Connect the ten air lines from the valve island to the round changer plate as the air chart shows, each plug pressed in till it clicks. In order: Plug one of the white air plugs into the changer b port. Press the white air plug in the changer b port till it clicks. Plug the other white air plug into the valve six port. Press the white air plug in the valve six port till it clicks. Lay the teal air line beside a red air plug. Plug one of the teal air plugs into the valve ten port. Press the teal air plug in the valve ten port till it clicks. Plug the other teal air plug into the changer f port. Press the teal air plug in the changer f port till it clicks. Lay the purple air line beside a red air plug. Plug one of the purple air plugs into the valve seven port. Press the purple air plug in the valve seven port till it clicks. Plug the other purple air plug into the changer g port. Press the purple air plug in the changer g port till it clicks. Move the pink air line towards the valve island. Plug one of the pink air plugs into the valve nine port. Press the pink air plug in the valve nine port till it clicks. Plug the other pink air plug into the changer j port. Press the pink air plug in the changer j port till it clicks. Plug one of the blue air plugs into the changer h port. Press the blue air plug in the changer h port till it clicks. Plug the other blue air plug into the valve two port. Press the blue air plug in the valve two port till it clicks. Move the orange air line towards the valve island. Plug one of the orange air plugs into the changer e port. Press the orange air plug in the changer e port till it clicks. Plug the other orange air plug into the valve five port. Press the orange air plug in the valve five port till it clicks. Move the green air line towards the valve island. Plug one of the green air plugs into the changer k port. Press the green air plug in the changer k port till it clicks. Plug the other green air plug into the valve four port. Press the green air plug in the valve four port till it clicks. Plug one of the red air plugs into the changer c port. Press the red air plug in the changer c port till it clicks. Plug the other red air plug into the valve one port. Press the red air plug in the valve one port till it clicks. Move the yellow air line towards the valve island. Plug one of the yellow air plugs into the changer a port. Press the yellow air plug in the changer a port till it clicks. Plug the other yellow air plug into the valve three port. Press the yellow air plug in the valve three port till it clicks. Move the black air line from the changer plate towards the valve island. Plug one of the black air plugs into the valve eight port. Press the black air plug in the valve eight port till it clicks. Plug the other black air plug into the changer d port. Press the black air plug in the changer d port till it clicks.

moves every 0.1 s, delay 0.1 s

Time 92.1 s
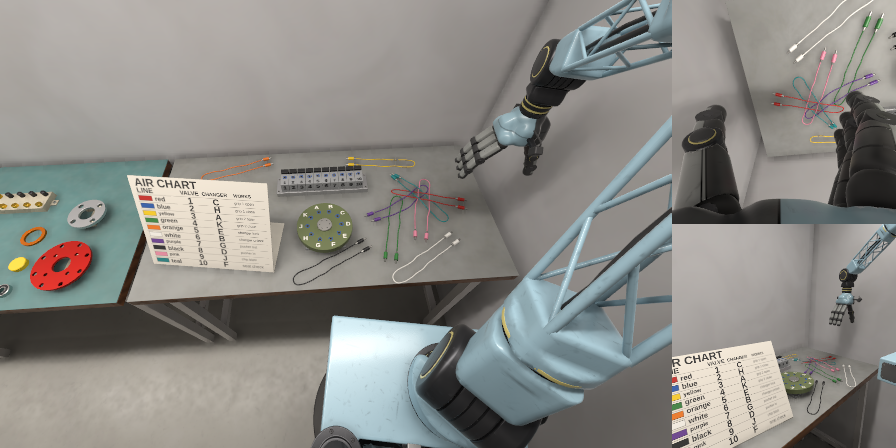C556 R613642394499600500400499510152t500408676i530590678m500590678r470590678e586509301 E505557

hold
Ri500503499r500503499
Ri500513494r500513494
Ri500520490r500520490
Ri500527483r500527483
Ri500521485r500521485
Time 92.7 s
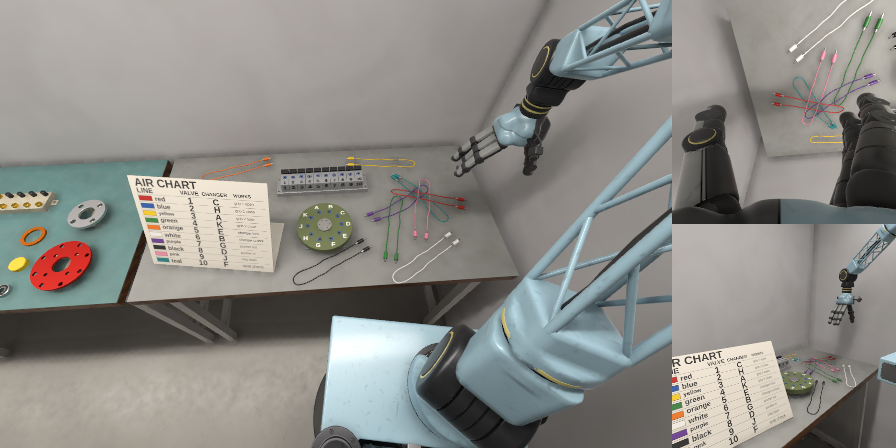C556 R613642394499600500400499510152t500408676i530606671m500590678r470606671e586509301 E505557

Ri500514489r500514489
Ri500507494r500507494
hold
hold
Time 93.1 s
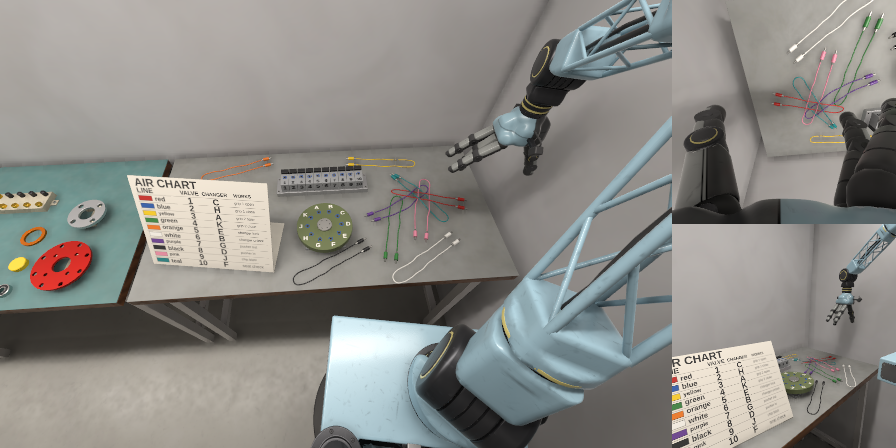C556 R613642394499600500400499510152t500407676i530624657m500590678r470624657e586509301 E505557

R496497502499500500500t500504500m500497500
R490492506497500500500t500507500m500493500
R483485511494500500500t500510500m500490500
R476480515492500501500t500510499m500490499
R473477517490500501500t500509499m500490499
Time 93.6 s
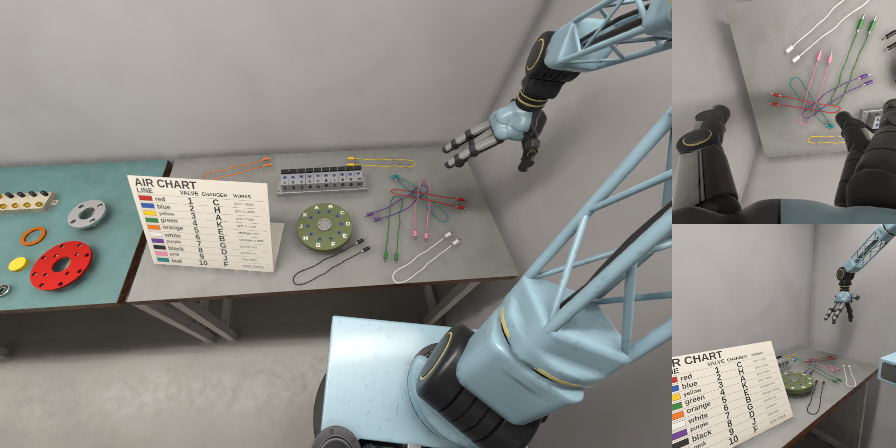C556 R609639396499600496400500510145t500414676i530624657m500583679r470624657e585510303 E505557

R473476517490500501500t500508500m500490500
R477480515491500501500t500507500m500490500
R482484511493500501500t500506500m500489500
R489491507t500507500m500489500
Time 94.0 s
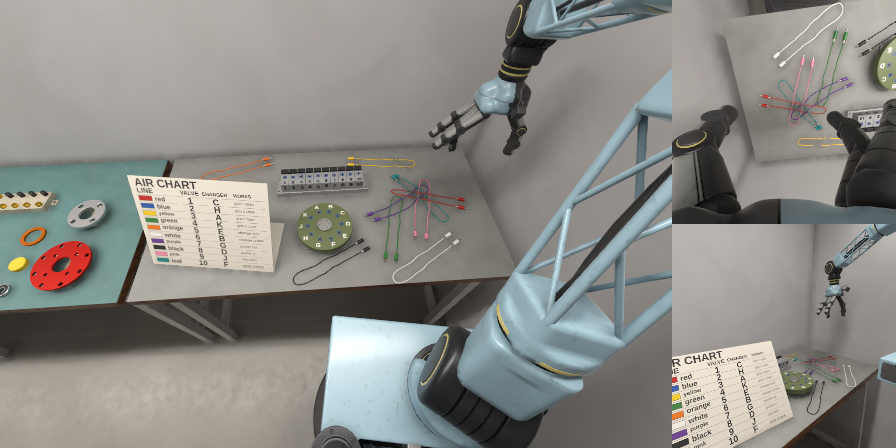C556 R599629402498599483400500509122t500425676i530624657m500570678r470624657e584512310 E505557

R495496503498500500500t500507500m500489500
Rt500508499m500489500
Rt500509500m500489500
Rt500509500m500489497
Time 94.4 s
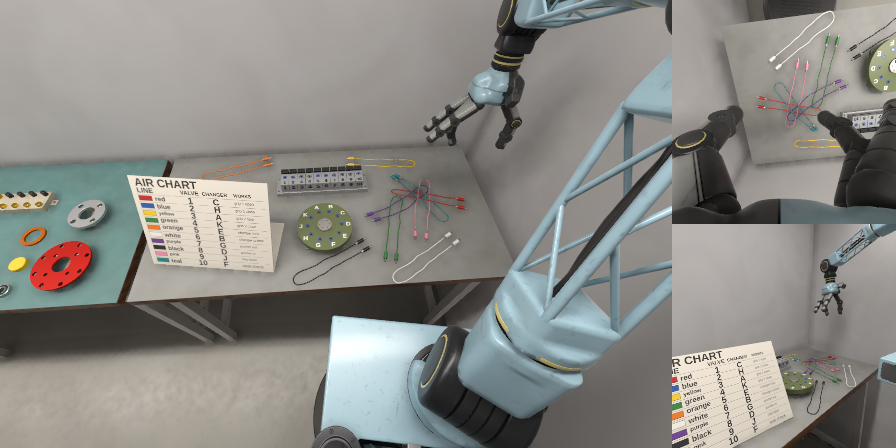C556 R596627404498598479400500509100t500433676i530624657m500556678r470624657e583514313 E506557

Rt500509500m500488492
Rt500509500m500489488
Rt500509500m500490486
Rt500509499m500490490
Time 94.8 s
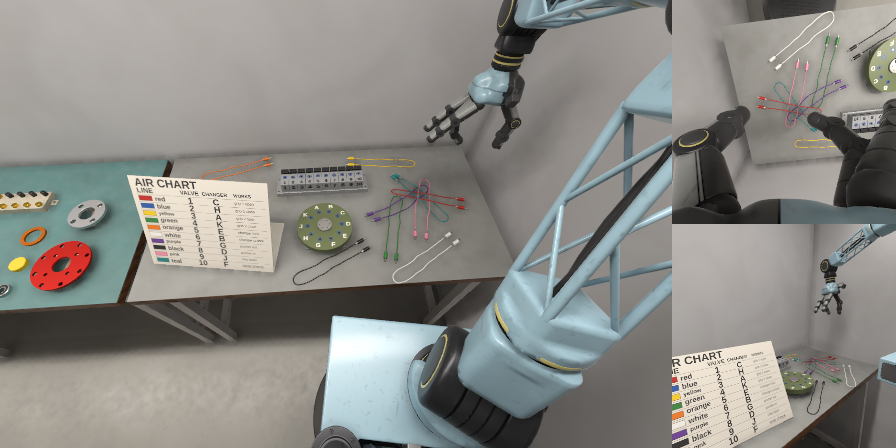C556 R596627404498598479400500509074t500442676i530624657m500540670r470624657e584514313 E505557

Rt500510495m500490495
Rt500511490m500490498e501496501
Rt500511485m500490499
R500501500t500510486m500494499e502493503
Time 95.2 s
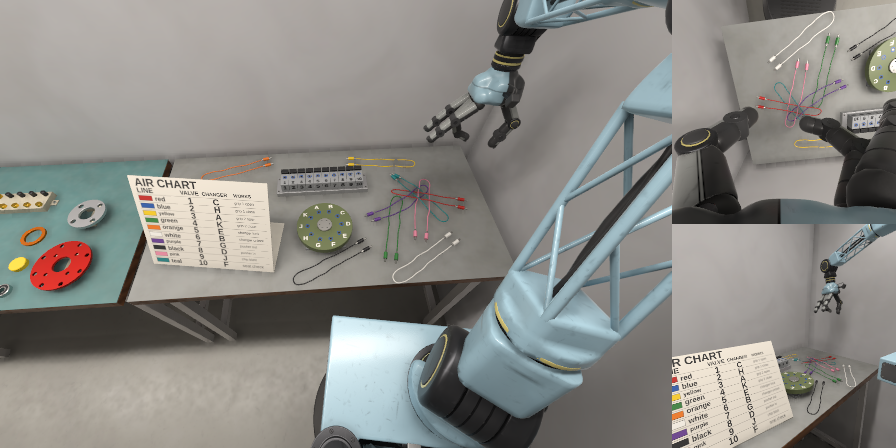C556 R596627404498598479400500509050t500455672i530624657m500528661r470624657e584514313 E505557

Rt500510491m500495500e502492503
Rt500508496m500495500e502490504
Rt500506499e502491504
Rt500505501e503489504
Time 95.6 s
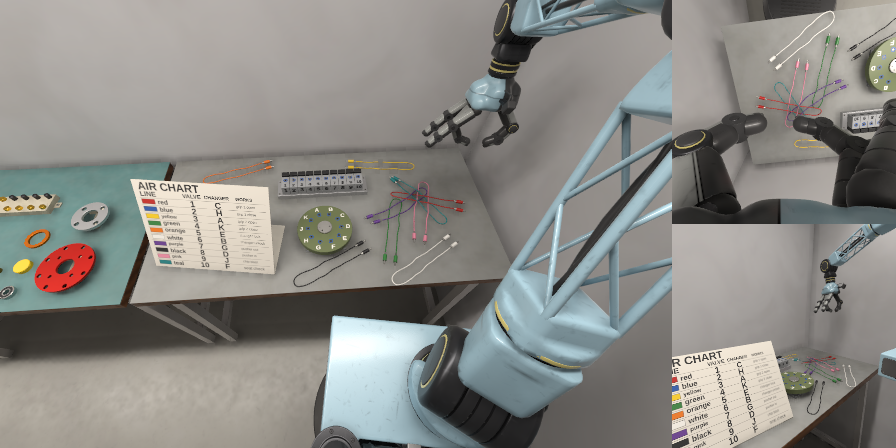C556 R596632404498598479400500509029t500468657i530624657m500520660r470624657e584515314 E505557

Rt500506501e503488505
Re503487506
Rt500505500e503487506
Rt500505500e503486507
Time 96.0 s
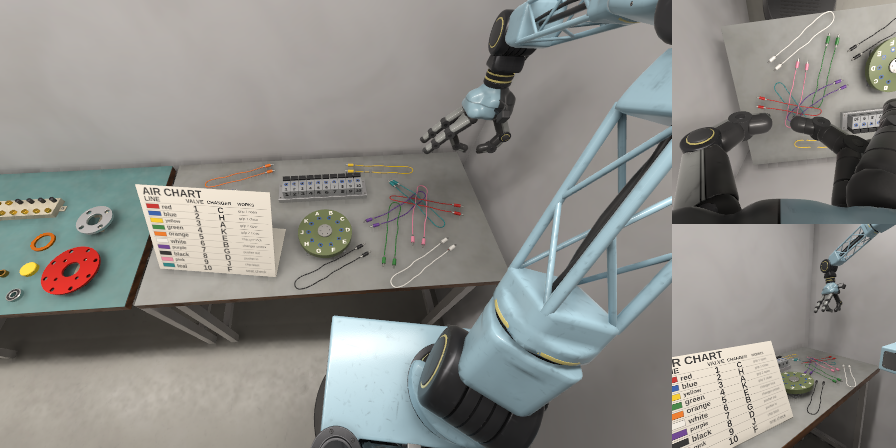C556 R596638404498598479400500510021t500474658i530624657m500518660r470624657e586516316 E505557

Rt500505500e504485508
Rt500502498i500499501m500496498r500499501e504484508
Rt500501499i500501500m500500501r500501500e504484508
R500501500t500501500m500501501e504485509
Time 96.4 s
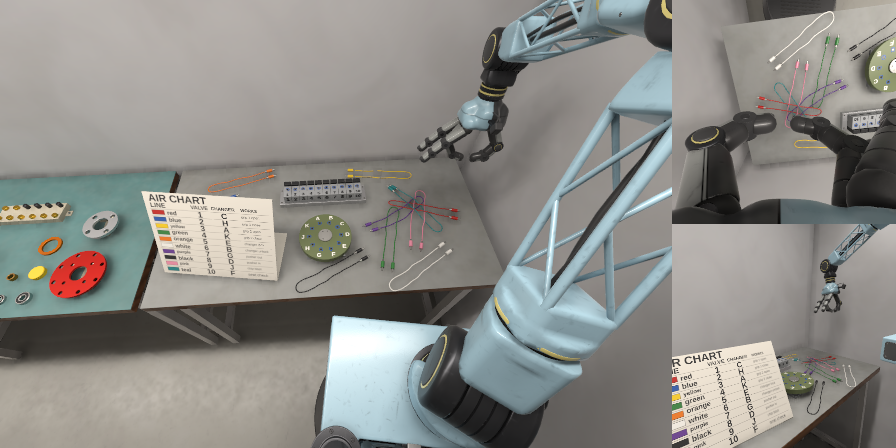C556 R596646404498598479400500510015t500479658i530624657m500517659r470624657e587518320 E506557

Rm500502501e504485509
R500500500e504485509
Re504485509
Re504485509
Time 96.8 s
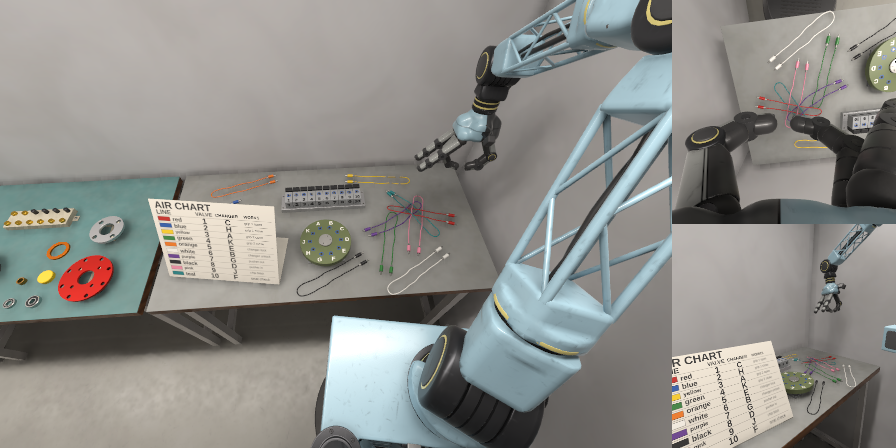C556 R596655404498598479400500510015t500479658i530624658m500518660r470624658e589521324 E505557

Re504485509
Re504486509
Re504487509
Re504487509
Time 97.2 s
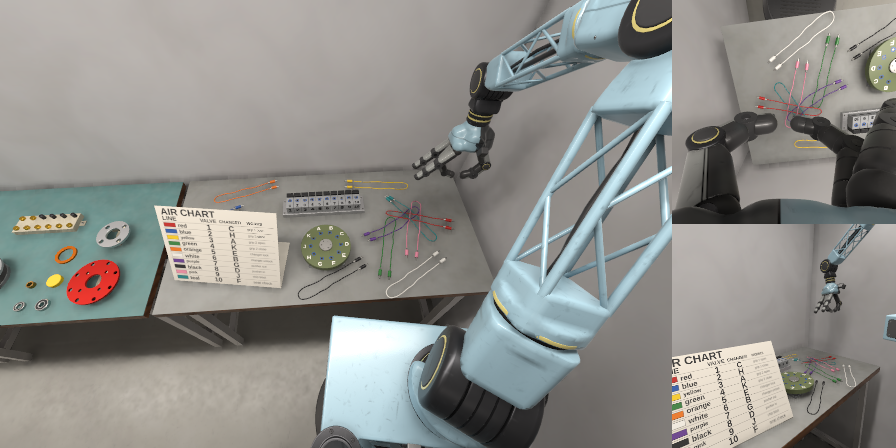C556 R596664404498598479400500510015t500479658i530624658m500518660r470624658e591524328 E505557

Re504487510
Re504487510
Re504487510
Re504487510
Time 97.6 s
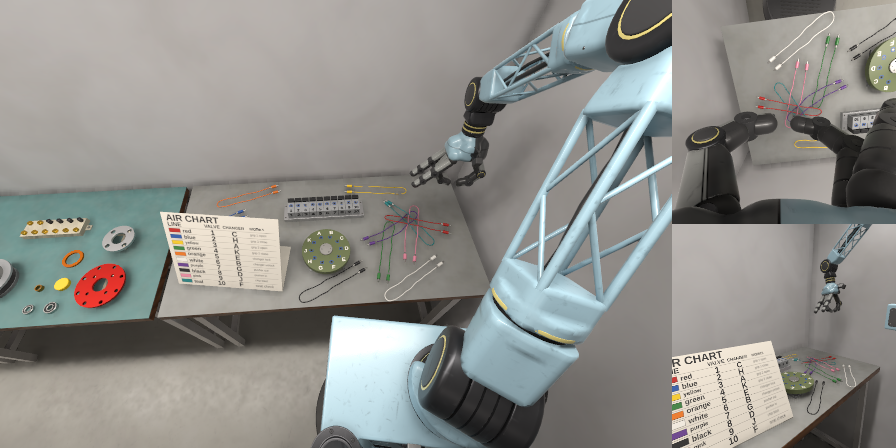C556 R596673404498598479400500510015t500479658i530624658m500518660r470624658e592528332 E505557

Re503487510
Re503488510
Re503489510
Re503489510
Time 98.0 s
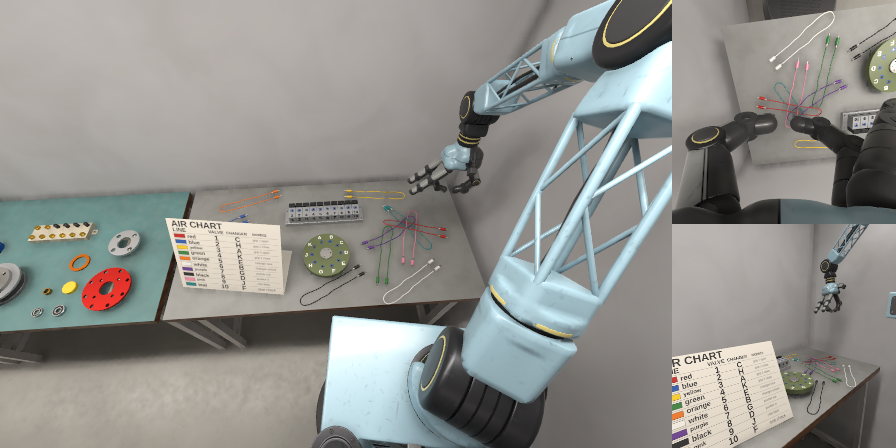C556 R596682404498598479400500510015t500479658i530624658m500518660r470624658e594532336 E505557

Re503489510
Re504489510
Re503489510
Re502491508
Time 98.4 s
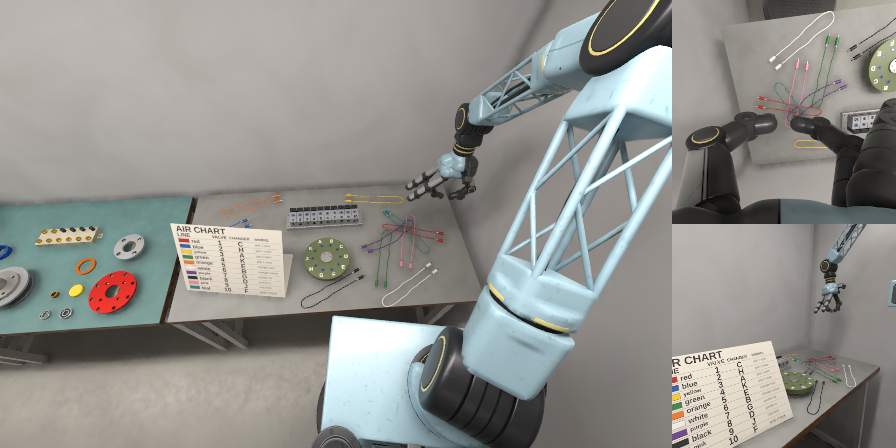C556 R596690404498598479400500510015t500479658i530624658m500518660r470624658e595536341 E505557

R500499500e502493506
Re502494505
Re501494504
Re500495504
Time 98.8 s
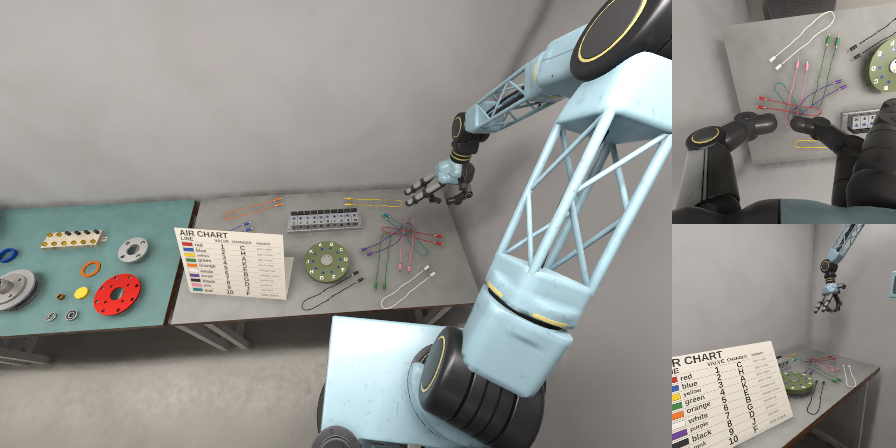C556 R596697404498598479400500510015t500479658i530624658m500518660r470624658e596540344 E506557

hold
Re501497502
R500499500
hold
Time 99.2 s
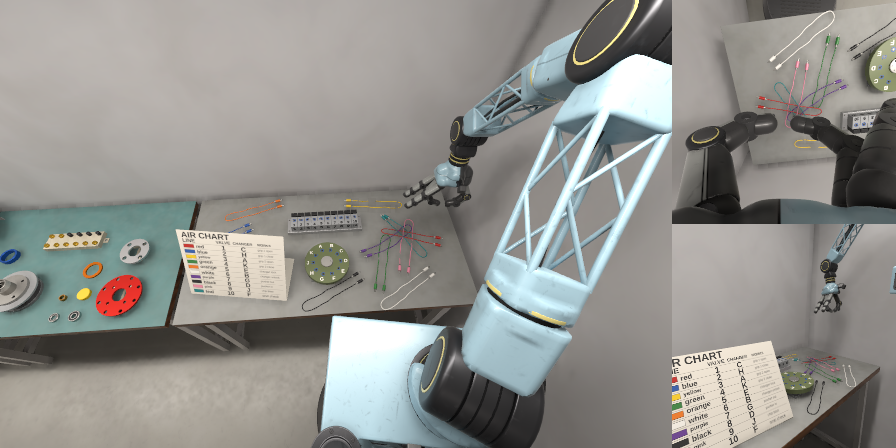C556 R596699404498598479400500510015t500479658i530624658m500518660r470624658e597542345 E505557

hold
hold
B500500501
B500500505
B500500512
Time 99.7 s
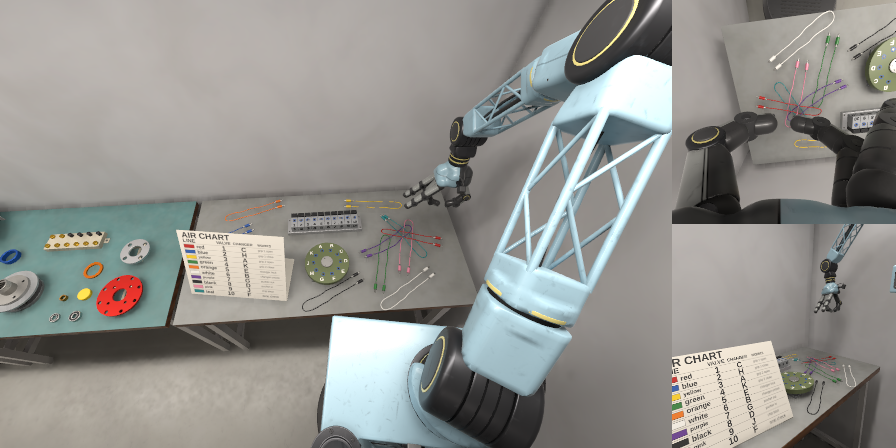C556 R596700404498598479400500510015t500479658i530624658m500518660r470624658e597542346 E506557

B500500521
B500500529
R498500500 B500500536
B500500543
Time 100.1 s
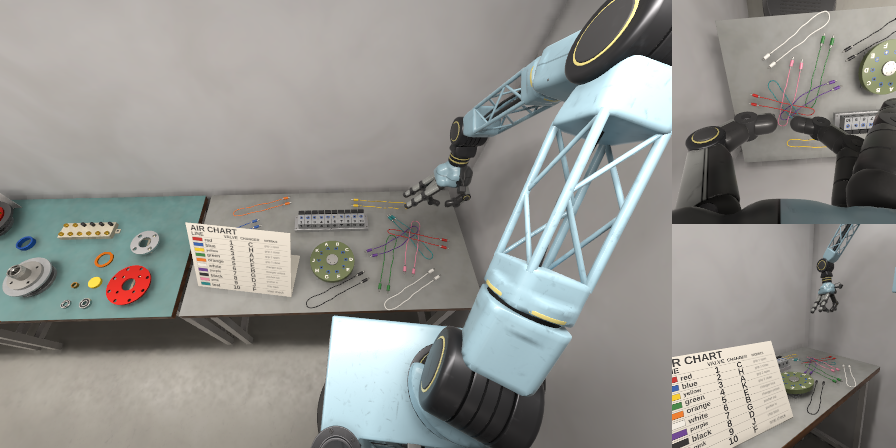C556 R596700404498598479400500510015t500479658i530624658m500518660r470624658e597542346 E505557

B500500551
B500500557
R499499500 B500500563
B500500568
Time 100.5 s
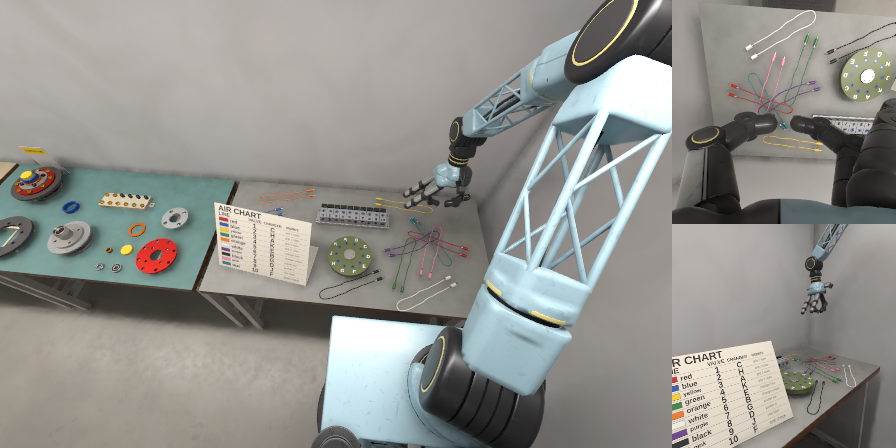C556 R595700404498598479400500510015t500479658i530624658m500518660r470624658e597542346 E505557

B500500572
R499500500 B500500576
B500500579
B500500581
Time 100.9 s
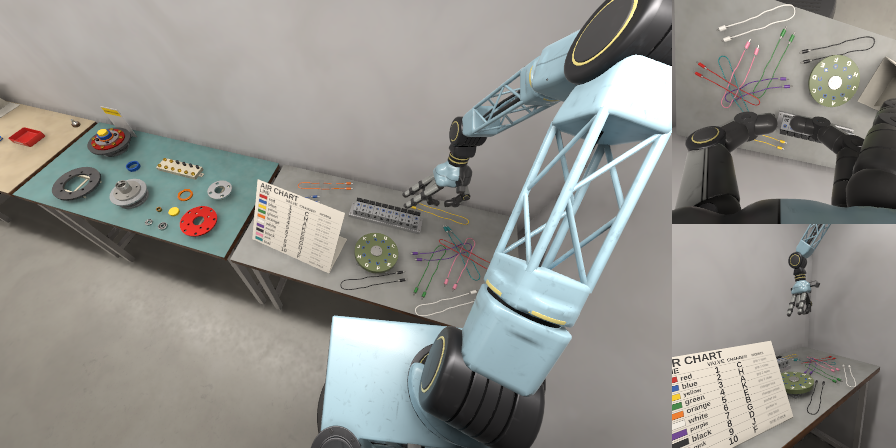C556 R595700404498598479400500510015t500479658i530624658m500518660r470624658e596542346 E506557

B500500582
B500500583
B500500583
B500500582
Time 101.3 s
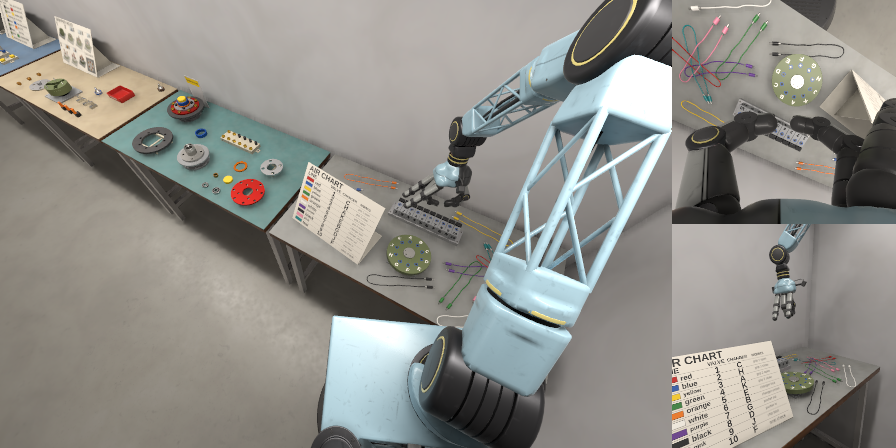C556 R595700404498598479400500510015t500479658i530624658m500518660r470624658e596542346 E506557

B500500580
B500500578
B500500574
B500500570
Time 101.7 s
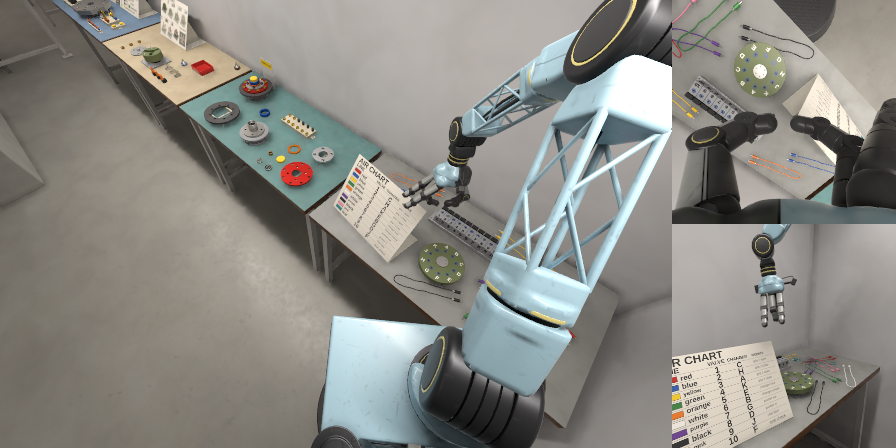C556 R595700404498598479400500510015t500479658i530624658m500518660r470624658e596542346 E506557

B500500565
B500500560
B500500553
R501500500 B500500546
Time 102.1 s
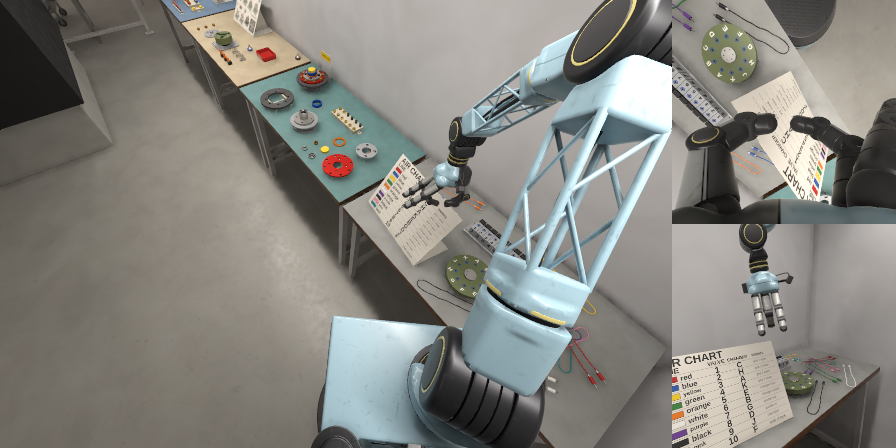C556 R595700404498598479400500510015t500479658i530624658m500518660r470624658e596542346 E506557

B500500539
B500500532
R501500499 B500500525
B500500517
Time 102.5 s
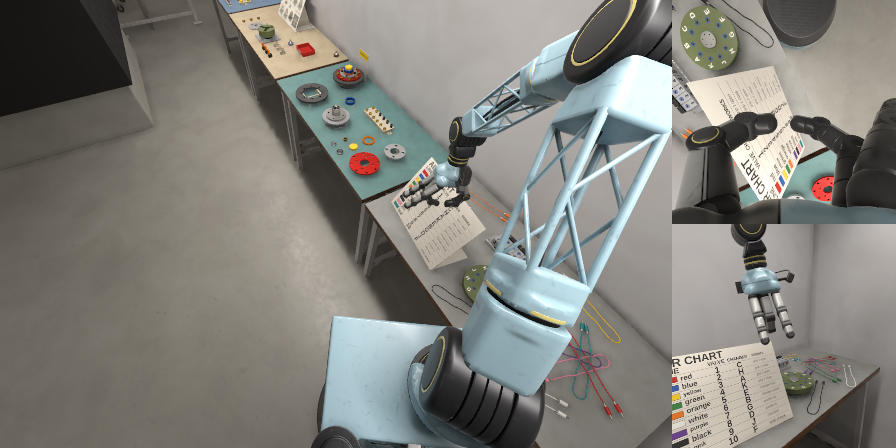C556 R595700404498598479400500510015t500479658i530624658m500518660r470624658e596542346 E506557

R502499499 B500500508
B506500502
B520500500
R500501502 B536500499
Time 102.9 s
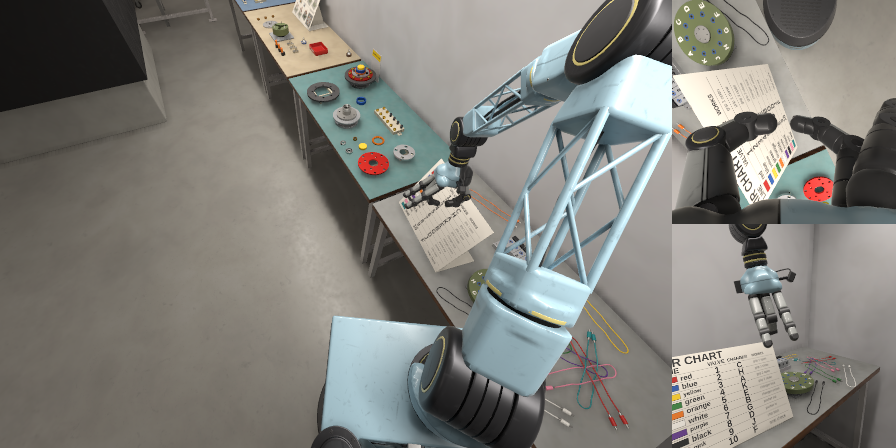C556 R596699404498598479400500510015t500479658i530624658m500518660r470624658e597542346 E506557

B548500499
B552500499
B549500499
B538500499
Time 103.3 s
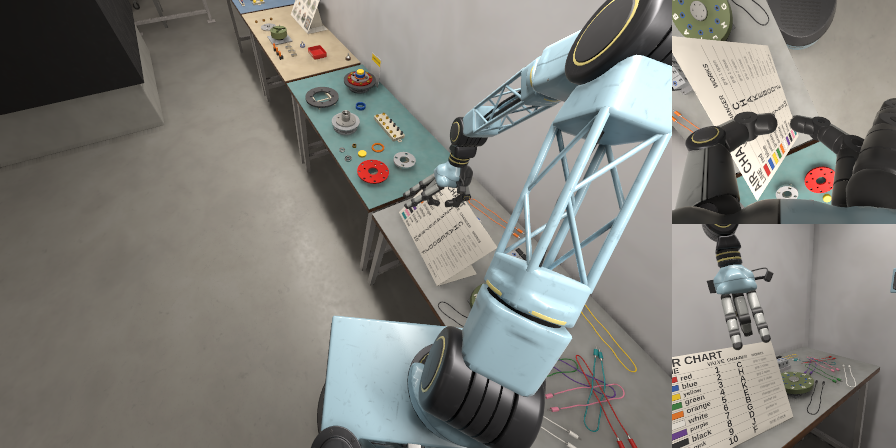C557 R596700403498598479400500510015t500479658i530624658m500518660r470624658e597542345 E506557

B522500500
B508500497
B503500489
B503500478
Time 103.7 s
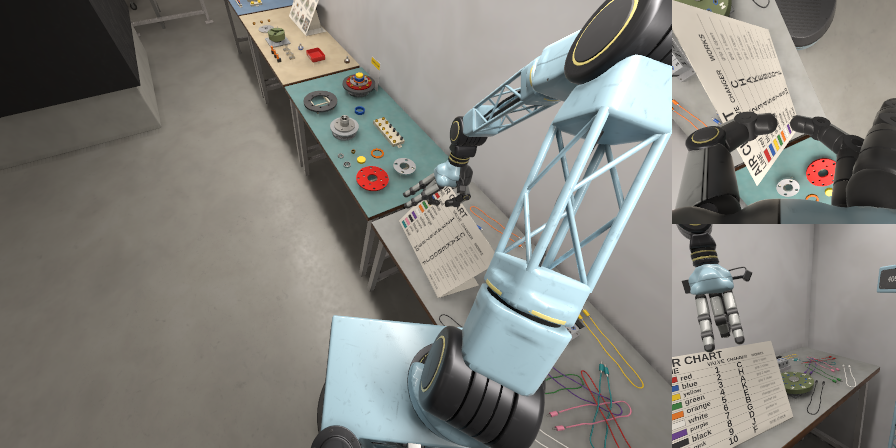C557 R596700403498598479400500510015t500479658i530624658m500518660r470624658e597542345 E505557

R502501501 B504500467
B506500456
B507500447
R501499499 B508499439
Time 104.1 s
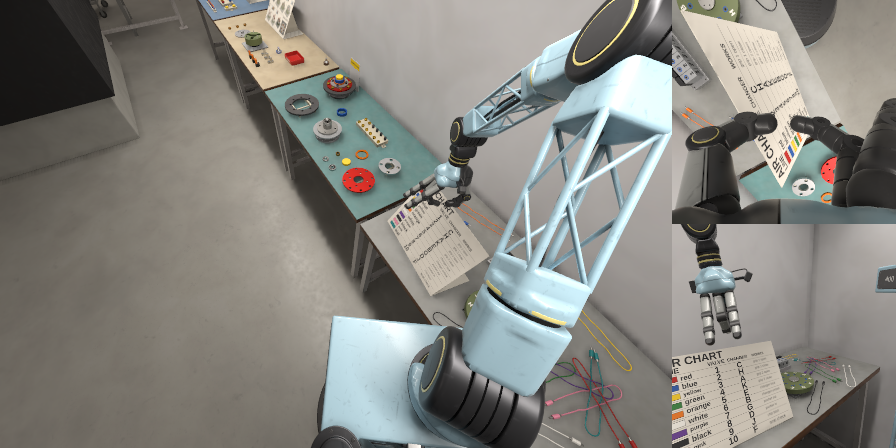C556 R596700403498598479400500510015t500479658i530624658m500518660r470624658e597542345 E506557

B509499432
R502500500 B510499427
B511499424
B511499422
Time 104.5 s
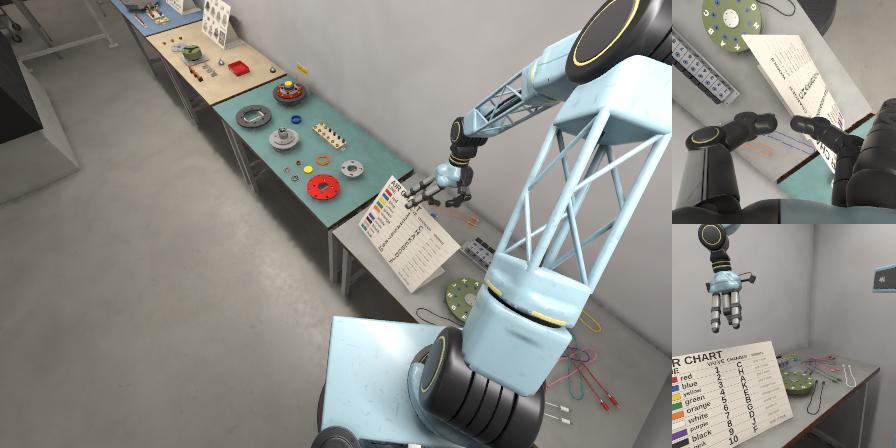C556 R596700403498598479400500510015t500479658i530624658m500518660r470624658e597542345 E506557

R500500500 B511499422
B511499424
B510499427
B509499433
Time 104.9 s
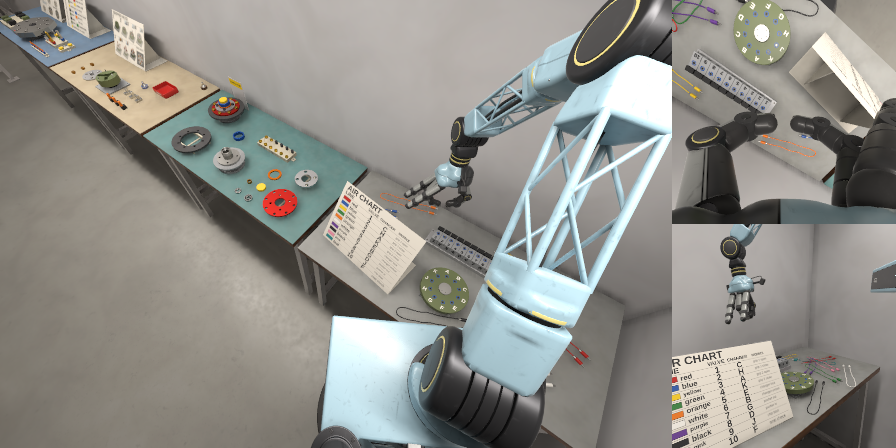C556 R596700404498598479400500510015t500479658i530624658m500518660r470624658e597542345 E506557

B508499439
B508499448
R499500500 B506499457
R498500500 B505500467
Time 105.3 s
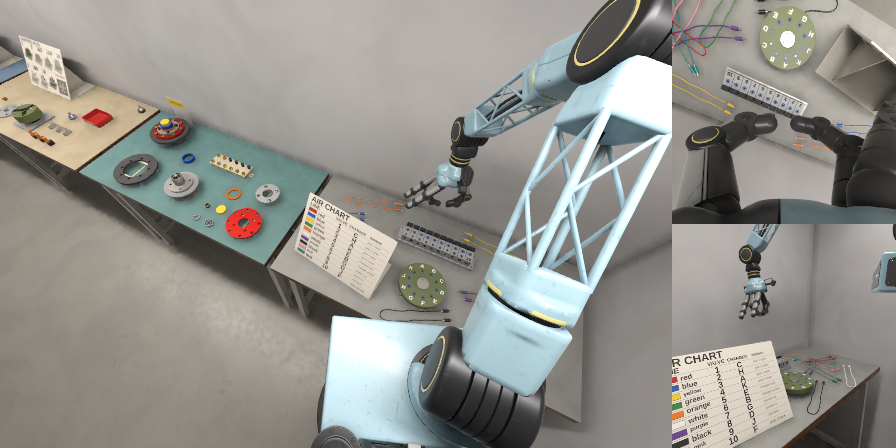C556 R596700404498598479400500510015t500479658i530624658m500518660r470624658e597542345 E505557

B503500478
B501500489
R498500501
hold
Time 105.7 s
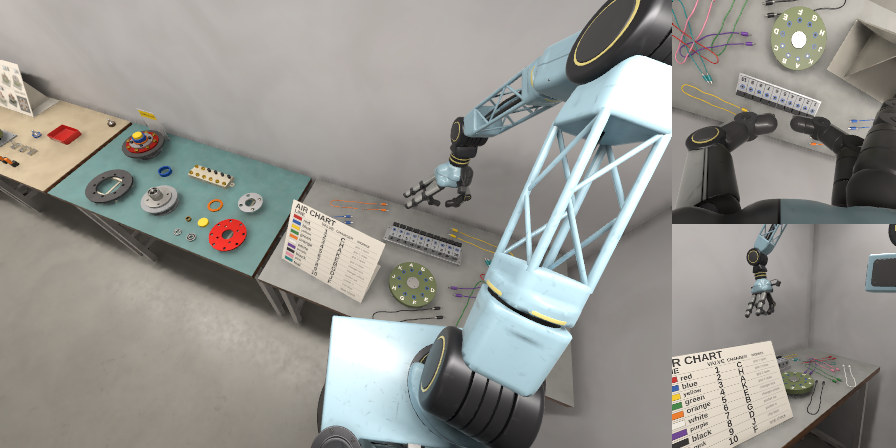C556 R596700404498598479400500510015t500479658i530624658m500518660r470624658e597542345 E505557

hold
hold
E494501
E474507
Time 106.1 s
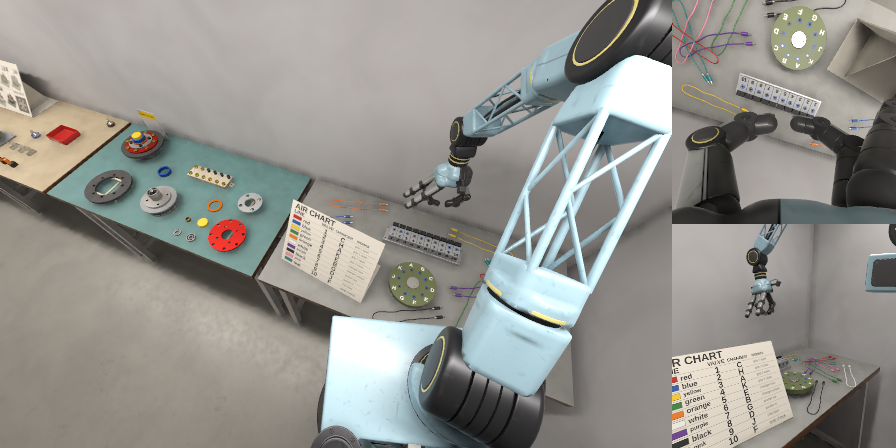C556 R596700404498598479400500510015t500479658i530624658m500518660r470624658e597542345 E506557

E446514
E425520
E425520
E447514
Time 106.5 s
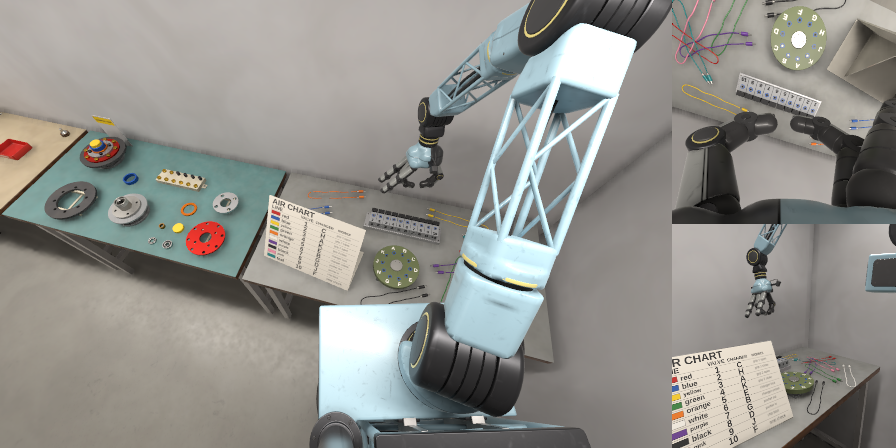C559 R567699417501598479400500493015t500479658i530624658m500518660r470624658e577541360 E496559

hold
hold
hold
hold
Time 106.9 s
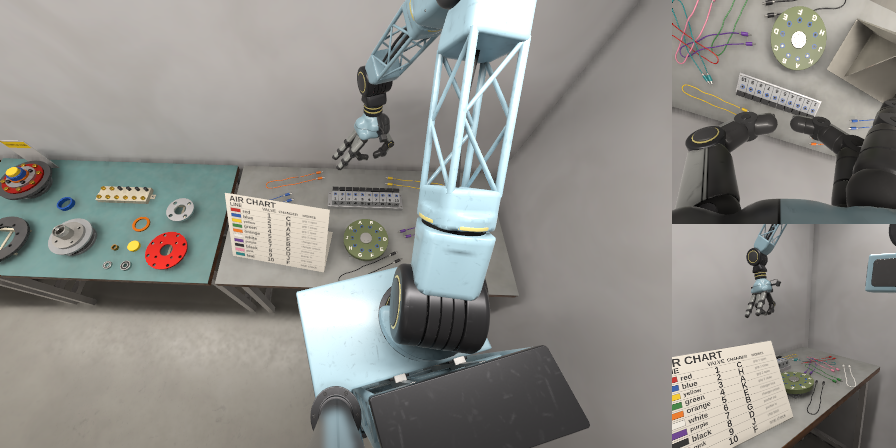C562 R533698427505598480403500475015t500479658i530624658m500518660r470624658e554541372 E486562

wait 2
R500491500499498500500
R501481499499496500500
R508476493497492500500
R516478486495487499500
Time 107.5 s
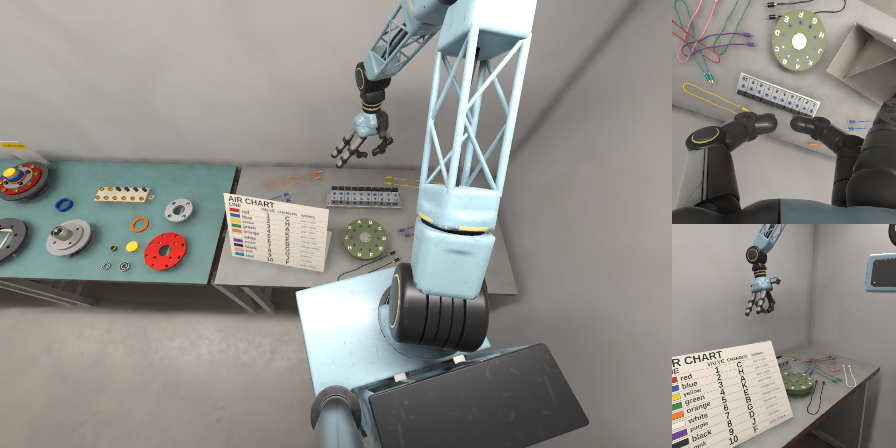C562 R533695427506598479404500472015t500479658i530624658m500518660r470624658e554539371 E485562

R526486479493481498500
R531493474493478498500
R535498470492477497500
R538499468492477496500
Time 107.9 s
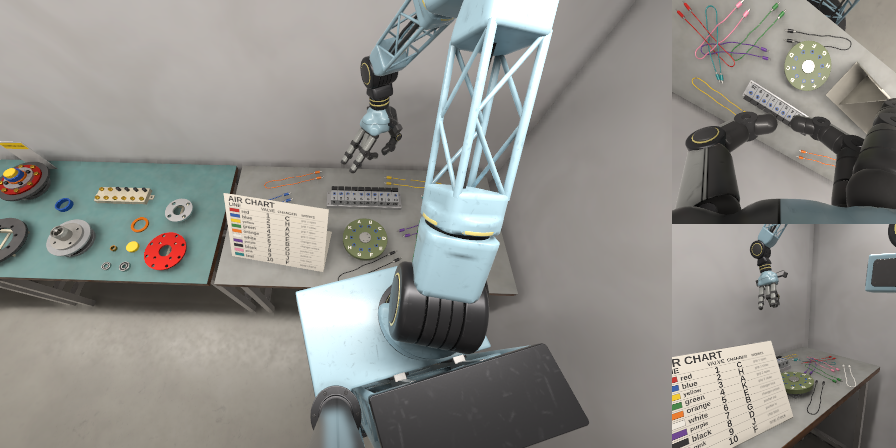C562 R542689419513596474414498450015t500479658i530624658m500518660r470624658e557534366 E485562

R539500468493477496500
R539500468493478495500
R539500467494478494500
R539499467494477494500
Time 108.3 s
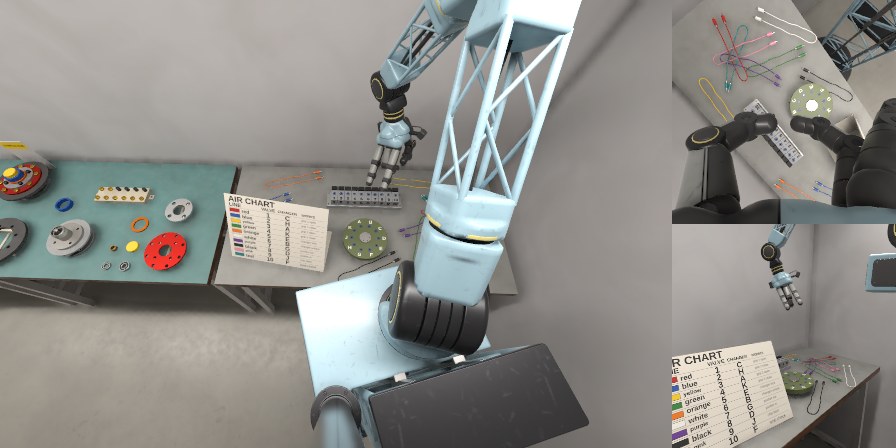C562 R558688406527592471434496425015t500479658i530624658m500518660r470624658e560530362 E485562

R539500467494477494500
R540500467495478493500
R540502467496478493500
R539504467497478492500
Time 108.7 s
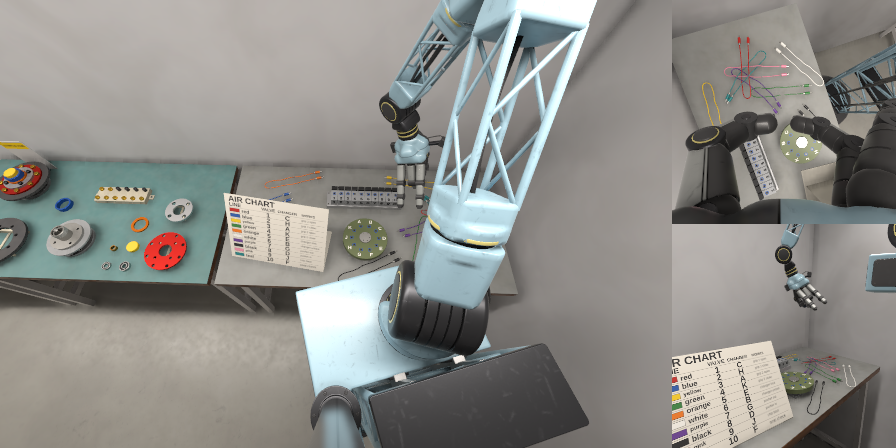C562 R575688392543587476462493408015t500479658i530624658m500518660r470624658e560526356 E485562

R538508468497478492500
R536512469498479493500
R532516473498482494500
R527519476499485494500
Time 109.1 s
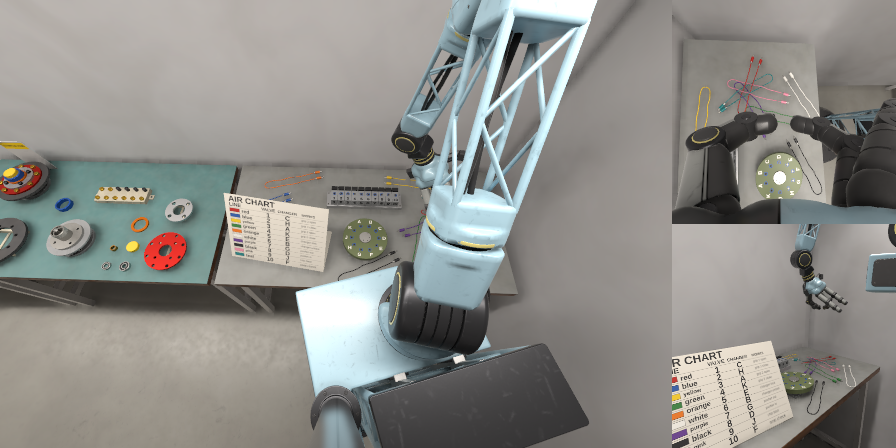C562 R591691380556582488491492401015t500479658i530624658m500518660r470624658e558524355 E485562

R524522479499486494500
R522526481500487495500
R521530482500487496500
R520533482500488496500
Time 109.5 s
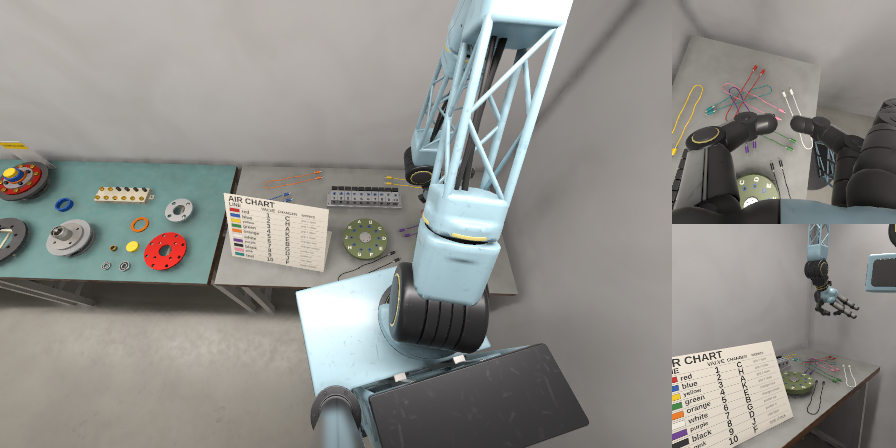C562 R602700371564577499511490401015t500480658i530624658m500518660r470624658e558531363 E485562

R518536484501490496500
R516539486501491497500
R514541488501491497500
R513542489501492498500
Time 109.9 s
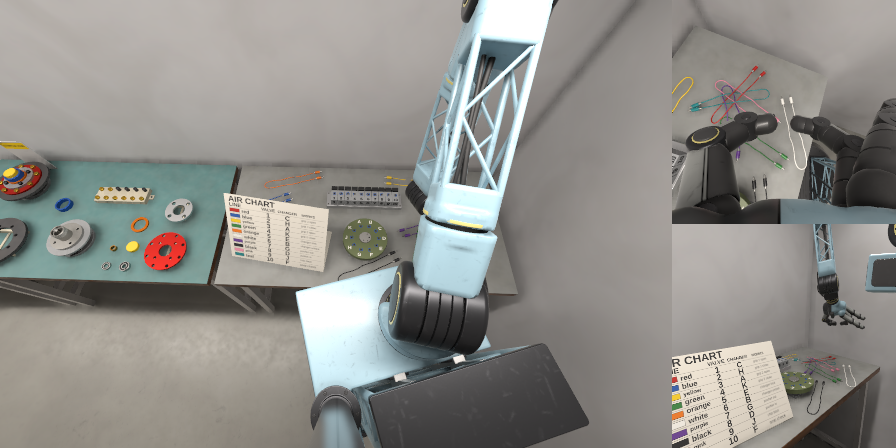C562 R610714365567574509526489404015t500480658i530624658m500518660r470624658e566549377 E485562

R511544490501493498500
R511544490501494498500e523564526
R511545491501494498500e522566522
R511545491501494498500e514565520
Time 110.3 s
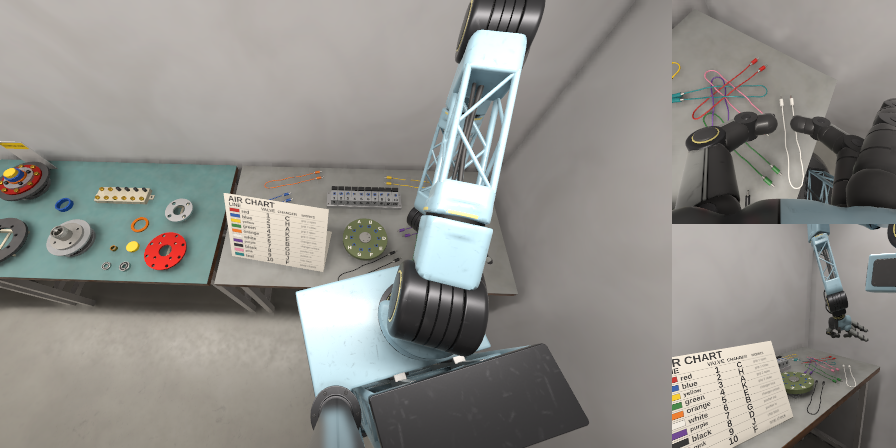C562 R615732361568572516535488407015t500480658i530624658m500518660r470624658e575574390 E485562

R511546491501494498500e504567519
R511545492501494498500e504566514
R511544493501494498500e508562509
R513541494501494498500e509556505
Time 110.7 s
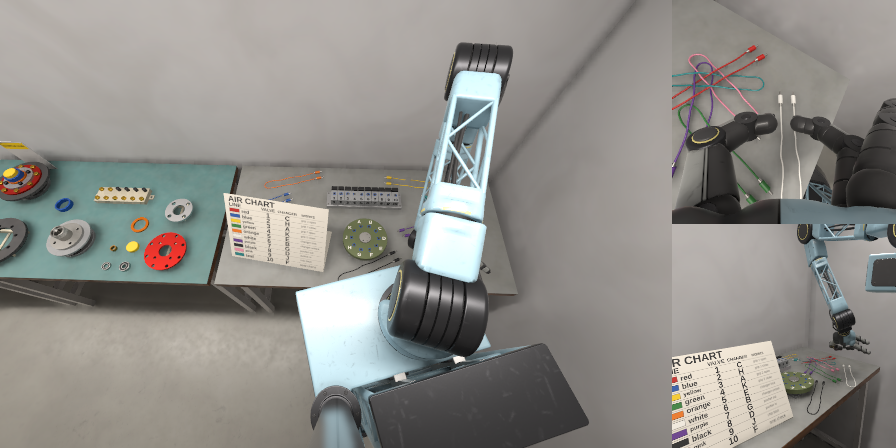C562 R620750358568570523543488410015t500480658i530624658m500518660r470624658e580600397 E485562

R512534497501494498500e507545503
R511525501500495499500e505533501
R508515503500497499500e504517501
hold
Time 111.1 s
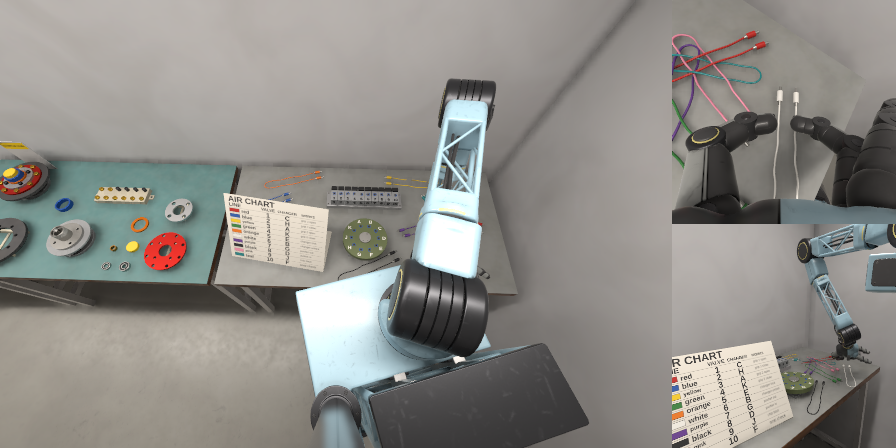C562 R624765356568568529549487414015t500480658i530624658m500518660r470624658e582620398 E485562

hold
hold
R500501500
R506505503
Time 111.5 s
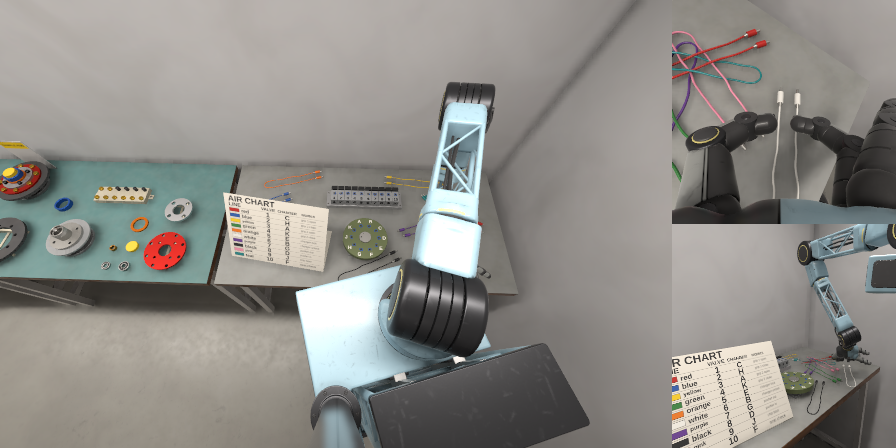C562 R625765357568567529550487414015t500480658i530624658m500518660r470624658e583620398 E485562

R512510506
R518515509500501500500
R521518511
R520519511500501501500e513510496
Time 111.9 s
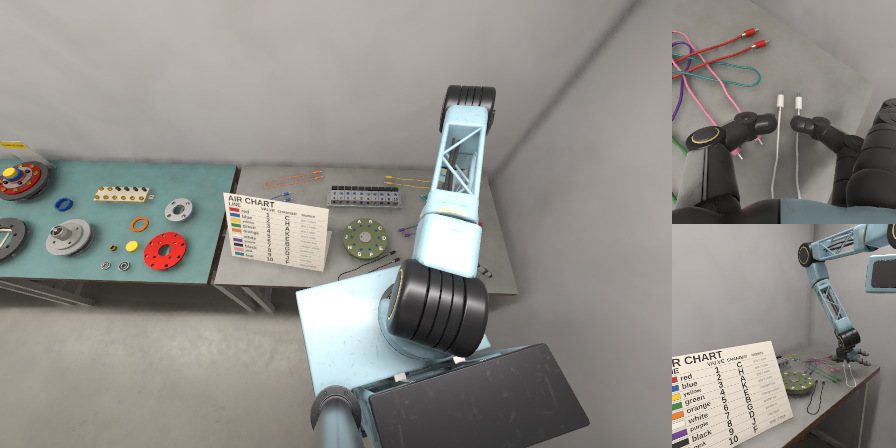C562 R630769359568567529550487414015t500480658i530624658m500518660r470624658e584623397 E485562

R517519509500501501500e512511495
R512516506e508509497
R507512504e503510498
R503506502e502504499
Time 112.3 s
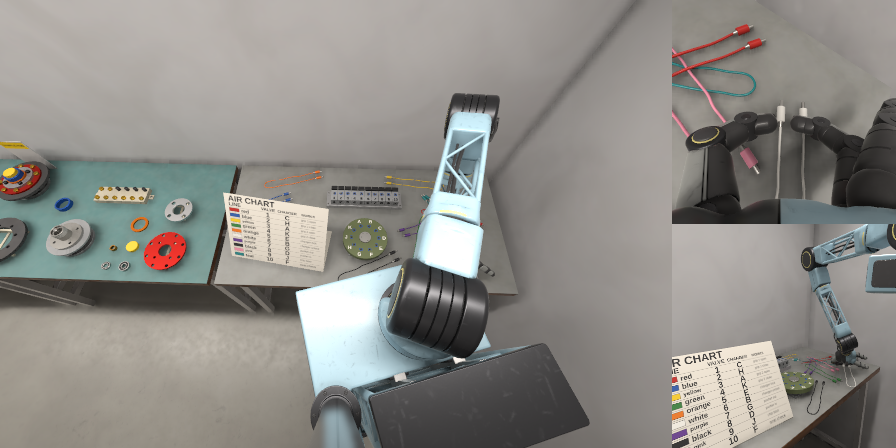C562 R637777363568568528548488413015t500480658i530624658m500518660r470624658e588627396 E485562

hold
hold
hold
hold
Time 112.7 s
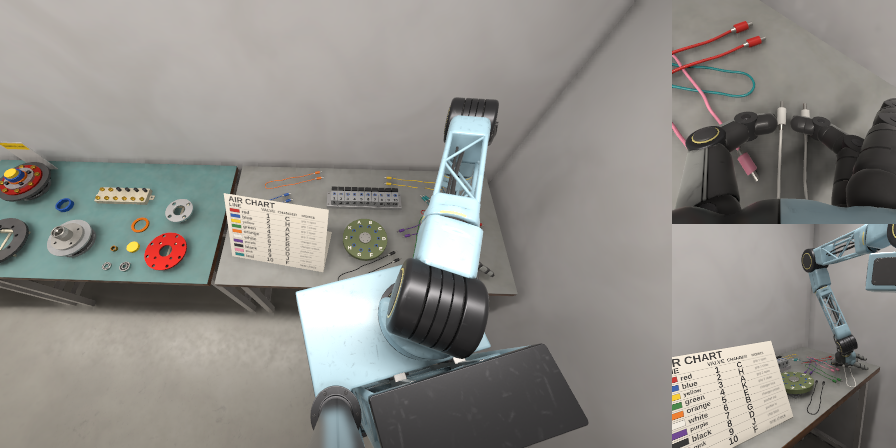C562 R638780364568568528548488413015t500480658i530624658m500518660r470624658e589629396 E485562

R500502500
R500504500
R500505500
R499504500
R499504499
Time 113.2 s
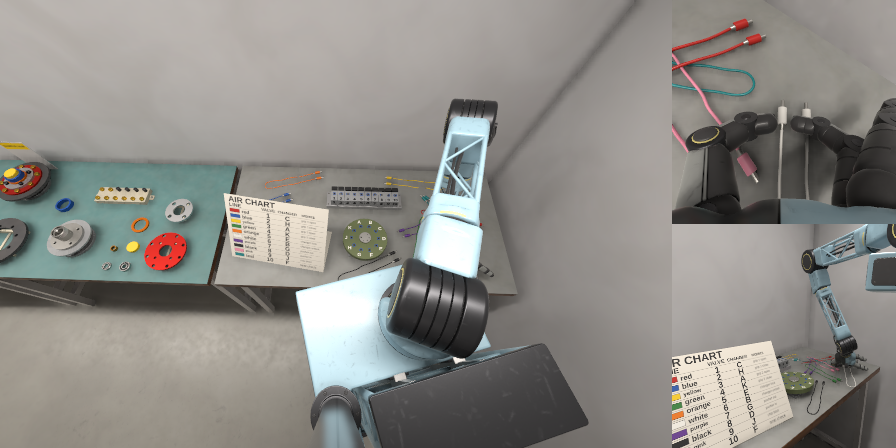C562 R638781364568568528548488413015t500480658i530624658m500518660r470624658e589630396 E485562

R500505499
R500505500
R500505500
R500500500
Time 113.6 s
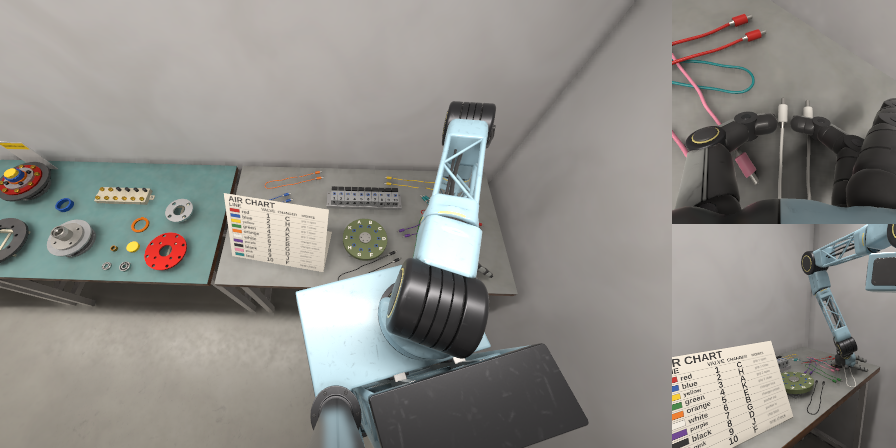C562 R638783364568568528548488413015t500480657i530624658m500518660r470624658e589632396 E485562

Rr500501499
hold
Rr500498501
hold
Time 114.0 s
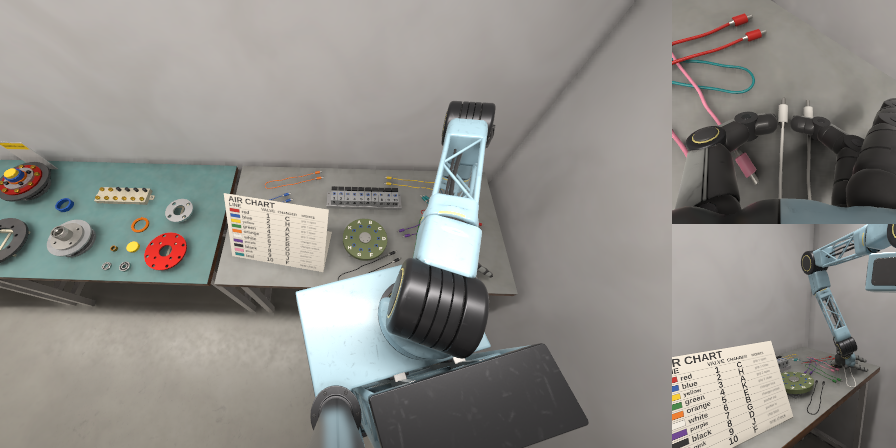C562 R638783364568568528548488413015t500480658i530624658m500518660r470624657e588632396 E485562

Rr500498502
Rr500497502
Rt500503500i500501499m500497500r500503497
R501500501t500505500m500495500
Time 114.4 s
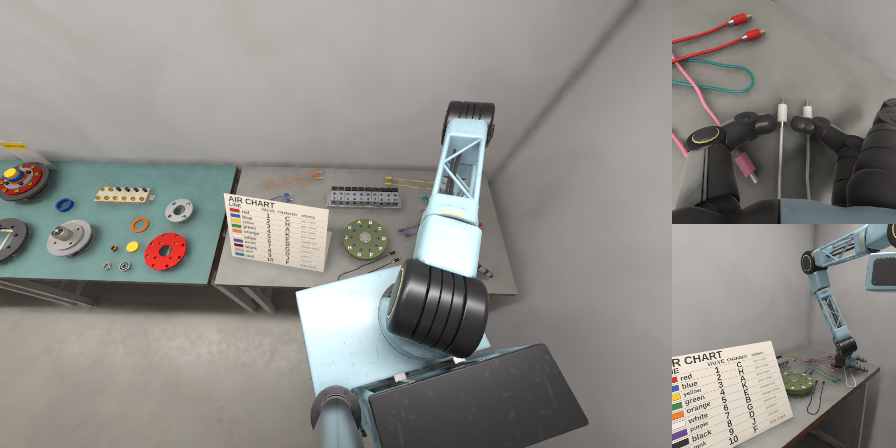C562 R638783364568568528548487413015t500480658i530624658m500518660r470622659e588632396 E485562

R502500500m500495500
Rt500504500m500495500
Rt500503500m500495500
Rt500500499m500497498
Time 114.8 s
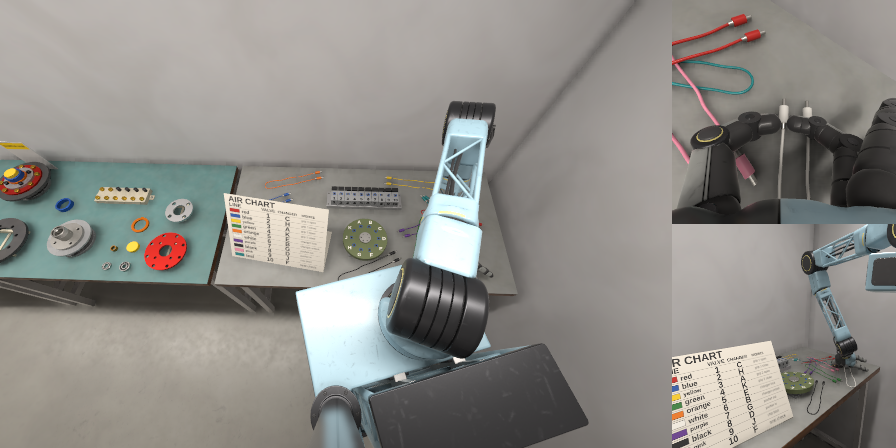C562 R638783364568568528548487413006t500484658i530623659m500513660r470625657e589632396 E485562

Rt500507495i500499501m500486491r500495504
Rt500514490i500495504m500476483r500493506
Rt500516489i500491507m500475482r500493506
R500497501t500518488i500492507m500473480r500492506
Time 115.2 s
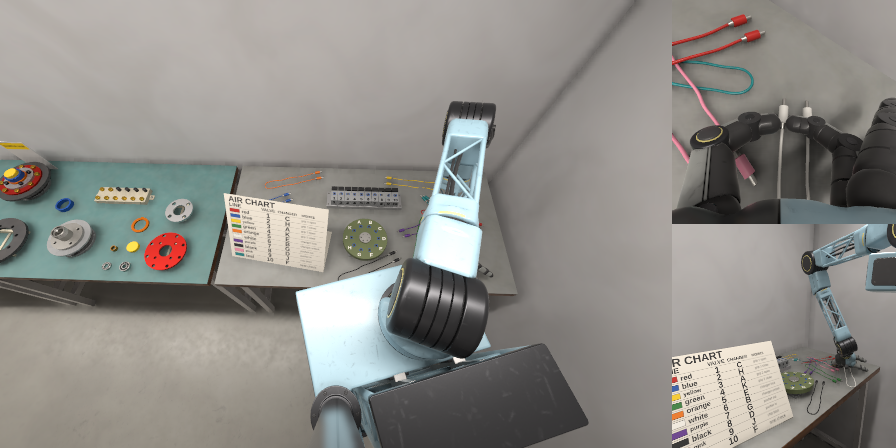C562 R638783363568568528548487413005t500484658i530621660m500512660r470623658e589632396 E485562

R500489501500500501500t500519487i500492506m500471479r500492506
R498479501499499503500i500492506r500492506
R492470503497499506500t500519488i500495504m500472480r500492505
R484465505496498510500t500516490i500498501m500476484r500492505
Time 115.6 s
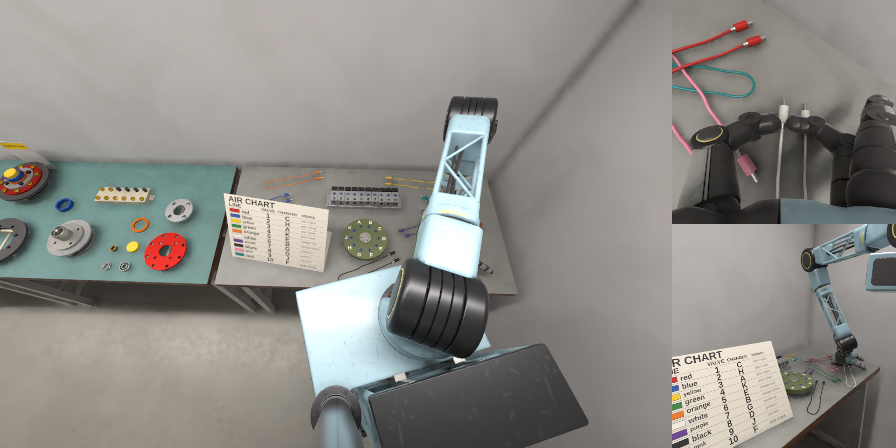C562 R638778364567569528549487414005t500484658i530609669m500512660r470614665e588627396 E485562

R476465509495498512500t500513492m500480488r500492505e494435498
R471466510493498514500t500515490m500477485r500492505
R466471513492497515500t500517489m500474482r500492505e505431485
R462475514491497517500t500519487i500505497m500471479r500492504e517433476
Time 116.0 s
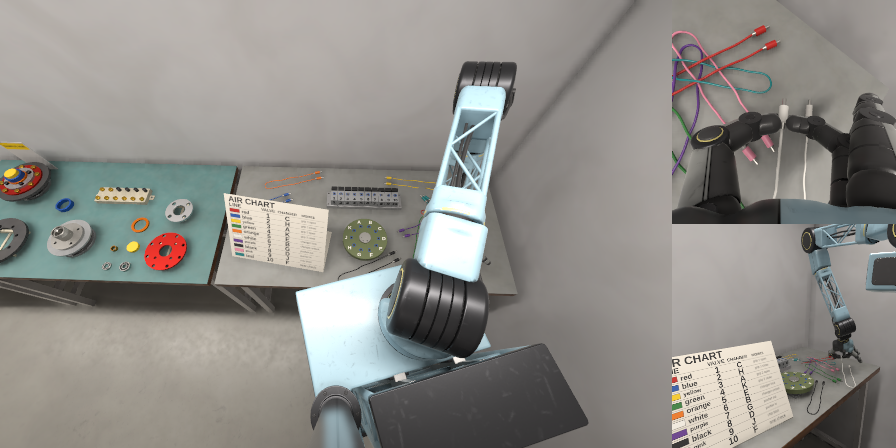C562 R629765367554580524553489416005t500484658i530603673m500512661r470605671e586602395 E485562

R459482515490496518500r500492504e524441472
R455486517489496519500e524450471
R451490518488495519500e521462474
R450493519488495519500e512471481
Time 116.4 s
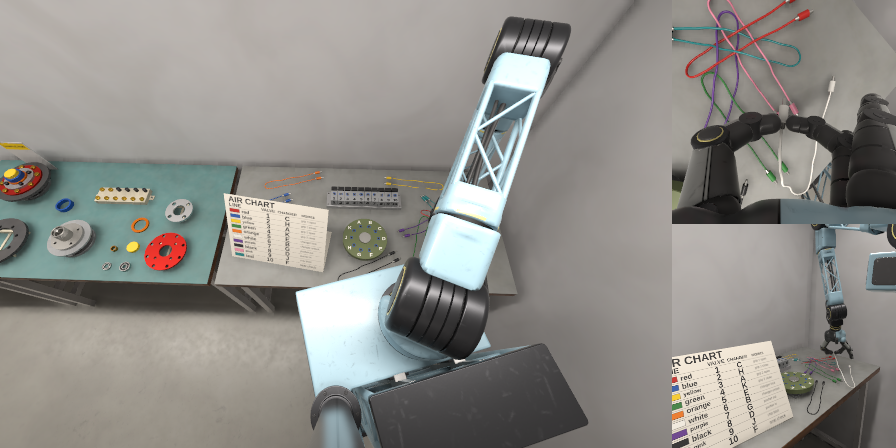C562 R611757373533593515559491420005t500484658i530607671m500512661r470596676e593579386 E485562

R450496519488495519500e497481492
R450498520488495519500e479489504
R452499519488495518500e461495514
R456500517489496516500e448500520
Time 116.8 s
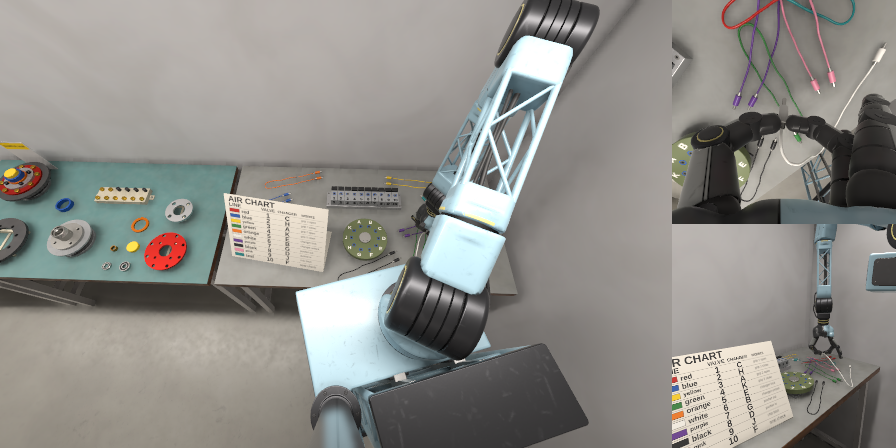C562 R591755380509600500567494426005t500484658i530608671m500512661r470595676e590570383 E485562

R459500516489496514500e443506521
R457500517489496514500e443511520
R455500517487495515500e447516518
R452501518487495515500t500517488m500473481e455521516
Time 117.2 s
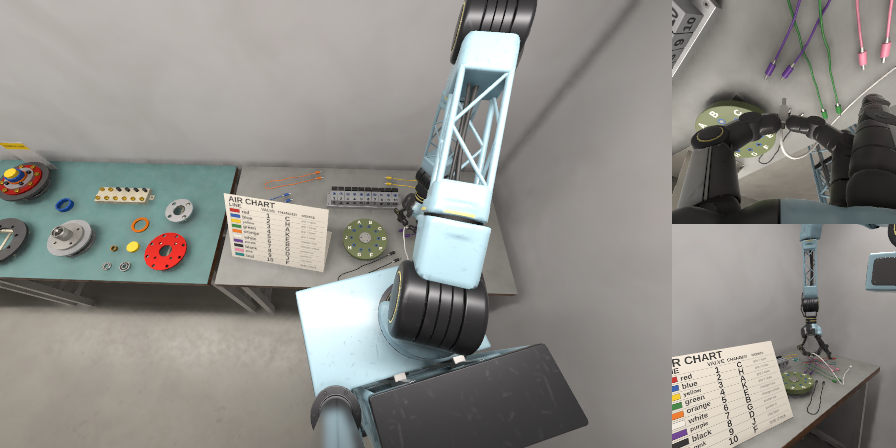C562 R573755386489598484572497430005t500484658i530608671m500512661r470595676e569572390 E485562

R451501518486494515500t500519486m500470478e463525515
R450501518485494515500e473529514
R453503517486494515500e481533513
R460510513488495513500e488537512
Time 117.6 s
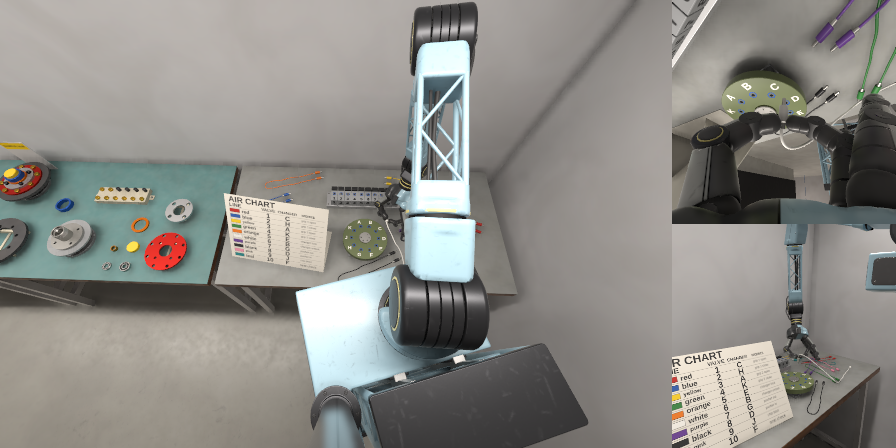C562 R553755392471589464577499436005t500484658i530608671m500512661r470595676e553581396 E485562

R469517508490496510500e487541512
R481521502493498506500e485538510
R491520499497499504500t500517488m500473481e491526506
R497512498t500516489m500475483r500499500
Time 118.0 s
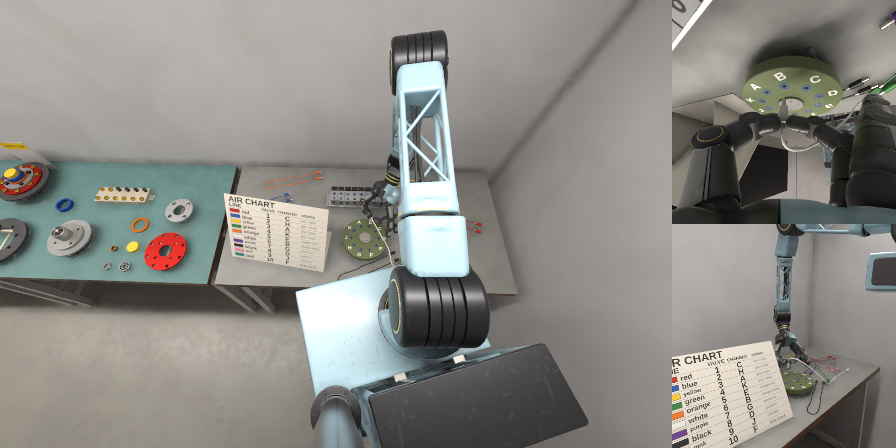C562 R539760396462578450581501441005t500484658i530608671m500512661r470595676e545596401 E485562

R501504499t500514491i500499500m500478486
R501500500t500511493i500499501m500483489r500497501
Rt500509494m500485491r500499501
Ri500497502
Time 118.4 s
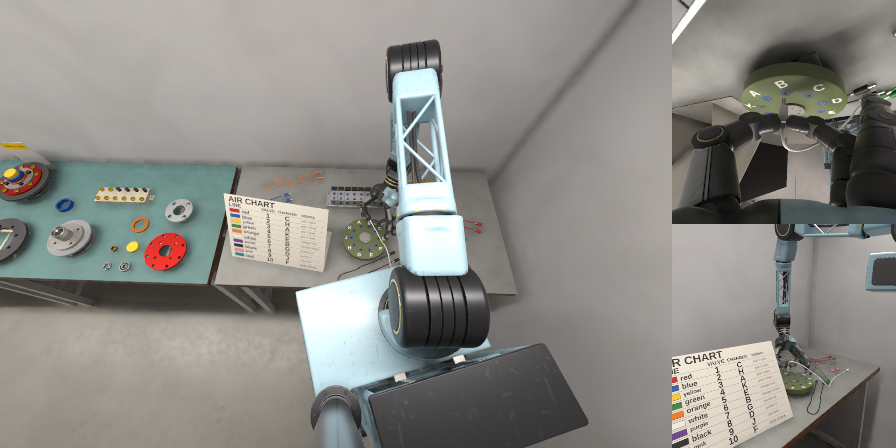C562 R538763395461577449581502441005t500484658i530606671m500512661r470593677e545599402 E485562

Ri500499501r500501500
R500501500499500500500
R500502499496500501500i500502498r500501499
R500503499495500501500
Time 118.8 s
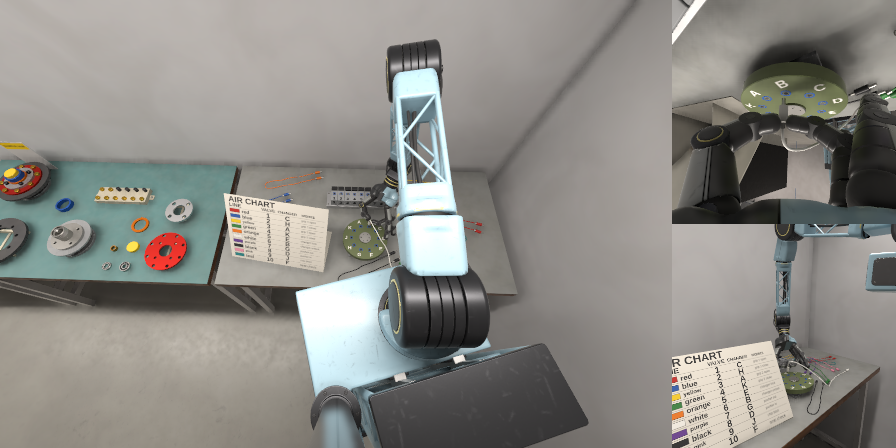C562 R538763395461577449581502441005t500484658i530606672m500512661r470593677e545600402 E485562

R501504499
R501504500498500500500
R501505500
R500505500
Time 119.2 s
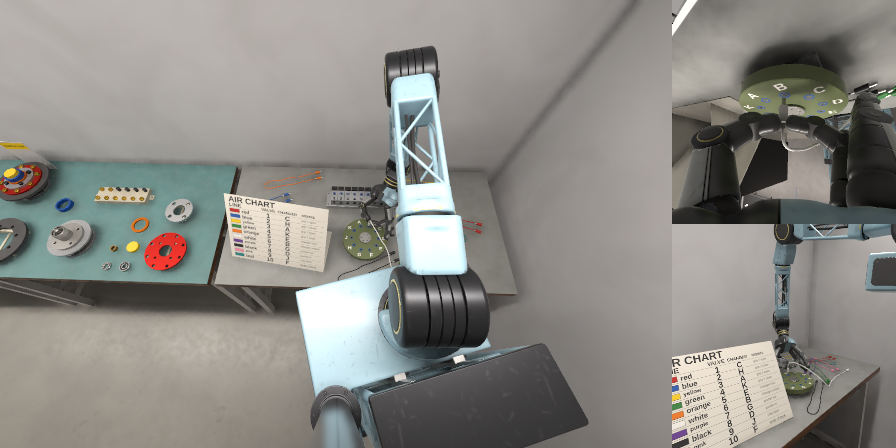C562 R539764395460574445581500441005t500484658i530602674m500512661r470594676e545604403 E485562

R500505500
R500505500
R500506500t500510493m500484490r500501500
R500506500t500512492m500481488
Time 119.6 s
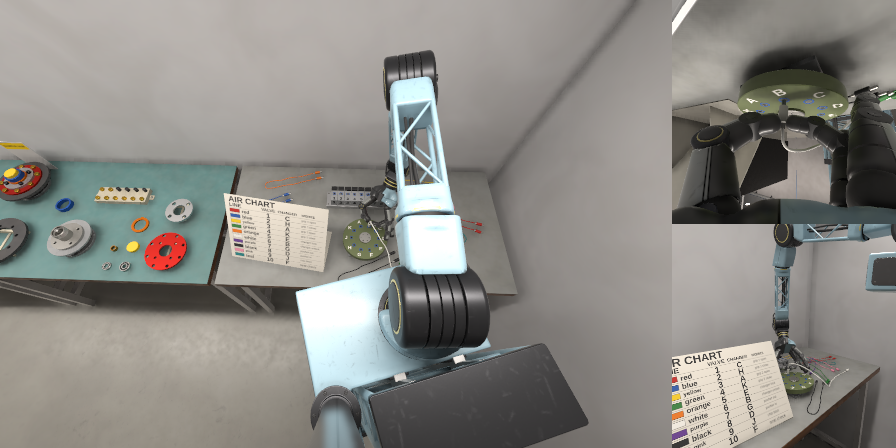C562 R539766395460573445581499441005t500484658i530601674m500512661r470594676e545606403 E485562

Rt500514491m500478486
Rt500516490m500476484
Rt500517488m500473481
Rt500519487m500471479
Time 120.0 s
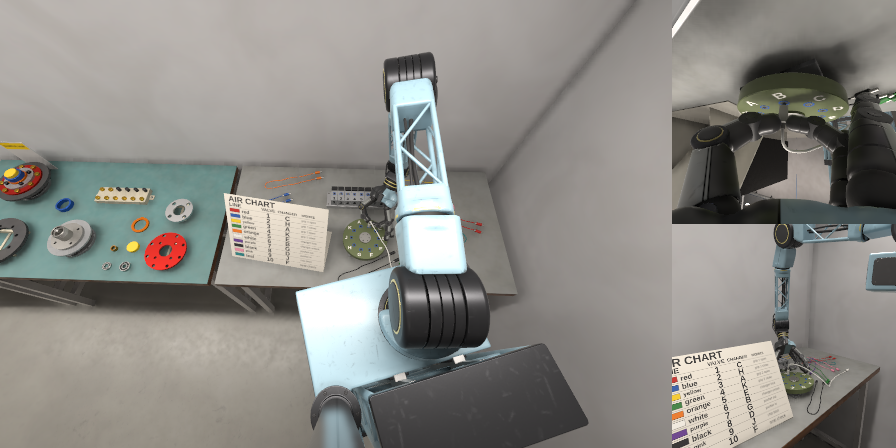C562 R539767395460573445581499441005t500484658i530601674m500512661r470595676e545607403 E485562

hold
R500502499502500499500t500510494i500503498m500484491
R499501499505500497500t500499500i500501500m500499500
R499500499510500493500m500501500
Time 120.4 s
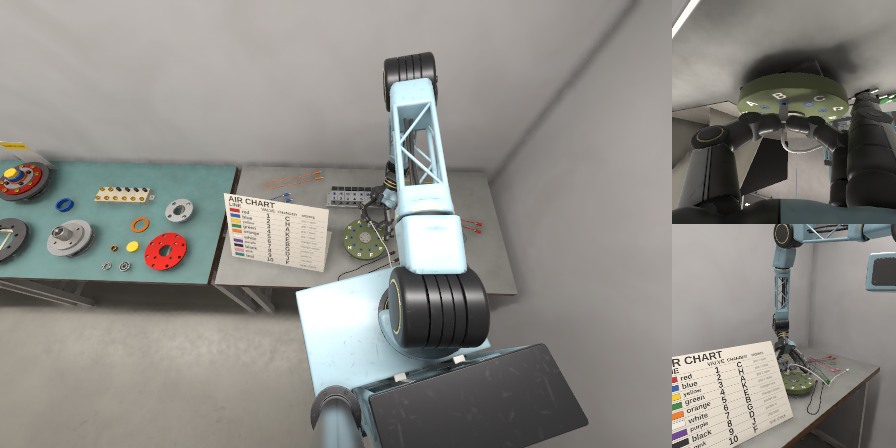C562 R539767395461574445581500441005t500484658i530601675m500512661r470595676e545606403 E485562

R498497499515500489500t500499500
R496494497519500486500t500498500m500502500
R494493495521500485500m500502500r500502499e478455488
R496494494517500487500t500497500i500504498m500505500r500505497e480467490
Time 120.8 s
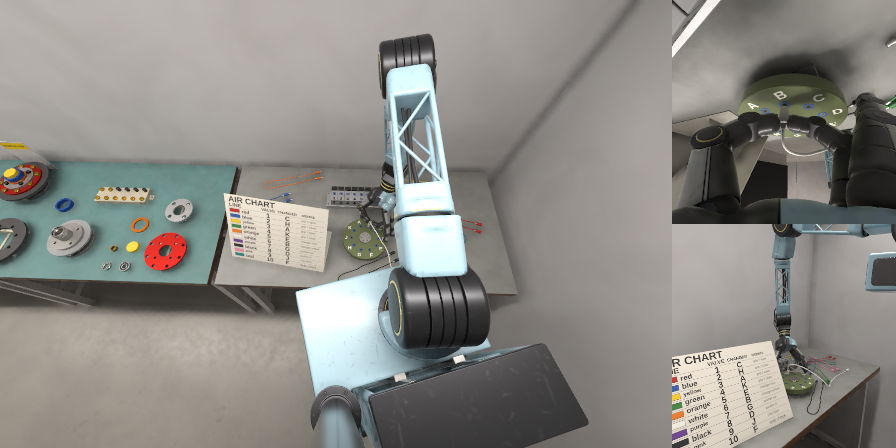C562 R538767395471587461581500441007t500483658i530602674m500514661r470595676e540594400 E485562

R498496496509500492500e487483494
Ri500511492m500502500r500514492e495495498
Ri500508495r500515491
Ri500514490m500499499r500515491
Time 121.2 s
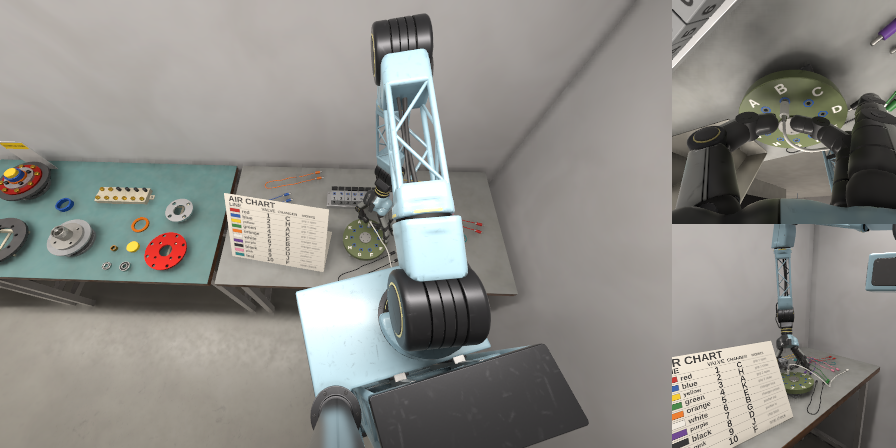C562 R538765394482595475581500441014t500481658i530605672m500518661r470602672e535585398 E486562

Ri500510492r500512492
Rt500501500i500506495r500510493
Ri500505496r500508494
Rr500505496
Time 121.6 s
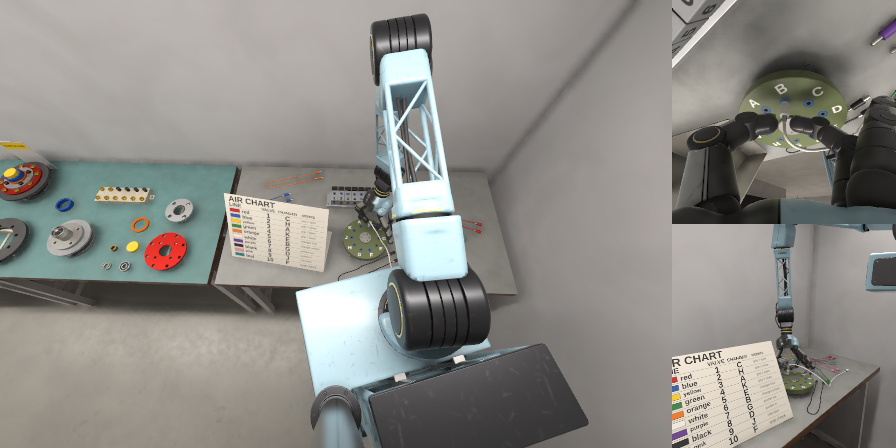C562 R538765394482595475581500441013t500480658i530615666m500517660r470620661e535585398 E485562

hold
Ri500505495
Ri500505496
Ri500505496
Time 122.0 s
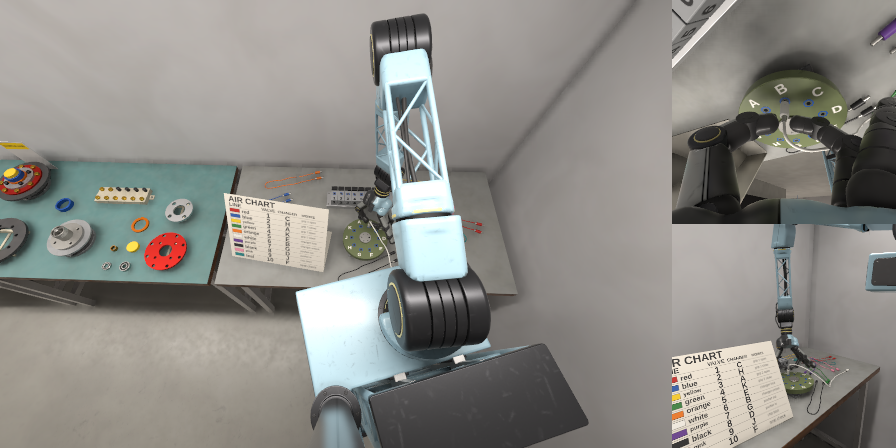C562 R537765394482595475581500441012t500481658i530621661m500517660r470624657e535585398 E485562

hold
Ri500503497
Rt500503500m500497500
R500500499t500505500m500495500
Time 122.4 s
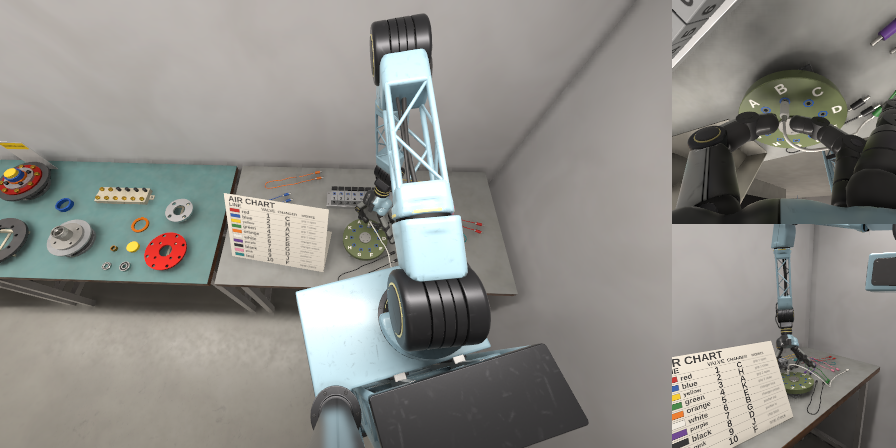C562 R537765394482595475581500441012t500481658i530624657m500517660r470624657e535585398 E485562

Rm500495500
Rt500504500m500495500
R501500500t500499500m500499500
R501503499t500502498i500498502m500495497r500499501
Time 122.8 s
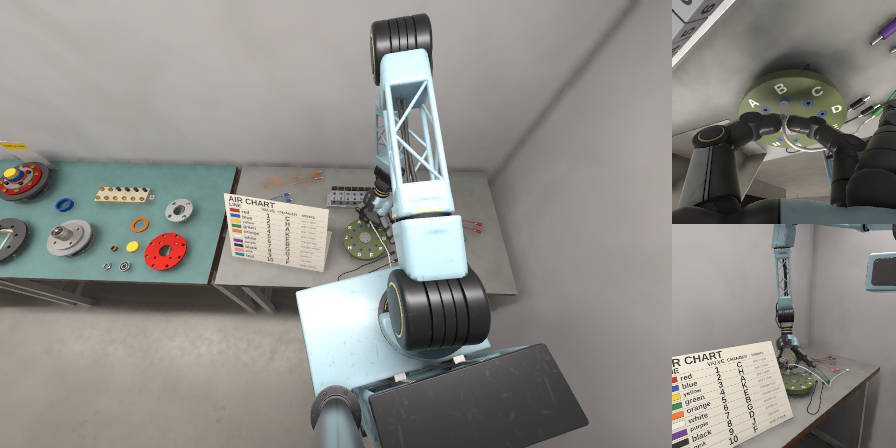C562 R537765393482595475581500441004t500485658i530625657m500513660r470624657e535585398 E485562

R501506499t500503498i500496504m500494497r500498502
R500508499i500495505r500497502
R500510500i500497503r500497502
R500512500r500498501
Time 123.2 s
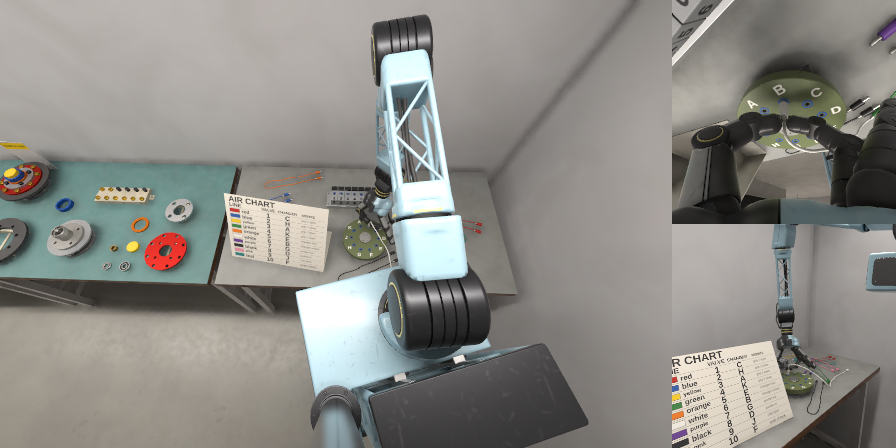C562 R538766394482595475581500441004t500485657i530622660m500513659r470622659e536586398 E485562

R500510499r500497503
R500510498
hold
Rr500501499
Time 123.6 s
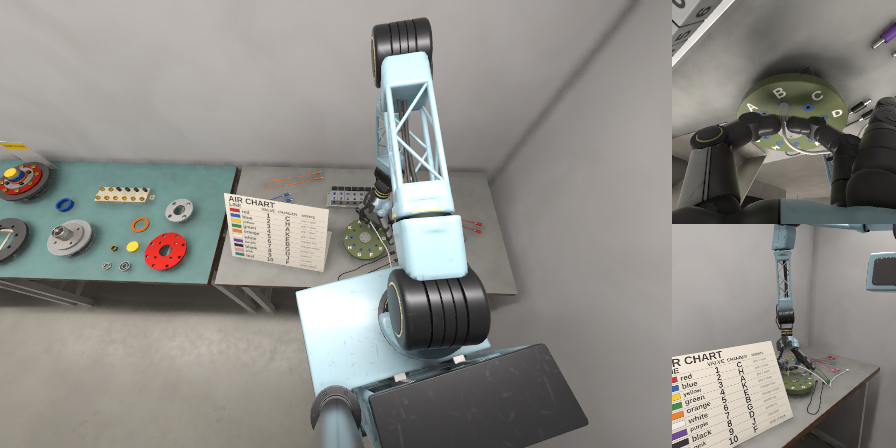C562 R538768394482595476581500441005t500485656i530619662m500513658r470620662e536587399 E485562

hold
hold
R500505498t500502500m500497500r500501499
R500500499t500501500i500501500m500499500r500501499
R501492501500500500500t500499500i500501500m500501500r500501499
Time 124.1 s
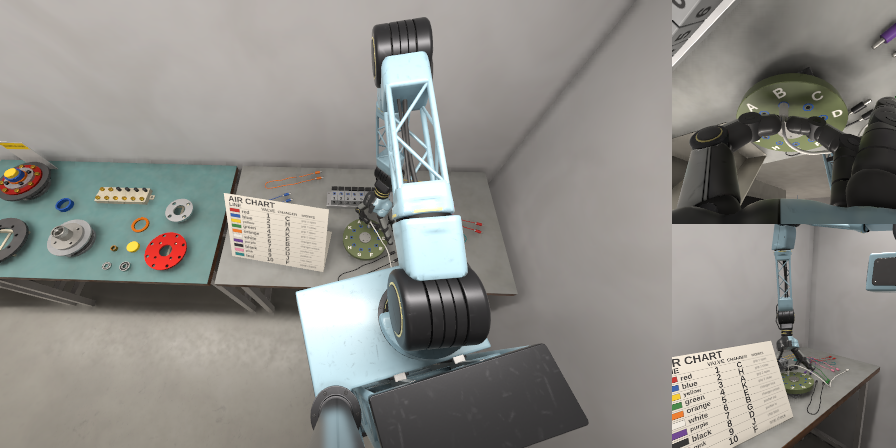C562 R538767394482595476581500441004t500485656i530619662m500513658r470617663e536587399 E485562

R505483504501501499500
R512472504504502497500t500497501i500502499m500504501r500505496
R518468500506503495500t500496501i500504497m500504501
R524471493507503493500i500505495m500504501
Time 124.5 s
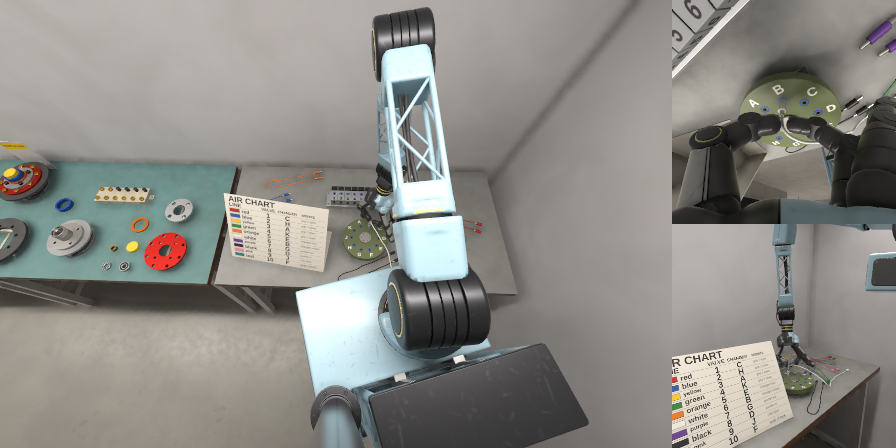C562 R540761395484596478580500440007t500484656i530618663m500514658r470616665e536580396 E485562

R528478487508504491500t500497501i500504496r500506495
R528483484509504491500m500502501
R527487485508504492500t500499501i500502498m500501501
R524492485506503493500
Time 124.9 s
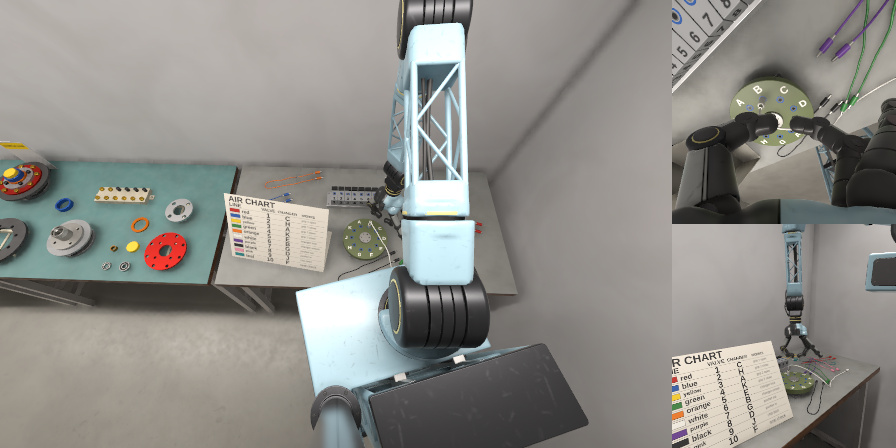C562 R551751391494599490577498436014t500480657i530623658m500517659r470622659e549567391 E485562

R521495486505503493500r500502498
R520496487505503493500e544498491
R526496484507503492500r500502498e543501490
R534496479509504490500r500503497
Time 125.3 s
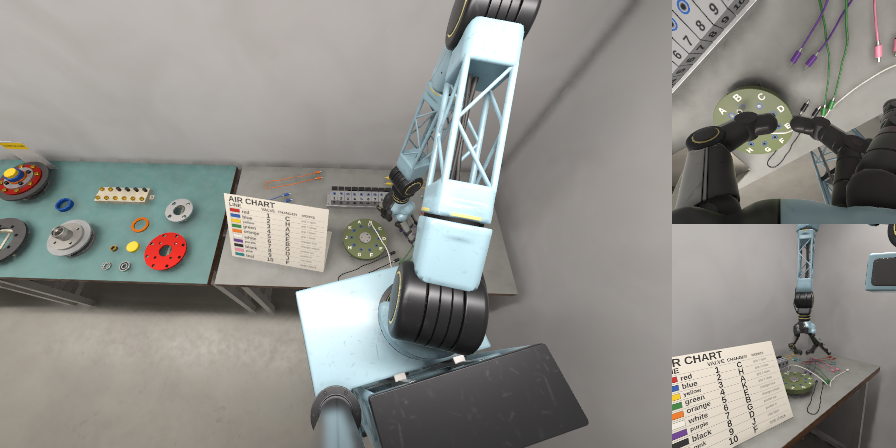C562 R561748385504600498574496432015t500480658i530624657m500518660r470623659e570564386 E486562

R541497475511505487500
R546498472511505486500
R547499471511505485500
R548500470511505484500
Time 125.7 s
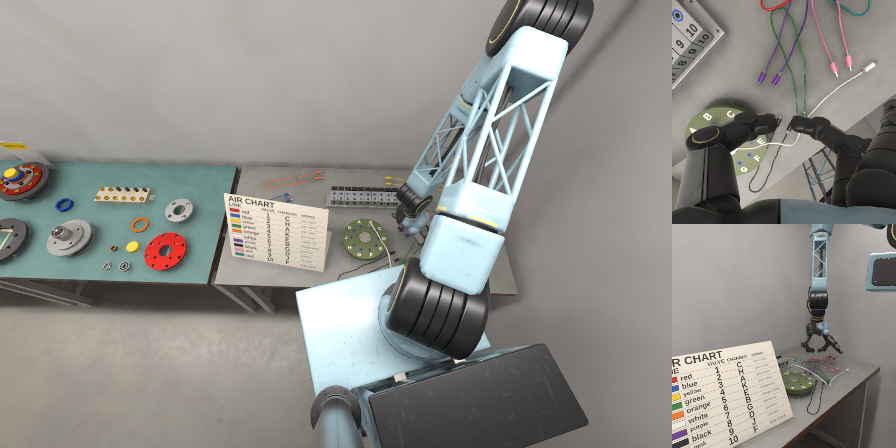C562 R577747376521597511569494428015t500480658i530624657m500518660r470622659e589568382 E485562

R548502469511505484500
R548505469511505484500e529545504
R549508469511505483500e527553506
R549511469510505483500e523561506
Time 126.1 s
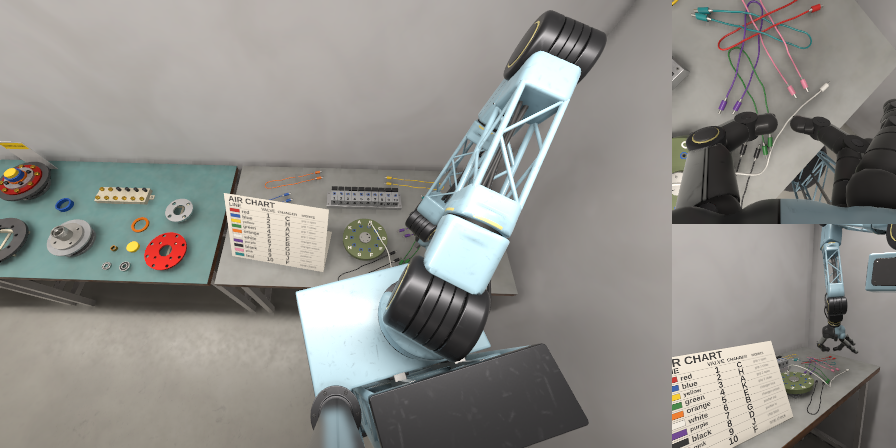C562 R597747365542588523562491422015t500480658i530624657m500518660r470622659e603580381 E485562

R546516471509504483500e513565511
R542523474507504484500e504571512
R538528477506503486500e504570508
R534530482506503488500e507565502
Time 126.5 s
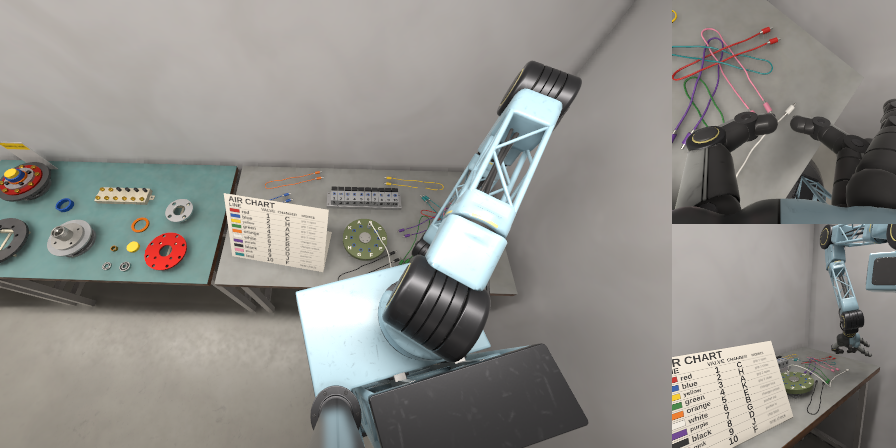C562 R616753353561574530555489417015t500480658i530624657m500518660r470622659e610605384 E485562

R530528487505502490500
R522524495503502492500e505538498
R515519501501501495500
R508511502
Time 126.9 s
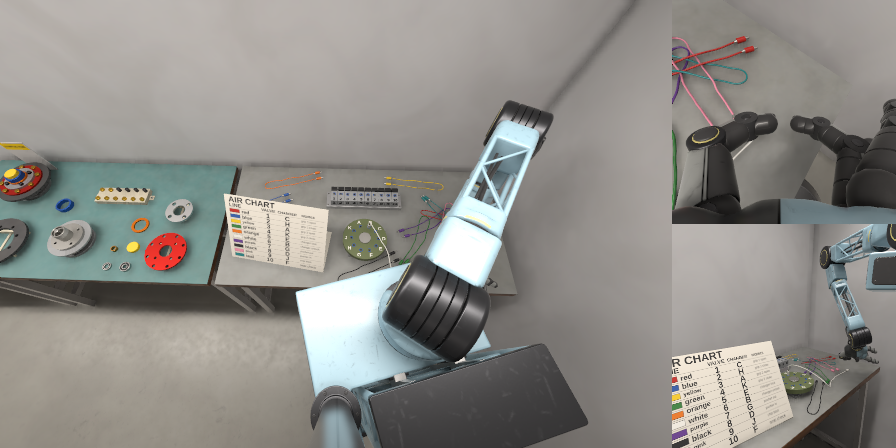C562 R628764348571563533551487415015t500480658i530624657m500518660r470622659e613626383 E485562

R503504500
hold
hold
R500490500500502500500
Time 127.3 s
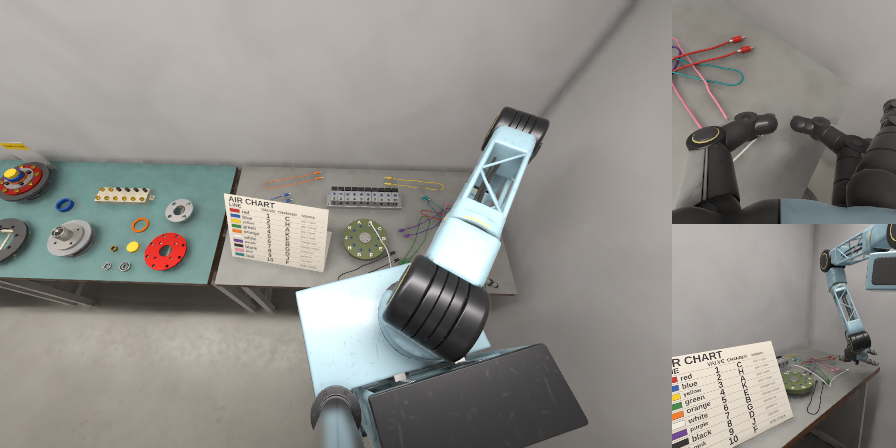C562 R631767349572561533550487415015t500480658i530624657m500518660r470622659e613629383 E485562

R498480501500505500500e502476500
R490472506500509501500e500461501
R482470512500513502500e496455501
R471470520500518503500e490451502
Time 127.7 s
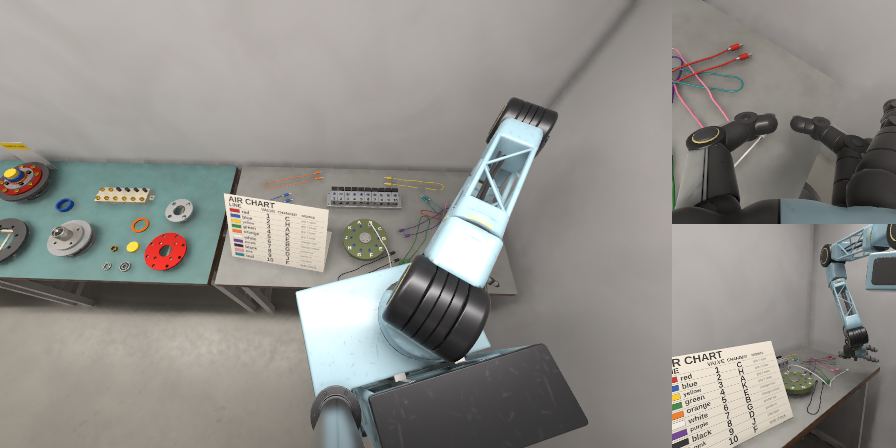C562 R629760349574562528545487411015t500480658i530624657m500518660r470622659e613620383 E485562

R463471525500521504500e485451502
R457476528500522504500e482456504
R455481530500523504500e482467503
R453486531501523504500e483476504
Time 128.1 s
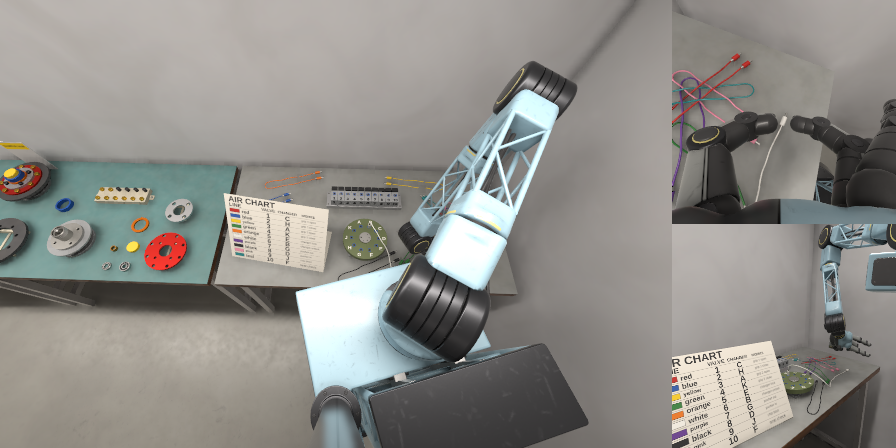C562 R615748358575565508520489403015t500480658i530624657m500518660r470622659e608601384 E485562

R452489532501522504500e485483504
R451492532501522504500e487491505
R450495532502522504500e487498506
R451496532502522504500e489503506
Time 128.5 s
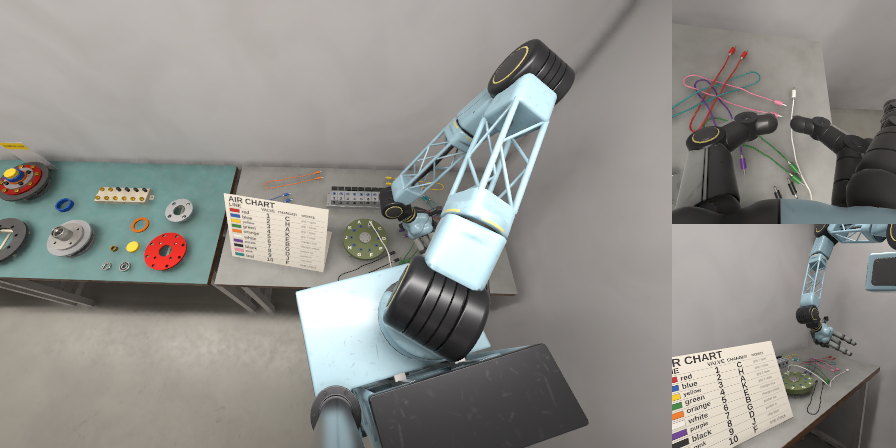C562 R596743370571569485489490401015t500480658i530624657m500518660r470622659e602593386 E485562

R451498532502522503500e490508507
R451498532503522503500e489512508
R450500532503521503500e488513509
R450500532503521503500e488516509
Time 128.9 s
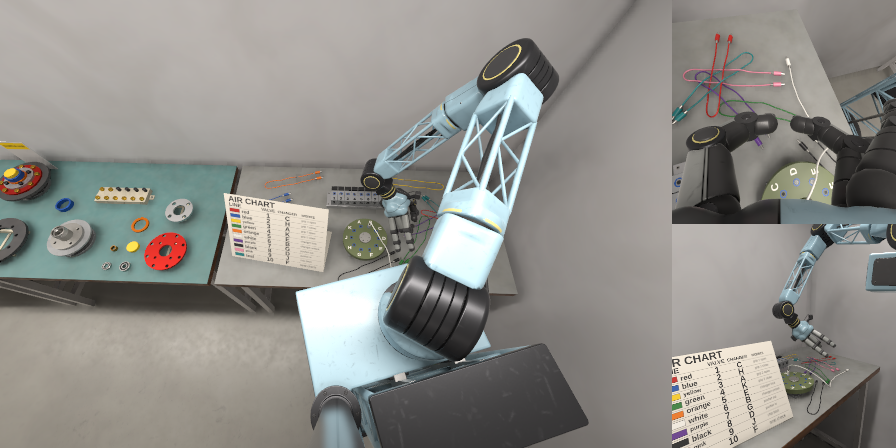C562 R575741382561572467459493409015t500480658i530624657m500518660r470622659e597596389 E485562

R451500532503521503500e487516509
R451501532503521503500e486516509
R451501532504521502500e485516509
R450501532504521502500e485519509
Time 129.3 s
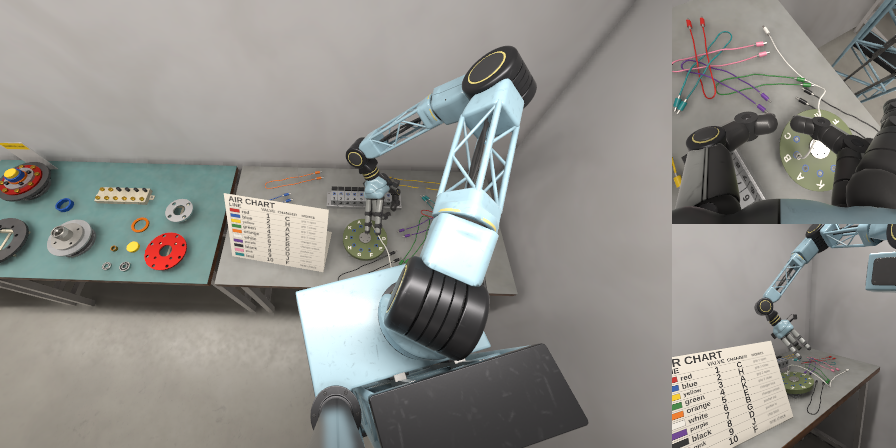C562 R554741395546576454435494424015t500480658i530624657m500518660r470622659e591602393 E485562

R450501532504521502500e483518509
R451501532504521502500e484518508
R451501532504521501500
R451501532504521501500
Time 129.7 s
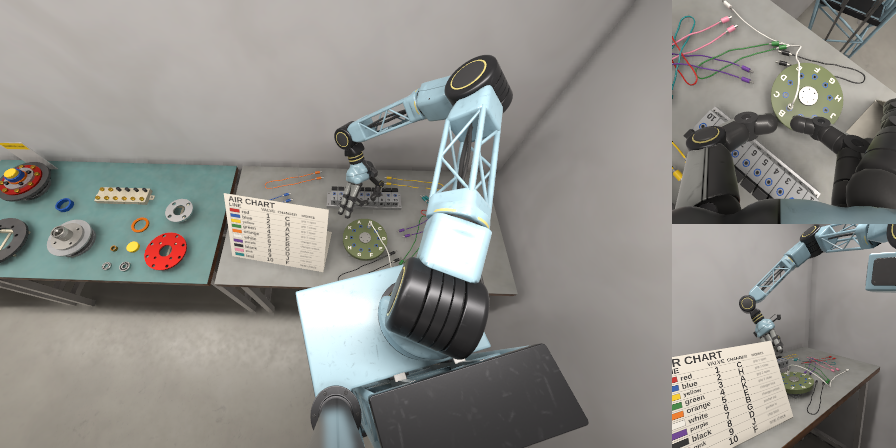C562 R534741408530579447415496447015t500480658i530624657m500518660r470622659e584609397 E485562

R450501531504521501500
R451501531505521500500e479516507
R453502531505520500500
R458504528504519500500
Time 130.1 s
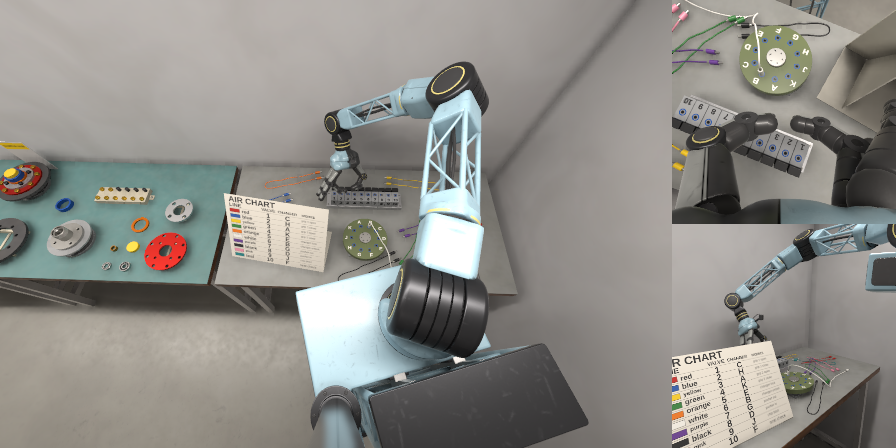C562 R513741421514582444403499474015t500480658i530624657m500518660r470622659e575615400 E485562

R464507523503517500500
R477512514503512500500
R488515507502508500500
R497512502501505500500
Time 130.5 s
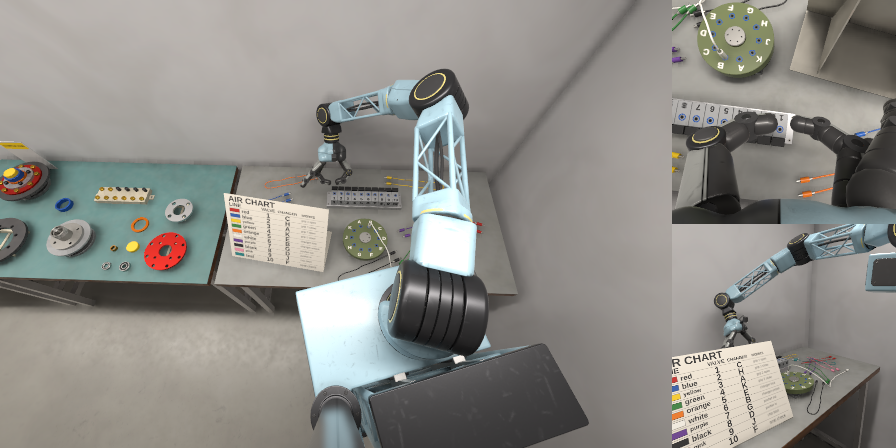C562 R498743430502584446400500496015t500480658i530624657m500518660r470622659e567620402 E485562

hold
hold
hold
R500492500
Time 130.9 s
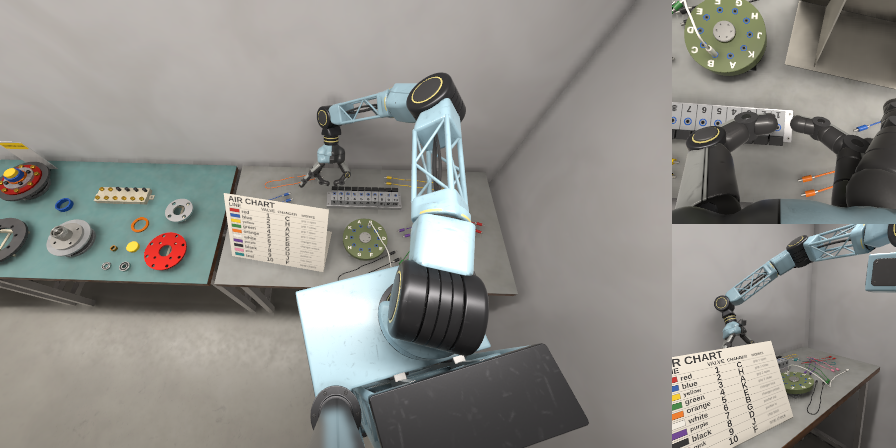C562 R497746431500584446400500501015t500480658i530624657m500518660r470622659e566622402 E485562

R500485500
R500477500e507485498
R500477499500501500500e509485497
R500494501e503497499
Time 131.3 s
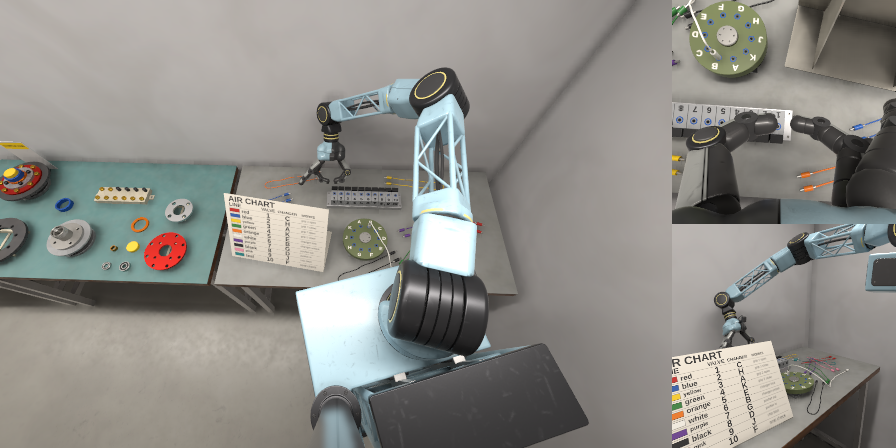C562 R497741431500585447400500501015t500480658i530624657m500518660r470622659e568618402 E485562

R500516500500501500500e498512501
R499526499
R499520501
R500510500
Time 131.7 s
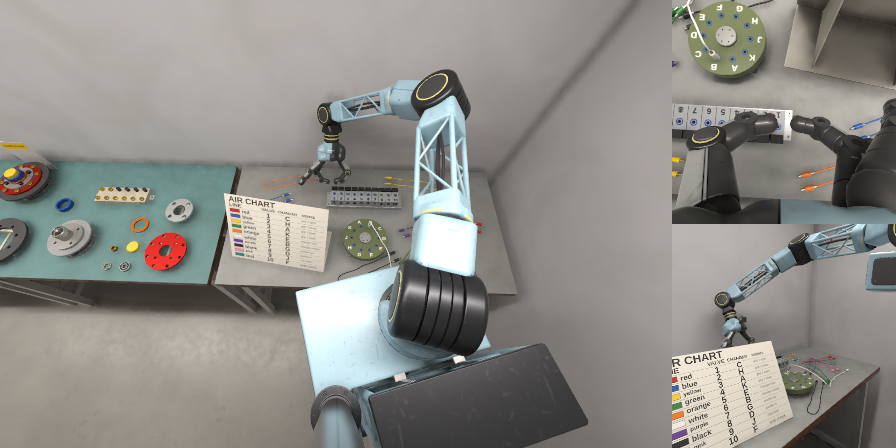C562 R497744431499585447400500502015t500480658i530624657m500518660r470622659e568621402 E485562

hold
R501500500
hold
R500499500
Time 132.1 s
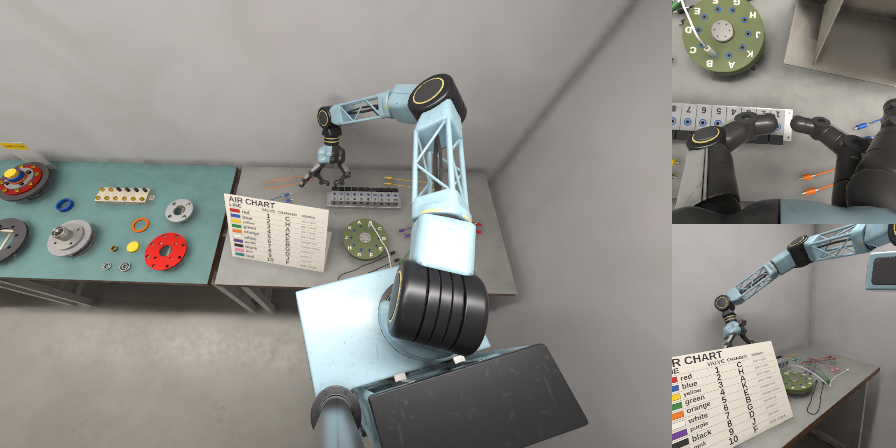C562 R497747431499585447400500502015t500480658i530624657m500518660r470622659e567622402 E485562

R500492500
R500484499
R500477498
R500477496500501500500
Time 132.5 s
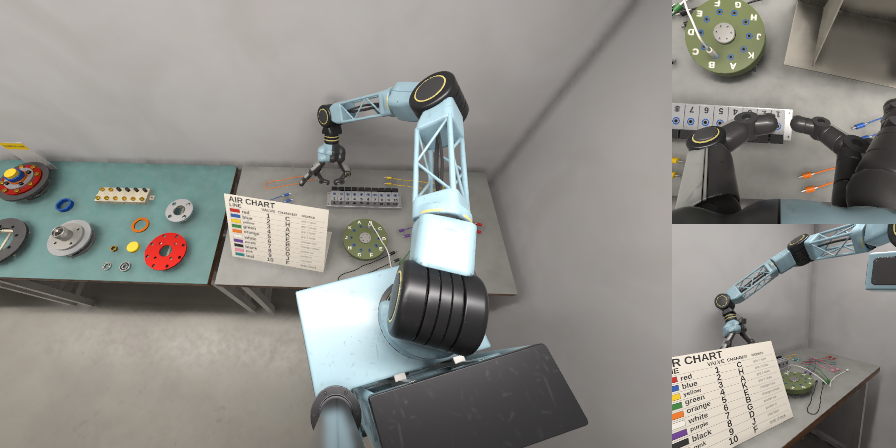C562 R497744431499585447400500502015t500480658i530624657m500518660r470622659e568620402 E485562

R500495497e506496498
R500516496e502514500
R500525498
R500520500
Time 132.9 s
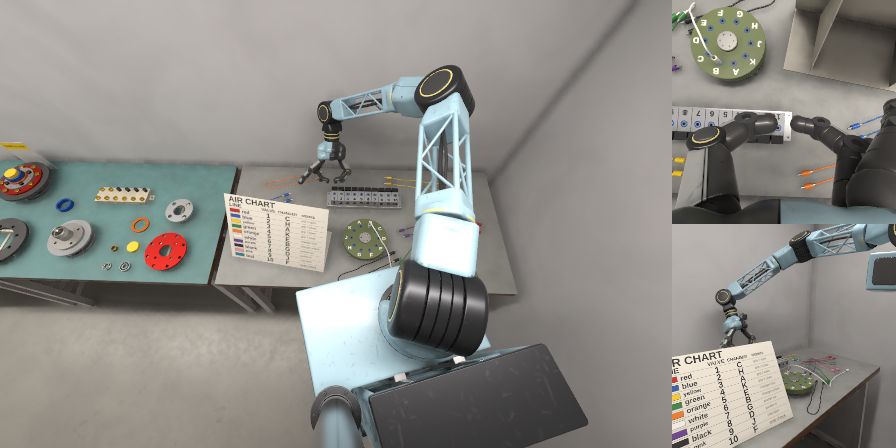C562 R497741430498585447400500503015t500480658i530624657m500518660r470622659e569618402 E485562

R500510499
R500504499
hold
hold
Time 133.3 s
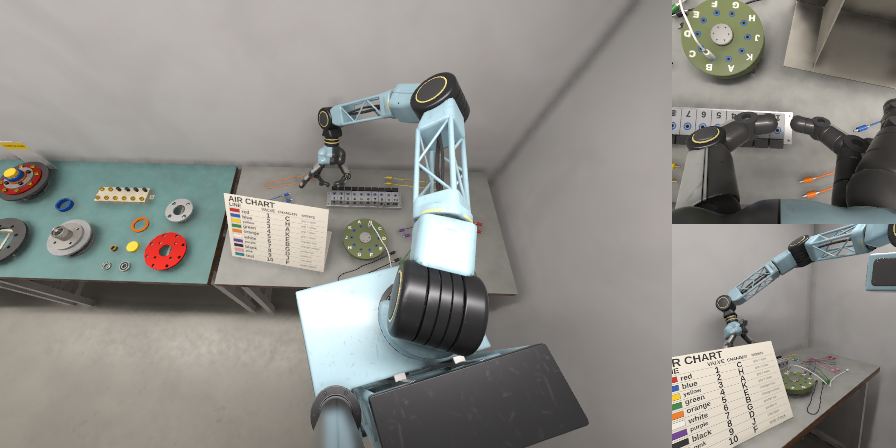C562 R497746429498585447400500503015t500480658i530624657m500518660r470622659e568621402 E485562

R500491500500502501500
R501482500500504501500
R507476500499508501500
R514478500498513502500
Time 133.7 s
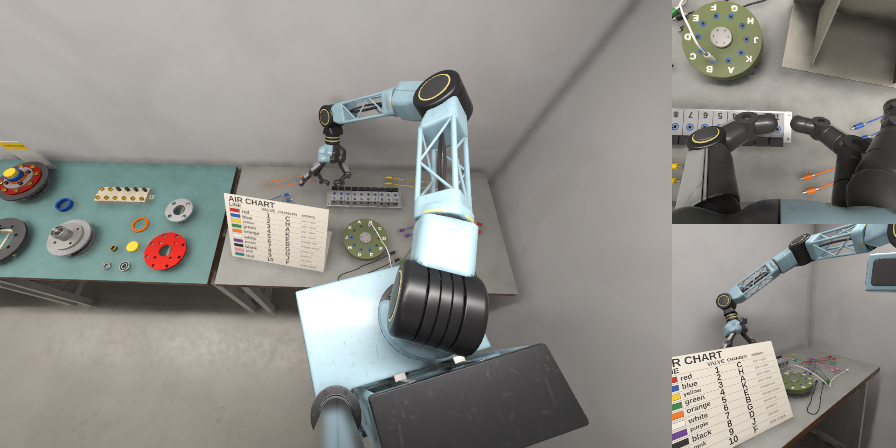C562 R497743430496585447400499506015t500480658i530624657m500518660r470622659e570619401 E486562

R523484502497520503500
R530493501496524504500e550501485
R535498502496526505500e557505480
R537500501497526505500e558506477
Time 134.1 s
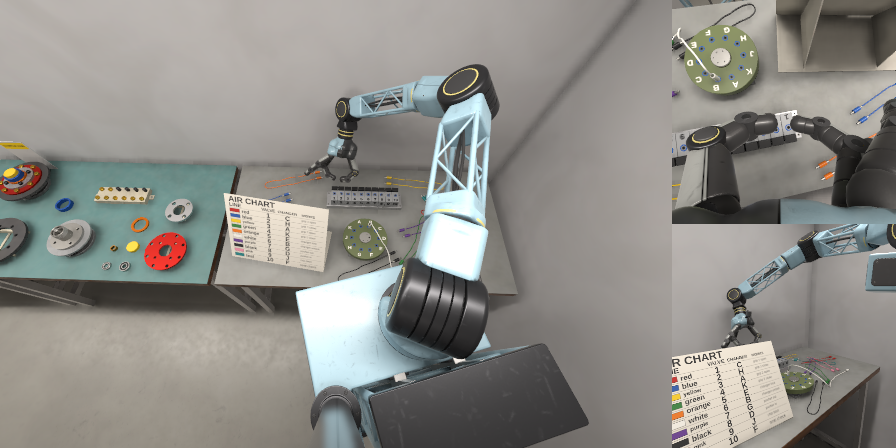C562 R505736430481583447405497531015t500480658i530624657m500518660r470622659e585614397 E485562

R538500502497526505500
R538501501498525505500
R539500502499525506500
R539500501499525506500
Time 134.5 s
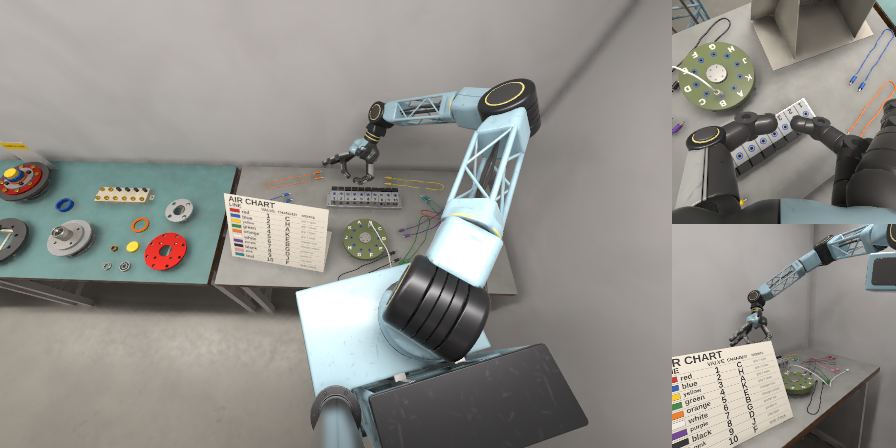C562 R519737431457579456422493563015t500480658i530624657m500518660r470622659e607616387 E485562

R539501500499526506500
R538502501500526505500e549507460
R538504502501525505500
R539506501501524506500
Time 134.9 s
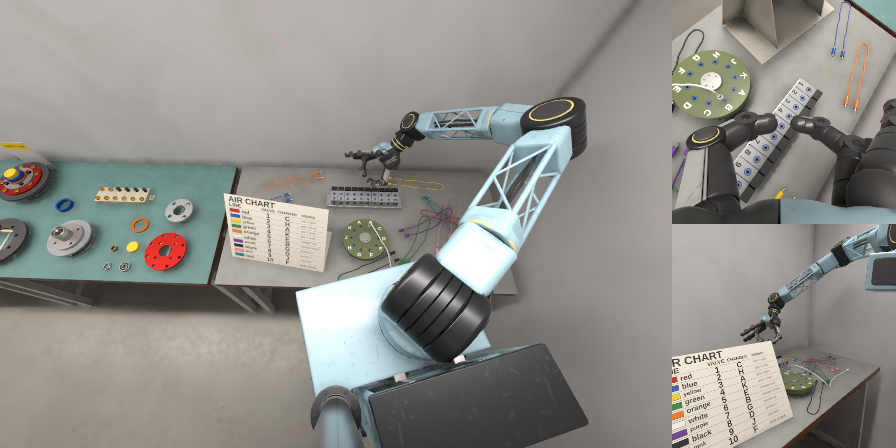C562 R535737432438575474451489586015t500480658i530624657m500518660r470622659e628617371 E485562

R538511501501524506500
R535516501502524505500
R527521501502521504500
R518523500502517503500
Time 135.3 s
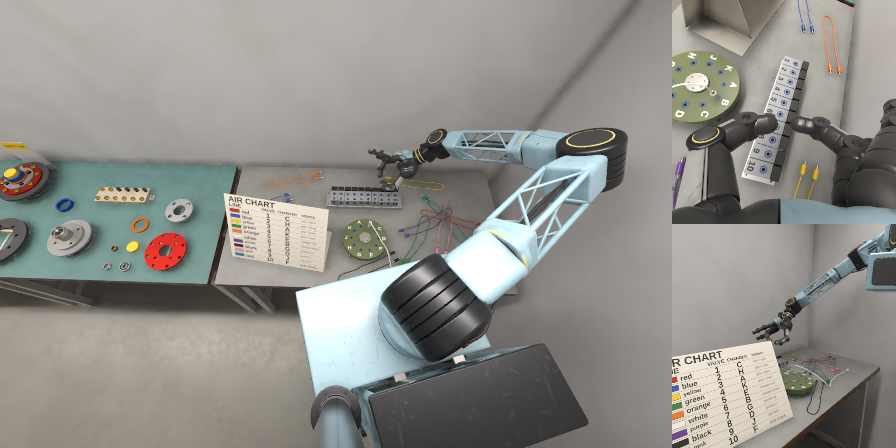C562 R550741434428570499484485598015t500480658i530624657m500518660r470622659e644622354 E485562

R504522500501511502500
R495518501501506501500
R493510501
hold
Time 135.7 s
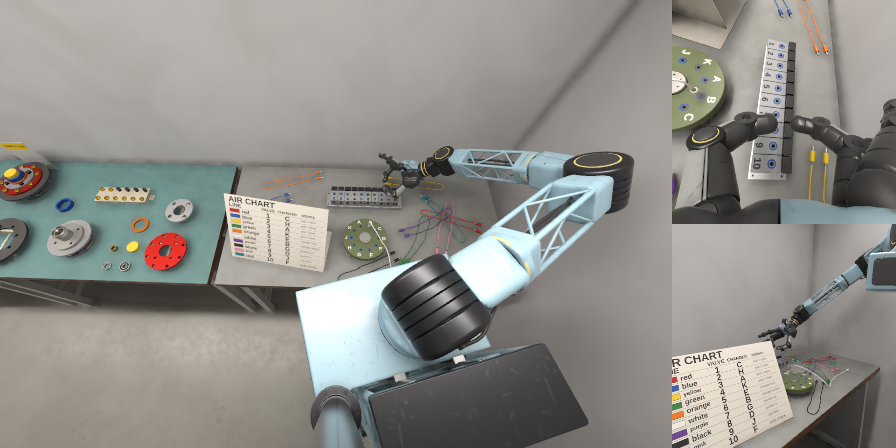C562 R553749434427567512502484599015t500480658i530624657m500518660r470622659e648630348 E485562

hold
R500500499
R500499500
R500491500500498500500
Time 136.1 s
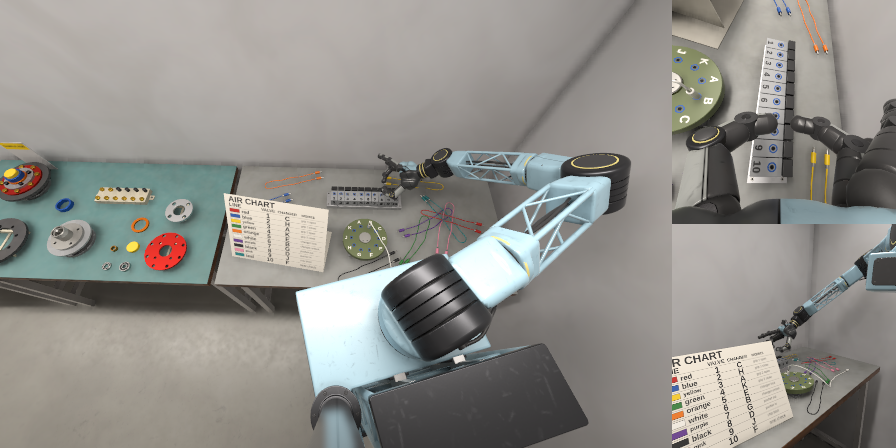C562 R553750435427567513502483599015t500480658i530624657m500518660r470622659e648630348 E485562

R500482499500495500500
R503478495500489499500e500488501
R506479490500483500500e498491503
R512485484499478500500e497495507
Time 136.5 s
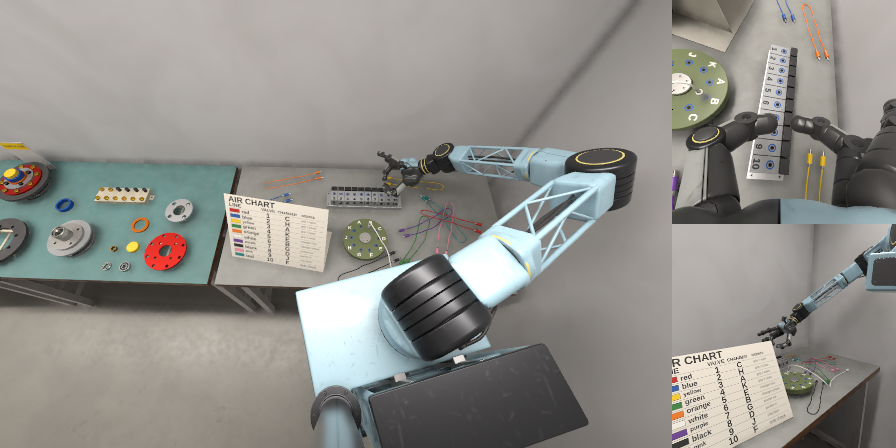C562 R553744434427568508495483598015t500480658i530624657m500518660r470622659e648626348 E485562

R515491481499474500500
R516499477499472500500
R516498477499471500500
R518500475498471500500
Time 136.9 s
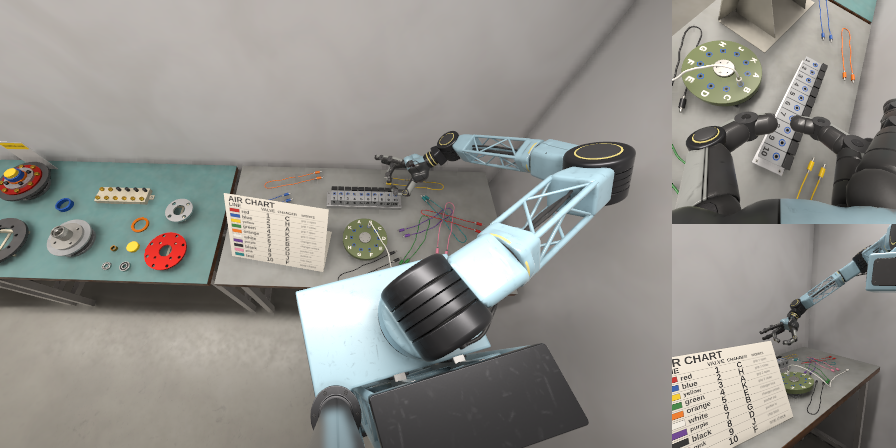C562 R559740425428568483462483591015t500480658i530625657m500518660r470622659e646625351 E485562

R518500474498471499500
R519500474498471499500
R518500473499471499500
R519500473499471499500e488498515
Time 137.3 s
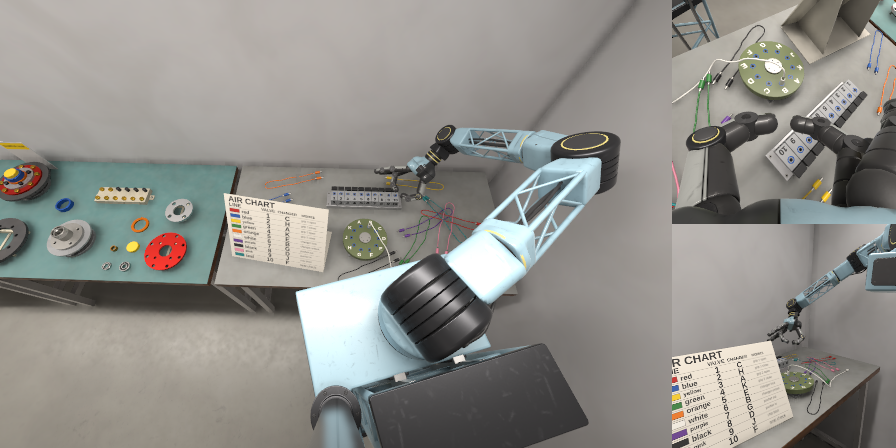C562 R567740414441568456430484569015t500480658i530624657m500518660r470622659e641624358 E485562

R519500472498471499500e489498513
R519500472498471499500
R519500472499471499500
R519500472499471499500
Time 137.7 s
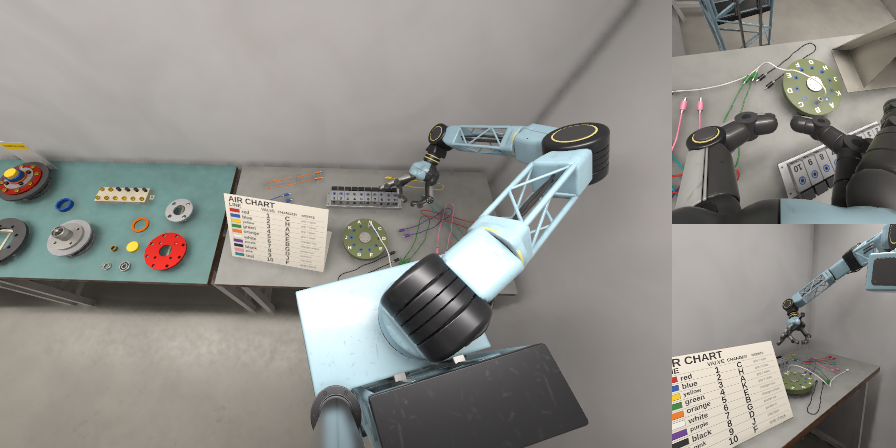C562 R575740402463568436408484536015t500480658i530624657m500518660r470622659e637622363 E485562

R520500472499471499500e490488510
R519501472499471499500e492488507
R519503472500471499500e492487507
R519504472500472498500e492487507
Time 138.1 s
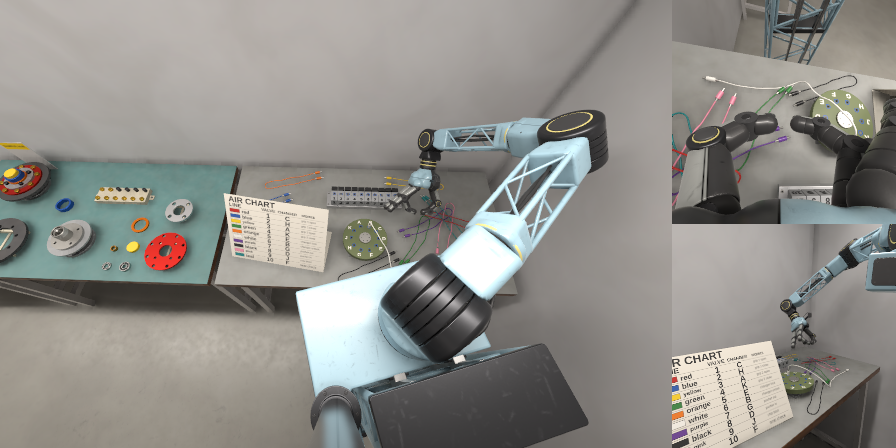C562 R584740391491568427401485498015t500480658i530624657m500518660r470622659e634617366 E485562

R520506472499472498500e493488506
R520509471499471499500e493491506
R519512471500471499500e494493505
R519516472500472499500
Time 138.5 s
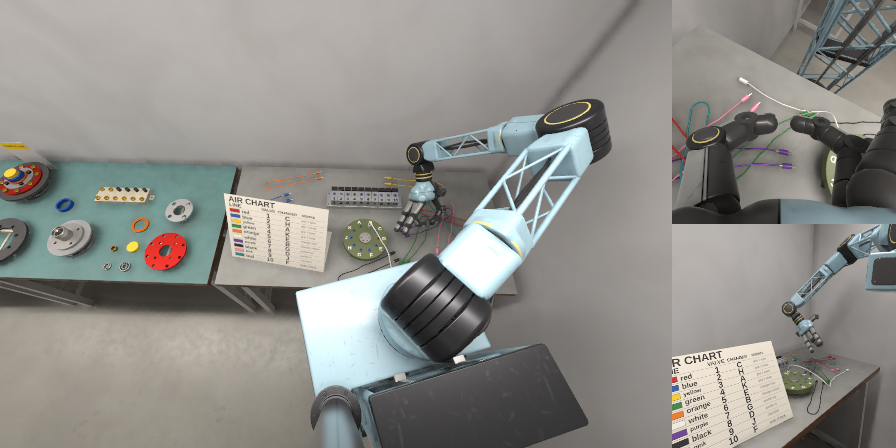C562 R593743379521568430410486460015t500480658i530624657m500518660r470622659e632612368 E485562

R519521472500473499500
R519528473500474500500e492509508
R518533475500475500500e494516507
R517533478500478500500e494518507
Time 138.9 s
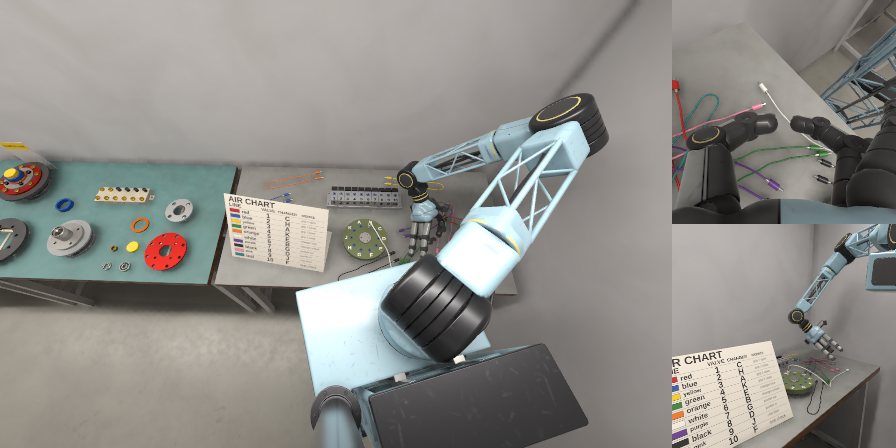C562 R602752368546568443431487429015t500480658i530624657m500518660r470622659e629612370 E485562

R515530481501482500500e494518506
R513524486501487500500e498516504
R511518490501492500500e499512501
R507510496500496500500e500508500
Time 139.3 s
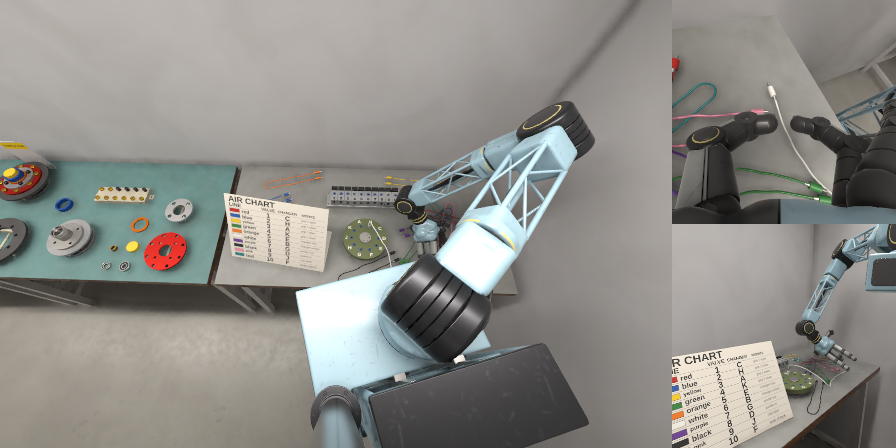C562 R609764361559568457452487413015t500480658i530625657m500518660r470622659e627619372 E485562

hold
hold
hold
R505505497501498500500
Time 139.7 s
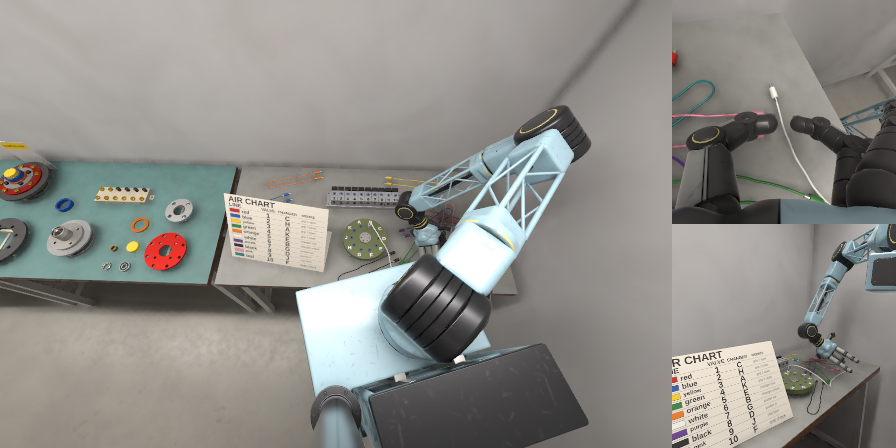C562 R610766360561568459455487412015t500480658i530625657m500518660r470622659e627621373 E485562

R510510495500495500500
R515515493500492500500
R518517493500491500500e502510498
R520520491500490500500e503513497
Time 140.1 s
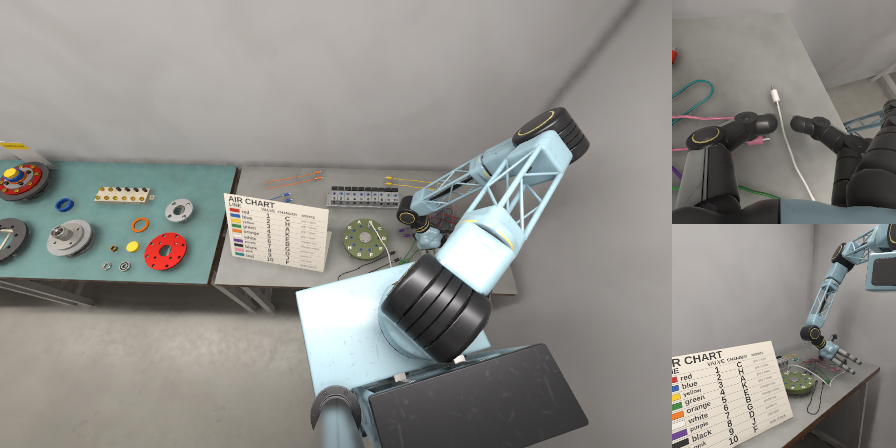C562 R614770359563568463460487409015t500480658i530624657m500518660r470622659e627623373 E485562

R521522491501489500500e503514497
R518521492501491500500e502513498
R514518494500493500500e503512497
R510512497
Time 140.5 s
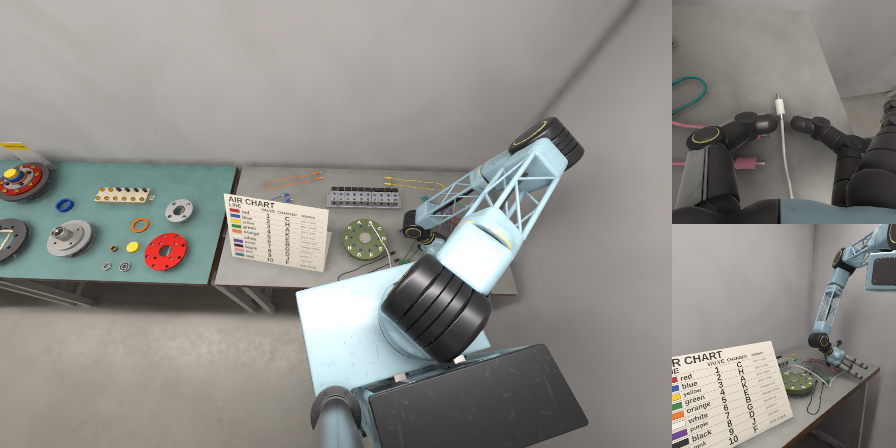C562 R622779355568568472473487405015t500480658i530624657m500518660r470622659e628629372 E485562

R506510498
R502507499
R500505499r500502498
Rr500502498
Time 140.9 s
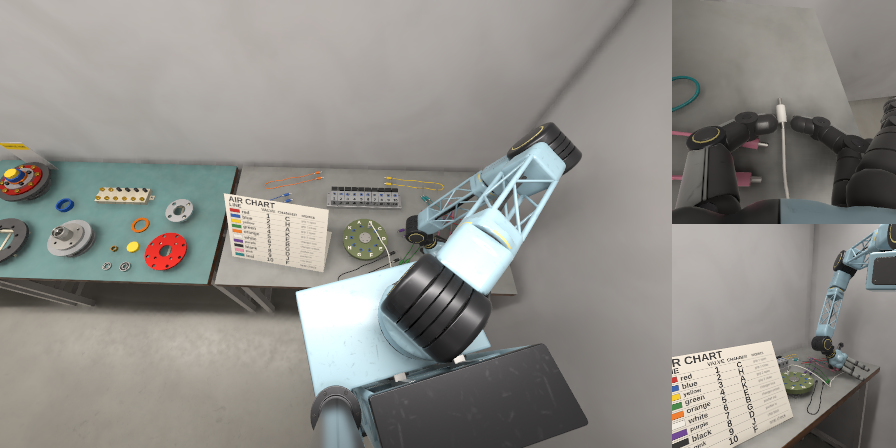C562 R626783355569568474476488404014t500480657i530624657m500518660r470623658e629632371 E485562

Rt500499501
Rt500501501m500498500
R499502499t500505500m500495500
R500501499t500505500r500501499
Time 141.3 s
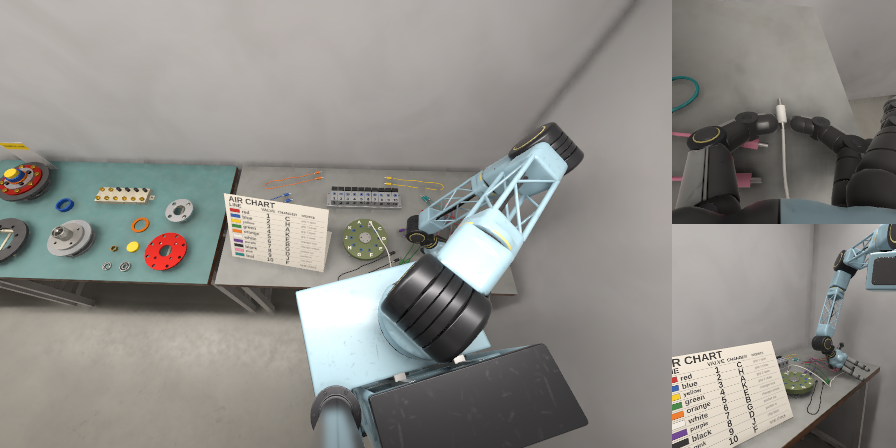C562 R626783355568568474476488404013t500481658i530625657m500517660r470623658e629631371 E485562

Rm500495500
Rt500504500m500495500
Rt500501499i500499501m500495498
Rt500508494i500496503m500485490r500498502
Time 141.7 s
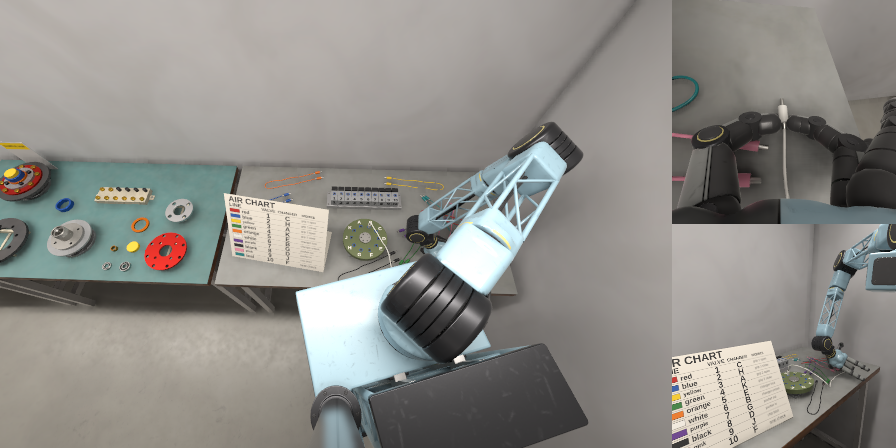C562 R626783354569568474476487404005t500484658i530624657m500513661r470623658e629631371 E485562

Rt500515489i500494505m500475482r500495505
Rt500518488i500492506m500472480r500491507
Rt500519487i500492506m500471480r500491507
Rt500520486i500492506
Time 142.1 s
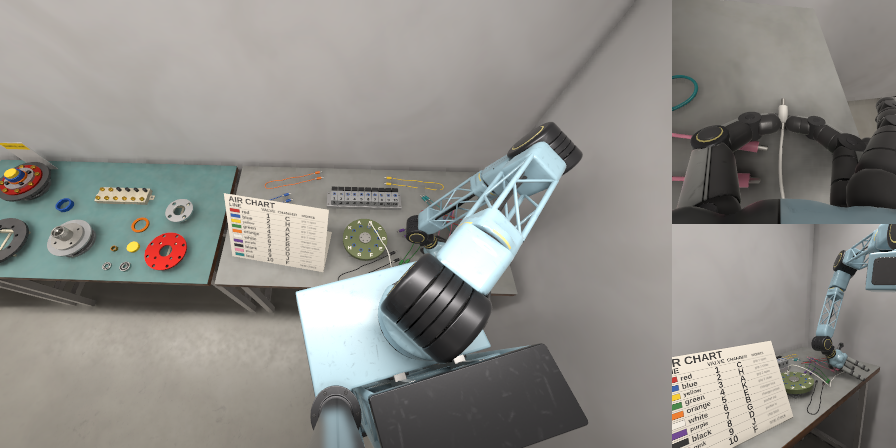C562 R626783354569568473476487404005t500484659i530617662m500512660r470621660e629631371 E485562

Ri500492505r500492506
Ri500492505
Ri500492505
hold
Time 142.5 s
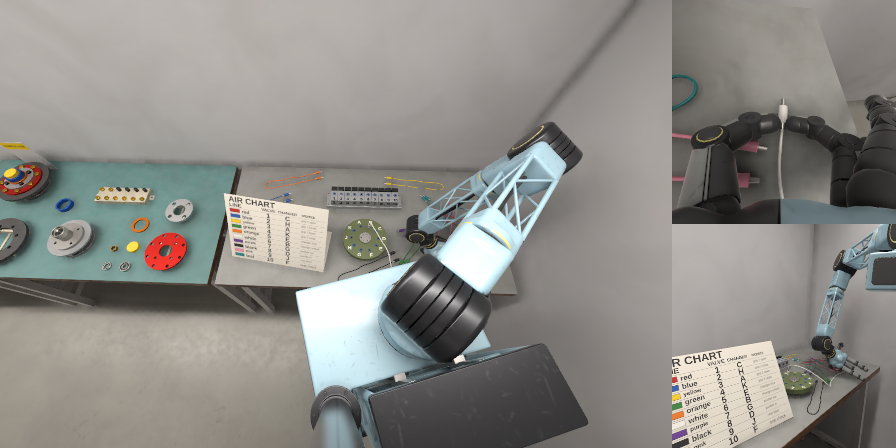C562 R626783354568568473476486404005t500484659i530608669m500512660r470619662e629631371 E485562

R500498500502500500500i500494504r500492506
R500490500502500501500i500493504
R499479502502501503500i500493504r500492506
R495469505503502505500i500493504m500473481r500492505
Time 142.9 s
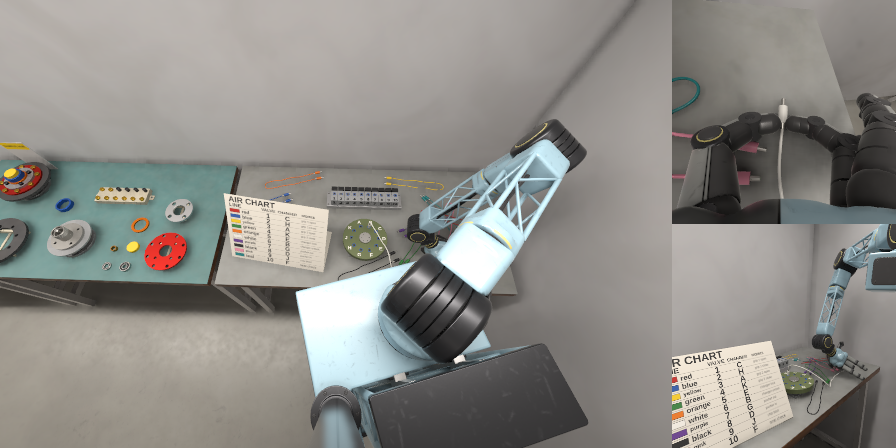C562 R625780354567569474476487404005t500484659i530600674m500512660r470613666e629629370 E485562

R489462510504503508500t500516489i500494503m500477486r500492505e516455483
R482457516504504511500t500514491m500481489r500492505e518450477
R478455521504505513500t500516489m500478486r500492505e516447475
R474456525505505515500t500518488m500476484r500493504e512446475
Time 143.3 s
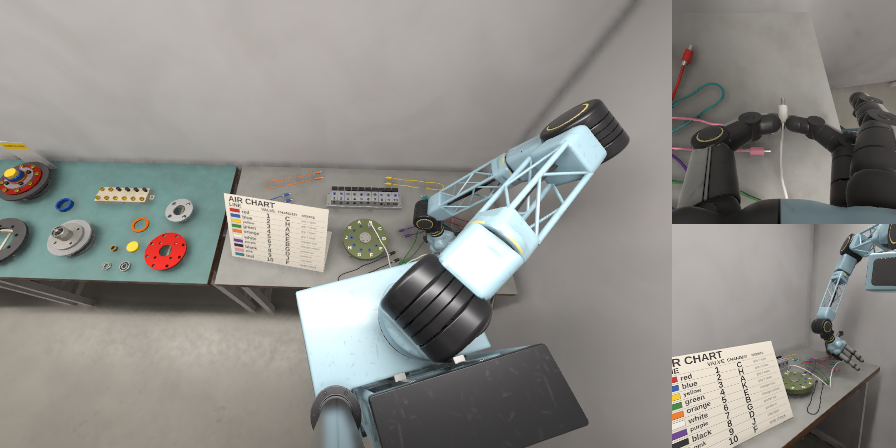C562 R620764359557578475474489404005t500484659i530594677m500512660r470604672e634611365 E485562

R470462528506506516500t500519486i500501500m500473481r500496502e510453475
R467470531507506517500t500520486m500472480e511465475
R464477534507506518500r500499500e512477476
R462483536508506519500r500499500e512486478
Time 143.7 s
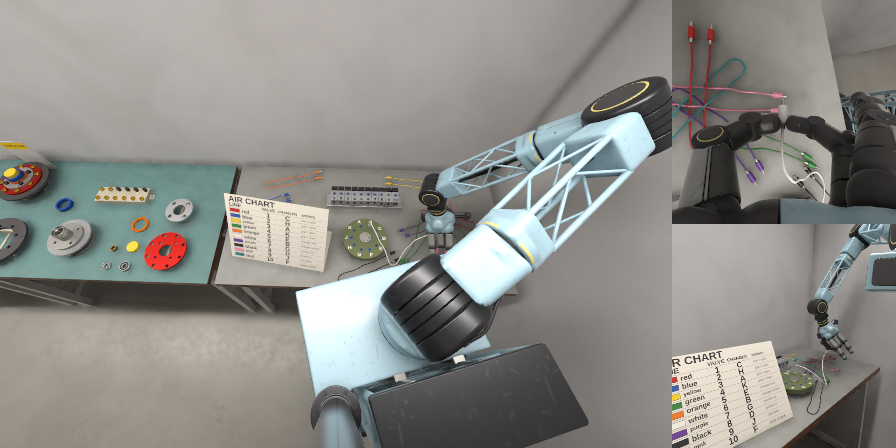C562 R607750371537591479468491406005t500484659i530595677m500512660r470599675e639593355 E485562

R460489537508506519500t500520485r500498501e513496481
R460492537509505519500i500500499r500497501e515505482
R460495538509505519500e516512483
R460499538510505519500e515519486
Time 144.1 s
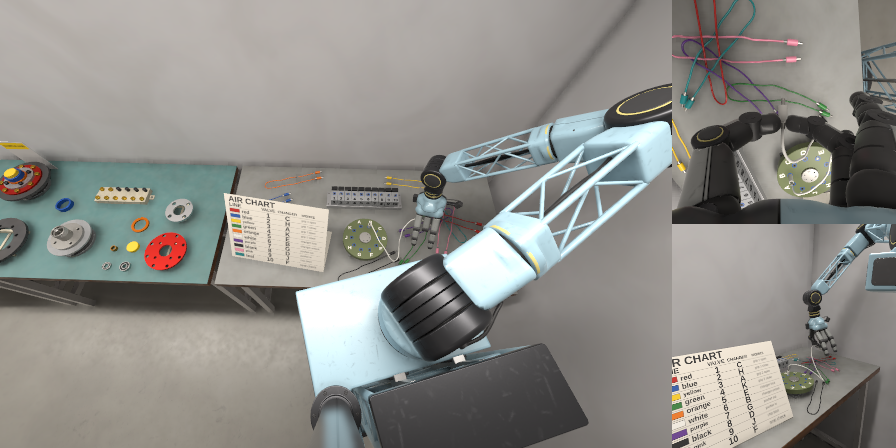C562 R590745386511599488463493407005t500484659i530594677m500512660r470596676e643590348 E485562

R459501538510505519500e515524488
R459501538510505519500e515528489
R459502538511505519500e514533490
R459502538511505519500e512537491
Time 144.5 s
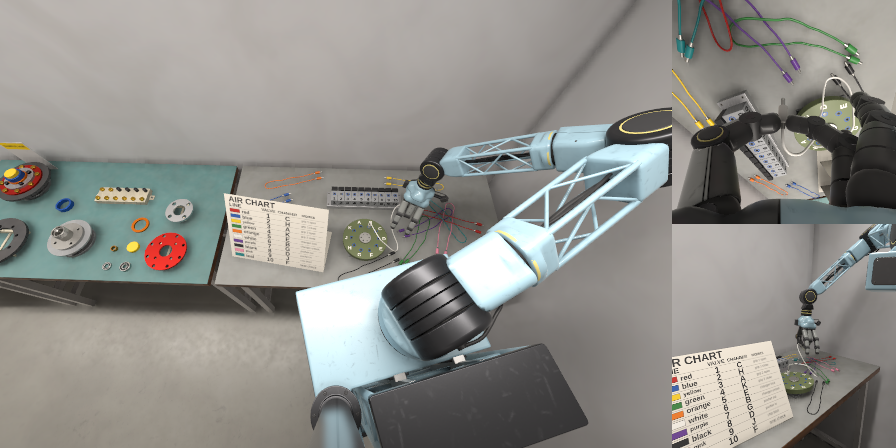C562 R573745402486599501458495409005t500484659i530594676m500512660r470595676e648599345 E485562

R459503538511505518500e510541493
R459505537511505518500e508543495
R459507537512504518500e506547496
R460510536512504517500
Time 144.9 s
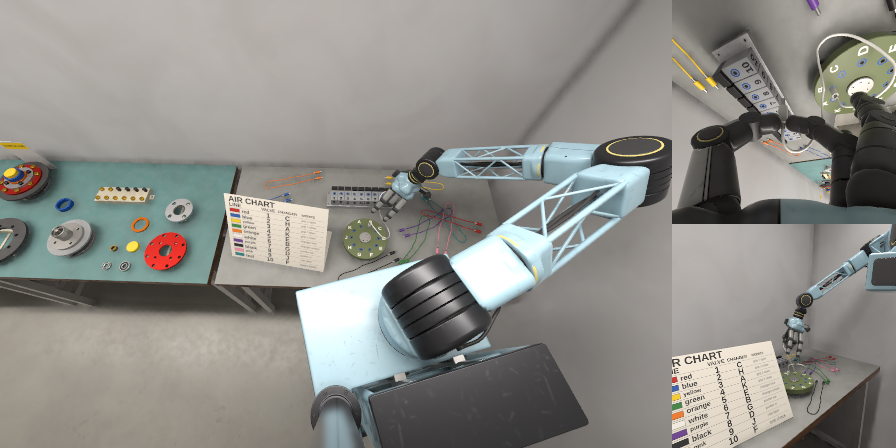C562 R555746417463591516453496412005t500484659i530595676m500512660r470595676e651614343 E485562

R463515533511504515500e500553499
R469520528510504513500e498553498
R478524519508503510500e496548498
R487523510505502506500e496536498
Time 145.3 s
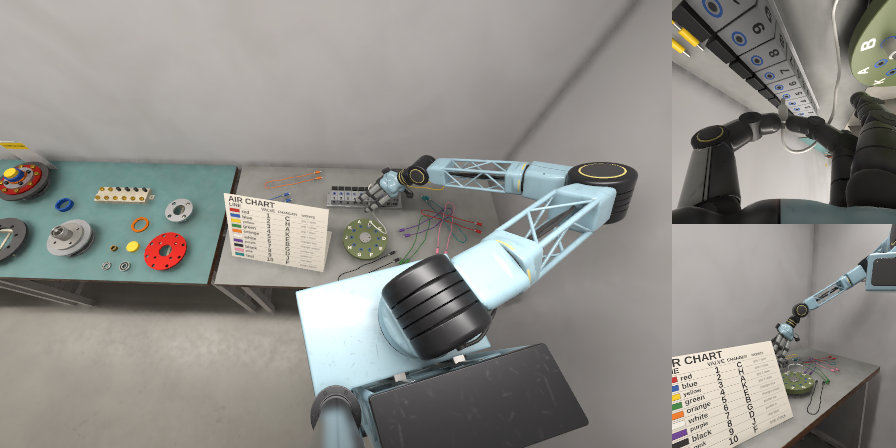C562 R541752430447580530449499414005t500484659i530595676m500512660r470595676e651633343 E485562

R494519504503501503500e498524497
R498511502m500473481r500499500e499513498
R500503501t500516488i500497502m500478486r500497501e500506498
Rt500513490i500494503m500483490r500494502
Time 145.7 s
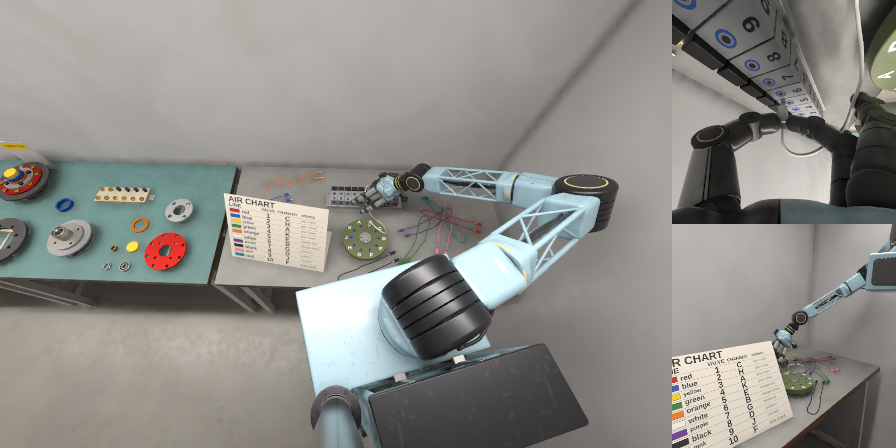C562 R539758432445576533448500414005t500484659i530595676m500512660r470594676e650643343 E485562

Rt500510492i500495502m500487493r500496502
Rt500511494i500499500m500484491r500500501
Ri500503499r500503499
hold
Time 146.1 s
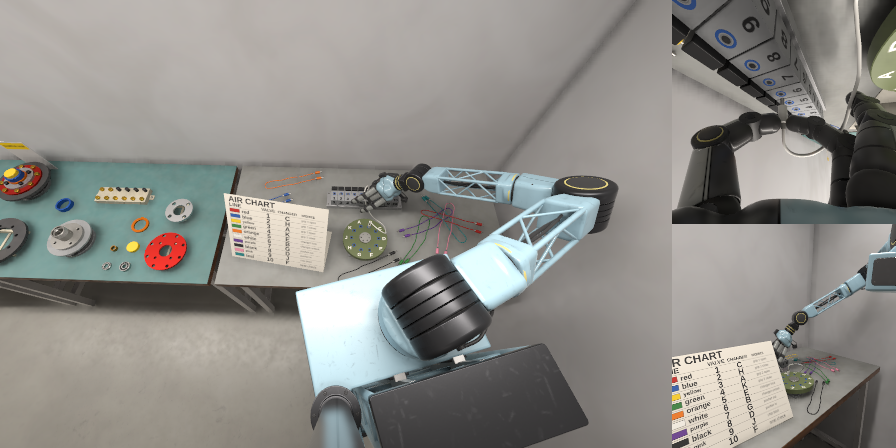C562 R539758432445576533448500414005t500484659i530590678m500512661r470591678e650644343 E485562

R500501500499500501500
R500501501499500503500
R501502503498500504500i500501499r500502499
R501502503498500504500
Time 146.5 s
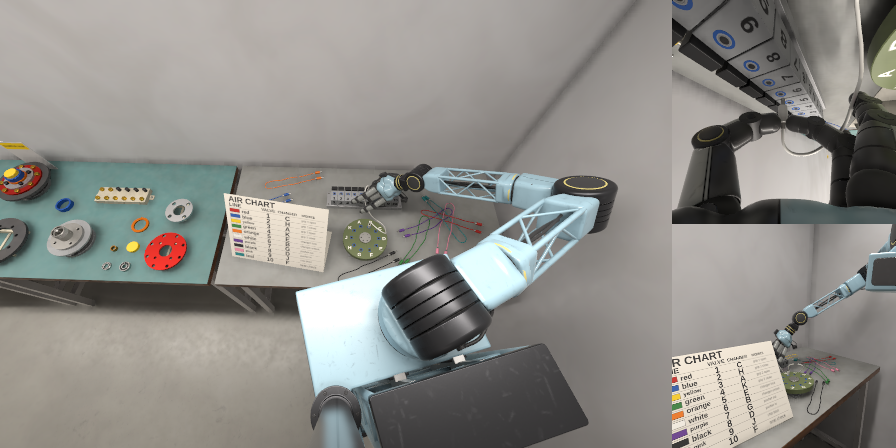C562 R539758433443575532448497414005t500484659i530593677m500512661r470593677e650644343 E485562

R501502502498500503500
R500502501499500502500
R500503500
R500504500
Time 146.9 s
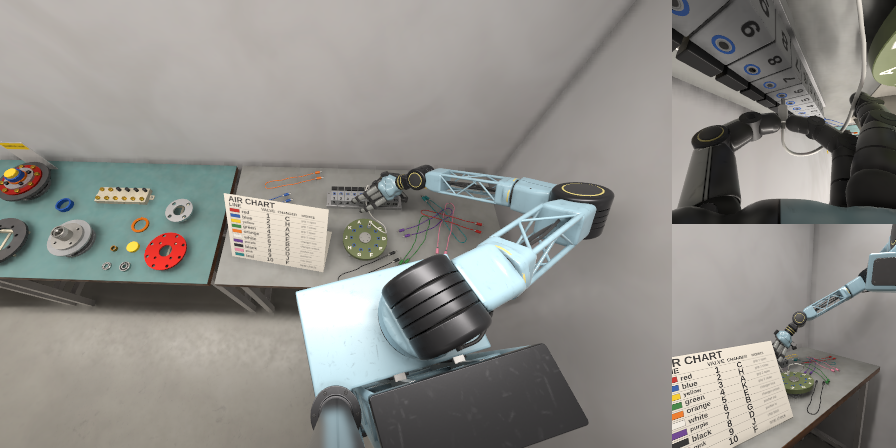C562 R539759434440574531448493415005t500484659i530594676m500512661r470594676e650648341 E485562

R500505500
R500506500
R500506500
R499507499t500512493m500483490
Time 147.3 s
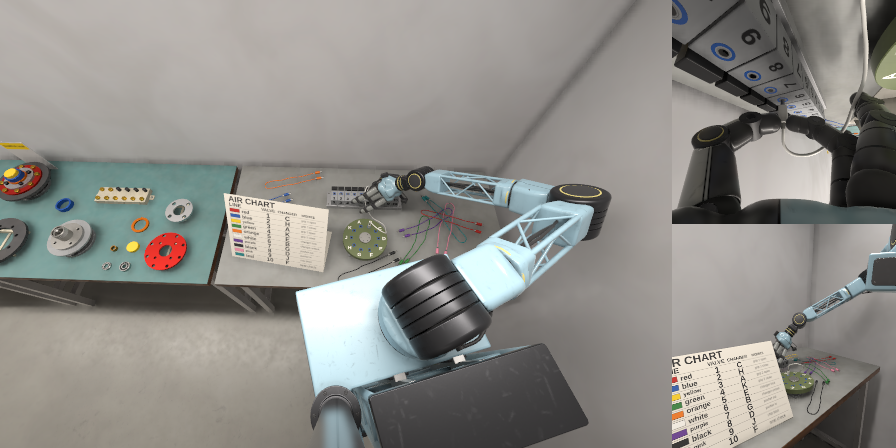C562 R539761434440574531448494415005t500484659i530594676m500512661r470594676e650650341 E485562

R499506499t500513491m500480487
Rt500515490m500477485
Rt500517489m500474483
Rt500519487m500472480
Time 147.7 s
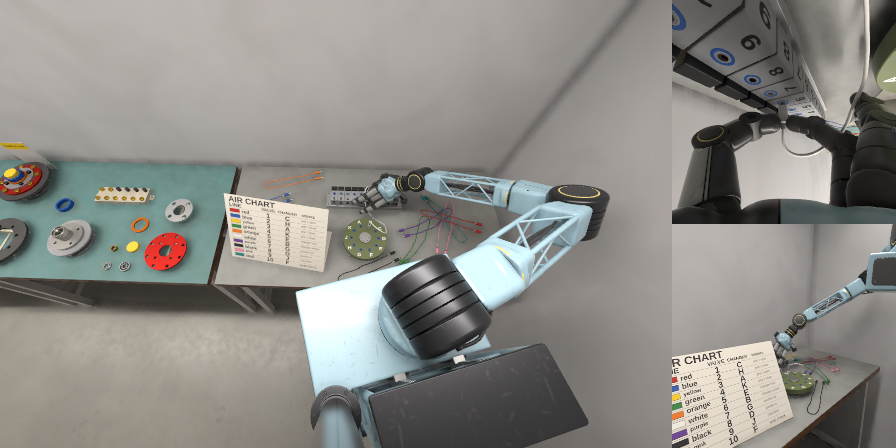C562 R539762434440574531448494415005t500484659i530594676m500512661r470594676e649650341 E485562

Rt500520486m500470478
R499503499498500498500t500518488i500504498m500473481r500504498
R499501499497500495500t500509493i500514493m500485490r500515492
R498499500495499489500t500500498i500524486m500500498r500522487e487467531
R498497501493499484500t500497499i500519489m500504499r500520487
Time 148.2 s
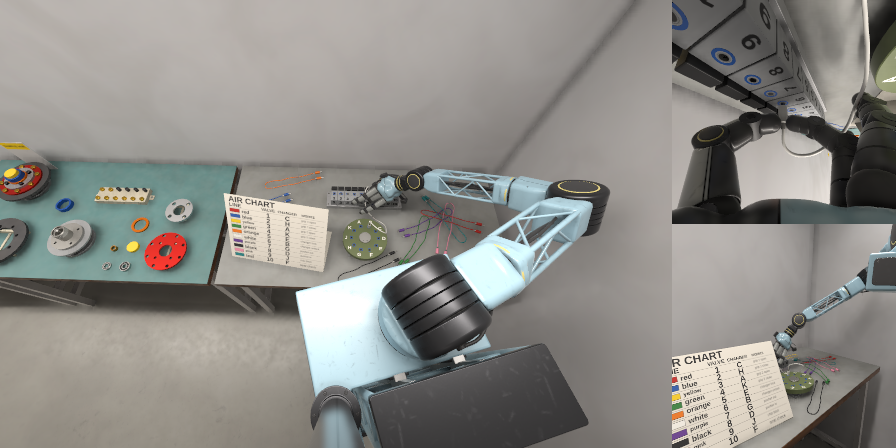C562 R539762434442576530448494415005t500484659i530599674m500512661r470599674e648646345 E485562

R496495502491499479500t500497499i500515489m500505500r500514490e469455549
R495493504490499477500t500497500i500509492m500505501r500509493
R494493505492500480500m500502500r500506495
R497496504496500488500r500504497
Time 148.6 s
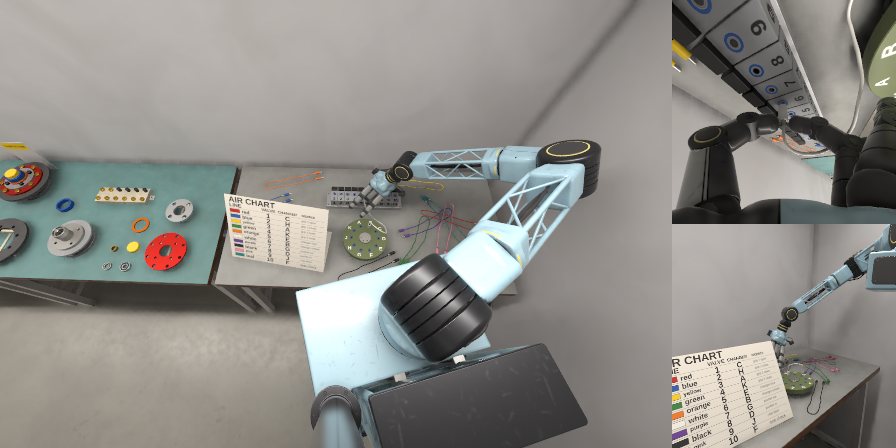C562 R538762434463591519449498414011t500482658i530621660m500516660r470621660e637631362 E485562

Ri500502499
hold
hold
hold
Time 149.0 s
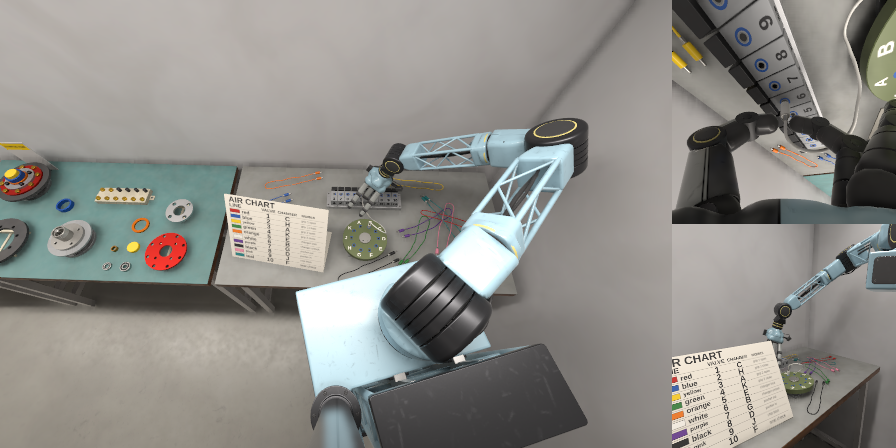C562 R538761434473595516448500414013t500481658i530626656m500517660r470625657e631625369 E485562

R501500498t500503500m500497500
R503499496t500505500m500495500
hold
R500500499t500504500m500495500
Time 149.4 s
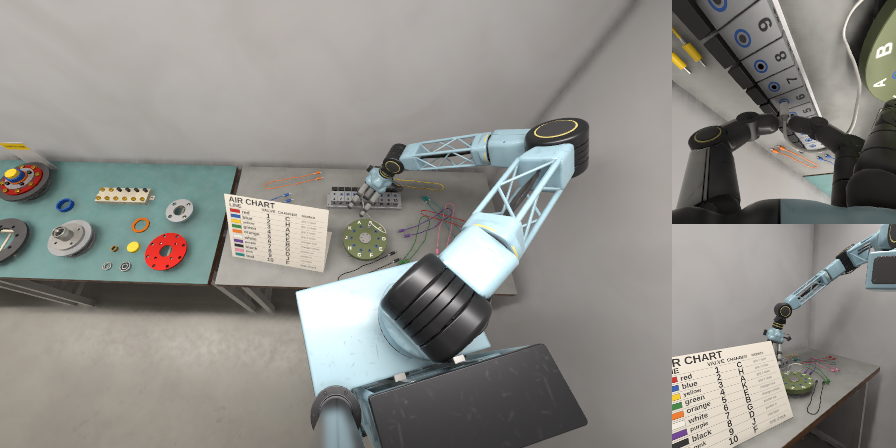C562 R539761434473595516448500414008t500483658i530625657m500515660r470625657e632625368 E485562

R498503501t500504500m500495500
R497505502t500504500m500495500
R498507501t500501500m500501500
R499510501t500505496i500498502m500489494r500498502e498508502
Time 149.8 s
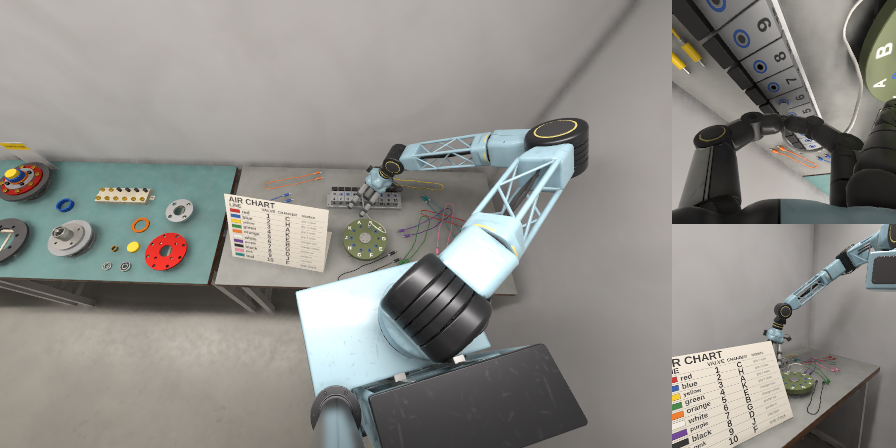C562 R538761434473595516449500414001t500487658i530625657m500511660r470625657e631625369 E485562

R499512500t500512492i500495505m500479486r500495505e498511501
R499513500t500517489i500491508m500471480r500492507e498511502
R499513500i500491507m500471481r500492507e496509503
Ri500492506m500471482r500492506e498510502
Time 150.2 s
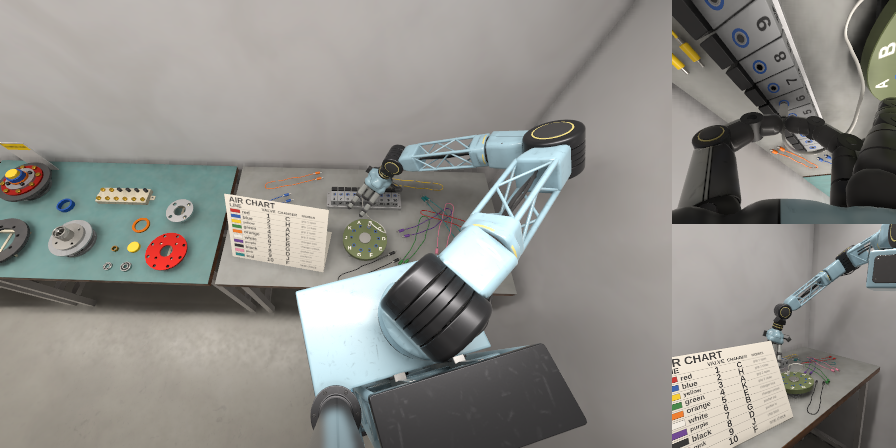C561 R538763435473595517448500414001t500487656i530620661m500511658r470620661e631627369 E485562

R499509500i500492506r500492506
Ri500492505r500493505
Rt500517490i500492505r500493504
Ri500495503r500496502
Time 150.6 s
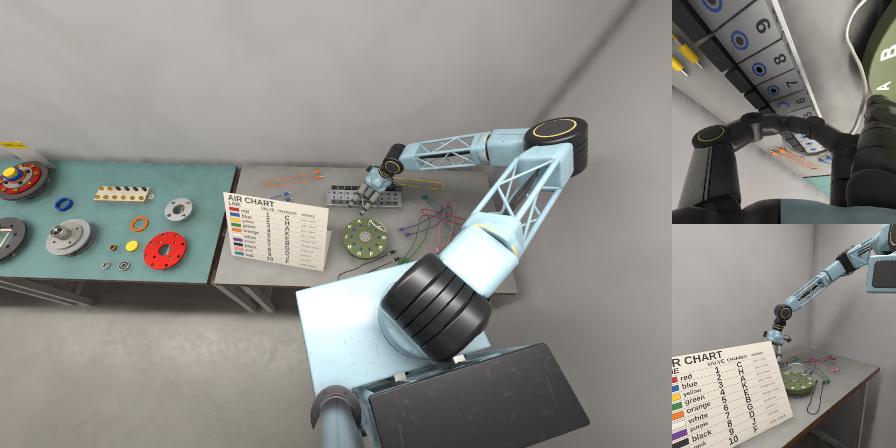C562 R538761435473595517448500414001t500487656i530610669m500511658r470611668e631625369 E485562

Ri500494503r500496502
Rr500496502
R498505501t500511494i500503498m500479488r500502499
R499500500t500501499i500516490m500494497r500513491
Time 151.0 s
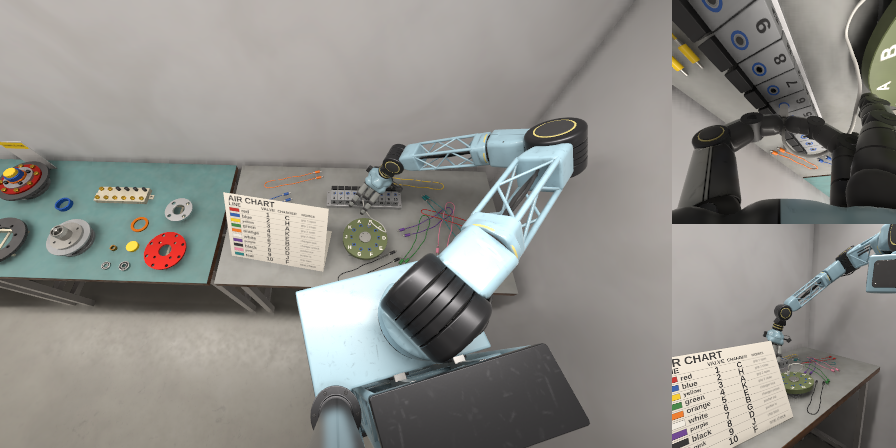C562 R538761434473595517448500414001t500487656i530602673m500511658r470605672e631625369 E485562

R501492499499500499500t500494501i500520486m500506501r500516489
R505483497t500493502i500517487m500508502r500514489e506485496
R514474492499499499500t500492502i500506495m500509502r500510492e510478489
R524471486499497498500t500496501i500505496m500504501e515473483
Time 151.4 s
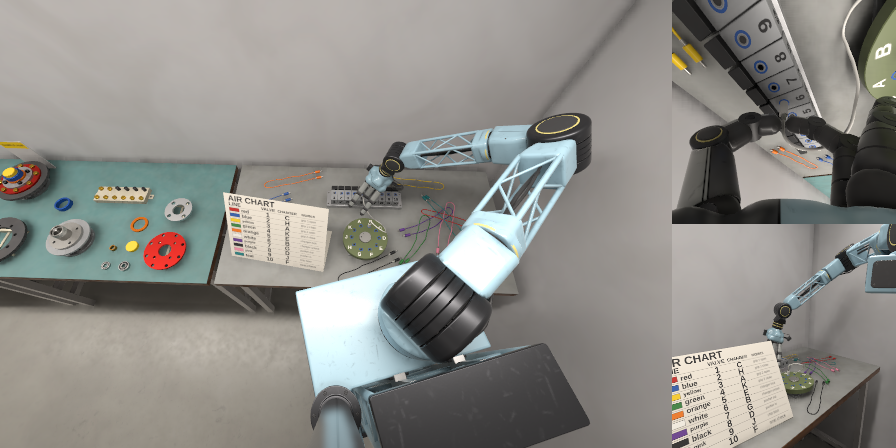C562 R539758433474595516448500414008t500483657i530619662m500514659r470619662e632622368 E485562

R535474481498495497500i500503497e519471477
R544480477498494496500e521472473
R550489472497493496500i500503497e523477469
R552492471497493496500e522480468
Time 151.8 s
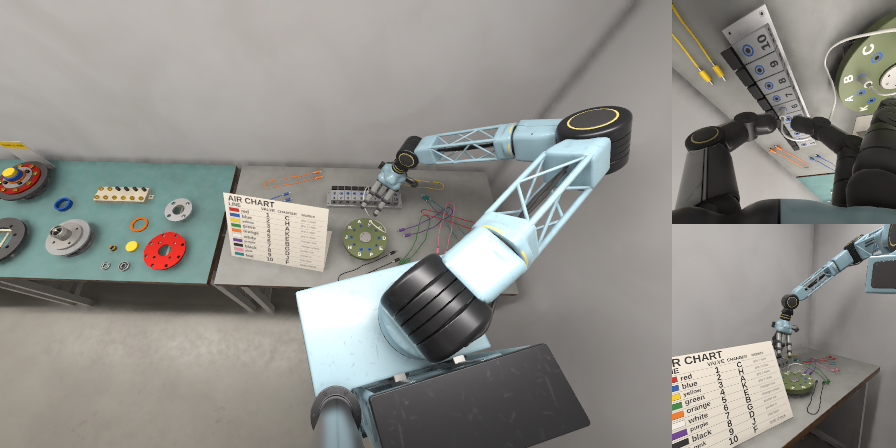C562 R552748426477597513454501411016t500479658i530622660m500518660r470625657e639610359 E485562

R553496471497494496500t500501500i500504496e521483467
R553498471497494495500e519484468
R554499471497494495500e518485468
R554499471497494495500i500504496e516487469
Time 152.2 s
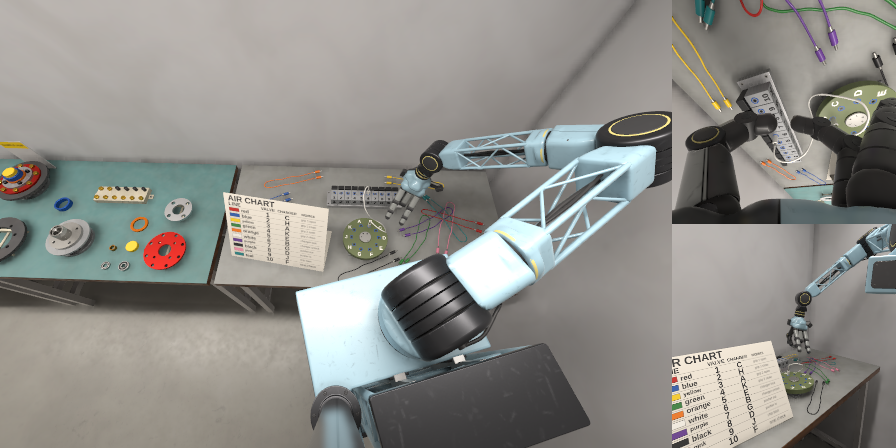C562 R574745414482598508462500407015t500480658i530622660m500518660r470625657e648602346 E485562

R553501471498494495500e515487468
R552502471498494495500e514488468
R552503471498494495500e512490470
R553506471498494495500e510492473
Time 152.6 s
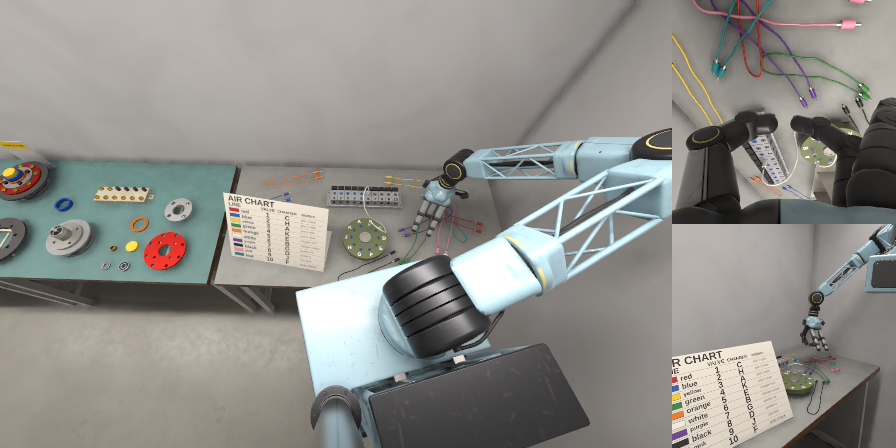C562 R596746402488599504471500404015t500480658i530622660m500518660r470625657e655597332 E485562

R552511472498494495500e510496474
R551515473499494495500e509502477
R547523474499495496500e509507480
R543529476499495496500e508515486
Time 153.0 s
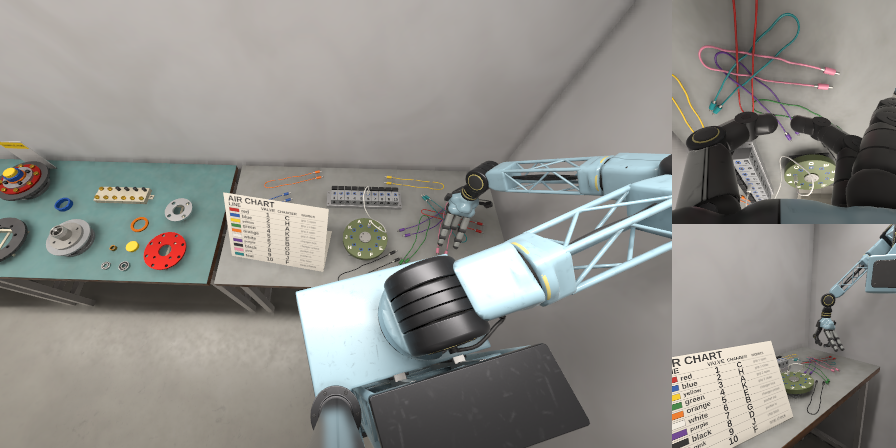C562 R618750391494600501479500402015t500480658i530622660m500518660r470625657e659596320 E485562

R535531481499496496500e507517490
R527530485499497497500e505518495
R517525491499498497500e503516500
R509520496500499498500
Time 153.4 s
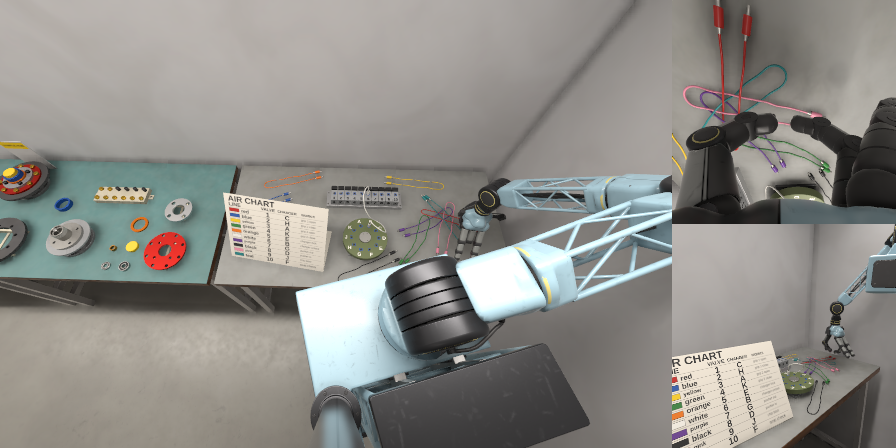C562 R633762382498600500485500401015t500480658i530622660m500518660r470625657e662602315 E485562

R504511499
R501504500
R500500500
hold
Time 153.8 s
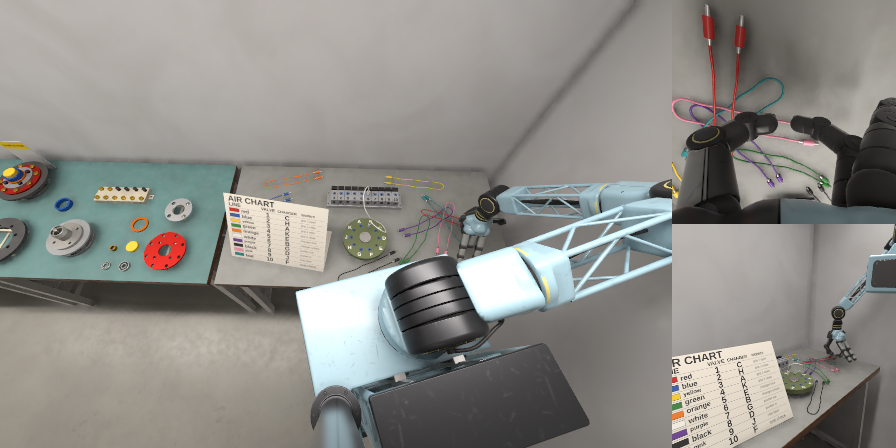C562 R636768381500600500486500401015t500480658i530622660m500518660r470625657e663607316 E485562

R500501500t500501500i500503497m500498500
R501505500i500502498m500497499r500499501
R503511500i500503497m500499500r500499500
R505517500t500502499i500503497m500497498
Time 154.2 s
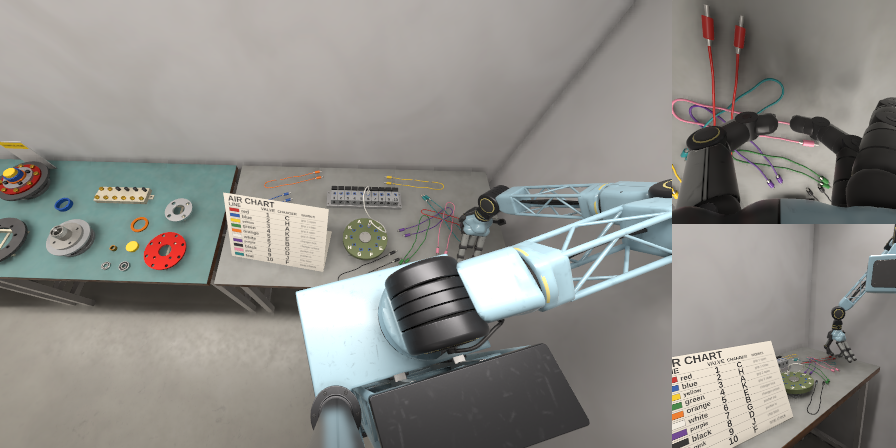C562 R636769381500600500486500401013t500480658i530621660m500517660r470625657e663607316 E485562

R506521500t500501500i500505496m500500501r500502498e501518503
R505522500m500500501r500503497e501520502
R504521500m500501501r500503497e501519501
R503517500i500501499r500505496e500516503
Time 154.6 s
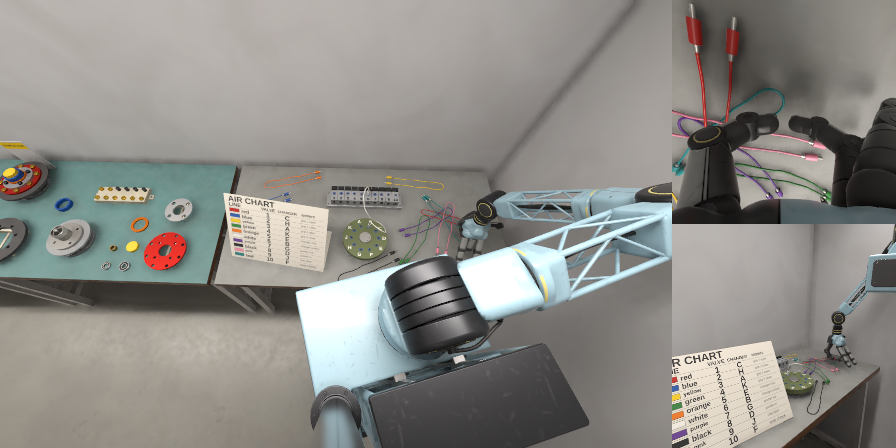C562 R638777381500600500486500401011t500482657i530624658m500516660r470621660e663614317 E485562

R501513500r500505496e500511502
R500508500
hold
hold
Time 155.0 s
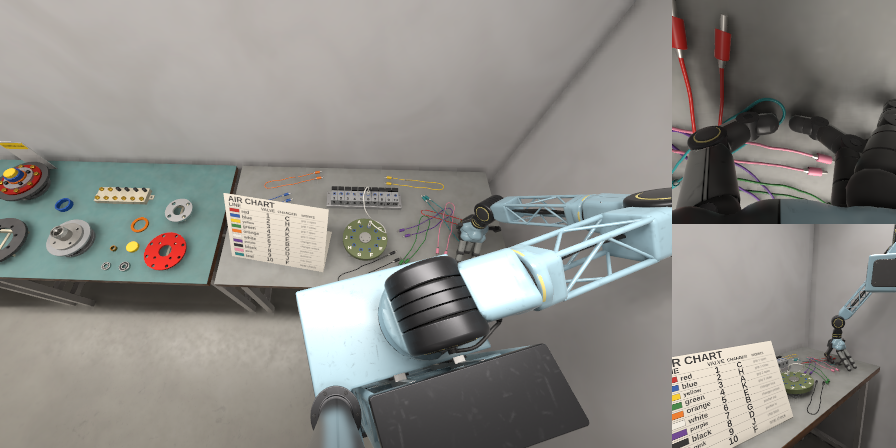C562 R639783381500600500486500401011t500481658i530625657m500516660r470624658e663619318 E485562

hold
hold
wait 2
R500501500
R500504500
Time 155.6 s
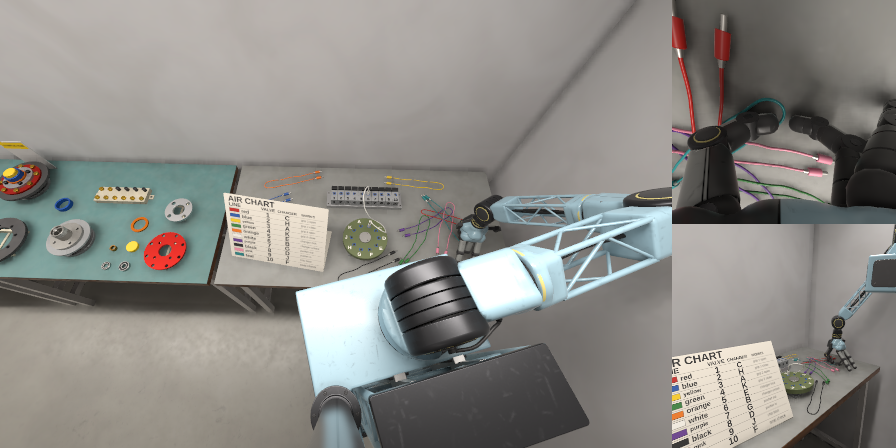C562 R639783381500600500486500401011t500481658i530625657m500516660r470625657e663619318 E485562

R500505500
R500500500
hold
R500500500t500499501
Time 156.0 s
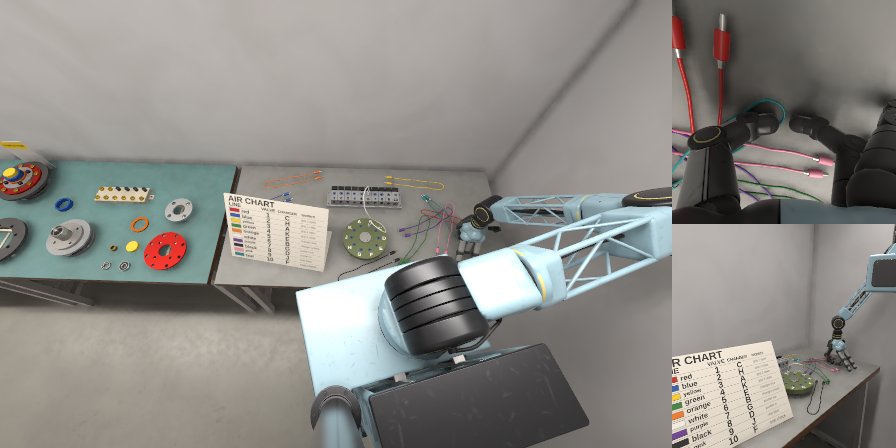C562 R639783382500600500486500401011t500482657i530625657m500516660r470625657e663619319 E485562

hold
hold
hold
hold
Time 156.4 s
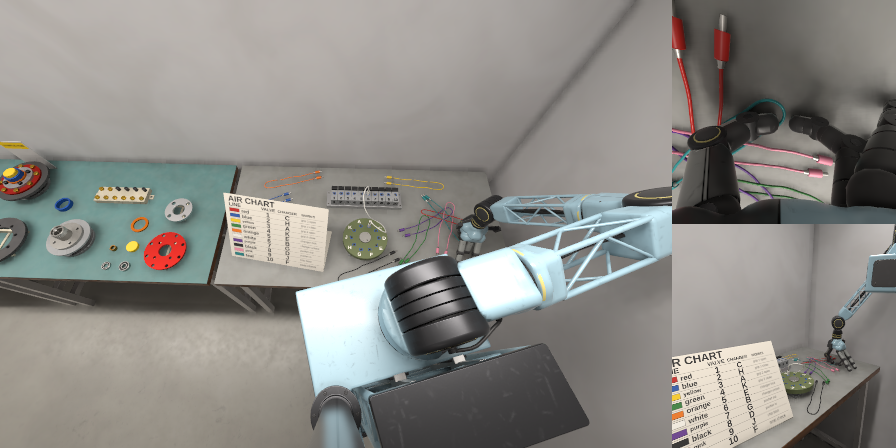C562 R639783382500600500486500401011t500481658i530625657m500516660r470625657e663619319 E485562

hold
Rt500501501m500499501
Rt500505500m500496500
Rm500495500
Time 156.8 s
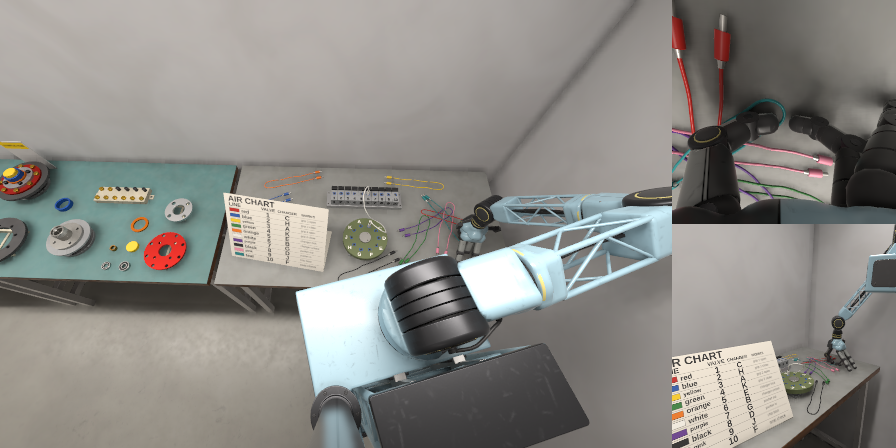C562 R639783382500600500486500401011t500482658i530625657m500516660r470625657e663619319 E485562

Rt500505500m500495500
Rt500504500m500495500
Rm500495500
Rt500504500m500495500
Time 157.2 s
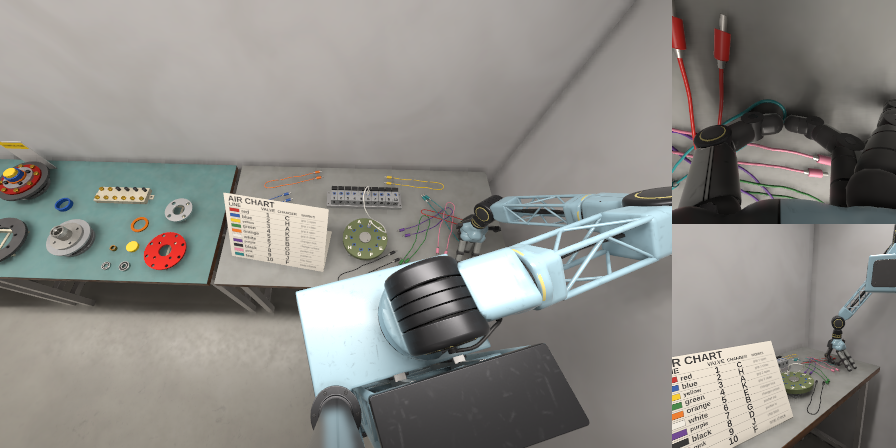C562 R639783382500600500486500401000t500487658i530625657m500510660r470625657e663619319 E485562

Rt500504500m500495500
Rt500504500m500495500
Rt500500499m500499499
Rt500507495i500497503m500488493r500497502
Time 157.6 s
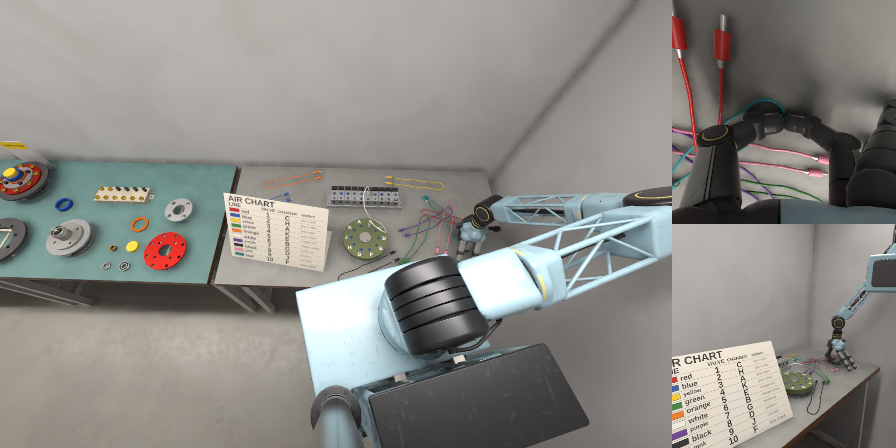C562 R639783382500600500486500401000t500489659i530625657m500508661r470625657e663619319 E485562

R500501500500499500500t500514491i500494505m500478485r500494505
Rt500519486i500493506m500470477r500493506
Ri500492506r500492506
Rt500519486i500492506r500492506
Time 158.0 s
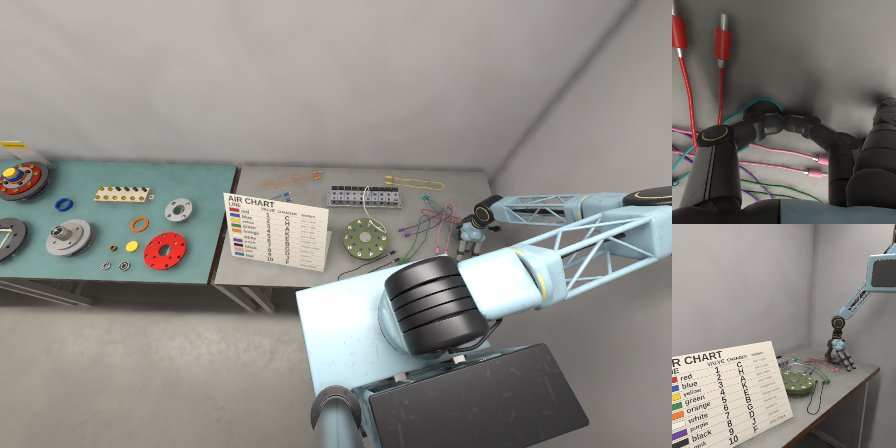C562 R639783382500600500487500401000t500489658i530619662m500507660r470619661e663619319 E485562

Ri500492506r500492506
R500499500i500492506r500492506
R500479501i500492505r500492505e501481494
R500454501i500492505r500492505e501462488
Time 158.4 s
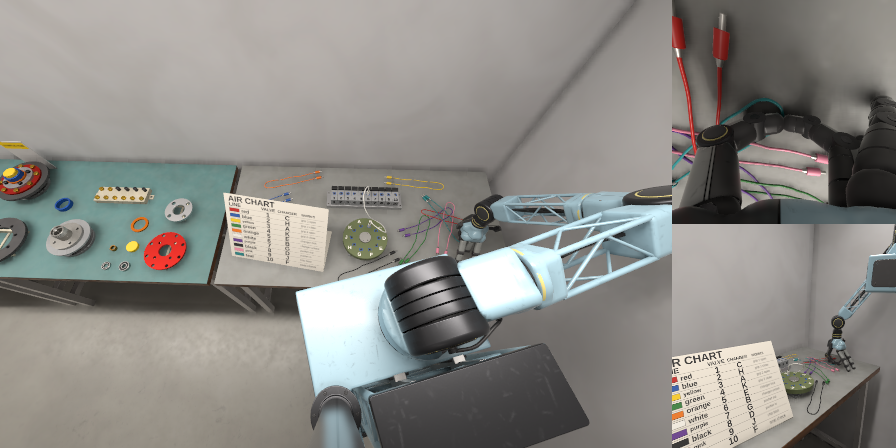C562 R639782381500600499487499401000t500489659i530613666m500507661r470614666e663619319 E485562

R499431502i500492505r500492505e499443483
R498419504i500492505r500492505e495434481
R497413509i500492505r500492505e490432482
R493407518r500493504e485432485
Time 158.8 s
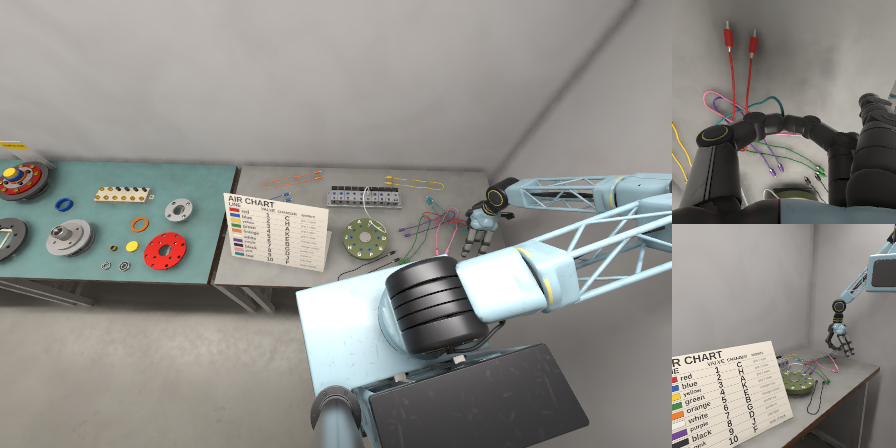C562 R639753383501600500487501401000t500489659i530603673m500507661r470603672e662598313 E485562

R489402527i500497501e480435489
R483398541i500499500e476441497
R479399552i500499500e474450505
R479410553499500501500i500497501r500499500e477463512
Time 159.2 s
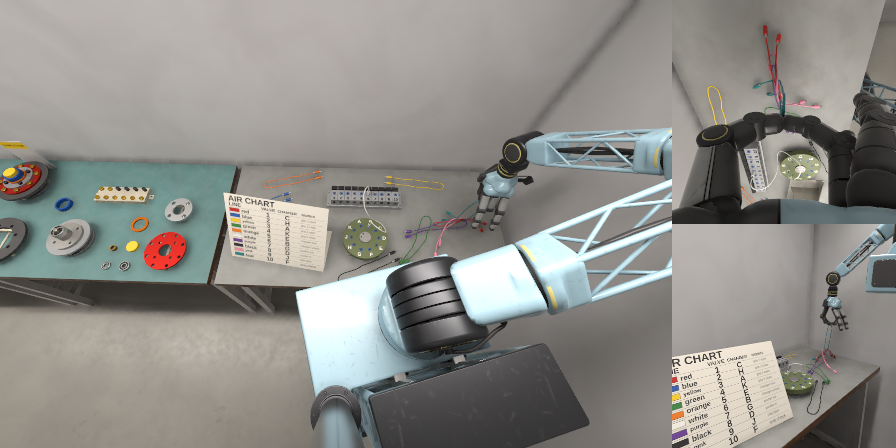C562 R634713395501600501487501401000t500489659i530598675m500507661r470598675e654571309 E485562

R482428546e481474513
R488457529i500497501r500499500e489487510
R495483512r500498501
hold
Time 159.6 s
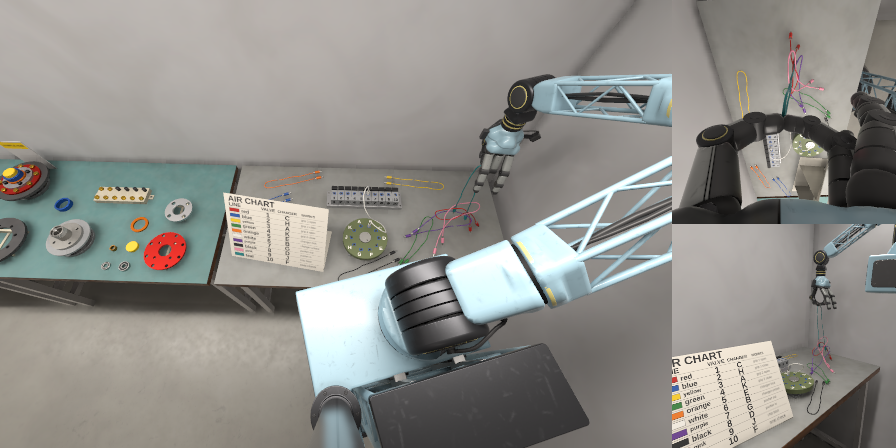C562 R628688410501600499487500401000t500489659i530595676m500507661r470596676e646558313 E485562

hold
hold
hold
hold
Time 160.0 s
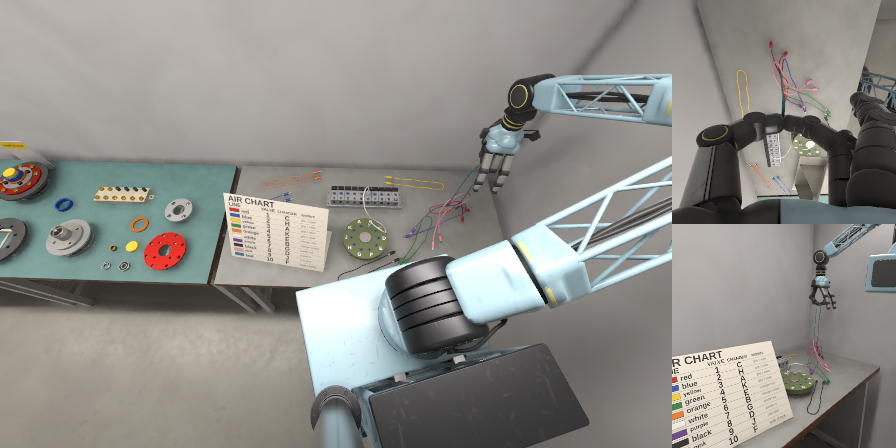C562 R627688410500600500487500401000t500489659i530594676m500507661r470595677e646559314 E485562

hold
R500499500
hold
hold
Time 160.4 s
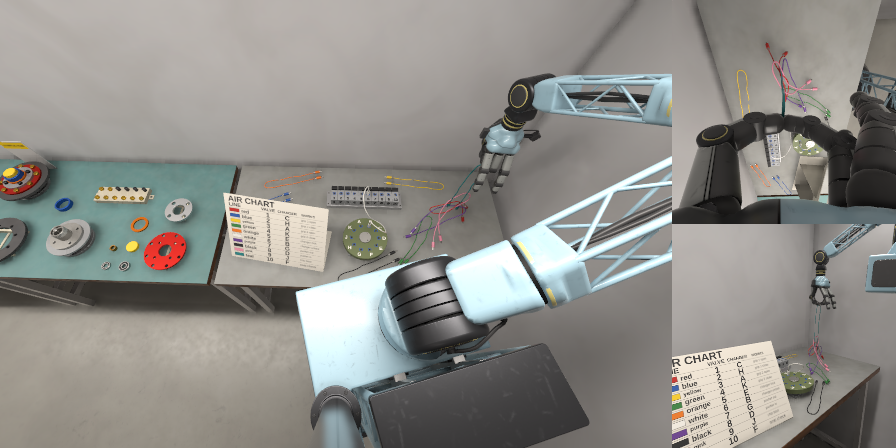C562 R627688411500600500487500401000t500489659i530594676m500507661r470595677e646559314 E485562

hold
hold
hold
hold
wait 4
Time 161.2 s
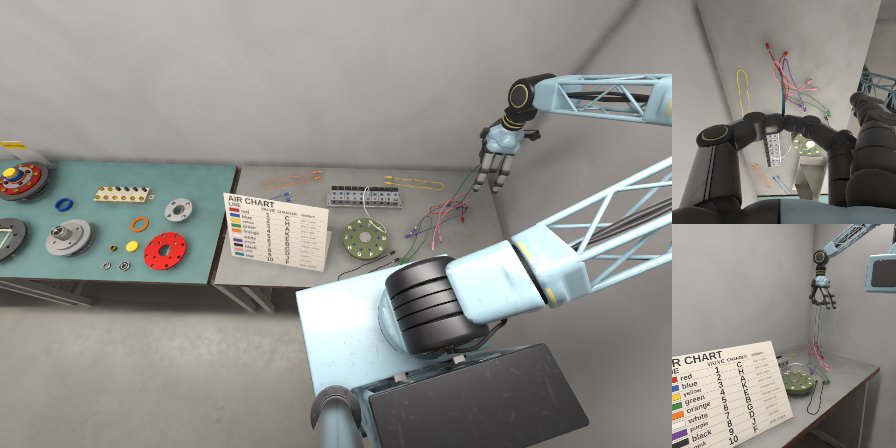C562 R627688411500600500487500401000t500489659i530594676m500507661r470595677e646559314 E485562

R500514500
R500520500
R500484500e497492495
R500445501e488472481
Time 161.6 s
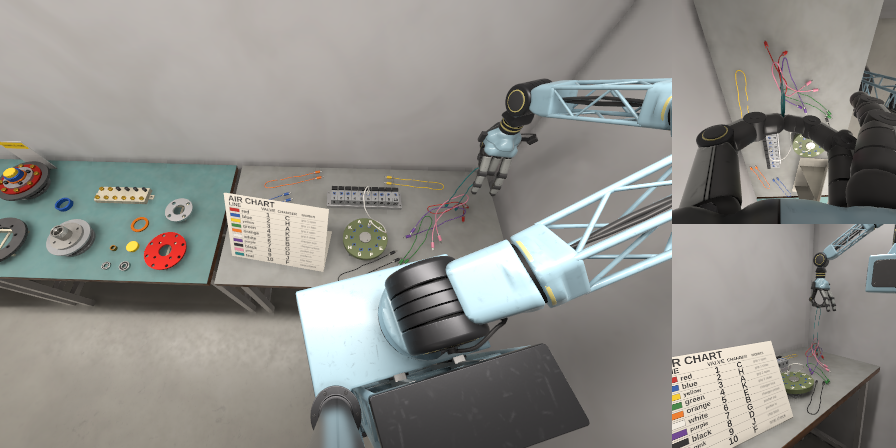C562 R628693410500600499487499401000t500489659i530594676m500507661r470595677e647561315 E486562

R499476498e495488493
R498529497e507516510
R501510503e502505503
R503459503e490479486
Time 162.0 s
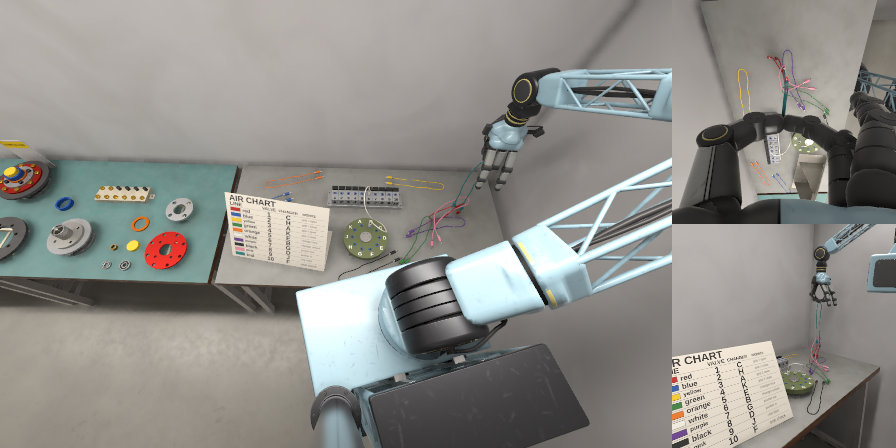C561 R628687411500600500487500401000t500489659i530594676m500507661r470595677e647558314 E486562

R498472497e494486492
R494519494e505511507
R497507501e502504502
R505463505e491481487
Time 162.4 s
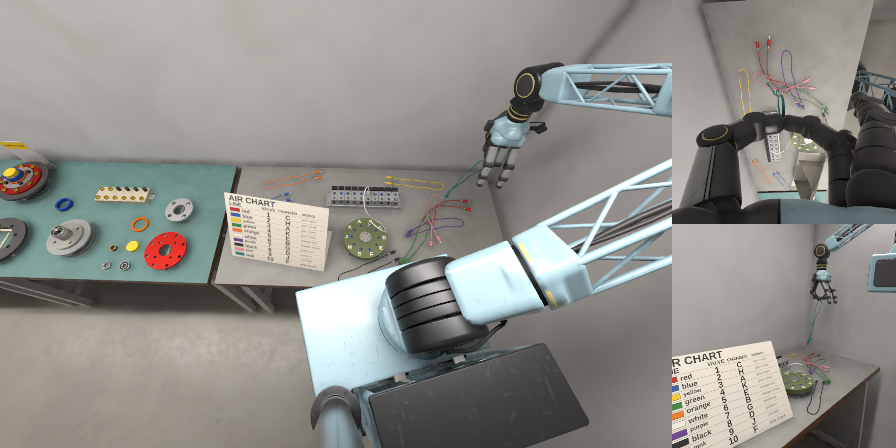C561 R628682411500600500487500401000t500489659i530594676m500507661r470595677e647556314 E486562

R502465498e492483489
R495501494e501502501
R495519500e505510506
hold
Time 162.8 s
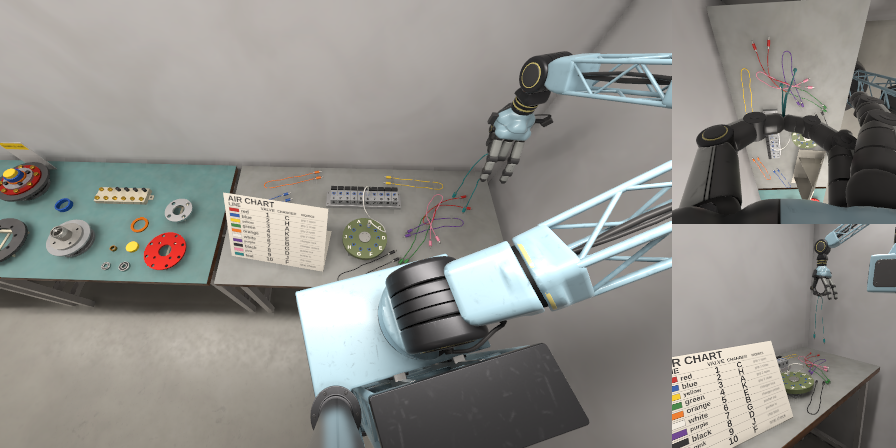C561 R628675411500600500487500401000t500489659i530594676m500507661r470595677e644552311 E485562

hold
hold
hold
hold
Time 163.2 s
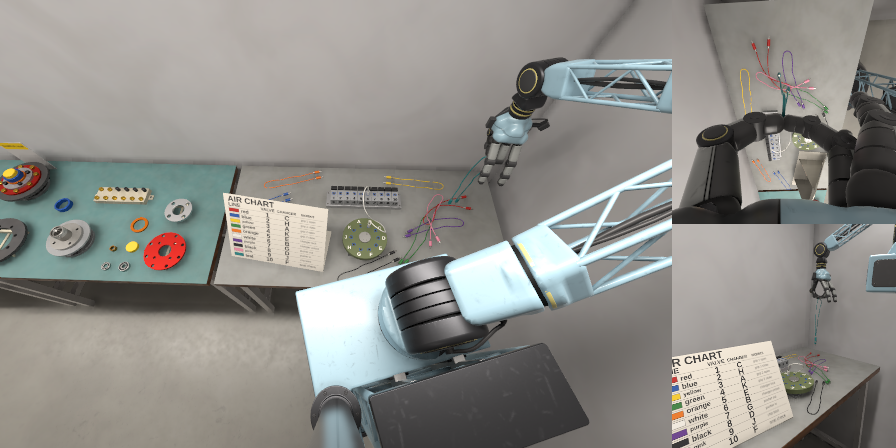C562 R628678411500600500487500401000t500489659i530594676m500507661r470595677e644554311 E485562

hold
hold
hold
hold
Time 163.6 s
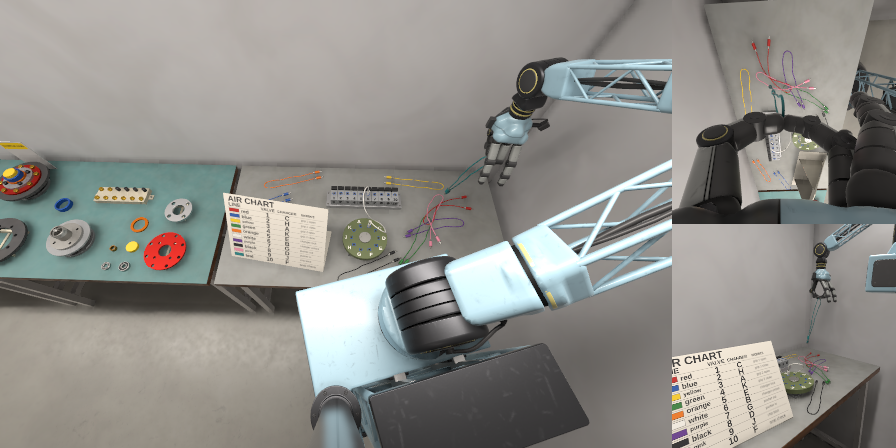C562 R627678411500600500487500401000t500489659i530594676m500507661r470595677e644554311 E485562

hold
hold
hold
hold
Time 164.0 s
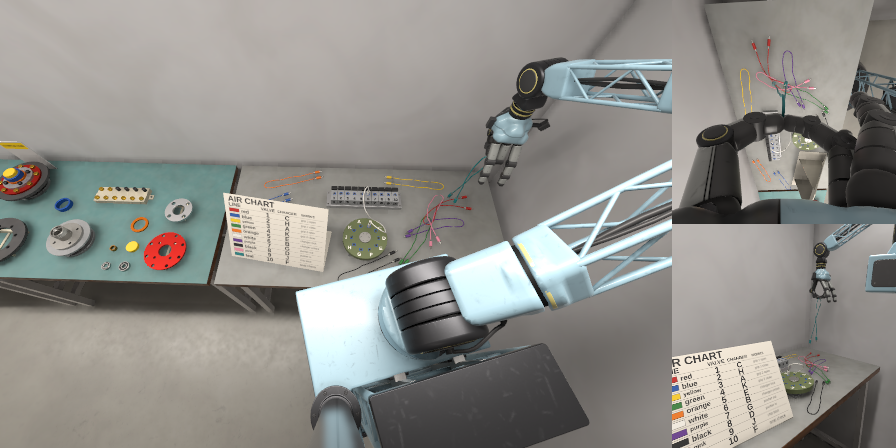C562 R627678411500600500487500401000t500489659i530594676m500507661r470595677e644554310 E485562

hold
hold
hold
hold
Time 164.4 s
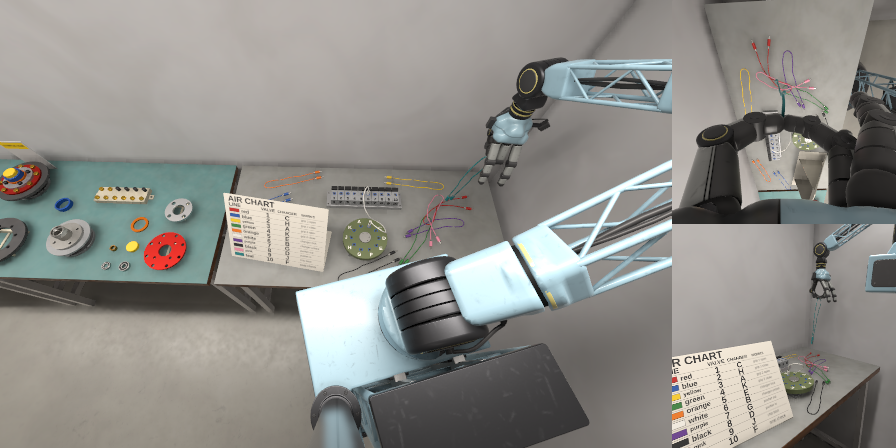C562 R627678411500600500487500401000t500489659i530594676m500507661r470595677e644554310 E485562

hold
hold
hold
hold
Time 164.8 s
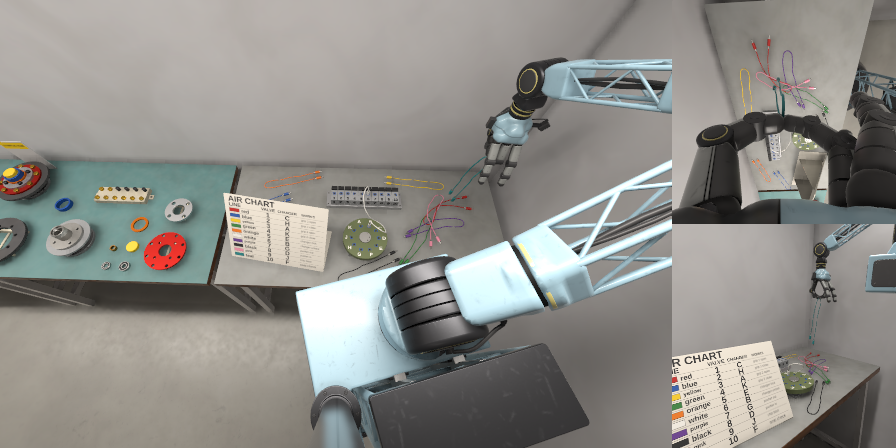C562 R627678411500600500487500401000t500489659i530594676m500507661r470595677e644554310 E485562

hold
hold
hold
hold
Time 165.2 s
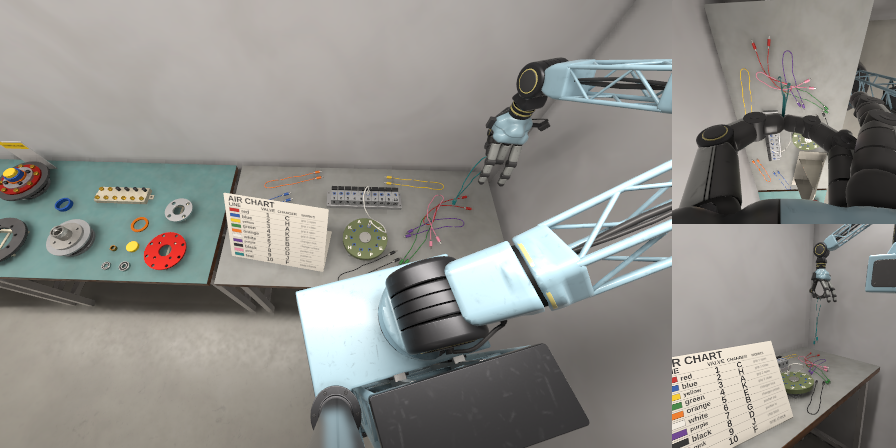C562 R627678411500600500487500401000t500489659i530594676m500507661r470595677e644554310 E485562

hold
hold
hold
hold
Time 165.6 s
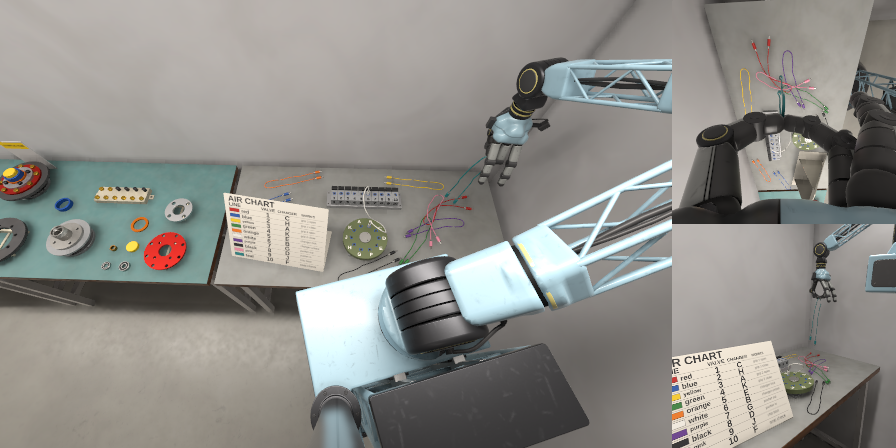C562 R627678411500600500487500401000t500489659i530594676m500507661r470595677e644554310 E485562

hold
hold
hold
hold
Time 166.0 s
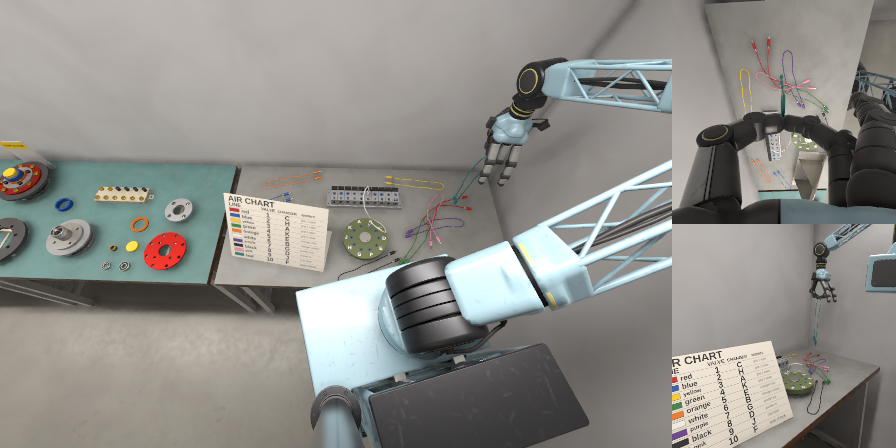C562 R627678411500600500487500401000t500489659i530594676m500507661r470595677e644554310 E485562

hold
hold
hold
hold
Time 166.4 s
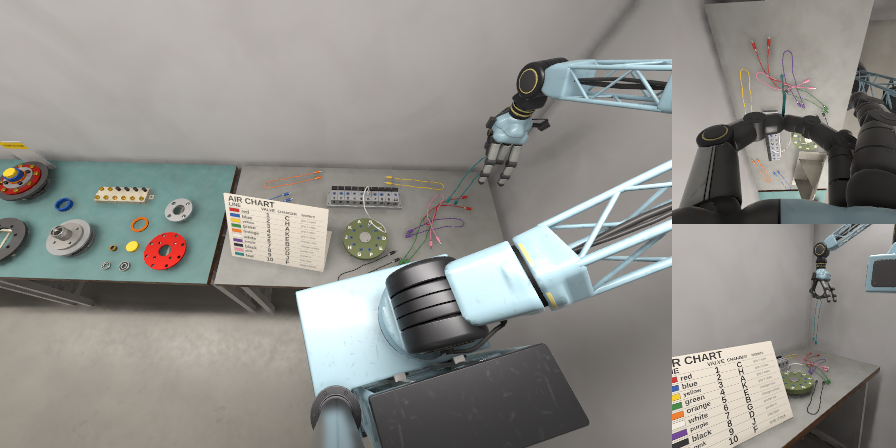C562 R627678411500600500487500401000t500489659i530594676m500507661r470595677e644554310 E485562

hold
hold
hold
hold
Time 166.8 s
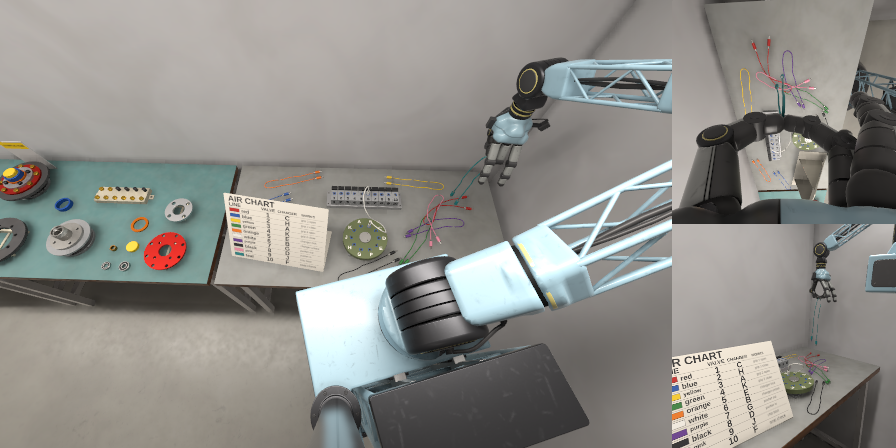C562 R627678411500600500487500401000t500489659i530594676m500507661r470595677e644554310 E485562

hold
hold
hold
hold
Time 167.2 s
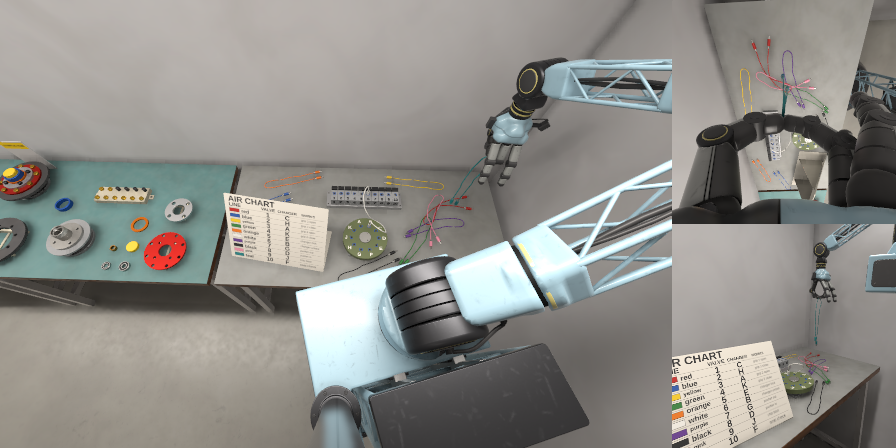C562 R627678411500600500487500401000t500489659i530594676m500507661r470595677e644554310 E485562

hold
hold
hold
hold
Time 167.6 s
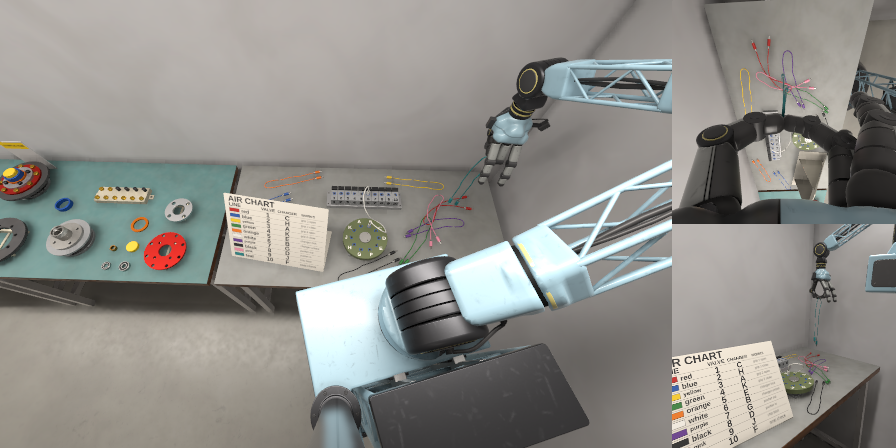C562 R627678411500600500487500401000t500489659i530594676m500507661r470595677e644554310 E485562

hold
hold
hold
hold
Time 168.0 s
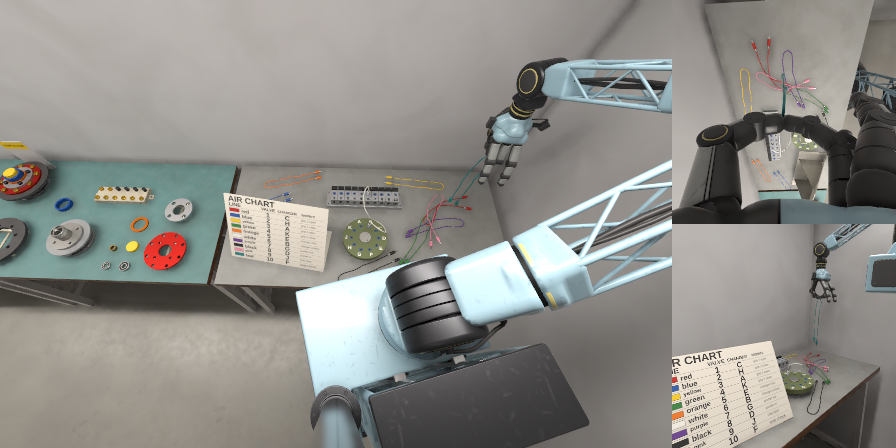C562 R627678411500600500487500401000t500489659i530594676m500507661r470595677e644554310 E485562

hold
hold
hold
hold
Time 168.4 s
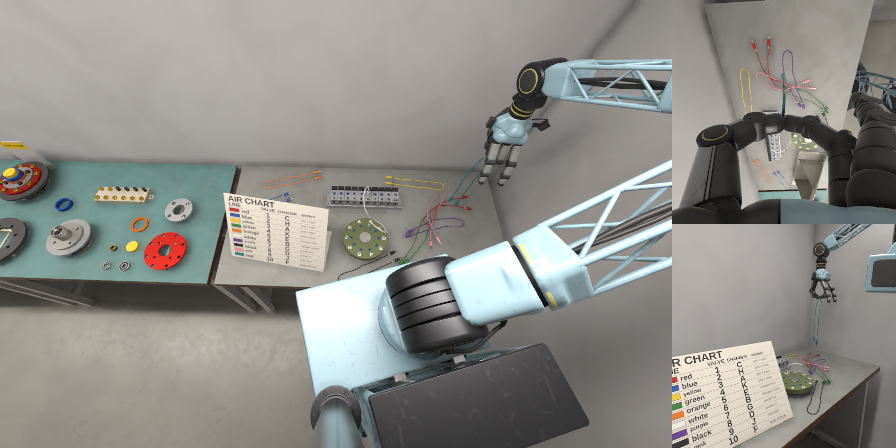C562 R627678411500600500487500401000t500489659i530594676m500507661r470595677e644554310 E485562

hold
hold
hold
R502504490500502500500
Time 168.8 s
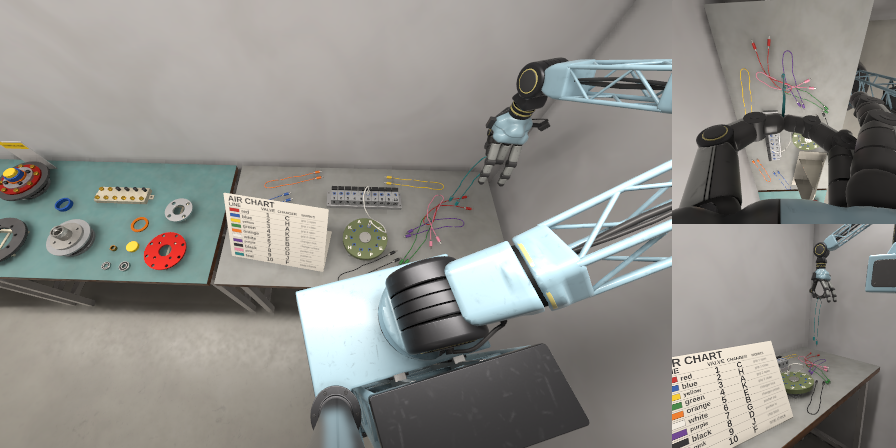C562 R627678411500600500487500401000t500489659i530594676m500507661r470595677e644554310 E485562

R504509478500504500500
R507514465501506500500
R509517456501507500500e503493470
R510522446500508500500e503494465
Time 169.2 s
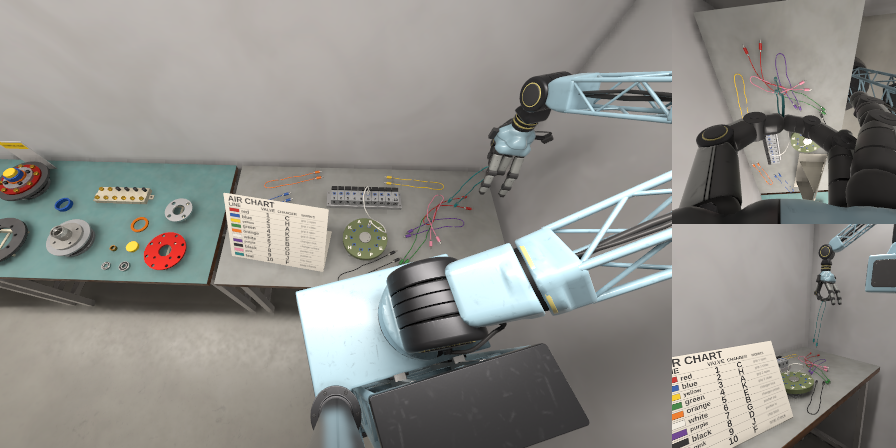C562 R630683401500600500481500402000t500489659i530594676m500507661r470595677e644552305 E485562

R512526440500509500500e502494463
R512532440500510500500e503497467
R509539447500509500500e502499482
R500551472499507500500
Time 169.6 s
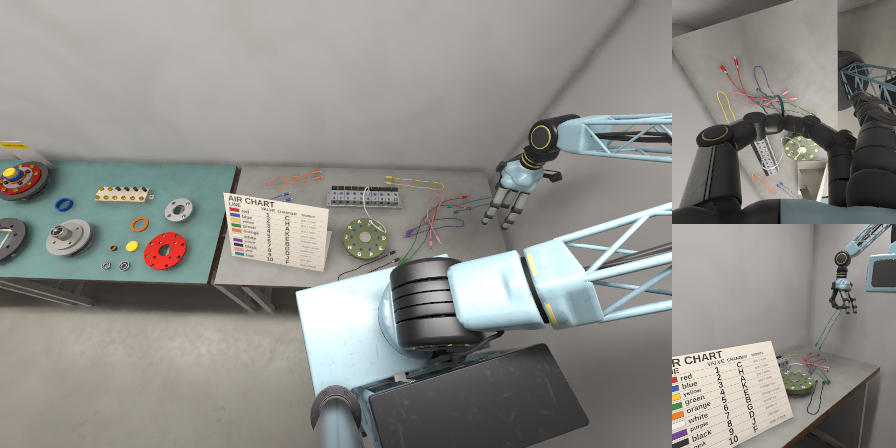C562 R634695377501600501468501405000t500489659i530594676m500507661r470595677e645549291 E485562

R492559500499504500500
R484558526
R483551540e513543556
R494542551e511546552
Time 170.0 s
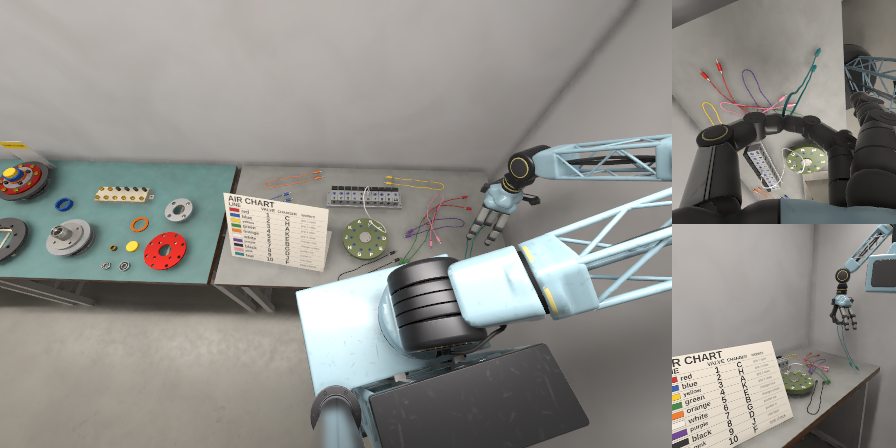C562 R630718378500600500463500407000t500489659i530594676m500507661r470595677e649559301 E485562

R508536557e508547547
R519532561e506546541
R523530562e504547538
R524531560e501548537
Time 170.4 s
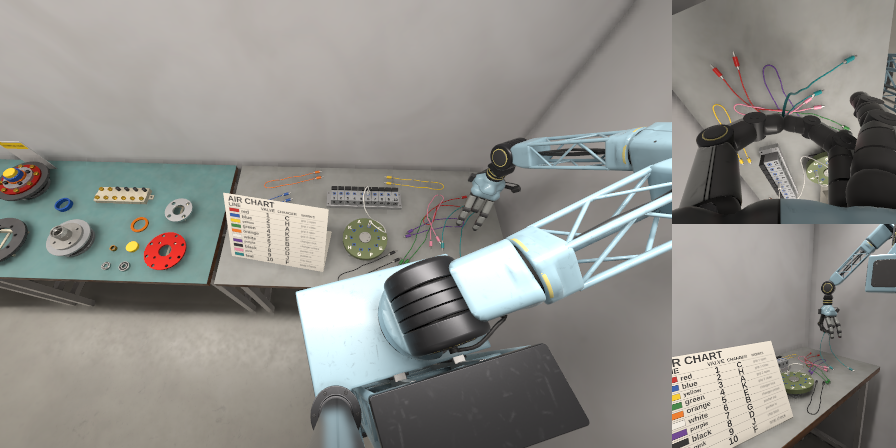C562 R634733401500600499463499407000t500489659i530594676m500507661r470595677e653579321 E485562

R524535558e499552536
R525541553e497554533
R525546548e494558533
R525551542e491560531
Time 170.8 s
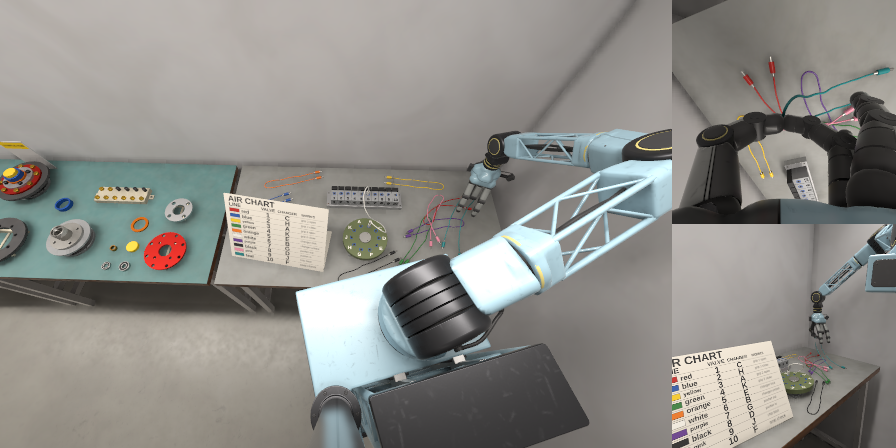C562 R645749424499600499463498407000t500489658i530594676m500507661r470595677e654601335 E485562

R523552538e488559528
R521547533e486555525
R518540529
R514529524
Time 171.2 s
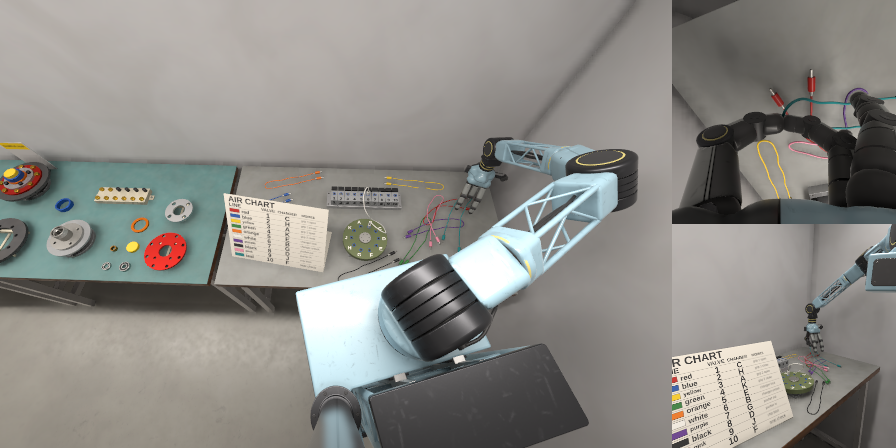C562 R653769439499600499463498407000t500489658i530594676m500507661r470595677e649626347 E485562

R509518520t500519486
R505508511
R501503504
hold
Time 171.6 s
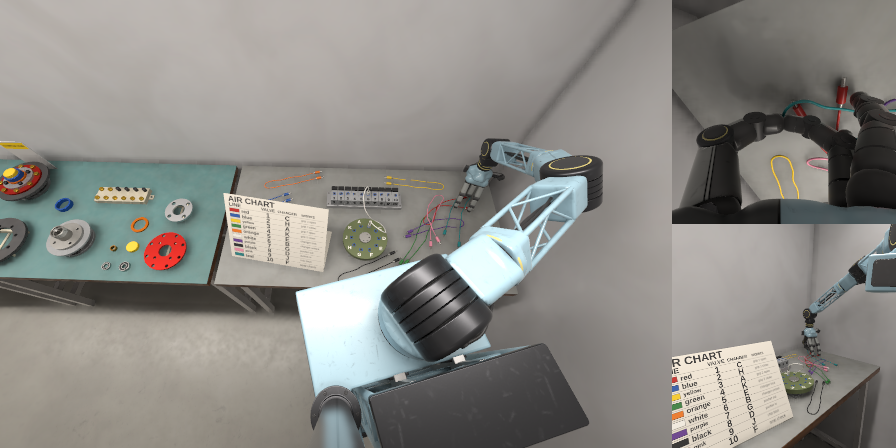C562 R657777445500600499463499407000t500489658i530594676m500507661r470595677e644638353 E485562

hold
hold
hold
R501499500
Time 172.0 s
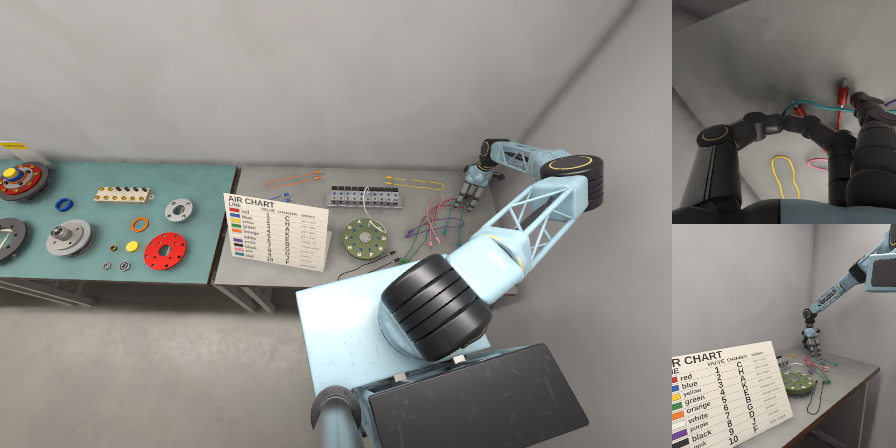C562 R657776445500600500463500407000t500489658i530594676m500507661r470595677e644638353 E485562

R501499501
hold
hold
hold
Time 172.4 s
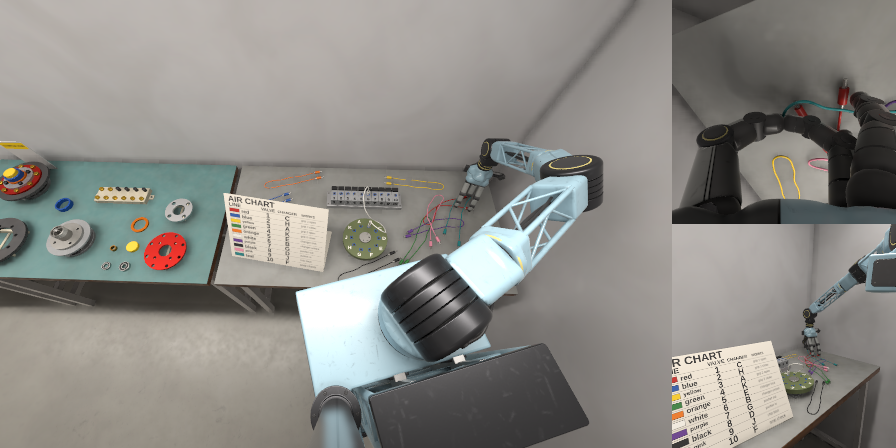C562 R657776446500600500463500407000t500489658i530594676m500507661r470595677e644638353 E485562

Rt500517488i500503499m500474480r500503498
Rt500507493i500514493m500488489r500514492
Rt500495499i500521487m500505498r500517491
Rt500490500i500523484m500511499r500522486
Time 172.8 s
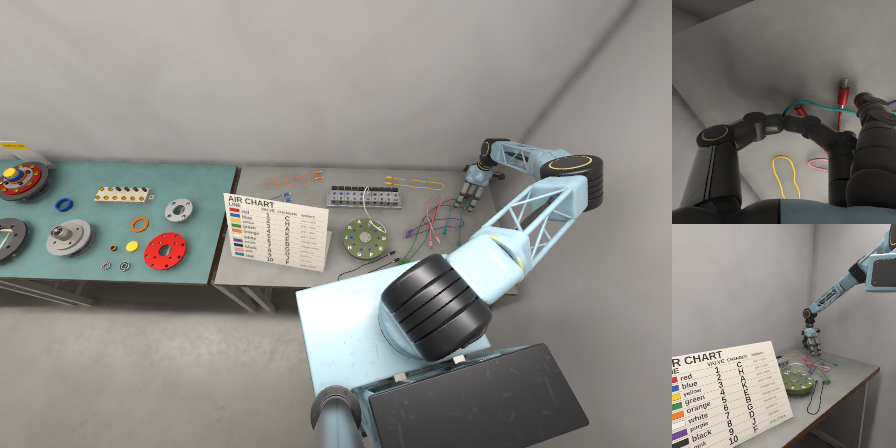C562 R657776446500600500463500407000t500489658i530603672m500507660r470603672e644638353 E485562

Rt500490501i500518487m500512501r500517488
Ri500511492m500508502r500512490
Rt500497500m500503501
hold
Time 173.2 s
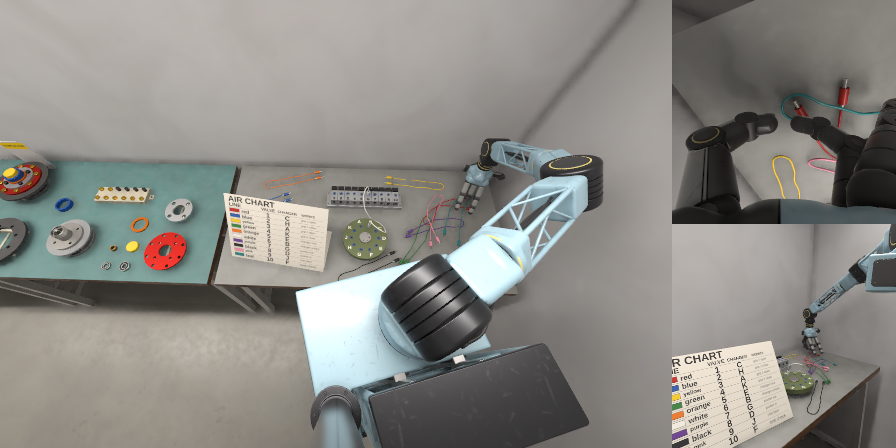C562 R657776446500600500463500407016t500480658i530625657m500519660r470622659e644638353 E485562

R500494500500501500500r500505496
R500486500500502499500r500505496
R499477497499505498500t500501500
R497473492497510496500t500501500r500500499e502471501
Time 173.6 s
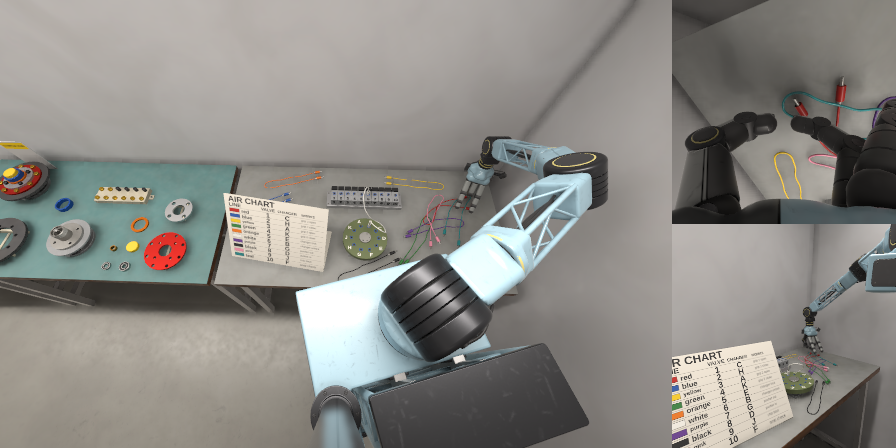C562 R657773446501600500461500408016t500479658i530625657m500519660r470625657e644635353 E485562

R495474487495515494500
R493480482493519493500r500502498
R491487477491522492500r500503497
R490492474490524492500r500503497
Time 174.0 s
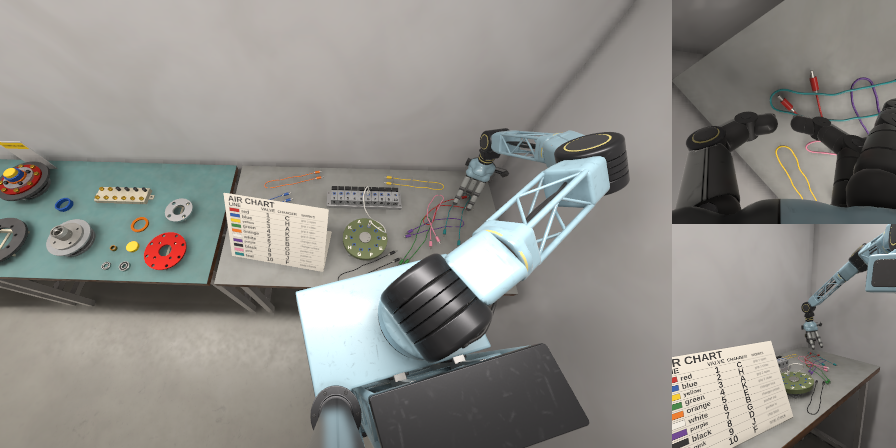C562 R656763439509599492441499419015t500480658i530625657m500519660r470621660e644622355 E485562

R490495472489524493500r500505496e489492514
R490497472488524494500
R490499471487524495500r500505496
R489499472487524496500
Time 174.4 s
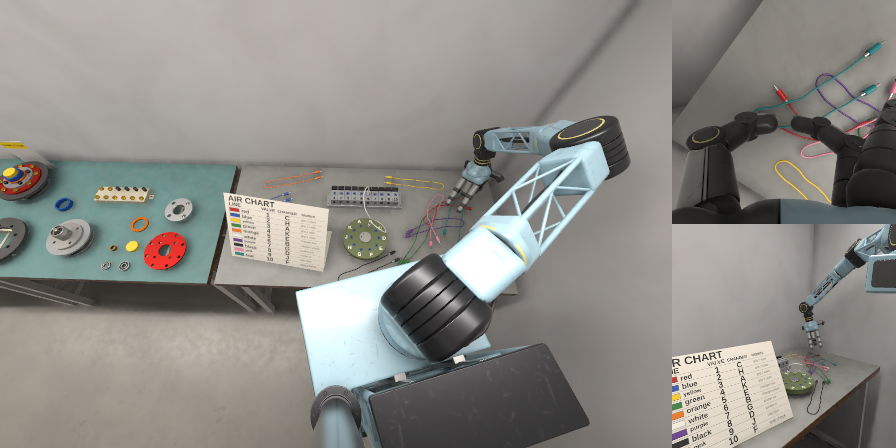C562 R652761427512596473417495444015t500480658i530625657m500519660r470623659e640617360 E485562

R489500471487523497500
R490500470487523499500e498513503
R490501470487523500500e502516500
R490501471487523501500e502517498
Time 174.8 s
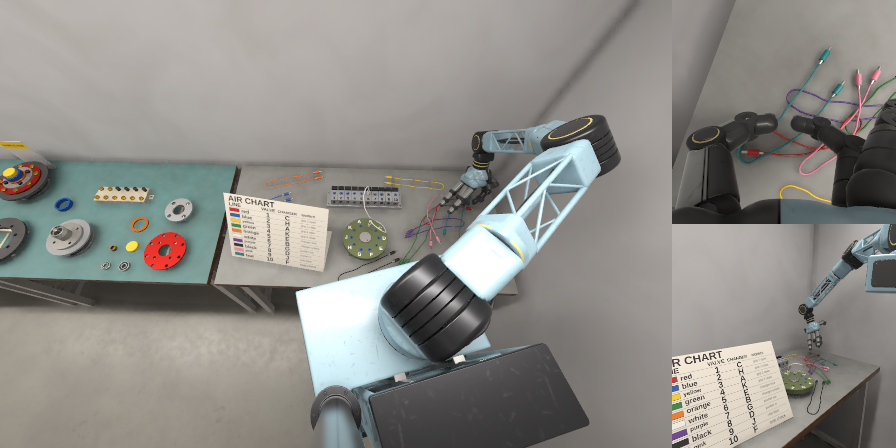C562 R648761415504589455403492475015t500480658i530625657m500519660r470625657e638619362 E485562

R490501471487523501500e503518497
R490500471487523502500e506518492
R490503471488521503500
R492505474490518504500m500499500
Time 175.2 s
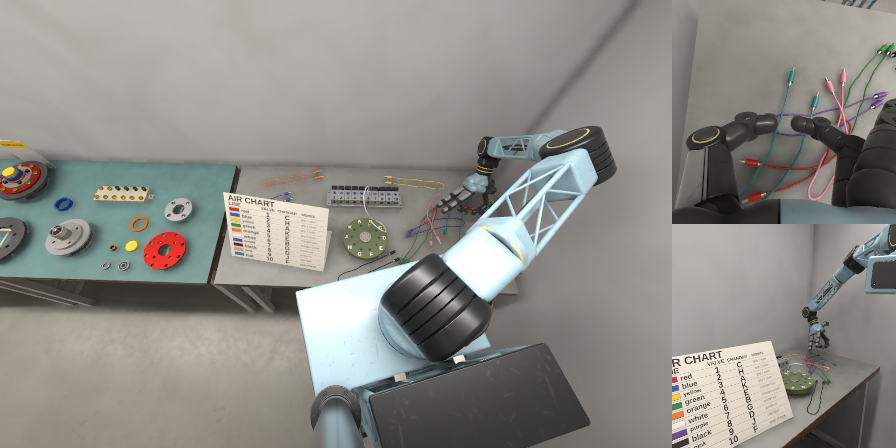C562 R643760402486580441401489509015t500480658i530625657m500519660r470625657e639624360 E485562

R492510477493513504500
R494514482496508502500
R497512488498504501500
hold
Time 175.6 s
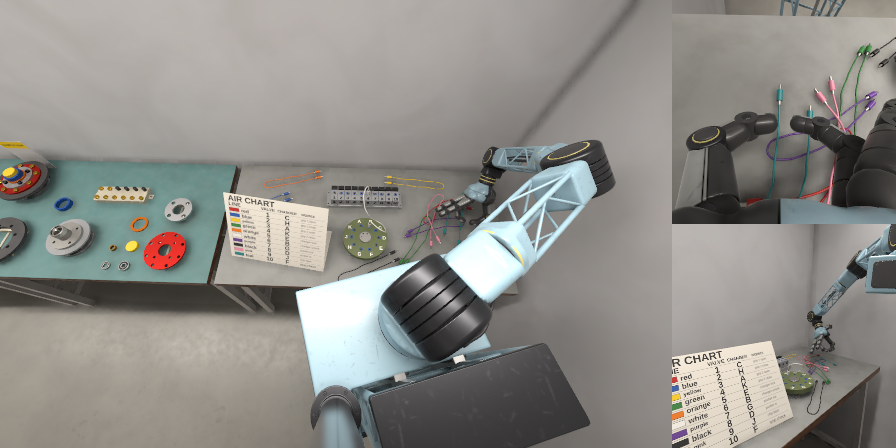C562 R640764394473574438404487526015t500480658i530625657m500518660r470625657e642630357 E485562

hold
hold
R498504496501498500500
R497510492502496500500
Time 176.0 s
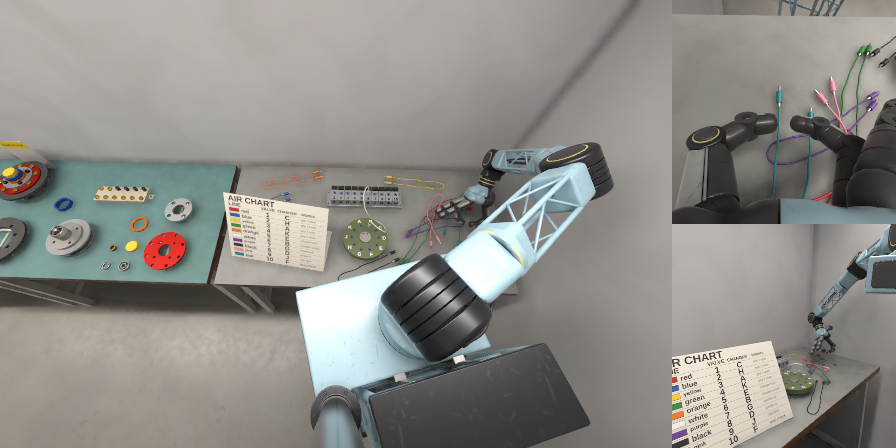C562 R640765393472574438405486527014t500480658i530625657m500518660r470625657e643632356 E485562

R495515488503495500500
R495518487504494501500
R495520485504493501500e506504491
R495522484504493501500
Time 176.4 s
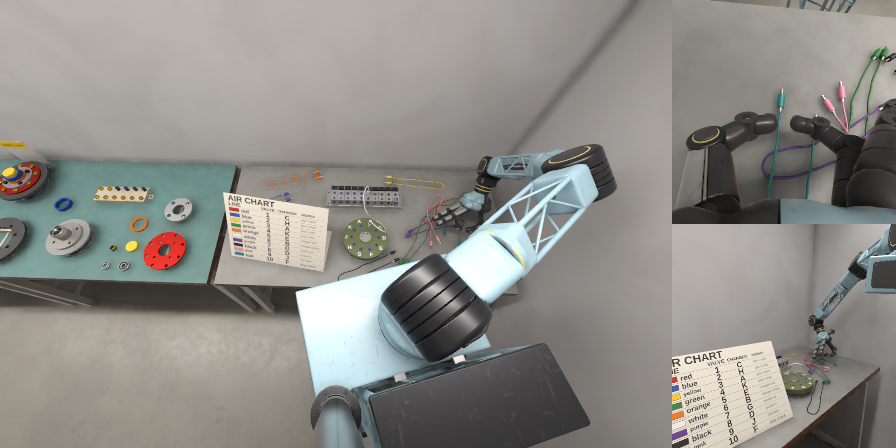C562 R638772388476576439403485519014t500480658i530625657m500518660r470625657e644632355 E485562

R495520486504495500500
R496517489503497500500
R498512493
R499509495
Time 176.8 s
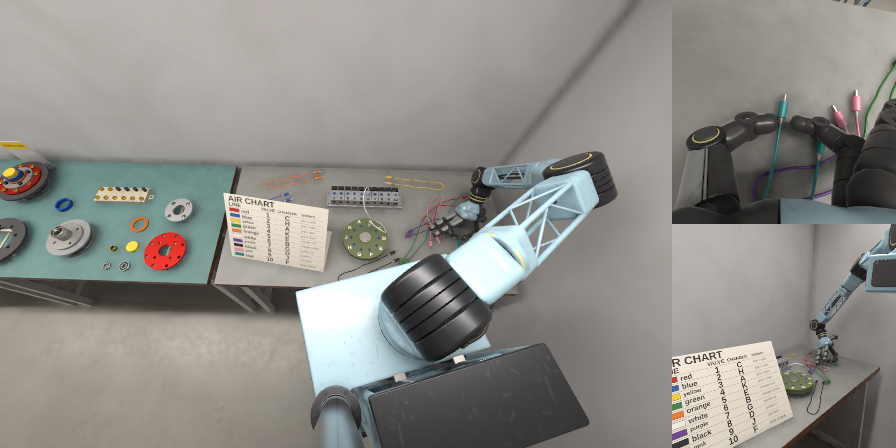C562 R637780383480578441402483512014t500480658i530625657m500518660r470625657e645635352 E485562

R500505497
hold
Rt500499501
hold
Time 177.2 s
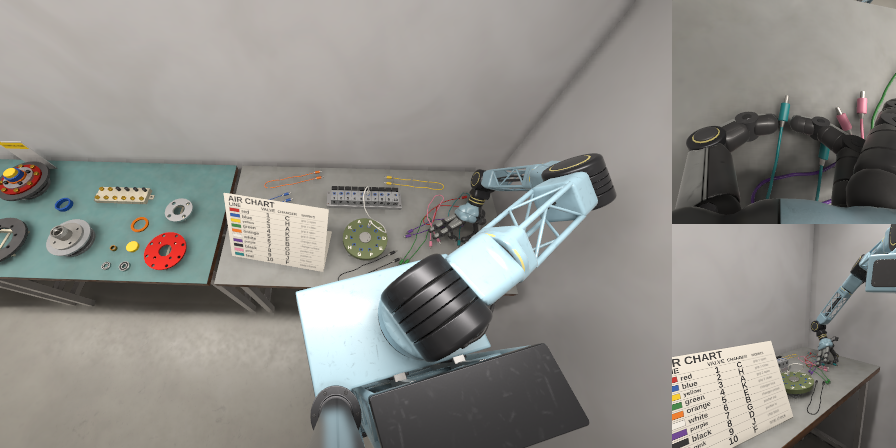C562 R637782382480579442402484512014t500481657i530625657m500518660r470625657e645636352 E485562

hold
R500501499t500500502m500498500
Rt500504501m500495500
Rm500495500
R500501499t500504501m500495500
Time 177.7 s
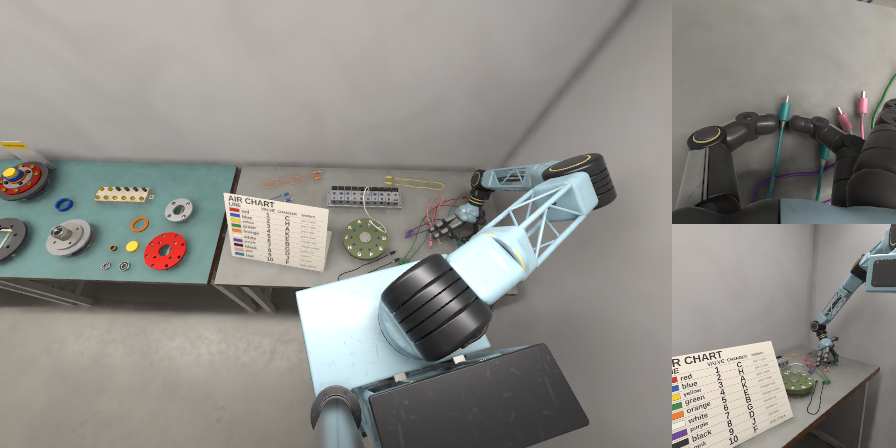C562 R637782382480579442402484512011t500482657i530625657m500516660r470625657e645636352 E485562

Rt500503501m500495500
Rt500502499i500499501m500493497r500499501
Rt500509495i500496503m500482489r500495504
Rt500516490i500493506m500472480r500493506
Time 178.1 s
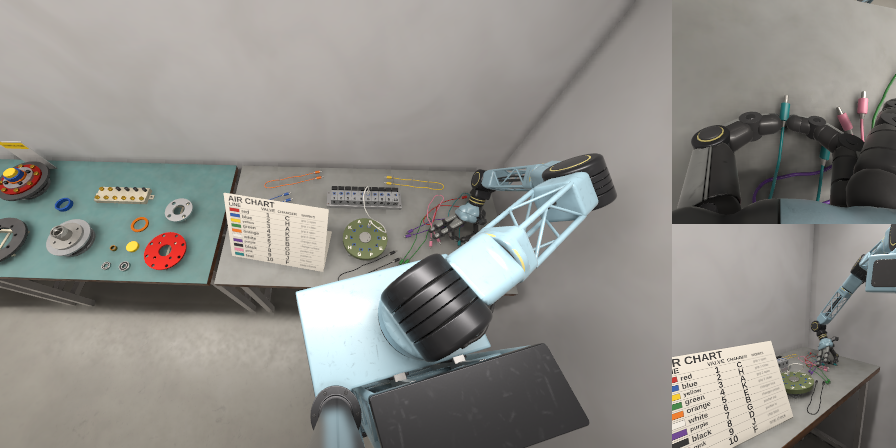C562 R637782382480579442402484512005t500485658i530625657m500513661r470625657e645636352 E485562

Rt500518488i500493506m500469477r500493506
Ri500492506r500492506
Ri500492506r500492506
Rt500519488i500492506r500492506
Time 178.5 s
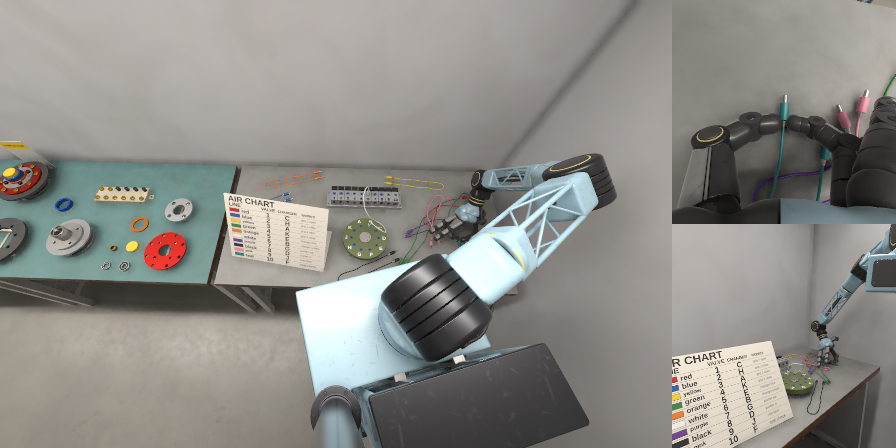C562 R637782382480579442402484512005t500485658i530617664m500513661r470618662e645636352 E485562

Ri500492505m500469477r500492506
hold
hold
Ri500495503m500468476r500492505
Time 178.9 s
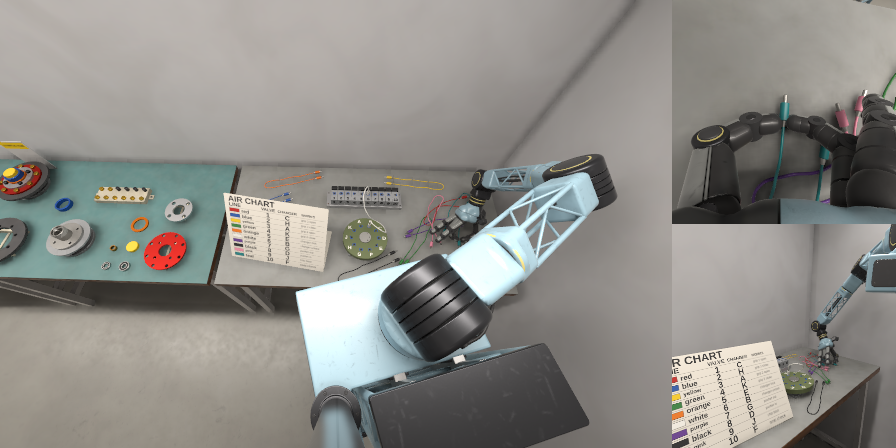C562 R637782382479579442402483512005t500485658i530606671m500513662r470615665e646636351 E485562

Ri500494503
R500498499500499499500
R500489499501499499500i500496502r500492505
R499478500503498498500i500496502r500492505
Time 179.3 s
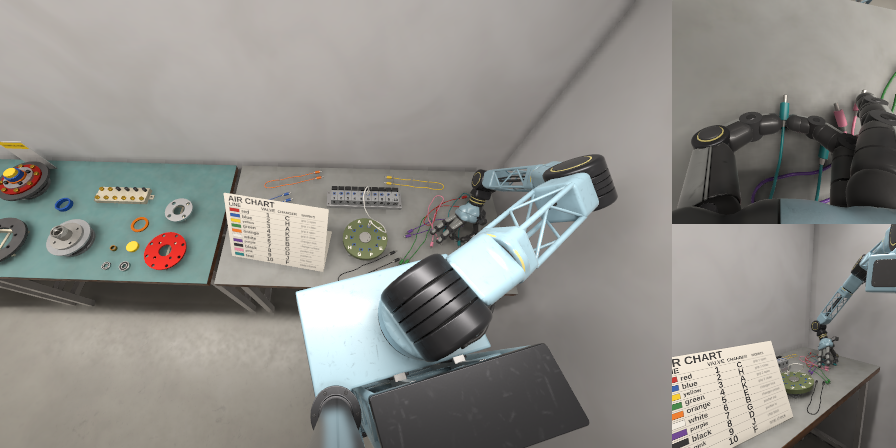C562 R637781382479579442402482511005t500485658i530600674m500513662r470613667e646635351 E485562

R494468503506497498500i500496502m500469477r500492505e507459493
R489461508509495497500t500516490i500496502m500474482r500492505e507450490
R484457512513493497500t500512493i500495502m500479487r500491504
R478456516516492498500i500497501m500478486r500494503
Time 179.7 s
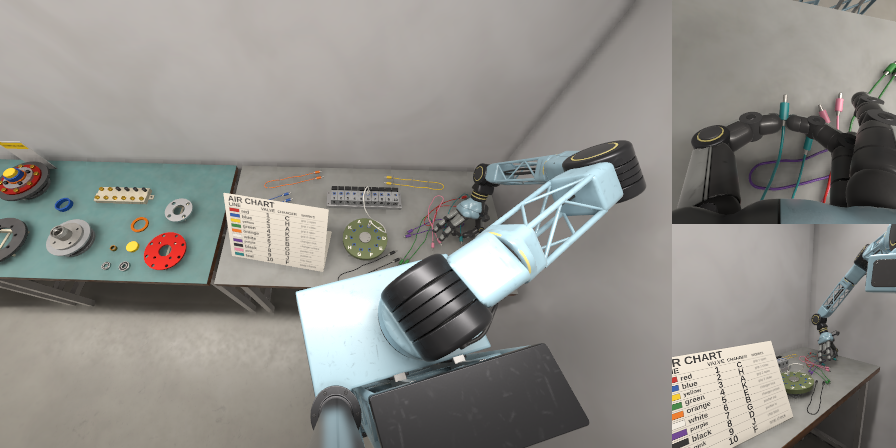C562 R635770383484584448401485505005t500485658i530596676m500513662r470602673e648620348 E485562

R474459518517491499500t500514491m500475483
R471467520519490499500t500517489m500473481r500497501e498452487
R470475522520490500500t500518488i500501499m500471479r500498501
R468483523521489501500t500520486m500469476r500498500
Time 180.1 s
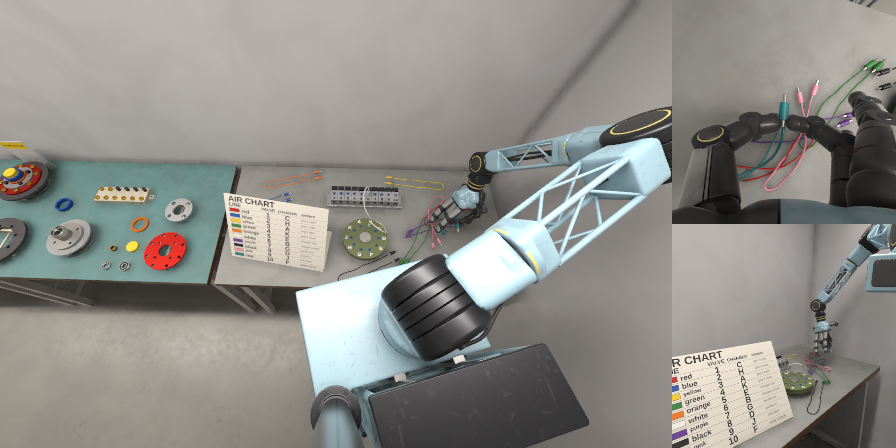C562 R625754391493595469401489489004t500484659i530593677m500512662r470596676e648597344 E485562

R467488525521488502500
R465493525521488503500i500501500
R466495525522488504500i500501500r500501500e497488498
R468498523521489505500
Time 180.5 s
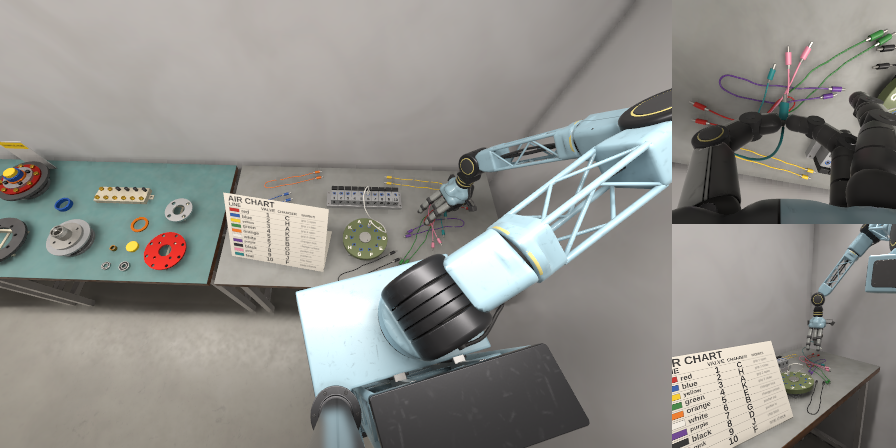C562 R612748402494600496405494470004t500484659i530594676m500512662r470594676e645585343 E485562

R471499521518490506500e496497504
R474501519515490506500e500502501
R474502519515490506500e518522484
R471502520517489507500e534543468
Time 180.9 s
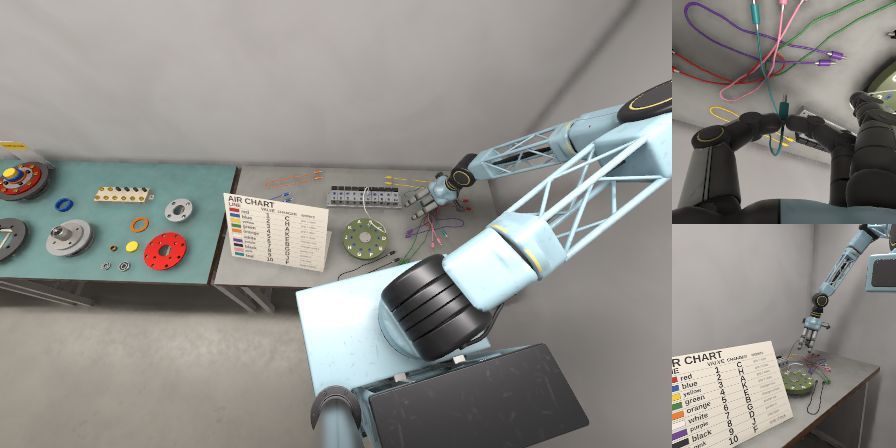C562 R599747411486597520411497455004t500484659i530594677m500512662r470595676e643583345 E485562

R470501522519488508500e537554463
R468501526520487510500
R467502527520487511500
R468503526520487511500
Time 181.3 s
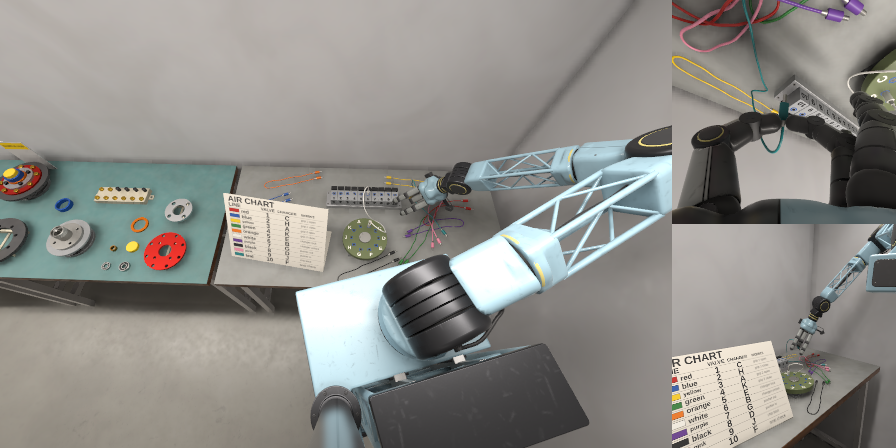C562 R585747421471587539420500440004t500484659i530594677m500512662r470595676e654600334 E485562

R471507523518488511500
R476514520514489510500
R482520515510492508500
R490523510506496505500
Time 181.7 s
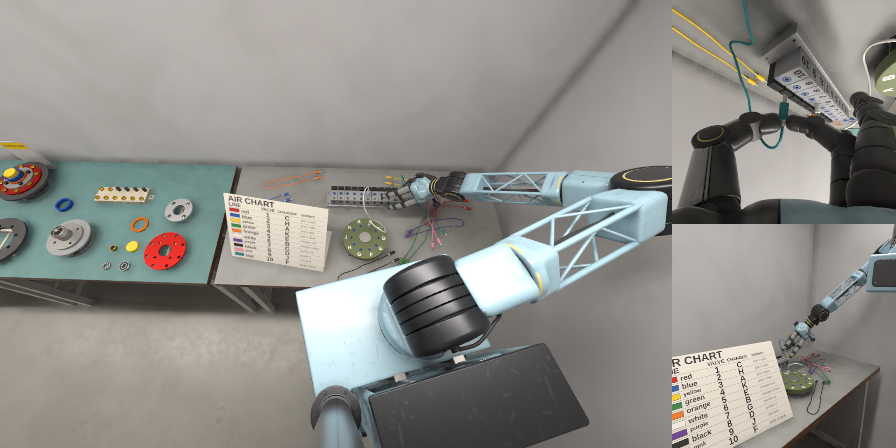C562 R572749430451571550432504427004t500484659i530594677m500512662r470595676e658620330 E485562

R497519503503499502500
R500510501m500470479r500499500
R500503501501500500500t500518487i500499500m500473481
Rt500515490i500496501m500478486r500496501
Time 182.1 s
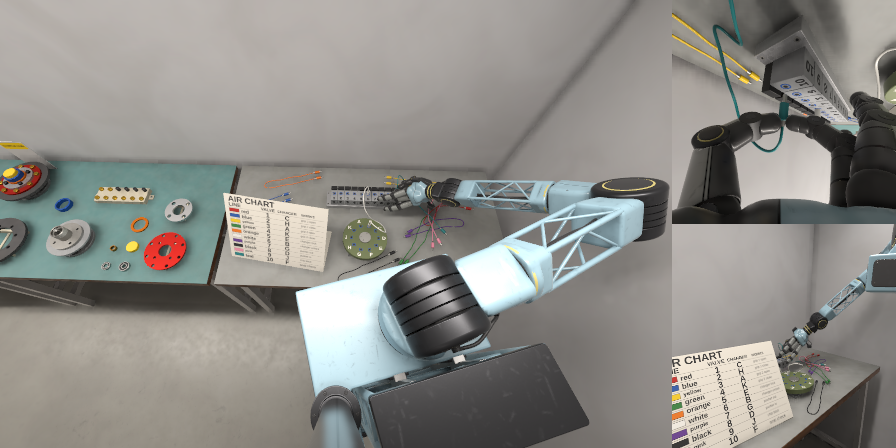C562 R569756433446566552434505425004t500484659i530594677m500512662r470594677e658629331 E485562

Rt500511493i500495502m500483490r500496502
Ri500499501m500484491r500499501
Ri500502500r500501500
hold
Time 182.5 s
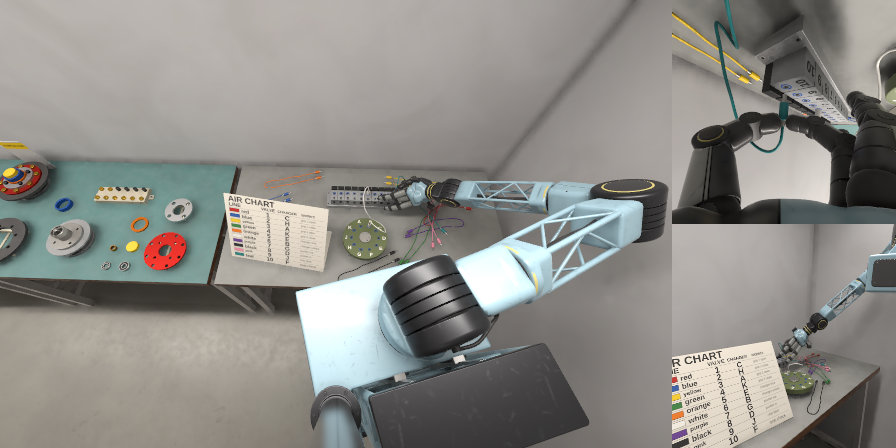C562 R569756433446566552434506425004t500484659i530591678m500512662r470591678e658630330 E485562

Ri500502499r500502499
hold
hold
hold
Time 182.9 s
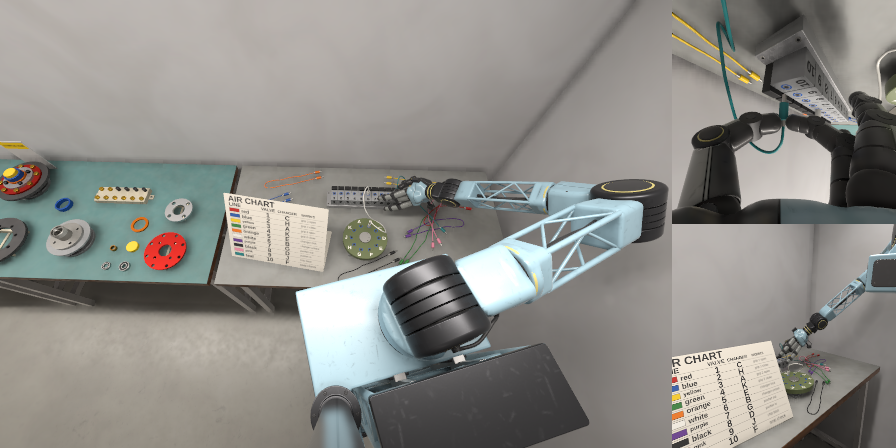C562 R569756433446566552434506425004t500485659i530593677m500512662r470593677e658630330 E485562

hold
R500501499500500501500
R501503499501500504500
R501505499502500505500
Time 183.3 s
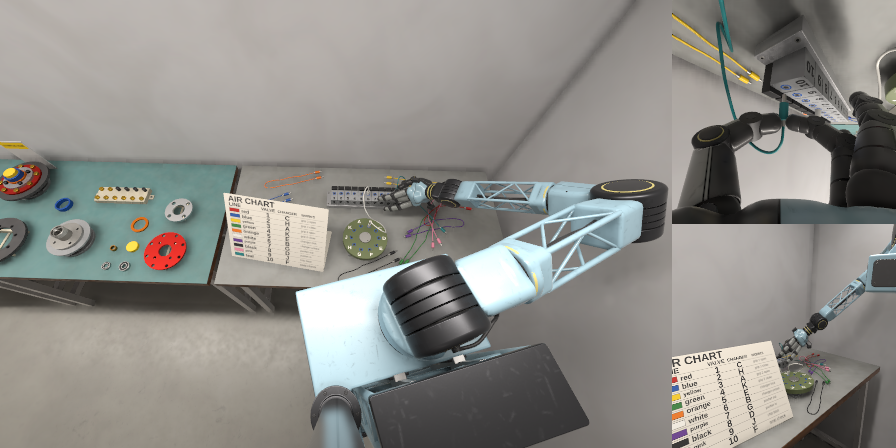C562 R570756433445565552434505425004t500485659i530594677m500512662r470593677e658630330 E485562

R501505499502500504500
R500505499
R500505500
R499505500
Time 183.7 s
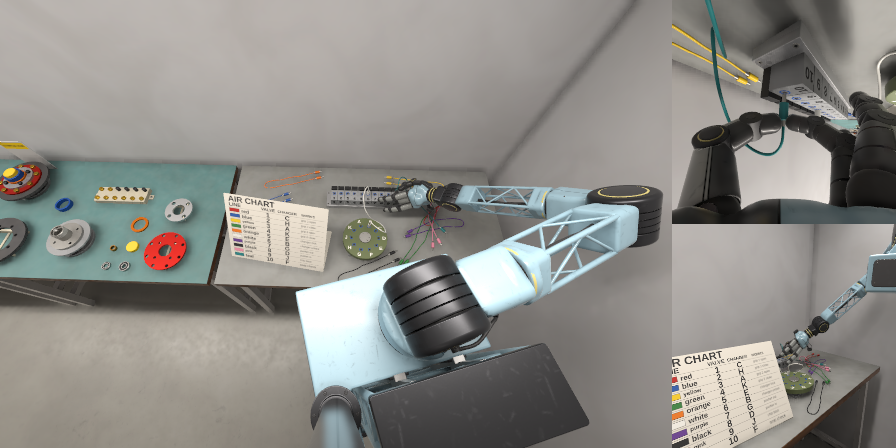C562 R570758432442561554434504425004t500485659i530594677m500512662r470593677e659633329 E485562

R500505500
R500506500
R500508500500500500500t500512492i500501499m500480488r500501499
R500508500t500514491m500477485
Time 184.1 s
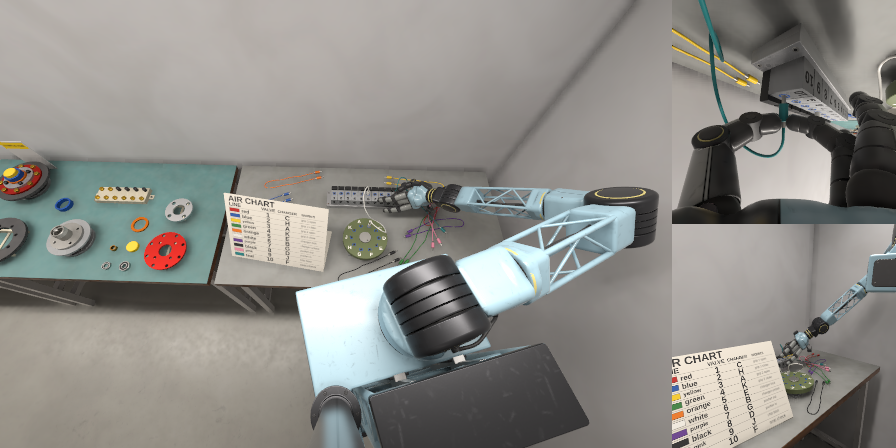C562 R570760433442561554434504425004t500485659i530594677m500513662r470593677e658635330 E485562

Rt500516490m500475483
Rt500518488m500472480
Rt500519487m500470478
Rt500520486m500468476
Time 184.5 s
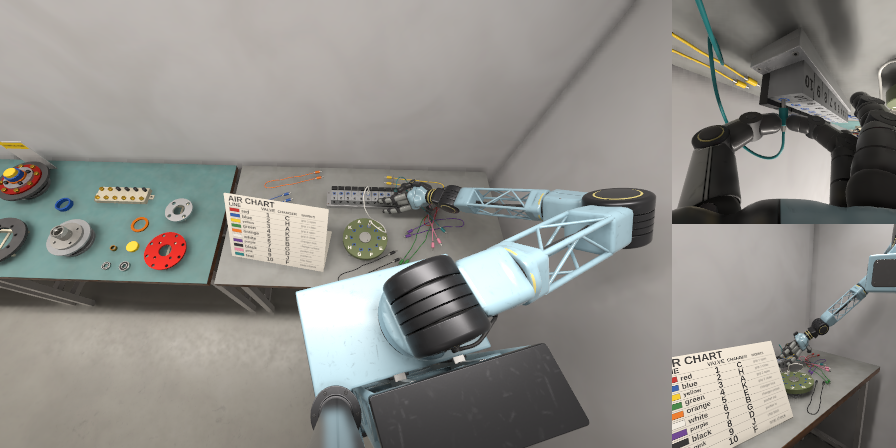C562 R570761433442561554434504425004t500485659i530595676m500513662r470594676e658636330 E485562

hold
hold
R501502500
R501504500
hold
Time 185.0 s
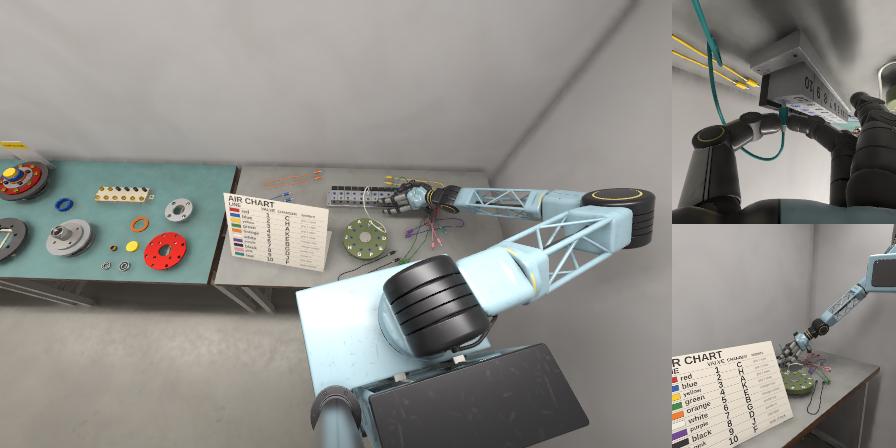C562 R570761433442561554434504425004t500485659i530595676m500513662r470594676e658637330 E485562

hold
hold
R501500499
R501497499
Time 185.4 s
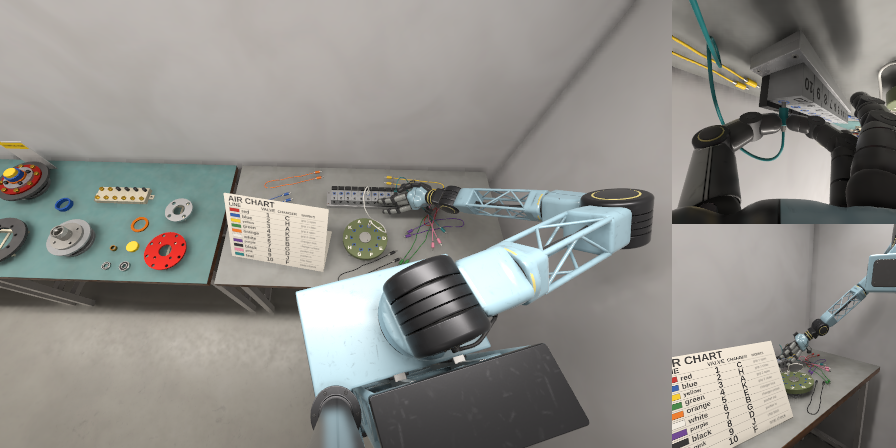C562 R570762433442561554434504425004t500485659i530595676m500513662r470594676e658637330 E485562

R500494500
R500492500t500519487i500499501m500470478r500500501
R500492500t500517488m500473480r500499501
R500493500t500514491i500495502m500477485r500495502
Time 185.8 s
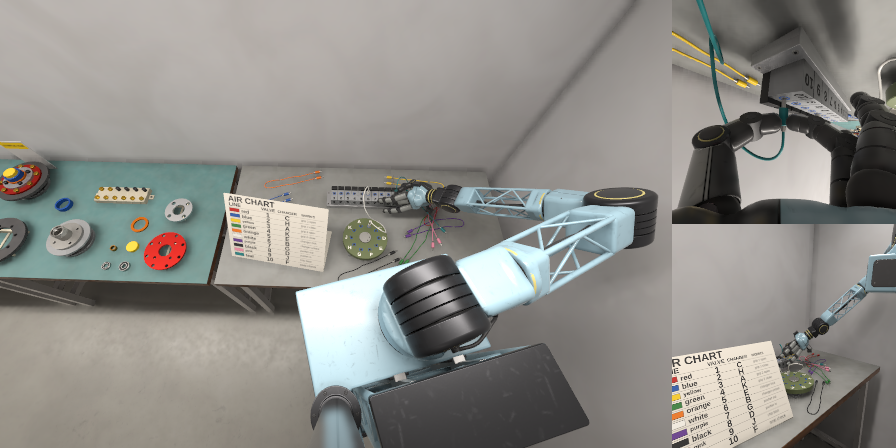C562 R570760432442561554434504425004t500485659i530595676m500513662r470595676e658635329 E485562

R500495500t500510493m500483489
Ri500498501r500499500
Ri500502499r500502499
hold
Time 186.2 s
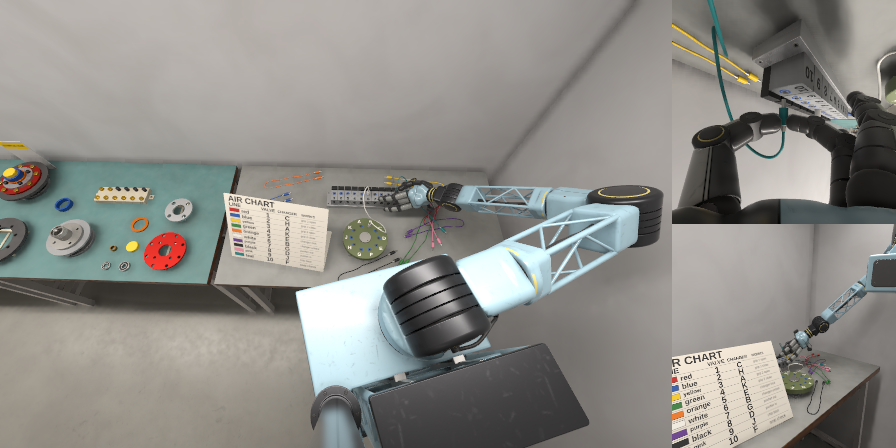C562 R570758432442561554434504425004t500485659i530591678m500513662r470591678e659633329 E485562

hold
hold
Ri500502500r500502500
R499501500
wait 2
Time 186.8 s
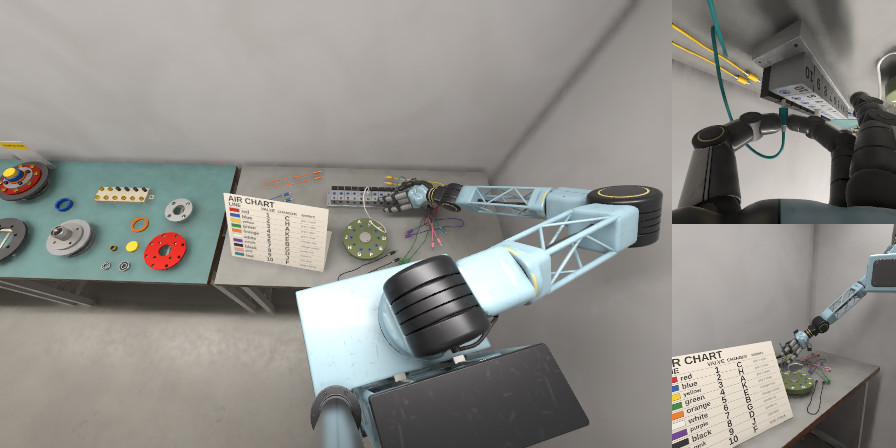C562 R570758432442561554434504425004t500485659i530595677m500513662r470595677e659633329 E485562

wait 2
R501501500500500503500
R501502500500500505500
R502503500500500506500t500511493m500481488
R501502500500500506500m500482489
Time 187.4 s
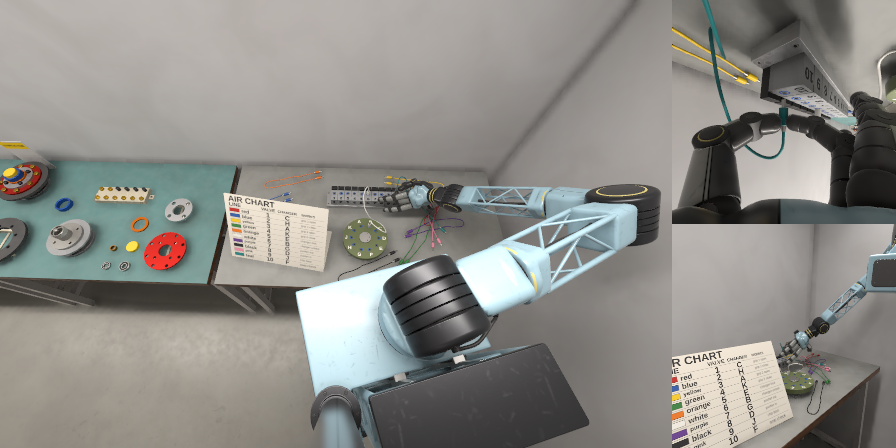C562 R570758432440559554434501425004t500485659i530595677m500513662r470594677e658633330 E485562

R501502500500500505500t500510493m500483489
R500503499500500503500
R500504500
R500504500
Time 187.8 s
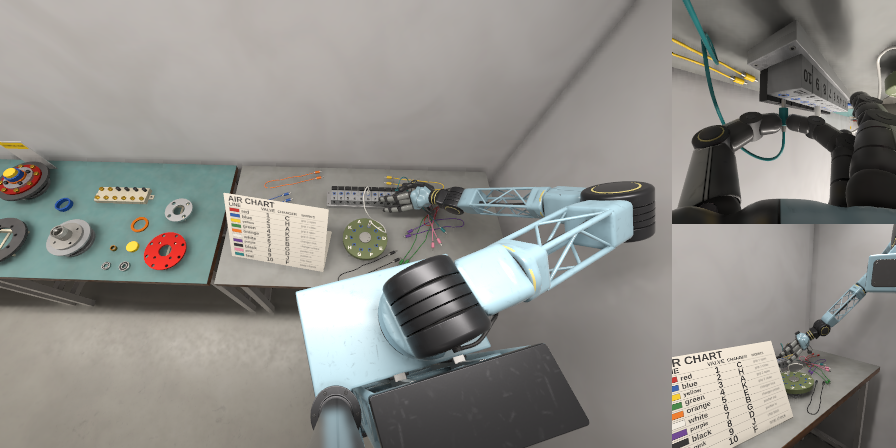C562 R570759432436555554434497425004t500485659i530595677m500513662r470594677e657634332 E485562

R500505500
R500506500
R500506500
R500506499t500511493m500481488
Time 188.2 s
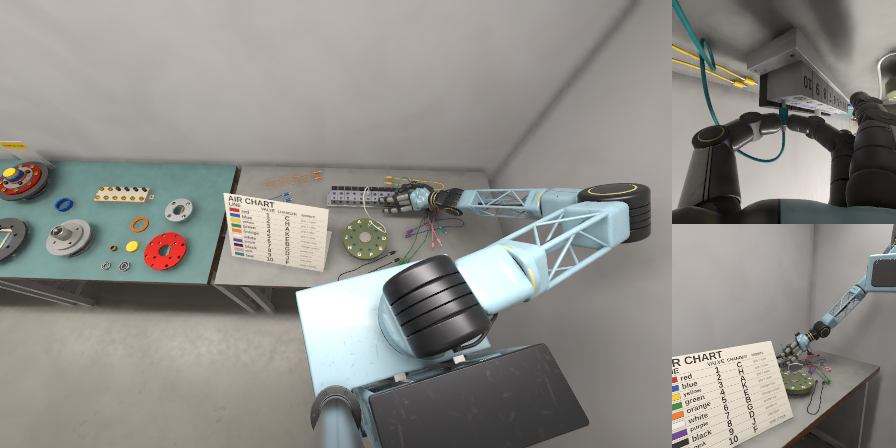C562 R570761432436555554434497425004t500485659i530595677m500513662r470594677e657636332 E485562

Rt500513492m500478486
R500503500t500514491m500475483
Rt500516489m500473480
Rt500518488m500470478
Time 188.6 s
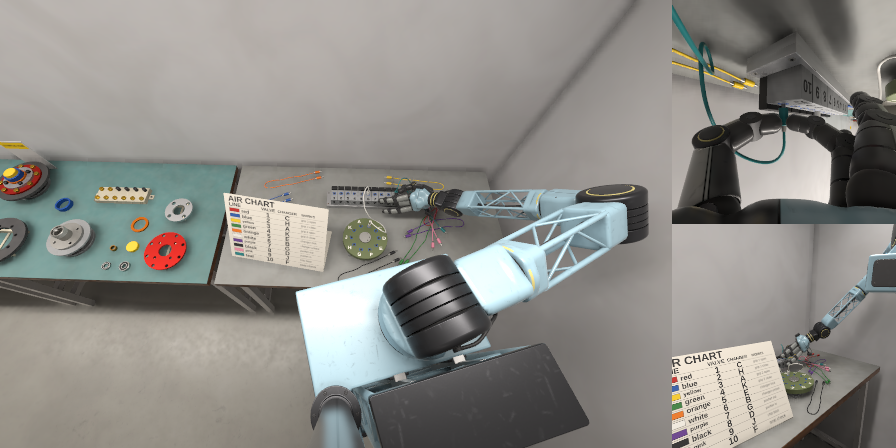C562 R570762433436554554434497425004t500485658i530595677m500513663r470594677e657637332 E485562

R500503500499500499500t500514491m500475484
R501501500496500496500t500505497m500491495
R501500500493499491500t500499500m500500501
R499498501490499487500m500501500
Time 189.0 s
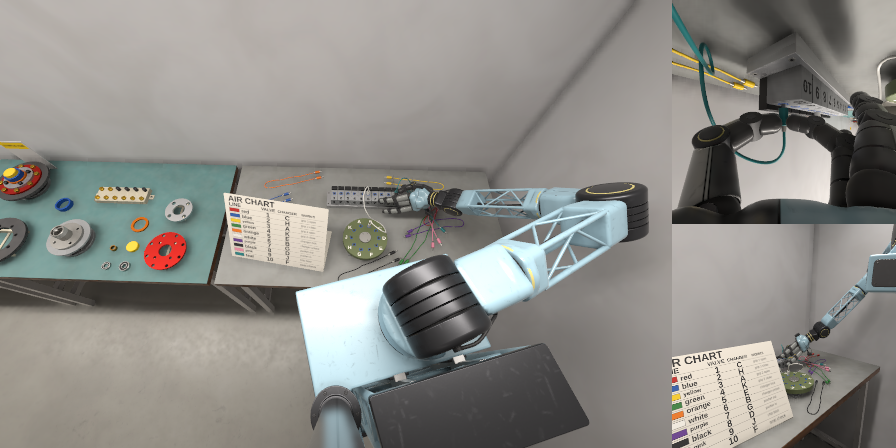C562 R570762433437557553434496425004t500485658i530595677m500513663r470594677e656635334 E485562

R498496501488500486500t500498500
R497494502488500485500t500498500m500502499
R498494502488499485500t500496500m500504500
R497495502490499487500t500496500i500512493m500505499r500513493
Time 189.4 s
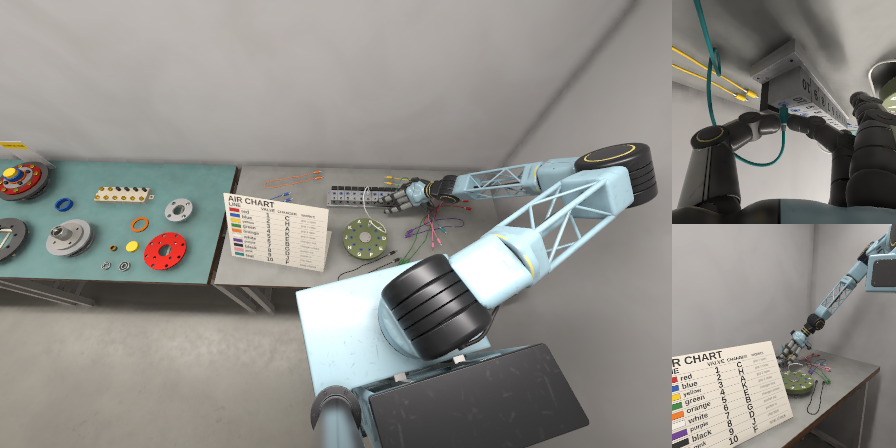C562 R570762432449574543434498425007t500484658i530595677m500514663r470594677e649618347 E485562

R497496503492500490500t500498500i500520488m500503499r500517491
R498497501493500491500i500521487m500501498r500519489
R498496502494500492500i500515489r500515489
R497497502494500492500i500511491m500499499r500510492
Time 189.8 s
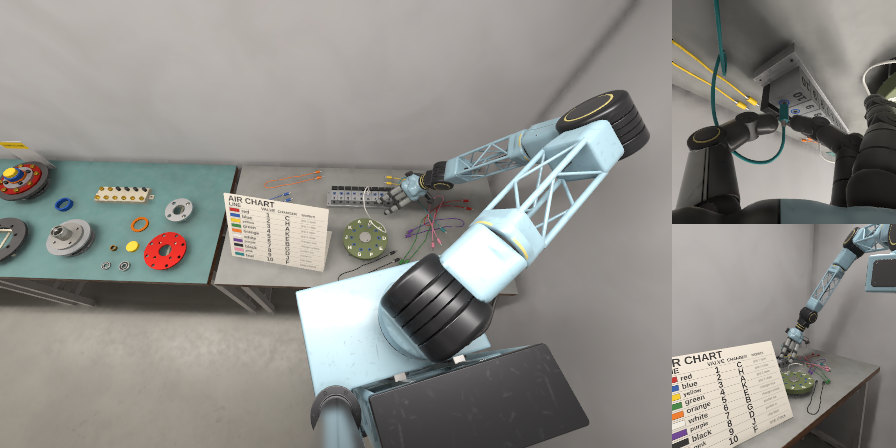C562 R570761433461586533434499425014t500481658i530612667m500518661r470611668e634602363 E485562

R497498502494500492500i500508494r500508493
R497497502494500492500r500510491
R497498501493500492500r500509492e437472535
R497497502494500493500r500505496e434475533
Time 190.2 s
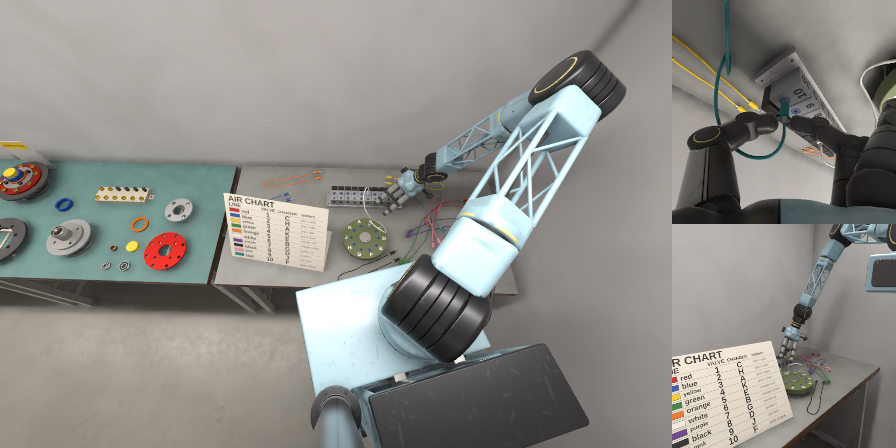C562 R569760433470592526434500425013t500481658i530625657m500517660r470619662e617591376 E485562

R498497502496500494500r500505496e450482523
R499497502498500497500r500502498
Ri500500499
R501500500r500501499
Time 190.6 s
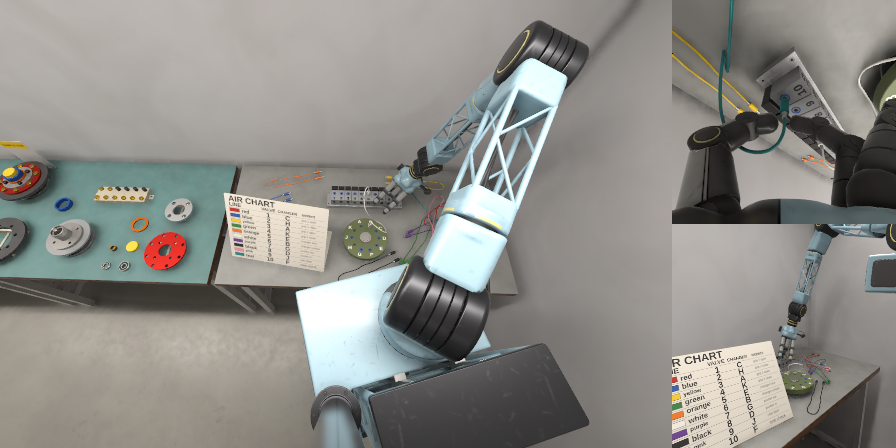C562 R569759433477595521434500425013t500481658i530624657m500517660r470624658e600584384 E486562

Ri500502498r500503497
Ri500503497
Ri500503497
Ri500505496
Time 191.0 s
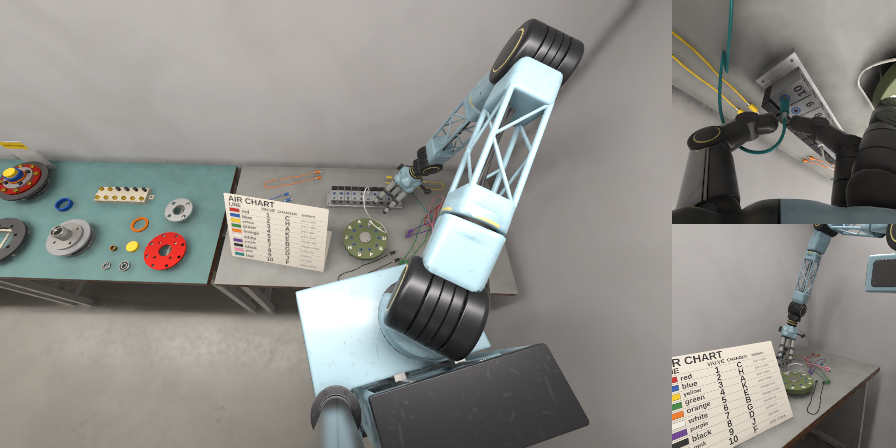C562 R569759434477595520434500425013t500481658i530621660m500517660r470623659e598583385 E485562

Ri500503497
R499500500
Ri500504496
hold
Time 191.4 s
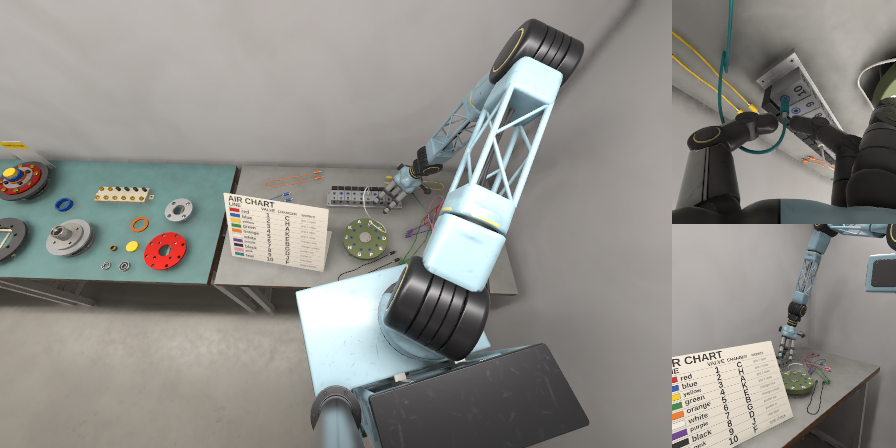C562 R569759434477595520434500425013t500481658i530620661m500517660r470622659e598583385 E485562

Rt500503500i500505496m500497500r500502498
R501502498t500505500m500495500
R501503497t500505500m500495500
Rt500505500m500495500
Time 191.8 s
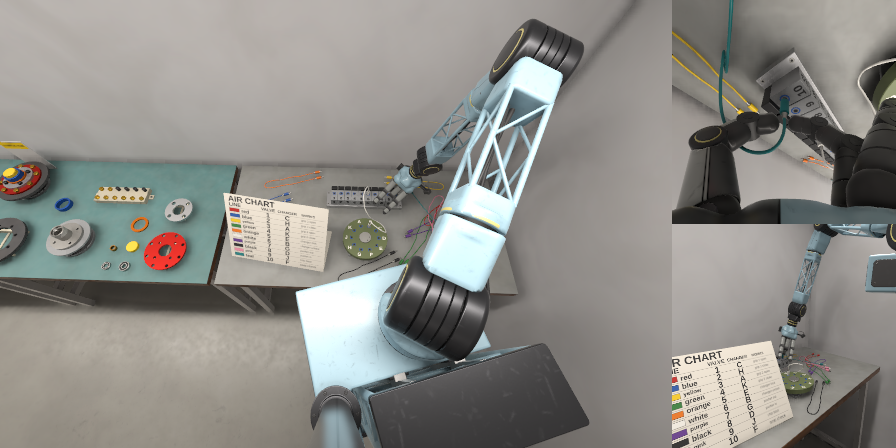C562 R569759433477595520434500425009t500483658i530623658m500515660r470622660e598584385 E485562

Rt500504500m500495500
R499503500t500504500m500495500
R499506500t500503498i500499501m500494497r500502498
R500508500i500497502m500493496r500501499
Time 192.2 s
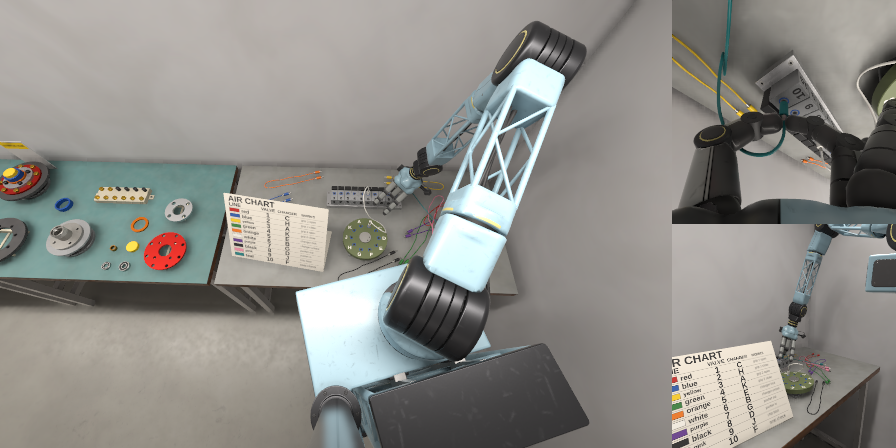C562 R569760433477595521434500425002t500486659i530625657m500511661r470621660e599584385 E485562

R500511500i500497503r500501499
R499512500i500497503r500501499
R498512500t500504499i500495504m500493498r500500499
R499509500t500504499i500498502m500492498
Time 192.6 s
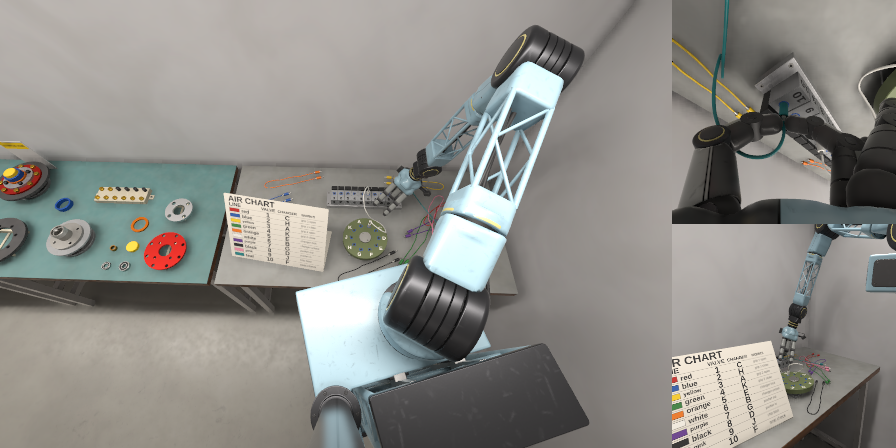C562 R569762433477595521434500425001t500486656i530622659m500511659r470619662e600586385 E485562

Ri500499501r500501499
R499509500t500505499m500491497
hold
Rt500506499m500489497r500503498
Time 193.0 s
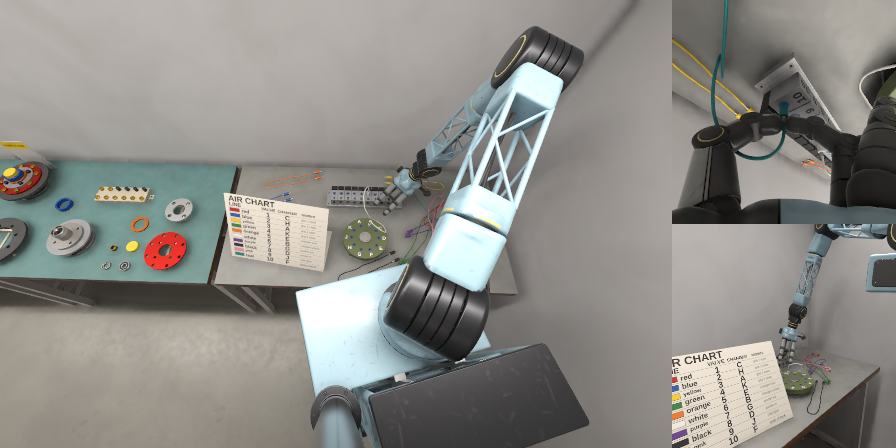C562 R569762433477595521434500425001t500486656i530619663m500511658r470615665e600587385 E485562

Rt500506498i500499501m500488496
R499508500m500489496
R499504500t500502499i500501499m500494498r500503497
R499498500t500497501i500505496m500502501r500506495
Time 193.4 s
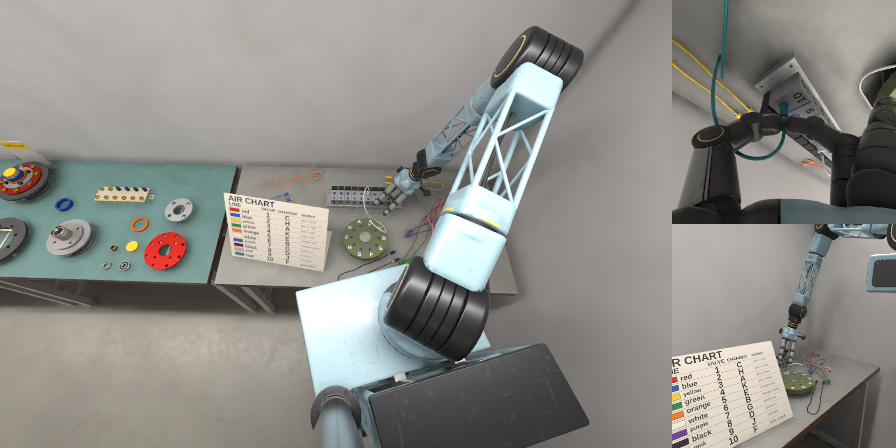C562 R569762433477595521434500425001t500486656i530618663m500511658r470618663e600586385 E485562

R502489498499500499500t500494502m500507502r500507494e494489499
R505480495498500498500t500493502m500508502e483477500
R510474492496501497500t500495501i500505496m500506501e462467505
R512473491494502495500t500498500i500504496m500502500e443465509
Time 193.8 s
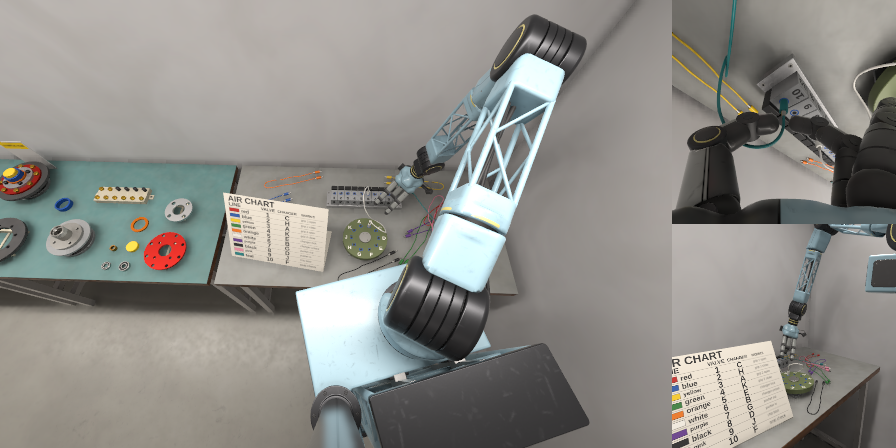C562 R570757432479596519434500425013t500481658i530621660m500517660r470624657e597582385 E485562

R512478493493503494500e433472512
R511485494493503494500e430485515
R510491495492502494500e431494515
R510494496492502493500e435501514
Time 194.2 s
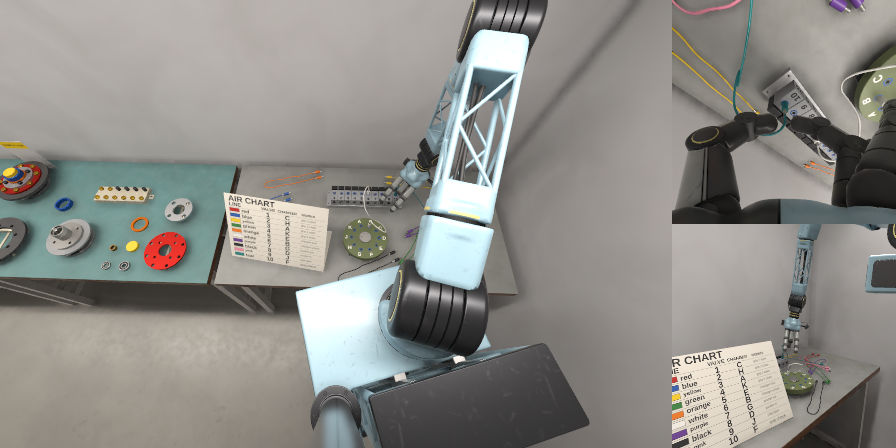C562 R576749428486598511431498428015t500480657i530625657m500518660r470625657e575570388 E485562

R510495496492503493500e439505511
R511494495492503492500e442507509
R514496493489503491500
R517497492487503490500
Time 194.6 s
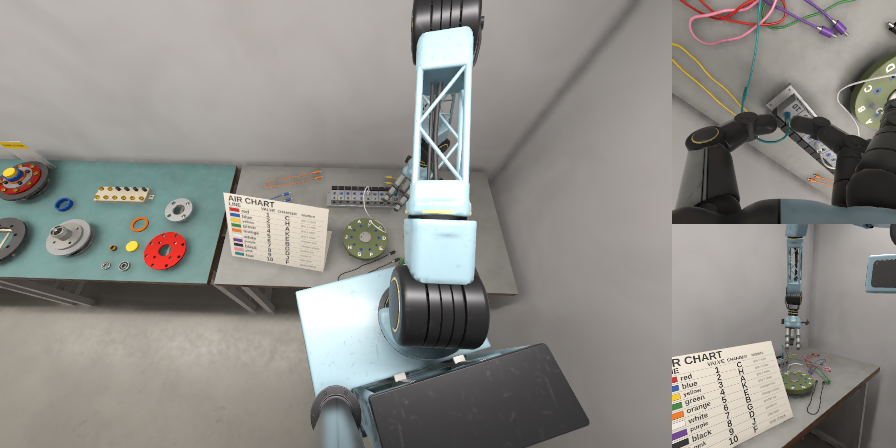C562 R581746426495600500428497431015t500480657i530625656m500518660r470625657e552571393 E485562

R519498492486504490500
R523499490484505488500
R529500487480505486500
R531503487477505485500
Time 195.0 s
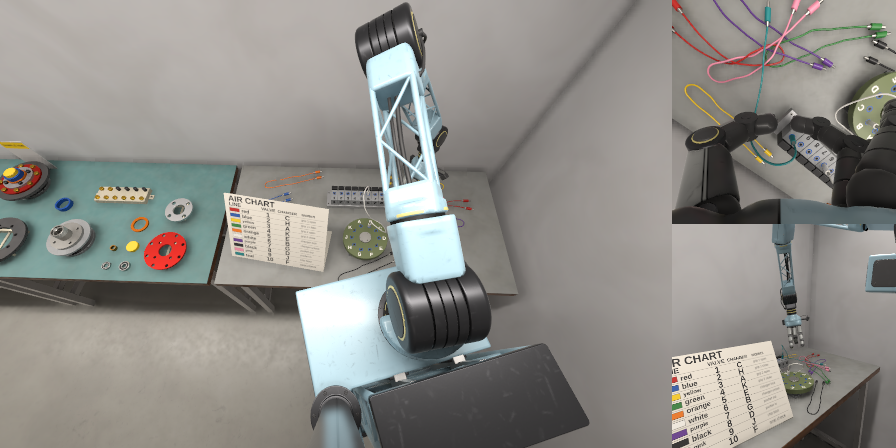C562 R590746421509597479423493437015t500480657i530625656m500518660r470625657e530583397 E485562

R532507487477505486500e475568510
R531514487479505487500e491567509
R529522487480504488500
R525529487482503490500
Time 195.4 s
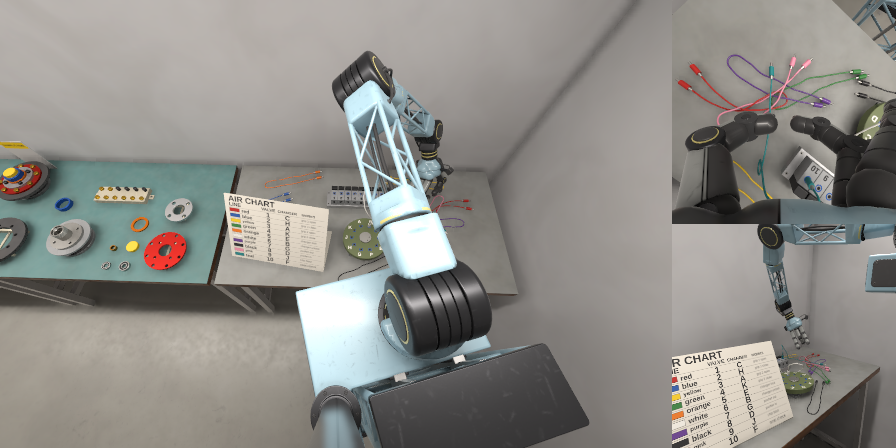C562 R603749415523584450417489445015t500480657i530625656m500518660r470625657e519608401 E485562

R520535487485503492500
R518536487489502494500
R513530487493501497500e508546497
R509521489496500498500e501536496
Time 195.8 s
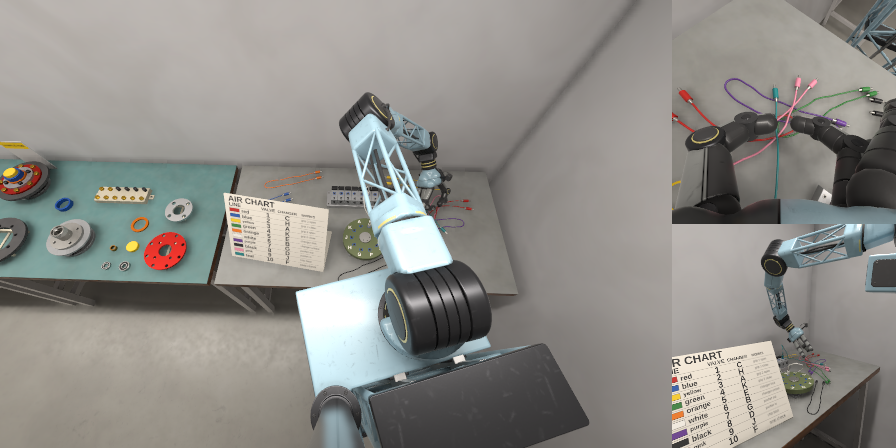C562 R611762410528569434414487450015t500480657i530625656m500518660r470625657e523635402 E485562

R504510493e496520497
hold
hold
R500500500
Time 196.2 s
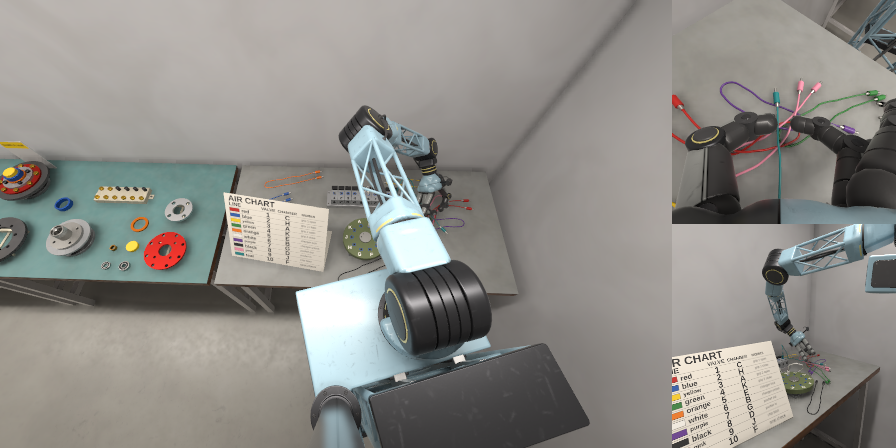C562 R613765407529568432414487451015t500480657i530625656m500518660r470625657e523644400 E485562

R499498500
R499490500e492498499
R500481500502500501500e485492498
R501476499507500503500e487475501
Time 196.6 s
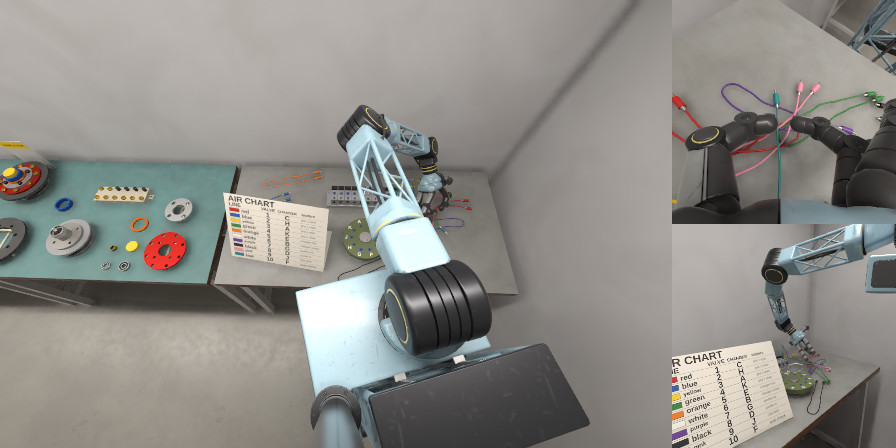C562 R613763407529568433414487450015t500480657i530625656m500518660r470625657e522643400 E485562

R502476497512499505500e493456504
R504485494518499508500e500443504
R504495492522498510500
R505498492524498511500e519445503
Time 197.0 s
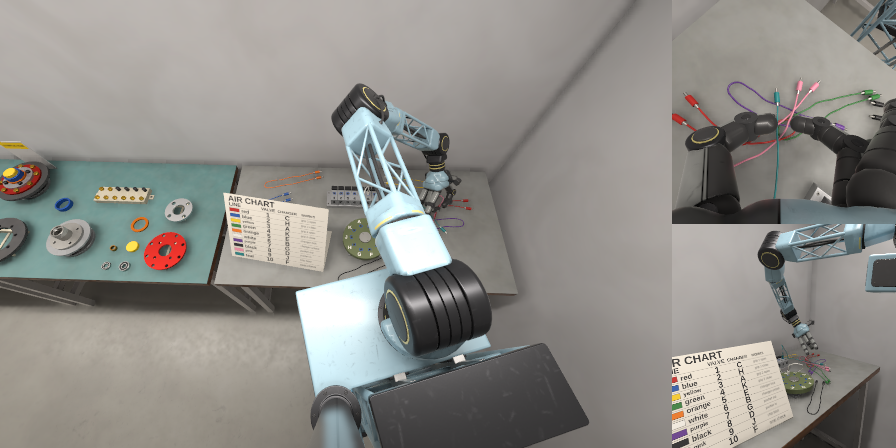C562 R614757406523582448416490447015t500480657i530625656m500518660r470625657e519629401 E485562

R505500492523497511500e524449501
R504501492521497510500e538449500
R504502493519497509500e554450499
R505507493517497509500e558460497
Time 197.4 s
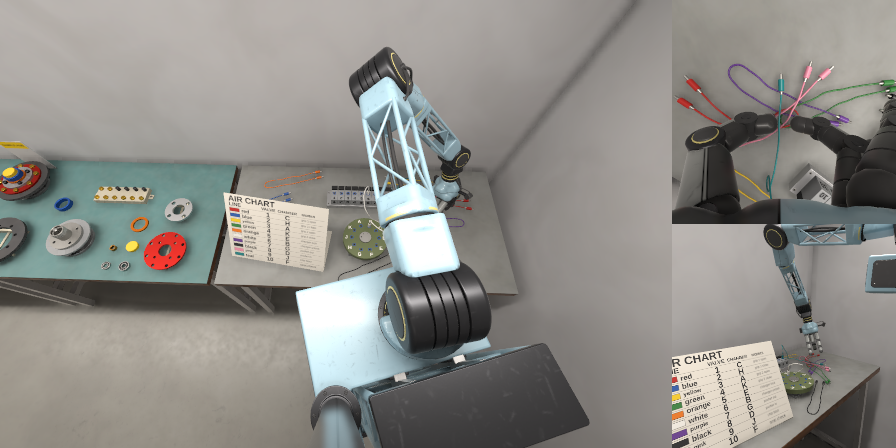C562 R615757404512597477419496442015t500480657i530625656m500518660r470625657e529607402 E486562

R505515493516497509500e557478497
R504520493514498508500e551494498
R505520493509499505500e539504499
R505517494505499503500e528506499
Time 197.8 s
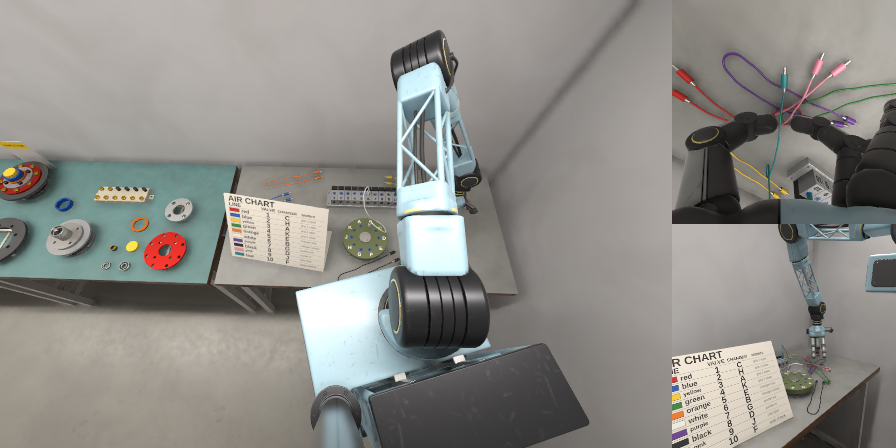C562 R617763401502600497421500439015t500480657i530625656m500518660r470625657e551597401 E485562

R502511497
hold
hold
hold
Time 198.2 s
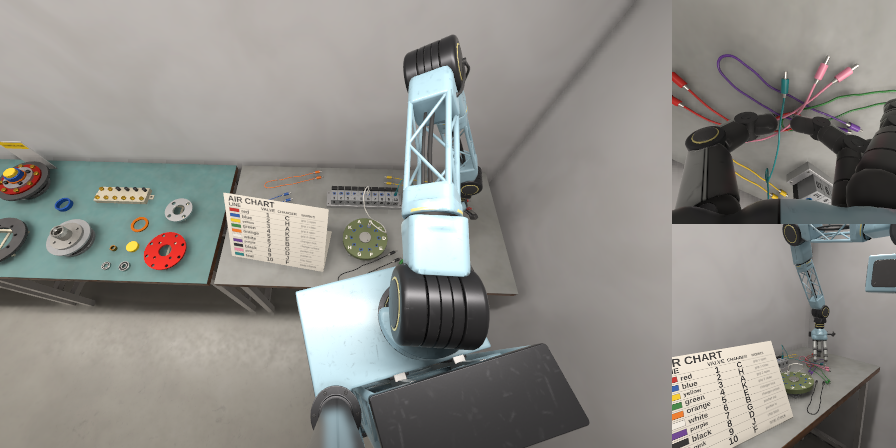C562 R618767400500600500422500438015t500480657i530625656m500518660r470625657e558599401 E485562

R502505497t500498500m500502500
R505511494
R507517491
R507519490500499500500
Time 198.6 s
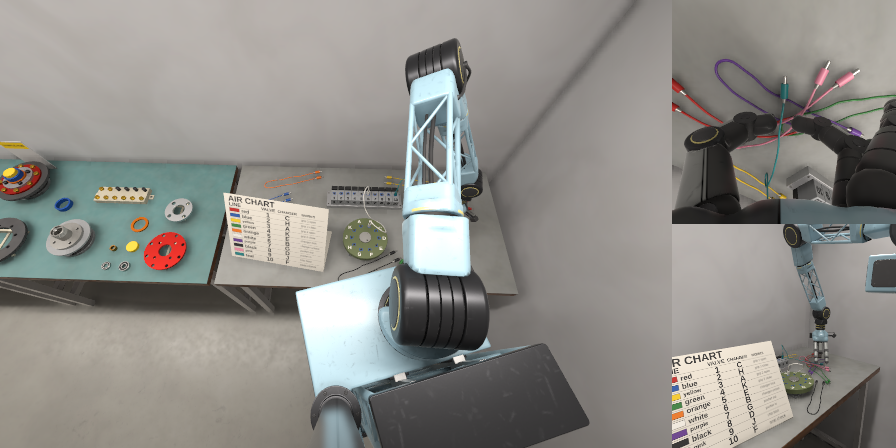C562 R619770399500600500422500438018t500479657i530625656m500520660r470625657e559600401 E485562

R507521490
R505521492
R503518496
R501514498
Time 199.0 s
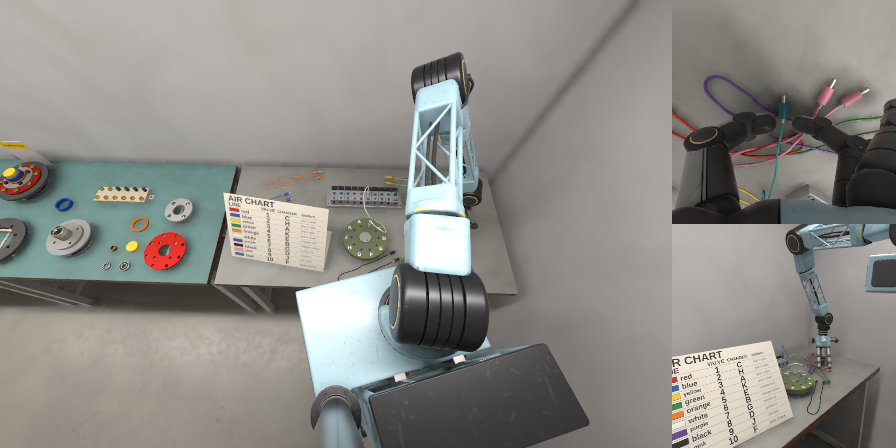C562 R621778395500600500422500437018t500478657i530625656m500520660r470625657e564608401 E485562

R501508500
R500503500
hold
hold
R500501500
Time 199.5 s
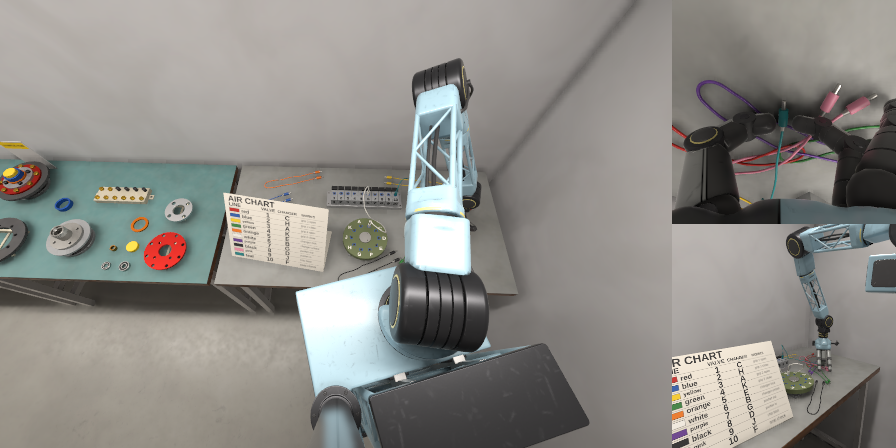C562 R622781395500600500422500437018t500478657i530625656m500520660r470625657e565611402 E485562

R500503500
R500504500
R500504500
R500504500
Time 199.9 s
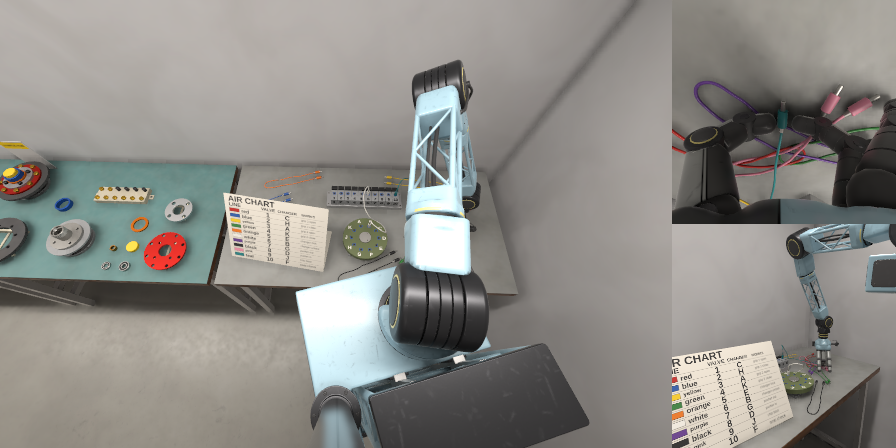C562 R622782395500600500422500437018t500478657i530625656m500520660r470625657e565612402 E485562

R500505499
R500500500
Rt500499502
hold
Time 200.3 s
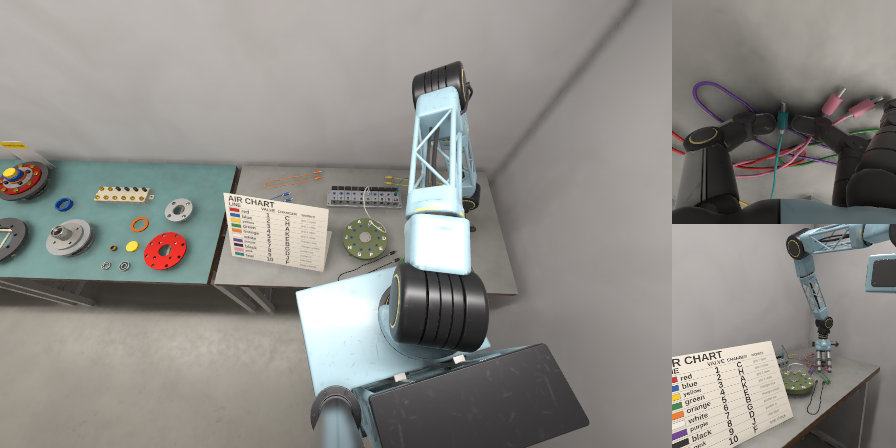C562 R622783395500600500422500437019t500478657i530625656m500520660r470625657e566613402 E485562

hold
R500500499
hold
hold
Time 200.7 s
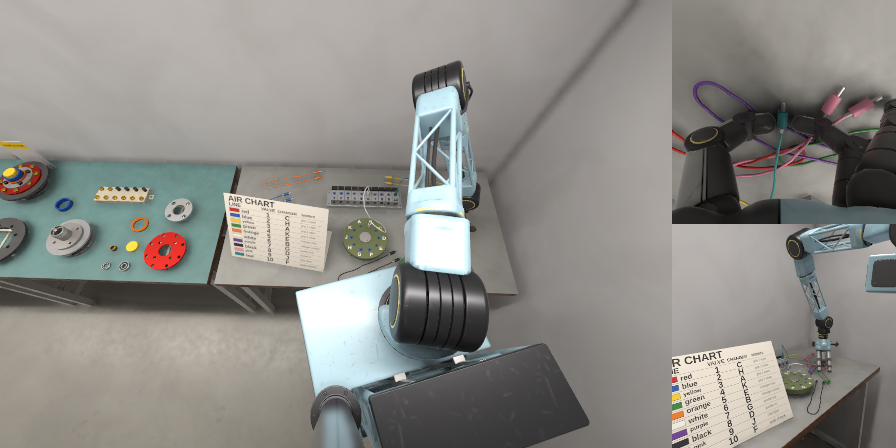C562 R622783395500600500422500437019t500478658i530625656m500520660r470625657e566613402 E485562

hold
hold
Rt500502500m500498500
Rt500505500m500495500
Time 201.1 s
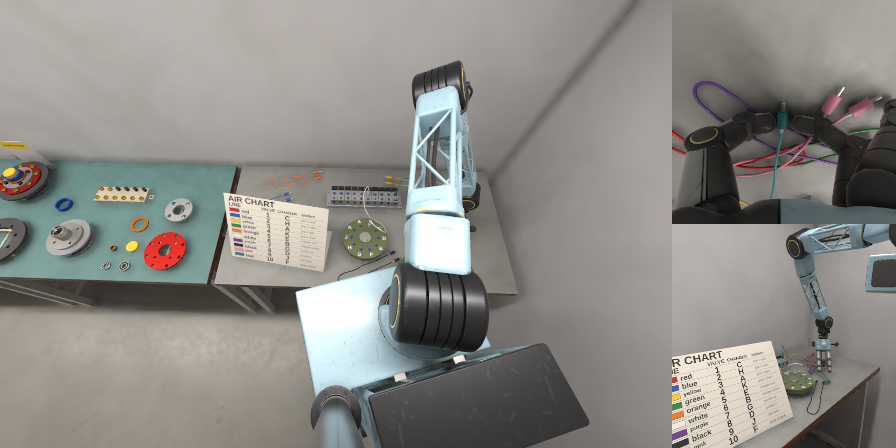C562 R622783395500600500422500437019t500478658i530625656m500520660r470625657e566613402 E485562

hold
Rt500504500m500495500
Rt500504500m500495500
Rm500495500
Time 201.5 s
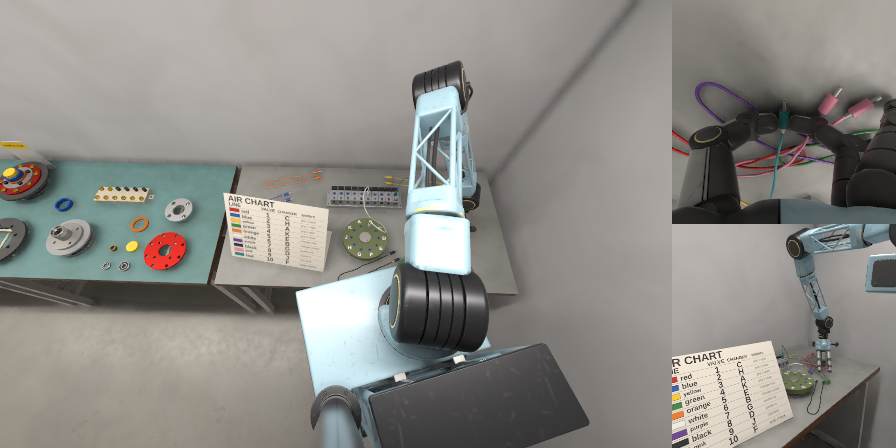C562 R622783395500600500422500437010t500482658i530625656m500515660r470625657e566613402 E485562

Rt500501500m500499500
R499501500t500505497i500498502m500491495r500499501
Rt500512493i500494505m500480487r500496504
Rt500515491i500493506m500476484r500492507
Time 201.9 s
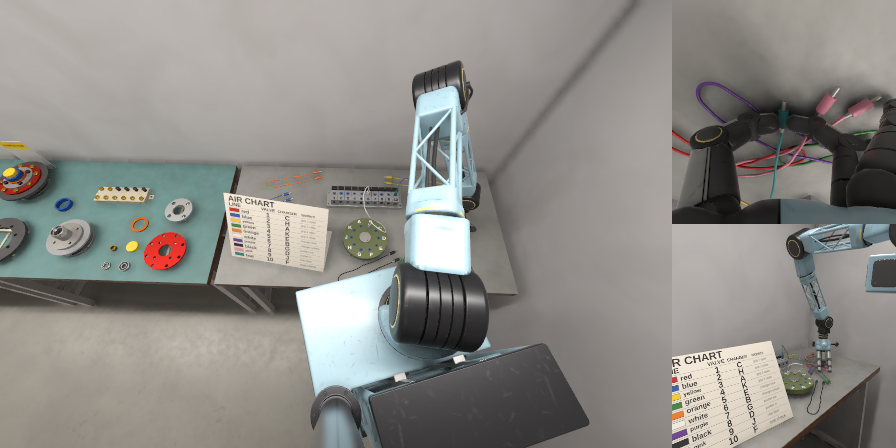C562 R622783395500600500422500437005t500483658i530624657m500512660r470624658e566613402 E485562

Rt500513493i500492506m500480488r500491507
Ri500492506m500479487r500493506
Rt500513492i500492506r500494504
Rt500514492i500492505m500477486r500493505
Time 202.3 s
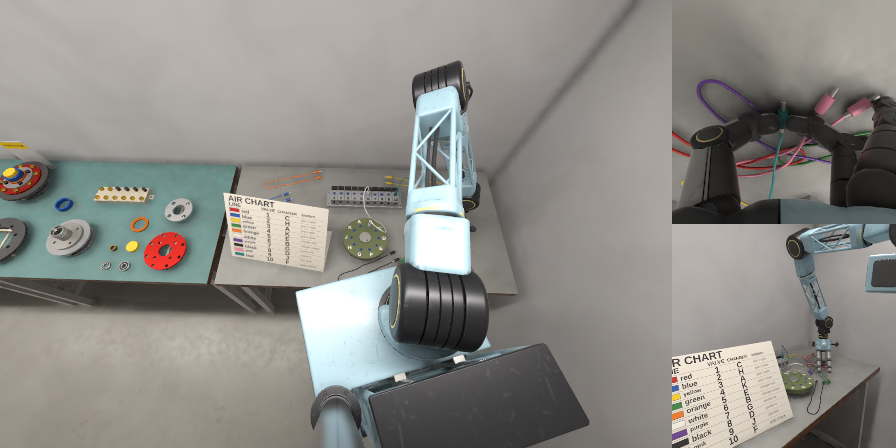C562 R622783395500600500422500437004t500484657i530616664m500511660r470617664e566613402 E485562

Ri500492505m500477485r500493505
Rt500515491i500492505m500476484r500492505
Rt500516490i500492505m500475483r500492505
hold
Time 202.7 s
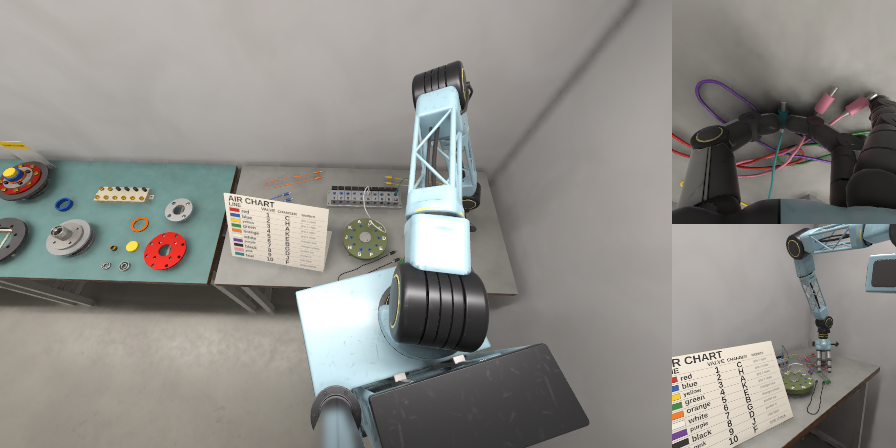C562 R621783395499600499422499437003t500484658i530612666m500511660r470613666e566613402 E485562

Rt500517490i500492505m500474482r500492505
hold
Rt500518489i500492505m500472480r500492505
hold
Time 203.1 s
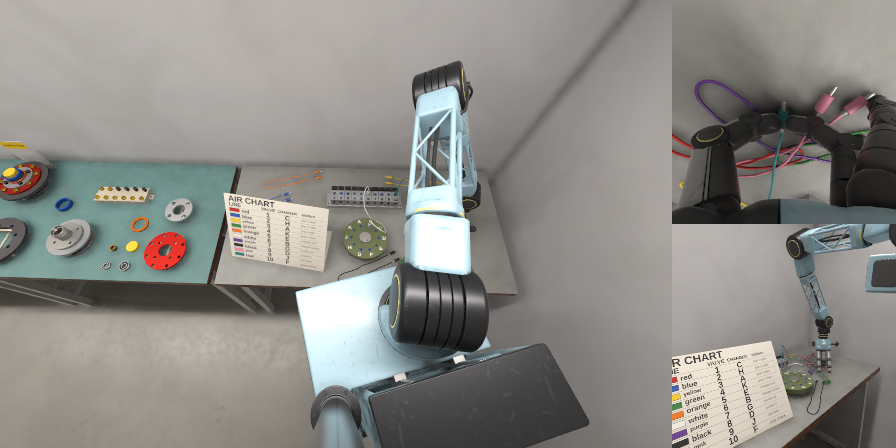C562 R621782395498600499422498437003t500485658i530611667m500511660r470612667e566613402 E485562

R501496502
R502488501t500519488i500492505m500470478r500492505
R503479496i500492505r500492505
R503472487501499499500i500492504r500492504
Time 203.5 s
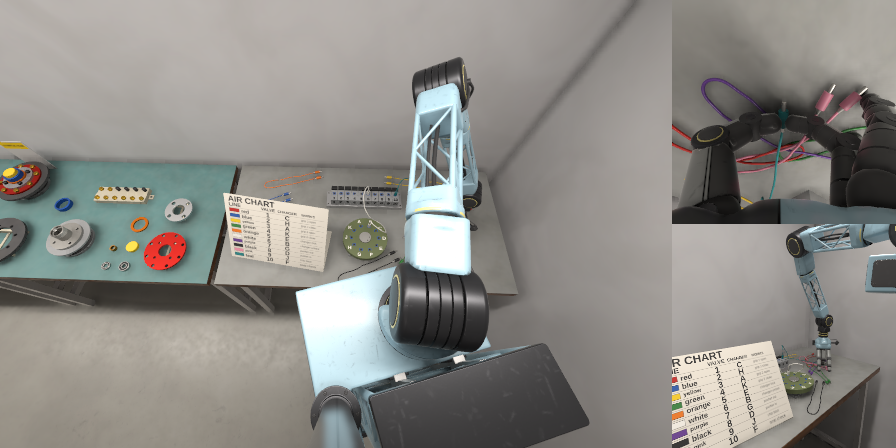C562 R622779395499600499422499437003t500485658i530604672m500511660r470605671e565611401 E485562

R506475473i500492504
R511487457500498500500r500495502
R513498447r500496502
R513505445499498500500
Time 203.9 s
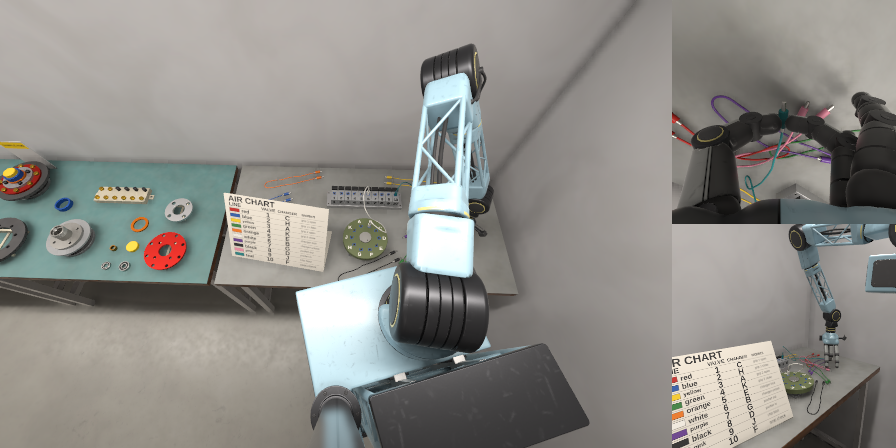C562 R625771382500600500424500436003t500485658i530596676m500511660r470597675e568602400 E485562

R509512455499498500500
R506521470
R504525485
R502522494
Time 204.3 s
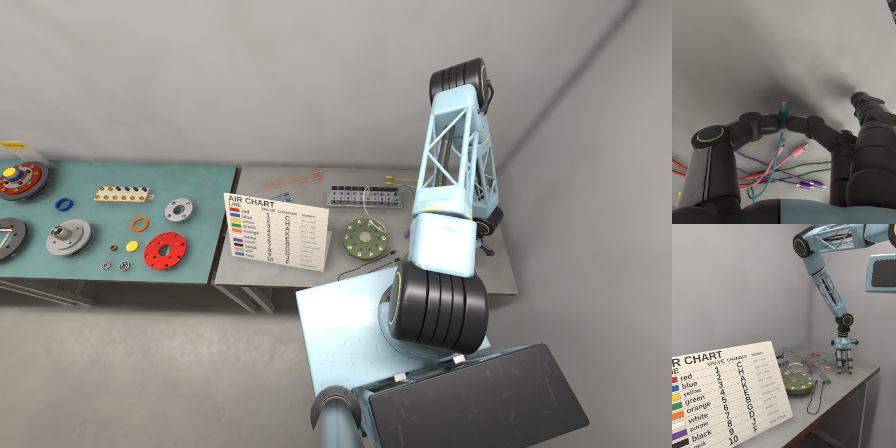C562 R629778366500600500425500434003t500485658i530595676m500511660r470595676e575609399 E485562

R501513498
hold
R499507499
R499506499502499498500
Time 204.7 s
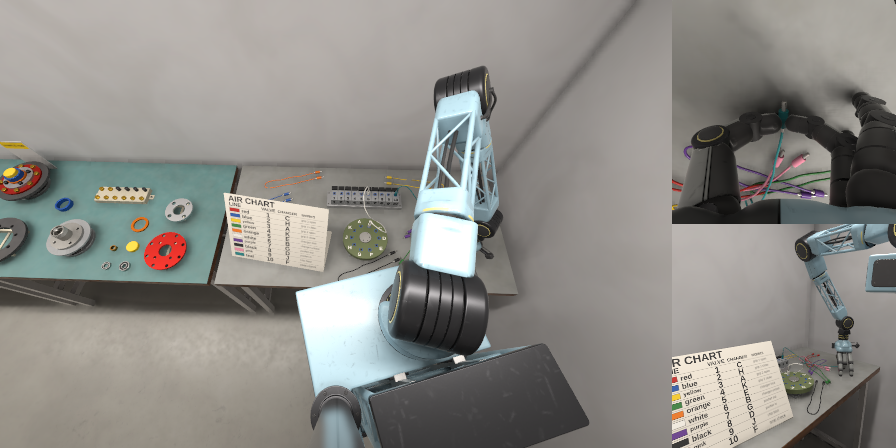C562 R629781365497600497424496435003t500485658i530596675m500511660r470597675e579613399 E485562

hold
hold
Rt500518488m500471479
R498503499t500509495i500499500m500485492r500499501
R498500499t500499500i500499500m500499500r500499500
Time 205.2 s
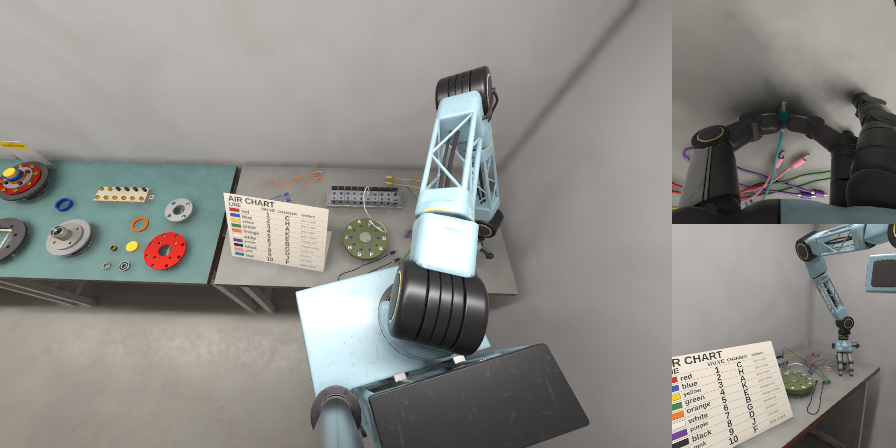C562 R629781365497600497424495435003t500485658i530596675m500511660r470597675e580613399 E485562

R499492500i500501500m500501500r500500499
R499483500501499496500i500501500r500500499
R498472503498499495500t500499499m500500499r500501500
R495466505495499495500i500499500m500501499
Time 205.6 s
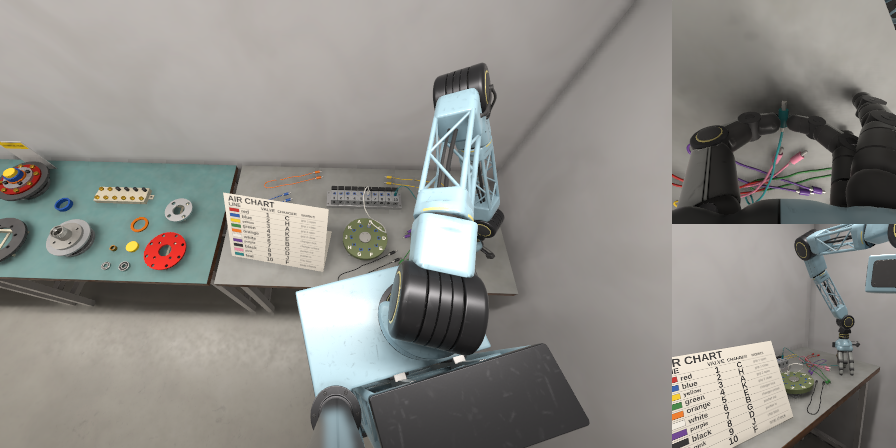C562 R629778365499600498425498434007t500483658i530597675m500513661r470596675e577611399 E485562

R493469508492500494500t500495499i500503499m500505499r500503499
R491476510489500493500t500495500i500514492r500514492
R490481513487500492500t500497501i500517490r500519489
R489487514487499491500t500500501i500516490r500519488
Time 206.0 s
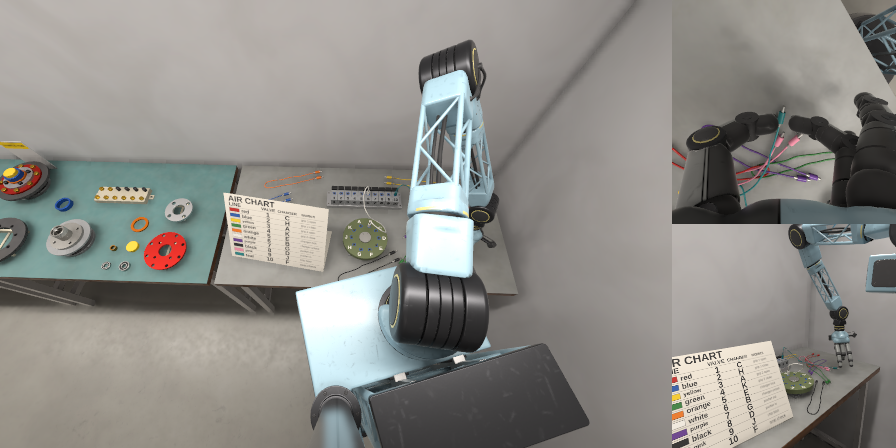C562 R626766367507599488425497434014t500480657i530601673m500517660r470602673e564600400 E485562

R489494514487499491500t500501500i500513491r500513490e428526508
R489498513487499492500i500511492r500507494e428534505
R489499514486499491500i500507494r500505496e430541500
R487500515485499490500i500504496e429546495
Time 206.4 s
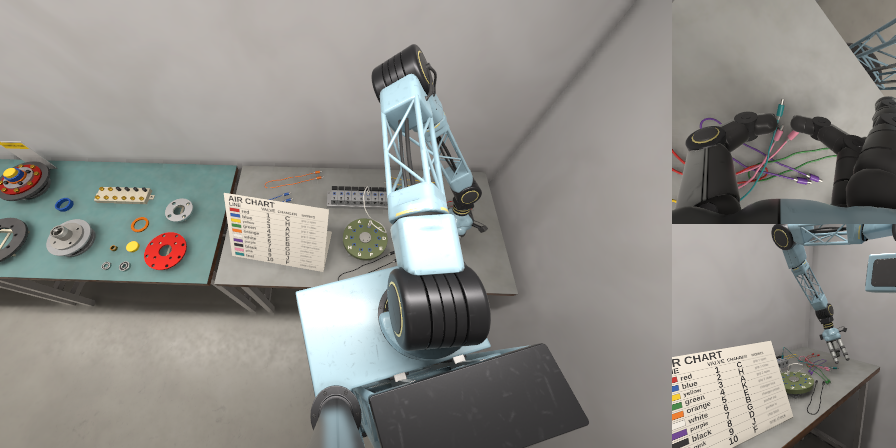C562 R623762372518594471425494434015t500480658i530620661m500518660r470620661e539607403 E485562

R485500517483499489500i500502498e433550491
R486502515483499489500e441555487
R490506512484498489500e452558485
R497511504489498492500e471547488
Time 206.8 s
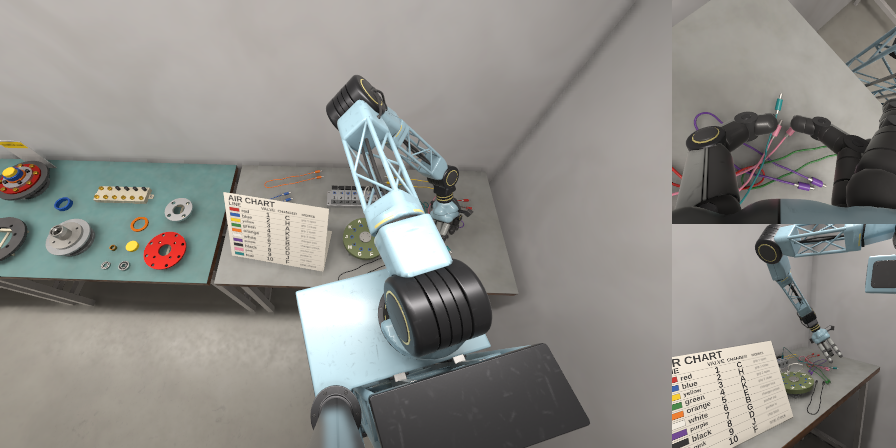C562 R618761378530582452425490435015t500480658i530624657m500519660r470624657e513626400 E485562

R503515496494499496500
R506511494
hold
hold
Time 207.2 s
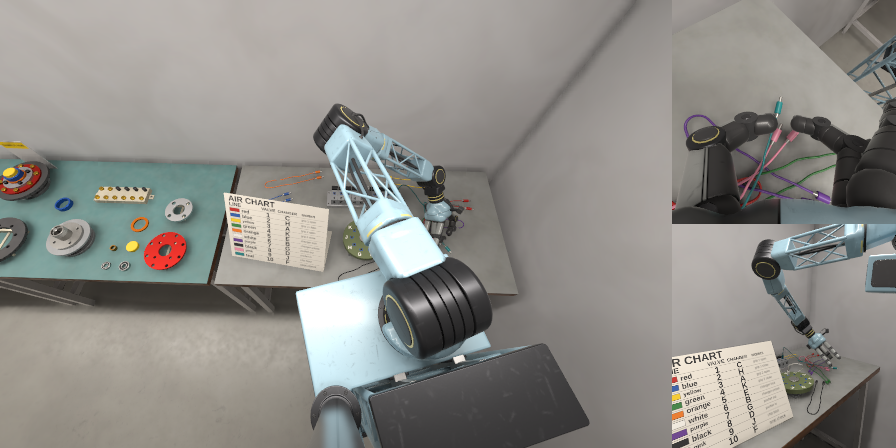C562 R618766377537574444425488435015t500480658i530625657m500519660r470624657e506640397 E486562

R499500499
hold
hold
hold
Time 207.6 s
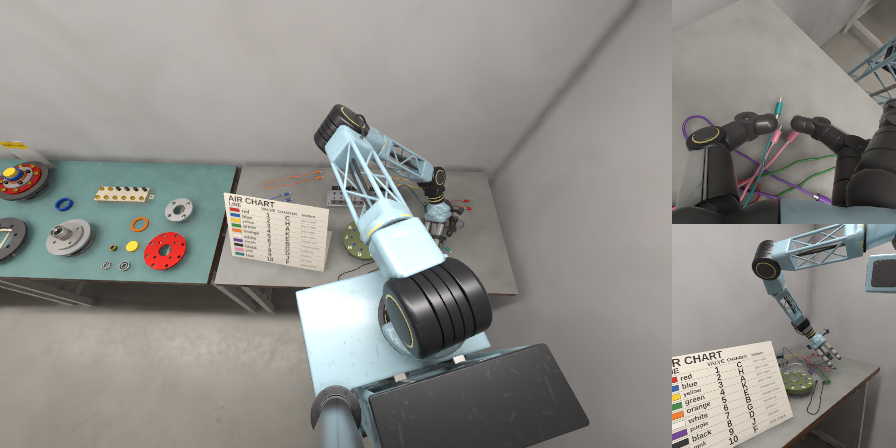C562 R618766377537574444425488435015t500480658i530625657m500519660r470624657e506640397 E485562

R501500500
hold
hold
hold
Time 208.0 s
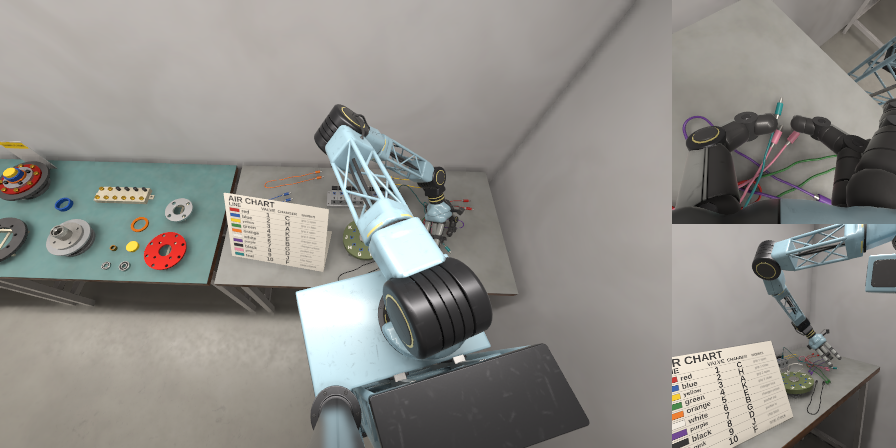C562 R618766377537574444425488435015t500480658i530625657m500519660r470624657e506640397 E485562

R497500506498504498500
R495501511496508497500
R497508511495511497500
R502516505495511497500
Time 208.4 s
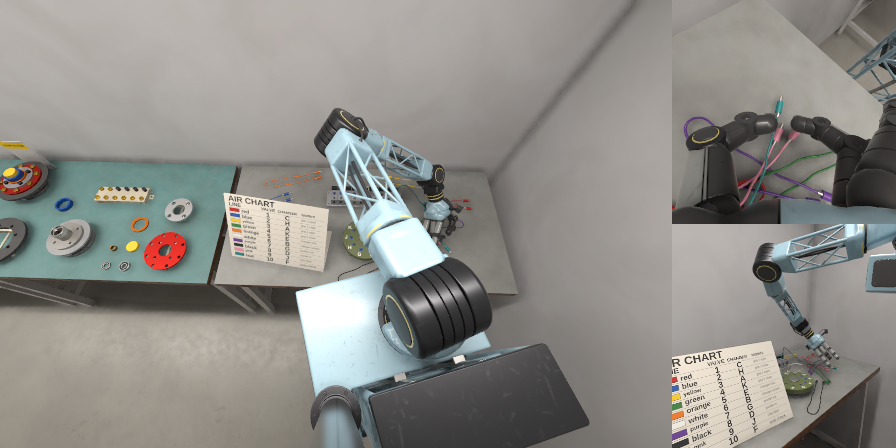C562 R617766379536572440421488439015t500480658i530625657m500519660r470624657e506643396 E485562

R508524493496508499500
R511527484
R511526481
R509522484
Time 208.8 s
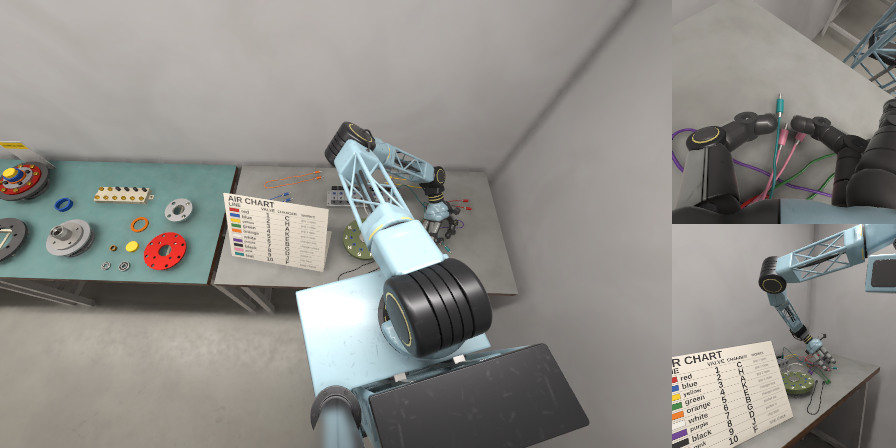C562 R619774377530567432415487449015t500480658i530625657m500519660r470624657e514655396 E485562

R506517490
R503512495
R501506497
hold
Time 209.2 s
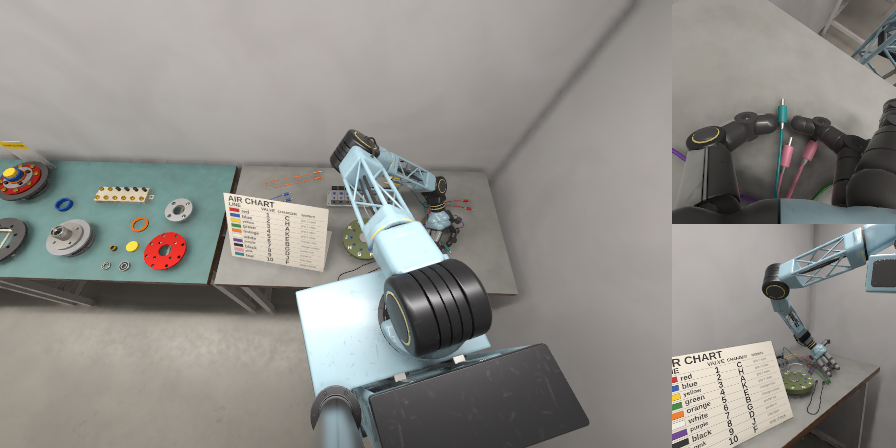C562 R622782373530567433415487449015t500480657i530625657m500519660r470624657e517660395 E485562

R500502499500500500500
R500502499t500499502
Rt500500502m500498500
R500502499t500503502m500495500
R501502500t500503501m500495500
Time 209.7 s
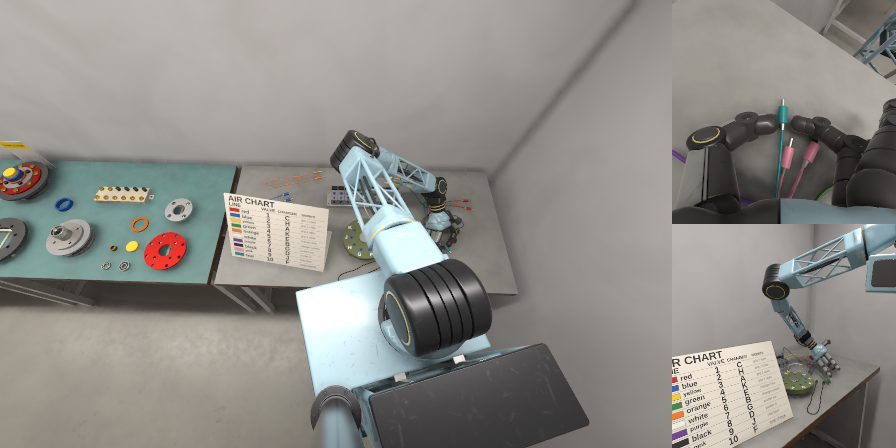C562 R622782373530568433415487449014t500481657i530625657m500518660r470625657e517660395 E485562

Rt500503501m500495500
Rt500503501m500495500
Rt500503501m500500499
Rt500502499i500499501m500494497r500498501
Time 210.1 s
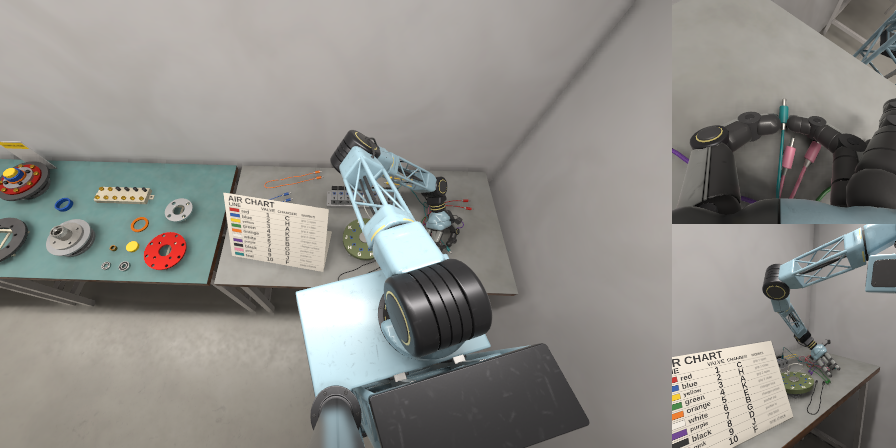C562 R623782373530568433415487449006t500484657i530625657m500513661r470625657e517660395 E485562

R499502498t500508494i500494505m500483489r500495504
Rt500514490i500493506m500473481r500493506
R499500499t500517489i500492506m500471479r500493506
R500493499501500500500t500518489i500492506m500471479r500492506
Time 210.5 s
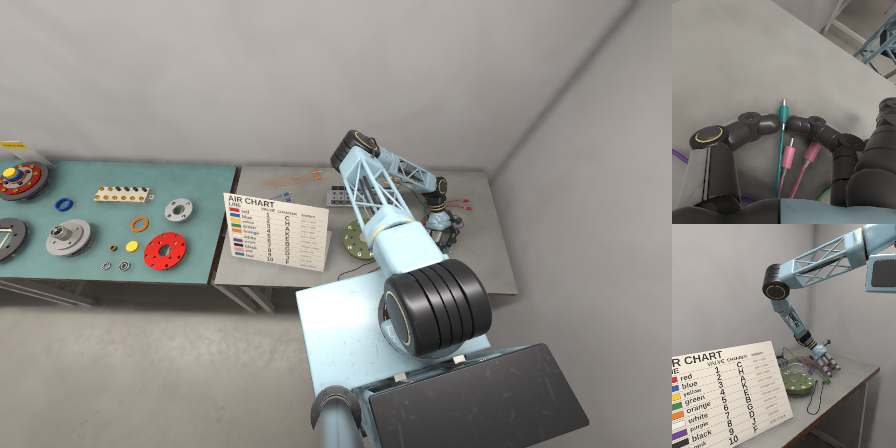C562 R622782373530568433415487449006t500484657i530620661m500513660r470623658e517660395 E485562

R499483499502500501500i500492506r500492506
R495471499505499502500i500492505m500471479r500492506e492462508
R488464498509499504500t500515490i500492505m500474482r500492505e488447509
R479460497513499506500t500512493i500492505m500479487r500492505e478442505
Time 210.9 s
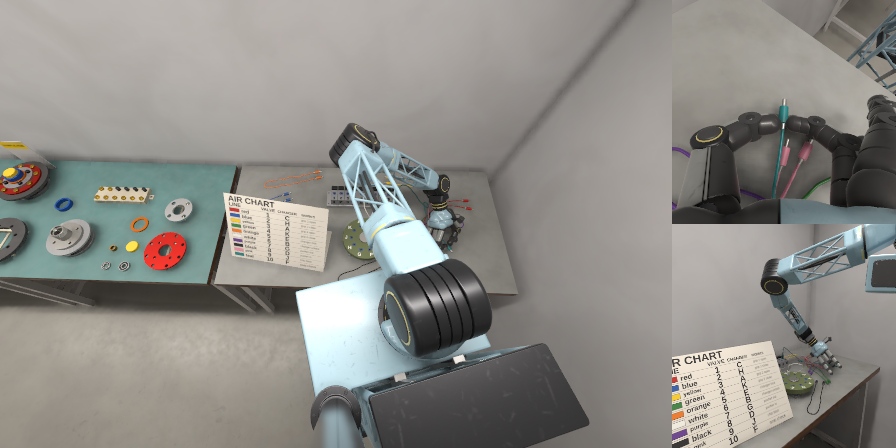C562 R621776373529571435415487448005t500484658i530611668m500513661r470615665e516652397 E485562

R471459495515498508500t500513492i500492505m500478486r500492505e470445499
R464464494517498509500t500515490i500492504m500476483r500492505e466451494
R461472494518498510500t500517488i500493504m500472480r500492505e470457492
R461481495518498511500t500518488i500494503m500471479r500492504e485454495
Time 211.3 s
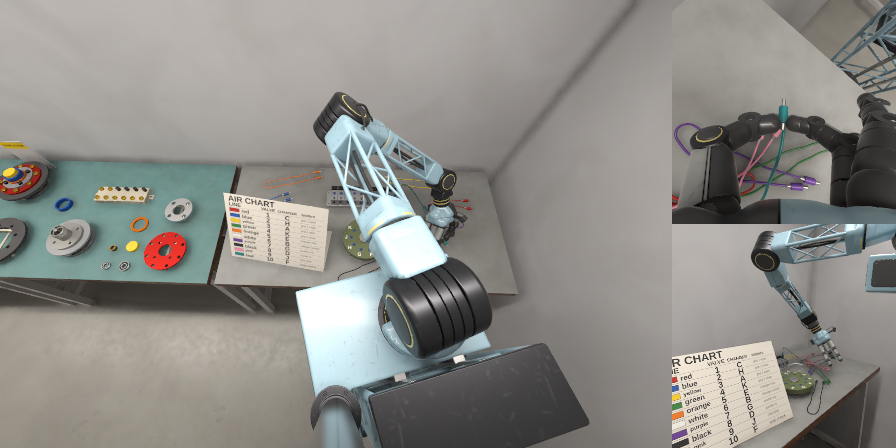C562 R610760371522585453418490444005t500484658i530601674m500512661r470605671e505629397 E485562

R461487495517498511500t500519487m500470478r500492504e503446499
R460492494517498512500e516446501
R457495493518497513500e516455501
R454497493519496513500e510473499
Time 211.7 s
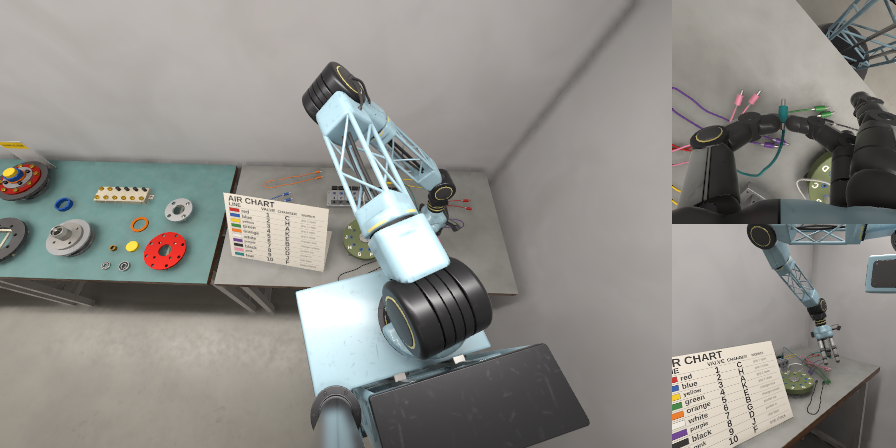C562 R593754370510597477421493439005t500484658i530595676m500512661r470596676e502609396 E485562

R453498494519496514500e512482501
R452500494519496515500e514494503
R453500494519496516500e512507505
R452502494519496516500e511517507
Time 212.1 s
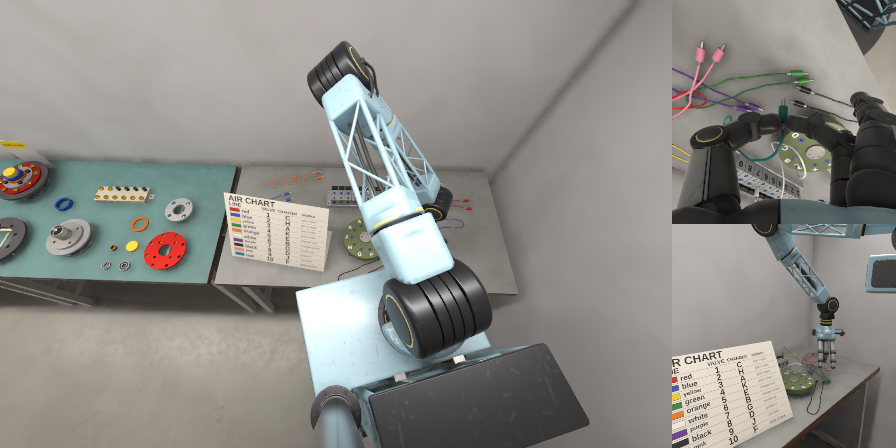C562 R574753368493600503425497433005t500484658i530595676m500512661r470595676e506600396 E486562

R451501494519495516500e515524508
R452501494519495516500e518530509
R453502494519495517500e521538510
R457507495517495516500
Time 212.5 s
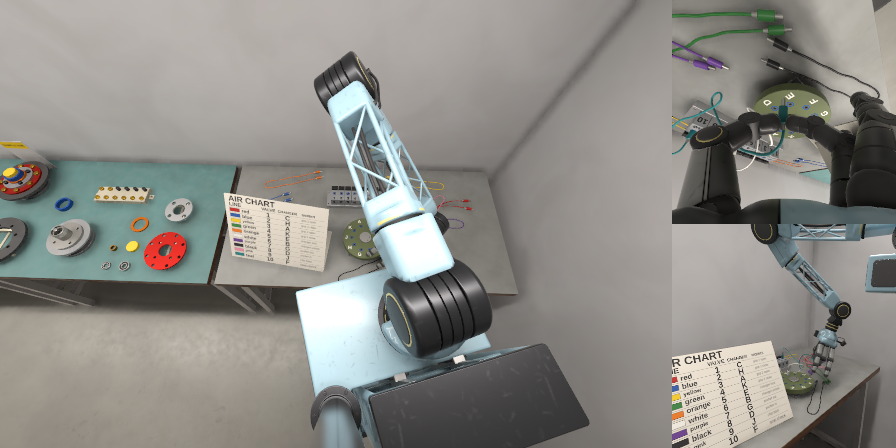C562 R554753366472592527430500428005t500484658i530595676m500512661r470595676e509608398 E486562

R465514497514496514500
R476520499510497510500
R486522501506498507500
R494517502
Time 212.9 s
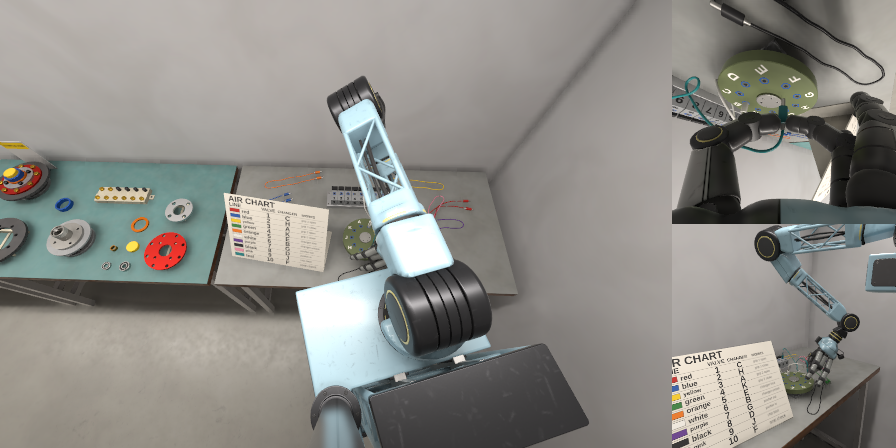C562 R539758365456579542434503425005t500484658i530595676m500512661r470595676e516624401 E485562

R498509501t500519488i500499500m500472481r500499500
Rt500516490i500498501m500477485r500498501
Rt500513492i500496501m500481488r500496502
Rt500510494i500497501m500485491r500498501
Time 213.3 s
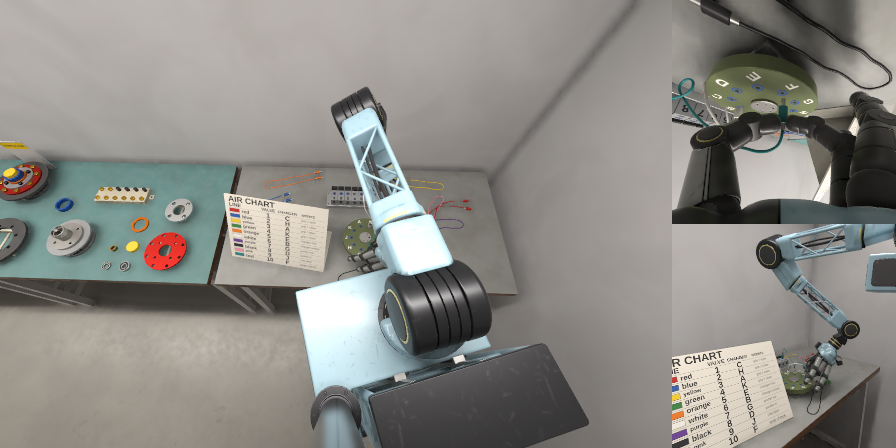C562 R537762365453577544434503425005t500484658i530594677m500512661r470594676e517630401 E485562

Ri500499500
Ri500502499r500502499
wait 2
R500501501500500501500
R501502501500500503500
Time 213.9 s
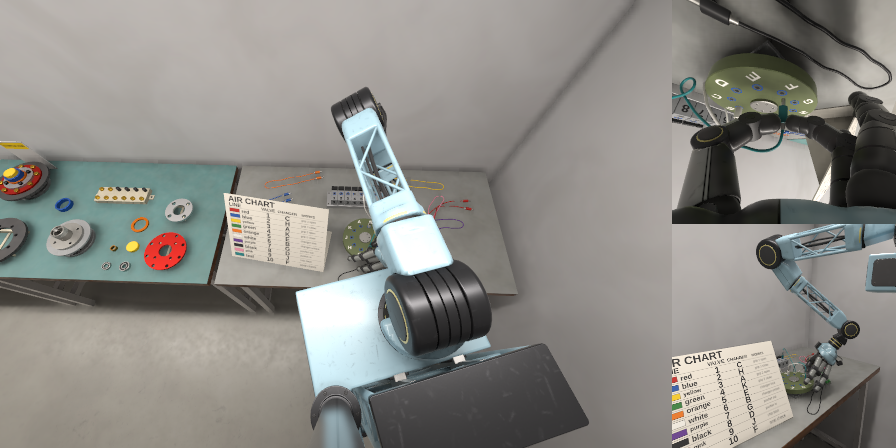C562 R537762365453577543434503424005t500484658i530593677m500512661r470593677e517630401 E485562

R502503501500500504500
R502503501500500503500t500510493i500502500r500501500
R501503501500500502500
R500502501
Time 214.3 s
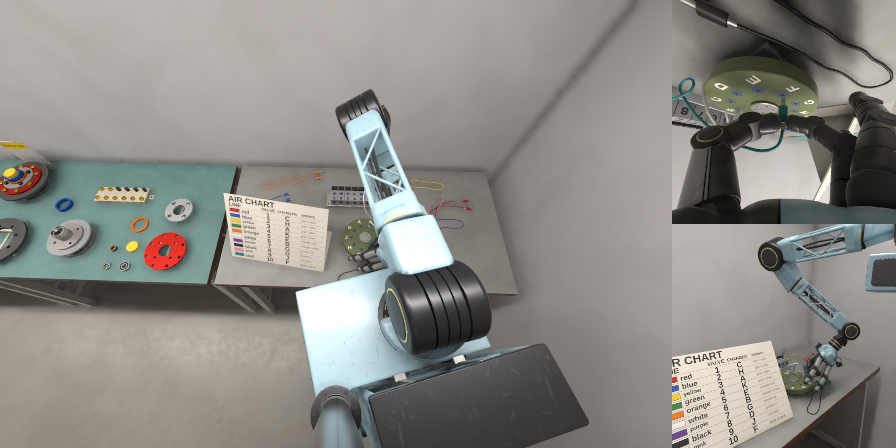C562 R538764366450575543434500425005t500484658i530594677m500512661r470594677e520632401 E485562

R500503500500500501500
R500504500
R500505500
R500506500
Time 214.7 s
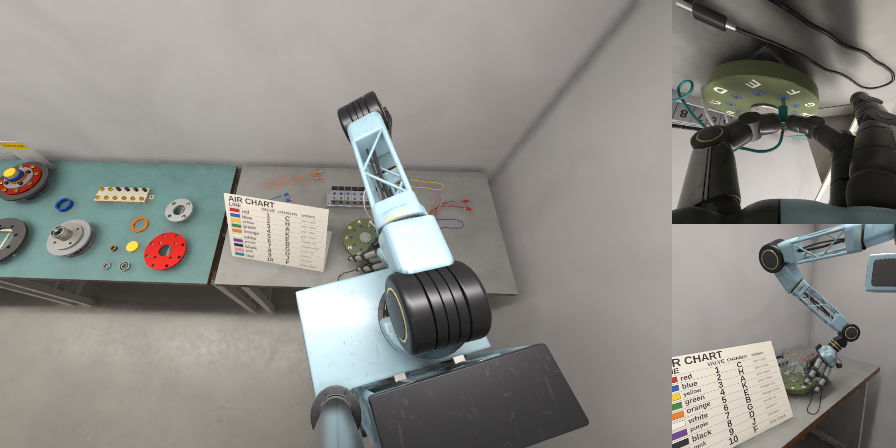C562 R538765366449574543434499425005t500484658i530595677m500512661r470595677e522633401 E485562

R500506499
R500506499t500511493i500500499m500483490
R500505500t500513492m500480488
Rt500515491m500478486
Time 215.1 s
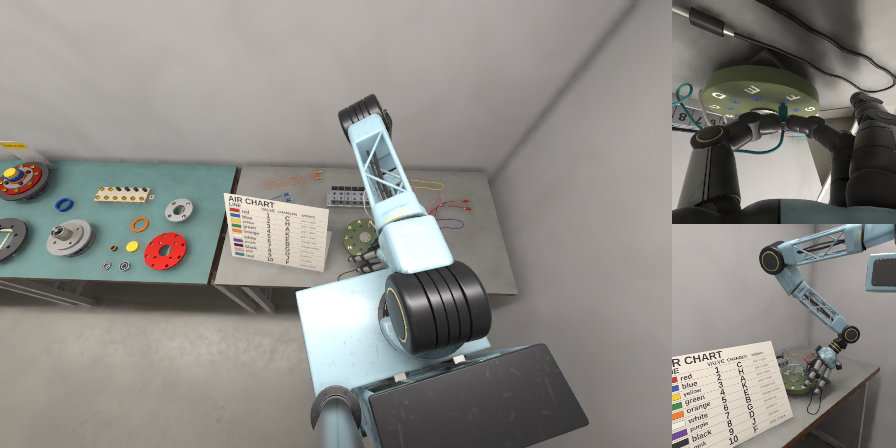C562 R538767366449574544434499425005t500484658i530595677m500512661r470594677e522635401 E485562

Rt500516489m500475483
Rt500518488m500472481
R500503500499500499500t500515491m500477486
R500502500497500497500t500505497m500492496
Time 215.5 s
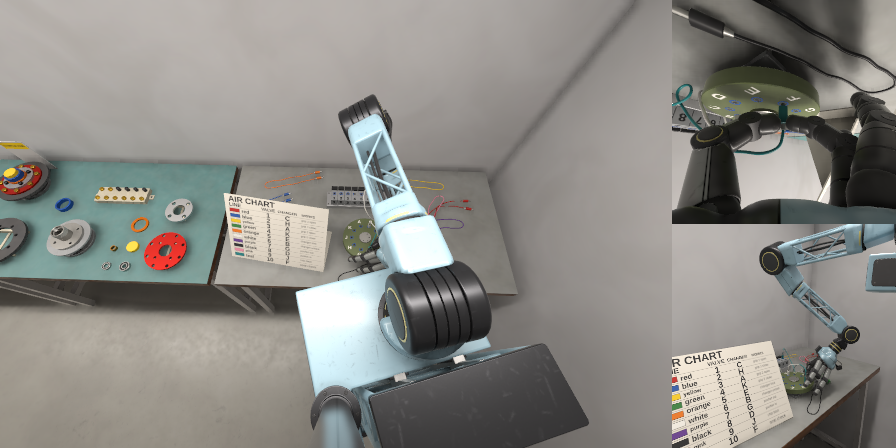C562 R538767366449574544434499425005t500484658i530595676m500512661r470594677e522635401 E485562

R500501500495500494500t500499500m500500501
R499498501490500489500m500501500
R498495502486500484500t500499500
R495493503484500481500t500498500m500502500
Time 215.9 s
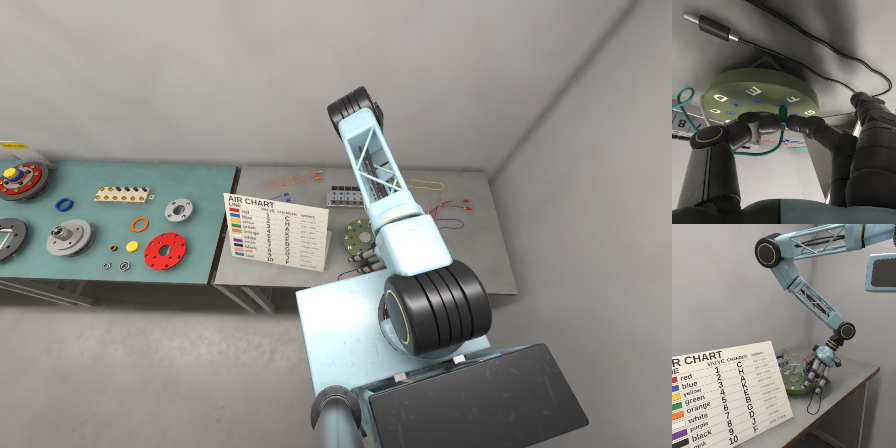C562 R538767366457583536434499425006t500483658i530595676m500513662r470594677e515629400 E485562

R495493504485500480500t500496500m500504500
R497494503490500486500t500496500
Ri500507497m500504500r500507497
Rt500500499i500518490m500502499r500517491
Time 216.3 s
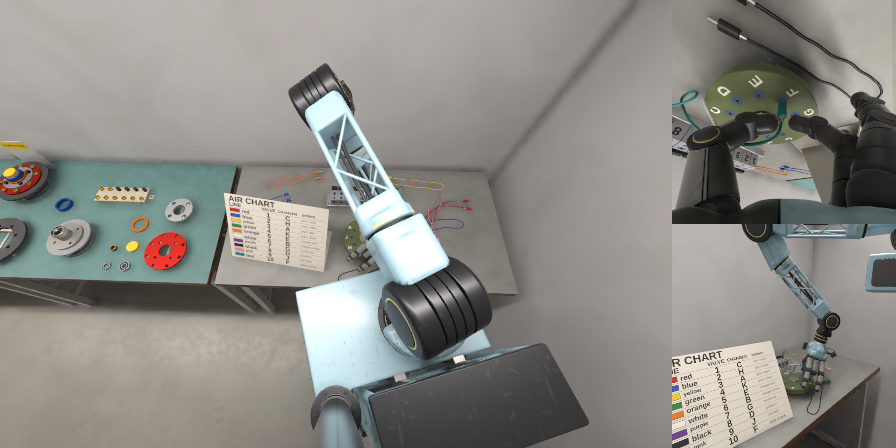C562 R538765367476595521435500424013t500480658i530595676m500516661r470595677e495610393 E486562

Rt500501500i500520489r500522486
Ri500519487m500500499r500519487
Rt500501500i500513490r500513490
R499500501m500499500r500508493
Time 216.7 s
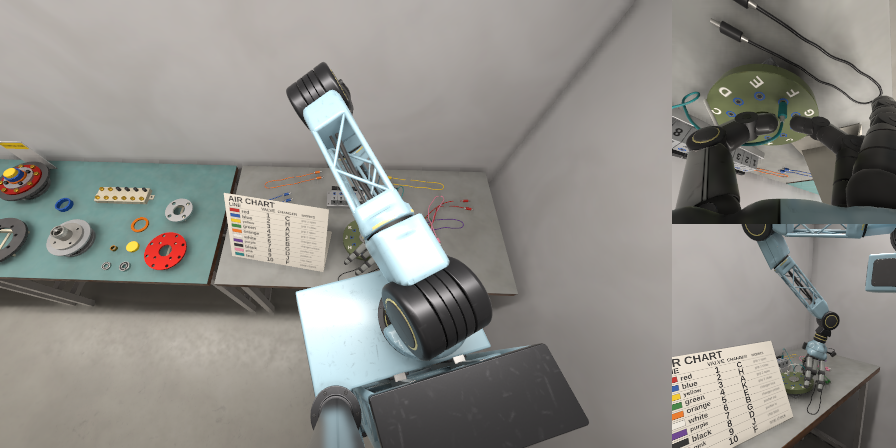C562 R537765367477595520434500424014t500480658i530618663m500517660r470618663e493609392 E485562

Ri500505496r500505496
R499500500
hold
hold
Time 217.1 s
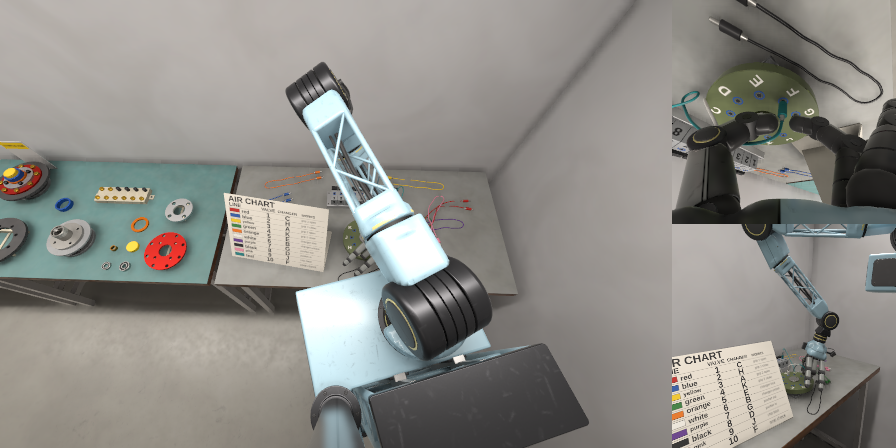C562 R537765367477595520434500424013t500480658i530625657m500517660r470625657e493608392 E485562

hold
R500501501t500503500m500496500
R499501502t500505500m500494500
hold
Rt500504500m500494499
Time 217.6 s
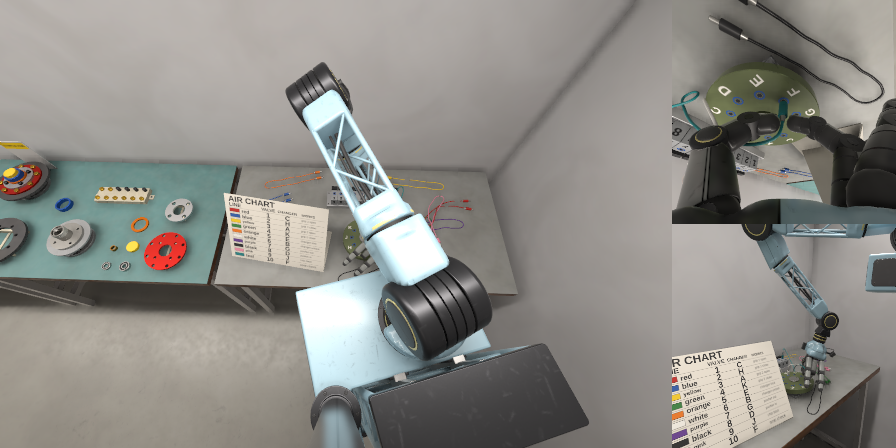C562 R537765367477595520434500424006t500483658i530625657m500513661r470625657e493609392 E485562

R500502499t500500499m500498499
R500505499t500507495i500498502m500487492r500498502
R500507499t500514491i500494505m500477484r500495505
R500507500t500519488i500492507m500470478r500491507
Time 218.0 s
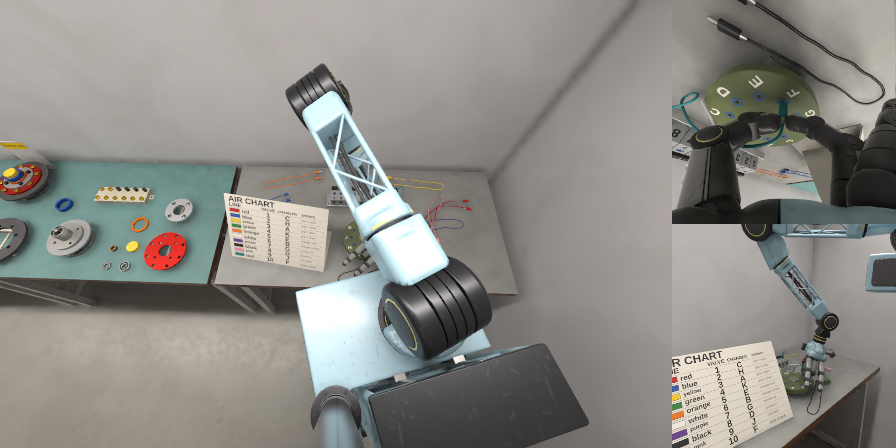C562 R537766367477595520434500425005t500483658i530624658m500512660r470624658e493609392 E485562

R500508500i500492506r500492507
R500510500499500500500i500492506r500492506
R500509500i500492506r500492506
R500507500i500492505r500492505
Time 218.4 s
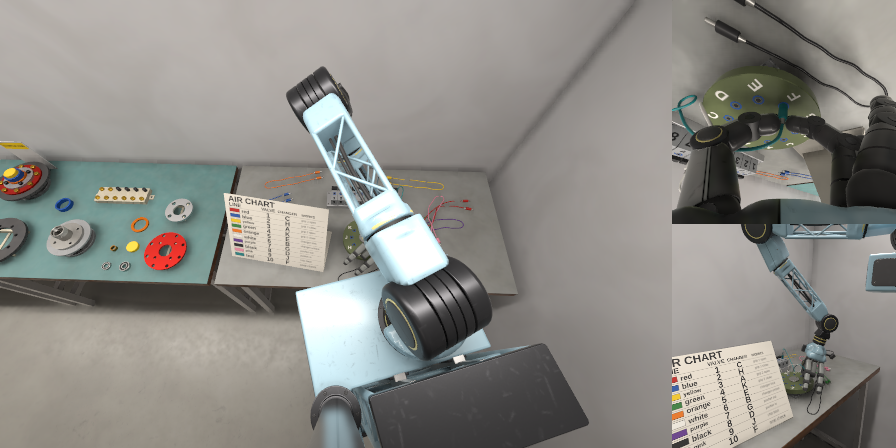C562 R537768367477595520434500425005t500483658i530613666m500512660r470613666e493611392 E485562

Ri500492505r500493505
Rr500494503
Ri500494504r500496502
hold
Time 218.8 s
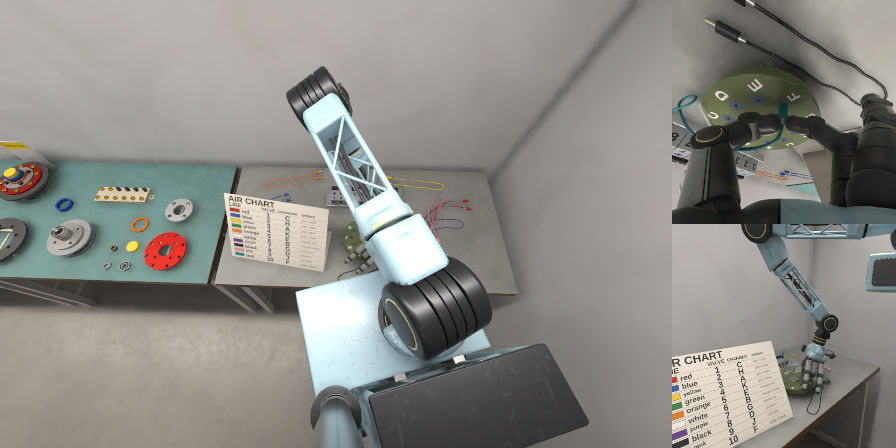C562 R537768367477595520434500425005t500483658i530605672m500512660r470604672e493611392 E485562

R499506500i500496502m500471480r500498501
R499504500t500514491i500504497m500478486r500504497
R500499500t500504496i500516489m500493495r500515490
R502492498t500497500i500518488m500505500r500520486
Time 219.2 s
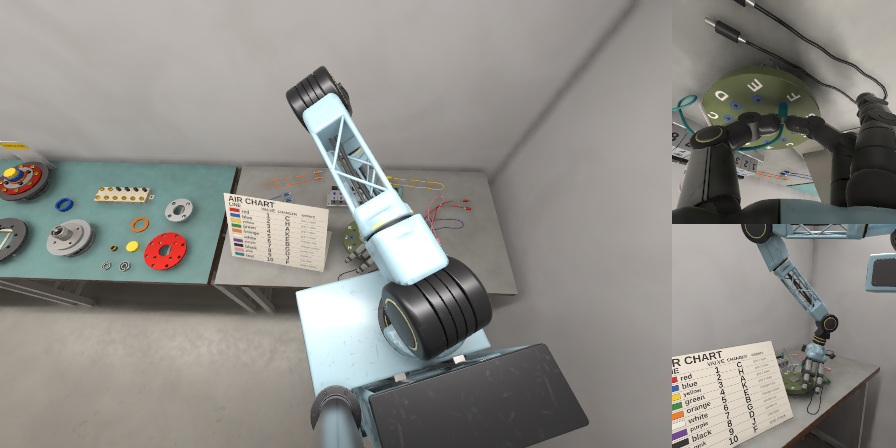C562 R537768367477595520434500425005t500483658i530603672m500512660r470605671e492611392 E485562

R506483496t500496500i500516489m500507500
R513472496499498499500t500496500i500511491m500508501r500509493
R521467500499497499500m500504501
R533467508498495498500m500501500
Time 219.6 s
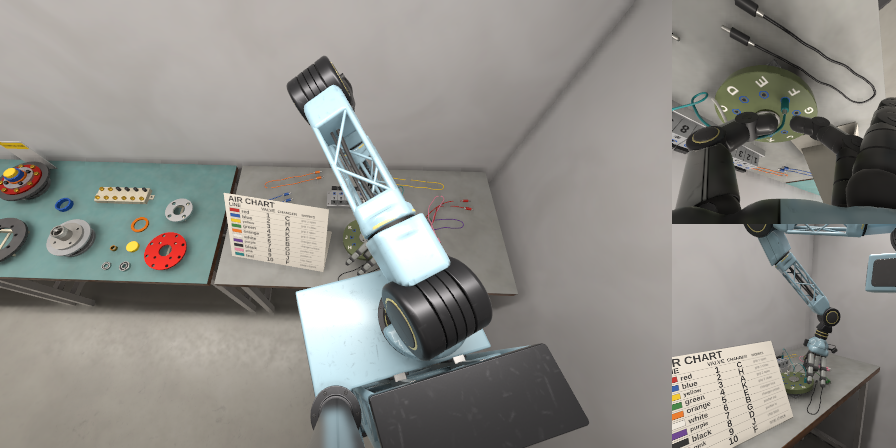C562 R540759366477596519436500423015t500480658i530622659m500518660r470624658e494605392 E485562

R543471515497494497500r500501499
R550478521496493496500
R553485525496493496500
R555491527496493496500t500501500
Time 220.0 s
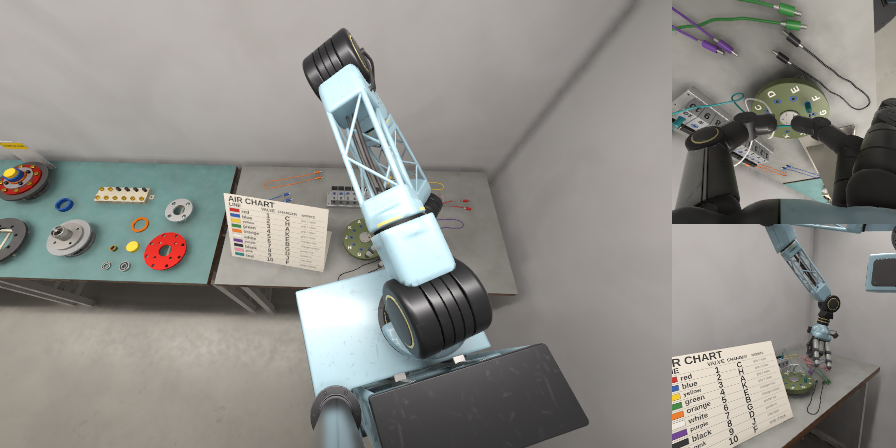C562 R558749372480597513443499418016t500479658i530623659m500519660r470623658e504593393 E485562

R556494527496493496500r500502498
R555496525497493495500e525504507
R554498525497493495500e521509507
R554500526497493495500e522513507
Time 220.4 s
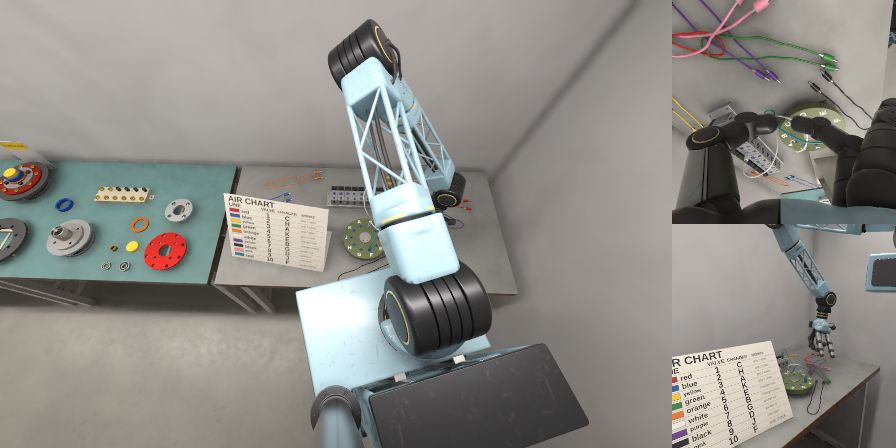C562 R580746383484598507452498413015t500480657i530623659m500519660r470623659e517590397 E485562

R555501527498493495500e523515508
R556503526498494495500e523517508
R554506525498494495500r500503497e524521508
R553510525498493495500e525526508
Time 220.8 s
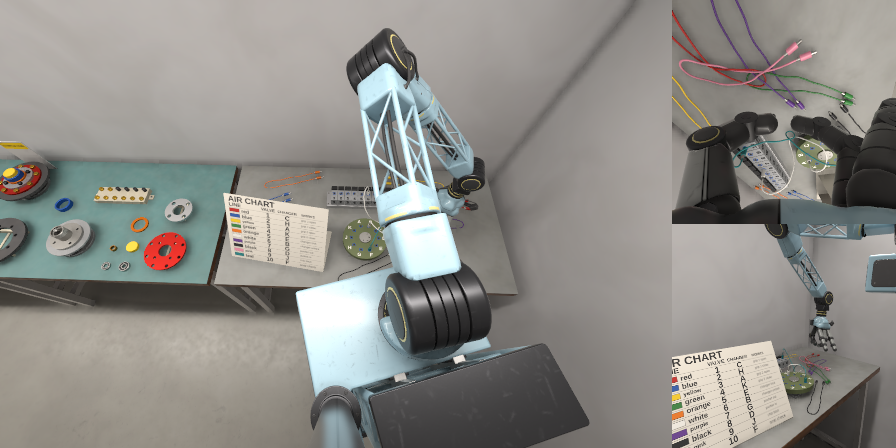C562 R603747394489599501460497408015t500480657i530623659m500519660r470623659e527596400 E485562

R552515525498493495500e525531508
R549523523499494495500e525536507
R544529521499495496500
R536531517500496496500
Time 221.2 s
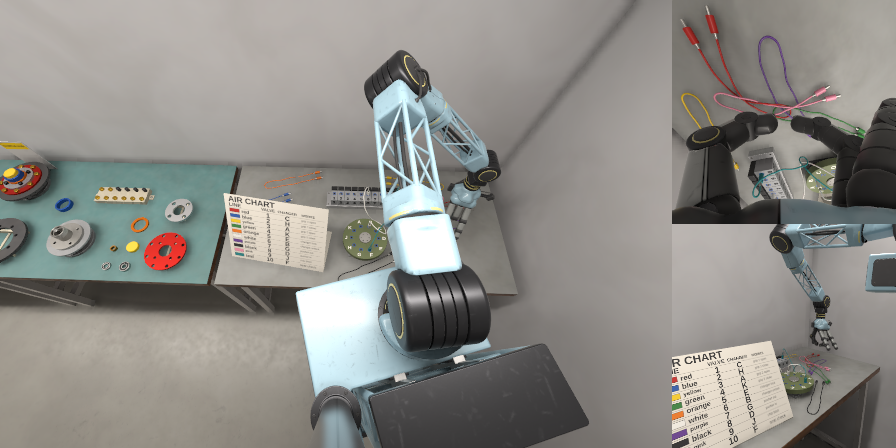C562 R624755403495600497469496405015t500480658i530623659m500519660r470622659e538609403 E485562

R528530513500496497500
R518527507501497497500
R509521503501498498500
R503511501
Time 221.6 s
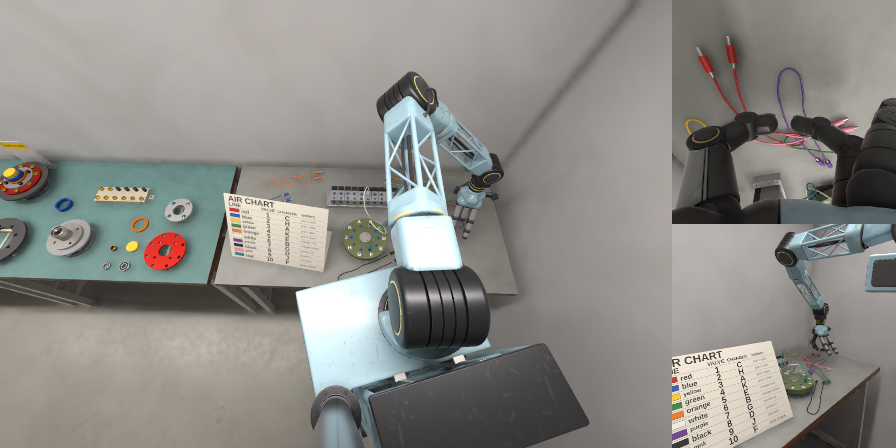C562 R635766408498600496474496404015t500480658i530623659m500519660r470622659e547622404 E485562

R500504500
hold
hold
R502506500t500501500i500502498m500498500r500502498
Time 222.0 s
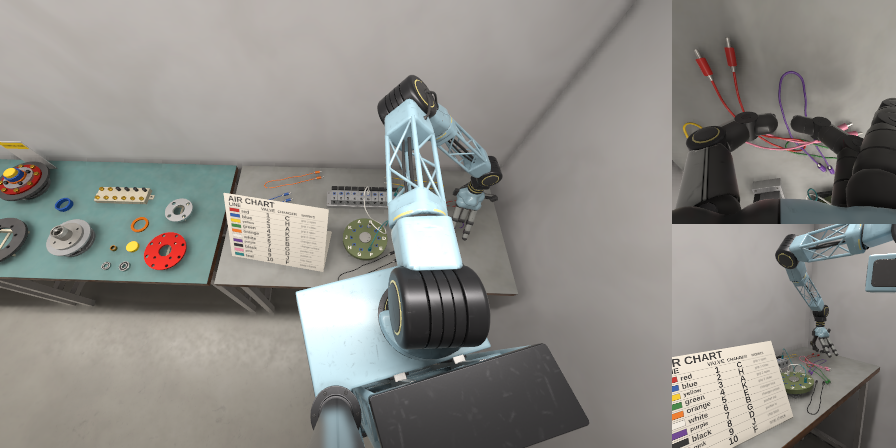C562 R636768408499600496474496403015t500480658i530623659m500519660r470622659e548625404 E485562

R504512500m500498499
R505518500t500504498i500499501m500493497r500499500
R505521500t500501500i500502498m500499500r500503497
R505523499t500503499i500501499m500496499r500502498
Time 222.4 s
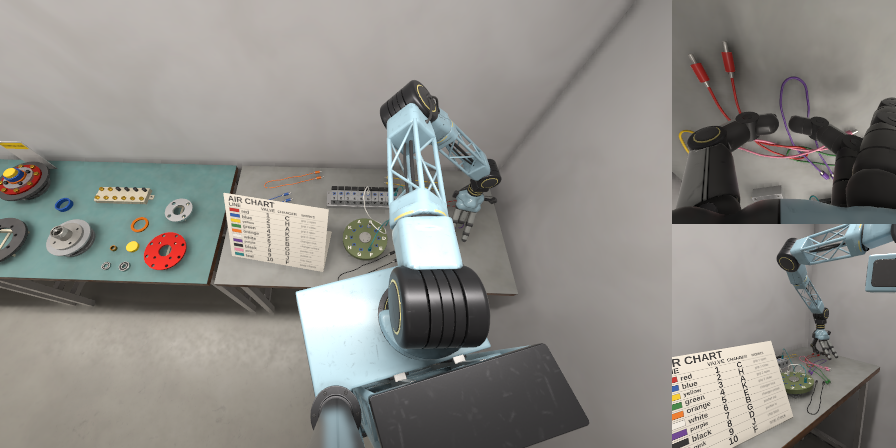C562 R637773408499600496474496403009t500482657i530622660m500514658r470619662e550628404 E485562

R505521499t500499501i500503497m500502502r500505496
R503517500i500504496r500505496
R501514500
Ri500505496r500503497
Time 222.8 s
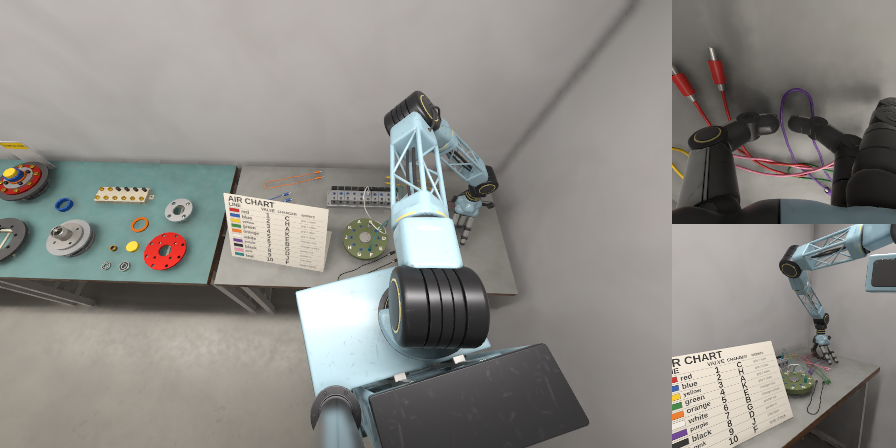C562 R639782408499600496474496403010t500482657i530621660m500515660r470622659e554635403 E485562

R500503500m500501500
Ri500503497
Rr500501499
hold
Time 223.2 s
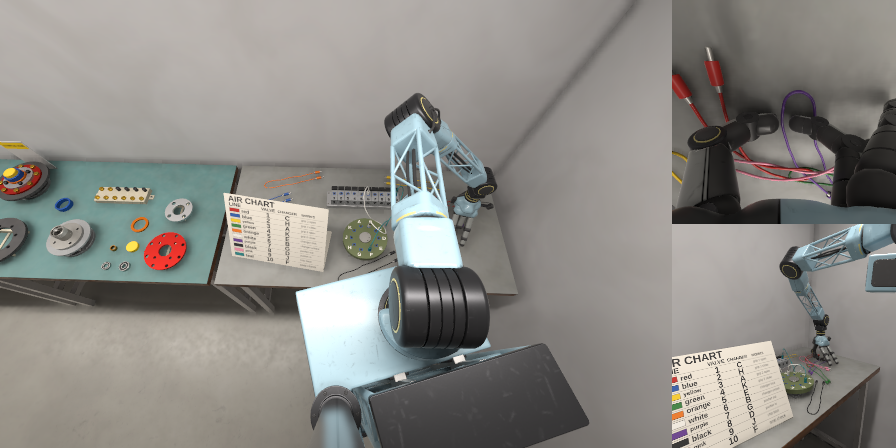C562 R639783408499600496474496403012t500482658i530625656m500516660r470624657e554636403 E485562

R500501500
R500503500
R500505500
R500505500
R500499499
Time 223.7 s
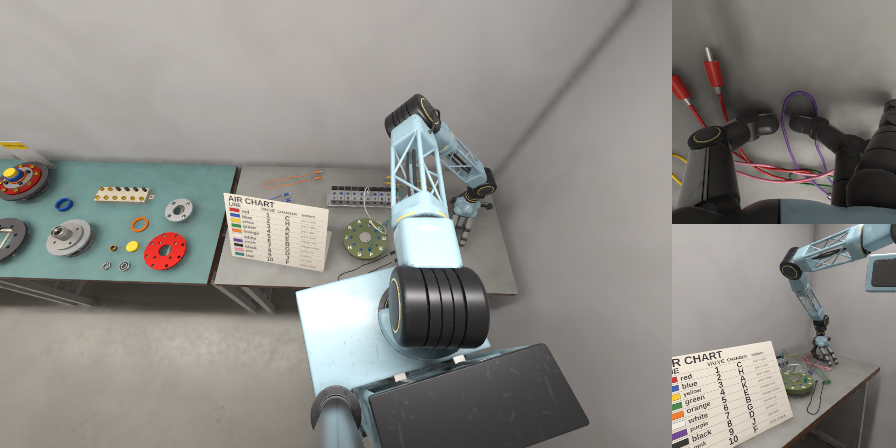C562 R639784409499600497474497403011t500482657i530625656m500516660r470625657e555637403 E485562

Rt500499502
hold
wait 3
R499501500
R499503500
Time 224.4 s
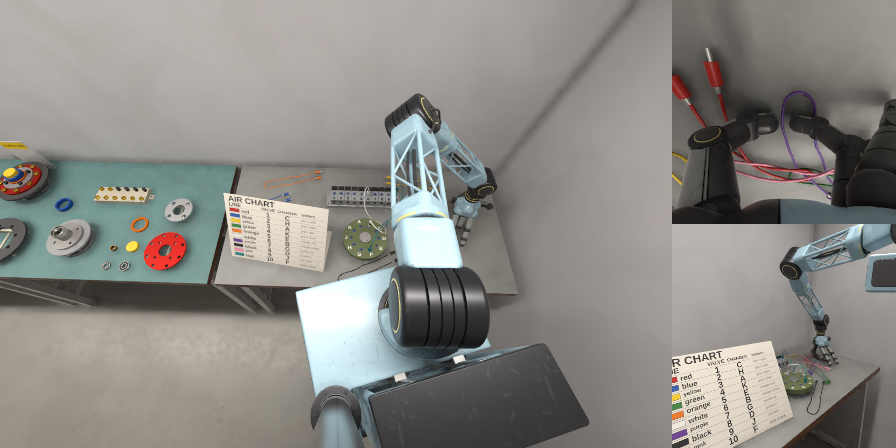C562 R639783408499600497474496403012t500481658i530625656m500517660r470625657e555636403 E485562

R499504500
R500500500
Rt500499501
hold
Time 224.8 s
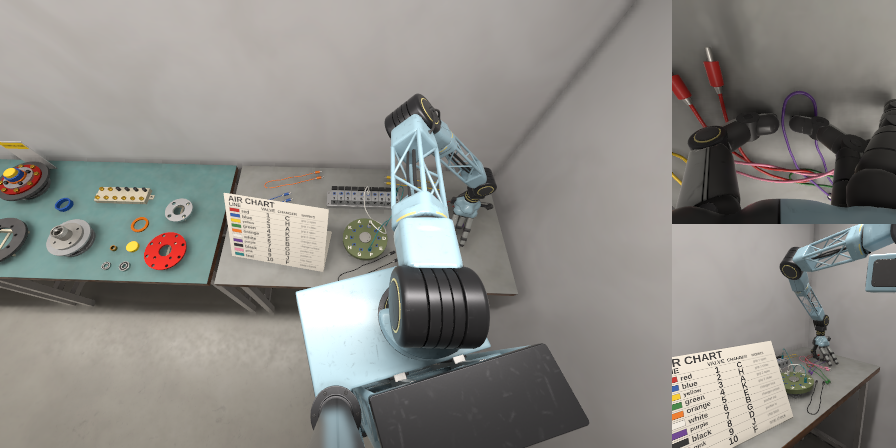C562 R639784409499600497474497403012t500482658i530625656m500517660r470625657e555637403 E485562

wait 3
Rt500501500m500499500
Rt500504500m500496500
Rt500505500m500495500
Rm500495500
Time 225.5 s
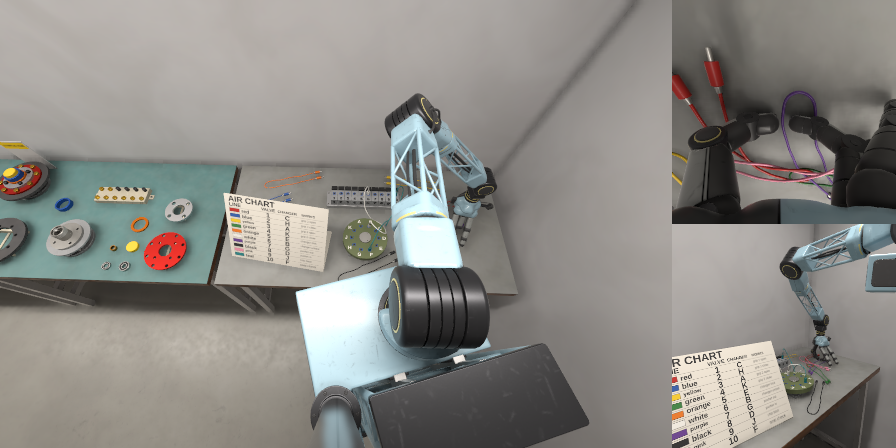C562 R639784409499600497474496403010t500482658i530625656m500515660r470625657e555637403 E485562

Rt500504500m500495500
Rt500504500m500495500
Rm500496500
Rt500504500m500496500
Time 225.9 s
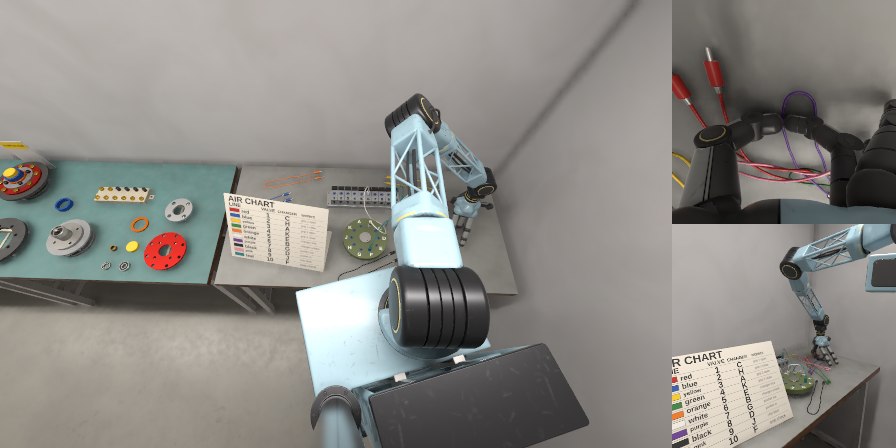C562 R639784408499600497474496403000t500487658i530625656m500509660r470625657e555637403 E485562

Rt500504500m500494500
Rt500504500
R499499499t500502498i500499501m500495497
R500480499t500510493i500494505m500483489r500495504
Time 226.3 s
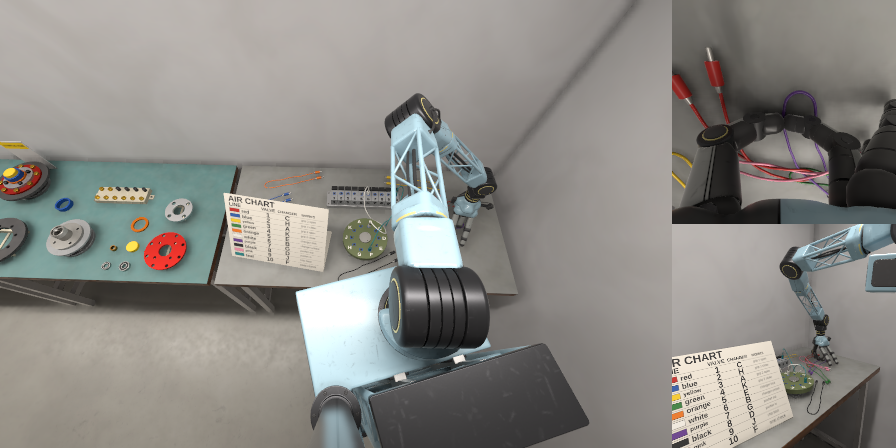C562 R639783409499600497474496403000t500489659i530625656m500508662r470625657e555636403 E485562

R500454500t500517488i500493506m500474480r500493506
R498426501t500520485i500493506m500470475r500492506
R495411499t500520486i500492506r500492506
R491404498i500492506r500492506
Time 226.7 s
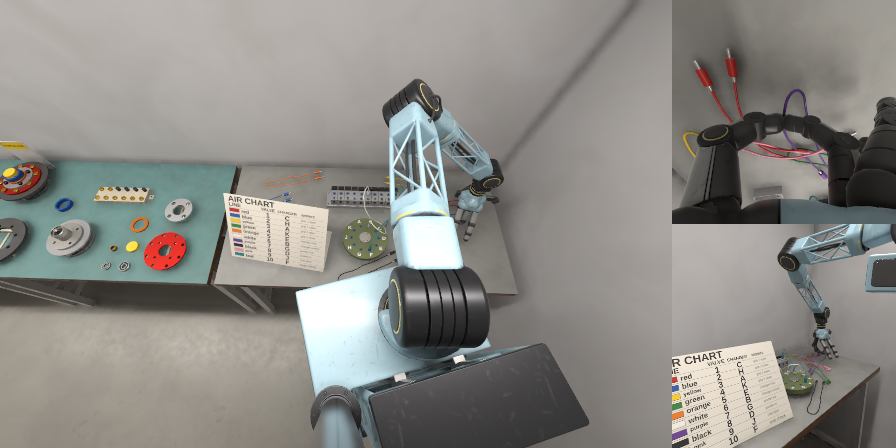C562 R639767408499600497474497403000t500489659i530619662m500507661r470618662e551624404 E485562

R484402497i500492506r500492505e464431491
R476402495i500492505r500492505e457433486
R466403494i500492505m500469475r500492505
R459405492i500492505r500492505
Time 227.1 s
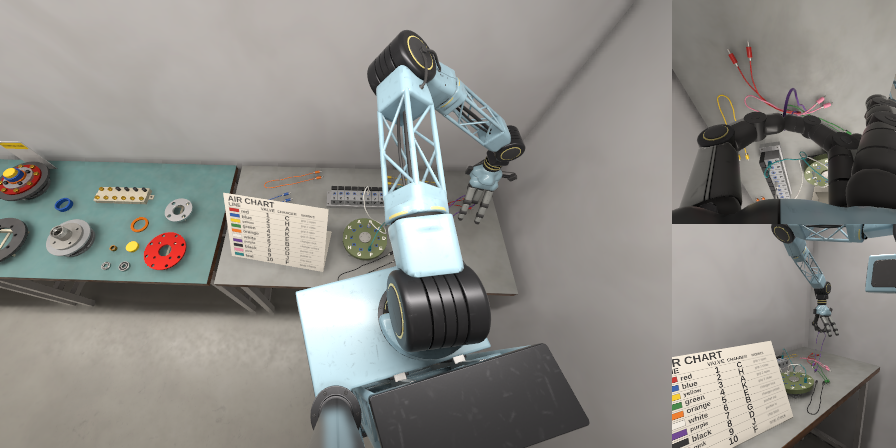C562 R632727407500600498474498403000t500490659i530609669m500507661r470608669e536594400 E485562

R457410491i500492504r500492505e446439468
R458419492r500492504
R467439494
R483468497i500496502
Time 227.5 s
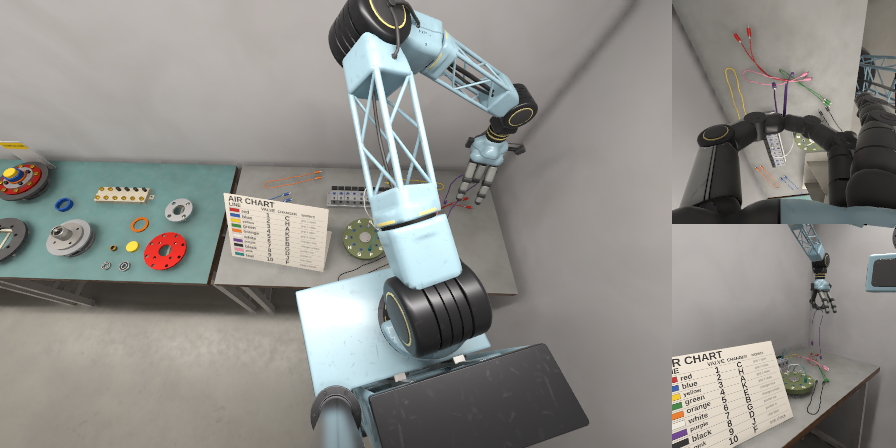C562 R616691404500600498474498403000t500490659i530599674m500507661r470599675e515568388 E485562

R496491499i500496502r500498501
hold
hold
hold
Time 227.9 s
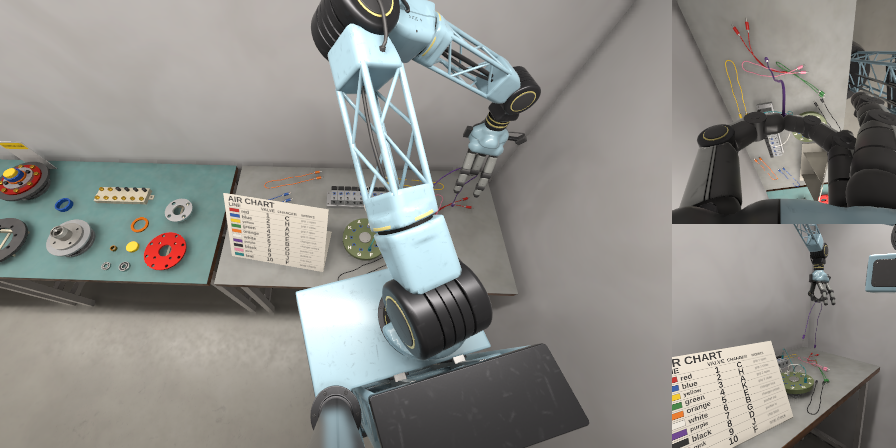C562 R611683403499600497474497403000t500490659i530595676m500507661r470595676e510563383 E485562

hold
hold
hold
hold
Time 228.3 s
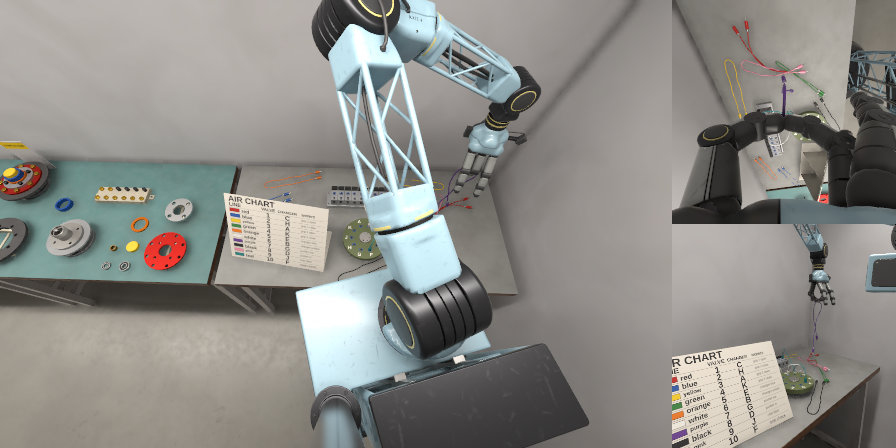C562 R611683403499600496474496403000t500490659i530595676m500507661r470595676e510563383 E485562

hold
hold
hold
hold
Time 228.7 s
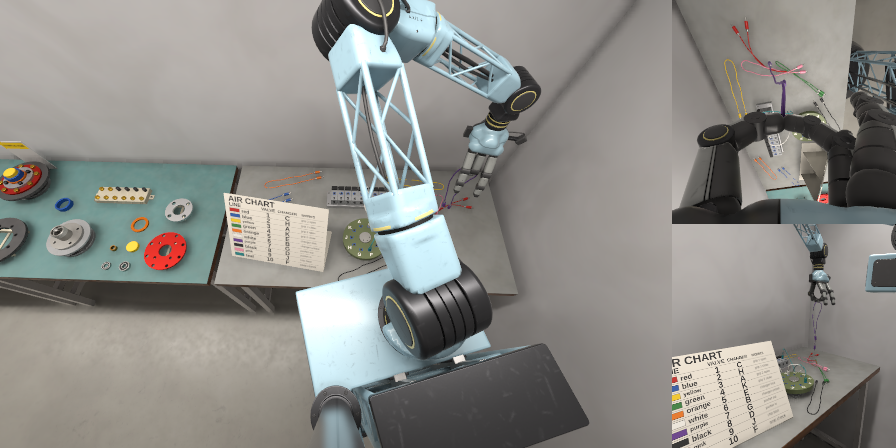C562 R611683403499600496474496403000t500490659i530595676m500507661r470595676e510563384 E485562

hold
hold
hold
hold
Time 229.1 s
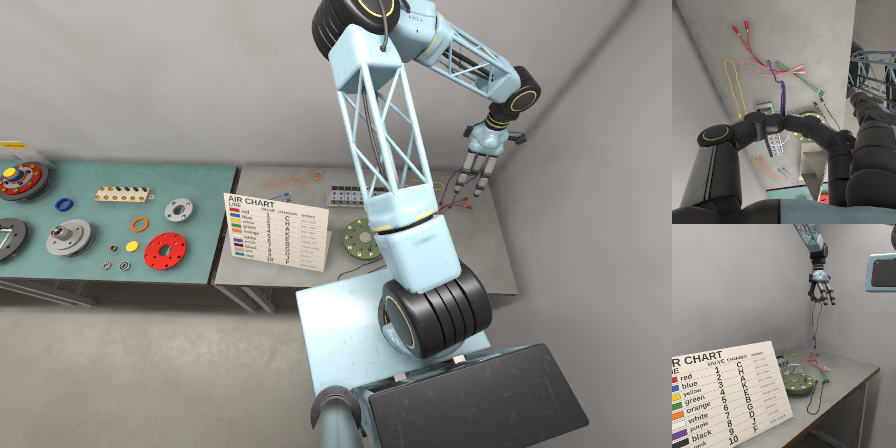C562 R611683403499600496474496403000t500490659i530595676m500507661r470595676e511563384 E485562

hold
hold
hold
hold
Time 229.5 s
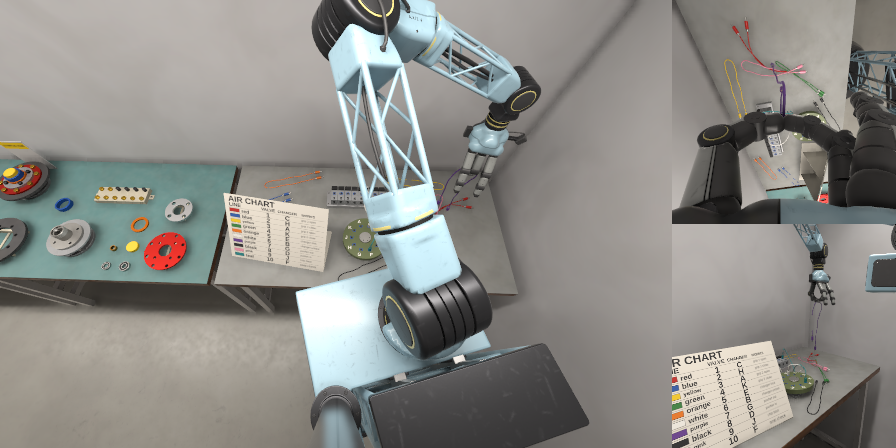C562 R611683403499600496474496403000t500490659i530595676m500507661r470595676e511563384 E485562

hold
hold
hold
hold
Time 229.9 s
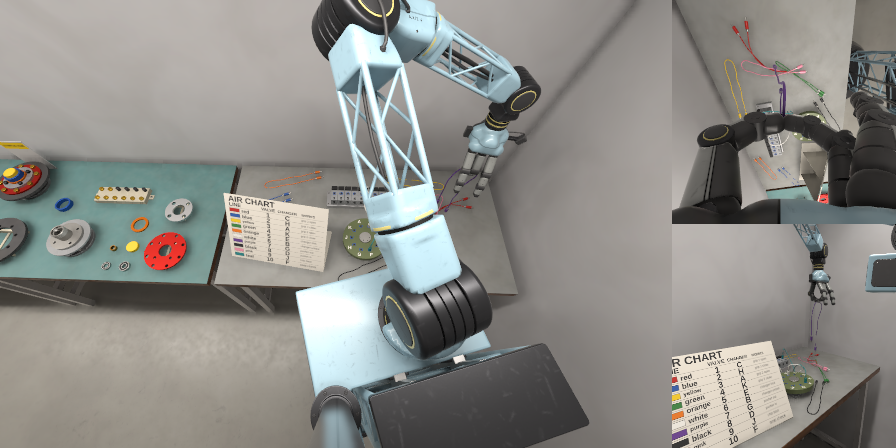C562 R611683403499600496474496403000t500490659i530595676m500507661r470595676e511563384 E485562

hold
hold
hold
hold
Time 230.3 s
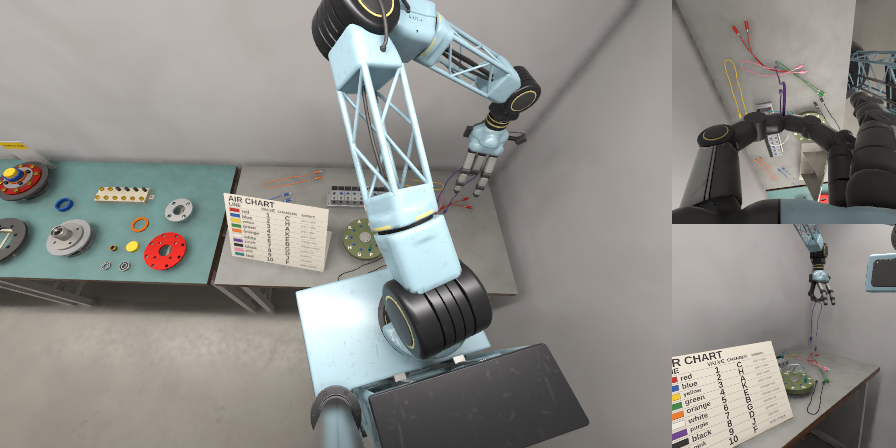C562 R611683403499600496474496403000t500490659i530595676m500507661r470595676e511563384 E485562

hold
hold
hold
hold
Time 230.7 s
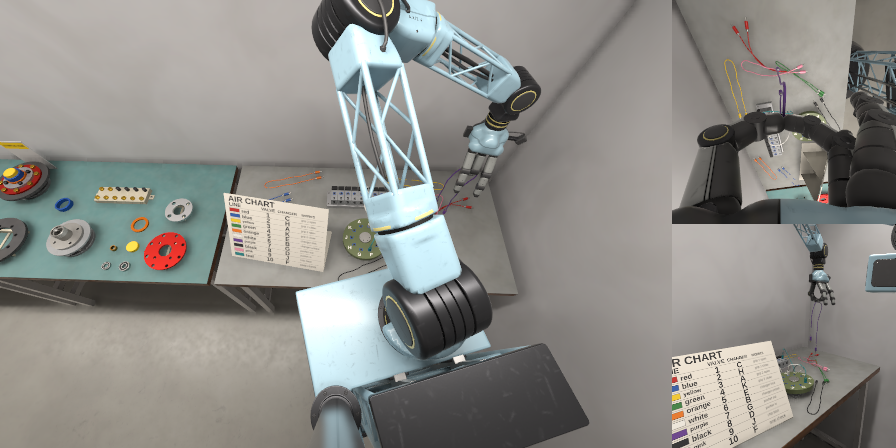C562 R611683403499600496474496403000t500490659i530595676m500507662r470595676e511563384 E485562

hold
hold
hold
hold
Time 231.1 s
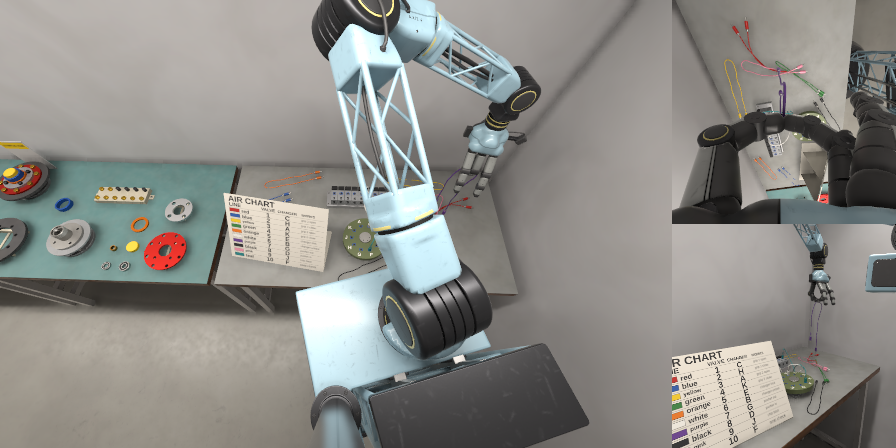C562 R611683403499600496474496403000t500490659i530595676m500507662r470595676e511563384 E485562

hold
hold
hold
hold
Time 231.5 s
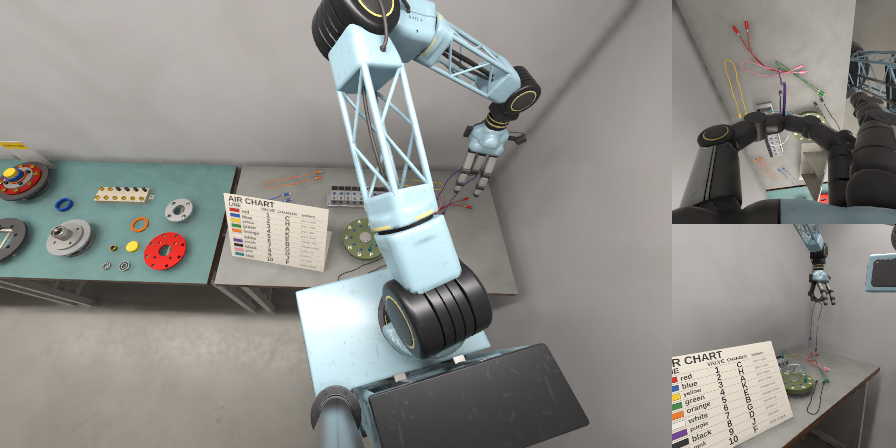C562 R611683403499600496474496403000t500490659i530595676m500507662r470595676e510563384 E485562

hold
hold
hold
hold
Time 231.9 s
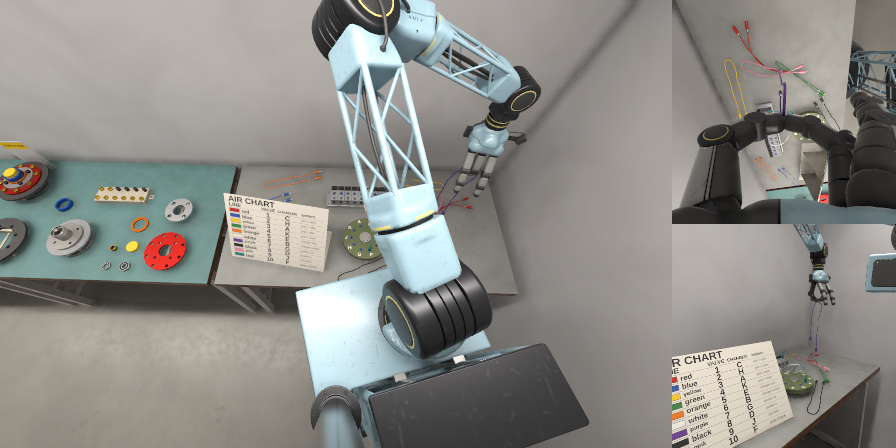C562 R611683403499600496474496403000t500490659i530595676m500507662r470595676e510563384 E485562

hold
hold
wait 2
R506501491
R513502481500498500500
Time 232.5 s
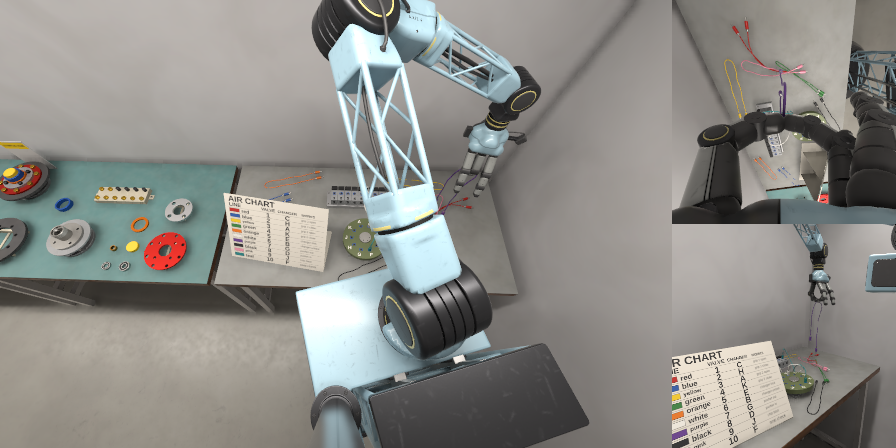C562 R611683403499600496474496403000t500490659i530595676m500507662r470595676e511563384 E485562

R521504469501496500500
R526505461501495500500
R531506452501495500500e533492503
R535506446501494499500e538494504
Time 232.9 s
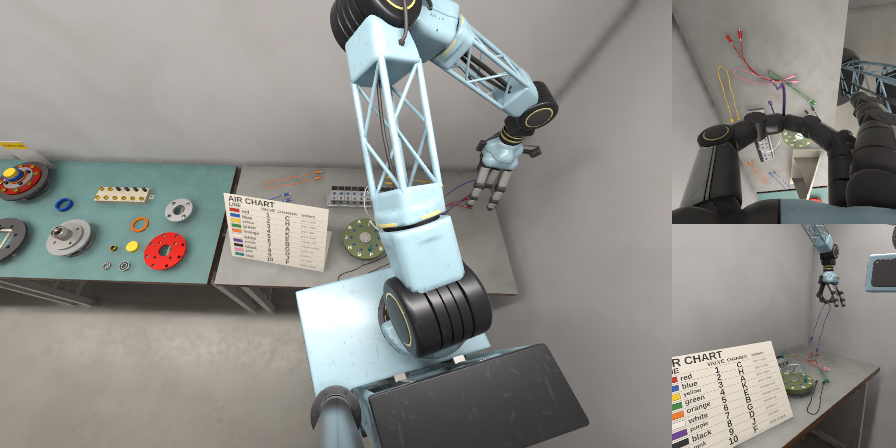C562 R620685389499600498480498402000t500490659i530595676m500507662r470595676e518560384 E485562

R538507442501493499500
R538509441501493500500
R538514442500493500500
R534522447500493499500e556507504
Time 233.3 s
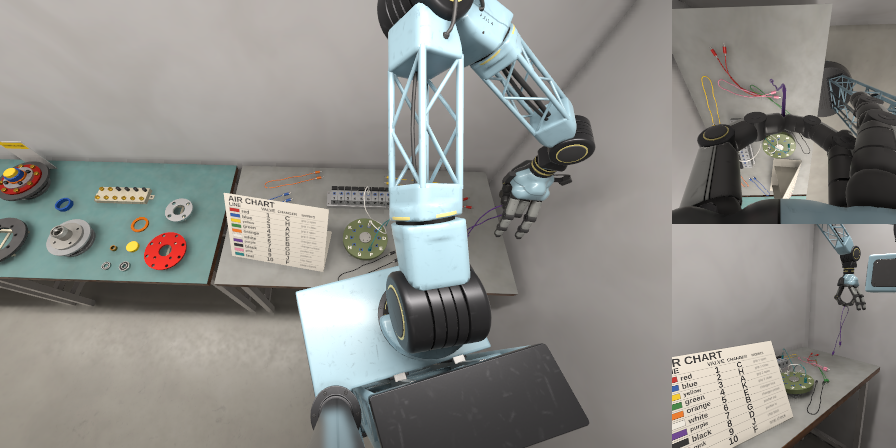C562 R636689366499600500490500401000t500490659i530595676m500507662r470595676e538557385 E485562

R518539467500495499500e543521510
R500556489500497499500e527533516
R483564506
R474563515
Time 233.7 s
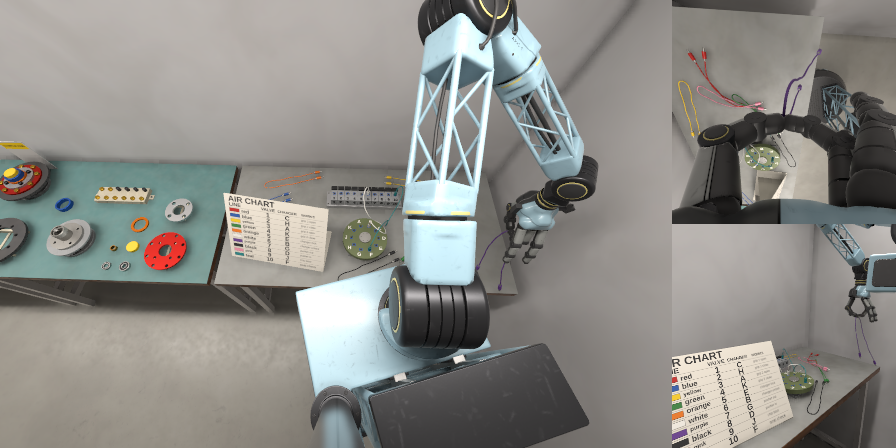C562 R641707355500600500496500400000t500490659i530595676m500507662r470595676e557564388 E485562

R475555528
R480546543500500500500
R488535557e478530513
R495526565
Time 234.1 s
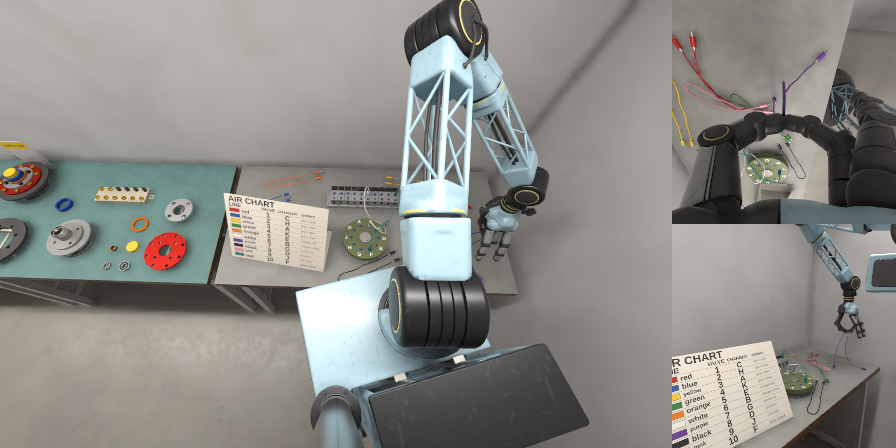C562 R633728368500600499496499400000t500490659i530595676m500507662r470595676e555578395 E485562

R499520568
R502519568
R503524566
R505531563
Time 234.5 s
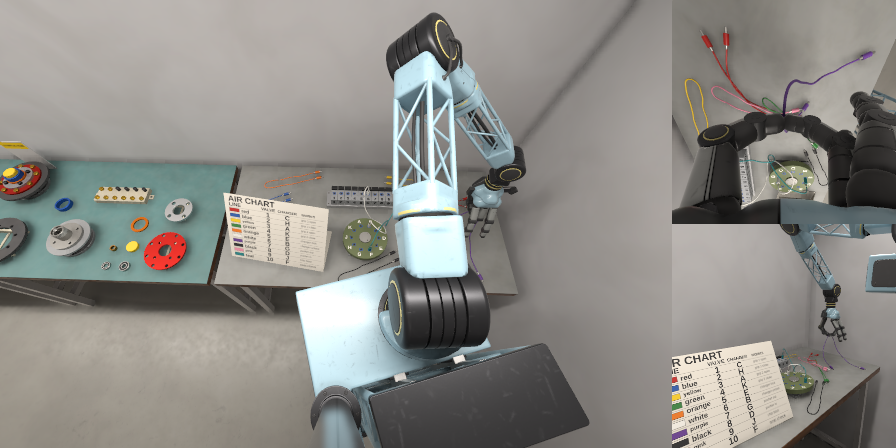C562 R633737395499600499496499400000t500490659i530595676m500507662r470595676e548589399 E485562

R506540557
R508547550
R509551545
R509552541
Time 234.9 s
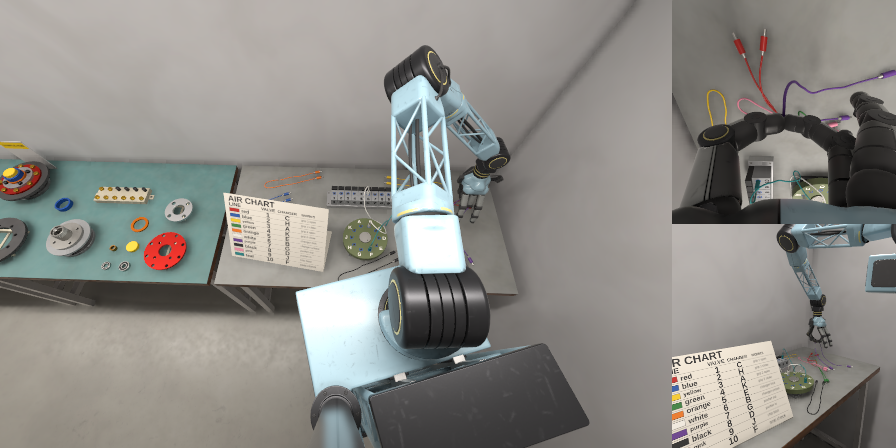C562 R636754418499600498496498400000t500490659i530595676m500507662r470595676e550606403 E485562

R507548536
R506540531
R504528526
R503518520
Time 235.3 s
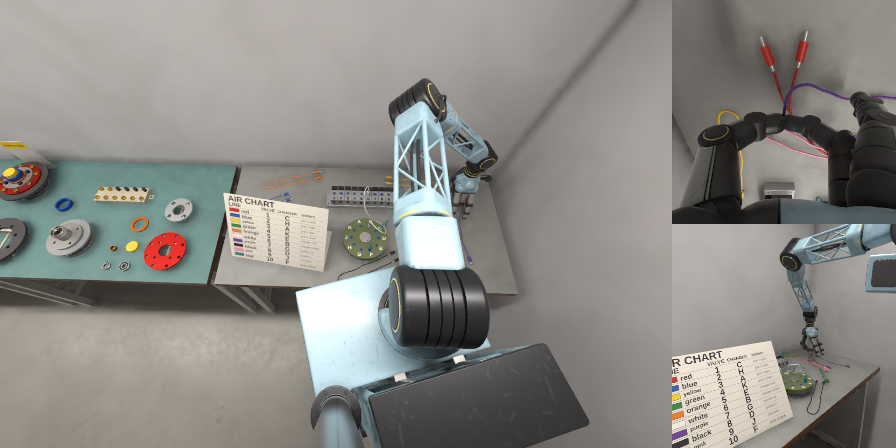C562 R638773432499600498496498400000t500490659i530595676m500507662r470595676e556626403 E485562

R501509512
hold
hold
hold
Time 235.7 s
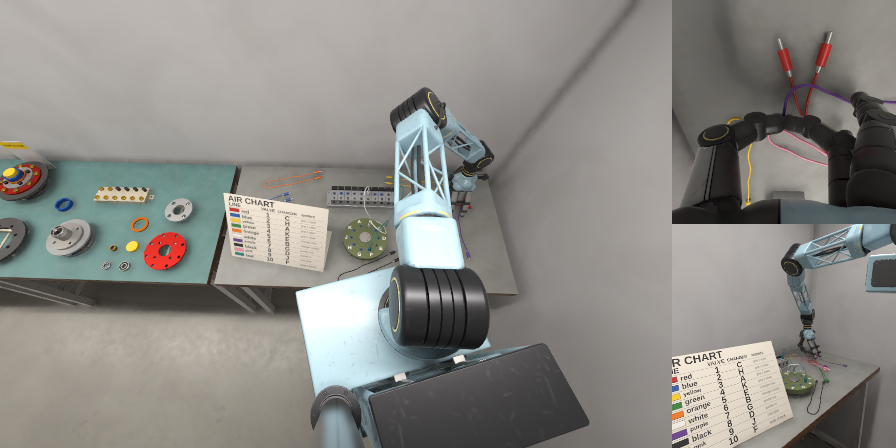C562 R639776436500600499496499400000t500490659i530595676m500507662r470595676e557632403 E485562

hold
hold
R501499500
hold
R501500500
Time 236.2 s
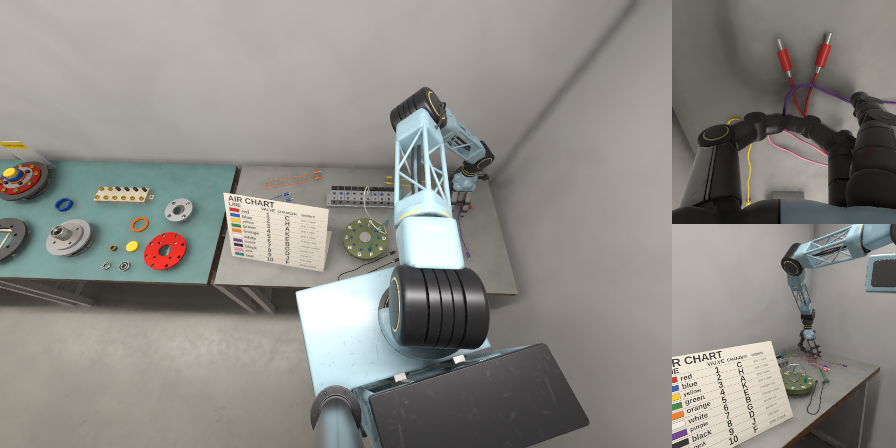C562 R639776436500600500496500400000t500490659i530595676m500507662r470595676e558632403 E485562

hold
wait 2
Rt500517487i500503499m500472478r500502499
Rt500507493i500514492m500486488r500514492
Rt500494499i500523486m500504497r500521488
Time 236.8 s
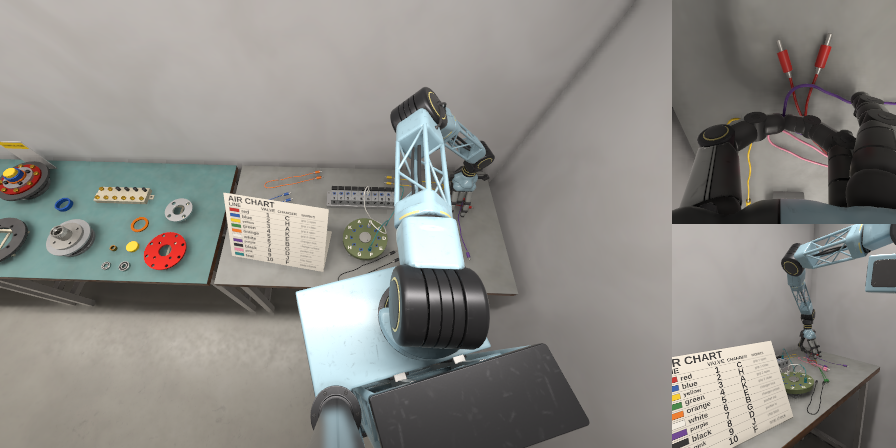C562 R639776436500600500496500400000t500490659i530597676m500507662r470596676e558632403 E485562

Rt500490500i500520487m500511498r500521487
Rt500489500i500517487m500512499r500517487
Rt500493500m500508501r500510491
Rt500497500
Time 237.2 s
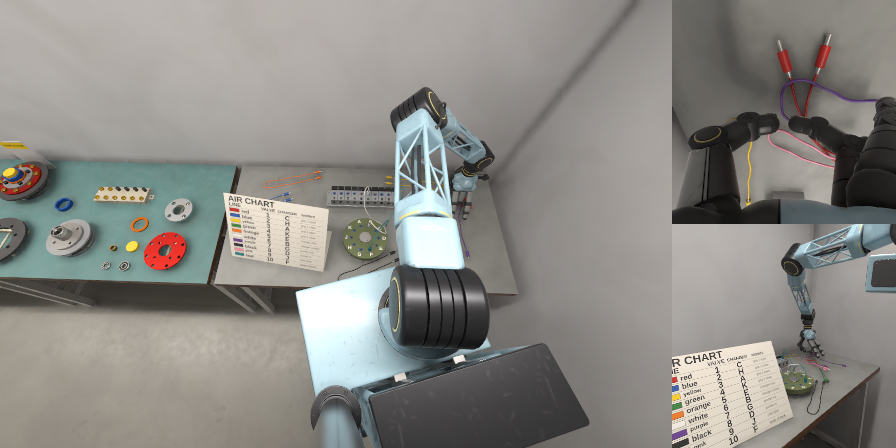C562 R639776436500600500496500400013t500481658i530621660m500517659r470620661e558632403 E485562

hold
R502495499500500499500
R505488499500501499500t500501500r500501500
R508480498500504498500
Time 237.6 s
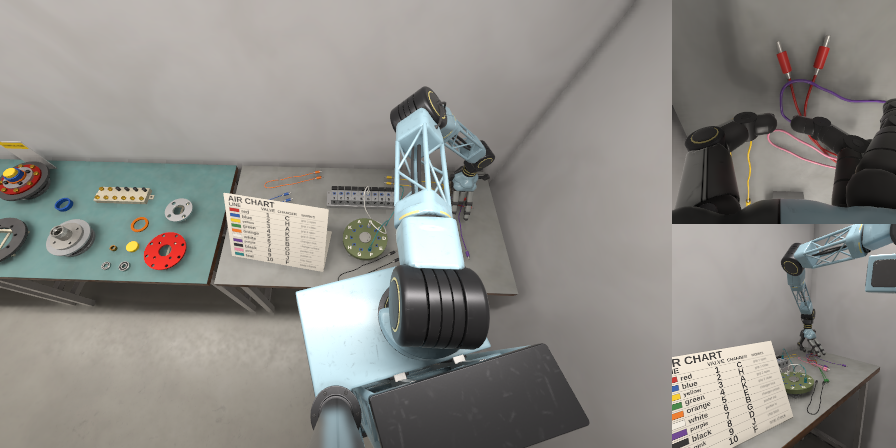C562 R640775436501600500496500400016t500479658i530624657m500519660r470624657e557632403 E485562

R510474494499509496500
R509474488498514493500
R505480481496518490500
R501487476495521489500
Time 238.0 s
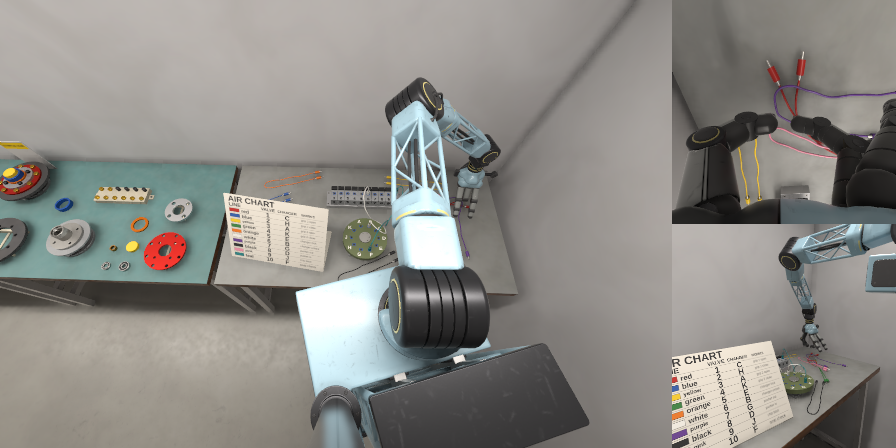C562 R643765432507600498481499402015t500480658i530624657m500519660r470625657e553626404 E485562

R500491474494523489500
R501494472493523489500
R501497470492523490500
R500499470491523490500
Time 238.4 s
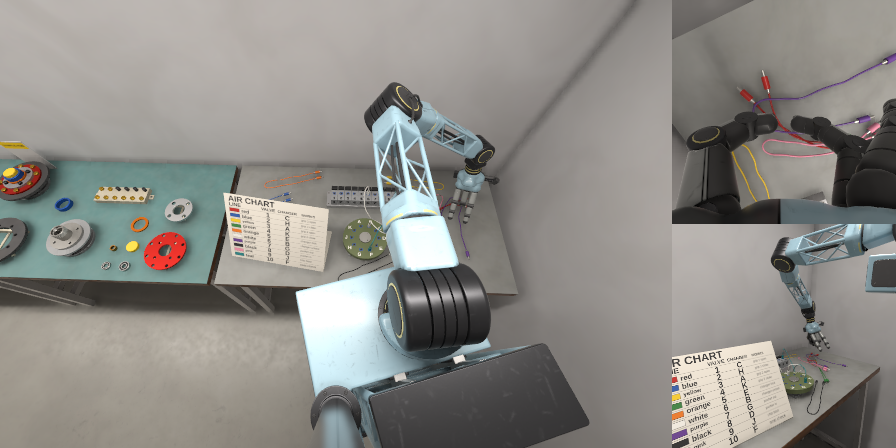C562 R644762421519597485451496413015t500480658i530624657m500519660r470625657e540629404 E485562

R500500470490523491500
R500500470489522492500
R501500469489522493500
R501501469488522494500
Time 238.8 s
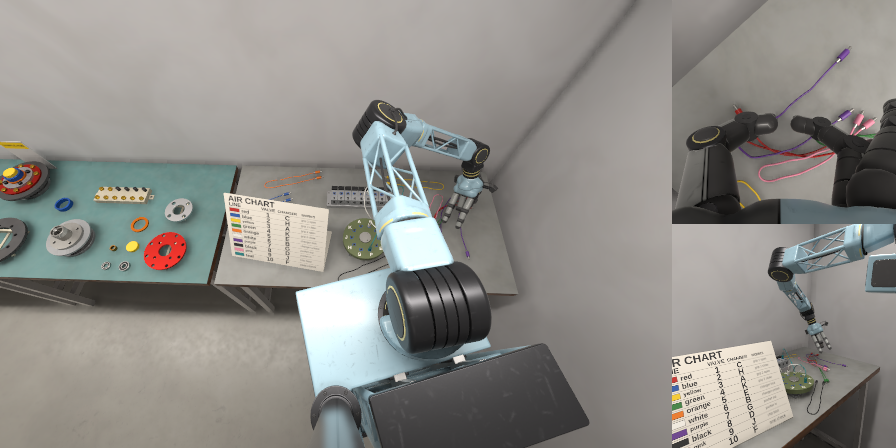C562 R644761408523591465425494434015t500480658i530624657m500519660r470625657e532641402 E485562

R501501469488522495500
R501501469488522496500
R501501469488522497500
R501500469487522498500
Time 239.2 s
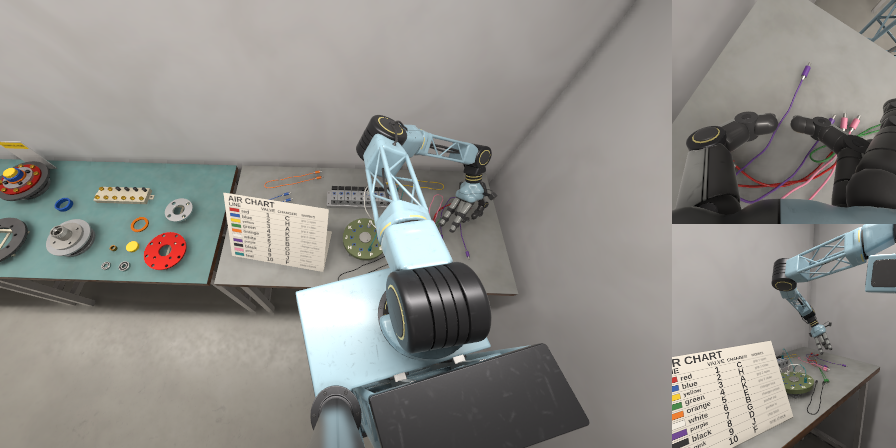C562 R645761395515582445408491463015t500480658i530624657m500519660r470625657e535651400 E485562

R502501469487522500500
R501503471489520501500
R501506472491517501500
R500509477493512501500
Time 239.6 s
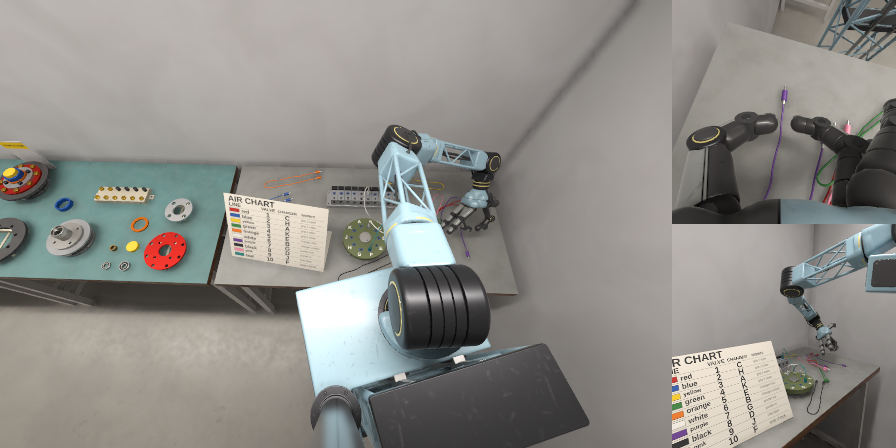C562 R644761382497572430401489493015t500480658i530624657m500519660r470625657e547659399 E485562

R500513482495507501500
R500512489498504501500
R500506495
hold
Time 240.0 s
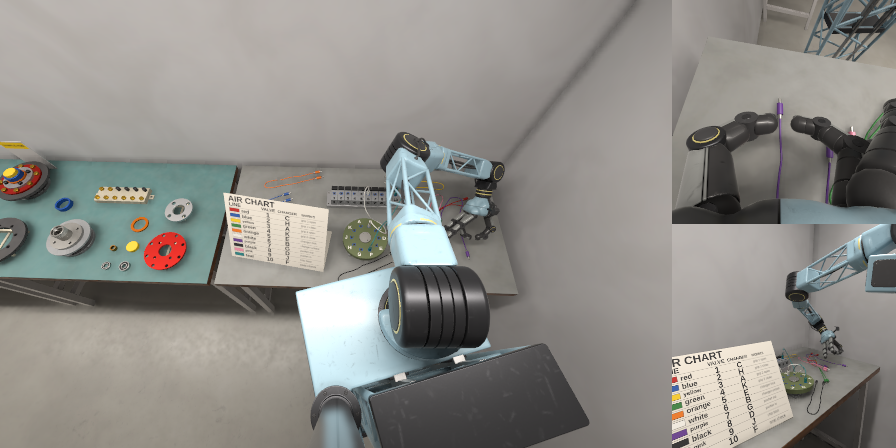C562 R644766376489567427401487503015t500480658i530624657m500519660r470625657e554664397 E485562

hold
R499507497501499500500
R498515493503498501500
R497522489504497502500
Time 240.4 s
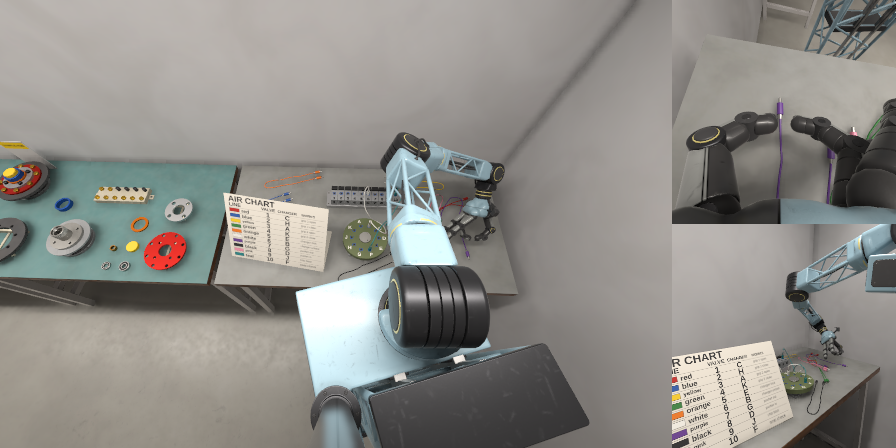C562 R644768375489568428401487503015t500480658i530624657m500519660r470625657e555664397 E485562

R498525488505497502500
R498526488505497501500
R498523489504498501500
R499518492
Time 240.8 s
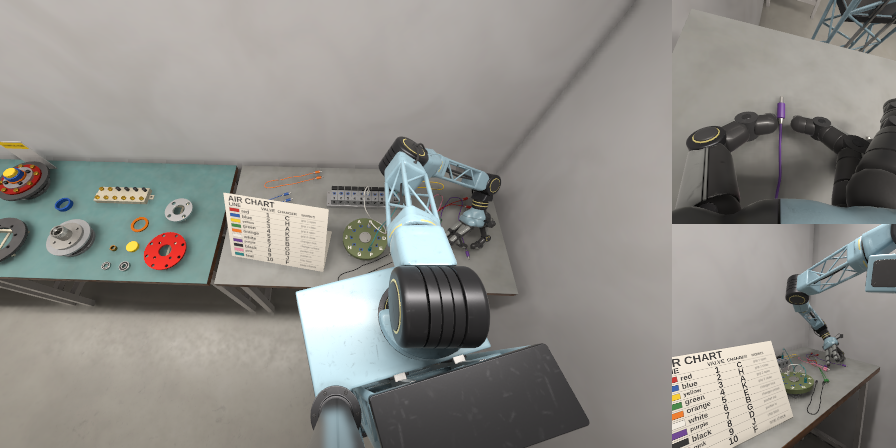C562 R643778370490572432401485498015t500480658i530624657m500519660r470625657e554667396 E485562

R500513494
R500506497
hold
R499501500t500499501
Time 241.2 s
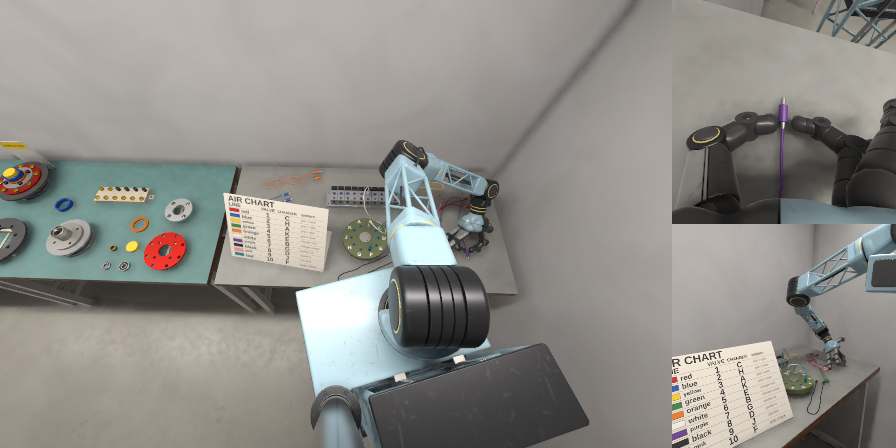C562 R643782368490573432401484497015t500481657i530624657m500519660r470625657e554670395 E485562

hold
Rt500500501m500499500
R500501500t500503501m500495500
Rt500504501
Rm500495500
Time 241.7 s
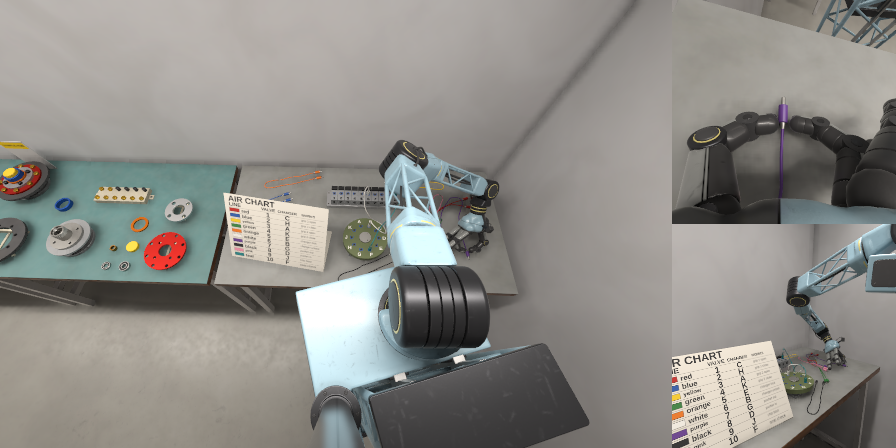C562 R643782368491573432401485497011t500482657i530624657m500516660r470625657e554670395 E485562

Rt500503501m500495500
Rt500503500m500495500
Rt500502499i500499501m500495497r500499501
Rt500509494i500496504m500484489r500496503
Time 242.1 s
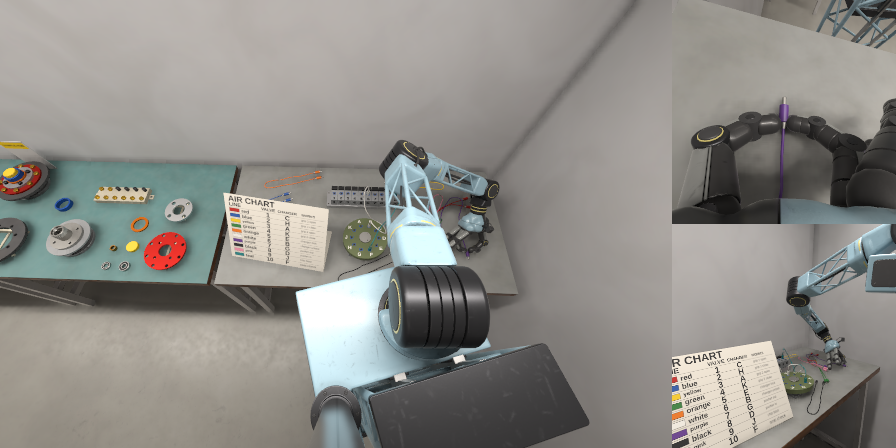C562 R643782368491573432401485497005t500484658i530624657m500513661r470625657e554670395 E485562

Rt500515489i500493506m500475481r500493506
Rt500517488i500492506m500472479r500493506
Rt500518488i500492506m500471479r500492506
Ri500492506m500470479r500492506
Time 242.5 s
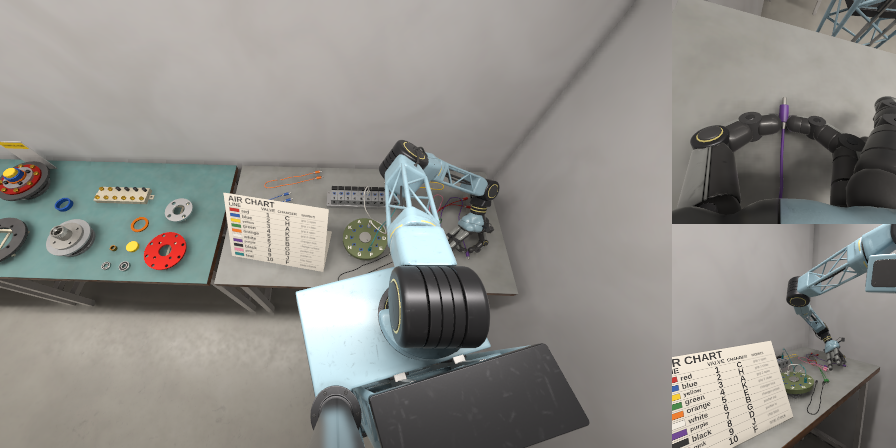C562 R643782368491573432401485497005t500485657i530617663m500513660r470618663e554670395 E485562

Ri500492505r500492506
Ri500492505r500492505
Ri500492505r500492505
Ri500492505r500492505
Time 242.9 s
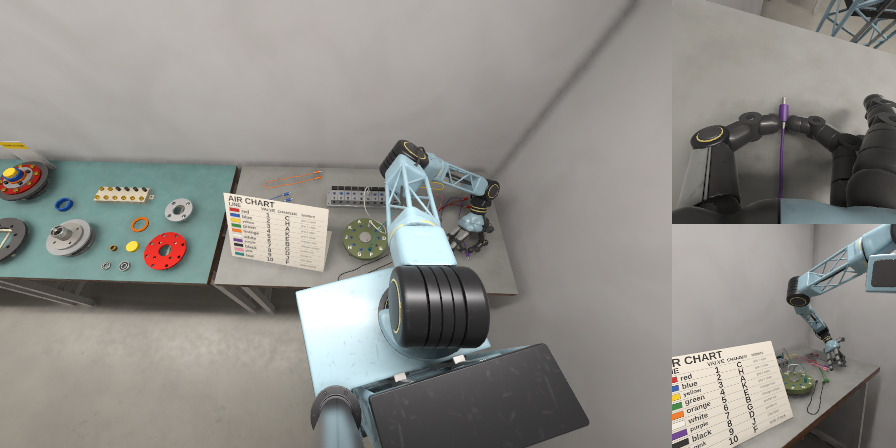C562 R643782368490573433401484497005t500484658i530607669m500513661r470614666e555669395 E485562

Ri500492505r500492505
R500500500i500492504r500492505
R500492500501499499500
R500483500503498499500
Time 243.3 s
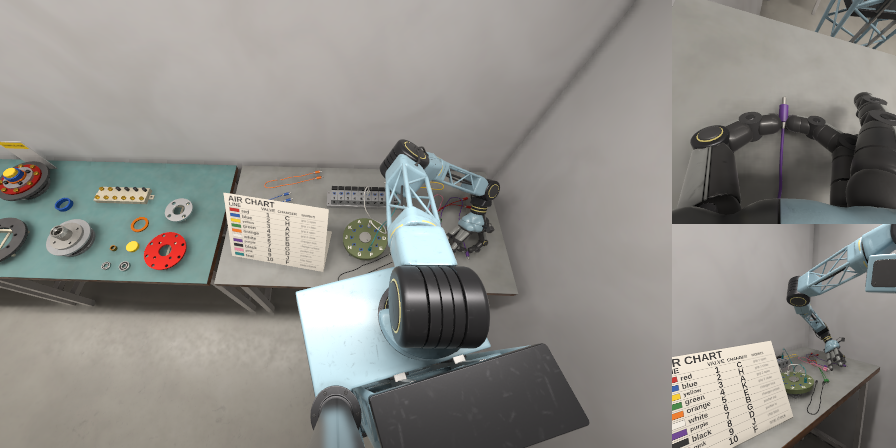C562 R643782368490573433401483497005t500484658i530598675m500513661r470611667e555669395 E485562

R495471503505497498500i500498501m500471478r500492505
R490463506507497499500t500516490i500497501m500475482r500492505
R484455511509495499500t500512492i500495502m500479486r500491504
R479452514511494500500t500510494m500484489r500493503e460452511
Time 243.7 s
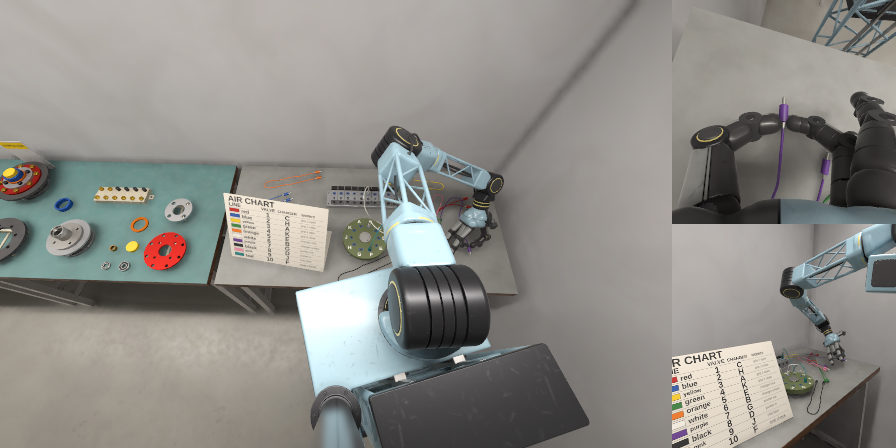C562 R641769370493579439402485492005t500484658i530594676m500513661r470601674e548660398 E485562

R474452517512493500500i500499500
R471454519513493501500t500512493i500501499m500481487r500497501
R467461521515492502500t500514491i500502499m500478485r500498501
R464467523516491503500t500515490i500502499m500476483
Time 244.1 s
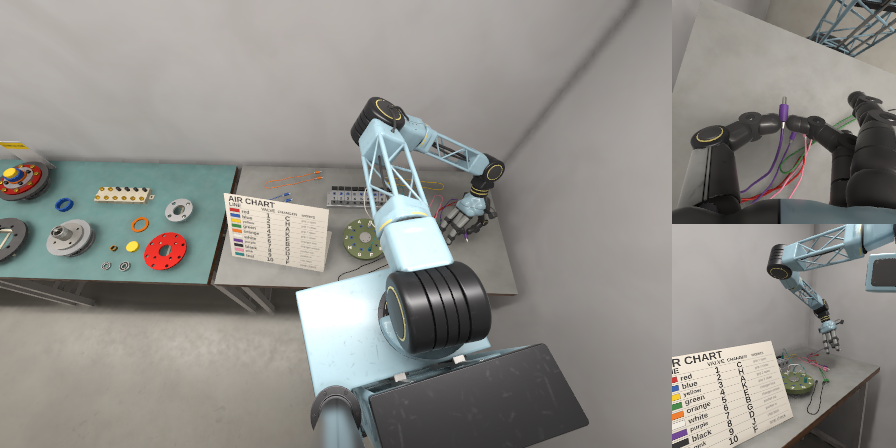C562 R630751378499589455403488479005t500484658i530592677m500512661r470594676e531638402 E486562

R461475525516491504500t500517489m500473481
R459481527516490504500t500519487m500471478e470453493
R458487528517490505500i500501500e476456492
R457490528517490506500e480459491
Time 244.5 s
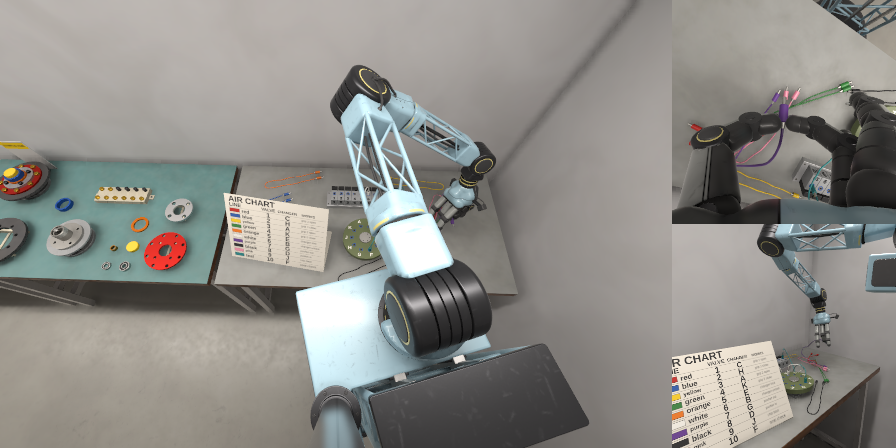C562 R613742389499597477408490462005t500484658i530594676m500512661r470594677e517616401 E485562

R457493528517490507500r500501500e489464492
R457497528517489508500e493471493
R457498529517489509500e496474494
R457500529517489510500e500480496
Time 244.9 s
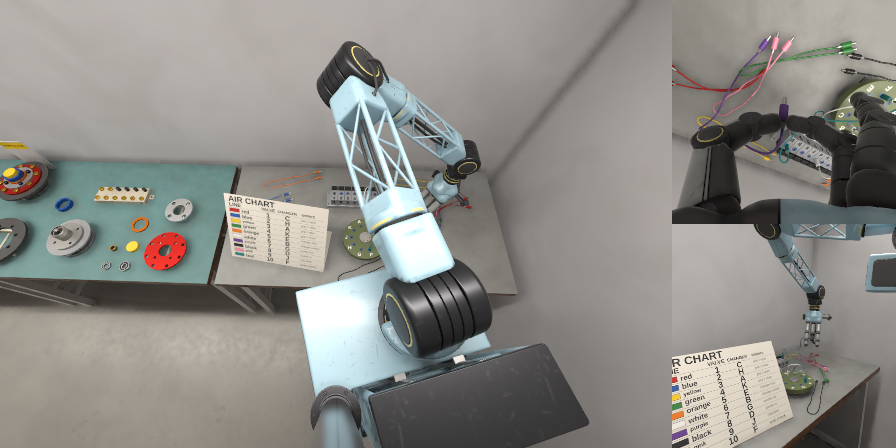C562 R596739401491600500416493447005t500484658i530595676m500512661r470595677e510601397 E485562

R457501529516489510500e502485497
R457502529516489511500e504489499
R457503529516489512500e507495501
R457503529515489513500
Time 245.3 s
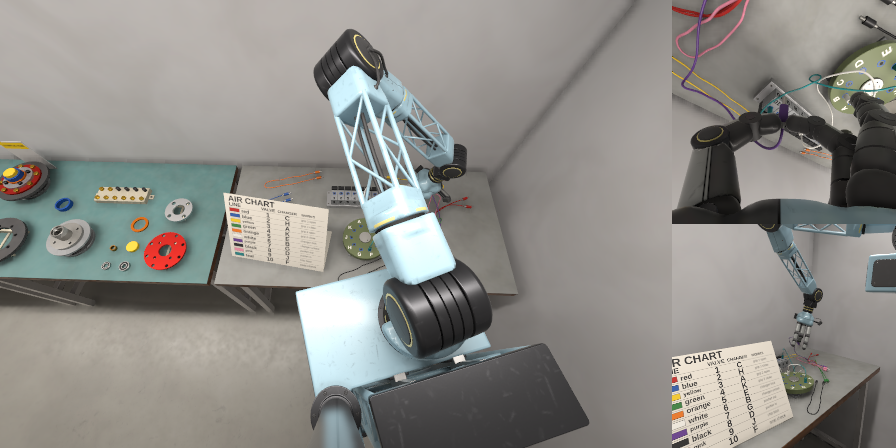C562 R577739413476595520426495433005t500484658i530595676m500512661r470595677e510594396 E485562

R457504529514489513500
R457507528514489513500
R458512528513489514500
R462519526512489514500
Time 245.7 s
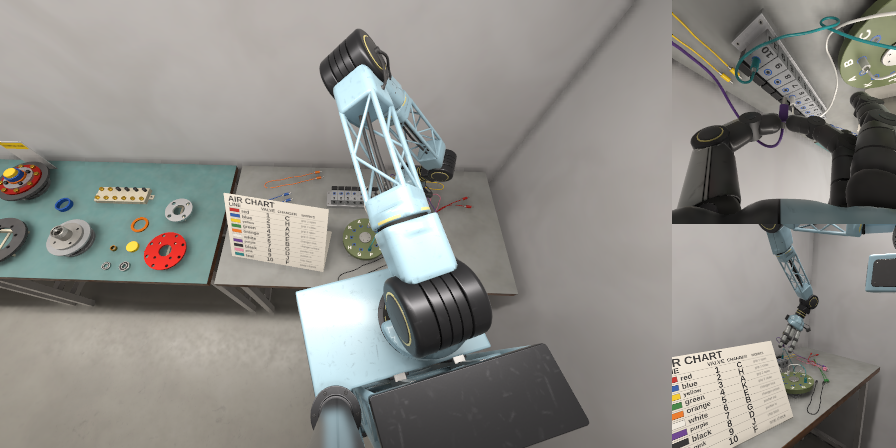C562 R559741425457584532438498422005t500484658i530595676m500512661r470595677e513595397 E485562

R471526520509491511500e516534510
R481532512506494508500e513536509
R489529506504497505500e509531506
R496523502
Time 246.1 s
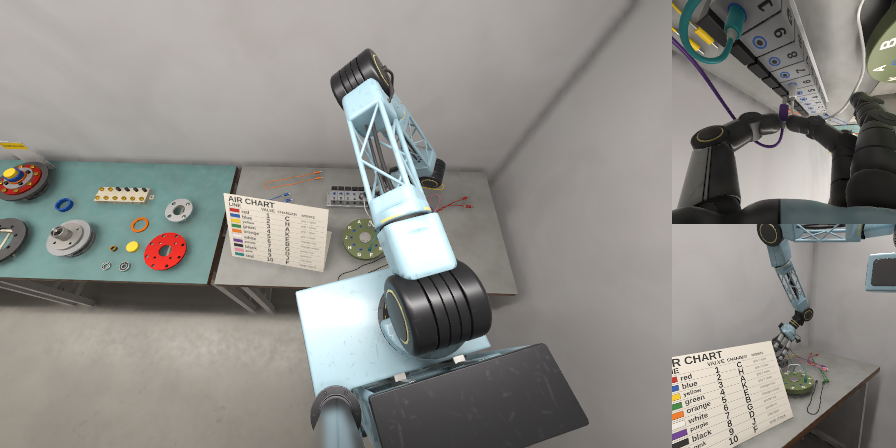C562 R547752433442574535448499415005t500484658i530595676m500512661r470595677e518606400 E485562

R500513500
R500505500t500516489i500498501m500475482r500499500
Rt500513492i500494502m500480487r500497501
Rt500509494m500485491r500496501
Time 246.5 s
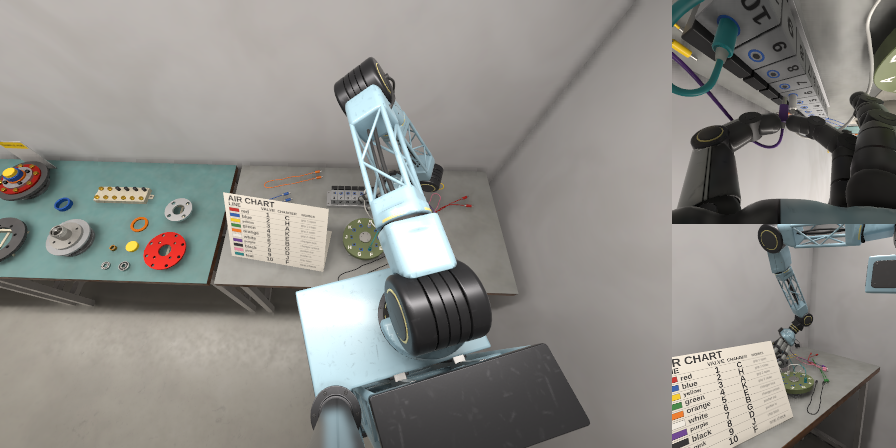C562 R547756433441573536448500415005t500484658i530594677m500512661r470594677e520612401 E485562

R500500500i500499501
Ri500502499r500500499
Ri500503499r500502499
hold
R500501500501499500500
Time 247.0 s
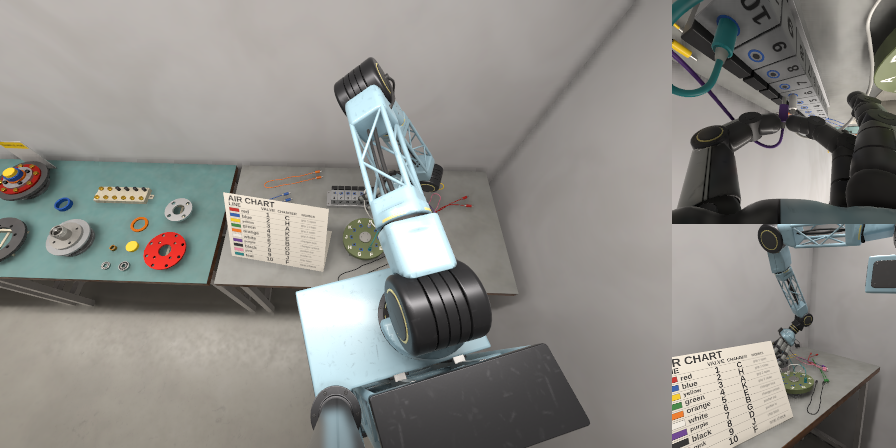C562 R547756433441573536448500415005t500484658i530592677m500512661r470592677e520612401 E485562

R501502499502499500500i500502499r500502500
R501504498502500500500
R501505498502500500500
R501505499502500501500
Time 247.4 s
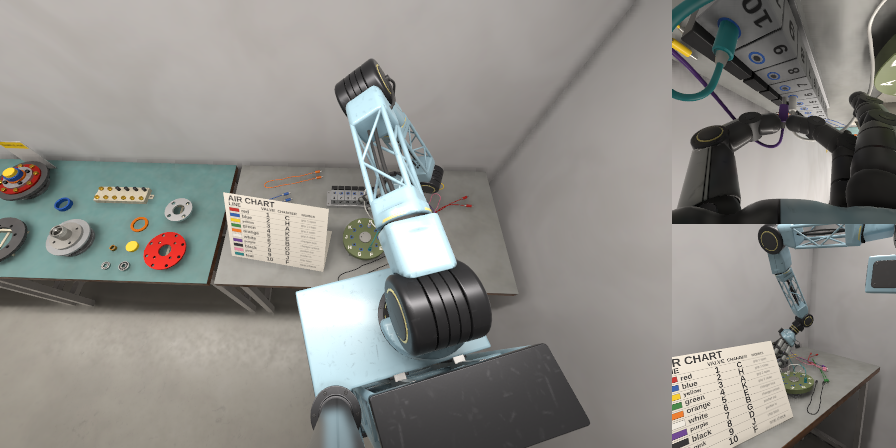C562 R547757433441572537448501414005t500484658i530594676m500512661r470595677e521613401 E485562

R501505499502500501500
R501505499
R501505499
R500505500
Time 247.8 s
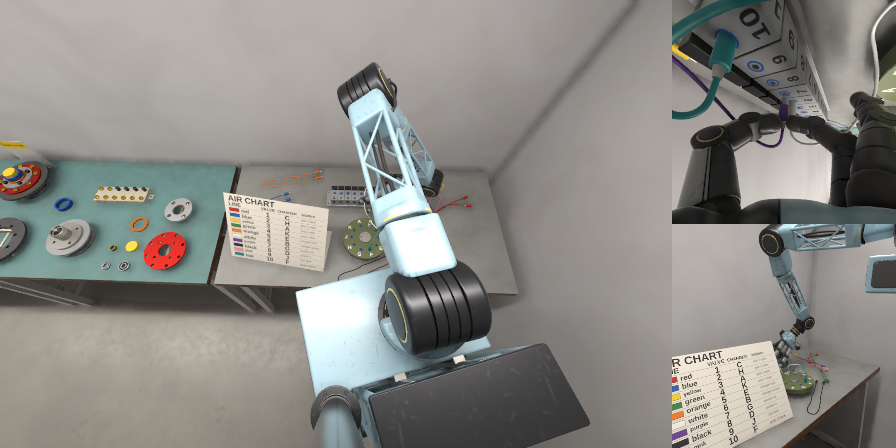C562 R547759433440571538448503414005t500484658i530594676m500512661r470595677e522615402 E485562

R500505500
R500505500
R500506499
R500506500t500512494m500482489
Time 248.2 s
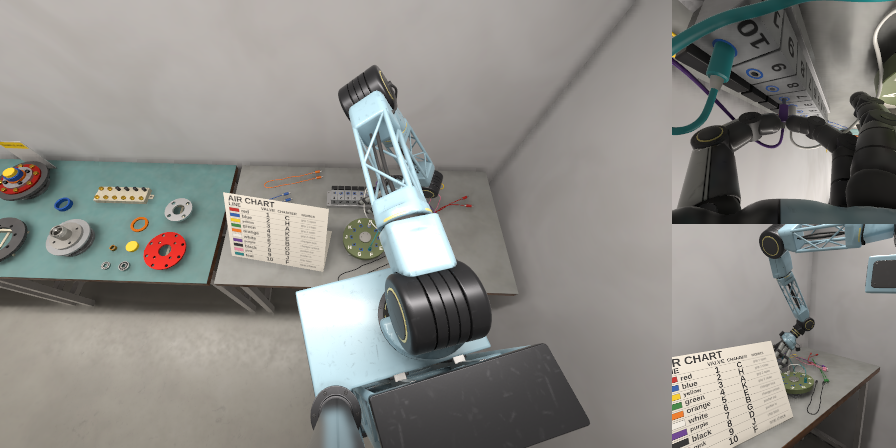C562 R547761433440570538448503414005t500484658i530594676m500512661r470595677e523617402 E485562

R500505500t500514492m500479486
Rt500515491m500476484
Rt500517489m500473482
Rt500519488m500471479
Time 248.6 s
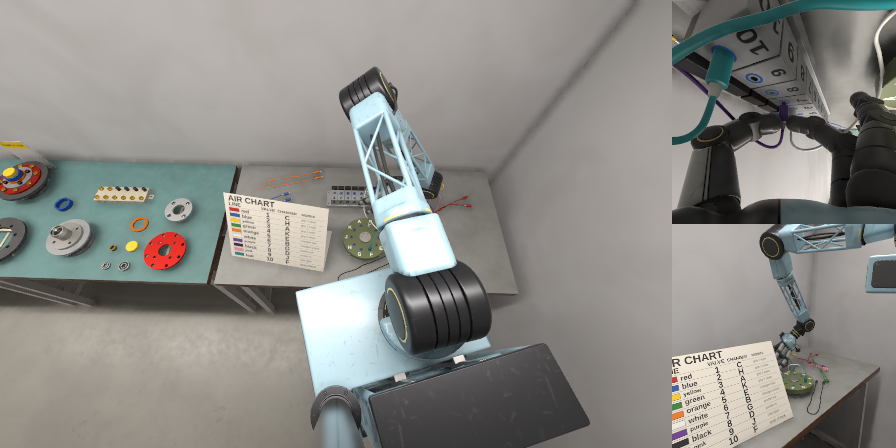C562 R547762433440570539448503414005t500484658i530594676m500512661r470595677e523618402 E485562

R499502500499500498500t500518489i500502499m500472481r500502499
R499501500497500495500t500511493i500512494m500482488r500512494
R499500500494500491500t500502497i500520489m500496496r500521487
R498498500489501484500t500497499i500523486m500504499r500520488
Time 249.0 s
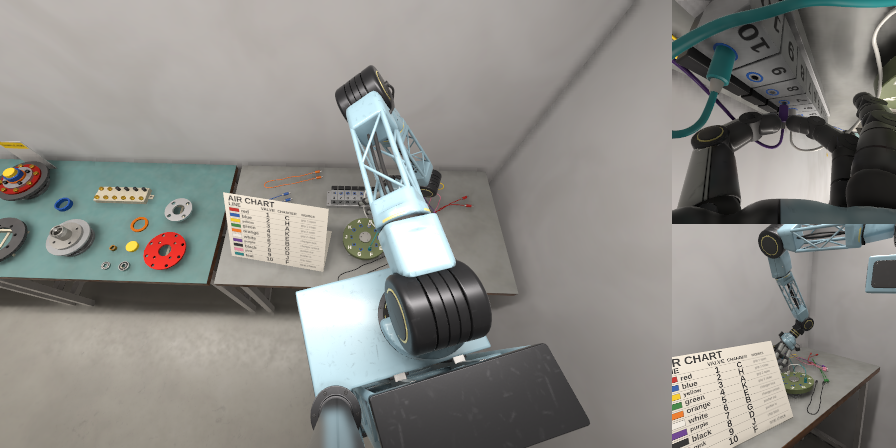C562 R547762433443574537448503414005t500484658i530601673m500512661r470602673e521617402 E485562

R497495502485501479500t500496500i500519487m500505500r500516489
R494493503483500477500i500515488m500505500r500512490
R495493504486500479500i500510491m500502500r500507494
R498496503492500487500t500499500i500507493r500504496
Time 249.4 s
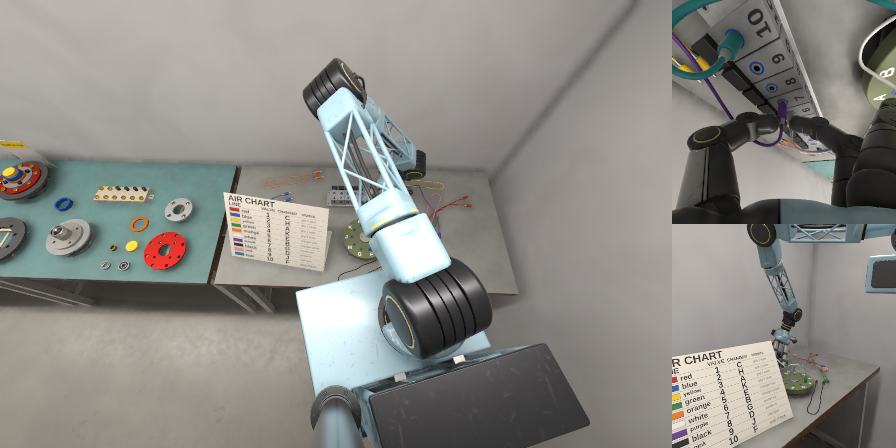C562 R547760433466592520449500414012t500481658i530624658m500517660r470621660e503609396 E485562

R500498502
hold
R500500500500500499500i500501499r500504496
Ri500499500r500503497
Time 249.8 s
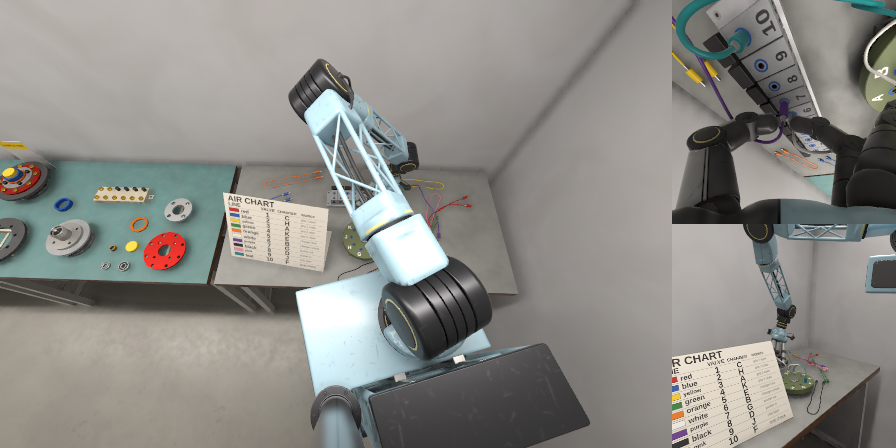C562 R546760434473595516449500414013t500481658i530627655m500517660r470621660e494608393 E485562

Ri500499501
hold
Rr500503497
Ri500501499
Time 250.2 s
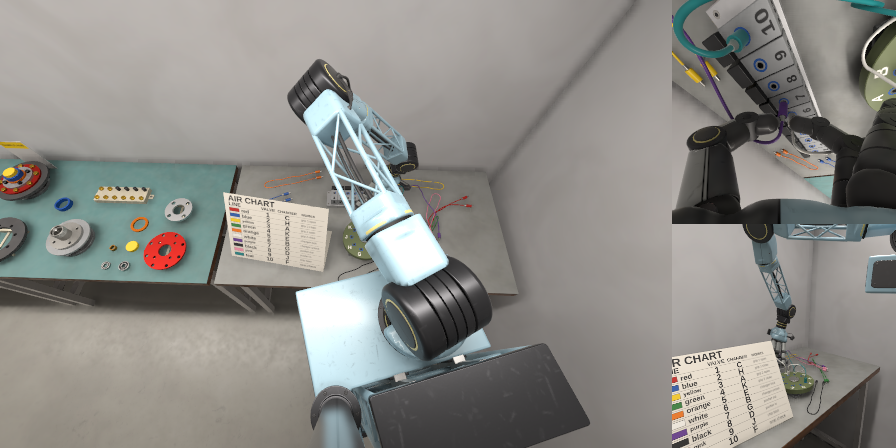C562 R546760433474595516449500414013t500481658i530624658m500517660r470620661e494608392 E485562

Rt500501500r500505496
R501499501t500504500m500496500
R502500501t500505500
R502500501i500502498m500495500
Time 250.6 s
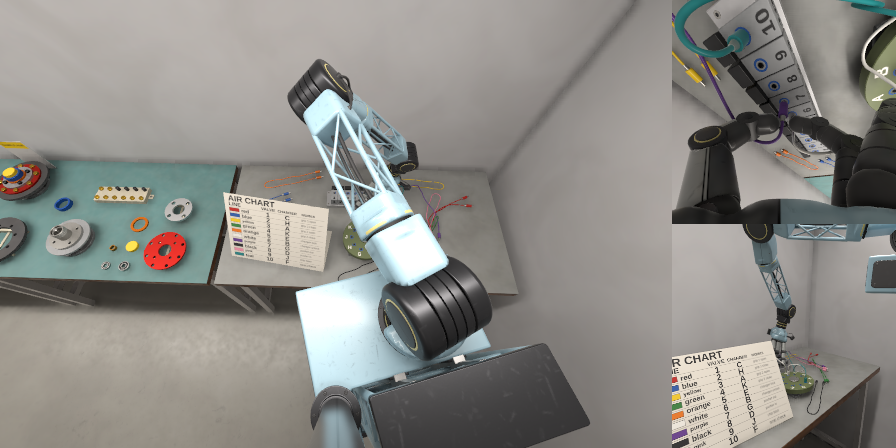C562 R547760434474595516448500414009t500483658i530623659m500515660r470622659e494608392 E485562

Rt500504500m500495500
R499501500t500503500m500495500
R497504499t500504500m500495500
R497507499t500500499m500498499
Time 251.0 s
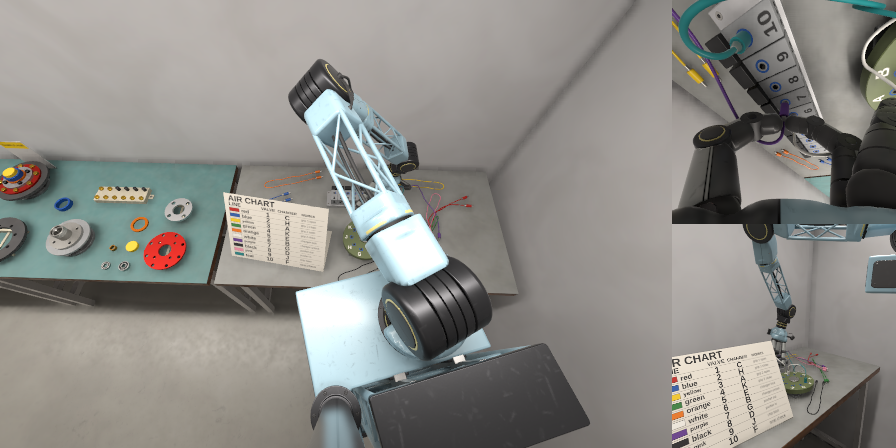C562 R547760434474595516448500414001t500486658i530622660m500511660r470623659e494608393 E485562

R498510500t500502499i500501499m500495498r500500499
R499512500t500502499i500500499r500499501
R499513500i500499500r500499501
R499511500t500503499m500494498
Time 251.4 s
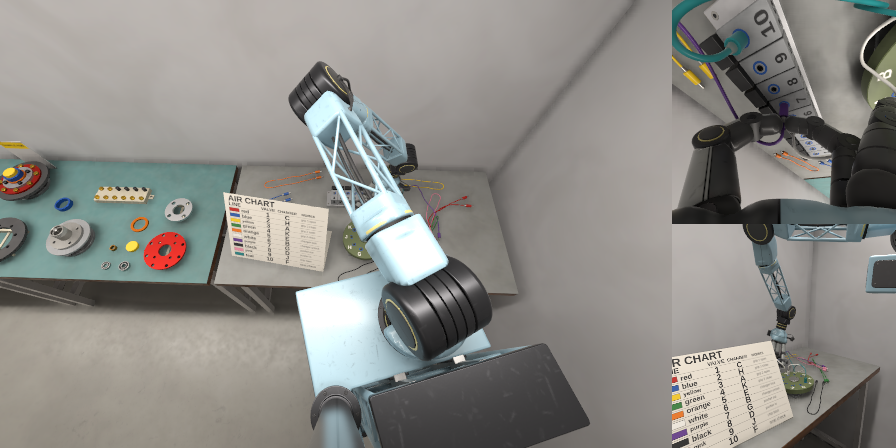C562 R547762434474595516448500414001t500486656i530619662m500511658r470620661e494609393 E485562

R498510500i500502498m500493498r500499500
hold
Rt500504500i500503497m500491498r500498501
Rt500505500r500495504
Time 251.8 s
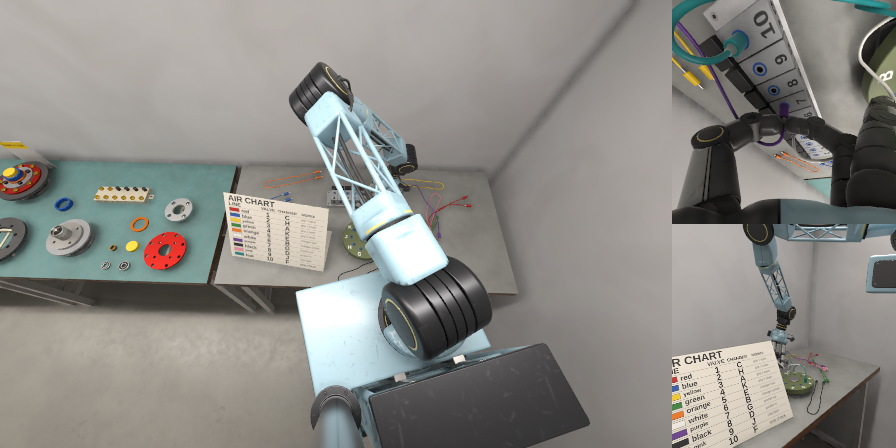C562 R547762434474595516448500414002t500486655i530615665m500511657r470619661e494610393 E485562

Rt500505499i500503497m500490497
Rt500506499m500489497r500495504
Rr500496503
R498505501t500504500i500505496m500492498r500499500
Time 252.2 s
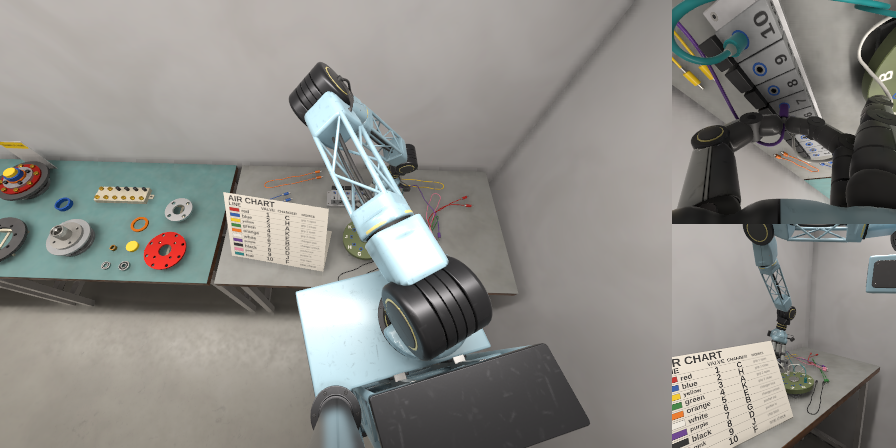C562 R547762434474595516448500414002t500486655i530612667m500511657r470614666e494610393 E485562

R498501500t500499501m500499500r500506495
R500494499500501500500t500494502i500512490m500506502r500511491
R503486498499502499500t500493502m500507502
R510475495498503498500t500493502m500507502r500507495e493484495
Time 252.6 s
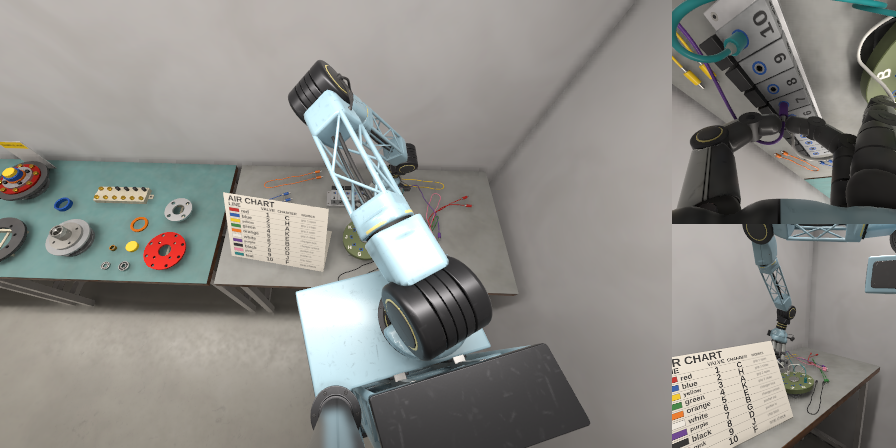C562 R547760433474595516448500415006t500484657i530616664m500513659r470620660e494608392 E485562

R516469492497505496500t500497501i500507494m500503501e494478494
R523468491494510493500i500503497e491478492
R528470490490514491500i500505496
R533476489488516489500
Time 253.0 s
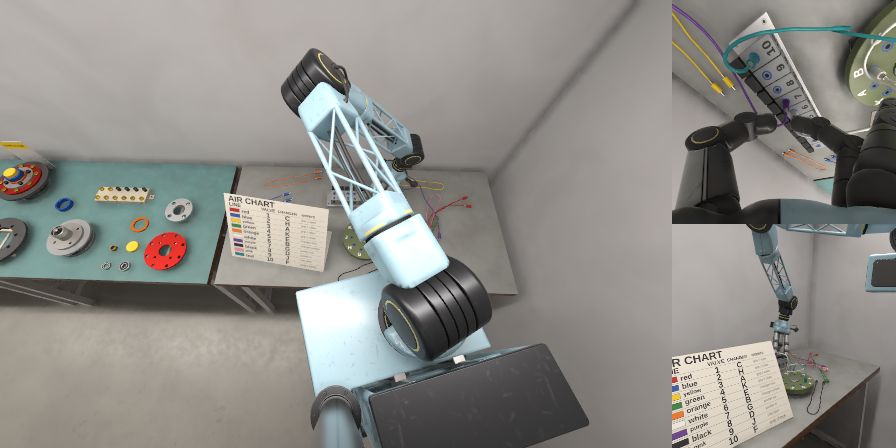C562 R554749430482598512439499421015t500479658i530621660m500518660r470625657e491601390 E485562

R537482488487517489500i500504496
R539489488486517489500i500502498
R540493488485517490500i500500499
R541496487484518491500i500500501
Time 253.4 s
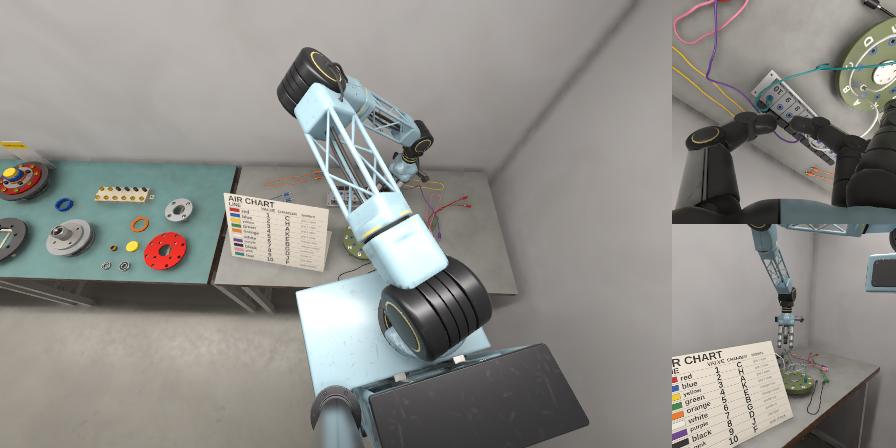C562 R569742425498600497422496438015t500479658i530625656m500518660r470625657e489599389 E485562

R542498487483518492500
R542500487483517493500
R542502487483516494500
R542505487483516495500
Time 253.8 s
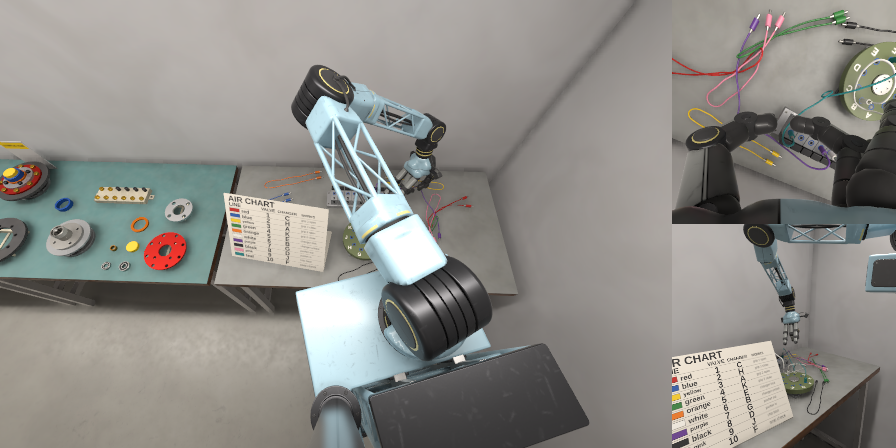C562 R586741419504596473408493461015t500479658i530625657m500518660r470625657e495611393 E485562

R541508487483516496500
R541514487483516498500
R540520487484516499500
R537529488485514500500
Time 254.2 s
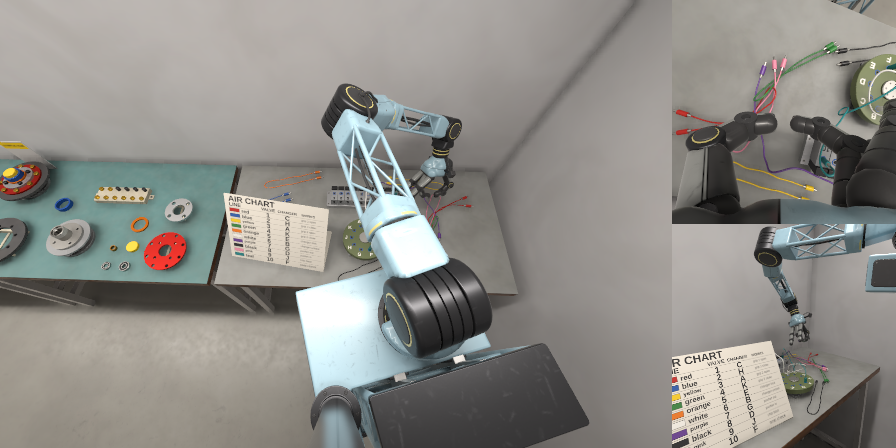C562 R603745413499587450402491485015t500479658i530625657m500518660r470625657e511627399 E485562

R532537489487512500500
R525539488490510501500
R518535488493508501500
R511527487495506501500
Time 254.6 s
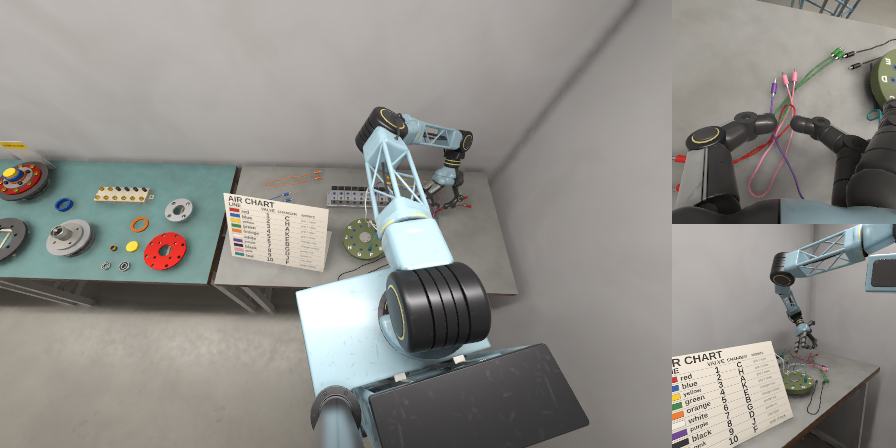C562 R615759408489576436401489504015t500479658i530625657m500518660r470625657e535646401 E485562

R504520488
R500511492499501500500
R499504497
hold
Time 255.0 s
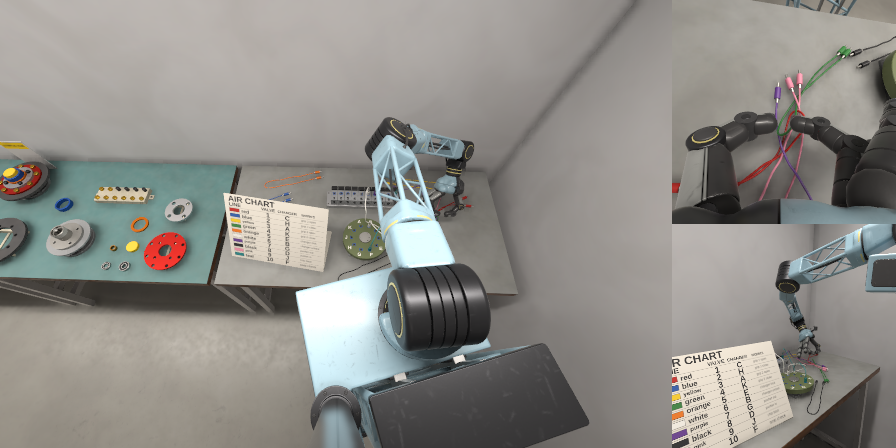C562 R617766404486573434401489508015t500479658i530625657m500518660r470625657e542653400 E485562

hold
R500505496
R500510491501501501500
R500516485
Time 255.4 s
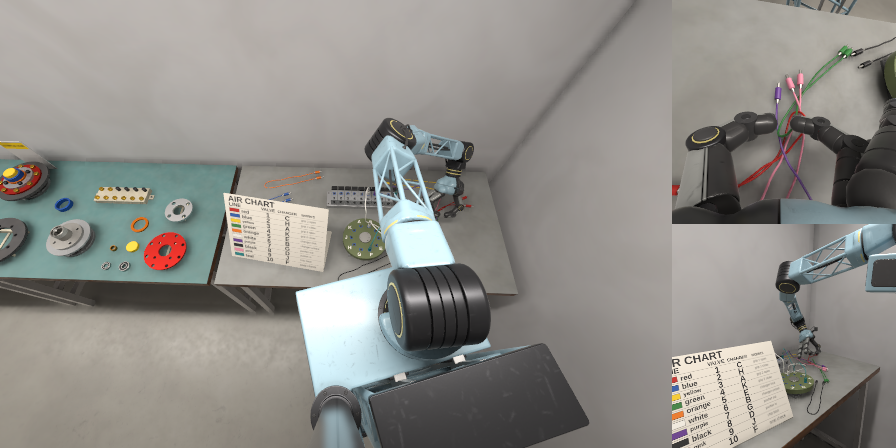C562 R617767403486574434401489508015t500479658i530625657m500518660r470625657e542654400 E485562

R501518483
R500521480500501500500
R500522481
R500521482500501501500
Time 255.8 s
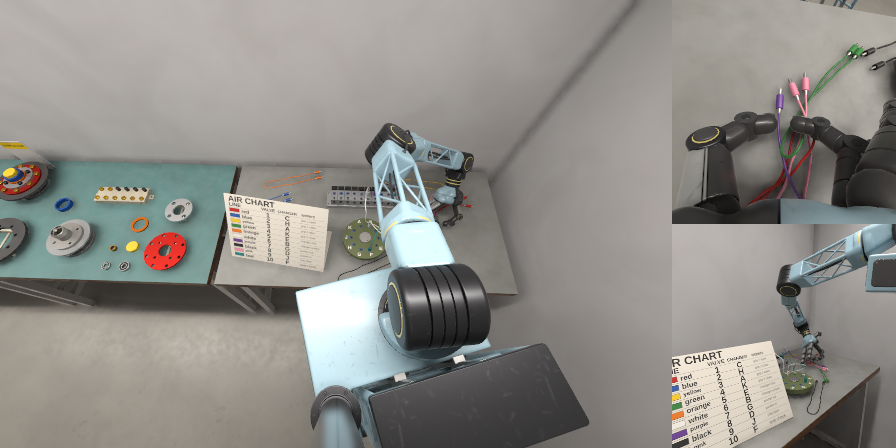C562 R617775396484574434401488510015t500479658i530625657m500518660r470625657e543658399 E485562

R500518486
R500513491
R499510494
hold
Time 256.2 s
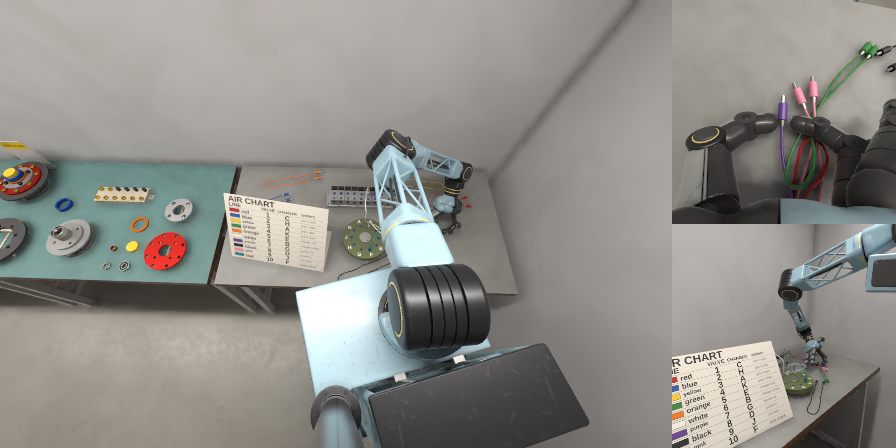C562 R617782391483574434401487510015t500479658i530625657m500518660r470625657e544662398 E485562

hold
hold
hold
R499502498t500502501m500497500
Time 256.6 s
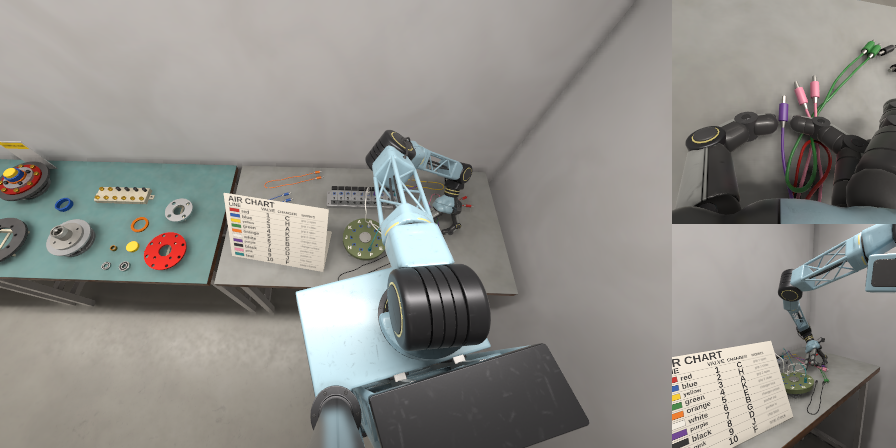C562 R617782390484574435401488510014t500480657i530625657m500518660r470625657e544663398 E485562

Rt500504501m500495500
R499502498m500495500
Rt500503501m500495500
Rt500503501m500495500
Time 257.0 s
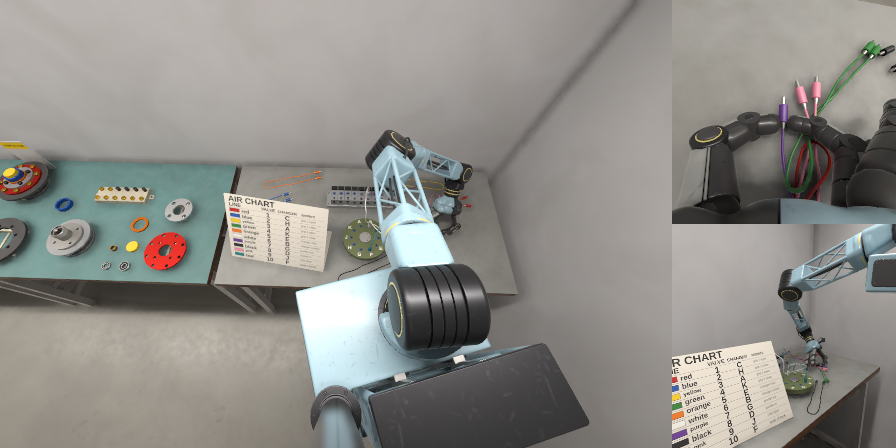C562 R617782390484574435401488510007t500484657i530625657m500514660r470625657e543663398 E485562

Rt500501499i500499501m500494497r500499501
Rt500509495i500494505m500482489r500496504
Rt500516490i500493506m500473481r500492506
Rt500518489i500492506m500470478r500492507
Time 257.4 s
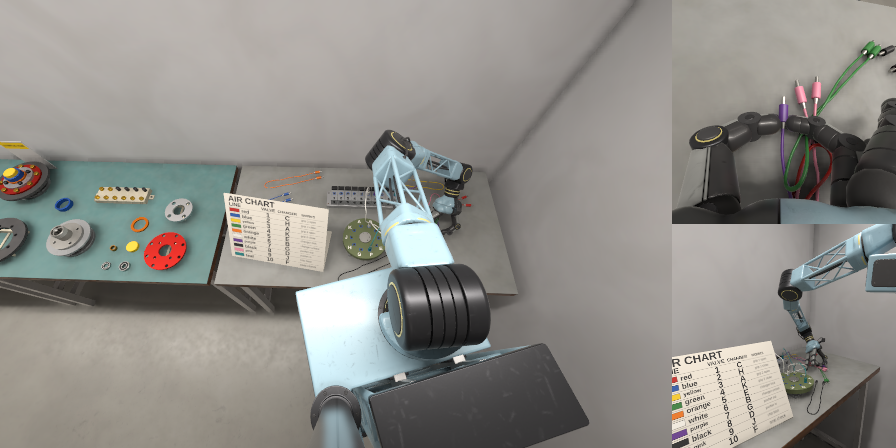C562 R617782390484574435401488510005t500484657i530621660m500513660r470623659e543663398 E485562

Ri500492506r500492506
Rt500519488i500492506r500492506
Ri500492505r500489508
Ri500492505m500470478r500490507
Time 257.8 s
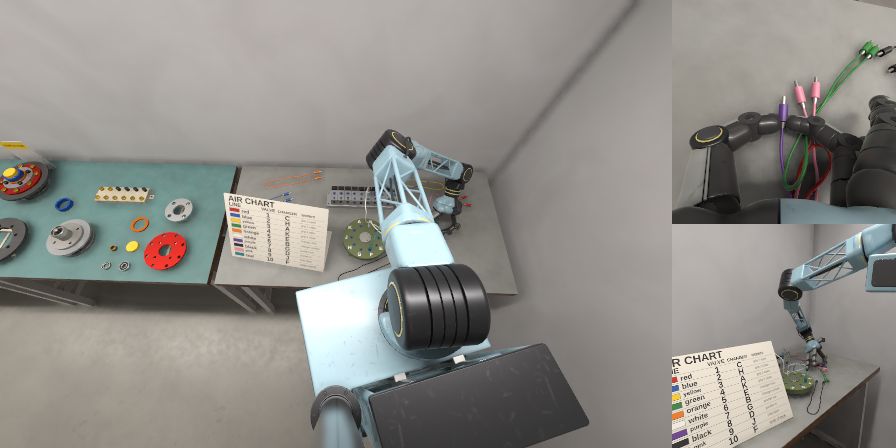C562 R617782390483574435402486510005t500484658i530612667m500512661r470617663e544662398 E485562

Ri500492505
Rt500519488i500492505
Ri500492504
R501500498i500493504m500469477
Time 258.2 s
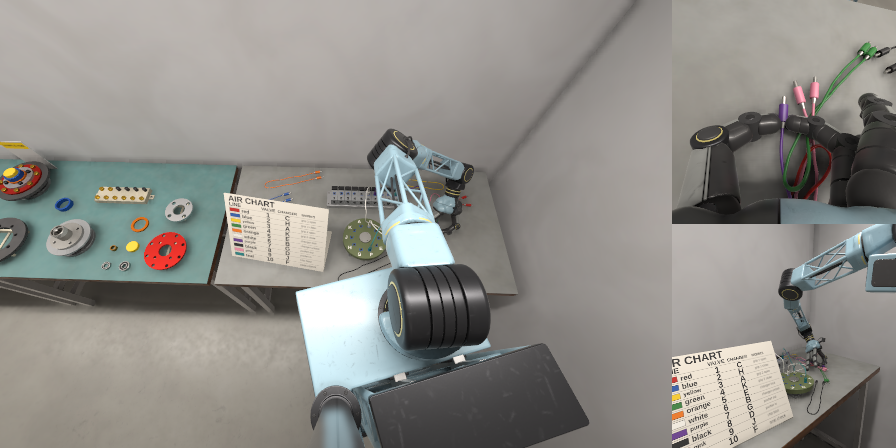C562 R617782390481574435402484510005t500484658i530602673m500512661r470614666e545662398 E485562

R501491498500498496500t500520487i500494503r500494504
R500480498502496496500
R495468498505493497500
R489459497507490498500t500518488i500498500m500471479r500503498
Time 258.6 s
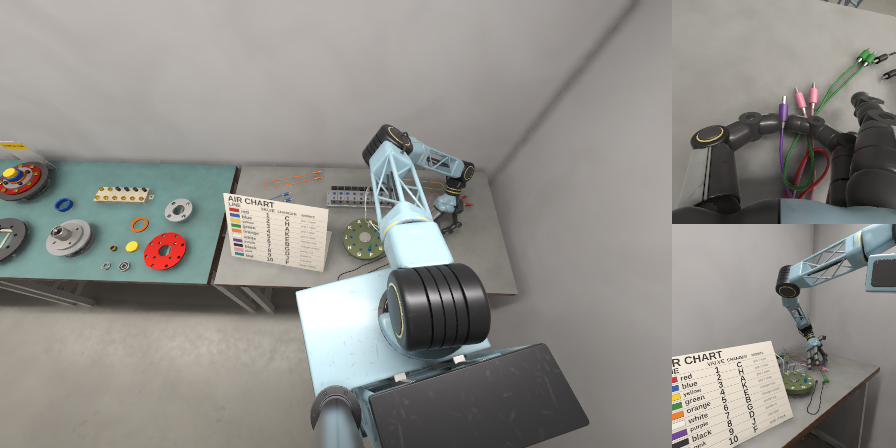C562 R617777390485576437401486507005t500484658i530595676m500512661r470603673e541659399 E485562

R483453496510487498500t500516490m500474482
R478451495512485499500t500518488m500471479e439449499
R475452494513483500500t500520487m500469477e442446495
R473457493513482501500i500501500
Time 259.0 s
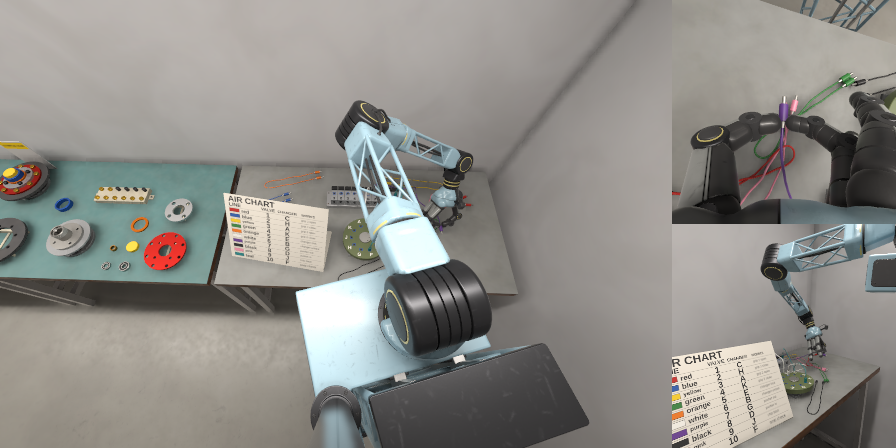C562 R610758388497586448402488486005t500484659i530594676m500512661r470603673e520640400 E485562

R470464492514481502500
R468471491515480504500m500469476
R467478491515480506500
R467483491514480507500e485448488
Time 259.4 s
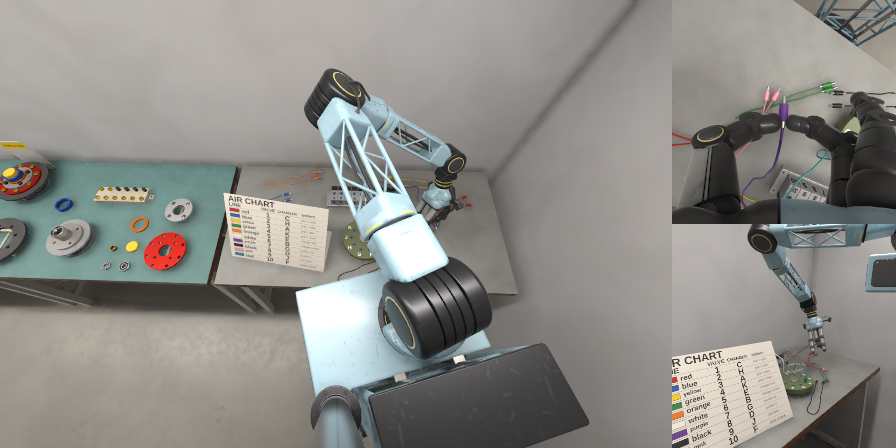C562 R598745385505595469410491457004t500484659i530595676m500512662r470603673e502615396 E485562

R467488490513481507500e492455489
R467491490513481508500e498461491
R467494491512480510500e504469494
R467497491512480511500e505478496
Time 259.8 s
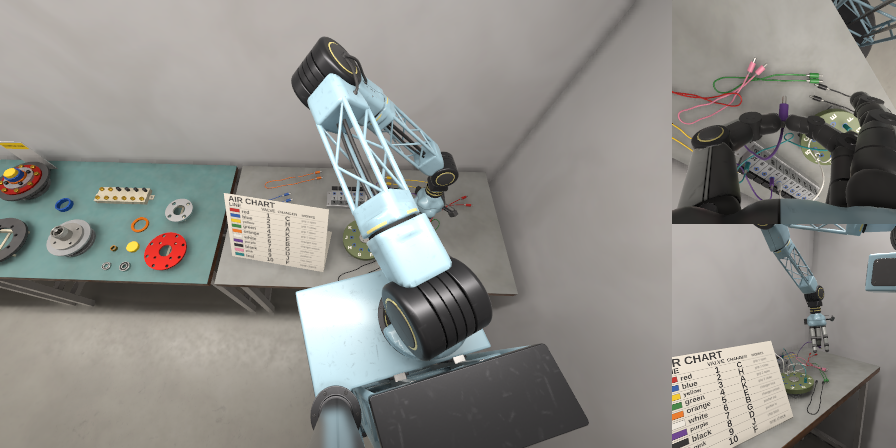C562 R584741382501599489426493433004t500484659i530595676m500512662r470603673e498596392 E485562

R466499491511480512500e507486498
R465500490511479513500e509493501
R465500490510479515500e511498504
R466501491509479516500
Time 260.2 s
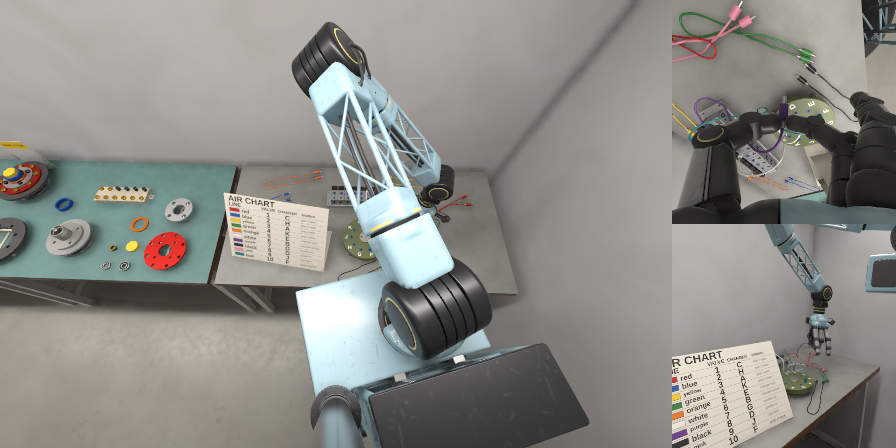C562 R569739378486599503451495413004t500484659i530595676m500512662r470603673e499589391 E485562

R465503491507479516500
R465504490506478517500
R465505490505478517500
R465506490503478518500e514517509
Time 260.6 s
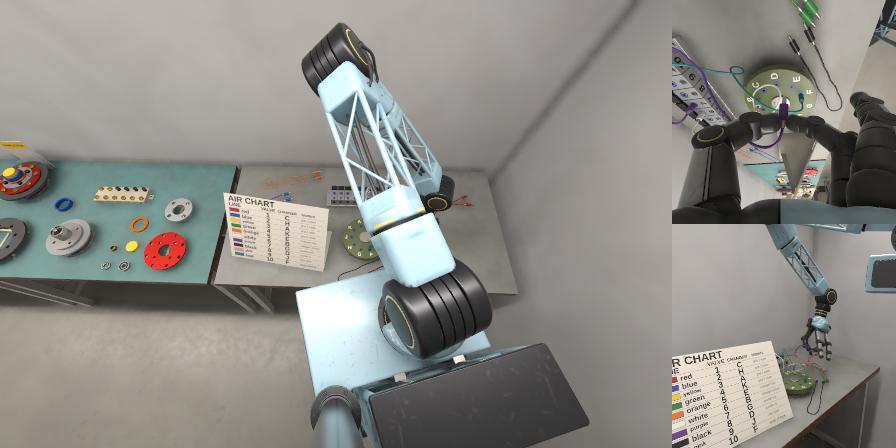C562 R555740374463593505480497402004t500484659i530595676m500512662r470603673e504590393 E485562

R465509491502479518500
R465513490500479518500
R466520490499479518500
R469526491498480516500
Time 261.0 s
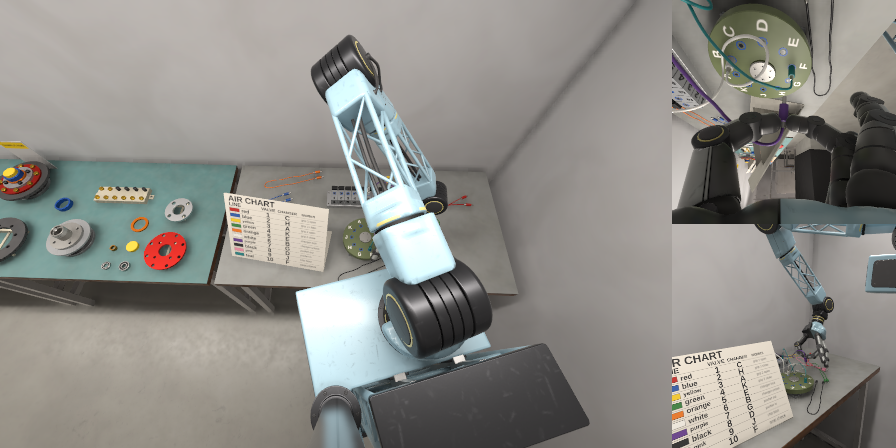C562 R539744370443582493511498401004t500484659i530595676m500512662r470603673e508597396 E485562

R475533493498484513500e502543507
R482535495498489509500
R490530496499494505500t500519488m500470479
R496522499500497503500t500520486m500468476
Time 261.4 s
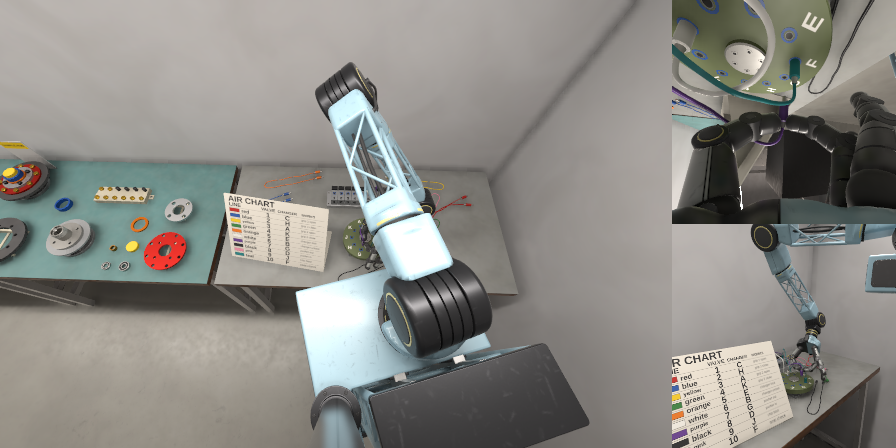C562 R530757367433571478531499405004t500484659i530595676m500512662r470603673e509613398 E485562

R499512499
Rt500518488i500498501m500472480
Rt500514491i500496502m500477485r500503498
Rt500511493m500482489
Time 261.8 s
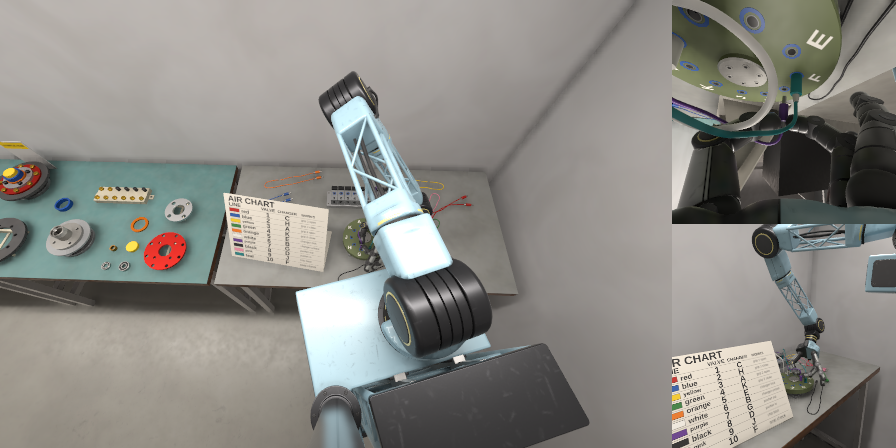C562 R529761367432570477532500405004t500484659i530594677m500512662r470603673e511619399 E485562

R500500500i500499500
Ri500501499r500504497
Ri500503499
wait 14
R500501500501500500500
R501503500502500500500
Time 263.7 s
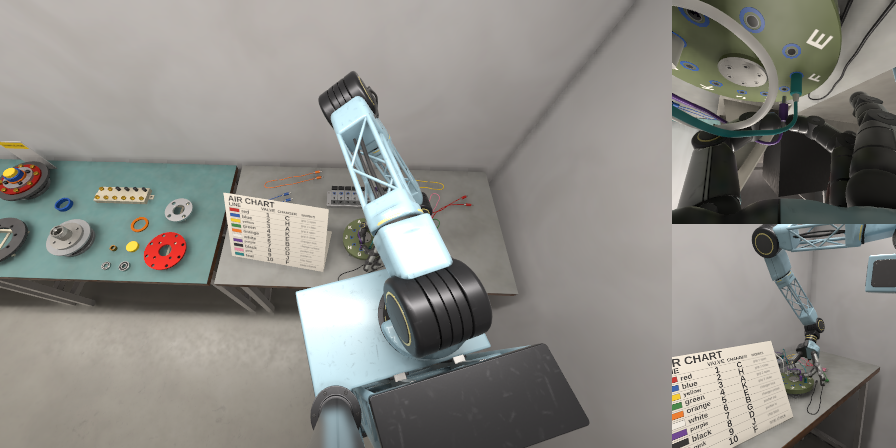C562 R529761367432570477532500405004t500484659i530594677m500512662r470601675e510619399 E485562

R501504500502500500500
R501504500
R500504500501500499500
R500505500
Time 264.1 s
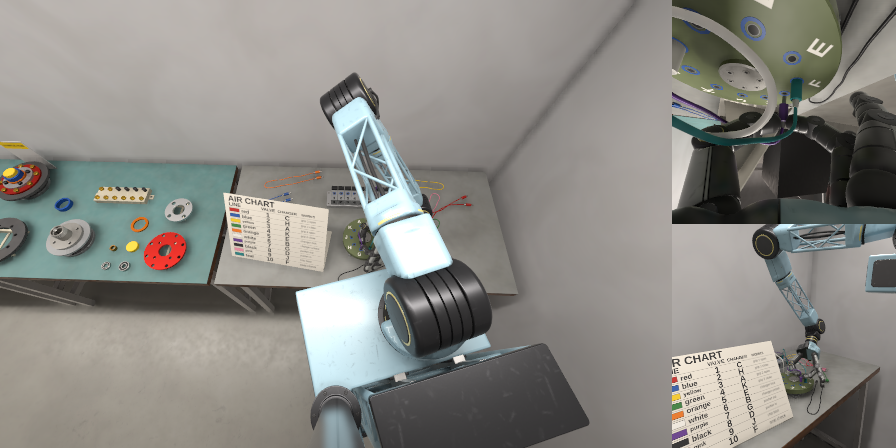C562 R529763367433571479532502405004t500484659i530594677m500512662r470601675e511620399 E485562

R499505500
R500506500
R500507500t500512493m500481488r500507496
R500508500t500514492m500478486
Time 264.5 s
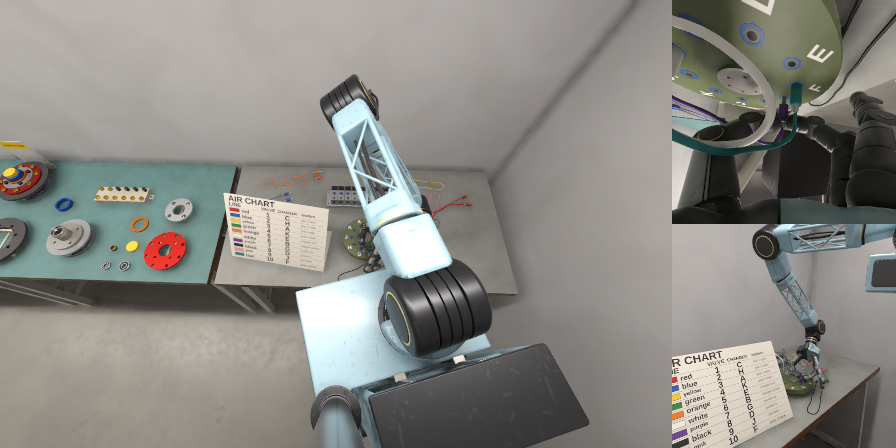C562 R529765367433571479532503405004t500484659i530594677m500512662r470601675e511621400 E485562

R500507500t500516490m500475483
Rt500518489m500473481
Rt500519487m500470479
Rt500521485m500468476
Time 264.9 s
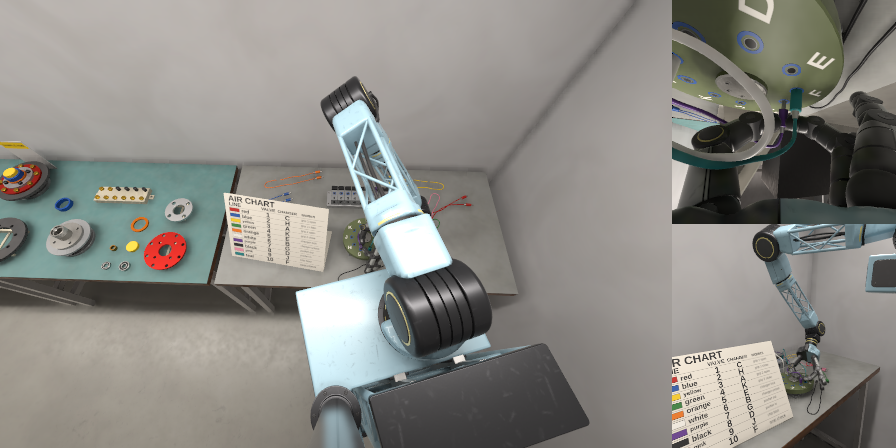C562 R529766367433571479532503405004t500484660i530594677m500512662r470607671e512622400 E485562

hold
R500499500
R500496500
R500494500t500520486m500469478
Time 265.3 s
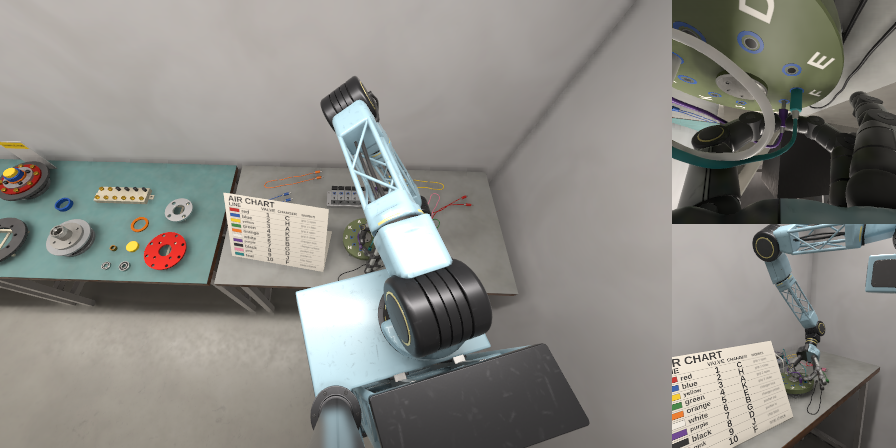C562 R529766367433571479532503405004t500484660i530594677m500512662r470607671e511622400 E485562

R500493500t500517488i500497501m500474482r500499500
R500492500t500514491i500495502m500479487r500498501
R500492500t500512493i500496501m500482490
Ri500500499r500504498
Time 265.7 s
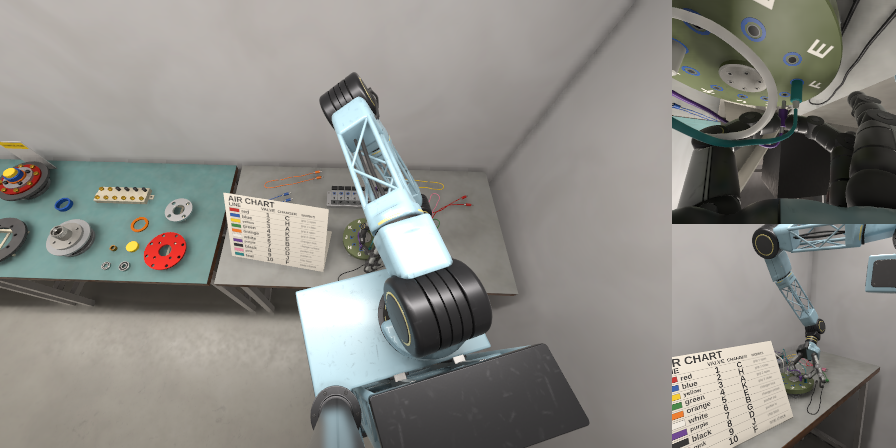C562 R529763367433571479532503405004t500484660i530591678m500511662r470602674e511619399 E485562

Ri500503499r500506496
hold
hold
Ri500501499m500482489r500498501
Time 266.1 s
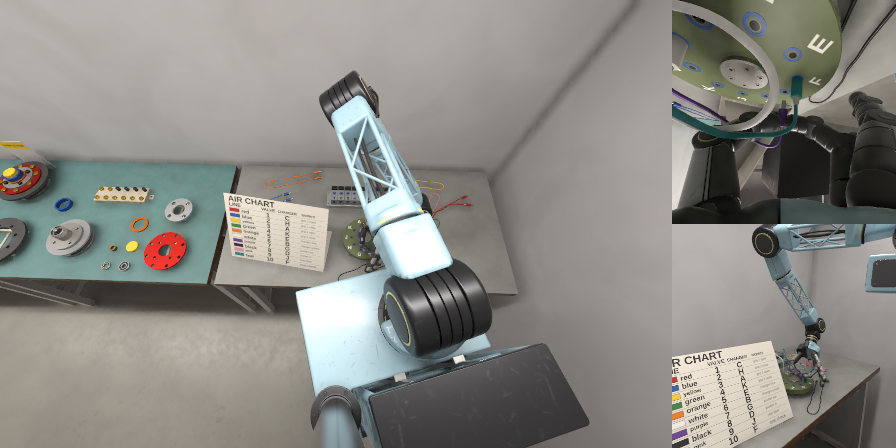C562 R529762367433571479532503405004t500484660i530593677m500511662r470606671e511618399 E485562

hold
Rr500496502
hold
Rr500497502
R500499500r500496502
hold
Rr500499500
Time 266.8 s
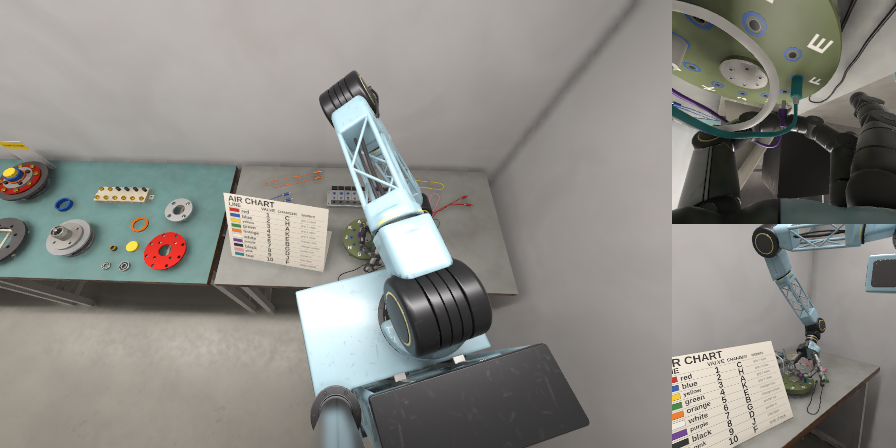C562 R529762367433571479532503405004t500484660i530594676m500511662r470600675e511618399 E485562

Rr500499500
hold
Rr500497501
hold
Rr500497501
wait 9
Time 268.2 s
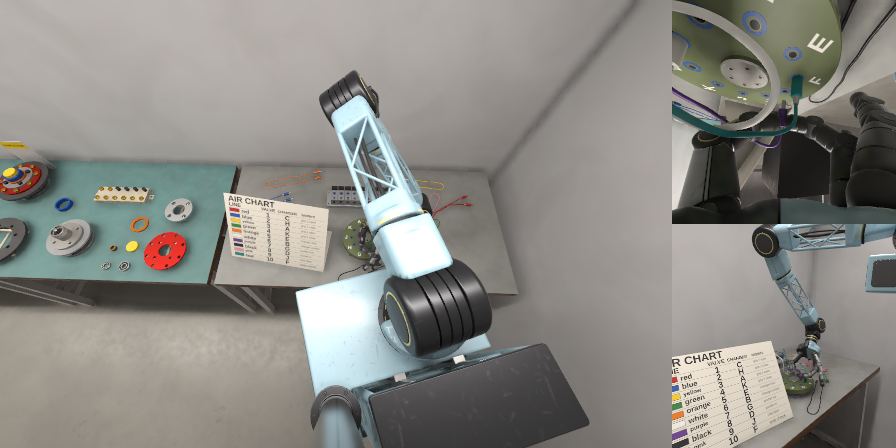C562 R529762367433571479532503405004t500484660i530594676m500511662r470594676e511618399 E485562

hold
hold
hold
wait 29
R502503500498499508500
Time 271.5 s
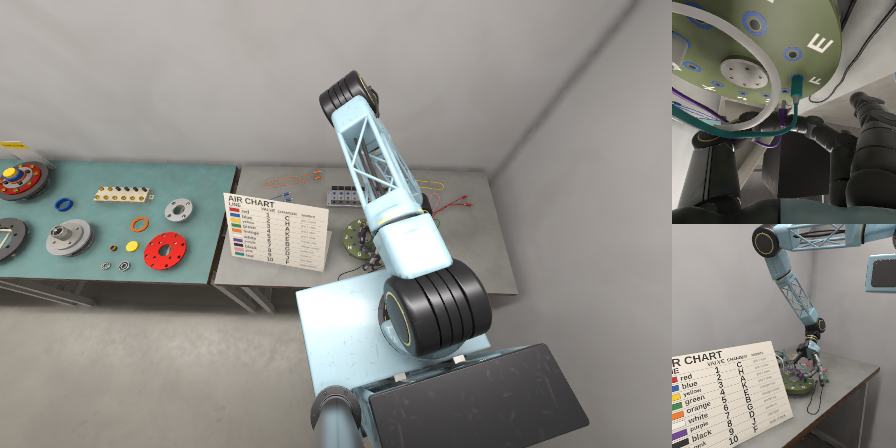C562 R529762367433571479532503405004t500484660i530594676m500511662r470594676e511618399 E485562

R504505500496499515500
R506506500496500515500t500514491m500481488e536528508
R504505501498500510500t500515490m500478486e523520504
R500503500i500500501m500479486r500499500e510512501
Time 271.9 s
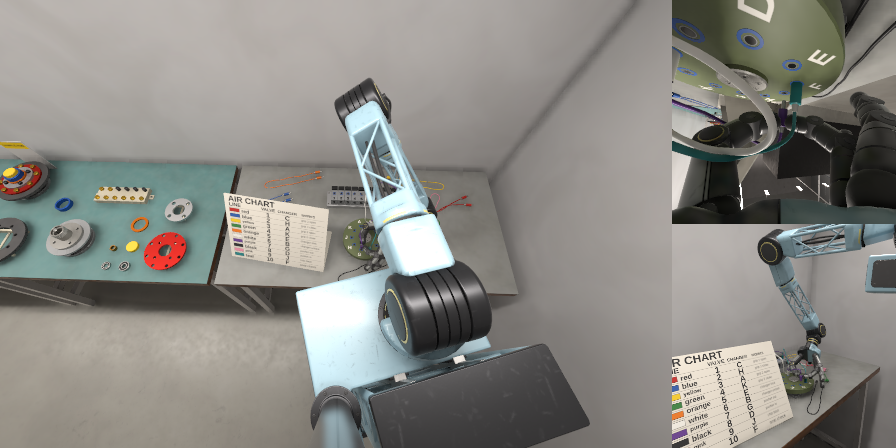C562 R530763367424560476532503405004t500484660i530594676m500511662r470594676e520625401 E486562

R499501500500500502500t500512492i500499501m500482489
Ri500499500
Rr500501500
Ri500501500
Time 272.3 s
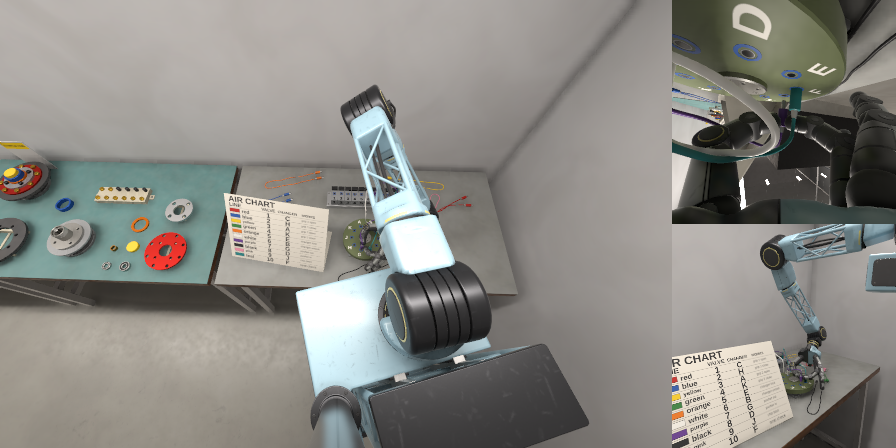C562 R530765367421556476532504405004t500484660i530593677m500511662r470593676e524629402 E485562

hold
hold
hold
hold
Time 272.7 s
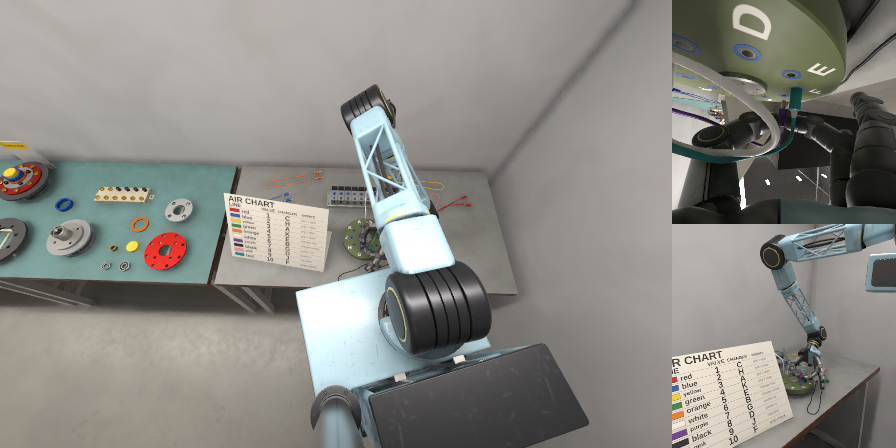C562 R530765367421556476532505405004t500484660i530595677m500511662r470594676e524629402 E485562

hold
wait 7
R500501500499500501500
R499502500
R500502500499500501500
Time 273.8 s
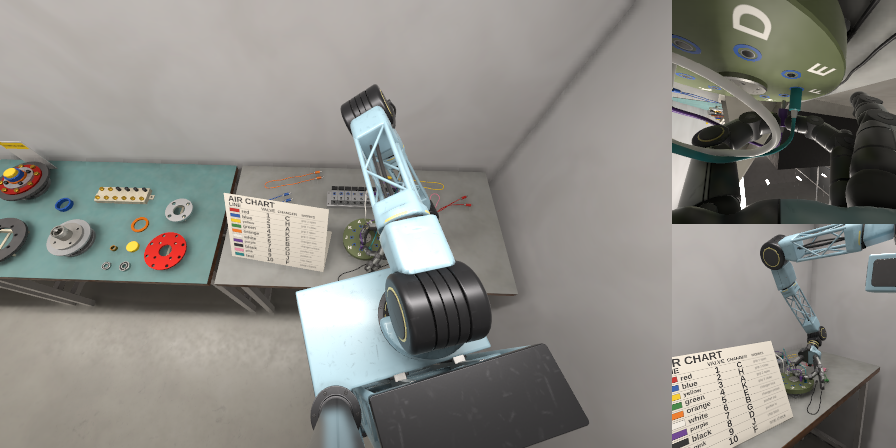C562 R530765367421556476532504405004t500484660i530594677m500511662r470594676e524629402 E485562

R500502500
R500503500
R500505500
R500506500
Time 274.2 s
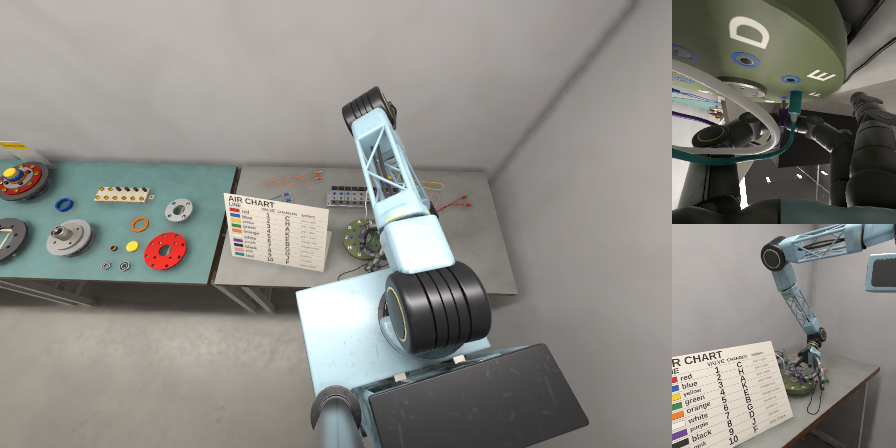C562 R530766367420555475532504405004t500484660i530594677m500511662r470594676e525631402 E485562

R500506500
R500506500t500513491m500481488
R500506500t500515490m500478486
Rt500517489m500475483
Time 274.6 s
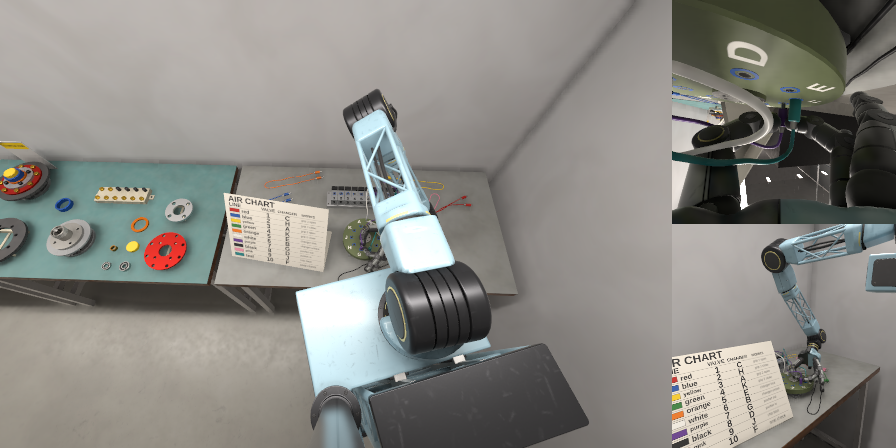C562 R530768367420555475532504405004t500484660i530594677m500511662r470594676e525633402 E485562

Rt500519487m500473480
Rt500521486m500470478
Rt500522484m500468475
hold
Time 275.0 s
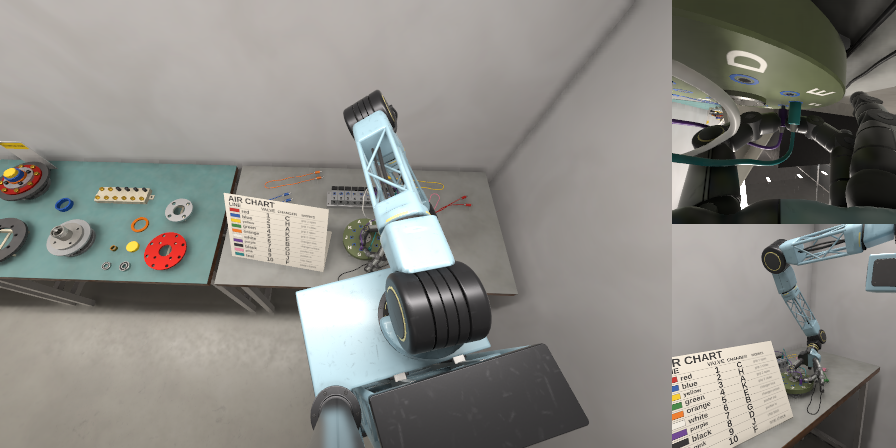C562 R530768367420555475532504405004t500484660i530594677m500511662r470594676e526633402 E485562

hold
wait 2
R499501500501500495500t500520486i500504498m500472479r500504498
R499500500503500488500t500510492i500515491m500485489r500515492
R497497500506500480500t500500497i500523486m500501497r500522487
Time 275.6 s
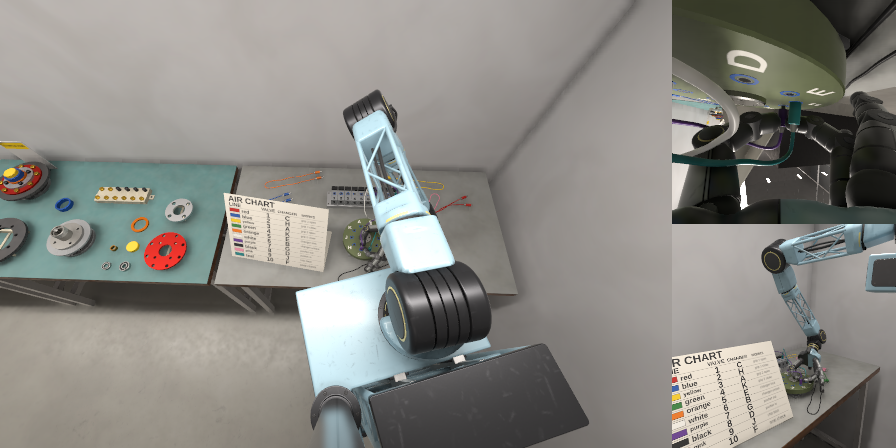C562 R530768367421556476532504405004t500484660i530595676m500511662r470595676e524632402 E485562

R496495500507500474500t500497498i500517489m500506498
R495492499508500472500t500497498i500514490m500506499r500515489
R494491498508501472500t500497499i500510492m500505500r500511491e446448478
R492492498508501472500e460441478
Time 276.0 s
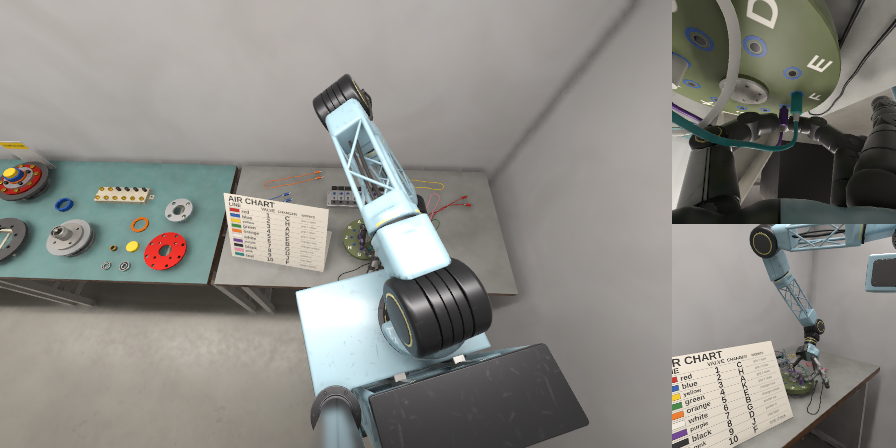C562 R530767367443580482533502405010t500482658i530617663m500515660r470617663e504618397 E485562

R494492499506500476500m500500501e472449480
R496494498503500486500i500502498e483472487
R498498499t500500501m500499500
hold
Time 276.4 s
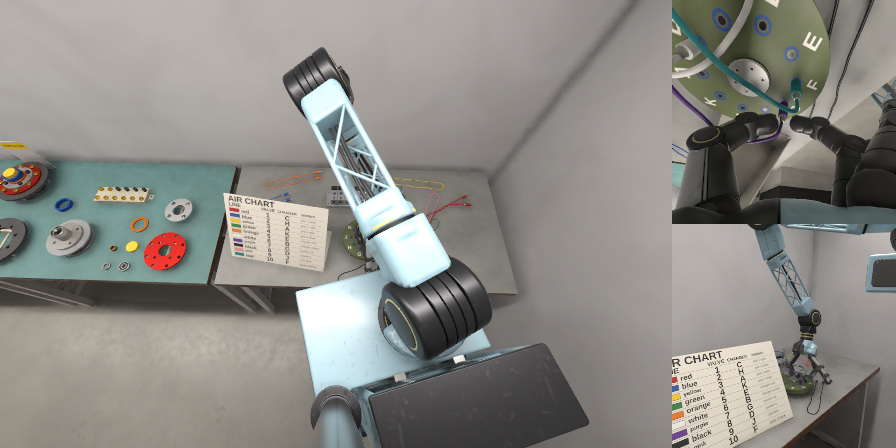C562 R528765367470595490532501405013t500481657i530624657m500517660r470624657e493599391 E485562

hold
hold
R501501499t500503500m500497500
R503502500t500505500m500495500
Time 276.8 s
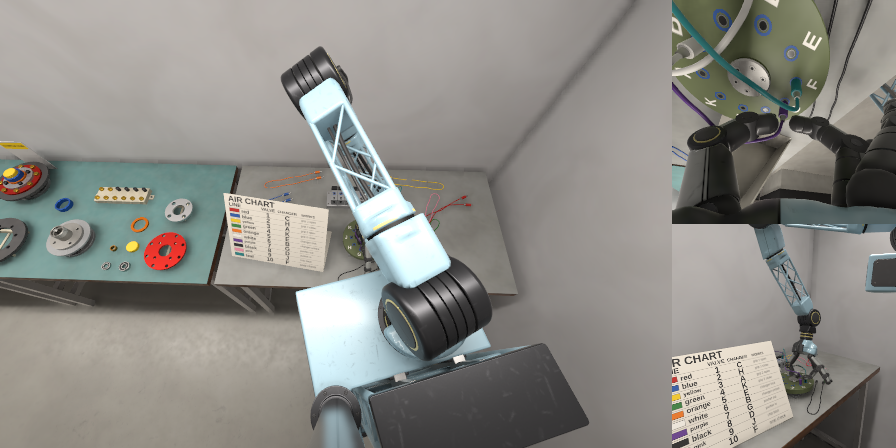C562 R528765367471595490532500405012t500481658i530625657m500517660r470624657e492599390 E485562

Rm500495500
Rt500501500m500495500
R499502499m500499500
R498505499t500503498i500498502m500494497r500498502
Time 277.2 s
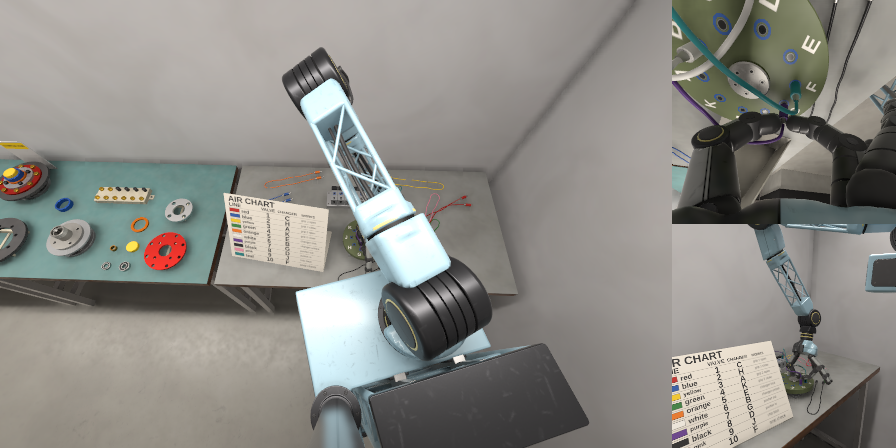C562 R529765367471595490532500405005t500484658i530625657m500513661r470624657e492600390 E485562

R498507499i500497503r500496504
R499508499i500496503r500495504
R499510500i500495504r500495504
R499512500
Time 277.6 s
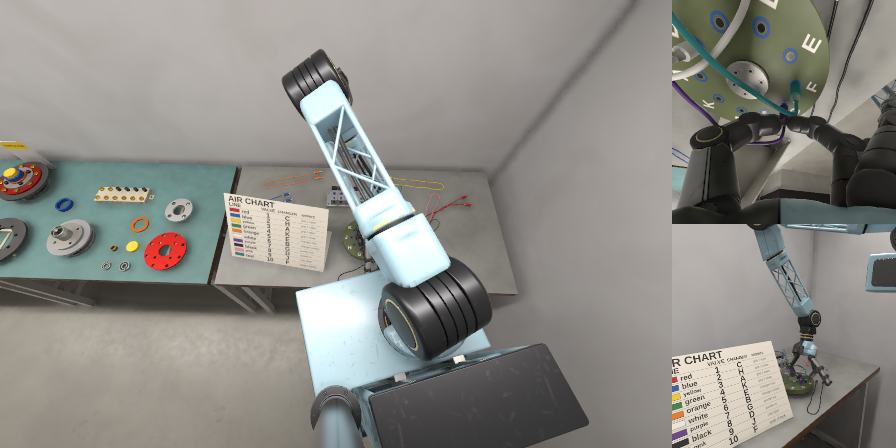C562 R528766367471595490532500405006t500485656i530622659m500514661r470621660e492601391 E485562

Ri500498502
R499508499
R498507499
hold
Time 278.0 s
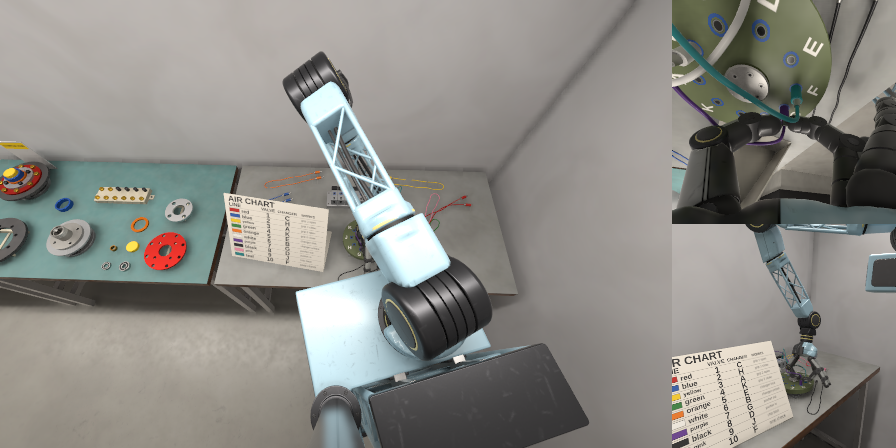C562 R528768367471595490532500405006t500485655i530619662m500514660r470618662e492602391 E485562

hold
R498503499t500502502m500494498
R499499499t500499502i500502498m500498499r500502498
R501492500500502500500t500496502i500505496m500503499r500505496
R505483501500506500500t500495502i500506495m500505500r500506495
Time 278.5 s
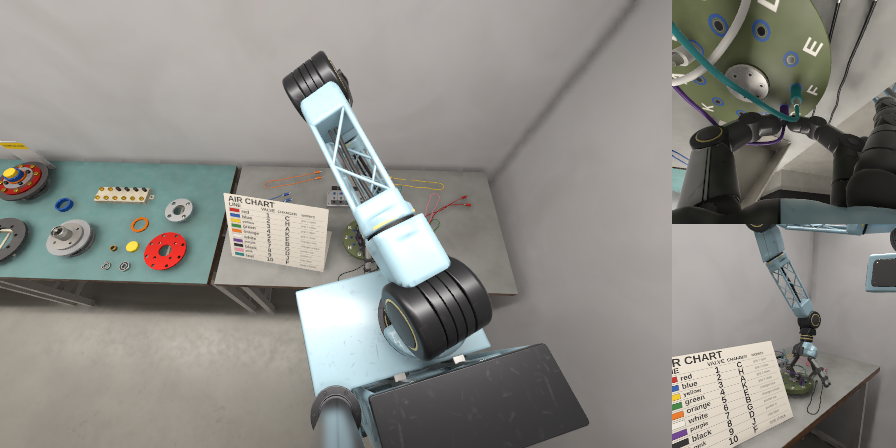C562 R529767367471595490532500405006t500485656i530619662m500514660r470619662e492602391 E485562

R511475505500512499500t500495502
R516472508500517499500t500496501
R518473512500522499500m500501500
R520476512500525498500t500499500
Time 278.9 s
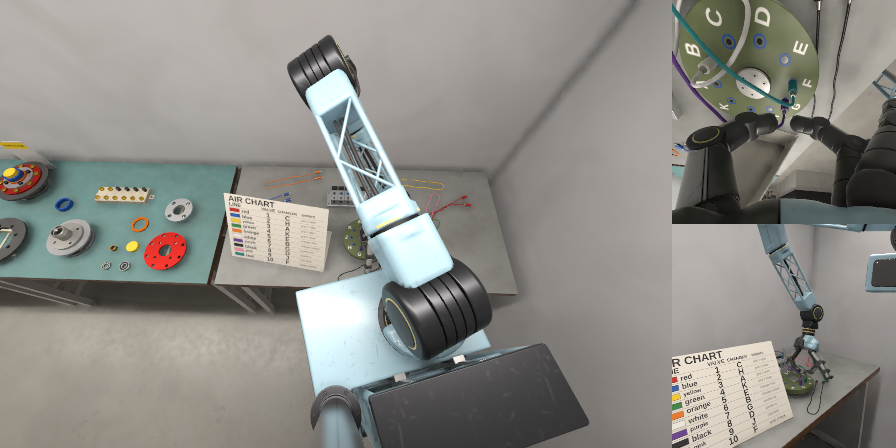C562 R532758369471595495517500401015t500480658i530624657m500518660r470624657e497592391 E485562

R520479513500527498500t500501500
R520482514500528498500t500501500
R520485515499528498500
R520487516499528498500
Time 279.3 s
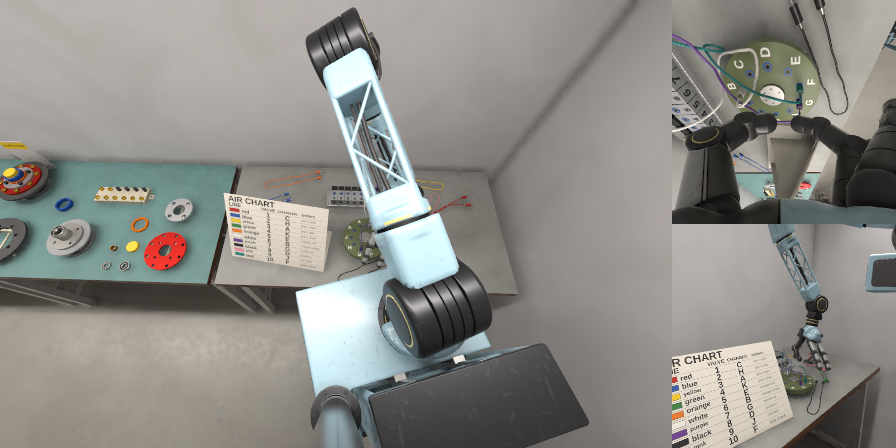C562 R541749375473596506479500402016t500479658i530624657m500518660r470624657e508581391 E485562

R521489516499529498500
R521491516499529498500
R522492517499528498500
R522493517499528498500
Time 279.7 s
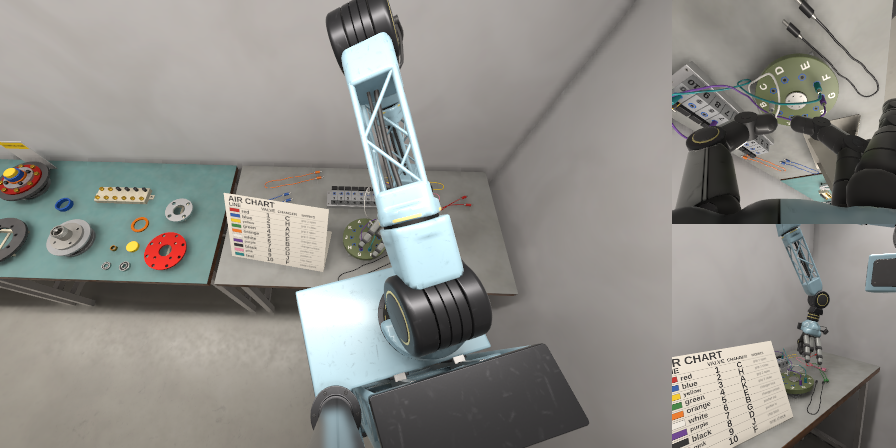C562 R549745381480597514441499419015t500480658i530624657m500518660r470624657e517573390 E485562

R522495517499528498500
R522496517499528499500
R523496517498528499500
R523496518498528499500
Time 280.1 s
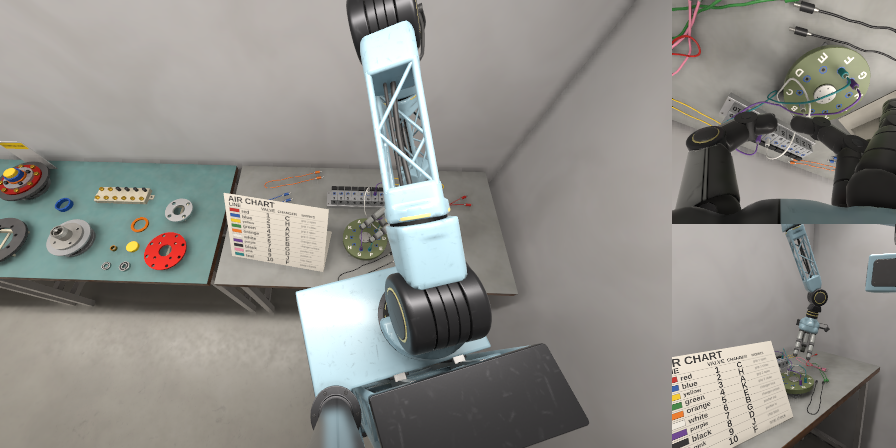C562 R559743388489598518414500449015t500480658i530624657m500518660r470624657e526567390 E485562

R523497518498528499500
R523498517498528499500
R524498518498528499500
R524499518498528500500
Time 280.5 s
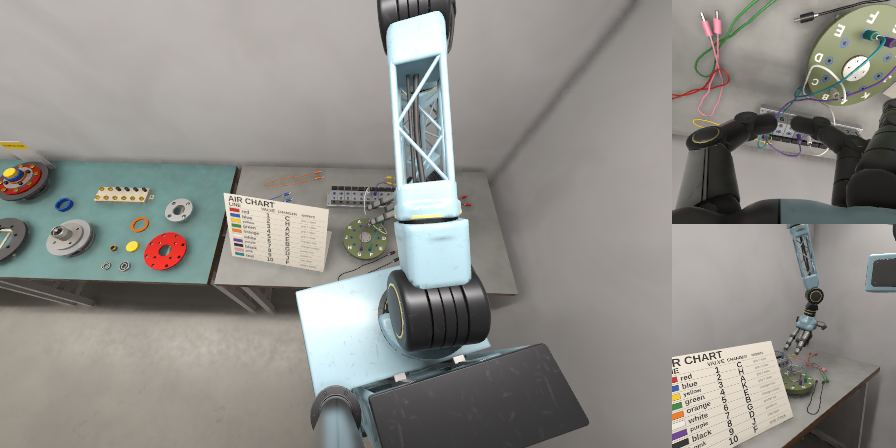C562 R568741396497598518401500488015t500480658i530624657m500518660r470624657e537562388 E485562

R524499518498528500500
R524499518498528500500
R524499518498528501500
R524500518498528501500
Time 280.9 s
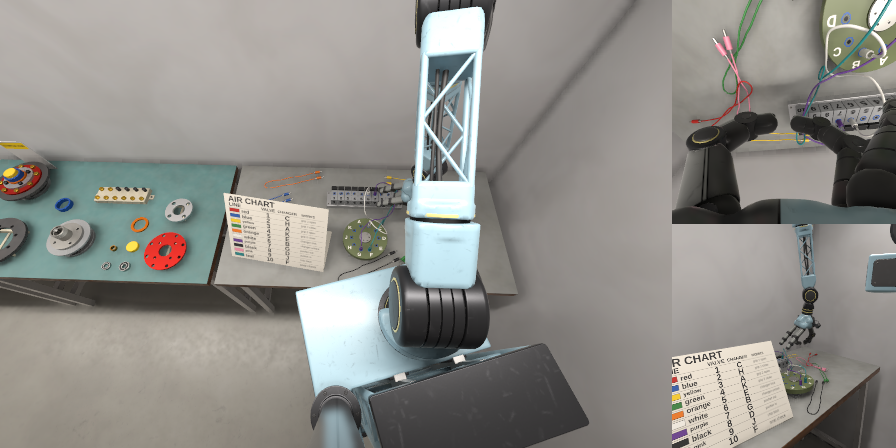C562 R578741403505599515404500528015t500480658i530624657m500518660r470624657e552559386 E485562

R525500518499528501500
R523501518499528502500
R523502518499528502500
R525502517499528502500
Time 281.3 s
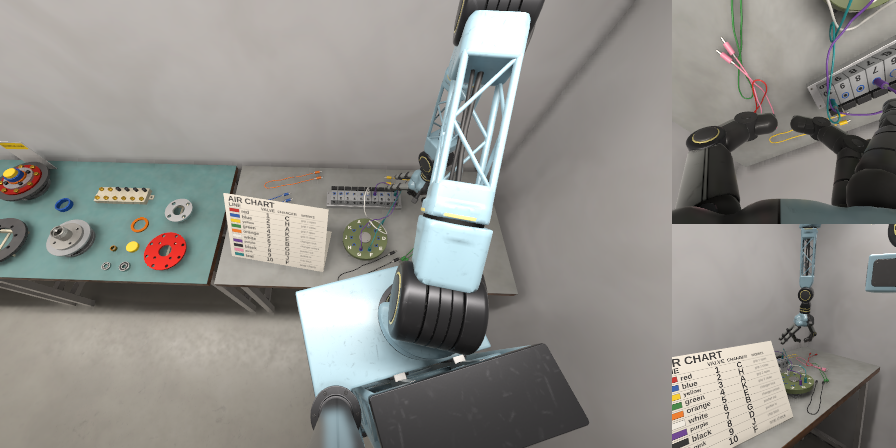C562 R588741411508599510423500564015t500480658i530624657m500518660r470624657e570559383 E485562

R524503517499528502500
R523504518499528502500
R524505518499528502500
R524506518500528502500
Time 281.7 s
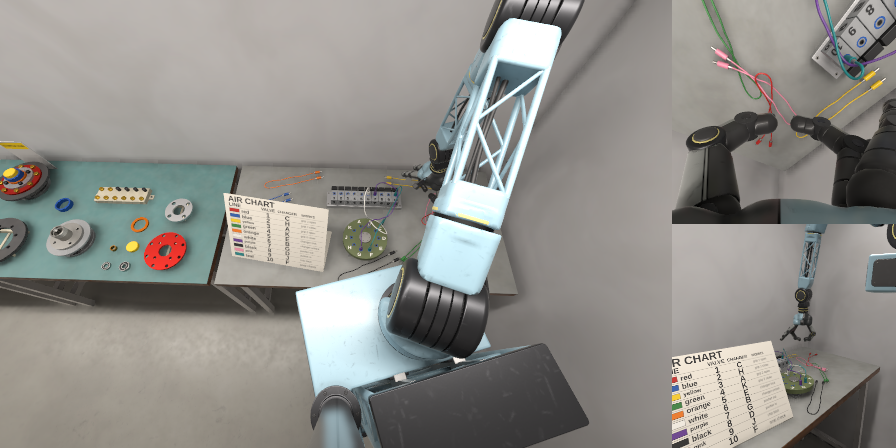C562 R598743418508600504455500590015t500480658i530624657m500518660r470624657e583563382 E485562

R524507518500528502500
R524509518500528502500
R524512518501528502500
R524514517501528502500
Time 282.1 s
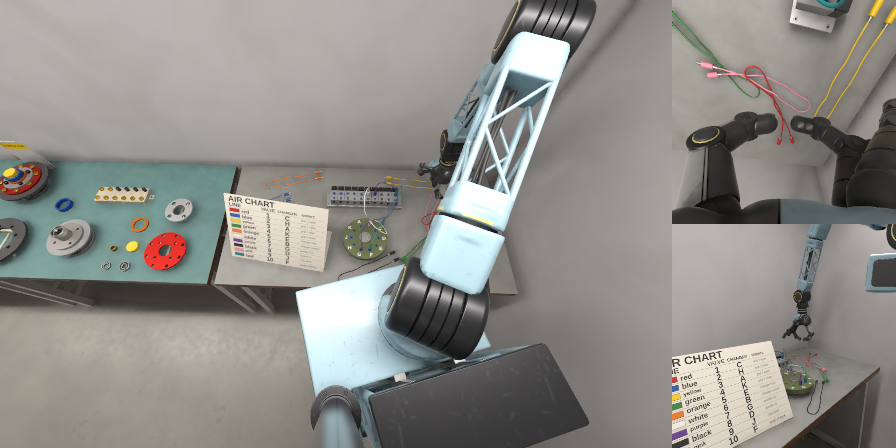C562 R608746425506600500495501600015t500480658i530624657m500518660r470624657e591570382 E485562

R524518517501528502500
R523522517501527502500
R523526517502526502500
R522527516502526501500
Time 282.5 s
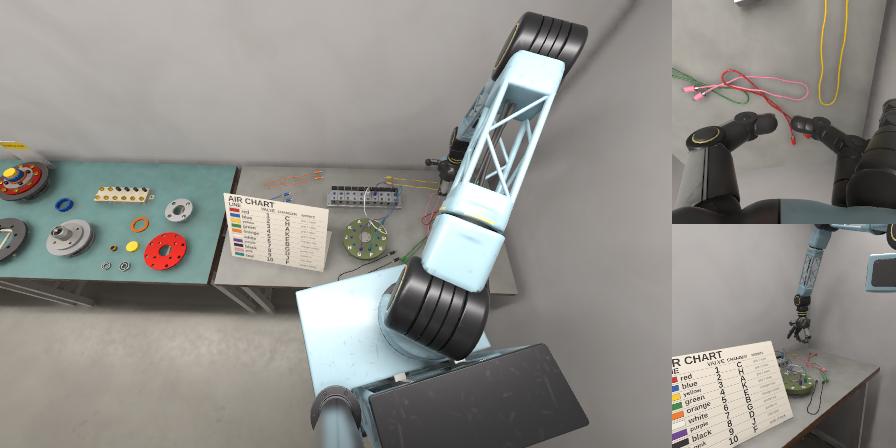C562 R617753433503600498535501594015t500480658i530624657m500518660r470624657e597581385 E485562

R518525514502524501500
R513523512502520501500
R507520508501515500500
R503517504501510500500
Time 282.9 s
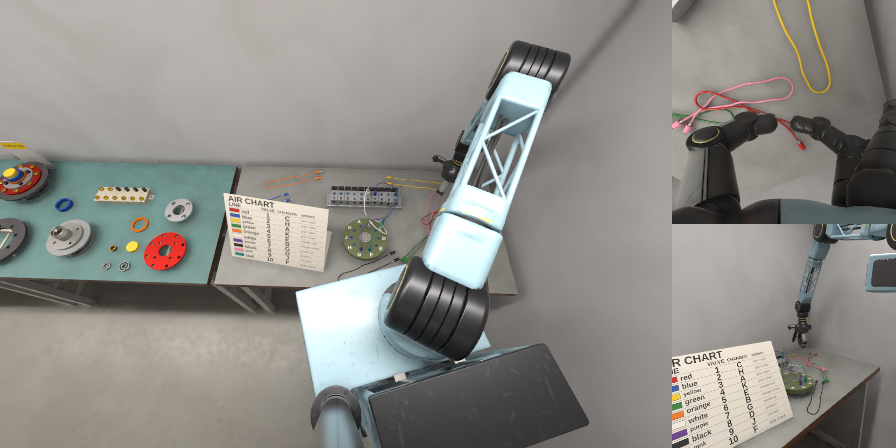C562 R625764439500600499565501576015t500480658i530624657m500518660r470624657e600594387 E485562

R500509502501505500500
R500503500
hold
hold
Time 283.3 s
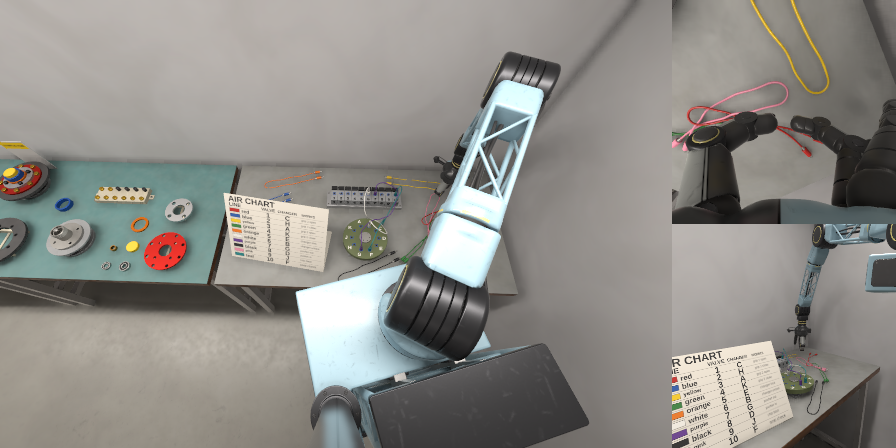C562 R626768440500600500572500569015t500480658i530624657m500518660r470624657e600599388 E485562

hold
hold
R499506501m500499500
R498512503t500503499i500497502m500495498r500497502
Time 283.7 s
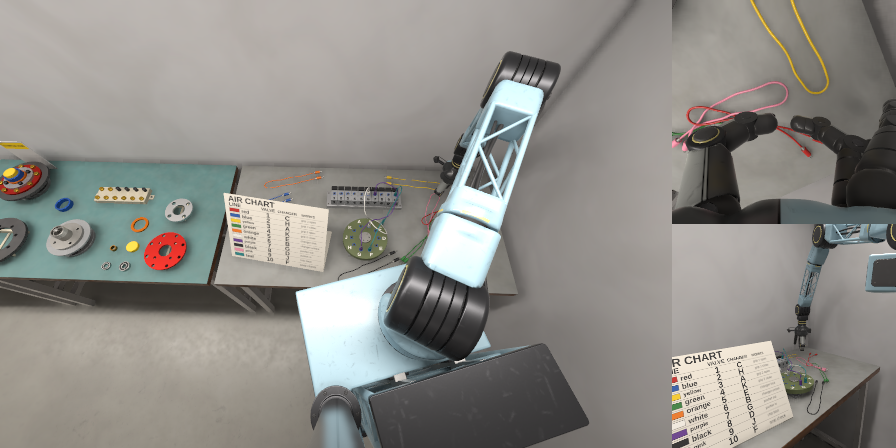C562 R626768440500600500572500570015t500480658i530624657m500518660r470624657e600599388 E485562

R498519504t500501499i500501500m500499499r500501500
R498521506t500504498i500497502m500495498r500497502
R498523505t500500501i500502499m500501501r500502499
R498521504t500500501
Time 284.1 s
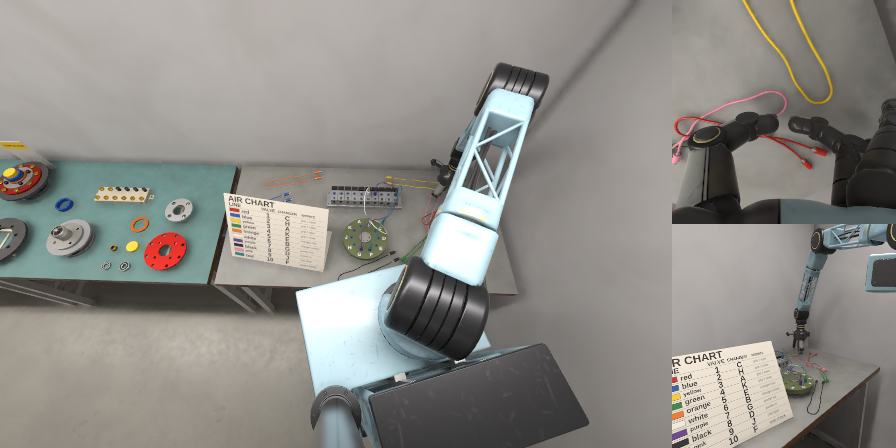C562 R625776442500600500572501570009t500482657i530622659m500515658r470622658e599606390 E485562

R499518502
R500514501
hold
R500502500
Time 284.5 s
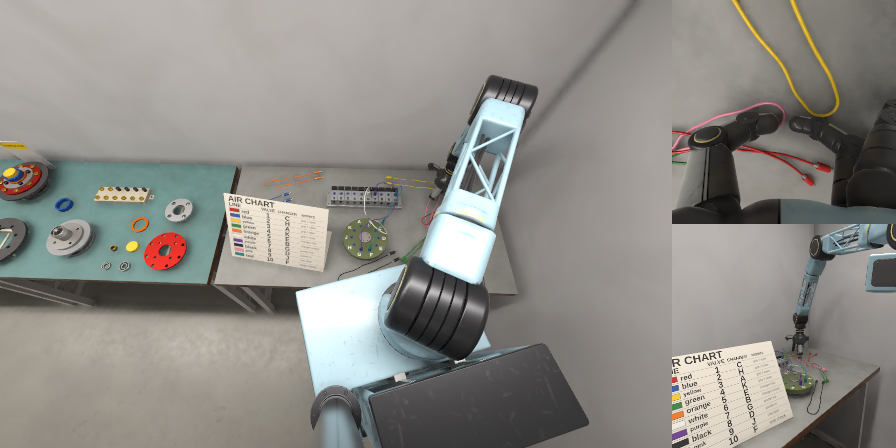C562 R625783443500600500572501570011t500482658i530625657m500516660r470625657e599613391 E485562

hold
hold
R500500500
R500502500
R500504500
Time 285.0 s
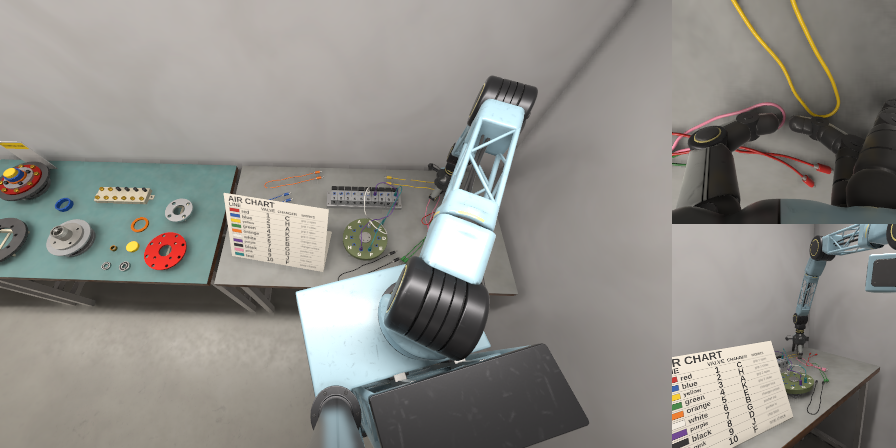C562 R625783443500600500572500570011t500482658i530624657m500516660r470625657e599614391 E485562

R500505499
R500500500
hold
R500500500
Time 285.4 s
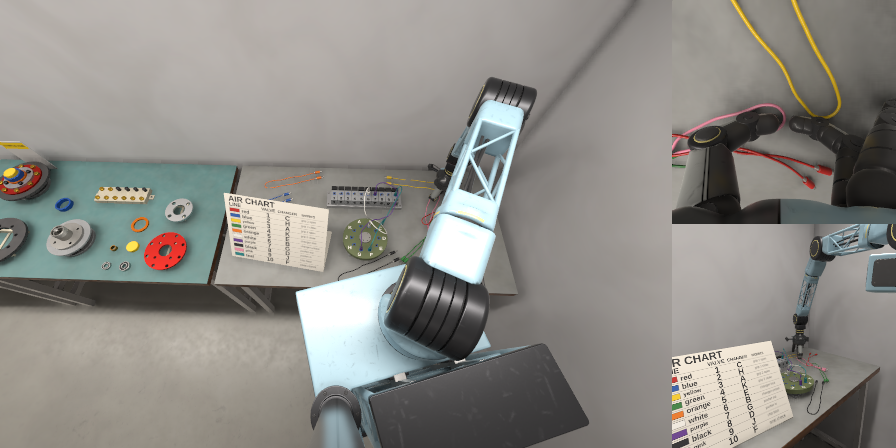C562 R625784443500600500572500570011t500482657i530624657m500516660r470625657e599614391 E485562

hold
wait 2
Rt500501500m500499500
Rt500505500m500495500
hold
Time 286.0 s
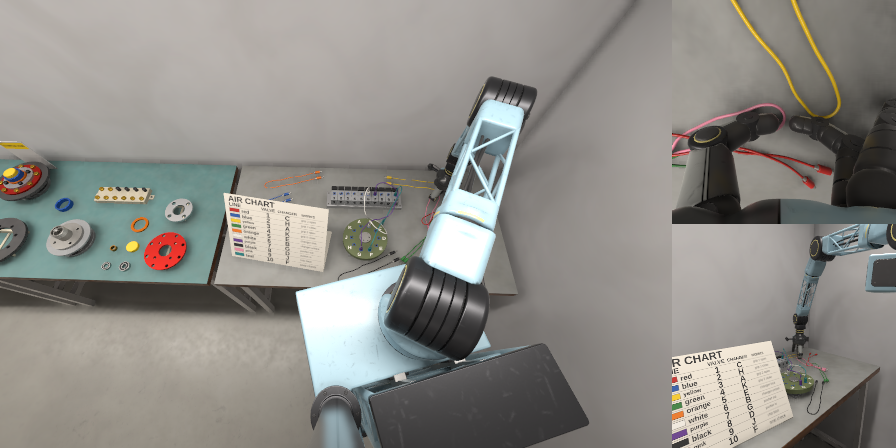C562 R625784443500600500572500570011t500482658i530624657m500516660r470625657e599614391 E485562

Rm500495500
Rt500504500m500495500
Rm500495500
Rt500504500
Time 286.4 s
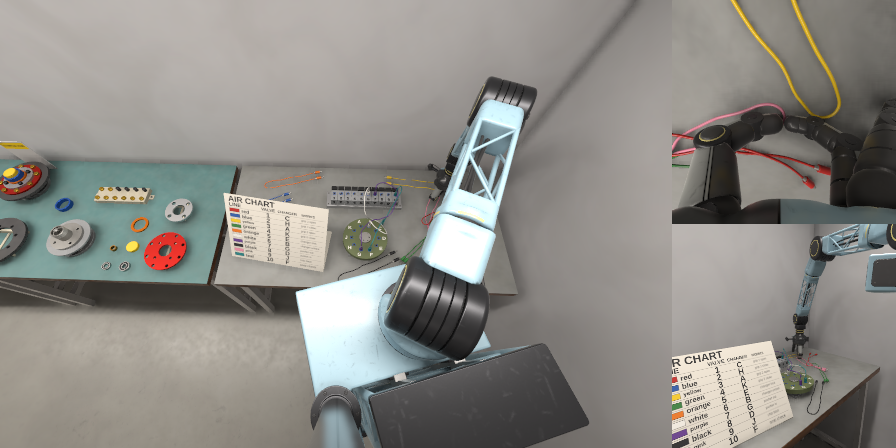C562 R625784443500600500572500570000t500487658i530624657m500510660r470625657e599614391 E485562

Rt500504500m500495500
Rt500504500m500495500
Rt500505500m500494500
Rt500507495i500499501m500488493r500498501
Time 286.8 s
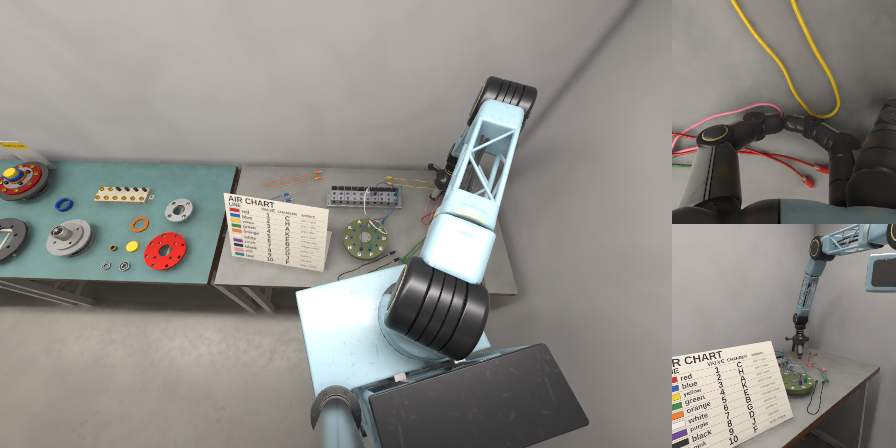C562 R625783443500600500572500570000t500489659i530624657m500508661r470625657e599614391 E485562

Rt500514490i500495504m500478484r500495504
Rt500520485i500491507m500470475r500492507
Ri500492506r500493506
Ri500492506m500470476r500493505
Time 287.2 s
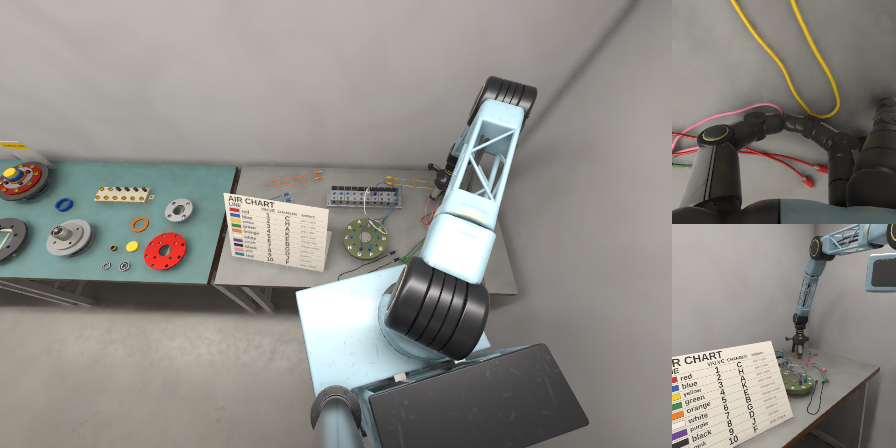C562 R625783443500600500572500570000t500489659i530618663m500507661r470617663e599614391 E485562

R499501499500500500500i500492506r500492505
R499497499i500492505r500493505
R499475499i500492505r500492505
R499450499i500492505r500492505
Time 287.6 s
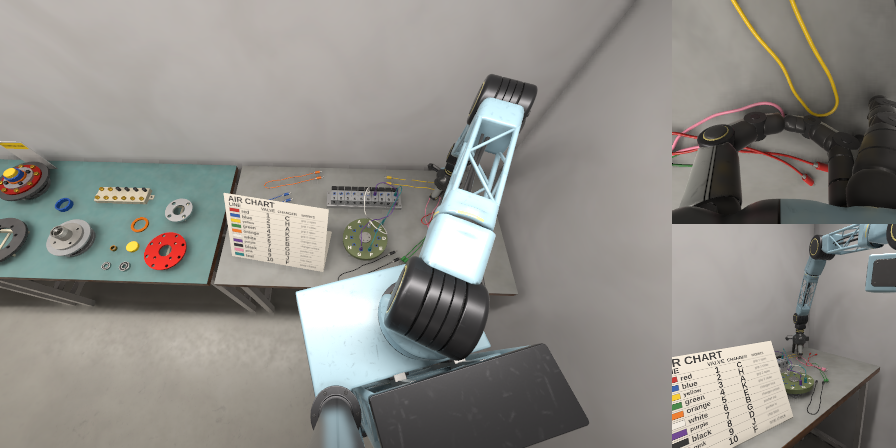C562 R625782443501600501572499570000t500490659i530611668m500507661r470611668e599613391 E485562

R499431498i500492505r500492505
R497428494i500492505r500492504
R497427493i500492504r500494503
R495430487r500496502
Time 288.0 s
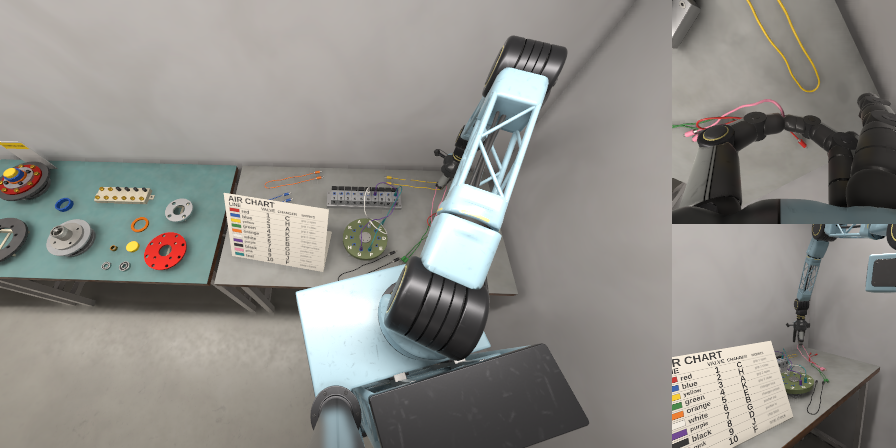C562 R624755441501600501572499570000t500490659i530601673m500507661r470601674e597590388 E485562

R493434479i500496502r500495502
R490437473i500497501
R489438470i500497501
R487441466
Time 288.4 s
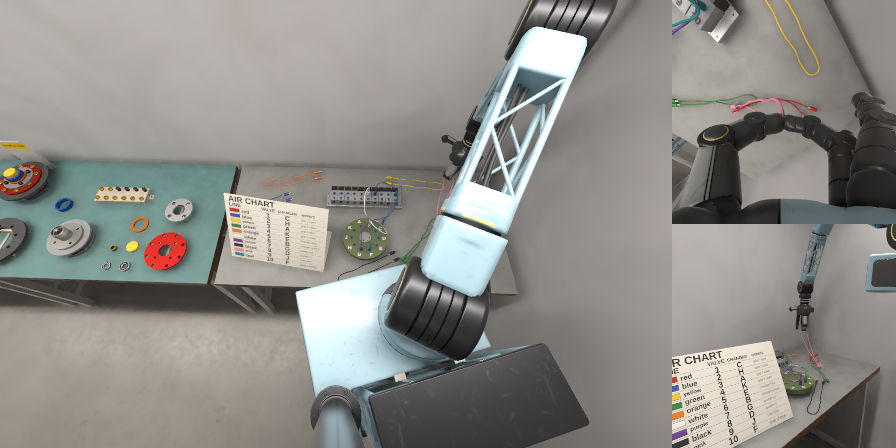C562 R621729433501600501572499570000t500490659i530596676m500507661r470596676e593564378 E485562

R485445459
R484447456r500499500
R483448455
R483449455
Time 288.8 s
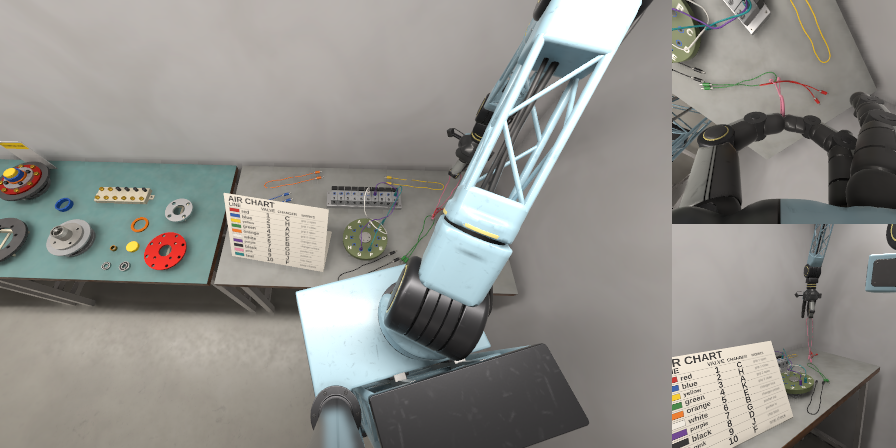C562 R615706416501600501572498570000t500490659i530594676m500507661r470594676e587541364 E485562

R484452456e484456454
R489468470
R495487487
hold
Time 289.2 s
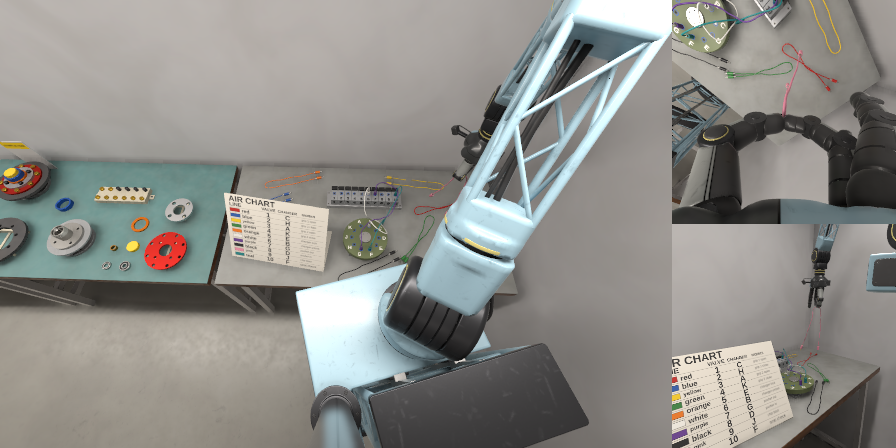C562 R610690402501600501572498570000t500490659i530594676m500507661r470594676e580524347 E485562

hold
hold
hold
hold
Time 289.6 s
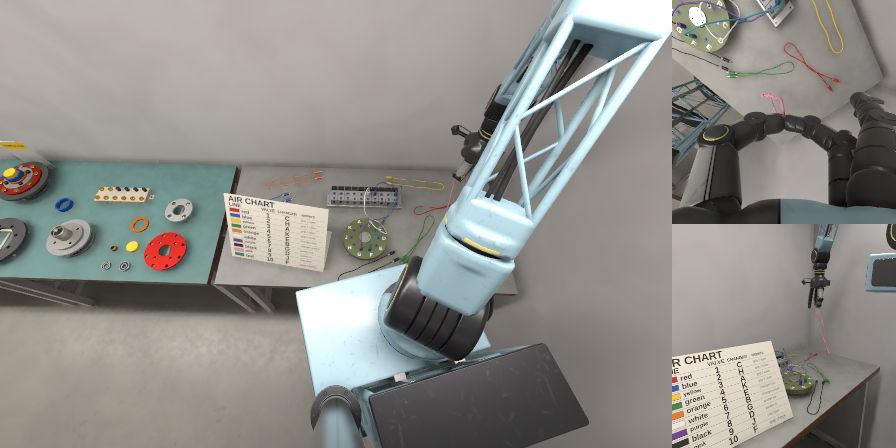C562 R610690402500600500572500570000t500490659i530594676m500507661r470594676e580524347 E485562

R500499500
hold
hold
hold
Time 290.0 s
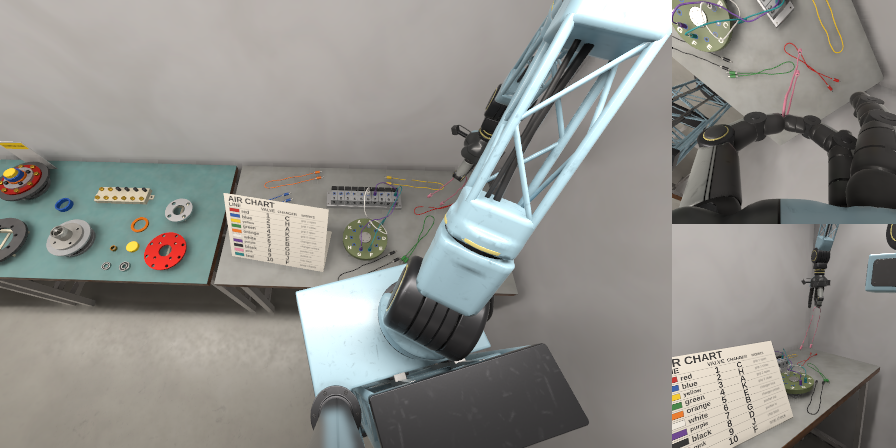C562 R610690401500600500572500570000t500490659i530594676m500507661r470594676e580523346 E485562

hold
hold
hold
hold
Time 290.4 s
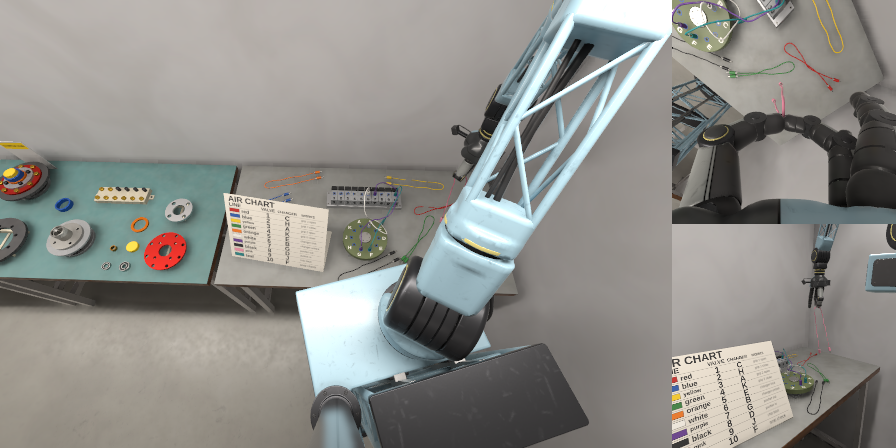C562 R610690401500600500572500570000t500490659i530594676m500507661r470594676e580523346 E485562

hold
hold
hold
hold
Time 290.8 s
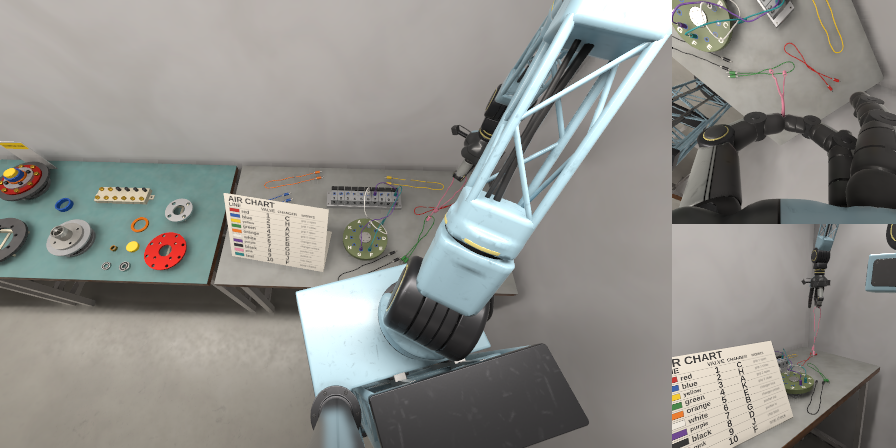C562 R610690401500600500572500570000t500490659i530594676m500507661r470594676e580523346 E485562

hold
hold
hold
hold
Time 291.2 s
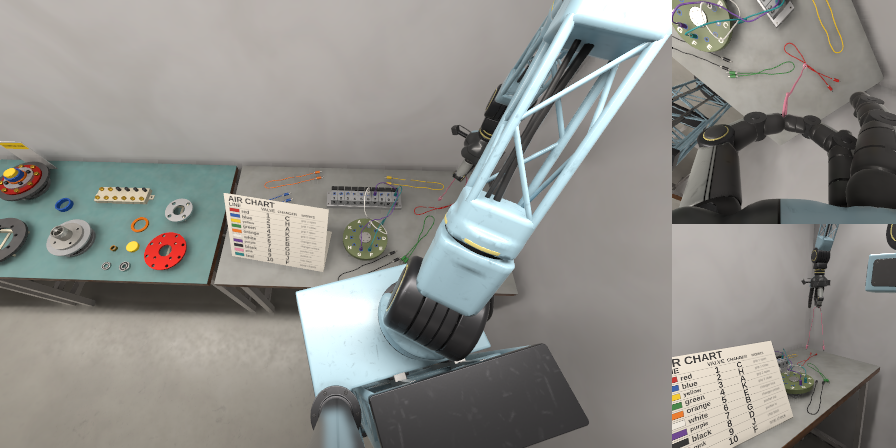C562 R610690401500600500572500570000t500490659i530594676m500507661r470594676e580523346 E485562

hold
hold
hold
hold
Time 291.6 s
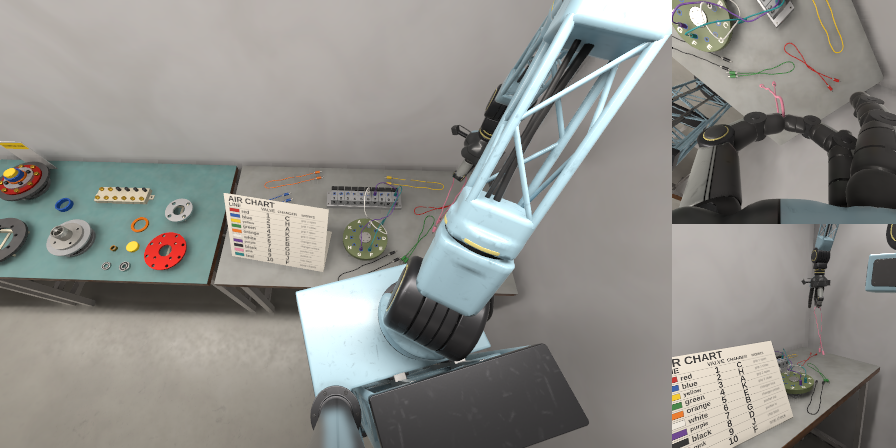C562 R610690401500600500572500570000t500490659i530594676m500507661r470594676e580523346 E485562

hold
hold
hold
hold
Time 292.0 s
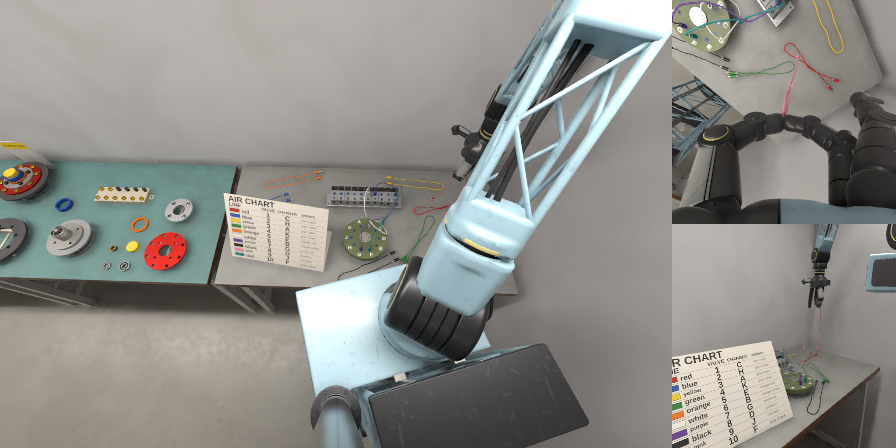C562 R610690401500600500572500570000t500490659i530594676m500507661r470594676e580523346 E485562

hold
hold
hold
hold
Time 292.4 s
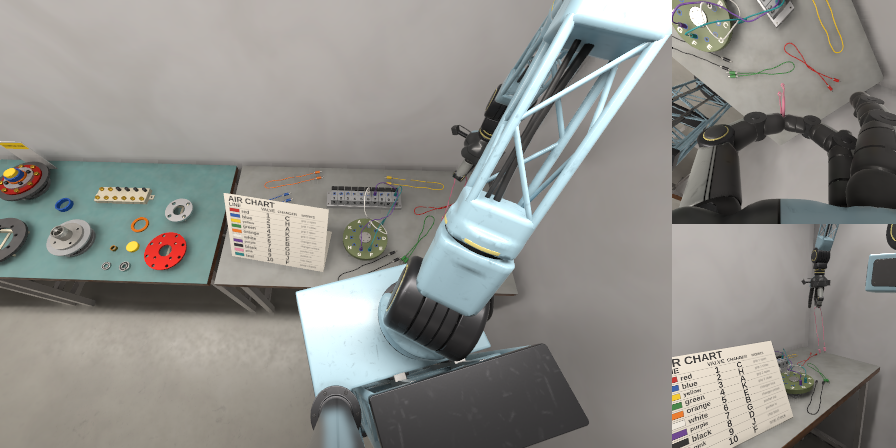C562 R610690401500600500572500570000t500490659i530594676m500507661r470594676e580523346 E485562

hold
hold
hold
hold
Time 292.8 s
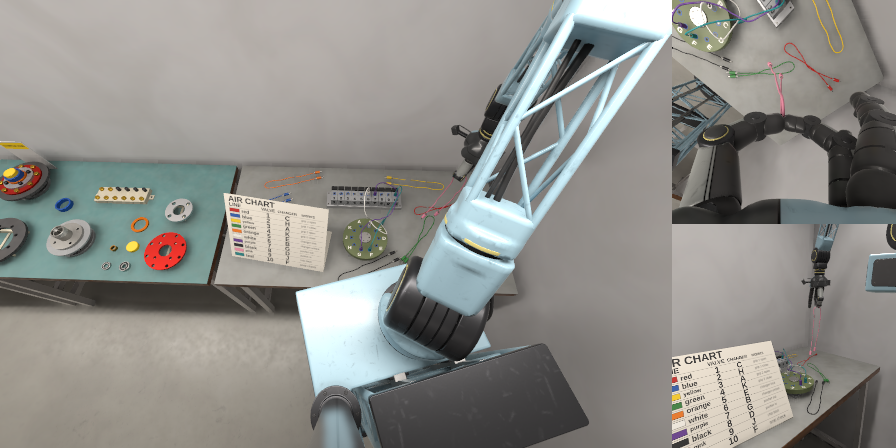C562 R610690401500600500572500570000t500490659i530594676m500507661r470594676e580523346 E485562

hold
hold
hold
hold
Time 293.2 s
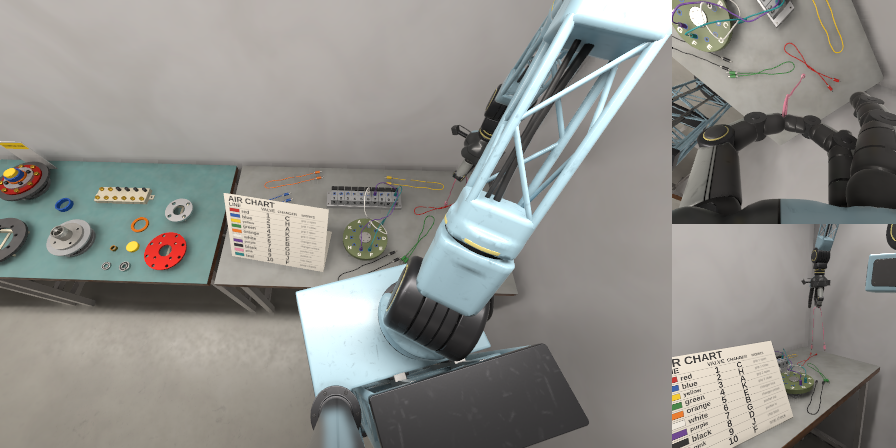C562 R610690401500600500572500570000t500490659i530594676m500507661r470594676e580523346 E485562

hold
hold
hold
hold
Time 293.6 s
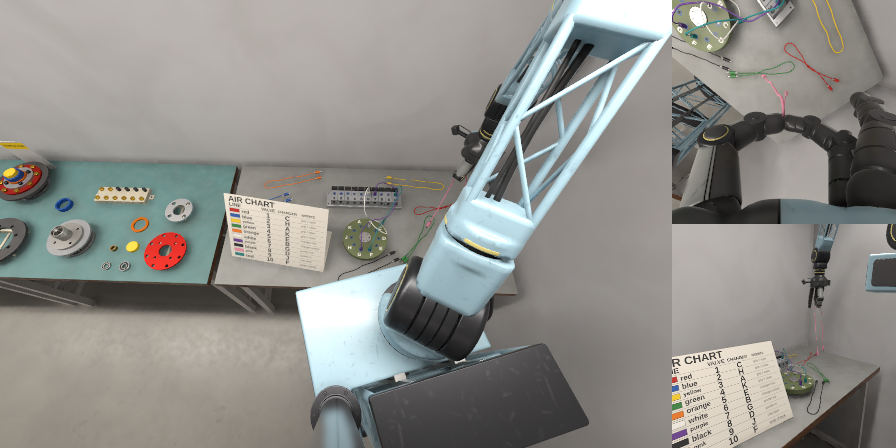C562 R610690401500600500572500570000t500490659i530594676m500507661r470594676e580523346 E485562

hold
hold
hold
hold
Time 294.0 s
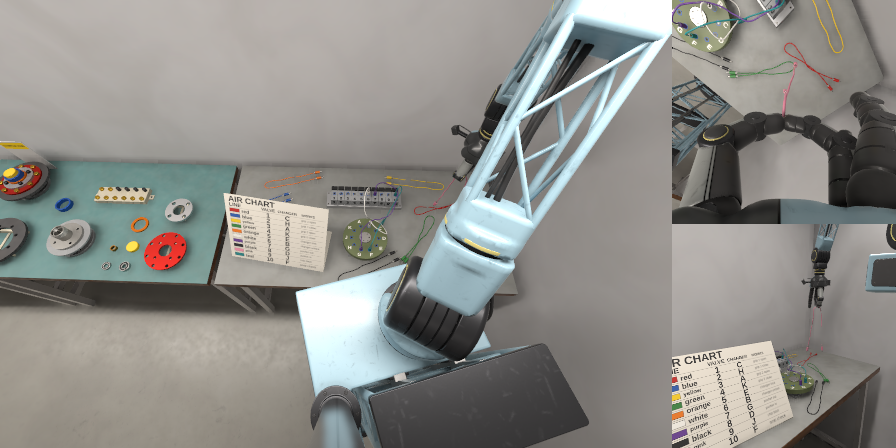C562 R610690401500600500572500570000t500490659i530594676m500507661r470594676e580523346 E485562

hold
hold
hold
hold
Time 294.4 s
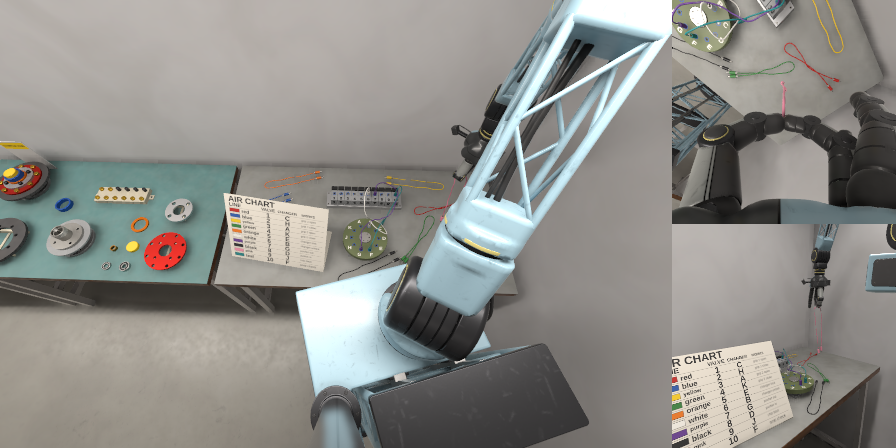C562 R610690401500600500572500570000t500490659i530594676m500507661r470594676e580523346 E485562

hold
hold
hold
hold
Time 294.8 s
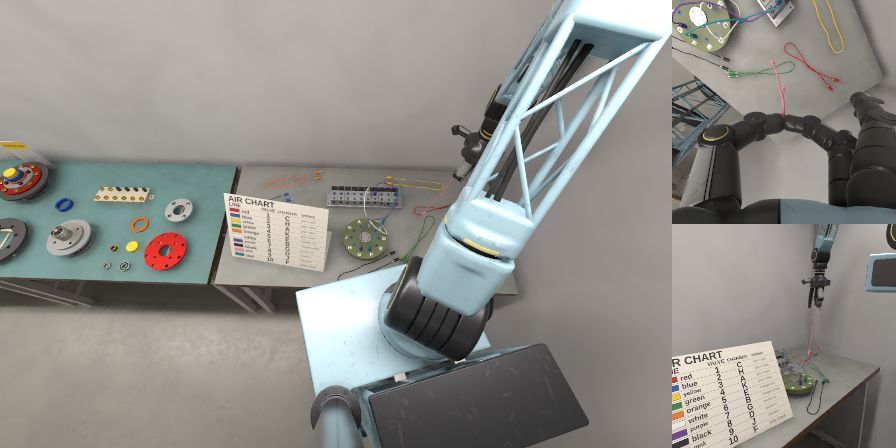C562 R610690401500600500572500570000t500490659i530594676m500507661r470594676e580523346 E485562

hold
hold
hold
hold
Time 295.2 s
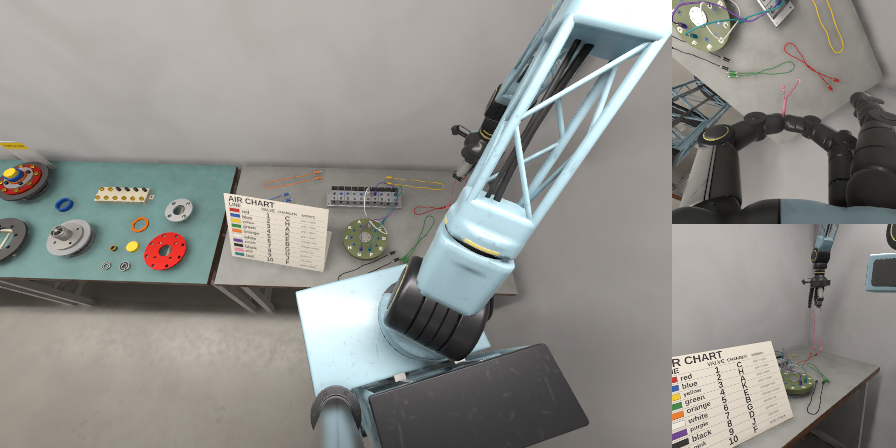C562 R610690401500600500572500570000t500490659i530594676m500507661r470594676e580523346 E485562

hold
hold
hold
hold
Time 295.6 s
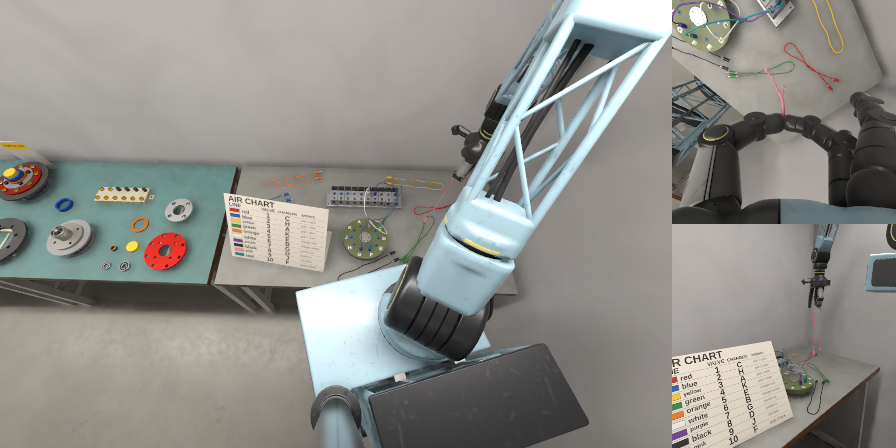C562 R610690401500600500572500570000t500490659i530594676m500507661r470594676e580523346 E485562

hold
hold
hold
hold
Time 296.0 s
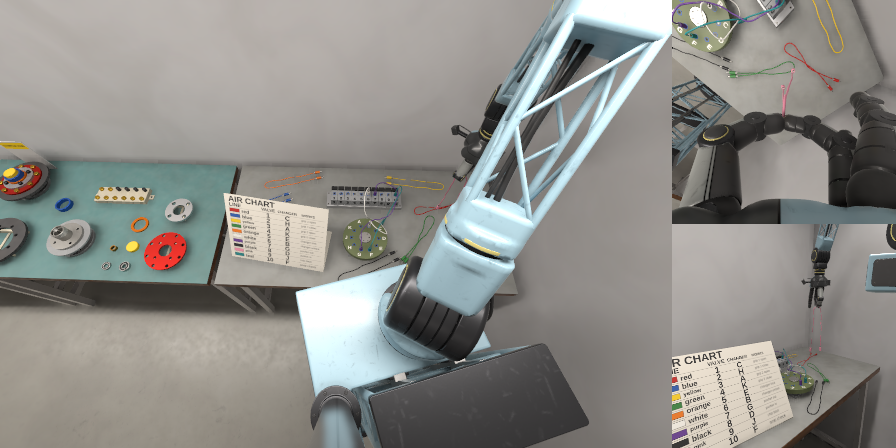C562 R610690401500600500572500570000t500490659i530594676m500507661r470594676e580523346 E485562

hold
hold
hold
hold
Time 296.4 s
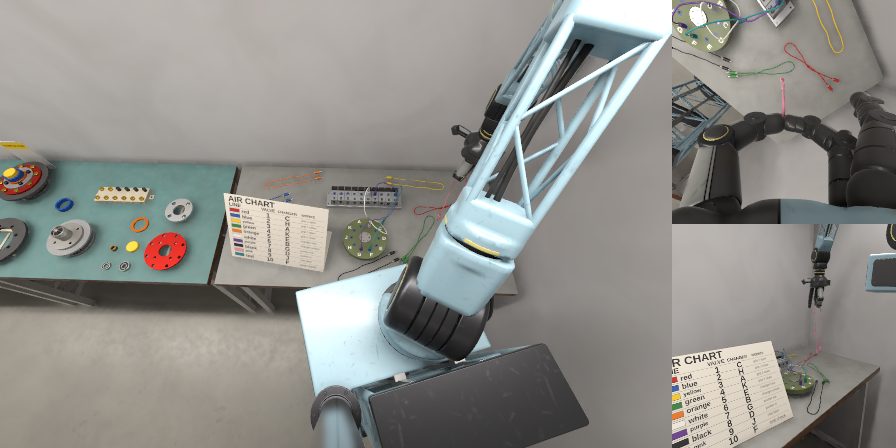C562 R610690401500600500572500570000t500490659i530594676m500507661r470594676e580523346 E485562

hold
hold
hold
hold
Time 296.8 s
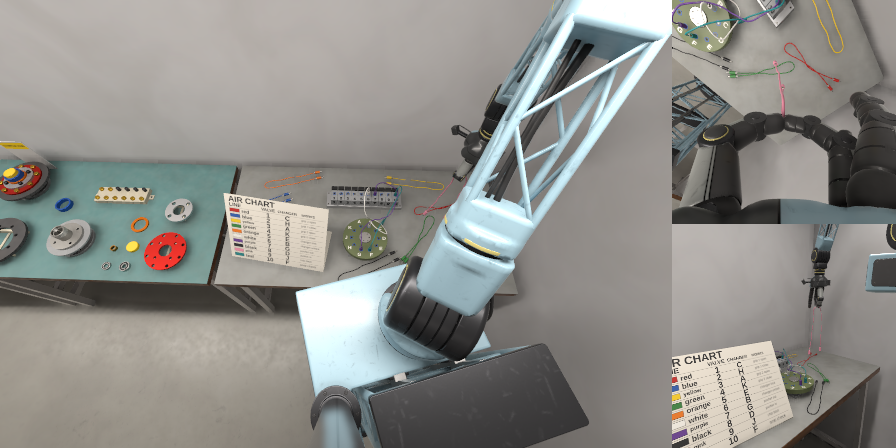C562 R610690401500600500572500570000t500490659i530594676m500507661r470594676e580523346 E485562

hold
hold
hold
hold
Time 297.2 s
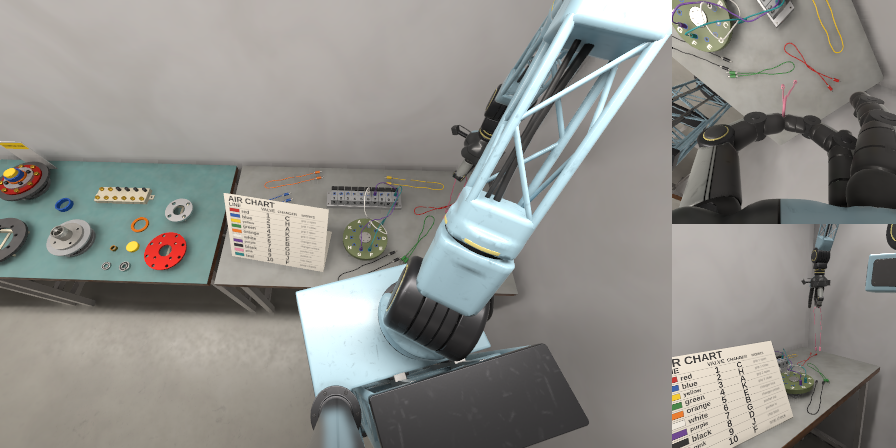C562 R610690401500600500572500570000t500490659i530594676m500507661r470594676e580523346 E485562

hold
hold
hold
hold
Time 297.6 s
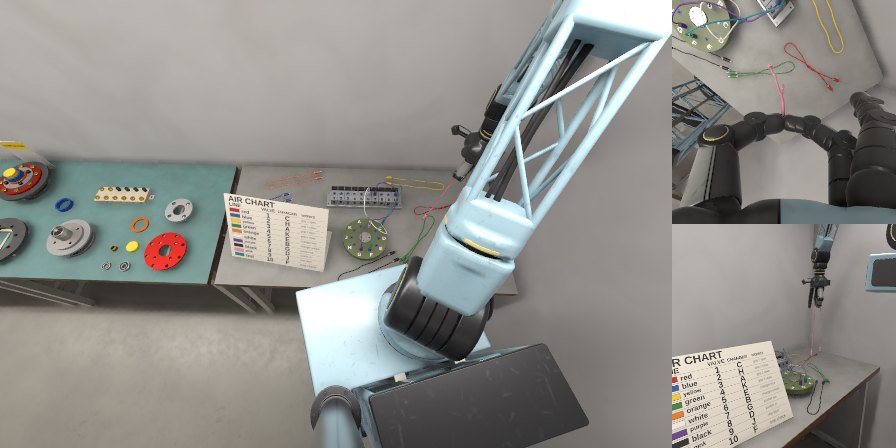C562 R610690401500600500572500570000t500490659i530594676m500507661r470594676e580523346 E485562

hold
hold
hold
hold
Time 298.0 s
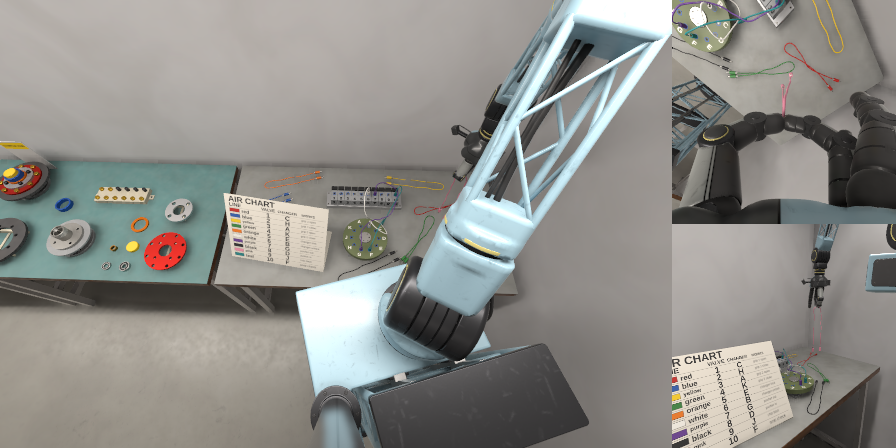C562 R610690401500600500572500570000t500490659i530594676m500507661r470594676e580523346 E485562

hold
hold
hold
hold
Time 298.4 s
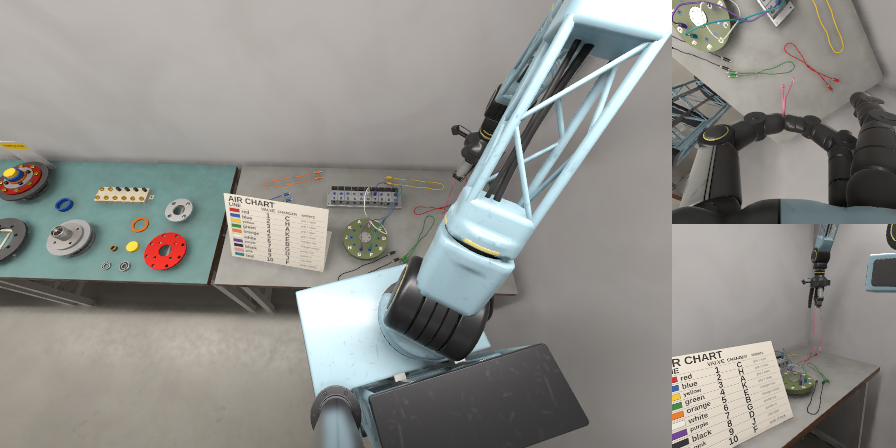C562 R610690401500600500572500570000t500490659i530594676m500507661r470594676e580523346 E485562

hold
hold
hold
hold
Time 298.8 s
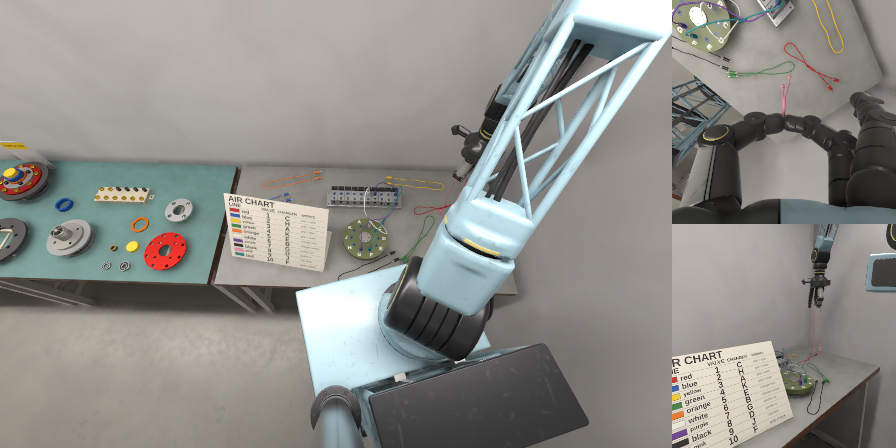C562 R610690401500600500572500570000t500490659i530594676m500507661r470594676e580523346 E485562

hold
hold
hold
hold
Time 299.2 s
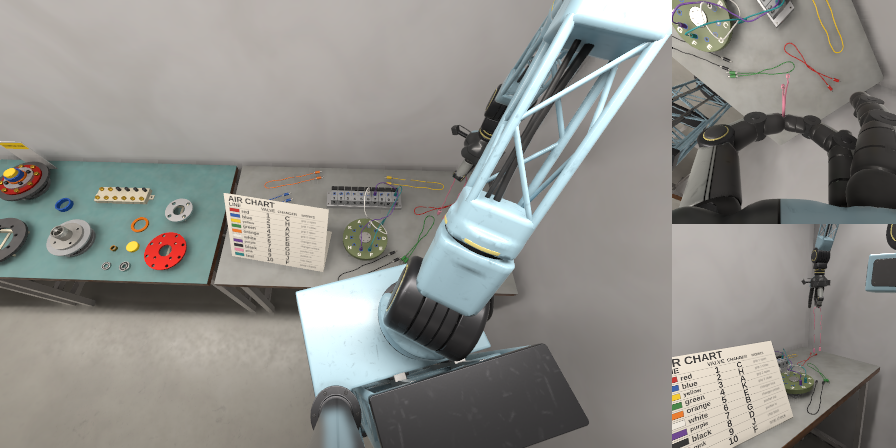C562 R610690401500600500572500570000t500490659i530594676m500507661r470594676e580523346 E485562

hold
hold
hold
hold
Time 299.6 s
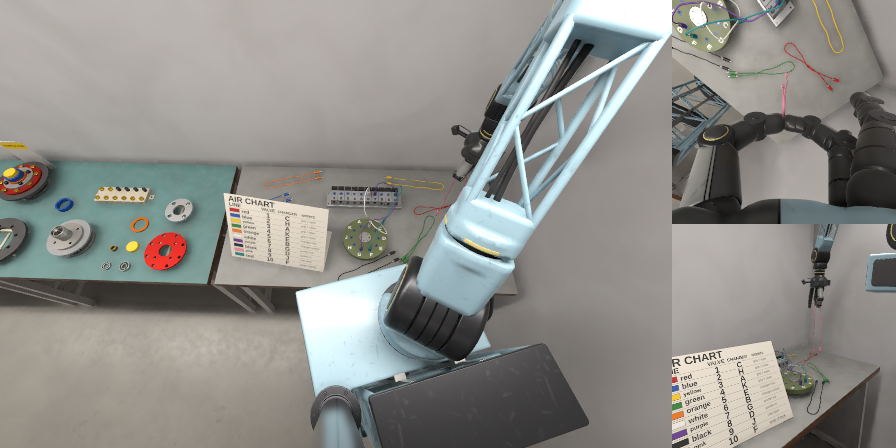C562 R610690401500600500572500570000t500490659i530594676m500507661r470594676e580523346 E485562

hold
hold
hold
hold
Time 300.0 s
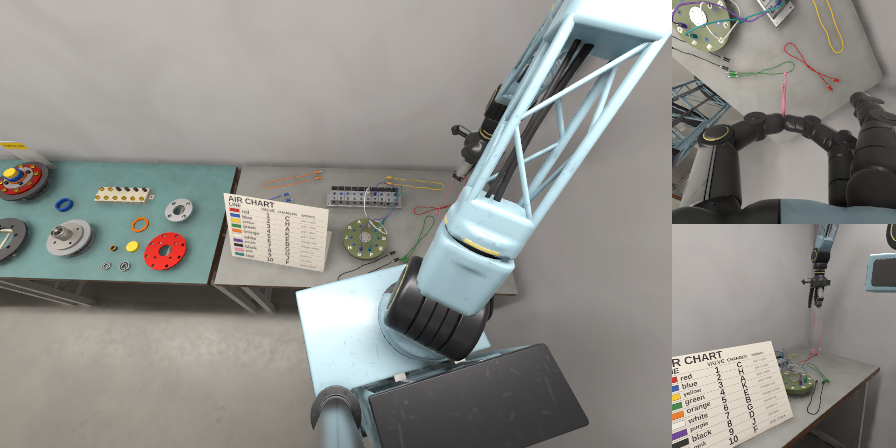C562 R610690401500600500572500570000t500490659i530594676m500507661r470594676e580523346 E485562

hold
hold
hold
hold
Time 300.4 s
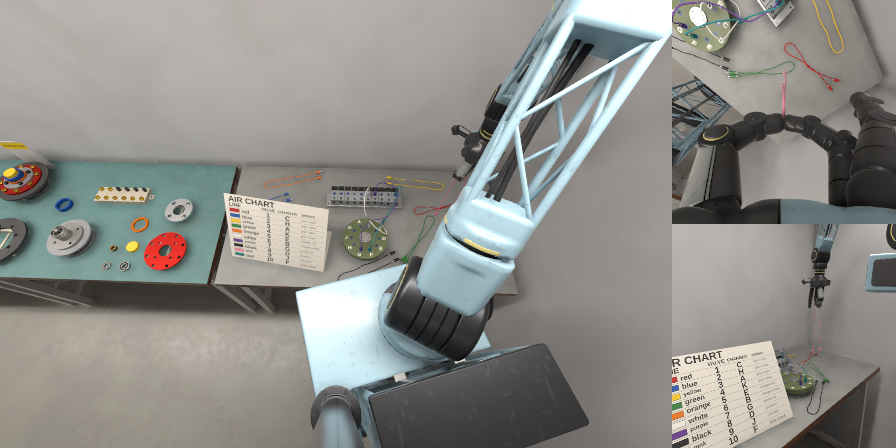C562 R610690401500600500572500570000t500490659i530594676m500507661r470594676e580523346 E485562

hold
hold
hold
hold
R503501496500496500500
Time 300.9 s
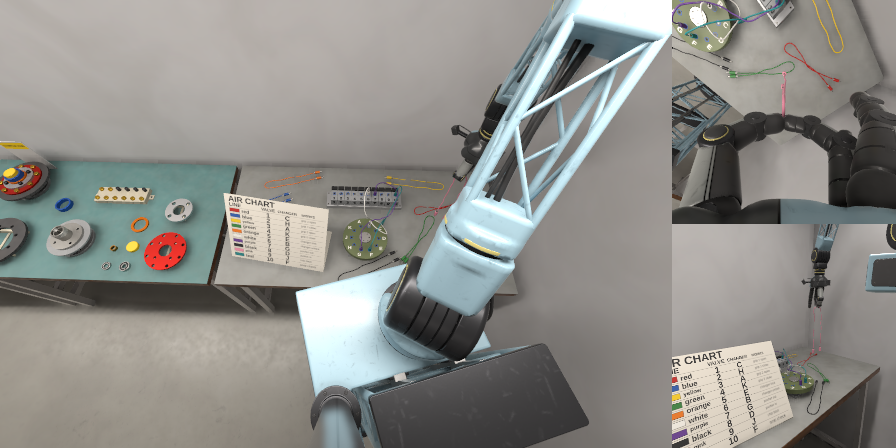C562 R610690401500600500572500570000t500490659i530594676m500507661r470594676e580523346 E485562

R508502493500491500500
R514502488500486500500
R517503485500482500500
R520504482500479500500
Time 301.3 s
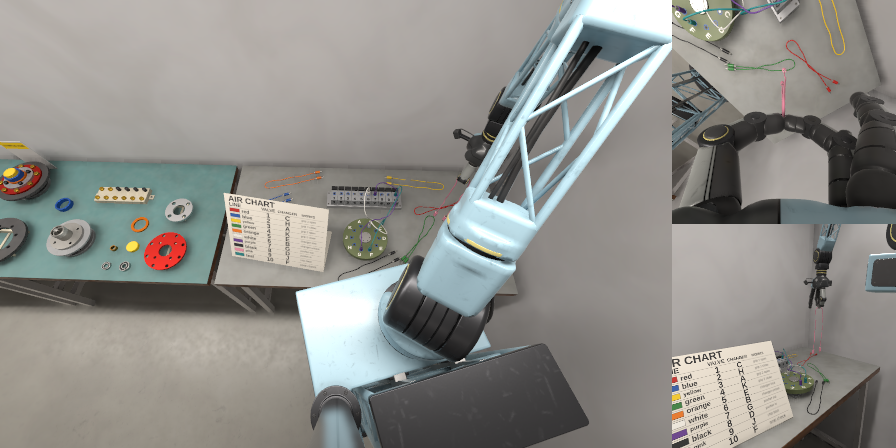C562 R613691399500600500563500578000t500490659i530594676m500507661r470594676e583523344 E485562

R523504480499476500500
R525504479499474500500
R526505478500473500500
R526505478500473500500
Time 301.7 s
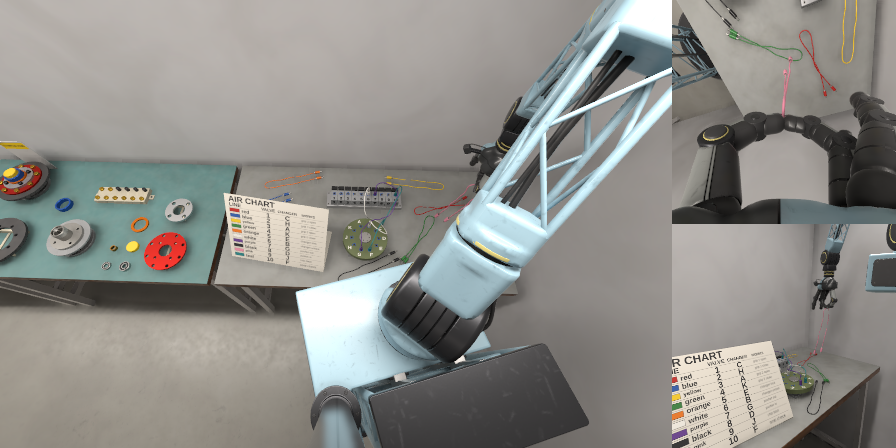C562 R622692391500600500534500594000t500490659i530594676m500507661r470594676e592524339 E485562

R525505478500473500500
R524506479499473500500
R524507479499473500500
R525507479500473500500
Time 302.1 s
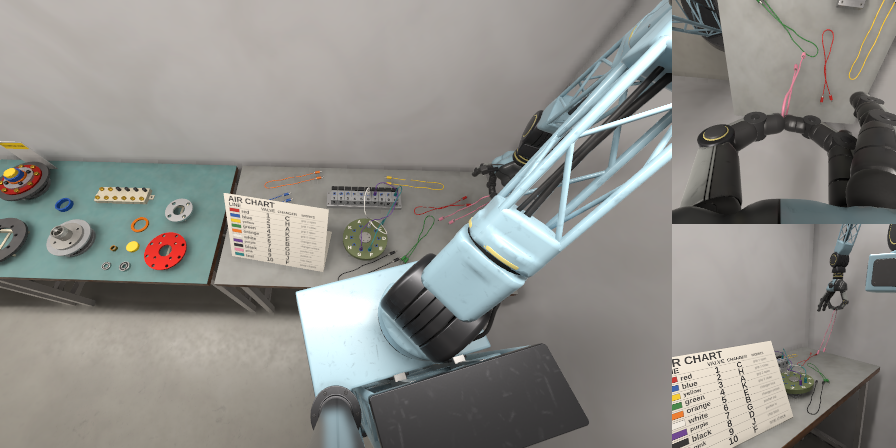C562 R632695382500600500495500600000t500490659i530594676m500507661r470594676e603526331 E485562

R524509479500474500500
R521516481500474500500
R519525486500475500500
R516539500500480500500
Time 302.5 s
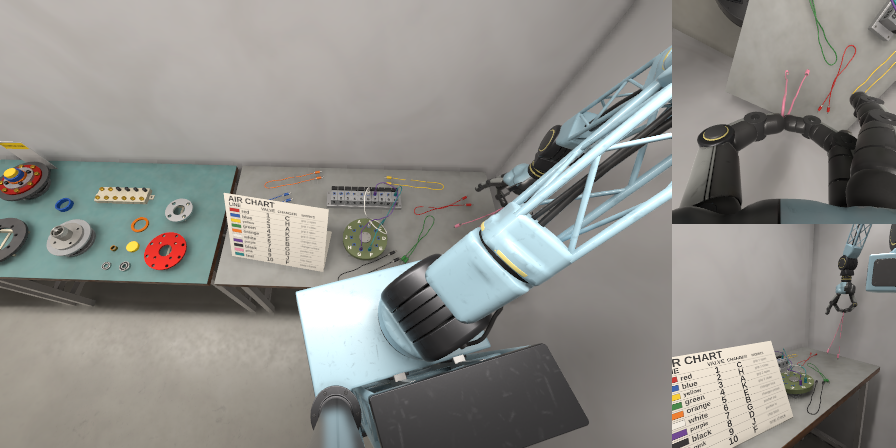C562 R642699374500600500457500590000t500490659i530594676m500507661r470594676e614529324 E485562

R514550517500486499500
R507550535500493499500
R499544547
R485537552
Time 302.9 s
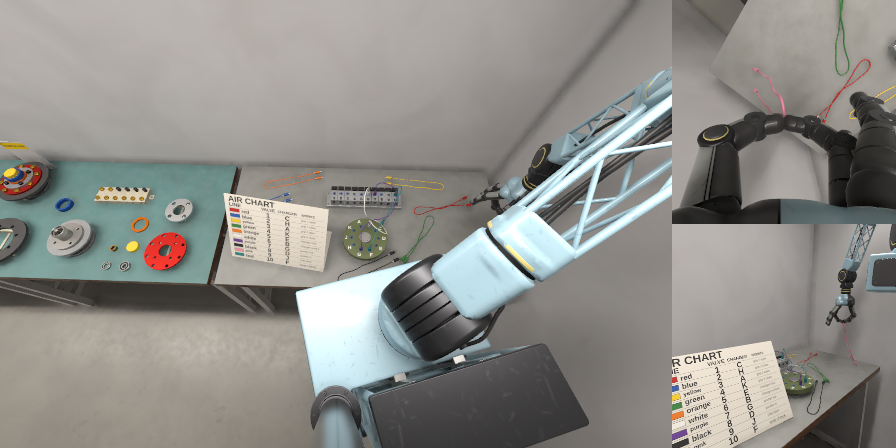C562 R647717379499600500439500579000t500490659i530594676m500507661r470594676e625544332 E485562

R472534551e489533549
R464533551e482530549
R461532550e477530549
R460534548e474530548
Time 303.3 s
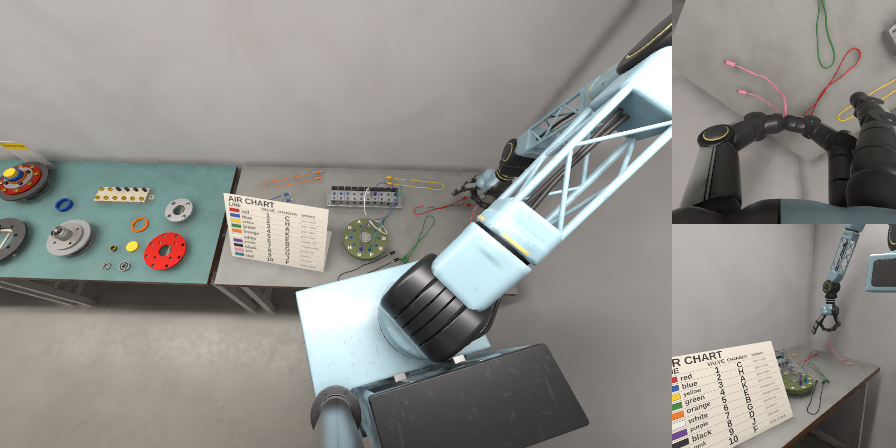C562 R638732400500600499439500579000t500490659i530594676m500507661r470594676e623559352 E485562

R461537545e474534546
R463542540e475539544
R464546536e475542541
R465550531e475544537
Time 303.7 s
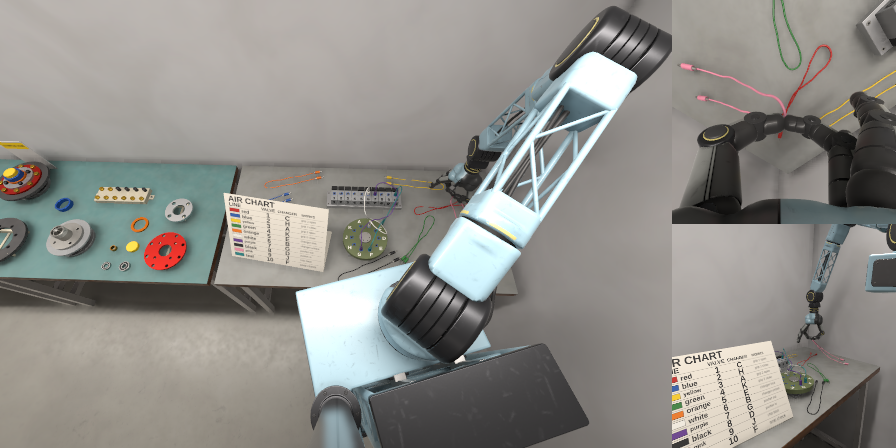C562 R623748418500600499439501579000t500490659i530594676m500507661r470594676e614573370 E485562

R467551527e475547534
R471546523e477543528
R476538521e480537522
R482526518e485527515
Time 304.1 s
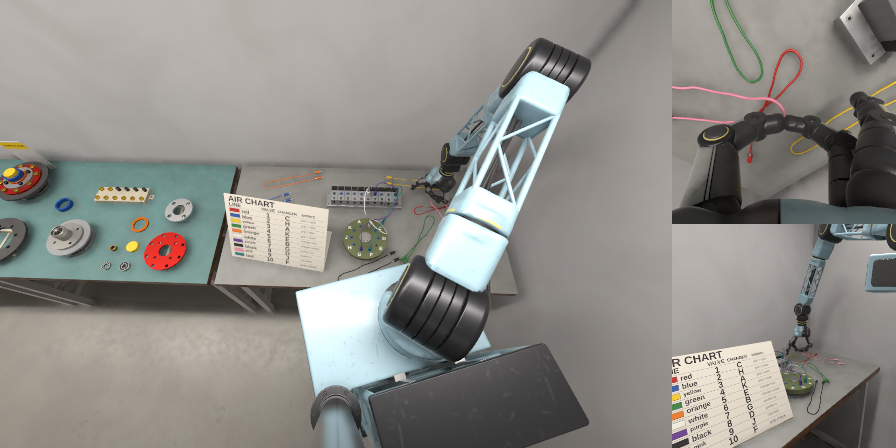C562 R609768429500600499439501579000t500490659i530594676m500507661r470594676e605593384 E485562

R486517514e488517510
R492508509e492509506
hold
hold
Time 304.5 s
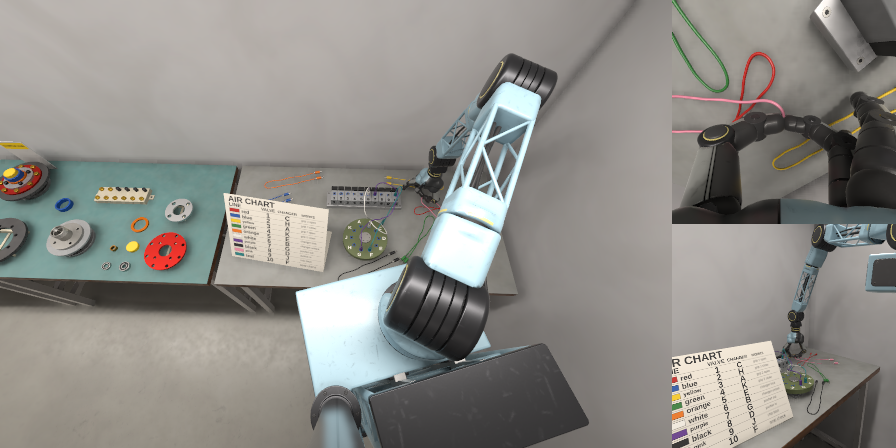C562 R603777436500600499439501579000t500490659i530594676m500507661r470594676e600601389 E485562

hold
hold
R500500500500499500500
R500501501
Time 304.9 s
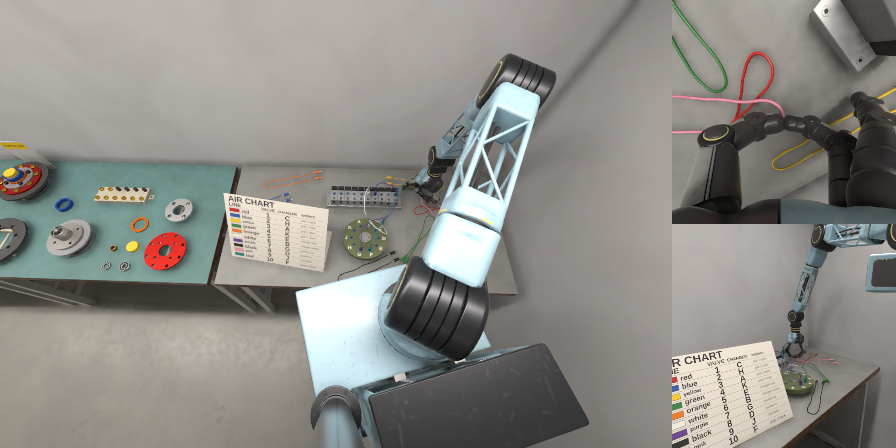C562 R603776436500600500439500579000t500490659i530594676m500507661r470594676e599601389 E485562

hold
hold
hold
Ri500501500r500501500
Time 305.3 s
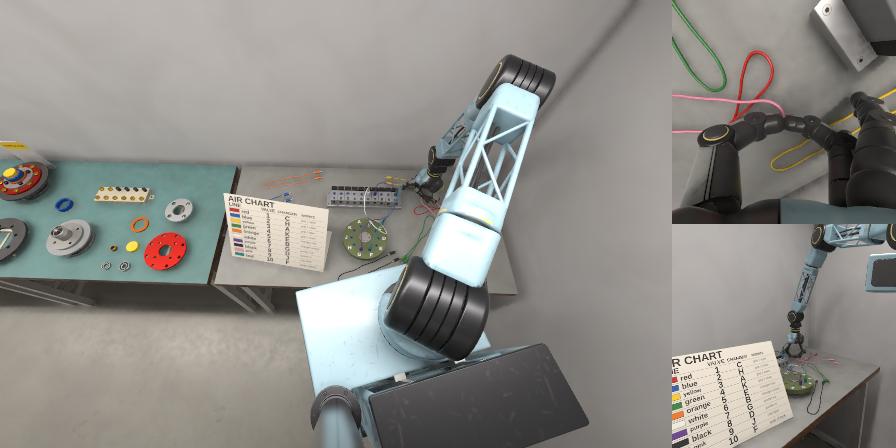C562 R603777436500600500438500579000t500490659i530594676m500507661r470594676e600602389 E485562

Rt500513490i500508496m500479484r500508496
Rt500500496i500517491m500496494r500517491
Rt500491500i500522487m500509499r500522487
Rt500489500i500521485m500511499r500517489
Rt500490501i500515489m500511501r500513490
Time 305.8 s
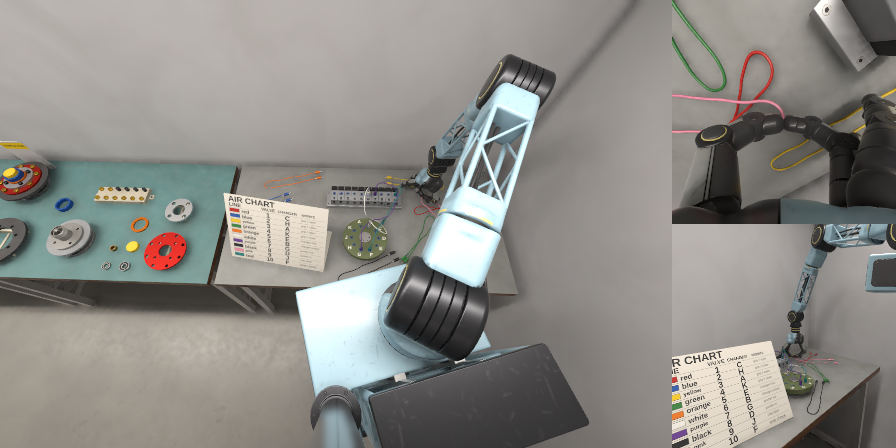C562 R603777436500600500438500579000t500488657i530610668m500509659r470610668e600602389 E485562

Rt500496500m500505501r500509493
Rr500506495
R500498500
R500491500
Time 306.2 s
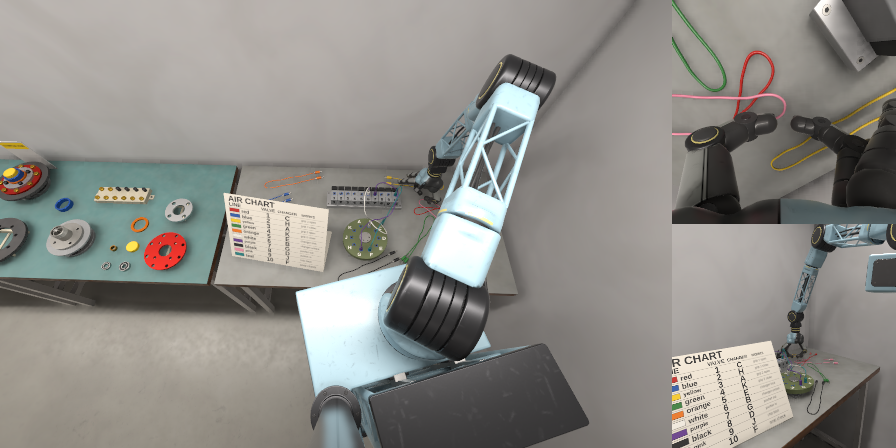C562 R603777436500600500438500579016t500479658i530624657m500519660r470625657e600602389 E485562

R500482500500499501500r500503497
R501471499499497502500
R502463498498495503500
R505456497497490505500
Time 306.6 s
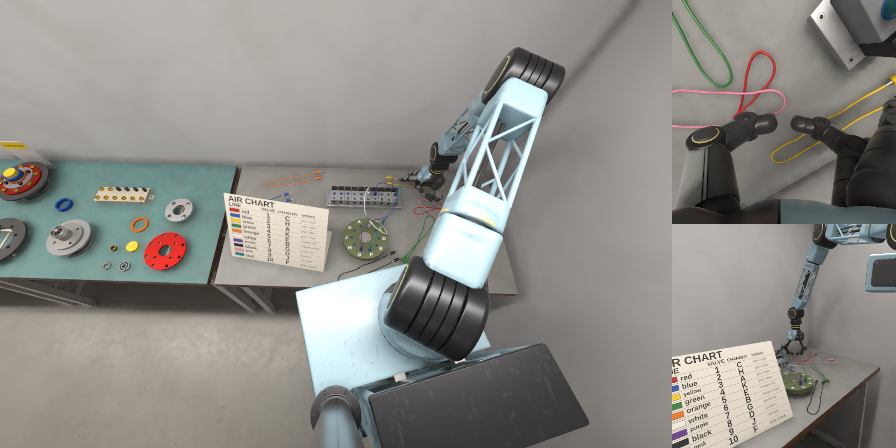C562 R604770436499600499437500578016t500480658i530624657m500519660r470622660e601596387 E485562

R508455494495486507500
R513460490492482509500r500504496
R515468489491479510500
R516477488489477510500
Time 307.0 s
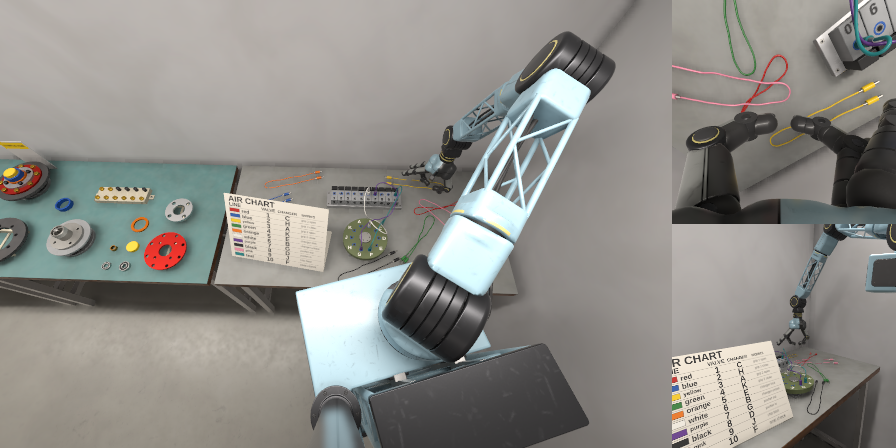C562 R606752434492599492423499564016t500480658i530625657m500519660r470622659e613586377 E485562

R516484487488477509500
R516490487488477508500
R517494487487477507500
R518497486486476506500
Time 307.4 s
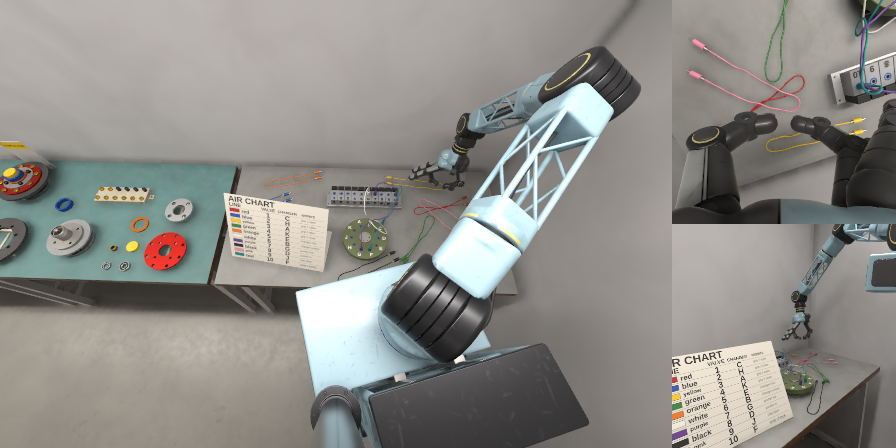C562 R613744428485596474407496536016t500480658i530625657m500518660r470622659e622590371 E485562

R517499486486476505500
R517501486486476503500
R517502486485476502500
R517504486485475500500
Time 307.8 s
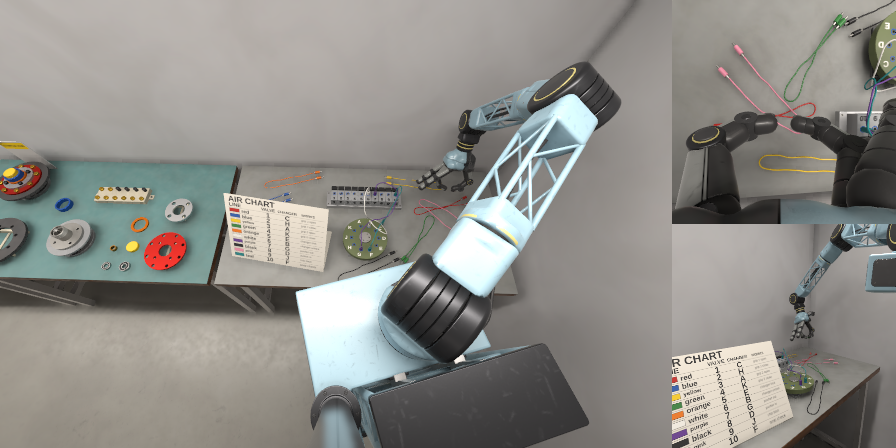C562 R620743422491588453400492504016t500480658i530625657m500518660r470622659e621598374 E485562

R517508486485475499500
R517512486486475498500
R517517486486476497500e481526516
R517525486487476496500e480531517
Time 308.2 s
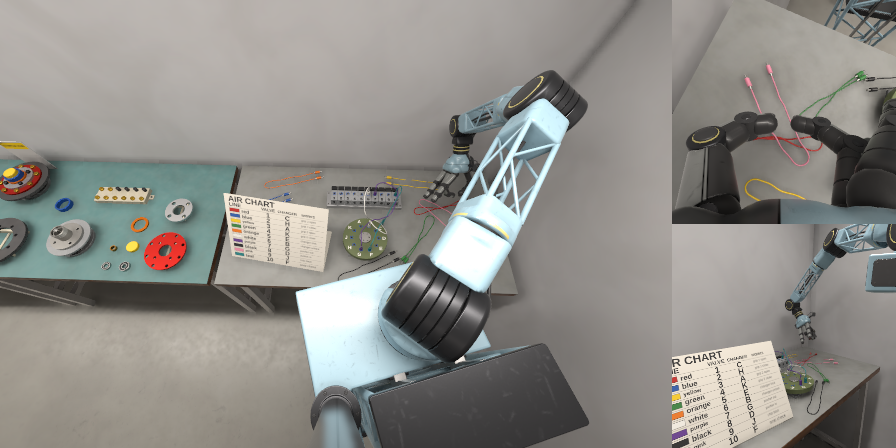C562 R628746416510577437405489472016t500480658i530625657m500518660r470622659e615607381 E485562

R516533487488478495500e479536516
R514535488490481495500
R512533488493485496500
R510526488496490497500
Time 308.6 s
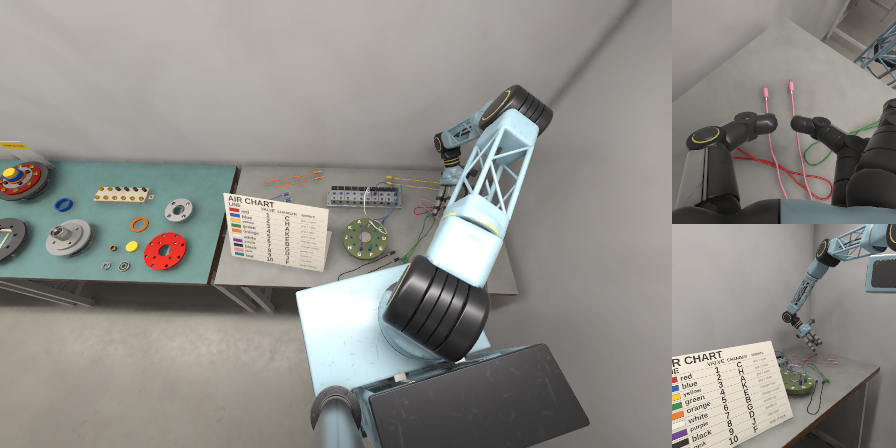C562 R635757410533565432417486447015t500480658i530625657m500518660r470622659e608620387 E485562

R508519489498494498500
R504510494499497499500
hold
hold
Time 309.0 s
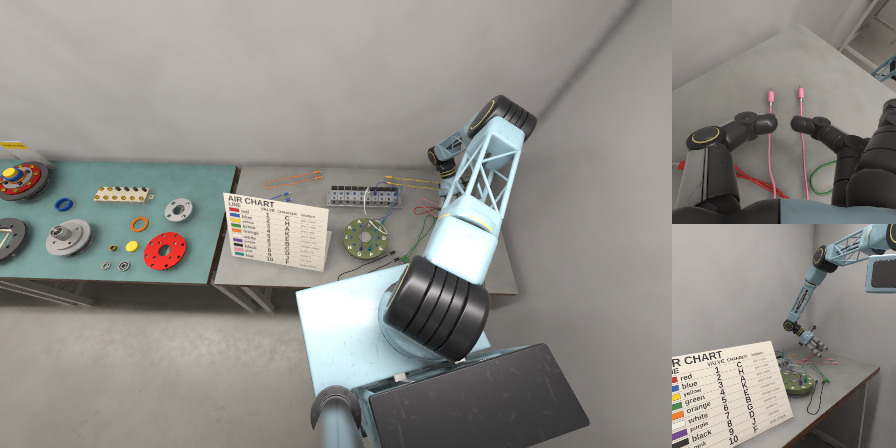C562 R639765406541561433422486439015t500480658i530625657m500518660r470622659e605626388 E485562

R500500500
R501501499
R505505497500499500500
R509509493
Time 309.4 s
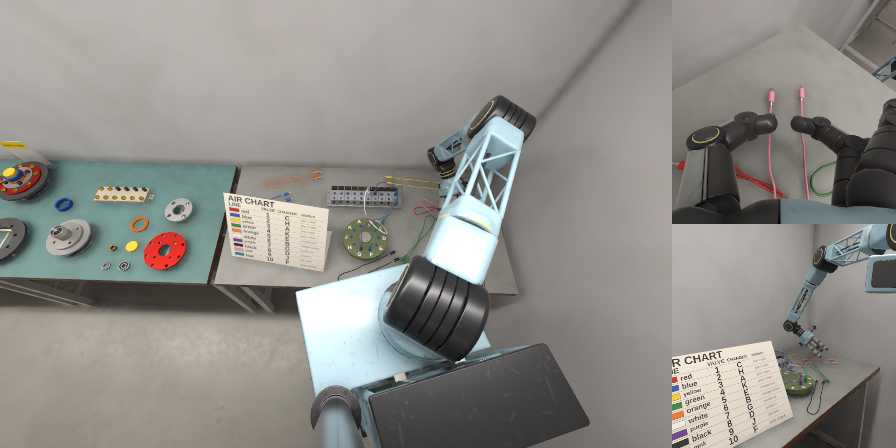C562 R639765406542561433422486439015t500480658i530625657m500518660r470622659e605626388 E485562

R513514489500499500500
R516518487500498500500
R518521486
R518522486500498499500
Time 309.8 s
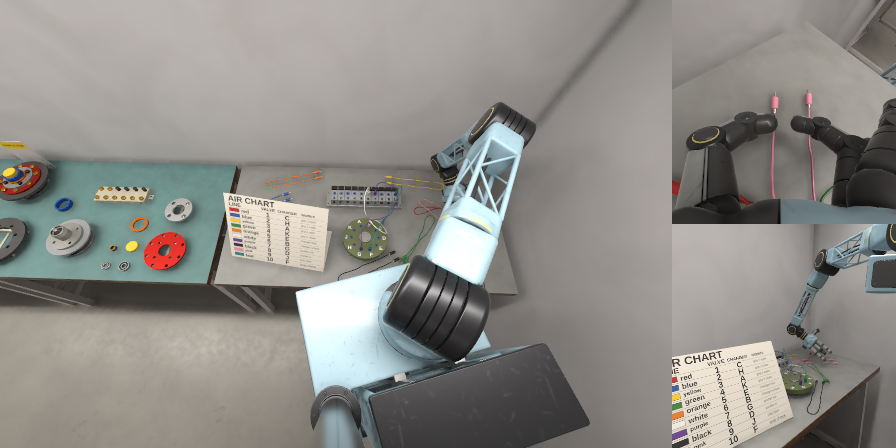C562 R645772402543561434423486437015t500480658i530625657m500518660r470622659e607630387 E485562

R516521486500498500500e507516494
R512518489501498500500e507512494
R508514493e505511496
R504510495e502508498
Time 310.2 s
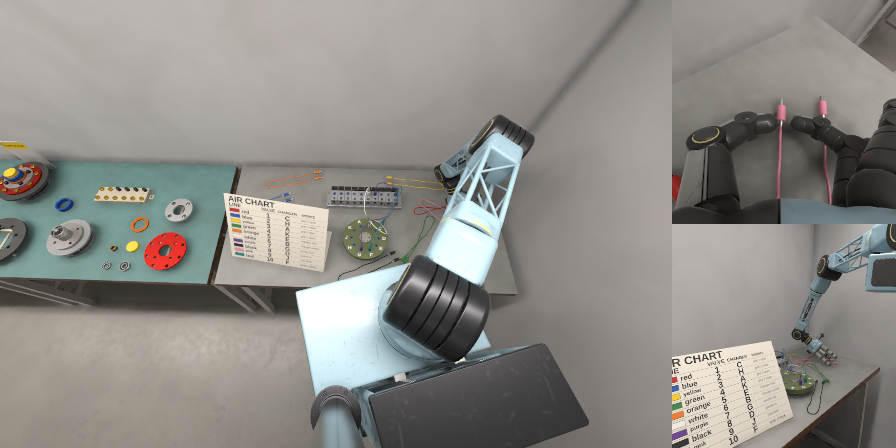C562 R651781397544561435424486436015t500480658i530625657m500518660r470622659e609638385 E485562

R502505498
Rr500502498
Rr500502498
Rr500503497
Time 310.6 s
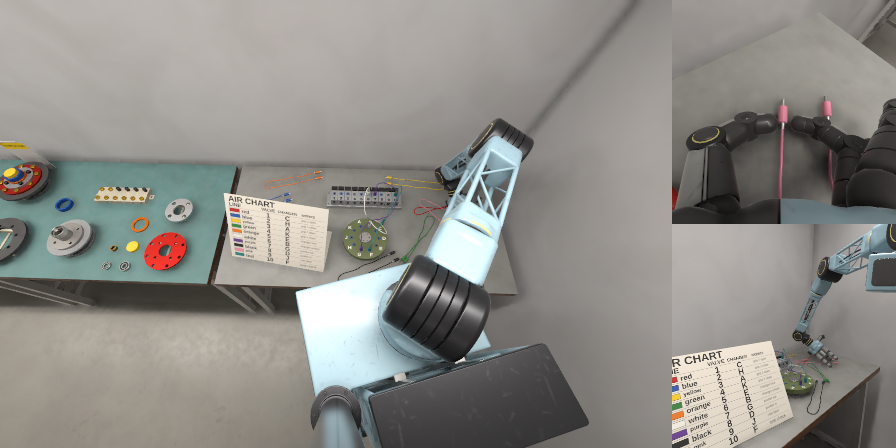C562 R652782396544561435425486436015t500480658i530625657m500518660r470623659e610640384 E485562

R500501499t500502500m500498500r500502498
Rt500505500m500495500
R501501498m500495500
Rt500504500m500495500
Rt500504500m500495500
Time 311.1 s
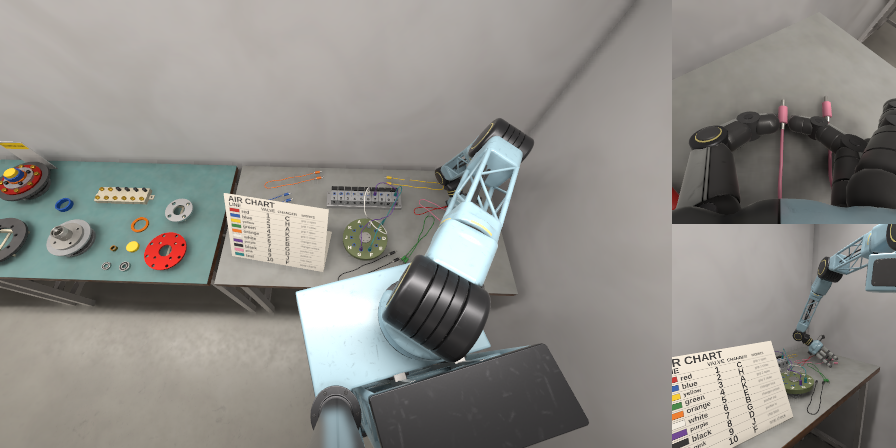C562 R652782396544561435425486436008t500483658i530625657m500515660r470623658e610640384 E485562

Rt500499500m500499500
Rt500505496i500497503m500489493r500499500
Rt500512491i500493506m500479485r500496503
Rt500518488m500472479r500492506
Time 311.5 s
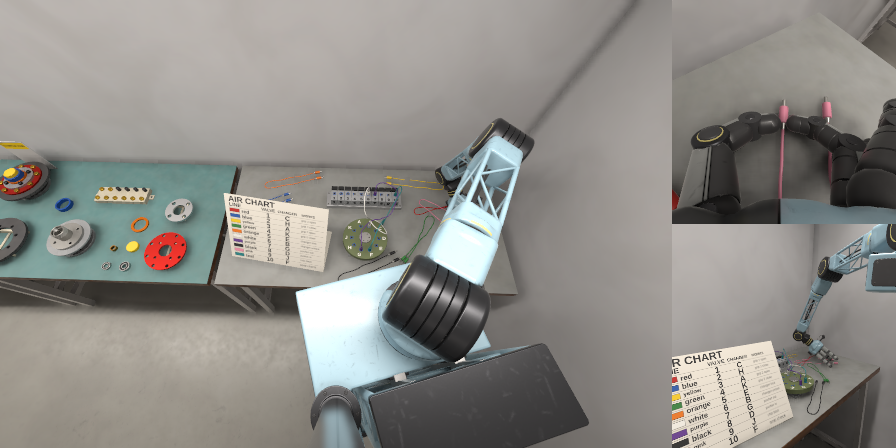C562 R652782396544561435425486436005t500484658i530624657m500513660r470623658e610640384 E485562

R501499499i500492506r500490508
R501492500501502499500t500519487i500492506m500471479r500490508
R501484500503505499500i500492506r500491507
R497474501505509501500i500492505
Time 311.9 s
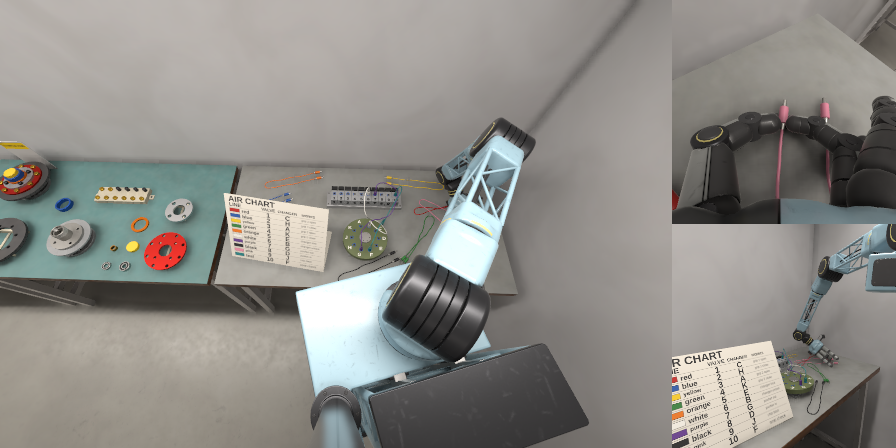C562 R652781396543562434424485437005t500484658i530615665m500512660r470614666e611638384 E485562

R492466503506513503500t500516489i500492505m500475483r500497502
R486460506508517504500t500513492i500492505m500480488r500497502e523458487
R483457508510520504500t500514491i500492505m500478487r500498501e526456482
R480457509511523504500t500516489i500493504m500476484e523453480
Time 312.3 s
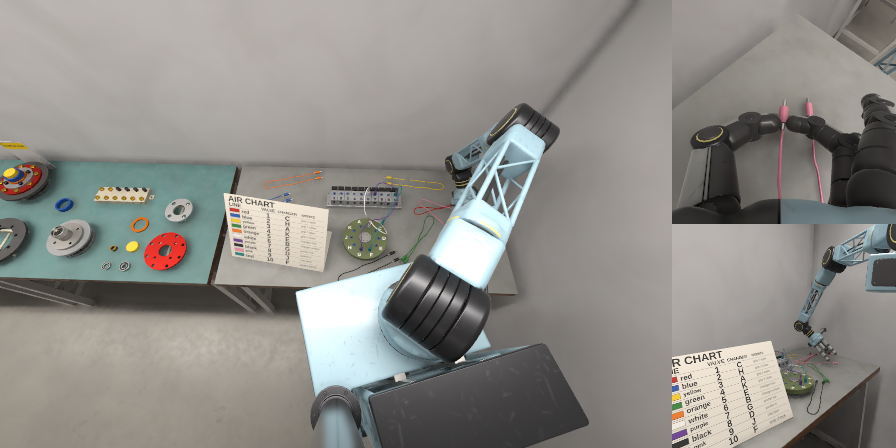C562 R649769397530568433415487449005t500484658i530605671m500512660r470608671e618624380 E485562

R477459509512524504500t500518488i500496502m500473481r500501499e521455479
R474463511512524503500t500519487m500471479r500498501e520459477
R474468511512525503500i500499500r500497502e519463476
R473475511513526502500i500499500r500496502
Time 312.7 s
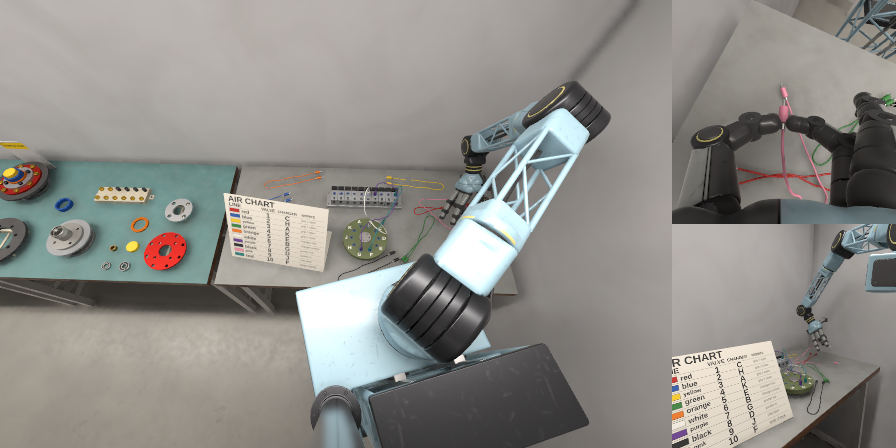C562 R639752401507580440403491476005t500484658i530598675m500512661r470606671e626605372 E485562

R472480512514526501500i500498500
R471484512514525500500i500497501
R470486512513525499500r500497501
R470489512513526497500
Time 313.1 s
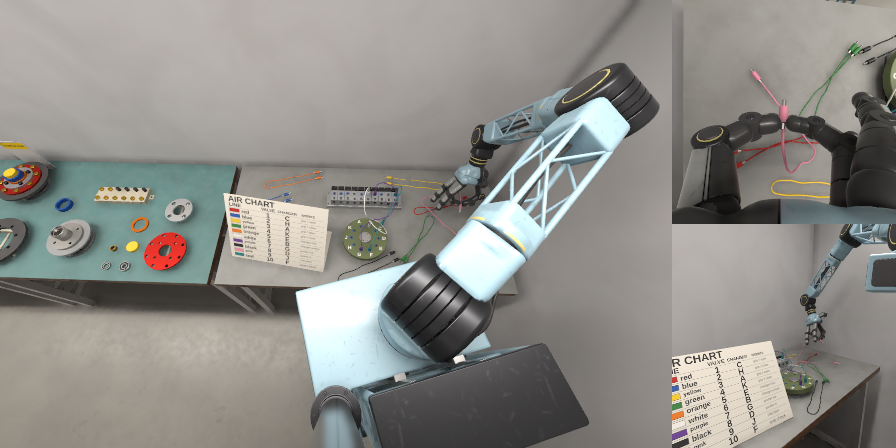C562 R627744406489590457401492509005t500484659i530596676m500512661r470602673e630591364 E485562

R469492513513526496500r500496502
R469494513513525495500r500495502
R469495513513525494500
R469496513512525493500
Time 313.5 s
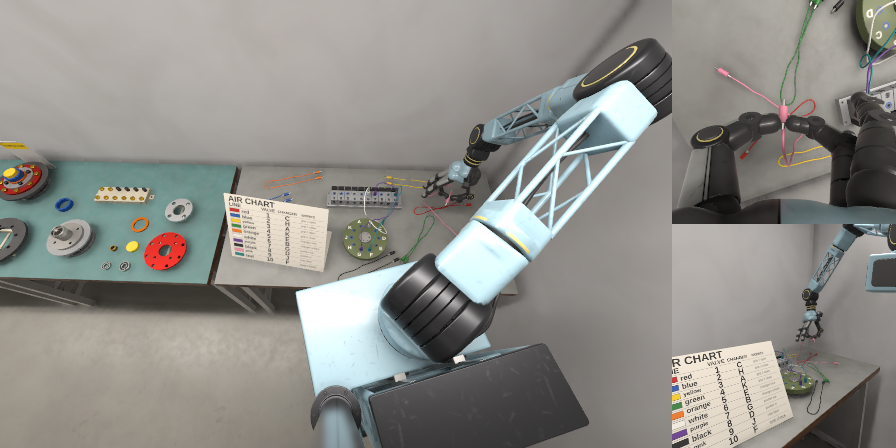C562 R615741412483596479410494543005t500484659i530595676m500512661r470598675e628578361 E485562

R468498514511524492500
R470499513509522491500e456477522
R473499511508520491500e454481523
R477499509506517492500e450484524
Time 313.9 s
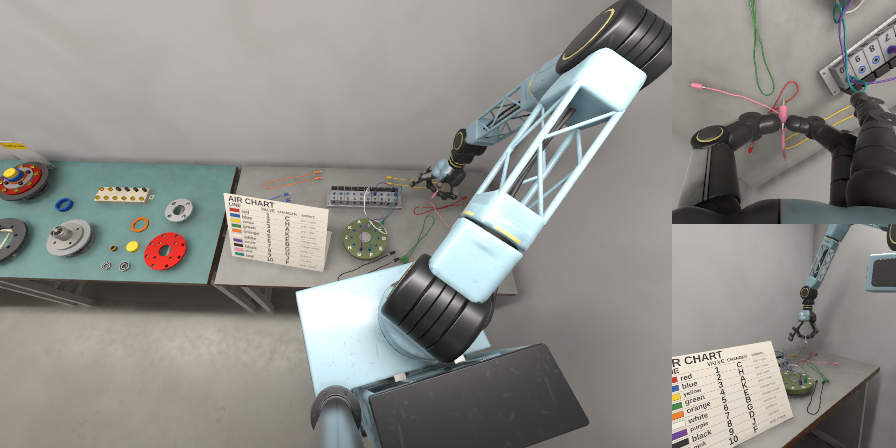C562 R603740417491600498429495570005t500484659i530595676m500512661r470595676e613567367 E485562

R480499508505515493500e448488524
R481499508504513493500e445491523
R482500507503512493500e442493523
R483500507503512493500e438496523
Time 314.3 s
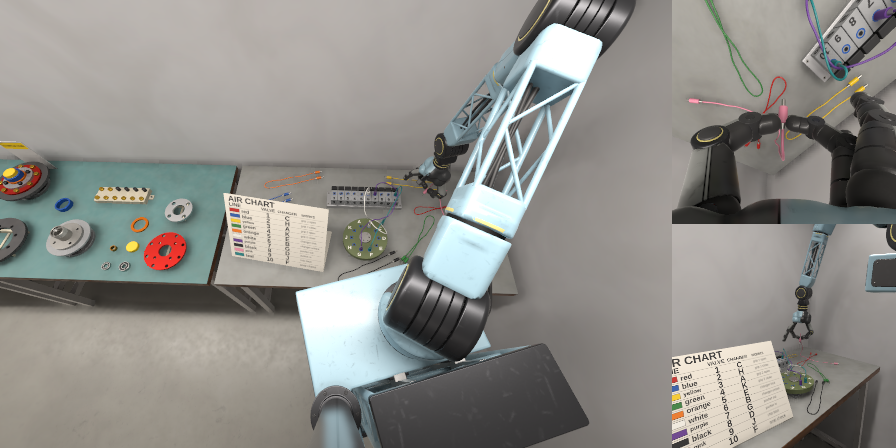C562 R595740421502600506447496584005t500484659i530595676m500512661r470595676e593562377 E485562

R484500507503512493500e437498521
R484500507502512493500e436501518
R483500507502512493500e436503515
R482500507502513492500e435506513
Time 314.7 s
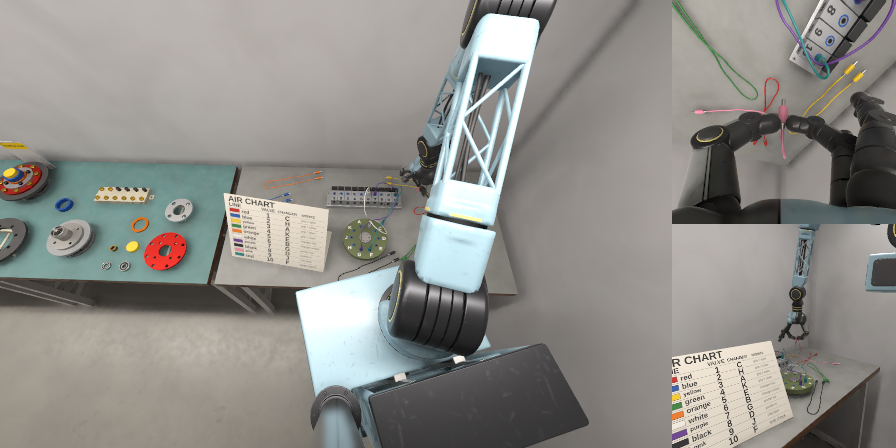C562 R588740424512599509462496592005t500484659i530595676m500512661r470595676e569561385 E485562

R481500508501514491500
R480501509501515491500
R477502510500517489500e436515507
R473503511500520487500e435520506
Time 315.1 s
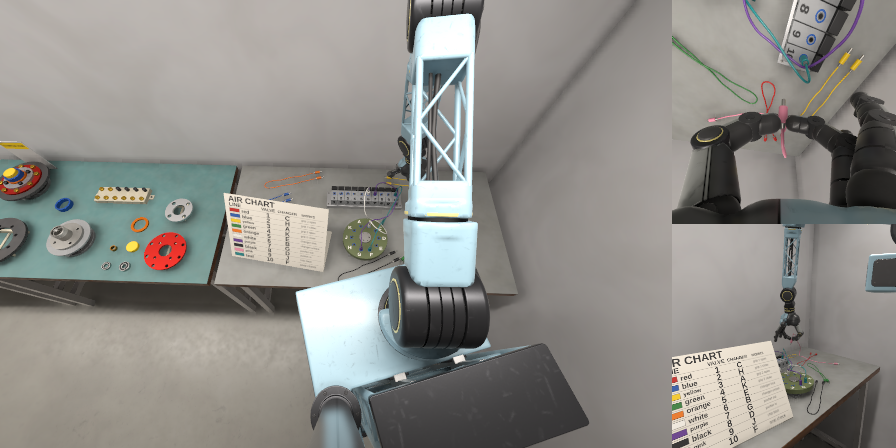C562 R581740427524597507481497598005t500484659i530595676m500512661r470595676e545564389 E485562

R469504514499522486500e437526505
R468506513498523486500
R469510513497523486500
R471514512496523487500
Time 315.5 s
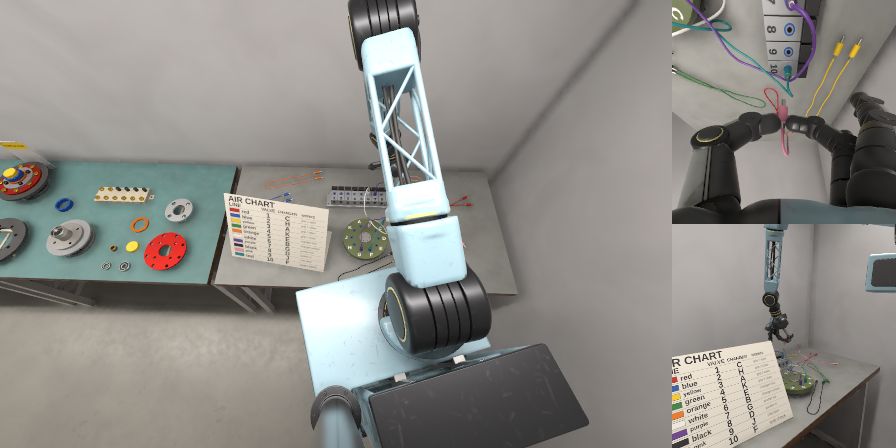C562 R570742431541591496512499599005t500484659i530595676m500512661r470595676e522573391 E485562

R477522509495520489500
R485529505495515491500
R495530501497510494500
R500525499499505497500
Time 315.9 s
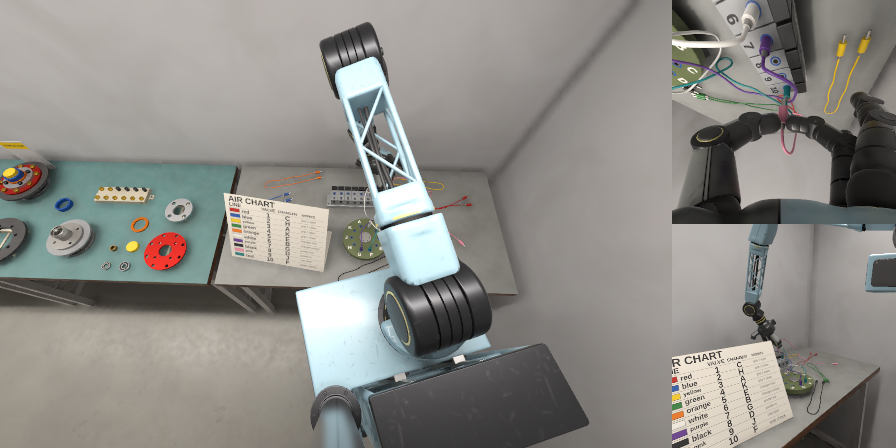C562 R561750435551583477539501592005t500484659i530595676m500512661r470595676e511592395 E485562

R502516499500502499500
Rt500518487i500499500m500474481r500499500
Rt500516490i500496502m500476484r500496502
Rt500512493i500494503m500481489r500494503
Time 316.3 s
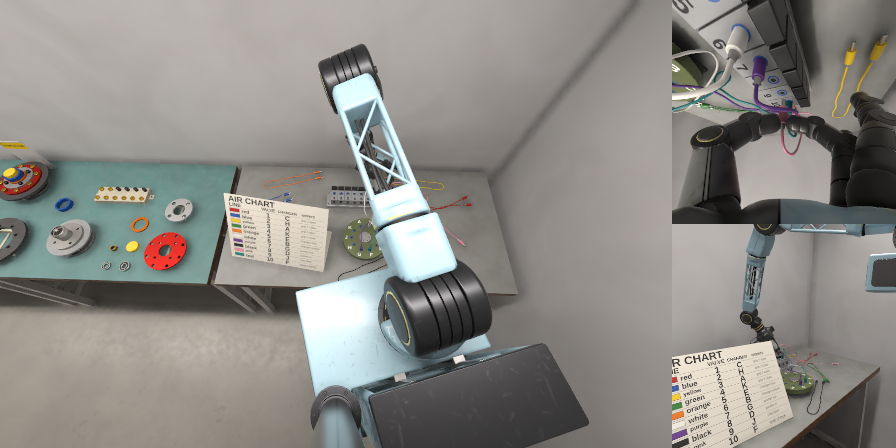C562 R561757434553581473544501590005t500484659i530594676m500512661r470594676e510601397 E485562

Rt500510494i500497501m500484491r500497501
R501501499499500499500i500501500r500501500
R501504498499500497500t500511494i500503499r500503499
R501505498499500495500
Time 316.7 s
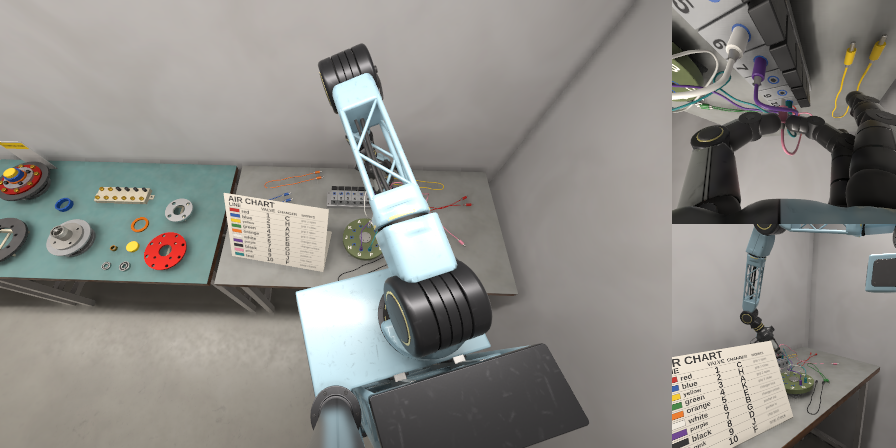C562 R561757434553581473544501590005t500484659i530590678m500512661r470590678e510601397 E485562

R501505498498500495500
R502505498498500496500i500501499r500501499
R502506499499500497500
R500505500
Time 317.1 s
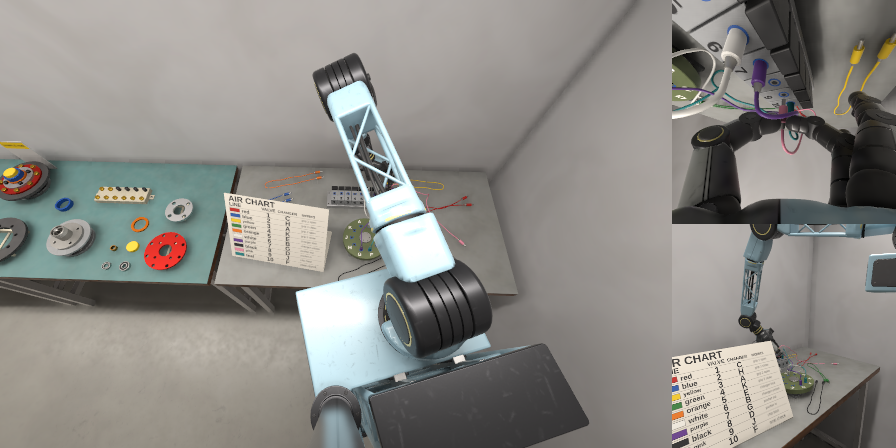C562 R562759433558576471544501590004t500484659i530593677m500512661r470593677e507606397 E486562

R499505499
R500505499
R501505500
R501506500
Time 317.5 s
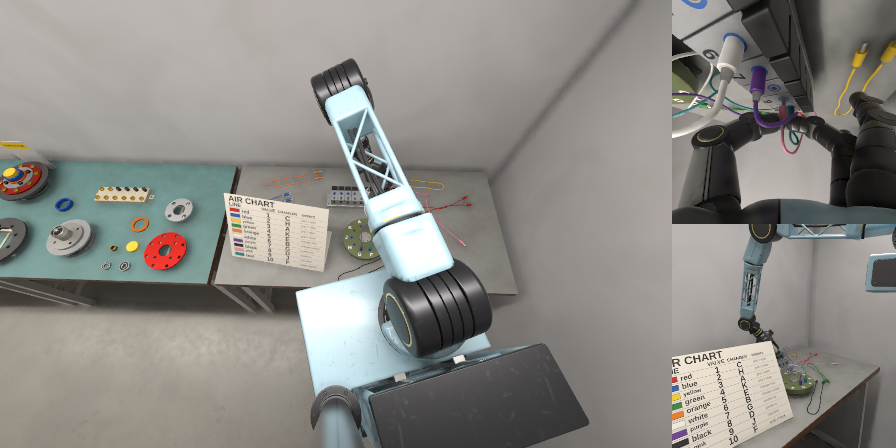C562 R562761433559576471544500590004t500484659i530594677m500512661r470594677e506609397 E485562

R500507500t500513492i500501500m500481488r500501500
R500507500t500514491m500478486
Rt500516490m500475484
Rt500518488m500473481
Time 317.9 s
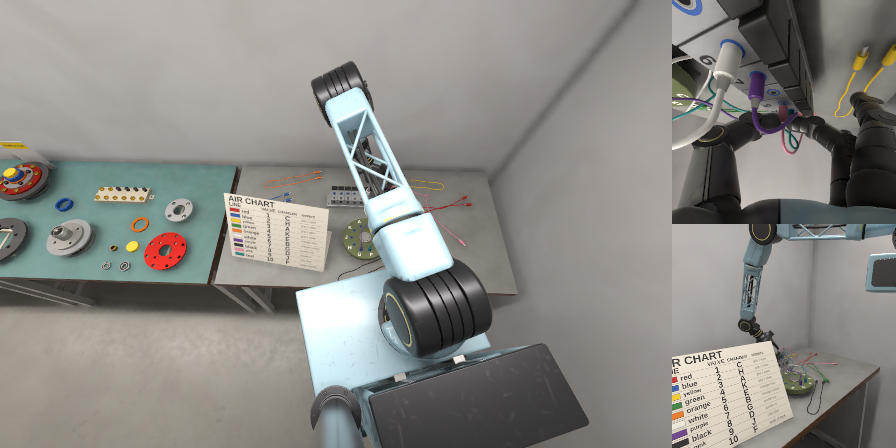C562 R562763434559575471544500590005t500484659i530595676m500512661r470595676e506611397 E485562

Rt500520487m500470479
Rt500520486m500469477
R500503500501500502500t500518488i500504498m500473481r500504498
R501501500502500505500t500509493i500516491m500485490r500516491
R502499499505500510500t500500498i500517491m500500498r500517491
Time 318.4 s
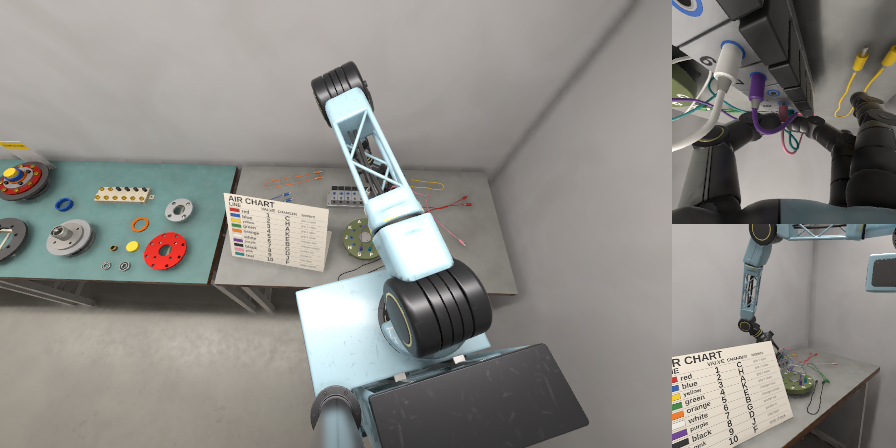C562 R562763434558576471544500590005t500484659i530595676m500512661r470595676e506610398 E485562

R503497498508500516500t500497499i500520487m500505499r500521487
R505495497510500521500t500497499i500516489m500506499r500516489
R508493496511500523500t500496500i500512490m500506500r500511491
R507494496508500517500t500498500r500506495
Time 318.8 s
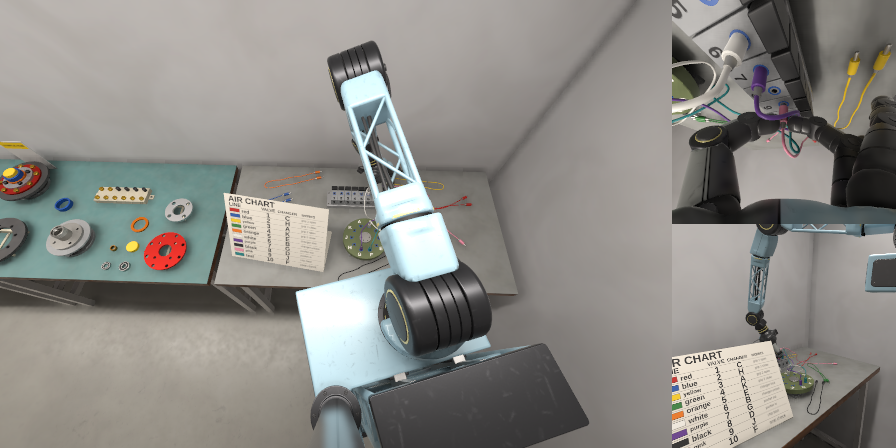C562 R562762433542588479544500590009t500482658i530618663m500515659r470619662e518597398 E485562

R504496498504501509500r500503497
Ri500505496m500500501
Rm500499500
Rt500501500i500503497m500498500
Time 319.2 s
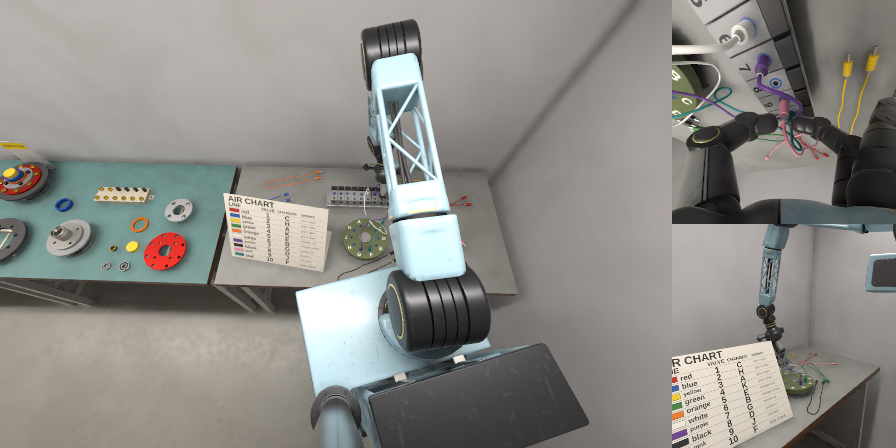C562 R563761432528595486544500590015t500480658i530622660m500519660r470624658e531588398 E485562

hold
hold
R500500500
hold
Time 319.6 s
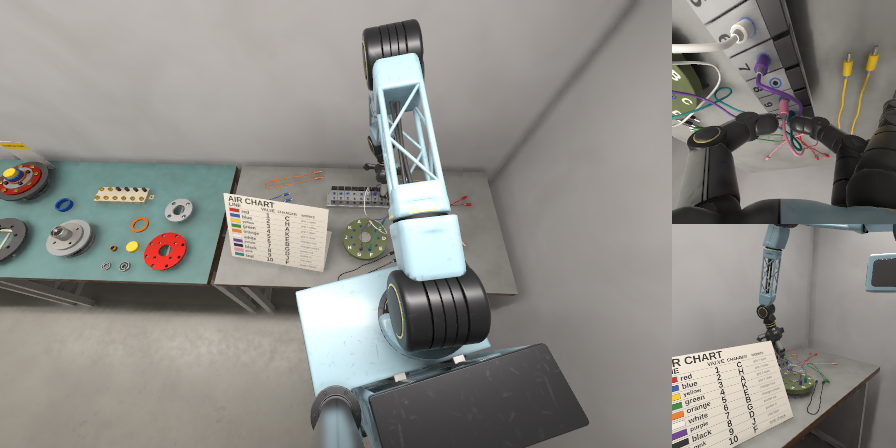C562 R563761432528595486544500590012t500481658i530625657m500517660r470625657e532588398 E485562

hold
hold
hold
R499501500t500503500m500497500
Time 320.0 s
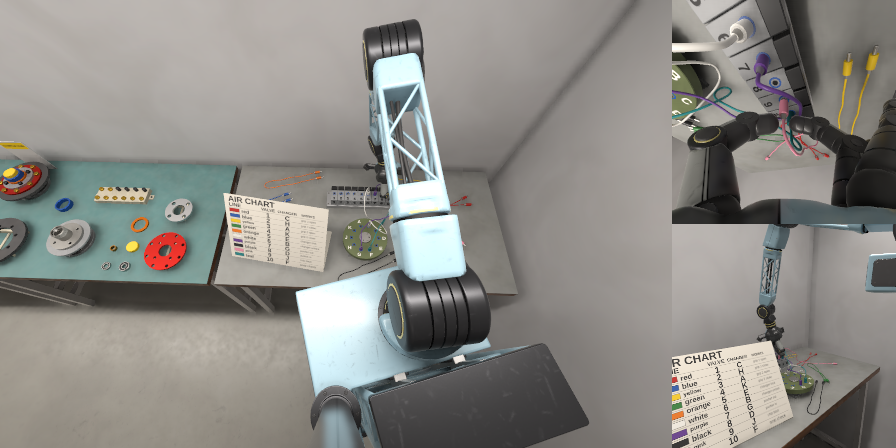C562 R564761432528595486544500590012t500481658i530625657m500517660r470625657e532588398 E485562

R498501500t500504500m500496500
Rt500504500m500496500
R499501500t500504500m500496500
R500502500t500504500m500501500
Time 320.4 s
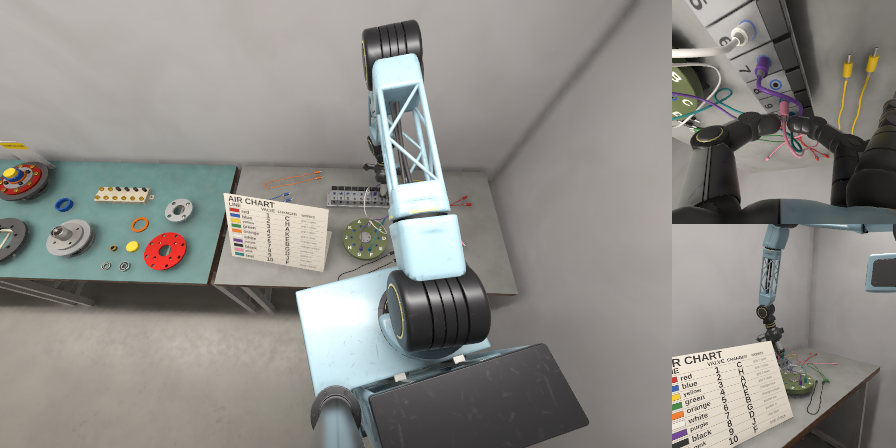C562 R563761432528595486544500590006t500484658i530625657m500514660r470625657e531589398 E485562

R501505500t500502499i500498502m500495498r500498502
R501508500i500496504r500496504
R501510499i500495504r500495504
R501512499i500497503r500497503
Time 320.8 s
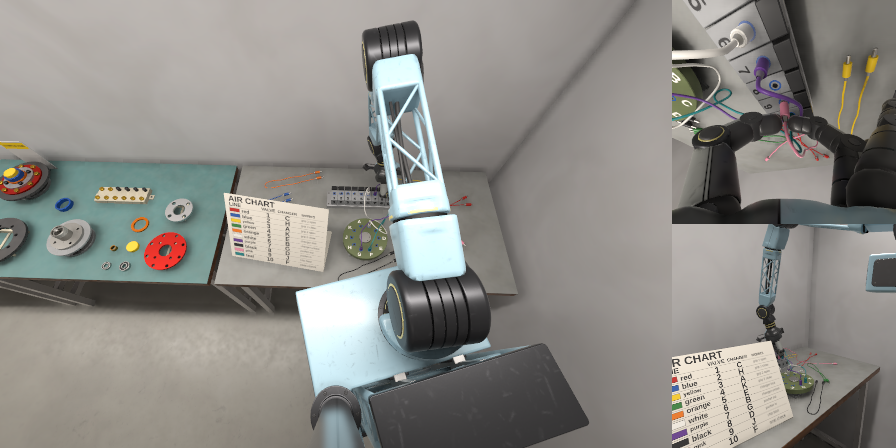C562 R563761433528595486544500590005t500486657i530623658m500514659r470623658e531589399 E485562

R501513498
R501510499i500498502r500498502
R501511499i500499500r500499500
hold
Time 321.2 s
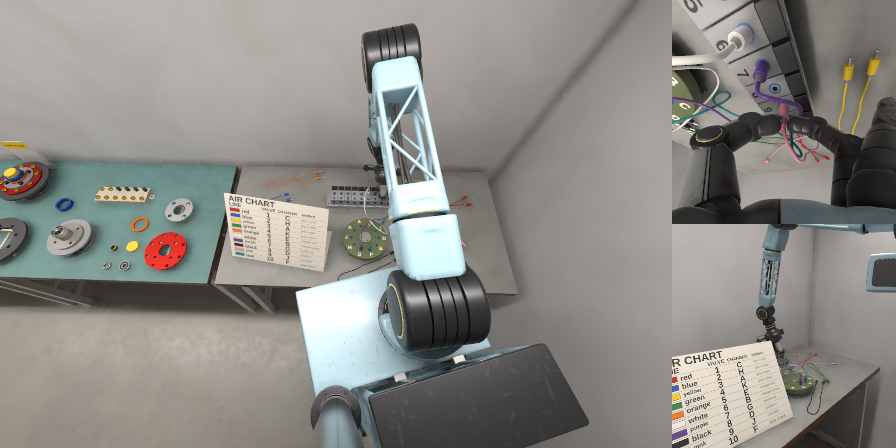C562 R563763433527595486544500590006t500485656i530620661m500514658r470620661e531591400 E485562

hold
hold
hold
Re494508501
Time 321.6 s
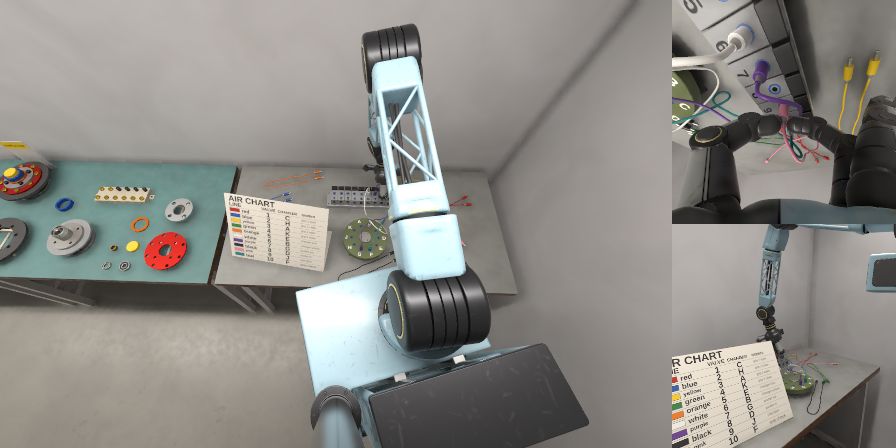C562 R563763433527595486544500590006t500484655i530614666m500514658r470614666e532591400 E485562

Re486511501
Re482510500
Re481511500
Re481512500
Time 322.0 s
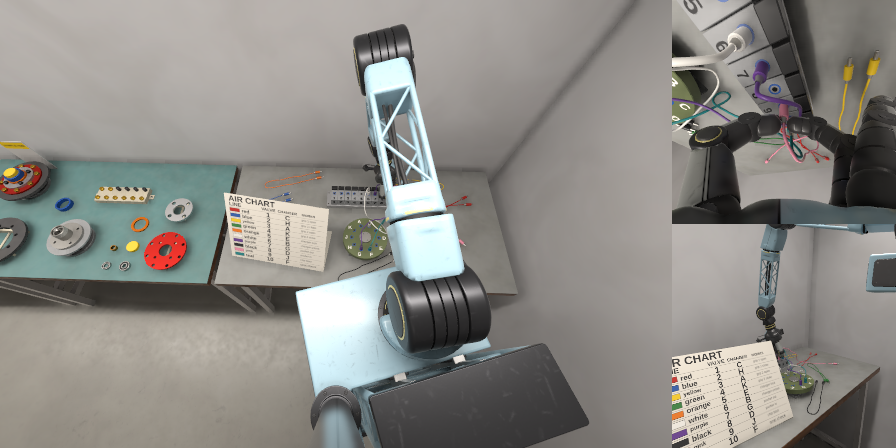C562 R563763433527595487545500590006t500484655i530614666m500514658r470614666e528591399 E485562

Re480512499
Re480513499
Re481513499
Re481513499
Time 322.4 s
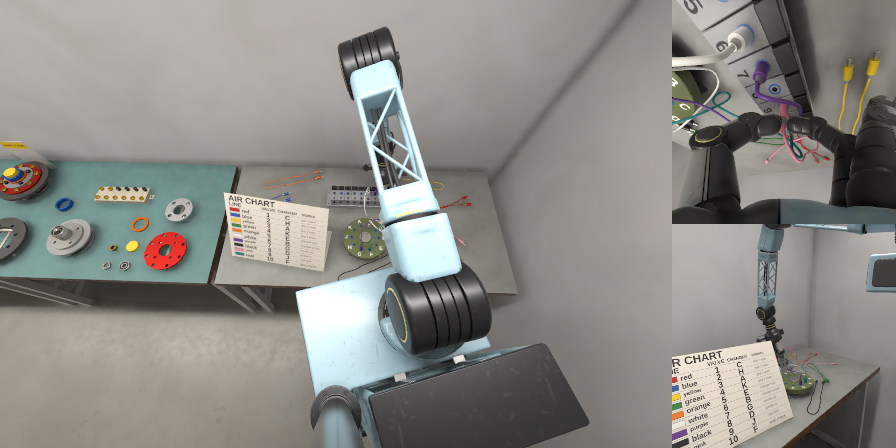C562 R563763433527595487545500590006t500484655i530614666m500514658r470614666e520593399 E485562

R500506499i500505496r500505496e483509498
R498494500500502500500t500500502m500498501e490498497
R496482501501506501500t500497502i500505496m500502502r500505496e497484495
R496474501502511503500t500495501i500505496m500506501r500505496e505474494
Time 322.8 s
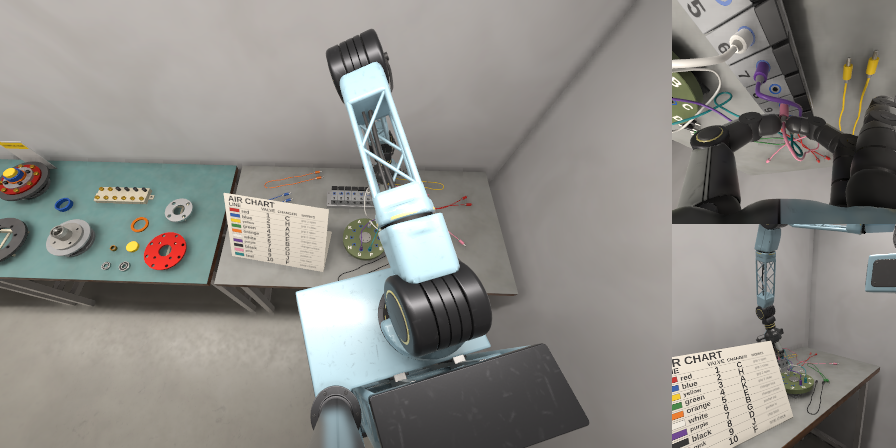C562 R562761432527595486546500589004t500485657i530616665m500512659r470616665e515594396 E485562

R498473500503516504500i500505496r500505496e513474496
R505479497505521505500i500505496r500505496
R510485495506525505500i500505495r500505495
R515490492506526505500i500505496r500504496
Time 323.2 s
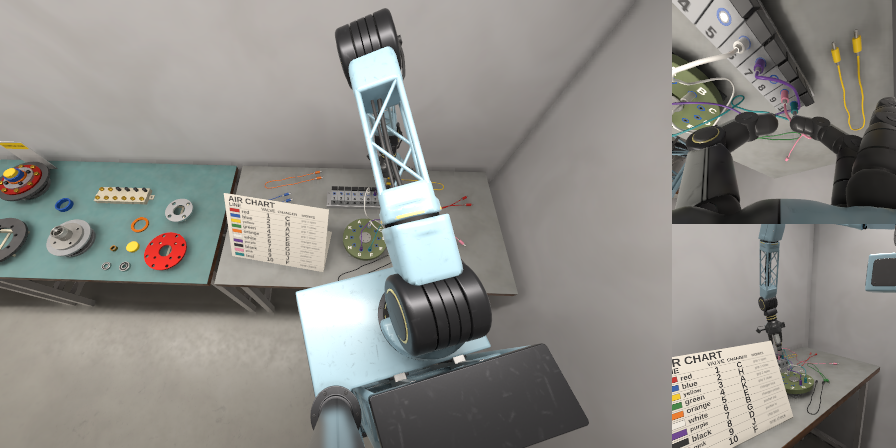C562 R563752432518597487567498574014t500480658i530621661m500518660r470621661e519584395 E485562

R516492491507527505500r500504496
R516495490508527505500r500503497
R517496490508526504500i500504496
R518497489508526503500
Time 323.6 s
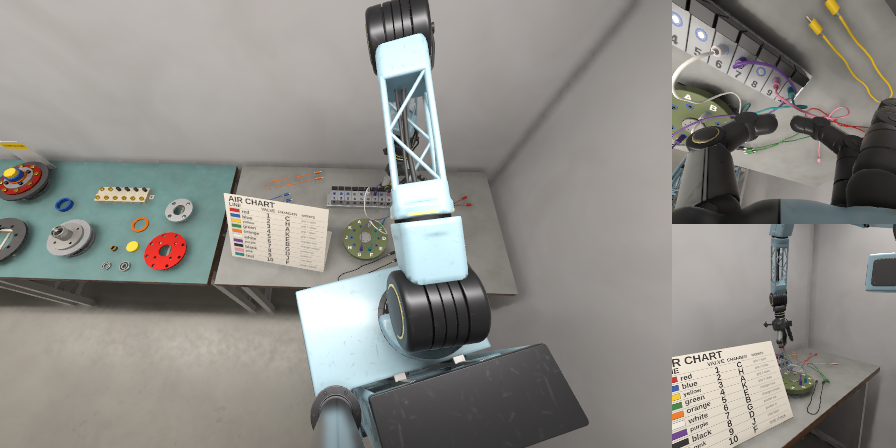C562 R568749429507599492590497543015t500480657i530622659m500518660r470620662e532576394 E485562

R517497490508526502500r500503497
R518498490509526501500i500504496r500503497
R518498490509526500500i500503497r500503497
R518499489509526500500r500503497
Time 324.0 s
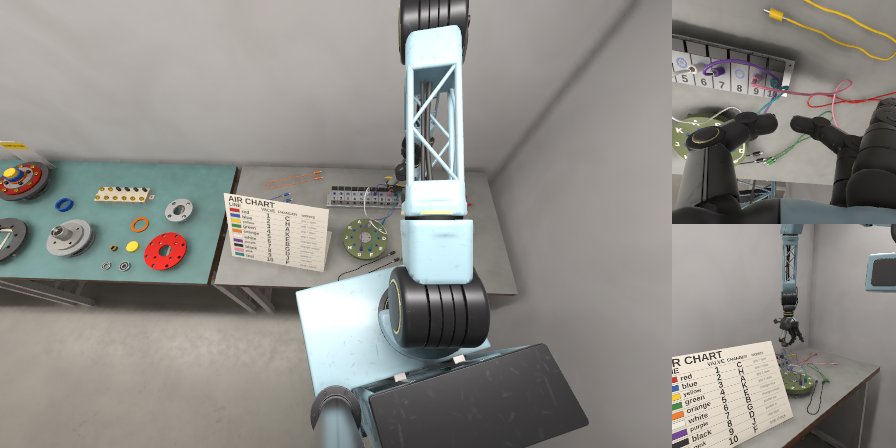C562 R576748425504600502600495506015t500480658i530622660m500518660r470617663e546571392 E485562

R518499488508526499500
R519499489508526498500r500505496
R518499489508526497500i500503497r500506495
R518500489508526496500r500505496
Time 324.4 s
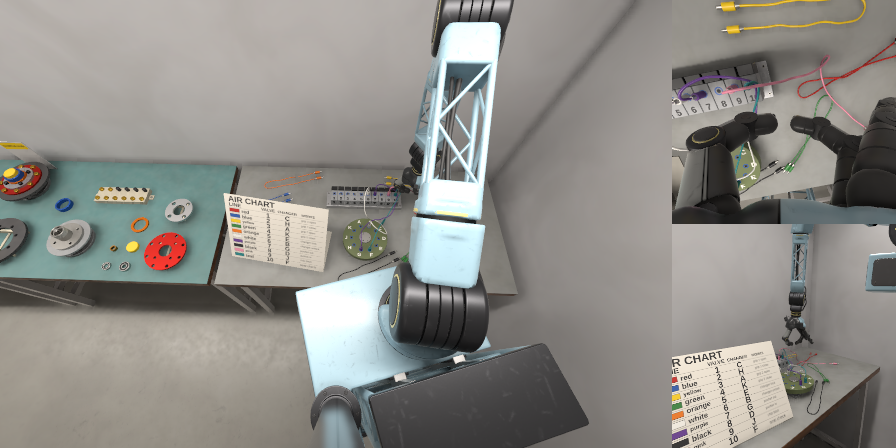C562 R583747421509599511595495468015t500480658i530621660m500518660r470617664e561567389 E485562

R518500489507525495500r500505496
R518500489507525494500i500503497r500505496
R517500489506526494500r500505496
R518500489506526494500i500503497
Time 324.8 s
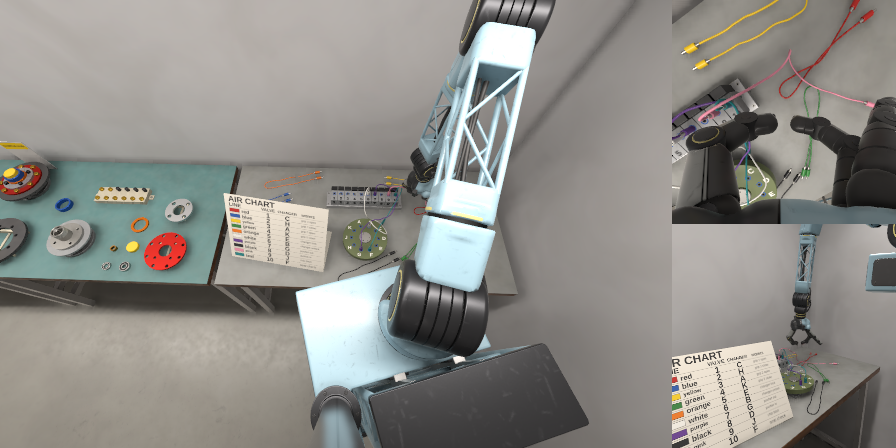C562 R591747416522596515576493436015t500480658i530619662m500518660r470622659e575566386 E485562

R518501490505526493500i500503497
R518502489504526492500i500503497r500502498
R517502490503525492500i500507494
R518501490502525491500
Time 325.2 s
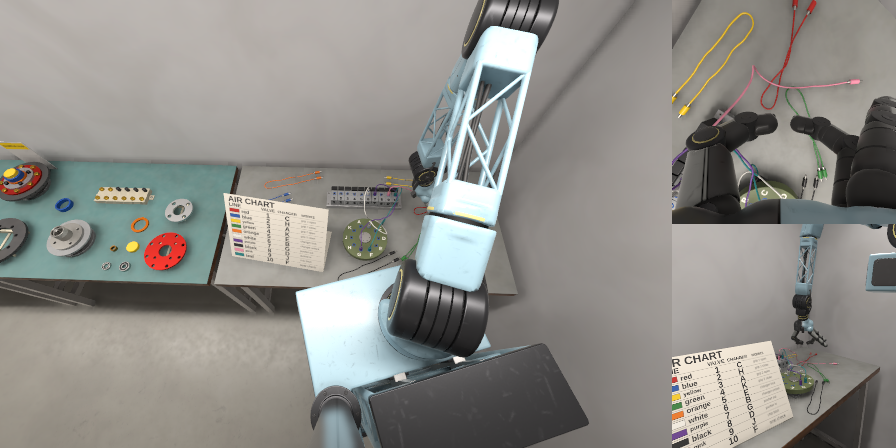C562 R599747411536593511546492412015t500480658i530617663m500518660r470623659e577568387 E485562

R519502490501526491500i500508493
R518503489501526491500i500503497
R518504490500525491500
R518505490499525491500
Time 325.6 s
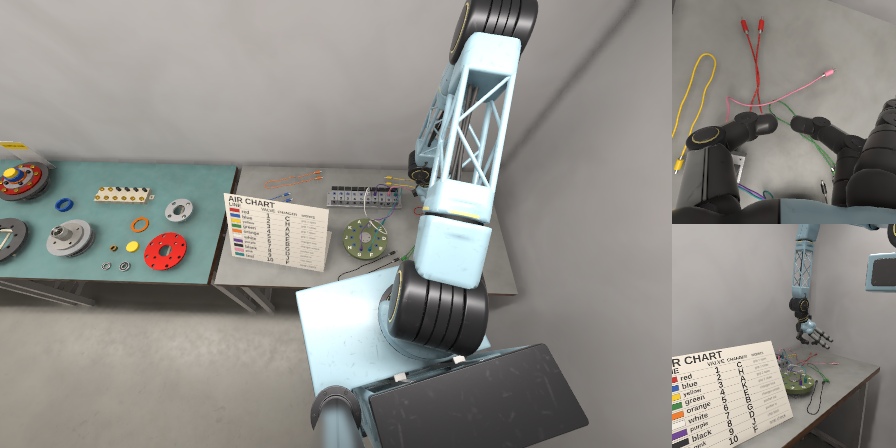C562 R607748407548587497510491401015t500480658i530625657m500518660r470623659e573572390 E485562

R518507490498526491500
R519508490497526492500
R519510490497525492500
R519513489496525492500
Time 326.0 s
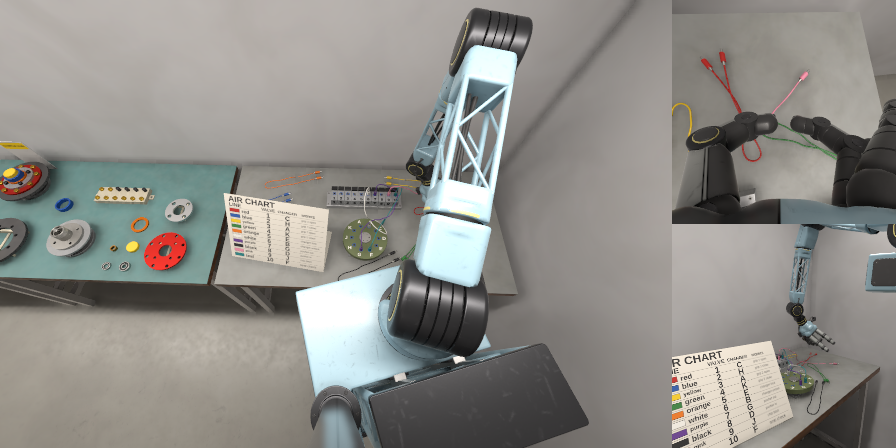C562 R615751402553581475472489405015t500480658i530625657m500518660r470623659e576581392 E485562

R518517489495525493500
R519520489495525493500
R519521489495524494500
R517521488495521495500
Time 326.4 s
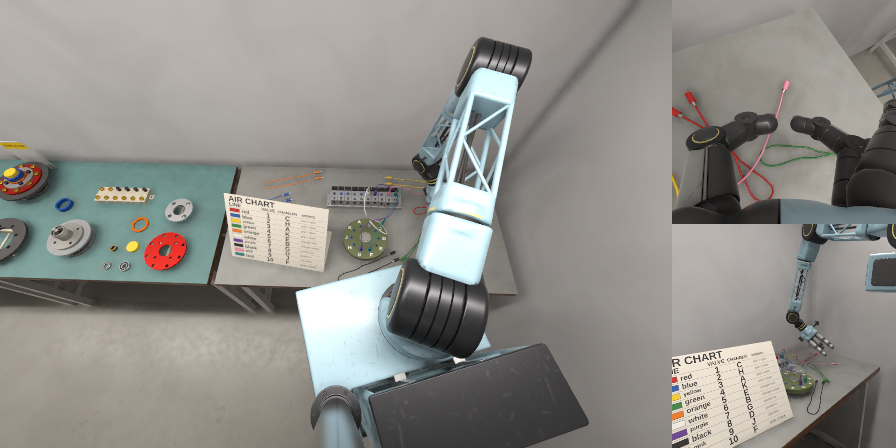C562 R622758397548573452439488422015t500480658i530625657m500518660r470623659e585595394 E485562

R514519489496516497500
R511517490497511498500
R508513491498507498500
R504508495499503499500
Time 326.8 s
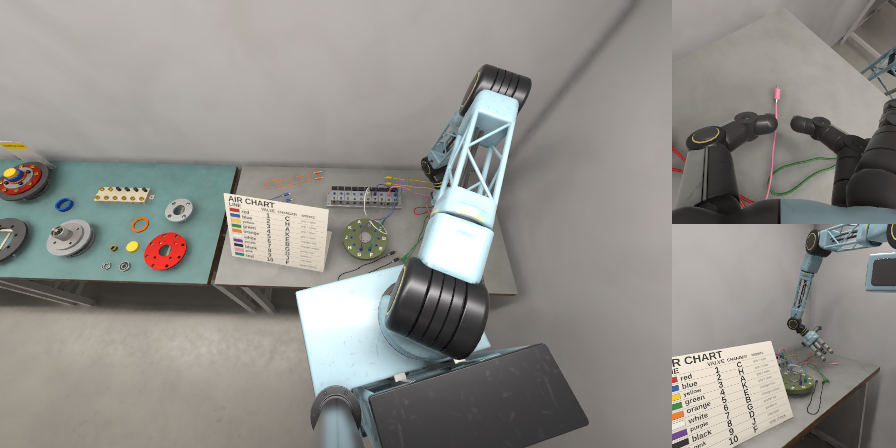C562 R627765393539568438423487437015t500480658i530625657m500518660r470623659e593609393 E485562

hold
R500500500500500500500
hold
R501501499
R504506496
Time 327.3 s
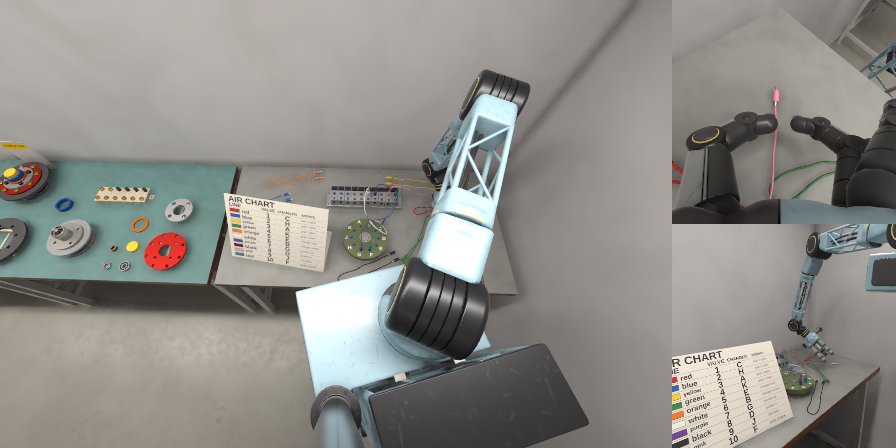C562 R628766392538568437422487439015t500480658i530625657m500518660r470623659e594612393 E485562

R507511492
R511516489
R513518487
R514521486500501500500
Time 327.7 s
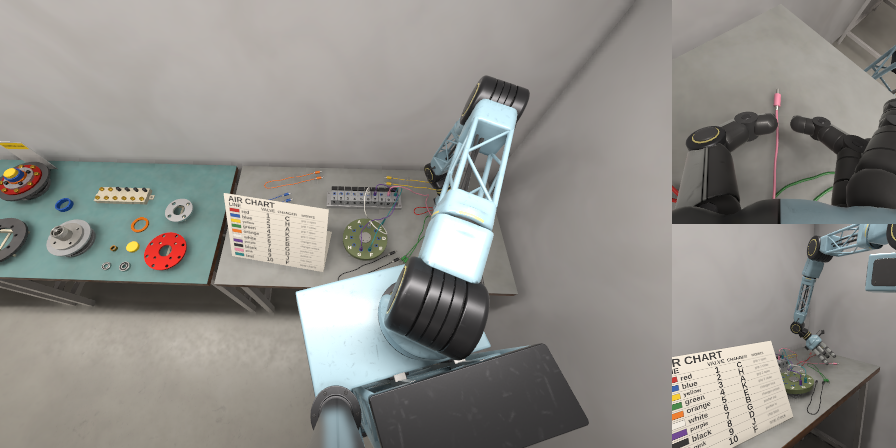C562 R631771388538567437422487439015t500480658i530625657m500518660r470623659e596615393 E485562

R514522486
R512520488
R509516490
R505512493
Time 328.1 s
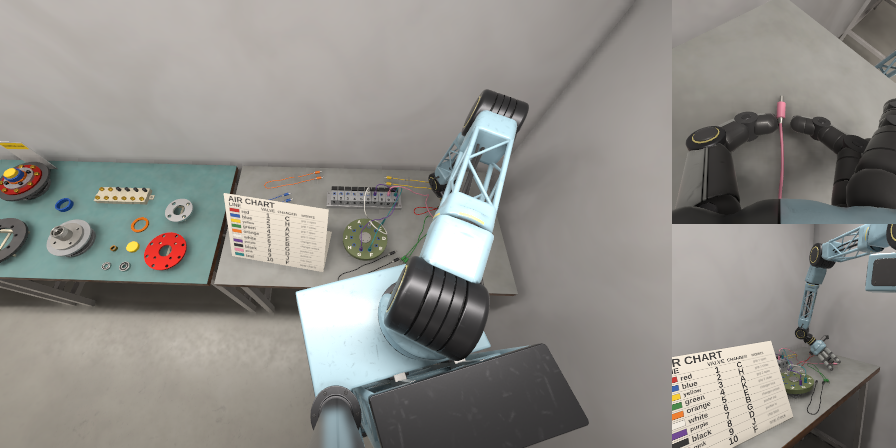C562 R636780383537567436421487440015t500480658i530625657m500518660r470623659e600623391 E485562

R503509496
R501505498
hold
hold
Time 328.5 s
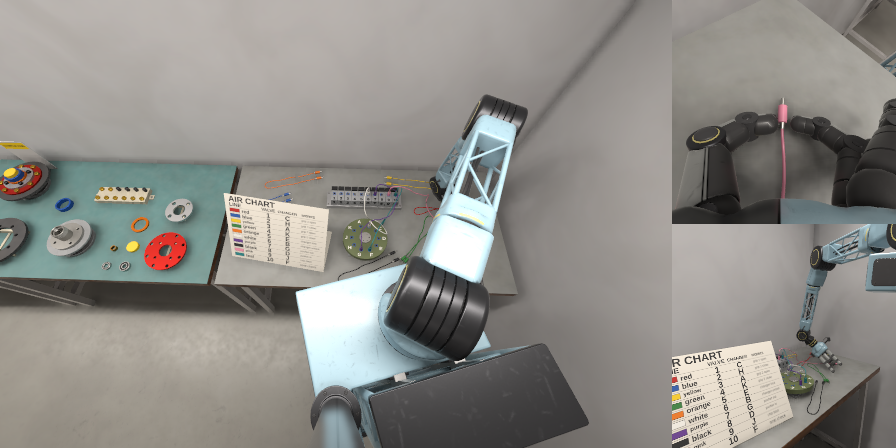C562 R638783382537567436421487440014t500481657i530625657m500518660r470624658e601626391 E485562

R501502499t500501501m500498500r500501499
R501501499t500503501m500495500
R501501499
Rt500503501m500495500
Rt500503501m500495500
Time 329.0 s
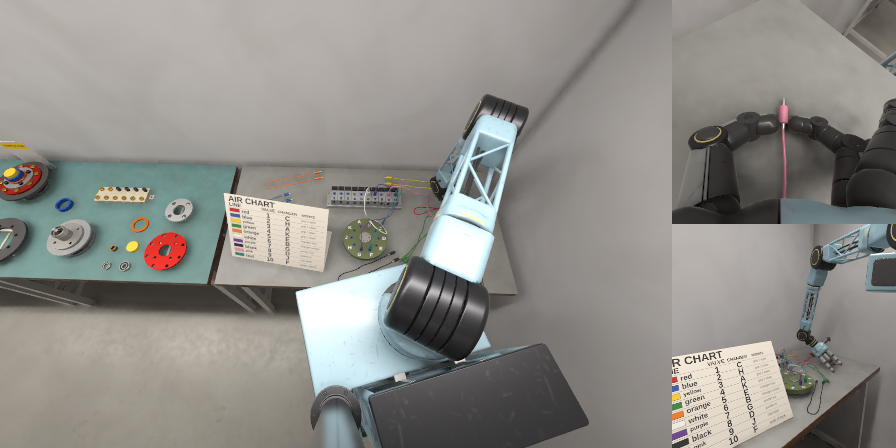C562 R638782382537568436421487440008t500483657i530625657m500514660r470624657e601626390 E485562

Rt500501500i500499501m500496498
Rt500507495i500494505m500485490r500497502
Rt500514491i500493506m500476483r500493506
R500500500t500516489i500492506m500473480r500490508
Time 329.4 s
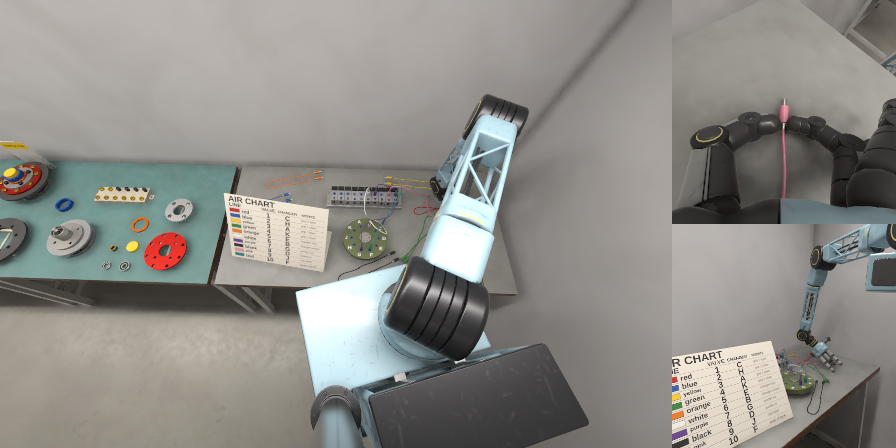C562 R638782382537568436421487440006t500484657i530623658m500513660r470624658e601626390 E485562

R501492500502499500500t500518489i500492506m500471480r500489509
R500483500503499500500i500492506r500490508
R495471499505499501500i500492505r500493505
R488463499506498503500t500517489i500492505m500473481r500496503
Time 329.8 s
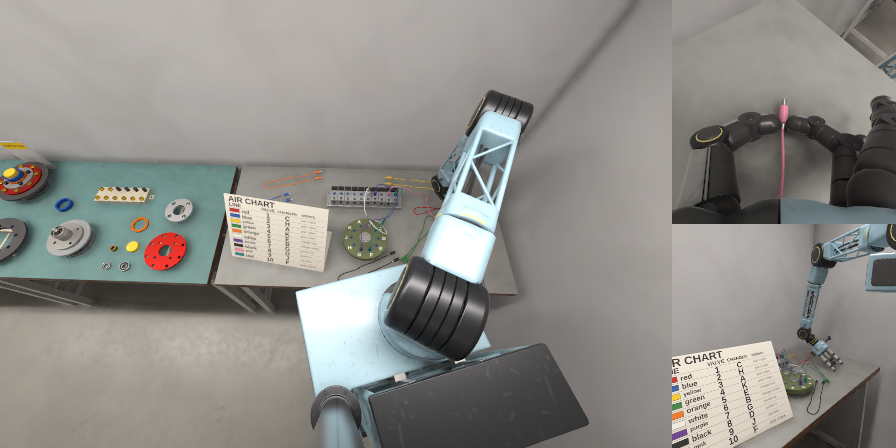C562 R638779381537569438422487439005t500484658i530613666m500512660r470612667e602621390 E485562

R481456500508497505500t500514491i500492505m500477485r500497502e510439487
R476454499509497507500i500492505m500478485r500497502e514435480
R472452499510497508500t500515490i500492505m500476483r500499501e509434478
R467453499510496509500t500517489i500493504m500474481
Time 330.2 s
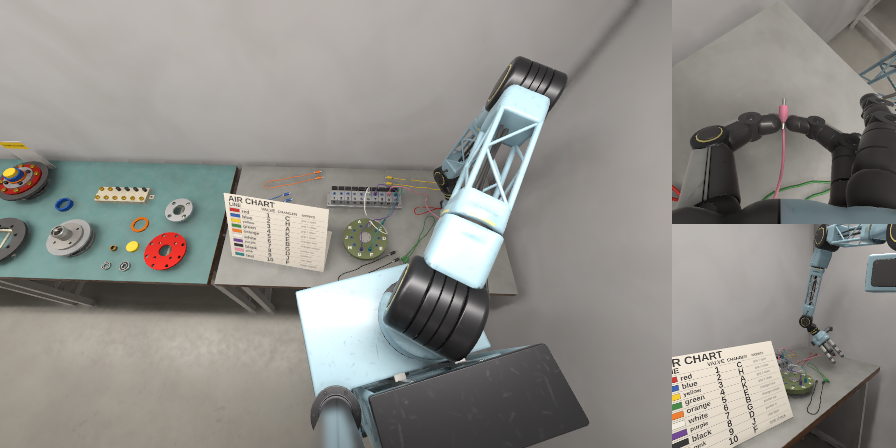C562 R631763381535578447425489434005t500484658i530604672m500512661r470608670e605597386 E486562

R460458499511496510500t500518487m500471478
R456465499512495511500i500498501
R453473499513495513500i500499500
R450479499513494514500
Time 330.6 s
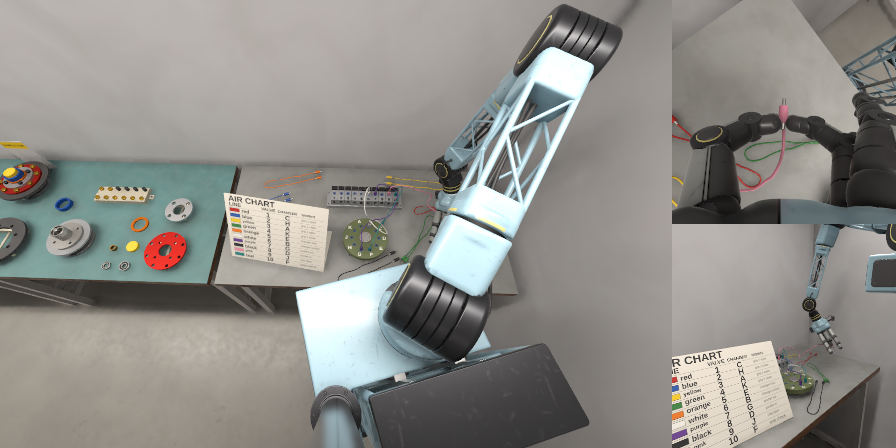C562 R616745381527589463431491428005t500484658i530597676m500512661r470606671e603572377 E486562

R448484498513494514500
R446489499513494515500i500498501
R445494499512494516500e486481495
R447497499512493516500
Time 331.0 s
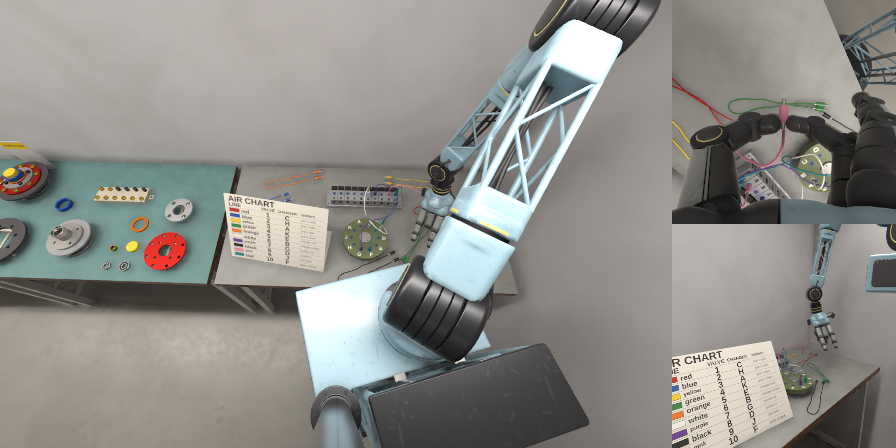C562 R594738381512598483440493421005t500484658i530596676m500512661r470606672e598558371 E485562

R454499499510494513500
R463500499507496511500
R469501499506496510500t500518488m500473480e464500515
R470502499507496510500e464502516
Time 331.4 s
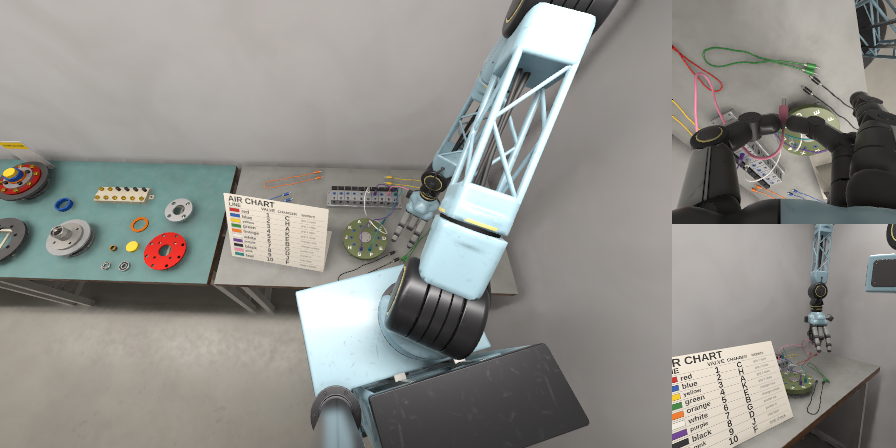C562 R575737381495600497447494415005t500484658i530594677m500512661r470606672e585553375 E485562

R460503499508495512500m500471479e467507516
R451505499509494514500t500517489i500499500m500473481e477513515
R447506498510492516500t500518488m500472480e486519515
R447509499510492517500t500518487m500471478
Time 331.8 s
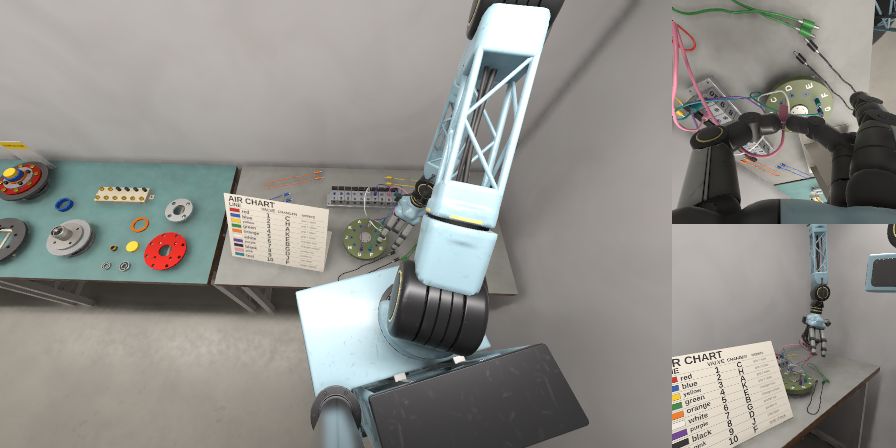C562 R559739381478597506454495411005t500484658i530594677m500512661r470606672e571556381 E485562

R447514499509493517500i500501499
R448519499509493517500t500519488m500470478
R451525499508493516500
R456531499507493515500
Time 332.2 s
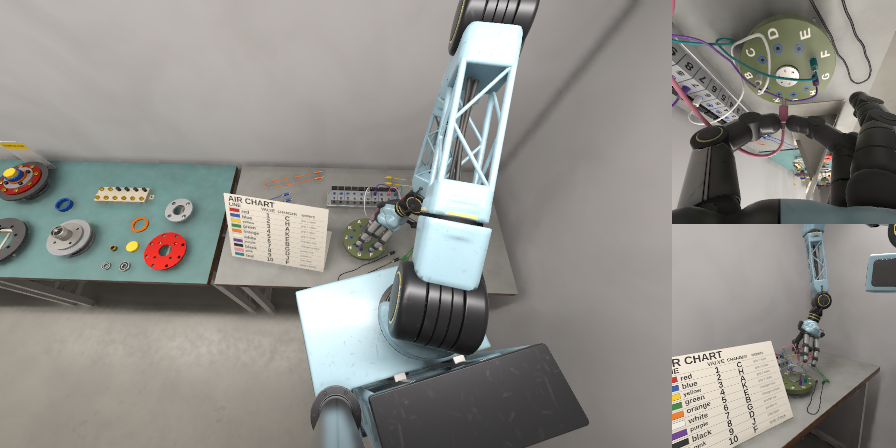C562 R536744381456588515464498407005t500484658i530594676m500512661r470606672e569568389 E485562

R465533499506495513500
R475533499504496510500
R485528501502498506500
R493522501501499503500
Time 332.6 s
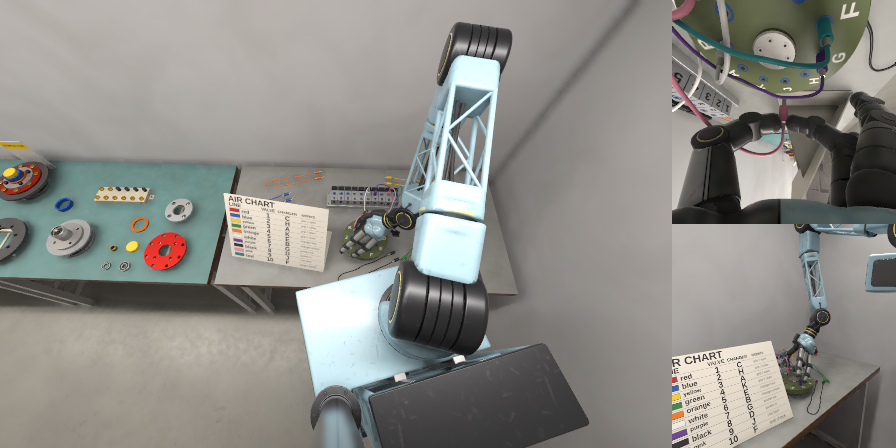C562 R521756380440578518471500404005t500484658i530594676m500512661r470606672e573590396 E485562

R497511501
R499504500t500517490i500498501m500473482r500501499
R500500500t500513492i500494503m500478486r500499501
Rt500510494i500495502m500483490
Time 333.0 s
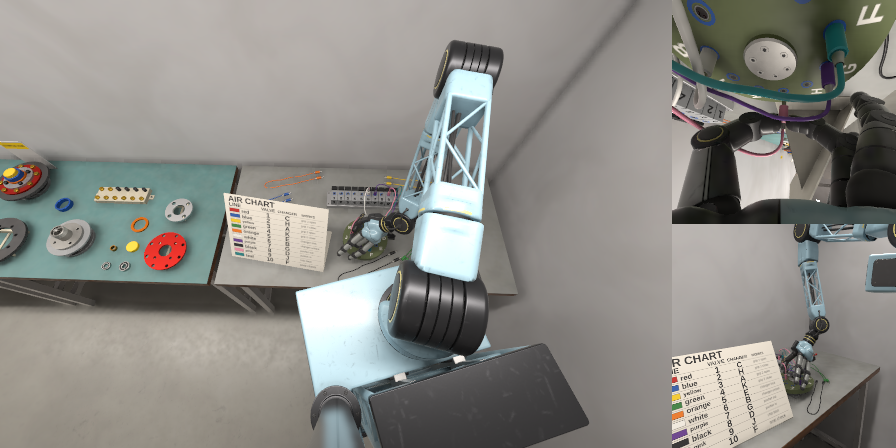C562 R519762381438576518472500404005t500484658i530594676m500512661r470606672e574598398 E485562

R501501500501500501500i500499501r500502499
R501503499505499506500i500502499r500502498
R502506499509499511500
R503507498511499513500t500512493i500503499m500480488r500502498
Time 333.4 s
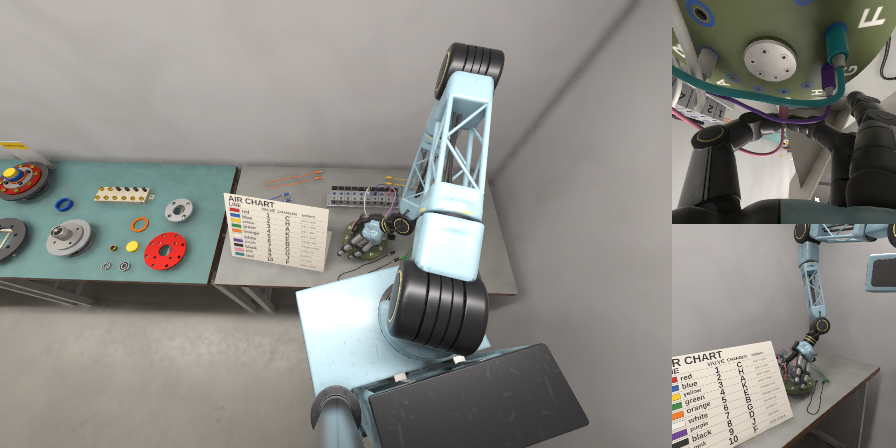C562 R519762381435574519473501404005t500484659i530591678m500512661r470605672e577600398 E485562

R503507498509500510500t500514491i500503499m500477485
R501507499506500506500t500516490m500475483
R500507499504500504500
R501507499503500504500t500513492i500497501m500480487r500505497
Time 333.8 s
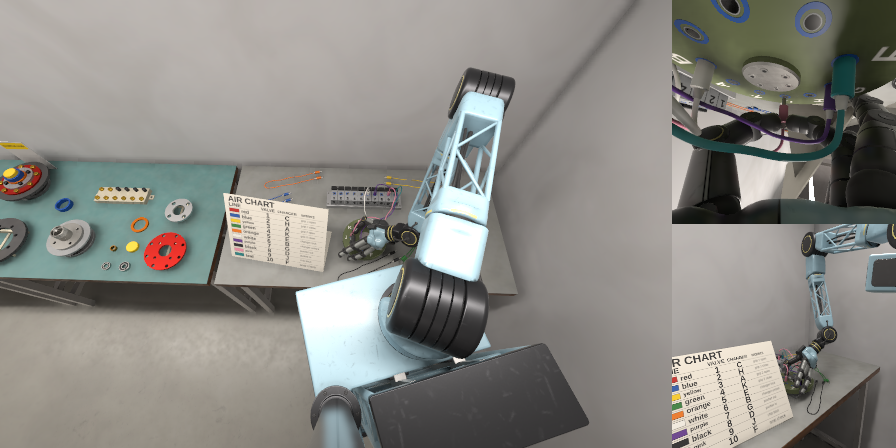C562 R519765380426562527473509404004t500484659i530594677m500512662r470601674e588613396 E485562

R501508500t500512493i500498501m500480488
R499499501500500500500t500514491i500499500m500477485r500506496
Ri500501500
hold
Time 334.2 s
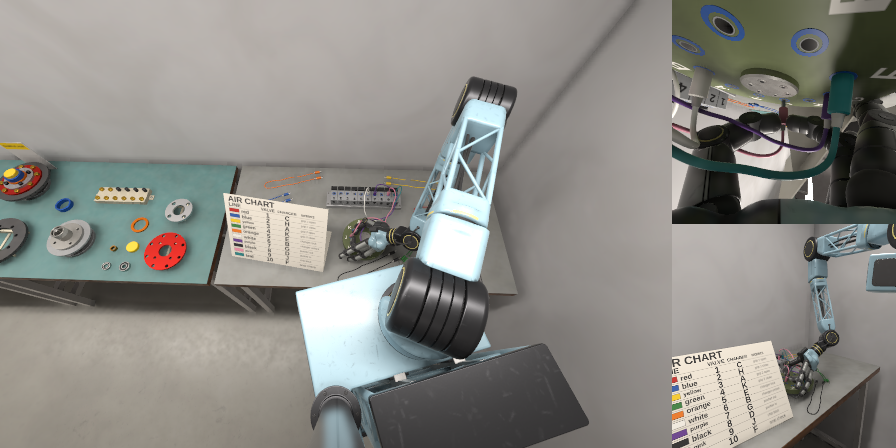C562 R520766380424558529472511405005t500484659i530593677m500512661r470603673e590616395 E485562

R500500499
hold
hold
R500498500t500511494i500498500m500483490r500504497
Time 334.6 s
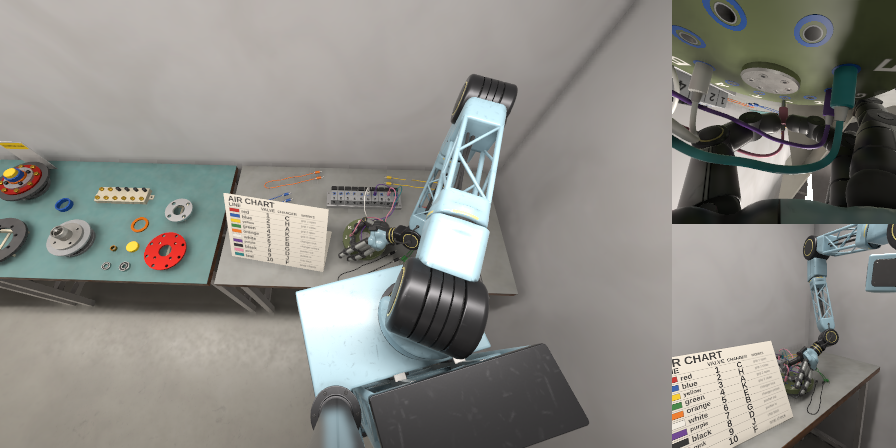C562 R519765380424559529472511405005t500484659i530594677m500512661r470602674e590615395 E485562

R501497500i500499500r500505497
R501496500
R500496500i500502499
hold
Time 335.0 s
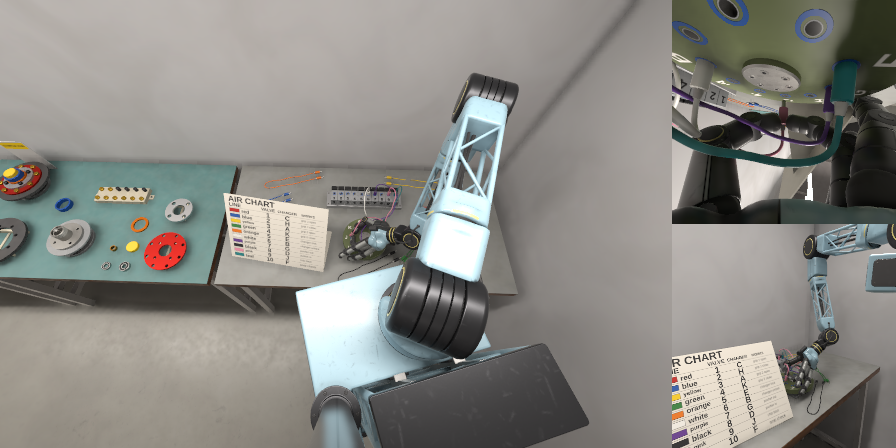C562 R520764380424559529472511405004t500484659i530593677m500512662r470605672e590614395 E485562

hold
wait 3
R499499500
hold
hold
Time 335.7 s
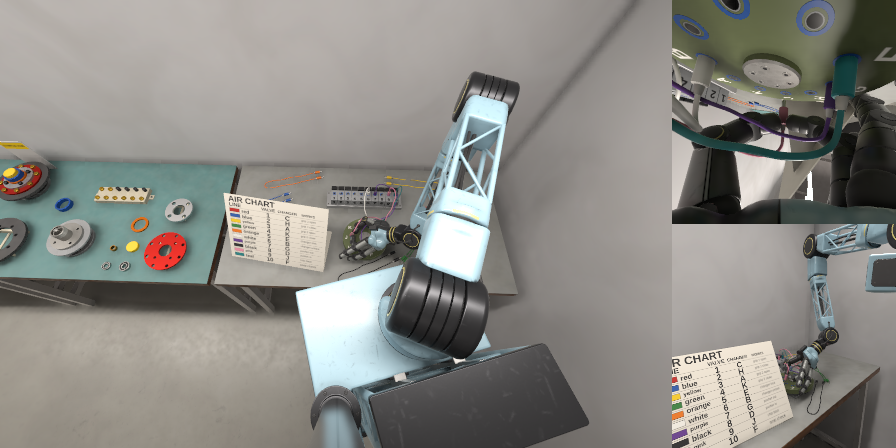C562 R520763380424559529472511405004t500484659i530594676m500512662r470607671e590614395 E485562

hold
R499500501496500494500
R498499502491501488500
R497498502489501485500t500511493m500482489
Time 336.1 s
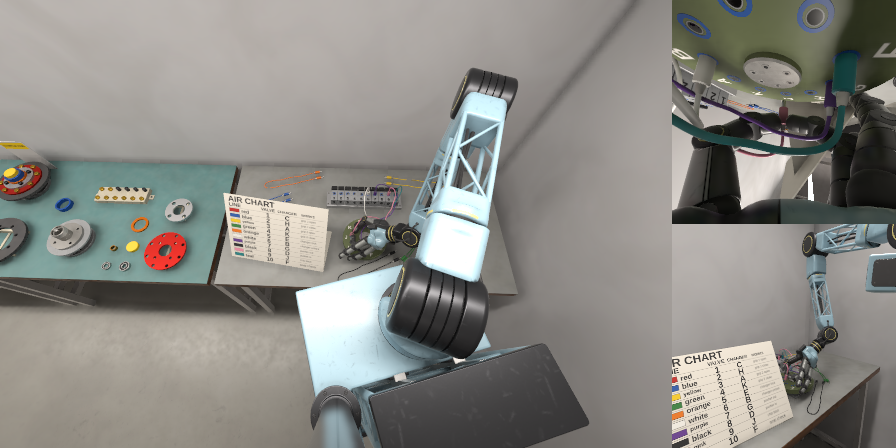C562 R519764381427563527473509404004t500484659i530594676m500512662r470607671e588612395 E485562

R497498502489501485500t500513491m500479486
R499498501492501488500t500515490m500476484
R500498501495500492500t500517489m500473482
Rm500474482
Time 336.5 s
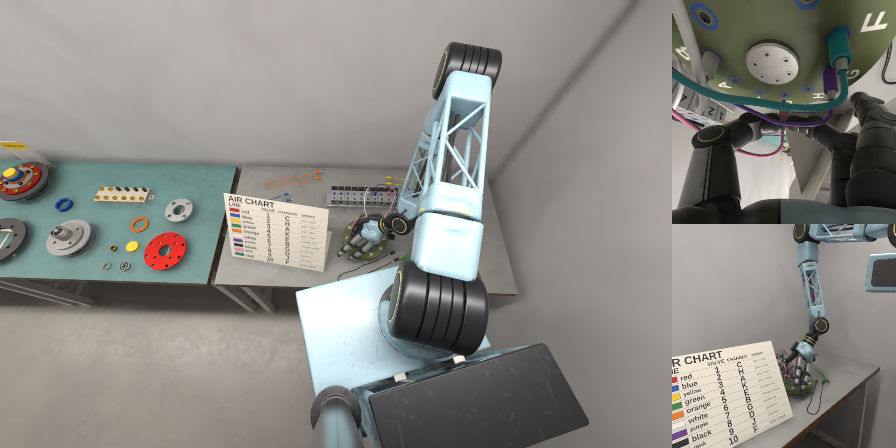C562 R519763381440578518472501404004t500484659i530594676m500512662r470607671e574599398 E485562

Rt500515490i500499501m500477484
Rt500512493i500497502m500481489r500499501
Rt500511493i500498501m500483489
R499501500r500500499
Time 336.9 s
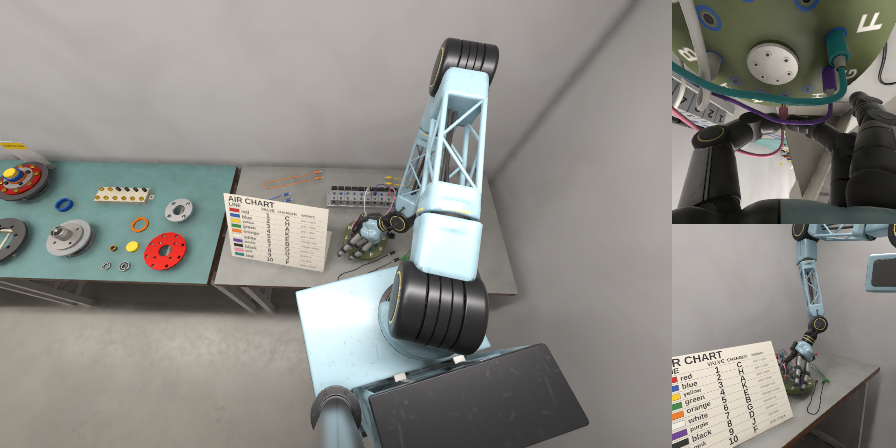C562 R519763381442579517473501404004t500484659i530593677m500512662r470606671e571597398 E485562

R499503499504500505500i500501499r500501499
R499505498508500510500i500502499r500499500
R500507498510499512500t500512493m500481488r500495503
R500507499509499510500t500515491m500477485
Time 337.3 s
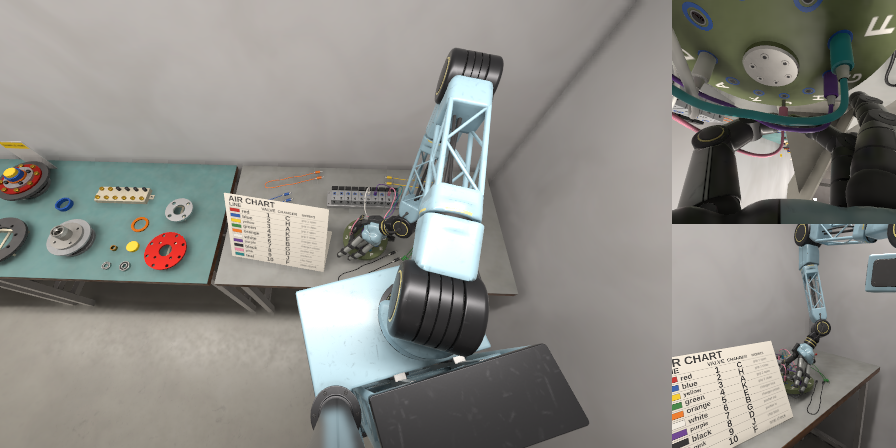C562 R519764381435573522472505404004t500484659i530593677m500512662r470605671e576602398 E486562

R499507498506500507500t500516489m500474482r500495502
R499506499504500505500t500514491i500499500m500478485r500497501
R499508499t500513492m500480487r500497501
R500500500499500500500t500515491m500477485r500495502
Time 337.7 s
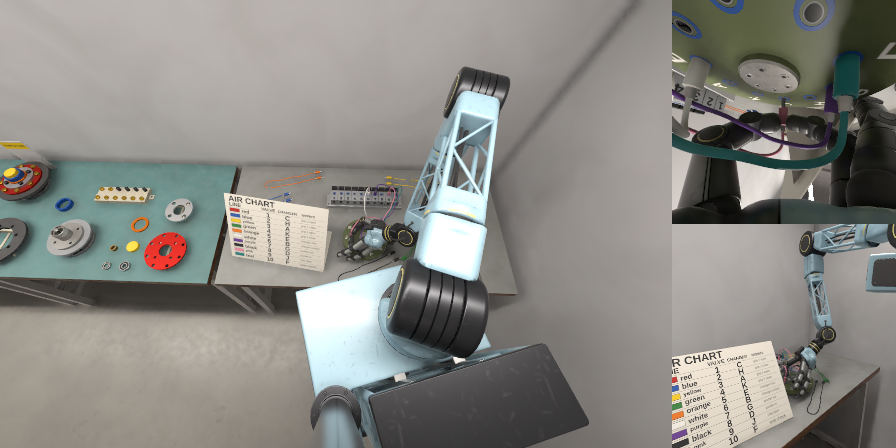C562 R518766381429564528473511404004t500484659i530593677m500512661r470599674e585612397 E485562

R500498500499500499500t500516490i500501500m500476484
R499498500
Ri500501500
hold
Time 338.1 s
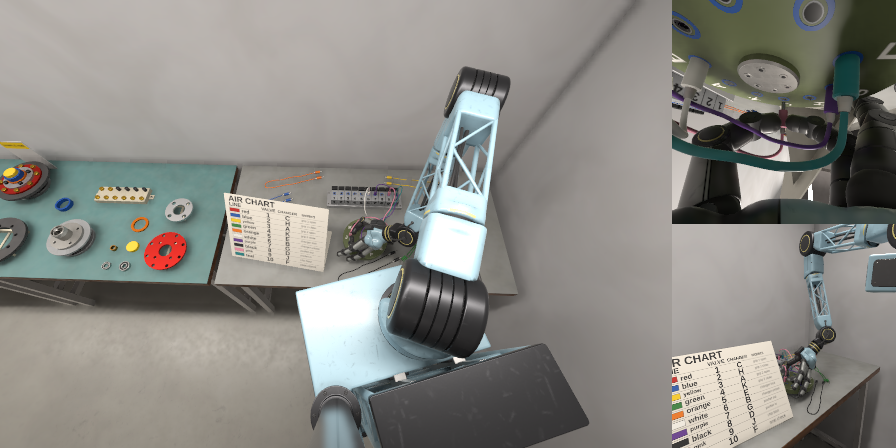C562 R518766380429565527473510404004t500484660i530594677m500512661r470595676e585612397 E486562

hold
R499498500501500501500t500514491i500498501m500479487r500497501
R499496500t500511493m500483490
R500496500i500499500r500499501
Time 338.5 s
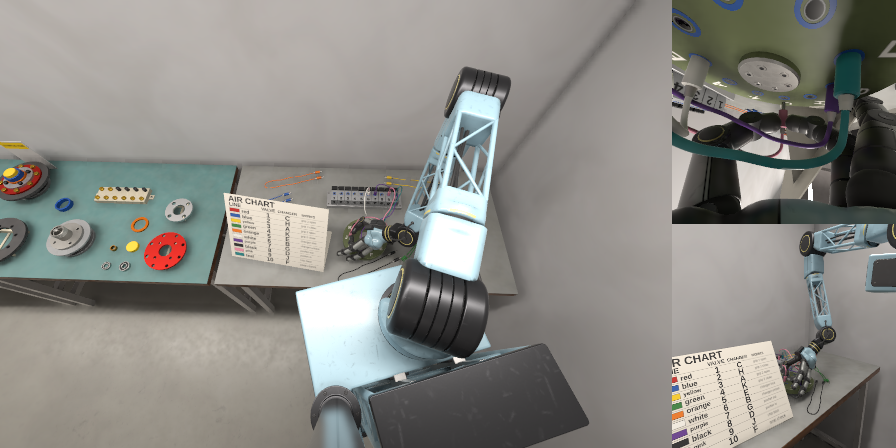C562 R518765381429564528473511404004t500484660i530593677m500512661r470593677e585612397 E485562

R500496500i500501500r500501500
hold
R500499500500500501500
hold
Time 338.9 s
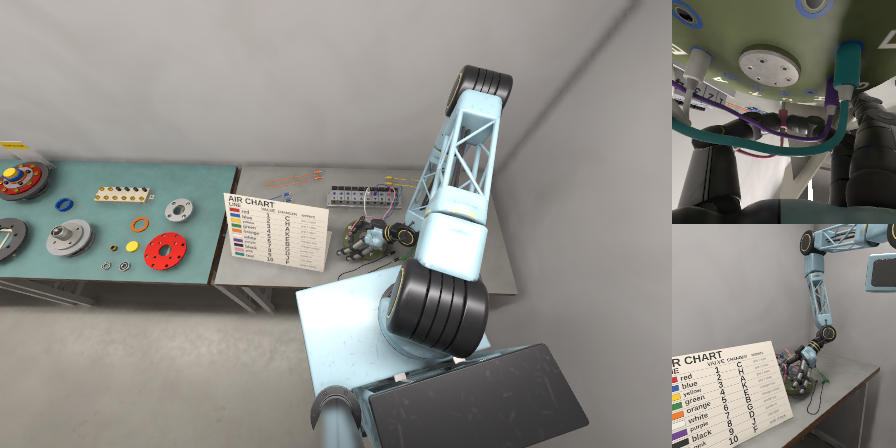C562 R518764380428564528473511404004t500484660i530594677m500512661r470593677e586611396 E485562

hold
R502499501495500496500
R504500501490501493500
R504500502490501493500t500512492i500500499m500481488r500501499
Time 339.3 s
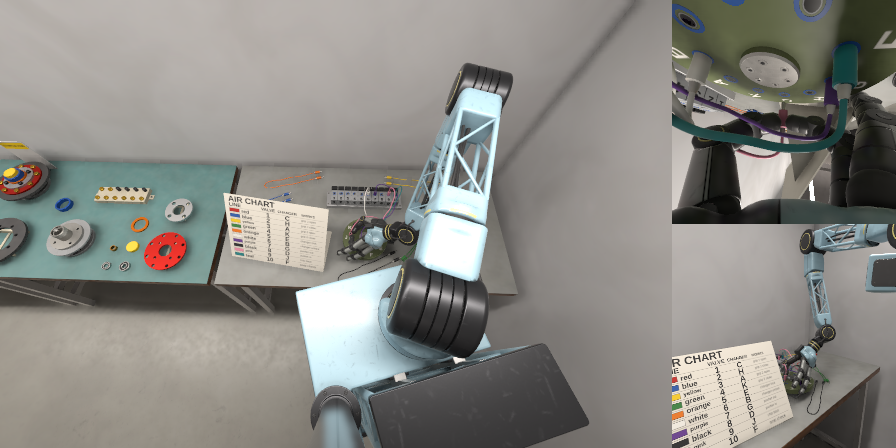C562 R518764381430567525473507404004t500484660i530594677m500512661r470594677e585610396 E485562

R502501501493500496500m500482489
Rt500511493m500483490
R501500500499500499500
hold
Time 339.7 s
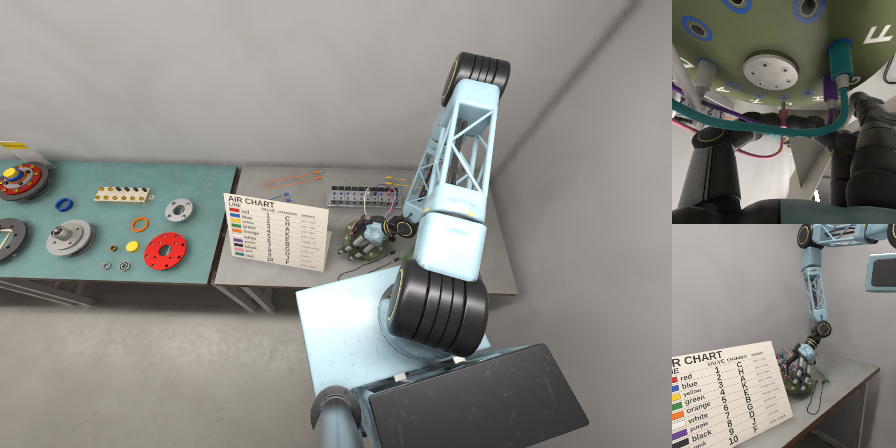C562 R520765381433572519472500404004t500484660i530594676m500512661r470594676e580604397 E485562

hold
hold
R501500500500500501500
R502501499
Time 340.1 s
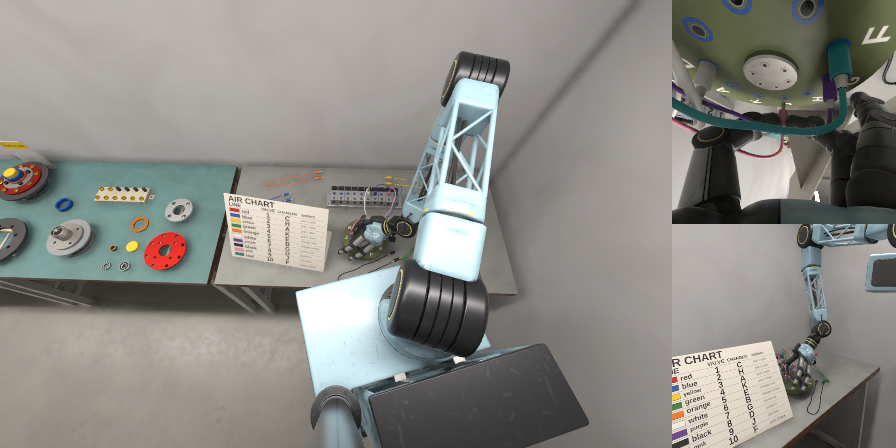C562 R520764381434572519472500404004t500484660i530594676m500512661r470594676e580603397 E485562

R502502499500500502500
R501502499
R500503499
R500504499
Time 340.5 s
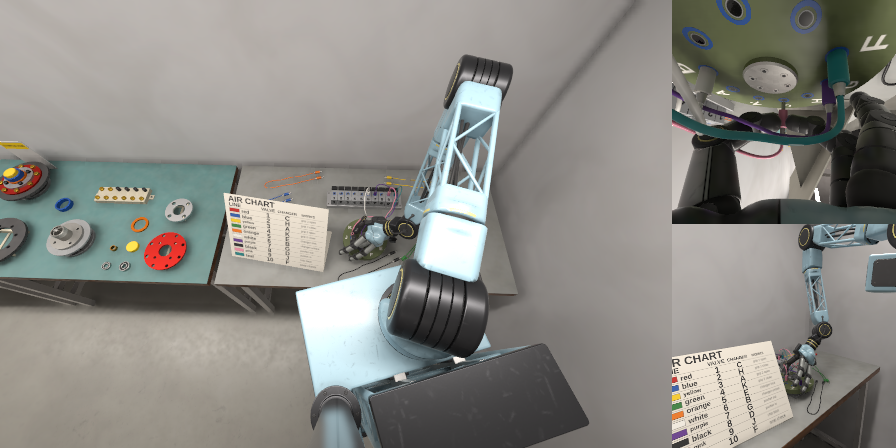C562 R520765380432571519472500404004t500484660i530594676m500512661r470594676e582605397 E485562

R500505500
R500505500
R500506500t500512492m500481488
R500507500t500514491i500501500m500478486
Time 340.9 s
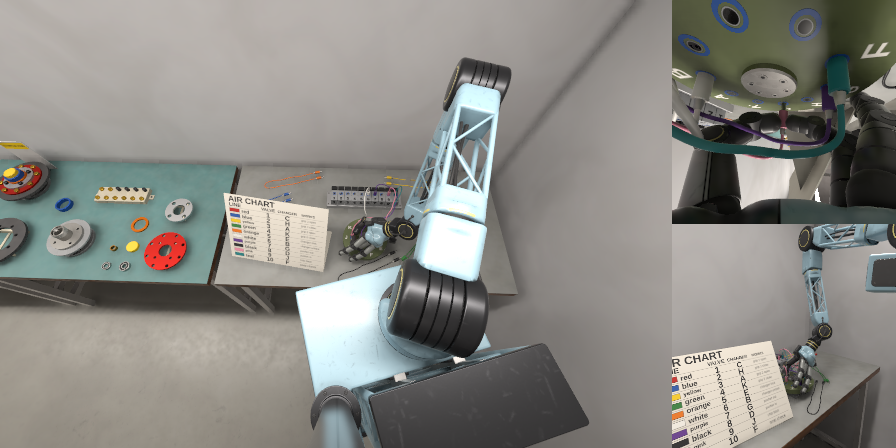C562 R520767381432571520472500404004t500484659i530594676m500512661r470594676e583607397 E485562

R500506500t500516490m500476484
Rt500518488m500473481
Rt500519487m500471479
Rt500521485m500468476
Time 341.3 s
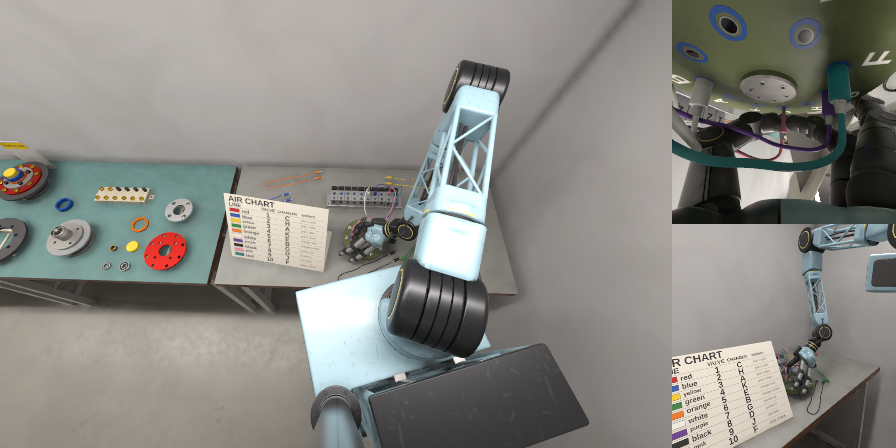C562 R520768381432571520472500404004t500484660i530595676m500512661r470594676e583608397 E485562

hold
hold
hold
hold
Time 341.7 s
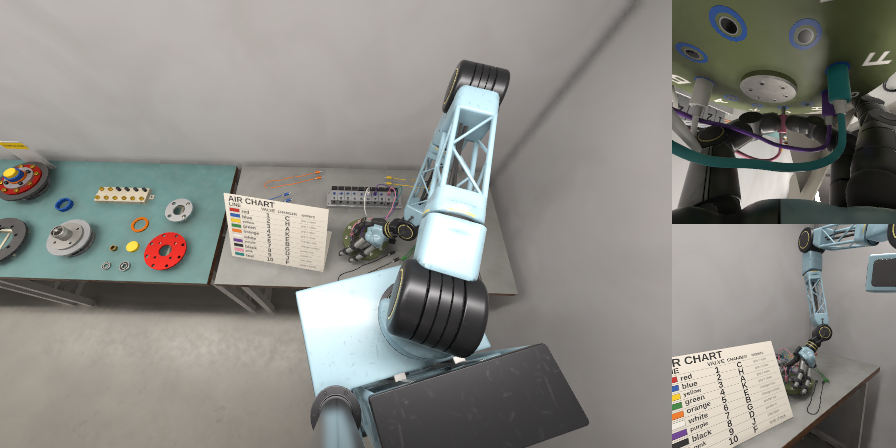C562 R520768381432571520472500404004t500484660i530595676m500512661r470594676e583608397 E485562

hold
hold
hold
R500499500
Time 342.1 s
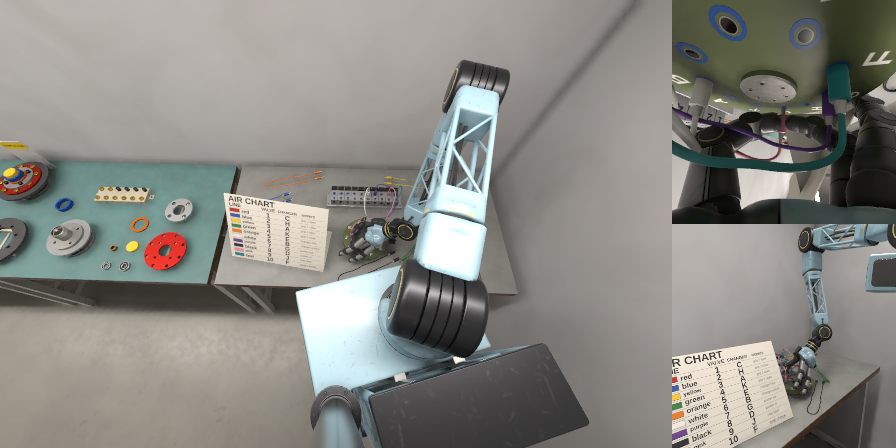C562 R520768381432571520472500404004t500484660i530595676m500511661r470594676e583608397 E485562

R500496500
R499493500t500521485i500499501m500470478r500499501
R499492500t500518488i500496502m500475483r500497502
R500492500t500514491i500494502m500480488r500494503
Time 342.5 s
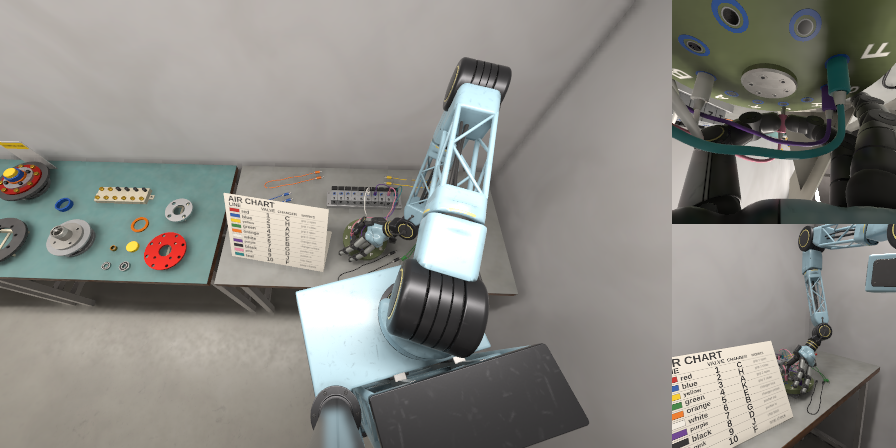C562 R520766380432571519472500404004t500484660i530595676m500511661r470594676e583607397 E485562

R500493500t500512492i500497501m500483490r500496501
Rr500500499
R500498500i500503499r500503499
hold
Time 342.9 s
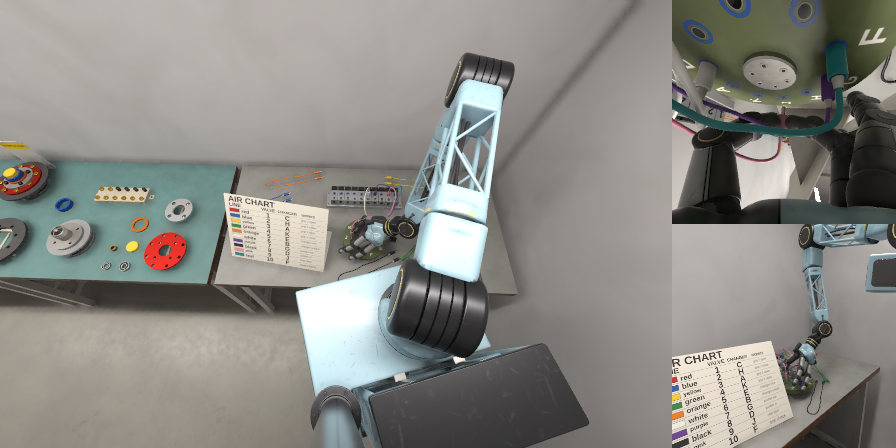C562 R520764380432571519472500404004t500484660i530591678m500511661r470590678e583604397 E485562

Ri500503499r500503499
R500501499501500500500
R499502499503502501500
R499504499504505502500
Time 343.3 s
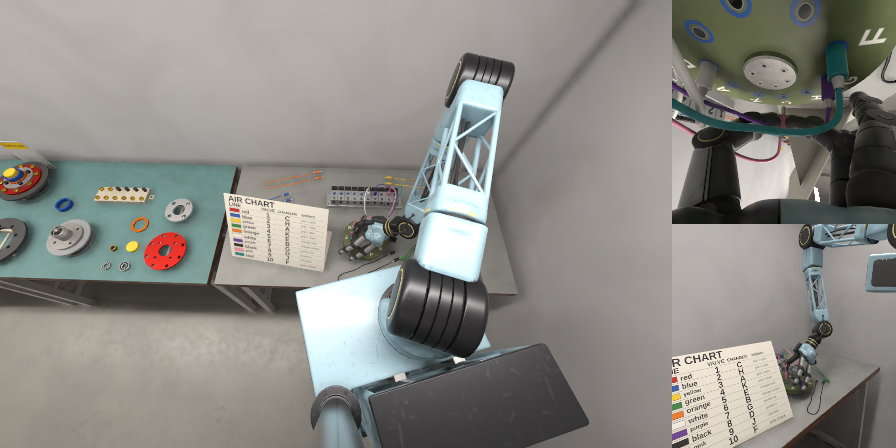C562 R520764380432571520472501404004t500484660i530594677m500511661r470594677e583604396 E485562

R499505499505506502500
R500505499505506501500
R500505498504505501500
R500505499
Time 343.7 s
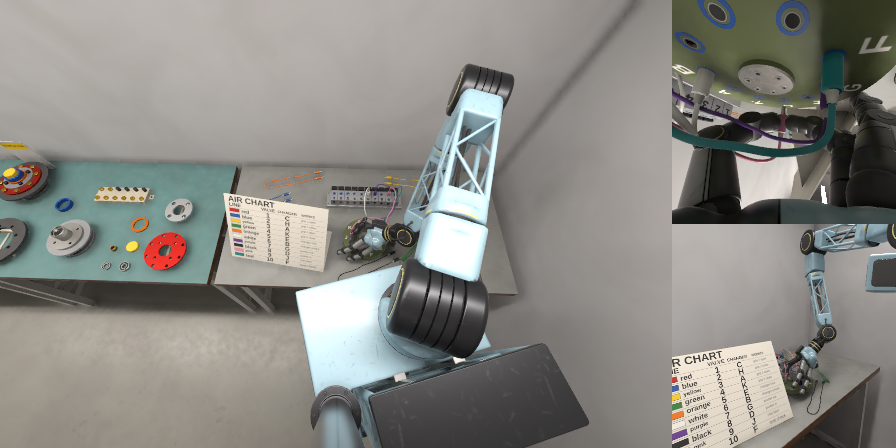C562 R520766380433568530464506407004t500484660i530594677m500511661r470594676e586610396 E485562

R500505499
R500505500501501500500e497506502
R500505500
R500505500
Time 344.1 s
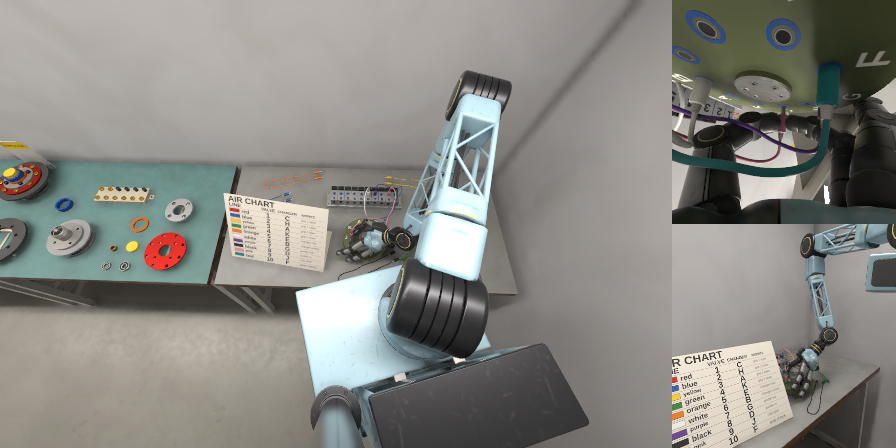C562 R520768380433567533462507408004t500484660i530594677m500511661r470594676e587614396 E485562

R500506500
R500506499t500513491m500482489
R500505500t500515490m500479487
Rt500517489m500476484
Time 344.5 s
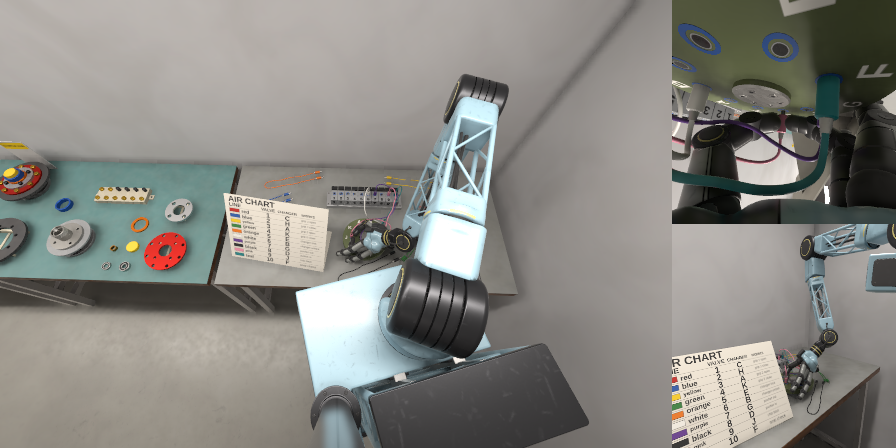C562 R520770380433567533462508408004t500484660i530595677m500511661r470594676e586616397 E485562

Rt500519487m500473481
Rt500521486m500471479
R500503500499499499500t500521485i500500499m500470478r500501500
R500502499498500496500t500516488i500505497m500478484r500508496
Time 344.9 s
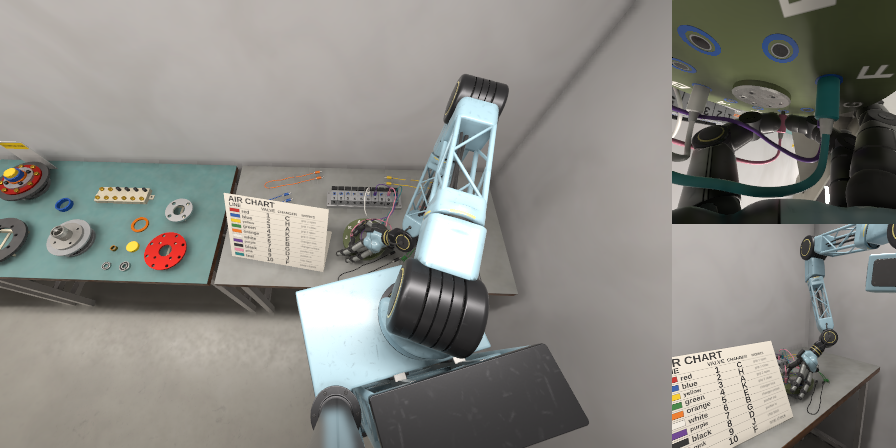C562 R520770380433567533462508408004t500484660i530595676m500511661r470594676e586616397 E485562

R500500500496500492500t500506495i500512494m500493494r500517491
R499496501492501486500t500498498i500525485m500504499r500522486e469468506
R497492502489501481500t500497498i500520487m500506499r500520486e450454507
R495488502488501479500t500497498i500515488m500506500r500515489e432448506
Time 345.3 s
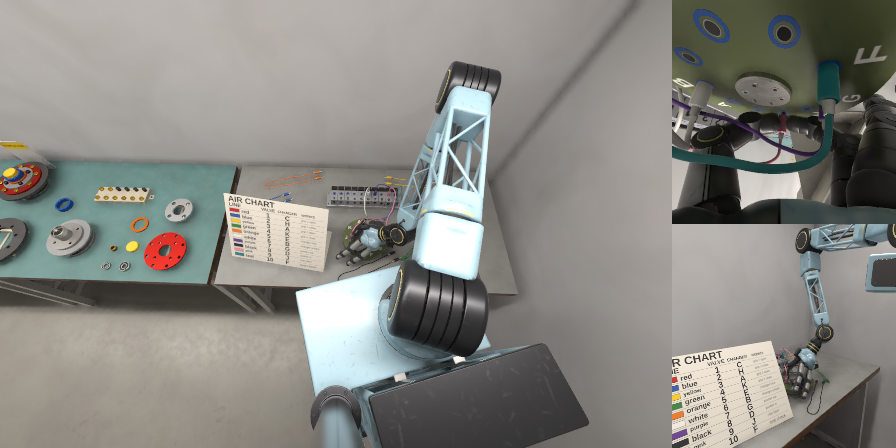C562 R520769380444578527462505407006t500483659i530613666m500512660r470613666e579610398 E485562

R492488503488500480500i500508493e421449503
R490488505488501480500m500501500e419453497
R492491504491501485500i500503498
R496495502496500492500
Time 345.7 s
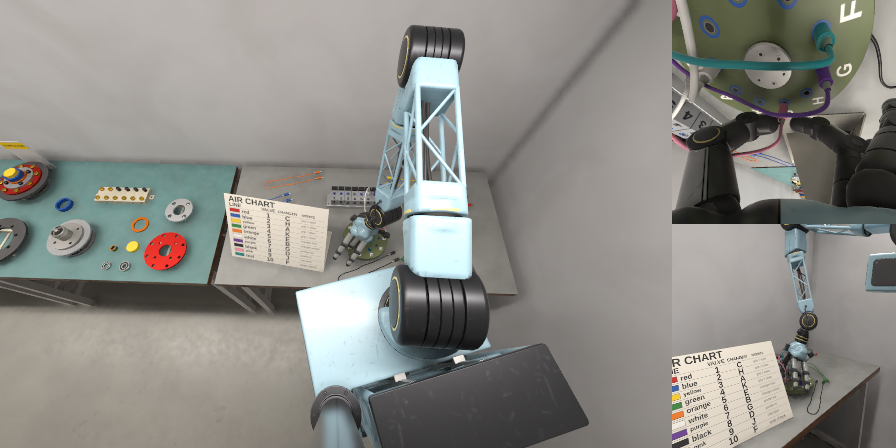C562 R518765381467593514463501407013t500481657i530624657m500517660r470625657e552590399 E485562

R500499500499500497500t500500501
hold
hold
R500500500
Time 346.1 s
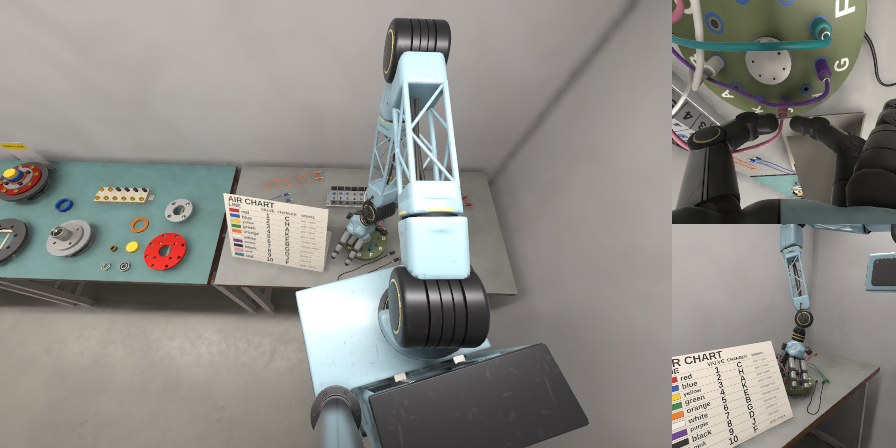C562 R517765381471595512463500407013t500481658i530625657m500517660r470625657e543586398 E485562

R502500501t500504500m500496500
R503501502t500505500m500495500e494500500
Rt500505500m500495500
R499501500t500504500m500495500
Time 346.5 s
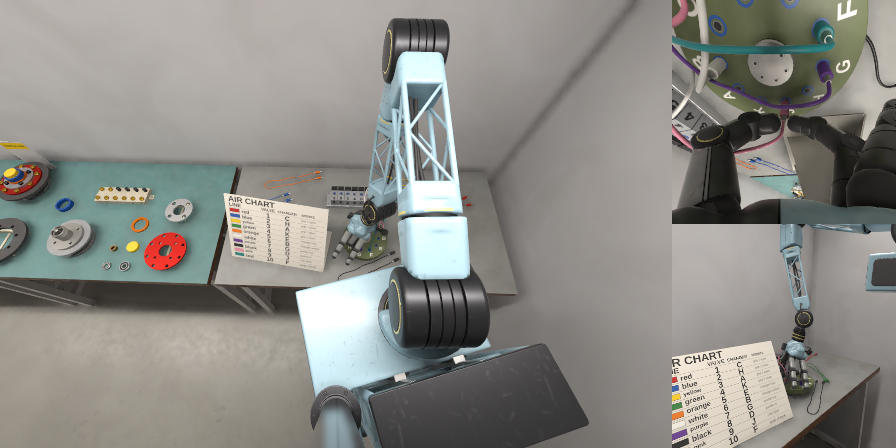C562 R518765382471595512463500407006t500484658i530625657m500514660r470625657e542586399 E485562

R500502499t500499500m500499500
R500505498t500502498i500498501m500494497r500498501e489505501
R499508498t500503498i500497502r500497502
R498509499i500496503r500495504
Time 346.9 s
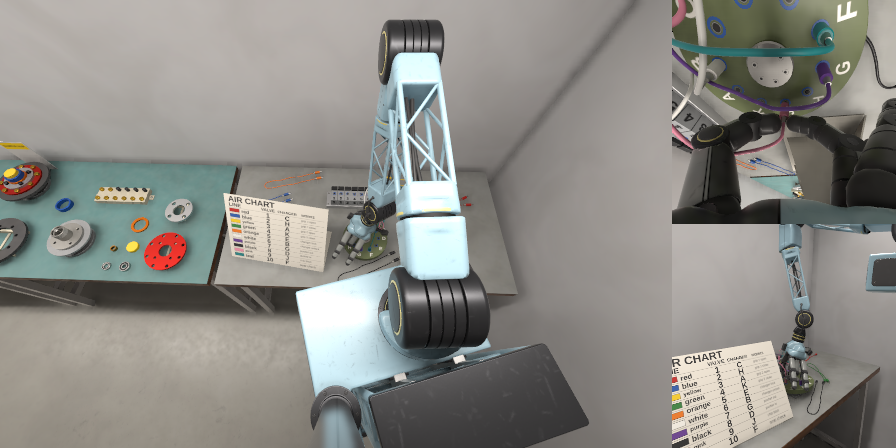C562 R518766381471595512463500407005t500484658i530623658m500513660r470623658e540587399 E485562

R500508500i500495504m500493497r500496504
R501509500t500505498r500496504
R500509500t500504499i500496504m500494498r500496503
Ri500498502r500499500
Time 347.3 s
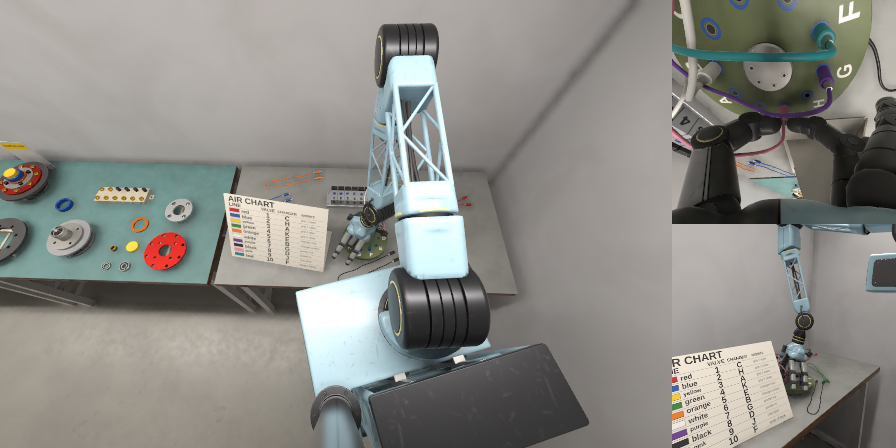C562 R518768381471595512463501407006t500484657i530618662m500514660r470619662e538589399 E485562

hold
Ri500501499r500501500
R499504500499500500500i500500499
hold
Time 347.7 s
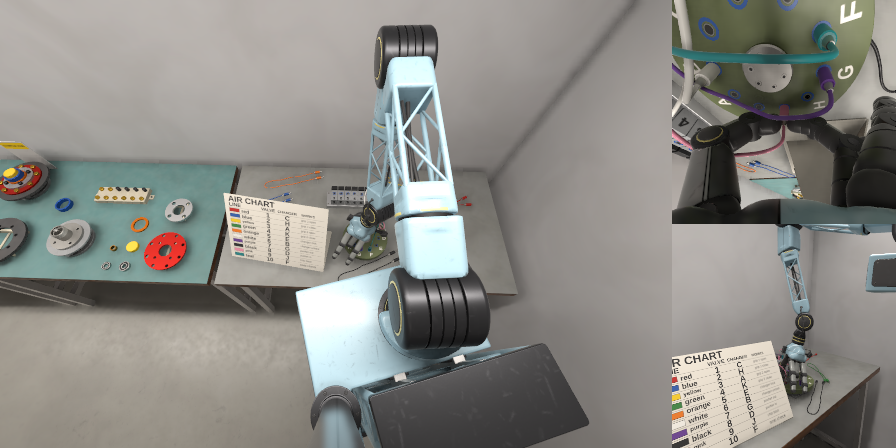C562 R518768381471595512463501407006t500484657i530617663m500514660r470619662e538590400 E485562

Rr500500499
Rt500503499i500501500r500502498
R499502499t500501500i500503499m500496499r500504497
R499499499t500498501i500505496m500501500r500505496
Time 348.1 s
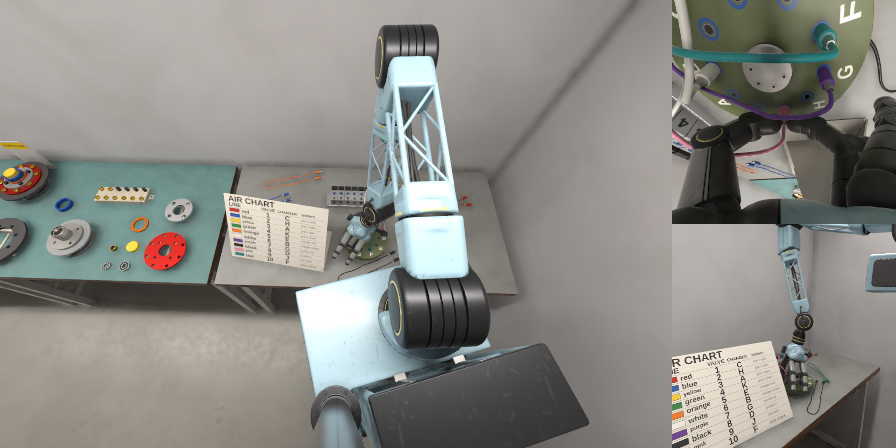C562 R518768381471595512463500407006t500484657i530618662m500514660r470619662e539589399 E485562

R502491498500499499500t500496501i500506495m500504501r500505496
R505482498t500496500m500505500
R505469500499498498500t500496500i500503497m500504500
R502460502498497497500t500497500
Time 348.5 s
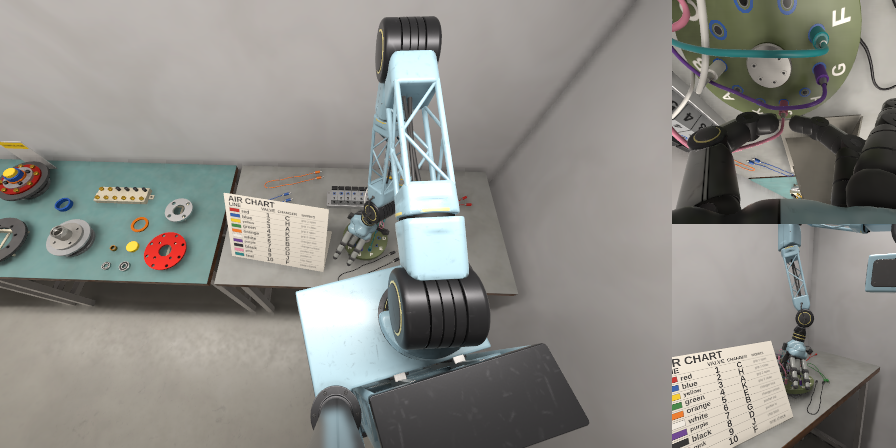C562 R520763381472595511464500407013t500481658i530624657m500517660r470625657e539585398 E485562

R495453507497496495500
R489449510497496495500t500498500
R485446514497496494500t500499500
R483444516497495494500t500501500
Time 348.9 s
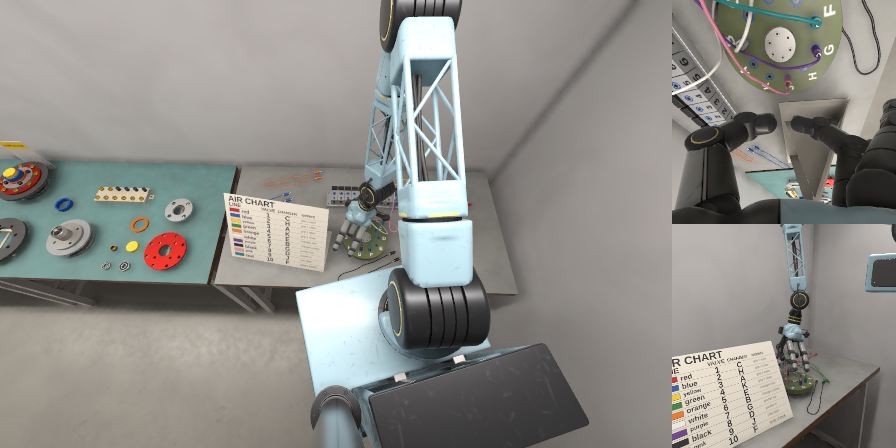C562 R518743384478597507469499405016t500479658i530624657m500518660r470625657e538564389 E485562

R479445519496494493500
R476448521496493492500
R471453525496493491500
R465459530496492490500
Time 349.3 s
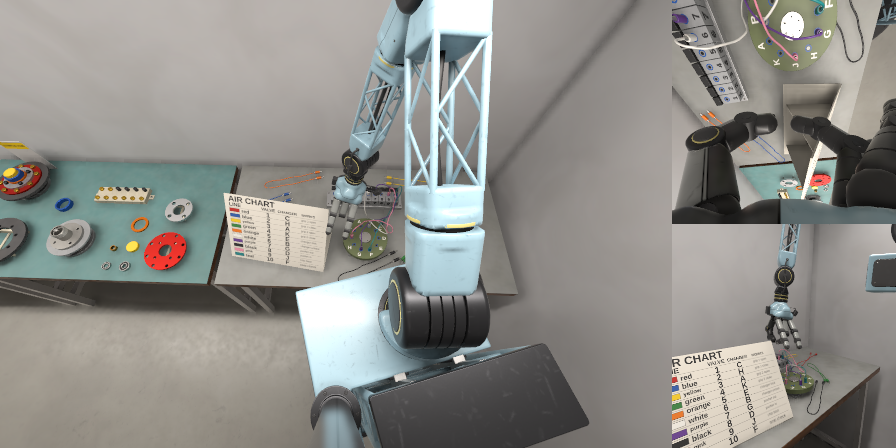C562 R509722391488599501477498403015t500480658i530624657m500518660r470625657e540542375 E485562

R460467533496491489500
R456474535496490489500
R454482536497490488500
R453488538497490487500
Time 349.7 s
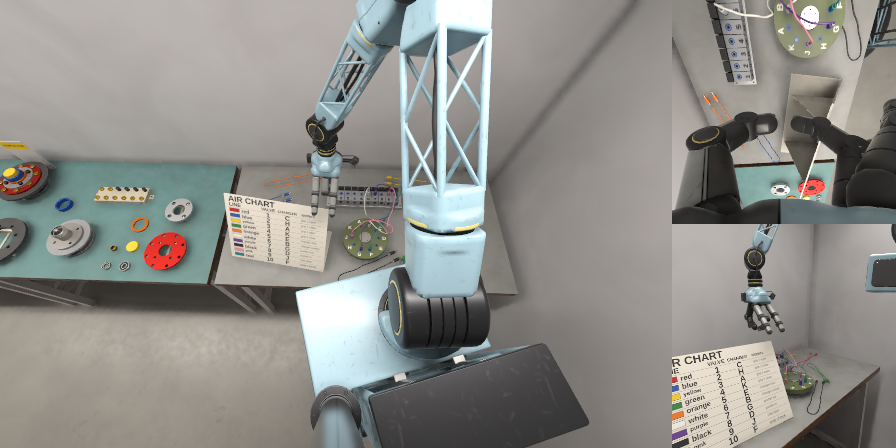C562 R493708404503600495490495401015t500480658i530624657m500518660r470625657e537538371 E485562

R452494538498489486500
R451498537499489487500
R450504536499489487500
R450508534500489487500
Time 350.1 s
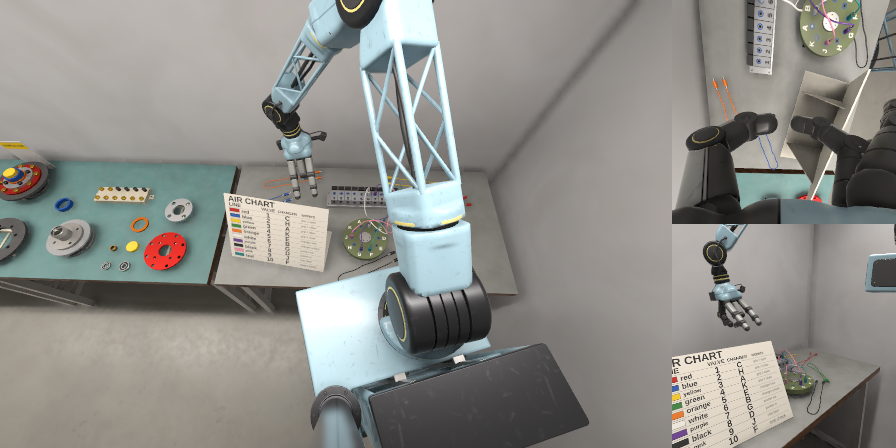C562 R474706419522597493504492400015t500480658i530624657m500518660r470625657e521548376 E485562

R450516532501489487500
R450522529502490487500
R453530523502490488500
R456535518502491489500
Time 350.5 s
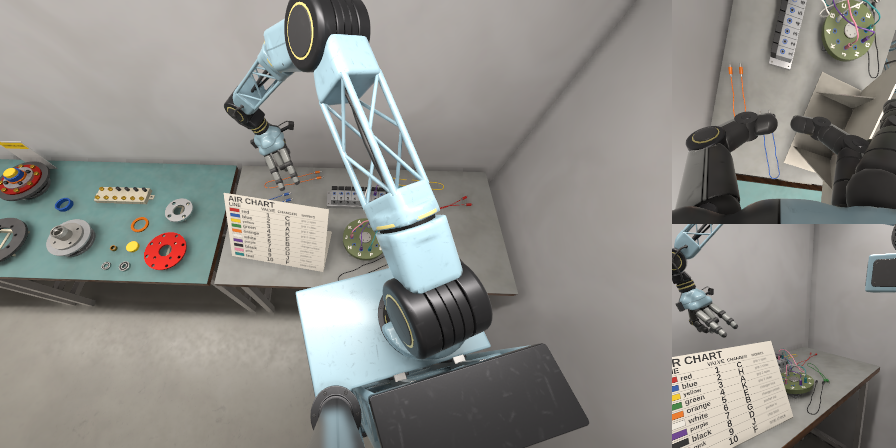C562 R455712432540592497517490402015t500480658i530624657m500518660r470625657e499568382 E485562

R459542512502492491500
R462548506502493492500
R467553501503493494500
R470554498503494495500
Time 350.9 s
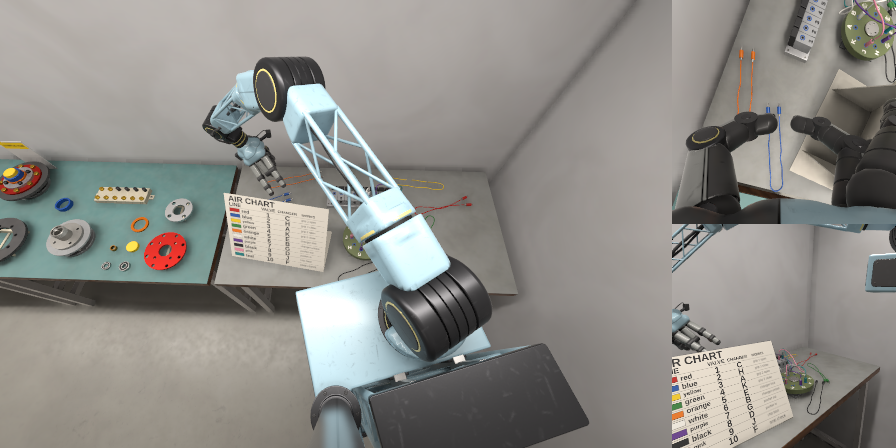C562 R438729437551586502526487404015t500480658i530624657m500518660r470625657e479595382 E485562

R474552497502495496500e467561484
R477550497502495496500
R479547498502495496500
R483544498502496496500
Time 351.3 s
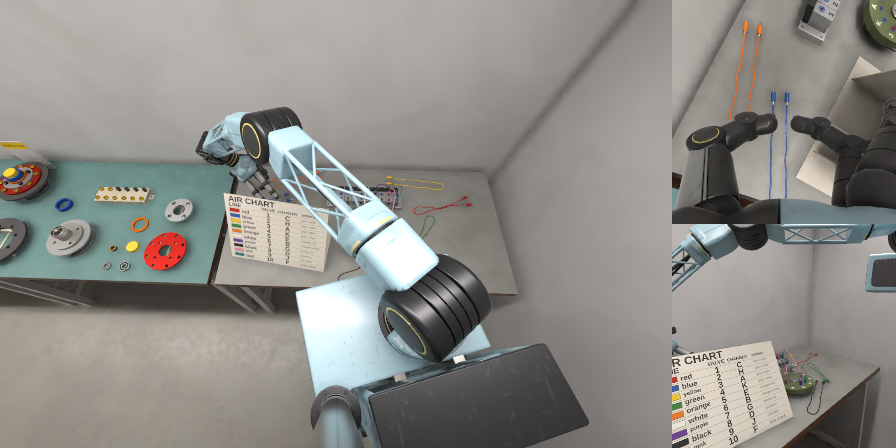C562 R428750436556582507531487406015t500480658i530624657m500518660r470625657e466621376 E485562

R489540499502496497500
R497533501502497498500
R504523503502497499500
R505512503
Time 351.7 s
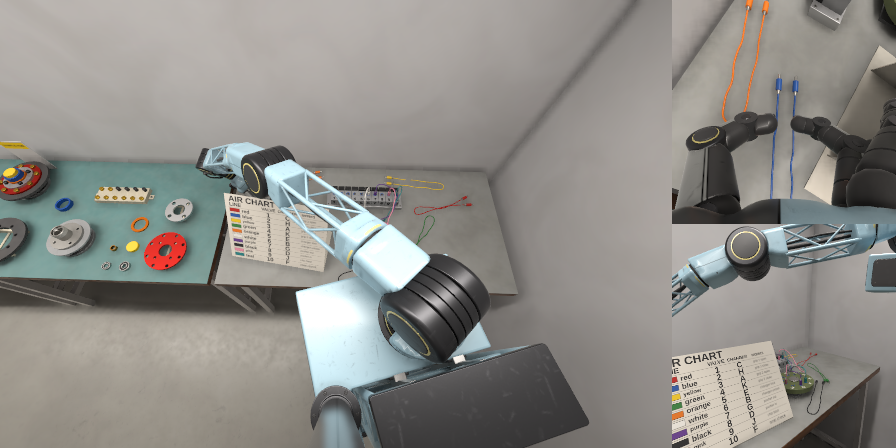C562 R425764436560580510534487407015t500480658i530624657m500518660r470625657e460645369 E485562

R503504501501499500500
hold
hold
R505505502
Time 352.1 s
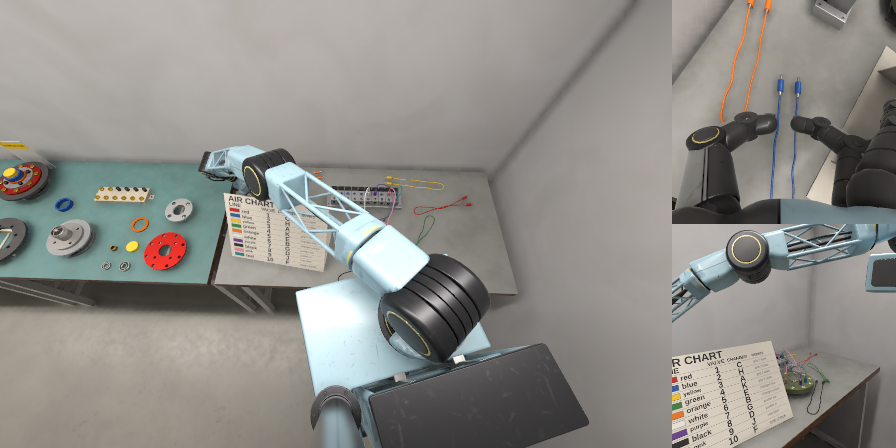C562 R426766436560579512535488407015t500480658i530624657m500518660r470625657e460647368 E485562

R510510504500501500500
R516516505
R518518506500501500500
R521521506500501500500
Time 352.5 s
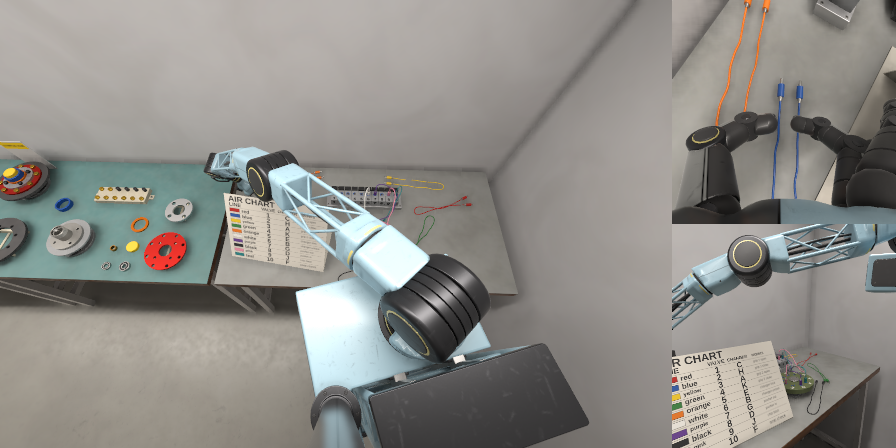C562 R430771438560579511534487407015t500480658i530624657m500518660r470625657e462650369 E485562

R522523506
R519521506500501500500
R514518504
R509514503
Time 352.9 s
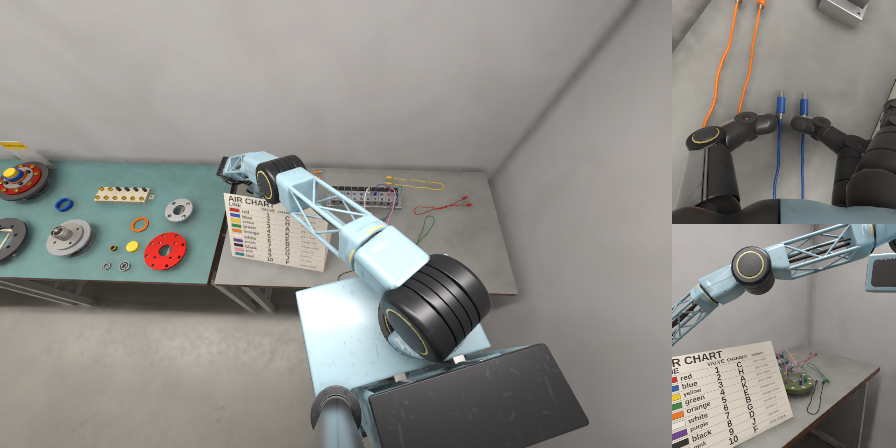C562 R438780440560579510533487406015t500480658i530624657m500518660r470625657e466656371 E485562

R506510502
hold
R501502500
hold
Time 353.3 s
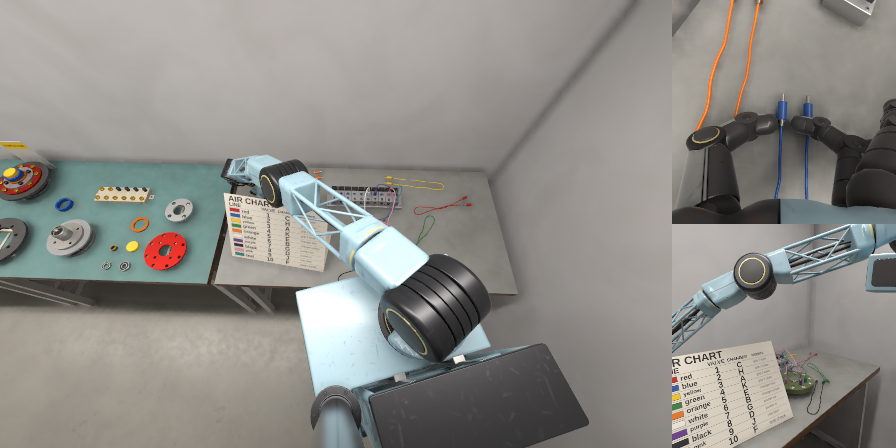C562 R440783441560579511533488406014t500481657i530624657m500518660r470625657e468660370 E485562

Rt500499502
Rt500500502m500498500
R502501501t500503501m500495500
R503501501t500503501
R503502501t500503501m500495500
R502501500t500503501m500495500
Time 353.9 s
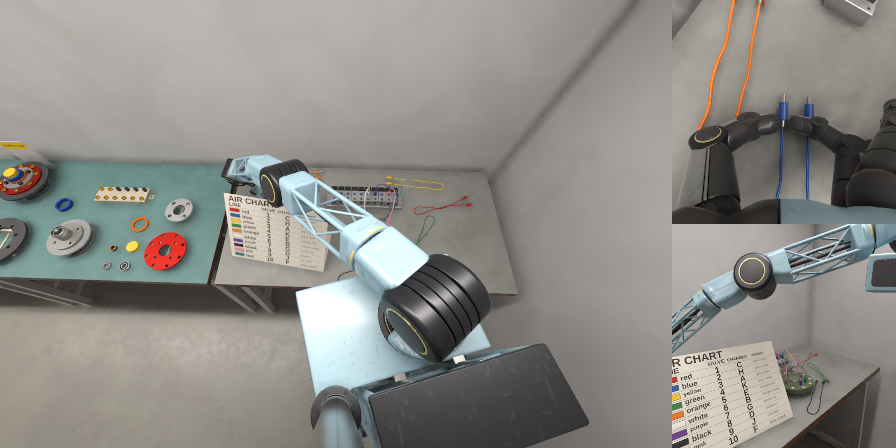C562 R440783442560579511533488406008t500483657i530624657m500515660r470625657e468660371 E485562

Rt500498501m500499500
Rt500504497i500497503m500489493r500498502
Rt500511493i500494505m500479486r500494505
Rt500516490i500493506m500472480r500491507
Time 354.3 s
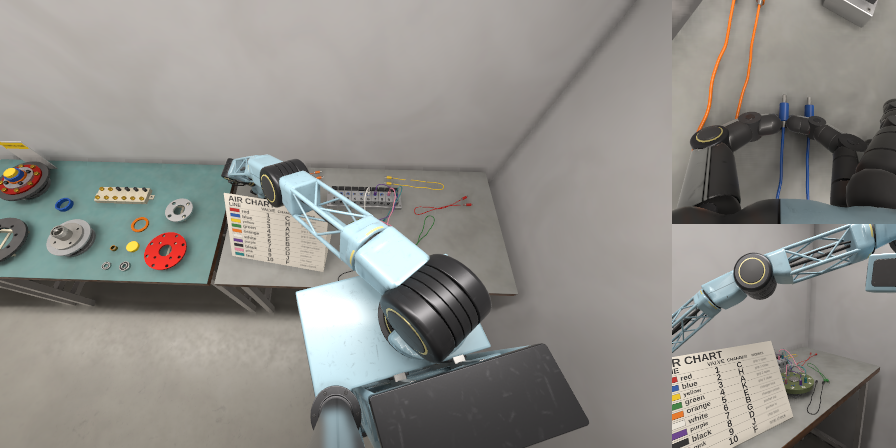C562 R440783442560579511533488406006t500484657i530624657m500513660r470625657e468660371 E485562

Ri500492506r500492506
R501500500t500518489i500492506m500471479r500492506
R501493500500501501500i500492506r500492506
R502483500500502503500i500492505r500492506
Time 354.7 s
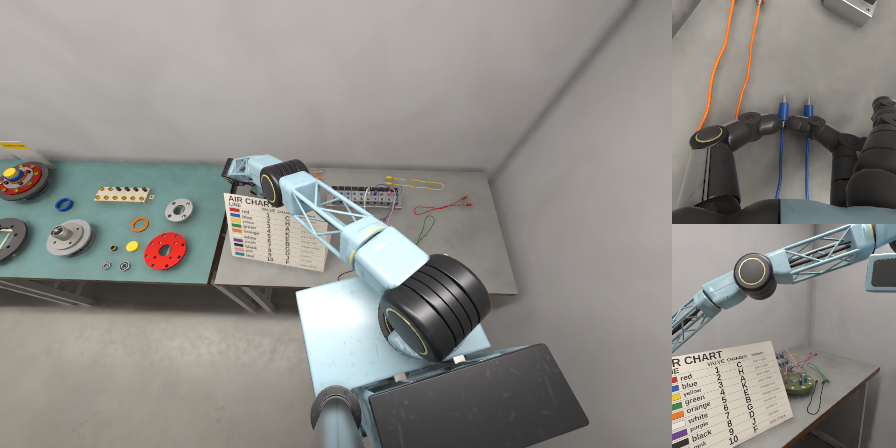C562 R440783441560579510533487406005t500484657i530615665m500513660r470619662e468660371 E485562

R506472501500503505500i500492505r500492505
R510466499499503506500i500492505r500492505e519439529
R515462497498504507500i500492505r500492505e530437532
R519460496497505508500i500492504r500492505e539437531
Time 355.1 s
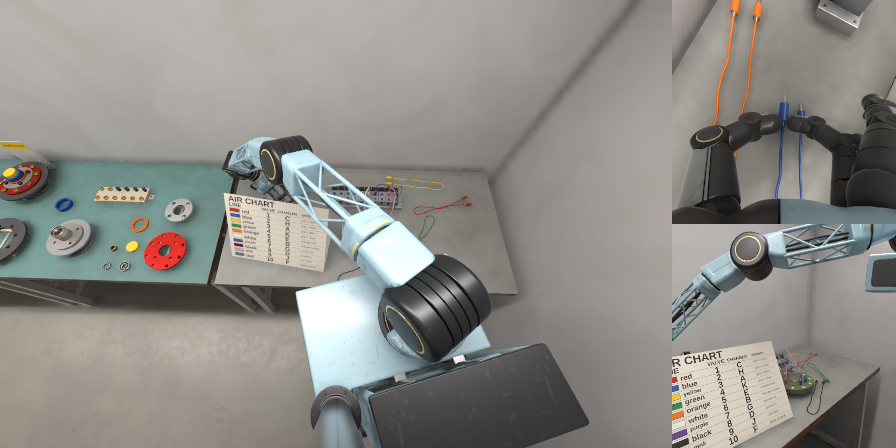C562 R443773441556583508531489405005t500484658i530605671m500513660r470609669e472641379 E485562

R523458495497505509500i500494503r500492505
R525456494497505510500i500495502r500493504
R528456492497506511500
R534458491497507513500
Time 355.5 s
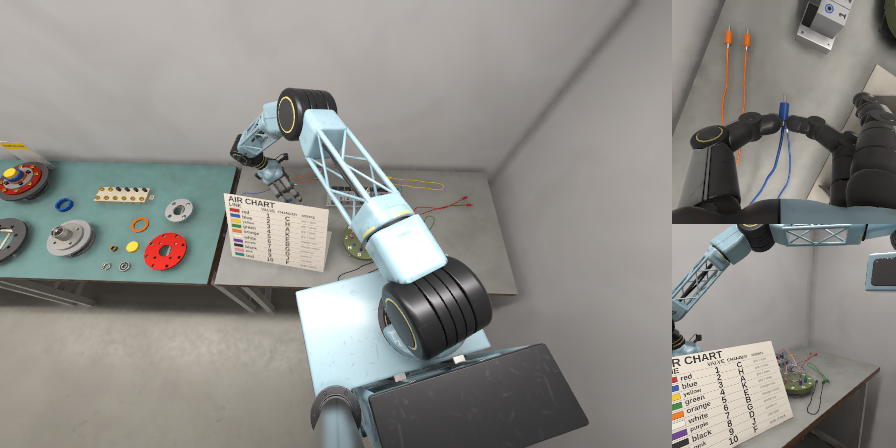C562 R451757439545589503526490404005t500484658i530597675m500512660r470599675e488614390 E485562

R540462490496508515500
R544468488496508516500
R546474487497508517500
R546481485498508517500
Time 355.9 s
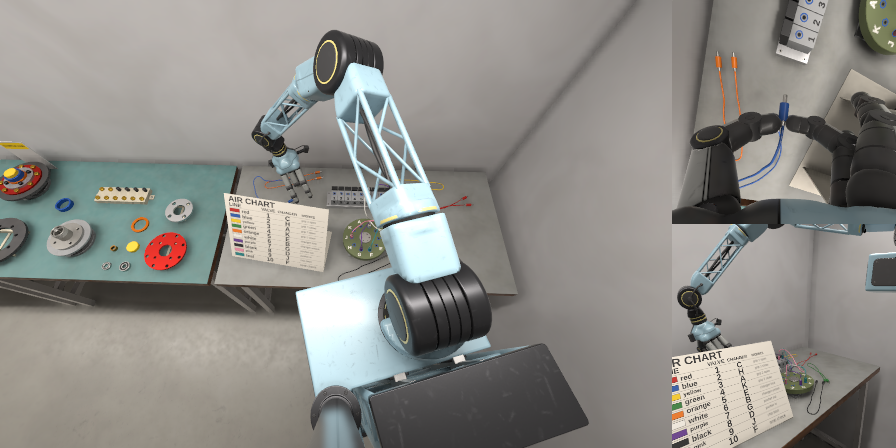C562 R465742435527596497519492402005t500484658i530595676m500512660r470597676e512589395 E485562

R545486485498508517500
R544491486498508516500
R543494487498507516500
R542497486499507515500
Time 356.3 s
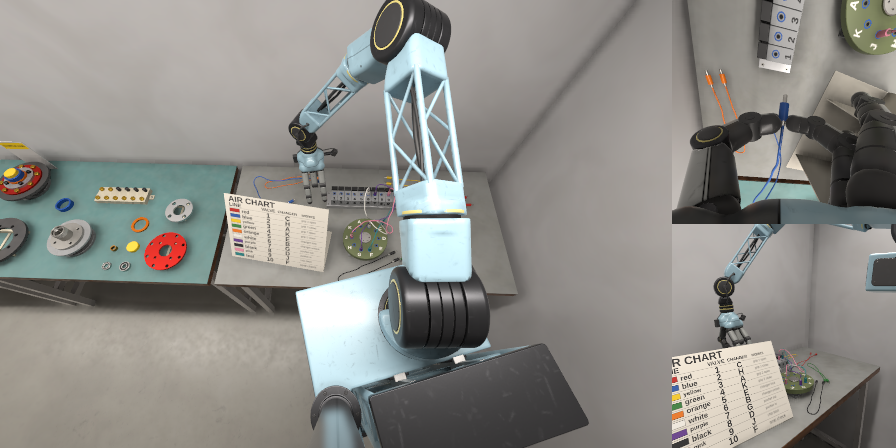C562 R483736428504600494510494401005t500484658i530595676m500512660r470597676e541576395 E485562

R541498486499506515500
R539500486500506514500t500519487i500499500m500472480
R538501487500506514500
R535502485500506514500
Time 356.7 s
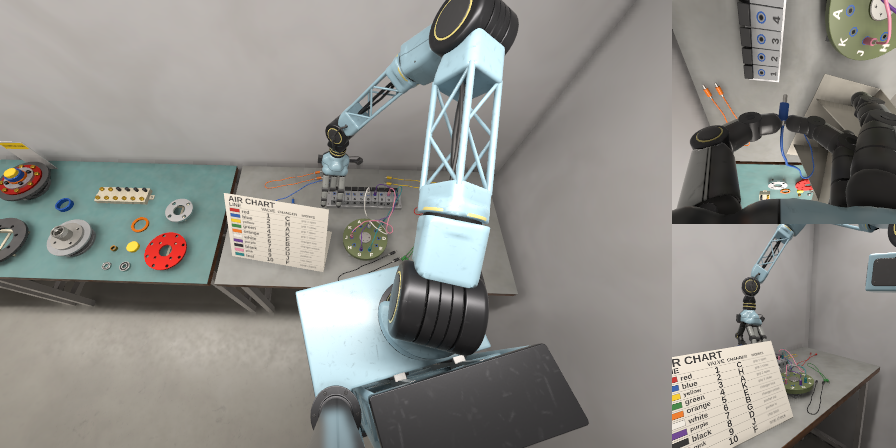C562 R499735423483598495502495400005t500484658i530595676m500512660r470597676e568573391 E486562

R534503484501505513500
R532503483501505513500
R530504481501505513500
R528505478502505513500
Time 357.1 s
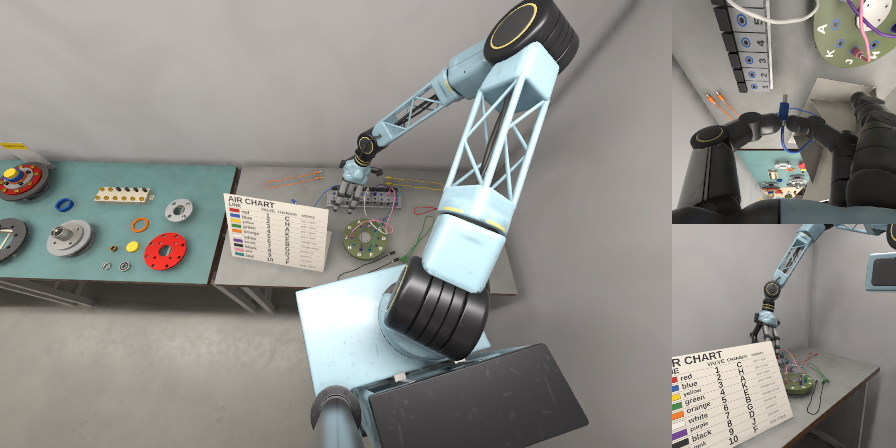C562 R512735417465594498495496400005t500484658i530594676m500512660r470597676e594576384 E485562

R526506477502505513500
R522507472502505513500
R519510467502505513500
R516512461503505513500
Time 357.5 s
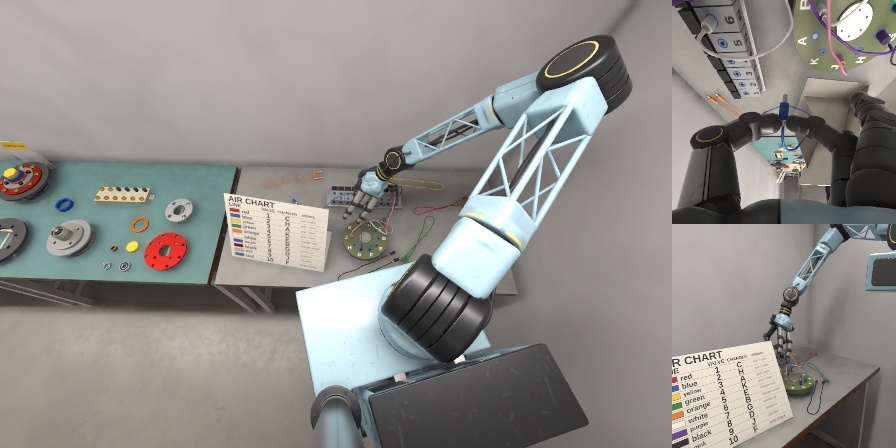C562 R522737407449586504488497401005t500484658i530594676m500512660r470597676e621587371 E486562

R508516454503505513500
R500520448503505512500
R494524447503505511500t500518487i500500501m500473481
R492528451503504510500t500516489i500499501m500476484r500499500e524550478
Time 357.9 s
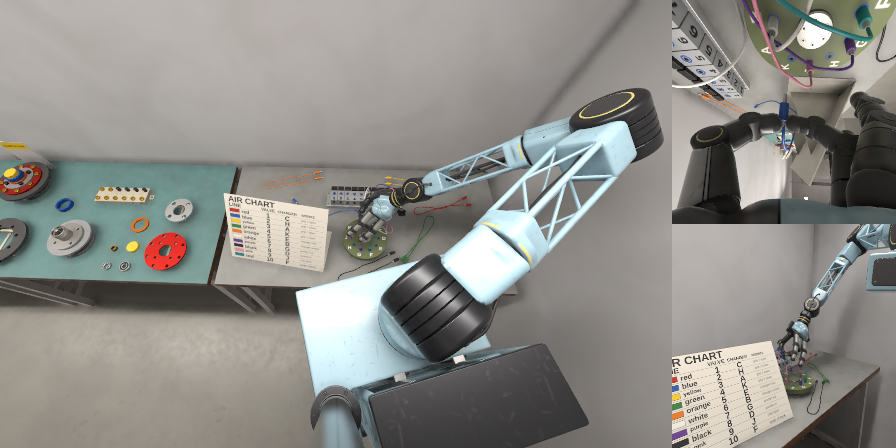C562 R525743389436576511481499402005t500484658i530594676m500512660r470597676e639601357 E485562

R492531461502503509500t500514490m500478486e524557476
R493533474501502507500t500511492i500497501m500483490r500498501
R494529488501501504500t500513491i500499500m500481488r500497501e511545485
R495524497t500511492i500499500m500484490e506535489
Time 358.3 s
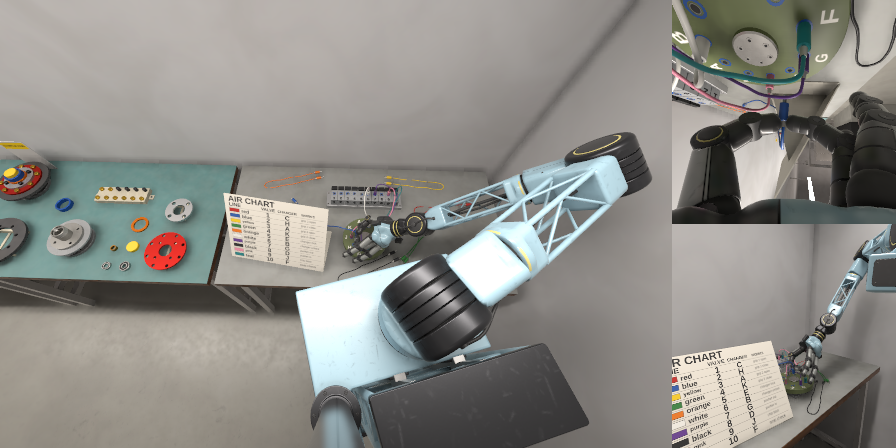C562 R522755374427566517476500403005t500484658i530593677m500512661r470596676e647622350 E485562

R499514500t500513491i500501500m500481488e502518495
R500505500500500500500t500510495i500500501m500482490r500499500e498506501
Rt500509495i500501500m500484491
Rr500501500
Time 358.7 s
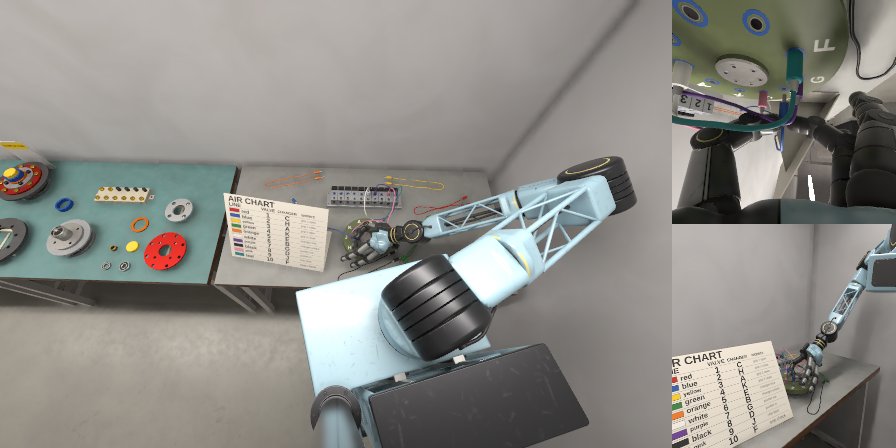C562 R521761373426565518476500403005t500484658i530593677m500513661r470593677e649632346 E485562

Rt500510495r500502499
hold
hold
R500501499500500501500
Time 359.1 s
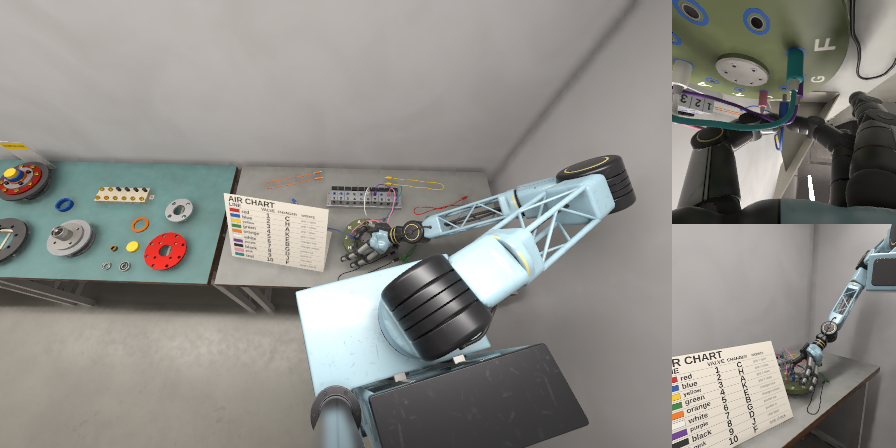C562 R521762373426565518476500403005t500484659i530594677m500512661r470594677e649631347 E485562

R501502498501500503500
R503503499503500504500
R503503500503500503500t500511493i500501499m500482489
R501503500502501502500t500513492m500479487
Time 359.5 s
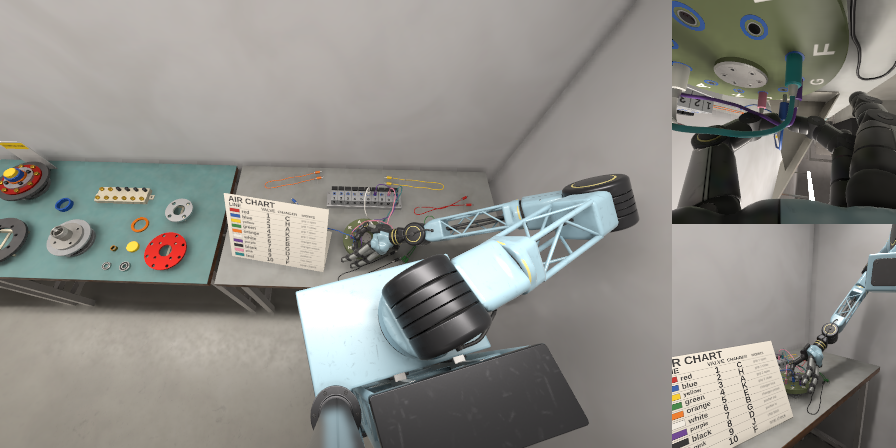C562 R521762372424562519476501403005t500484659i530594677m500512661r470594676e654639336 E485562

R499504500t500514491m500477485
R500505500t500511493i500498501m500482489r500498501
R501505500t500510494i500499501m500484490r500499501
R500506500
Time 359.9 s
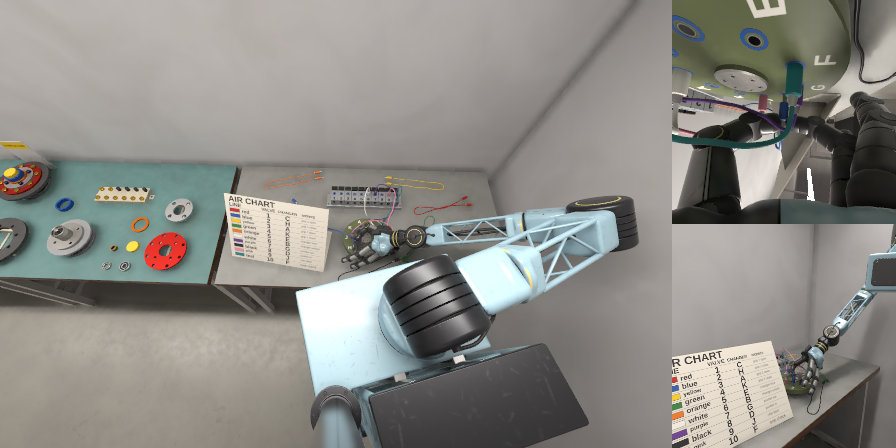C562 R522764373423561521475502403005t500484659i530594676m500512661r470594676e657645330 E485562

R500508500t500512493i500501500m500482489r500501500
R500509500t500514492i500501499m500479487
Rt500516490m500476484r500501499
Rt500517489m500473482
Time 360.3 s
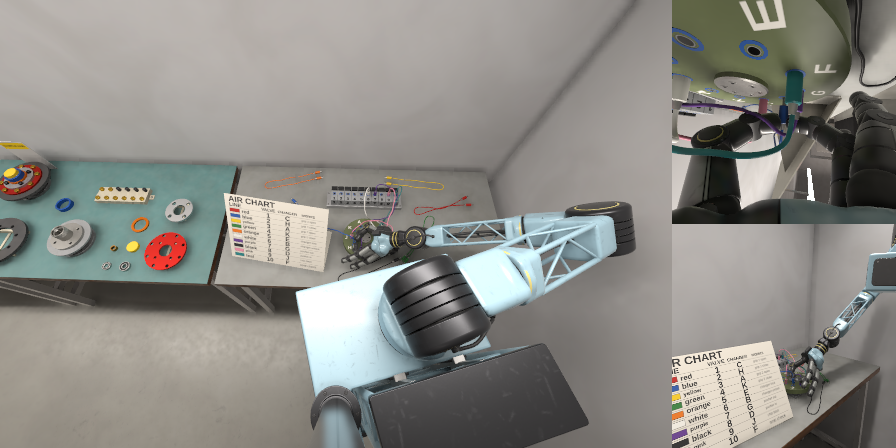C562 R522765373423560521475502403005t500484659i530594677m500512661r470594677e657647328 E485562

Rt500519487m500471479
Rt500521486m500470478
hold
Rm500469478
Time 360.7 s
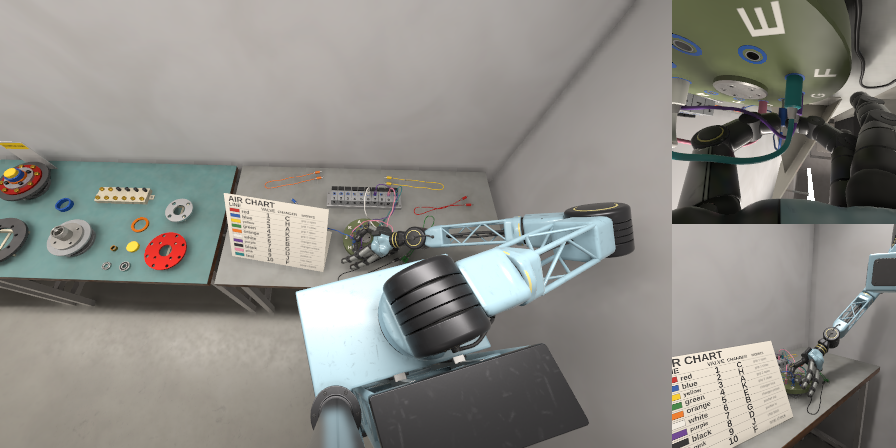C562 R522766373423560521475502403004t500484659i530594676m500512661r470594676e657648328 E485562

R500502499t500521485
R500500499
R500499500
hold
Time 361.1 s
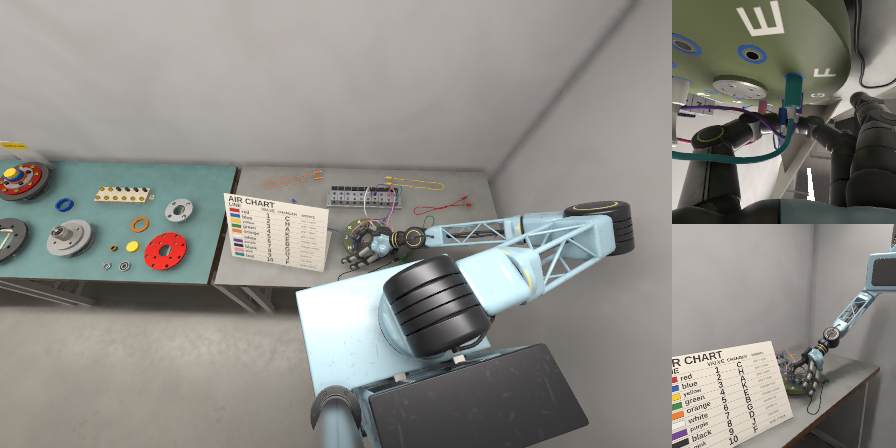C562 R522766373423561521475502403004t500484660i530594676m500511661r470595676e657647329 E485562

R499498501t500520487i500499501m500472480r500499501
R498499501t500517489i500496502m500476484r500496502
Rt500513492i500494503m500481489r500494503
R499502500t500512492i500497501m500483490r500497501
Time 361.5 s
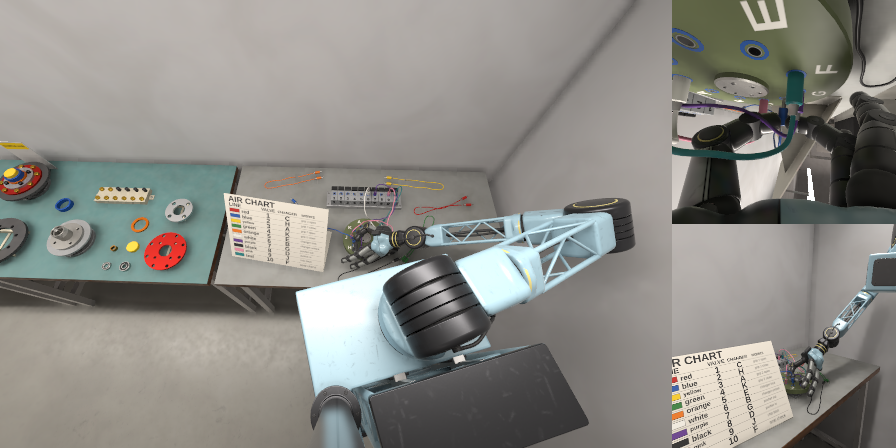C562 R521765373423561521475502403004t500484660i530593677m500511661r470593677e656646330 E485562

R500503500i500501499r500501500
R500504500i500503499r500503499
R500505500
R500506500t500513491i500502499m500481488r500502499
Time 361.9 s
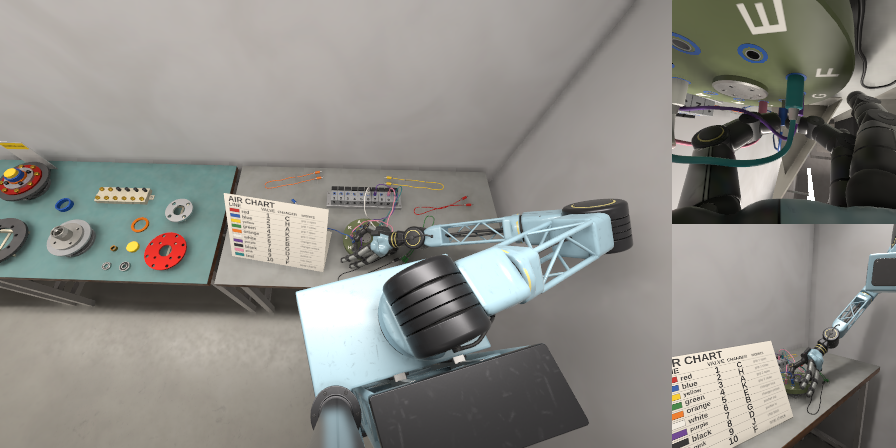C562 R521766373423561521475502403004t500484660i530592677m500511661r470592678e656647330 E485562

R500506500t500515490i500501499m500478486
Rt500517489m500476484
Rt500519487m500473481
Rt500521485i500501500m500470478
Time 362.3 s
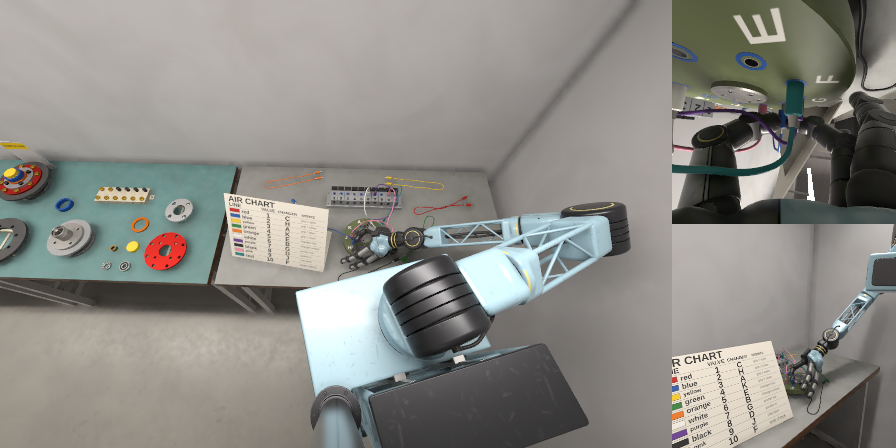C562 R521767373423561521475502403004t500484660i530594676m500511661r470594677e656649329 E485562

Rt500522485m500469477
hold
Rt500522484
R501502499
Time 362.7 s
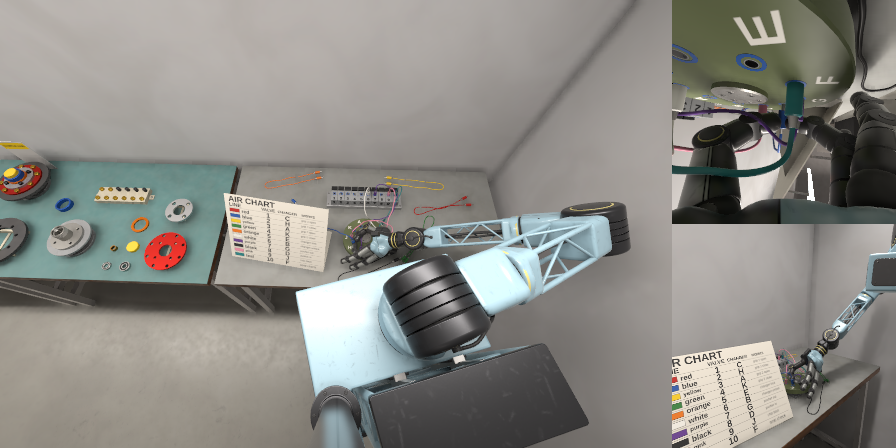C562 R521767373423561521475502403004t500484660i530595676m500511661r470594677e656649329 E485562

R502501499500499500500
hold
R502502498
R502503499
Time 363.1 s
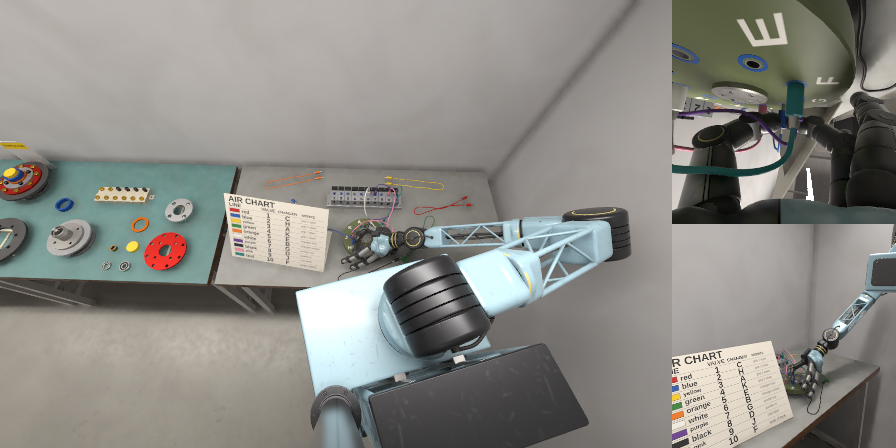C562 R522767373423560521476502403004t500484660i530595676m500511661r470594677e657651326 E485562

R502504499
R501504499
R501504499
hold
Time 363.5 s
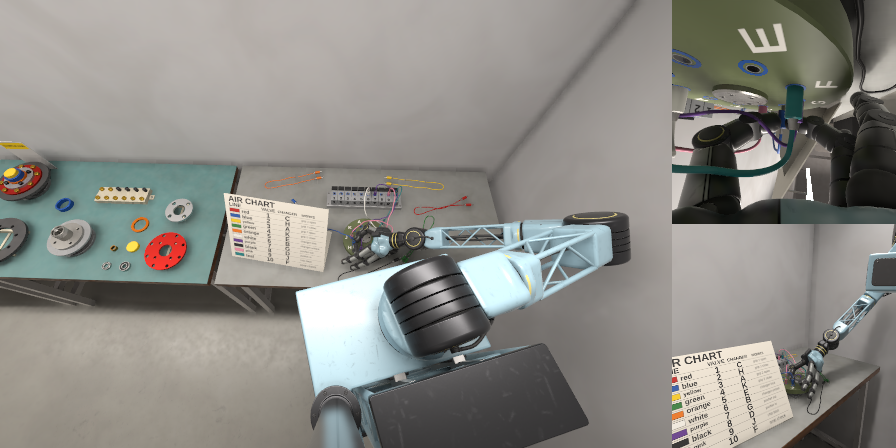C562 R522768373423560521476503403004t500484660i530595676m500511661r470594677e657652325 E485562

hold
hold
hold
R499503498498500498500t500521485i500501499m500470478r500501499
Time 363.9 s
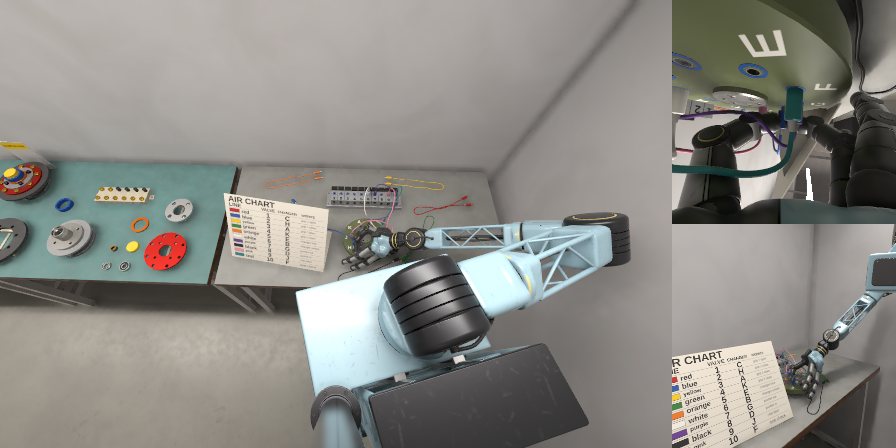C562 R522768373423560521476503403004t500484660i530595676m500511661r470594677e657652324 E485562

R499502499498500496500t500515490i500510495m500479486r500511494
R499501500498500495500t500504495i500523486m500496495r500517491
R500501499498500495500t500497498i500522486m500505499r500522486
R500500499498500495500t500497498i500516489m500506499r500519487
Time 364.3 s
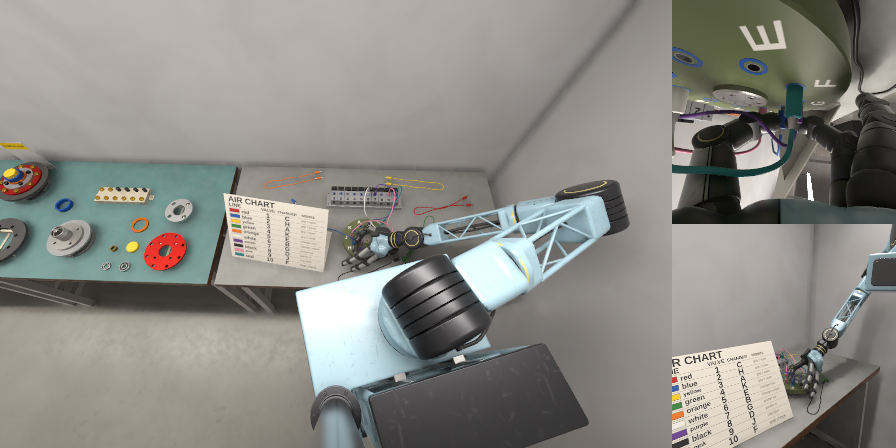C562 R522768372426564520476502403004t500484660i530605671m500511661r470604672e652640341 E485562

R499498500498501494500t500497498i500510492m500506500r500514489
R498497502498502492500t500497499i500507494m500503501
R498498502497503491500r500504497
R499498501497503491500
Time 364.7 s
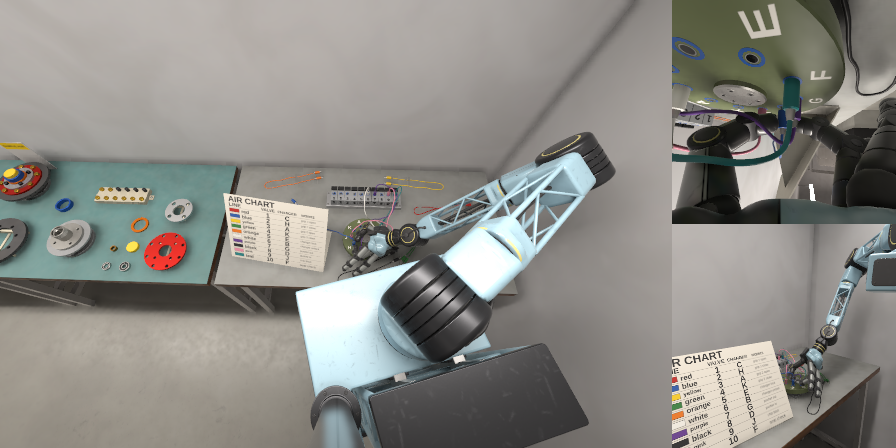C562 R522768372431570519474501403013t500481657i530622659m500517660r470623658e637626362 E485562

R500497500497504492500
R499497500498503492500
R498497500498503491500t500501501
R498497500497503491500
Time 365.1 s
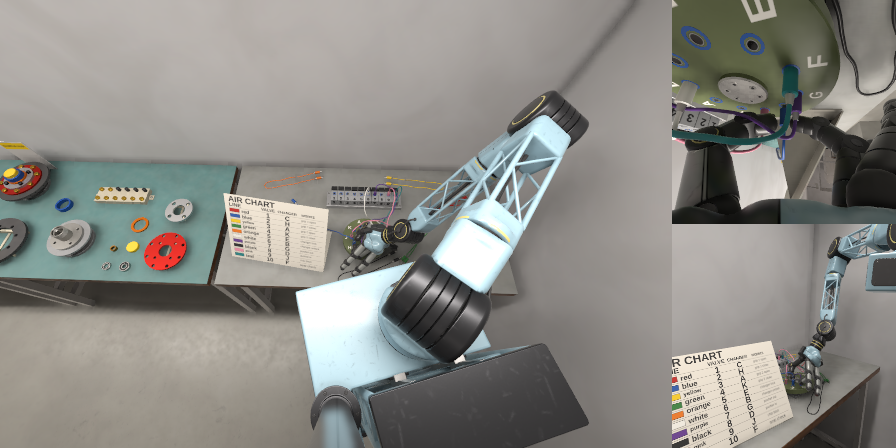C562 R522767373441578520470501405014t500480657i530624657m500517660r470625657e620614378 E485562

R497497501497504491500
R498497501496505491500t500501500
R497497501496505492500
R496496501496505492500t500501500
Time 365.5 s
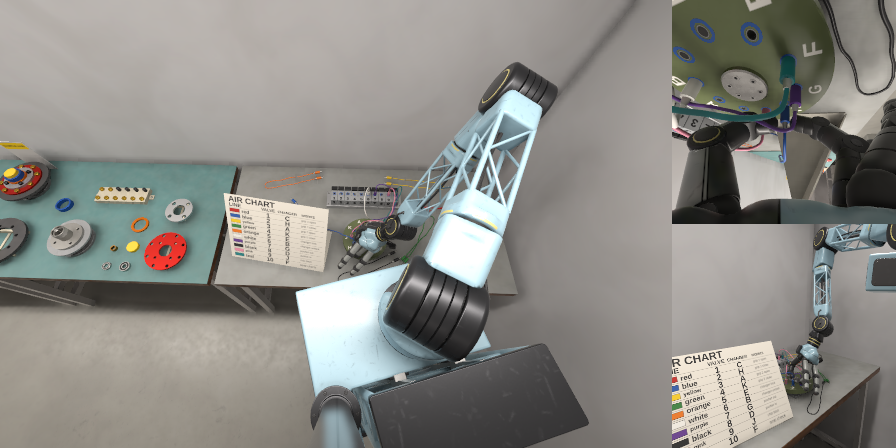C562 R521766373452586519465501406014t500480658i530624657m500517660r470625657e601605389 E485562

R497497501497505491500
R497497501496506491500e441479516
R496497501496507492500e432478515
R496497501497508493500e427479513
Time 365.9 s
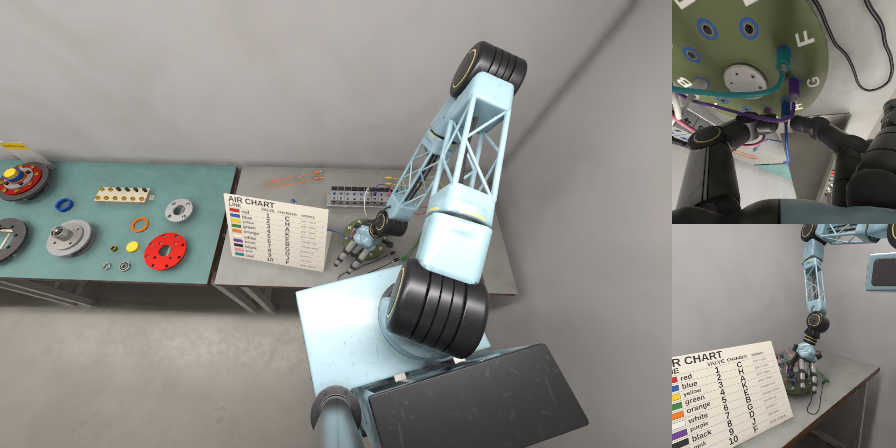C562 R521765373463591517457500409013t500481658i530624657m500517660r470625657e582597395 E485562

R496498501497510495500e425484509
R497499501497511496500e429487505
R498499501498507497500
hold
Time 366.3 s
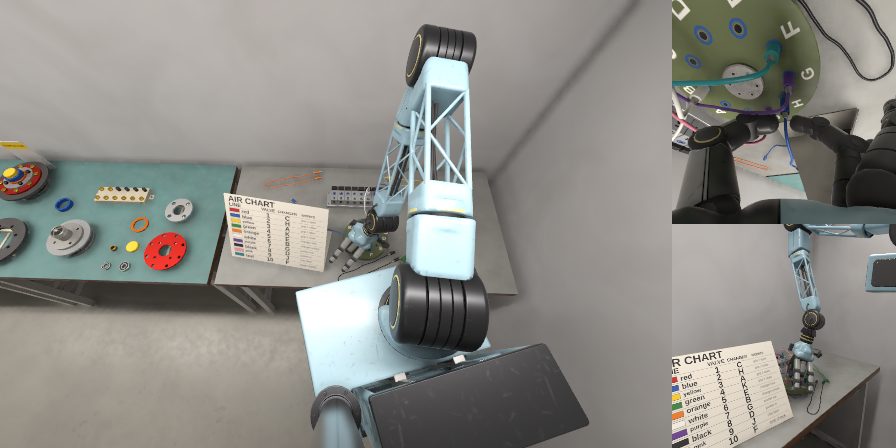C562 R520764373472595517446499416013t500481658i530624657m500517660r470625657e554590399 E485562

hold
hold
hold
R501500499t500503500m500496500e492501500
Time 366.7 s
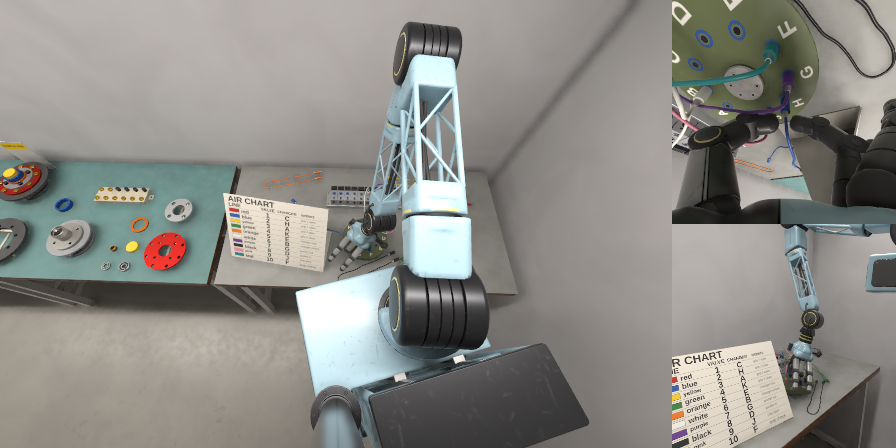C562 R519764374474595517444500417013t500481658i530624657m500517660r470625657e549589399 E485562

R503500498t500505500m500494500e488501500
Re492500500
R500501499500500499500t500504500m500494500
R500502500t500504500m500494500
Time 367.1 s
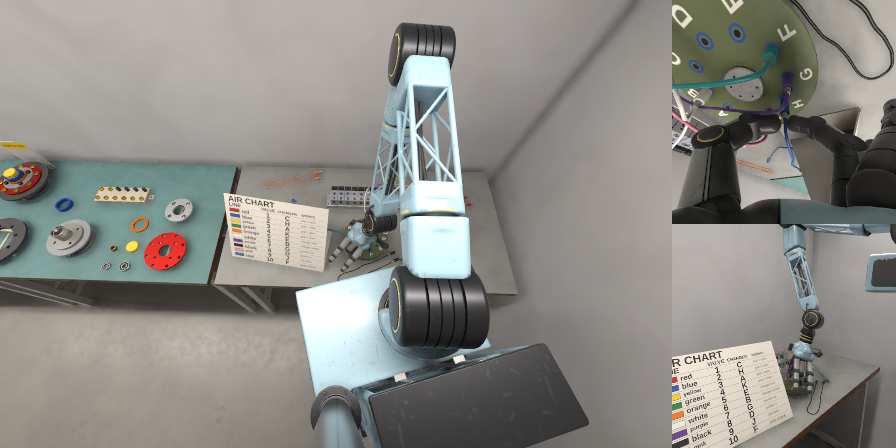C562 R520764373474595517444500417004t500485658i530624657m500513661r470625657e547589399 E485562

R500504500t500504500m500494500e492505501
R500507500t500500499m500498499e489507502
R499509500t500507496i500498502m500487493r500498502e486510502
R499511501t500513492i500495504m500477485r500494505e486510503
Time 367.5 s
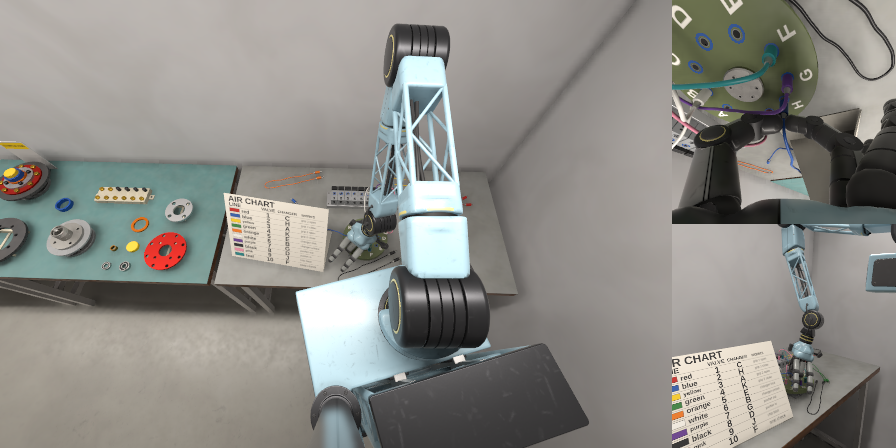C562 R520765373475595517444500417001t500486658i530624657m500510661r470625657e543590400 E485562

R500511501t500519488i500493506m500470478r500492507e487513502
R500509501i500492506m500470479r500492506e487509502
Rt500518489i500492506r500492506e487510501
Ri500492506r500492506
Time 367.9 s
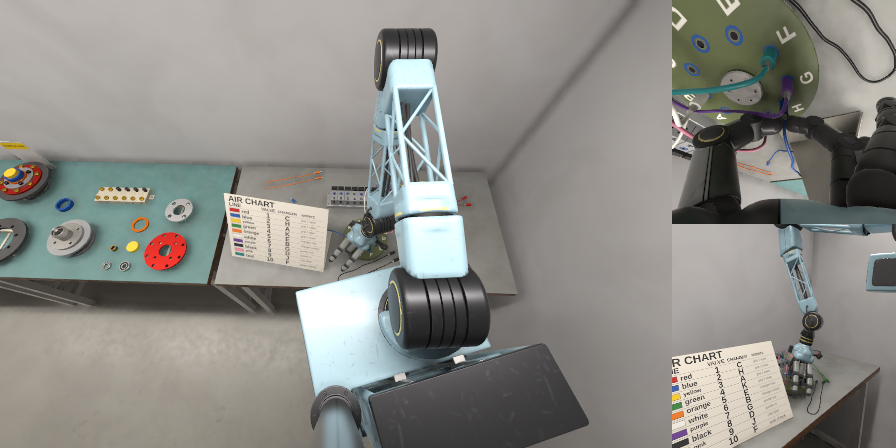C562 R520766373475595517444500417001t500487657i530618662m500511660r470618663e538591400 E485562

Ri500492505r500492505
Ri500492505r500492505
Ri500492505r500493504
R499508501i500493504r500495503
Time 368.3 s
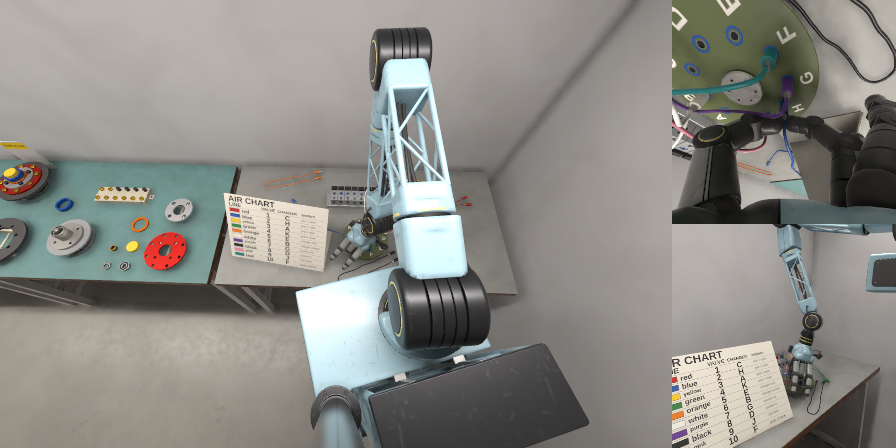C562 R520766373475595517444500417001t500487657i530608669m500511660r470607670e536591400 E485562

R499505501t500512493i500501499m500478486r500502499e495506501
R499500501t500502498i500513492m500494495r500514491e490500499
R502492499500498500500t500494501i500519487m500506500r500520486e487494496
R504483497500495500500t500493501i500514490m500508500r500516488e492482494
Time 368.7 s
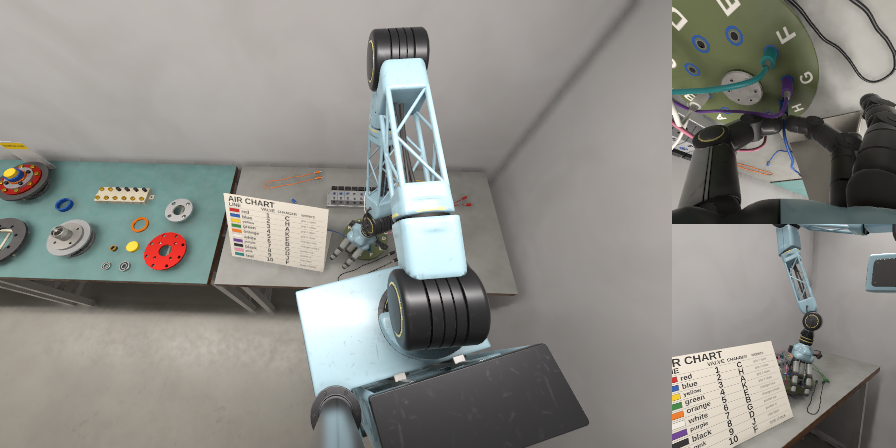C562 R520766373475595517444500417001t500486657i530608669m500510660r470609670e534591399 E485562

R504473497500491500500t500492501i500510492m500509501r500506495
R503468500500486499500t500496501m500505501r500504496
R496465506499481498500t500499500m500501500r500502498
R488464510498477497500
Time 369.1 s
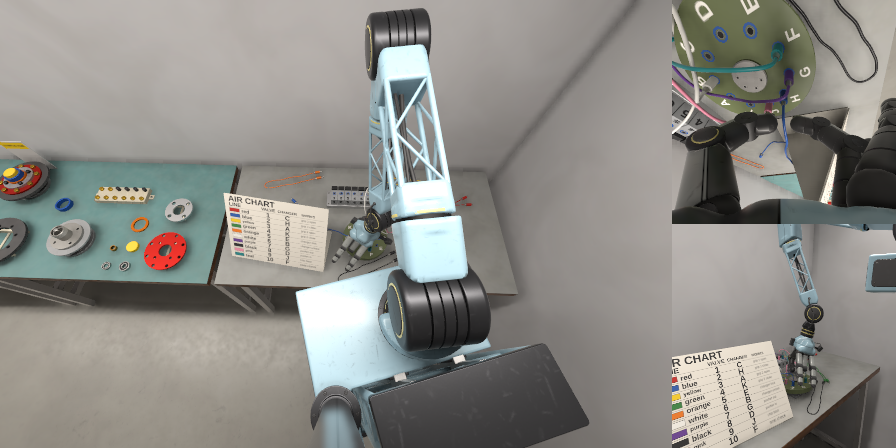C562 R521756372474595514454501411016t500479658i530624658m500519660r470623658e532580396 E485562

R483466514499474497500r500504497
R482470516499473497500
R481476517499473497500r500502498
R480481518499473497500
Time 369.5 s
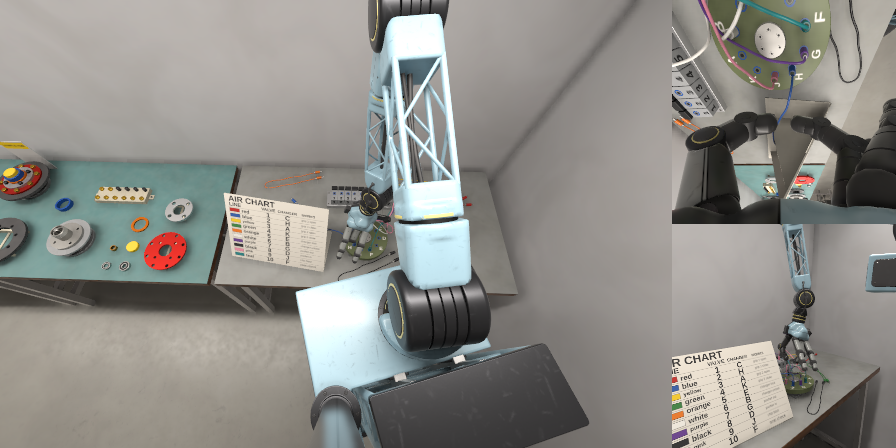C562 R516743377474597504488500401015t500480658i530624657m500518660r470624657e533561387 E485562

R480486518500473497500
R480489520500473497500e553501502
R479491521501473498500e558511506
R478492520501474498500e551518507
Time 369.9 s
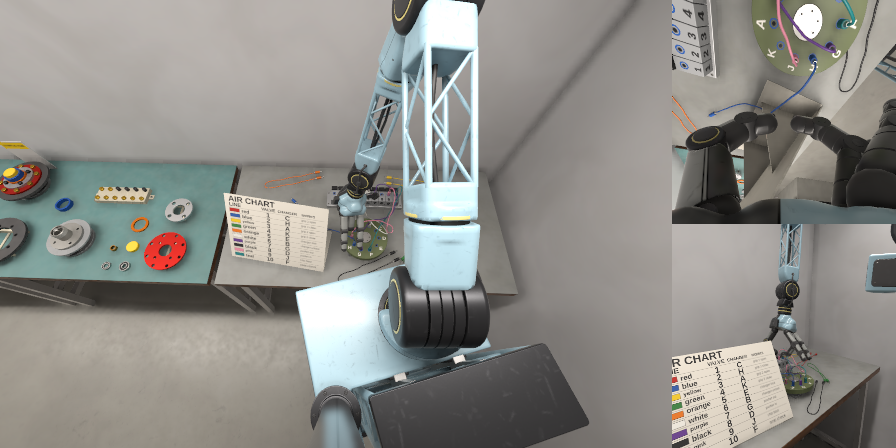C562 R508736384480598494527500404015t500480658i530624657m500518660r470625657e546555384 E485562

R477494520501474498500e536521508
R476496519501473498500
R476498519501473498500
R477500520502473499500
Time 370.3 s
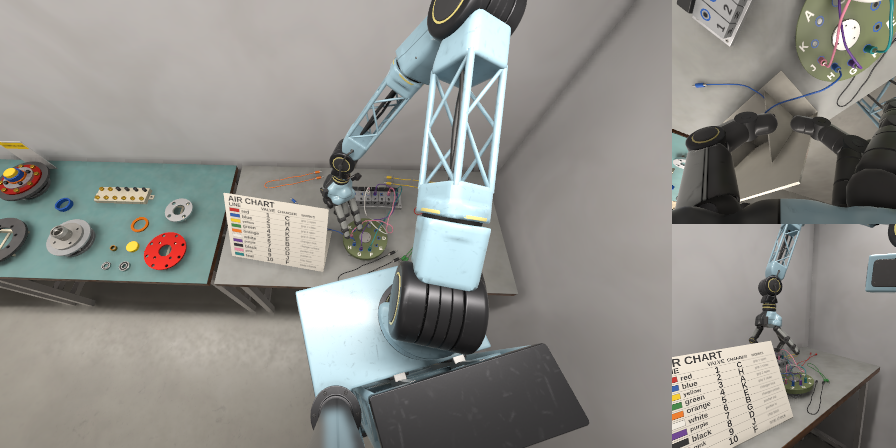C562 R498733392486598489562500422015t500480658i530624657m500518660r470625657e561563387 E485562

R477500520503474499500
R477500519503474499500
R476502519503473498500
R477503520503473498500
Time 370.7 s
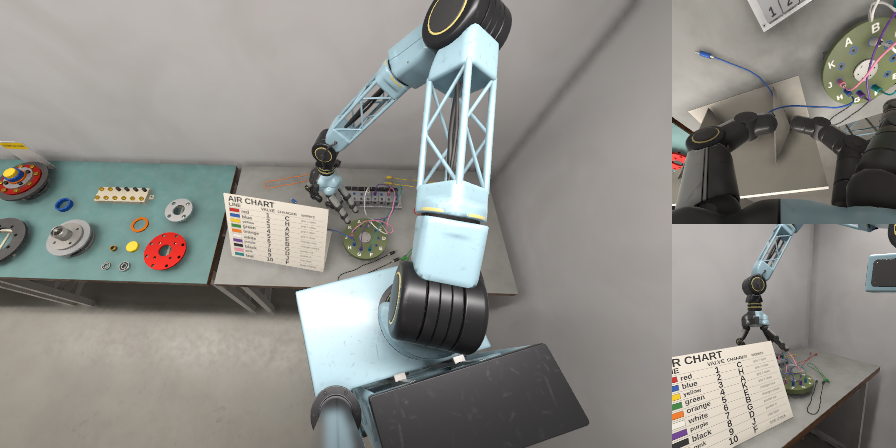C562 R489733400493599488587500451015t500480658i530624657m500518660r470625657e561571392 E485562

R477505520503473499500
R477506520503474500500
R477508520503474500500
R477510519503474500500
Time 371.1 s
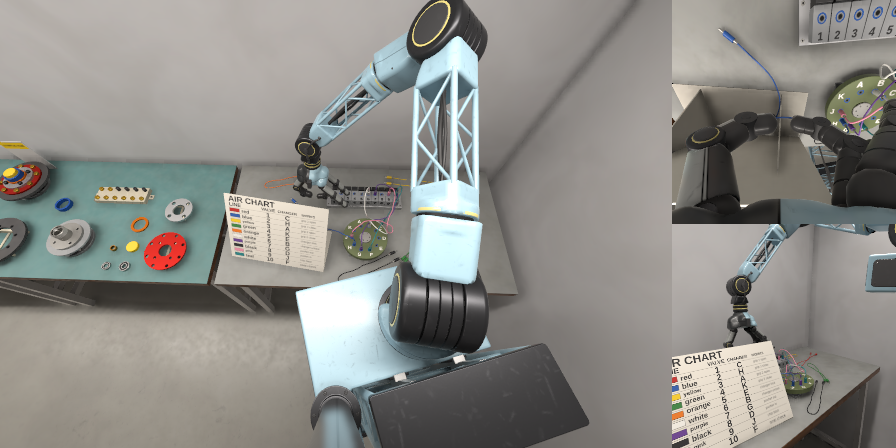C562 R480735409499599490599500488015t500480658i530624657m500518660r470625657e556580396 E485562

R477514519504473500500
R477518519504473501500
R477525519503474501500
R478531519503476501500
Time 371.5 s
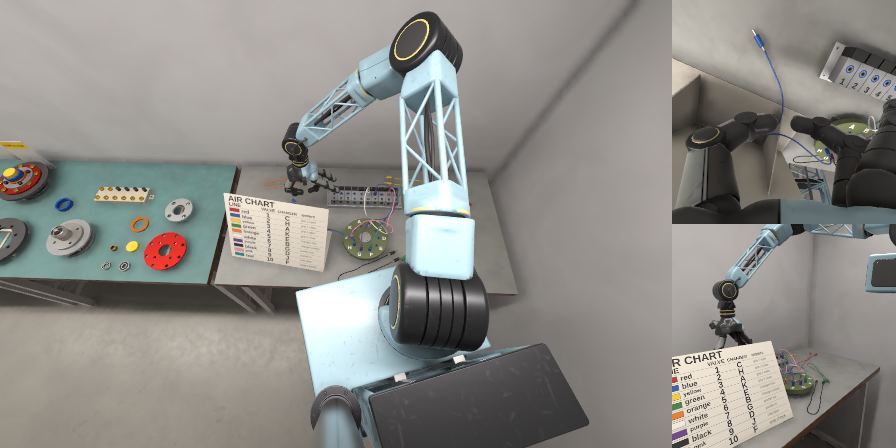C562 R470740417502600494596500527015t500480658i530624657m500518660r470625657e549590399 E485562

R480537518503477501500
R481540517503478502500
R484538514503481502500
R487534512503484502500
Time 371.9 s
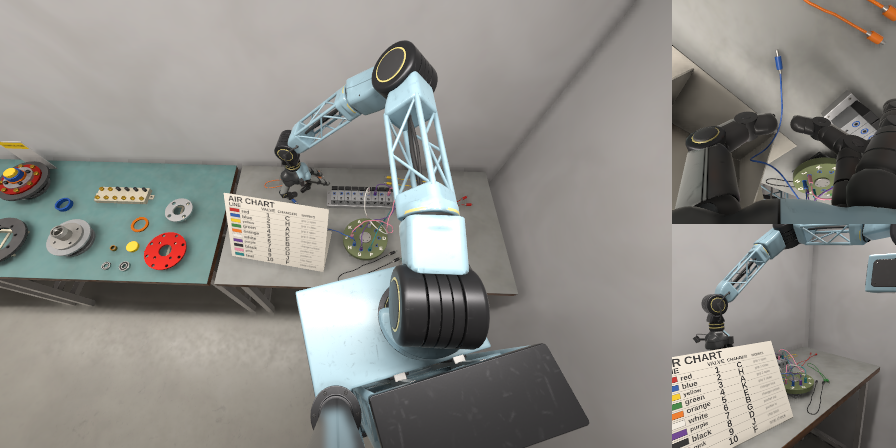C562 R462754424501600497581501558015t500480658i530624657m500518660r470625657e542606403 E485562

R490526509502489501500
R493520507502493501500
R496510503501496501500
R499504500
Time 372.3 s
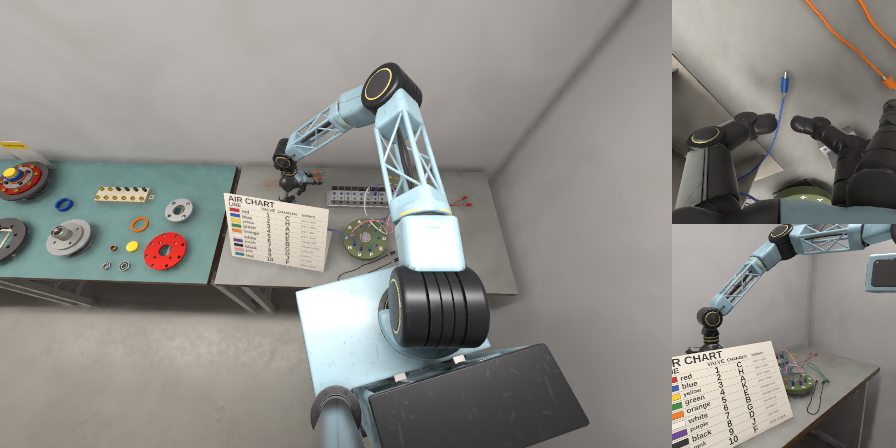C562 R457766429500600499569500572015t500480658i530624657m500518660r470625657e537617404 E485562

hold
hold
R498505503501501500500t500498500m500502500
R496511505501502500500
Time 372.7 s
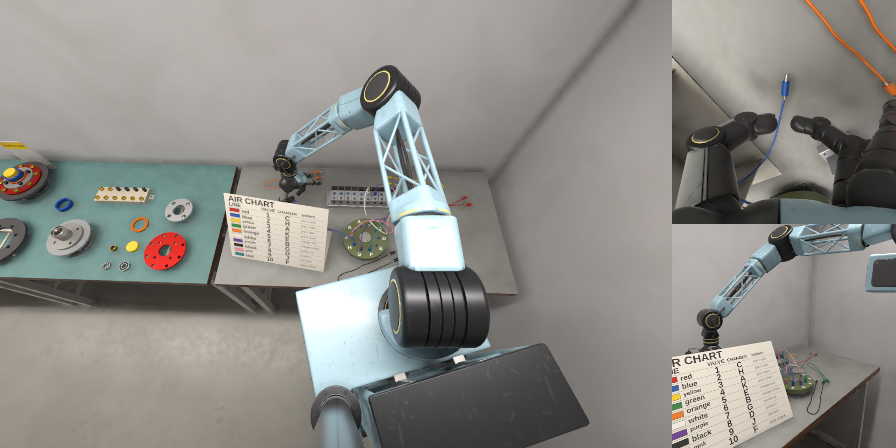C562 R456767429500600499568501573015t500480658i530624657m500518660r470625657e537618404 E485562

R494517506500502500500
R493519507500502500500
R493522506500502500500
R494521506
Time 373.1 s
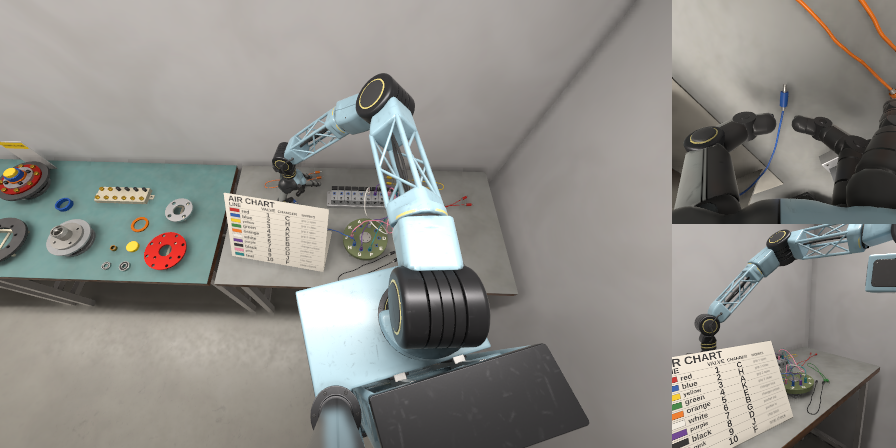C562 R454773431500600500570500571019t500478658i530624657m500520660r470625657e534624403 E485562

R497518503
R499513502
R500508500
hold
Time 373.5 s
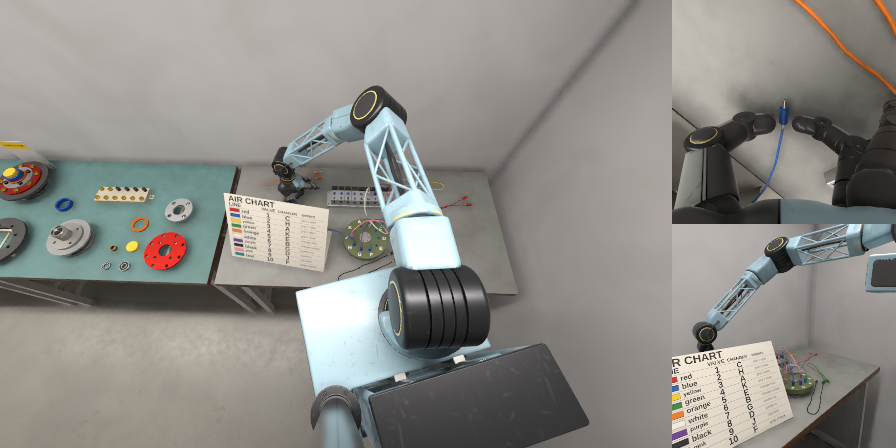C562 R453781433500600499571500570019t500478658i530624657m500520660r470625657e531631403 E485562

hold
hold
R501500500
R500502500
R500504500
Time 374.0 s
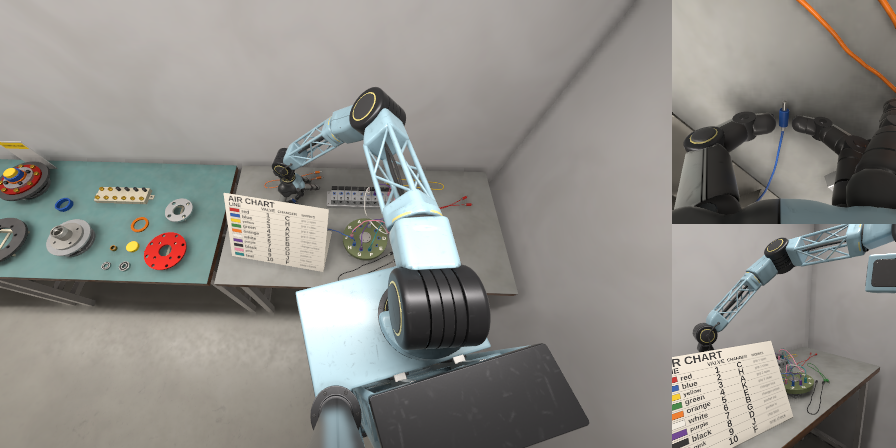C562 R453782433500600500571500570019t500478658i530624657m500520660r470625657e530632403 E485562

R500505500
R500505500
R500505500
R500500500
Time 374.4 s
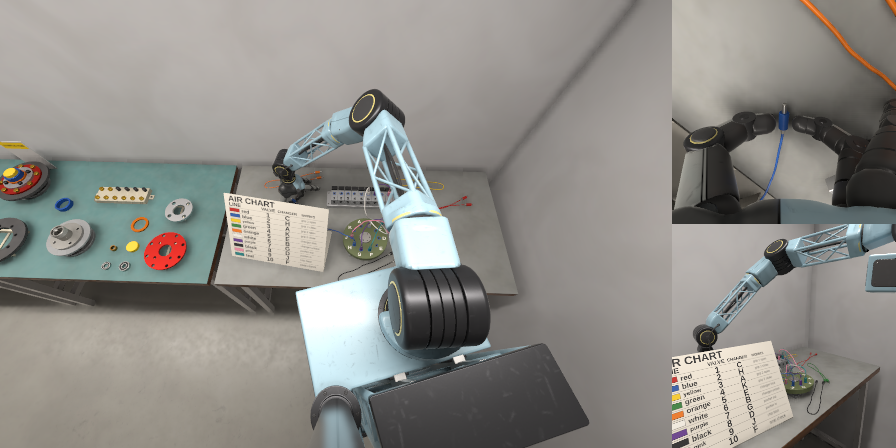C562 R453783433500600500571500570019t500478657i530624657m500520660r470625657e530633403 E485562

hold
Rt500500501
hold
hold
hold
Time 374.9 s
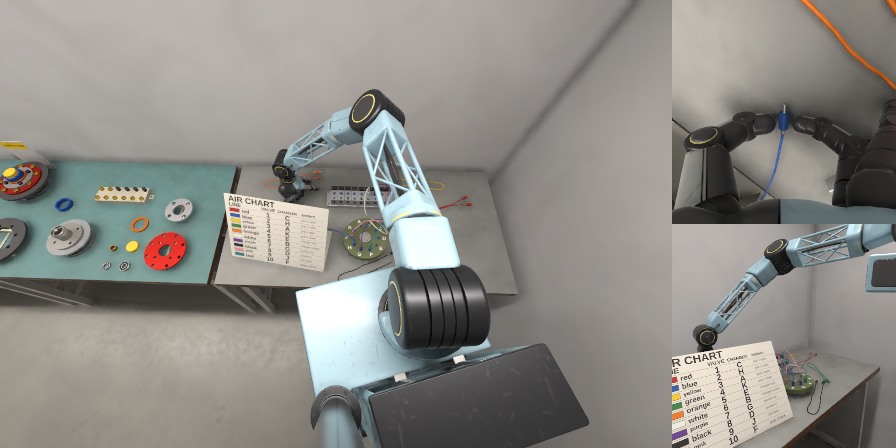C562 R452783433500600500571500570019t500478658i530624657m500520660r470625657e530633403 E485562

Rt500501500m500499500
Rt500505500m500495500
hold
Rm500495500
Rt500503500m500495500
Rt500503500m500495500
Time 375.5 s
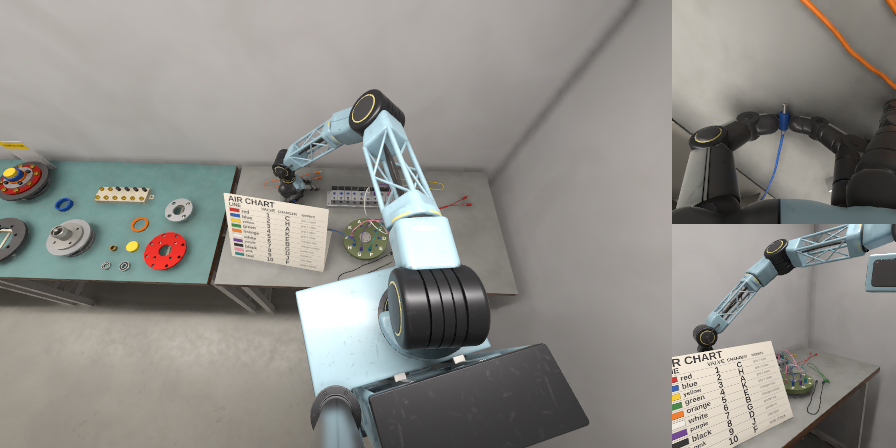C562 R452783433500600500571500570010t500482658i530624657m500515660r470625657e530633403 E485562

Rt500501499i500499501m500496498r500499501
Rt500508495i500494505m500486491r500494505
Rt500514490i500493506m500476483r500493506
Rt500516489i500492506m500474482r500493506
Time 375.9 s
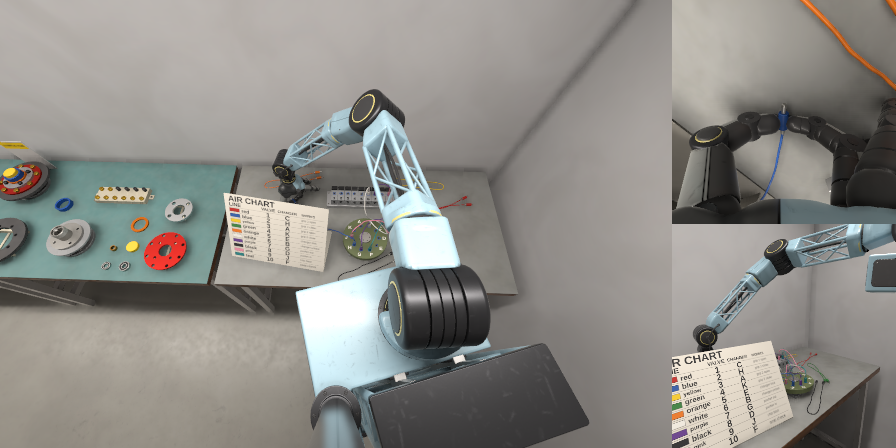C562 R453783433500600500571500570006t500483657i530621660m500512659r470622660e530633403 E485562

Rt500518489i500492506m500474483r500492506
R500500499i500492506r500492506
Ri500492506r500492506
Ri500492505r500492506
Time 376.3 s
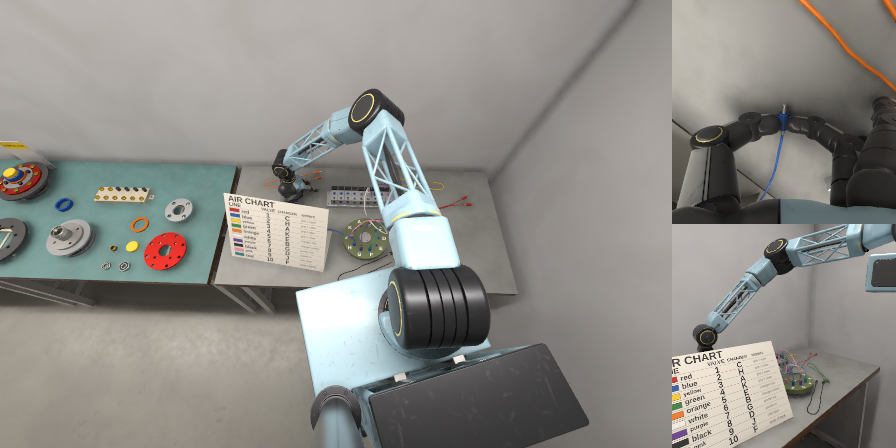C562 R453783433500600501571499570004t500485657i530616664m500512658r470616664e530633403 E485562

Ri500492505r500492505
Ri500492505r500492505
Ri500492505r500492505
hold
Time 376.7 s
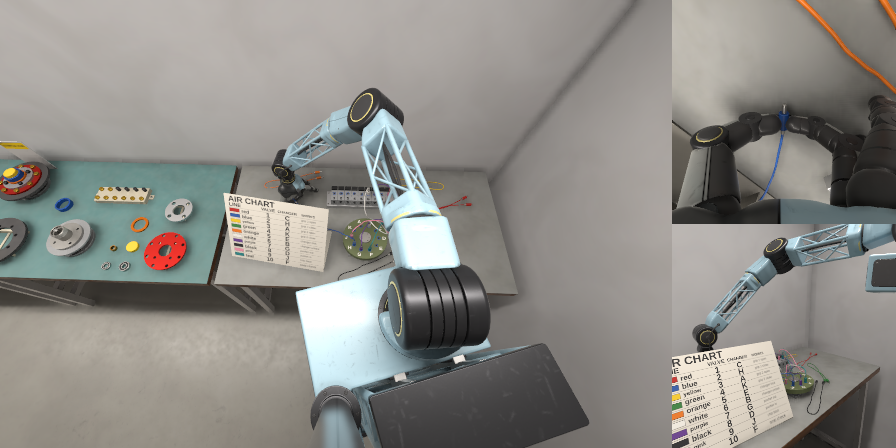C562 R453783433501600501571498570004t500485657i530612666m500512659r470613666e529632403 E485562

Ri500492505r500492505
R499501498
R499494499
R499486499498499502500i500492505r500492505
R499477499499494502500i500492505r500492505
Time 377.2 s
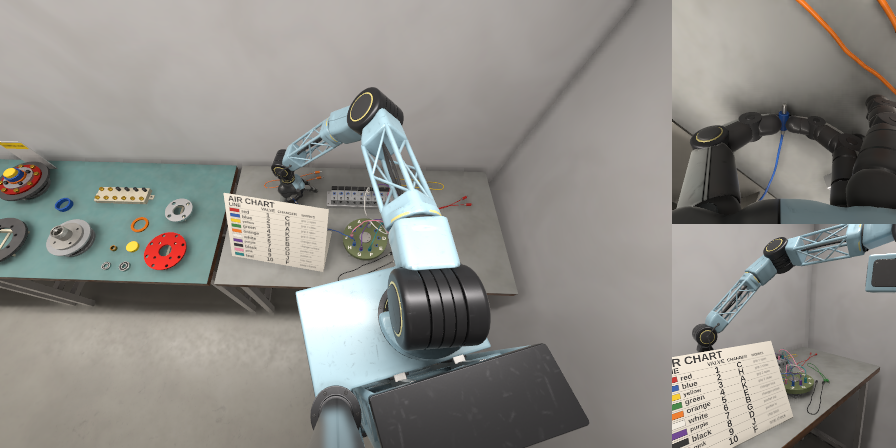C562 R453782433501600501571498570004t500485657i530608669m500512659r470609669e529631403 E485562

R498472499499489501500i500492504r500492505
R496479498499483500500i500492504r500493504
R495489498499478500500
R495498496499474500500
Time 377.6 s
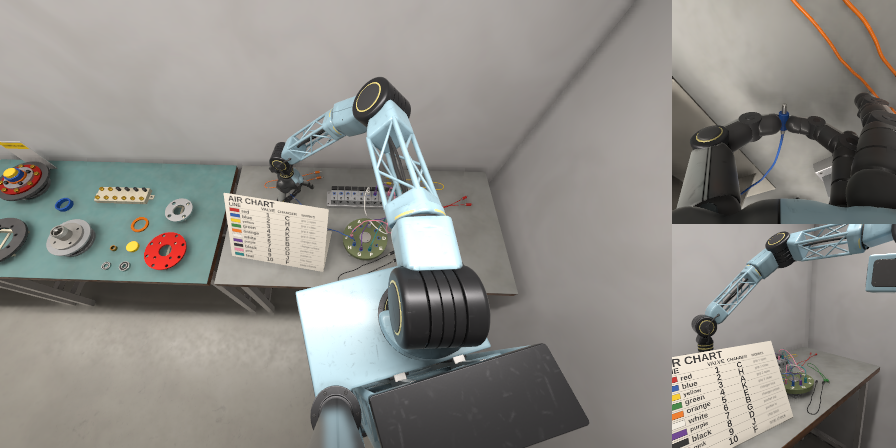C562 R451772433500600501560500580004t500485657i530598675m500512659r470599675e532625404 E485562

R495500496500473500500
R494503495500474500500
R494507495500476500500
R495515497500481499500
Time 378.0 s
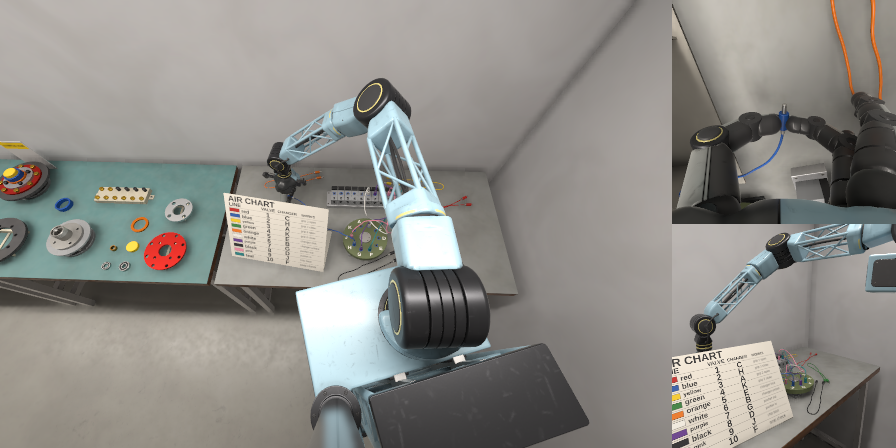C562 R449772431499600500526500596004t500485657i530596676m500512659r470597676e533627403 E485562

R497523499500486499500
R498524500500492500500
R499519501
R500510501500499500500i500498501m500472481
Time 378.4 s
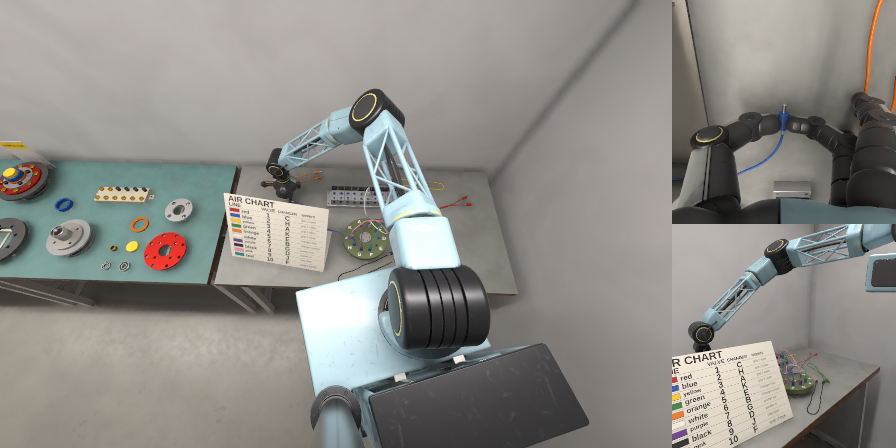C562 R448780430500600500505500600004t500485657i530596675m500512659r470598675e530634403 E485562

R500509500
hold
hold
R500503501r500499500
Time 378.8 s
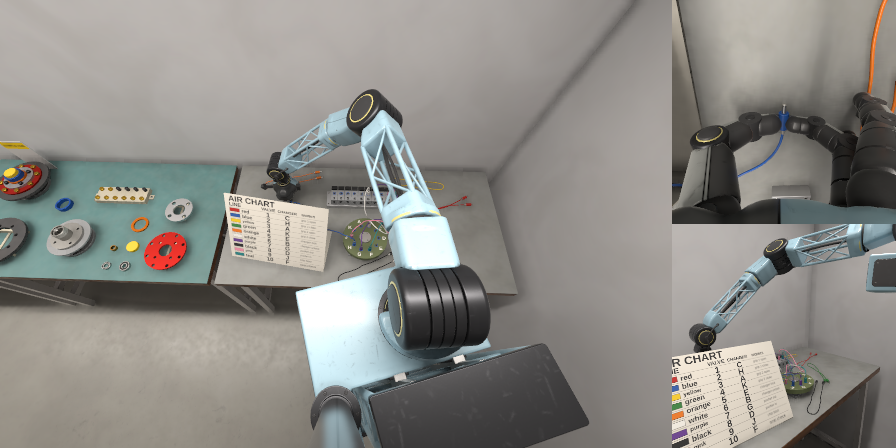C562 R448781431500600504504496600004t500485657i530597675m500512659r470599675e528633403 E485562

R500499501495499500500t500513492i500504498m500478487r500503498
R500492501t500504498i500511494m500492496r500511493
R501483500497500502500t500496501i500520488m500504501r500522486
R503471499499500504500t500495500i500522486m500506501r500522485
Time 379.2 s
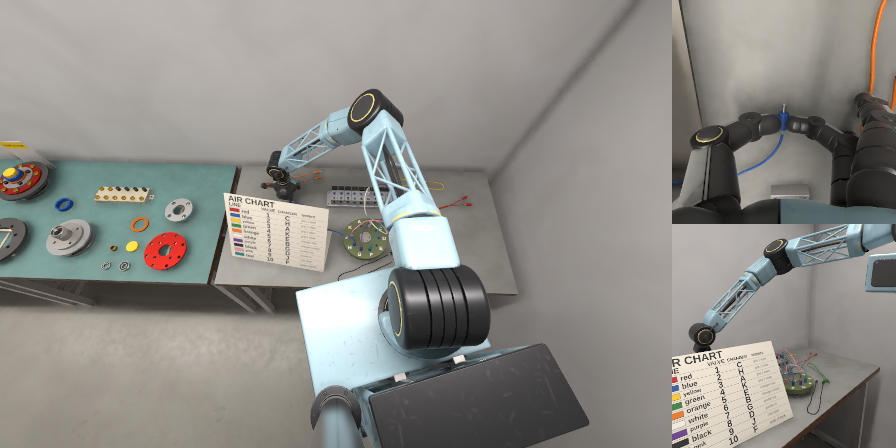C562 R448780430500600502503498600005t500484657i530601673m500512659r470602673e530633403 E485562

R507465499500500508500i500517487m500507501
R514465500501500514500r500507494
R522470500502499520500m500501500
R527480499503499524500r500501499
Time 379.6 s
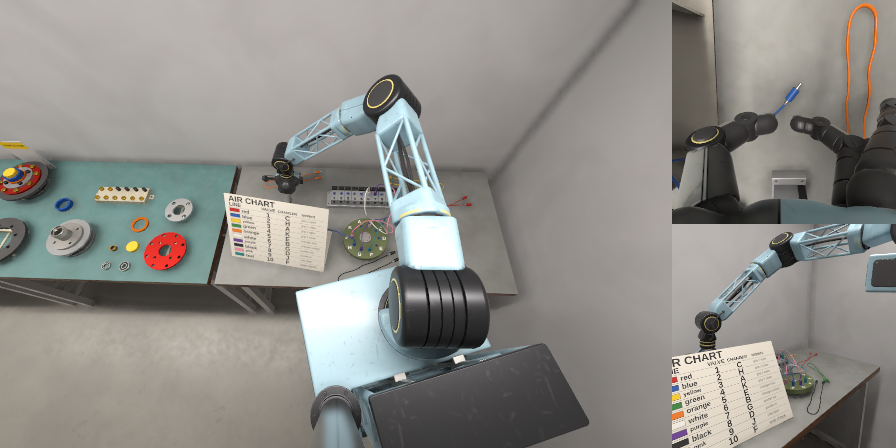C562 R450767430489599503504497600016t500480657i530623658m500519660r470623658e542623404 E485562

R529490498504499525500t500500501e575496491
R530498497504499526500e572508488
R528500497504498525500e573519484
R523502498503498522500e563529482
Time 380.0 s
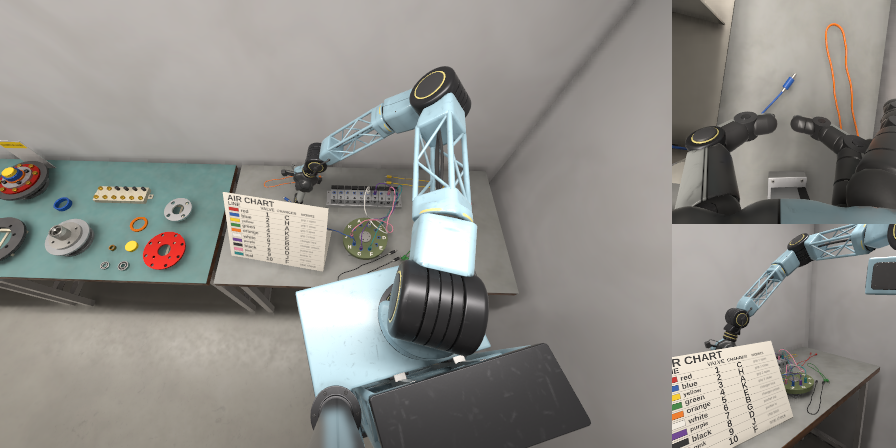C562 R460761430457590508503492600016t500479658i530625657m500518660r470624657e571619401 E485562

R516508496502498518500e554542480
R506508499502499513500e541545481
R497514499501500508500e523538487
R493512500e505524495
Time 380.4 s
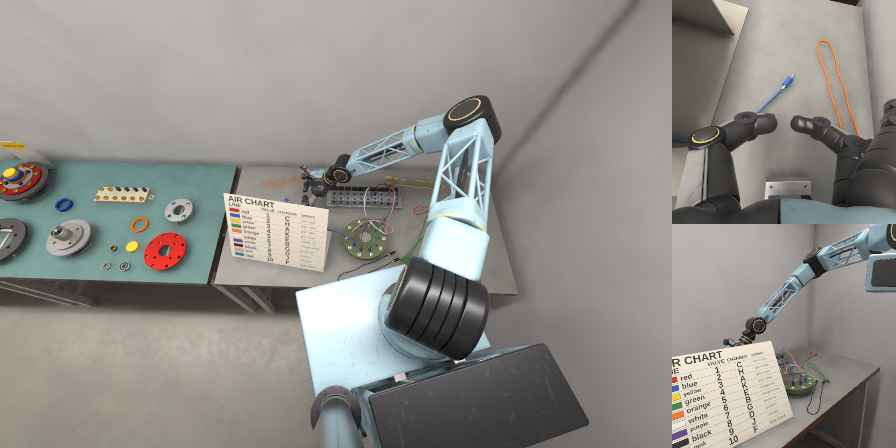C562 R466763430436576510503489599016t500479658i530625656m500518660r470624657e593634394 E485562

R494507500
hold
hold
hold
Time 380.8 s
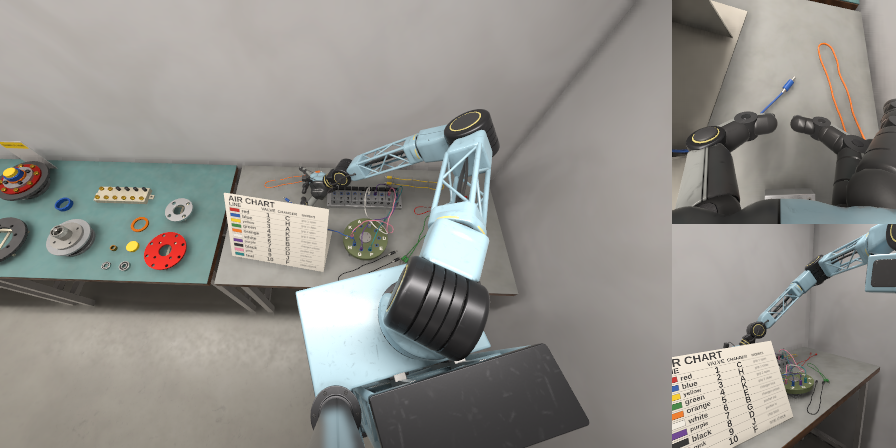C562 R465766430434574511504489599016t500479658i530625656m500518660r470624657e594640392 E486562

Re496498502
Re492488505
Re486483508
Re487484507
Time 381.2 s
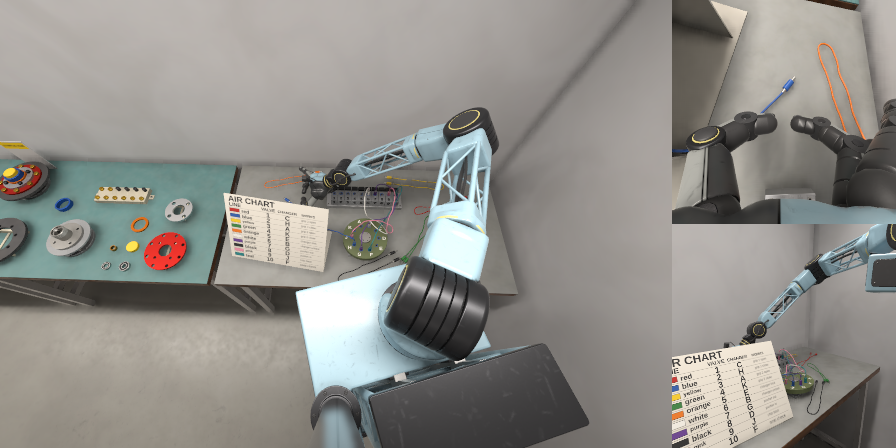C562 R464766430433574511504489599016t500479658i530625656m500518660r470624657e592638393 E485562

Re490488505
Re491493504
Re493495503
Re496494502
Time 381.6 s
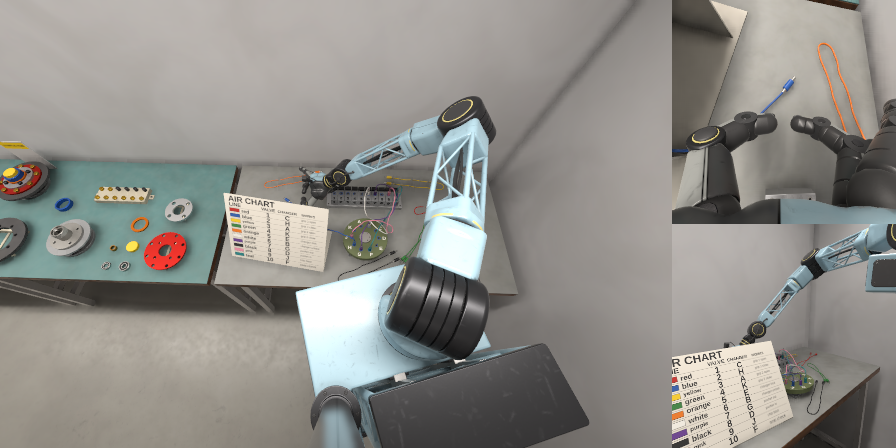C562 R464766430433574511504489599016t500479658i530625656m500518660r470624657e588633396 E485562

hold
Re498497501
hold
hold
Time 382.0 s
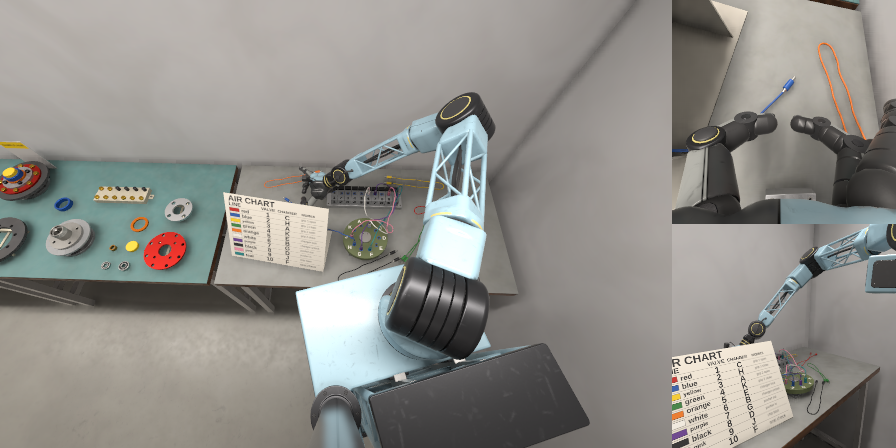C562 R464766430434574511504489599016t500479658i530625656m500518660r470624657e587631396 E485562

hold
hold
R494504501501503501500
R487509502501507502500e464486512
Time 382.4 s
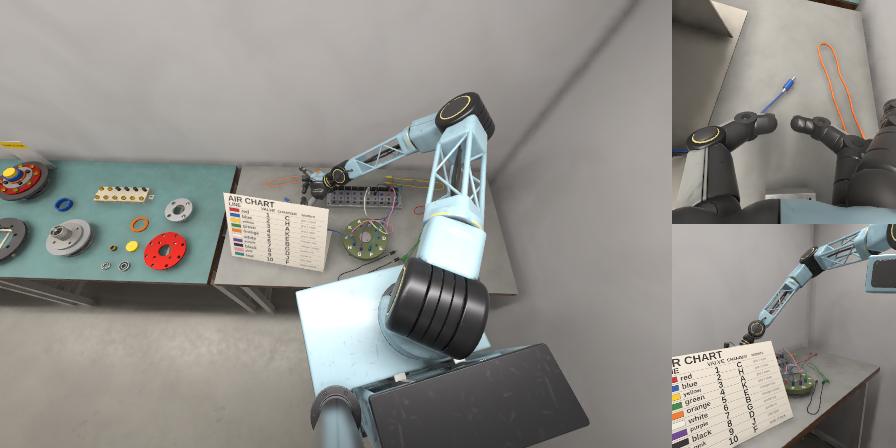C562 R464766430433574511504489599016t500479658i530625656m500518660r470624657e586631396 E486562

R479514503502511503500e447486515
R477517504502514503500
R475519505503515503500
R474521505503516503500
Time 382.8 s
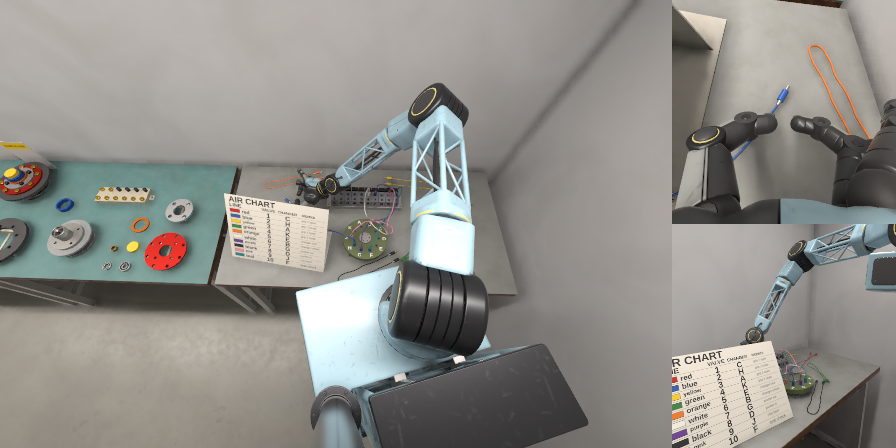C562 R456773432433571523520488597016t500479658i530625656m500518660r470624657e569628402 E485562

R476520505504514502500e448510504
R481518504503510501500e461514502
R487515502502506501500
R492512501
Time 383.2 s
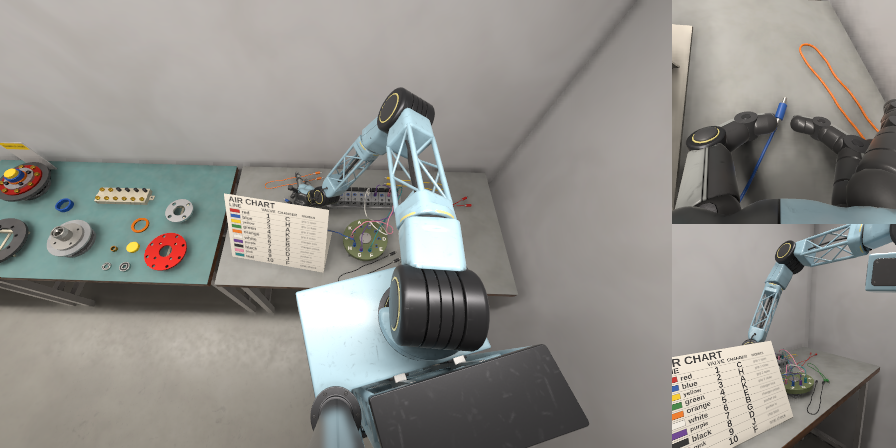C562 R447780434436568536537486592015t500479658i530625656m500518660r470624657e549630404 E485562

R496505501
hold
hold
hold
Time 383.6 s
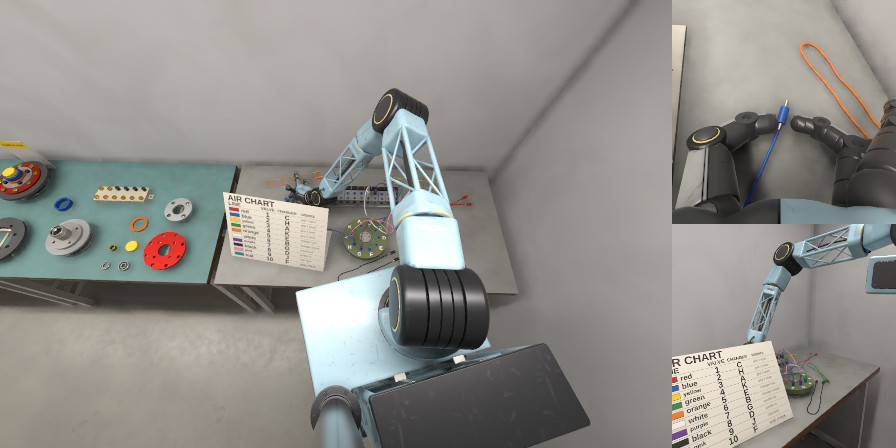C562 R446781434436567537538485591014t500481657i530625656m500518660r470624657e545632404 E485562

R500503498t500500501m500498500
R500503497t500504501m500495500
Rm500495500
Rt500503501m500495500
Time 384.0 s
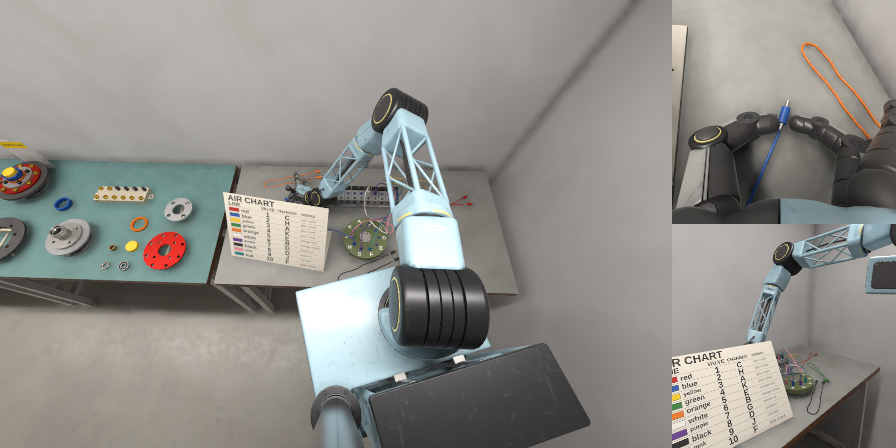C562 R446781433436567537538486591009t500483657i530625656m500515660r470624657e545632404 E485562

Rt500503501m500495500
Rt500501499i500499501m500495497r500499500
Rt500508494i500496504m500484489r500496504
Rt500515490i500493506m500474481r500493506
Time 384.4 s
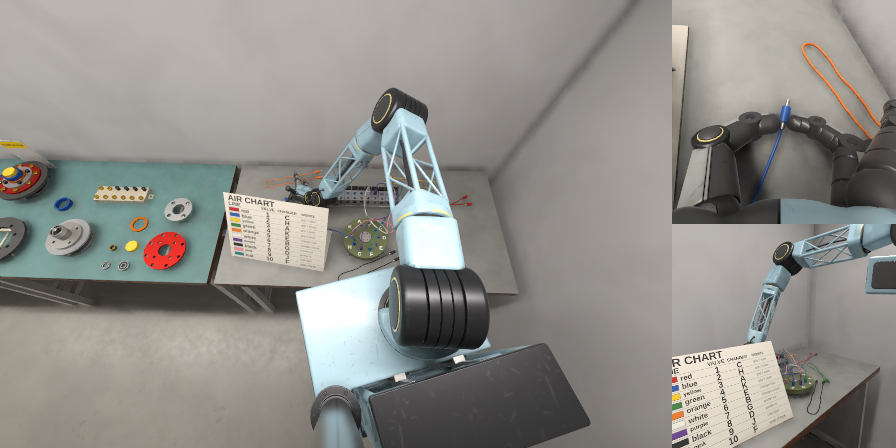C562 R446781433436567537538485591006t500484658i530624657m500513661r470623658e545632404 E485562

R500502500t500517488i500492506m500472479r500492506
R500501500t500518489i500492506m500471479r500492506
R500493500500500499500i500492506r500492506
R501483499498500498500i500492505r500492506
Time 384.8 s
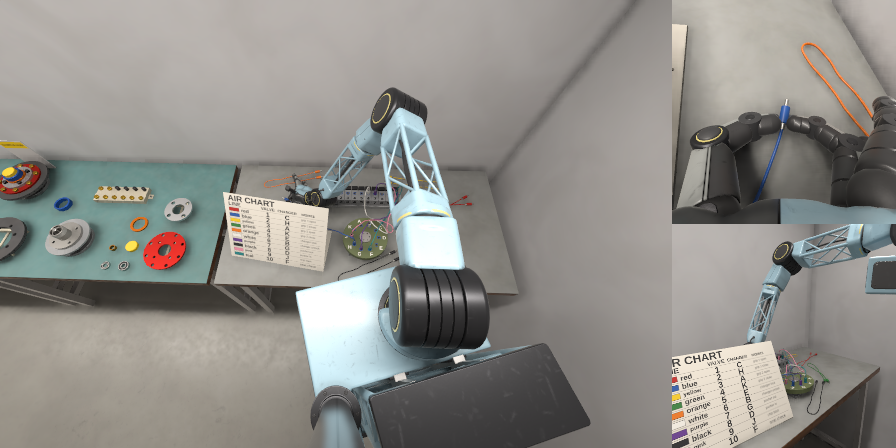C562 R446780433436567538538485591005t500484657i530615664m500513660r470617663e544632404 E485562

R503471500496500495500t500518488i500492505r500492505
R507465500495499493500t500517489i500492505m500472480r500492505e476444498
R511461502494499490500t500518488i500492505m500470478r500492505e474434494
R514461501492499488500i500492505r500492505
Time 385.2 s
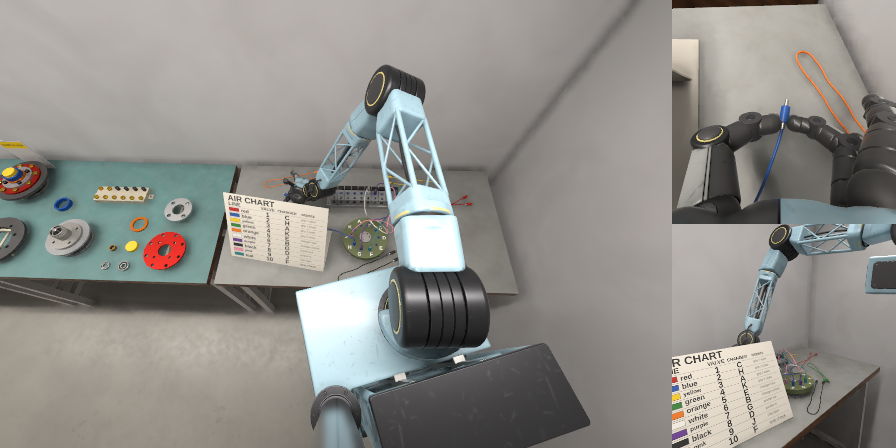C562 R448769433441573534537487592005t500485658i530605671m500513661r470606671e539616404 E485562

R519460502491498486500i500491504r500493504
R525463502489497482500
R530468502487497478500
R534477502486496476500e474459483
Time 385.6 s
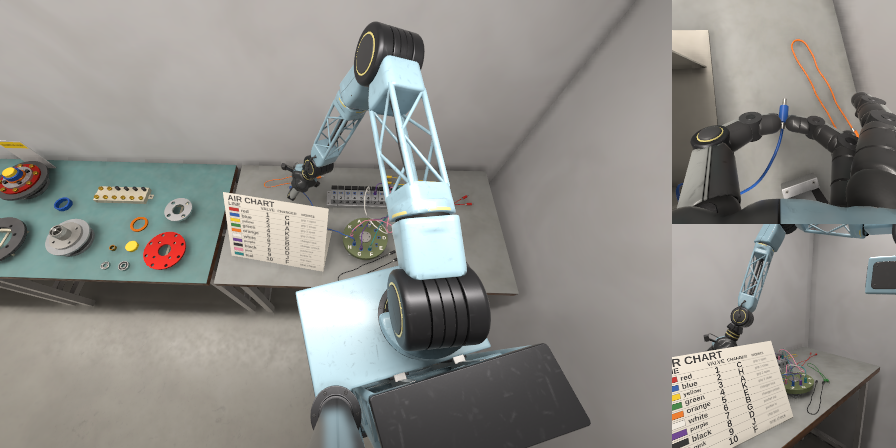C562 R457754433458588522532492594004t500484658i530595676m500512660r470599675e530590399 E485562

R536485503486495475500e484477489
R540492504487495474500e492493496
R540495504488495474500t500519486i500500501m500473480r500499500e496505501
R539498504489494474500e493512503
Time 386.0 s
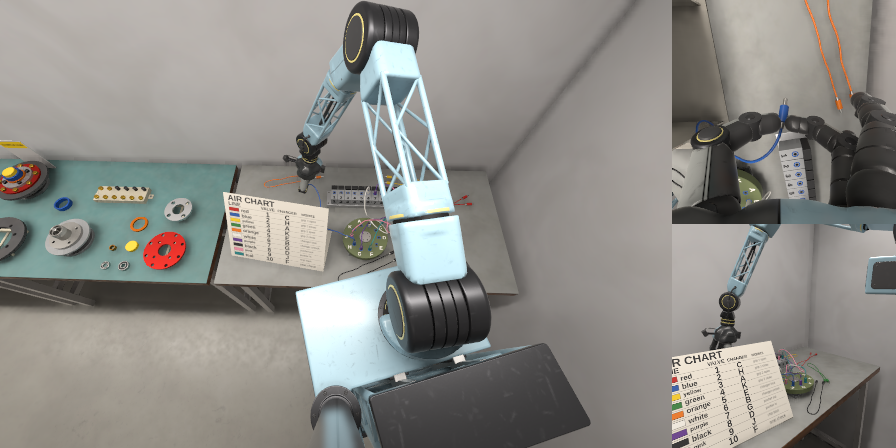C562 R472749434488599503524500597004t500484659i530595676m500511660r470598675e524579394 E485562

R539499503489494473500r500498500
R539500502489493473500i500499500r500497501
R538501502489492473500
R538501503490492473500e466528500
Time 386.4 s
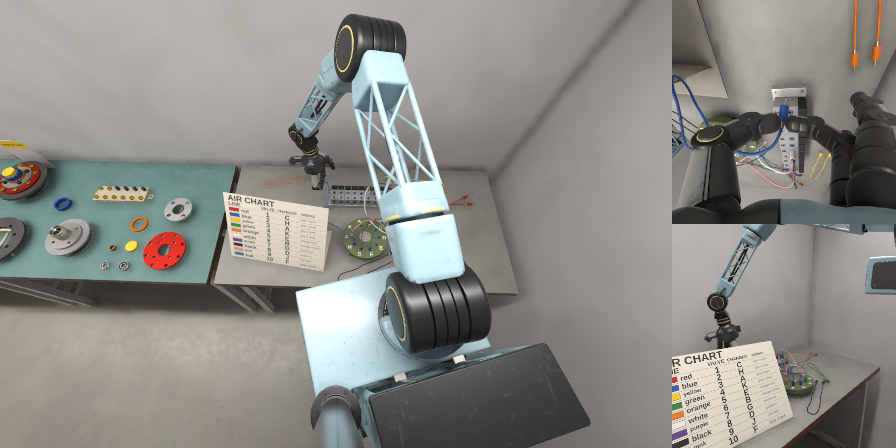C562 R489748434523597489516508598004t500484659i530594677m500511660r470595676e519584395 E485562

R537503502492492474500e465530499
R531510501493493478500e469534499
R525518501495494483500
R517521501497496489500
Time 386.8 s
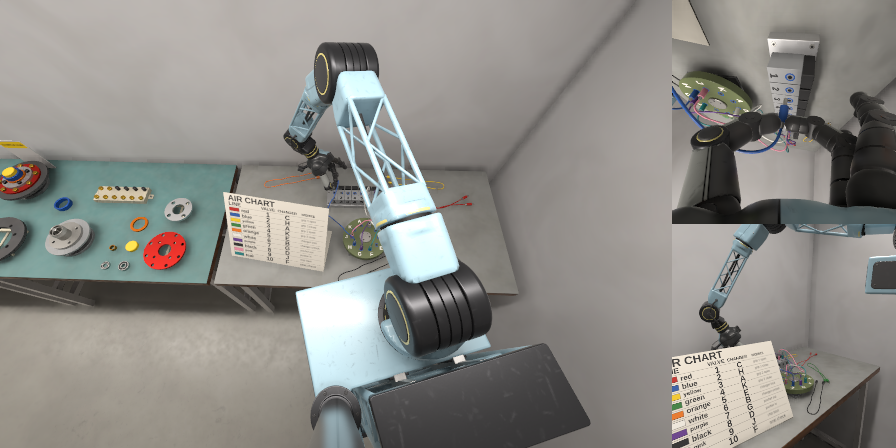C562 R504750435553583482510515598004t500484659i530594676m500511660r470594676e508596396 E485562

R509519500499498494500
R504511499t500520485m500474482
Rt500517487i500498501m500478486r500498501
Rt500513490i500494503m500483490r500494502
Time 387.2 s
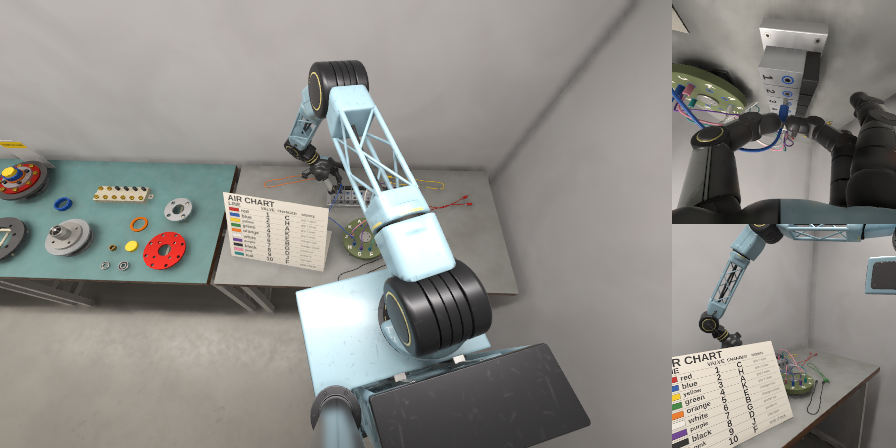C562 R507756435560578482509516598004t500484659i530594676m500512660r470594676e504606396 E485562

R500500500500499500500t500510492i500495502m500488493r500495502
Ri500499500r500499500
Ri500502499m500488493r500503499
hold
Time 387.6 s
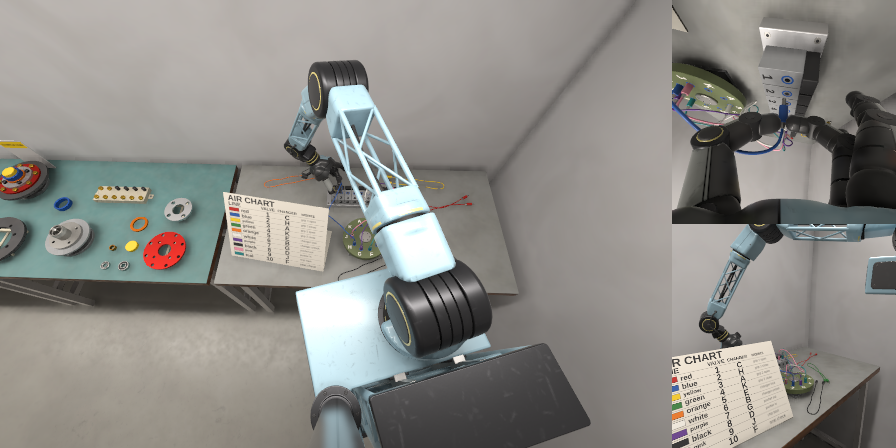C562 R507756435560578483508516598005t500484658i530590678m500512661r470590678e504606396 E485562

Ri500503499r500503499
hold
hold
hold
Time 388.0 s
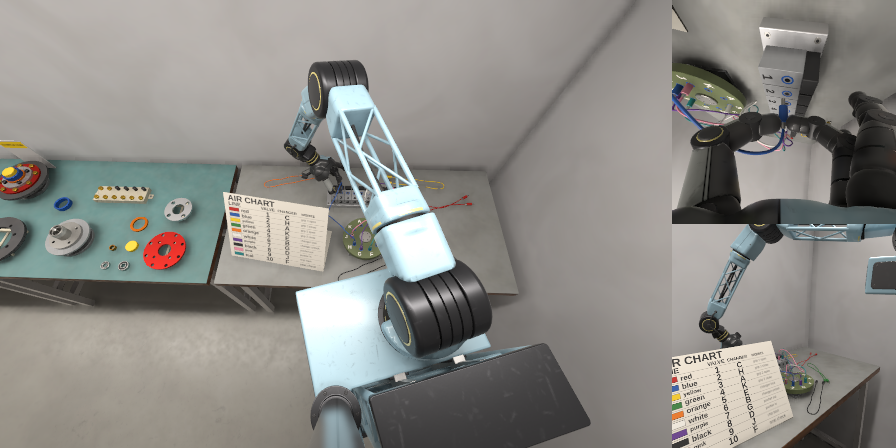C562 R507756435560578483508516598005t500484658i530593677m500513661r470593677e504606396 E485562

R501501499501500500500
R501502499504500499500
R501502499506500498500
R500502498506500498500
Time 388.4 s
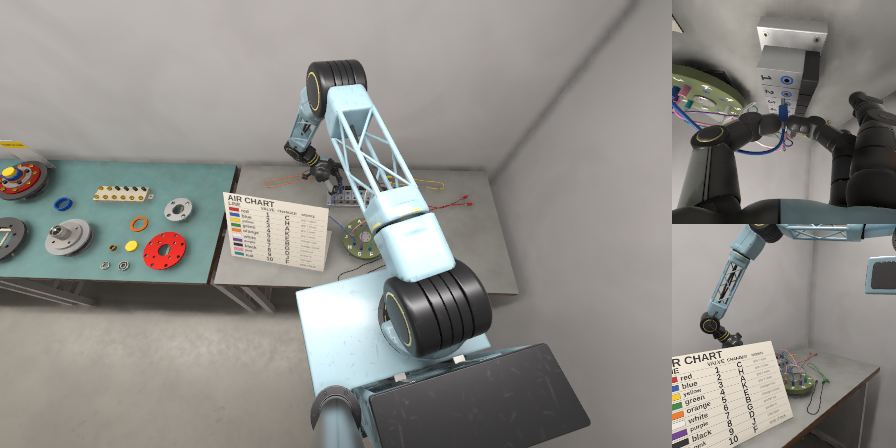C562 R507757435561578485508512599005t500485658i530593677m500513661r470594677e503605395 E485562

R501502498505500498500t500509494
R501503499m500486492
R500503500
R500504500501500500500i500501499
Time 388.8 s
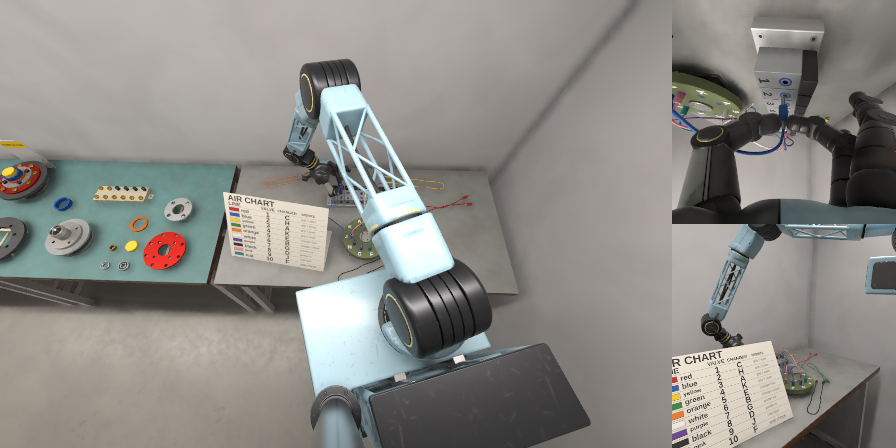C562 R508758435562578490509506599005t500485658i530593677m500513661r470594677e499604394 E485562

R500505500
R500506500
R500506500
R500508500t500511493m500483490
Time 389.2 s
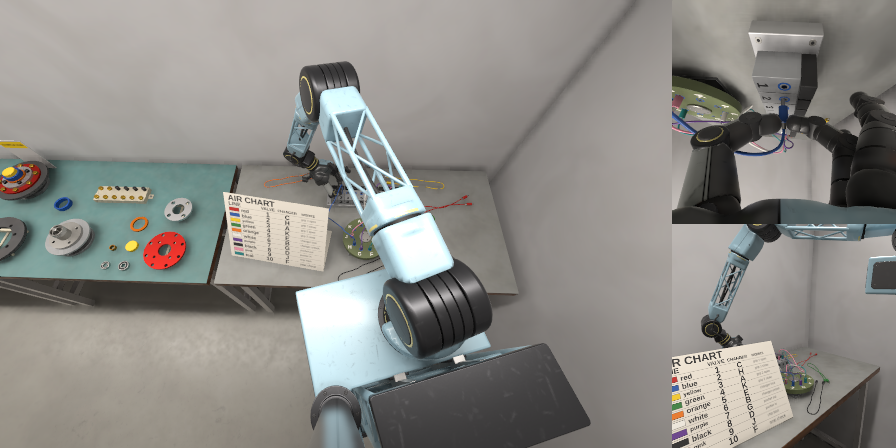C562 R508760435562578490509505599005t500485657i530594676m500513661r470594677e499606394 E485562

R500507499t500512493m500480488r500501500
Rt500514492m500477485
Rt500515491m500473481
R501503499t500516490m500470478
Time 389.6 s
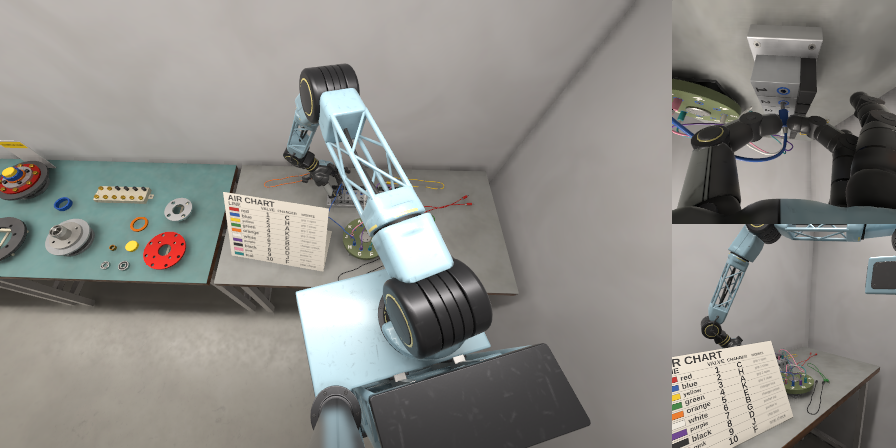C562 R507761435562578490509505599005t500486656i530594676m500514661r470595677e499607394 E485562

Rt500517490m500469477
R501501499
R501498499
R501495499
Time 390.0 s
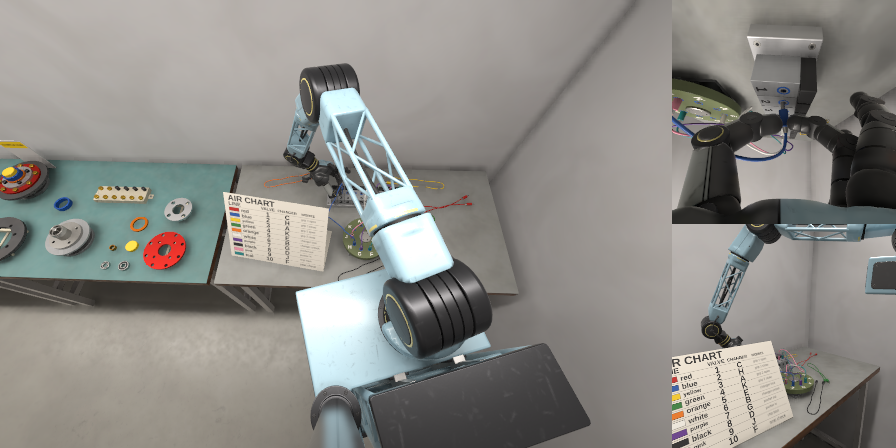C562 R508761435562578490509506599005t500486657i530594676m500514662r470595677e499607394 E485562

R500493499t500516490i500500501m500471479r500499500
R500491500t500514492i500496502m500475483r500497501
R500492500t500510494i500494503m500480487r500495502
R500494500t500509496i500496501m500483490r500497501
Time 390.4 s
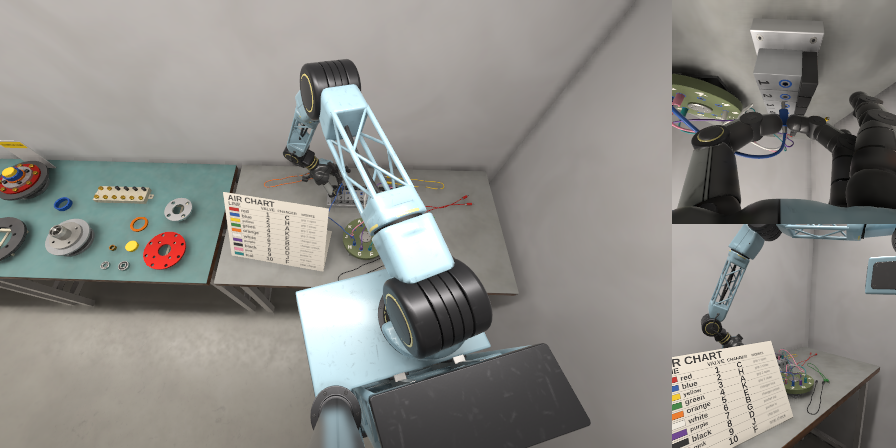C562 R508758435562578490509505599005t500486658i530593677m500513662r470593677e499605394 E485562

Rt500509495i500501500r500500499
Ri500503499r500502499
hold
Ri500502499r500503499
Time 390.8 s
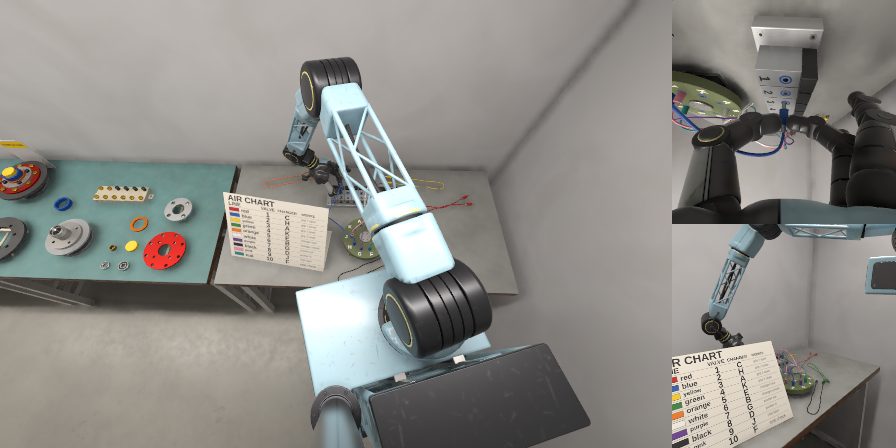C562 R508757435562578490509506599005t500485658i530592677m500513662r470592677e500603394 E485562

hold
hold
R500501500501500500500
R500502500502500500500
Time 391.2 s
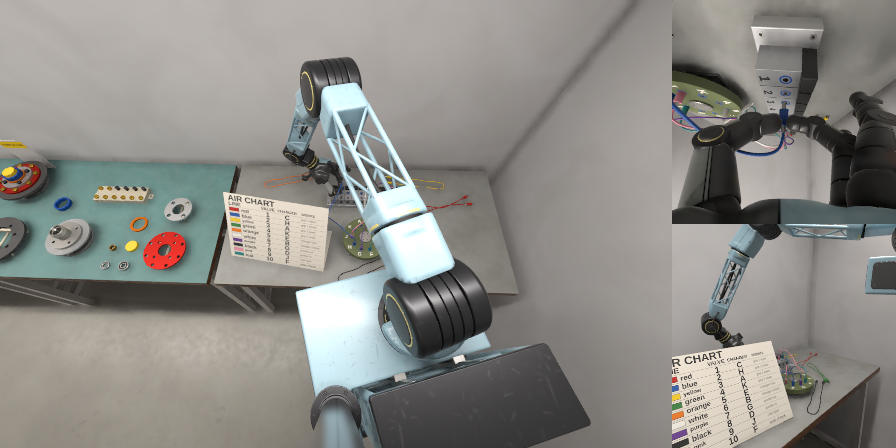C562 R508757435562578490509505599005t500485658i530594677m500513662r470594676e500603394 E485562

R500503499504500500500
R500504499505500500500
R499504499504500500500
R499504500
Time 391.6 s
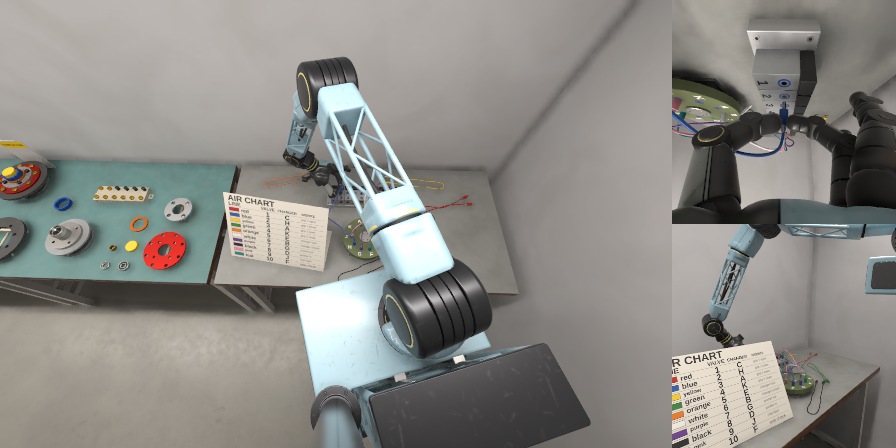C562 R508758435562578494509500600005t500485658i530594677m500513662r470594676e498603393 E485562

R500504500501500500500
R501504500
R501505499
R500506499
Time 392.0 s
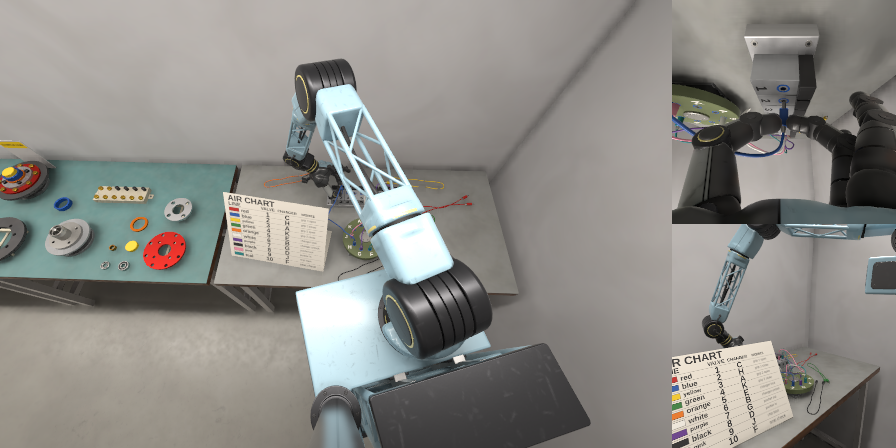C562 R507760434562578496509499600005t500485658i530594677m500513662r470594676e497604393 E485562

R500506500
R500506500t500511493m500483489
R500506500t500513492m500480487
Rt500514490m500477485
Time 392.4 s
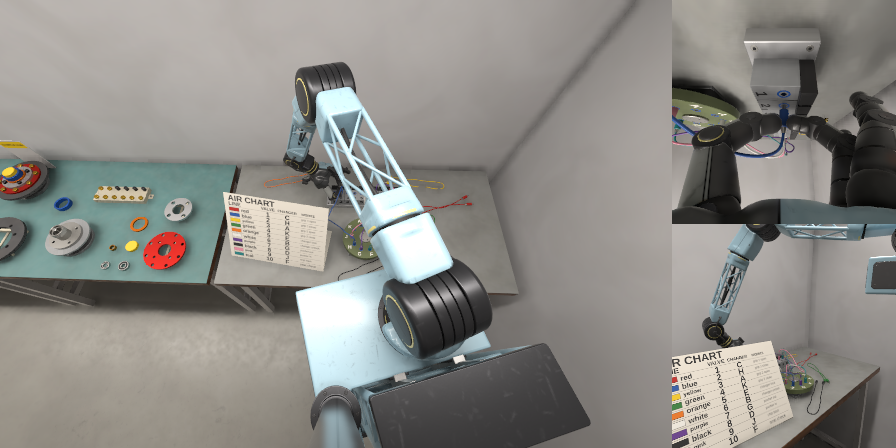C562 R507762435562578496509499600005t500485658i530594677m500513661r470594676e497606393 E485562

Rt500516489m500474483
Rt500518488m500472481
Rt500519486m500469478
R500500500
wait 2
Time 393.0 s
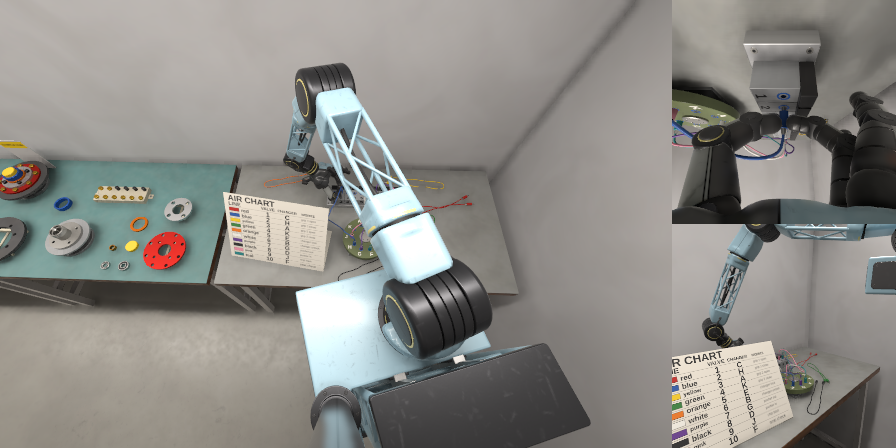C562 R507763434562578496509499600004t500485658i530594677m500513662r470594676e497607393 E485562

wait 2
R501500500500500503500t500511493m500482489
R501500500501500507500t500501499m500498499
R503497500501499513500t500499500m500501500
R504494499501499518500
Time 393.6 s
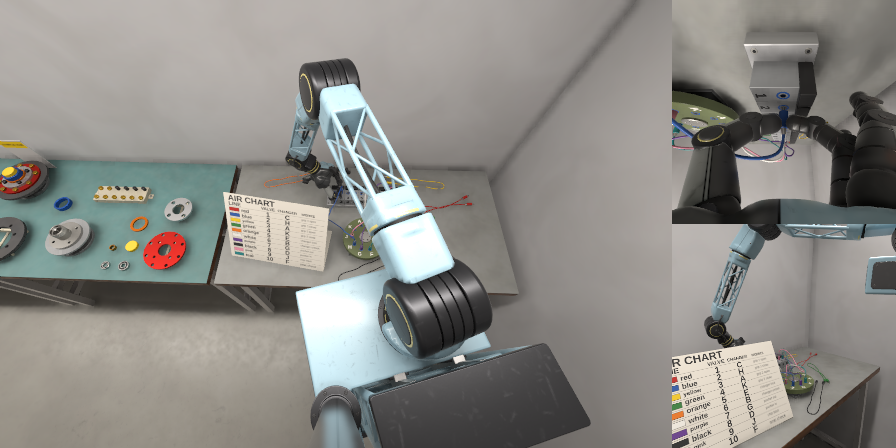C562 R507763434557582496509498600005t500485658i530594677m500513662r470594676e499604394 E485562

R507490500500500521500t500498500m500501500
R509489500500500521500t500498500m500502500
R507492500500500515500t500495500m500505500e536478503
Rt500496500i500507497r500507497e515491501
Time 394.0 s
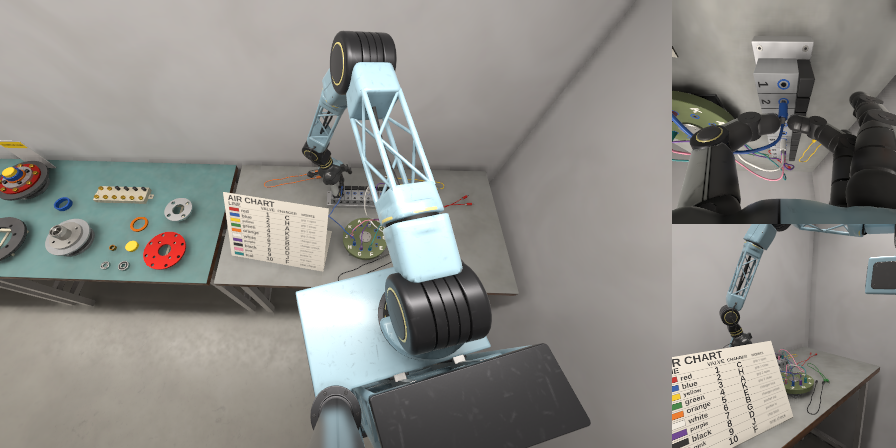C562 R509759434534594498508500600009t500483658i530594677m500515662r470594676e516591397 E486562

Rt500498500i500517491m500502499r500516491
Ri500517491r500517491
Ri500516490m500499499r500516490
Ri500514490m500499499r500514490
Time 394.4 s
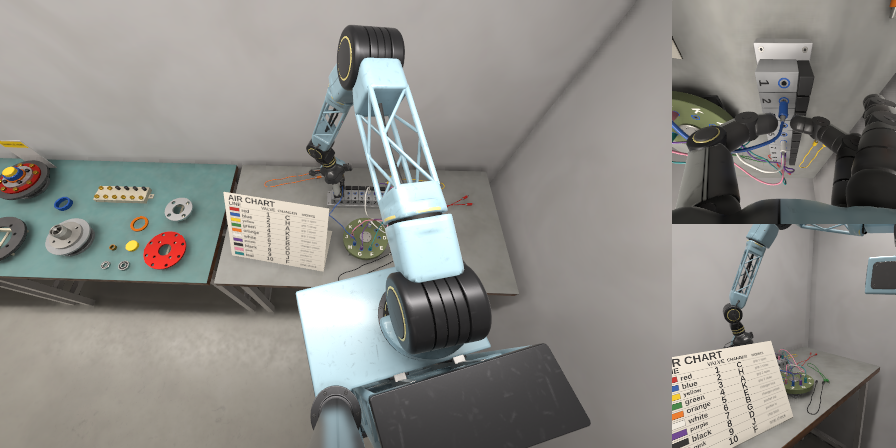C562 R509759434531595497508500600014t500480658i530610668m500518661r470610668e520589397 E486562

R500500499i500510492r500512491
R501501499t500501500i500508493
Rr500504496
hold
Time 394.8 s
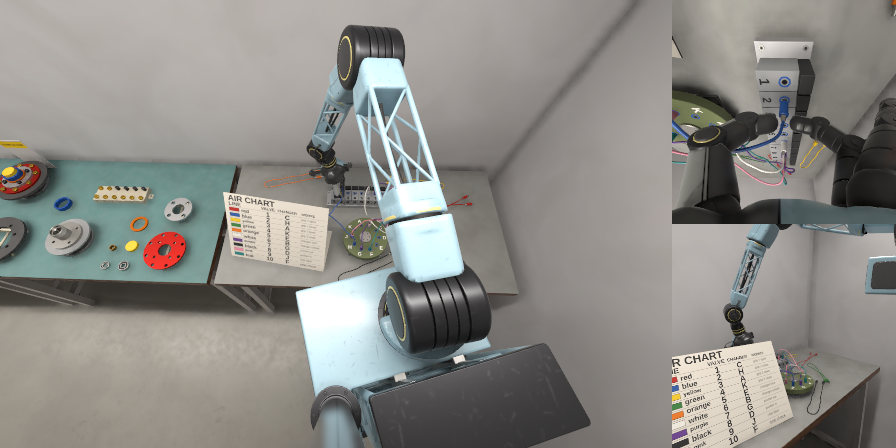C562 R510759434531595497508500600013t500481658i530623659m500517660r470624658e520589397 E485562

Rr500501499
Rr500503497
Rr500503497
Rr500505496
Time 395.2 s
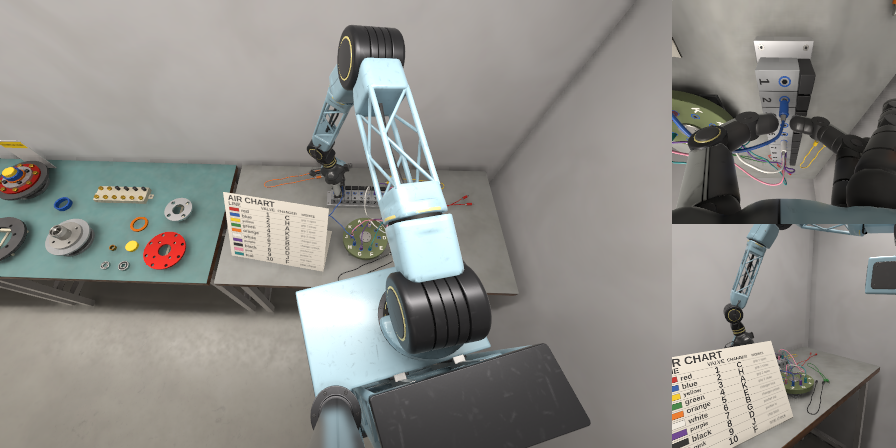C562 R510759434531595497508500600013t500481658i530624657m500517660r470621660e520589397 E485562

hold
Rr500505496
hold
hold
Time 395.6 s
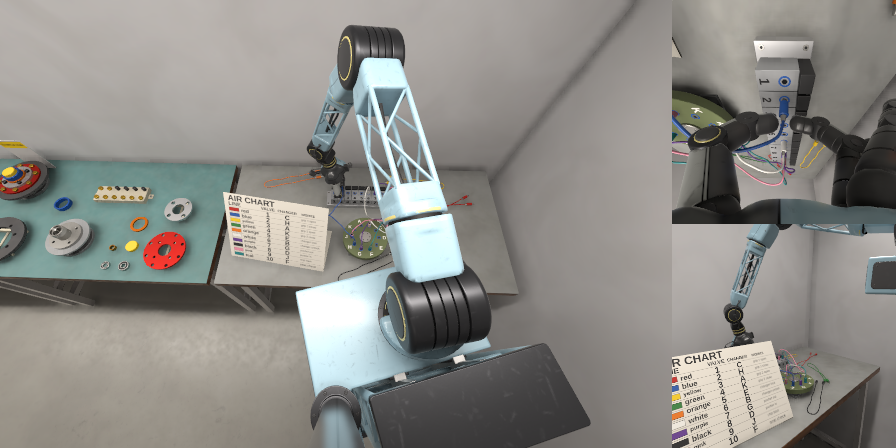C562 R510759434531595497508500600013t500481658i530624657m500517660r470624658e520589397 E485562

hold
Rt500501500m500499500
R499499499t500505500m500495500
Rm500495500
R499500500t500505500m500495500
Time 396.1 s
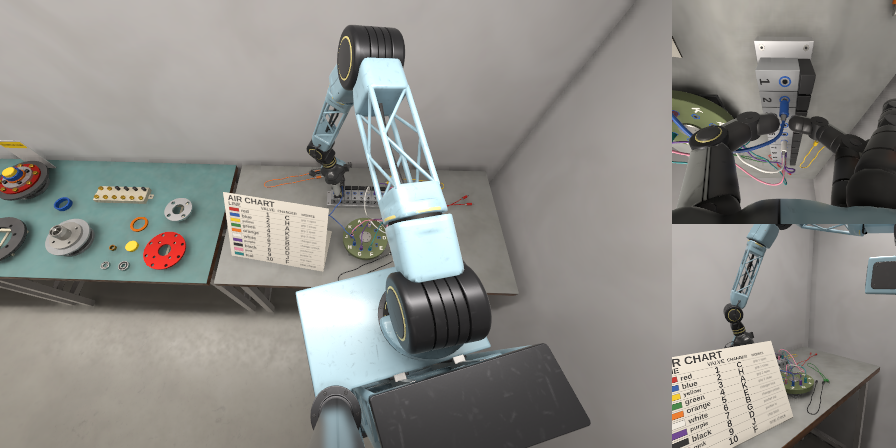C562 R509759434531595497508500600008t500483658i530624657m500515660r470625657e520589397 E485562

R499503501t500504500m500495500
R499505501t500502498m500495497r500499501
R500508500t500502498i500497503m500494497r500497502
R501510499i500495504r500497503
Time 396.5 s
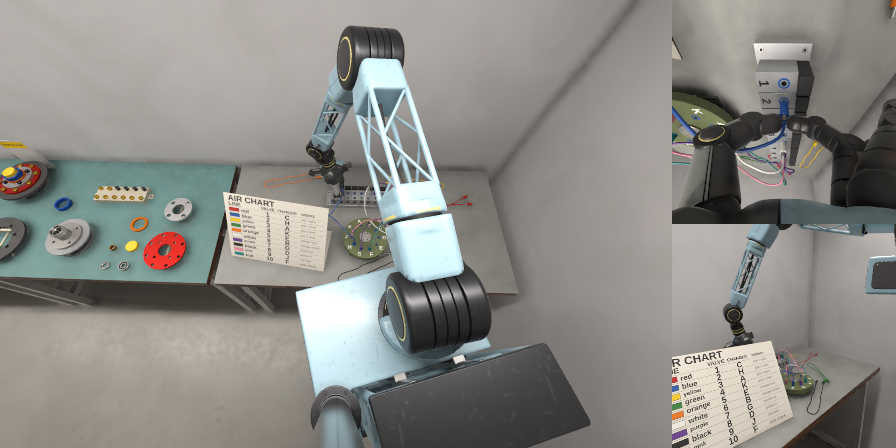C562 R509759435530595497508500600004t500485658i530624657m500513660r470625657e520589397 E485562

R501511499t500503499m500494498r500496503
R501512499r500496503
R501509500i500498502r500498501
R502509499
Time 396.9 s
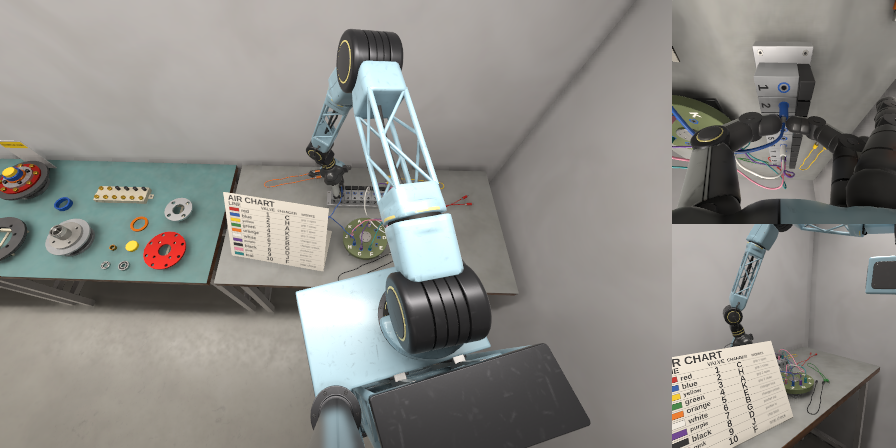C562 R509761435530595498508500600004t500485656i530619661m500513659r470616665e520591398 E485562

hold
hold
Ri500501499
hold
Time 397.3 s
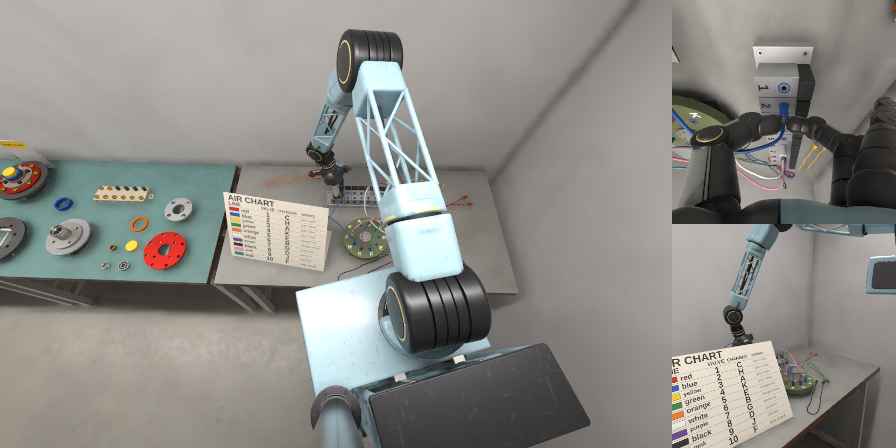C562 R509761435530595498508500600004t500485656i530618663m500513658r470615665e520591398 E485562

hold
Ri500499501
Rr500505496
R502505499t500501501i500499500m500496500r500508493
R502500499t500498501i500503497m500501501r500509493
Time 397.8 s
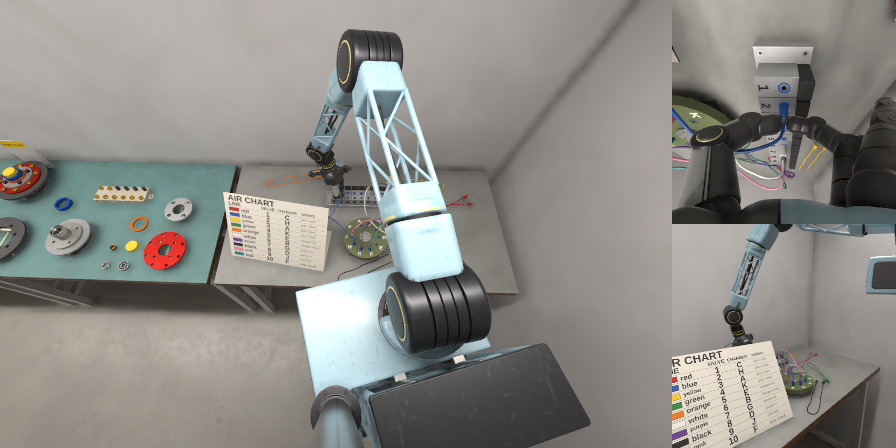C562 R509761435530595498508500600004t500485656i530618663m500513658r470616665e520591398 E485562

R500493500t500495501i500507494m500505501r500509492
R495485500t500495501m500506501r500505496
R484476501501500501500t500496501m500505501r500503497e496482494
R474474502501500502500e494481493
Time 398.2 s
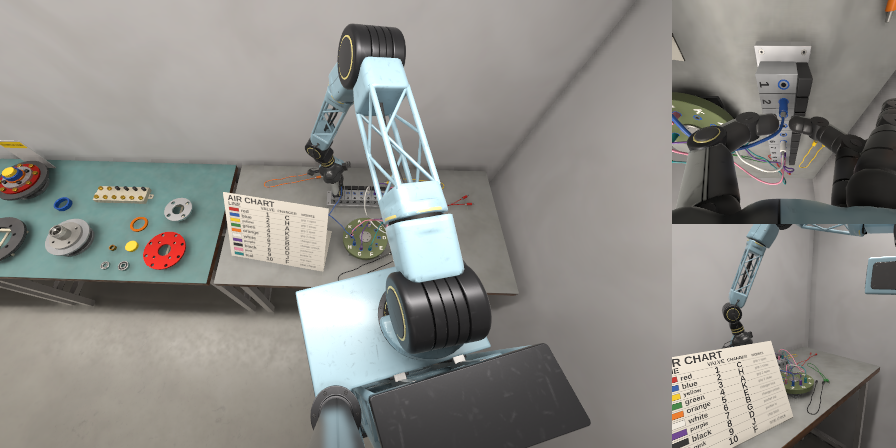C562 R507757434530595498508500600012t500481657i530624657m500517660r470625657e520589397 E485562

R460480506500500504500e493490495
R449490508500499506500r500503497e490501498
R442497509500499506500r500504496e487510500
R440500509500499506500e485514501
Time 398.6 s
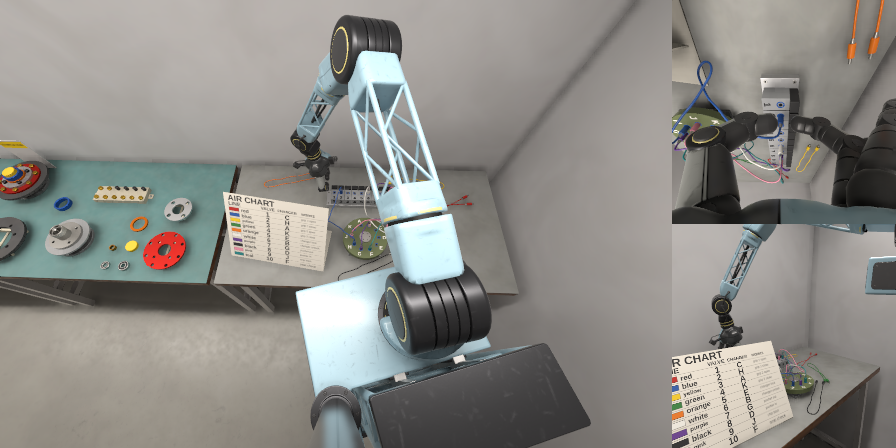C562 R489750437524597499507500600015t500480658i530625657m500518660r470622660e517584395 E485562

R439501508500499507500e484516501
R440500509501499507500e484516500
R440501509501499507500e483519500
R439502509501499507500e482520499
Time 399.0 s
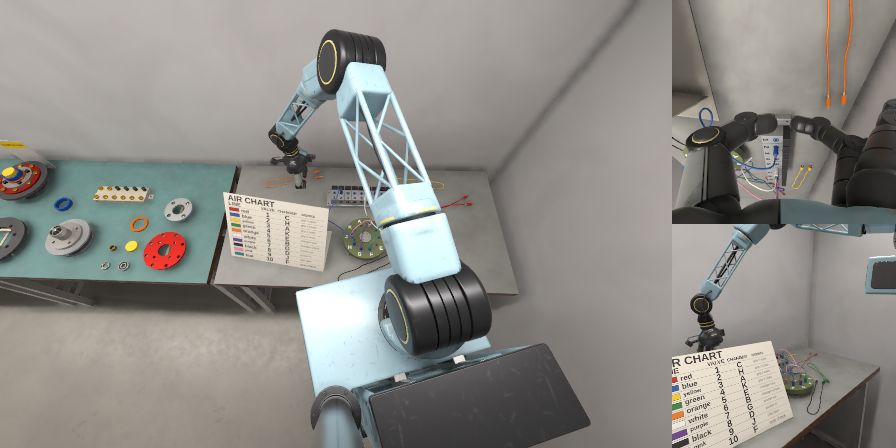C562 R464750440516599499506500600015t500480658i530625657m500518660r470622660e510591395 E485562

R440505509501499507500e480524499
R441508509501499507500e478529499
R443514509501499506500e477535498
R447521509501499506500e476541497
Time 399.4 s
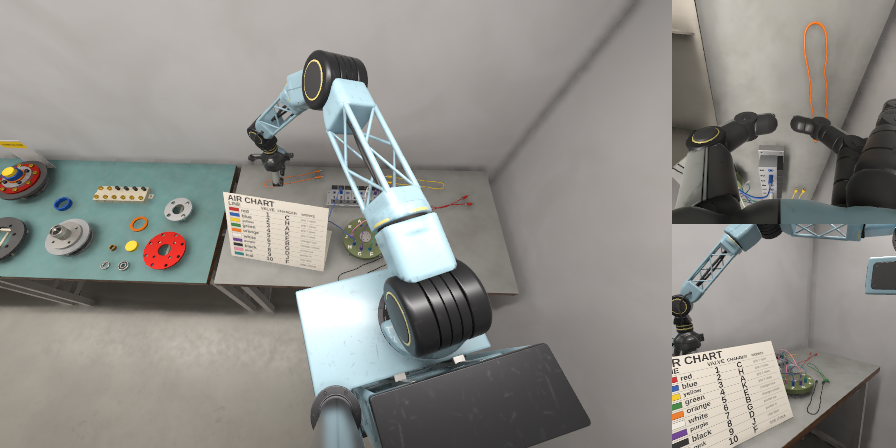C562 R439753444507600499505500600015t500480658i530625657m500518660r470622660e502601395 E485562

R457527511501499505500e481544496
R468528514501499504500e483546496
R483524517501499503500
R494518516
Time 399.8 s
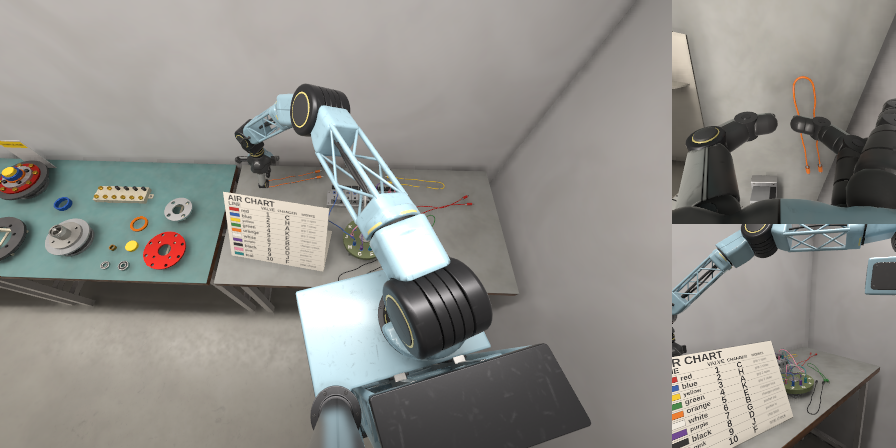C562 R423762449502600499503501600015t500480658i530625657m500518660r470622660e493619393 E485562

R500510512501500502500
hold
hold
R501500500
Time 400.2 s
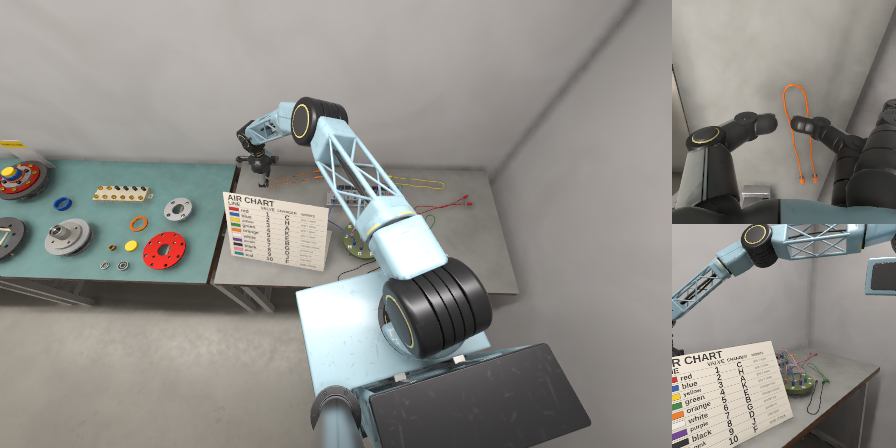C562 R422766453500600499503501600015t500480658i530625657m500518660r470622660e492628392 E485562

hold
hold
hold
R499499501
hold
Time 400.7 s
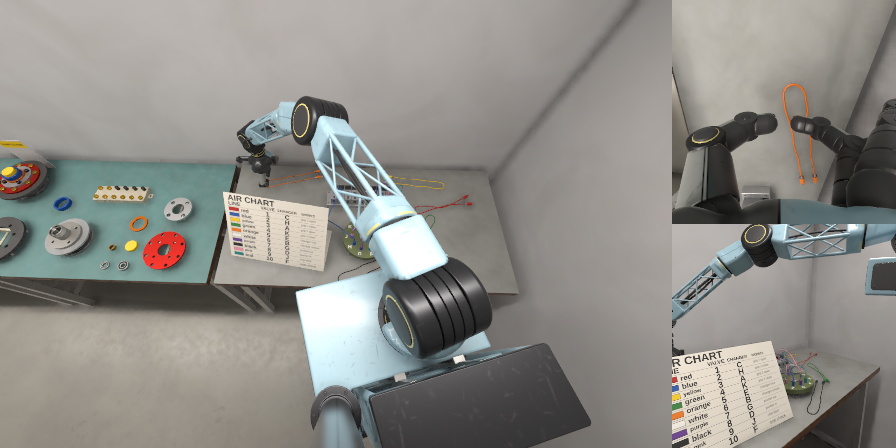C562 R422766453500600500503500600015t500480658i530625657m500518660r470622660e492627393 E485562

hold
hold
R499506499r500503497
R498513498t500503499i500499501m500496498r500502498
R497520498t500501500i500500499m500499500r500503497
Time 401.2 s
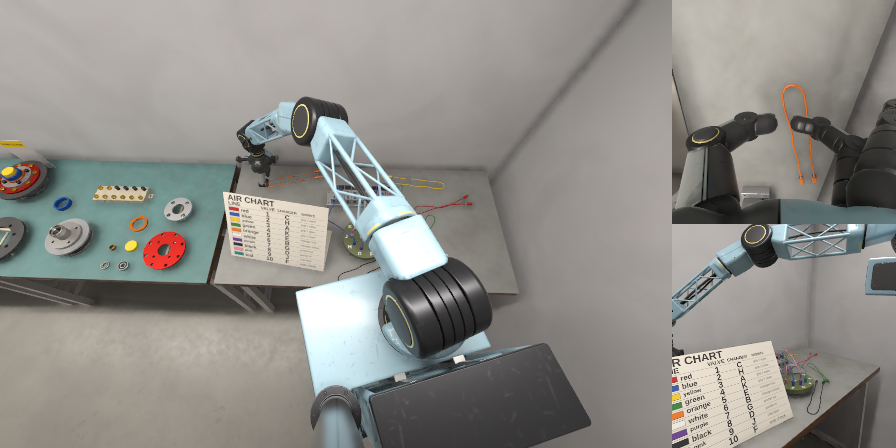C562 R422767453500600500503500600015t500480658i530625657m500518660r470622660e492628392 E485562

R495522499t500502499i500499500m500497499r500503497
R495523499t500504498i500496503m500493497r500499500e490525491
R496522500t500501500i500503497m500499500r500504496
R497518500t500499501i500505496m500502502r500505496
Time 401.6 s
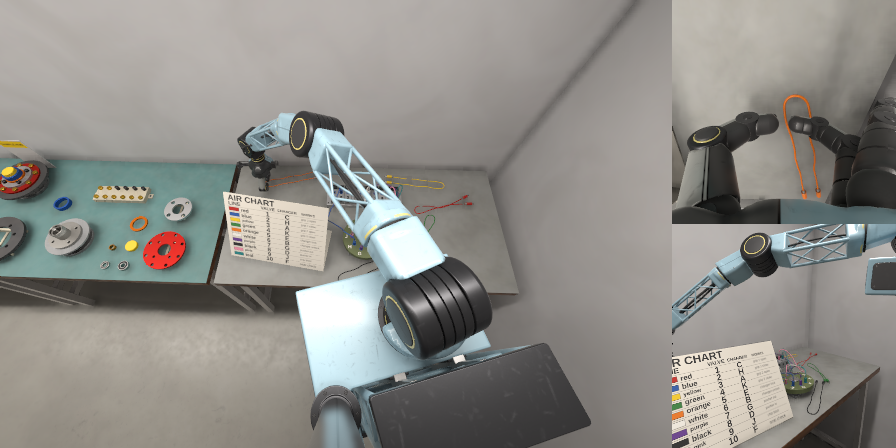C562 R420776453500600499503501600009t500482657i530619662m500514658r470619662e489639390 E485562

R499515500i500505496r500505496
R499506501t500499501i500505496r500505496
Ri500504496r500504496
Ri500503497
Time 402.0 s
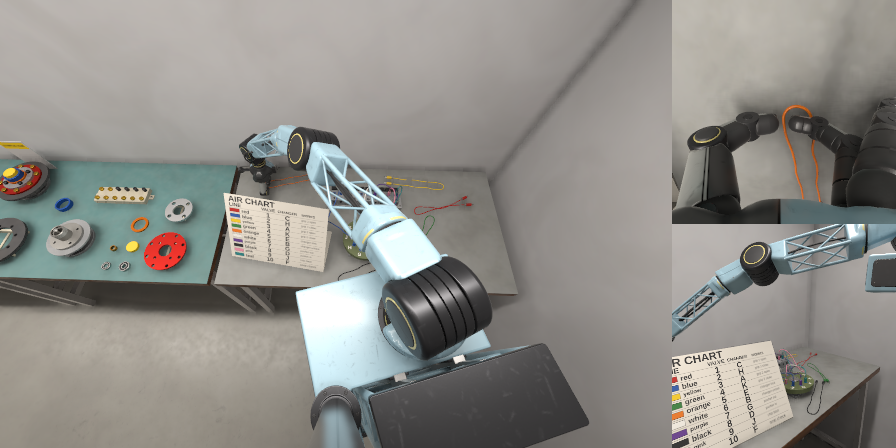C562 R419783453500600500503500600011t500481658i530622660m500516660r470622660e487647387 E485562

Ri500503497r500503497
R501501500i500504496r500503497
R500502500
R500504499
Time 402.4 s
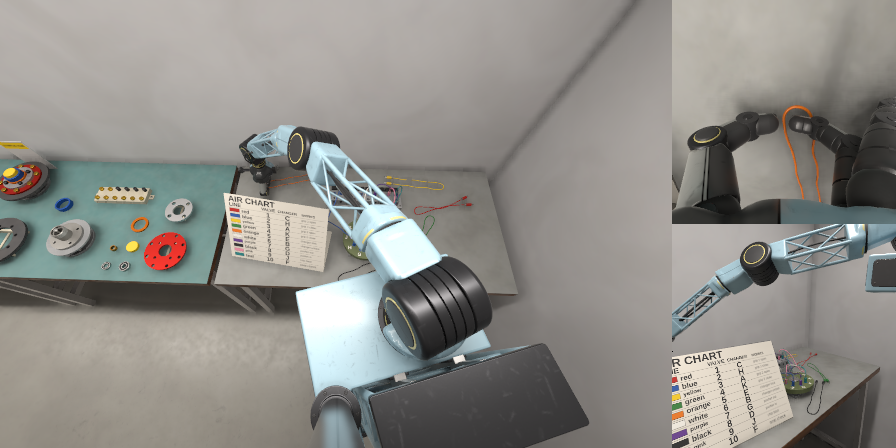C562 R419783453500600500503500600011t500481658i530622660m500516660r470621660e487647388 E485562

R500504499i500503497r500503497
R500500500
hold
Rr500503497
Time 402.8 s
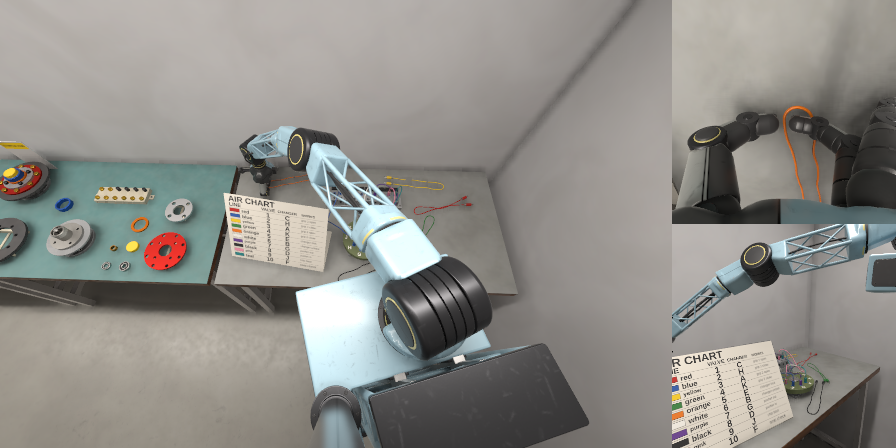C562 R419784453500600500503500600011t500482658i530621660m500516660r470620661e487647388 E485562

Ri500503497r500501499
Rr500503497
Rr500506495
Rt500503500i500505496m500496500
Rt500505500m500495500
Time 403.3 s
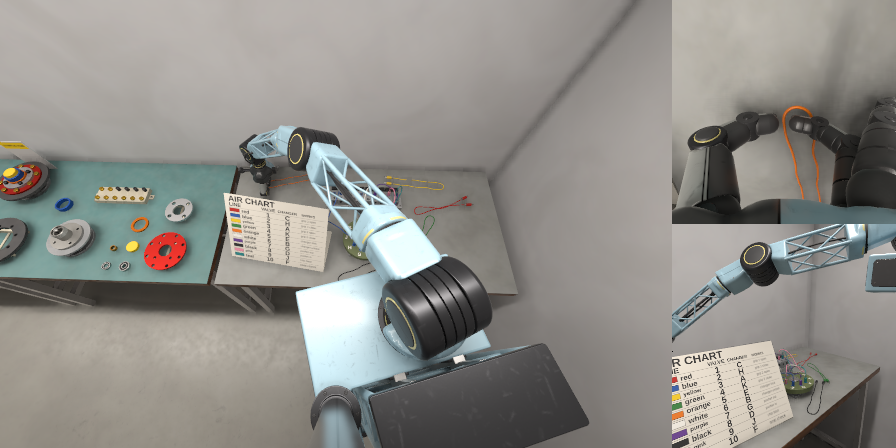C562 R419784453500600500503500600011t500482658i530620661m500516660r470619662e487647388 E485562

Rm500495500
Rt500504500m500495500
Rt500504500m500495500
Rm500496500
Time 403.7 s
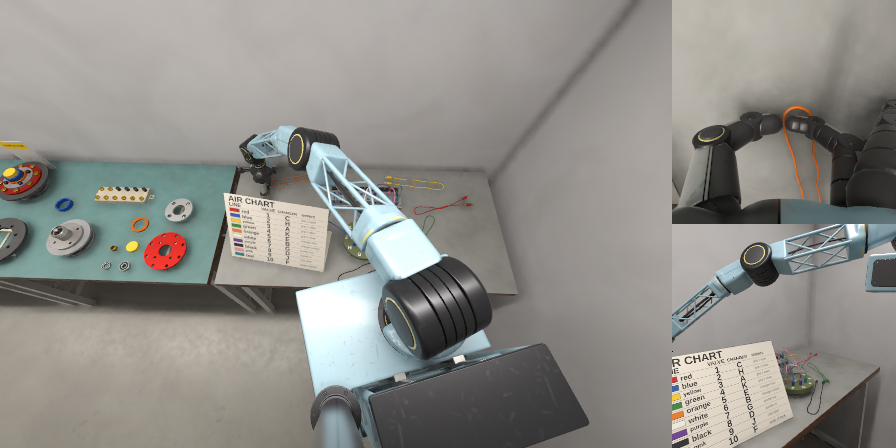C562 R419784453500600500503500600001t500486658i530625657m500511660r470624658e487647388 E485562

Rt500504500m500496500
Rt500504500m500495500
Rt500504500m500494500
Rt500503497i500499501m500494496
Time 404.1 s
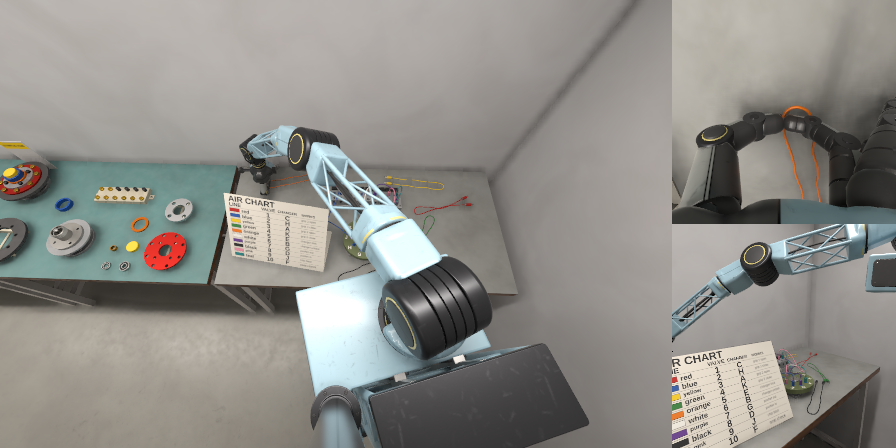C562 R419783453500600500503500600000t500489659i530625657m500508661r470624658e487647388 E485562

R500501499t500511493i500496503m500482488r500497502
Rt500518487i500493506m500473479r500493505
Rt500520486i500493506m500470476r500491507
Ri500492506r500493505
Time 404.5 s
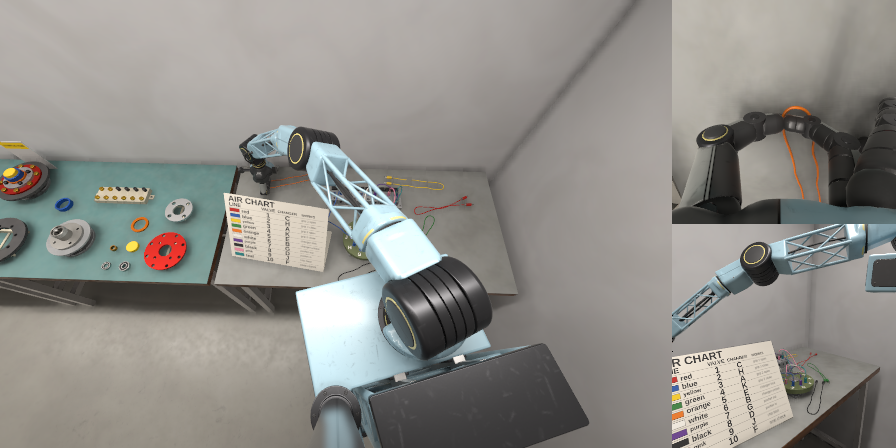C562 R419783453500600500503500600000t500489659i530620661m500507661r470617664e488647388 E485562

Ri500492506r500494504
Ri500492506r500495504
R501496498i500492505r500496503
R501486498i500492505
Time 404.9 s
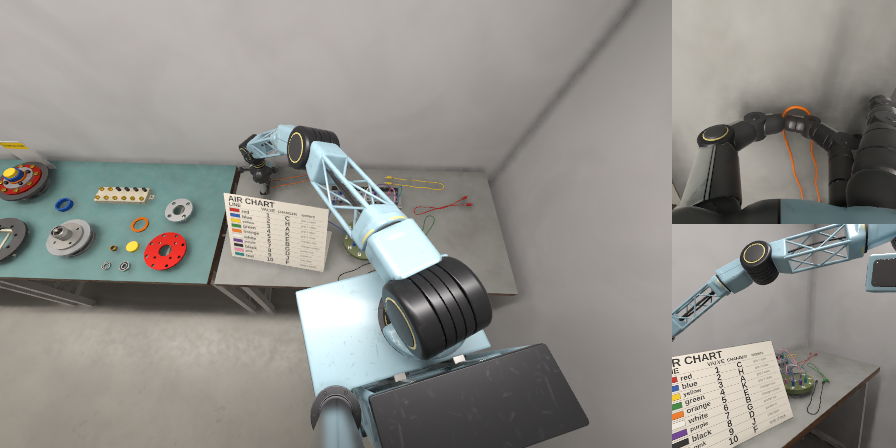C562 R419783453500600501503499600000t500489659i530613667m500507661r470612668e487646388 E485562

R501471499i500493504r500497502
R500456501i500493504
R500444501i500493504e508448508
R500435500i500494503
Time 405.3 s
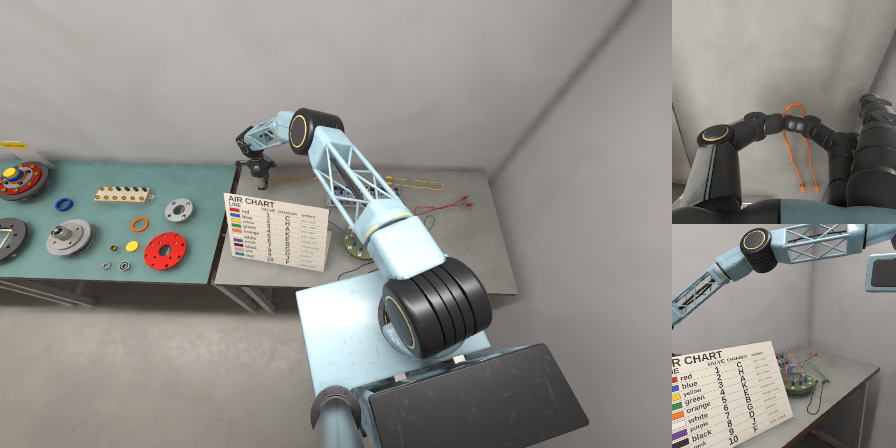C562 R419770453500600501503499600000t500489659i530603673m500507661r470606672e490635391 E485562

R500429500
R501427500i500497501e511442501
R501426500i500497501
R500426500499501500500i500497501
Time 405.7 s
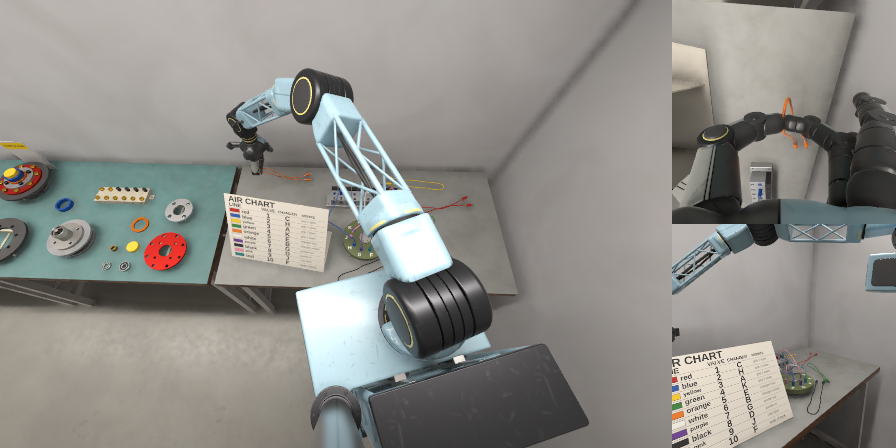C562 R419741453500600501503499600000t500489659i530597675m500507661r470606672e494610393 E485562

R500426500499503499500e510452494
R501427500499504499500e508453491
R499426499499506500500e508454489
R500426499499507500500
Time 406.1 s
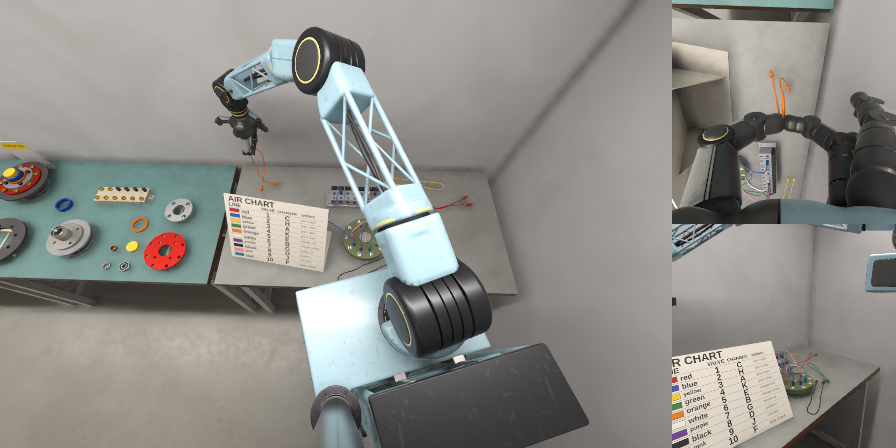C562 R419712452500600501507499600000t500490659i530595676m500507661r470606672e499589390 E485562

R501427500499510500500e514467493
R501428501499512499500
R508432499499514499500
R520437493499516500500e524461489
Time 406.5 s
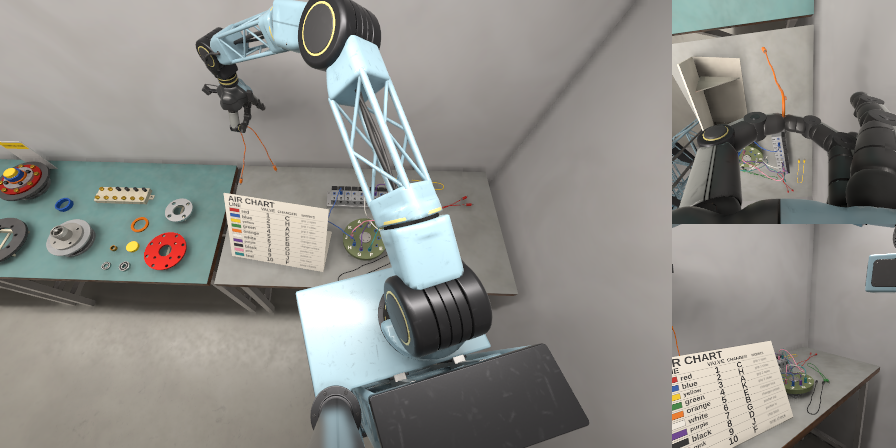C562 R419682452500600501522499598000t500490659i530595676m500507661r470606672e504573386 E485562

R537449486499518500500e539458489
R552462483499519500500
R560475480499519500500
R563482478499518500500
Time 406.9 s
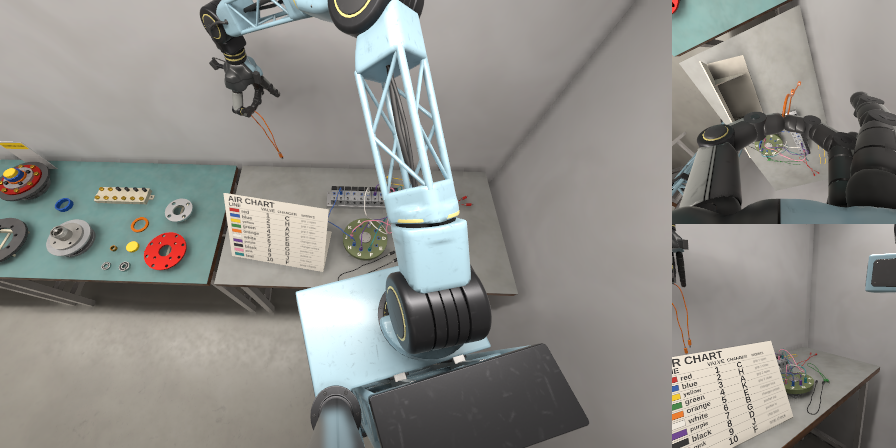C562 R435663447500600501546499589000t500490659i530595676m500507661r470606672e518555380 E485562

R565486476499518500500
R567489476499517500500e539460470
R568492476499517500500e535463468
R567495476499517500500e533467467
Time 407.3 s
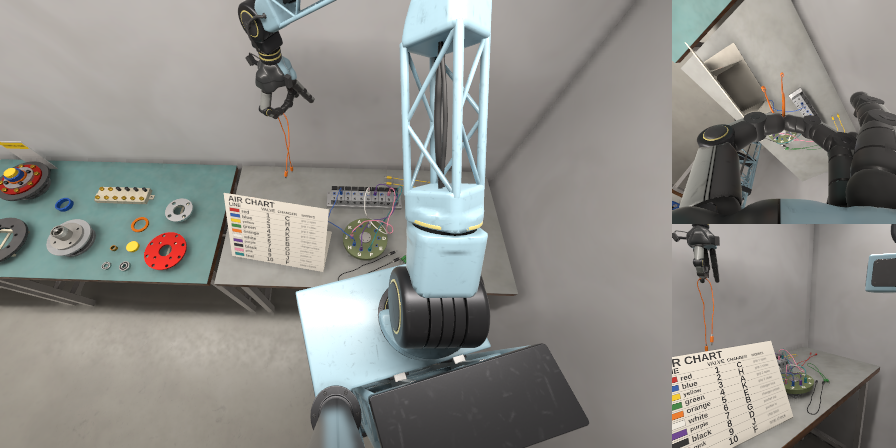C562 R462658437499600501566499575000t500490659i530595676m500507661r470606672e536537369 E485562

R567496476499517499500e531471467
R568497476498516499500e529474466
R568498476499516500500e526475465
R568499476499516500500e524477465
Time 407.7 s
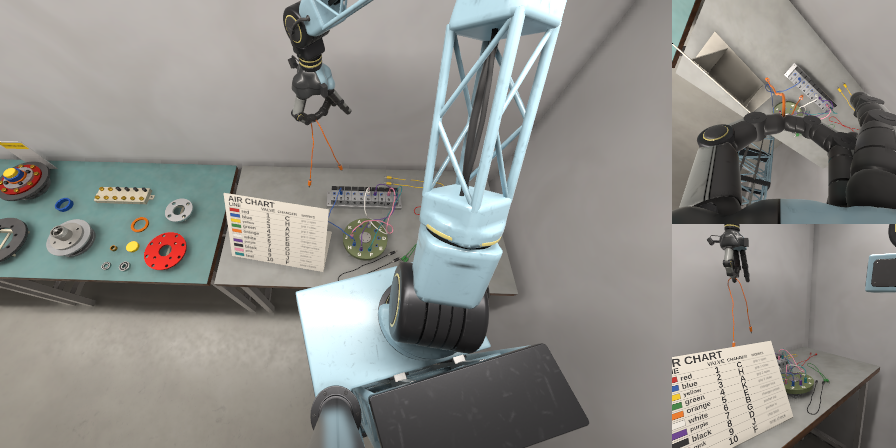C562 R490656427500600501582500557000t500490659i530595676m500507661r470606672e549523355 E485562

R567499476499515500500e522479465
R567500476499515500500
R567500476499515499500
R567500476499516499500
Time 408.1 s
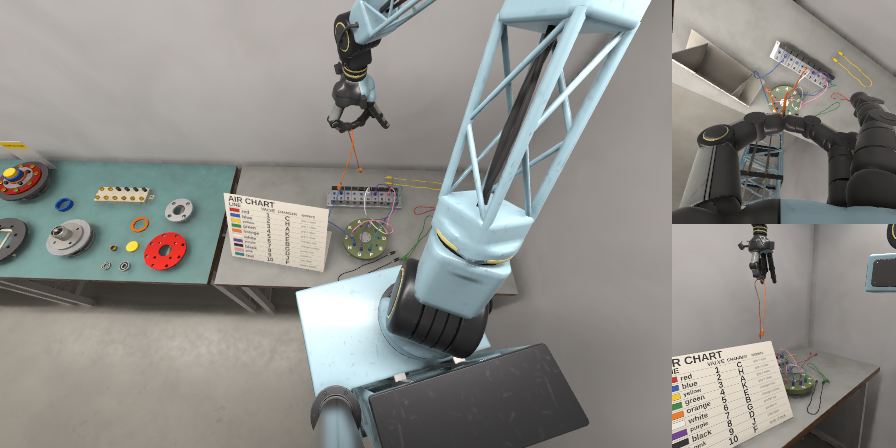C562 R517656418499600501593500537000t500490659i530595676m500507661r470606672e559515340 E485562

R567500476499516499500
R567501476499515500500
R566501476500515500500
R563500477500514499500
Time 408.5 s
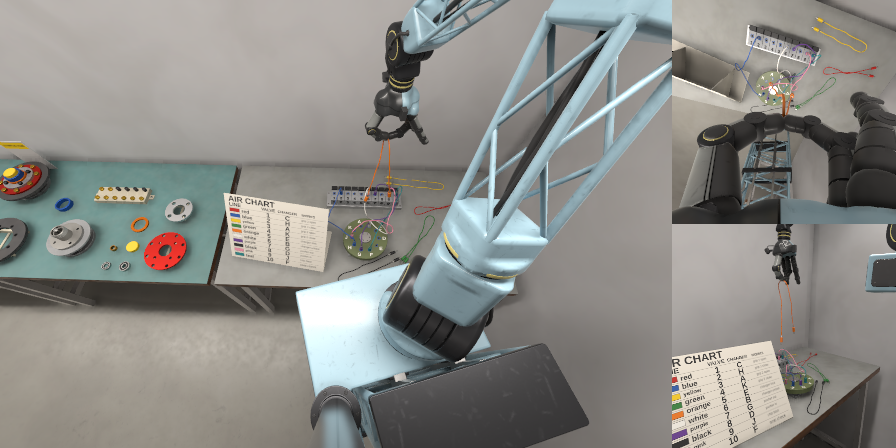C562 R545657408499600500599501516000t500490659i530595676m500507661r470606672e566509327 E485562

R561500477499514499500
R561501477499514499500e516497480
R564502478500515499500e520498481
R567503476500516500500e520499482
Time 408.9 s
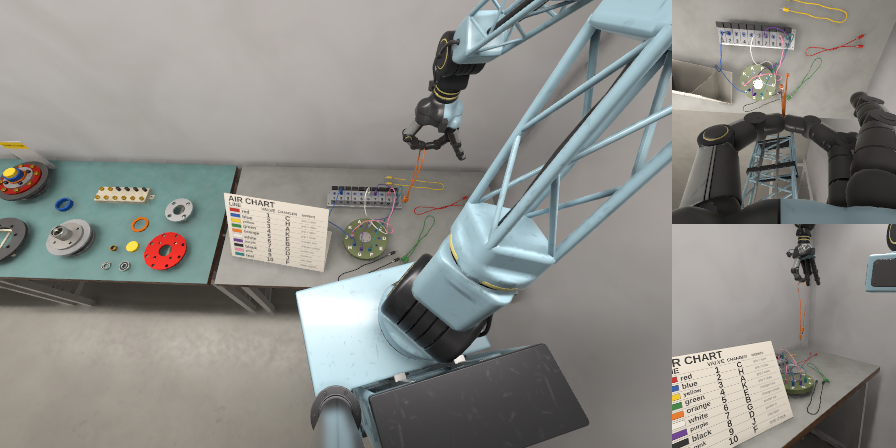C562 R570657398500600500600500495000t500490659i530595676m500507661r470606672e571506317 E486562

R566503475499516500500e519501485
R565504476499516499500e518502487
R566506477500516499500
R566508476500516499500
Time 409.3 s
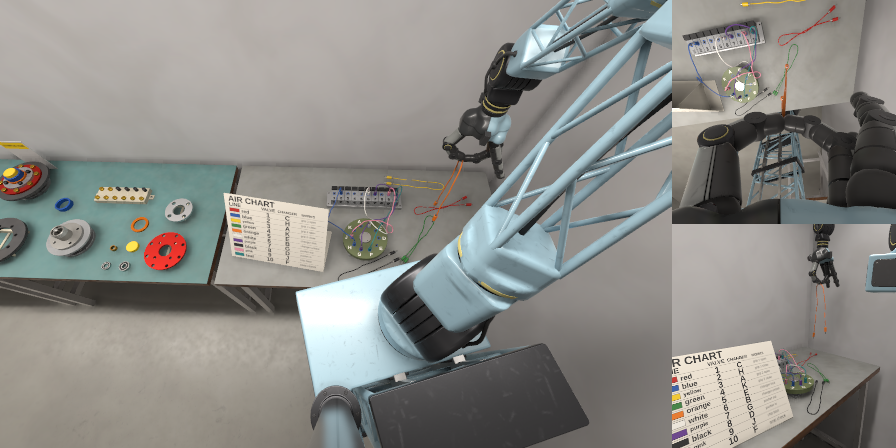C562 R598659389500600500596500472000t500490659i530595676m500507661r470606672e579507310 E485562

R566509476500516499500
R565511476499516499500
R564515477499517499500
R561522477500517499500
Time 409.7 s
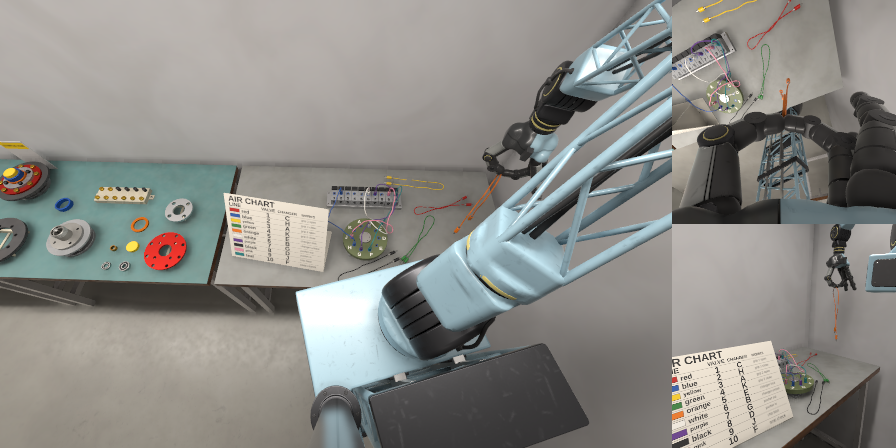C562 R625663379499600500587500451000t500490659i530595676m500507661r470606672e589509307 E485562

R555530480500517499500
R540544485500515499500e545526506
R524556492500513499500e549532511
R509566497500512499500e543535522
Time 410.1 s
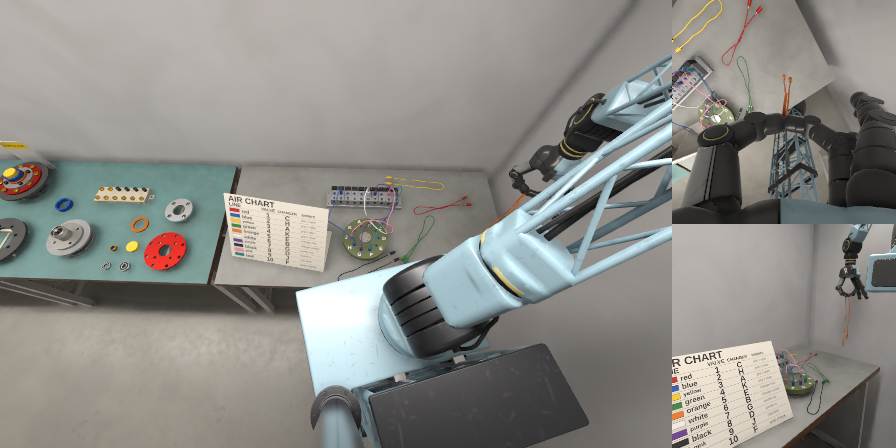C562 R645678372499600500574501432000t500490659i530595676m500507661r470606672e605517308 E485562

R499570499500510499500e539538528
R488571499500508498500e534539531
R480568498501506498500e524537537
R467562500501504499500e512533543
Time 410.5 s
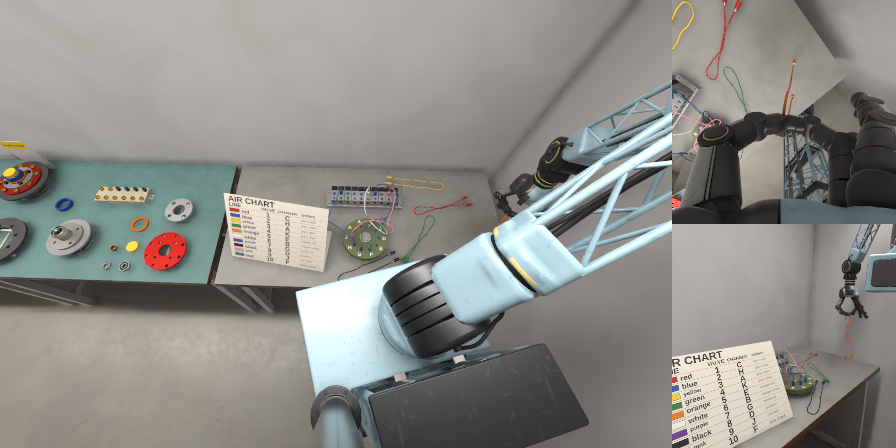C562 R644706370500600499563500423000t500490659i530595676m500507661r470606672e623533317 E486562

R456553508e502531548
R451543525e497530550
R452536540e493531550
R455531549e486530553
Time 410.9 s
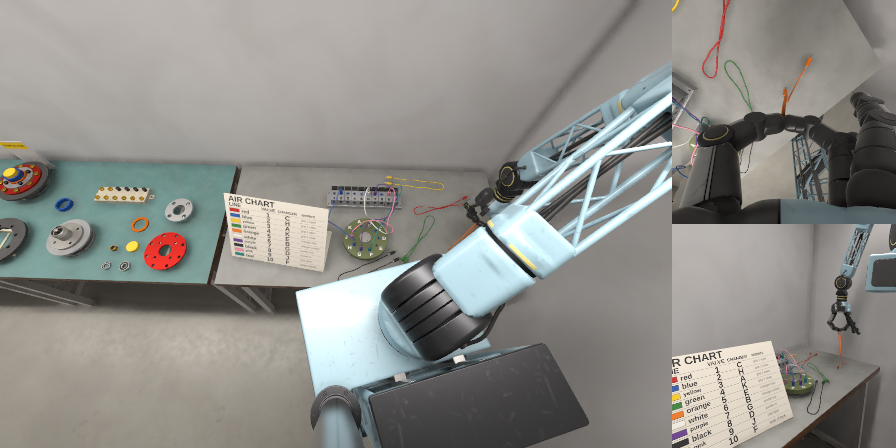C562 R628727376500600500561500421000t500490659i530595676m500507661r470606672e627547334 E485562

R457529552e478529555
R459530553e474530555
R462535551e474535553
R467541548e476541549
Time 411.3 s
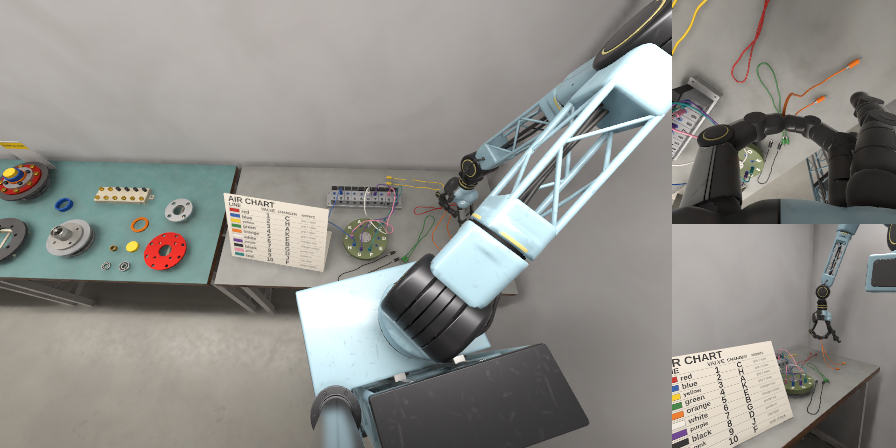C562 R610740397500600499561500421000t500490659i530595676m500507661r470606672e621560356 E485562

R474542542e480542542
R485527525e487527525
R495509509e493508510
Re496498502
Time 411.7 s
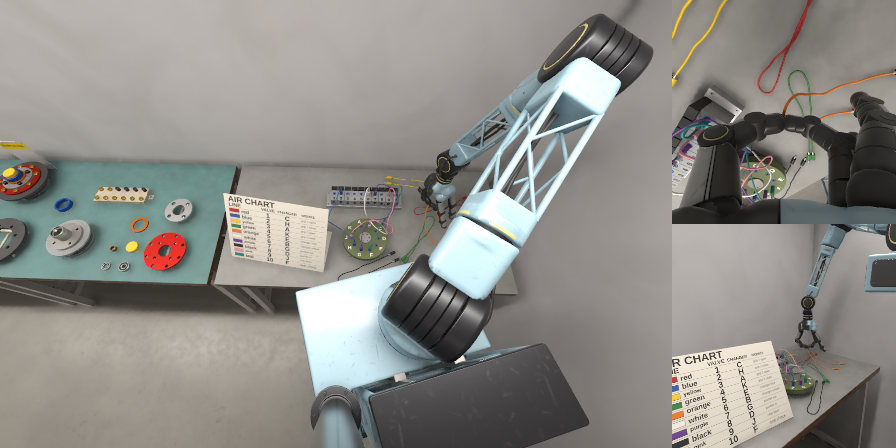C562 R601754411500600499561499421000t500490659i530595676m500507661r470606672e614576371 E485562

hold
hold
R493522516
R486543529
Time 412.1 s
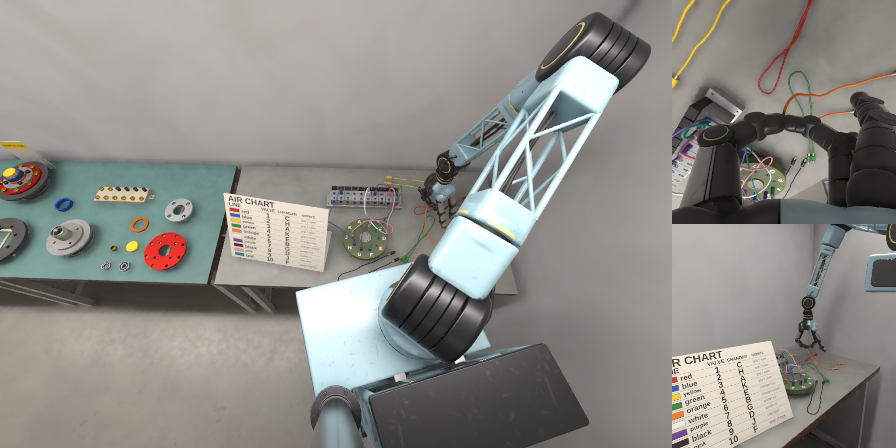C562 R601754411500600500561500421000t500490659i530595676m500507661r470606672e613576372 E485562

R482551534
R484543532
R486530523e486533518
R487519517e486521514
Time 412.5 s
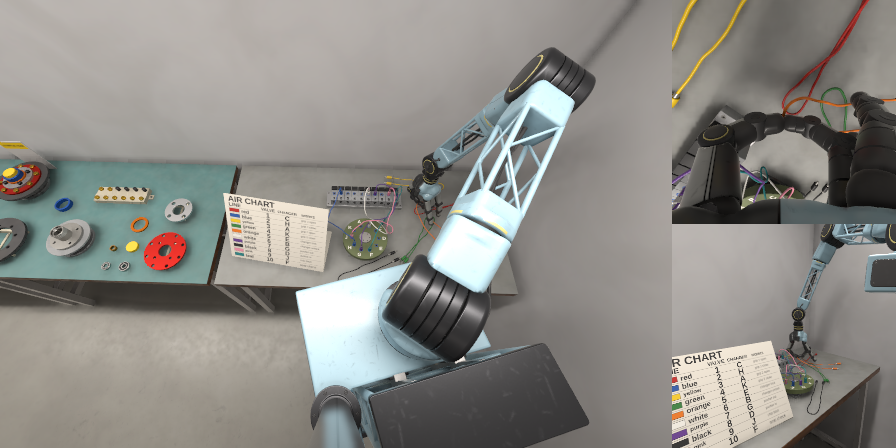C562 R594773424500600499561499421000t500490659i530595676m500507661r470606672e610595381 E485562

R492509511
hold
hold
hold
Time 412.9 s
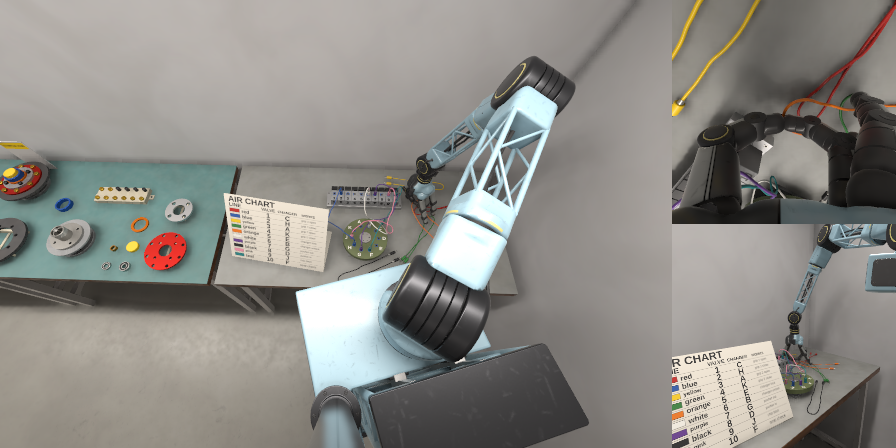C562 R592776428500600499561500421000t500490659i530595676m500507661r470606672e607601385 E485562

hold
hold
Rt500517487i500503499m500473479r500504497
Rt500507493i500514493m500487489r500505496
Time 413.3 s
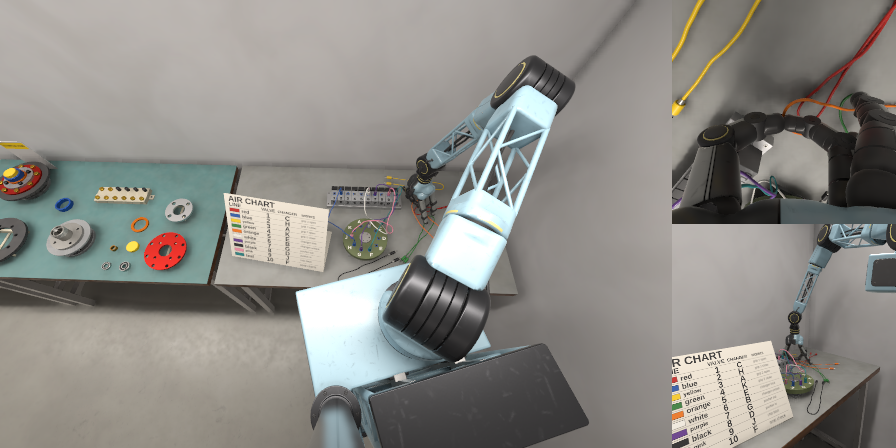C562 R592776428500600500561500421000t500490659i530595676m500507661r470606672e607601385 E485562

Rt500494499i500521487m500504497r500513490
Rt500490500i500522486m500511499r500514490
Rt500490500i500516489m500512500
Ri500510492m500509501
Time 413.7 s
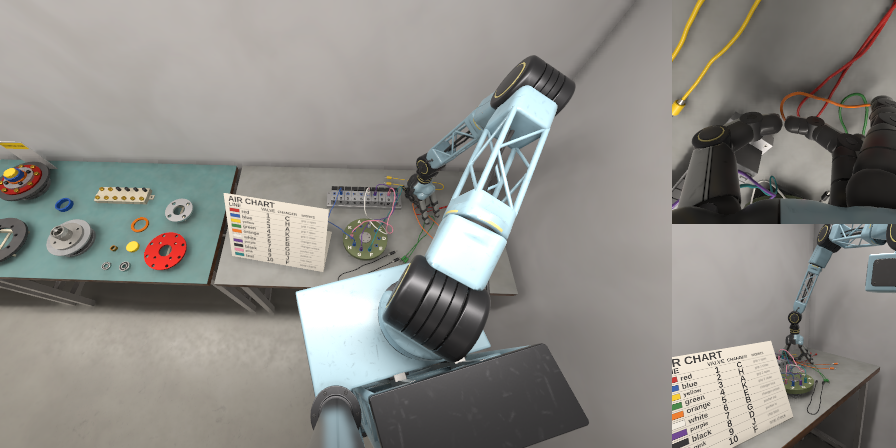C562 R592776428500600500561500421006t500484658i530618663m500513659r470614666e607601385 E485562

Rt500497500m500503501r500505496
Rr500505495
R501495501m500499500r500505495
R502486502t500501500m500499500r500505496
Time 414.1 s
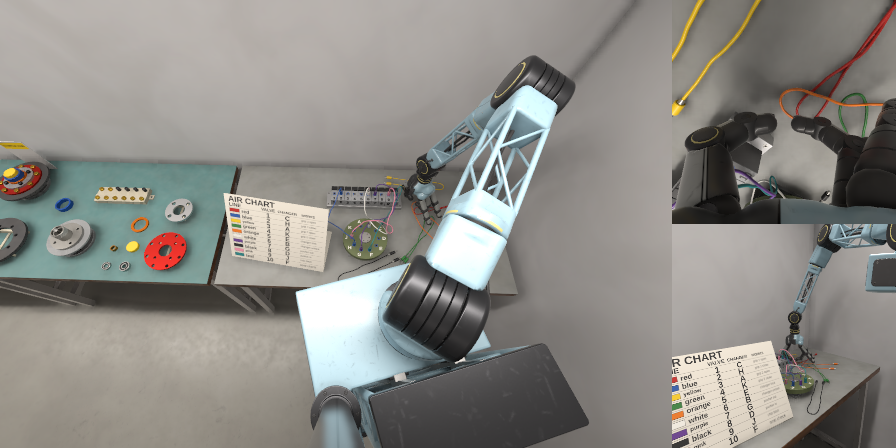C562 R592776428500600500561500421017t500479658i530624657m500519660r470620661e607601385 E485562

R505475503501502499500r500503497
R507466503501504498500r500505496
R510465501502509496500
R513470496503515493500
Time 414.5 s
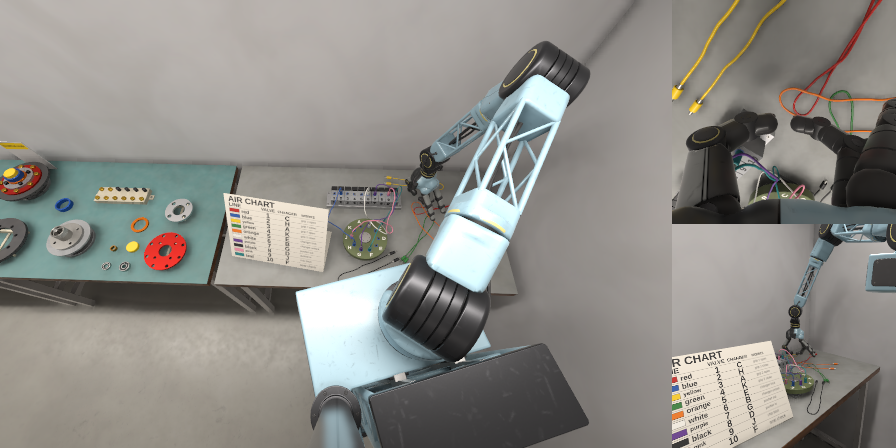C562 R594765430502600501558500419015t500480658i530625657m500518660r470623658e607593383 E485562

R514480491503519490500
R513489488503521489500e441480519
R513497485502521488500e444492519
R516500482501522488500e446499518
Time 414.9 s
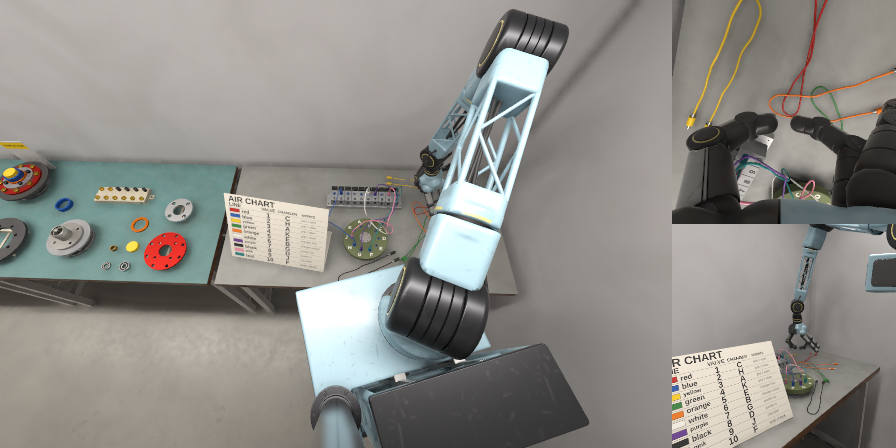C562 R601758425516599504534498406015t500480658i530625657m500518660r470625657e590580387 E486562

R517500482500523487500e446505518
R516500481499524486500e454509515
R516500481498524486500
R518500480497523486500
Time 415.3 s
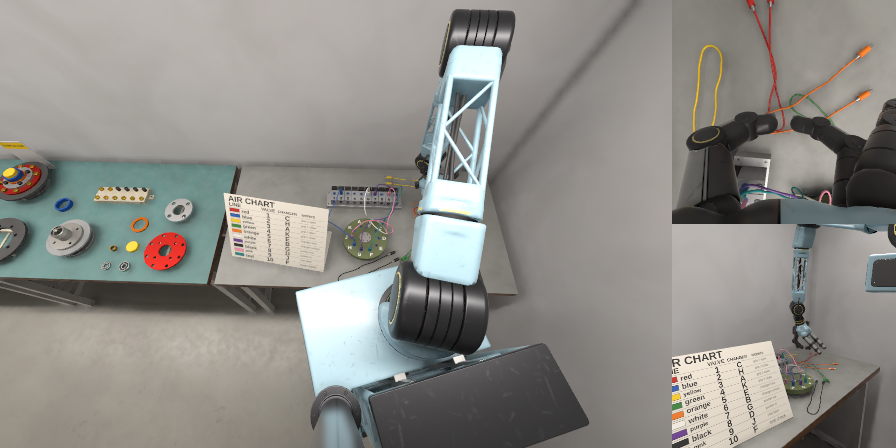C562 R608758417533594496501495400015t500480658i530625657m500518660r470625657e570580394 E485562

R519501480495523487500
R518501480494524487500
R518502480493524487500
R519503479493523488500
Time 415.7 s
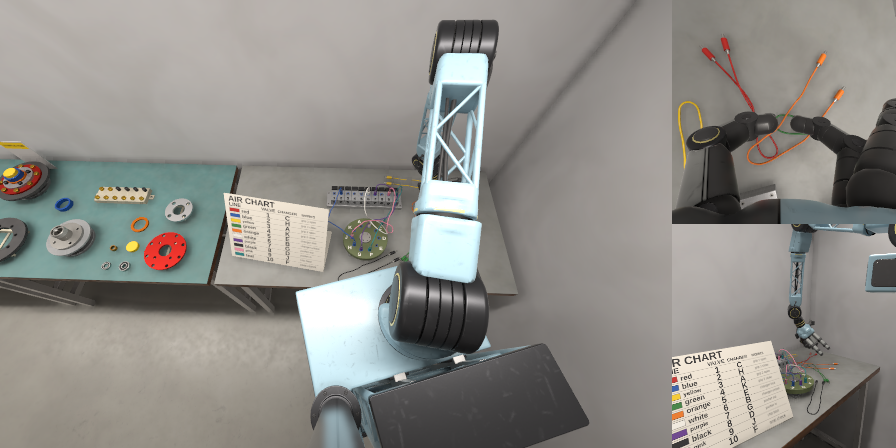C562 R615758409545586477466492406015t500480658i530625657m500518660r470625657e566586396 E485562

R518504480492523489500
R518505480491522491500
R517508480491522492500
R518511481491519493500
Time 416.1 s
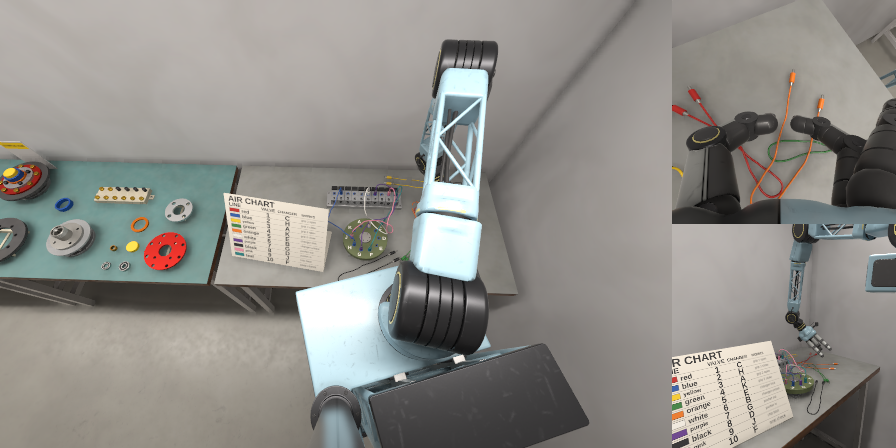C562 R623759400545576453437489423015t500480658i530625657m500518660r470625657e572596398 E485562

R515514482492515495500e523533499
R512515485495509497500e523526497
R509514489498505498500e518519497
R504509494499502499500e508512499
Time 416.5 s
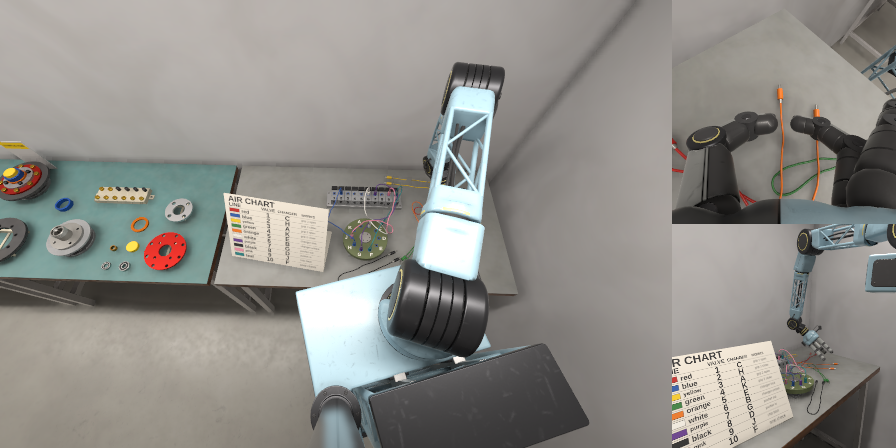C562 R628764393539568438423487438015t500480658i530625657m500518660r470625657e581609398 E485562

hold
R500500500
hold
hold
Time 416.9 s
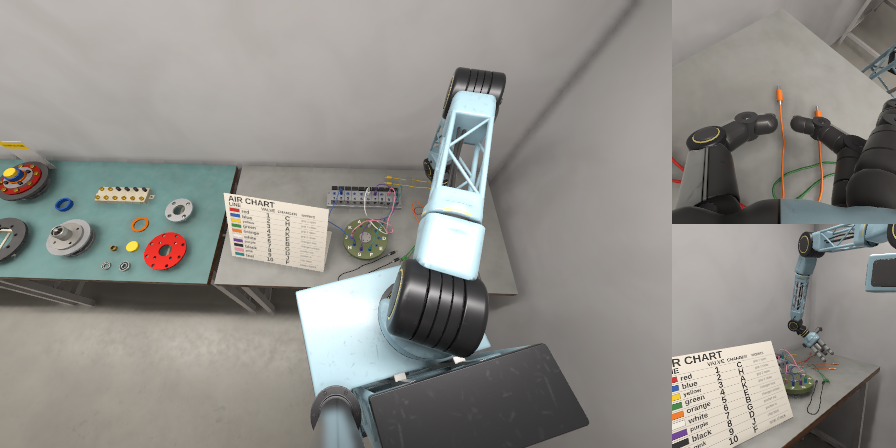C562 R629766392539567437422487439015t500480658i530625657m500518660r470625657e583612397 E485562

R500500499
R502504496500499500500
R505510492500497500500
R508515487500496500500
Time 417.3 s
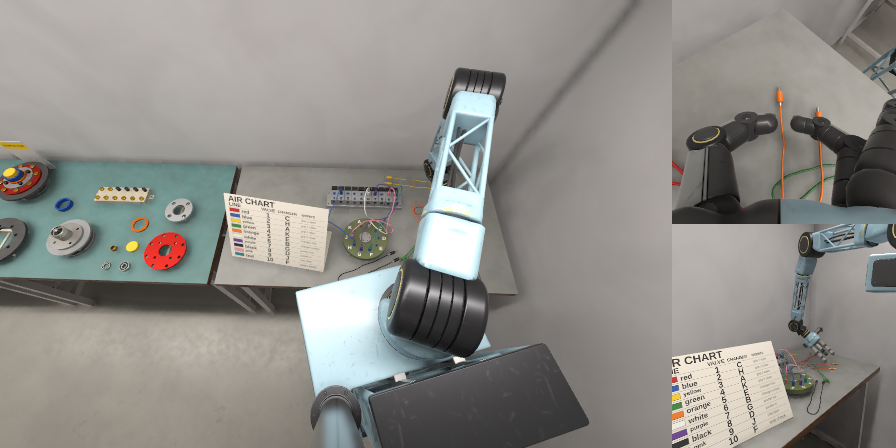C562 R630767391539567438423487438015t500480658i530625657m500518660r470625657e583612397 E485562

R510518485500495500500
R512521483500494500500
R512522482500494500500
R510521484500495500500
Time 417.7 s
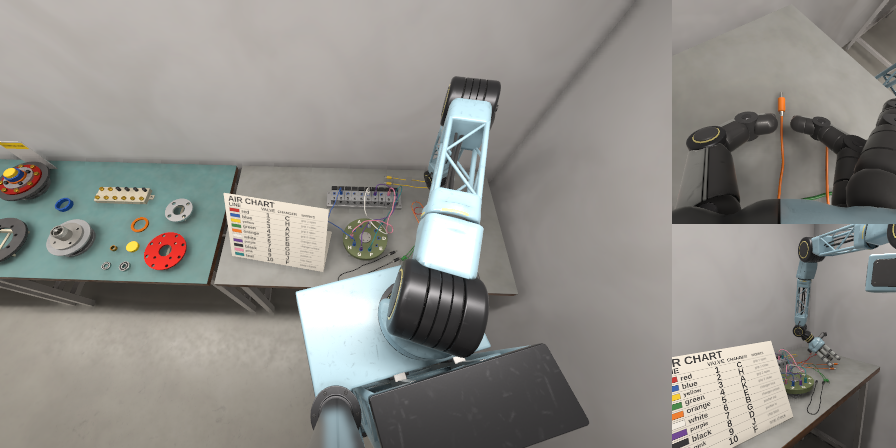C562 R634775385544567440428487432015t500480658i530625657m500518660r470625657e584617398 E485562

R508517489501496500500
R505514492
R504510495
hold
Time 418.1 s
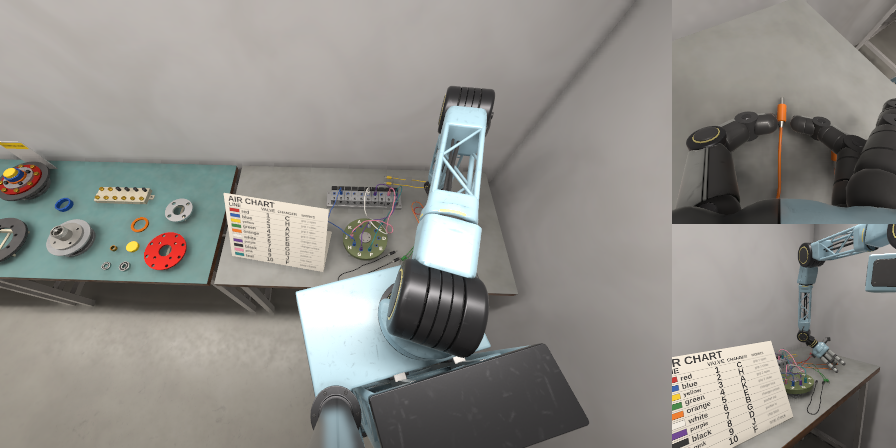C562 R638782380546568443430487429015t500480658i530625657m500518660r470625657e584623398 E485562

R501502499
Rt500499501
R500502499
Rt500500501m500498500
R501502499t500503501m500495500
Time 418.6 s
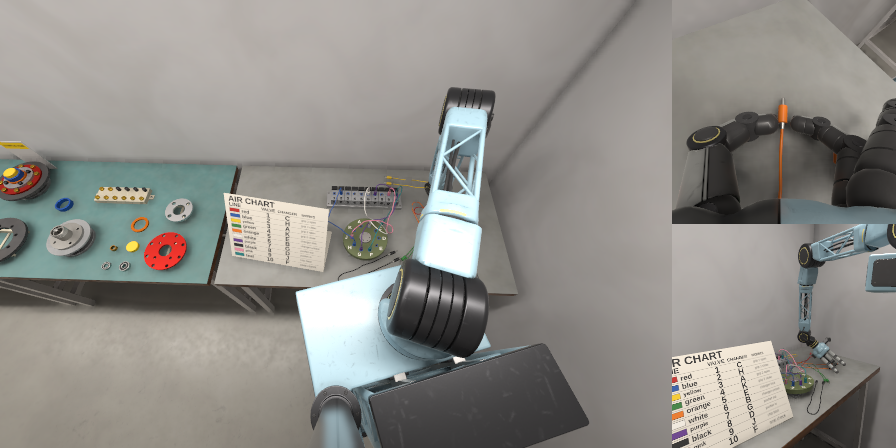C562 R638782380546568443431488429014t500481657i530625657m500518660r470626656e584624398 E485562

Rm500495500
Rt500503501m500495500
Rt500503501m500495500
Rt500501499m500495497r500498502
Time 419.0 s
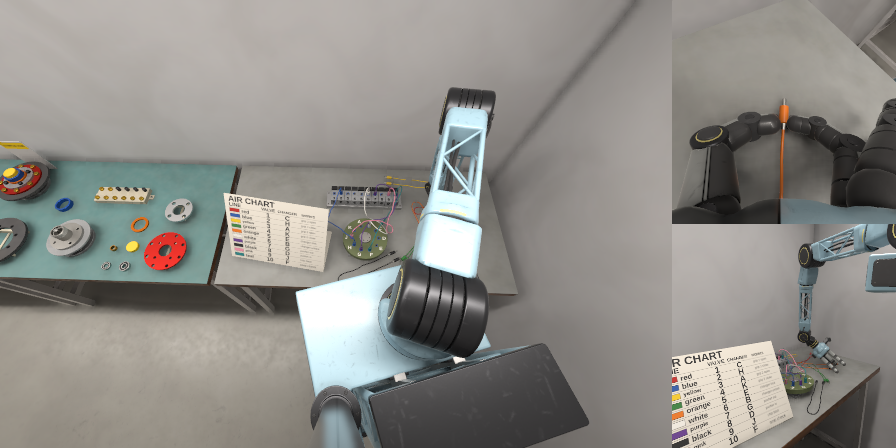C562 R638782380546568443431488429006t500484657i530625657m500513661r470626656e584624397 E485562

Rt500508495i500497503m500484490r500495505
Rt500514491i500493506m500475482r500493506
Rt500516490i500492506m500473480r500491507
R500500499t500518489i500492506m500471479
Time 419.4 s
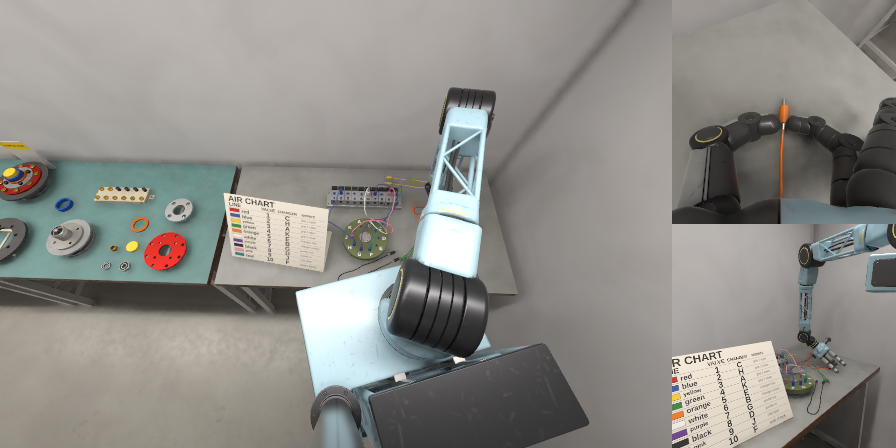C562 R638782380546568443431487429005t500484657i530620661m500513660r470624657e585624397 E485562

R500493499501500500500i500492506r500493506
R500483499502499501500i500492505r500492506
R495472499505498503500i500492505r500492506e495461500
R488463499507497505500t500515490i500492505m500475483r500492506e491449499
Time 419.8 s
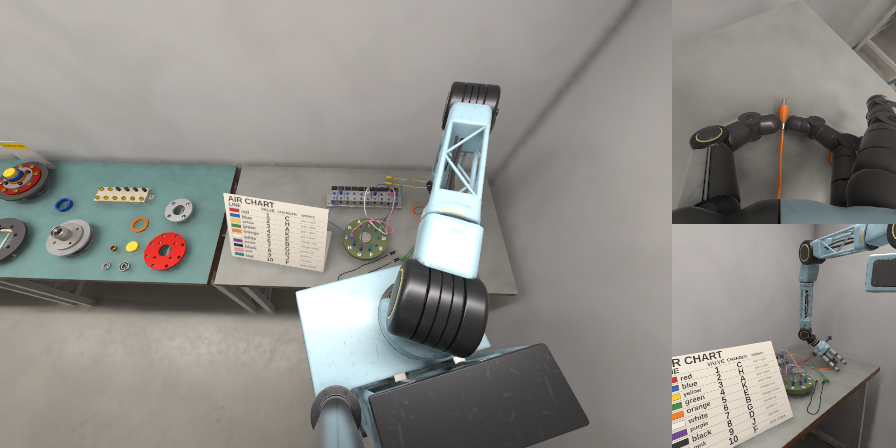C562 R638778380545570444432487428005t500484658i530610668m500512660r470616664e585620397 E485562

R480459498509496508500t500513493i500492505m500479487r500492505e488439496
R475458497510495510500t500510494i500492505m500483490r500492505e491435491
R469460496511495512500t500512492i500492504m500480487r500492505e494434486
R464464496512494514500t500514491i500495502m500477485r500492505
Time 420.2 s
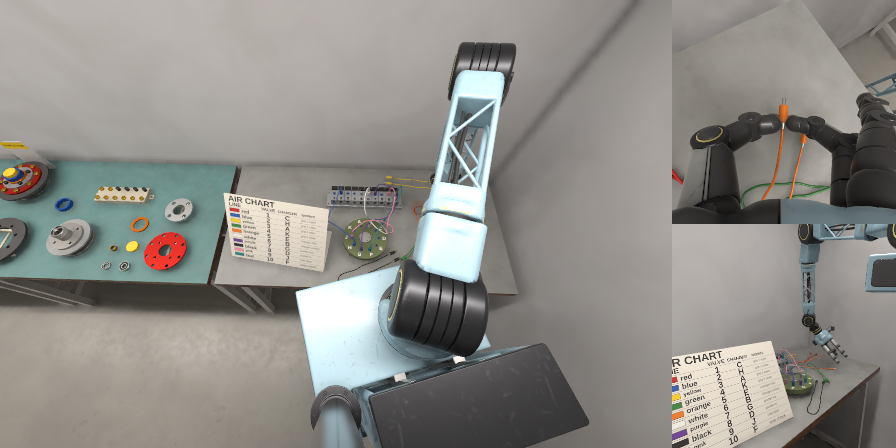C562 R630762379540581458438490422005t500484658i530600674m500512661r470606670e580596396 E485562

R459472495513493516500t500516489m500475482r500492504
R456479495513493517500t500518488i500497501m500472480r500494503
R454486494513492518500m500471479r500495502
R452491495512492519500r500496502
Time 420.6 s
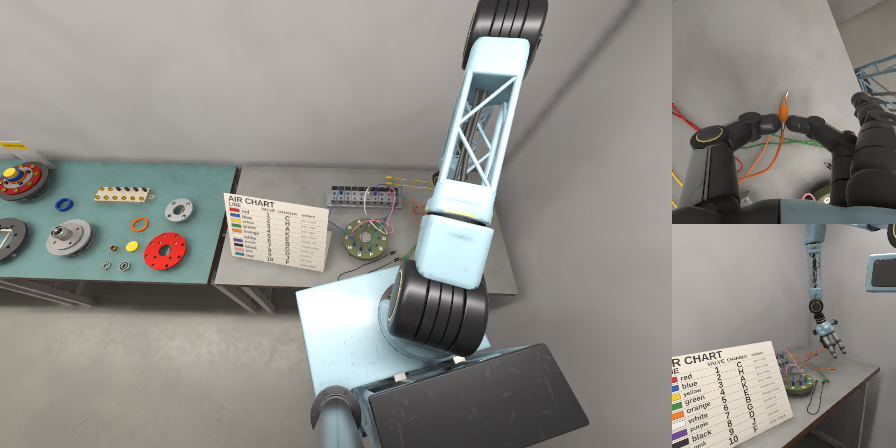C562 R612751378524594477448493415005t500484658i530595676m500512661r470598675e578573389 E485562

R451495495512491520500
R452498495511491520500
R452500493511491521500
R452501494510491521500e546501482
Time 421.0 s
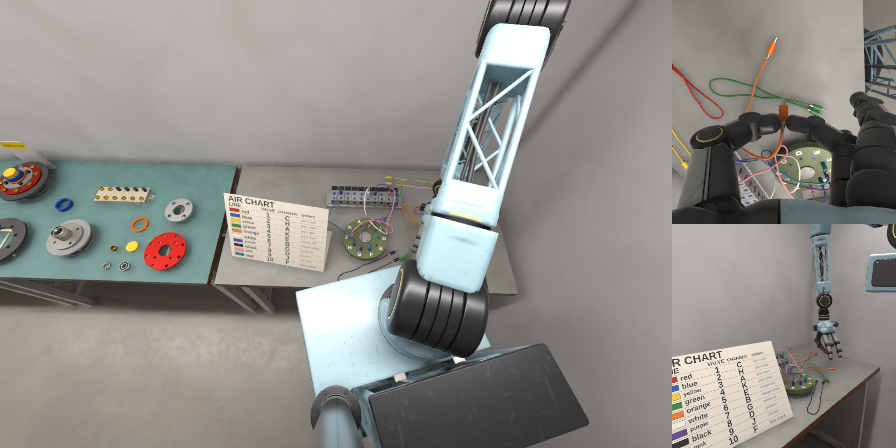C562 R592749376500600495461495408005t500484658i530594676m500512661r470595677e580565384 E485562

R452501494509491522500e556507479
R452502495509491522500e562513477
R451502494509491522500e563520476
R451502495508490522500e561527477
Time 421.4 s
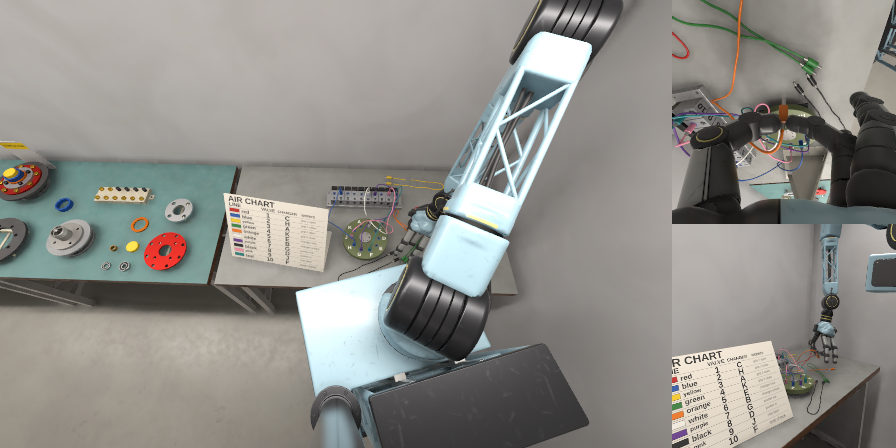C562 R571749374472596506474498404005t500484658i530594676m500512661r470594677e596566378 E485562

R452504495507490523500e553534483
R454507495506491522500e545542488
R462517496504493518500e535548495
R473527498503494513500e523551503
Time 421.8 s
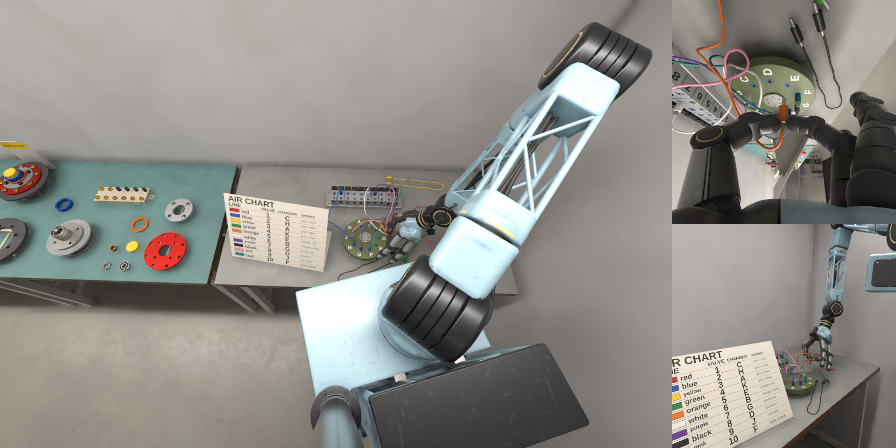C562 R551750372445583508487501401005t500484658i530594676m500512661r470594677e615578372 E485562

R485530500502496508500e513545506
R493526501501499504500
R498515500500500502500
R500506500m500472480
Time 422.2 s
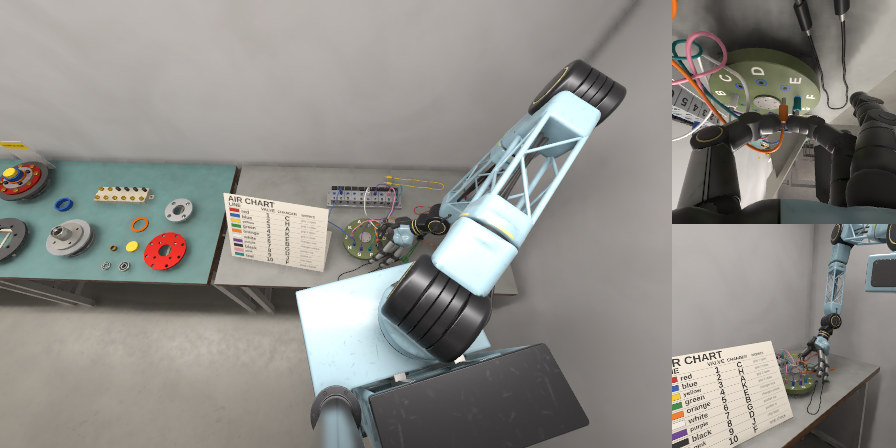C562 R545761372437577507491502400005t500484658i530594676m500512661r470594677e622596373 E485562

R500501500t500517489m500473481r500499500
Rt500514492i500497501m500477486r500497501
Rt500511494i500495502m500482489r500495502
Rt500510495i500498501m500484491r500498501
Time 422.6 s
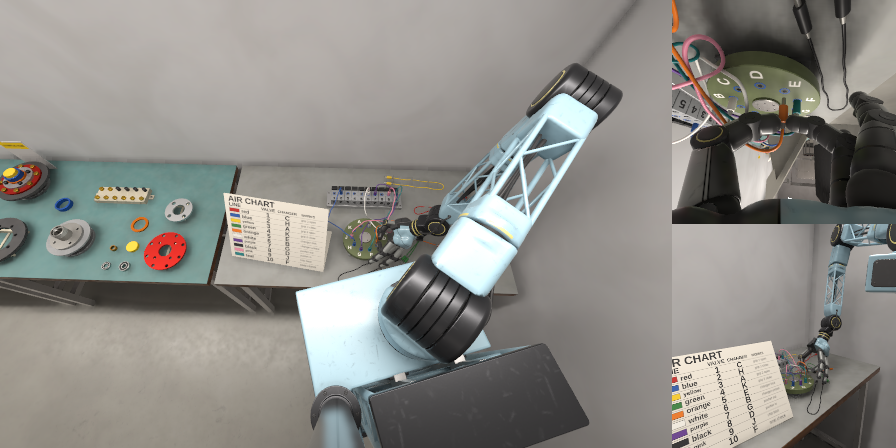C562 R545762372436577507491502400005t500484658i530593677m500512661r470592677e622598374 E485562

Ri500501500r500501500
hold
Ri500502499m500483490r500502499
hold
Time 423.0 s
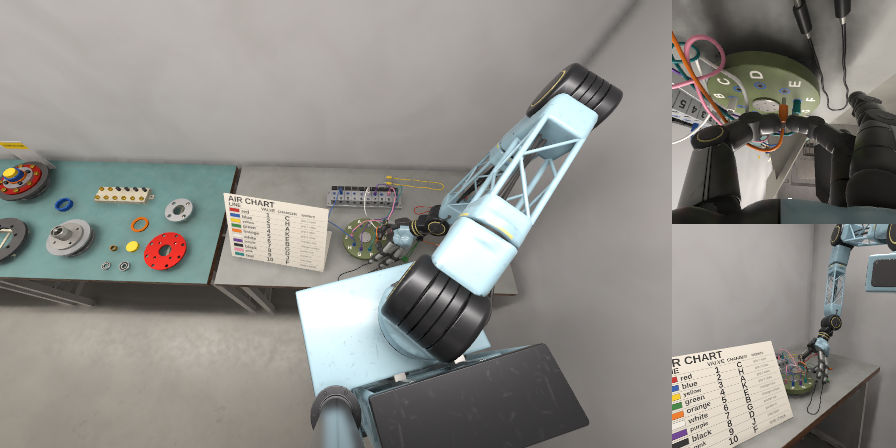C562 R545761372436577507491502400005t500484659i530593677m500512661r470593677e622598374 E485562

hold
hold
R500502500500500501500
R500504500499500501500
R500505500499500501500
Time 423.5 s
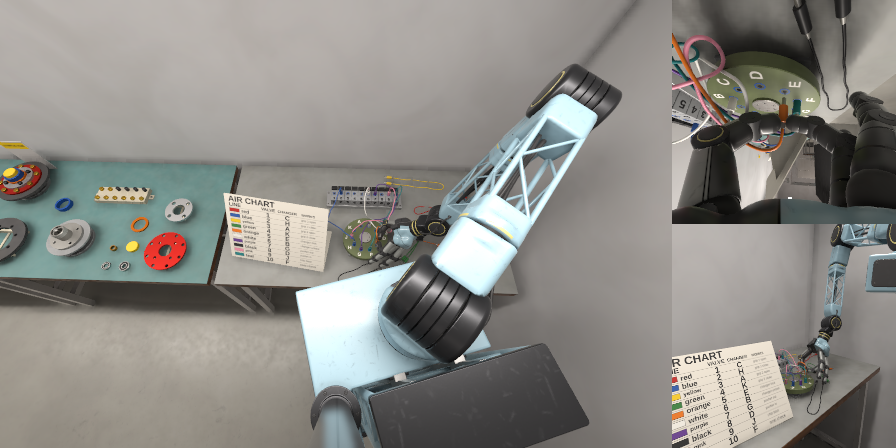C562 R545762372436576507491501400005t500484659i530594677m500512661r470593677e622598374 E485562

R500505500
R500505500
R500505500
R500506500
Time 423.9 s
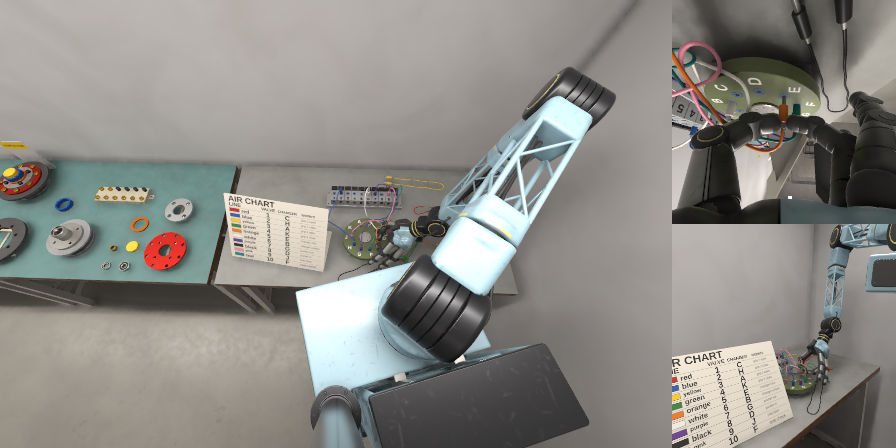C562 R545764372435576506491501400005t500484659i530594677m500512661r470593677e621600375 E485562

R500506500
R500506500t500511494i500501500m500482489r500501499
R500506500t500513492m500479486
R500505500t500515491m500476484
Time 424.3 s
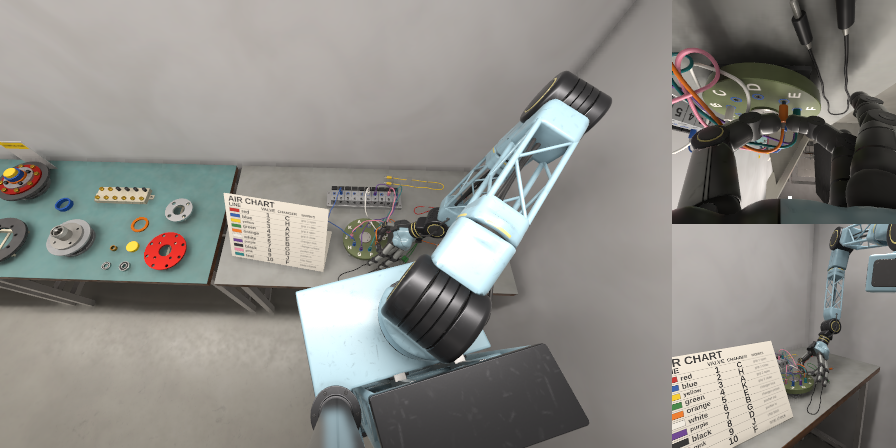C562 R545766372435576506491501400005t500484659i530594676m500512661r470593677e622602375 E485562

Rt500517490m500474482
Rt500518488m500471479
Rt500520487m500469477
Ri500501499r500501500
R500502501499500496500t500514491i500509495m500478485r500510496
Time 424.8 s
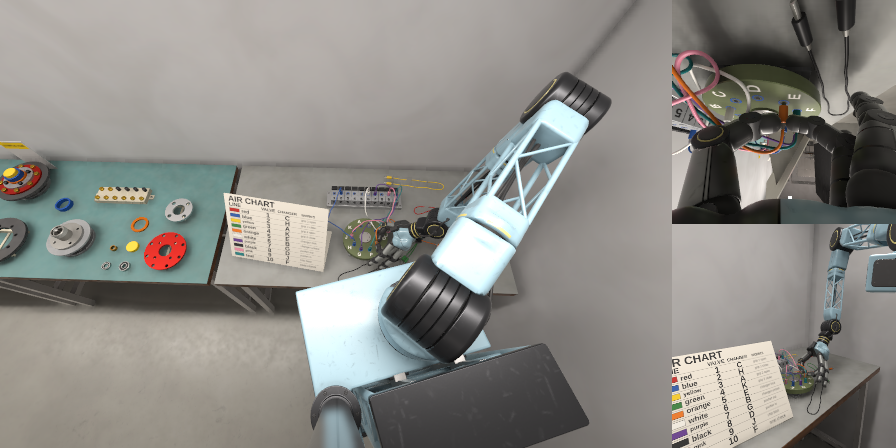C562 R545766372435576507491501400005t500484659i530595677m500512661r470594676e622603375 E485562

R500501501499500493500t500504496i500522487m500493494r500520489
R499500501499500490500t500497499i500522487m500504498r500525484
R499498500499500489500i500516489m500505499r500521485e485487508
R498496500499500489500t500496500i500511491m500505500
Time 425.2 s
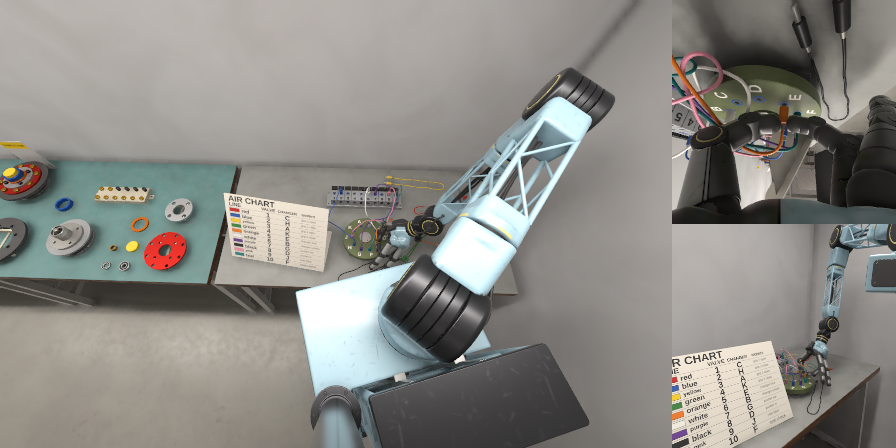C562 R545766372443582506491501400007t500483657i530616664m500514659r470617664e622601375 E486562

R497496500499500488500m500503501e449477529
R497497501499500488500t500499500e440477531
R497496501499500488500m500499500e433478530
R496496501499500487500t500500501m500499500e430480527
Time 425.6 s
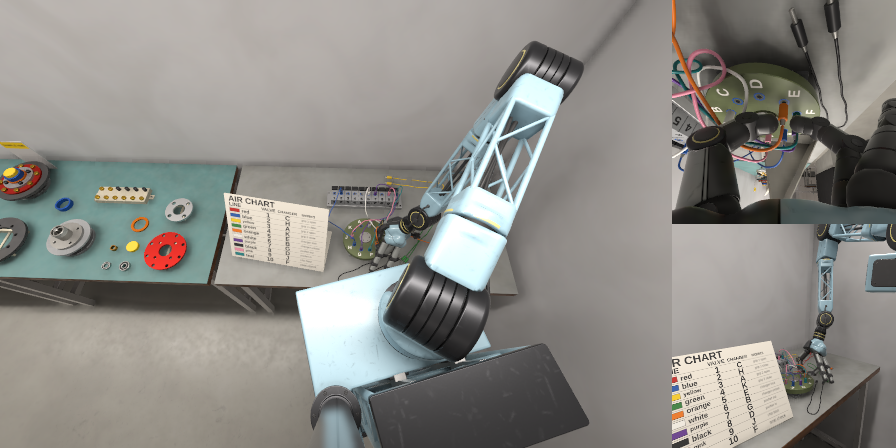C562 R545765372457590504491501400013t500481657i530624658m500517660r470625657e604593384 E486562

R496496501499500488500
R497498501499500492500
hold
hold
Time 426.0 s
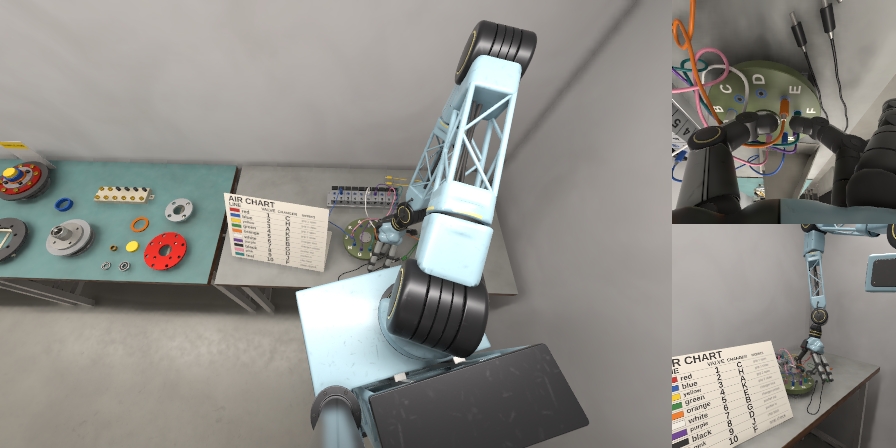C562 R544764372469595503491500400012t500481658i530624657m500517660r470625657e582586393 E486562

hold
hold
hold
hold
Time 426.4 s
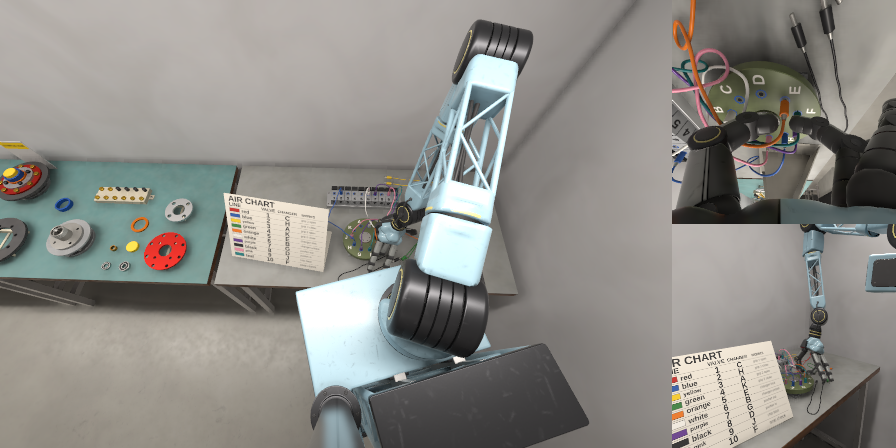C562 R544764372469595503491500400012t500481658i530624657m500517660r470625657e580586393 E485562

R499500499
hold
hold
hold
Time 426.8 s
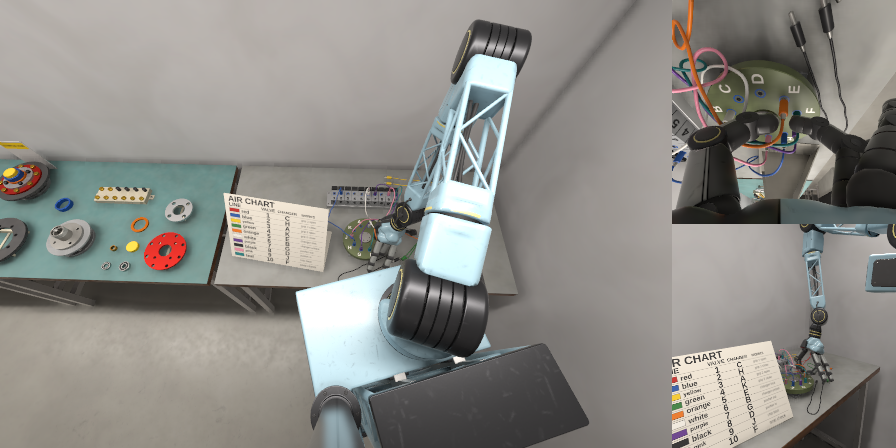C562 R543764372469595503491500400012t500481658i530624657m500517660r470625657e580586393 E485562

hold
R500501501t500503500m500497500
R500501501t500505500m500495500
R501501501m500495500
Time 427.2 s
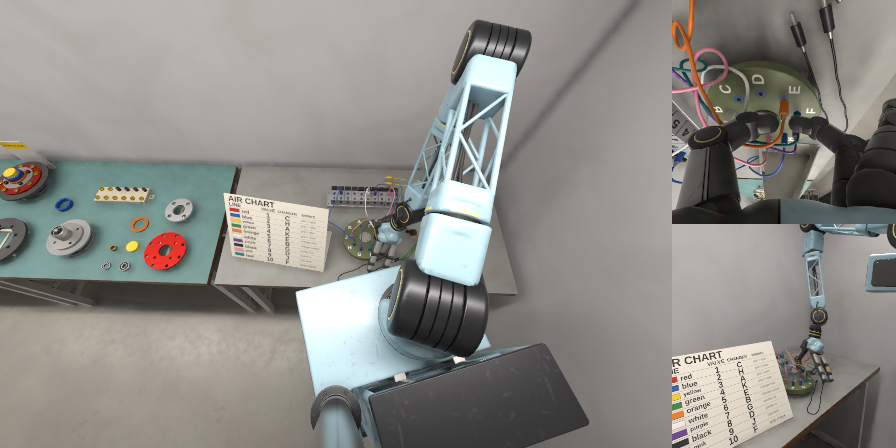C562 R543765372469595503491500400010t500482658i530624657m500515660r470625657e580586393 E485562

R501501500t500504500m500495500
R501502499t500500499m500499499
R501505498t500507496i500497503m500487493r500498502
R501507499t500514491i500493506m500477485r500494505
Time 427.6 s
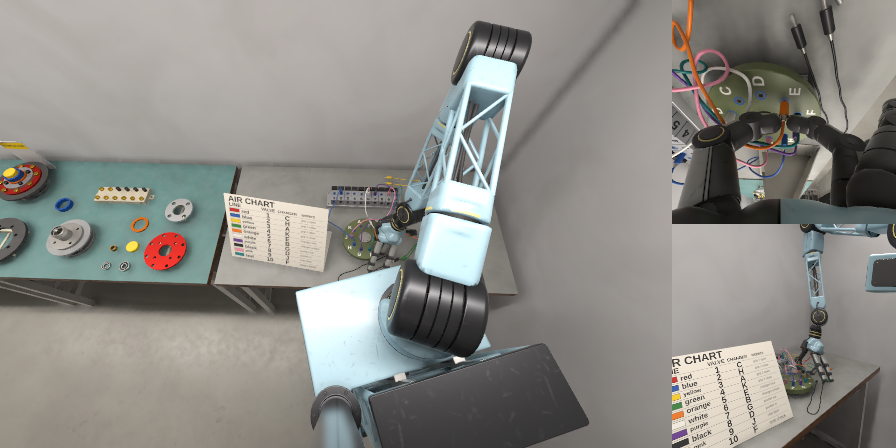C562 R544765372469595503491500400005t500484658i530624657m500513661r470625657e580587393 E485562

R500507500t500519487m500470479r500491508
R500509500i500492506r500492507
R499510500i500492506r500492506
R500509500i500492506r500492506
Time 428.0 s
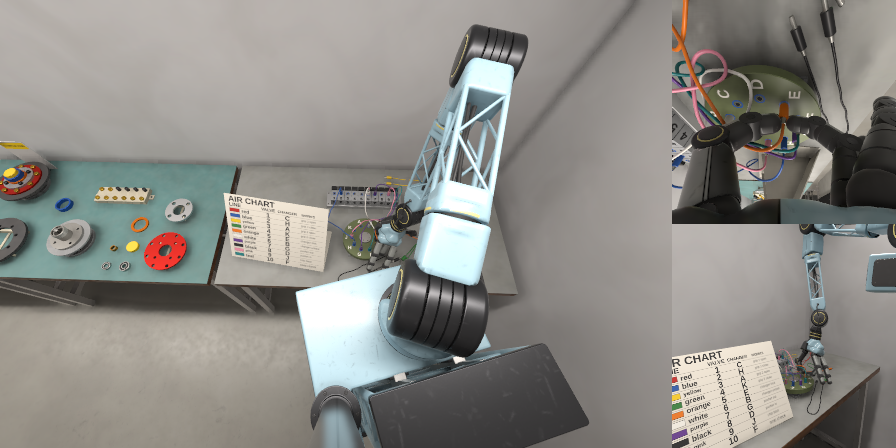C562 R544767372469595503491500400005t500485658i530616664m500513660r470616664e580589394 E485562

R500506500i500492505
Ri500492505r500498501
Ri500493504
Ri500493504
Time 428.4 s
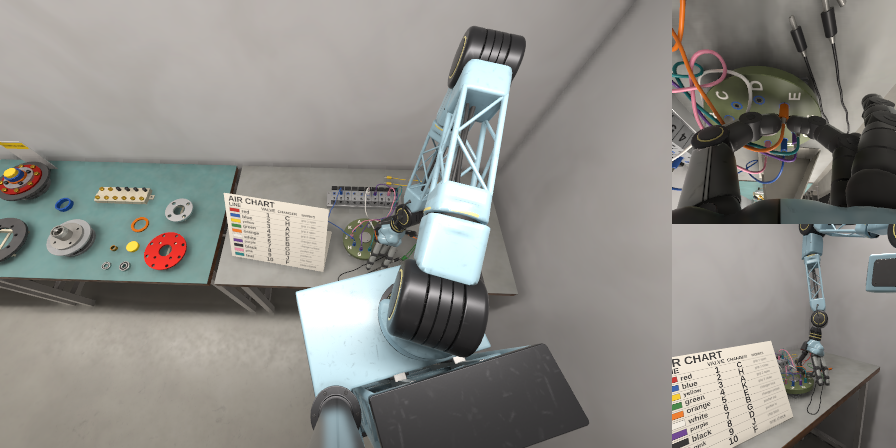C562 R544768372469595503491501400005t500485658i530606671m500513660r470608670e579589395 E485562

Ri500494503r500497502
Rm500470480r500496502
R500503500t500513491i500505497m500478486r500502499
R500499500t500503497i500516490m500492495r500511492
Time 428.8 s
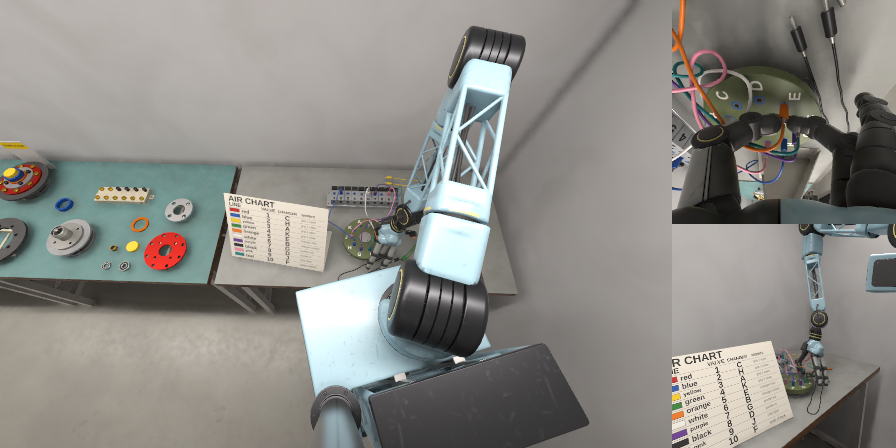C562 R544767372469595503491501400005t500485658i530599674m500513660r470605672e579589395 E485562

R503492500499500499500t500496500i500522485m500504500r500513491
R506483500499501498500t500495500i500516489m500506500
R512474500499502496500t500494500i500511491m500507500r500507495
R517470501499503493500m500503500r500505496e490462489
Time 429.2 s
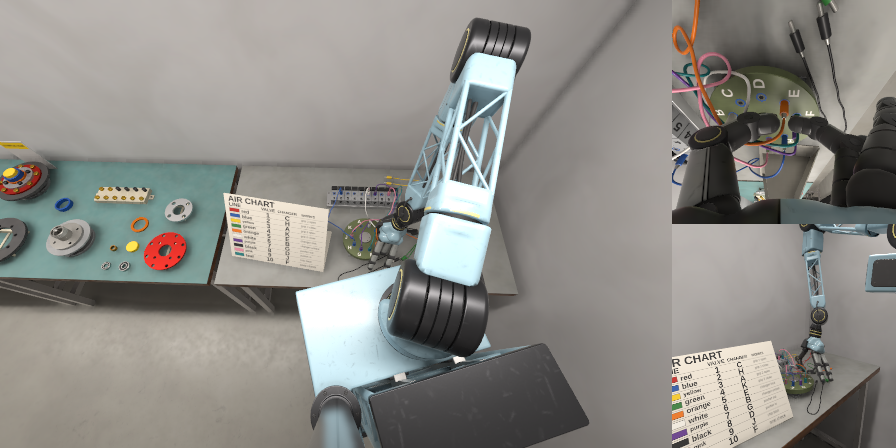C562 R545763372471596503490500400012t500482658i530621660m500517660r470617664e579585393 E485562

R523473504497504488500t500499500r500505496e472462492
R526479506496506484500i500504496m500499500r500505496
R527486508495507482500i500503497r500505496
R528491510494507481500
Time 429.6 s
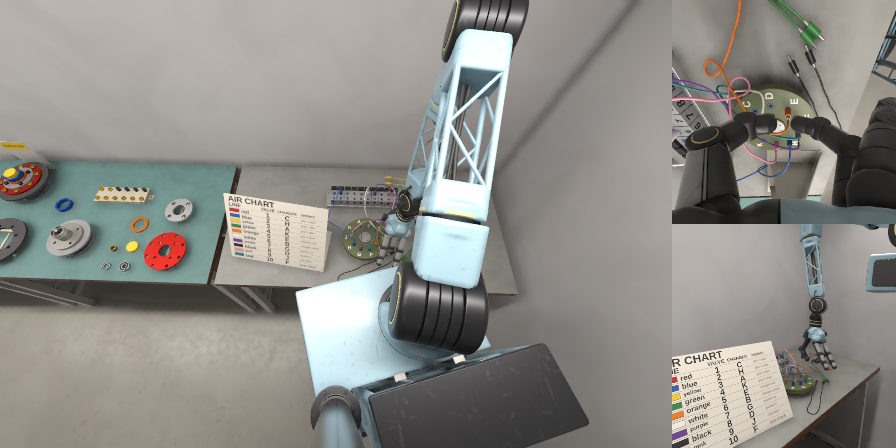C562 R556753373488599500483498401016t500479658i530621660m500518660r470622660e568571390 E485562

R532495510493507480500r500502498
R534497511492507479500i500503497r500502498
R535499512491507478500r500503497
R536500513491507477500i500503497
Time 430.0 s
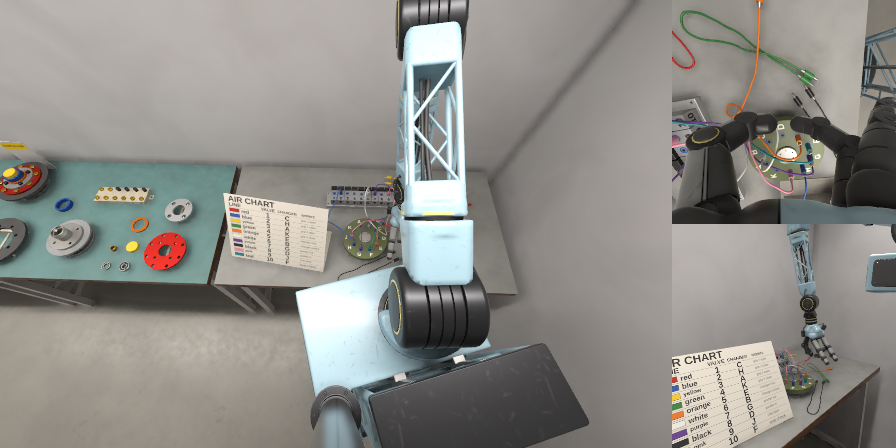C562 R570751377514599490472494404015t500479658i530619662m500518660r470622659e544568391 E485562

R538502513490507477500i500503497e445531507
R539505513489507477500i500503497e462536509
R540509512488506477500i500506494e482543513
R539516512489505479500e494549515
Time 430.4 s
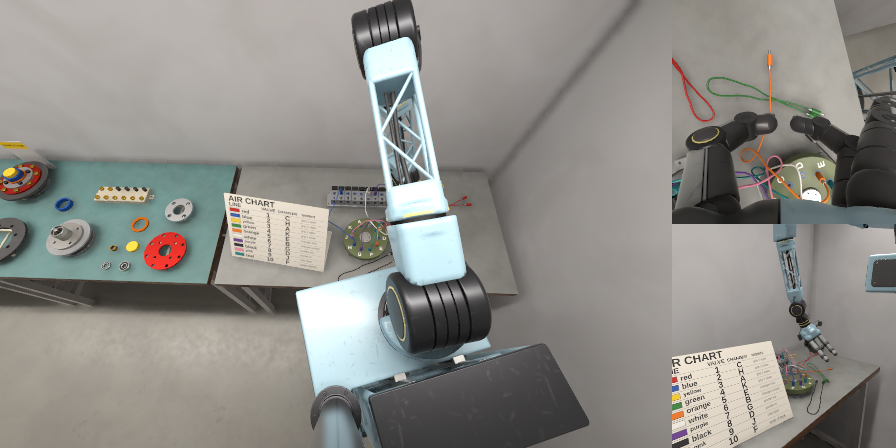C562 R586751382540588473461490409015t500479658i530617663m500518660r470622659e526578394 E485562

R535523510490505481500e508554517
R530527506491504485500e517552515
R525527502493503489500e521545512
R519523498496501493500e513534507
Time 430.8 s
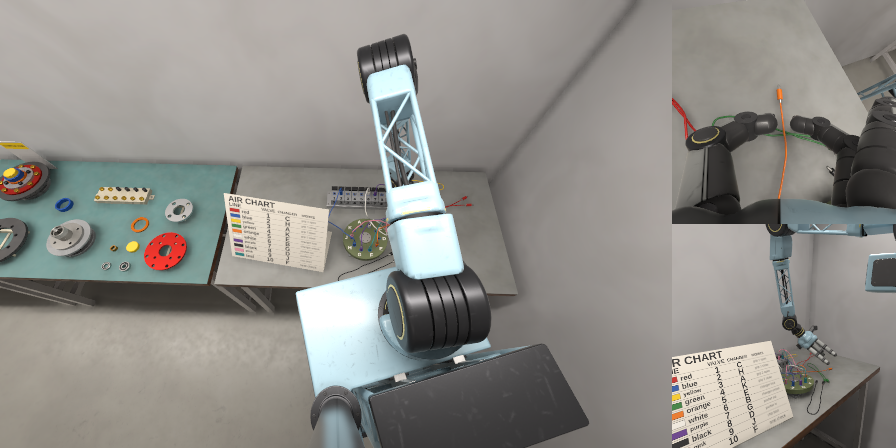C562 R600760384556572458452487413015t500479658i530619662m500518660r470622659e530597400 E485562

R512516496499500496500e505523504
R506508497
R502502499
hold
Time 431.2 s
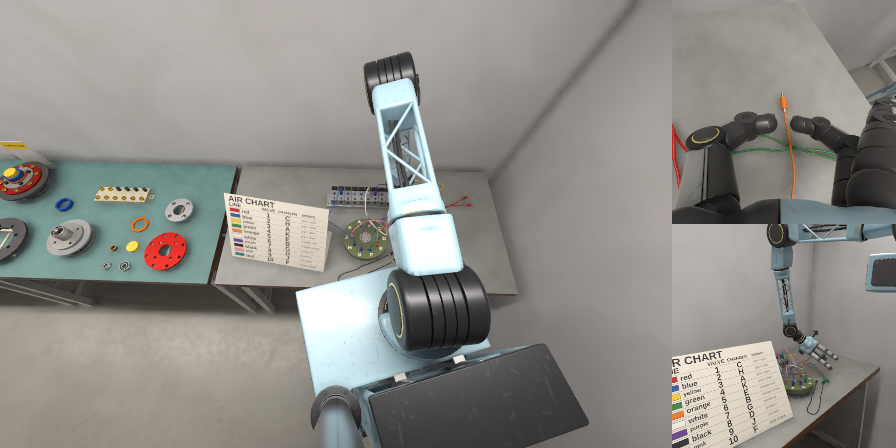C562 R604766384559568456451488414015t500479658i530619662m500518660r470622659e535607403 E485562

hold
R502505497500498500500
R505511493500496500500
R508516490500495500500
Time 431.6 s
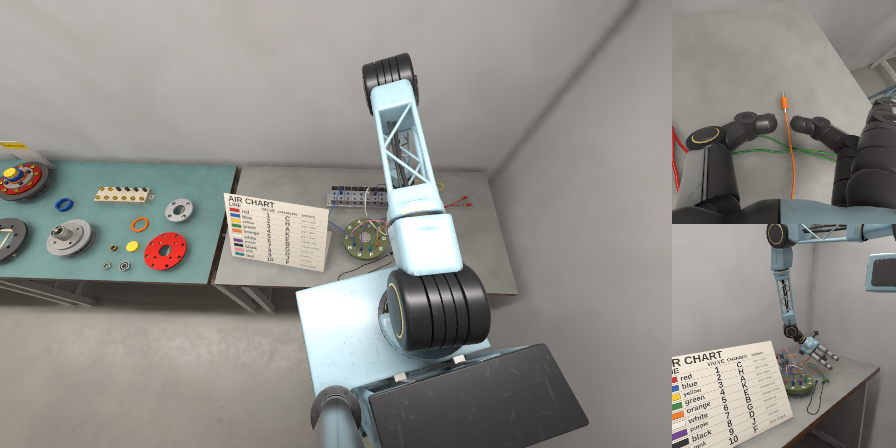C562 R605767383560568457452488413015t500479658i530619662m500518660r470622659e534608403 E485562

R509518489500494500500
R510521488500493500500
R510523488500492500500
R510521490500494500500
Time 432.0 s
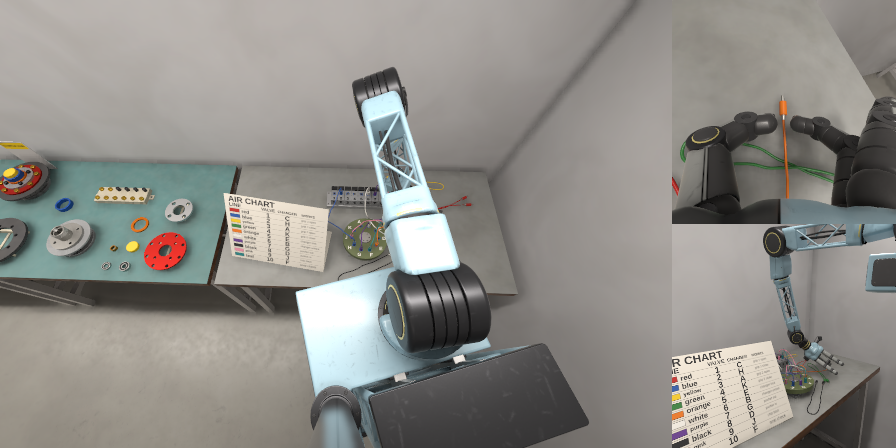C562 R609775378563568462460487409015t500479658i530619662m500518660r470622659e529617403 E485562

R508517492500496500500
R507513496
R504510497
Rr500502498
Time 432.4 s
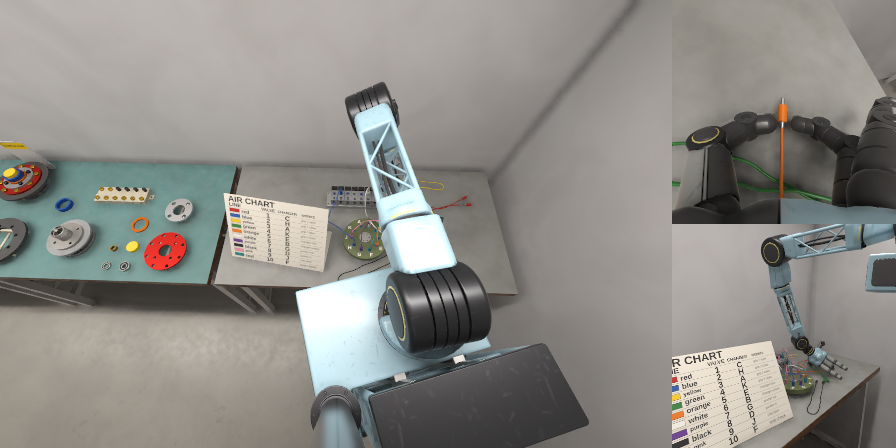C562 R612782376565567466464487407015t500480658i530619662m500518660r470623659e526627403 E485562

Rr500502498
hold
R500503499t500500501r500503497
Rt500501501m500499500r500502498
R501503498t500504501m500496501
R501502498r500501499
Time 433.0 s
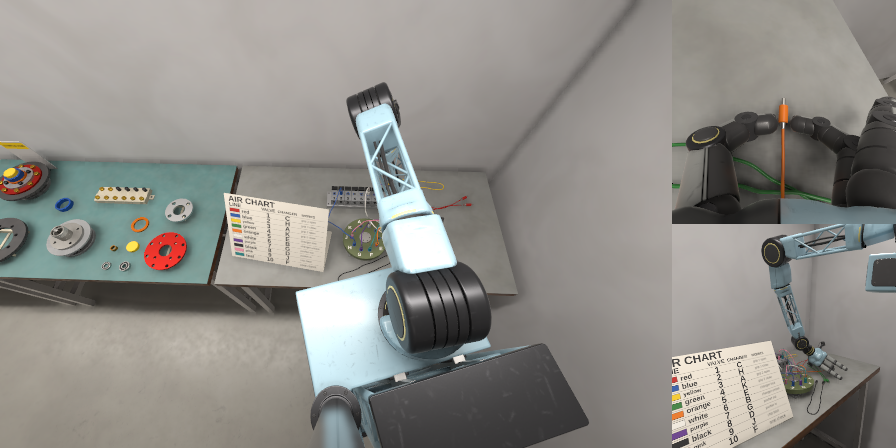C562 R613782376565568465464487408014t500480657i530619662m500518660r470624658e527627403 E485562

Rt500504501m500495500
Rt500503501m500494500
Rt500498501m500498500
Rt500505497i500504496m500489494r500499501
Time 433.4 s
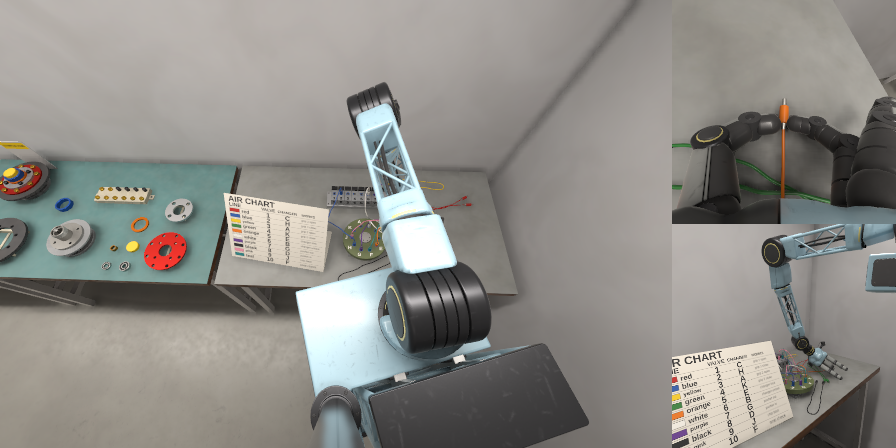C562 R613782376565568465464487408006t500484658i530619662m500513661r470624658e527627403 E485562

Rt500512492i500501499m500479485r500496504
Rt500517489i500497502m500472479r500492507
R500500499i500495504r500490508
R500493499501499501500t500519488i500495503m500470478e489495500
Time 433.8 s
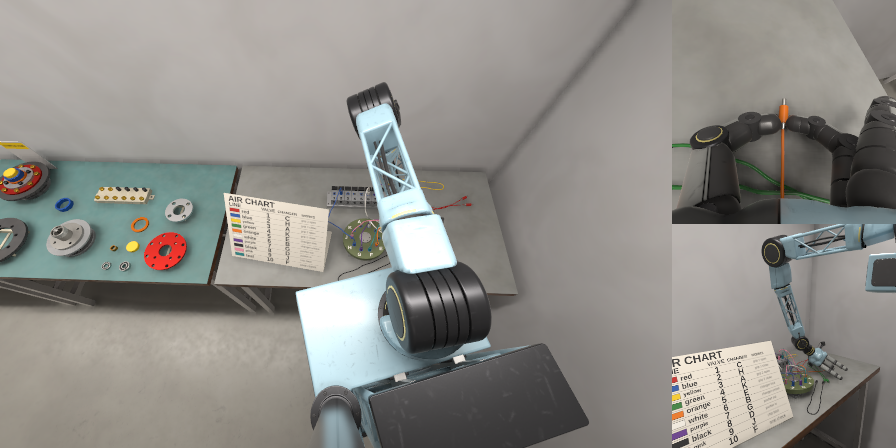C562 R613782376565568465464487408005t500484657i530615665m500513661r470623658e527627403 E485562

R500483500502498502500i500497502m500471479r500491507e487485499
R497470502503498503500i500498501r500492506
R493460506504497506500t500516490i500500499m500475483r500492505
R489456509504497508500t500513492i500499500m500479487r500492505e495443495
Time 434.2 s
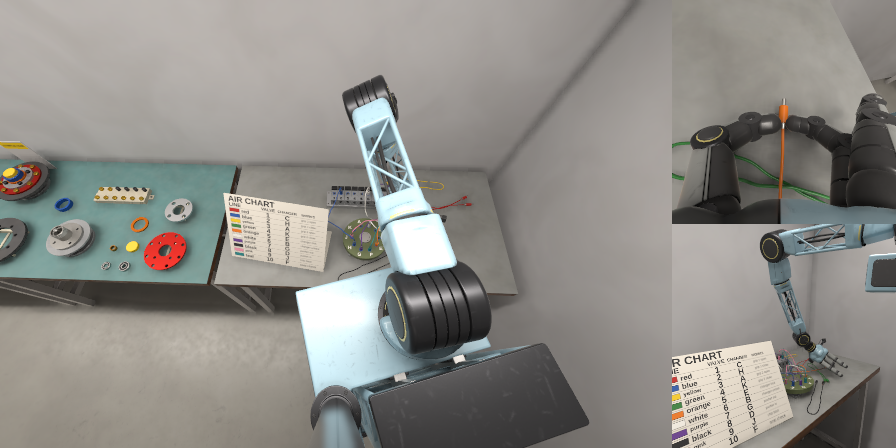C562 R612776376563570468467488407005t500484658i530606672m500512661r470613666e524620402 E485562

R486454511504497509500t500510494m500484490r500492505e500439492
R483455513504496510500t500511493i500504497m500482489r500492505e507436489
R482457513503495511500t500513491i500507496m500479486r500493504e517434487
R481460515503495512500t500515490m500476484r500496502e527434485
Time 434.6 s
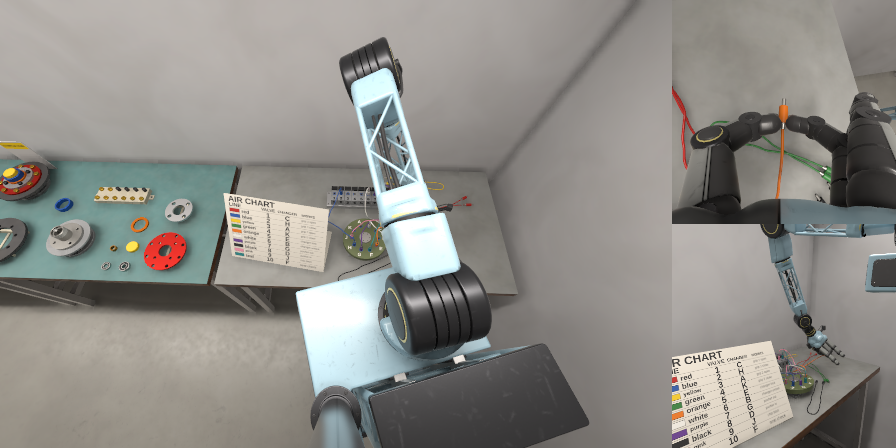C562 R606757380555580476473490404005t500484658i530599675m500512661r470603673e523596399 E485562

R478464518504495514500t500517489m500473482
R475469521504495515500t500519487m500471478r500499500
R474476521503495515500i500502499r500498500
R475483521503494515500r500498501
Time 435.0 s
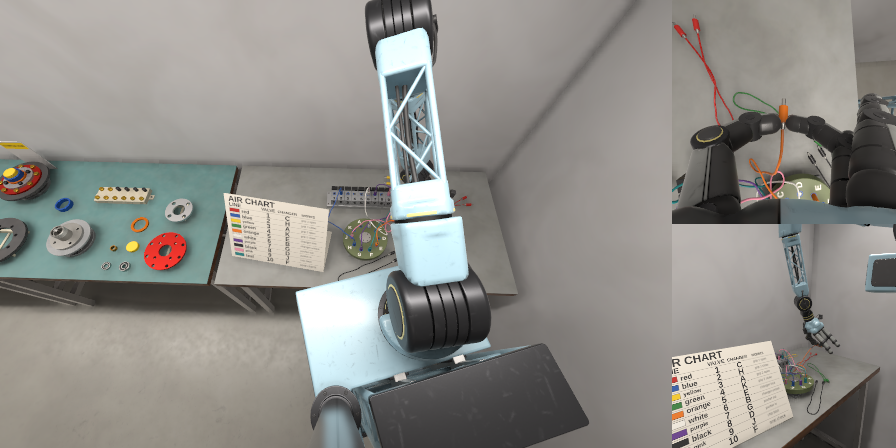C562 R596743388541590485483491402005t500484658i530606671m500512661r470599675e535570392 E485562

R475488520503494515500r500496501
R475491520503494515500
R476494519502495515500
R477496519502495514500
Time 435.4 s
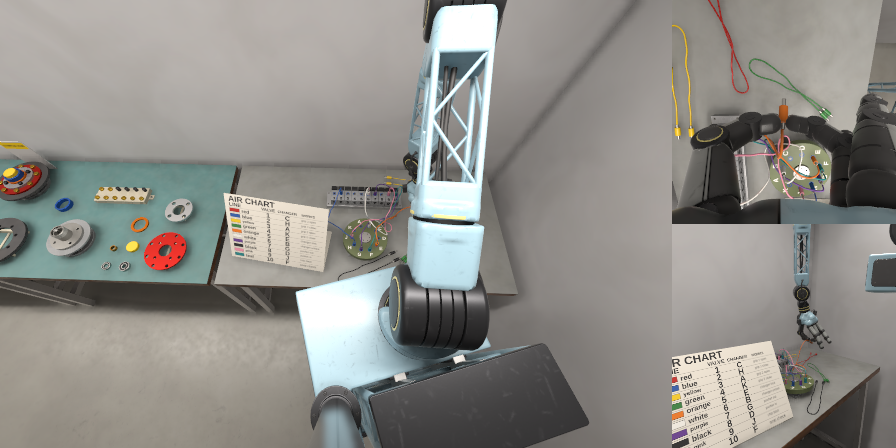C562 R585737396524597491493493401005t500484658i530606672m500512661r470594676e556556384 E485562

R478497520502495514500
R476499520501495514500
R476500519501495515500
R476501520501494515500
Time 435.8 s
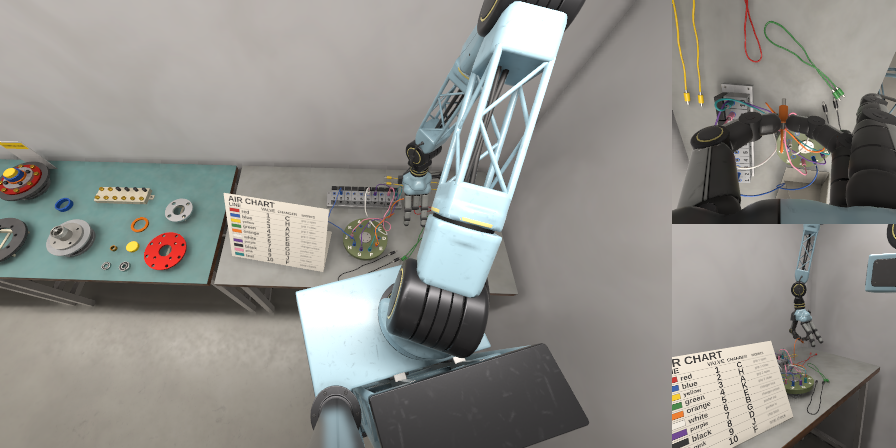C562 R575735404506600494501494400005t500484658i530606672m500512661r470594676e580555378 E485562

R475502521500494516500
R472503523500493517500
R470504524500493518500e560543487
R468505526499493519500
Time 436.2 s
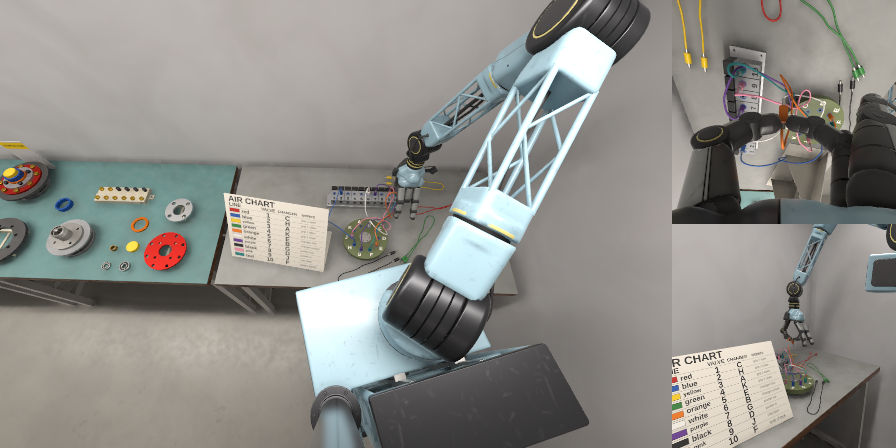C562 R564736412487599494512496401005t500484658i530606672m500512661r470594676e604564372 E486562

R466506527498492519500
R468508527498492519500
R469510526498493518500
R471515523498494517500
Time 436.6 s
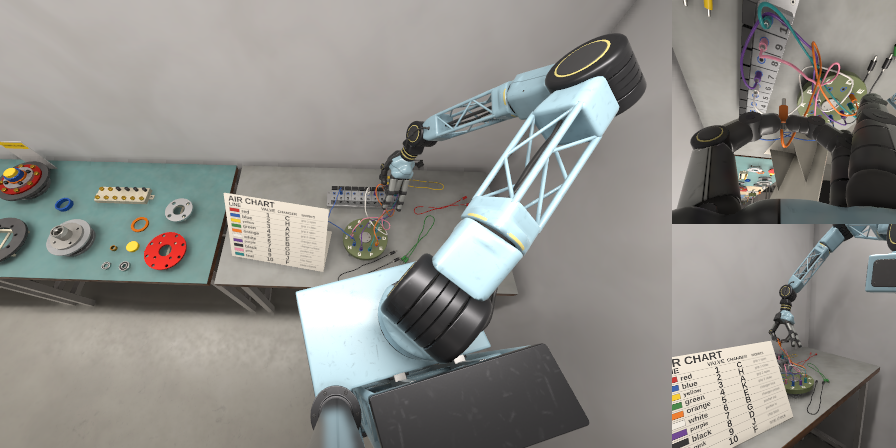C562 R550737423464593488524497403005t500484658i530606672m500512661r470594676e622586370 E485562

R472521521498494516500
R474526518498494515500
R479531513498495512500t500517488m500473481
R483534508498497508500t500519487m500471479
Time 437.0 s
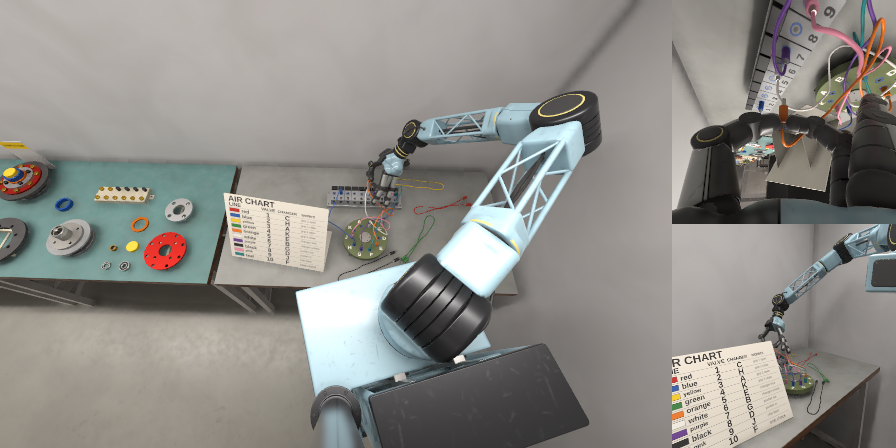C562 R538745432446582481534500406005t500484658i530606672m500512661r470594676e628614372 E485562

R489531502499498505500t500518488m500472480e496542502
R494523500t500515491i500500499m500476484r500498501e500533498
R499512499t500512494i500499501m500481489r500495502e503520496
Rt500510494i500501500m500484490r500497502e503507496
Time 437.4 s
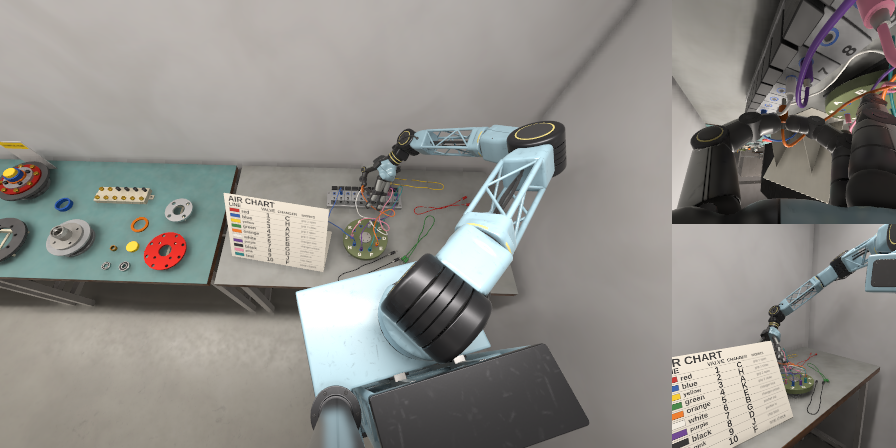C562 R533756433440577477537501407005t500484658i530605672m500512661r470594676e626633373 E486562

Ri500503498r500500501
Rr500502499
hold
hold
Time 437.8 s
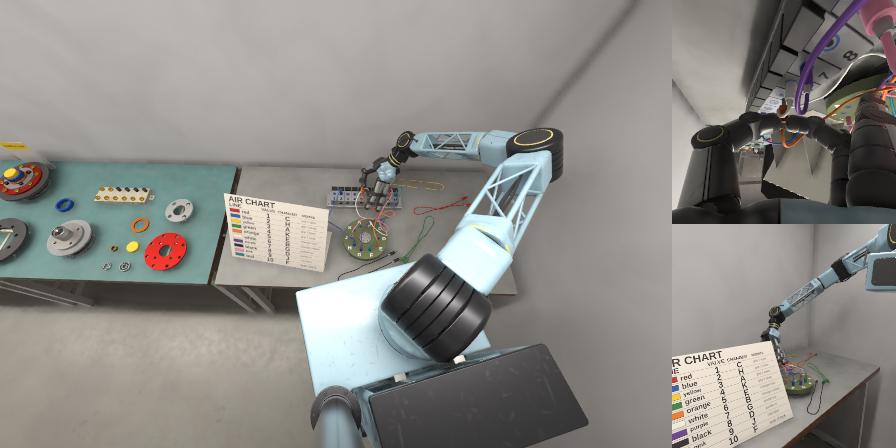C562 R533758434440577477537501407005t500484659i530604673m500512661r470592678e627636372 E485562

R500501500i500504498m500483490r500502499
R499501500
R498502500
R497502501i500500499
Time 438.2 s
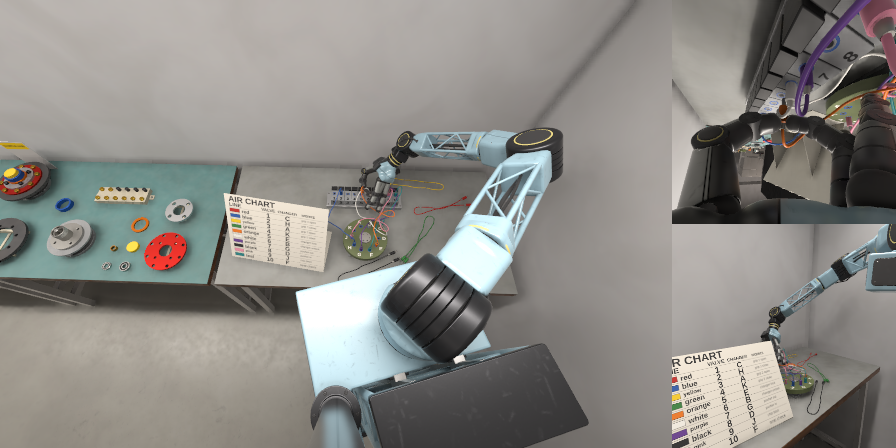C562 R533758434440577477537501407005t500484659i530607671m500512661r470593676e627636372 E485562

R497502501i500498501
R497502501i500496502
R497502501500500499500i500494503
hold
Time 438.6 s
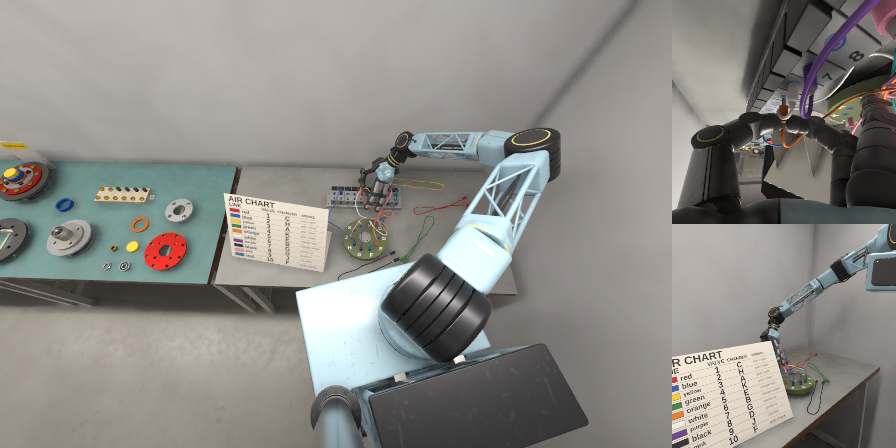C562 R532759434440577477537501407005t500484659i530605672m500512661r470594676e626636373 E485562

R499502500i500495503r500501500
R500504500i500495503
R500505500
R500505500i500498501
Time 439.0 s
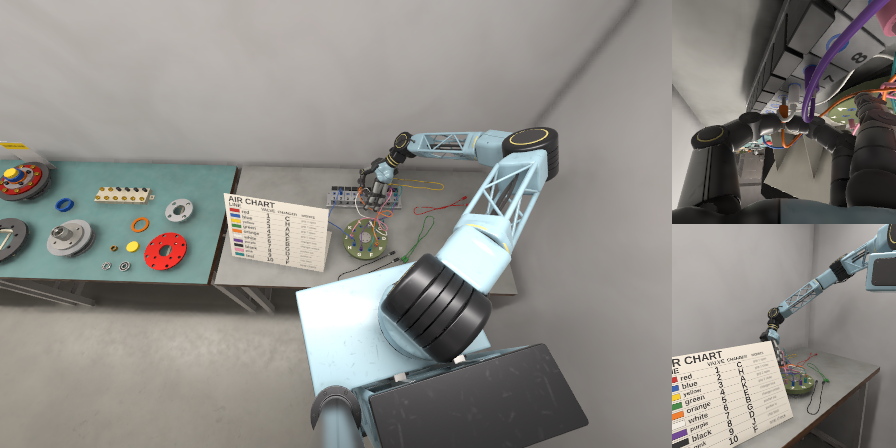C562 R531760434441577477537501407005t500484659i530599675m500512661r470595676e625637374 E485562

R500506500
R500507500t500511493m500482489
R500507500t500513492m500479487
Rt500515491m500476484
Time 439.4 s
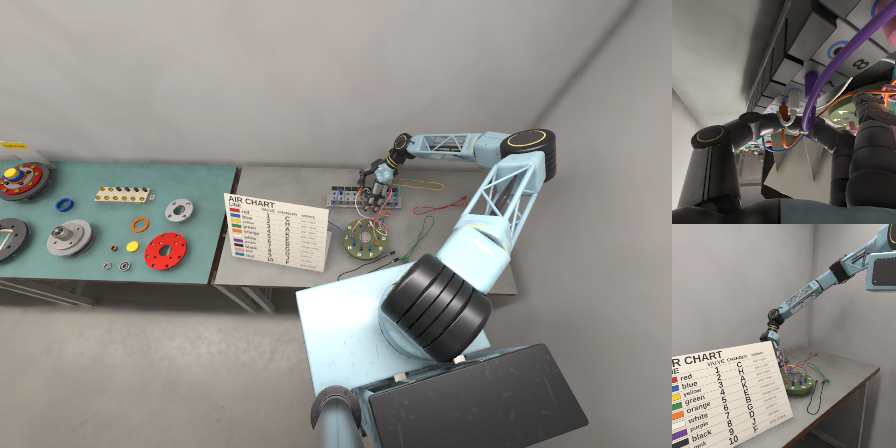C562 R531762434441577477537501407005t500484658i530598675m500513661r470595676e624638374 E485562

Rt500516490m500474482
Rt500518488m500471479
Rt500520487m500469477
Rt500519487m500469478r500501500
R499503500501500497500t500514491i500508495m500478485r500509496
R499502500503500493500t500504496i500515491m500493494r500519489
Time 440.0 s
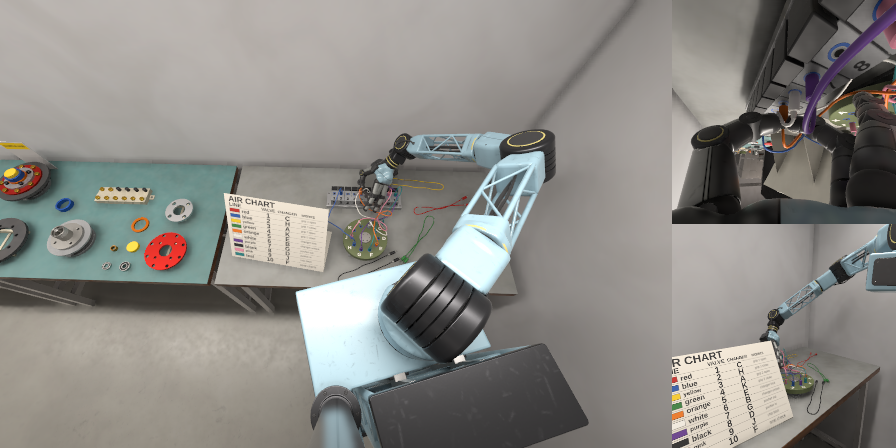C562 R531762434441577477537501407005t500484658i530598675m500513661r470595676e624638374 E485562

R498499499505500487500t500497499i500522485m500503498r500523485
R498497499507500482500t500496500i500520485m500505499r500521485
R496494499507500479500i500517486e464442526
R495493498507500480500t500497501i500512489r500506495e458446525
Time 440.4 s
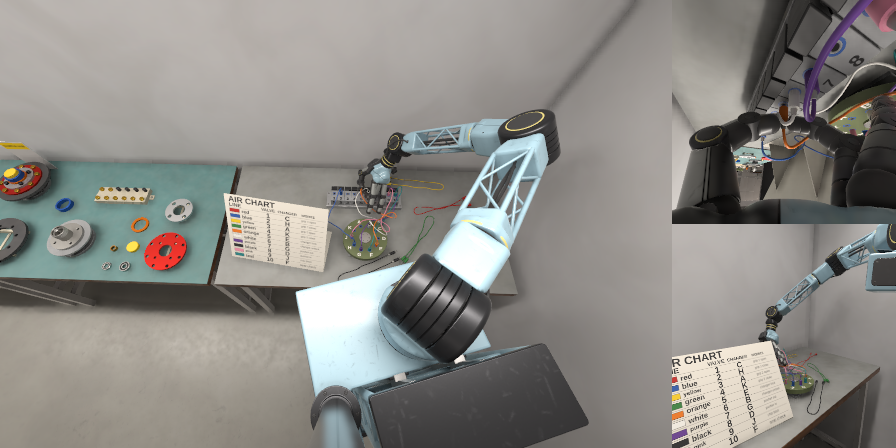C562 R531762434454587482537501407008t500483657i530619662m500514659r470619662e618625380 E485562

R496495498505500487500i500503497m500501500e468464517
Ri500497503e484484508
Rt500501500i500498502m500499500
Rt500501500
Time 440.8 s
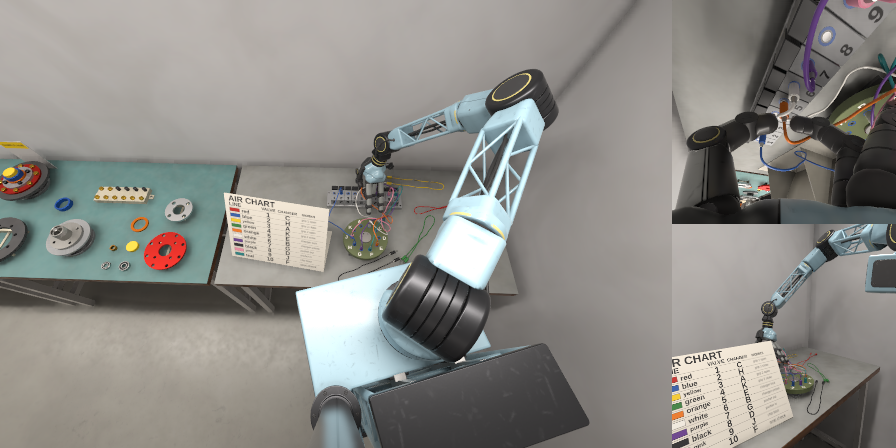C562 R531760433471595489537500407014t500480658i530625657m500517660r470625657e608609386 E486562

Rt500502500i500500499
R499500499t500505500m500496500
R500501498m500495500
Rt500504500i500503497
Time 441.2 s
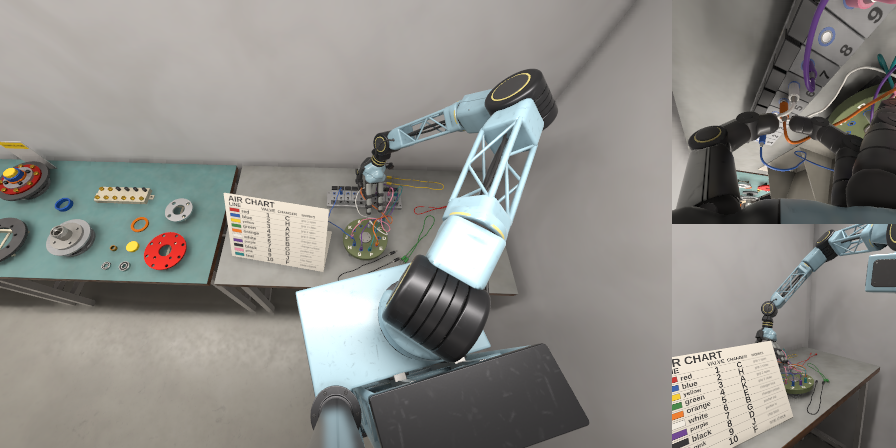C562 R530760433472595489537500407010t500482658i530622660m500516660r470625657e607609386 E485562

Rt500499500m500495500
R500504500t500501499i500504496m500497498
R500506500t500507496i500501499m500488493r500497503
R500509500t500506497i500499500m500491495r500495504
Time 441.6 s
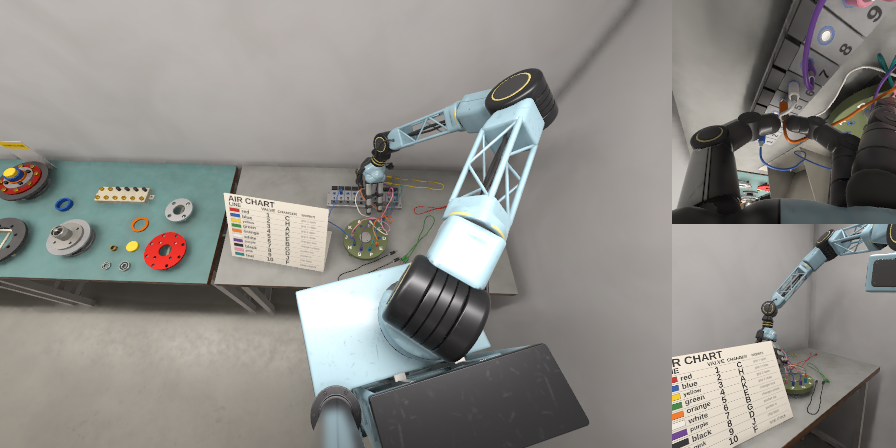C562 R530760433471595489537500407005t500484657i530620661m500512660r470625657e607609387 E485562

R500510499t500505499m500493497r500495505
R501512499t500505499i500501499m500492497r500495504
R500511500m500491496r500494504
R500510499i500503498r500495504
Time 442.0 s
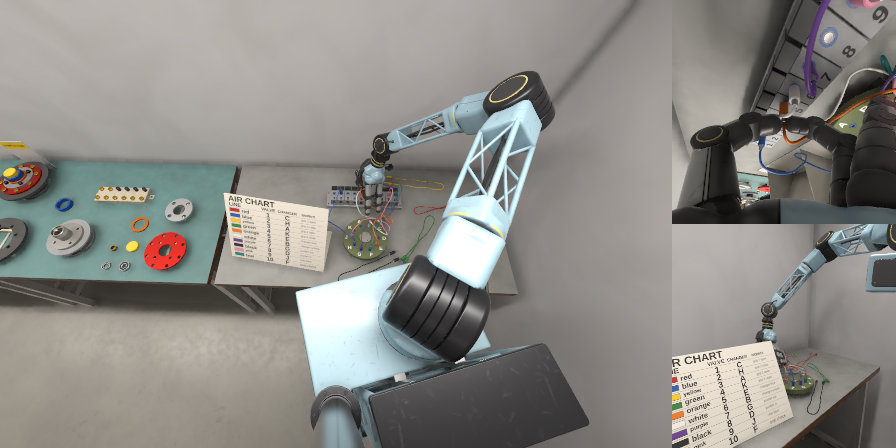C562 R530762434471595489537500407003t500485656i530615665m500511658r470619662e607611387 E485562

R500511499t500506499m500490496r500495504
Rt500506499i500502498m500489496r500496503
Rt500506499m500488496r500497502
Rt500507498i500499501m500487495
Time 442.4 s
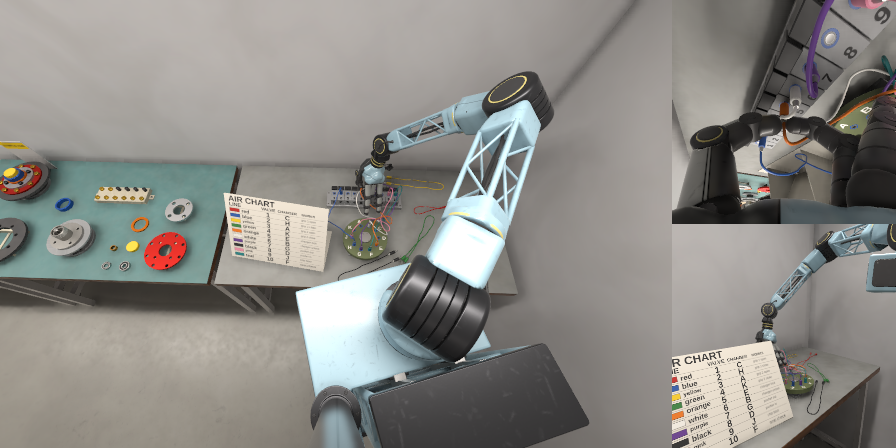C562 R530762434472595489537500407003t500486655i530617664m500512657r470613667e606611388 E485562

Ri500495503r500498501
R501509499
R501505499t500504500i500499500m500491497r500503498
R501500499t500498502i500508494m500500501r500510493
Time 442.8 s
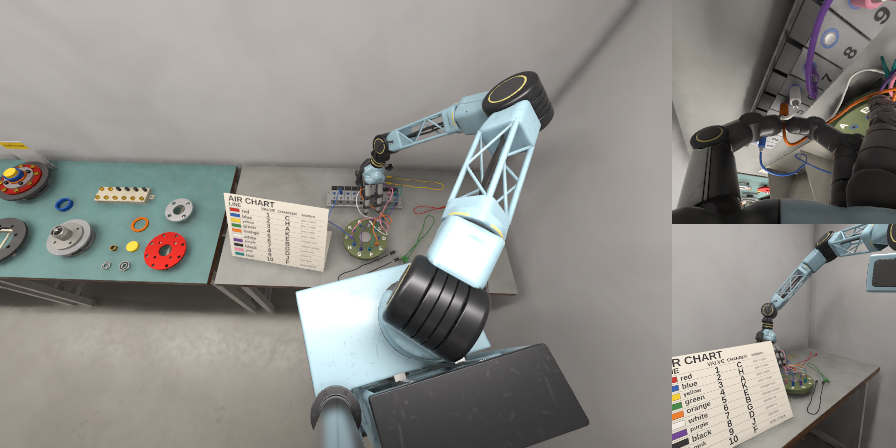C562 R530762434472595489537500407002t500486654i530612667m500512657r470610668e606611387 E485562

R504493500500499500500t500494503i500511491m500506503r500514489
R508484501500498500500i500510492m500507502r500511491
R517474500501496499500t500495502
R526469495501494498500t500498501
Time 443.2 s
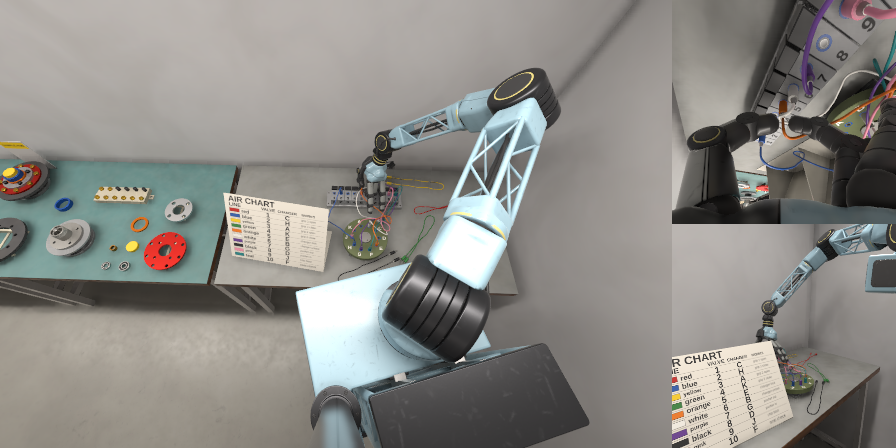C562 R533757434472595489538500408012t500481657i530624658m500517660r470623658e608608386 E485562

R538473487502491496500m500501500
R548481479502488495500e519469480
R553489475503486495500e521474478
R554494474503486495500
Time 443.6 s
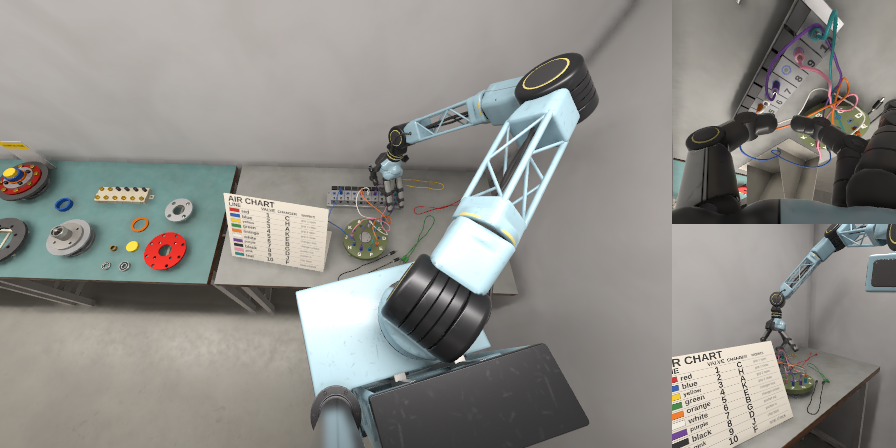C562 R549748428479597489551501414015t500480658i530625656m500518660r470625657e615596379 E485562

R555497473503486495500
R556498473504487495500
R555501472504487496500
R555503472504487496500
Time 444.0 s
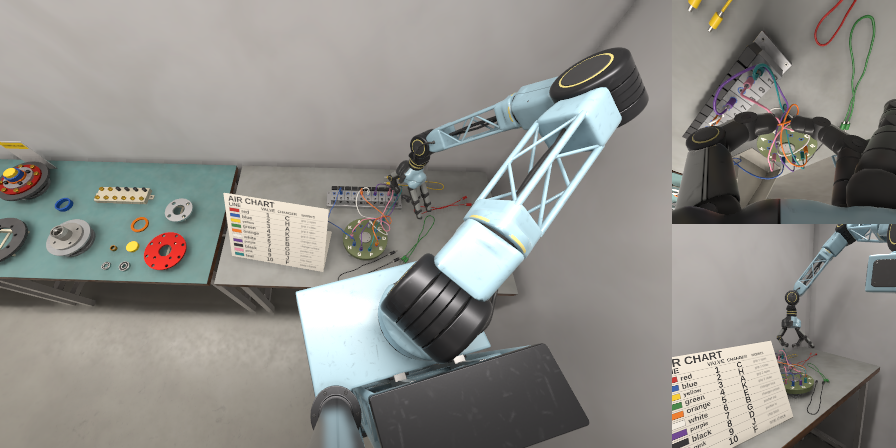C562 R572746417488599492567502426015t500480658i530625656m500518660r470625657e625588368 E485562

R554507472504487496500
R554511474505488496500
R550520475504489496500
R546529477504490497500
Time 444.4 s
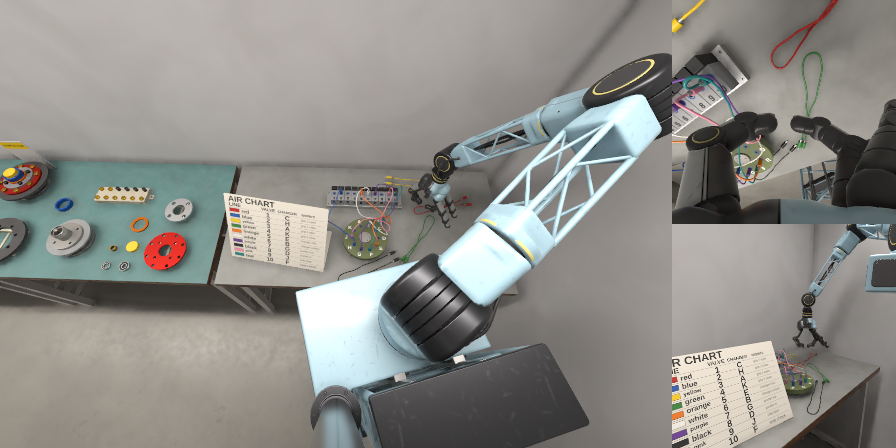C562 R595750406494600497580503440015t500480658i530625656m500518660r470625657e634584357 E485562

R537534481503491498500
R529533487503493498500
R517528494502495498500
R508522499
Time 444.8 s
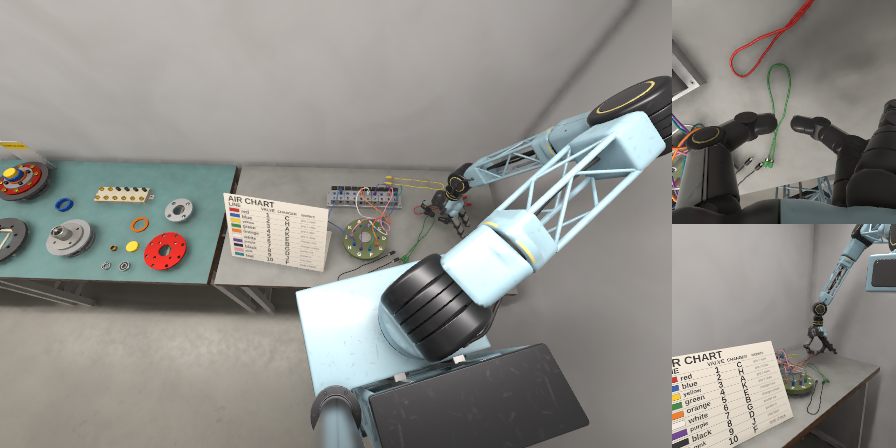C562 R609764399496600501587504450015t500480658i530625656m500518660r470625657e640591353 E485562

R502513500501499499500
hold
hold
hold
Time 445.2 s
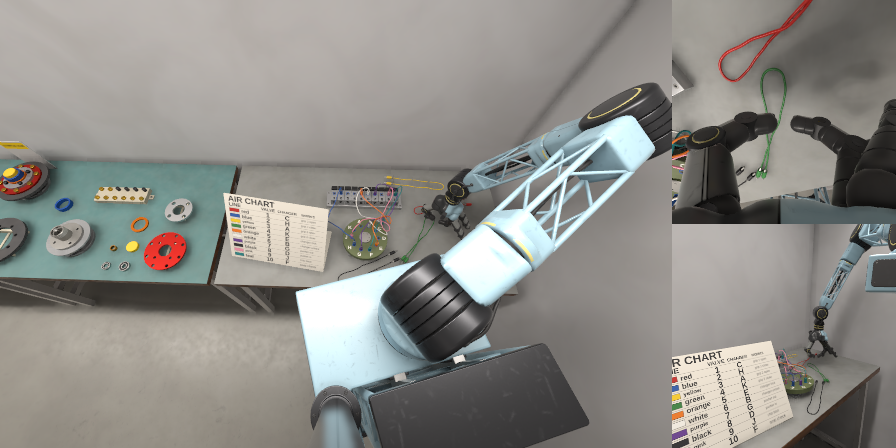C562 R610768399497600502588504452015t500480658i530625656m500518660r470625657e640595355 E485562

R501506502t500502500m500498500
R502512503t500502499i500498501m500497499r500499501
R502518504t500501500i500499501m500499500r500500499
R503521505r500500499
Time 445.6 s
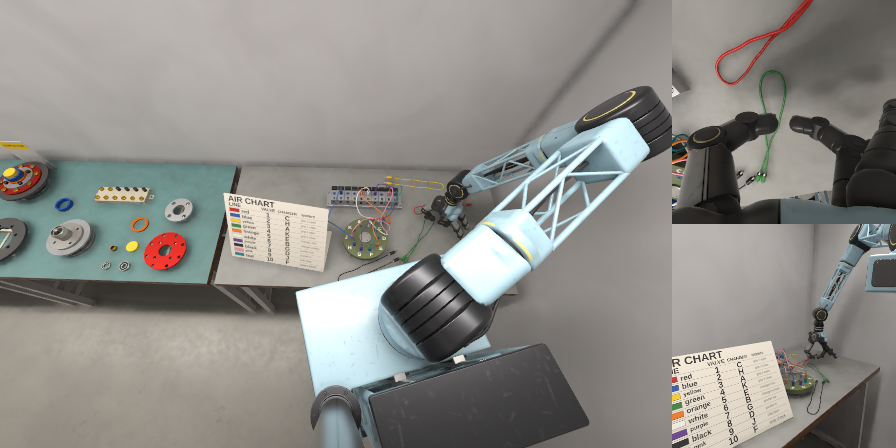C562 R611771400497600502587504452012t500481658i530624657m500517660r470624657e640597356 E485562

R503522505r500501499
R502521504
R501518502
R500514501
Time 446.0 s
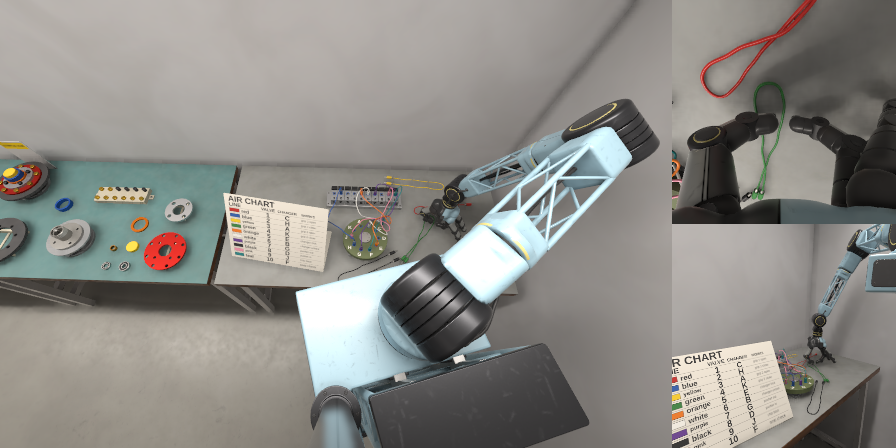C562 R612780402497600501587504452013t500481658i530624657m500517660r470625656e640606358 E485562

R500507500
R500502500
hold
hold
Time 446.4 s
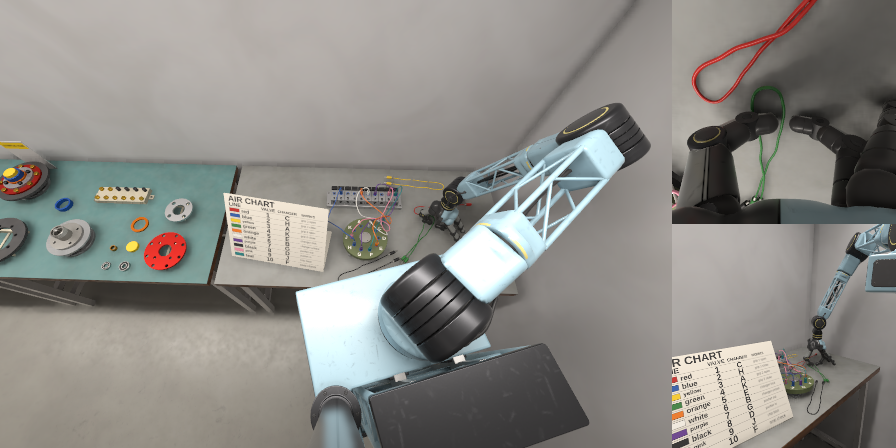C562 R612783402497600502587504452013t500481658i530624657m500517660r470625656e640609359 E485562

R500501500
R500503500
R500504500
R500500500m500500501
hold
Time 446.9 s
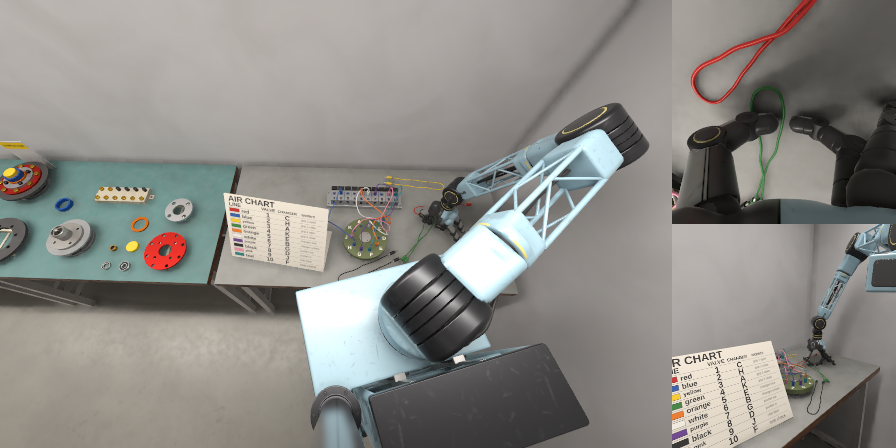C562 R612783402497600502587503452012t500481658i530625657m500517659r470625656e639609359 E485562

R500500500
hold
Rm500500501
hold
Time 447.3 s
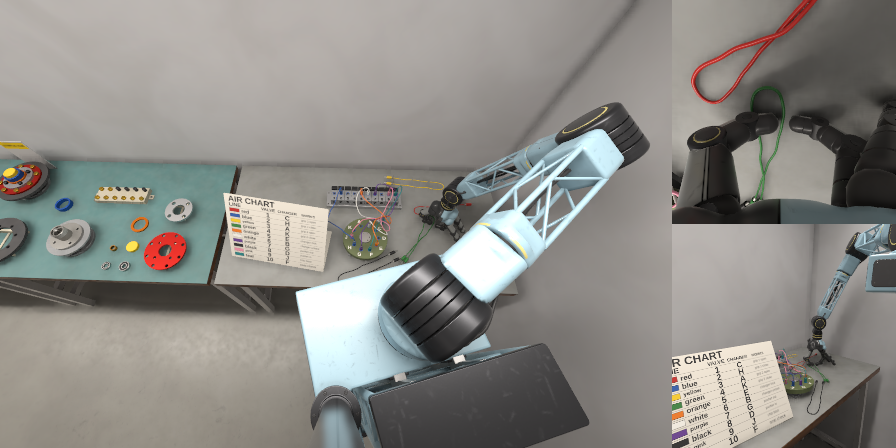C562 R612783402497600502587503452012t500481658i530625657m500516660r470625656e639609359 E485562

Rt500502500m500498501
Rt500505500m500495500
Rm500495500
Rt500505500m500495500
Rt500504500m500495500
Rt500504500m500495500
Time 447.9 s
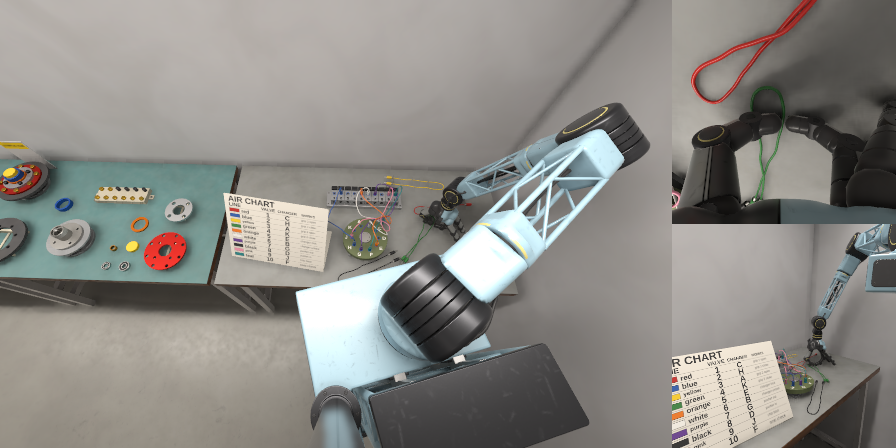C562 R612783402497600502587503452003t500485658i530625657m500511660r470625656e639609359 E485562

Rt500504500
Rt500502498m500497498r500499501
Rt500509494i500495504m500485491r500494505
Rt500515489i500493506m500475482r500493506
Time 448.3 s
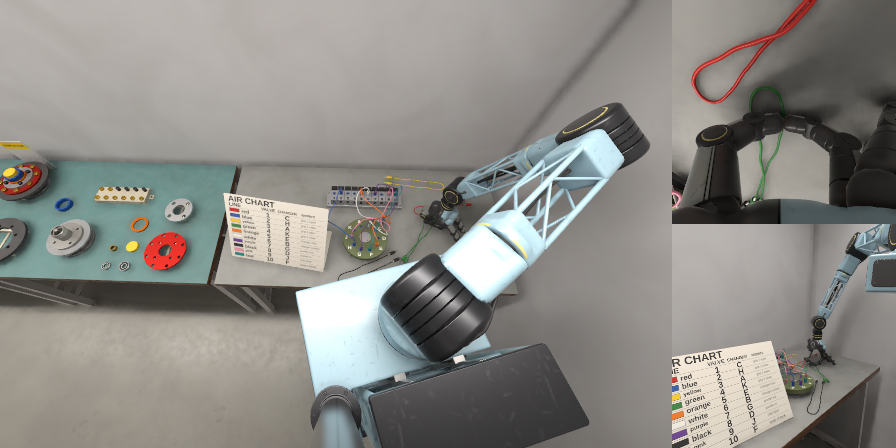C562 R612783402497600502587503452000t500488658i530625657m500508660r470625656e639609359 E485562

R500498500t500518487i500493506m500472479r500493506
R499488500500500500500i500492506m500472479r500492506
R499476500t500519487i500492506r500492506
R500461500500500500500i500492506m500472478r500492506
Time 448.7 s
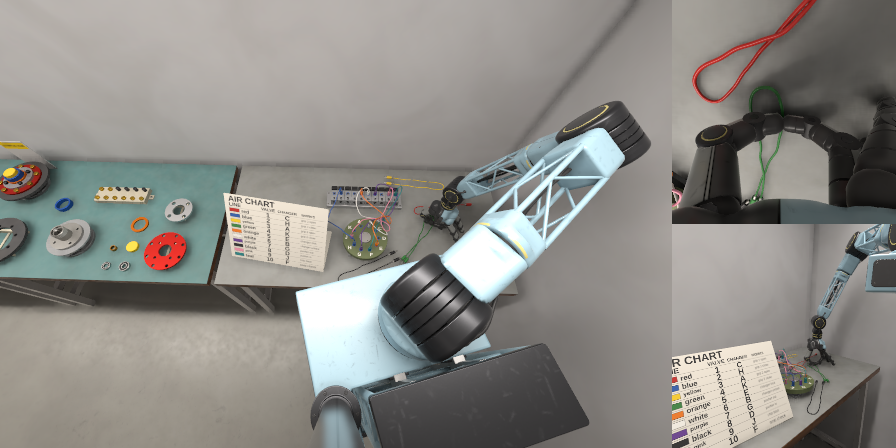C562 R612781402498600501587503451000t500489658i530618663m500507660r470618662e639607359 E485562

R500449500t500519486i500492505r500492505
R499438500499500500500t500519486i500492505m500471478r500492505
R499432500499500499500i500492505r500492505
R500428500i500492505r500492505
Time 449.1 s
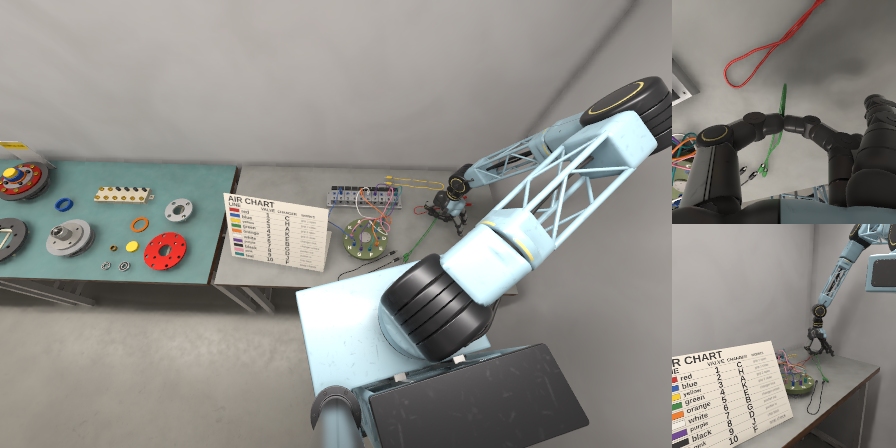C562 R612762402498600502587502451000t500489659i530608669m500507660r470608669e638589354 E485562

R499427500499501500500i500492505r500492505
R500427500t500520486i500494503r500492504e498451463
R500427500498502500500e496453462
R499427500498502500500
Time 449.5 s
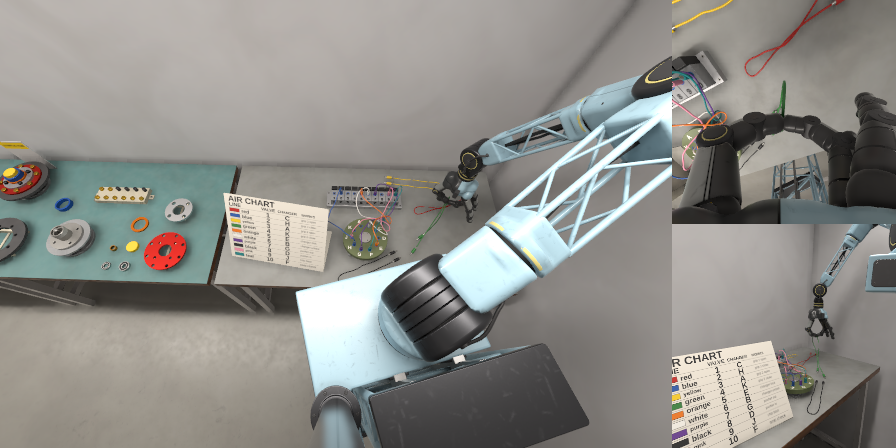C562 R612732402500600501587501450000t500489659i530599675m500507660r470599675e636566342 E485562

R500427499499503500500i500498501r500498501
R502429495499505501500i500497501m500470477
R508433488499508501500
R518448472500512501500r500499500
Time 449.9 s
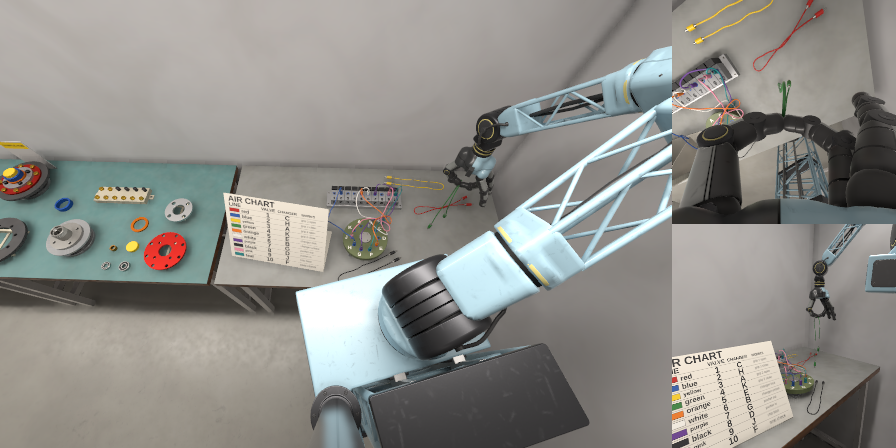C562 R613702401501600500584499446000t500489659i530596676m500507661r470595676e631546326 E485562

R528466456500516501500
R535486445499518502500
R538499443499519502500
R538509443499519501500
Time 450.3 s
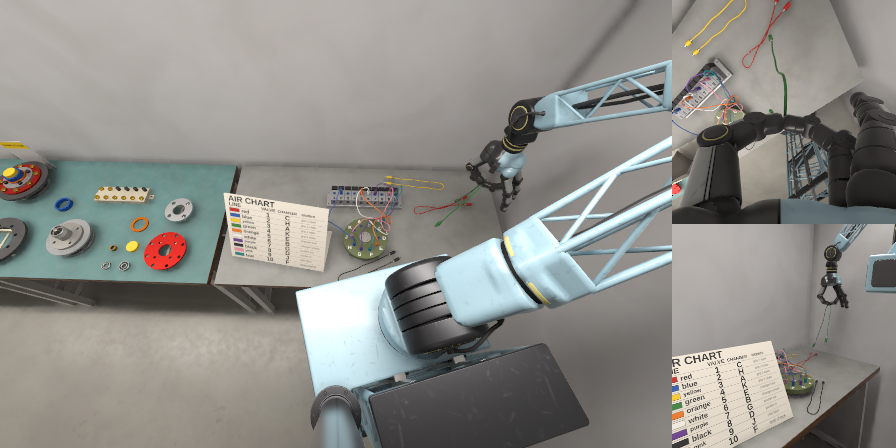C562 R623686386501600500571500430000t500489659i530594676m500507661r470594676e627533306 E485562

R533518447500518500500
R519538464500515500500
R503556482499510500500
R488562496499505500500
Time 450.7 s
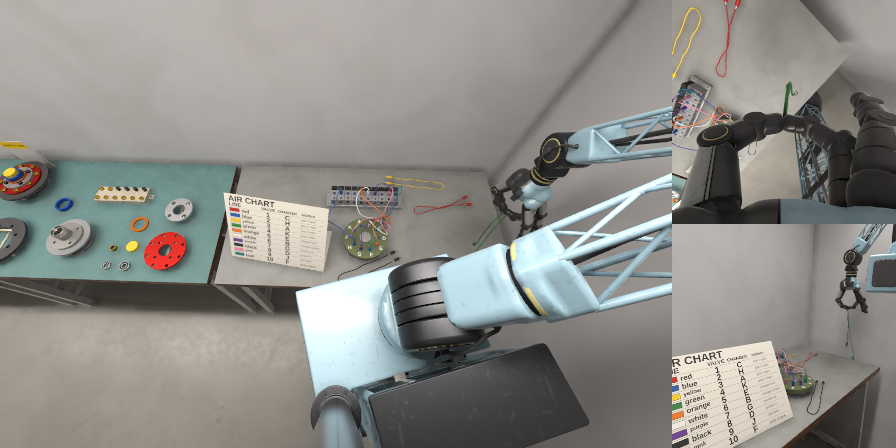C562 R636694366499600501552501414000t500489659i530594676m500507661r470594676e630533296 E485562

R478558500e509526552
R470552504e513532547
R466548515e516540545
R465542532500500499500e509539550
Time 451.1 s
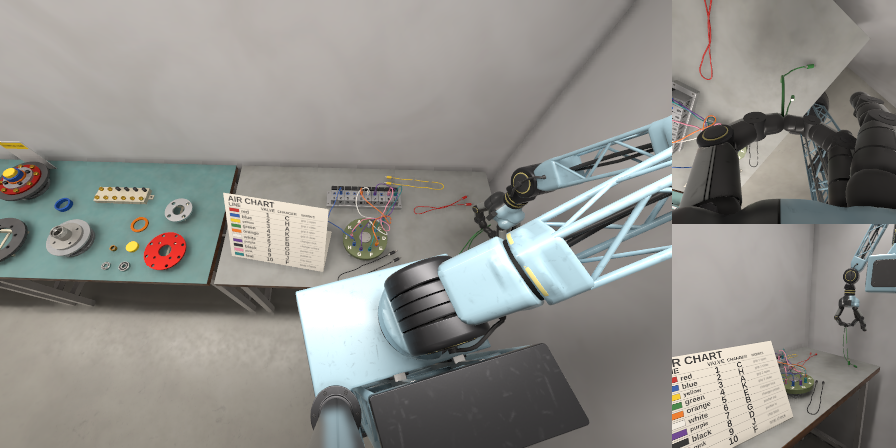C562 R628719364499600500547501412000t500489659i530594676m500507661r470594676e637546313 E485562

R464532548e497534556
R463522558e490529555
R464516562e487527551
R467518562e486530549
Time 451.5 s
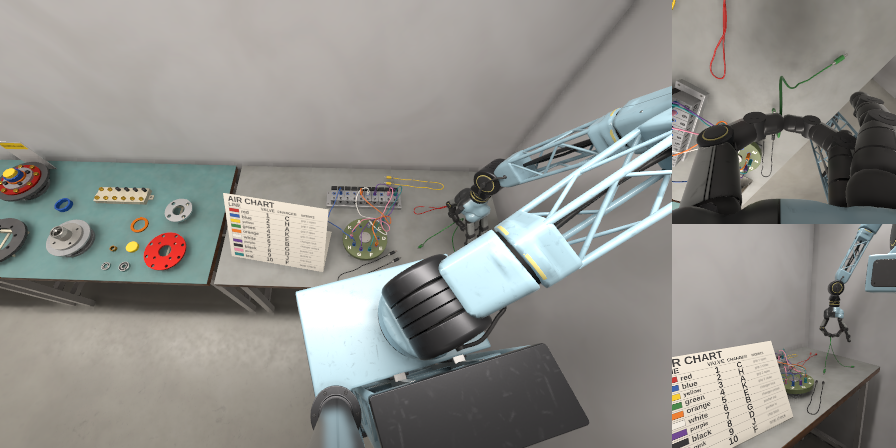C562 R614733381499600500547500412000t500489659i530594676m500507661r470594676e638561334 E485562

R470524561e487536547
R473533558e488543546
R478542553e487549545
R483550547e487553541
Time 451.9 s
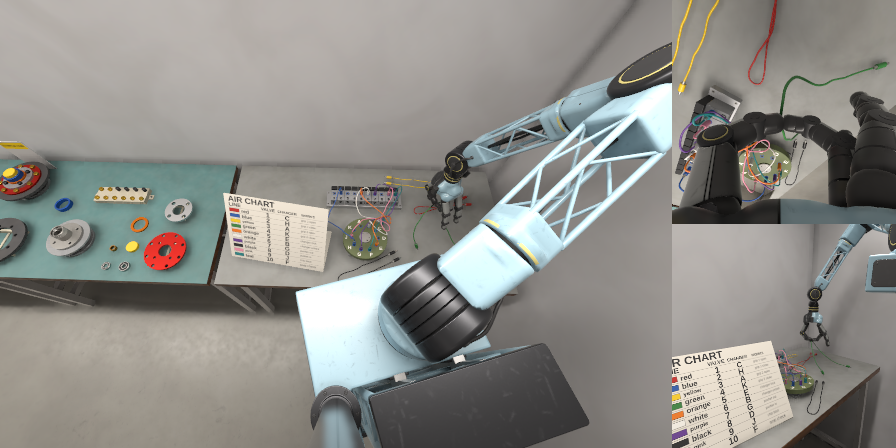C562 R601743406499600499547499412000t500489659i530594676m500507661r470594676e633576353 E485562

R486555543e487557537
R488553538e487555531
R490547534e486550526
R491536528e486539520
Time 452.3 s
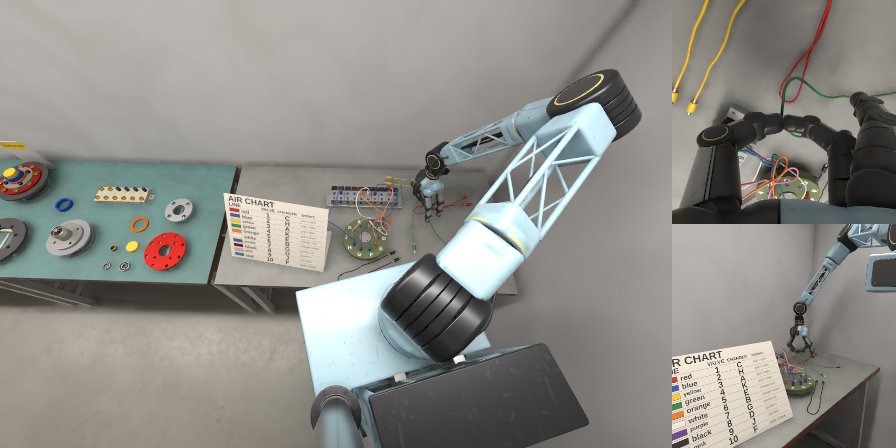C562 R594765424499600499547499412000t500489659i530594676m500507661r470594676e628600368 E485562

R491524523e487526515
R494513516e491514509
R497505507e496505504
R500501501e499500501
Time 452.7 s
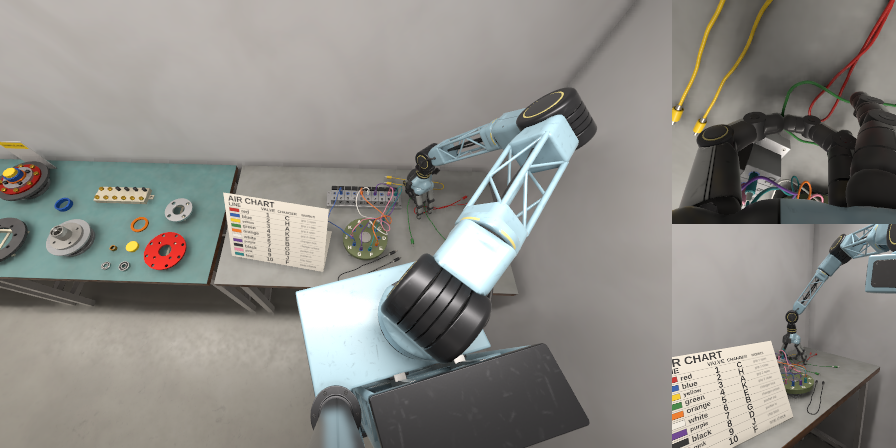C562 R590776434499600499547500412000t500489659i530594676m500507661r470594676e624612375 E485562

Re500499500
hold
hold
hold
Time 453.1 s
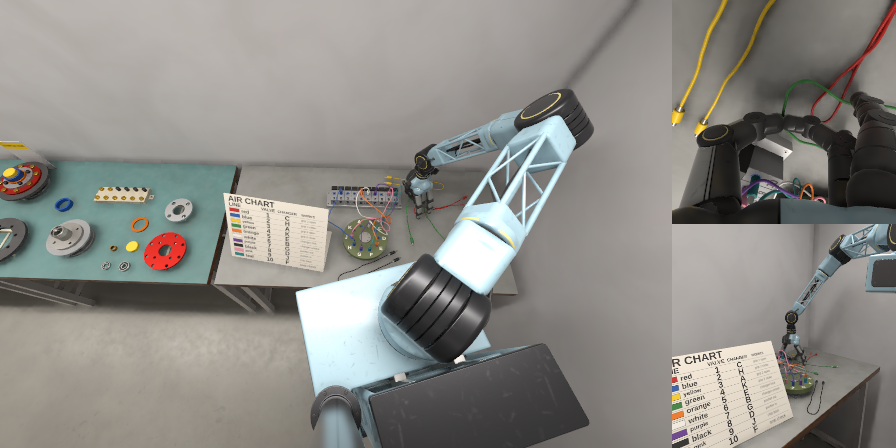C562 R590776434499600500547500412000t500489659i530594676m500507661r470594676e624613375 E485562

R501499500
hold
hold
hold
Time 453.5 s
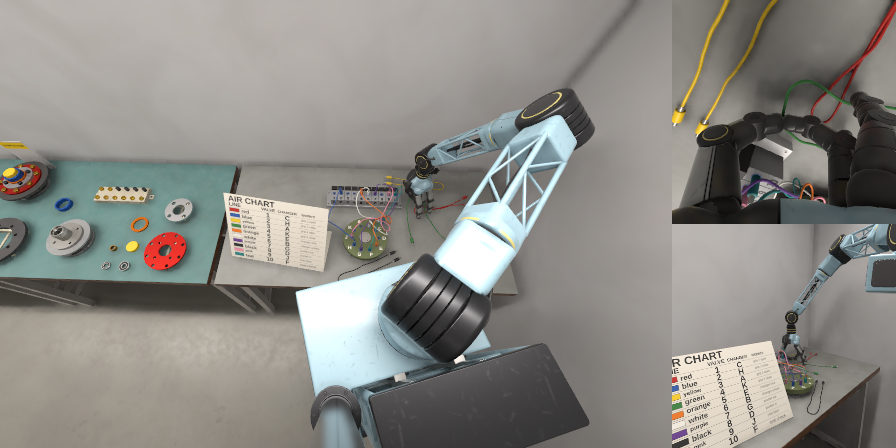C562 R591776434499600500547500412000t500489659i530594676m500507661r470594676e624613375 E485562

R502491496
R504482491
R507471486
R508465482
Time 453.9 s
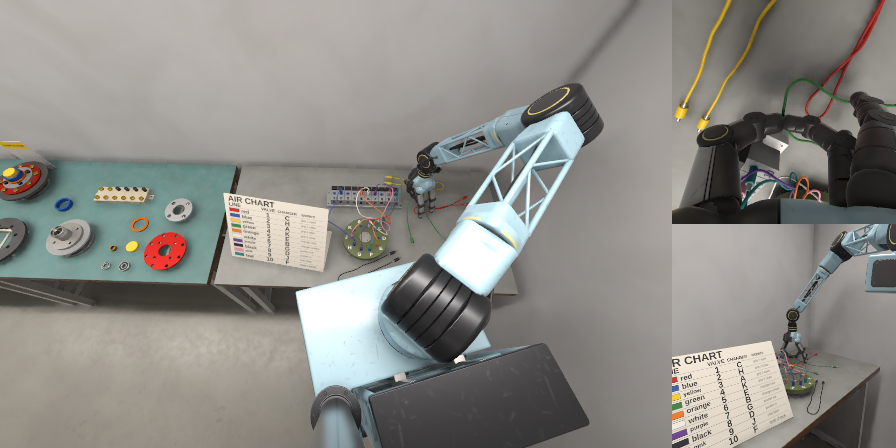C562 R592771432500600500547500412000t500489659i530594676m500507661r470594676e625609374 E485562

R511457479
R513452474
R516451470
R519453467
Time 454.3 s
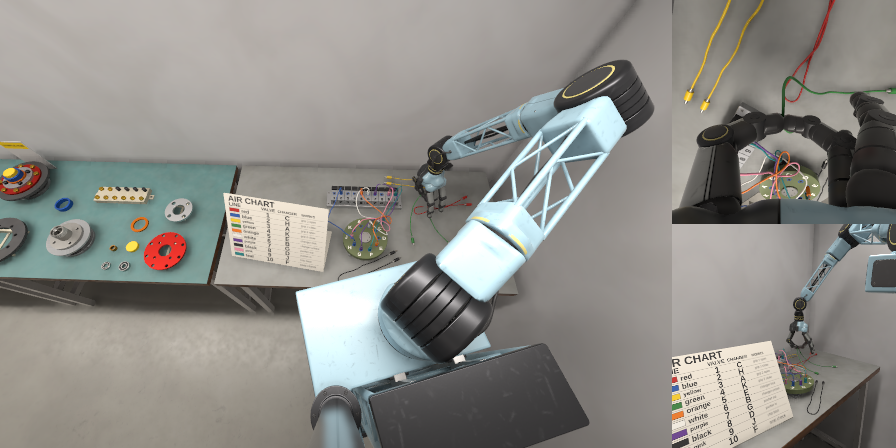C562 R596753423500600501547501412000t500489659i530594676m500507661r470594676e629592366 E485562

R521457465499500500500
R524459463
R527463461
R530466460
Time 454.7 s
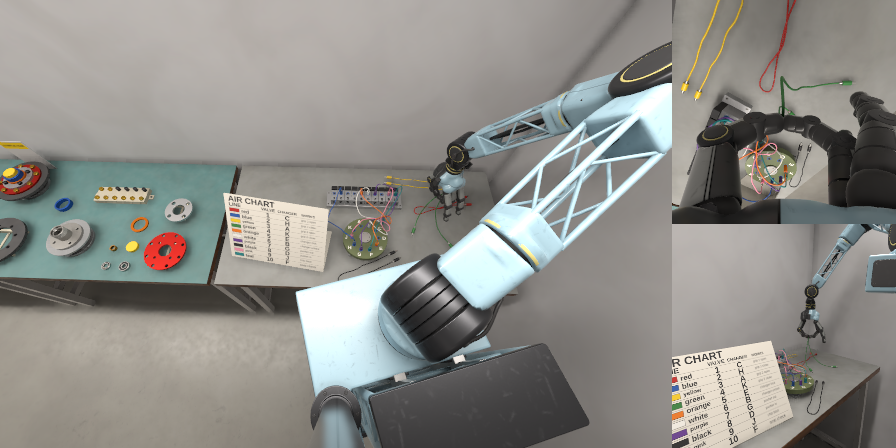C562 R606735408501600501547500412000t500489659i530594676m500507661r470594676e634573351 E485562

R534472459
R538479460
R543488461
R546497464e521498456
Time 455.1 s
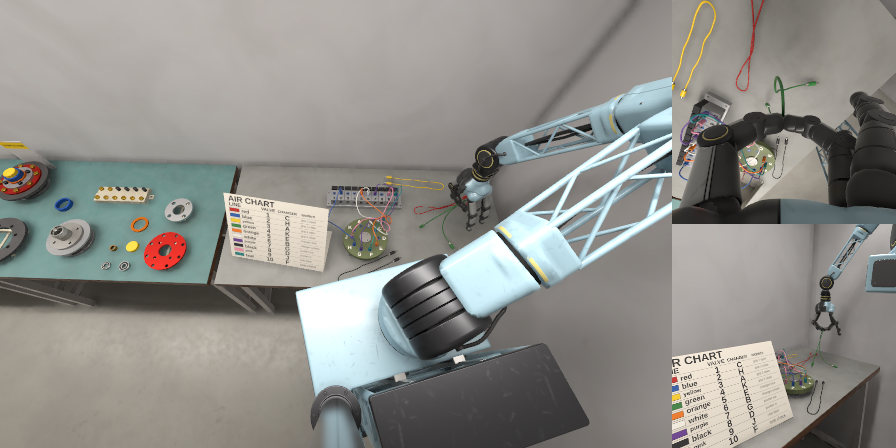C562 R620725392500600501548500412000t500489659i530594676m500507661r470594676e639560332 E485562

R544510470
R535522481
R512528507
R490528533
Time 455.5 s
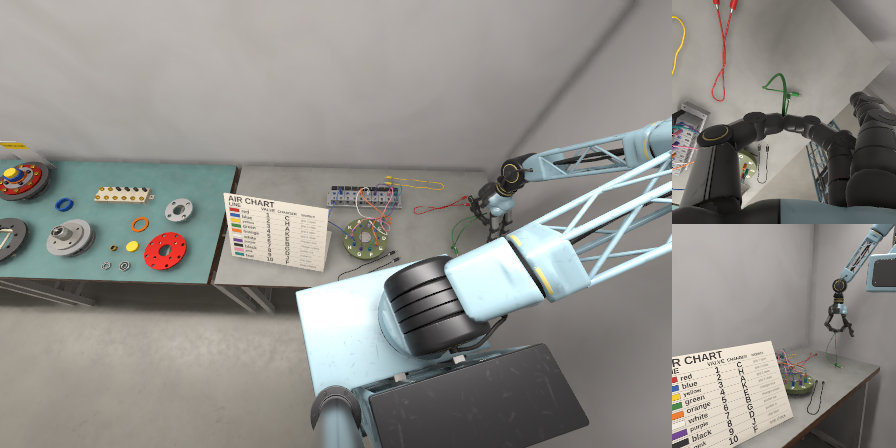C562 R636730382499600500547500412000t500489659i530594676m500507661r470594676e647563319 E485562

R478528548
R476528550
R478530548
R480533546
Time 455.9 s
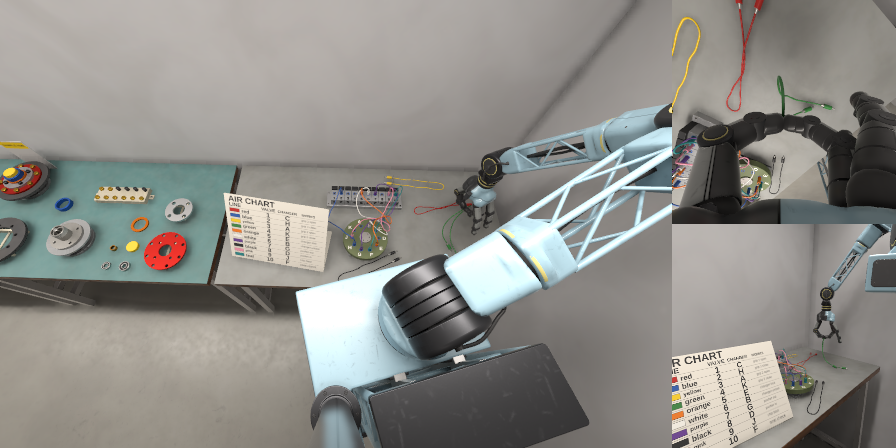C562 R628742400499600499547500412000t500489659i530594676m500507661r470594676e647576334 E485562

R482537545m500470476
R483539543
R485542539
R487543536
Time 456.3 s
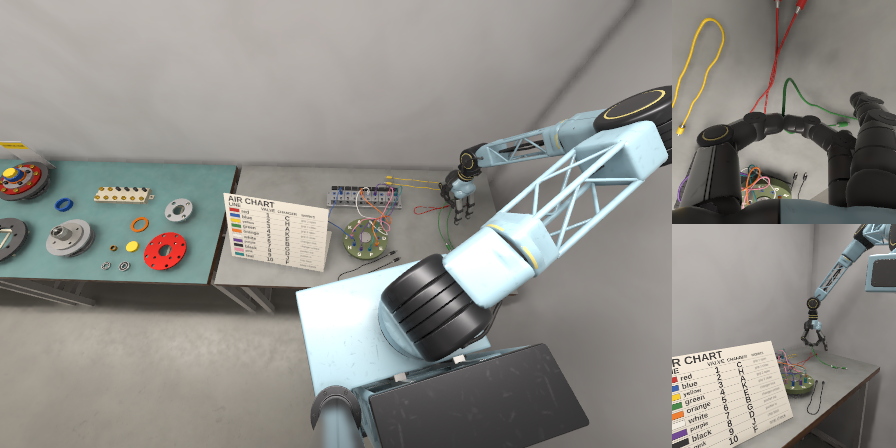C562 R621757418499600499547499412000t500489659i530594676m500507661r470594676e643593350 E485562

R489540532
R490534528
R491524522
R492516517
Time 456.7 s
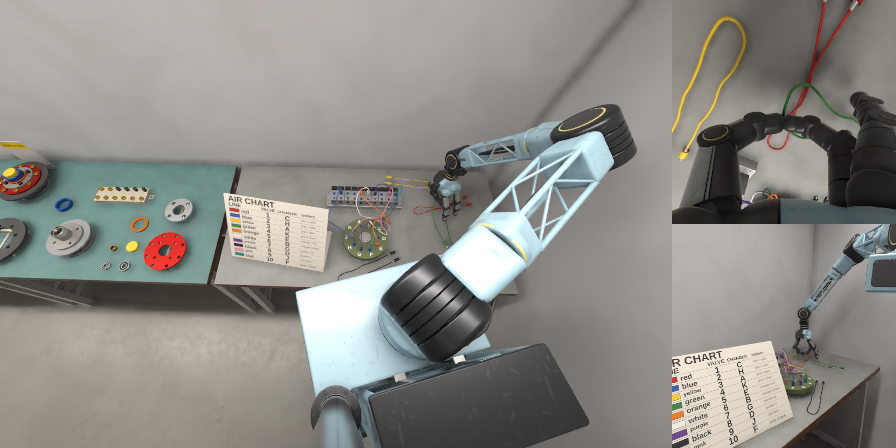C562 R617773430499600499547499412000t500489659i530594676m500507661r470594676e638611361 E485562

R495507510
hold
hold
hold
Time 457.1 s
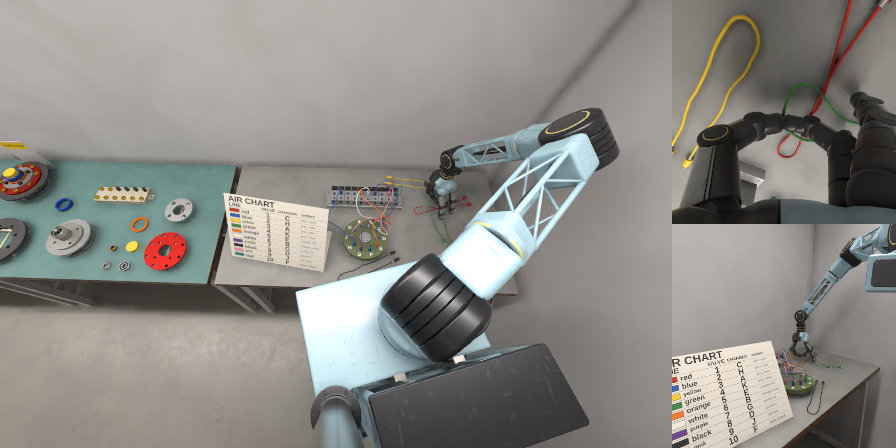C562 R615776434500600500547500412000t500489659i530594676m500507661r470594676e635616364 E485562

Rm500471477
Rt500513490i500508496m500479484r500508496
Rt500501496i500517491m500496494r500520489
Rt500491500i500522487m500509499r500523486
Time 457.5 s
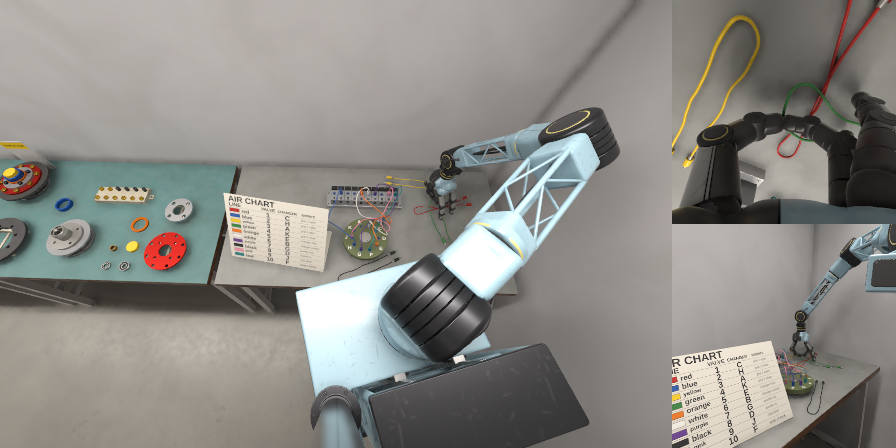C562 R615776434500600500547500412000t500489659i530599674m500507661r470599674e635616365 E485562

Rt500490500i500522485m500512499r500520487
Rt500491501i500515489m500512501r500512490
Rt500496500m500505501r500507494
hold
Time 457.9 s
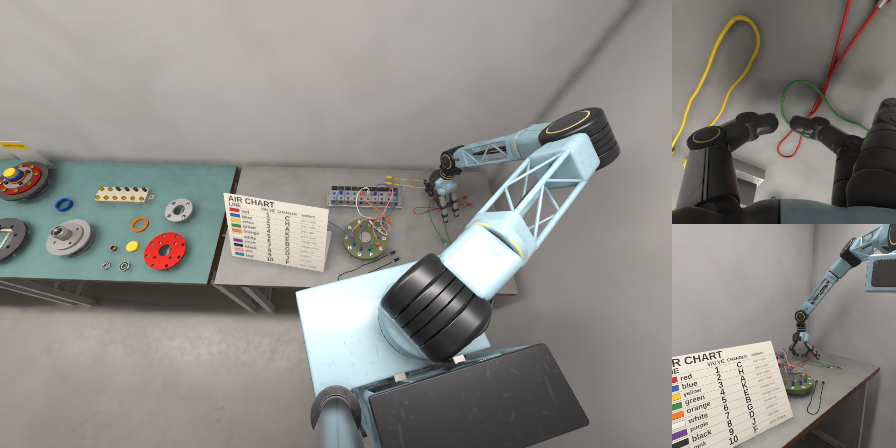C562 R615776434500600500547500412015t500480658i530623658m500518660r470622659e635616365 E485562

R500499501i500502498
R503492502500501499500
R506484503500503499500
R508476502501508497500
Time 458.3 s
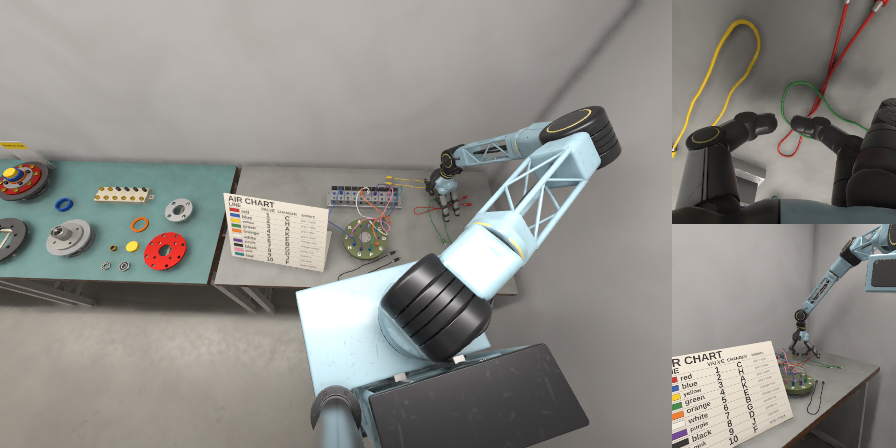C562 R616774434501600500547500411016t500479658i530623659m500518660r470624657e635615364 E485562

R507475499502513495500
R505477495502517492500
R501483490501521490500
R499489487500524489500
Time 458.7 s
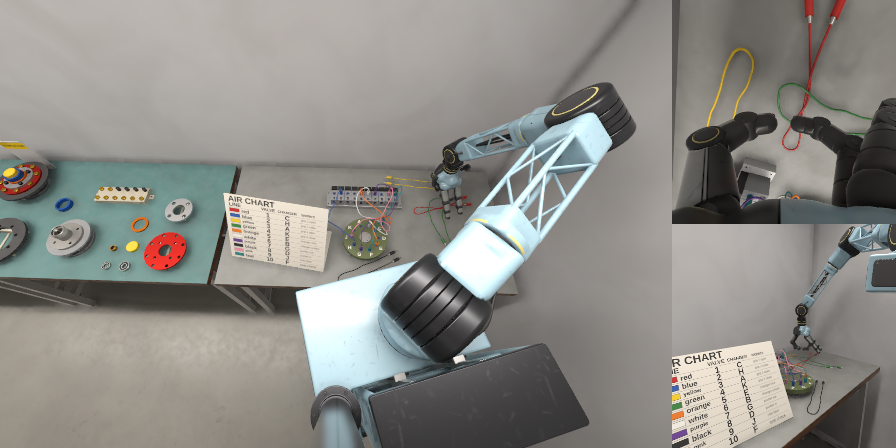C562 R619765433509600502528499404016t500479658i530623659m500518660r470624657e632603366 E485562

R497493486499524489500
R498495485498524489500
R498497484497524489500
R498498484496524489500
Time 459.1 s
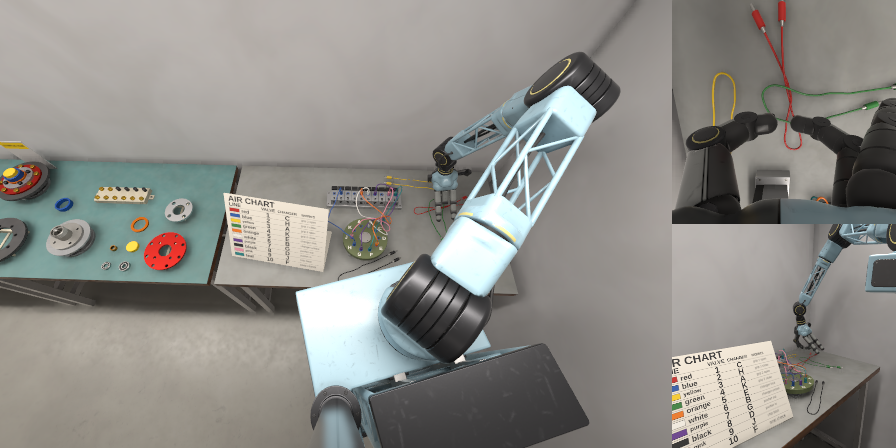C562 R619762427523597495493497400015t500479658i530623659m500518660r470624657e619594375 E485562

R497499484495524489500
R497499484494524489500e482509514
R497500484494524490500
R498500483493524491500
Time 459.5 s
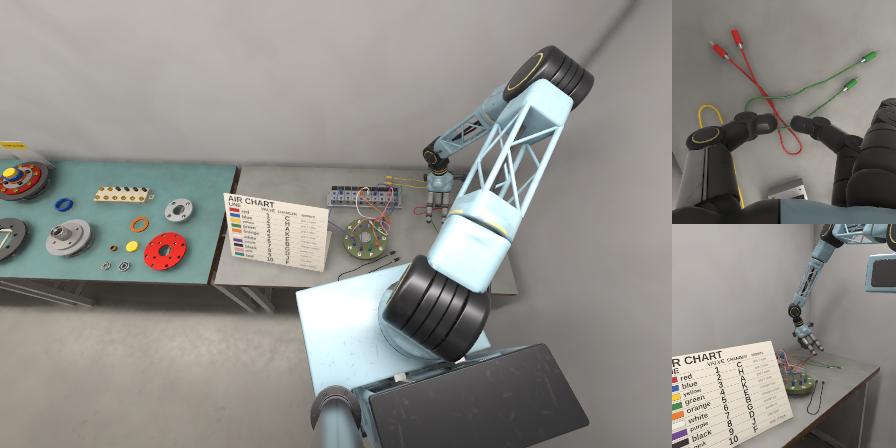C562 R618761420533592479459494409015t500479658i530623659m500518660r470624657e610594382 E485562

R498500483492524491500
R497501483491524492500
R498501484490524493500
R499501483490524494500
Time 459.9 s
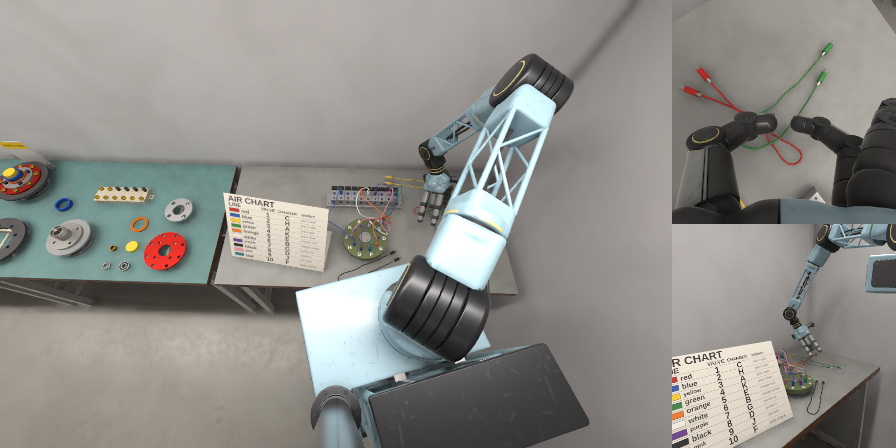C562 R617761412533585458430492429015t500479658i530623659m500518660r470624657e606600385 E485562

R499500483490523495500
R498501483489523496500
R499501483489522497500
R500505483490520498500
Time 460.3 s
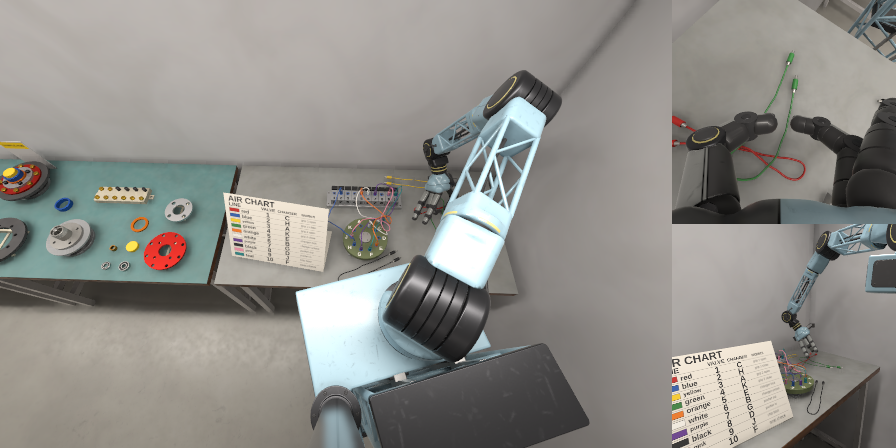C562 R616761405521575437410489458015t500479658i530623659m500518660r470624657e607610386 E485562

R501508483492516499500
R501512484495511499500
R502513487497506500500
R501509492
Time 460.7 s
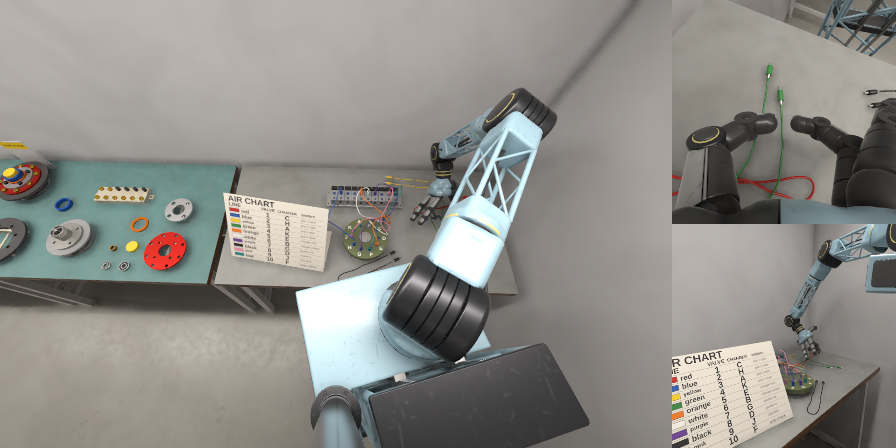C562 R616764398508568427403488478015t500479658i530623659m500518660r470624657e611619385 E485562

hold
hold
R500504496500499500500
R501510491500497500500
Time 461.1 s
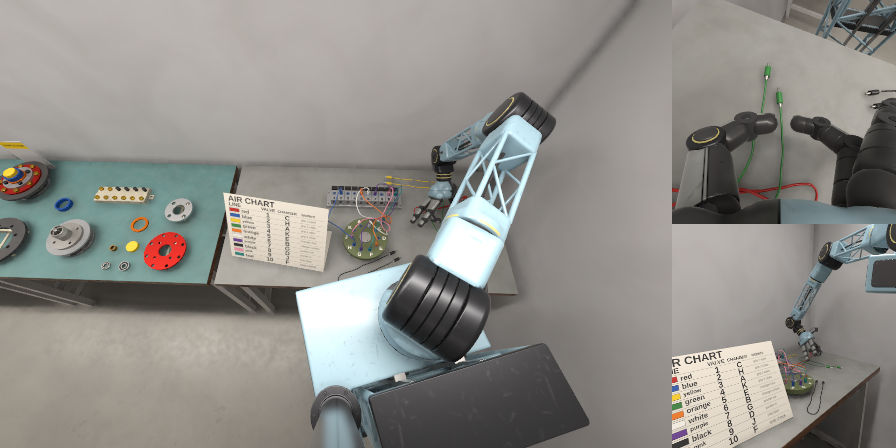C562 R616766397507568427403487479015t500479658i530623659m500518660r470624657e612622384 E485562

R502515485500496499500
R502518483500494499500
R502521480500494499500
R503522480500494500500
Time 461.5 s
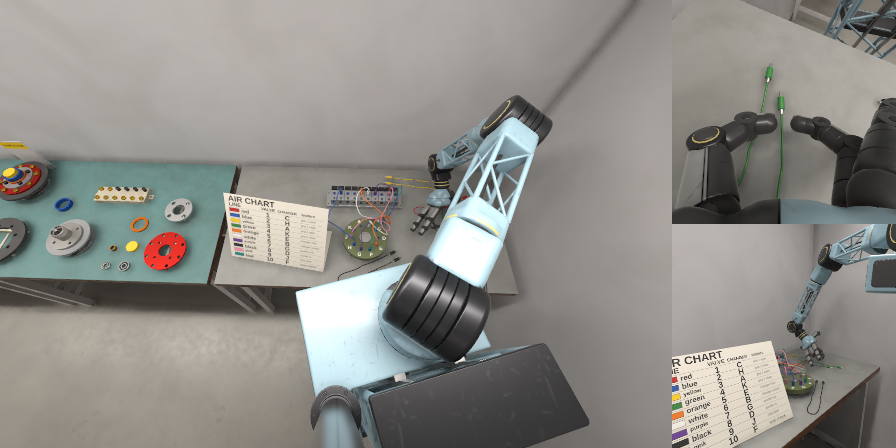C562 R617772391512567427405488473015t500479658i530623659m500518660r470624657e611624385 E485562

R503520483501495500500
R502517487501496500500
R501513491
R501510494
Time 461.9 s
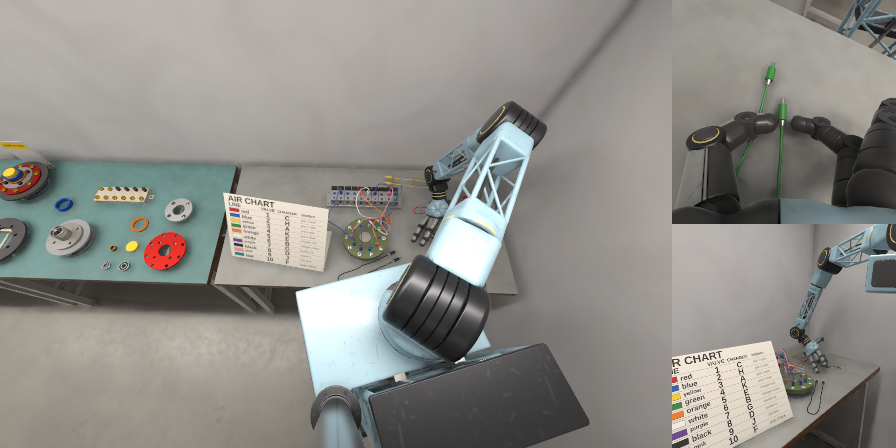C562 R618780384517568428406488467015t500479658i530623659m500518660r470624657e611628385 E485562

hold
R501502498
hold
hold
Rt500503501i500502498m500496500
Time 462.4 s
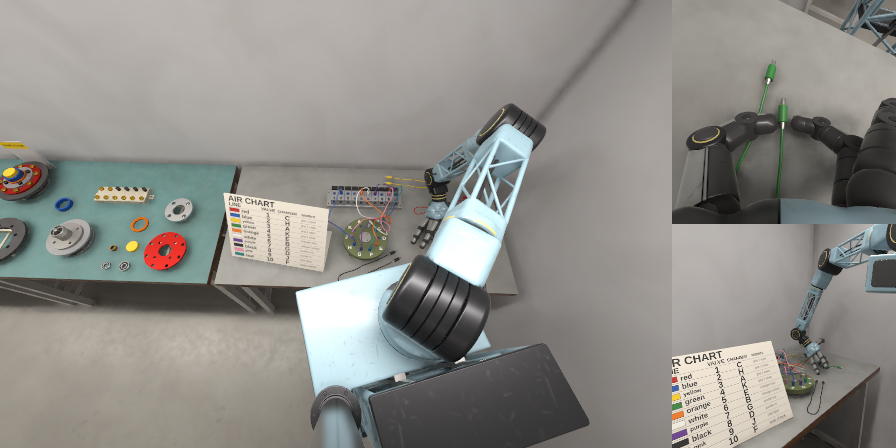C562 R619782384517568429407488466015t500480657i530623659m500518660r470626656e611629385 E485562

R501501497t500504501m500495500
Rm500495500
Rt500504500m500495500
R500501499t500504500m500495500
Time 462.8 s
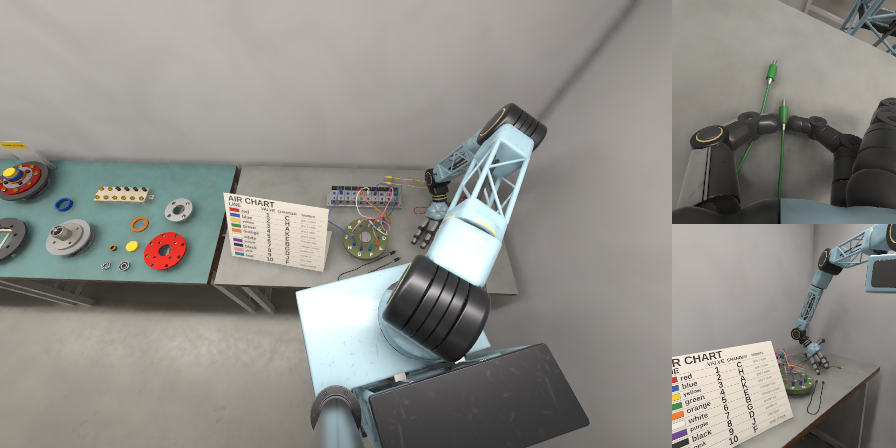C562 R619782383517568429406488467007t500483658i530622660m500514660r470626655e611629384 E485562

Rt500502498i500502498m500495497r500498502
Rt500503498i500501499m500494496r500495504
Rt500504498i500499500m500493496r500494505
R500500499i500499500m500492496r500494505
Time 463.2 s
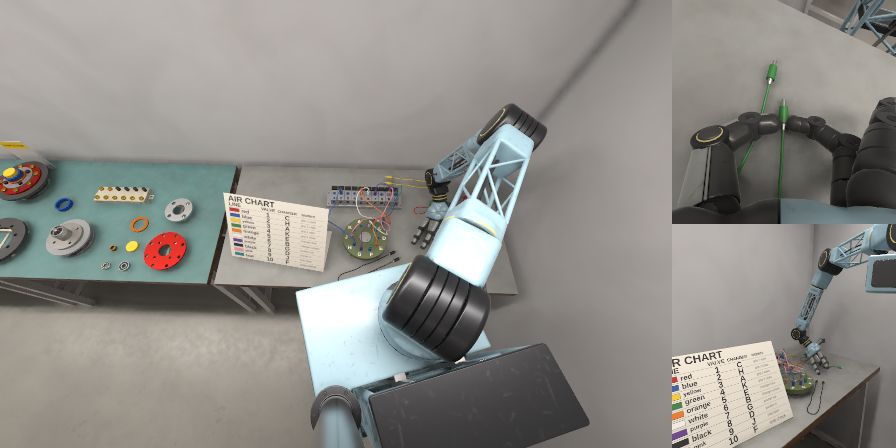C562 R619782383517568429406488467005t500484658i530621661m500513660r470625656e611629384 E485562

R500492499501497500500t500505498m500491496
R499483499502494500500t500506497i500502498m500491495r500495505
R495473500504490500500i500503497m500490495r500495504
R491467501506487502500t500507496i500503498m500489494r500493505
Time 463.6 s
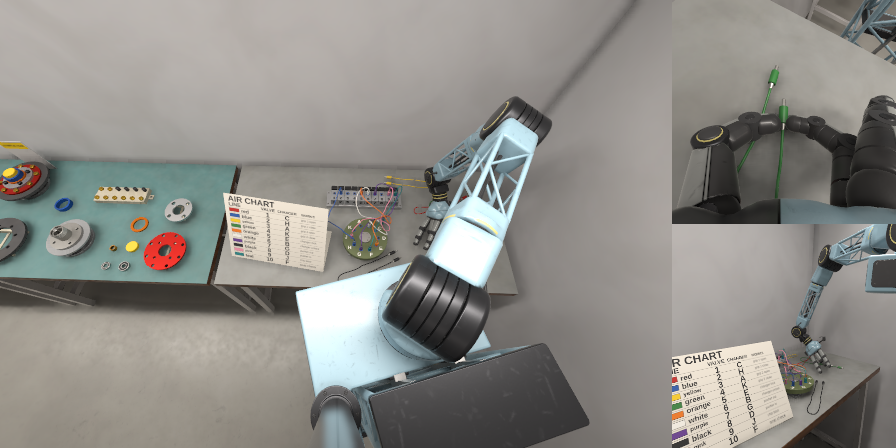C562 R619777383521570431409489461005t500484658i530614666m500512661r470621660e611624385 E485562

R486462502507483504500i500502498r500492506
R482460502508479505500i500502498m500488493r500493505
R478460502508478505500t500508496i500501499m500487493r500494504
R477461502508477506500t500509495i500502498m500486492r500494504
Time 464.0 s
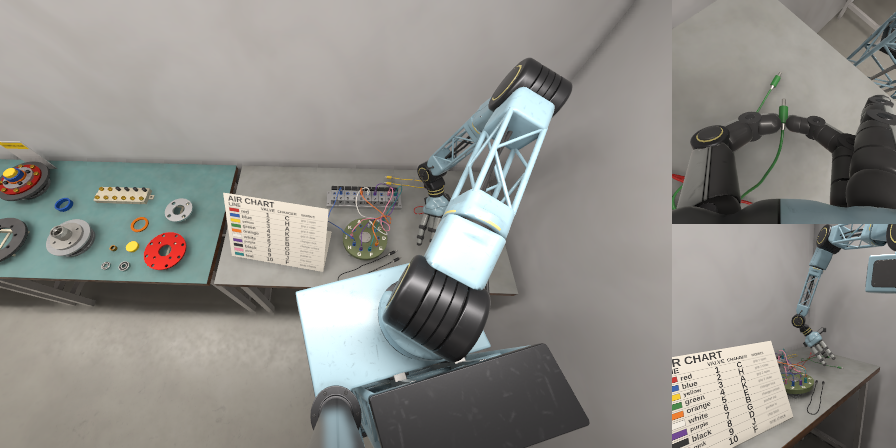C562 R613762384533578447423490437005t500484658i530611668m500512661r470612667e606602385 E485562

R476465502507477508500
R476470502507477509500m500485491
R475476502506477509500t500510494m500484490
R474480502505476510500m500483490
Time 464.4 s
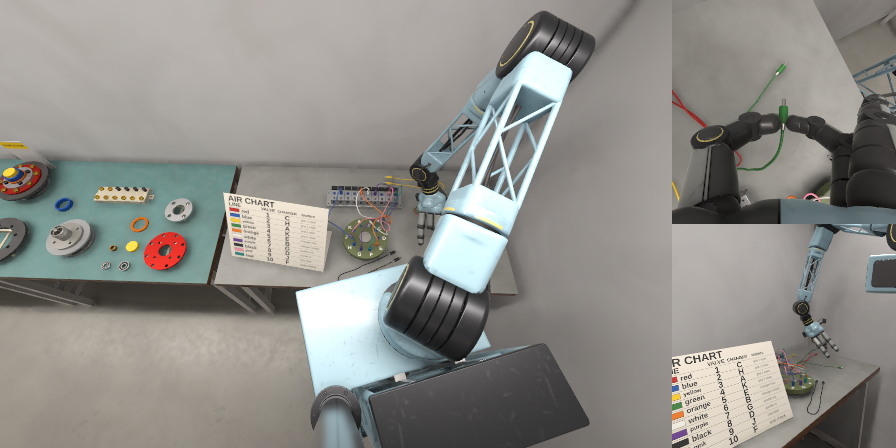C562 R604749385538587468449491415005t500484658i530609670m500512661r470607670e598579383 E485562

R473484502504476511500t500511494e494471489
R473486502504476511500t500511493m500482489e497475489
R473489502503476511500e499480489
R472491502502476512500t500512493m500481488r500499500
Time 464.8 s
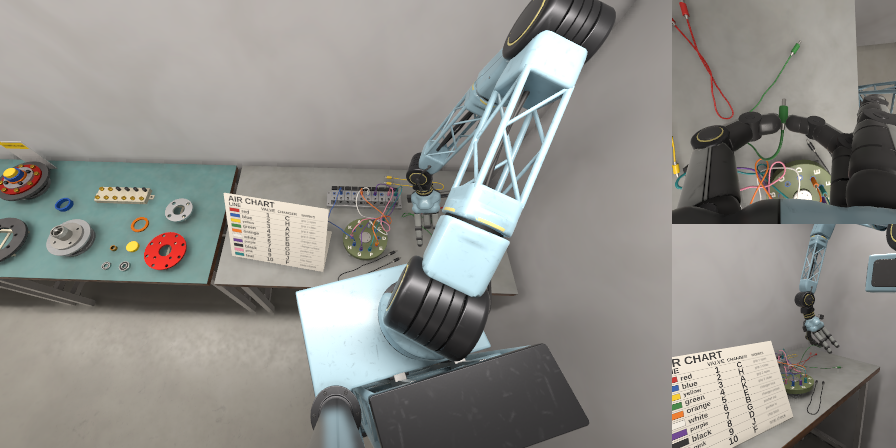C562 R592743387533593486483492402005t500484658i530609670m500512661r470607670e594567379 E485562

R472494502501476512500t500513492i500505496m500480487r500499501
R473494502500476512500
R472496503499475512500i500505497m500479486r500498501
R472497503498475512500
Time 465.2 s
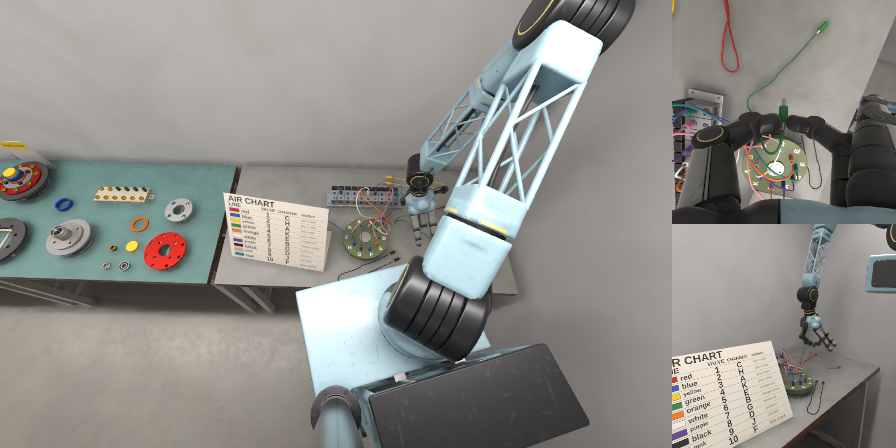C562 R581740388520598496519492402005t500484658i530608670m500512661r470606671e594561375 E485562

R472498503497476511500t500514491i500504497m500477485
R473499503496477511500i500501499m500477484r500498501
R475500503495478510500t500515490i500499501m500476484e512505497
R477501503495479509500i500496502m500475483r500497501e531514493
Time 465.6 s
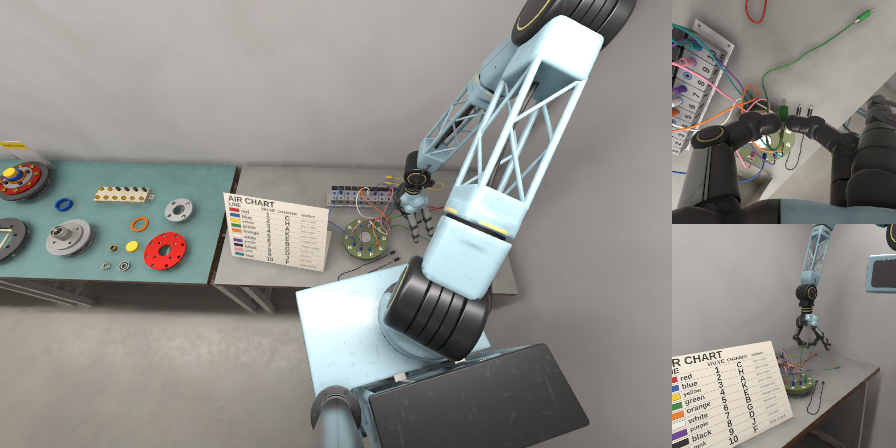C562 R569739389506600496553493415005t500484658i530612667m500512661r470603672e593559375 E485562

R477501501494479509500e545523489
R476501502493478509500t500516489i500497502m500474482r500498501e548531489
R473501503492477508500t500517489i500494503r500498501e539534494
R471502503492476508500t500517488m500473481e525534501
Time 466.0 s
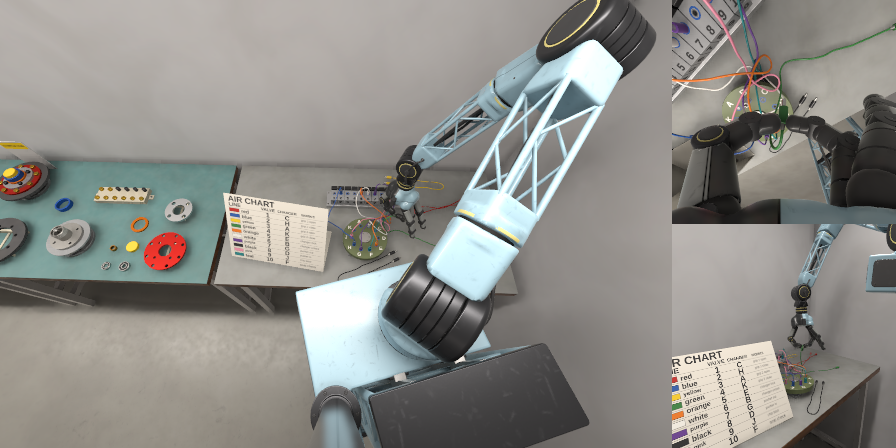C562 R558739390497599487577494436005t500484658i530608670m500512661r470600673e607567372 E485562

R471503503491475507500e514533507
R471503503490475506500t500518488i500494503m500472480r500498501
R471503503489475505500
R470504503489475504500t500519487i500495503m500471478r500497502
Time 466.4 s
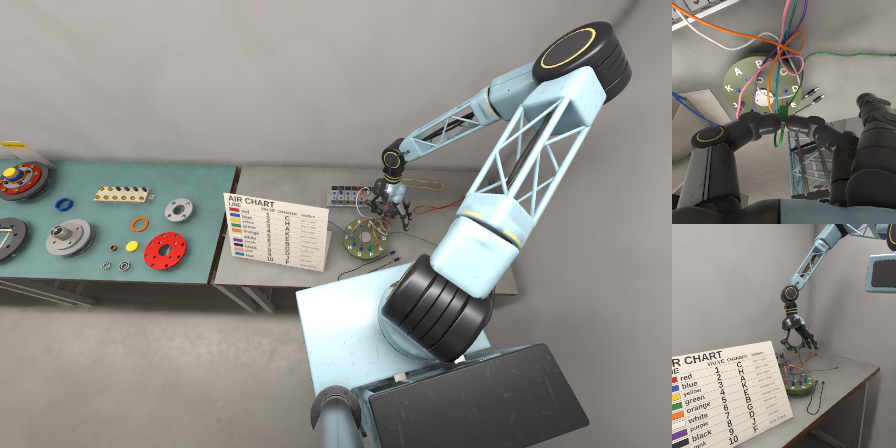C562 R547740391495596473595496468005t500484659i530600674m500512661r470598674e613581374 E485562

R470506503489475503500
R470507503488475502500i500497501m500470478r500497501
R470508503488475501500
R470511503488475500500
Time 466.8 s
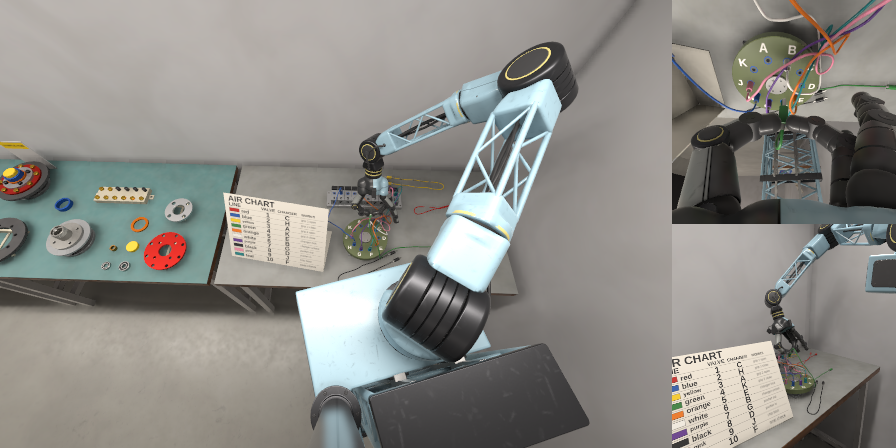C562 R535742391504590457600497504005t500484659i530596676m500512661r470595676e606594384 E485562

R470514502489475498500
R472519502489475497500
R476524501491477496500
R484529499493481497500
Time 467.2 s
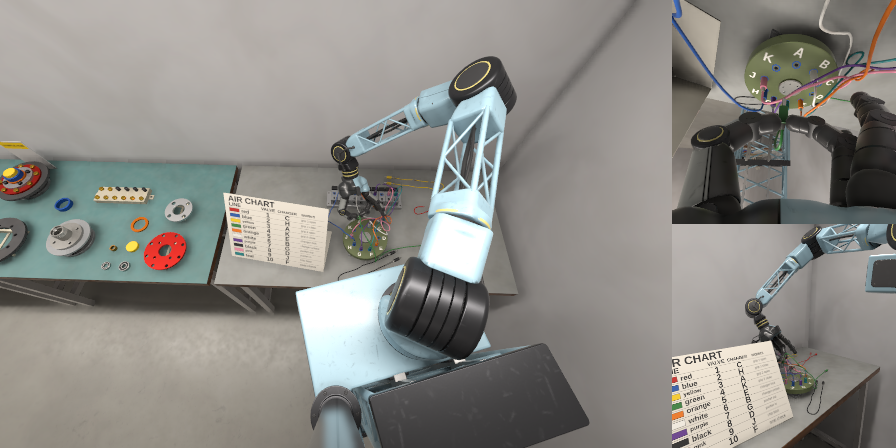C562 R524748392523582448592499539005t500484659i530595676m500512661r470594676e587608396 E485562

R491530497495486497500
R498527497497492498500
R500520498499496499500
R502510499i500499500m500471479r500500501
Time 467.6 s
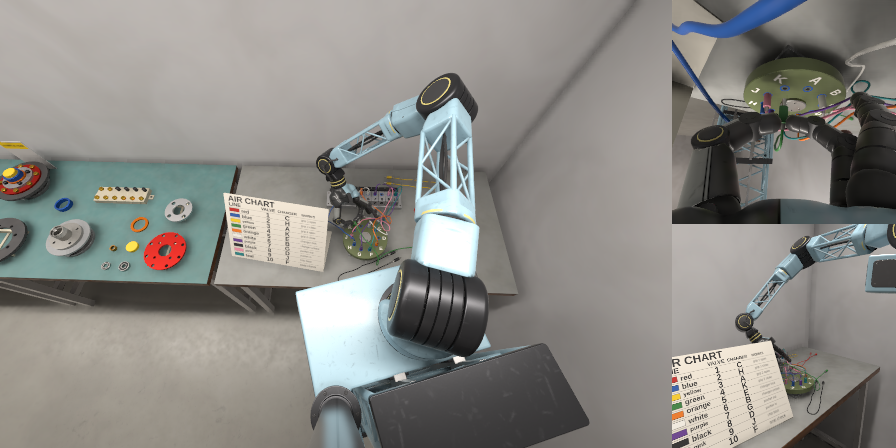C562 R521760391535577447584500555005t500484659i530595676m500512661r470594676e572621401 E485562

R501503499t500517488i500499501m500474481r500499501
Rt500514491i500496502m500478486r500496502
Rt500511493i500495502m500482489r500495502
Rt500510494i500498501m500484490r500498501
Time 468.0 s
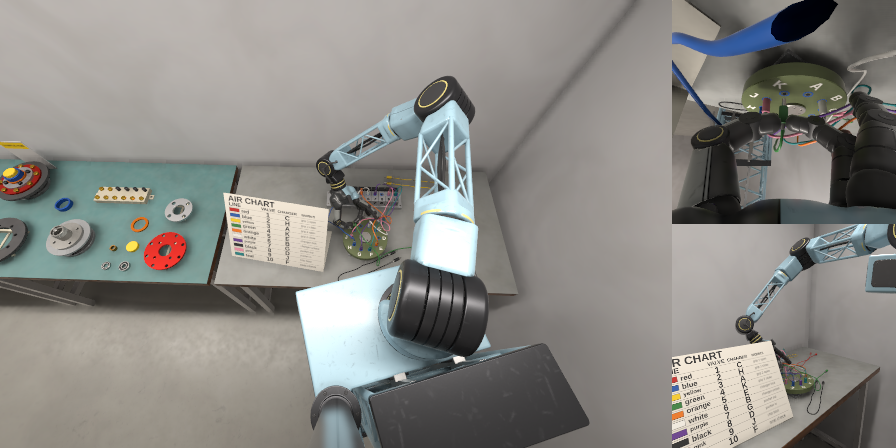C562 R521761391535577447583499555005t500484659i530593677m500512661r470593677e571623401 E485562

Ri500501500r500501500
hold
R501502499499500500500i500502499r500502499
R502503498498499500500
R503504498497500500500
R502504499497500500500
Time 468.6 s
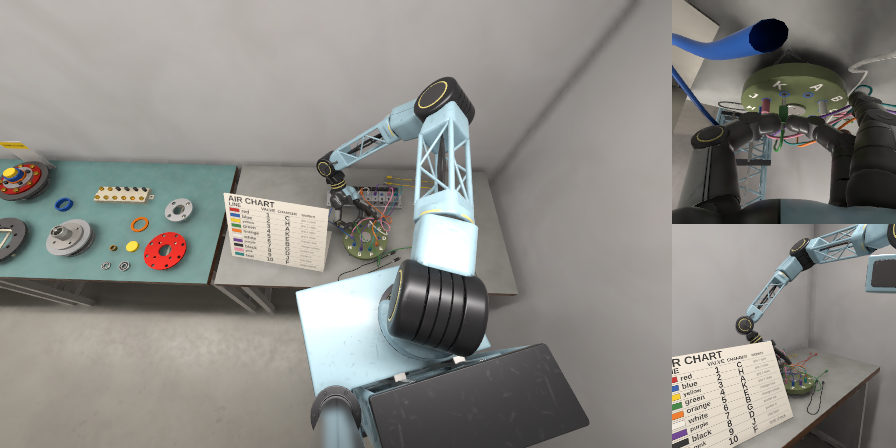C562 R521762391536577447583500555005t500484659i530593677m500512661r470593677e571624401 E485562

R501504499
R500504499
R500504499
R500504500
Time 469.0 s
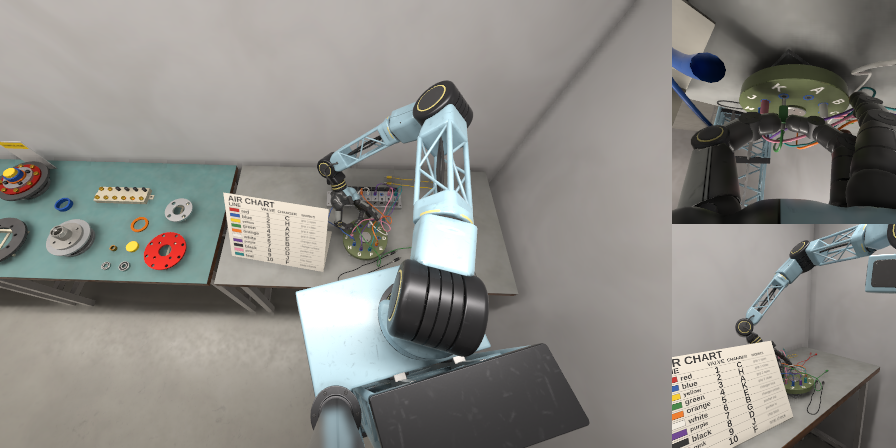C562 R522764390536575445583502555005t500484659i530594677m500512661r470594677e571626401 E485562

R500505500
R500506500
R500507500t500511494i500501500m500483490r500501500
R500506500t500513492m500480487
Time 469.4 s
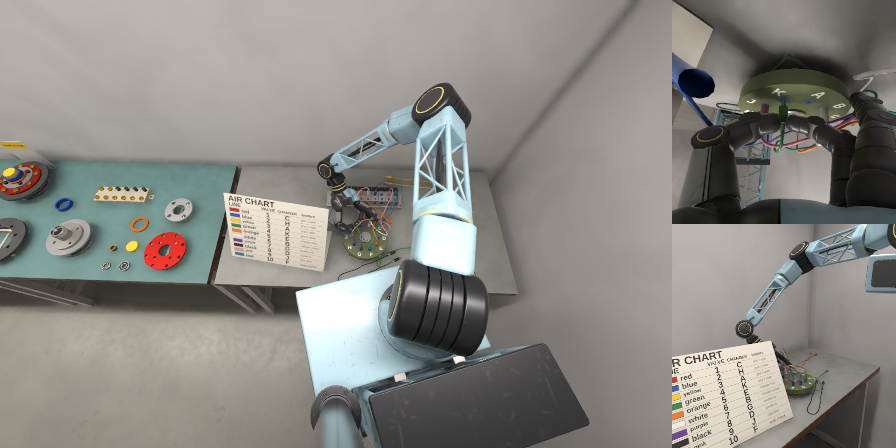C562 R522765390536575445583501555005t500484659i530594677m500512661r470594677e571628401 E485562

Rt500515491m500477485
Rt500517489m500474482
Rt500519488m500472480
Rt500520486m500469477
R501503500501500501500t500519488i500501499m500471479r500501499
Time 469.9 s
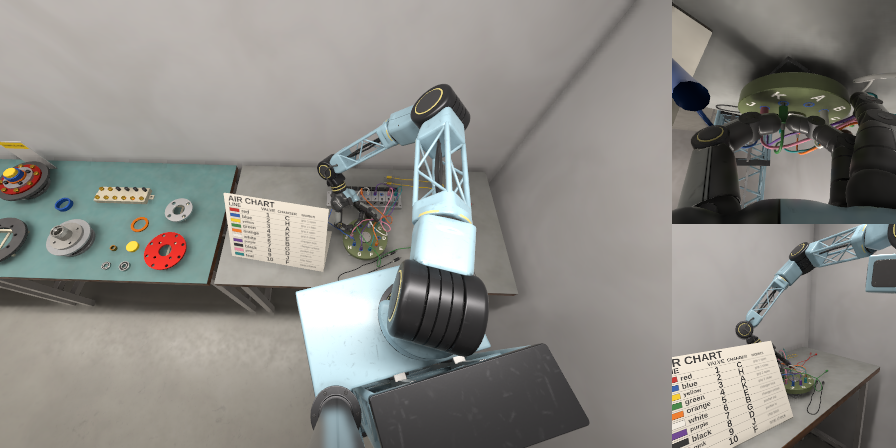C562 R522766390536575445583501555005t500484659i530595677m500512661r470595677e571629401 E485562

R501502500503500502500t500512492i500512494m500481487r500512494
R501500499508500505500t500502497i500517491m500496496r500517491
R501498499514500509500t500497499i500520487m500504499r500521487
R502495498519500511500i500515490m500505499r500515489
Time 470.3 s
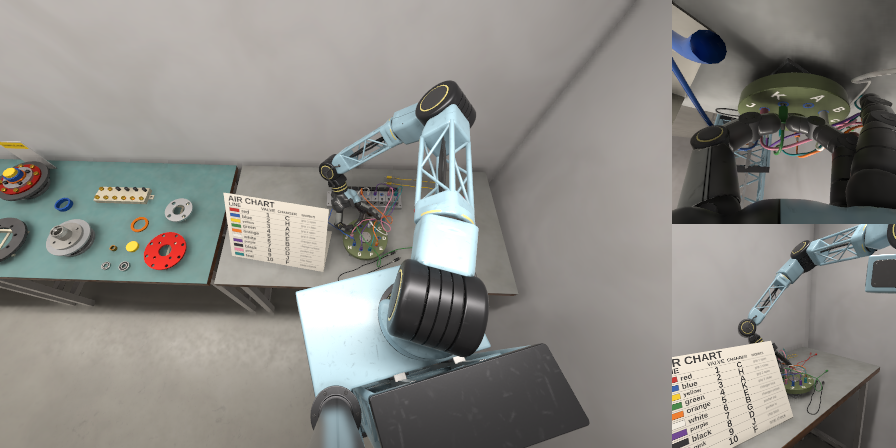C562 R522766390532581451583501556005t500484658i530608670m500512660r470608670e573626401 E485562

R503492496521500512500t500496500i500513490m500506500r500512491
R502492494518500512500i500509492m500503500r500509493
R501495496510501508500t500499500
Ri500502498m500499500
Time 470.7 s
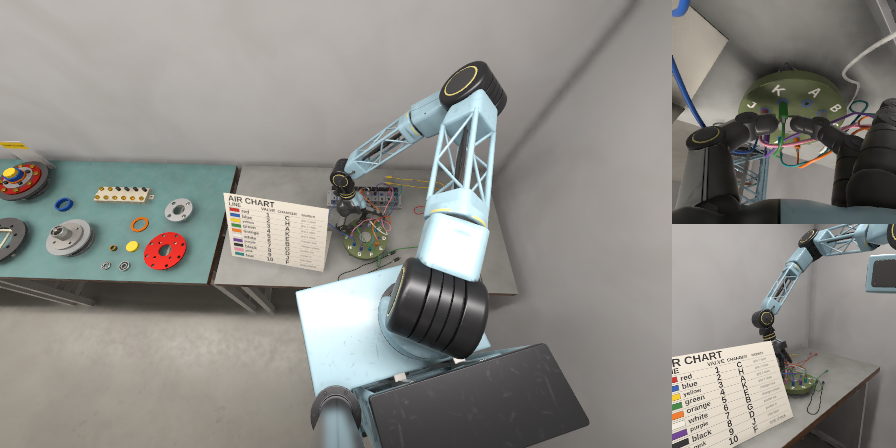C562 R523764389518595473583500556014t500480657i530622659m500518660r470624658e584612397 E485562

Ri500503497
R499500500500500500500i500503497r500502498
R500500499i500505496
hold
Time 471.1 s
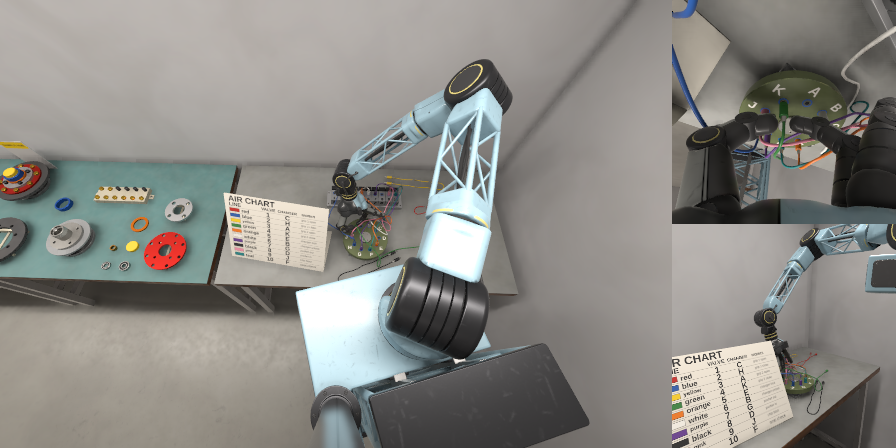C562 R522764389517595474583500555013t500480657i530620661m500517660r470623659e586610396 E485562

Rt500501500
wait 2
R501500499i500502498r500502498
R501500498t500504500m500496500
hold
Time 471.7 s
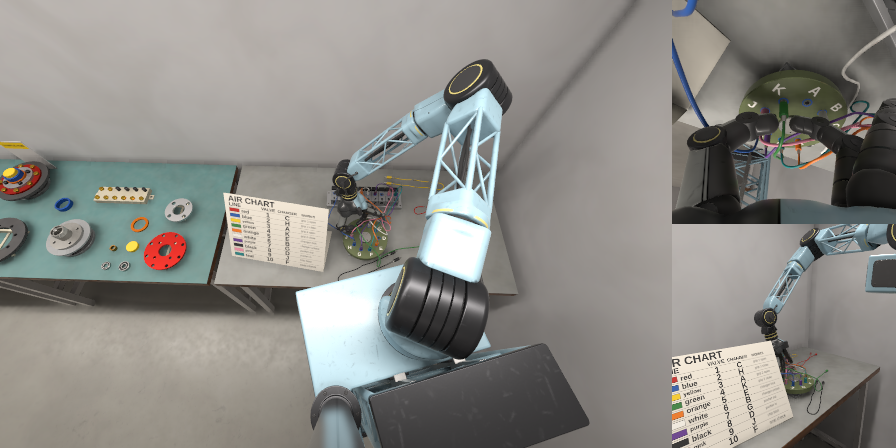C562 R523764389517595474583500555012t500481657i530623658m500517660r470623659e585610396 E485562

Rt500504500i500502498m500495500
R499502500t500504500m500495500
R499505500m500495500
R499507500t500499500m500499500
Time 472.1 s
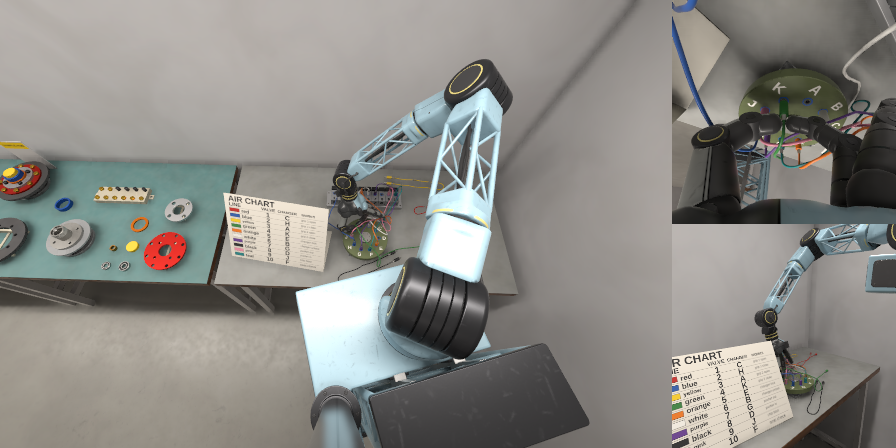C562 R523764389517595474583500555004t500485657i530622659m500512660r470622659e585610396 E485562

R500510499t500502499i500501499m500495498r500501499
R501512499i500500499r500499500
R501511499i500499500
R501510499t500502500r500501499
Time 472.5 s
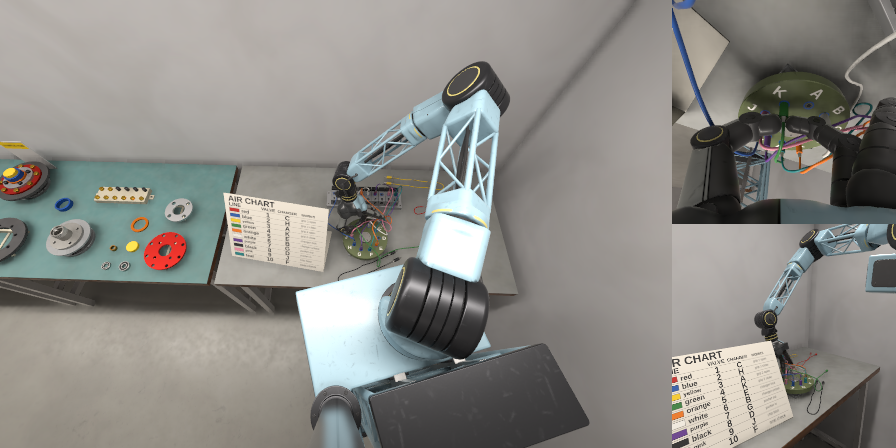C562 R522766389517595474583500555004t500485656i530621661m500512658r470620661e585612397 E485562

hold
hold
hold
hold
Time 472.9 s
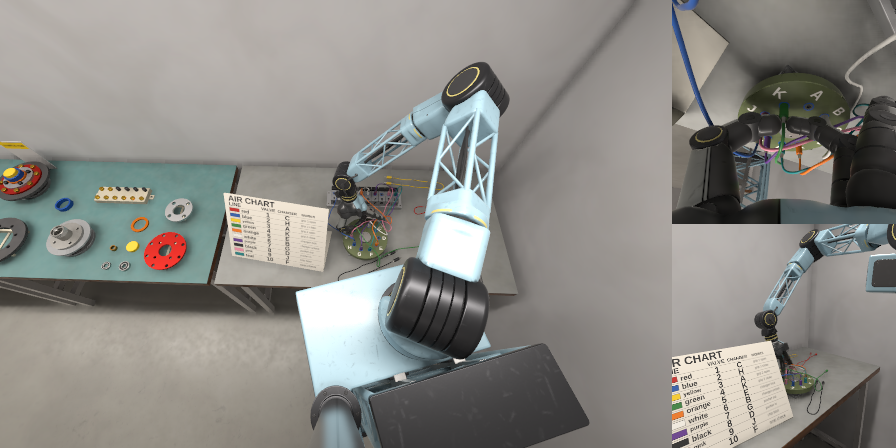C562 R522766389517595475583500555005t500485655i530616665m500513657r470618663e585612397 E485562

R501505498t500502501i500503498m500496500r500504496
R501500499t500499502m500500502r500505496
R499492501500501500500t500496502i500505496m500504502
R498483503501503500500t500495502i500506495m500506502r500508493
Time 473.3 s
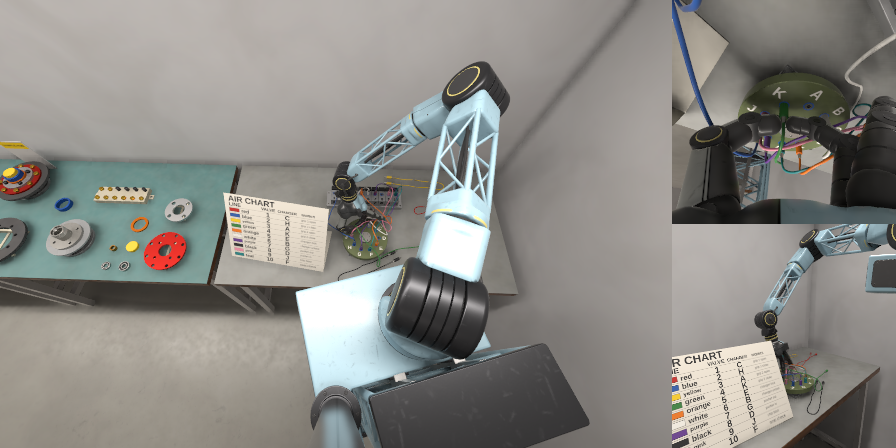C562 R522766389517595475583500555004t500485656i530617664m500512658r470618663e585611397 E485562

R499473506503507501500i500506495r500505496e512478493
R502469506505511502500i500505496e519472489
R511471503509516503500e526468484
R519478498511521503500e529467481
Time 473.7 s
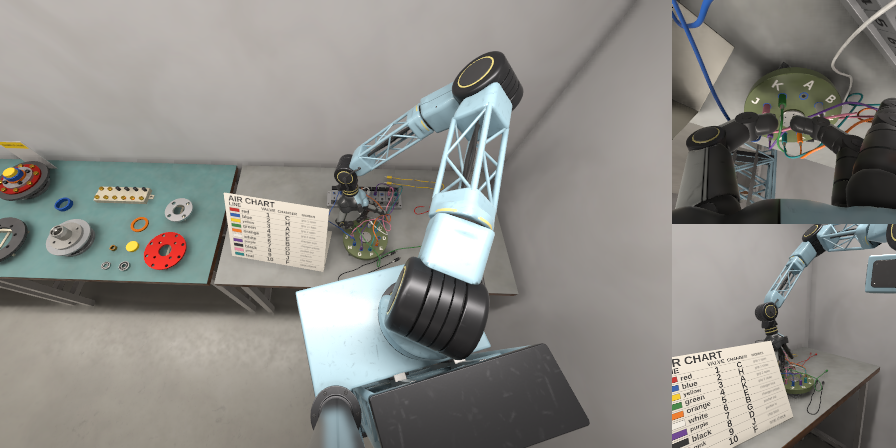C562 R522757391513596477588499547014t500480658i530623659m500518660r470624657e589603394 E486562

R524486495512524503500
R526491494512524502500i500501499
R527495493513523501500e526486482
R528497492513523500500e531495481
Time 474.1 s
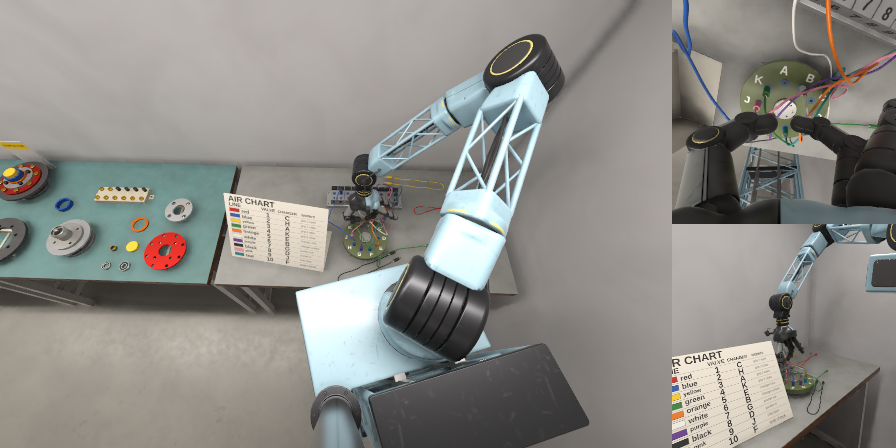C562 R531750390505599491598497517015t500480658i530625657m500518660r470625657e600591387 E485562

R528498491512523499500e534504481
R529498492512523497500e535512481
R529499493513524496500e533516482
R529499493513524495500e529519484
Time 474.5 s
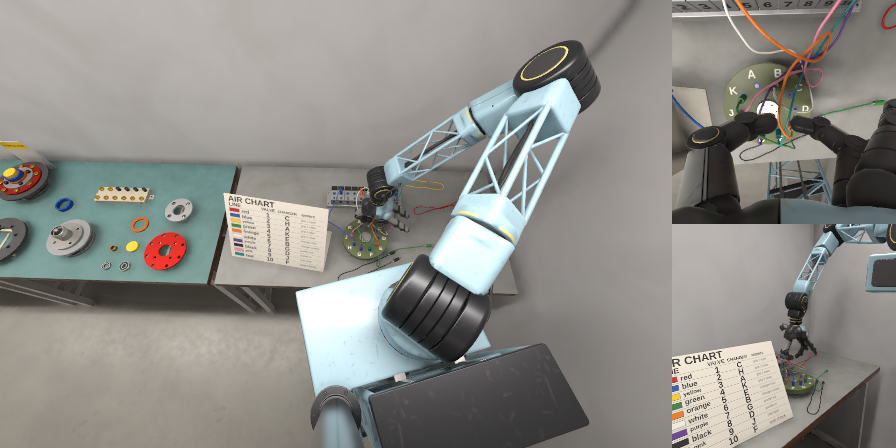C562 R542749387506600507599495484015t500480658i530625657m500518660r470625657e613592379 E485562

R530499492512524494500e524520487
R530500492511523493500e519522490
R530501492511523491500e513523495
R530502492510523490500e507524499
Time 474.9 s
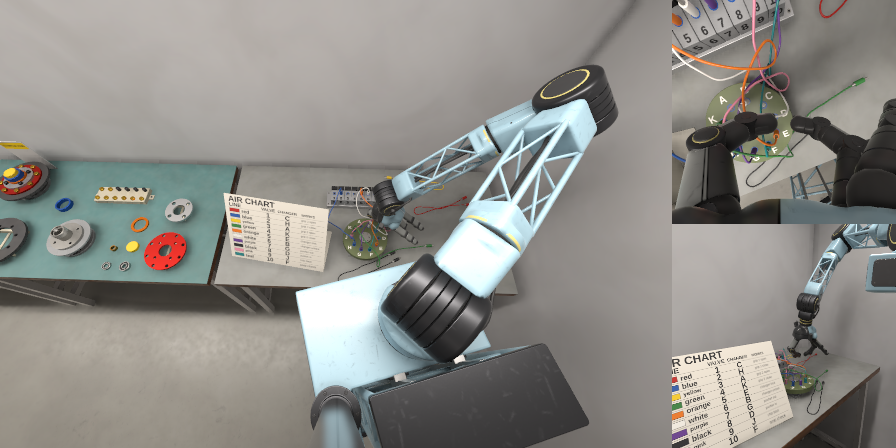C562 R555748385518596519587494451015t500480658i530625657m500518660r470625657e624599372 E485562

R530502492509524489500e504523502
R531503492508524489500
R531505492507523488500
R531507492506523487500
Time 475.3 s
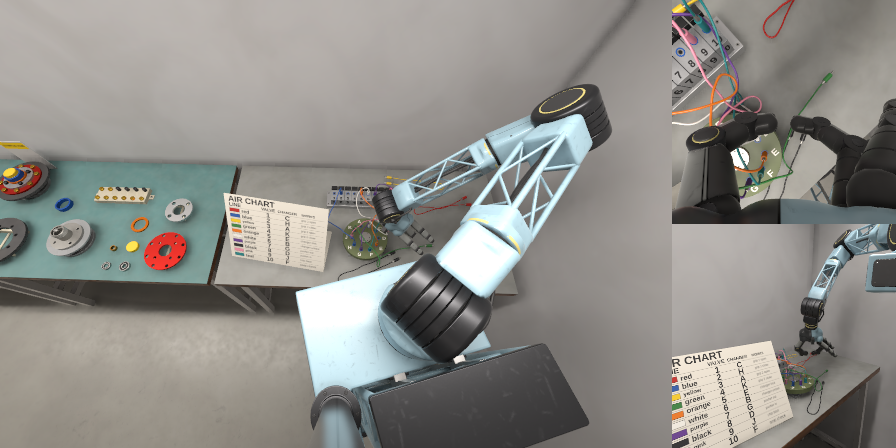C562 R568749382537590522564492424015t500480658i530625657m500518660r470625657e628608371 E485562

R530509492504523486500
R530512492503523486500e494530507
R530518493502522486500
R530523493501522487500
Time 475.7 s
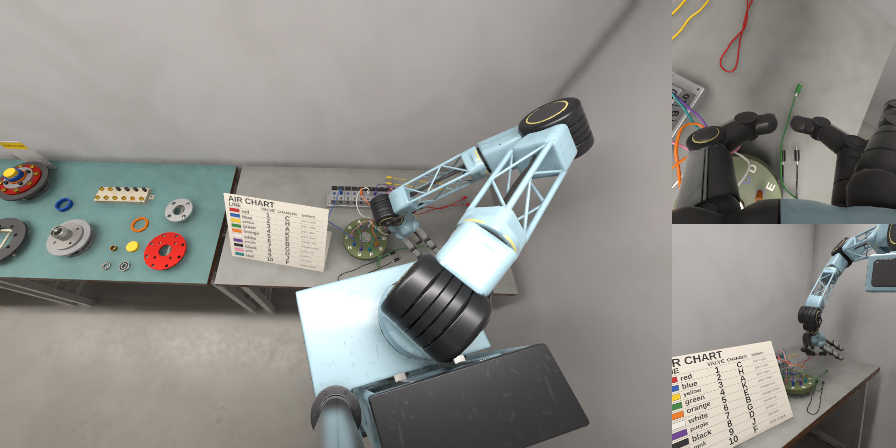C562 R581752378558581513535490407015t500480658i530625657m500518660r470625657e627618373 E485562

R527524494500519488500
R524523495500515490500
R519520497500511493500e500524498
R515517498499507496500
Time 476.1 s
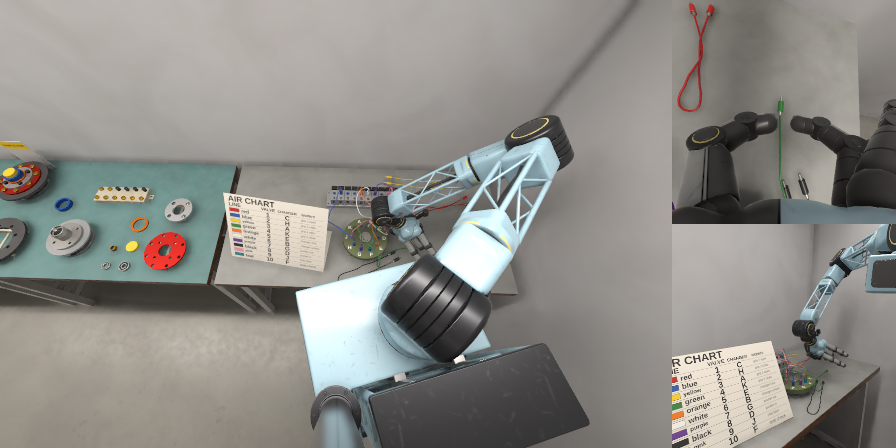C562 R593761376571570496507488401015t500480658i530625657m500518660r470625657e625630374 E485562

R509510499
hold
hold
hold
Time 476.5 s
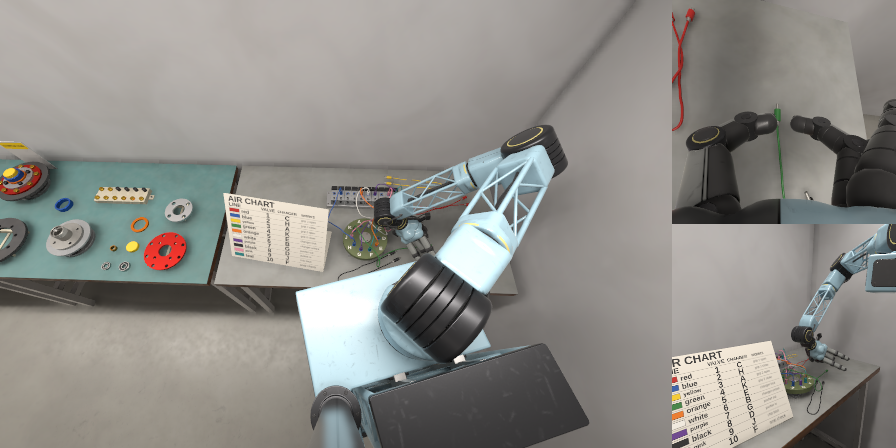C562 R597766375573568491500487401015t500480658i530625657m500518660r470625657e626635373 E485562

hold
R492501500
R485502499501499500500
R486509499501498500500
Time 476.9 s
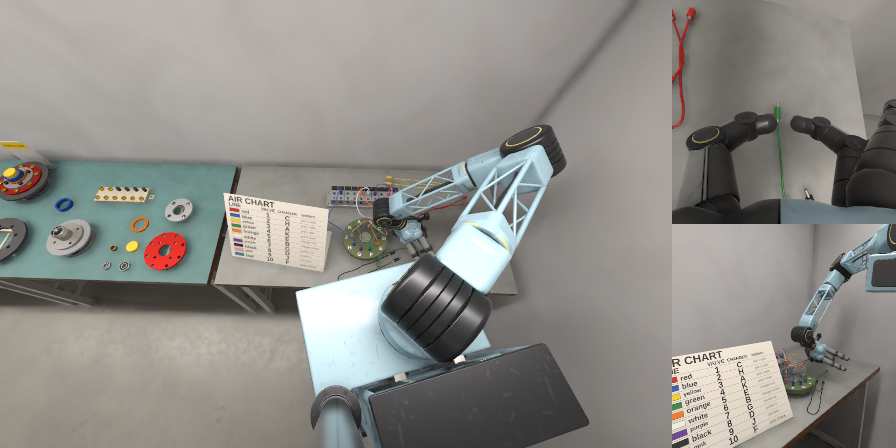C562 R595766375573568492501487401015t500480658i530625657m500518660r470625657e625635374 E485562

R494517499500497500500
R507525499
R518527500e504515494
R521524501e507514491
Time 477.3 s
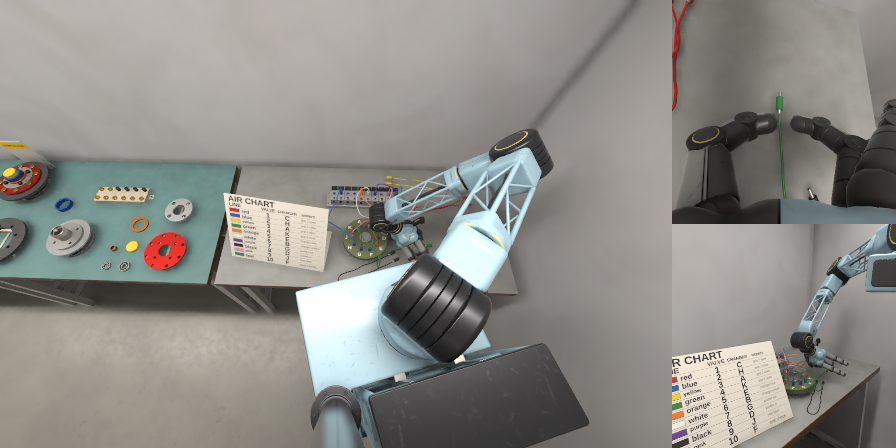C562 R595774375573568494503487401015t500480658i530625657m500518660r470625657e622641376 E485562

R517521500
R511516501
R507511500
R503506500
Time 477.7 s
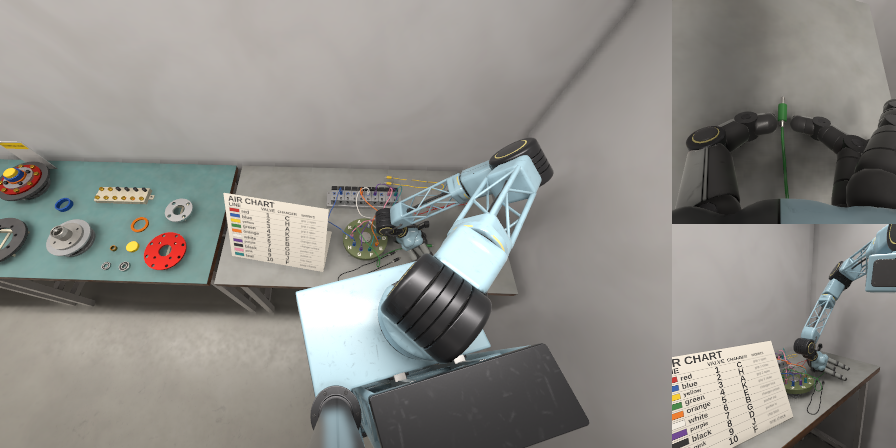C562 R601782375573568494503487401015t500480657i530625657m500518660r470625657e624646373 E485562

R502504499500500500500
hold
hold
R502502498t500501502m500496500
R503502497t500503502m500495500
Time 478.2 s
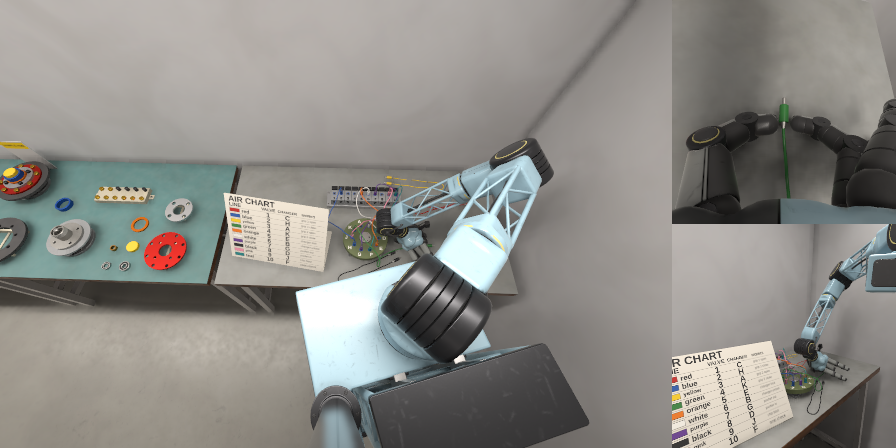C562 R601782376573568494503488401014t500481656i530625657m500518660r470626656e624646373 E485562

Rm500495500
Rt500503501m500495500
Rt500498501m500498500
Rt500504498i500497503m500490494r500496503
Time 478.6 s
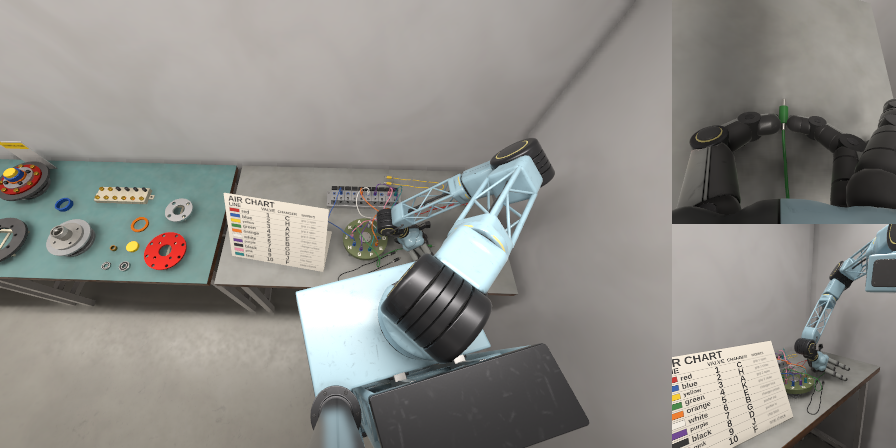C562 R602782375573568494503488401006t500484657i530625657m500513661r470626656e624645373 E485562

R501502499t500511493i500493506m500480486r500493506
Rt500517490i500493506m500473480r500493506
R500500499i500492506r500493506
R500492499500498501500t500518490i500492506m500472480r500493506
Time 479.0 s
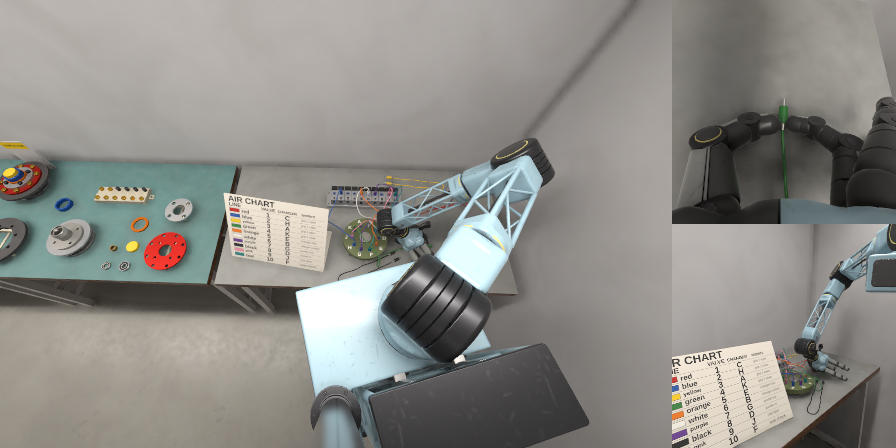C562 R602782375573568494503487401006t500484657i530619662m500512660r470623658e624645373 E485562

R500482501501495502500t500518489i500492506m500471480r500492506
R497471503501492505500i500492505r500492506
R492465506500488507500t500515491i500492505m500475483r500492506e513459495
R487459510499484509500t500512493i500492505m500480487r500492505e512451494
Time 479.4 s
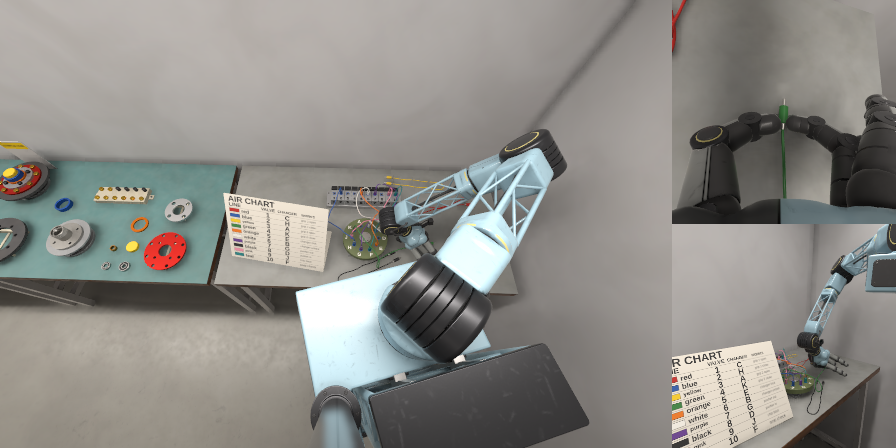C562 R601773376570571500512488402005t500484658i530608669m500512661r470614665e626638372 E485562

R484457512498482511500t500509494i500492505m500484490r500492505
R480457515497481512500t500511493i500492504m500481488r500492505
R479459516496480512500t500513492i500496502m500479486r500492505
R478465517495479512500t500515490i500498501m500476483r500492505e507446485
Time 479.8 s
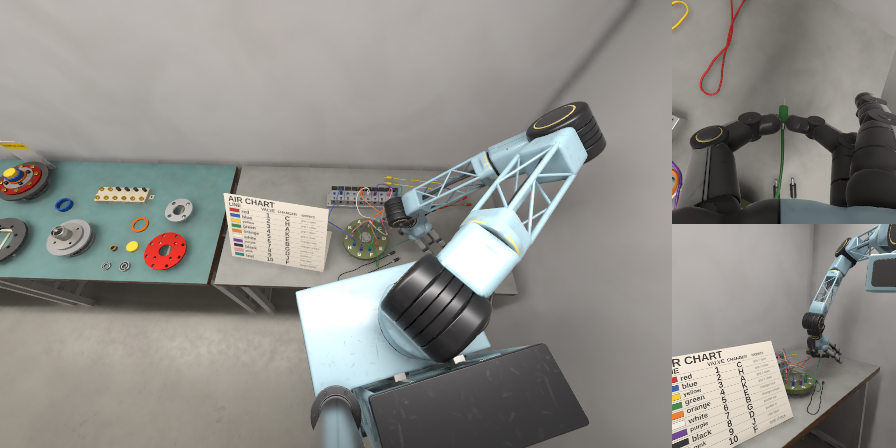C562 R593757382556581514539489409005t500484658i530599675m500512661r470604672e630616369 E485562

R477471519494478513500t500516489i500498501m500473481r500494503
R475478520493477513500t500518488m500471478
R474481521492477512500
R473486521490477511500r500498500
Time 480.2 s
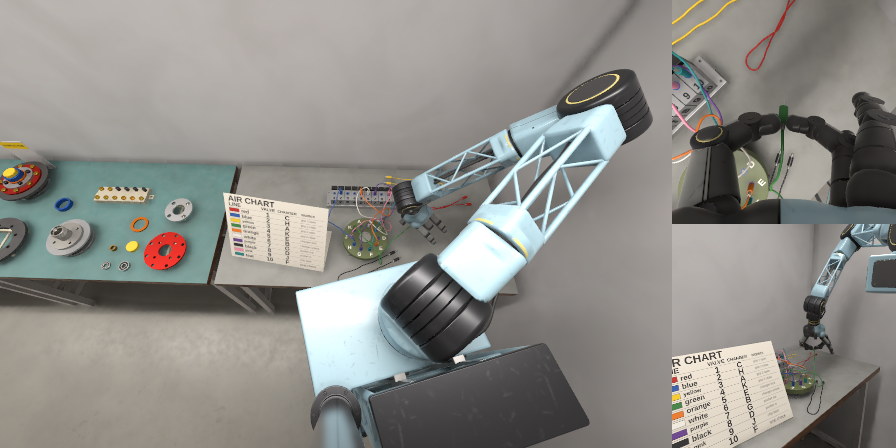C562 R583745389536591521567490427005t500484658i530597676m500512661r470597676e631595364 E485562

R473489522489477511500i500499500r500498501e487467499
R473492522489477510500e483471504
R474494522488477509500e476474510
R474496521488477507500i500499500r500499500e472478514
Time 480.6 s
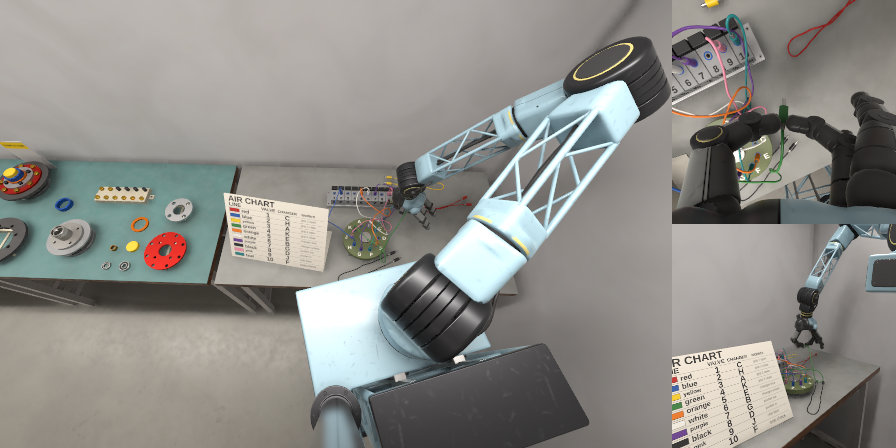C562 R571741397517597516588492454005t500484658i530595676m500512661r470595676e625582365 E485562

R474497521488479506500e466480518
R476498519489480505500e465485519
R478499519489482504500e475497517
R478500519489482503500e496517511
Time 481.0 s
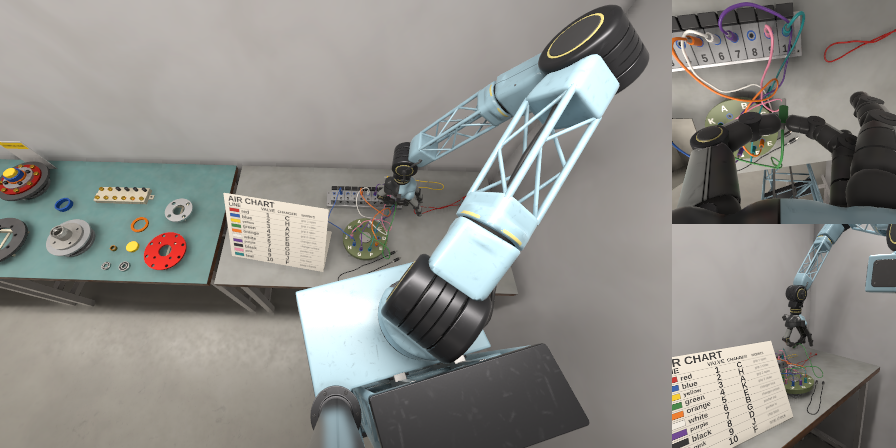C562 R561740405507600503598494484005t500484658i530594676m500512661r470594676e612573372 E485562

R476500519487480502500e506532511
R474501520486477501500t500516489m500474481e500536516
R471501522486476500500t500518488m500471479
R470502522486476498500
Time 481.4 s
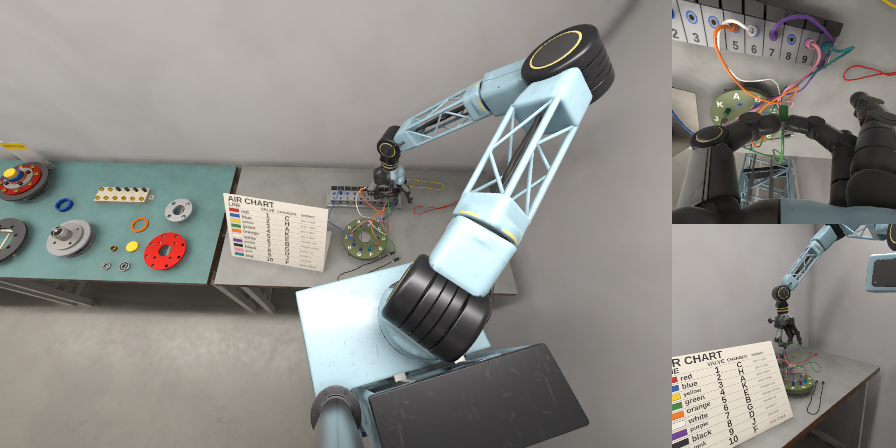C562 R551740413506599487599496515005t500484658i530594676m500512661r470595676e610583377 E485562

R470502521486476497500
R472502521486476496500
R471502522487476495500
R471503521488476493500
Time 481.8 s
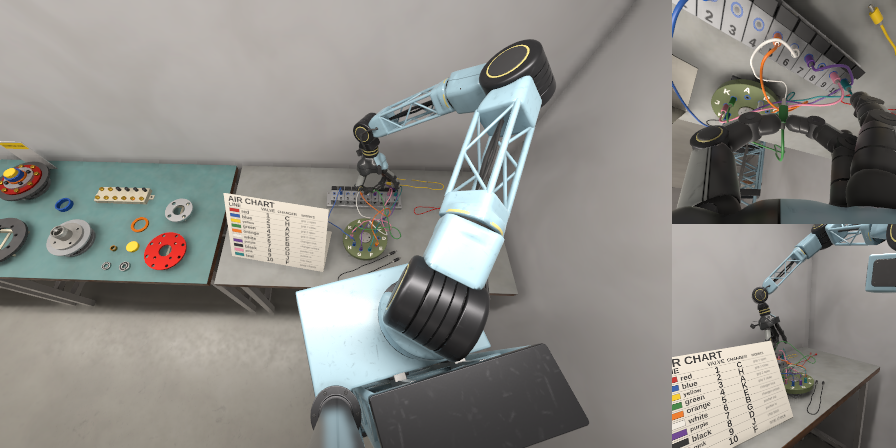C562 R539741421517594471588498548005t500484658i530594676m500512661r470595676e598596389 E485562

R470505521489476492500
R471507521489476491500
R473511521490476490500
R475516519492477489500
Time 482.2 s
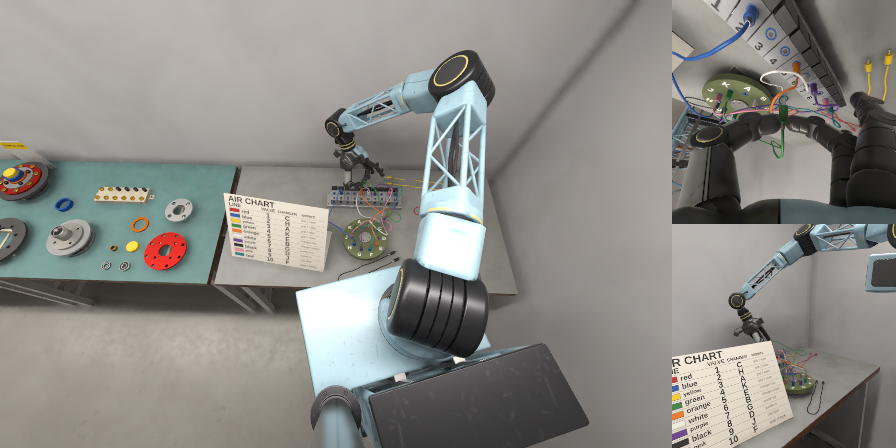C562 R528743430538586465567501575005t500484658i530594676m500512661r470595676e575607399 E485562

R482525513494481490500
R491530508496485492500
R500529503498491495500
R503523501500495498500
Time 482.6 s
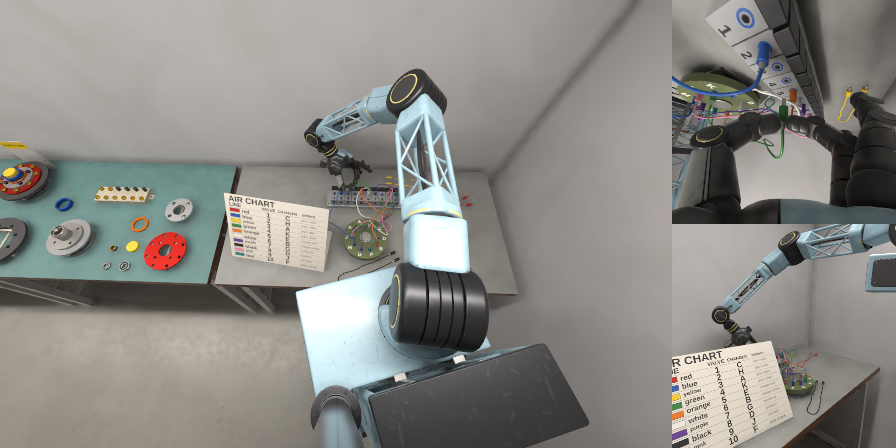C562 R522753435556577469547502589005t500484658i530594676m500512661r470595676e554620404 E485562

R503513499
Rt500516488m500474481r500499500
Rt500513491i500498501m500478486r500497501
Rt500510494i500495502m500484490r500495502
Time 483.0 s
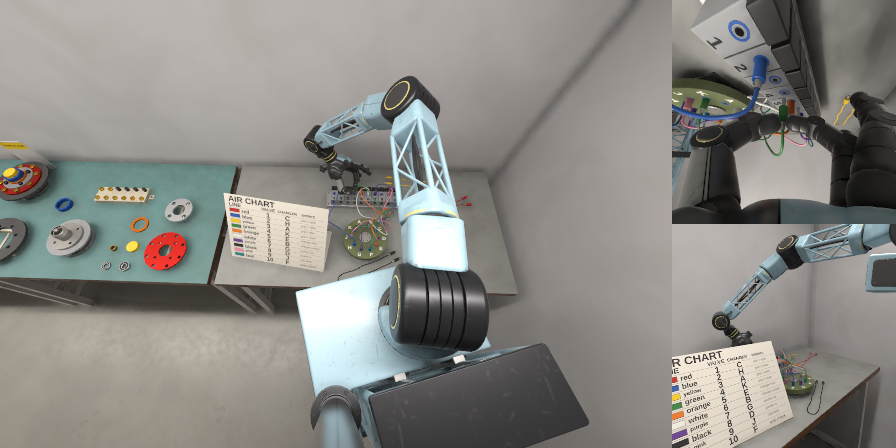C562 R523758435557577471544501590005t500484658i530594676m500512661r470594676e550625404 E485562

Rt500508495i500497501m500486492r500498501
Ri500499500r500501500
R501502500500500499500i500502499
R501504499
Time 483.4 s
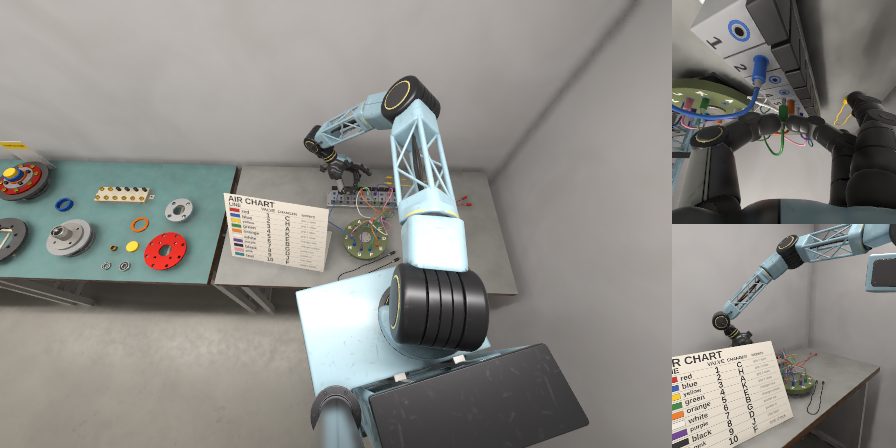C562 R523758435557577471544501590005t500484658i530591677m500512661r470592677e551625404 E485562

R501506499500500499500
R500505500i500502500r500501499
R500505500
R500504500
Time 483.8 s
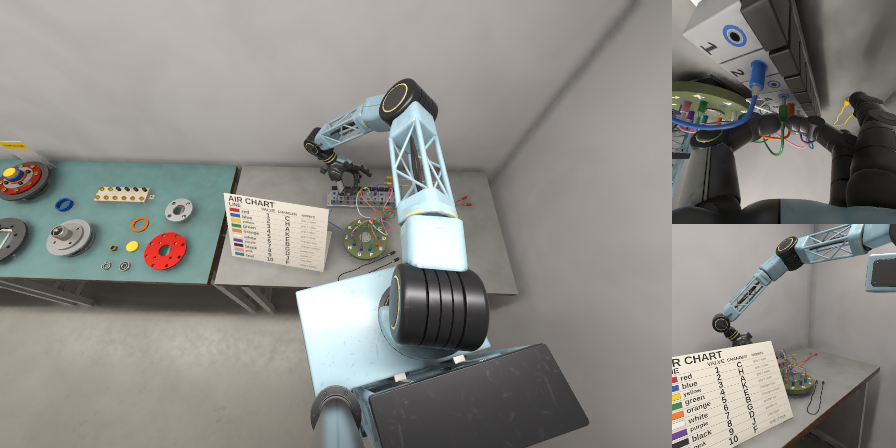C562 R523760434558576471544501590005t500484658i530594677m500512661r470593677e550627404 E485562

R500505500
R500505500
R500506500
R500507500t500510493m500483489r500501500
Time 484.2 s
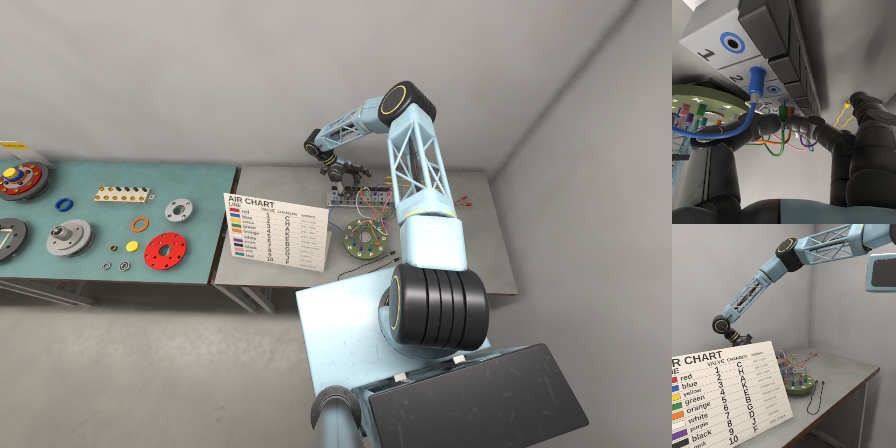C562 R523762435558576471544500590005t500484658i530594677m500512661r470594676e549628404 E485562

Rt500513493m500478486
R500504499t500515492m500476484
Rt500517490m500473481
Rt500518489m500471479
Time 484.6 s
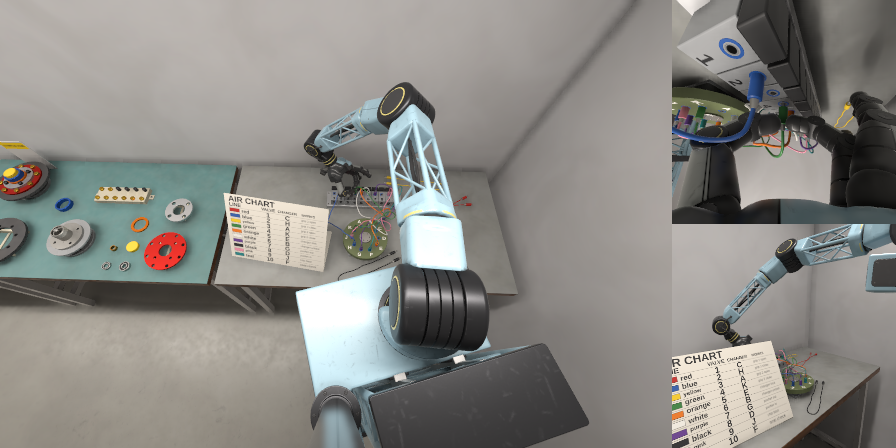C562 R523763435558576471544500590005t500484658i530594677m500512661r470595676e549629404 E485562

Rt500519488m500470478
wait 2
R501502500501500503500t500517489i500503498m500472480r500503499
R501501500503500507500t500509494i500515492m500484489r500514493
R502498499506500513500t500500498i500520489m500499497r500517491
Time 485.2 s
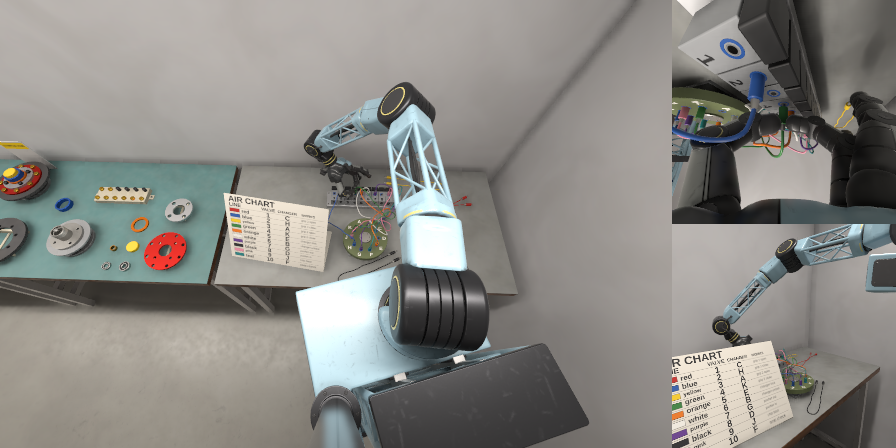C562 R523763435557577471544501590005t500484658i530595676m500512661r470596676e550628404 E485562

R503496498509500517500t500497500i500520487m500504499r500520487
R505494497511500520500t500497500i500514490m500505500r500515489
R505492497510501521500t500497501i500506495m500506501r500512490
R504494497507501514500i500506495m500502501
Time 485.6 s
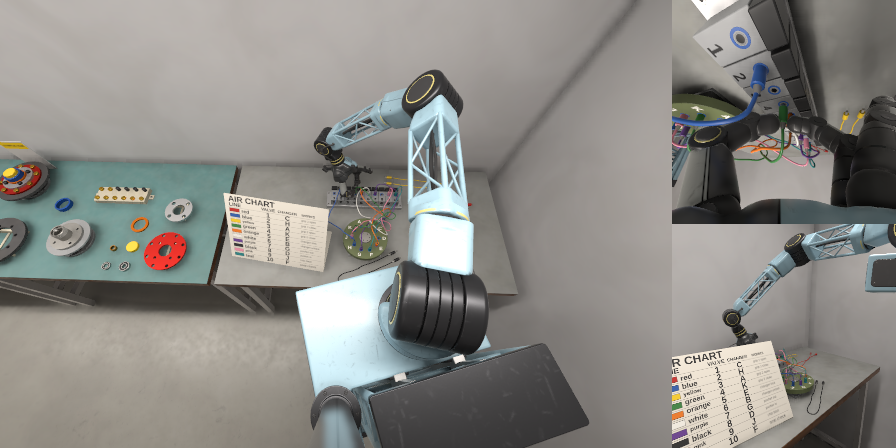C562 R524762434540590481543499590009t500482657i530616665m500515660r470617663e566619402 E485562

Rt500499500i500505496
Ri500505496
Ri500505496
hold
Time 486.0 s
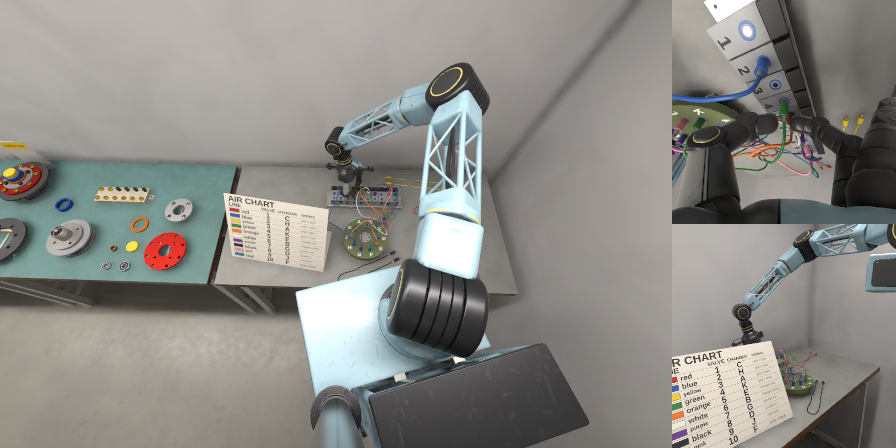C562 R524760434529595487544499590013t500481658i530622660m500517660r470624657e576614400 E485562

R501500500500500501500
R500500500t500501501m500498500
R501500500t500505501m500495500
R503499499t500505500m500495499
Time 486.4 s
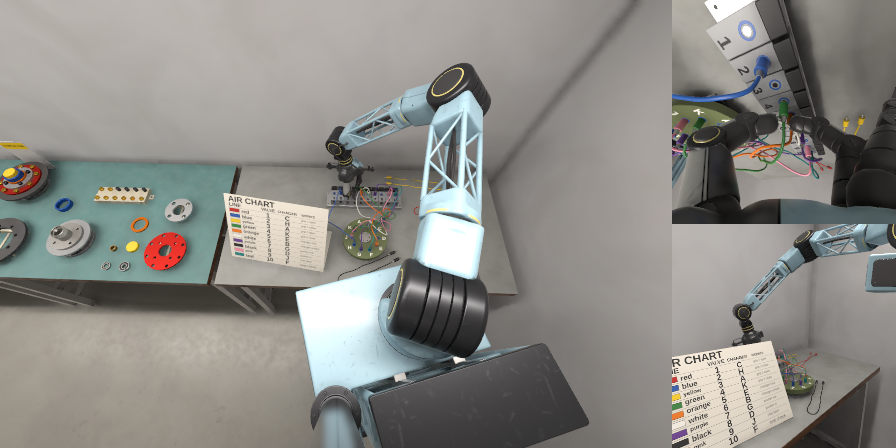C562 R524760434528595487544500590013t500481658i530624657m500517660r470624657e577614399 E485562

Rt500505500m500494500
R501500500t500504500m500495500
R500503500t500503498i500499501m500494497r500499501
R499505500t500510493i500495504m500483488r500495504
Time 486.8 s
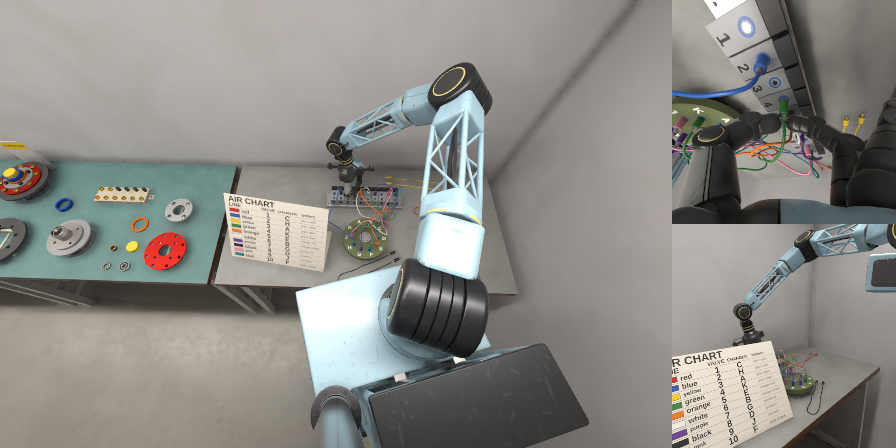C562 R525760434528595487544500590005t500485659i530624657m500513661r470624657e577614399 E485562

R499507500t500516488i500493506m500474480r500493506
R500508500t500518487i500493506m500471478r500492506
R500509500i500492506m500472480r500492506
R501510500t500519487i500492506m500471479r500492506
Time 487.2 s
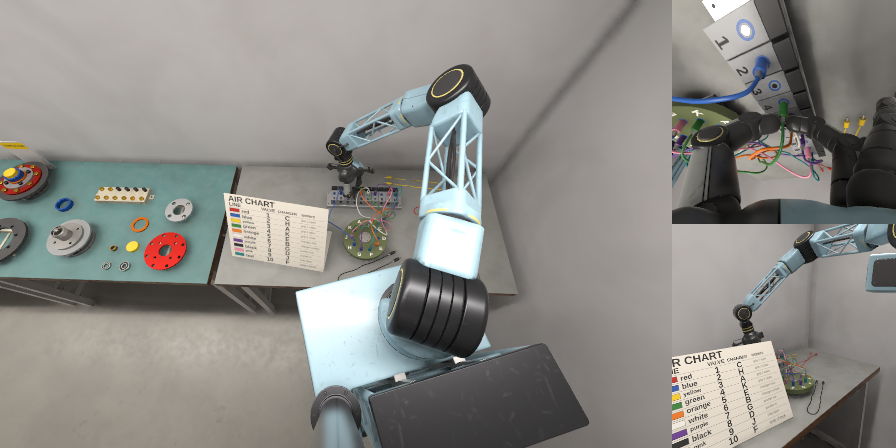C562 R525762434528595487544500590005t500484658i530619662m500512660r470618662e577615400 E485562

R501510500i500492506r500492505
R500507499i500492505r500492505
R500507499r500492505
Ri500497502r500492505
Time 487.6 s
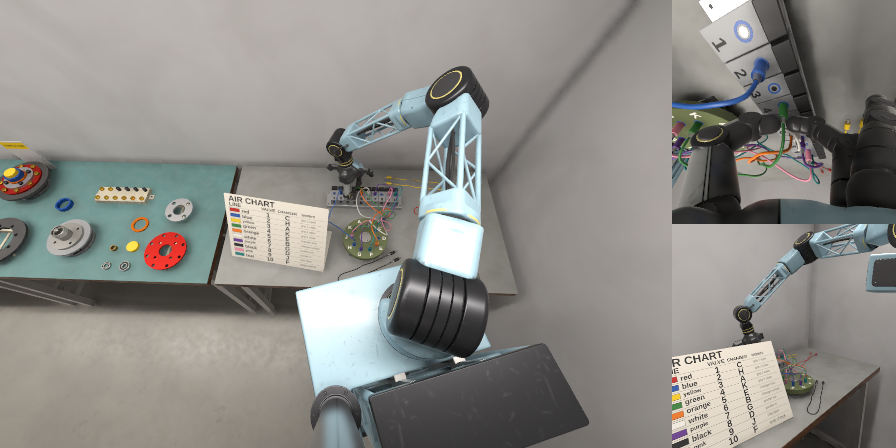C562 R525763434527595487544500590005t500484658i530609670m500512660r470608669e576616400 E485562

R501507499499500500500i500495503r500492504
Rr500492504
Ri500498501r500494503
R501506499t500515491i500499500m500477486r500497501
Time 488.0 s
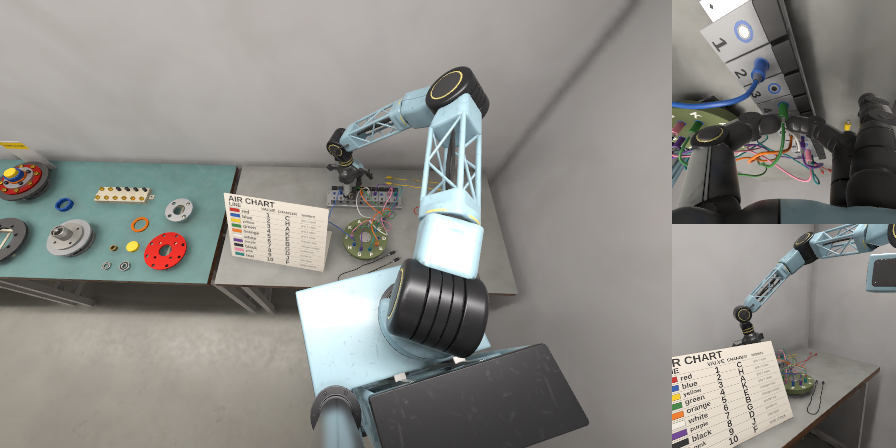C562 R525763434527595486544500590005t500484658i530603673m500513660r470598674e577616400 E485562

R501504499t500505497i500501499m500491496r500502499
R500500499t500499500m500499500r500504498
R498492500500501500500m500501500
R495483502501503501500t500499500i500501500
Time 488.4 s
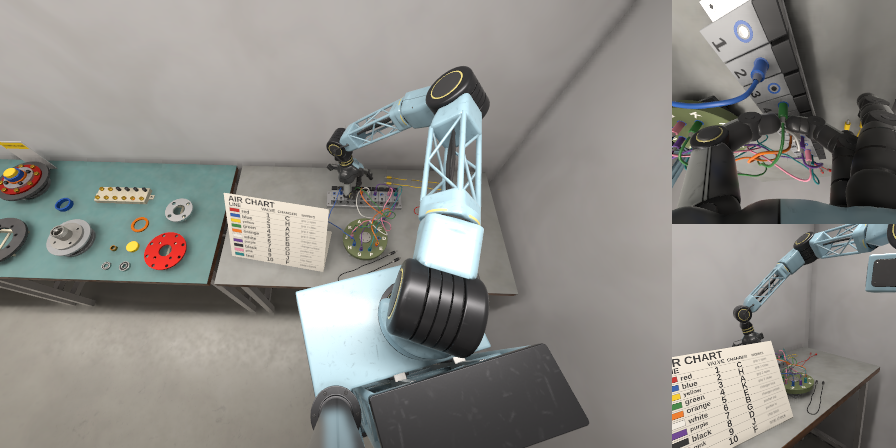C562 R525763434527595486544500590005t500484658i530602673m500512660r470597675e577616400 E485562

R498473503502508503500t500498500m500502500
R505469503504512505500t500496500i500509495m500505500r500511494
R518471501505517506500i500513491r500518489e539476484
R529475499507521507500i500514489r500519488
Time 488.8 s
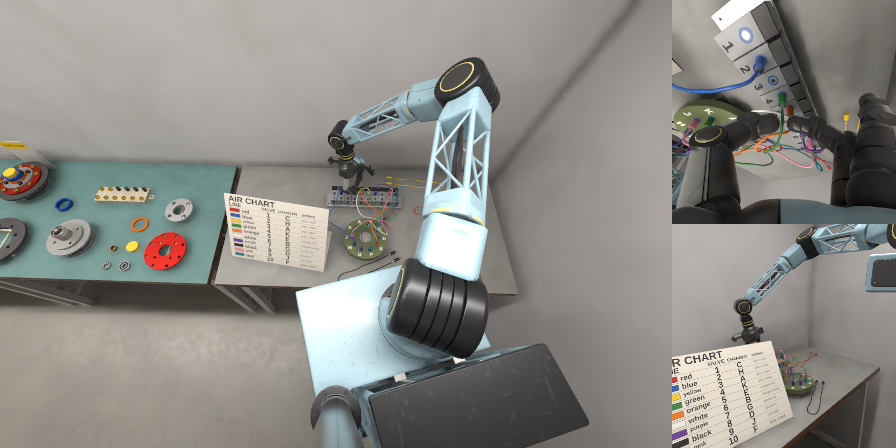C562 R525753435522597487553499585009t500482658i530606671m500515660r470601673e582609397 E486562

R538481497508523508500i500509492r500513490
R541485497509523508500i500508493m500501500r500508493
R543490496509523507500i500507495r500505495
R543492496509523506500r500504497
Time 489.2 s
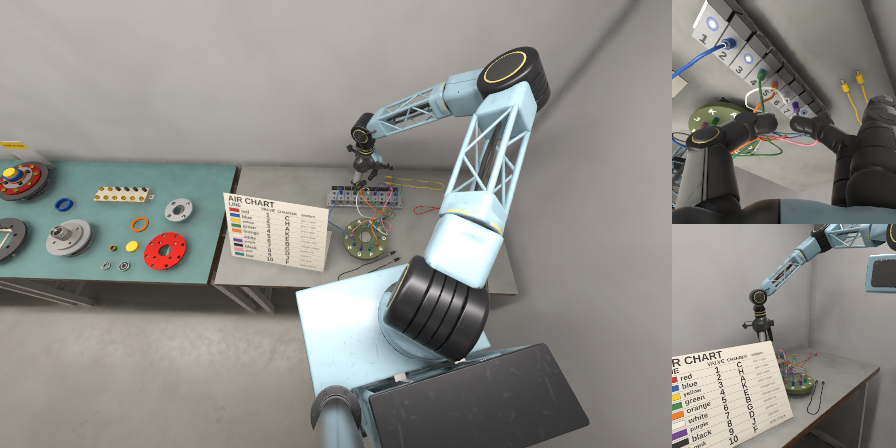C562 R538745434509599493577497564015t500480658i530615665m500518660r470620660e601598388 E485562

R544495496510522505500i500505496
R545495496511522504500i500506495
R545497496511522502500e528484474
R545497496511522502500
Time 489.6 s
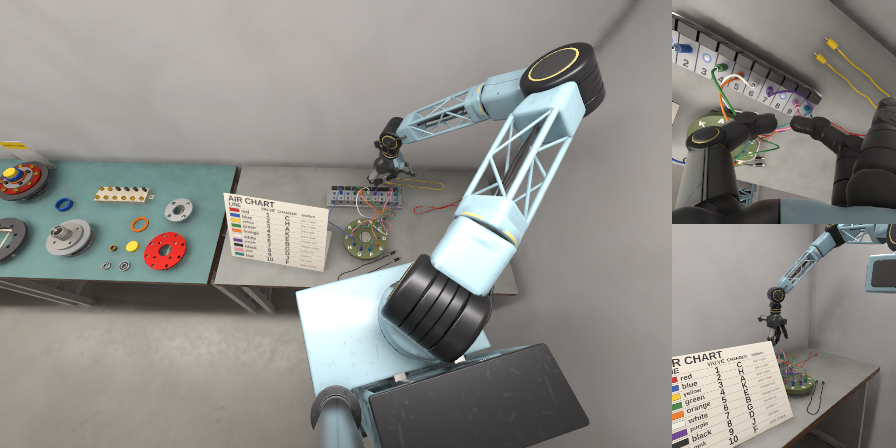C562 R556742433502600506593496536015t500480658i530622660m500518660r470625657e615590376 E485562

R545499496511522501500
R546499496511522500500e525494476
R545500495511522499500e527503476
R545501495511522498500e529509475
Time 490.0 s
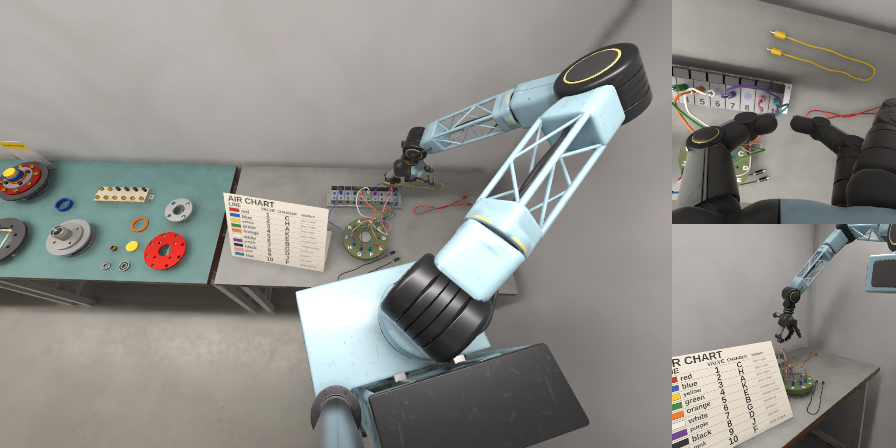C562 R574741432505598520600494504015t500479658i530623658m500518660r470624657e626586366 E485562

R545502495511522496500e529514475
R545503497511522495500e527519477
R545505497511522495500e524520479
R545506496510521494500e521523482
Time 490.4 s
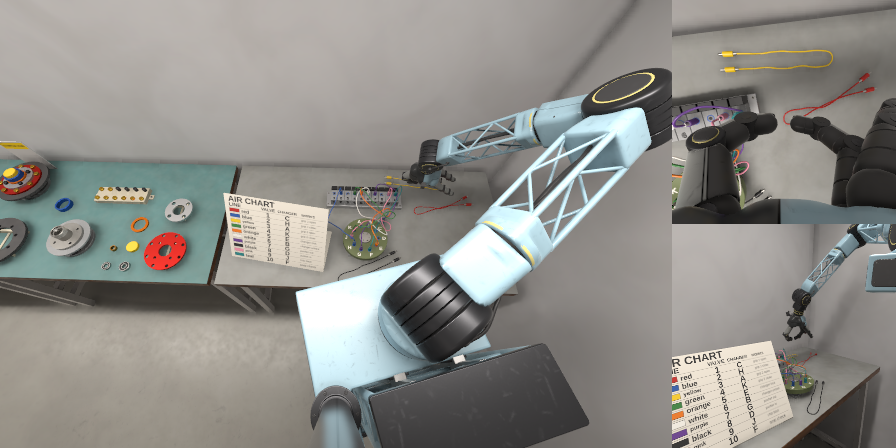C562 R593742431517593531596492472015t500479658i530623658m500518660r470624657e637591356 E485562

R545508496509521493500e518525486
R544511496509521493500
R544517497508521492500
R544522497507521491500
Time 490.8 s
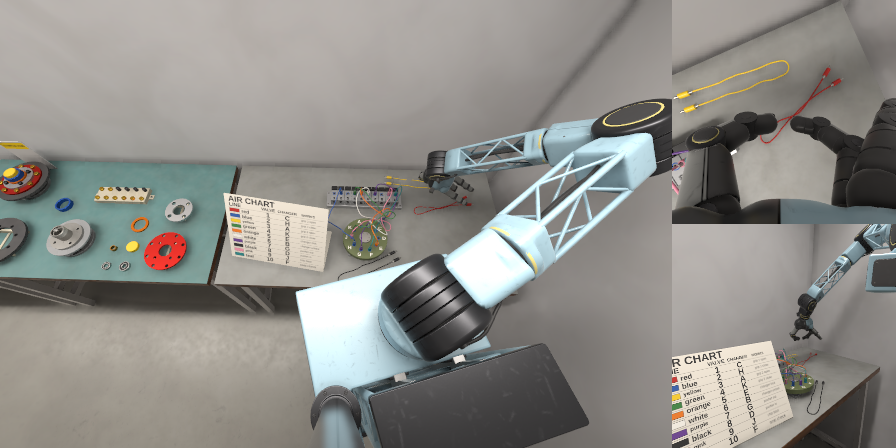C562 R612745429534587535582491443015t500479658i530623658m500518660r470624657e645600350 E485562

R541528497506520491500e503540504
R539531497506518491500e501545505
R534531498505516492500
R528528501503513493500
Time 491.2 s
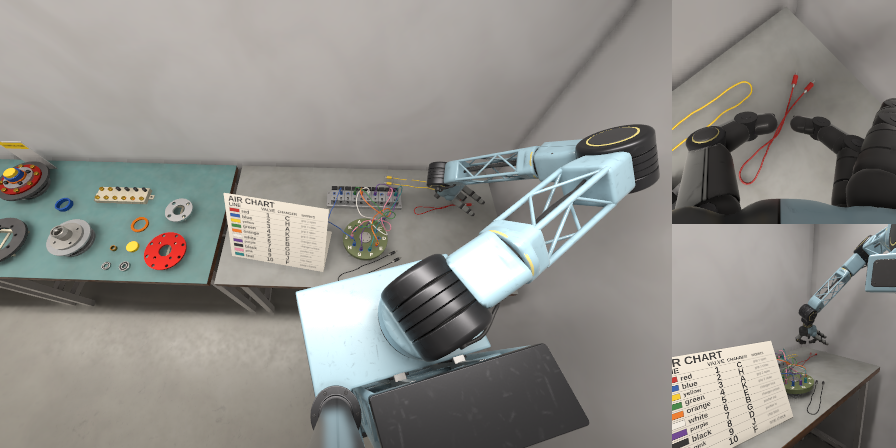C562 R630755428553579531562489422015t500479658i530623658m500518660r470624657e647615350 E485562

R520523504502509495500
R513518504501505496500
R507509502
R502503501500501499500
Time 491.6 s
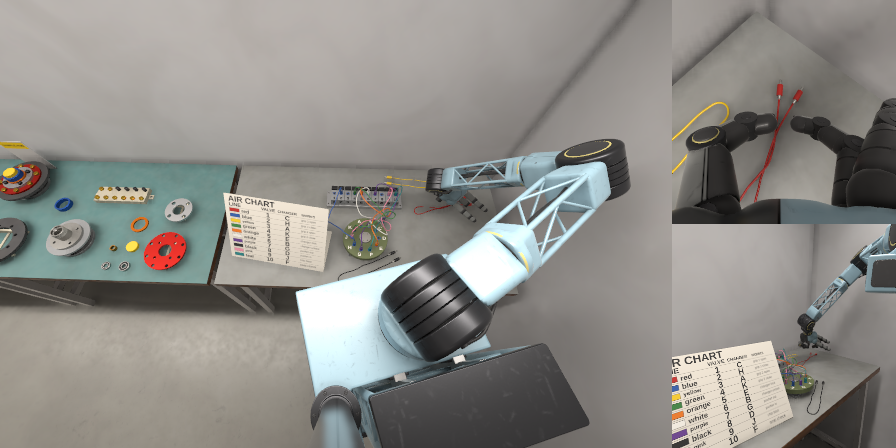C562 R640765429562574525549488414015t500479658i530623658m500518660r470624657e645626353 E485562

hold
hold
R504505502500500499500
R509510505501500498500
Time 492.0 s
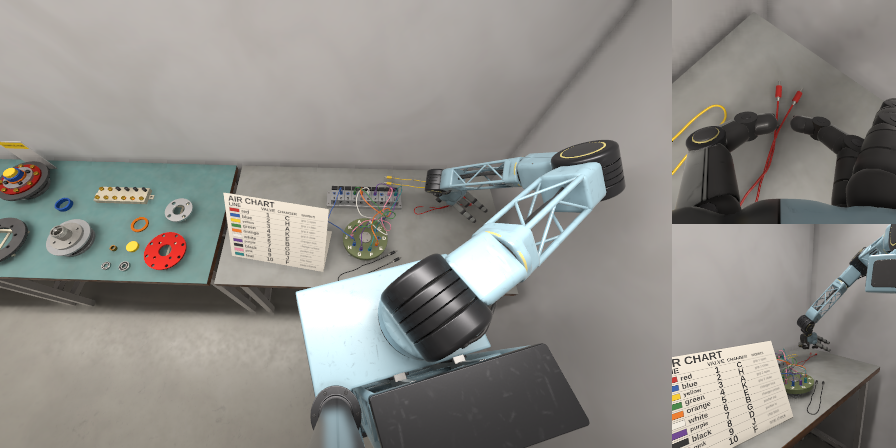C562 R640766429563574525548488413015t500479658i530623658m500518660r470624657e645627354 E485562

R513515508501500497500
R515518509502500497500
R517521510502500497500e496523502
R518522510502500497500e496525501
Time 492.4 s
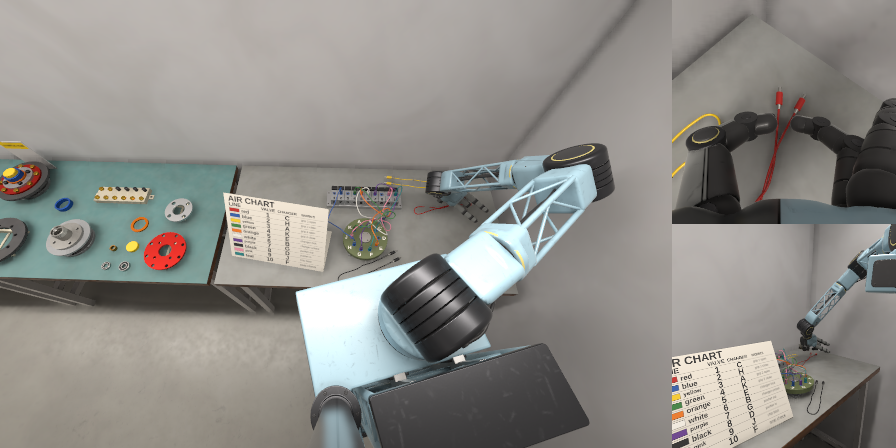C562 R645771432565571526548487413015t500479658i530623658m500518660r470624657e643632355 E485562

R516521509502500497500
R512518507
R508513505
R504509502500500499500
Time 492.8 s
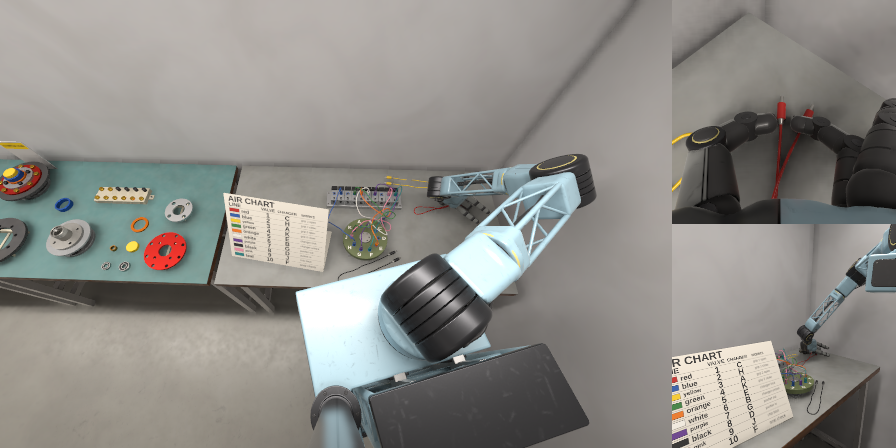C562 R652780436568568527547488413015t500479658i530623658m500518660r470624657e641641356 E485562

R502505501
R501504500
Rm500502502
hold
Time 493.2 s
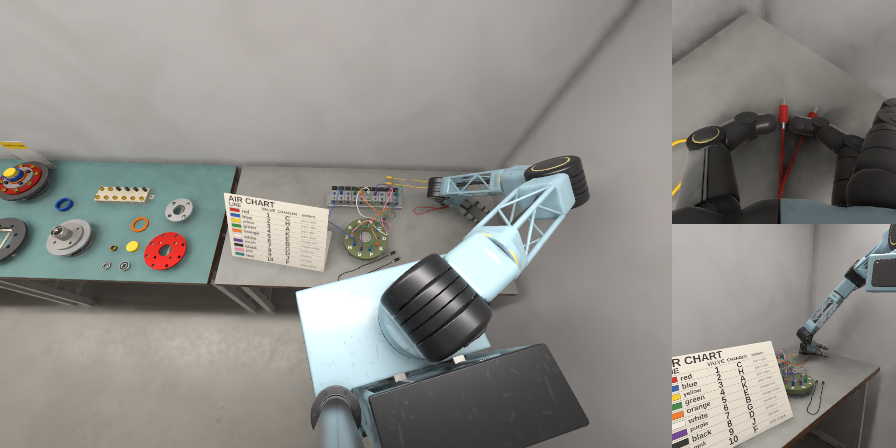C562 R653782437569567526547487413013t500480658i530623658m500517659r470624657e640643357 E485562

Rt500501500m500501502
Rt500505500m500497501
R502502498
Rt500505500m500497501
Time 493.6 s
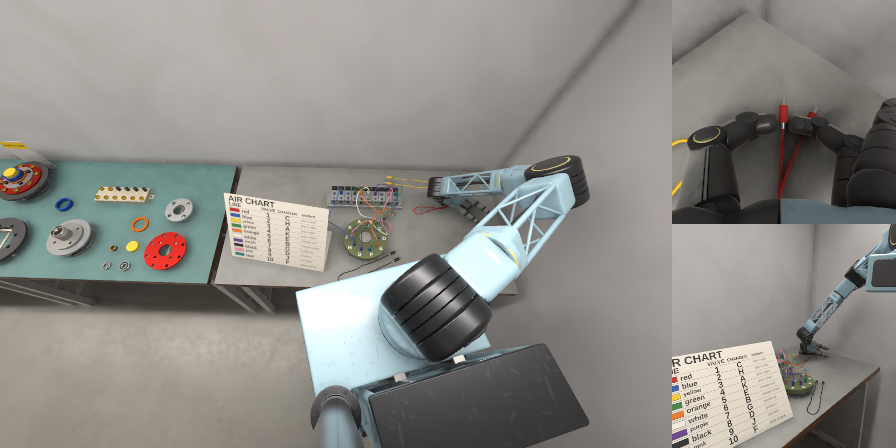C562 R653782437569567526547487413009t500482658i530623658m500515659r470624657e640643357 E485562

Rt500504500m500497502
Rt500502498m500498499
Rt500509494i500498502m500486492r500495504
Rt500515489i500494505m500477484r500493506
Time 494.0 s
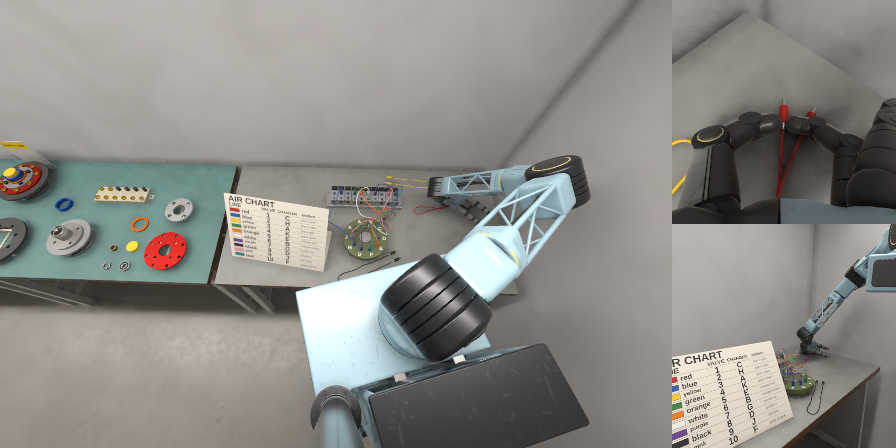C562 R653782437569567526547487413005t500484658i530623658m500513659r470624657e640643357 E485562

Rt500518488i500491508m500474483r500493506
Rt500519487i500491507m500473483r500492506
R501501500i500492506r500492506
R501493500501498502500t500520486i500494504r500492506
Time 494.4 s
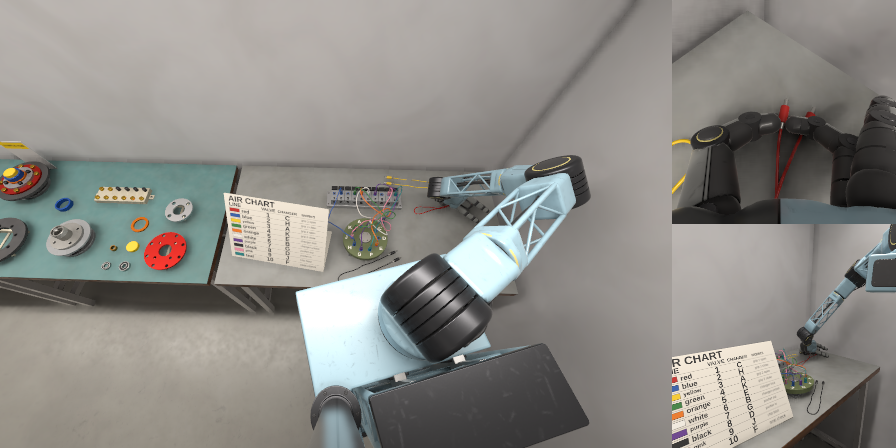C562 R654782437569568526547486413005t500484659i530613667m500512658r470619662e640643357 E485562

R499483500500497503500r500492506
R494471497499495506500r500492506
R486464494497493508500t500517488i500501499m500478486r500492505e516458485
R478460490495490511500t500514490i500501499m500482489r500492505e518450480
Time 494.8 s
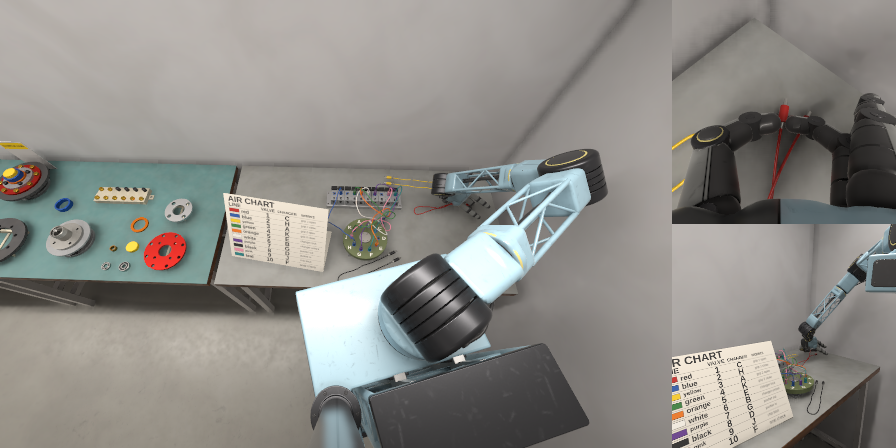C562 R652774436564572529552488415005t500484659i530604673m500512659r470610668e643636355 E485562

R471460488494487513500t500515490i500503498m500481489r500492505
R465463485492486514500t500517488m500479486r500493504
R461467484490485514500t500518487i500506496m500476484e506448484
R458474484489484515500t500520486m500474482r500498501
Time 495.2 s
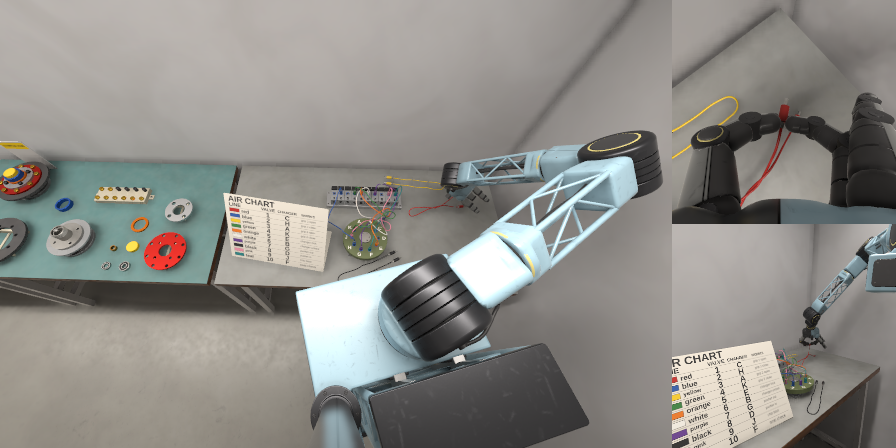C562 R639758431545584532568491427005t500484659i530602674m500512659r470601674e649615348 E485562

R457480483488484515500t500520485r500498501
R455485482487484514500e489462504
R453489482486483513500e485468510
R453493482485483512500e484475513
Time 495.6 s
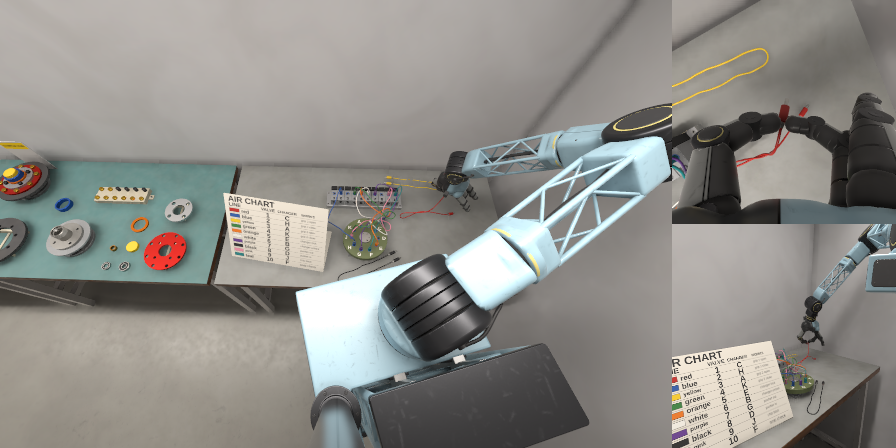C562 R620751424522594525584495446004t500484659i530602674m500512659r470599675e647597346 E485562

R453495482484483511500e484483515
R452497482484483510500e487494515
R451498482483483509500e491504514
R451499482482483508500e493513515
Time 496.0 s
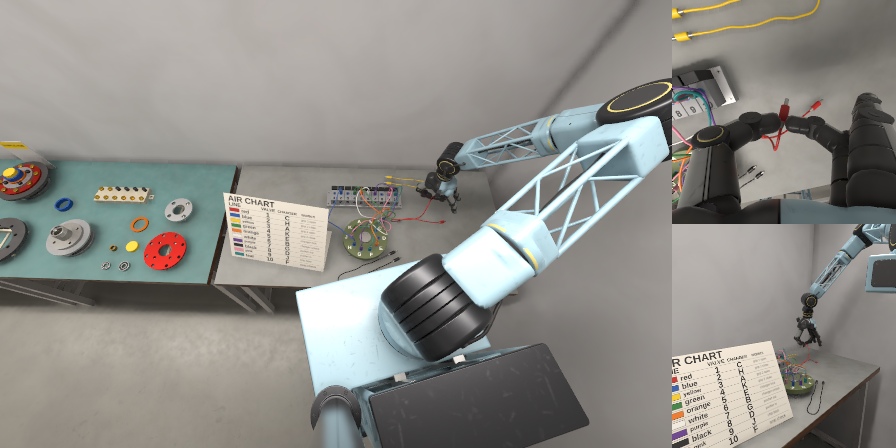C562 R601749416505600507595498468004t500484659i530602674m500512659r470599675e641590351 E485562

R451501481482482507500
R451501482482482506500
R450501481482482505500
R450500481481482504500
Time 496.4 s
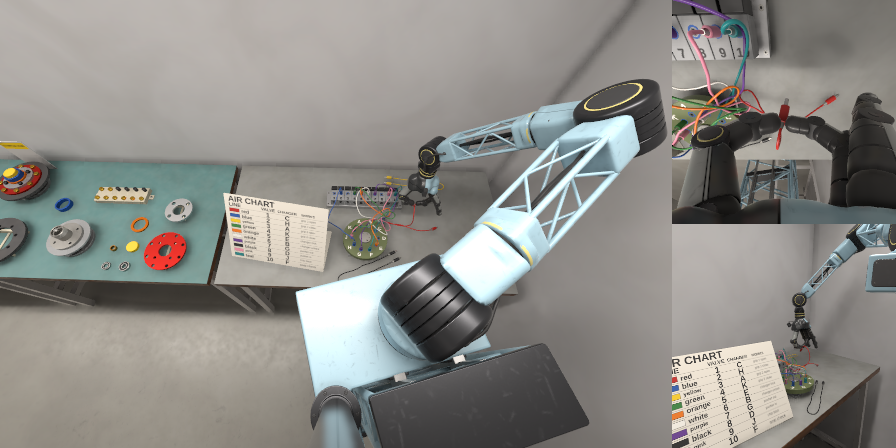C562 R581749408497599484600501493004t500484659i530602674m500512659r470599675e637596358 E485562

R451500481481482503500
R450500481481482501500
R450501481482482500500
R451503481482481499500
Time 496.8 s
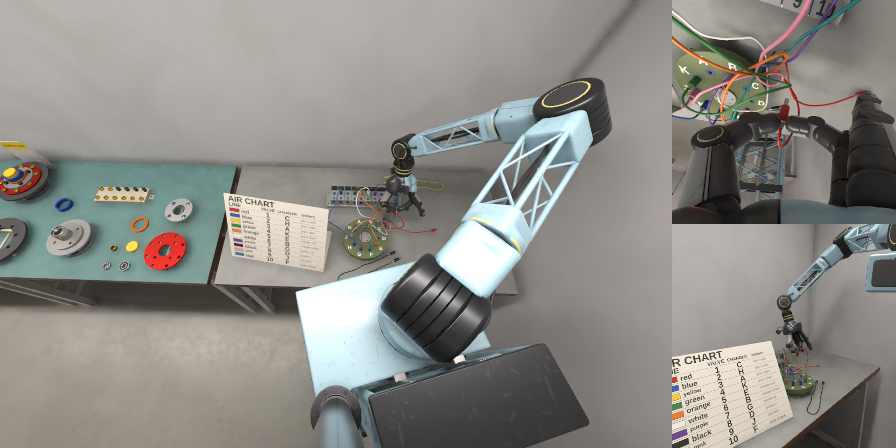C562 R562749399502591459598505518004t500484659i530602674m500512659r470598675e626604372 E485562

R455507481482482498500
R466517484485485497500
R478527487490489497500
R491528491494494499500t500517487m500478487r500498500
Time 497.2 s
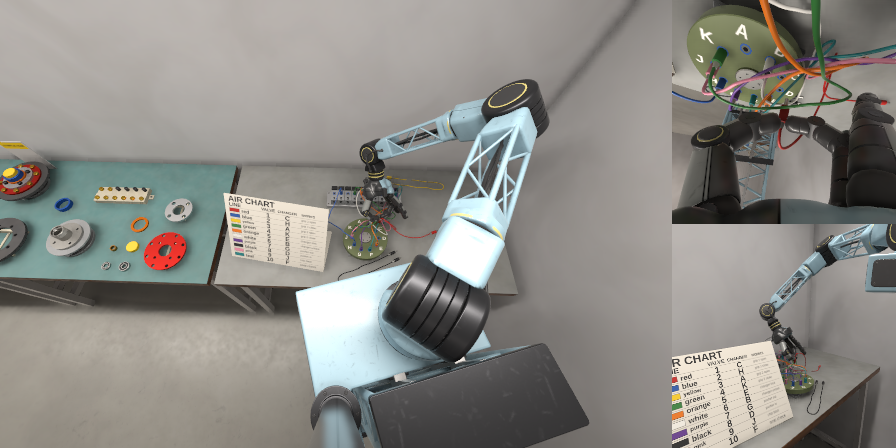C562 R547754392516580442592509538004t500484659i530602674m500512659r470598675e608615387 E485562

R498522495497497500500t500516490i500504497m500480488r500498501
R502513498i500505497m500479488r500498501
R500505499m500480488r500497501
Rt500512492i500504497m500485492
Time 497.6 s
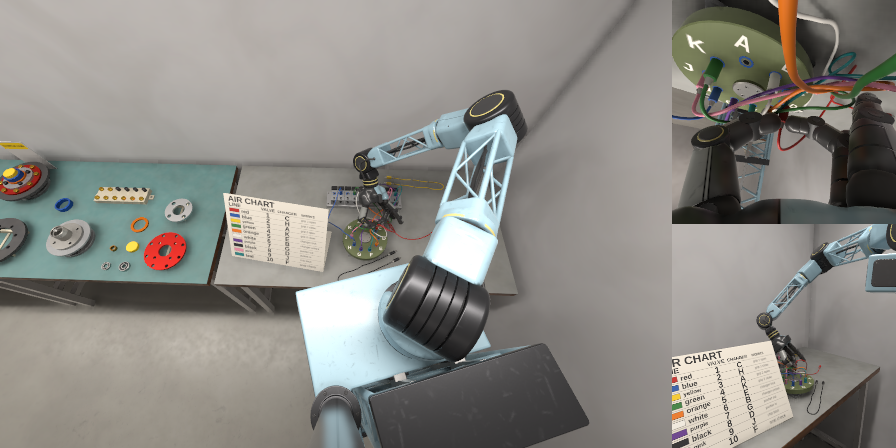C562 R545761390519577440590510542004t500484660i530603673m500512659r470596676e601625390 E485562

Rt500512493i500502499m500486493
hold
Ri500499501
Ri500499500
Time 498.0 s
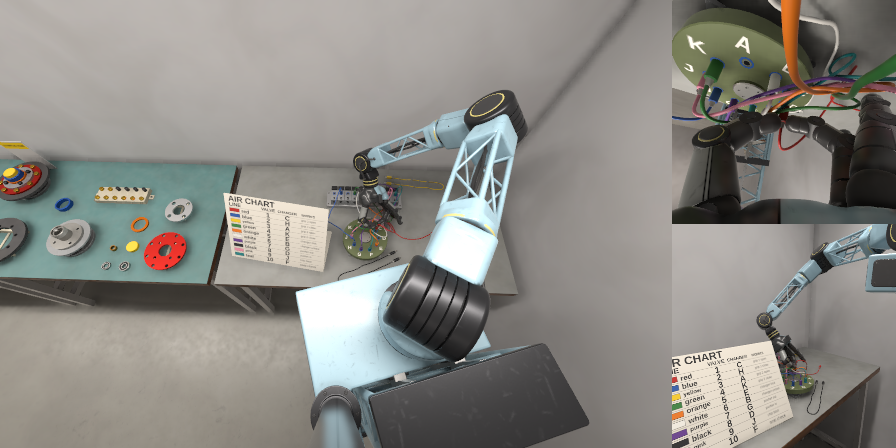C562 R545761390519578440590510542004t500484660i530607671m500512660r470594677e602625390 E485562

R500501500i500501499
R500503500
R501504499499500500500
R501505499t500512492m500484491r500501500
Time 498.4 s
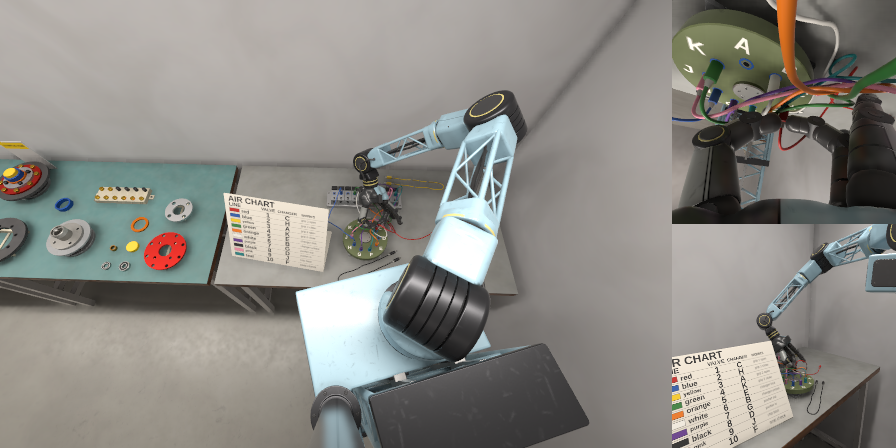C562 R545762390519578440590510542004t500484660i530603674m500512660r470594677e601625390 E485562

R501505500t500514490m500481489
R500505500t500516489m500478487
R500505500500500500500t500518487m500476484
R500506500t500520486m500473482
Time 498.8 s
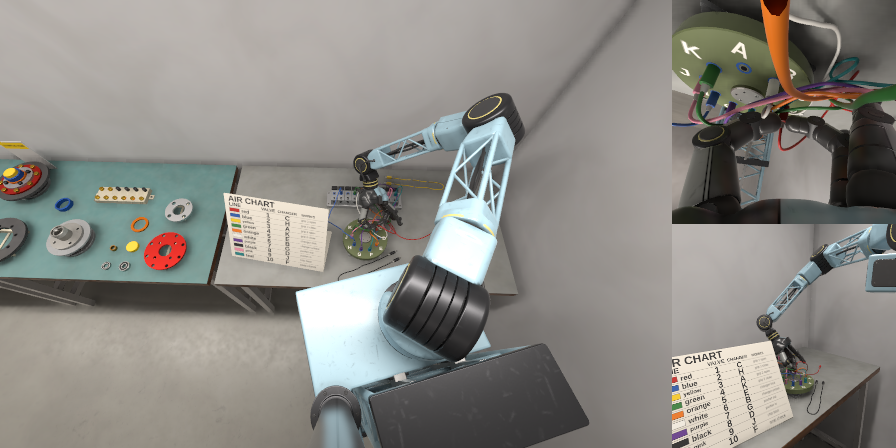C562 R545764390519577439590511542004t500484660i530603674m500512660r470595677e601627390 E485562

R500506500t500522484m500471479
R501507500500500500500
R501507500
R501506500
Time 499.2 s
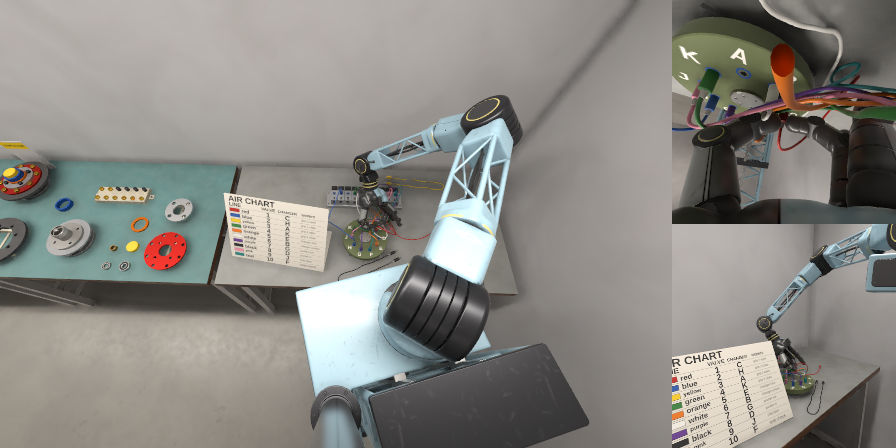C562 R545766390519577439590511542004t500484660i530603674m500512660r470595677e601628391 E485562

hold
hold
hold
R501506500
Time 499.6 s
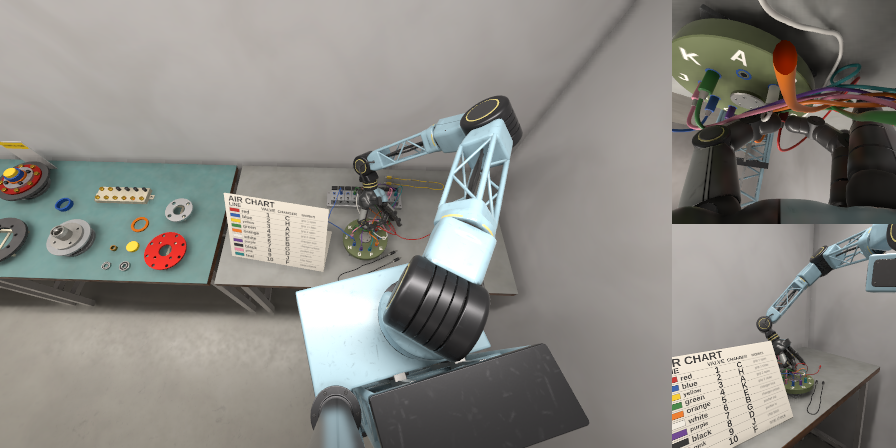C562 R545766390519577439590511542004t500484660i530603674m500512659r470595677e601629391 E485562

R501507500
hold
R502507499
hold
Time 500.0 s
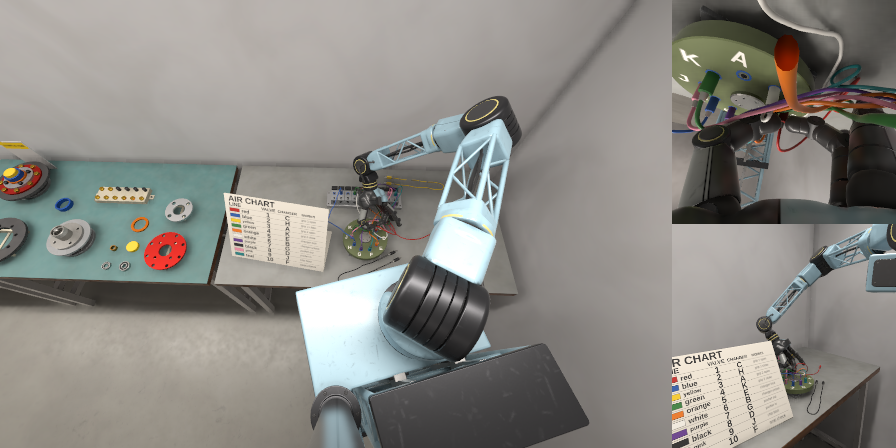C562 R545766390519577439590511542004t500484660i530603674m500512659r470595677e601629391 E485562

hold
hold
R502504500503501500500i500506496m500472481r500500499e506501497
R502502499507501501500t500516488m500478487r500508496
R503499498514501502500t500506495i500513491m500493496r500517491
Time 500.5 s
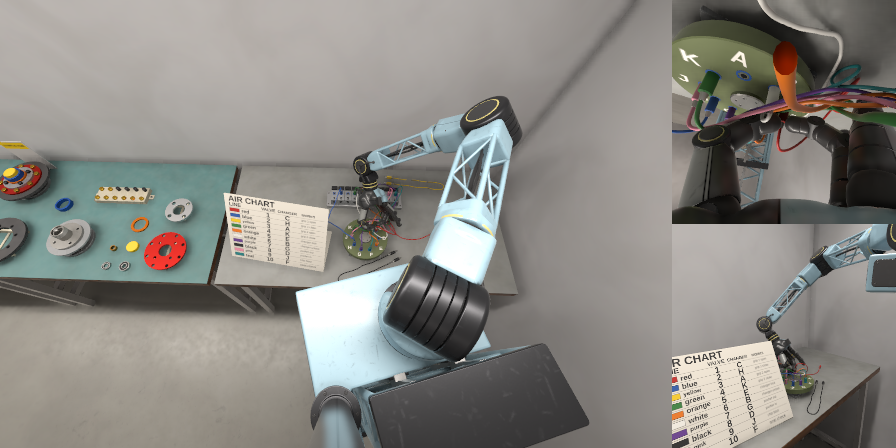C562 R545766390518578440590511542004t500484660i530603674m500511659r470594677e602628390 E485562

R503497498519501502500t500498498i500520485m500504501r500522487
R504496495522502502500t500497498m500506501r500518488
R504495494522501503500t500497498i500511491m500506501r500514489
R503496495514501502500t500497499i500507493r500509492
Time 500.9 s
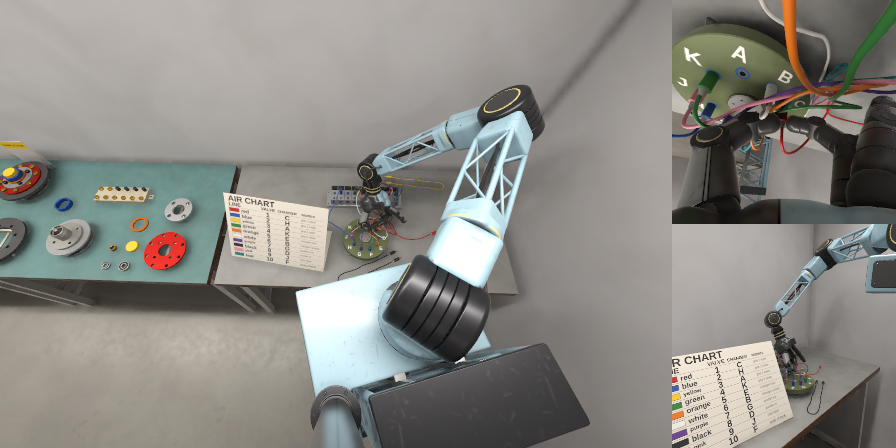C562 R546765389515590460590503543008t500483658i530618663m500514660r470616664e608617387 E485562

R500497497i500505496m500501500
R500500500501500500500
R500500500i500504496
hold
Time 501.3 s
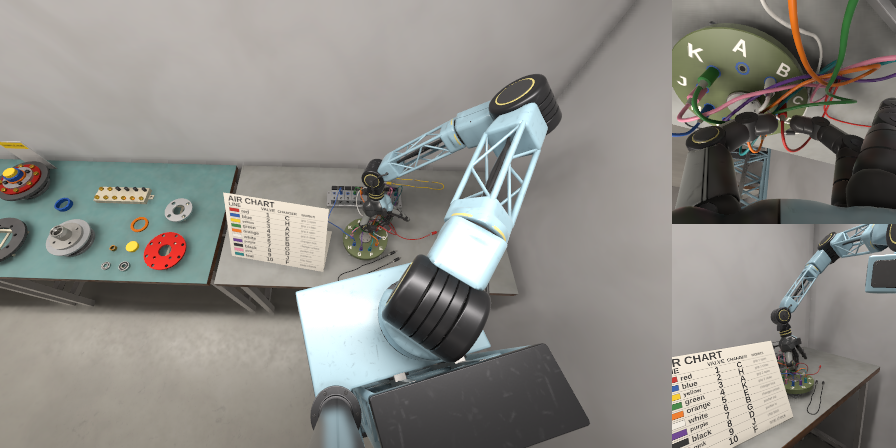C562 R546764388513595472591500542014t500480657i530623658m500517660r470624657e610611385 E485562

Ri500501499
hold
R500501500
R500501499t500500501
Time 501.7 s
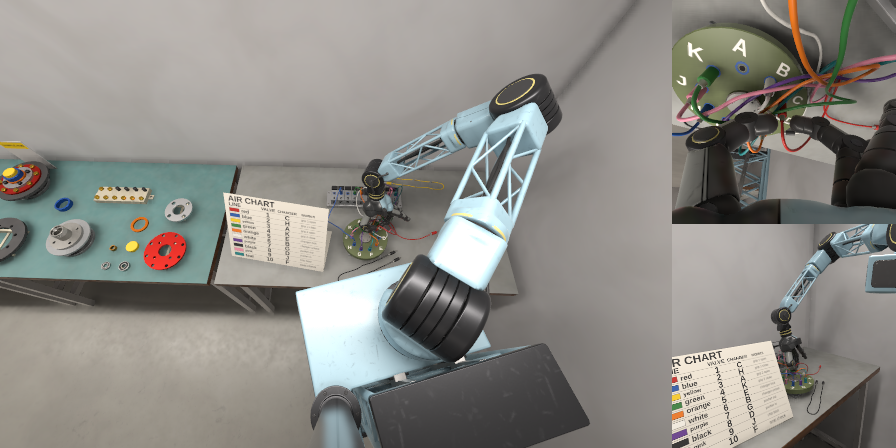C562 R546764388513595472591500542014t500480657i530625656m500517660r470625657e610611385 E485562

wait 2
Rt500501501
hold
R500501500t500503500m500496500
Rt500505500m500495500
Rm500495500
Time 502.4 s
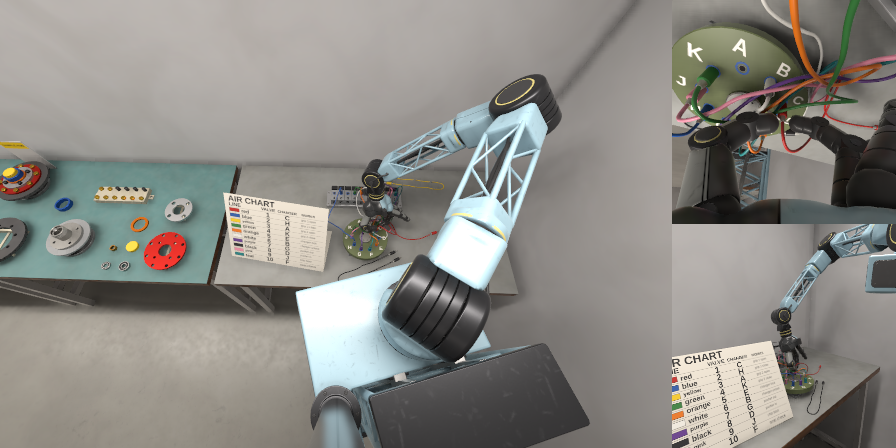C562 R546764388513595472591500542010t500482658i530625656m500516660r470625657e610611385 E485562

R500500500t500504500m500495500
R499501500t500499500m500495500
R498504500t500504497i500498501m500493496r500499501
R498506499t500512493i500493506m500482488r500496504
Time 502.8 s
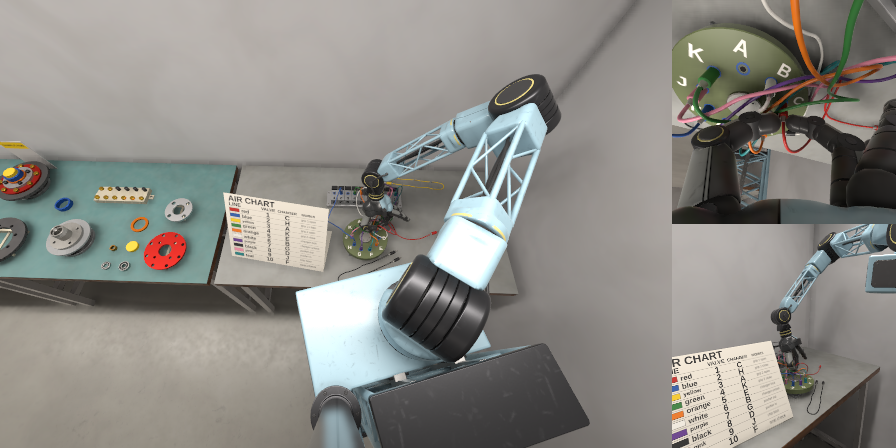C562 R546765388513595472591500542005t500483659i530625657m500512661r470625657e610611385 E485562

R499507499t500519488i500493506m500473480r500493506
R500509499t500520487i500492506m500470478r500493506
R500510499i500492506r500492506
R500511499i500492506r500492506
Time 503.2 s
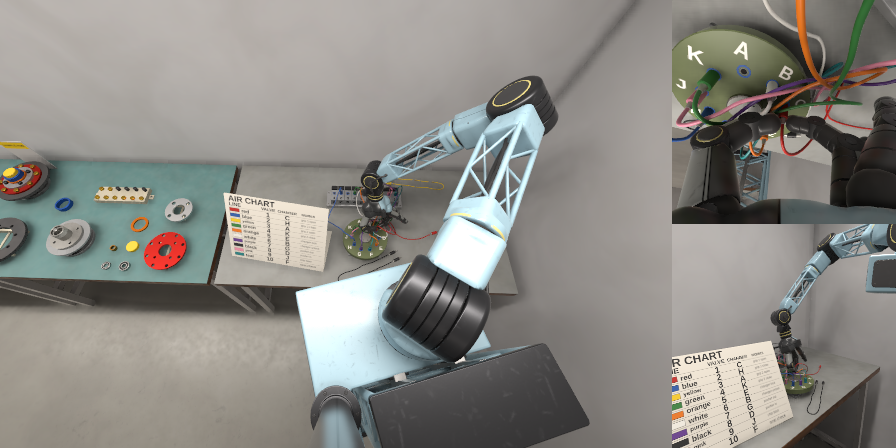C562 R546766389513595472591500542005t500484658i530616664m500512660r470618662e609613386 E485562

R500508499500500500500i500492505m500470479r500492506
Ri500492505r500492505
Ri500492505r500492505
R500508499i500492505r500492505
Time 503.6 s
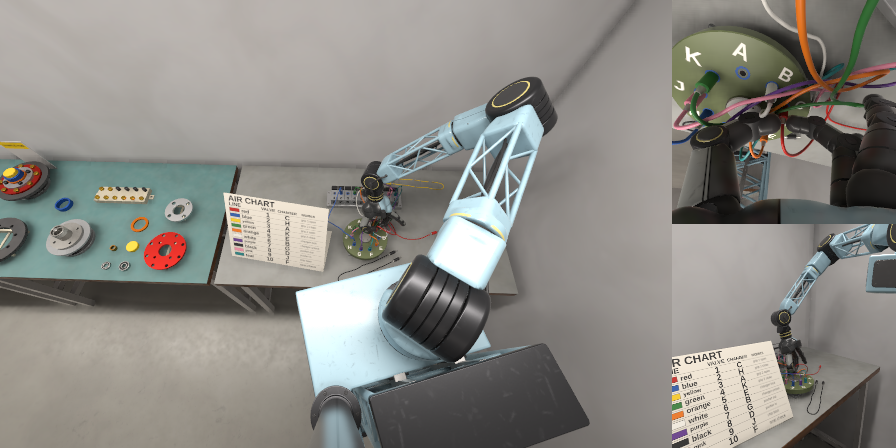C562 R546767389513595472591500542005t500484658i530606670m500513660r470608670e609613386 E485562

Ri500492504r500492505
hold
Ri500495502
hold
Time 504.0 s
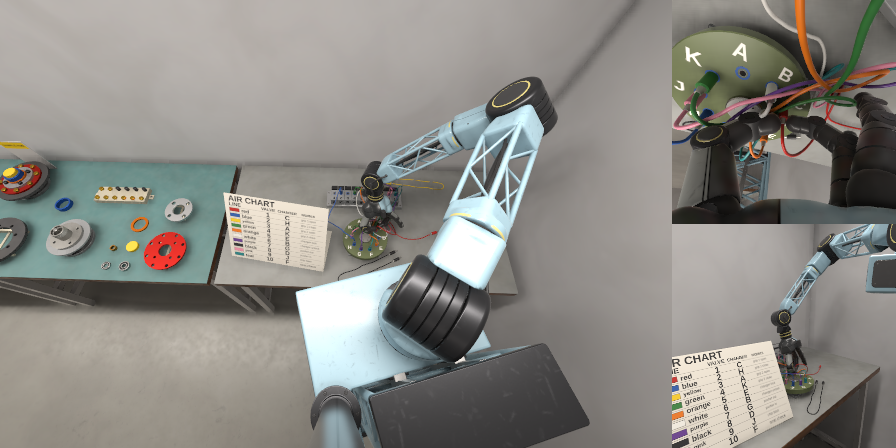C562 R546767389513595472591500542005t500484658i530597675m500513660r470599675e609613386 E485562

R500506499t500518489i500501500m500473482r500502499
R500503499t500509494i500512493m500485490r500512493
R499497501500501500500t500499499i500522486m500500498r500515490
R498488504501502500500t500496500i500523485m500506500r500521485e504493497
R498477507503505501500t500495500i500517488m500507500r500516487
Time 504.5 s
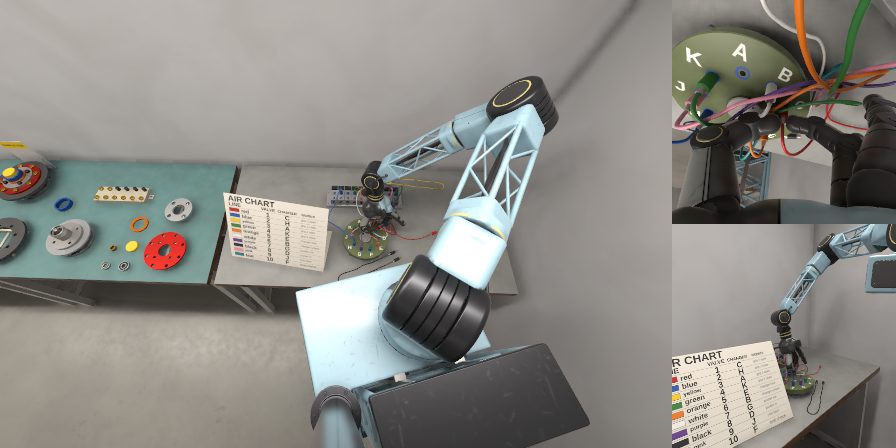C562 R545766388513595472591500541006t500484658i530612666m500513659r470611668e609613385 E485562

R501470507506509502500m500506501
R508471505509514502500t500498500m500502500r500503497
R515478501513519502500i500501499r500503497
R521485497515522502500r500503497e529476472
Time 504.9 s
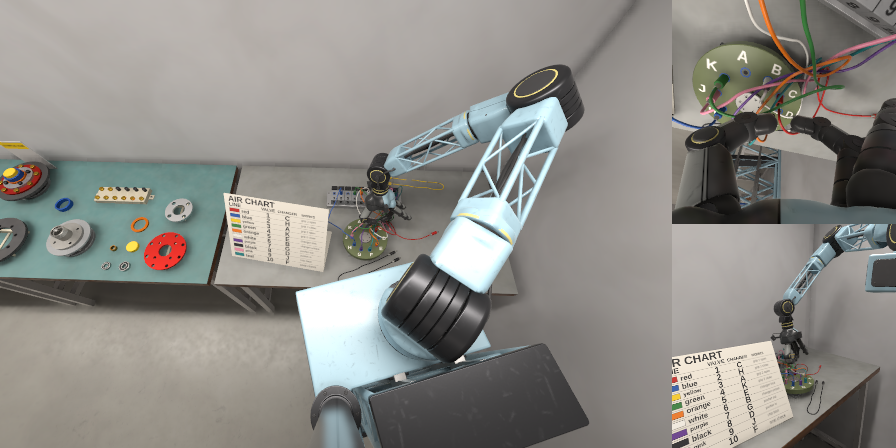C562 R547755391507598481596498527016t500480658i530624658m500519660r470620661e615603381 E485562

R523491494515523501500e530484472
R525495493515524499500r500503497e531494472
R525497493516524498500r500503497e531503472
R525498493516523497500r500503497e533513471
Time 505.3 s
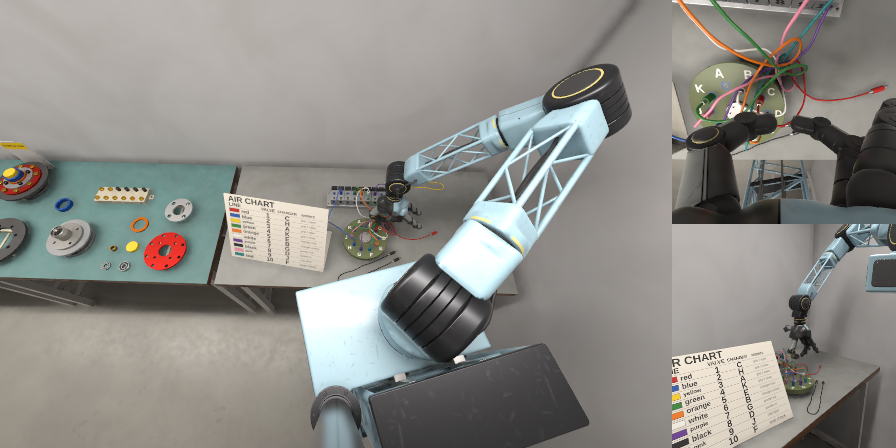C562 R557751390504600500600496493016t500479658i530623658m500518660r470618662e626596369 E485562

R525498493515523495500r500503497e531519474
R525500494514523493500r500503497e526525479
R525501494514523492500r500504496e522529482
R525502494514523491500e515532488
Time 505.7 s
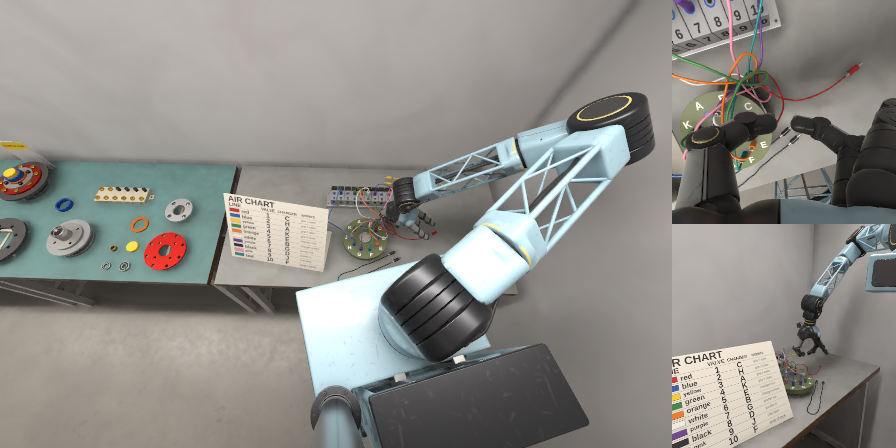C562 R567751388514597518591494460016t500479658i530623658m500518660r470616665e638602359 E485562

R526503494513523489500r500506495e509534495
R526505494512523488500
R525507494511523487500
R526512493510522486500r500505496
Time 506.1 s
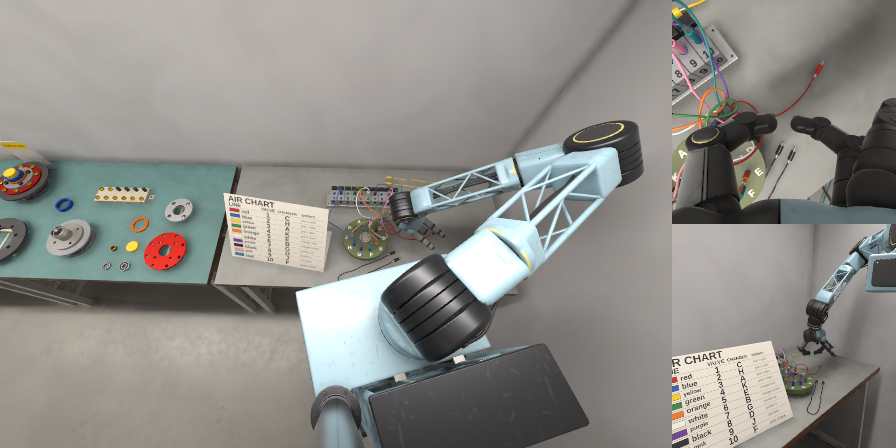C562 R578752385534590527572492431016t500479658i530623658m500518660r470618663e644615355 E485562

R526518493508522485500r500505496
R524523495506520486500r500505496e489544512
R522525497504517488500r500504496e489543508
R520524499503513490500r500503497
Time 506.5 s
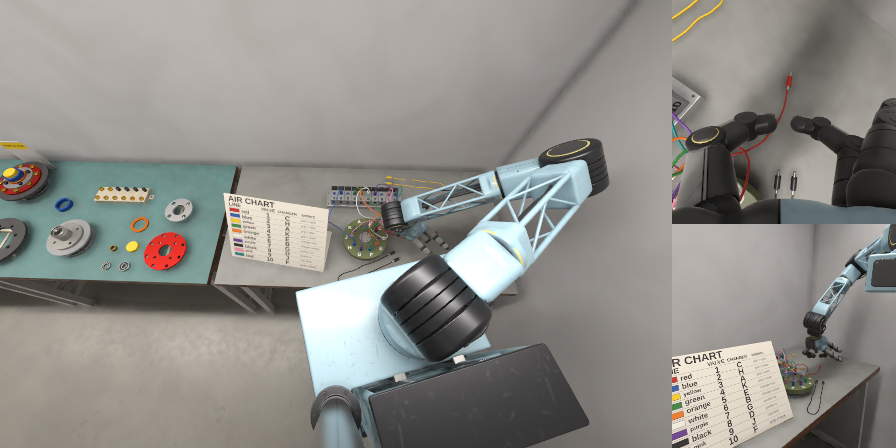C562 R589759383557579522548490413016t500479658i530623658m500518660r470622659e641630358 E485562

R516521502502508493500
R511515503500504496500
R505507501
hold
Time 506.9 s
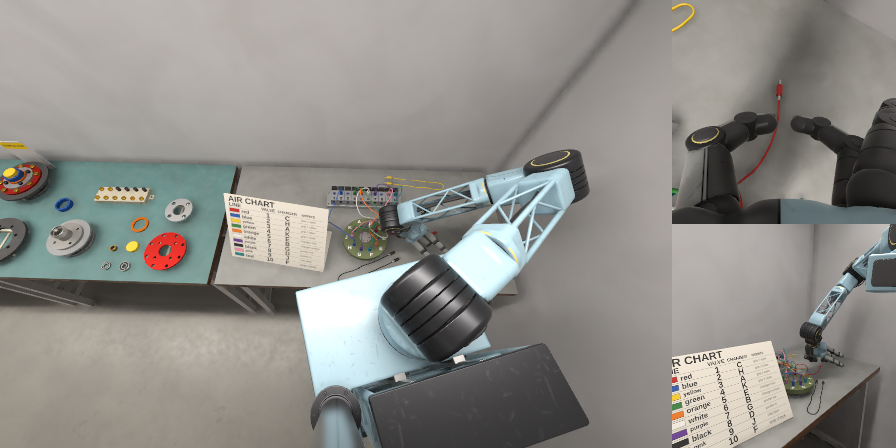C562 R596766384565574517537489408016t500479658i530623658m500518660r470624657e639641359 E485562

hold
hold
R504505502501500499500
R509510504501500498500
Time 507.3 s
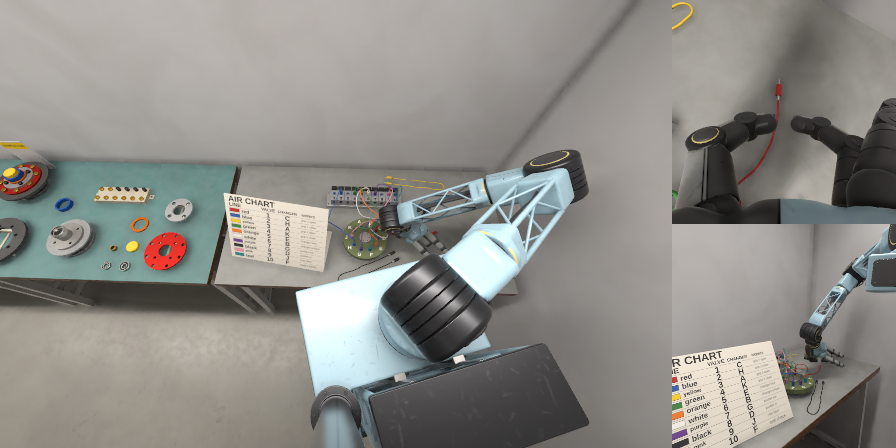C562 R596767384565574517537488408016t500479658i530623658m500518660r470625657e638641359 E485562

R514515506501500497500
R517517508501499497500
R520520508501499496500
R520521508501500496500
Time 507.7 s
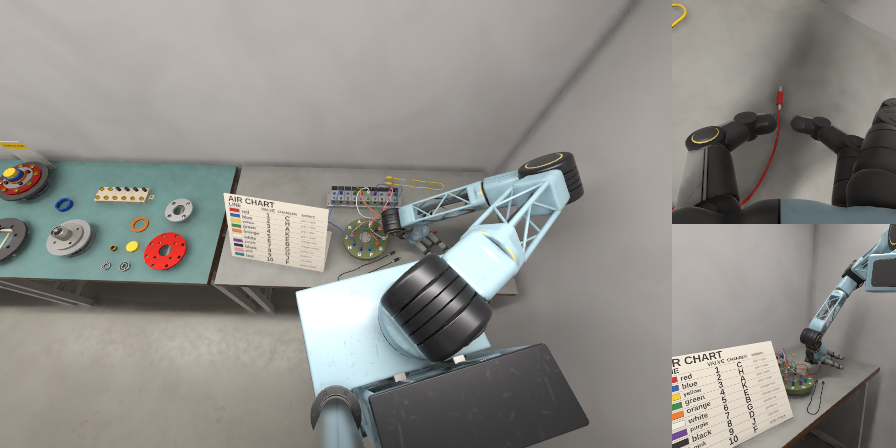C562 R602773387568571518537488408016t500479658i530623658m500518660r470625657e637644360 E485562

R517520507501500497500e498514498
R513517505
R509513503500500499500
R506510502
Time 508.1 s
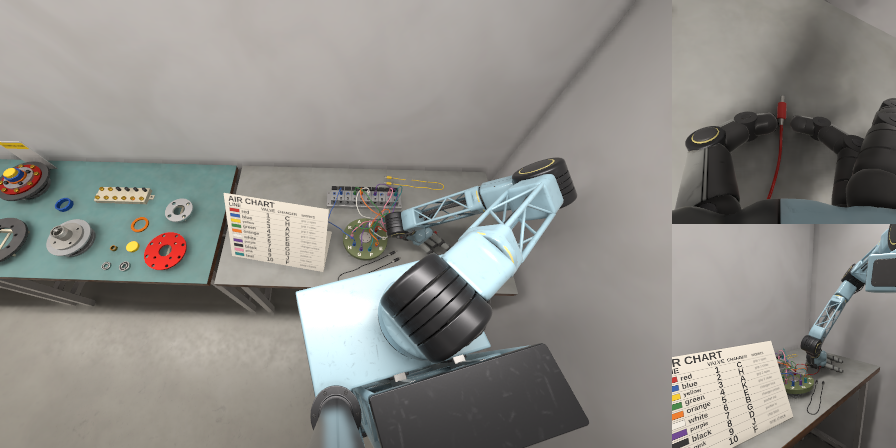C562 R609781389571568519536488408016t500479658i530623658m500518660r470625657e636649360 E485562

hold
R501504499
Rt500499502
Rr500499501
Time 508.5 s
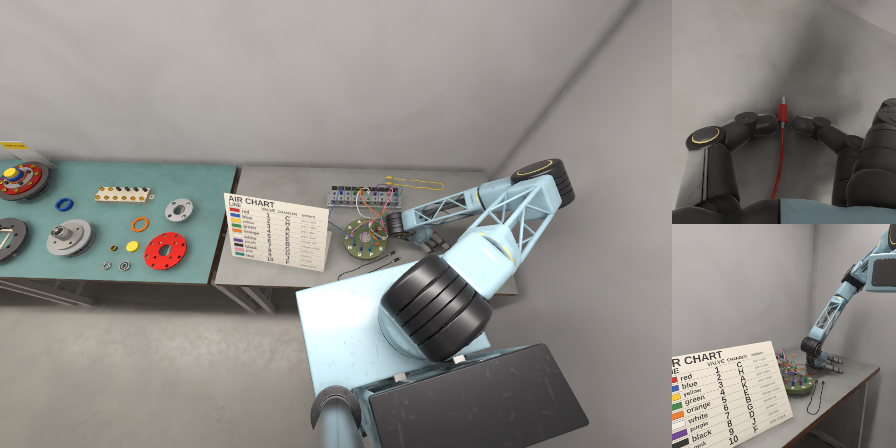C562 R609782390571568519536488408014t500481656i530623658m500518660r470626656e636650360 E485562

R501503499m500499500
R502502499t500503502m500495500
R502501499
Rm500495500
Rt500503501m500495500
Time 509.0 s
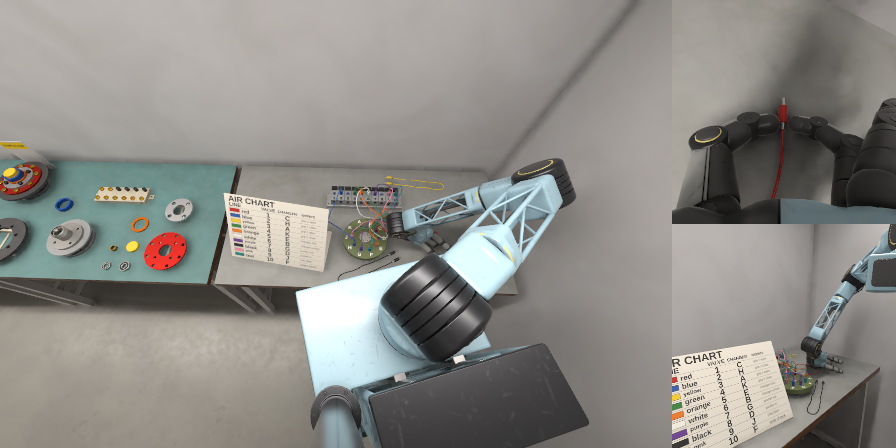C562 R610782390571568519536488408008t500483657i530623658m500514660r470626656e636649360 E485562

Rt500503501m500495500
Rt500502499i500501499m500495497r500498502
Rt500508494i500498502m500484489r500493506
Rt500515489i500494505m500475481
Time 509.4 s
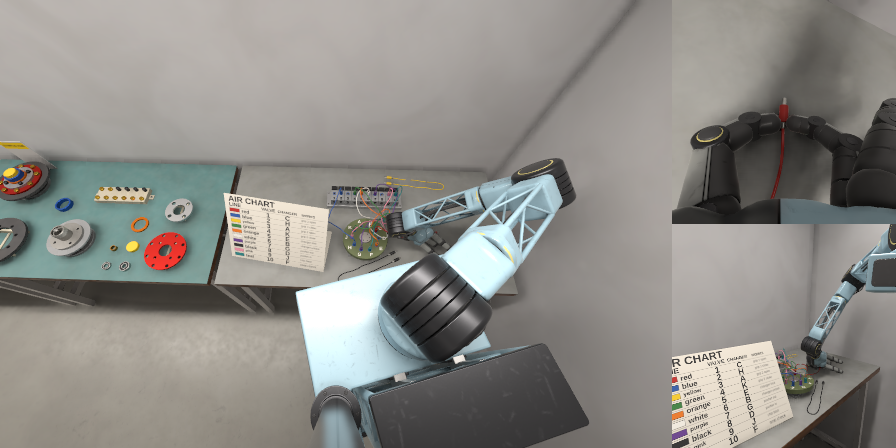C562 R610782390571568519536488408005t500484658i530623659m500513660r470625657e636649360 E485562

R501500499500499500500t500517489i500491507m500473480r500493506
R501492500500497501500t500518489i500491507m500471480r500492506
R500482500500495503500t500519488i500494504r500492506
R495472502499491505500i500497502r500492506
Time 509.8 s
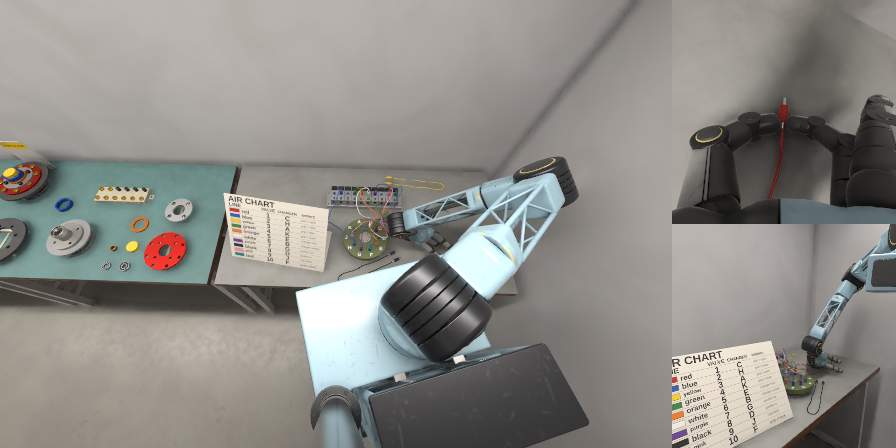C562 R610780390570568520539487409005t500484658i530610669m500512660r470618663e637648360 E485562

R489465504498488507500t500516490i500499501m500475483r500492505e511458495
R482460507496484508500t500513492i500499500m500480487r500492505e512448494
R477458509494481509500t500510494m500484490r500492505
R475458510493479510500t500512493m500481488r500492505
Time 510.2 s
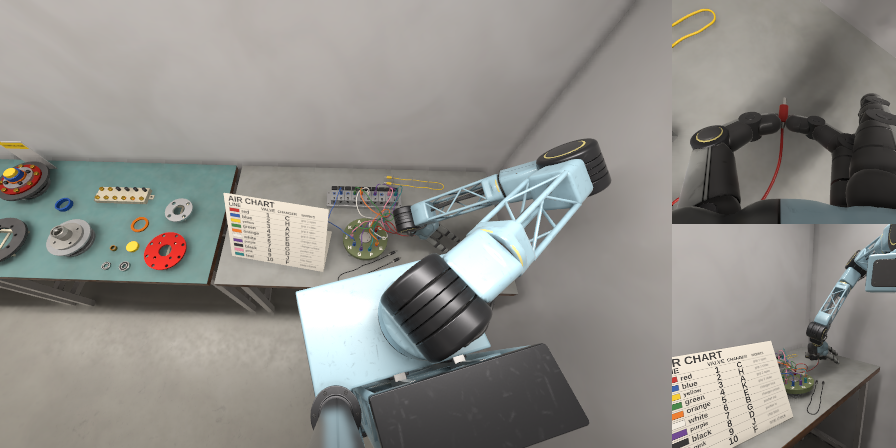C562 R604765392558576530556488418005t500484658i530605672m500512661r470608669e641631358 E485562

R473460512493479510500t500514491i500496502m500478485r500492505
R471465512492478510500t500515490i500494503m500476483r500491504e498442493
R469471513490477509500t500517488m500473481r500493503e492447497
R467477514489476509500t500519487i500496502m500471478r500495502e487450501
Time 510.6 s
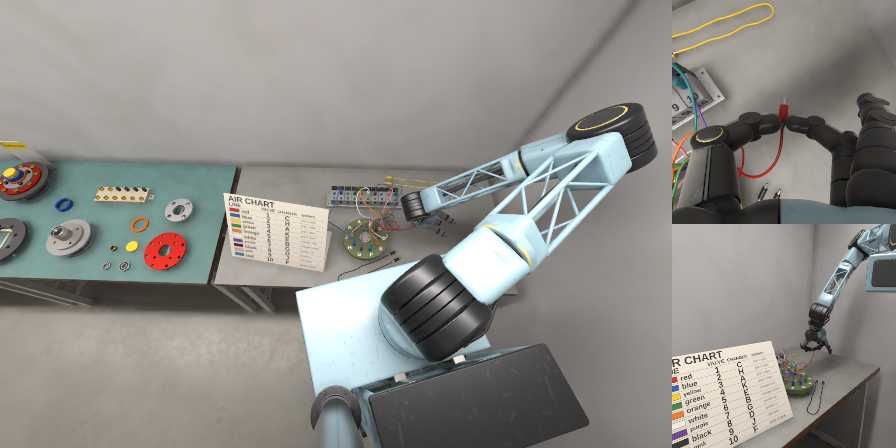C562 R593750397538585536580490441005t500484658i530601674m500512661r470598675e641606356 E485562

R466481515488476508500i500496502e480453507
R465485515488476507500
R465487515487477506500
R464490515487477505500
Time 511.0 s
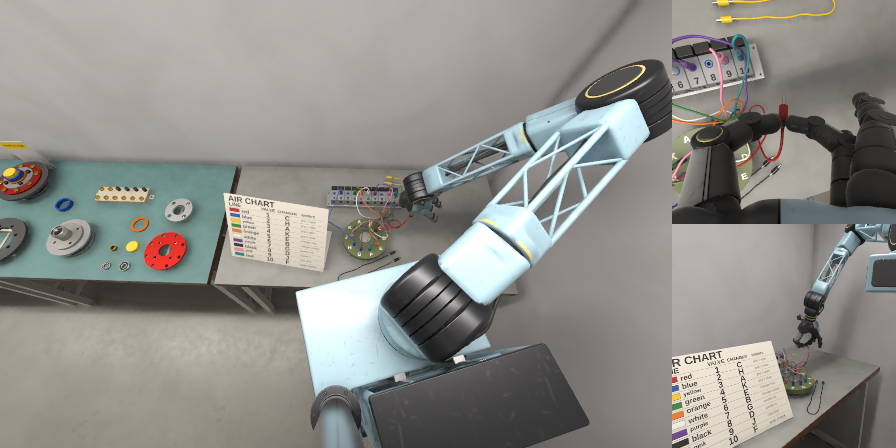C562 R578743402518594531596491472005t500484658i530597676m500512661r470595676e633587359 E485562

R464492516487476504500
R466495515487477503500e444469529
R468495515488479501500e443474528
R469496514489481500500e444482526
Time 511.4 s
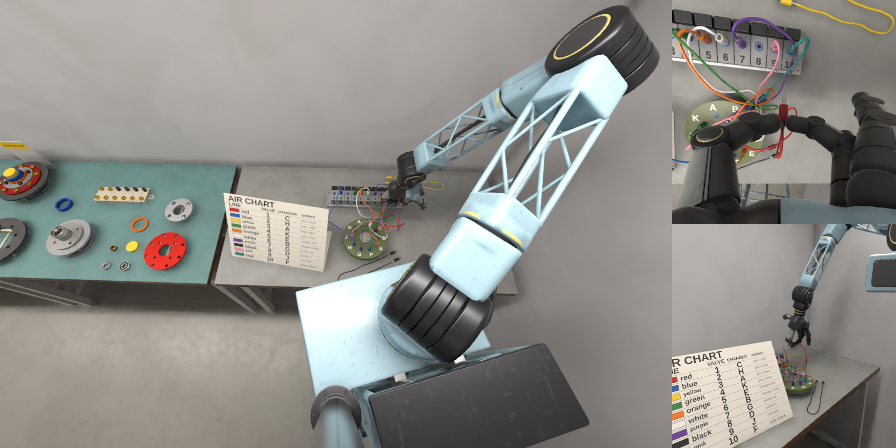C562 R564741408506598517600493506005t500484658i530596676m500512661r470595676e614573370 E485562

R471497513489482499500e452488522
R471499512489482499500e467500518
R470500513489480498500e486514515
R467500513489478497500e492522515
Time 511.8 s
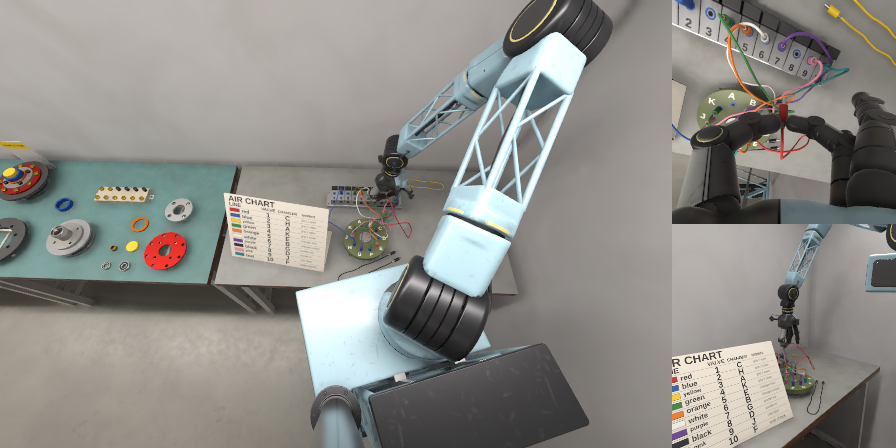C562 R552740412505600504594494533005t500484658i530596676m500512661r470595676e595568379 E485562

R465501514488477495500e485526519
R462501515488476494500
R461501515488476493500
R462501514489476492500
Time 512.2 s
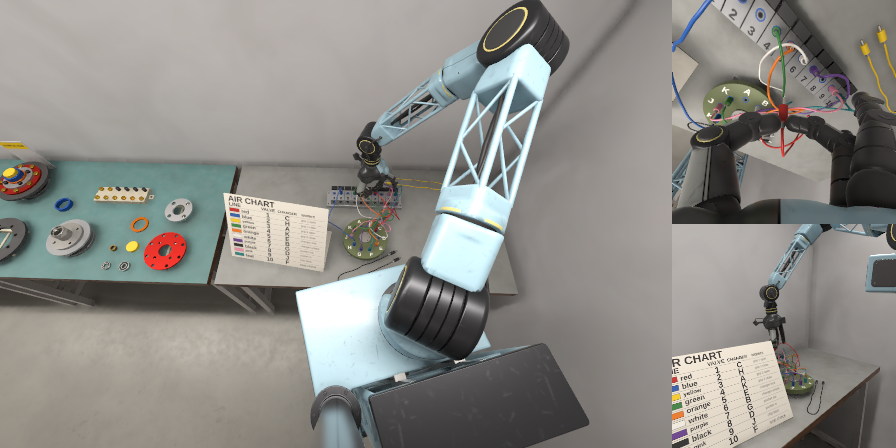C562 R538740418513599490578496563005t500484658i530596676m500512661r470595676e589577386 E485562

R463501514490476491500
R463502514492476490500
R463503514493476489500
R463503515494475488500
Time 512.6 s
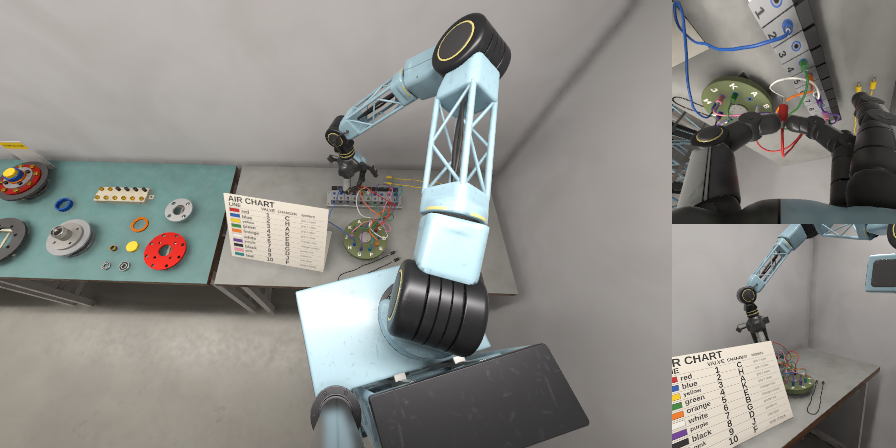C562 R523741423530594484552498586005t500484658i530596676m500512661r470595676e572587396 E485562

R462504515495475487500
R462506514495476487500
R463510514497476487500
R466514514498476487500
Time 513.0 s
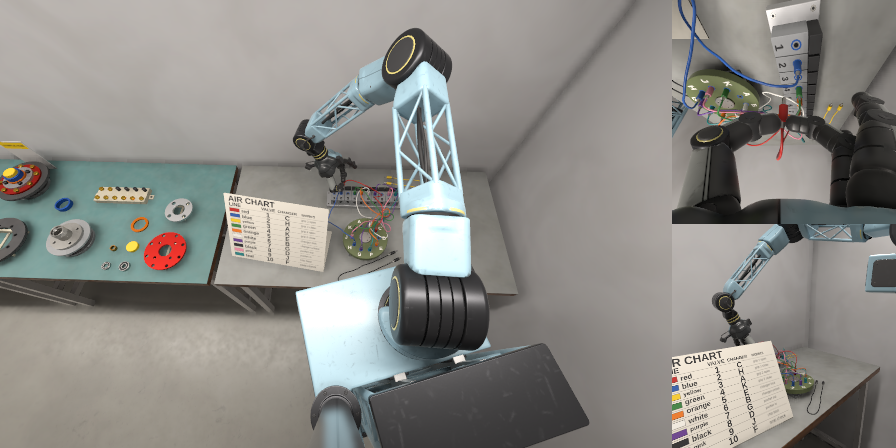C562 R508742430550586490519500598005t500484658i530596676m500512661r470595676e547596401 E485562

R475521511499479489500
R484528509500483491500t500519486i500499500m500471479
R495530505501489494500
R501526502502494497500
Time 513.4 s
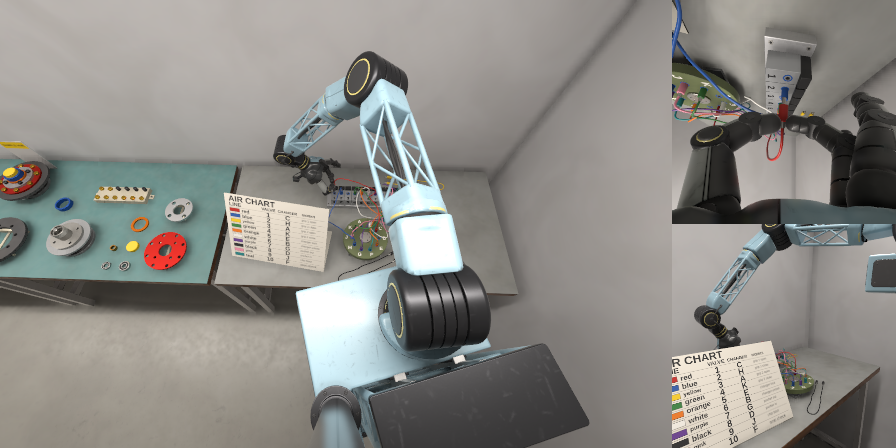C562 R499752434563578503492502600005t500484658i530596676m500512661r470595676e526608402 E485562

R503516501502497499500
hold
Ri500499500m500472480
Rt500515489i500496501m500477485r500497502
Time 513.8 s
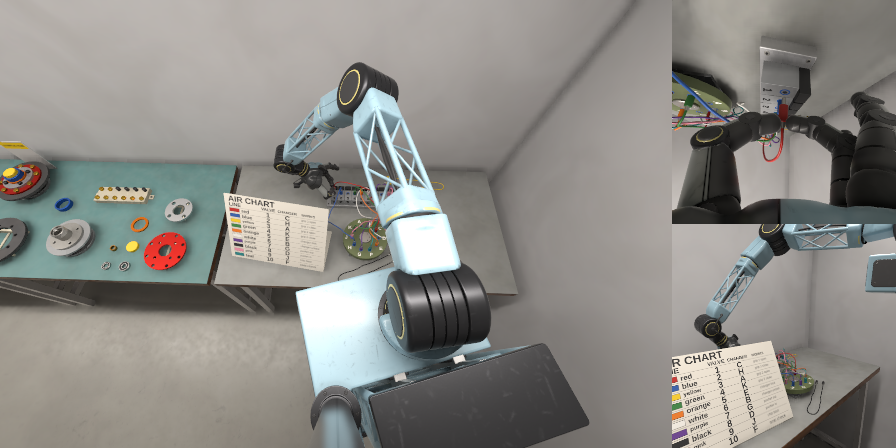C562 R499757435564577507488501599005t500484658i530595676m500512661r470595676e522614402 E485562

Rt500512492i500493503m500482489r500493503
Rt500509493i500496502m500486492r500495502
Ri500500501r500499500
R501499500i500503499r500503499
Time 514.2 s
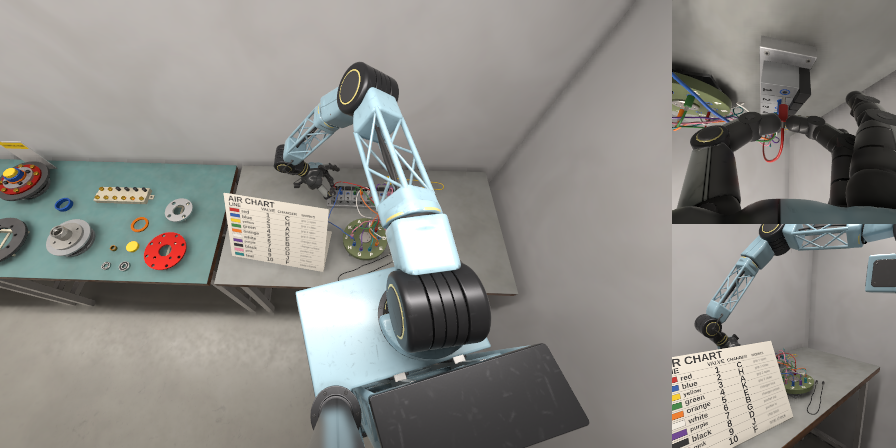C562 R499757434564577507488501599005t500484658i530590678m500512661r470590678e522613402 E485562

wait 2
Ri500502499r500502499
hold
R500501500
R501503501501500499500
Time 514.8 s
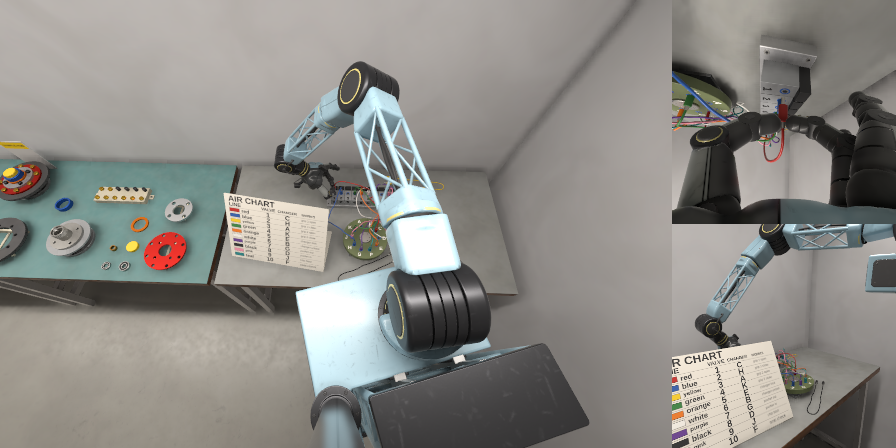C562 R500757435564577507488501599005t500484658i530593677m500512661r470594677e522613402 E485562

R502505501502500498500
R502505501503500498500
R501505500502500498500
R501505500
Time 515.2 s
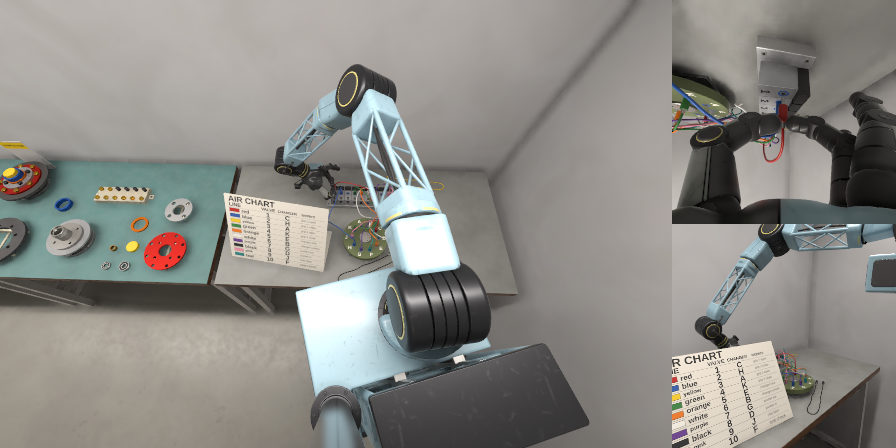C562 R500759435565575509489498599005t500484658i530594677m500512661r470594676e521615401 E485562

R500505500
R500505500
R500505500
R500506500t500510494
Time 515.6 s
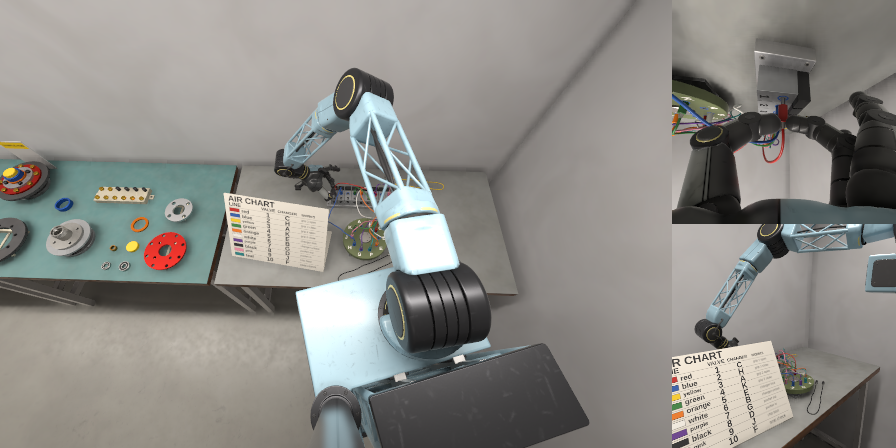C562 R500761435566575509489498599005t500484658i530594677m500512661r470594676e519617401 E485562

R500507500t500512493m500483490
Rt500514491m500480487
Rt500515490m500477485
Rt500517489m500474482
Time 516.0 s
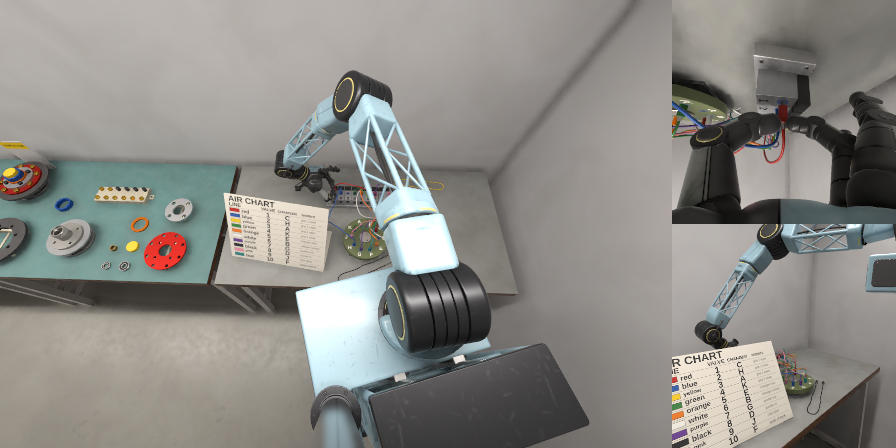C562 R500762435566574509489498599005t500484658i530594677m500512661r470594676e519618401 E485562

Rt500519488m500472480
R501503499500500501500t500513492m500480487
R501502500499500504500t500503498m500495497
R501501500498500509500t500499500m500500501
R502499500497499516500m500501500
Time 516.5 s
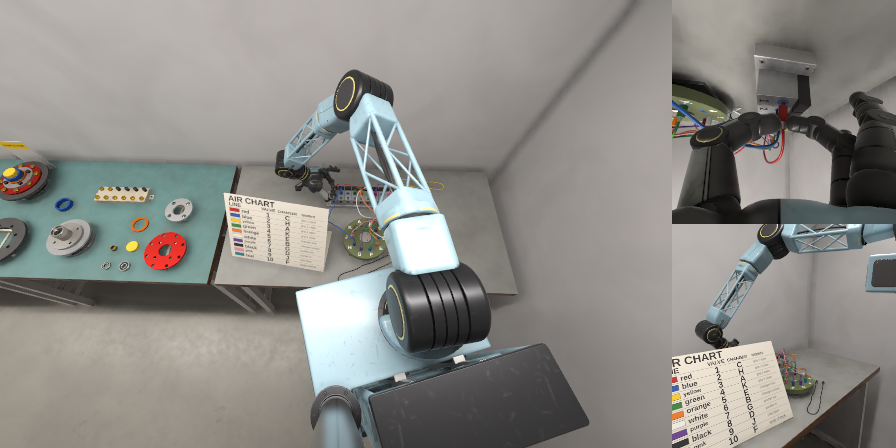C562 R500762435565576509488498599005t500484658i530594677m500512661r470594676e520617402 E485562

R505496500496499522500t500498500
R507494500496500525500m500502500
R508493501496501523500t500496500m500504500
R504496500497500514500t500498500i500509496m500504500r500509496
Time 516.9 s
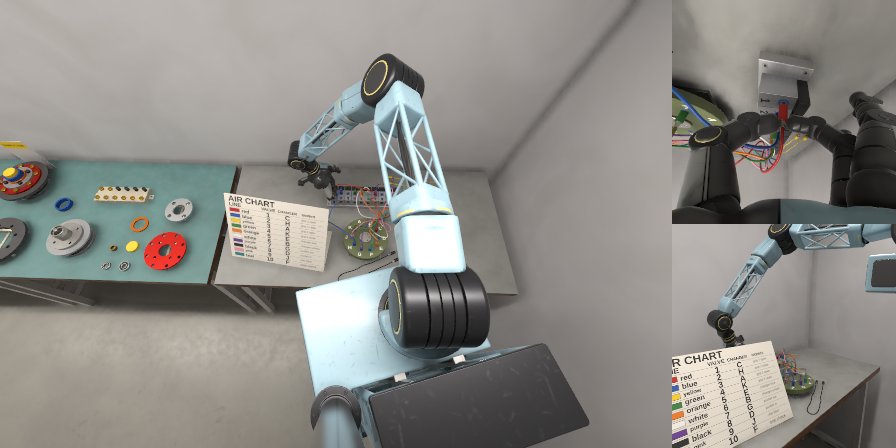C562 R501761435542590506488499599008t500482658i530594677m500513661r470594676e540609403 E485562

R501498501499500506500t500499500i500519490r500517491
Ri500519489r500520488
Ri500515490m500500499r500516489
Ri500512491r500514490
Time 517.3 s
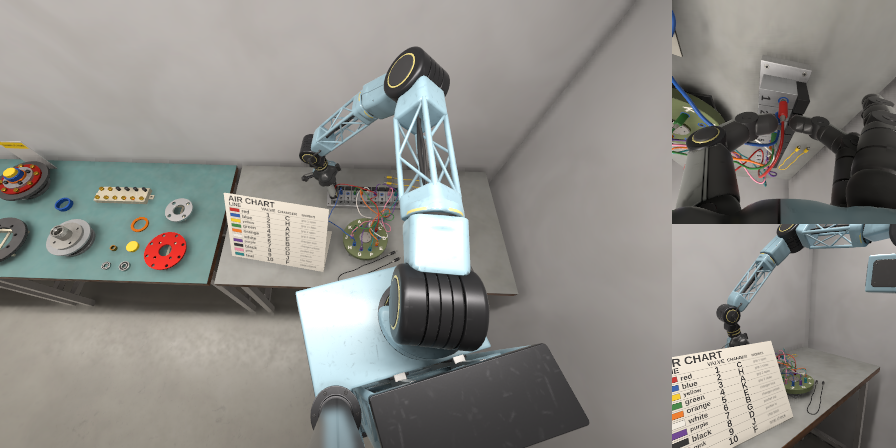C562 R502760435531595504488500599013t500480658i530610669m500517661r470609669e550607403 E486562

Ri500510492r500510492
Ri500507494
hold
Rr500505496
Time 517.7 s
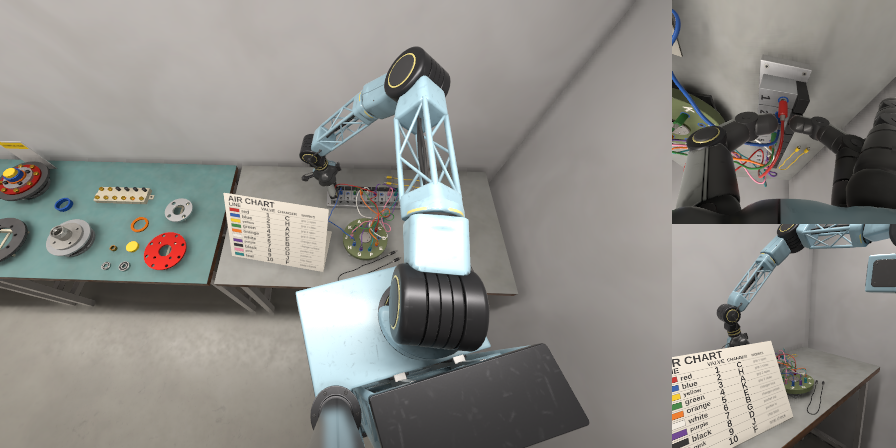C562 R502760435531595504488500599013t500480658i530623659m500517660r470621660e550607403 E485562

Rr500505496
hold
R500500499t500503500m500497500
R501500499t500505500m500495500
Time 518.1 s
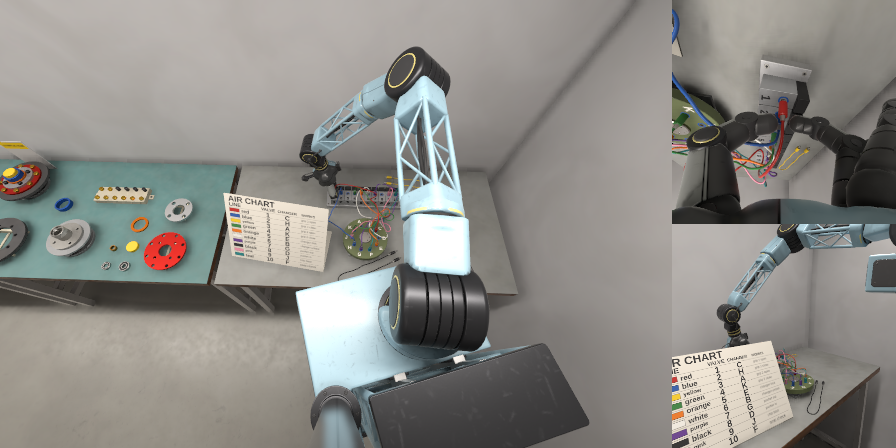C562 R502760435531595504488500599013t500480658i530624657m500517660r470624658e550607403 E485562

hold
R501500500t500504500m500495500
R500501500t500499500m500499500
R500503500t500506496i500497502m500488493r500499500
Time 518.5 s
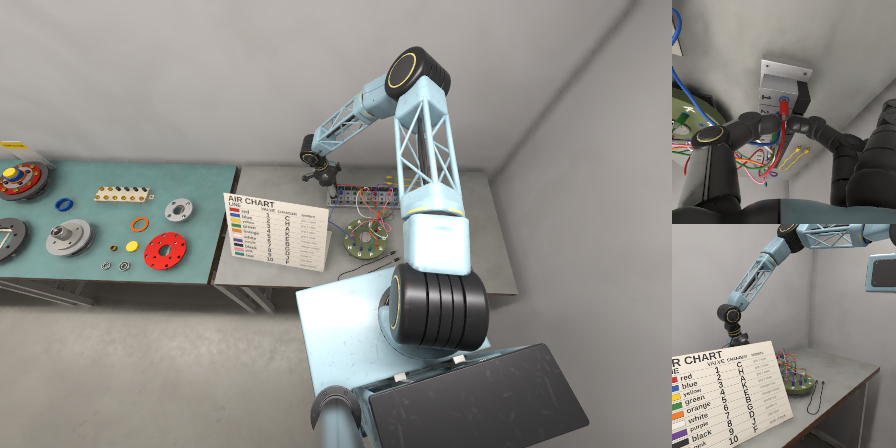C562 R502760435531595504488500599005t500484658i530624657m500513660r470623658e550607403 E485562

R499506500t500513492i500494505m500478486r500496503
R499508500t500519488i500492506m500471479r500493506
R500509499i500492506r500494505
R501511499i500492506r500495504
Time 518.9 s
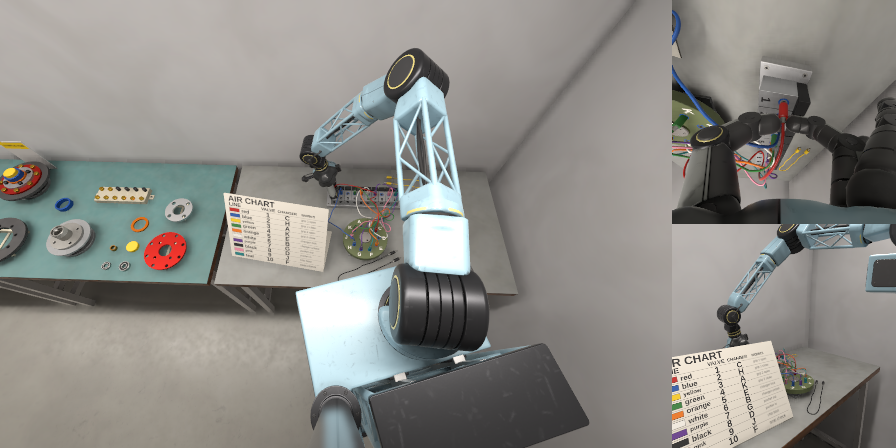C562 R501762435531595504488500599005t500484658i530619662m500512660r470616665e550608403 E485562

R501511500i500492505r500495504
R501509500i500492505
Ri500492505r500497502
Ri500492505
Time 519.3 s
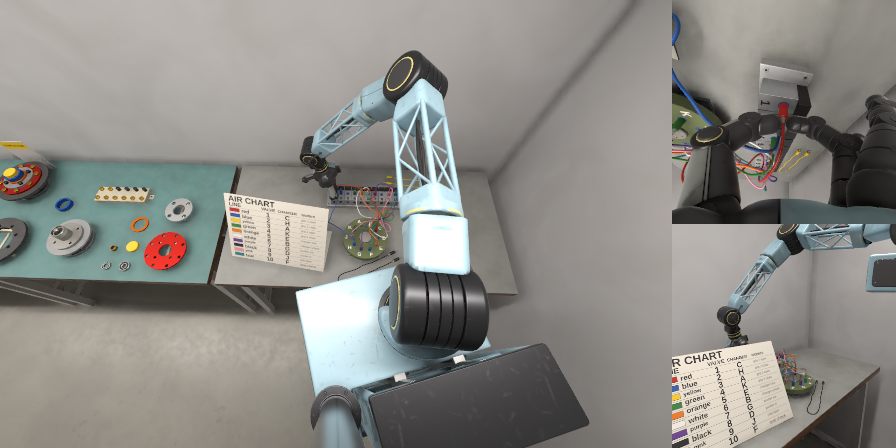C562 R501763436530595504488500599005t500484658i530609668m500513659r470609669e549609404 E485562

Ri500492505
Ri500491504r500501499
hold
hold
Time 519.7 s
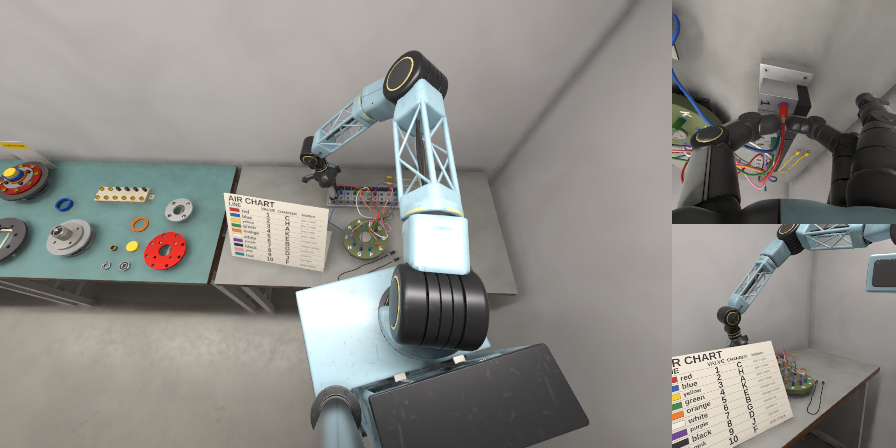C562 R501763436530595504488500599005t500484658i530599674m500513659r470606672e549609404 E485562

R501504499t500517489i500501500m500473482
R501500499t500509494i500514493m500485491r500514490
R498492499500502500500t500499498i500518490m500500498r500521484
R496483499500504500500t500496500i500521487m500506500
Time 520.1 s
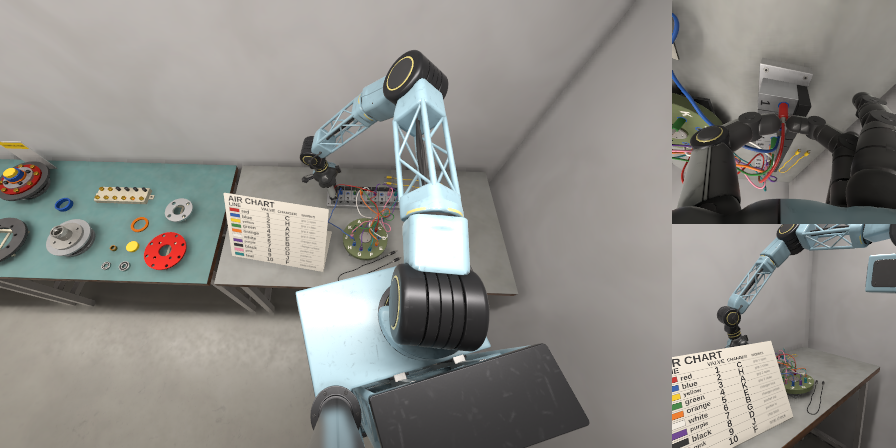C562 R501763435530595504488500599005t500484658i530599674m500512660r470605672e550608403 E485562

R499473500500508501500t500495500i500518487m500507500r500512490
R507471500500513502500t500496501m500506502r500509492
R522476502500518503500m500502501r500505496
R536482504500522503500r500505496
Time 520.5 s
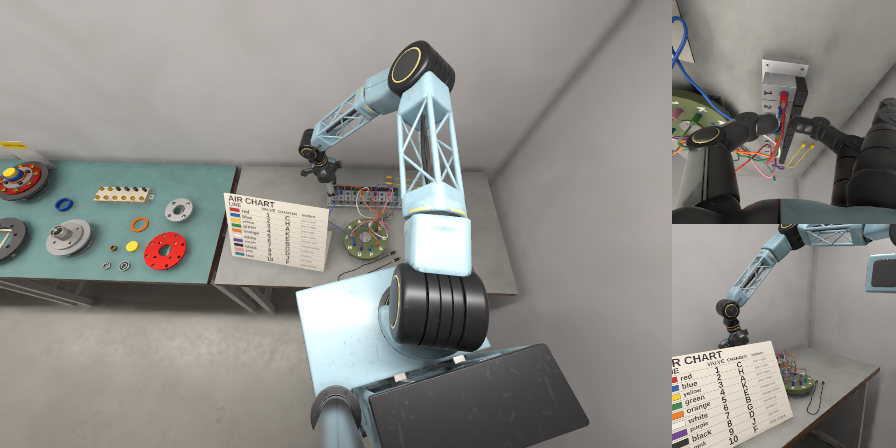C562 R502754435529596501499499600015t500480658i530623659m500518660r470621661e553602402 E485562

R544489504500524504500r500502498
R547493505500525504500
R549496505500524503500
R550496505501523503500r500503497
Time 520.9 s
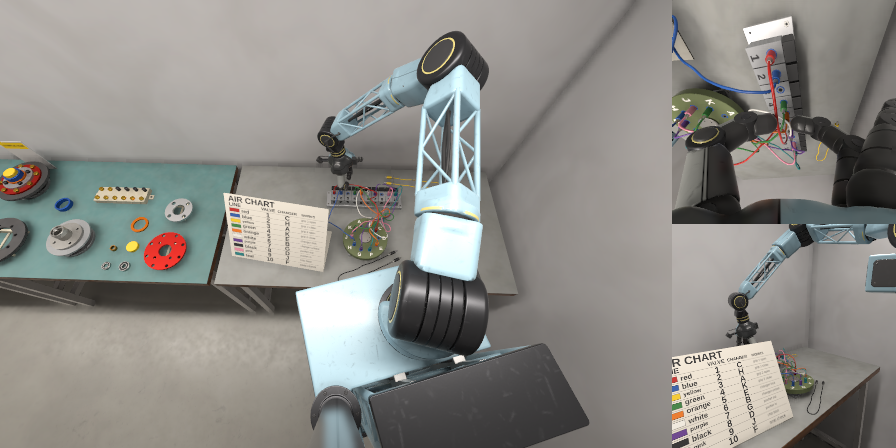C562 R517748436523597493532500595016t500479658i530624657m500518660r470623659e569597399 E485562

R550497505501523503500r500503497
R551498505502523503500
R551499505502523503500
R551499505502523502500
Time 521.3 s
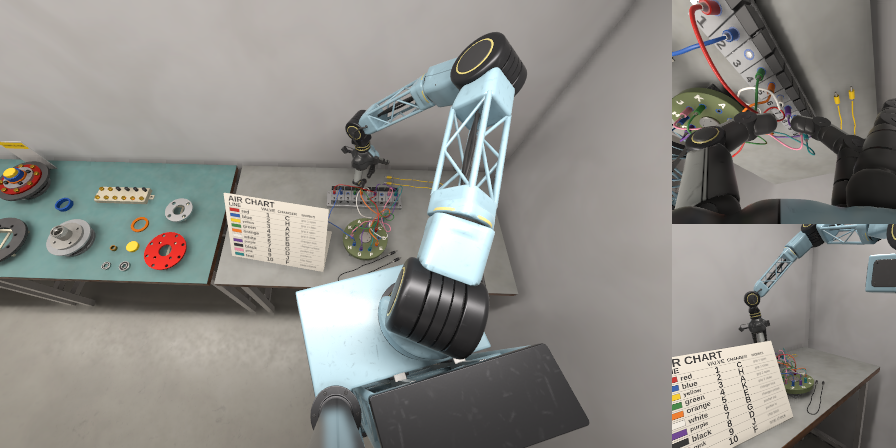C562 R538747438516598488561500579016t500479658i530624657m500518660r470622659e586595394 E485562

R551499505502523502500
R551500505503522502500
R551500504503522502500
R552500504503522501500
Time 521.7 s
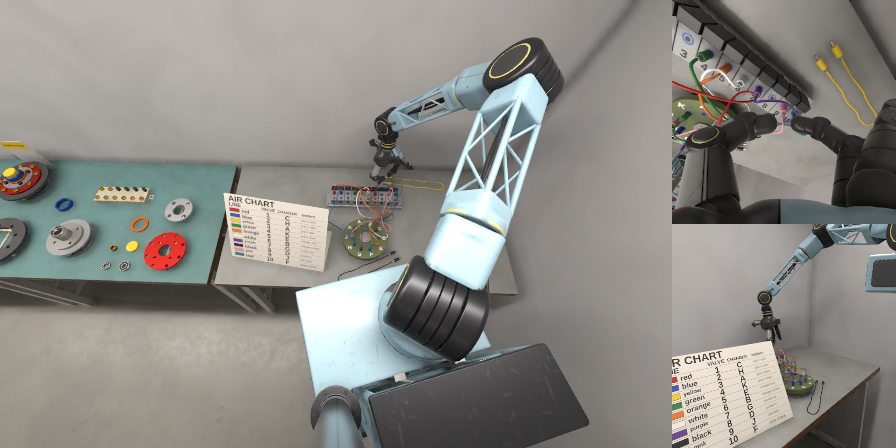C562 R559747441508599487584500555016t500479658i530624657m500518660r470622659e601594386 E485562

R551501505503523501500
R551502505503522501500
R551504504503522501500
R551505505504522501500e522501484
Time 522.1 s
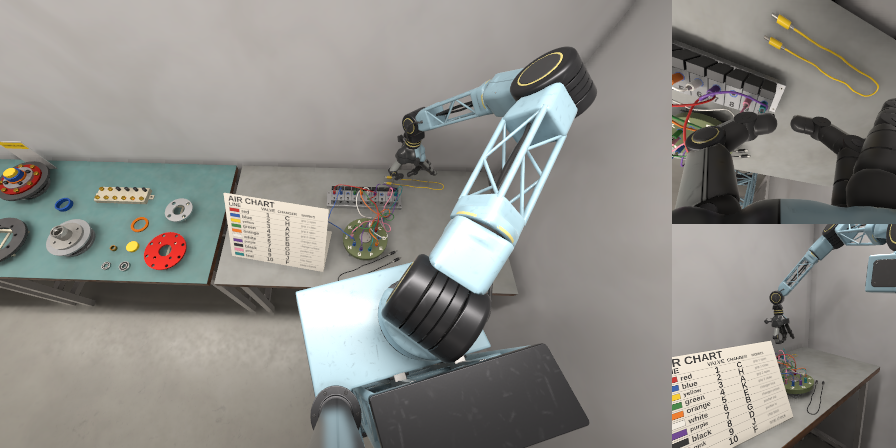C562 R580747443503599489597500525016t500479658i530624657m500518660r470622659e614594379 E485562

R550506504504522500500e520504486
R551508505504522499500e519507487
R550512504503522499500e518511488
R550515505503522499500e515513490
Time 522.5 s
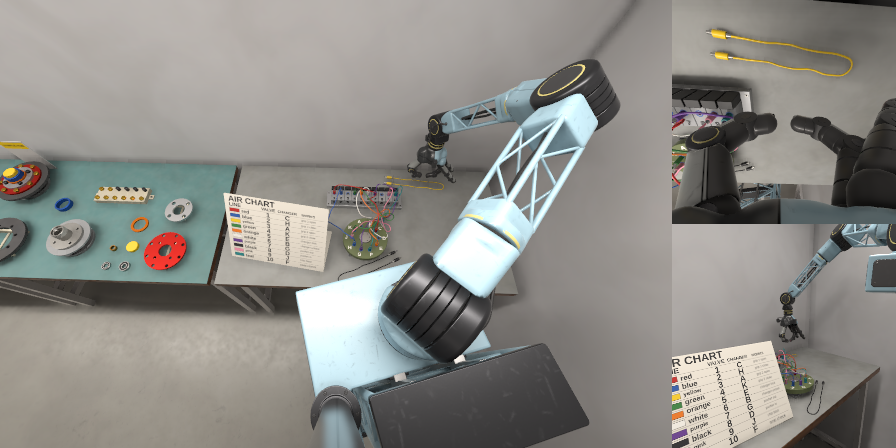C562 R600750445499600493600500493016t500479658i530624657m500518660r470622659e623597373 E485562

R547521505503521499500e513518492
R544525504504519499500e511523496
R538526504503517499500
R530524504503514499500
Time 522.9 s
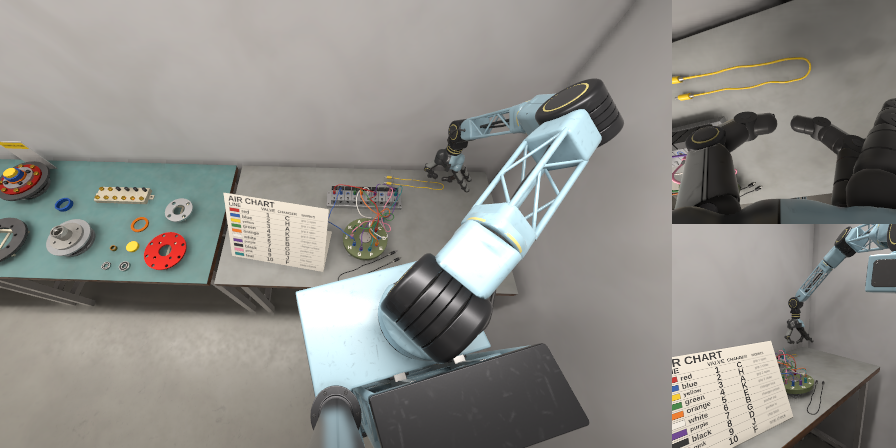C562 R620758447499600497593500464016t500479658i530624657m500518660r470622659e629605370 E485562

R519522503502511498500
R510518503502507498500
R502511502501503499500
R500503501
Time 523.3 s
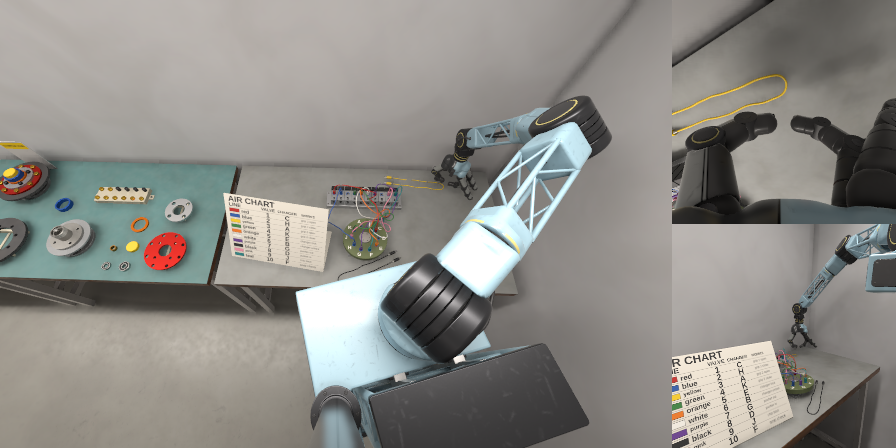C562 R629768449500600500586500449016t500479658i530624657m500518660r470622659e630613370 E485562

hold
hold
hold
hold
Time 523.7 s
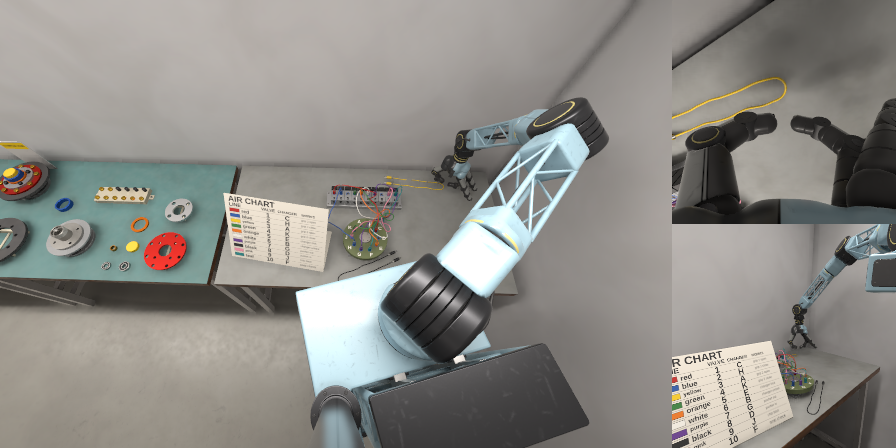C562 R629768449500600500586500448016t500479658i530624657m500518660r470622659e630614370 E485562

R500506501500502500500t500501500m500499500r500503498
R501512502500503500500t500503499i500499501m500495498r500501499
R502519503500504500500t500501500i500500499m500499500r500502498
R503521505500504500500t500502499i500499500m500497499r500501499
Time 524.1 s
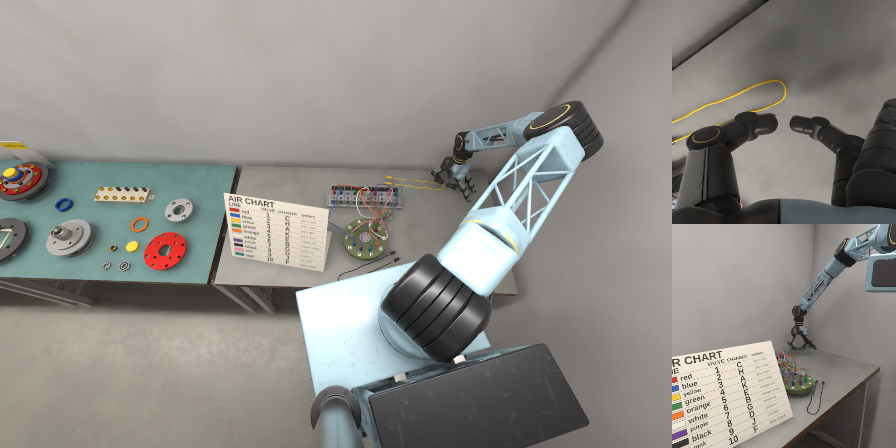C562 R630772449500600500584500446012t500480658i530624658m500516659r470623658e629617370 E485562

R502522505500504500500t500501500i500502498m500501501r500501499
R502521504500504499500i500503497
R501518502i500503497
R500514501501501500500i500505496
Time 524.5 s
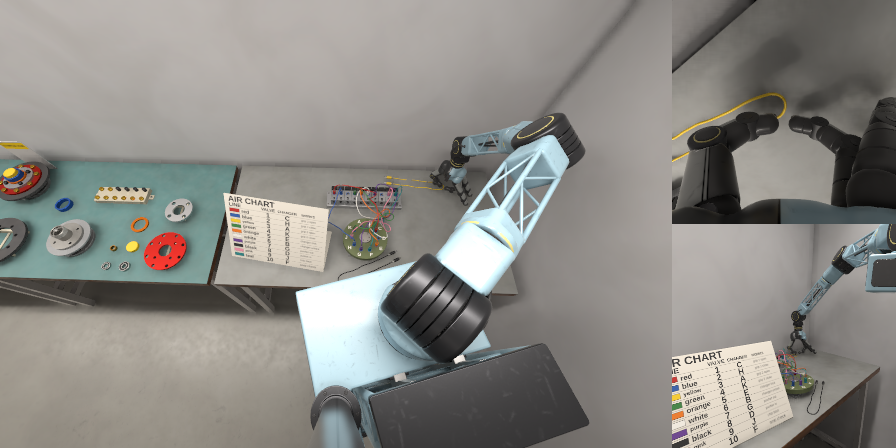C562 R631781451500600499581500441012t500481658i530621661m500516660r470624657e628626372 E485562

R500507500i500505496
hold
hold
hold
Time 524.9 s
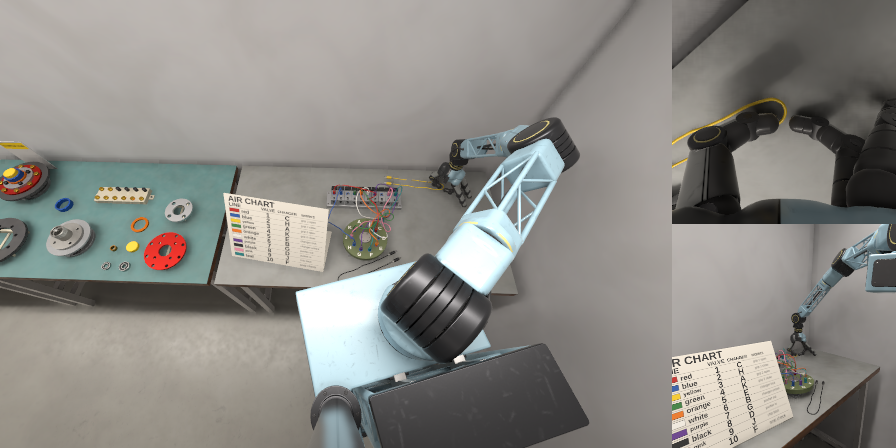C562 R631783451500600500581500441012t500481658i530624658m500516660r470624657e627629372 E485562

R500500500
hold
R500502500
R500504500
R500500500
hold
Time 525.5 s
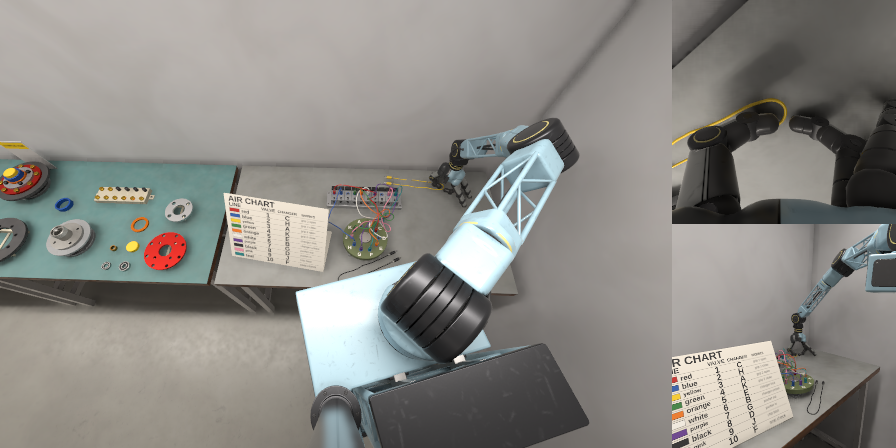C562 R631784452500600500581500441011t500482657i530625657m500516660r470624657e627630372 E485562

hold
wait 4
Rt500503500m500496500
Rt500505500m500495500
Rm500495500
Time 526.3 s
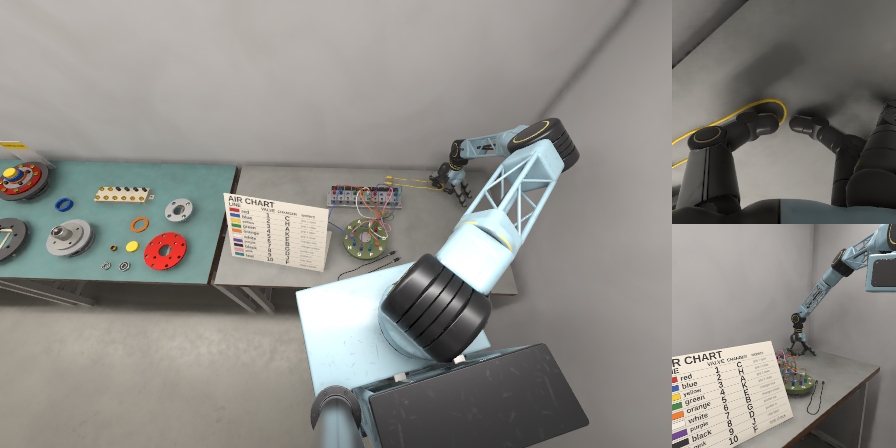C562 R631783452500600500581500441011t500482657i530625657m500516660r470624657e627629372 E485562

Rt500504500m500495500
Rt500503500m500495500
Rt500503500m500495500
Rt500504500m500495500
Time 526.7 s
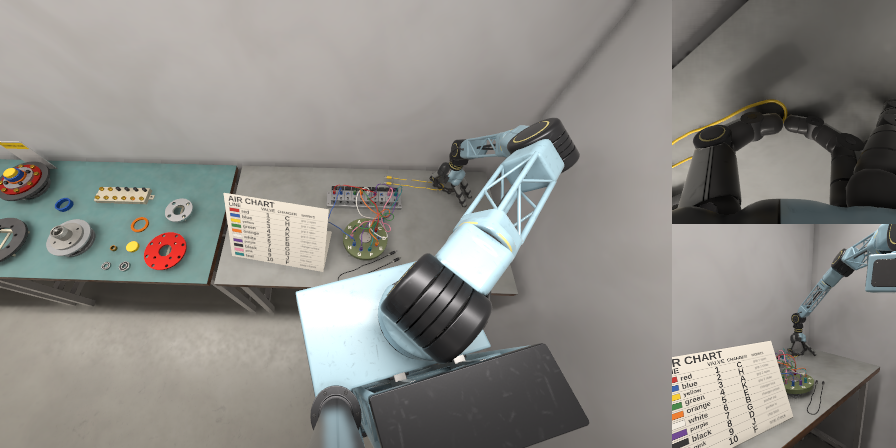C562 R631783452500600500581500441000t500487658i530625657m500510660r470624657e627630372 E485562

Rt500504500m500495500
Rt500505500m500495500
Rt500501499m500498499
Rt500508494i500497502m500486491r500496503
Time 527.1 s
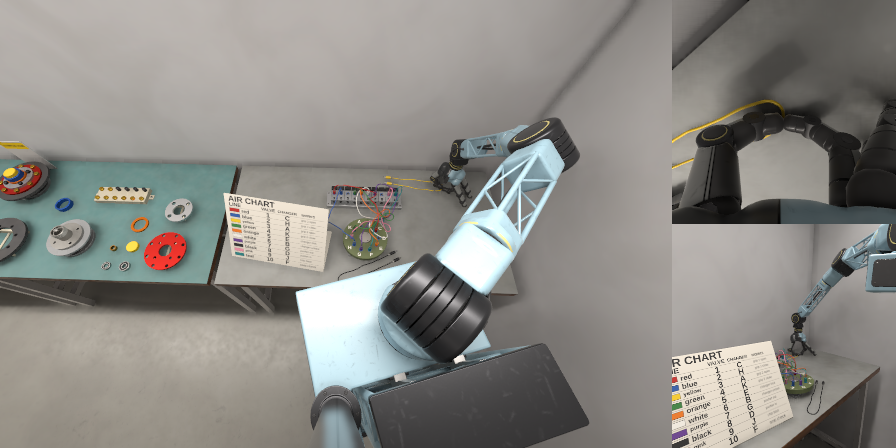C562 R631783452500600500581500441000t500489659i530625657m500508661r470624657e627629372 E485562

Rt500515489i500494505m500475482r500493506
Rt500519486i500493506m500470476r500492506
Ri500492506m500470477r500492506
Ri500492506r500492506
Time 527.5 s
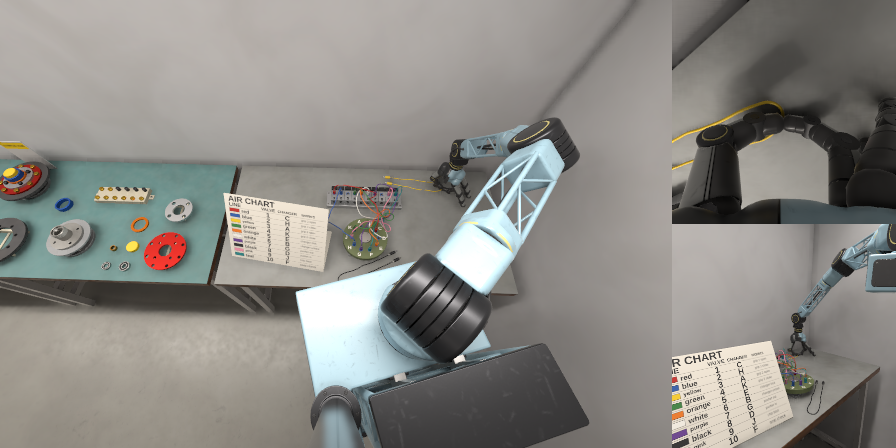C562 R631783452500600500581500441000t500489658i530620661m500507660r470619662e627629372 E485562

Ri500492506r500492506
Ri500492505r500492505
Ri500492505r500492505
R498495500i500492505r500492505
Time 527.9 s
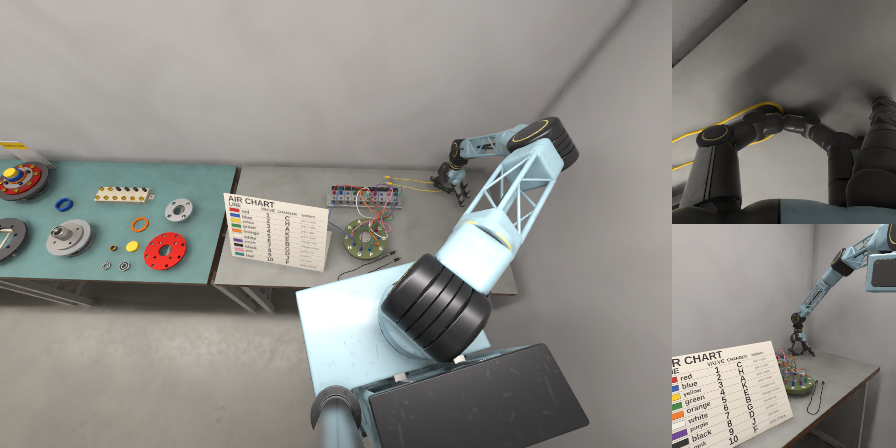C562 R631783451501600500580499441000t500489659i530615665m500507661r470615665e627629373 E485562

R498485500501500501500i500492505r500492505
R499470501i500492505r500492505
R501457500i500492505r500492505
R501445500t500520486i500492505r500492504
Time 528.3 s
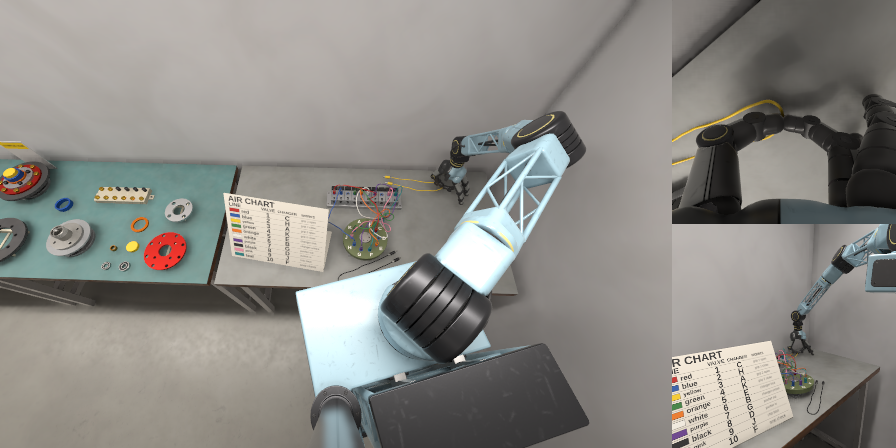C562 R630777451501600500580499441000t500489659i530606670m500507661r470606670e628623372 E485562

R500436500i500491504r500492504e505448490
R500431501i500495503r500493503e503445487
R500429500i500496502e502448486
R500429499499501500500e500450485
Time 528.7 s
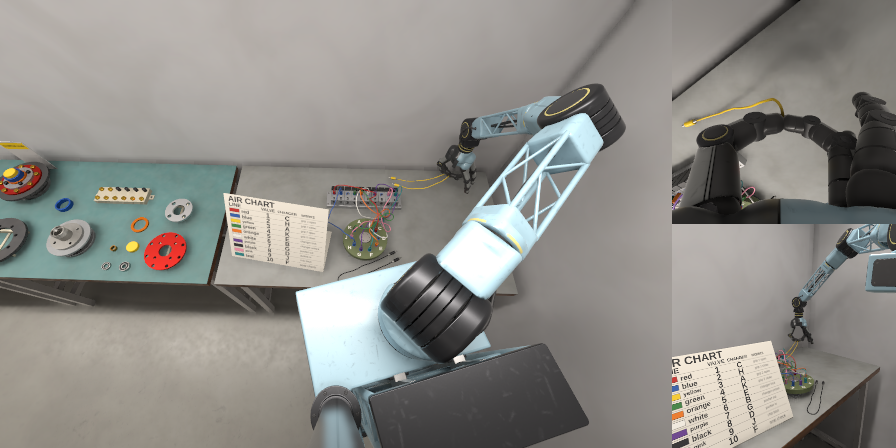C562 R631753452501600501581500441000t500489659i530596676m500507661r470597675e630602368 E485562

R500428500i500499500r500499501e498451484
R500428500499502501500i500499500m500470476e497453482
R500428500499502501500
R502433490499503501500
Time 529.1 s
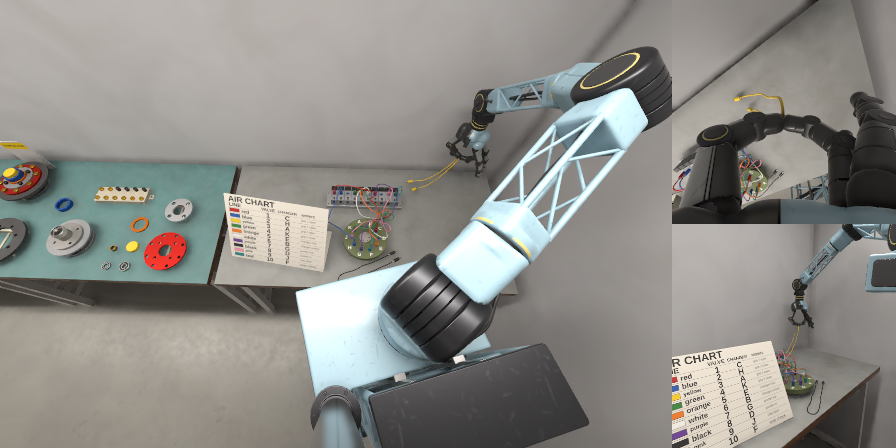C562 R631723451501600501580500439000t500489659i530595676m500507661r470595676e629581361 E485562

R504440475499505501500
R508454457499506501500
R511470442499507501500
R512486433499507501500
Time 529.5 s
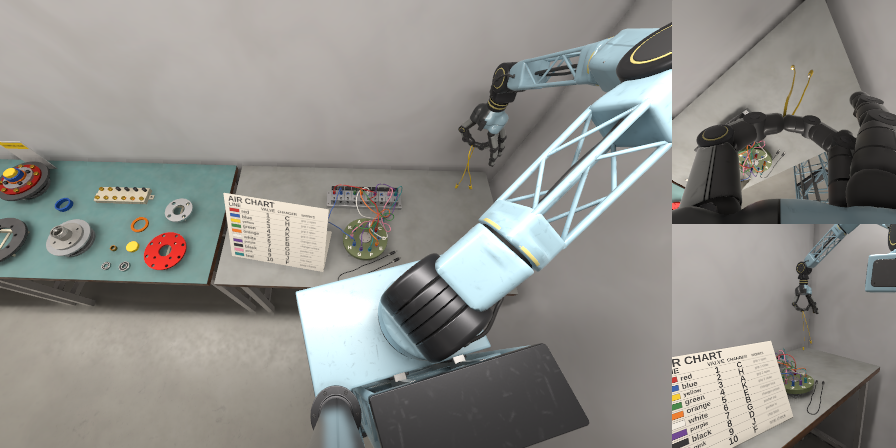C562 R632699442501600501576500435000t500489659i530594676m500507661r470595676e629562348 E485562

R513495430499507501500e503467457
R513500430499507501500
R513501430499507500500
R513503429499506500500
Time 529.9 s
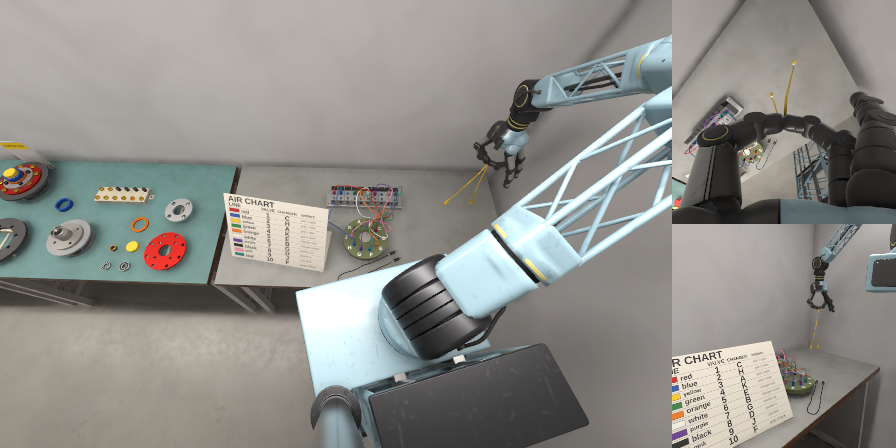C562 R638696415501600501569500427000t500489659i530594676m500507661r470595676e630547329 E485562

R513503430499506501500
R513507431499507501500
R513511432499507500500
R505526445499507500500e502498488
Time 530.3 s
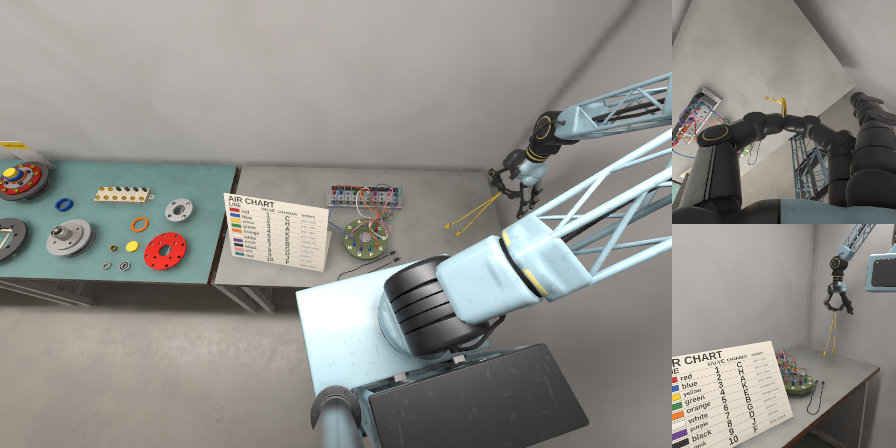C562 R643697386501600501561500421000t500489659i530594676m500507661r470595676e630539313 E485562

R494544467499506500500e507513515
R477554489e511525532
R461550501499501500500e511528534
R452542514e513533533
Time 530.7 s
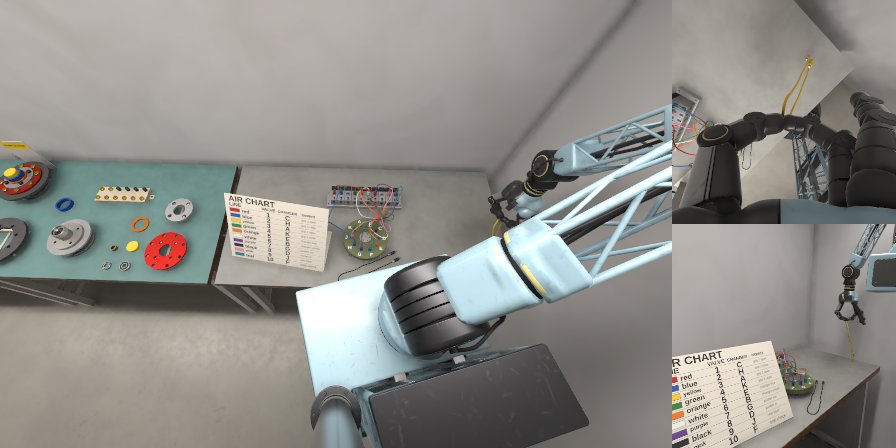C562 R641713370500600500555500416000t500489659i530594676m500507661r470595676e633542314 E486562

R452537529e511537539
R456535544500500500500e502537550
R460535550e492534557
R461535550e487535557
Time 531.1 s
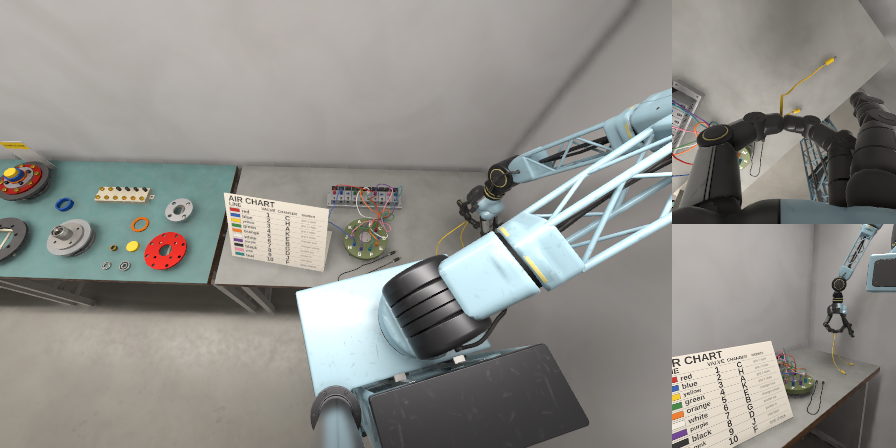C562 R622729380500600500555500416000t500489659i530594676m500507661r470595676e637557330 E486562

R463536547
R467540546
R472545546
R476549543
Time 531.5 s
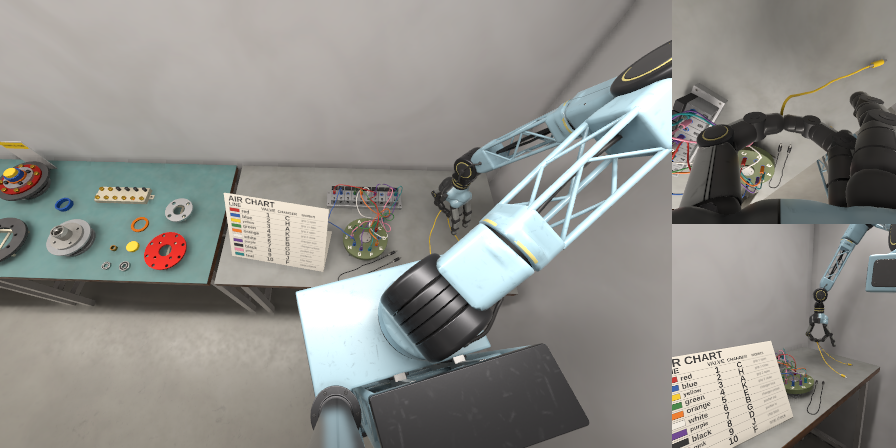C562 R607745400500600499555499416000t500489659i530594676m500507661r470595676e632573353 E485562

R480551539
R483549535
R485543531
R487532526
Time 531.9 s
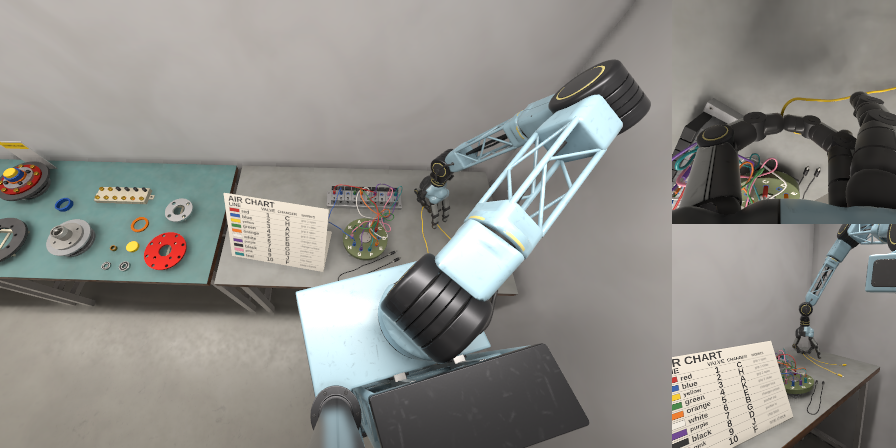C562 R598765416500600498555499416000t500489659i530594676m500507661r470595676e627595368 E485562

R488522520
R492512513
hold
R500500501
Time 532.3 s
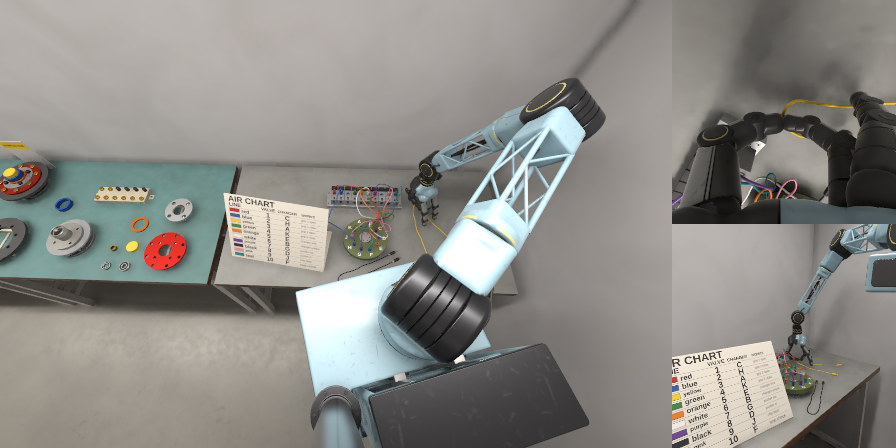C562 R593776425500600499555499416000t500489659i530594676m500507661r470595676e623607375 E485562

hold
hold
hold
R500500500t500516488i500504498m500474480r500504498
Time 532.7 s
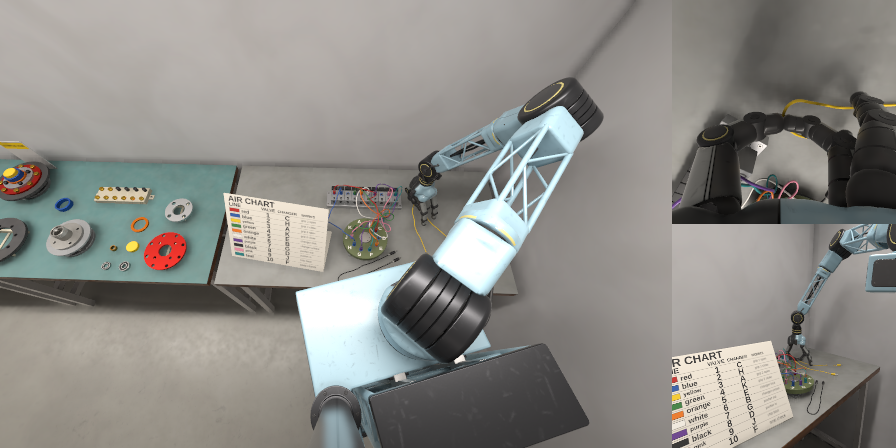C562 R593776425500600500555500416000t500489659i530594676m500507661r470595676e622606375 E485562

Rt500506494i500516492m500489490r500515492
Rt500494499i500522487m500506498r500517491
Rt500490500i500523484m500511499r500521487
Rt500490500m500512500r500516489
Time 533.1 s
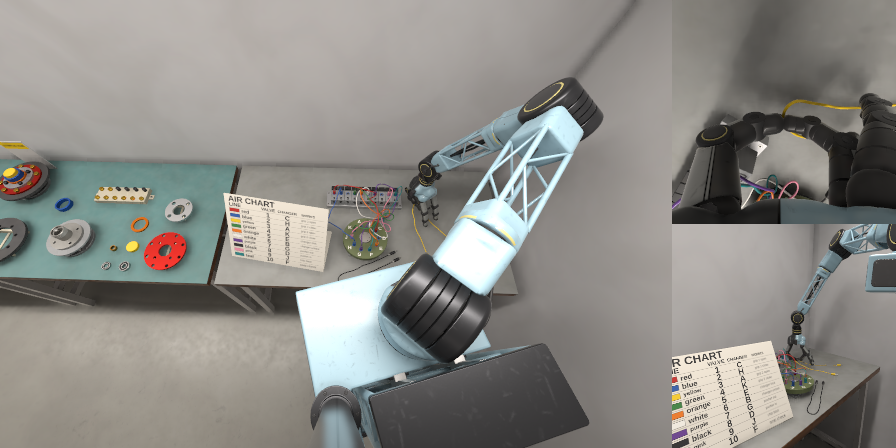C562 R593776425500600500555500416000t500488658i530608669m500508660r470607670e622607375 E485562

Rt500494500i500510492m500508501r500511491
Rm500503501r500506494
hold
R501494501500499500500m500499500r500502498
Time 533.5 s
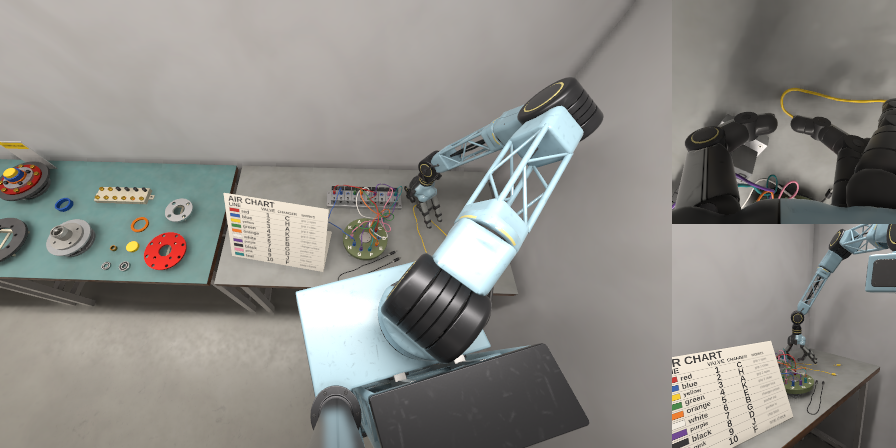C562 R593776425500600500555500416016t500480658i530625657m500519660r470623659e622607375 E485562

R503485502500497499500m500499500
R506475503501493499500
R507467503501489498500
R506466501501484498500
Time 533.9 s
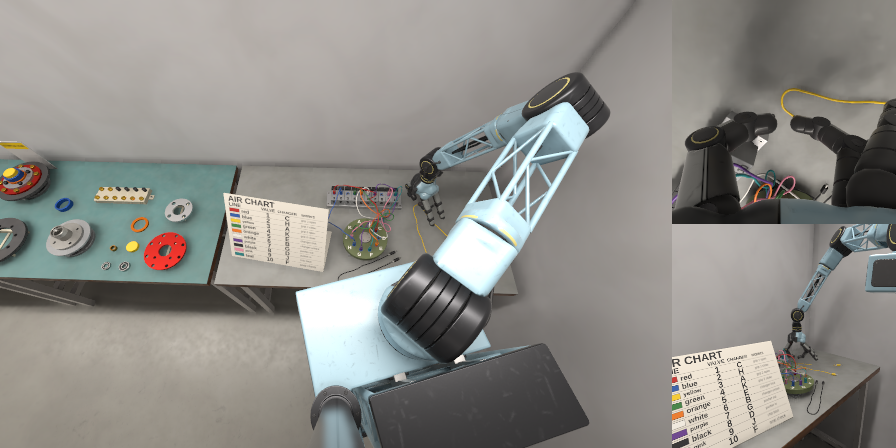C562 R594771426501600500559500419016t500479658i530625657m500518660r470625657e623602374 E485562

R505469499502478497500
R503476495502474496500
R502481493503472496500
R500485492503472497500
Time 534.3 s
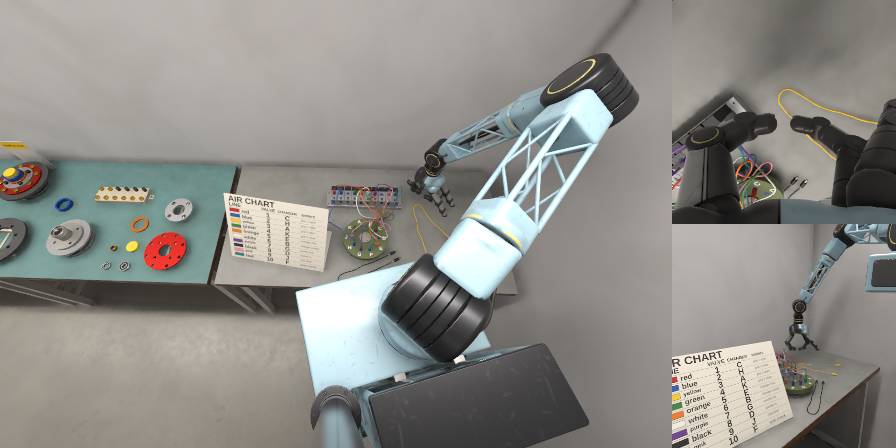C562 R597758426505600504580499440016t500479658i530625657m500518660r470625657e623590370 E485562

R500488492503472497500
R500491491504473497500
R499493490504473498500e503487492
R499494490504472499500
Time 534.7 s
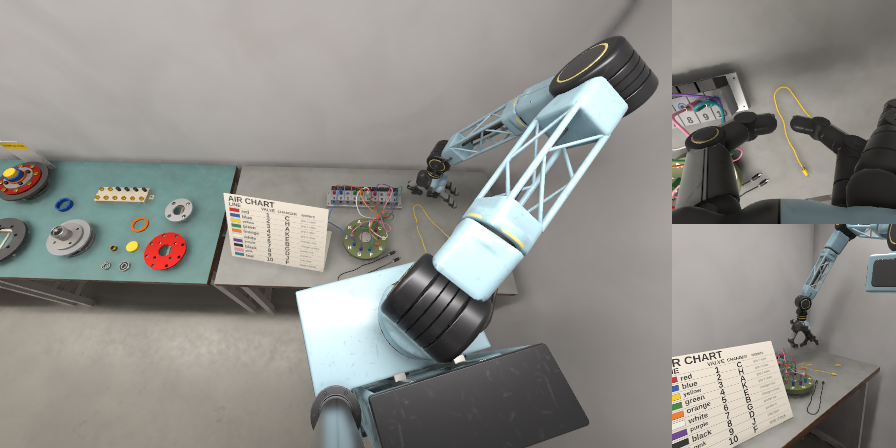C562 R597753423506599512597497476015t500479658i530625657m500518660r470625657e622582368 E485562

R500495490504472499500
R500496490505472500500
R500496490505473500500
R500497489505473501500
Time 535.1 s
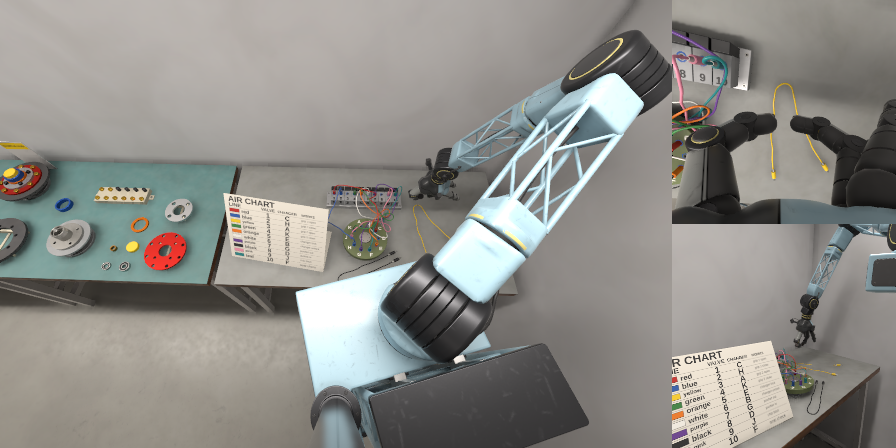C562 R597751419501598520599495516015t500479658i530625657m500518660r470625657e625579364 E485562

R500498489505473501500e512497486
R499498490504472502500e511498487
R500498490504472502500e507496490
R500498490504472503500e503496494
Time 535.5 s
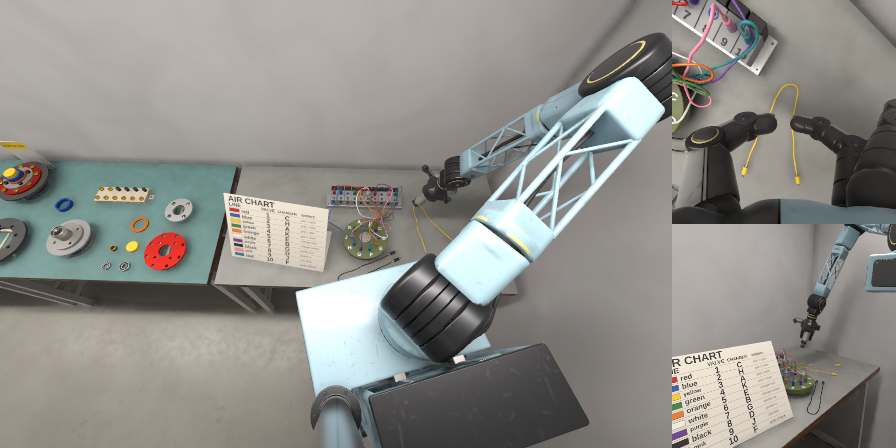C562 R596750415491596525584494553015t500479658i530625657m500518660r470625657e629577359 E485562

R500499489504472503500
R500499490504473503500
R500500489503473504500
R500500489502472504500
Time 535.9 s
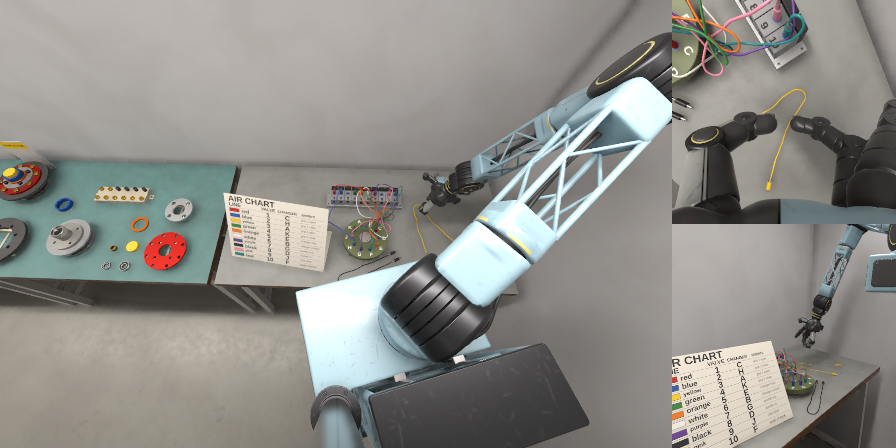C562 R596749411478594525557492582015t500479658i530625657m500518660r470625657e630575357 E485562

R500500490502472504500
R499500490502472505500
R500500489501472505500
R500500489500472505500
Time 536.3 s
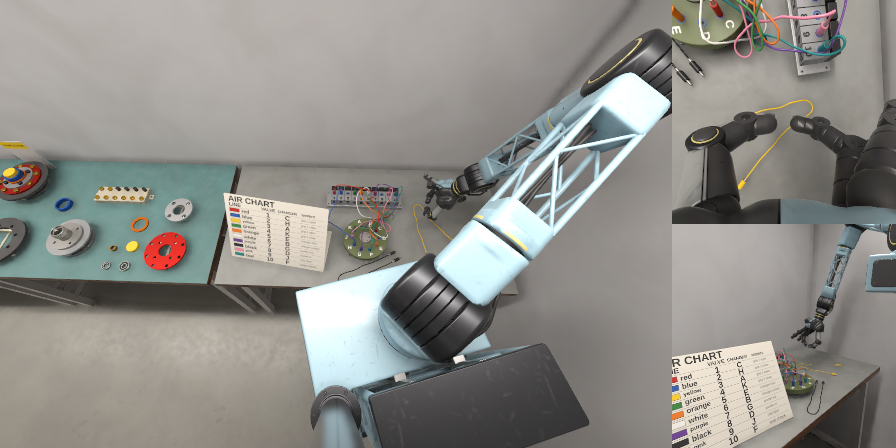C562 R595749406464592516520491597015t500479658i530625657m500518660r470625657e628575359 E485562

R499501490500472505500
R499501490500472505500
R500501490499472505500
R499502490499472504500
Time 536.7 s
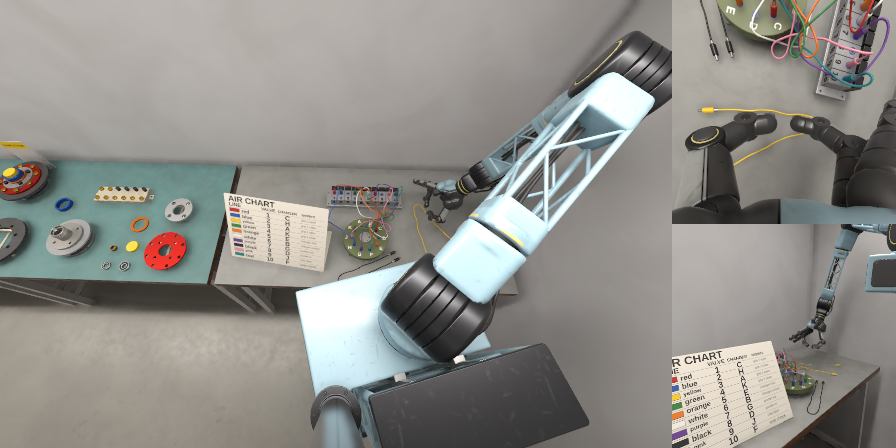C562 R595749401454589501481489598015t500479658i530625657m500518660r470625657e625578363 E486562

R499503490498472504500
R498503491498472504500
R499503490497472504500
R499504490497471504500
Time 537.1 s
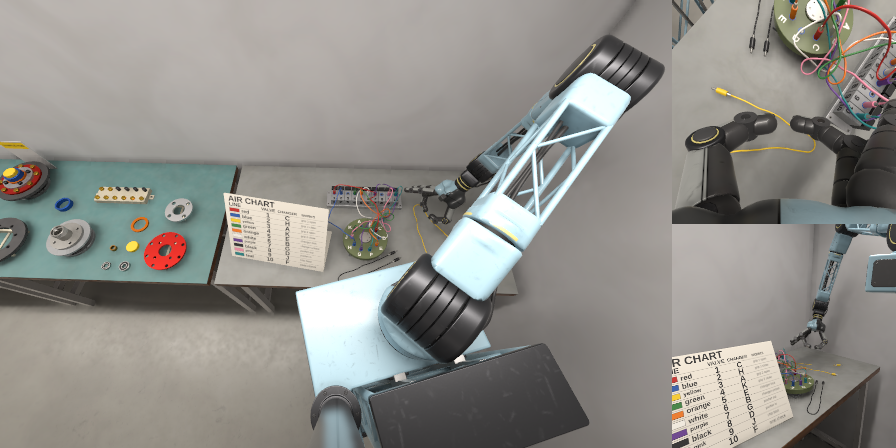C562 R595750396452586480444488582015t500479658i530625657m500518660r470625657e621582369 E485562

R499505490496471504500
R498507490496472503500
R498508490496472502500
R498509490495471502500
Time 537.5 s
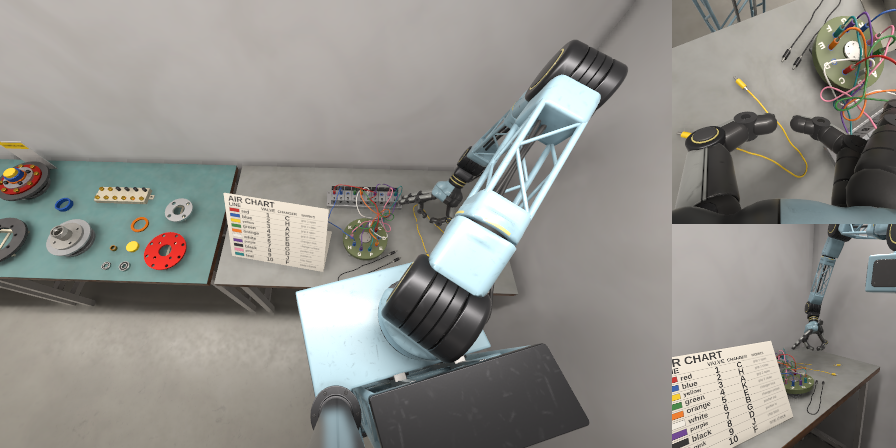C562 R595752391460582459417486554015t500479658i530625657m500518660r470625657e615588376 E485562

R498512490495471502500
R498514490495472501500
R499516489495472501500
R499516489496474501500
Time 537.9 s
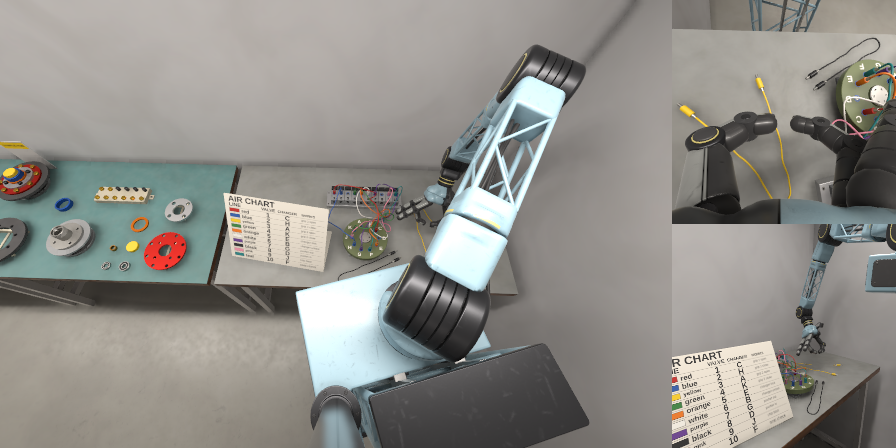C562 R595756386478577441403485517015t500479658i530625657m500518660r470625657e605595385 E485562

R499517489496477500500
R500516488497482499500
R500516488498487499500
R500511491499493500500
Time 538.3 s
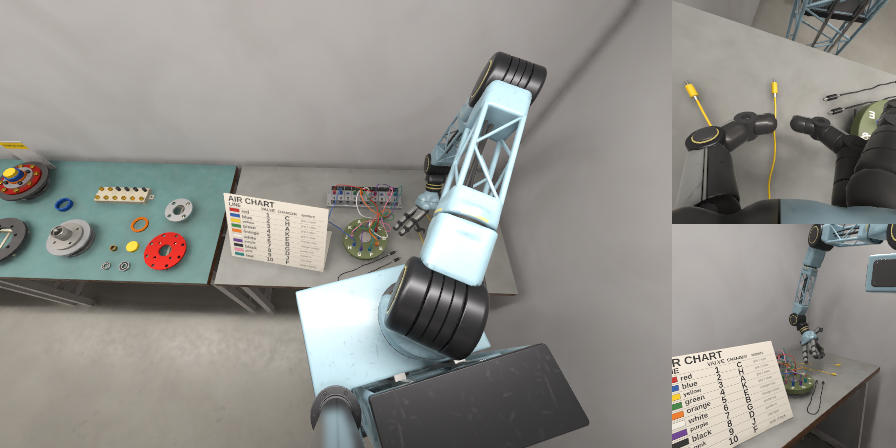C562 R596763382498574432402484486015t500479658i530625657m500518660r470625657e594602392 E485562

hold
hold
R500500500
hold
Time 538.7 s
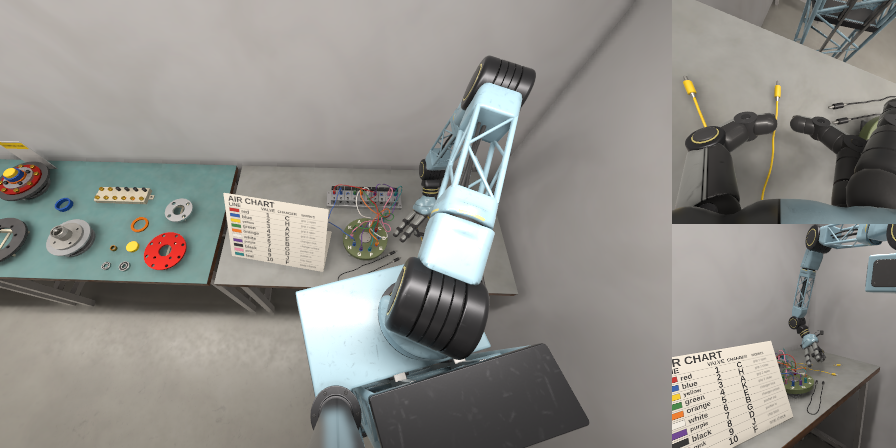C562 R596765379502573432403484480015t500479658i530625657m500518660r470625657e592604393 E485562

R501503497500500499500
R501508492499499499500
R502514487498499498500
R503518483497499498500
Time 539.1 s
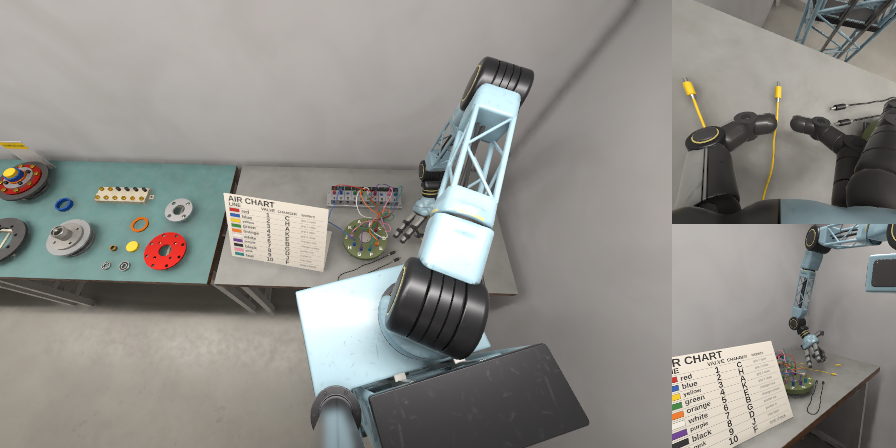C562 R596767378503573431403484479015t500479658i530625657m500518660r470625657e592605393 E485562

R504520481497499498500
R504522478497499498500
R504521480497499498500
R503520483498499498500
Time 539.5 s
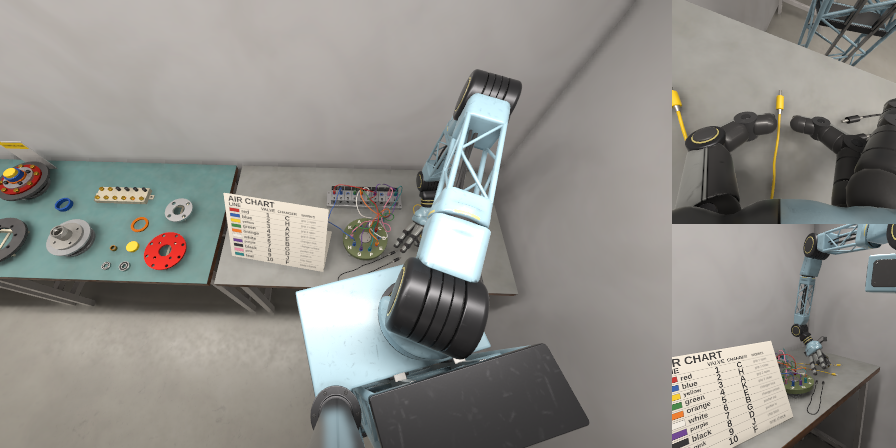C562 R598775370506569428403486479015t500479658i530625657m500518660r470625657e591614395 E485562

R503516489
R502512493
R501507496500500500500
hold
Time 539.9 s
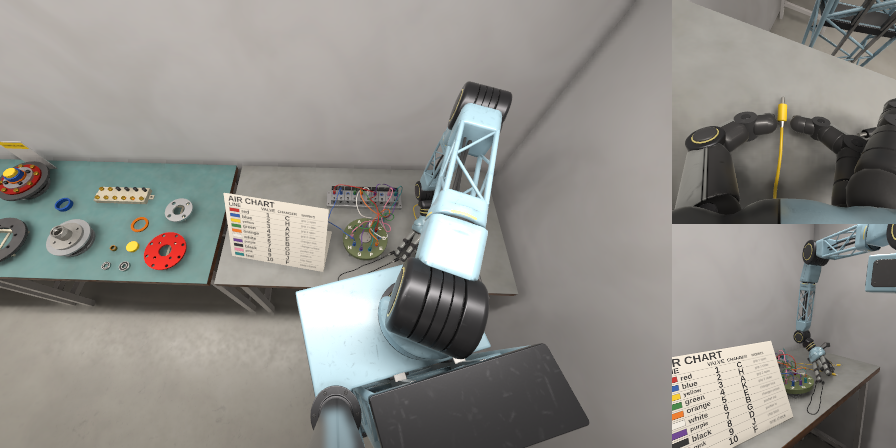C562 R599782365507568427403488479015t500479658i530625657m500518660r470625657e590621395 E485562

Rr500499501
Rt500500502
Rt500499502
Rt500502502m500496500
R499501498t500504501m500495500r500499501
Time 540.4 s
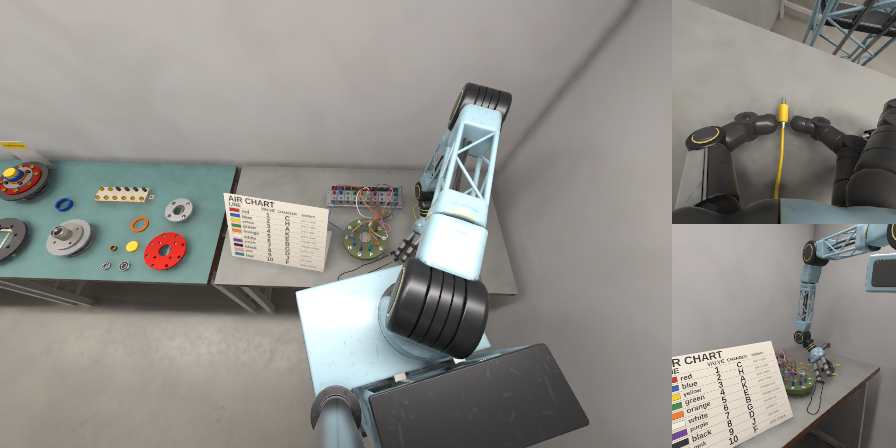C562 R600782365508568427403488479014t500480657i530625657m500518660r470626656e590621395 E485562

Rm500495500
R500501498t500504501m500495500
Rt500503501m500495500
Rt500502499i500498501m500493496r500498502
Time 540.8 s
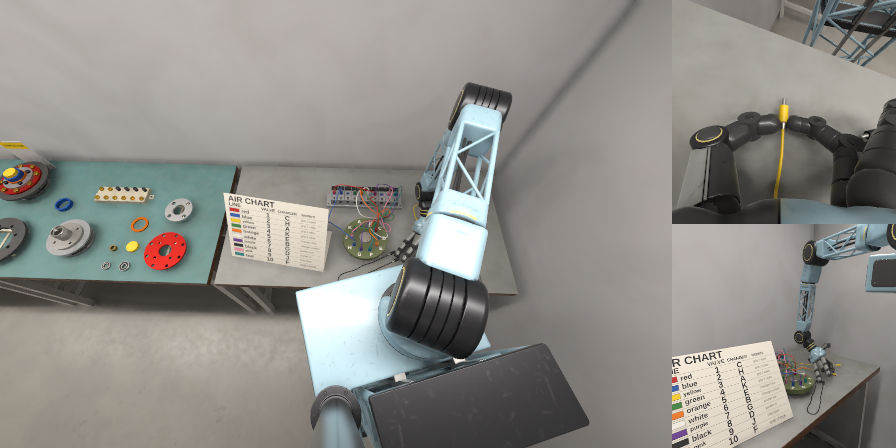C562 R600782364507568427403488479006t500484657i530625657m500513661r470626656e590621395 E485562

Rt500508494i500495505m500482488r500493506
Rt500515490i500493506m500473480r500493506
Rt500516489i500492506m500472479r500493506
Rt500518488i500492506m500470478r500493506
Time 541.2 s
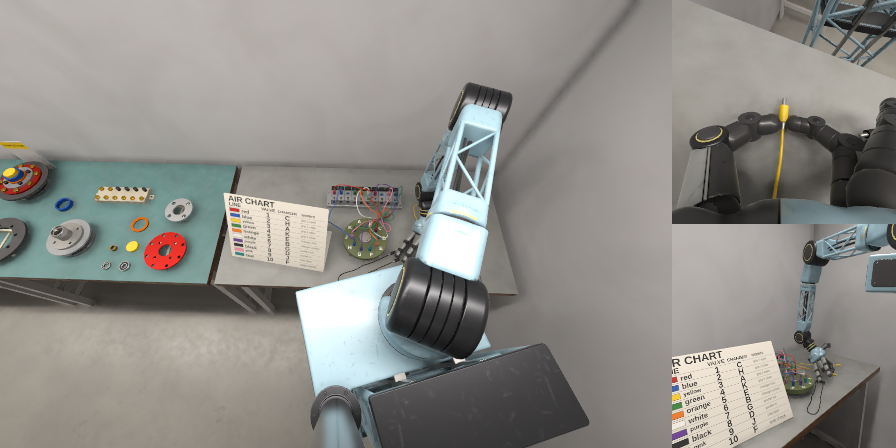C562 R600782364507568427403487478005t500484657i530621660m500512660r470624658e591621395 E485562

Ri500492506r500492506
Ri500492505
Ri500492505r500492506
R500493499i500492505
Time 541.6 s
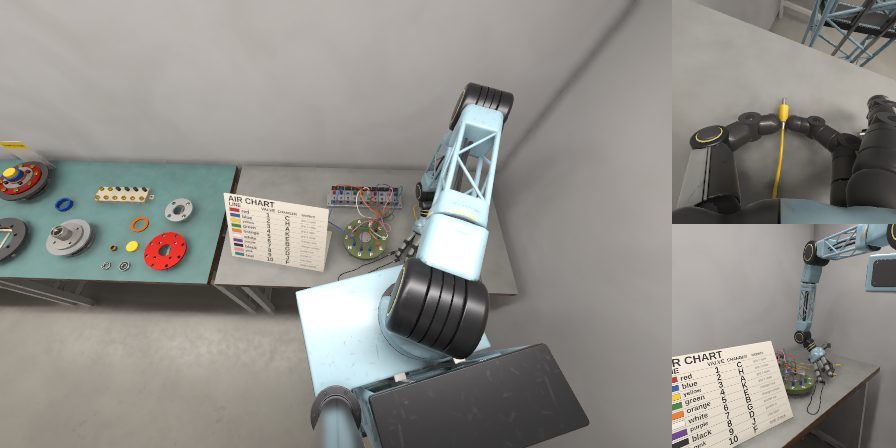C562 R600782364507568427403486479005t500484657i530611668m500512661r470621659e591621395 E485562

R500483499501501499500i500492505r500492506
R498471500503502499500i500492505r500492506
R496462501505504499500t500516490i500493503m500474481r500492505
R490456504509506500500t500513493i500494503m500478486r500492505
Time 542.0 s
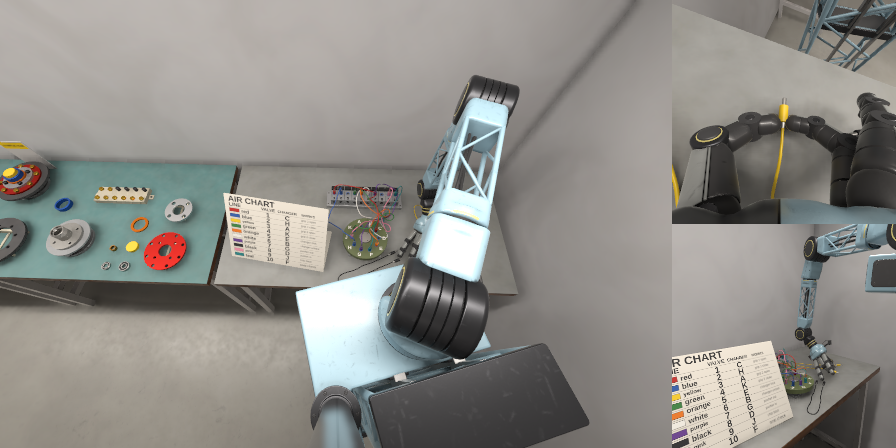C562 R599776364506569428403487480005t500484658i530601674m500512661r470614665e591613394 E485562

R484453506512508501500t500509495i500495502m500483490r500492505
R478454507515510501500i500496502m500484490r500492505e512433477
R472458509518511501500t500511494i500498500m500481488r500492505
R467465511520512500500t500513492m500478485r500491504
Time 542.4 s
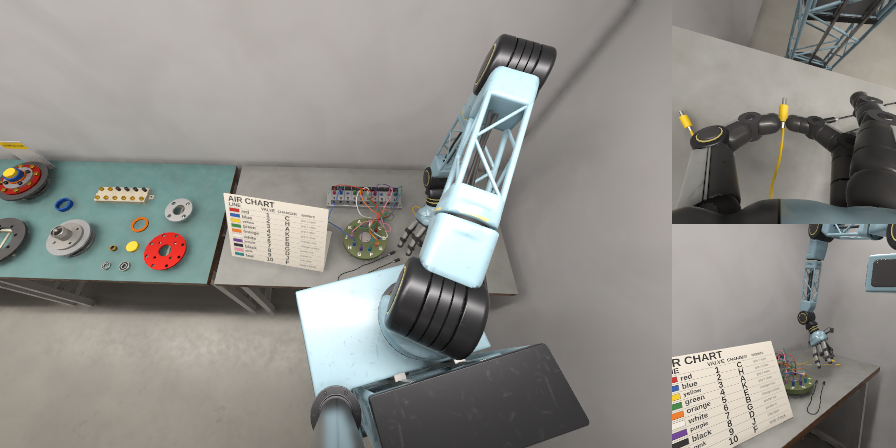C562 R593758367499580440401490488005t500484658i530594677m500512661r470604672e594588388 E485562

R463473513521513499500t500515490i500501499m500476483
R460482514522514499500t500517489m500473481r500496502
R459488514523514498500t500519487m500471478
R460493514522513497500
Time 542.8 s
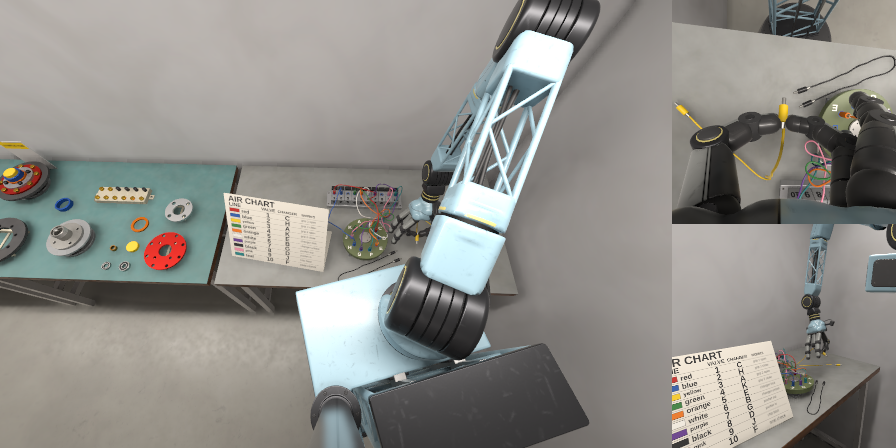C562 R579746372493594467400494503005t500484658i530593676m500512661r470595676e590566381 E485562

R460496514521512496500
R461498514521511496500e443494512
R461499513521511495500e443501513
R462501513521511493500e444508514
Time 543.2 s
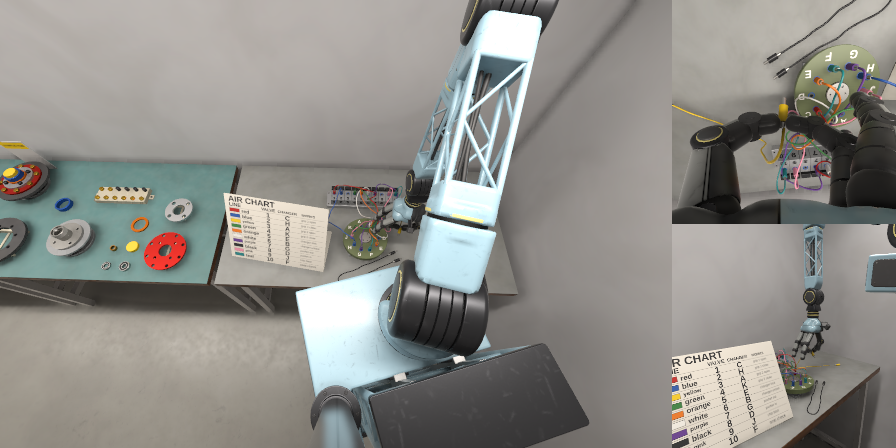C562 R562744378495600498402496520005t500484658i530594676m500512661r470595676e569559384 E485562

R460502514521511491500e444516516
R458504515521511490500e445524517
R457505515521511489500e446532517
R458508513521511489500e450542518
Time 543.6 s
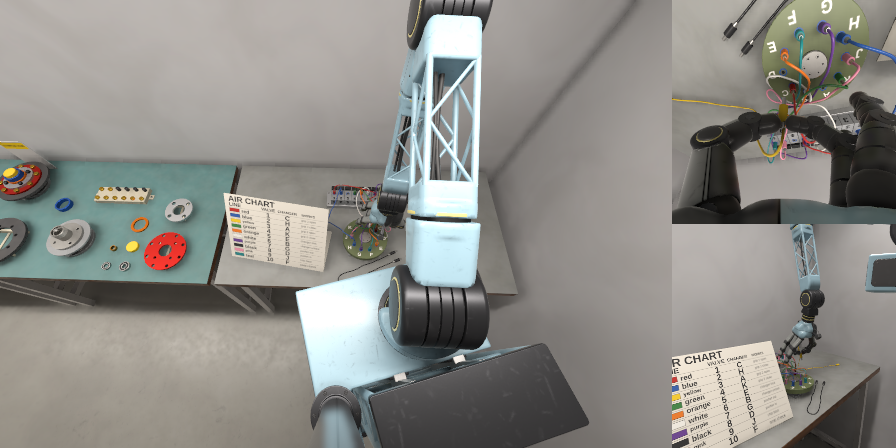C562 R547745385508596526406499535004t500484658i530594676m500512661r470595676e547565390 E485562

R460513513520511488500e454551519
R464519513517510488500e450557515
R475528510513507490500e453558512
R485534508509504493500e460554508
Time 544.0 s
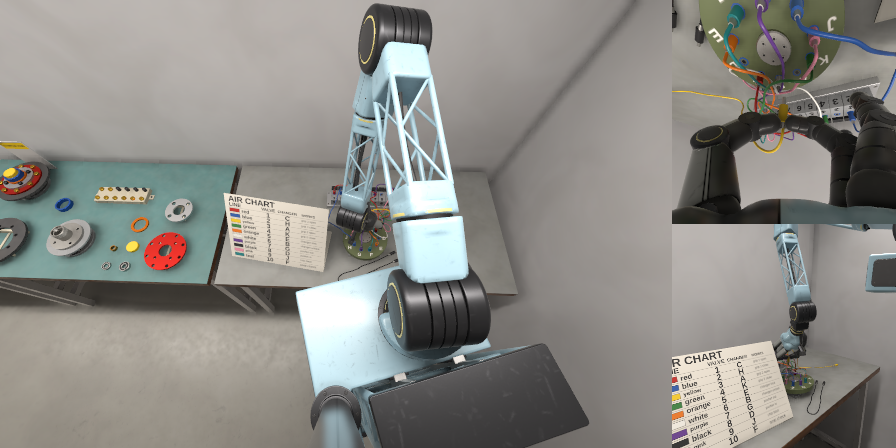C562 R532749391529584547413502549004t500484658i530594676m500511661r470595676e528582396 E485562

R495532505505502496500e469541504
R500524504503501498500e478528501
R500513501
Rt500520487m500469478
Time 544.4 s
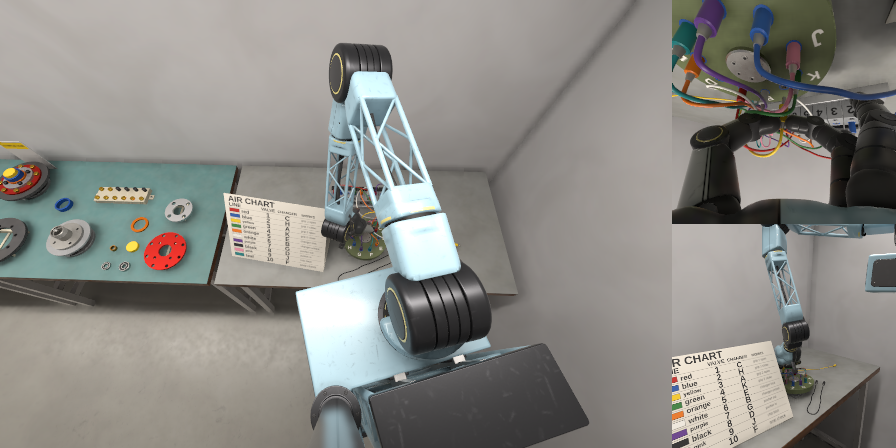C562 R528760394536577553415503553004t500484659i530594676m500511661r470595676e515599398 E485562

Rt500517489i500499501m500474482r500498501
Rt500514492i500495502m500478487r500495502
Rt500511494m500483490
Ri500499501r500498500
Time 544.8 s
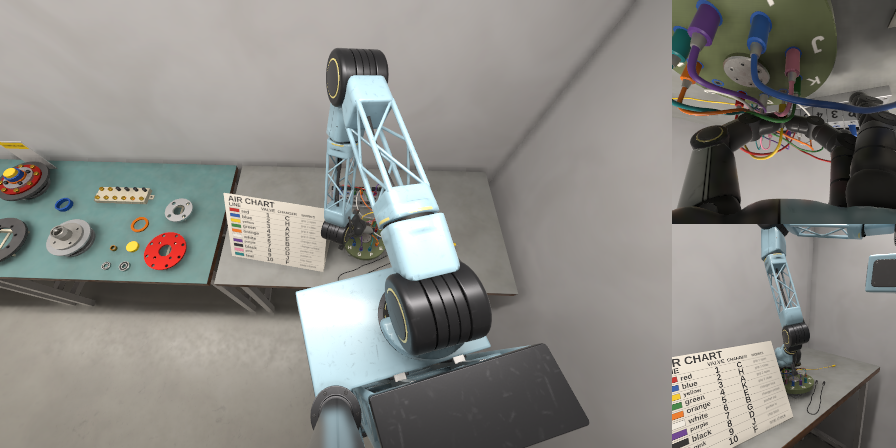C562 R528761394536577553415503553004t500484659i530593677m500511661r470593677e514600398 E485562

Ri500502499r500502499
R501501500501500500500
R502502501504500498500i500503499r500503499
R502503501506500497500
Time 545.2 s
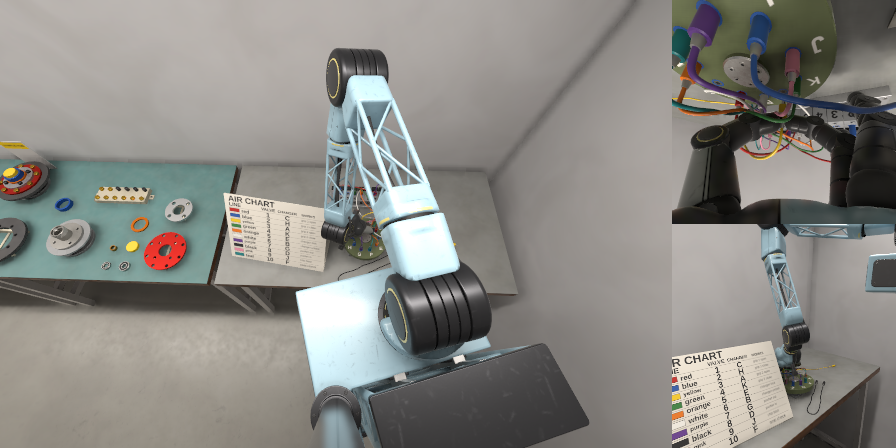C562 R528761394536576553415503553004t500484659i530592677m500511661r470592677e514601398 E485562

R501504500t500512493m500482489
R501503499502500499500t500514491m500479486r500501499
R501502500i500499500m500480487
Rt500511493m500483490r500499500
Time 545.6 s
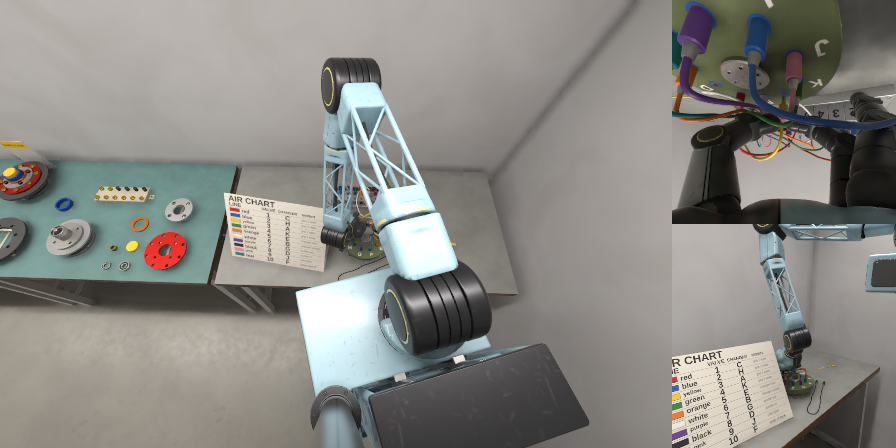C562 R529763394539572557416502554004t500484659i530594677m500511662r470593677e511606398 E486562

Rr500500501
Ri500501500
Rr500501500
R500500500501500500500
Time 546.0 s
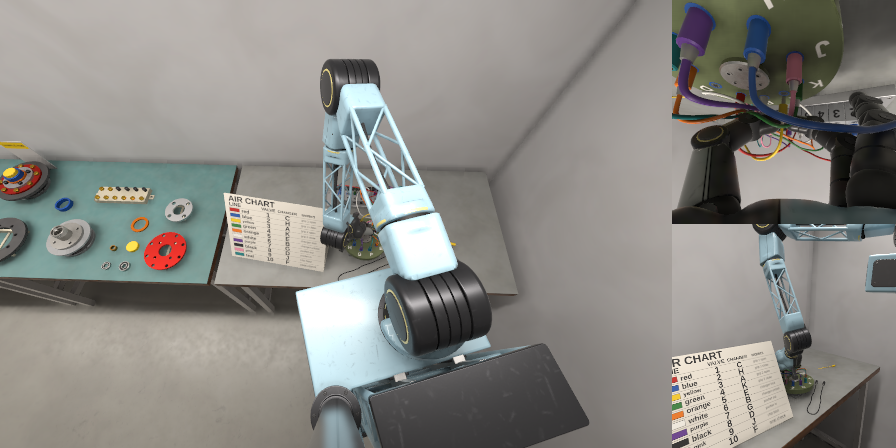C562 R529763394539572558416503554004t500484659i530594677m500511662r470594677e510606398 E485562

hold
R500501499502499499500
R500502499
R500503499t500512493m500482489
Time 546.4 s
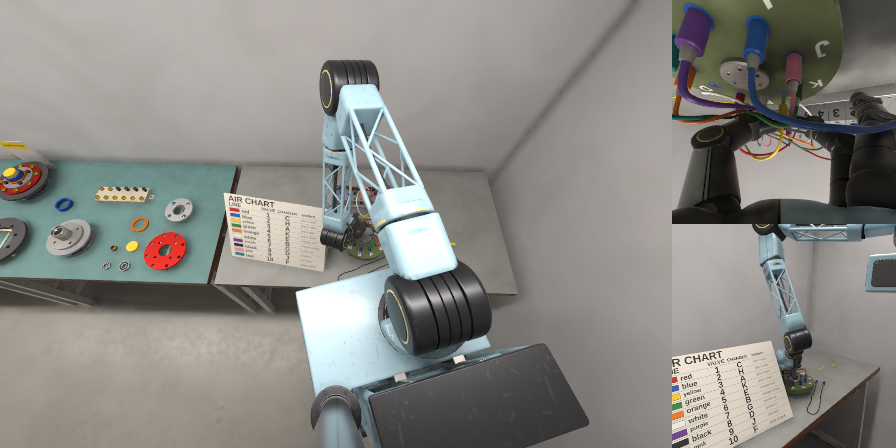C562 R529763394539571559415502553004t500484659i530594677m500511662r470594677e510607398 E485562

R500504500t500511493m500483489
R500505500
R500505500
R500506500
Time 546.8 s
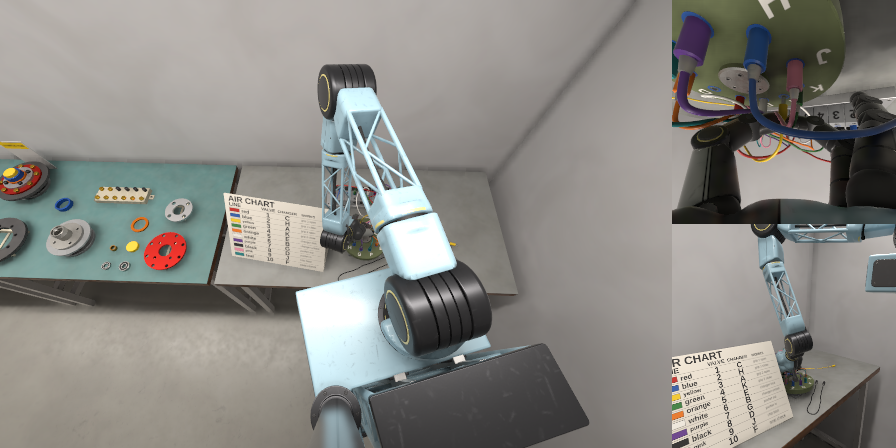C562 R529764394539570559415502553004t500484659i530594677m500511662r470594677e509609398 E485562

R500507500t500512493m500482489
R500506500t500514491i500500499m500479486
Rt500516490m500476484
Rt500518489m500473481
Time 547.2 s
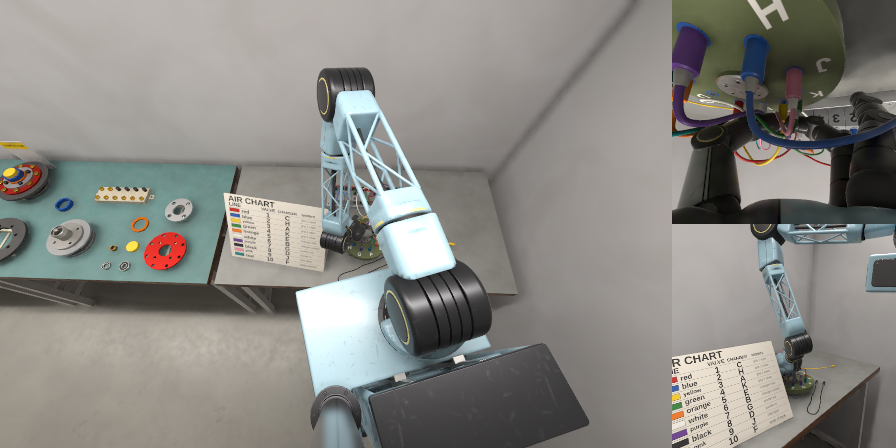C562 R529766394539570560415502553004t500484659i530594677m500512662r470594677e508611398 E485562

Rt500519487i500501500m500471478
Rt500521486m500468476
R501502500498500501500t500519487i500503499m500471478r500503498
R501501501495500504500t500511492i500514493m500484488r500515492e518489504
R501500501490503508500t500501497i500524485m500499496r500524486
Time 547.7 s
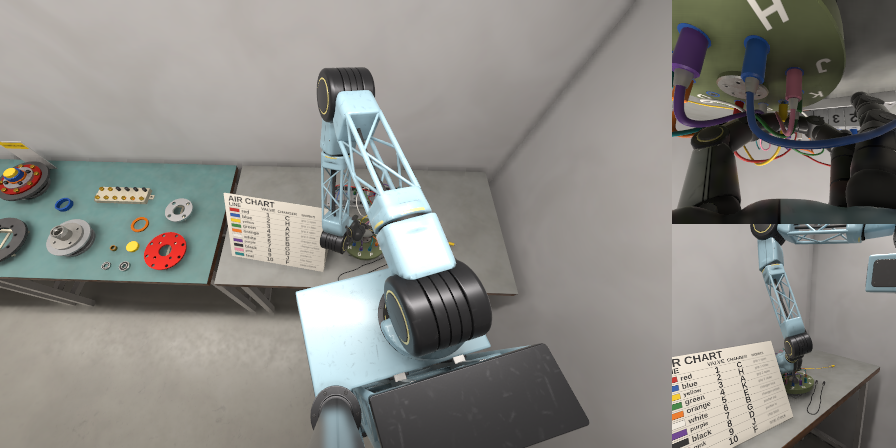C562 R529766394539571559415502553004t500484659i530595676m500512662r470595676e509610398 E485562

R502498502483507513500t500497499i500521486m500505499r500521486
R503496504480510516500i500515488m500506499r500514489
R505494505481511516500t500496500i500509493r500505495
R505495505485513514500m500502500r500504497e551466498
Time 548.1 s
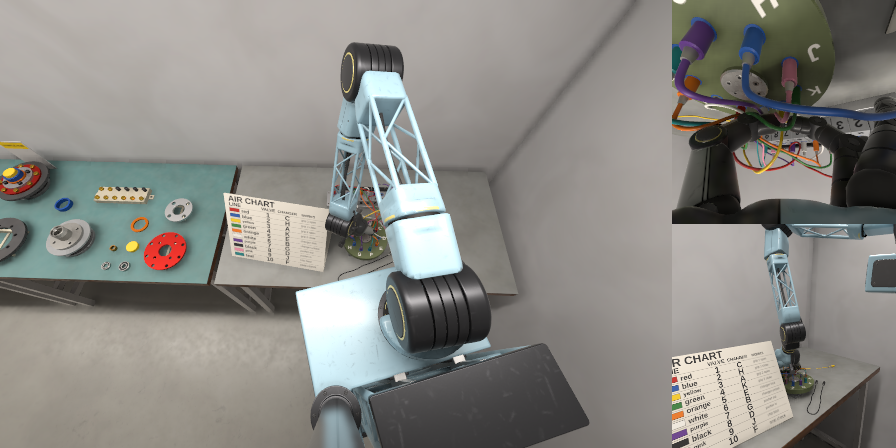C562 R529766394531586540420501560009t500483657i530619661m500515660r470617664e525597400 E485562

R503496504490514511500e535479497
R501498502494511507500t500498501e520489498
R500499500497506503500r500505496
R500499500r500505496
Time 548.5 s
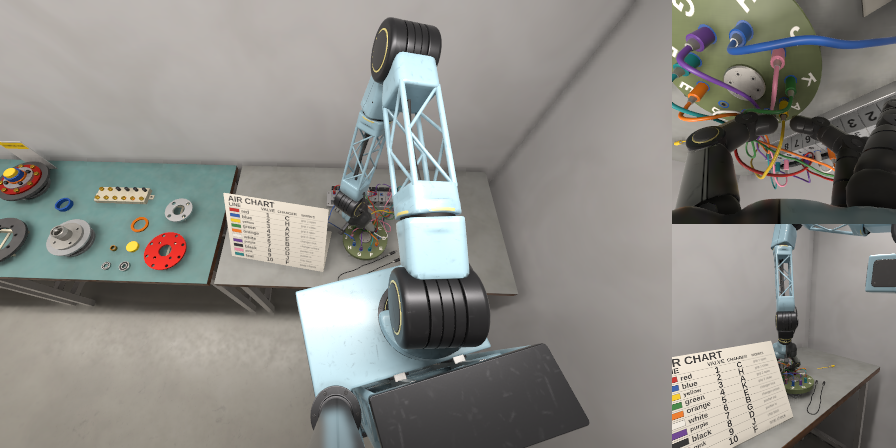C562 R530765395523595522431500572014t500480657i530625657m500517660r470620662e538587399 E485562

Rr500504496
hold
Rt500500501r500503497
Rr500503497
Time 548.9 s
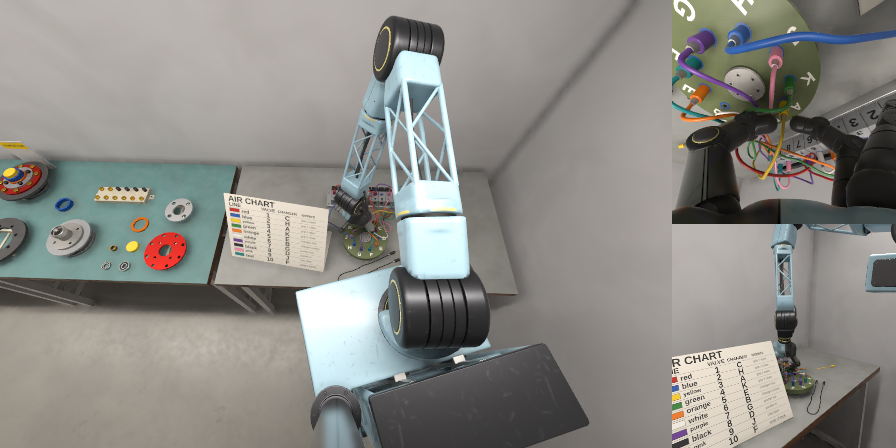C562 R530765395523595521432500574014t500480658i530625657m500517660r470622660e539587399 E485562

Rt500501500
Rt500501500
hold
Rr500503497
Rt500501500m500499500r500504496
R500501500t500505500m500495500r500504496
R500502499
Rt500504500m500495500
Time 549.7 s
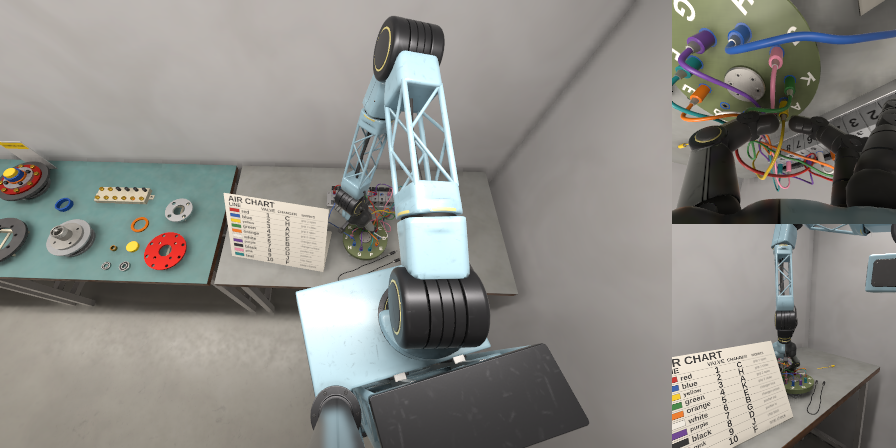C562 R530765395523595521432500574008t500483658i530625657m500515660r470620661e539587399 E485562

Rt500504500m500495500
R501502500t500502498m500495498r500504496
R501505501t500503498i500498502m500494497r500503498
R501508501i500497502r500502498
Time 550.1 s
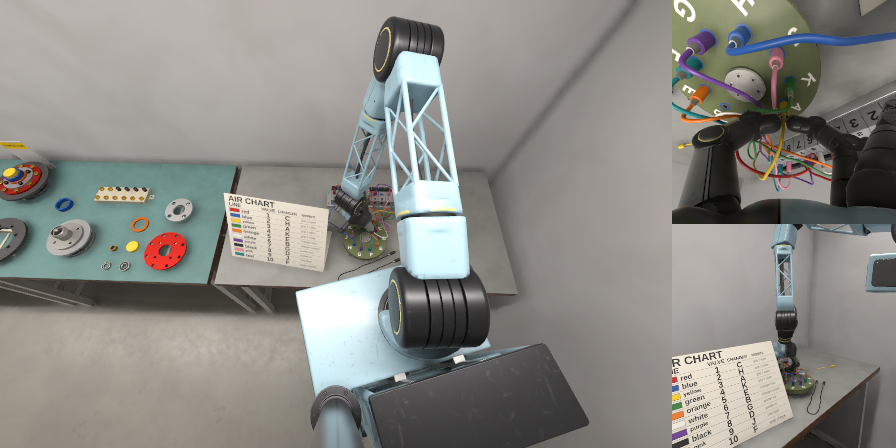C562 R530765395523595521432500574005t500484658i530624657m500513660r470620661e539587399 E485562

R501510501i500497503r500501499
R501511500i500497502
R502512500i500496503r500497502
R502511500
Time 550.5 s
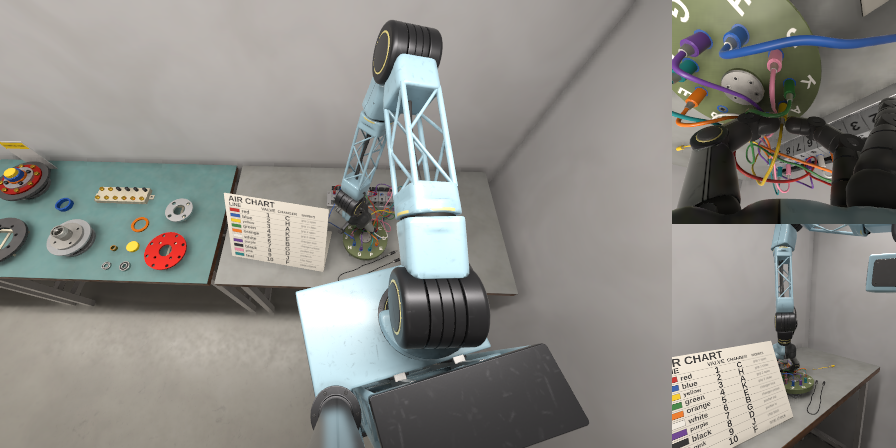C562 R530767396522595521432500573005t500483659i530620661m500512657r470621660e539589400 E485562

hold
R502508500
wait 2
R502504500m500496502
R502500500t500501499i500502498m500500503r500502498
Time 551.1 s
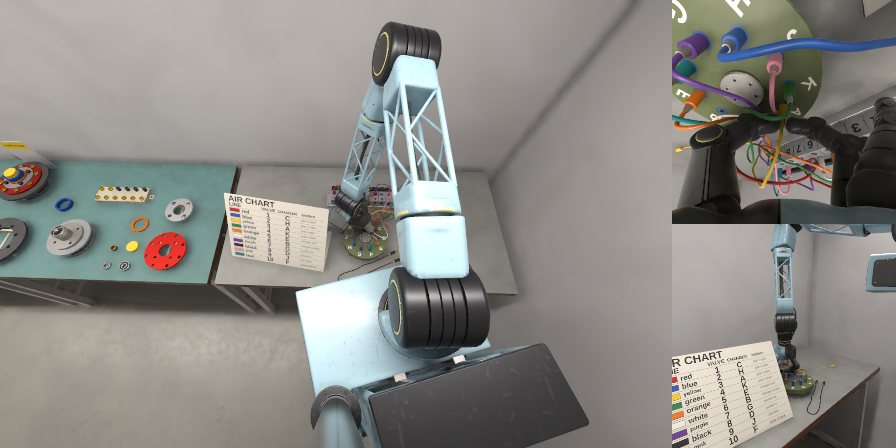C562 R530767396522595521432500574006t500483658i530618662m500512656r470618662e539590400 E485562

R500493498500499500500t500498499i500506496m500504503r500506496e503494498
R498484496500497501500t500496500i500507495m500506503r500506495e506484496
R499474493498493503500e511472492
R503469493496488505500e518463488
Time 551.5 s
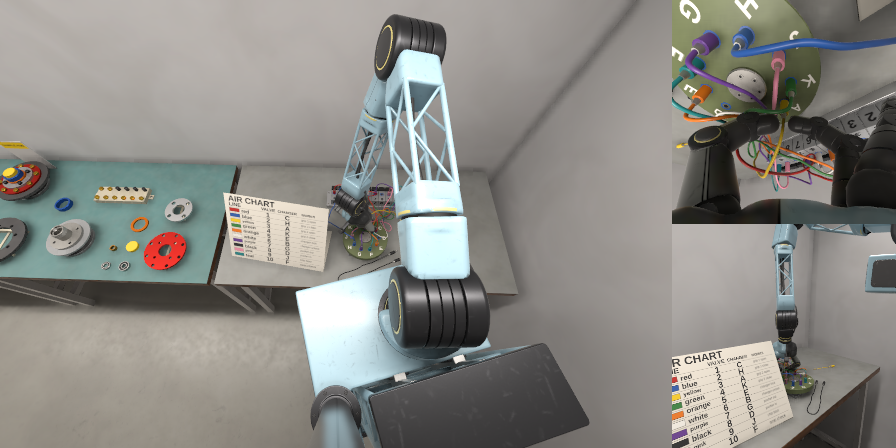C562 R529763394521596521430500571011t500481658i530625657m500516660r470623658e540587398 E485562

R513471494493483507500t500499500r500501499e529461485
R522475495491479508500i500502498e536463484
R530480496490477508500e537468484
R532485497489477507500e531474485
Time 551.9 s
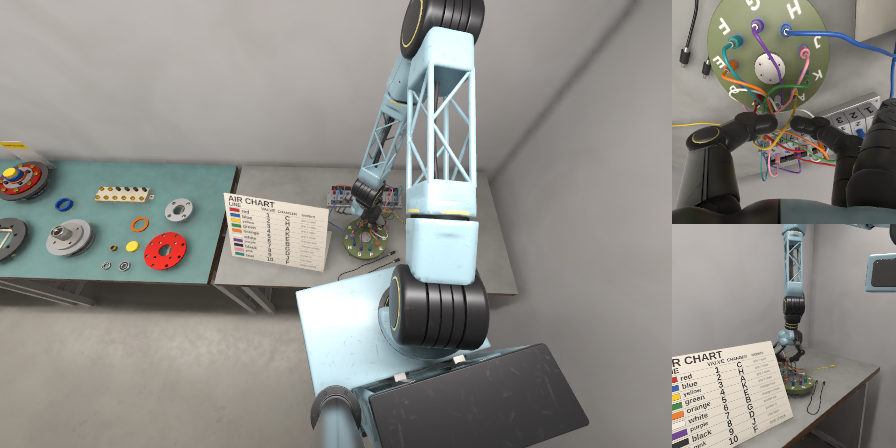C562 R535752391507599515414498551015t500480658i530623659m500518660r470624657e550572393 E485562

R534489497488477506500e521481487
R535492498487476506500
R537494498486476505500
R538496498486476503500
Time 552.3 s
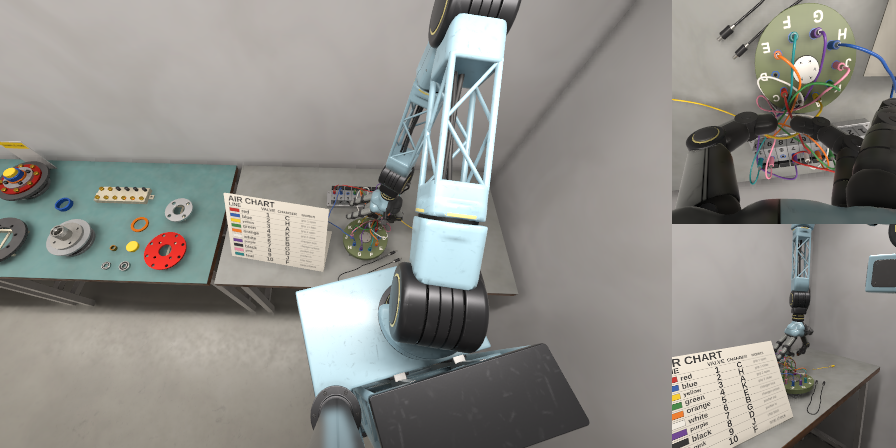C562 R548747390496600499402496520015t500480658i530623659m500518660r470624657e560563388 E485562

R537497498487476502500
R537498497487476500500
R537499497486476499500
R537500497486476498500
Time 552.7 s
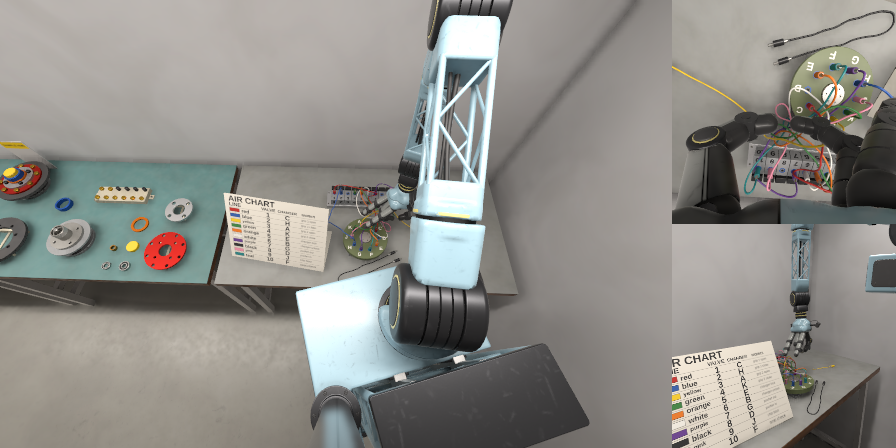C562 R563746388496598480401493486015t500480658i530623659m500518660r470624657e558563388 E485562

R537501498486476496500
R538501498487476495500
R537503498487476494500e469523513
R536504498488476493500e466527513
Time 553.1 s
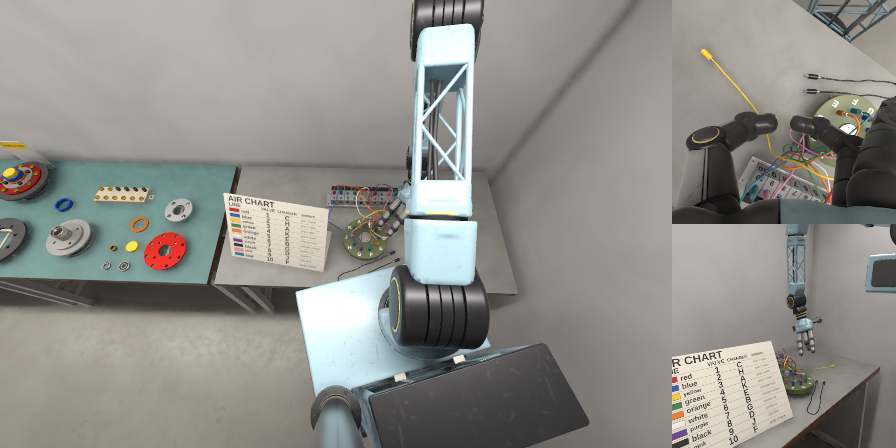C562 R579746387510592463411491455015t500480658i530623659m500518660r470624657e551569392 E485562

R536506498488475492500e462530512
R536508498489475491500e461533511
R536512497490475491500e457539511
R536516497491475490500e453545510
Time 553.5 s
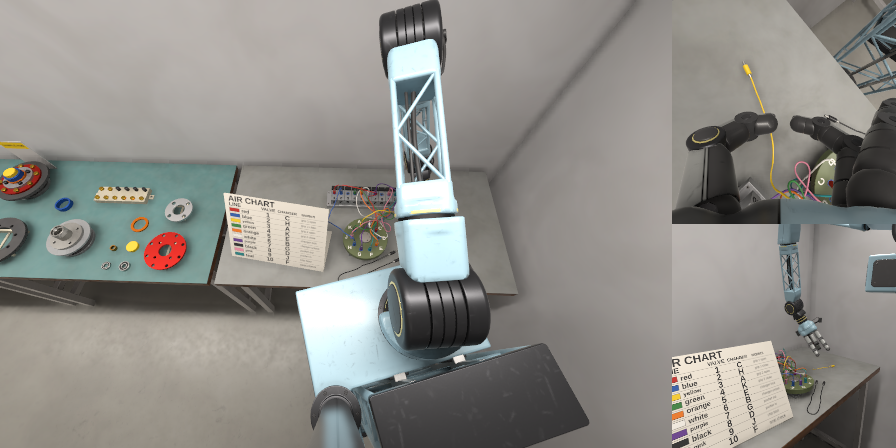C562 R595748385532584456431489429015t500480658i530623659m500518660r470624657e539580396 E485562

R535522498492475489500
R533526499493477489500
R529528498495480490500
R526526497496483492500
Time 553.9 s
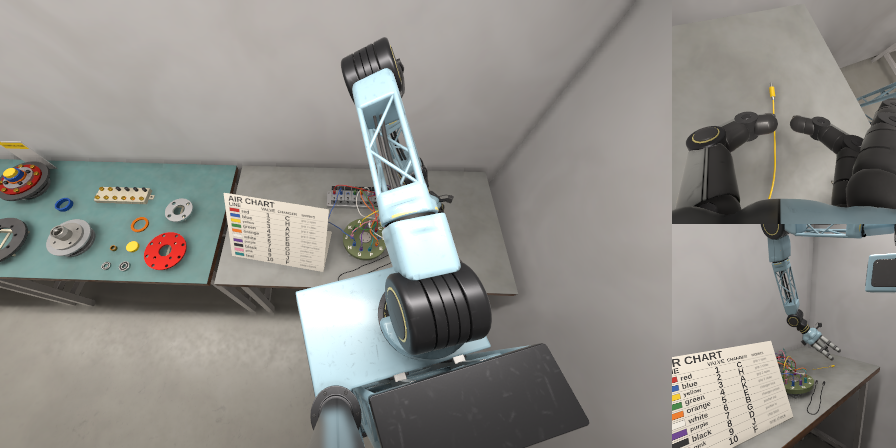C562 R610757384556573461455487411015t500480658i530623659m500518660r470624657e523600400 E485562

R520522497498488494500
R514517497499492496500
R507511498
R503504499
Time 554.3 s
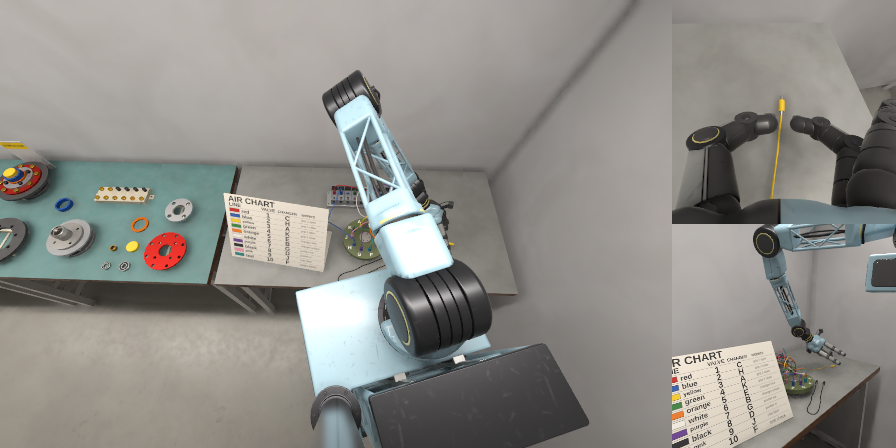C562 R618765383566568468468486406015t500480658i530623659m500518660r470624657e513618400 E485562

hold
hold
R503507498
R507515495
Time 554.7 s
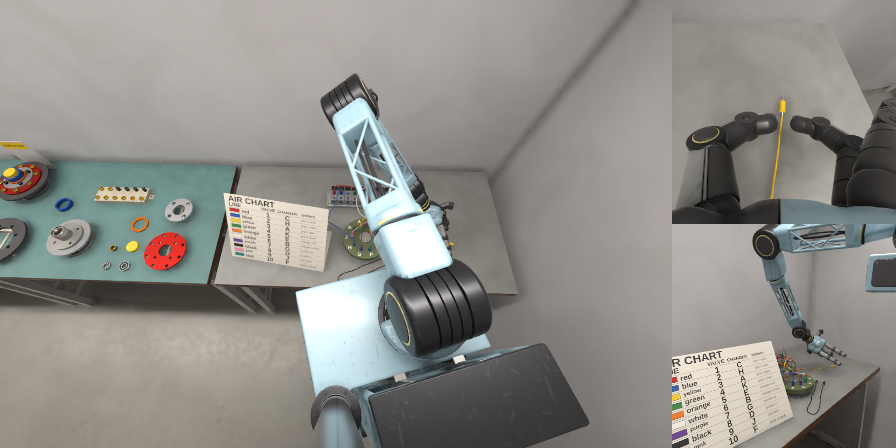C562 R618766383566568468469487406015t500480658i530623659m500518660r470624657e512620400 E485562

R511523492
R512526492
R512527492
R511524493
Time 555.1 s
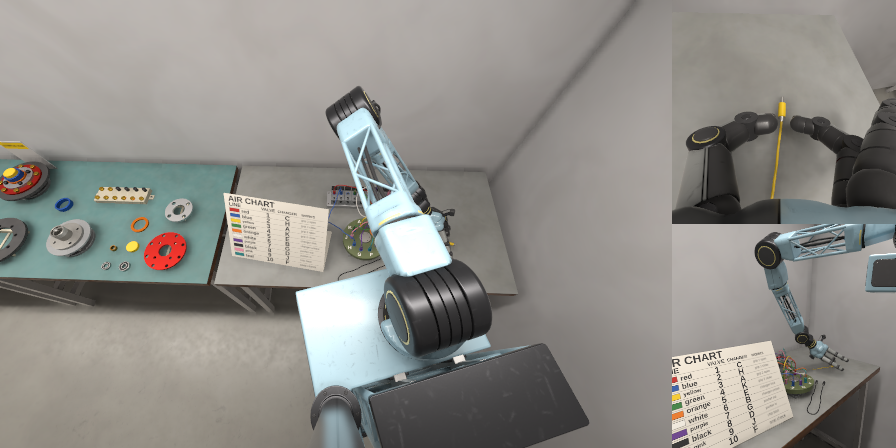C562 R622775380566568468468487406015t500480658i530623659m500518660r470624657e514629400 E485562

R509519495
R506513497
R503507499501500500500
hold
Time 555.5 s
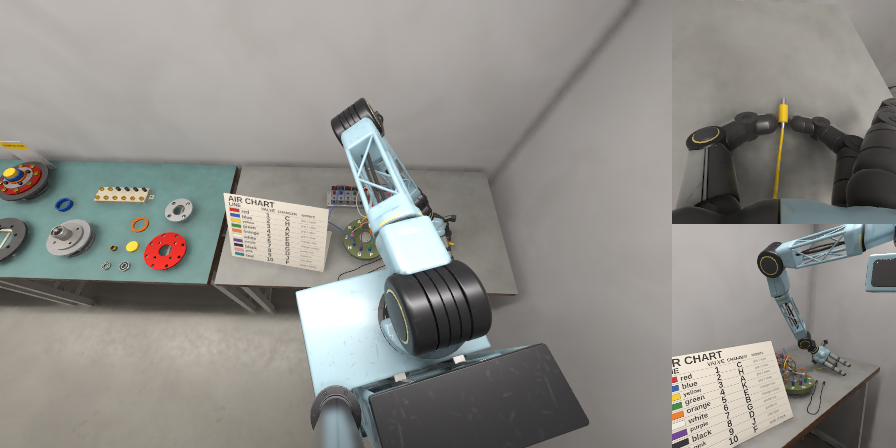C562 R626782378567568468468487406014t500480657i530623659m500518660r470625657e518638400 E485562

Rr500499501
Rr500498502
Rt500500501i500502498m500498500r500499501
Rt500504501m500495500r500500501
R501501498
Rm500495500
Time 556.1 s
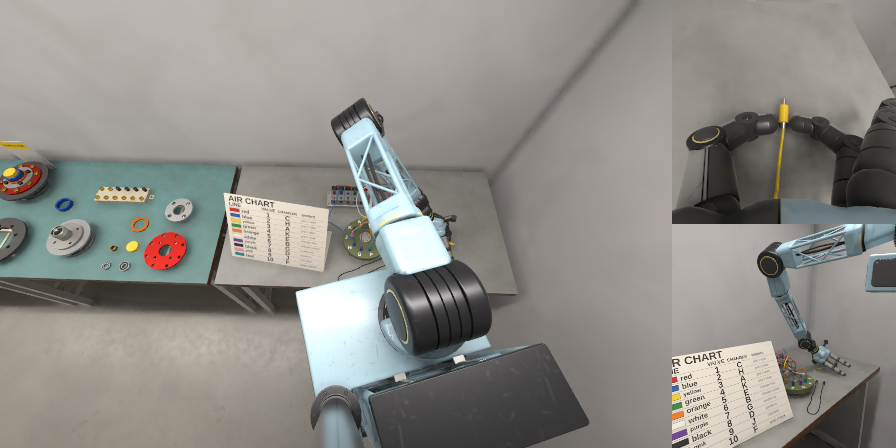C562 R626782378566568469468488406011t500481657i530623659m500516660r470625656e518638400 E485562

R501501498t500503501m500495500
Rt500501499i500502498m500495497
Rt500508495i500499501m500484490r500496503
Rt500514490i500495504m500475481r500493506
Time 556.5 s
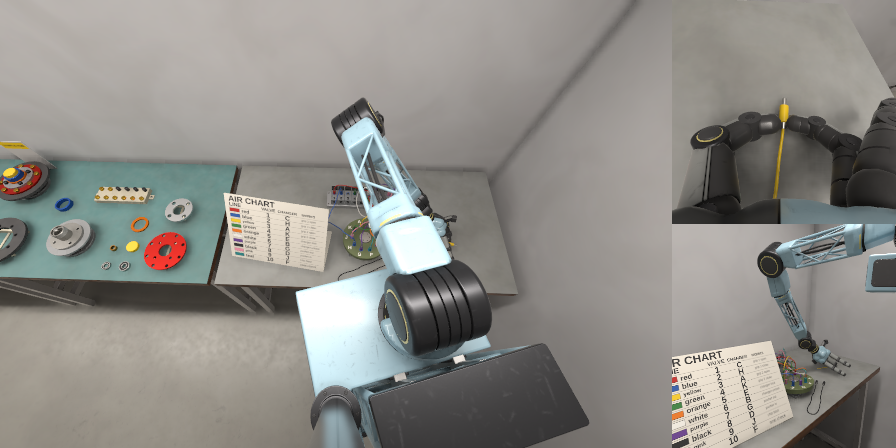C562 R626782378566568469468487406006t500484658i530622659m500513661r470625657e518638400 E485562

Rt500517489i500492506m500472479r500490508
R501500500t500518488i500491507m500471479r500489509
R501492500502502500500i500492506r500489509e498494500
R500482501503504501500i500492505r500490508e505478503
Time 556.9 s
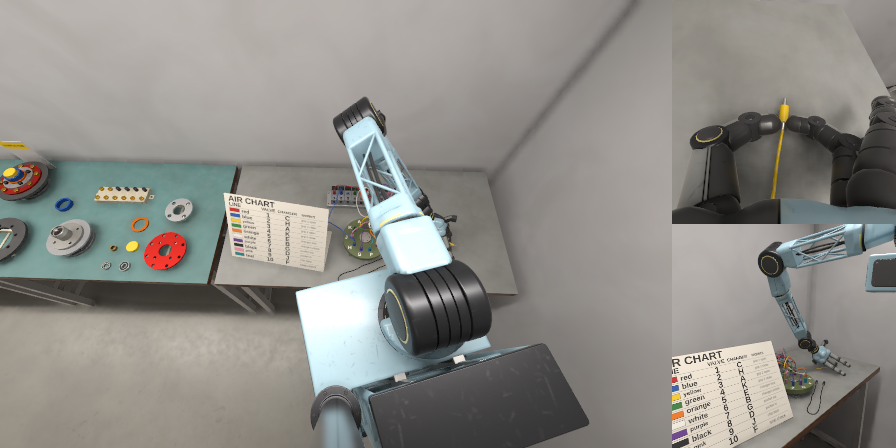C562 R626782378566568467468486406005t500484657i530614665m500513660r470619662e519637401 E485562

R495471503504508503500t500519488e516458506
R490464505504512506500t500516490i500495503m500475482r500495503e528442506
R486460507504514507500t500513493i500492505m500479487r500497502e535432503
R484459509505515507500t500513492i500492504m500478486e539430499
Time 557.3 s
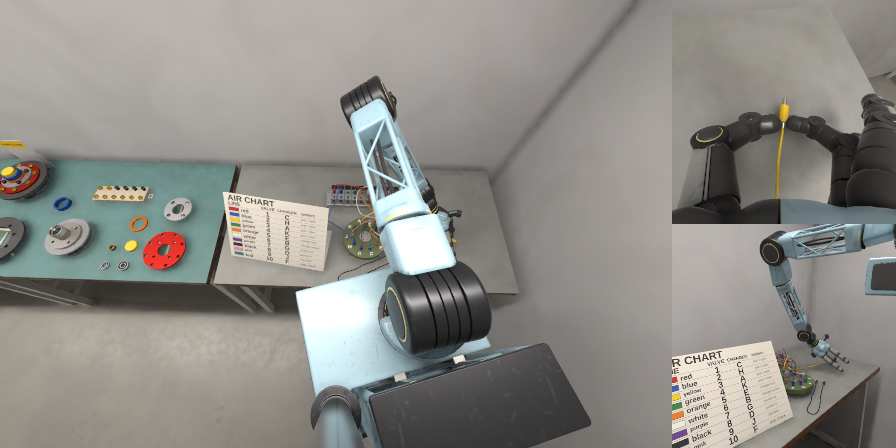C562 R624771379559572464459488409005t500484658i530606671m500513661r470607671e525620402 E485562

R481462509505517508500t500516490i500496502m500474482r500503498e542435495
R478460511506518508500t500518488i500499500m500472479e542434490
R476461512507519509500i500498501m500470478e542437486
R472463513508521509500e541440482
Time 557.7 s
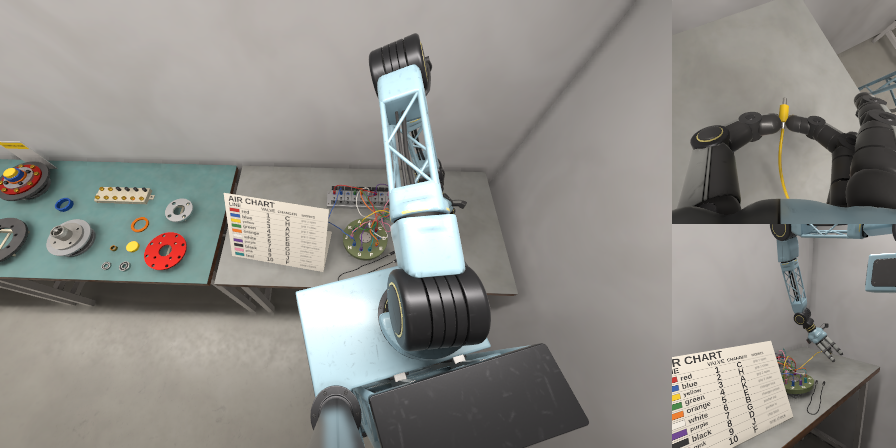C562 R615756382543581459441490420005t500484658i530599675m500513661r470605672e540595401 E485562

R468466515509522509500i500497501
R465472517511523509500t500518487
R463477518512524509500
R462482518513525508500i500498500
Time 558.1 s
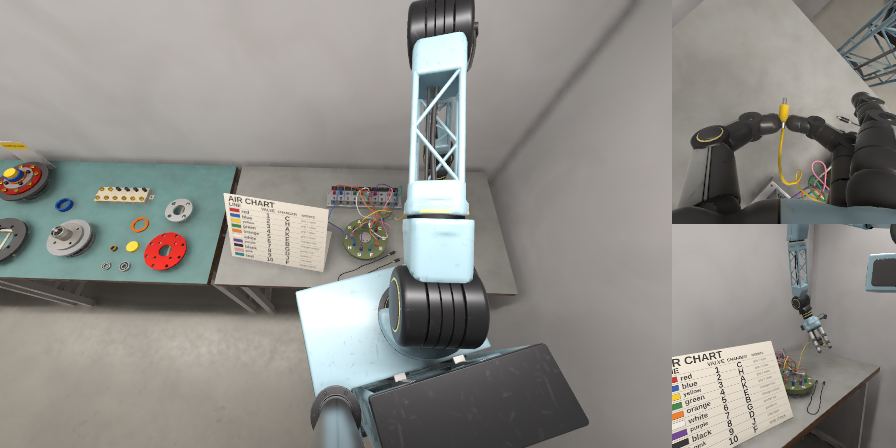C562 R602743389521590461421493439005t500484658i530596676m500513661r470605672e553573393 E485562

R462486519513525507500
R461489519514524506500
R461491519514524504500
R460494519515524503500
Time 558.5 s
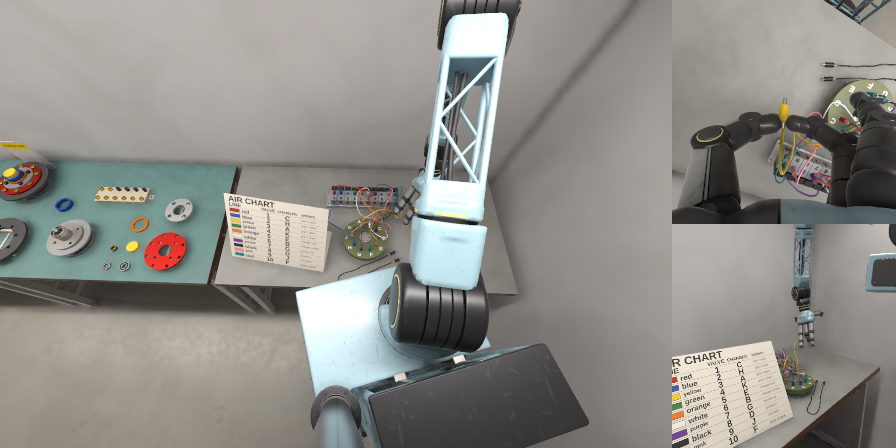C562 R586737397503597475405494468005t500484658i530594676m500513661r470605672e562560386 E485562

R459496519515524502500
R459498520515524501500
R459499520515524500500
R459500519515523498500
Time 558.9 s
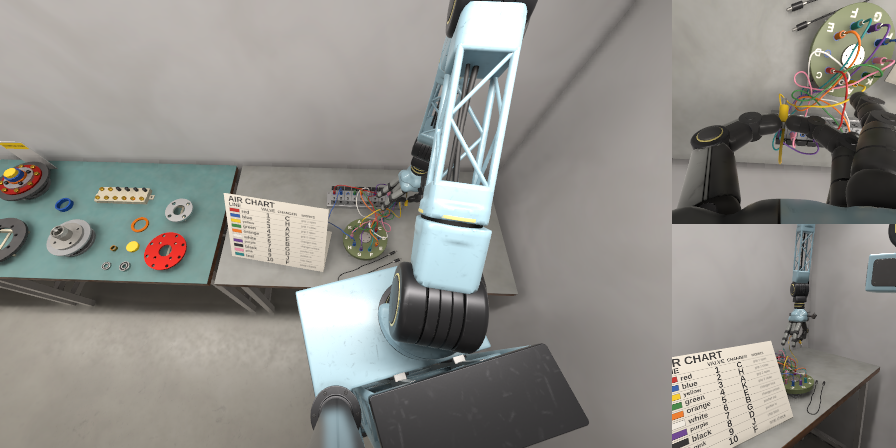C562 R570736405496600496400496501005t500484658i530594676m500512661r470605672e562554382 E485562

R459500519515523497500
R458501520514523495500
R458501520514523494500e462506506
R457502520513523493500e459509507
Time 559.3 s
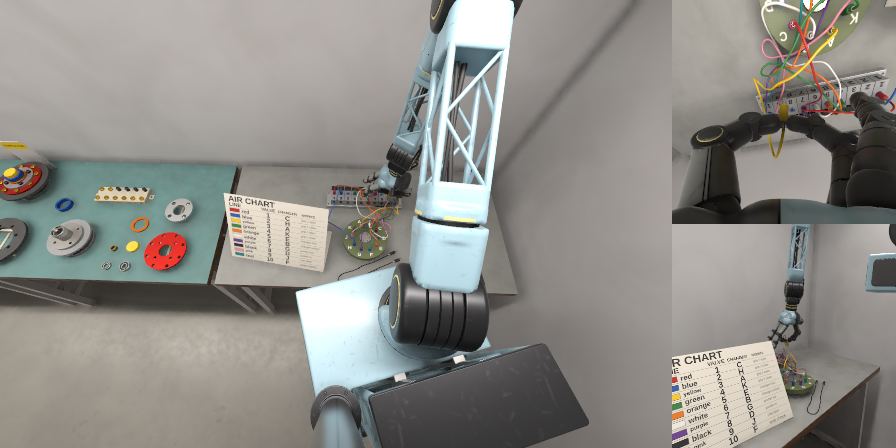C562 R553736414503599516406498533005t500484658i530594676m500512661r470605672e553553383 E486562

R459503519512523492500e458513508
R460505519512522491500e457518509
R460507519511521490500e451521508
R459509518510521489500e443527507
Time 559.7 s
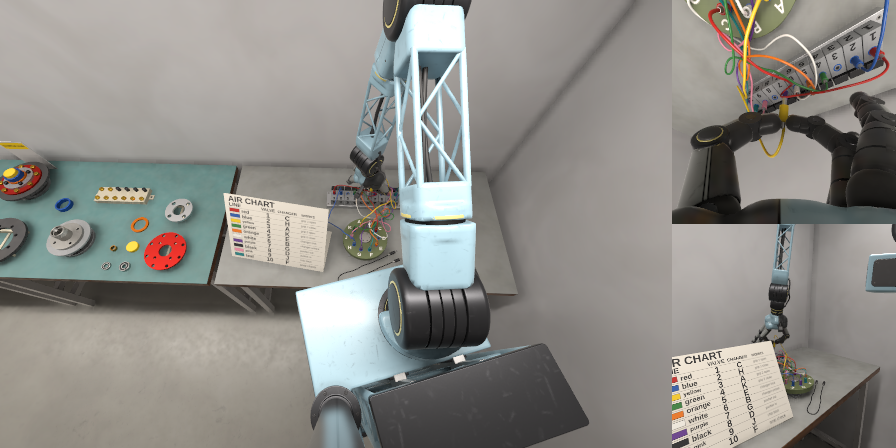C562 R538737422521593528421499562005t500484658i530594676m500512661r470605672e536558386 E485562

R459511519509522488500e439532506
R459518519508522488500e444542508
R463524518506521488500
R473531513504517489500
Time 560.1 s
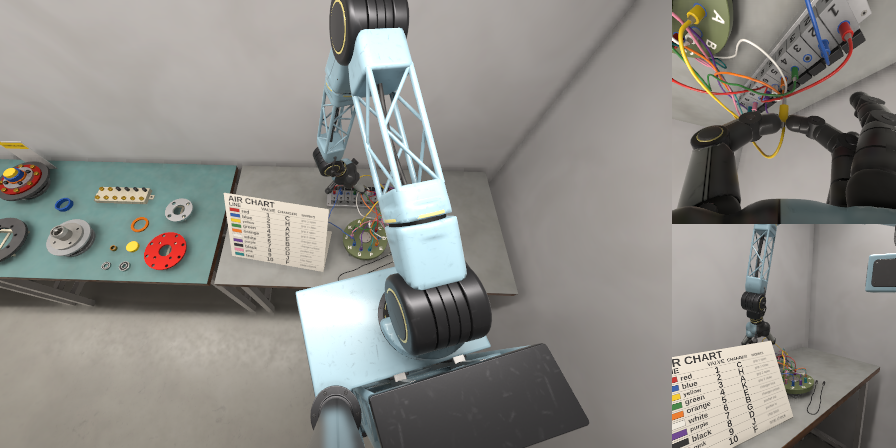C562 R522741430544585529444501583005t500484658i530594676m500512661r470605672e514571389 E485562

R485534509503512492500
R495530505503507495500
R500523503502504498500t500520487m500469477
R501513501501501499500t500518488i500500501m500471479
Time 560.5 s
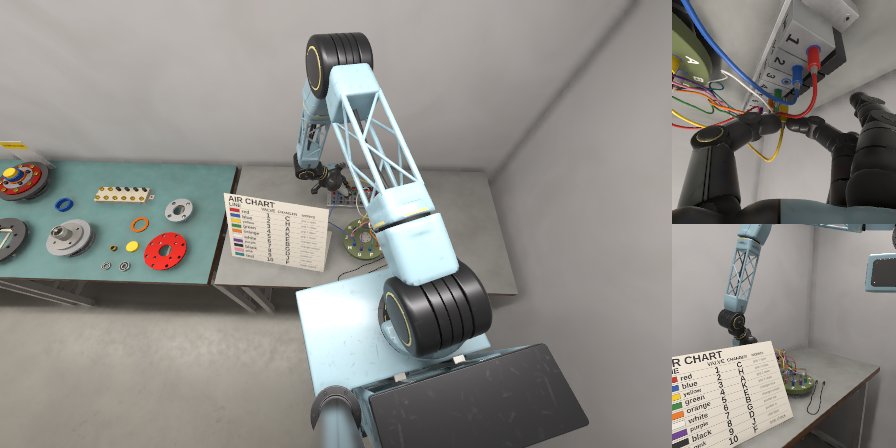C562 R515754434560577522462503592005t500484658i530594676m500512661r470605672e504592393 E485562

Rt500515491i500497502m500475484r500501499
Rt500512493i500494503m500480488r500499500
Rt500510494i500496501m500483490r500501499
Ri500500499r500505497
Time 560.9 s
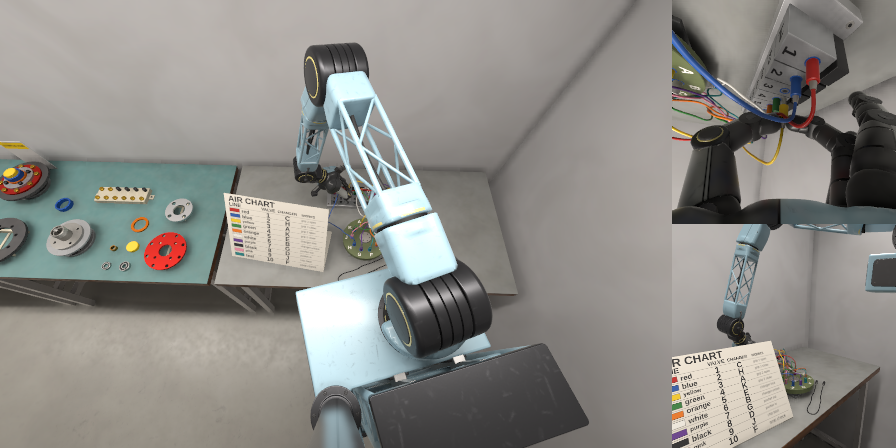C562 R516758434561576522463502593004t500484659i530592678m500512662r470602674e503595394 E485562

R500502501500500499500i500503499
R500504500500500497500
R500506500i500503499r500504497
R500506500501500498500
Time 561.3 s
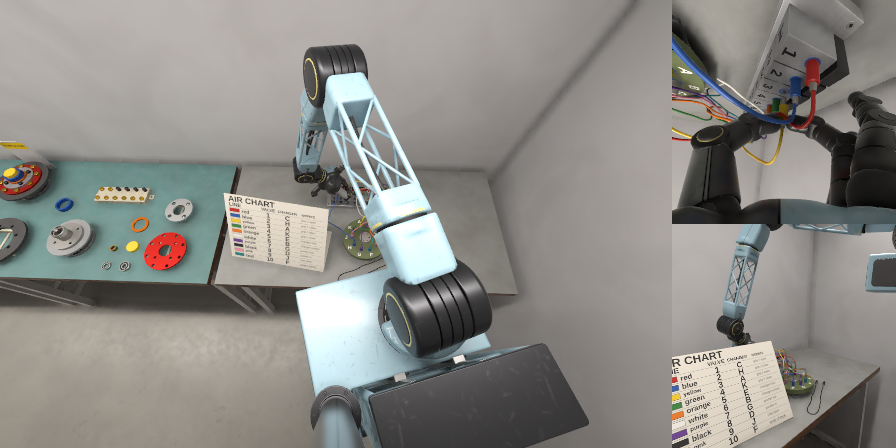C562 R515758434562575522463503593005t500484658i530593677m500512662r470605672e502597394 E485562

R500505501
R500504500
R500505500
R501506500
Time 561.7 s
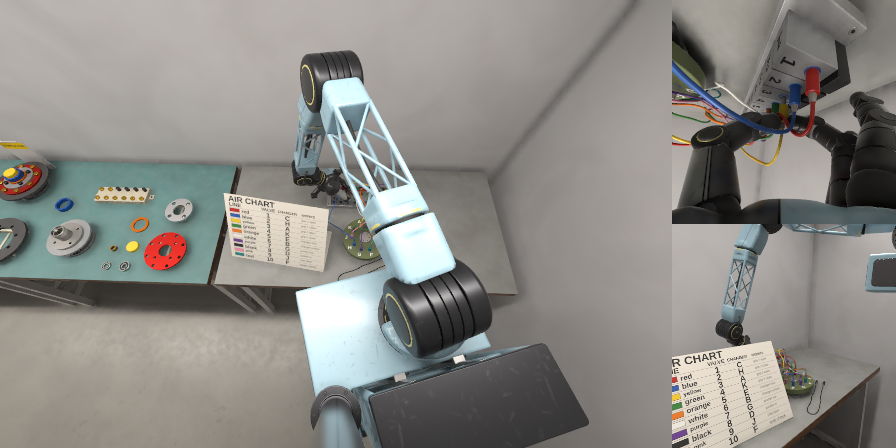C562 R515760434563574523463503593005t500484658i530594676m500512662r470602674e500600394 E485562

R501506500
R500507500t500512493m500480487r500506496
Rt500514492m500477485
Rt500516491m500475483
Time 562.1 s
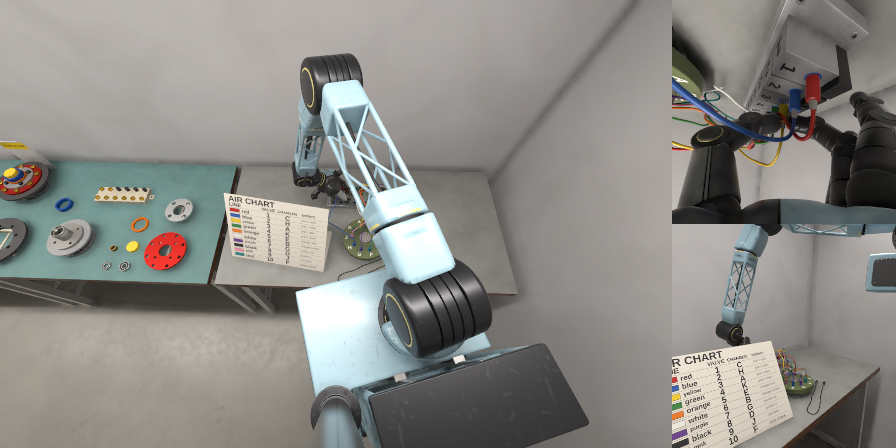C562 R515762434563574523463503593005t500484658i530594676m500512662r470602674e500601394 E485562

Rt500518489m500472480
Rt500519488m500470478
R501503500499500501500t500520487i500501500m500469477
R501502500498500504500t500515491i500509496m500476483r500509494
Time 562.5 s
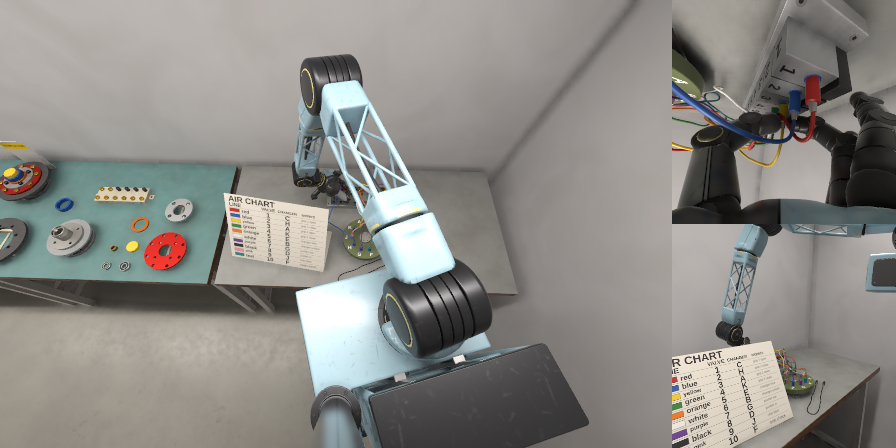C562 R515762434563574523463503593005t500484658i530594676m500512662r470602674e500602394 E485562

R501501500497500508500t500505496i500517491m500491493r500518487
R502499500496500514500t500498499i500521487m500503498r500515489
R503497500494501520500t500496500i500519487m500505499r500518485
R505494501492501524500t500496500i500515489m500505499e562470508
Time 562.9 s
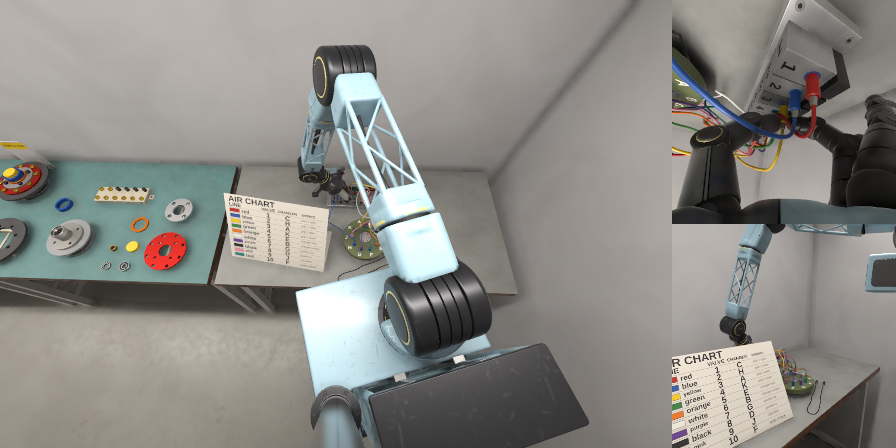C562 R515762434552583519462502593006t500484658i530613666m500513660r470613666e507597395 E485562

R507494502492500524500m500503500r500512490e560473505
R505496502495500516500t500499500m500501500e539483502
Rr500505496e518493501
hold
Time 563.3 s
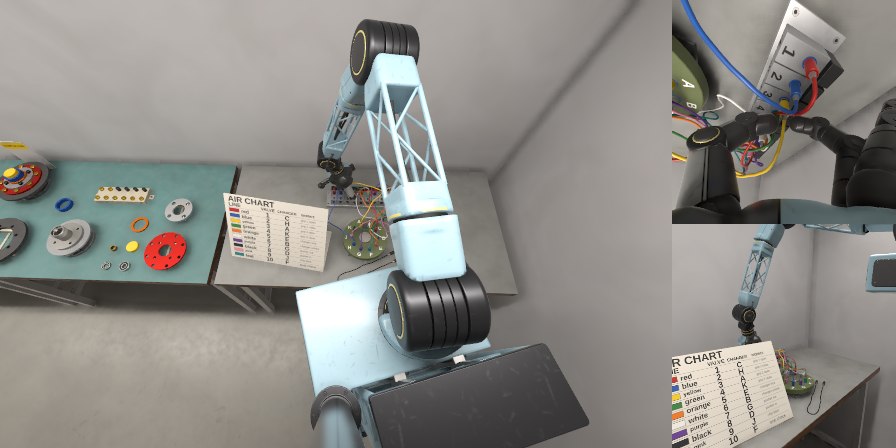C562 R516761435529595512462500593013t500481657i530624657m500517660r470624658e526587398 E485562

hold
hold
R501499500
hold
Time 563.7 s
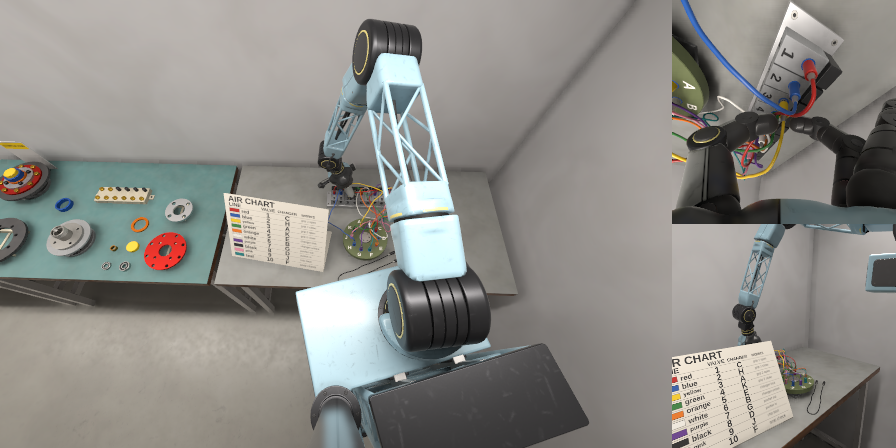C562 R516761435529595511463500593013t500481658i530624657m500517660r470625657e528587398 E485562

hold
R501499500
hold
hold
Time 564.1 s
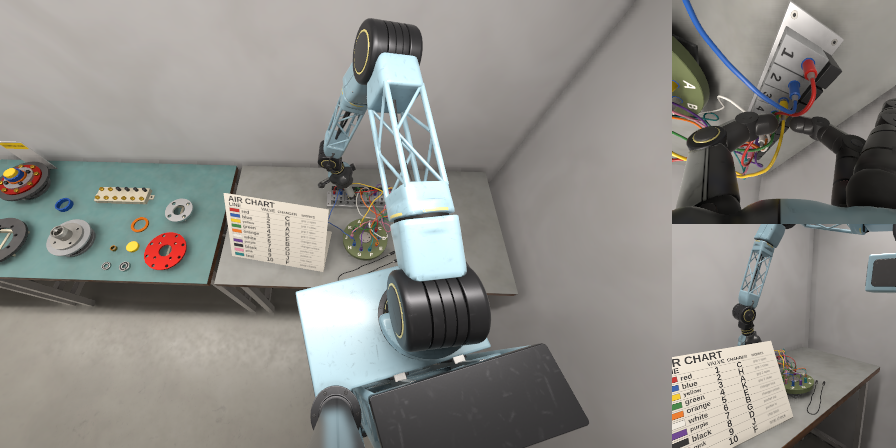C562 R516760435529595511463500593013t500481658i530624657m500517660r470625657e528587398 E485562

hold
R499501499t500503500m500497500
R499502499t500505500m500495500
R499502499
Rt500504500m500495500
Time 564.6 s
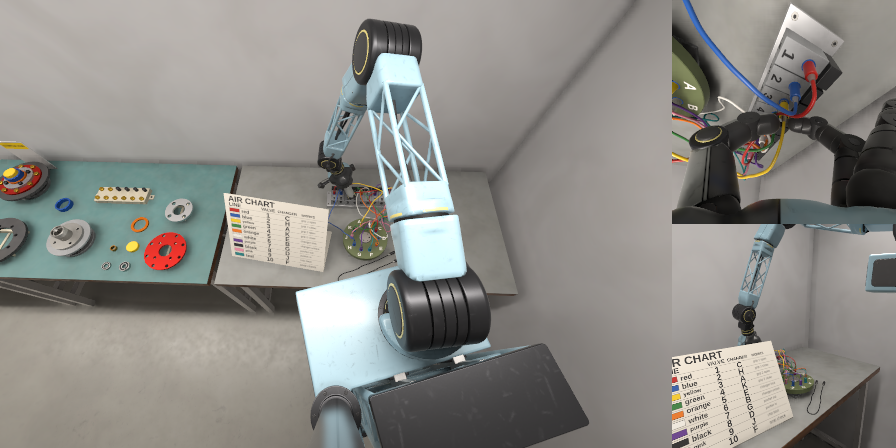C562 R516761434529595511463500593007t500484658i530624657m500514660r470625657e528587398 E485562

R501502500t500503500m500495500
R503505500t500502499m500495498r500499501
R503508500i500498501m500495497r500497503
R502510500t500503498i500497502
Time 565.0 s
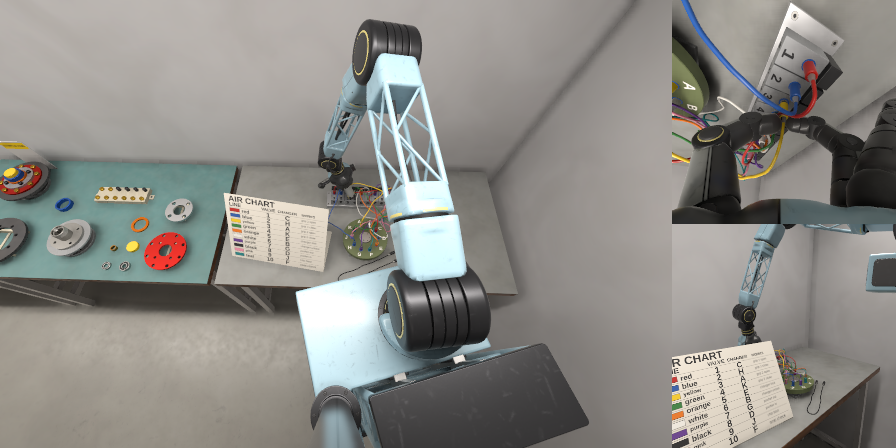C562 R517761435529595512463500593004t500485657i530624657m500512660r470625657e528588398 E485562

R502512500t500503499i500496503
R502513500i500496503r500498502
R502512500500500500500
hold
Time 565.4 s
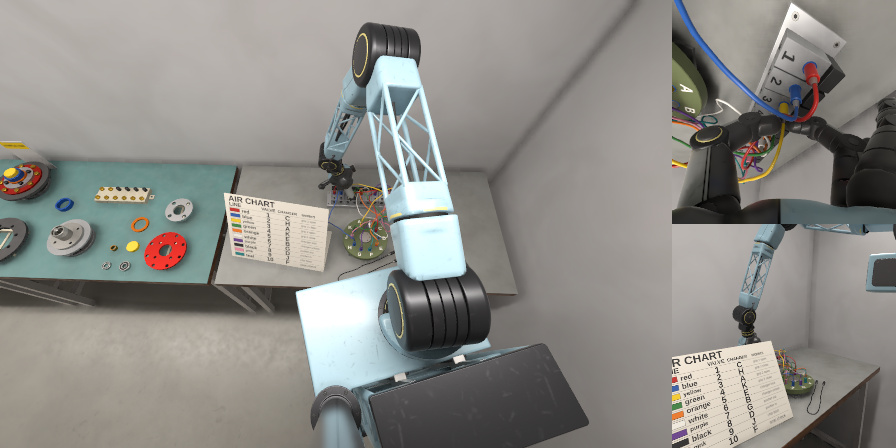C562 R517763435529595512463500593005t500485656i530619661m500513658r470622660e528589399 E485562

hold
R502505500i500499501m500494500
R502500500t500501502i500501500m500497501r500500499
R500493499500502500500t500498501i500504497m500501501r500502498
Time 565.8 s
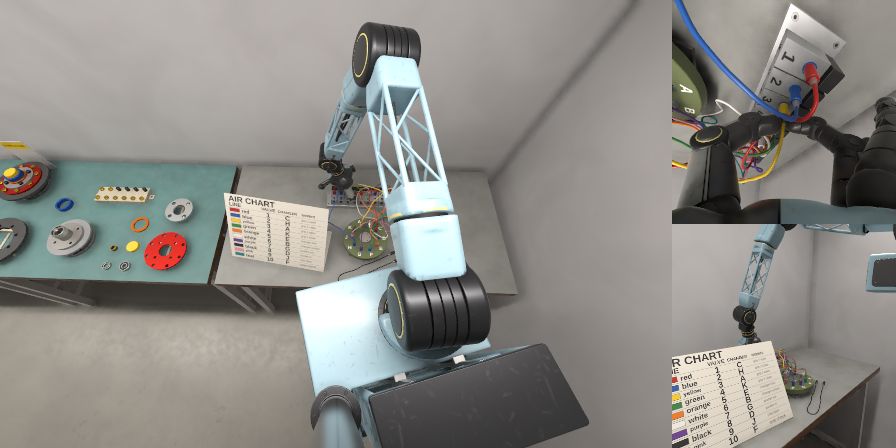C562 R517763435528595512463500593005t500485656i530618662m500513658r470621660e528589398 E485562

R498485497500505500500t500495501i500506495m500505501r500504496
R497476491500510501500t500495501m500506501
R499473486500515502500
R504475479499520503500e510475492
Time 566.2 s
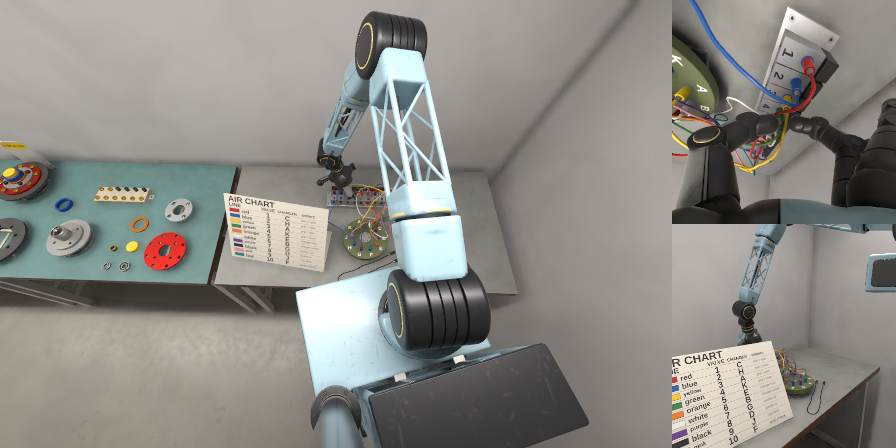C562 R516755432529595509472499596013t500481658i530624658m500517660r470624657e530584397 E485562

R509479475499523503500e512477492
R512482472500526503500
R513485470500527503500
R514487470500527503500
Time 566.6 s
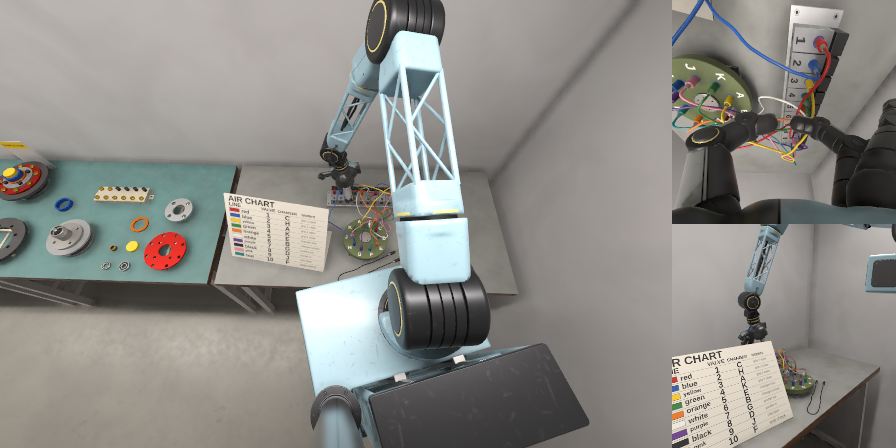C562 R519747421526597500506498600015t500480658i530624657m500518660r470624657e534574393 E485562

R514489470500526503500
R513491469500527503500e512484493
R511492469500527503500e509485493
R508493469501527502500
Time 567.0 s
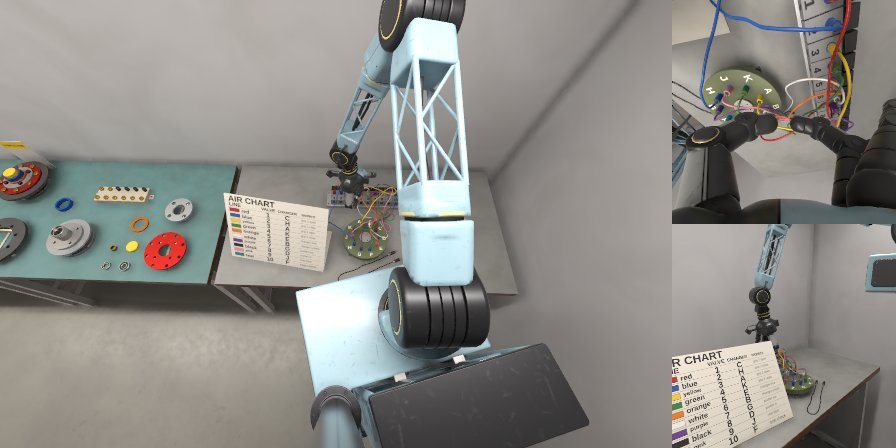C562 R525742409520598492543498590015t500480658i530624657m500518660r470624657e539566390 E485562

R508494470501526502500
R506496469501526502500
R506497469502527502500
R505498469502527502500e492490494
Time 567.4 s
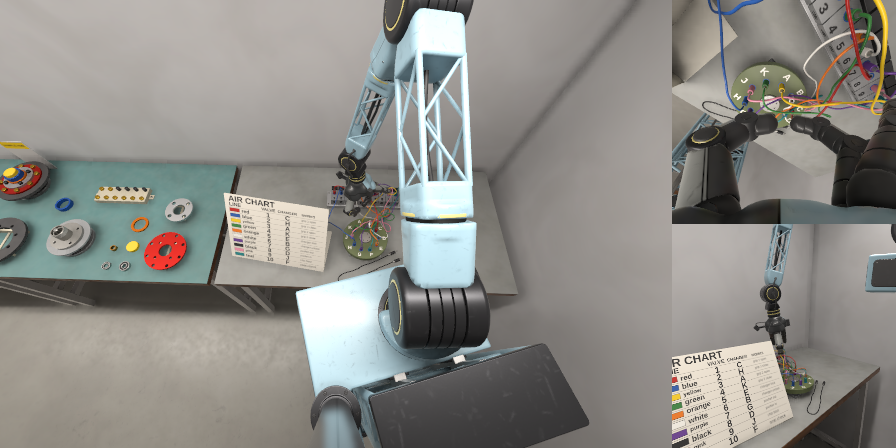C562 R527740396514598488574498568015t500480658i530624657m500518660r470624657e540560387 E485562

R503499468502527502500e489491494
R503500469502526502500e485493494
R502501469502526501500e481495495
R502501469503526501500
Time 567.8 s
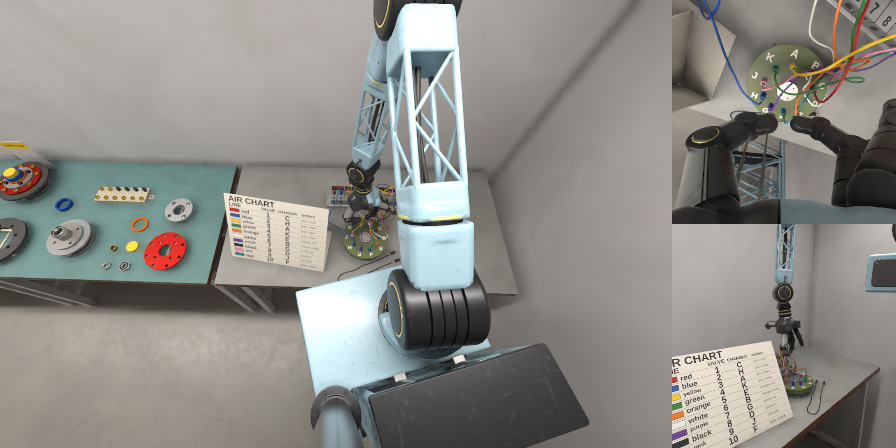C562 R529740383507599488594498534015t500480658i530624657m500518660r470624657e534556384 E485562

R500502469503527500500
R499503469503527500500
R498505470502526500500e469507498
R497507471502526500500e463511498
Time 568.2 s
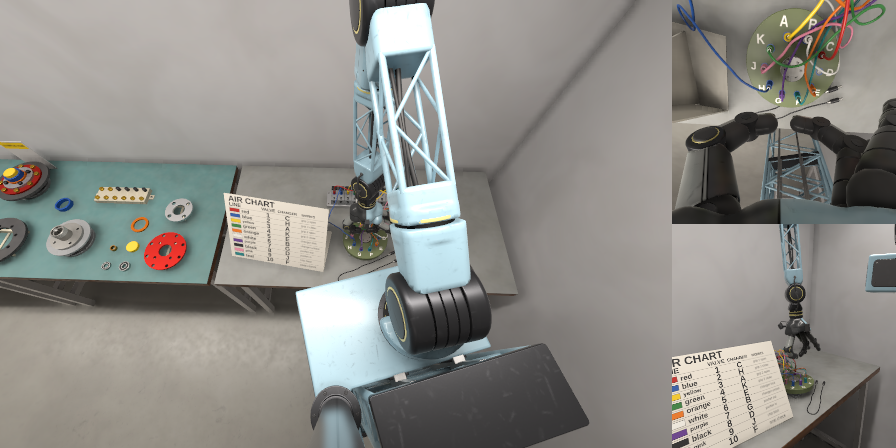C562 R529741370502599490600497495015t500480658i530624657m500518660r470624657e524556383 E485562

R494509471502526499500e456516497
R492511472503527499500e452520497
R490513473503526498500e449525495
R487518476502526498500e446531494
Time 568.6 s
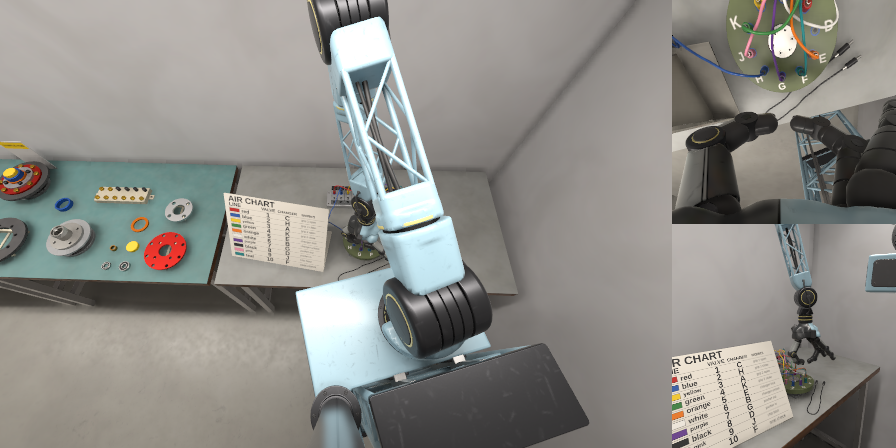C562 R527745359500600493591497458015t500480658i530624657m500518660r470624657e508562382 E485562

R483523478502526498500e444536492
R480527480502525498500e445539490
R479529481502523498500e446541486
R481530484502519498500e450541484
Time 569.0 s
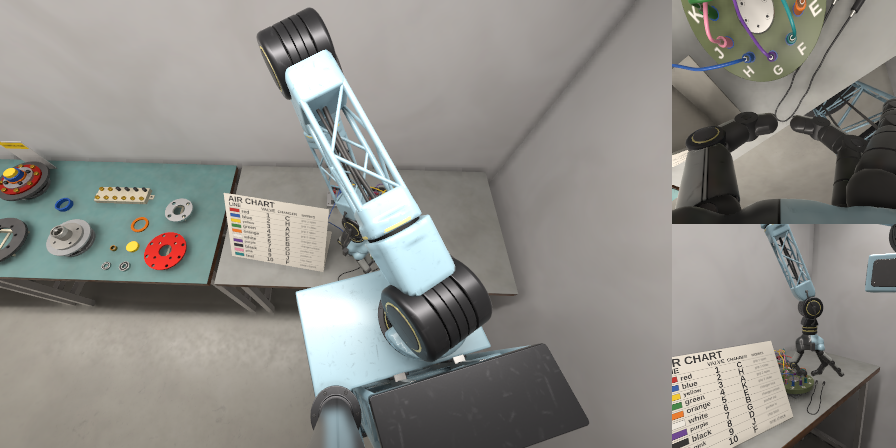C562 R520755350501600496569496428015t500480658i530624657m500518660r470624657e486576379 E485562

R483530487501515499500e455540483
R487526492500510499500e464533484
R492521495500505500500e472528486
R497511498501502500500
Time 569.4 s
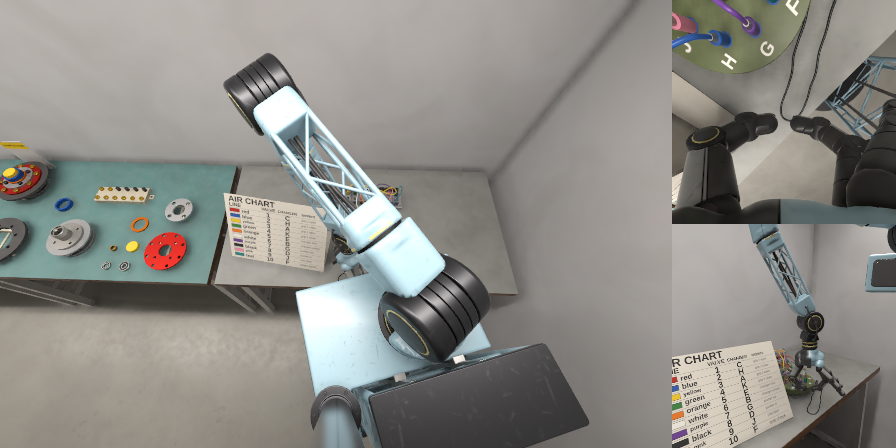C562 R513766345502600496554496416015t500480658i530624657m500518660r470624657e468592373 E485562

hold
R500500500
hold
hold
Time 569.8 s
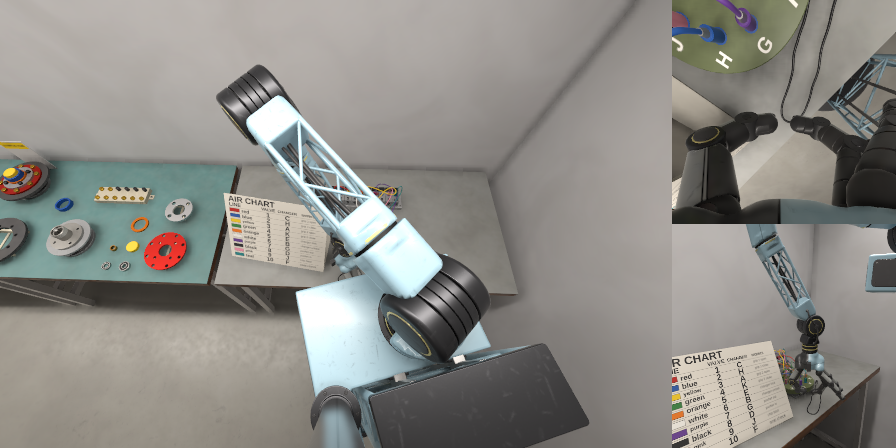C562 R513768345502600497553497415015t500480658i530624657m500518660r470624657e463596370 E485562

hold
R500500500
hold
R499500500
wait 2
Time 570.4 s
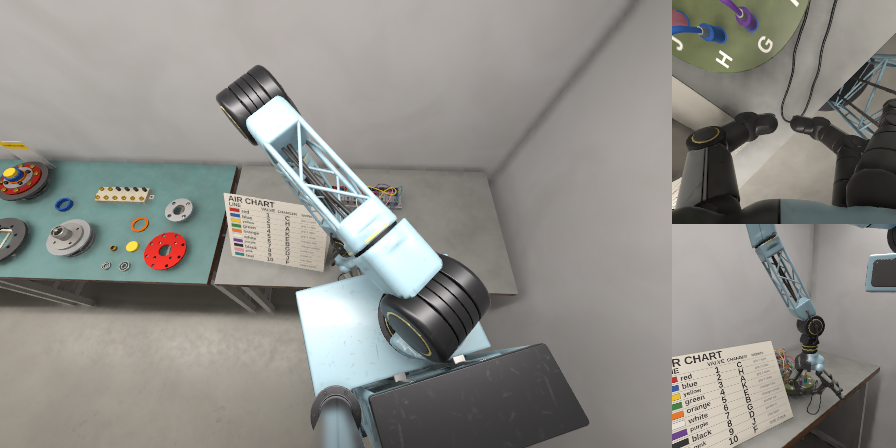C562 R513768345502600497553497415015t500480658i530624657m500518660r470624657e463596370 E485562

hold
R502506500t500501500m500499500
R503512500499500500500e495517499
R504518499e488525495
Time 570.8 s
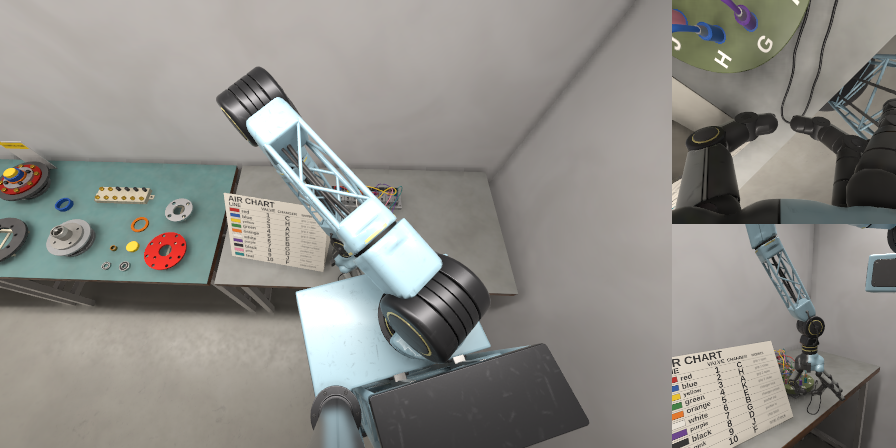C562 R513770345502600497553497415014t500480658i530624657m500518660r470624657e463597371 E485562

R502520499m500499500e483529490
R502522499e482532488
R502521499e487529491
R501518499
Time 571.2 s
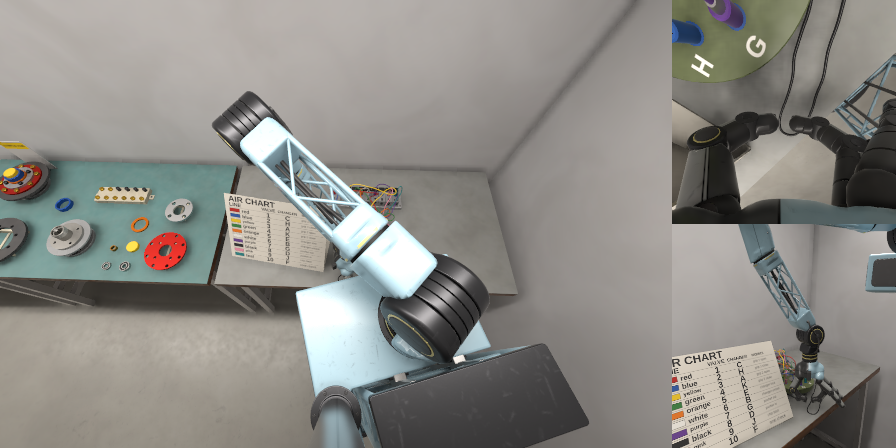C562 R514778345502600496553496415012t500481658i530624657m500517660r470624657e457608368 E485562

R500513500
R500507500
R500503500
hold
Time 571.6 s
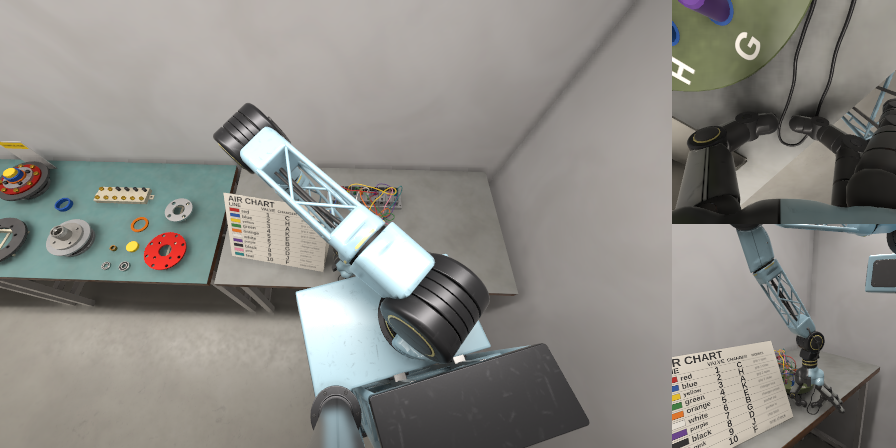C562 R514783345502600496553496415012t500481658i530624657m500517660r470624657e456615367 E485562

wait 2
R500502500
R500504500
R500500500t500500501
hold
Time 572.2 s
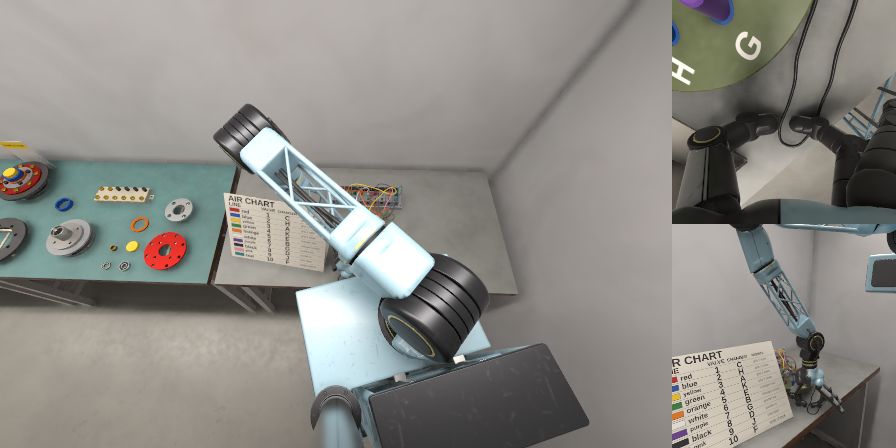C562 R514783345502600497553496415012t500481657i530624657m500517660r470624657e455615367 E485562

hold
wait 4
R500500502t500504500m500496500
Rt500505500m500495500
Rm500495500
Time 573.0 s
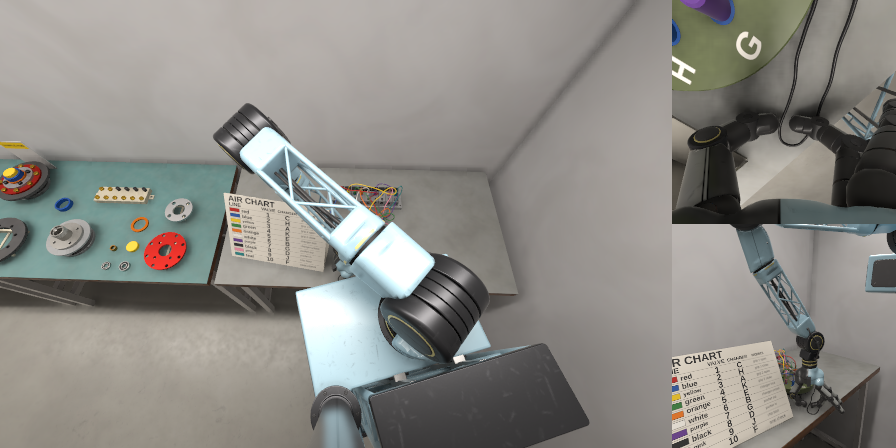C562 R514783345502600497553496415011t500482658i530624657m500516660r470624657e456615367 E485562

Rt500504500m500495500
R500498499t500504500m500495500
R501490499501500501500m500495500
R503479498t500504500m500497500
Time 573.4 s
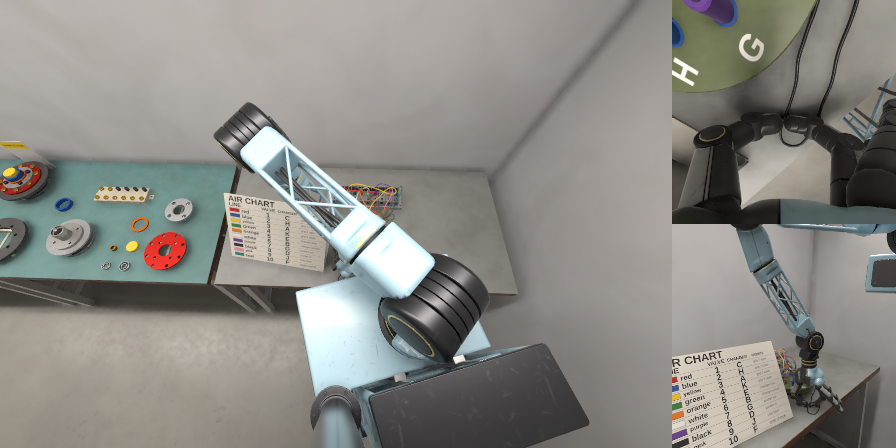C562 R514783345502600497553496415000t500487658i530624657m500510660r470624657e456614367 E485562

R510467496502500501500t500504500m500495500
R521462495502500501500t500505499m500494499
R540467495502500501500t500505499
R558475495501500501500t500502498m500497497
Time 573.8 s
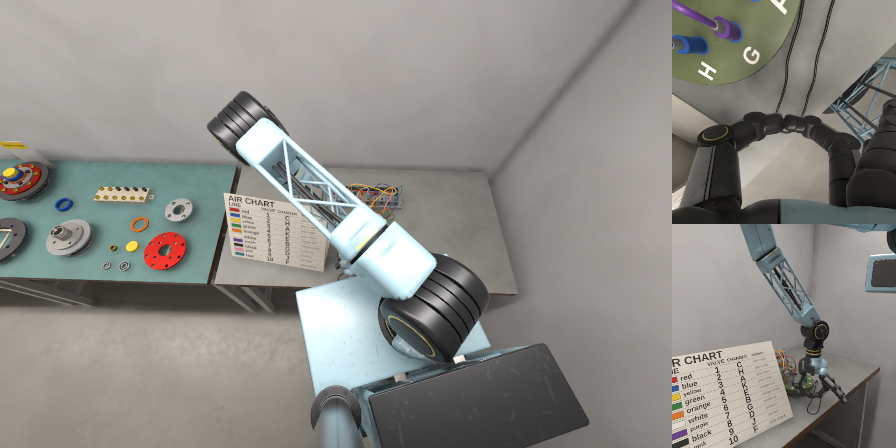C562 R518771344501600499553499415000t500489659i530624657m500508662r470624657e456606366 E485562

R568481496t500502498i500499501r500499501
R571484498t500501498m500498497
R571484501t500502498i500496503m500496497r500496504
R570482503i500493506r500494505
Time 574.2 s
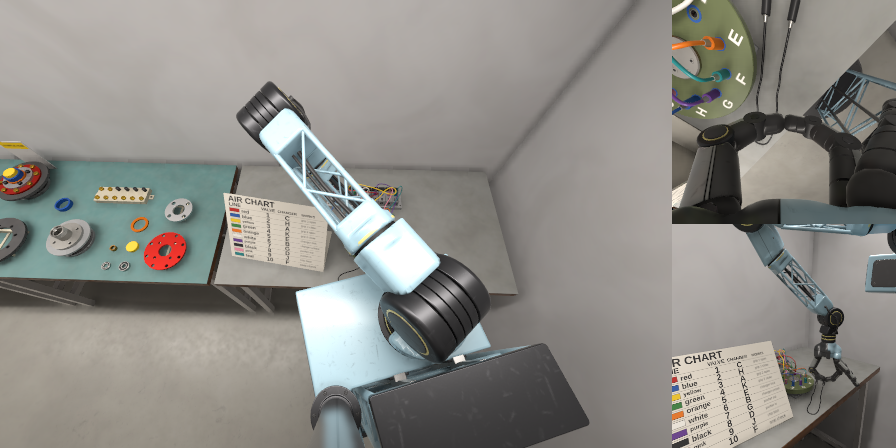C562 R543762342500600500553500415000t500489658i530624658m500509661r470624657e470611379 E485562

R569480506i500492506r500492506e556506533
R569480508i500493505r500493505e558503529
R568478510t500501499i500494505r500494505e560496525
R566476511i500496503m500497498r500495504e559488521
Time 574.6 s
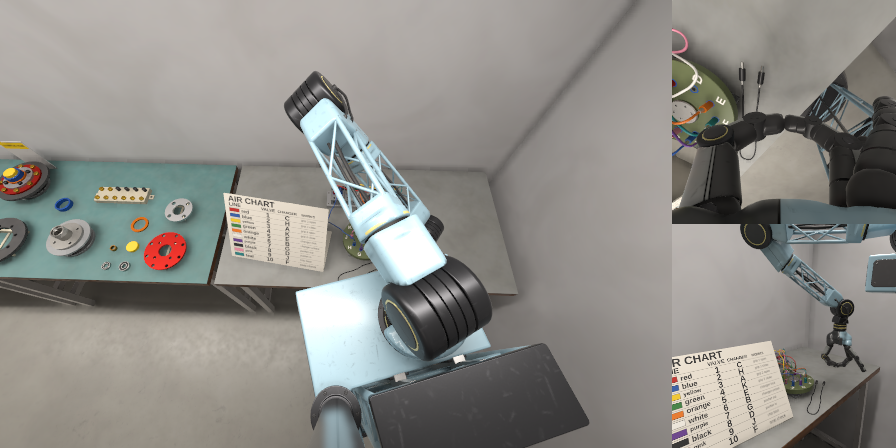C562 R571754345499600500553500415000t500489658i530615664m500509661r470616664e494614393 E485562

R563471513500501499500e554481514
R560465514500502499500r500498501e549473509
R556458515500503499500i500499500r500499501e542465504
R552454516500504499500e534460500
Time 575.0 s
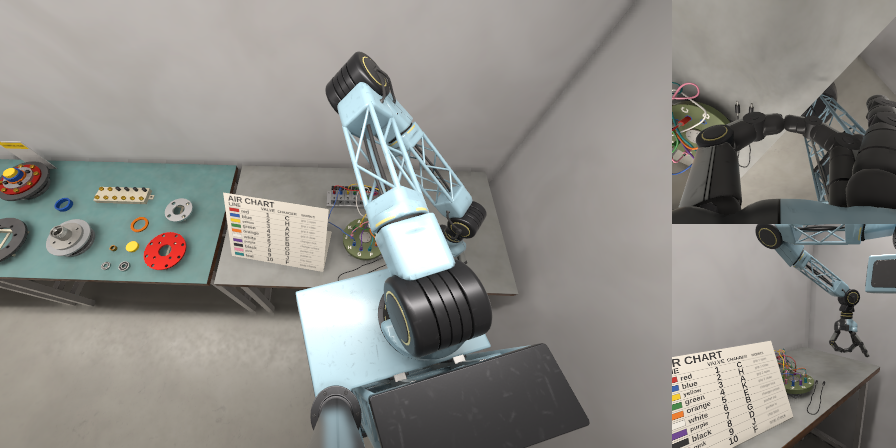C562 R598742350499600500552501415000t500489658i530611667m500508660r470611668e518606400 E485562

R547450517500504499500t500501499e527460495
R542447518500505500500r500500499e520460493
R540444518500505500500m500498498r500502499e515462491
R540444519499505500500r500500499e512466491
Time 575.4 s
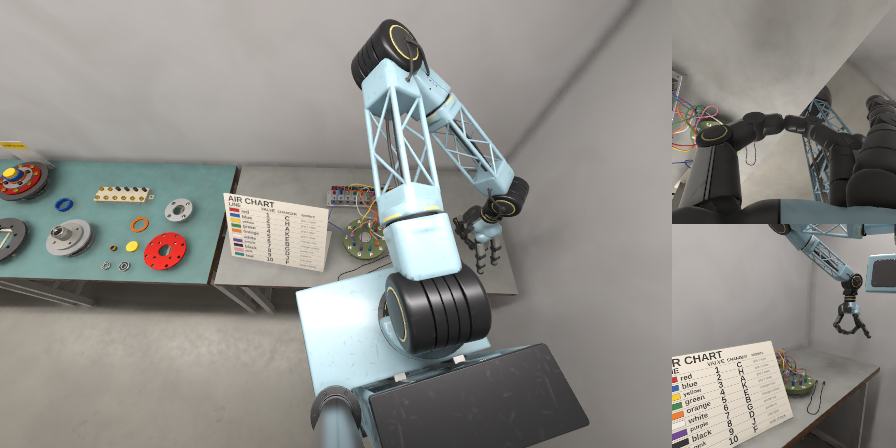C562 R617722357500600501547501412000t500489658i530610667m500508660r470611668e530590399 E485562

R540445520499506500500t500501499r500499501e512471491
R537453520500506500500r500503498e514478493
R525487517500504500500e513500501
R511527513500502500500e512522509
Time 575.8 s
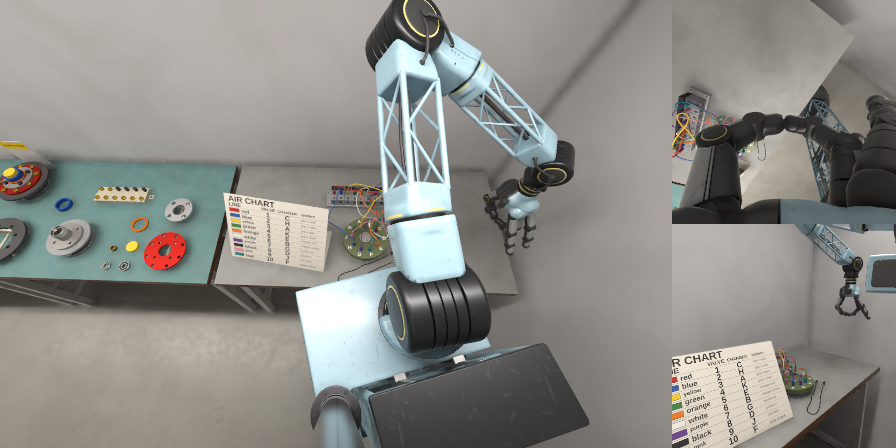C562 R634699365500600500539500408000t500489657i530610667m500509660r470609670e536577395 E485562

R499556514e510537513
R494565516e506542513
R490563525e498541511
R487556538e488537509
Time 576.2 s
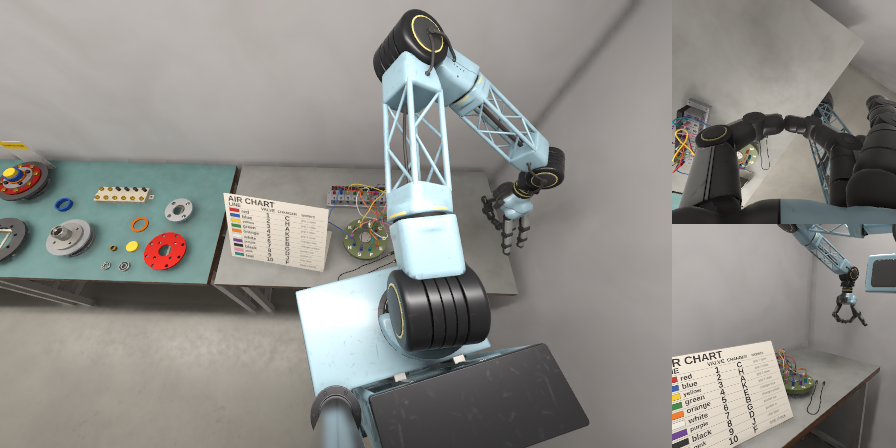C562 R636716370499600499538500407000t500489657i530610667m500509660r470615665e541590399 E485562

R484546551e481531506
R482539558e478526504
R480535561e479523502
R479535560e482523501
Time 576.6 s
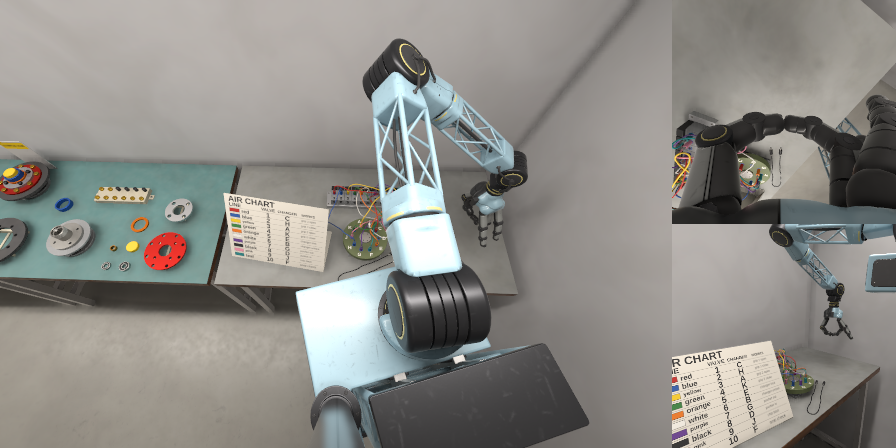C562 R631737389499600499538499407000t500489657i530610667m500509660r470615665e536604402 E485562

R480538558e484528501
R481542554e491534502
R483547550
R485551546
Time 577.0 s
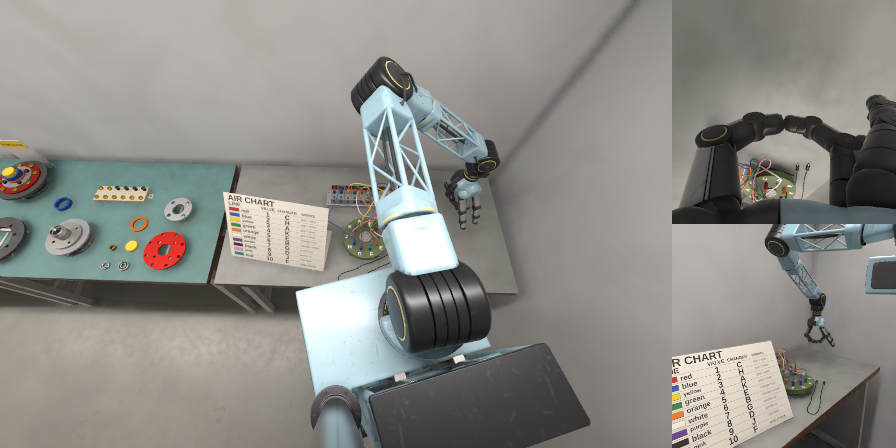C562 R623751412499600499537499407000t500489657i530610667m500509660r470615665e530615403 E485562

R487548539t500500499e502539500
R488539534e501534499
R490529526e498526498
R492519520e501517499
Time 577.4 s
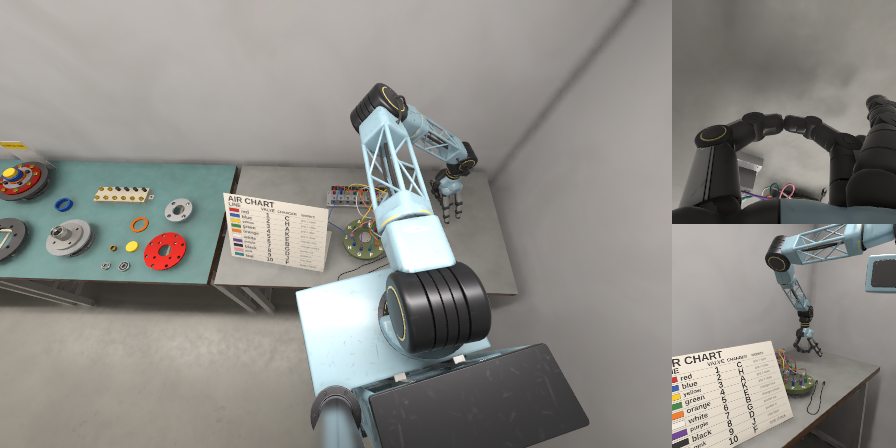C562 R618771429499600499538499407000t500488657i530610667m500509660r470615665e531631403 E485562

R496510511t500501500e499508499
R498503504e500501500
hold
hold
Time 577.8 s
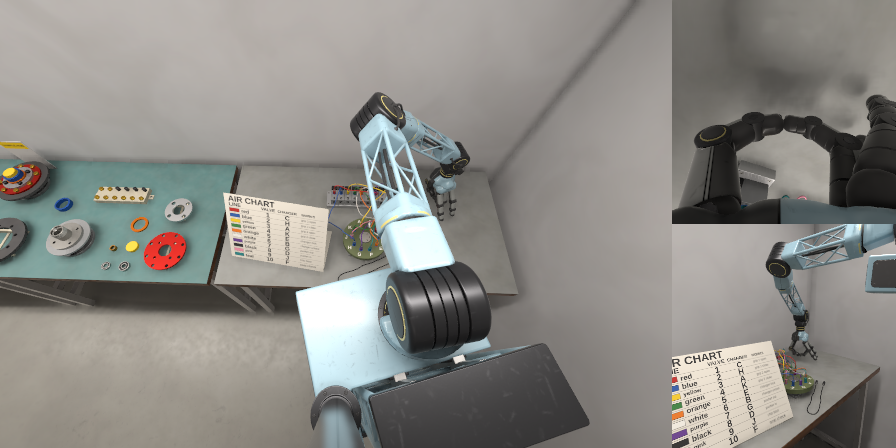C562 R616776435500600500538500407000t500488657i530610667m500508660r470615665e531635403 E485562

R498491497r500502498
R496482493t500499500i500504498m500501500r500504497
R493471488t500494500i500509494m500507500r500508493
R491465483t500491501i500513491m500510501r500509492e482470499
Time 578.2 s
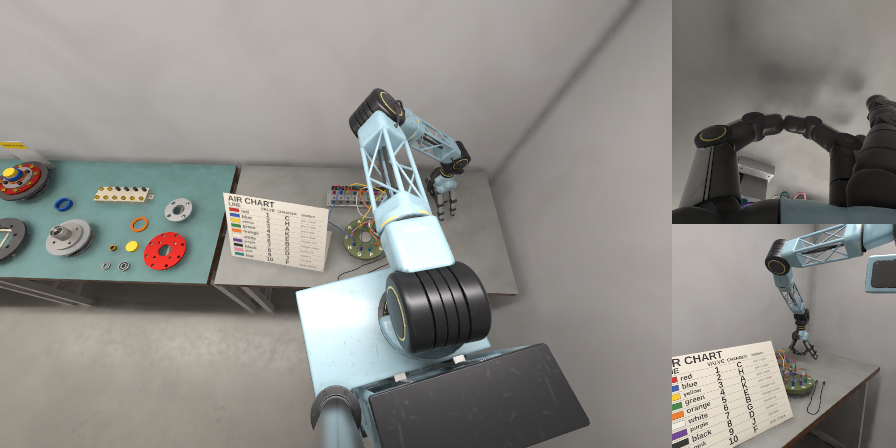C562 R615772433500600500538500407000t500488657i530612667m500509660r470614666e529632403 E485562

R486461476500499500500i500510492r500509492e475467497
R480461467499498500500r500508492e470464494
R475464460t500498500r500505496e469462492
R473473455498498500500r500505496e468468490
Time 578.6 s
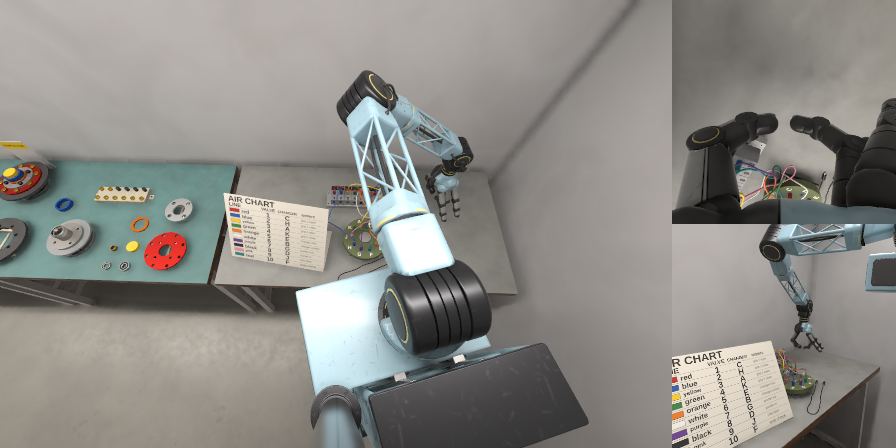C562 R609758424500600501539501408015t500480658i530624657m500518661r470621660e520618401 E485562

R471477454t500501500m500499499e469471489
R469481452498498500500r500502498e469476488
R466485451499498500500e469479487
R464488452499498500500m500499500r500502498e469482486
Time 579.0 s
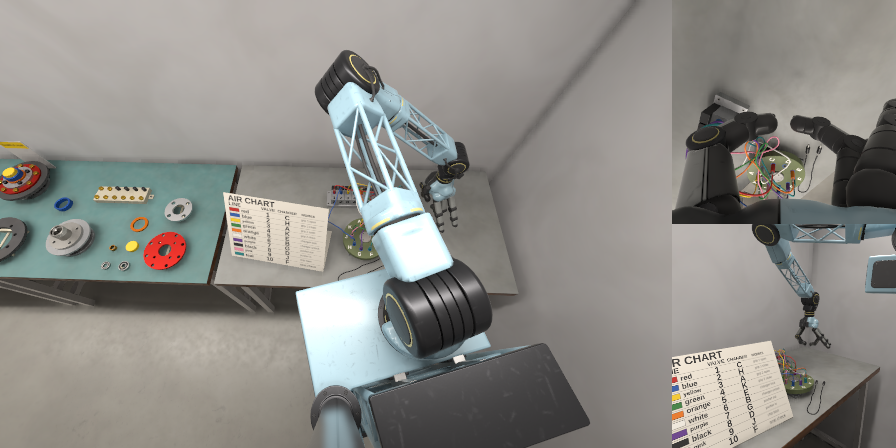C562 R598747405501600500541500409015t500480658i530625657m500518660r470623658e507605397 E485562

R462492454498498500500e469486485
R459495456498498500500e466489483
R456499458498498501500e465493482
R454500460499497501500e461496479
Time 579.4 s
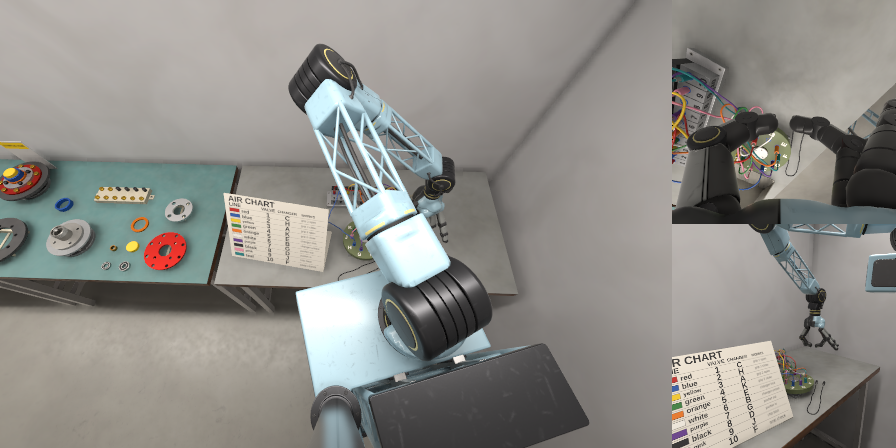C562 R582743386501600499544499410013t500480658i530625657m500517660r470623659e494599391 E485562

R453503463499497500500e461496477
R452506464499498500500e459498475
R450508466499498500500e459500472
R450510467499498500500e456503468
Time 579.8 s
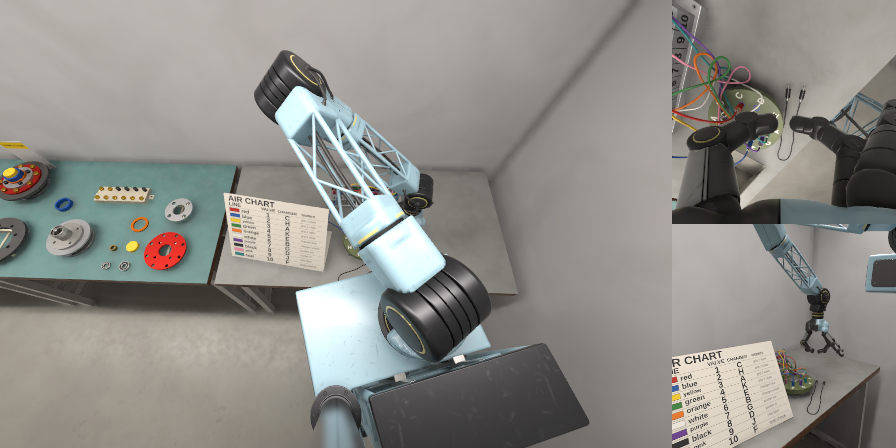C562 R563744370501600499547498412013t500480658i530625657m500517660r470623659e477597381 E485562

R450511469499498500500e458503466
R450513470499498500500e458504463
R449517472499498500500e460506461
R450521474499498500500e462507461
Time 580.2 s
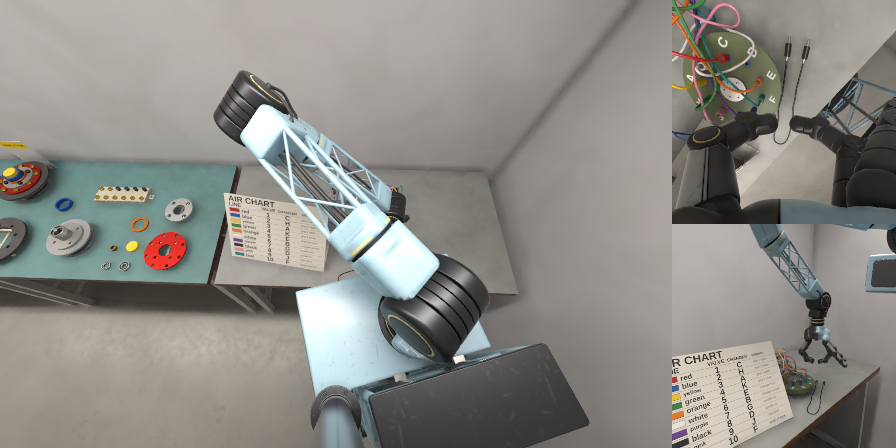C562 R542749357502600498549497413013t500480658i530625657m500517660r470623659e459599367 E485562

R452527479499498501500e467513465
R455534483499498501500e472520469
R462542488500498500500e478528476
R470545492e484533483
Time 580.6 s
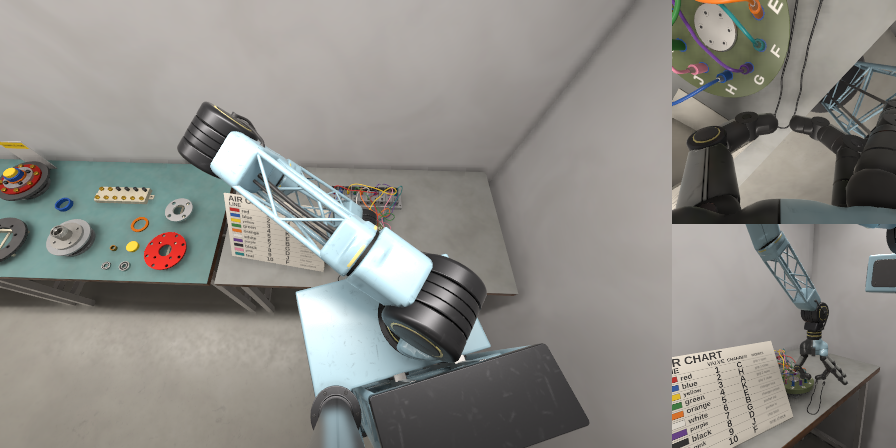C562 R523760348502600497552496414013t500480658i530625657m500517660r470623659e444604352 E485562

R482543496500499501500e490538491
R492538498
R498529500
R500520500500500500500
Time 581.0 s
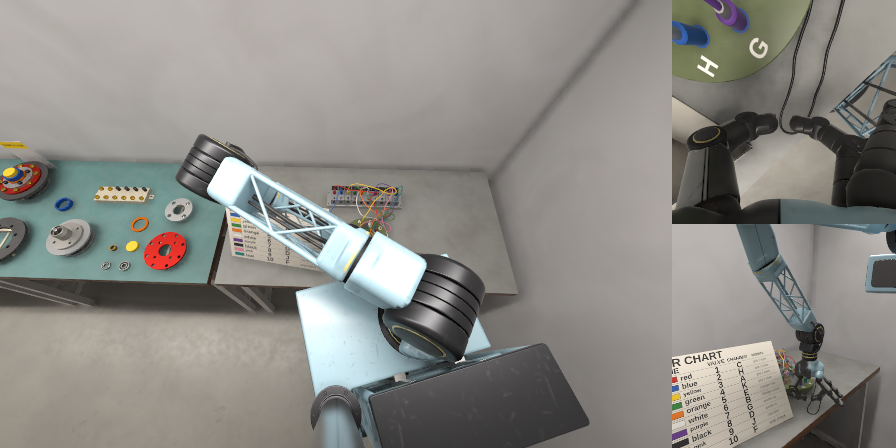C562 R514777345502600497553496415013t500480658i530625657m500517660r470623659e440619347 E485562

R500510500
hold
R501500500
hold
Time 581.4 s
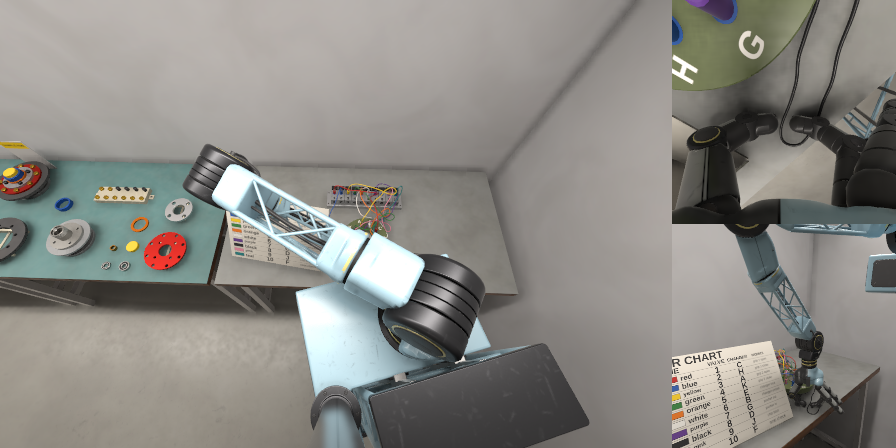C562 R514783345502600497553496415013t500481658i530625657m500517660r470623659e440624347 E485562

hold
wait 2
R500502500
R500503500
R500500500
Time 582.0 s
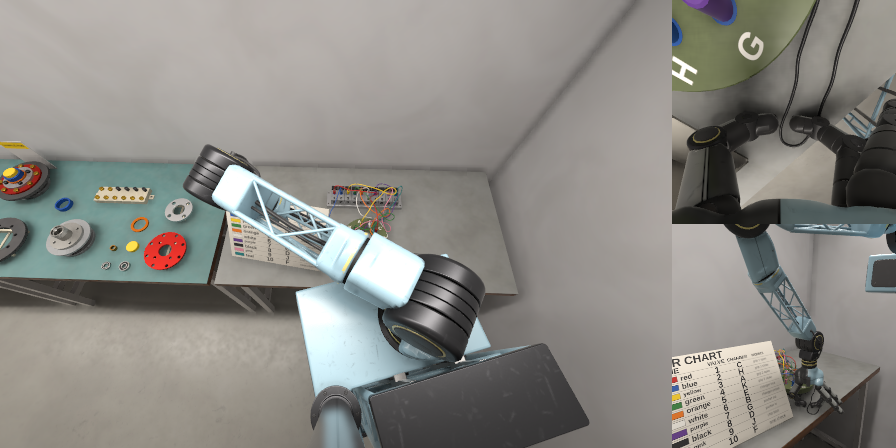C562 R514783345502600497553496415013t500481657i530625657m500517660r470623659e440624347 E485562

hold
Rt500500501
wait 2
Rt500500501
Rr500502498
R501501499501500501500t500503500m500496500
R501502499502500501500t500505500m500495500
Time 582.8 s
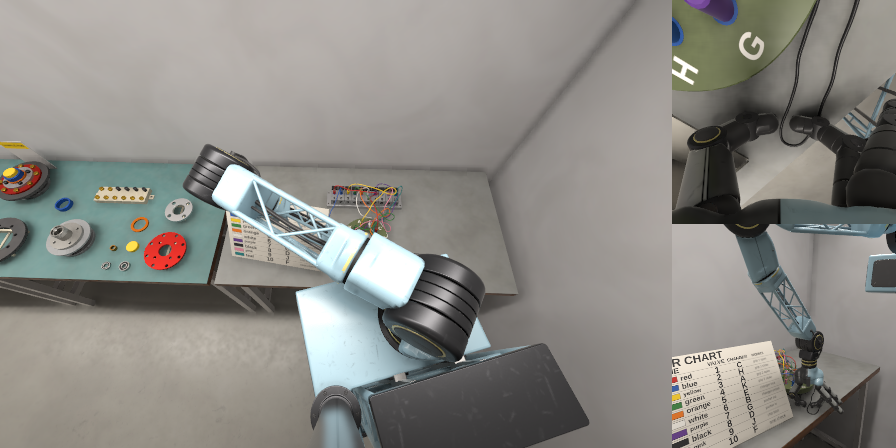C562 R514783345502600497553496415012t500481658i530625657m500517660r470622659e440624347 E485562

R501502499502500501500m500495500
Rt500504500m500495500
Rt500503500m500495500
Rt500503500m500495500
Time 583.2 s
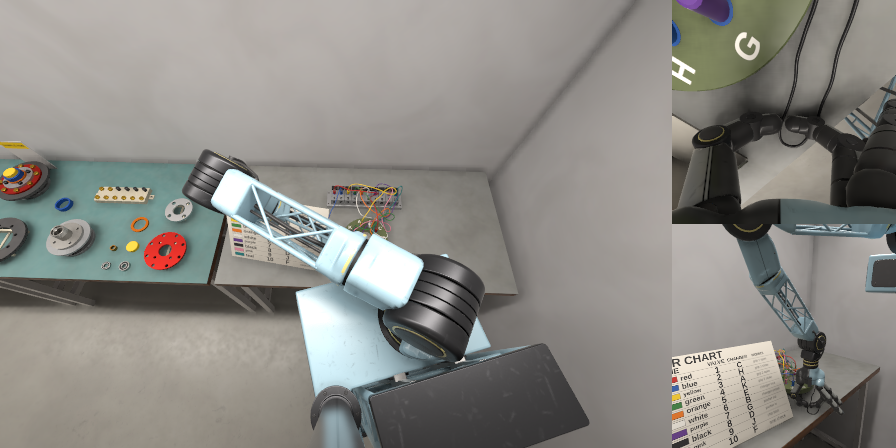C562 R514783345501600499553499415001t500486657i530625657m500511660r470622660e439626346 E485562

Rt500503500
Rt500504501m500496501
Rm500495500
Rt500499500
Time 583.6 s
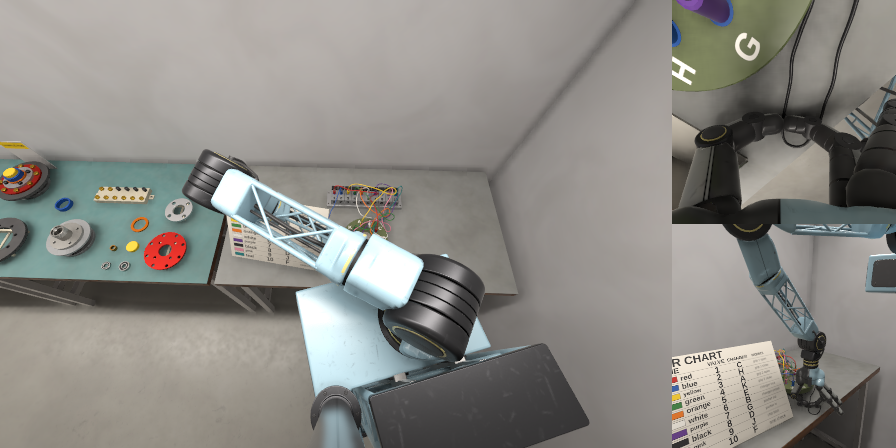C562 R514783345501600499553499415000t500488658i530625657m500508660r470622660e439626346 E485562

Rt500504497i500499501m500492495r500502498
Rt500512492i500496504m500482487r500499501
Rt500518488i500492507m500473479r500495504
R499499500t500519487i500492507m500472478r500492506
R499496500i500492507r500491507
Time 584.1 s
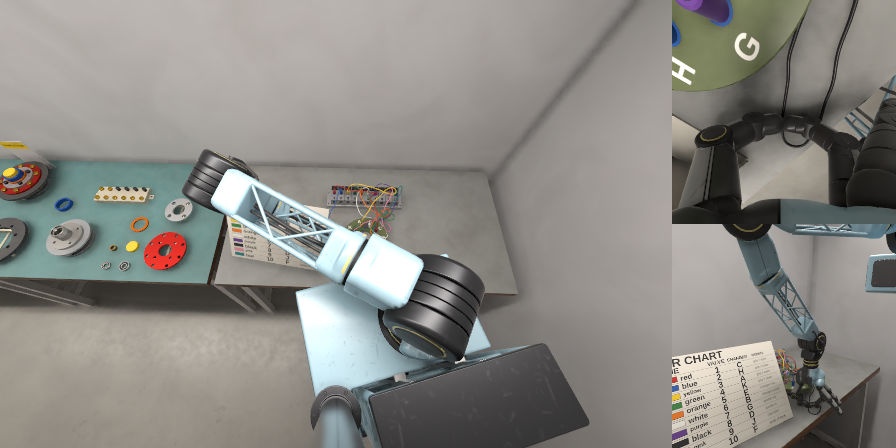C562 R514783345501600499553499415000t500488658i530621660m500507660r470620662e439626346 E485562

R500492500t500519487i500491506r500492506
R500489500i500493505m500471478r500492505
R500486500i500492505m500471477r500496502
R500485500i500492505r500497502
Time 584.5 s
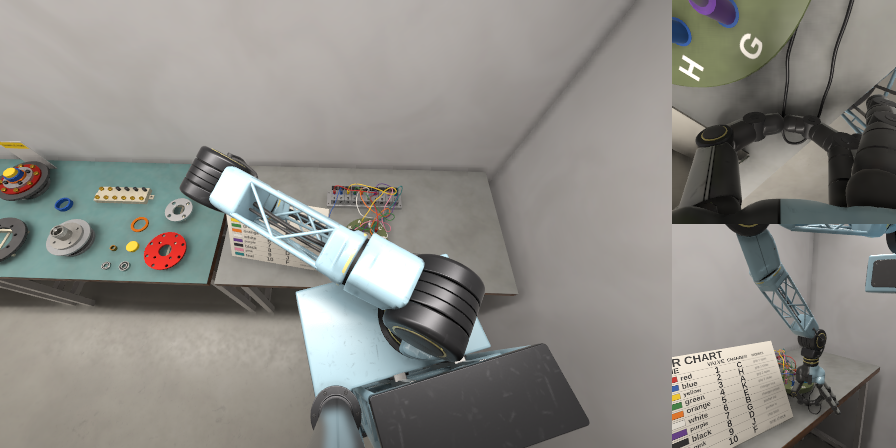C562 R514780345501600499553499415000t500489658i530610668m500507660r470609670e439623346 E485562

R500485500t500519486i500494503r500494503
R500486501i500495502
R501490500i500496502r500496502
Ri500494503r500496502
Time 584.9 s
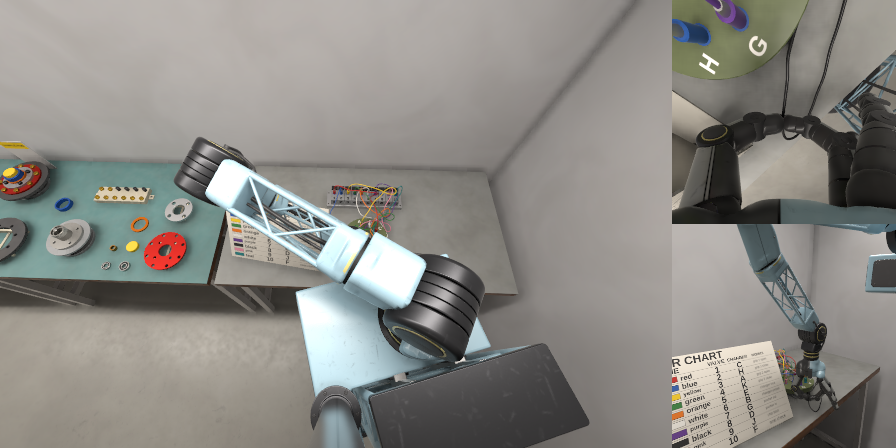C562 R514774345501600499553499415000t500489658i530602673m500507661r470602673e439617346 E485562

Ri500494503r500496502
hold
Ri500497501r500497501
R504495499
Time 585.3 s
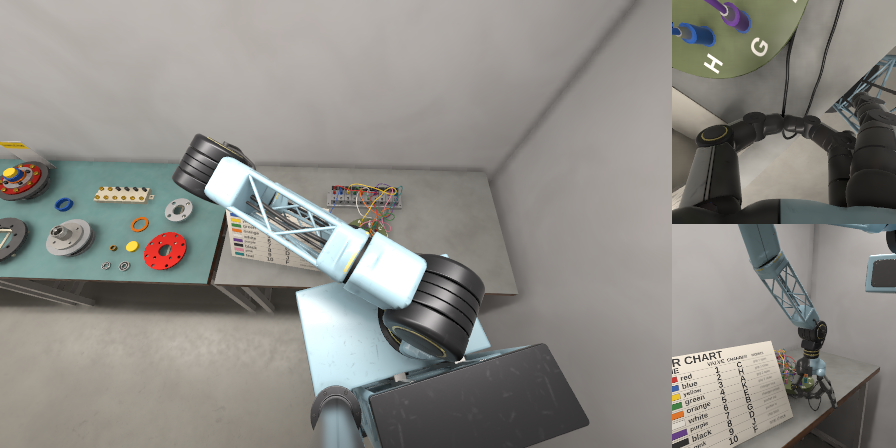C562 R514773345501600499553499415000t500489658i530596676m500507661r470598675e439615346 E485562

R509487497r500497501
R520480496501500501500e502498503
R532478495e505505509
R545481495
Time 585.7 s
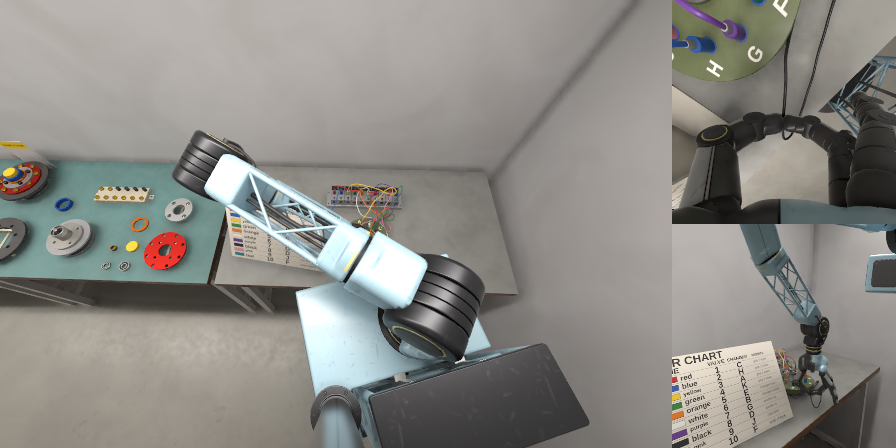C562 R518768344500600500553499415000t500489658i530594676m500507661r470595676e440614346 E485562

R556487495
R563490497e530537540
R566489499e536538543
R565487502e542535543
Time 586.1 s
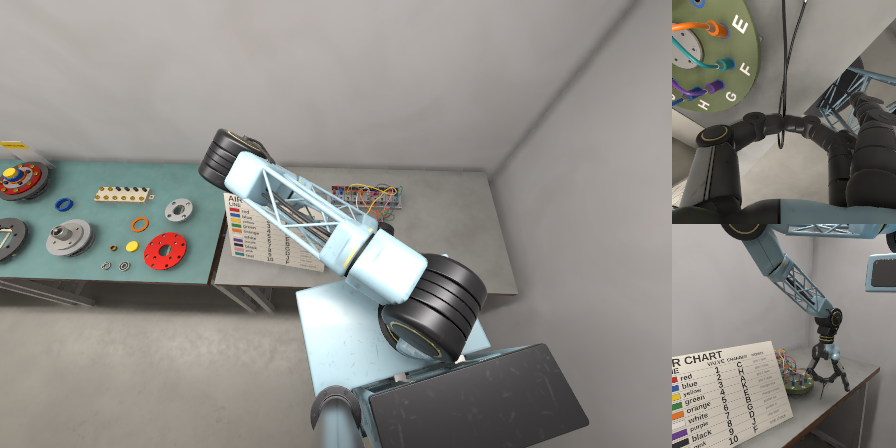C562 R539762342500600500553500415000t500489658i530594676m500507661r470594676e448624358 E485562

R564485505e547527544
R564483507e551523542
R563482508e553517540
R562479509e556512537
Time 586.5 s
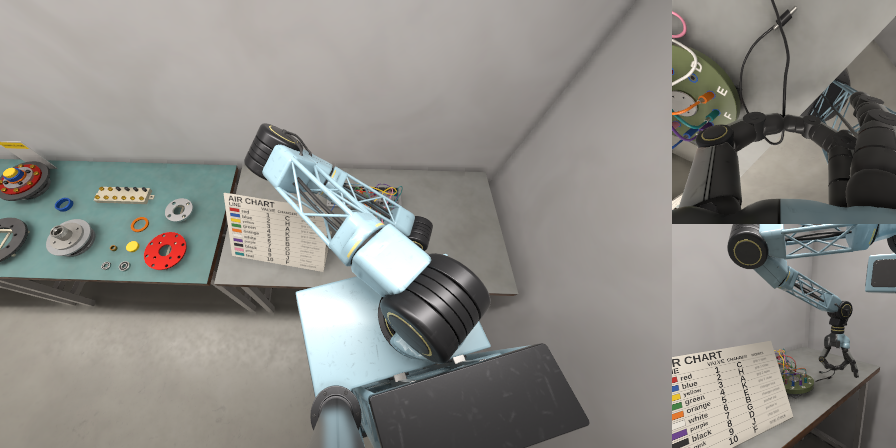C562 R565756344499600500553500415000t500489658i530594676m500507661r470594676e467636376 E485562

R561478510e556506534
R560474512e554500530
R557469513500502499500e551493525
R552464513500503499500e546486521
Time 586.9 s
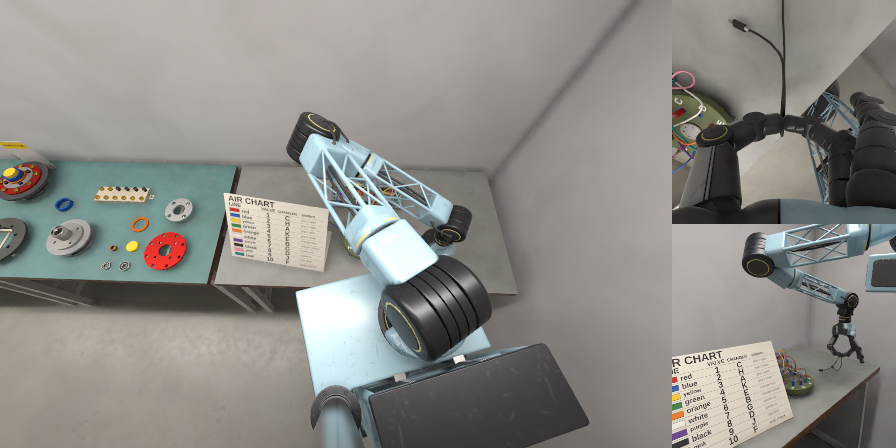C562 R590747348499600500553500415000t500489658i530594676m500507661r470594676e490639391 E485562

R548459514500503499500e543480517
R545455516500503500500e538475515
R542452516500504500500e534472512
R538450517500505499500e529469509
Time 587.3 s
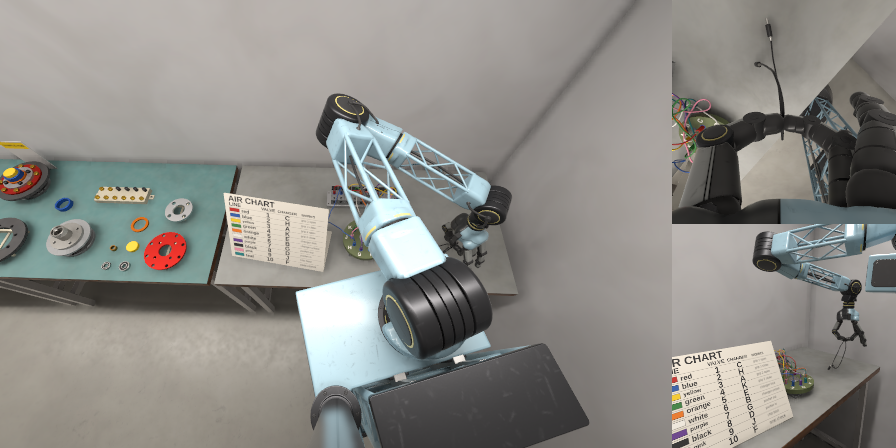C562 R611730354499600500549500413000t500489658i530594676m500507661r470594676e509631399 E485562

R536449517500505499500
R536449518500505500500e527470505
R537449518500505500500e526473504
R532464517500505500500e523482503
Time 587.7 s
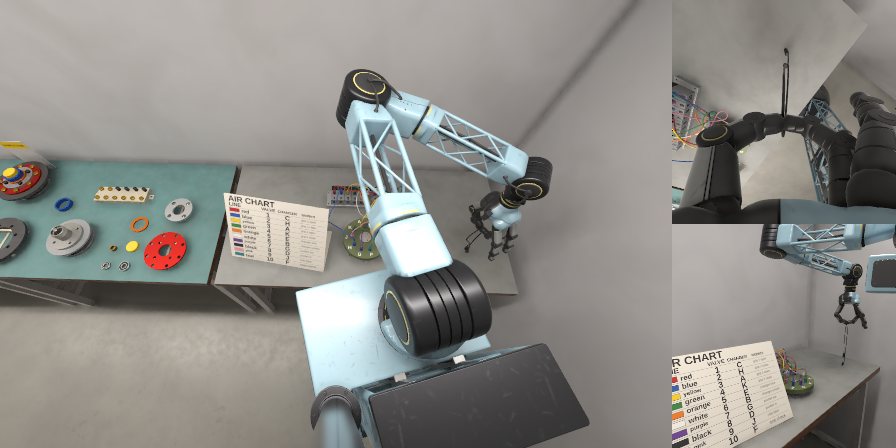C562 R626709361500600500543500410000t500489658i530594676m500507661r470594676e521617402 E485562

R525486516501504500500e519493503
R514518514e510512503
R502544512500501499500e501526501
R494560513e494533501
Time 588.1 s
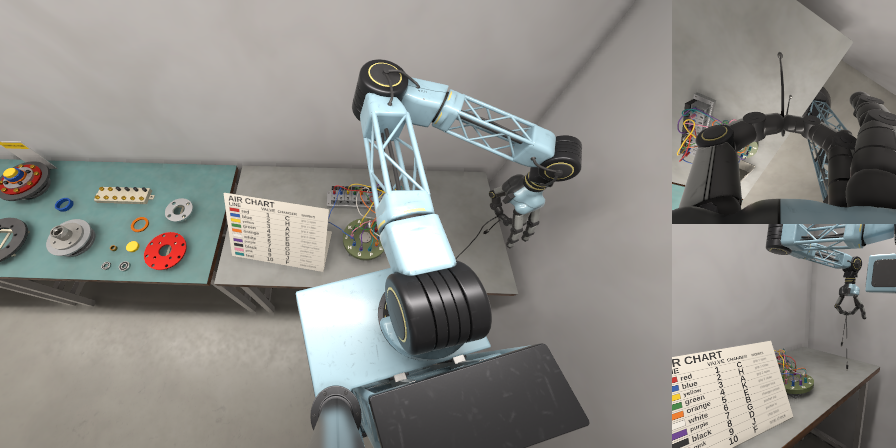C562 R637702368499600500538500407000t500489659i530594676m500507661r470594676e529615403 E485562

R490563517
R489555529501500500500e487529498
R487545542e482527496
R484536552e478520495
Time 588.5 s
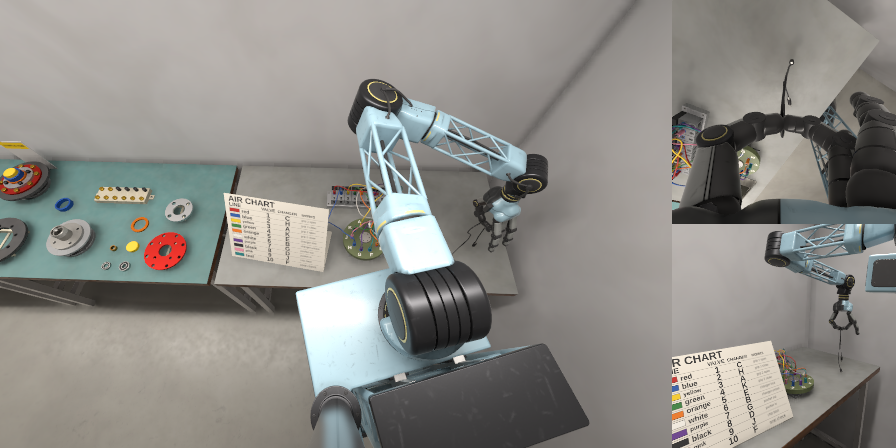C562 R634726375499600500537500407000t500489659i530594676m500507661r470594676e527627403 E486562

R483532555e479513495
R482533555e481514495
R482533555e485512496
R482535553e489516496
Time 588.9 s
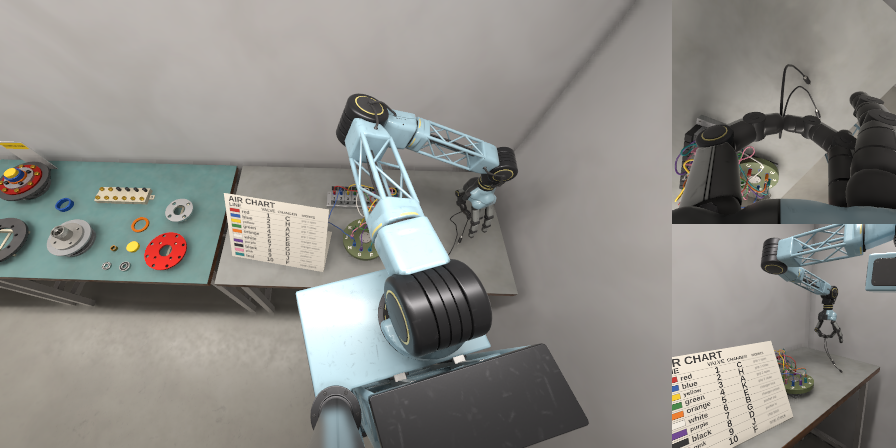C562 R628741397499600499537500407000t500489659i530594676m500507661r470594676e519636401 E485562

R483539549e493520496
R485543545e498523496
R486547542e502526496
R488545538e504525496
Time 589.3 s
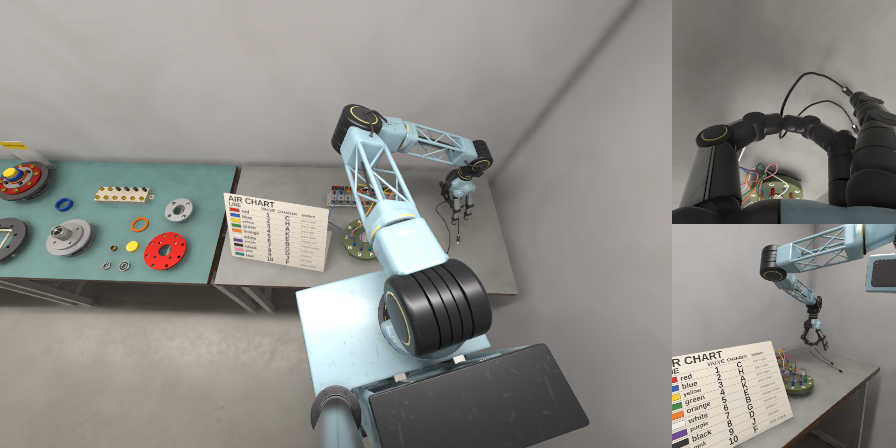C562 R621756417499600499537499407000t500489659i530594676m500507661r470594676e517643399 E485562

R489540533e505524496
R491531527
R493522520
R495512513
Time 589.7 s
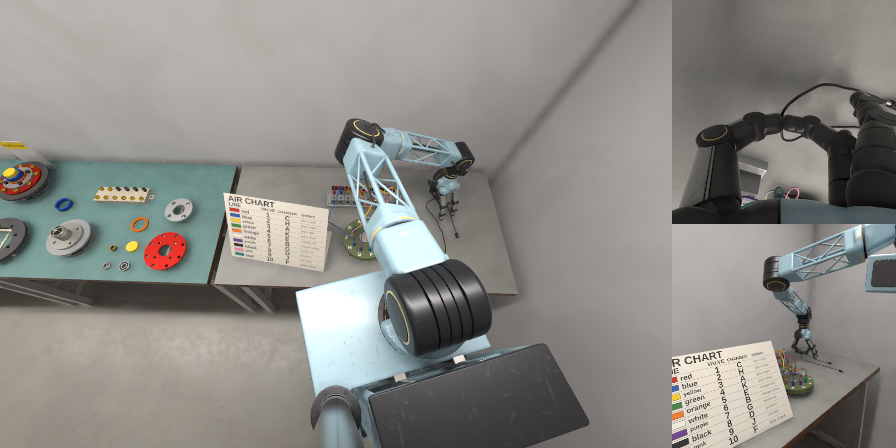C562 R617773431499600499537499407000t500489659i530594676m500507661r470594676e520653398 E485562

hold
hold
hold
R500500500
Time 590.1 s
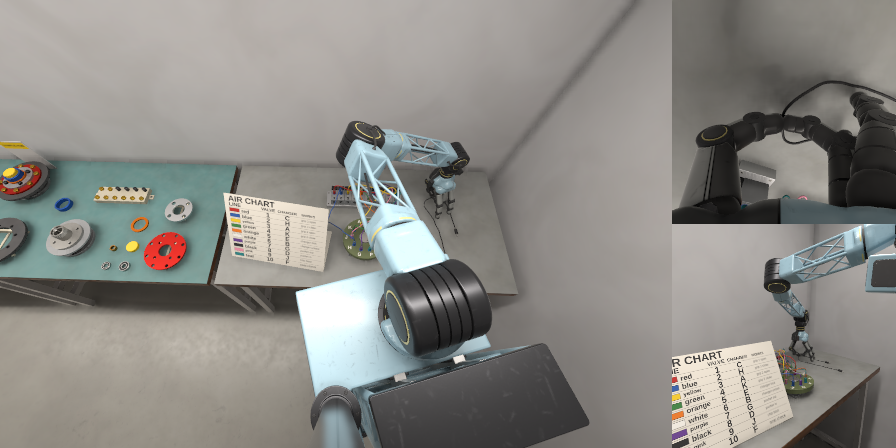C562 R616776435500600500537500407000t500489659i530594676m500507661r470594676e520654398 E485562

hold
hold
Re502493502
R501500500e511480507
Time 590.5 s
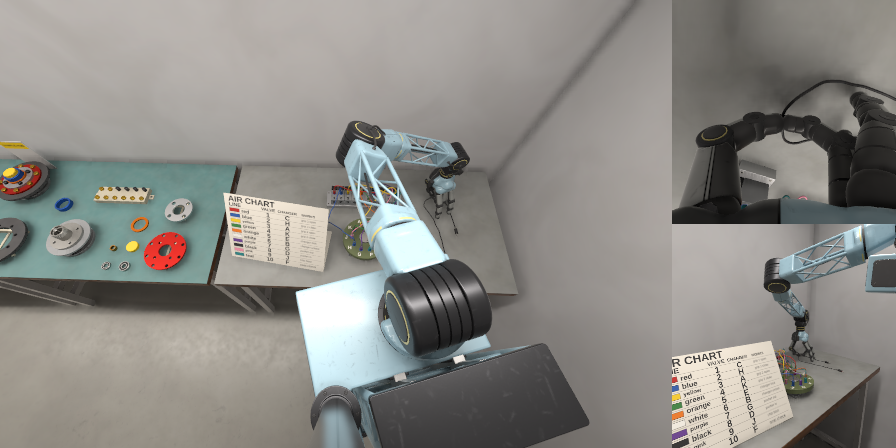C562 R616776435500600500537500407000t500489659i530594676m500507661r470594676e520654398 E485562

Re517468510
Re520465510
Re519466508
Re522468507
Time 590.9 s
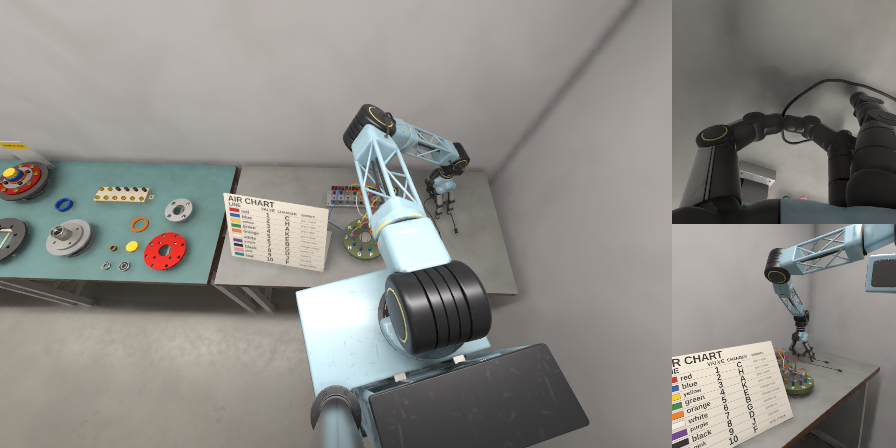C562 R616776435499600500537501407000t500489659i530594676m500507661r470594676e526643401 E485562

R500499500e523469506
Re523470504
Re525471503
Re526472502
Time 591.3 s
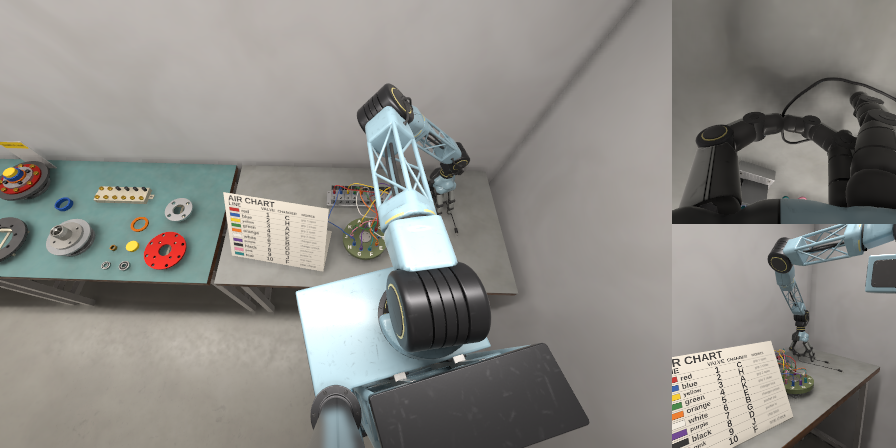C562 R616777434500600500537500407000t500489659i530594676m500507661r470594676e535631403 E485562

hold
R501499500
hold
hold
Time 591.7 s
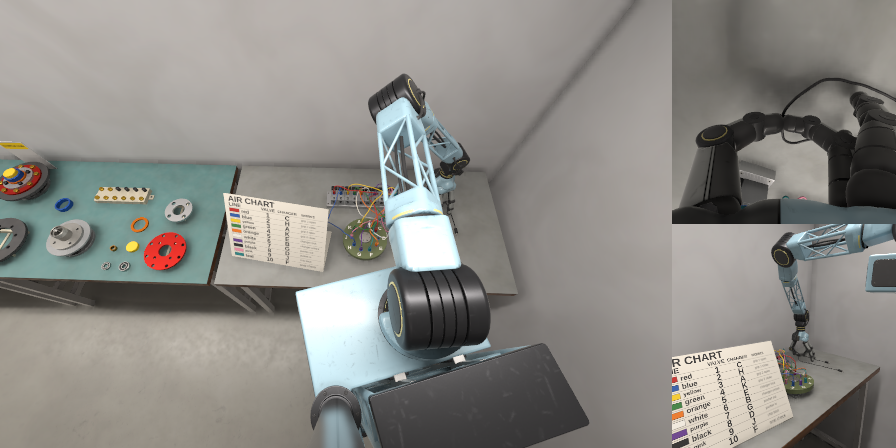C562 R616776435500600500537500407000t500489659i530594676m500507661r470594676e542624404 E485562

hold
hold
hold
hold
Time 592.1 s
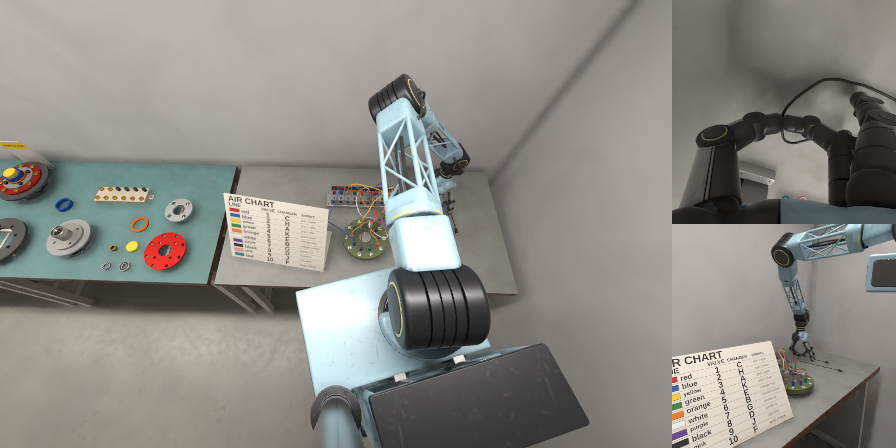C562 R616776435499600500537500407000t500489659i530594676m500507661r470594676e542624404 E485562

R501500500500500499500
hold
hold
Rm500471477
Rt500514489i500507497m500478483r500507497
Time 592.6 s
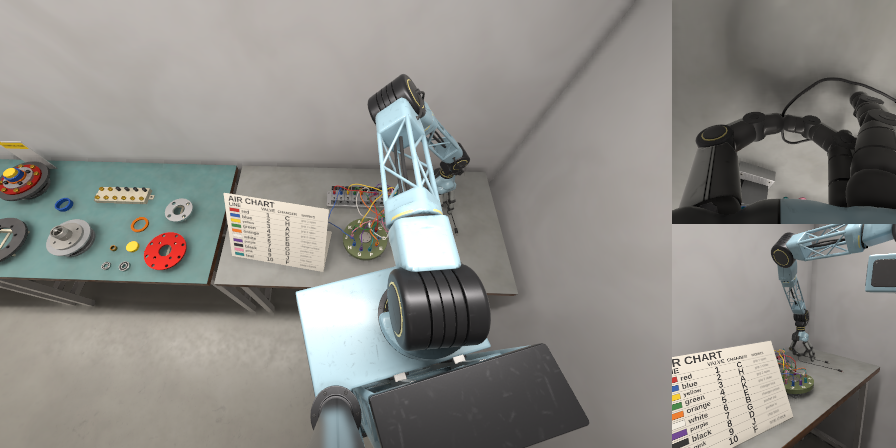C562 R616776435500600500537500407000t500489659i530594676m500507660r470594676e542624404 E485562

Rt500502496i500517491m500495494r500519489
Rt500492500i500527483m500509499r500522486
Rt500491499i500522485m500512500r500520486
Rt500491500i500514489m500512501
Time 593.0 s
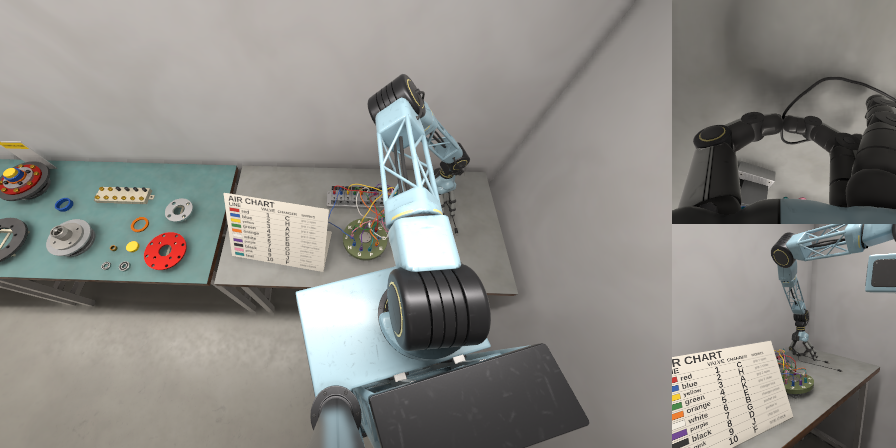C562 R616776435500600500537500407001t500485658i530616664m500510659r470613666e542624404 E485562

Rt500496500m500506501r500507495
Rm500501500r500505496
R500498500i500502498
R500492500500497500500
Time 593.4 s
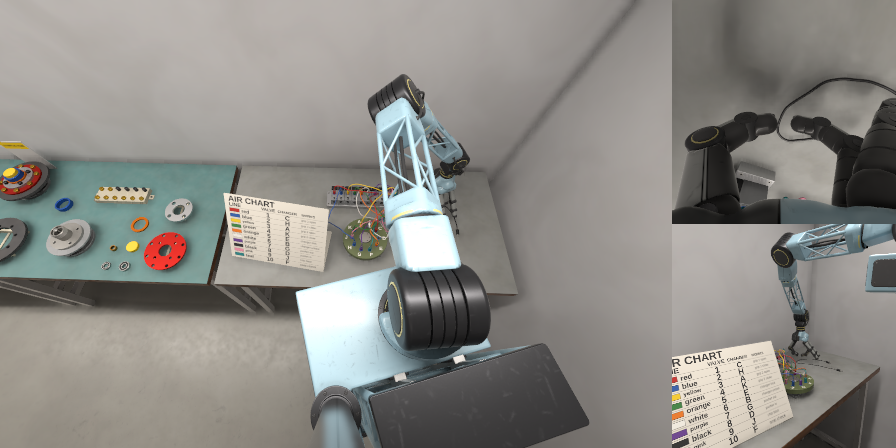C562 R616776435500600500537500407016t500480658i530623659m500518660r470624658e542624404 E485562

R500484500500493499500
R500479498501488498500
R500479496501483497500i500503497
R500483494502478496500e494480499
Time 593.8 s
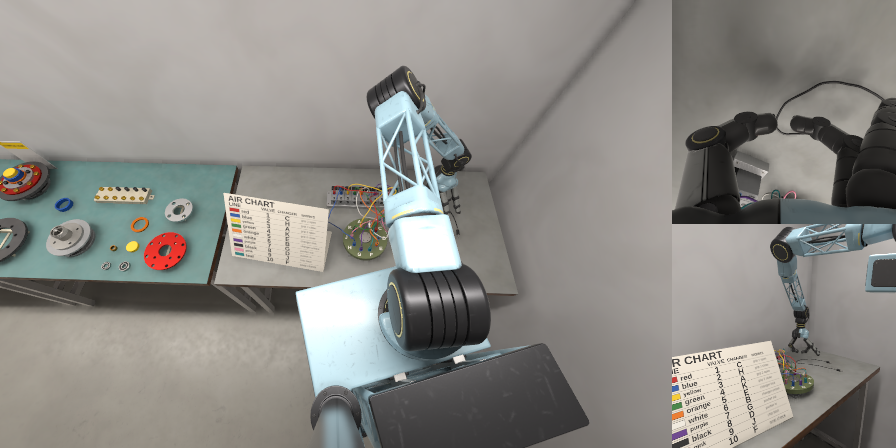C562 R616770434502600501549500413015t500479658i530623659m500518660r470625657e541619404 E485562

R500487492502475496500e495479498
R500490490502474496500e500480498
R501492489503474496500e505480498
R501494490503474496500
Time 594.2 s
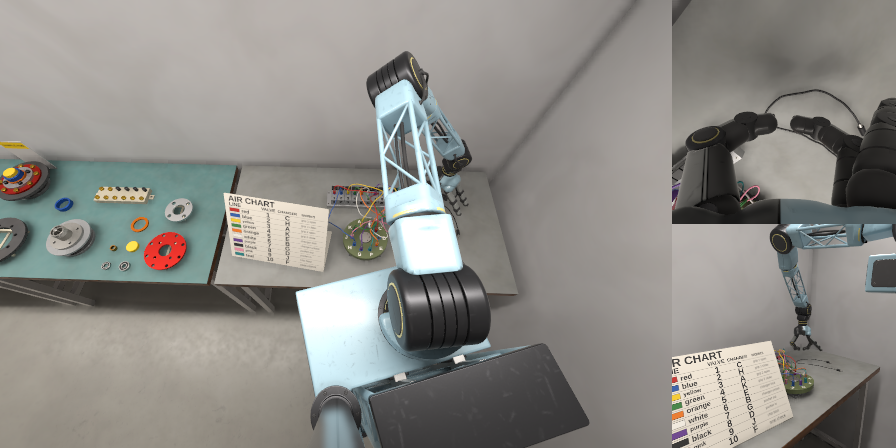C562 R616764431507600506576499435015t500479658i530622659m500518660r470625657e539609403 E485562

R501496490503475497500e505486498
R500497490504476498500e501494499
R501497490504476498500e500498500
R501497490504476498500e502498500
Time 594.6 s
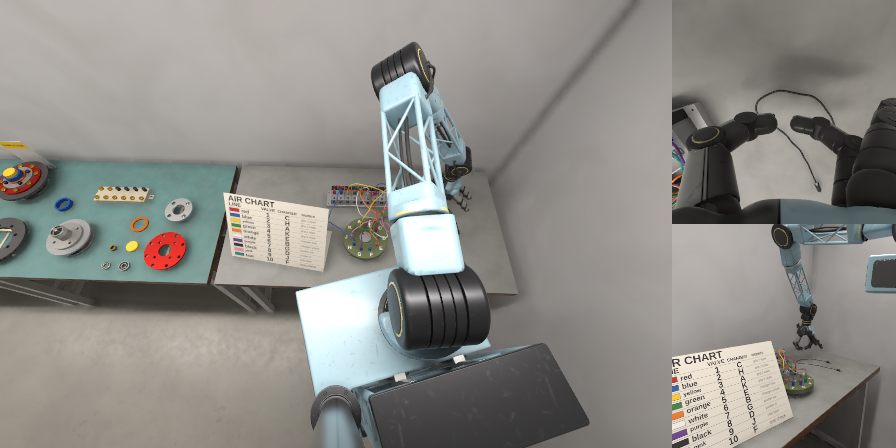C562 R617763427507599514594498466015t500480658i530622659m500518660r470625657e541604402 E485562

R500499489505475498500e503501500
R500499489505474499500e503503500
R501498488505473499500e503507501
R501498487505472500500e504511502
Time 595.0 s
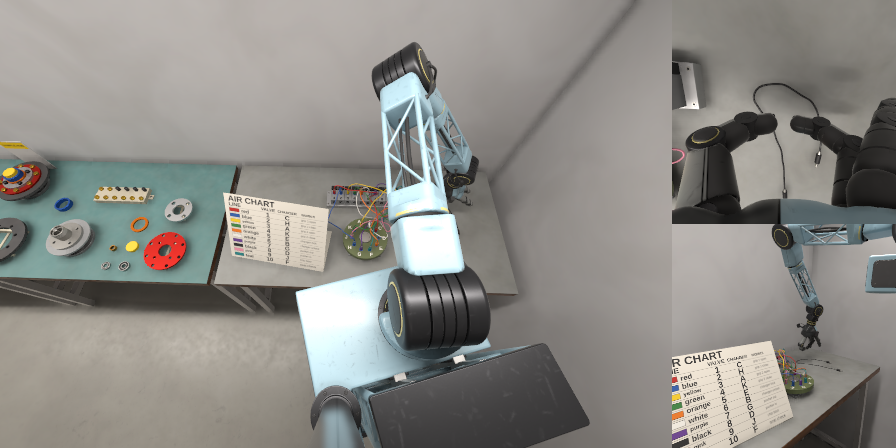C562 R617761423503597522600497502015t500480658i530622659m500518660r470625657e542604403 E485562

R501499487505472501500
R501500487505472501500
R501500487505472502500
R500500487505472502500
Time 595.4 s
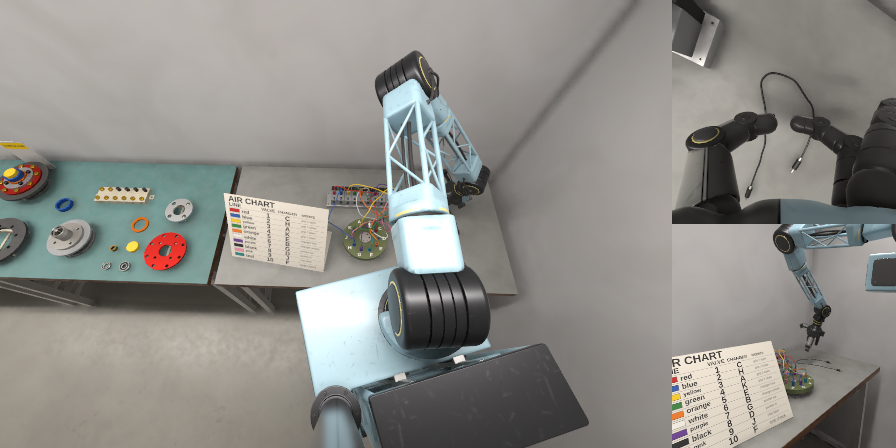C562 R617762418492596528591495541015t500480658i530622659m500518660r470625657e544609403 E485562

R501499487505472503500e517514501
R501499487505472504500
R501500487504472504500
R502501487504473504500
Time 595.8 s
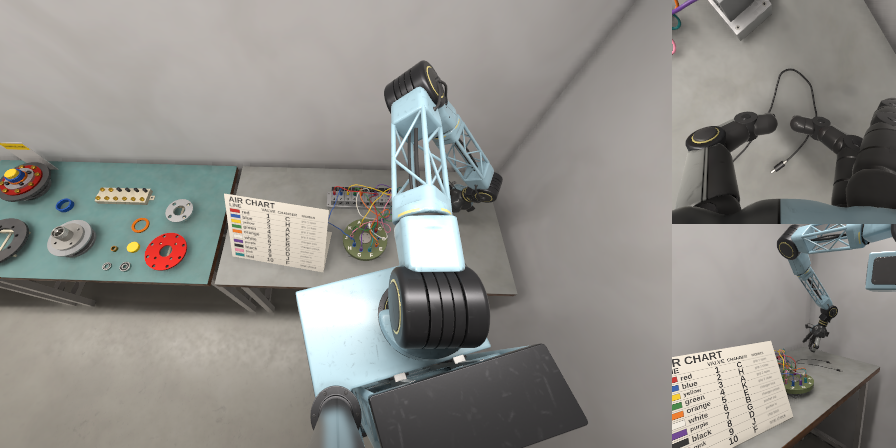C562 R617762413477593529568494574015t500480658i530622659m500518660r470625657e551615404 E485562

R501500487503472504500e517515499
R500500486502472505500
R500500488502472505500
R501500488502472505500e515515499
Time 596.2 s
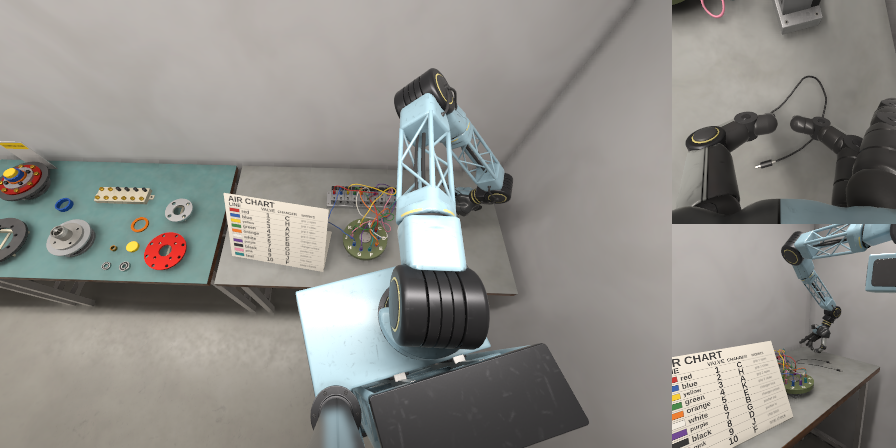C562 R616761407462590520534493594015t500480658i530622659m500518660r470625657e558620403 E485562

R501501486501472506500e512516499
R500500487500472506500e509517498
R501499488500472506500e507516499
R501499488500472506500e504515498
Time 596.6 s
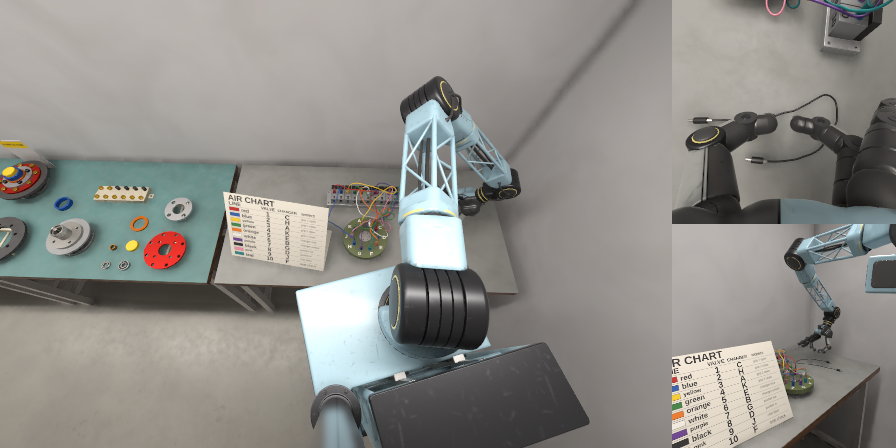C562 R616761401450586504494492600015t500480658i530622659m500518660r470625657e563626402 E485562

R500502486499472505500e502516499
R500499488499472505500e499512499
R500502487498472505500e494518500
R501500488497472505500e489517500
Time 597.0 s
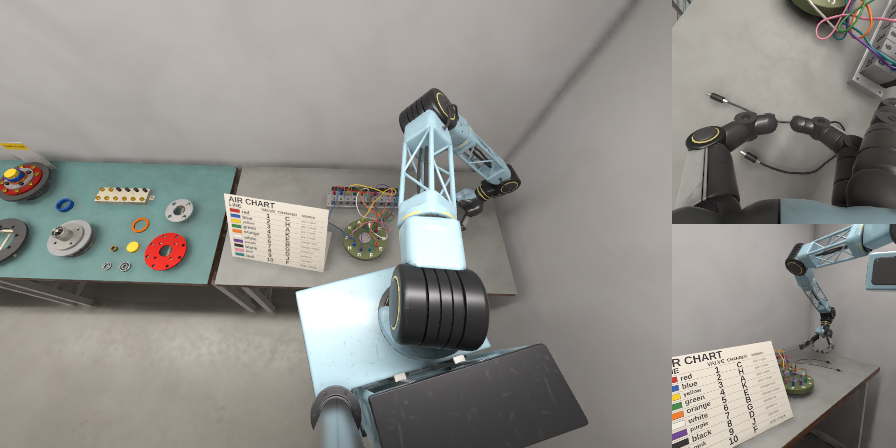C562 R616762396446582482456490589015t500480658i530622659m500518660r470625657e564632402 E485562

R500500488497472505500e486516500
R500499488496472504500
R499501486496472504500
R500500487496472503500e478513501
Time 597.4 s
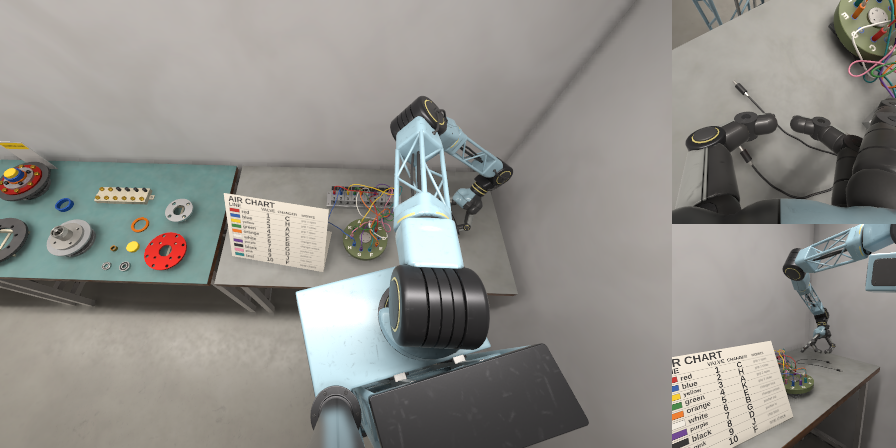C562 R617761390453578458425490565015t500480658i530622659m500518660r470625657e559638402 E485562

R500500488495472503500e471515500
R499500488495472502500e468516500
R499501487495472502500e464515498
R499503485495473501500
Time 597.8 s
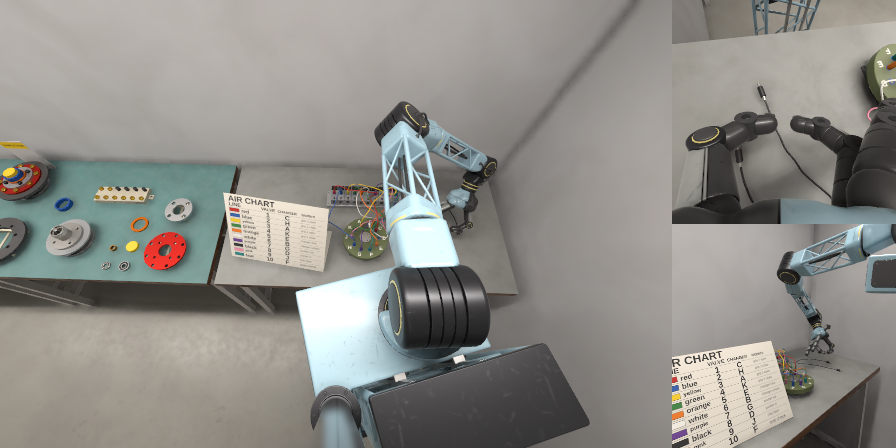C562 R617760384471573438406488531015t500480658i530622659m500518660r470625657e548642402 E485562

R500506486495475501500
R500508487496479500500
R501510487497485500500e475515495
R501511489498490499500e483514496
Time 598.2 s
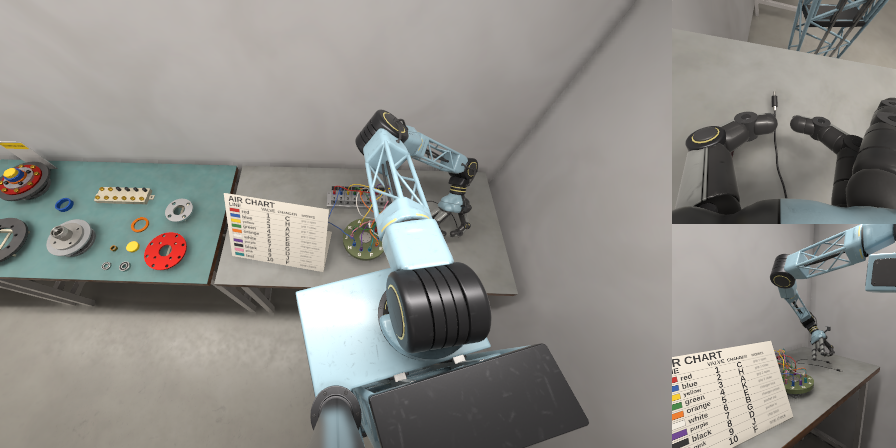C562 R618764378492569428401487499015t500480658i530622659m500518660r470625657e535648401 E485562

R500508493e490509497
hold
R500500500500500500500
hold
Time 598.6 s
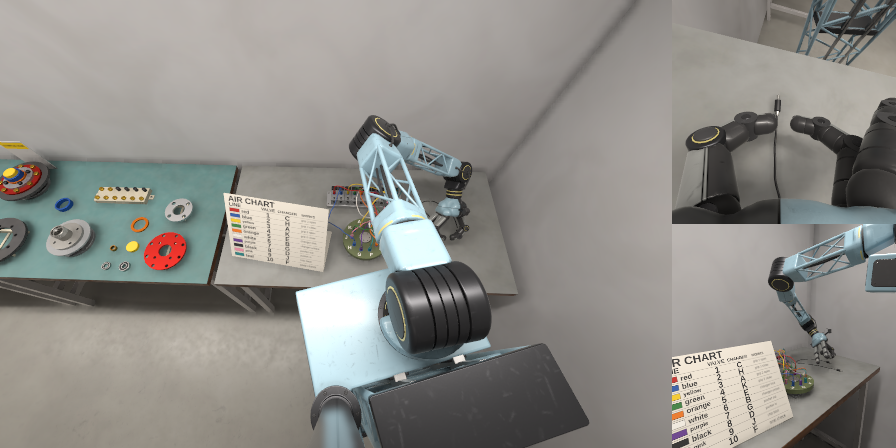C562 R618766376497568427401488493015t500480658i530622659m500518660r470625657e531651400 E485562

R500501499
R500507496
R501515491
R501523487
R502527485e506518496
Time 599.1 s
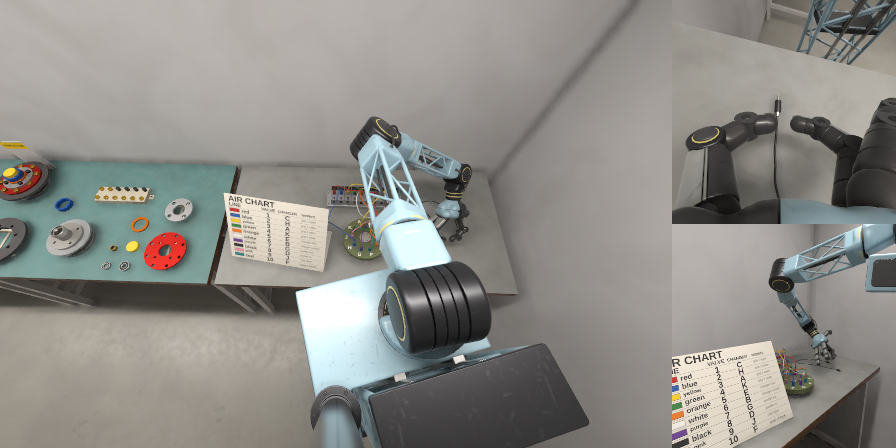C562 R619769374496568426401488494015t500480658i530622659m500518660r470625657e532653400 E485562

R502526485e505520495
R501523487e506517496
R501518490e504512497
R501513493e503508498
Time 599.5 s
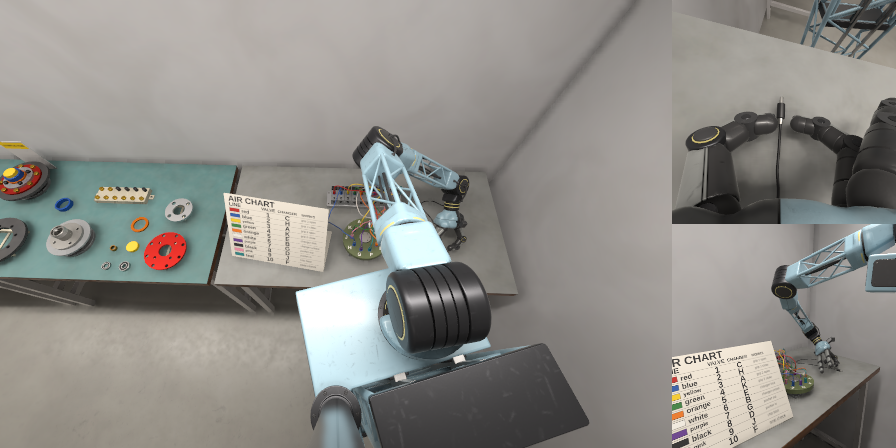C562 R619779368496567426401488494015t500480658i530622659m500518660r470625657e534660398 E485562

R500506497e501504499
Re501501500
hold
hold
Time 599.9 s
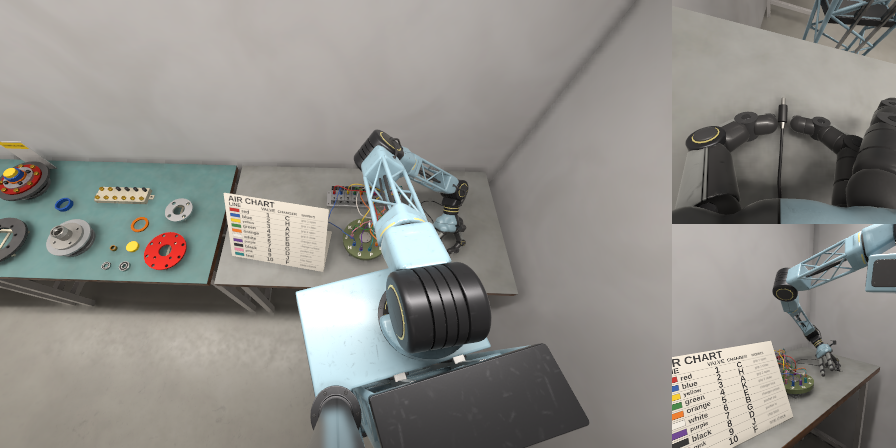C562 R619782366496568427401488494015t500480657i530622659m500518660r470625656e535662397 E485562

R500501499t500501501i500502498m500498500
R500501498t500504501m500495500
hold
Rt500504500i500503497m500495500
Rt500503500m500495500
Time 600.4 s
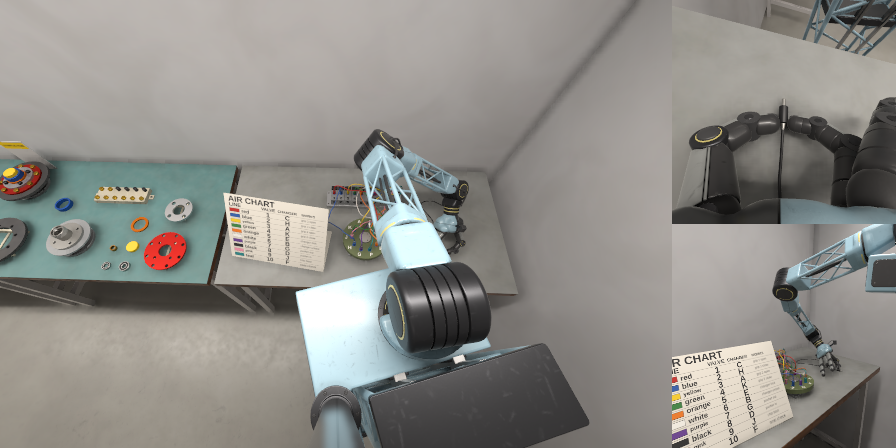C562 R620782366496568427401488494007t500483657i530621660m500514660r470625656e535662397 E485562

Rt500499500m500499500
Rt500502499i500502498m500495497r500497503
Rt500504498i500501499m500493496r500494505
R500500500i500500499r500493506
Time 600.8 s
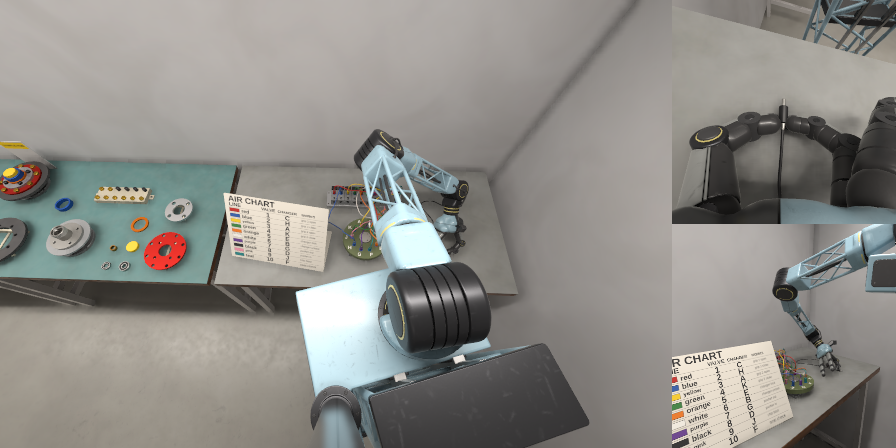C562 R619782366496568427401488494006t500484657i530620661m500512660r470625657e535662397 E485562

R500492500501501500500i500500499m500493496r500493506
R500481500503503500500t500505498i500501499m500492496r500493506e497483505
R497469503505505499500i500502498m500491495r500493505e494470508
R492461507508508499500t500506497i500502498m500490495e494458510
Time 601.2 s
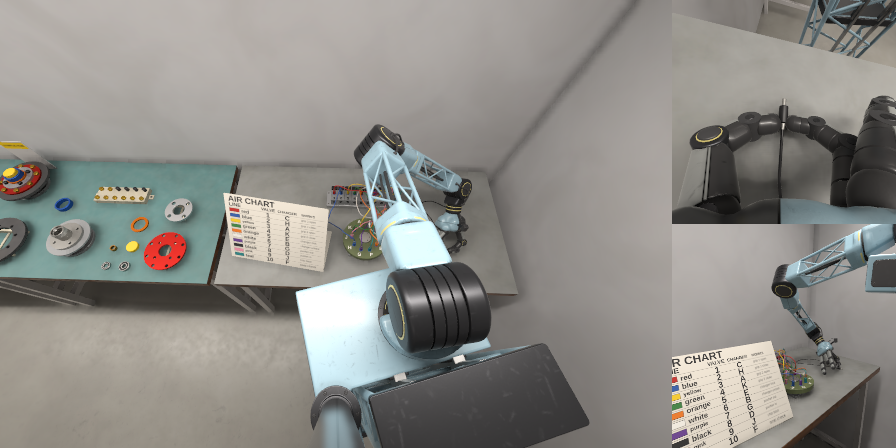C562 R619777366494570429401487496005t500484658i530615665m500512660r470617663e534658398 E485562

R486454513510511499500i500501499m500489494r500495504e491447510
R483450516512512499500t500507496i500501499r500493505e489441508
R479450519514514498500t500508496i500501499m500487493r500492505e489435506
R477454522515515497500r500496502e487437503
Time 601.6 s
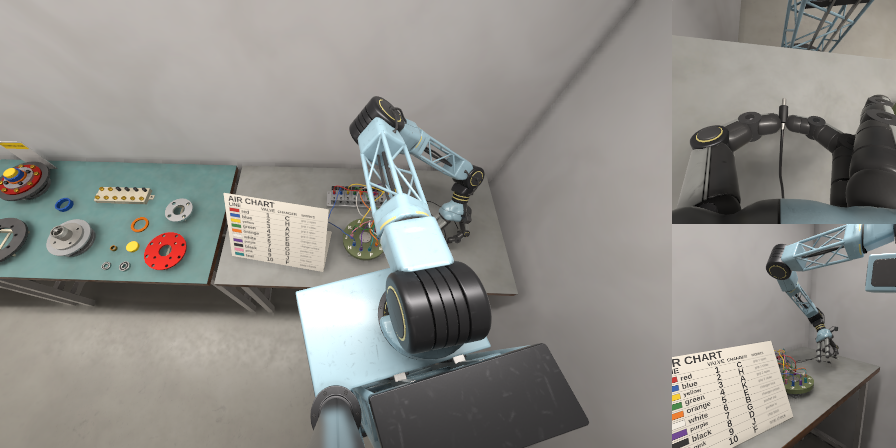C562 R613759372486580442401489509005t500484658i530611668m500512660r470610668e530639402 E485562

R473462525516517496500t500509495i500502498m500486492r500496502e483441498
R471468528517517495500i500502499m500485491r500495503e481445495
R468479528518518494500m500484491r500494503e476453492
R467483531518518492500t500510494m500484490r500496502e471458489
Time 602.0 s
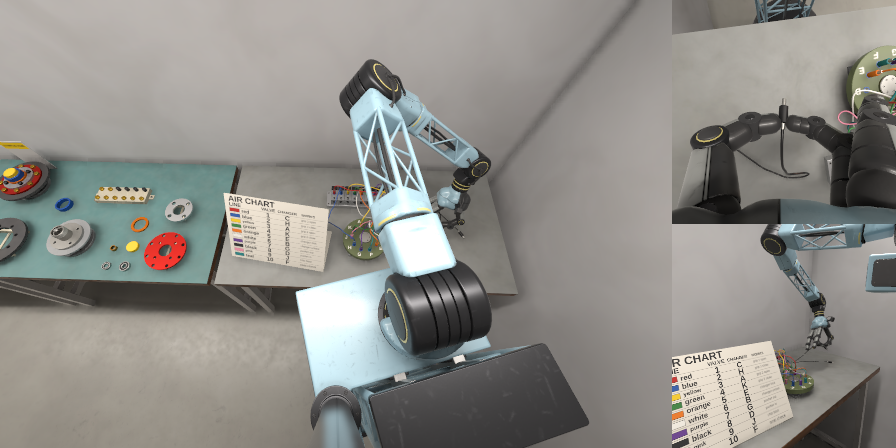C562 R602745383482593467405492530005t500484658i530608670m500512661r470604672e523614402 E485562

R466490531518518491500m500483490r500499500e465464486
R465493531517517490500t500511494i500503498m500482489r500502499e460470483
R465496531516517489500r500503499e456477481
R465498532516517488500t500512493i500503498m500481488r500503499e449484478
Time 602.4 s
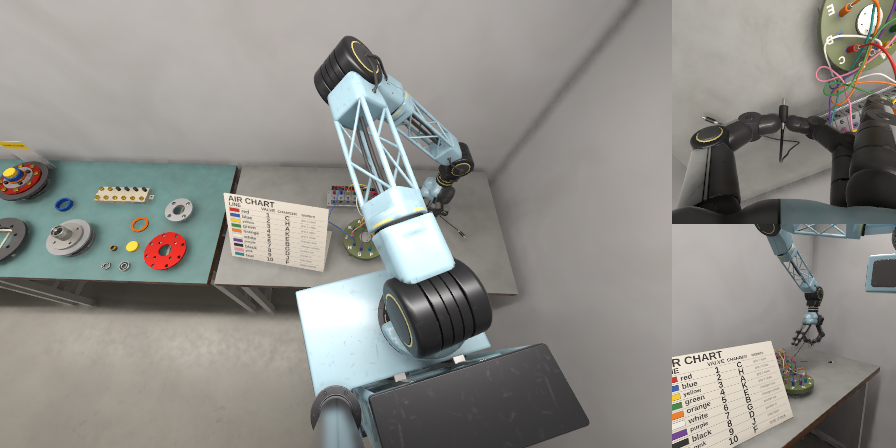C562 R588740397490599495415494552005t500484658i530611668m500512661r470602672e509598396 E485562

R465500532516517487500m500480487e443491474
R464501532515517486500
R464502532514517485500t500513492m500479486
R464503533513517484500
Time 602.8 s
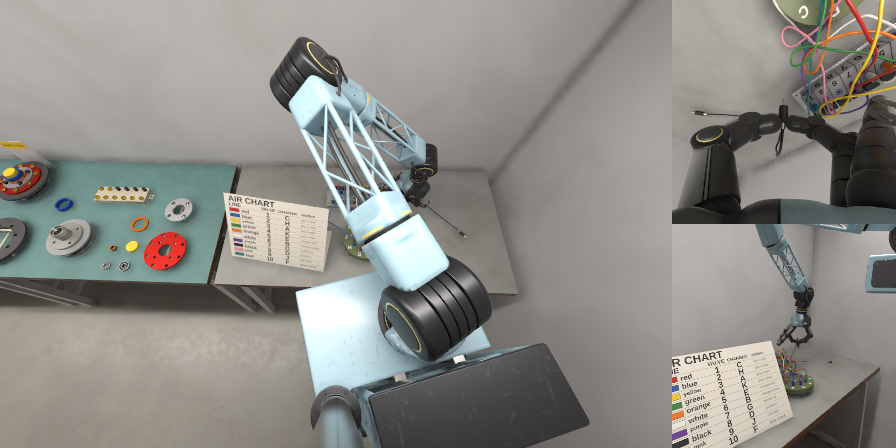C562 R575740410510598516429496571005t500484658i530613667m500512661r470605672e488593386 E485562

R465504532511516483500t500514491m500478485r500498501
R467505531510515483500
R472507526508513485500i500499501m500476484r500498501
R478510521506510488500
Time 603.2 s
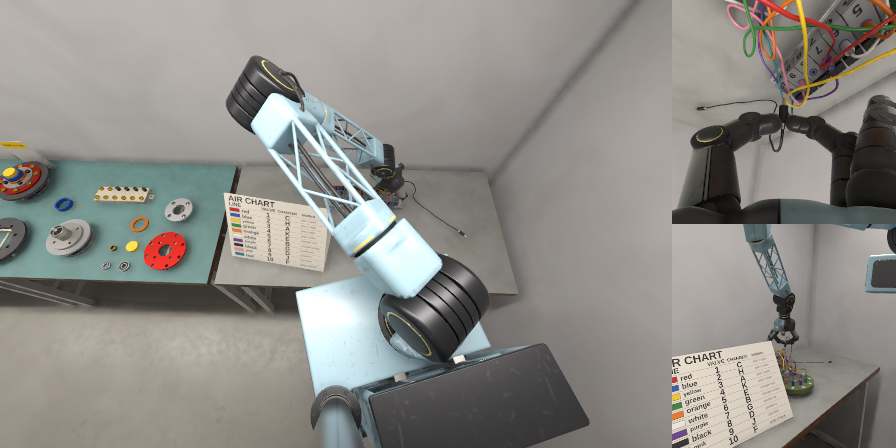C562 R562741423536590524447499585005t500484658i530613667m500512661r470603672e468594373 E485562

R483511518505508490500t500515490m500475483r500498501
R485513517504507490500
R487521516504507491500t500516489i500499501m500474481r500497501e525502520
R492530514503506492500e519519520
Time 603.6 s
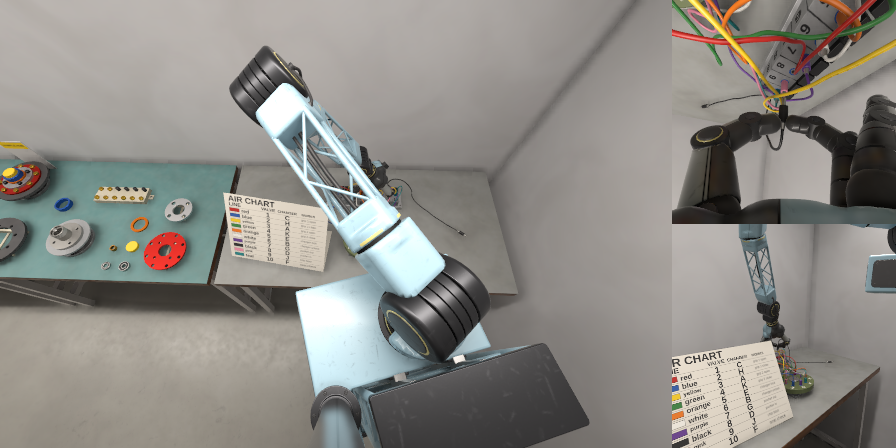C562 R555746430552582524458500591005t500484658i530612668m500512661r470601673e471591375 E485562

R498531508502504495500t500517489i500498501m500473481r500497501
R500523504501502498500t500518488m500471480r500498501
R501512500
R501504500t500518489i500502499m500473481r500497502
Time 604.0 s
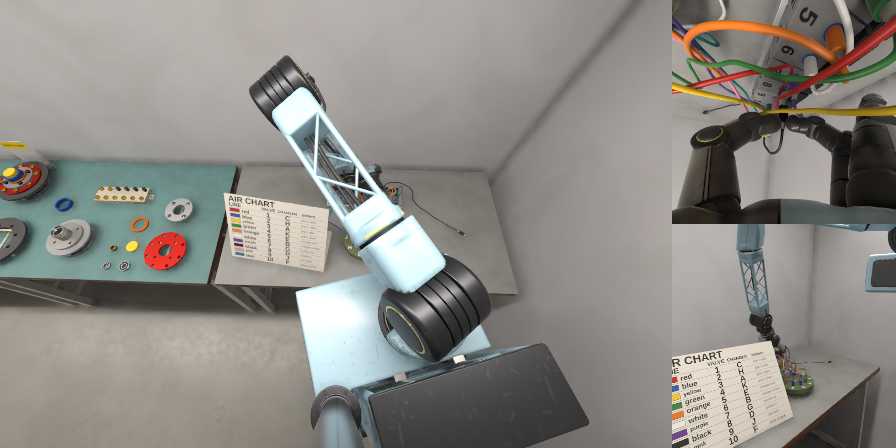C562 R554757433559578523463500593005t500484658i530606672m500512661r470598674e477599381 E486562

Rt500515491i500501499m500477485r500494503
Rt500512493i500500499m500482489r500493503
Rt500510494i500501499m500484490r500496502
R500501500501500497500i500504497r500499500
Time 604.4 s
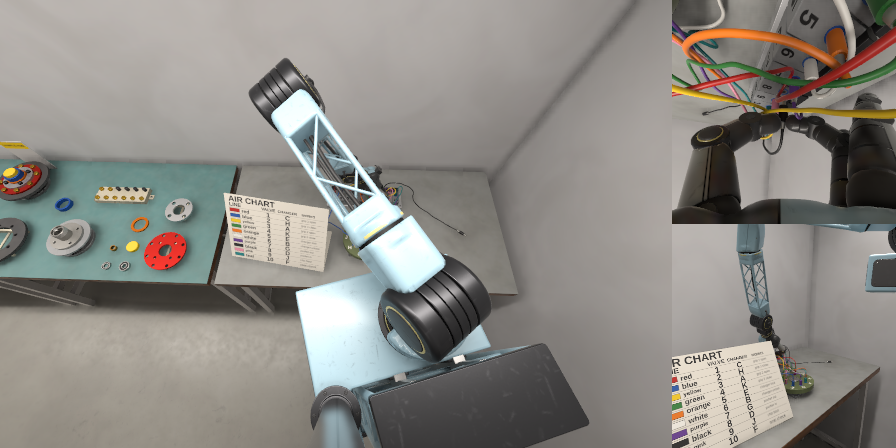C562 R554757433558578523463500593005t500484659i530601674m500512661r470592677e476600381 E485562

R498503499505500487500r500502499e478523489
R495505498508500479500t500511493i500507496m500482489
R494506498507500481500t500513492m500479487r500502499
R497505499505500488500t500515491m500477485
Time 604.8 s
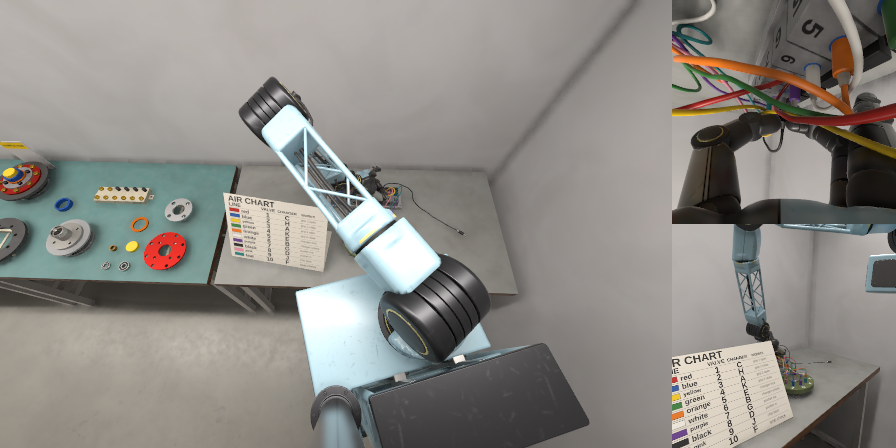C562 R554758433571564528463500593005t500484659i530603674m500512661r470593677e470608378 E485562

R501504499503499494500t500517489m500474482
R500502499501499497500t500519488m500471480r500501500
R499501499t500520487m500469477
Rt500520486
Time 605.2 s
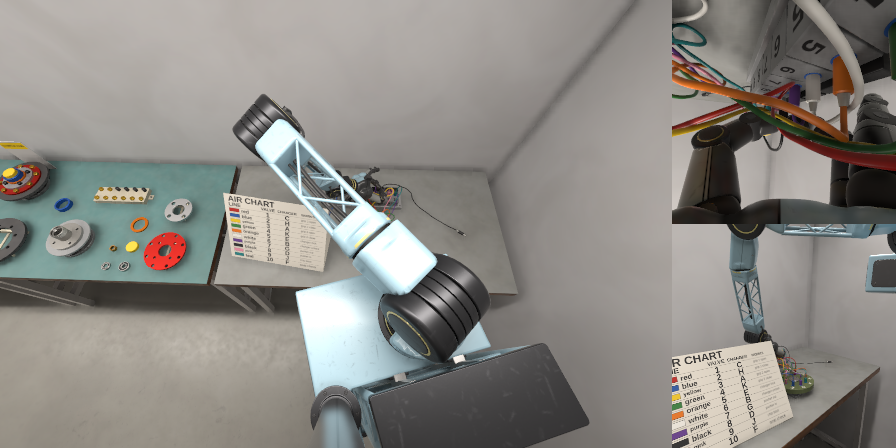C562 R553759433576558530463500593004t500485659i530607671m500512661r470595676e464616375 E485562

Rt500520486m500468476
hold
hold
R502499499497500507500
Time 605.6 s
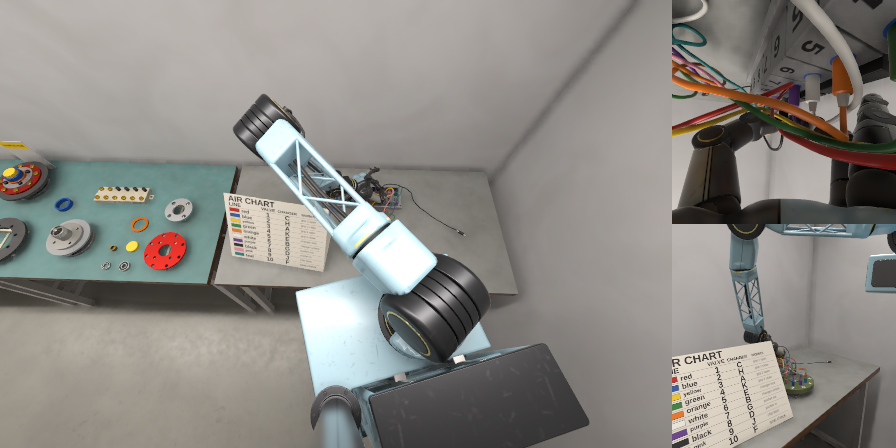C562 R553759433576558530463500593004t500485659i530607671m500513662r470595676e464616375 E485562

R503498499494500513500
R504497499495500512500
R502498499497500508500e511485506
R499499499498500504500t500519487m500470478r500499500
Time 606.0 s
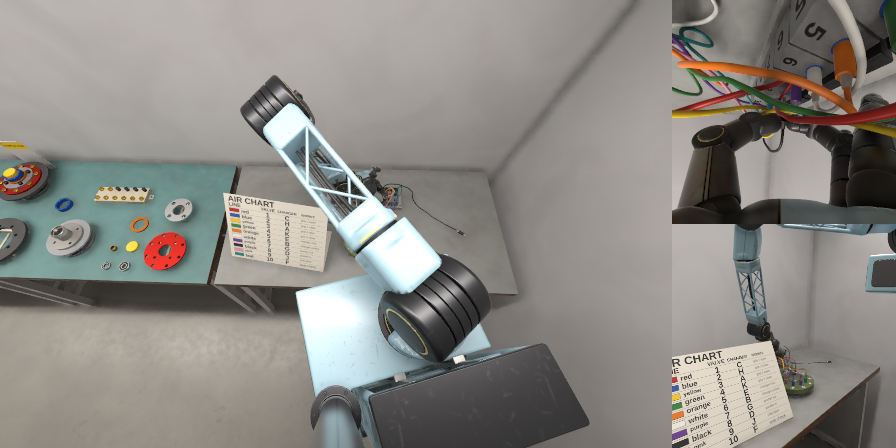C562 R553759432567569527463500593004t500485659i530607671m500512662r470595676e469607378 E485562

R499499500t500516490i500499500m500474483r500496501
Rt500513492i500498501m500479487r500494502
Rt500510494m500483490r500497501
Ri500504497r500501500
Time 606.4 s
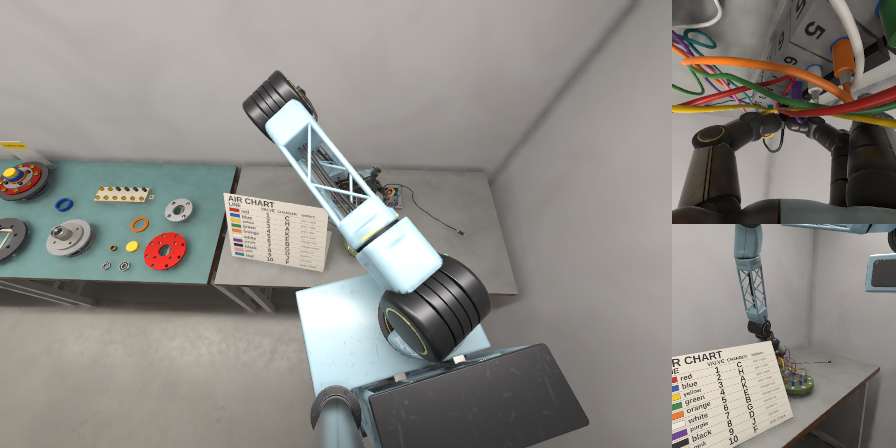C562 R554759432566571526463501593004t500485659i530601674m500512662r470590678e471605379 E485562

Ri500506496r500503499
hold
hold
R501501501501500499500
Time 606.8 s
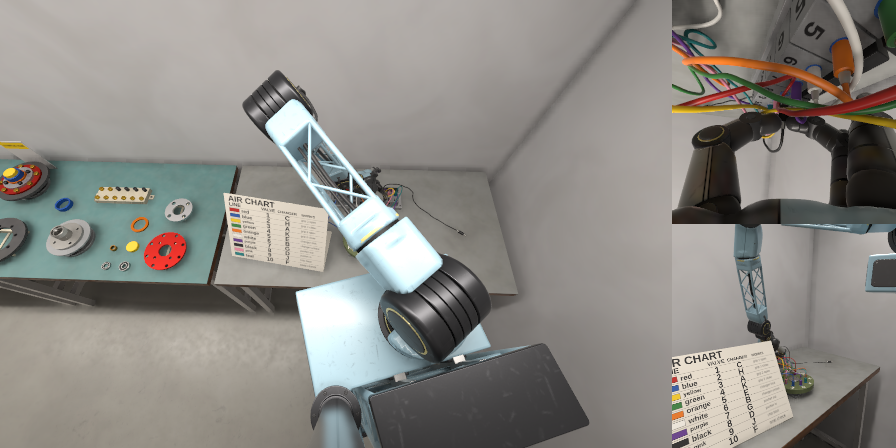C562 R554759432566571526463501593004t500485659i530601674m500512662r470592677e472605379 E485562

R501502502i500506496r500502499
R501503501
R501503501
R501505500
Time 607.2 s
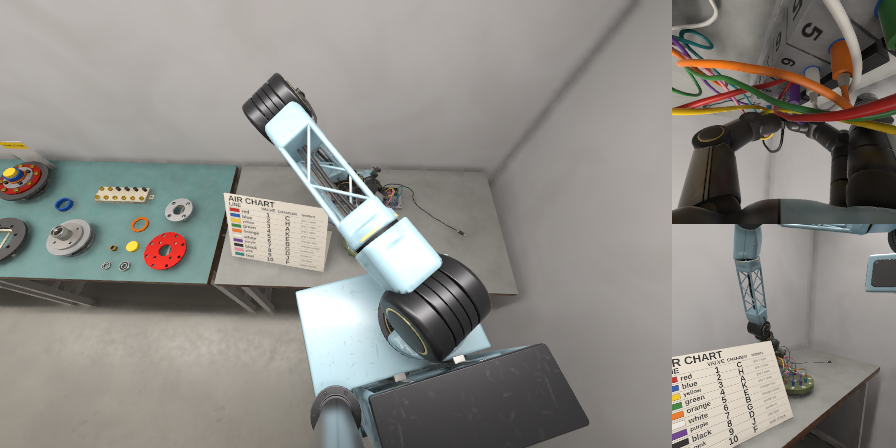C562 R554759433566570526463500593004t500485659i530602674m500512662r470594676e471607379 E485562

R501505500
R501506500
R500506500
R500507500t500512493m500481489
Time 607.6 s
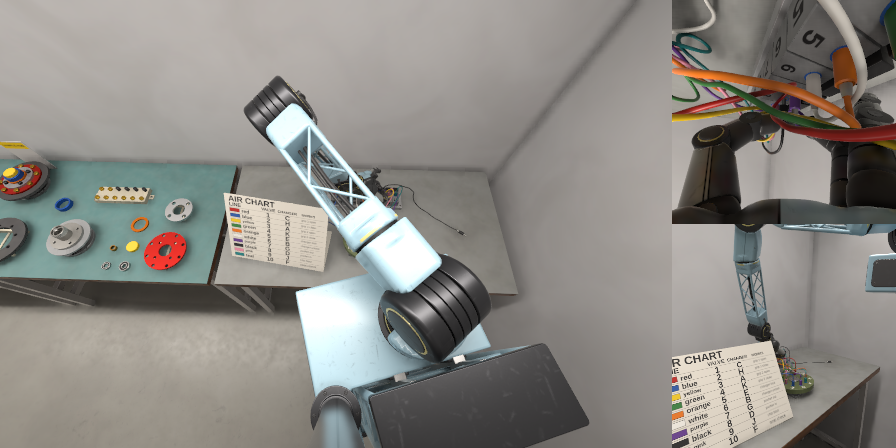C562 R554761433566570526463500593004t500485659i530602674m500512662r470594676e472608380 E485562

R500507500t500514491i500506496m500478486
R500505500t500515490m500476484
Rt500517489m500473481
Rt500519488m500470479
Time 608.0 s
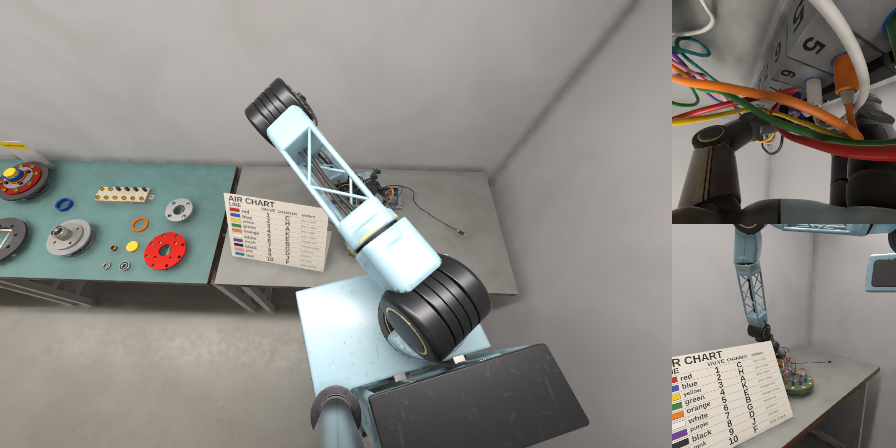C562 R554762433566570526463500593004t500485659i530603673m500512662r470594676e472610380 E485562

Rt500520486m500468476
R500503500499500501500t500519487i500506496m500470478r500503499
R500502500498500505500t500511492i500508495m500481487r500513494
R501500500496500510500t500501497i500514490m500497496r500522487e517483509
R502498500494499515500t500496499i500520484m500504499r500522486
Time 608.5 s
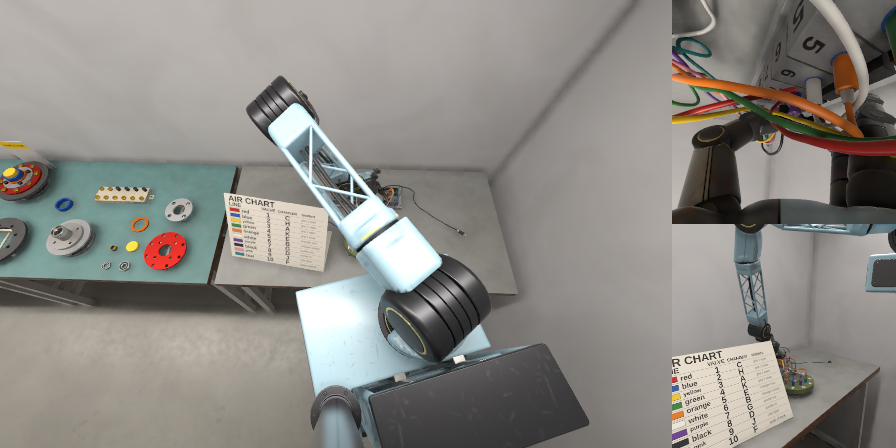C562 R554762433564572525463500593004t500485659i530605672m500512662r470599675e473608381 E485562

R503497500492500519500i500516487m500505499r500516489e549463522
R503496501493500518500t500496500i500512489m500505500r500511491
R505496502495500514500t500497500i500508493m500504500
R504497500495500511500i500505496e559473518
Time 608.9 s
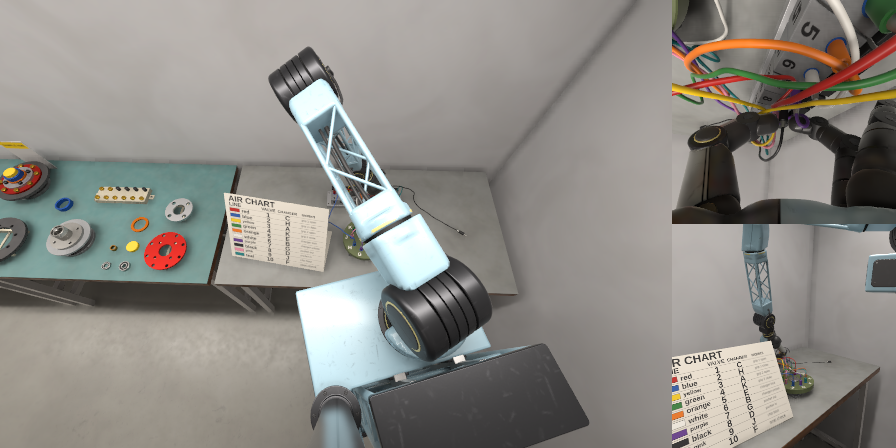C562 R554762433546587518463500593012t500481658i530621661m500517660r470622659e489596388 E486562

R503497501496500511500t500499500i500504496m500501500r500504496
R504497501496500511500t500500501i500501499m500499500
R504497501497500509500
R503497502498501505500t500501500e539489506
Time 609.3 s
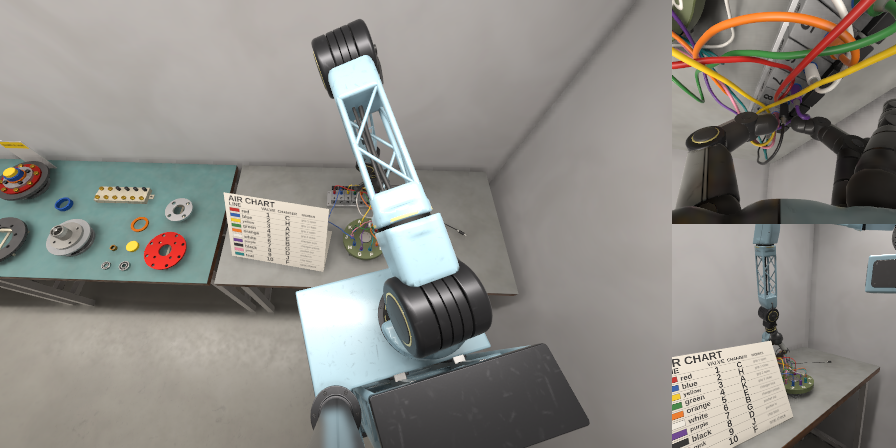C562 R555761433533593513462500593015t500480658i530625657m500518660r470622660e512586394 E485562

Rm500499500
R499500500
hold
hold
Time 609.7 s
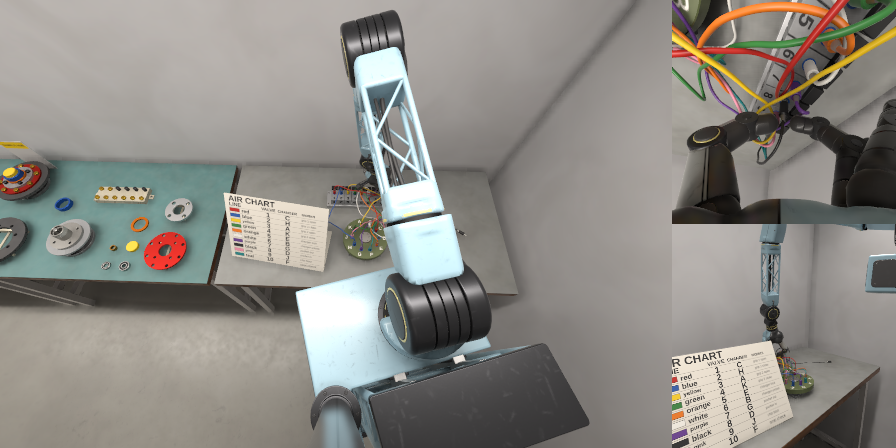C562 R556760433529595511463500593013t500481658i530625657m500517660r470622660e521584395 E486562

hold
R500500500
hold
hold
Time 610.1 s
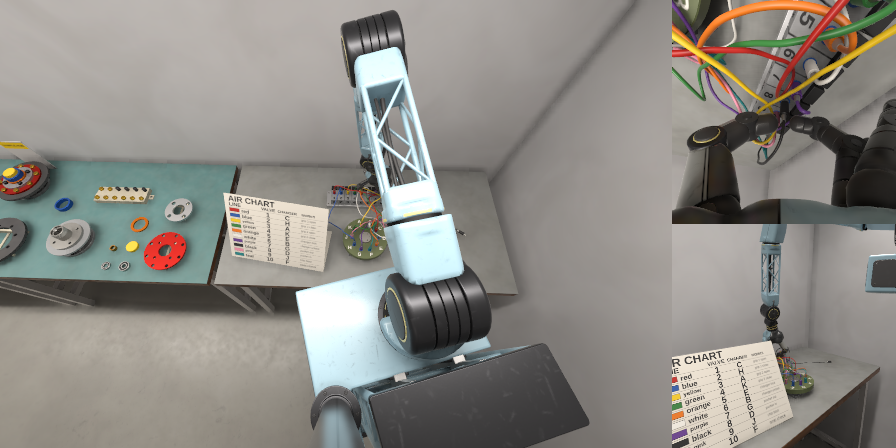C562 R556760433529595511463500593013t500481658i530625657m500517660r470622660e521584395 E485562

R501501500t500503500m500497500r500503497
Rt500505500m500495500
R500501500m500495500
R500501500t500504500m500495500
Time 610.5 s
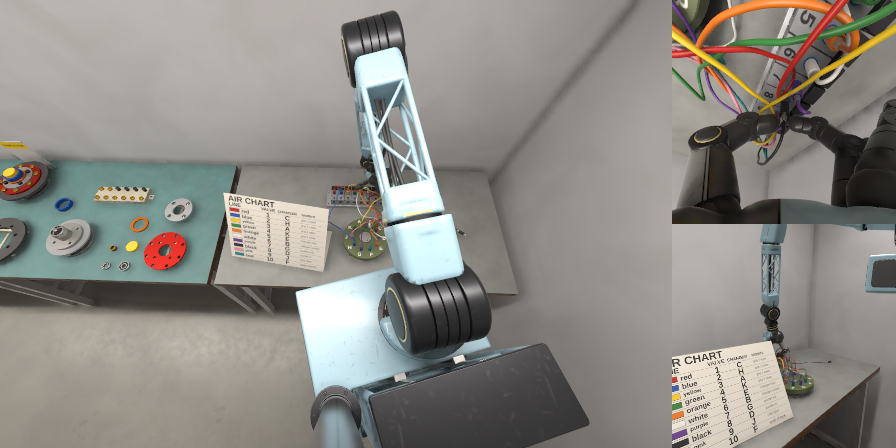C562 R556761433529595511463500593009t500483658i530625657m500515660r470621660e521584395 E485562

R500503500t500501500m500498500
R501504500t500506496i500497502m500488493r500502498
R501506500t500513491i500494505m500478485r500499501
R501507500t500519487i500493506m500470478r500495504
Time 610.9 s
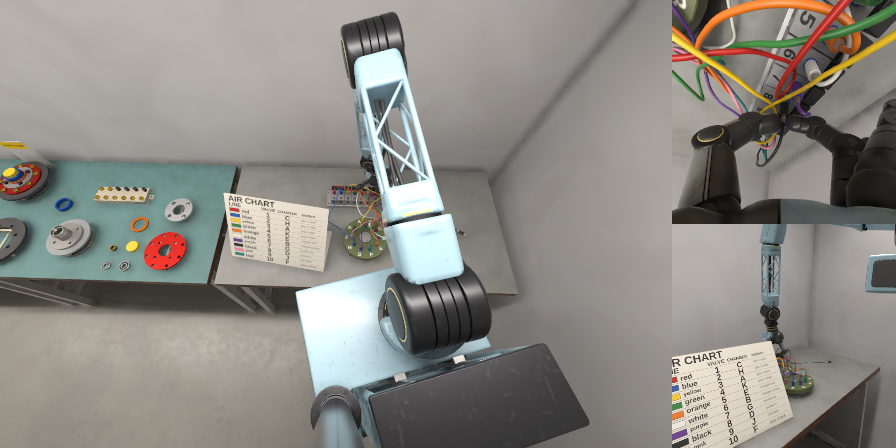C562 R556761433529595511463500593005t500484658i530624658m500513661r470621661e521585396 E485562

R501508499i500492506r500493505
R501509499i500492506r500492506
R500509500i500492506r500492505
R500509500i500492505r500492505
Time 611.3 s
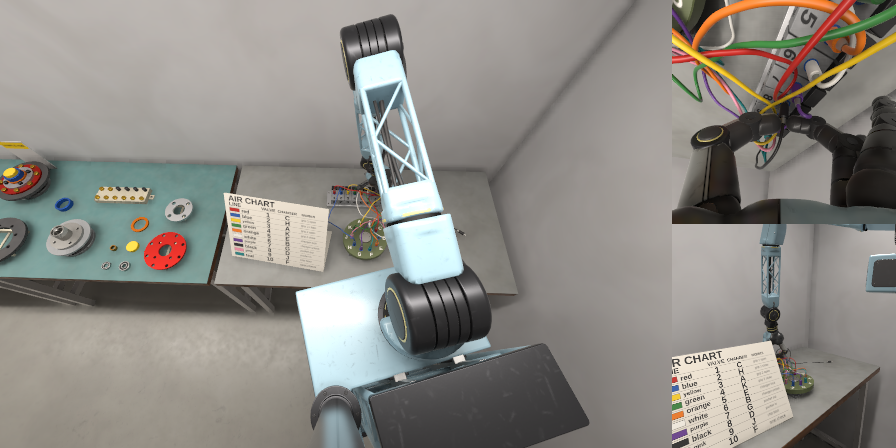C562 R556762434529595512463500593005t500485658i530615665m500513660r470613666e521586396 E485562

Ri500492505m500470479r500493504
Ri500492505r500493504
Ri500492505r500493504
Ri500492504r500494503
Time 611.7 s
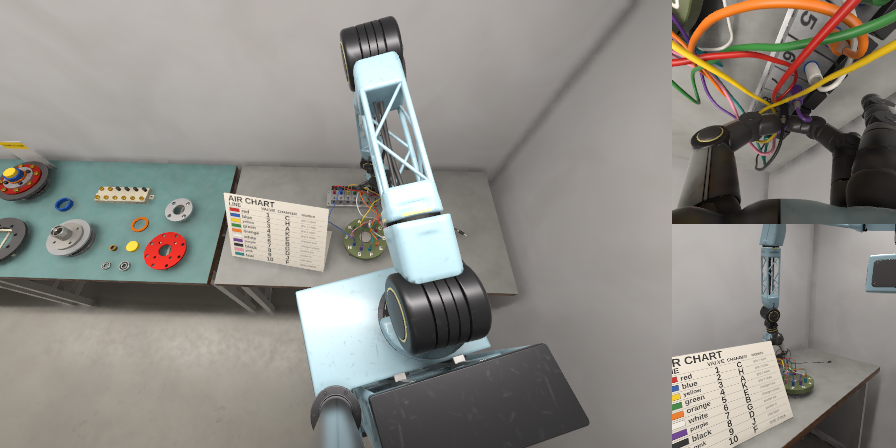C562 R556763434529595512463500593005t500485658i530605671m500513660r470604672e521587397 E485562

R501505499t500518488i500496502m500470480
R501503499t500513492i500505497m500478486r500505497
R501499499t500503497i500516490m500492495r500516490
R498492498500502501500t500496500i500516490m500504500r500519488
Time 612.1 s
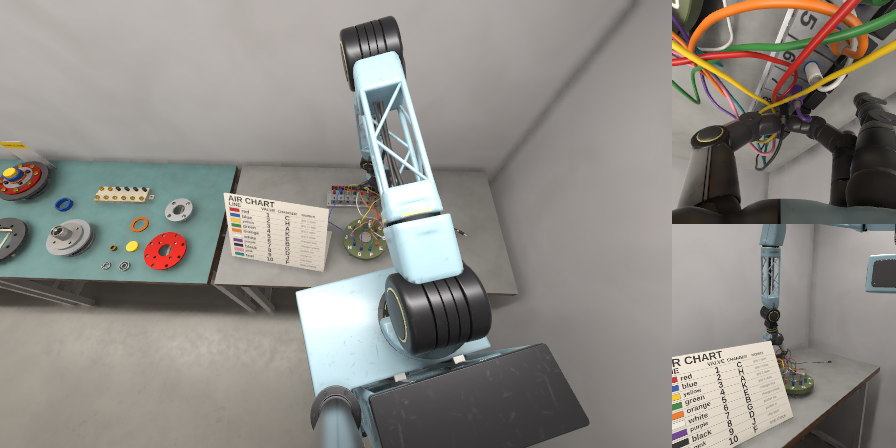C562 R556763433529595512463500593005t500485658i530600674m500513660r470599674e521586396 E485562

R496483497500506502500t500495500i500516489m500506500r500518488
R496476495499511503500t500494500i500513490m500507500r500513490
R498475494499517505500t500497500i500509492m500504500e545473496
R504479495499522506500t500499500m500501500
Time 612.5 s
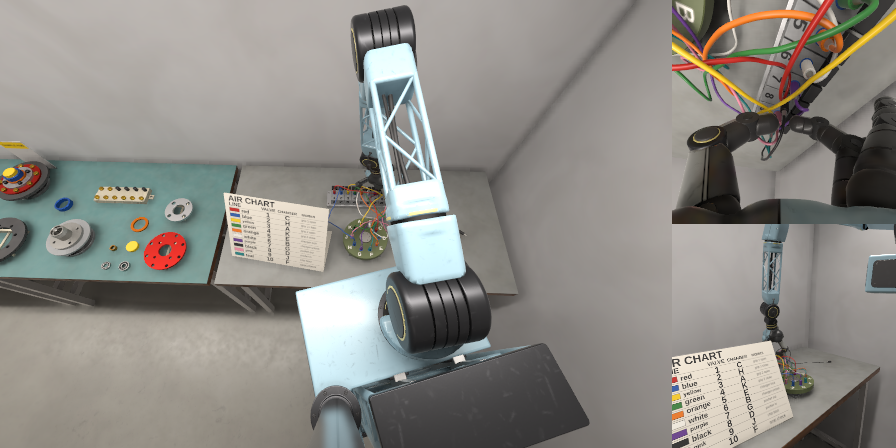C562 R555757432527596509471499596014t500480658i530620661m500518660r470622660e528580395 E485562

R508484494499525507500m500499500
R513488494500527508500
R516492494501528509500e549491495
R516494494502528509500
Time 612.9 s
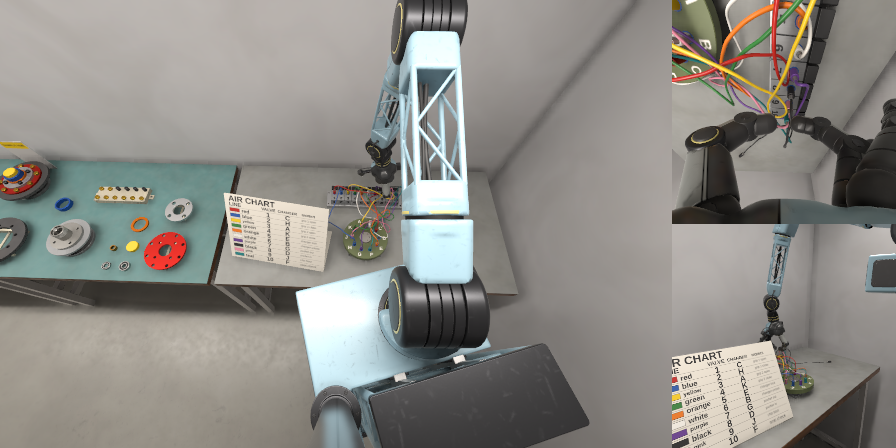C562 R557750429521598501504498600016t500479658i530624657m500518660r470625657e547572393 E486562

R516496494503528508500
R517497493503527507500e542495492
R518497492504527507500e540496491
R518497493505527507500e537495490
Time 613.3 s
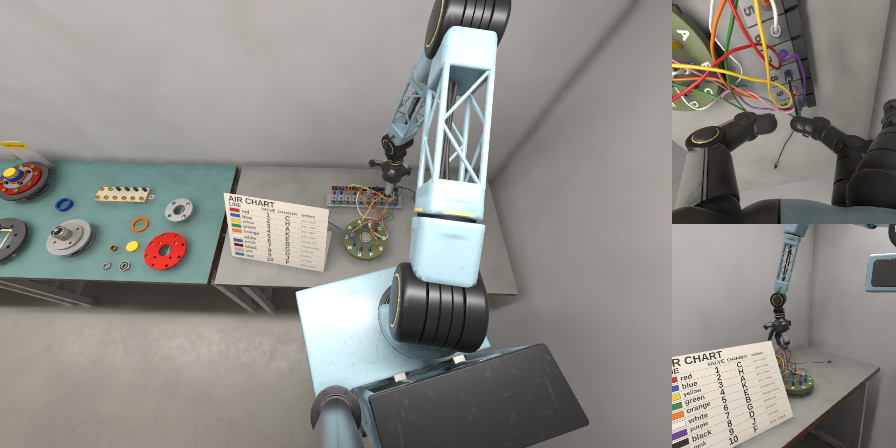C562 R563748427510600499543497590015t500479658i530624657m500518660r470625657e563570391 E485562

R518498493506527506500e530495490
R518498493506527505500e524495491
R517499493506527505500
R518499493507527504500
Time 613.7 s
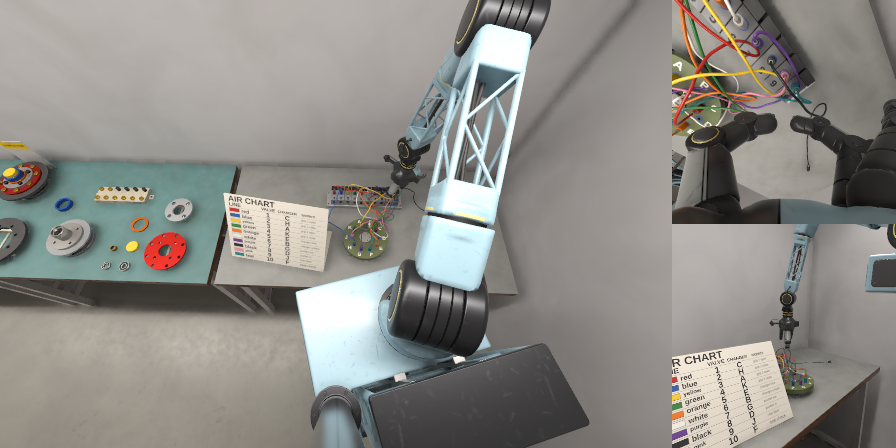C562 R570747424502600504575496566015t500479658i530624657m500518660r470625657e575568387 E485562

R518499493508527503500
R517499492508527502500
R517499492508527502500e477498505
R518499493508527501500e467500508
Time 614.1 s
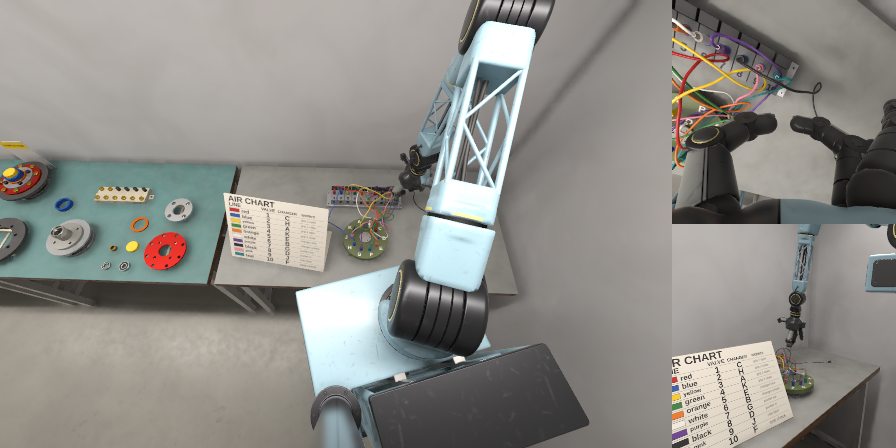C562 R578747422501599514595495532015t500479658i530624656m500518660r470625657e573565386 E485562

R517499493507527500500e457504510
R517500493507527499500e449508512
R517500493508527498500e445512512
R518500494508527496500e442516512
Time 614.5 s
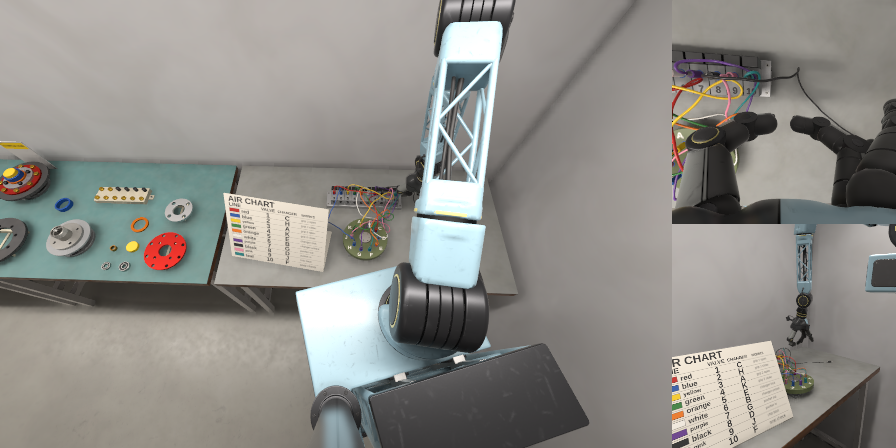C562 R585747419507597523600495492015t500479658i530624656m500518660r470625657e559567390 E485562

R518500493507527496500e441520510
R517500493507526495500e440523509
R517501493506527494500e441526507
R517501493505527493500e442528505
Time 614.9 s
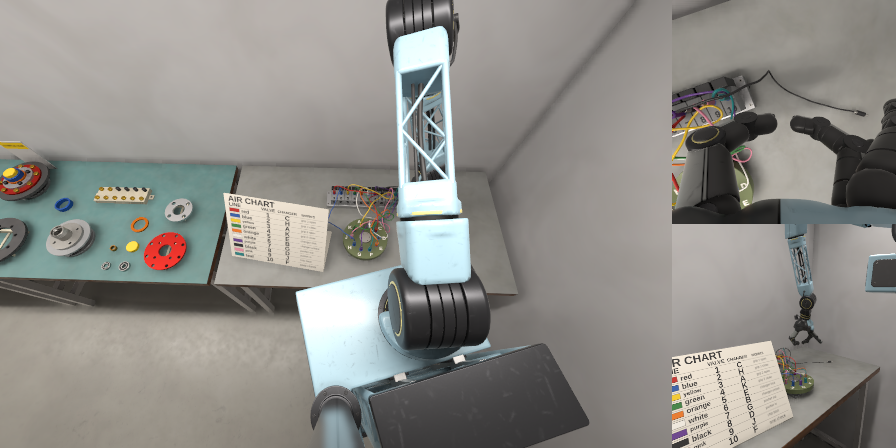C562 R593747416520594527589494454015t500479658i530624656m500518660r470625657e539573393 E485562

R517502493505527493500e444531503
R517503493505527493500e447532501
R518503493504527492500e451534499
R518504493503527492500e458533499
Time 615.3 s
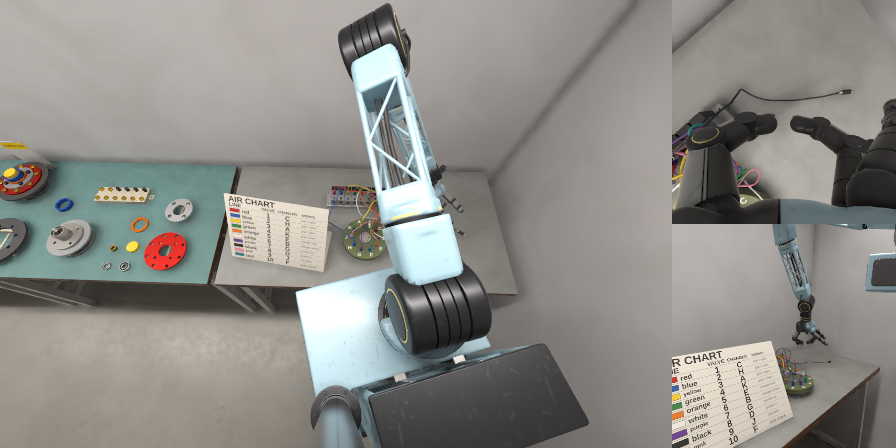C562 R601747413538590523564492424015t500479658i530624656m500518660r470625657e520584395 E485562

R518504493502527491500e467530499
R518506493501527491500e479527501
R517508493500527491500
R518508493500527492500
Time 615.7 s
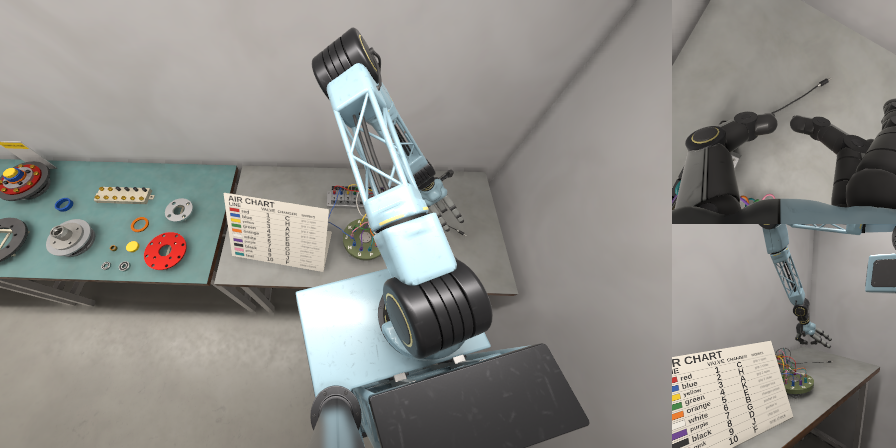C562 R609749410553584508529491405015t500479658i530624656m500518660r470625657e508594395 E485562

R518510493499527492500e516516508
R519513493498527492500e529516511
R519516493498527492500e539516512
R520518493497526493500e550519513
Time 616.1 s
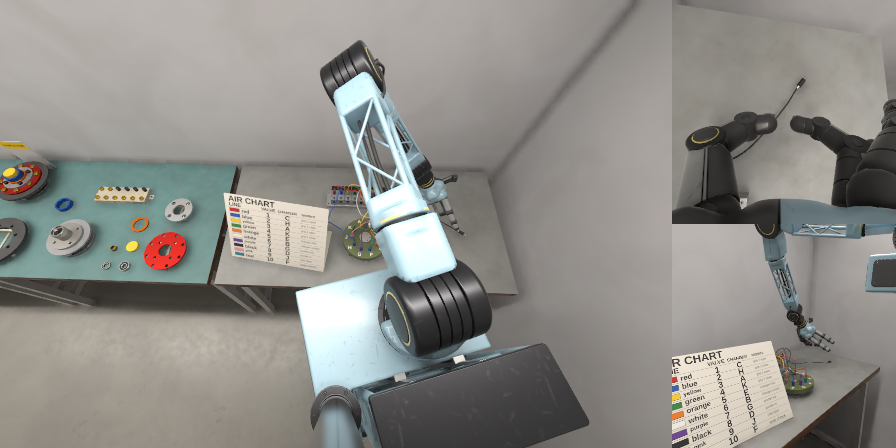C562 R616753406561578485490489401015t500479658i530624656m500518660r470625657e514602399 E485562

R520520492497525493500e554520511
R518519493497523494500e555522509
R516519492497520496500e552522506
R513516493498514497500e544516503
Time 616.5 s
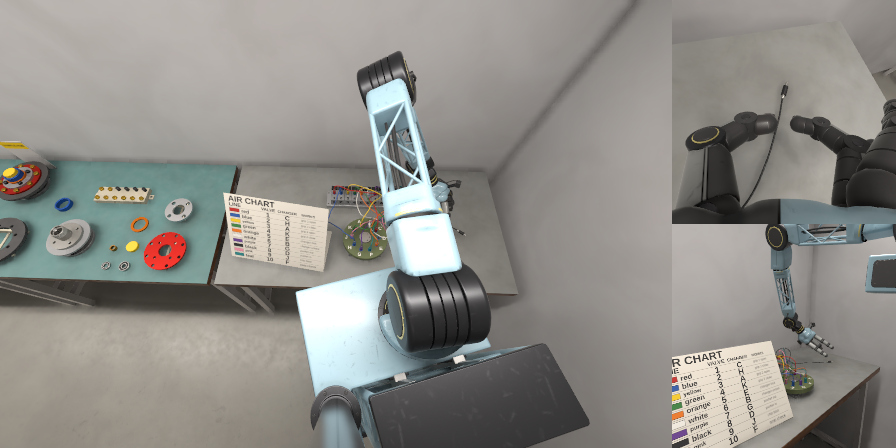C562 R624760403559571460455488412015t500479658i530624656m500518660r470625657e535609403 E485562

R511514493498509498500e534514501
R506508496e519507500
R502503498500502500500
hold
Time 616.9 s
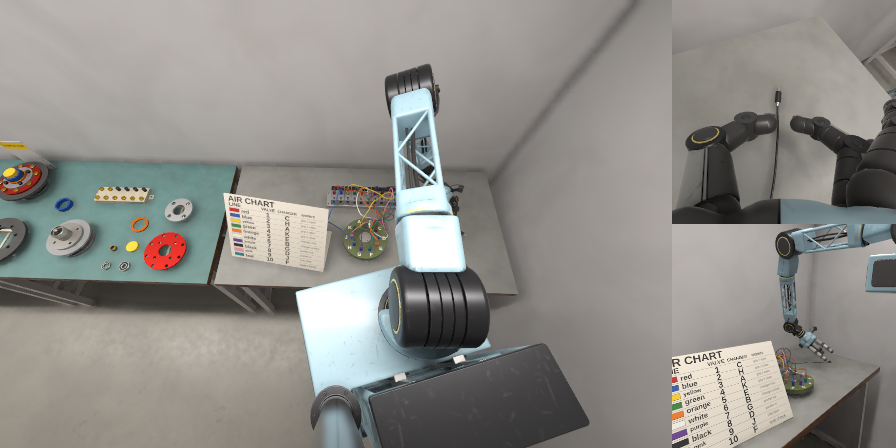C562 R628766400554567450442487420015t500479658i530624656m500518660r470625657e549615404 E485562

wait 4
R499500500
hold
hold
hold
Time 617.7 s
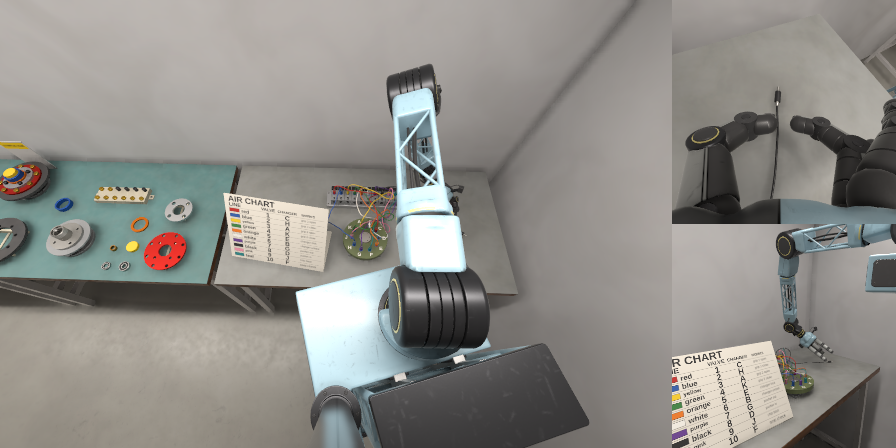C562 R628766400554568450441487420015t500479658i530624656m500518660r470625657e550615404 E485562

R504505497e509504500
R508510494e519504499
R513516491e528508498
R516518491500501500500e529513498
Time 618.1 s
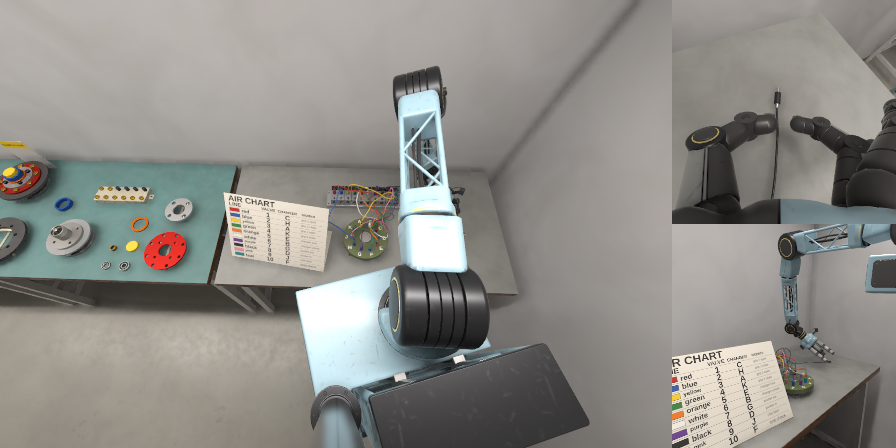C562 R630768398554567450441487420015t500479658i530624656m500518660r470625657e553616403 E486562

R517521489e534514496
R517521489500501500500e536514495
R515523488500501500500e532516494
R512517493e520512497
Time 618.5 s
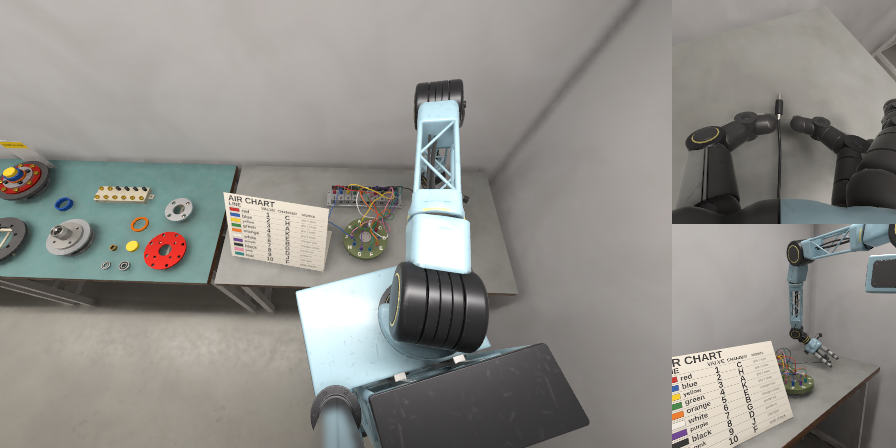C562 R637777394553567448440487421015t500479658i530624656m500518660r470625657e567622402 E486562

R507515494
R505509497
hold
Rr500499501
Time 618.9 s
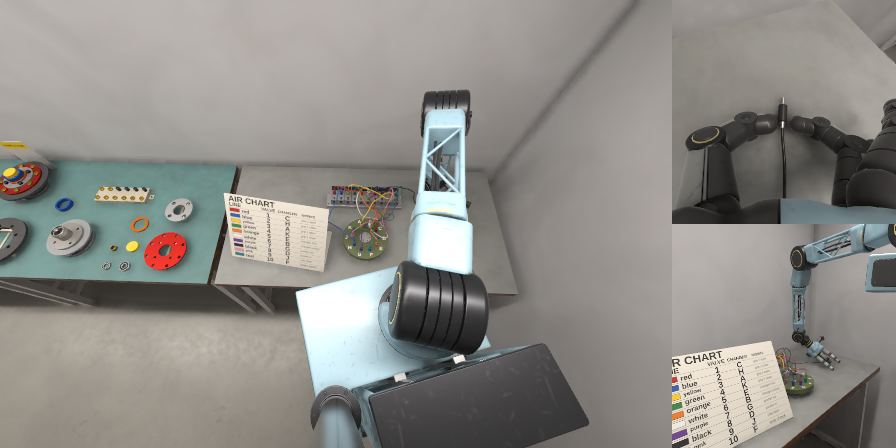C562 R640782392553567448439487421015t500480657i530624656m500518660r470625656e573627401 E485562

R500502499r500499501
Rt500500501
Rm500499500r500499500
R501502498t500504501m500495500
hold
R501502498t500504501m500495500
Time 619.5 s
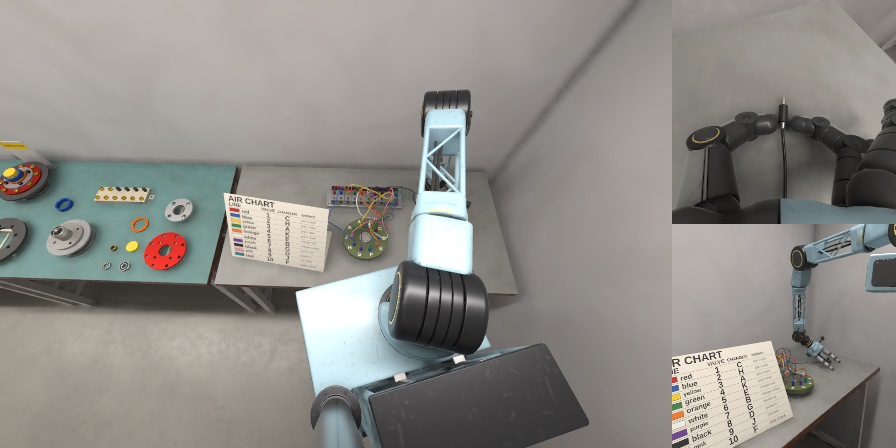C562 R640782393553567448440487421012t500481657i530624656m500517660r470624658e573627401 E485562

Rt500503501m500495500
Rt500499501m500499500
Rt500505497i500499502m500489494r500499500
Rt500512492i500496504m500479486r500497503
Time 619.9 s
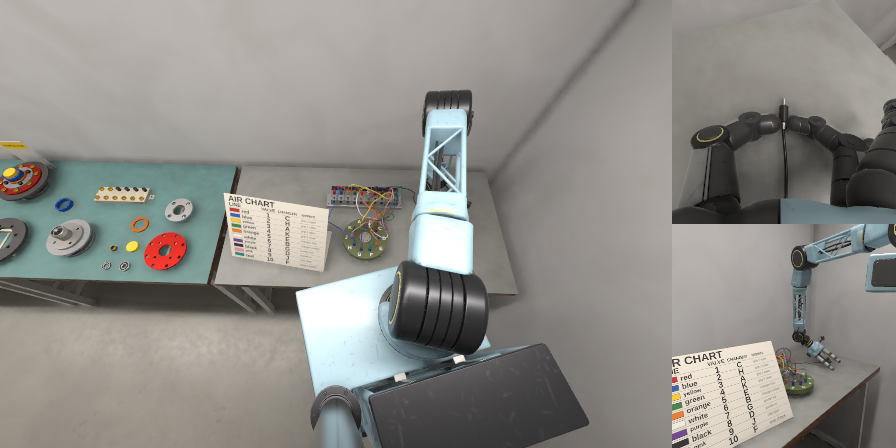C562 R640782392552567448439487422006t500484658i530624656m500513661r470623659e574627400 E485562

Rt500517488i500493506m500472479r500493506
R501501499i500490508r500490508
R500493499502498500500t500518488i500491506m500471479
R499483499503496501500i500495503
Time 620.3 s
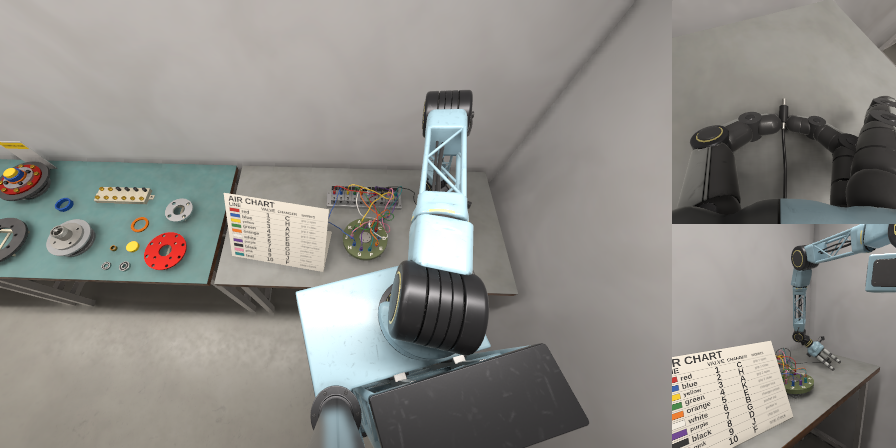C562 R640782392552567448439486422005t500484658i530614666m500513660r470621660e574627400 E485562

R495472499505493503500i500499501r500492506
R490465499505490506500t500516490i500501499m500475483r500492505
R483461498506486509500t500513492i500501499m500480487r500492505
R477461498507483511500t500510494m500484491r500492505
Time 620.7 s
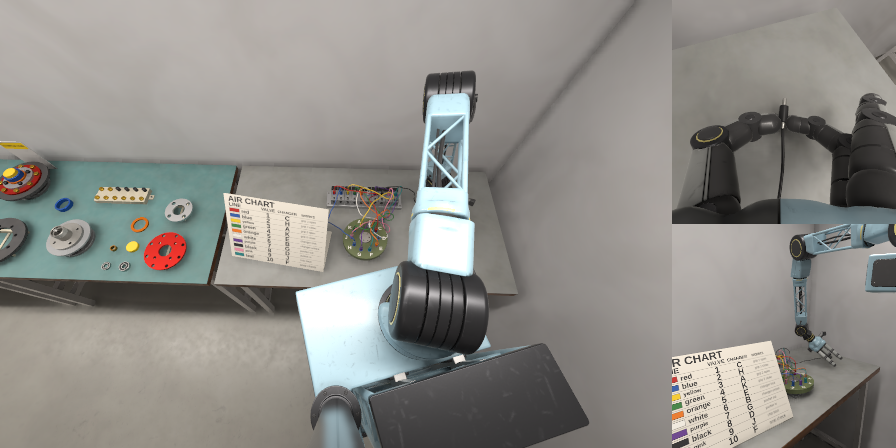C562 R638772392553573457448488416005t500484658i530606672m500512660r470610669e570613401 E485562

R472463497507482513500t500512493i500503498m500481489r500493504
R470467497506482514500t500514491i500506496m500479486e471450492
R469474496505481515500t500515490m500476484e471461492
R467481496504480515500t500517488m500473481r500498501
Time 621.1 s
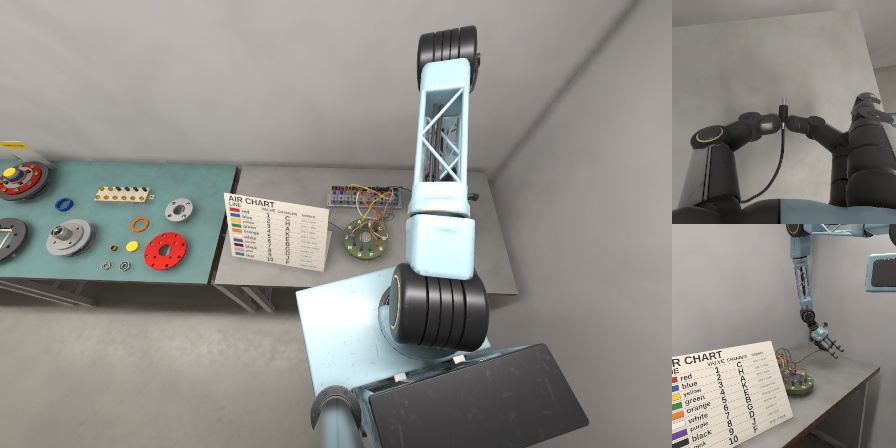C562 R628758392548585478473490404005t500484658i530602674m500512660r470601674e559589399 E486562

R466486496502480516500t500519487m500471479
R466489496501480516500
R467492496500479517500r500499500
R465495496499479517500r500499500
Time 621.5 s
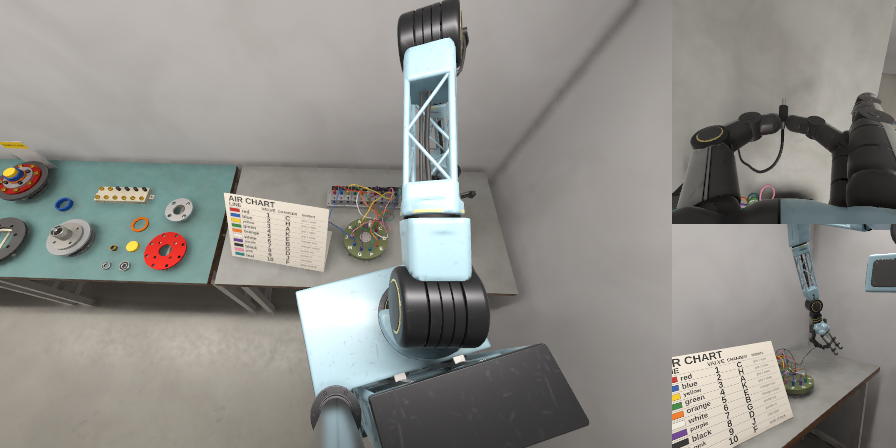C562 R614751390532594493503492400005t500484658i530602674m500512660r470600675e548579396 E486562

R466497497498480517500r500498500
R466498497497480516500r500497501e531482490
R467499497496479516500e508494496
R463501497494479516500e496501501
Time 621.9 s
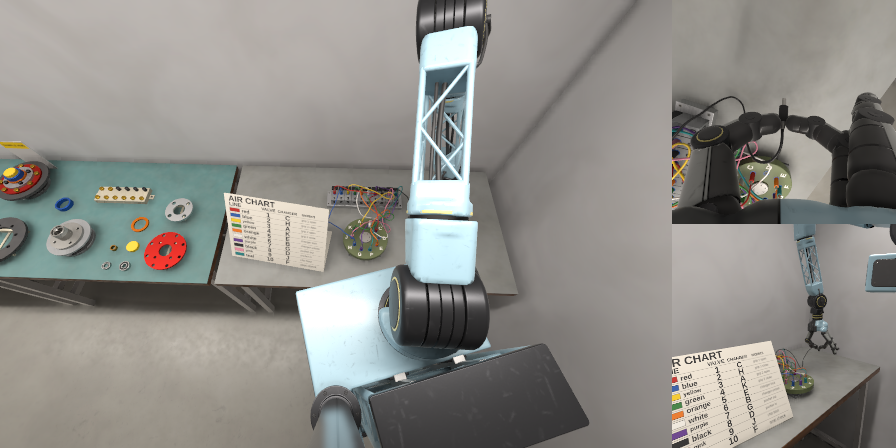C562 R598749389511599497534494406005t500484658i530602674m500512660r470597675e555571392 E486562

R463501497492479516500e488506504
R466501497491479515500
R466501497490479514500
R464501498490478513500
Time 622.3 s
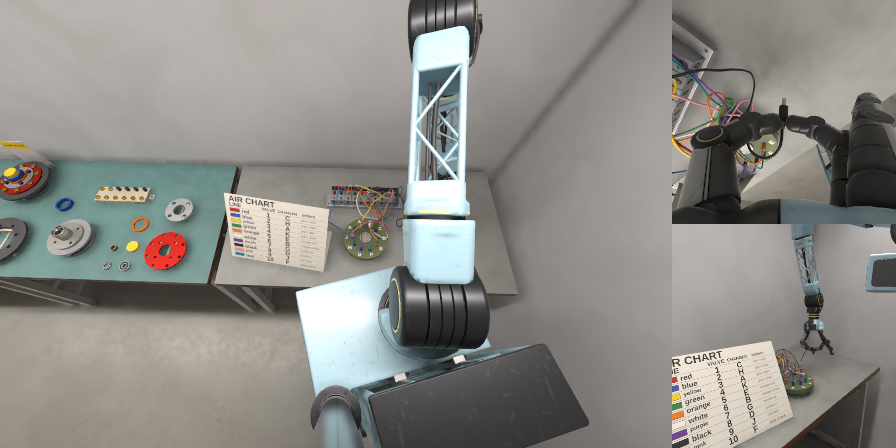C562 R583749387491599488562496422005t500484658i530602674m500512660r470596676e549572393 E485562

R464501498489478512500
R465501498488479511500
R464501498486479510500
R463501498486478509500
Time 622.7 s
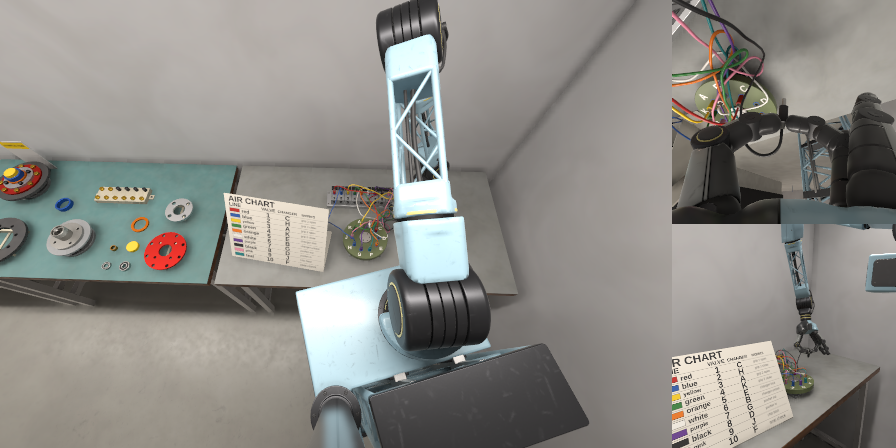C562 R568749386482593469583498445005t500484658i530602674m500512660r470596676e536578396 E485562

R464504497485478508500
R467508496486480507500
R475519495488483505500t500520487m500470478r500499501
R483527495491488503500t500519488m500471480r500498501
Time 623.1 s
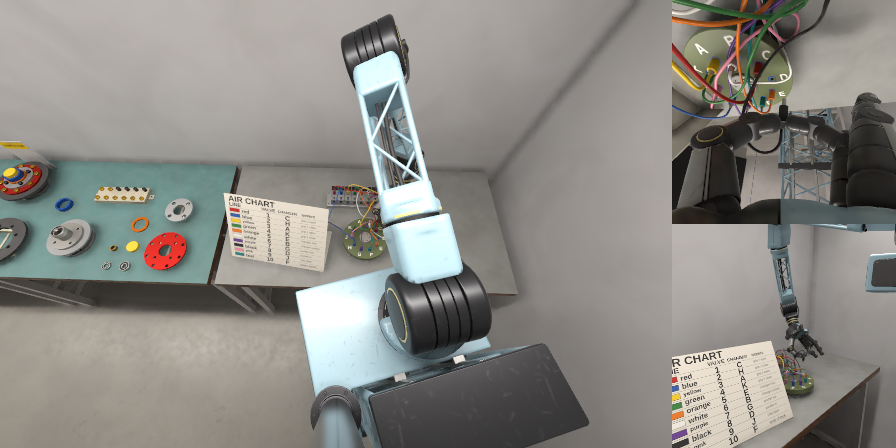C562 R554750384485582445596500473005t500484658i530602674m500512660r470596676e521589397 E485562

R491528495494493502500t500516490i500504498m500476484r500495502
R497523497497496501500t500513492i500502499m500481488r500495502
R500513498t500511494i500503498m500484491
R500505499i500502498r500500499
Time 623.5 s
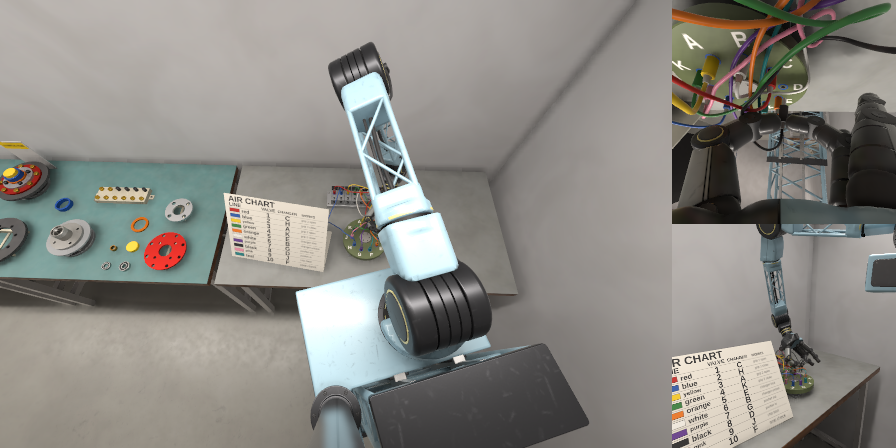C562 R549761381490576436599501486004t500484659i530604673m500512661r470592678e516603399 E485562

Ri500502498r500502499
hold
hold
hold
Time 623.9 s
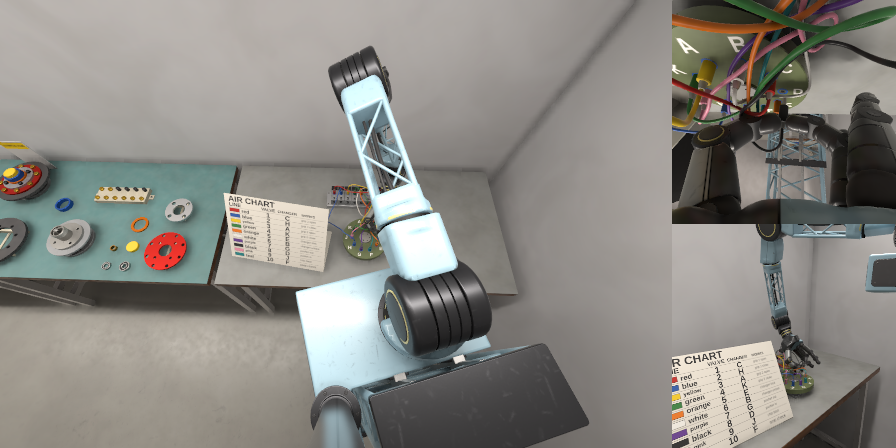C562 R549762381490576436599501486004t500484660i530601675m500512661r470593677e516604399 E485562

R499501500501500501500t500511493i500507496m500483490r500501500
R499503499
R499504498502500502500
R499504498e503502501
R499503499501500502500t500512492m500482489e500501500
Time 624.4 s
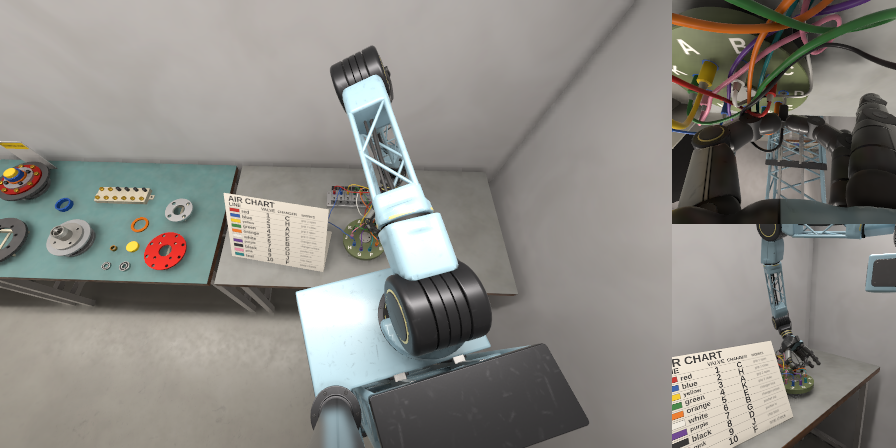C562 R549763381489577437599503486004t500484659i530606672m500512661r470594677e517603399 E485562

R499504499t500511493m500482490e499502500
R499505499m500483490e502503501
R500505499e501504501
R500506500
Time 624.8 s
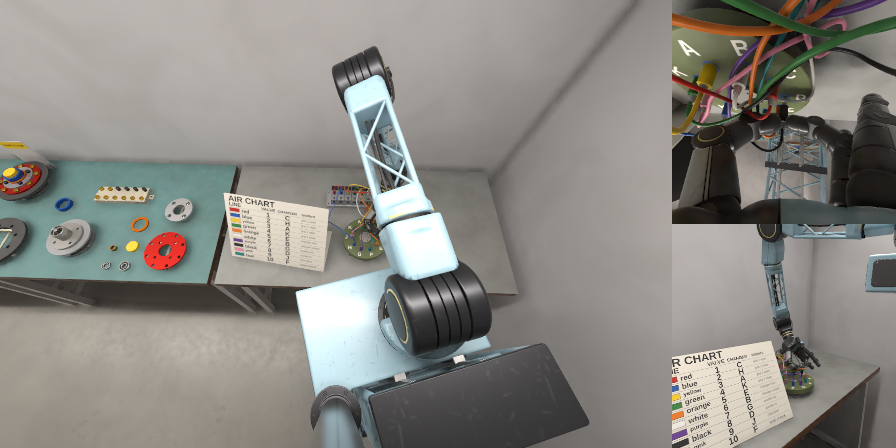C562 R548764381487578438599505486004t500484659i530607671m500512661r470594677e518604400 E485562

R500506500
R500506500t500513492m500480488
R500507500t500515491m500478486
Rt500516489m500475483
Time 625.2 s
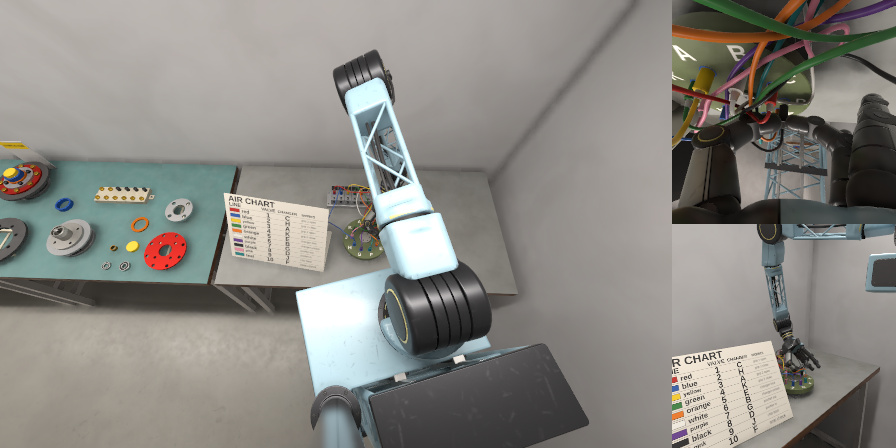C562 R548766381487577438599505486004t500484659i530607671m500512661r470594677e518606400 E485562

R500505500t500518488m500472481
Rt500520486m500470478
Rt500521485m500469477
R500504500501500499500t500520486i500501499r500501499
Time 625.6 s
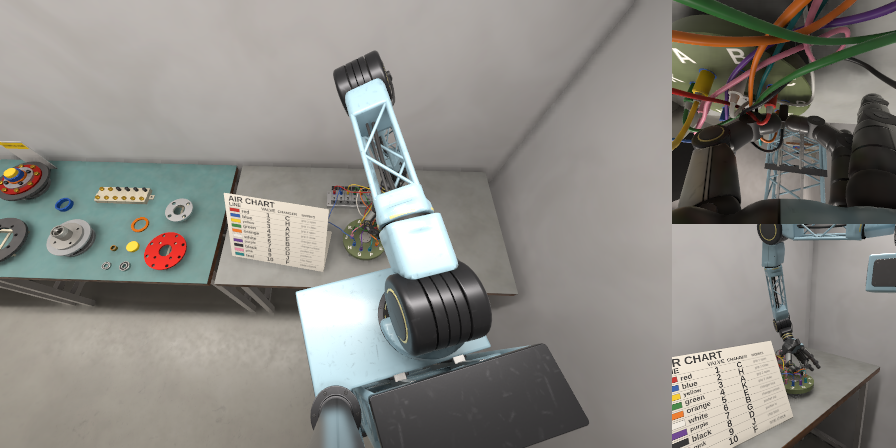C562 R548767381487577438599505486004t500484659i530607671m500512661r470594677e519607400 E485562

R500503500503500499500t500515489i500505496m500476484r500508496
R500501500507500498500t500505495i500513490m500492494r500519490
R499499499513501496500t500498498m500503498r500521488
R499497497518501495500t500497499i500512491m500505499r500516489
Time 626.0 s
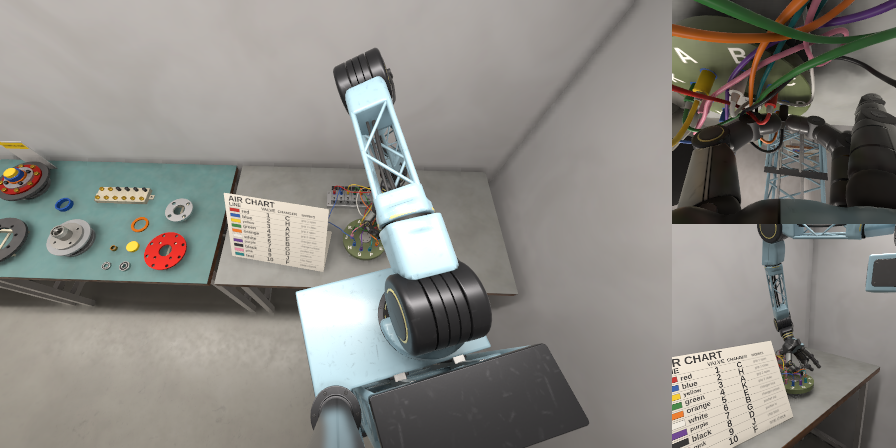C562 R548767381488580442599505486005t500484659i530607671m500512661r470603673e519604400 E485562

R498495495521501494500t500496500m500506500r500510492
R498494494520501494500t500496500i500504497m500504501r500510492e516462493
R499495495513500496500i500505496m500501500e511476495
R500497497t500498500i500505496e504490498
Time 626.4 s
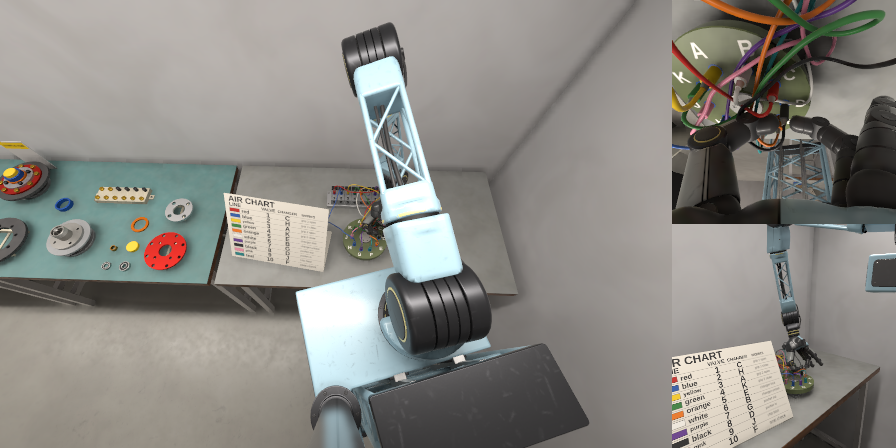C562 R548765380494594465599501486013t500481658i530616664m500517660r470621660e523589397 E485562

Ri500505496m500499500e501498500
Ri500505495
Rt500501501m500499500
R500501499t500505500m500496500
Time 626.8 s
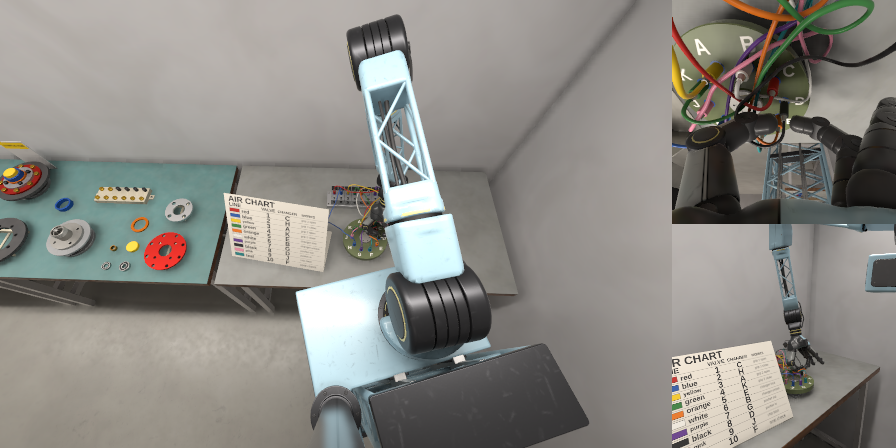C562 R548765379495595470599501486014t500480657i530621660m500517660r470625657e524587397 E485562

R500501499500500499500t500505500m500495500
Rt500504500m500495500
Rt500504500m500495500
R500502500t500499500m500499499
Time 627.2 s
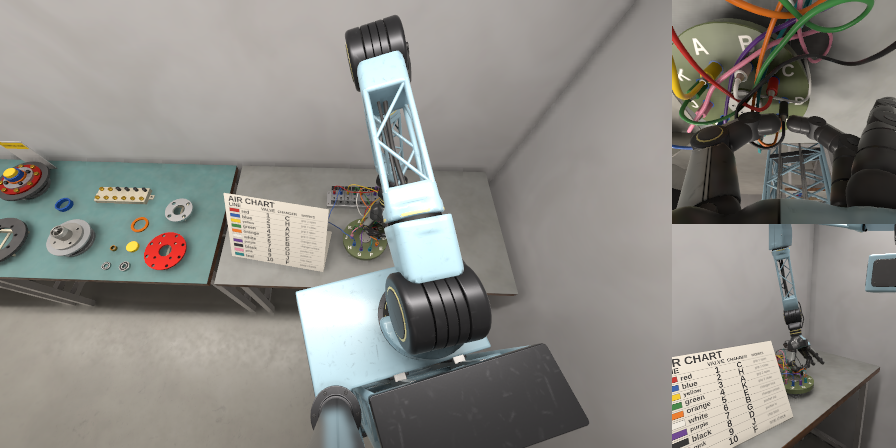C562 R548765379496595470599500486005t500484657i530619662m500513660r470625657e523587397 E485562

R500505500t500502499i500504497m500494497r500498502
R500508500i500503498r500497503
R500510500i500502498
R501511500i500499500
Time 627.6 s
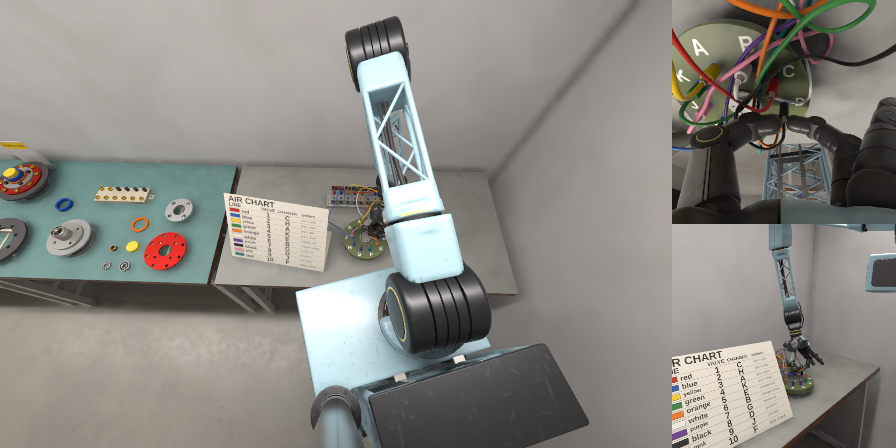C562 R548766379496595470599500486005t500485656i530622660m500513661r470623658e524587397 E485562

R501511499r500498501
R501510499
R501510499
Ri500505496r500498502
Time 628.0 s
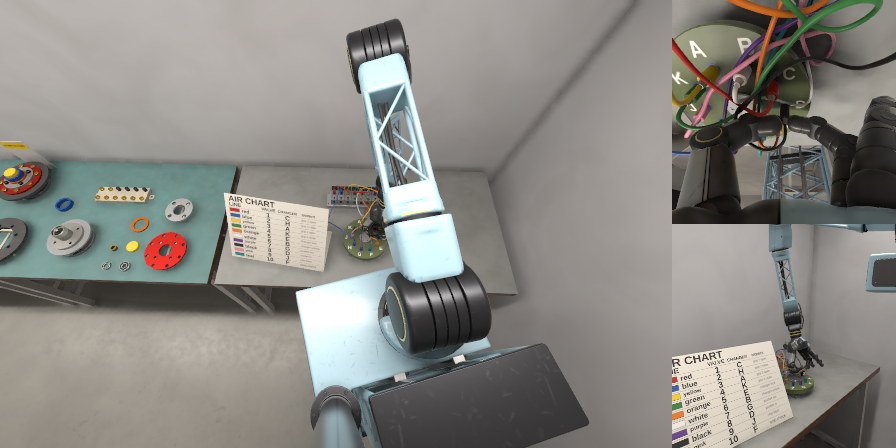C562 R548767380496595470599500486006t500485654i530616665m500514660r470620661e524589398 E485562

hold
hold
R501506500i500504497m500493498r500499501
R501503500t500499503i500504496m500497498r500502498
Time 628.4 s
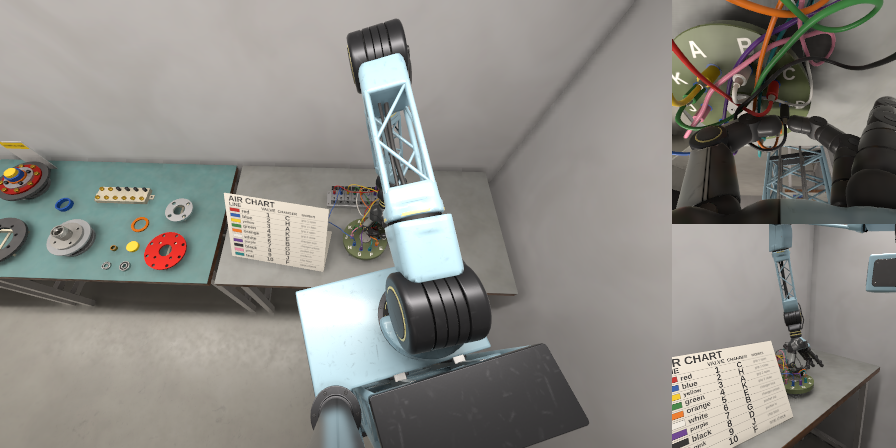C562 R548767380496595470599500486006t500485654i530619662m500514660r470618662e524589398 E485562

R501501499t500497503i500505496m500501499r500505495
R501498499t500496503i500504496m500503499r500506494
R501496500t500496503m500503500
R500495501t500496503r500503498
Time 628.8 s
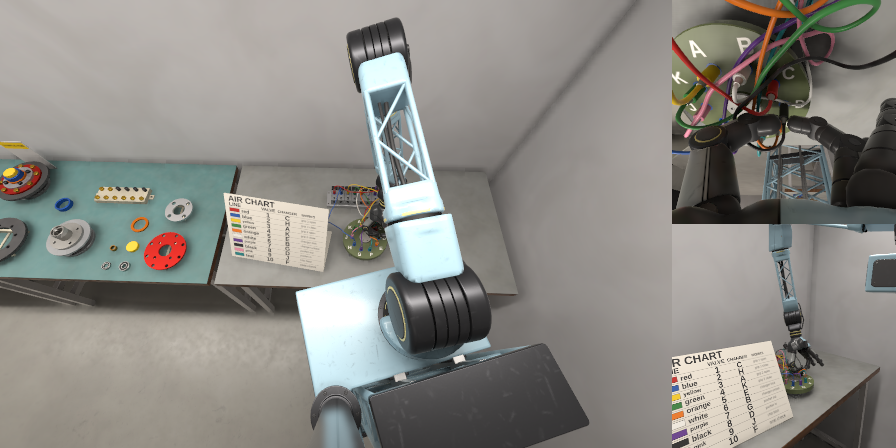C562 R548766379496595470599500486008t500483656i530623658m500515659r470622659e524588397 E485562

Rt500497502
hold
hold
hold
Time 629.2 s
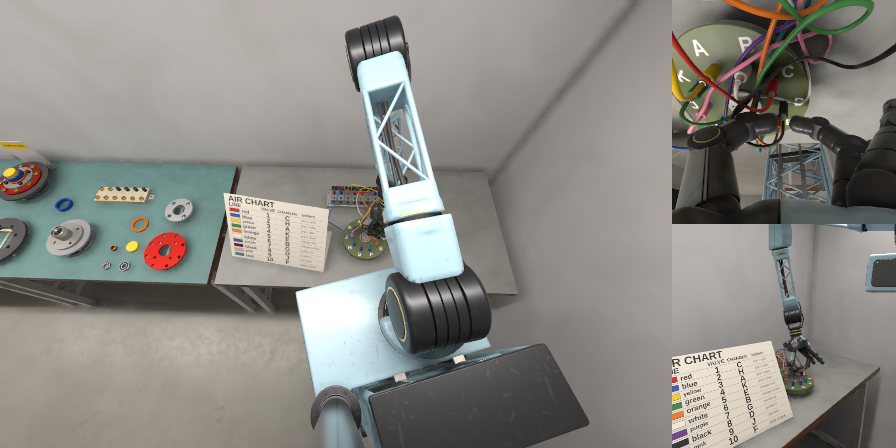C562 R548765379496595470599500486013t500480659i530624657m500517660r470625657e523587397 E485562

R499501499t500505499m500497500
Rt500506499m500496500
R500501499m500495500
R500501499t500504500m500495500
R500503499t500504500m500495500
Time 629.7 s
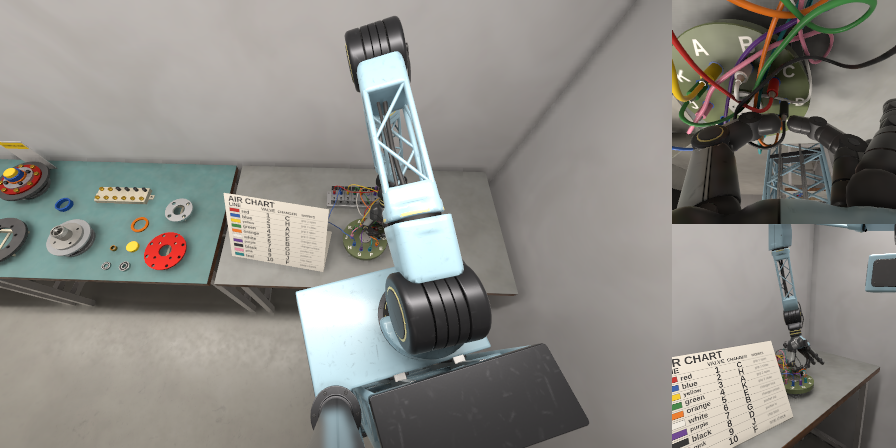C562 R548766379496595470599500486005t500485658i530624657m500513660r470625657e523587397 E485562

R501505500t500502499i500499501m500495498
R501507500i500497503r500498502
R501510499i500496504r500497503
R500511499i500495504r500497503
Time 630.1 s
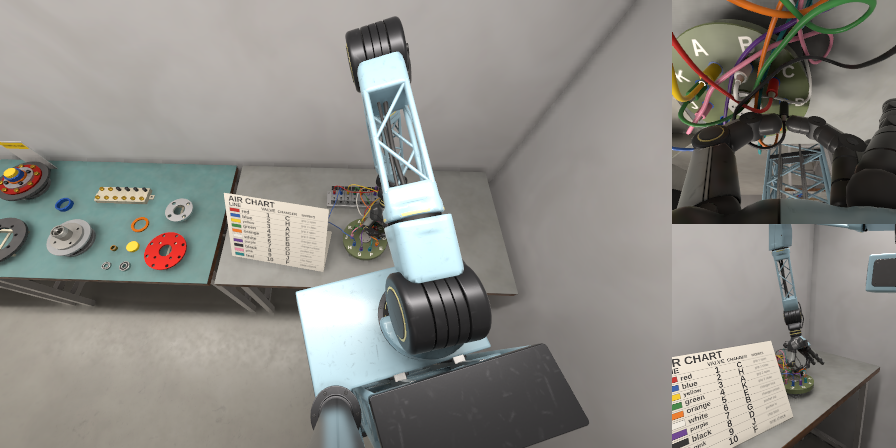C562 R548766379496595470599500486004t500485657i530624658m500513659r470625657e524588397 E485562

R500512499
R500512499
Ri500499501r500499501
hold
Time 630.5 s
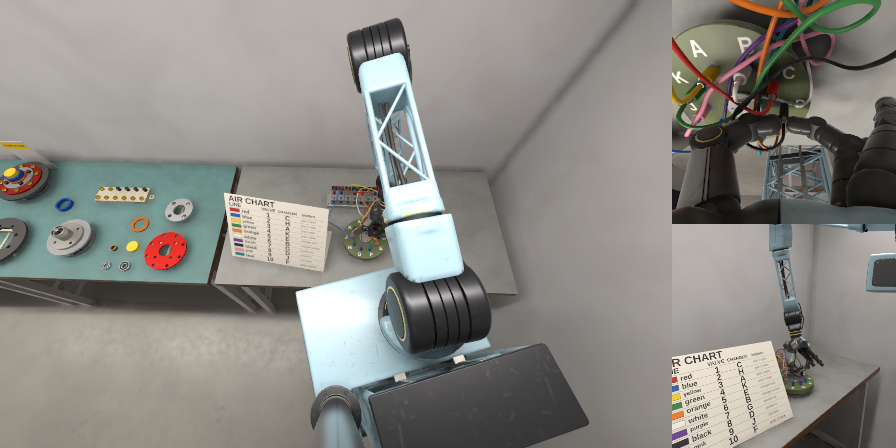C562 R548767380496595470599500486005t500485655i530618662m500513657r470621661e525588398 E485562

hold
R501506499m500495501r500501499
R501501499t500500502i500503498m500499502r500502498
R500498499t500497502i500506495m500503502r500504496
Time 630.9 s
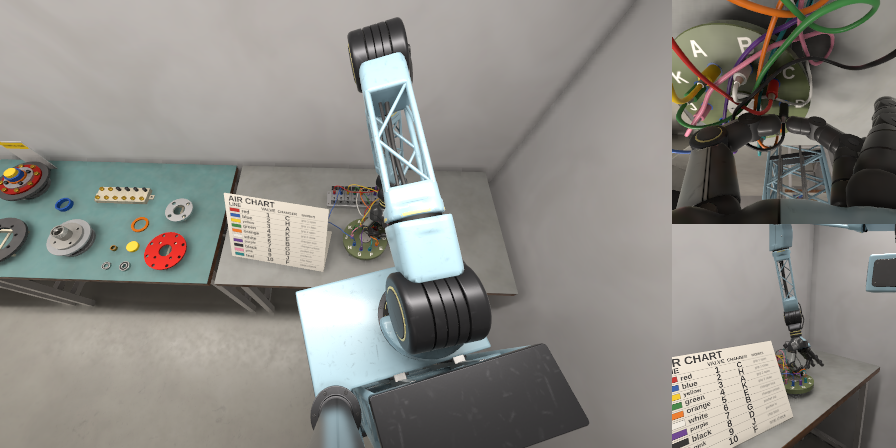C562 R548766379496595470599500486005t500484656i530618663m500512658r470620661e525588398 E485562

R500497500i500506495m500505502
Rt500496501
Rt500497501r500503497
Rm500501500
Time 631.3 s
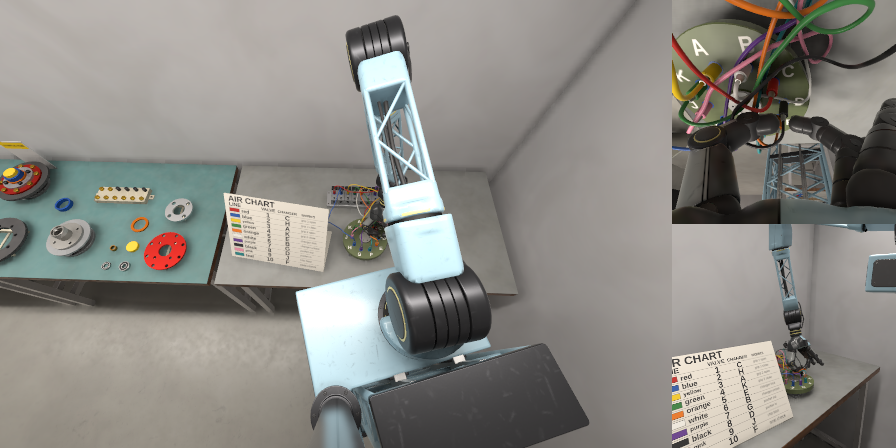C562 R548765379496595470599500486012t500481657i530624657m500517660r470619662e524587397 E485562

Rt500498501
Rt500502501m500498500r500506495
Rt500505500m500495500
hold
Rt500505500m500495500
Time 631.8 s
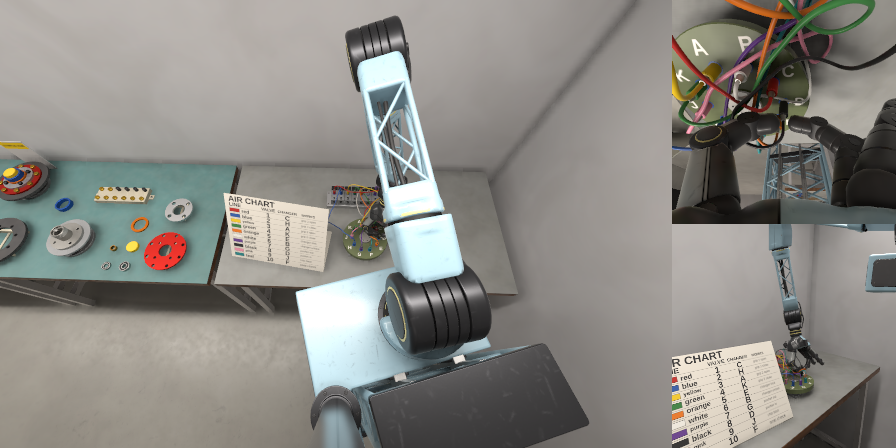C562 R548765379496595470599500486007t500483658i530625657m500514660r470623659e524587397 E485562

Rt500504500m500495500
Rt500499500m500495500
Rt500502498i500499500m500494497
Rt500503498i500498502r500498501
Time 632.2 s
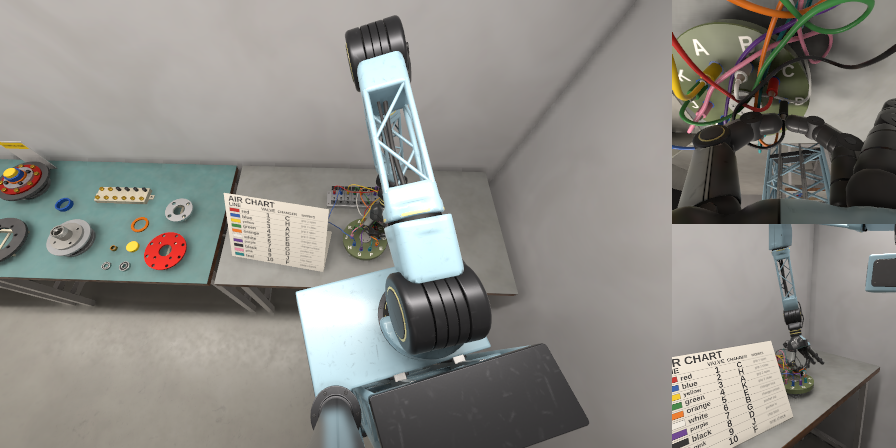C562 R548765379496595470599500486003t500485658i530625657m500511661r470624657e523587397 E485562

Ri500497502m500495497r500497502
Ri500495504r500497502
Ri500496503r500496503
Ri500497502
Rr500497503
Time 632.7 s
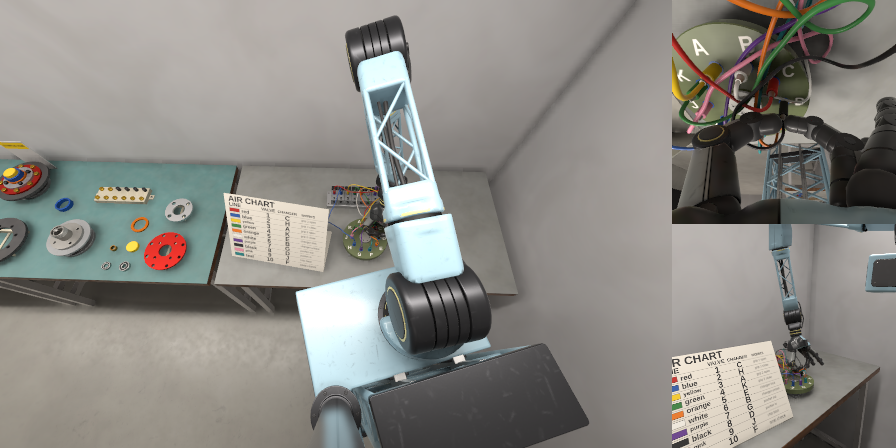C562 R548765379496595470599500486001t500485658i530619661m500510660r470620661e524587397 E485562

R500499500
R500497500
R500496499i500500501
R500496499
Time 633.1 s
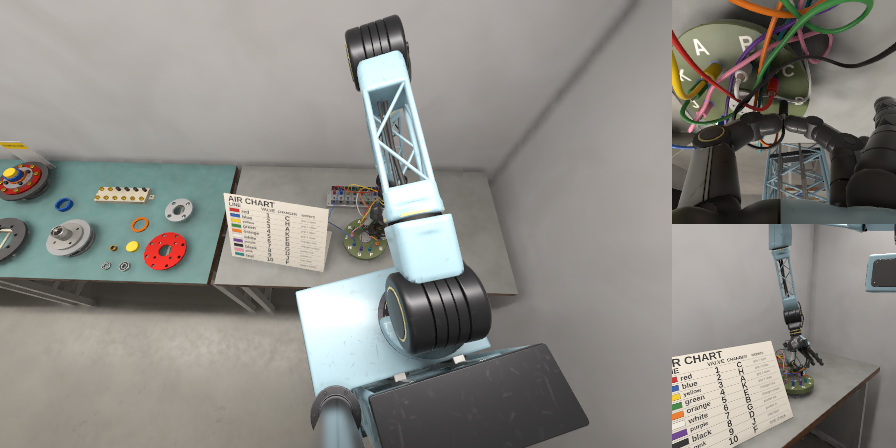C562 R548765379496595470599500486001t500486658i530618662m500510660r470618663e523587397 E485562

R500496500t500503498m500495497
Rt500504498i500501499m500494497
Rr500499500
Rt500505498m500493496r500499501
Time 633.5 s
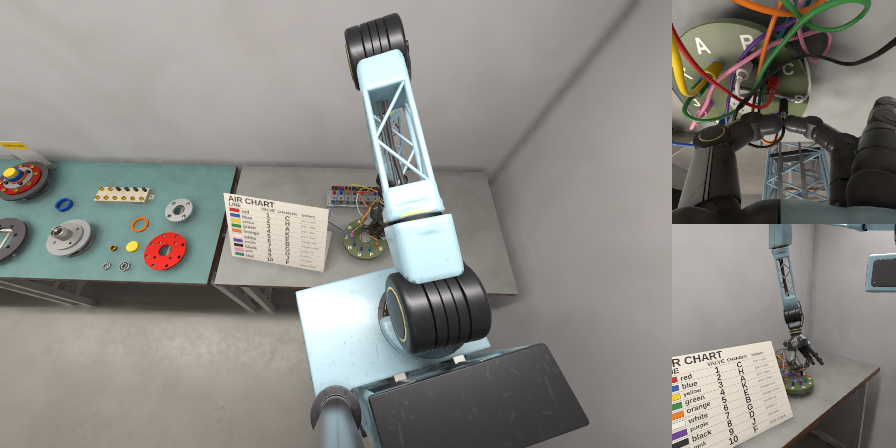C562 R548764379496595470599500486000t500486658i530618663m500509660r470617663e523586396 E485562

Rt500505497i500502498m500492495r500498501
Rt500506497i500502498m500491495r500497502
R500500500i500502498m500490494
Rt500507496m500489494r500498501
Ri500503497m500488493r500498501
Rt500508496i500503497r500498501
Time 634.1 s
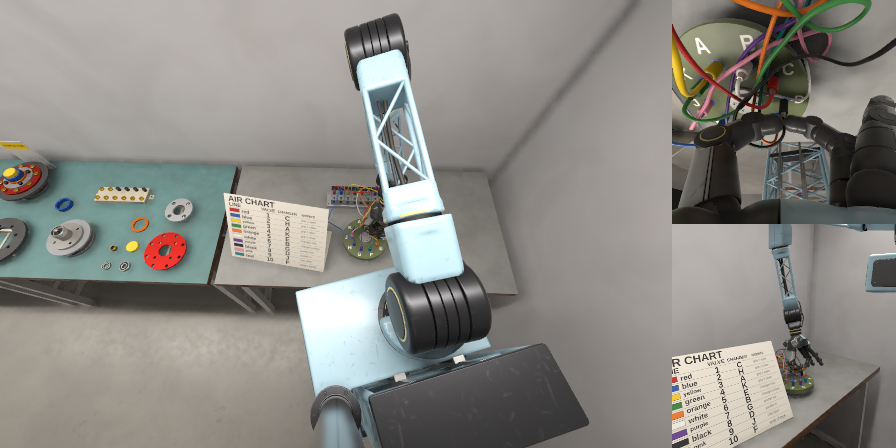C562 R548764379496595470599500486000t500487658i530613666m500509661r470613666e523586396 E485562

Rt500508495i500505496m500487492r500499501
Rt500505496i500505496m500491494r500502499
Rt500498498m500501497r500508495
Rt500492500i500511490m500509499r500511491
Rt500491500m500511500r500509492
Rt500491501i500509492m500509501
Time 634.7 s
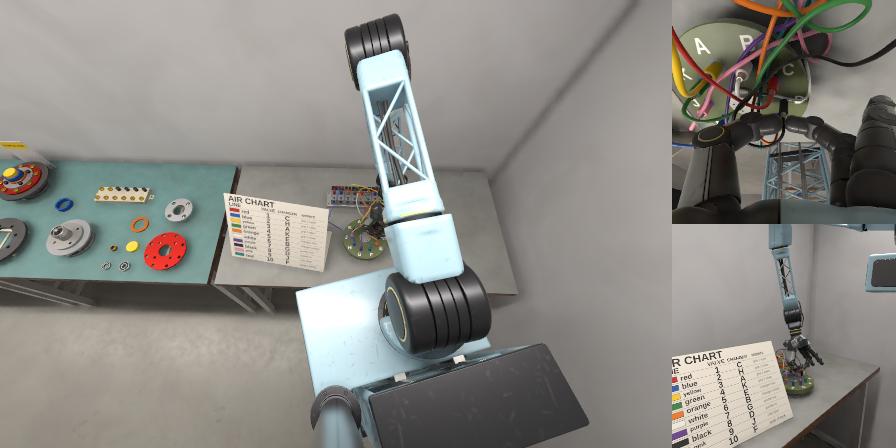C562 R548764379496595469599500486004t500485657i530615666m500512659r470620661e523586396 E485562

Rt500493500i500509492m500504500r500503497
Rm500501500r500503497
Ri500505496r500503497
R500501499i500504496r500506494
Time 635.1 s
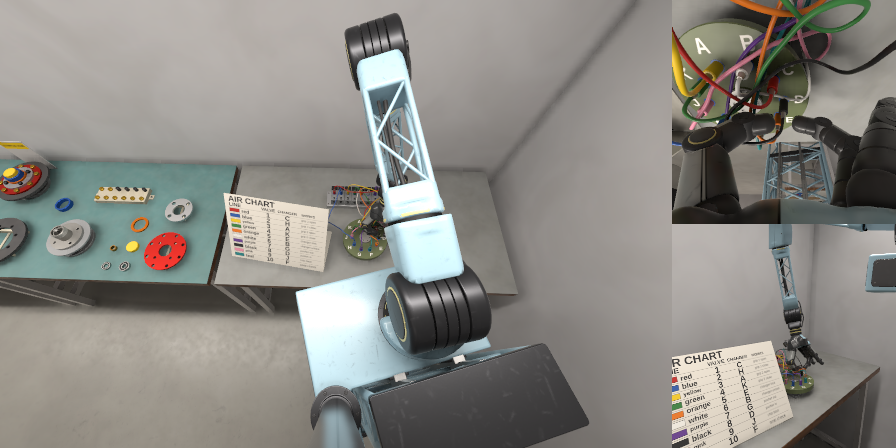C562 R548764379496595470599500486020t500476657i530622660m500520660r470618663e523586396 E485562

R500504499500500501500t500499501i500502498
R500507499500500502500t500500501
R500509500500500503500
R500509500t500501501
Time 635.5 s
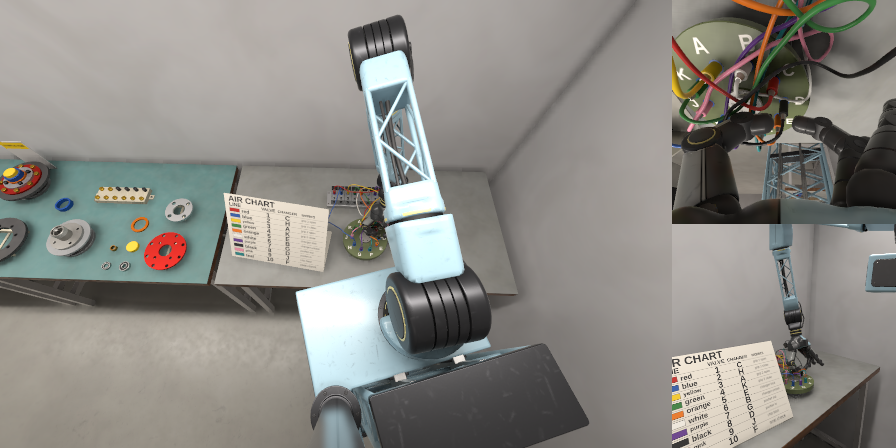C562 R548766379495595469599501486021t500476658i530625657m500520660r470619662e526587397 E485562

R500508500501500502500
R499507500t500501501
R500505500
R500503500t500501500
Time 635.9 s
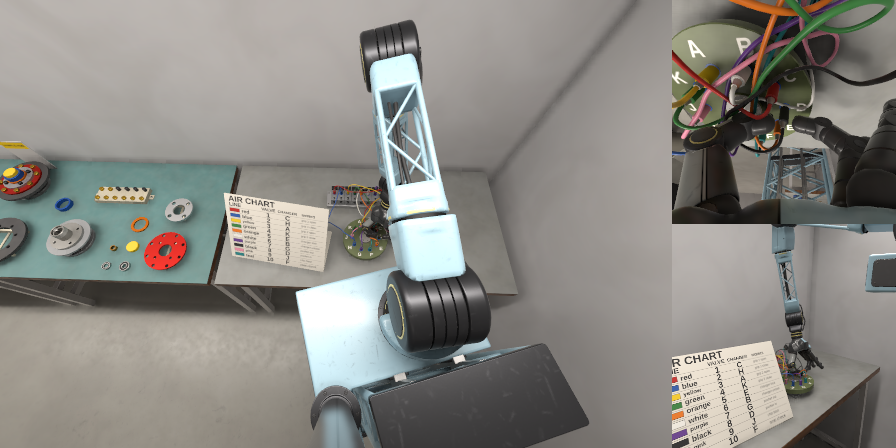C562 R548769379492595470599504486020t500477658i530625657m500520660r470619662e531589399 E486562

R499501500500500500500
hold
hold
R500501500
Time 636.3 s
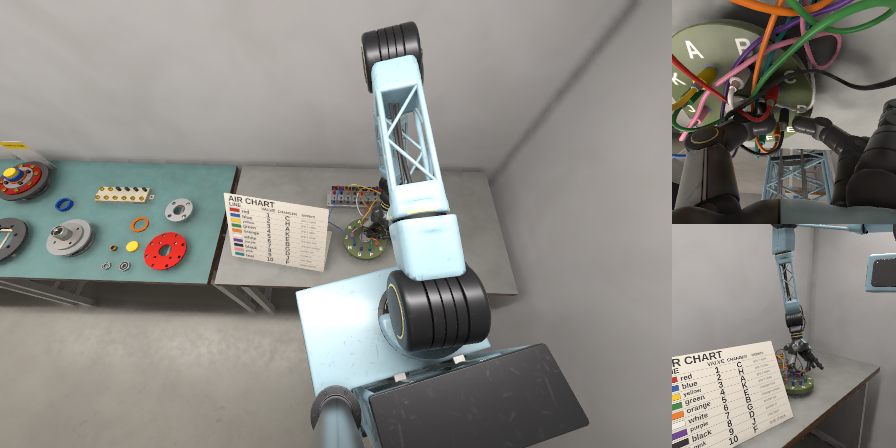C562 R548769379491595470599505486019t500478658i530625657m500520660r470619662e531590399 E485562

Rt500501500m500499500
Rt500504500m500496500
R500502500t500504500m500495500
Rt500504500m500495500
Rt500499500m500495500
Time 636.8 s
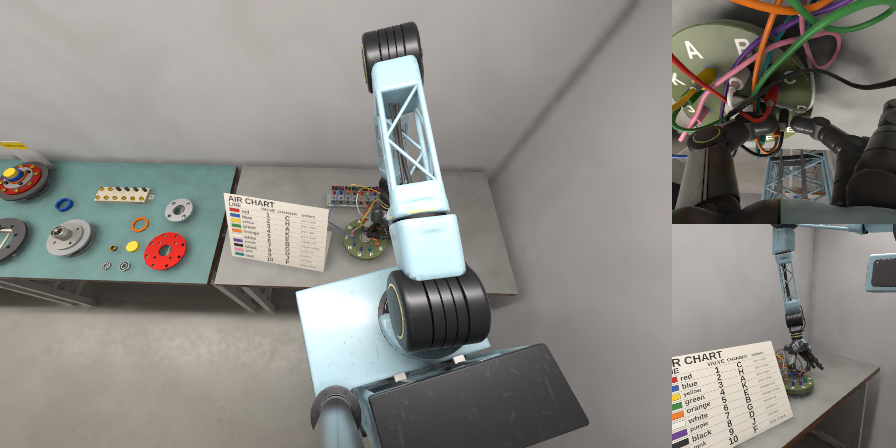C562 R548770379491595470599505486013t500481658i530625657m500517660r470619662e531590399 E485562

Rm500499500
Rt500505497i500497502m500491495r500504496
R499500500t500513493i500493506m500480488r500501499
R499498500t500519489i500493506m500472480r500497502
R500497500i500492506r500495504
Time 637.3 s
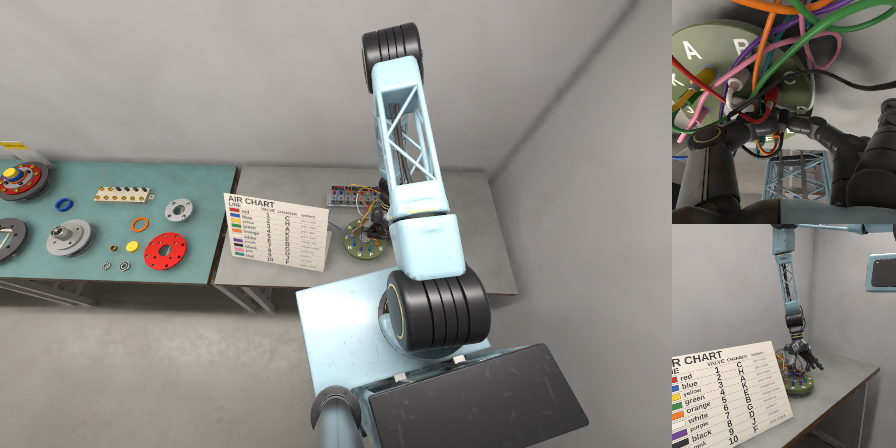C562 R548770379492595470599504486008t500483657i530622659m500514659r470618663e532590399 E485562

R499496500t500517490i500492506m500471480r500495503
R499495500i500492506r500497502
R499495500i500492505r500498501
Ri500492505
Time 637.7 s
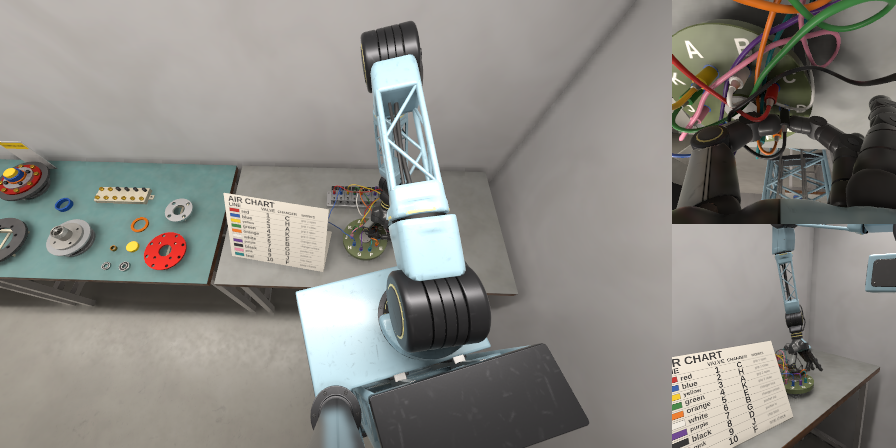C562 R548769379492595470599504486006t500485656i530612667m500514660r470607671e531590399 E485562

Ri500492505
Ri500492505r500504498
Ri500493504
hold
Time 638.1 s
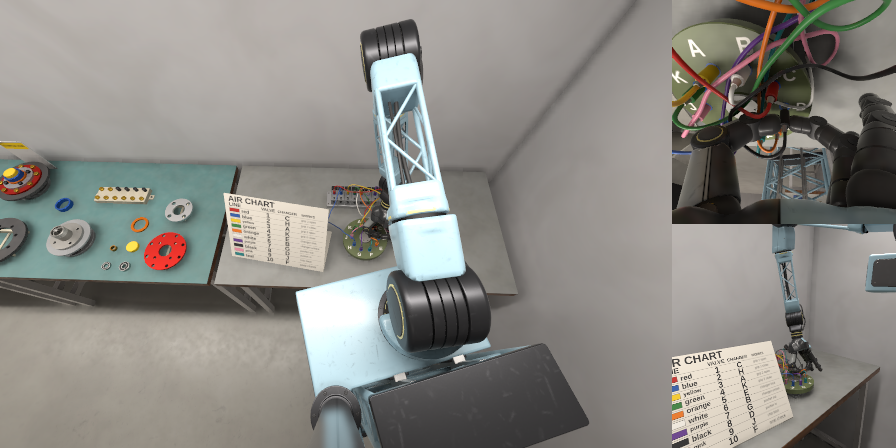C562 R548768379492595470599504486006t500485656i530603673m500514660r470604673e531589399 E485562

R499500500
R499499500i500498501r500499501
R499498500
R500498501
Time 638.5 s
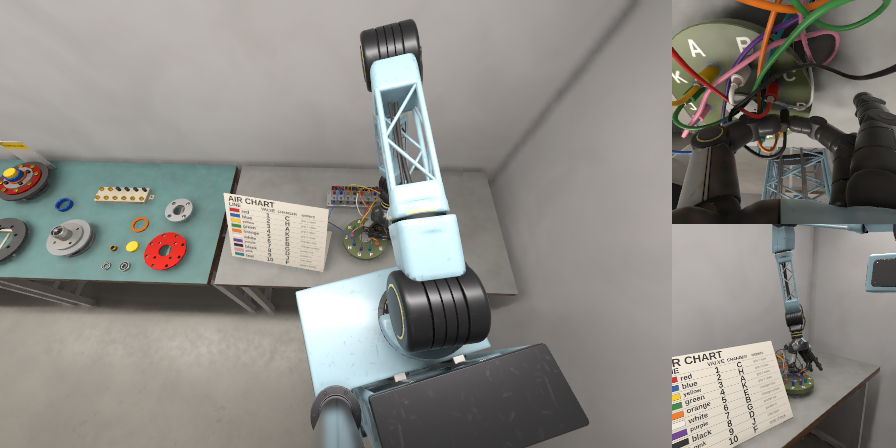C562 R548768379492595470599504486006t500485656i530598675m500514660r470608670e530589398 E485562

R502499502i500499500r500501500
R503500504
R503500505
R503500505i500498501
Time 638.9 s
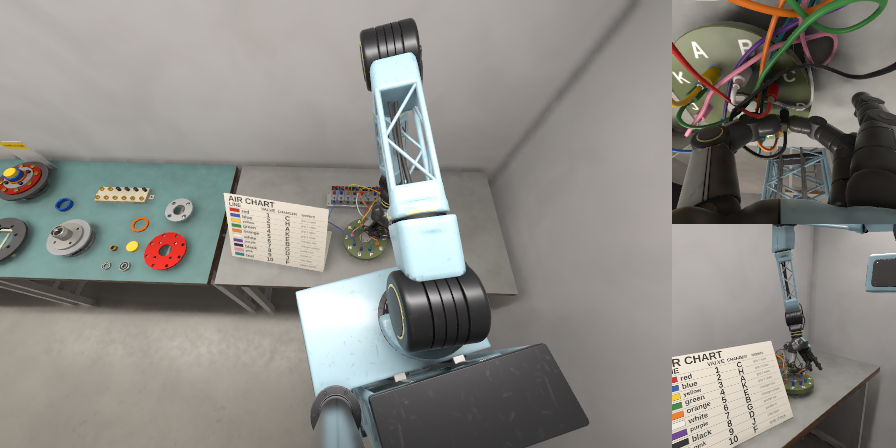C562 R548768380492595470599504486006t500485656i530596676m500514660r470607671e530588398 E485562

R503500505
hold
R501500502
R500500500
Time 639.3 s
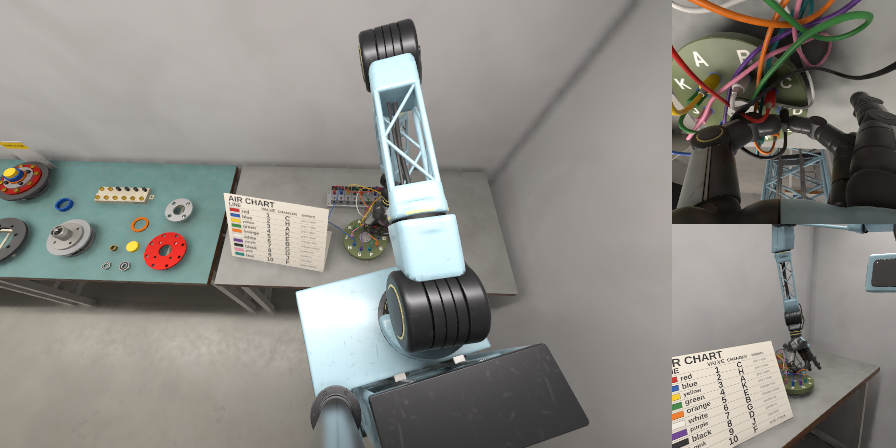C562 R549768382492595470599504486006t500485656i530595677m500514660r470607671e530589398 E485562

R499499497
R498499495
R497499494
R497499494
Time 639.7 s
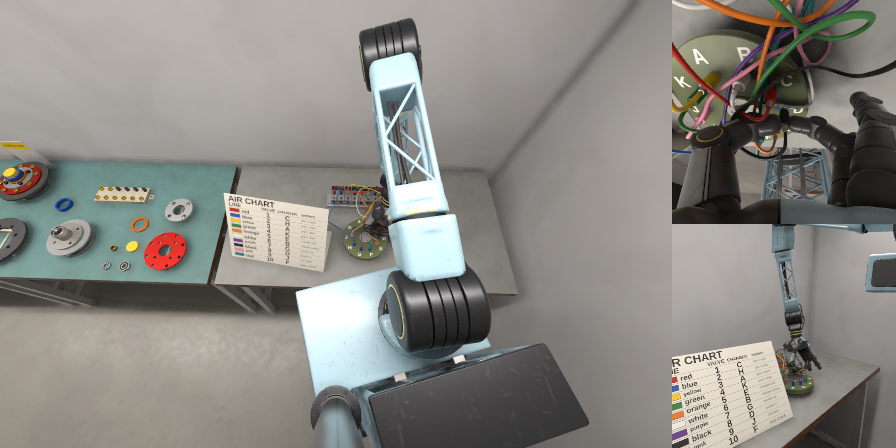C562 R549767381492595470599504486005t500485656i530594677m500514660r470607671e530588398 E485562

R497498495
hold
hold
hold
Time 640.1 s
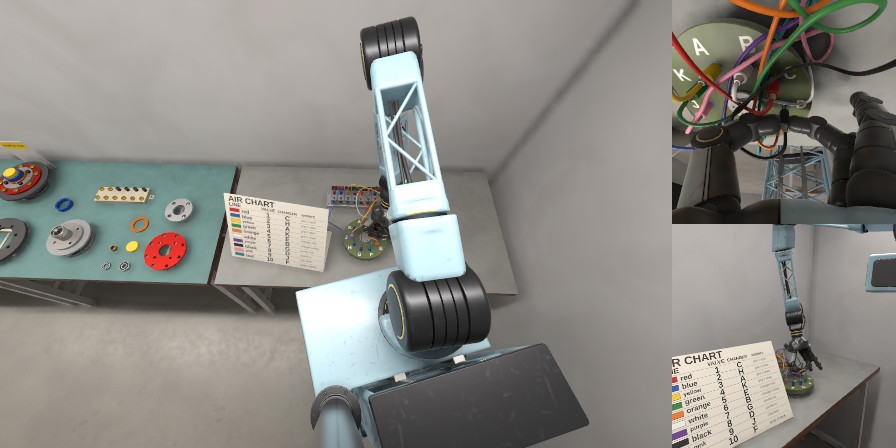C562 R548767379492595470599504486006t500485656i530594677m500514660r470607671e531587398 E485562

hold
hold
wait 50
R503501498
R506501496
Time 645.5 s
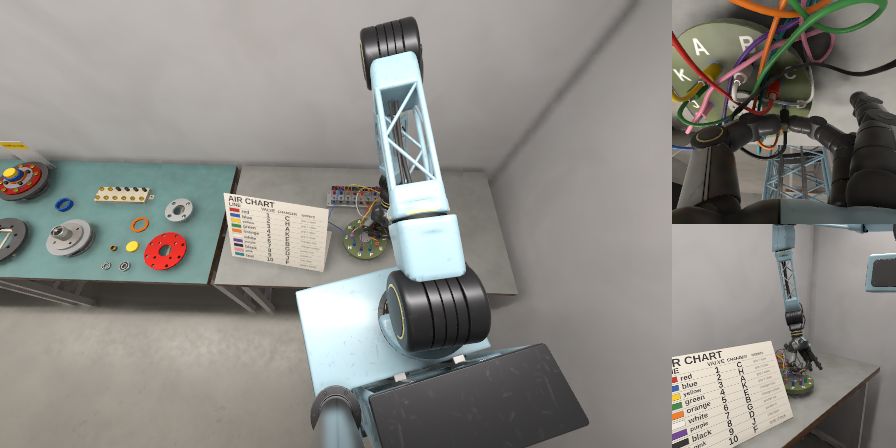C562 R548767379492595470599504486006t500485656i530594677m500514660r470607671e530588398 E485562

R509502495
R510502496
R510501499500497500500
R509500503500493500500
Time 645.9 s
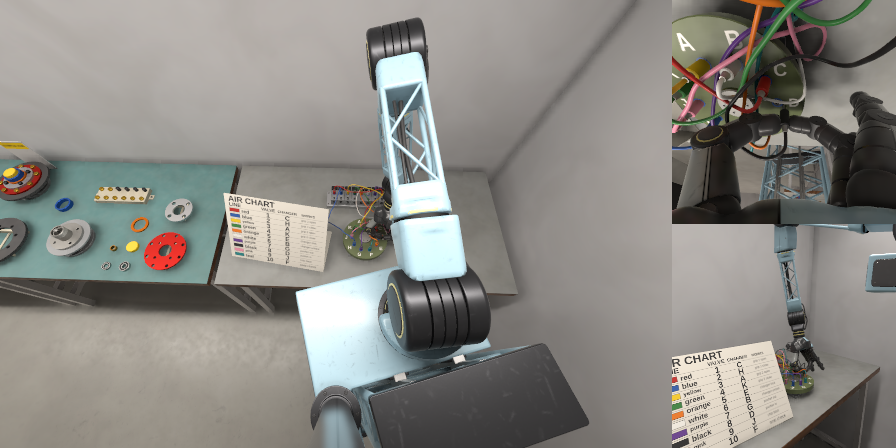C562 R551768377492595470599504486006t500485656i530594677m500514660r470607671e534588399 E485562

R507500509500486500500
R505500512500480500500
R503500514500474500500
R501500514500472499500
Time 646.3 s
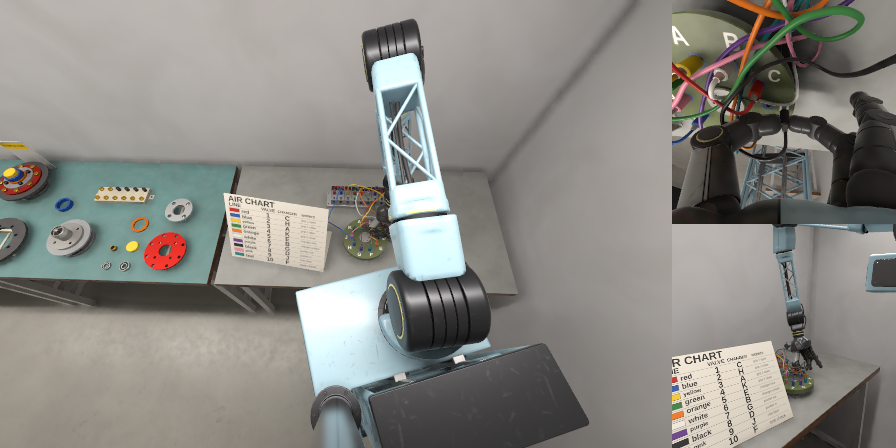C562 R554768380497595469600505504006t500485656i530594677m500514660r470607671e530589398 E485562

R501500514500472499500
R500500513500474499500
R501500510500481499500
R500499505500490499500
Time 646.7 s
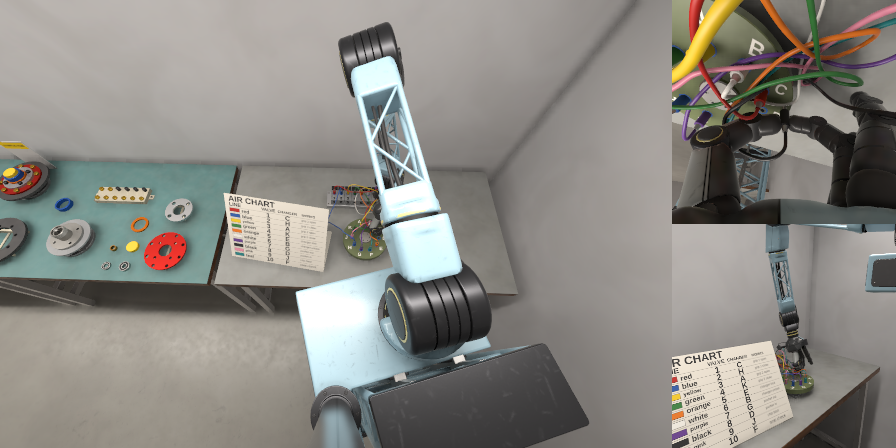C562 R555768386509595470591505542006t500485656i530594677m500514660r470607671e519590397 E485562

R498499497500506500500
R496498489500519500500
R495498484500529500500
R492498483500532500500
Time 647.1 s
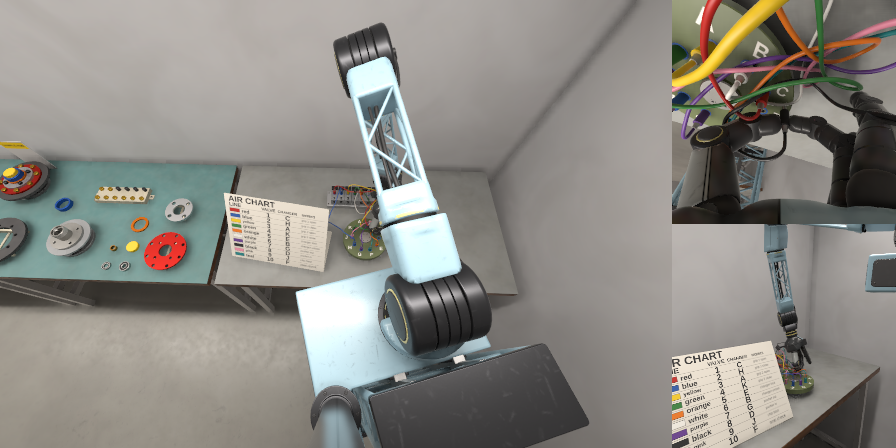C562 R554767385508595470592504539006t500485656i530594677m500514660r470607671e519590397 E486562

R490499485500531500500
R488500489500527501500
R490500494500519501500
R493500498500512500500
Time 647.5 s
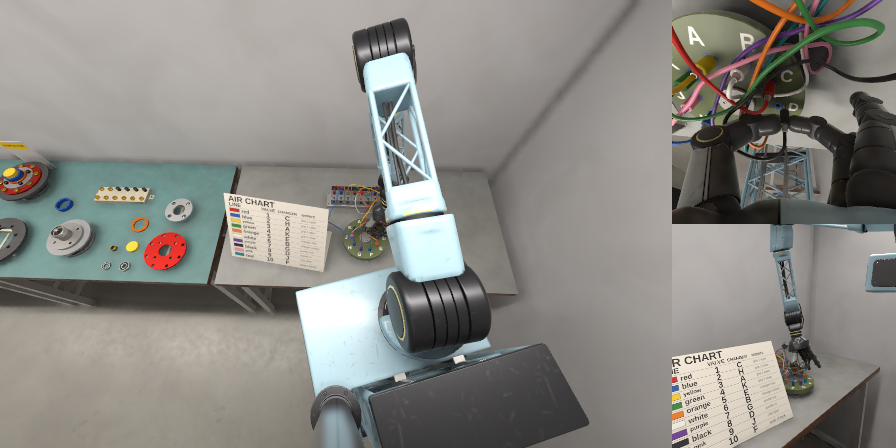C562 R550767379495595469600504497006t500485656i530594677m500514660r470607671e528588398 E485562

R496500500500505500500
hold
hold
hold
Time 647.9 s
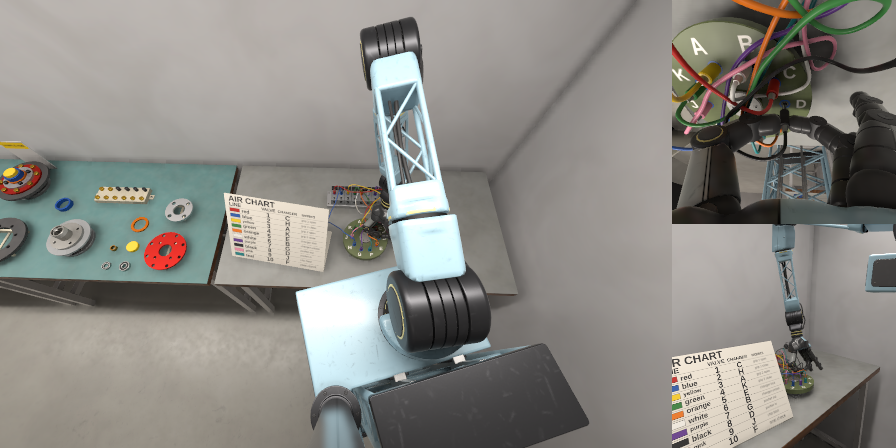C562 R548767379492595470599504486006t500485656i530594677m500514660r470607671e531588398 E486562

hold
hold
hold
hold
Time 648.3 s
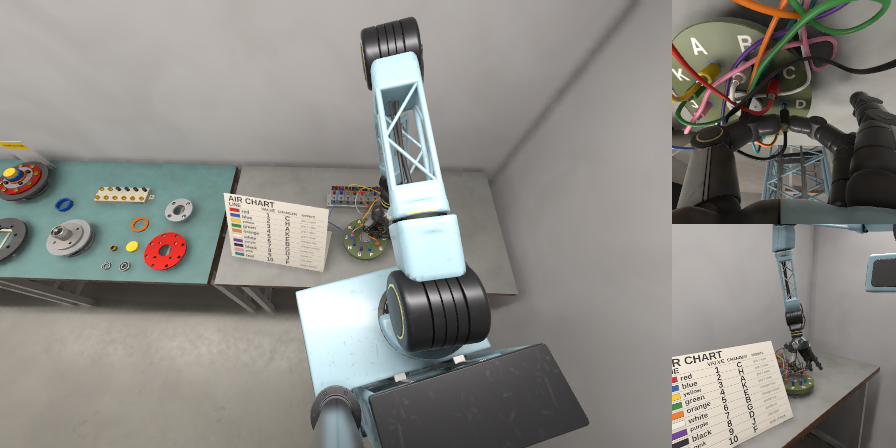C562 R548767379492595470599504486006t500485656i530594677m500514660r470607671e531588398 E485562

hold
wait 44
R500500500500500498500
R499501500500500497500
R498502500500500497500
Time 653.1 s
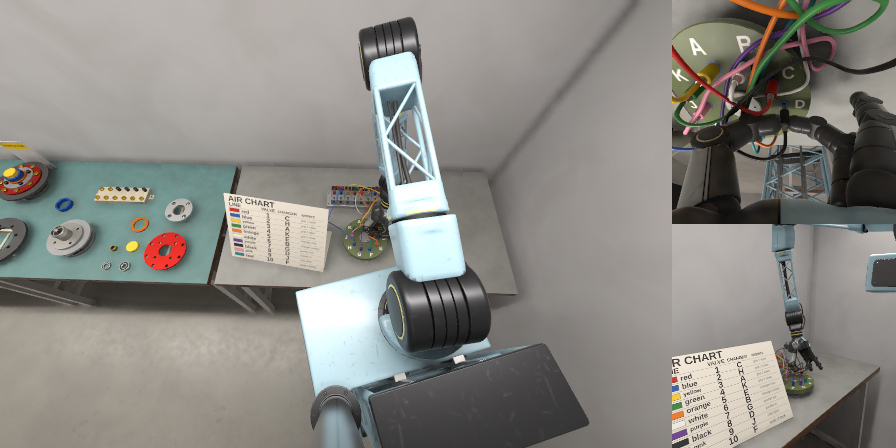C562 R548767379493595470599503486006t500485656i530594677m500514660r470607671e529588398 E485562

R499503500500500498500
R500504500
R500505500
R499506500
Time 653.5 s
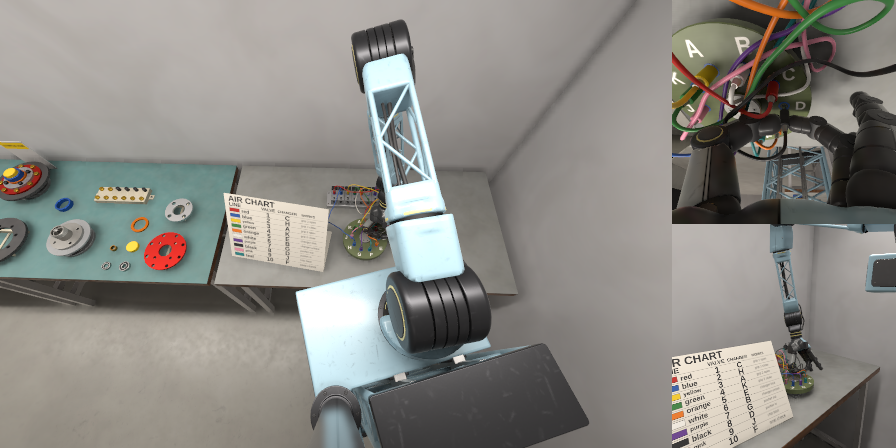C562 R548768379495595470599501486006t500485656i530594677m500514660r470607671e526589398 E485562

R500506500
hold
hold
hold
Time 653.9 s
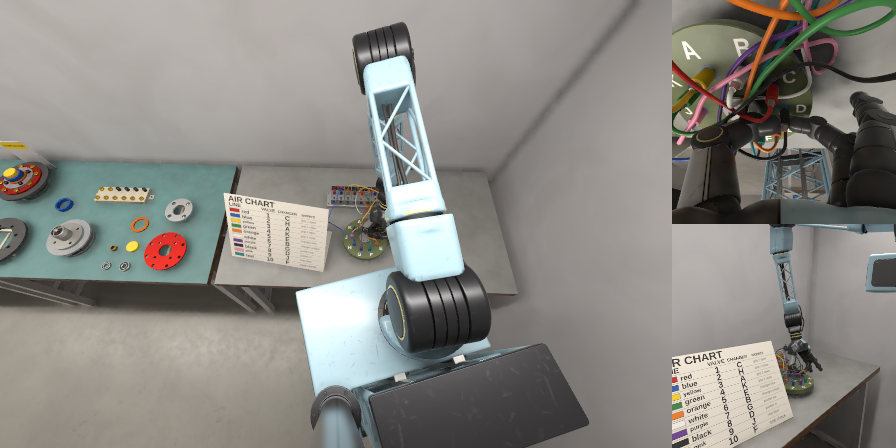C562 R548769379495595470599501486006t500485656i530594677m500514660r470607671e527590399 E485562

R500500500500500500500
hold
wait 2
Ri500502499m500471481r500502498
Rt500509495i500512494m500481489r500505496
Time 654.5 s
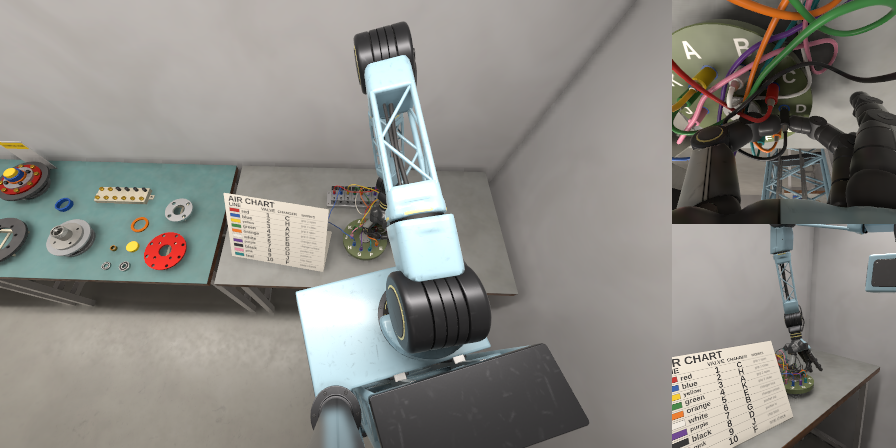C562 R548769379495595470599501486006t500485656i530594677m500514660r470607671e528590398 E485562

Rt500499500i500517491m500496497r500515489
Rt500494501i500526483m500504500
Rt500494502i500519486m500505500r500513490
Rt500494502i500512490m500505500r500505496
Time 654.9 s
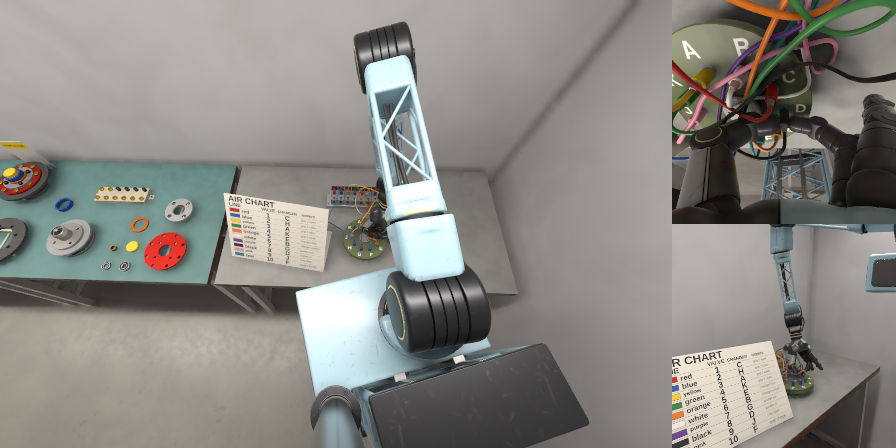C562 R548769379495595470599501486009t500483657i530613667m500515660r470615665e528590399 E485562

Rm500503500r500505496
Rt500495501i500504496m500501500r500505496
Ri500504496m500499500r500505496
Ri500504496
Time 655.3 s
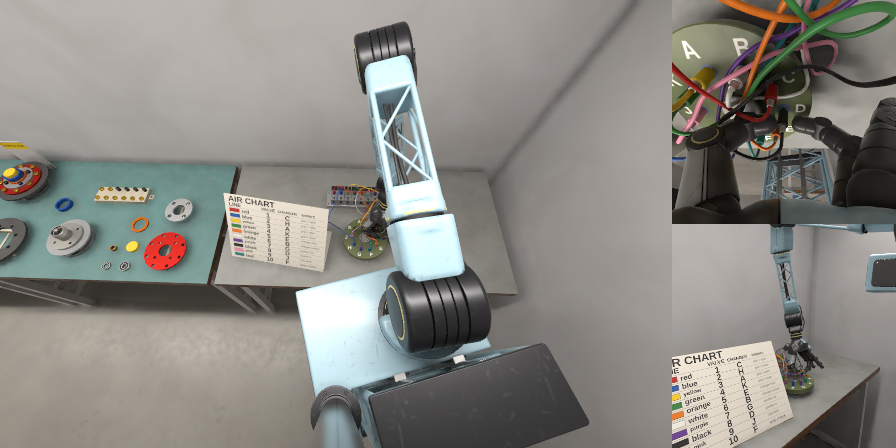C562 R548769379495595470599501486017t500479658i530622660m500520660r470621660e528590399 E485562

R499501501499501499500i500503497r500502498
Rr500502498
R499499500500500499500
R499495500t500498501i500503497r500503497
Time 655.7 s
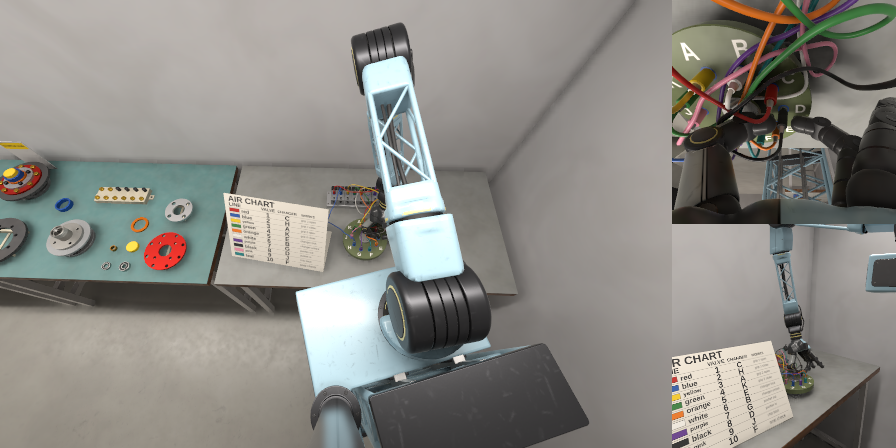C562 R548769379495595469599501486017t500478657i530621661m500519660r470622659e526591398 E485562

R500491501
R500489501t500499502
R499491500i500503497
hold
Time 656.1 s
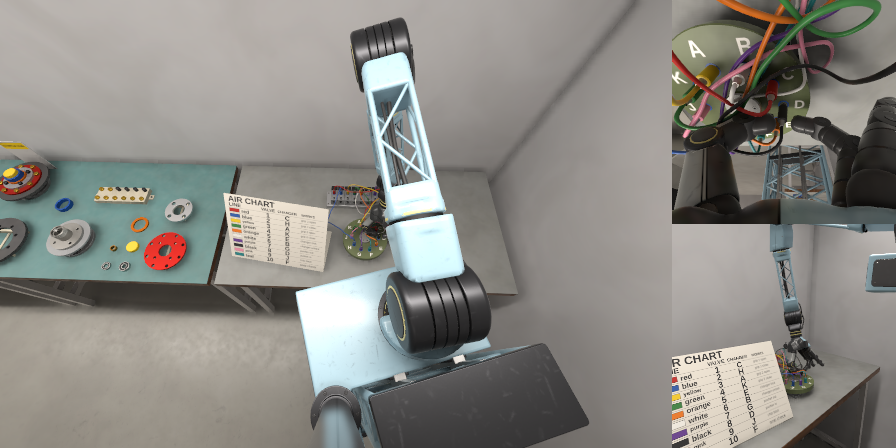C562 R548766379495595470599500486018t500478658i530620662m500519660r470622659e526587397 E485562

R500498500i500503497
Rt500501500i500503497
Ri500503497
Ri500503497
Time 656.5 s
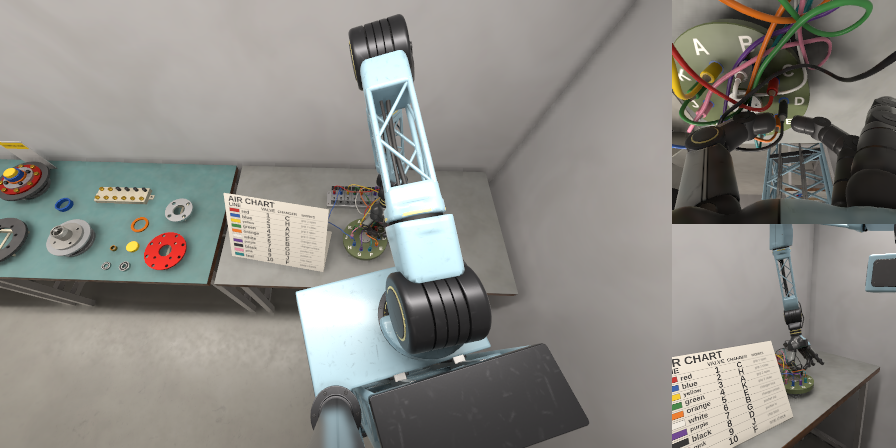C562 R548765379496595470599500486018t500478659i530617663m500519660r470622659e525586397 E485562

Rt500503499i500508493m500497500r500503498
R499500500t500505499m500495500
R498500499t500505499m500495500
Rt500504500m500495500
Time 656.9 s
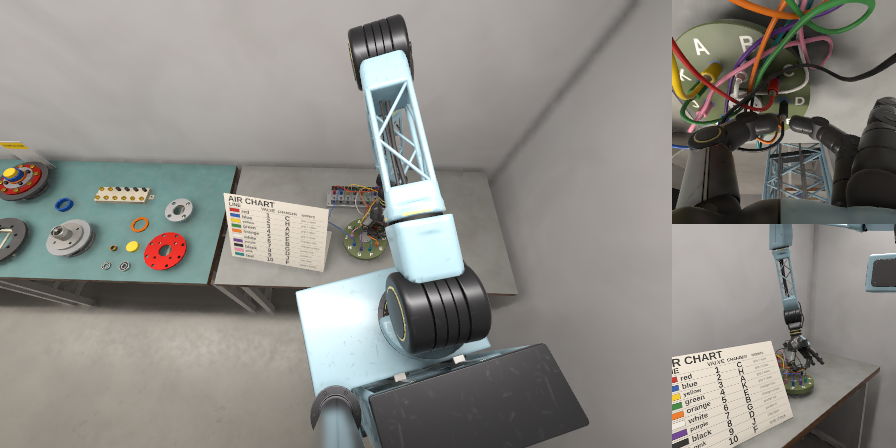C562 R548765379496595470599500486011t500482658i530620661m500516660r470624658e525586397 E485562

Rt500504500m500495500
Rt500504500m500495500
R500501500t500501499m500497499
R501503500t500509494i500501499m500485491r500496504
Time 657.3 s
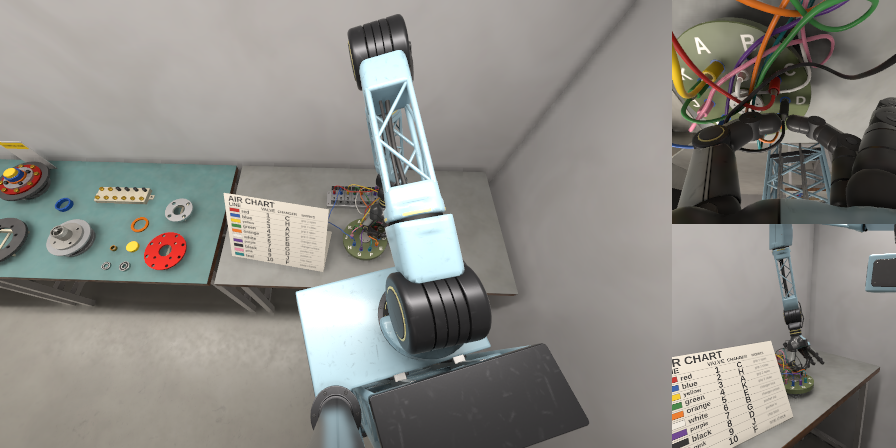C562 R547765379496595470599500486005t500485659i530621660m500513661r470624657e525586397 E485562

R502506501t500516489i500497502m500474482r500493506
R501508500t500519487i500493505m500469477r500493506
R500509500i500493505r500492506
R500510500i500496503r500492506
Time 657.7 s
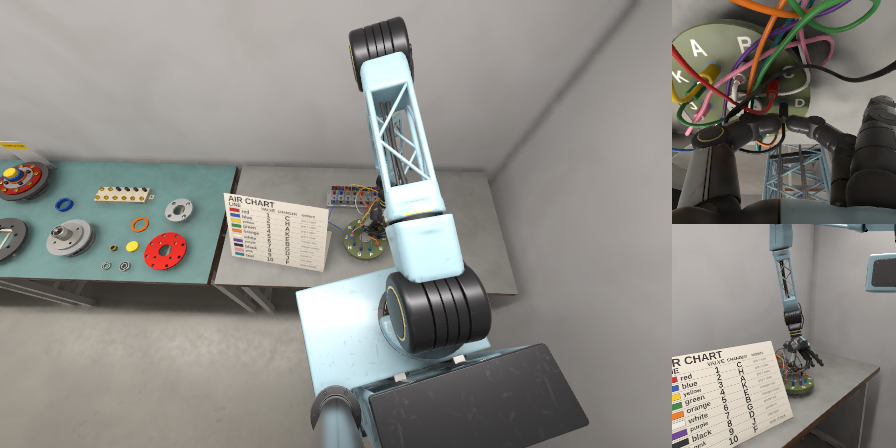C562 R548766379496595470599500486005t500485658i530612667m500513660r470618663e525588398 E485562

R500511500i500499501m500469478r500492506
Rr500492505
R500508499i500501499r500492505
Rr500492505
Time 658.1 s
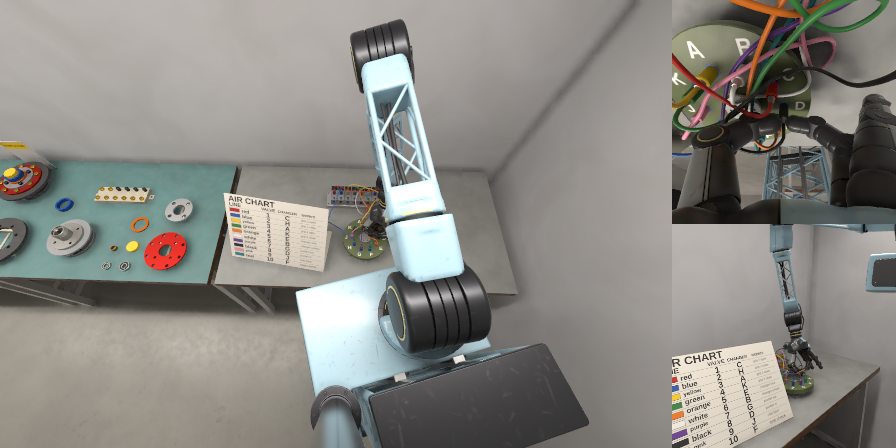C562 R548768379495595470599500486005t500485658i530608670m500513660r470608670e526589398 E485562

Rr500492504
Ri500497502
Ri500495503
R500506500t500518488i500497502m500471480
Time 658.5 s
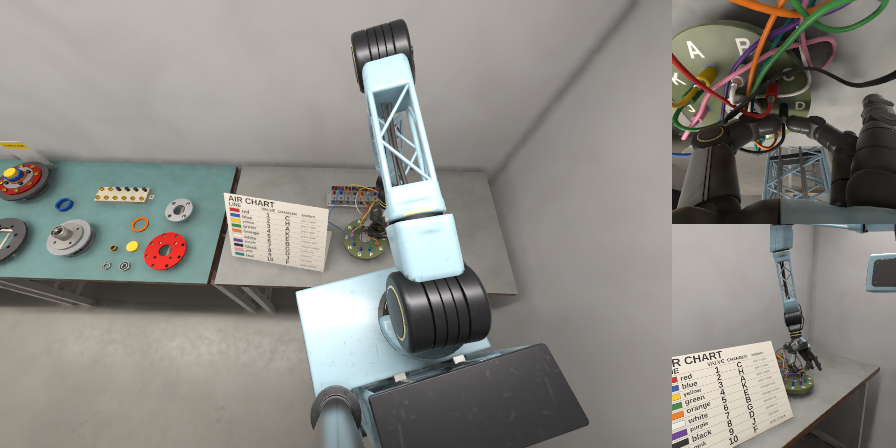C562 R548768379495595470599500486005t500485658i530607671m500513660r470599674e526589398 E485562

R500503500t500507493i500506496m500485489r500509495
R500498501t500493500i500516489m500505498r500516490
R500490503t500486500m500515500r500516490
R501479508t500484501i500510492m500518501r500516489
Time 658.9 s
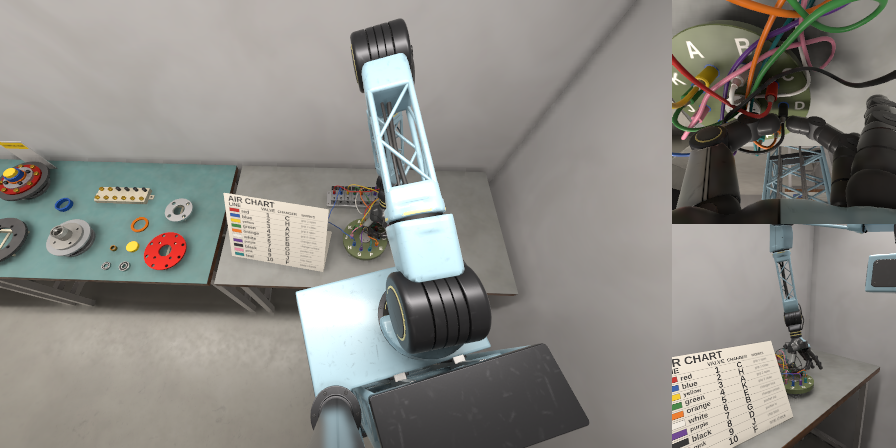C562 R548767379495595470599500486008t500482657i530615665m500513658r470610668e526588398 E485562

R504470512503498499500t500486501i500508493m500513502r500511491
R510465516507495499500t500490500m500505500r500508494
R517463518512492499500
R521467518514491499500t500501500m500499500r500505496e547454485
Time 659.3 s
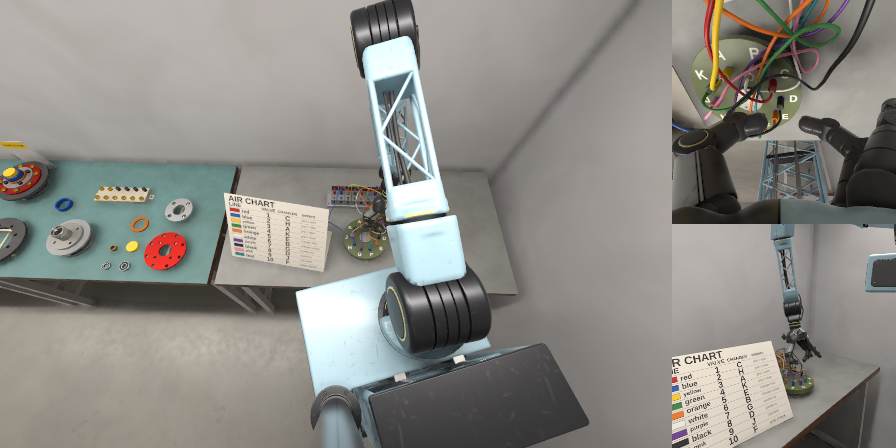C562 R551754385498597476600500491039t500467658i530624658m500529660r470621660e526577394 E485562

R519477514513492500500t500503500e553465487
R513486510510493500500t500504500r500502498e555478490
R510490508508494500500e558484490
R510490508508494500500e560486487
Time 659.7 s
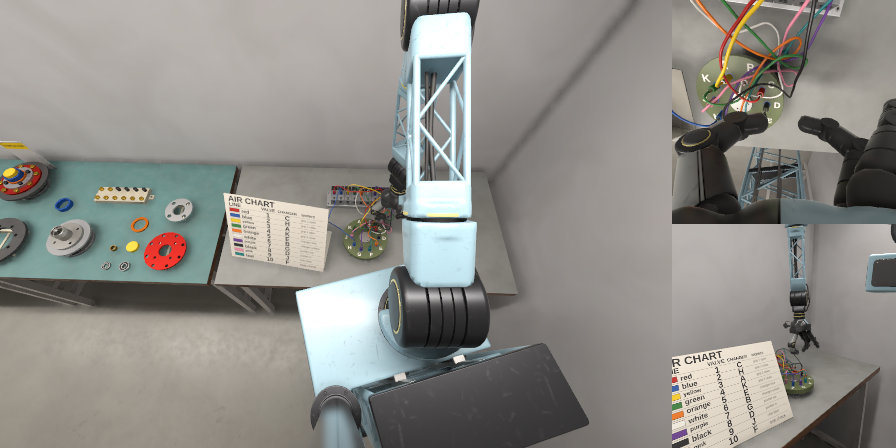C562 R557746391500600493600500503036t500469658i530625657m500528660r470625657e545563388 E485562

R512490509509494501500e562490485
R512490509509494501500
R512491511510493502500
R512492510509493502500e558498482
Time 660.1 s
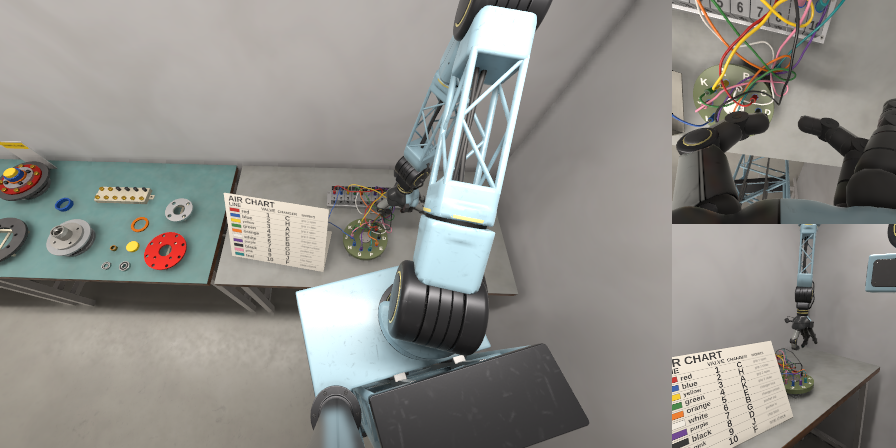C562 R562741395500600505599500512035t500469658i530625657m500528660r470625657e568558383 E485562

R512492510509492502500e551499481
R513491513510491503500e553501478
R515492514512490504500e558504474
R517491515513489504500e559506472
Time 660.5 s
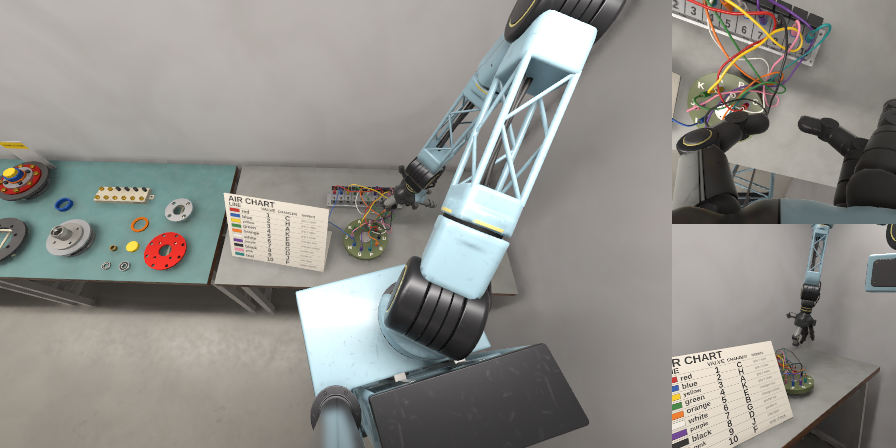C562 R567738400496598518597500524035t500470658i530625657m500528660r470625657e589557375 E486562

R516492514512489504500e558509470
R515493514511489505500e559512467
R515494514511489506500e560516464
R516494514511489506500e560520461
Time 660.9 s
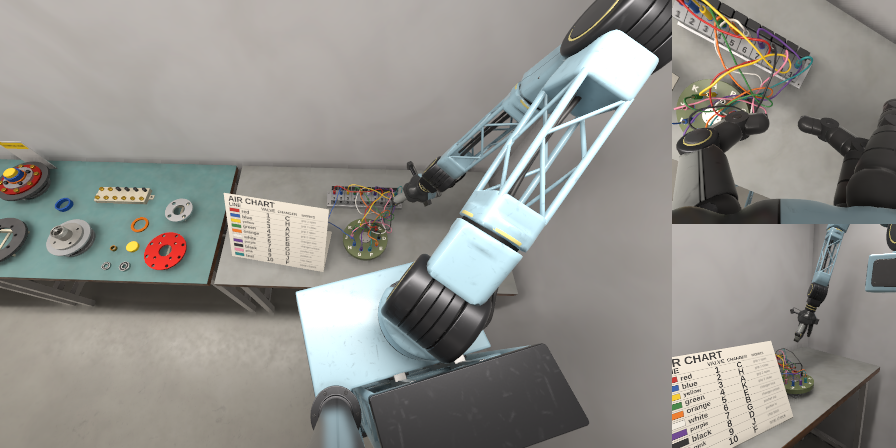C562 R573734407486594532592500540035t500470658i530625657m500528660r470625657e610559364 E485562

R516495513511489506500
R515495513510489506500
R514495513510489507500
R515495514510489508500
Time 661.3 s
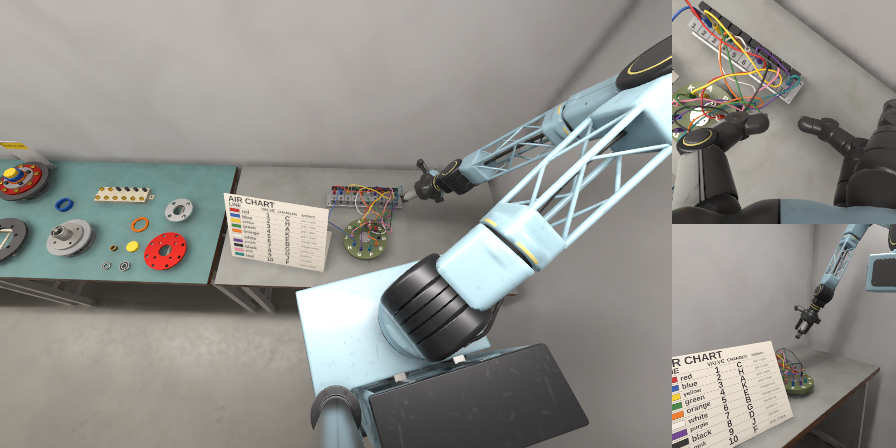C562 R579732414474587542584499554035t500470658i530625657m500528660r470625657e632567349 E485562

R515496513509489508500
R513496512508491507500
R509498509506493506500
R505499505
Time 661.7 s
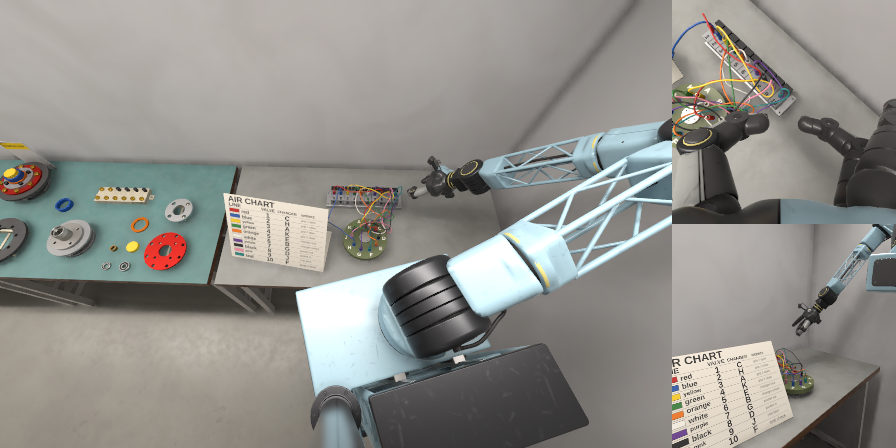C562 R584729419460579547576500565035t500470658i530625657m500528660r470625657e650581330 E485562

R502500501
hold
hold
hold
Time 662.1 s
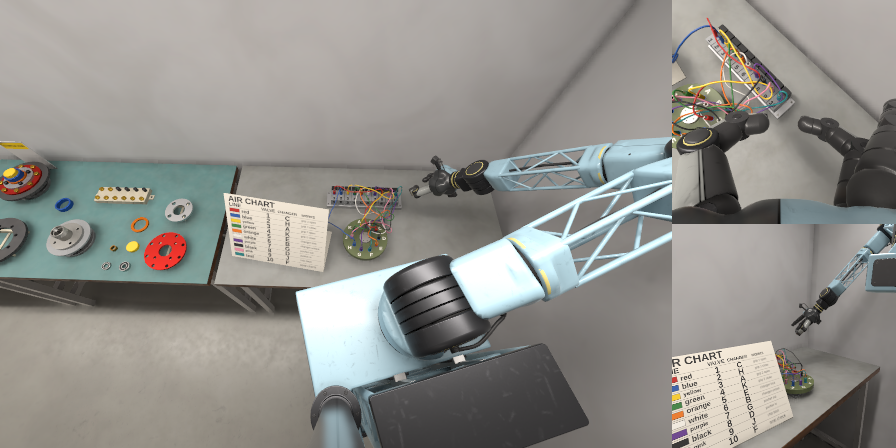C562 R585729420457577548575500567035t500470658i530625657m500528660r470625657e655586325 E485562

hold
hold
hold
hold
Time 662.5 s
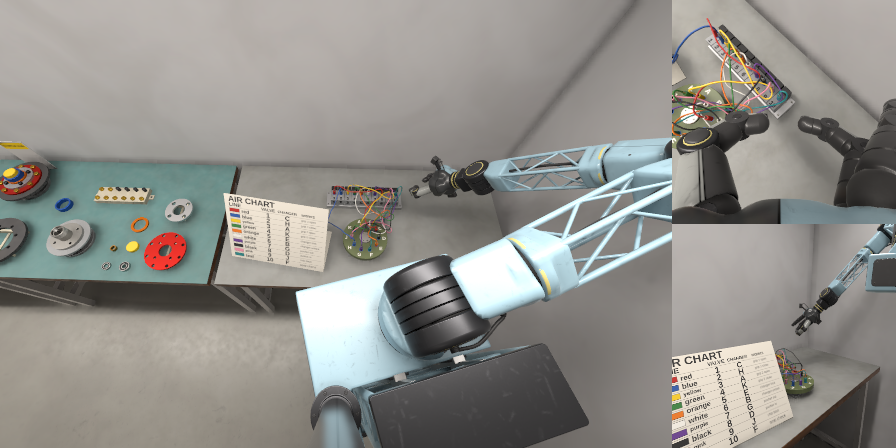C562 R585729420457577548575500567035t500470658i530625657m500528660r470625657e655587325 E485562

hold
hold
hold
hold
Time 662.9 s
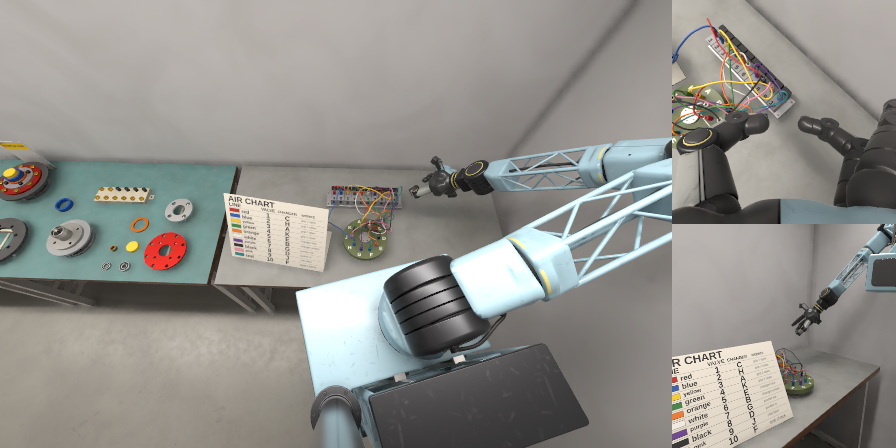C562 R585729420457577548575500567035t500470658i530625657m500528660r470625657e655587325 E485562

done
